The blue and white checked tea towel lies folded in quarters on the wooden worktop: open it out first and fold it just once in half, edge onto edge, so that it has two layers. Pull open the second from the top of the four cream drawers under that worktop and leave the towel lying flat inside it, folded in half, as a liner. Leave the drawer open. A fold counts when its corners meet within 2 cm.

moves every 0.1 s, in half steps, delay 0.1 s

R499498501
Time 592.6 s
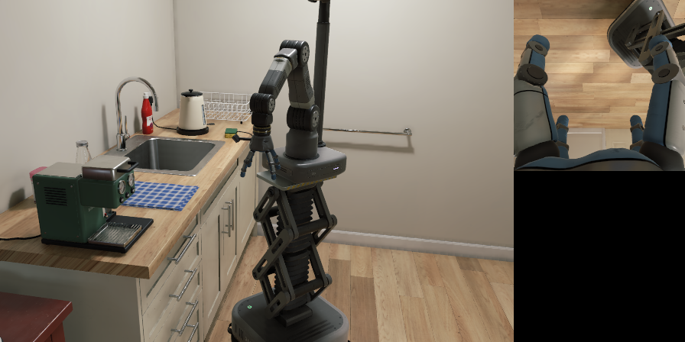C520 R508628622501600500582500557126t500427623i572500623m500572623r428500623e535536674

R494498503500508500500
R487498507500518500500
R479498513500532500500
R469498517500542500500
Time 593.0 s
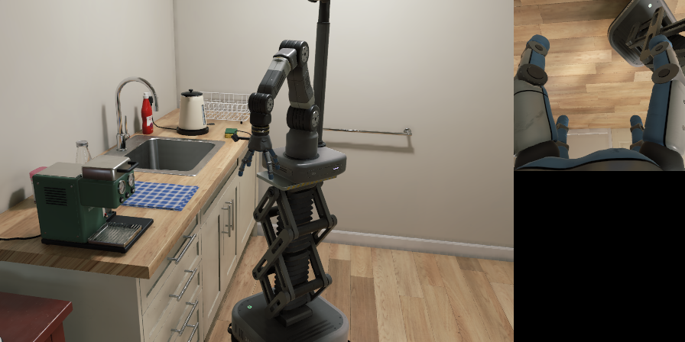C520 R507628623501600500587500549126t500427623i572500623m500572623r428500623e535536674

R463500520500548500500
R463500520500552500500
R463498520500552500500
R463498520500552500500
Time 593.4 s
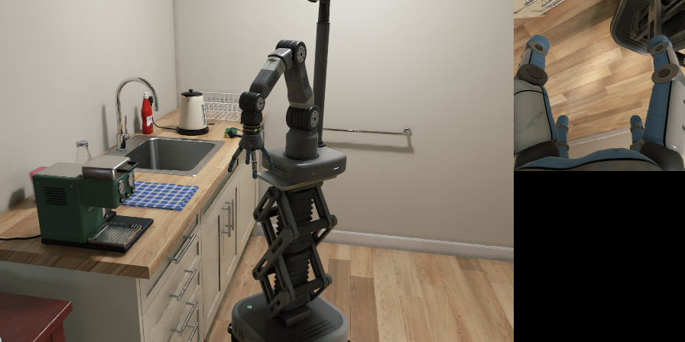C520 R499628627501600500599499514126t500427623i572500623m500572623r428500623e532537675

R463498520500552500500
R462498518501552501500
R462498518501552501500
R463500520500552500500
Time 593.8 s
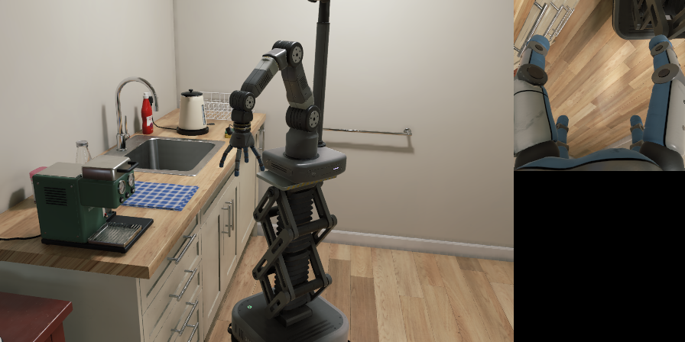C520 R491628631501600500597499475126t500427623i572500623m500572623r428500623e529537676

R463500520499552501500
R463498520500552503500
R463498520501552501500
R465498518500552500500
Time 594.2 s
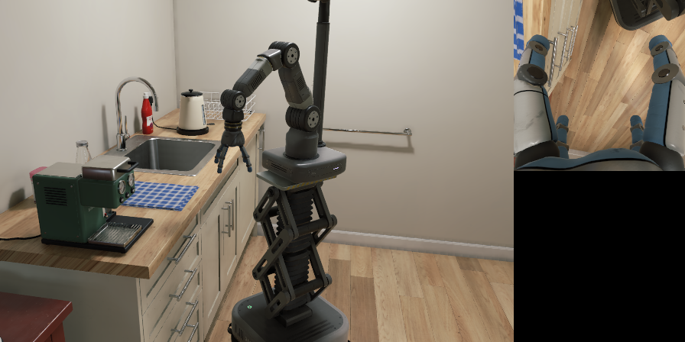C520 R483628635500600500579500439126t500427623i572500623m500572623r428500623e526538677

R465498518500552500500
R463498520500552500500
R463498520500552500500
R463500520500552500500
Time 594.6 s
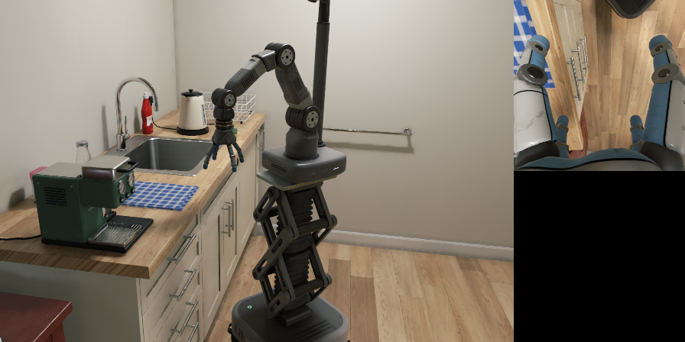C520 R475628639500600500550499413126t500427623i572500623m500572623r428500623e522539677

R459502521501552501500
R455506525501552501500
R449512531499552501500
R442518535499552501500
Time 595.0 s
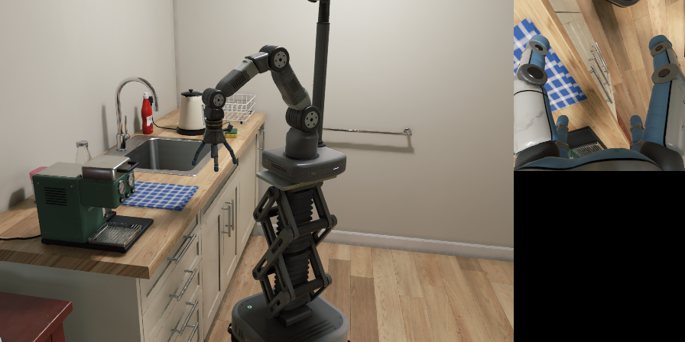C520 R466629644500600500512500401126t500427623i572500623m500572623r428500623e517542678

R433524538500550500500
R429532542500552500500
R425534546501552501500
R423534548501552501500
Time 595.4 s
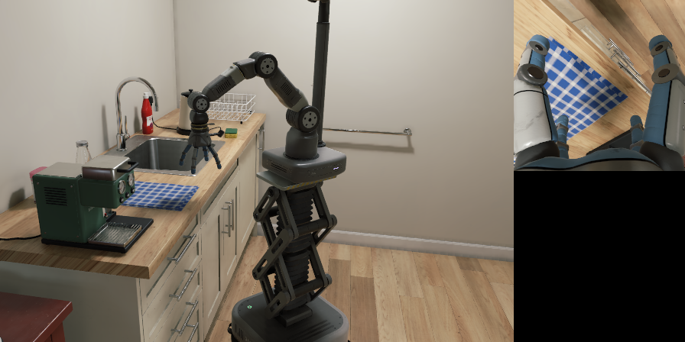C520 R451635653501600500473500404126t500427623i572500623m500572623r428500623e507548679

R425536546500552503500
R425536546500552503500
R425534546499550501500
R428532544500548500500
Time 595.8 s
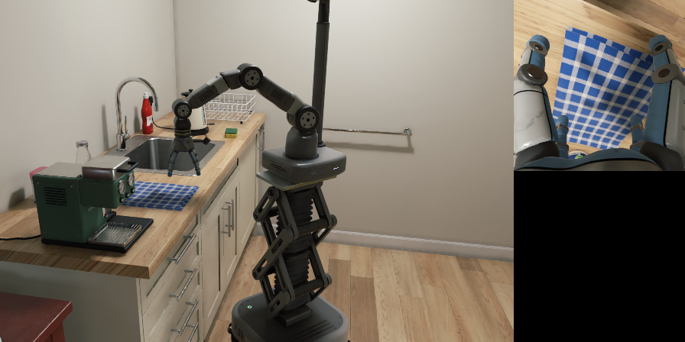C520 R434643663501600500438500421126t500427623i572500623m500572623r428500623e495559682

R439528538501542501500
R455522528500532503500
R474512517500518503500
R491502506
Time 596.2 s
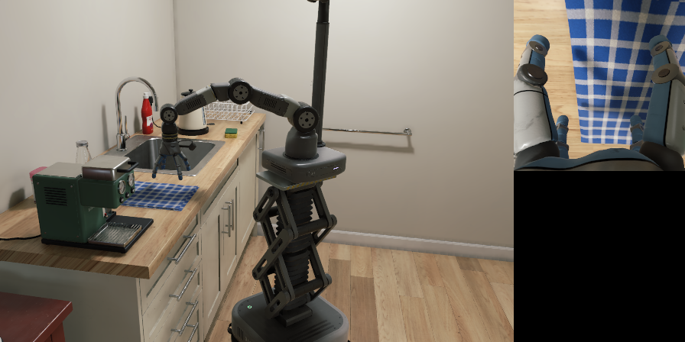C520 R422649670500600500419500442126t500427623i572500623m500572623r428500623e486573685

hold
hold
R501498499500500500500
hold
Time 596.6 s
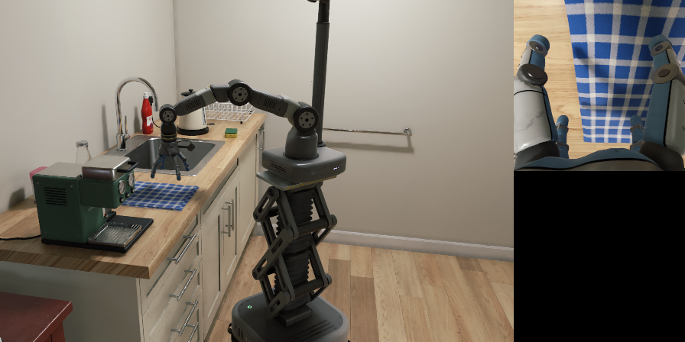C520 R421649671500600500418500443126t500427623i572500623m500572623r428500623e485574685

R501500499
R503510492
R504522482
R504528476
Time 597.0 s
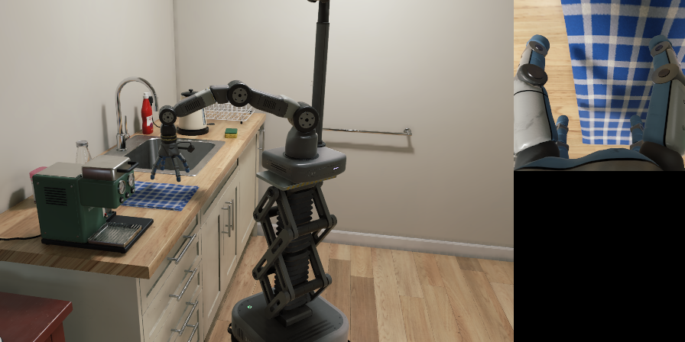C520 R421651669500600500418500443126t500427623i572500623m500572623r428500623e485575685

R504530473
R504528476
R501522482
R501512490
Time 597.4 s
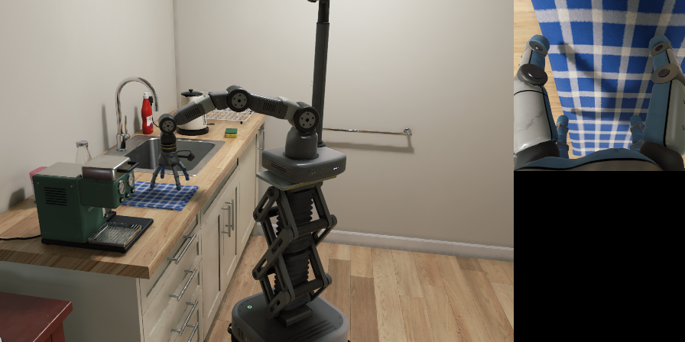C520 R422658664500600500418500443126t500427623i572500623m500572623r428500623e484579682

hold
hold
R503496500
hold
hold
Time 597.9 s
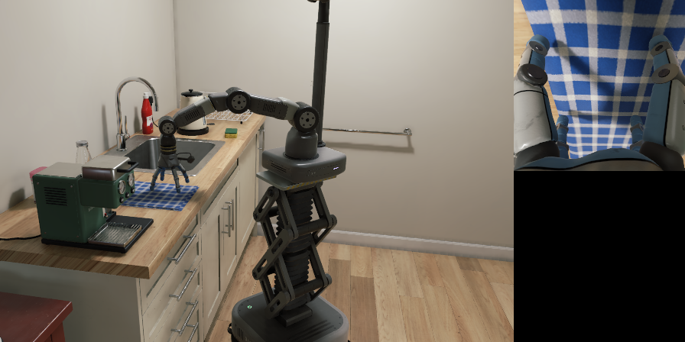C520 R422659663500600500418500443126t500427623i572500623m500572623r428500623e484581681

R501502501
R501504501
R501506501
R501506499
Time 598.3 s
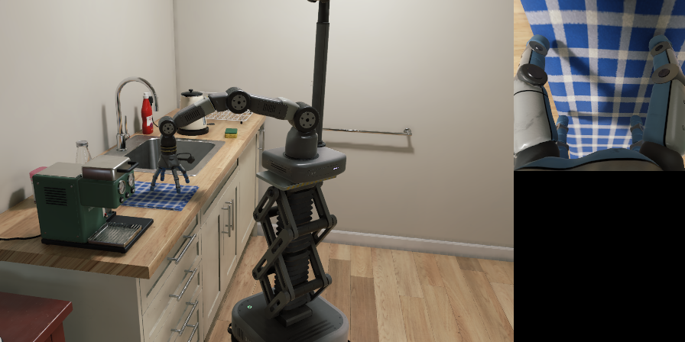C520 R422659663500600500418500443126t500427623i572500623m500572623r428500623e484581681

R501504499
R501504499
R501504501
R501504501
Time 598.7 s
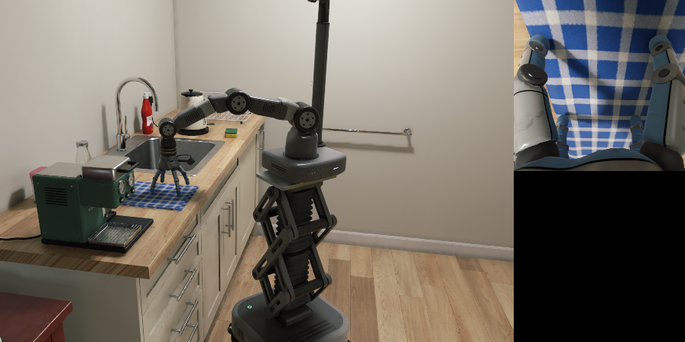C520 R422661663500600500418500443126t500427623i572500623m500572623r428500623e484582681

R501504501
R501504499
R501502499
hold
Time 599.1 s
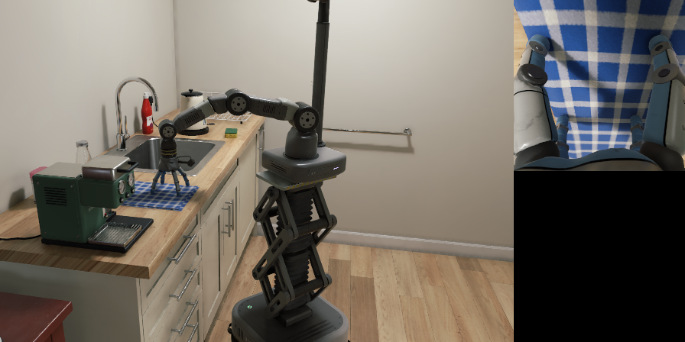C520 R422662663500600500418500443126t500427623i572500623m500572623r428500623e484583681

hold
R503498500500502500500
R503502497500510500500
R503504494500516500500
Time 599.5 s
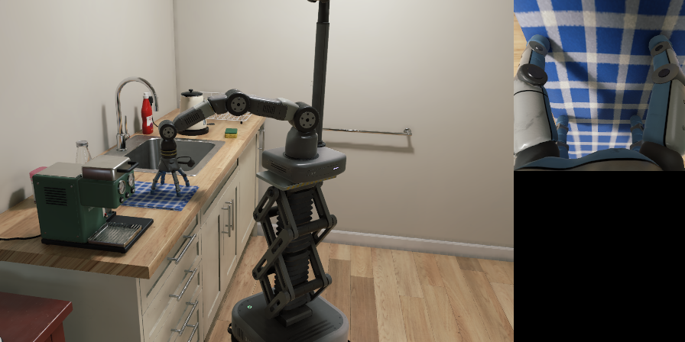C520 R422663663500600500417500444126t500427623i572500623m500572623r428500623e484583681

R504504493500522500500
R503506492499526501500
R504506490499526501500
R504504490500526500500
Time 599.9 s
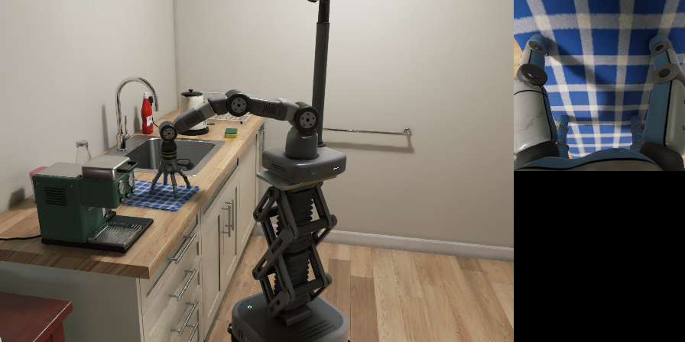C520 R422664662500600499409500458126t500427623i573500623m500573623r427500623e484583680

R503504489500528500500
R503506489500528500500
R504506490500528500500
R504506490500528500500
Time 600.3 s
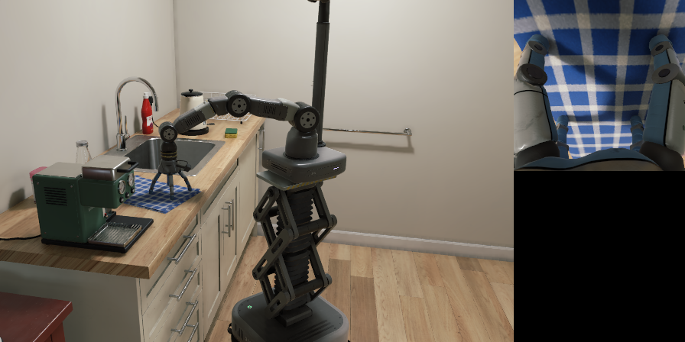C520 R423664660500600500403500477126t500427623i573500623m500573623r427500623e484584679

R506506489500528500500
R504506490500528500500
R504506490501528501500
R504504490501528501500
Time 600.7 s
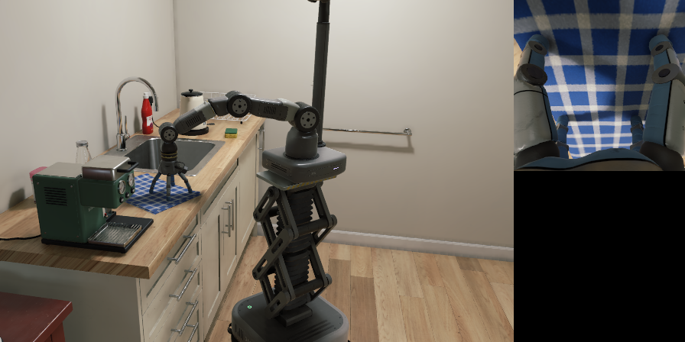C520 R423664658500600500400500497126t500427623i573500623m500573623r427500623e484584678

R504506490500526500500
R501506490500526500500
R503504492500528500500
R503506492500528500500
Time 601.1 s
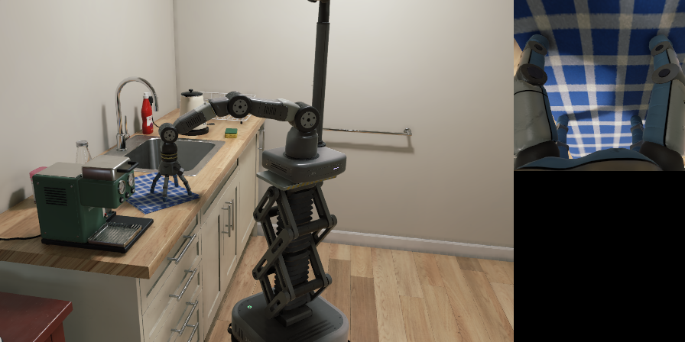C520 R424664656500600500401500516126t500427623i573500623m500573623r427500623e484584677

R503506492500528503500
R503504492501528501500
R503506492500528500500
R503506492500528500500
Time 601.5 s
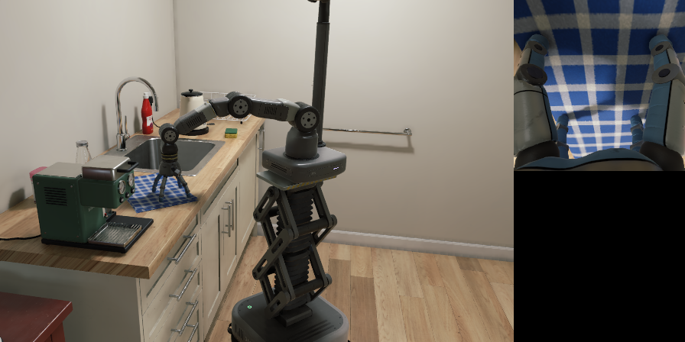C520 R424664654500600500406500535126t500427623i573500623m500573623r427500623e485584676

R503504494500528500500
R503506494501528501500
R501506496501528501500t500501500
R501504496500528500500t500501501
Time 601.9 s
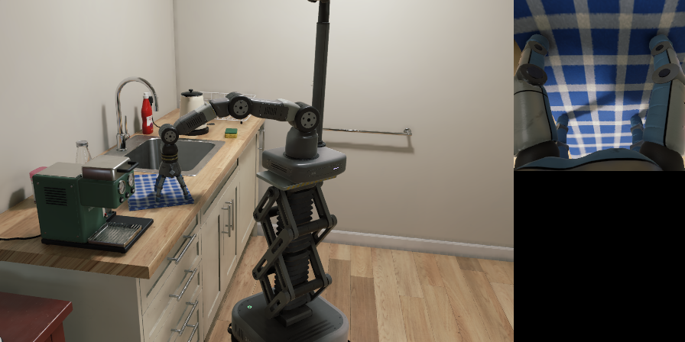C520 R425664653500600500415500553126t500427623i573500623m500573623r427500623e485585676

R500506497499528501500
R501506499501528501500
R503506497501528501500
R503506497500528500500t500501500
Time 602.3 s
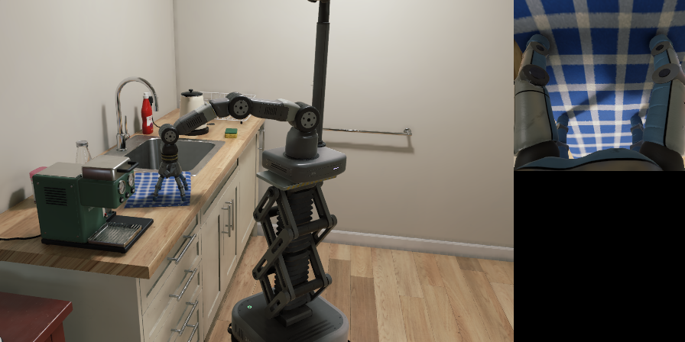C520 R425664652500600500427500569126t500427623i573500623m500573623r427500623e485585676

R501506499500526500500
R501506496501524501500
R506506489501518501500
R510506484501510501500
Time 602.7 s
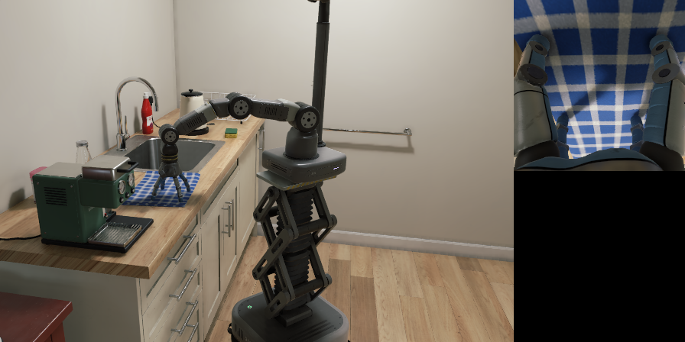C520 R425664652500600500441500581126t500427623i573500623m500573623r427500623e485585675

R513506479
R513506479
R509506486
R506506494
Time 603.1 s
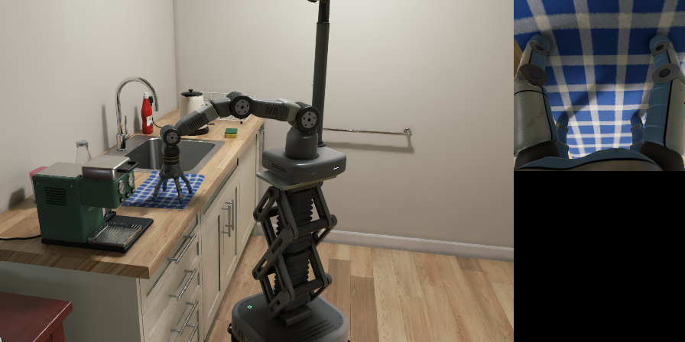C520 R427664648500600500443500582126t500428623i573500623m500573623r427500623e486584673

hold
Rm500499500
Rm500499501
R504506496500504500500
R504508493500512500500
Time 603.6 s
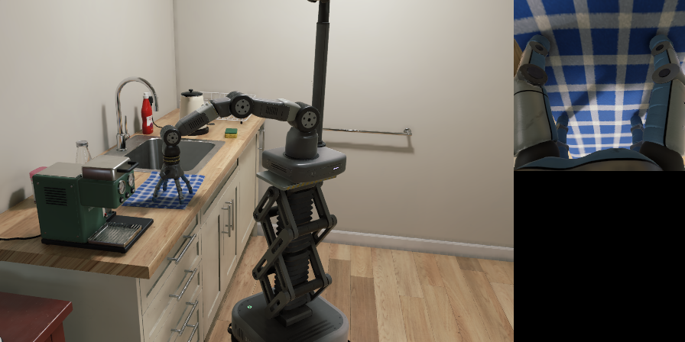C520 R427664648500600500443500582126t500428623i573500623m500573623r427500623e486583673

R504510487501512501500
R506510480
R506512477
R504512476t500499500m500499500
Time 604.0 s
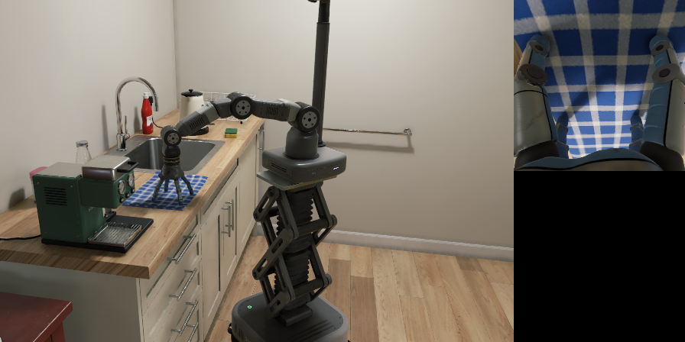C520 R428664646500600500448500586126t500428623i573500623m500573624r427500623e486584672

R504512479
hold
hold
Rm500498500
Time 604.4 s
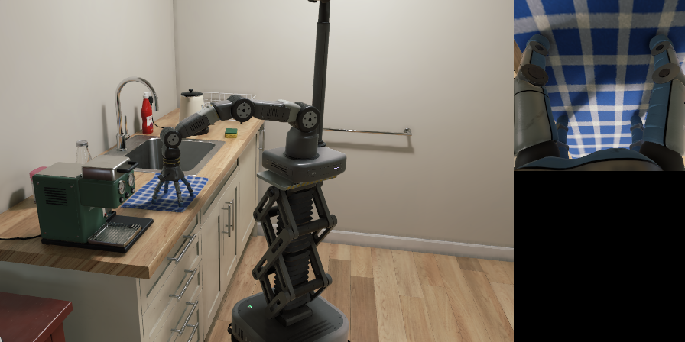C520 R428664642500600500448500586126t500427623i573500623m500573623r427500623e487586670

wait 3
Rt500500499
Ri499500501
R501510496501502501500
hold
Rm500499501
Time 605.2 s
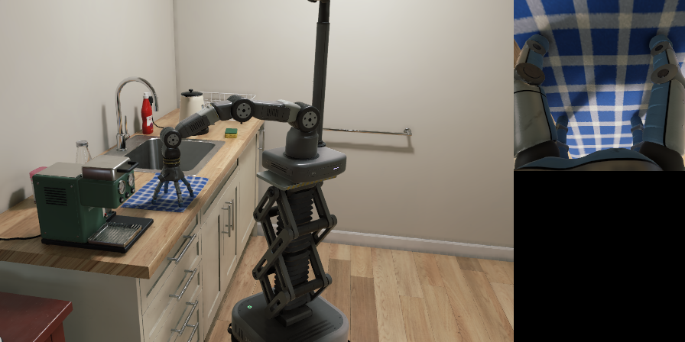C520 R428664642500600500449500586126t500427622i573500623m500573623r427500623e487586670

R501508499t500500501i499500500
R501490499r501500501
R501470499m500499501
R501458499
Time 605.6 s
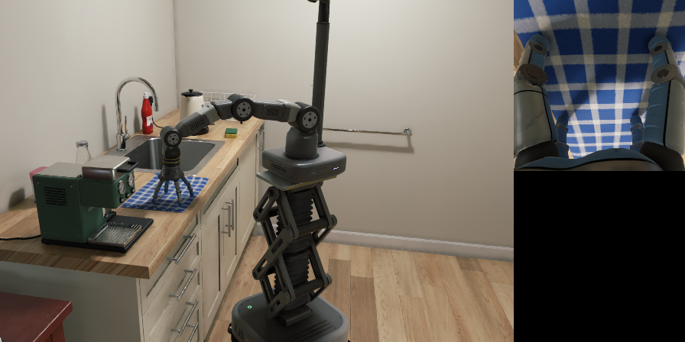C520 R429663642500600500449500586126t500427623i572500624m500572623r427500623e487585670

R501456499i501500500m500501500
R501472501
R501488501
hold
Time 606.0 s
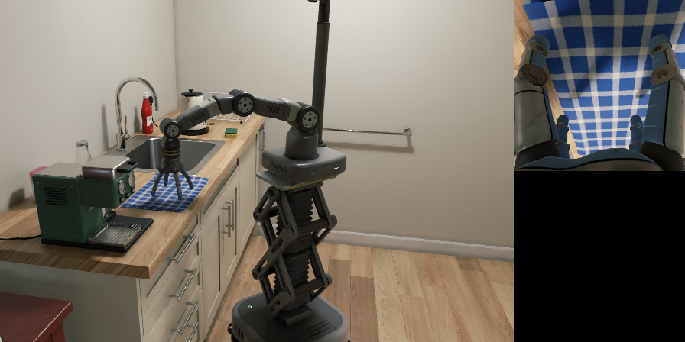C520 R429655642499600500449500586126t500427623i573500624m500573623r427500624e488581671

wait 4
R501496501
hold
hold
hold
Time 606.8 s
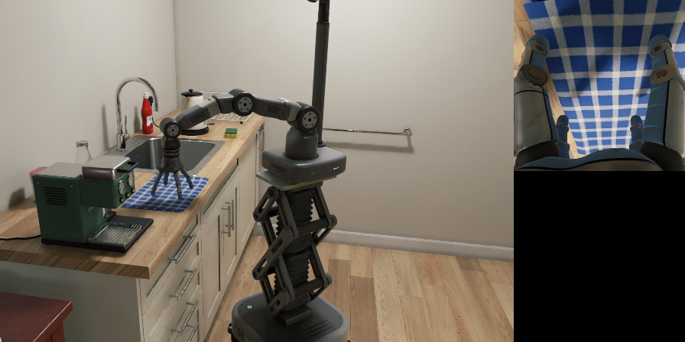C520 R429655642500600500449500586126t500427623i573500624m500573623r428500624e488581671

Rt500503499i499500499m500499499r501500499
Rt500509502i492500502m500483504r516500504
Rt500510502i491500502m500479505r521500505
Rt500512502i489500502m500479504r521500504
Rt500510501i491500501m500479502r521500502
Rt500509500i492500500m500479500r521500500
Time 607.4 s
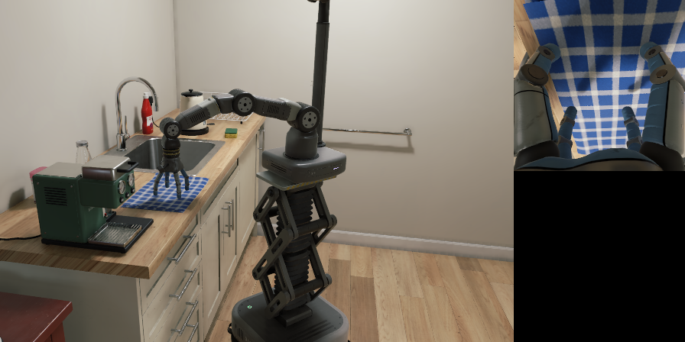C520 R429655642500600500449500586097t500440625i562500626m500551628r449500628e488581671

Rt500509500i492500500m500479499r521500499
Rt500509499i492500500m500480497r520500497
Rt500509497i492500499m500482496r520500495
Rt500506498i493500499m500484497r519500494
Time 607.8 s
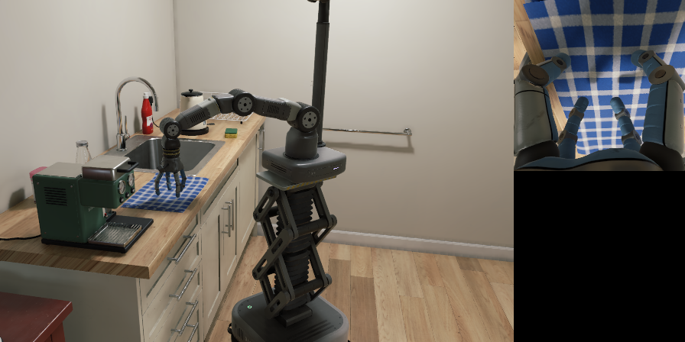C520 R429655642500600500449500586061t500452625i552500626m500527627r474500627e488581671

Rt500503499i494500498m500488497r518500492
Ri495500498r518500491
Rr517500490
R494498494499506504500r515500489
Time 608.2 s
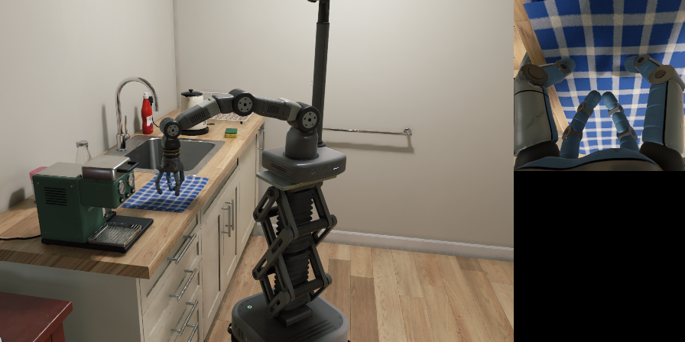C520 R429655642500600500449500586043t500457623i544500623m500513623r496500618e488581671

R484500487496514510500i499500500r514500487
R477502480494522514500r513500487
R472502477493526518500r511500487
R466502474491528520500r507500489
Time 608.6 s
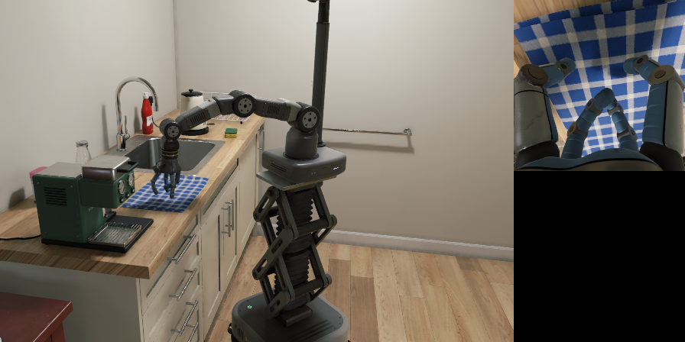C520 R424656638492600498460499592042t500457623i543500623m500512623r513500603e488582670

R466502474491530520500r504500491
R468502473491530520500r502500493
R469502474491528520500r501500494
R477502480493522516500r500500494
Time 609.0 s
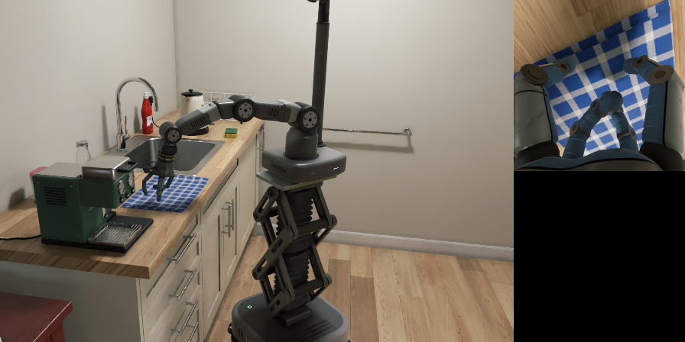C520 R417657633477597495481500598042t500457623i543500623m500512623r518500592e488585668

R483500486494516511500r500500494
R490498493r499500494
R499498499500502503500r499500494
Rr499500494
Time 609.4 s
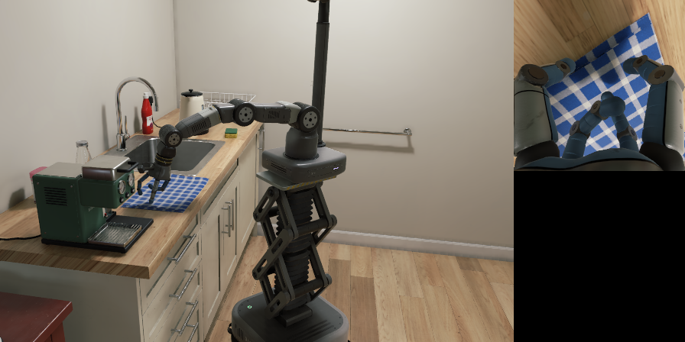C520 R413657630470595495491502600042t500457623i543500623m500512623r518500584e488589666

hold
R501498501
R500506503
R500516503
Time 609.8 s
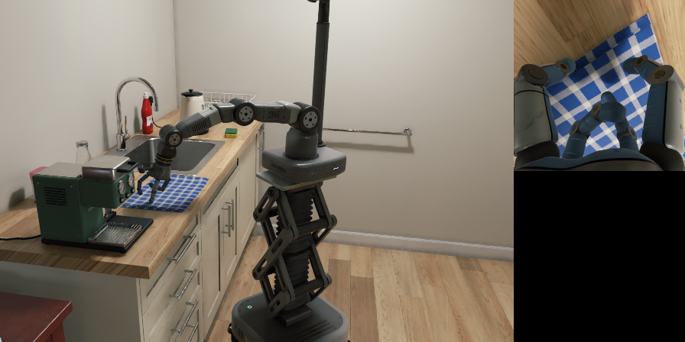C520 R413657630469595495491502600042t500457623i543500623m500512623r517500579e489588666

R500518503
R501514504
R503508503
R501500501
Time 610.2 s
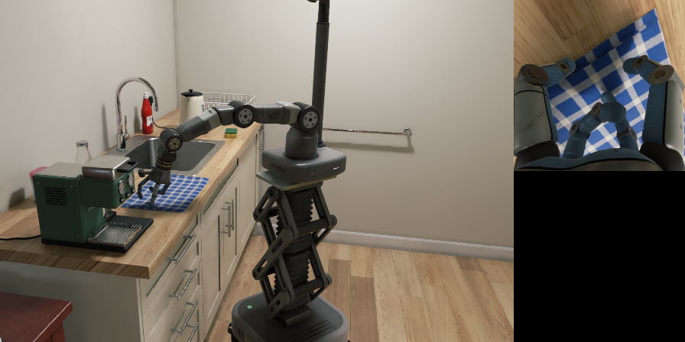C520 R413661631470595495491502600042t500457623i543500623m500512623r517500579e488590666

hold
R501498501500502500500
hold
hold
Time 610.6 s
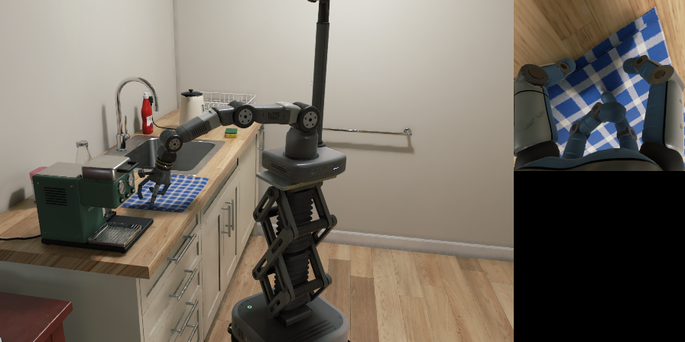C520 R413661631469595496492502600042t500457623i543500623m500512623r517500579e488590666

hold
R500500500
R500502500
R501504501
R503504500
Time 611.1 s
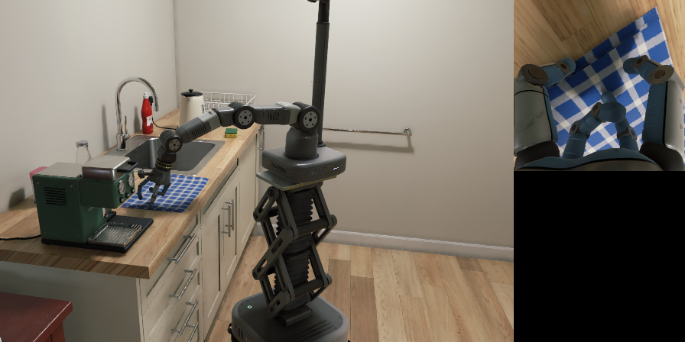C520 R413662631469595496492502600042t500457623i543500623m500512623r517500579e488591666

R503504500
R501504501
R501506501
R500504500
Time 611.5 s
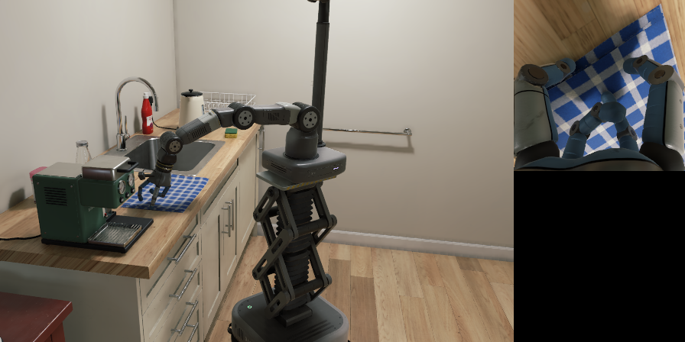C520 R413663631469595496492502600041t500457623i543500623m500512623r517500579e488592666

R501496501
hold
hold
hold
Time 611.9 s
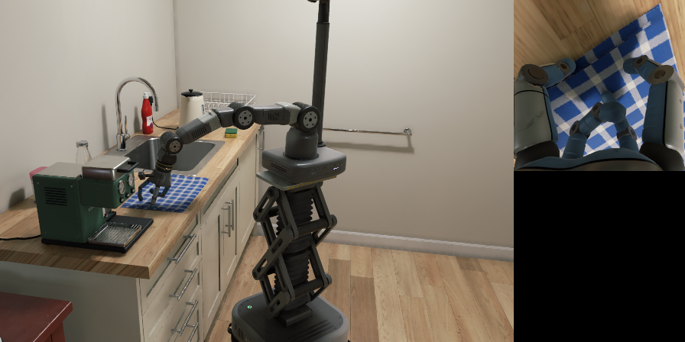C520 R413663631469595496492502600041t500457623i543500623m500512623r517500579e488592666

hold
hold
R501498499t500512500
Rt500521500
Rt500521500
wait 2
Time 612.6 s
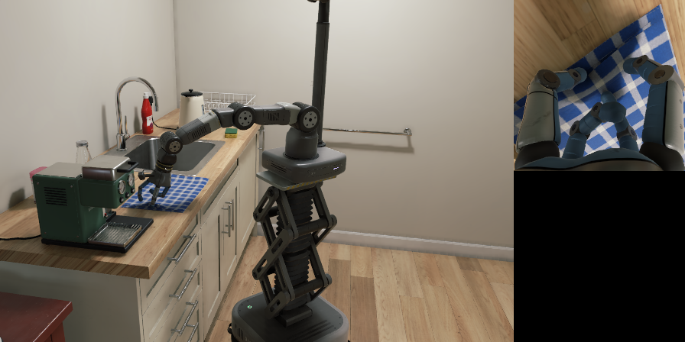C520 R413663631469595496492502600023t500475624i543500623m500512623r517500579e488592666

hold
hold
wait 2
Rt500509500m500490497
Rt500520494
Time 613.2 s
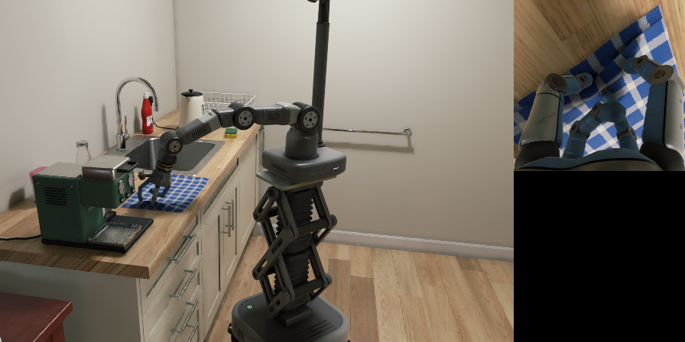C520 R413663631469595496492502600017t500481624i543500623m500512623r517500579e488592666

Rt500521493
hold
hold
hold
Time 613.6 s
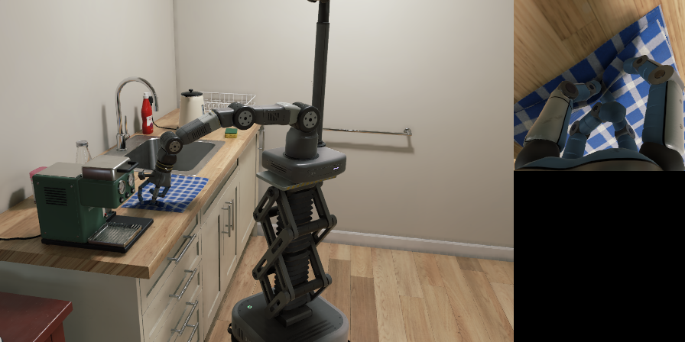C520 R413663631469595496492502600001t500494622i543500623m500509623r517500579e488592666

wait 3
R501480501
R501460501
R501448501
R501448501
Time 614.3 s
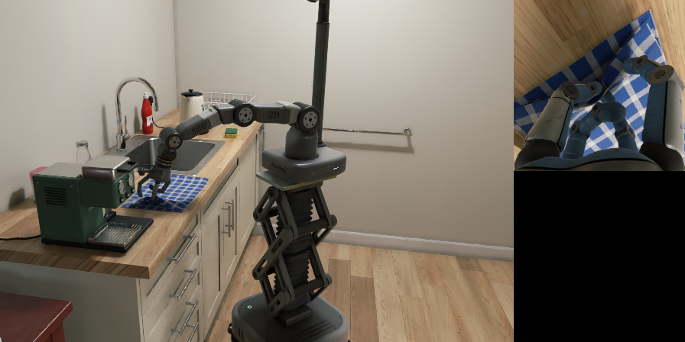C520 R413658631469595496492502600001t500495622i543500623m500510623r517500579e488589666

R500450500
R500456500
R501474501
hold
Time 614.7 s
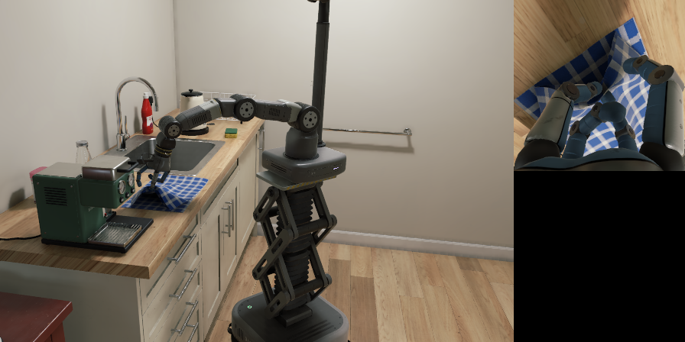C520 R413649631469595496492502600001t500495622i543500623m500510624r517500579e489584667

hold
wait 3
R501502484494498506500
R500506469487498510500
R500508460484498510500
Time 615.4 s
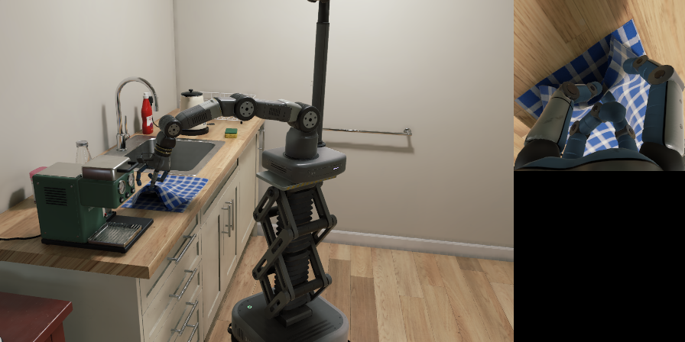C520 R413649630468595494491503600001t500495622i543500623m500510624r517500579e489583666

R502510459483496511500
R500510458483496511500
R499508459483498511500
R500510460484498513500
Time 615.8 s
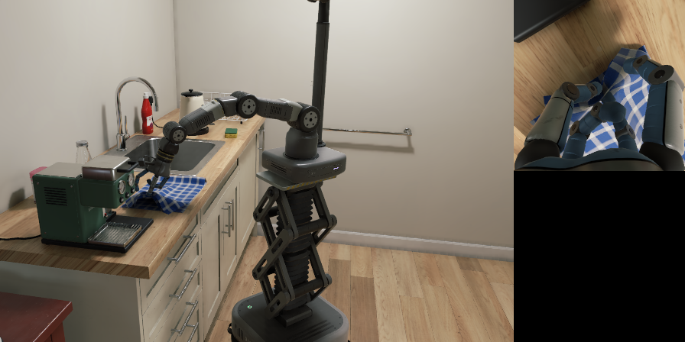C520 R412651620461590482488514598001t500495622i543500623m500510624r517500579e491582665

R500508460484496513500
R502498465484496510500
R502480476489498506500
R503448500499500499500
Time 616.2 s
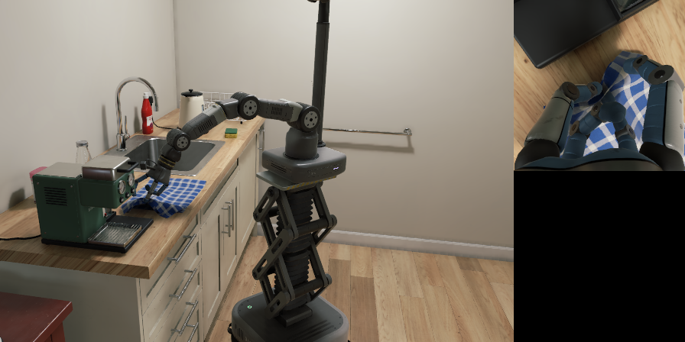C520 R412653612454584472485524596001t500495622i543500623m500510624r517500579e492582663

R506422520504500493500
R507408533507500490500
R507408538510502490500
R507410544509502492500
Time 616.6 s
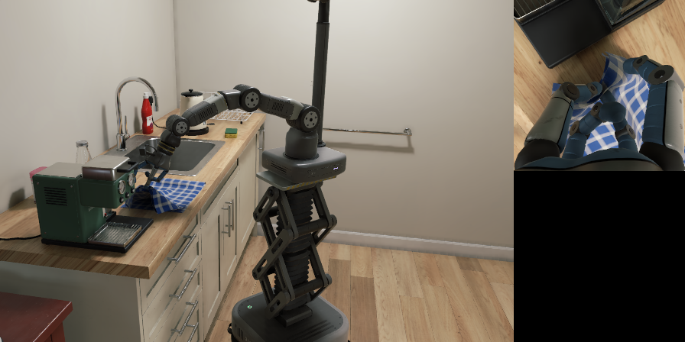C520 R413639614457586473486524596001t500495622i543500623m500510624r517500579e493574665

R510412550507500493500
R513416555507500496500
R514420559507502499500
R514426565507502499500
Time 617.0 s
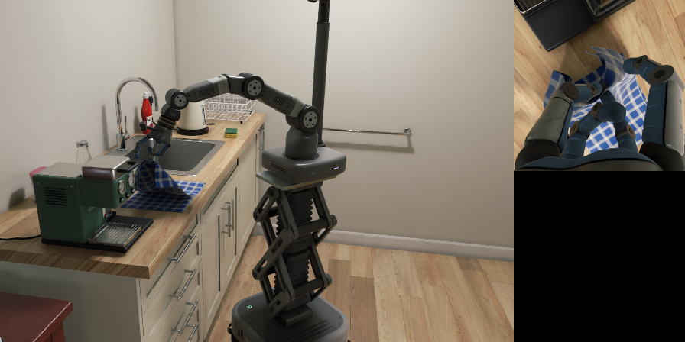C520 R415620624461589478487519597001t500495622i543500623m500510624r517500579e496564671

R514432571507502499500
R515438575506502500500
R517444579506502500500
R518450584507502501500
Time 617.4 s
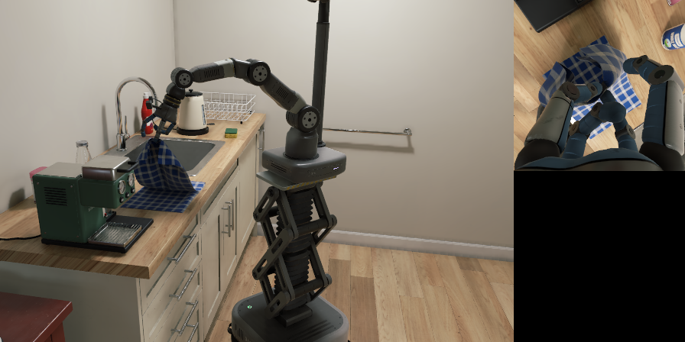C520 R418606639461590482488514598001t500495622i543500623m500510624r517500579e502553678

R518456586507500501500
R518462589507500501500
R518468592507502501500
R518476592508504503500
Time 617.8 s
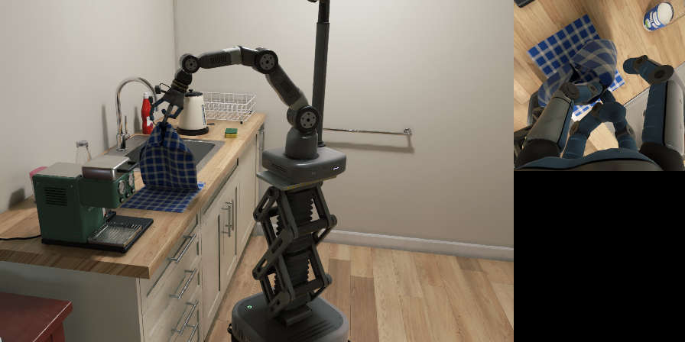C520 R422596658460590486489510599001t500495622i543500623m500510624r517500579e509544687

R519480593510502501500
R519486593510502501500
R519492593508502500500
R519500596510502499500
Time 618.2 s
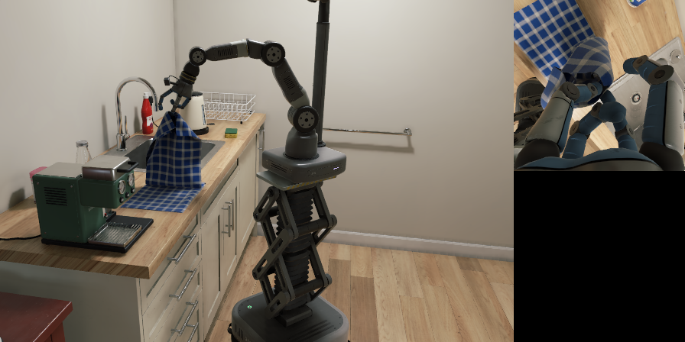C520 R425592679458590493490504599001t500495622i543500623m500510624r517500579e516538694

R518504595511502500500
R519510593511502500500
R521516592511504500500
R518522592511504500500
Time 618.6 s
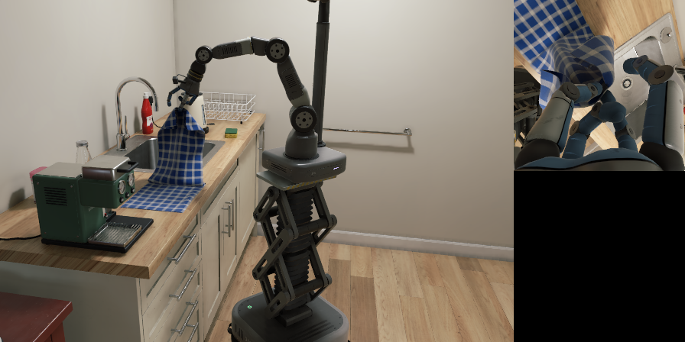C520 R429594700458591499491497600001t500495622i543500623m500510624r517500579e521536699

R518528589510502499500
R518534586510502499500
R517538585510502499500
R517544582508502497500
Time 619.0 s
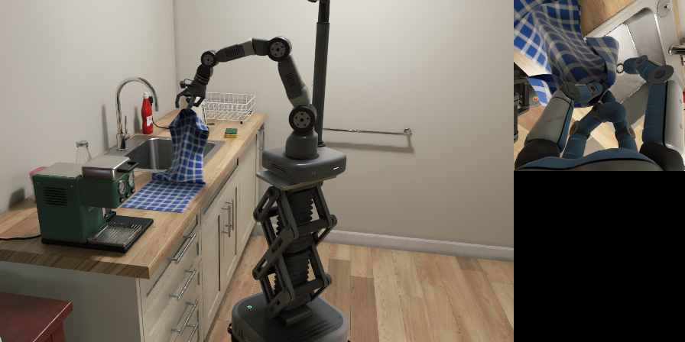C520 R433600719458591507493490599001t500495622i543500623m500510624r517500579e523535704

R517550579508502497500
R515556575510502499500
R514562571508502497500
R514566565508502497500
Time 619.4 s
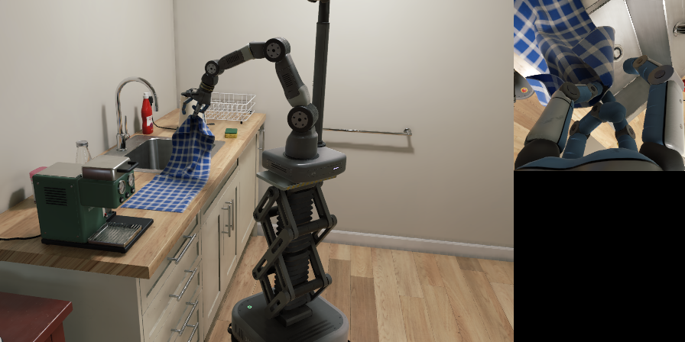C520 R437611737459591513494484599001t500495622i543500623m500510624r517500579e520537709

R513570561507502499500
R511574554506502497500
R510572547504502496500
R508560534503500494500
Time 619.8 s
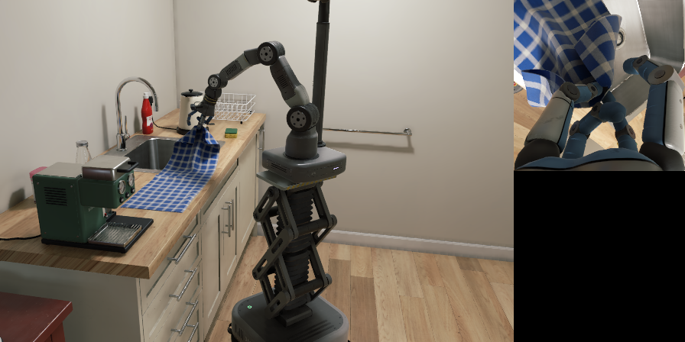C520 R439627751462591517495480598001t500496622i543500623m500510624r517500579e514541716

R507548524500500494500
R504542518500500494500
R504540516500502494500
R504538513499502493500
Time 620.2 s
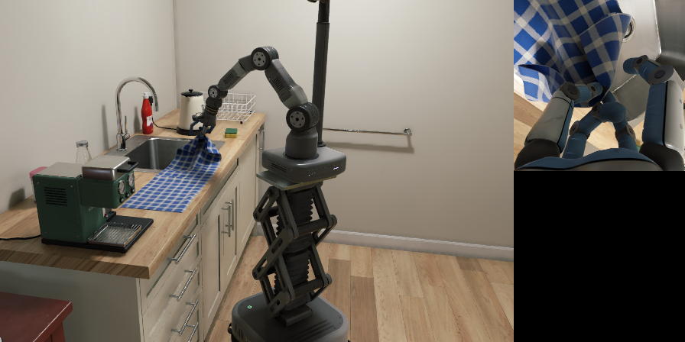C520 R440639758466592518495479598001t500496622i543500623m500510624r517500579e509547721

R503538511497500494500
R503540511497500494500
R503540511499500493500
R503540508497500492500
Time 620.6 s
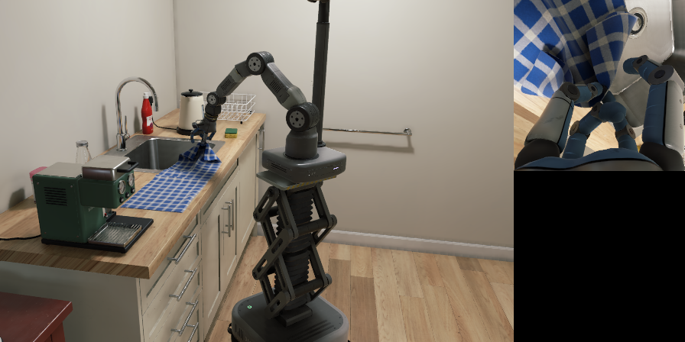C520 R441648761470594516494481598001t500496622i543500623m500510624r517500579e505552725

R503540508496500493500
R501538510497500494500
R503532508499500493500
R501518504
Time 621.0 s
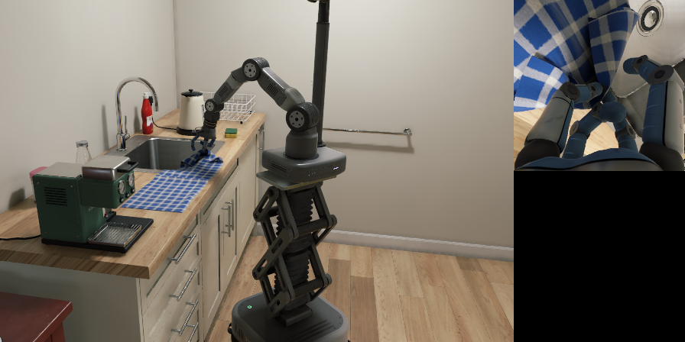C520 R441657763476596514493484599001t500496622i543500623m500510624r517500579e501559728

hold
hold
hold
hold
hold
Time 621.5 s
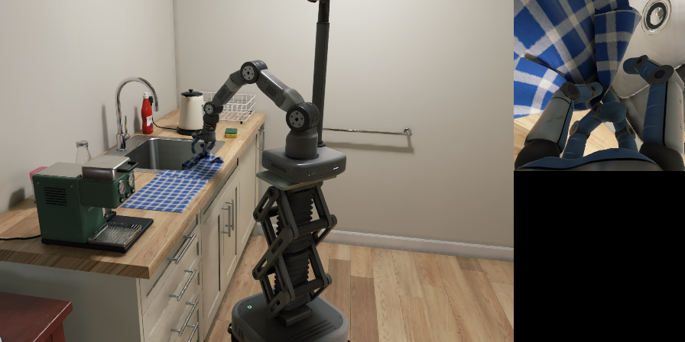C520 R442660764478597513493485599001t500496622i543500623m500510624r517500579e499561729

R501498496
hold
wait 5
R506500511499500496500
R511502525497500494500
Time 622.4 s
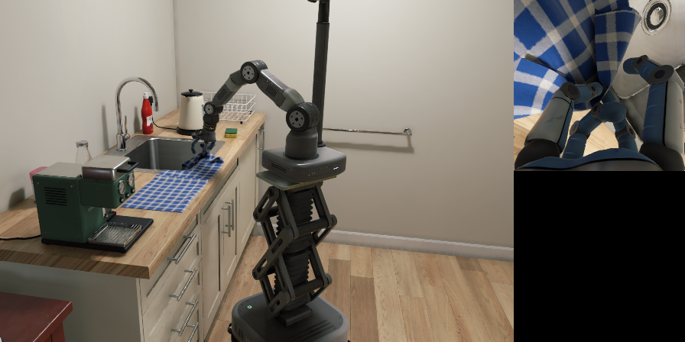C520 R442660764478597513493485599001t500496622i543500623m500510624r517500579e499561729

R515502533496500493500
R517502534497502492500
R515502533499502493500
R513502527499500493500
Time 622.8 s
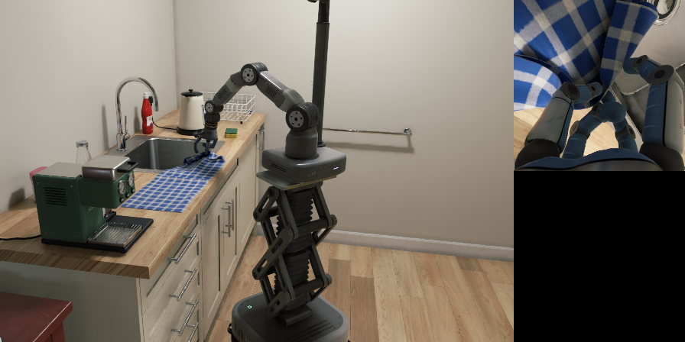C520 R444661770483598511493488599001t500496622i543500623m500510624r517500579e500564733

R508500514
R504498504
hold
hold
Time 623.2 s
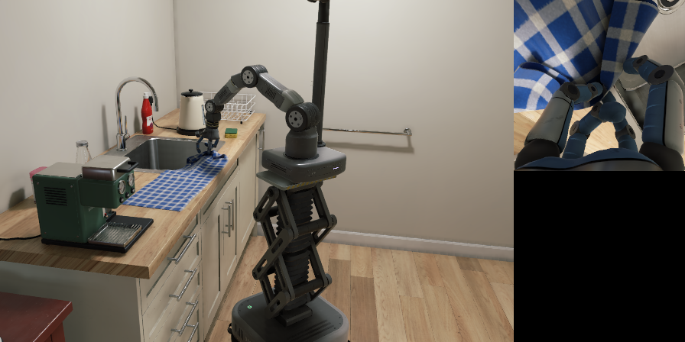C520 R446661774486598510492489599001t500496622i543500623m500511624r517500579e500566735

hold
Rt500486501m500508500
Rt500485501
Rt500482502m500508500
Rt500479502m500508499
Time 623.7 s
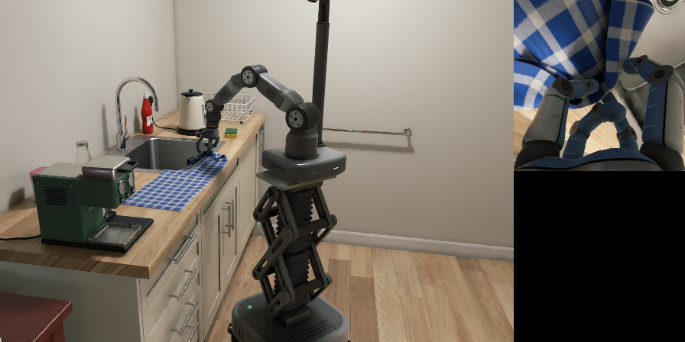C520 R446661774486598510492489599015t500486622i543500623m500514624r517500579e500566735

Rt500477501m500509499
Rt500477500m500510500
Rm500512500
Rm500513500
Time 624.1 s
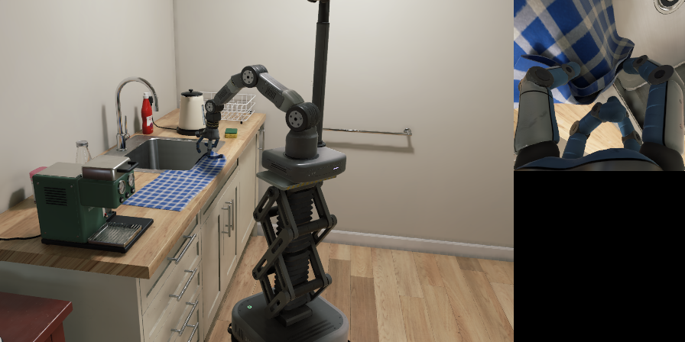C520 R446661774486598510492489599051t500459624i543500623m500524623r517500579e500566735

Rm500512500
hold
hold
hold
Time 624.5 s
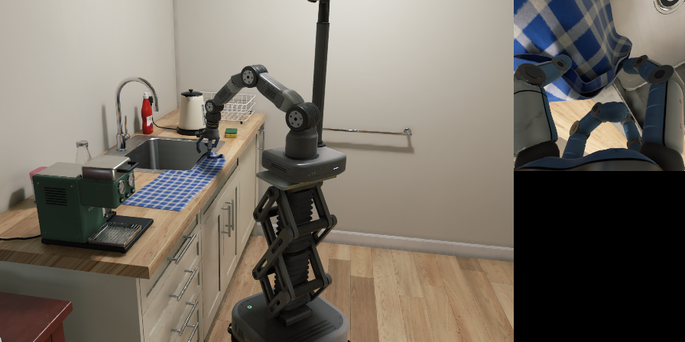C520 R446661774486598510492489599072t500452623i543500623m500538623r517500579e500566735

hold
R501476499
R500450497501500501500
R500426489503500503500
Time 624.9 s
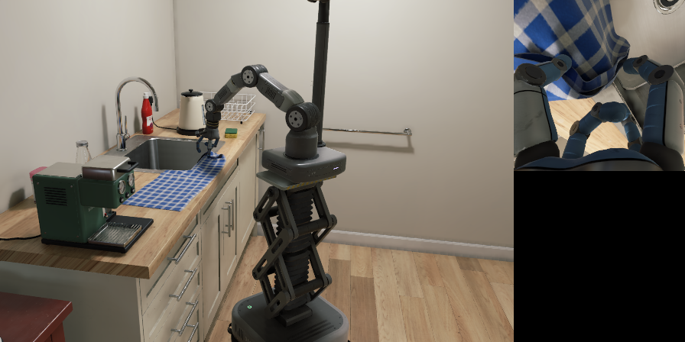C520 R446659774486598510492489599073t500452624i543500623m500539623r517500579e500565735

R502414473503498503500
R504422448500494500500
R505438422497490494500
R505450408496490493500
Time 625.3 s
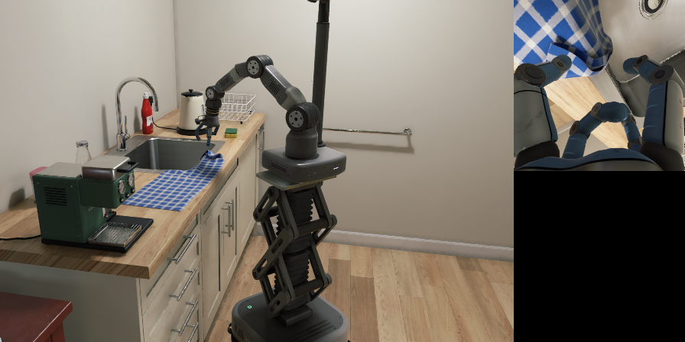C520 R447643768484598511490487599074t500452623i543500623m500539623r517500579e505554729

R506456404494490491500
R506460404493488493500
R505464402493486493500
R499470400496484493500
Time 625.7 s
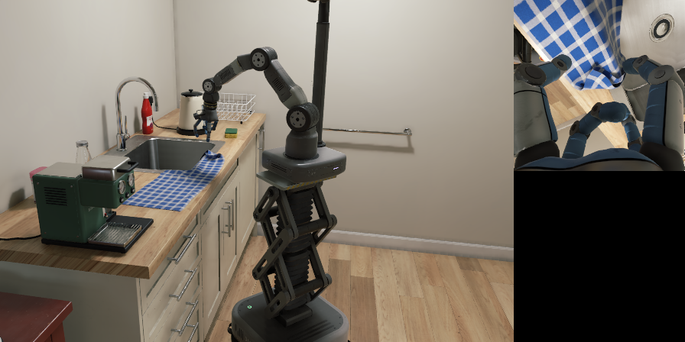C520 R448634748488599507482491598074t500452623i543500623m500539623r517500579e509546718

R495480398496484493500
R488494397496480493500
R481508398496478493500
R475518401499476493500
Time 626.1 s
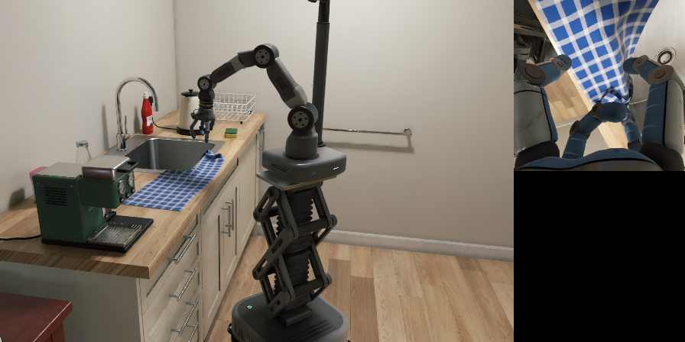C520 R447629726493600503469495595074t500452623i543500623m500539623r517500579e510543709

R472522404499476493500
R473522405497476494500
R476520411497476494500
R483516429499482496500
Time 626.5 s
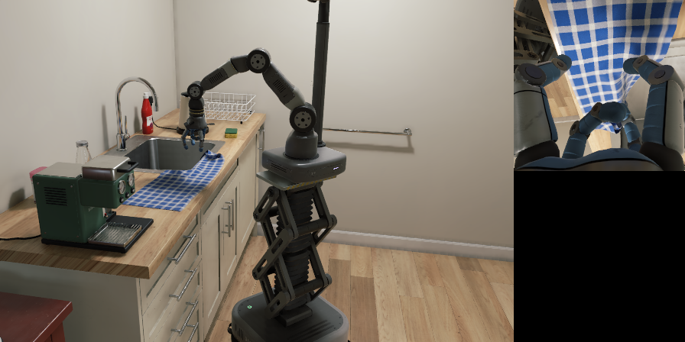C520 R441634705498600501452498588074t500452623i543500623m500539623r517500579e503547702

R487512450499488499500
R494506475
hold
hold
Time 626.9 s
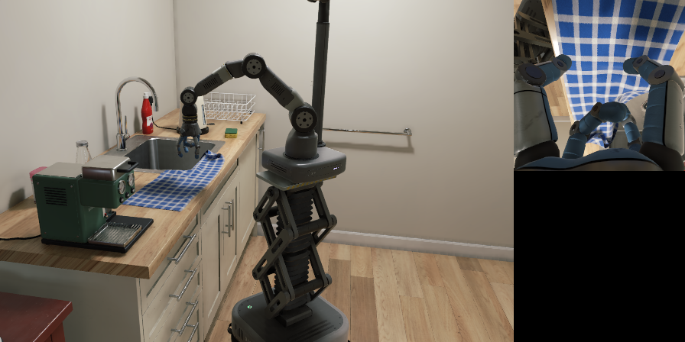C520 R438637694500600501444500583074t500452623i543500623m500539623r517500579e499551697

R500498500500498500500
hold
R501498499
Rt500501500i504500500m500508500r491500517
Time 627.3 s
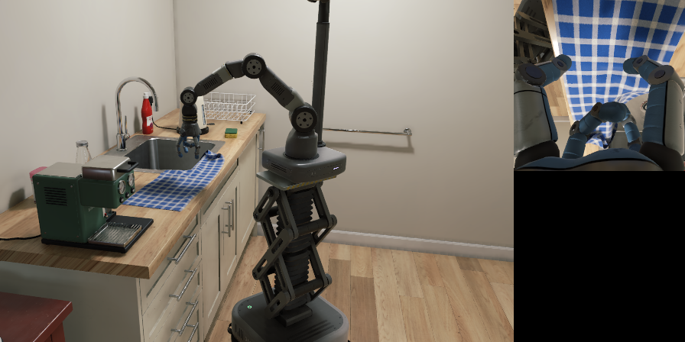C520 R438637694500600500443500582074t500452623i543500623m500539623r517500579e499551697

Rt500489500i516500500m500520500r455500542
Rt500479500i527500500m500530500r419500542
Rt500478500i525500500m500526500r422500525
Ri515500499m500515499r452500505
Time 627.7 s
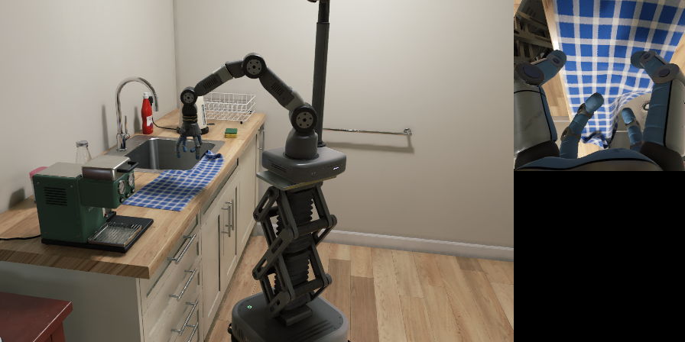C520 R438637694500600500443500582103t500441624i558500624m500558624r482500620e499551697

Rt500495499r476500496
Rr489500497
Rt500499500
Rt500499500
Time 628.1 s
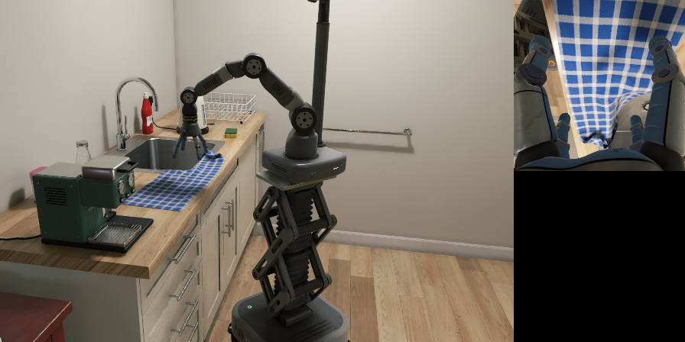C520 R438637694500600500443500582126t500428623i572500623m500572623r430500624e499551697

R503502500t500505500i495500500m500495500r504500500
R506522500r505500500
R507546501i496500500
R510566501499500499500t500503499i496500499m500496499r503500499
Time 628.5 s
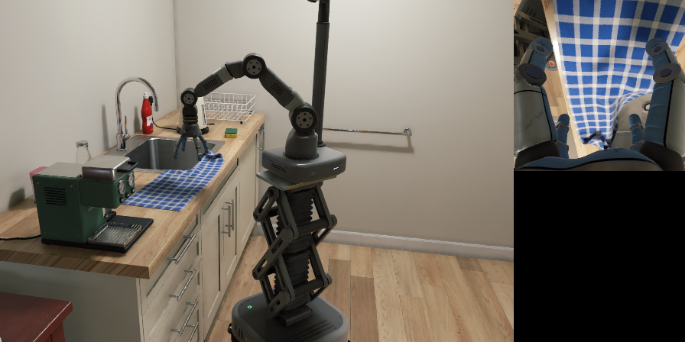C520 R438639694500600500443500582123t500432624i568500624m500568624r432500624e499551697

R513576501t500503500r503500500
R511568500t500508502i487500502m500487502r513500502
R508554500t500501500i499500500m500499500r501500500
R506544500t500510502i483500502m500483502r516500502
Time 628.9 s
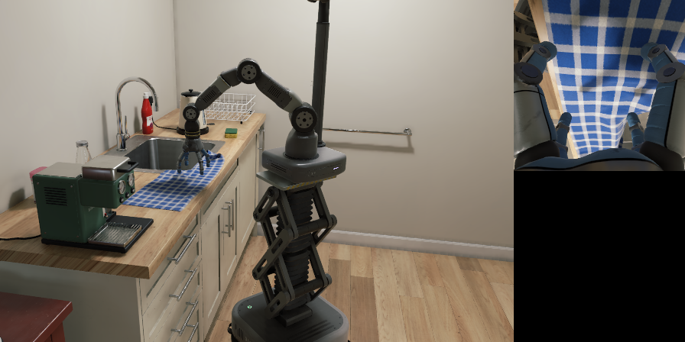C520 R440654695501600500443501582112t500436624i562500623m500562623r437500624e494556697

R503536500t500498499i505500499m500505499r495500499
R500520500
Rr491500498
hold
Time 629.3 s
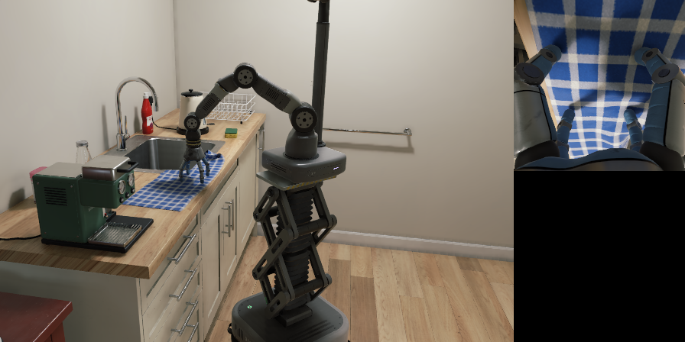C520 R441662695501600500443501582108t500438624i560500624m500560624r440500625e491560697

hold
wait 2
R501500499
R501502499
R503502500
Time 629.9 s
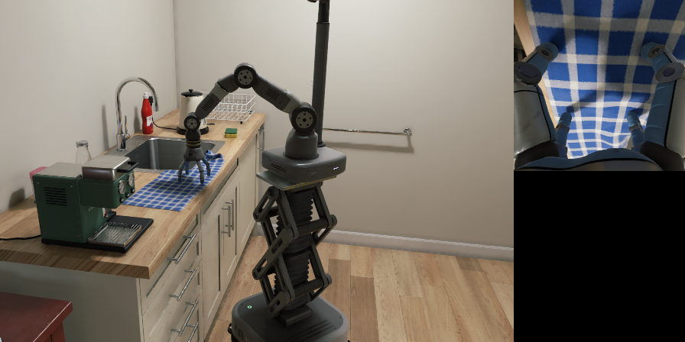C520 R441662695501600500443500582114t500436623i564500623m500564623r436500623e491560697

R503502500
R501504499
R501504499
R500504500
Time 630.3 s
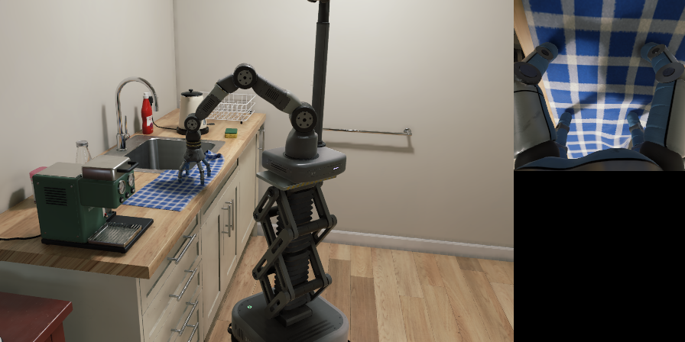C520 R441663695501600500443500582114t500436623i564500623m500564623r436500623e491561697

hold
hold
hold
R494502494
R483504483499502499500m500499501
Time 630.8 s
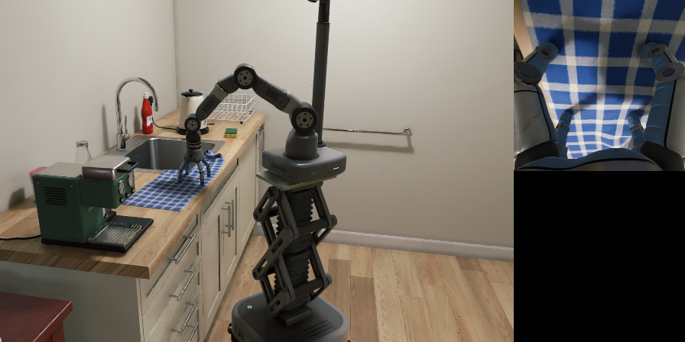C520 R441664695500600501443500582115t500436623i564500623m500565623r436500623e491561697

R470504473499504499500m500498501
R466504469499506499500
R465502467497506500500m500497501
R465502467
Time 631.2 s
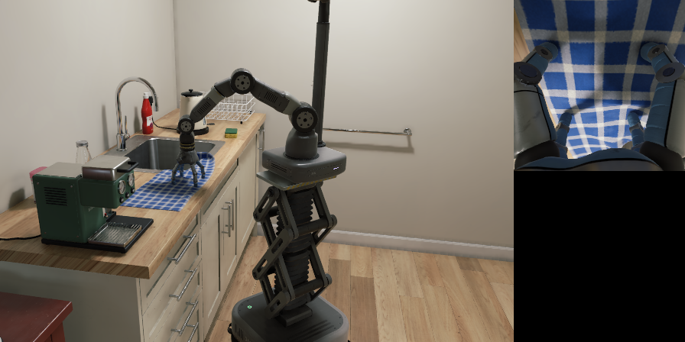C520 R434664689500600500446500584115t500436623i564500623m500565623r435500623e488565694

R465504467500504500500t500499500i501500500m500498500
R465504467500506500500r501500500
R465504467m500498500
R465504467500504500500
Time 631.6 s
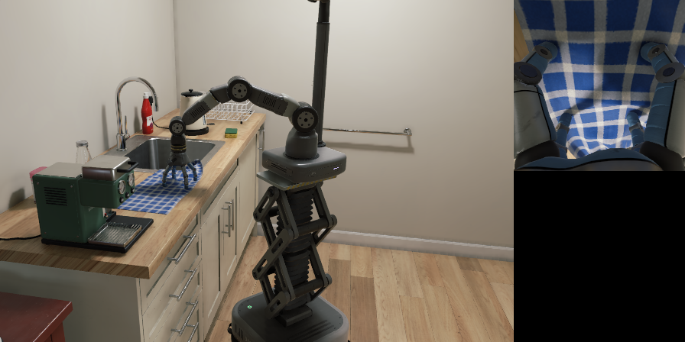C520 R427664682500600500449500586114t500436623i564500623m500564623r435500623e485572691

R465504467500506500500r501500500
R469504472
R477504480500504500500m500499500
R489504489i502500500r501500500
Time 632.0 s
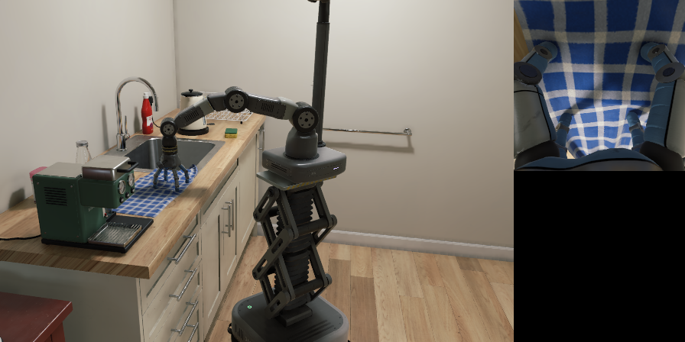C520 R420664677500600500451501587114t500436623i564500623m500564623r435500623e482581688

hold
R501504499m500500501
Rr502500501
hold
R501502499
R501486499
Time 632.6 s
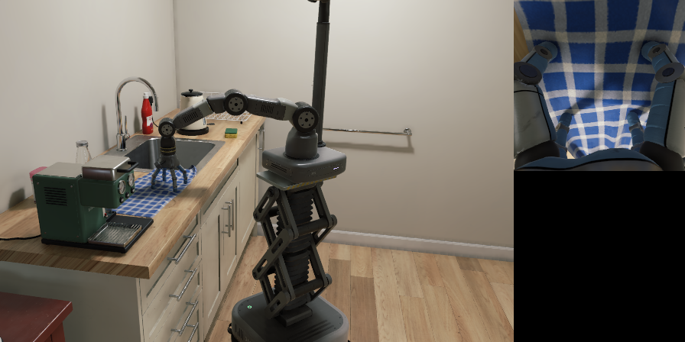C520 R419664676500600500452500588115t500436623i565500623m500564624r436500623e482584688

R503464497500498500500t500501500m500499500
R511446492499490501500t500501500i499500500m500500499r499500500
R521438485500480503500
R530444476500472506500
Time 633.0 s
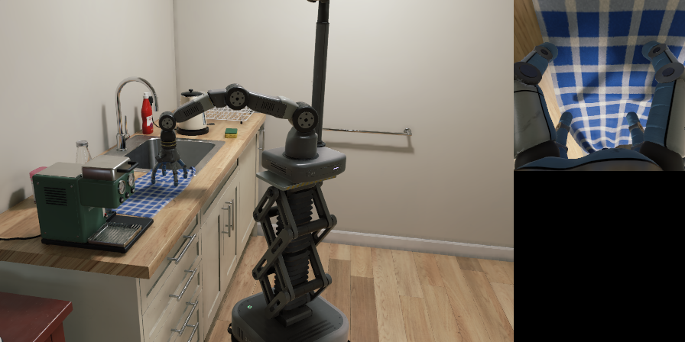C520 R420656674500600499448500585113t500436623i565500623m500563623r437500624e483579687

R535458470500468506500t500499500m500501500
R537466469500466506500
R535468470501466504500
R535466470501464504500
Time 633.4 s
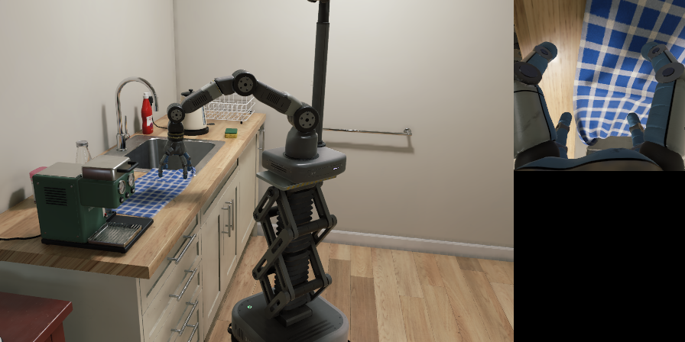C520 R427647668495600499429497570115t500436623i564500623m500564623r436500624e490565685

R537468472500464506500
R538468470500466506500
R537466469500466506500
R535466470500466506500
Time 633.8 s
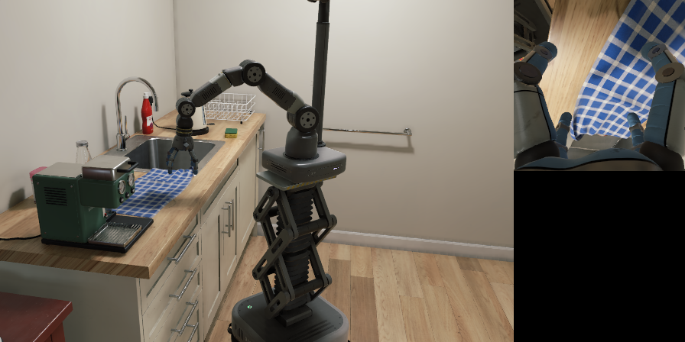C520 R435641662491600497413493549115t500435623i564500623m500564623r436500624e497555683

R535468470500466506500
R537468472501466504500
R535468470501466504500
R534468472500466506500
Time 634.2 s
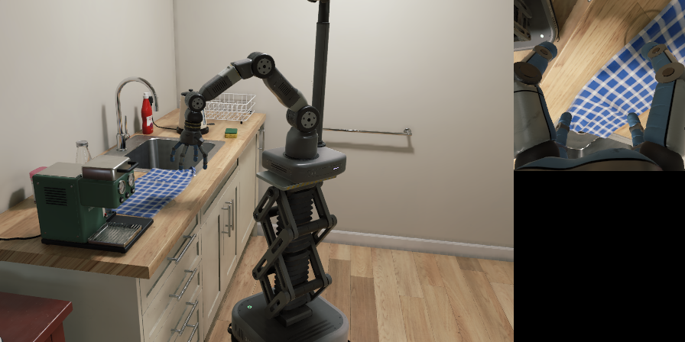C520 R442634655487599495404489525115t500435623i564500623m500564623r436500624e505548682

R534470472500468506500
R528476477500474503500
R518482485500480503500
R510488490
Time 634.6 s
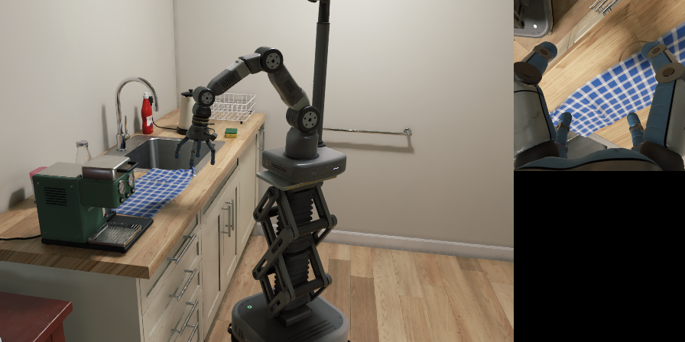C520 R449628650485599492401485504115t500435623i564500623m500564623r436500624e512543682

R504494496500496500500
R500498500
hold
hold
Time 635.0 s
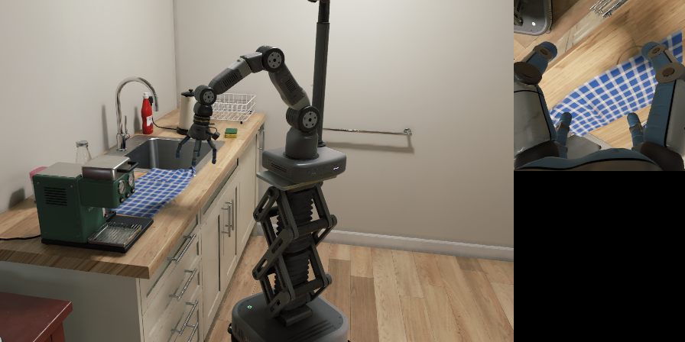C520 R450627649485599492401485500115t500435623i564500623m500564623r436500624e513542682

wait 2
R501500501
hold
R500498503
hold
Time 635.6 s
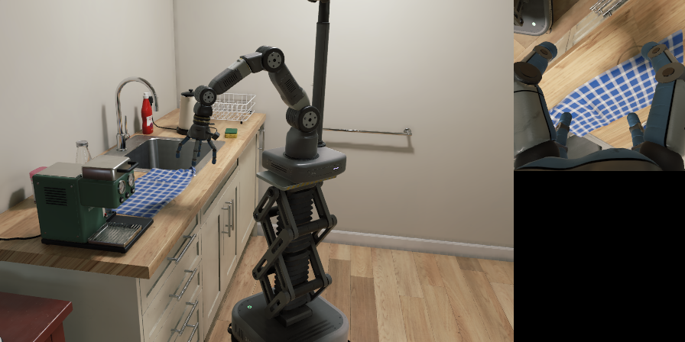C520 R450628649485599492401485500115t500435623i564500623m500564623r436500624e513543682

hold
Rt500512501i490500501m500489501r510500501
Rt500517501i480500502m500480502r515500501
Rt500515501i483500503m500483503r514500501
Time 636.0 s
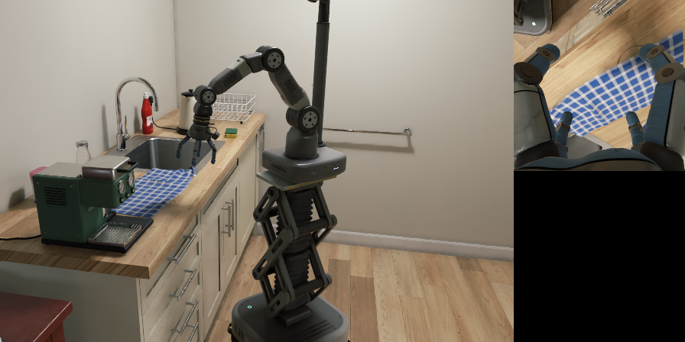C520 R450628650485599492401485500103t500442624i559500624m500559624r441500624e513542682

Rt500512499i480500500m500486502r511500500
Ri480500498m500487501r509500498
Ri480500497m500486501r506500499
Ri481500495m500486500r503500499
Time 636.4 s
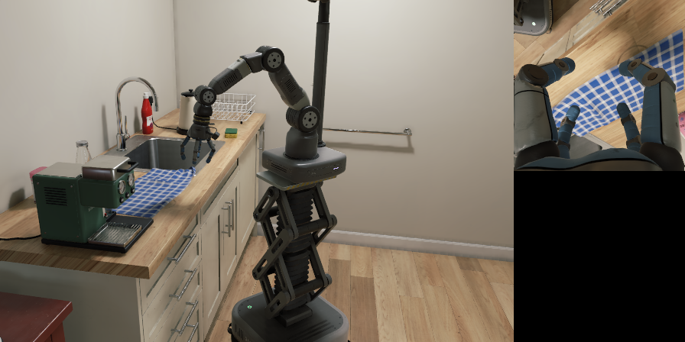C520 R450628649485599492401485500069t500457623i534500624m500540626r455500624e513542682

Ri482500494m500486500
Ri482500493m500486499
Ri483500491m500486498
Rt500499500i484500490m500486497
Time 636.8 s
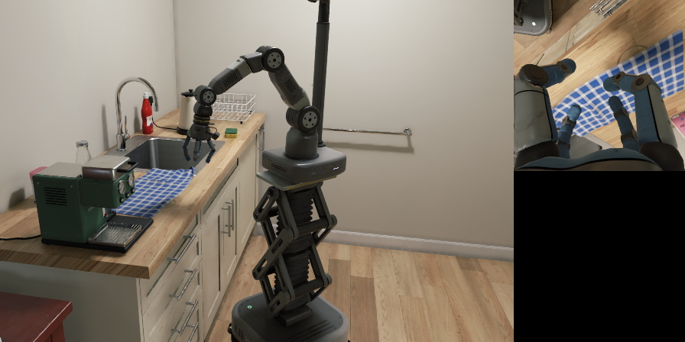C520 R450628649485599492401485500052t500457623i513500618m500524626r457500623e513542682

Ri485500489
Ri487500488
R493500507503494503500i488500487
R483502514506484506500i489500486
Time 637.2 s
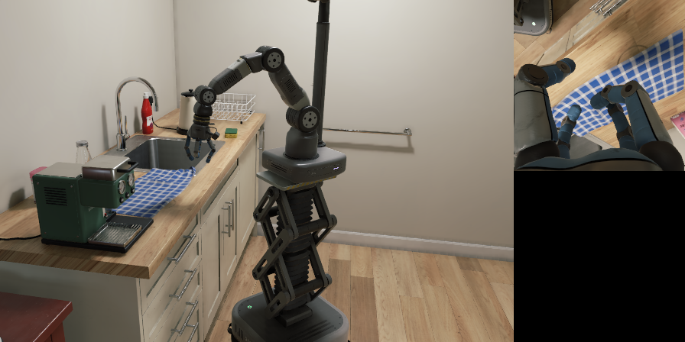C520 R449628650485599492401485500042t500457623i495500604m500513624r457500623e513542682

R474504523507476507500i490500486
R470506527510470510500i492500486
R466506528510468513500i495500488
R465506530510466513500i498500491
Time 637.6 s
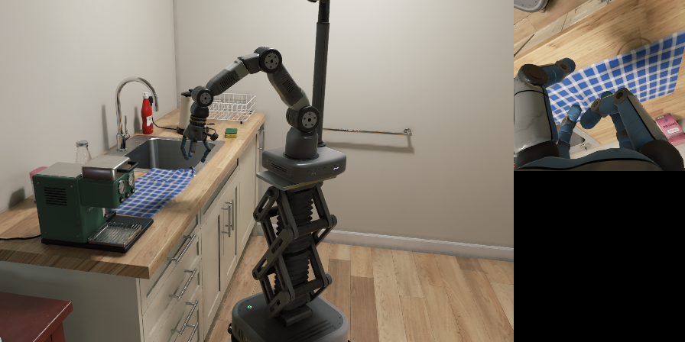C520 R443629655480598494404479480042t500457623i483500587m500512624r457500623e511544683

R466508531511466511500i500500494
R466508531511466511500
R463506531510466513500i500500498
R465506530510466513500
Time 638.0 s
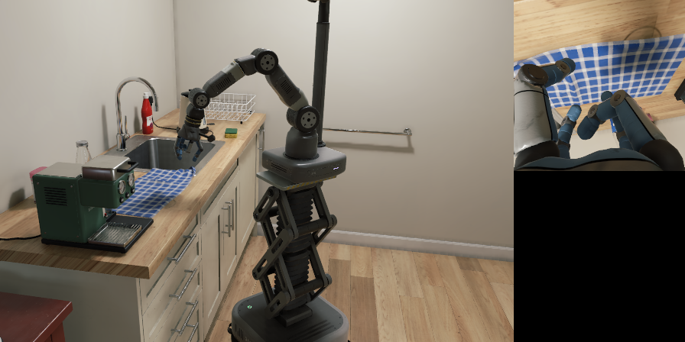C520 R435631661472596496415474454042t500457623i483500580m500512624r457500623e508545684

R465506530511468511500
R465506530511468511500
R466506531511468511500
R466506531510466513500
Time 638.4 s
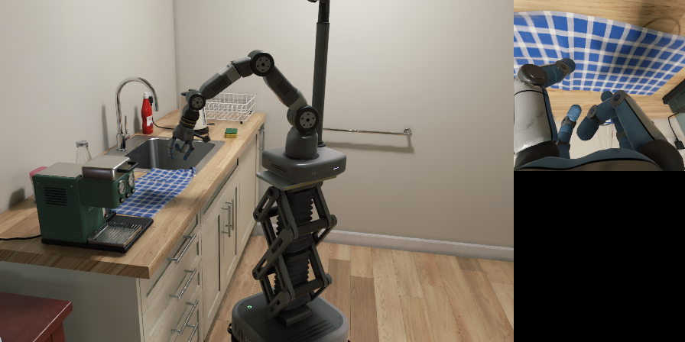C520 R427633668465594495432471433042t500457623i483500579m500512624r457500623e505547687

R466508531508466511500
R466510531510466510500
R465514530513466510500
R465516530513466510500
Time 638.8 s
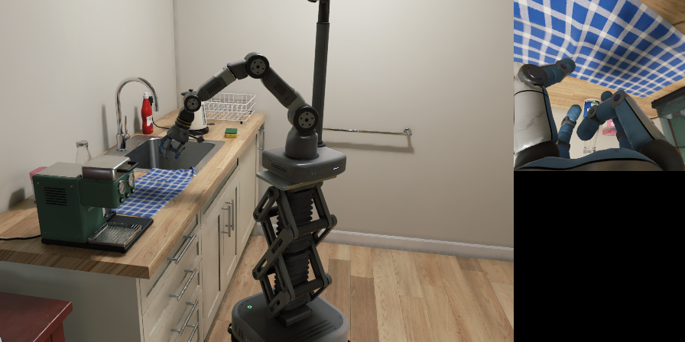C520 R419635674460591492453472416042t500457623i483500579m500512624r457500623e501550690

R466520531511466509500
R466524531511466509500
R466526531511466509500
R466526531511466509500
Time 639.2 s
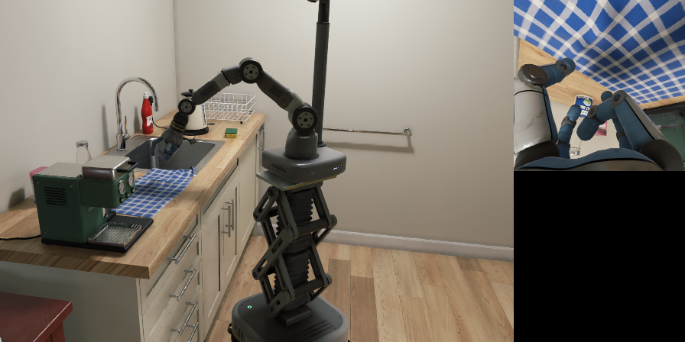C520 R411640681456589489478478405042t500457623i483500579m500512624r457500623e496555693

R465526530511466509500
R466526528511466506500
R467526530511466506500
R466526531511464509500
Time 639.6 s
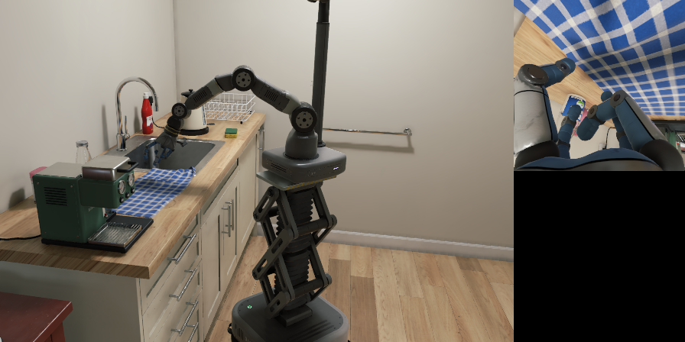C520 R403646687455588485504485401042t500457623i483500579m500512624r457500623e490563697

R466526531511464509500
R465524530511466509500
R466524528511468509500
R467522527511470509500
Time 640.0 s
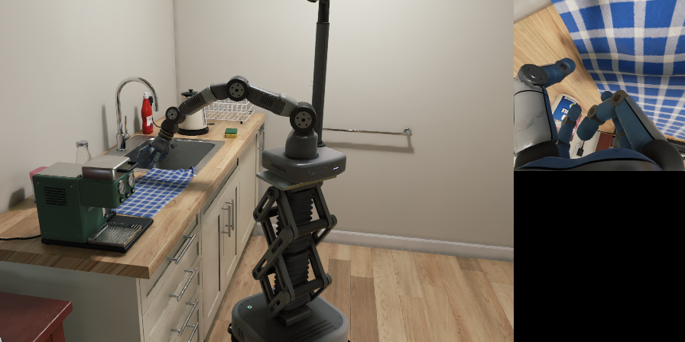C520 R395652694455587480531494405042t500457623i483500579m500512624r457500623e484573702

R474518523508474506500
R483512517506482503500
R493504507503492503500
R499500501501498501500
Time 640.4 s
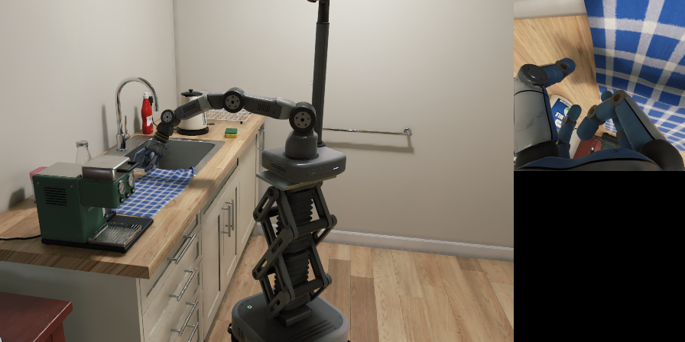C520 R390656698456587477546501411042t500457623i483500579m500512624r457500623e481585706

hold
hold
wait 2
R503496497
hold
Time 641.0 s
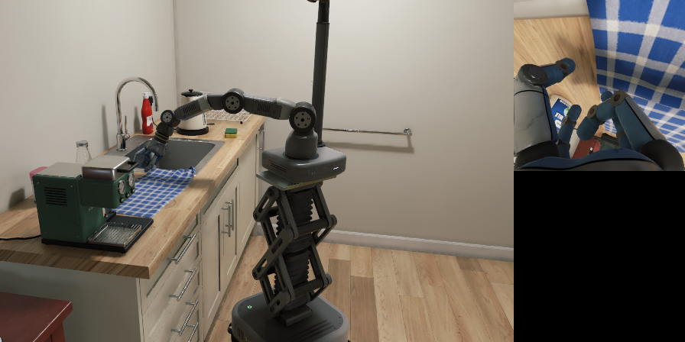C520 R390656698455587478546501411042t500457623i483500579m500512624r457500623e481586706

hold
hold
R501510499
R503522497
R503526497501498501500
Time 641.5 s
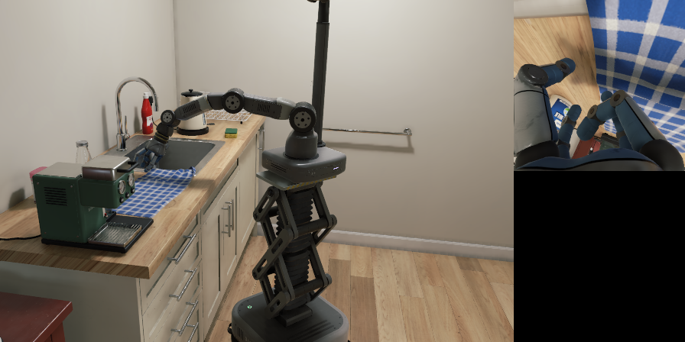C520 R390657698455587478546501411042t500457623i483500579m500512624r457500623e481587706

R503524500
R503514500
hold
hold
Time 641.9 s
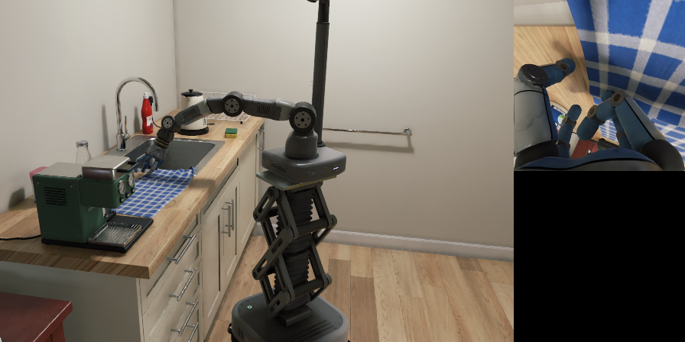C520 R390662698455586478547502412042t500457623i483500579m500512624r457500623e480589706

R501498499
hold
R501500499
R501502499
R501504499
R501504499
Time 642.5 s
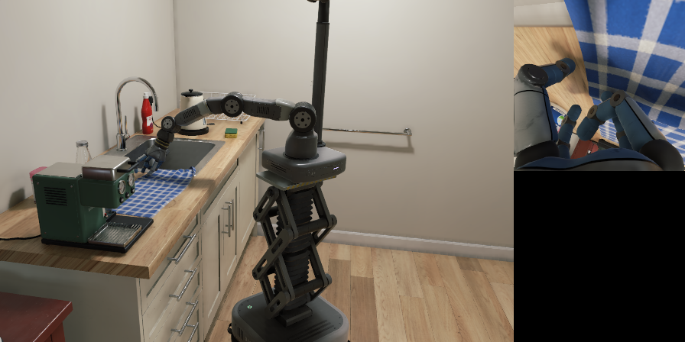C520 R390662698455587478547502412042t500457623i483500579m500512624r457500623e480590705

R501504499
R503504500
R501498499
R500496500
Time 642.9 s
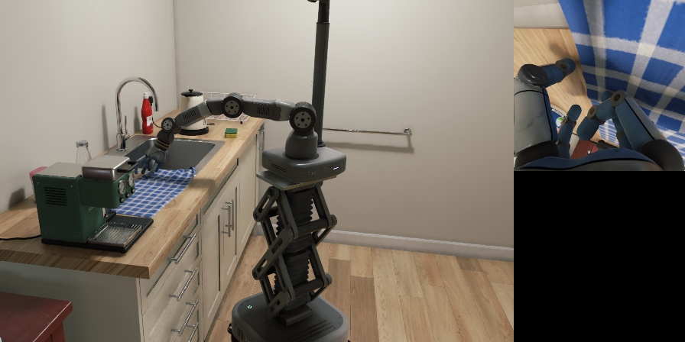C520 R390664698455586478547502412041t500457623i483500579m500511623r457500623e480591705

hold
R503498500
hold
hold
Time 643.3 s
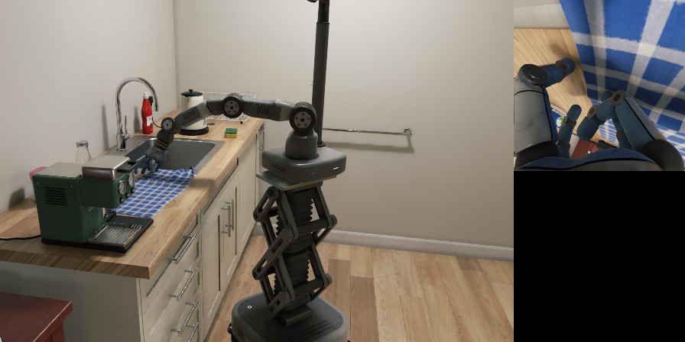C520 R390663698455587478547502412041t500457623i483500579m500511623r457500623e480591705

Rt500507500
Rt500521501
Rt500520500
Rt500515499
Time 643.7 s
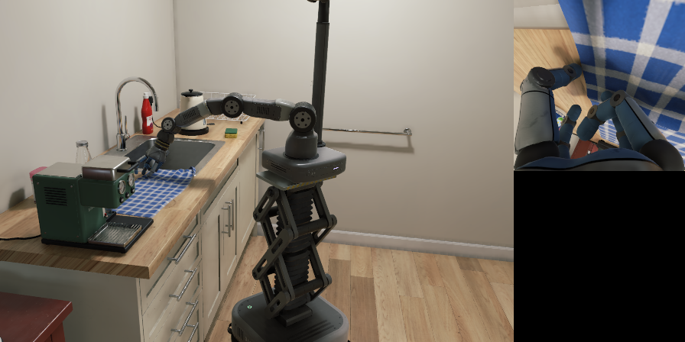C520 R390663698455586478547502412028t500470624i483500579m500511623r457500623e480591705

hold
hold
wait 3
Rt500516498m500491497
Rt500519496
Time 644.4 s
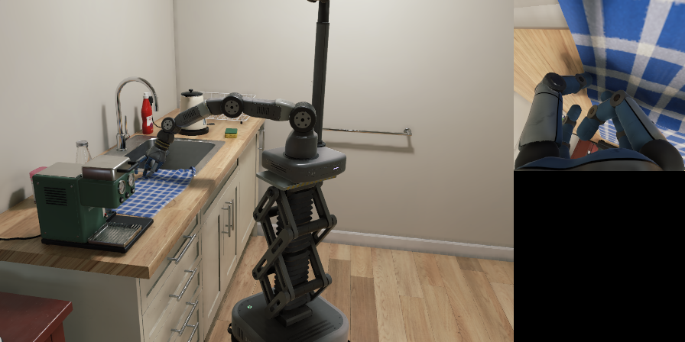C520 R390663698455586478547502412018t500480623i483500579m500511623r457500623e480591705

Rt500520494
Rt500511495
hold
hold
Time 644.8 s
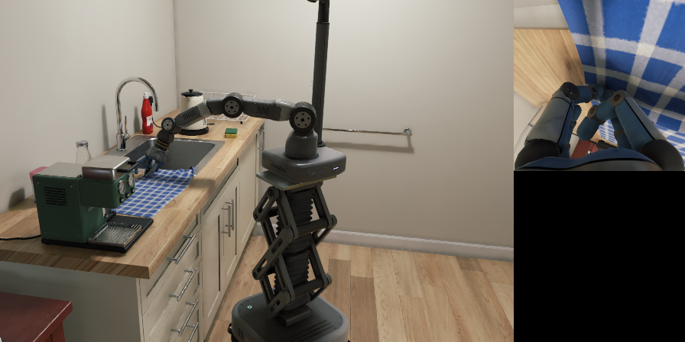C520 R390663698455587478547502412000t500498620i483500579m500507622r457500623e480591705

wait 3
R500478500
R500458500
R503448500
R503448500
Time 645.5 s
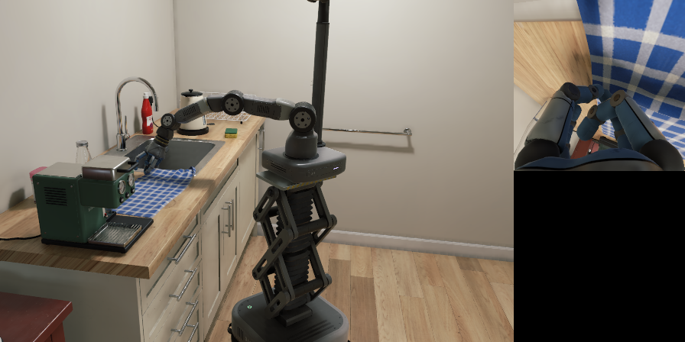C520 R390658698455586478547502412000t500498620i483500579m500507622r457500623e480588705

R501452499
R501458499
R501472499
hold
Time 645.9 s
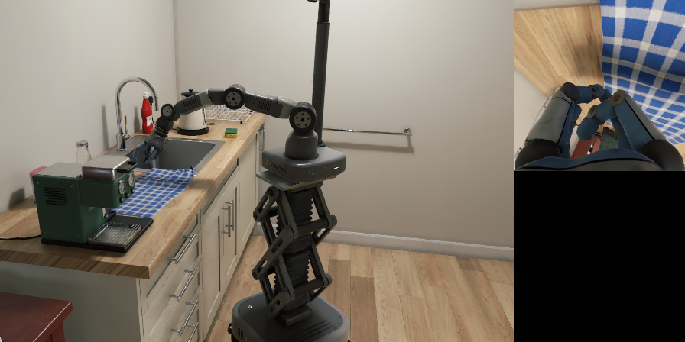C520 R390649698455586478547502412000t500498620i483500579m500507622r457500623e482582705

hold
hold
Rt500484502m500505501
hold
Rt500483502
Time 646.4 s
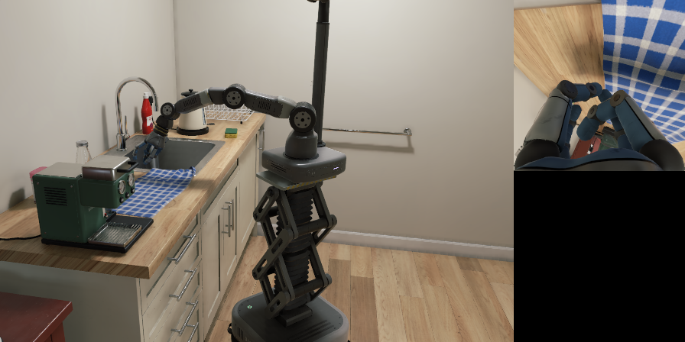C520 R390648698455587478547502412004t500490621i483500579m500508623r457500623e482582705

Rt500479502
Rt500478501
Rt500481500
Rt500489500
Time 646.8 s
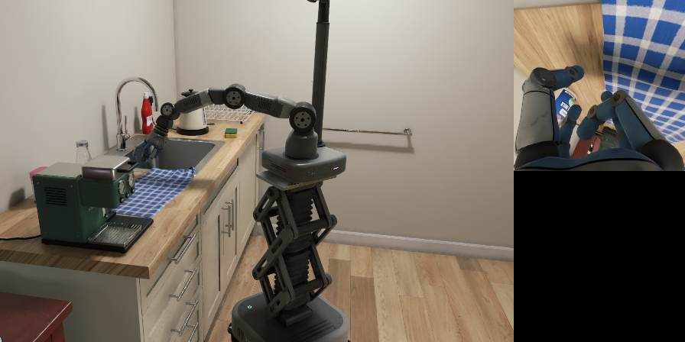C520 R390648698455587478547502412033t500465623i483500579m500512623r457500623e482582705

hold
hold
hold
R503518500
R503538500
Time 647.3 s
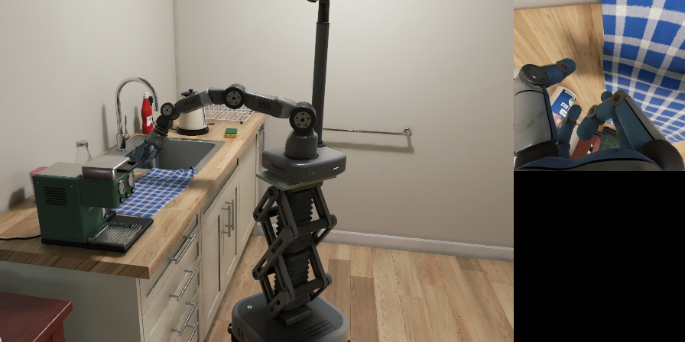C520 R390649698455586478547502412041t500457623i483500579m500512623r457500623e482582705

R501550499499502499500
R501550499
R503540500
R503526500
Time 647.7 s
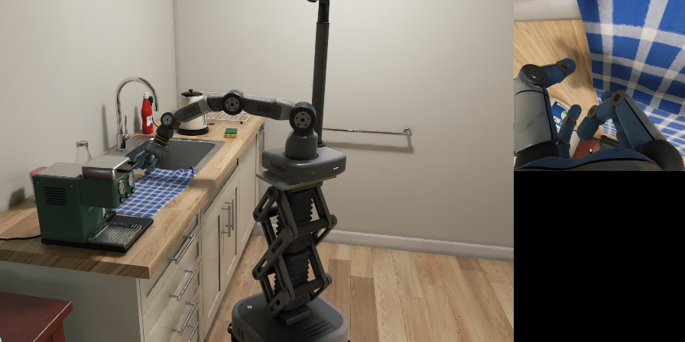C520 R390660698456587477547501411041t500457623i483500579m500512623r457500623e480588706

R501516499
R501514499
hold
hold
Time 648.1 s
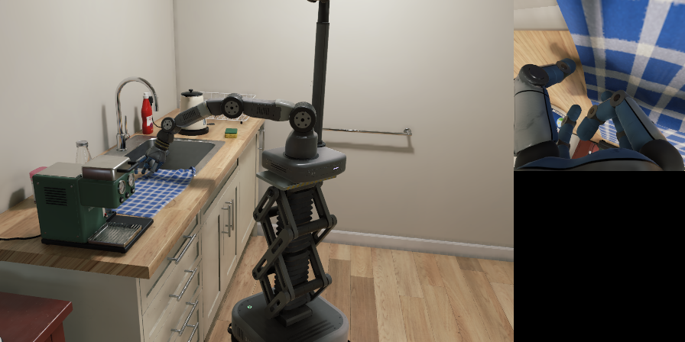C520 R390664698455587477546501411041t500457623i483500579m500512623r457500623e480591706

R503500500
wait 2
R501500499t500509500
Rt500521500
Rt500521500
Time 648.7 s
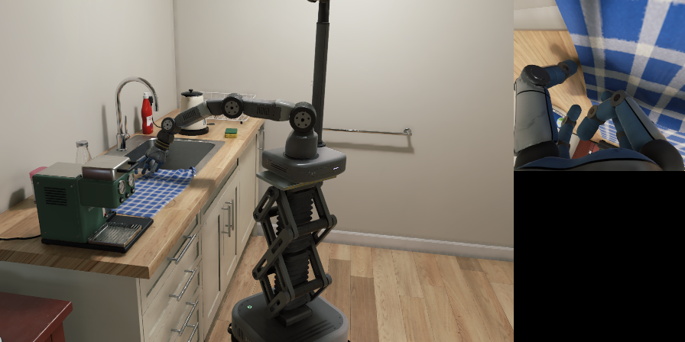C520 R390664698455587477546501411035t500462624i483500579m500511623r457500623e480591706

hold
hold
hold
hold
hold
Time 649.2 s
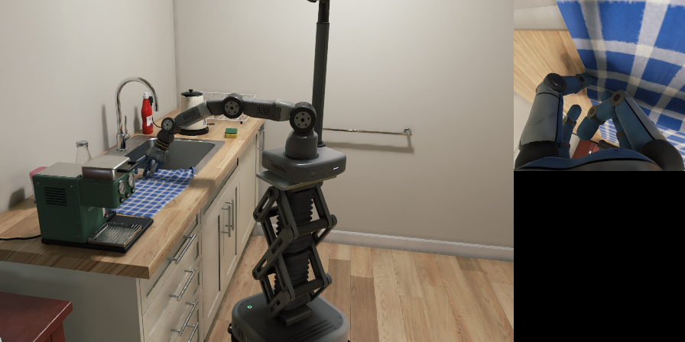C520 R390664698455587477546501411018t500480624i483500579m500511623r457500623e480591706

hold
hold
Rt500516498m500491497
Rt500520495
Rt500520493
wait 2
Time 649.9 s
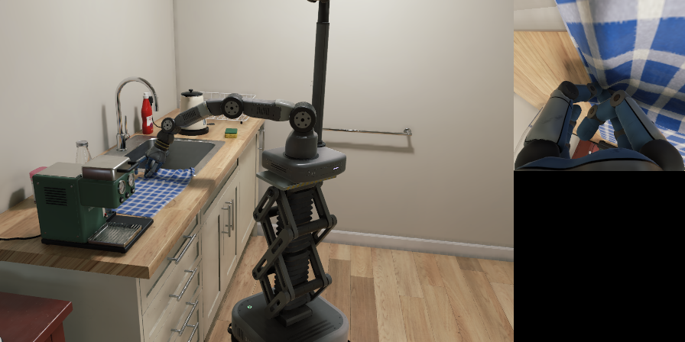C520 R390664698455587477546501411000t500497620i483500579m500505621r457500623e480591706

hold
hold
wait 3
R501480499
R501460499
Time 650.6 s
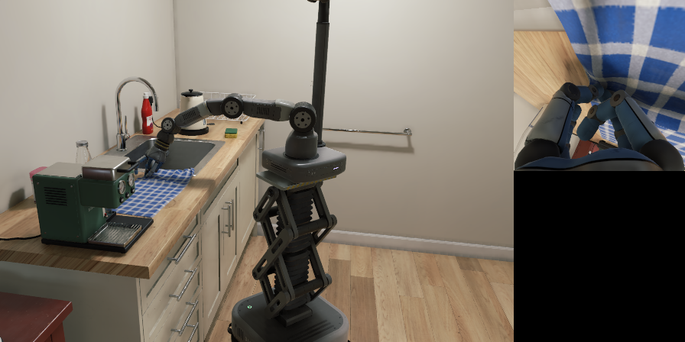C520 R390664698455587477546501411000t500498620i483500579m500507622r457500623e480591706

R501448499
R501446499
R503450500
R503458500
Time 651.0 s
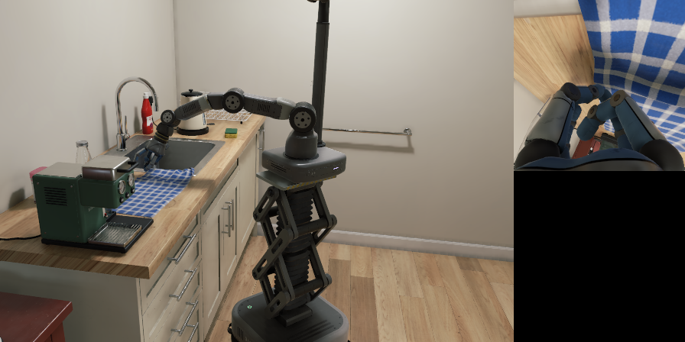C520 R390654698455587478546501411000t500498620i483500579m500507622r457500623e481585705

R500472500
hold
hold
hold
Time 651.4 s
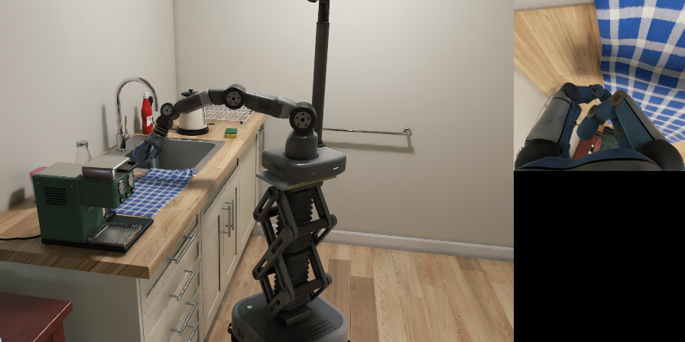C520 R390649698455587478546501411000t500498620i483500579m500507622r457500623e482582705

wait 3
Rt500484502m500504501
hold
Rt500476506
Rt500472505
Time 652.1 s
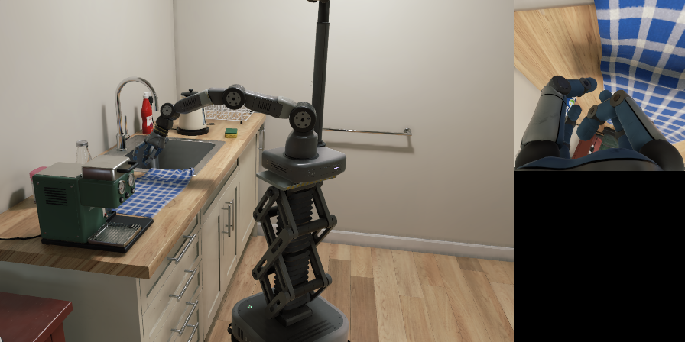C520 R390649698455587477546501411012t500484622i483500579m500510623r457500623e482582705

Rt500472503
Rt500475499m500501500
Rt500479497
hold
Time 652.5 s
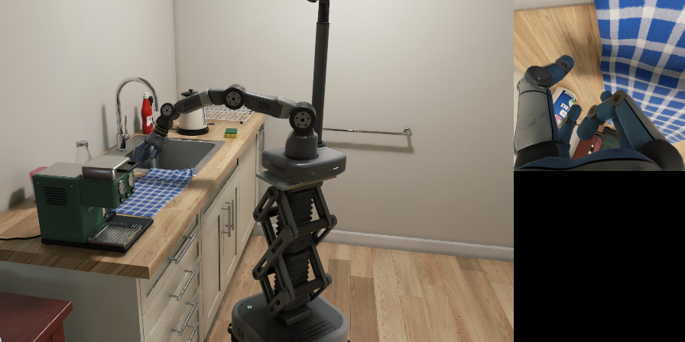C520 R390649698455587478546501411047t500451626i483500579m500511623r457500623e482582705

Rt500493498
hold
hold
R506508500500494500500
R508516500500486500500
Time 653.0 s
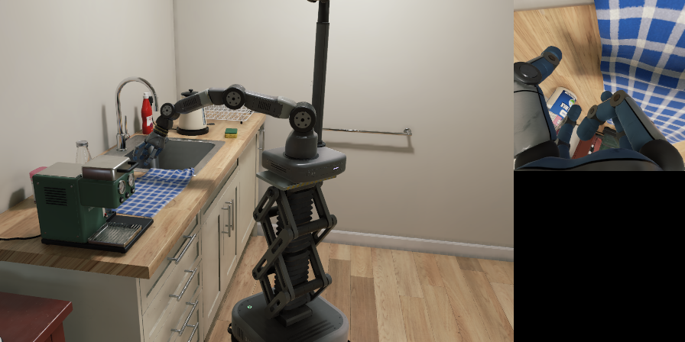C520 R390649698455587478546501411057t500441623i483500579m500512623r457500623e482582705

R510522501500482500500
R511524500500480500500
R511526500500480500500
R511526500500480500500
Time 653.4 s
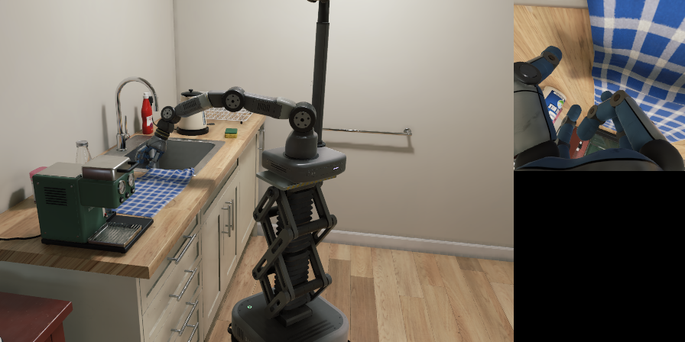C520 R392654698459587472557501418057t500441623i483500579m500512623r457500623e481585707

R511524500500482500500
R510524501500482500500
R507520501500486500500
R506518500
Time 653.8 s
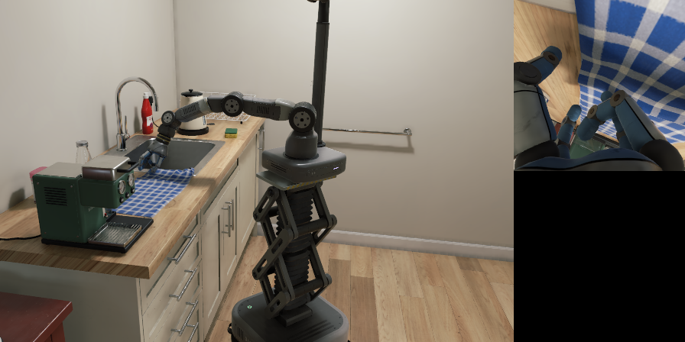C520 R394660698463587467568501427057t500441623i483500579m500512623r457500623e480591709

R504516499500498500500
R501512499
R501506499
hold
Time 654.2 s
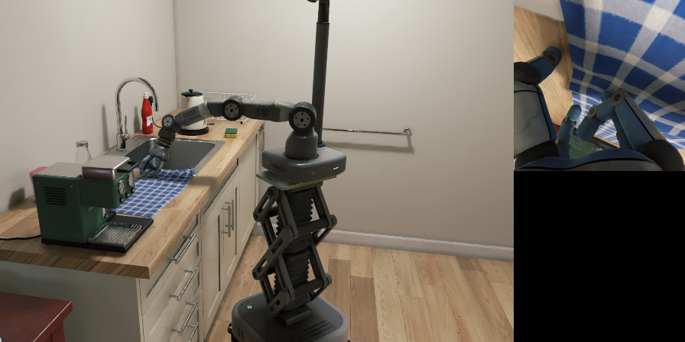C520 R395663698464587465571501429057t500441623i483500579m500512623r457500623e480595709

hold
hold
Rt500523500
Rt500529501
Rt500526500
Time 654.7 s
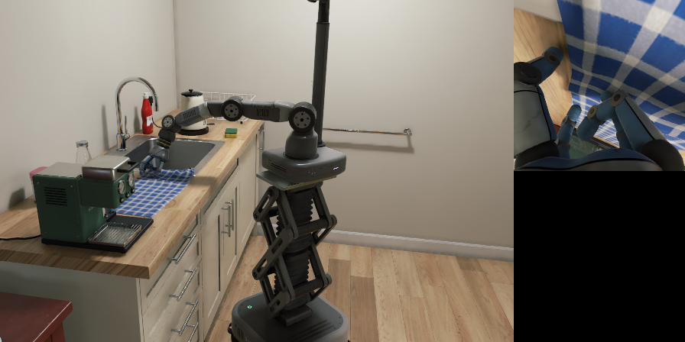C520 R395664698464587465570501429051t500446624i483500579m500511623r457500623e480595709

Rt500521499
hold
hold
hold
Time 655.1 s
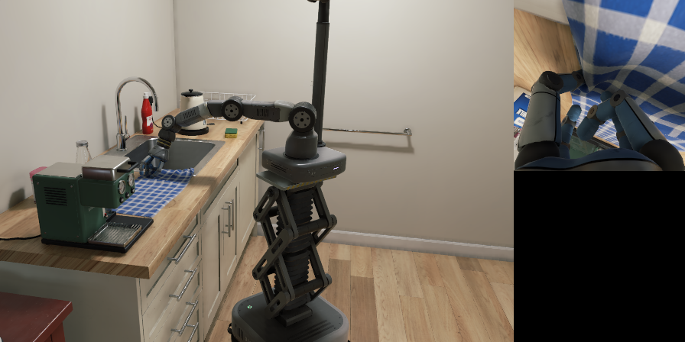C520 R395664698464587465570501429020t500477624i483500579m500511623r457500623e480595709

hold
hold
hold
Rt500516498m500491497
Rt500520495
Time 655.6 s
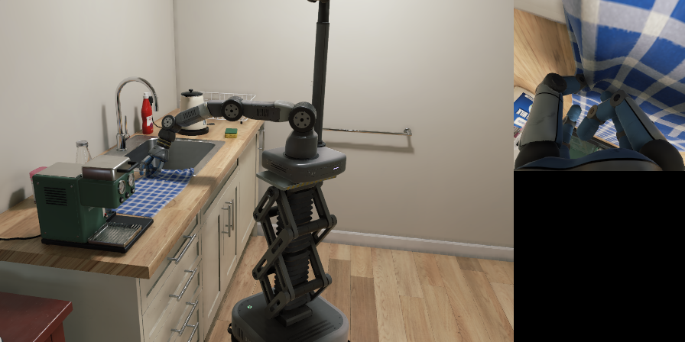C520 R395664698464587465570501429017t500481623i483500579m500511623r457500623e480595709

Rt500520493
hold
R501498499
hold
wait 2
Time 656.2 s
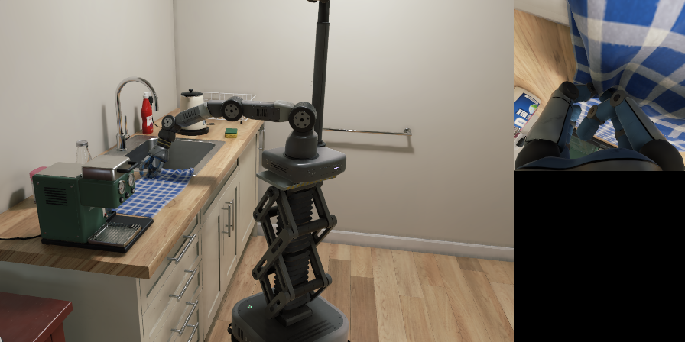C520 R395664698464587465570501429000t500494622i483500579m500508622r457500623e480595709

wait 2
R501480499
R501460499
R501448499
R501446499
R501450499
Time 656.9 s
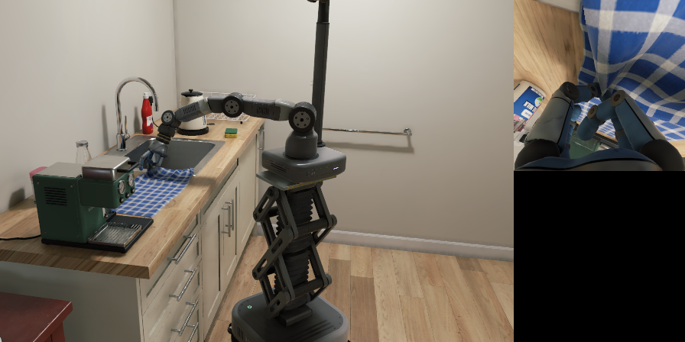C520 R395657698464587465570501429000t500496621i483500579m500509623r457500623e480590709

R503458500
R503474500
hold
hold
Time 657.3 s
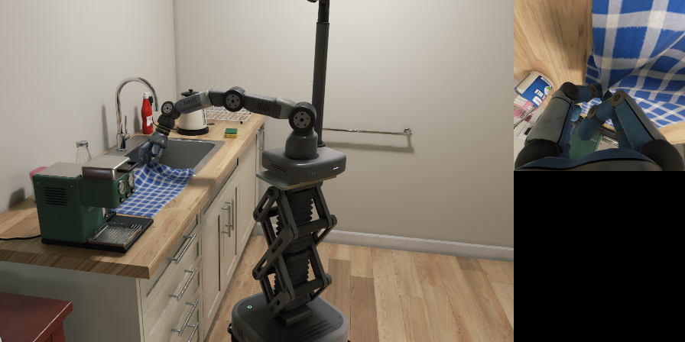C520 R395649698464587465570501429000t500496621i483500579m500510623r457500623e481585709

R501498499
hold
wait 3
R508480497507506507500
R516462493516512513500
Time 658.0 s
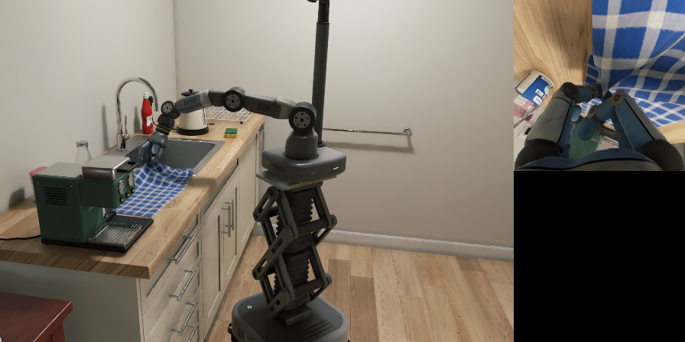C520 R395649699464587466570501429000t500496621i483500579m500510624r457500623e481585709

R524448490521516516500
R530444490524518518500
R535438487524520518500
R542434483521518516500
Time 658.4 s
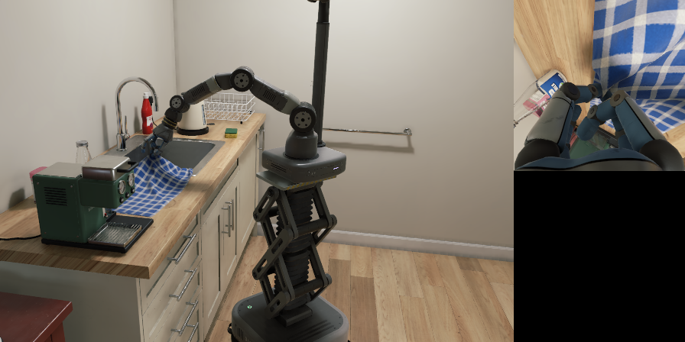C520 R399638697449585485559522422000t500497621i483500579m500510624r457500623e489564704

R550436482514514511500
R557440483504510507500
R562444483499506501500
R565450483496504496500
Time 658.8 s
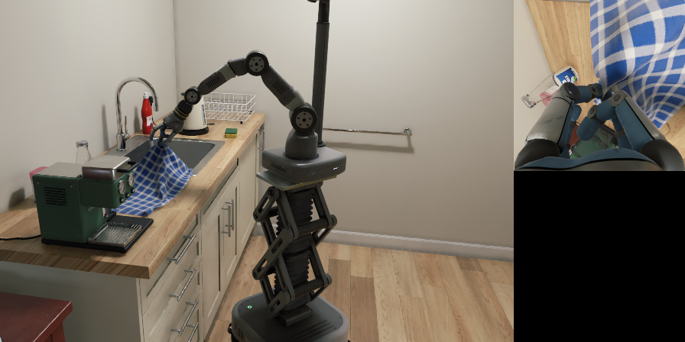C520 R410625694442581497549532419000t500497621i483500579m500510624r457500623e502548698

R568458480494504491500
R572466479494506489500
R575476479494504486500
R578484479494504483500
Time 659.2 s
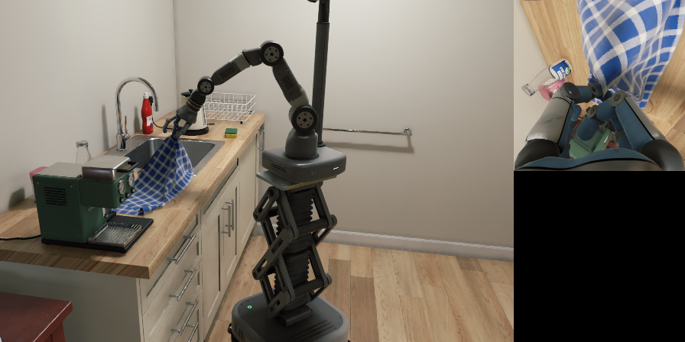C520 R425616690446584496547527416000t500497621i483500579m500510624r457500623e515539697

R578492479496504482500
R578502479497502480500
R576510478499500479500
R575518479499500479500
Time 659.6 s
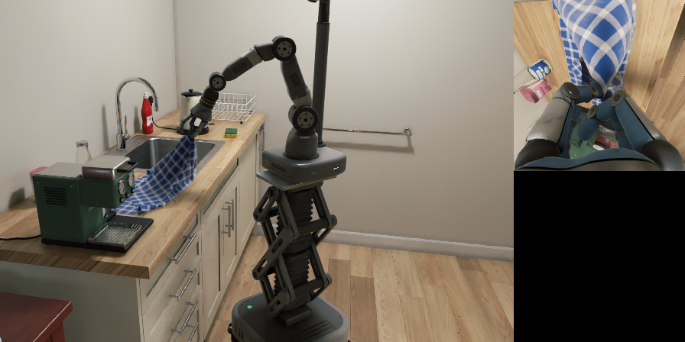C520 R442616685457590495549518415000t500497621i483500579m500510624r457500623e526534696

R572528479499498479500
R568536480500498480500
R562544480501500482500
R558552482501500482500
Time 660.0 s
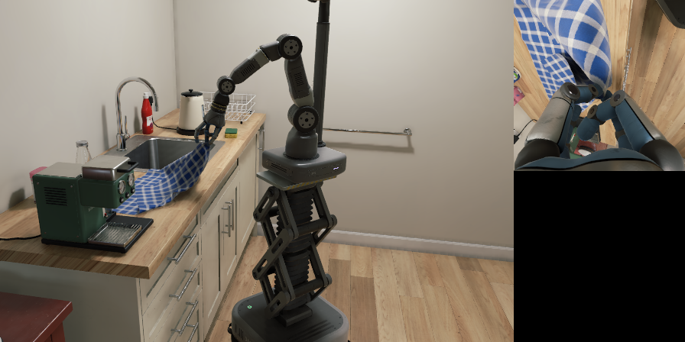C520 R458623681471595494551511415000t500497621i483500579m500510624r457500623e531533696

R555558485501500482500
R552556485501500484500
R545548486501500487500
R534536489500500489500
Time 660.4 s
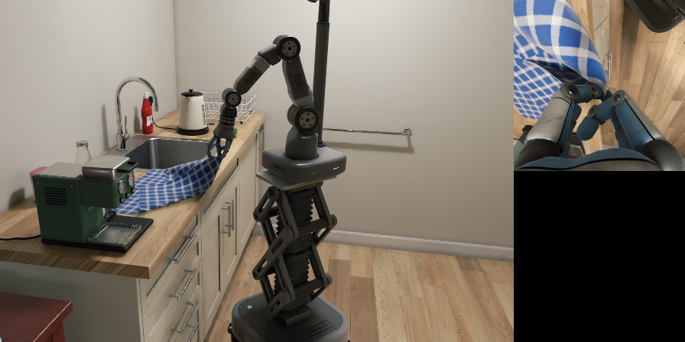C520 R470635678482598496552506415000t500497621i483500579m500510624r457500623e529533694

R518520493
hold
hold
hold
hold
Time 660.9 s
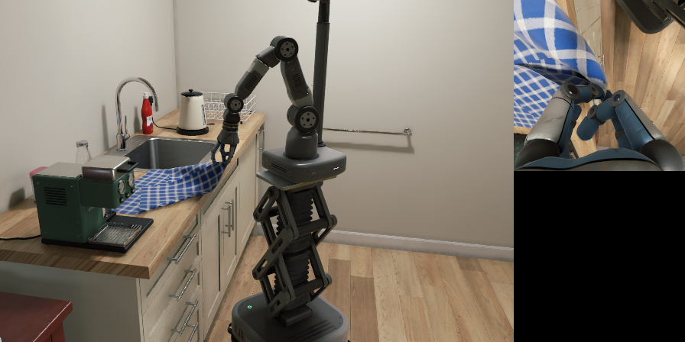C520 R473639677486599496552504415000t500497621i483500579m500510624r457500623e527534693

R500498500
R500500500
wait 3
R506518497500500497500
R514540494501500493500
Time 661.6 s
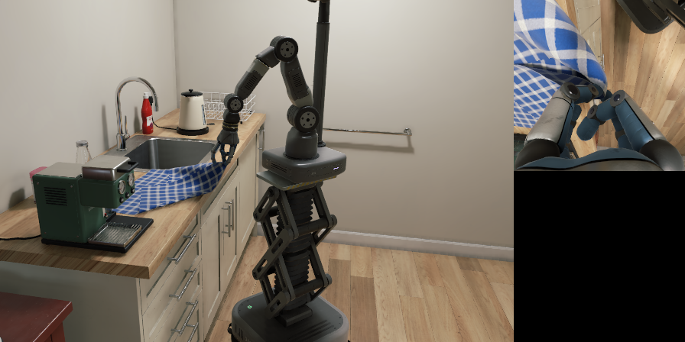C520 R474640677486599496552503415000t500497621i483500579m500510624r457500623e526534693

R520554492503498492500
R521560490503498492500
R520562492503500492500
R516562493504500490500
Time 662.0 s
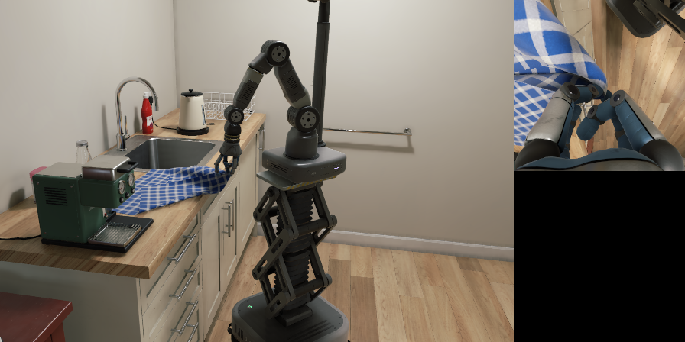C520 R478652675493600498553502415000t500497621i483500579m500510624r457500623e518538689

R510556496503500492500
R501552499503500492500
R497550500503500492500
R494548500501500493500
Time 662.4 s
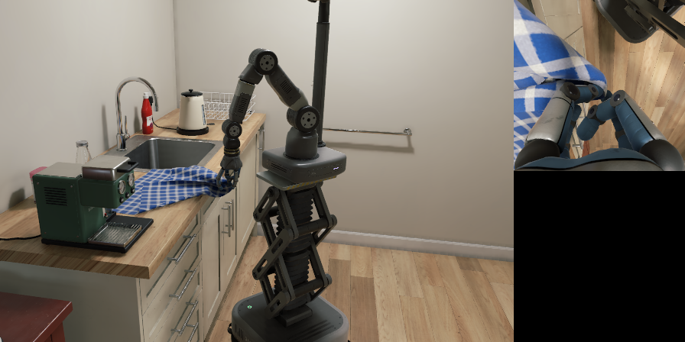C520 R479665674500600500553500415000t500497621i483500579m500510624r457500623e508545685

R493542501503500494500
R493536501503500494500
R497522500
hold
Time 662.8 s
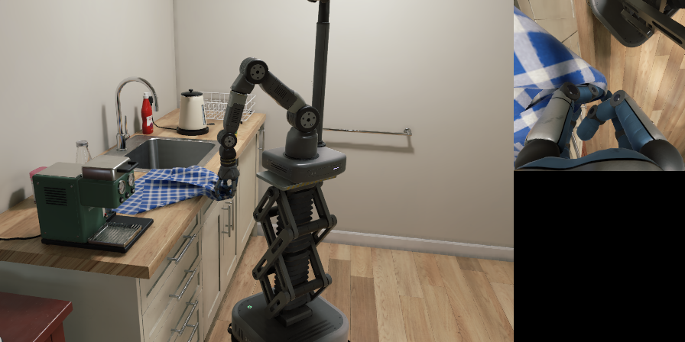C520 R478674674505600502553499415000t500497621i483500579m500510624r457500623e500553682

hold
hold
hold
hold
Rt500485501m500508500
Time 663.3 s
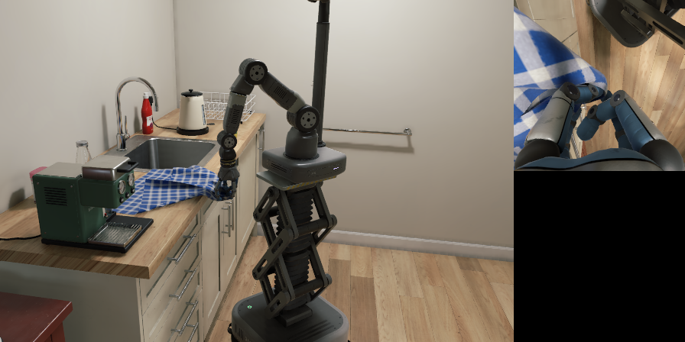C520 R478674674505600502553499415000t500497621i483500579m500510624r457500623e499554682

Rt500484502
Rt500479504m500508499
Rt500476504m500508499
Rt500475502m500510500
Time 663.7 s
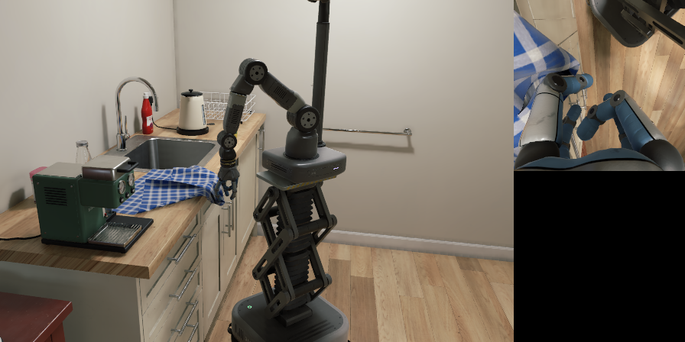C520 R478674674505600502553499415025t500478623i483500579m500517623r457500623e499554682

Rt500476500m500512501
Rt500482498m500511501
hold
hold
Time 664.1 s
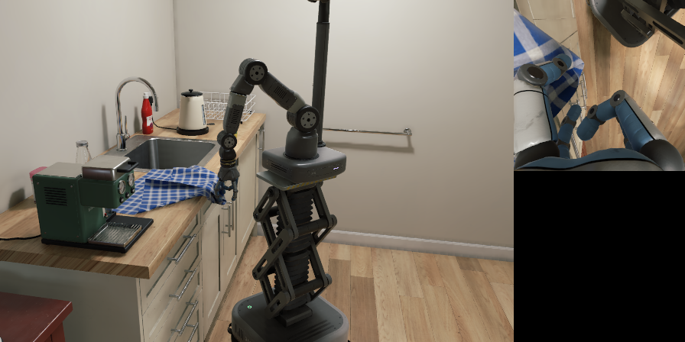C520 R478674674505600502553499415066t500450624i483500579m500529623r457500623e499554682

hold
R503476500500502503500
R508450500497502506500
R513424499496504510500
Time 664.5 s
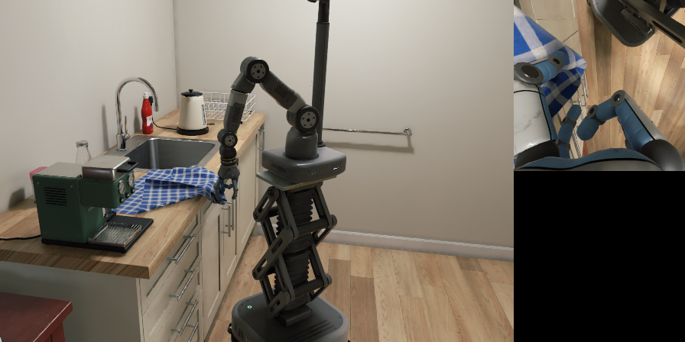C520 R478671674503600502553500415071t500447623i483500579m500532623r457500623e500553682

R510406499496504513500
R496400499494504514500
R476404498494504517500
R446422500494504517500
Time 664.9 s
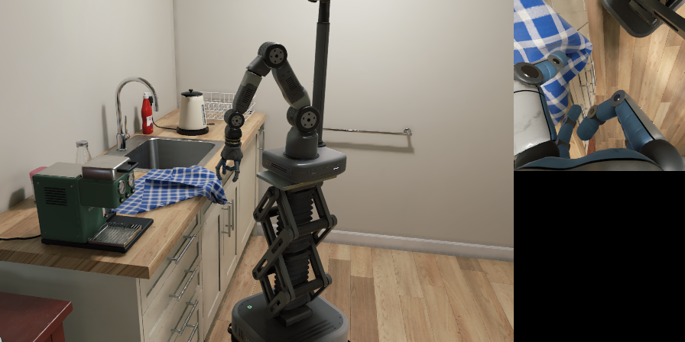C520 R478651674493600498550501413071t500447623i483500579m500532623r457500623e516539688

R422438498496504516500
R407452497496504516500
R402460498497502517500
R401470497497502517500
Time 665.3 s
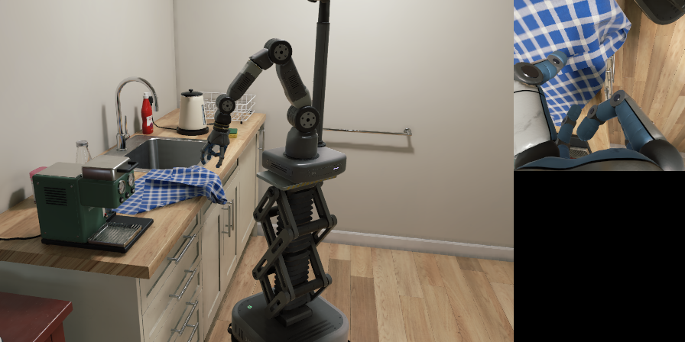C520 R461639674480598494547504412071t500447623i483500579m500532623r457500623e521537691

R401480497497504514500
R398496497496504510500
R398512497496502507500
R401528497496502504500
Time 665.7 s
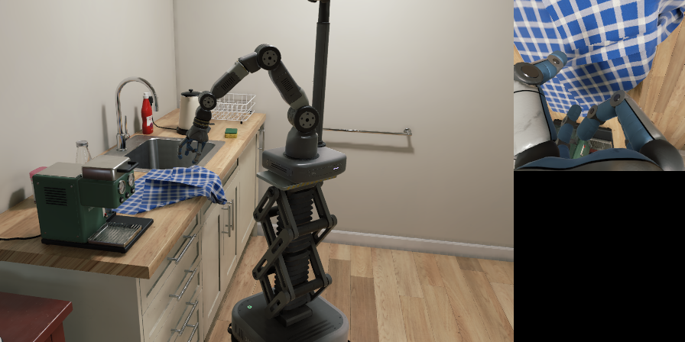C520 R439636673472596492545506411071t500447623i483500579m500532623r457500623e511542690

R405540495496502501500
R407546494496504501500
R408546495496504501500
R411544495496502501500
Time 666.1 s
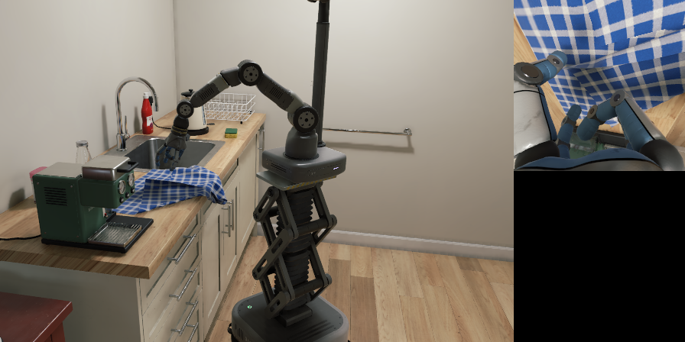C520 R418644672472595490543503410071t500447623i483500579m500532623r457500623e495556689

R415542494496502501500
R434534496497502500500
R453526498497502500500
R476512498
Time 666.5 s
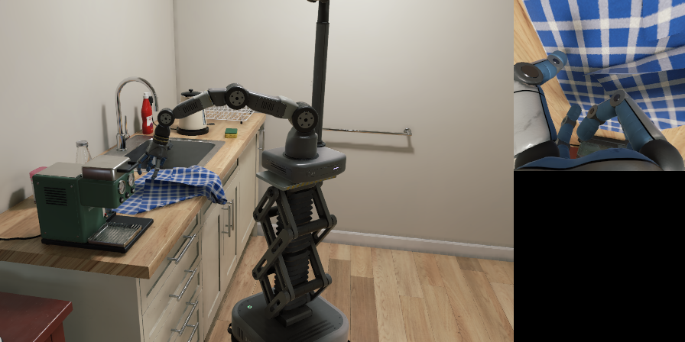C520 R401652671473595488542501409071t500447623i483500579m500532623r457500623e483578689

hold
R501498499
hold
Rt500504500m500491500
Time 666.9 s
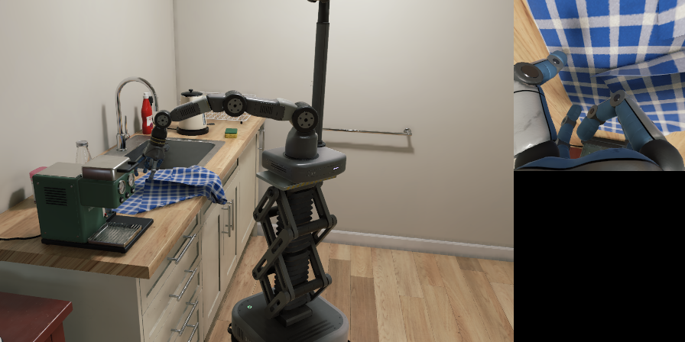C520 R399654671472595488542500409071t500447623i483500579m500532623r457500623e481585689

Rm500492502
Rm500492502
Rt500501500m500490500
Rm500488498
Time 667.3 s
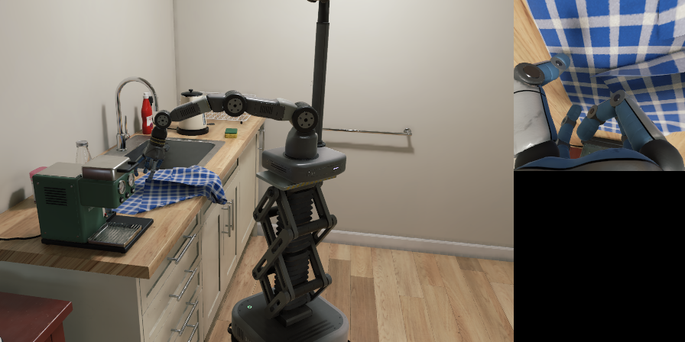C520 R399654671472595488542500409060t500450623i483500579m500524625r457500623e481585689

Rm500489498
hold
hold
hold
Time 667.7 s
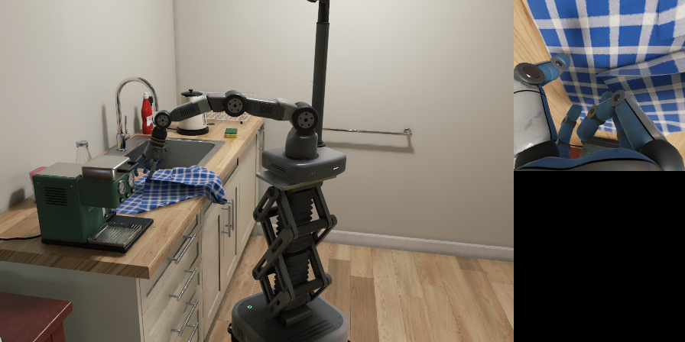C520 R399654671472595488542500409048t500450623i483500579m500512623r457500623e481585689

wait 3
R504498501
hold
R503496500
hold
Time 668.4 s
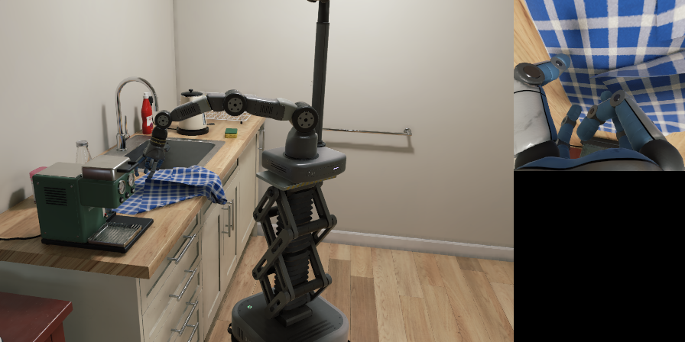C520 R400654671472595488542500409047t500451623i483500579m500512623r457500623e481585689

hold
Rt500510500m500509500
hold
Rm500508499
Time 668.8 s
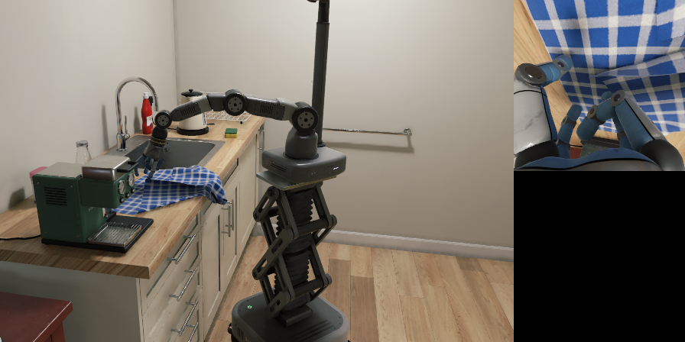C520 R400654671472595488542500409045t500456623i483500579m500515623r457500623e481584689

Rm500510500
Rm500511500
Rm500512501
hold
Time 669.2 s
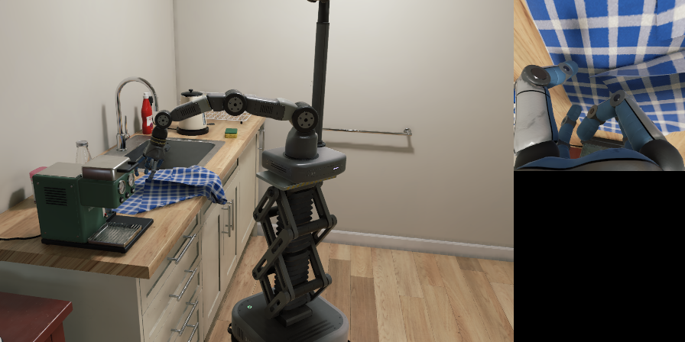C520 R400654671472595488542500409053t500460623i483500579m500527623r457500623e481584689

Rm500505500
hold
hold
R500498500500506500500
R499498499500512500500
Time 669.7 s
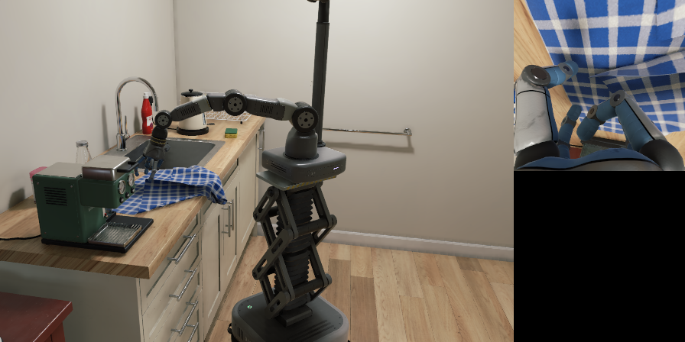C520 R400654671472595488542500409059t500460623i483500579m500533623r457500623e481584689

R499500499499514501500
R497500500499516501500
R497498500500516500500
R499500499500516500500
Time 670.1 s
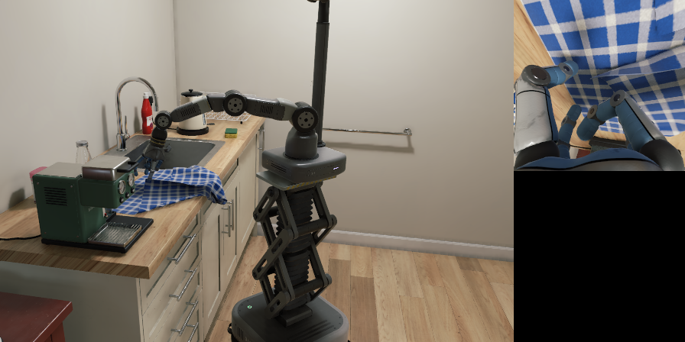C520 R399654671470595490532500405059t500460623i483500579m500533623r457500623e481585688

R499500499500516500500
R499500499500516500500
R500510500501512501500
R500522500500508500500
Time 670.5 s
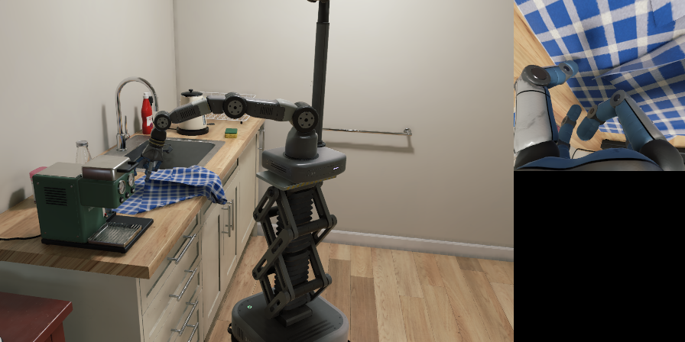C520 R398654671470595494521500402059t500460623i483500579m500533623r457500623e481587687

R500528500
R501524501
R501514501
hold
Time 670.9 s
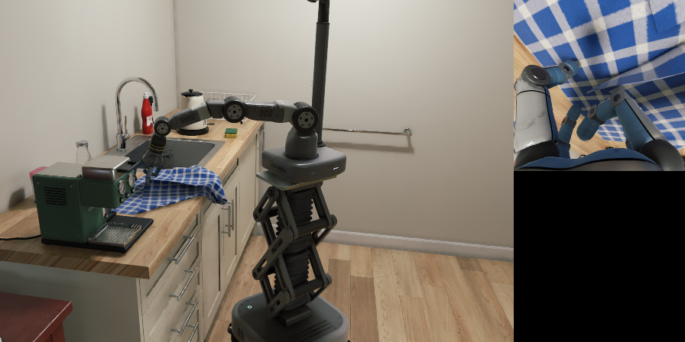C520 R398660671470595495517500401059t500460623i483500579m500533623r457500623e481591687

hold
hold
Rt500518500m500491502
Rt500514503m500492502
Rt500518501m500492502
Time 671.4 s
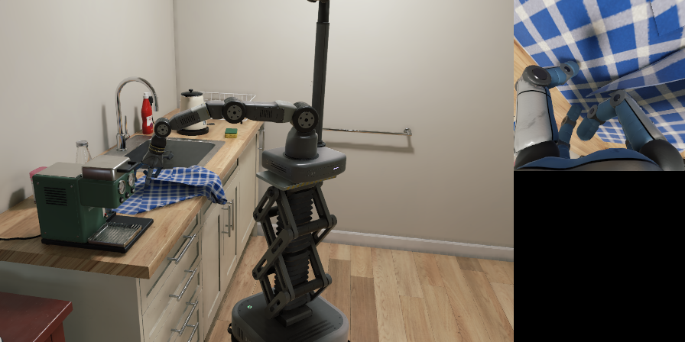C520 R398661671470595495517500401053t500465624i483500579m500532624r457500623e481591687

Rt500520497m500490500
Rt500523493m500488499
Rt500521492m500487498
Rm500487497
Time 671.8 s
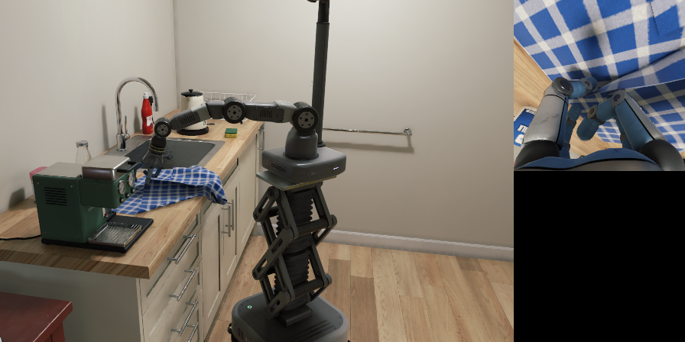C520 R398661671470595495517500401016t500491622i483500579m500520625r457500623e481591687

Rt500506497m500486495
hold
hold
hold
R503482500
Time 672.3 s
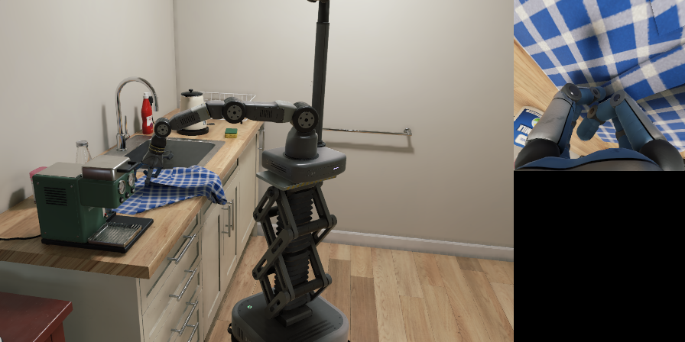C520 R398661671470595495517500401000t500501618i483500579m500511624r457500623e481591687

R503464500
R501456499
R501456499
R501458501
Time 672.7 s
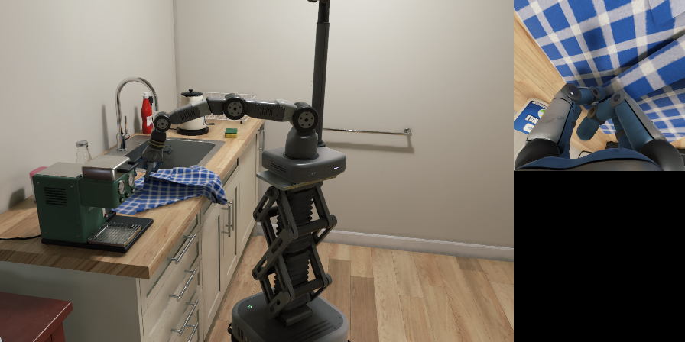C520 R398654671470595495517500401000t500501618i483500579m500511624r457500623e481588687

R501464501
R503478500
R501492499
hold
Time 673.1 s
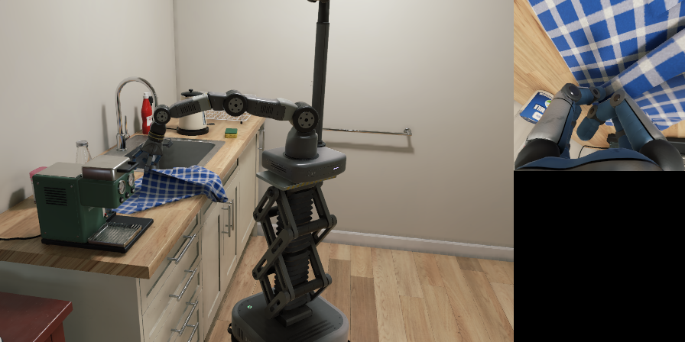C520 R398648671470595495517500401000t500501618i483500579m500511624r457500623e482585687

hold
hold
hold
R511480489499500504500
R523462475496500510500
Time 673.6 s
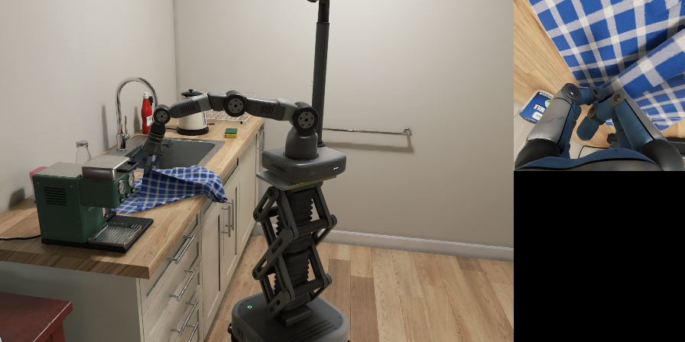C520 R398648671470595495517500401000t500501618i483500579m500511624r457500623e482585687

R534446463494498511500
R540438458493498513500
R541436453491500511500
R544438451491500511500
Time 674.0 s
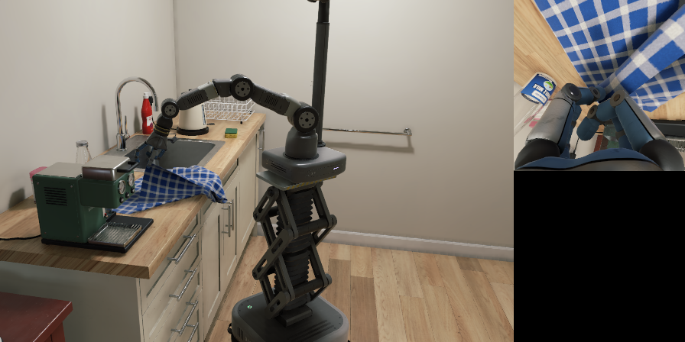C520 R404638664462592491518498402000t500501618i483500579m500511624r457500623e489567685

R545444449491498508500
R548450446493498504500
R551458444493498501500
R554464441493498499500
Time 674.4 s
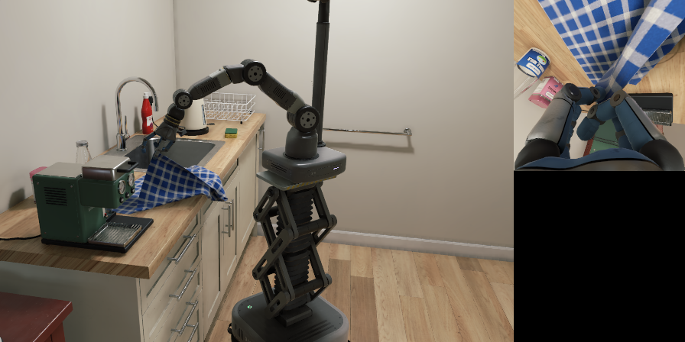C520 R413626653456589485519493402000t500501618i483500579m500511624r457500623e499554683

R555470439493498496500
R557476438493498496500
R558486437494498494500
R558494437496498493500
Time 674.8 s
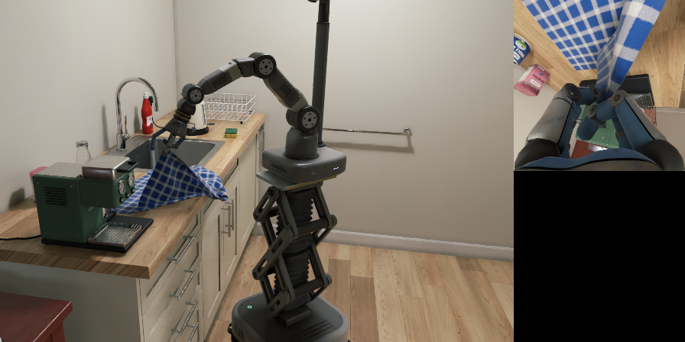C520 R425620640458588480520488403000t500501618i483500579m500511624r457500623e507548679

R557502438496498490500
R557510438497498489500
R557516438497498489500
R555524439499498487500
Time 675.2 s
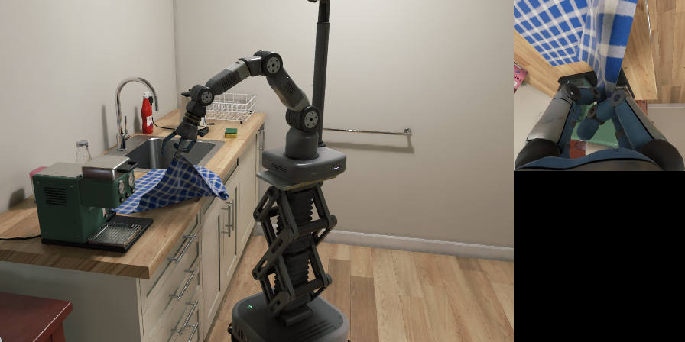C520 R438620626464590477520484403000t500501618i483500579m500511624r457500623e511546675

R553532442500498489500
R551540444500498489500
R550548448501498487500
R547552454503500489500
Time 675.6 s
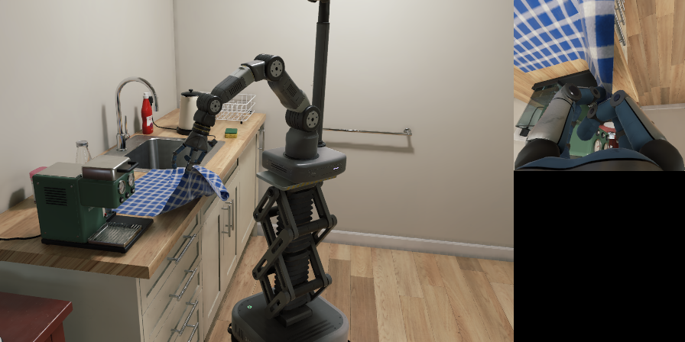C520 R449628613472593477520482404000t500501618i483500579m500511624r457500623e513549668

R544556456503500489500
R541558459503498489500
R534556469504498490500
R527552476504500493500
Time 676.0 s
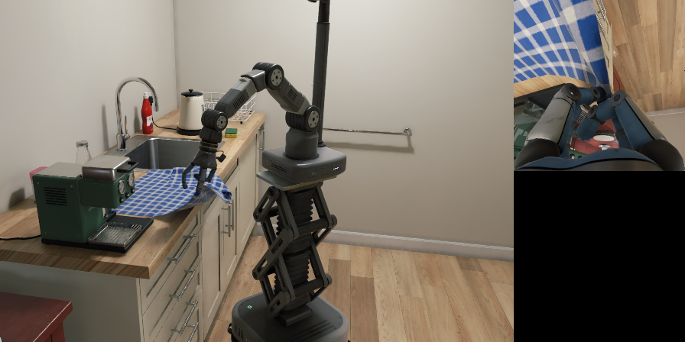C520 R459640603480596480519483403000t500501618i483500579m500511624r457500623e512556660

R521548482504500493500
R518546487503500494500
R516546490504500496500
R511546492504500496500
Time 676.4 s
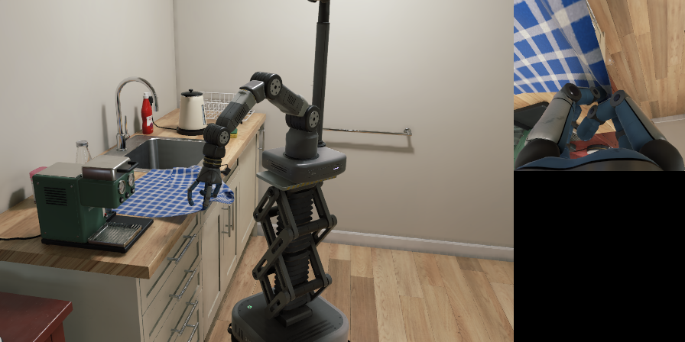C520 R464652598485597483518486403000t500501618i483500579m500511624r457500623e510563654

R510542493504500496500
R510536493504500496500
R507520496
R503506500
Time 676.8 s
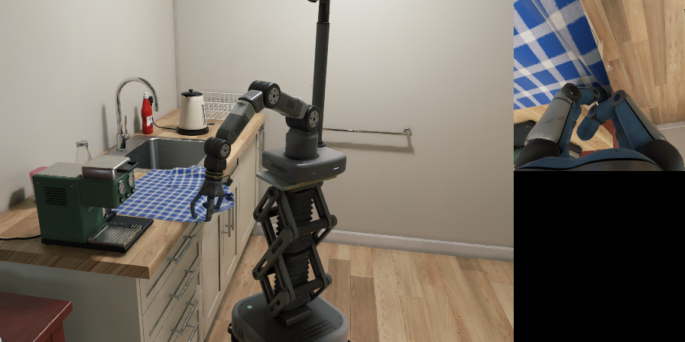C520 R466661597488598487517489402000t500501618i483500579m500511624r457500623e509570650

hold
hold
hold
hold
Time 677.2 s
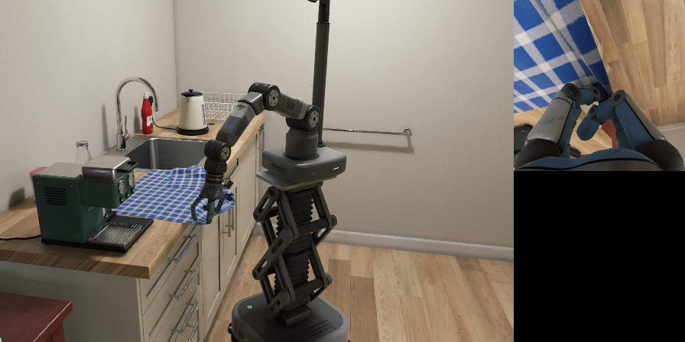C520 R467662596489598487517489402000t500501618i483500579m500511624r457500623e509571650

hold
R500498503
hold
hold
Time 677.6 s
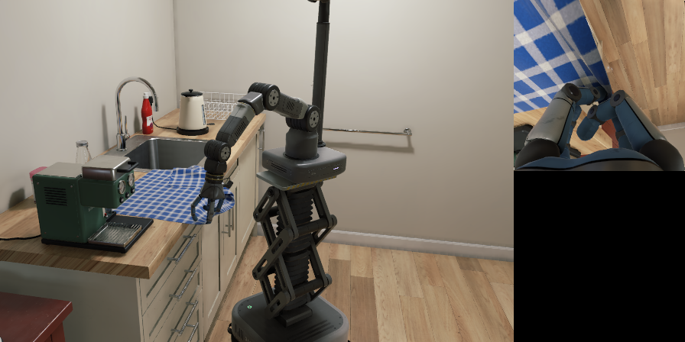C520 R467662597489598487517489402000t500501618i483500579m500511624r457500623e509571650

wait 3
R494516500
R490534499501500499500
R487544499503498497500
R489546500
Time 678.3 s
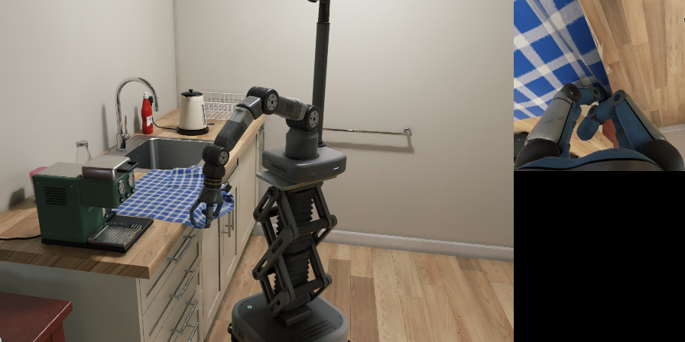C520 R465667596489599488518490402000t500501618i483500579m500511624r457500623e508574649

R489544500500500497500
R489536500
R494520500501500499500
R499506501
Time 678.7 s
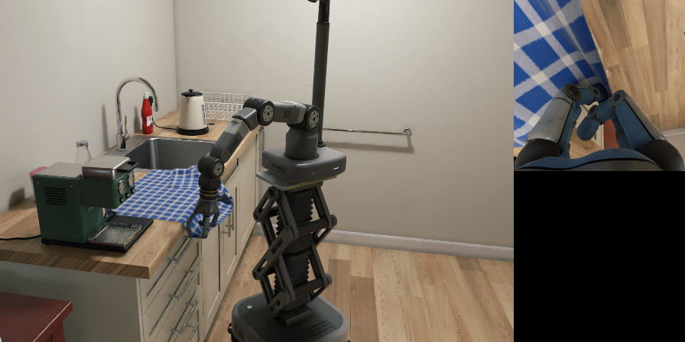C520 R463676596491599489518490402000t500501618i483500579m500511624r457500623e505584648

hold
hold
Rt500499501m500494497
Rt500482504m500508500
Rt500483503
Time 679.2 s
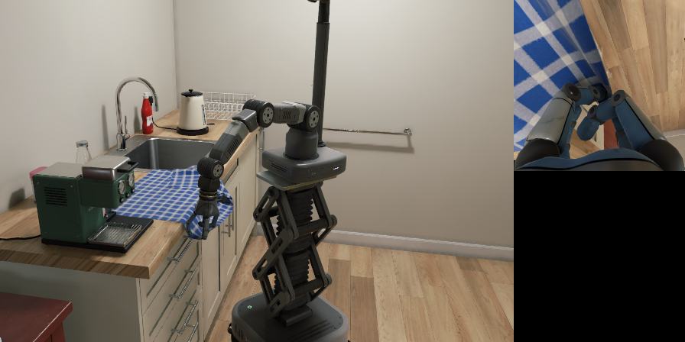C520 R463677596492599489518491402000t500500619i483500579m500511624r457500623e505585647

Rt500479505m500508499
Rt500476504m500508499
Rt500475503m500510500
Rt500476500m500512501
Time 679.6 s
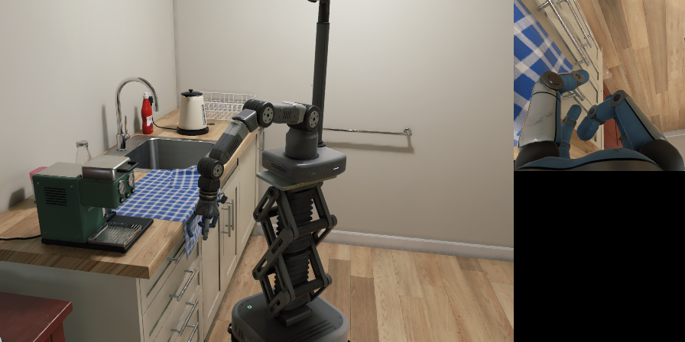C520 R463677596492599489518491402036t500470625i483500579m500520623r457500623e505585647

Rt500481498
Rm500506500
hold
hold
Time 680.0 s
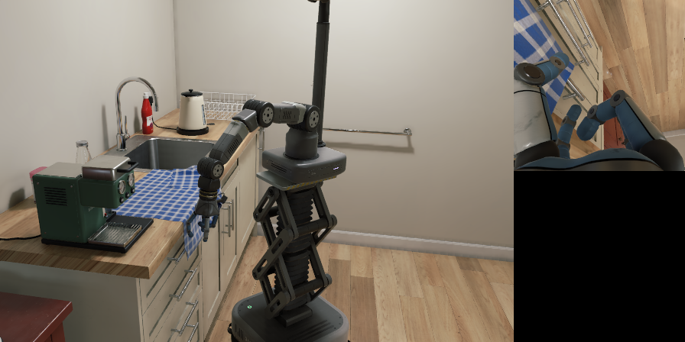C520 R463677596492599489518491402069t500448623i483500579m500531623r457500623e505585647

hold
R507474499499500501500
R513446499
R520420497499500501500
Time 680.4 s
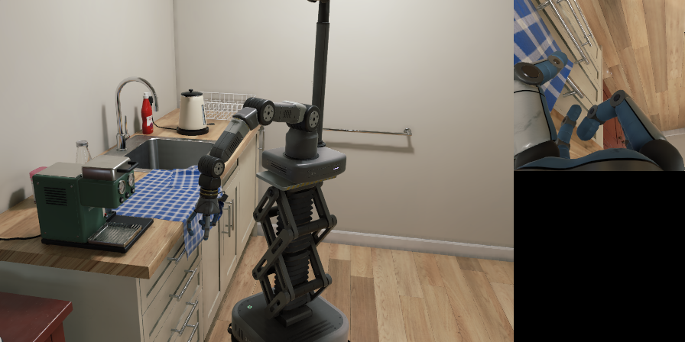C520 R463673596491599489518490402071t500447623i483500579m500532623r457500623e505583648

R524404499497502500500
R521394507496510501500
R514396517494520500500
R498412533494534497500
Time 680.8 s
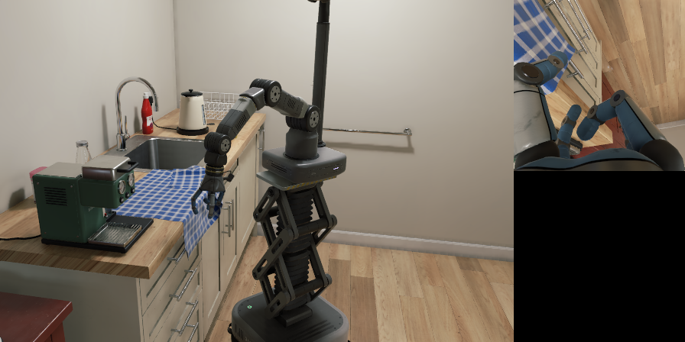C520 R468653596489598486513488402071t500447623i483500579m500532623r457500623e510567651

R484430544493548496500
R476446549493554496500
R473458552494554494500
R472462554494554494500
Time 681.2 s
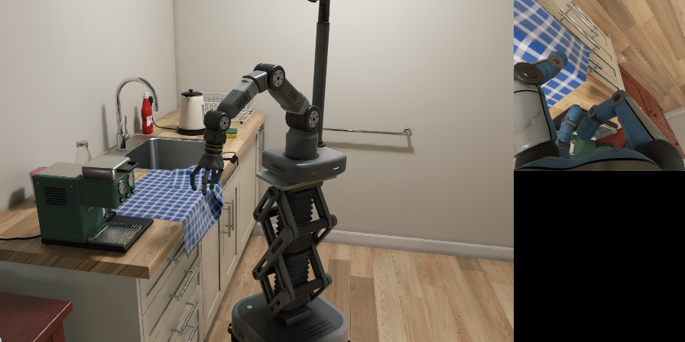C520 R464639605487598485478483404071t500447623i483500579m500532623r457500623e513555659

R473462552493554496500
R473464552493554496500
R472466554493554496500
R470472555493554496500
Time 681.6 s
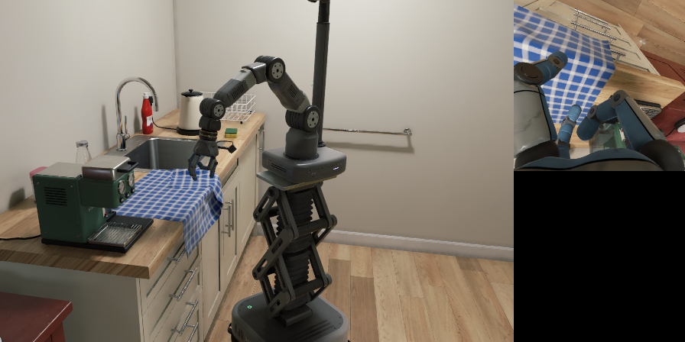C520 R458631617485598486441480422071t500447623i483500579m500532623r457500623e513550666

R470478555493552496500
R467488558492552497500
R464494561492554497500
R466502562492554497500
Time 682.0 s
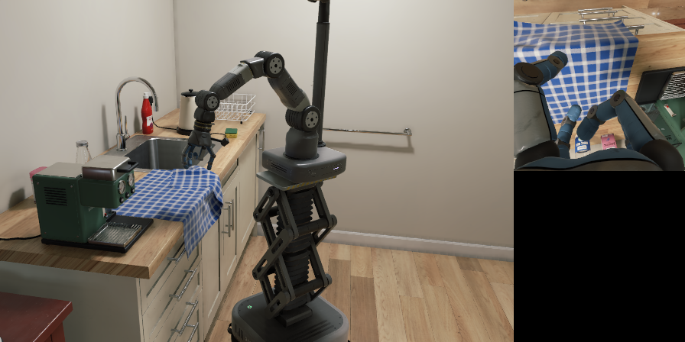C520 R451628629482597486415478453071t500447623i483500579m500532623r457500623e513546673

R464504561492554497500
R463504562492554497500
R463506562492552500500
R464506564492552500500
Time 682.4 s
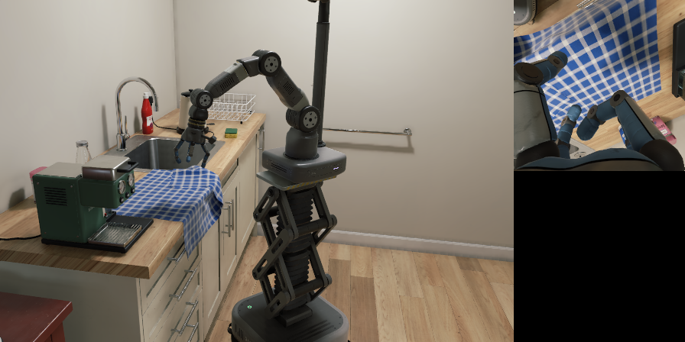C520 R443629642479597488403478492071t500447623i483500579m500532623r457500623e510546678

R464504564492554497500
R463504562492554497500
R464506561490554499500
R464506561492552500500
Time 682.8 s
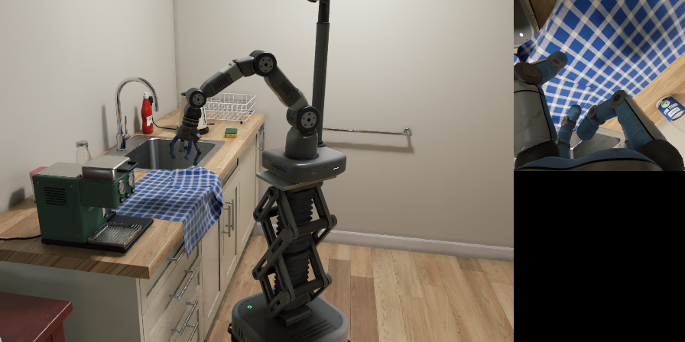C520 R435630656476597490407481533071t500447623i483500579m500532623r457500623e507547683

R467504558493548499500
R474502545494540497500
R483502531496528499500
R490500516499514501500
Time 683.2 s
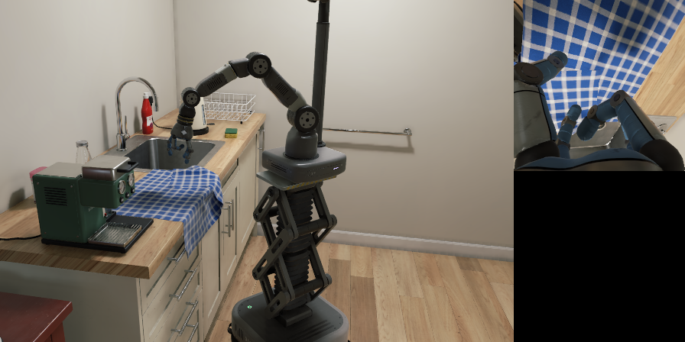C520 R428632667476597493423485562071t500447623i483500579m500532623r457500623e503549687

hold
hold
R501498499500500500500
Rt500506500i509500517m500515500r496500500
Rt500494500i545500542m500527500r484500500
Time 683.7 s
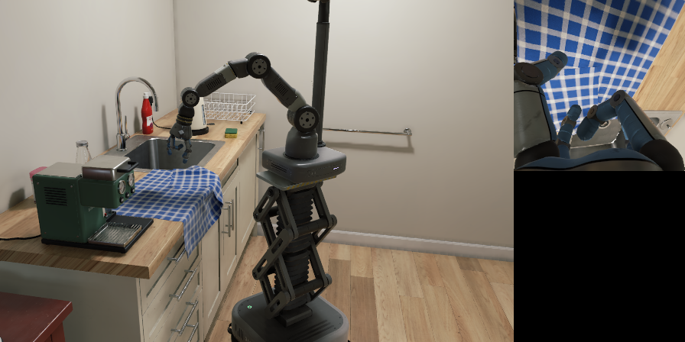C520 R428632668475597494426485565071t500447623i483500579m500532623r457500623e502549688

Rt500482500i581500542m500536500r473500500
Rt500479500i578500525m500529499r475500500
Ri548500505
Ri524500496
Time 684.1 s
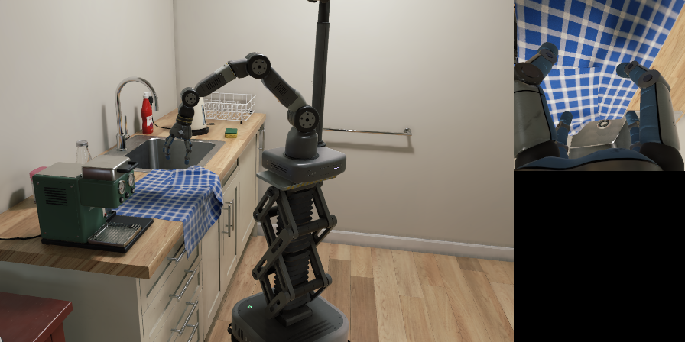C520 R428632668475597494426485565120t500432624i548500628m500566624r433500624e502549688

Ri511500497
Rt500499500
hold
R503502500t500505500i496500499m500495500r505500500
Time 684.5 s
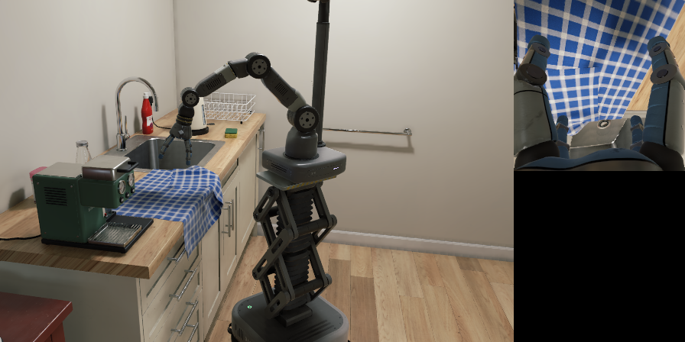C520 R428632668475597494426485565126t500427623i572500624m500573623r427500623e502549688

R509516489500506494500
R516534476501512487500i496500500m500495500
R524554462503518480500t500503500i496500500m500496500r503500500
R530568453503522477500t500503500r504500500
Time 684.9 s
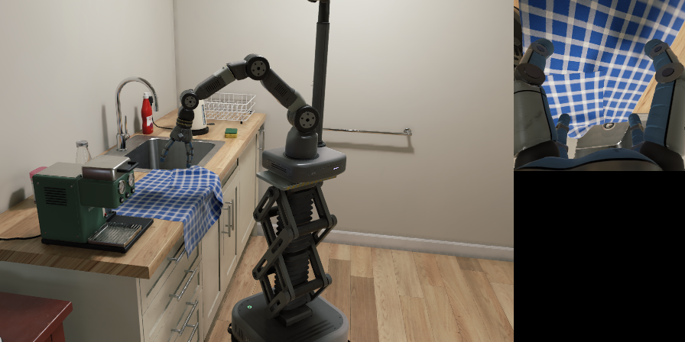C520 R429636666479598495428488568122t500432623i567500623m500567623r432500624e500551686

R533574451503524477500t500502500i499500500m500499500r501500500
R530570456503524477500t500509501i485500502m500485502r514500502
R523560469501516484500t500501500i500500499m500499500r501500500
R514550483500508492500t500510501i483500501m500483501r517500501
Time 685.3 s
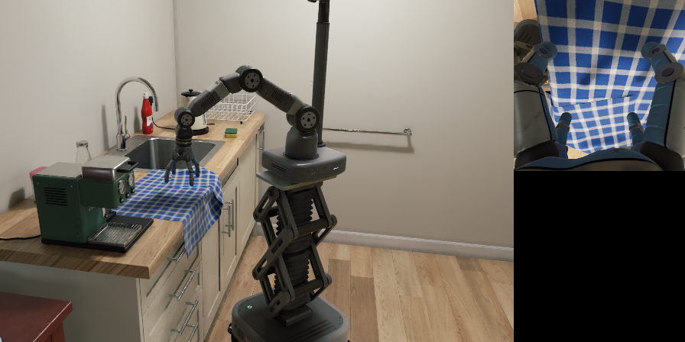C520 R436651656496600500440498580111t500437624i562500624m500562624r437500624e494562678

R506540494t500497499i506500499m500506499r495500499
R503534500t500496499i507500499r493500498
R500520500m500510498
R500506500
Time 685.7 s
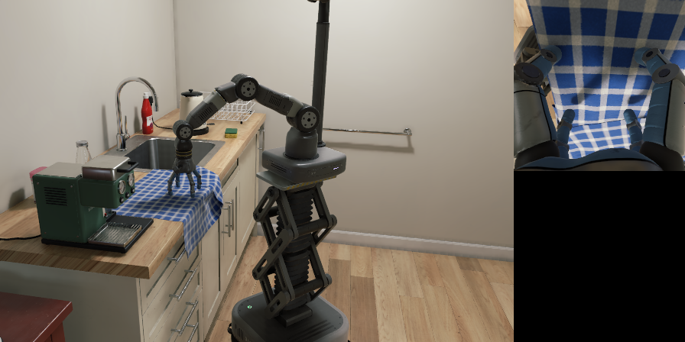C520 R438661654500600500442500582108t500438624i560500624m500560625r440500624e491568676

hold
hold
hold
R503500500
R503502500
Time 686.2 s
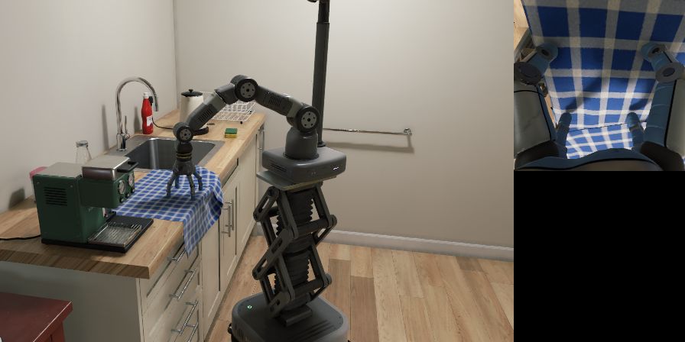C520 R437662654500600500442500582114t500436623i564500623m500564623r436500623e491569676

R500502500
R500502500
R501504501
hold
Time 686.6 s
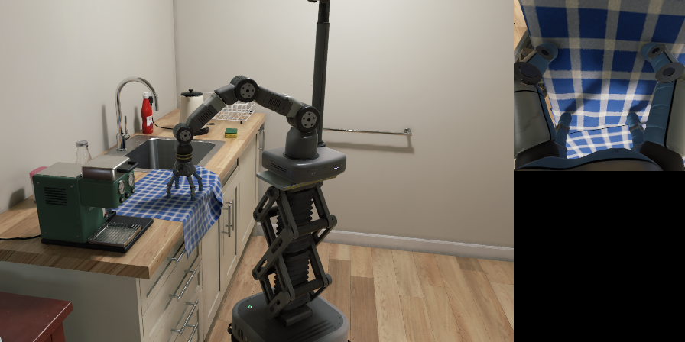C520 R437663654500600500442500582114t500436623i564500623m500564623r436500623e491569676

hold
hold
R501500499
hold
R500502500
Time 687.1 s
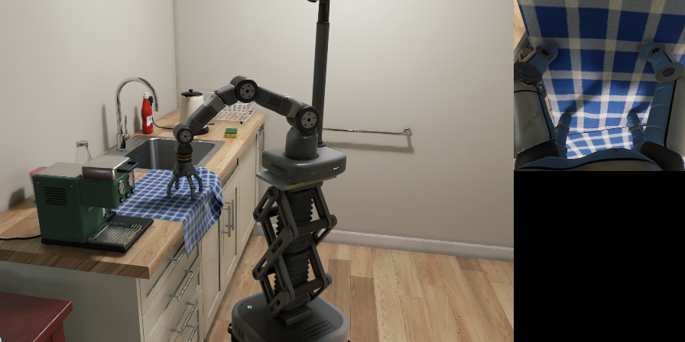C520 R438664654500600500442500582114t500436623i564500623m500564623r435500623e490569676

R501502501
R501504501
hold
hold
Rr501500501
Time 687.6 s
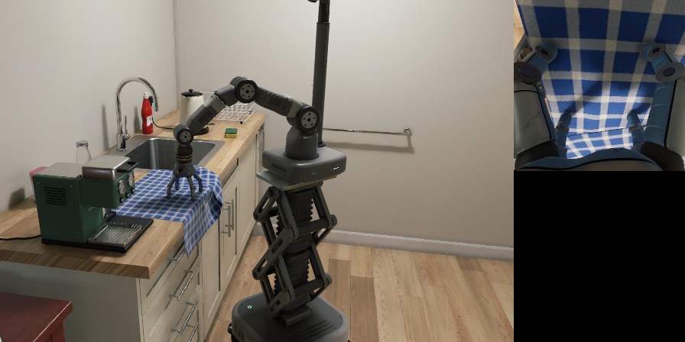C520 R438664654500600500442500582115t500436623i564500623m500564623r435500623e490570676

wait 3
R499504501500502500500
R484504504
R469502508500504500500r502500500
R458504511500506500500
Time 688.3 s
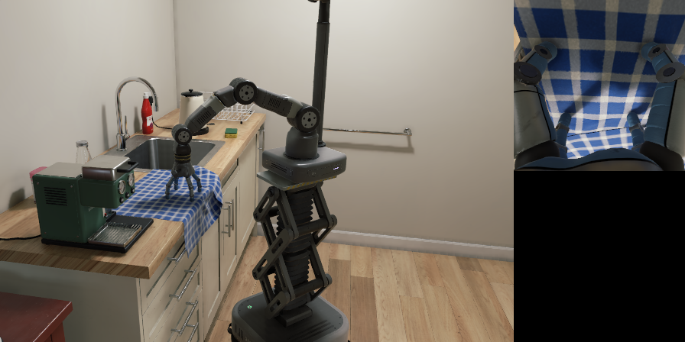C520 R435664654500600500443500582115t500435623i564500623m500564623r435500623e490571676

R455504511501506501500t500501500
R459504510501506501500
R466504508500506500500
R479504507
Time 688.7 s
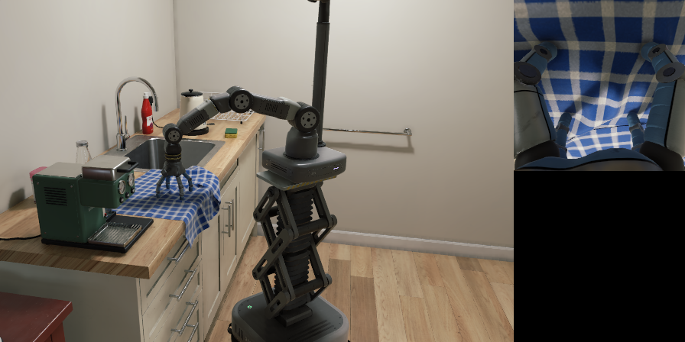C520 R426664656500600500447500585115t500436623i564500623m500564623r435500623e486579677

Rr502500501
hold
hold
R500482500r503500501
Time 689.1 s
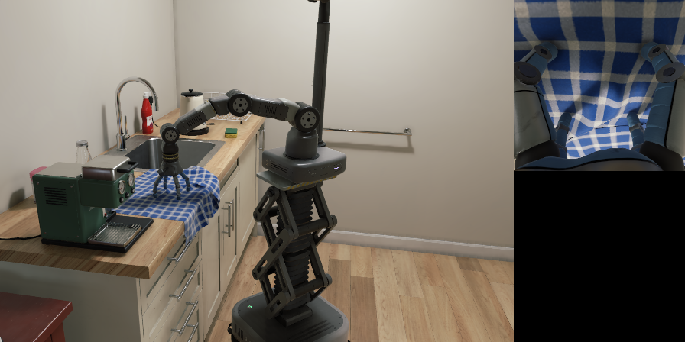C520 R425664657500600500448500585114t500436623i564500623m500564623r435500623e485583678

R501458501501502501500
R500436506499508507500r501500500
R501428513494514511500r499500499
R501430518491520517500
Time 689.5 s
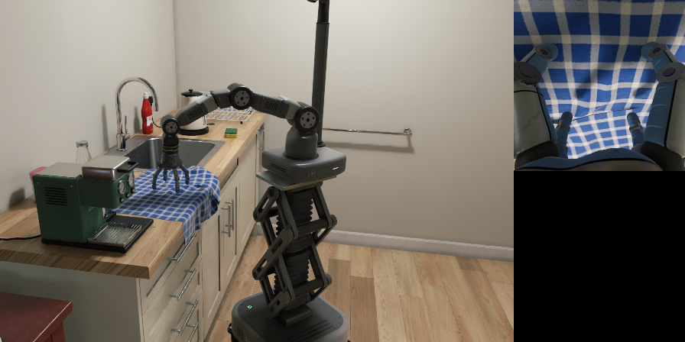C520 R424655657497600499451499587114t500436623i564500623m500564623r438500624e486576678

R501440521491522520500
R504446521491524520500r499500500
R503450520493522518500
R501460516494518514500
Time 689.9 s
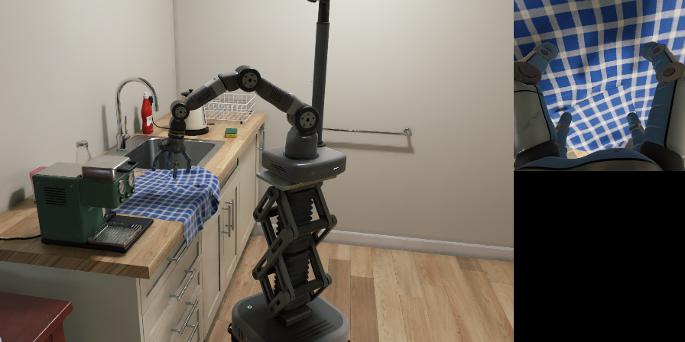C520 R424642662482598494467499594114t500436623i564500623m500564623r436500623e493561683

R501472510496512510500
R500486506497506506500
hold
hold
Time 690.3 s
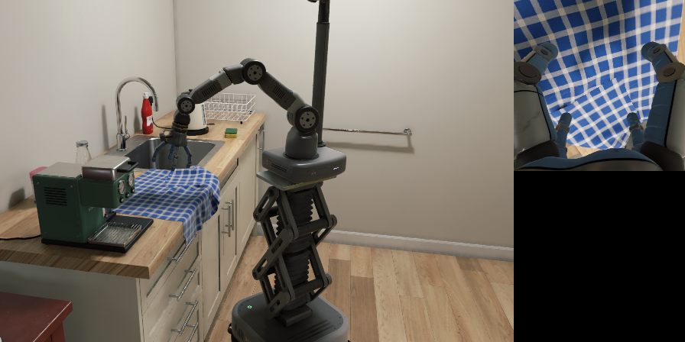C520 R424637664475597493474500597114t500436623i564500623m500564623r436500623e498554685

hold
hold
hold
R501498499
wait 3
Rt500513501i486500502m500485502r515500502
Ri484500501m500480502r520500502
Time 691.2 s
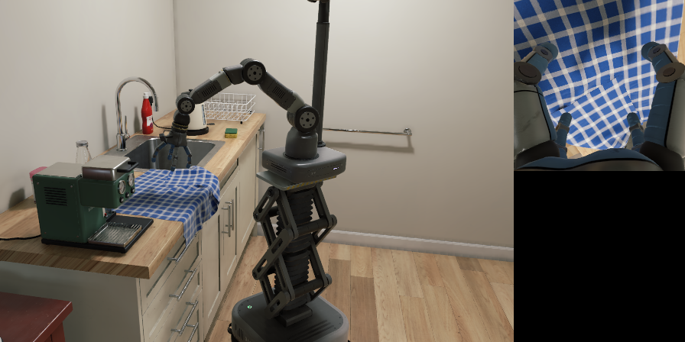C520 R424637664475597493474500597113t500437623i564500623m500563623r436500623e498554685

Rt500512500i486500501m500483503r514500503
Rt500507499i490500499m500486502r520500499
Ri493500499m500487501r520500498
Rt500501499i495500499m500486500r520500497
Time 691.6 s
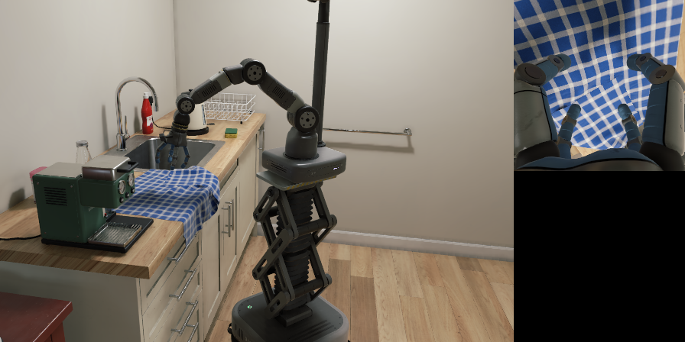C520 R424637664475597493474500597077t500452623i547500624m500543626r460500625e498554685

Rm500486500r519500495
Rt500499500m500486499r518500494
Rm500486499r517500493
Rm500486498r516500491
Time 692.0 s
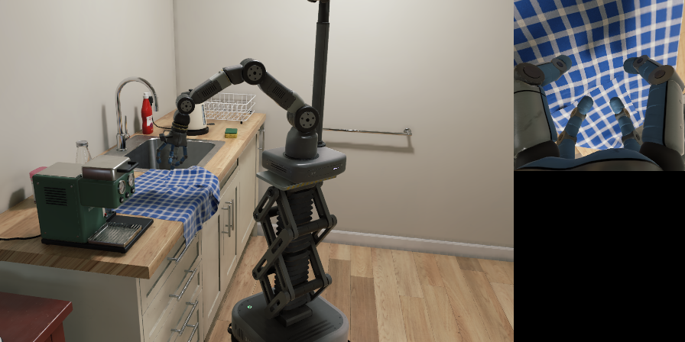C520 R424637664475597493474500597060t500452623i543500623m500526626r483500619e498554685

Rm500488497r516500490
Rr514500489
R501500501500502500500r513500488
R499508510500508500500r512500487
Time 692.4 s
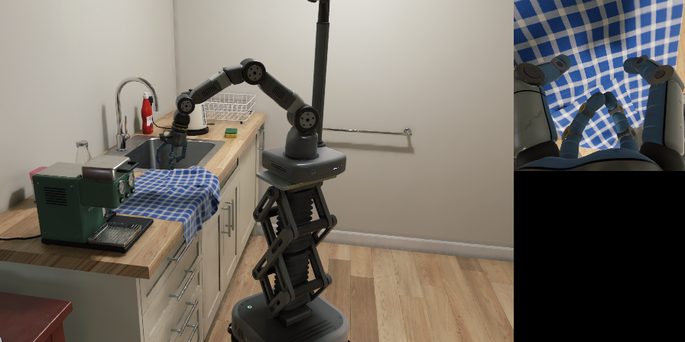C520 R424637664475597493474500597048t500452623i543500623m500513623r501500608e498554685

R494518523500516500500m500499500r511500486
R490528535500526500500r509500486
R489534542499532501500r508500485
R487538547500534503500r505500488
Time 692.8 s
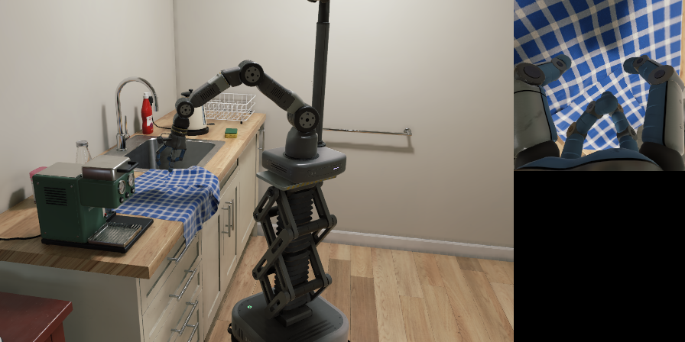C520 R422642669475597497489500599047t500452623i543500623m500512623r514500591e496556686

R486538548501536501500r502500490
R487538547500536500500
R487536544500532500500
R490528535500526500500
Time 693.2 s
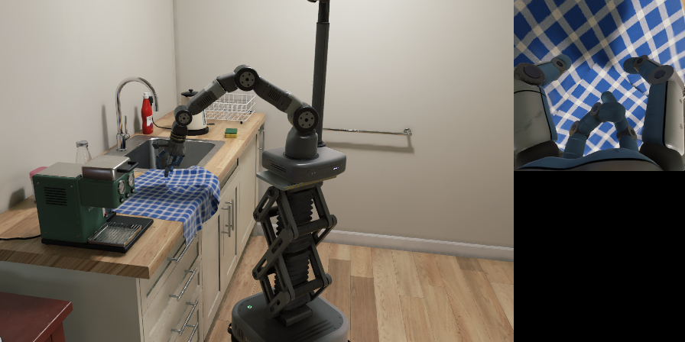C520 R419651680475597503515500599047t500452623i543500623m500512623r517500580e492561688

R494518525500518500500
R497508511500510503500
hold
hold
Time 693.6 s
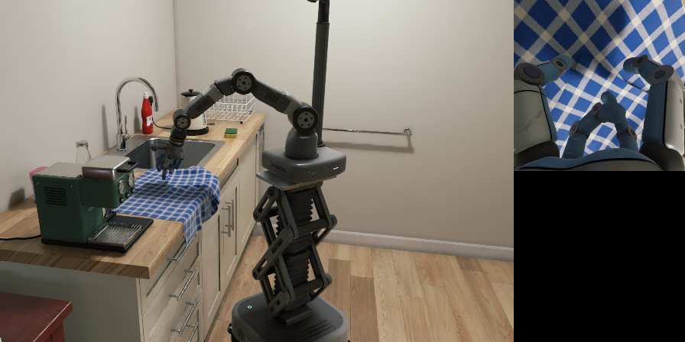C520 R418655684475596506527501596047t500452623i543500623m500512623r517500579e489564690

hold
R501516501
R501532501500498497500
R500532500
R501522499
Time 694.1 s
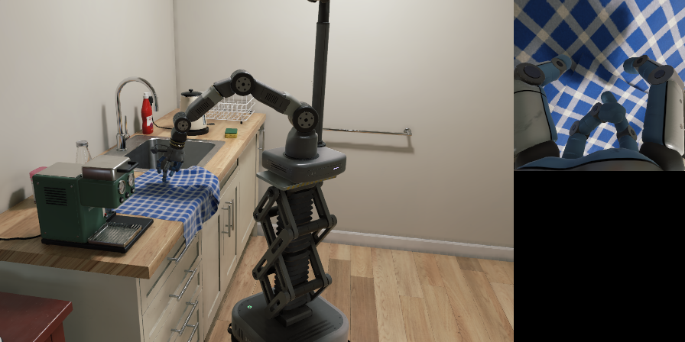C520 R418659684475597506526500597047t500452623i543500623m500512623r517500579e488566690

R501516499
R503514500
hold
hold
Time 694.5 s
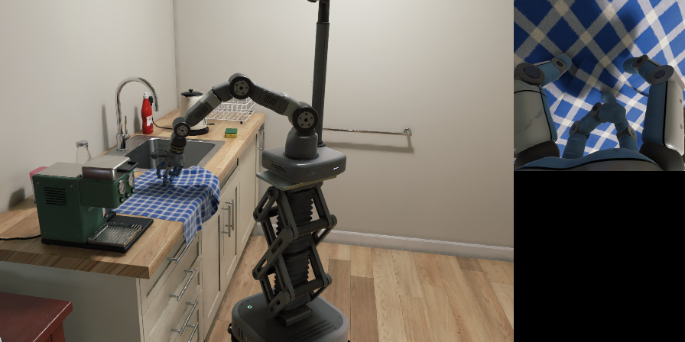C520 R418663684476597506526500597047t500452623i543500623m500512623r517500579e487569690

hold
Rt500510500
Rt500522501
Rt500521501
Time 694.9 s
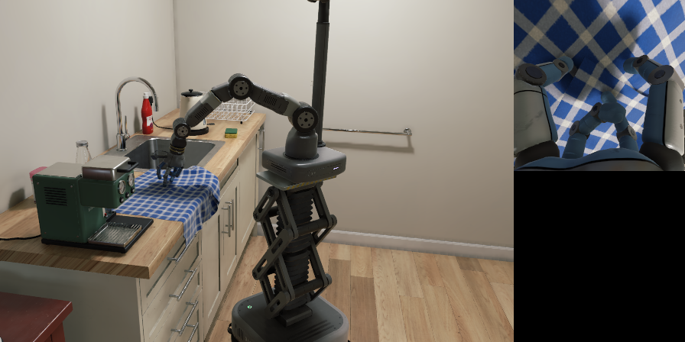C520 R418664684476597506526500597041t500457623i543500623m500512623r517500579e487569690

Rt500518500
Rt500510499
hold
hold
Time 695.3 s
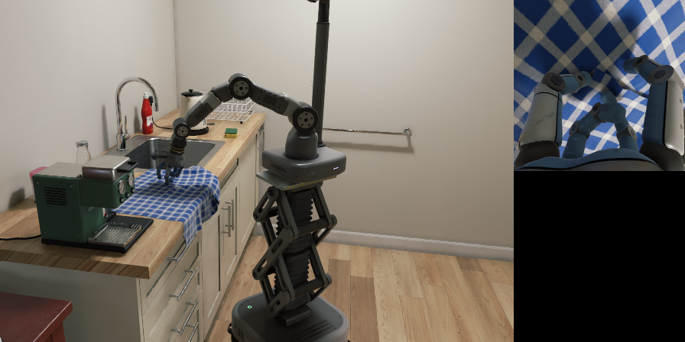C520 R418663684476597506526500597020t500479624i543500623m500512623r517500579e487569690

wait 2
Rt500517497m500490497
Rt500519495
Rt500520493
Rt500512495
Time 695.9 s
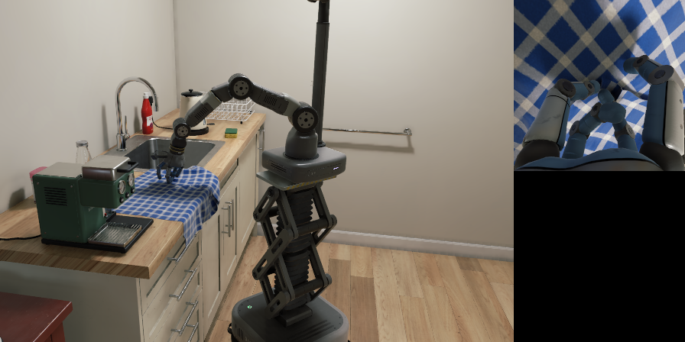C520 R418663684475597506526500597001t500493621i543500623m500507622r517500579e487569690

hold
hold
R500500500
hold
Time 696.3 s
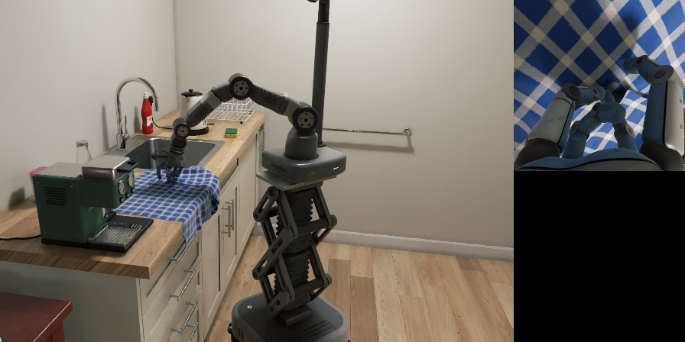C520 R418663684476597506526500597000t500500619i543500623m500508623r517500579e487569690

hold
R501480499
R500460500
R501448501
R503448500
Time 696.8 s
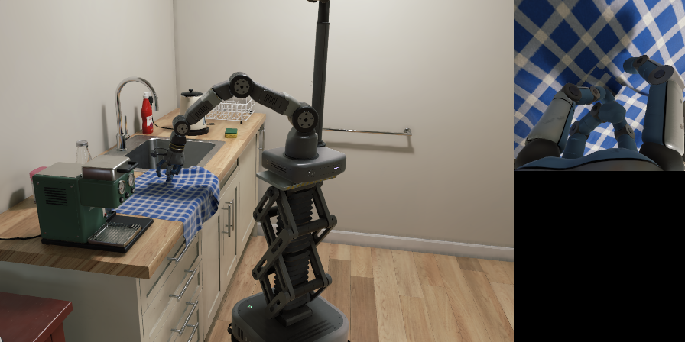C520 R417660684475597506526500597000t500500619i543500623m500508623r517500579e488567690

R501450499
R501458499
R501474501
hold
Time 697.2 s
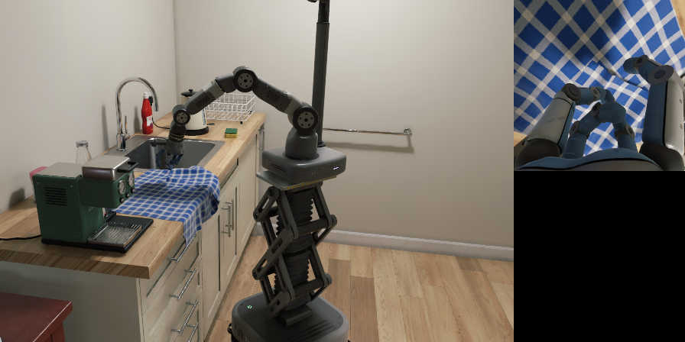C520 R418650684475597506526500597000t500500619i543500623m500508623r517500579e491562690

hold
hold
R501498499t500483504m500503500
Rt500484502
Rt500476507
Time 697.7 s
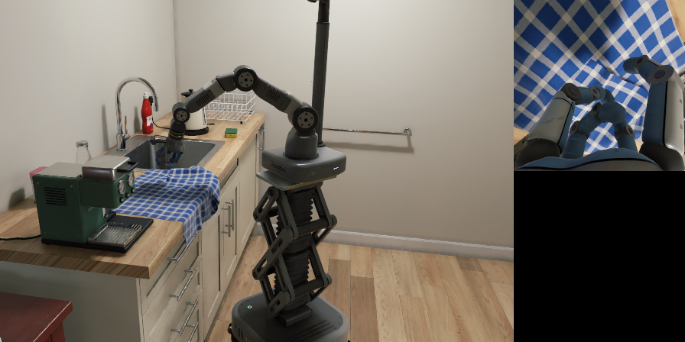C520 R418649684476597506526500597000t500497619i543500623m500509623r517500579e491562691

Rt500468507m500502500
Rt500468504
Rt500472499
Rt500477496
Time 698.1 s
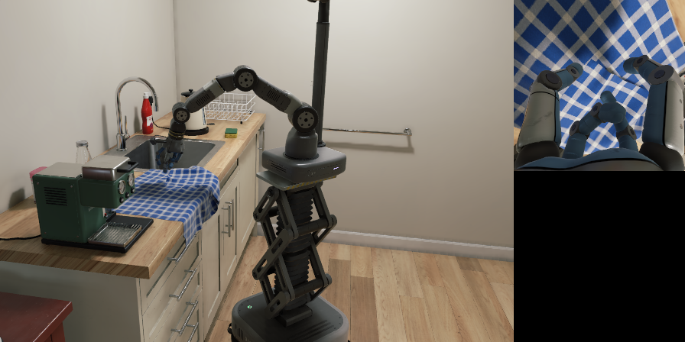C520 R418649684476597506526500597037t500461628i543500623m500511623r517500579e491562690

hold
hold
Rt500497499
hold
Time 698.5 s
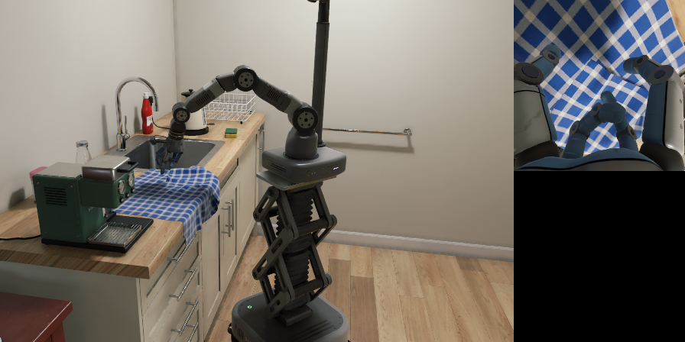C520 R418649684476597506526500597059t500438624i543500623m500511623r517500579e491562690

hold
R503514511
R506532523
R506542528500502503500
R506542528
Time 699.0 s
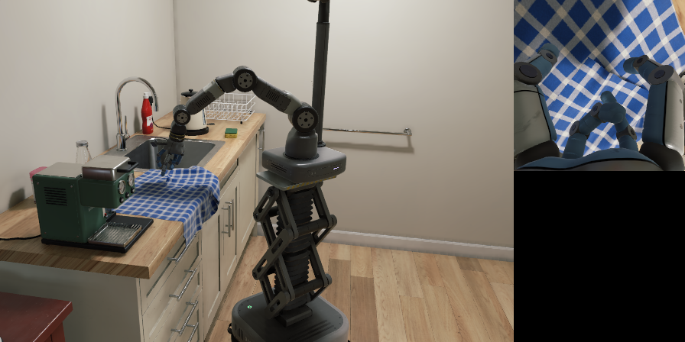C520 R418652687476597506526500597060t500437623i543500623m500511623r517500579e490563692

R506538525
R504530518
R503526508
R503520503
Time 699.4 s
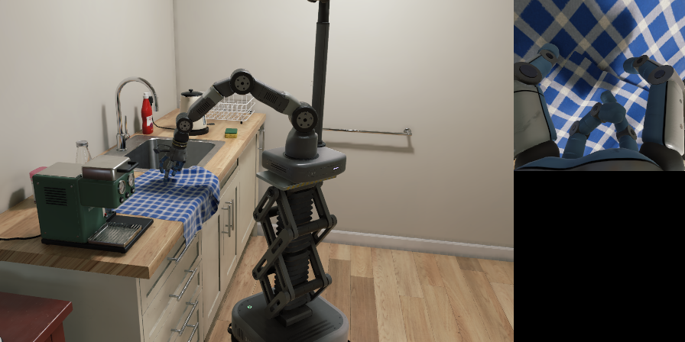C520 R419661692474596506527501596060t500437623i543500623m500511623r517500579e488566694

hold
R501502499
hold
hold
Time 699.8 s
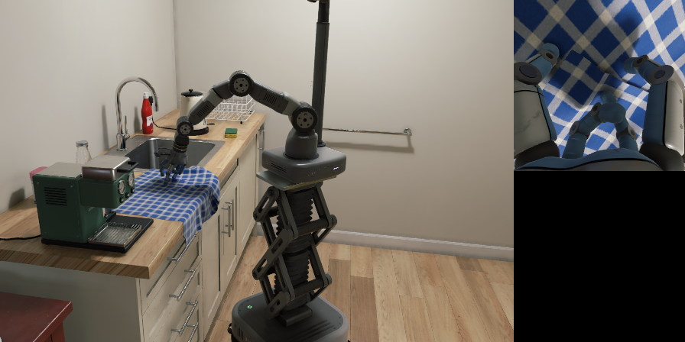C520 R419664692474596507527501596060t500437623i543500623m500511623r517500579e487567694

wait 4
R501500501
hold
R501500499
R501500499
hold
hold
Rt500525500
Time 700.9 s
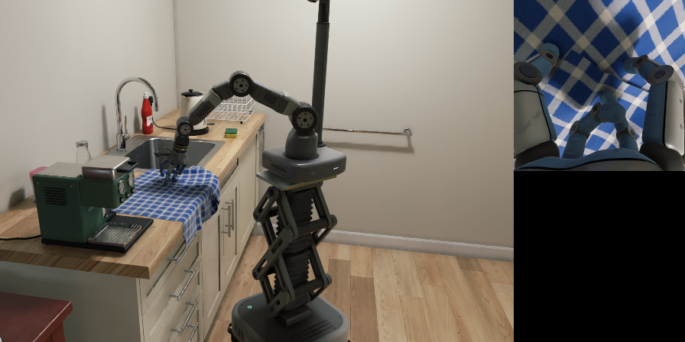C520 R419664692474596507526500596060t500437623i543500623m500511623r517500579e487567694

Rt500533501
Rt500529500
Rt500524498
Rt500523496
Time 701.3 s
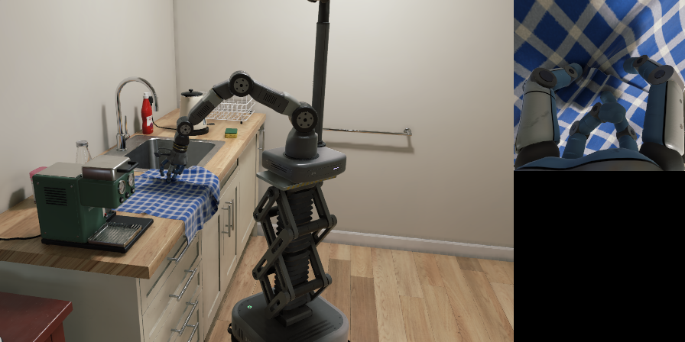C520 R419664692474596506526501596029t500468625i543500623m500511623r517500579e487567694

Rt500523494
Rt500507499
Rt500496502
Rt500491503
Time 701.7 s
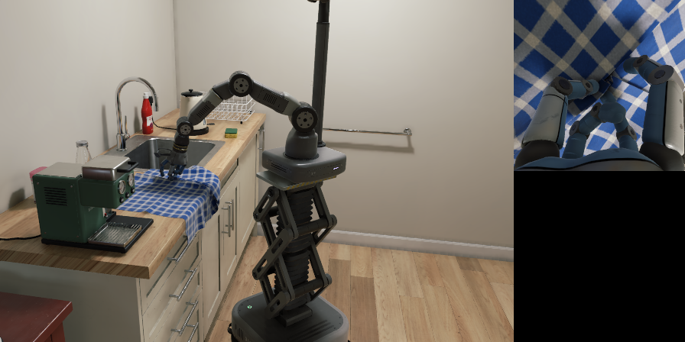C520 R419664692474596507526501596008t500489621i543500623m500511623r517500579e487567694

hold
Rt500496501
hold
hold
Rt500505501m500493499
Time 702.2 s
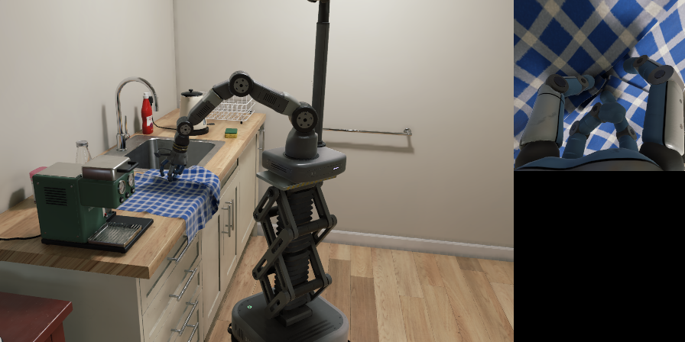C520 R419664693474596507526501596014t500483623i543500623m500510623r517500579e487567694

Rt500519495m500492497
Rt500520493
Rt500514494
hold
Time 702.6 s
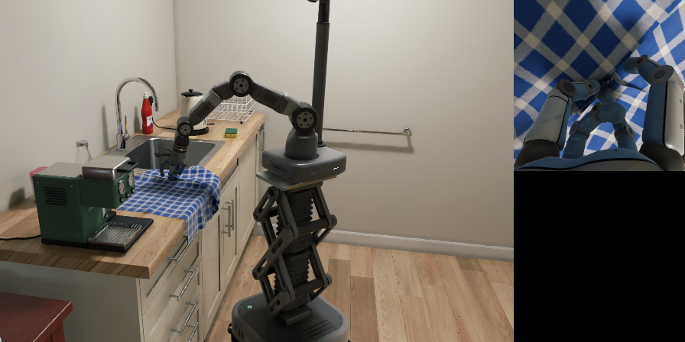C520 R419664692474596506526501596001t500493622i543500623m500507622r517500579e487567694

hold
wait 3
R500480500
R500460500
R500450500
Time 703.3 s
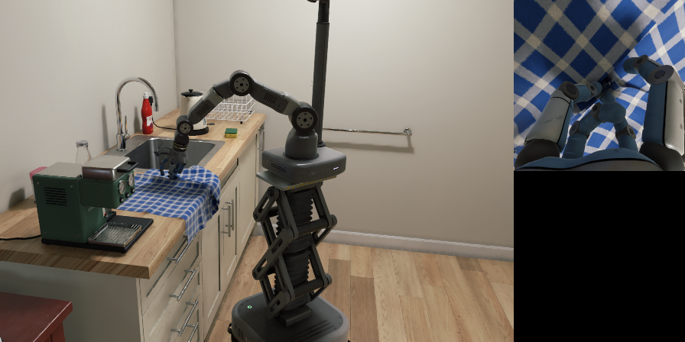C520 R419661692474596507527501596001t500495622i543500623m500509623r517500579e488567694

R503448500
R501450499
R500458500
R500474500
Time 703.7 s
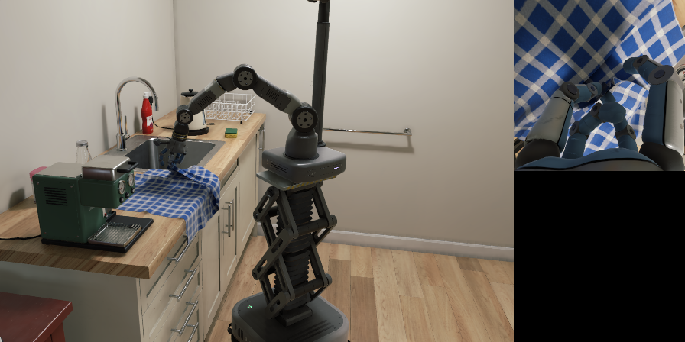C520 R419651692474596506526501596001t500495622i543500623m500510623r517500579e491561694

hold
hold
hold
hold
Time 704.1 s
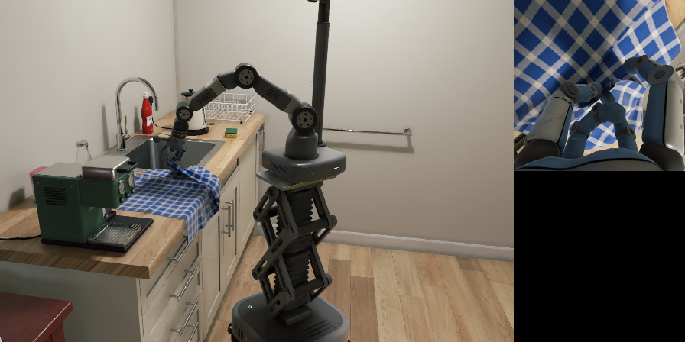C520 R419649692474596506526501596001t500495622i543500623m500510623r517500579e492560694

R513478504499500504500
R524456513496498507500
R534438520494498511500
R542430523494498511500
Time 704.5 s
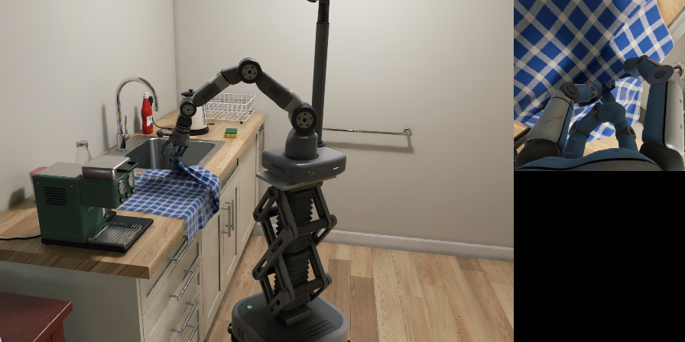C520 R422643694471596504526503597001t500495622i543500623m500510623r517500579e495555695

R548430526496500510500
R551434528496500507500
R555442533
R561448536501500499500
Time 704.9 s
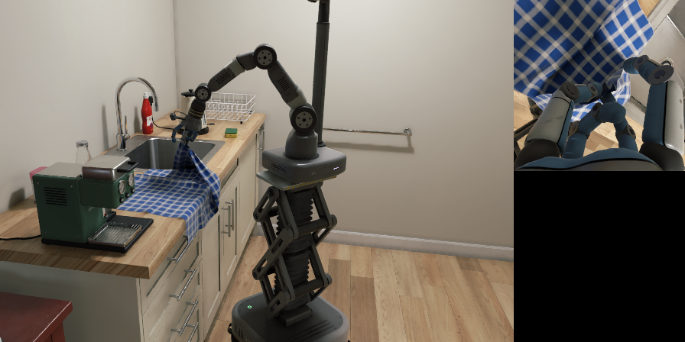C520 R432629700464593501525509597001t500495622i543500623m500510623r517500579e509542699

R565456540504500496500
R568466540504502493500
R571478543503504492500
R569490547503504489500
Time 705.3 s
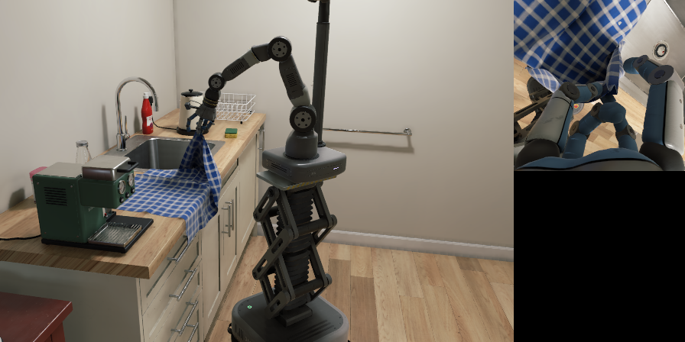C520 R446620709466594503526506596001t500495621i543500623m500510623r517500579e524535701

R568506548503506486500
R566518550501508484500
R565528548499508484500
R562534545499508484500
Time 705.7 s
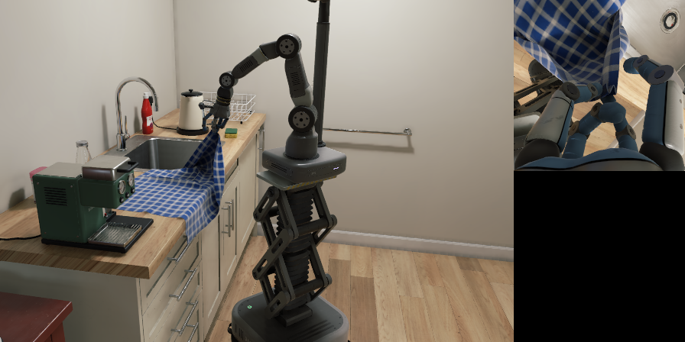C520 R461623720475597505530503595001t500496621i543500623m500510623r517500579e532533703

R559538545500508486500
R555544544501508487500
R552552541500508489500
R549556541499508490500
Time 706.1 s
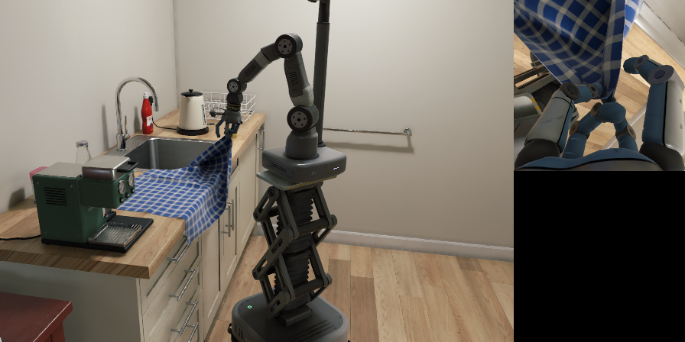C520 R474632729485599505536501593001t500496621i543500623m500510623r517500579e532533706

R548558540499508490500
R544558536500508492500
R537554528499506493500
R528550520499502493500
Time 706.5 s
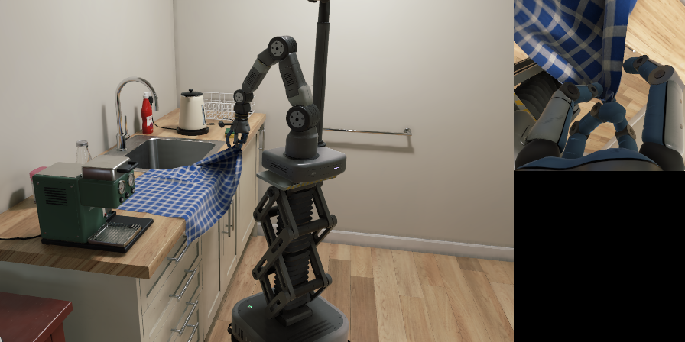C520 R484645738492600504542500591001t500496621i543500623m500511623r517500579e526535712

R521546516500500494500
R518544513499502496500
R516540510499502496500
R513536507499500496500
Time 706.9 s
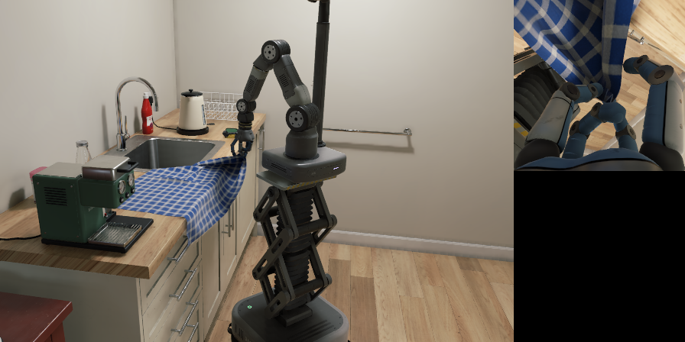C520 R489656741496600503543499590001t500496621i543500623m500511623r517500579e520539719

R508520503
hold
R501498499
hold
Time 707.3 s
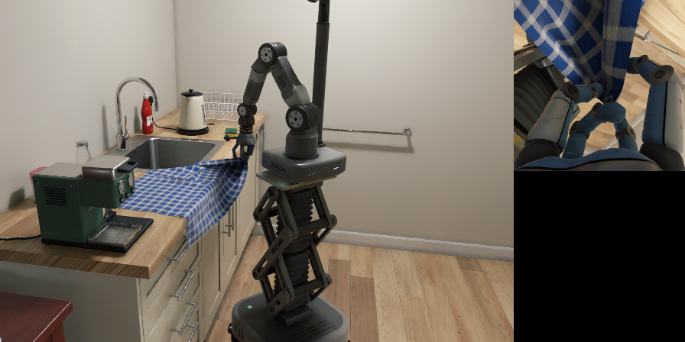C520 R490660742497600502543499590001t500496621i543500623m500511623r517500579e517542722

hold
hold
hold
hold
hold
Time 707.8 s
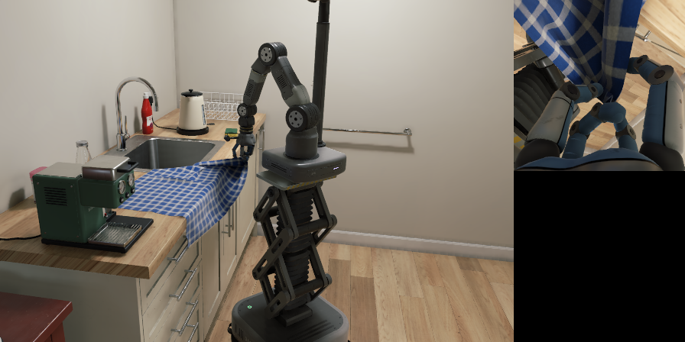C520 R490660742497600502543499591001t500496621i543500623m500511623r517500579e517542722

hold
hold
R494474494501498501500
R490448487503494506500
R487428482504492507500
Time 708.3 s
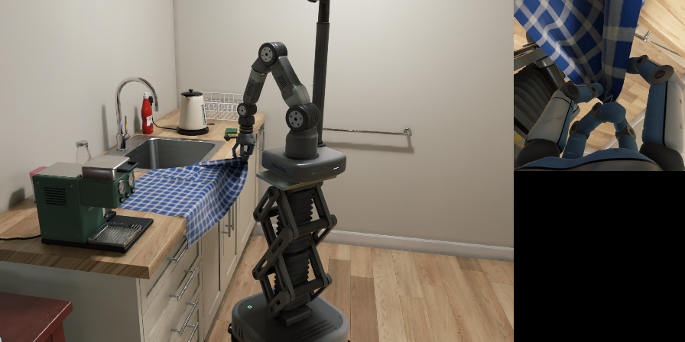C520 R490658742497600503542499591001t500496621i543500623m500511623r517500579e519541721

R485418479506492509500
R482414473506492509500
R479416467503490508500
R475420460503488508500
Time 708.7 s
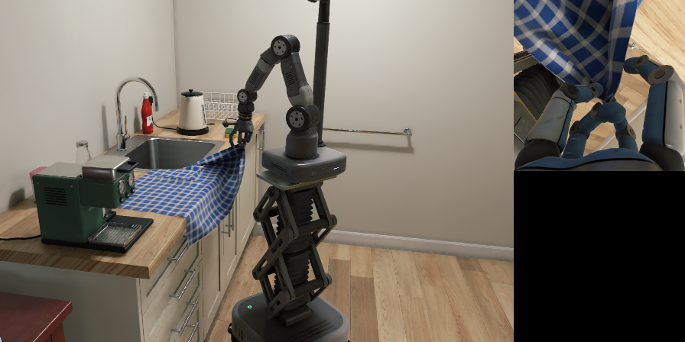C520 R486641738490599506536498593001t500496621i543500623m500511623r517500579e531534710

R472424455503488508500
R472428449501488510500
R472432446500486508500
R469436440500486508500
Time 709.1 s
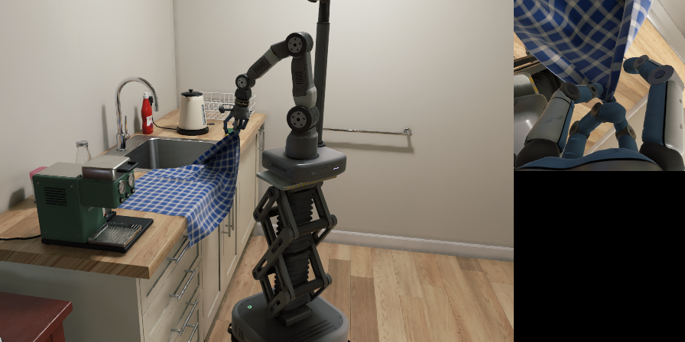C520 R481624728483598507528498596001t500496621i543500623m500511623r517500579e543531702

R468440436499484510500
R469448432499482510500
R469454426499482510500
R469464421497482511500
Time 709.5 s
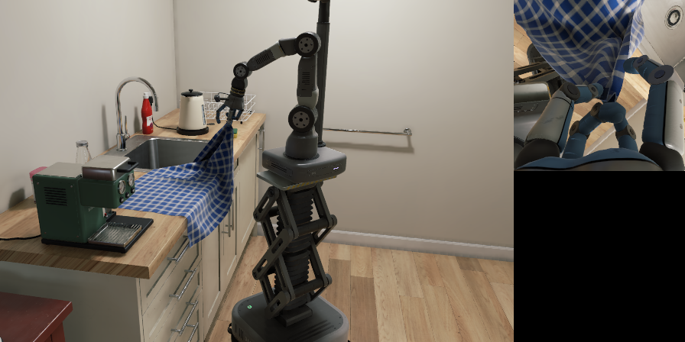C520 R474612715475597505516499599001t500496621i543500623m500511624r517500579e550530699

R469472418496480510500
R471478416496478510500
R472484415496478510500
R472490412496478510500
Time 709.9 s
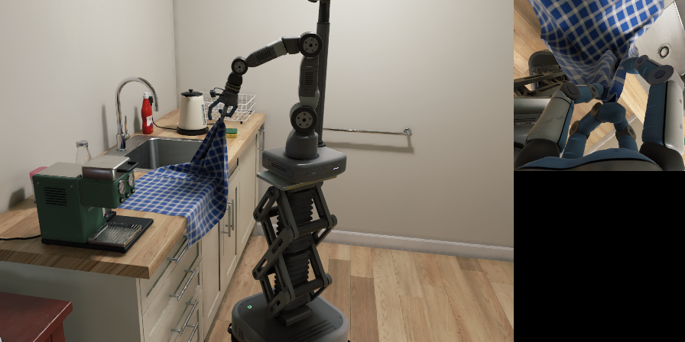C520 R468605697468595499502501600001t500497621i543500623m500511624r517500579e551530699

R472496412496480507500
R472502412496480504500
R475510412496478504500
R476516411494478506500
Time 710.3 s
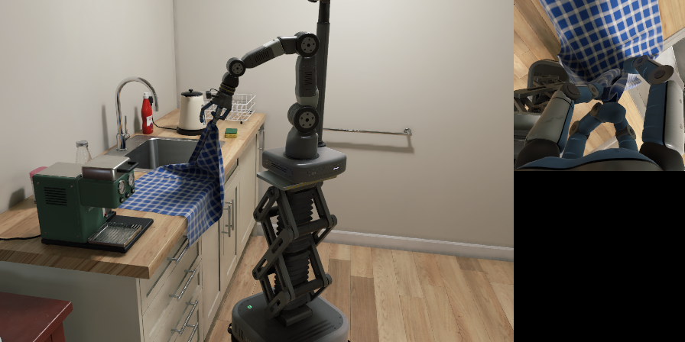C520 R462604678464593492486503599001t500497621i543500623m500511624r517500579e545530698

R478518412496480504500
R478524415497480503500
R476530416499480501500
R478536418499480501500
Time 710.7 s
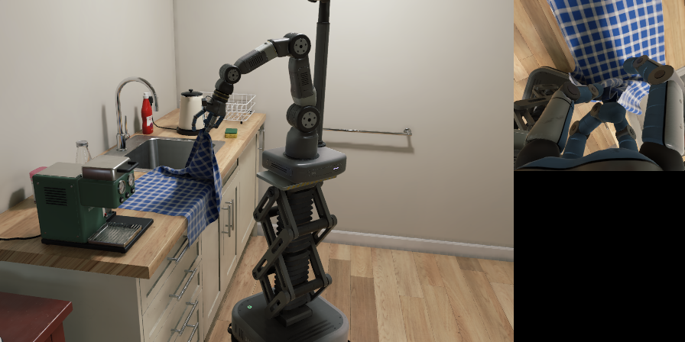C520 R457608659463592485471504596001t500497621i543500623m500511624r517500579e536532694

R479542422500480500500
R479550425501480499500
R480556429503480497500
R480558432504480496500
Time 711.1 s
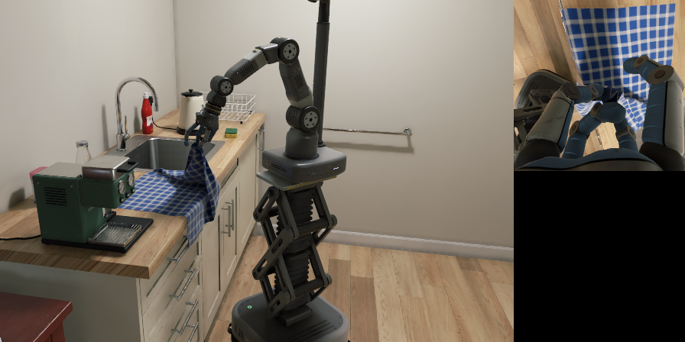C520 R452617642466592480458504590001t500497621i543500623m500511624r517500579e525536685

R480558435506482497500
R483558441506484497500
R486558449504486496500
R486556458504490493500
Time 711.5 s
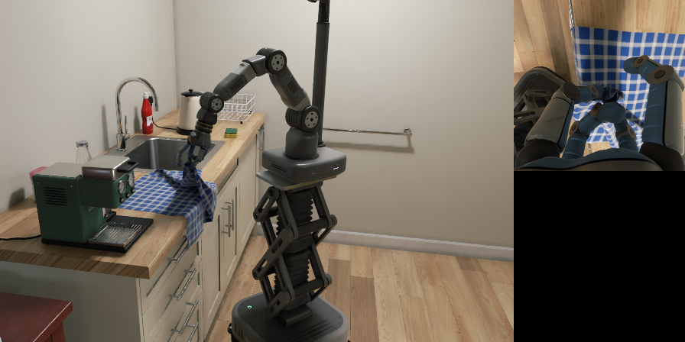C520 R448630628472594480446501584001t500497621i543500623m500511624r517500579e513545674

R487552465506492494500
R489552469504492496500
R490554473504492496500
R490554473506494494500
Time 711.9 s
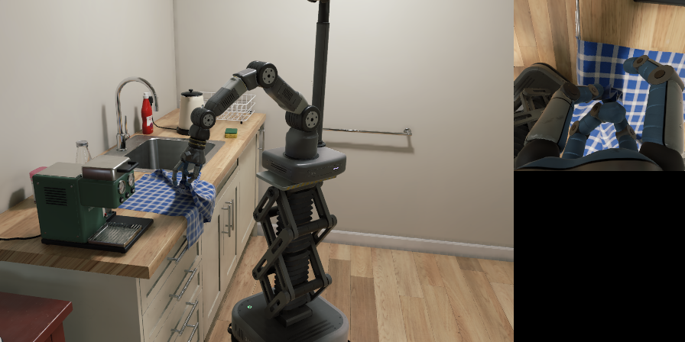C520 R445642619477596483440500580001t500497620i543500623m500511624r517500579e506556666

R490554473506494494500
R490548476504496493500
R493540482503496494500
R497522489
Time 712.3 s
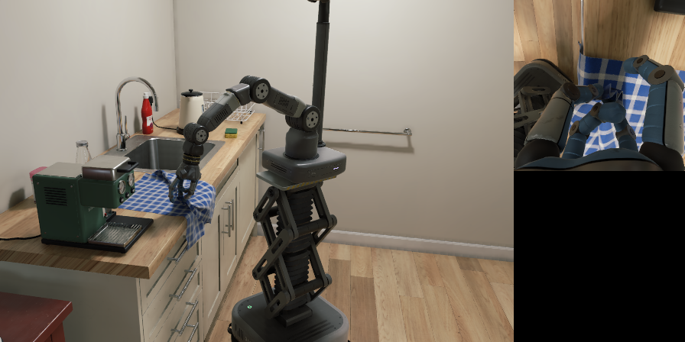C520 R443654613483598486437500577001t500497620i543500623m500511624r517500579e500568660

R500506497
hold
hold
hold
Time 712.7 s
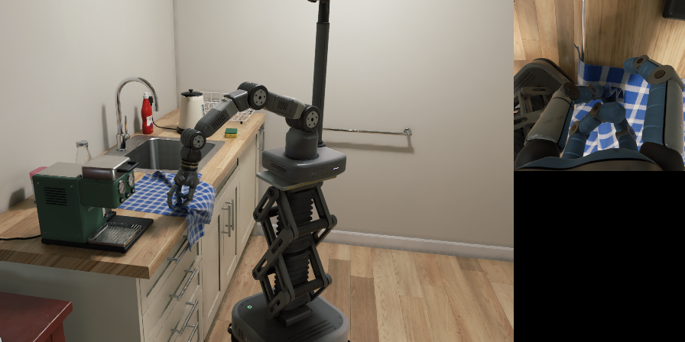C520 R443657612484598486436500577001t500497620i543500623m500511624r517500579e499572659

hold
hold
R499496501
hold
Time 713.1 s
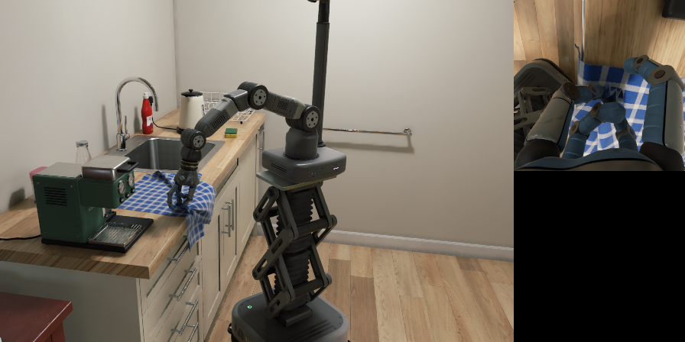C520 R443657612484598486436500577001t500497620i543500623m500511624r517500579e499572659

hold
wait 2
R503506500501500499500
R503516497503500497500
R501520496506500497500
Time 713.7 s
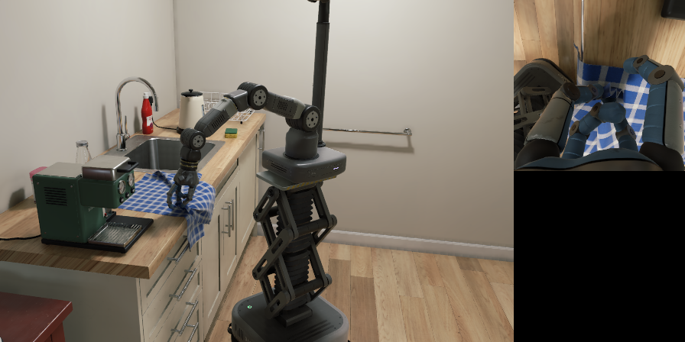C520 R443657612485598487436500577001t500497620i543500623m500511624r517500579e499573659

R501516496
R501508499501500499500
hold
hold
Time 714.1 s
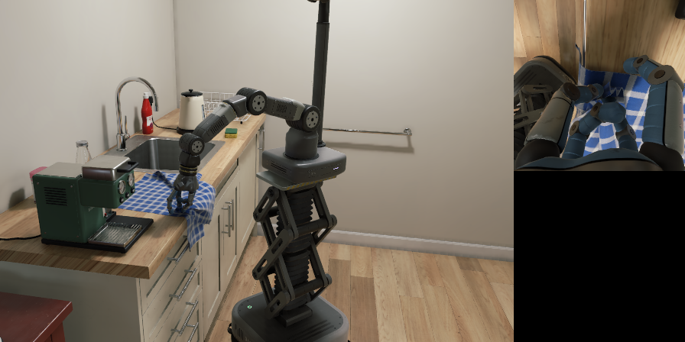C520 R443661611486598489436499577001t500497620i543500623m500511624r517500579e498577657

hold
Rt500488503m500508500
Rt500485501
Rt500483502m500508499
Rt500480502m500509499
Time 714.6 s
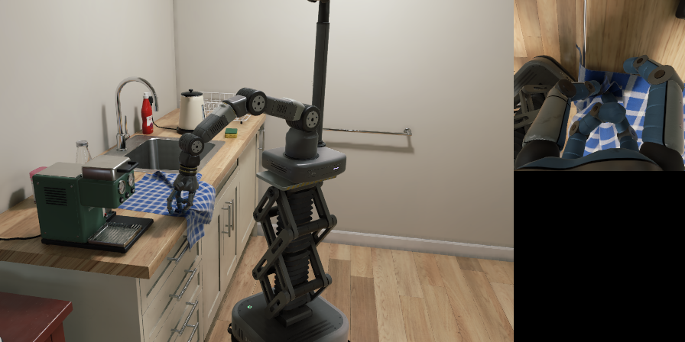C520 R443661611487599489436500577013t500489622i543500623m500515623r517500579e498577657

Rt500477502m500510500
Rt500476501m500512501
Rt500482499
Rt500490499
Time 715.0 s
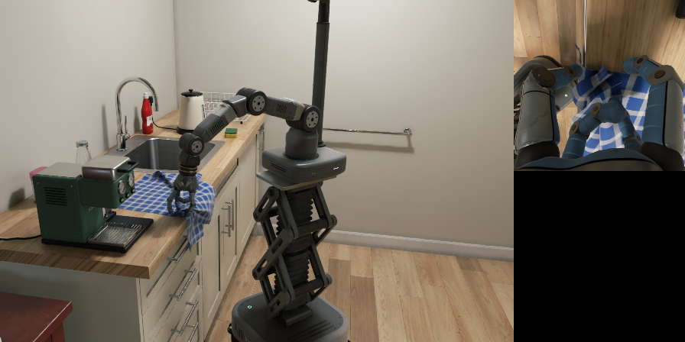C520 R443661611487599489436500577050t500462624i543500623m500526623r517500579e498577657

hold
hold
hold
R501478501500494500500
R500452503500488503500
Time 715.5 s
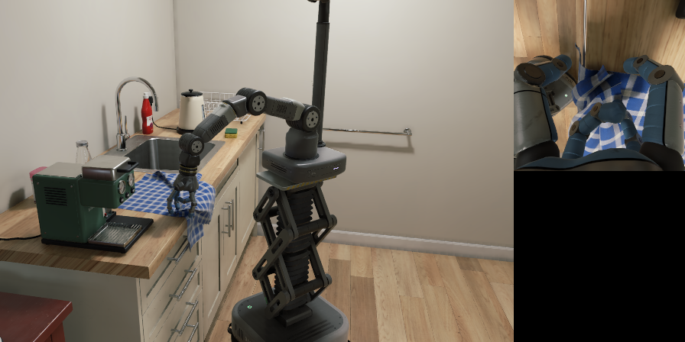C520 R443661611487599489435500576065t500452623i543500623m500531624r517500579e498577657

R500426508500480506500
R500414514501470507500
R500424525506458509500
R498442538508448509500
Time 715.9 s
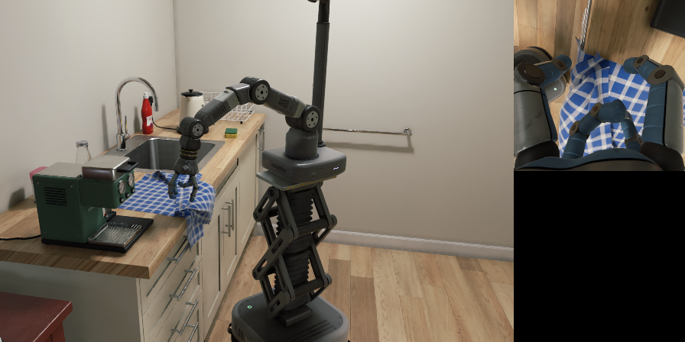C520 R443645613484598487422496563065t500452623i543500623m500531624r517500579e500568660

R498460547510444507500
R498474549513444507500
R498480549513444507500
R498480549513442507500
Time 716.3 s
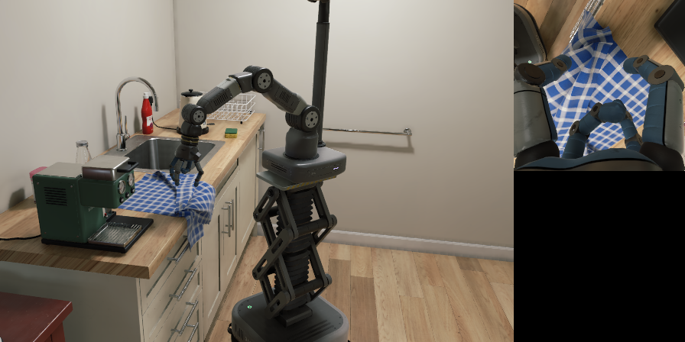C520 R442638623483598488404487526065t500452623i543500623m500531624r517500579e503559666

R498480549513442507500
R497480548513444507500
R498480547513444507500
R498480549513442507500
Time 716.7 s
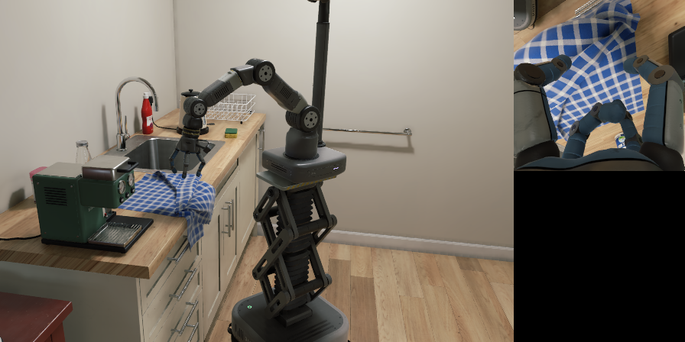C520 R441634633483598489403481482065t500452623i543500623m500531624r517500579e505553672

R500482548513444507500
R498482544511450506500
R500486534510460504500
R498490524507470504500
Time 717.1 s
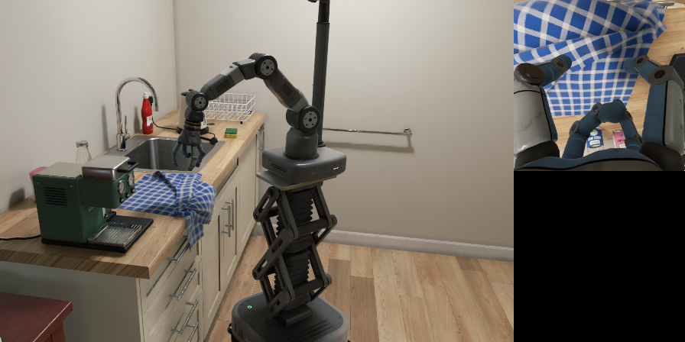C520 R441630643482598490419479445065t500452623i543500623m500531624r517500579e507548677

R499494513504484501500
R501496504
hold
hold
hold
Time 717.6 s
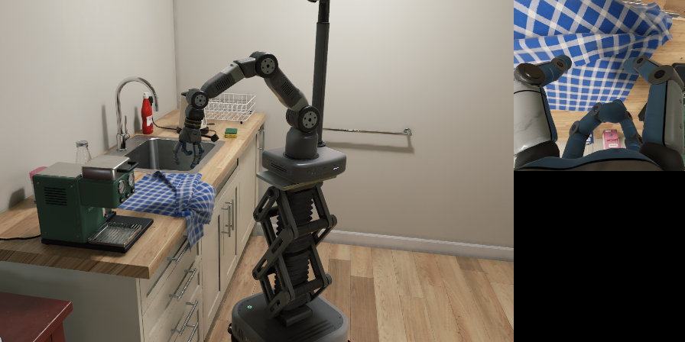C520 R441630646482598491425480437065t500452623i543500623m500531624r517500579e507547679

R500498500
Rt500495500r498500510
Rr494500514
Rr493500515
Rr491500514
Rr490500514
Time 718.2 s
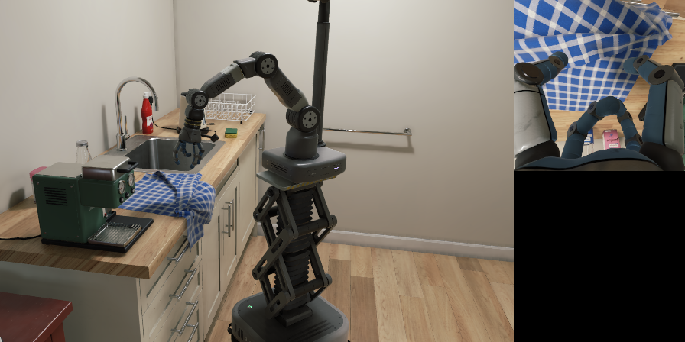C520 R441630645482598491425480437070t500448623i543500623m500531624r513500591e507547679

Rr488500513
Rr487500512
Rr486500511
Rr485500510
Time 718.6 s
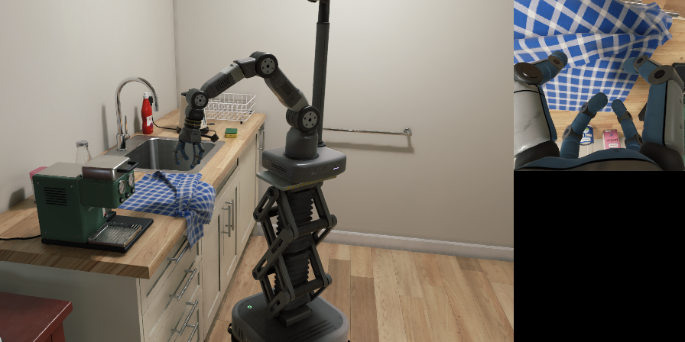C520 R441630645482598491425480437070t500447623i543500623m500531624r500500607e507547679

Rr484500509
Rr483500508
Rr482500506
Rr483500504
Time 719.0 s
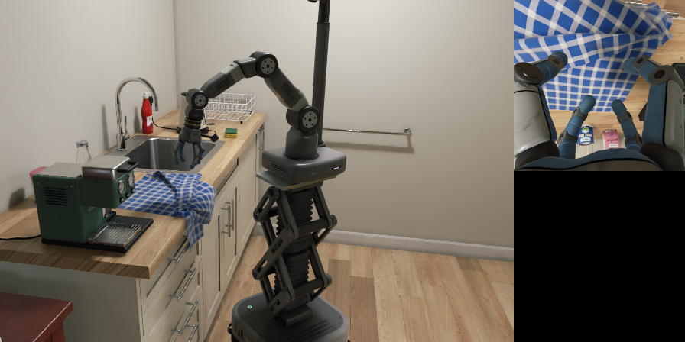C520 R441630645482598491425480437070t500447623i543500623m500531624r482500619e507547679

Rr484500502
Rr486500501
hold
hold
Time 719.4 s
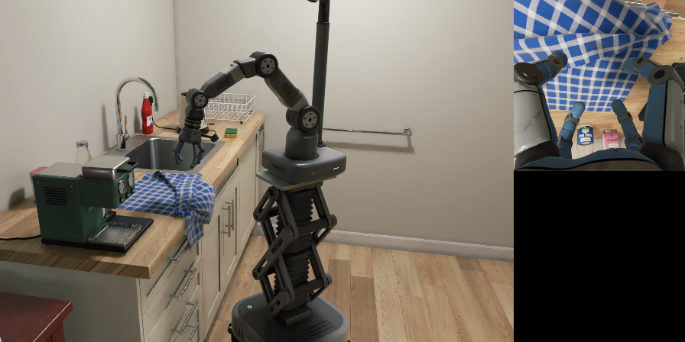C520 R441630645482598491425480437070t500447623i543500623m500531624r462500624e507547679

hold
hold
Ri487500500m500492502
Ri492500503
Ri482500496m500491501
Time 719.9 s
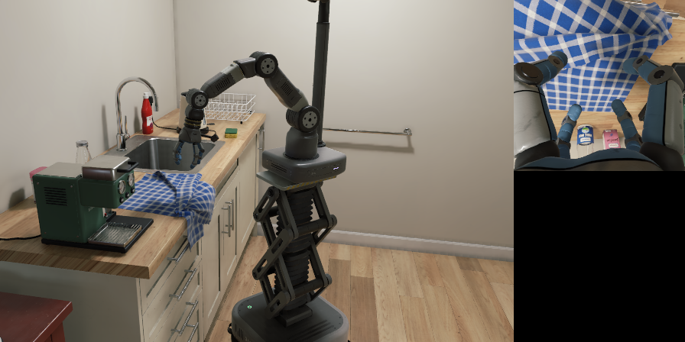C520 R441630645482598491425480437069t500447623i541500624m500530624r458500624e507547679

Ri481500495m500488499
Ri482500494m500487498
Ri483500492
Ri484500491
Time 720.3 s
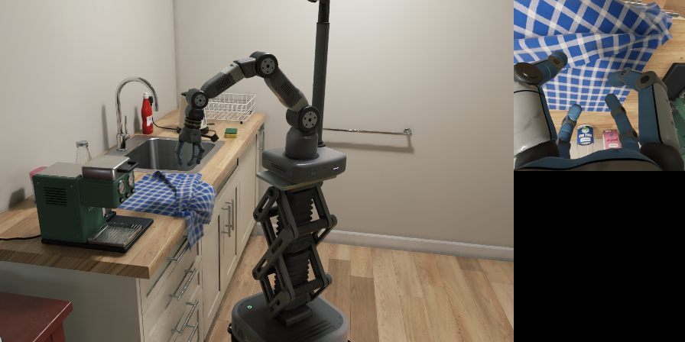C520 R441630645482598491425480437056t500447623i520500620m500517625r458500624e507547679

Ri485500490m500498499
Ri486500489
Ri487500488
Ri488500487
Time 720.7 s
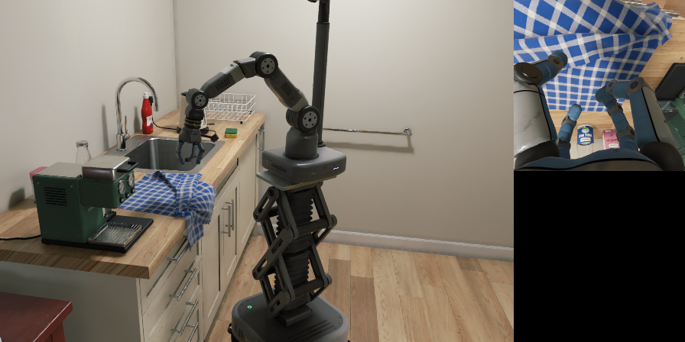C520 R441630645482598491425480437051t500447623i502500609m500512623r458500624e507547679

Ri489500487
R500498503500498500500i491500486
R499504516501486501500i492500486
R497512531504472504500i495500487
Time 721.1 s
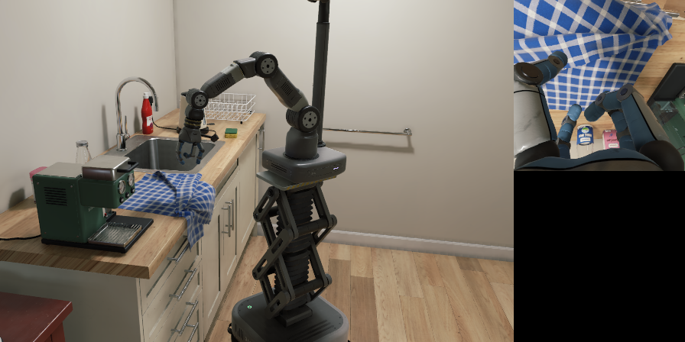C520 R441630646482598491426480436051t500447623i488500593m500512623r458500624e507547679

R496520549507456507500i497500490
R491524562508444509500
R491526568511440509500
R491526568511438509500
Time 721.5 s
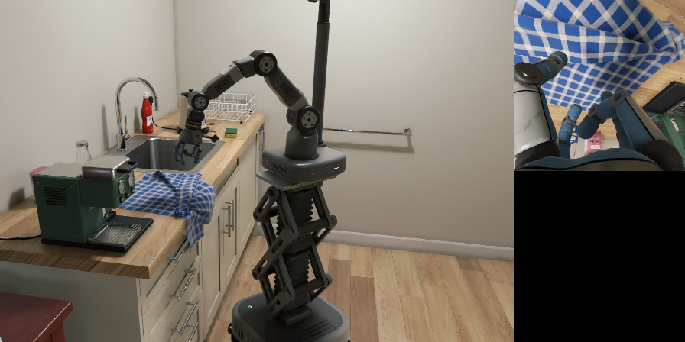C520 R440634655480597489449480416051t500447623i483500580m500512623r458500624e507546683

R491526568511438509500
R491528571511438509500
R490528569511436509500
R491528568511436509500
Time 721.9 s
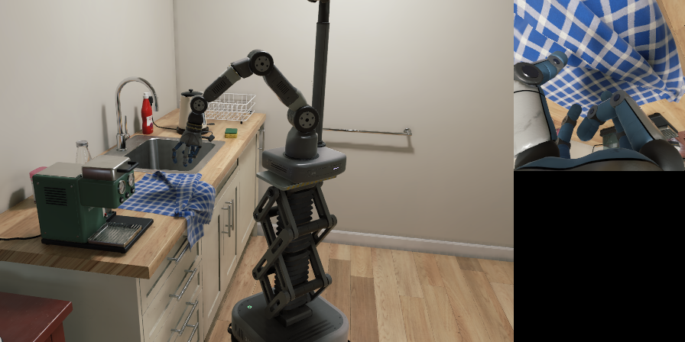C520 R437640670479597487493486401051t500447623i483500579m500512623r458500624e504547690

R491526568510438510500
R491526568510438510500
R493526566511438509500
R491524562510442507500
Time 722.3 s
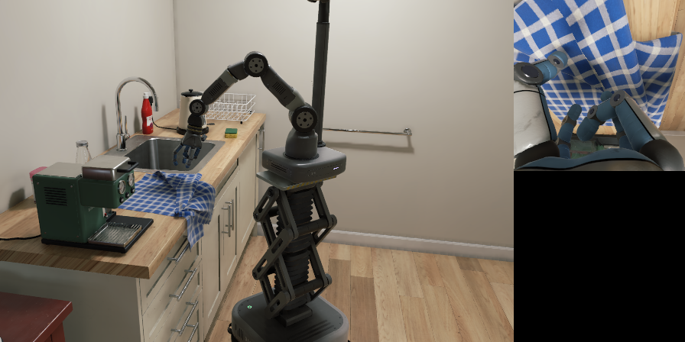C520 R435646685479597484540493408051t500447623i483500579m500512623r458500624e501549697

R493520549508454506500
R497514534506466506500
R499506516504482504500
R501500504
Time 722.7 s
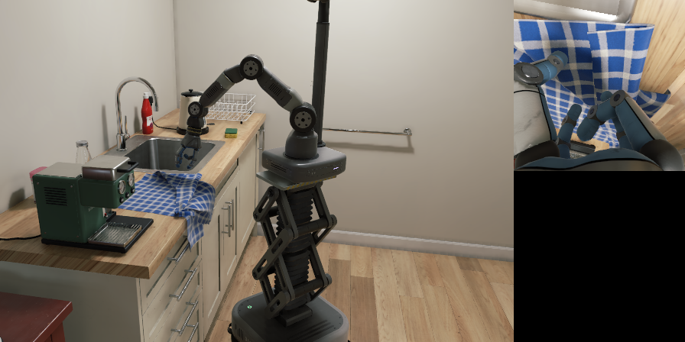C520 R433651696480596482569501428051t500447623i483500579m500512623r458500624e497553703

hold
R501498499
hold
hold
hold
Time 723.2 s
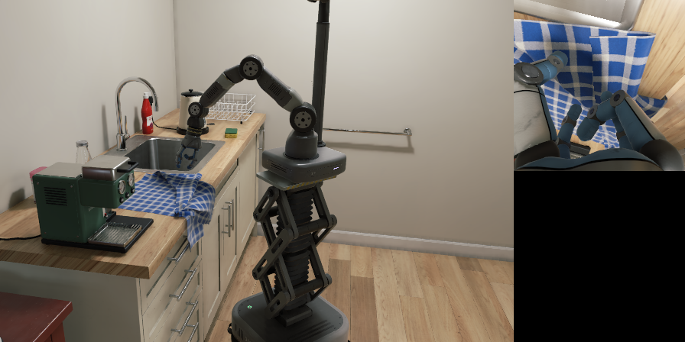C520 R433651697480597483571502429051t500447623i483500579m500512623r458500624e497553703

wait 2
R506520497
R509540494
R507544496
R506538497
R504530499
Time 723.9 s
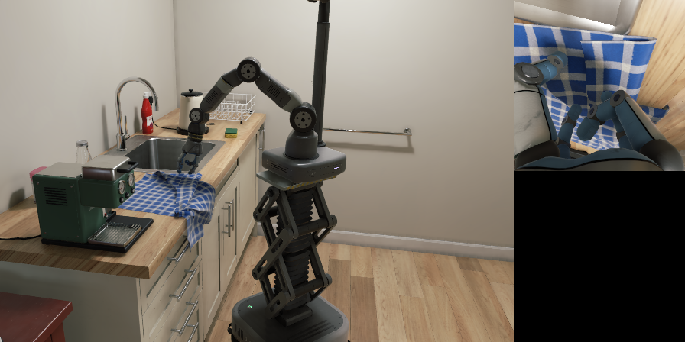C520 R434658696480597483571502429051t500447623i483500579m500512623r458500624e495556703

R504522499499500499500
R501512499
R500502500500500500500
hold
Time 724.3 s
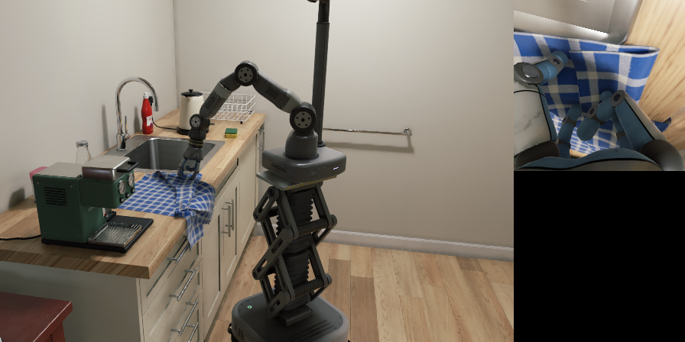C520 R435664696481597482571501429051t500447623i483500579m500511623r458500624e492559703

hold
hold
hold
R501500499
hold
R501500499
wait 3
Rt500513500
Rt500524501
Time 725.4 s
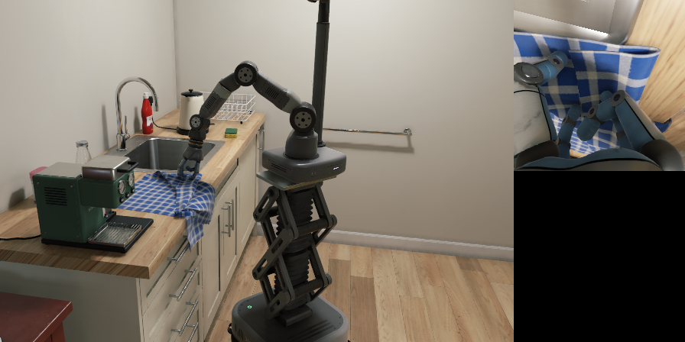C520 R435664696481597483571501429050t500448623i483500579m500511623r458500624e492559703

Rt500523501
Rt500521499
hold
hold
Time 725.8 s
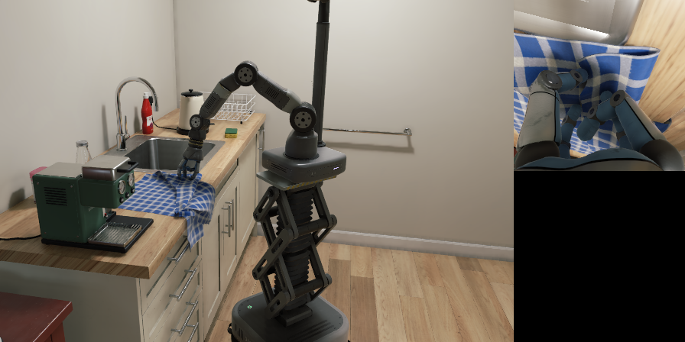C520 R435664696481597483571501429021t500476624i483500579m500511623r458500624e492559703

hold
hold
R500500500
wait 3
Rt500511500m500491497
Rt500519495
Rt500520493
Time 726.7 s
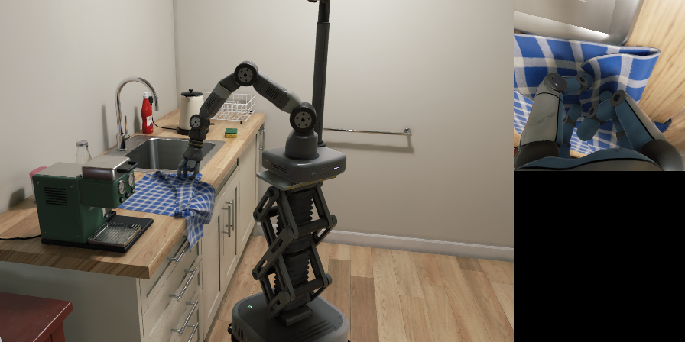C520 R435664696481597483571501429013t500483623i483500579m500510622r458500624e492559703

Rt500514494
hold
hold
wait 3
R501480499
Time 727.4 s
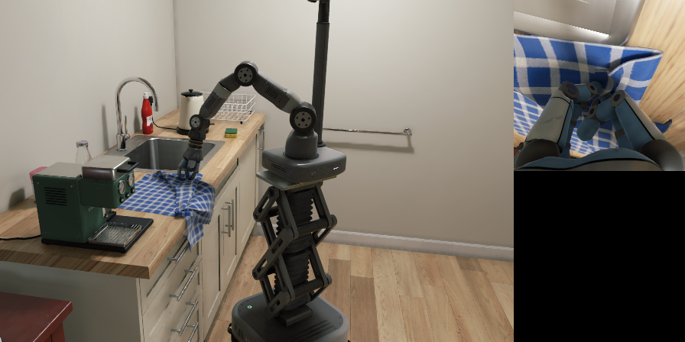C520 R435664696481597483571501429000t500494622i483500579m500508622r458500624e492559703

R501460499
R501450499
R503450500
R500452500
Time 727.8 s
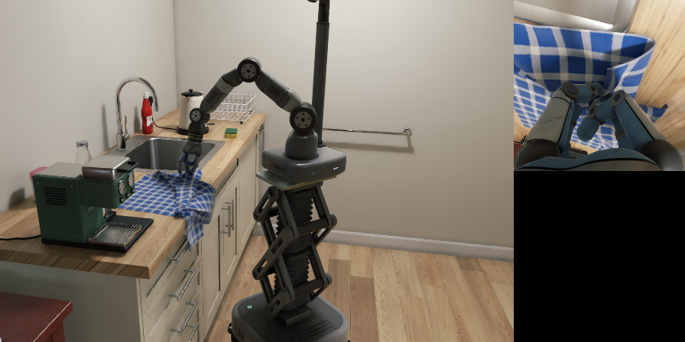C520 R435656696481597483571501429000t500495622i483500579m500509623r458500624e495555703

R500458500
R501474499
hold
hold
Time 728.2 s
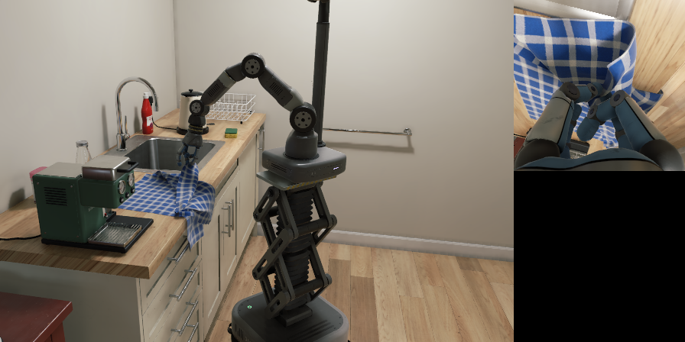C520 R435649696481597483571501429000t500495622i483500579m500509623r458500624e499551703

hold
R500498500
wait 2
Re504504499
R501496499e508508500
Re511512500
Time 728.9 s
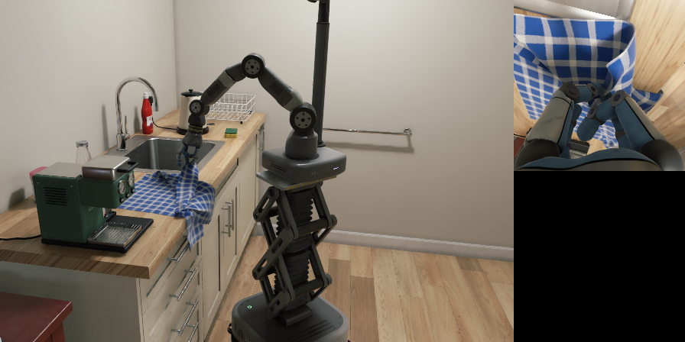C520 R435649696481597483571501429000t500495622i483500579m500509623r458500624e499551703

Re513514499
Re514518500
Re516522499
R500496500e517524500
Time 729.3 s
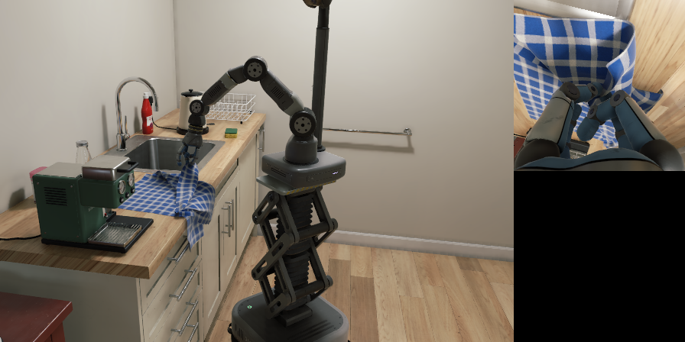C520 R435649696481597483571501429000t500495622i483500579m500509623r458500624e502555702

Re517526500
Re517528500
Re516530499
Re516530499
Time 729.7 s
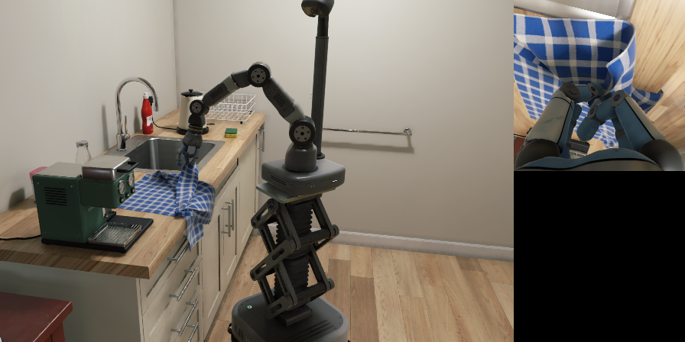C520 R435649696481597483571501429000t500495622i483500579m500509623r458500624e505560702

Re516530499
Re513532499
Re513532499
R500498500e510528499
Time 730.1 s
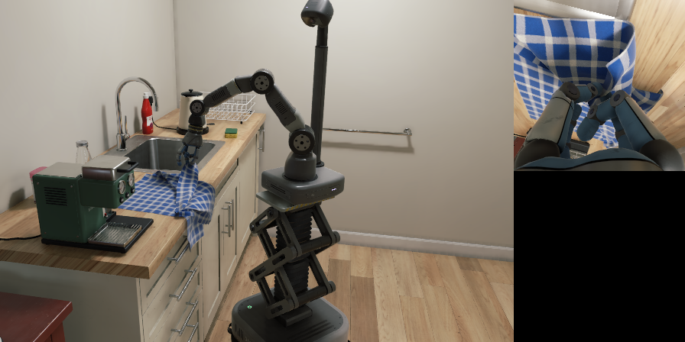C520 R435649696481597483571501429000t500495622i483500579m500509623r458500624e508567702

Re507524499
Re506520500
R500500500e506518500
Re503514500
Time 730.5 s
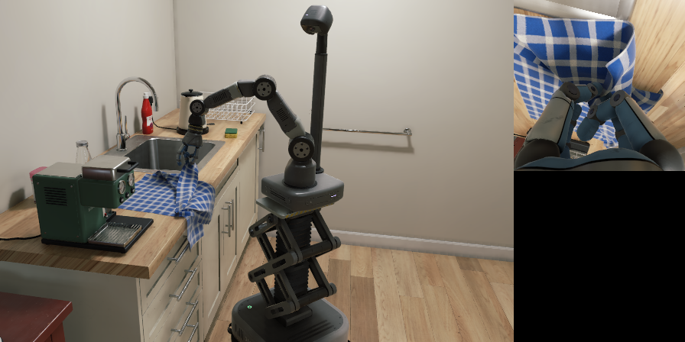C520 R435649696481597483571501429000t500495622i483500579m500509623r458500624e510572702

R501500499
hold
hold
hold
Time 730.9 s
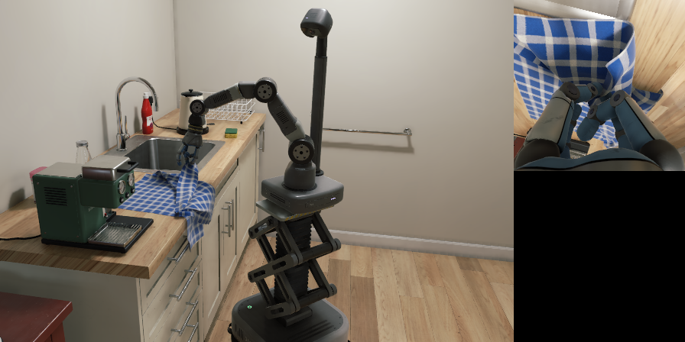C520 R435649696481597483571501429000t500495622i483500579m500509623r458500624e511574702

hold
R493478496504500507500
R487454493508502517500
R483432489511502525500
R477420486513500530500
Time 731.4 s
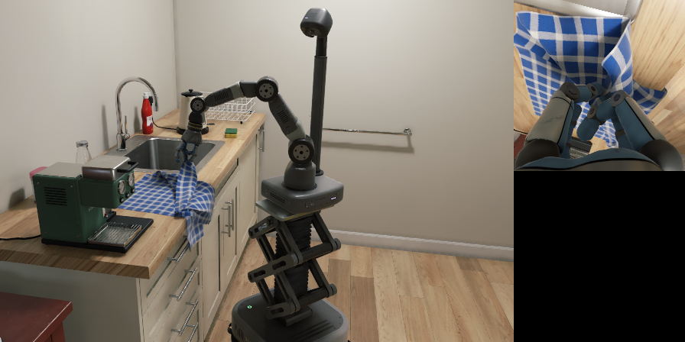C520 R433644695475596486570508429000t500496622i483500579m500509623r458500624e513572701

R470416482513498530500
R465420473513498530500
R455428463510494530500
R449438455506490528500
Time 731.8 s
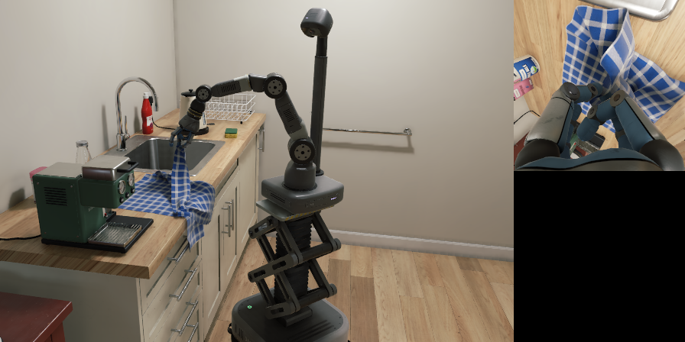C520 R427627692455589494566529431000t500496621i483500579m500509623r458500624e520569698

R444454446503486525500
R439466439504482524500
R438482435504482521500
R438496432503480523500
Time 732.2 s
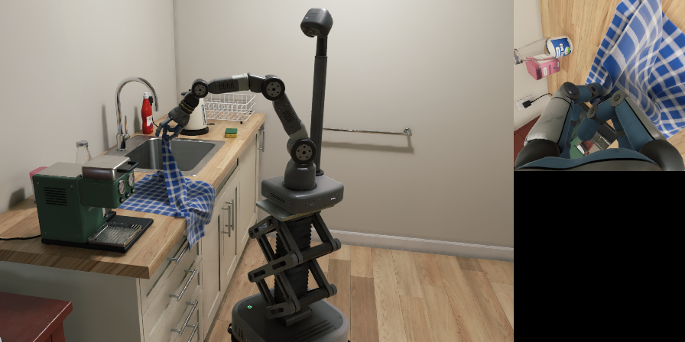C520 R414616680439579492566544439000t500496621i483500579m500509623r458500624e516571695

R441512432503480523500
R445524433504480521500
R448534433506480520500
R451544436506480520500
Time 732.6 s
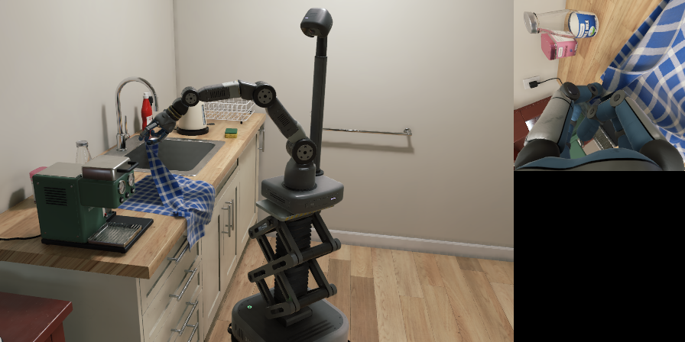C520 R401618666430570485566556451000t500496621i483500579m500510623r458500624e507577690

R454552439506482517500
R458558443506484514500
R461564446507484513500
R463568452508484511500
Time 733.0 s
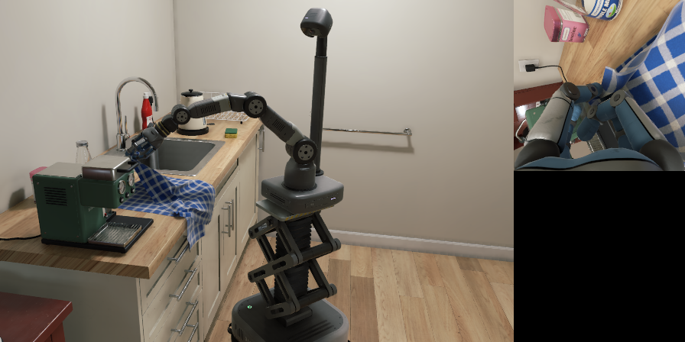C520 R390629652424562478565566462000t500496621i483500579m500510623r458500624e498587684

R469566457507488510500
R473560465504490507500
R480552472503492506500
R486546477503494506500
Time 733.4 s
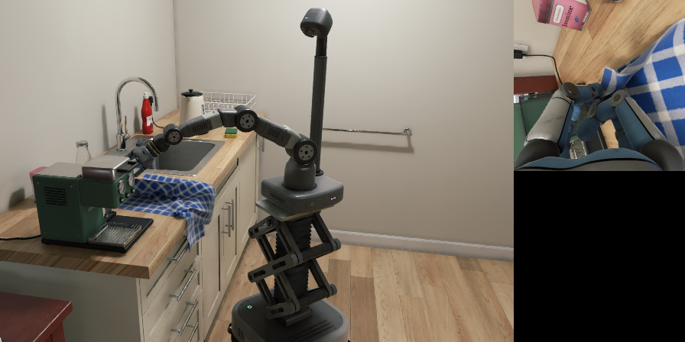C520 R383643643423558474563572472000t500496621i483500579m500510623r458500624e490599680

R487542479503496506500
R487542482501496504500
R487540484499496504500
R490532487499496504500
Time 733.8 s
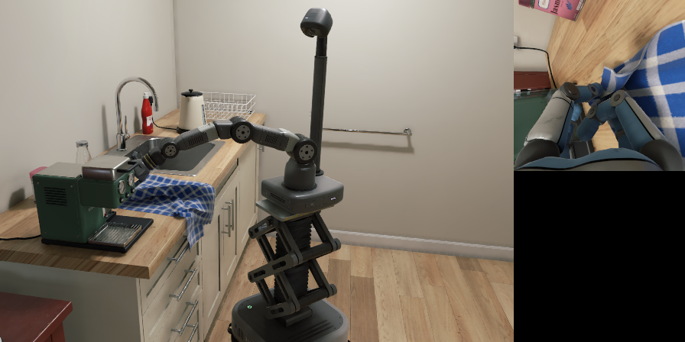C520 R379653638422556472562575476000t500496621i483500579m500510623r458500624e487609677

R494518491
hold
R503498500
hold
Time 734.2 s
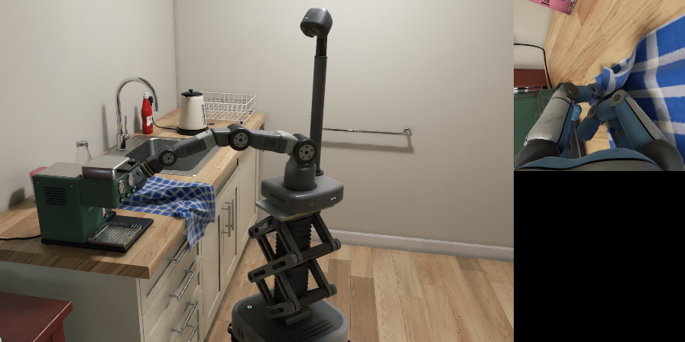C520 R377658636421555471561576477000t500496621i483500579m500510623r458500624e485615676

hold
hold
hold
hold
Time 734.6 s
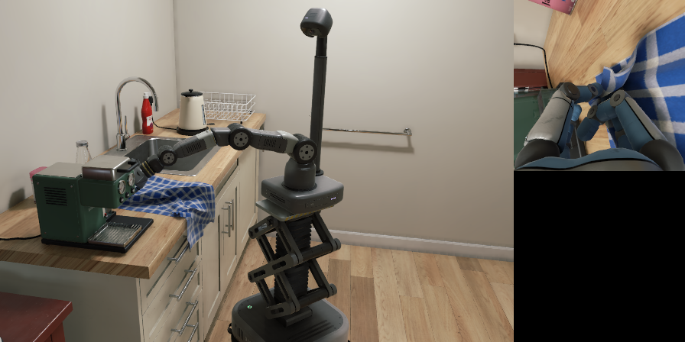C520 R378658636421554471561576477000t500496621i483500579m500510623r458500624e485614676

hold
hold
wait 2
R504500490
R507502479497498500500
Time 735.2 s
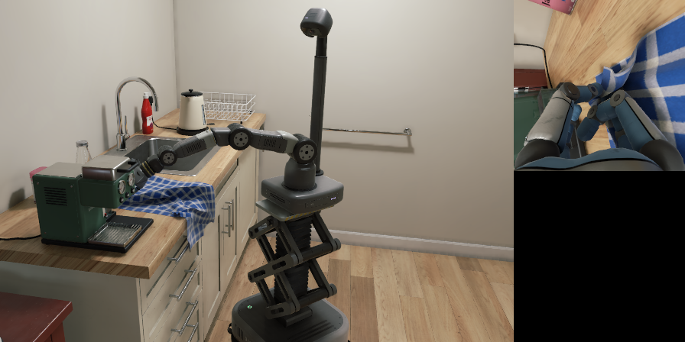C520 R378658636421554471561576477000t500496621i483500579m500510623r458500624e485614676

R510504473496498501500
R510504476
R507502487499498501500
hold
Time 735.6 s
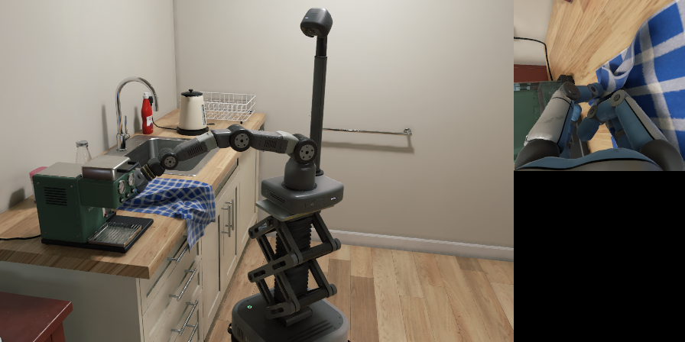C520 R379659631421553469561575476000t500496621i483500579m500510623r458500624e486615674

hold
hold
R501496499t500494501m500506499
Rt500486500m500508500
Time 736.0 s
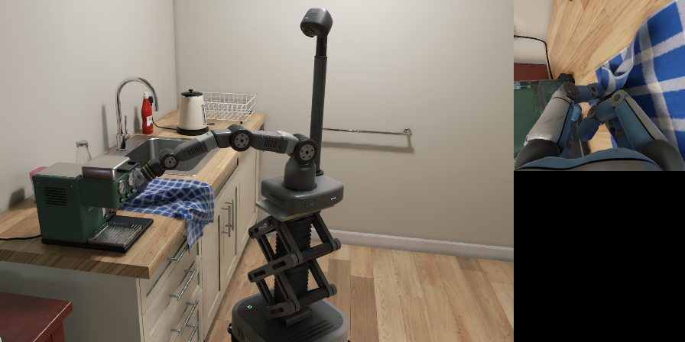C520 R379659631421553468561576476001t500496621i483500579m500510623r458500624e486615674

Rt500484502m500508500
Rt500480502m500510500
R501498501t500477502m500510500
Rt500477501m500510501
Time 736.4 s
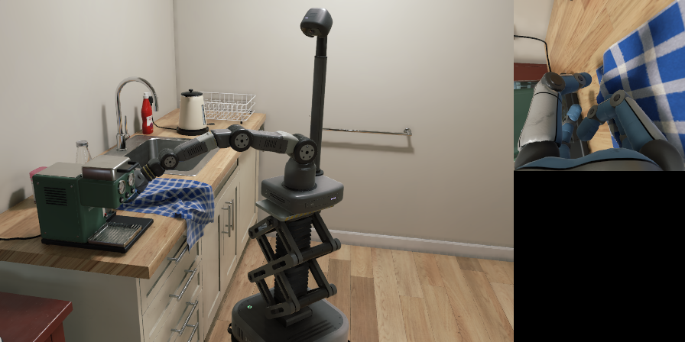C520 R379659630421553468561576476030t500475623i483500579m500519623r458500624e486615674

Rt500481499
Rt500489499
hold
Rt500498500
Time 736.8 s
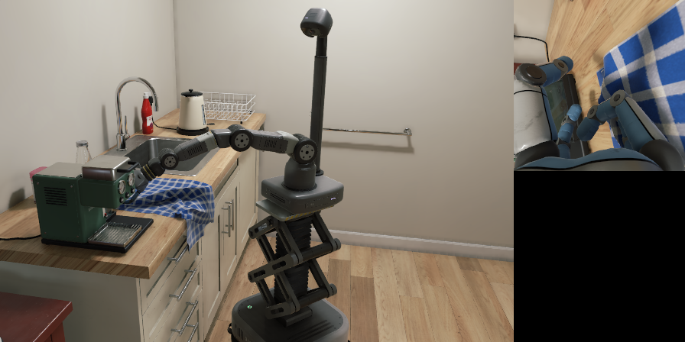C520 R379659630421553468561576476057t500453623i483500579m500524623r458500624e486615674

hold
hold
hold
R507478501497504497500
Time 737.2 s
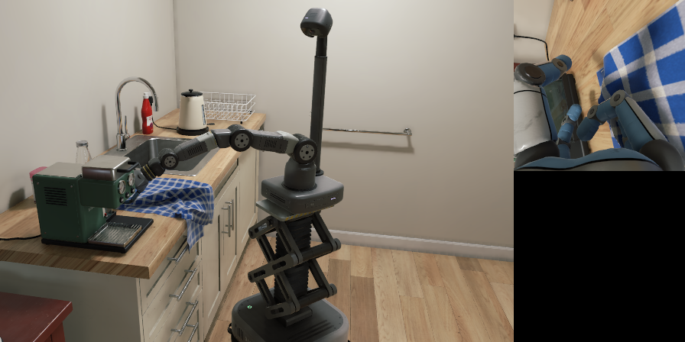C520 R379659630421553468561576476058t500452623i483500579m500524623r458500624e486615674

R514456506494506491500
R524438507489512486500
R533434507485516482500m500501500
R540450503483520483500
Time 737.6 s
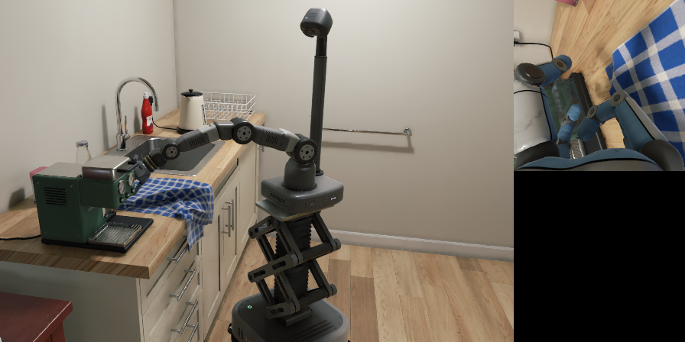C520 R383650632424557470565569467062t500452623i483500579m500527624r458500624e488608675

R541470502480522483500
R541478502480522483500
R541480502482522482500
R542482500482522482500
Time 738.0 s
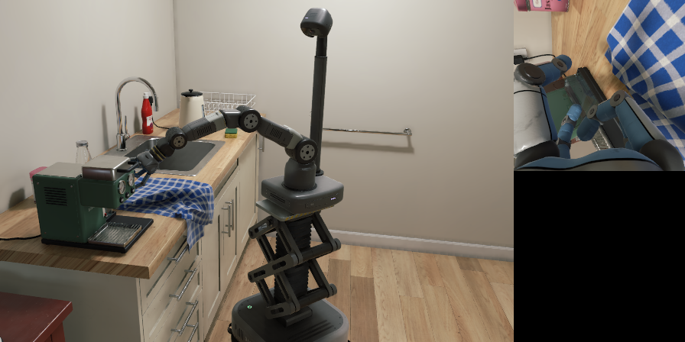C520 R392643632427563473566554448062t500452623i483500579m500528623r458500624e494597675

R542482500480522480500
R541480502480522480500
R540480500480522483500
R540480500480524483500
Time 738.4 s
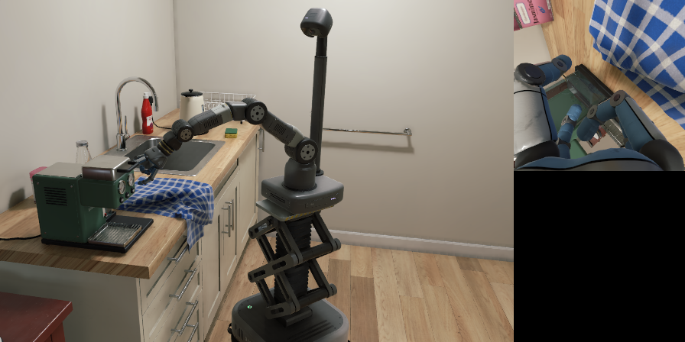C520 R401640632432569475562536430062t500452623i483500579m500528623r458500624e499589676

R541482502482524482500
R541482502482522482500
R541482502480522480500
R541480502480522480500
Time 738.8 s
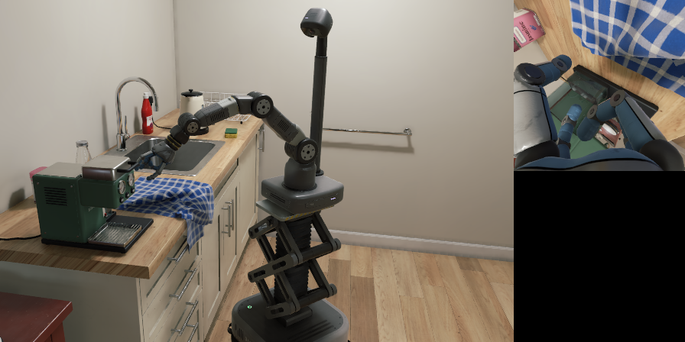C520 R409636632437574477552517416062t500452623i483500579m500528623r458500624e504584677

R541480502480522483500
R541482502480522483500
R540482503482522482500
R538482502482522482500
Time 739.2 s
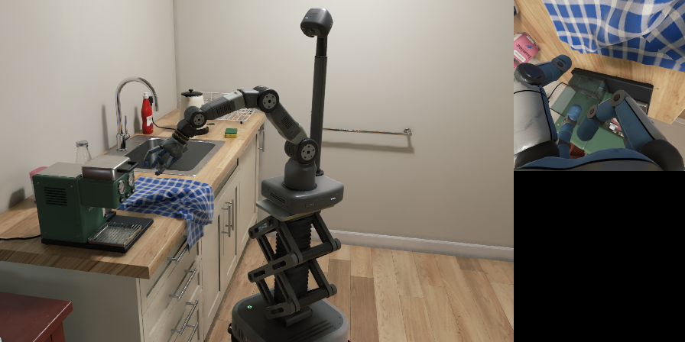C520 R418633633443578475538498407062t500452623i483500579m500528623r458500624e509579679

R535484502483520483500
R530486502486516486500
R521490501490512490500
R510494501
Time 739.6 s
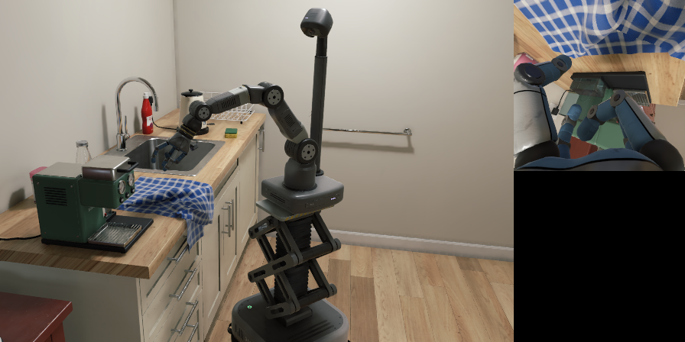C520 R426630633449582473523483404062t500452623i483500579m500528623r458500624e514575680

hold
R500498500
hold
Rt500490500m500510500r490500500
Rt500487500m500519502r483500499
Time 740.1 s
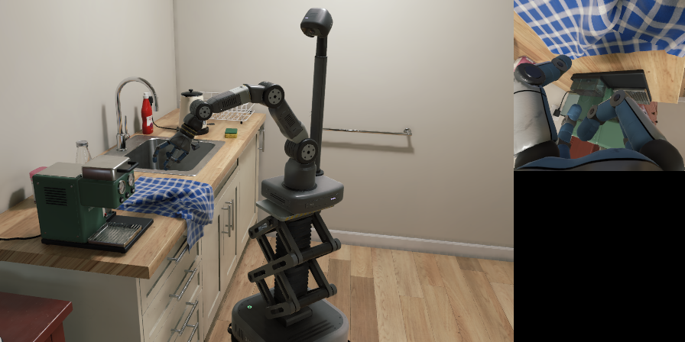C520 R426630633449582473522482404063t500452623i483500579m500528624r457500624e514575681

Rt500488500m500520502r484500499
Rt500493500m500520500r488500499
Rm500519498r492500500
Rm500514498r495500500
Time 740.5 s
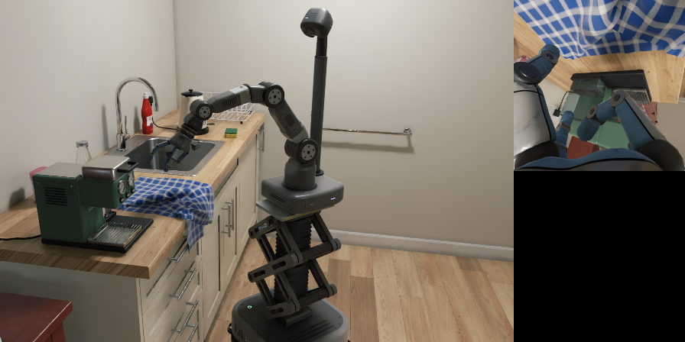C520 R426630633449582473522482404100t500438623i483500579m500551625r439500623e514575681

hold
Rm500504499
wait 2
R489512514501500499500
R474528531506498497500
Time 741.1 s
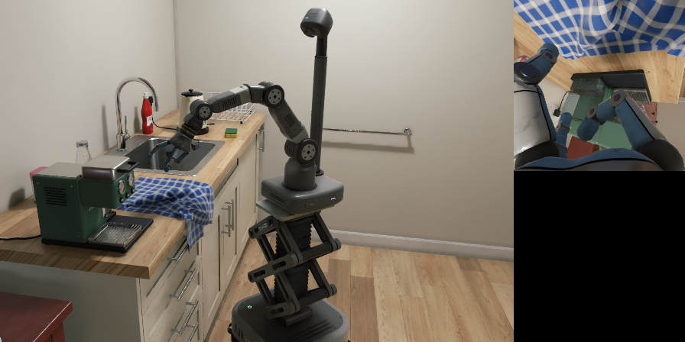C520 R426630633449582473522482404112t500437623i483500579m500563623r436500623e514575681

R459544547508498497500
R449554556511498497500
R446560562513498496500
R445560563513498496500
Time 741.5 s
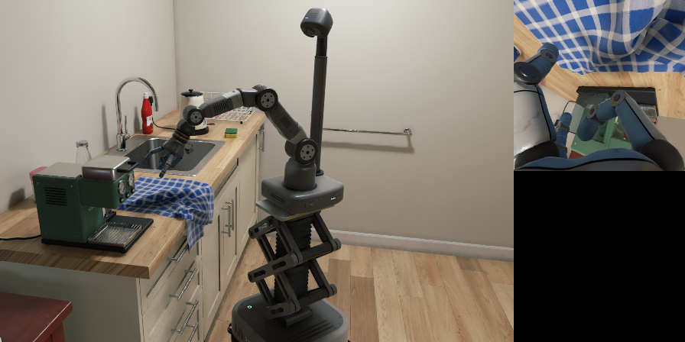C520 R418639642452585477523487404112t500437623i483500579m500563623r436500623e507579682

R446560562513498496500
R447560561513496496500
R455554554511498497500
R463544542508498500500
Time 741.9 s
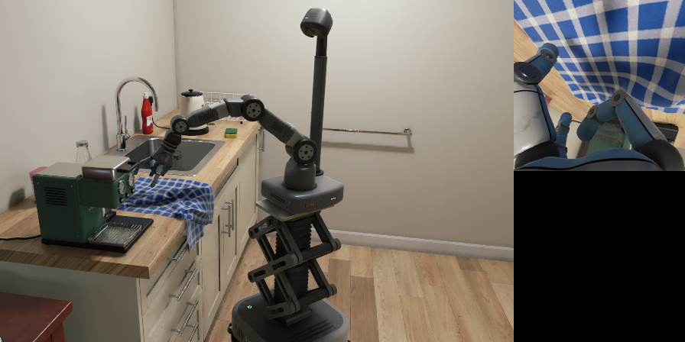C520 R406652655456588484525495403112t500437623i483500579m500563623r436500623e496590684

R479536524506498500500
R493528510503500500500
R500516503
hold
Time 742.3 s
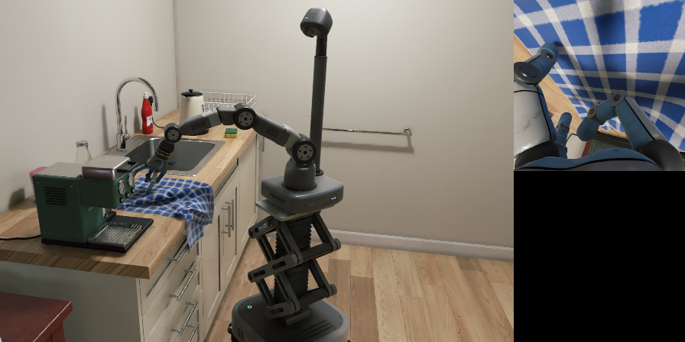C520 R401661662457589488526499403112t500437623i483500579m500563623r436500623e490597685

R501498499
hold
hold
R503500500
R503504500
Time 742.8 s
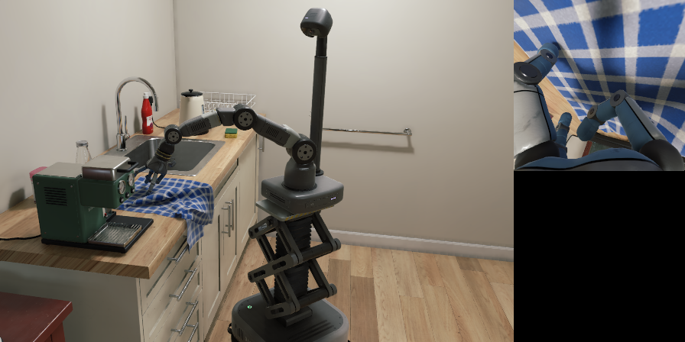C520 R401662662456589488526500403112t500437623i483500579m500563623r436500623e490597685

R500504500
R500504500
R503504500
R503506500
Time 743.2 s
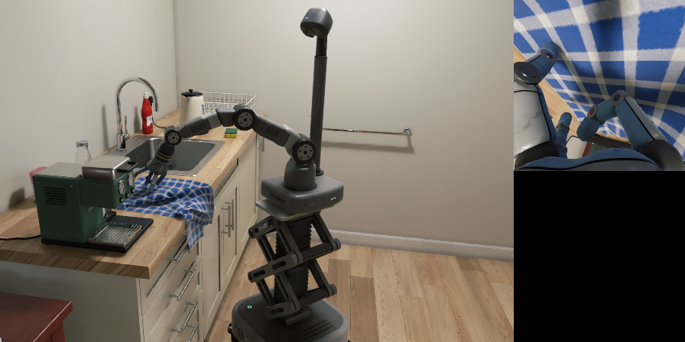C520 R401663662456589488526500403112t500437623i483500579m500563623r436500623e490598685

R501506499
R500498500
hold
hold
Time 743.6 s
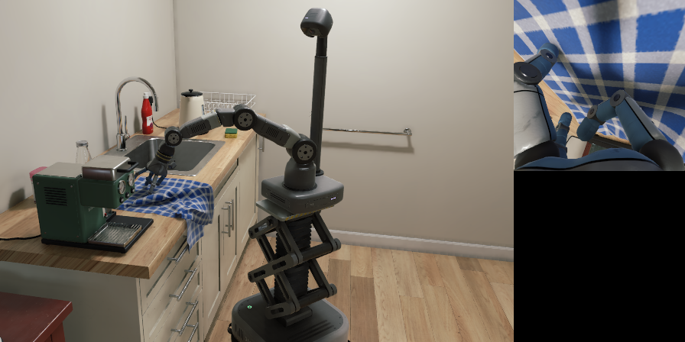C520 R401664662456589488526499403112t500437623i483500579m500563623r436500623e490598685

R503498500
hold
hold
hold
R496498507
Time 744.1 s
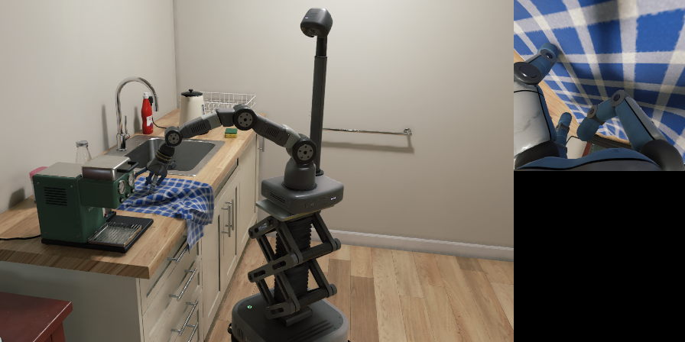C520 R401664662456589488526499403113t500437623i483500579m500563623r436500623e490598685

R487500516
R483502523
R482502524
R482502524
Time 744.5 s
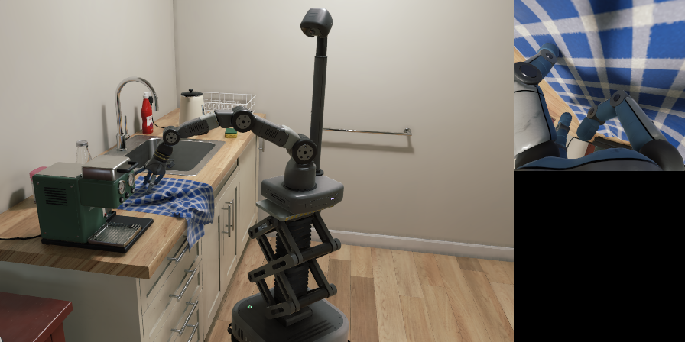C520 R398664665456589488526499403115t500437623i483500579m500565623r436500623e488600686

R482500524
R486500517
hold
R499500501501500501500
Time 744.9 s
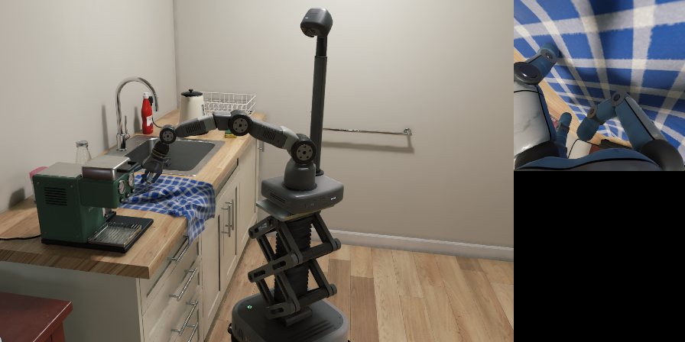C520 R395664669456589488526499403115t500437623i483500579m500566622r436500623e486604688

hold
hold
Rt500496500m500500502
hold
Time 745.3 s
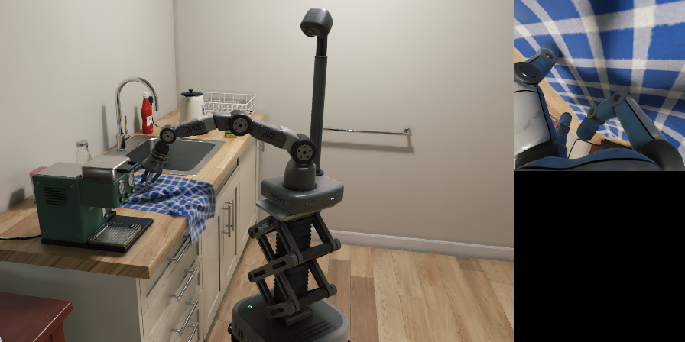C520 R395664669456589488526500403115t500437623i483500579m500566622r436500623e486604688

Rm500501502
R501502499m500503500
Rm500504500
Rm500504499
hold
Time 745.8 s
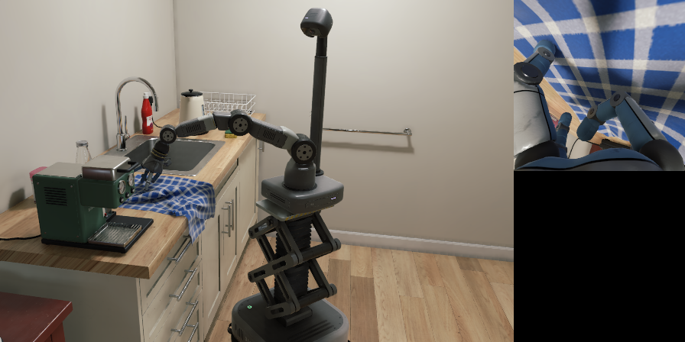C520 R394664669456589487526499403123t500433623i483500579m500570624r436500623e486604688

hold
hold
R501480499
R504458493
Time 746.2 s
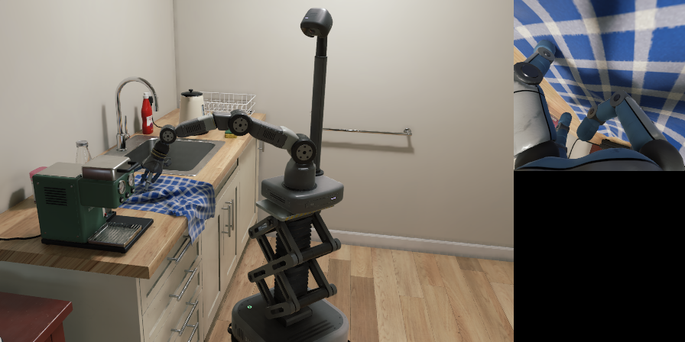C520 R394664669456589488526499403125t500433623i483500579m500572623r436500623e486604688

R518446473503494497500m500501500
R536450453506486494500
R538466451504486496500
R523486472
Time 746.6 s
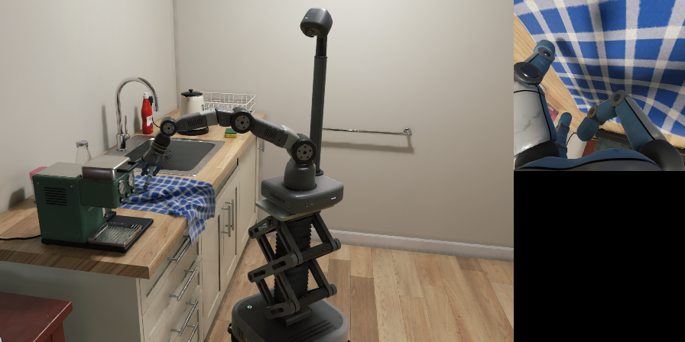C520 R398655664458590487531501405126t500433623i483500579m500573623r436500623e488600686

R506496492500498497500
hold
hold
hold
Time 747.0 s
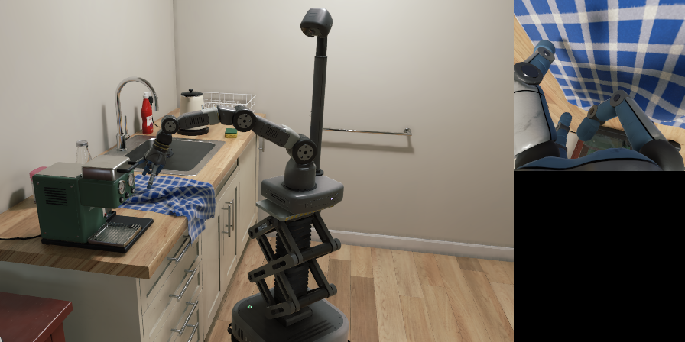C520 R401653660460591487534501406126t500433623i483500579m500573623r436500623e489599685

R516494482501494499500
R530490462503488497500
R545486444503484494500
R557484429503480492500
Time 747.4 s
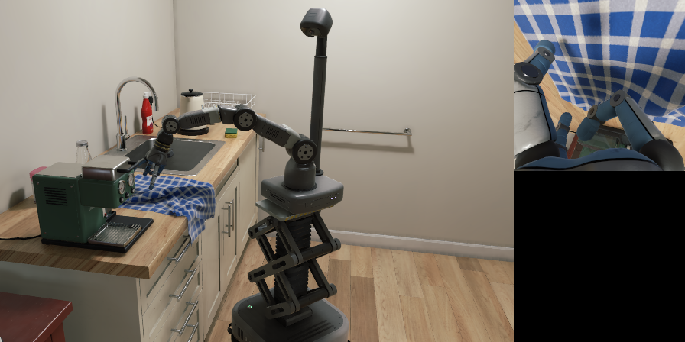C520 R404653656462591486538502407126t500433623i483500579m500573623r436500623e491597683

R563482421504476493500
R563482418506476492500
R563482418504476490500
R563484421504476490500
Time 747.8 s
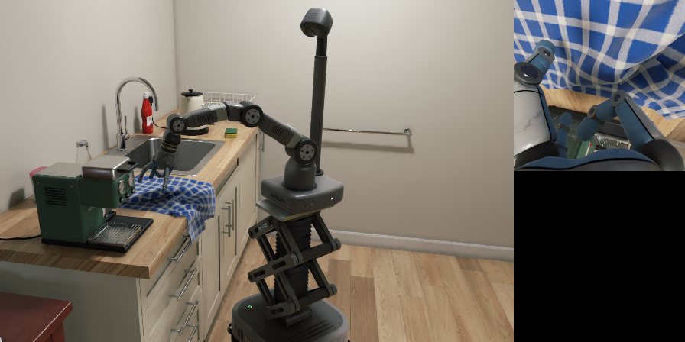C520 R416649640470594484552502415126t500433623i483500579m500573623r436500623e496593677

R560484424503478492500
R555484428503478492500
R545486444503482494500
R533490459501488496500
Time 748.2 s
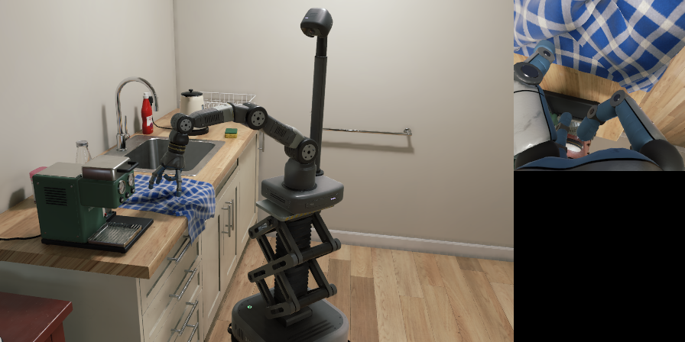C520 R429646623479596482566501425126t500433623i483500579m500573623r436500623e499593669

R517494480
hold
R501498501500500500500
hold
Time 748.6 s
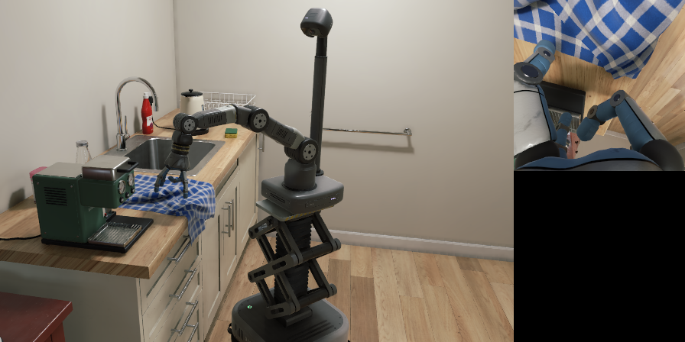C520 R434645618482597482570500429126t500433623i483500579m500573623r436500623e500594667

Rt500507500m500498499
Rt500526501m500490503
Rt500526501m500481505
Rt500520499m500481504
Rm500485502
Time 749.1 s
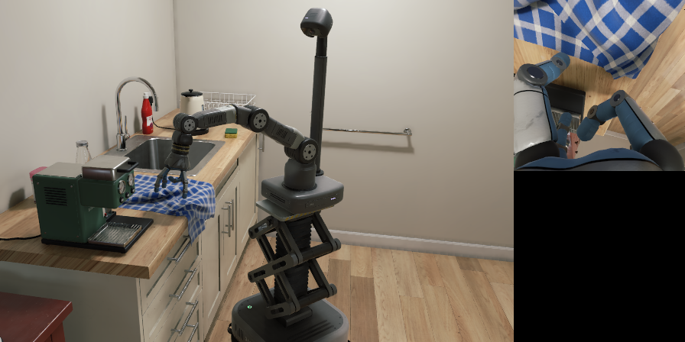C520 R434645617482597482570500429096t500454625i483500579m500564625r436500623e500594667

Rm500490500
Rm500492499
Rm500493499
Rm500494498
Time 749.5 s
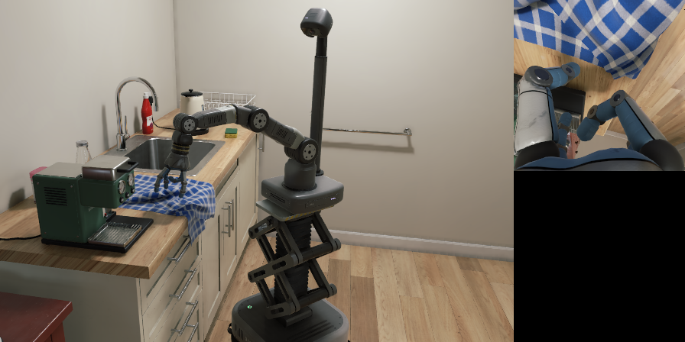C520 R434645618482597482570500429072t500463623i483500579m500549627r436500623e500594667

Rm500494498
Rm500494498
Rm500495498
hold
R501502501
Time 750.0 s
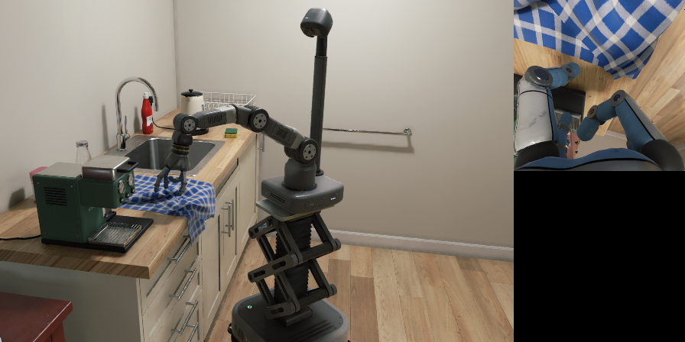C520 R434645618482597482570500429061t500463623i483500579m500537624r436500623e500594667

R507520501
R516540501
R518550501
R516548501500498500500
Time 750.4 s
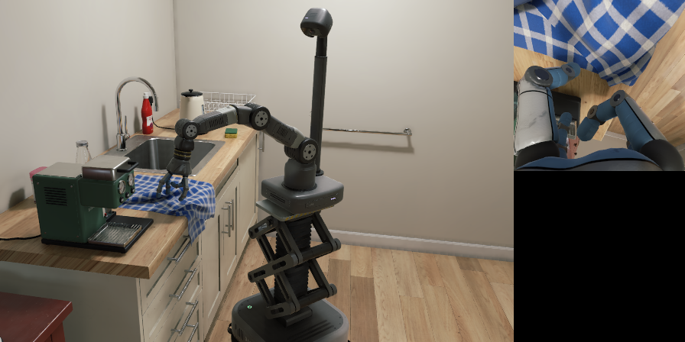C520 R436652618482597482570500429060t500463623i483500579m500536623r436500623e501592667

R510538501
R506530500
R504526501
R501522501
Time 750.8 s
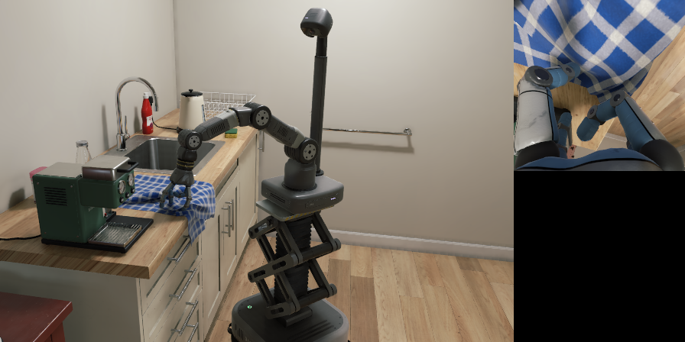C520 R437660618482597482571500429060t500463623i483500579m500536623r436500623e502592667

R501512501
hold
hold
hold
hold
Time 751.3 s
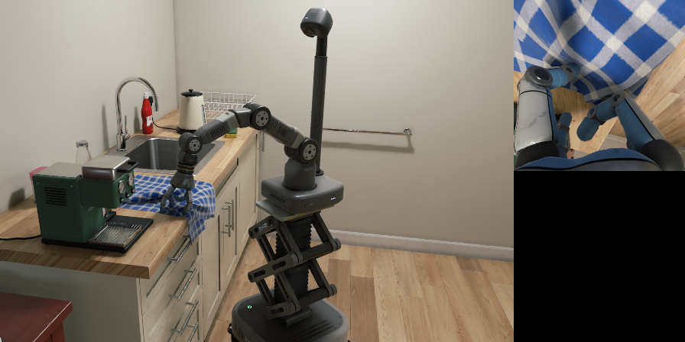C520 R438663618482597482571500429060t500463623i483500579m500536623r436500623e502592667

Rt500507500m500493500
Rt500514503m500492502
Rt500516502m500491502
Rt500518499m500490501
Rt500522494m500487499
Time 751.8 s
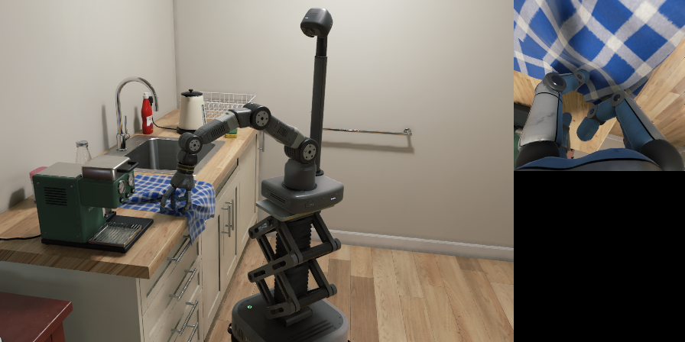C520 R438663618482597482571500429037t500478626i483500579m500529625r436500623e502592667

Rt500520493m500486497
Rm500486496
Rm500486496
Rm500487496
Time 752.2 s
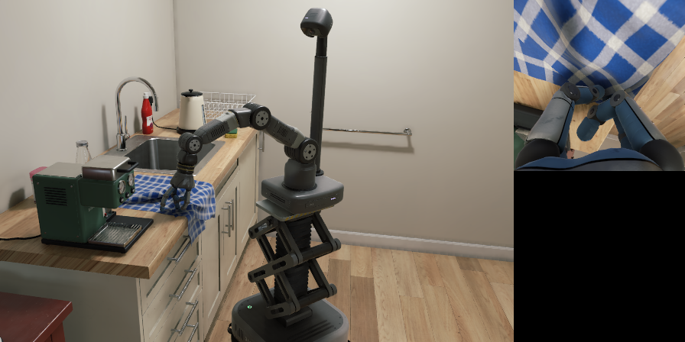C520 R438663618482597482571500429002t500499619i483500579m500515623r436500623e502592667

Rm500487495
hold
hold
hold
R504482499
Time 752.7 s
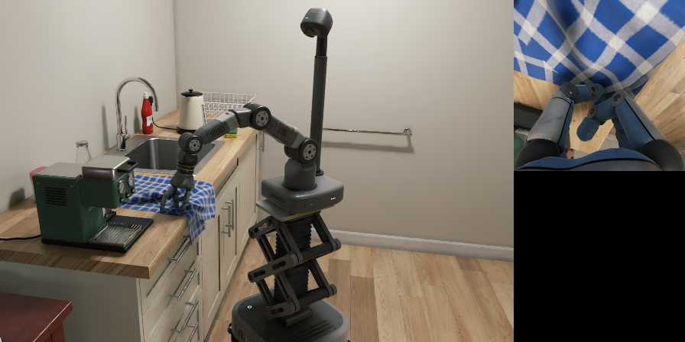C520 R438663618482597482571500429000t500497620i483500579m500510623r436500623e502592667

R510466499
R513458499
R513456499
R511458500
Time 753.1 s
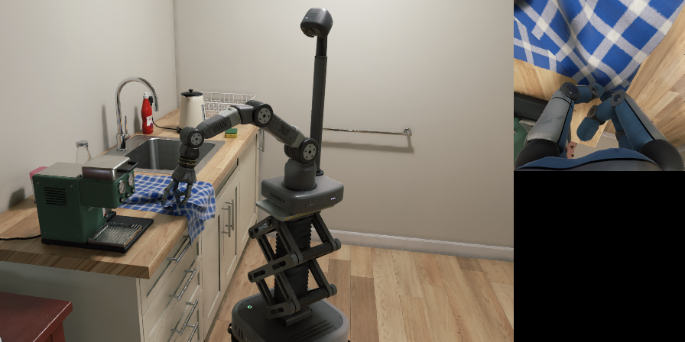C520 R439656617482597482571500429000t500497620i483500579m500510623r436500623e504590667

R510464499
R506480500
R503492500
R501498501499502499500
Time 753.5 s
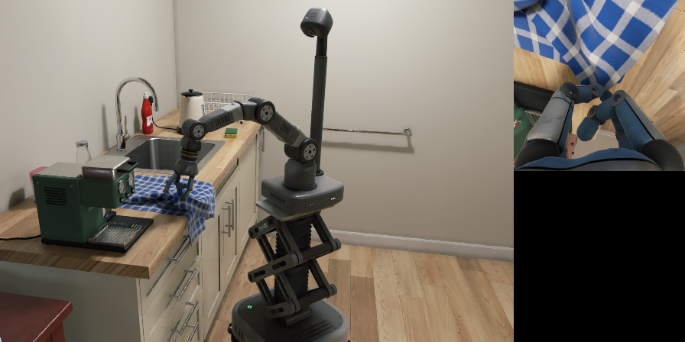C520 R441650617482597482571500429000t500497620i483500579m500510623r436500623e506587668

hold
R501498501500500500500
hold
hold
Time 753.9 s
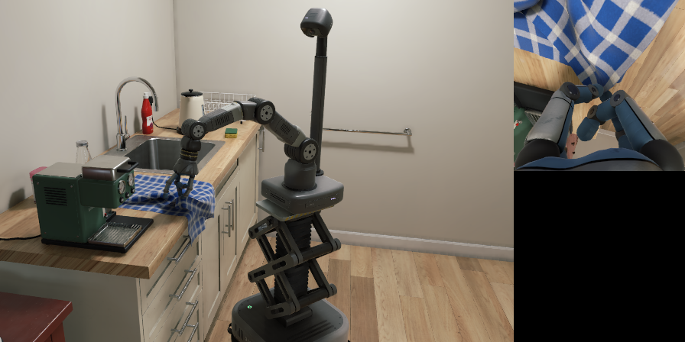C520 R441650617482597482570500429000t500497620i483500579m500510623r436500623e506587668

hold
hold
hold
hold
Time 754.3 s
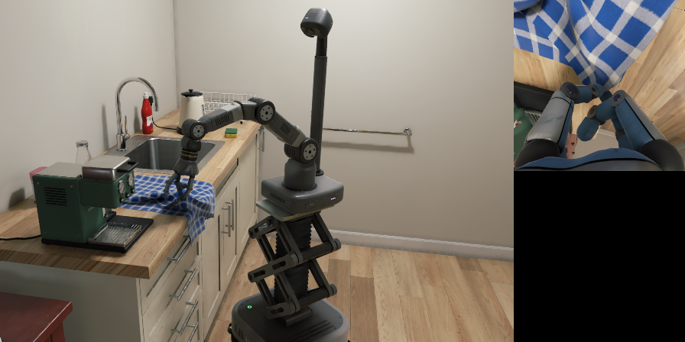C520 R441650617482597482570500429000t500497620i483500579m500510623r436500623e506587668

hold
hold
R514504494501490501500
R527512487506480503500
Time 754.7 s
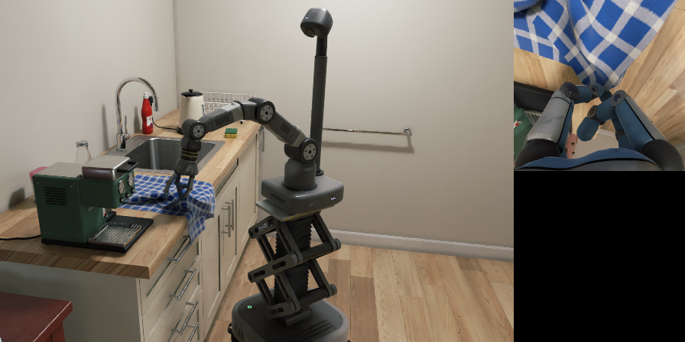C520 R441650617482597482571500430000t500497620i483500579m500509623r436500623e506587668

R534516483506476503500
R535516482506474503500
R538516482507474501500
R538516482507474501500
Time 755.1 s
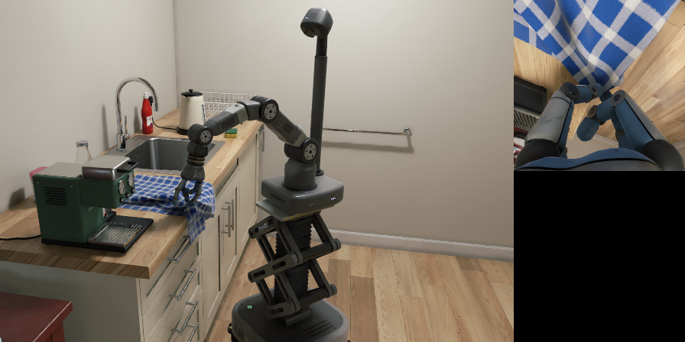C520 R449654613483597483583504444000t500497620i483500579m500509623r436500623e509586667

R537516483506474503500
R535516485506474503500
R534514483507476501500
R528512486504480501500
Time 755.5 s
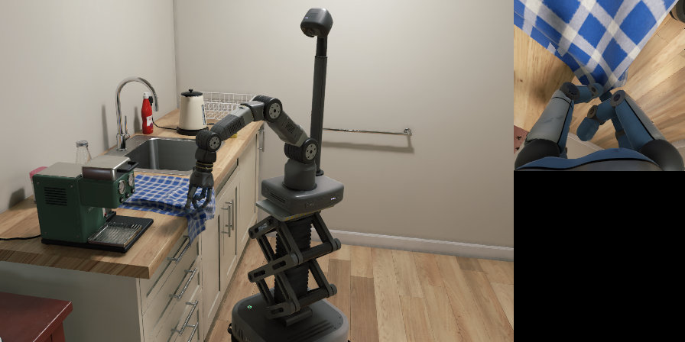C520 R456658609485598485592508461000t500497620i483500579m500509623r436500623e512585665

R517506492503488500500
hold
hold
hold
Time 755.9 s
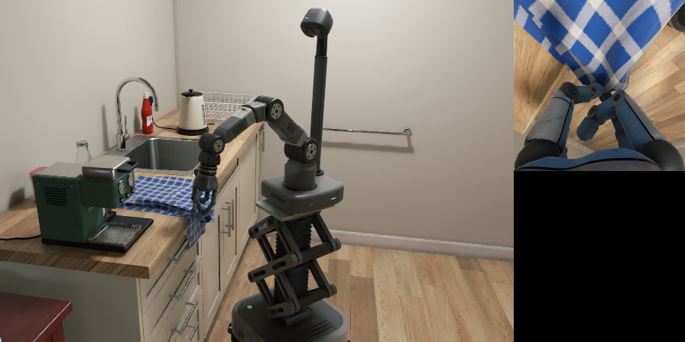C520 R459660608486598485594509468000t500497620i483500579m500509623r436500623e513585663

hold
hold
hold
hold
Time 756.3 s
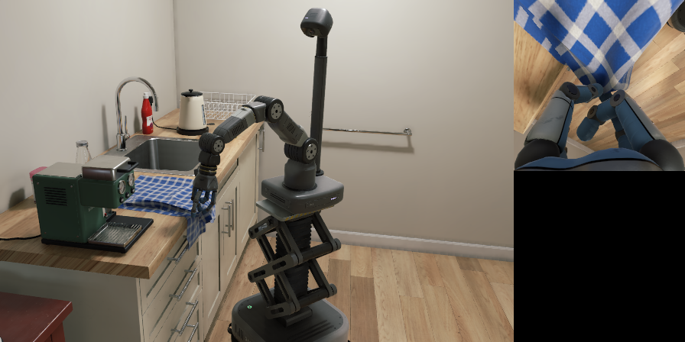C520 R459660608486598485594509468000t500497621i483500579m500509623r436500623e513585663

hold
hold
R499494501499500501500
R489478508
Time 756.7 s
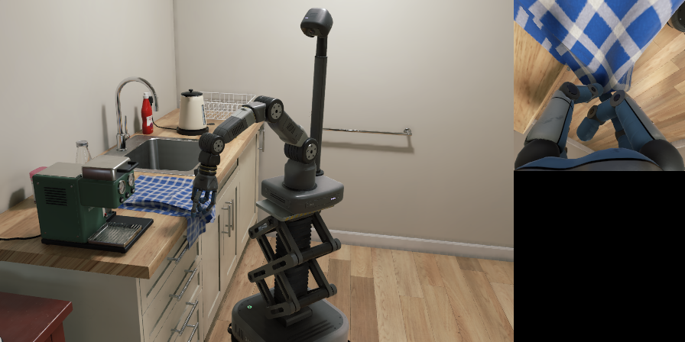C520 R459660608486598485594509468000t500497621i483500579m500509623r436500623e513585663

R477460514500502503500
R465444521499504504500
R457436531497506506500
R452446545497506506500
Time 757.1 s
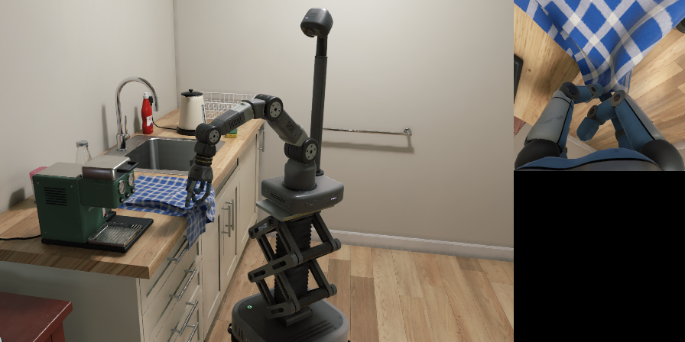C520 R453650611483597484593511466000t500496621i483500579m500509623r436500623e512584665

R449462559500506506500
R450478569501506504500
R453490572501506504500
R459502566501506504500
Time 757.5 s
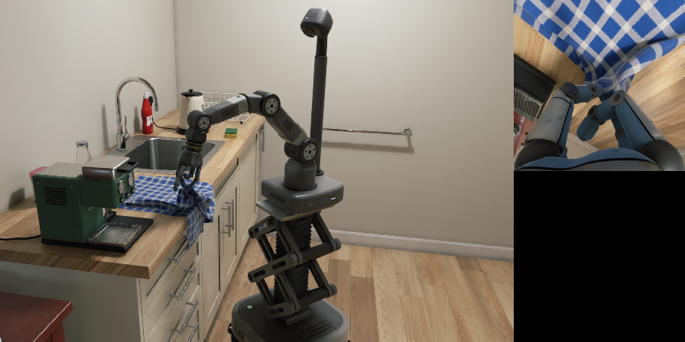C520 R443643624479597485591514462000t500496621i483500579m500509623r436500623e510582671

R467510558503504503500
R476516547503502500500
R479520538503502500500
R481522532504504499500
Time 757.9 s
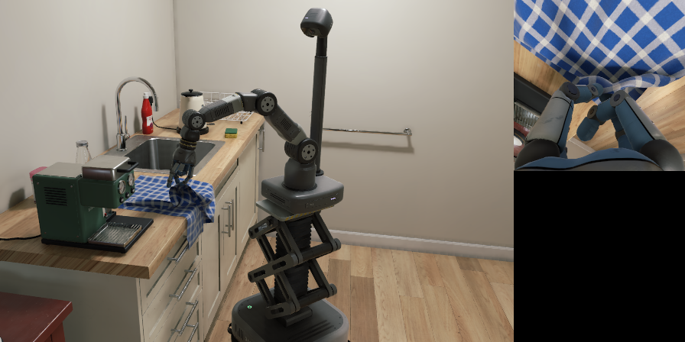C520 R436646636477596487590516460000t500496621i483500579m500509623r436500623e508581676

R486526531
R487528530501502499500
R487530527503502497500
R487530527503502497500
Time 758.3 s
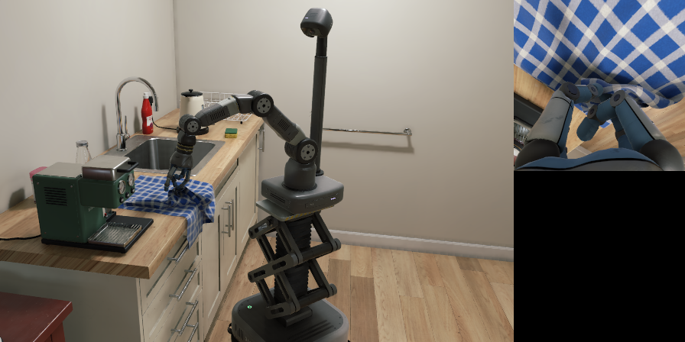C520 R432652642478597489590515458000t500496621i483500579m500509623r436500623e505583678

R487530527503502497500
R489528525
R490524521501502499500
R494516514
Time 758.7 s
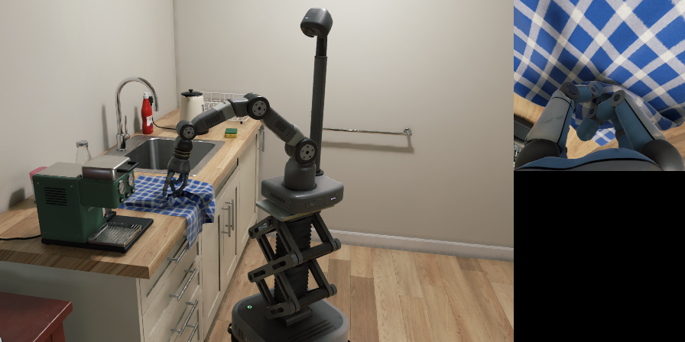C520 R429659648480598491589514457000t500496621i483500579m500509623r436500623e501585679

hold
hold
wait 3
R501500501
R501502501
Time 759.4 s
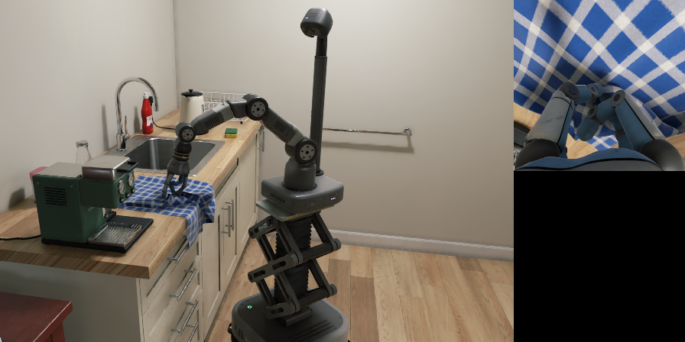C520 R429661649480598491589514457000t500496621i483500579m500509623r436500623e500586679

R501502501
R501502499
R501502499
R501502501
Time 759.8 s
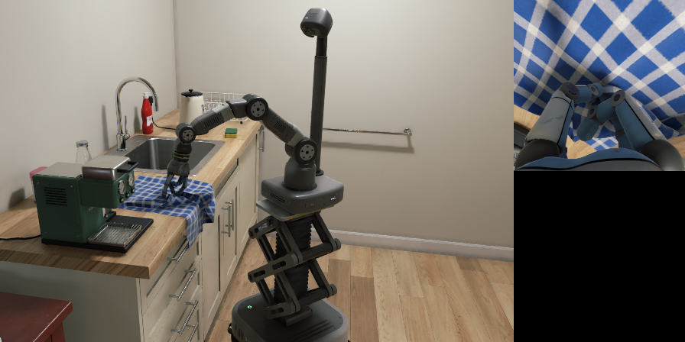C520 R429661649480598491589514457000t500496621i483500579m500509623r436500623e500587679

R501502501
hold
hold
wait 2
R500502500
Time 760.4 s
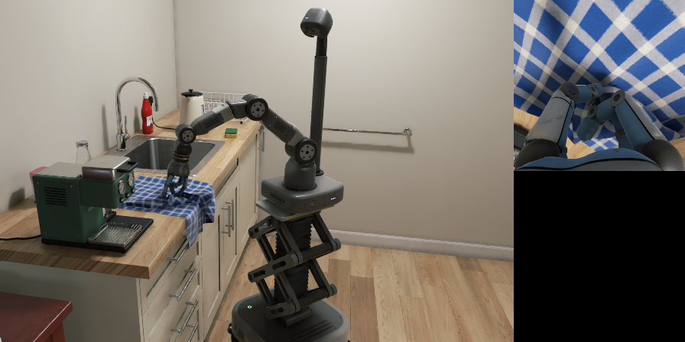C520 R429662649480598491589514457000t500496621i483500579m500509623r436500623e500587679

hold
R501502501
hold
R501500499
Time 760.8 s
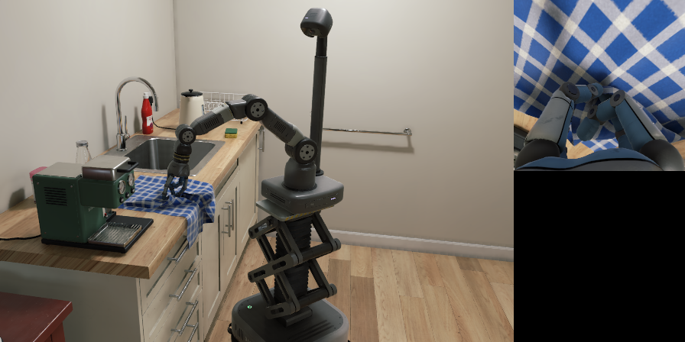C520 R429663649480598491589514457000t500496621i483500579m500509623r436500623e500587679

R501500499
hold
R501500501
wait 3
R500500500
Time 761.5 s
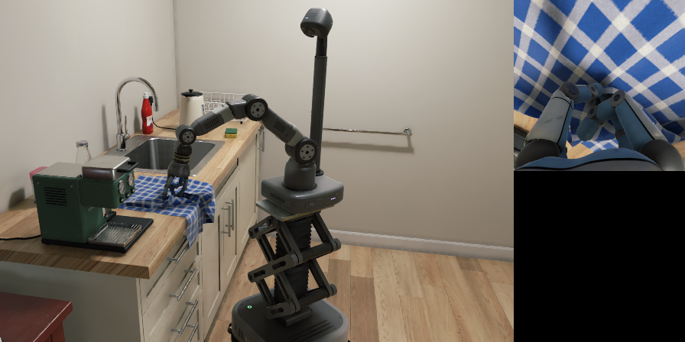C520 R429663649480598491589514457000t500496621i483500579m500509622r436500623e500587679

hold
hold
hold
R500502500
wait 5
R499500504
R493500510
R487502516
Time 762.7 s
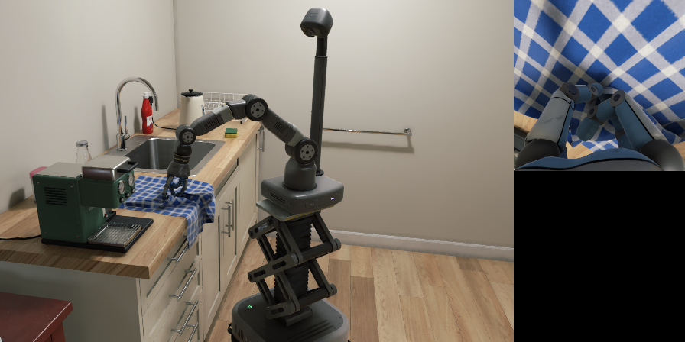C520 R428663650480598491589514457000t500496621i483500579m500509622r436500623e500587679

R486500517
R484500518
R484502518
R486500517
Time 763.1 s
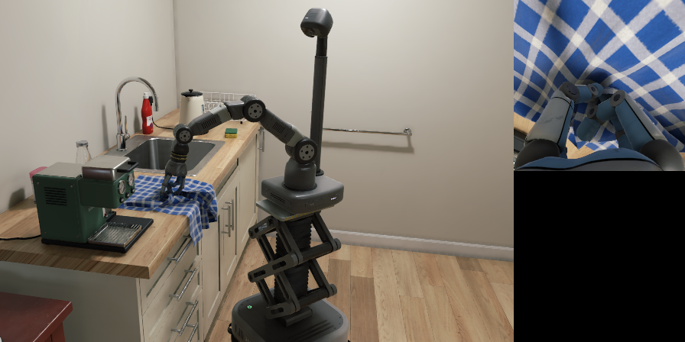C520 R425663653480598491589514457000t500496621i483500579m500509622r436500623e498588681

R487500518
R490502513
hold
R497500503
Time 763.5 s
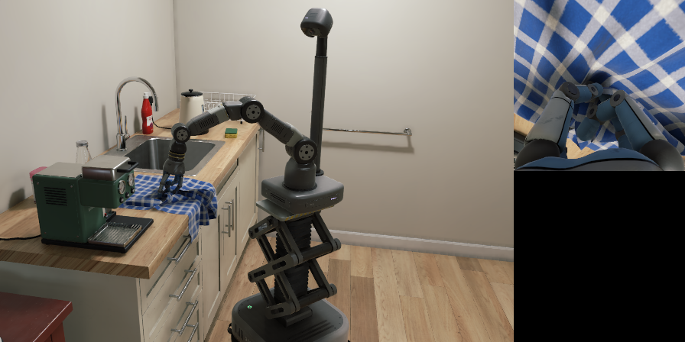C520 R423663656481598491589514457000t500496621i483500579m500509622r436500623e496590682

hold
hold
hold
hold
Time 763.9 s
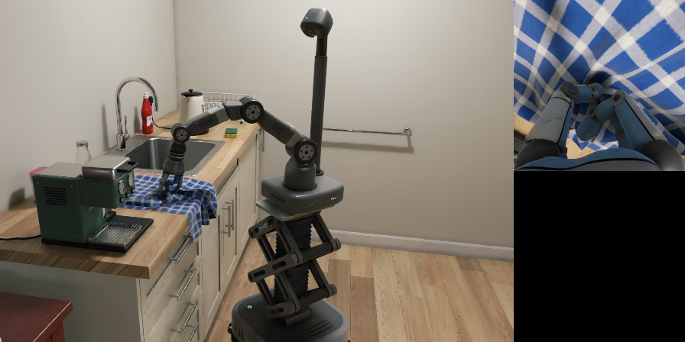C520 R423663656480598491589514457000t500496621i483500579m500509622r436500623e496590682

hold
hold
hold
hold
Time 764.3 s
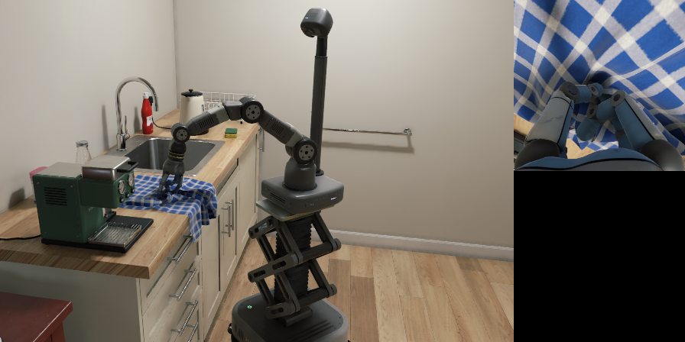C520 R423663656480598491589514457000t500496621i483500579m500509622r436500623e496590682

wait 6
R499502501
R492502503
R486500503
R484502504
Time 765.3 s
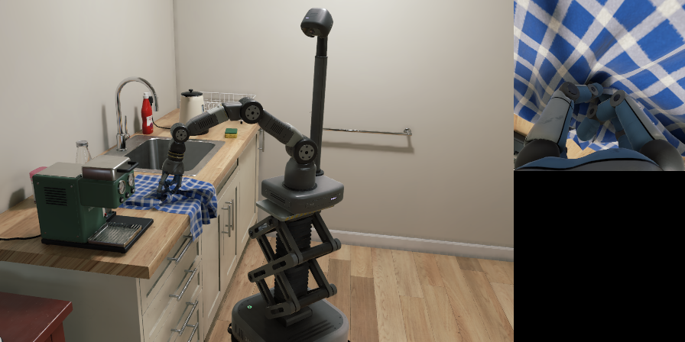C520 R422663656480598491589514457000t500496621i483500579m500509622r436500623e496590682

R486502503
hold
hold
hold
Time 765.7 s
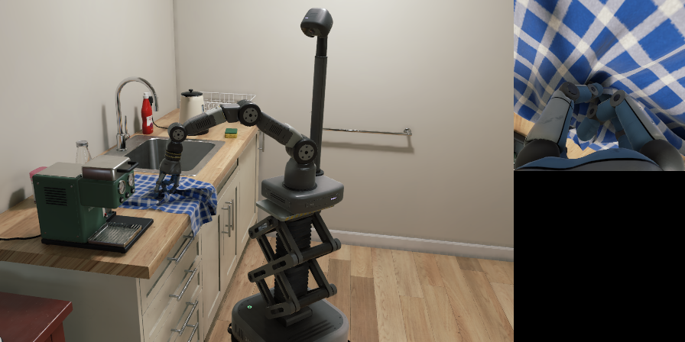C520 R420663656481598491589514457000t500496621i483500579m500509622r436500623e494593682

hold
R501478496500500503500
R503450489499500507500
R506428483499500510500
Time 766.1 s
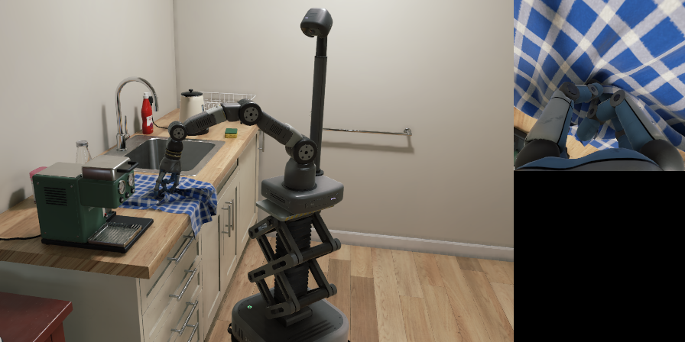C520 R420660656479597491589515457000t500496621i483500579m500509622r436500623e495592682

R509414480497500511500
R510410473496500513500
R511412469496500513500
R514418460494498511500
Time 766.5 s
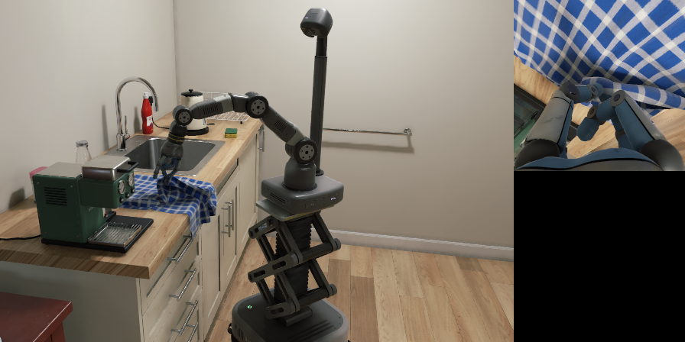C520 R421642651471595489587522457000t500496621i483500579m500509622r436500623e501585682

R517426452494496511500
R523436444493494510500
R531450438493492507500
R540480435496494501500
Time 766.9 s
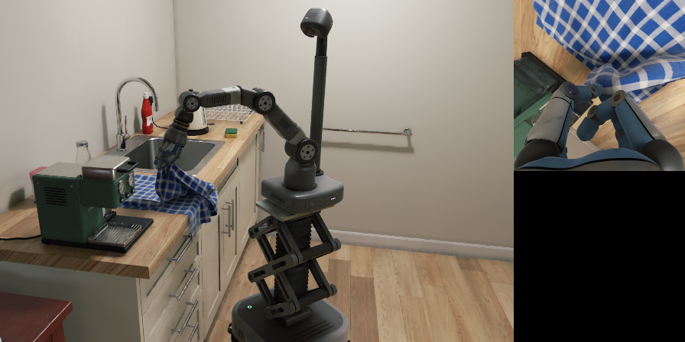C520 R426628640464592483587527458000t500496621i483500579m500509622r436500623e506581680

R548510435497494494500
R551534441500494489500
R551548446501496487500
R548556455503496489500
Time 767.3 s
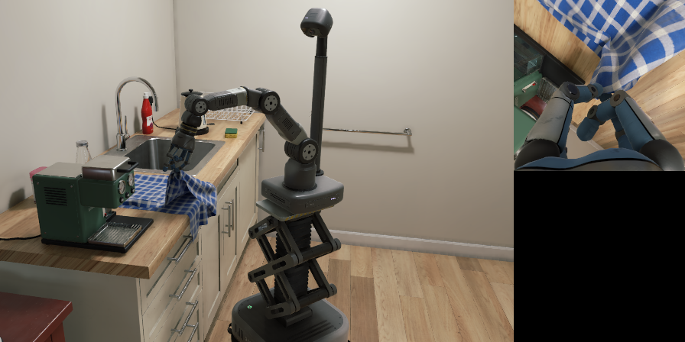C520 R436631626469593481590522462000t500496621i483500579m500509622r436500623e510580675

R544554462503496489500
R535546470503496492500
R528538480501498493500
R524534485501498493500
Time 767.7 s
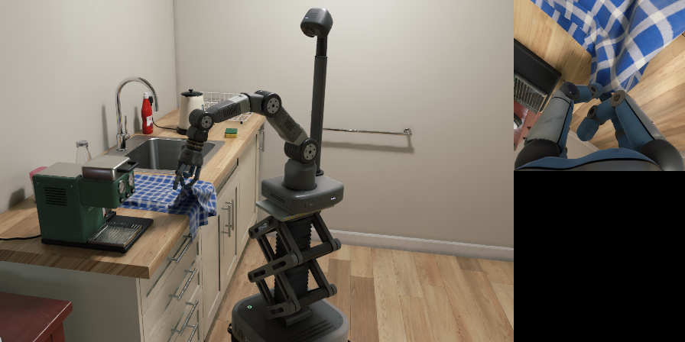C520 R444642618476596483592517465000t500496621i483500579m500509622r436500623e511581671

R523534486503498494500
R523536489503498494500
R521536490503498494500
R521536490501498496500
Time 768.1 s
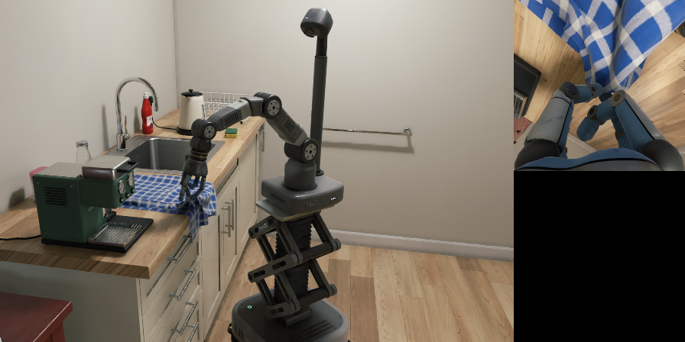C520 R449651615481597484593513466000t500496621i483500579m500509622r436500623e511583668

R521536490501498496500
R521534490503498494500
R518530490504498496500
R511516494
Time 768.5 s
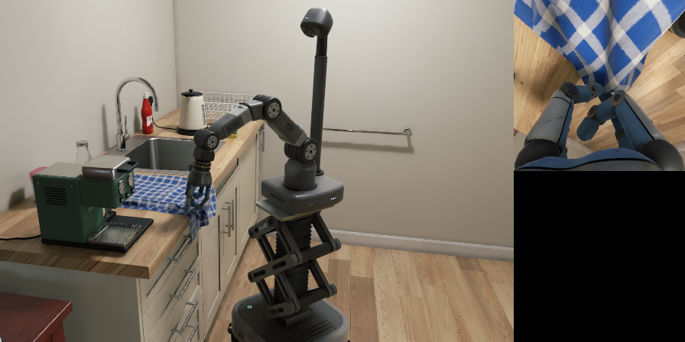C520 R454659613484598486594510468000t500496621i483500579m500509622r436500623e511584666

hold
hold
hold
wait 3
R506508497499500499500
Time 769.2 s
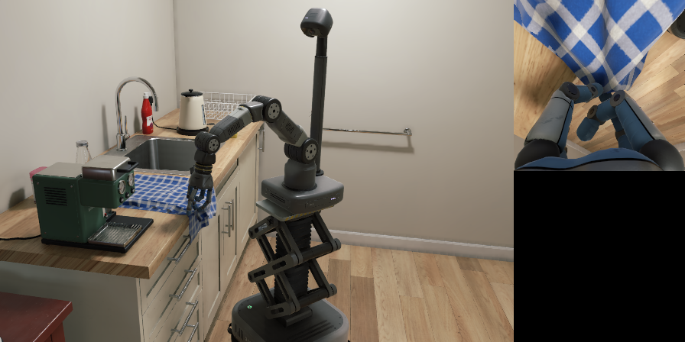C520 R455660613485598487594510468000t500496621i483500579m500509622r436500623e511585665

R511516494
R510512496
R504504499499500501500
hold
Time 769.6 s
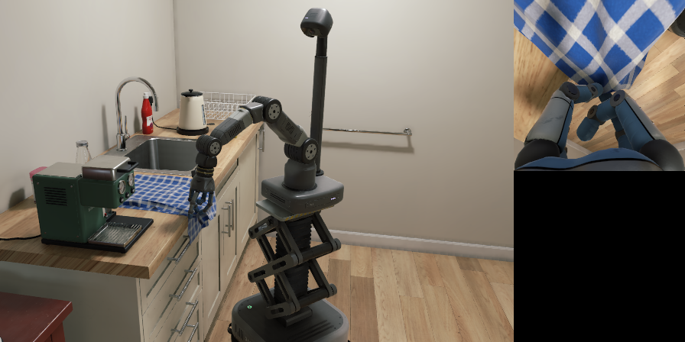C520 R456662612485598486594510468000t500496621i483500579m500509622r436500623e511585664

hold
hold
Rt500486501m500508500
hold
Rt500483502m500511502
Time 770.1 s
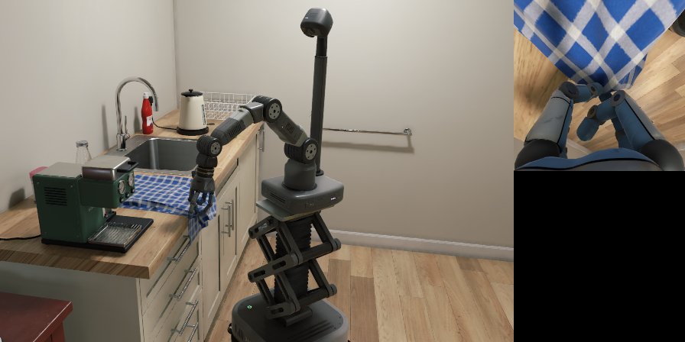C520 R456663612485598486594510468001t500494621i483500579m500509622r436500623e511585664

Rt500482502m500514503
Rm500514502
Rm500514501
Rm500514501
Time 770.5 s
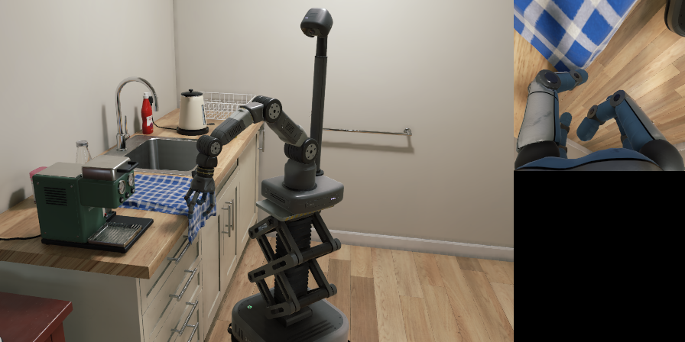C520 R456663612485598486594510468039t500471623i483500579m500524624r436500623e511585664

Rm500514500
Rm500515500
Rm500514499
Rm500513498
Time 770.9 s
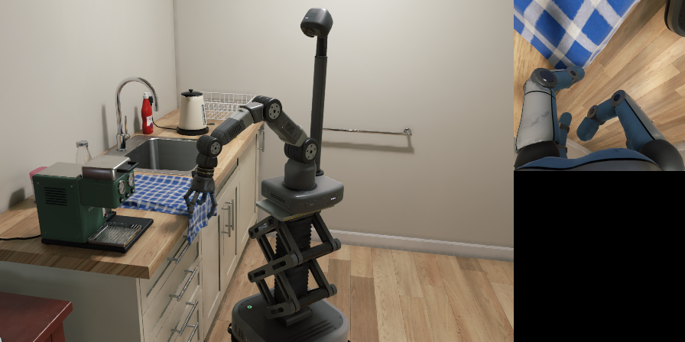C520 R456663612485598486594510468058t500469623i483500579m500540625r436500623e511585664

hold
hold
R508480497494506500500
R517462492492514500500
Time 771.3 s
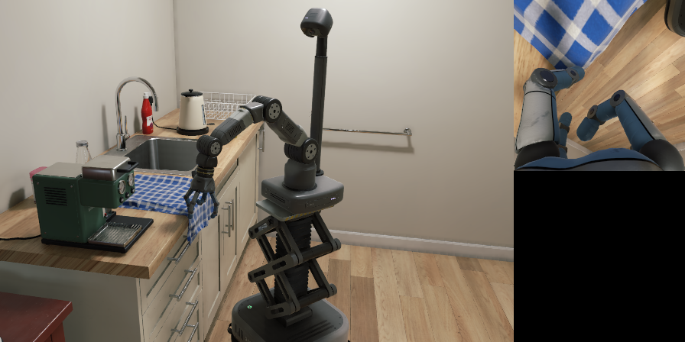C520 R456663612485598486594510468070t500469623i483500579m500552623r436500623e511585664

R523458489490524501500
R524468487489530503500
R520482489489534503500
R517496492490534501500
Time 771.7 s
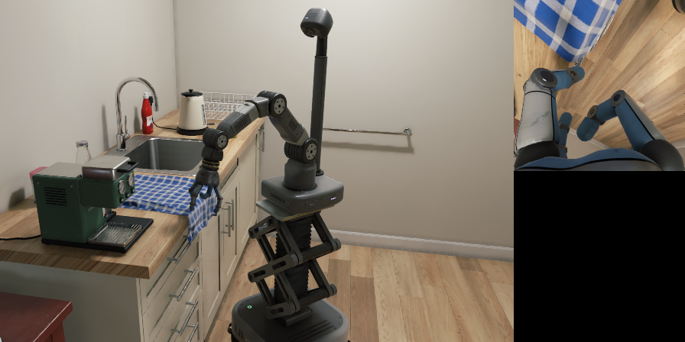C520 R460655609481596481588508453071t500469623i483500579m500553623r436500623e516580667

R516502493490534501500
R516502493489534503500
R516502493489536503500
R517504494490536501500
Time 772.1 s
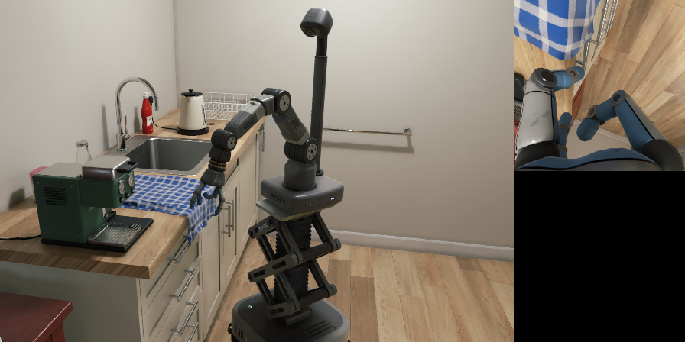C520 R464655607474594480572505431071t500469623i483500579m500553623r436500623e520578667

R516502493490534501500
R516502493490534501500
R516504493490536501500
R516504493490536501500
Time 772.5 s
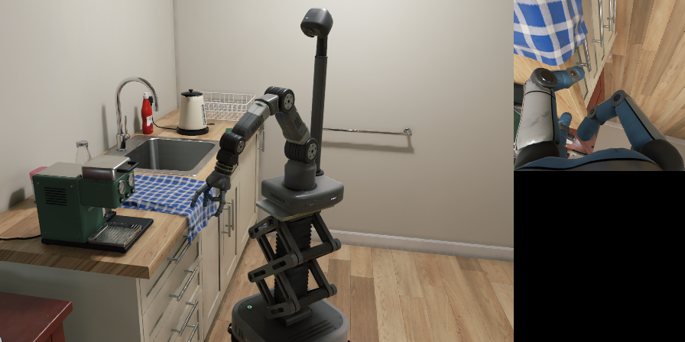C520 R467656606468593481552500414071t500469623i483500579m500553623r436500623e523577666

R516502493490534501500
R516502493490534501500
R516502493489536500500
R516504493489536500500
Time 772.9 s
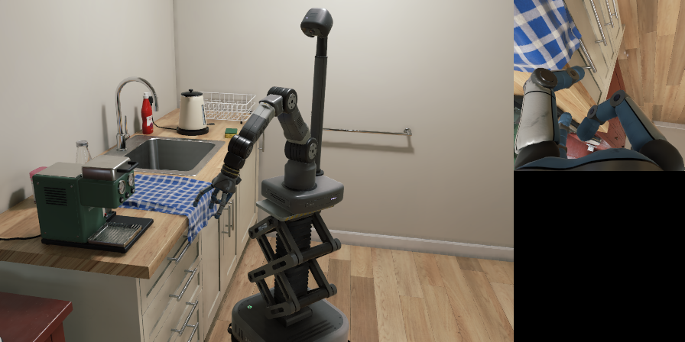C520 R470657604462591484527494404071t500469623i483500579m500553623r436500623e525576665

R514504494490536501500
R514504494490536501500
R516504493490536501500
R516502493490534501500
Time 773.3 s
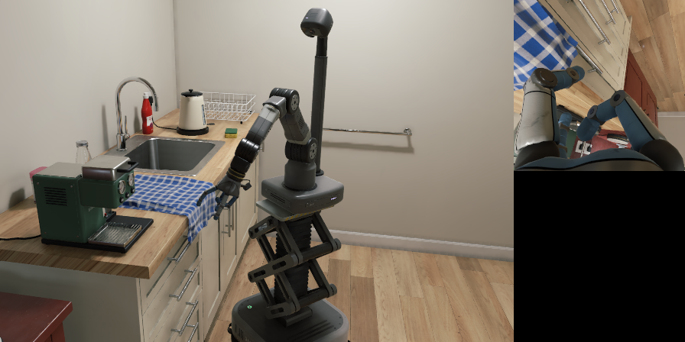C520 R473659603457589488501487401071t500469623i483500579m500553623r436500623e527577663

R514502494490534501500
R516502493490536501500
R516504493490536501500
R514504492490536501500
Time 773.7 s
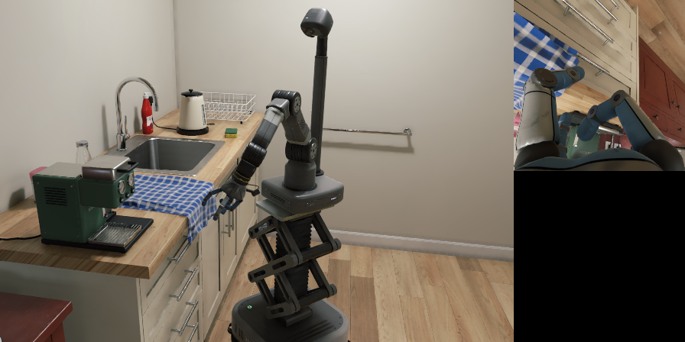C520 R476659601453588493475480405071t500469623i483500579m500553623r436500623e529579660

R513502493490536501500
R514502494490534501500
R514502494490534501500
R514504494492534503500
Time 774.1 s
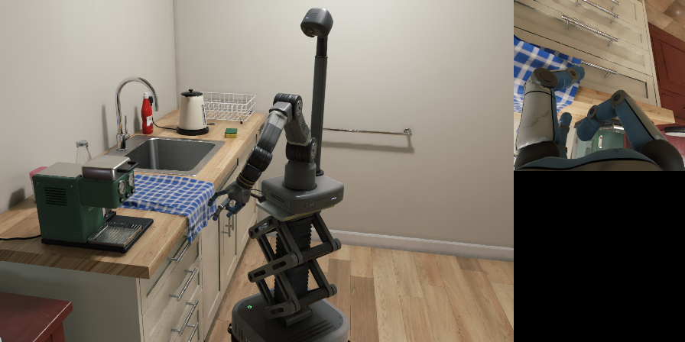C520 R479660599451587500451472417071t500469623i483500579m500553623r436500623e530581656

R513504493492534503500
R513502493490532501500
R510502496492526500500
R507500499494518500500
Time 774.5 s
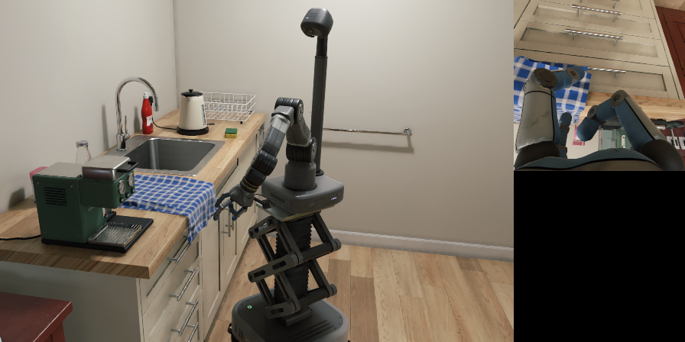C520 R482661598451587506433467434071t500469623i483500579m500553623r436500623e531584653

R503500500497510500500
hold
hold
hold
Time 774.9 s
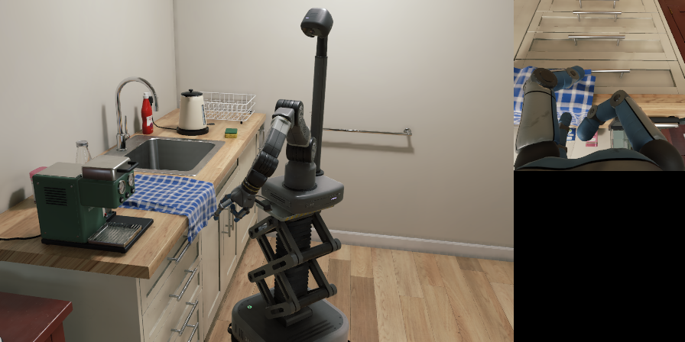C520 R483662597451587508427465441071t500469623i483500579m500553623r436500623e531585652

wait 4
Rt500482500i524500532m500497500r514500500
Rt500473501i572500545m500509500r502500500
Rt500464500i581500539m500517501r492500501
Rt500476499i564500515m500515501
Rt500486498i536500498m500509500r491500500
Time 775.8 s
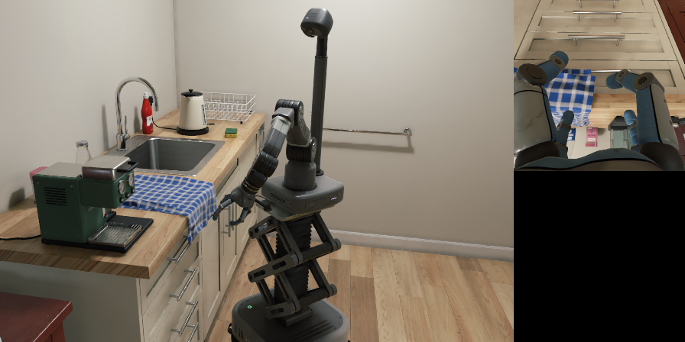C520 R483662597451587508427465441106t500442625i535500626m500561624r438500624e531585652

Rt500497499i517500496m500505499r495500499
Rt500498499
Rt500498500
hold
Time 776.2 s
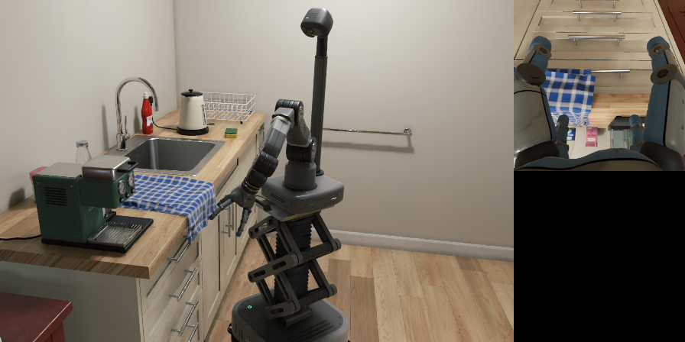C520 R483662597451587508427465441126t500429623i572500624m500571623r428500624e531585652

R499502501m500501500
R499516501e500518500
R500532503t500501500e501534501
R500544503e500546500
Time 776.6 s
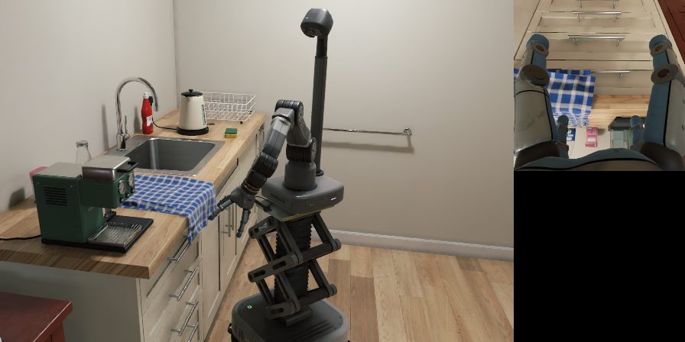C520 R483663597451587508427465441126t500427623i573500623m500573623r428500623e531586651

R499544501e500544500
R499540501e500542500
R500526503e501534501
R501508501
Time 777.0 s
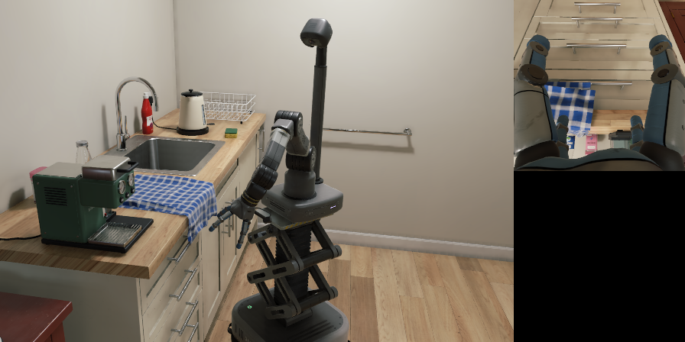C520 R483674598451587508427465441126t500428623i573500623m500573623r428500623e531596651

R500498500
hold
hold
hold
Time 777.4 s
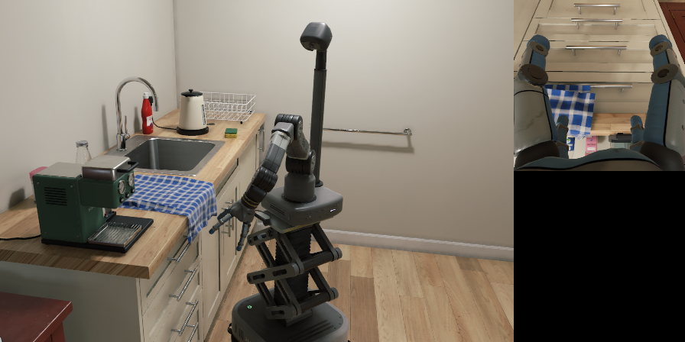C520 R483675597451587508427465441126t500428623i573500623m500573623r428500623e531598652

R503518503501500507500t500506500i493500500m500493500r507500500
R507540504501500516500t500512500i488500500m500488500r512500500
R513562504503500523500t500511500i489500500m500489500r511500500
R514576506506500528500t500509499i490500499m500489499r510500499
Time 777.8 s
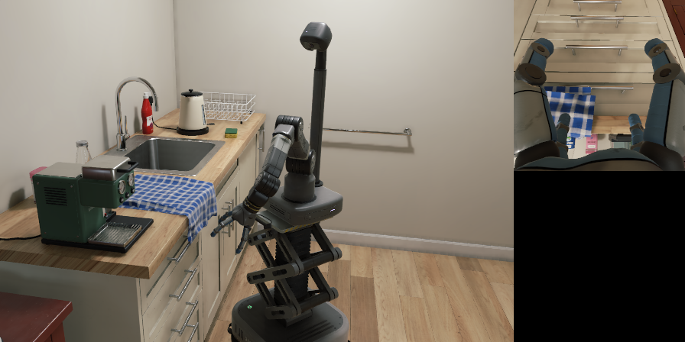C520 R484679598446584509429461441118t500434624i565500624m500566624r435500624e532599650

R506584506506500531500t500506499i490500499m500489499r510500499
R496588507506500531500t500505500i489500500m500489500r511500500
R479586510506500531500t500505500i488500500m500487500r512500500
R460584511506498531500t500506500i488500500m500487500r512500500
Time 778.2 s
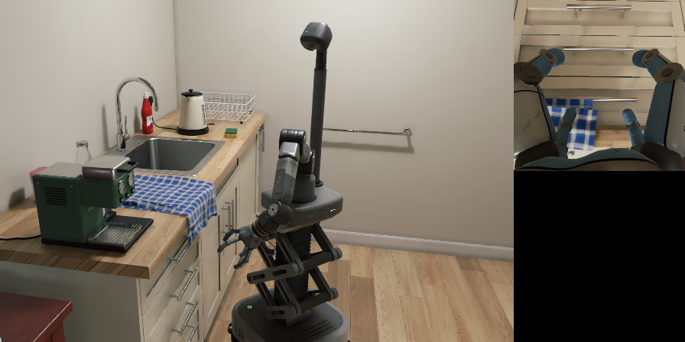C520 R484697599429569513439449439094t500444623i553500623m500552623r448500623e535611640

R448578513504498530500t500508500i488500500m500488500r512500500
R439572513503500528500t500509500i489500500m500493500r511500500
R436566512503500525500t500509500i495500500m500495500r505500500
R439560513504500524500t500509500i496500500m500496500r504500500
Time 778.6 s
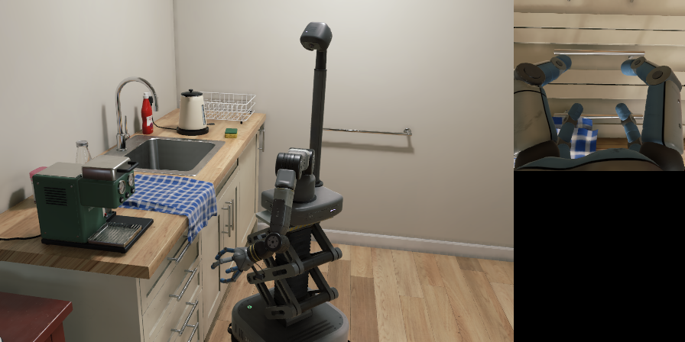C520 R473714601415551515452439437072t500453623i539500623m500539623r462500623e531631633

R452546511503498520500t500503500i494500499m500494499r506500499
R466532508501498513500t500514497i477500493m500478493r523500493
R483516506501500507500t500505500i499500500m500499500r501500500
R494504503500500503500t500505499i498500500m500498500r501500500
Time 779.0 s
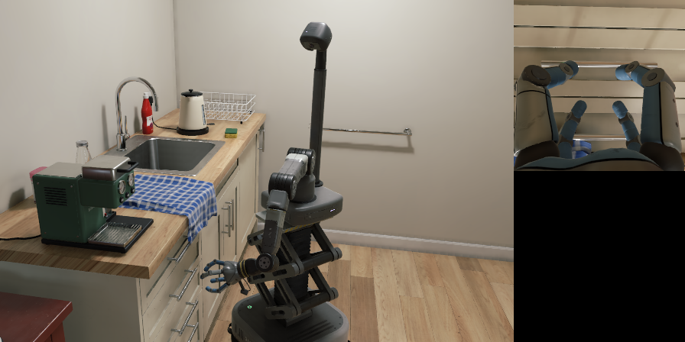C520 R463724603409538516461435435052t500463623i529500622m500529621r472500622e527648633

Rt500498501i510500503m500510503r489500503
hold
R497498503
R484502504i503500500
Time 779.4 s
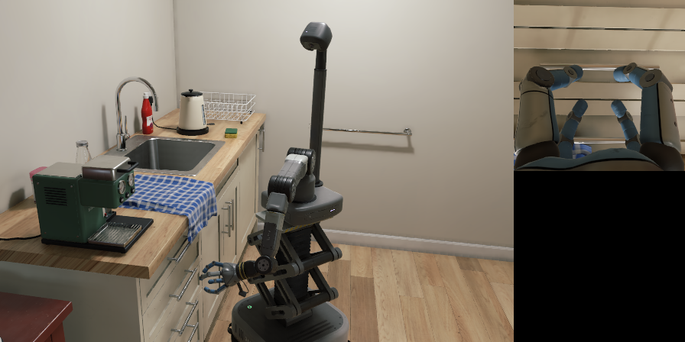C520 R462725603409537516462434435052t500466623i531500623m500532623r468500623e527649633

R473508504
R467512507
R466512508
R465510507
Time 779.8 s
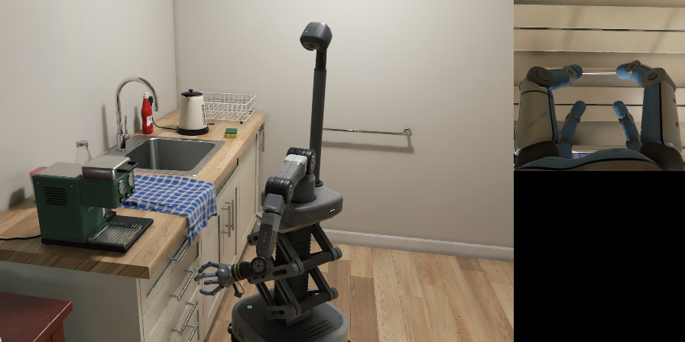C520 R457727604409537516462434435054t500466623i534500623m500534623r466500623e524652635

R465512507
R465512507
R466512508
R467510507
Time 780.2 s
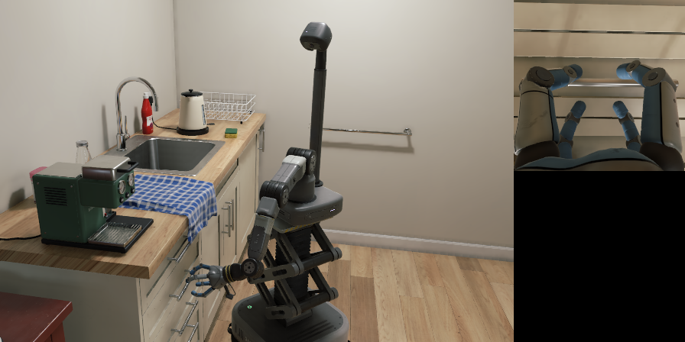C520 R450730605409537516462434435054t500466623i534500623m500534623r466500623e520657637

R472508506
R484504504
hold
hold
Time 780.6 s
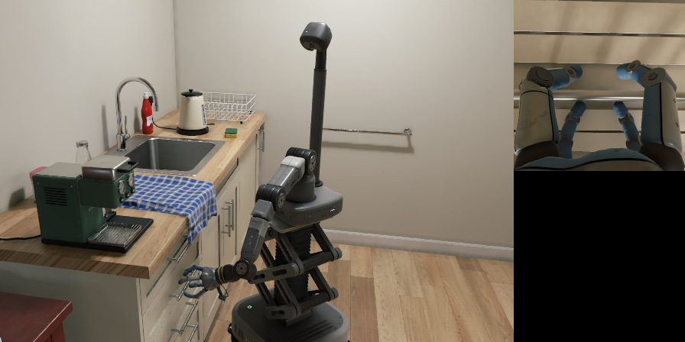C520 R444732606409537516462435435054t500466623i534500623m500534623r466500623e517661639

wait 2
Rt500504500i495500500m500495500r505500500
hold
Rt500505500i495500500m500495500r505500500
Rt500504500i495500500m500495500r505500500
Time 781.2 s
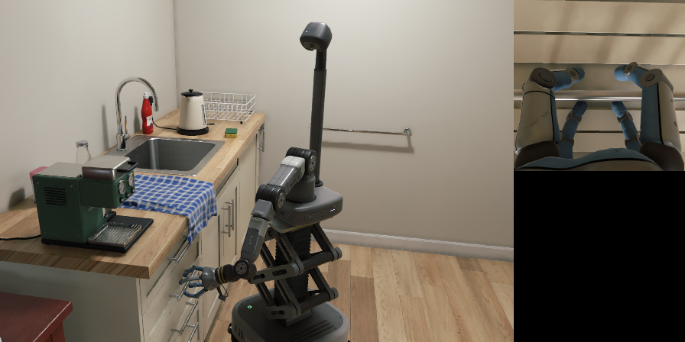C520 R444732606409537516462434435047t500469623i531500623m500530623r470500623e517661639

Rt500504500i495500500m500495500r505500500
Rt500504500i495500500m500495500r505500500
Rt500504500i495500500m500495500r505500500
Rt500504500i495500500m500495500r505500500
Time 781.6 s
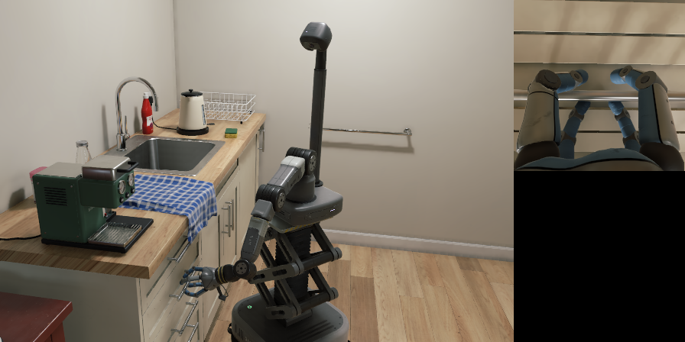C520 R444732606409537516462434435037t500474623i525500623m500525623r475500623e517661639

Rt500504500i495500500m500495500r505500500
Rt500504500i495500500m500495500r505500500
Rt500504500i495500500m500495500r506500500
Rt500504500i495500500m500495500r506500500
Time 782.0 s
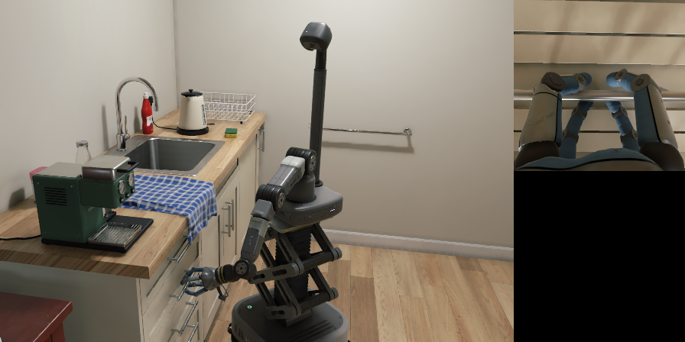C520 R444732606409537516462434435026t500479623i519500623m500519623r481500623e517661639

Rt500504500i495500500m500495500r506500500
Rt500504500i495500500m500495500r506500500
Rt500504501i495500500m500495500r506500500
Rt500504501i494500500m500494500r506500500
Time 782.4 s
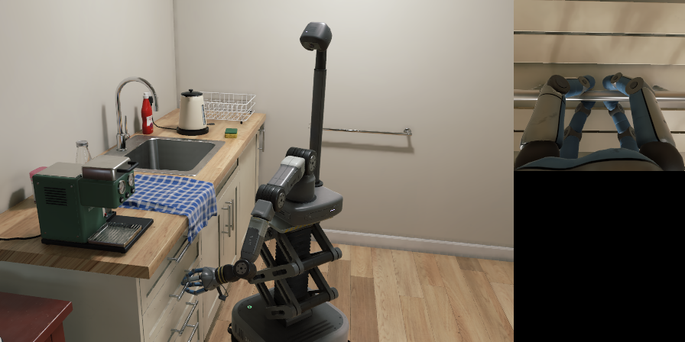C520 R444732606409537516462434435015t500484623i514500623m500514623r488500624e517661639

Rt500505500i494500500m500494500r507500499
Rt500506499i494500499r502500499
Rt500508496i489500494m500489494r512500493
R500498500t500519487i474500479m500473479r528500478
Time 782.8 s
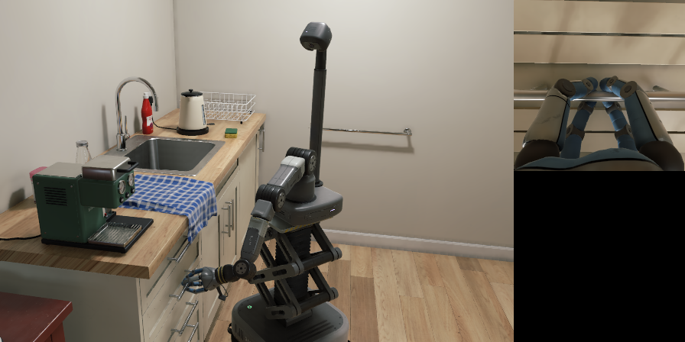C520 R444732607409537516462434435008t500489624i510500624m500510624r491500624e517661639

Rt500528477i464500463m500463462r539500462
Rt500527476i464500462m500463460r538500459
Rt500525478m500465462r537500461
Ri467500465r536500461
Rt500494503i501500503m500499502r497500502
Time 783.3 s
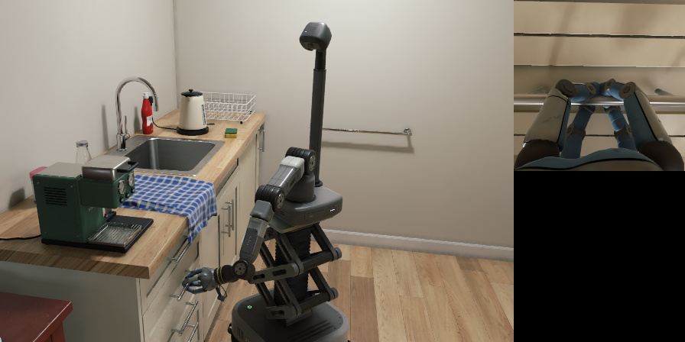C520 R443732607409537516462435435000t500494620i504500620m500506621r495500621e517662640

hold
Ri500500502m500502501
R516496499t500510494i485500490m500483489r517500489
R534496494t500522484i470500473m500468472r532500473
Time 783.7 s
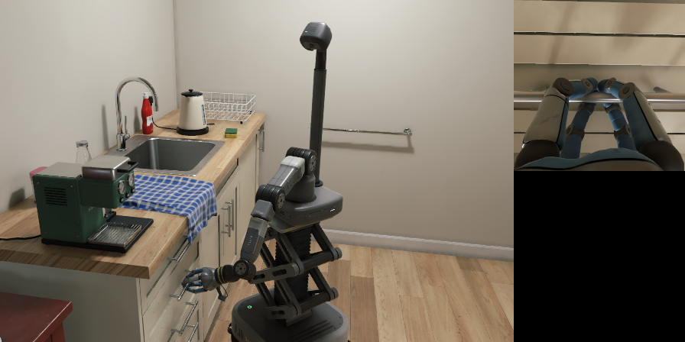C520 R444732607409537516462434435007t500488623i507500624m500509624r492500623e517661639

R559496489t500529476i462500458m500460457r540500457
R583494485t500526478i464500460m500462459r538500459
R593492483i466500462m500464460r537500460
R592492482i466500463m500464461r536500461
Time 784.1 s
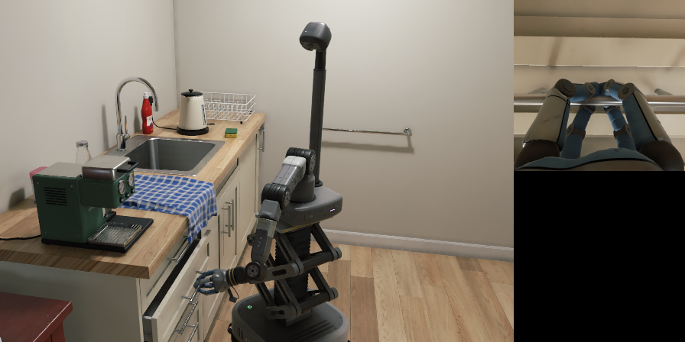C520 R456732605409537516462435435000t500494620i504500621m500505622r495500621e522658636

R589490482t500524480
R586490482
R588490481
R589490482
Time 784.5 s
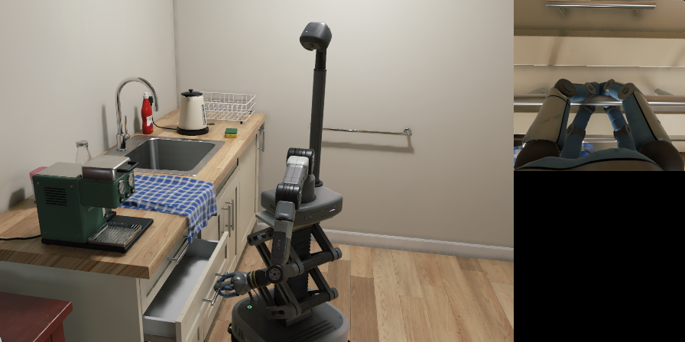C520 R474732601409537516462435435000t500494620i504500621m500505622r495500621e533656633

R591490481
R589488479
R588488481
R588488481
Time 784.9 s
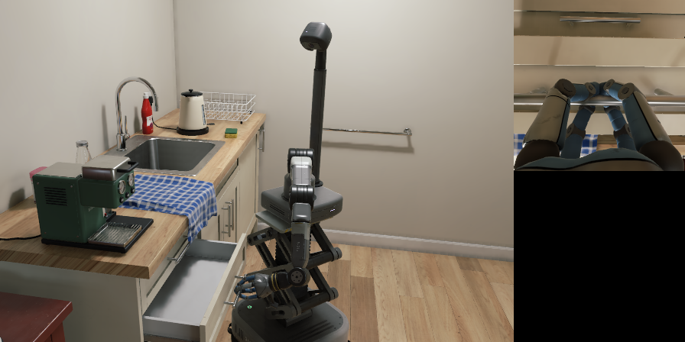C520 R492732598409537516462435435000t500493620i504500621m500505622r495500621e544657631

R589488479
R589488479
R579488480499500501500
R564488485497498503500
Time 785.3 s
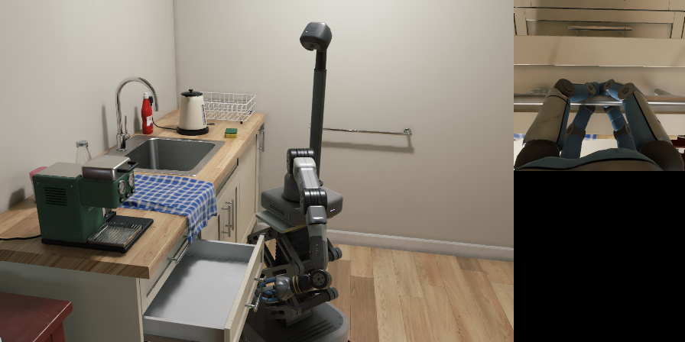C520 R510733595409537516461435435000t500493620i504500621m500505622r495500621e555661632

R541490490
R518490493500498500500
hold
hold
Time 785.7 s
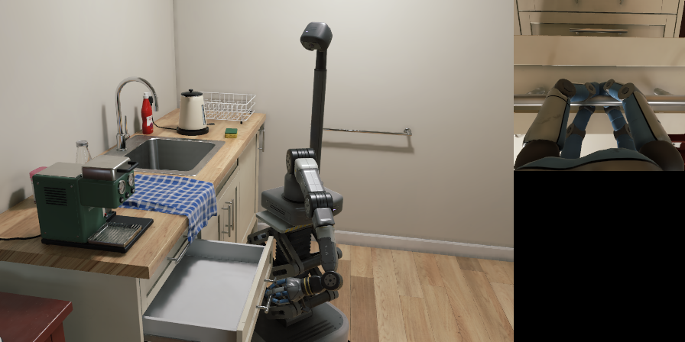C520 R517733594408537515463434434000t500494620i504500621m500505622r495500621e560664634

R499498501
hold
hold
hold
Rt500520485i472500471m500469469r531500469
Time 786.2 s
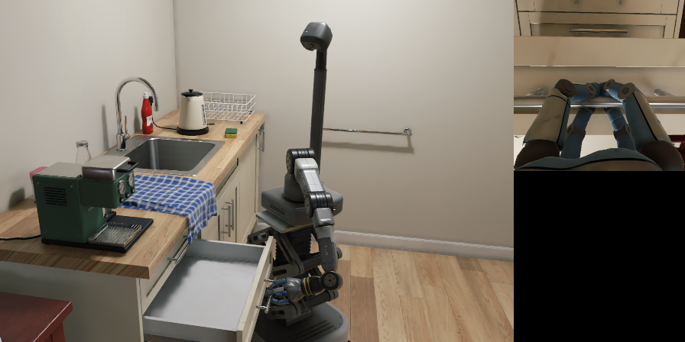C520 R517733594408537515463434434000t500494620i504500621m500506622r495500621e560664634

Rt500506497i489500492m500487491r512500491
Rt500491502i509500502m500508501r491500501
Rt500478502i522500502m500520501r479500501
Rt500469502i531500502m500530501r469500502
Rt500478501m500525501
hold
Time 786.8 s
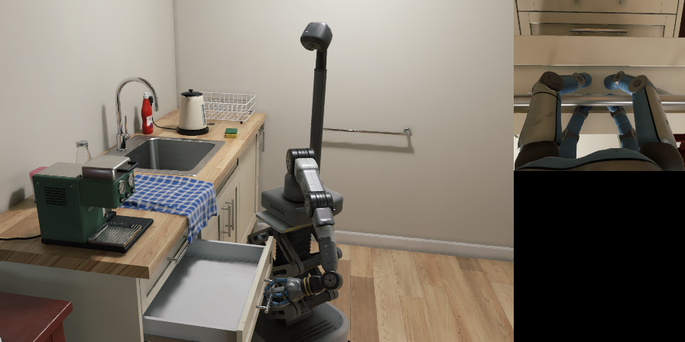C520 R517733594408537515463434434035t500473623i522500623m500522623r478500623e560664634

Rt500498500m500506500r494500500
hold
hold
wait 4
R521486496
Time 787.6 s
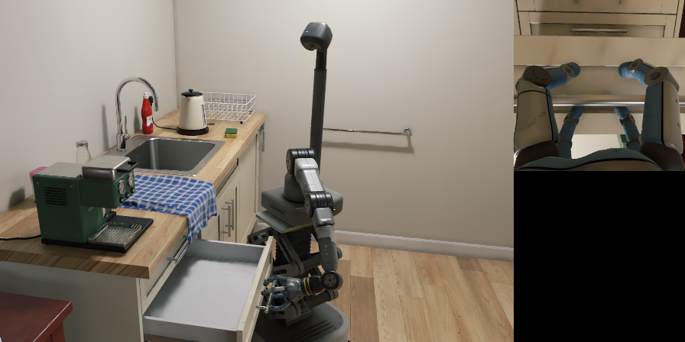C520 R517733594408537515463434434060t500463623i537500623m500537623r463500623e560664634

R544470490
R552452487499500493500
R547436490497500486500
R525424494496500476500
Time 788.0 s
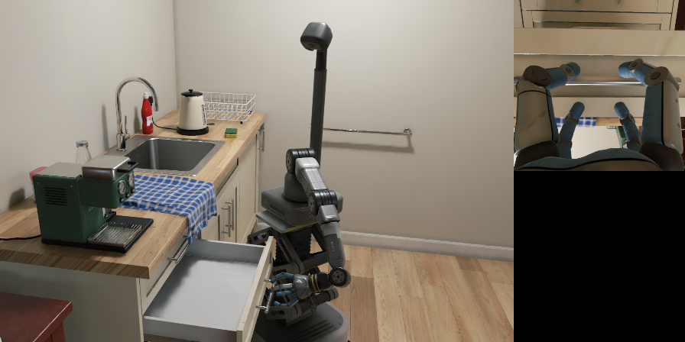C520 R525727592409538515462435435060t500463623i537500623m500537623r463500623e564660633

R501416499496502467500
R490412501496502465500
R487412504494502466500
R479408507496498467500
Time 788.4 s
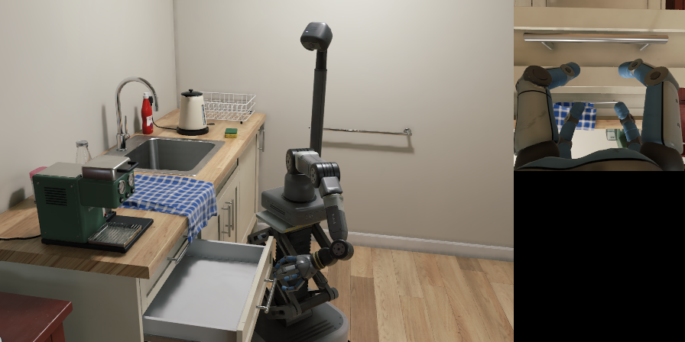C520 R528710591419557513449442437060t500463623i537500623m500537623r463500623e562631633

R470404510497490469500
R460404517499484473500
R453408521500480480500
R449414525501474484500
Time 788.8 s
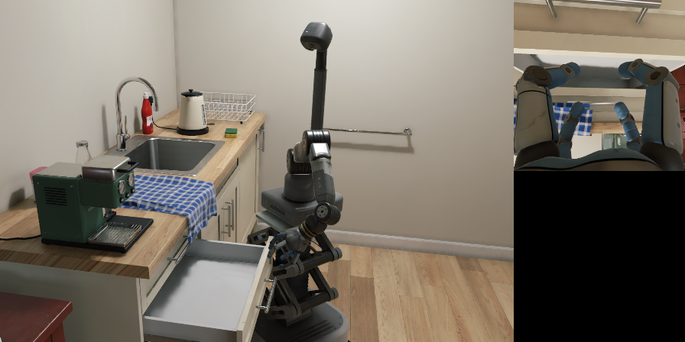C520 R522691593434575506441453434060t500463623i537500623m500537623r463500623e554606642

R445418527501472487500
R440418528503472489500
R442418529503472489500
R443420528503472489500
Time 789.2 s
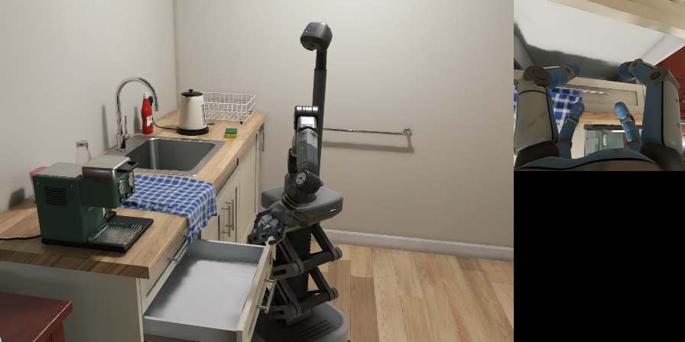C520 R510673598442581494451460423060t500463623i537500623m500537623r463500623e546589658

R446426525501472490500
R458442520501478493500
R472458514501486496500
R484476507500492497500
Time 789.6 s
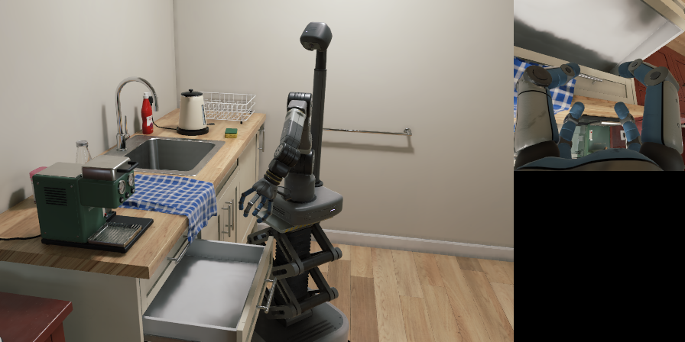C520 R500658604451586484464464414060t500463623i537500623m500537623r463500623e542581673

hold
hold
hold
hold
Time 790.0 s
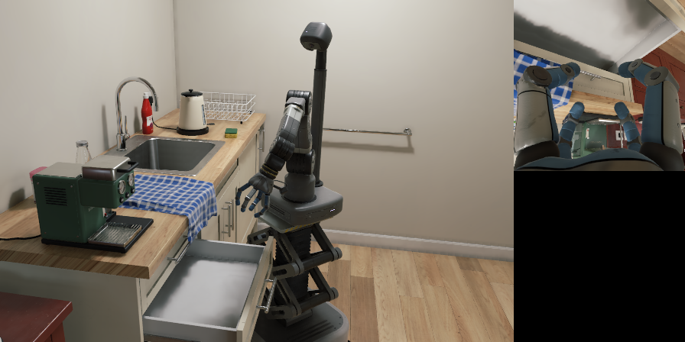C520 R498656604453586482467464413060t500463623i537500623m500537623r463500623e541581675

Rt500507500i491500500m500493500r489500500
Ri492500503
Ri485500498
Ri482500494
Ri482500493
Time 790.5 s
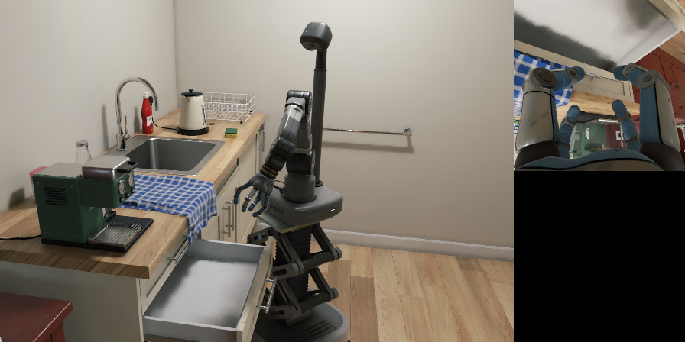C520 R498656604453586482467464413048t500469623i528500624m500531623r454500624e541581675

Ri483500492
Ri484500491
Ri485500490
Ri486500488
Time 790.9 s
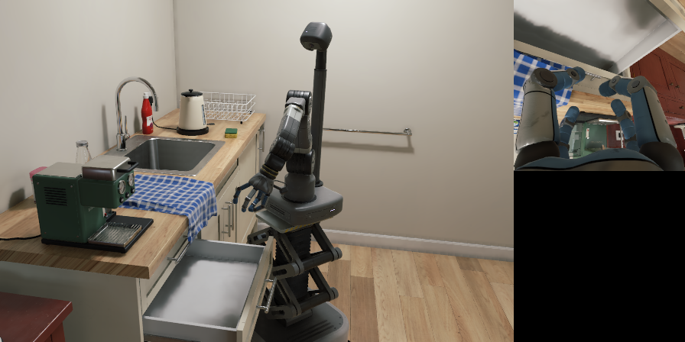C520 R498656604453586482467464413046t500470623i507500615m500530623r452500623e541581675

Ri487500488
Ri488500487
Ri490500486
R496498501i491500486
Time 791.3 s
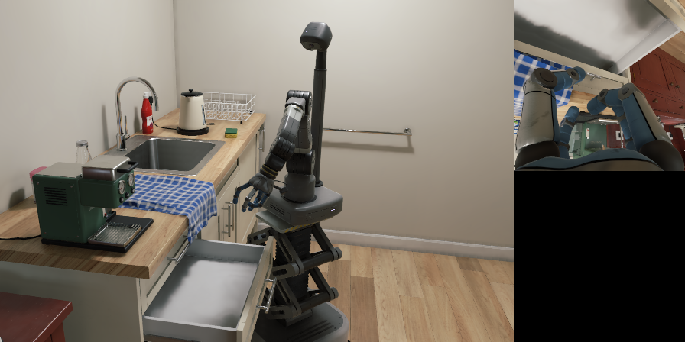C520 R498656604453586482467464413046t500470623i490500601m500530623r452500623e541581675

R480492511503496503500i495500488
R459486524507494504500i497500491
R435480537508490506500i500500493
R419476544510486507500i500500494
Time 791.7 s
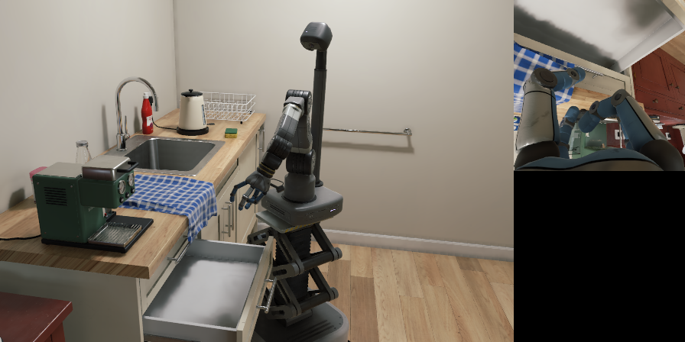C520 R494654607452586483470466411046t500470623i482500585m500530623r452500623e541580676

R411474546510486510500
R409472548510486510500
R409472548511484509500i500500499
R409472551511484509500
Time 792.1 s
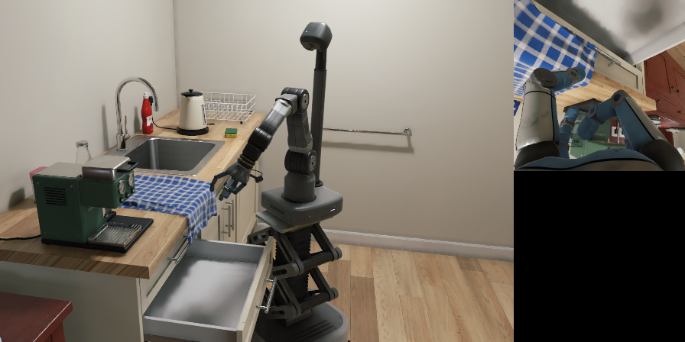C520 R475649616449584484481471406046t500470623i482500580m500530623r452500623e537579681

R411474549511486511500
R411472549511486511500
R409472548513484510500
R409474548511486509500
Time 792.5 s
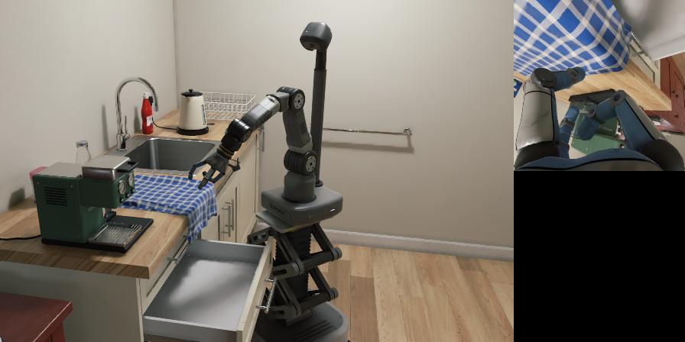C520 R456643627445582485494478403046t500470623i483500579m500530623r452500623e533580683

R408478549510488510500
R409486551510488510500
R409494551510492510500
R408502549510496510500
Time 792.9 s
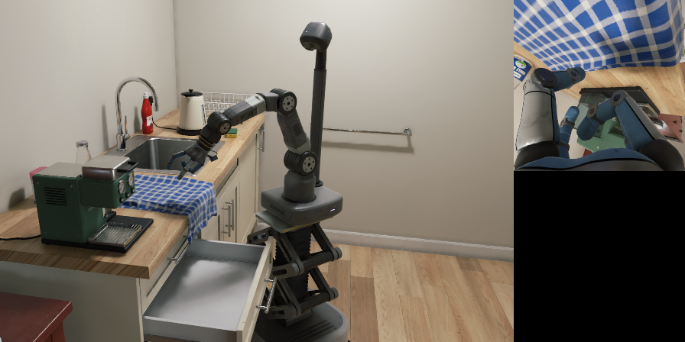C520 R436639638442580485505485401046t500470623i483500579m500530623r452500623e525582683

R408514546508500509500
R411522546506502509500
R411524546506504509500
R411524546507504510500
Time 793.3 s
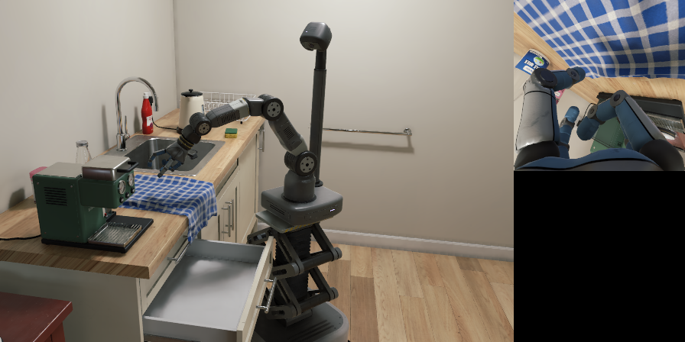C520 R416642648437577489507491401046t500470623i483500579m500530623r452500623e513588683

R411526546507504510500
R411526546506504509500
R414526544506504509500
R419524541506504509500
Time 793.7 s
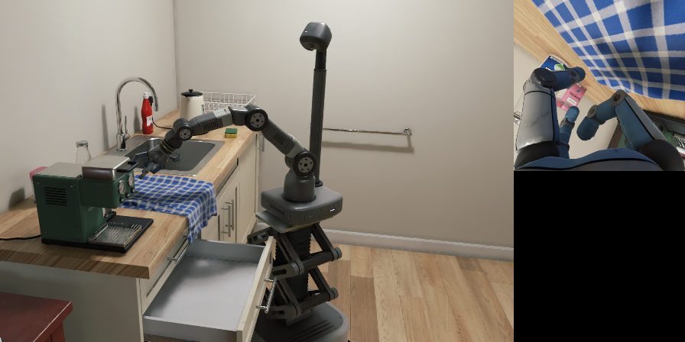C520 R396647659433574494505497400046t500470623i483500579m500530623r452500623e499599683

R435518531504502507500
R455512522503502506500
R477506511
hold
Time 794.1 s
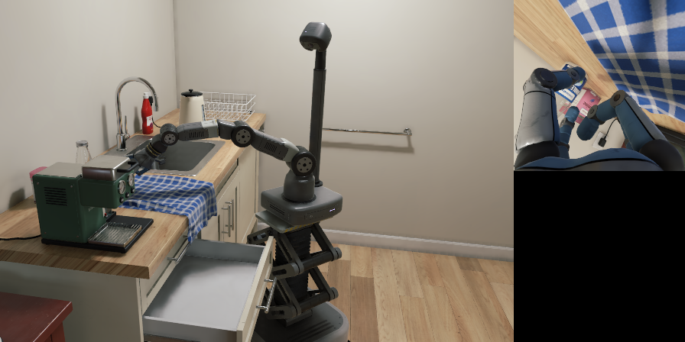C520 R382652666430571497504500400046t500470623i483500579m500530623r452500623e488615684

hold
hold
hold
hold
R504496499
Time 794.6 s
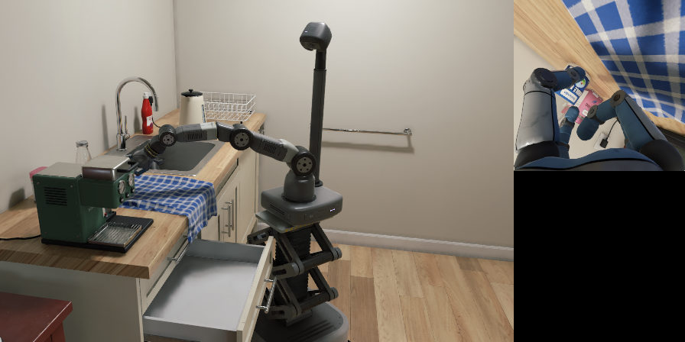C520 R381652666429571498503500400046t500470623i483500579m500530623r452500623e487617684

hold
hold
hold
R501512499
R501526499
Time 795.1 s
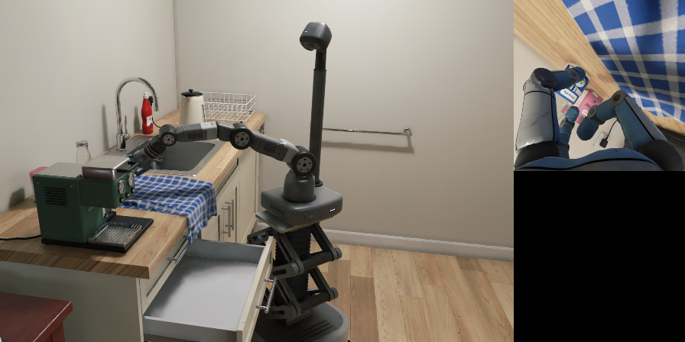C520 R381652666429571498503500400046t500470623i483500579m500530623r452500623e487616684

R500532500
R500532500
R501532501
R503528500
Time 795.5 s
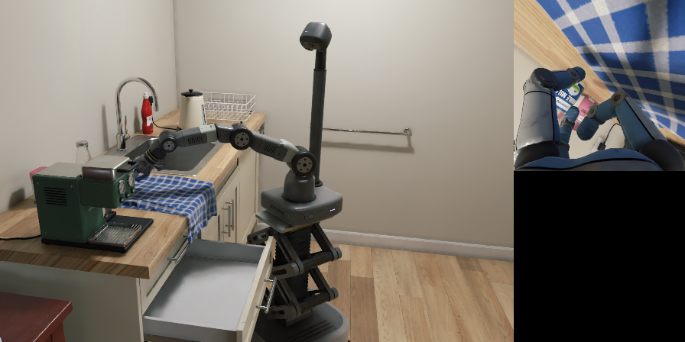C520 R381659666429571498503500400046t500470623i483500579m500530623r452500623e487617684

R503514500
R501502499
hold
hold
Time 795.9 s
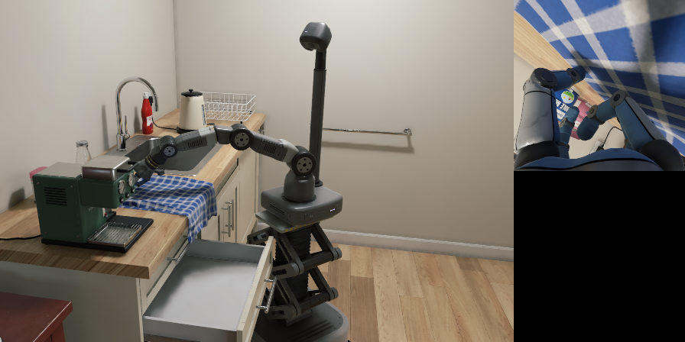C520 R381663666429571498503500400046t500470623i483500579m500530623r452500623e487617684

R501500501
R501502501
R503504500
R501504499
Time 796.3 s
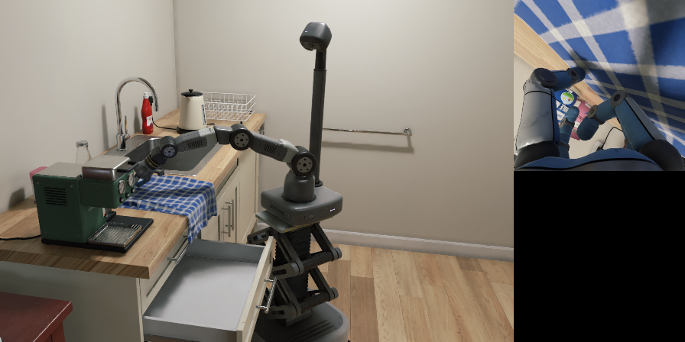C520 R381664666429571498503500400046t500470623i483500579m500530623r452500623e487617684

R501502499
R503504500
R501506501
hold
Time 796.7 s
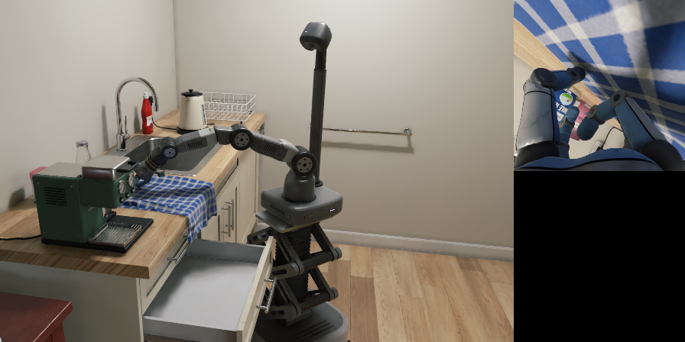C520 R381664666429570498503500400046t500470623i483500579m500529623r452500623e487617684

hold
R508492500
R517478497
R518470496
R517470497
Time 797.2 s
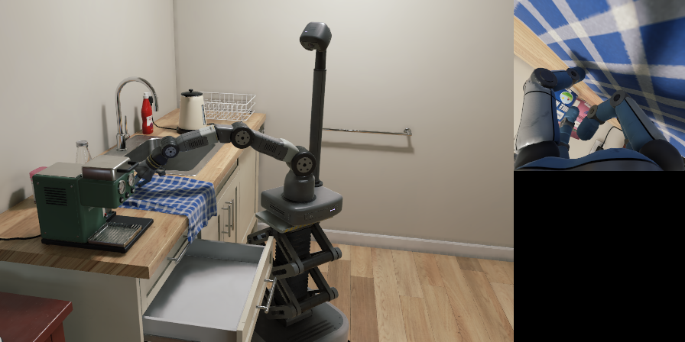C520 R382662666429571498503500400046t500470623i483500579m500530623r452500623e488614684

R510482499
hold
hold
R501494499
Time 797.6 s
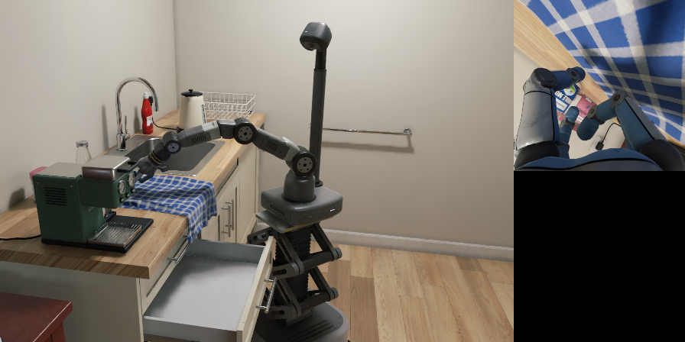C520 R384659665429571498503500400046t500470623i483500579m500530623r452500623e490611684

R503490500499500501500
hold
hold
hold
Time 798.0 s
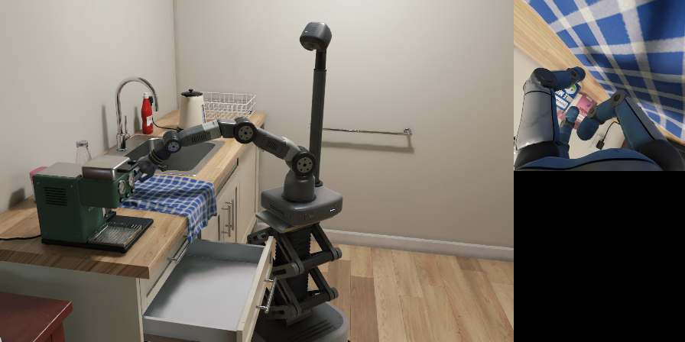C520 R384658665429570498503500400046t500470623i483500579m500530623r452500623e490610684

Rt500478501m500516501r487500500
Rt500475501m500520502
Rt500479501m500520501r488500500
Rt500487500m500519499r492500499
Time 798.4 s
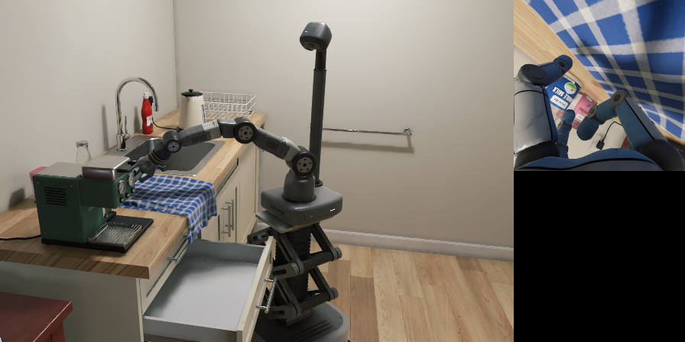C520 R384658665429570498503500400082t500449624i483500579m500545625r442500624e490610684

Rt500490500m500515499
Rt500490500m500512499
Rt500491499m500509499
Rt500492499m500508499
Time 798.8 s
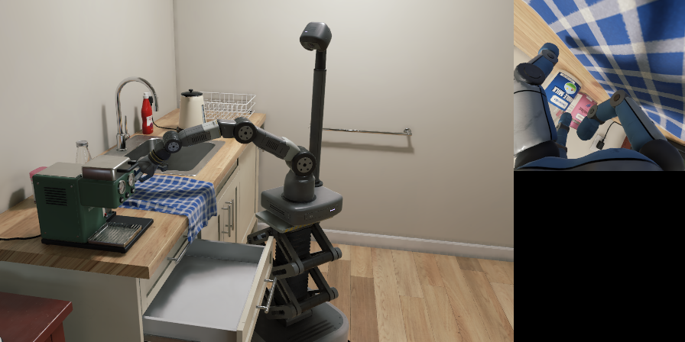C520 R384658665429570498503500400113t500435624i483500579m500562624r436500623e490610684

Rt500495499m500506499
hold
hold
R518498496500500494500
R538498490500500486500
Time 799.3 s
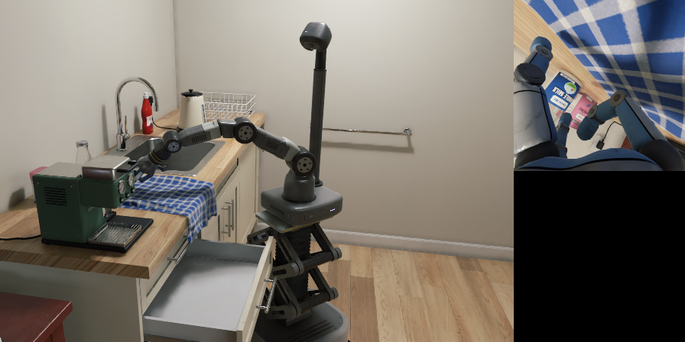C520 R384658665429570498503500400126t500429623i483500579m500569623r436500623e490610684

R561494485501500479500
R574496480503500472500
R581496479502500467500
R579498480502500467500
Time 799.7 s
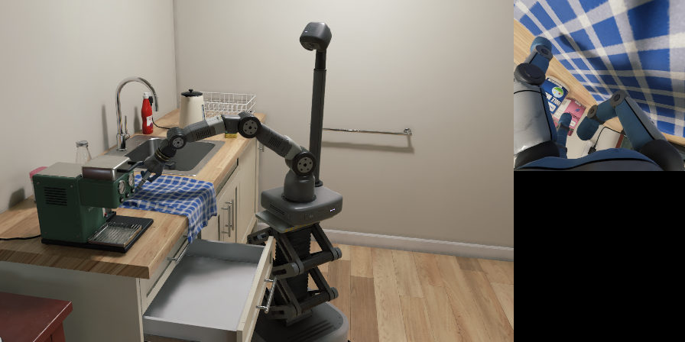C520 R396658662440580498503500400126t500429623i483500579m500569623r436500623e495604683

R569500485502500473500
R555504487501500479500
R534512492500500486500
R513520496
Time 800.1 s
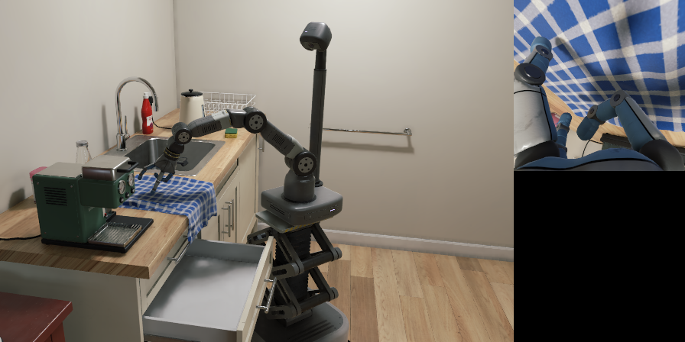C520 R411659659456590499503500400126t500429623i483500579m500569623r436500623e499599682

R503516500
hold
hold
hold
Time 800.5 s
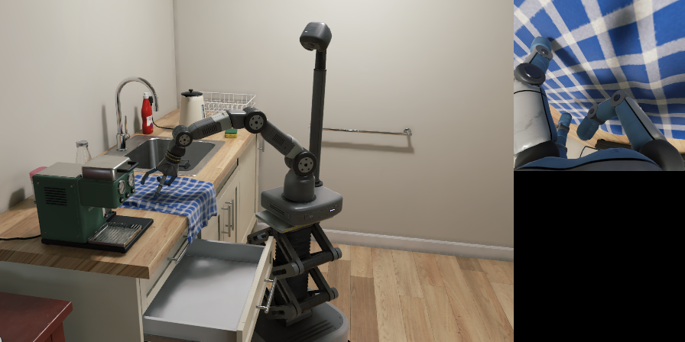C520 R413662658459591499503500400126t500429623i483500579m500569623r436500623e499599682

hold
hold
hold
R499498501
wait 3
R503500500
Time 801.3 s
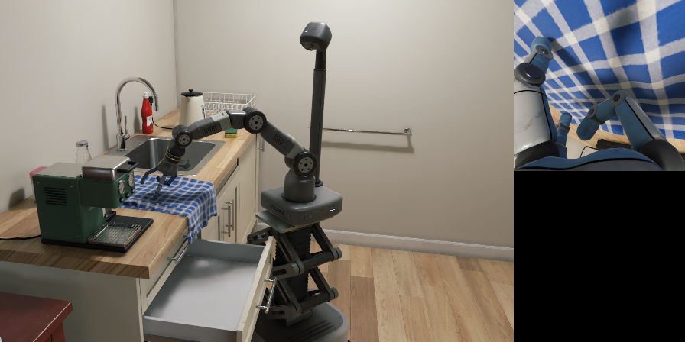C520 R412662658459591499503500400126t500429623i483500579m500569623r436500623e499600682

R503502500
R501504499
R500504500
R501506501
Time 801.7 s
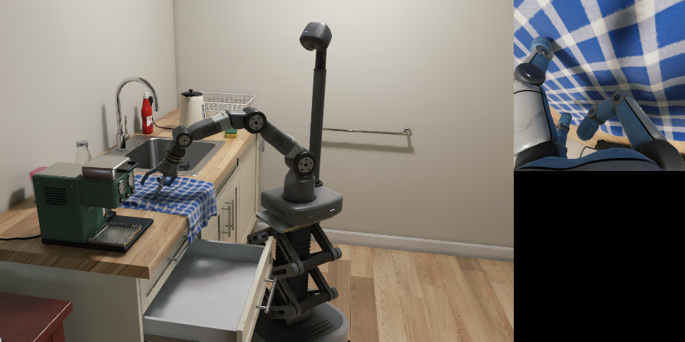C520 R413663658459591499503500400126t500429623i483500579m500569623r436500623e499600682

R501506501
R501504501
R501504499
R501506499
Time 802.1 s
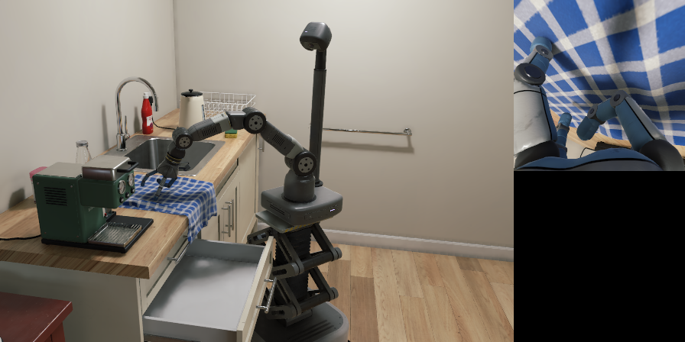C520 R413664658459591499503500400126t500429623i483500579m500570623r436500623e499600682

R500498500
R501496501
hold
hold
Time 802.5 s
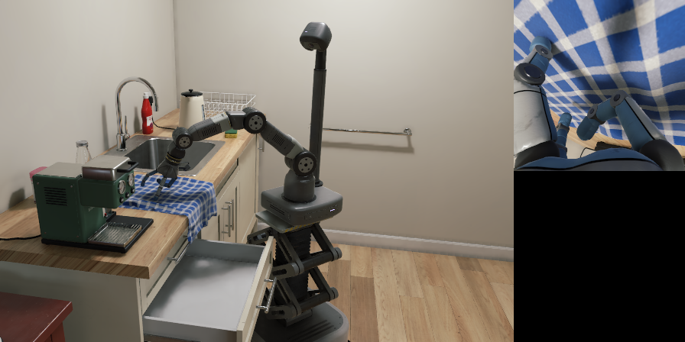C520 R413664658459591499503500400126t500429623i483500579m500570623r436500623e499600682

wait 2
R500500492
R500502477500502500500
R500502466
R500502463501502499500
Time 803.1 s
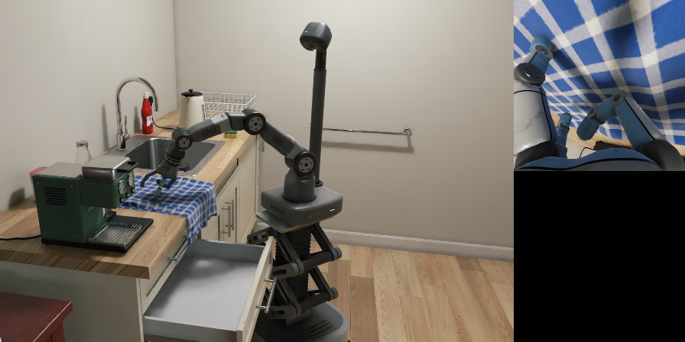C520 R412664655459591499502500400126t500429623i483500579m500569623r436500623e499601681

R500504463501504499500
R500504463
R499504462500502500500
R500504460500502500500
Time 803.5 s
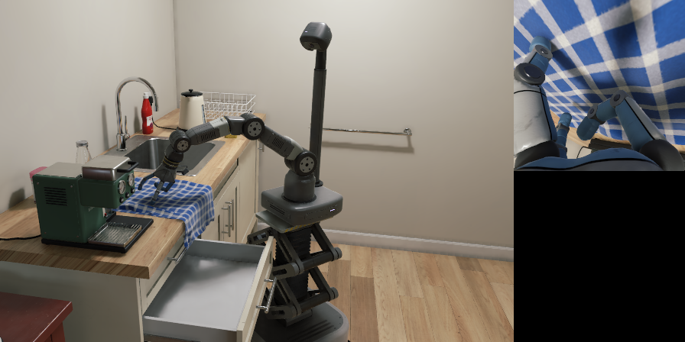C520 R412664648459591499500500400126t500429623i483500579m500569623r436500623e497604677

R502504462503504500500
R502504465
R499504473501502499500
R499504487
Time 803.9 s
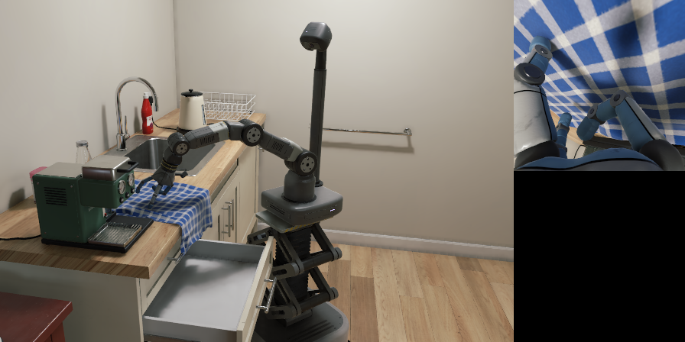C520 R412664640459591501498500400126t500428623i483500579m500570623r436500623e496609672

hold
hold
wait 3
R493504499
R486504497
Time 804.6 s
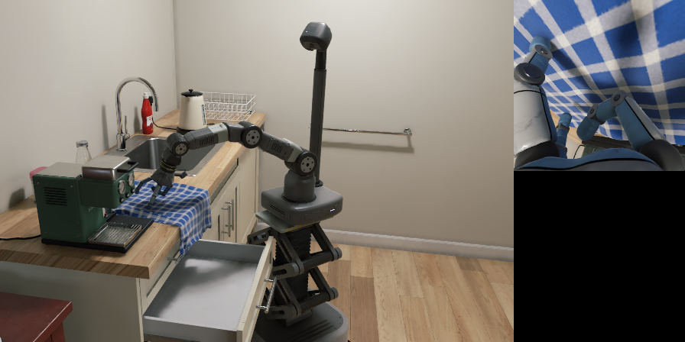C520 R412664639459591501498500400126t500428623i483500579m500570623r436500623e495611671

R487504499
hold
hold
hold
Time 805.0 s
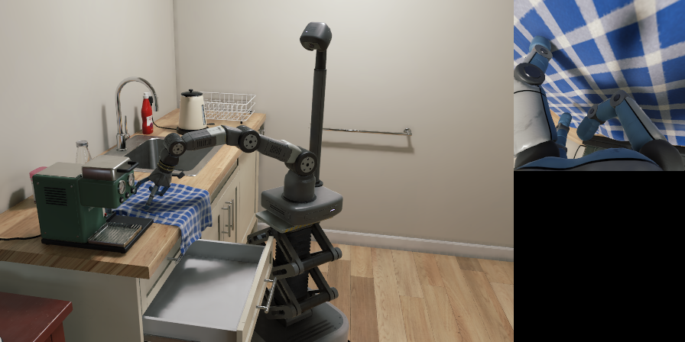C520 R410664639459591501498500400126t500428623i483500579m500571623r436500623e493615670

R500484500
R497466500501500501500
R486462506500498508500
R475468511499494518500
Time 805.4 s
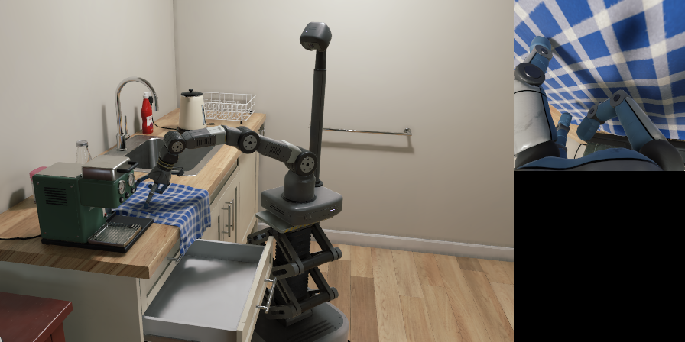C520 R409661639459591501498500400126t500429623i483500579m500570623r436500623e493616670

R470480513499494518500
R484492507499496510500
R496498501
hold
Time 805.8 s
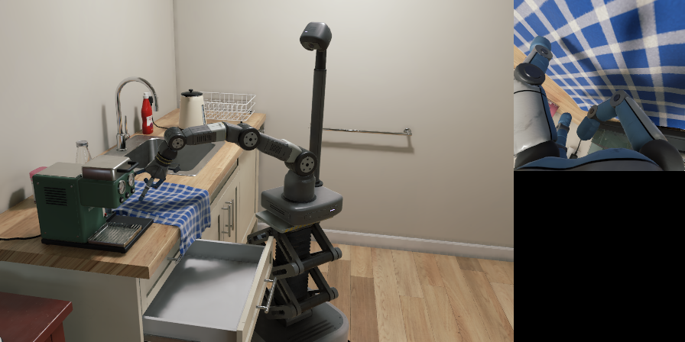C520 R404657641450587499502499400126t500429623i483500579m500570623r436500623e493613672

hold
R490498504499498507500
R476496510499494516500
R462494515498492524500
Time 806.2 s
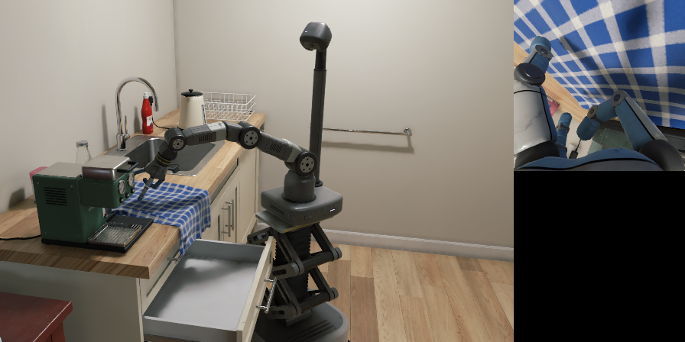C520 R402657641447585497503499400126t500429623i483500579m500570623r436500623e494612673

R452492520497490531500
R449492520496490533500
R450492518497490531500
R460496514497492525500
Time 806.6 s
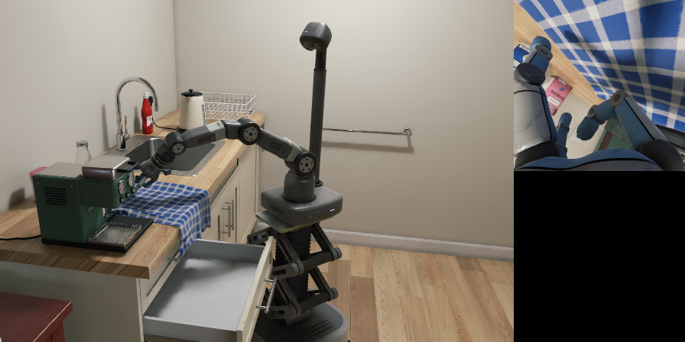C520 R391655645430571491510498401126t500429623i483500579m500570623r436500623e494609676

R473496510497496517500
R486496506499498510500
hold
hold
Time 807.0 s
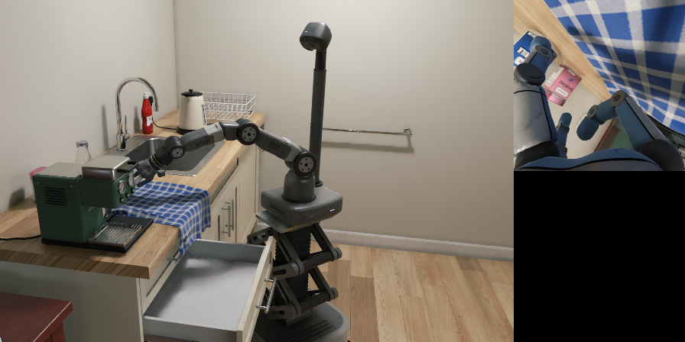C520 R386655647423563488514498401126t500429623i483500579m500570623r436500623e493610678

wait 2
Rt500507500m500495500r509500500
Rt500522503m500484503r513500501
Rt500532503m500480504r512500501
Rt500531500m500480503r509500500
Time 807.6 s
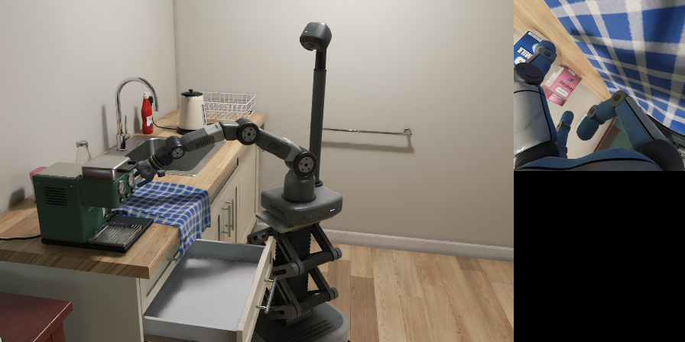C520 R386655647423563488514498401112t500438625i483500579m500564624r443500623e493610678

Rt500521497m500480501
Rt500510497m500484499
Rm500488498
Rm500491498
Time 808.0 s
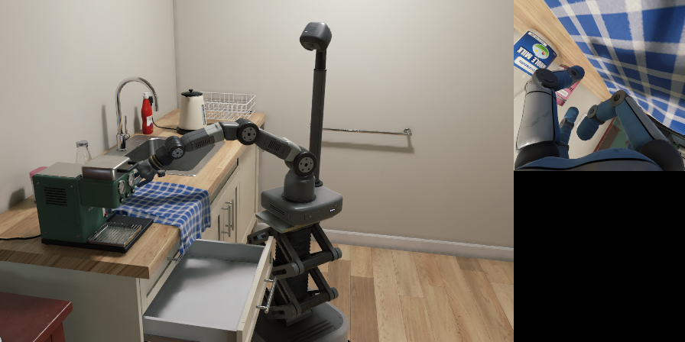C520 R386655647423563488514498401057t500469624i483500579m500540626r451500623e493610678

Rm500493498
Rm500496498
hold
hold
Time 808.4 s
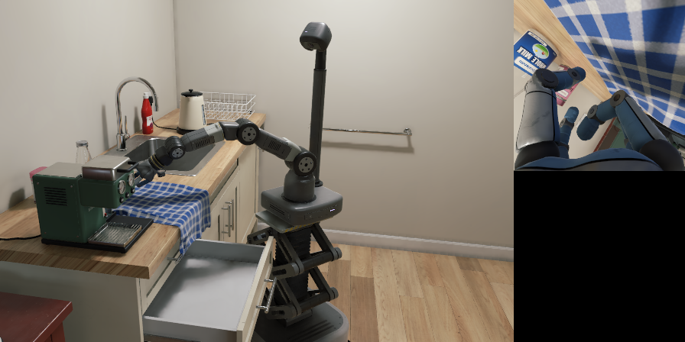C520 R386655647423563488514498401046t500470623i483500579m500530624r451500623e493610678

R492506503
R482516504
R477524506
R482524504
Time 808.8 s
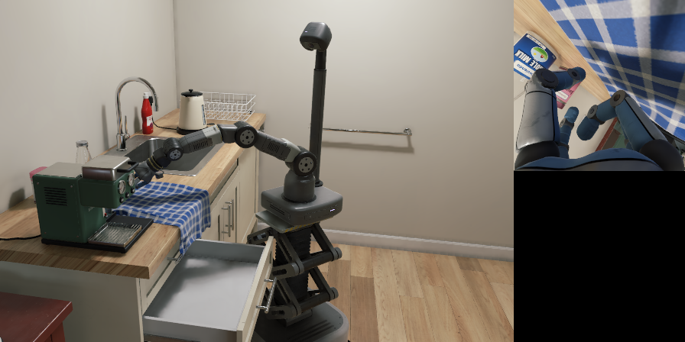C520 R383658647423563488514498401046t500470623i483500579m500530623r451500623e491613678

R489524503
R496520501
R501510501
hold
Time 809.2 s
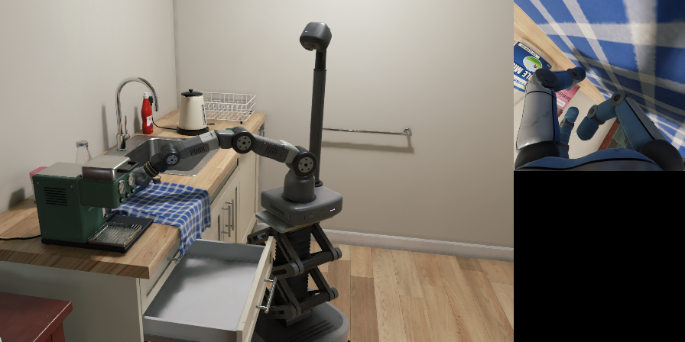C520 R381663648423563488514498401046t500470623i483500579m500530623r451500623e488618678

hold
hold
R500500500
R500502500
R501504501
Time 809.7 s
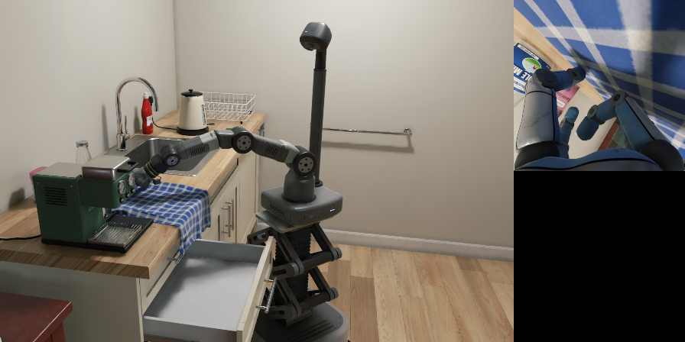C520 R381663648423563488514498401046t500470623i483500579m500530623r451500623e488618678

R503504500
R503504500
R503504500
hold
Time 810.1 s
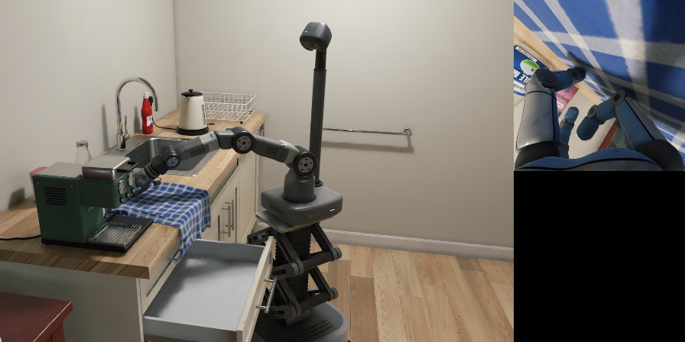C520 R381664648423563488514498401046t500470623i483500579m500530623r451500623e488618678

hold
R500502500501500496500
R500502500501500493500
R500502500500500492500
R501502501500500492500
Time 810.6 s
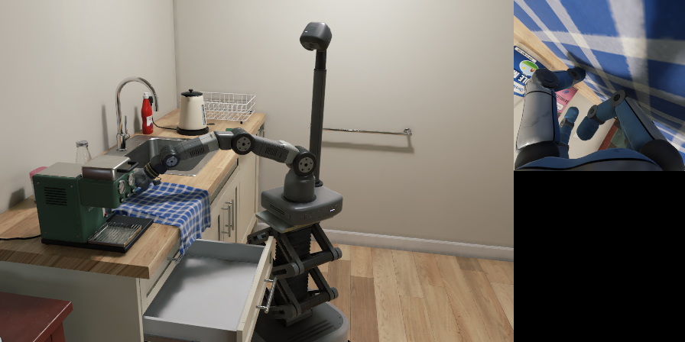C520 R381664648424564489514499401046t500470623i483500579m500530623r451500623e488620678

R501502501501500493500
hold
hold
hold
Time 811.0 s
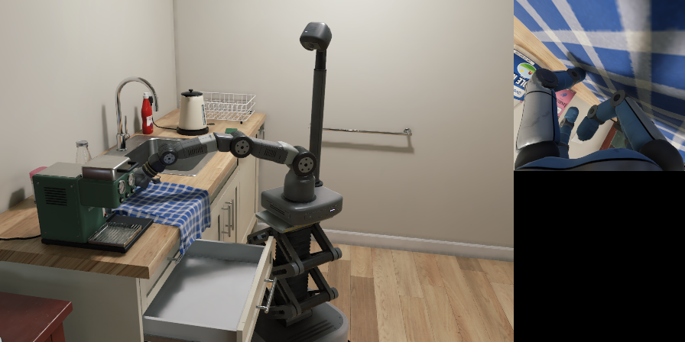C520 R381664648427567489514498401046t500470623i483500579m500530623r451500623e487622677

hold
R501504501
R501506501
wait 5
Rt500515501m500492502
Rt500517500m500490501
Rt500519498m500489500
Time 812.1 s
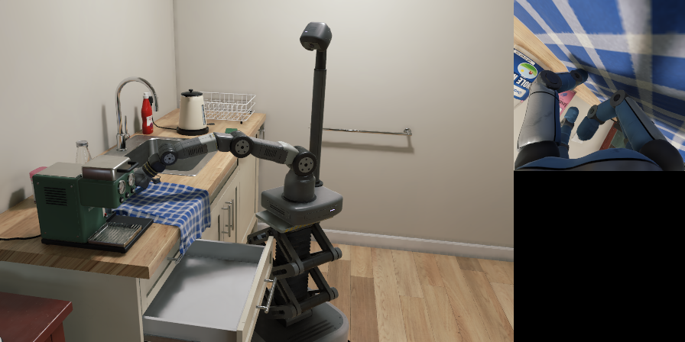C520 R381664648427567489514498401037t500477624i483500579m500528624r451500623e487622677

R500508500t500522492m500486497
Rt500517493m500486497
Rm500486496
Rm500487496
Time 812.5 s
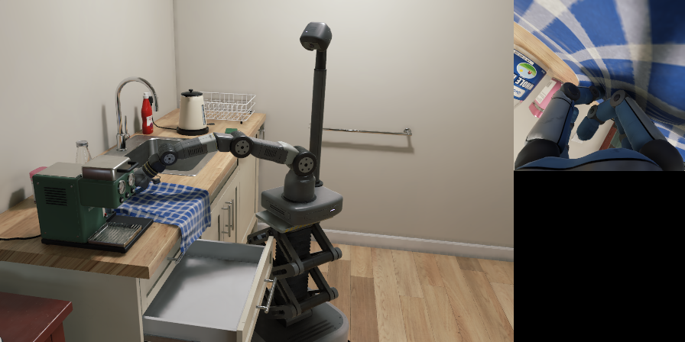C520 R381664647427567488514498401002t500500618i483500579m500516623r451500623e487622677

Rm500486495
Rm500486494
Rm500485494
Rm500485493
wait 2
R504496501
R508486500
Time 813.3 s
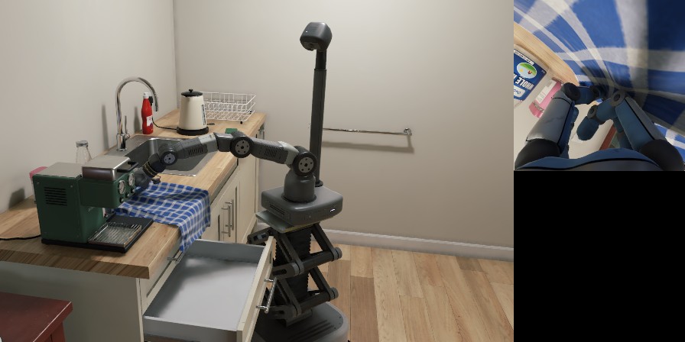C520 R381664647427567488514498401000t500499619i483500579m500513624r451500623e487622677

R510476499
R510472499
hold
R503492500
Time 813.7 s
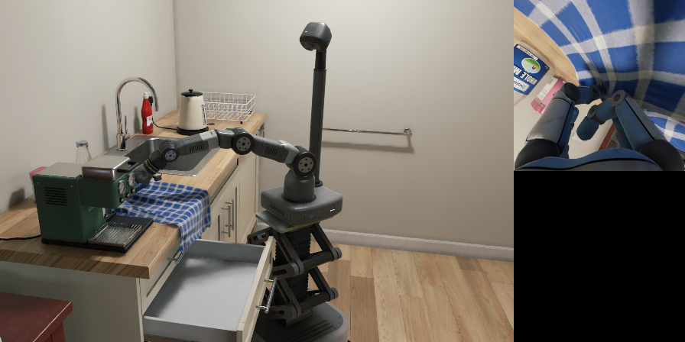C520 R383661647427568489514498401000t500499619i483500579m500512623r451500623e488619678

hold
hold
hold
hold
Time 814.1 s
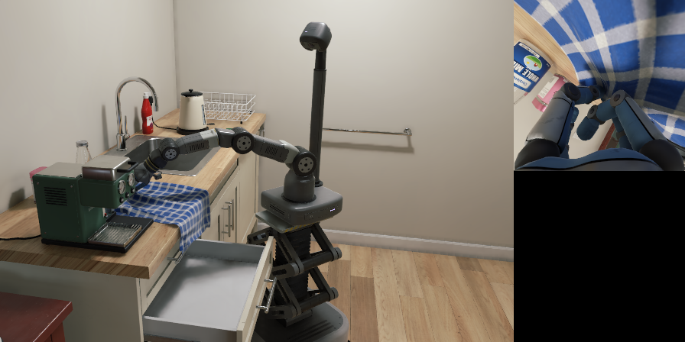C520 R383660647427568489514498401000t500499619i483500579m500512623r451500623e488618677

hold
R506486494500504500500
R510474487500510500500
R514466483501514501500
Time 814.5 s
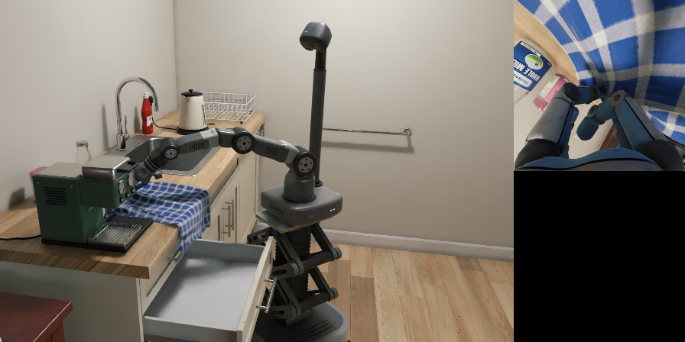C520 R383658647427568490512498401000t500499619i483500579m500512623r451500623e488618677

R514468483503514500500
R513468484501512499500
R510472487500510500500
R507482493501506501500
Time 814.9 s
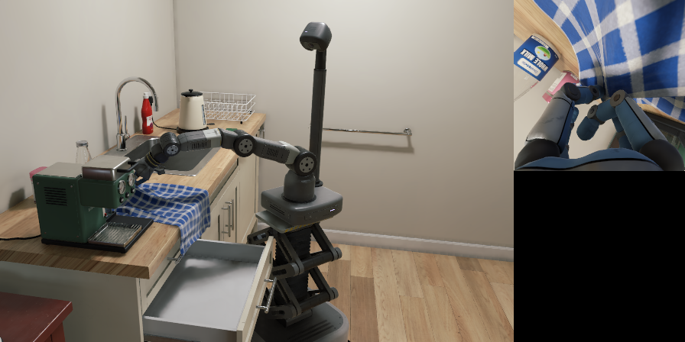C520 R386652643427568498502499400000t500499619i483500579m500512623r451500623e489620673

hold
R503498500500502500500
hold
hold
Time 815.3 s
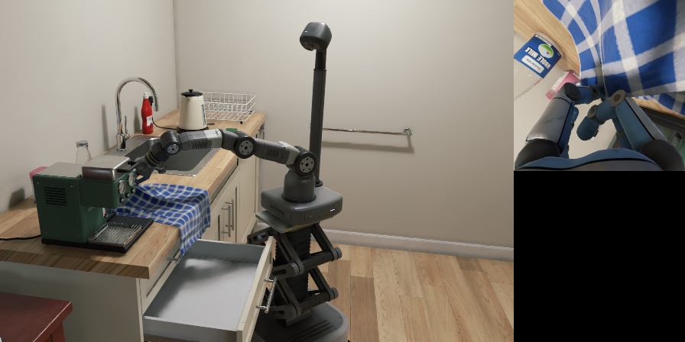C520 R387651643427568500500500400000t500499619i483500579m500512623r451500623e489621672

hold
hold
hold
hold
R514498492
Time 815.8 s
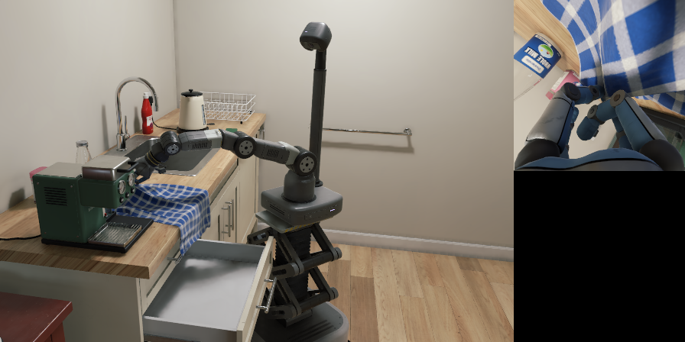C520 R387651643427568500500500400000t500499619i483500579m500512623r451500623e489621672

R528500483500502497500
R537500478500504497500
R538502476500504497500
R538502476500504497500
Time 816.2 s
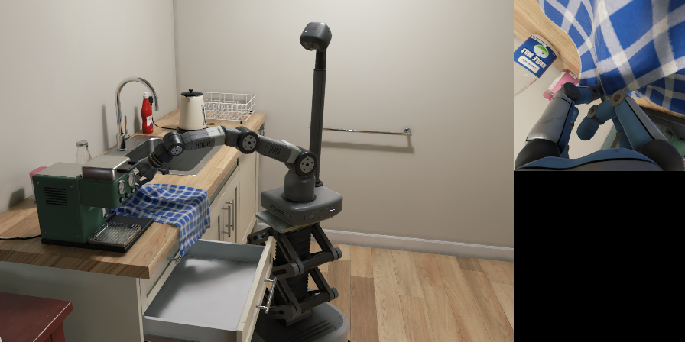C520 R391651639428569501498500400000t500499619i483500579m500512623r451500623e493615671

R538502476499504496500
R540504475500504494500
R538504476
R535502479500502497500
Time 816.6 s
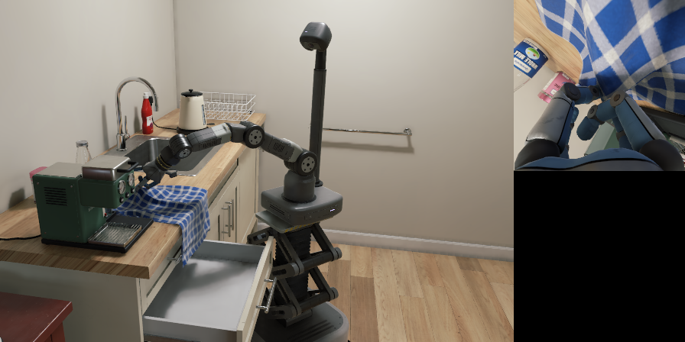C520 R399652634430571503495500400000t500499619i483500579m500512623r451500623e497610668

R528500483500504497500
R518500490
hold
hold
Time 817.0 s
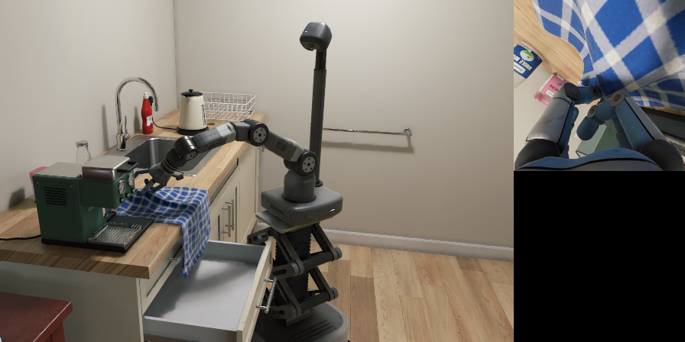C520 R405653630431572505493500400000t500499619i483500579m500512623r451500623e500607666

hold
hold
hold
hold
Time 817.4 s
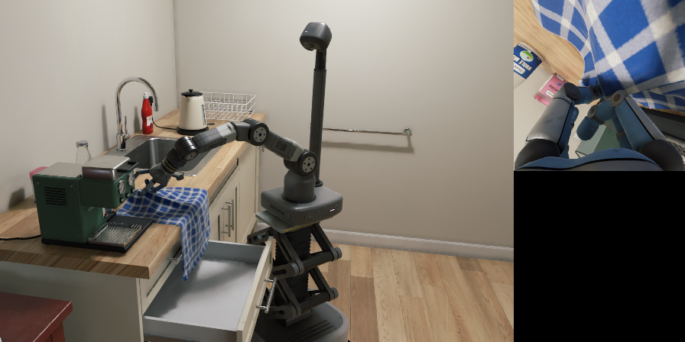C520 R405653630431572505493500400000t500499619i483500579m500512623r451500623e500607666

hold
hold
hold
hold
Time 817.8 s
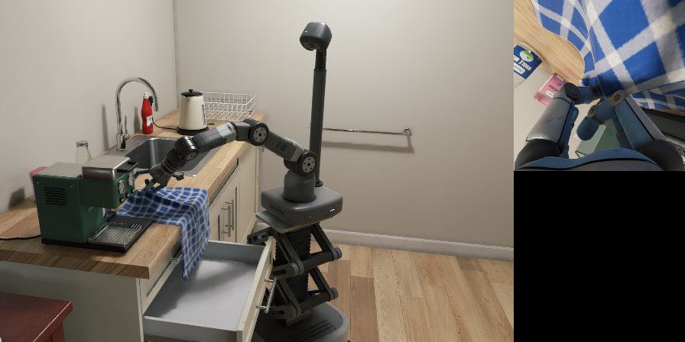C520 R405653630431572505493500400000t500499619i483500579m500512623r451500623e500607667

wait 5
R489488497499492504500
R476478493499482507500
R470474490497478508500
R475474489497480508500
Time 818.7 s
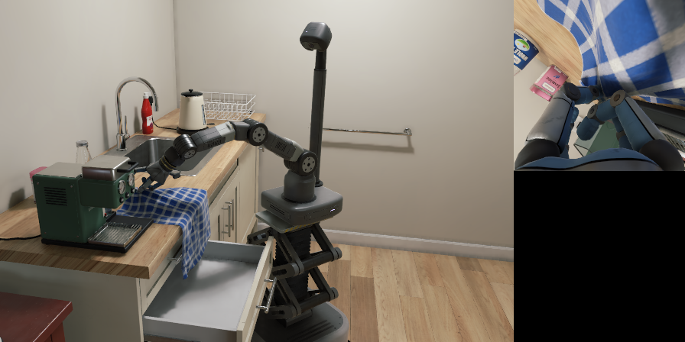C520 R402650629428570499501499400000t500499619i483500579m500512623r451500623e500607667

R500482489497488503500
R525492492499498499500
R540500492500506494500
R544504493500508494500
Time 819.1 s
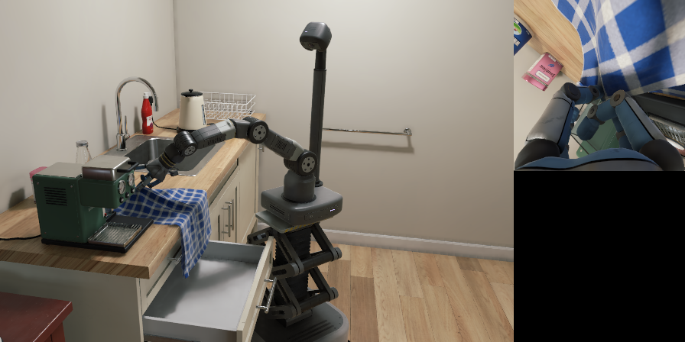C520 R403648627428569493508498400000t500499619i483500579m500512623r451500623e500606668

R541504496500508494500
R534502497500506494500
R520502497500504497500
hold
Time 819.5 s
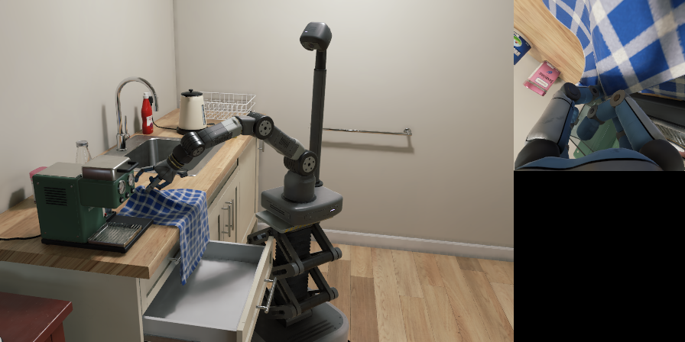C520 R411649625430572497502498400000t500499619i483500579m500512623r451500623e505601668

hold
hold
hold
R504498501
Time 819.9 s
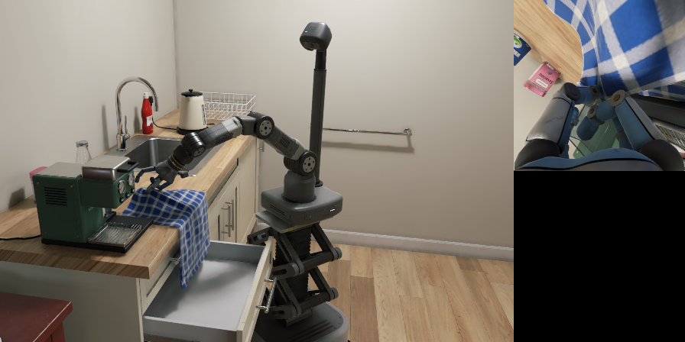C520 R411649625430572497502498400000t500499619i483500579m500512623r451500623e505601668

R517498497500502500500
R533498493500504500500
R541500490500504500500
R542502492501504501500
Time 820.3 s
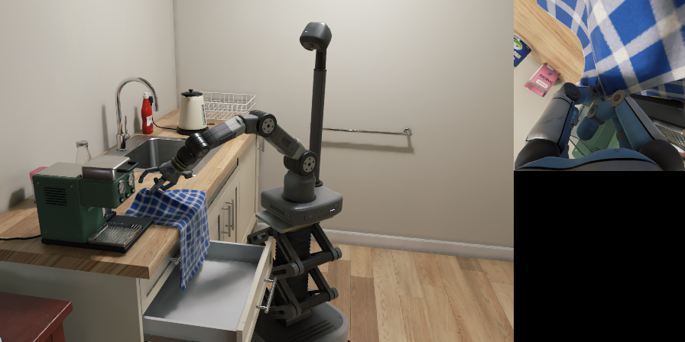C520 R416650624430572498500498400000t500499619i483500579m500512623r451500623e507599668

R541502493501504501500
R540502492501504501500
R541502490499504501500
R541502493499504501500
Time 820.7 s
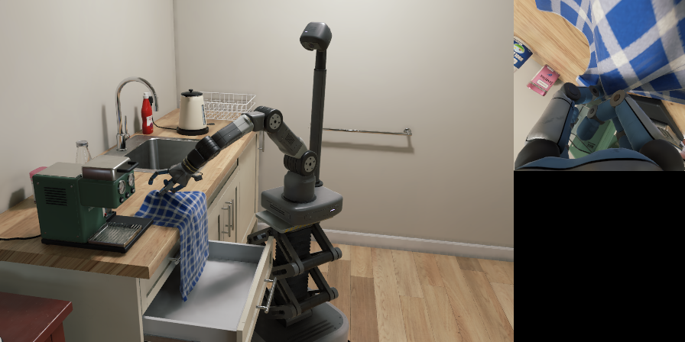C520 R424650623429570501497499400000t500499619i483500579m500512623r451500623e513595667

R538500493500504500500
R534500494501504501500
R521500496
hold
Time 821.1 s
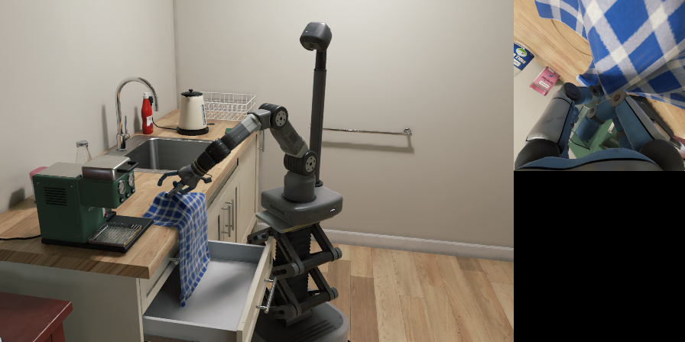C520 R432651621428569503494499400000t500499619i483500579m500512623r451500623e517592667

hold
hold
hold
hold
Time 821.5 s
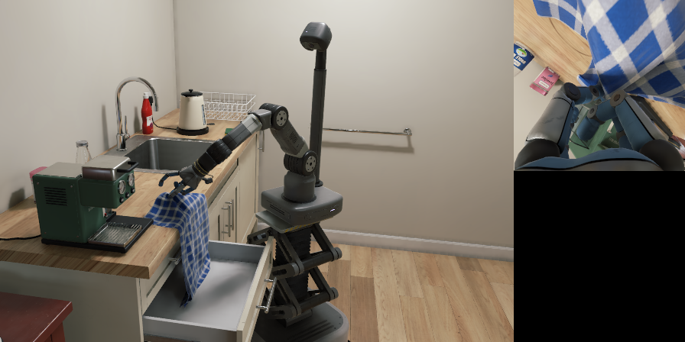C520 R432651621428570503494499400000t500499619i483500579m500512623r451500623e518592667

hold
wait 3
R510480499499500504500
R517462497499498510500
R521454496499496513500
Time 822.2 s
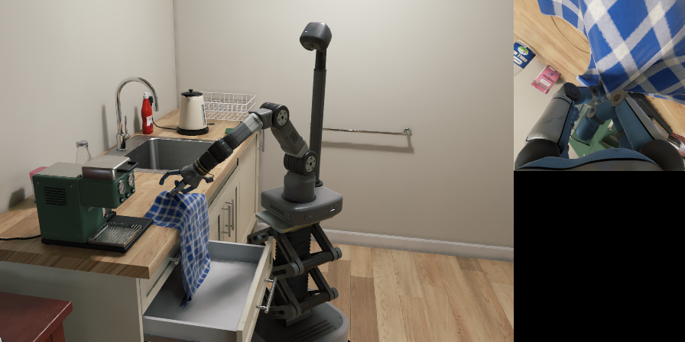C520 R433648621427568503495498400000t500499619i483500579m500512623r451500623e518591667

R523452494499498513500
R525454494499498513500
R530458493500498514500
R534464492500498514500
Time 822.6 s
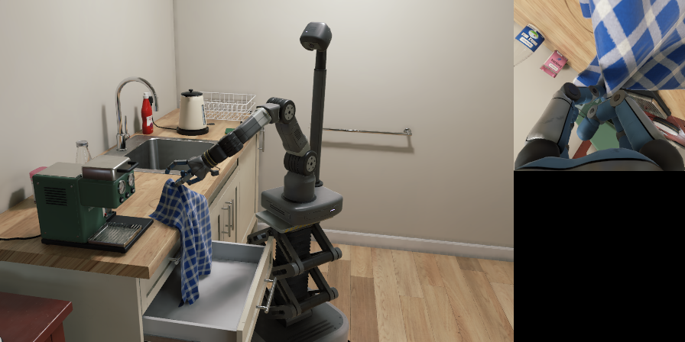C520 R438639619420560500497497400000t500499619i483500579m500512623r451500623e524587670

R535472490500498514500
R537482489499500513500
R540492489500500511500
R541502490501500510500
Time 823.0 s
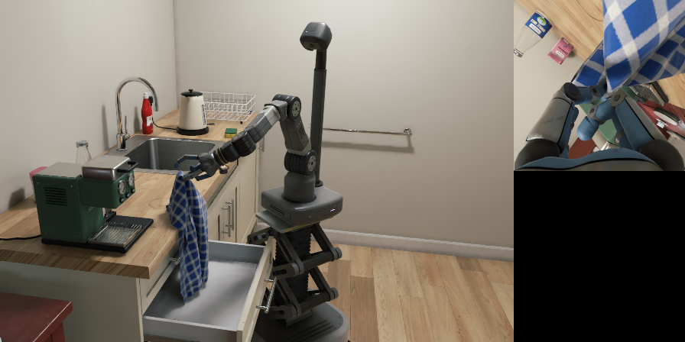C520 R446634617415552500498496400000t500499619i483500579m500512623r451500623e530584672

R540512492501500507500
R538518493500500506500
R537520492500500506500
R535522493500500506500
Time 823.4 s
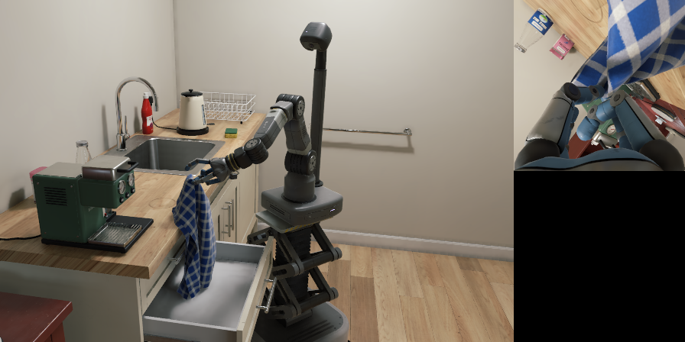C520 R455637615412547500498497400000t500499619i483500579m500512623r451500623e533584671

R535526493
R533528493500500503500
R533528493501500504500
R530528493
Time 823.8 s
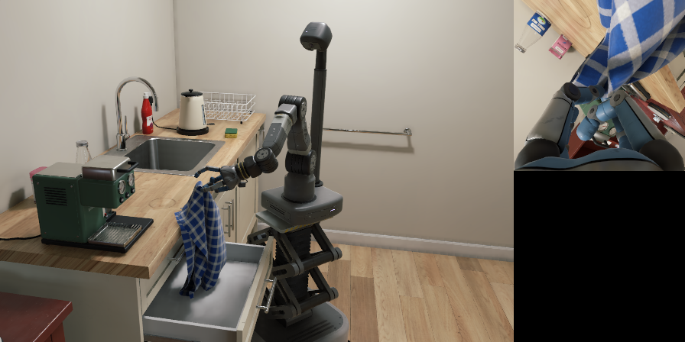C520 R462642613410544500498497400000t500499619i483500579m500512623r451500623e535584669

R528530494500500503500
R527530496
R523526497500500503500
R514514497
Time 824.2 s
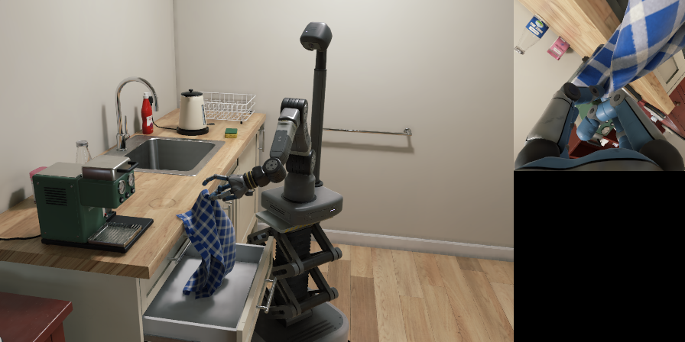C520 R468649612409542500499497400000t500499619i483500579m500512623r451500623e537586665

hold
hold
R499498501
hold
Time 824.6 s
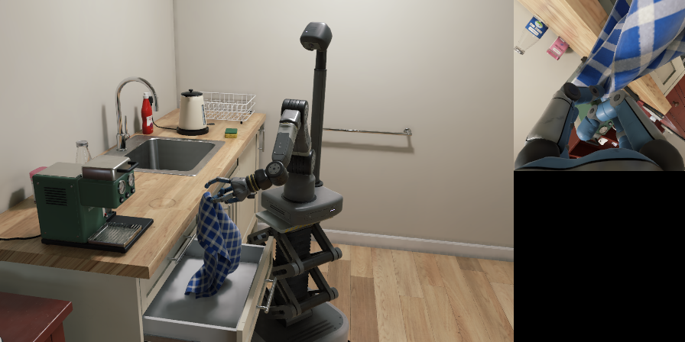C520 R469650611409541500499497400000t500499619i483500579m500512623r451500623e537587664

hold
hold
hold
hold
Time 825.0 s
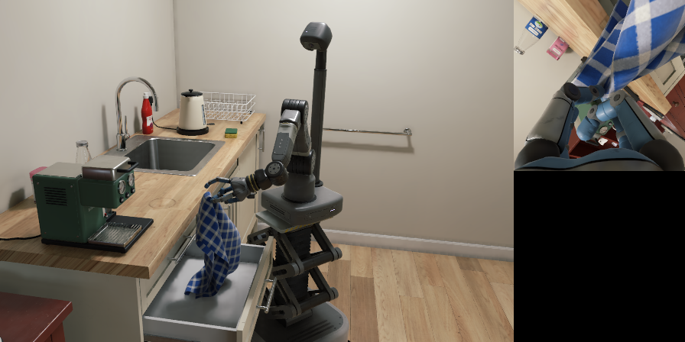C520 R469650611409541500499497400000t500499619i483500579m500512623r451500623e537587664

hold
hold
hold
hold
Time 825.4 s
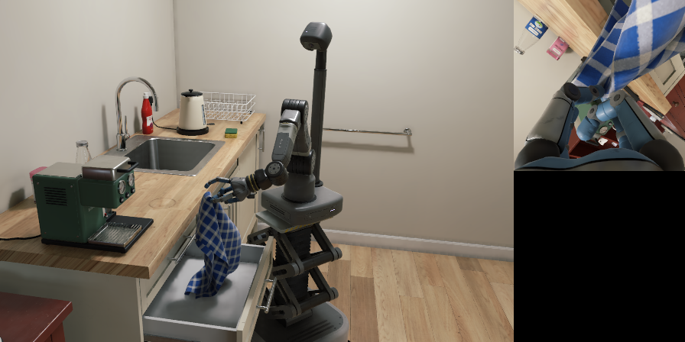C520 R469650611409541500499497400000t500499619i483500579m500512623r451500623e537587664

hold
hold
R501500501
R513510499
R524522496499498499500
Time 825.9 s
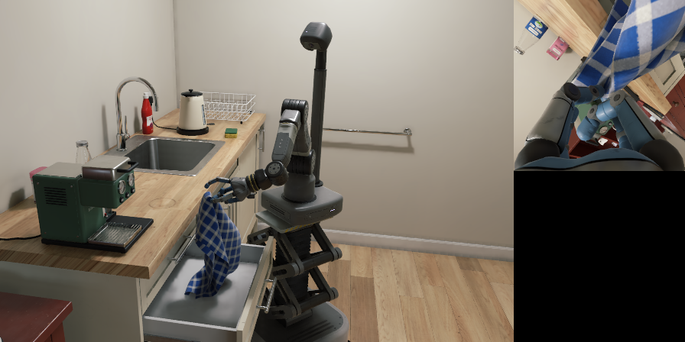C520 R469650611409541500499497400000t500499619i483500579m500512623r451500623e537587664

R531530494
R534532494499498496500
R535532496
R535532496
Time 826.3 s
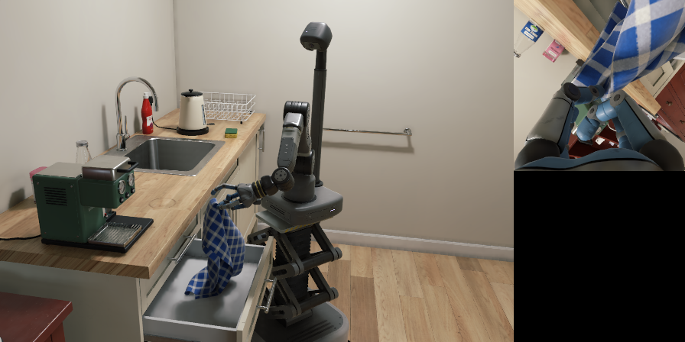C520 R476657610409542499500497400000t500499619i483500579m500512623r451500623e539588661

R534530494500500497500
R534530492499498496500
R535532493
R534532494
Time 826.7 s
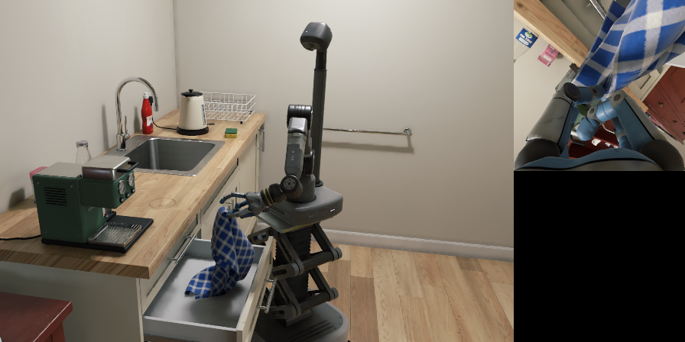C520 R483664608410544498500496400000t500499619i483500579m500512623r451500623e542590657

R534532494500498497500
R534532494499498496500
R535532496
R534530494500498497500
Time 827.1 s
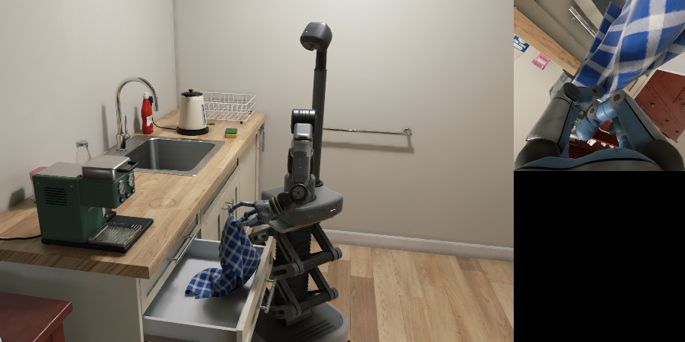C520 R491671607411545497501496400000t500499619i483500579m500512623r451500623e545594653

R531528494499498496500
R525524497
R514512497
hold
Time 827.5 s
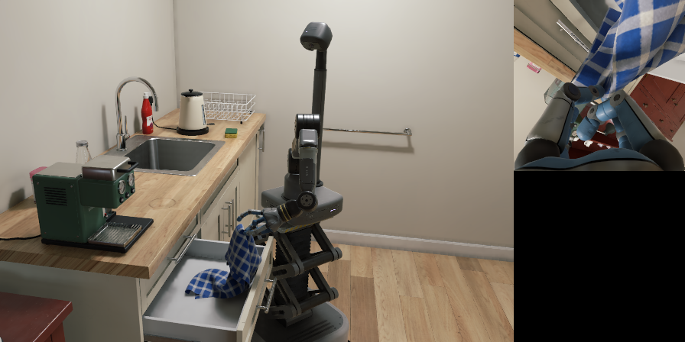C520 R498678605412547495502495400000t500499619i483500579m500512623r451500623e548597650

R499498501
hold
hold
hold
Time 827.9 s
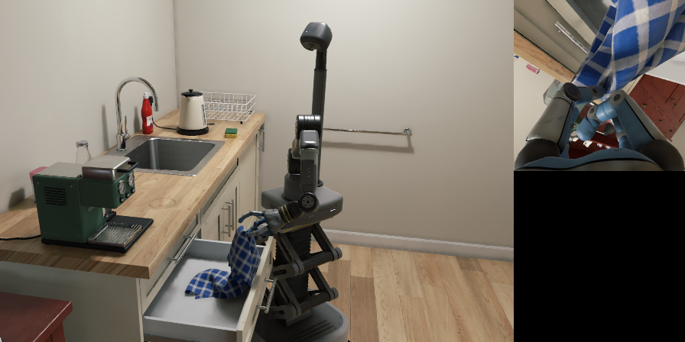C520 R499678605412547496502495400000t500499619i483500579m500512623r451500623e548597649

hold
hold
hold
hold
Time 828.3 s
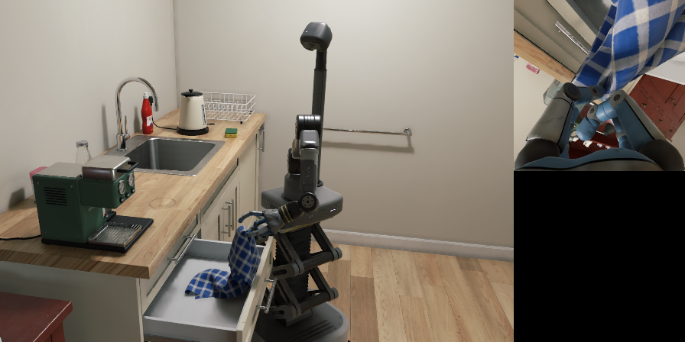C520 R499678605412547496502495400000t500499619i483500579m500512623r451500623e548597649

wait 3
R516488499500498500500
R533480493500496500500
R542480492499494501500
R547484490
R548496492500496500500
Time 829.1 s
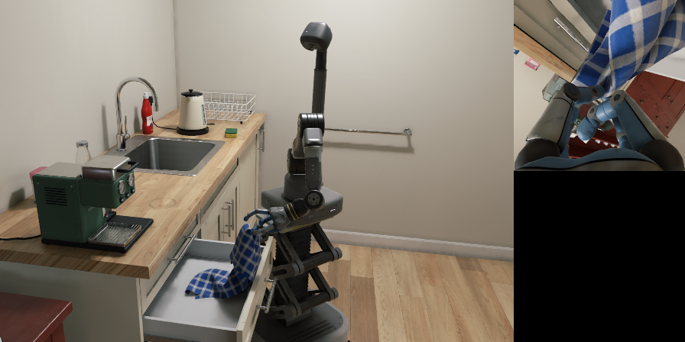C520 R504675604412547493505494400000t500499619i483500579m500512623r451500623e551596651

R547508490500494500500
R547516490
R545522492500496500500
R542526492500496500500
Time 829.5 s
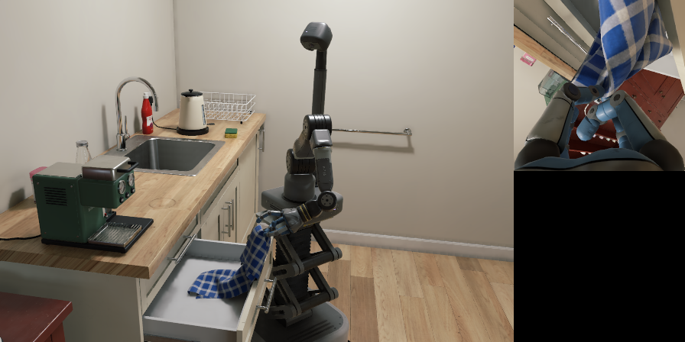C520 R515677601412547490508494401000t500499619i483500579m500512623r451500623e557597650

R540528492499496499500
R535534493499496499500
R533538493499496499500
R531538494
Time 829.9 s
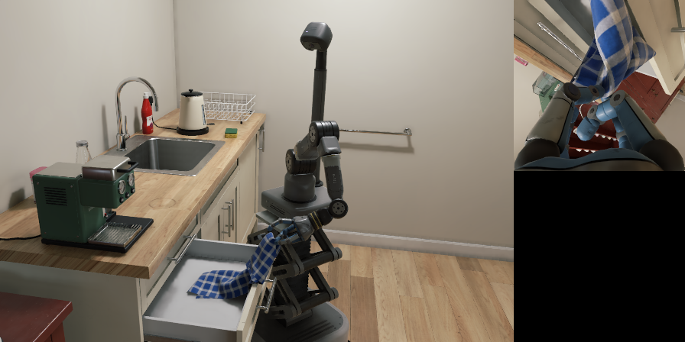C520 R524683599412547487511494401000t500499619i483500579m500512623r451500623e562603646

R530538496499498499500
R527536496
R521532496499498499500
R513518499
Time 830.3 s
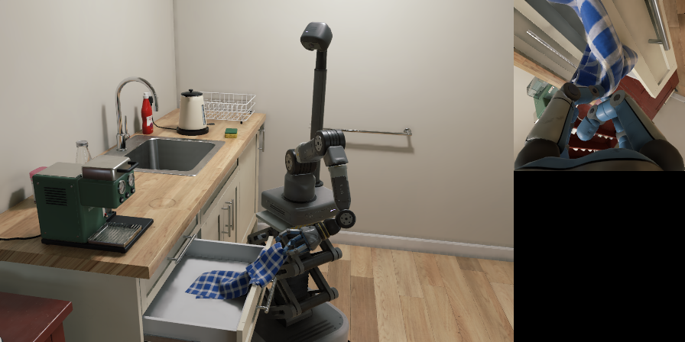C520 R531692598413547486513493401000t500499619i483500579m500512623r451500623e567610643

hold
hold
R499498501
R500502500
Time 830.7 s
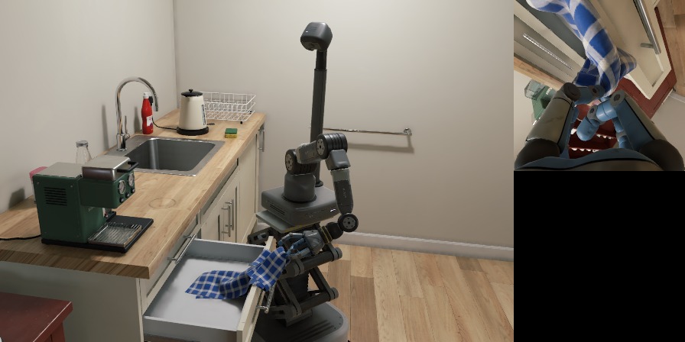C520 R533694598413547485513493401000t500499619i483500579m500512623r451500623e569611642

R504516499500500497500
R508532500500500494500
R510542499500500494500
R510544499500500494500
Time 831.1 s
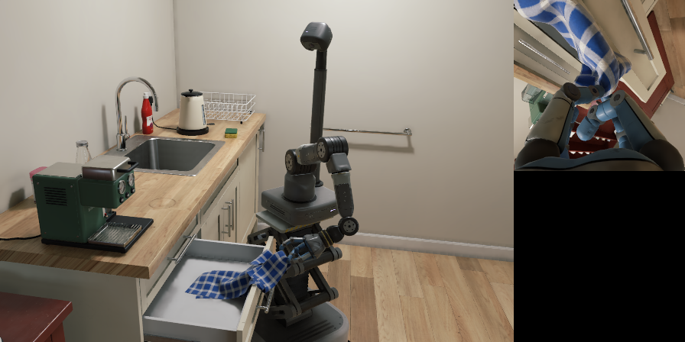C520 R534700597414549485513493401000t500499619i483500579m500512623r451500623e569614641

R508544500500500492500
R506546500500500492500
R501546501500500492500
R499548501501500490500
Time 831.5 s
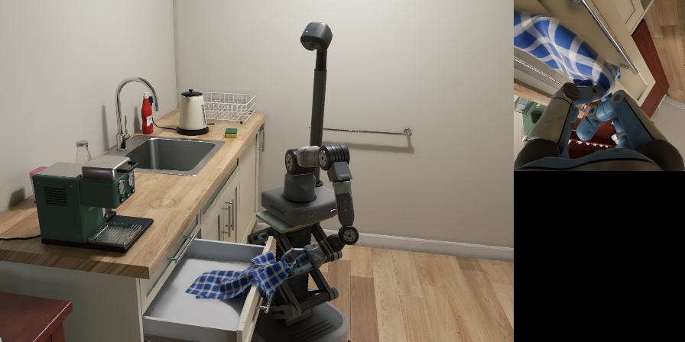C520 R536710597417553485512492401000t500499619i483500579m500512623r451500623e571621638

R493546501500500489500
R490544501500502489500
R489542503500502492500
R492536503500500492500
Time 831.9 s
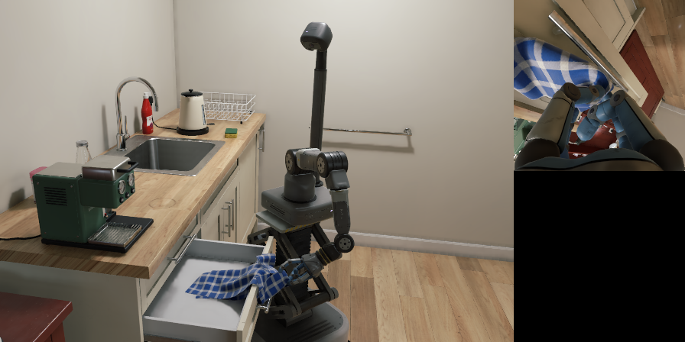C520 R535720597421559487510492401000t500499619i483500579m500512623r451500623e569626636

R494520503
hold
hold
hold
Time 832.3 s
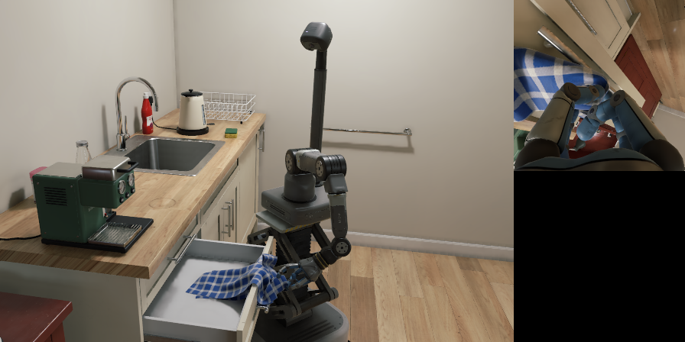C520 R534725597422561486511491401000t500499619i483500579m500512623r451500623e568629635

Rt500491504m500502499
Rt500485502m500508500
Rt500481504m500510500
Rt500480503m500512501
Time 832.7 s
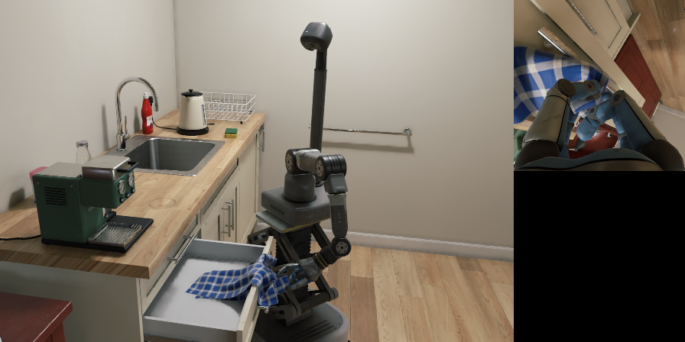C520 R534724597422561486511491401013t500488622i483500579m500515623r451500623e568629635

Rt500477503m500513502
Rt500477501m500514502
Rt500477499m500514501
Rt500483498m500513500
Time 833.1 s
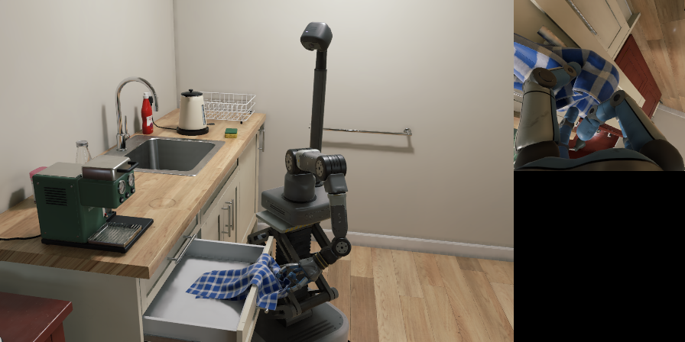C520 R534724597422561486511491401056t500460625i483500579m500530625r451500623e568629635

Rm500513499
Rm500513499
Rm500510499
hold
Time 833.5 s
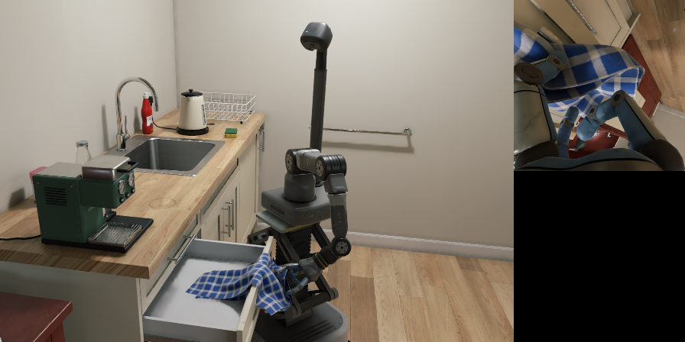C520 R534724597422561486511491401084t500447623i483500579m500545624r451500623e568629635

hold
R517482500500498497500
R533464499501498493500
R538448502503496489500
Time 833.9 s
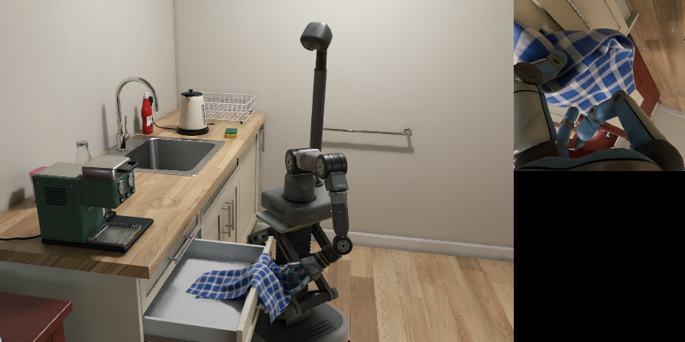C520 R536722597423563486511491401089t500447623i483500579m500549623r451500623e569628635

R534440503501496484500
R513428507503494477500
R490418513507494470500
R474412517509494466500
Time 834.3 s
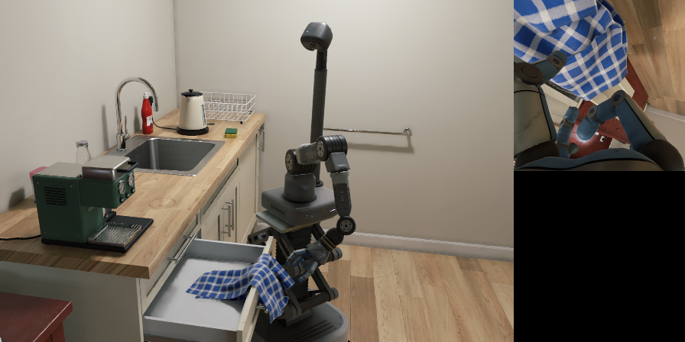C520 R542709598434573484514492401089t500447623i483500579m500549623r451500623e568613641

R467412518509494466500
R465416518509496466500
R463420517507498465500
R463432517506506466500
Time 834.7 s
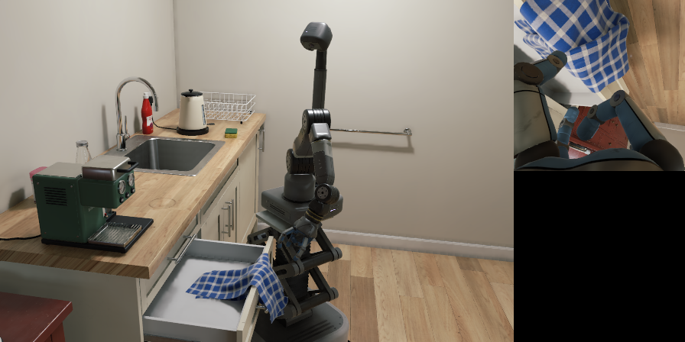C520 R536691602456589487516493402089t500447623i483500579m500549623r451500623e555593654

R463450517506516469500
R466470514503524475500
R469486511501530479500
R470496510501532482500
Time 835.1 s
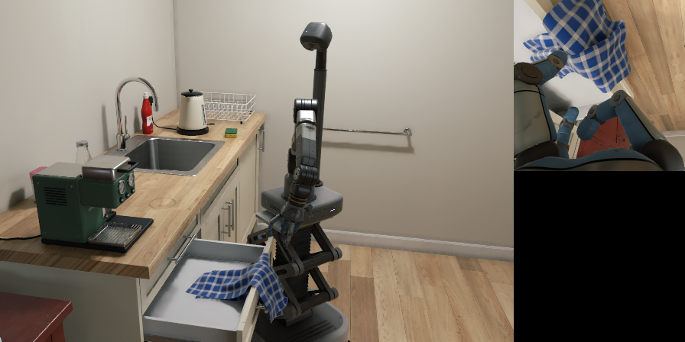C520 R529682605475597493502493400089t500447623i483500579m500549623r451500623e547586663

R470500510503532483500
R470500510501532482500
R472498511500534483500
R472498511500534483500
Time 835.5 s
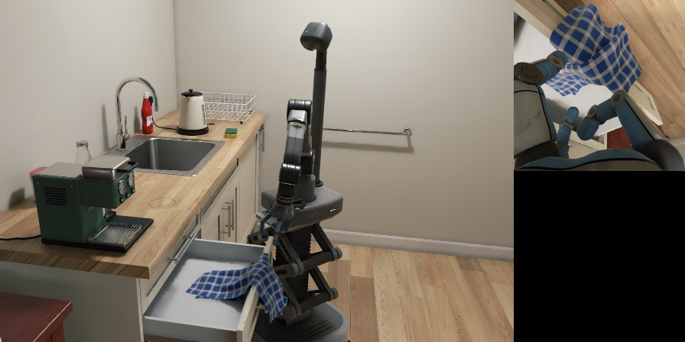C520 R523682607488599499477496403089t500447623i483500579m500549623r451500623e541587663

R472498511501532482500
R470498510500532483500
R472500511501532484500
R472500511500532483500
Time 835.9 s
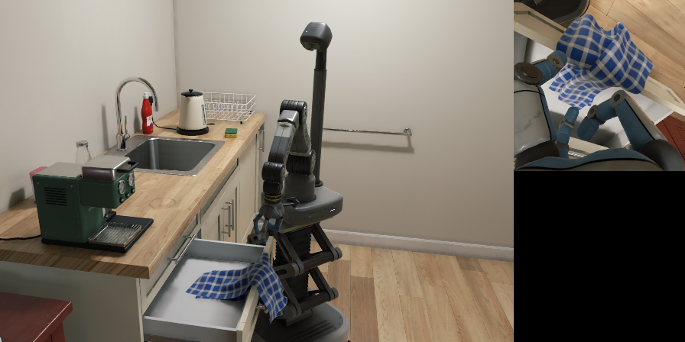C520 R517682609501600501453501412089t500447623i483500579m500549623r451500623e536587663

R472498511501534482500
R470498513501534482500
R472498511500532483500
R472498511500532483500
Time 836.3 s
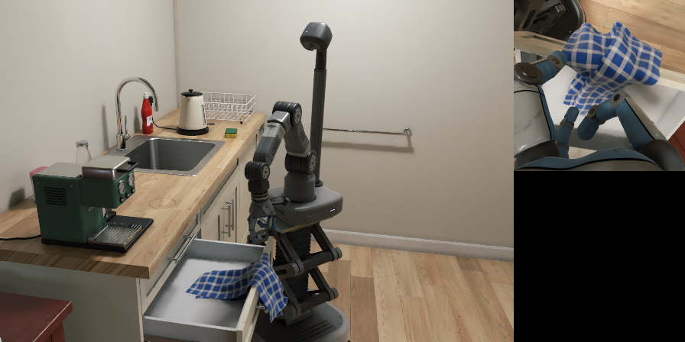C520 R512682612514599499433509426089t500447623i483500579m500549623r451500623e530589663

R475500511501530484500
R480500508501524487500
R486498506500516492500
R493498504499508496500
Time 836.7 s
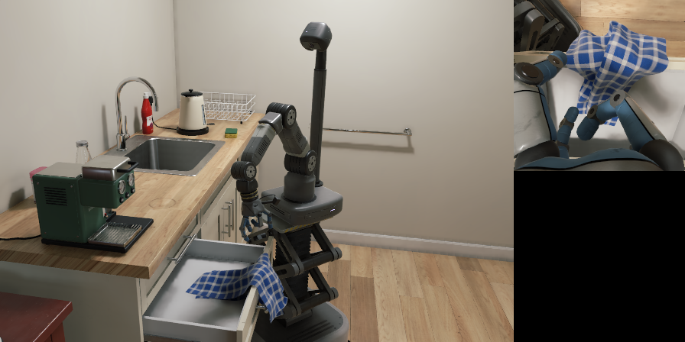C520 R507682613525597496421518441089t500447623i483500579m500549623r451500623e525590664

hold
hold
hold
Rt500521500m500484500r506500500
Rt500520503m500492504
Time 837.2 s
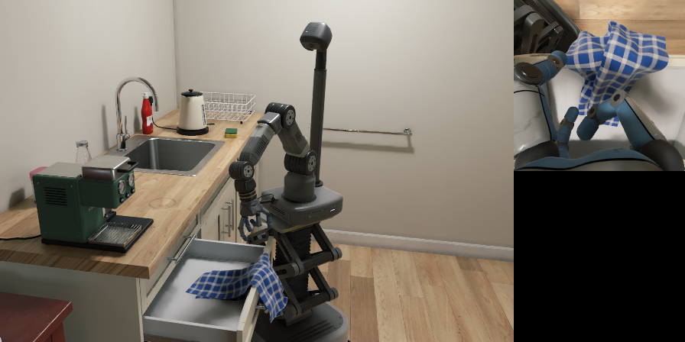C520 R507682614526597495420518442087t500448623i483500579m500549623r452500623e524591664

Rt500517503m500492503r504500500
Rt500517501m500491502
Rt500520499m500487501
Rt500520497m500487500
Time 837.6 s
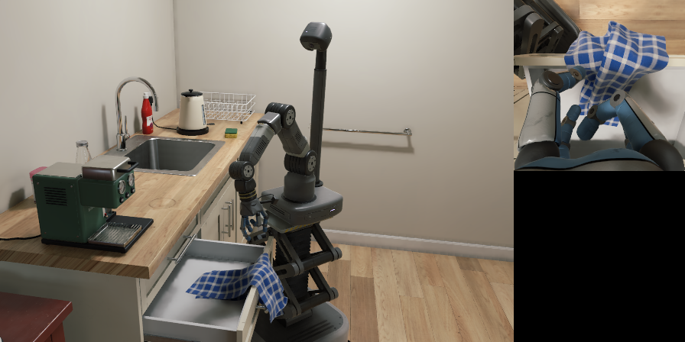C520 R507682614525597495420518442048t500474626i483500579m500536627r456500623e524591664

Rm500486499
Rm500485498
Rm500486497
Rm500488497
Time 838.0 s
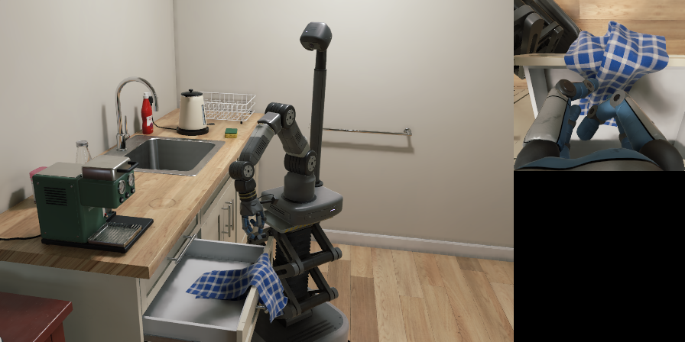C520 R507682614525597495420518442018t500490624i483500579m500522626r456500623e524591664

hold
hold
R484514510501500507500
R466532520504500516500
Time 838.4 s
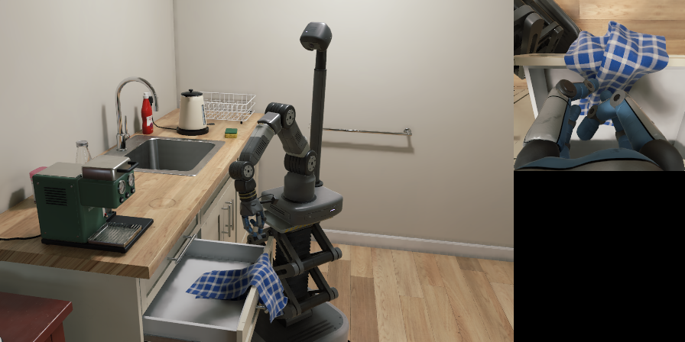C520 R506682614525597495420518442006t500490623i483500579m500510623r456500623e524591664

R449550528506500523500
R439562535506500528500
R433568538504500533500
R433568538506500534500
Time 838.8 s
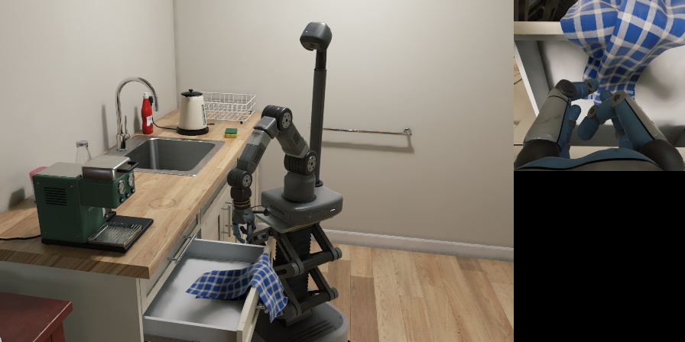C520 R494695620507600499418506443006t500490623i483500579m500510623r456500623e521593663

R433570538506500534500
R431570538506500534500
R433568538506500534500
R439566535506500531500
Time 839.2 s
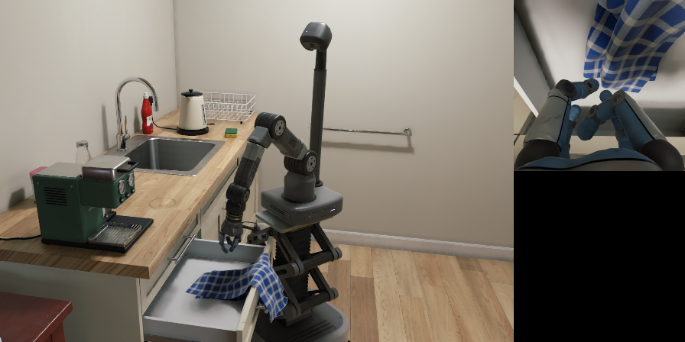C520 R479710629483598504419488443006t500490623i483500579m500510623r456500623e515599659

R450552527503500525500
R465536518501500518500
R482518510
hold
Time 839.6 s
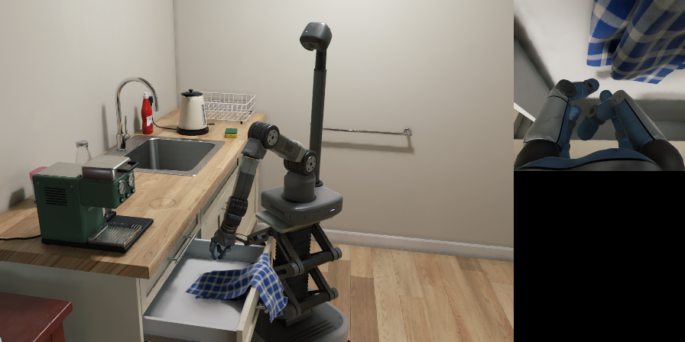C520 R469720634467594507422477442006t500490623i483500579m500510623r456500623e510607656

hold
hold
hold
R499518504
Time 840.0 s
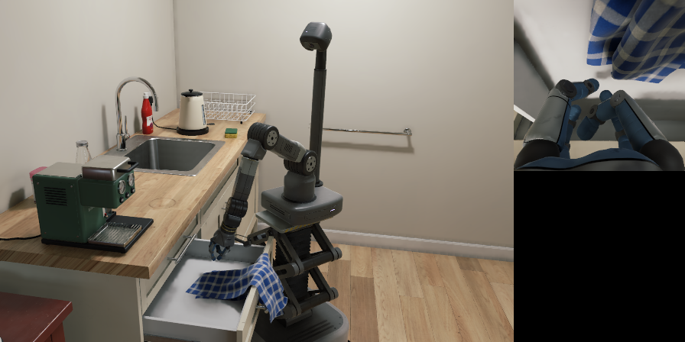C520 R468721634467594507422476443006t500490623i483500579m500510623r456500623e509608656

R496538507499498501500
R494550508
R494550508
R497544506
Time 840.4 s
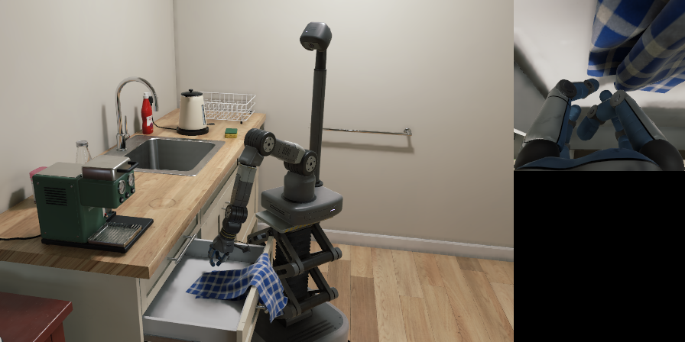C520 R467729635466594506422476442006t500490623i483500579m500510623r456500623e506613654

R500534503
R501518501
R500504500
hold
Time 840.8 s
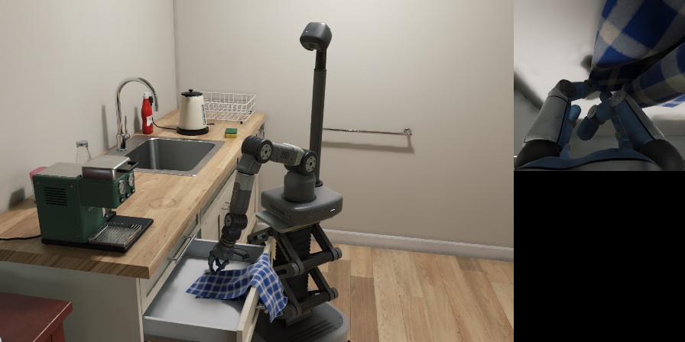C520 R467735636466594506422476442006t500490623i483500579m500510623r456500623e504619652

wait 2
R500500500
hold
R500500500
R501502501
hold
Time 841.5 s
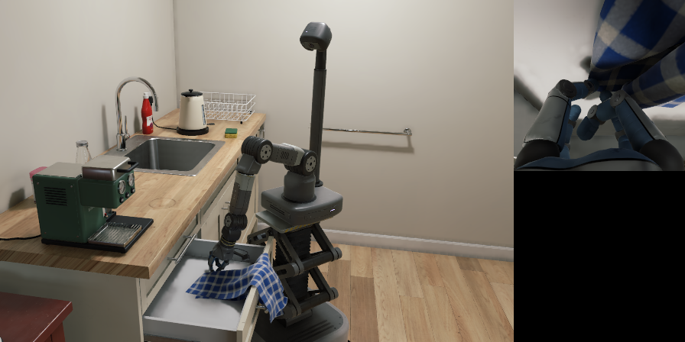C520 R467736636466594506422475442006t500490623i483500579m500510623r456500623e504620652

hold
R499500501
hold
hold
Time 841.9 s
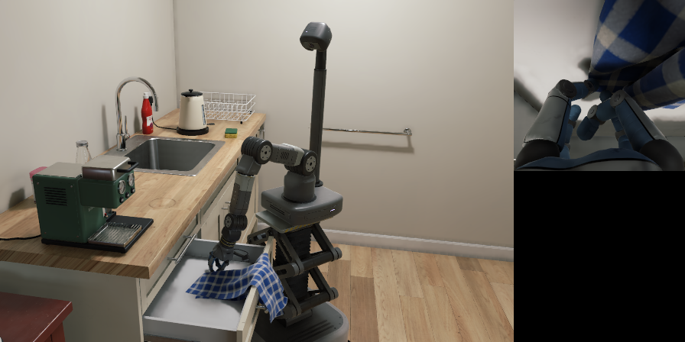C520 R467736636466594506422475442006t500490623i483500579m500510623r456500623e504620652

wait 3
R501500501
R501502501
hold
R500502500
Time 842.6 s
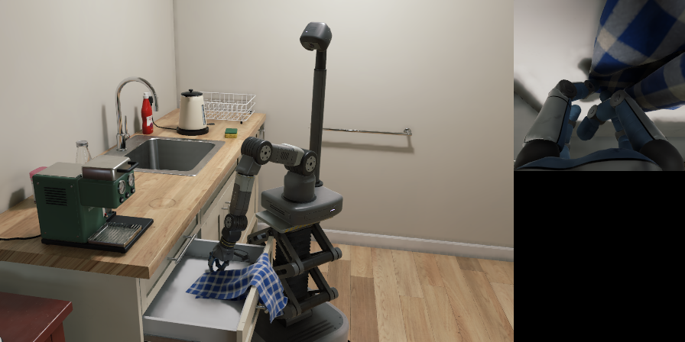C520 R467737636466594506422475442005t500491623i483500579m500510623r456500623e504620652

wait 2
R499500501
R493500513
R487500527
R486500534
R484500535
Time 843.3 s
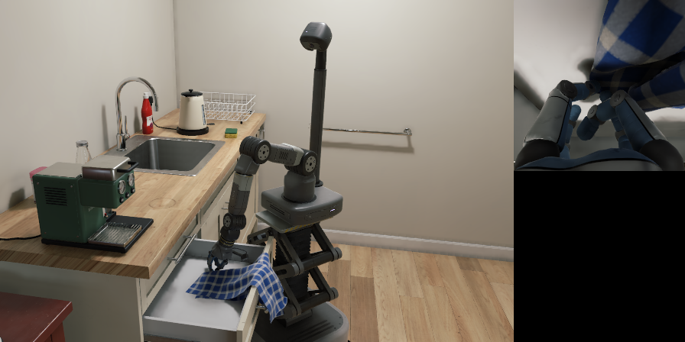C520 R465737640466594506422475442004t500492622i483500579m500510623r456500623e502620654

R484500535
R484500535
R486500534
R487500530
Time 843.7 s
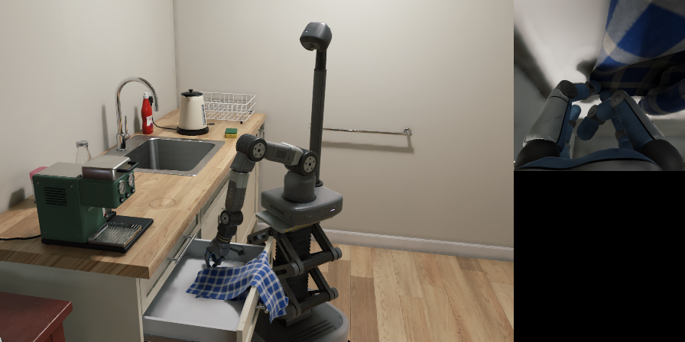C520 R462737647466594506422475442003t500493622i483500579m500510623r456500623e499619658

R490500518
R496500507
hold
hold
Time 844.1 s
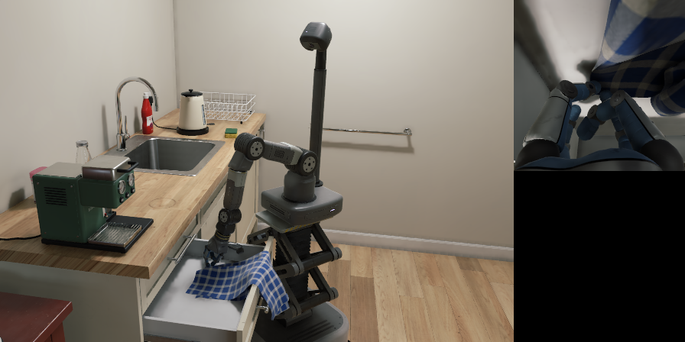C520 R460737650466594506422475442003t500493622i483500579m500510623r456500623e497619660

hold
hold
hold
hold
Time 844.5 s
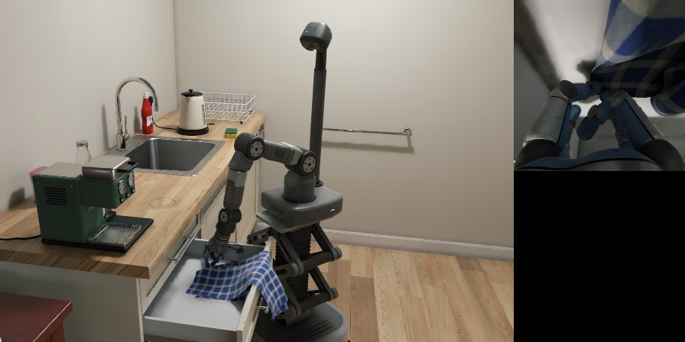C520 R460737650466594506422475442003t500493622i483500579m500510623r456500623e497619660

hold
hold
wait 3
R501496501
R508480500
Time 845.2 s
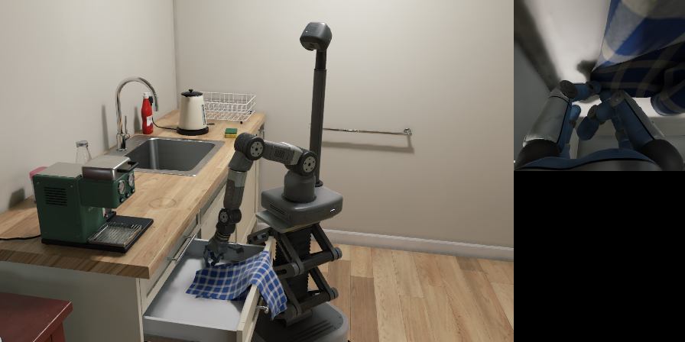C520 R461737650466594506422475442003t500493622i483500579m500510623r456500623e497619660

R517464494
R520456483496506501500
R517464480493508501500
R509482489
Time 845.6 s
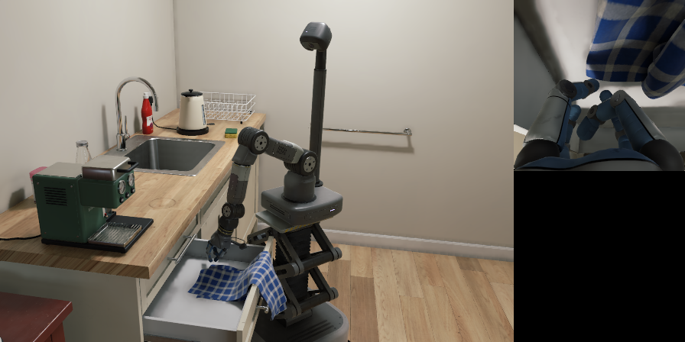C520 R464730648465594505421473445006t500490623i483500579m500510623r456500623e501613660

hold
hold
R504492490496506501500
R507484476490512501500
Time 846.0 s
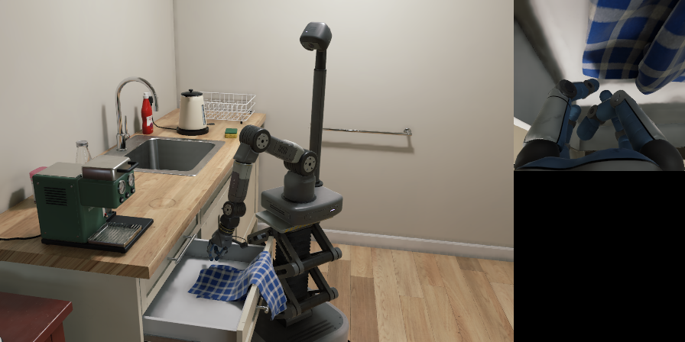C520 R464729647465594504420473446006t500490623i483500579m500510623r456500623e502611660

R510476465486516503500
R513470456482520504500
R516466451479524504500
R516468451479524504500
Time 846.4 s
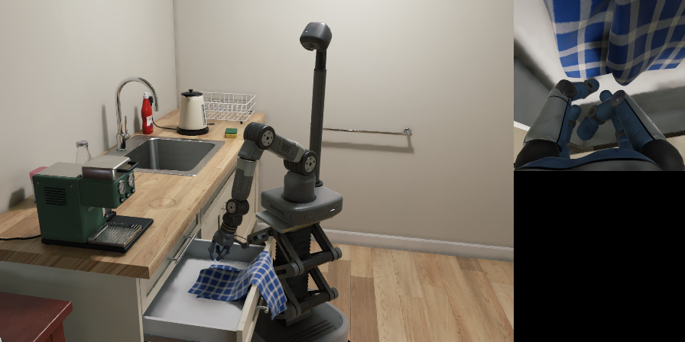C520 R467723638463593498415465461006t500490623i483500579m500510623r456500623e506608659

R513468451479522504500
R513470453482522504500
R511476463484518504500
R507482473489512503500
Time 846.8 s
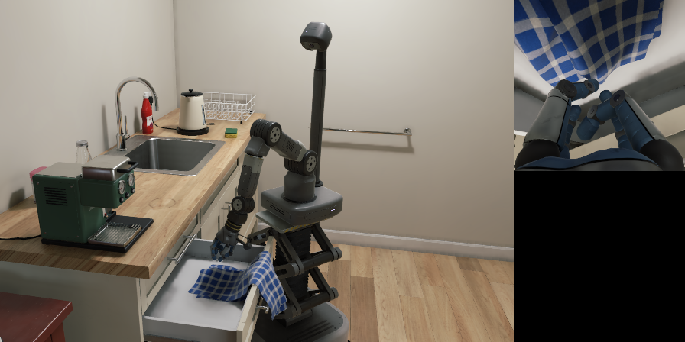C520 R470717628459591491411458482006t500490623i483500579m500510623r456500623e512605657

hold
R501496496
hold
hold
Rt500491500i501500509m500508500
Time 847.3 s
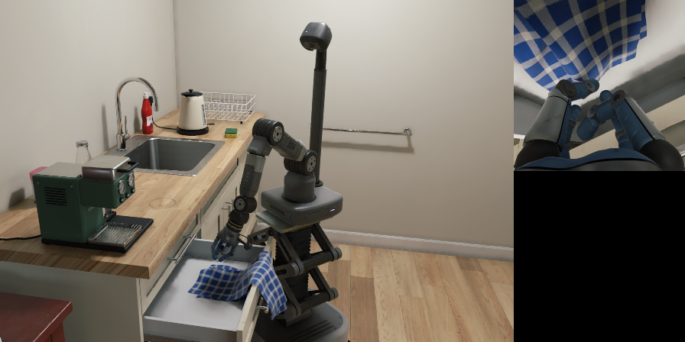C520 R471716625458590489411456486006t500490623i483500579m500510623r456500623e514604656

Rt500490500i505500513
Ri508500515m500508500
Ri509500514m500509499
Ri510500514m500510500
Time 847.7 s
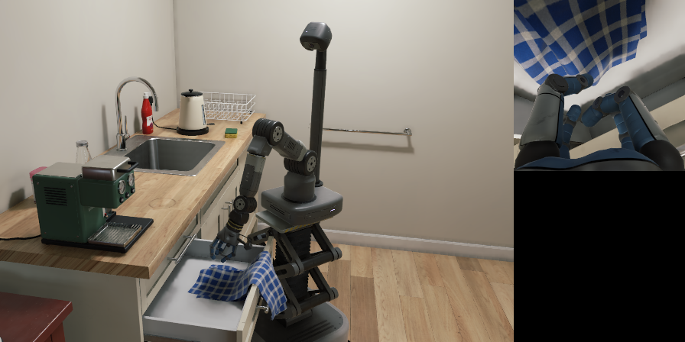C520 R470716625458590489411456486023t500481623i488500593m500517623r456500623e514604656

Ri512500513m500511500
Ri513500512m500510501
Ri514500511
Ri515500510
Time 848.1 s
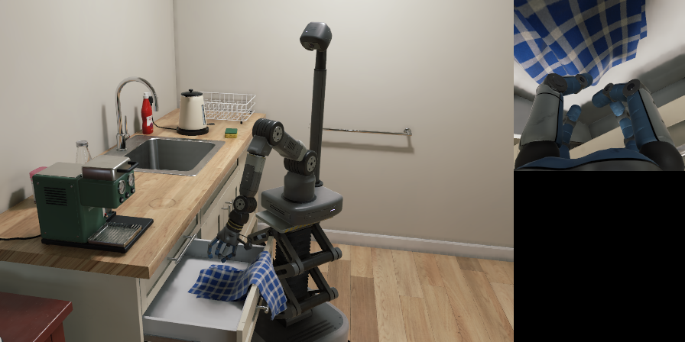C520 R470716625458590489411457486035t500480623i501500609m500529623r456500623e514604656

Ri516500509
Ri517500508
Ri518500507
Ri518500505
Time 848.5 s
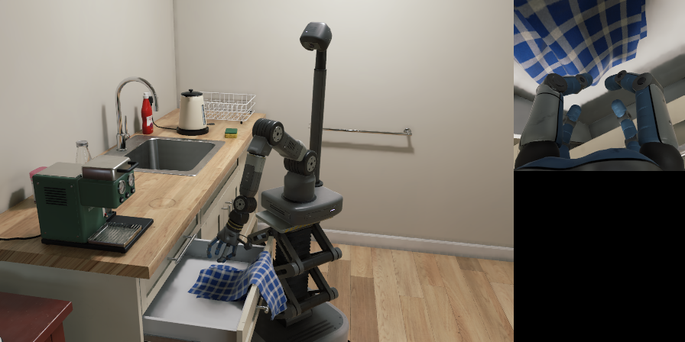C520 R470716625458590489411457486037t500480623i520500620m500531623r456500623e514604656

Ri516500503
Ri515500501
Ri513500499
hold
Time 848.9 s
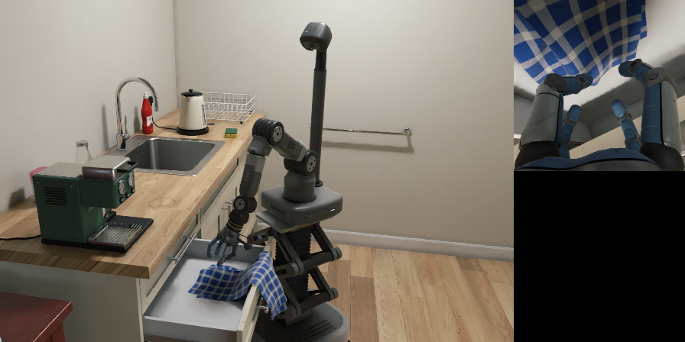C520 R470716625458590489411457486037t500480623i539500624m500531623r456500623e514604656

hold
hold
Rm500510500r509500500
Rm500514500r510500502
Rm500513500r512500501
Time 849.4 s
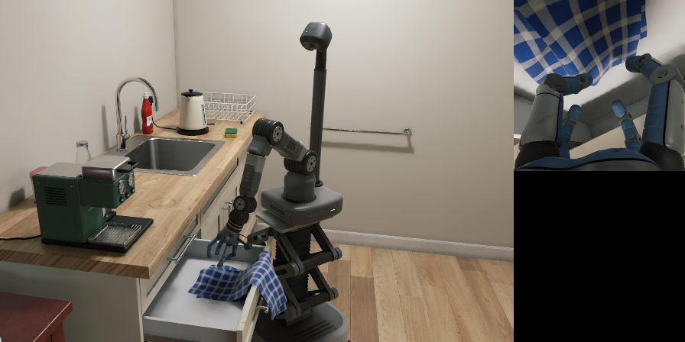C520 R470716625458590489411457486039t500480623i546500623m500533624r458500623e514604656

Rr519500495
Rr519500495
Rr518500493
Rr517500492
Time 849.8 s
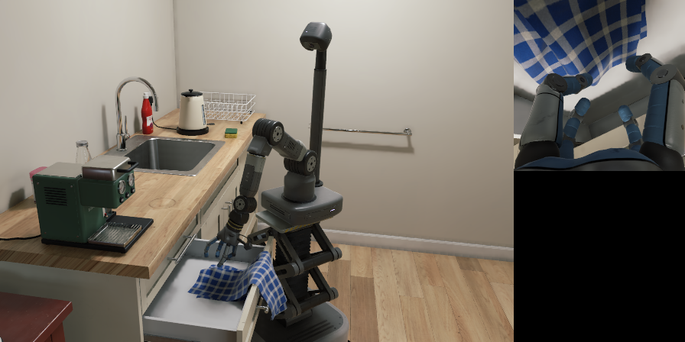C520 R470716625458590489411457486051t500480623i546500623m500545624r478500621e514604656

Rr516500491
Rr515500490
Rr514500489
Rr513500488
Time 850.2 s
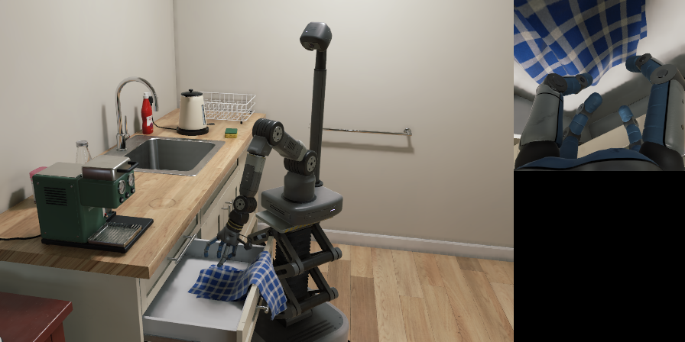C520 R470716625458590489411457486052t500480623i546500623m500546624r497500611e514604656

Rr512500487
R499498499499502499500r510500486
R493502493496506496500r509500486
R487506482492510494500r506500487
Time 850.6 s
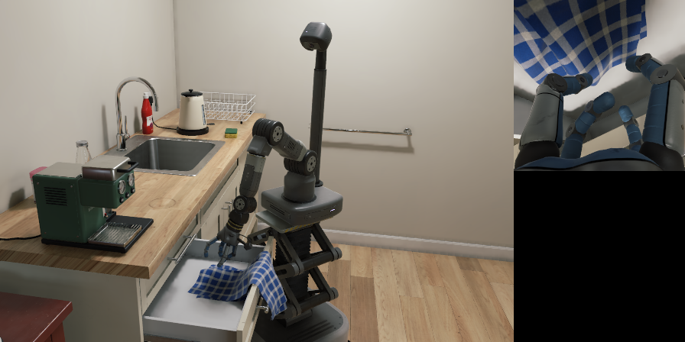C520 R470716625458590489411457487052t500480623i546500623m500546624r512500596e513604656

R480508469489516491500r503500489
R475510460486522486500r501500492
R470512456483524486500r500500495
R468514456483524486500r500500497
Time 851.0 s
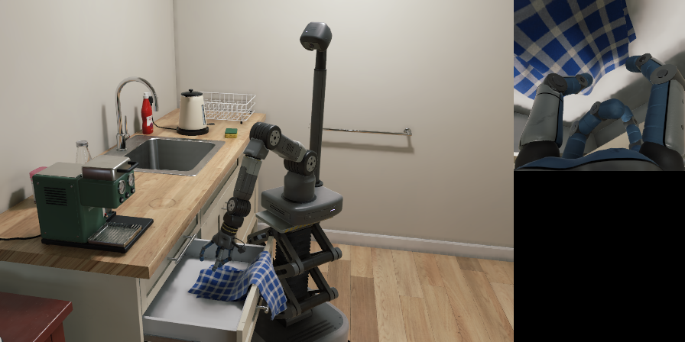C520 R467718619463592487407463500052t500480623i546500623m500546624r517500582e511608655

R469514455482524484500
R469512455482524484500
R472512457483524486500
R476512462484522487500
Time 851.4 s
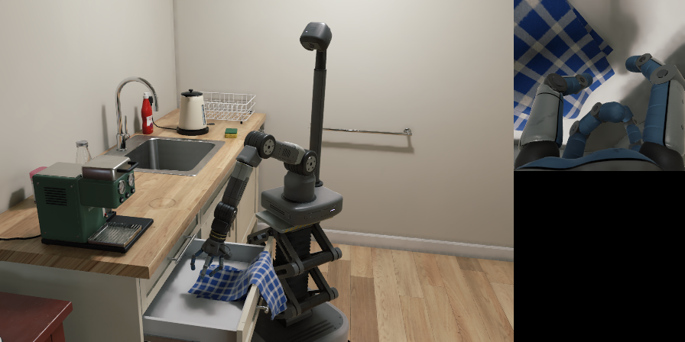C520 R460721609471594481405475521052t500480623i546500623m500546624r517500579e506616653

R480510469487516490500
R486506480490512493500
R493502490
hold
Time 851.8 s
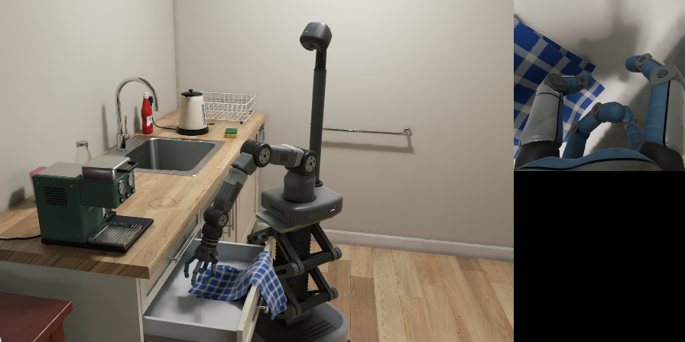C520 R456724601476594475408486535052t500480623i546500623m500546624r517500579e503623652

R500498500499500499500
R501498501
hold
hold
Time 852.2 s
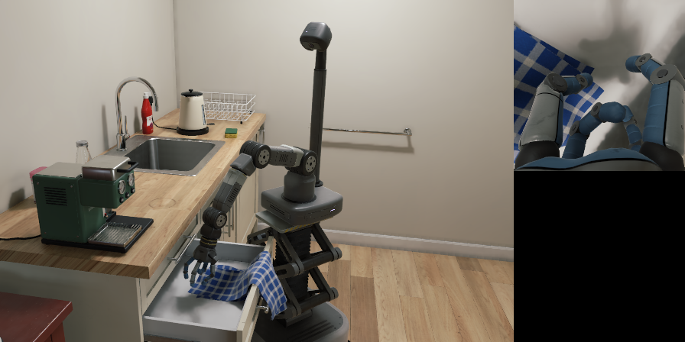C520 R456724601477594475408487536052t500480623i546500623m500546624r517500579e503624652

hold
hold
R501496501
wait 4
R500496500e503502500
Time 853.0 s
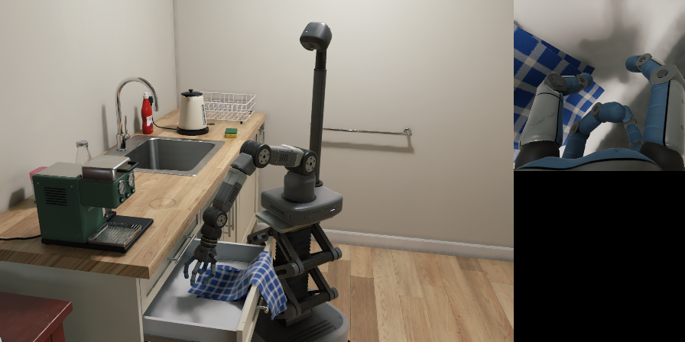C520 R456724601477594475408487536052t500480623i546500623m500546624r517500579e503623652

Re506504503
Re506508506
Re507508507
Re507510507
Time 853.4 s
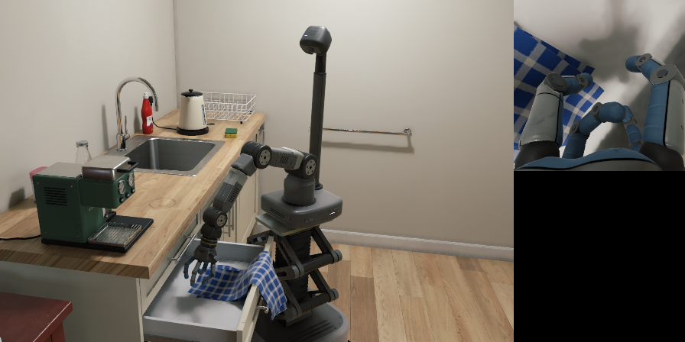C520 R456724601477594474408487536052t500480623i546500623m500546624r517500579e503624652

R501498501e507510507
Re506510506
R500498500
Re501504501
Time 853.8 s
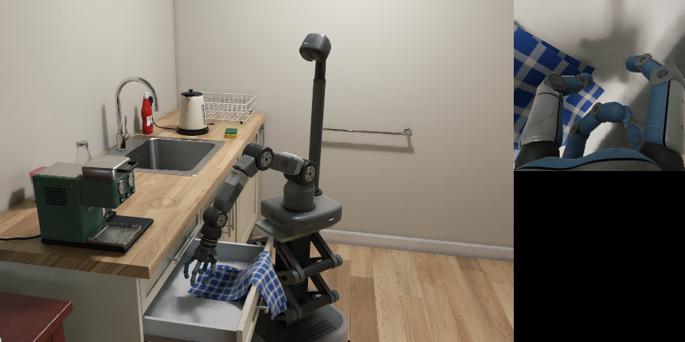C520 R456724601477594474408487536052t500480623i546500623m500546624r517500579e505627654

hold
hold
hold
R493512501
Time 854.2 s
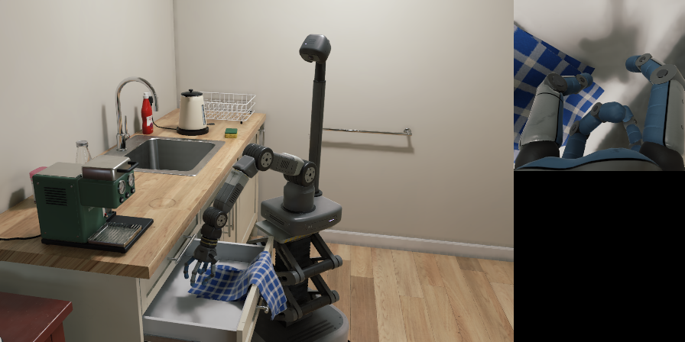C520 R456724601477594475408487536052t500480623i546500623m500546624r517500579e505627654

R486528500
R483536500
R484536499
R492532500
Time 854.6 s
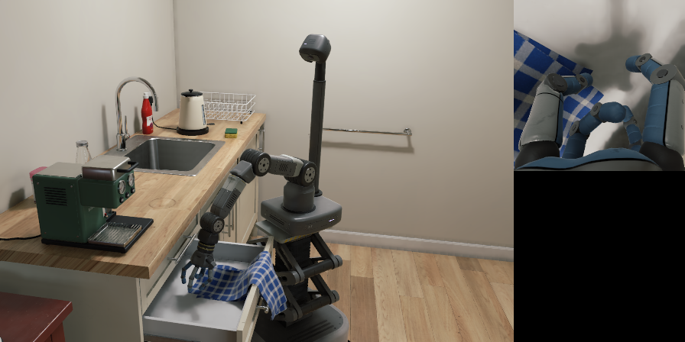C520 R453730601477594475408487536052t500480623i546500623m500546624r517500579e503632653

R496526501
R499512501
R501504501
hold
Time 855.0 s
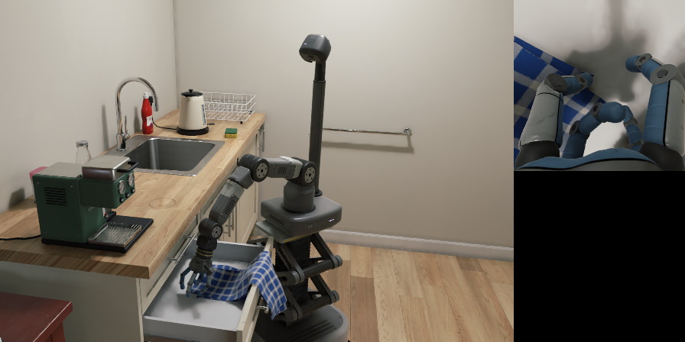C520 R452735601477594475408487536052t500480623i546500623m500546624r517500579e501637652

R501498501501500501500
hold
hold
R500498500
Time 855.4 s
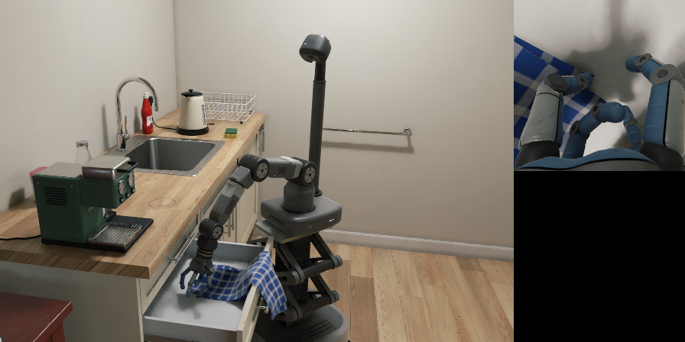C520 R452735601476594475408486536052t500480623i546500623m500546624r517500579e501637652

hold
R500500500
R501502501
R501502501
hold
R500500500
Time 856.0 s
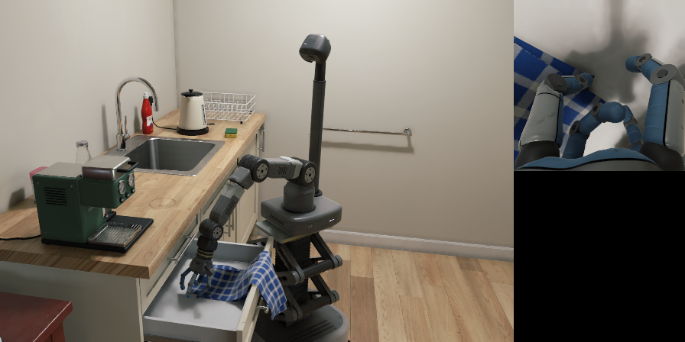C520 R452736601476594475408486536052t500480623i546500623m500546624r517500579e501637652

hold
hold
hold
R501500501
hold
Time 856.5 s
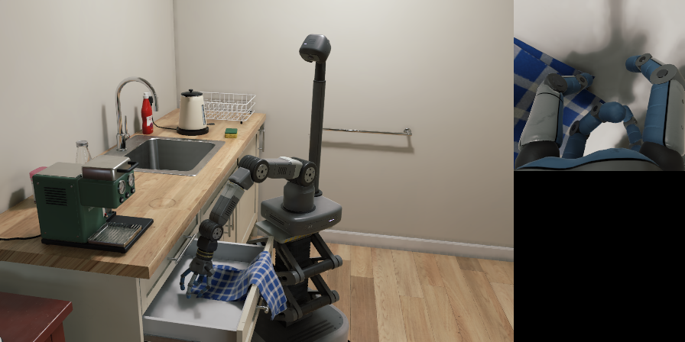C520 R452736601476594475408486536052t500480623i546500623m500546624r517500579e501638652

R500502500
R500502500
R501502501
R500502503
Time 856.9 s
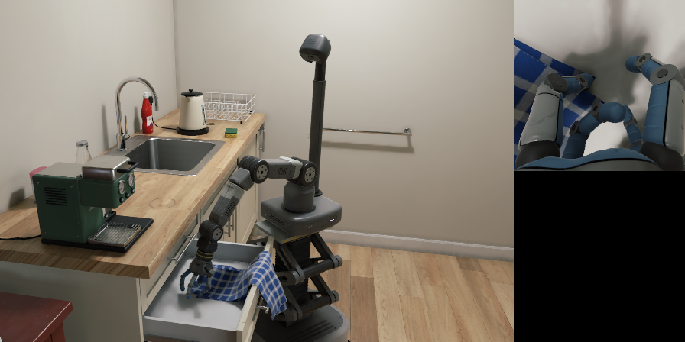C520 R452737600476594475408486536051t500481623i546500623m500546624r517500579e501638652

Rt500499500
hold
hold
R497502494499498501500
R490502484496498504500
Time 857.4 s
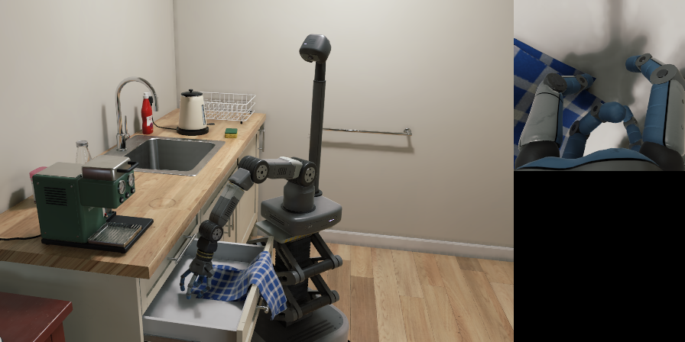C520 R452737600476594475408487536051t500481622i546500623m500546624r517500579e501638652

R486500477494498506500
R485500473493498507500t500497502
R483500472493496507500t500498501
R483500472493496507500t500497502
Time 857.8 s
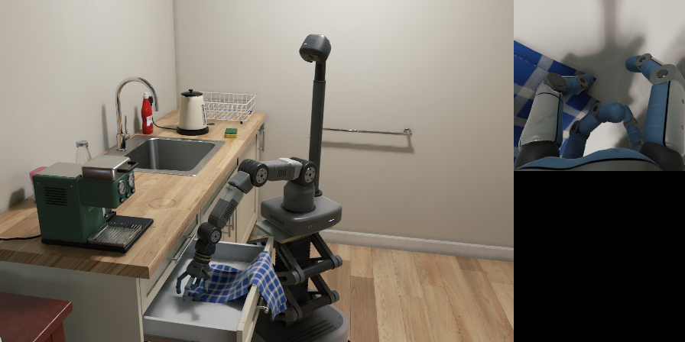C520 R449737595473592470408484535050t500482622i546500623m500546624r517500579e501641651

R486500472493498507500t500497502
R486498472493498507500t500495502
R486498472493496507500t500494502
R486498472493496507500
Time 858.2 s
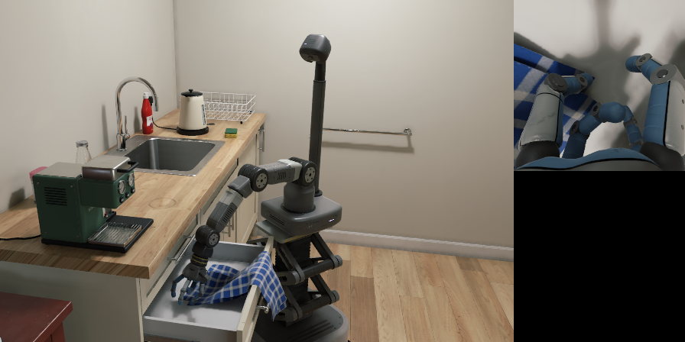C520 R446736589470589465408482534052t500480624i546500623m500546624r517500579e501646650

R486498472493498507500t500496501
R486498472491498508500t500499500
R486498472491498508500t500502499
R487496473493498507500t500505498
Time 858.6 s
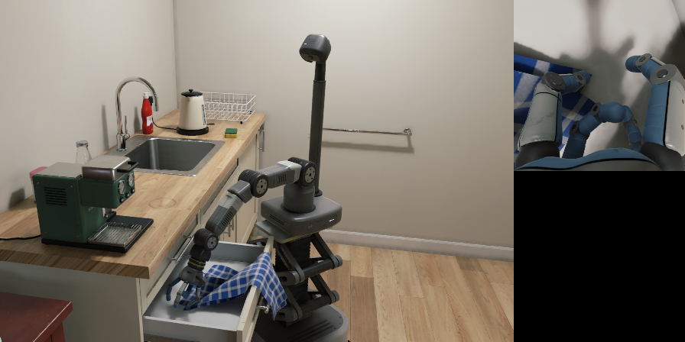C520 R443736583466585460408479533055t500477624i546500623m500546624r517500579e501651649

R490496479494498506500t500503499
hold
hold
R501496501
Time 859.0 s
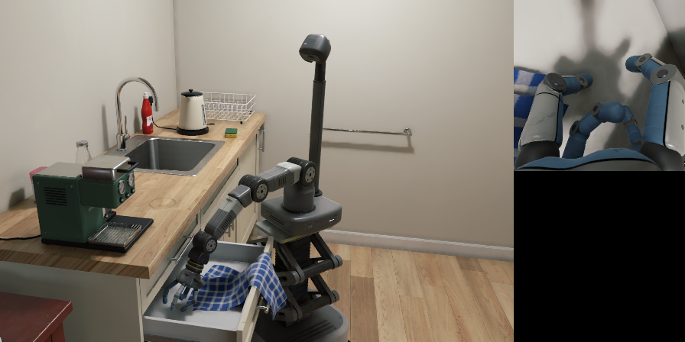C520 R441736579464583457408477533052t500481623i546500623m500546624r517500579e501655648

hold
hold
hold
hold
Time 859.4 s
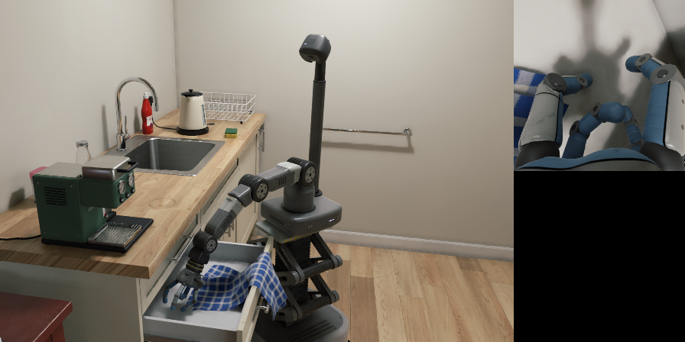C520 R441736579464583457408477533052t500480623i546500623m500546624r517500579e501655648

hold
hold
Rt500491500i509500500m500509500
Rt500478501i511500500m500512500
Rt500469502i510500500m500511500
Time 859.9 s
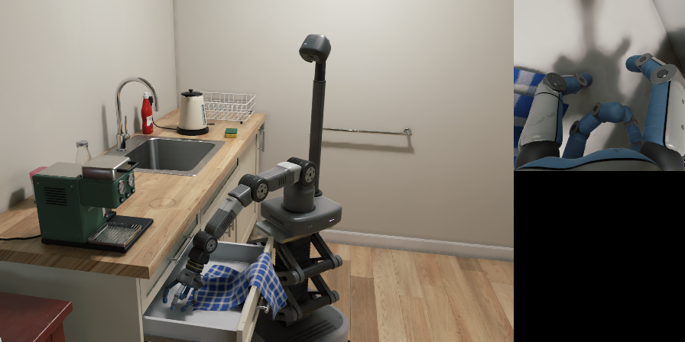C520 R441736579464583457408477533056t500478623i548500623m500548624r517500579e501655648

Rt500471500i508500500m500509500
Rt500469497i507500501m500508500
Rt500469494i506500501m500507500
Rt500472492i506500500m500507500
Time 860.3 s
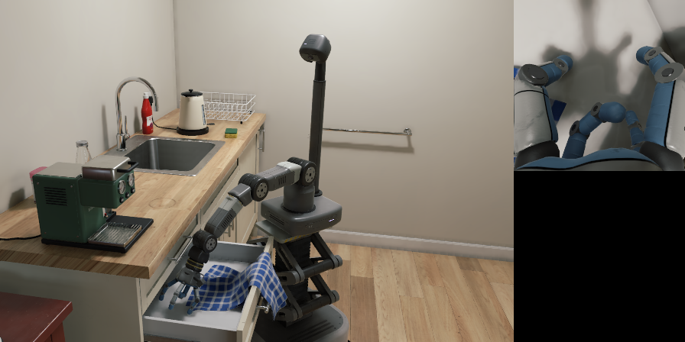C520 R441734579464582456408477533098t500449624i560500624m500561624r517500579e501654648

Rt500478493i507500499m500506499
Rt500490497
Rt500506506
Rt500514509
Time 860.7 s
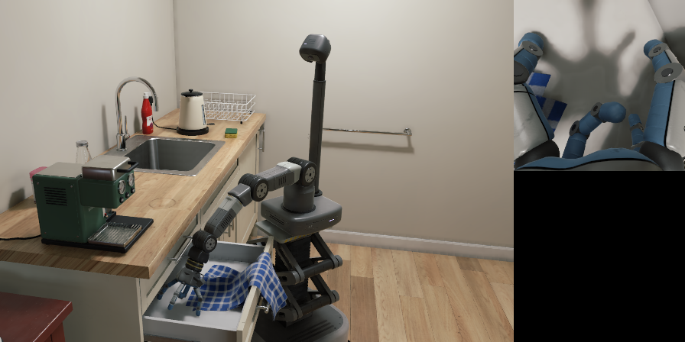C520 R441735579464583456408478533126t500423617i568500623m500568623r517500579e501655648

Rt500514508
R499506501t500515507
R507492507t500514507
R517474517503502503500t500508504
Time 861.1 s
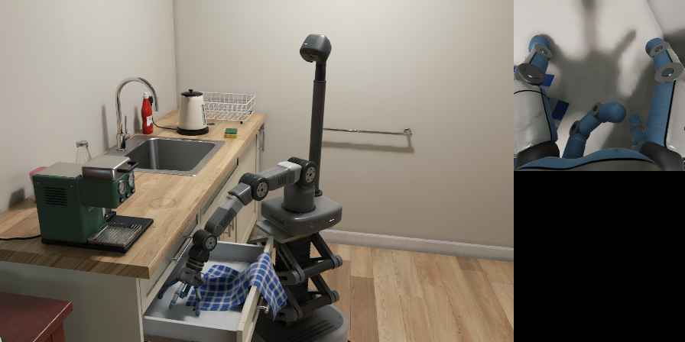C520 R442734579466583456408479533126t500429624i569500623m500569623r517500579e501654648

R527458524501506499500t500496499
R531448528500514494500t500493496
R534448534501522487500t500494496
R535452538503528483500t500497497
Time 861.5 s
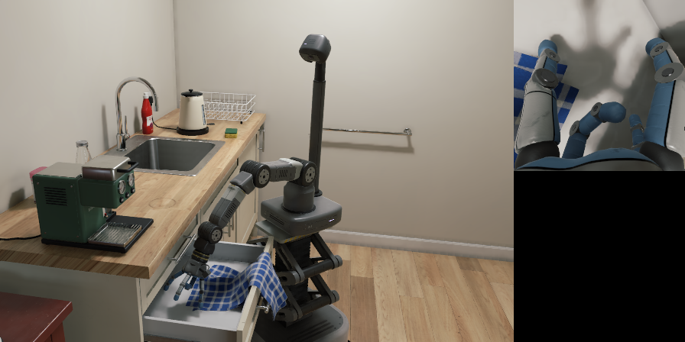C520 R447727584465584458409481537123t500433626i569500623m500569623r517500579e503639649

R535452538503530480500
R535452538501532479500
R535454538501532479500
R532456535503530480500
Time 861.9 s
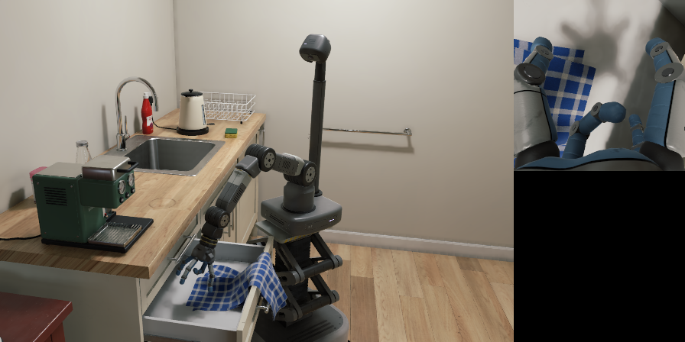C520 R454717592469589467418492556126t500430623i569500623m500569623r517500579e508625653

R527464530501522484500
R520474520500516489500
R510486510
hold
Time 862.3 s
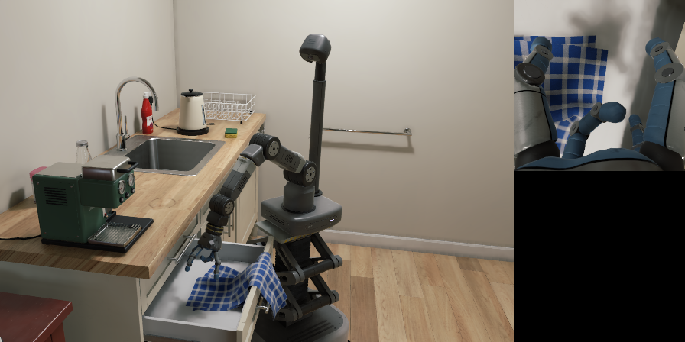C520 R461710598474592472428501570126t500430623i569500623m500569623r517500579e511617656

R499498501501500499500
hold
hold
R501500501t500506500i494500500m500494500
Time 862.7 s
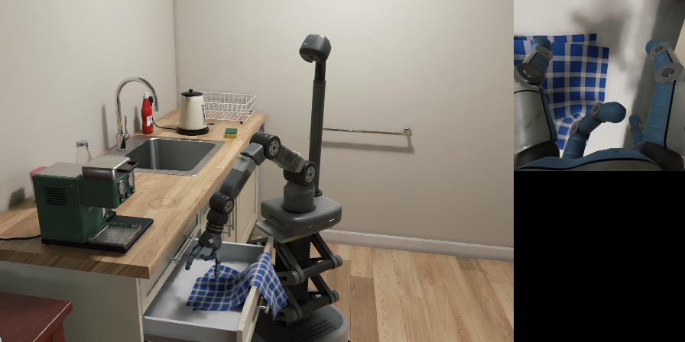C520 R461709599475593473429501570126t500430623i569500623m500569623r517500579e511617656

Rt500518502i483500503m500485503
R501498501t500519502i480500504m500485503
Rt500519499i480500502m500486501
Rt500512498i480500500m500491500
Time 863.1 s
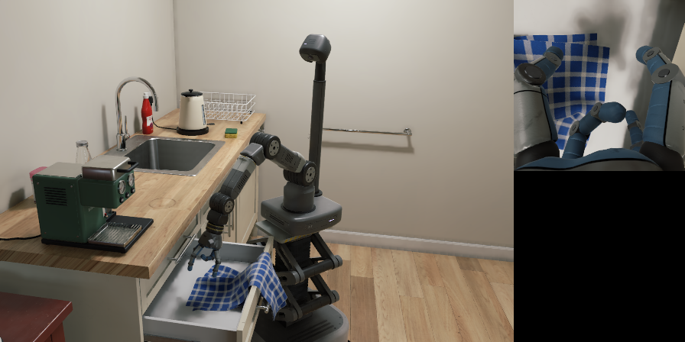C520 R461709599475593473429501570099t500445625i556500626m500558625r517500579e511617656

Ri480500499m500493499
Ri482500498m500493498
Ri484500498m500494498
Ri486500498
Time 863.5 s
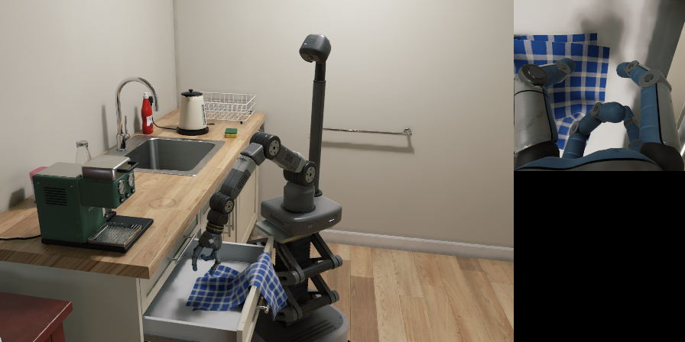C520 R461709599475593473429501570076t500457623i532500625m500547624r517500579e511617656

hold
hold
hold
R518490513503496497500
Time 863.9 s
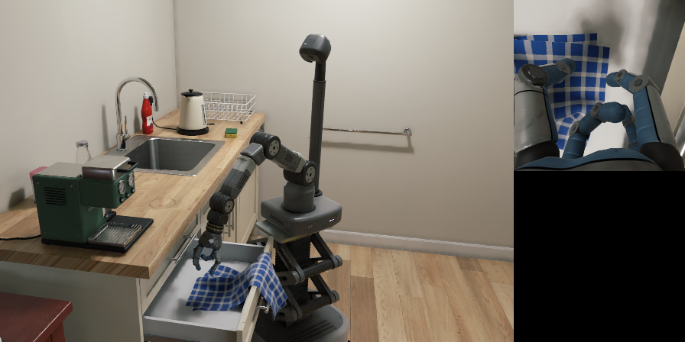C520 R461709599475593473429501570072t500457623i519500624m500543623r517500579e511617656

R538480527509492494500
R556468540513488490500
R569464550517484486500
R575462555520482486500
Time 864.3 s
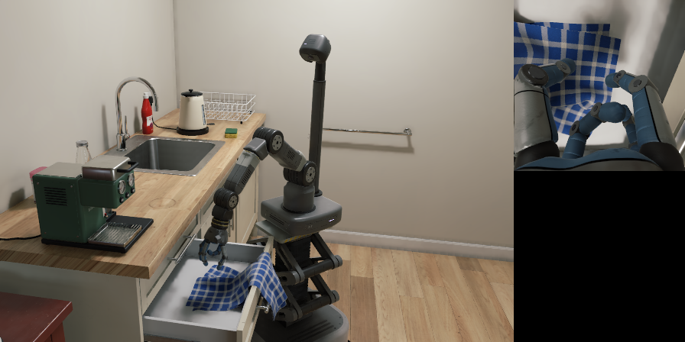C520 R468706604480595477425500566072t500457623i518500623m500543623r517500579e515611659

R578462555521482485500
R580464555521480485500
R583472555523480486500
R586484553526480486500
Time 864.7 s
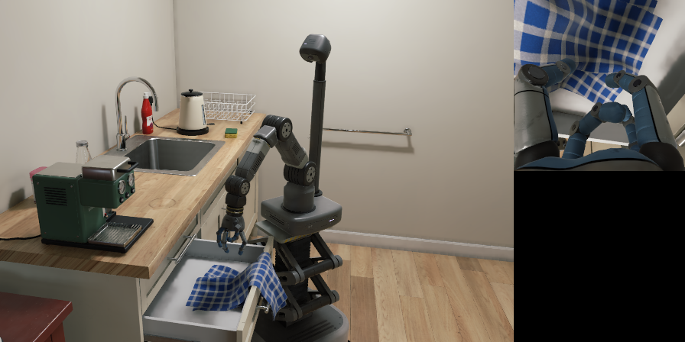C520 R485698616492599489417500555072t500457623i518500623m500543623r517500579e523601666

R588496546528480486500
R586506541530480490500
R579512537528482492500
R561512530521486493500
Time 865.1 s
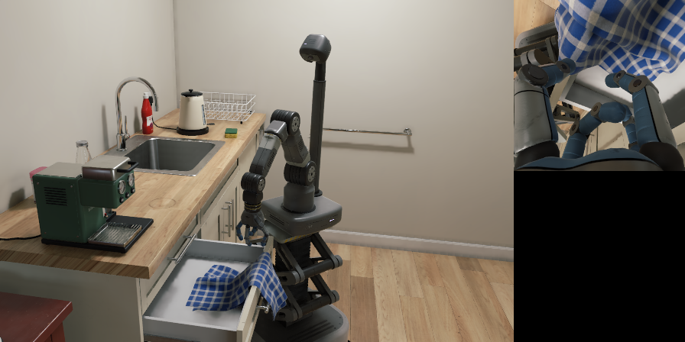C520 R504697626501600508409498542072t500457623i518500623m500543623r517500579e530598668

R542510520516490493500
R523504511508494497500
hold
R500498500
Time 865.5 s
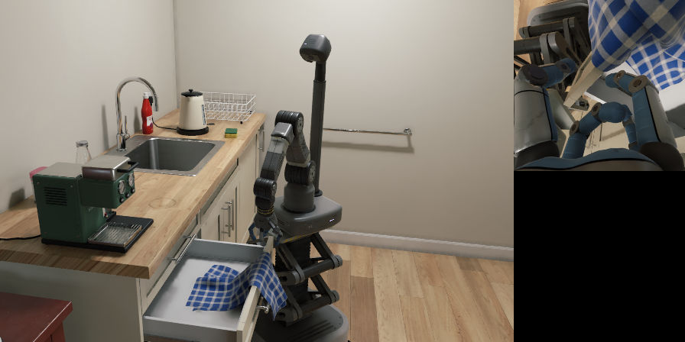C520 R514699631503598520406496534072t500457623i518500623m500543623r517500579e533598666

hold
hold
hold
R501516501501500499500
R501534501
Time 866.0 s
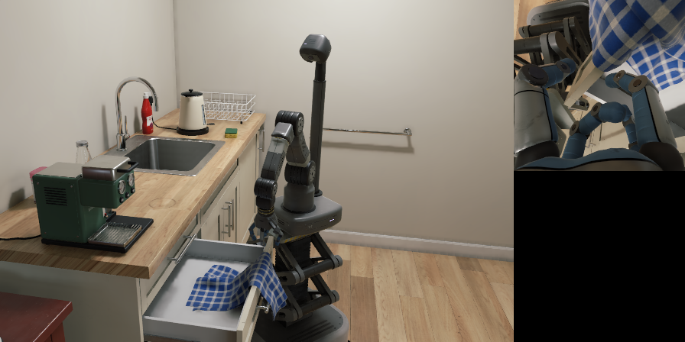C520 R514700631503598520406496534072t500457623i518500623m500543623r517500579e533598666

R501540501
R500534503
R500520503
hold
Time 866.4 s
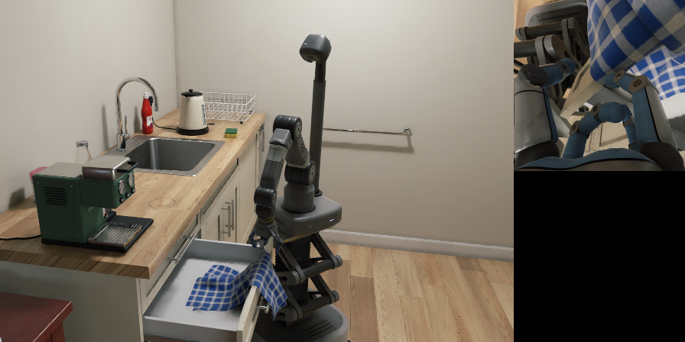C520 R515708631504598521406496534072t500457623i518500623m500543623r517500579e531601661

hold
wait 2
R500500500
hold
R500500500
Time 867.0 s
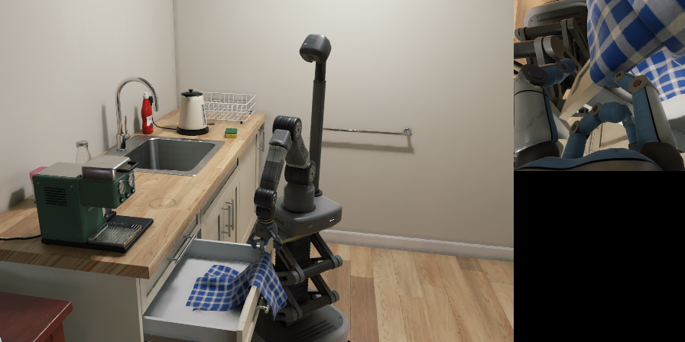C520 R515708631504598521406496534072t500457623i518500623m500543623r517500579e531602661

R499500501
R499502501
hold
hold
hold
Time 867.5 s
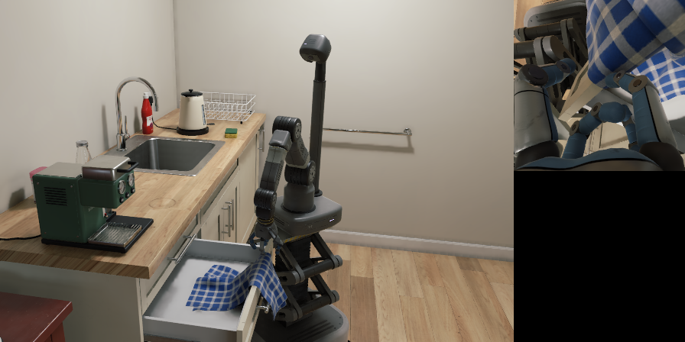C520 R515709631504598521406496534072t500457623i518500623m500543623r517500579e531602661

hold
hold
R500500500
hold
R500502500
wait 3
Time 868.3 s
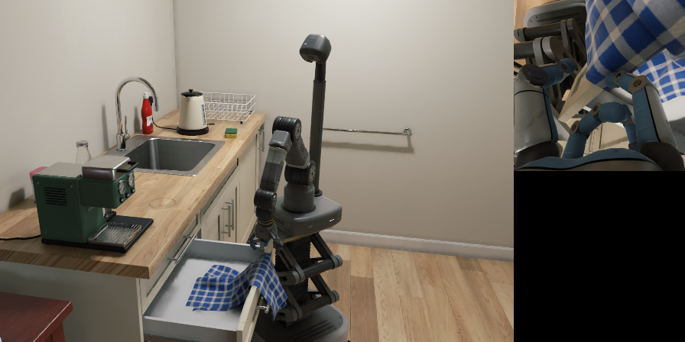C520 R515709631504598521406496534072t500457623i518500623m500543623r517500579e530602660

hold
R500500503
hold
R500500500
R500500500
R500502500
hold
Ri501500500
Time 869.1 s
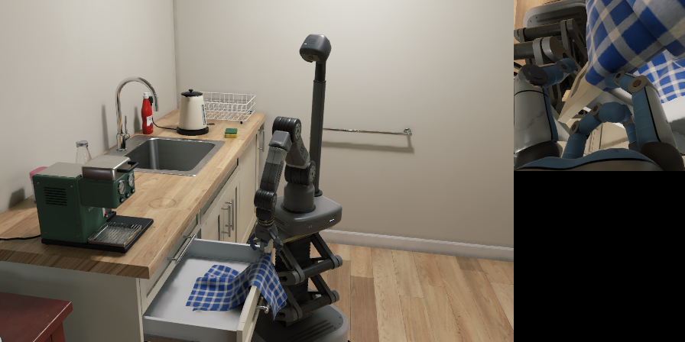C520 R515710631504598521406496534072t500457623i517500623m500543623r517500579e530602660

R500500503
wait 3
R500500506
R501500513
R504500521
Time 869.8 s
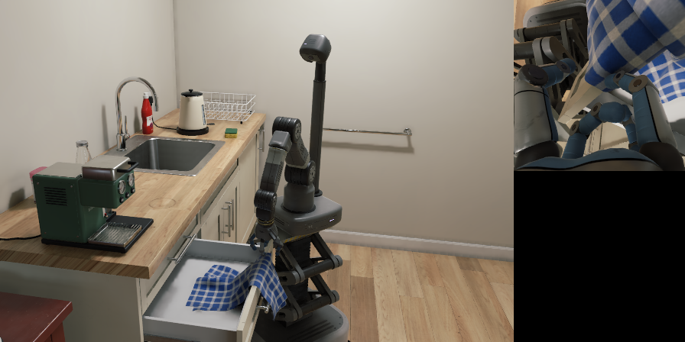C520 R515710632504598521406496534072t500457623i517500622m500543623r517500579e530602660

R504500524
R503500525
R504500527
R504500524
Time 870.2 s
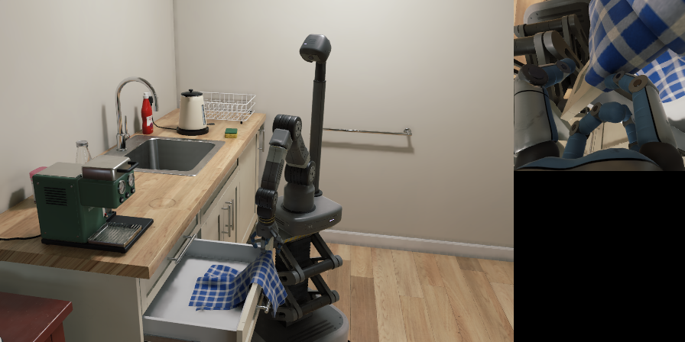C520 R516710636504598521406496534072t500457623i517500622m500543623r517500579e531601662

R504500524
R503500525
R503500525
R504500524
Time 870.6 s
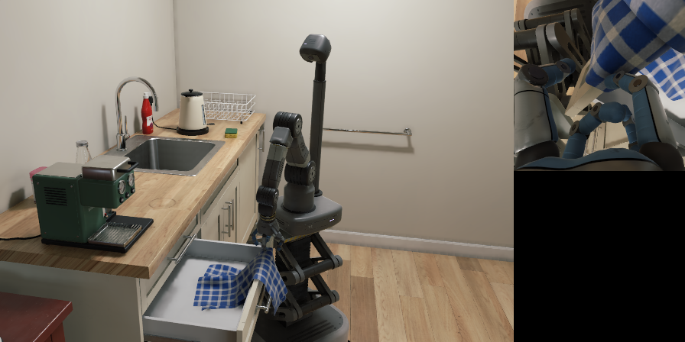C520 R516710642504598520406496534072t500457623i517500622m500543623r517500579e531599665

R504500524
R504500521
hold
hold
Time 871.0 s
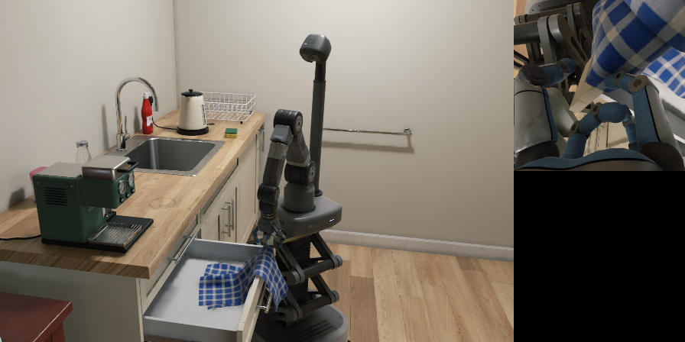C520 R517710646504598520406496534072t500457623i517500622m500543623r517500579e532597668

R499500501
hold
hold
hold
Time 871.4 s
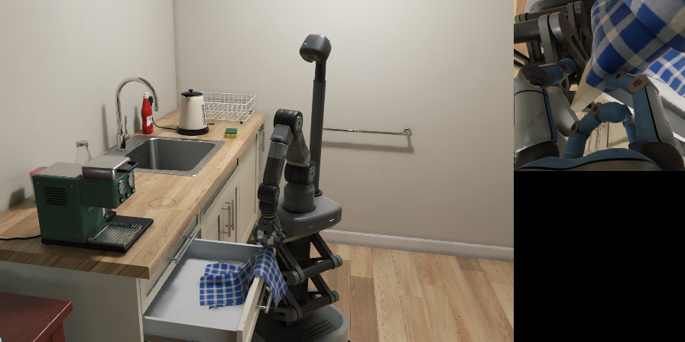C520 R517710647504598521406496534072t500457623i517500622m500543623r517500579e532597668

hold
hold
hold
hold
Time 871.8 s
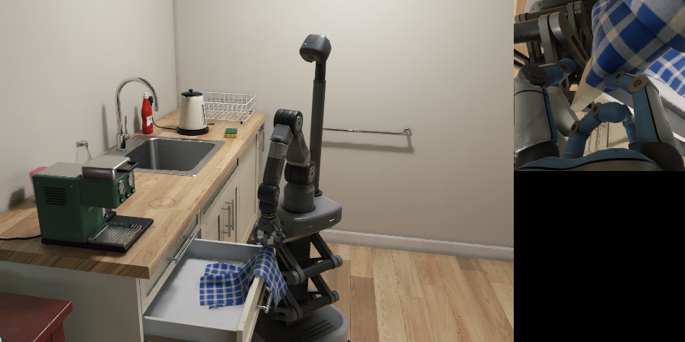C520 R517710647504598521406496534072t500457623i517500622m500543623r517500579e532597668

hold
R500498500
R500484500
R497468497
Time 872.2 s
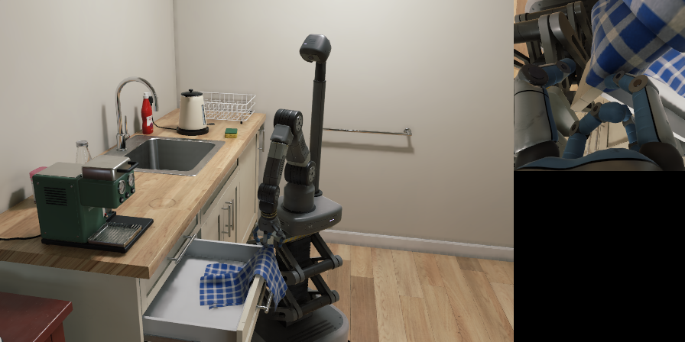C520 R518710647504598521406496534072t500457623i517500622m500543623r517500579e532597668

R494460483496496499500
R492462466492494500500
R487472445487490501500
R483480426482486501500
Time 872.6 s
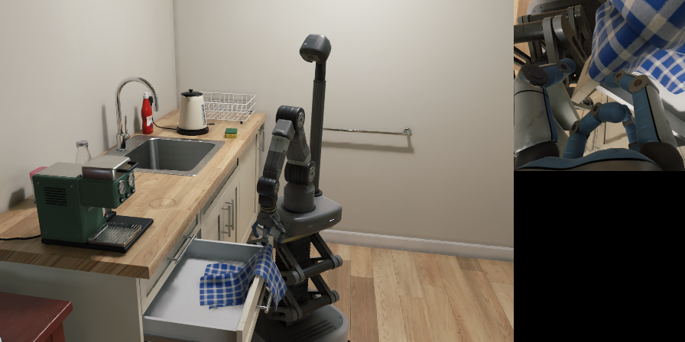C520 R517703643503598518405498532072t500457623i518500623m500543623r517500579e534594672

R482484422482484501500
R483484429482486501500
R487488445484488501500
R490492462489492500500
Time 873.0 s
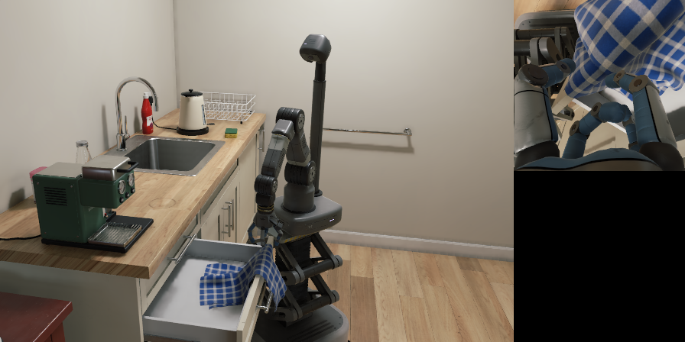C520 R513699627501600505402500522072t500457623i518500623m500543623r517500579e534596669

R494496480494496500500
hold
R500498500
hold
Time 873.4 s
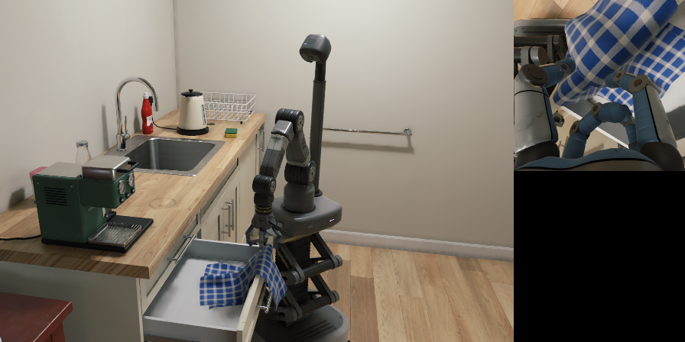C520 R512698622501600500402501518072t500457623i518500623m500543623r517500579e533597668

hold
Rt500493500i511500500m500507500r497500510
Ri517500503r493500514
Ri520500504r493500514
Ri520500502r491500514
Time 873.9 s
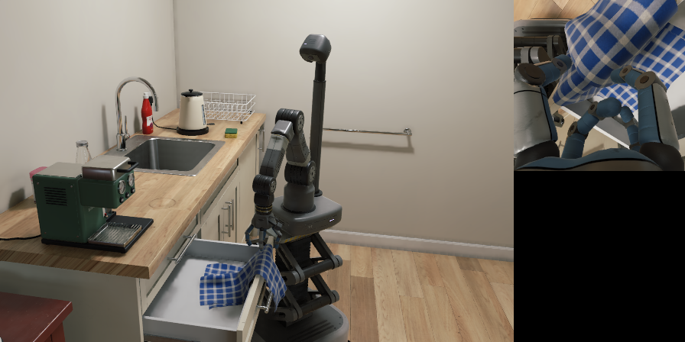C520 R512698622501600500402501518083t500451623i530500625m500548623r513500589e533597668

Ri520500500r490500513
Ri520500499r488500513
Ri520500497r487500512
Ri520500496r486500511
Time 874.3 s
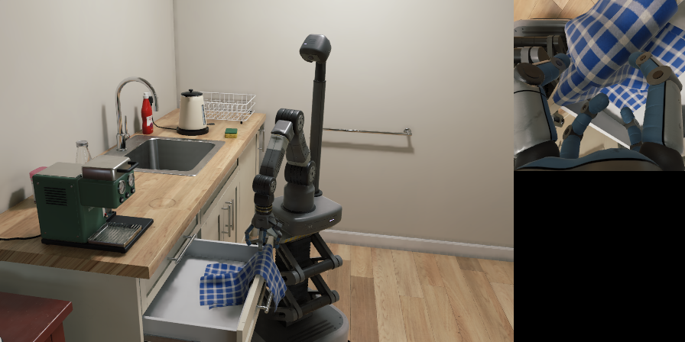C520 R512698622501600500402501518085t500450623i554500626m500550623r502500605e533597668

Ri520500494r485500510
Ri517500494r484500509
Ri513500495r483500508
Ri510500496r482500506
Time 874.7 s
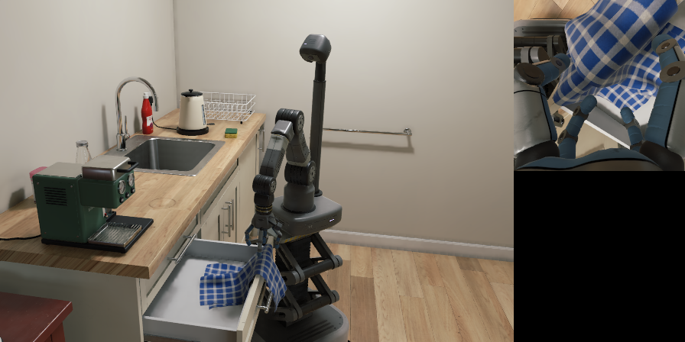C520 R512698622501600500402501518085t500450623i576500620m500550623r484500618e533597668

Ri492500504r482500505
Ri483500506r483500502
Ri480500507r486500501
Ri483500504
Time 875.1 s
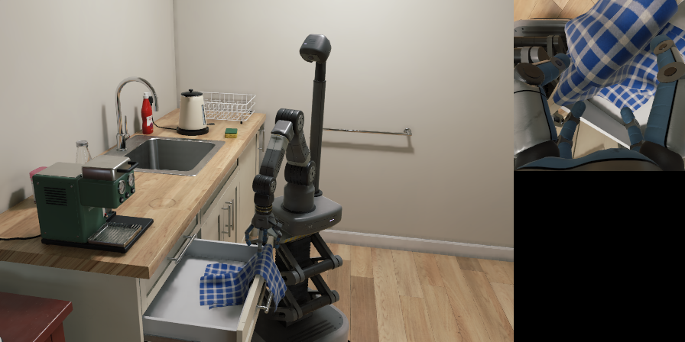C520 R512698622501600500402501518085t500450623i569500623m500550623r463500623e533597668

Ri486500502
Ri490500501
Ri492500500
Ri493500499
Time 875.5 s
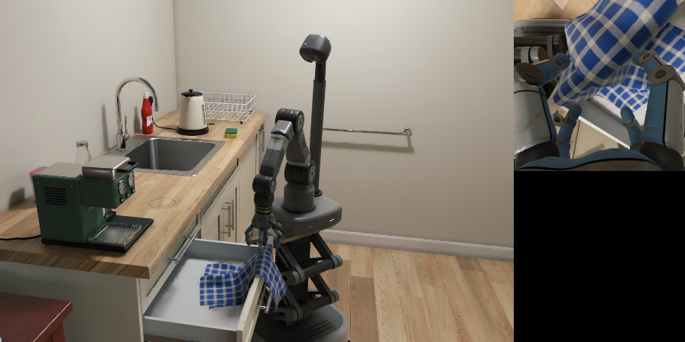C520 R512698622501600500402501518086t500450623i553500626m500550623r457500623e533597668

Ri494500499
Ri494500498
Ri495500498
hold
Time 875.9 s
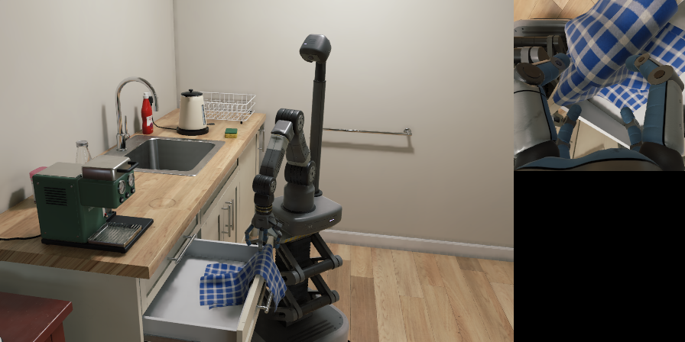C520 R512698622501600500402501518086t500450623i545500624m500550623r457500623e533597668

hold
R501512501
R501526501
R501534501
R500534503499500501500
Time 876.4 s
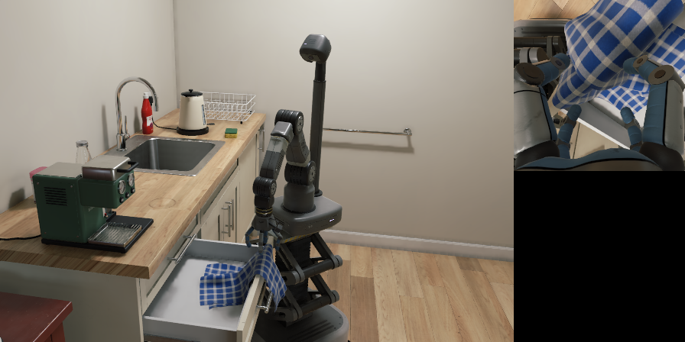C520 R512701622501600500402501518086t500450623i543500623m500550623r457500623e533598666

R500530503
R501526501
R500516500
hold
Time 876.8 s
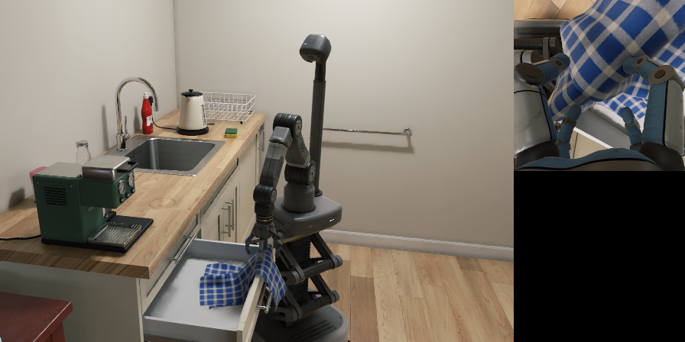C520 R512708622500600500402500518086t500450623i543500623m500550623r457500623e531600663

hold
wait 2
R500500500
R500502500
R500502500
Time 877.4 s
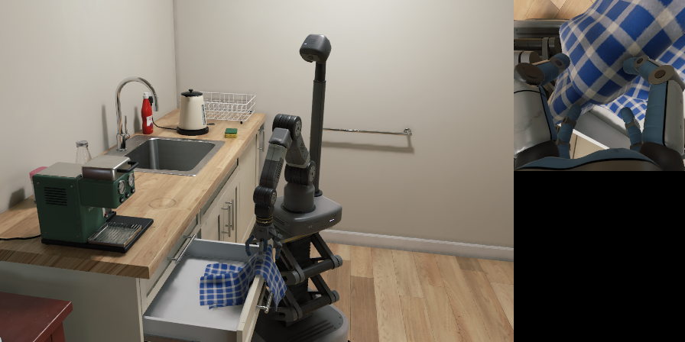C520 R512709622500600500402500518086t500450623i543500623m500550623r457500623e531601662

R500502503
R500504503
hold
R500502500
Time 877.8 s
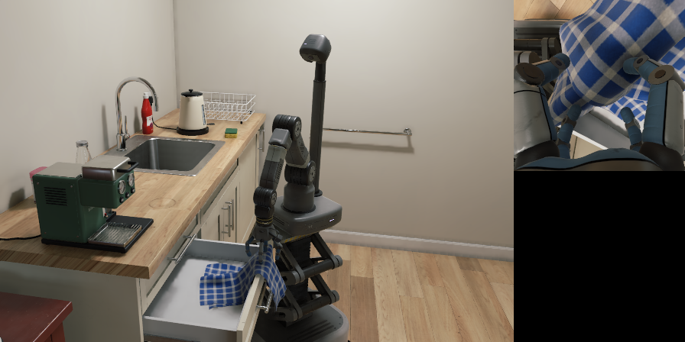C520 R512710622500600500402500518086t500450623i543500623m500550623r457500623e530601662

hold
hold
hold
hold
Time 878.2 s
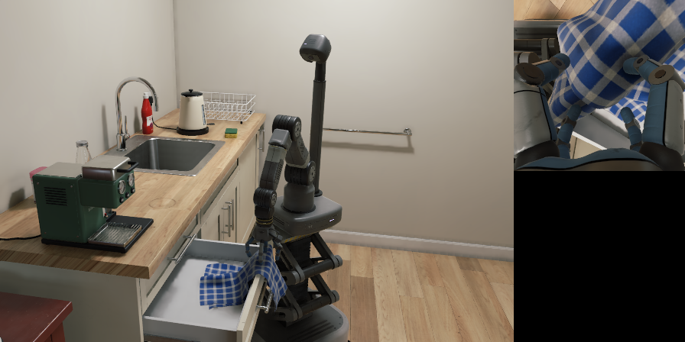C520 R512710622500600500402500518086t500450623i543500623m500550623r457500623e530601662

hold
R499500501
R499502501
hold
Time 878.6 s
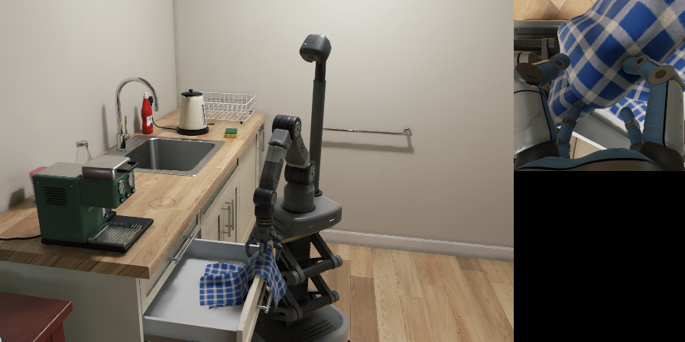C520 R512711622500600500402500518086t500450623i543500623m500550623r457500623e530601662

R500502500
hold
hold
hold
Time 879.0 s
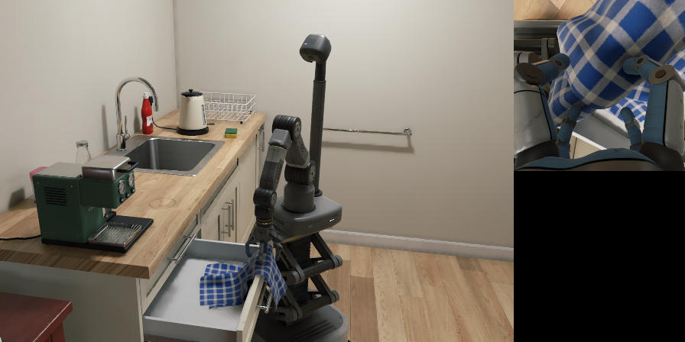C520 R512711622500600500402500518086t500450623i543500623m500550623r457500623e530601662

Rt500493500i516500500m500507500r485500500
R500502497501498501500t500481500i532500499m500519500r469500498
R497502494t500480500i538500495m500522500r462500495
R499504493i532500492r468500492
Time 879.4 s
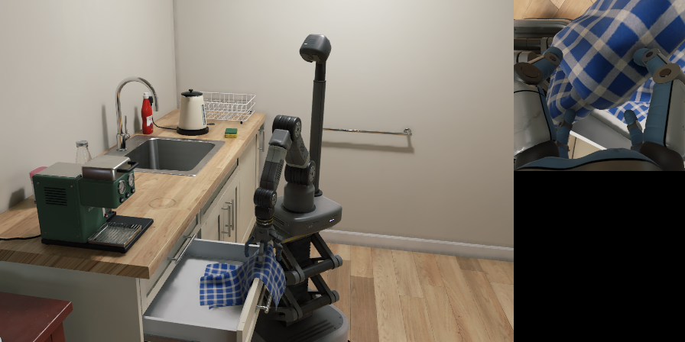C520 R512711622499600500401499517111t500437624i564500624m500562624r437500624e530601661

R499502493t500494499
R499498493t500498500i502500500m500501500r503500502
R499500493i490500505r512500506
R499502493i487500506
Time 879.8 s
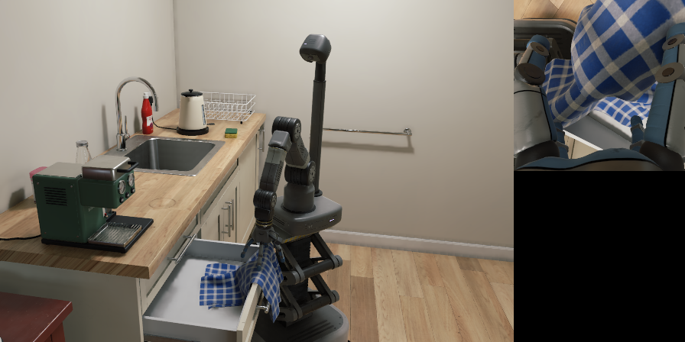C520 R512711620499600500401499517126t500427623i585500618m500573623r418500619e530602660

R499502493i490500504r507500503
R497504494i492500503r506500502
R497504494i493500503r507500502
R499502493i493500503r508500503
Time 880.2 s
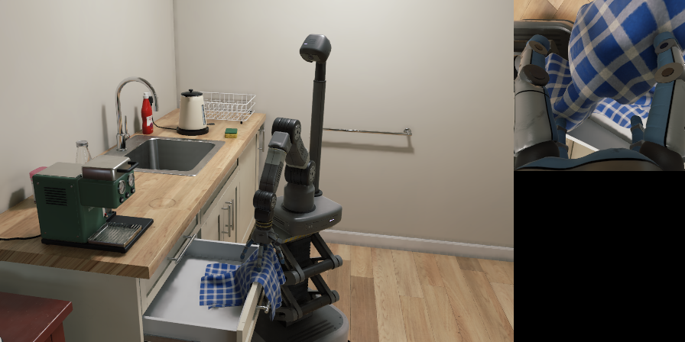C520 R511711618499600500401499517126t500428623i576500621m500573623r423500621e530603659

R499502493501500499500i493500503
R499504493r507500503
R499504493
R499504493
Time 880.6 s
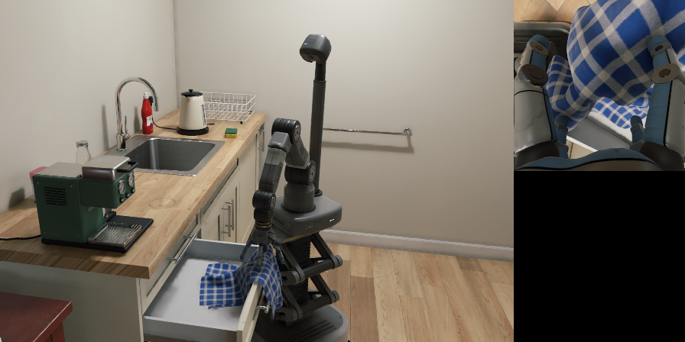C520 R511711617500600500401500517126t500428623i571500624m500573623r427500623e530604659

R499504493r505500502
R499504493i499500501
R497504492
R497504492
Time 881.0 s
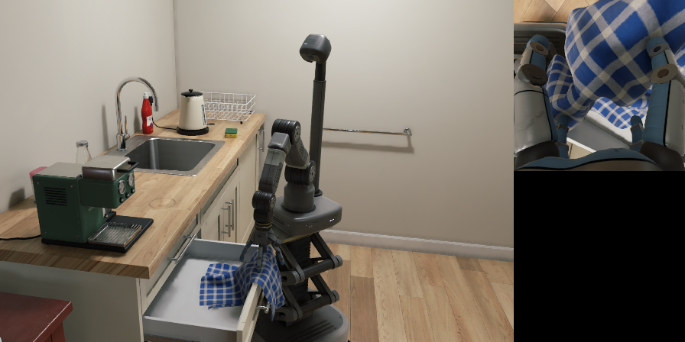C520 R511711615500600500401500517126t500428623i571500624m500573623r428500623e530604658

Ri499500500
R500504497i499500500
Ri501500500
R500502500i501500500r503500501
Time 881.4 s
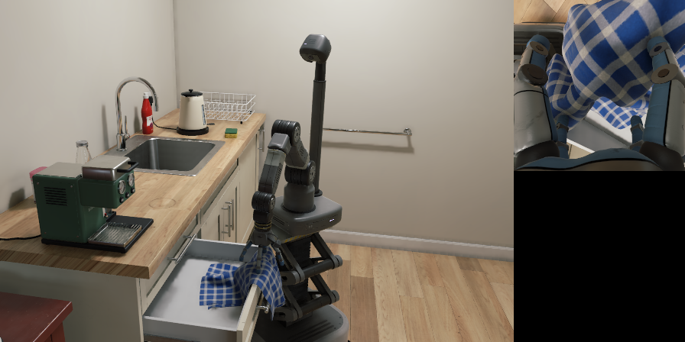C520 R511711614500600500401500517126t500428623i571500624m500573623r428500623e529605657

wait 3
Rr502500501
hold
hold
R499488499r502500501
R499476499r501500501
R499470501500502500500r499500500
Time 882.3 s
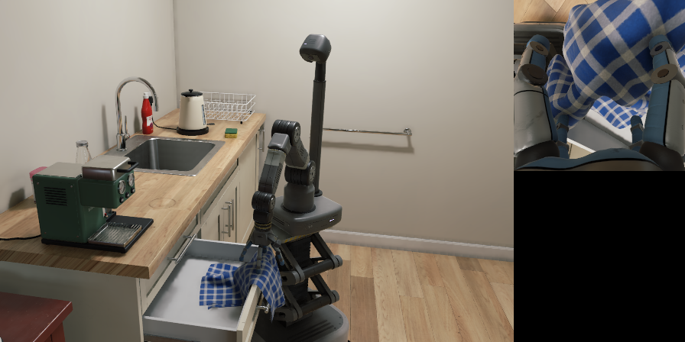C520 R511710614500600500401500517126t500428623i572500623m500573623r429500624e530604658

R500470503i501500500r498500499
hold
R500494500
hold
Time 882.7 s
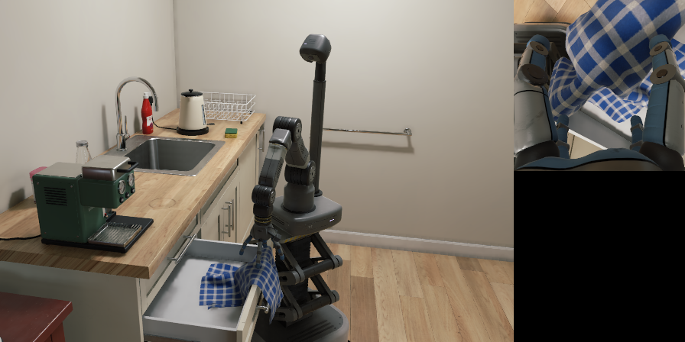C520 R511705614500600500402500518126t500428623i573500623m500573623r428500624e531602660

hold
hold
R499496501t500510500i488500500m500488500r512500500
R499494504499500499500t500512500
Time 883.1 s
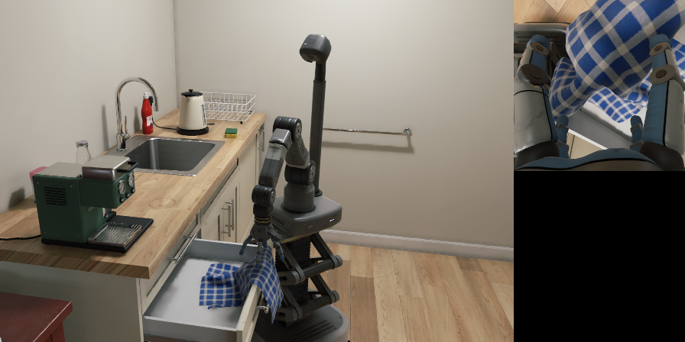C520 R511705614500600500402500518126t500428623i573500624m500573623r428500623e531602660

Rt500510499i491500499m500490499r510500499
Rt500507499i492500499m500490499r510500499
Rt500506500i490500500m500489500r511500500
Rt500505500i489500500m500495500r505500500
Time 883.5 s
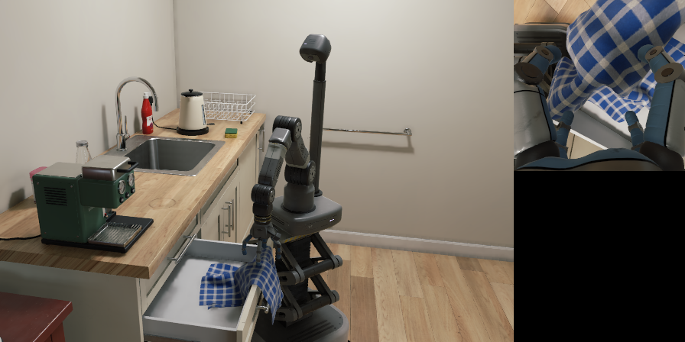C520 R511704615500600500402500518104t500441623i559500624m500558623r442500623e531602661

R500498500t500506500i496500500m500495500r505500500
Rt500507500i496500500m500496500
Rt500500501i494500500m500492500r508500500
Rt500512499i474500496m500474496r526500496
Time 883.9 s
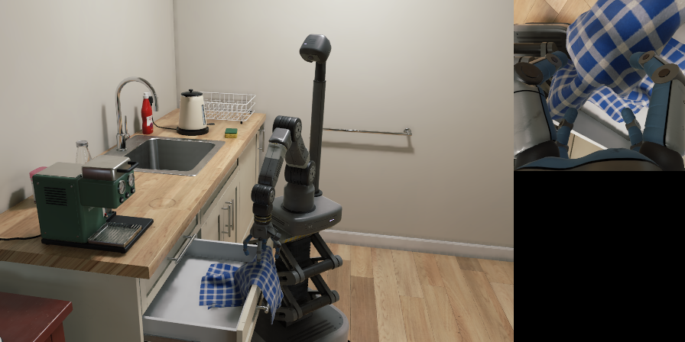C520 R511704614500600500402500518088t500449623i551500624m500551623r450500623e531602661

Rt500501500i497500500m500496500r504500500
Rt500500499i507500500m500507500r493500500
Rm500513501
Rt500499500
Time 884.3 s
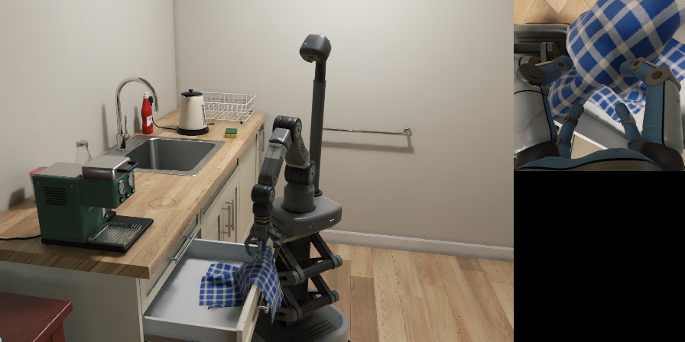C520 R511704614500600500402500518075t500452623i542500623m500541623r459500623e531602661

R500500500
R500510500i501500500
R500520500500498500500
R500524500
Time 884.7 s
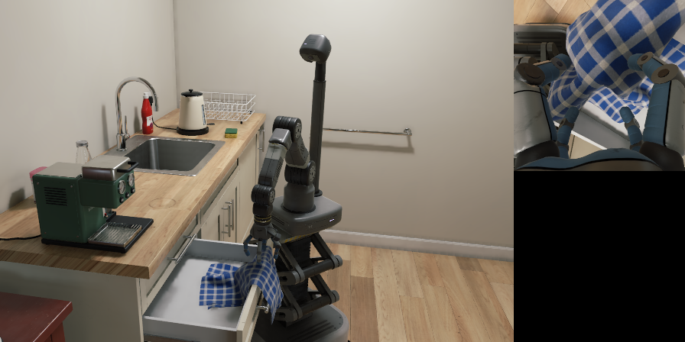C520 R511705614500600500402500518083t500451623i549500623m500548623r452500623e531602660

R499520501
R499510501
hold
R501500501
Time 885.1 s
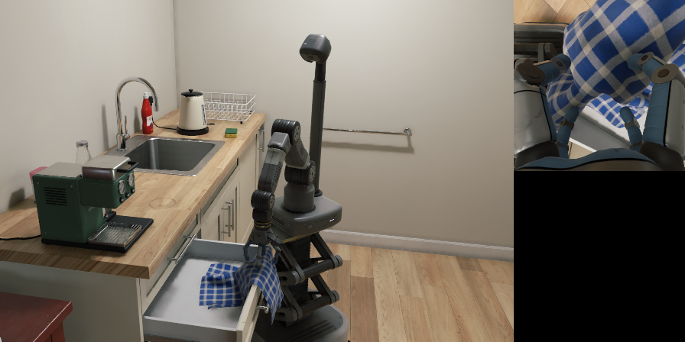C520 R511710614500600500401500517083t500451623i549500623m500548623r452500623e530604658

hold
hold
hold
R499500501
R499502501
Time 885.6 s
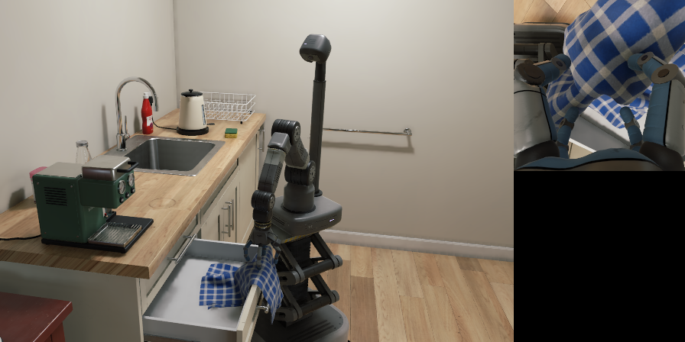C520 R511710614500600500401500517083t500451623i549500623m500548623r452500623e530604658

R500504500
hold
R500502500
hold
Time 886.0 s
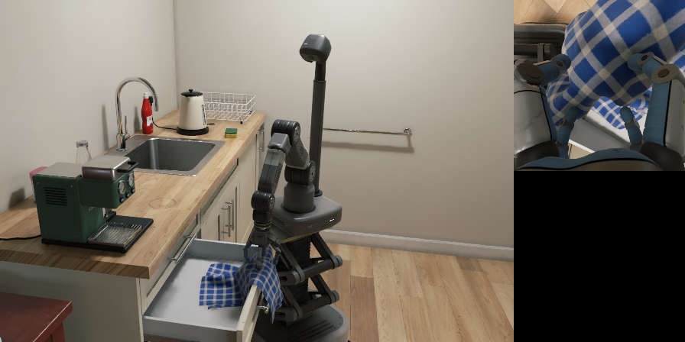C520 R511711614500600500401500517083t500451623i549500623m500548623r452500623e529605658

Rr500500501
hold
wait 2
R500502500501500501500t500488500i514500500m500512500r487500500
R500502497t500477500i529500498m500524500r471500498
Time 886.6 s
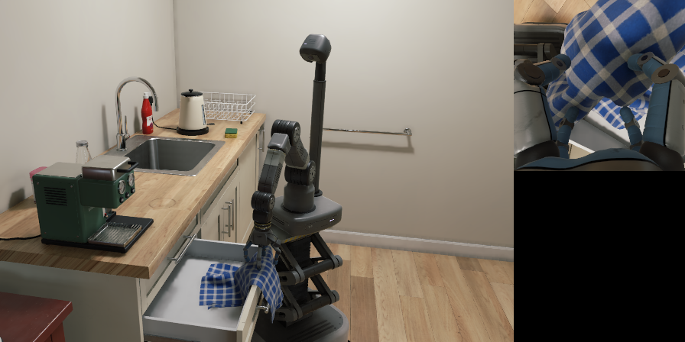C520 R511711614500600500401500517084t500451623i549500623m500549623r451500623e529605657

R499504496t500482501i532500496m500522500r469500496
R497504494500502500500t500491500i525500493r476500493
R497500494t500496499r488500494
R499500496500500500500i503500498r501500500
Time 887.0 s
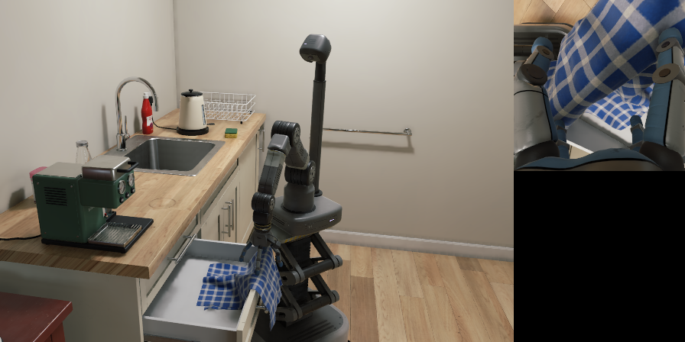C520 R510711613500600500402500518126t500430624i583500619m500573623r417500619e529605657

R500500494i492500504r508500504
R499502493i489500505r509500504
R497504494i489500505r507500502
R497504494i491500504r506500501
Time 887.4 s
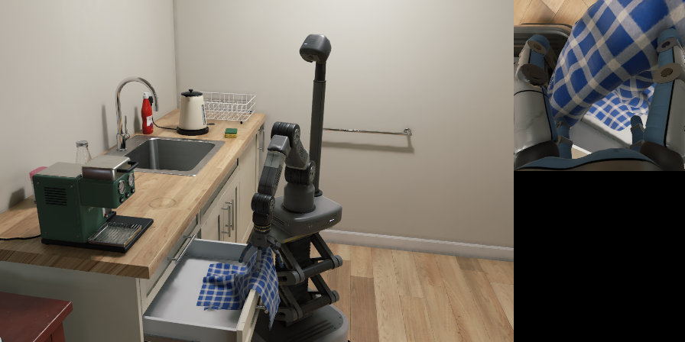C520 R510711612500600500402500518126t500427623i579500621m500573623r424500622e529606656

R497504494i491500503r507500499
R499504493i491500503r508500499
Ri491500503r506500499
R499504496
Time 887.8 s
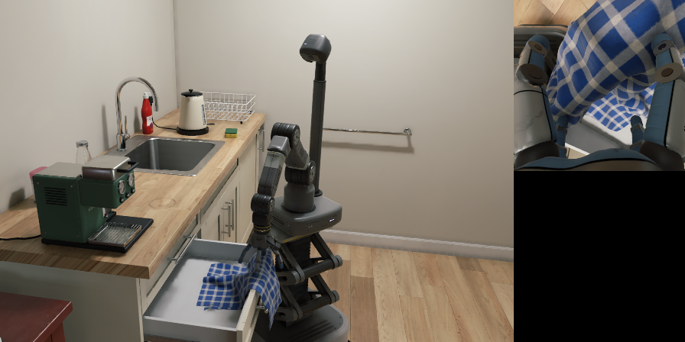C520 R510711610500600500402500517126t500428623i573500622m500573623r429500622e529607655

R499504496r501500501
R499504496
R499504496r500500502
Ri497500502
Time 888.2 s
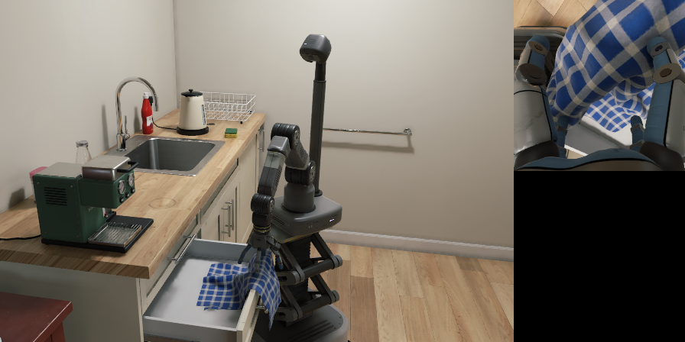C520 R510711609499600499402500517126t500428623i570500623m500573623r429500622e529607655

Rr501500502
Ri499500501
hold
Ri499500501r501500501
Ri500500501
hold
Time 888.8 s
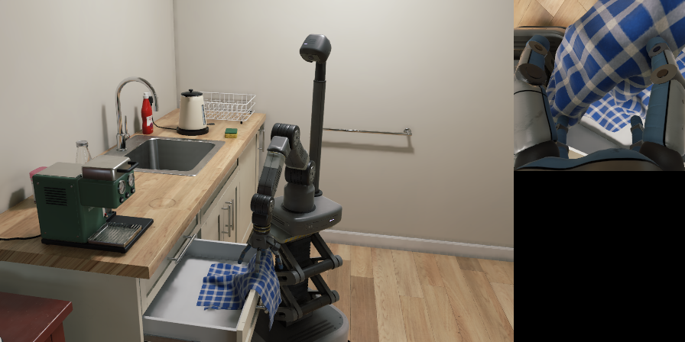C520 R510711609499600499402500518126t500428623i570500624m500573623r428500623e529607655

Ri499500500
Ri499500500
R499496501
R499476501
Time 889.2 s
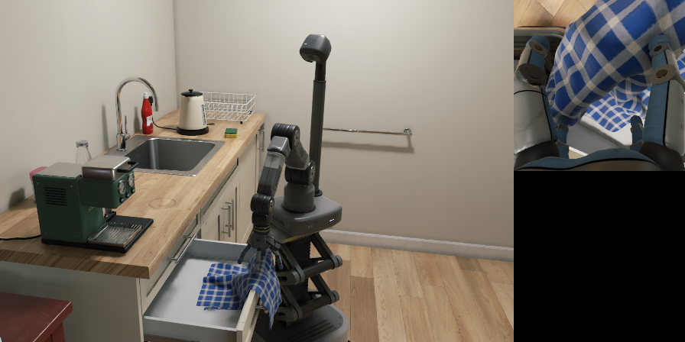C520 R510711608499600499402500518126t500428623i573500624m500573623r427500623e529607654

R492458497500502500500
R473456490499508501500i500500499r499500500
R449466480493516504500i501500499
R424488471486524506500
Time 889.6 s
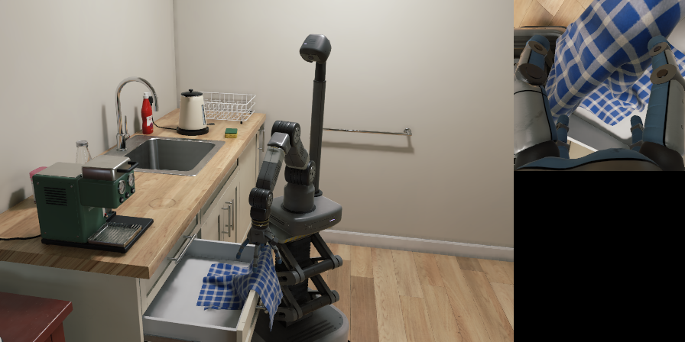C520 R507704607499600499402499520126t500428623i571500624m500573623r428500624e529605657

R407502466484530507500i501500500
R403506464483532508500
R411504467483528508500
R432502474487522507500
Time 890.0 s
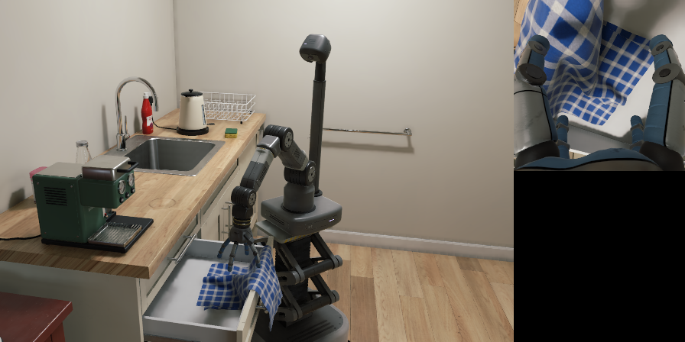C520 R489703600493599490408498540126t500428623i573500623m500573623r427500624e522610655

R455502483491514506500
R479500493
R494498497
R500498500
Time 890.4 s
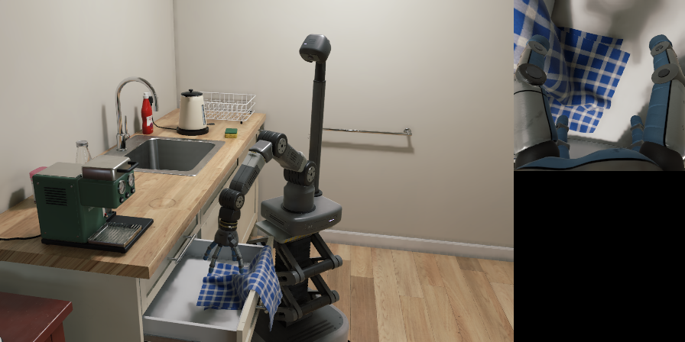C520 R478704596489598484413498550126t500428623i573500623m500573623r427500624e517614654

hold
hold
Rt500505500i498500500m500498500r500500499
Rt500514504m500497500r512500504
Rt500533506i497500500m500497500r521500506
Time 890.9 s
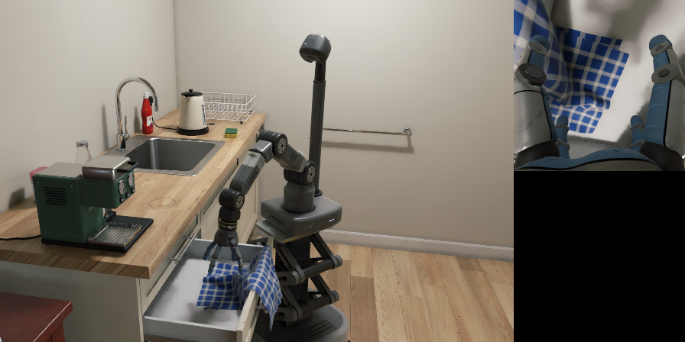C520 R478704596488598484413498550126t500429623i572500623m500572623r427500624e517614654

Rt500533504i496500500m500496500r521500505
Rt500523501i496500500m500495500r521500503
Rt500513498i495500500m500494500r521500501
Rt500508497i494500500m500494500r521500499
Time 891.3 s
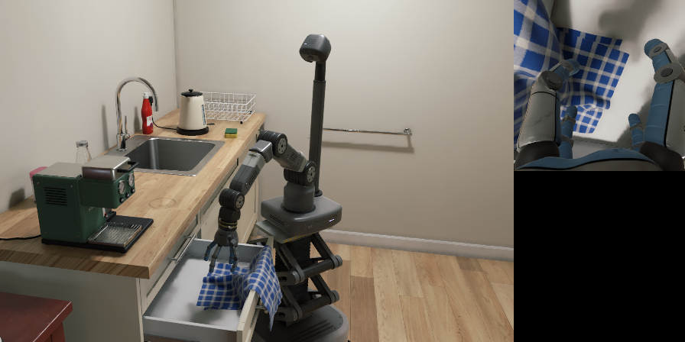C520 R478704596488598484413498550089t500464629i567500624m500567624r450500629e517614654

Rt500508497i494500500m500493500r521500498
Rt500507496i494500500m500494500r520500496
Ri495500499r520500494
Rr519500493
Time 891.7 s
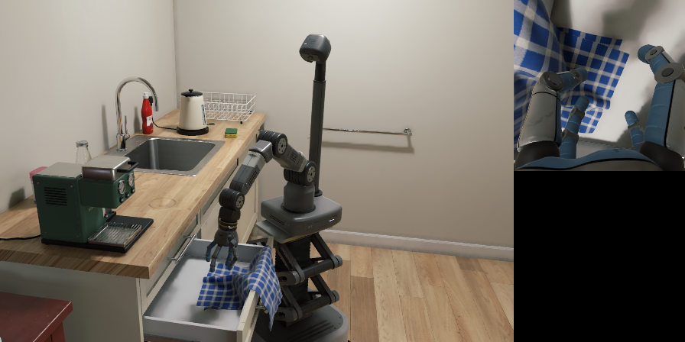C520 R478704596488598484413498550071t500474625i560500624m500559624r475500628e517614654

Rr518500492
Rr517500490
Rr516500489
Rr515500487
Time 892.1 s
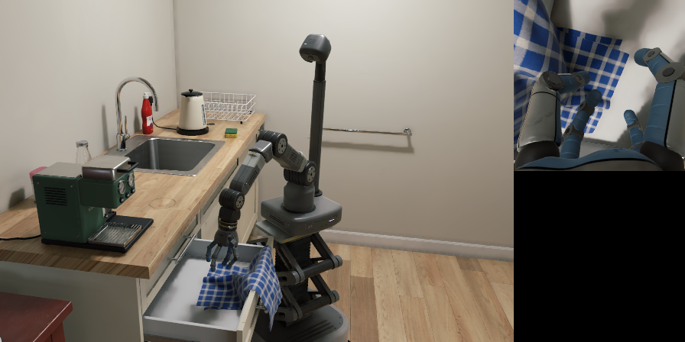C520 R478704596488598484413498550067t500477623i556500623m500557624r497500618e517614654

Rr514500486
Rr510500488
Rr507500490
Rr504500491
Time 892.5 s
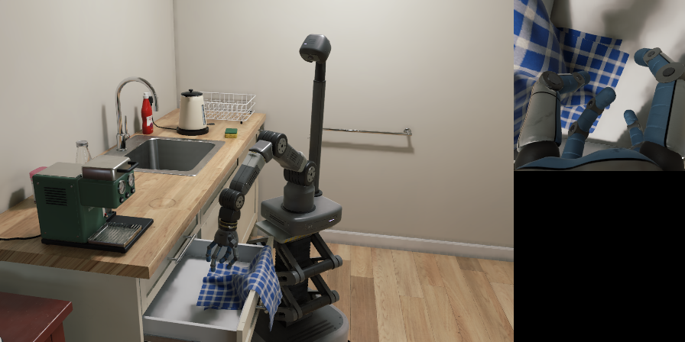C520 R478704596488598484413498550067t500477623i556500623m500557624r514500603e517614654

Rr502500492
Rr501500493
R497500500r501500493
R489514494496500501500r500500493
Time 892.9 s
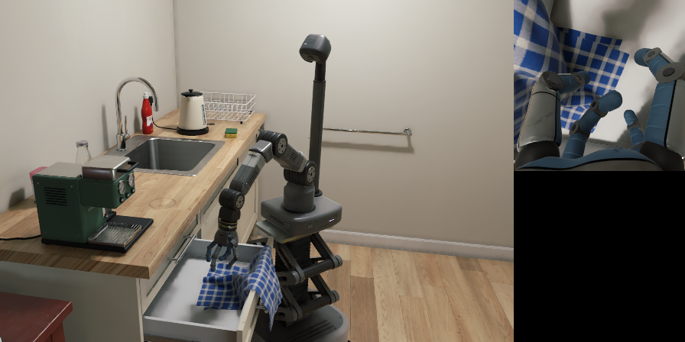C520 R478704596488598484413498550067t500477623i556500623m500557624r518500592e517614654

R477530486493498504500r500500493
R463548477493494507500r499500494
R453562473491492508500r499500494
R449566472490492510500r499500495
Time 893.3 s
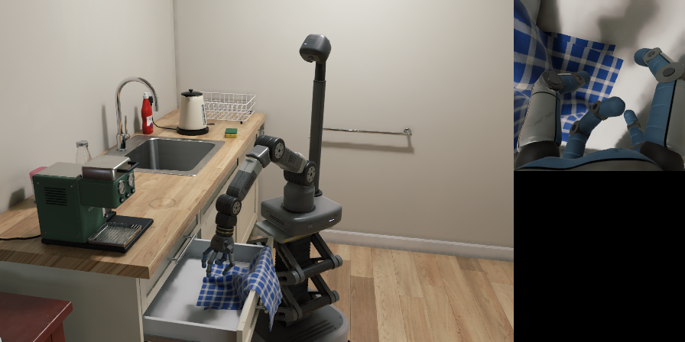C520 R473710593486597480413497548067t500477623i556500623m500557624r518500584e514620651

R452562472489494508500
R463550477490496507500
R473534484493496507500
R486516494
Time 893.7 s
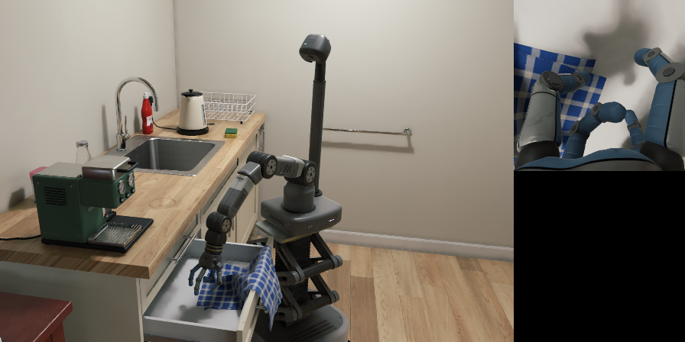C520 R463724587482595473411495545067t500477623i556500623m500557624r517500579e508633648

R496504499
hold
hold
R503510503499500501500
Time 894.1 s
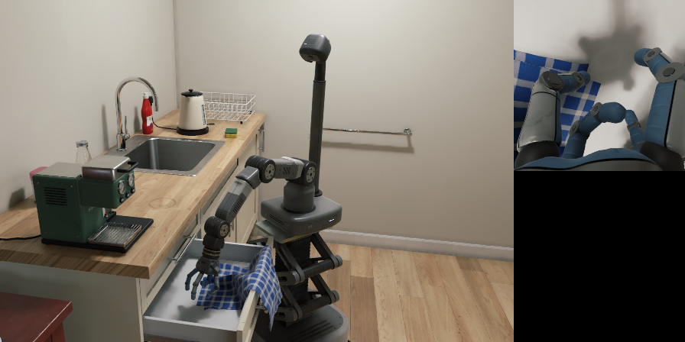C520 R461726585480594472410494544067t500477623i556500623m500557624r517500579e507636647

R504522501
R504528501497500500500
R504526501496500501500
R506526503497500503500
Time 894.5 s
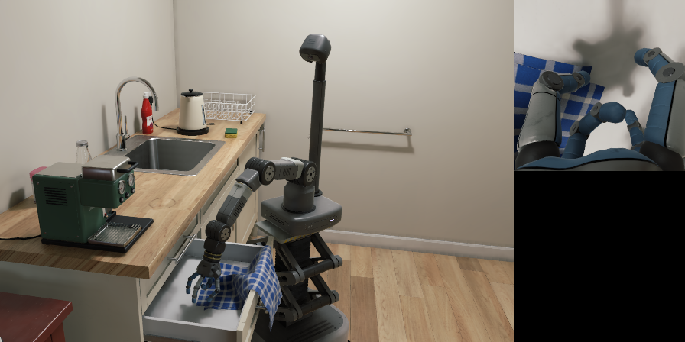C520 R462730585480593471410494544067t500477623i556500623m500557624r517500579e507638647

R506524503
R504514501499500501500
hold
hold
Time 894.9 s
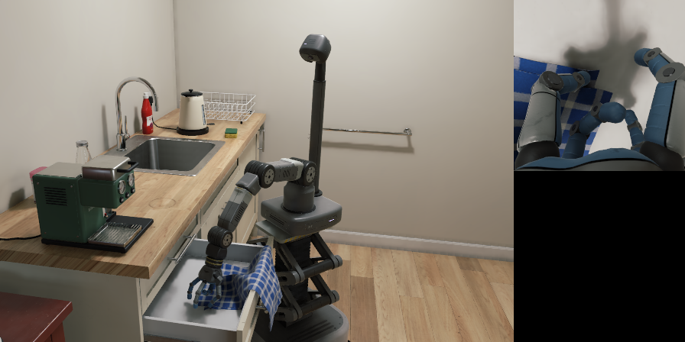C520 R462736586478593470410494544067t500477623i556500623m500557624r517500579e507641646

hold
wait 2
R500500500
R500502500
R500502503
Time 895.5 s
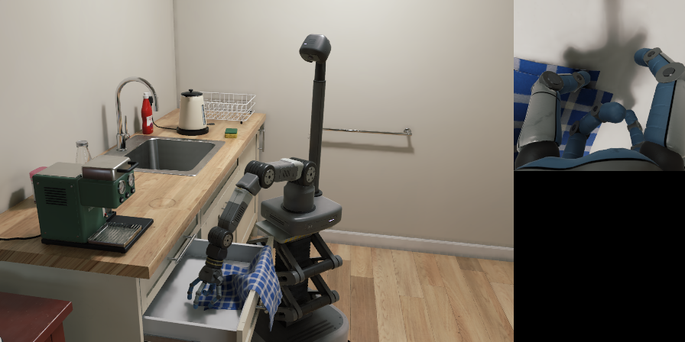C520 R462736585478593469410494544067t500477623i556500623m500557624r517500579e507641646

R500502503
hold
R500500500
hold
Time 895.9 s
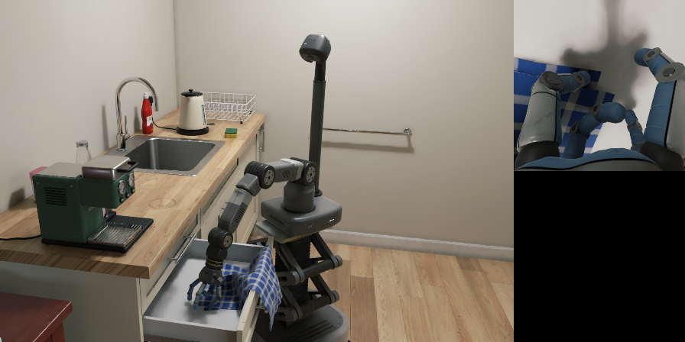C520 R462737586478593469410494544067t500477623i556500623m500557624r517500579e507641646

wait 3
R501502501
hold
R501504501
Rt500499501
R499502501
Rt500497502
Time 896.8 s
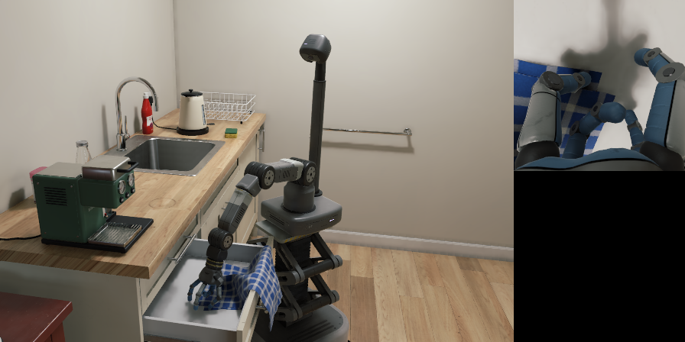C520 R463737585478593469410494544065t500478623i556500623m500557624r517500579e507642646

Rt500496502
Rt500496502
Rt500495502
hold
R494504497499498501500
R487502496499498504500t500495501
R483502494499498504500t500497500
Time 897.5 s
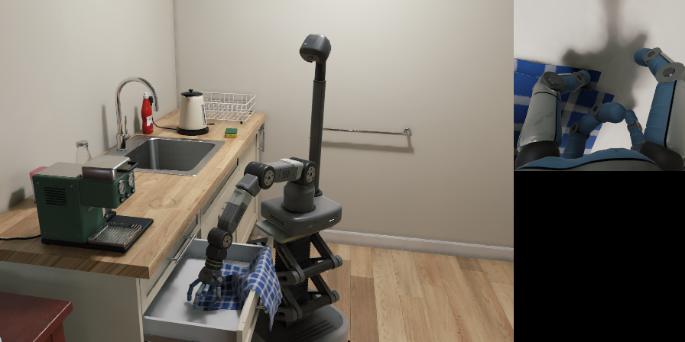C520 R462737585478592468410494543067t500476624i556500623m500557624r517500579e506642646

R482504493499498504500t500499499
R482502493499498504500t500503499
R483502494499498504500t500505499
R483500494499498504500t500506499
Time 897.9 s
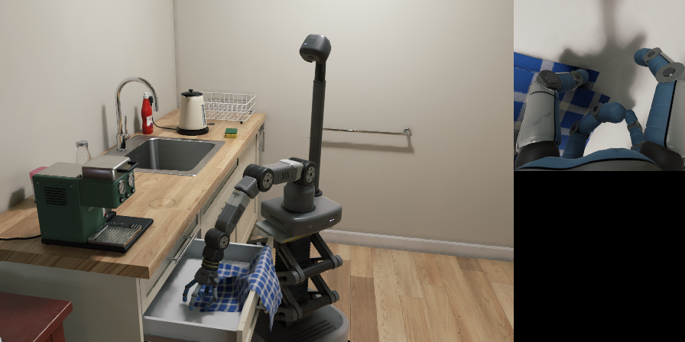C520 R458737583476591467410492542069t500475623i556500623m500557624r517500579e505645646

R483500494499498504500t500505500
R480500494497498506500t500501501
R482500496497498506500t500497501
R483500497497498506500t500492502
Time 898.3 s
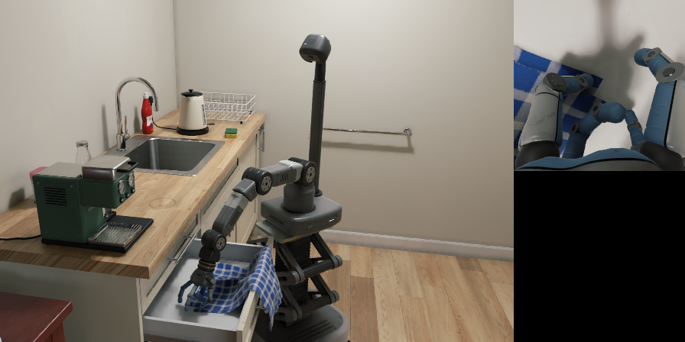C520 R454737582474590465409490541062t500481622i556500623m500557624r517500579e504648646

R482500496497500506500t500489502
R482502496499500504500t500488502
R480502497499498504500
R482502499497498506500t500495501
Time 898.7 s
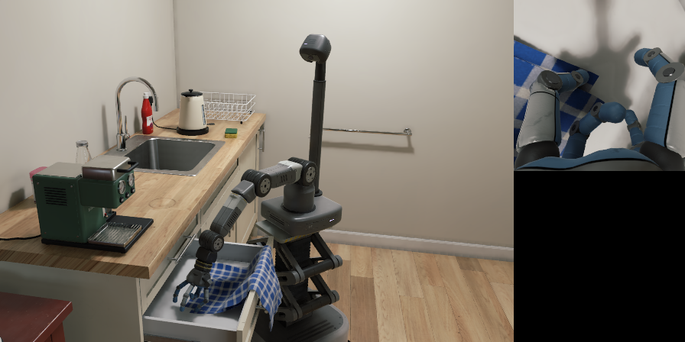C520 R451736581471588463409488540070t500473623i556500623m500557624r517500579e504650647

R482502499497500506500t500503501
R482502499497500506500t500511499
R482502499497498506500t500517497
R489500500t500517496
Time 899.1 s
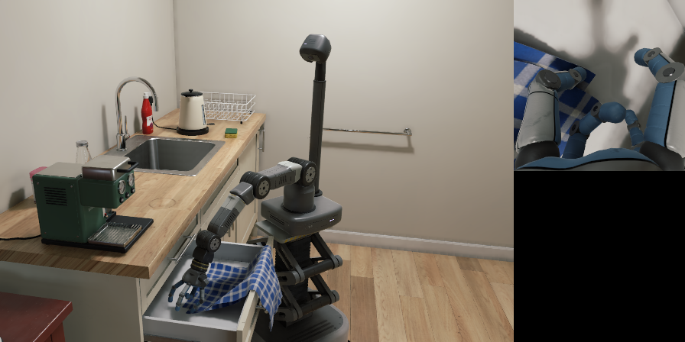C520 R447736580469587461409486540070t500474624i556500623m500557624r517500579e502652647

Rt500506498
Rt500495501
Rt500490502
hold
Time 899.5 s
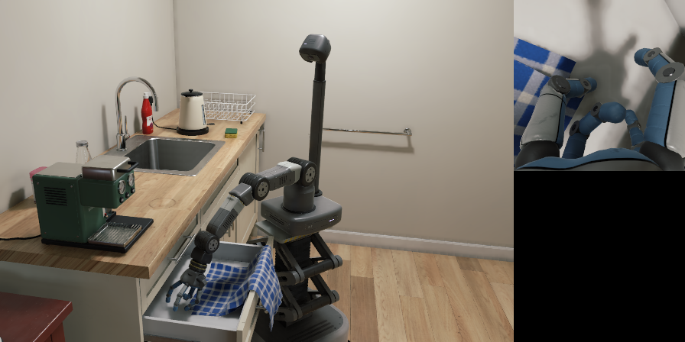C520 R445736580468586460409484539058t500485622i556500623m500557624r517500579e502653648

Rt500496501
Rt500489501i506500501m500508500
Rt500475501
Rt500468501i506500500m500507499
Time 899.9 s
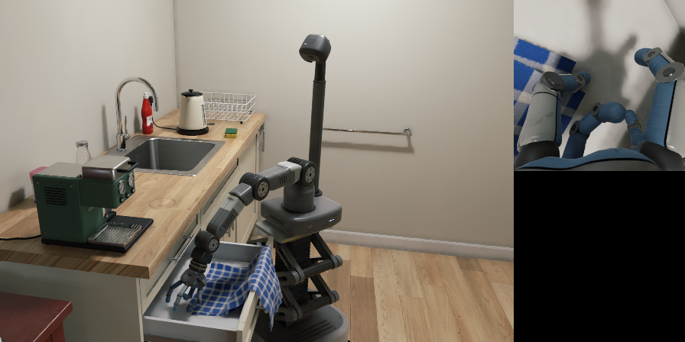C520 R445736580468586460409484539069t500476623i558500623m500559624r517500579e502653648

Rt500469499i505500500
Rt500469495m500502500
Rt500469492
Rt500476493
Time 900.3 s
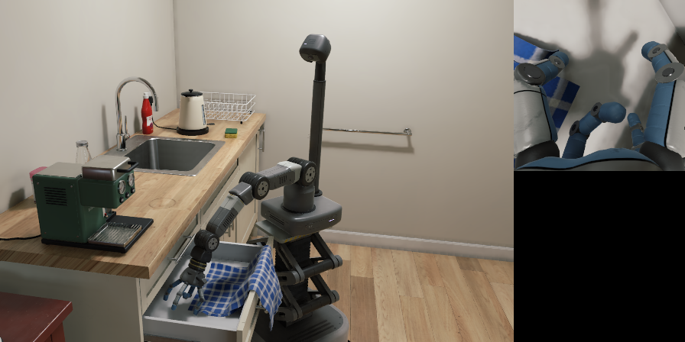C520 R445735580468586459409485540108t500444623i565500623m500566623r517500579e502653648

Rt500484494
Rt500497501
Rt500511508
Rt500514509
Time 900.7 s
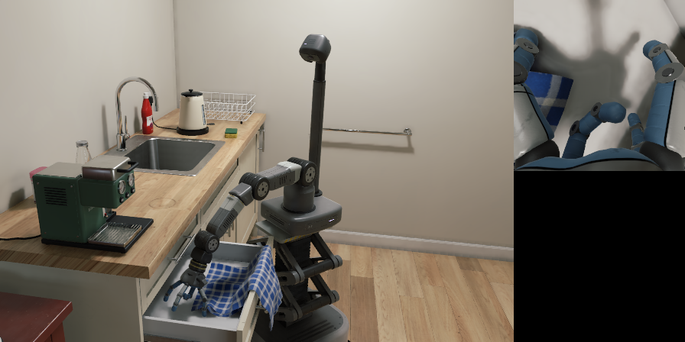C520 R445736580468586460409485539126t500419616i566500623m500566623r517500579e502653648

Rt500514508
Rt500520508
Rt500523507
R501498504t500522505
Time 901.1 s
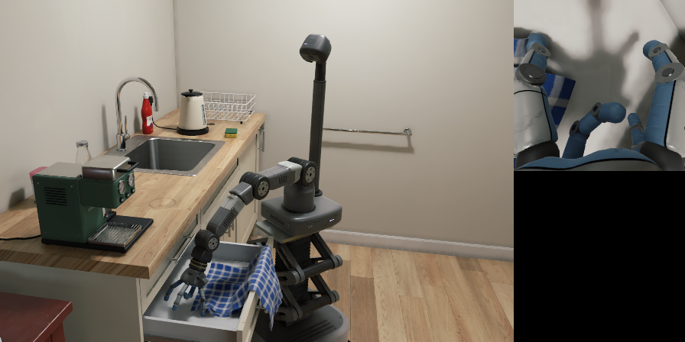C520 R446735580469586459409486539126t500427623i566500623m500566623r517500579e502653648

R510482507t500516501
R521466510503504503500t500502496
R532450510503508497500t500489495
R541446507504514490500t500488497
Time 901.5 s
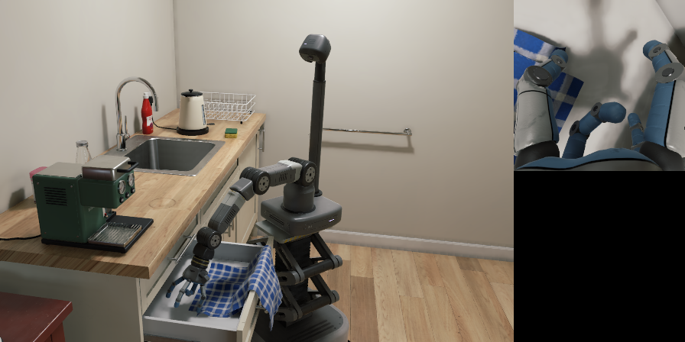C520 R448732581468586460410485540107t500446626i566500623m500566623r517500579e503646648

R545448503504522484500t500492499
R548450503504526479500
R548452503504528479500
R542456503506524480500
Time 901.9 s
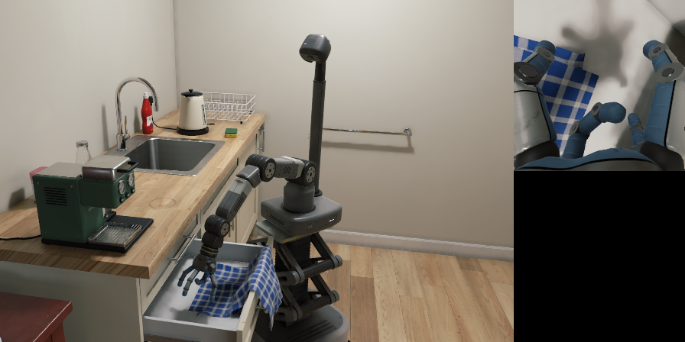C520 R458721582473590467415494553119t500433623i566500623m500566623r517500579e508634647

R533466502504518484500
R521478501501512490500
R510490501
hold
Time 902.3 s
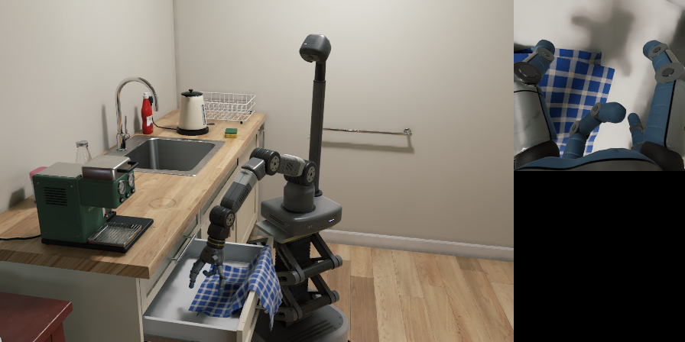C520 R465714583479594473423501564120t500433623i566500623m500566623r517500579e511629648

hold
Rt500506501i494500500m500494500
Rt500516500i485500502m500483503
Ri485500502m500480503
Ri487500500m500482502
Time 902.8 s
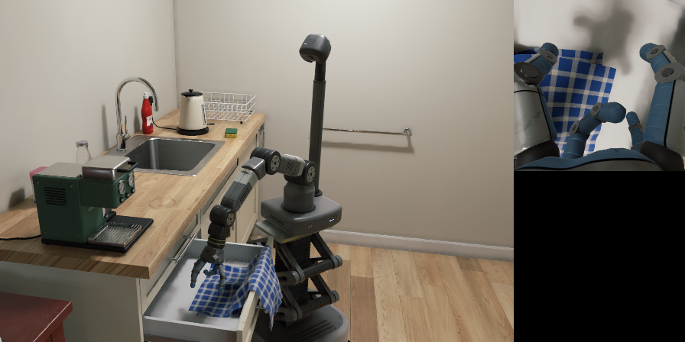C520 R465714583479594473424502564106t500440624i560500624m500560624r517500579e512628648

Ri491500499m500483501
Ri493500498m500485500
Ri495500499m500485500
Rm500486499
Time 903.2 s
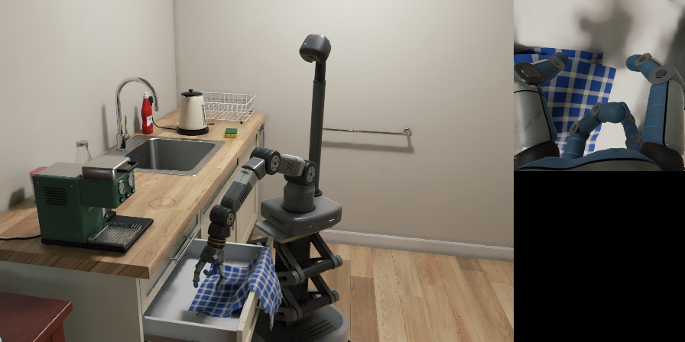C520 R465714583479594473423502564076t500449623i546500624m500538627r517500579e512628648

Rm500486499
Rm500486498
Rm500486497
hold
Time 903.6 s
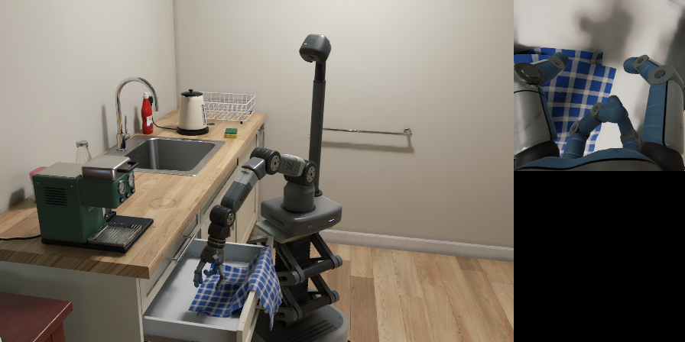C520 R465714583479594473423502564059t500449623i543500623m500522626r517500579e512628648

R499498501500502500500
R497502503500508500500
R494508503500514500500
R493512504499518501500m500499500
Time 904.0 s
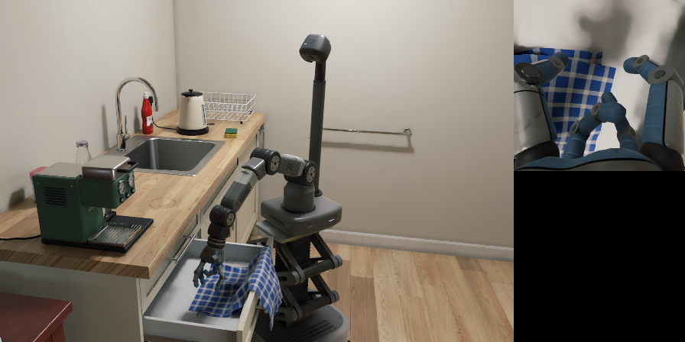C520 R465715583478594473425502566050t500449623i543500623m500513623r517500579e511629647

R493514504500522503500
R491516506500524503500
R490516504499524501500
R490514504499522501500
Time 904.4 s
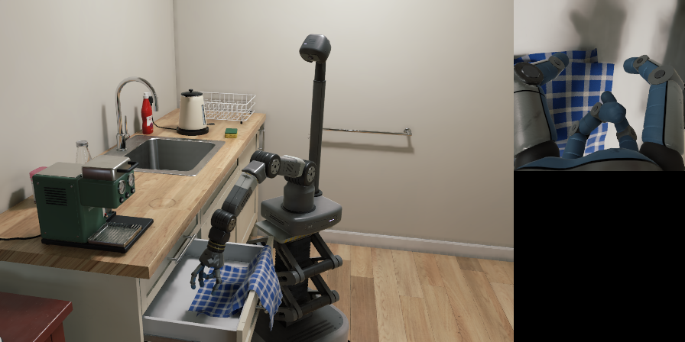C520 R463718584473594477437501577049t500449623i543500623m500512623r517500579e512631646

R490514504499522501500
R490514504500524503500
R491516506501524501500
R493514504499522501500
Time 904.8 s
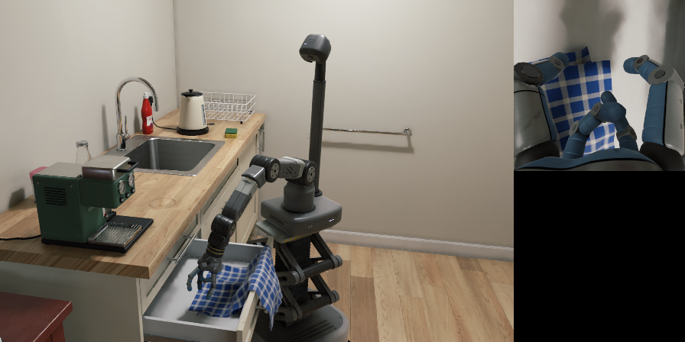C520 R461722584469593482451500587049t500449623i543500623m500512623r517500579e511635645

R490514504499522501500
R490514504500522503500
R491516506500524503500
R492514503499524501500
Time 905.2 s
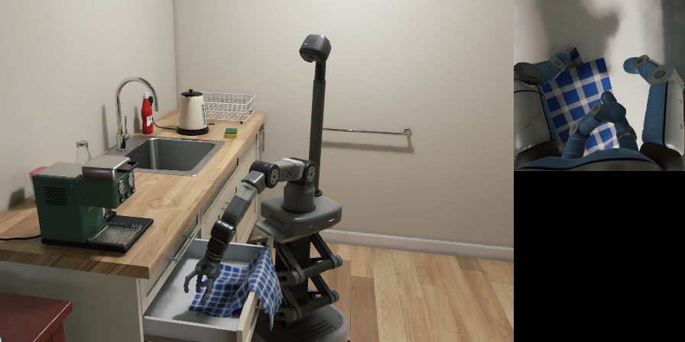C520 R458725585465593488466500594049t500449623i543500623m500512623r517500579e511640643

R490514504499522501500
R490516504499522501500
R490514504500522503500
R493512504501520501500
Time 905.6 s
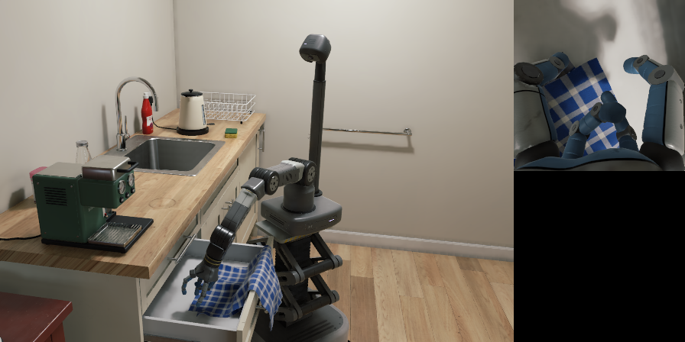C520 R456729586462592493483500599049t500449623i543500623m500512623r517500579e511647642

R496510504500516500500
R497504503
R497498503499502501500
hold
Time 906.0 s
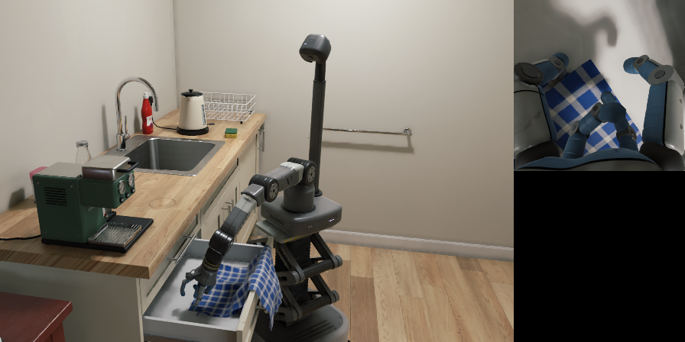C520 R455732587462592498495500600049t500449623i543500623m500512623r517500579e511652641

hold
R499510504
R497522508
R499526507
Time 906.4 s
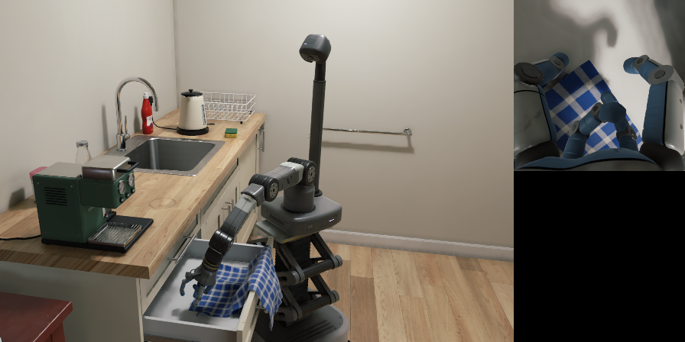C520 R455732587461592498495500600049t500449623i543500623m500512623r517500579e510652641

R501520504
R501510501
hold
hold
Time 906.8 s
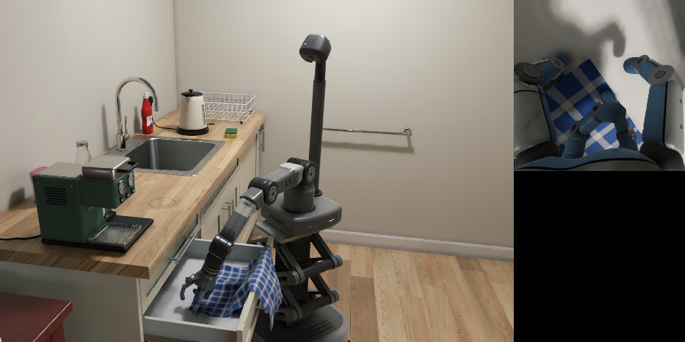C520 R455737588461592498495500600049t500449623i543500623m500512623r517500579e510655641

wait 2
R500500500
hold
R500500503
R500500503
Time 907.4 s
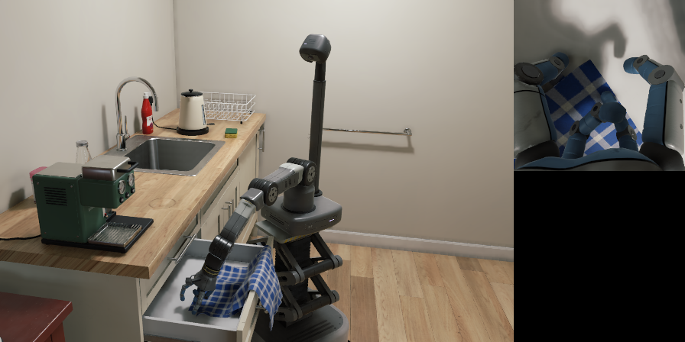C520 R455737588461592498495500600049t500449623i543500623m500512623r517500579e510656641

hold
hold
hold
Rt500521500
Rt500523501
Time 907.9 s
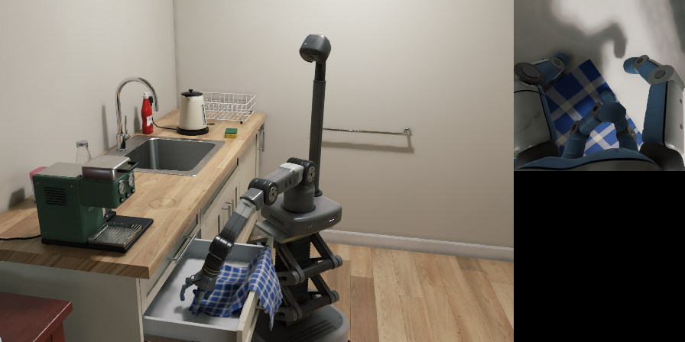C520 R455737588461592498495500600047t500450623i543500623m500511623r517500579e510656641

Rt500522500
Rt500515499
Rt500512499
Rt500515498
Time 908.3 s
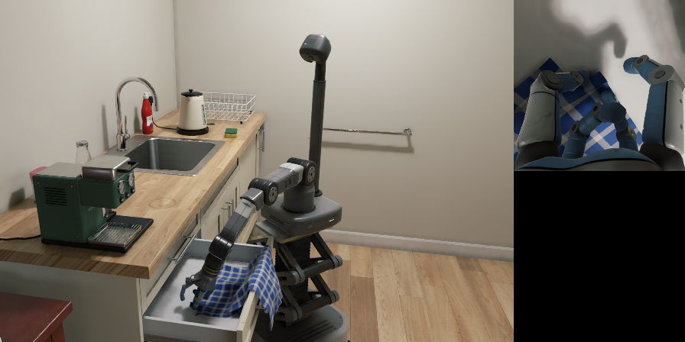C520 R455737588461592497495501600021t500477623i543500623m500511623r517500579e510656641

Rt500514498
Rt500505499
Rt500495501
Rt500491502
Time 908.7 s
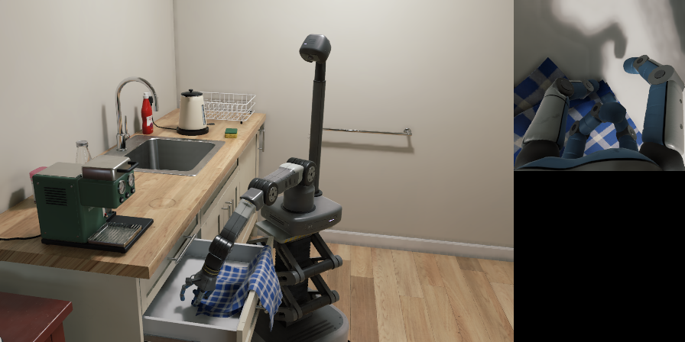C520 R455737588461592498495500600008t500489622i543500623m500511623r517500579e510656641

Rt500493501
Rt500494501
Rt500493500
Rt500497500m500493498
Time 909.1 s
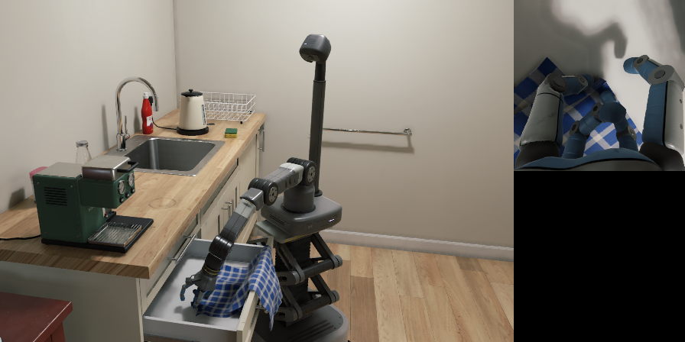C520 R455737588461592498495500600016t500481623i543500623m500511623r517500579e510656641

Rt500516498m500491497
Rt500518498
hold
Rt500507498
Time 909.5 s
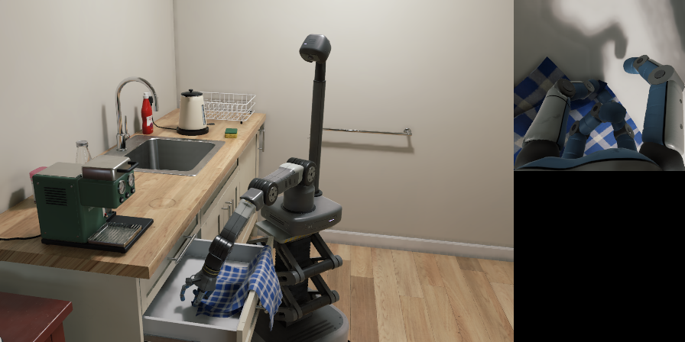C520 R455738588461592497495500600000t500491622i543500623m500505621r517500579e510656641

hold
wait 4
R501480501
R500460500
R500450500
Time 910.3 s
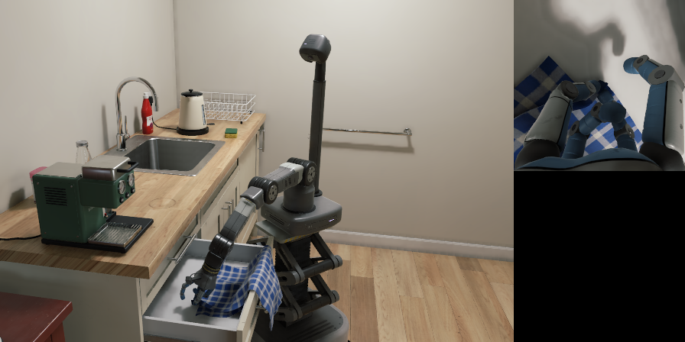C520 R455735588461592498495500600000t500492623i543500623m500506622r517500579e510654641

R500454503
R500472503
R500490500
R500496500
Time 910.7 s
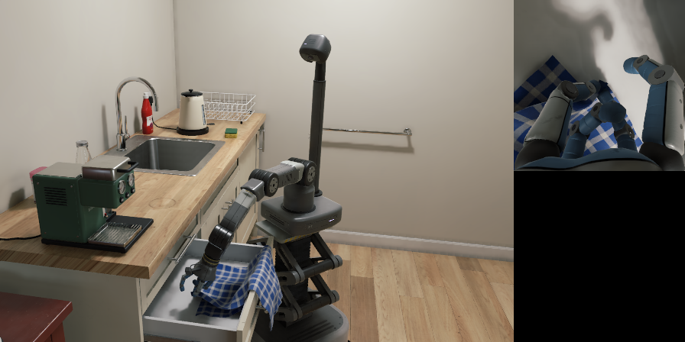C520 R455728588461592497495500600000t500492623i543500623m500506622r517500579e510647642

hold
hold
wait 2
R508478506501498499500
R518456510500496497500
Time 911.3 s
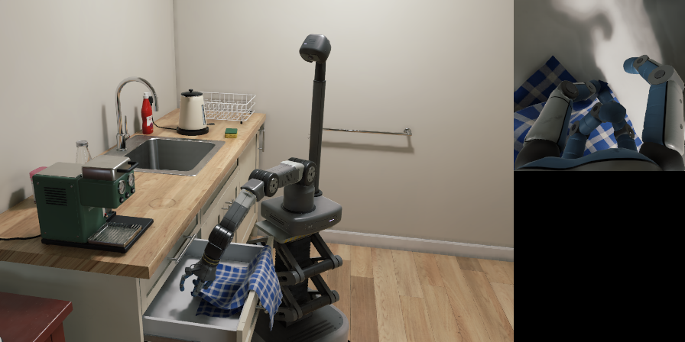C520 R455728588461592498495500600000t500492623i543500623m500506622r517500579e510647642

R523444511501496496500
R523440514501494496500
R523440517500494494500
R521440521501494493500
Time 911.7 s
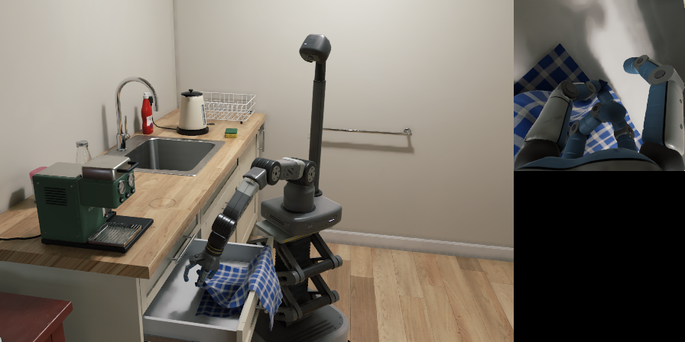C520 R459717590463593497491500600000t500492623i543500623m500506622r517500579e513635644

R520442523501494493500
R518442524501492493500
R518448524501494493500
R514456520501496493500
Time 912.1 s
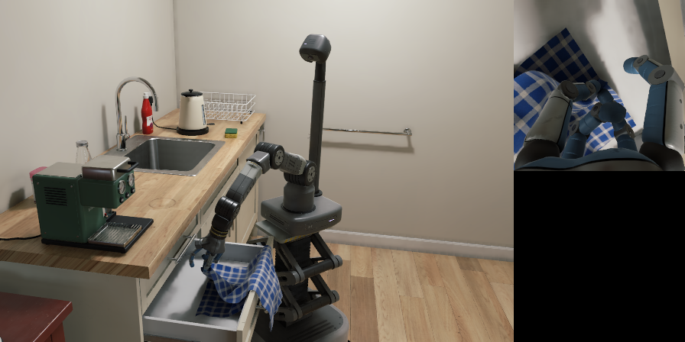C520 R463705594468595495486500599000t500492623i543500623m500506622r517500579e515622649

R508474511
R503490506501498499500
hold
hold
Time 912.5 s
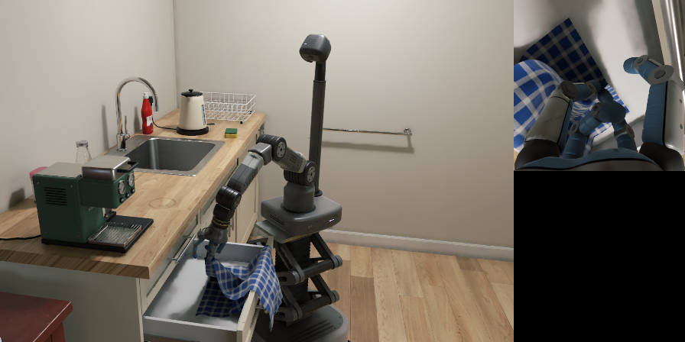C520 R466699597471596495483500599000t500492623i543500623m500506622r517500579e516617652

hold
hold
hold
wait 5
R494502483
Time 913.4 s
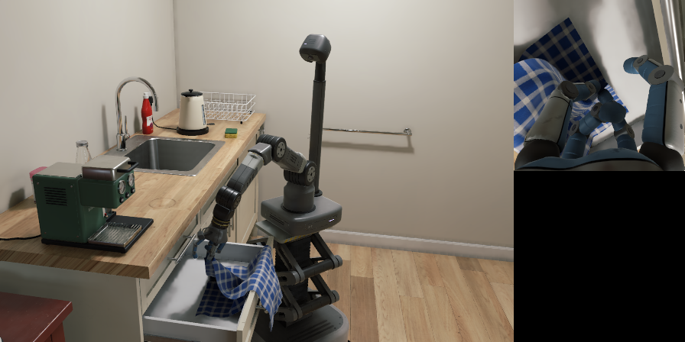C520 R466699597471596495483500599000t500492623i543500623m500506622r517500579e516617652

R487508467
R487522465499500501500
R492536469497502503500
R493542473
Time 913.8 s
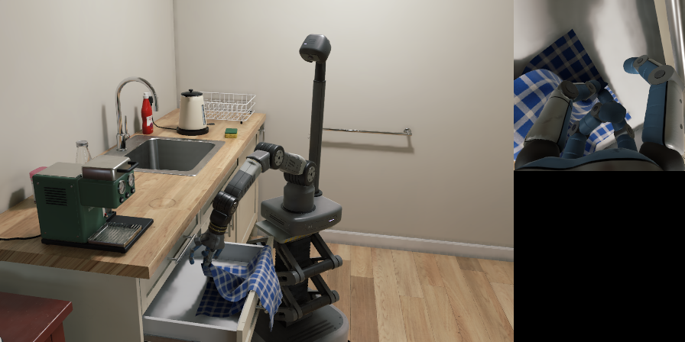C520 R463703591471595495483500599000t500492623i543500623m500506622r517500579e515624648

R493542476499500504500
R493542479
R494540480499502501500
R497540483
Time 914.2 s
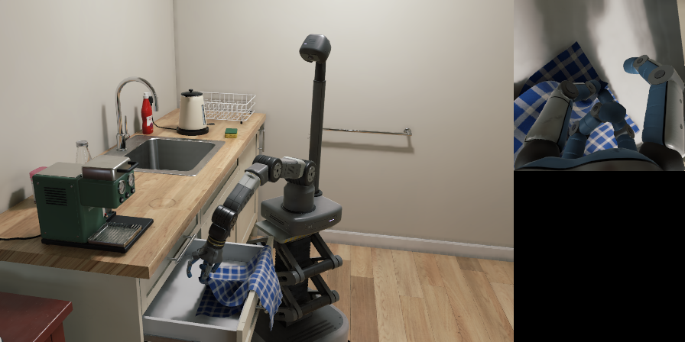C520 R462713586469595495484500599000t500492623i543500623m500506622r517500579e513634644

R497540486499500501500
R496538487
R496538487
R497534489
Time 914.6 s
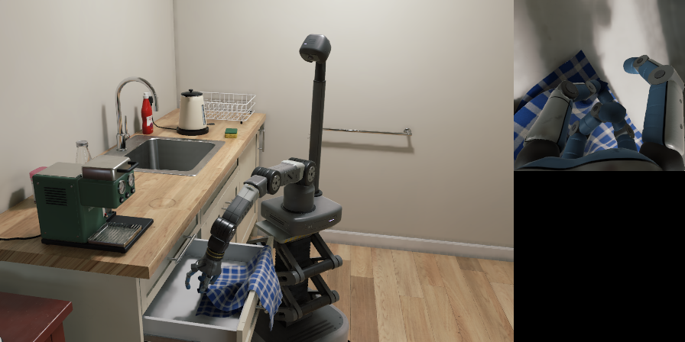C520 R461721582468595495485500599000t500492623i543500623m500506622r517500579e512645641

R499530493
R499528496
R497526497
R497522497
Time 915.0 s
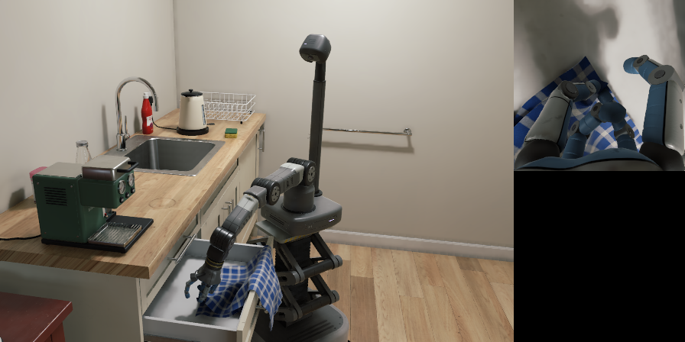C520 R461729580468595495485500599000t500492623i543500623m500506622r517500579e512655640

R497520497
R499512499
hold
hold
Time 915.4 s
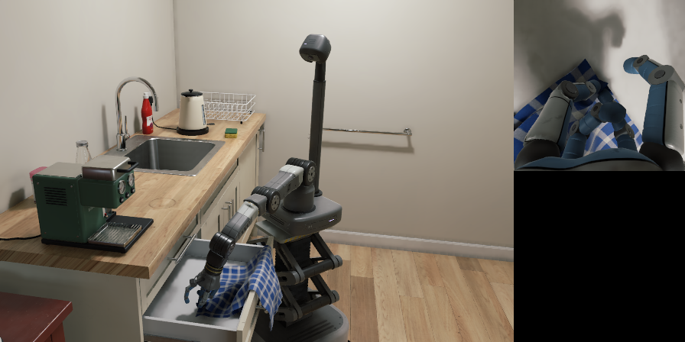C520 R460732580468595495485500599000t500492623i543500623m500506622r517500579e512663640

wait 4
R501502501500500503500
R501504501500500506500
R501504501499500507500
R501506501499500507500
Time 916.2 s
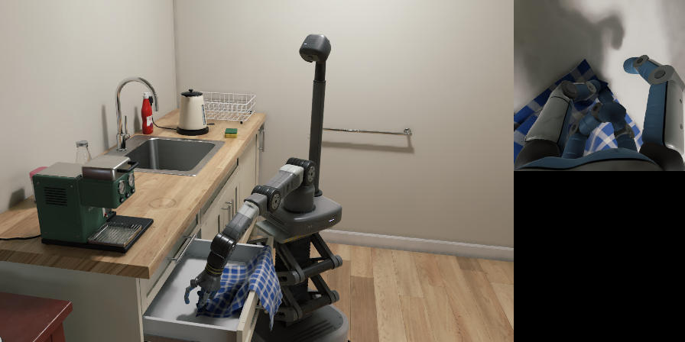C520 R460733580466594495485500599000t500492623i543500623m500506622r517500579e513662640

hold
hold
R501498501
hold
hold
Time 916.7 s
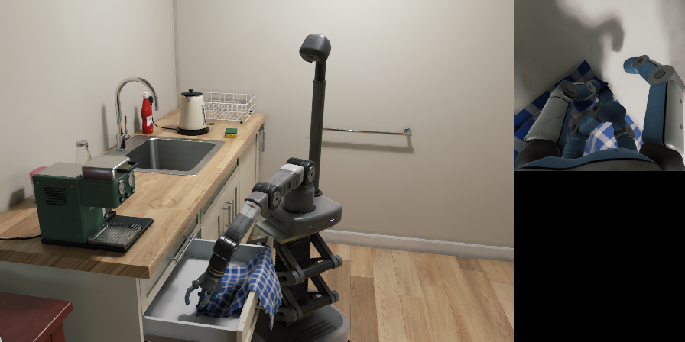C520 R460734580463593494485500599000t500492623i543500623m500506622r517500579e513659639

Rt500487499m500508500
Rt500484501
Rt500480503m500509500
Rt500476503m500511502
Rt500476501m500511502
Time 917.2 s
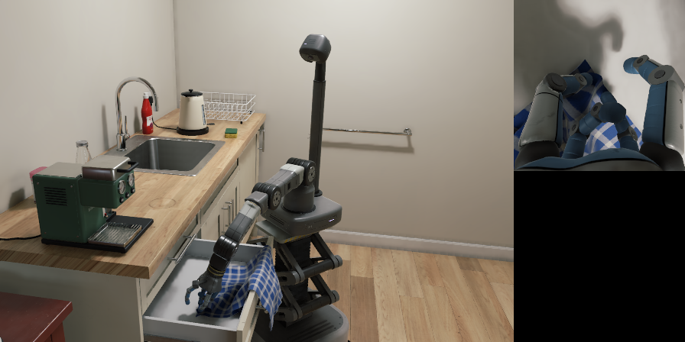C520 R460734580463593494485500599021t500477624i543500623m500512621r517500579e513659639

Rt500478498
Rt500486498
hold
hold
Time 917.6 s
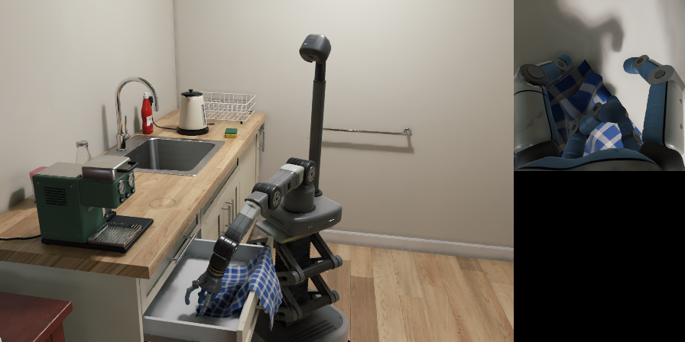C520 R460734580463593494485500599059t500450624i543500623m500522623r517500579e513659639

R501478501
R501462501499498501500
R504458504499490501500
R508464509499482499500
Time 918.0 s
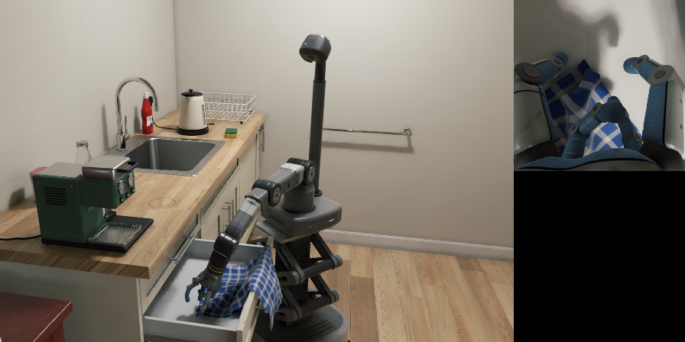C520 R460731580463593494484500599062t500448624i543500623m500523623r517500579e513654639

R511466511497472497500
R514466514494466497500
R515468516494464497500
R515468516496464496500
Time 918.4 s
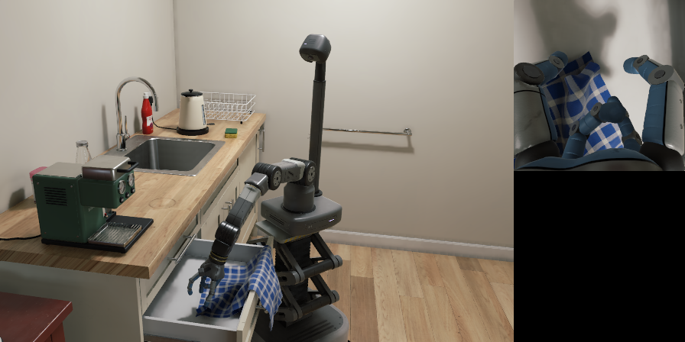C520 R463724582466593485465503594062t500447624i543500623m500523623r517500579e513639642

R514470514496464496500
R511470514496466496500
R510476510496472496500
R507484507497480497500
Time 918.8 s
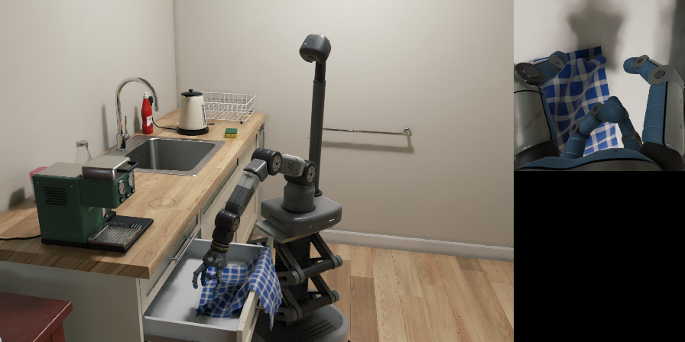C520 R466717584474593473442507581062t500447624i543500623m500523623r517500579e513628647

R504490504499490499500
hold
hold
hold
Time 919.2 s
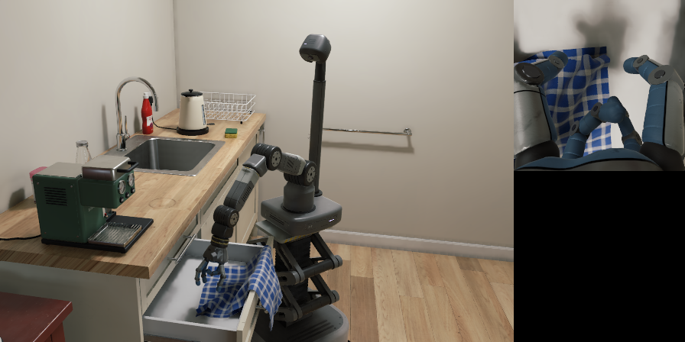C520 R467715585478593469435509575062t500447624i543500623m500523623r517500579e512625649

Rt500520500m500491501
Rt500524500
Rm500490499
hold
hold
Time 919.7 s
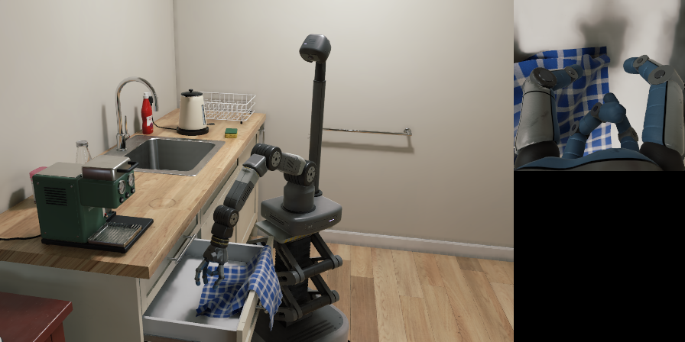C520 R467715585478593470435509575033t500469624i543500623m500515624r517500579e512625649

hold
Rm500499500
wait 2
R499504501501506501500
R494508500501514501500
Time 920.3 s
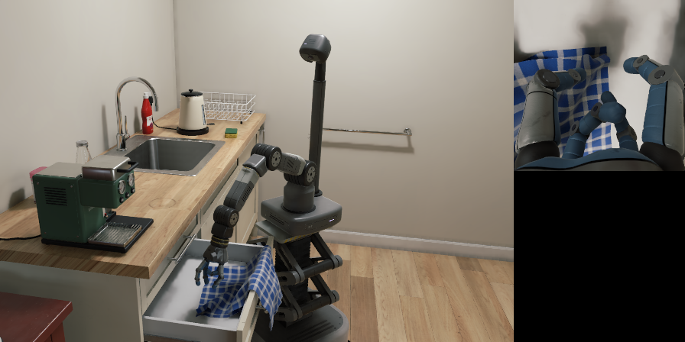C520 R467715585478593470435509576027t500471624i543500623m500512623r517500579e512625649

R494512497501518501500
R494514500501520501500
R493512499501520504500
R493512499501520504500
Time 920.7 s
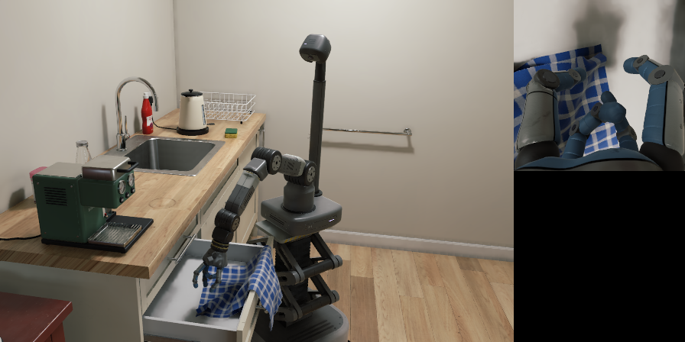C520 R466719585473593475446507584027t500471624i543500623m500512623r517500579e513628647

R493512499503520503500
R494514500501520501500
R494514500501520501500
R493512499503522503500
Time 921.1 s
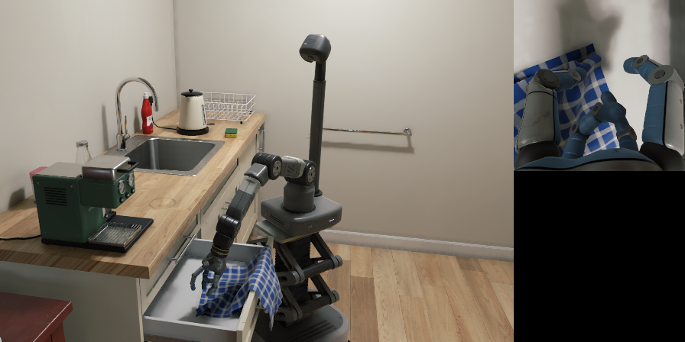C520 R464722584468593481460505591027t500471624i543500623m500512623r517500579e513632645

R493512499501522504500
R494512497501520504500
R494512497501520501500
R493512499501520501500
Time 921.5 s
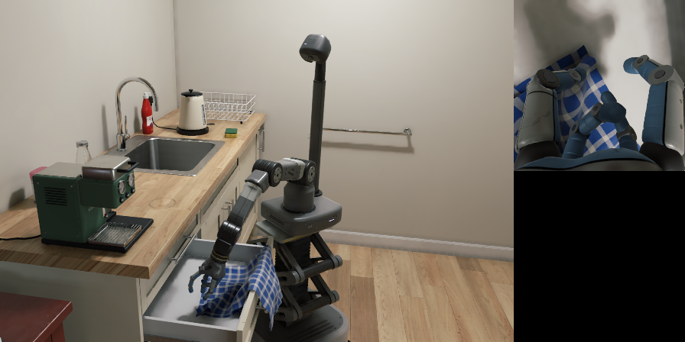C520 R462725584463592488474502597027t500471624i543500623m500512623r517500579e513638642

R493514499503520503500
R493514499503520503500
R493512499501518504500
R494508500500514503500
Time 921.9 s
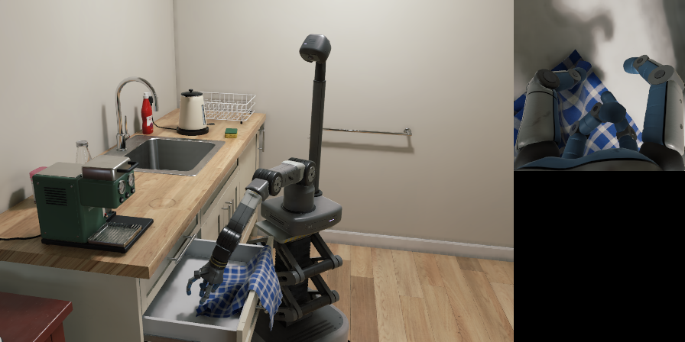C520 R461728584460592495489500599027t500471624i543500623m500512623r517500579e514646640

R497504500500508500500
hold
hold
hold
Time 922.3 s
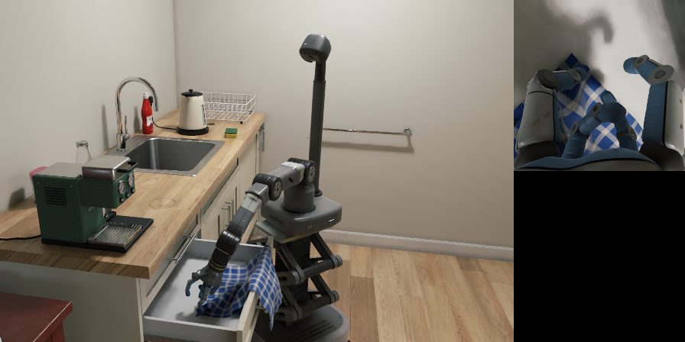C520 R460730583460591498495500600027t500471624i543500623m500512623r517500579e514650639

R501506501
R501516504
R501520504
R501518504
R500518503500502503500
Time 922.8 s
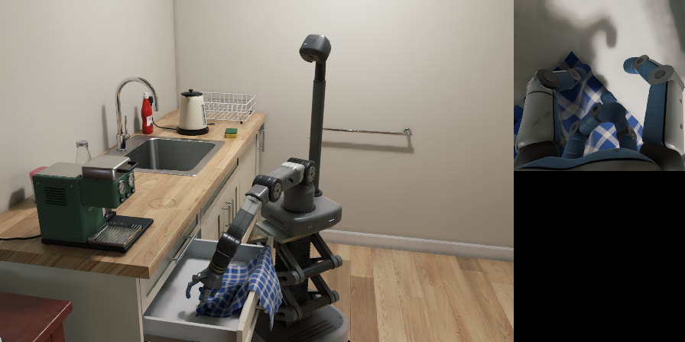C520 R460733584460592498494500600027t500471624i543500623m500512623r517500579e514652639

R500518503
R501510501500500500500
hold
hold
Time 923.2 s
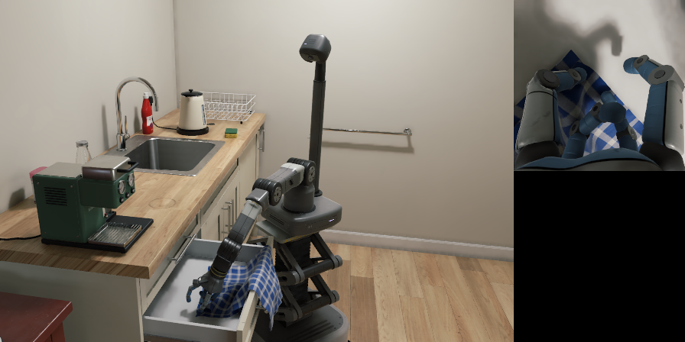C520 R460736584459591498495500600027t500471624i543500623m500512623r517500579e514655639

hold
R500500503
hold
R501502501
R500504500
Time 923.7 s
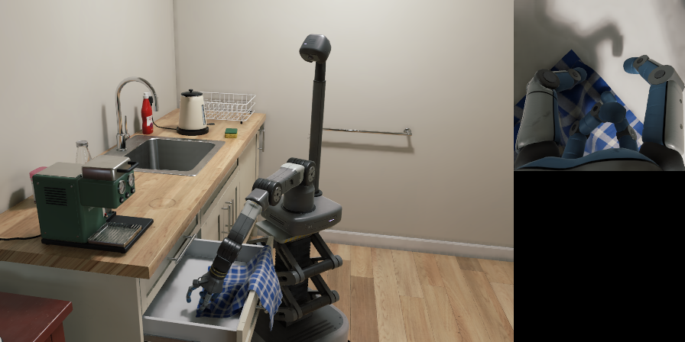C520 R460737584459591498495500600027t500471624i543500623m500512623r517500579e514655639

R500504500
R500504503
hold
hold
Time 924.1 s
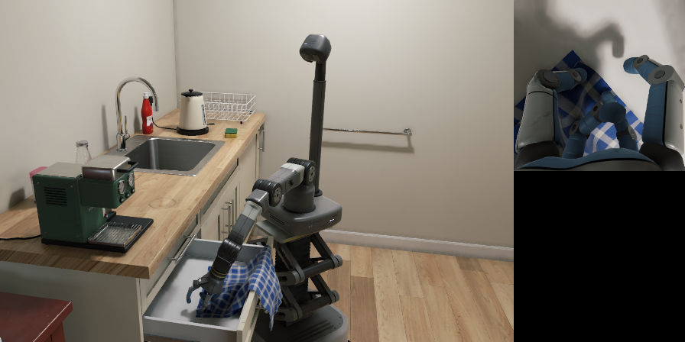C520 R460737584459591498495500600026t500472623i543500623m500512623r517500579e514656639

Rt500480500
hold
hold
hold
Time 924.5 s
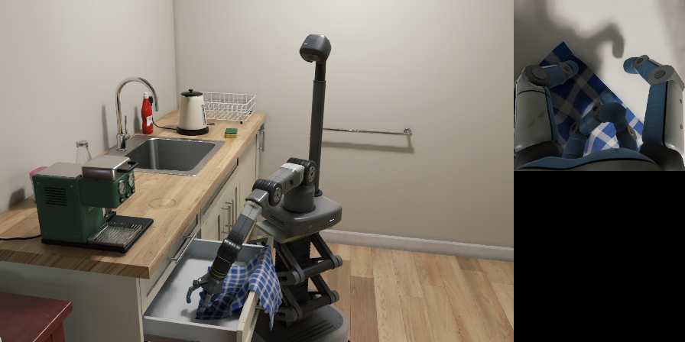C520 R460737584459591498495500600038t500458623i543500623m500510622r517500579e514656639

hold
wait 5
R501488501
R501474501
R500462500501500499500
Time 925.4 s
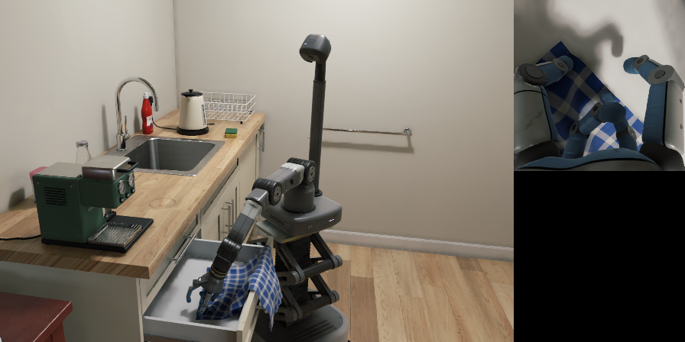C520 R460736584459591498495500600044t500453623i543500623m500511623r517500579e514655639

R500454500
R499456501
R500472503
hold
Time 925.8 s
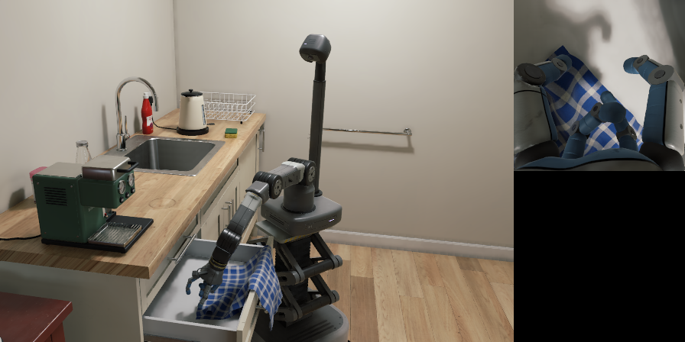C520 R460728584459591498495500600045t500452623i543500623m500511623r517500579e514648640

hold
R499488501
R499480501
hold
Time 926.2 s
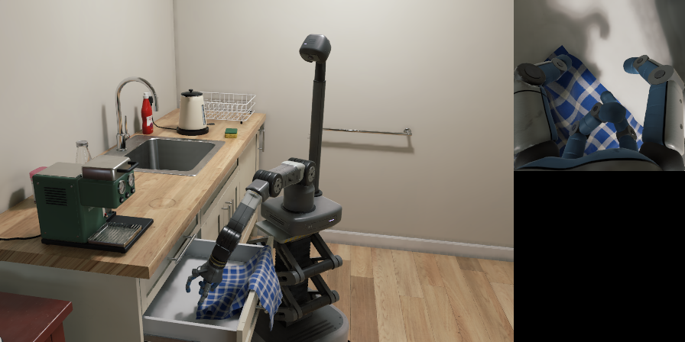C520 R460726584460591498495500600045t500452623i543500623m500511623r517500579e514647640

R501494501
hold
hold
R503496500500488500500
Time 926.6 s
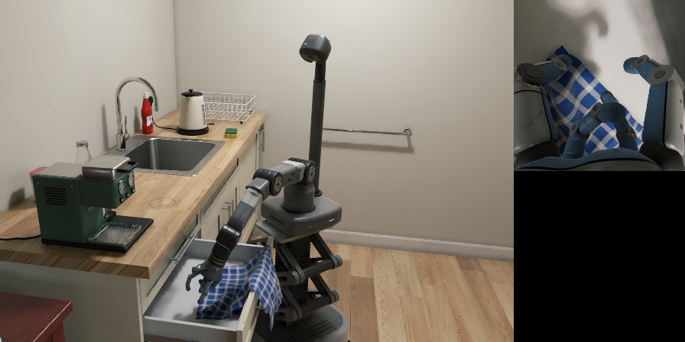C520 R460725584460591498495500600045t500452623i543500623m500511623r517500579e514646640

R506494497500476500500
R508492497499464499500
R510492496499456499500
R510492496500452497500
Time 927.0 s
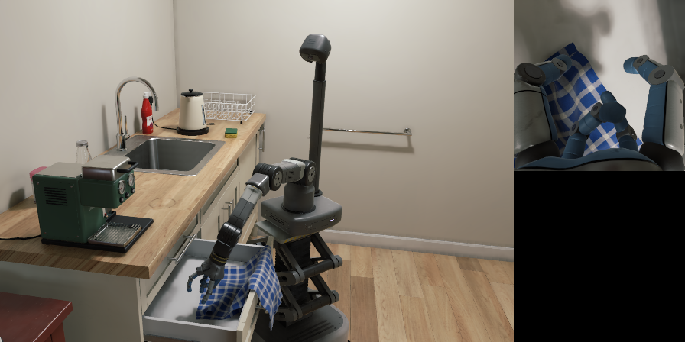C520 R462724583461592490475500597045t500452623i543500623m500511623r517500579e514641641

R509492494500450497500
R509492494500450497500
R510492496500450497500
R507494496500454497500
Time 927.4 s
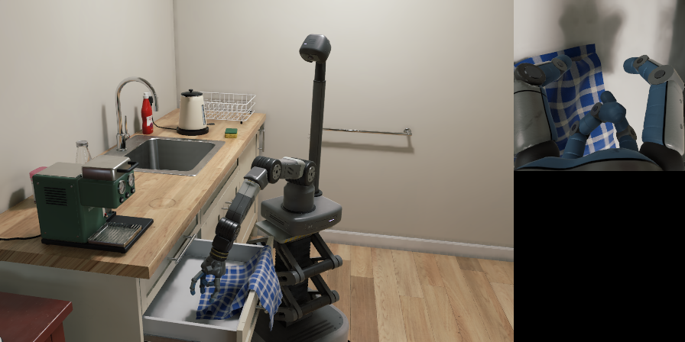C520 R464723581469592477441501581045t500452623i543500623m500511623r517500579e513635644

R506496494499456499500
R504500496500462500500
R500500497501468499500
R500502497500470497500
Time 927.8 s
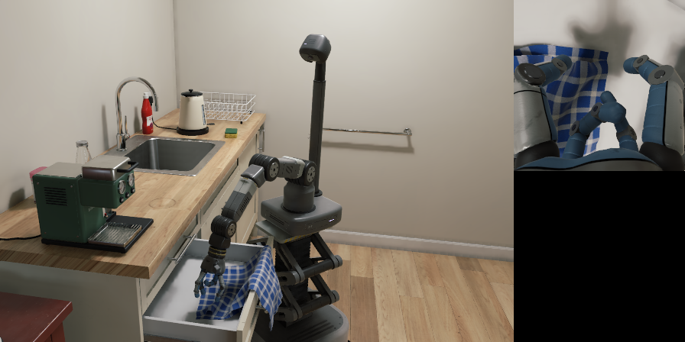C520 R465723580478592469420501559045t500452623i543500623m500511623r517500579e511634646

R500504497499470499500
R499502496500470500500
R497504497500470500500
R499506499500470500500
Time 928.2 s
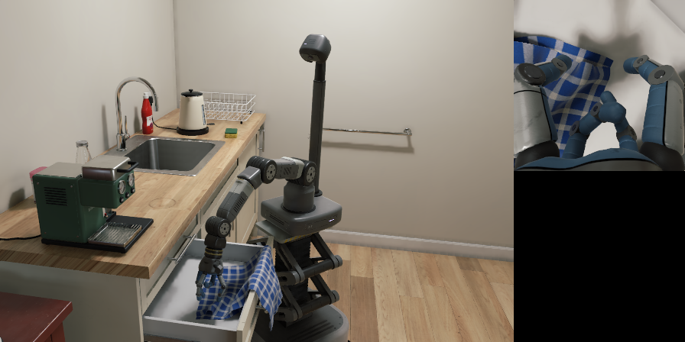C520 R465724579487593465408502540045t500452623i543500623m500511623r517500579e508636646

R500504497500472497500
R499504496500472497500
R497504497500470500500
R499506496500470500500
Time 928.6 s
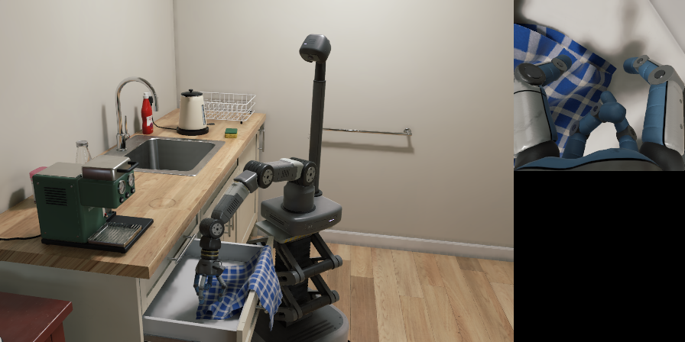C520 R465725578496593463402503519045t500452623i543500623m500511623r517500579e506641647

R499506496499472499500
R497504497499474499500
R499502499500478500500
R500500500500488500500
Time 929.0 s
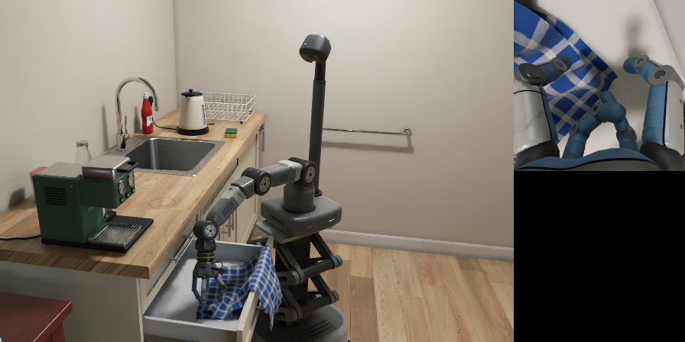C520 R465727577504592462400504498045t500452623i543500623m500511623r517500579e503648647

hold
hold
hold
R494516497
R486534494500500503500
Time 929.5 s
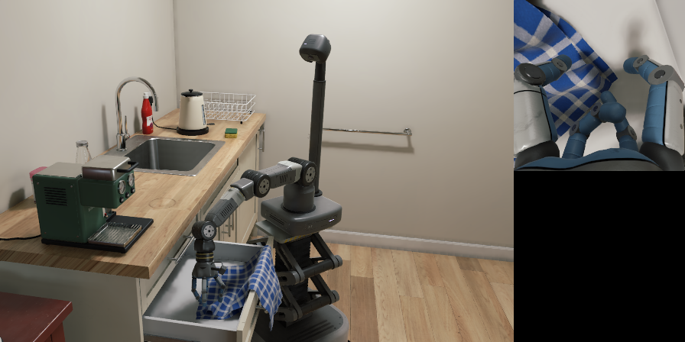C520 R465727577505592462400504495045t500452623i543500623m500511623r517500579e503650647

R487536496
R493526499
R497522500
R499520501
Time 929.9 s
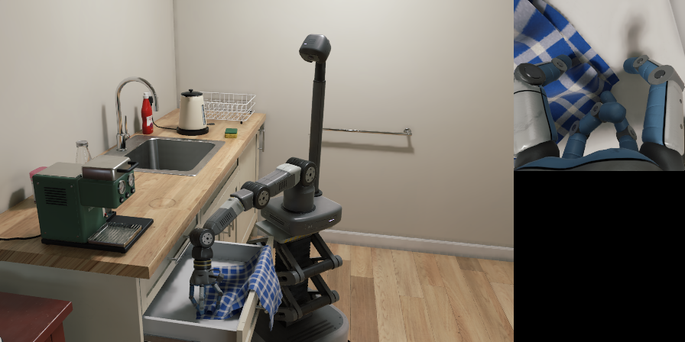C520 R463734576504593463400503495045t500452623i543500623m500511623r517500579e503663647

hold
R501502501
R501498501
hold
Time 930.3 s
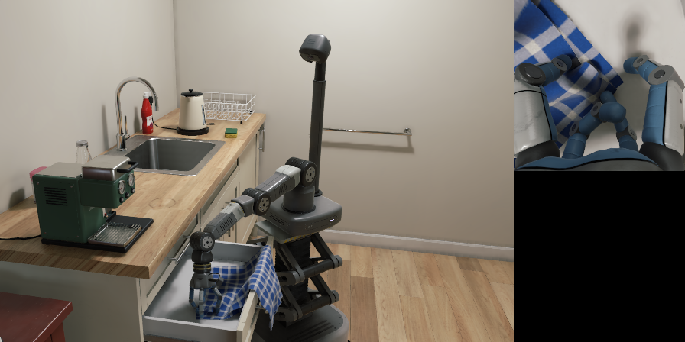C520 R462737576504593462400503495045t500452623i543500623m500511623r517500579e503669648

hold
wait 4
R501500501
R501502501
R501504501
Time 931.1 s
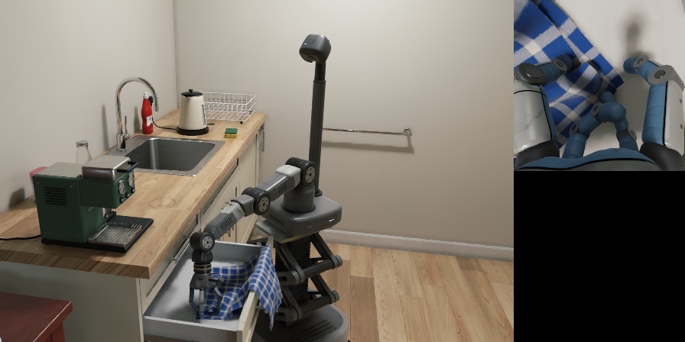C520 R462737576504593462400502495045t500452623i543500623m500511623r517500579e503668648

R500504503
hold
R501504501
hold
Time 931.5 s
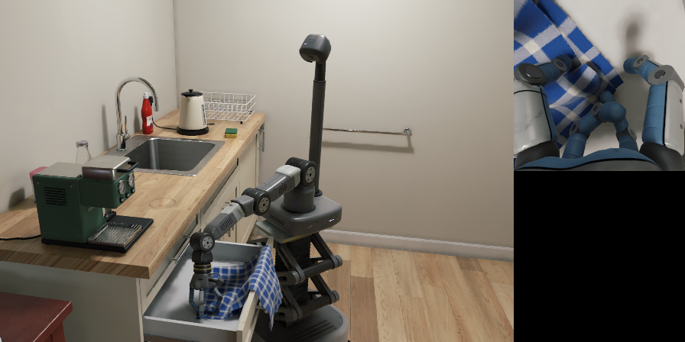C520 R462737576504592462400502495044t500452623i543500623m500510622r517500579e503669648

hold
Rt500495500e504520504
Rt500487500
Rt500487500
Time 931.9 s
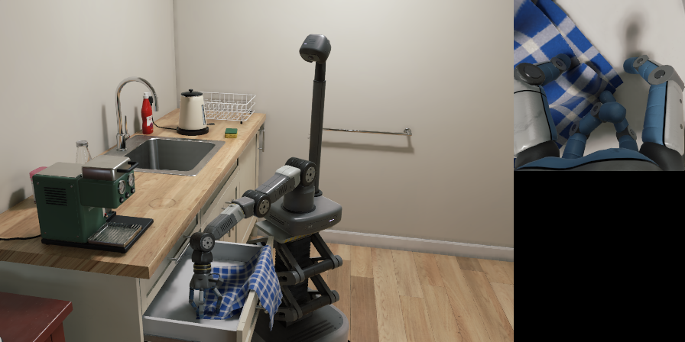C520 R462737576504592462400502495047t500449623i543500623m500510622r517500579e503671648

Rt500490500
hold
hold
hold
hold
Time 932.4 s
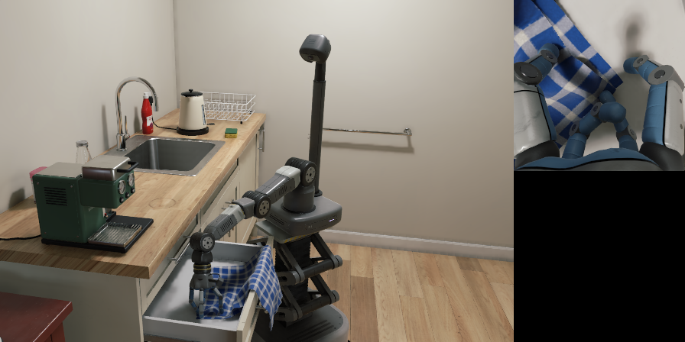C520 R462737576504592462400502495059t500437623i543500623m500510622r517500579e504672648

hold
Rt500493500
Rt500491499
Rt500490498
Rt500490497
Rt500490496
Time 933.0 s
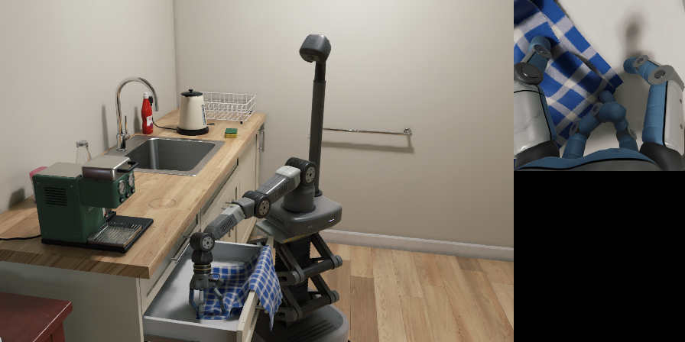C520 R462737576504592462400502495069t500427622i543500623m500510622r517500579e504672648

Rt500492497
hold
Rt500498499
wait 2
R501494501501504499500e497466494
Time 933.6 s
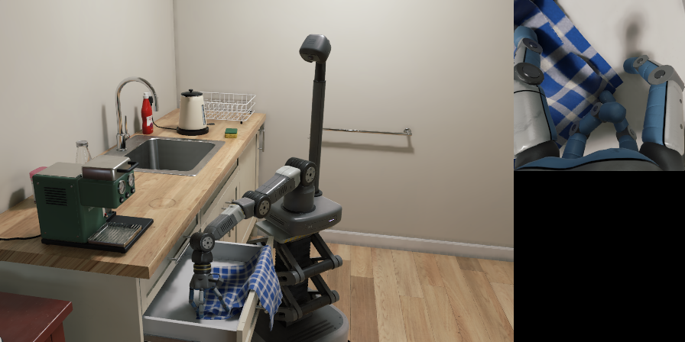C520 R462737576504592462400502495079t500417619i543500623m500510622r517500579e504672648

R501484501501506499500
R503482503500510500500
R503488503
hold
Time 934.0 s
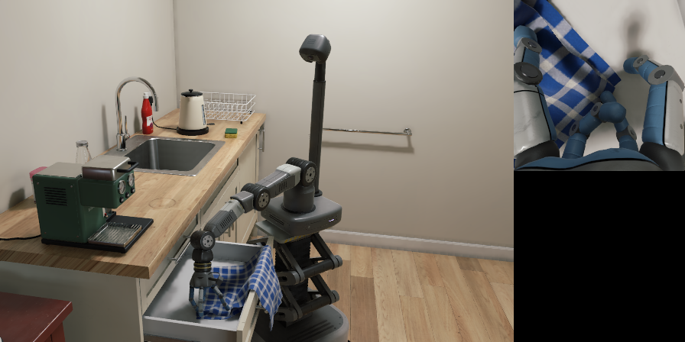C520 R462735576503593463400503500080t500417618i543500623m500511623r517500579e503662647

hold
R500494503500506500500
R501490504499510501500
R501486504499514501500
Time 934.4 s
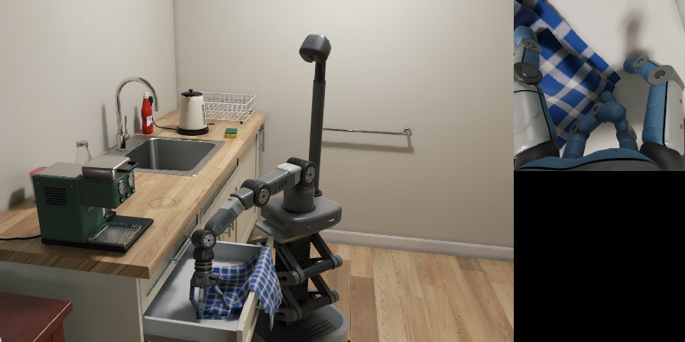C520 R462735576502593462400503502080t500417618i543500623m500511623r517500579e503659647

R503486506499514501500
R501486507499514501500
R500488506499514499500
R501488504499514499500
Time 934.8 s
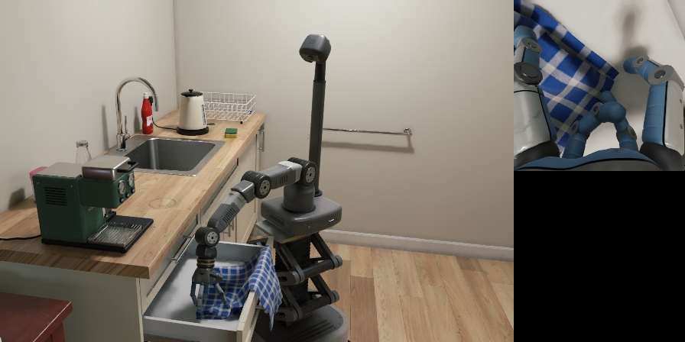C520 R463732577497592461401502513080t500417618i543500623m500511623r517500579e504650647

R501490504499512501500
R501492504
R500496503500502500500
hold
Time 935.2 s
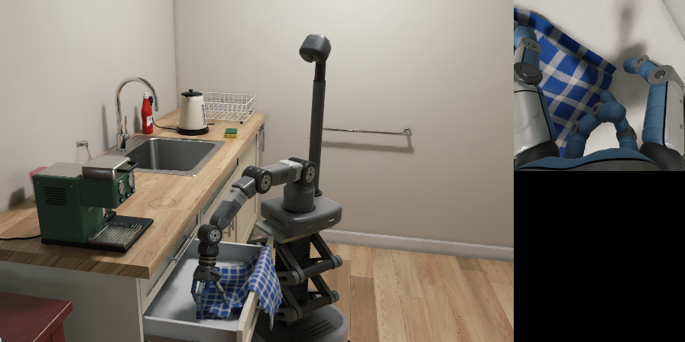C520 R463731578494592461402502520080t500417618i543500623m500511623r517500579e504646647

hold
Rt500509504
Rt500520507
Rt500520506
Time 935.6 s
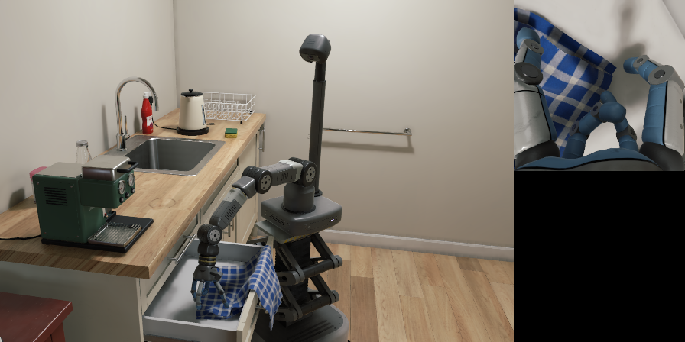C520 R463731578494592461402502521075t500422621i543500623m500511623r517500579e504646647

Rt500518503
Rt500516500
Rt500515499
Rt500513498
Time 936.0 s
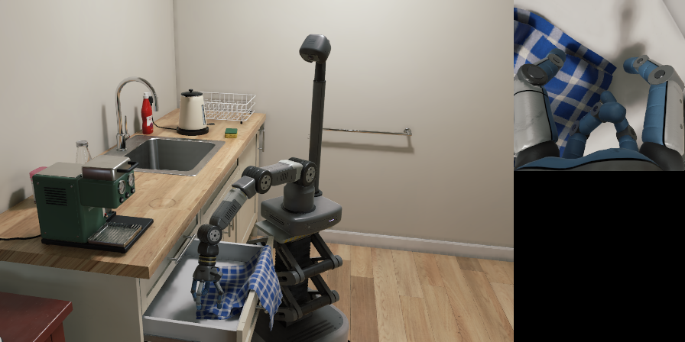C520 R463731578494592461402502521050t500447625i543500623m500511623r517500579e504646647

hold
hold
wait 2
R501506501
R501514501
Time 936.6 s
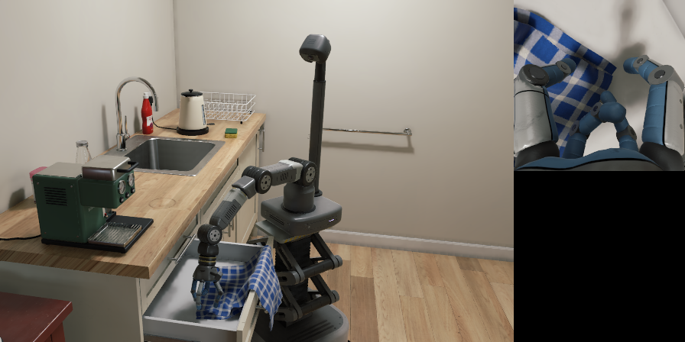C520 R463731578494592461402502521040t500457623i543500623m500511623r517500579e504646647

R500516500
R500516500
R500516500
R501516501
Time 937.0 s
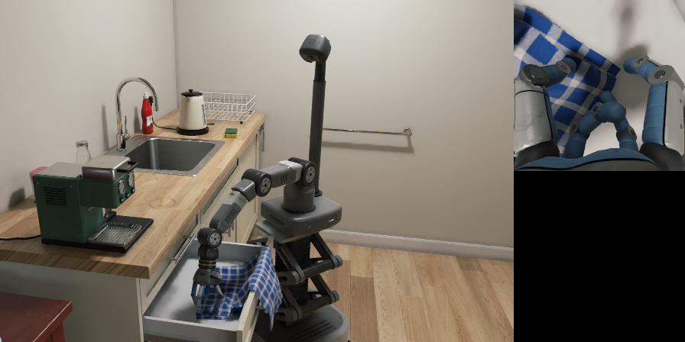C520 R463735578494592461402502521040t500457623i543500623m500511623r517500579e504649646

R501508501500502500500
hold
hold
hold
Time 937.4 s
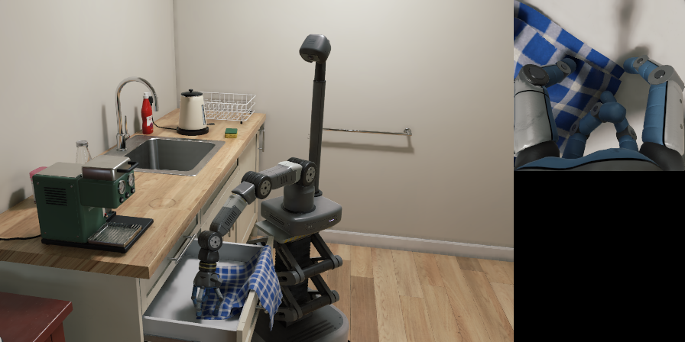C520 R463737578493592462402502522040t500457623i543500623m500511623r517500579e504651646

R500500500
R500504500
R501504501
R501504501
hold
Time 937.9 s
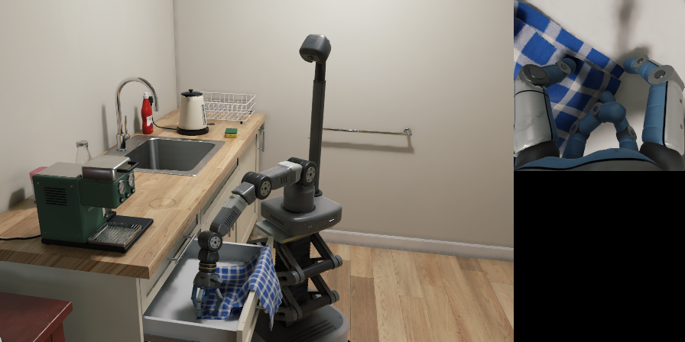C520 R463737578493592461402502522040t500457623i543500623m500510622r517500579e504652646

hold
R501504501
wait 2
Rt500483500
Rt500485500
Rt500486500
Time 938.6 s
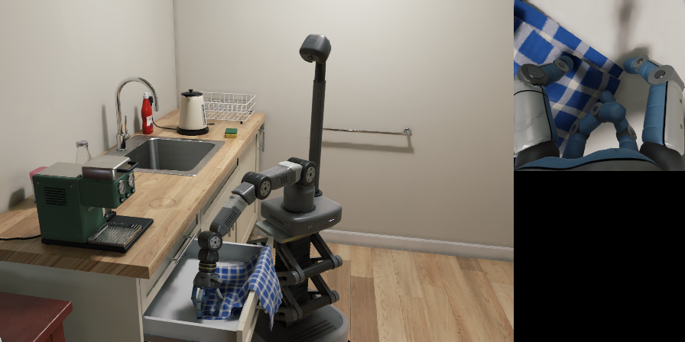C520 R463737578493592461402502522046t500450624i543500623m500510622r517500579e504652646

Rt500490500
Rt500491500
Rt500491500
Rt500491499
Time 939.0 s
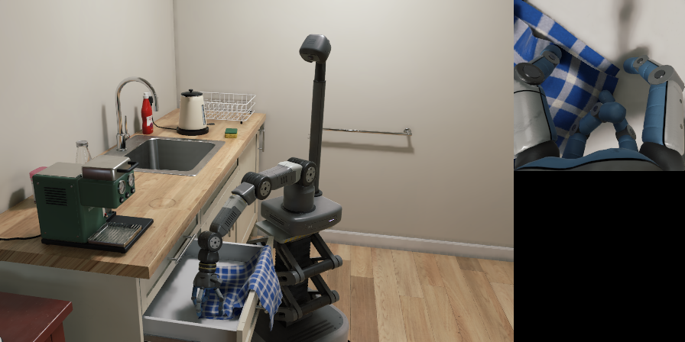C520 R463737578493592461402502522056t500439624i543500623m500508621r517500579e504652646

hold
hold
hold
R503490503
R503476506501504501500
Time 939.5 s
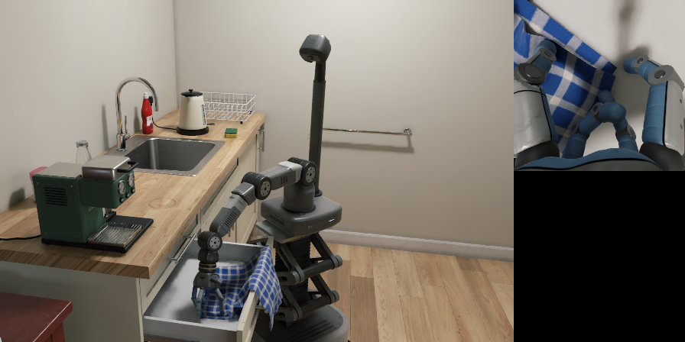C520 R463737578494592461402502522061t500433624i543500623m500508621r517500579e504652646

R504464513500514503500
R508460520500522503500
R511462525500528503500
R508476520501518501500
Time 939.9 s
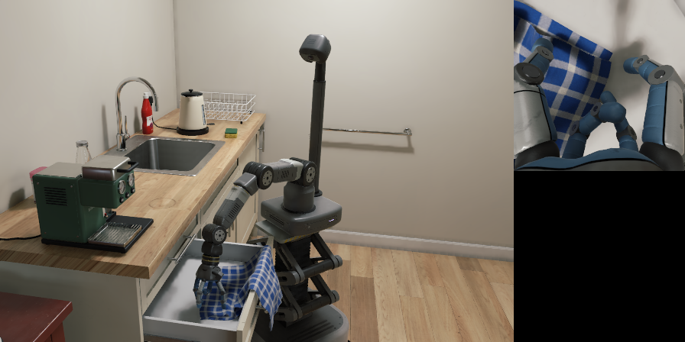C520 R464730581488592463406501533067t500431623i543500623m500511623r517500579e505642647

R503490508
hold
hold
R503486506500508500500
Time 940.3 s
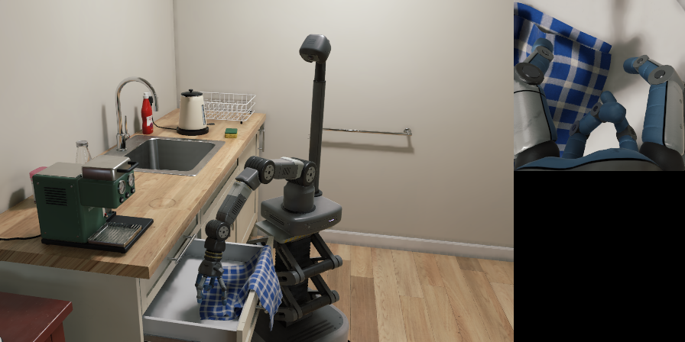C520 R464729583485592464408500538067t500431623i543500623m500511623r517500579e507637647

R504474513499516501500
R513478530499522501500
R522490545499528501500
R528494554499532501500
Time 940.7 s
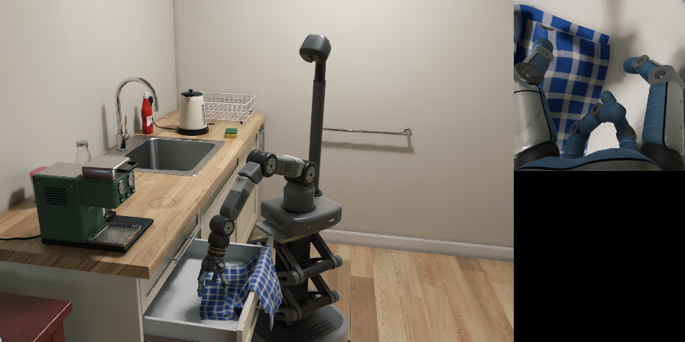C520 R466725587480592466413500550067t500431623i543500623m500511623r517500579e509631648

R529494555500534500500
R528496554500532500500
R527496550499530499500
R521496541499524499500
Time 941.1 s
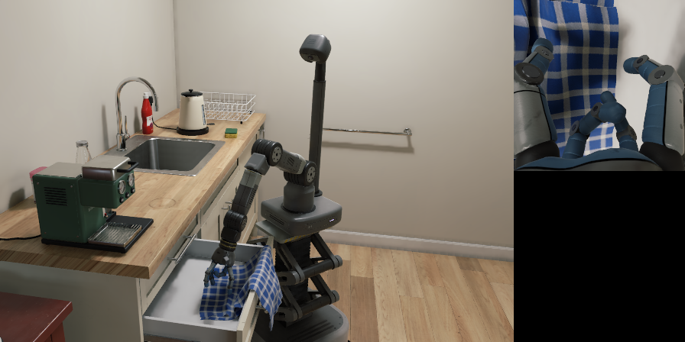C520 R472725599472591471428500569067t500431623i543500623m500511623r517500579e513621651

R514498528500518500500
R508498514500510500500
hold
hold
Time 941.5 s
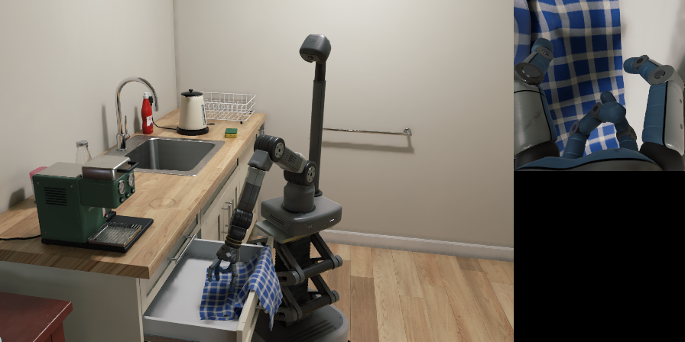C520 R474724604469591474436500577067t500431623i543500623m500511623r517500579e515618652

hold
Rt500502500m500508499
Rm500510501
Rm500520506
Rm500520505
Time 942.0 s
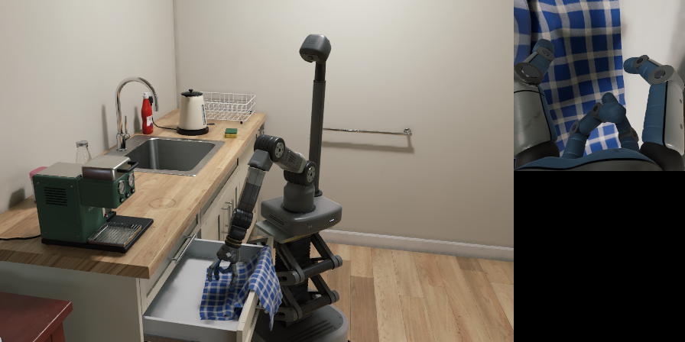C520 R474724604469591474436500577070t500433623i543500623m500516623r517500579e515618652

Rm500520503
Rm500519501
Rm500518500
Rm500516498
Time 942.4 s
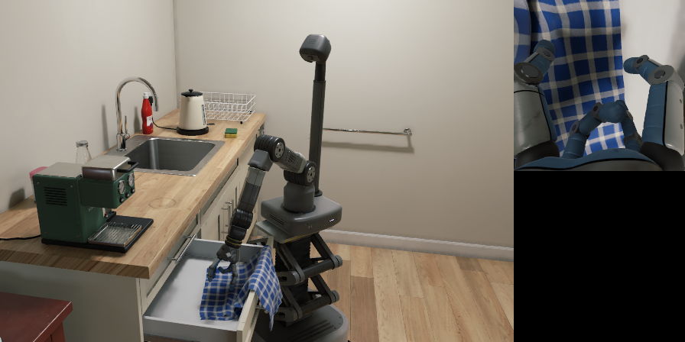C520 R474724604469591474436500577093t500433623i543500623m500540628r517500579e515618652

Rm500514497
Rm500513496
Rm500512496
hold
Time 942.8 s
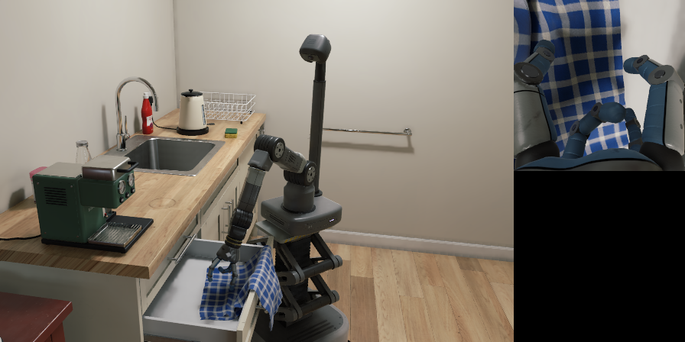C520 R474724604469591474436500577111t500433623i543500623m500558626r517500579e515618652

R500500500
R497510497503500497500
R497520494507500493500
R497526492509500492500
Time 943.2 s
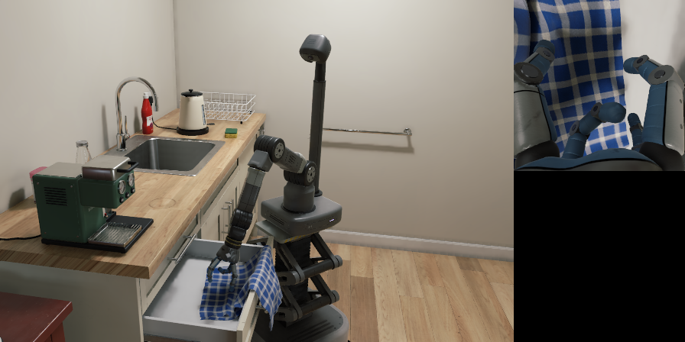C520 R474725604469592474436500577119t500433623i543500623m500566623r517500579e515619652

R497528492507500490500
R500528494504500493500
R500526497503500497500
R500524500501500499500
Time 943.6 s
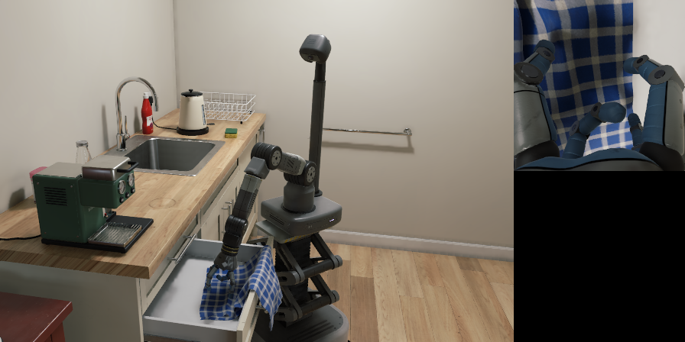C520 R474732602476595479436500577119t500433623i543500623m500566623r517500579e512625649

R500522500
R500512500
hold
hold
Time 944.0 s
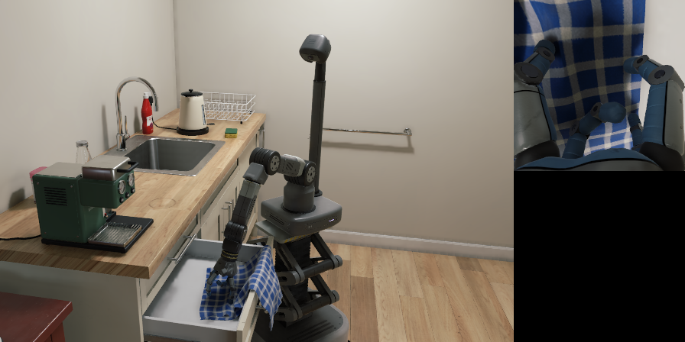C520 R474737602476595480436500577119t500433623i543500623m500566623r517500579e511629648

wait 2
R500500500
R500502500
R501504501
hold
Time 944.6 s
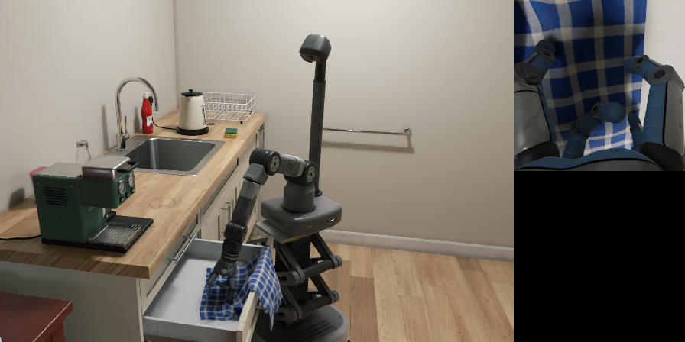C520 R474737602476595480436500577120t500433623i543500623m500566623r517500579e511629647

R499502501
R499502501
hold
R501502501
hold
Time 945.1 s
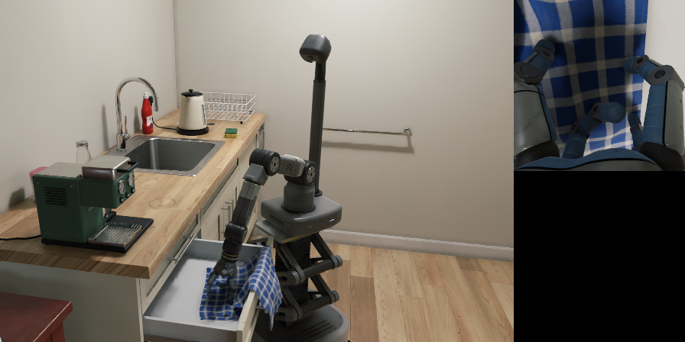C520 R474737602476595480436500577120t500433623i543500623m500567623r517500579e511629647

hold
R499502501
R489502506500502500500
R477502511500506500500
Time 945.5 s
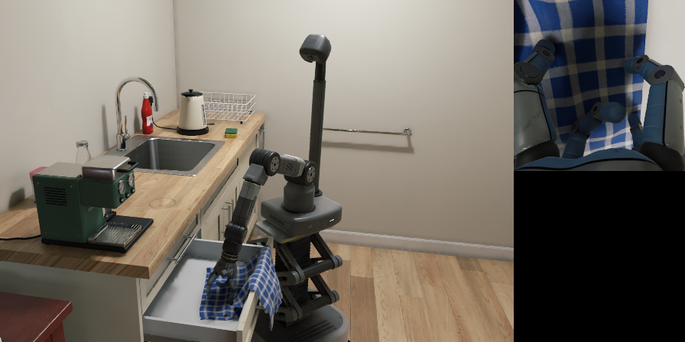C520 R474737602476595480436500577120t500432623i543500623m500567623r517500579e511630647

R469502514501510499500
R465502515501510499500
R465502515500508500500
R466502517500508500500
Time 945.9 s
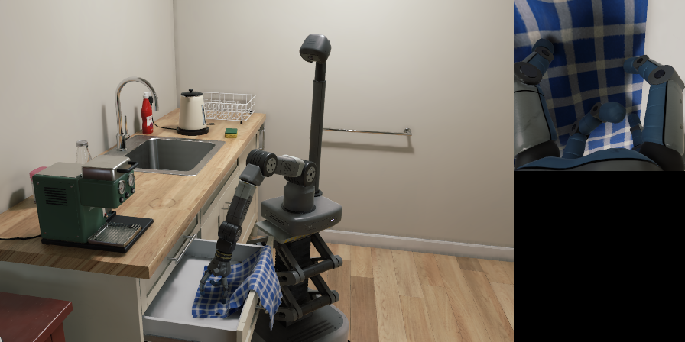C520 R467737604475595482441500581121t500432623i543500623m500567623r517500579e508631649

R466502517500510500500
R465502515500510500500
R465502515500510500500
R465502515500510500500
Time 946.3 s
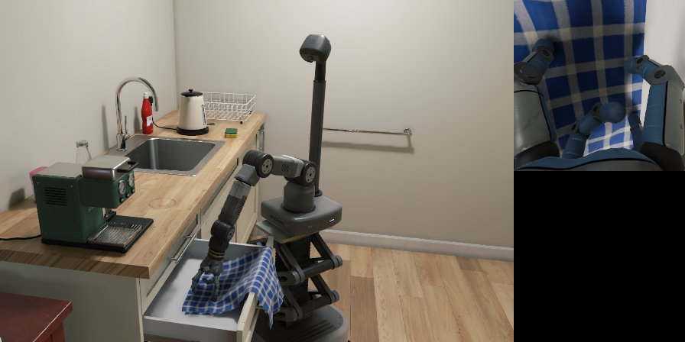C520 R460738607474595484446500584121t500432623i543500623m500567623r517500579e505632651

R466502517500508500500
R467502515500508500500
R477502511
hold
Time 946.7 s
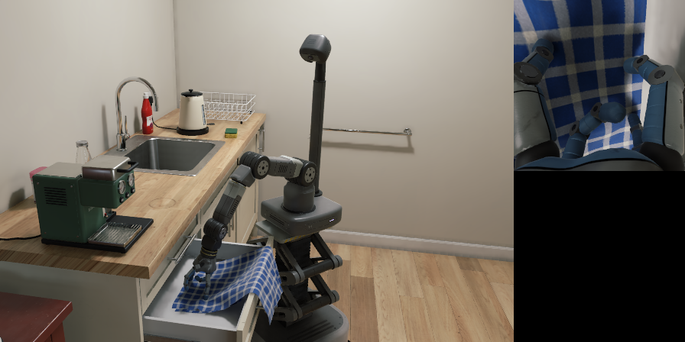C520 R453738610473595486451499587121t500432623i543500623m500567623r517500579e502634653

hold
hold
hold
hold
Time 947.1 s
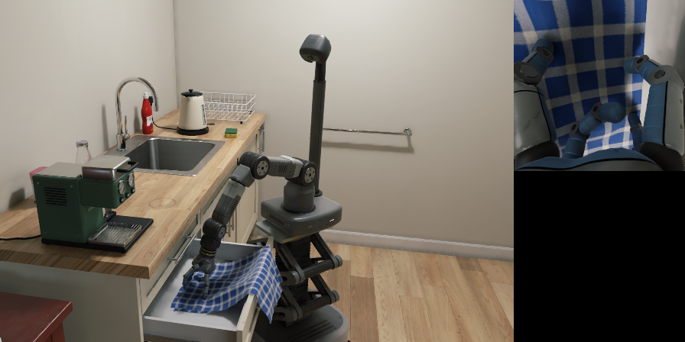C520 R453738610473595486451499587121t500432623i543500623m500566623r517500579e502635653

hold
hold
hold
hold
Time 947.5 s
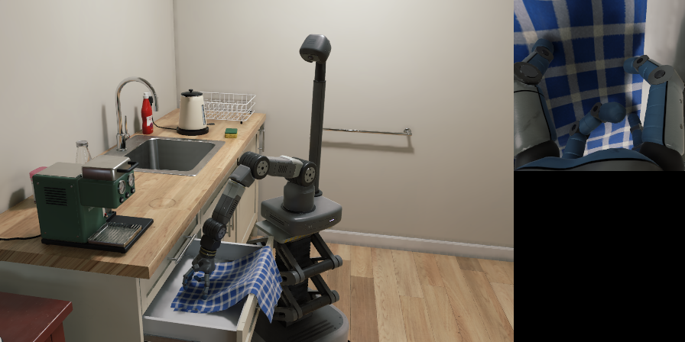C520 R453738610473595486451499587121t500432623i543500623m500566623r517500579e502635653

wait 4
R501488499
R507472496
R520452486
R534436475500502500500
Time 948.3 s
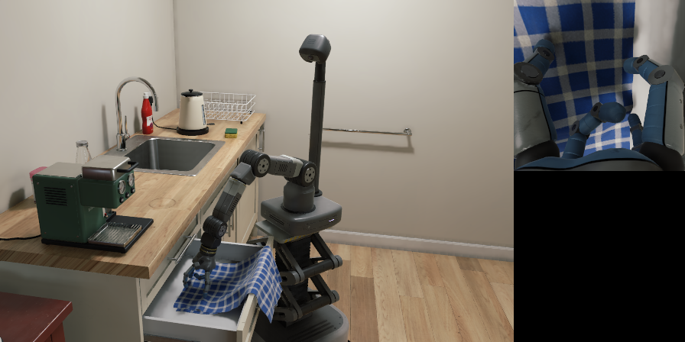C520 R454734610473595486452500587120t500433623i543500623m500566623r517500579e502633653

R543430466500504500500
R530454476
hold
hold
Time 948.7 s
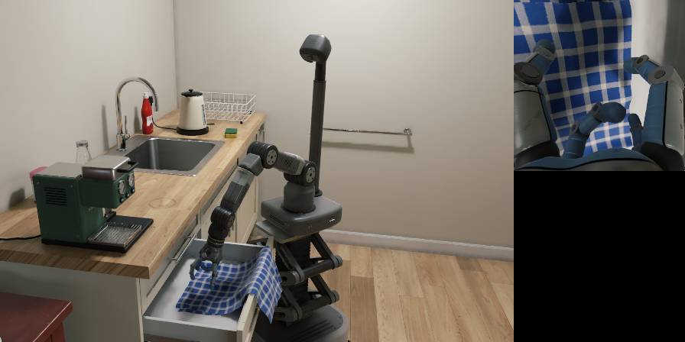C520 R461723604473595486453499588120t500433623i543500623m500566623r517500579e509624652

R500498500
R503494500
R513478493
R526462483500504500500
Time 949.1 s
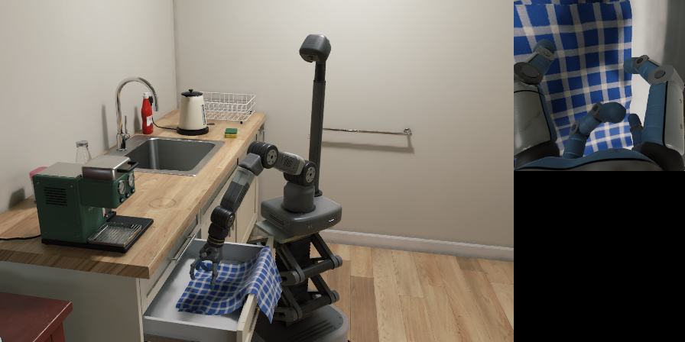C520 R461722604473595486453500588120t500433623i543500623m500566623r517500579e509624652

R541446470500510497500
R552436459501516496500
R558432454501520496500
R560432452500522497500
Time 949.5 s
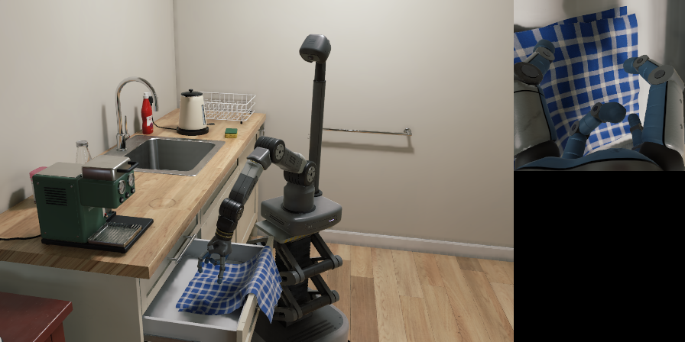C520 R471710597473596489461500592120t500433623i543500623m500566623r517500579e515619651

R561432451500522497500
R562434449501522496500
R565446447501524496500
R571458444500526494500
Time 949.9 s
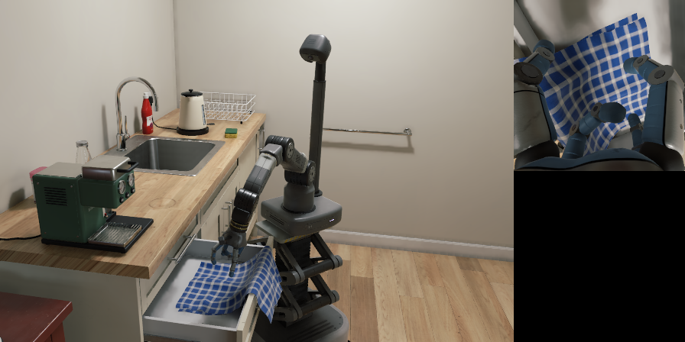C520 R484696586474596494477500597120t500433623i543500623m500566623r517500579e524617648

R572472442500526494500
R568482447500526494500
R555490459500520494500
R537492472499514496500
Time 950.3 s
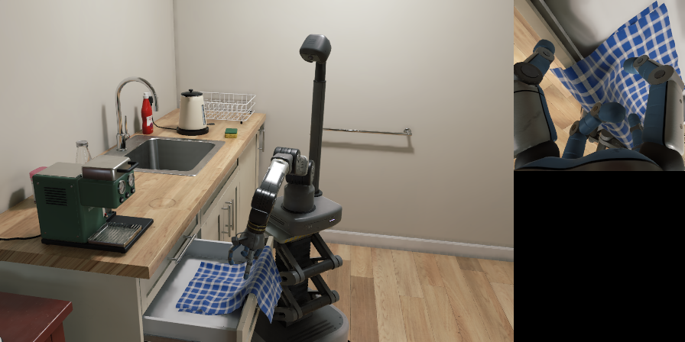C520 R499691574478597499496500600120t500433623i543500623m500566623r517500579e530625640

R517494486
R506498497
hold
hold
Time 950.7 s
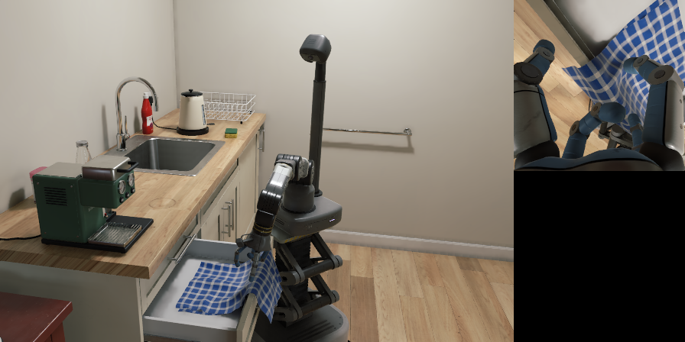C520 R503691571479598500500501600120t500433623i543500623m500566623r517500579e532630637

hold
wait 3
R486500503500490500500
R472504506500478503500
R460508508497466506500
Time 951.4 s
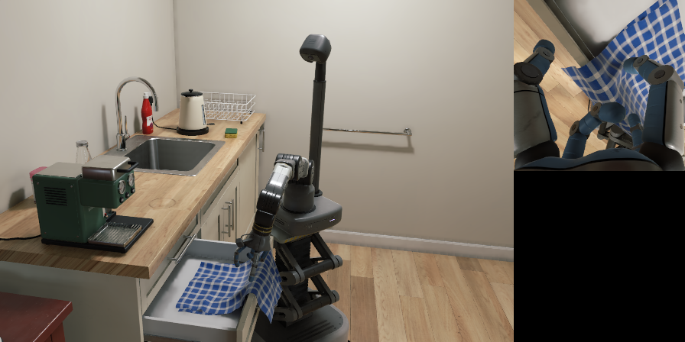C520 R502691571479598499497501600120t500433623i543500623m500566623r517500579e531630638

R453510510497458506500
R446510511497454506500
R445510510496452507500
R445512510496452507500
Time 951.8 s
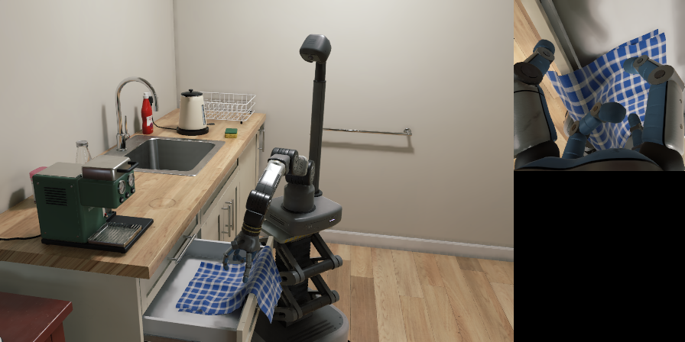C520 R492694573476597491469501595120t500433623i543500623m500566623r517500579e527625641

R446512511496452507500
R446516511496452507500
R448520510497452506500
R452530508497452506500
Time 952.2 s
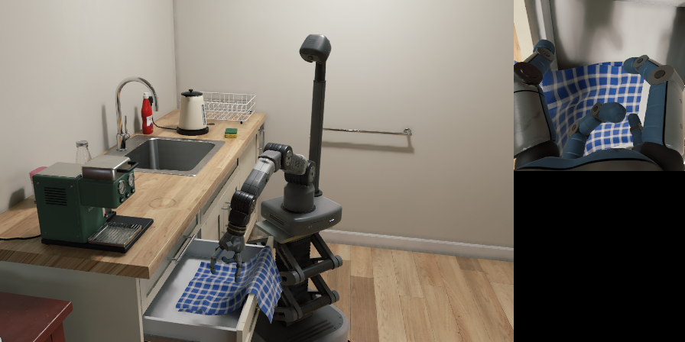C520 R480697574477595479437502578120t500433623i543500623m500566623r517500579e521623645

R458540508496452504500
R462552510496452501500
R463560508496452501500
R465564507496452501500
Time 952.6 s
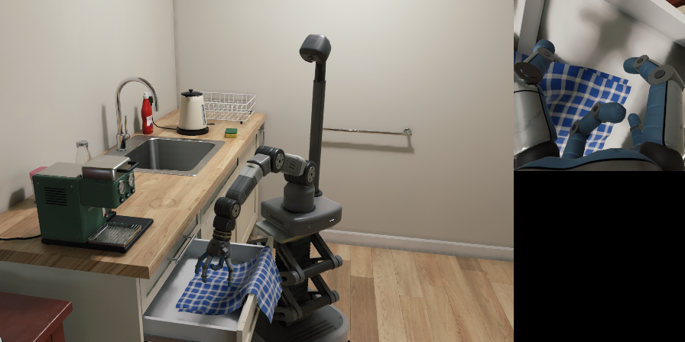C520 R471706575484594469414502550120t500433623i543500623m500566623r517500579e514627647

R467566507496452501500
R470566507497452500500
R472562506497454500500
R477548506497464500500
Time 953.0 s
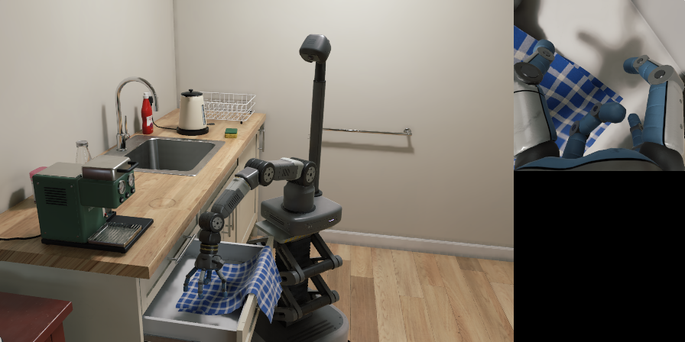C520 R464720576496593463401502517120t500433623i543500623m500566623r517500579e506641647

R483534506497476500500
R492516503497488500500
hold
hold
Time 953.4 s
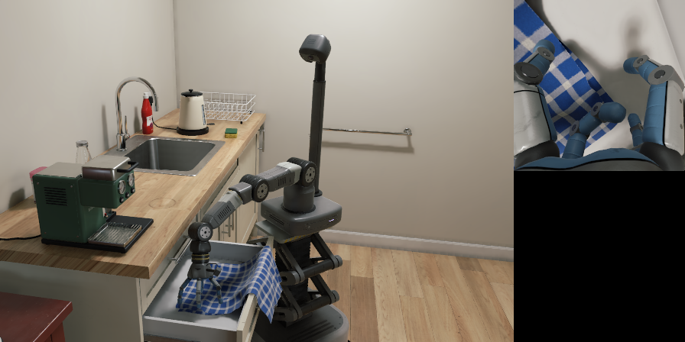C520 R460728577504592461400503497120t500433623i543500623m500566623r517500579e502655648

hold
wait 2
R501498499
hold
hold
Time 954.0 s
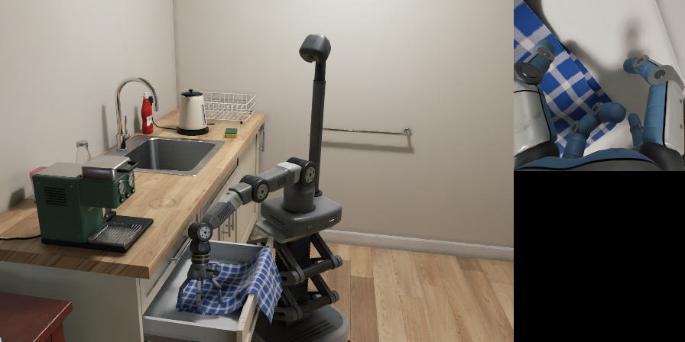C520 R460729577503592461400503497120t500433623i543500623m500566623r517500579e502656648

R501496501
hold
Rt500508500m500492500
Rt500527502m500480503
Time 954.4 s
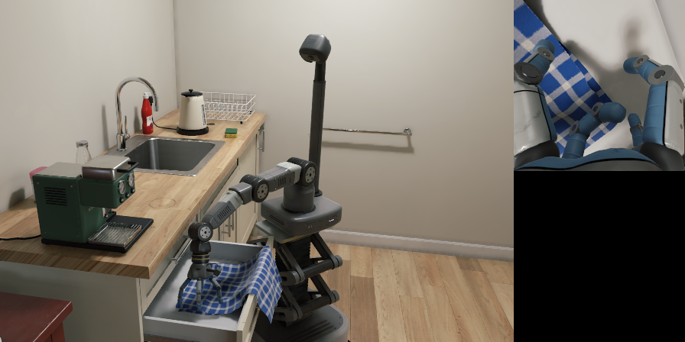C520 R461728577503592461400502497119t500433623i543500623m500566623r517500579e502655648

Rt500527501m500480503
Rt500520499m500485503
Rm500486502
Rm500486501
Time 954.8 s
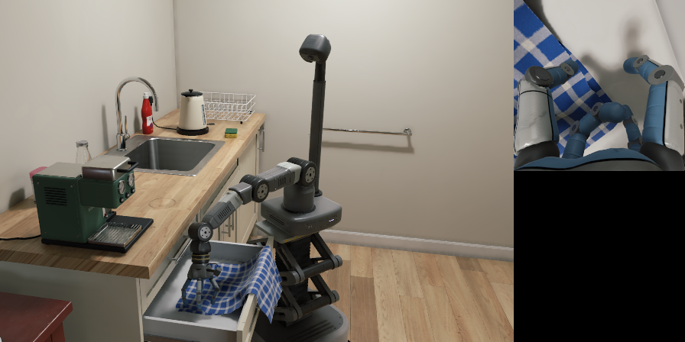C520 R461728577503592461400503497070t500462624i543500623m500546626r517500579e502655648

Rm500485500
Rm500485499
Rm500485499
Rm500486498
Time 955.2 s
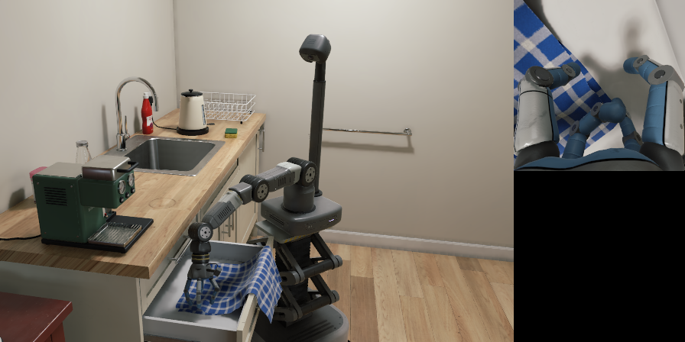C520 R461728577503592461400503497051t500463624i543500623m500528626r517500579e502655648

Rm500486497
Rm500490497
hold
R501500501500498500500
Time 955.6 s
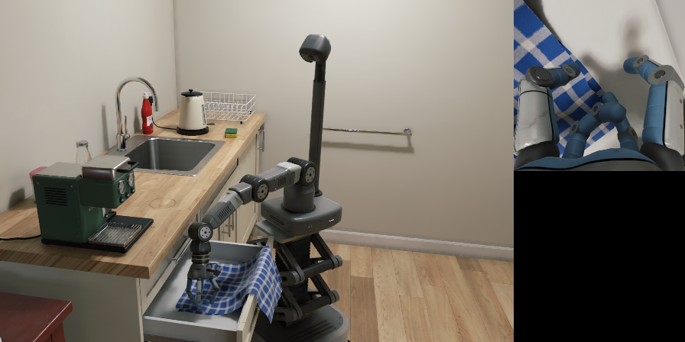C520 R461728577503592461400503497036t500464623i543500623m500514624r517500579e502655648

R500514503499496501500
R501528504499494501500m500499500
R501528504500494500500
R500522503
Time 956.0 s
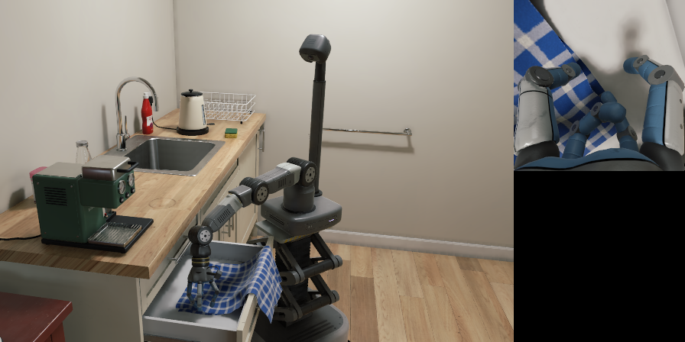C520 R461733577504592461400502494035t500464623i543500623m500512623r517500579e502658648

R500518503
R501518501
R500510500499500501500
R501502501
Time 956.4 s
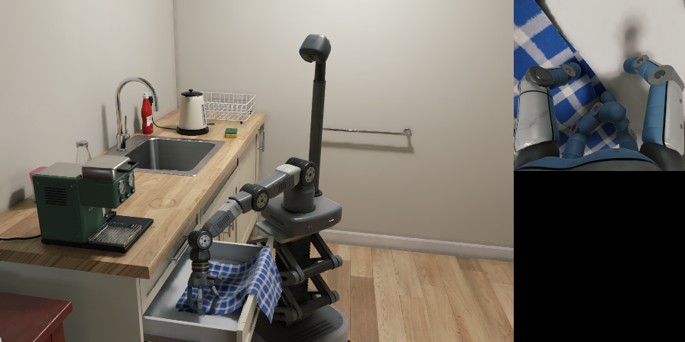C520 R461737577505592461400502493034t500464623i543500623m500512623r517500579e502665648

hold
hold
hold
R500500500
R500502500
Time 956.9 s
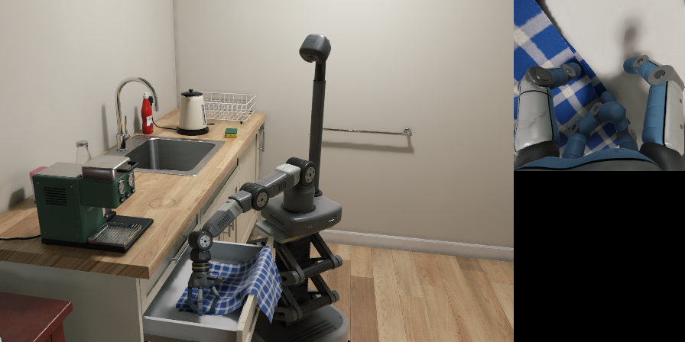C520 R461737578504592461400502493034t500464623i543500623m500512623r517500579e502664648

hold
hold
R501504501
hold
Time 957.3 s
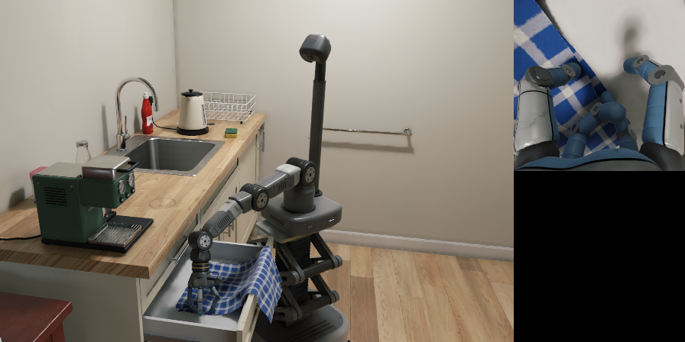C520 R461737577504592461400502493034t500464623i543500623m500512623r517500579e502665648

hold
hold
Rt500480500
hold
hold
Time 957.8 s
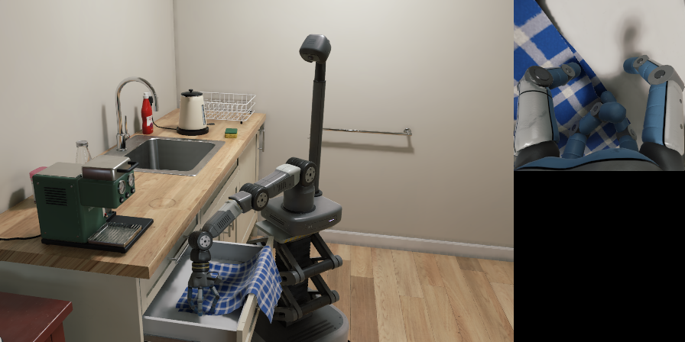C520 R461737577504592460400502493037t500461623i543500623m500511623r517500579e502664648

hold
hold
hold
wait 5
R500502500501500499500
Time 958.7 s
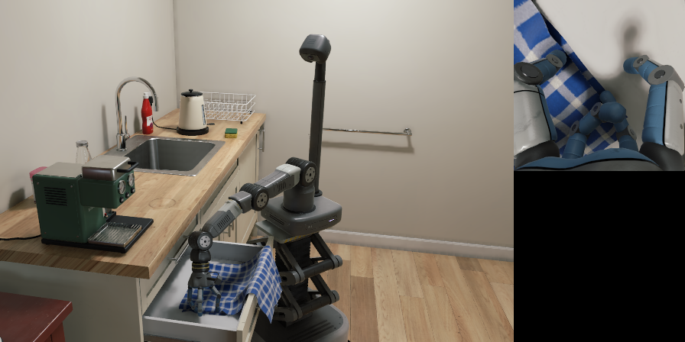C520 R461737578504592460400502493051t500446623i543500623m500510622r517500579e502664648

hold
Rm500502501
hold
Re501524501
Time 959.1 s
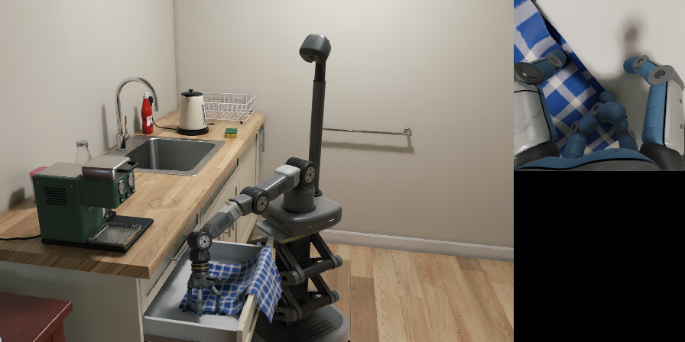C520 R460737577505592461400503493051t500445623i543500623m500510622r517500579e502668649

R501502501501500499500m500502501e506530506
R503502503e501510501
Re500492500
Rm500504502e501506501
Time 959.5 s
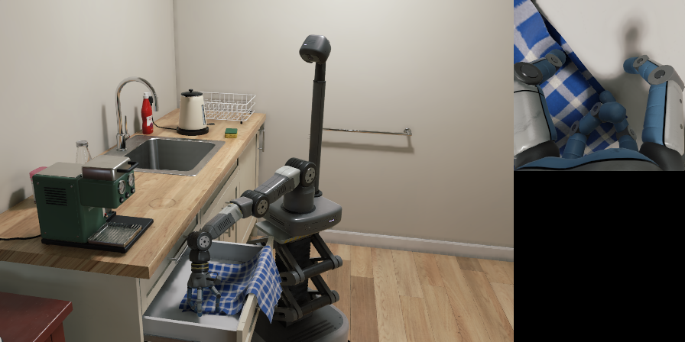C520 R461737578506592461400503493051t500445623i543500623m500510622r517500579e502671649

R503502503e504528504
Re504526504
Rm500505503
Rm500506504
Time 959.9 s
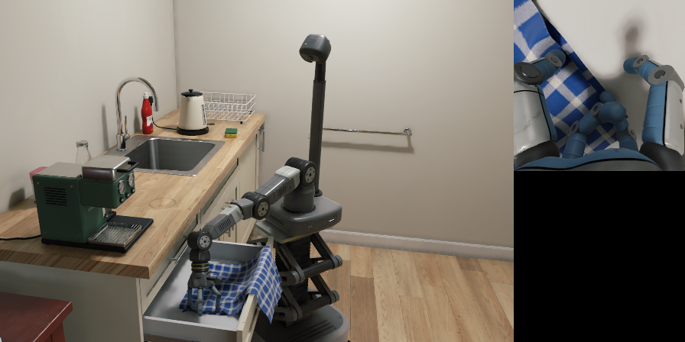C520 R461737578506592461400503493052t500445623i543500623m500511622r517500579e503674650

R503502503501500499500m500508504e497486497
Rm500509504e497482497
Rm500510504
hold
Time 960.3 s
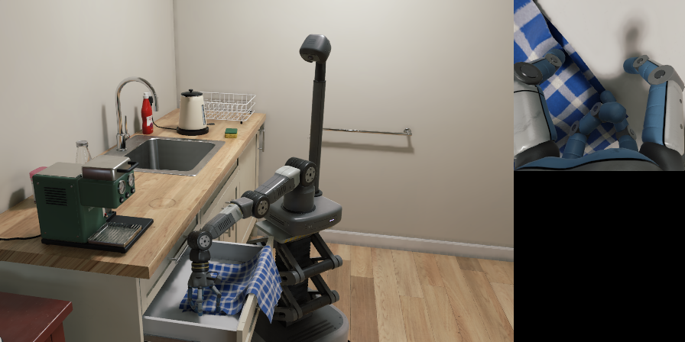C520 R461737578506592462400503493053t500444623i543500623m500511623r517500579e502672649

Rm500510503
R503504503500500497500e497494500
Rm500510503
R500504503
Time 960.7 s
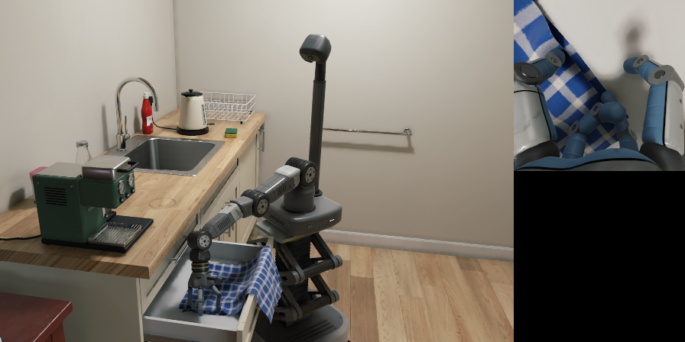C520 R461737578507592461400504493055t500444623i543500623m500513623r517500579e502671649

hold
Rm500507503
hold
Rm500506504
Rm500504503
Rm500503503
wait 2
R503506503m500504502
Rm500505501
Rm500506500
Rm500506500
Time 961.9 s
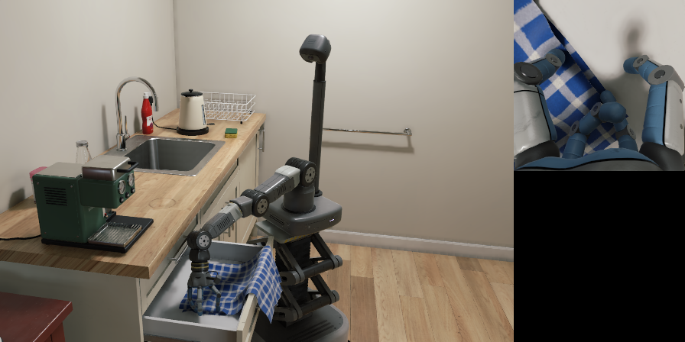C520 R461737578506592461400504493053t500444623i543500623m500511624r517500579e502671649

Re500486497
R501502501501500501500m500505502
R501502501m500504504
Rm500500503
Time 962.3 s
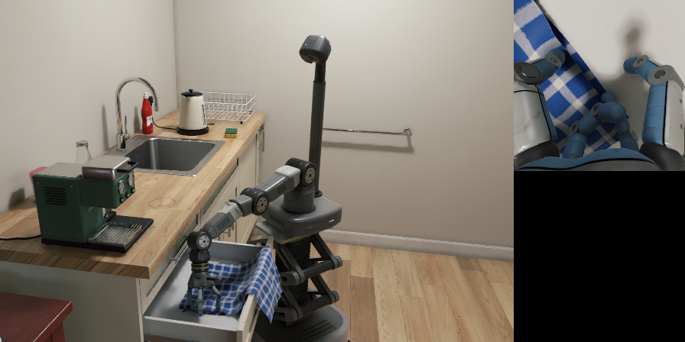C520 R461737578506592461400504493055t500444623i543500623m500513622r517500579e502669649

R503502503m500498502
R503504503500500500500m500499502
Rm500501502
R504504501500500500500m500503502
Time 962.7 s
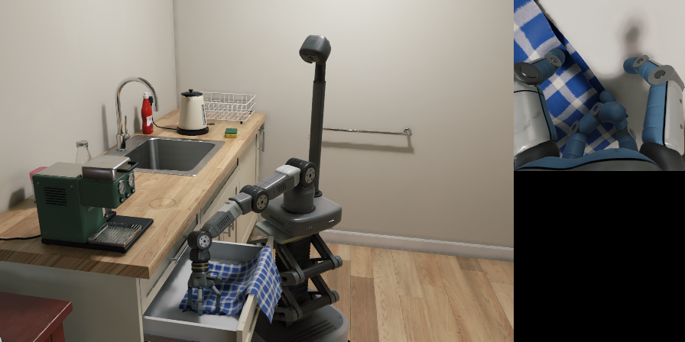C520 R461737578505592461400503493052t500444623i543500623m500510623r517500579e502666649

R504506501501500501500m500506502
Rm500508502
Rm500510502
Rm500511502
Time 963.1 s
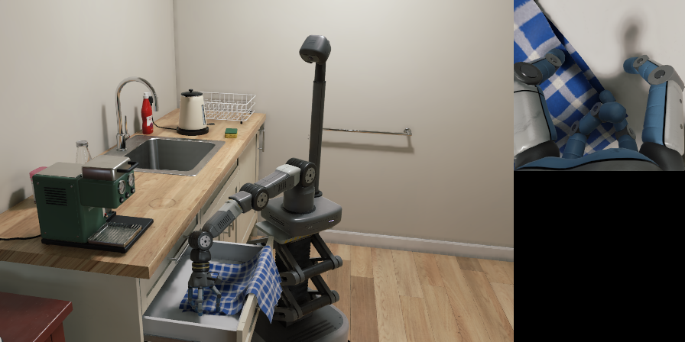C520 R461737578504592461400502493052t500444623i543500623m500510623r517500579e502664648

Rm500512502
Rm500511503
Rm500509505
Rm500502503
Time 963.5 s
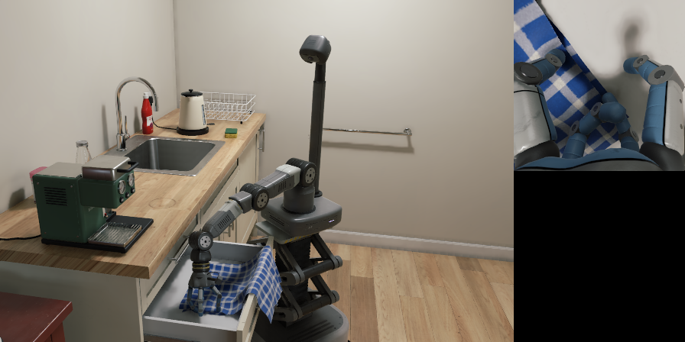C520 R461737578505592462400502493056t500444623i543500623m500514622r517500579e502664648

Rt500494501m500496502
R501504501m500494501
Rt500493501m500494501
Rt500492500
Rt500491499m500502501
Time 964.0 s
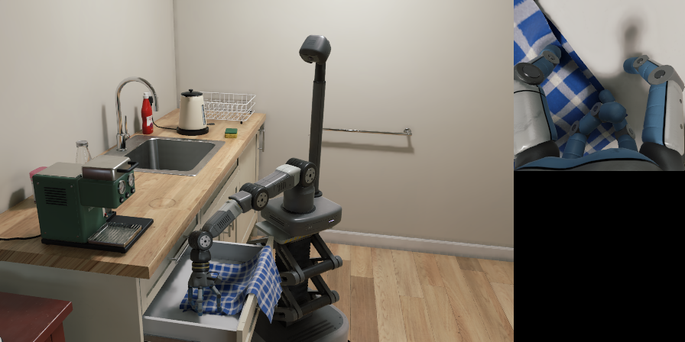C520 R461737578504592462400502493056t500438624i543500623m500508623r517500579e502664648

Rm500508501
Rm500508500
Rm500508500
Rm500509502
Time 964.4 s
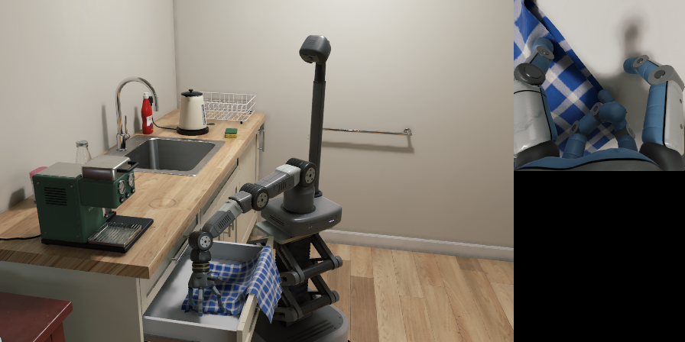C520 R461737578505592462400502493063t500431624i543500623m500508621r517500579e502664648

Rm500504502
Rm500502502
Rm500501502
hold
R501500501m500503503
R503490503500502500500m500504504
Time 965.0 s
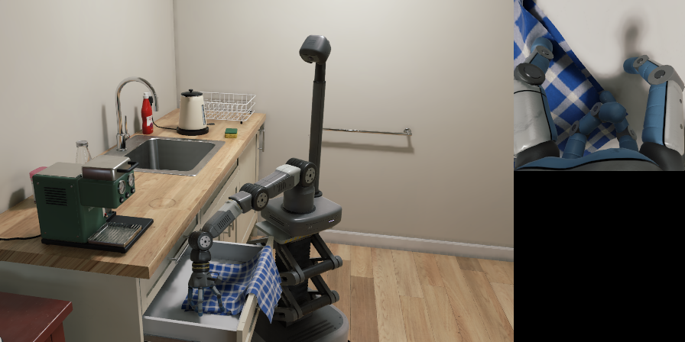C520 R461737578505592462400502493066t500430624i543500623m500510622r517500579e502664648

R503480503500506500500m500506504
R507474504501518501500m500503501
R511476511504530501500m500499499
R515476516504538501500m500497498
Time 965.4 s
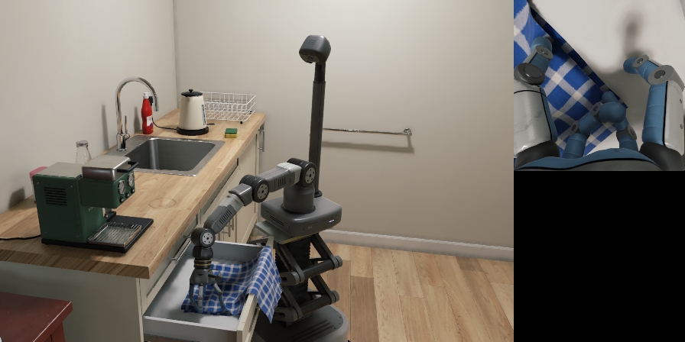C520 R462734579501593462400502503071t500430623i543500623m500514625r517500579e502655648

R515476516506542500500
R511482511503530500500
hold
hold
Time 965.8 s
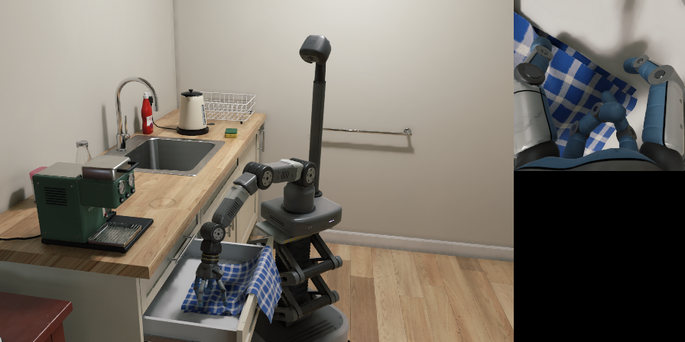C520 R464730582492594466404501527069t500430623i543500623m500512624r517500579e505642647

R501496501500502500500
R504492504500510500500
R507488507503518500500
R510484510504528499500
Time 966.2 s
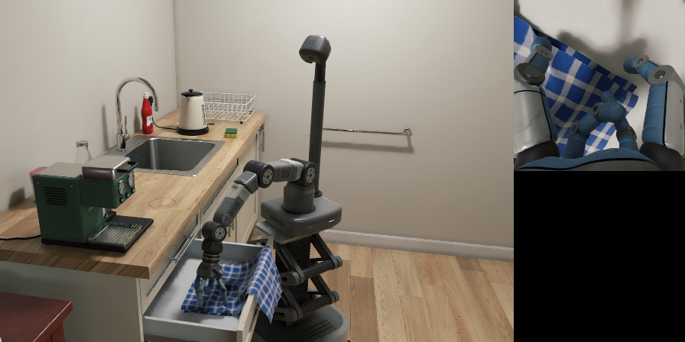C520 R465730582490594467405501532069t500430623i543500623m500512624r517500579e506641647

R513480513504538499500
R514480517506542497500
R515484518506544497500
R515490518506544497500
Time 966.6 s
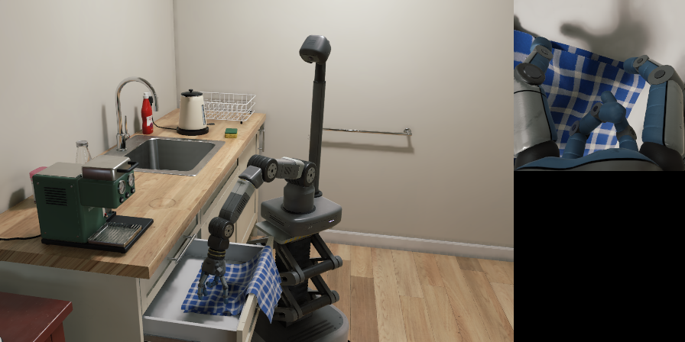C520 R467726585483595474418501557069t500430623i543500623m500512624r517500579e509635646

R517496520506544494500
R517498523504544493500
R517500523504544493500
R517500523506544494500
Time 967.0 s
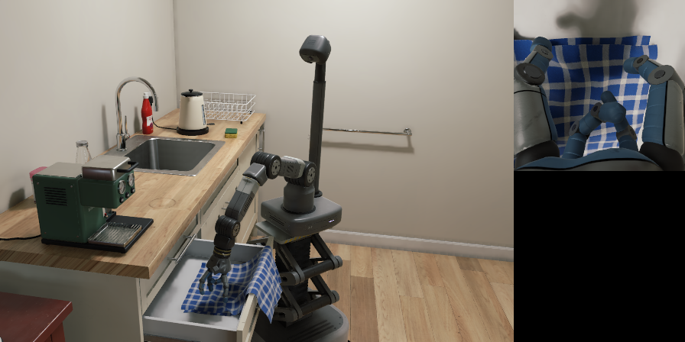C520 R471726590480597484441501581069t500430623i543500623m500512624r517500579e512632646

R517500523506544494500
R515500521504544493500
R514500520504540493500
R511498517504530496500
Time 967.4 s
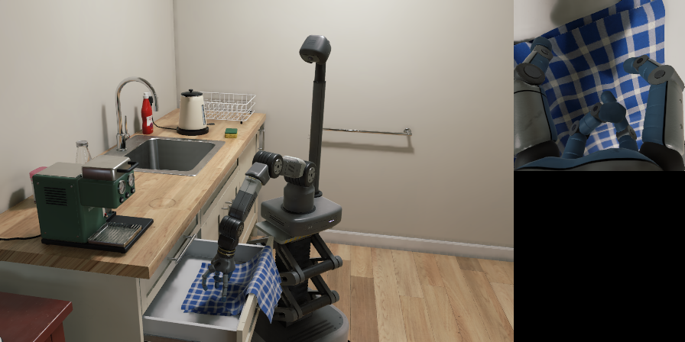C520 R474726595481598494470500595069t500430623i543500623m500512624r517500579e514631645

R508498511503520497500
R504498507501512499500
hold
hold
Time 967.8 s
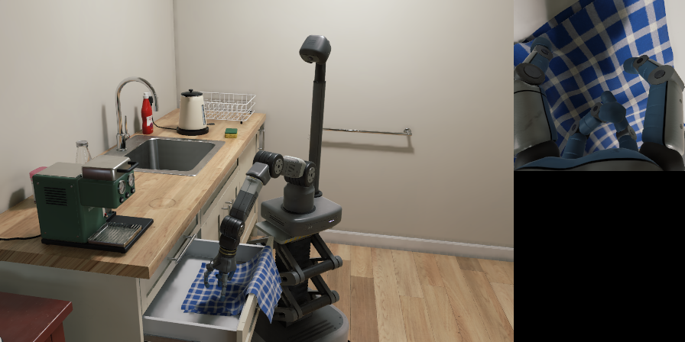C520 R476726597482598498483499599069t500430623i543500623m500512624r517500579e514631645

hold
Rt500503500m500508499
Rm500510500
Rm500520505
Rm500520505
Rm500520503
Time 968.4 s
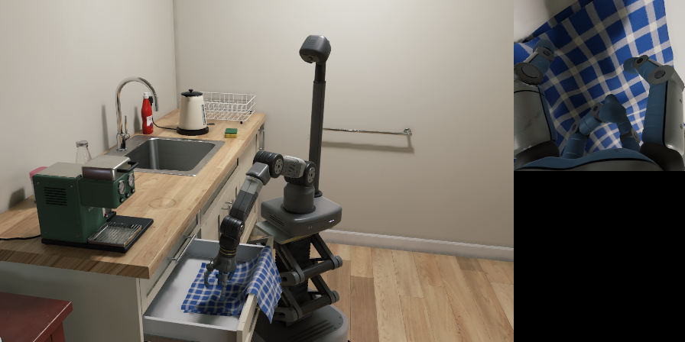C520 R476726597482598498483499599076t500432623i543500623m500522625r517500579e514631645

Rm500519501
Rm500518499
Rm500517498
Rm500515497
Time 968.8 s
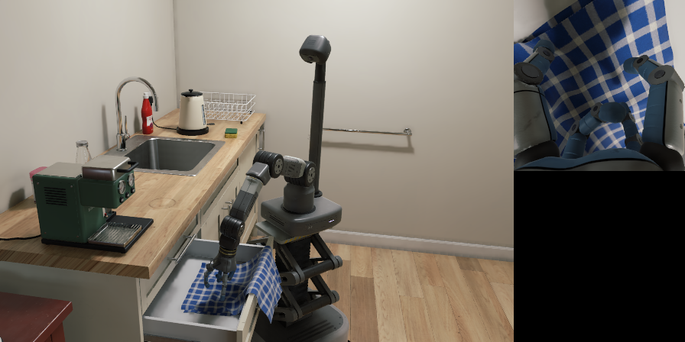C520 R476726597482598498483499599100t500433623i543500623m500546628r517500579e514631645

Rm500515496
Rm500511497
hold
R499500501
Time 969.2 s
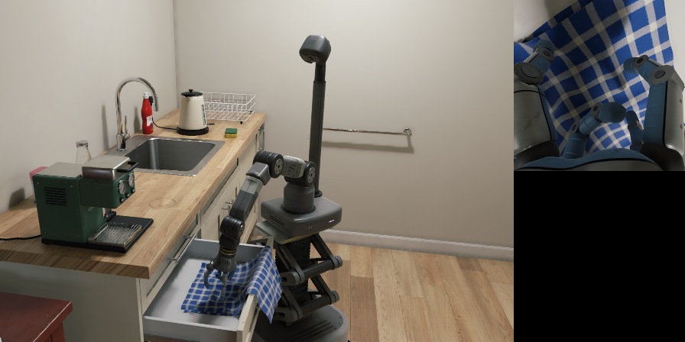C520 R476726597482598498483499599117t500433623i543500623m500563624r517500579e514631645

R490514501
R482528504499500499500
R477532506
R480532506
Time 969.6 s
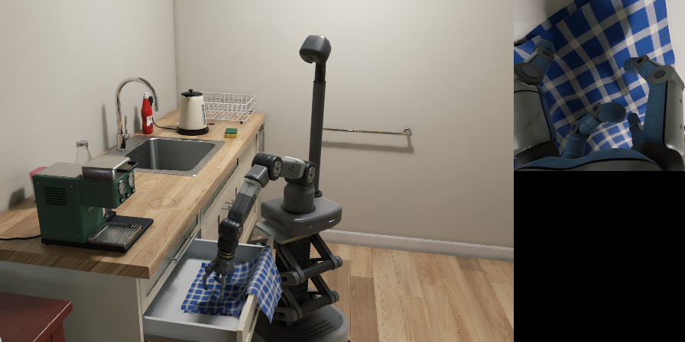C520 R474730597483599498483499599119t500433623i543500623m500566624r517500579e513634645

R489528503
R496522501
hold
R501502501
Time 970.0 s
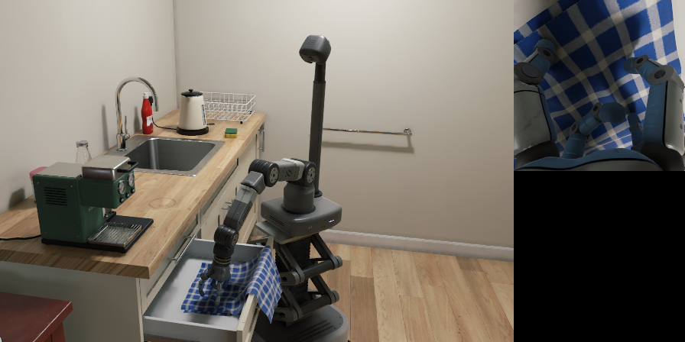C520 R471736597483599498483499599119t500433623i543500623m500566624r517500579e510639644

hold
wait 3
R499500501
R499504501
R501504501
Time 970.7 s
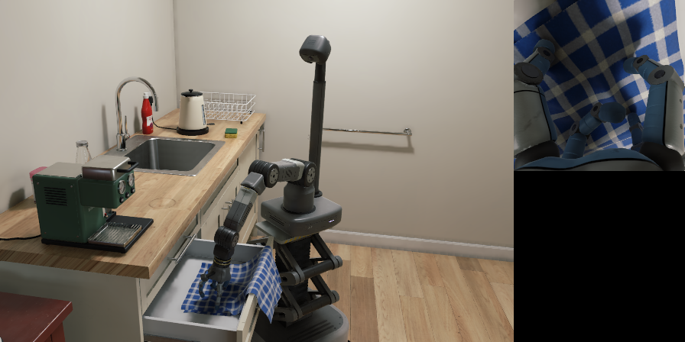C520 R471737597483599498483499599119t500433623i543500623m500566624r517500579e510639644

R501504501
hold
hold
hold
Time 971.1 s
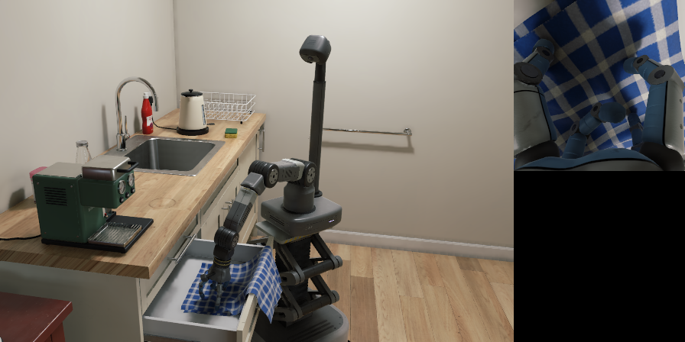C520 R471737597483599497483500599120t500432623i543500623m500566623r517500579e510640644

R504504504
R508504511
R514502517
R517504520
R517504520
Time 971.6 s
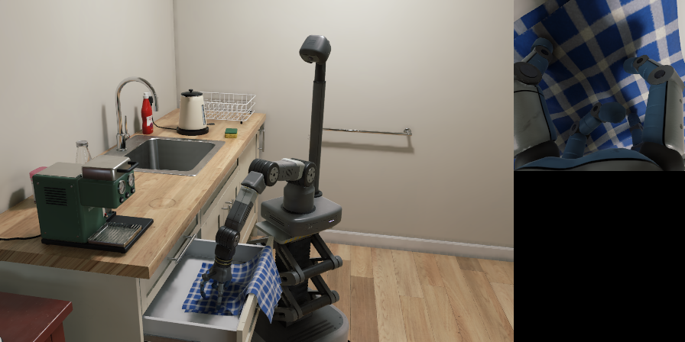C520 R472737599483598497483500599122t500431623i543500623m500566623r517500579e511638644

R517504520
R513504516
R507504510
hold
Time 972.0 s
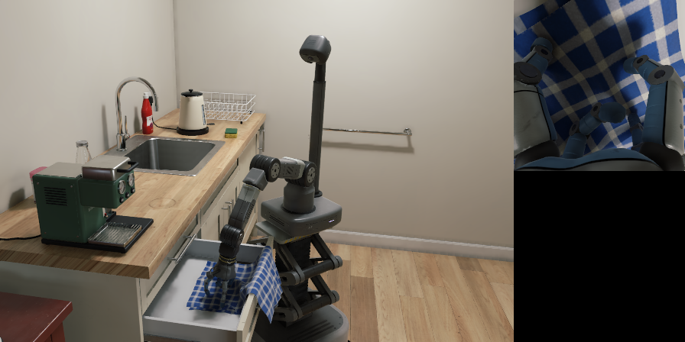C520 R475738602483598497483500599122t500430623i543500623m500566623r517500579e512634645

hold
hold
R500490503
R496478501501502501500
R477472494499506507500
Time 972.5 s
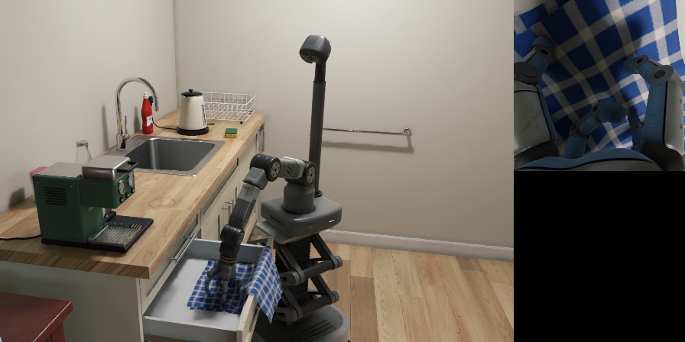C520 R475737603483599498483499599122t500431623i543500623m500566623r517500579e512633645

R460470489499512513500
R456476487499512513500
R473488493
R493496499500502503500
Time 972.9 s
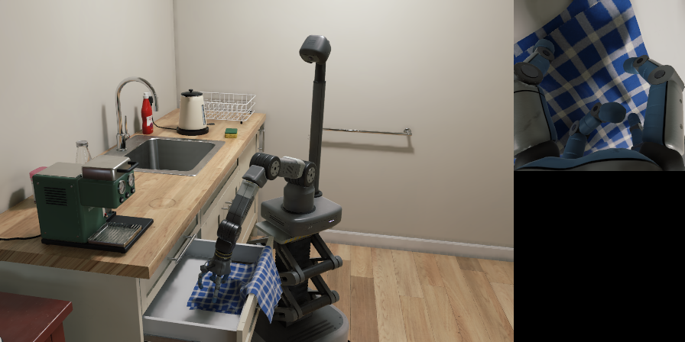C520 R468732601476597498490499599120t500432623i543500623m500566623r517500579e511633646

R500498500
hold
hold
R487488499499504504500
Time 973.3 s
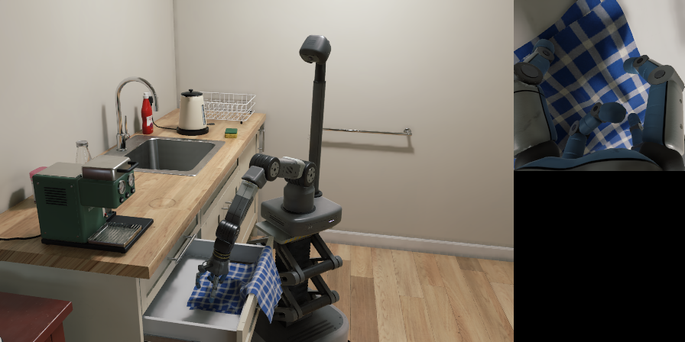C520 R467731601475597498491499600120t500432623i543500623m500566623r517500579e511634646

R470478493497510508500
R448484481499514513500
R431500473499516516500
R432510471499514516500
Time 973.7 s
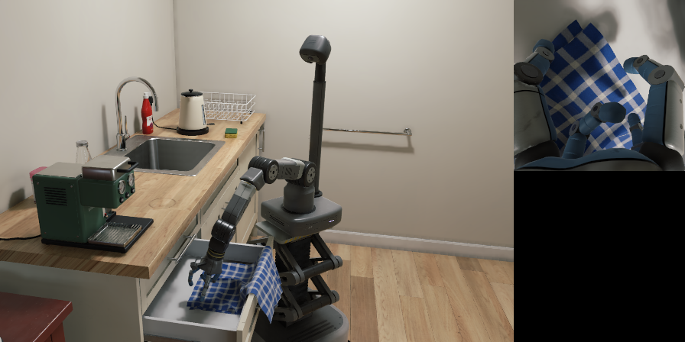C520 R459729598468595500499500600120t500432623i543500623m500566623r517500579e510636645

R448508479499510513500
R469504489500506508500
hold
hold
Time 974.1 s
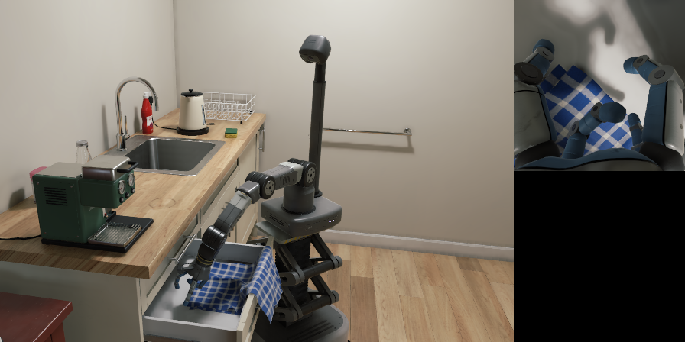C520 R449731594461592502506500600120t500432623i543500623m500566623r517500579e507650644

hold
Rt500512501m500492501
Rt500516500m500480503
Rt500515500m500480503
Rt500508499m500482502
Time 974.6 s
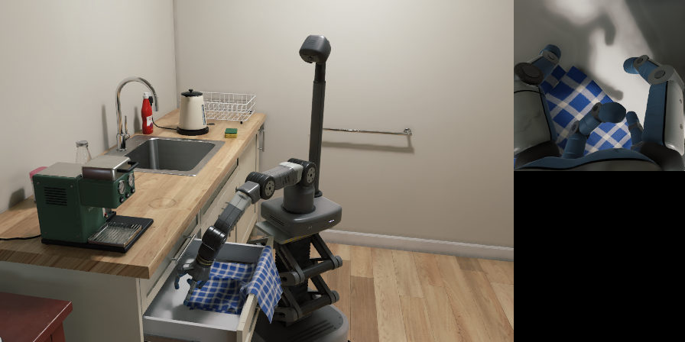C520 R449731594461592502505500600102t500443624i543500623m500558625r517500579e507651644

Rm500484501
Rm500484500
Rm500485500
Rm500485499
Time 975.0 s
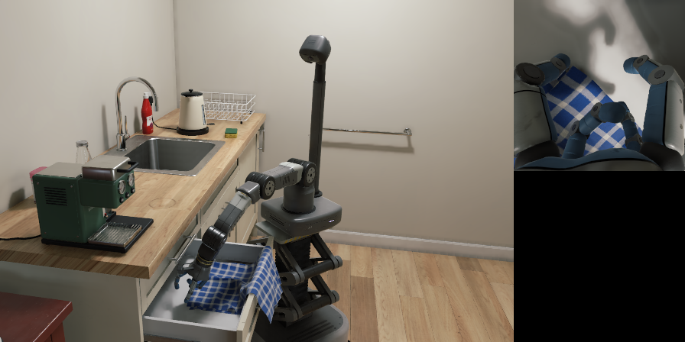C520 R449731594461592502505500600073t500451623i543500623m500537627r517500579e507651644

Rm500485498
Rm500485497
Rm500488497
Rm500492498
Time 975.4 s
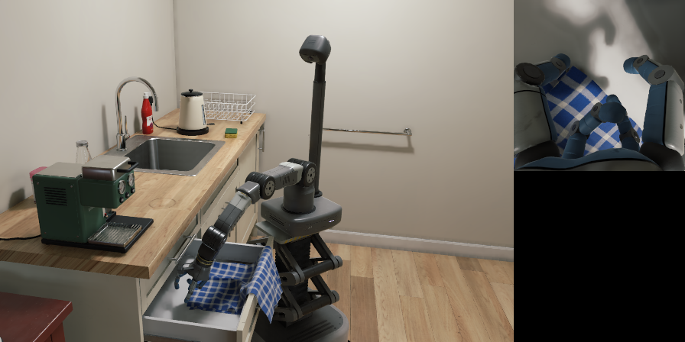C520 R449731594461592502505500600055t500451623i543500623m500520625r517500579e507651644

hold
hold
hold
hold
R503508500
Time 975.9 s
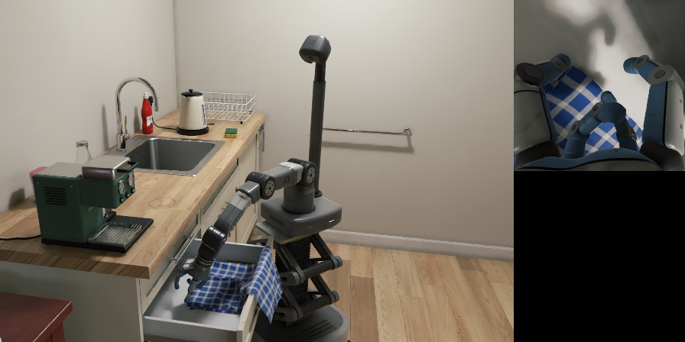C520 R449731594461592502505500600047t500451623i543500623m500512623r517500579e507651644

R503518500
R503520500
R503518500
R501514501499500501500
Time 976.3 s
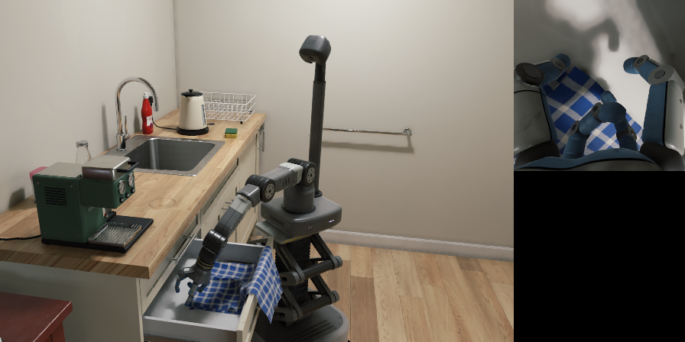C520 R449734593461592502505500600047t500451623i543500623m500512623r517500579e507653643

R501512501
R500506500
hold
hold
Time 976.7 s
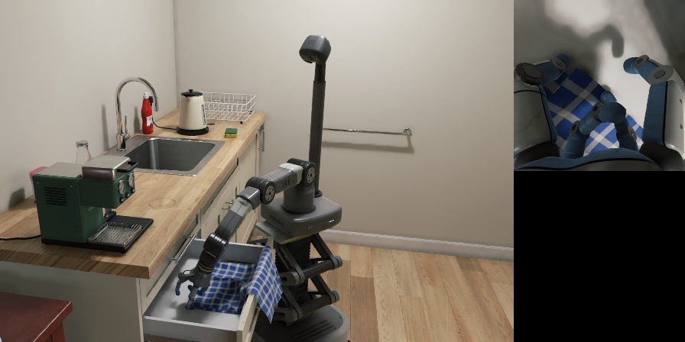C520 R449737593460592502505501600047t500451623i543500623m500512623r517500579e508655643

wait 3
R501500501
hold
R501502501
hold
hold
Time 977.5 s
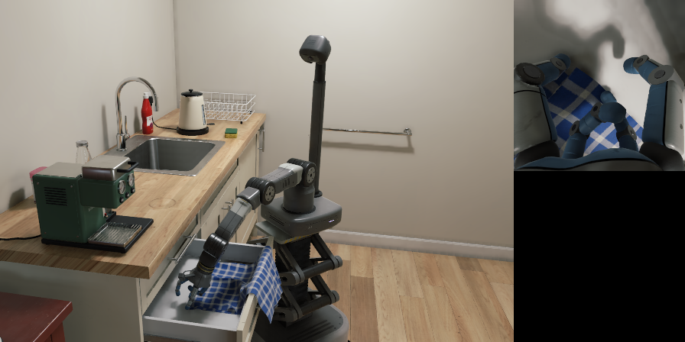C520 R449737593460592501505501600047t500451623i543500623m500511623r517500579e508656643

R499500501
hold
hold
hold
Rt500511500
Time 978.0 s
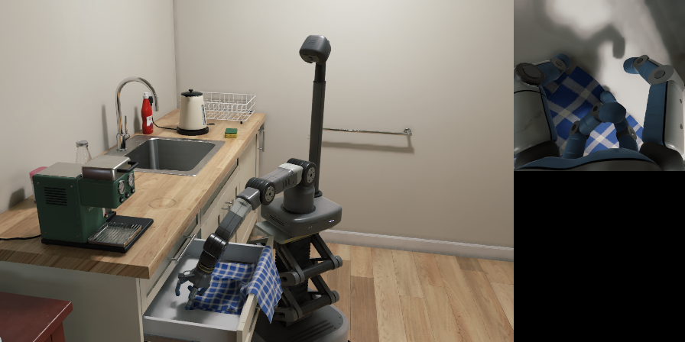C520 R449737593460592502505501600046t500451623i543500623m500511623r517500579e508656643

Rt500522501
Rt500522501
Rt500520499
Rt500521497
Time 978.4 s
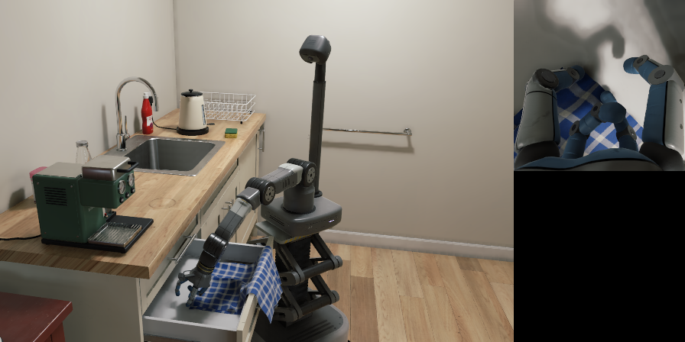C520 R449737593460592501505501600026t500471624i543500623m500511623r517500579e508656643

Rt500521496
R501500501t500517495
Rt500499500
Rt500489502
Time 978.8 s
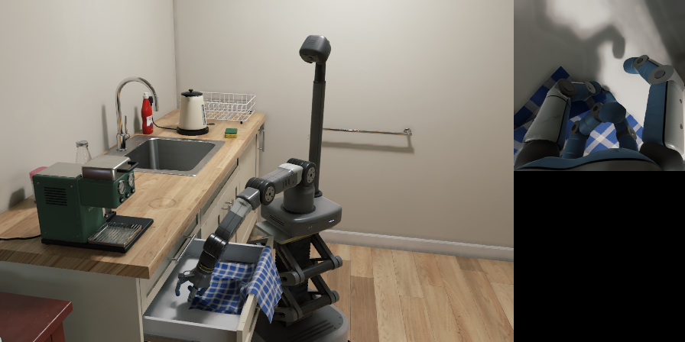C520 R449737593460592501505501600003t500494620i543500623m500511623r517500579e508656643

Rt500488503m500502501
Rm500503501
Rt500497501m500504502
Rt500497501
Rt500508500m500489496
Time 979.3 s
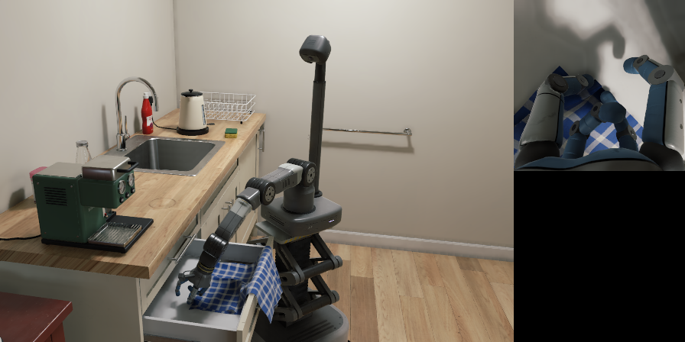C520 R449737593460592501505501600016t500482623i543500623m500511623r517500579e508656643

Rt500519495m500489497
Rm500490497
Rt500511496
hold
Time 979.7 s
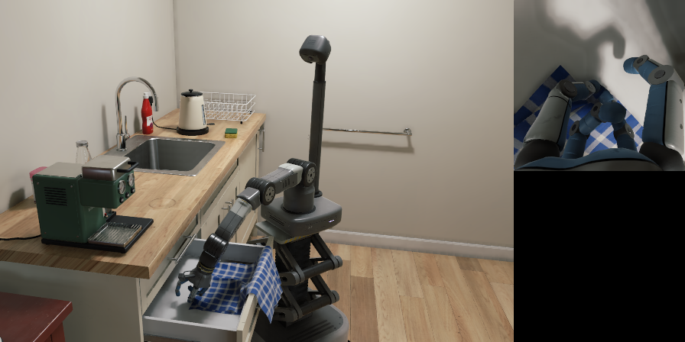C520 R449737593460592501505501600000t500492623i543500623m500506622r517500579e508656643

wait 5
R500484503
R499468501
R499462501
R501466501
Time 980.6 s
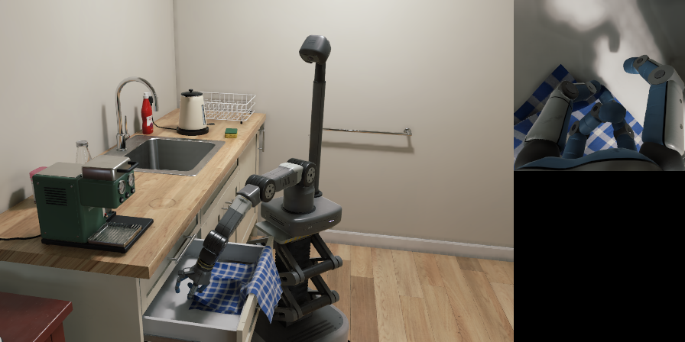C520 R449734593460592501505501600000t500493623i543500623m500507623r517500579e508653643

R500478500
R500490500
hold
hold
hold
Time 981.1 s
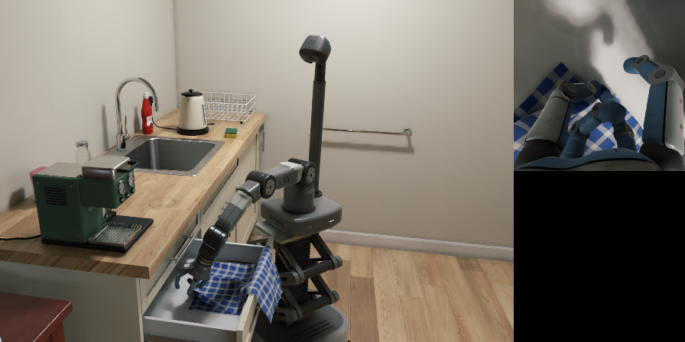C520 R449730593461592501505501600000t500493623i543500623m500507623r517500579e508650643

R513480504500496497500
R525462509500490497500
R532450510500488497500
R537448511500488494500
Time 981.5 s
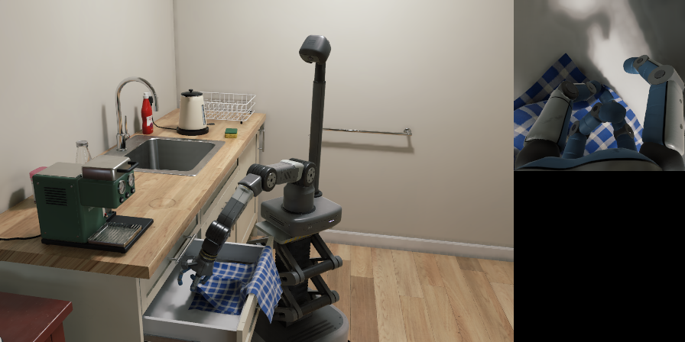C520 R453725594462592500501501600000t500493623i543500623m500507623r517500579e509643644

R537446514501488493500
R532444519501488493500
R528442523501488493500
R523442526501488493500
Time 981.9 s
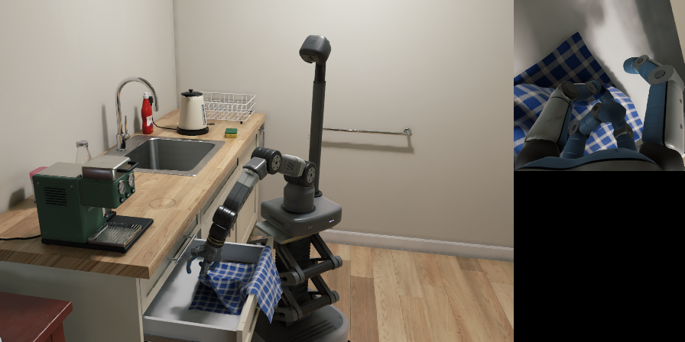C520 R460714597466594497492501600000t500493623i543500623m500507623r517500579e512628648

R521444527501490493500
R521444527501492493500
R515446524501494496500
R510450521501496496500
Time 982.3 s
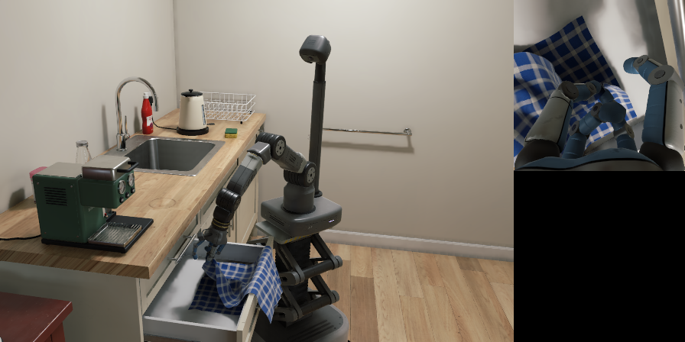C520 R465702603470595495484501599000t500493623i543500623m500507623r517500579e516616654

R506454520
R501460516
R501476510500500500500
hold
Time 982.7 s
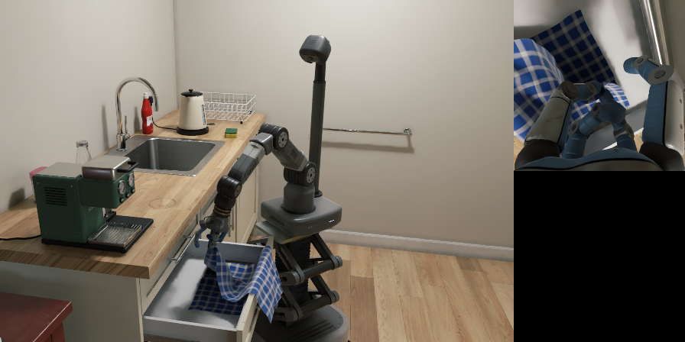C520 R466693606472596495483501599000t500493623i543500623m500507623r517500579e518610659

hold
hold
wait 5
R497504483
R494514466501500501500
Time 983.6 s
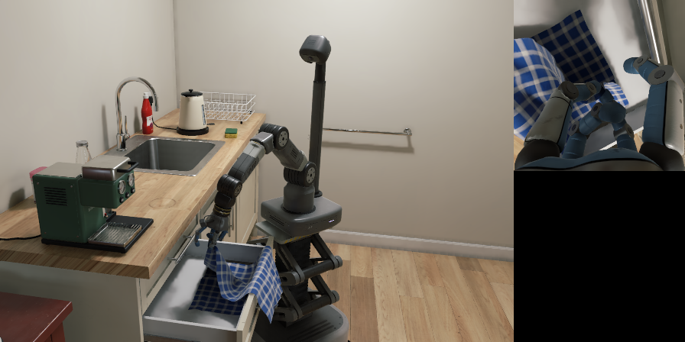C520 R466693606472596495483501599000t500493623i543500623m500507623r517500579e519609659

R494526460500500503500
R496534462499502504500
R496540467499502504500
R497544472499502504500
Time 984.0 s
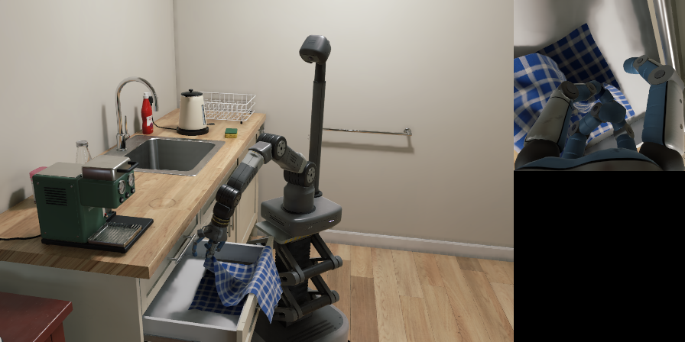C520 R465700598470595495484500599000t500493623i543500623m500507623r517500579e517616653

R497546472499504504500
R497548475499504507500
R496548479499504507500
R493546482499506504500
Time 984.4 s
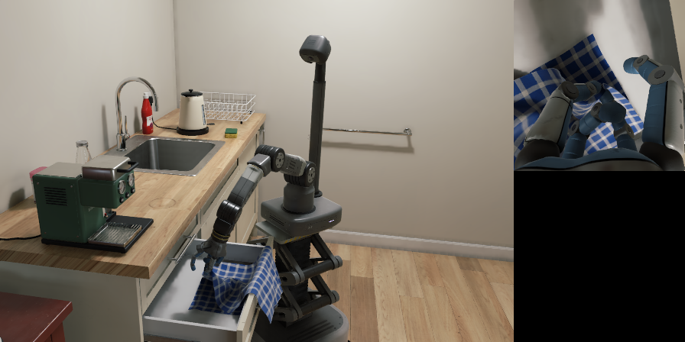C520 R464710592466594496487499599000t500493622i543500623m500507623r517500579e515626647

R492546483499506504500
R490546487499506504500
R487544490499506504500
R484540493
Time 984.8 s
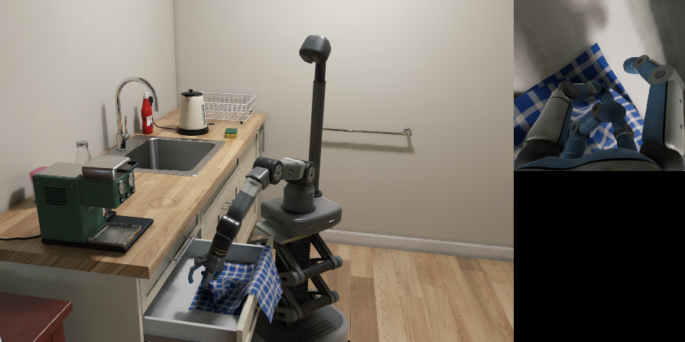C520 R462721588463593497491499600000t500494622i543500623m500507624r517500579e514636643

R482534496499502501500
R480528497
R479524499
R477524500
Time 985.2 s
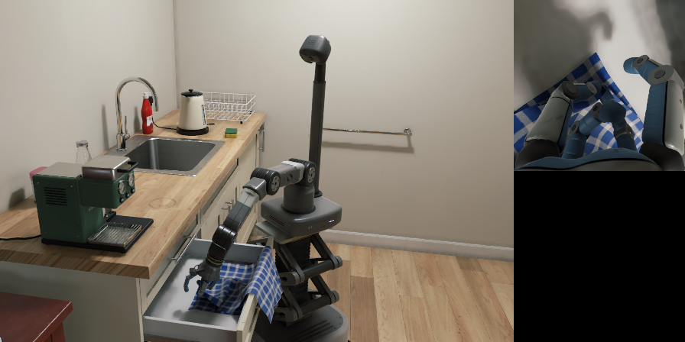C520 R458728587463593498493500600000t500494622i543500623m500507624r517500579e512646641

R477524500
R480520500
R489510500
R497502500
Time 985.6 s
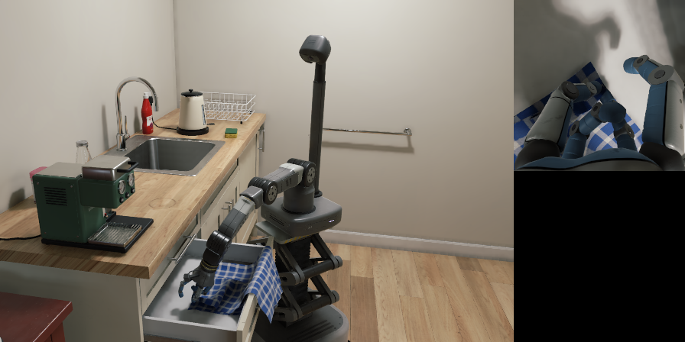C520 R453733587463593498493500600000t500494622i543500623m500507624r517500579e510655642

hold
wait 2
R500502500499504501500
R501506501500506503500
R501510501500506503500
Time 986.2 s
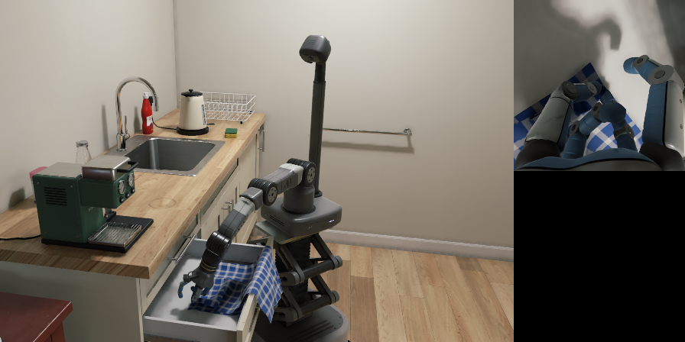C520 R453734587462592497494500600000t500494622i543500623m500507624r517500579e510656642

R501508501497506503500
R501508501497508503500
R501508501500506503500
hold
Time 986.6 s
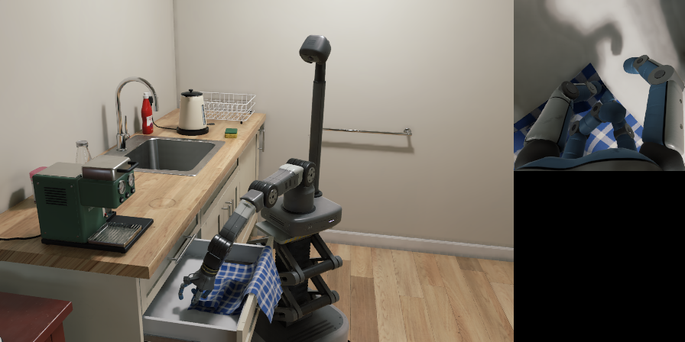C520 R453736587460592499499501600000t500494622i543500623m500507624r517500579e510659641

R500498500499502501500
hold
R500498503
hold
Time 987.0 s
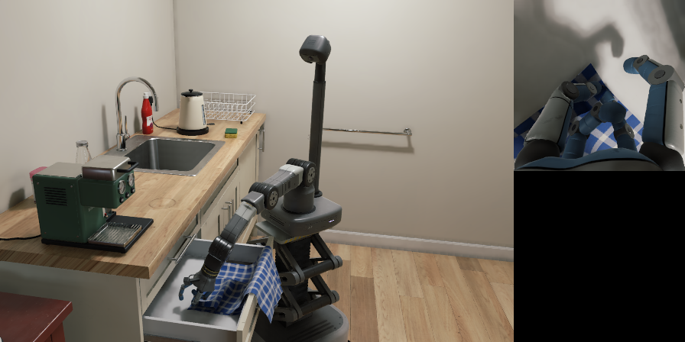C520 R454737587459591499501501600000t500494622i543500623m500507624r517500579e511660641

hold
R500498500
Rt500487500
Rt500485500
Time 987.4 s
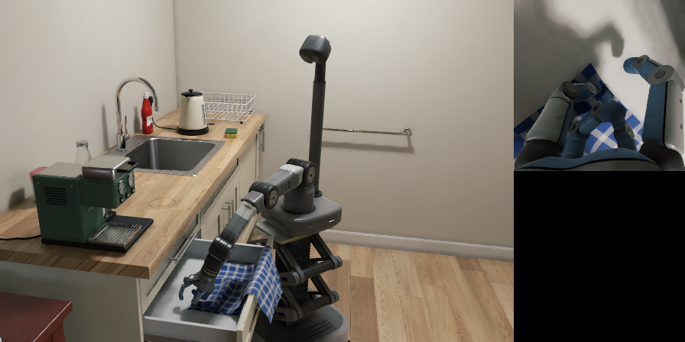C520 R453737587459591499501501600000t500494622i543500623m500507624r517500579e511659641

Rt500480503
Rt500476503
Rt500475501
Rt500477499
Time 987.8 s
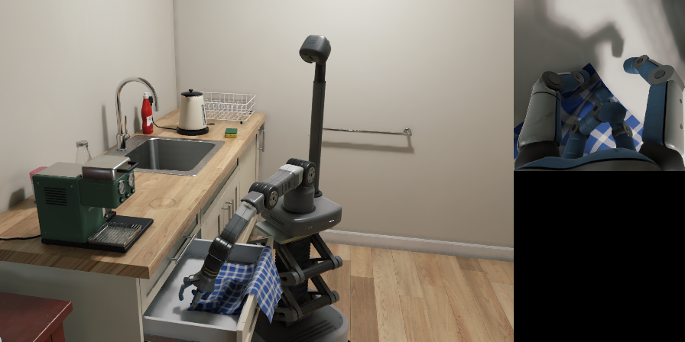C520 R454737587459591499501501600015t500471625i543500623m500501620r517500579e511660641

Rt500484498
Rt500492499
hold
hold
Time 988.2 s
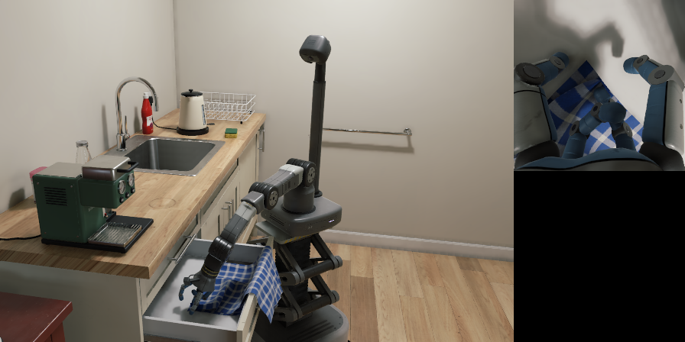C520 R454737587459591499501501600038t500448623i543500623m500500620r517500579e511660641

R500492503
R500486506501502499500
R499488507500506497500
R497494508499506499500
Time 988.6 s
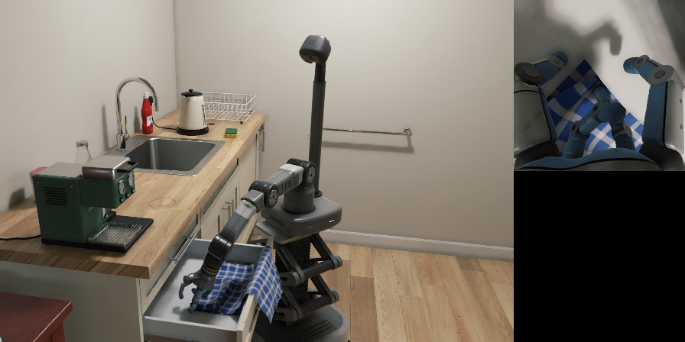C520 R453735587460592500502501600039t500447623i543500623m500500620r517500579e510658641

R499498510499506499500
R499498510500506497500
hold
R500498503500502500500
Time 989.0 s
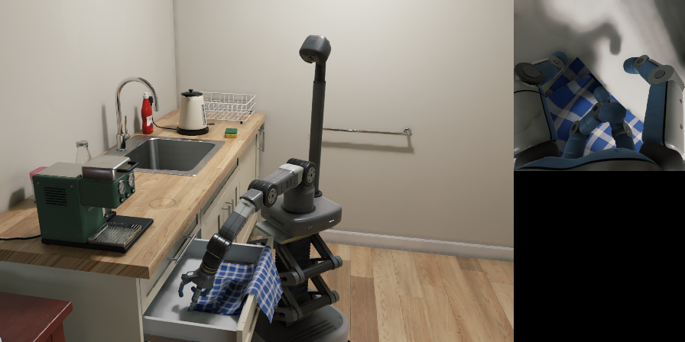C520 R453735589461592501506501600039t500447623i543500623m500500620r517500579e510657642

hold
hold
Rt500511500m500503501
Rt500525501m500508501
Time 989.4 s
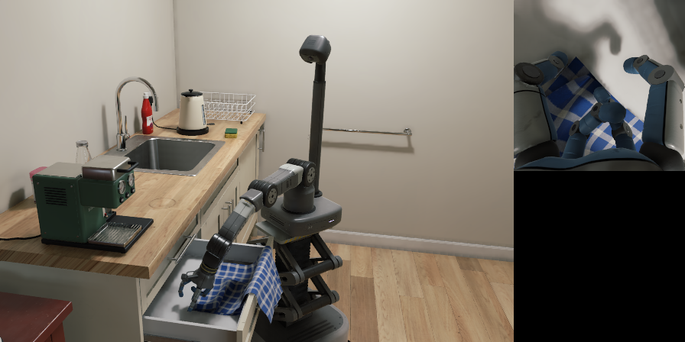C520 R453735589461592502507501600039t500448623i543500623m500500620r517500579e510658642

Rt500520502m500508501
Rt500519501m500509501
Rt500519498m500511502
Rm500512502
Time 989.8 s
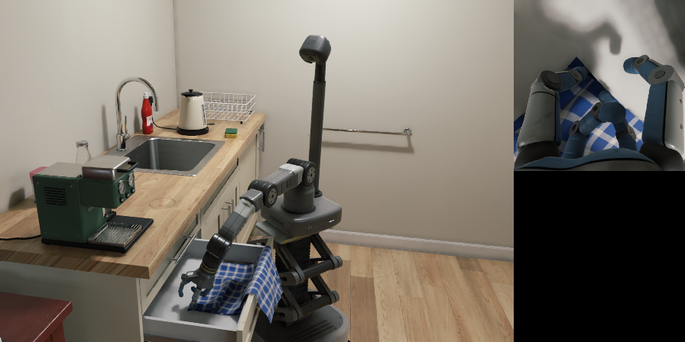C520 R453735589461592502507501600021t500474625i543500623m500509621r517500579e510658642

Rm500509502
hold
hold
R501502501t500501500
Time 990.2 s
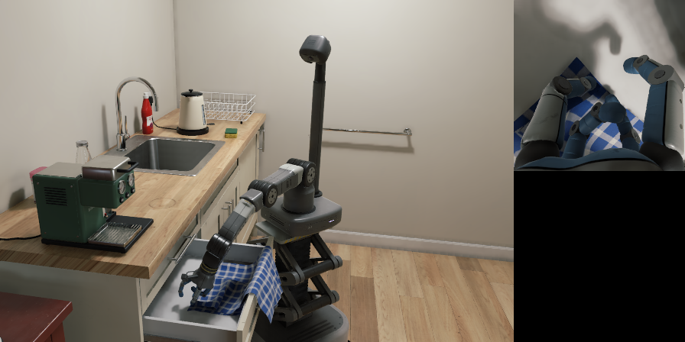C520 R453735589461592502507501600019t500486623i543500623m500519623r517500579e510658642

R501506501
R500506500
hold
hold
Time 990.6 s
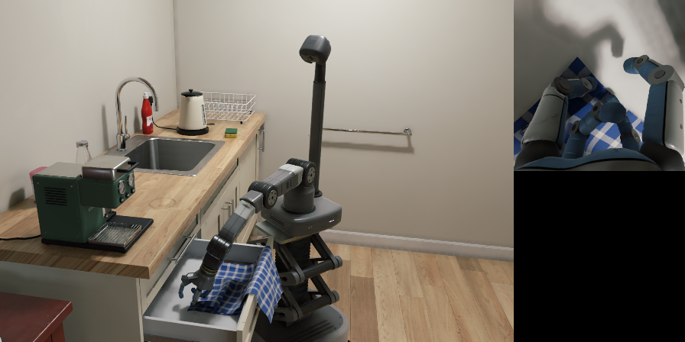C520 R453737589461592502507501600019t500487623i543500623m500520623r517500579e510659642

R500496503
hold
hold
R500498500
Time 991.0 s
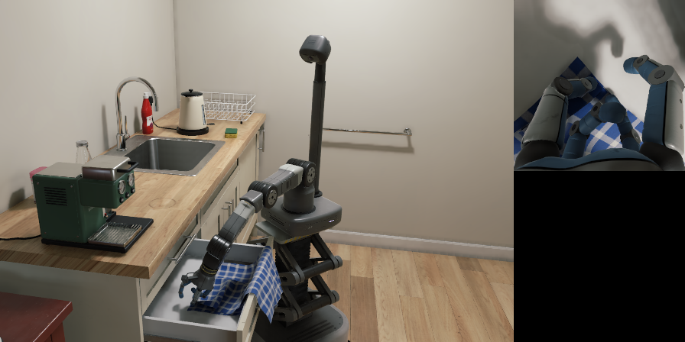C520 R453737589461592502507501600019t500487623i543500623m500520623r517500579e510659642

R500500500
R501504501
R501504501
R501504501
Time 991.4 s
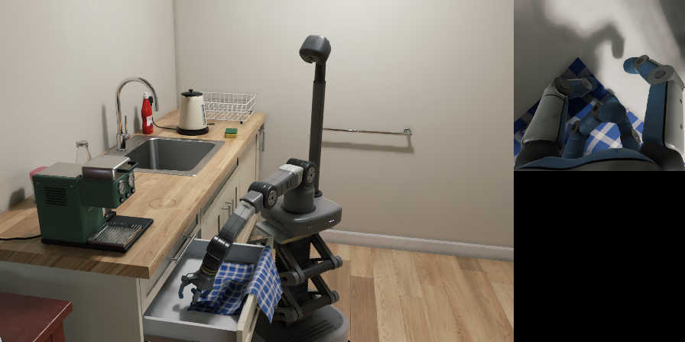C520 R453737589461592502507501600019t500487623i543500623m500519623r517500579e510659642

R500506500
hold
hold
R500504503
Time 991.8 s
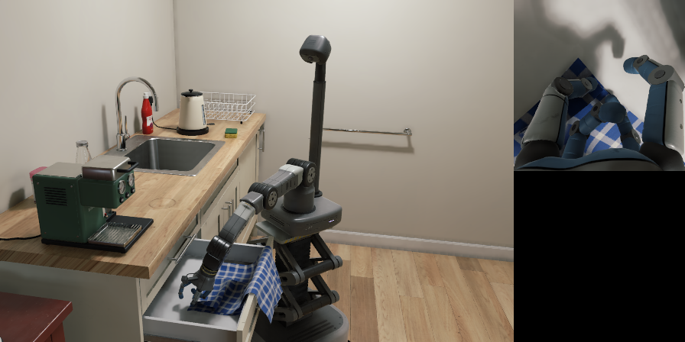C520 R453737589461592502507501600018t500487623i543500623m500519623r517500579e510660642

hold
hold
Rt500490500
Rt500483501
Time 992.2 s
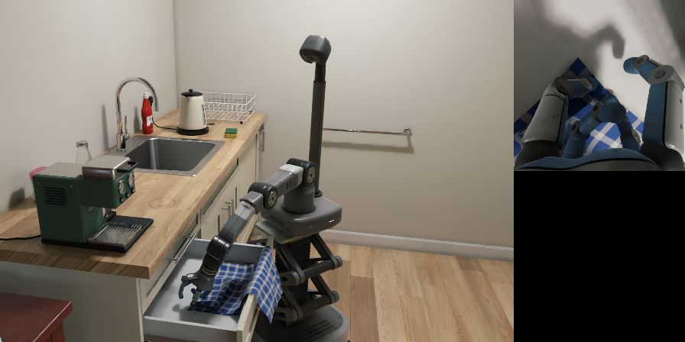C520 R453737589461592502507501600018t500487623i543500623m500519623r517500579e510660642

Rt500481501
R501504501t500480500
hold
hold
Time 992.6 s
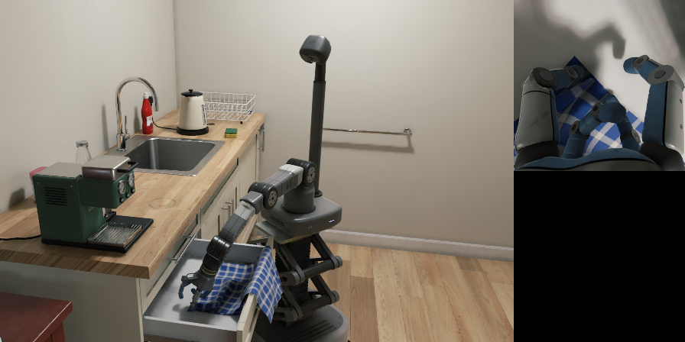C520 R453737589461592502507501600040t500464623i543500623m500518622r517500579e510660642

hold
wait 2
R501498499
R500494494
R499494487500498500500
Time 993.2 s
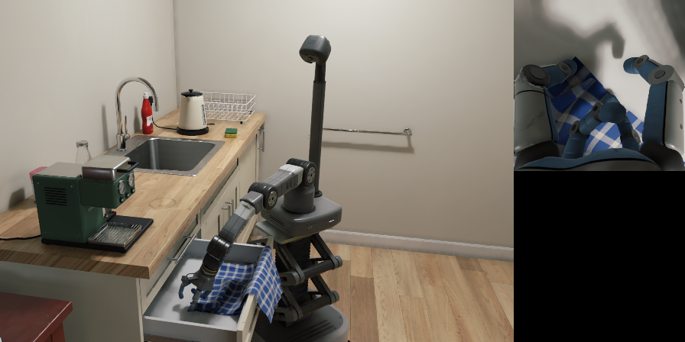C520 R453737589461592502507501600047t500459623i543500623m500519623r517500579e510660642

R501496487
R501498493501498501500
hold
hold
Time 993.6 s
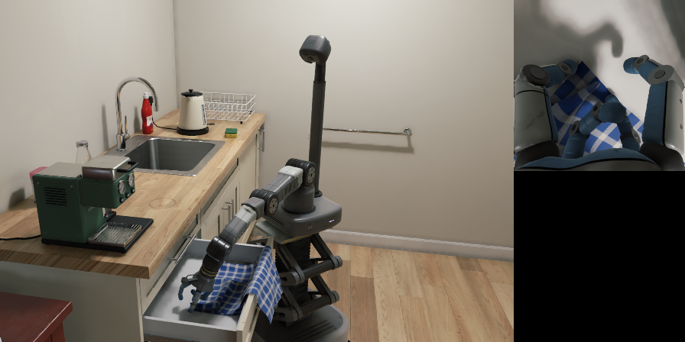C520 R453737587461592502506500600047t500459623i543500623m500520623r517500579e511667642

hold
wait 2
R499494501
R499492501
hold
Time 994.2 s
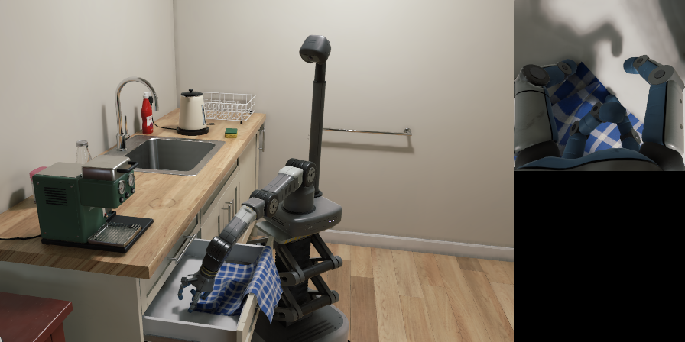C520 R453736587461592502505500600047t500459623i543500623m500520623r517500579e511668642

R501496501
hold
hold
Rt500509500m500492500
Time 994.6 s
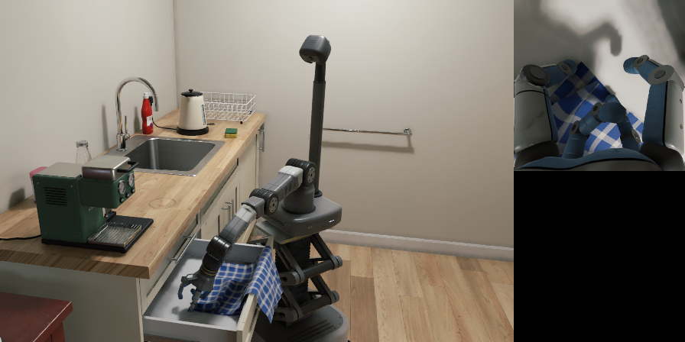C520 R453736587461592502505500600047t500459623i543500623m500520623r517500579e511666642

Rt500516503m500489499
Rt500516503m500488498
Rt500518500m500487495
Rt500522496m500490496
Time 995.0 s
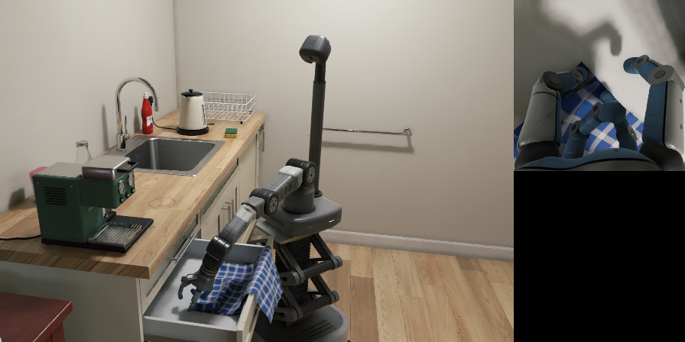C520 R453736587461592502505500600021t500474626i543500623m500509622r517500579e511666642

Rt500523493
Rt500516494
hold
hold
R500484500501500499500
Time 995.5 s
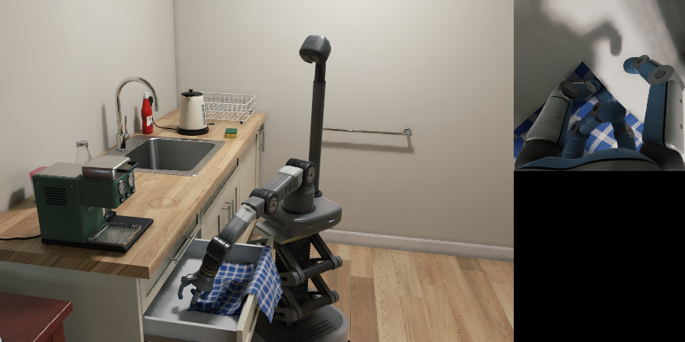C520 R453736587461592502505500600000t500492623i543500623m500504620r517500579e511666642

R500470500
R500464500
R500462500
R501464501
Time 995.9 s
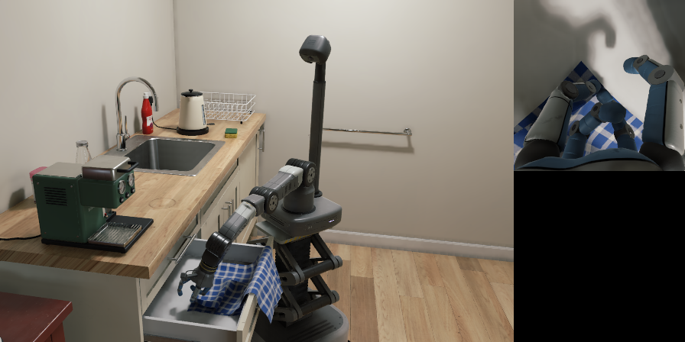C520 R453731586461592502505500600000t500492623i543500623m500505621r517500579e511663641

R501470501
R500480500
hold
hold
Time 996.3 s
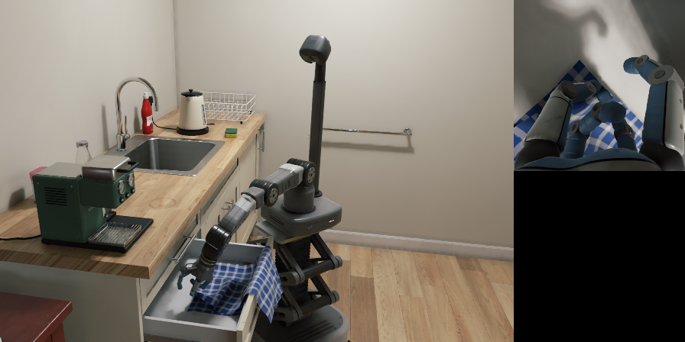C520 R453726586461592502505500600000t500492623i543500623m500505621r517500579e510657641

R501498501
hold
hold
hold
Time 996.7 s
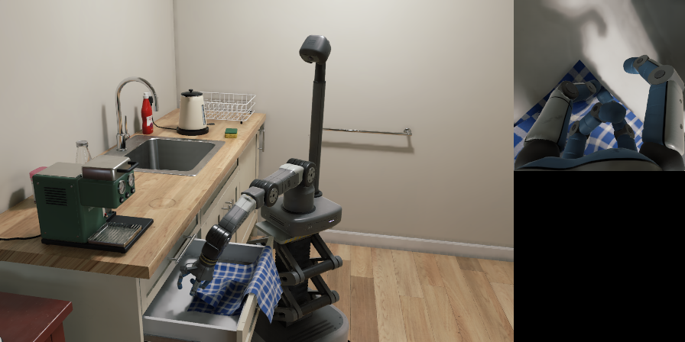C520 R453725586461592502505500600000t500492623i543500623m500505621r517500579e511657641

R508500500
R516500499
hold
R503498500
hold
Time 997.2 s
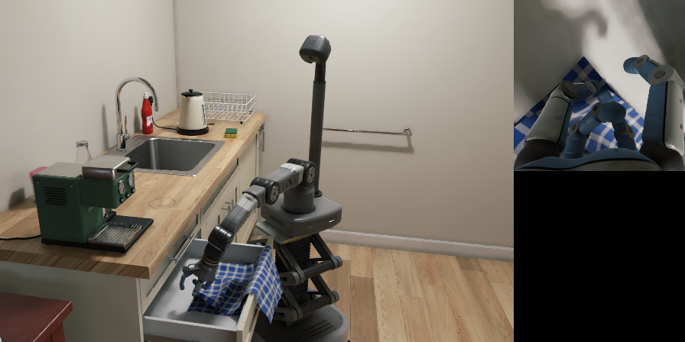C520 R455726586461592502506500600000t500492623i543500623m500505621r517500579e511655641

hold
hold
Rt500489500m500509500
Rt500486500
Rt500474506m500513504
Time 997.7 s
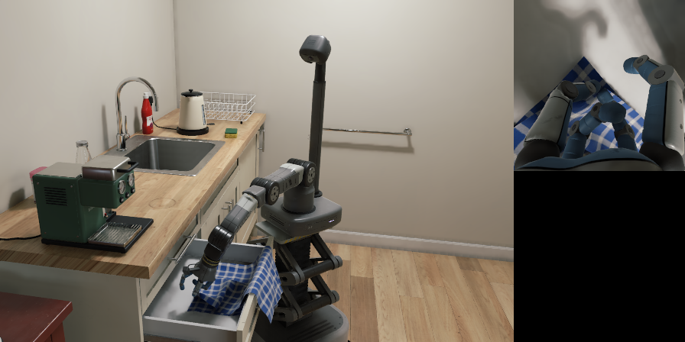C520 R455726586461592503506500600001t500491623i543500623m500506621r517500579e511655641

Rt500468505m500516505
Rt500468501m500516504
Rt500470497m500515502
Rt500479497m500514501
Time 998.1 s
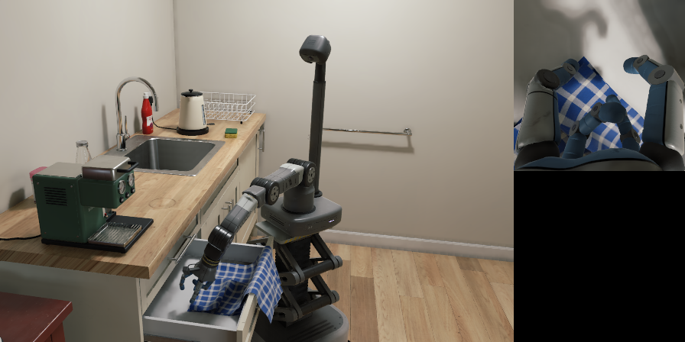C520 R455726586461592503506500600054t500455628i543500623m500523625r517500579e511655641

Rt500487498m500514500
Rt500491499m500514500
Rt500492498m500514499
Rt500493498m500514498
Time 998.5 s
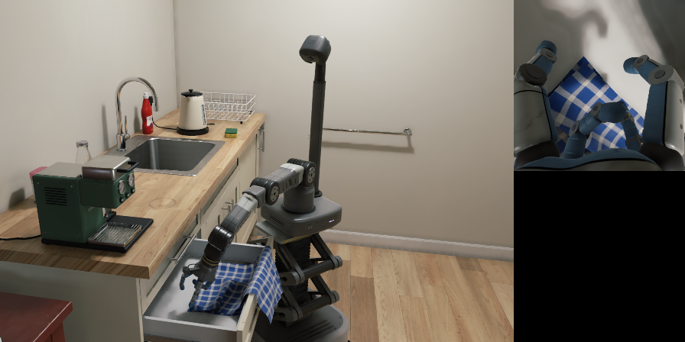C520 R455726586461592503506500600093t500433625i543500623m500540626r517500579e511655641

Rm500513498
Rt500504500m500510498
Rt500511500m500511499
hold
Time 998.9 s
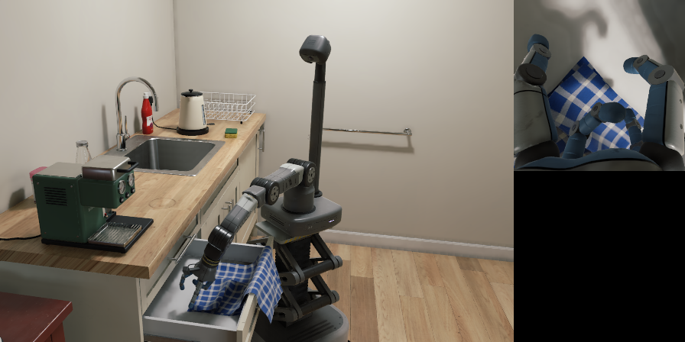C520 R455726586461592503506500600113t500428623i543500623m500555624r517500579e511655641

hold
Rt500501500
hold
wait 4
R504502510500494497500
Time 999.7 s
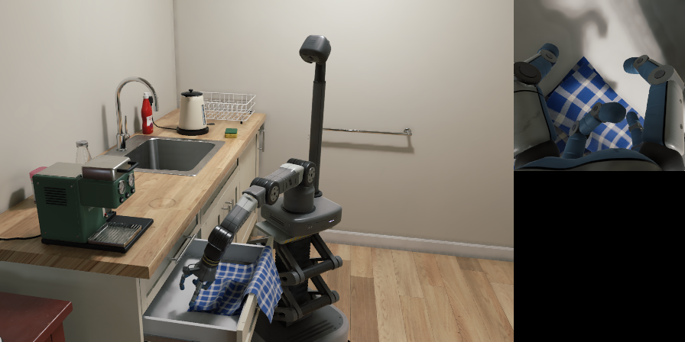C520 R455726586461592503506500600111t500437623i543500623m500562623r517500579e511655641

R508504520500486497500
R511506525500484494500
R511506528500482494500
R511508528500482494500
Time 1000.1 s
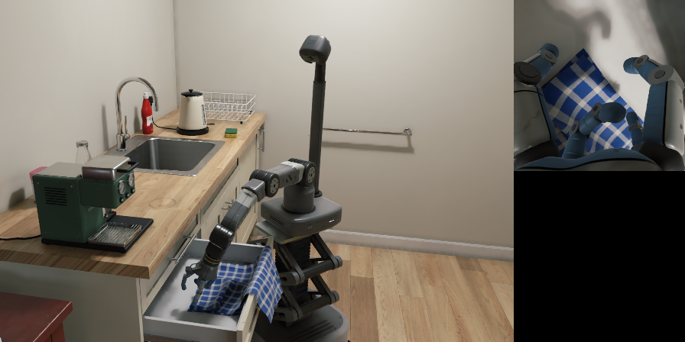C520 R457727589463593500498499600111t500437623i543500623m500562623r517500579e511646642

R511506528500482494500
R511506528501482493500
R511508528501482493500
R511510525500482494500
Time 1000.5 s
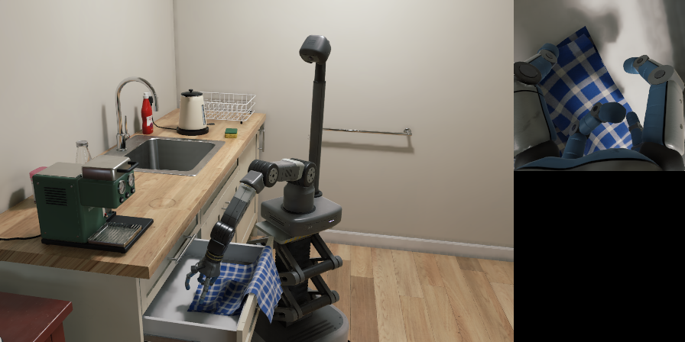C520 R459729595467594495484499599111t500437623i543500623m500562623r517500579e510638645

R508510523501486496500
R504516516500490497500
R503520508
R503522503
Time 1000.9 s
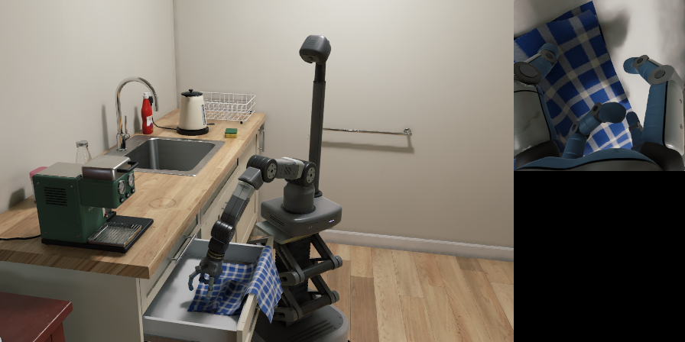C520 R461732599471595492473500596111t500437623i543500623m500562623r517500579e509636647

R501518501
R500510500501500499500
R500502500
R501500501500500500500
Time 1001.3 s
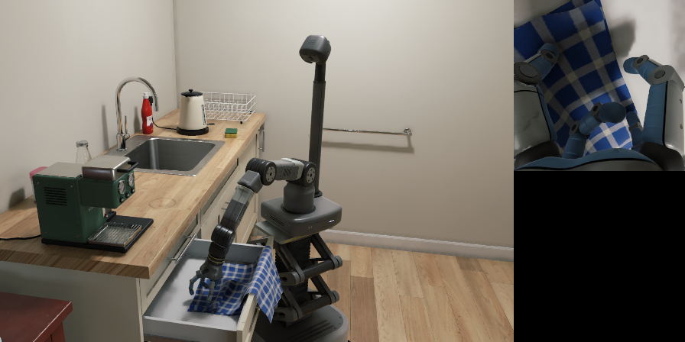C520 R461736599472596492473500596111t500437623i543500623m500562623r517500579e508638646

hold
hold
hold
R499500501
R499502501
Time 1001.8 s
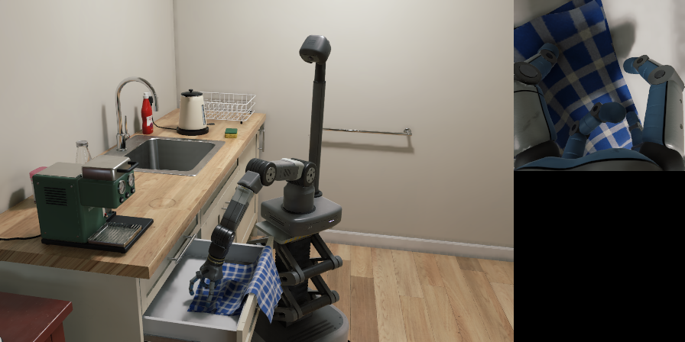C520 R461737599472596492473500596111t500437623i543500623m500562623r517500579e508639646

R501504501
R501504501
R501504501
hold
hold
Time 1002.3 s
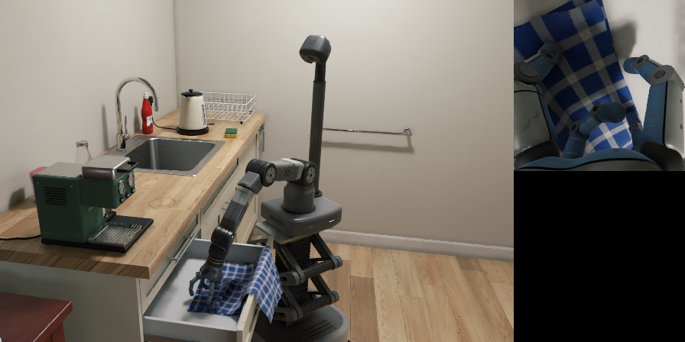C520 R461737599471596492472500596112t500437623i543500623m500563623r517500579e508639646

R499504501
R487504504500502503500
R476504507499504507500
R472504508497504508500
R469502508497504508500
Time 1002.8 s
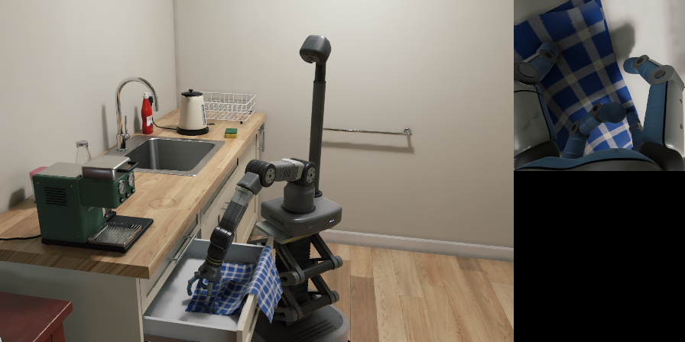C520 R458738600469595492474499596113t500436623i543500623m500563623r517500579e507640646

R469502508497504508500
R469502508499504510500
R469502508499502510500
R469502508497502508500
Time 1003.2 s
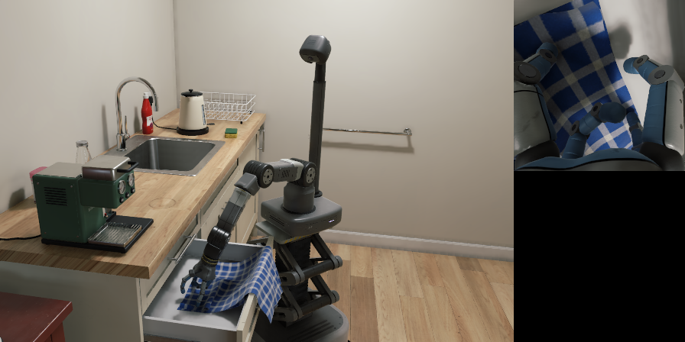C520 R452737601462592492477499597113t500436623i543500623m500563623r517500579e506641647

R469500508497504508500
R469500508499504510500
R470500507499504510500
R473500507497504508500
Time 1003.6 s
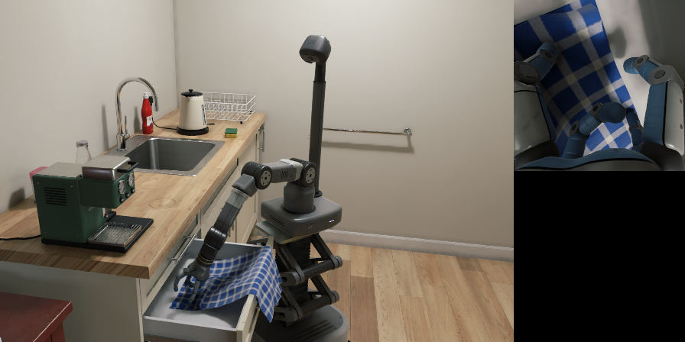C520 R445737603456589491479499598113t500436623i543500623m500563623r517500579e504643648

R482500504
hold
hold
hold
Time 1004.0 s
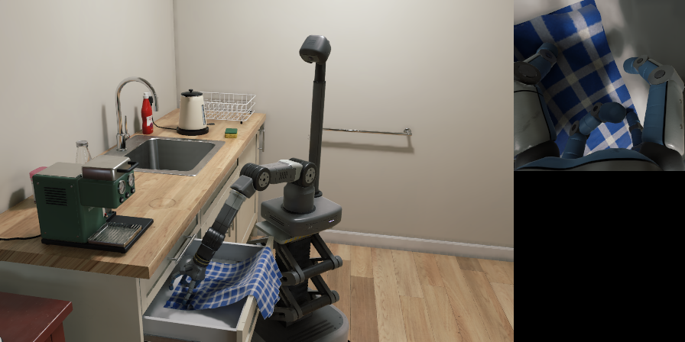C520 R441737603453588491480500598113t500436623i543500623m500563623r517500579e503644648

hold
hold
R501486501
R504472499
R516460496501500496500
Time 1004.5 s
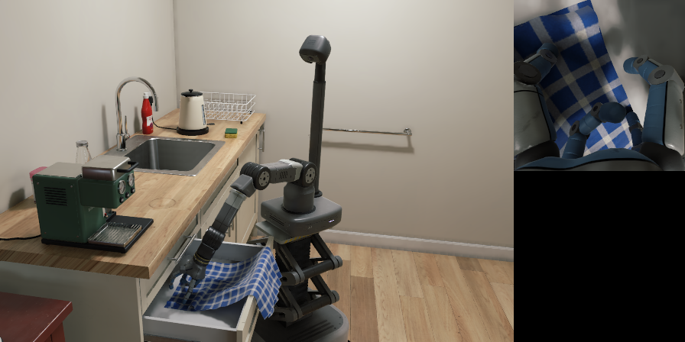C520 R441736603453588491480500598112t500437623i543500623m500563623r517500579e503643649

R531452494503500492500
R534454494503502489500
R521474496
hold
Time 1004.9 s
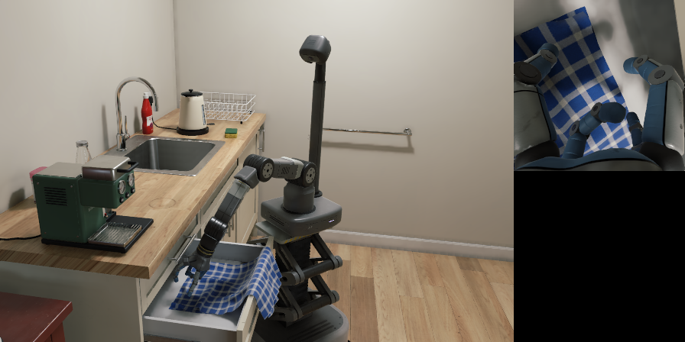C520 R447727602458590492481500598112t500437623i543500623m500563623r517500579e506636649

hold
hold
R513480499500500497500
R527462496500500492500
R551454492503500483500
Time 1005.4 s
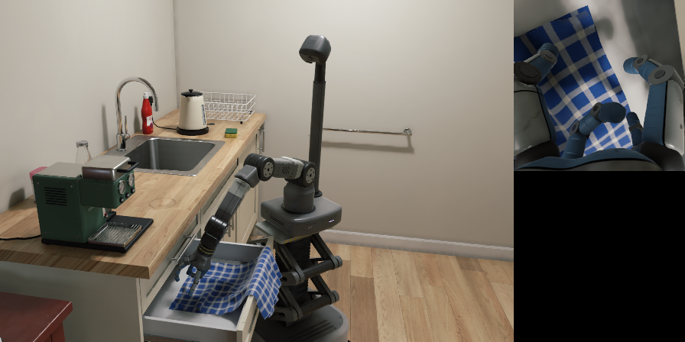C520 R449726602459591493481500598112t500437623i543500623m500563623r517500579e507634649

R572456488506500477500
R581460485506500475500
R578466485506500475500
R562474489506500477500
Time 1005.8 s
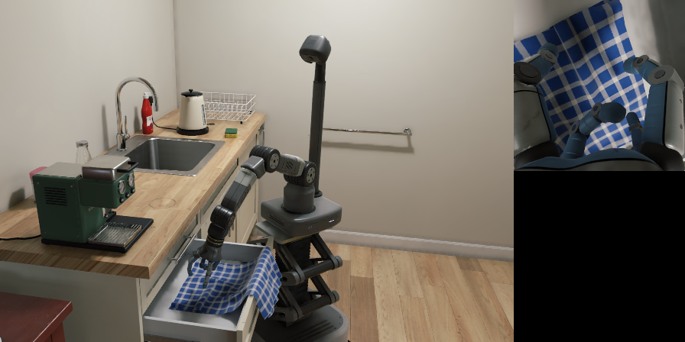C520 R463717599473596495481500598112t500437623i543500623m500563623r517500579e512626649

R545480492504500484500
R524488499503500492500
R508494500
hold
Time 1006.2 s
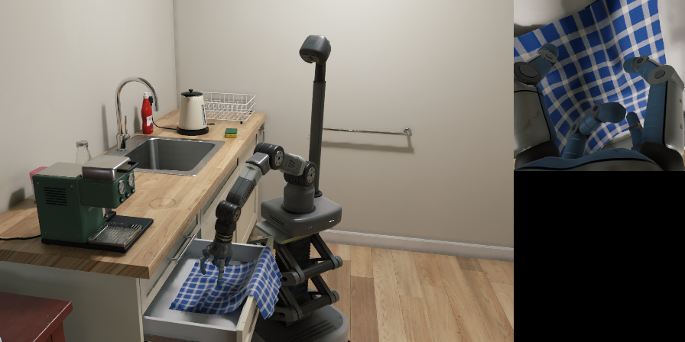C520 R473713597484599498481499598112t500437623i543500623m500563623r517500579e515624649

hold
R504520501
R508544500
R513556499
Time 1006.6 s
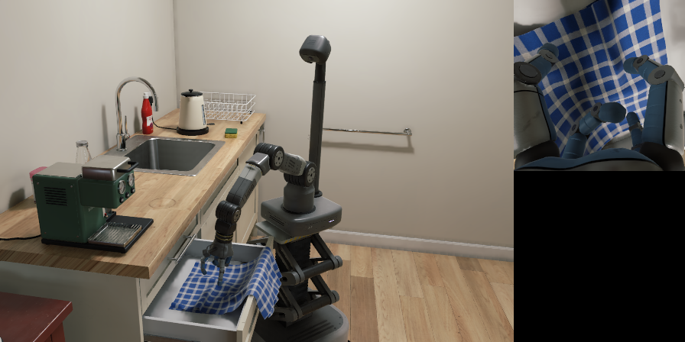C520 R473714597484599498481499598112t500437623i543500623m500563623r517500579e514625648

R513558499499502499500
R513554499
R510548499
R506538500
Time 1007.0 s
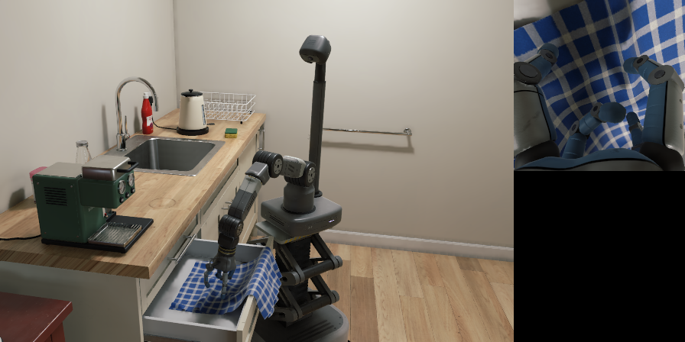C520 R476727597485599498481499598112t500437623i543500623m500563623r517500579e514631645

R501530501
R500524500499500501500
R501522501
R501512501
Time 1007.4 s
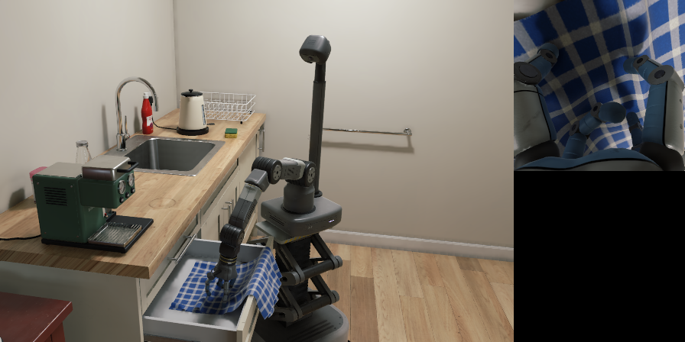C520 R477735596485599498482499598112t500437623i543500623m500563623r517500579e513636643

hold
hold
hold
R500500500
R500502500
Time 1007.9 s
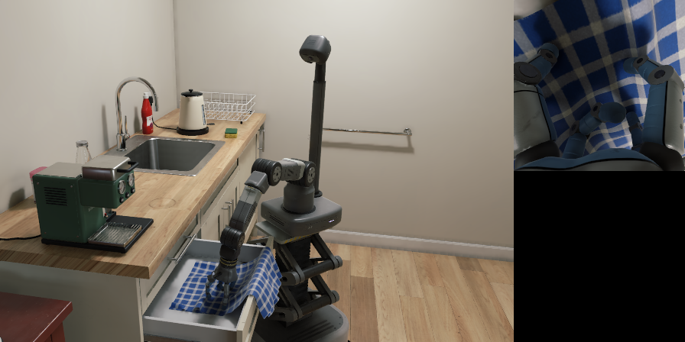C520 R477737596485599498482499598112t500437623i543500623m500563623r517500579e513637643

R500502503
R500502503
R500504500
R500504500
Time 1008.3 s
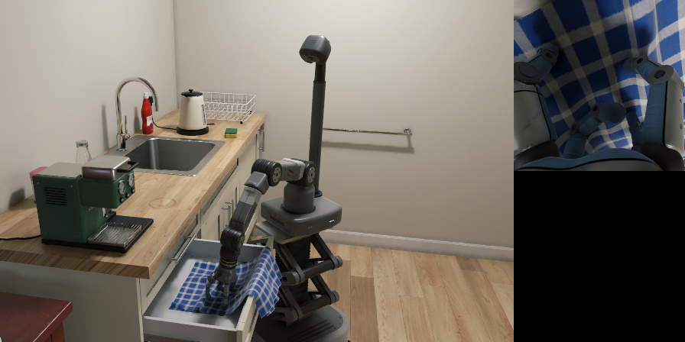C520 R477737596485599497482500598112t500437623i543500623m500563623r517500579e513638643

hold
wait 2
R489502506500500503500
R473504507500500508500
R463502508500500511500
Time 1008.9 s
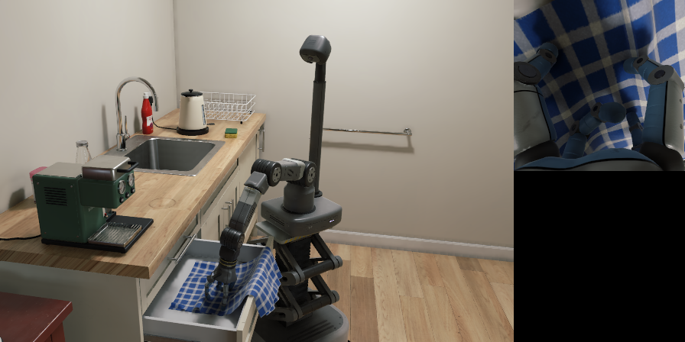C520 R475737597483598497481500598113t500436623i543500623m500563623r517500579e513638643

R460502511499500510500
R458502511499500510500
R459502510500500511500
R459500510500500511500
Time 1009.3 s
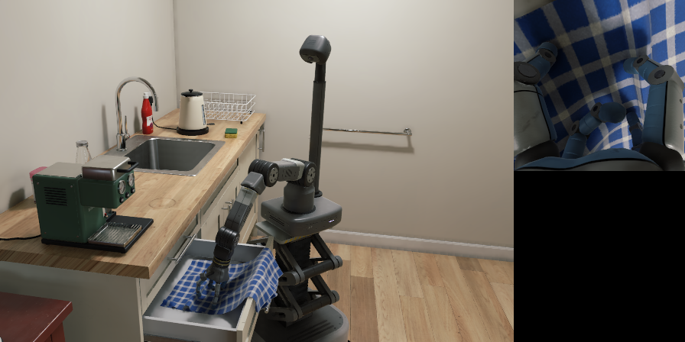C520 R467737598475597496481500598114t500436623i543500623m500563623r517500579e510639644

R460500511499500513500
R460500511499500513500
R460498511500500511500
R459498510500500511500
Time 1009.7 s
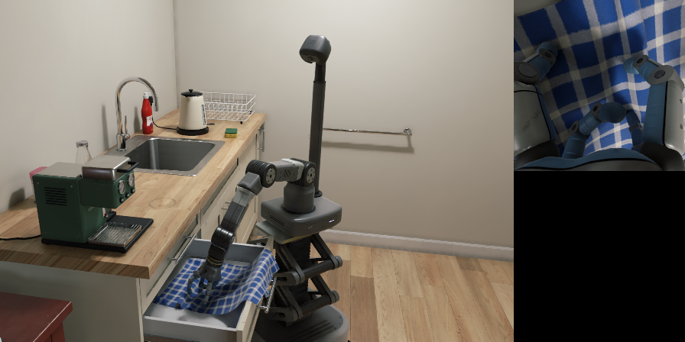C520 R458737600467594494481499598113t500436623i543500623m500563623r517500579e508640646

R460498508497500511500
R462498510497500511500
R462498510499500513500
R462500510500500511500
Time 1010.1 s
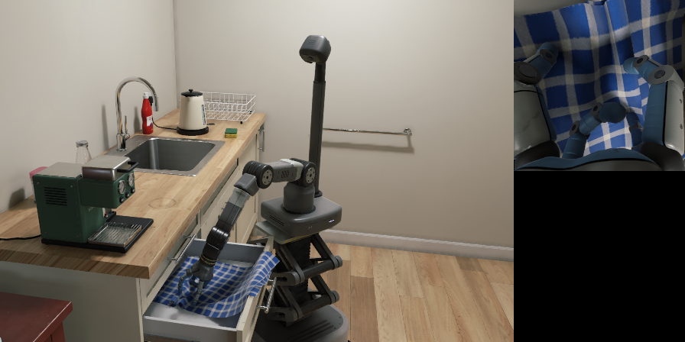C520 R449737602460591493481499598113t500436623i543500623m500563623r517500579e505642647

R463502508499500510500
R475502506499500507500
R489502503
hold
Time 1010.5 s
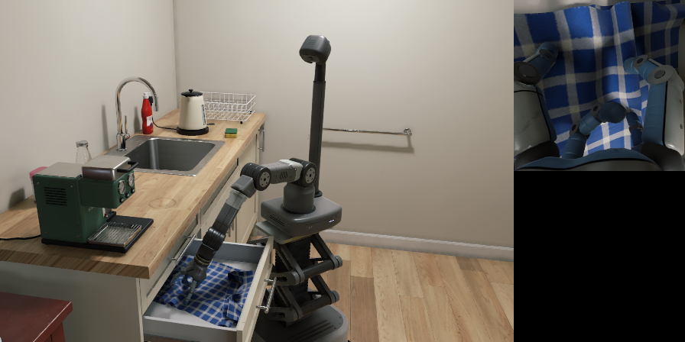C520 R443737603454589492481499598113t500436623i543500623m500563623r517500579e503644648

hold
hold
hold
hold
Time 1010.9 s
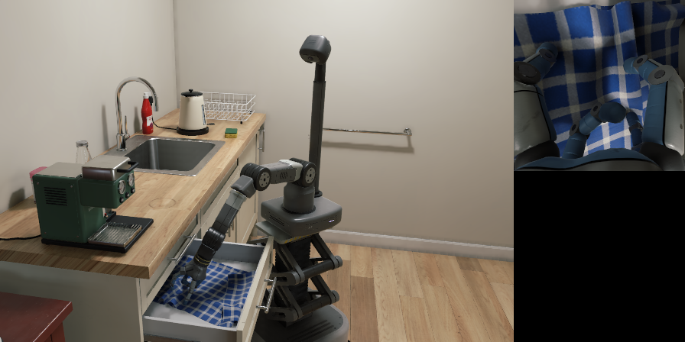C520 R442737603454588492481499598113t500436623i543500623m500563623r517500579e503644648

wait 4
R504488501
R508474503501500499500
R527466504501504496500
R548464506501506490500
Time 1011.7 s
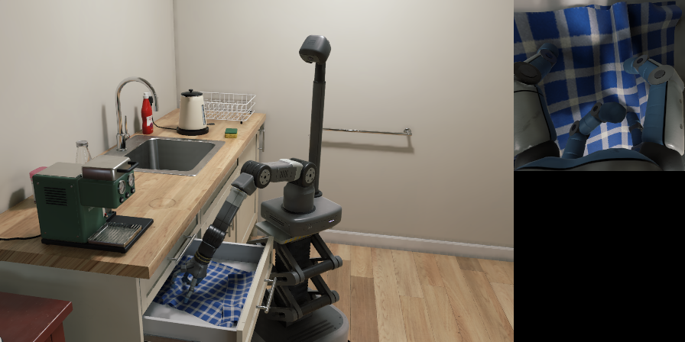C520 R444734604455589492482499598112t500437623i543500623m500563623r517500579e504642649

R559472509501508487500
R538484507
R513494504
hold
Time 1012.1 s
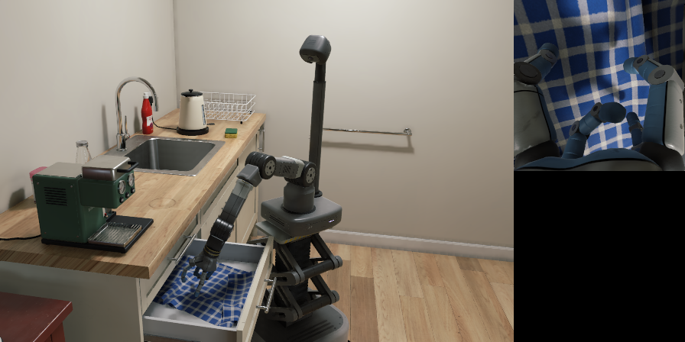C520 R453730605460591495486500599112t500437623i543500623m500563623r517500579e507633649

hold
R516492504500502497500
R531488506499504493500
R542494509499506490500
R547504513500506489500
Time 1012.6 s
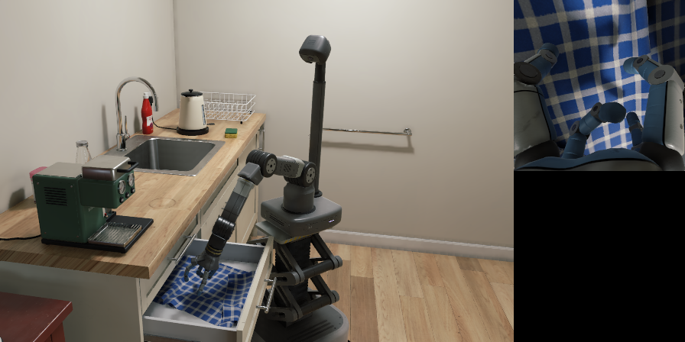C520 R456729606462592495487500599112t500437623i543500623m500563623r517500579e509631649

R542510511501506490500
R533514507501504493500
R518518504501502496500
R508522503
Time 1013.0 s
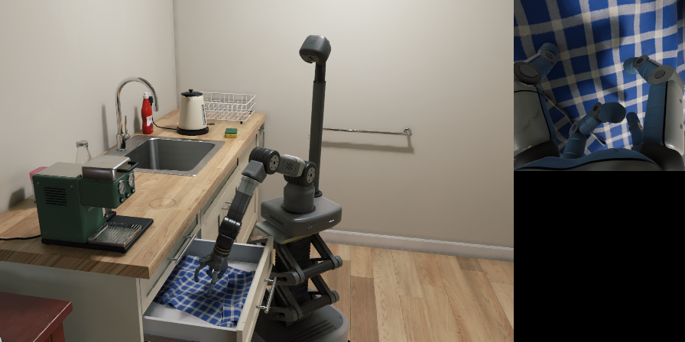C520 R465731608468595497491500600112t500437623i543500623m500563623r517500579e511628648

R503522503
R500520503
hold
R500502500
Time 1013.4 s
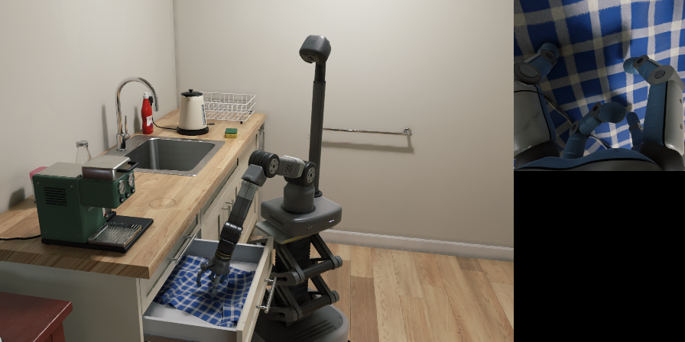C520 R466736608469595497492500600112t500437623i543500623m500563623r517500579e510632647

hold
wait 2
R500500500
R500502500
R501504501
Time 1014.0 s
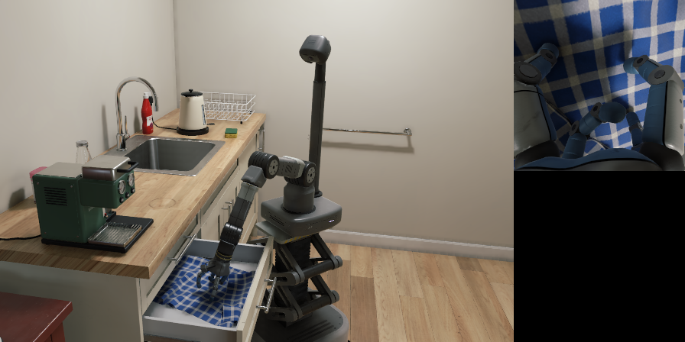C520 R466737608469595497491500600112t500437623i543500623m500563623r517500579e510632647

R500506503
R500506503
R500506503
hold
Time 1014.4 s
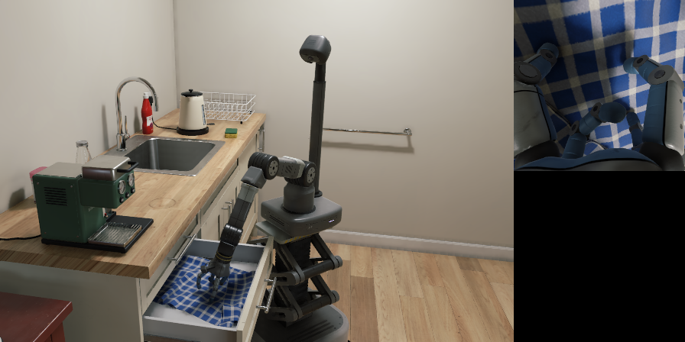C520 R466738608469595497491500600113t500437623i543500623m500563623r517500579e510633647

hold
R496506504499498499500
R489506508499492499500
R480506511499488499500
R479504513500488500500
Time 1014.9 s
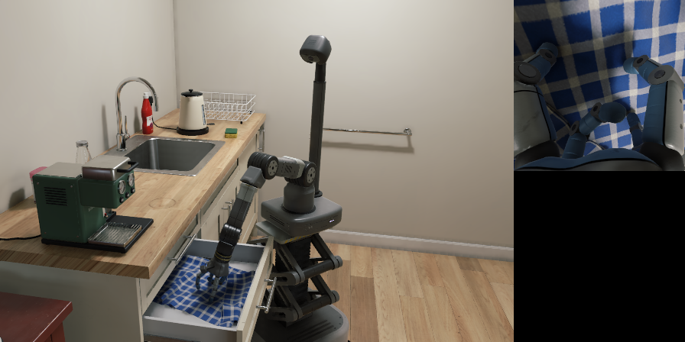C520 R465738609469595496488500599114t500436623i543500623m500564623r517500579e509633647

R479504513500488500500
R479504513499488499500
R479504513499488499500
R477506514500486500500
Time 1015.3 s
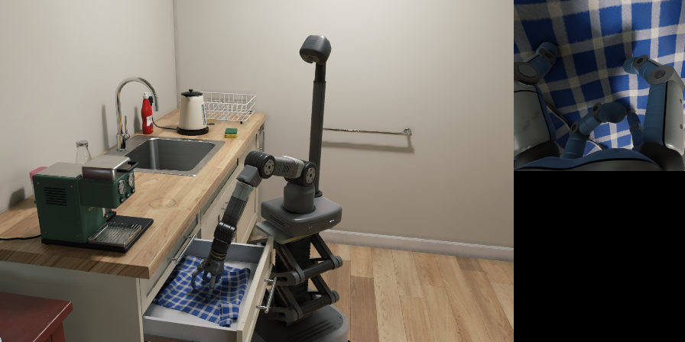C520 R460738611470595493479500598115t500436623i543500623m500564623r517500579e507633649

R479506513500486500500
R479504513500486500500
R479504513500488500500
R479506513499488499500
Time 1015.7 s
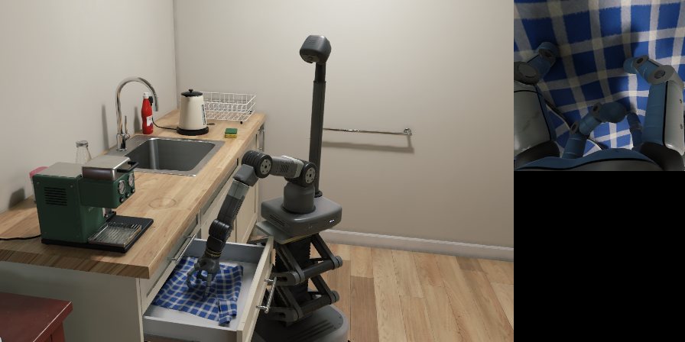C520 R456738613470595491470500595115t500436623i543500623m500564623r517500579e504633652

R483506511499490499500
R491506506
hold
hold
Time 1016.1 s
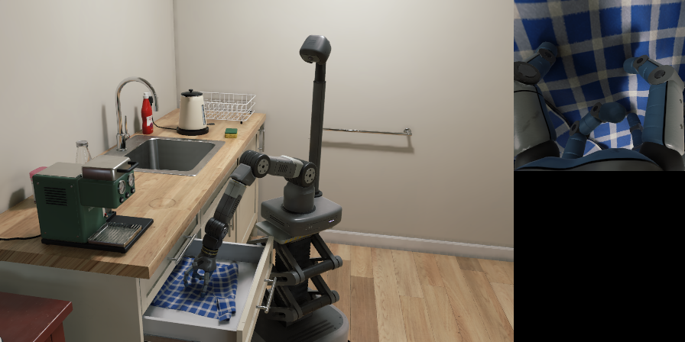C520 R453738614471595489465500594115t500436623i543500623m500565623r517500579e502633653

R494506503499500501500
R487504504499500504500
R483504503497498508500
R480506503496498510500
R482504504496500510500
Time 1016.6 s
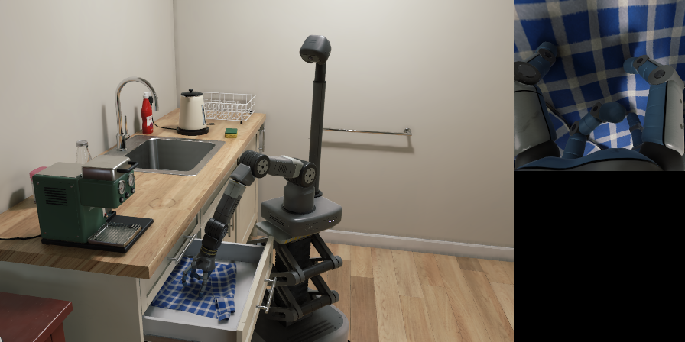C520 R451738614468594488464500593115t500436623i543500623m500564623r517500579e502634654

R482504504497500508500
R480504503497500508500
R480504503497500508500
R486504503499500507500
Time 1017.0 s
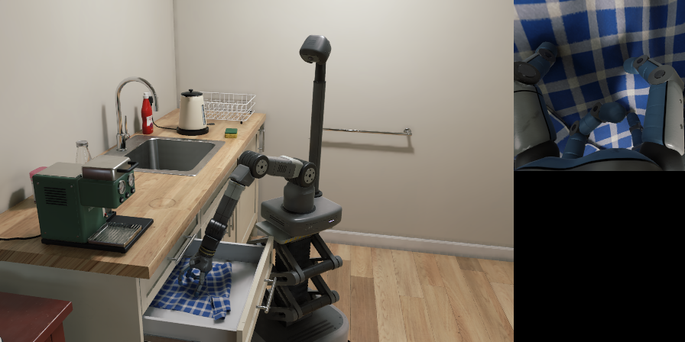C520 R447738615461591485464500593115t500436623i543500623m500564623r517500579e501634654

R493504504499500504500
R497504503
hold
hold
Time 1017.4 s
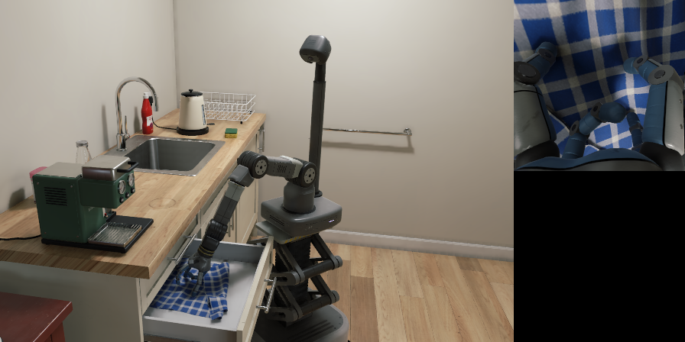C520 R445738615458589484464500593114t500436623i543500623m500564623r517500579e500635654

R501490501501498499500
R506474497501494496500
R514466492503486492500
R527464487504476484500
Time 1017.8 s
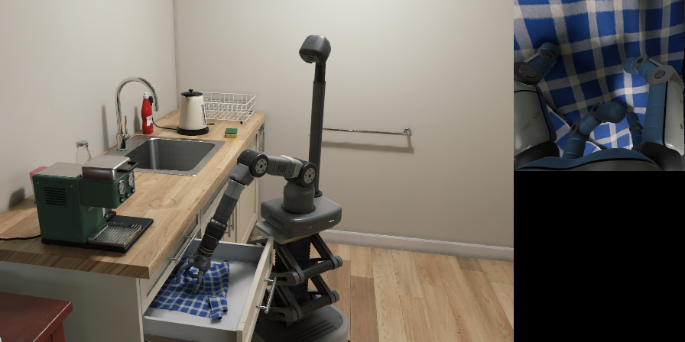C520 R446735615459590484462500593112t500437623i543500623m500563623r517500579e501633655

R528470486504474484500
R516484493501484493500
hold
hold
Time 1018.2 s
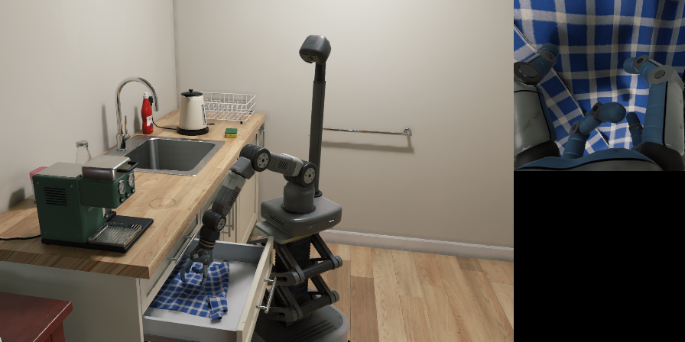C520 R451730612470593481449501586112t500437623i543500623m500563623r517500579e502628656

R510486496500492494500
R521476490501482490500
R527476487507472493500
R530482487510462499500
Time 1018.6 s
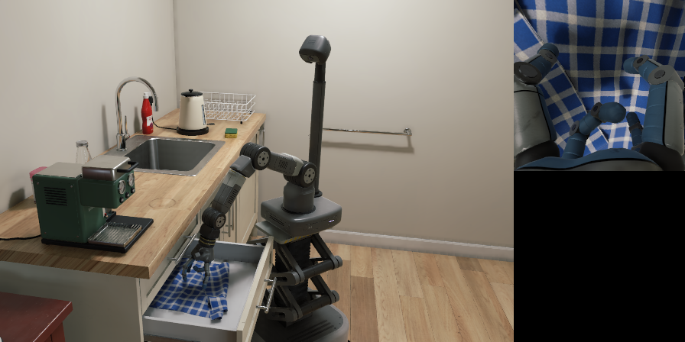C520 R453728611475594479443503582112t500437623i543500623m500563623r517500579e503627657

R530486487511456500500
R530486490511454503500
R530488490511456503500
R530488490511456503500
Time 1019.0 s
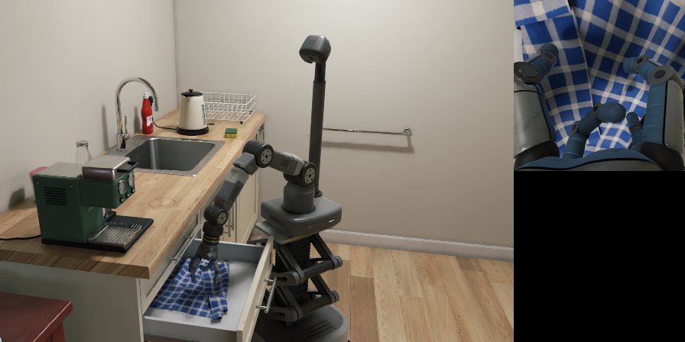C520 R459725608481596480421497561112t500437623i543500623m500563623r517500579e505624656

R527488490511456503500
R525490492511456503500
R523492492511454503500
R517494494511454503500
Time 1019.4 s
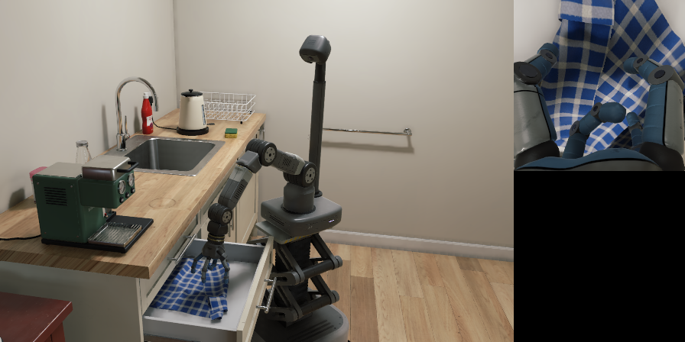C520 R466723606485597483405491531112t500437623i543500623m500563623r517500579e508623655

R511496497510456504500
R510498499508456503500
R507500499508454503500
R503502500510454501500
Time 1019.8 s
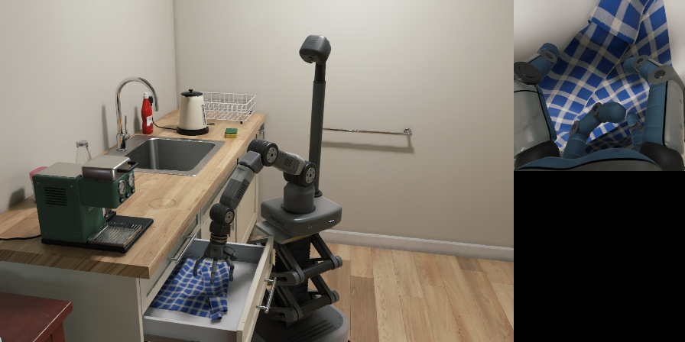C520 R469722605488598485401487497112t500437623i543500623m500563623r517500579e509623654

R503502500508456503500
R503500500508460503500
R503498500506468503500
R500500500504478501500
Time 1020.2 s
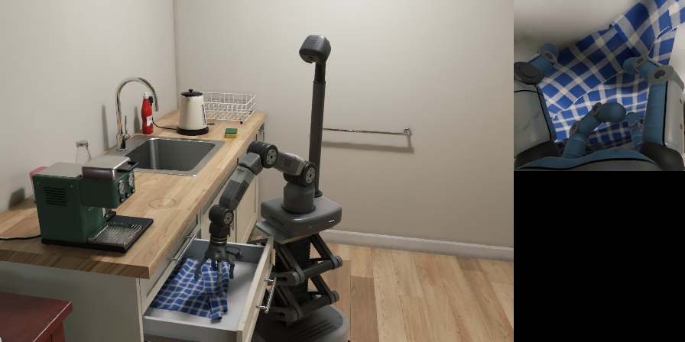C520 R469723605490599488408487464112t500437623i543500623m500563623r517500579e509624653

R499500501503488500500
hold
hold
R501498501
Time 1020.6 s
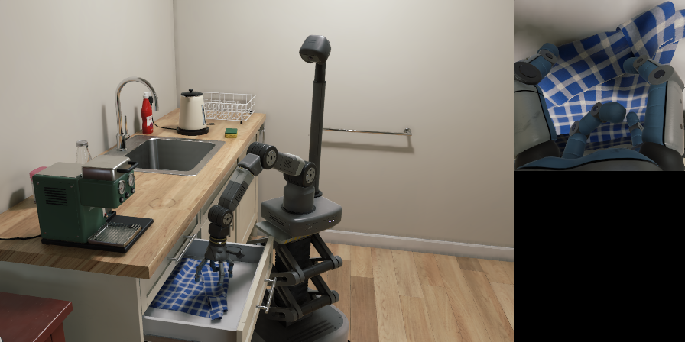C520 R469723605491599489412487454112t500437623i543500623m500563623r517500579e509625652

R500498503500502500500
R499500513499508499500
R496504524497516494500
R494508534496524490500
R491512542496530487500
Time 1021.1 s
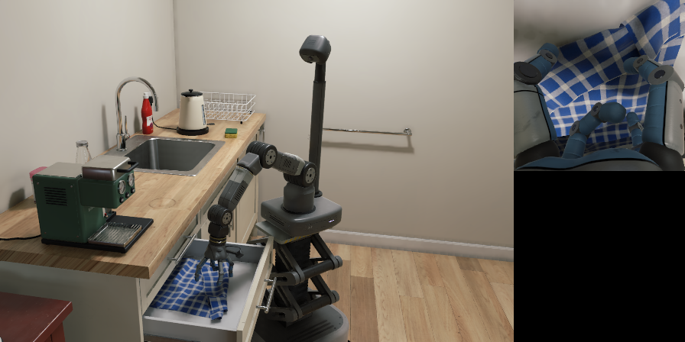C520 R469724607492599489409489459112t500437623i543500623m500563623r517500579e508624654

R490514547496534487500
R490512547496532487500
R493508538497526489500
R496506527499518493500
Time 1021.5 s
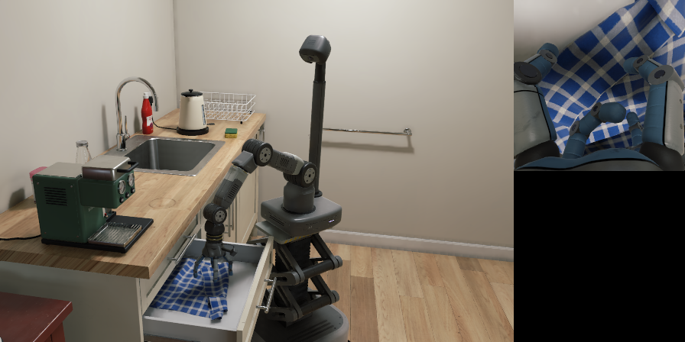C520 R467727617499599487402497482112t500437623i543500623m500563623r517500579e504624658

R499502513500510497500
hold
hold
Rt500509500i511500500m500492500
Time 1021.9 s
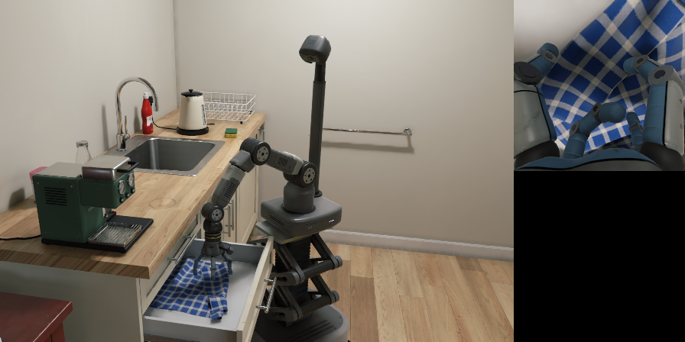C520 R467728620501599486400500491112t500437623i543500623m500563623r517500579e502624660

Rt500534500i512500501m500490500
Rt500527503i515500499m500491500
Rt500522502i512500499m500494500
Rt500520499i511500499m500497500
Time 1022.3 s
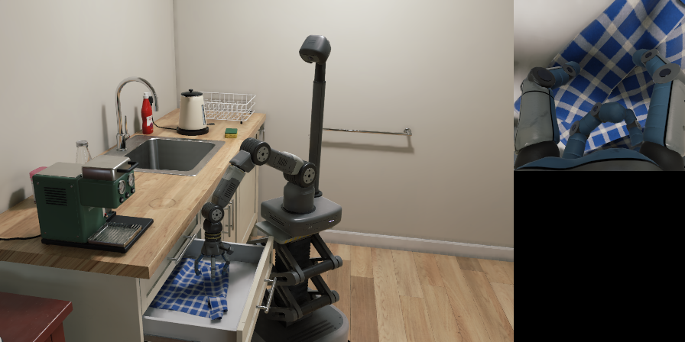C520 R467728620501599486400500491075t500465625i557500624m500553623r517500579e502624660

Rt500520497i508500499
Ri507500499
Ri506500500
Ri506500500
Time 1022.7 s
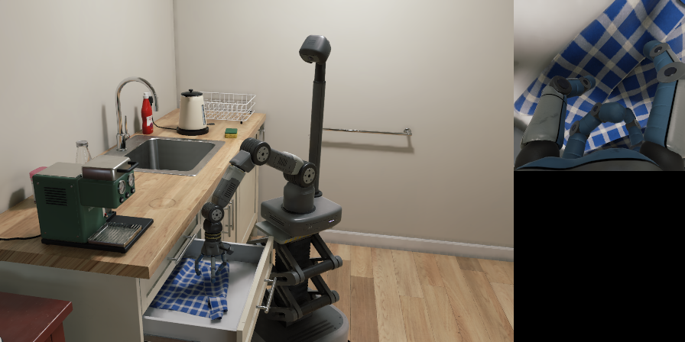C520 R467728620501599486400500491052t500486623i567500623m500552623r517500579e502624660

Ri506500499
Ri507500498
Ri507500498
hold
Ri502500499
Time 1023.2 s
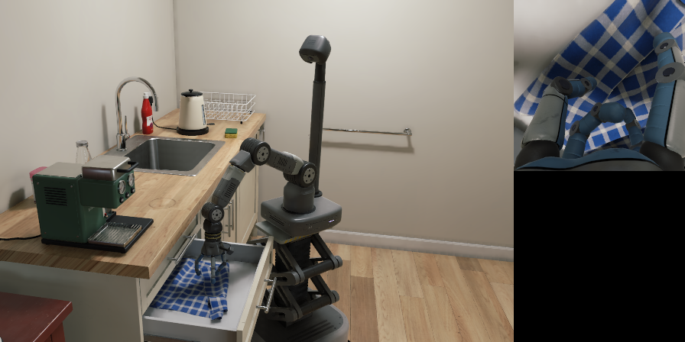C520 R467728620501599486400500491051t500487623i577500621m500552623r517500579e502624660

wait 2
R499514501
R497530503500498500500
R496530501
R497522500
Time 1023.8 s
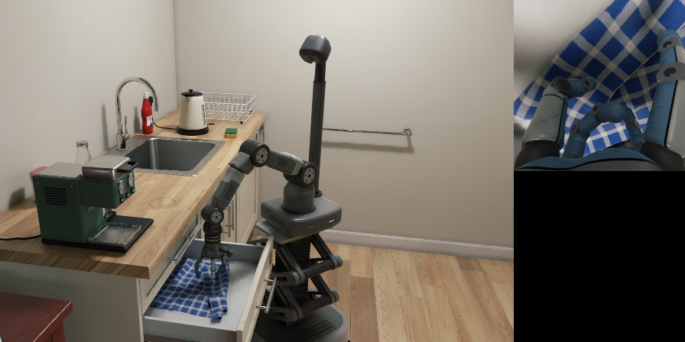C520 R466731620501599486401500490051t500487623i579500620m500552623r517500579e501626659

R501518501
R501516501
hold
hold
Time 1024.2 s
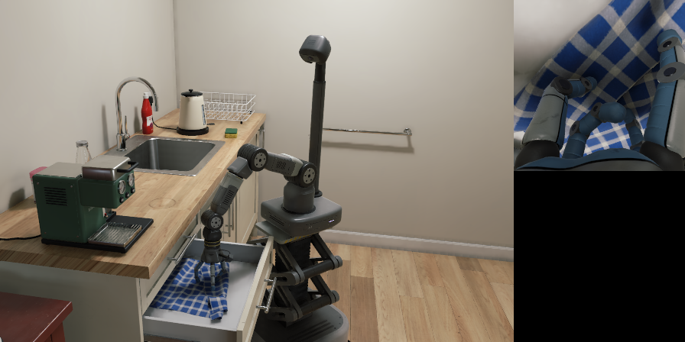C520 R466736620501599486401500490051t500487623i579500620m500552623r517500579e500629658

R500498500
hold
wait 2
Rm500483500
Rm500486501
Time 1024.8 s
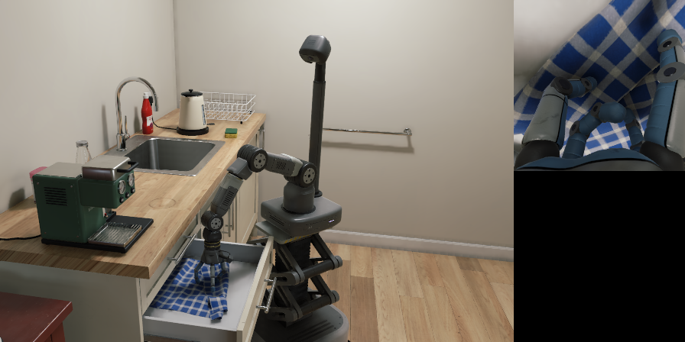C520 R466736620501599486401500490051t500487623i579500620m500551623r517500579e500630658

Rm500487501
Rm500488501
Rm500487500
Rm500487499
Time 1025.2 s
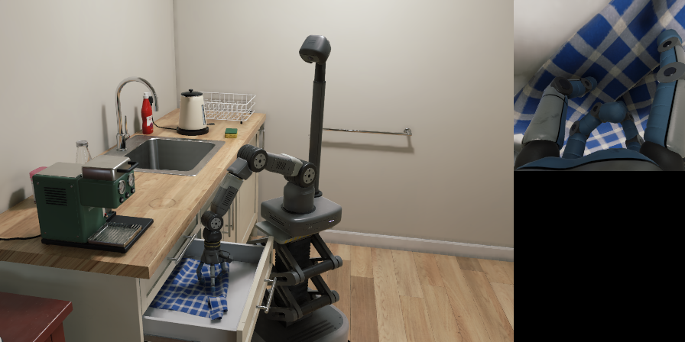C520 R466736620501599486401500490033t500487623i579500620m500533625r517500579e500630658

Rm500489498
hold
hold
Rm500498500
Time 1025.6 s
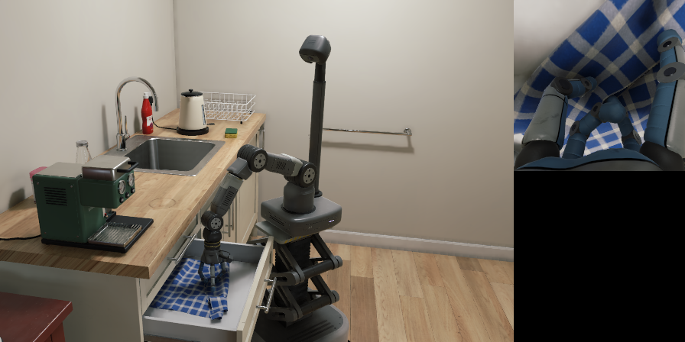C520 R466736620501599486401500490021t500487623i579500620m500522623r517500579e500630658

Rt500511498m500492501
Rm500487497
Rm500486495
Rt500503499m500485493
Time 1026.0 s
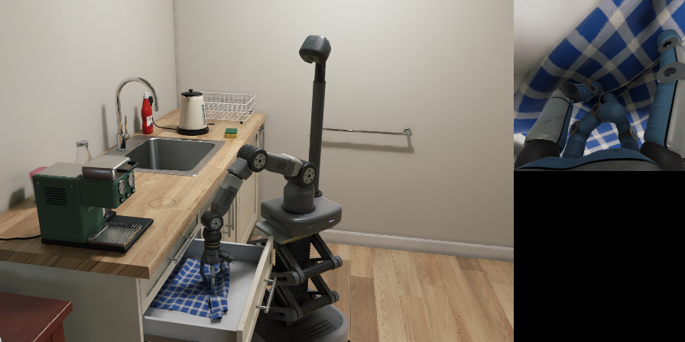C520 R466736620501599486401500490003t500496622i579500620m500513622r517500579e500630658

Rm500486494
Rm500487494
hold
hold
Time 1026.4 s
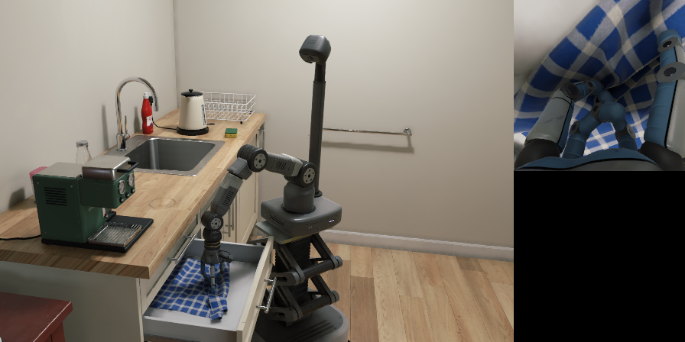C520 R466736620501599486401500490000t500494623i579500620m500506621r517500579e500630658

Rt500506496
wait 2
R504482499
R508468500499500499500
R510464501
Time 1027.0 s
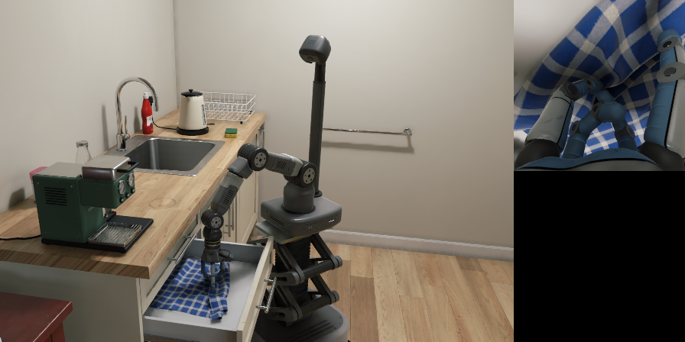C520 R466734620501599486401500490000t500493623i579500620m500505620r517500579e500629658

R508466500
R506478500
R503492500
hold
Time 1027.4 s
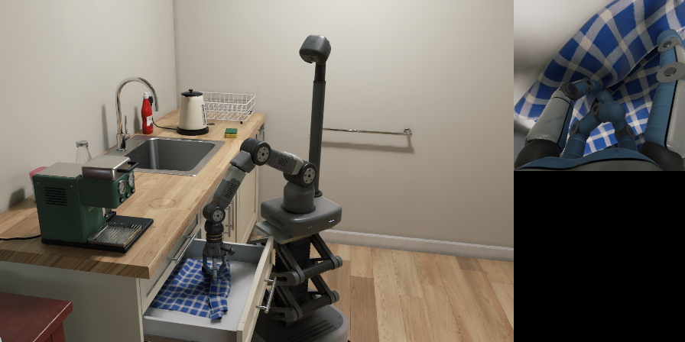C520 R468729620502599486401500490000t500493623i579500620m500505620r517500579e502624660

hold
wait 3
Rt500496499m500510501
hold
Rt500497498m500512503
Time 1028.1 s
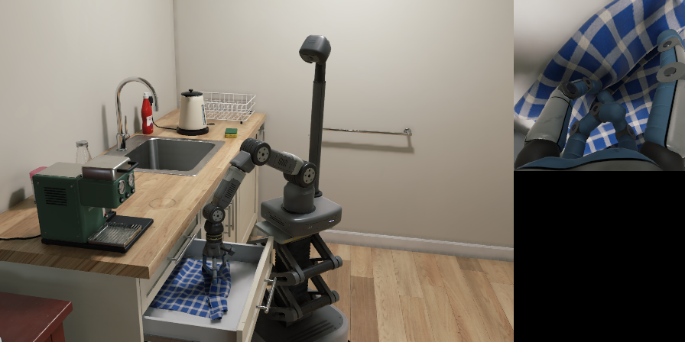C520 R468729620502599486401500490003t500491622i579500620m500508620r517500579e502624660

Rt500500499m500515504
Rm500515503
Rm500514502
Rt500499500m500514501
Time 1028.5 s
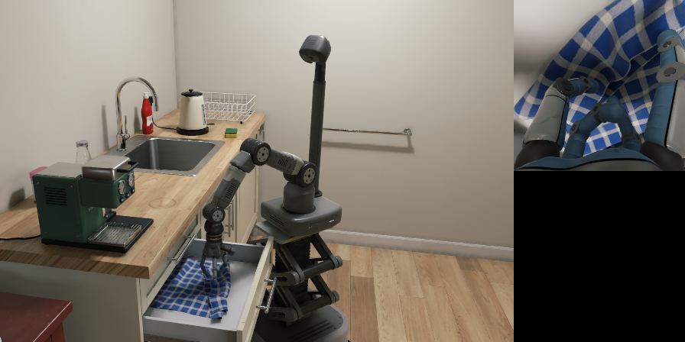C520 R468729620502599486401500490021t500490621i579500620m500525624r517500579e502624660

Rt500496502m500514500
Rm500514500
Rm500514499
Rm500512499
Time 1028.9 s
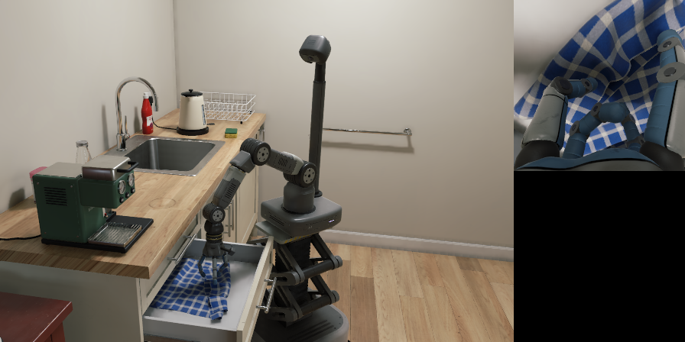C520 R468729620502599486401500490040t500487623i579500620m500541624r517500579e502624660

hold
R500498503
R497498508499508501500
R496498516499516501500
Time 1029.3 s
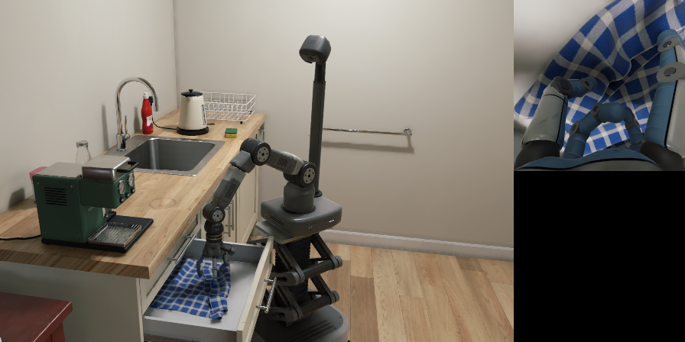C520 R468729620502599486400500490050t500487623i579500620m500550623r517500579e502624660

R496496527497524500500
R493496533497532500500m500501500
R491496537497536500500
R491498537499536501500
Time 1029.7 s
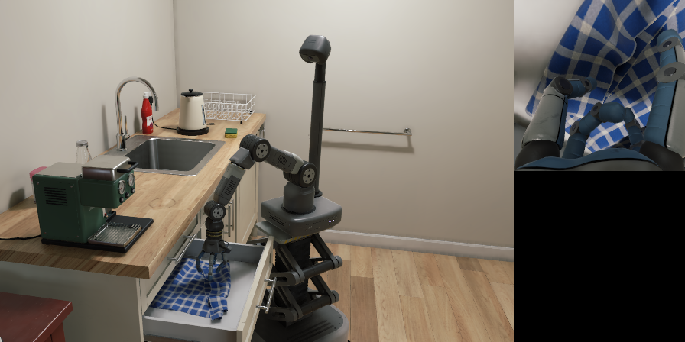C520 R466728626498599484401500511050t500487623i579500620m500551623r517500579e502621662

R491496537499536501500
R493496535497536500500
R493498535496534501500
R493498533497532503500
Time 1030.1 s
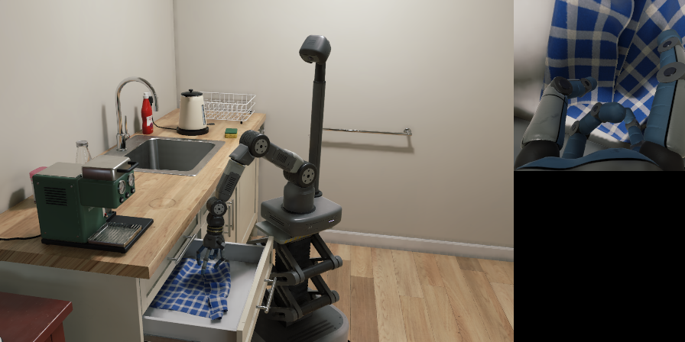C520 R464728634493598483407500537051t500487623i579500620m500551623r517500579e502618666

R494496525499526501500
R496496518500518500500
R499498510500510500500
hold
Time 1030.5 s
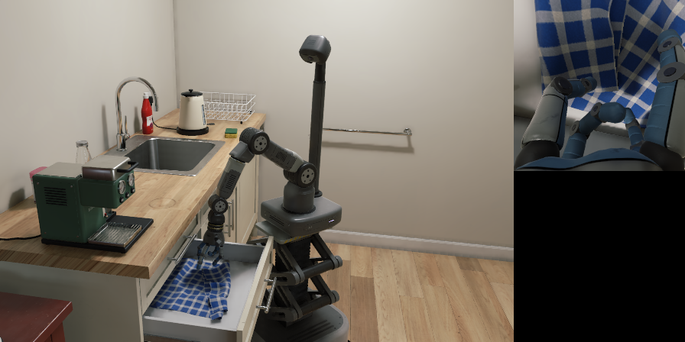C520 R463728638489598483415500552051t500487623i579500620m500551623r517500579e501616669

hold
R500498500
R497500500
R492512494503496503500
R486524491504494504500
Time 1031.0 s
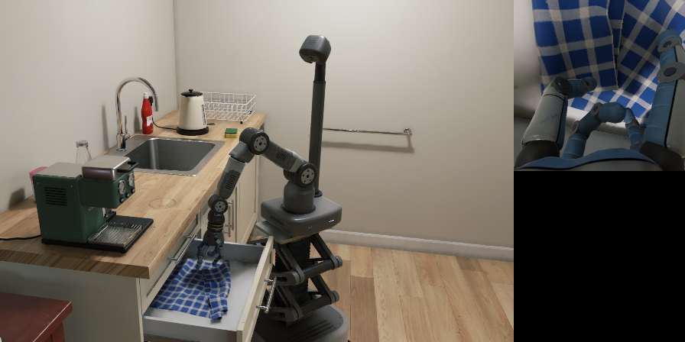C520 R462728639489598484415499553051t500487623i579500620m500551623r517500579e501616669

R489526491504494504500
R493522496
R499520499
R500518500
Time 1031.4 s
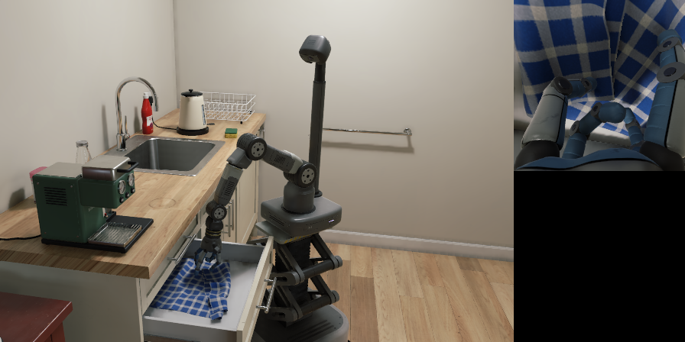C520 R460734637487598486413496550051t500487623i579500620m500551623r517500579e499621667

hold
hold
hold
R501500501
hold
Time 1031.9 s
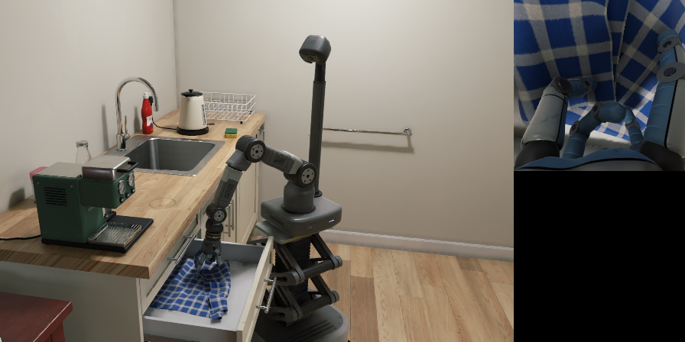C520 R460736637487598486413496550051t500487623i579500620m500551623r517500579e498623666

R500500500
R500500500
R500502500
hold
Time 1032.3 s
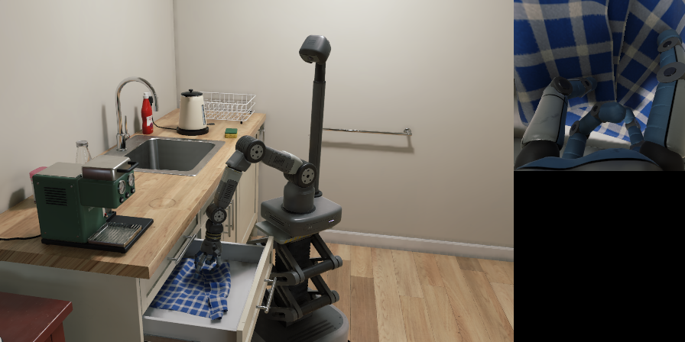C520 R460737637487598486413496550051t500487623i579500620m500551623r517500579e498623666

R500500500
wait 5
R501502501
hold
R500500500
hold
hold
Rm500490500
Rm500485501
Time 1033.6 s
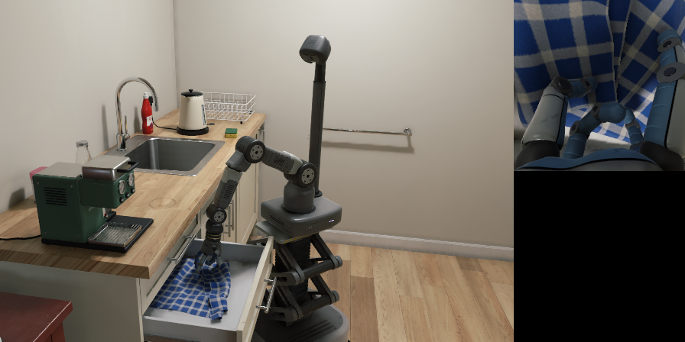C520 R460737637487598486413496550050t500487622i579500620m500551623r517500579e498624666

Rm500486501
Rm500487501
Rm500487500
Rm500486499
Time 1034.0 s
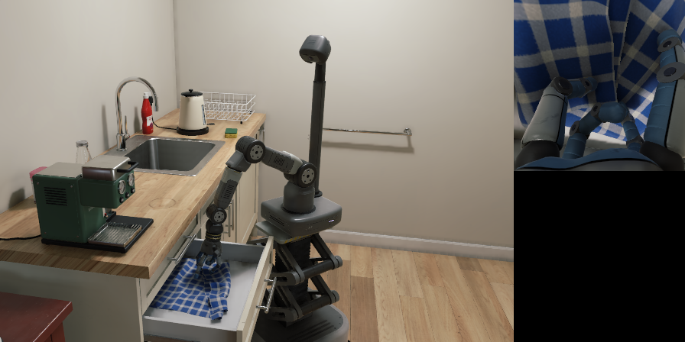C520 R460737637487598486413496550035t500487622i579500620m500536625r517500579e498624666

Rm500488499
Rm500492499
hold
hold
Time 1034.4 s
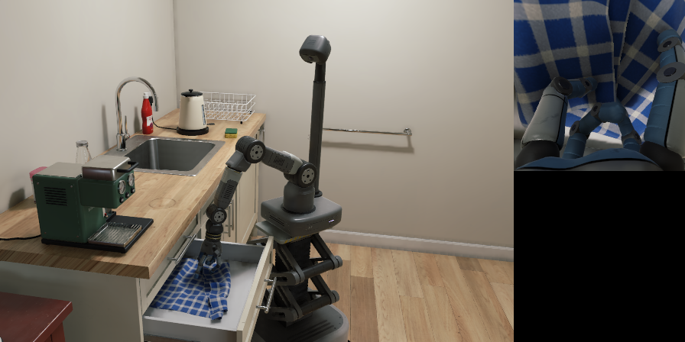C520 R460737637487598486413496550021t500487622i579500620m500522624r517500579e498624666

hold
Rt500511498m500491500
Rm500486496
Rm500485495
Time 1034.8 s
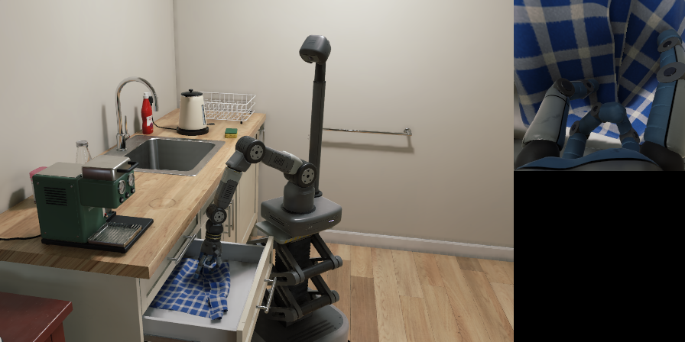C520 R460737637487598486413496550010t500493622i579500620m500517624r517500579e498624666

Rt500503499m500485493
Rm500486493
hold
hold
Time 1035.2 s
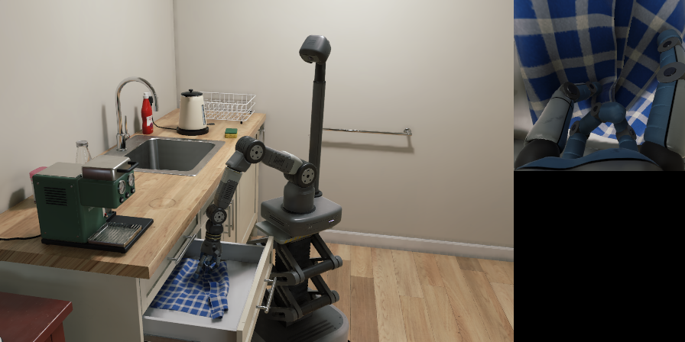C520 R460737637487598486413496550000t500495622i579500620m500508621r517500579e498624666

hold
Rt500505497
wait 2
R507484501
R514470503500500503500
R516464504
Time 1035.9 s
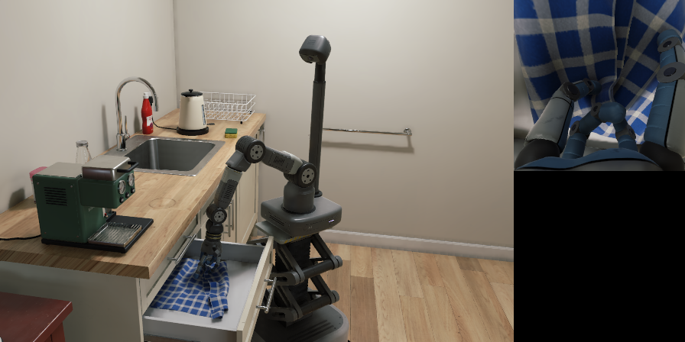C520 R461736637487598486413496550000t500494622i579500620m500507621r517500579e498623666

R514466503
R508478500
R503492500
hold
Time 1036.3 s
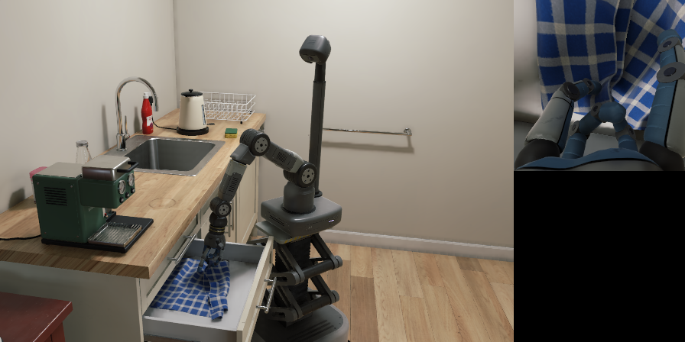C520 R463730637486598486414495550000t500494622i579500620m500507621r517500579e502617667

hold
R511486506500494494500
R525474511500488492500
R534468514500486489500
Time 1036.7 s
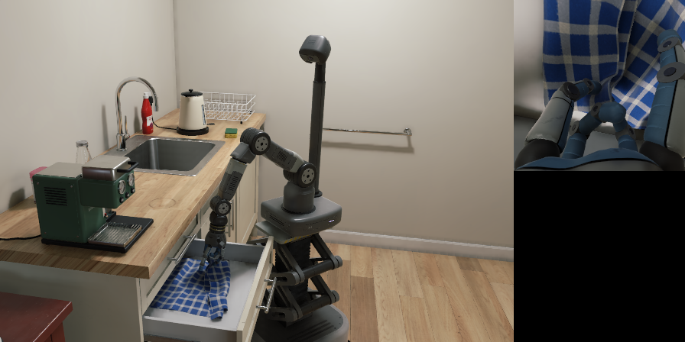C520 R465728638489598485412497547000t500494622i579500620m500507621r517500579e502616668

R537468514501486487500
R540472514501486487500
R542478514501484487500
R545486511501482487500
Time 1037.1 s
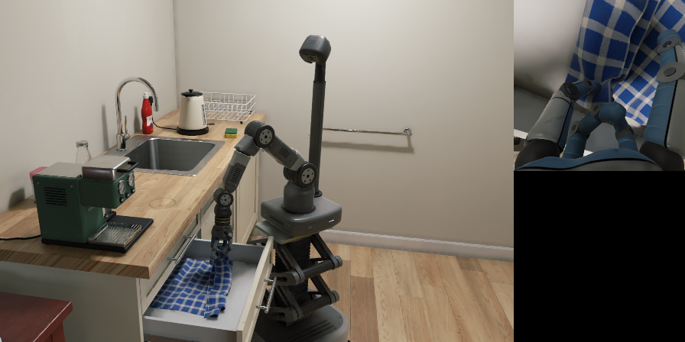C520 R474722641499599485407505538000t500494622i579500620m500507621r517500579e506610671

R548494509500484489500
R549502507499486490500
R548508506499488493500
R544514504
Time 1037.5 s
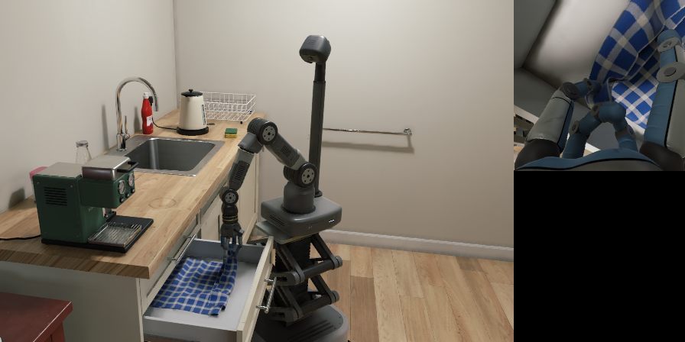C520 R484721643508599485404512526000t500494622i579500620m500507621r517500579e509608672

R541516502500498497500
R537516500
R530514499
R517508500
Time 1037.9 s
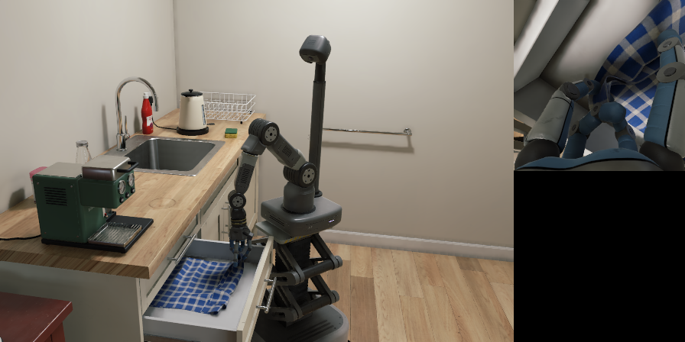C520 R493725643510598485404513525000t500494622i579500620m500507621r517500579e510608670

hold
hold
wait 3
R504500501500498494500
R508502500497496489500
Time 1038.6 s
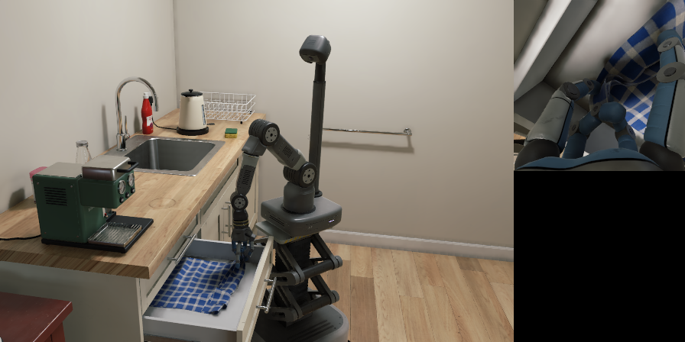C520 R494726643510598485404514525000t500494622i579500620m500507621r517500579e510608669

R510502501496496487500
R510502501496496487500
R511502500494496486500
R511500500494496486500
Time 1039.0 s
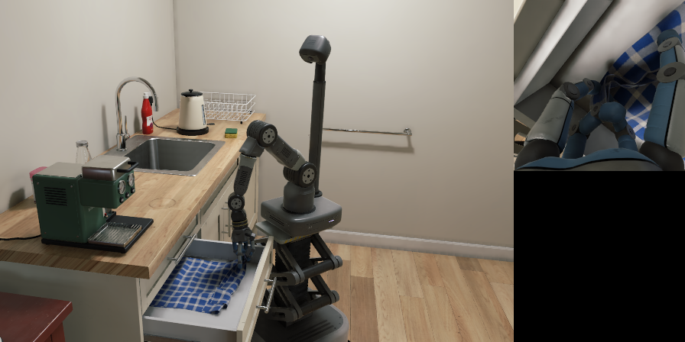C520 R496727643519597483405522521000t500494622i579500620m500506621r517500579e508610670

R510500501497496486500
R510502501497496486500
R510502501494496486500
R510502501494496486500
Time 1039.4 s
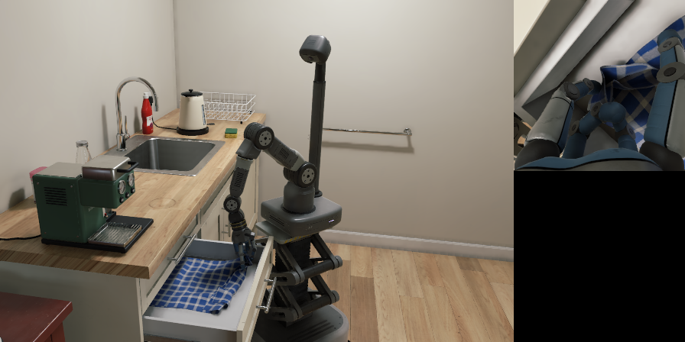C520 R499727643530594481407533517000t500494622i579500620m500506621r517500579e505612670

R508502500496496487500
R508500500497496489500
hold
hold
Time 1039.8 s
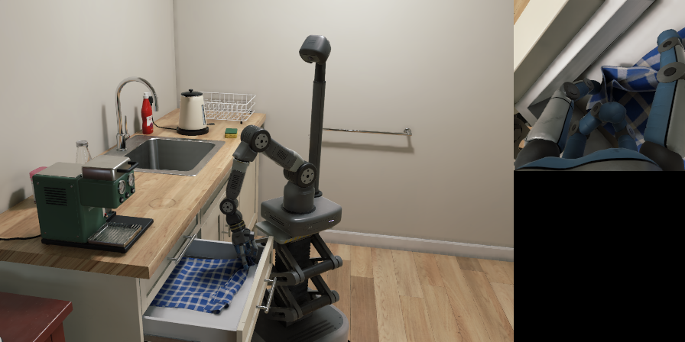C520 R501727643539590479410542513000t500494622i579500620m500506621r517500579e502615670

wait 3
Rt500495499m500507502
Rt500488501m500509500
Rt500490500m500511502
Rt500497498m500512502
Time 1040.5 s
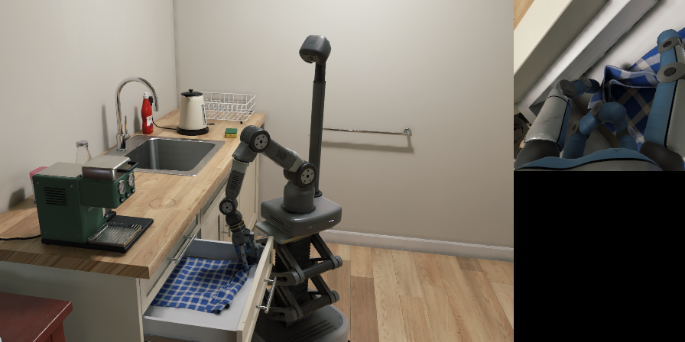C520 R501727643540589479411543513008t500489622i579500620m500510621r517500579e502615670

Rm500514503
Rt500500499m500514502
Rt500496502m500514501
Rm500514501
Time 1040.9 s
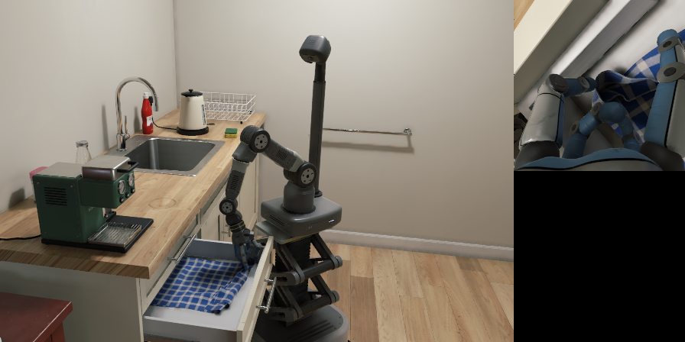C520 R501727643540589479411543513026t500485620i579500620m500525624r517500579e502615670

Rm500514500
Rm500514499
Rm500511499
hold
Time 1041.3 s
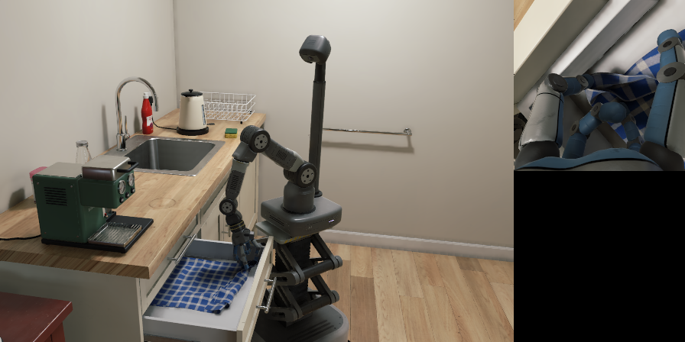C520 R501727643540589479411543513046t500482623i579500620m500542624r517500579e502615670

hold
hold
hold
R493482496
R483462491
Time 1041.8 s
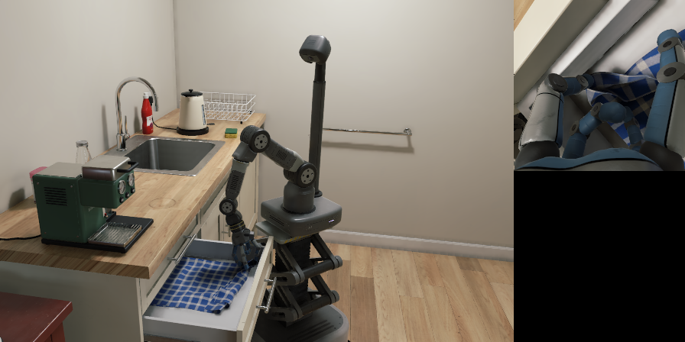C520 R501727643540589479411543513053t500482623i579500620m500548623r517500579e502615670

R477454489500504500500
R475458486500512500500
R477476486501522501500
R482492487504530504500
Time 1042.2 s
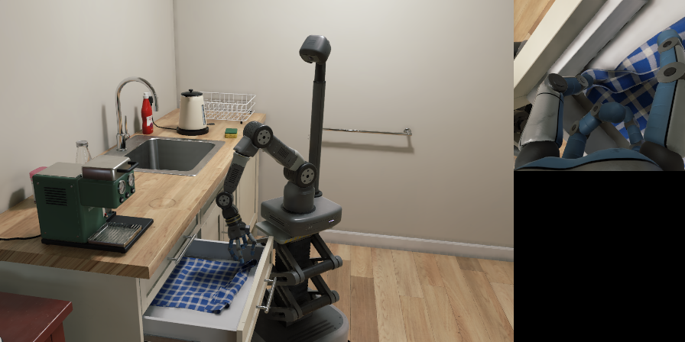C520 R496719641539589477411543517053t500482623i579500620m500548623r517500579e505611673

R483500486504532507500
R483500486504534507500
R484500487504536504500
R484500487504536504500
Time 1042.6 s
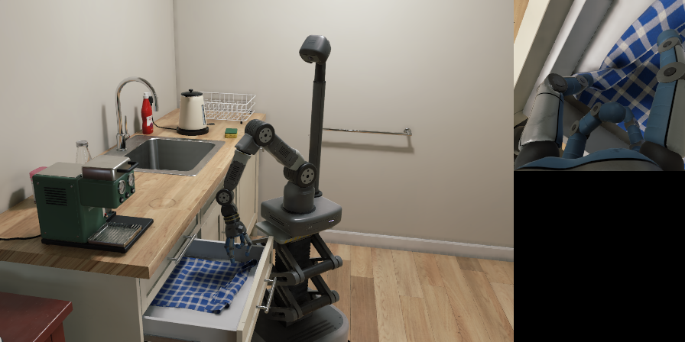C520 R492719637529591472416539538053t500482623i579500620m500548623r517500579e506609673

R483500486504534507500
R483500486504534507500
R484500487504534504500
R484500487504536504500
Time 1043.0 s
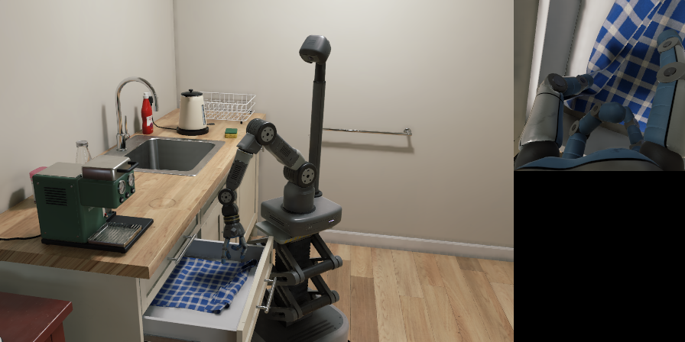C520 R488719634518593469428534560053t500482623i579500620m500548623r517500579e508608672

R483500486504536507500
R485500484504534507500
R485500484506534506500
R483500486506536506500
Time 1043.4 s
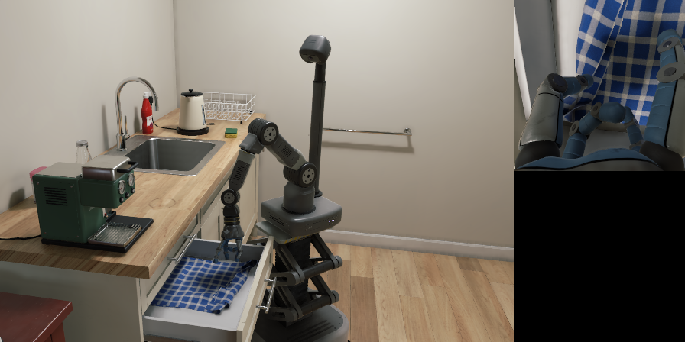C520 R484720631506595469445529578053t500482623i579500620m500548623r517500579e509608671

R483500486504534507500
R485500484503534506500
R485500484504536504500
R485500484506536506500
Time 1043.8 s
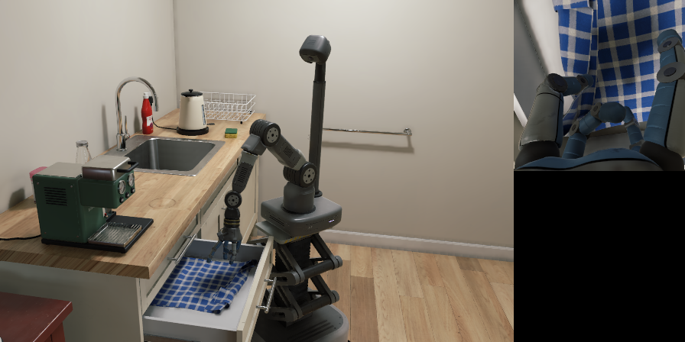C520 R481720628495596472467524591053t500482623i579500620m500548623r517500579e511608668

R485500484504534507500
R486500486503532506500
R489500489503526503500
R492500491501518501500
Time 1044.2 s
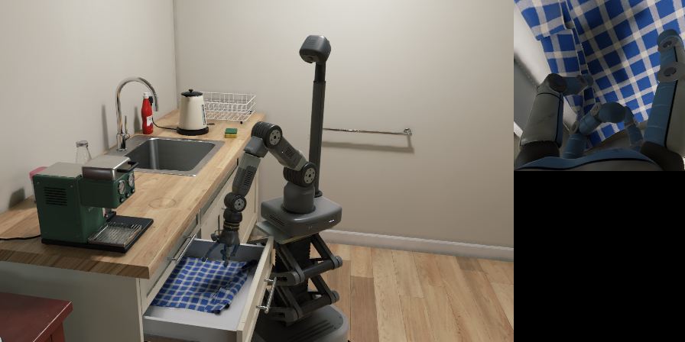C520 R477720625485597479490520597053t500482623i579500620m500548623r517500579e513609664

R494498497500510503500
hold
hold
hold
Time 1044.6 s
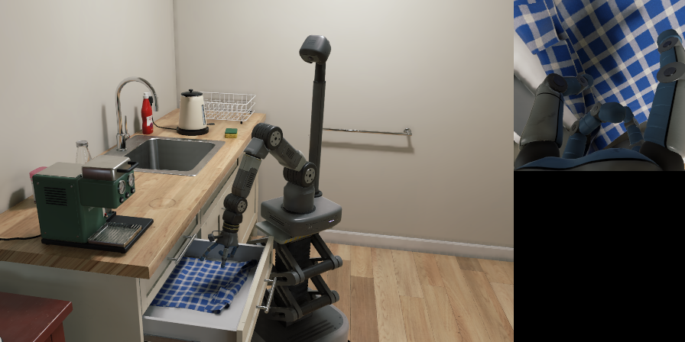C520 R476721624482596481498519598053t500482623i579500620m500548623r517500579e513610663

Rt500480501m500512500
Rt500471503
Rt500468502m500511500
Rt500474499m500509500
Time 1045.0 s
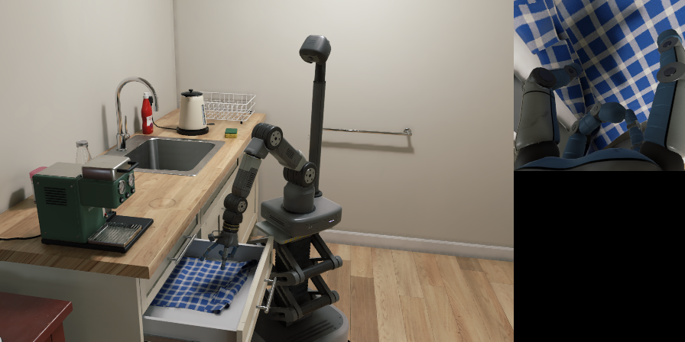C520 R476721624482596481498519598085t500459625i579500620m500558624r517500579e513610663

Rt500480498m500507500
Rt500487498
hold
hold
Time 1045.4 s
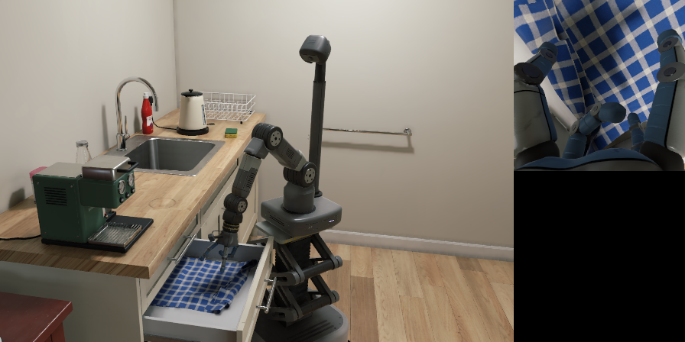C520 R476721624482596481498519598117t500435624i579500620m500566624r517500579e513610663

hold
R490512490507502501500
R477526480514506503500
R469538472518508507500
R463544469521510510500
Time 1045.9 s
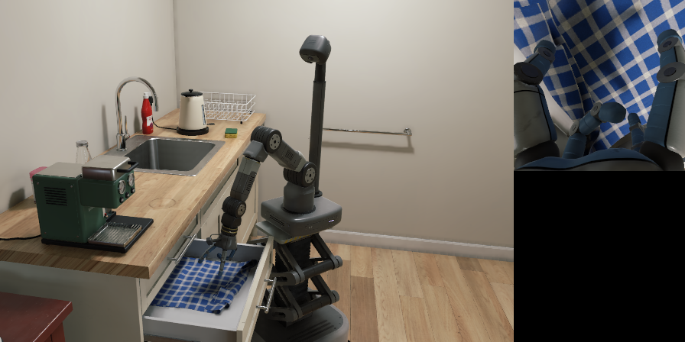C520 R473723622481597486500514599119t500433623i579500620m500566624r517500579e512614660

R468542473518508507500
R477536483511506506500
R490532493506504503500
R497526497
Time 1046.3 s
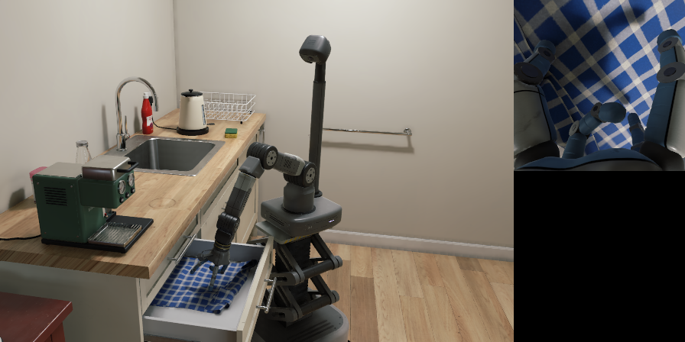C520 R466733617475597500505501600119t500433623i579500620m500566624r517500579e509626652

R500514500
hold
hold
hold
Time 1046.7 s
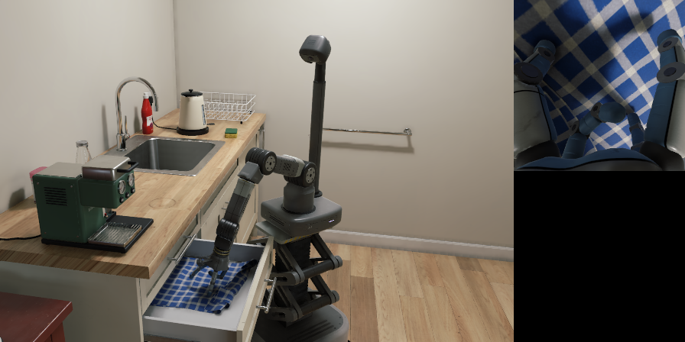C520 R466737617475597502506500600119t500433623i579500620m500566624r517500579e508630650

hold
R500500500
R500504500
R501504501
R500504503
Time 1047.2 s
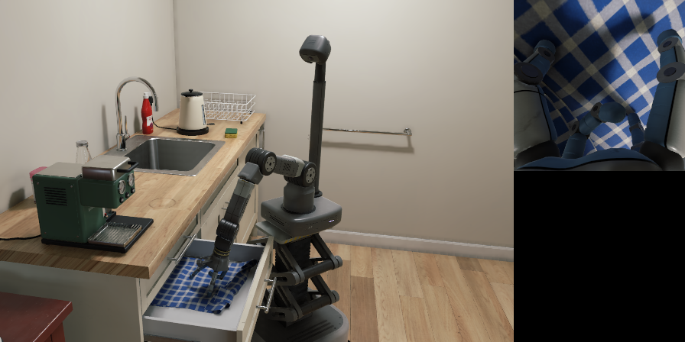C520 R466737616475597501506500600119t500433623i579500620m500566624r517500579e508630650

R500504503
R500506500
hold
hold
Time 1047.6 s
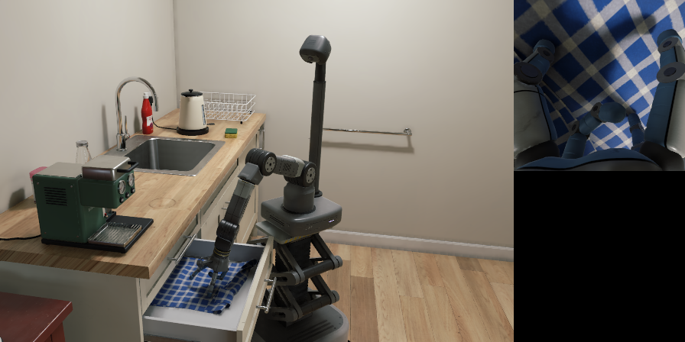C520 R466738616475597501506500600120t500433623i579500620m500567623r517500579e508630650

Rm500499500
R492504503
R482504504
R475504506
R475504506501500501500
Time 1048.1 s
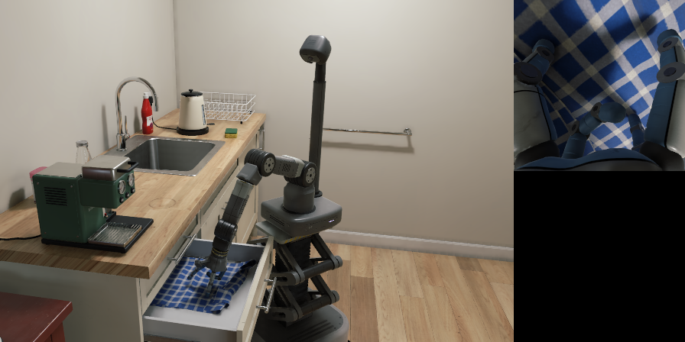C520 R464738617475597501506500600121t500432623i579500620m500567623r517500579e507631650

R475506506
R475504506
R475504506
R476504504
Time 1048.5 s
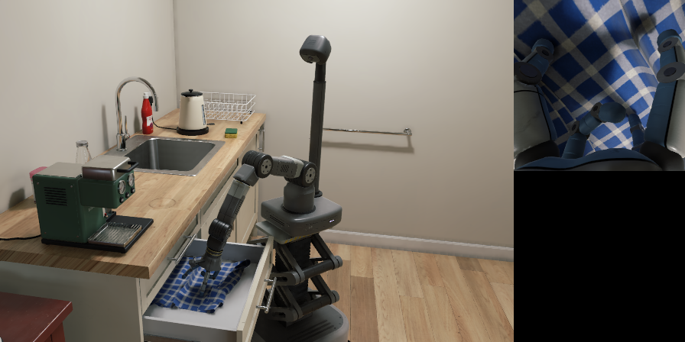C520 R458738617474597501506500600122t500432623i579500620m500567623r517500579e504633651

R484504504
hold
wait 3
Rt500497500m500503501
hold
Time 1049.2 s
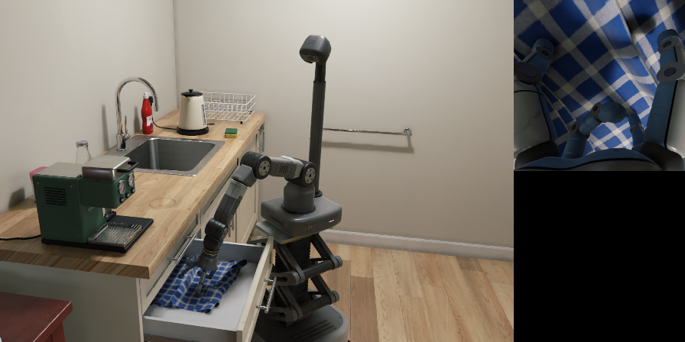C520 R456738618474597501506500600122t500432623i579500620m500567623r517500579e503634652

Rm500504500
Rt500499500m500506499
hold
hold
hold
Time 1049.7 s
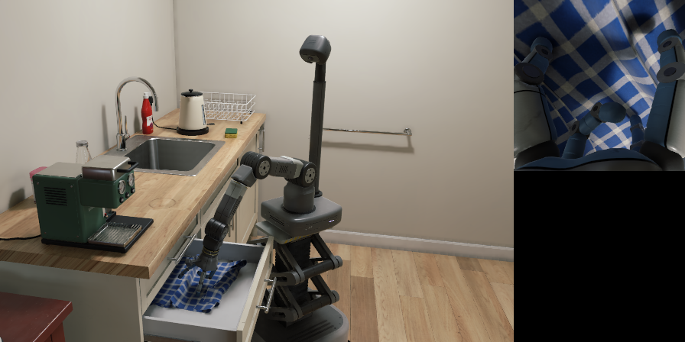C520 R456738618474597501506500600126t500430623i579500620m500573623r517500579e503634652

hold
hold
R508486497
R514468494501498499500
R516460490501494499500
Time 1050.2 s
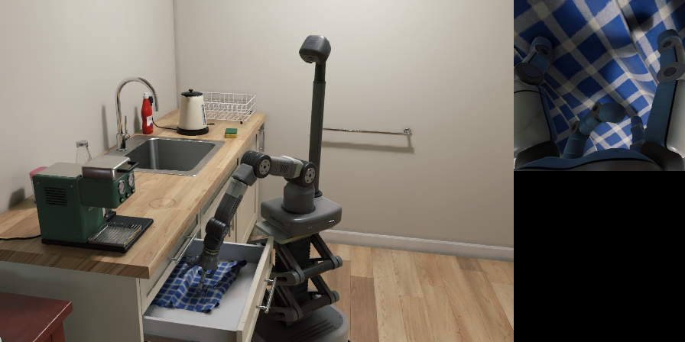C520 R457736617474597501506500600126t500429623i579500620m500574623r517500579e503633652

R514464492503486500500
R511478494503482500500
hold
hold
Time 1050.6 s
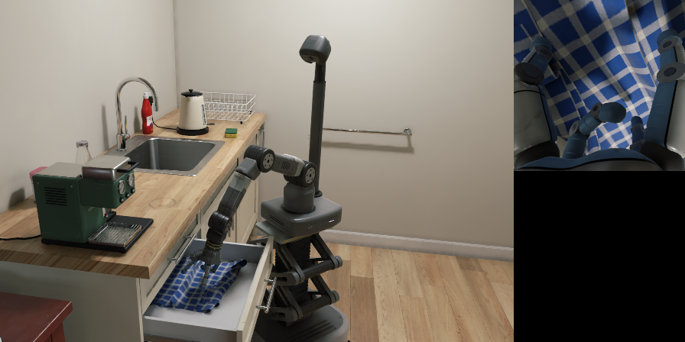C520 R459730616475597500496499600126t500429623i579500620m500574623r517500579e506628653

R501498499500492500500
R503496497503484500500
R504494496503476500500
R506494494503468500500
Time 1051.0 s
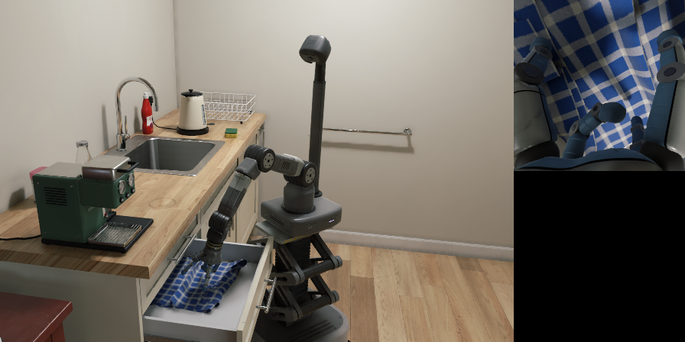C520 R460730615475597500488497599126t500429623i579500620m500574623r517500579e506628653

R506494494506466500500
R507494493506464500500
R507494493506464500500
R507494493506466500500
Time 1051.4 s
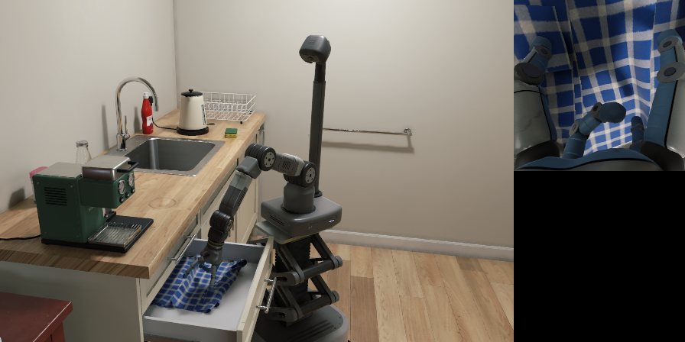C520 R461729613475597496462494592126t500429623i579500620m500574623r517500579e507627653

R506494494504466499500
R504492493503464500500
R506492494504464501500
R507494493506466500500
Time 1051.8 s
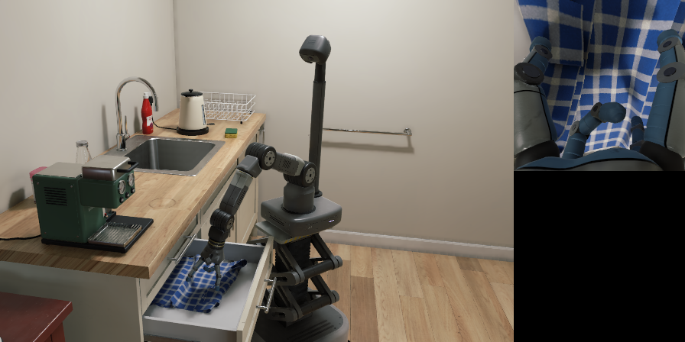C520 R462728612477597493439491579126t500429623i579500620m500574623r517500579e507626653

R506494492506466500500
R506494492504464499500
R507494493504464499500
R506494494506466500500
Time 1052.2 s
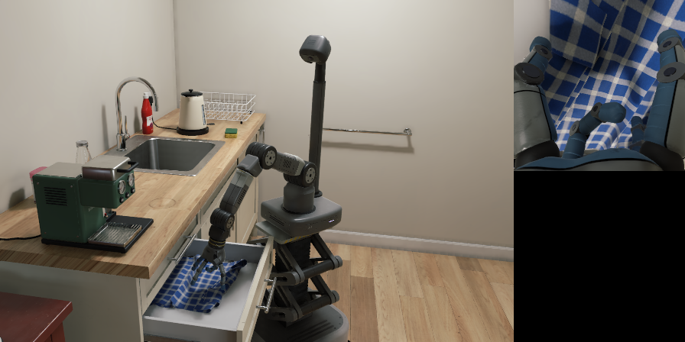C520 R464727610479597491421488560126t500429623i579500620m500574623r517500579e508625653

R506494494504466501500
R507494493504464501500
R507494493504464499500
R504494493504464499500
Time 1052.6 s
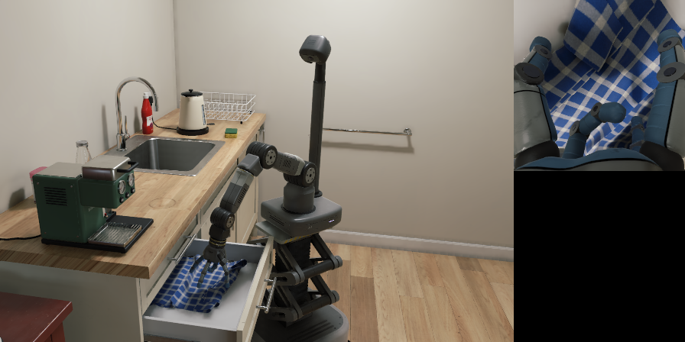C520 R465726608481598489408486536126t500429623i579500620m500574623r517500579e508625653

R504494493506466500500
R507492493506466500500
R507494493506464500500
R504494493504464501500
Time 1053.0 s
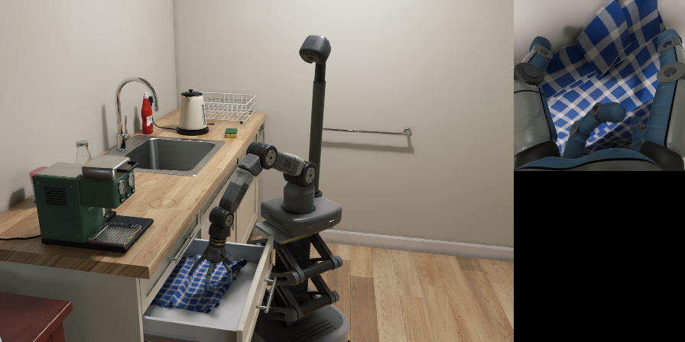C520 R466725606485598489402486510126t500429623i579500620m500574623r517500579e508625653

R504494493504466499500
R507492493504466499500
R507494493506464500500
R504494493506464500500
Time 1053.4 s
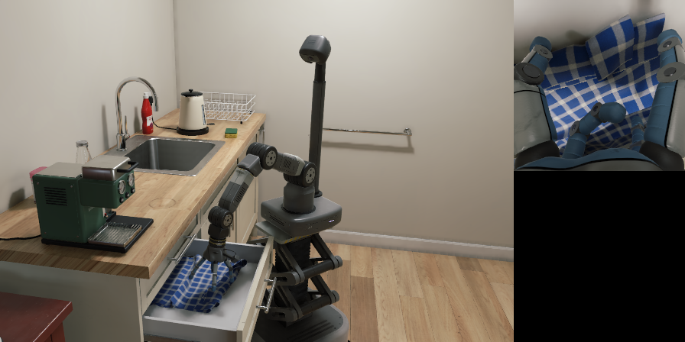C520 R467724605488599488402486487126t500429623i579500620m500574623r517500579e508625652

R504494493504466501500
R506494494503468500500
R504494496503476500500
R503496497503484500500
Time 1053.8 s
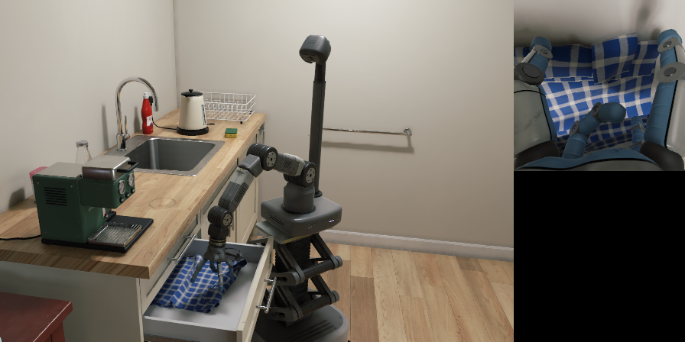C520 R469723603491599489410487459126t500429623i579500620m500574623r517500579e509626652

R501498499501490499500
R500498500
R500498500500500500500
hold
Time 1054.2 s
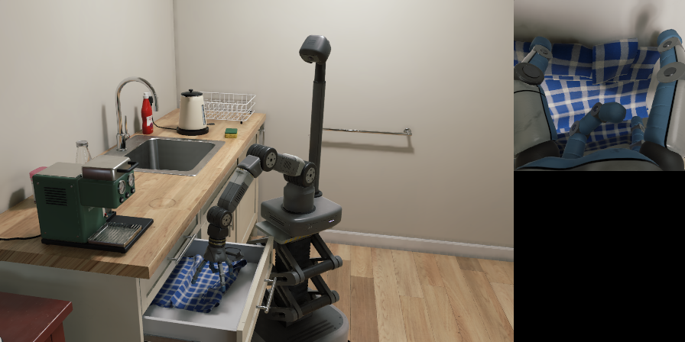C520 R469723602492599489412488453126t500429623i579500620m500574623r517500579e508627652

R501498501
Rt500504500m500498499r499500508
Rm500492502r495500512
Rm500480505r493500514
Rm500480505r491500514
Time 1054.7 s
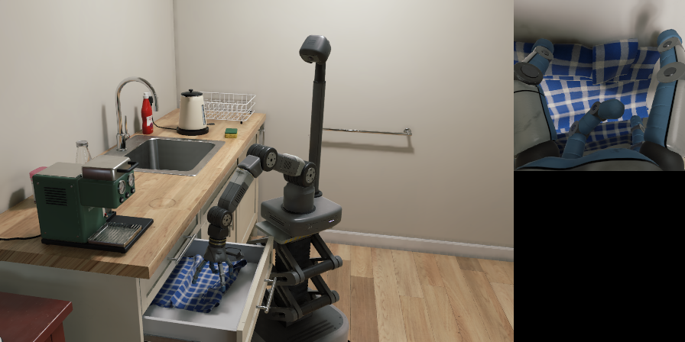C520 R469723602492599489412487454125t500432623i579500620m500571623r516500585e509626651

Rm500479503r490500513
Rm500484501r489500513
Rm500488499r488500512
Rm500491498r486500511
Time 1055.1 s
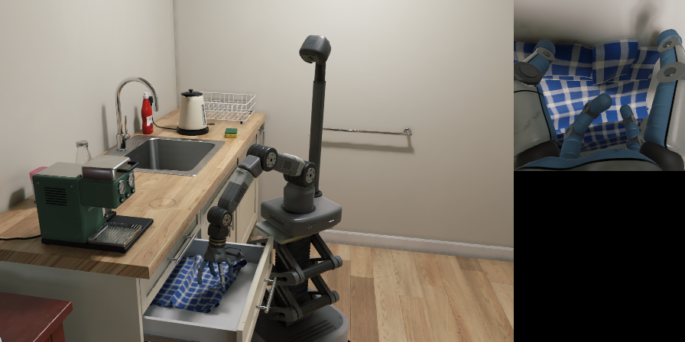C520 R469723602492599489412487454100t500433623i579500620m500547628r505500602e509626651

Rm500493498r485500510
Rm500493497r484500509
Rm500493497r483500508
Rr484500507
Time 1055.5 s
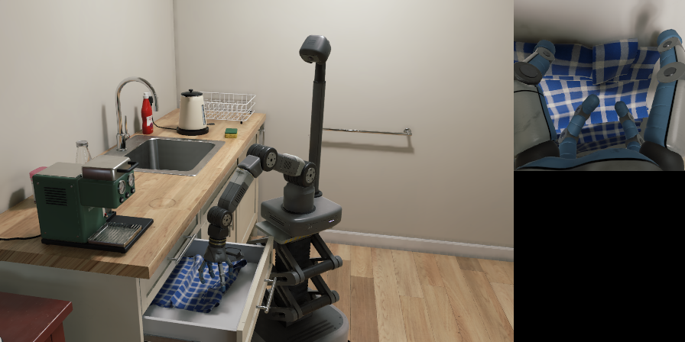C520 R469723602492599489412487454090t500433623i579500620m500537625r488500615e509626651

Rm500497499r488500505
Rr492500503
Rr496500502
hold
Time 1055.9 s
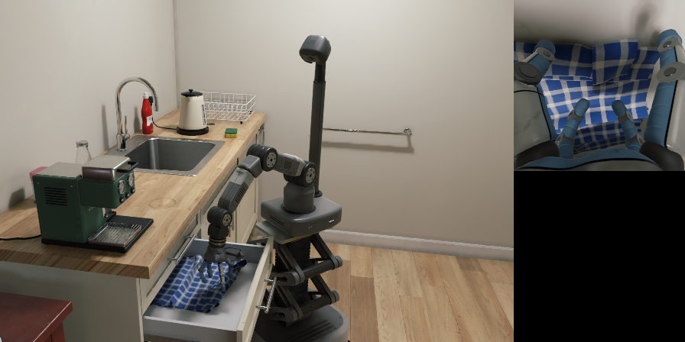C520 R469723602492599489412487454085t500433623i579500620m500532623r472500622e509626651

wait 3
Ri493500502m500517501
Ri485500505m500520501
Ri480500506m500520500
Ri480500505m500518499
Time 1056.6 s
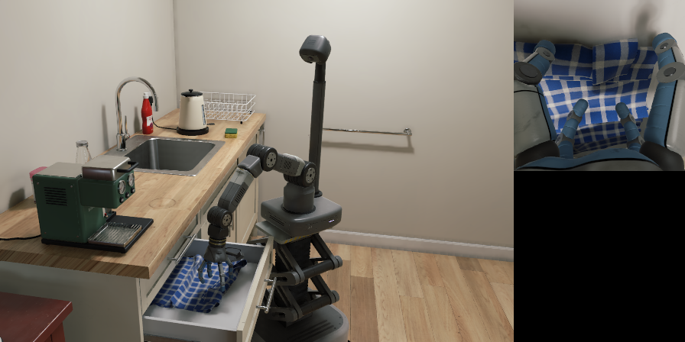C520 R469723602492599489412487454096t500433623i572500622m500543625r470500623e509626651

Ri479500503m500514499
Ri479500502m500511499
Ri479500500m500507499
Ri480500498
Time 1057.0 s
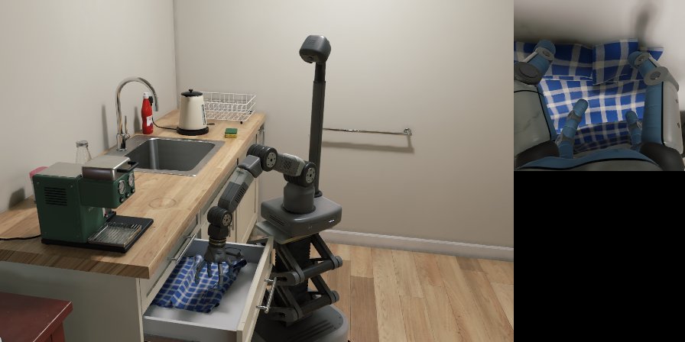C520 R469723602492599489412487454115t500433623i547500627m500562624r470500623e509626651

Ri480500497
Ri481500495
Ri481500494
Ri482500492
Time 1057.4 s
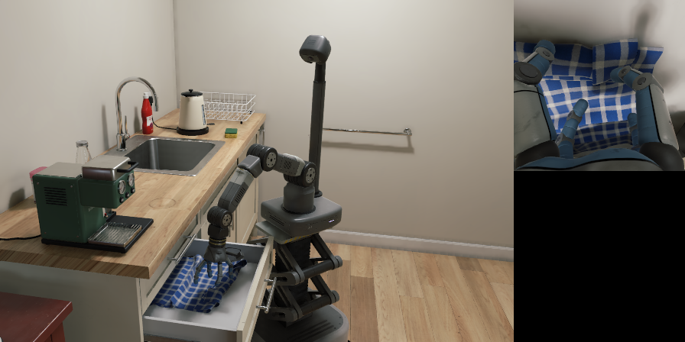C520 R469723602492599489412487454118t500433623i523500625m500565623r470500623e509626651

R499498501i483500491
R496500504503494503500i484500490
R494502508507488507500i485500488
R490504513510480510500i486500487
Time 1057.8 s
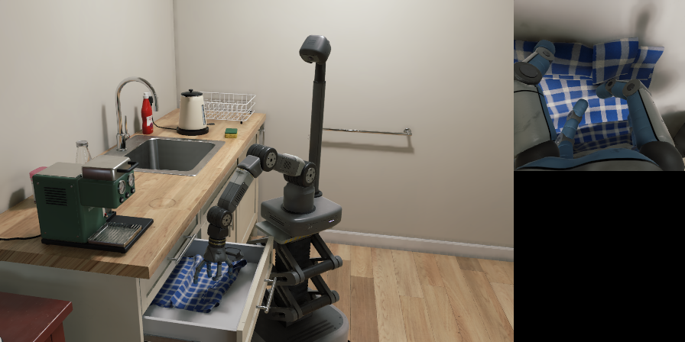C520 R469723603491599490413487452119t500433623i502500615m500566623r470500623e508627651

R487506516514474511500i487500487
R486506517516472513500i489500486
R489506517516472513500i492500488
R489508517516472513500i496500490
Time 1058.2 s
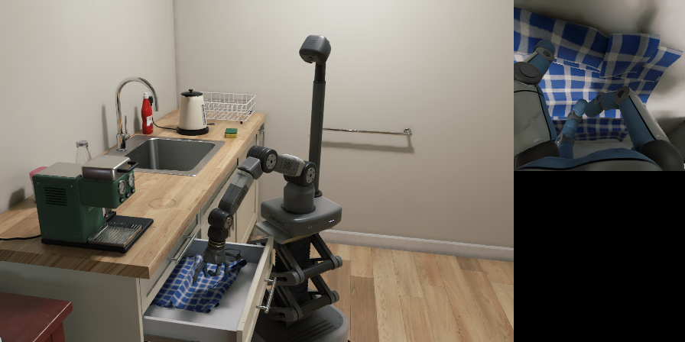C520 R466725606484599497424486437119t500433623i486500599m500566623r470500623e509628651

R487508518516472513500i498500492
R487508518516472513500i499500493
R487508518514472514500i500500493
R487508518514472514500i500500494
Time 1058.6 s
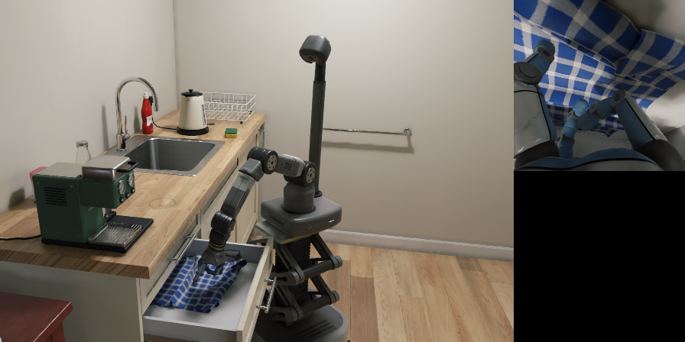C520 R463727610475597504441488420119t500433623i482500588m500566623r470500623e509629650

R486508517516472513500i501500494
R487508518516472513500
R487508518516472513500i501500497
R489506517514474511500
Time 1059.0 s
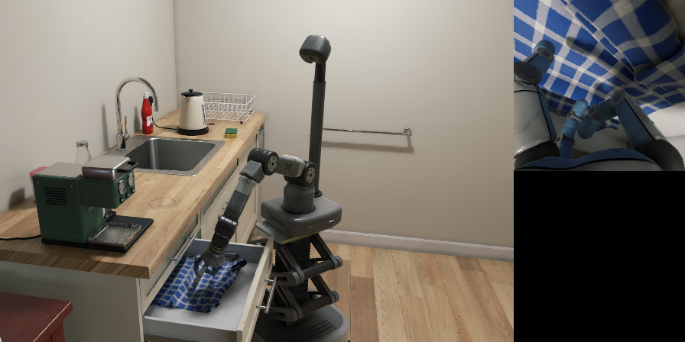C520 R459729614464593508460493409119t500433623i482500580m500566623r470500623e510629649

R489508514513476510500
R491514511508482509500
R494520508506490506500
R497524506503496503500
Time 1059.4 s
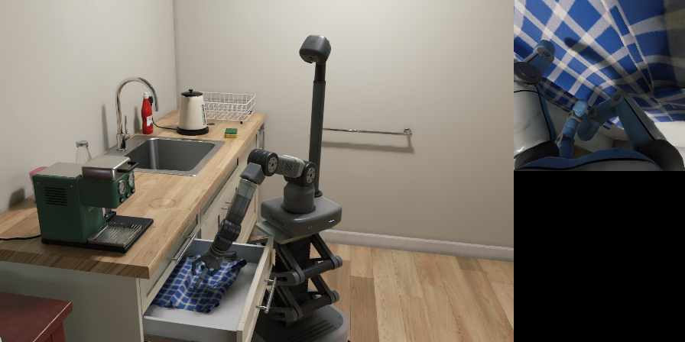C520 R457731617455589509477499403119t500433623i483500579m500566623r470500623e509630648

R500524503
R501516501
hold
hold
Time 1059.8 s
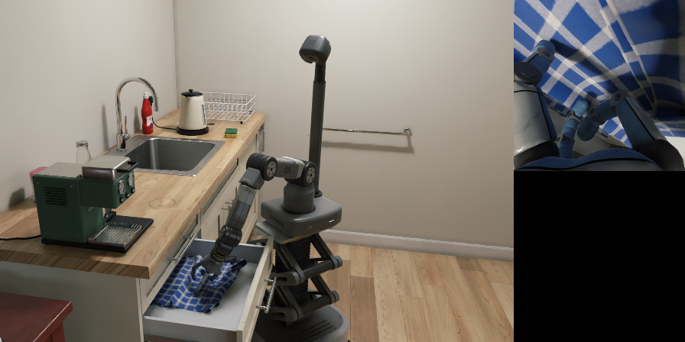C520 R456736618454588510479500402119t500433623i483500579m500566623r470500623e509634647

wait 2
R500502500
R500504500
R501504501
R501504501
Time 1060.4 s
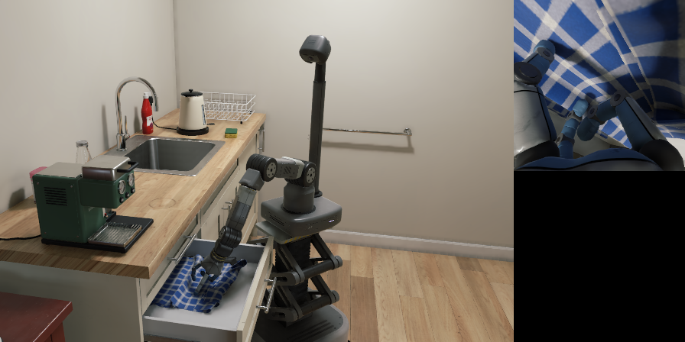C520 R456737617454588510479500402119t500433623i483500579m500566623r470500623e509635647

R501504501
R500504503
hold
hold
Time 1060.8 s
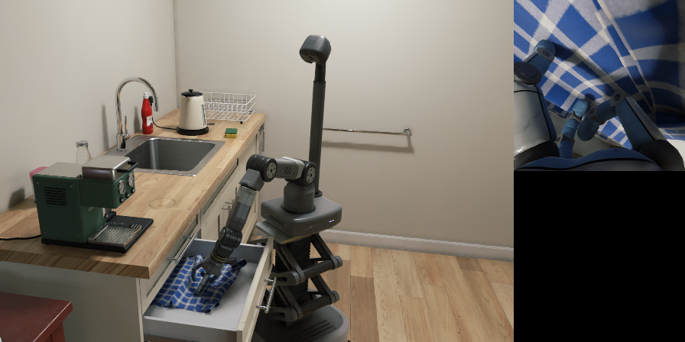C520 R456738617454588510479499402119t500433623i483500579m500566623r470500623e508635647

R500504500
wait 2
R501504501
R514504500
R525504497
R533504496
R534504494
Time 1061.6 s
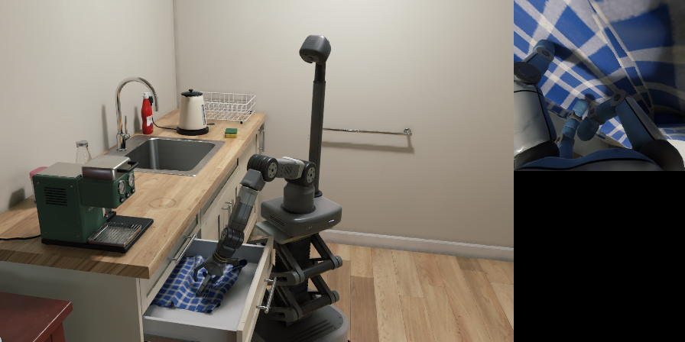C520 R459738617454588510479499402120t500433623i483500579m500567623r470500623e510635646

R534504494
R531504497
R518504499
R507504501
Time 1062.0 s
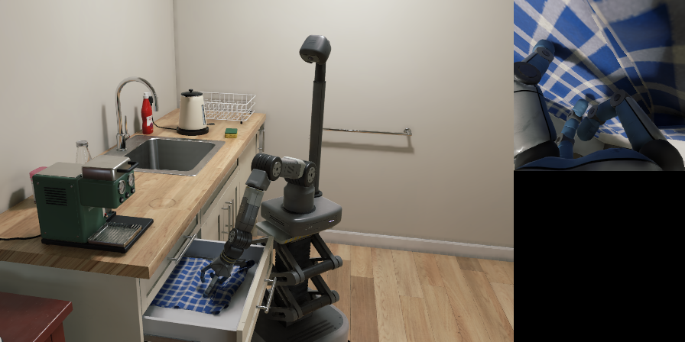C520 R466738616454588510479499402120t500433623i483500579m500567623r470500623e513633645

hold
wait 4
R504504501
R511504500
R516504499
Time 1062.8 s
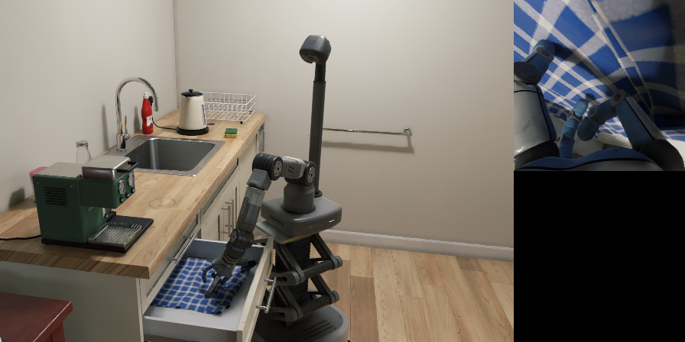C520 R466738615454588510479499402120t500433623i483500579m500567623r470500623e514633644

R517504497
R513504499
R507504501
hold
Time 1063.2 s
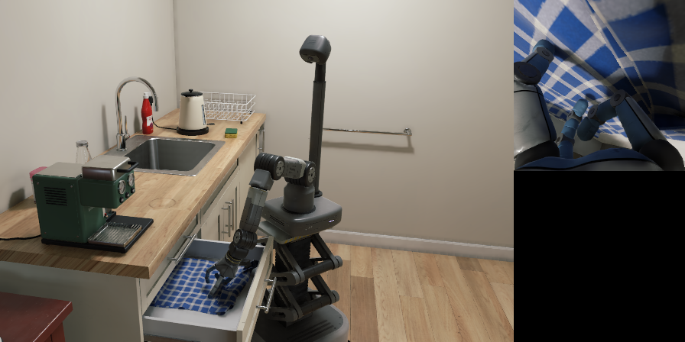C520 R469738615454588510479499402120t500433623i483500579m500567623r470500623e515632644

hold
Rm500502501
hold
Rm500503501
Rm500503500
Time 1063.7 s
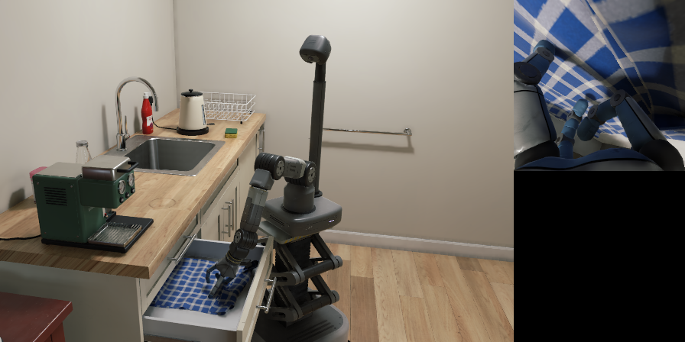C520 R470738615454588509479499402121t500433623i483500579m500568624r470500623e516632644

hold
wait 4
R493488501503500500500
R482472504504498501500
R459476507503498511500
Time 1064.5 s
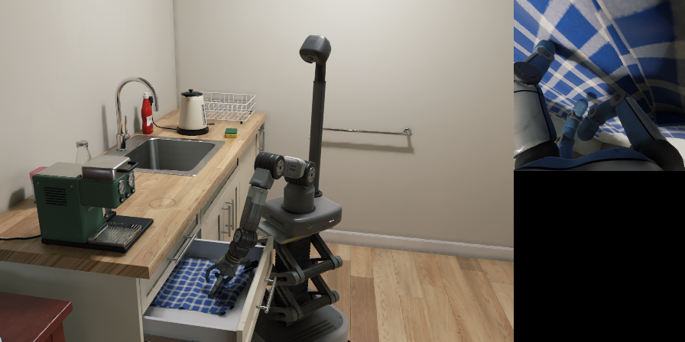C520 R469736615453588510479500402123t500433623i483500579m500570624r470500623e515631644

R441490514504498521500
R442498513506498523500
R467498507503498514500
hold
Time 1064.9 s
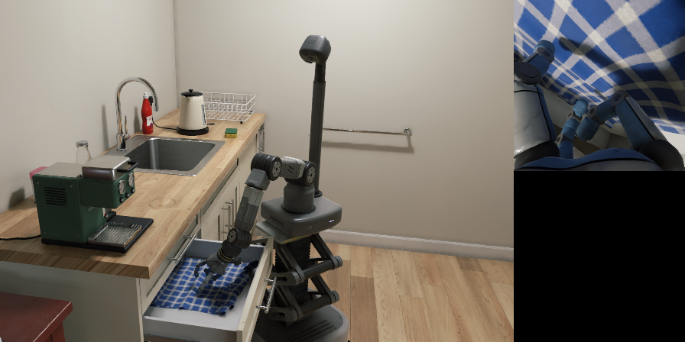C520 R458734617443581512481501402123t500433623i483500579m500570624r470500623e513633645

hold
R487498504500500506500
R472498508503498511500
R459496510503498517500
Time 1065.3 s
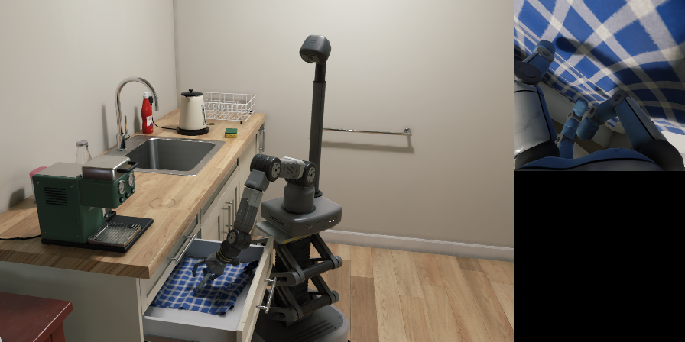C520 R455734618439579512481500402123t500433623i483500579m500570623r470500623e512634645

R453496510501498518500
R459502510501498516500
R467506507501498513500
R476512507
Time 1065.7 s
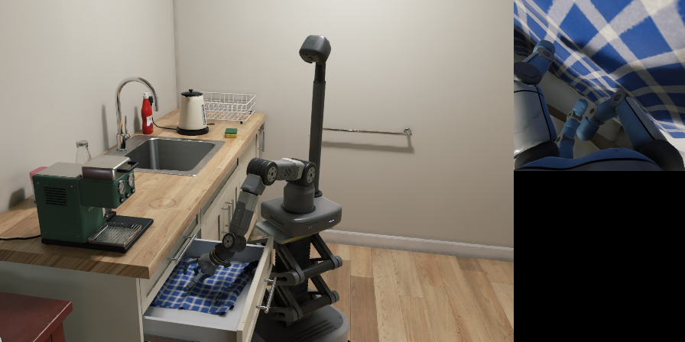C520 R446734620431571512483500402123t500433623i483500579m500570623r470500623e509638645

R483514506
R492510503
hold
hold
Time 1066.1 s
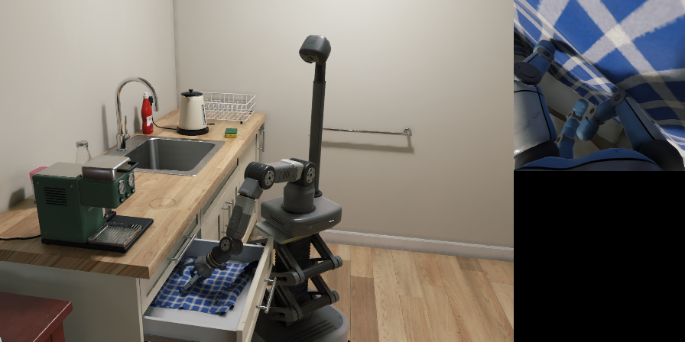C520 R443737620429569512483500401123t500433623i483500579m500570623r470500623e507642646

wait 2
R501500501
R501504501
R500504500
R500504500
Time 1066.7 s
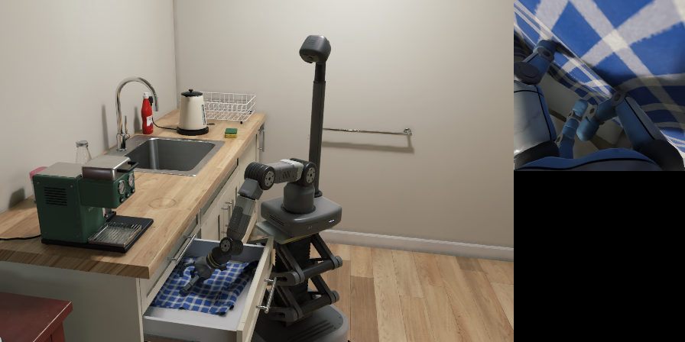C520 R443737620429569512483500401123t500433623i483500579m500570623r470500623e507642645

R501504501
R501504501
hold
hold
hold
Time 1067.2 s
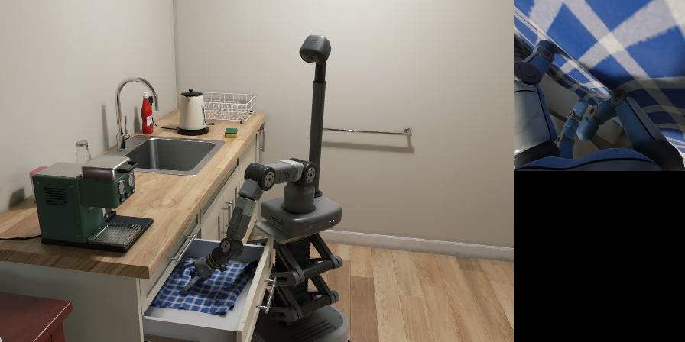C520 R443738620429569512483499402124t500433623i483500579m500571623r470500623e507643645

R501504501
R501506501
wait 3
R497506503
R492506503
R484506504
R482506504
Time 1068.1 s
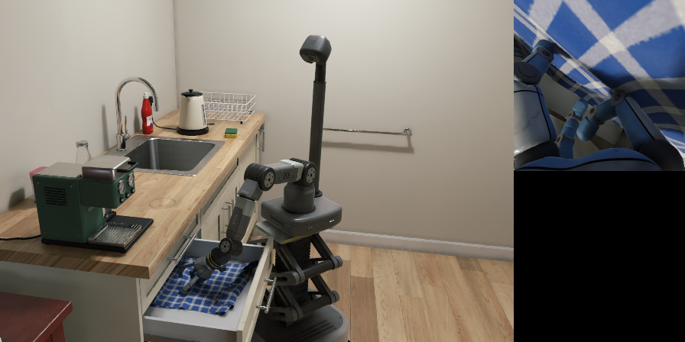C520 R442738620429569512483499401126t500433623i483500579m500572623r470500623e507643646

R483506506
R483506506
R486506506
hold
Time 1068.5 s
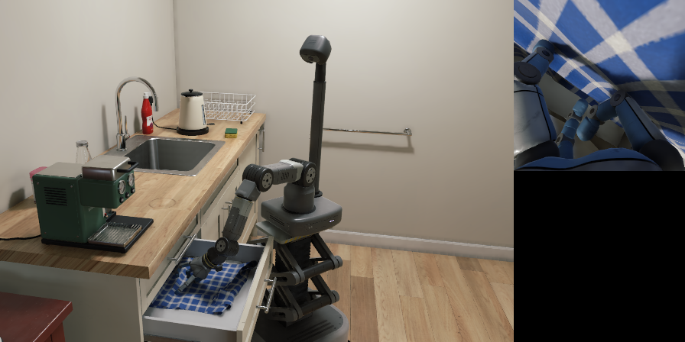C520 R438738621429569512483499401126t500433623i483500579m500573622r470500623e505644647

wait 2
R497506503
R490504504
R484506507
R482506507
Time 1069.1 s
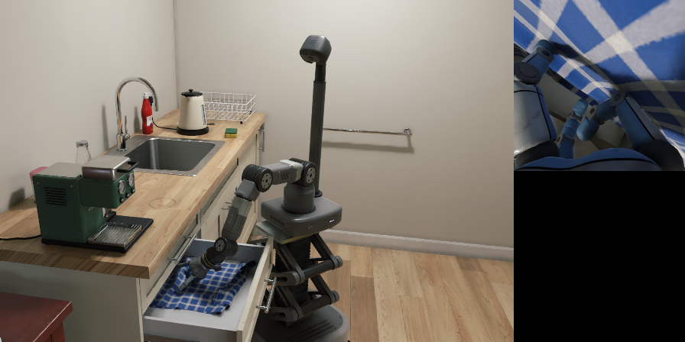C520 R437738621429569512483499401126t500433623i483500579m500573622r470500623e504645647

R483506506
hold
hold
hold
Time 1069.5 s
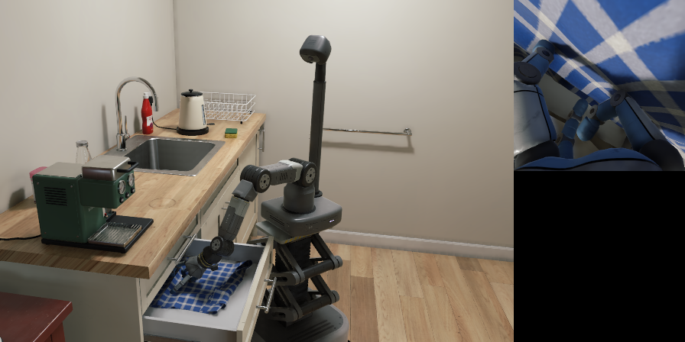C520 R435738622429569512483499401126t500433623i483500579m500573622r470500623e503646648

R497506503
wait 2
R493504504
R487504504
R483506506
R486506506
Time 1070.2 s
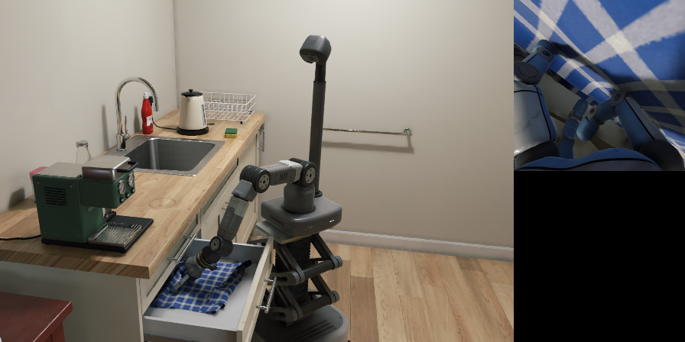C520 R433738622429569512483499401126t500433623i483500579m500573622r470500623e503646648

R491504506
hold
hold
hold
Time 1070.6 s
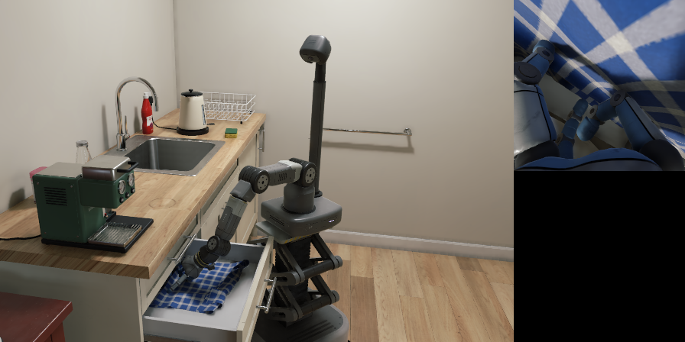C520 R431738622429569512483499401126t500433623i483500579m500573622r470500623e502647649

Rt500496500m500505498
hold
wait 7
R511496497
R524486496
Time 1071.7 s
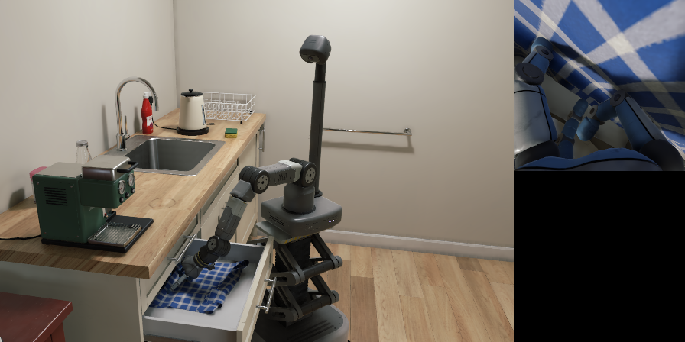C520 R432738622429569512483500402126t500430623i483500579m500576621r470500623e502647649

R534480492501502499500
R541478487
R558476476499502499500
R558478476
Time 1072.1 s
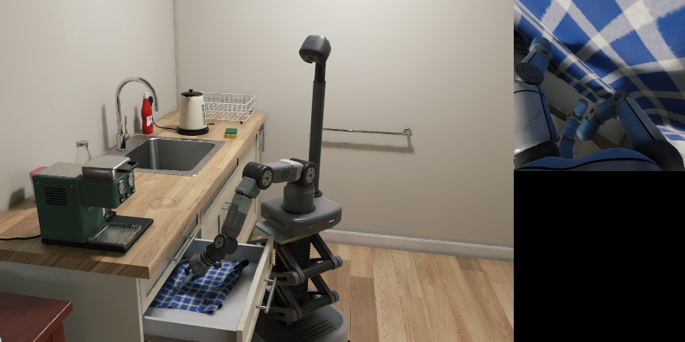C520 R440734620430570513482500402126t500429623i483500579m500578621r470500623e505642647

R533486487
hold
hold
R513492496499502499500
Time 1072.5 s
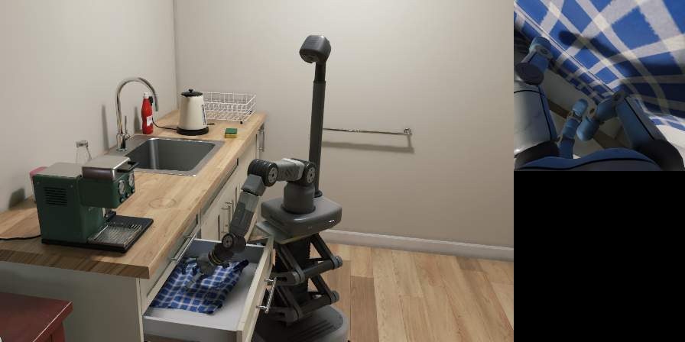C520 R446732617430570513481500402126t500429623i483500579m500578621r470500623e510639645

R525484489496506496500
R526484483490514490500
R520488480485520484500
R517488477480522480500
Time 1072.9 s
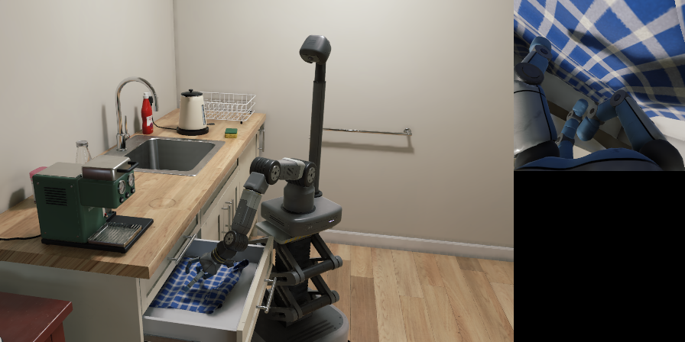C520 R450730614435574514474496404126t500429623i483500579m500578621r470500623e512636644

R517488477480524480500
R518488479480524480500
R518490479480524480500
R517488480480524480500
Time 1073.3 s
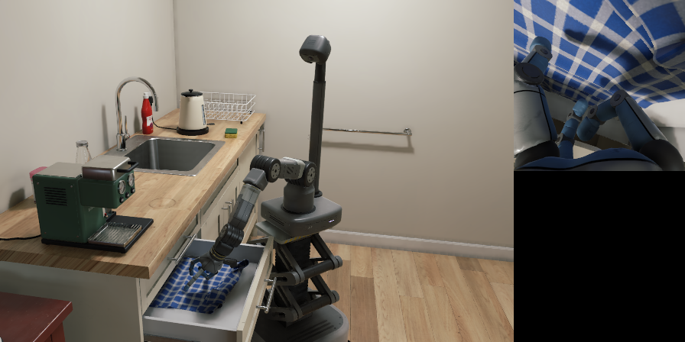C520 R455728609449585513456487411126t500429623i483500579m500578621r470500623e512635645

R517488480482524482500
R517488480482524482500
R518490479482526479500
R518490479482524479500
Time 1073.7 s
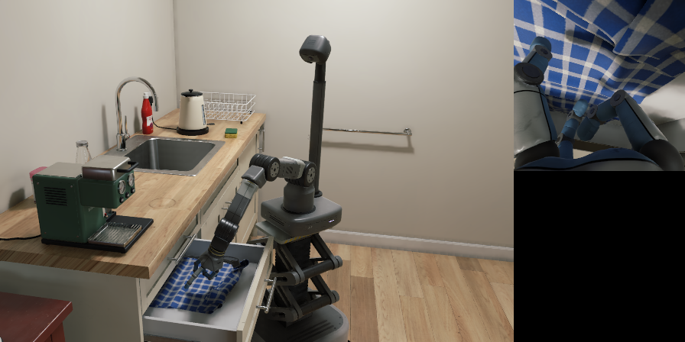C520 R459726604464593508439483423126t500429623i483500579m500578621r470500623e511634646

R518490482480524480500
R518488482480524480500
R517490480480524480500
R517490480482524482500
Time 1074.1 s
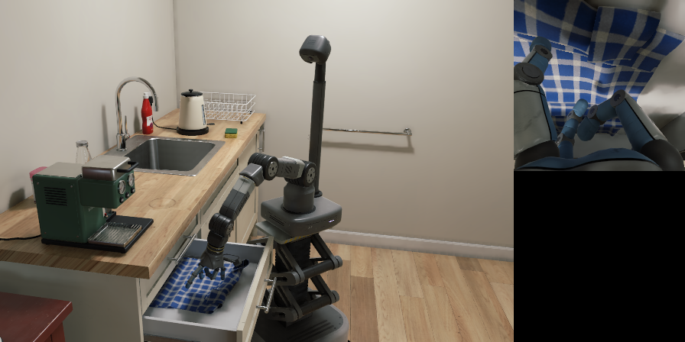C520 R464725599479598500423483438126t500429623i483500579m500578621r470500623e510633647

R517490483482522482500
R514492486486518486500
R510496490490512490500
R506498497494506494500
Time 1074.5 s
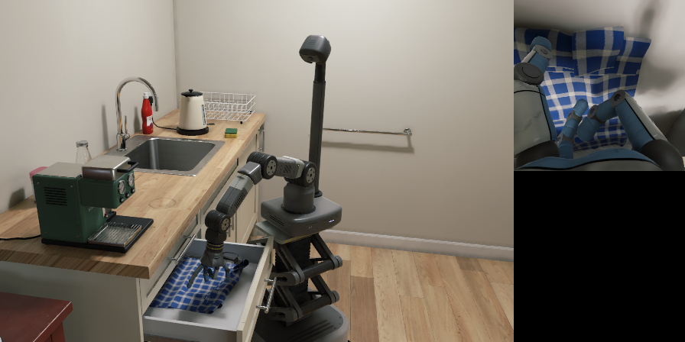C520 R467723595490599491413487452126t500429623i483500579m500578621r470500623e509633648

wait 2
R500498500
hold
Rt500507501m500494503r490500500
Rt500525503m500490503r480500501
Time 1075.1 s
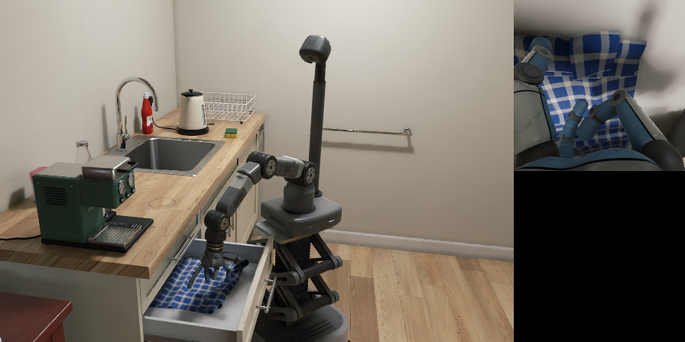C520 R467723595491599489412487454126t500429623i483500579m500578621r470500623e508633648

Rt500531503m500480506r480500501
Rt500528499m500480505r480500499
Rt500517497m500479503r480500497
Rm500482501r483500497
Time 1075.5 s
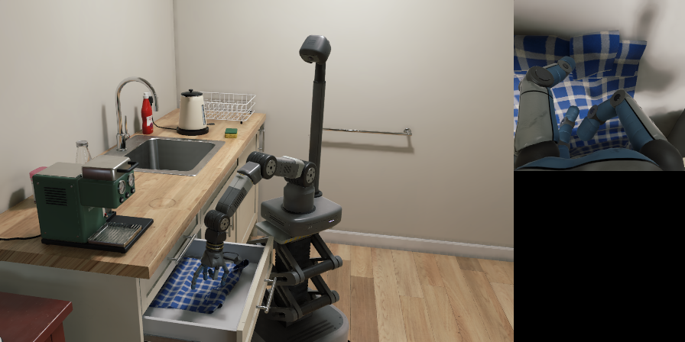C520 R468723595491599489412487454087t500460626i483500579m500560626r450500624e508633648

Rm500486500r488500498
Rm500489499r492500499
Rt500501500m500491498r493500499
Rm500493498r494500499
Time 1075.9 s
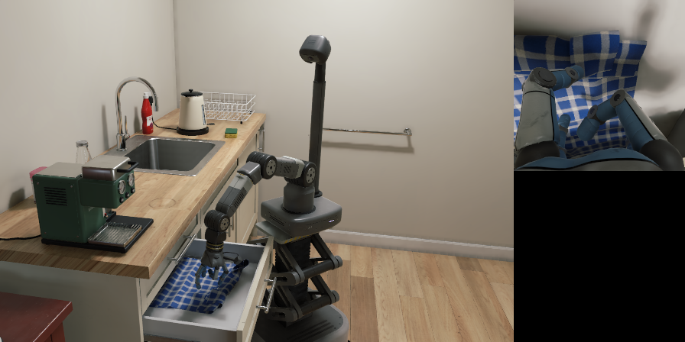C520 R468723595491599489412487454060t500468623i483500579m500541627r432500622e508633648

Rm500494497r494500499
Rm500495498r494500499
Rr494500498
Rr494500498
R501498504500494500500r495500498
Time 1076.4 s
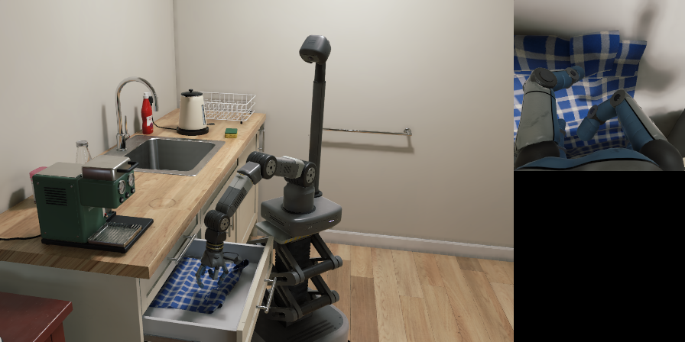C520 R468723595491599489412487454050t500469623i483500579m500532624r422500620e508633648

R500500506501484501500
R501502507500476503500
R500504508501472504500
R501502510501468504500
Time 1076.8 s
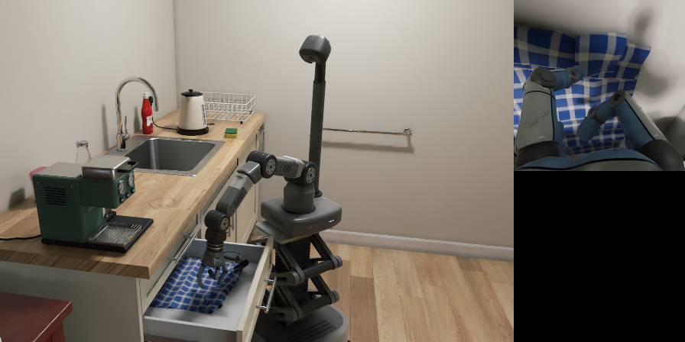C520 R468724596491599488419486443049t500469623i483500579m500532624r418500618e508632649

R501502510501466504500
R501502510501466504500
R501504510501466504500
R501504510501466504500
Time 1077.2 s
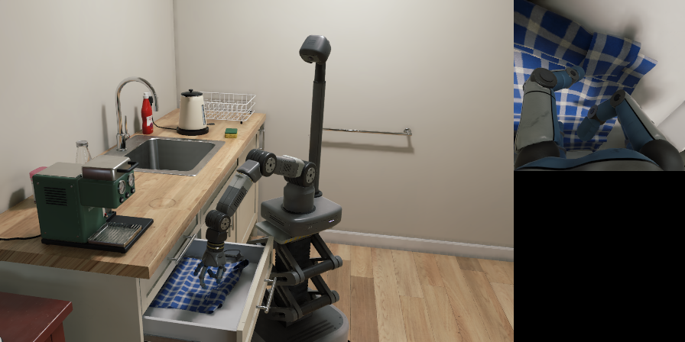C520 R468725598491599487437485424049t500469623i483500579m500532624r418500618e508631649

R501504510501466504500
R501504510501468504500
R500504508501468504500
R500504508501468504500
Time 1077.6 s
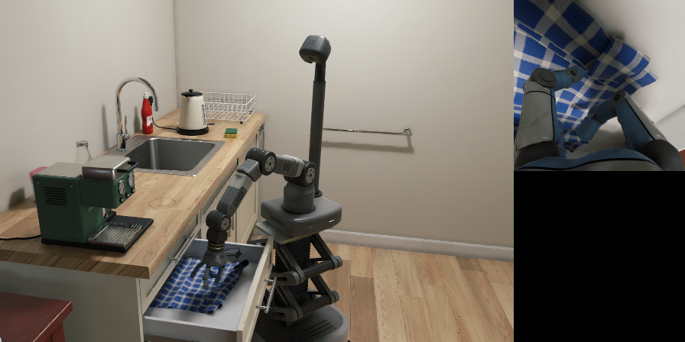C520 R468726600491599486458484411049t500469623i483500579m500532624r418500618e508630650

R501502510501470504500
R501500507500476503500
R500500506500484503500
R500500503501492501500
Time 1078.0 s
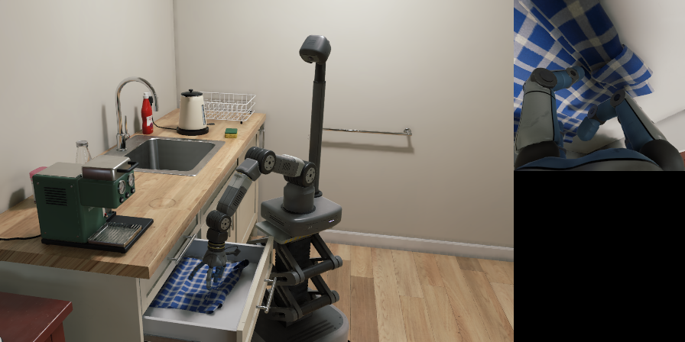C520 R468727601492598485477483404049t500469623i483500579m500532624r418500618e507629651

hold
hold
hold
Rt500516500m500498500
hold
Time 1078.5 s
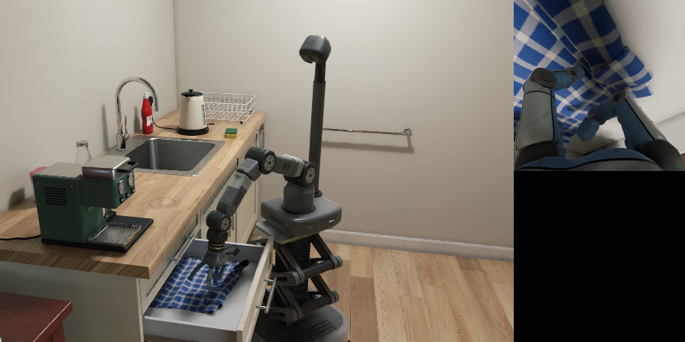C520 R468727601492599485480484403049t500469623i483500579m500532624r418500618e507629651

hold
hold
hold
Rt500501500
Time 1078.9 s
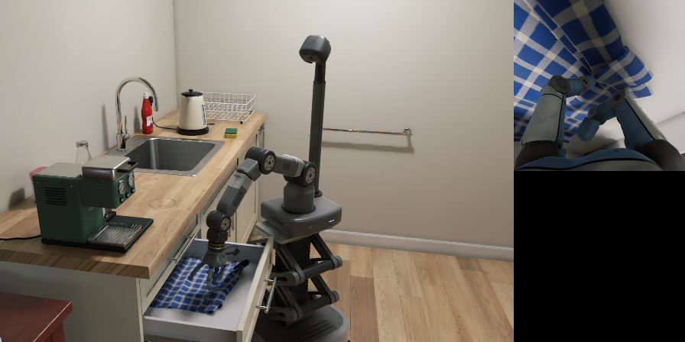C520 R468727601492599485479484403032t500484623i483500579m500530624r418500618e507629651

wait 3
R507506507499498501500
R514516511
R513518510
R508518506
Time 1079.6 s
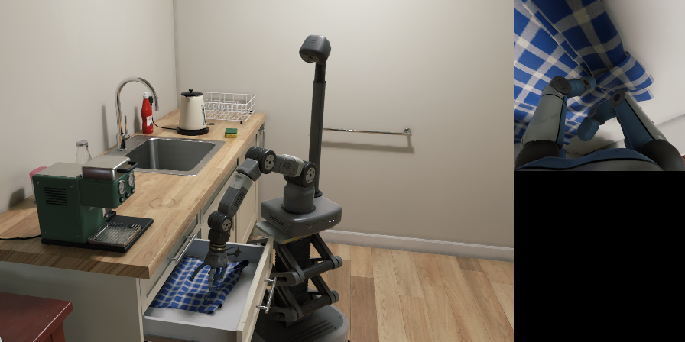C520 R469729602491598485480483403031t500485623i483500579m500530624r418500618e507629651

R503518503
R501516501
R500508500
hold
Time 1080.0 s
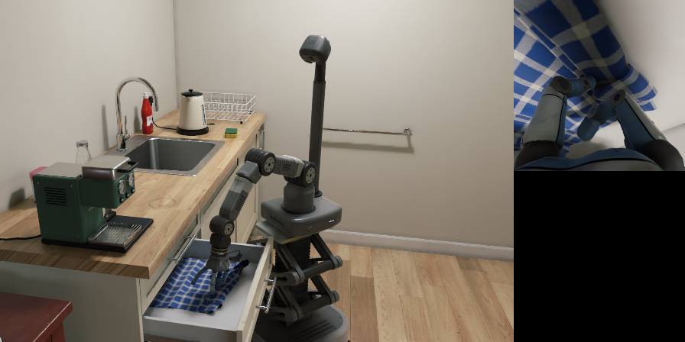C520 R470733603491598485480483403031t500485623i483500579m500530624r418500618e507631650

hold
hold
Rt500513497m500492502
Rm500488499
Rm500487498
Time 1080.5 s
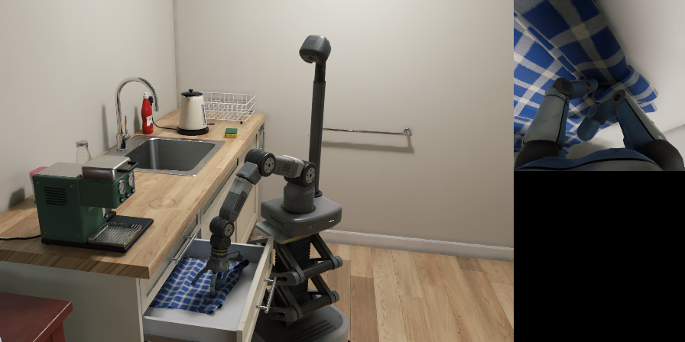C520 R470734603491598485480483403021t500492622i483500579m500527625r418500618e507631650

Rt500503499m500485496
Rm500486496
Rm500487495
Rm500487494
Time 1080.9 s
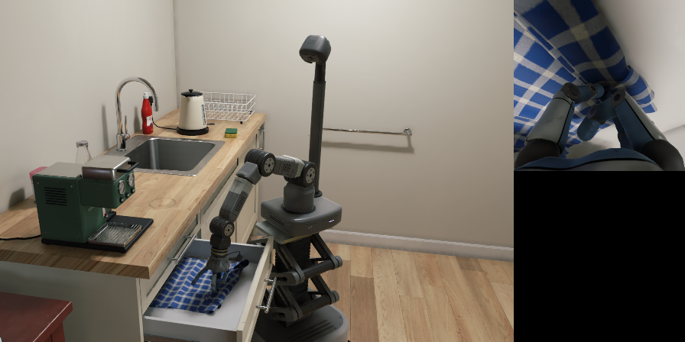C520 R470734603491598485480483403001t500497621i483500579m500511621r418500618e507631650

Rm500486494
Rt500503498
hold
Rt500505497
hold
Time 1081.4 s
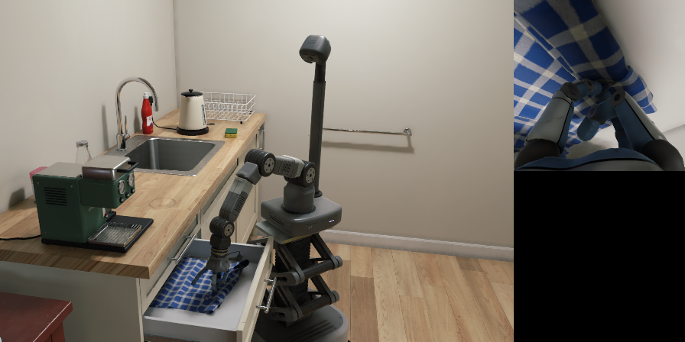C520 R470734603491598485480483403000t500494622i483500579m500507621r418500618e507631650

R501496501
R506484500
R508472497
R510466496
R511468497
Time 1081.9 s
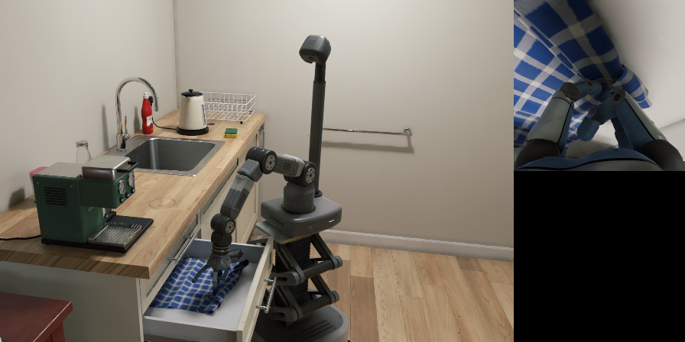C520 R472730602491598485480483403000t500494622i483500579m500507621r418500618e508629651

R507480499
hold
hold
hold
R513486499497498494500
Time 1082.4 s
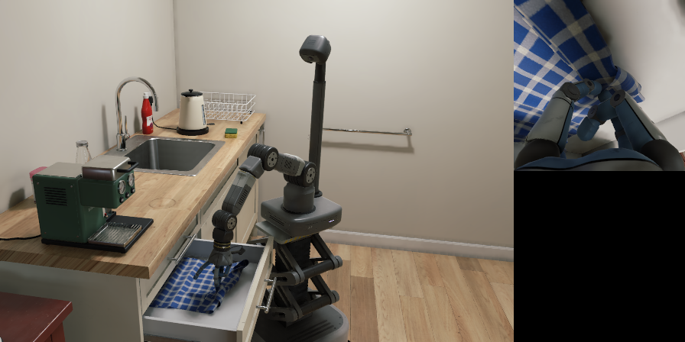C520 R473727602491598485480483403000t500494622i483500579m500507621r418500618e509626651

R525478494494498489500
R533476493496498484500
R531482494496498484500
R525490494497498483500
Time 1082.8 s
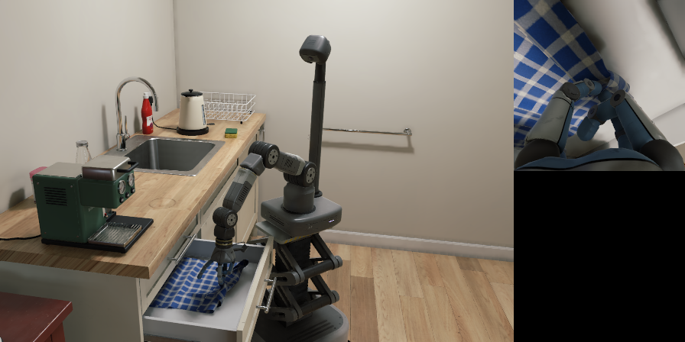C520 R477724601498598482480482404000t500494622i483500579m500507621r418500618e510624652

R521498496497498483500
R520502494499498482500
R521502496499498482500
R521502496497500483500
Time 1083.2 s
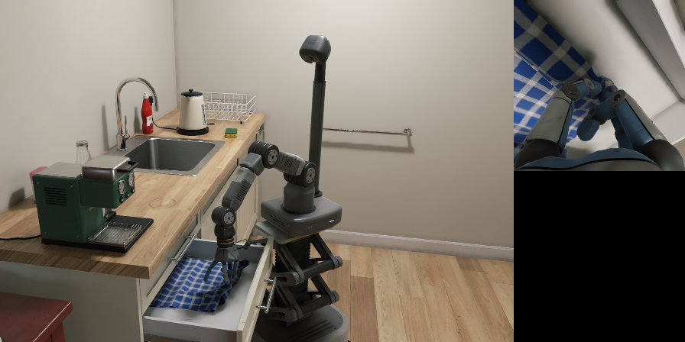C520 R483723599511597480480483404000t500494622i483500579m500507621r418500618e510624652

R523504494499500484500
R527510493499498487500
R528518492499498493500
R527520493
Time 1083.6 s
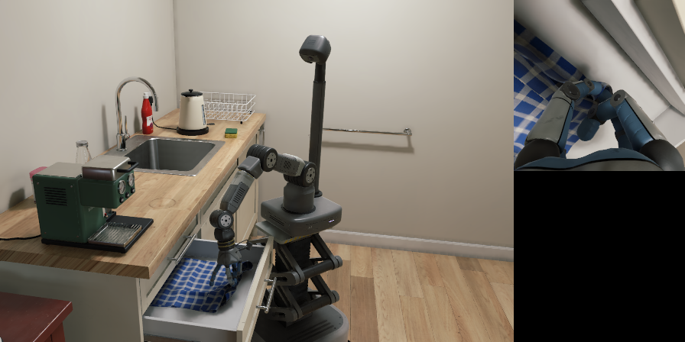C520 R488724598522595479479484404000t500494622i483500579m500507621r418500618e509627651

R523518494
R514510497
R506502500
hold
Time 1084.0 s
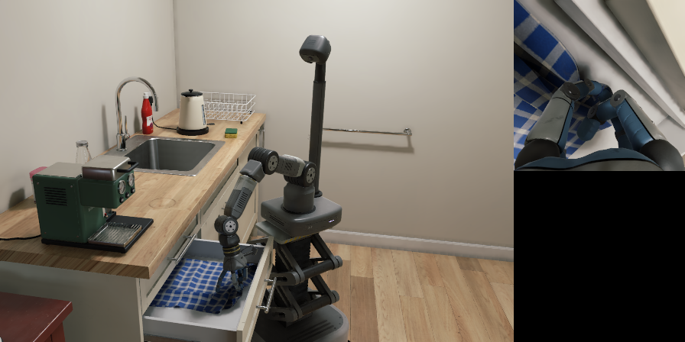C520 R493728596523595479479484404000t500494622i483500579m500507621r418500618e510629649

hold
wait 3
R499500493497502500500
R497504483496502501500
R496506479494502500500
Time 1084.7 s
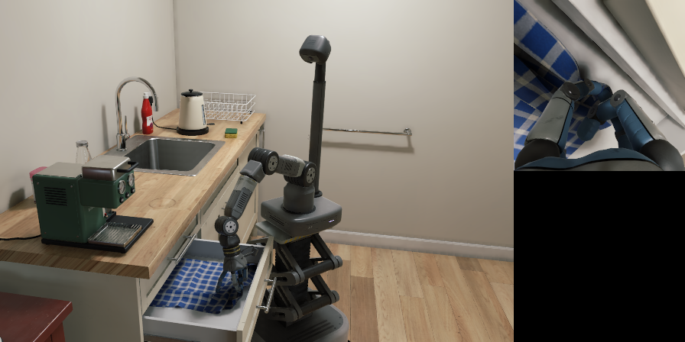C520 R493729595523595478478483404000t500494622i483500579m500507621r418500618e510629649

R497504480493502501500
R496504482494502503500
R497504483496502501500
R497502489
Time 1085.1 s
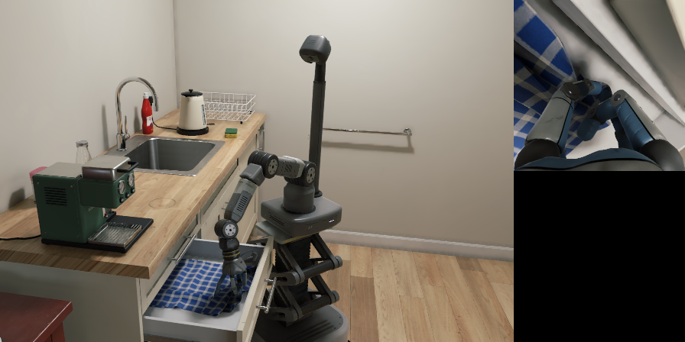C520 R492730591521594474477479405000t500494622i483500579m500507621r418500618e510632648

R500498497497500500500
hold
hold
hold
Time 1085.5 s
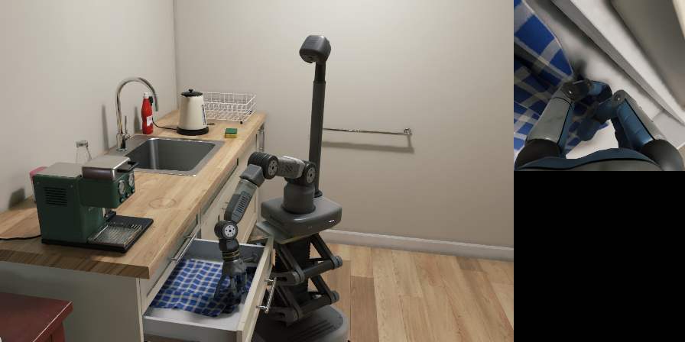C520 R492730590521594473477478405000t500494622i483500579m500507621r418500618e510633647

Rt500485502m500508500
hold
Rt500485501m500509500
Rt500485500m500511502
Rt500485499m500512502
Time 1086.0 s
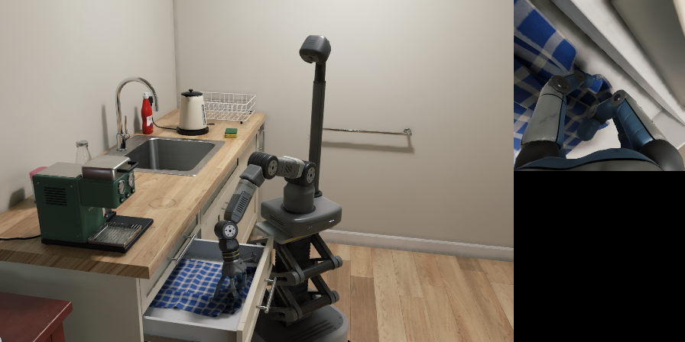C520 R492730590521594473477478405019t500480624i483500579m500513621r418500618e510633647

Rt500490498m500513502
Rt500493499m500513501
Rm500513500
Rt500498501m500512500
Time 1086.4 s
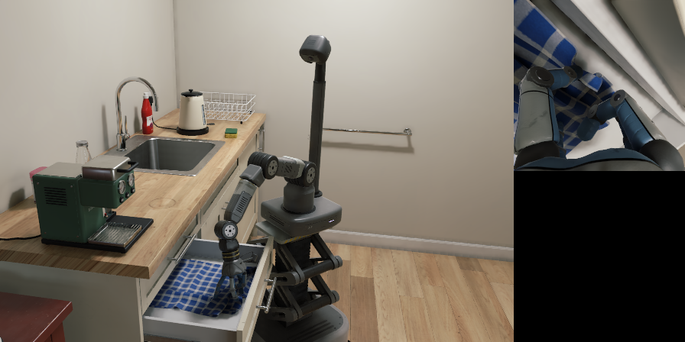C520 R492730590521594473477478405048t500466622i483500579m500527623r418500618e510633647

hold
Rm500505500
hold
R499496501
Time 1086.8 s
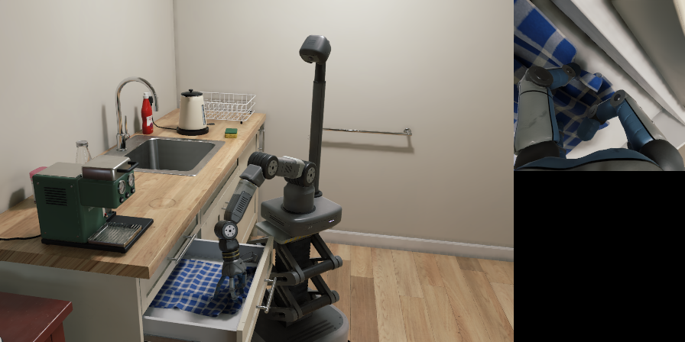C520 R492730590521594473477478405061t500464623i483500579m500539623r418500618e510633647

R497480503
R494464506
R490454513503500503500
R484454521503500506500
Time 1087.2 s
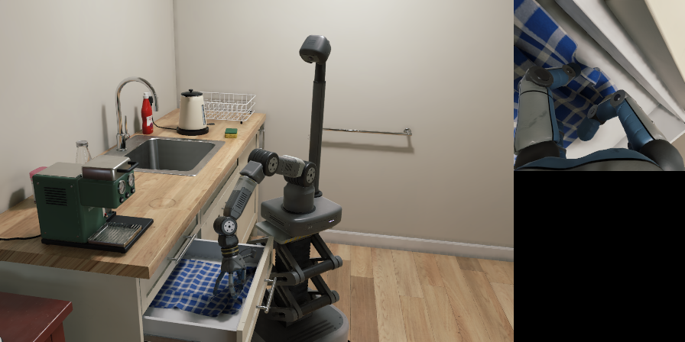C520 R491726591521594473477478405062t500464623i483500579m500539623r418500618e510630648

R480462537503500514500
R476474549504500518500
R479482547506500517500
R484488535503500514500
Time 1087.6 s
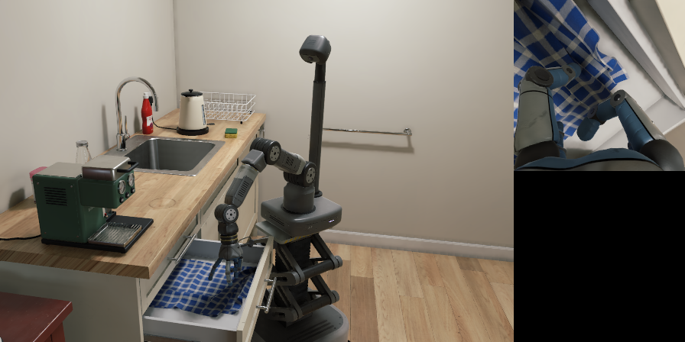C520 R486719599511596475479478405062t500464623i483500579m500539623r418500618e511621653

R493494518
hold
R499498501501500501500
hold
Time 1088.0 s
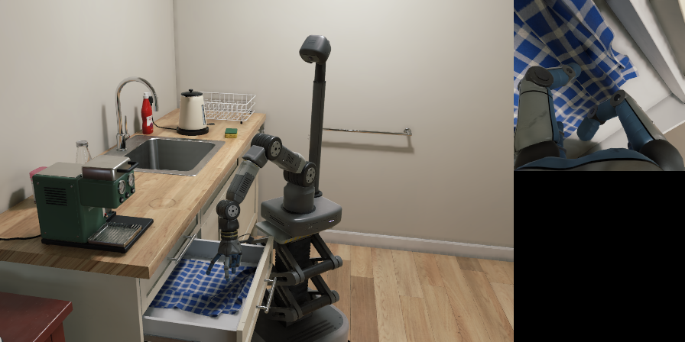C520 R484718602506597476480478405062t500464623i483500579m500539623r418500618e512617655

hold
Rt500490500m500510500r506500503
Rt500477500m500518500r510500504
Rr520500508
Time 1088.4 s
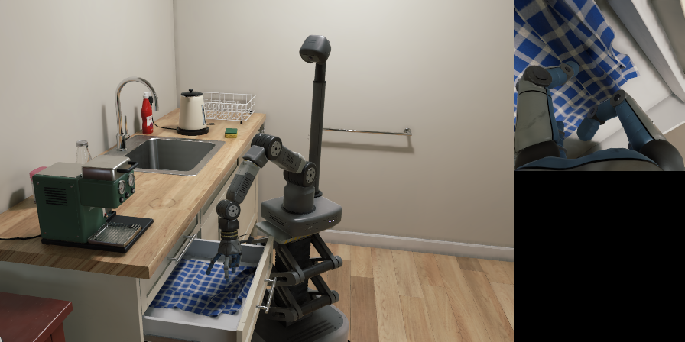C520 R484718602506597477480478404072t500458624i483500579m500544623r420500620e512617655

Rt500484499m500513499r520500506
Rt500490499m500509500r520500505
Rm500507500r521500503
Rt500497500m500505500r519500501
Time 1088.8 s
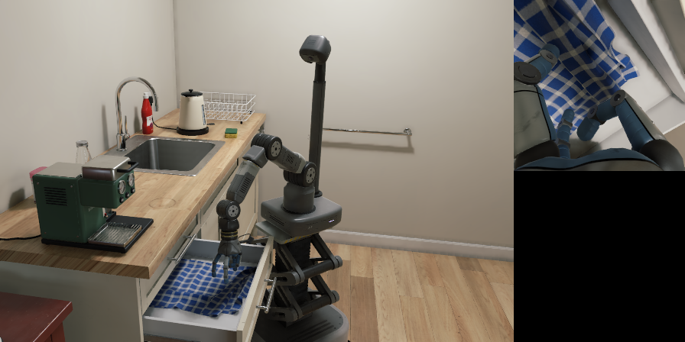C520 R484718602506597477480478404110t500437623i483500579m500561623r443500627e512617655

Rr515500500
Rr511500498
Rr509500498
Rr507500497
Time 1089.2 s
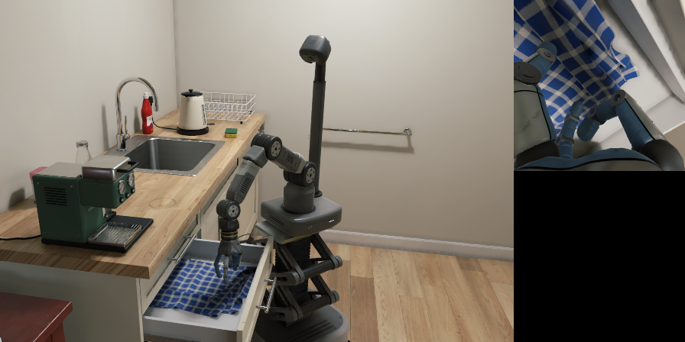C520 R484718602506597477480478404115t500435623i483500579m500564623r462500627e512617655

Rr507500497
R499500501
R491502506504500507500
R483504511507500516500
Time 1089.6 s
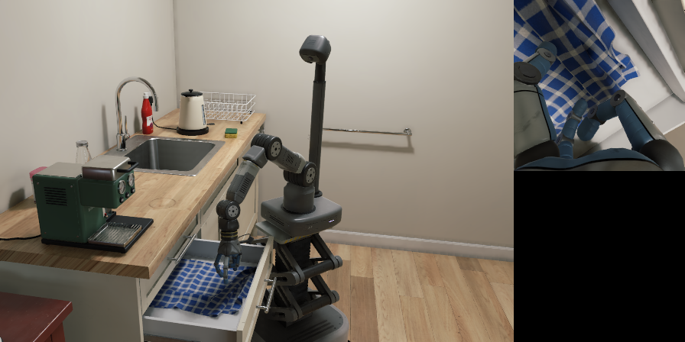C520 R484718602505597477480478404115t500435623i483500579m500564623r470500623e512618655

R473508515508500523500
R466512520510500530500
R462514524511502534500
R462514524513502535500
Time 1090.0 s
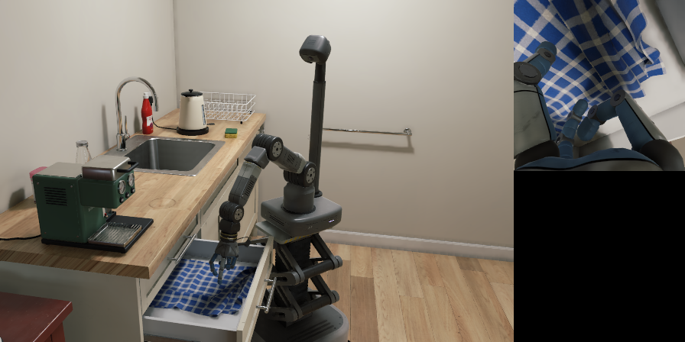C520 R477721606487598484484482403115t500435623i483500579m500564623r470500623e513618655

R463516522514500534500
R462516521513500533500
R460516522511502534500
R459516524513502535500
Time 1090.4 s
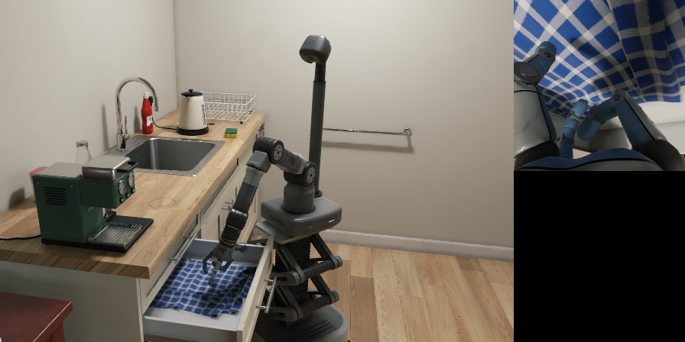C520 R468725612463593494487488402115t500435623i483500579m500564623r470500623e514620652

R452518522514504534500
R442520521514506534500
R433524524515508533500
R429526522514510531500
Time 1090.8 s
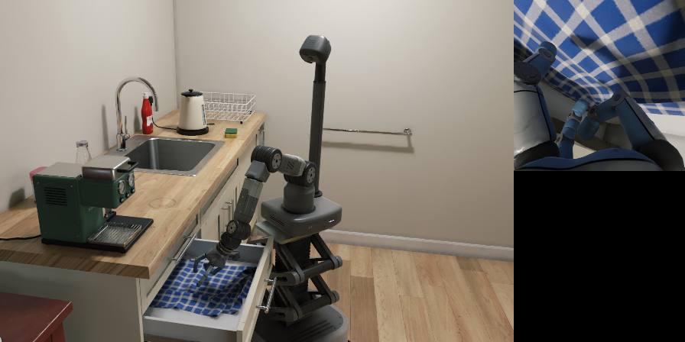C520 R456729617441581504486495401115t500435623i483500579m500564623r470500623e513627648

R438526520511510525500
R453522515508506517500
R466520511506504509500
R476520507
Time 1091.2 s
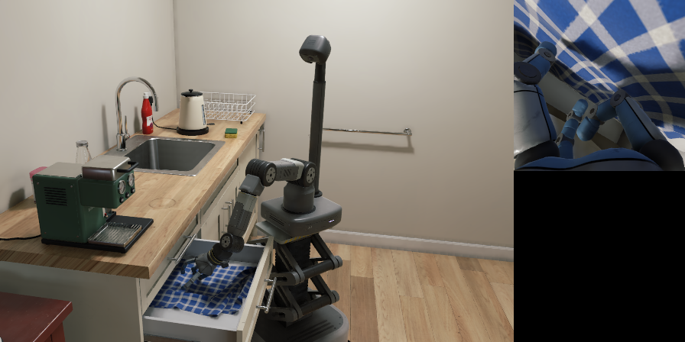C520 R444734620430570514481500402115t500435623i483500579m500564623r470500623e508639646

R487512504
hold
hold
hold
hold
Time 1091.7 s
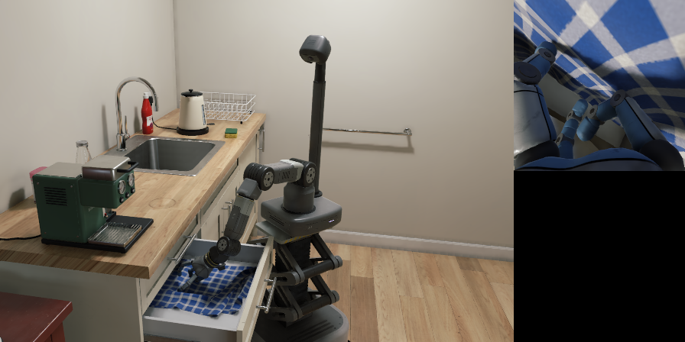C520 R441737621430570515480501402115t500435623i483500579m500564623r470500623e506643646

R500502500
R500504500
R501504501
R501504501
R501506501
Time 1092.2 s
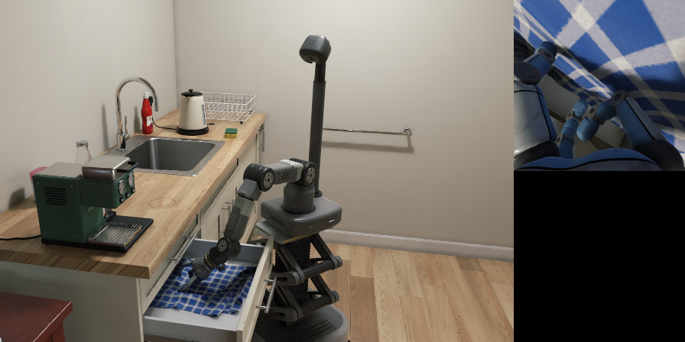C520 R441738621430570515480500402116t500435623i483500579m500564623r470500623e506644646

R500508500
hold
Rm500501501
hold
Rm500502501
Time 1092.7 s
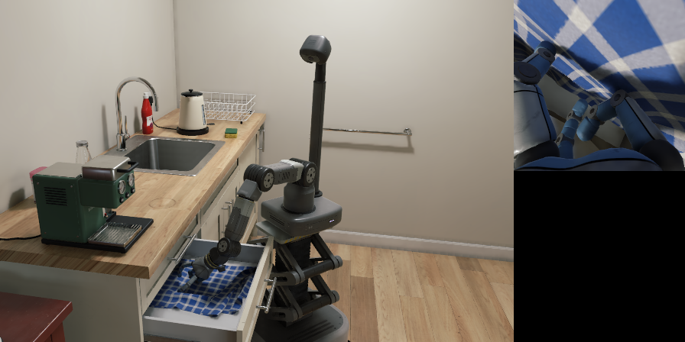C520 R441738621430570514480499402116t500434623i483500579m500564623r470500623e506644646

hold
R494506503503498500500m500503500
R487506504m500504499
R483506506504498499500
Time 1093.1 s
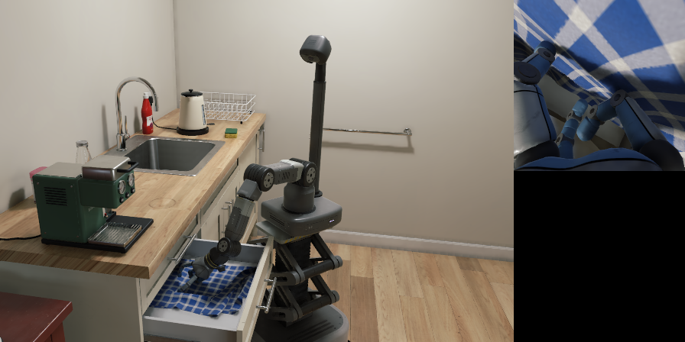C520 R441738621429569513481499402117t500434623i483500579m500565624r470500623e506644646

R482504507m500500498
R483504508503496497500m500497499
R484504507m500495500
R489504506503498500500m500493502
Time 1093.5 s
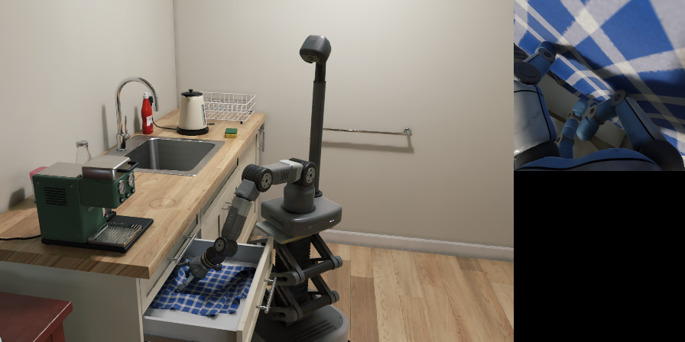C520 R438738622429570513483500402119t500435623i483500579m500568621r470500623e504645647

Rm500491504
Rm500490505
hold
Rm500489504
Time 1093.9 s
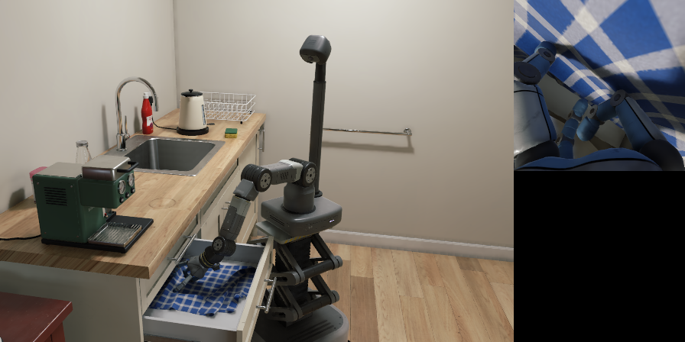C520 R436738622429569512484500401117t500435623i483500579m500566623r470500623e504645648

R494506506501500499500m500489503
R489506506500500500500m500488502
R487506507m500492500
R487506507501500499500m500497499
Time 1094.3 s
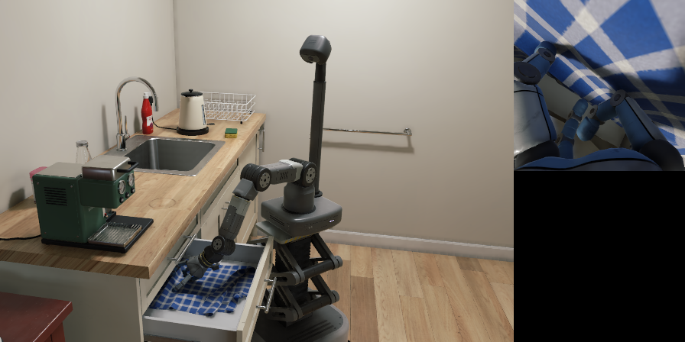C520 R435738622429569510484498401114t500434623i483500579m500562625r470500623e503645648

R487506507m500502497
R487506507501498499500m500506496
R490506504501498499500m500509496
Rm500504500
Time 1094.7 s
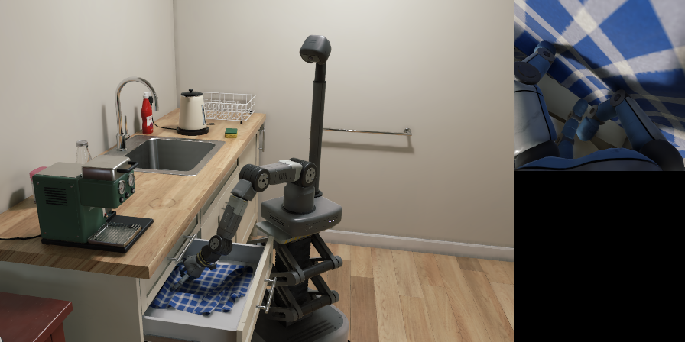C520 R433738623429569510485499401114t500434623i483500579m500562622r470500623e502646649

Rm500501502
Rm500498502
Rm500496503
Rt500499502m500502501
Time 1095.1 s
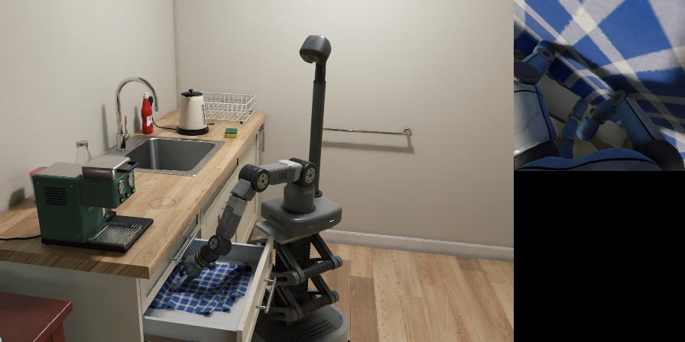C520 R432738623429570510485499401119t500434623i483500579m500566622r470500623e502646649

Rt500498501m500502501
Rt500496500m500504500
Rt500493499m500505500
Rm500506499
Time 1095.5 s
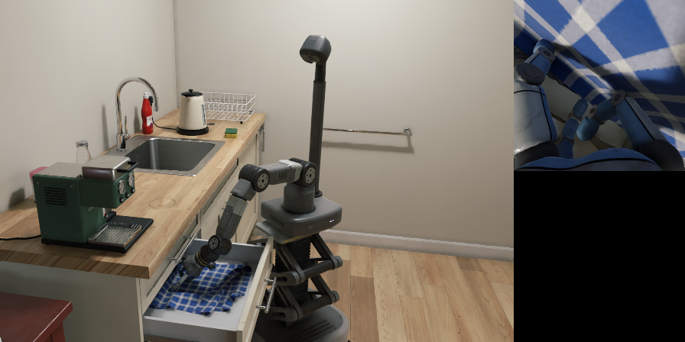C520 R432738623429569510485499401121t500432624i483500579m500567623r470500623e502646649

R500506503t500493498m500507498
hold
hold
hold
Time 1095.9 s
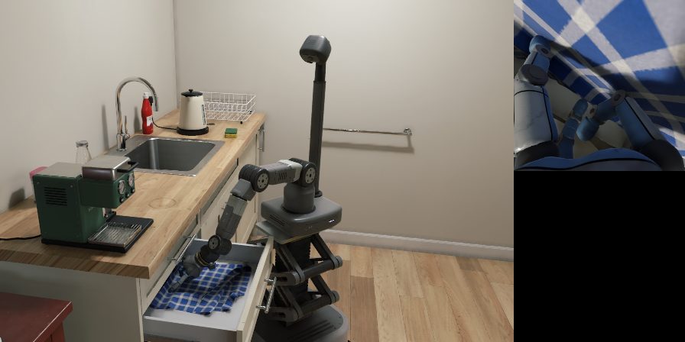C520 R432738623429569510485499401126t500428623i483500579m500570624r470500623e502646649

Rm500505499
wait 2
R501504501
R513496499
R524488496
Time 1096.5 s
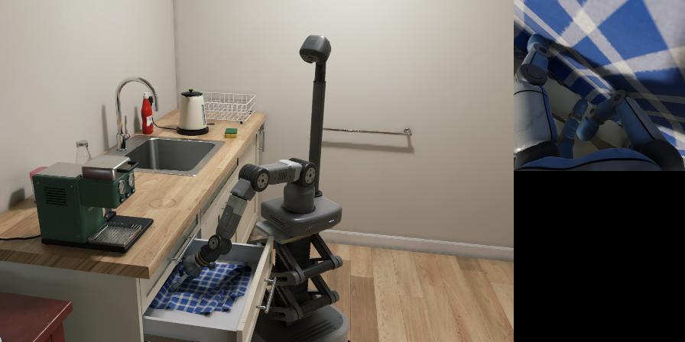C520 R432738623429570510485499401126t500426623i483500579m500571624r470500623e502646649

R534480492
R544476485497500500500
R562474475
R562476475500500497500
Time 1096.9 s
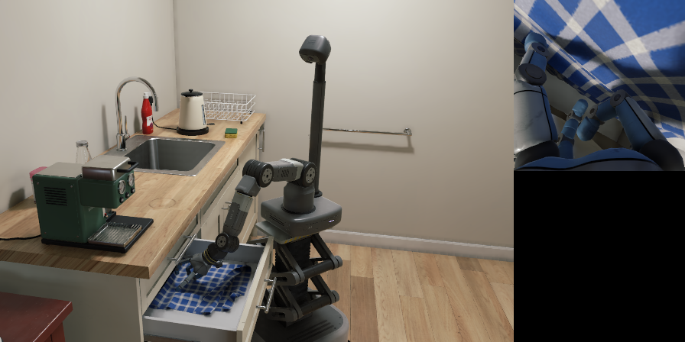C520 R441734620429570509485498401126t500424622i483500579m500574623r470500623e505640647

R535486487500502497500
hold
R500498500
hold
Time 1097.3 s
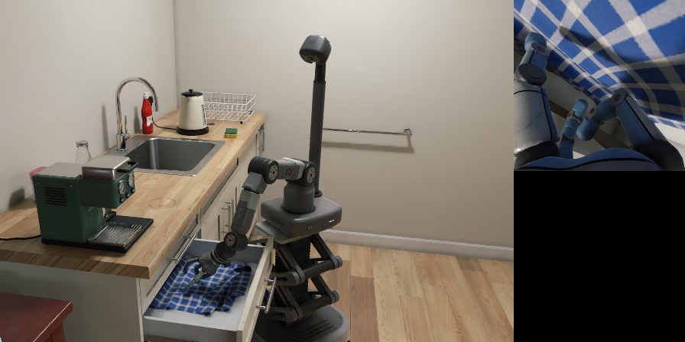C520 R447732617430571509485498401126t500424622i483500579m500574623r470500623e510636645

hold
R510492496499500499500
R523484489496500496500
R531480483493504487500
R533480482489508477500
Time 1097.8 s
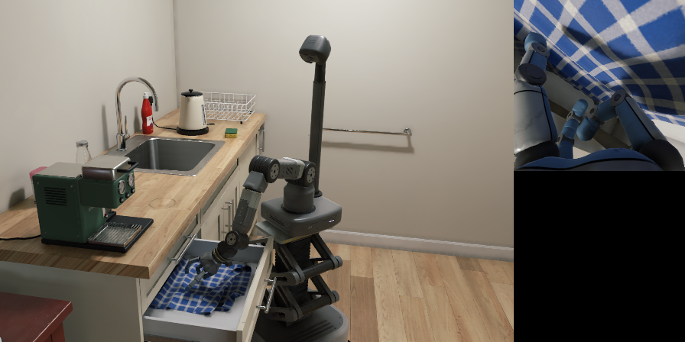C520 R450730616431572508485497401126t500424622i483500579m500574623r470500623e512635645

R531480480483508472500
R531480480482508470500
R531480480483508469500
R531482480482508467500
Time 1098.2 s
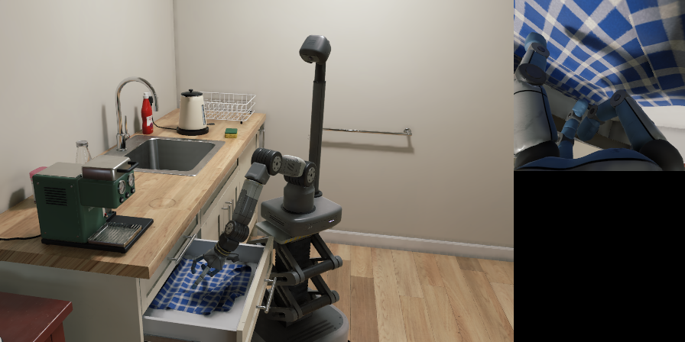C520 R457727611446584503478490403126t500424622i483500579m500574623r470500623e513628647

R531482480482510467500
R531482480483510469500
R531482480483508469500
R531482480482508470500
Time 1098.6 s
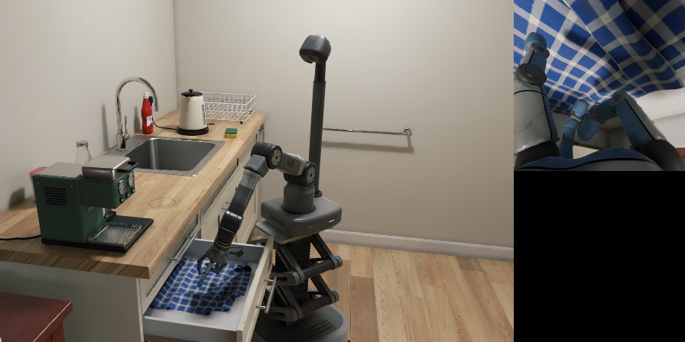C520 R465723606467594495468484407126t500424622i483500579m500574623r470500623e513624650

R527486485486508474500
R520490489489506480500
R511494494
R504496499497500494500
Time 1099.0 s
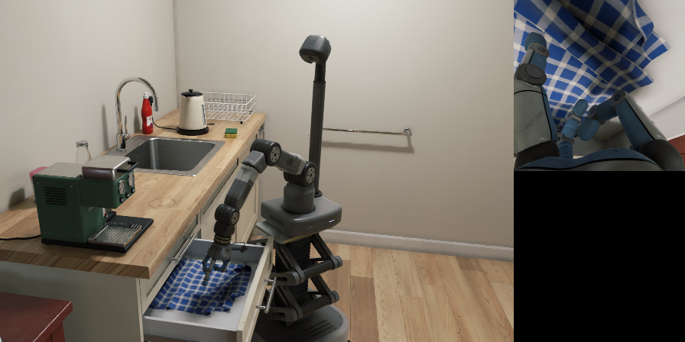C520 R471721602485598485460480411126t500424622i483500579m500574623r470500623e512622652

hold
R500498500500500500500
hold
hold
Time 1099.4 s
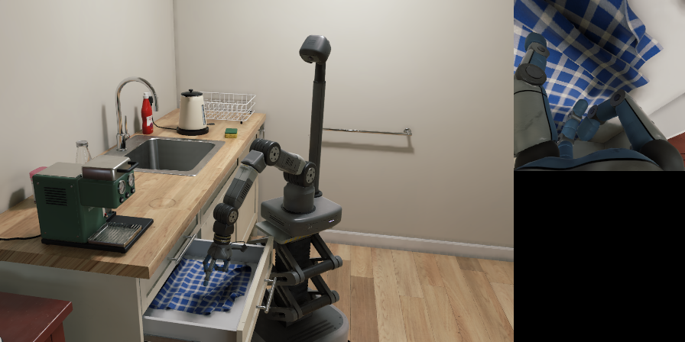C520 R472720602487598484459480411126t500424622i483500579m500574623r470500623e511622653

R500498503t500502500m500498500r495500500
Rt500512502m500496500r482500501
Rt500528506m500480506r480500501
Rt500530504m500480505r480500500
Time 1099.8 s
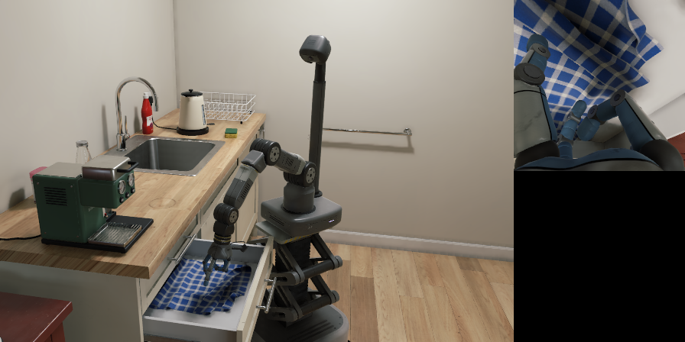C520 R472720602487598484459480411126t500429623i483500579m500572623r464500624e511622653

Rt500526500m500479504r480500498
Rt500518496m500485501r482500497
Rt500511496m500488500r486500498
Rm500491499r490500498
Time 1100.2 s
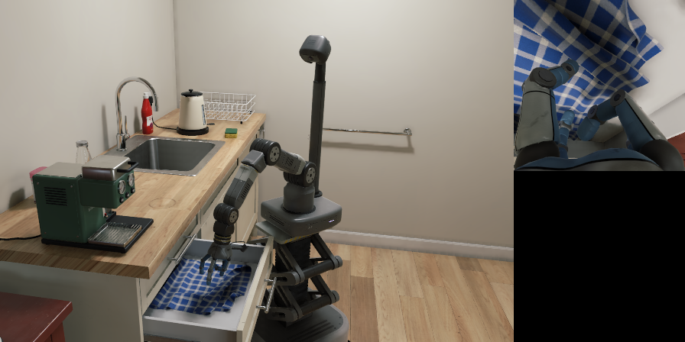C520 R472720602487598484459480411072t500463625i483500579m500549628r439500623e511622653

Rm500492498r492500499
Rm500494498r493500499
Rm500494497r493500498
Rm500494497r493500498
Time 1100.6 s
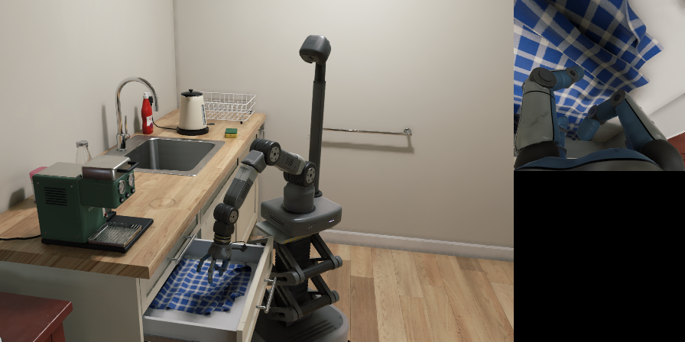C520 R472720602487598484459480411056t500468623i483500579m500538626r427500621e511622653

R501500499m500495498r493500498
R506506492499492499500r494500498
R513514482499482499500
R520524472497474497500
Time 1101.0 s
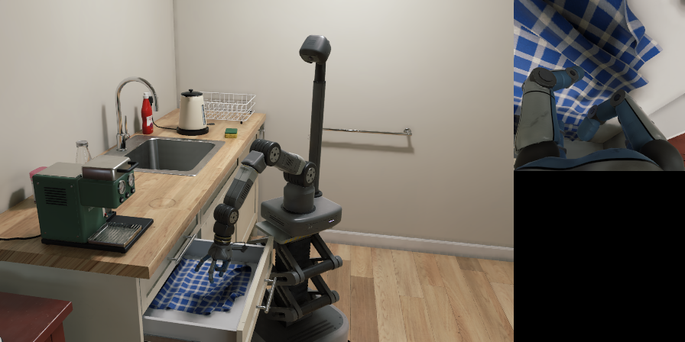C520 R472721601487598484461480410050t500468623i483500579m500532624r419500619e511622652

R524528468499472496500
R520524472497474497500
R516516479497480497500
R507508490499490499500
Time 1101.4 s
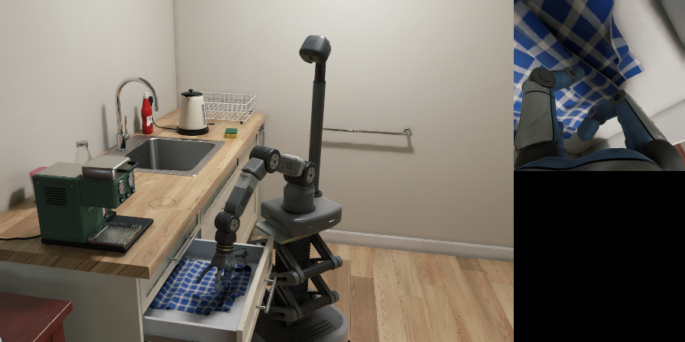C520 R476727595493598481479479404050t500468623i483500579m500532624r418500618e511628649

R503502497
R501498501
hold
Rt500497500m500503499
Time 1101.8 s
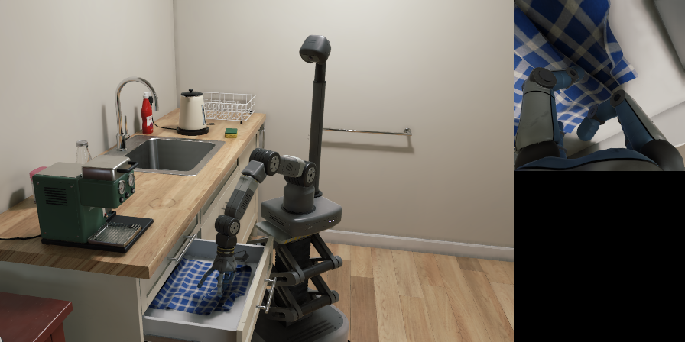C520 R478728593494598480483479404050t500468623i483500579m500532624r418500618e511629648

hold
Rm500503500
hold
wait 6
R500502500506502503500
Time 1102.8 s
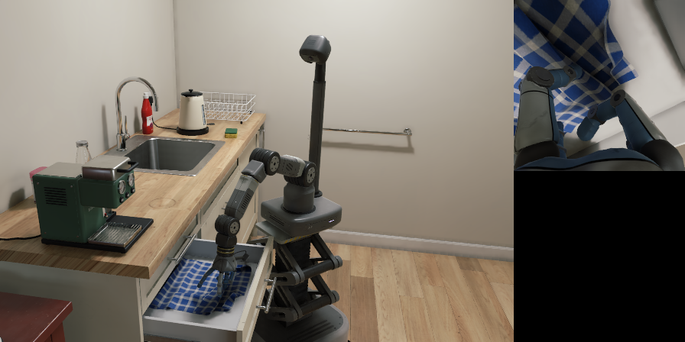C520 R478728593494598480483479404056t500465623i483500579m500535623r418500618e511629648

R501504499511504506500
R503506497514504509500
R501508499514506509500
R501508499514506509500
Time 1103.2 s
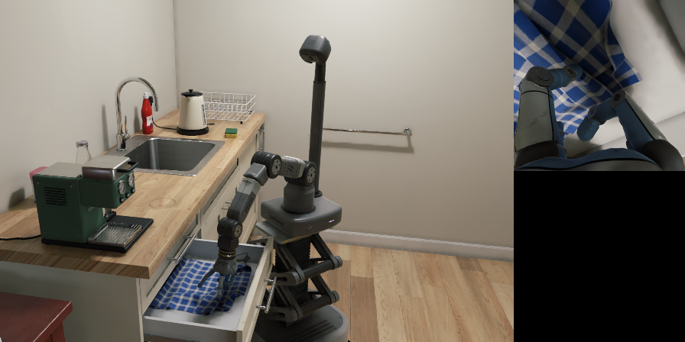C520 R478730593490599488481486403056t500465623i483500579m500535623r418500618e512631646

R501506499514506509500
R501506499514506509500
R501508499514504509500
R501512499511504509500
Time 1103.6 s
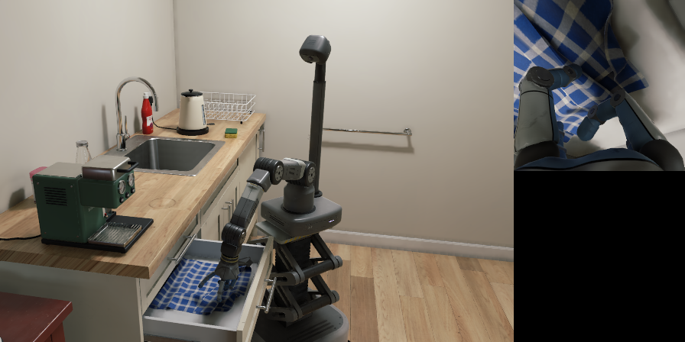C520 R478732593483599500477496403056t500465623i483500579m500535623r418500618e515636642

R500516500508504506500
R500518500
R500520500501500501500
R501514501
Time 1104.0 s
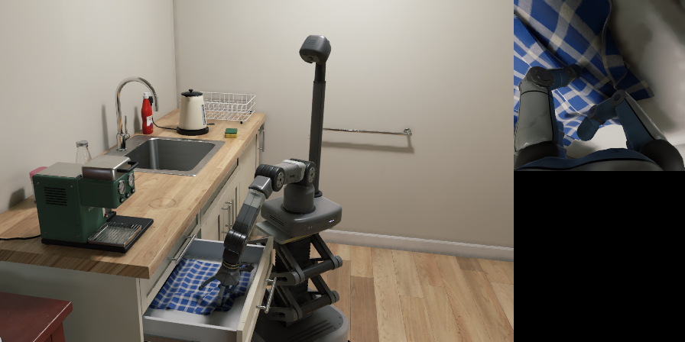C520 R478736593480598505475500403056t500465623i483500579m500535623r418500618e516641640

hold
hold
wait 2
R499500501
R499502501
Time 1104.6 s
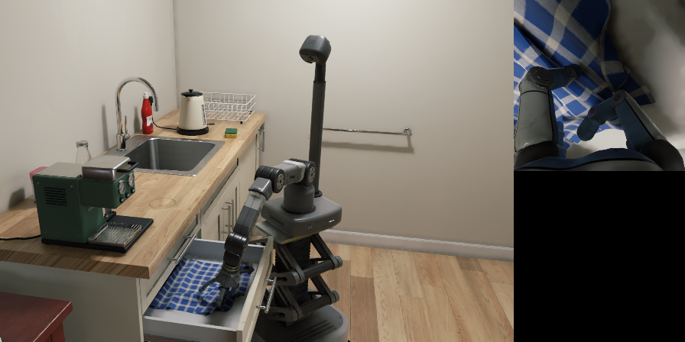C520 R478737593480598505476500403056t500465623i483500579m500535623r418500618e516643640

R501504501
R501504501
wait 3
R500504503500500500500
R500504503497500500500
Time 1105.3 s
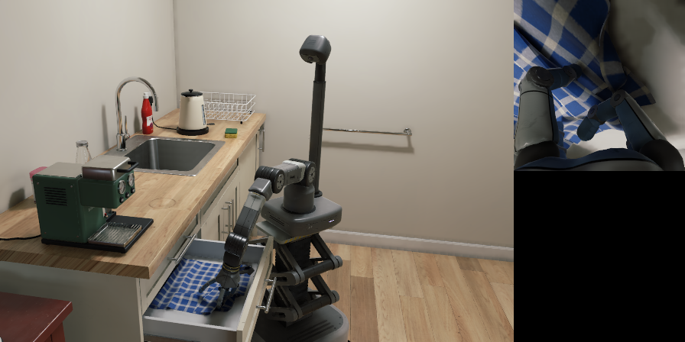C520 R478737593480598505476500403055t500465623i483500579m500534623r418500618e516643640

R501504504494500500500
hold
Rt500499501
R500504500t500498502
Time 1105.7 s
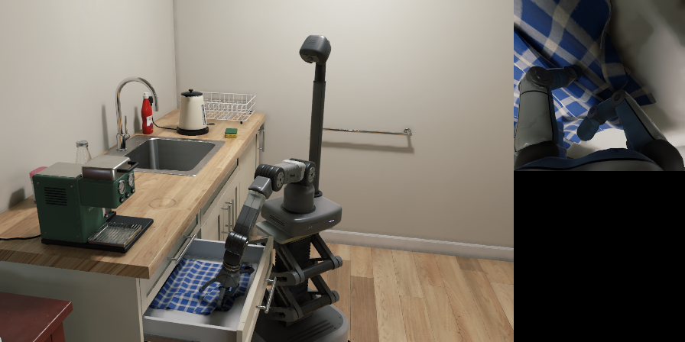C520 R478737593479598502476497403055t500466622i483500579m500535623r418500618e516642640

Rt500497502
Rt500497502
Rt500496502
Rt500496501
hold
R500504503t500496499
hold
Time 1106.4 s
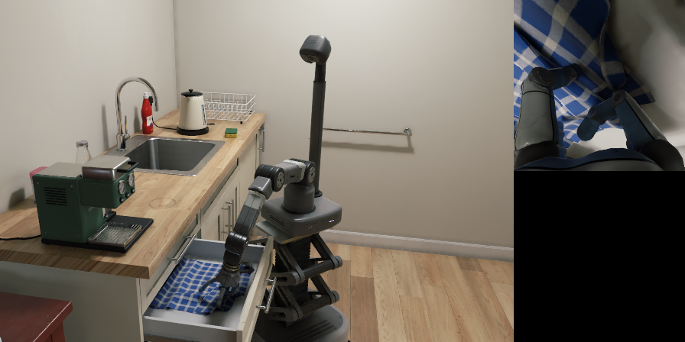C520 R478737593479598503476498403056t500465624i483500579m500535623r418500618e516642640

Rt500497499
Rt500499500
Rt500501501
hold
R500502500500500500500
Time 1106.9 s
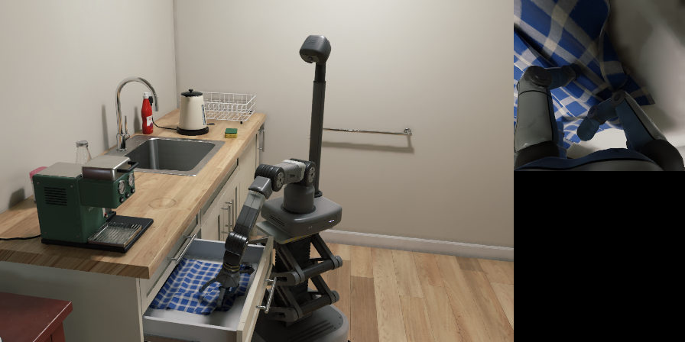C520 R478737593479598503475497403057t500465623i483500579m500535623r418500618e516642640

R500504500503498500500t500501501
hold
R500504500500500500500
hold
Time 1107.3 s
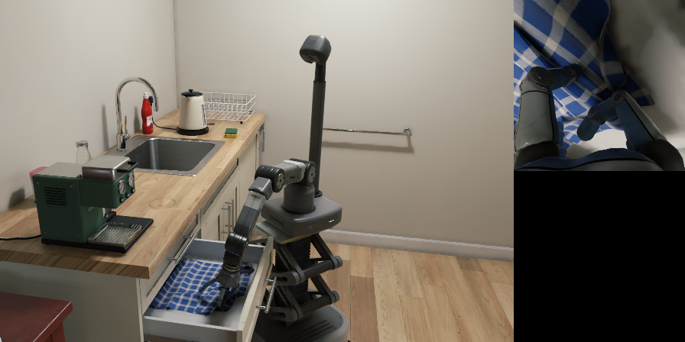C520 R478737593479598504476499403056t500465624i483500579m500535623r418500618e516642640

hold
Rt500501500
R500504500501500499500
Rt500501499
R500504500t500500499
hold
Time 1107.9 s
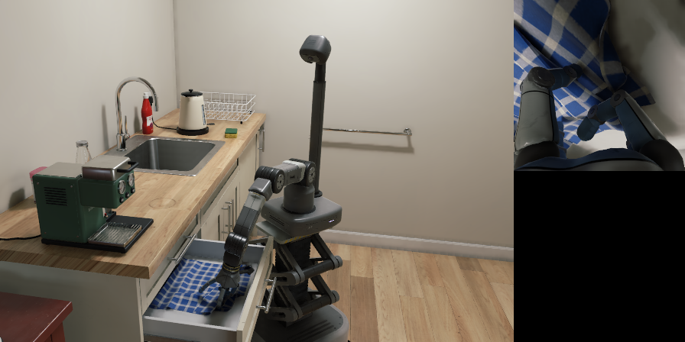C520 R478737593480598505476500403055t500466623i483500579m500534623r418500618e516643640

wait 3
R500504503
R500506503
hold
Rt500500501
hold
hold
Rm500520501
Rt500499501
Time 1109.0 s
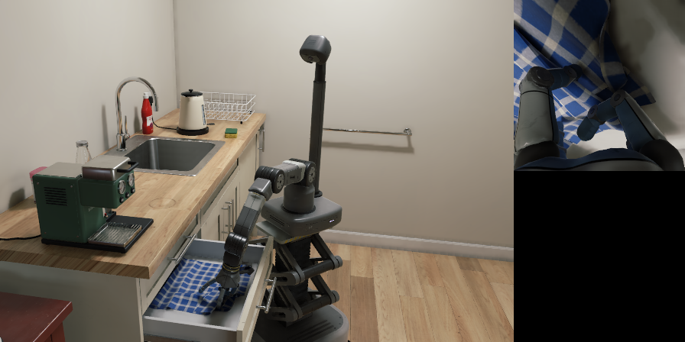C520 R478737593480598505476500403055t500466623i483500579m500534623r418500618e516643640

Rm500520500
Rt500499500m500516500
Rm500512500
Rt500498500m500509500
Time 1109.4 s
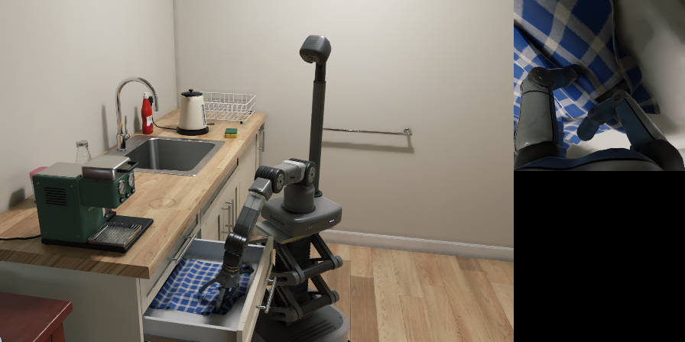C520 R478737593480598505476500403073t500466623i483500579m500553623r418500618e516643640

Rm500508500
Rm500507500
Rt500498501
Rt500497501
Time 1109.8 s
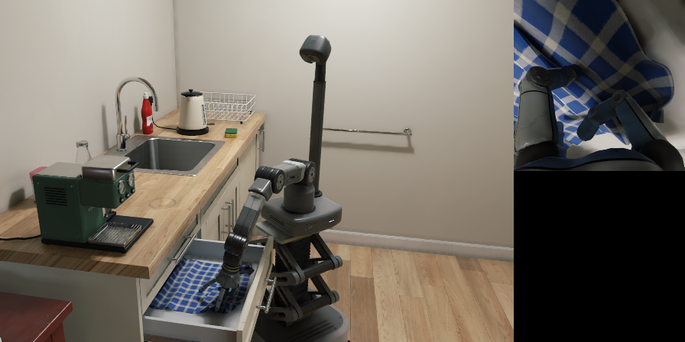C520 R478738593480598505476500403084t500466623i483500579m500563623r418500618e516643640

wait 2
R500488503t500496502
R500470503
R499462501500494500500t500500501
R499464501499488499500t500502499
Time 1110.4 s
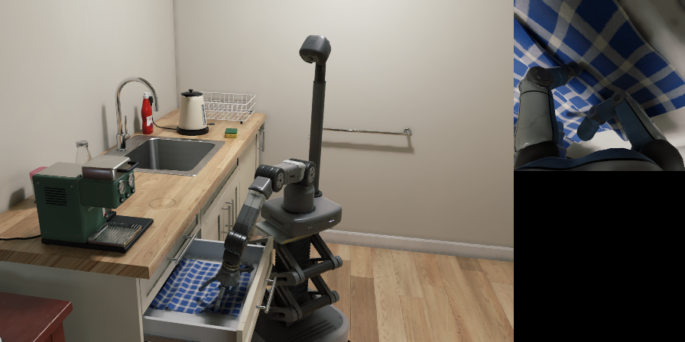C520 R478735593480598505476500403089t500462625i483500579m500565623r418500618e516641640

R497476500497484497500t500503499
R497490500499490499500t500502499
hold
hold
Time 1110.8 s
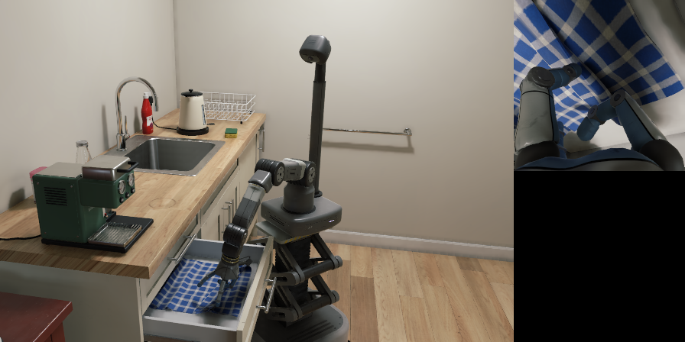C520 R477730593481598502485499401087t500465624i483500579m500565623r418500618e516637642

R499494501499492499500
R496490501497482497500
R493488501496474499500
R493486501494468497500
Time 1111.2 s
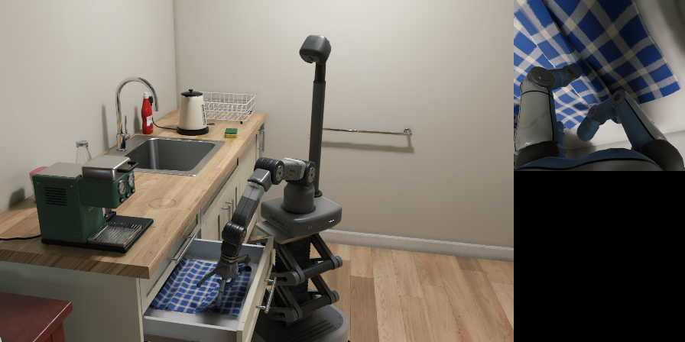C520 R477729593482598499493498400086t500465623i483500579m500565623r418500618e515636642

R493484501494464497500
R490484501494464497500
R492484500494464497500
R492484500494464497500
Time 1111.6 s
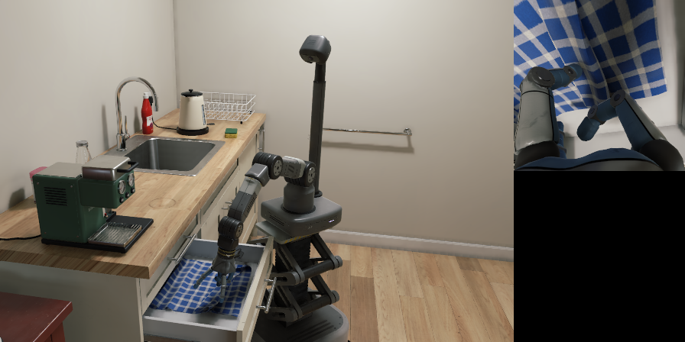C520 R475726592485598491520494402086t500465623i483500579m500565623r418500618e514632645

R490484501493464496500
R490486501494464494500
R490488499494464497500
R490488499496462499500
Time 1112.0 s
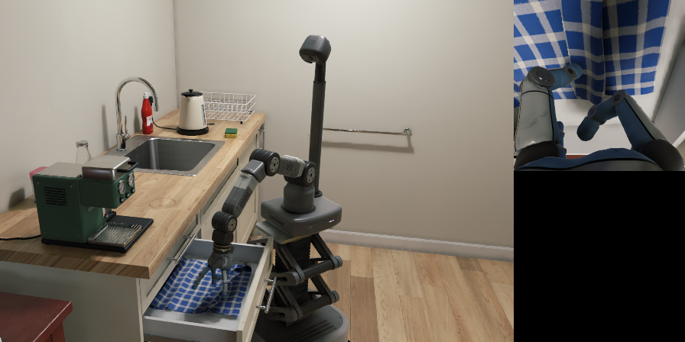C520 R473723592492598483545488411086t500465623i483500579m500565623r418500618e511630648

R489490497496464501500
R490494493497464503500
R490500490496464504500
R487502490496464507500
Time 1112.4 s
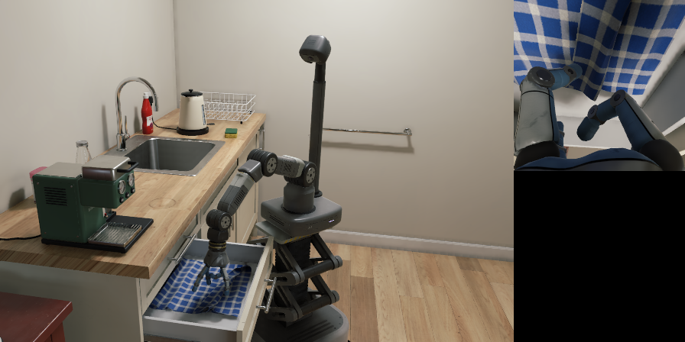C520 R471722590496598478567487427086t500465623i483500579m500565623r418500618e509631649

R487502490497464508500
R489502489497464508500
R487504487496464507500
R487502487496464507500
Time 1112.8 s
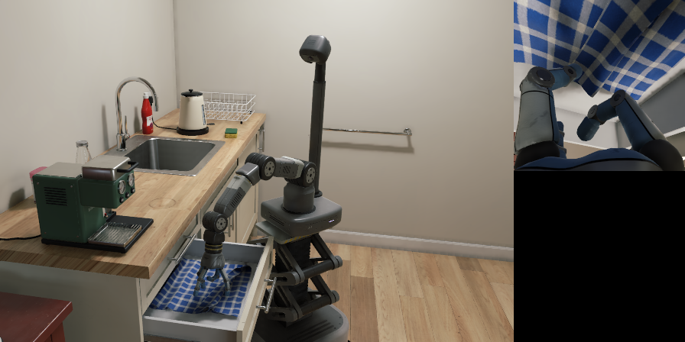C520 R468723588497597475585489449086t500465623i483500579m500565623r418500618e507634649

R489504489497464508500
R489502489497464508500
R489504489496464507500
R487502487496466507500
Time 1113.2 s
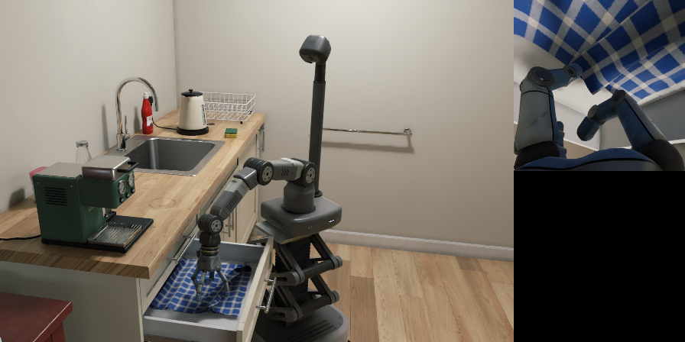C520 R466724585499596472596494474086t500465623i483500579m500565623r418500618e505639648

R487502487497466508500
R489502489497468508500
R492502491497474506500
R494500494497482503500
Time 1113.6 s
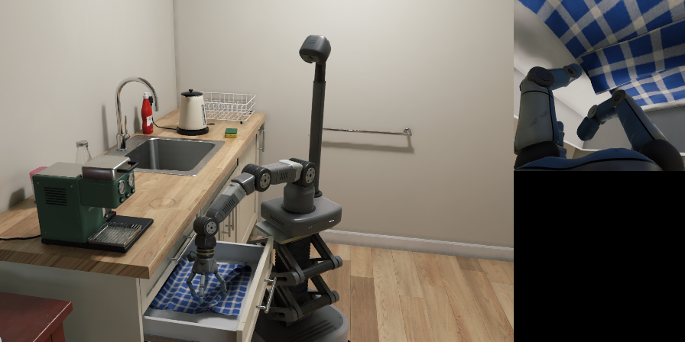C520 R463725582501595470600499499086t500465623i483500579m500565623r418500618e504645648

R499500499499490501500
hold
hold
Rt500495500m500493500r505500503
Rm500480503r509500504
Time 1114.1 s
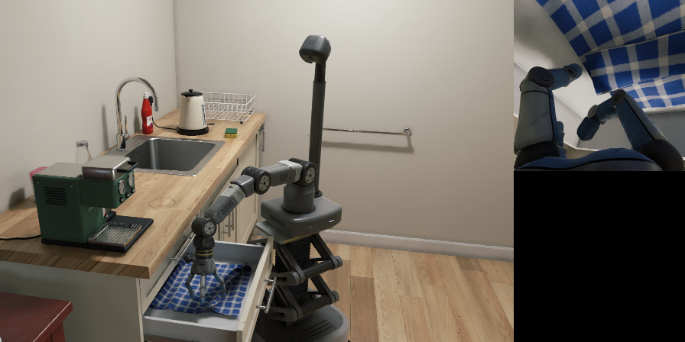C520 R463726581502595469600500505086t500465623i483500579m500565623r418500618e503647648

Rm500480502r509500504
Rm500484502r507500502
Rm500485501r506500501
Rm500486501r506500501
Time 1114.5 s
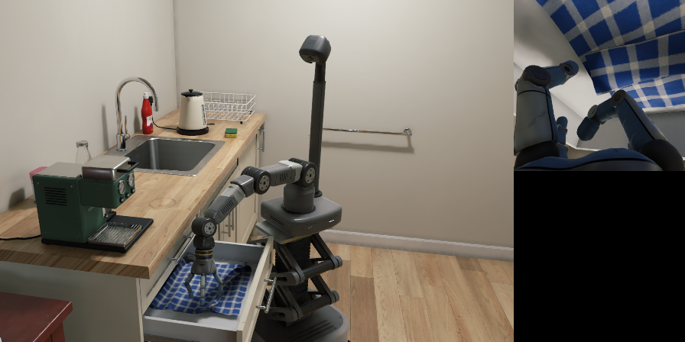C520 R463726581502595469600500505072t500461623i483500579m500546626r427500622e503647648

Rm500486500r507500501
Rm500486499r507500500
Rm500486498r507500500
Rm500486498r507500500
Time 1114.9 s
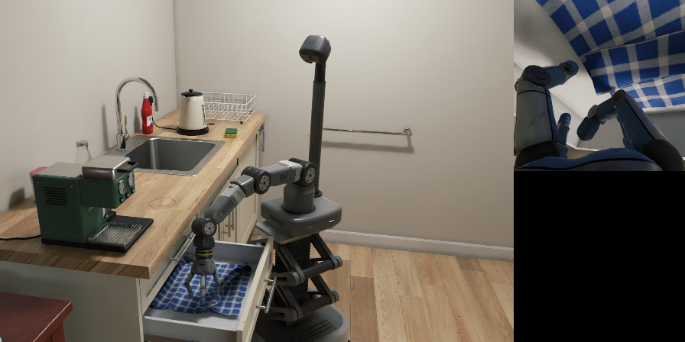C520 R463726581502595469600500505056t500461623i483500579m500530626r435500623e503647648

Rm500487498r506500500
Rm500490498
Rt500496500
hold
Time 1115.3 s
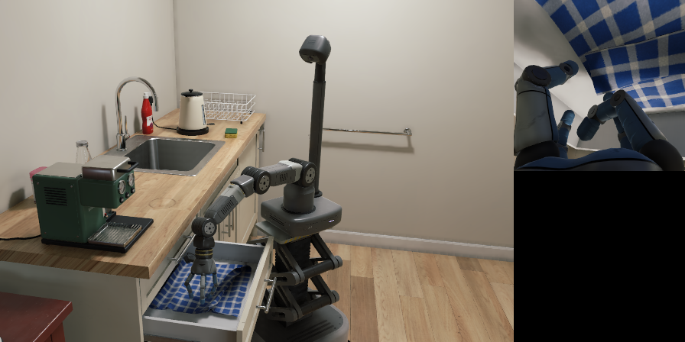C520 R463726581502595469600500505040t500460623i483500579m500515624r443500623e503647648

hold
Rt500499500
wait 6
R504510507497500503500
R510522516496500507500
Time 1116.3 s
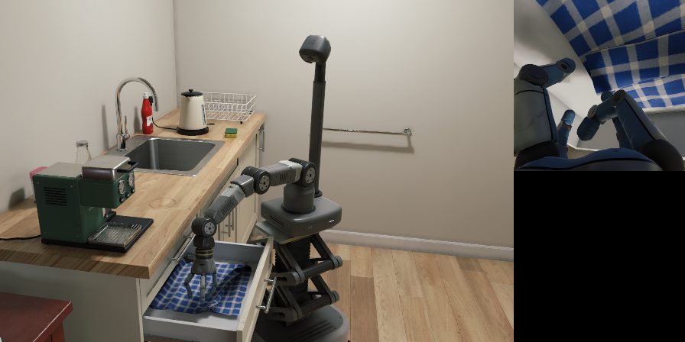C520 R463726581502595469600500505041t500457623i483500579m500512623r443500623e503647648

R513526518496500507500
R511528517496500507500
R507524510
R503520506
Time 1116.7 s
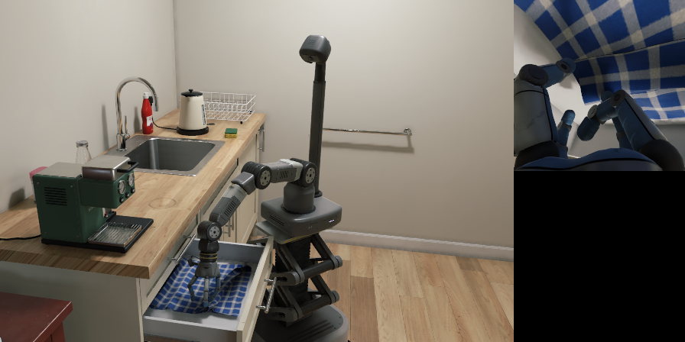C520 R465732584497594466600505505041t500457623i483500579m500512623r443500623e504642648

R501520501
R500518500
R500510500
hold
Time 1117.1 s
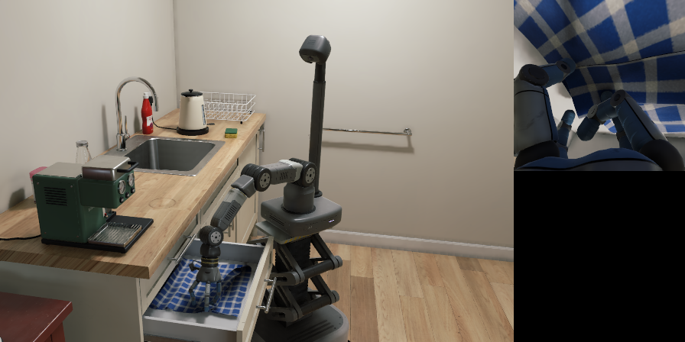C520 R465736585497594466600505505041t500457623i483500579m500512623r443500623e504645648

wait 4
R501500501
hold
R501502501
hold
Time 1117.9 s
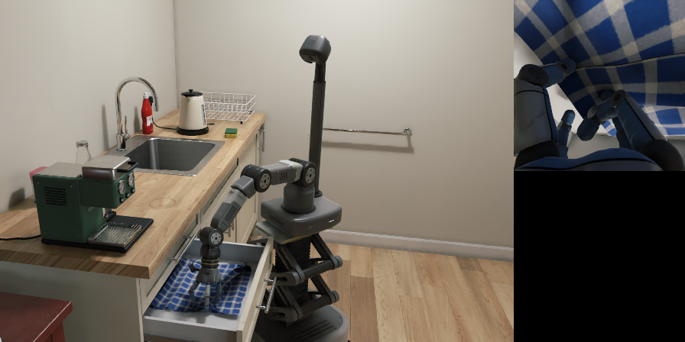C520 R465737585497594466600505505040t500457623i483500579m500511623r443500623e503645648

hold
hold
Rt500519500
Rt500520500
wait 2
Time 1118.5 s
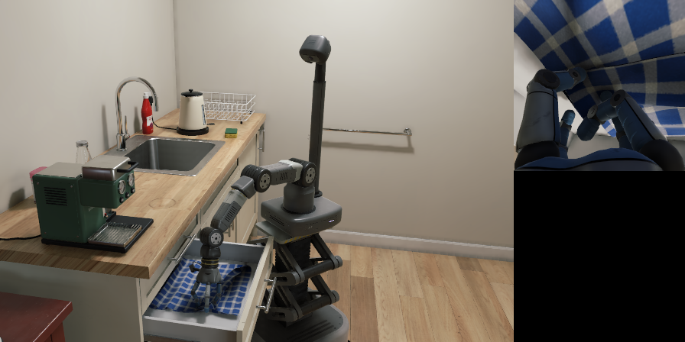C520 R465737585497594466600505505023t500473624i483500579m500511622r443500623e503645648

hold
hold
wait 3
Rt500516499m500492497
Rt500519496
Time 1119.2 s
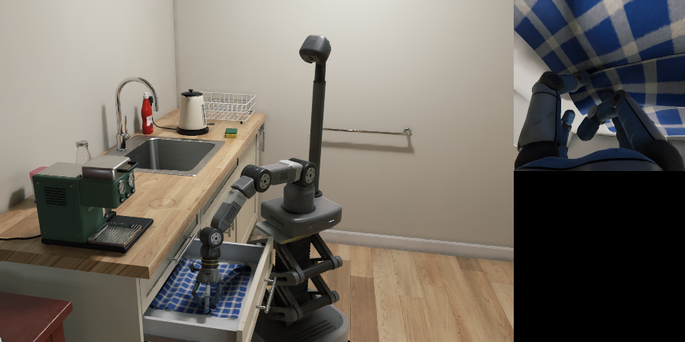C520 R465737585497594466600505505020t500477623i483500579m500511622r443500623e503645648

Rt500521494m500493498
Rt500515494
hold
hold
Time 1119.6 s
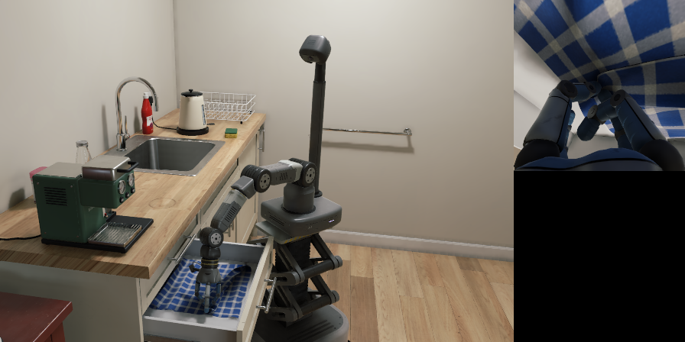C520 R465737585497594466600505505000t500494622i483500579m500507622r443500623e503646648

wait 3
R503488500
R507476499
R510470499500498500500
R510468499
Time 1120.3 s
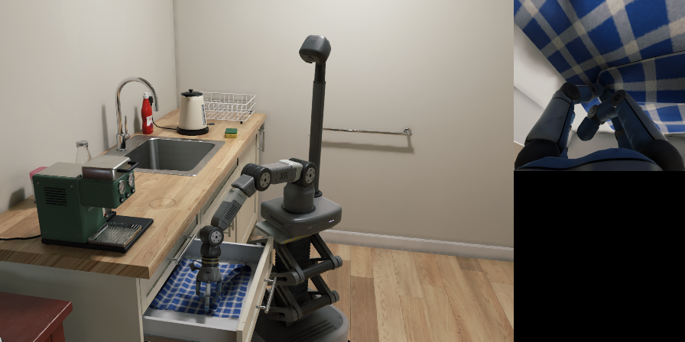C520 R466735585497594466600505505000t500497621i483500579m500509623r443500623e504643648

R507470499
R506474500
R503482500
hold
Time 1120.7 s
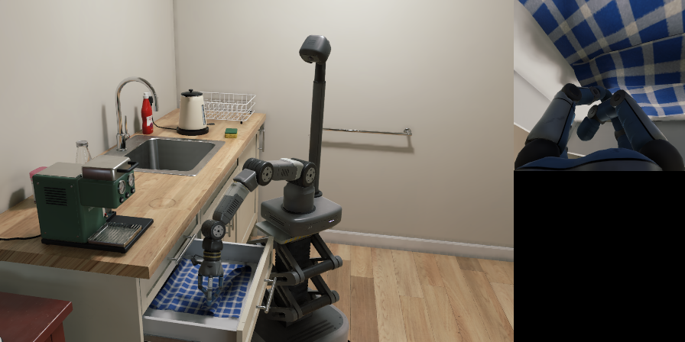C520 R467729584497594466600505506000t500500619i483500579m500509623r443500623e505638648

hold
R500496500
hold
hold
hold
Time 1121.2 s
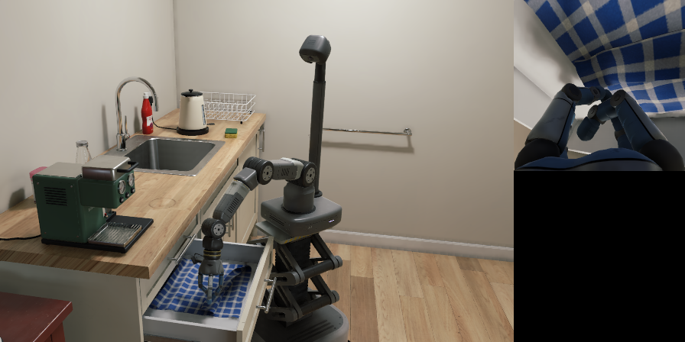C520 R468728584497594466600505506000t500500619i483500579m500509623r443500623e506638648

Rt500483504m500503500
R501496501500502500500t500485502
Rt500482503
R500498500t500479502
Rt500477502
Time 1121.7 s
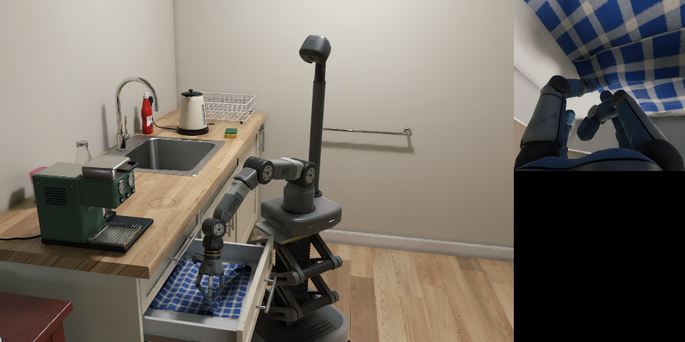C520 R468728584497594466600505505012t500485622i483500579m500511623r443500623e506638648

Rt500477501
Rt500484500
hold
hold
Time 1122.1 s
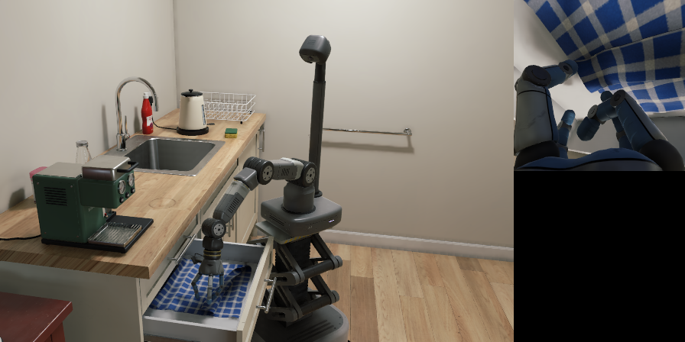C520 R467728584497594466600505505040t500457624i483500579m500511623r443500623e506638648

hold
hold
R500504497497494497500
R500510492494488497500
R499514487494486497500
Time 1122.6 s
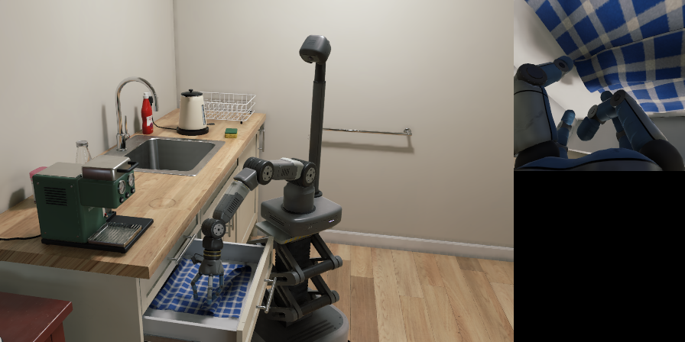C520 R468729584498594465600505506044t500454624i483500579m500511623r443500623e505639648

R499514487496486496500
R500518492497488497500
R501522496
R501522499
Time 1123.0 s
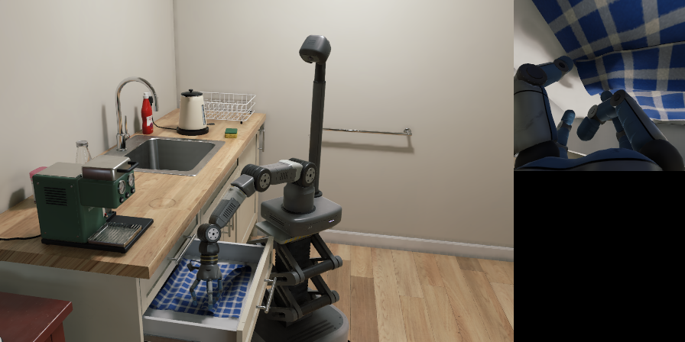C520 R467732581504593463599502516044t500454624i483500579m500511623r443500623e503646648

R500518500
R501512501
hold
hold
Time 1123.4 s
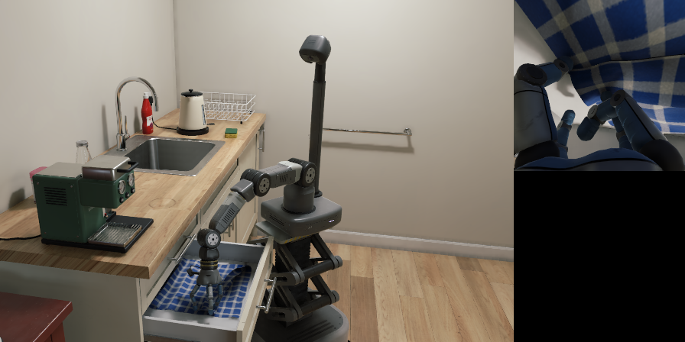C520 R467737581504593462599503517044t500454624i483500579m500511623r443500623e503649647

hold
hold
R499500501
hold
R501500501
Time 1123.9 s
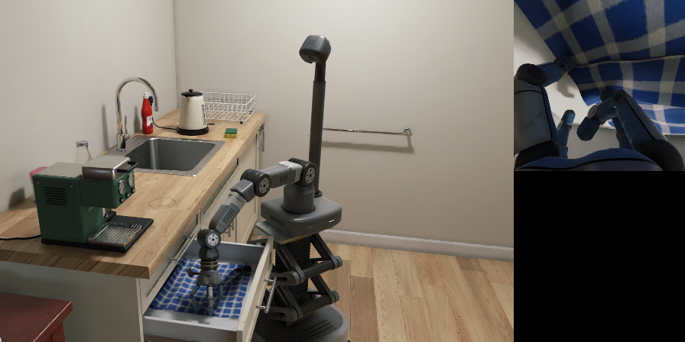C520 R467737581504593462599503517043t500454624i483500579m500511623r443500623e503650647

R501502501
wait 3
Rt500519500
Rt500523500
hold
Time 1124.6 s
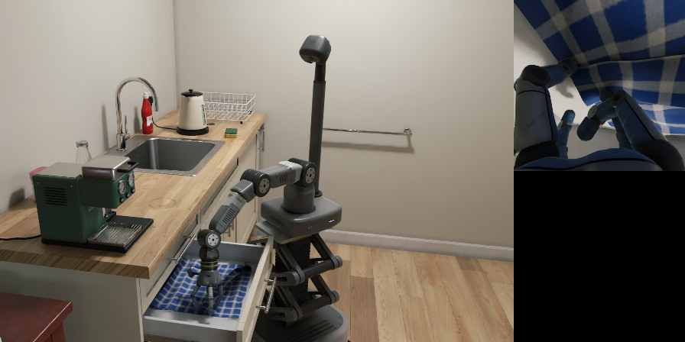C520 R467737581504592462599503517033t500464624i483500579m500511623r443500623e503650647

hold
hold
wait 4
R501492501
R501486501
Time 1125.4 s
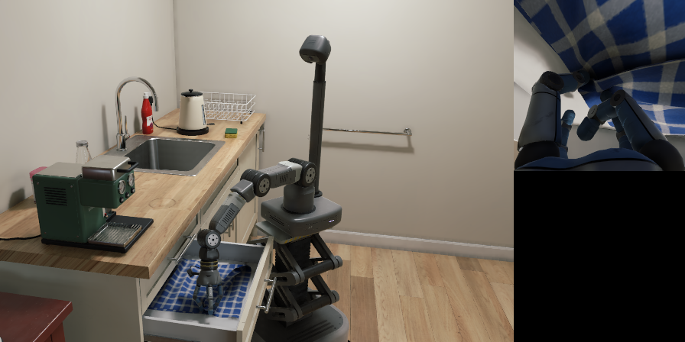C520 R467737581504592462599503517021t500476624i483500579m500511623r443500623e503650647

R500488500
hold
hold
hold
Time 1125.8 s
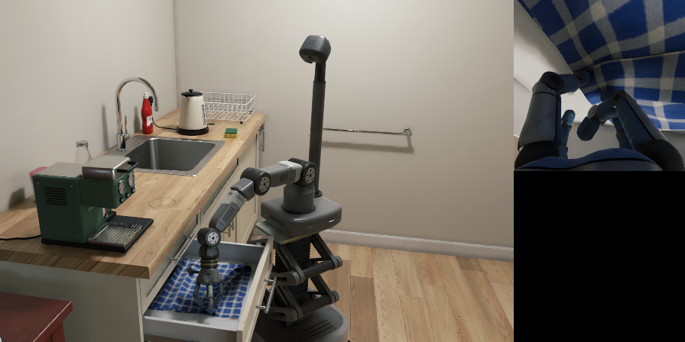C520 R467735581504593462599503517021t500477624i483500579m500511623r443500623e503648647

hold
R500482503
R497470506501504499500
R493476516503514497500
R487490524506524497500
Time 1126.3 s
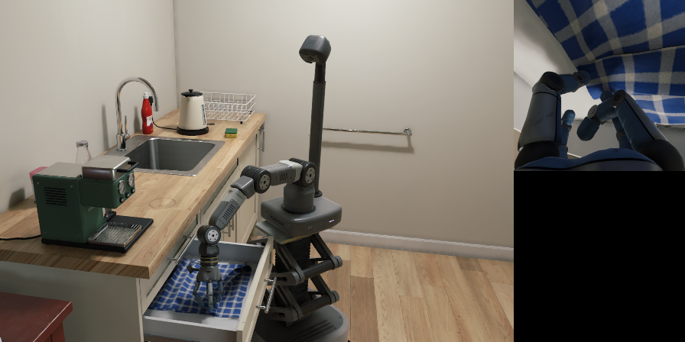C520 R467732581504593463599502516021t500477624i483500579m500511623r443500623e503646648

R483496531506530497500
R483498534506532497500
R483498534507532496500
R484498530507530496500
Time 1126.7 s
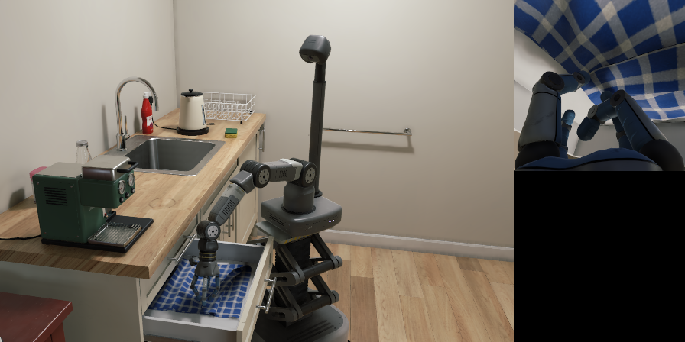C520 R464731587499594466600500495021t500477624i483500579m500511623r443500623e503641650

R487498524506524497500
R490496518504516499500
R496496510503508500500
hold
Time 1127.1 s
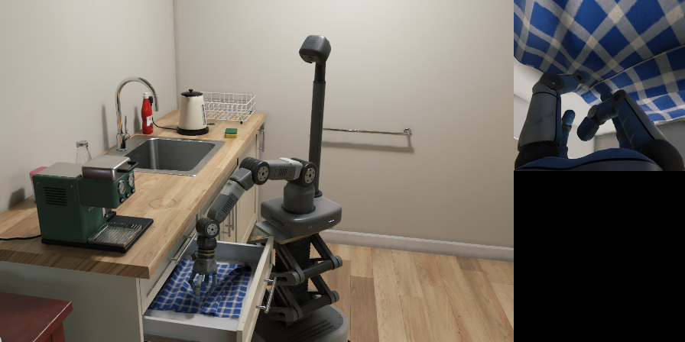C520 R461731593495595471597498477021t500477624i483500579m500511623r443500623e502639651

R501500501
hold
Rt500491500m500509500
Rt500484500
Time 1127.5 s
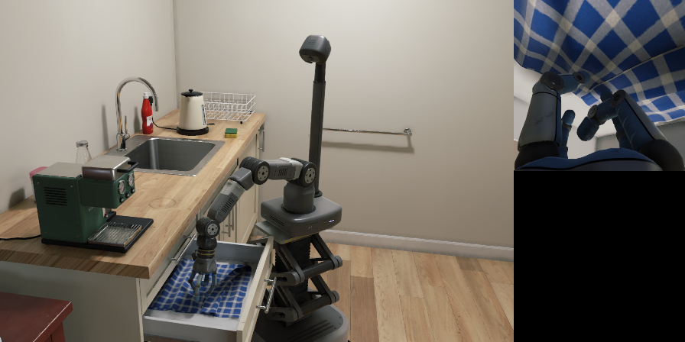C520 R461732593495596471597498476021t500477624i483500579m500511623r443500623e502639651

Rm500507500
hold
hold
hold
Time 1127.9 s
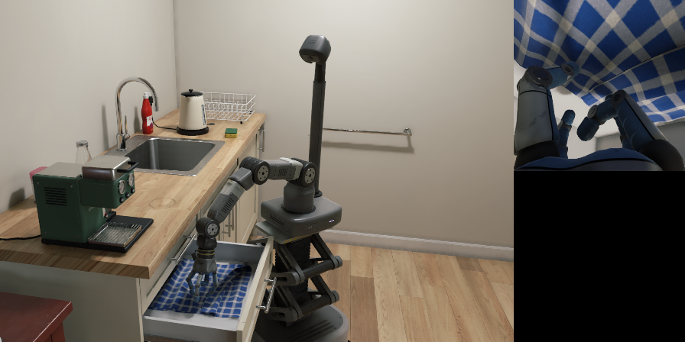C520 R461732593495596471597498476044t500461624i483500579m500519623r443500623e502639651

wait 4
R501506501
R501516501
R500522500
R500520500
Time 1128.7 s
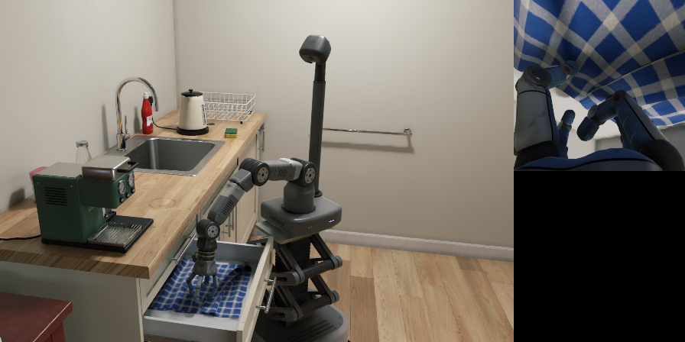C520 R461733593495596471597498476045t500461624i483500579m500520623r443500623e502640651

R501512501
hold
hold
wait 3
R500500500
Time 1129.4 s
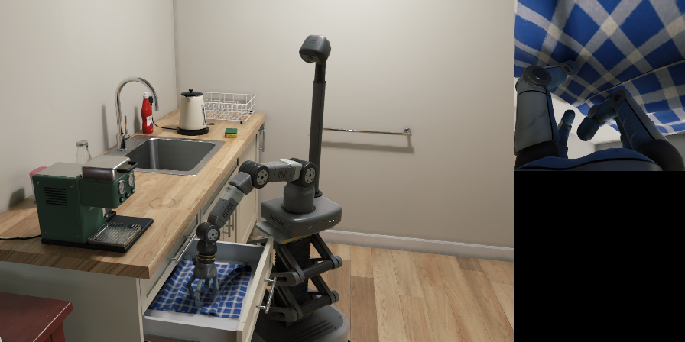C520 R461737593495596471597498476045t500461624i483500579m500520623r443500623e502643650

R500502500
R501504501
R501504501
hold
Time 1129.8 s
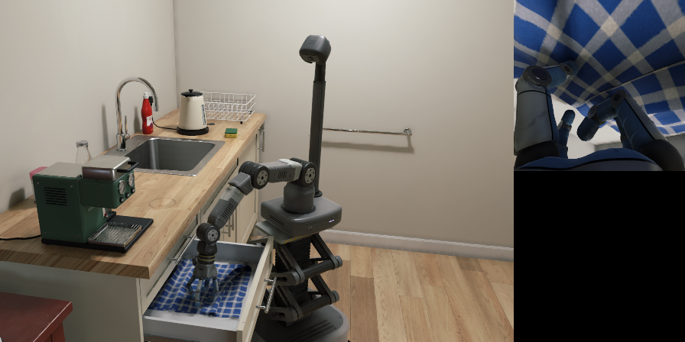C520 R461737593495596471597498476045t500461624i483500579m500519623r443500623e501643650

R501504501
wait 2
Rm500512501
Rm500515503
Rm500516503
R501504501m500517502
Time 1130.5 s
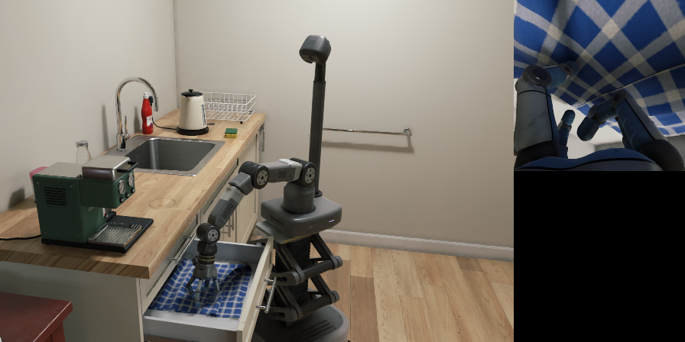C520 R461737593494596471597498476050t500461623i483500579m500525623r443500623e501643650

Rm500517502
Rm500517501
Rm500517501
Rm500517500
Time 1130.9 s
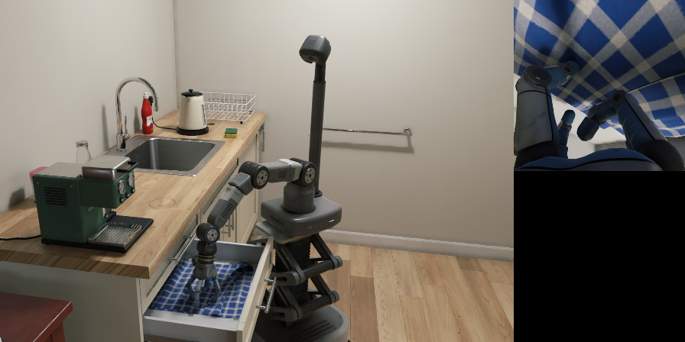C520 R460737593495596471597498476061t500461623i483500579m500536624r443500623e501643650

Rm500516500
hold
hold
hold
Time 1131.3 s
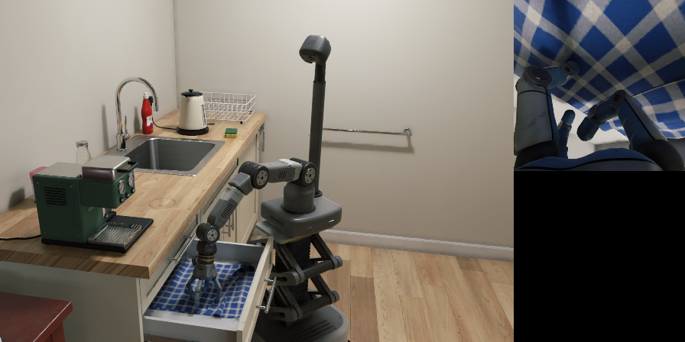C520 R460737593495596471597498476071t500462623i483500579m500547623r443500623e501643650

hold
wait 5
R501506501501502499500
hold
hold
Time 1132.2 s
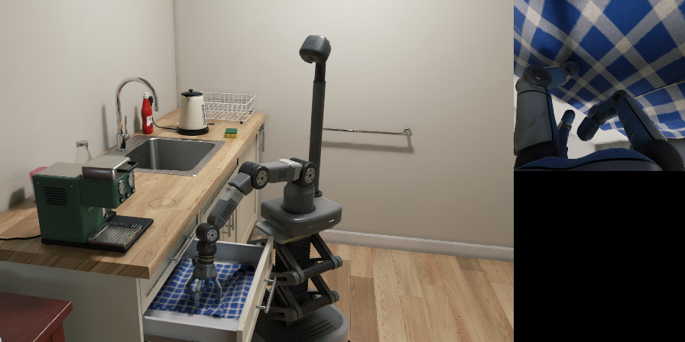C520 R460737593495596471597498475074t500462623i483500579m500549623r443500623e501643650

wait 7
R503506503500500497500
R503506503500500494500
R503506503500500494500
Rt500499500
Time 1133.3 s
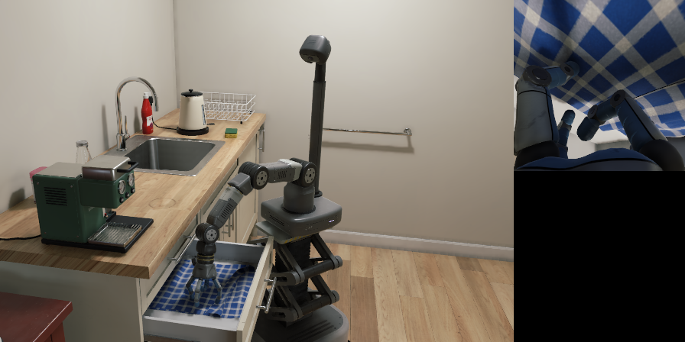C520 R460737593496596471597496475076t500461623i483500579m500551624r443500623e501644650

hold
hold
Rm500507501
Rm500505501
Rm500505501
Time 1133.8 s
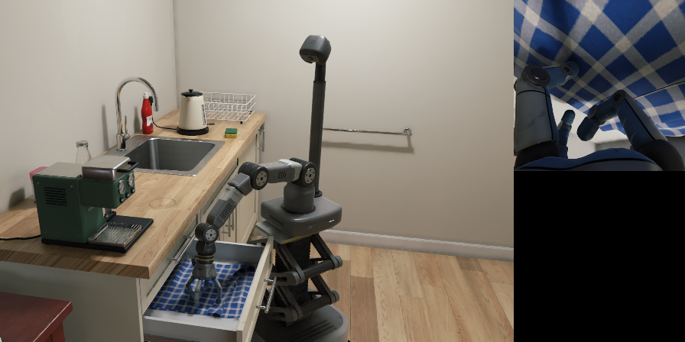C520 R460737593497596471597496476079t500461623i483500579m500554624r443500623e501644650

Rm500506500
Rm500506500
Rm500506500
Rm500506499
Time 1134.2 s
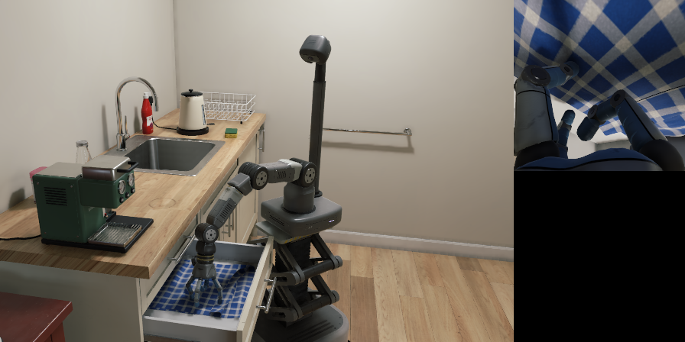C520 R460737593497596471597496476087t500461623i483500579m500562625r443500623e501644650

Rm500506499
Rm500506499
Rm500506499
hold
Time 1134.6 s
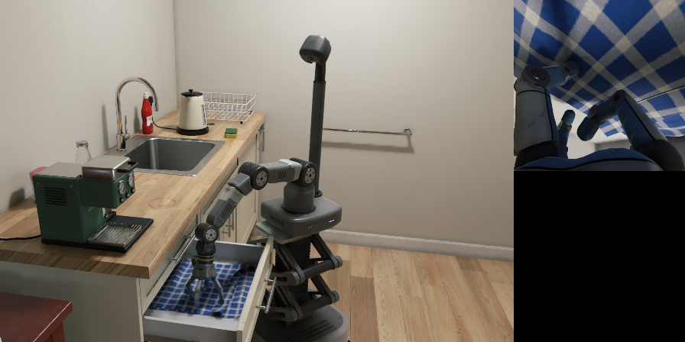C520 R460737593497596471597496476094t500461623i483500579m500569624r443500623e501644650

hold
hold
R503488503
R504470501
R503460497500506497500
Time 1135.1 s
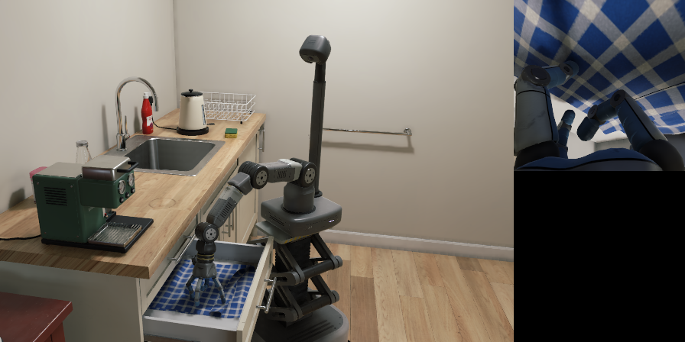C520 R461735593497596471597495475099t500461623i483500579m500573623r443500623e501643651

R506462497500512497500
R510474496500522494500
R513482493501530493500
R514486492501534493500
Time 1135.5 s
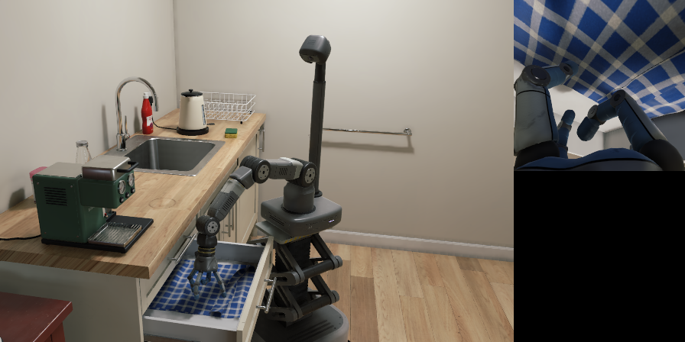C520 R462729592497596472593492464099t500460623i483500579m500573623r443500623e503638651

R517488492500536492500
R517488492500536492500
R517488492500536492500
R516490490501538490500
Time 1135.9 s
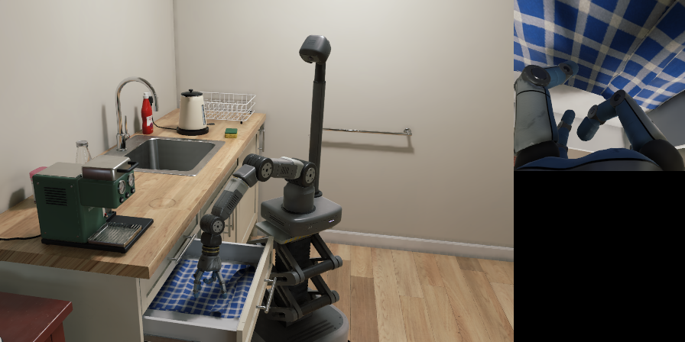C520 R466727590495596473579487440099t500460623i483500579m500573623r443500623e505636650

R516492490501538490500
R513496490501536493500
R511498489500536492500
R510502490500536492500
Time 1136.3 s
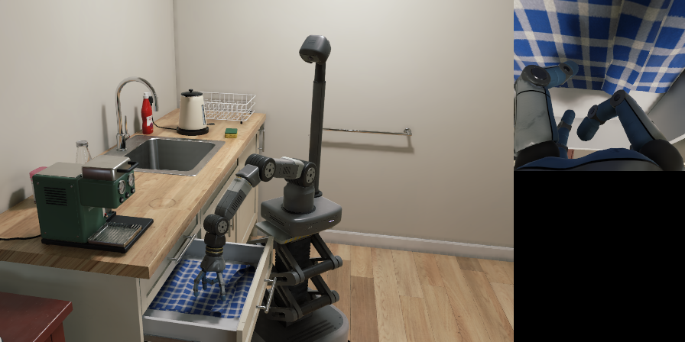C520 R469726588494597476559484421099t500460623i483500579m500573623r443500623e507635648

R510504490500536492500
R511504489499536490500
R510504487499536490500
R509504489500536492500
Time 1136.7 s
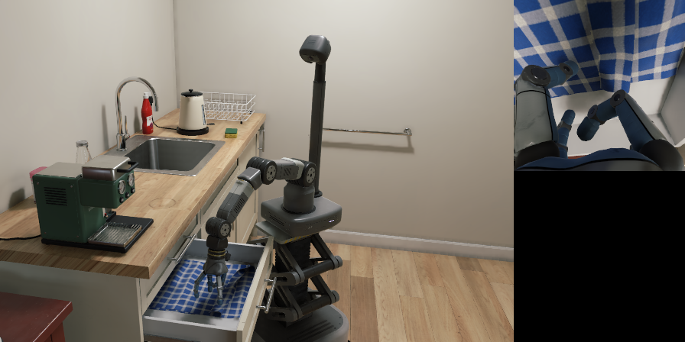C520 R471727585495597477534480408099t500460623i483500579m500573623r443500623e508637646

R507504490500534492500
R507502493499526493500
R506500494499518496500
R504500499500510497500
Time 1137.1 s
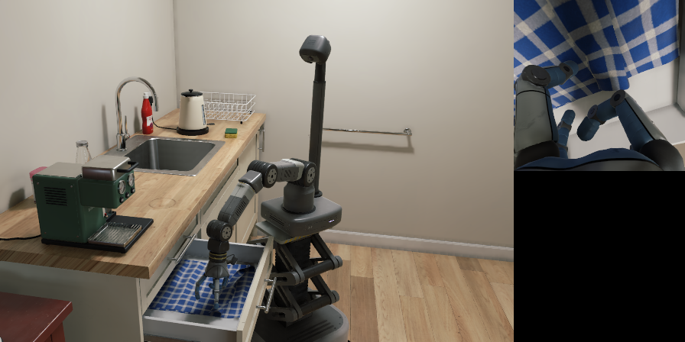C520 R472728583495597478511479403099t500460623i483500579m500573623r443500623e509640645

hold
hold
hold
Rt500518500m500497500r494500501
Rt500515503m500492502r488500498
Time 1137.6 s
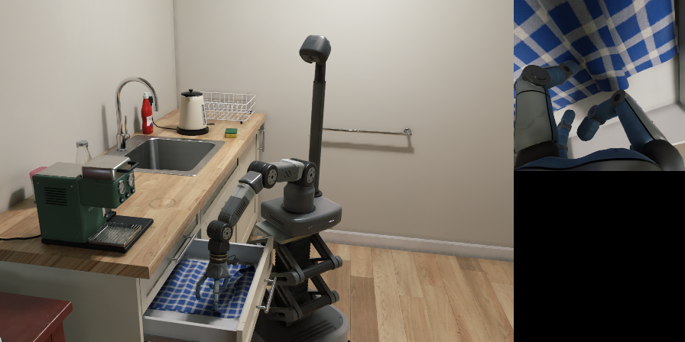C520 R473728583496598479508479403098t500461623i483500579m500573623r443500623e509640644

Rt500516501m500491502r488500498
Rt500516499m500491502r489500498
Rm500492501r492500498
Rm500493500r492500498
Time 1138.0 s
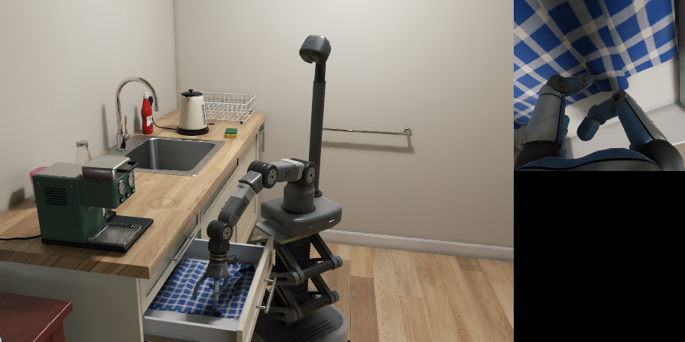C520 R473728583496598479508479403065t500484624i483500579m500563625r429500622e509640644

Rt500502499m500494500r493500498
Rm500494499r494500498
Rm500494499r494500498
Rm500494499
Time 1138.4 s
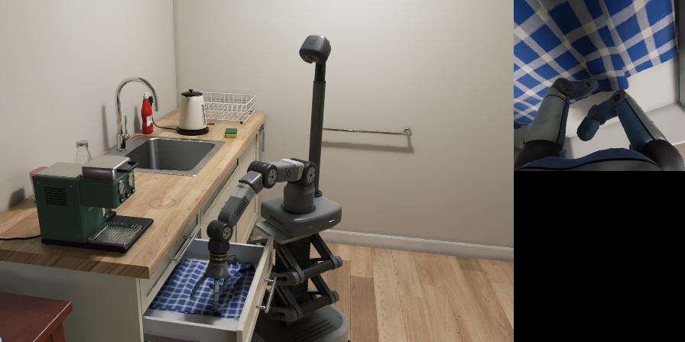C520 R473728583496598479508479403052t500488623i483500579m500554625r421500619e509640644

Rm500493499
hold
R500498500m500497499
R501508496503496503500
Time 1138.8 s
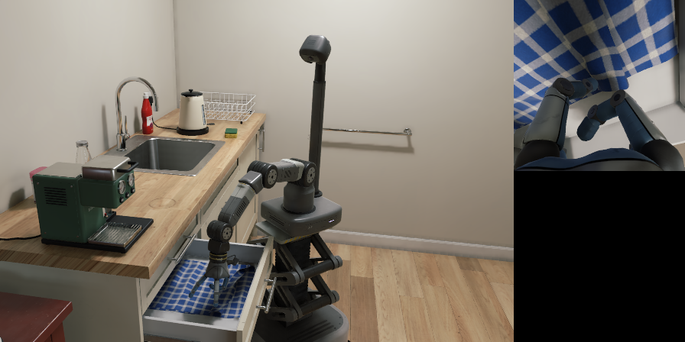C520 R473728583496598479508479403045t500488623i483500579m500547624r417500618e509640644

R503518494503492506500
R504524496503490506500
R503522497503494503500
R501522499501498501500
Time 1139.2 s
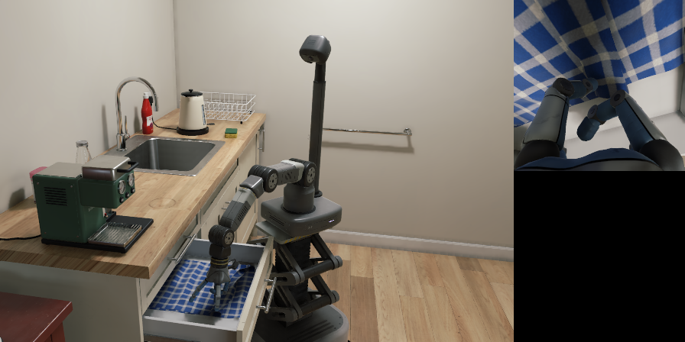C520 R473733582494598480514482403044t500488623i483500579m500547623r417500618e510644643

R500520500
hold
R500502500
hold
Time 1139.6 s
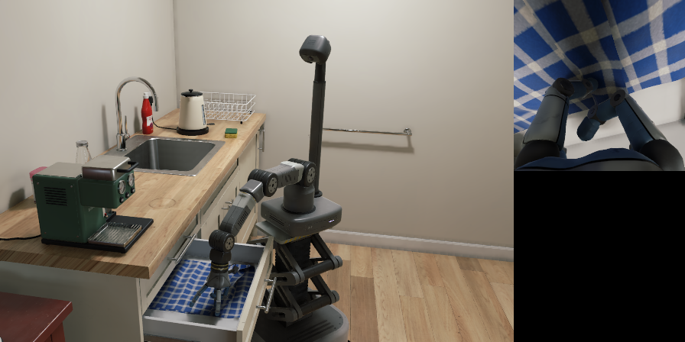C520 R473736581493598481515482403044t500488623i483500579m500547623r417500618e510647642

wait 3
R500500503
hold
R500500500
R500502500
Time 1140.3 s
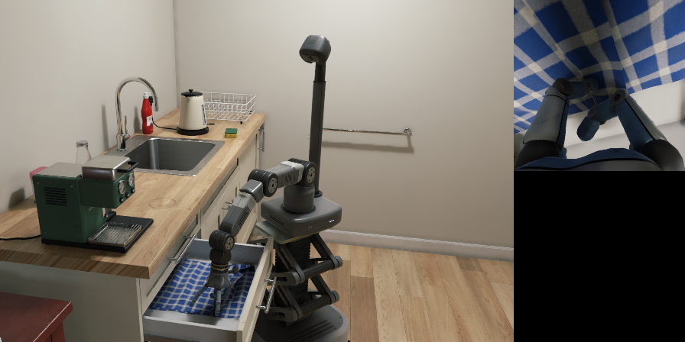C520 R473736582493598481515482403044t500489622i483500579m500547623r417500618e510648642

hold
hold
hold
Rm500485500
Rm500487501
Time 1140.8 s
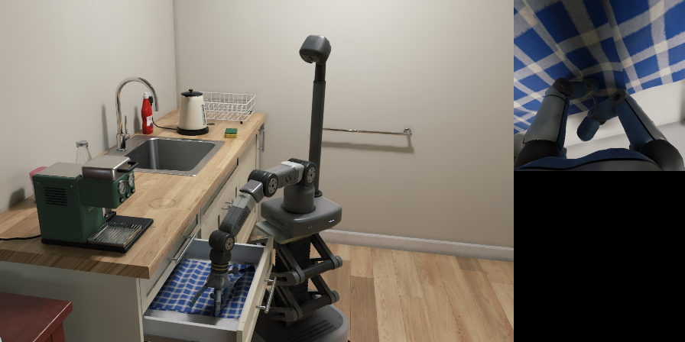C520 R473737582493598481514482403043t500489622i483500579m500546623r417500618e510648642

Rm500487501
Rm500488500
Rm500487499
hold
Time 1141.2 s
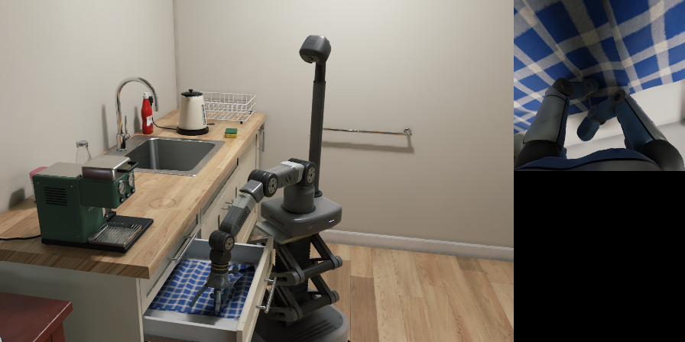C520 R473737582493598481514482403026t500489622i483500579m500529624r417500618e510648642

hold
hold
hold
Rt500508498m500492501
Rm500487497
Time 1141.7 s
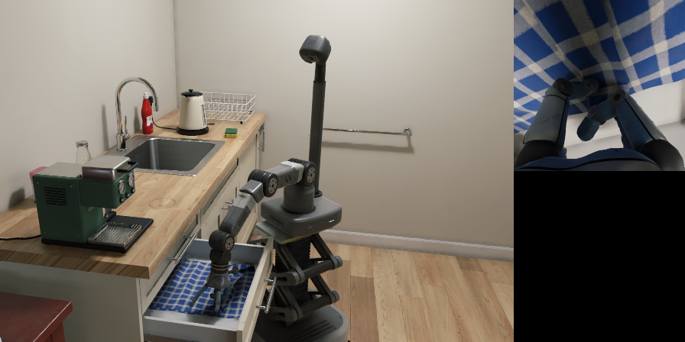C520 R473737582493598481514482403018t500490622i483500579m500522623r417500618e510648642

Rm500486496
Rm500485494
Rm500486494
Rm500486493
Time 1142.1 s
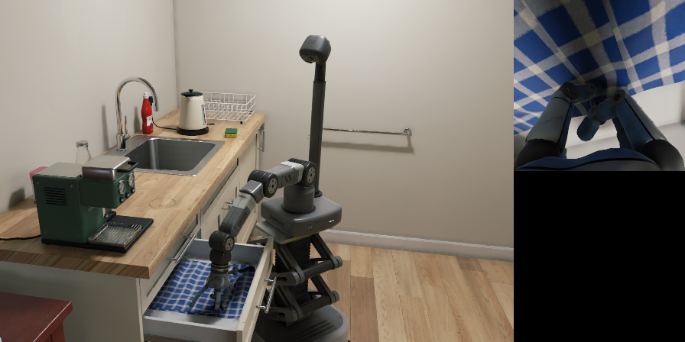C520 R473737581493598481514482403001t500495622i483500579m500510621r417500618e510648642

Rt500504498
Rt500506497
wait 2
R504482501500498500500
R507464501
R507456501
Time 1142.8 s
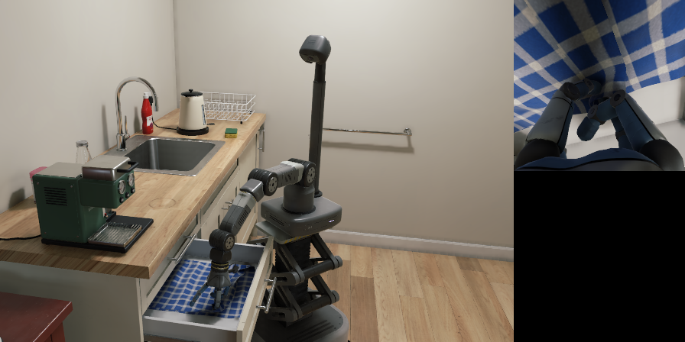C520 R474735582494598481515482403000t500494622i483500579m500507621r417500618e510647642

R506460500
R503474500501500499500
hold
hold
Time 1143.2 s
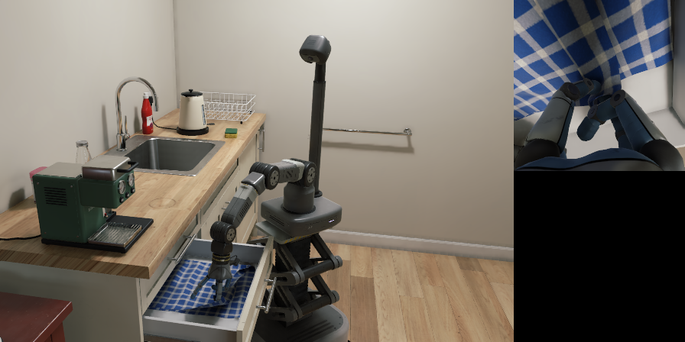C520 R475728581494598481515482403000t500494623i483500579m500507621r417500618e511641643

R501498501t500506496
hold
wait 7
R501494501499506499500
R504492501497512497500
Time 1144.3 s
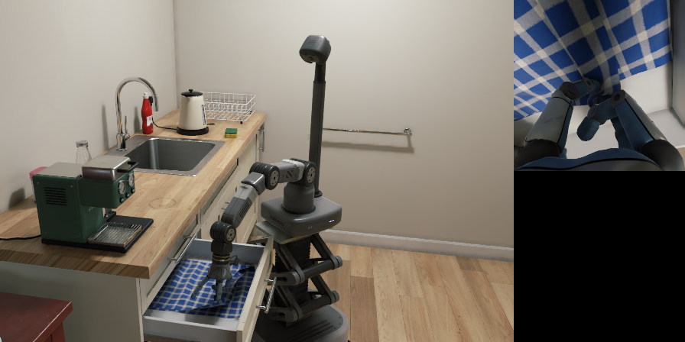C520 R475728582494598481515482403000t500493623i483500579m500506620r417500618e511641643

R504490501499516496500
R506488500499518496500
R506488500497518497500
R504490501497518497500
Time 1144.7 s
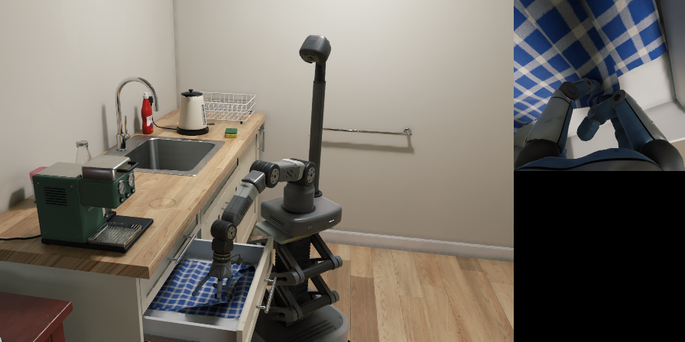C520 R476726581495598481502481402000t500493623i483500579m500506620r417500618e511639643

R504490501497516494500
R504488501497516494500
R504488501499518496500
R506490500499518496500
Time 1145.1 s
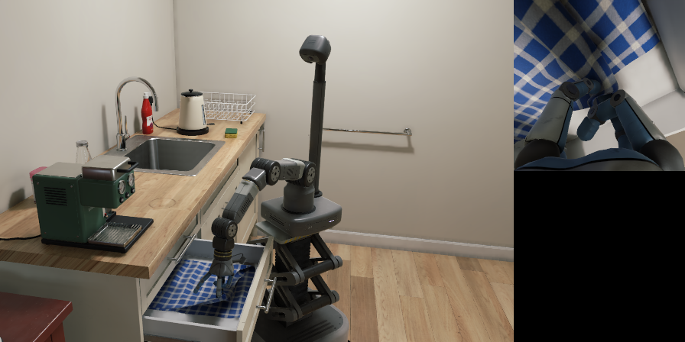C520 R477724581495598479489479403000t500493623i483500579m500506620r417500618e512637644

R507490501499518496500
R506490503499518496500
R504490501497518494500
R506490500497518494500
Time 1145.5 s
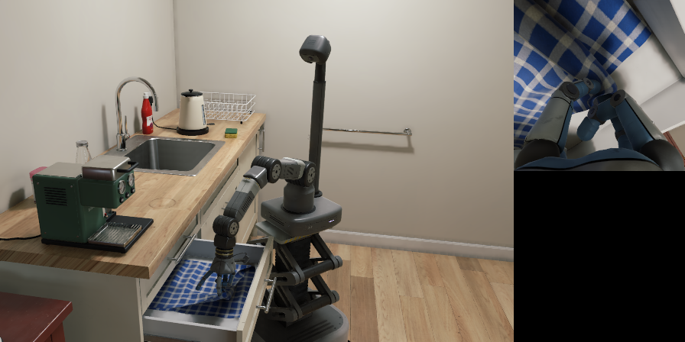C520 R478723581496598479475479406000t500493623i483500579m500506620r417500618e512635644

R504490501499516496500
R504490501497516497500
R506490500499518496500
R506492500497518494500
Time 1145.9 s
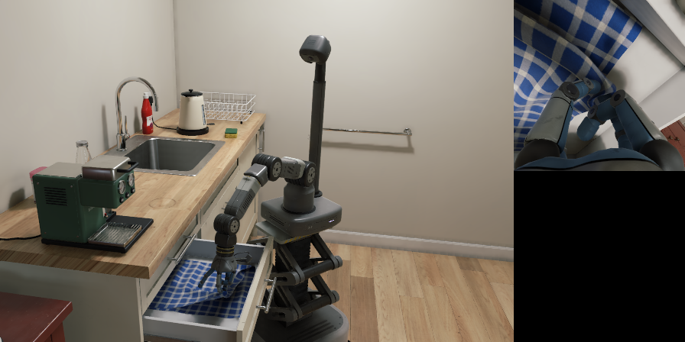C520 R479721581496597478462478410000t500493623i483500579m500506620r417500618e513633645

R506496500497516494500
R506496500499516493500
R507498499499518493500
R507500501499518493500
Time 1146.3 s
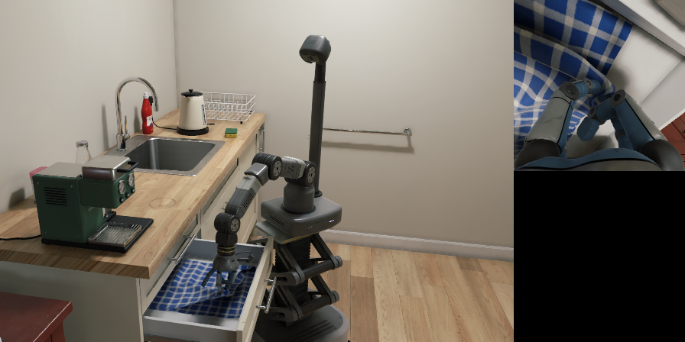C520 R480720581498597477450479416000t500493623i483500579m500506620r417500618e513633645

R507500501499516493500
R507498499499516493500
R507498499499516493500
R507500499497516494500
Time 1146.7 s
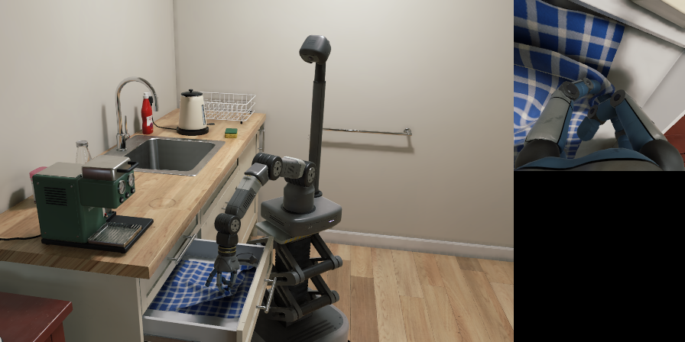C520 R482721581500597477439482423000t500493623i483500579m500506620r417500618e513633645

R506500500496516493500
R507498501497518492500
R507498501499518493500
R507500499499516493500
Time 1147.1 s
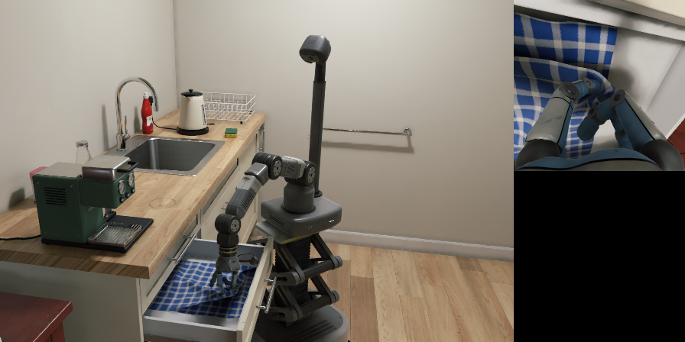C520 R483721580502597475428484432000t500493623i483500579m500506620r417500618e513632645

R507500499499516493500
R507498499499516493500
R507498499499514493500
R506498500497512494500
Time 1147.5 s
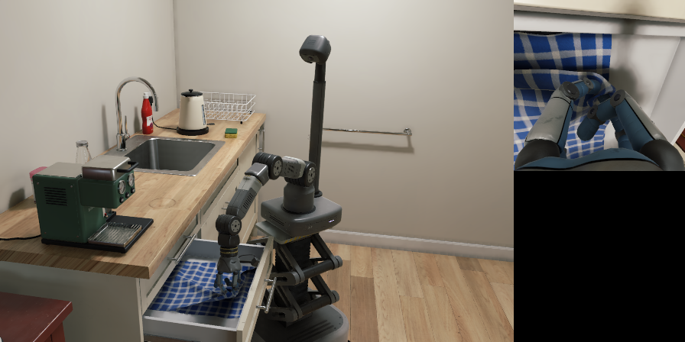C520 R485722580504596474420487441000t500493623i483500579m500506620r417500618e513632645

R501498501497508497500
R501498501
hold
hold
hold
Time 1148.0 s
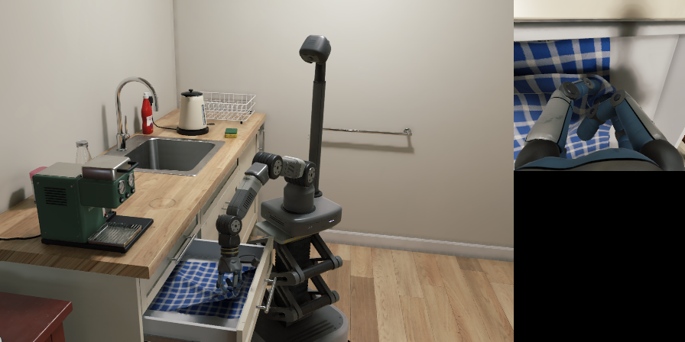C520 R485722580505596472417488445000t500493623i483500579m500506620r417500618e514632645

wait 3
R501506499
R503514494
R503518494503502500500
R503516494
R503508497500500500500
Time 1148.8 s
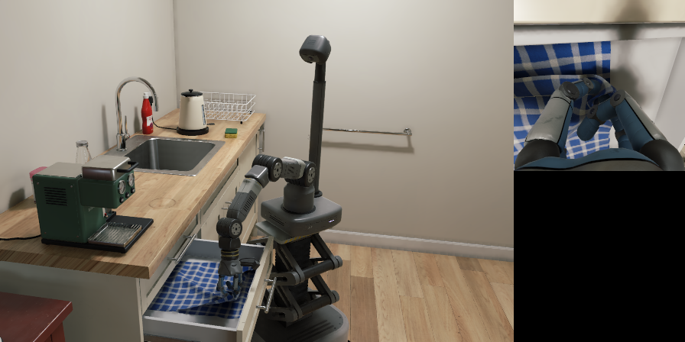C520 R486725579505596473417489446000t500493623i483500579m500506620r417500618e513634644

R500502500
hold
hold
hold
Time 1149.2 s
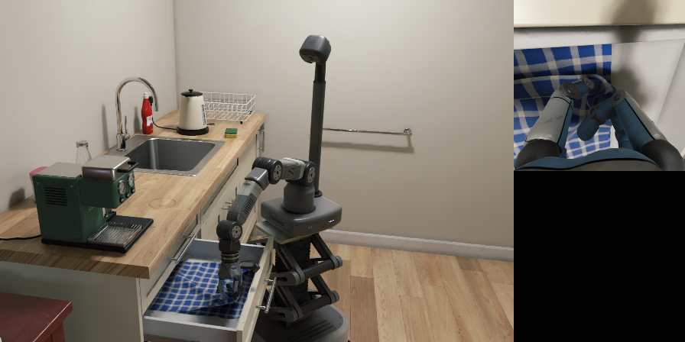C520 R486726578505596473417489446000t500493623i483500579m500506620r417500618e513636643

Rt500488501m500512503
Rt500485501m500509500
Rt500485501m500513504
Rt500485500m500515504
R501498501t500491498m500516504
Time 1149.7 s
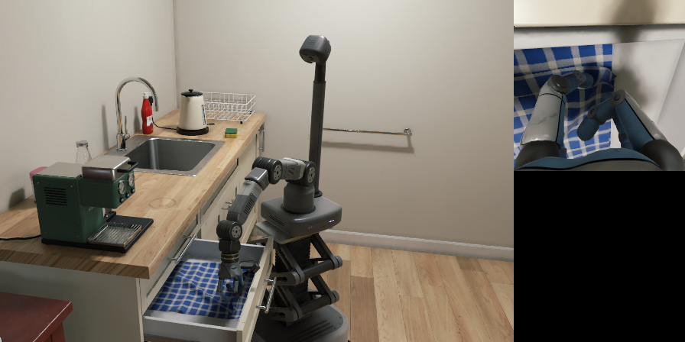C520 R486726578505596473417489446021t500479623i483500579m500514621r417500618e513636643

Rt500495498m500514502
Rt500497500m500514501
Rm500514500
Rt500498501m500514499
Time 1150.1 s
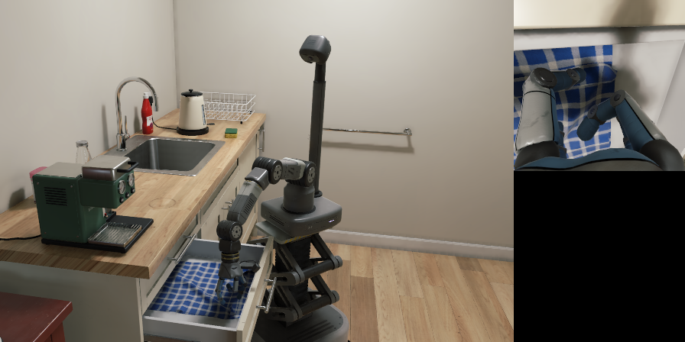C520 R486726578505596473417489446047t500470622i483500579m500532625r417500618e513636643

Rm500513498
Rm500513498
hold
R499494501
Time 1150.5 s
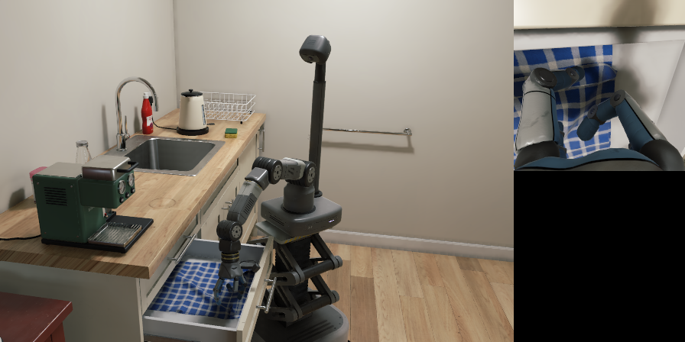C520 R486726578505596473417489446065t500469623i483500579m500547624r417500618e513636643

R496478507
R491464514
R483462525503500503500
R473468538507500507500
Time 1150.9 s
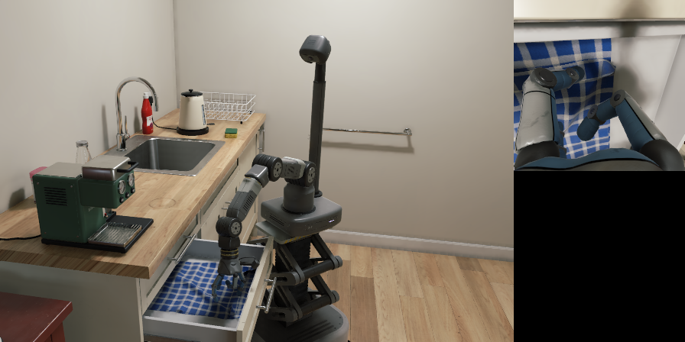C520 R485722579505596473417489445070t500469623i483500579m500553623r417500618e513633645

R462484555511500514500
R454496568515500518500
R459502561514502517500
R473502544511502511500
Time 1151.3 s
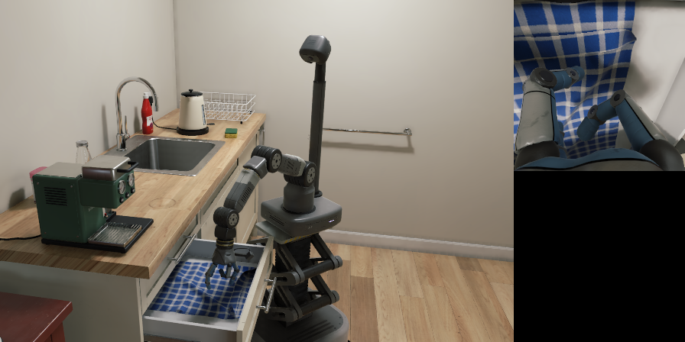C520 R477719591495598481418485445070t500469623i483500579m500553623r417500618e512626649

R486500523507500507500
R494498508
hold
hold
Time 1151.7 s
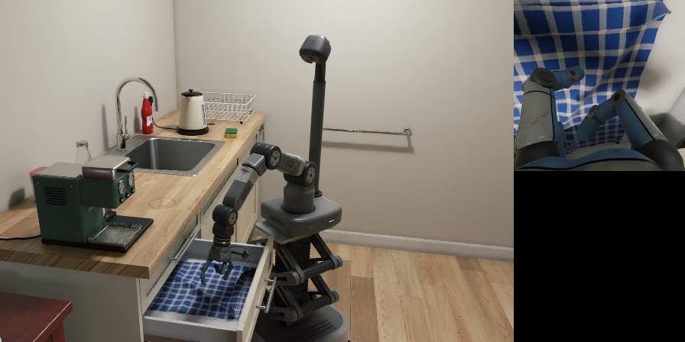C520 R473719597490598486419483444070t500469623i483500579m500553623r417500618e512625650

Rt500479500m500507500r510500504
Rt500472500r513500505
Rr520500508
Rr520500506
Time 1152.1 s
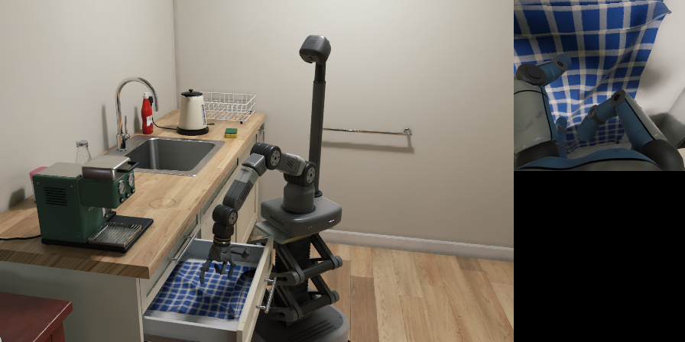C520 R473719597490598486419483444098t500447624i483500579m500558623r427500622e512625650

Rr521500505
Rr520500503
Rr516500501
Rr512500499
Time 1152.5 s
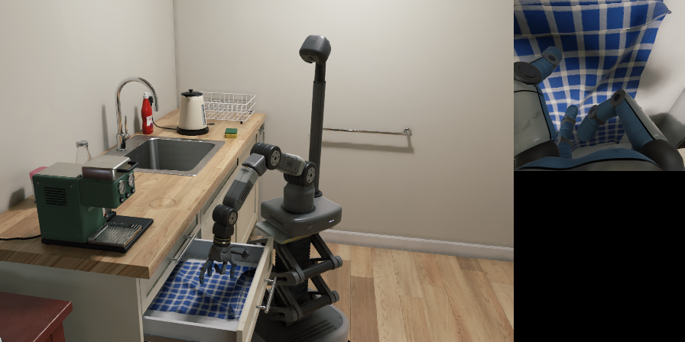C520 R473719597490598486419483444104t500441623i483500579m500559623r451500628e512625650

Rr508500499
Rr507500498
Rr507500498
Rr506500497
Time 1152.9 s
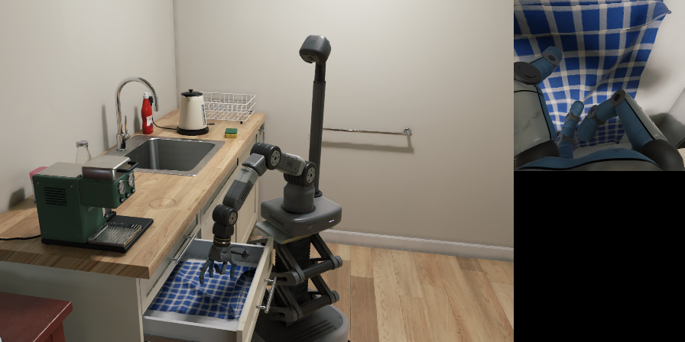C520 R473719597490598486419483444105t500441623i483500579m500559623r463500627e512625650

Rr506500497
R497500506503494503500
R493502510506488509500
R489504514510482513500
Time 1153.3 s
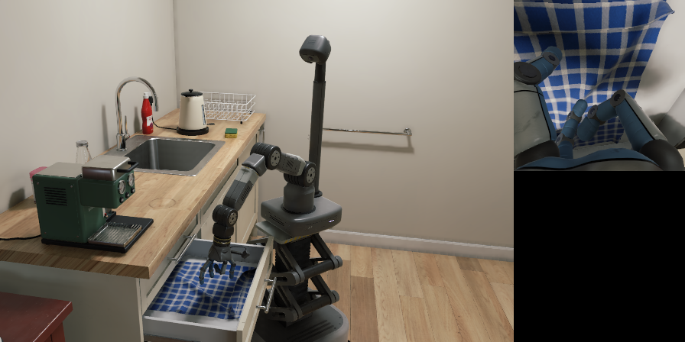C520 R472719597488598487421483441105t500441623i483500579m500559623r469500624e512625650

R484506518514476517500
R483508520515474518500
R483506520514474520500
R482506518514474520500
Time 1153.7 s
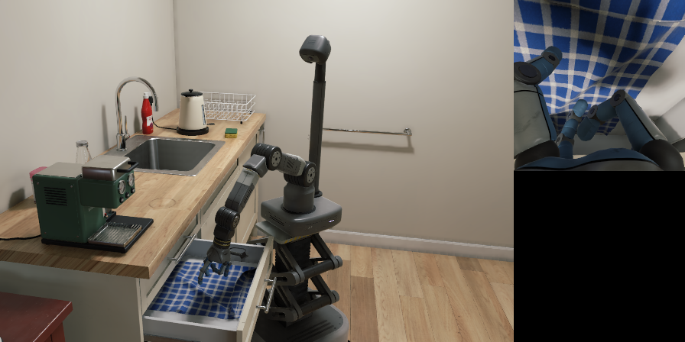C520 R469721601478597494435481427105t500441623i483500579m500559623r470500623e512625649

R483508520515474518500
R483508520514474517500
R483508520514474520500
R483506520514474520500
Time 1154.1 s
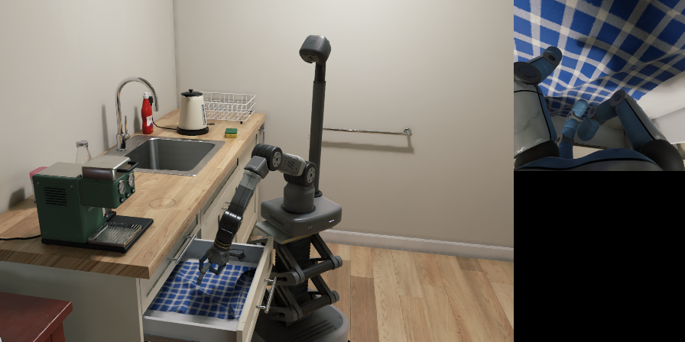C520 R464723605465594499453481414105t500441623i483500579m500559623r470500623e513625649

R484508521515472518500
R482508521515474518500
R479510521514476520500
R466514523517480523500
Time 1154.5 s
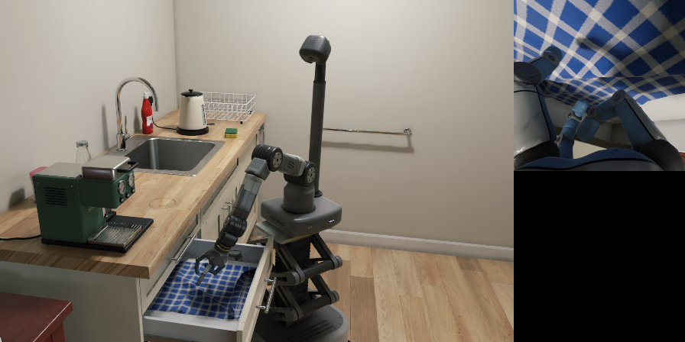C520 R460725610452588501474487404105t500441623i483500579m500559623r470500623e513626648

R452520525517486526500
R435526525518494527500
R428530524517500528500
R438528520513502524500
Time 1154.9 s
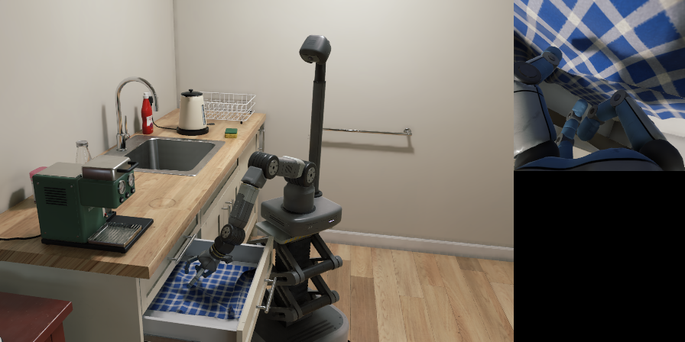C520 R448730615437577507484496401105t500441623i483500579m500559623r470500623e510632647

R453524515507502516500
R467520510503502508500
R479520507
R489512503501500501500
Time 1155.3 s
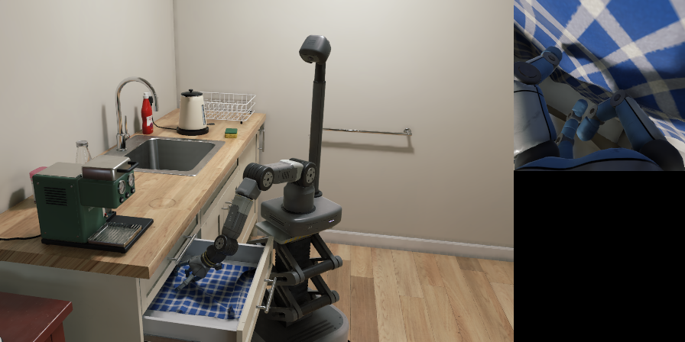C520 R438736618429570512482499402105t500441623i483500579m500559623r470500623e506643646

hold
hold
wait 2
R501502501
R501506501
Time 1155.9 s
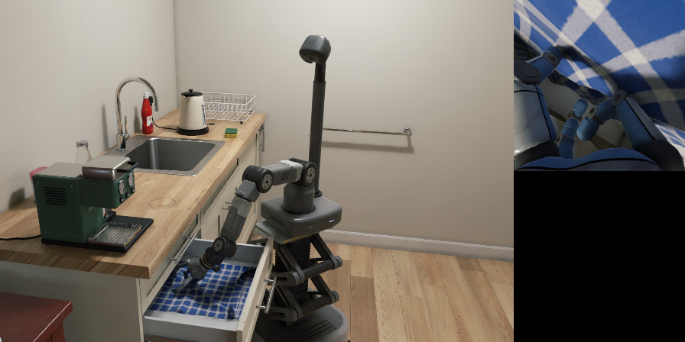C520 R437737618429570512483500402105t500441623i483500579m500559623r470500623e505646646

R500506500
R500504500
R499506501
hold
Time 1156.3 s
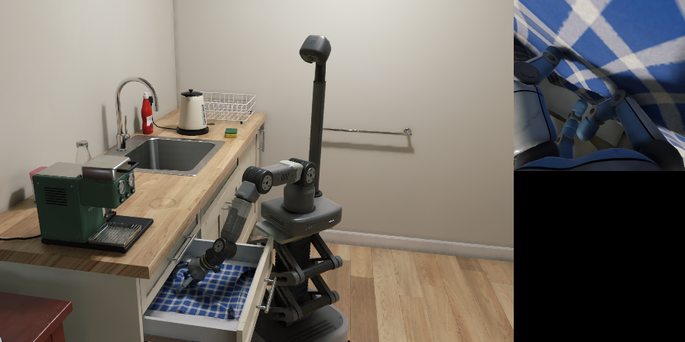C520 R437738618429569512483499402105t500441623i483500579m500559623r470500623e505646646

Rm500502501
hold
Rm500503501
R501506501
Rm500502500
Rt500496500m500502499
Rt500494501m500501498
Rt500494501m500501498
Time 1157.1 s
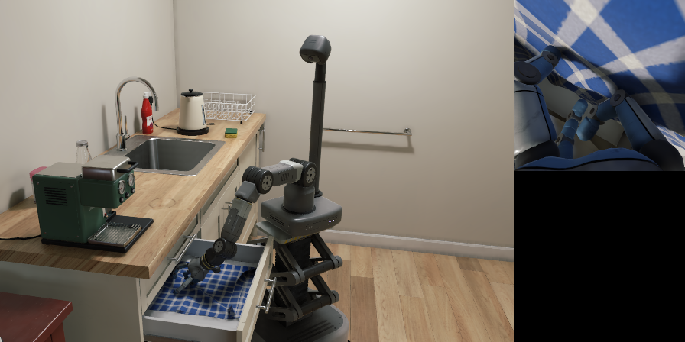C520 R437738618429569512483499402107t500439623i483500579m500560623r470500623e505646646

Rt500493500m500501498
Rm500501500
Rm500501501
hold
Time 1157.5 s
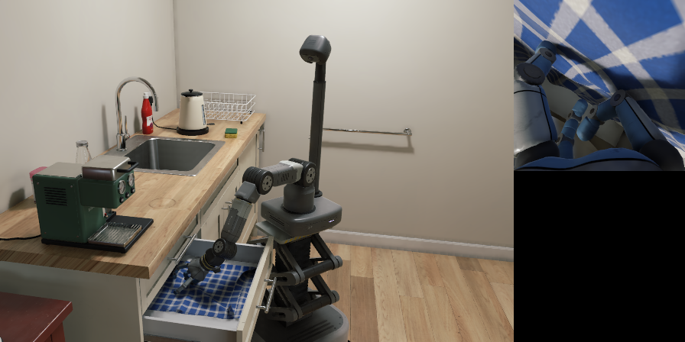C520 R437738618429569512483500402111t500434624i483500579m500559622r470500623e505647646

Rm500501502
hold
Rm500502502
Rm500503501
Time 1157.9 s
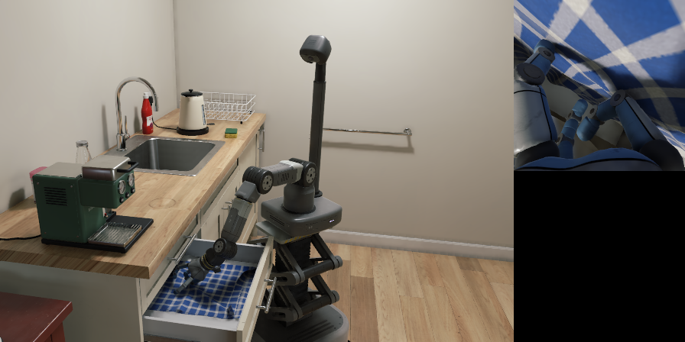C520 R437738618429569512483499401112t500433624i483500579m500559624r470500623e505646646

hold
Rm500504498
R497506503m500504497
R493506504m500506496
R489506506m500505496
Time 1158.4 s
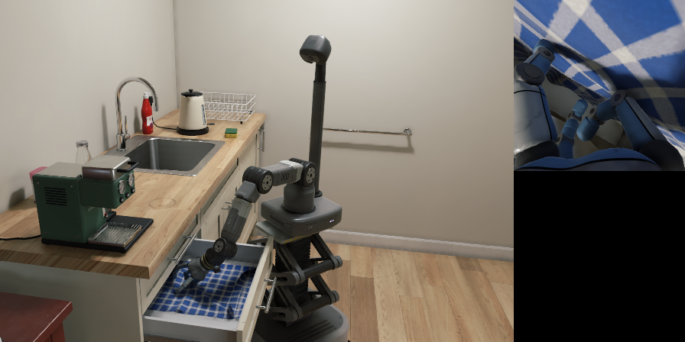C520 R437738618429569512483499401113t500432624i483500579m500559623r470500623e505646646

R486506506m500502499
R484504507m500499501
R484504507499502499500m500498502
R484506507m500498502
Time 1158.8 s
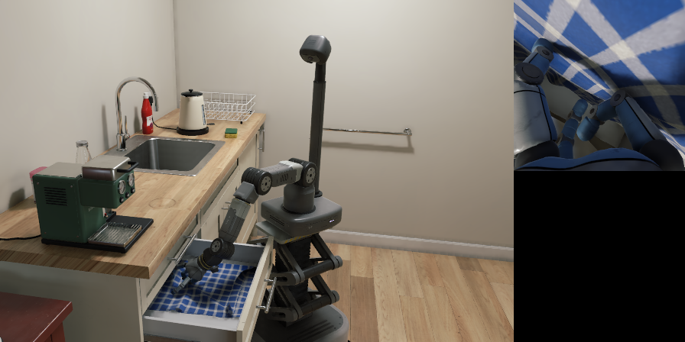C520 R435738619429569513483500402116t500431623i483500579m500561621r470500623e504648647

R483506506m500497503
R483506506m500496503
Rm500495503
R496508504501500499500m500495503
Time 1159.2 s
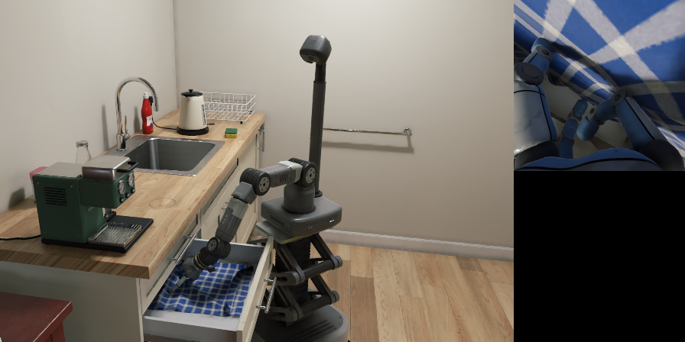C520 R432738619429570512482499402116t500431623i483500579m500560623r470500623e503649648

Rm500495502
Rm500495500
Rt500496500m500503501
Rt500495499m500501502
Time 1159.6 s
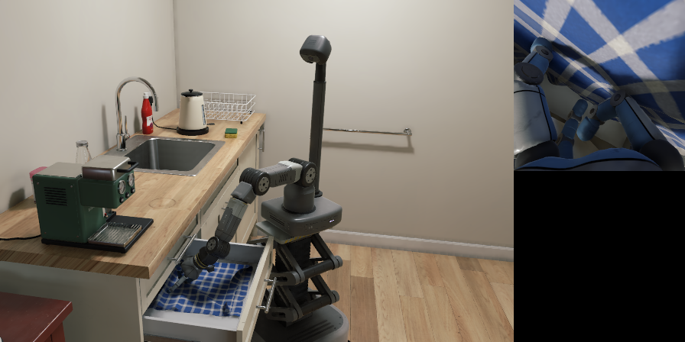C520 R431738619429570511482498402115t500430623i483500579m500559624r470500623e502649648

Rt500494499m500498503
Rm500500502
Rm500504500
Rt500500499m500509498
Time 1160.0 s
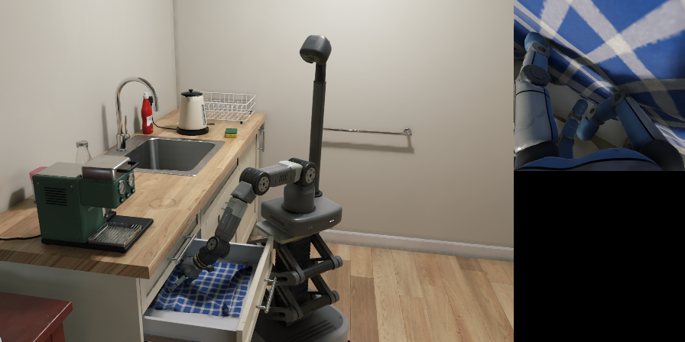C520 R431737619429569511482498402122t500424622i483500579m500560627r470500623e502649648

Rm500512497
Rm500510497
Rm500507498
Rt500499500m500503498
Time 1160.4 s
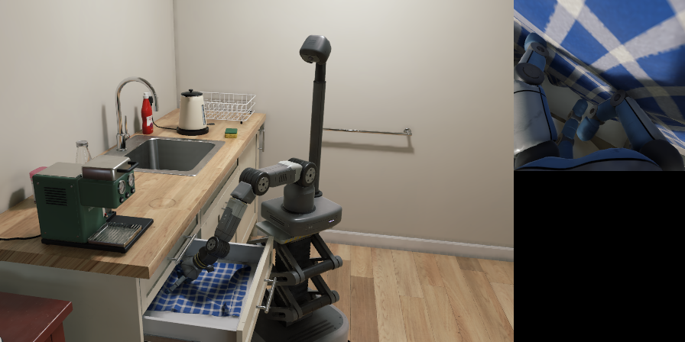C520 R431738619429569512482498402126t500425622i483500579m500567625r470500623e502649648

hold
hold
R513500501
R524492499506498497500
R531484494
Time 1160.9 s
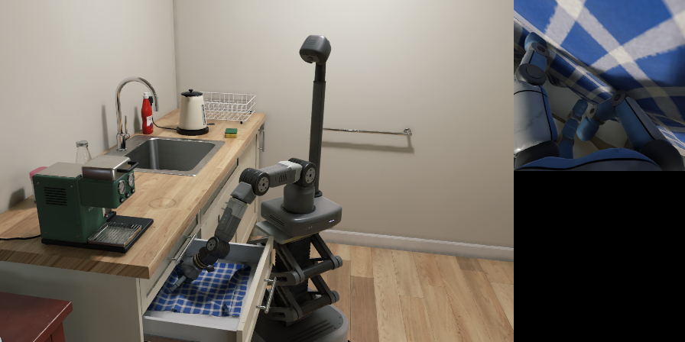C520 R432738619429570512482499402126t500424622i483500579m500568624r470500623e503648648

R535480490
R550478485
R550480485
R528488492
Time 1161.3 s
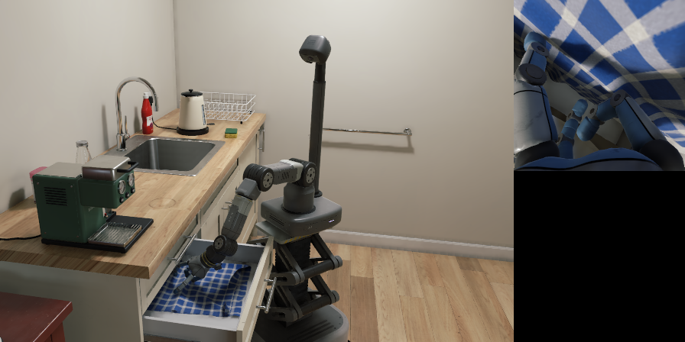C520 R440734617430570513483501402126t500424622i483500579m500569623r470500623e507643645

hold
hold
R517488494
R535480487497498500500
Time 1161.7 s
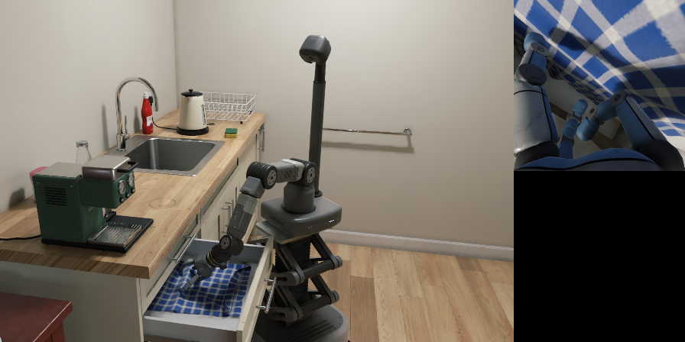C520 R444733616430570513483501402126t500424622i483500579m500569623r470500623e509641645

R540476480494492491500
R535478479494488480500
R531482477494484475500
R527484479493482473500
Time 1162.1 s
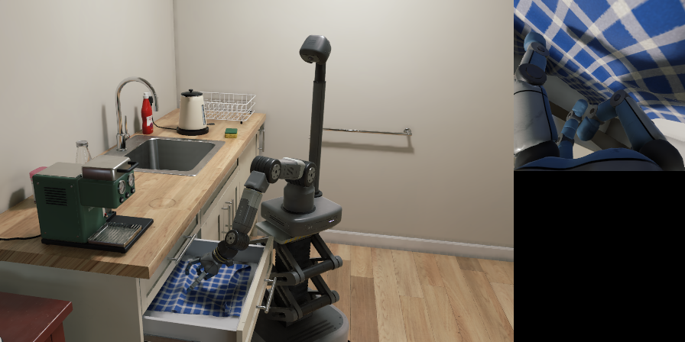C520 R451729612434575507488499401126t500424622i483500579m500569623r470500623e512634645

R526484480492482472500
R524484479492482472500
R524484479493482473500
R524484479493482473500
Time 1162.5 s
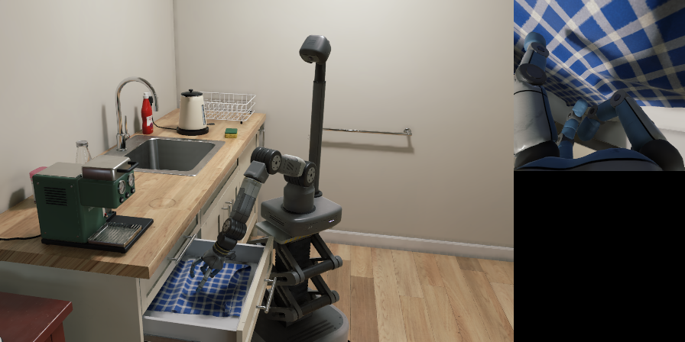C520 R458726607451587495500495400126t500424622i483500579m500569623r470500623e512628648

R524486479494482472500
R523486480494482472500
R523486480493482473500
R523486480493484476500
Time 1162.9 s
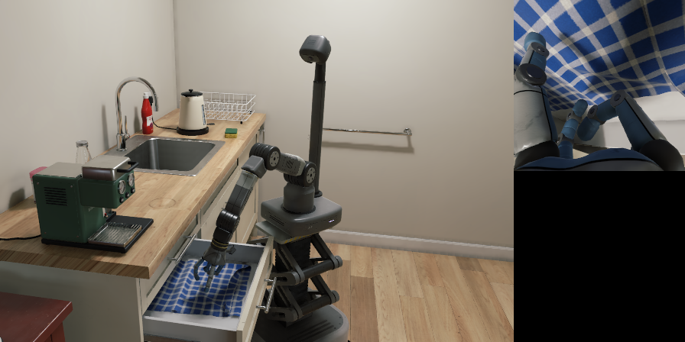C520 R463724602471595486512489401126t500424622i483500579m500569623r470500623e511625651

R518490485494488480500
R513494490496490484500
R507496496
hold
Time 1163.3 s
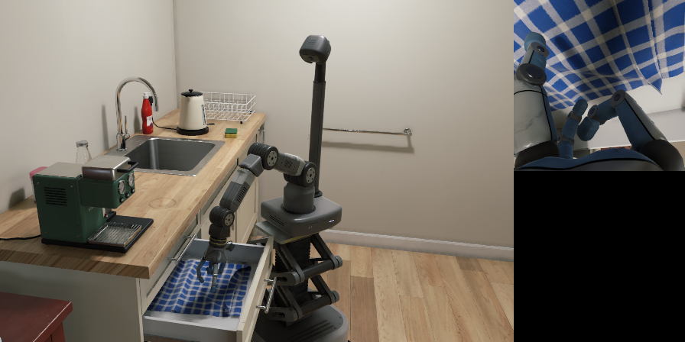C520 R468722598487597479519482403126t500424622i483500579m500569623r470500623e509625652

hold
hold
Rt500510501m500490501r484500500
Rt500526506m500480504r480500501
Rt500529505m500480503r480500501
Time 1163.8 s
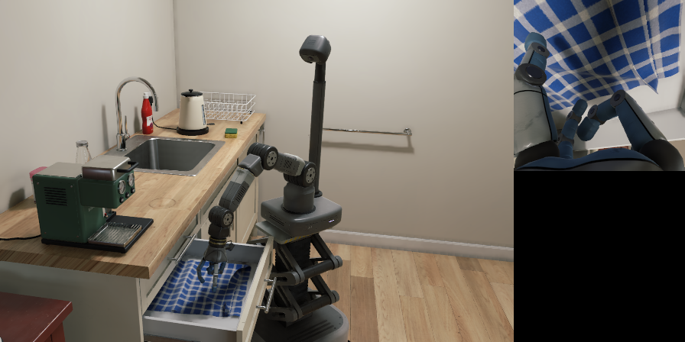C520 R468722598488597479520482404126t500427623i483500579m500567623r467500624e509625652

Rt500527501m500480501r486500500
Rt500519497m500480499r489500500
Rt500514496m500480498r491500500
Rm500482497r493500500
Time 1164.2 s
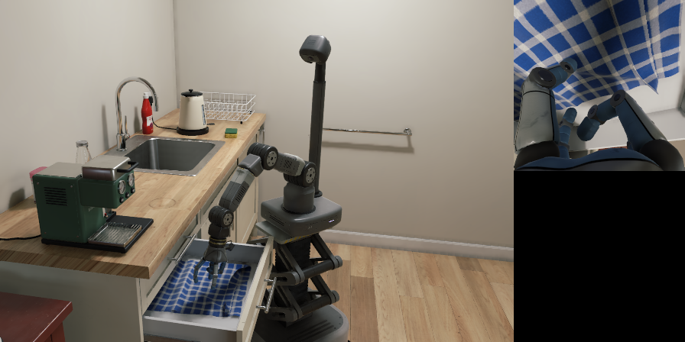C520 R468722598488597479520482404067t500461626i483500579m500542626r445500625e509625652

Rr493500500
Rr494500499
Rr494500499
Rm500498500r494500499
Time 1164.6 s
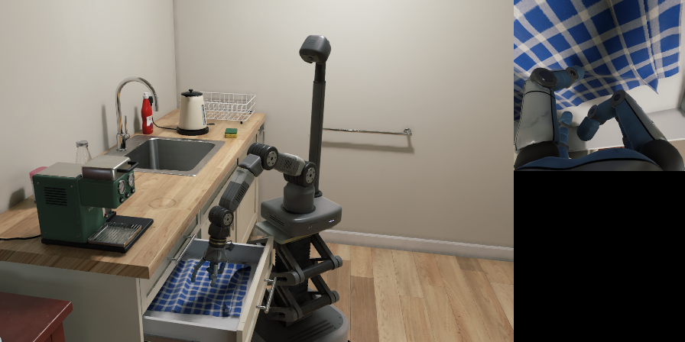C520 R468722598488597479520482404043t500468623i483500579m500525623r436500625e509625652

Rm500499500
R500498500500498500500r495500499
R503498497500492500500
R504500493500484503500
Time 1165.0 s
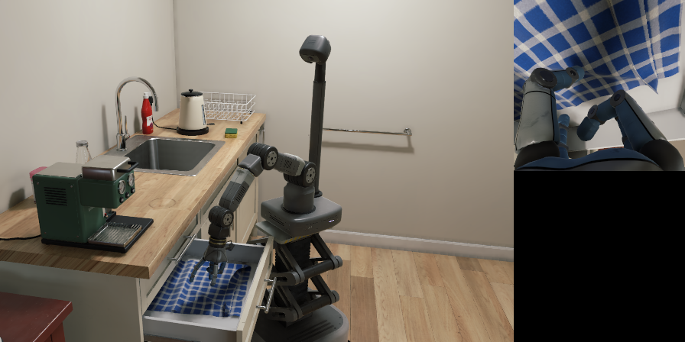C520 R468722597488597479520482404041t500468623i483500579m500524623r430500623e509625652

R506502489501474504500
R507504487501468504500r499500500
R509506486500466506500
R507506484501464507500
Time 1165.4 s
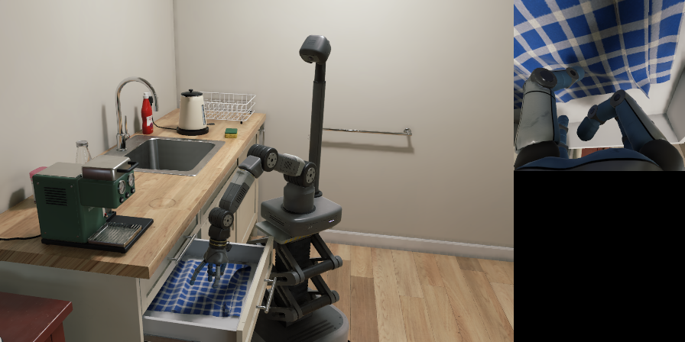C520 R469723595489597478537483409041t500468623i483500579m500524623r428500623e509627651

R507504484501464507500
R507504484501464504500
R507504484501464504500
R507504484501464507500
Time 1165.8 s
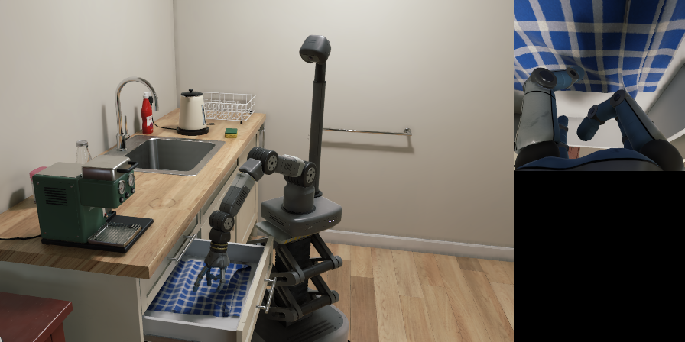C520 R471724591491597476561486422041t500468623i483500579m500524623r427500623e509629649

R507504484501464507500
R509504486501466504500
R507504484500466506500
R506504486500468506500
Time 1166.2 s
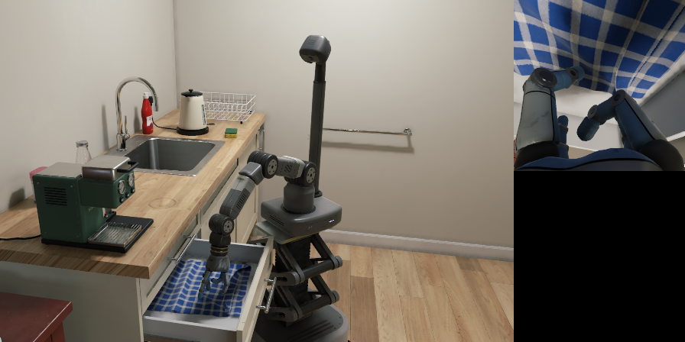C520 R472726588494597475580490441041t500468623i483500579m500524623r427500623e509632648

R506504489501474504500
R504500493500482503500
R503500497500490503500
hold
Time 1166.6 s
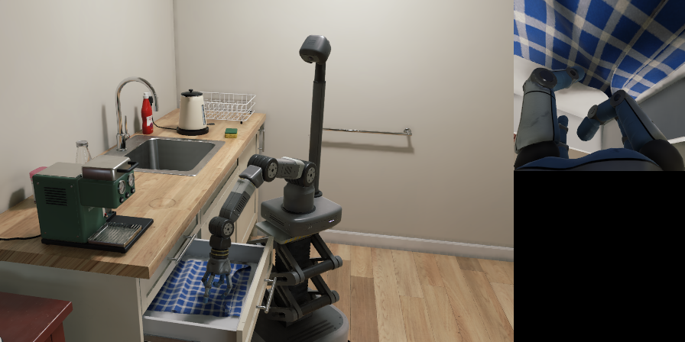C520 R474727585496597475590493458041t500468623i483500579m500524623r427500623e509635646

R499498501500500500500
hold
hold
Rt500508500
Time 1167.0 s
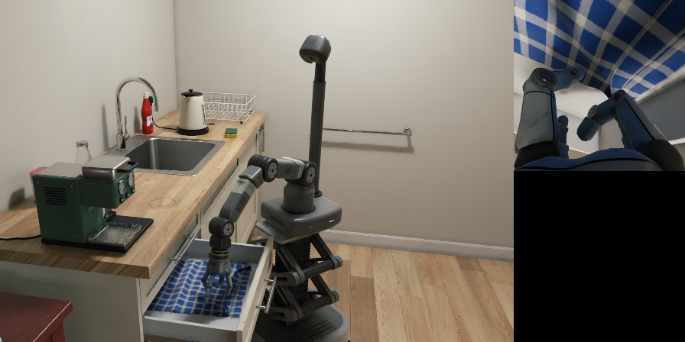C520 R473727585495597475591494459041t500468623i483500579m500524623r427500623e509635646

hold
hold
hold
hold
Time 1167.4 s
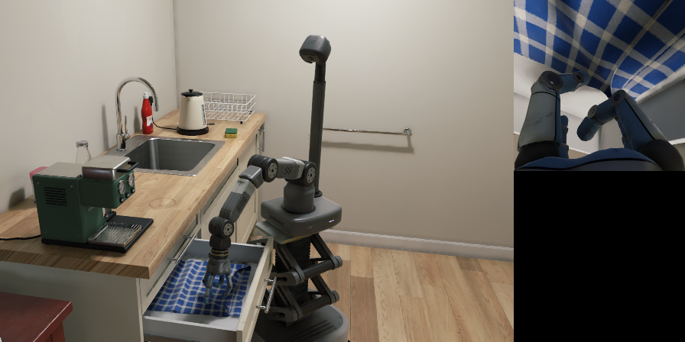C520 R473727585495597475591494459033t500476623i483500579m500524623r427500623e509635646

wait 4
R506498494499492501500
R511498489499482501500
R516496482499474504500
R518496476497466506500
R521496473497464506500
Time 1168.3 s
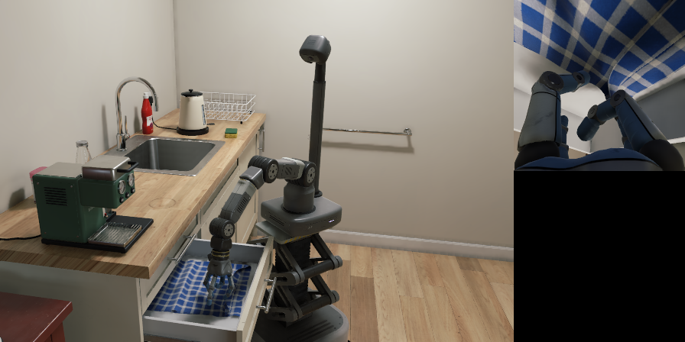C520 R475727583497596473595495470033t500476623i483500579m500524623r427500623e510636645

R521498473499464504500
R518498476499468504500
R516500482499472504500
R510510487497482503500
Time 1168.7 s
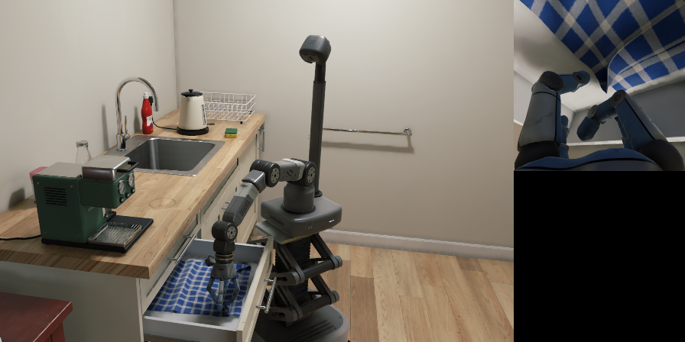C520 R480726577501596472600498496033t500476623i483500579m500524623r427500623e512639643

R506520494499492501500
R503526497
R501526499
R500514500
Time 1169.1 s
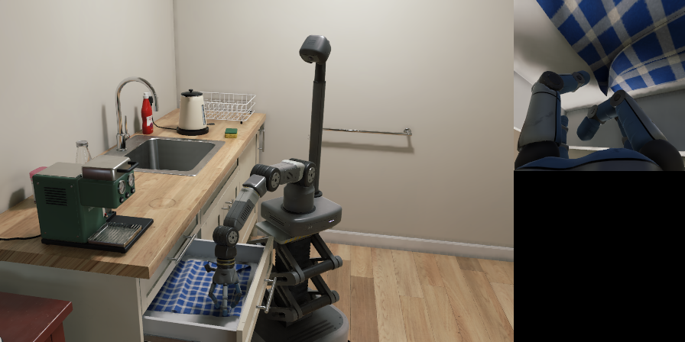C520 R481731575502596471600500505033t500476623i483500579m500524623r427500623e512643642

R500502500
hold
hold
Rt500509500m500491500
Rt500517498m500490499
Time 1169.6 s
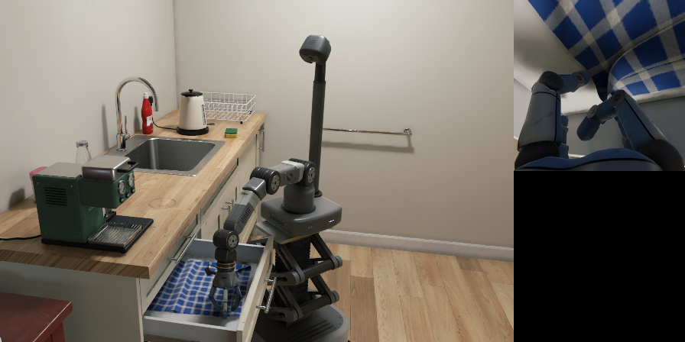C520 R481733574502596471600500505033t500476623i483500579m500524623r427500623e512645642

Rt500518497m500489499
Rt500516495m500488497
Rm500487496
Rm500488495
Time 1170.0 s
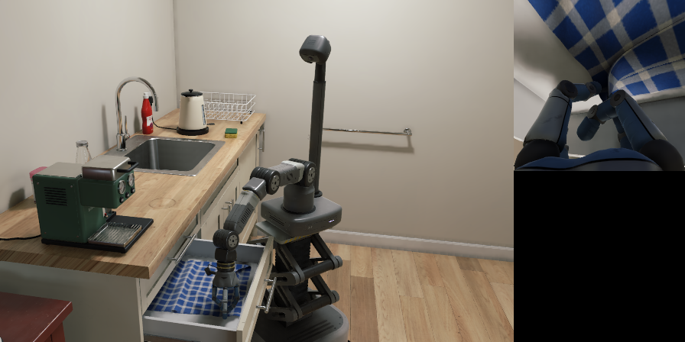C520 R481733574502596471600500505002t500496621i483500579m500512622r427500623e512645642

hold
hold
hold
hold
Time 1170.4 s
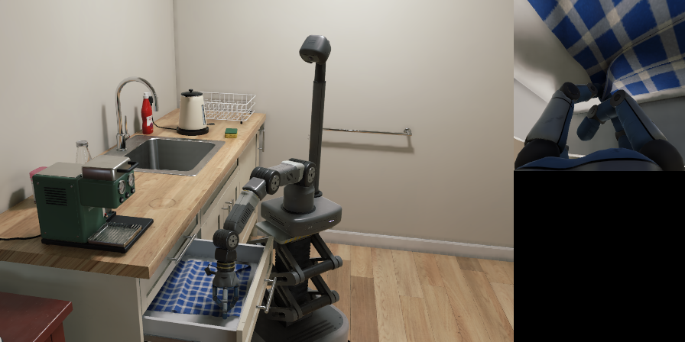C520 R481733574502596471600500505000t500497621i483500579m500508621r427500623e512645642

hold
hold
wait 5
R501500501499500496500
R504500501496500493500
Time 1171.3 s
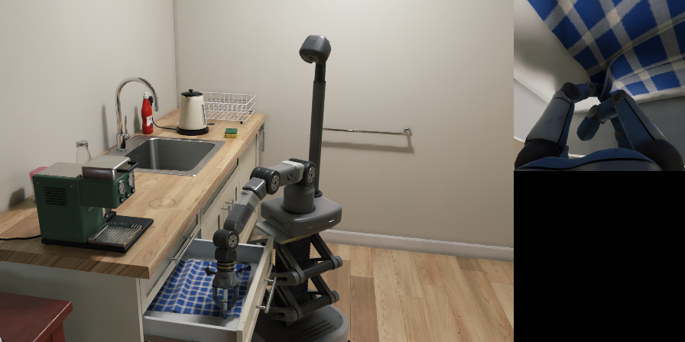C520 R482733574502596471600499505000t500497621i483500579m500506621r427500623e512645642

R506500500497500492500
R506500500497500492500
R506500500497502492500
R506500500497502492500
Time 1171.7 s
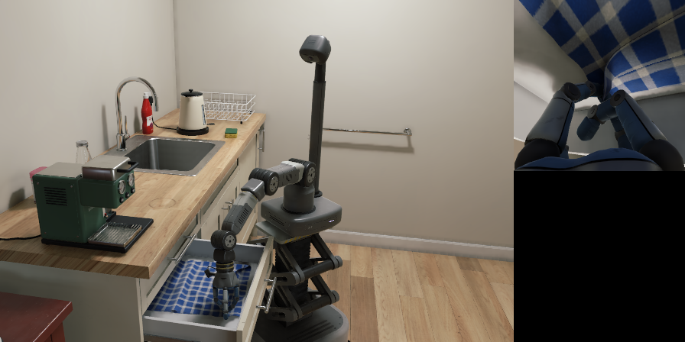C520 R483733574508595469600493504000t500497621i483500579m500506621r427500623e511646642

R506500500497500492500
R506500500497500492500
R506500500496502493500
R506500500496502493500
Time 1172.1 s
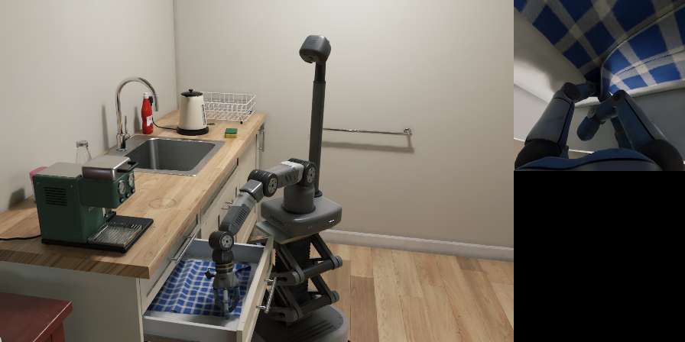C520 R484734574513593467599487504000t500497621i483500579m500506621r427500623e510648642

R504500501497502492500
R504500501497500492500
R506500500497500492500
R506500500497502492500
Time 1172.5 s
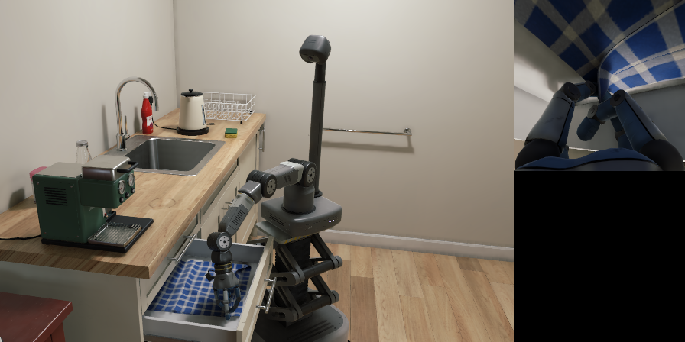C520 R485734573519592464598481504000t500497621i483500579m500506621r427500623e509649643

R506502500497502492500
R506502500497500492500
R506502500497500492500
R506500500497502492500
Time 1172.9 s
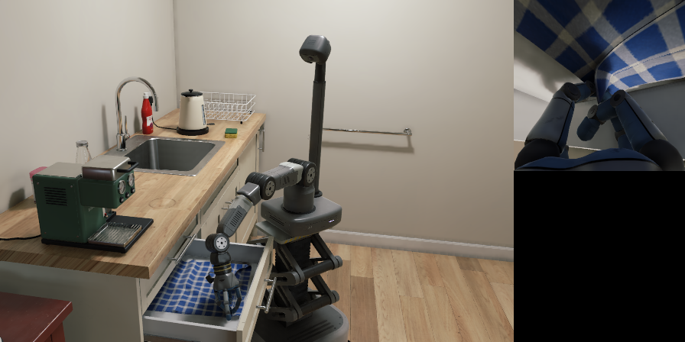C520 R486735573524590463597475503000t500497621i483500579m500506621r427500623e508651643

R506500500497502492500
R506500500499500493500
R503500500499500496500
hold
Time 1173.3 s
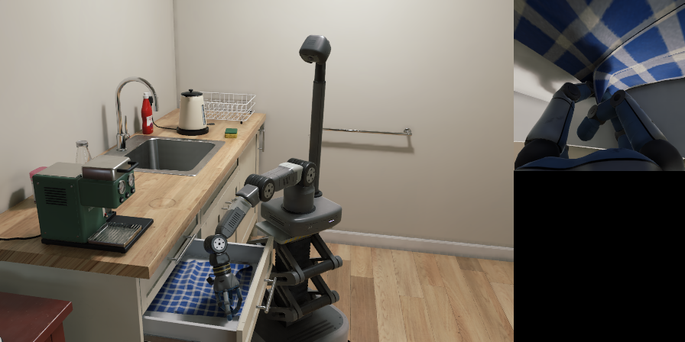C520 R488735573529588461595470503000t500497621i483500579m500507621r427500623e507653644

R501500501
hold
hold
R499486501
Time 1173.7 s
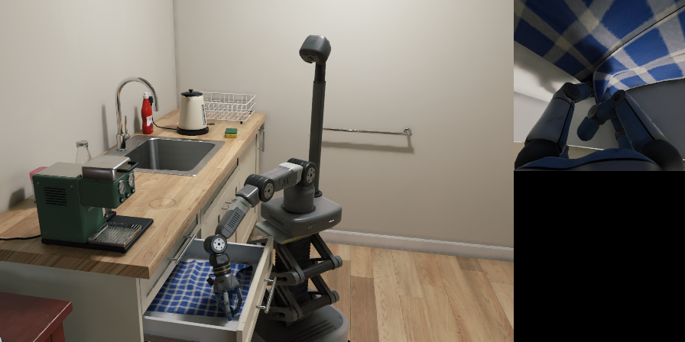C520 R488735573529587461595470503000t500497621i483500579m500507621r427500623e507653644

R496476501
R496472501
R496474501
R496474501
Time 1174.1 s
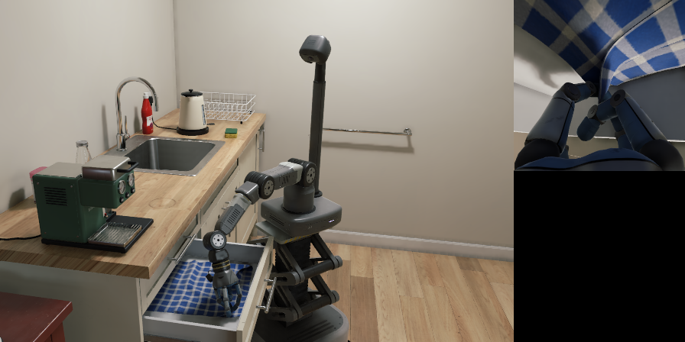C520 R487731573529587461595470503000t500497621i483500579m500507621r427500623e507651644

R497476503
R499484501
R499492501
hold
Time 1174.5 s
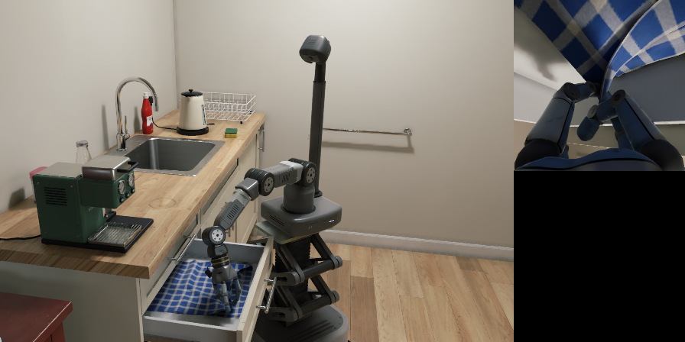C520 R486727573529587461595470503000t500497621i483500579m500507621r427500623e507648645

hold
R496484504
R493470507500502500500
R490464510
R490464510
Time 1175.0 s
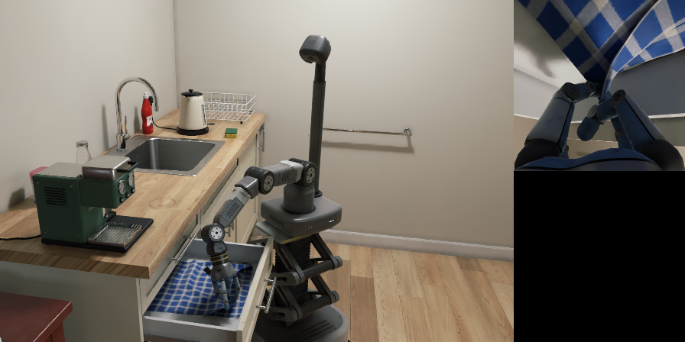C520 R485725574528587461595470502000t500497621i483500579m500507621r427500623e506645645

R490466510
R491468508
R496478504
R500492503
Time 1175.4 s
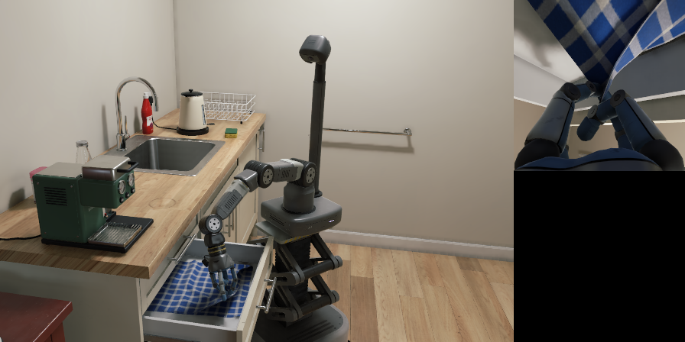C520 R483718575528587460595470502000t500497621i483500579m500507621r427500623e506640647

hold
hold
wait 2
R503500492
R504502482
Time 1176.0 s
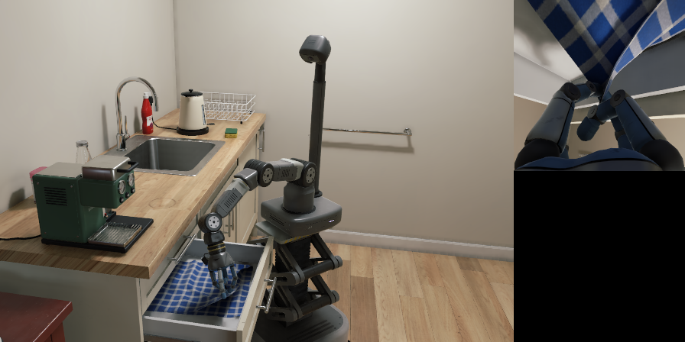C520 R483717576528587461595470502000t500497621i483500579m500507621r427500623e506640647

R506502477
R506502480
R504502487
R501498496499500501500
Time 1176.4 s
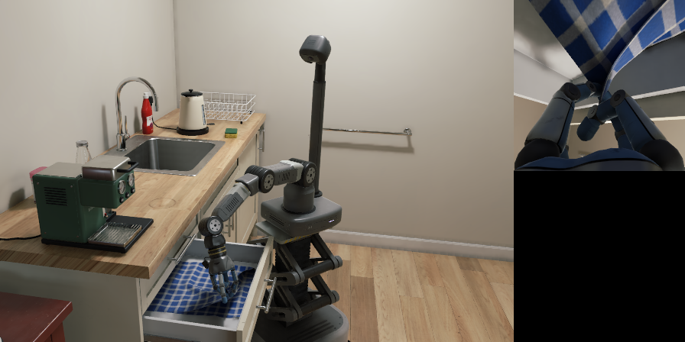C520 R484718571528587461595470502000t500497621i483500579m500507621r427500623e507645645

hold
hold
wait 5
R500498494
R500496486
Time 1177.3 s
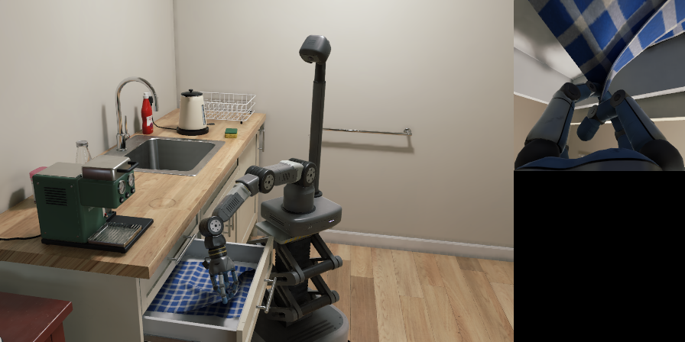C520 R484718571528587460595470502000t500497621i483500579m500507621r427500623e507645645

R501496484
R501496487
R500496492
R500496497
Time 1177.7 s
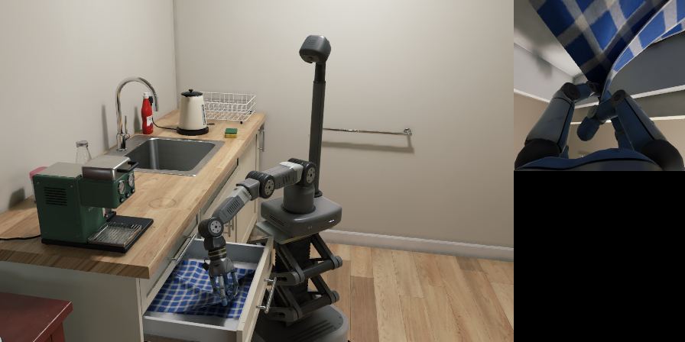C520 R484718568528588461595470502000t500497621i483500579m500507621r427500623e507651644

hold
hold
hold
hold
hold
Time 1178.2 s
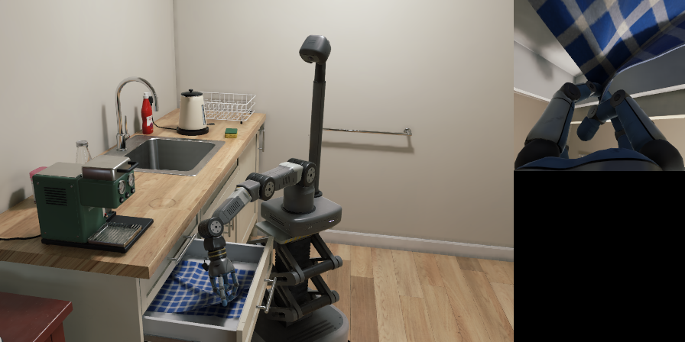C520 R484717567528587460595470502000t500497621i483500579m500507621r427500623e507652644

hold
hold
hold
R503502514
R504506530501498499500
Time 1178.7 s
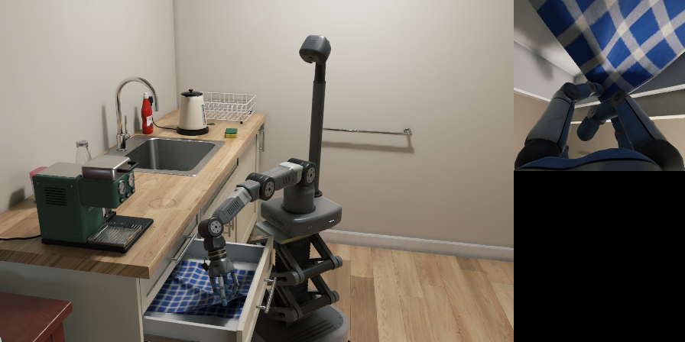C520 R484718567528587460595470502000t500497621i483500579m500507621r427500623e507652644

R504506535
R506506534
R506506534
R504506533
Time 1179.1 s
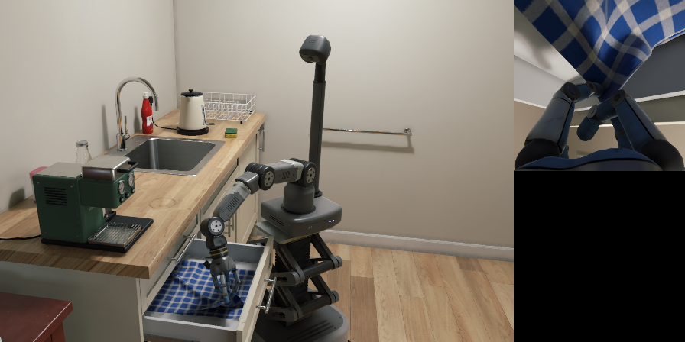C520 R485720574529587461595470503000t500497621i483500579m500507621r427500623e507642646

R503502520
hold
R501498501
hold
R501498499
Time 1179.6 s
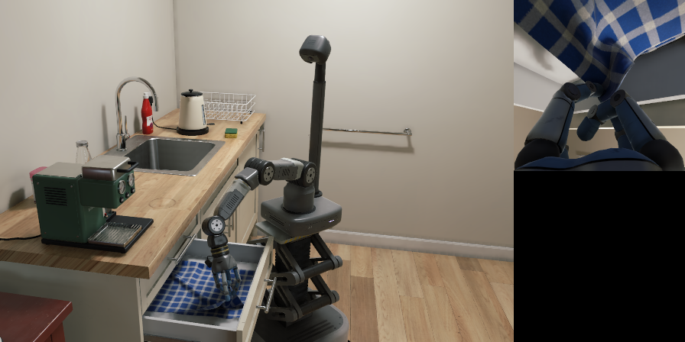C520 R486720578529587461595470503000t500497621i483500579m500507621r427500623e506638647

R500502489
R501508479
R502510473
R503510472
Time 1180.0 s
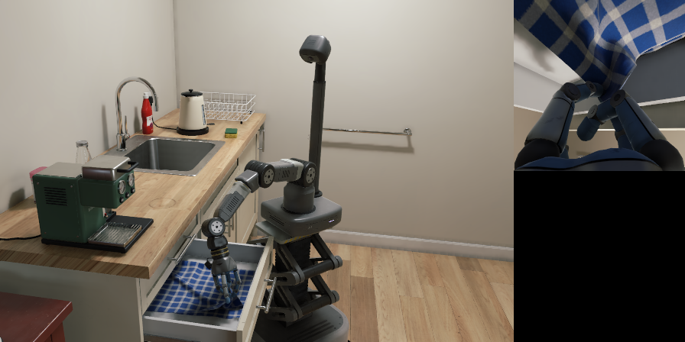C520 R486721575529588461595470503000t500497621i483500579m500507621r427500623e507642646

R502512473497502500500
R502514476
R500516477
R500516480
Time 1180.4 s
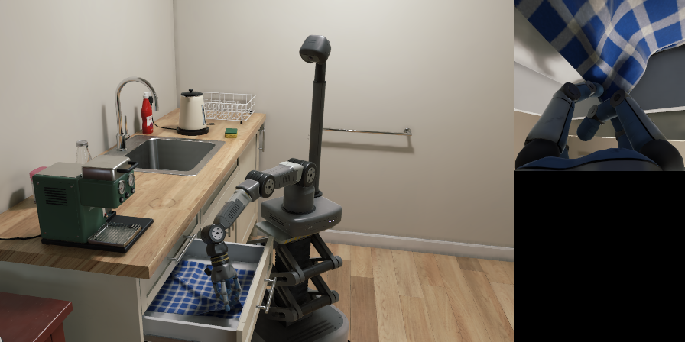C520 R486724569529587460595470502000t500497621i483500579m500507621r427500623e507651644

R499514484
R501512490
R501508496
hold
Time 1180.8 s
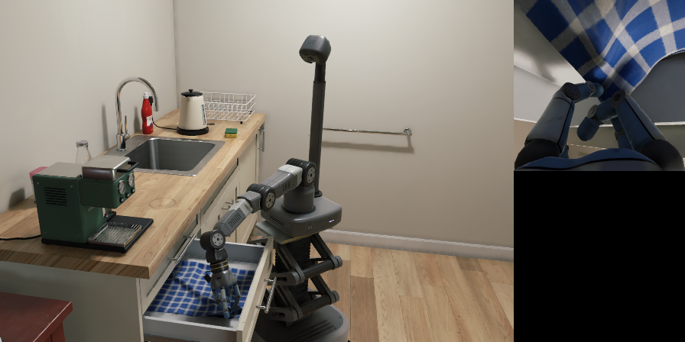C520 R486728566529587460595470502000t500497621i483500579m500507621r427500623e508663643

hold
hold
Rt500485502m500508502
hold
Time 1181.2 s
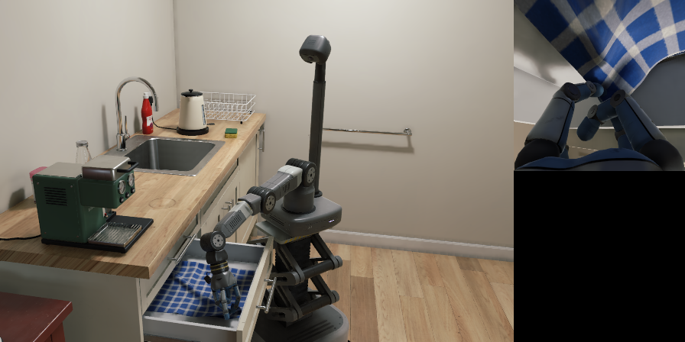C520 R486729566529587460595470502000t500496621i483500579m500507621r427500623e508665643

Rt500485501
Rt500485500
Rt500488500
Rt500490501m500501500
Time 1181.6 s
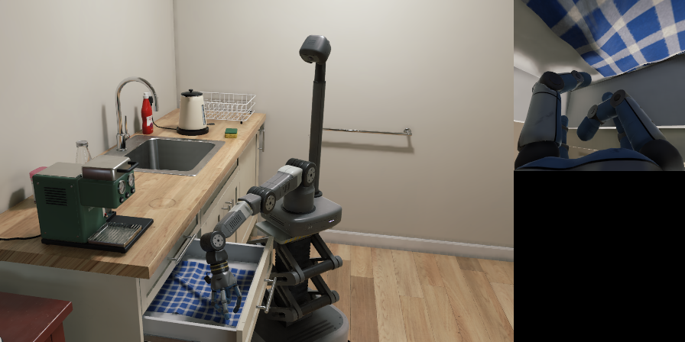C520 R486729565529587460595470502025t500476622i483500579m500514623r427500623e508665643

hold
hold
hold
R500480500501500501500
R500464500
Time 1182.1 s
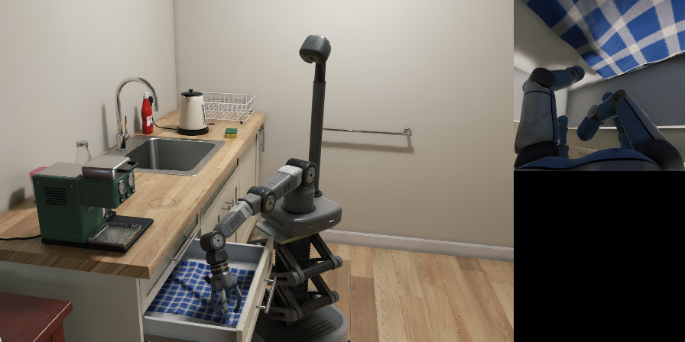C520 R486728566529587460595470502032t500469623i483500579m500515623r427500623e508665643

R500454503
R499454507
R496456513
R494462514
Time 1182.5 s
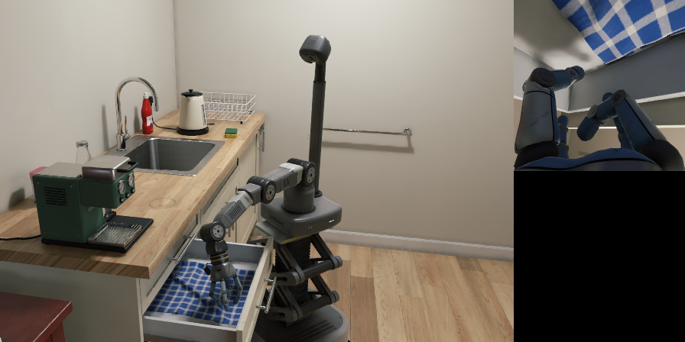C520 R486719566528588461595470502033t500469623i483500579m500515623r427500623e508655643

R496476510
hold
R500496503
hold
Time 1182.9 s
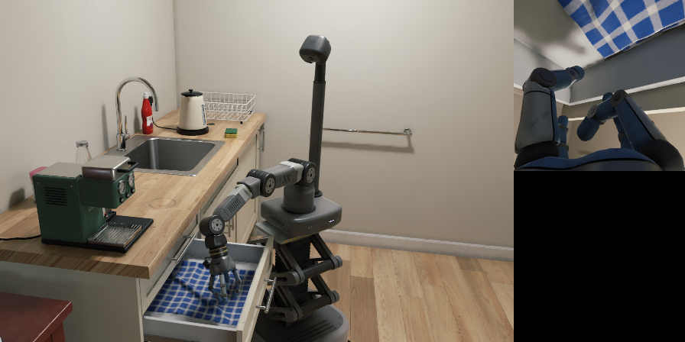C520 R485716568528588461595470502033t500469623i483500579m500515623r427500623e508648644

hold
R500496511504508499500
R500496523509514494500
R500494537513522493500
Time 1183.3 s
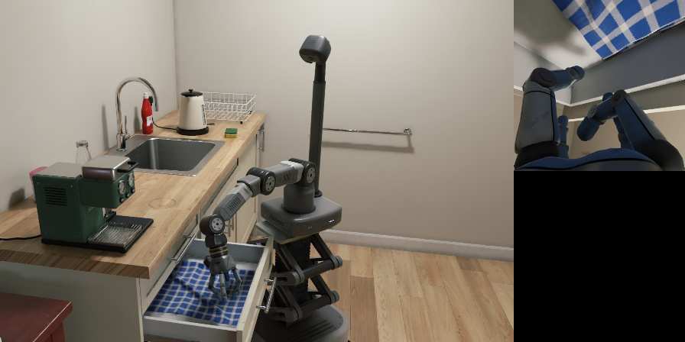C520 R485715568528588461595470499033t500469623i483500579m500515623r427500623e508646644

R498494544517528492500
R500494548518530490500
R500494548517530489500
R500494548517530492500
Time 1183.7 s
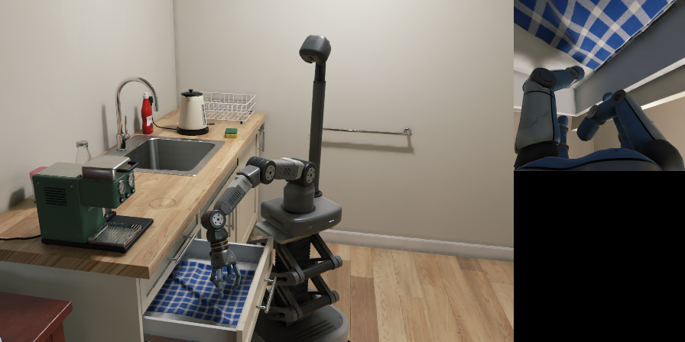C520 R485715578526591467590464475033t500469623i483500579m500515623r427500623e508637647

R500494548517530492500
R500492548518532490500
R497492548518532490500
R497494548518530490500
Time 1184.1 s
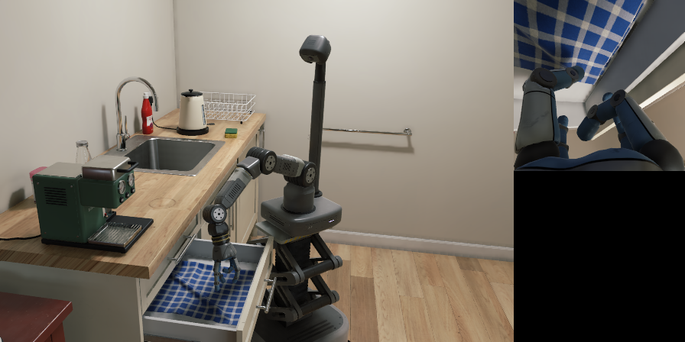C520 R485714589526593472578463450033t500469623i483500579m500515623r427500623e508629650

R500496548517530489500
R500496548518530490500
R500496548518530493500
R504500550518532493500
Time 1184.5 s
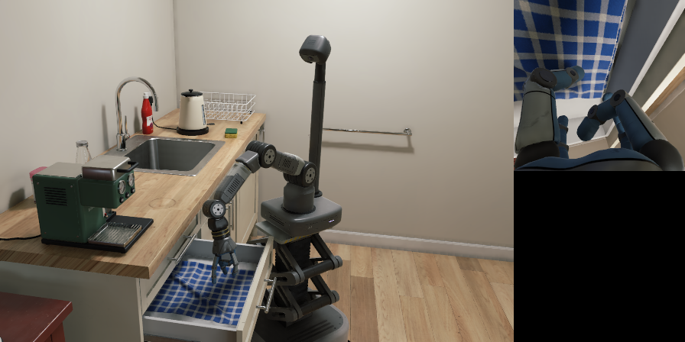C520 R484713599527594479561466429033t500469623i483500579m500515623r427500623e507624654

R505502551517532494500
R505504551518532496500
R505508551518532499500
R508508551518532499500
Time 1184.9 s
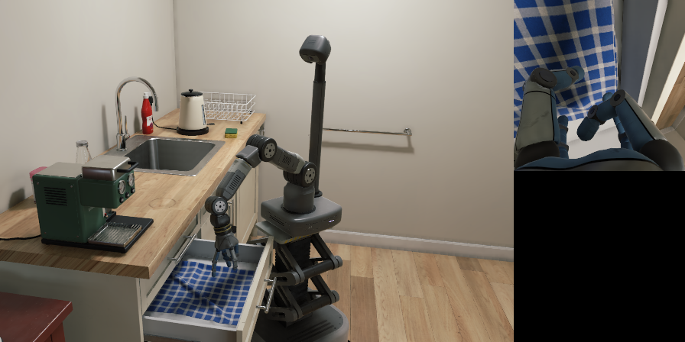C520 R485714610526595485541475412033t500469623i483500579m500515623r427500623e508619658

R508508551518530499500
R508508551518530496500
R507508552518532499500
R508508551518532499500
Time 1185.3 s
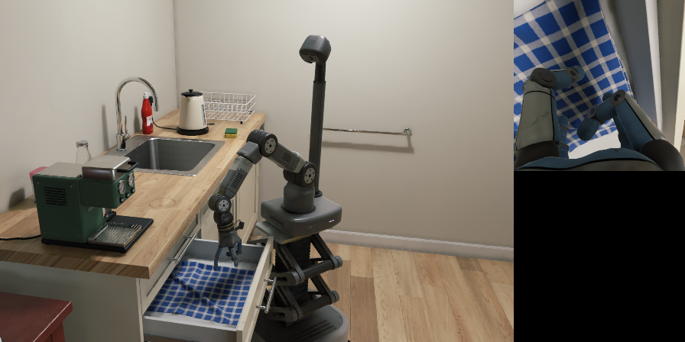C520 R487717621525597492518487402033t500469623i483500579m500515623r427500623e508616661

R508508551518532499500
R507510550518532499500
R507508547517528497500
R506506537514522497500
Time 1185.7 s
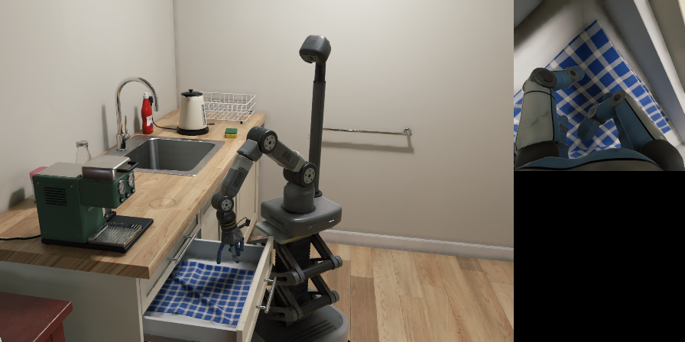C520 R489719632525597499494501400033t500469623i483500579m500515623r427500623e508614663

R503504525510516499500
R503502514506510500500
hold
hold
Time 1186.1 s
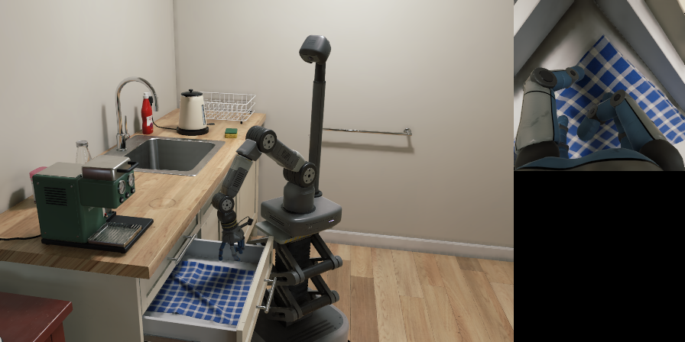C520 R489720637526597502483507402033t500469623i483500579m500515623r427500623e508613665

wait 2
Rt500490500i500500508m500510500r493500497
Rt500483500i504500512r485500492
Rt500486500i507500514m500512501
Ri509500514m500513501
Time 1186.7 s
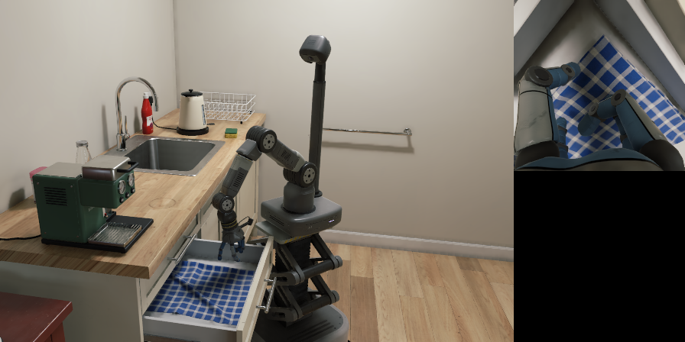C520 R489720637526597503484507402048t500460623i483500585m500521623r421500620e508613665

Ri510500514m500514501
Ri511500513m500514500
Ri513500512m500514499
Ri514500511m500512499
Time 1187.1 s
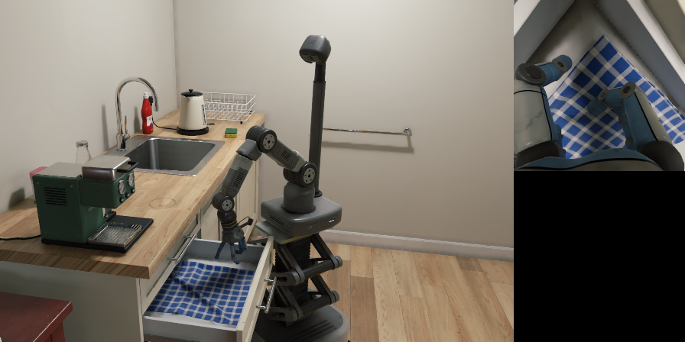C520 R489720637526597503484507402070t500452623i494500602m500536624r413500615e508613665

Ri515500511
Ri516500510
Ri517500508
Ri518500507
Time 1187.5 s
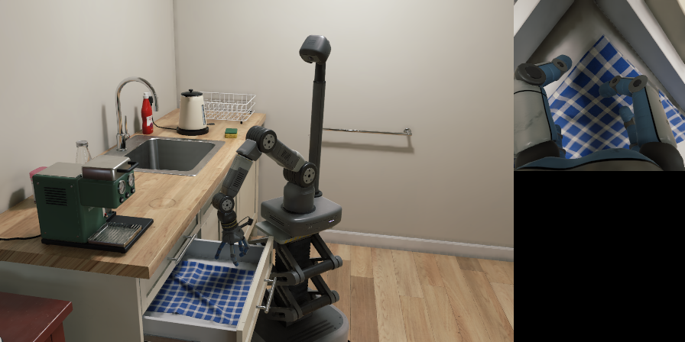C520 R489720637526597503484507402081t500452623i512500616m500547623r412500615e508613665

R499498501i518500505
R496500501501506501500i519500504
R492502503504512504500i519500502
R489504506506518509500i520500501
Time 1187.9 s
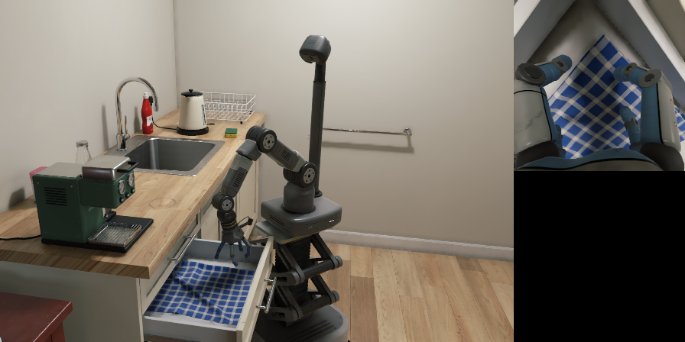C520 R489720637525597503482507402081t500452623i533500623m500548623r412500615e507613665

R486504506507524510500i520500499
R483504506508526511500i520500498
R482506507508528511500i520500496
R483506506510528510500i517500496
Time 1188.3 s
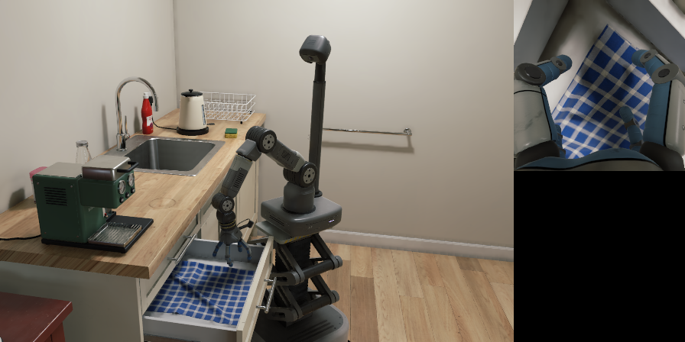C520 R486722638519598504466511407082t500452623i557500624m500548623r412500615e507613665

R483506506511528511500i514500496
R483506506510526513500i510500497
R484506507507524510500i508500497
R489504506506520509500i507500497
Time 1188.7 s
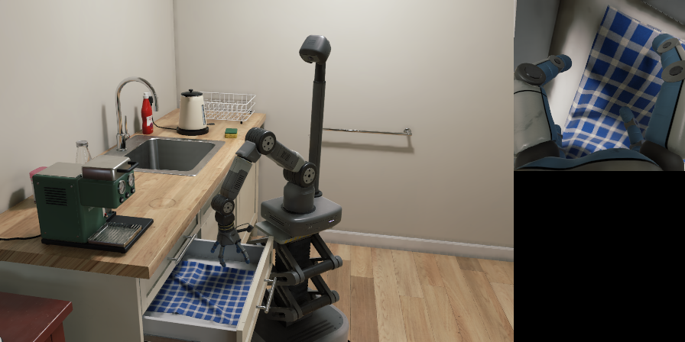C520 R481723640512599508446514417082t500452623i576500620m500548623r412500615e507615664

R492502503504514507500i507500498
R496500501503506503500i505500498
Ri505500498
hold
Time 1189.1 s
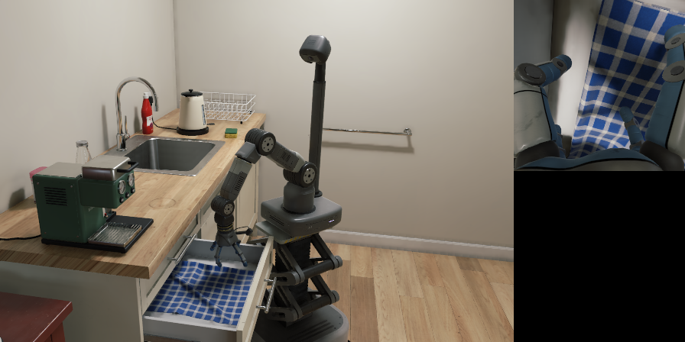C520 R479724640509599511437514424082t500452623i584500617m500548623r412500615e507615663

hold
Rt500518500i510500492m500512500r512500507
Ri511500491r512500506
Rm500511500r519500509
Rm500507499r520500507
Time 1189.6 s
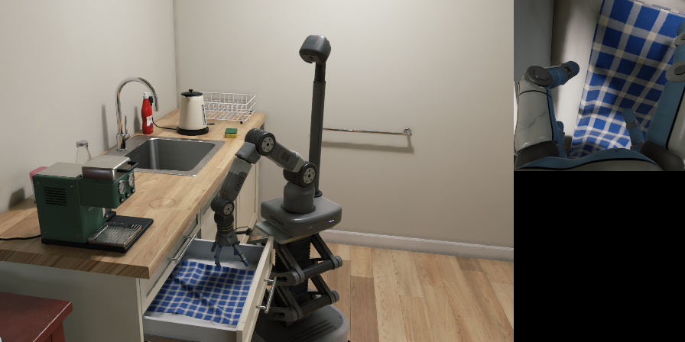C520 R479724640509599511437514424077t500465624i594500610m500556623r420500620e507615663

Rm500504500r520500506
Rr521500504
Rr521500502
Rr521500501
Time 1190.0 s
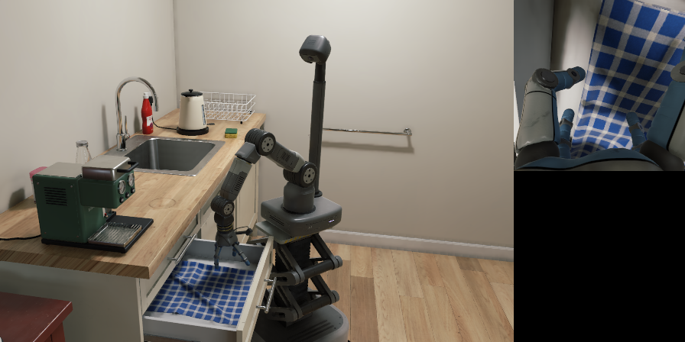C520 R479724640509599511437514424079t500470623i598500606m500563623r444500628e507615663

Rr521500499
Rr520500497
Rr520500496
Rr519500494
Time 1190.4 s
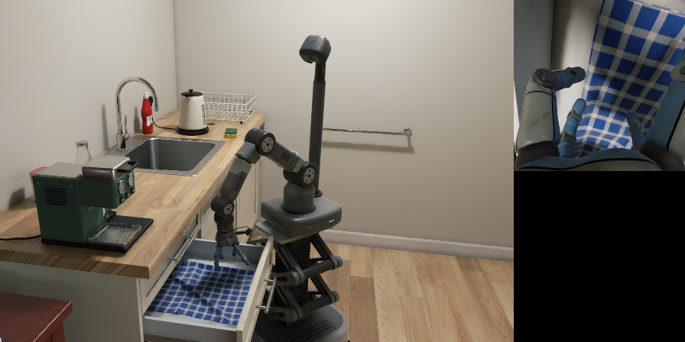C520 R479724640509599511437514424079t500470623i598500606m500563623r469500627e507615663

R500498500500502500500r519500493
R497498500500508503500r518500492
R494500500500516503500r517500490
R493500499501526504500r516500489
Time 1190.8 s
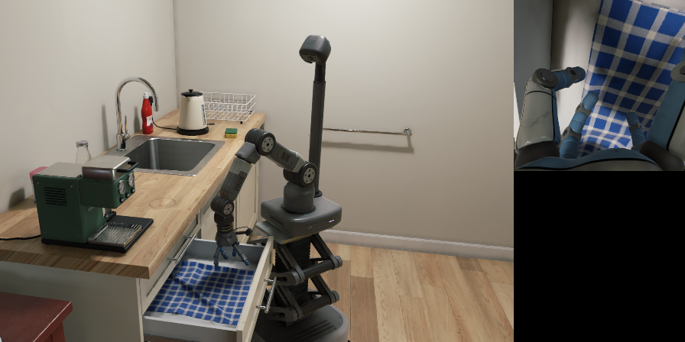C520 R479724640509599511435514425079t500470623i598500606m500563623r492500620e507615663

R489500497503532506500r515500488
R489500497501536507500r513500487
R487500499501536507500r511500487
R486500497501536507500r508500489
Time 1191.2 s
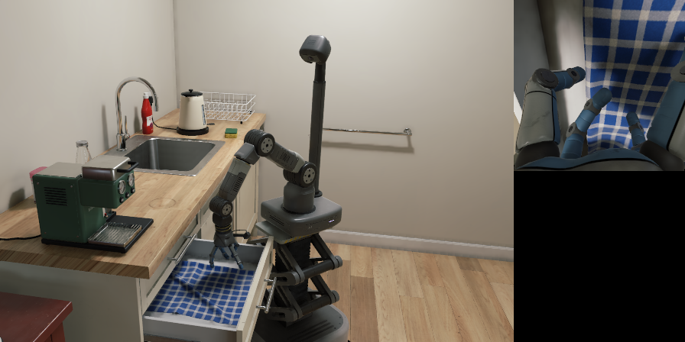C520 R477725640507599510419512442079t500470623i598500606m500563623r510500606e506616663

R487502496500536506500r505500491
R490502499500534506500r502500492
R492504500500530506500r501500493
R492504500501524504500r500500494
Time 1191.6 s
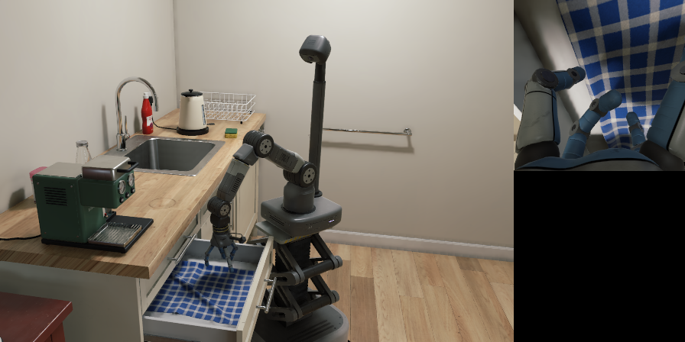C520 R474725639505599509406508466079t500470623i598500606m500563623r518500594e505617663

R494504500500520503500r500500494
R496504501500516503500r500500494
R497504503500514503500r500500494
R496504501500514503500r499500494
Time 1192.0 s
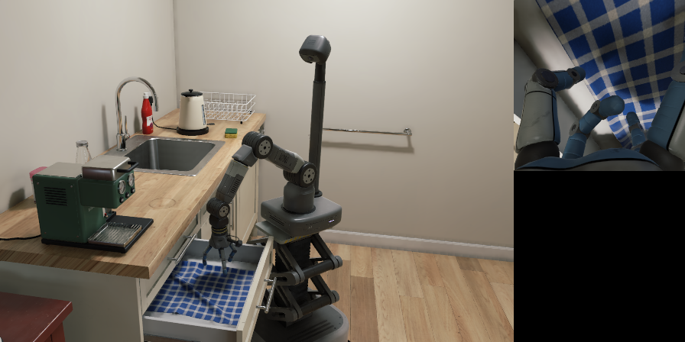C520 R473727639504600509402506481079t500470623i598500606m500563623r518500586e504618663

R496504501500514503500r499500495
R494506503500516503500
R496506504499516501500
R497506503499514501500
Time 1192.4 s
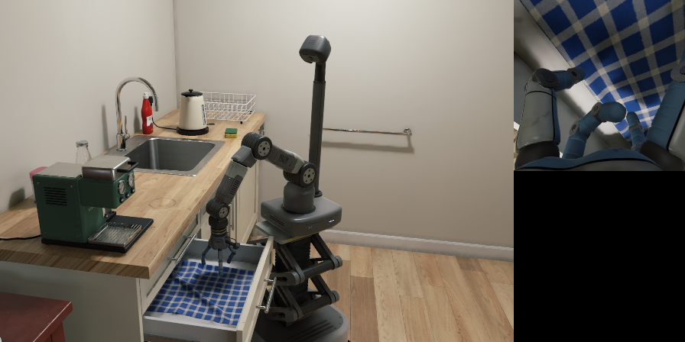C520 R471728639503600509400504492079t500470623i598500606m500563623r517500579e503619663

R497506503500514503500
R497506503500514503500
R497506503499516504500
R497506503499516504500
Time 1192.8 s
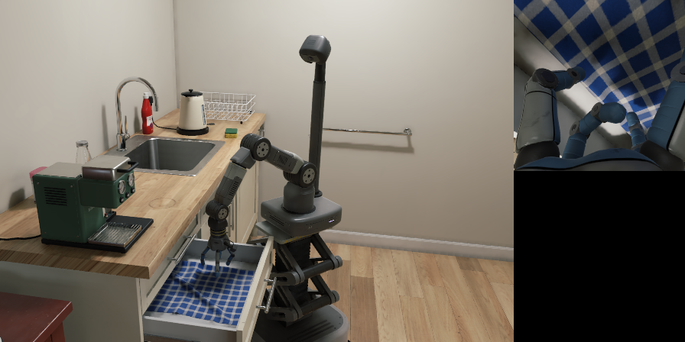C520 R471730640503600508400503503079t500470623i598500606m500563623r517500579e502620663

R497506503499514501500
R497506503499514501500
R497506503500512503500
hold
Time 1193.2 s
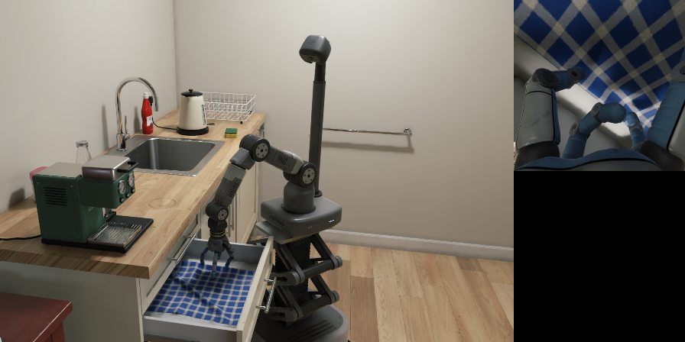C520 R470732640502600507401501515079t500470623i598500606m500563623r517500579e502621663

R499500501500502500500
hold
R500498500
R501498501
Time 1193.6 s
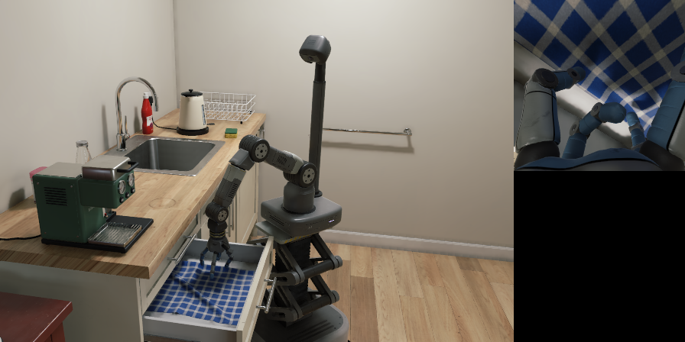C520 R469732641501600507402500518079t500470623i598500606m500563623r517500579e501622663

R501506507
R503512514
R503510517
R504504518
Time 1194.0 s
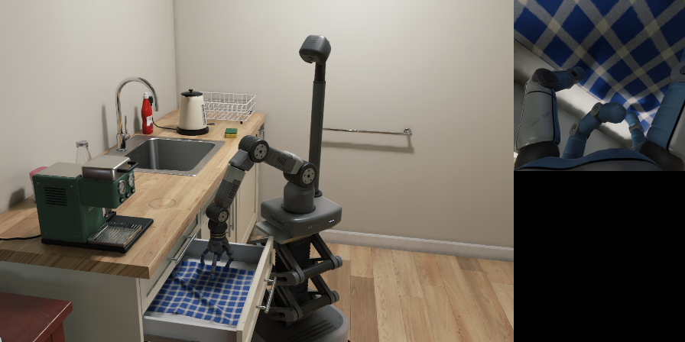C520 R470734643501600507402500518079t500470623i598500606m500563623r517500579e501622663

R504502518
R504502518
R504502518
R504500518
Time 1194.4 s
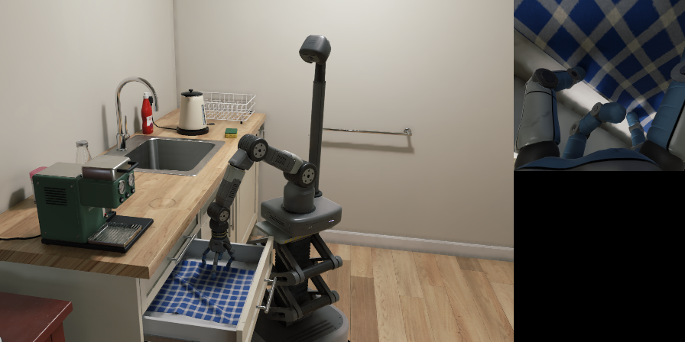C520 R471735646501600507402500518079t500470623i598500606m500563623r517500579e500621665

R504502518
R504502518
R503502520
R504500518
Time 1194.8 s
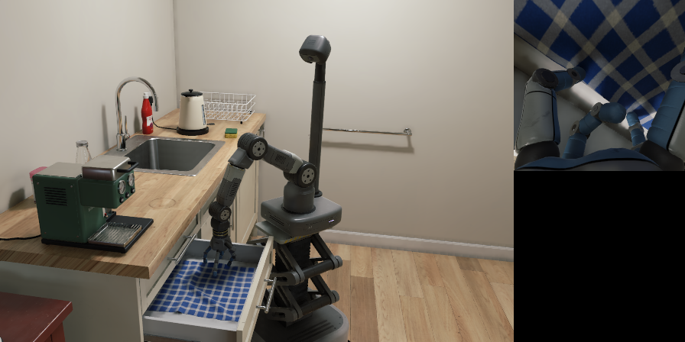C520 R471736650501600507402500518079t500470623i598500606m500563623r517500579e500621666

R501500510
hold
R500498500
hold
hold
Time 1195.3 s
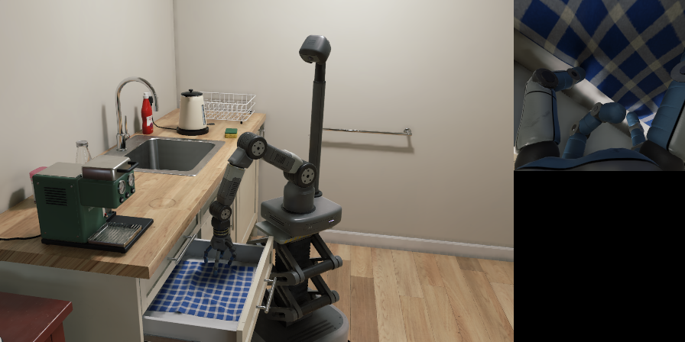C520 R472736652501600507402500518079t500470623i598500606m500563623r517500579e499620667

R501482499
R503468497
R511466489500498497500
R521470482499496493500
R523480480497496492500
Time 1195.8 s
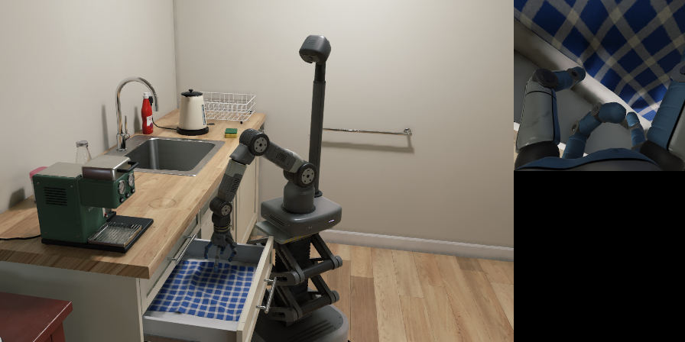C520 R473731651502600507402501517079t500470623i598500606m500563623r517500579e502617668

hold
R503498497
hold
R506498497
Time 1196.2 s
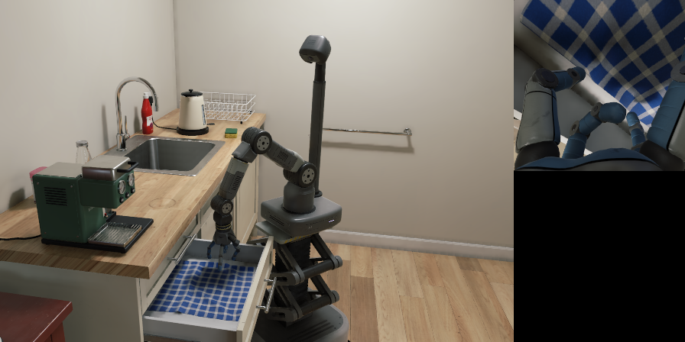C520 R476729648506600506401505515079t500470623i598500606m500563623r517500579e503615667

R517496486499498496500
R527494476496496490500
R535492470494494489500
R538492468494494489500
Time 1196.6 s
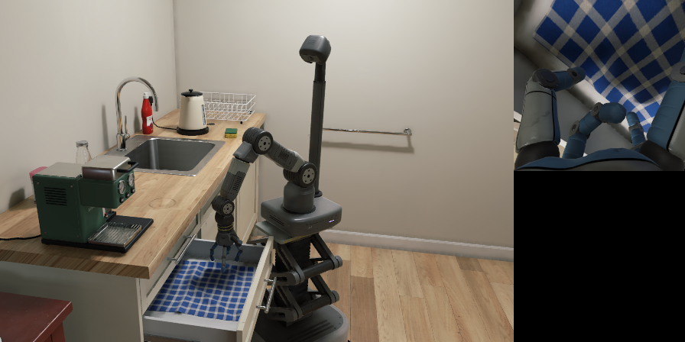C520 R480728645510599504401509513079t500470623i598500606m500563623r517500579e504615666

R535492470496494487500
R526494477496496490500
R513496487
hold
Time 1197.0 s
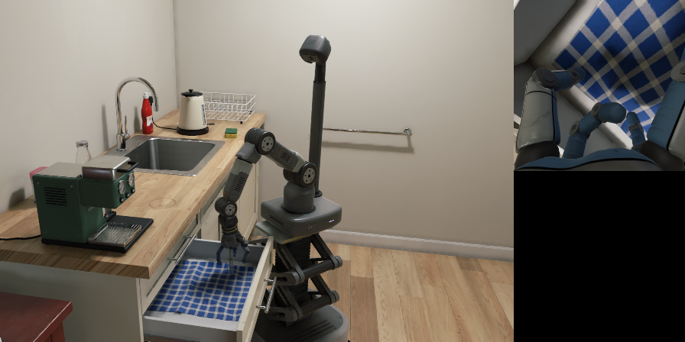C520 R487727639517599501402517509079t500470623i598500606m500563623r517500579e506615664

R501498501
hold
Rm500489500
Rm500480502
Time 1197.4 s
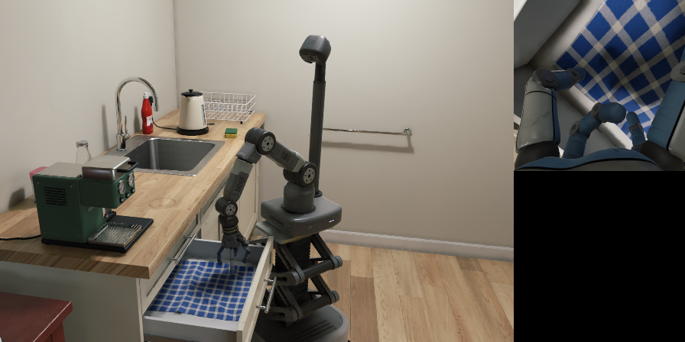C520 R487727639517599501402517509079t500470623i598500606m500562623r517500579e507615664

Rm500480501
Rm500481499
Rm500482498
Rm500487499
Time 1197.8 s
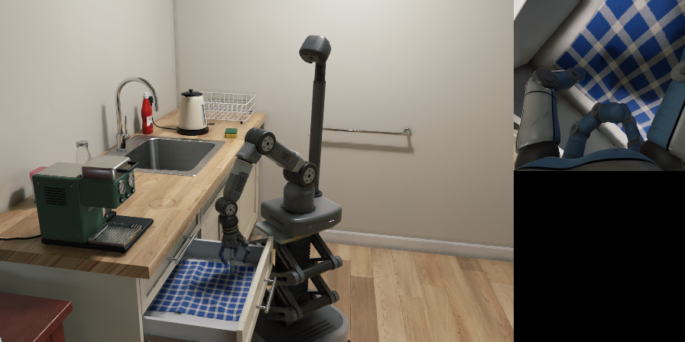C520 R487727639517599501402517509055t500470623i598500606m500539624r517500579e507615664

hold
hold
hold
hold
R503506503501502504500
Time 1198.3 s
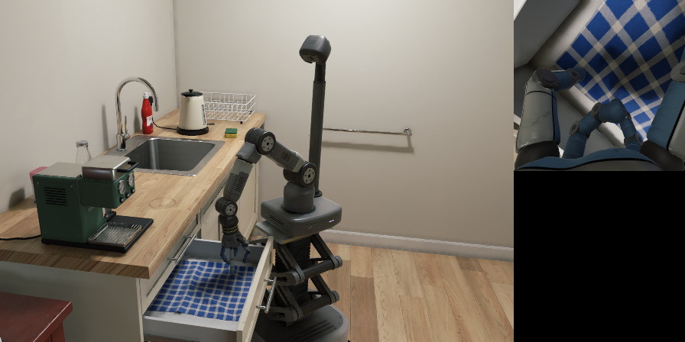C520 R487727639517599501402517509045t500470623i598500606m500529623r517500579e507615664

R507514504504504510500
R511516506506506511500
R511516506506506511500
R510516504504504513500
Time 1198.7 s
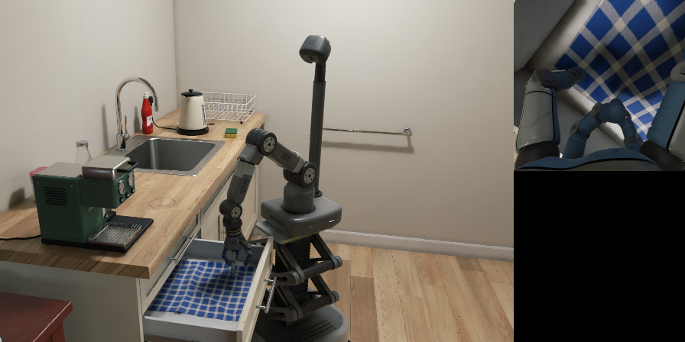C520 R488730640511599504401510513045t500470623i598500606m500529623r517500579e508615662

R508516506504504513500
R511516509504506510500
R508514511501504507500
R507512513501502504500
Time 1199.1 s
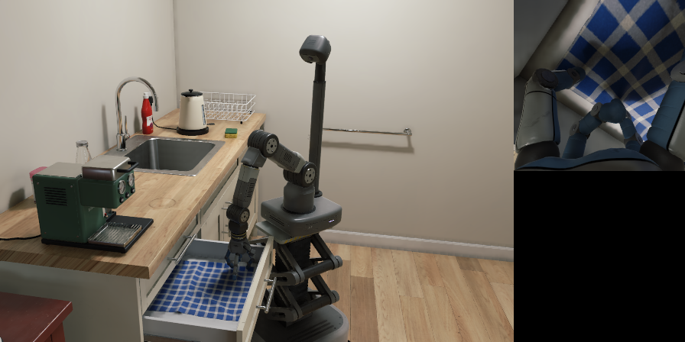C520 R490734641503600507401502517045t500470623i598500606m500529623r517500579e509616660

R504508516
R504506518
R503504520
R504500518
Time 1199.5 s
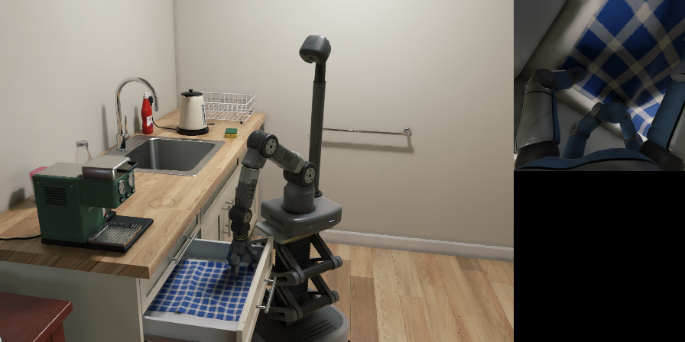C520 R491736645501600507402500517045t500470623i598500606m500529623r517500579e509616660

R503498517
R501498518
R503500517
R503500511
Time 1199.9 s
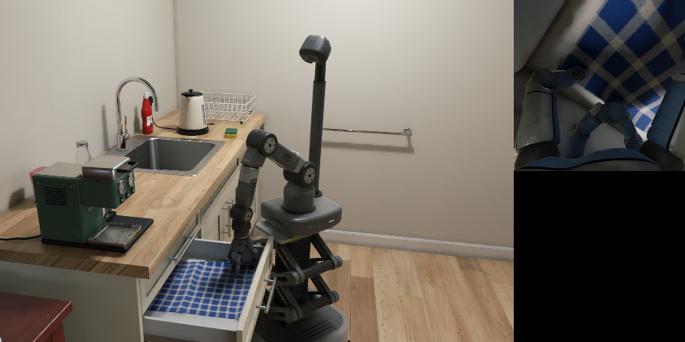C520 R492736648501600507402500517045t500470623i598500606m500528623r517500579e508616661

hold
hold
R500498500
Rt500495500m500505500
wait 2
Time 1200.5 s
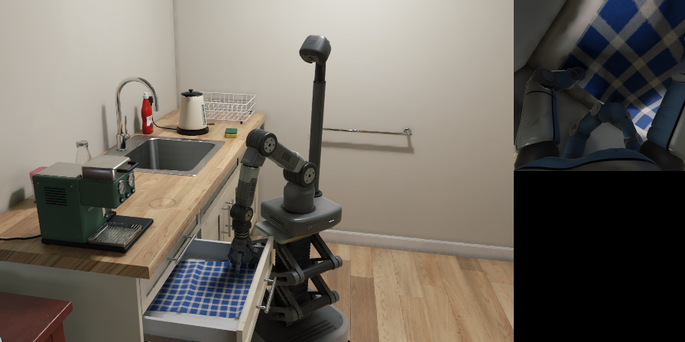C520 R492736649502600508402500517046t500469623i598500606m500529623r517500579e508615662

hold
hold
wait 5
R499482499
R496466496497500500500
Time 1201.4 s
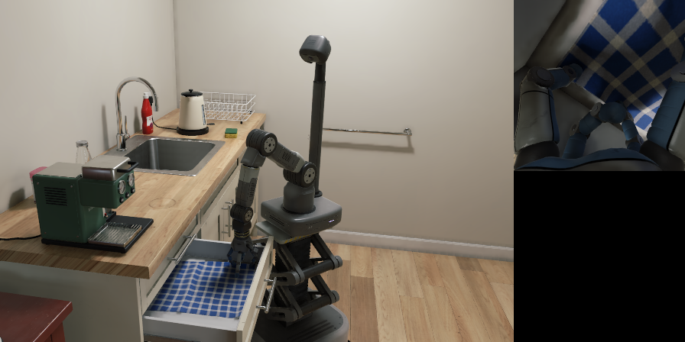C520 R492736649502600508402500517054t500465623i598500606m500533623r517500579e508615662

R493460490496496501500
R489462483494490500500
R490472479494488500500
R493486487
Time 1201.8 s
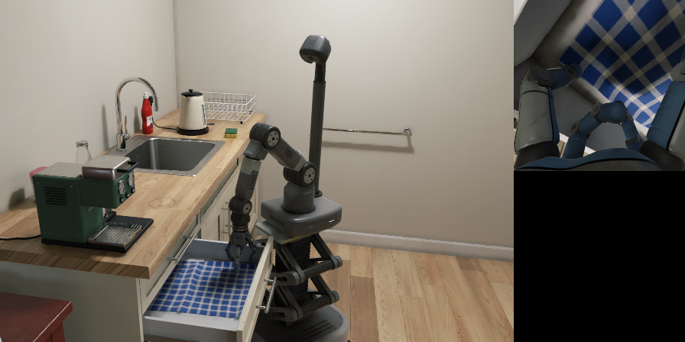C520 R490728646501600504401501513054t500465623i598500606m500533623r517500579e511610665

R499496496497498500500
R500498500
R501498501500500500500
hold
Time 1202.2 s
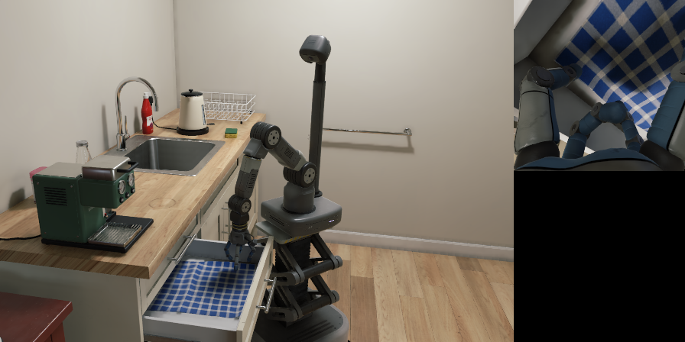C520 R490727645501600502401501511054t500465623i598500606m500533623r517500579e512609665

hold
R494490489497494500500
R487482476492486500500
R482476462489478500500
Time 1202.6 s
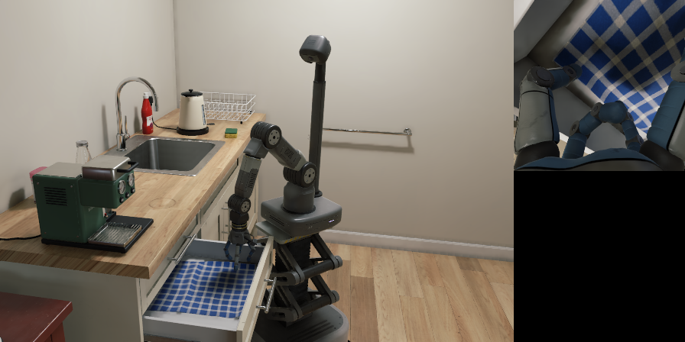C520 R489726643501600501400501508054t500465623i598500606m500533623r517500579e512609665

R476472450487474501500
R475476438489470503500
R473482428490468507500
R475490421494466508500
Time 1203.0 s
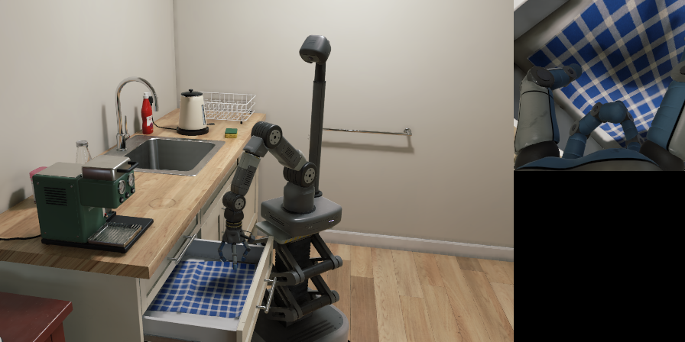C520 R484721631500600493401499487054t500465623i598500606m500533623r517500579e512609665

R475494415496466510500
R475496415497468511500
R475496415497468511500
R476496419497468511500
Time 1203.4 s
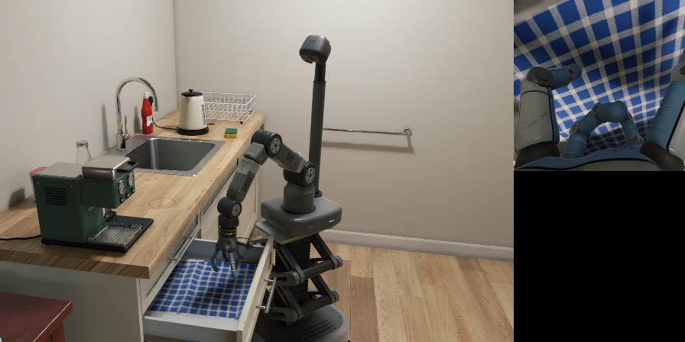C520 R478720613495599490407491463054t500465623i598500606m500533623r517500579e512615658

R476496425497470511500
R480496441497478508500
R487498459497484506500
R494498480
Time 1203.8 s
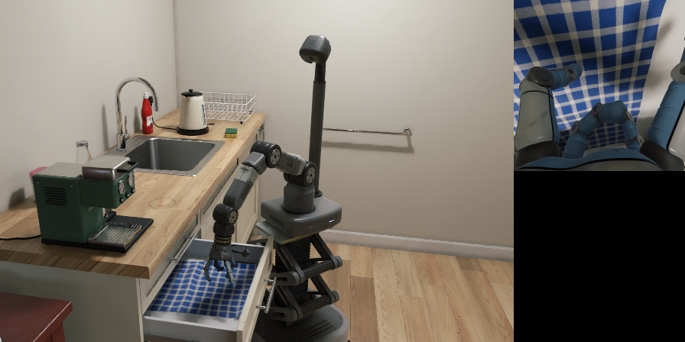C520 R473719598491599487417485446054t500465623i598500606m500533623r517500579e512623651

R499496493
hold
hold
Rt500490500i498500502m500511500r499500508
Rt500477500i487500510m500520501r495500512
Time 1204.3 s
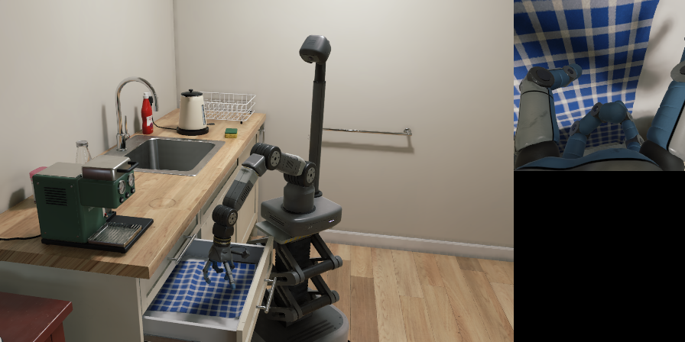C520 R473719596490599486419484444054t500465623i598500606m500533623r517500579e512625650

Rt500481500i485500511m500520500r493500514
Rt500486500m500520498r491500514
Rt500491501m500517498r490500514
Rt500492500m500513498r489500513
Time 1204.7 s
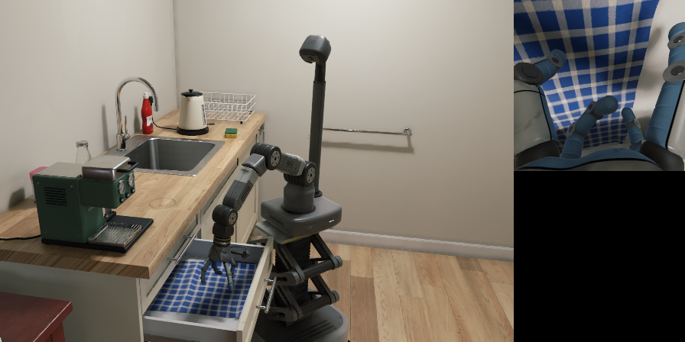C520 R473719596490599486419484444097t500444624i585500616m500554624r511500594e512625650

Rt500492500m500510499r488500513
Rt500491499m500508499r486500512
Rt500491498m500508498r485500510
Rt500491497m500508498r484500509
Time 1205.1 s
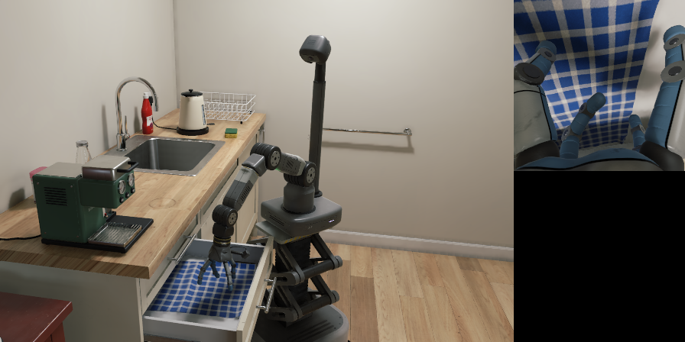C520 R473719596490599486419484444123t500433624i583500617m500570622r498500610e512625650

Rt500491497m500507498r483500508
Rt500494498m500506498r482500507
R499498501500498500500t500498499m500506497r482500505
R500500500500490503500m500504498r481500504
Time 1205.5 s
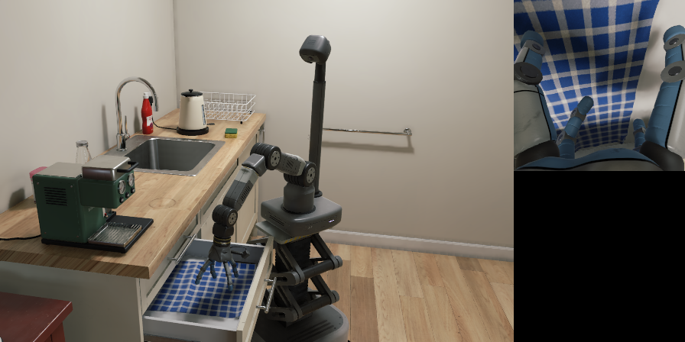C520 R473719596490599486419484444126t500421620i583500617m500578620r478500621e512625650

R500500497500482503500m500503499r481500502
R501500493501474504500r480500501
R500502492500468506500r480500499
R501502490500464506500r480500497
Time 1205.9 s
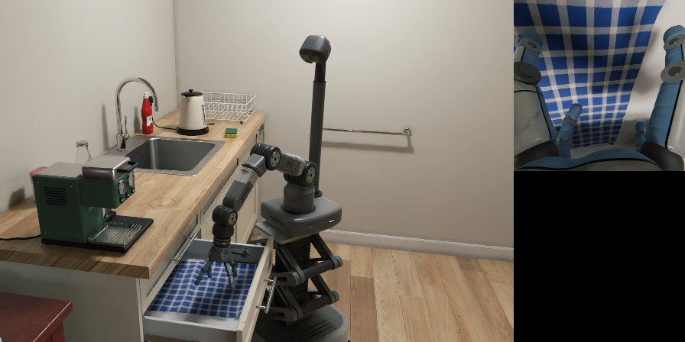C520 R473720596490598485427483434126t500422620i583500617m500583618r455500625e512625650

R501500493500462506500r483500497
R500500492500462506500r488500498
R500502492500464506500r491500499
R501502490500464506500r493500499
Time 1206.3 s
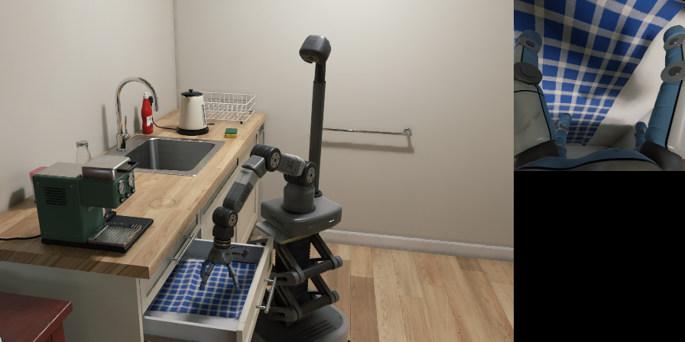C520 R473720593490598482448480417126t500422620i583500617m500583618r434500622e512626649

R501502490501464507500r493500499
R500502492501464507500r493500498
R500500492500462506500r493500498
R500500492500462506500r493500498
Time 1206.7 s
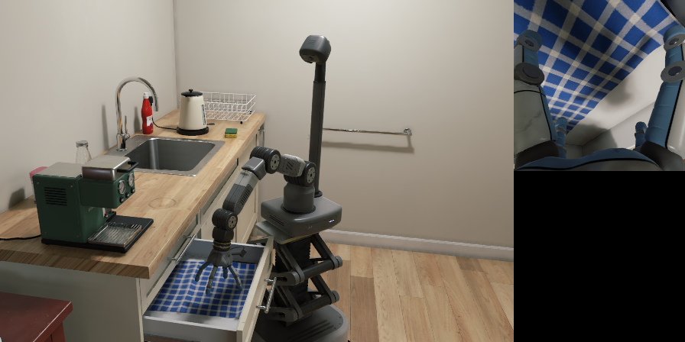C520 R473721591490598481474479406126t500422620i583500617m500583618r425500621e511628648

R500502492500464506500r494500498
R501502490501464504500
R501502490501464504500
R500500492500462506500
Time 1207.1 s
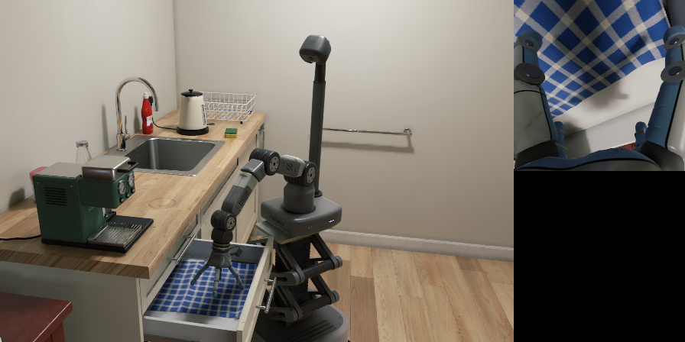C520 R473722589492597478502479402126t500422620i583500617m500583618r417500618e511630648

R500502492500462506500
R500502492500464506500
R500500492500468506500
R500500494500474506500
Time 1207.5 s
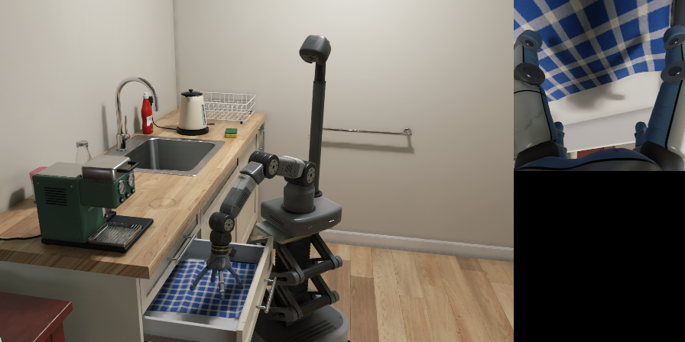C520 R473723587495597477530479407126t500422620i583500617m500583618r417500618e510632647

R501500496501480504500
hold
hold
hold
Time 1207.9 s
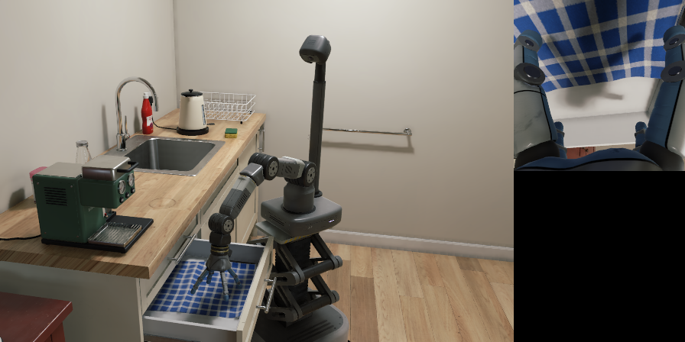C520 R473723585495597477544481412126t500422620i583500617m500583618r417500618e510633647

Rt500501501i488500506m500488505r511500505
Rt500506502i485500506m500490504
Ri480500508m500491504r520500508
Ri480500506m500493502r520500507
Rt500503500i479500504m500493501r521500505
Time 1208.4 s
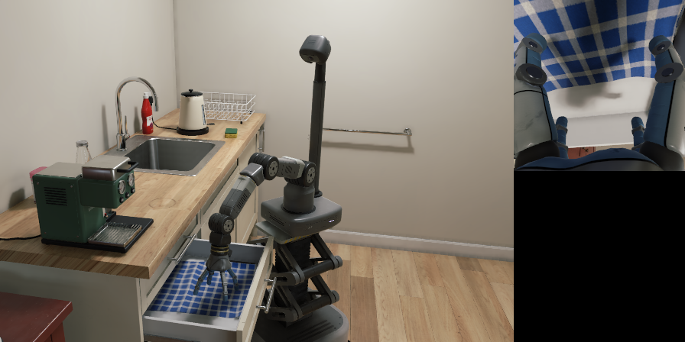C520 R473723585495597477544481412126t500426622i569500624m500574622r428500623e510633647

Rt500504501i479500503r519500503
Rt500507501i479500501m500496500r514500501
Ri479500499r511500500
Ri480500498r508500499
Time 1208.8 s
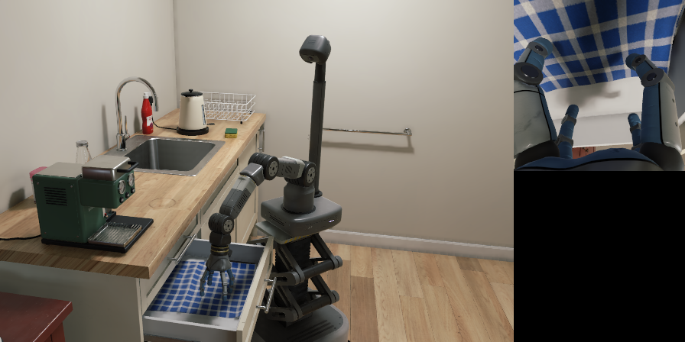C520 R473723585495597477544481412120t500432623i544500628m500566623r452500629e510633647

Ri480500496r507500499
Ri481500494r506500498
Ri481500493r506500498
R499498501i482500492r506500498
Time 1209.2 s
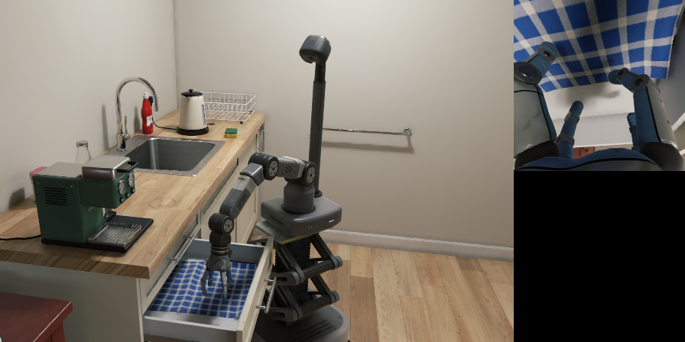C520 R473723585495597477544481412116t500435623i520500624m500565623r461500627e510633647

R494500506499506504500i483500490r506500497
R489500508500512508500i484500489r505500497
R484500513501520513500i485500488
R479502515500526517500i487500487
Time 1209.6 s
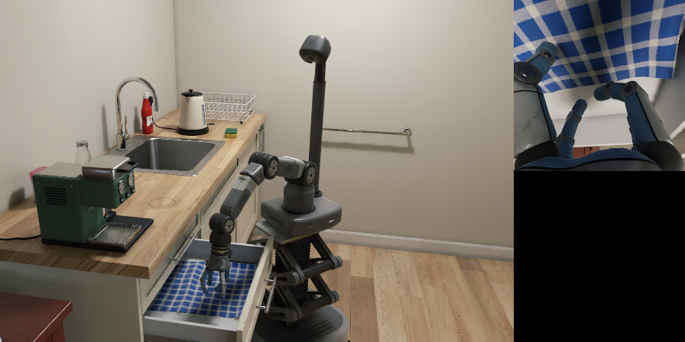C520 R472723586491597477540482410116t500435623i499500614m500565623r469500624e510632647

R476502518500528520500i488500486
R476502518501528518500i492500488
R474502517501530518500i495500490
R474502517500530520500i497500492
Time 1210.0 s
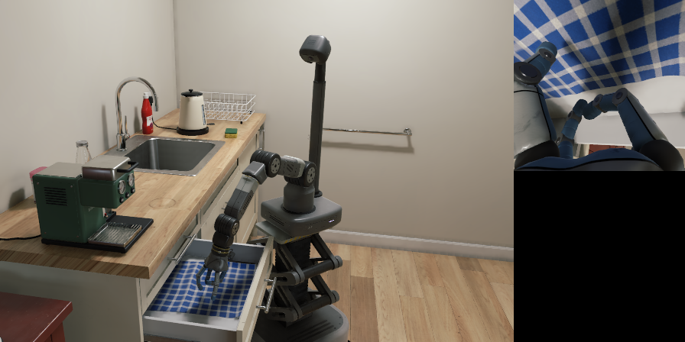C520 R466724590474595481523487404116t500435623i484500598m500565623r470500623e512631647

R476502518500530520500i499500493
R476504518501530518500i499500493
R473504518503528520500i500500494
R472504517501528521500i500500494
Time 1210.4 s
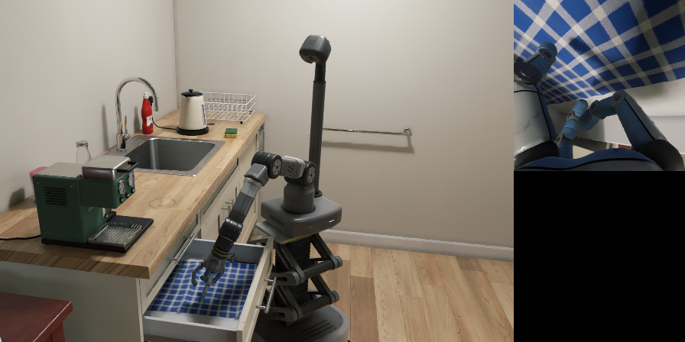C520 R461725594458590490503490401116t500435623i482500588m500565623r470500623e513632645

R469506517503522520500i501500494
R466508514504516518500i501500494
R466512514506512517500
R466514514507508516500
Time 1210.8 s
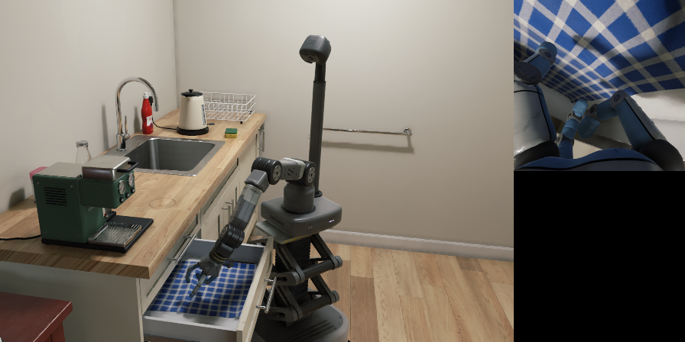C520 R453727597445583500488492401116t500435623i482500581m500565623r470500623e513637643

R463514514507504516500
R460514514507504516500
R459514513508504514500
R460514514508502514500
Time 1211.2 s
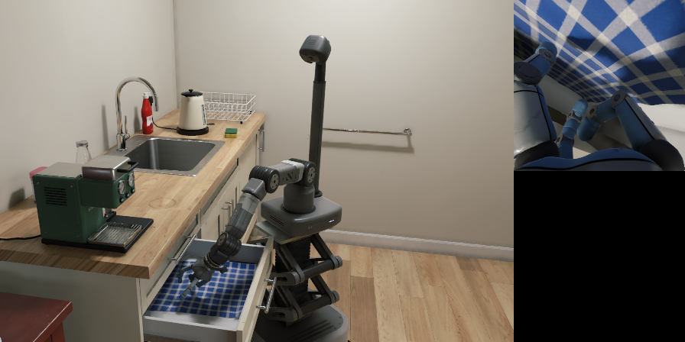C520 R445730600436576507484496401116t500435623i483500579m500565623r470500623e511645642

R467516513506500511500
R475516508503500508500
R480516506
R484516504
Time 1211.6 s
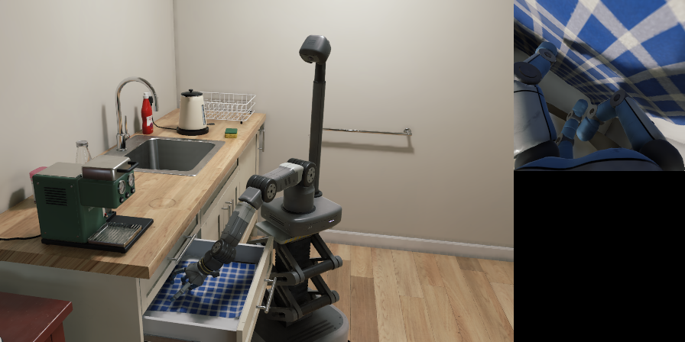C520 R438734603430570511483499401116t500435623i483500579m500565623r470500623e509654642

R490508501
hold
R501498501501500501500
hold
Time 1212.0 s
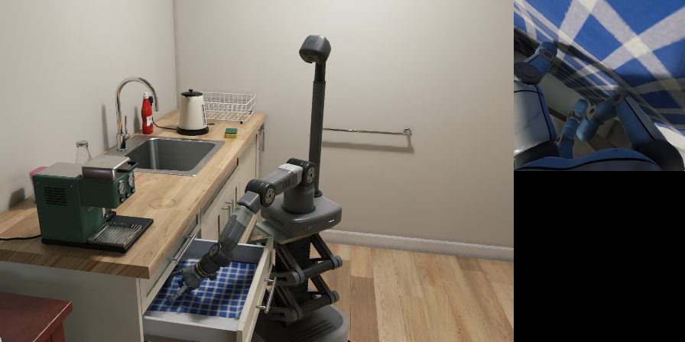C520 R435736603429570511483499401116t500435623i483500579m500565623r470500623e508658643

R500498500500500500500
R500498500
hold
hold
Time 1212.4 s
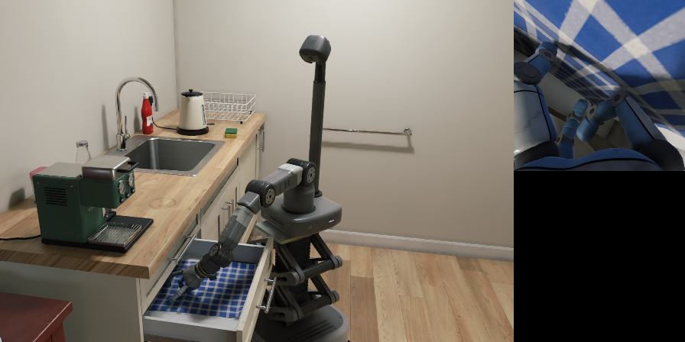C520 R435736603429570512483500401116t500435623i483500579m500565623r470500623e508658643

R501500501
R501504501
R500506500
R500504500
R501504501
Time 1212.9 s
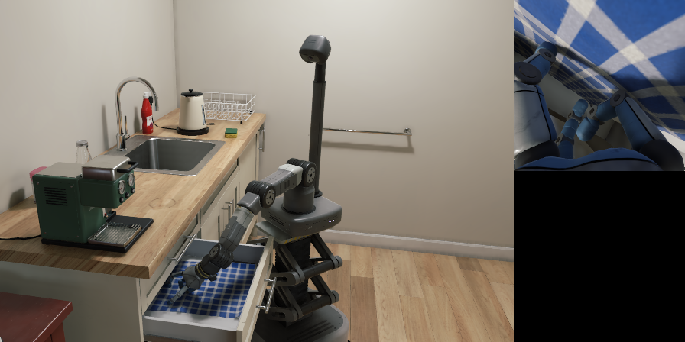C520 R435737603429570512483500401116t500435623i483500579m500565623r470500623e508659643

R501504501
hold
hold
R499504501500502500500
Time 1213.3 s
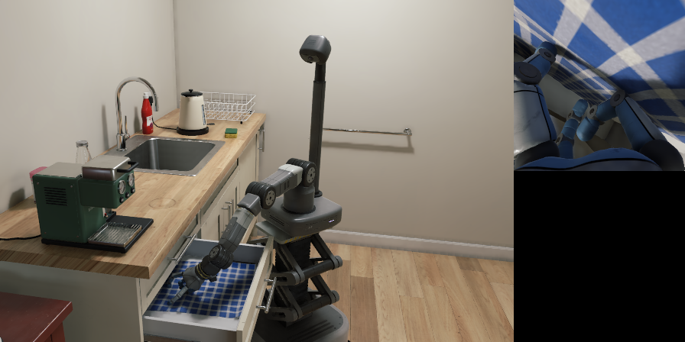C520 R435738603429569512483499401116t500435623i483500579m500565623r470500623e508660643

R493504501500504500500
R490504501501506499500
R489504503501506499500
R489504503500506500500
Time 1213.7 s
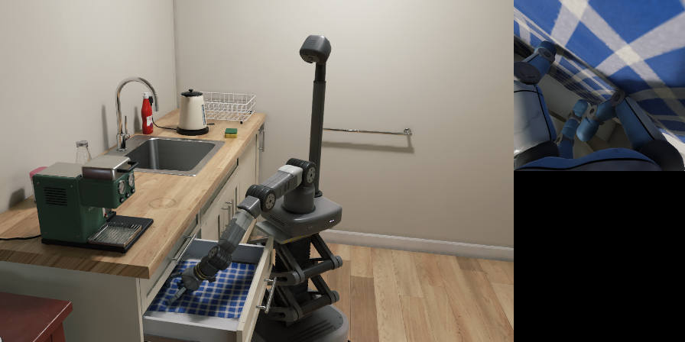C520 R434738603430570514480500402117t500434623i483500579m500566623r470500623e508663643

R487504504500506500500m500498501
R490504504
R496504504501502499500m500499500
hold
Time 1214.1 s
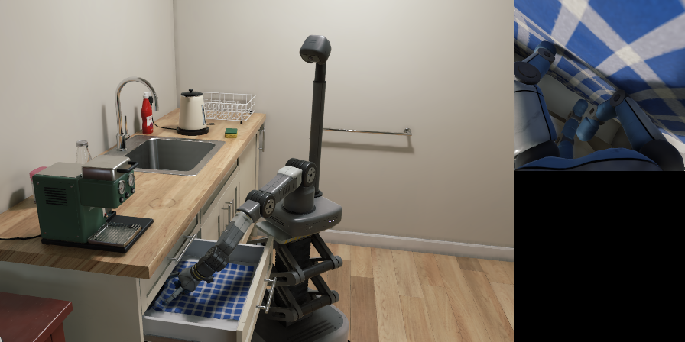C520 R432738603430570516477499403117t500434623i483500579m500566623r470500623e508669644

hold
Rt500497500m500502501
R499504504t500495500
Rt500495500
Rm500505500
hold
Rm500506499
Rm500504499
Rm500503499
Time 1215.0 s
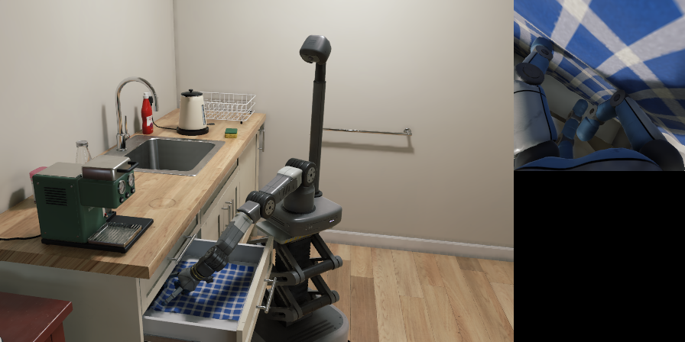C520 R432738603430570516477499403124t500430623i483500579m500568624r470500623e508670644

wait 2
R507494504
R518484504
R530478502503498500500
R540474497
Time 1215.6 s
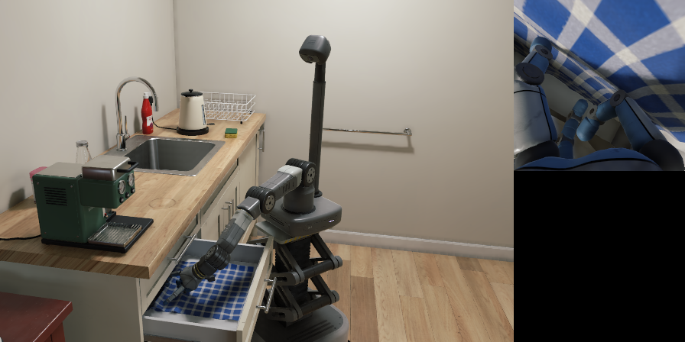C520 R434736603430570516477500403126t500429623i483500579m500571623r470500623e508665643

R550476496499496499500
R535484499499496499500
hold
hold
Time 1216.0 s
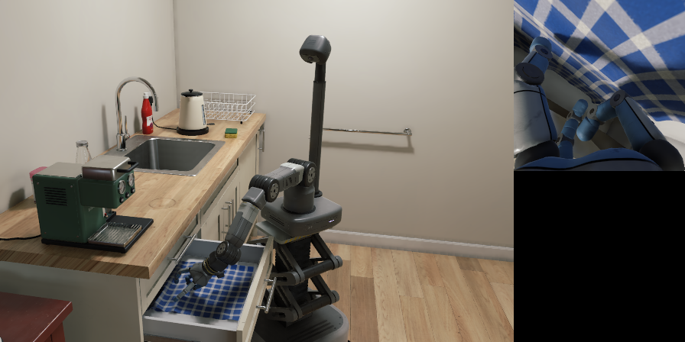C520 R442732602430570514480500402126t500429623i483500579m500571623r470500623e511652641

R520488497499498499500
R540476494497496497500
R547474493490498490500
R544476493482502482500
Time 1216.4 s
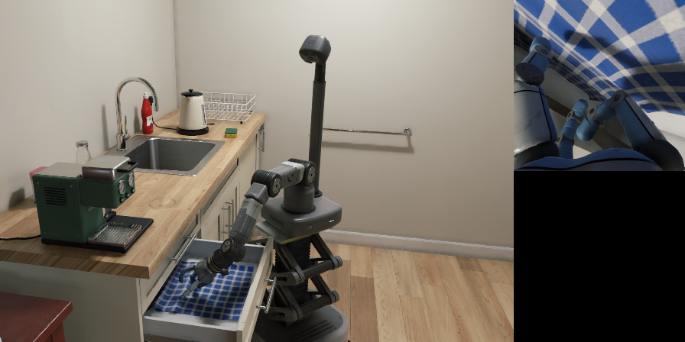C520 R448730601431571512482498402126t500429623i483500579m500571623r470500623e513647640

R542478495477504474500
R544478496476506473500
R541480496476510473500
R535480496479516473500
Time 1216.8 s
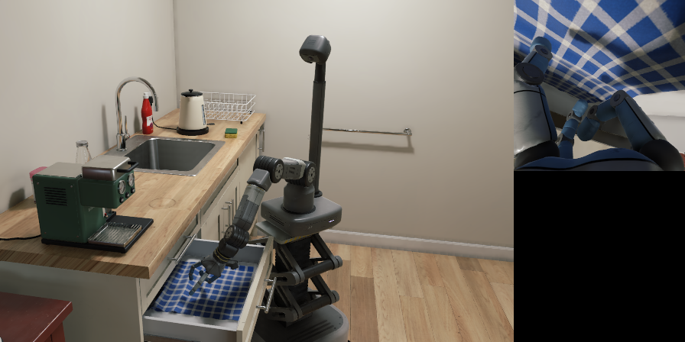C520 R457726599444583501477485404126t500429623i483500579m500571623r470500623e515635643

R528484497482520476500
R524486499483524477500
R520488497486526477500
R517490497486526477500
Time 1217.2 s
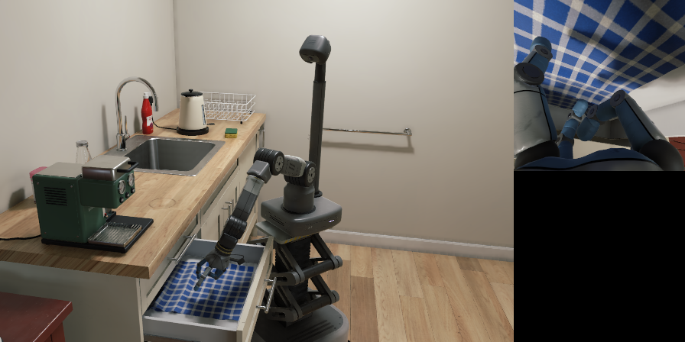C520 R464723598460591496459478412126t500429623i483500579m500571623r470500623e515628646

R517490497486526477500
R517488497487526479500
R518490499487528479500
R517490500487528479500
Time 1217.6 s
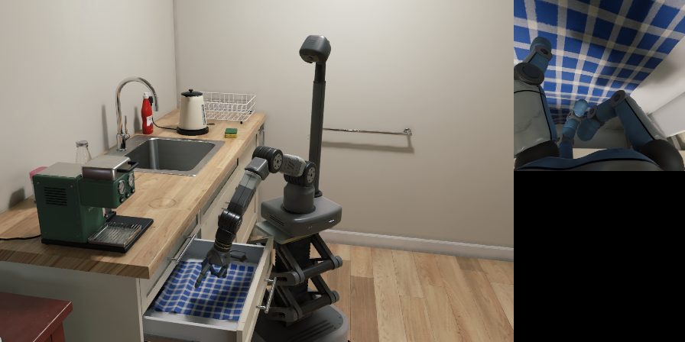C520 R468721597474596493439478424126t500429623i483500579m500571623r470500623e514627648

R517490500487526479500
R516490499487524482500
R514492500490520484500
R508494500492514489500
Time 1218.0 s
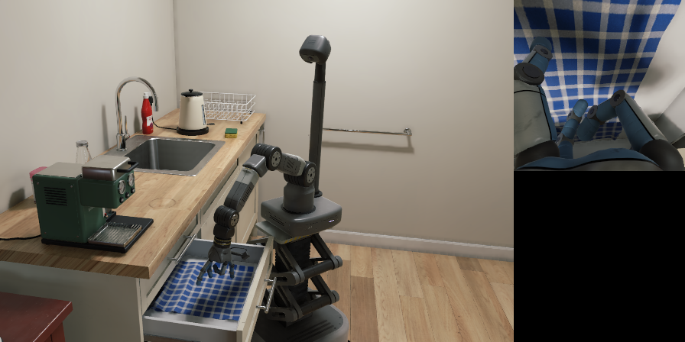C520 R472719597486598488422482440126t500429623i483500579m500571623r470500623e512625649

hold
R501498501499502499500
hold
hold
Rt500507500i501500508m500496500r489500500
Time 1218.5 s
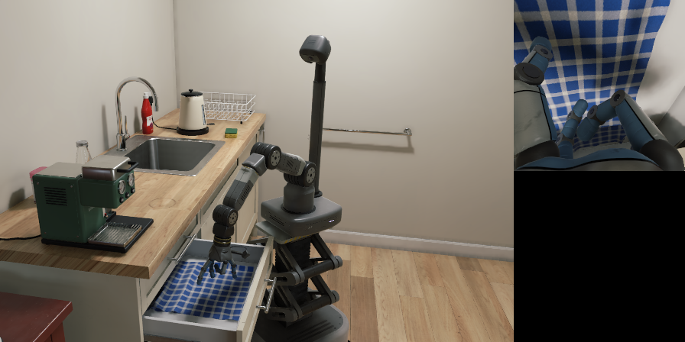C520 R473719597489598486419483444126t500429623i483500579m500571623r470500623e512624650

Rt500522502i505500512m500485503r485500500
Rt500522502i507500515m500484504r485500500
Rt500522499i509500514m500484502r490500500
Ri510500514m500489501
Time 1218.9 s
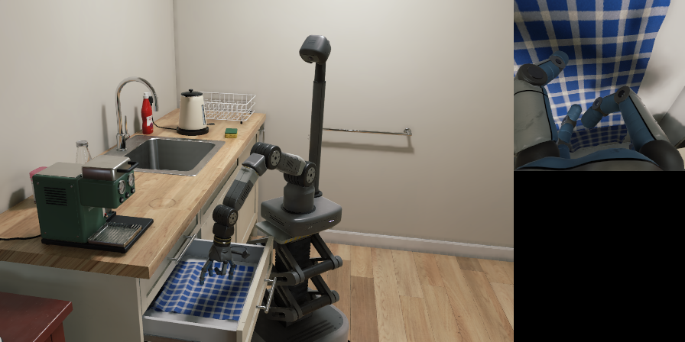C520 R473719597489598486419483444093t500450625i487500592m500558626r456500623e512624650

Ri511500513m500492499
Ri513500513m500493499
Ri514500512m500494499
Ri515500510m500494498
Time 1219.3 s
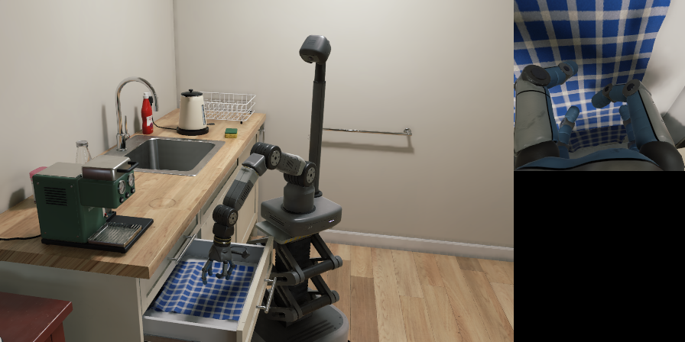C520 R473719597489598486419483444072t500460623i501500608m500546625r453500623e512624650

Ri516500509m500494498
Ri517500508
Ri518500507
R501498504501502499500i518500505
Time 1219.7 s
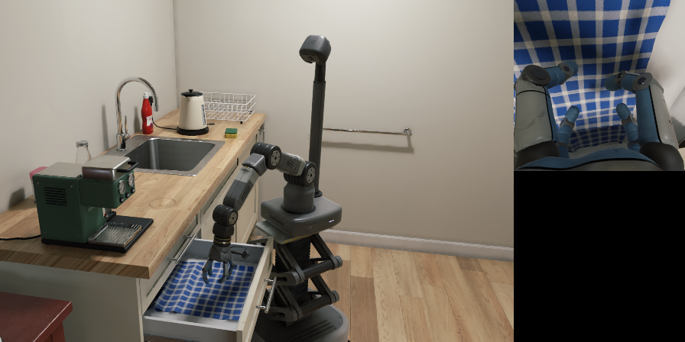C520 R473719597489598486419483444066t500460623i520500620m500540624r453500623e512624650

R504500516503508497500i519500504
R510502530504516496500i520500502
R517504545506524494500i520500501
R521506555509532494500i520500499
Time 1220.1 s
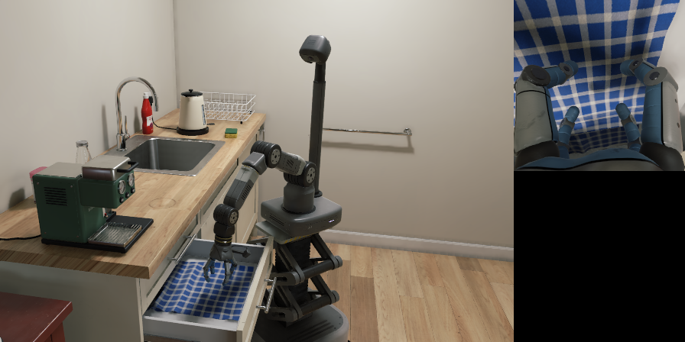C520 R475720601491599489414486451066t500460623i543500625m500540623r453500623e512623651

R522506559510534493500i520500497
R522508562510536493500i520500496
R524506564510536493500i520500494
R524506564510534493500i519500493
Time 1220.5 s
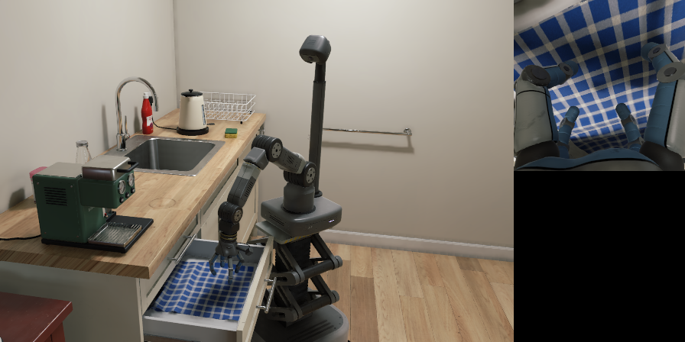C520 R479722614494600498404493474066t500460623i567500622m500540623r453500623e513618654

R521508561509534492500i518500492
R520508557509532492500i514500493
R517504545509526494500i511500494
R513502533507518496500i509500495
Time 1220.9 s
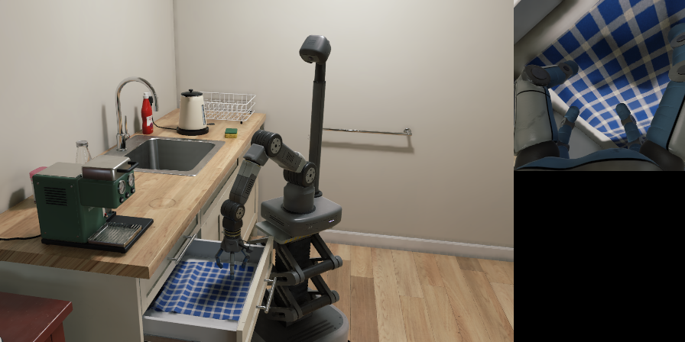C520 R484724627500600505400500498066t500461623i587500614m500540623r453500623e513615658

R507500518503510497500i507500495
Ri506500495
hold
hold
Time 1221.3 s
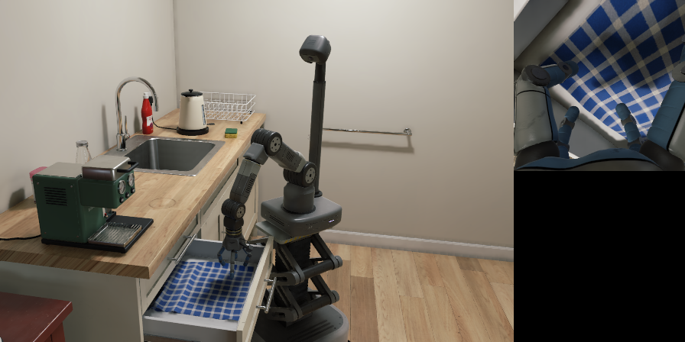C520 R485724630502600507400501504065t500461623i596500608m500540623r453500623e512614659

hold
Rt500509500m500492500r509500500
Rt500510500m500490500r512500502
hold
Rt500503500r519500496
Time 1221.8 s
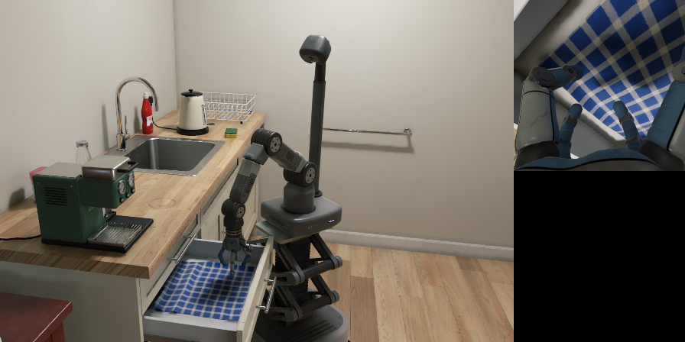C520 R485724630502600507400501504050t500469623i596500608m500533624r461500624e512614659

Rr519500496
Rr518500494
Rr517500493
Rr517500491
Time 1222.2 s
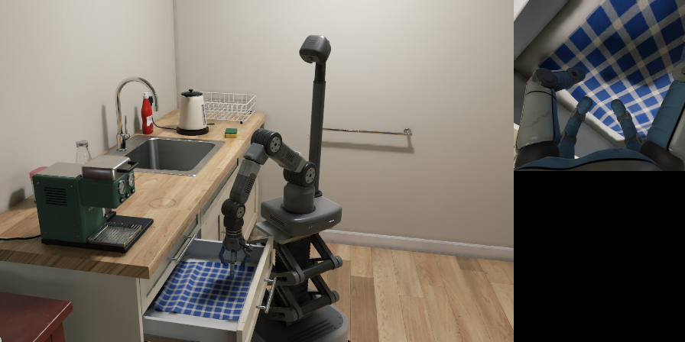C520 R485724630502600507400501504046t500470623i596500608m500530623r481500620e512614659

Rr516500490
Rr515500489
Rr513500488
Rr512500487
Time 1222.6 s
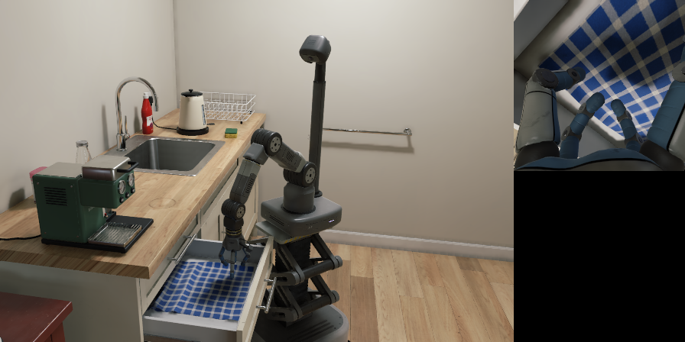C520 R485724630502600507400501504046t500470623i596500608m500530623r500500608e512614659

R500500503r511500487
R506510514500504500500r509500486
R511520525500510500500r508500486
R514524534500514503500r506500487
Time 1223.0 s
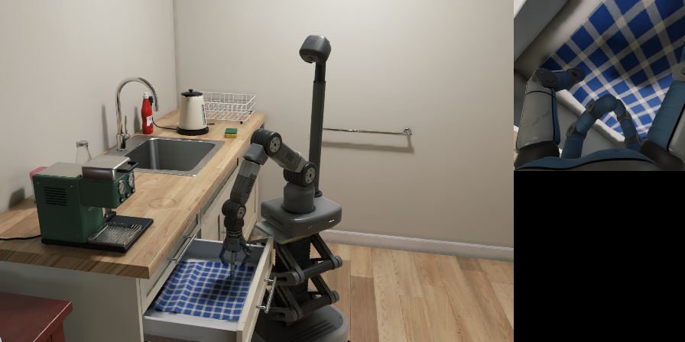C520 R486726632502600507400501506046t500470623i596500608m500530623r513500592e512614659

R514524534500514503500r503500490
R513524533500512500500
R511520528500510500500
R507512518
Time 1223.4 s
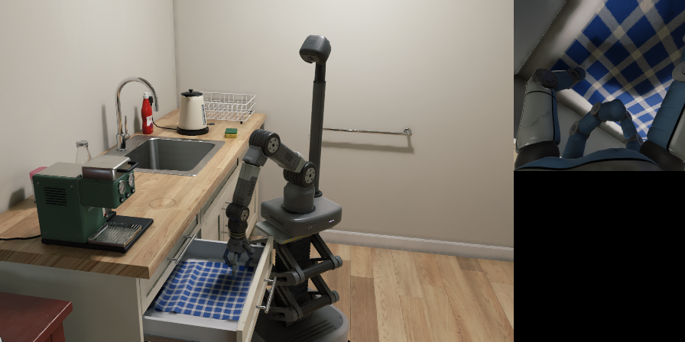C520 R489731639502600507401500516046t500470623i596500608m500530623r517500580e511615659

hold
hold
hold
R503498508
R506498517
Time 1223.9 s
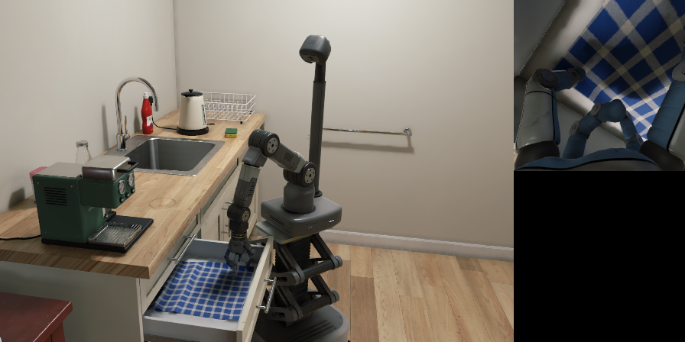C520 R490733641501600507402500517046t500470623i596500608m500530623r517500580e510615660

R506500520
R503500520
R504502518
R504504518
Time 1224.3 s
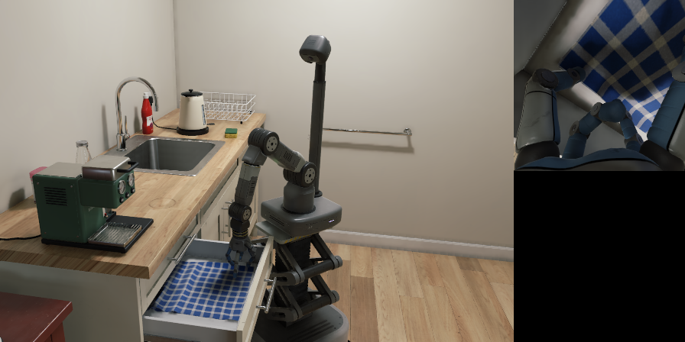C520 R490733645501600507402500517046t500470623i596500608m500530623r517500580e510614661

R503504514
R503506514
R501506513
R501508510
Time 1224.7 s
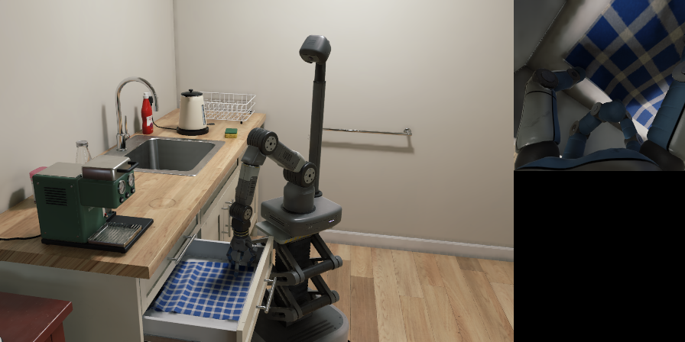C520 R491734648501600507402500517046t500470623i596500608m500530623r517500580e509614662

R501508510
R503508508
hold
hold
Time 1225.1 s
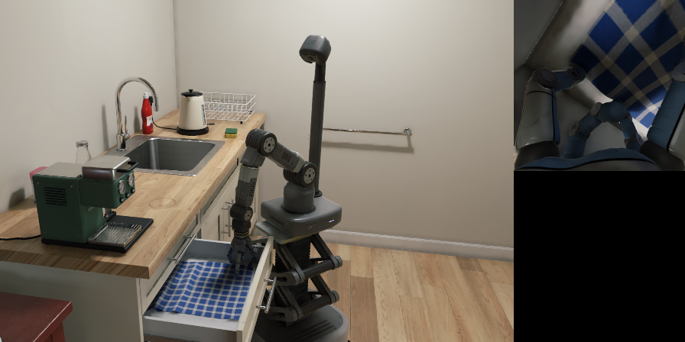C520 R491736650501600507402500517046t500470623i596500608m500530623r517500580e508615662

hold
R499488501
R496478499500502500500
R490478493
R486484486
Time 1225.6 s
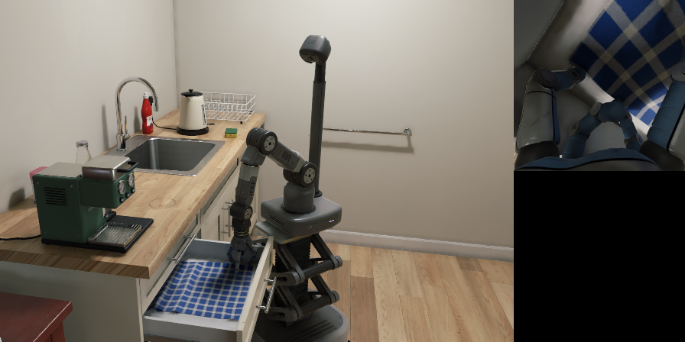C520 R491734650501600507402500518046t500470623i596500608m500530623r517500580e508614663

R483492480
R490496484
R497498494
hold
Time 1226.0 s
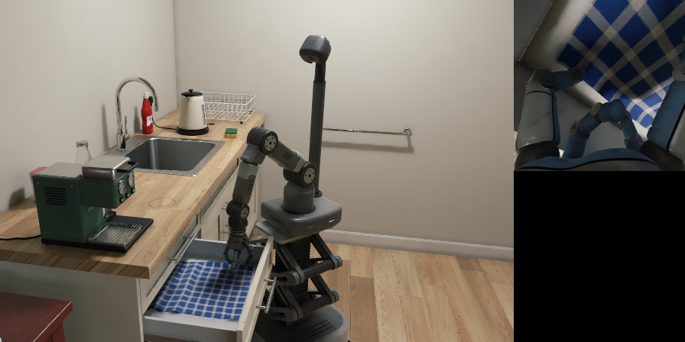C520 R488732646501600507402500518046t500470623i596500608m500530623r517500580e509614663

hold
R497498494
R492500486
R487500482
R486500483
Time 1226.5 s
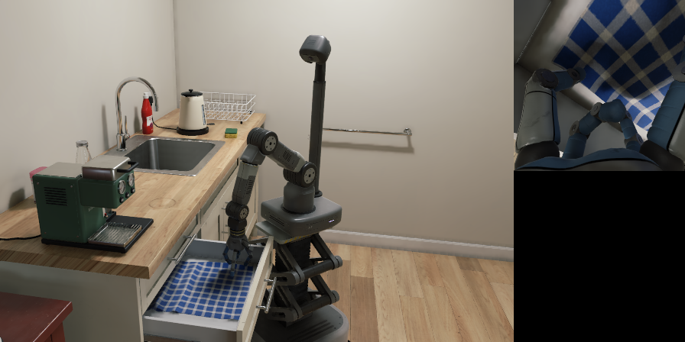C520 R487732645501600507402500518046t500470623i596500608m500530623r517500580e509615662

R492500489
R497498494
hold
R500498500
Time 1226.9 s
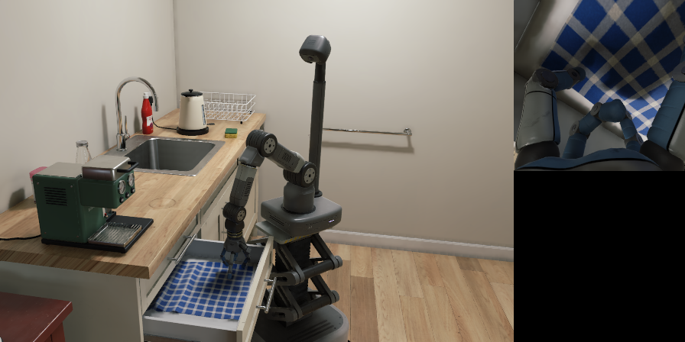C520 R486733642501600507402500518046t500470623i596500608m500530623r517500580e508616661

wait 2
Rt500485500m500514500
Rm500517501
R501498501500498500500m500517500
Rm500513499
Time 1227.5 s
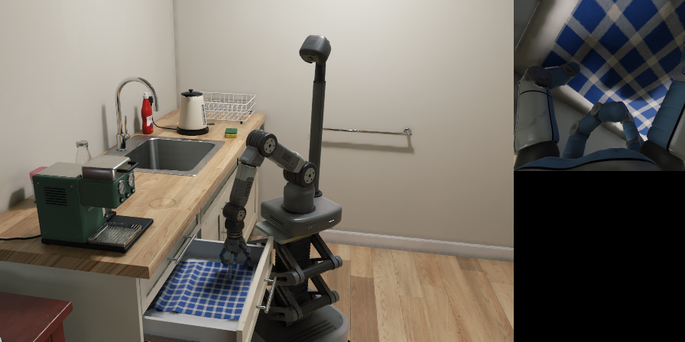C520 R485732642501600507402500518066t500459624i596500608m500540624r517500580e508616661

hold
hold
hold
hold
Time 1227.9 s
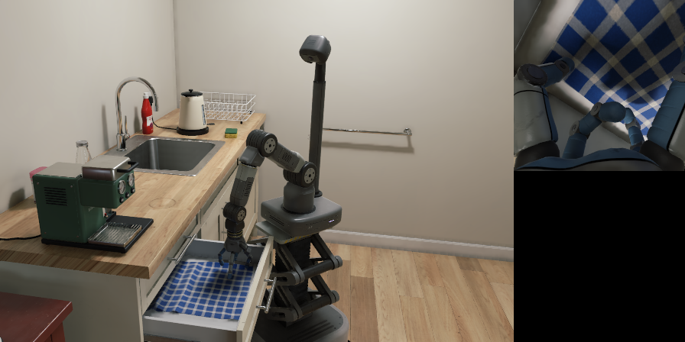C520 R486732642501600507402500517083t500456623i596500608m500552623r517500580e508616661

Rm500501500
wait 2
R500506506
R501512510
R500514511
R501512513499502501500
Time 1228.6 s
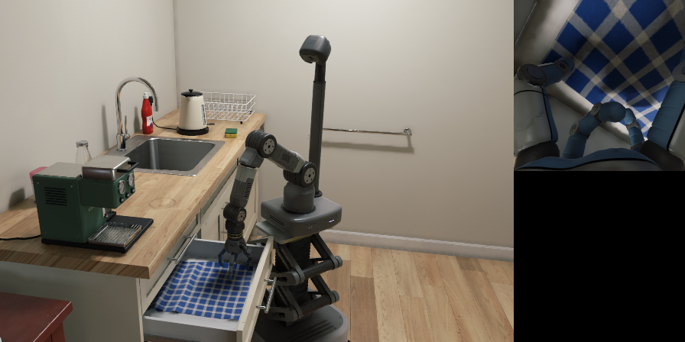C520 R486734643501600507402500517083t500455623i596500608m500553623r517500580e507617661

R501508516
R503504517500500500500
R503500517
R504498518
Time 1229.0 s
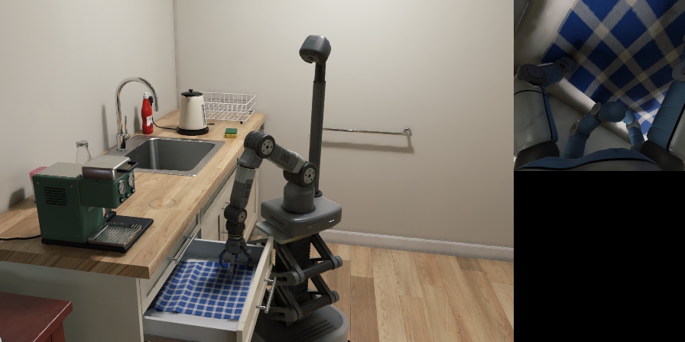C520 R486736646501600507402500518083t500455623i596500608m500553623r517500580e506617662

R504498518
R504498516
R501498510
hold
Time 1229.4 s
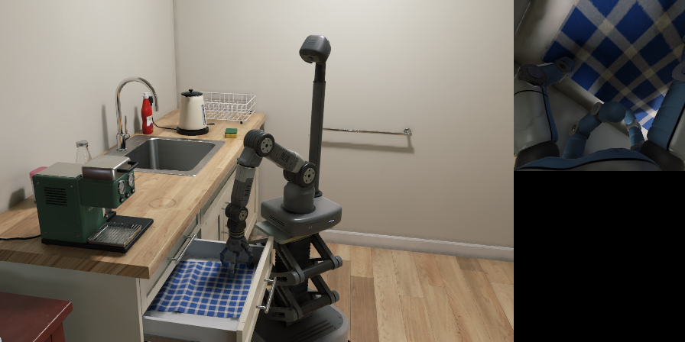C520 R487736650501600507402500518083t500455623i596500608m500553623r517500580e506616663

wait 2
Rt500493500m500507500r497500510
Rr495500513
Rr495500512
Rr496500509
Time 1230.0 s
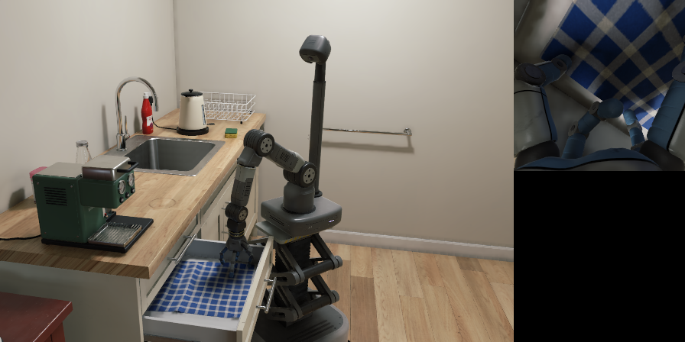C520 R487736650501600507402500518093t500451623i596500608m500557623r515500587e506616663

Rr498500507
Rr499500506
Rr499500506
Rr498500506
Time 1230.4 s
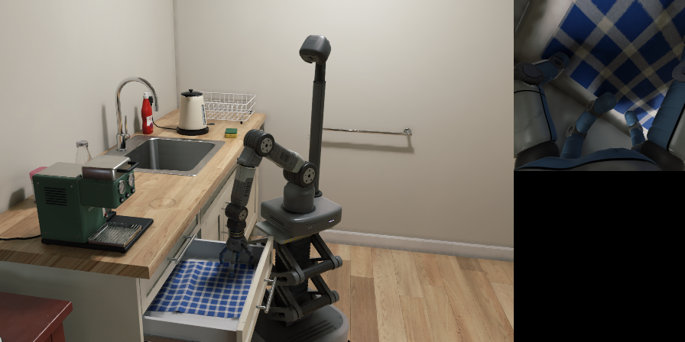C520 R487736650501600507402500518097t500449623i596500608m500559623r512500597e506616663

Rr498500506
Rr498500506
Rr498500506
Rr497500506
R500496500
R500484500
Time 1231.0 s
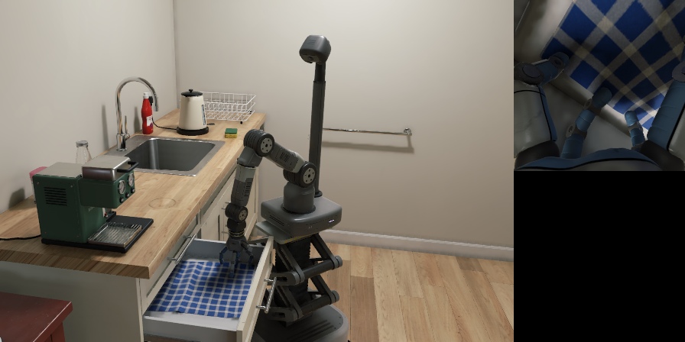C520 R487736650501600507402500518097t500449623i596500608m500559623r507500610e506616663

R500472497
R500464494500498500500
R501462493500494500500
R501476496500494500500
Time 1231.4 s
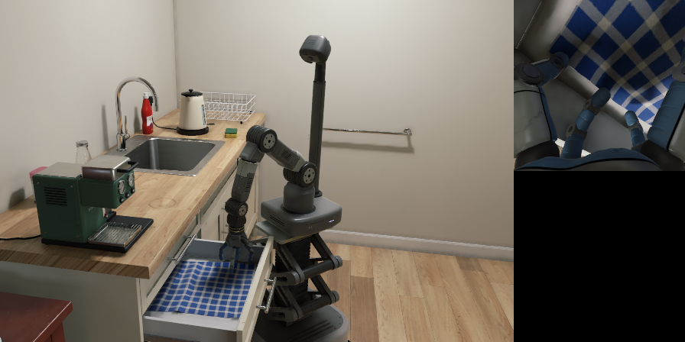C520 R487730649501600506401500517097t500449623i596500608m500559623r507500611e508613665

hold
R500498500
hold
R501494499500498500500
R501484493500492500500
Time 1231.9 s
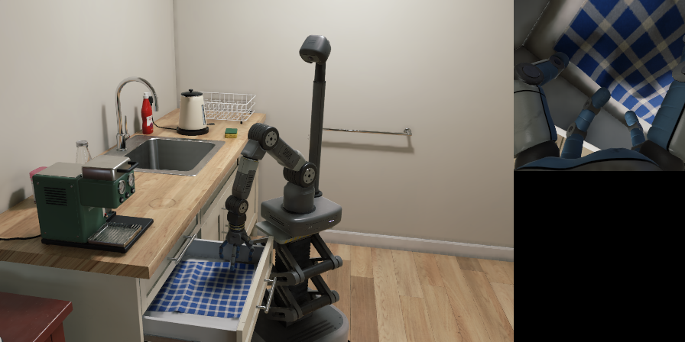C520 R487728649501600507401500514097t500449623i596500608m500559623r507500611e510611666

R501472484499484499500
R501458479499476499500
R503454477499474499500
R503460480499478499500
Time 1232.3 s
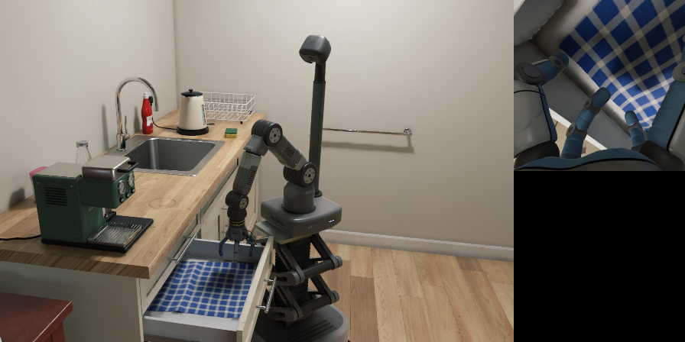C520 R487721645500600506400500501097t500449623i596500608m500559623r507500611e513608667

R501472484499486499500
R500486492499492499500
hold
hold
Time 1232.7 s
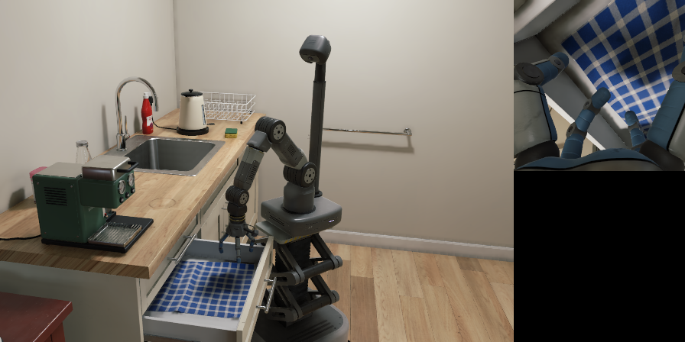C520 R488717642501600505400501491097t500449623i596500608m500559623r507500611e516605668

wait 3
R499500501
hold
hold
Rt500497500i498500502m500505500r497500504
Rt500495502i487500510m500506500r484500511
Rt500492501i486500510m500506500r488500506
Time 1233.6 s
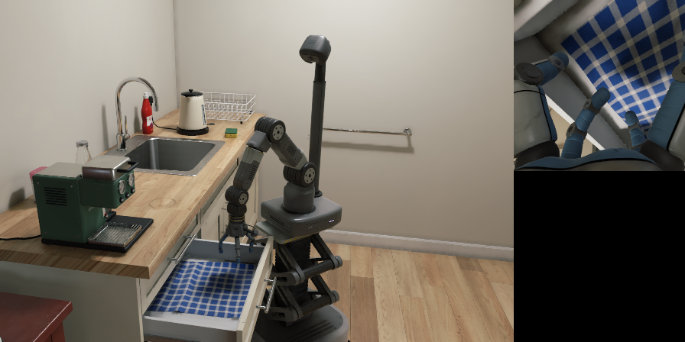C520 R487717642501600505400501491099t500448623i596500608m500560623r506500612e515605668

Rt500491501i488500509m500506500r486500507
Rt500490499i494500504m500506499r482500508
Rt500490499m500506499r481500508
Rt500490498m500506499r481500506
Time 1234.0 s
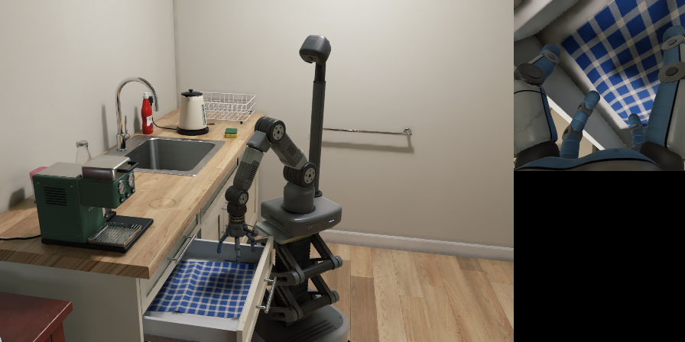C520 R487717642501600505400501491118t500437624i583500618m500569623r489500622e515605668

Rt500491498m500506499r480500504
Rt500491497m500505498r479500502
Rt500495498m500503499r479500501
Rr479500499
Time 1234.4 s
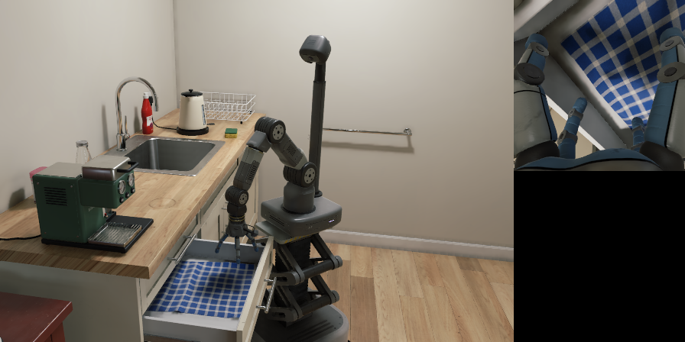C520 R487717642501600505400501491126t500424622i581500619m500576621r464500629e515605668

Rr479500498
R501498499r479500496
R501492493497492500500r482500495
R503486483496484501500
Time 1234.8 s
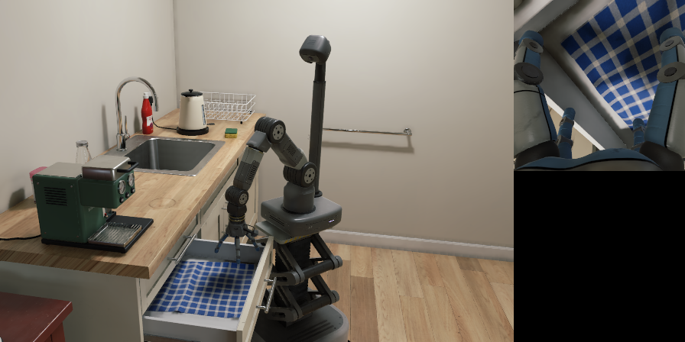C520 R487717642501600505400501491126t500422621i581500619m500578621r439500628e516605668

R504480476494476500500r494500497
R506476469492468500500
R504474465492466500500
R504476465492464500500
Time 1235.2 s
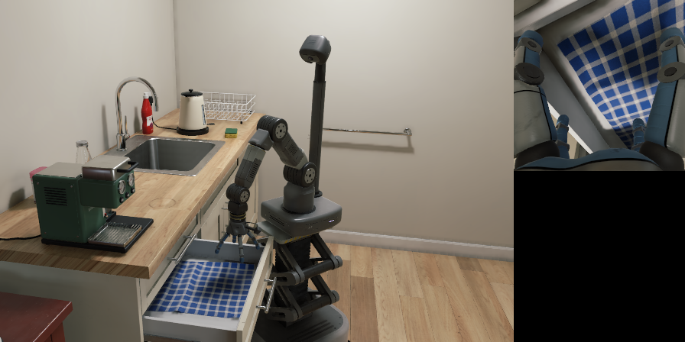C520 R488713637500600500403500474126t500422621i581500619m500578621r428500624e518604668

R504480465492464500500
R504482462493464501500
R504486462494464503500
R504490462497464503500
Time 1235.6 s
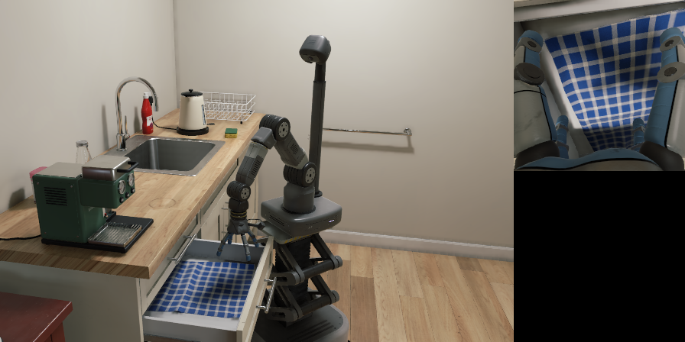C520 R489709629500600495414498449126t500422621i581500619m500578621r427500623e520603667

R504494462497464503500
R506496463499464504500
R506496463499464504500
R504496462499464504500
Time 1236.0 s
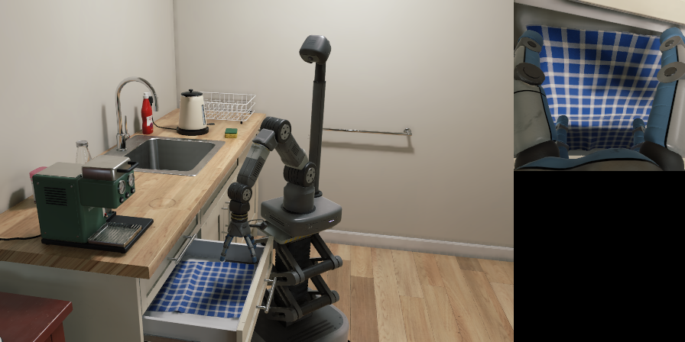C520 R490708620499600493431494428126t500422621i581500619m500578621r427500623e521604664

R504498462499464504500
R504498462499464504500
R507496462499464504500
R504496462499464504500
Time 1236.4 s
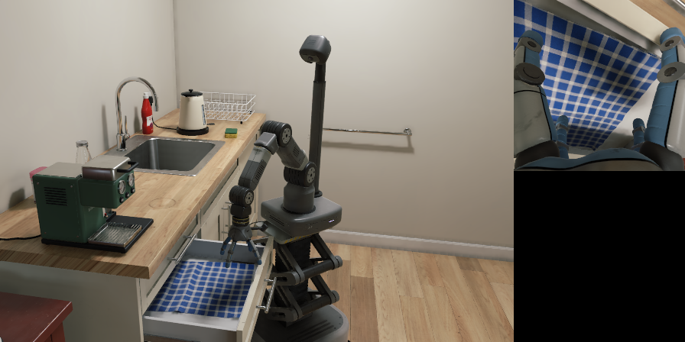C520 R491707612498600492453492412126t500422621i581500619m500578621r427500623e521607660

R504496462499464504500
R504496462499464504500
R506498463499464504500
R506496463499464504500
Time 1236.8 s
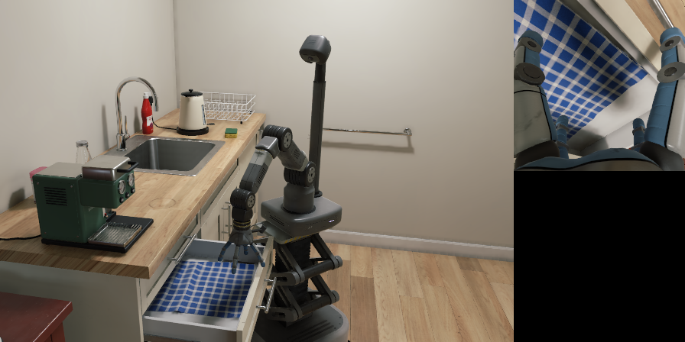C520 R492707603498600491479490403126t500422621i581500619m500578621r427500623e522610656

R506496463499464504500
R504496462499464504500
R504498462499464504500
R504496462499464504500
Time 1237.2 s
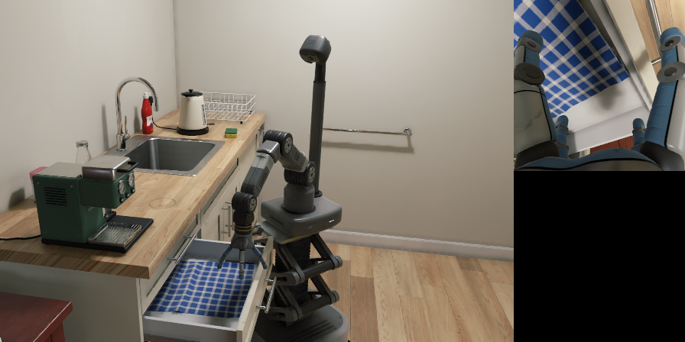C520 R493706595497599489507490401126t500422621i581500619m500578621r427500623e522614652

R506496463499464504500
R506496463499466504500
R504496462499466504500
R504496465499466504500
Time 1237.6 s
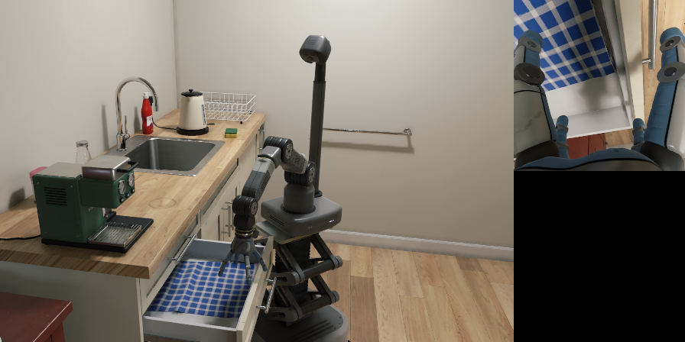C520 R495706586497599488534490406126t500422621i581500619m500578621r427500623e523618648

R504498473499474504500
R503498483499482501500
R500496492
hold
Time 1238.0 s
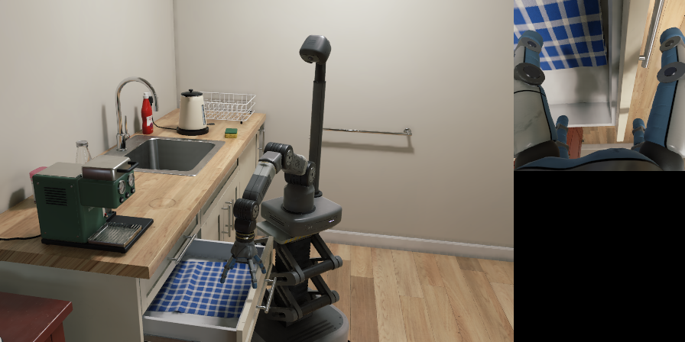C520 R495706580497599487552490415126t500422621i581500619m500578621r427500623e523623645

hold
hold
R494500503499506501500
R489500506497514500500
R482500510499524499500
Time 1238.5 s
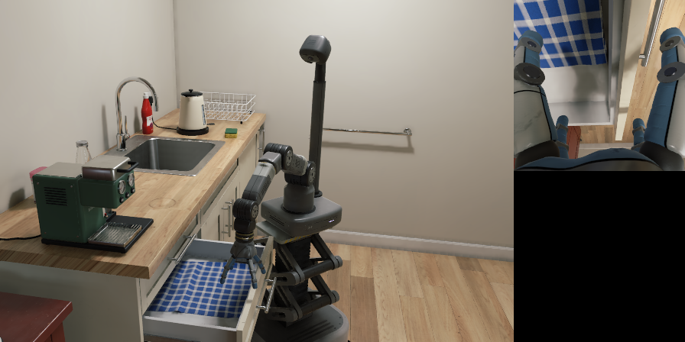C520 R495706580497599486551490415126t500422621i581500619m500578621r427500623e523623645

R475502511497532497500
R473502510496534499500
R475502511496534499500
R473502513497534500500
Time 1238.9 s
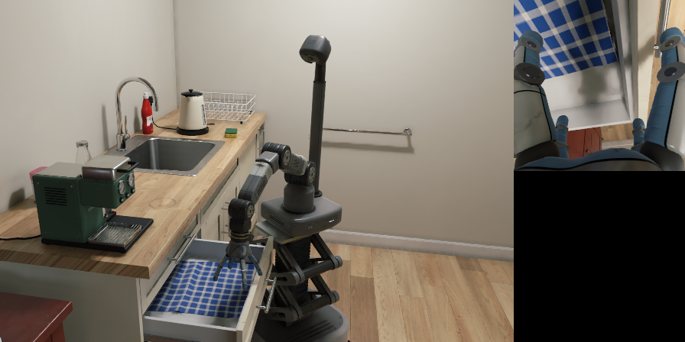C520 R490707582495599485532487406126t500422621i581500619m500578621r427500623e521623646

R473502513497534500500
R475504511497534497500
R475504511497534497500
R476506510496534499500
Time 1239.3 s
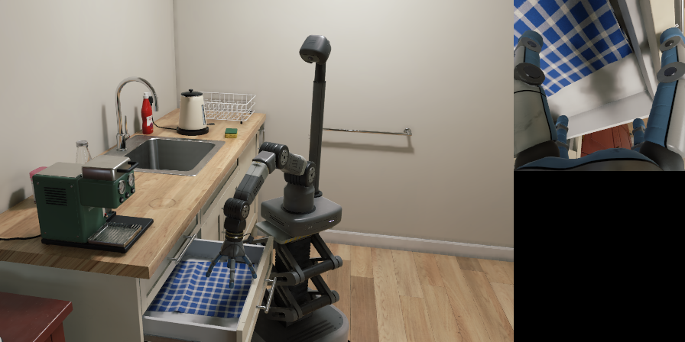C520 R484708584493599485507485401126t500422621i581500619m500578621r427500623e518623647

R479508510494534500500
R480510508494536500500
R480510508496536499500
R482512507496534499500
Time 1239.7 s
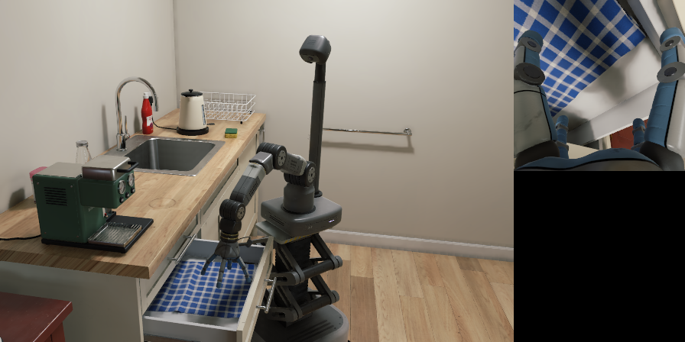C520 R479710586489598484481482404126t500422621i581500619m500578621r427500623e517624648

R483512508496534501500
R483512508496534501500
R483514508494534500500
R483514508494534500500
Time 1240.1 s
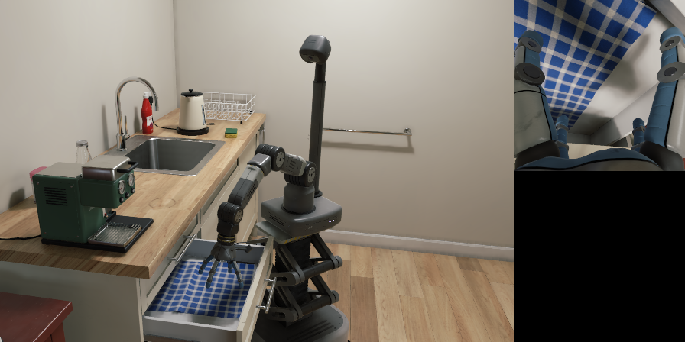C520 R475713587485598484456479412126t500422621i581500619m500578621r427500623e515625647

R483512508494534500500
R483512508496532499500
R483512508496530499500
R486508506497524500500
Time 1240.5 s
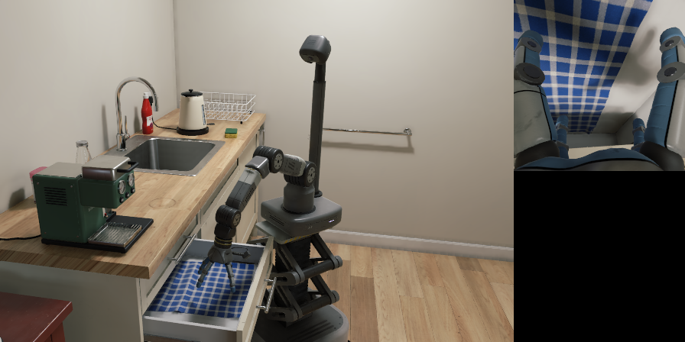C520 R471716589482597485435477427126t500422621i581500619m500578621r427500623e514627647

R492504503497516500500
R497502503499508501500
hold
R501498501500500500500
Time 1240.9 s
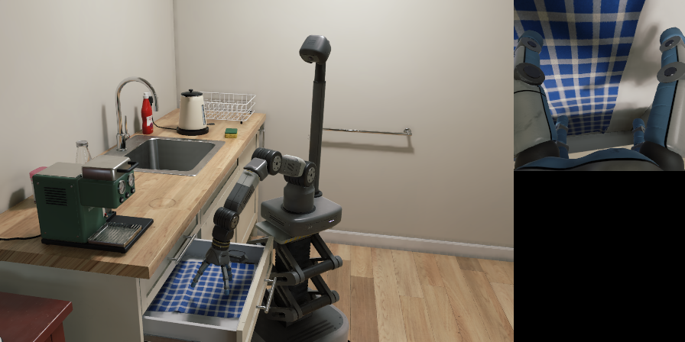C520 R469718590480597486426476437126t500422621i581500619m500578621r427500623e513628647

hold
R499498499
R492500491496504504500
R482502484490508507500
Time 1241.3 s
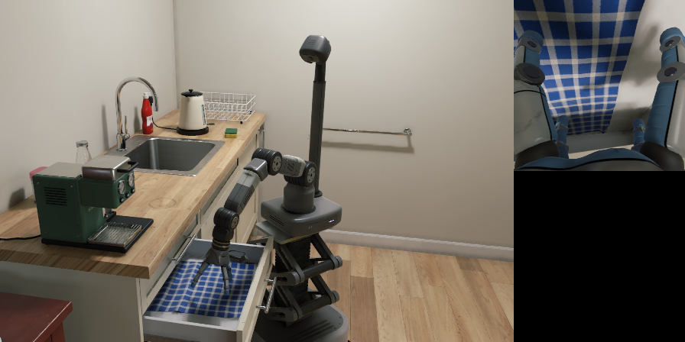C520 R469718589480597486426475437126t500422621i581500619m500578621r427500623e513629647

R473504473486510511500
R466504466483512514500
R462508462479514515500
R461508460477516517500
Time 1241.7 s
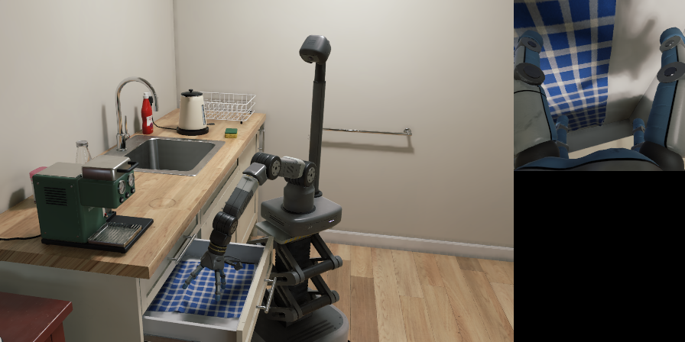C520 R462719583470593478424462447126t500422621i581500619m500578621r427500623e512632646

R462506462480516517500
R466506463482514515500
R473504473484510513500
R482502482489506508500
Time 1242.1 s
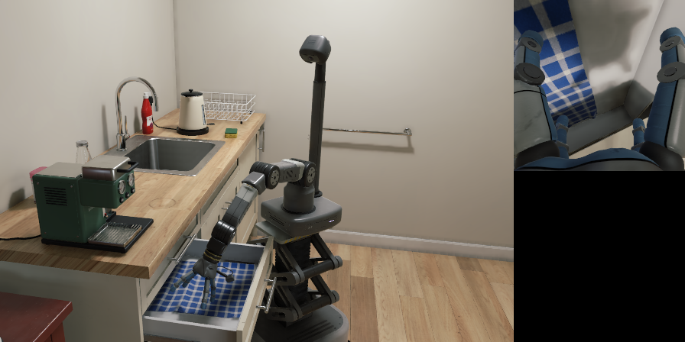C520 R454721574456585469424447462126t500422621i581500619m500578621r427500623e511640643

R490500490493504504500
hold
hold
hold
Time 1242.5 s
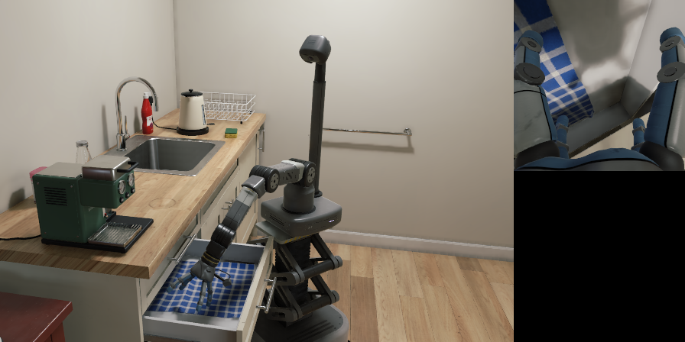C520 R452722572453582467425444466126t500422621i581500619m500578621r427500623e511644642

hold
R499496501
hold
hold
R500498503
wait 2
R510490507500506494500
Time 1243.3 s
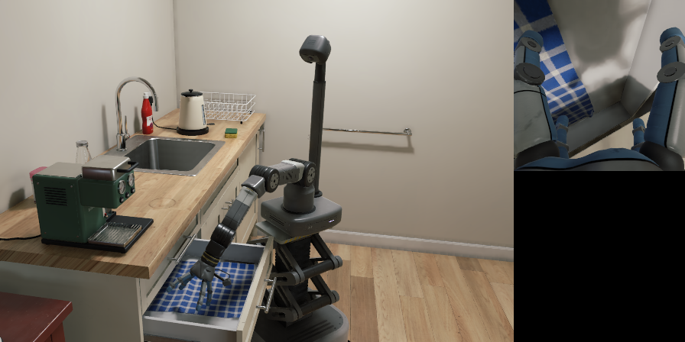C520 R452722572453582467425444466126t500422621i581500619m500578621r427500623e511643642

R523484511500512489500
R534478517500518480500
R540474523500522475500
R544472524499524473500
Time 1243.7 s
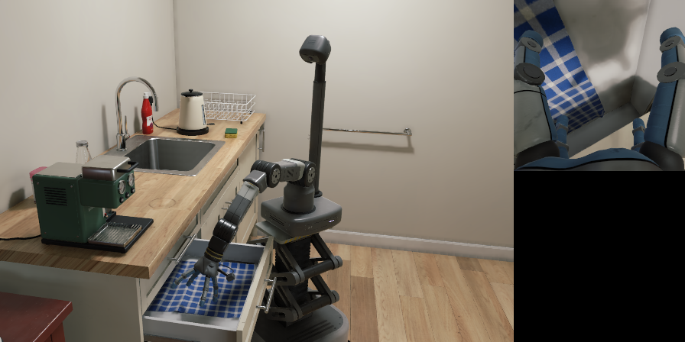C520 R457718575459587471416452474126t500422621i581500619m500578621r427500623e512639643

R547472524499526473500
R545474523500526475500
R544476519500528475500
R540480511500530477500
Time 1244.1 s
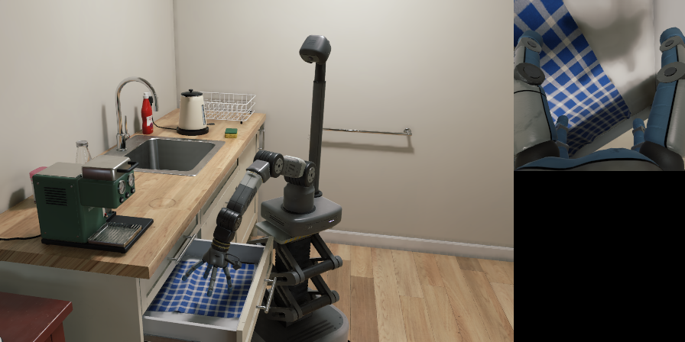C520 R467713580472593477405469492126t500422621i581500619m500578621r427500623e515630645

R535482507500532480500
R534484503501534484500
R533486499501534487500
R531488497501534487500
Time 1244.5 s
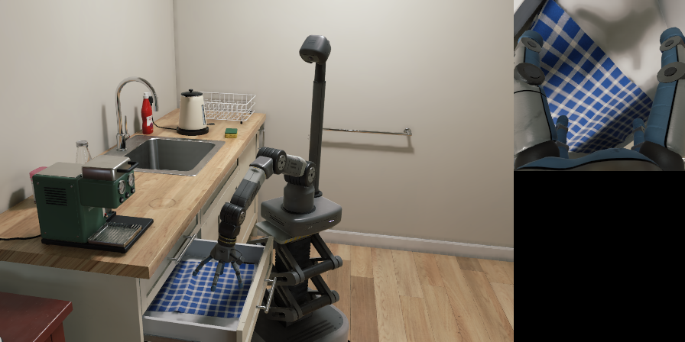C520 R476710581480597483403483516126t500422621i581500619m500578621r427500623e517627645

R531490497501534487500
R531490497501536487500
R530488496500536489500
R530488496500534489500
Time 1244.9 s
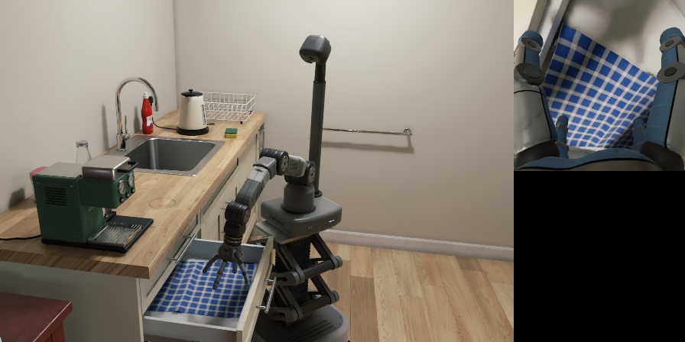C520 R482708580485598489409491541126t500422621i581500619m500578621r427500623e519628644

R531488497501534487500
R531490497501534487500
R530488496500534489500
R530488499501534487500
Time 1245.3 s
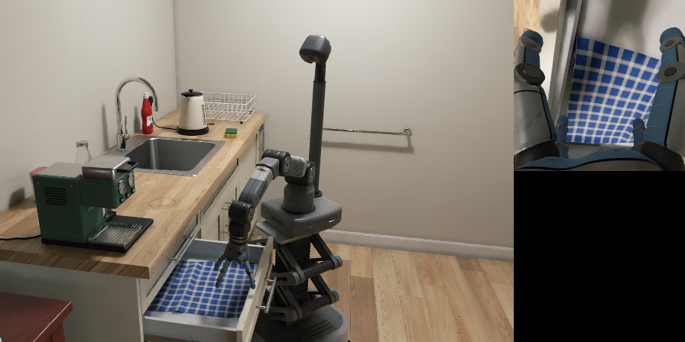C520 R489706579492599493422498563126t500422621i581500619m500578621r427500623e521628643

R527490499503532489500
R523492497500526492500
R516494499500518494500
R508494500500510497500
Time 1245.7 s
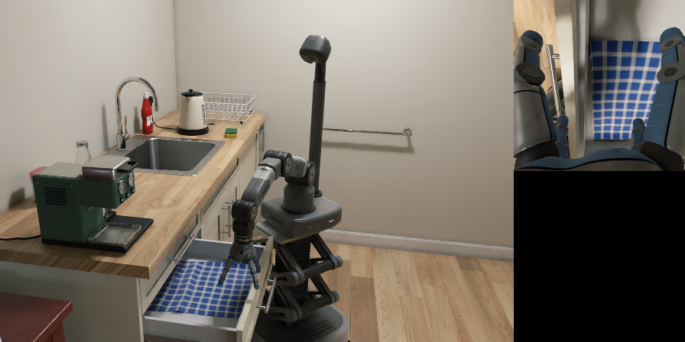C520 R495704579498600495438503578126t500422621i581500619m500578621r427500623e522629642

hold
R500498503
hold
hold
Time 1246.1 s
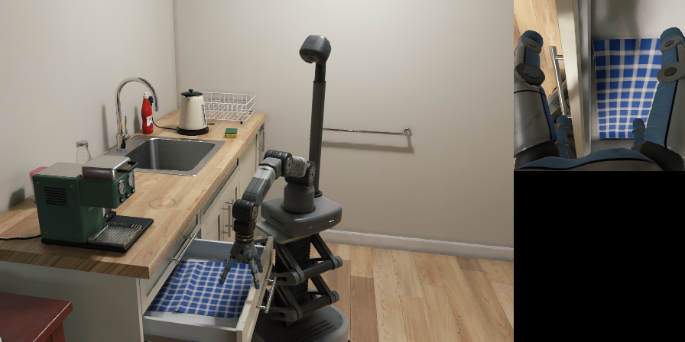C520 R496704579498600495440503580126t500422621i581500619m500578621r427500623e523628642

R511476503500494500500t500505502i492500504m500495502
R525450506497490500500
R538426510496486501500t500504502i493500503m500496502
R549412513496480501500
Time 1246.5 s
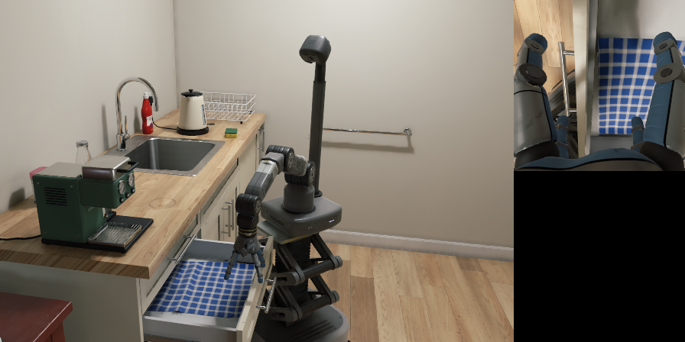C520 R499698579498600493436504577126t500426622i575500622m500574622r427500623e524624643

R558408516496478501500
R562410520496478501500
R566412524493478501500
R569416524493478501500
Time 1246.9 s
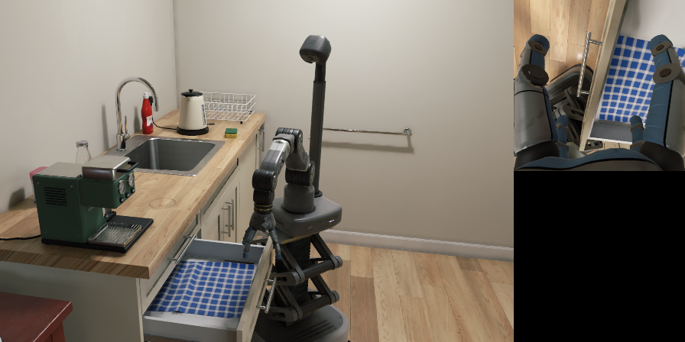C520 R512678583498599489424506565126t500427623i573500623m500573623r427500623e532610651

R568418526494478503500
R564424524496480501500
R551440520496484501500
R537456514497488500500
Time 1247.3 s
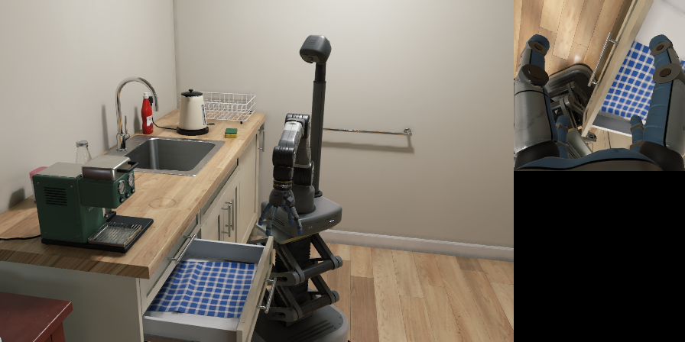C520 R526662588498599484415507552126t500427623i573500623m500573623r427500623e540599662

R518476507
hold
R500498500
hold
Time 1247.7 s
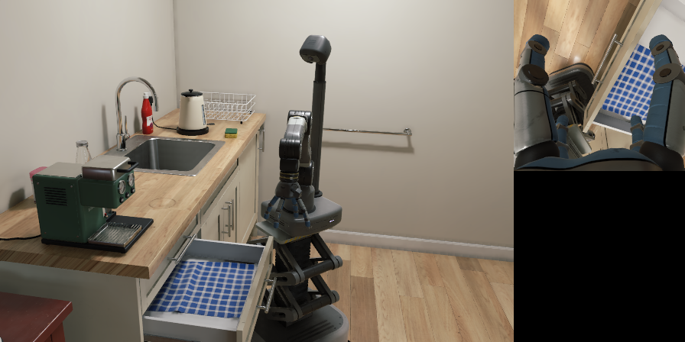C520 R530658589499599483413507549126t500427623i573500623m500573623r427500623e542597666

hold
hold
hold
hold
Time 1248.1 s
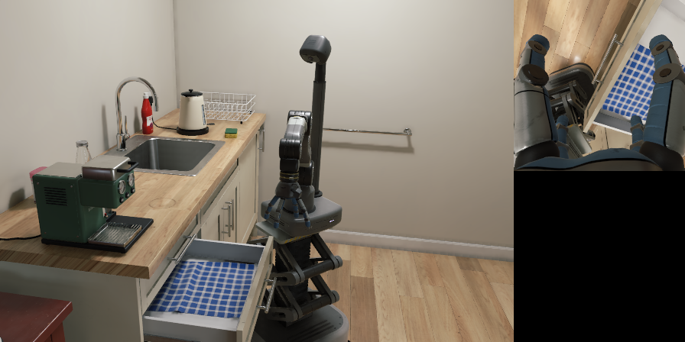C520 R530658589499599483413507549126t500427623i573500623m500573623r427500623e542597666

hold
hold
hold
hold
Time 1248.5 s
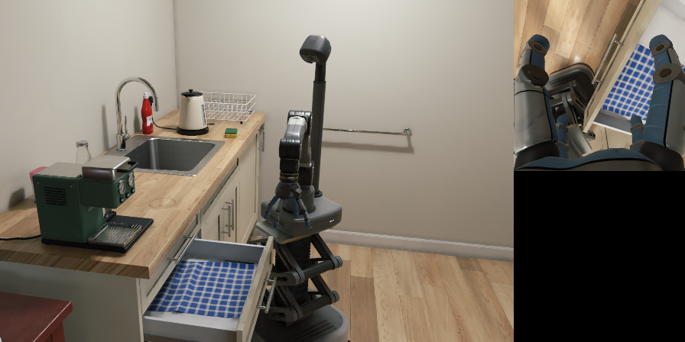C520 R530658589499599483413507549126t500427623i573500623m500573623r427500623e542597666

done
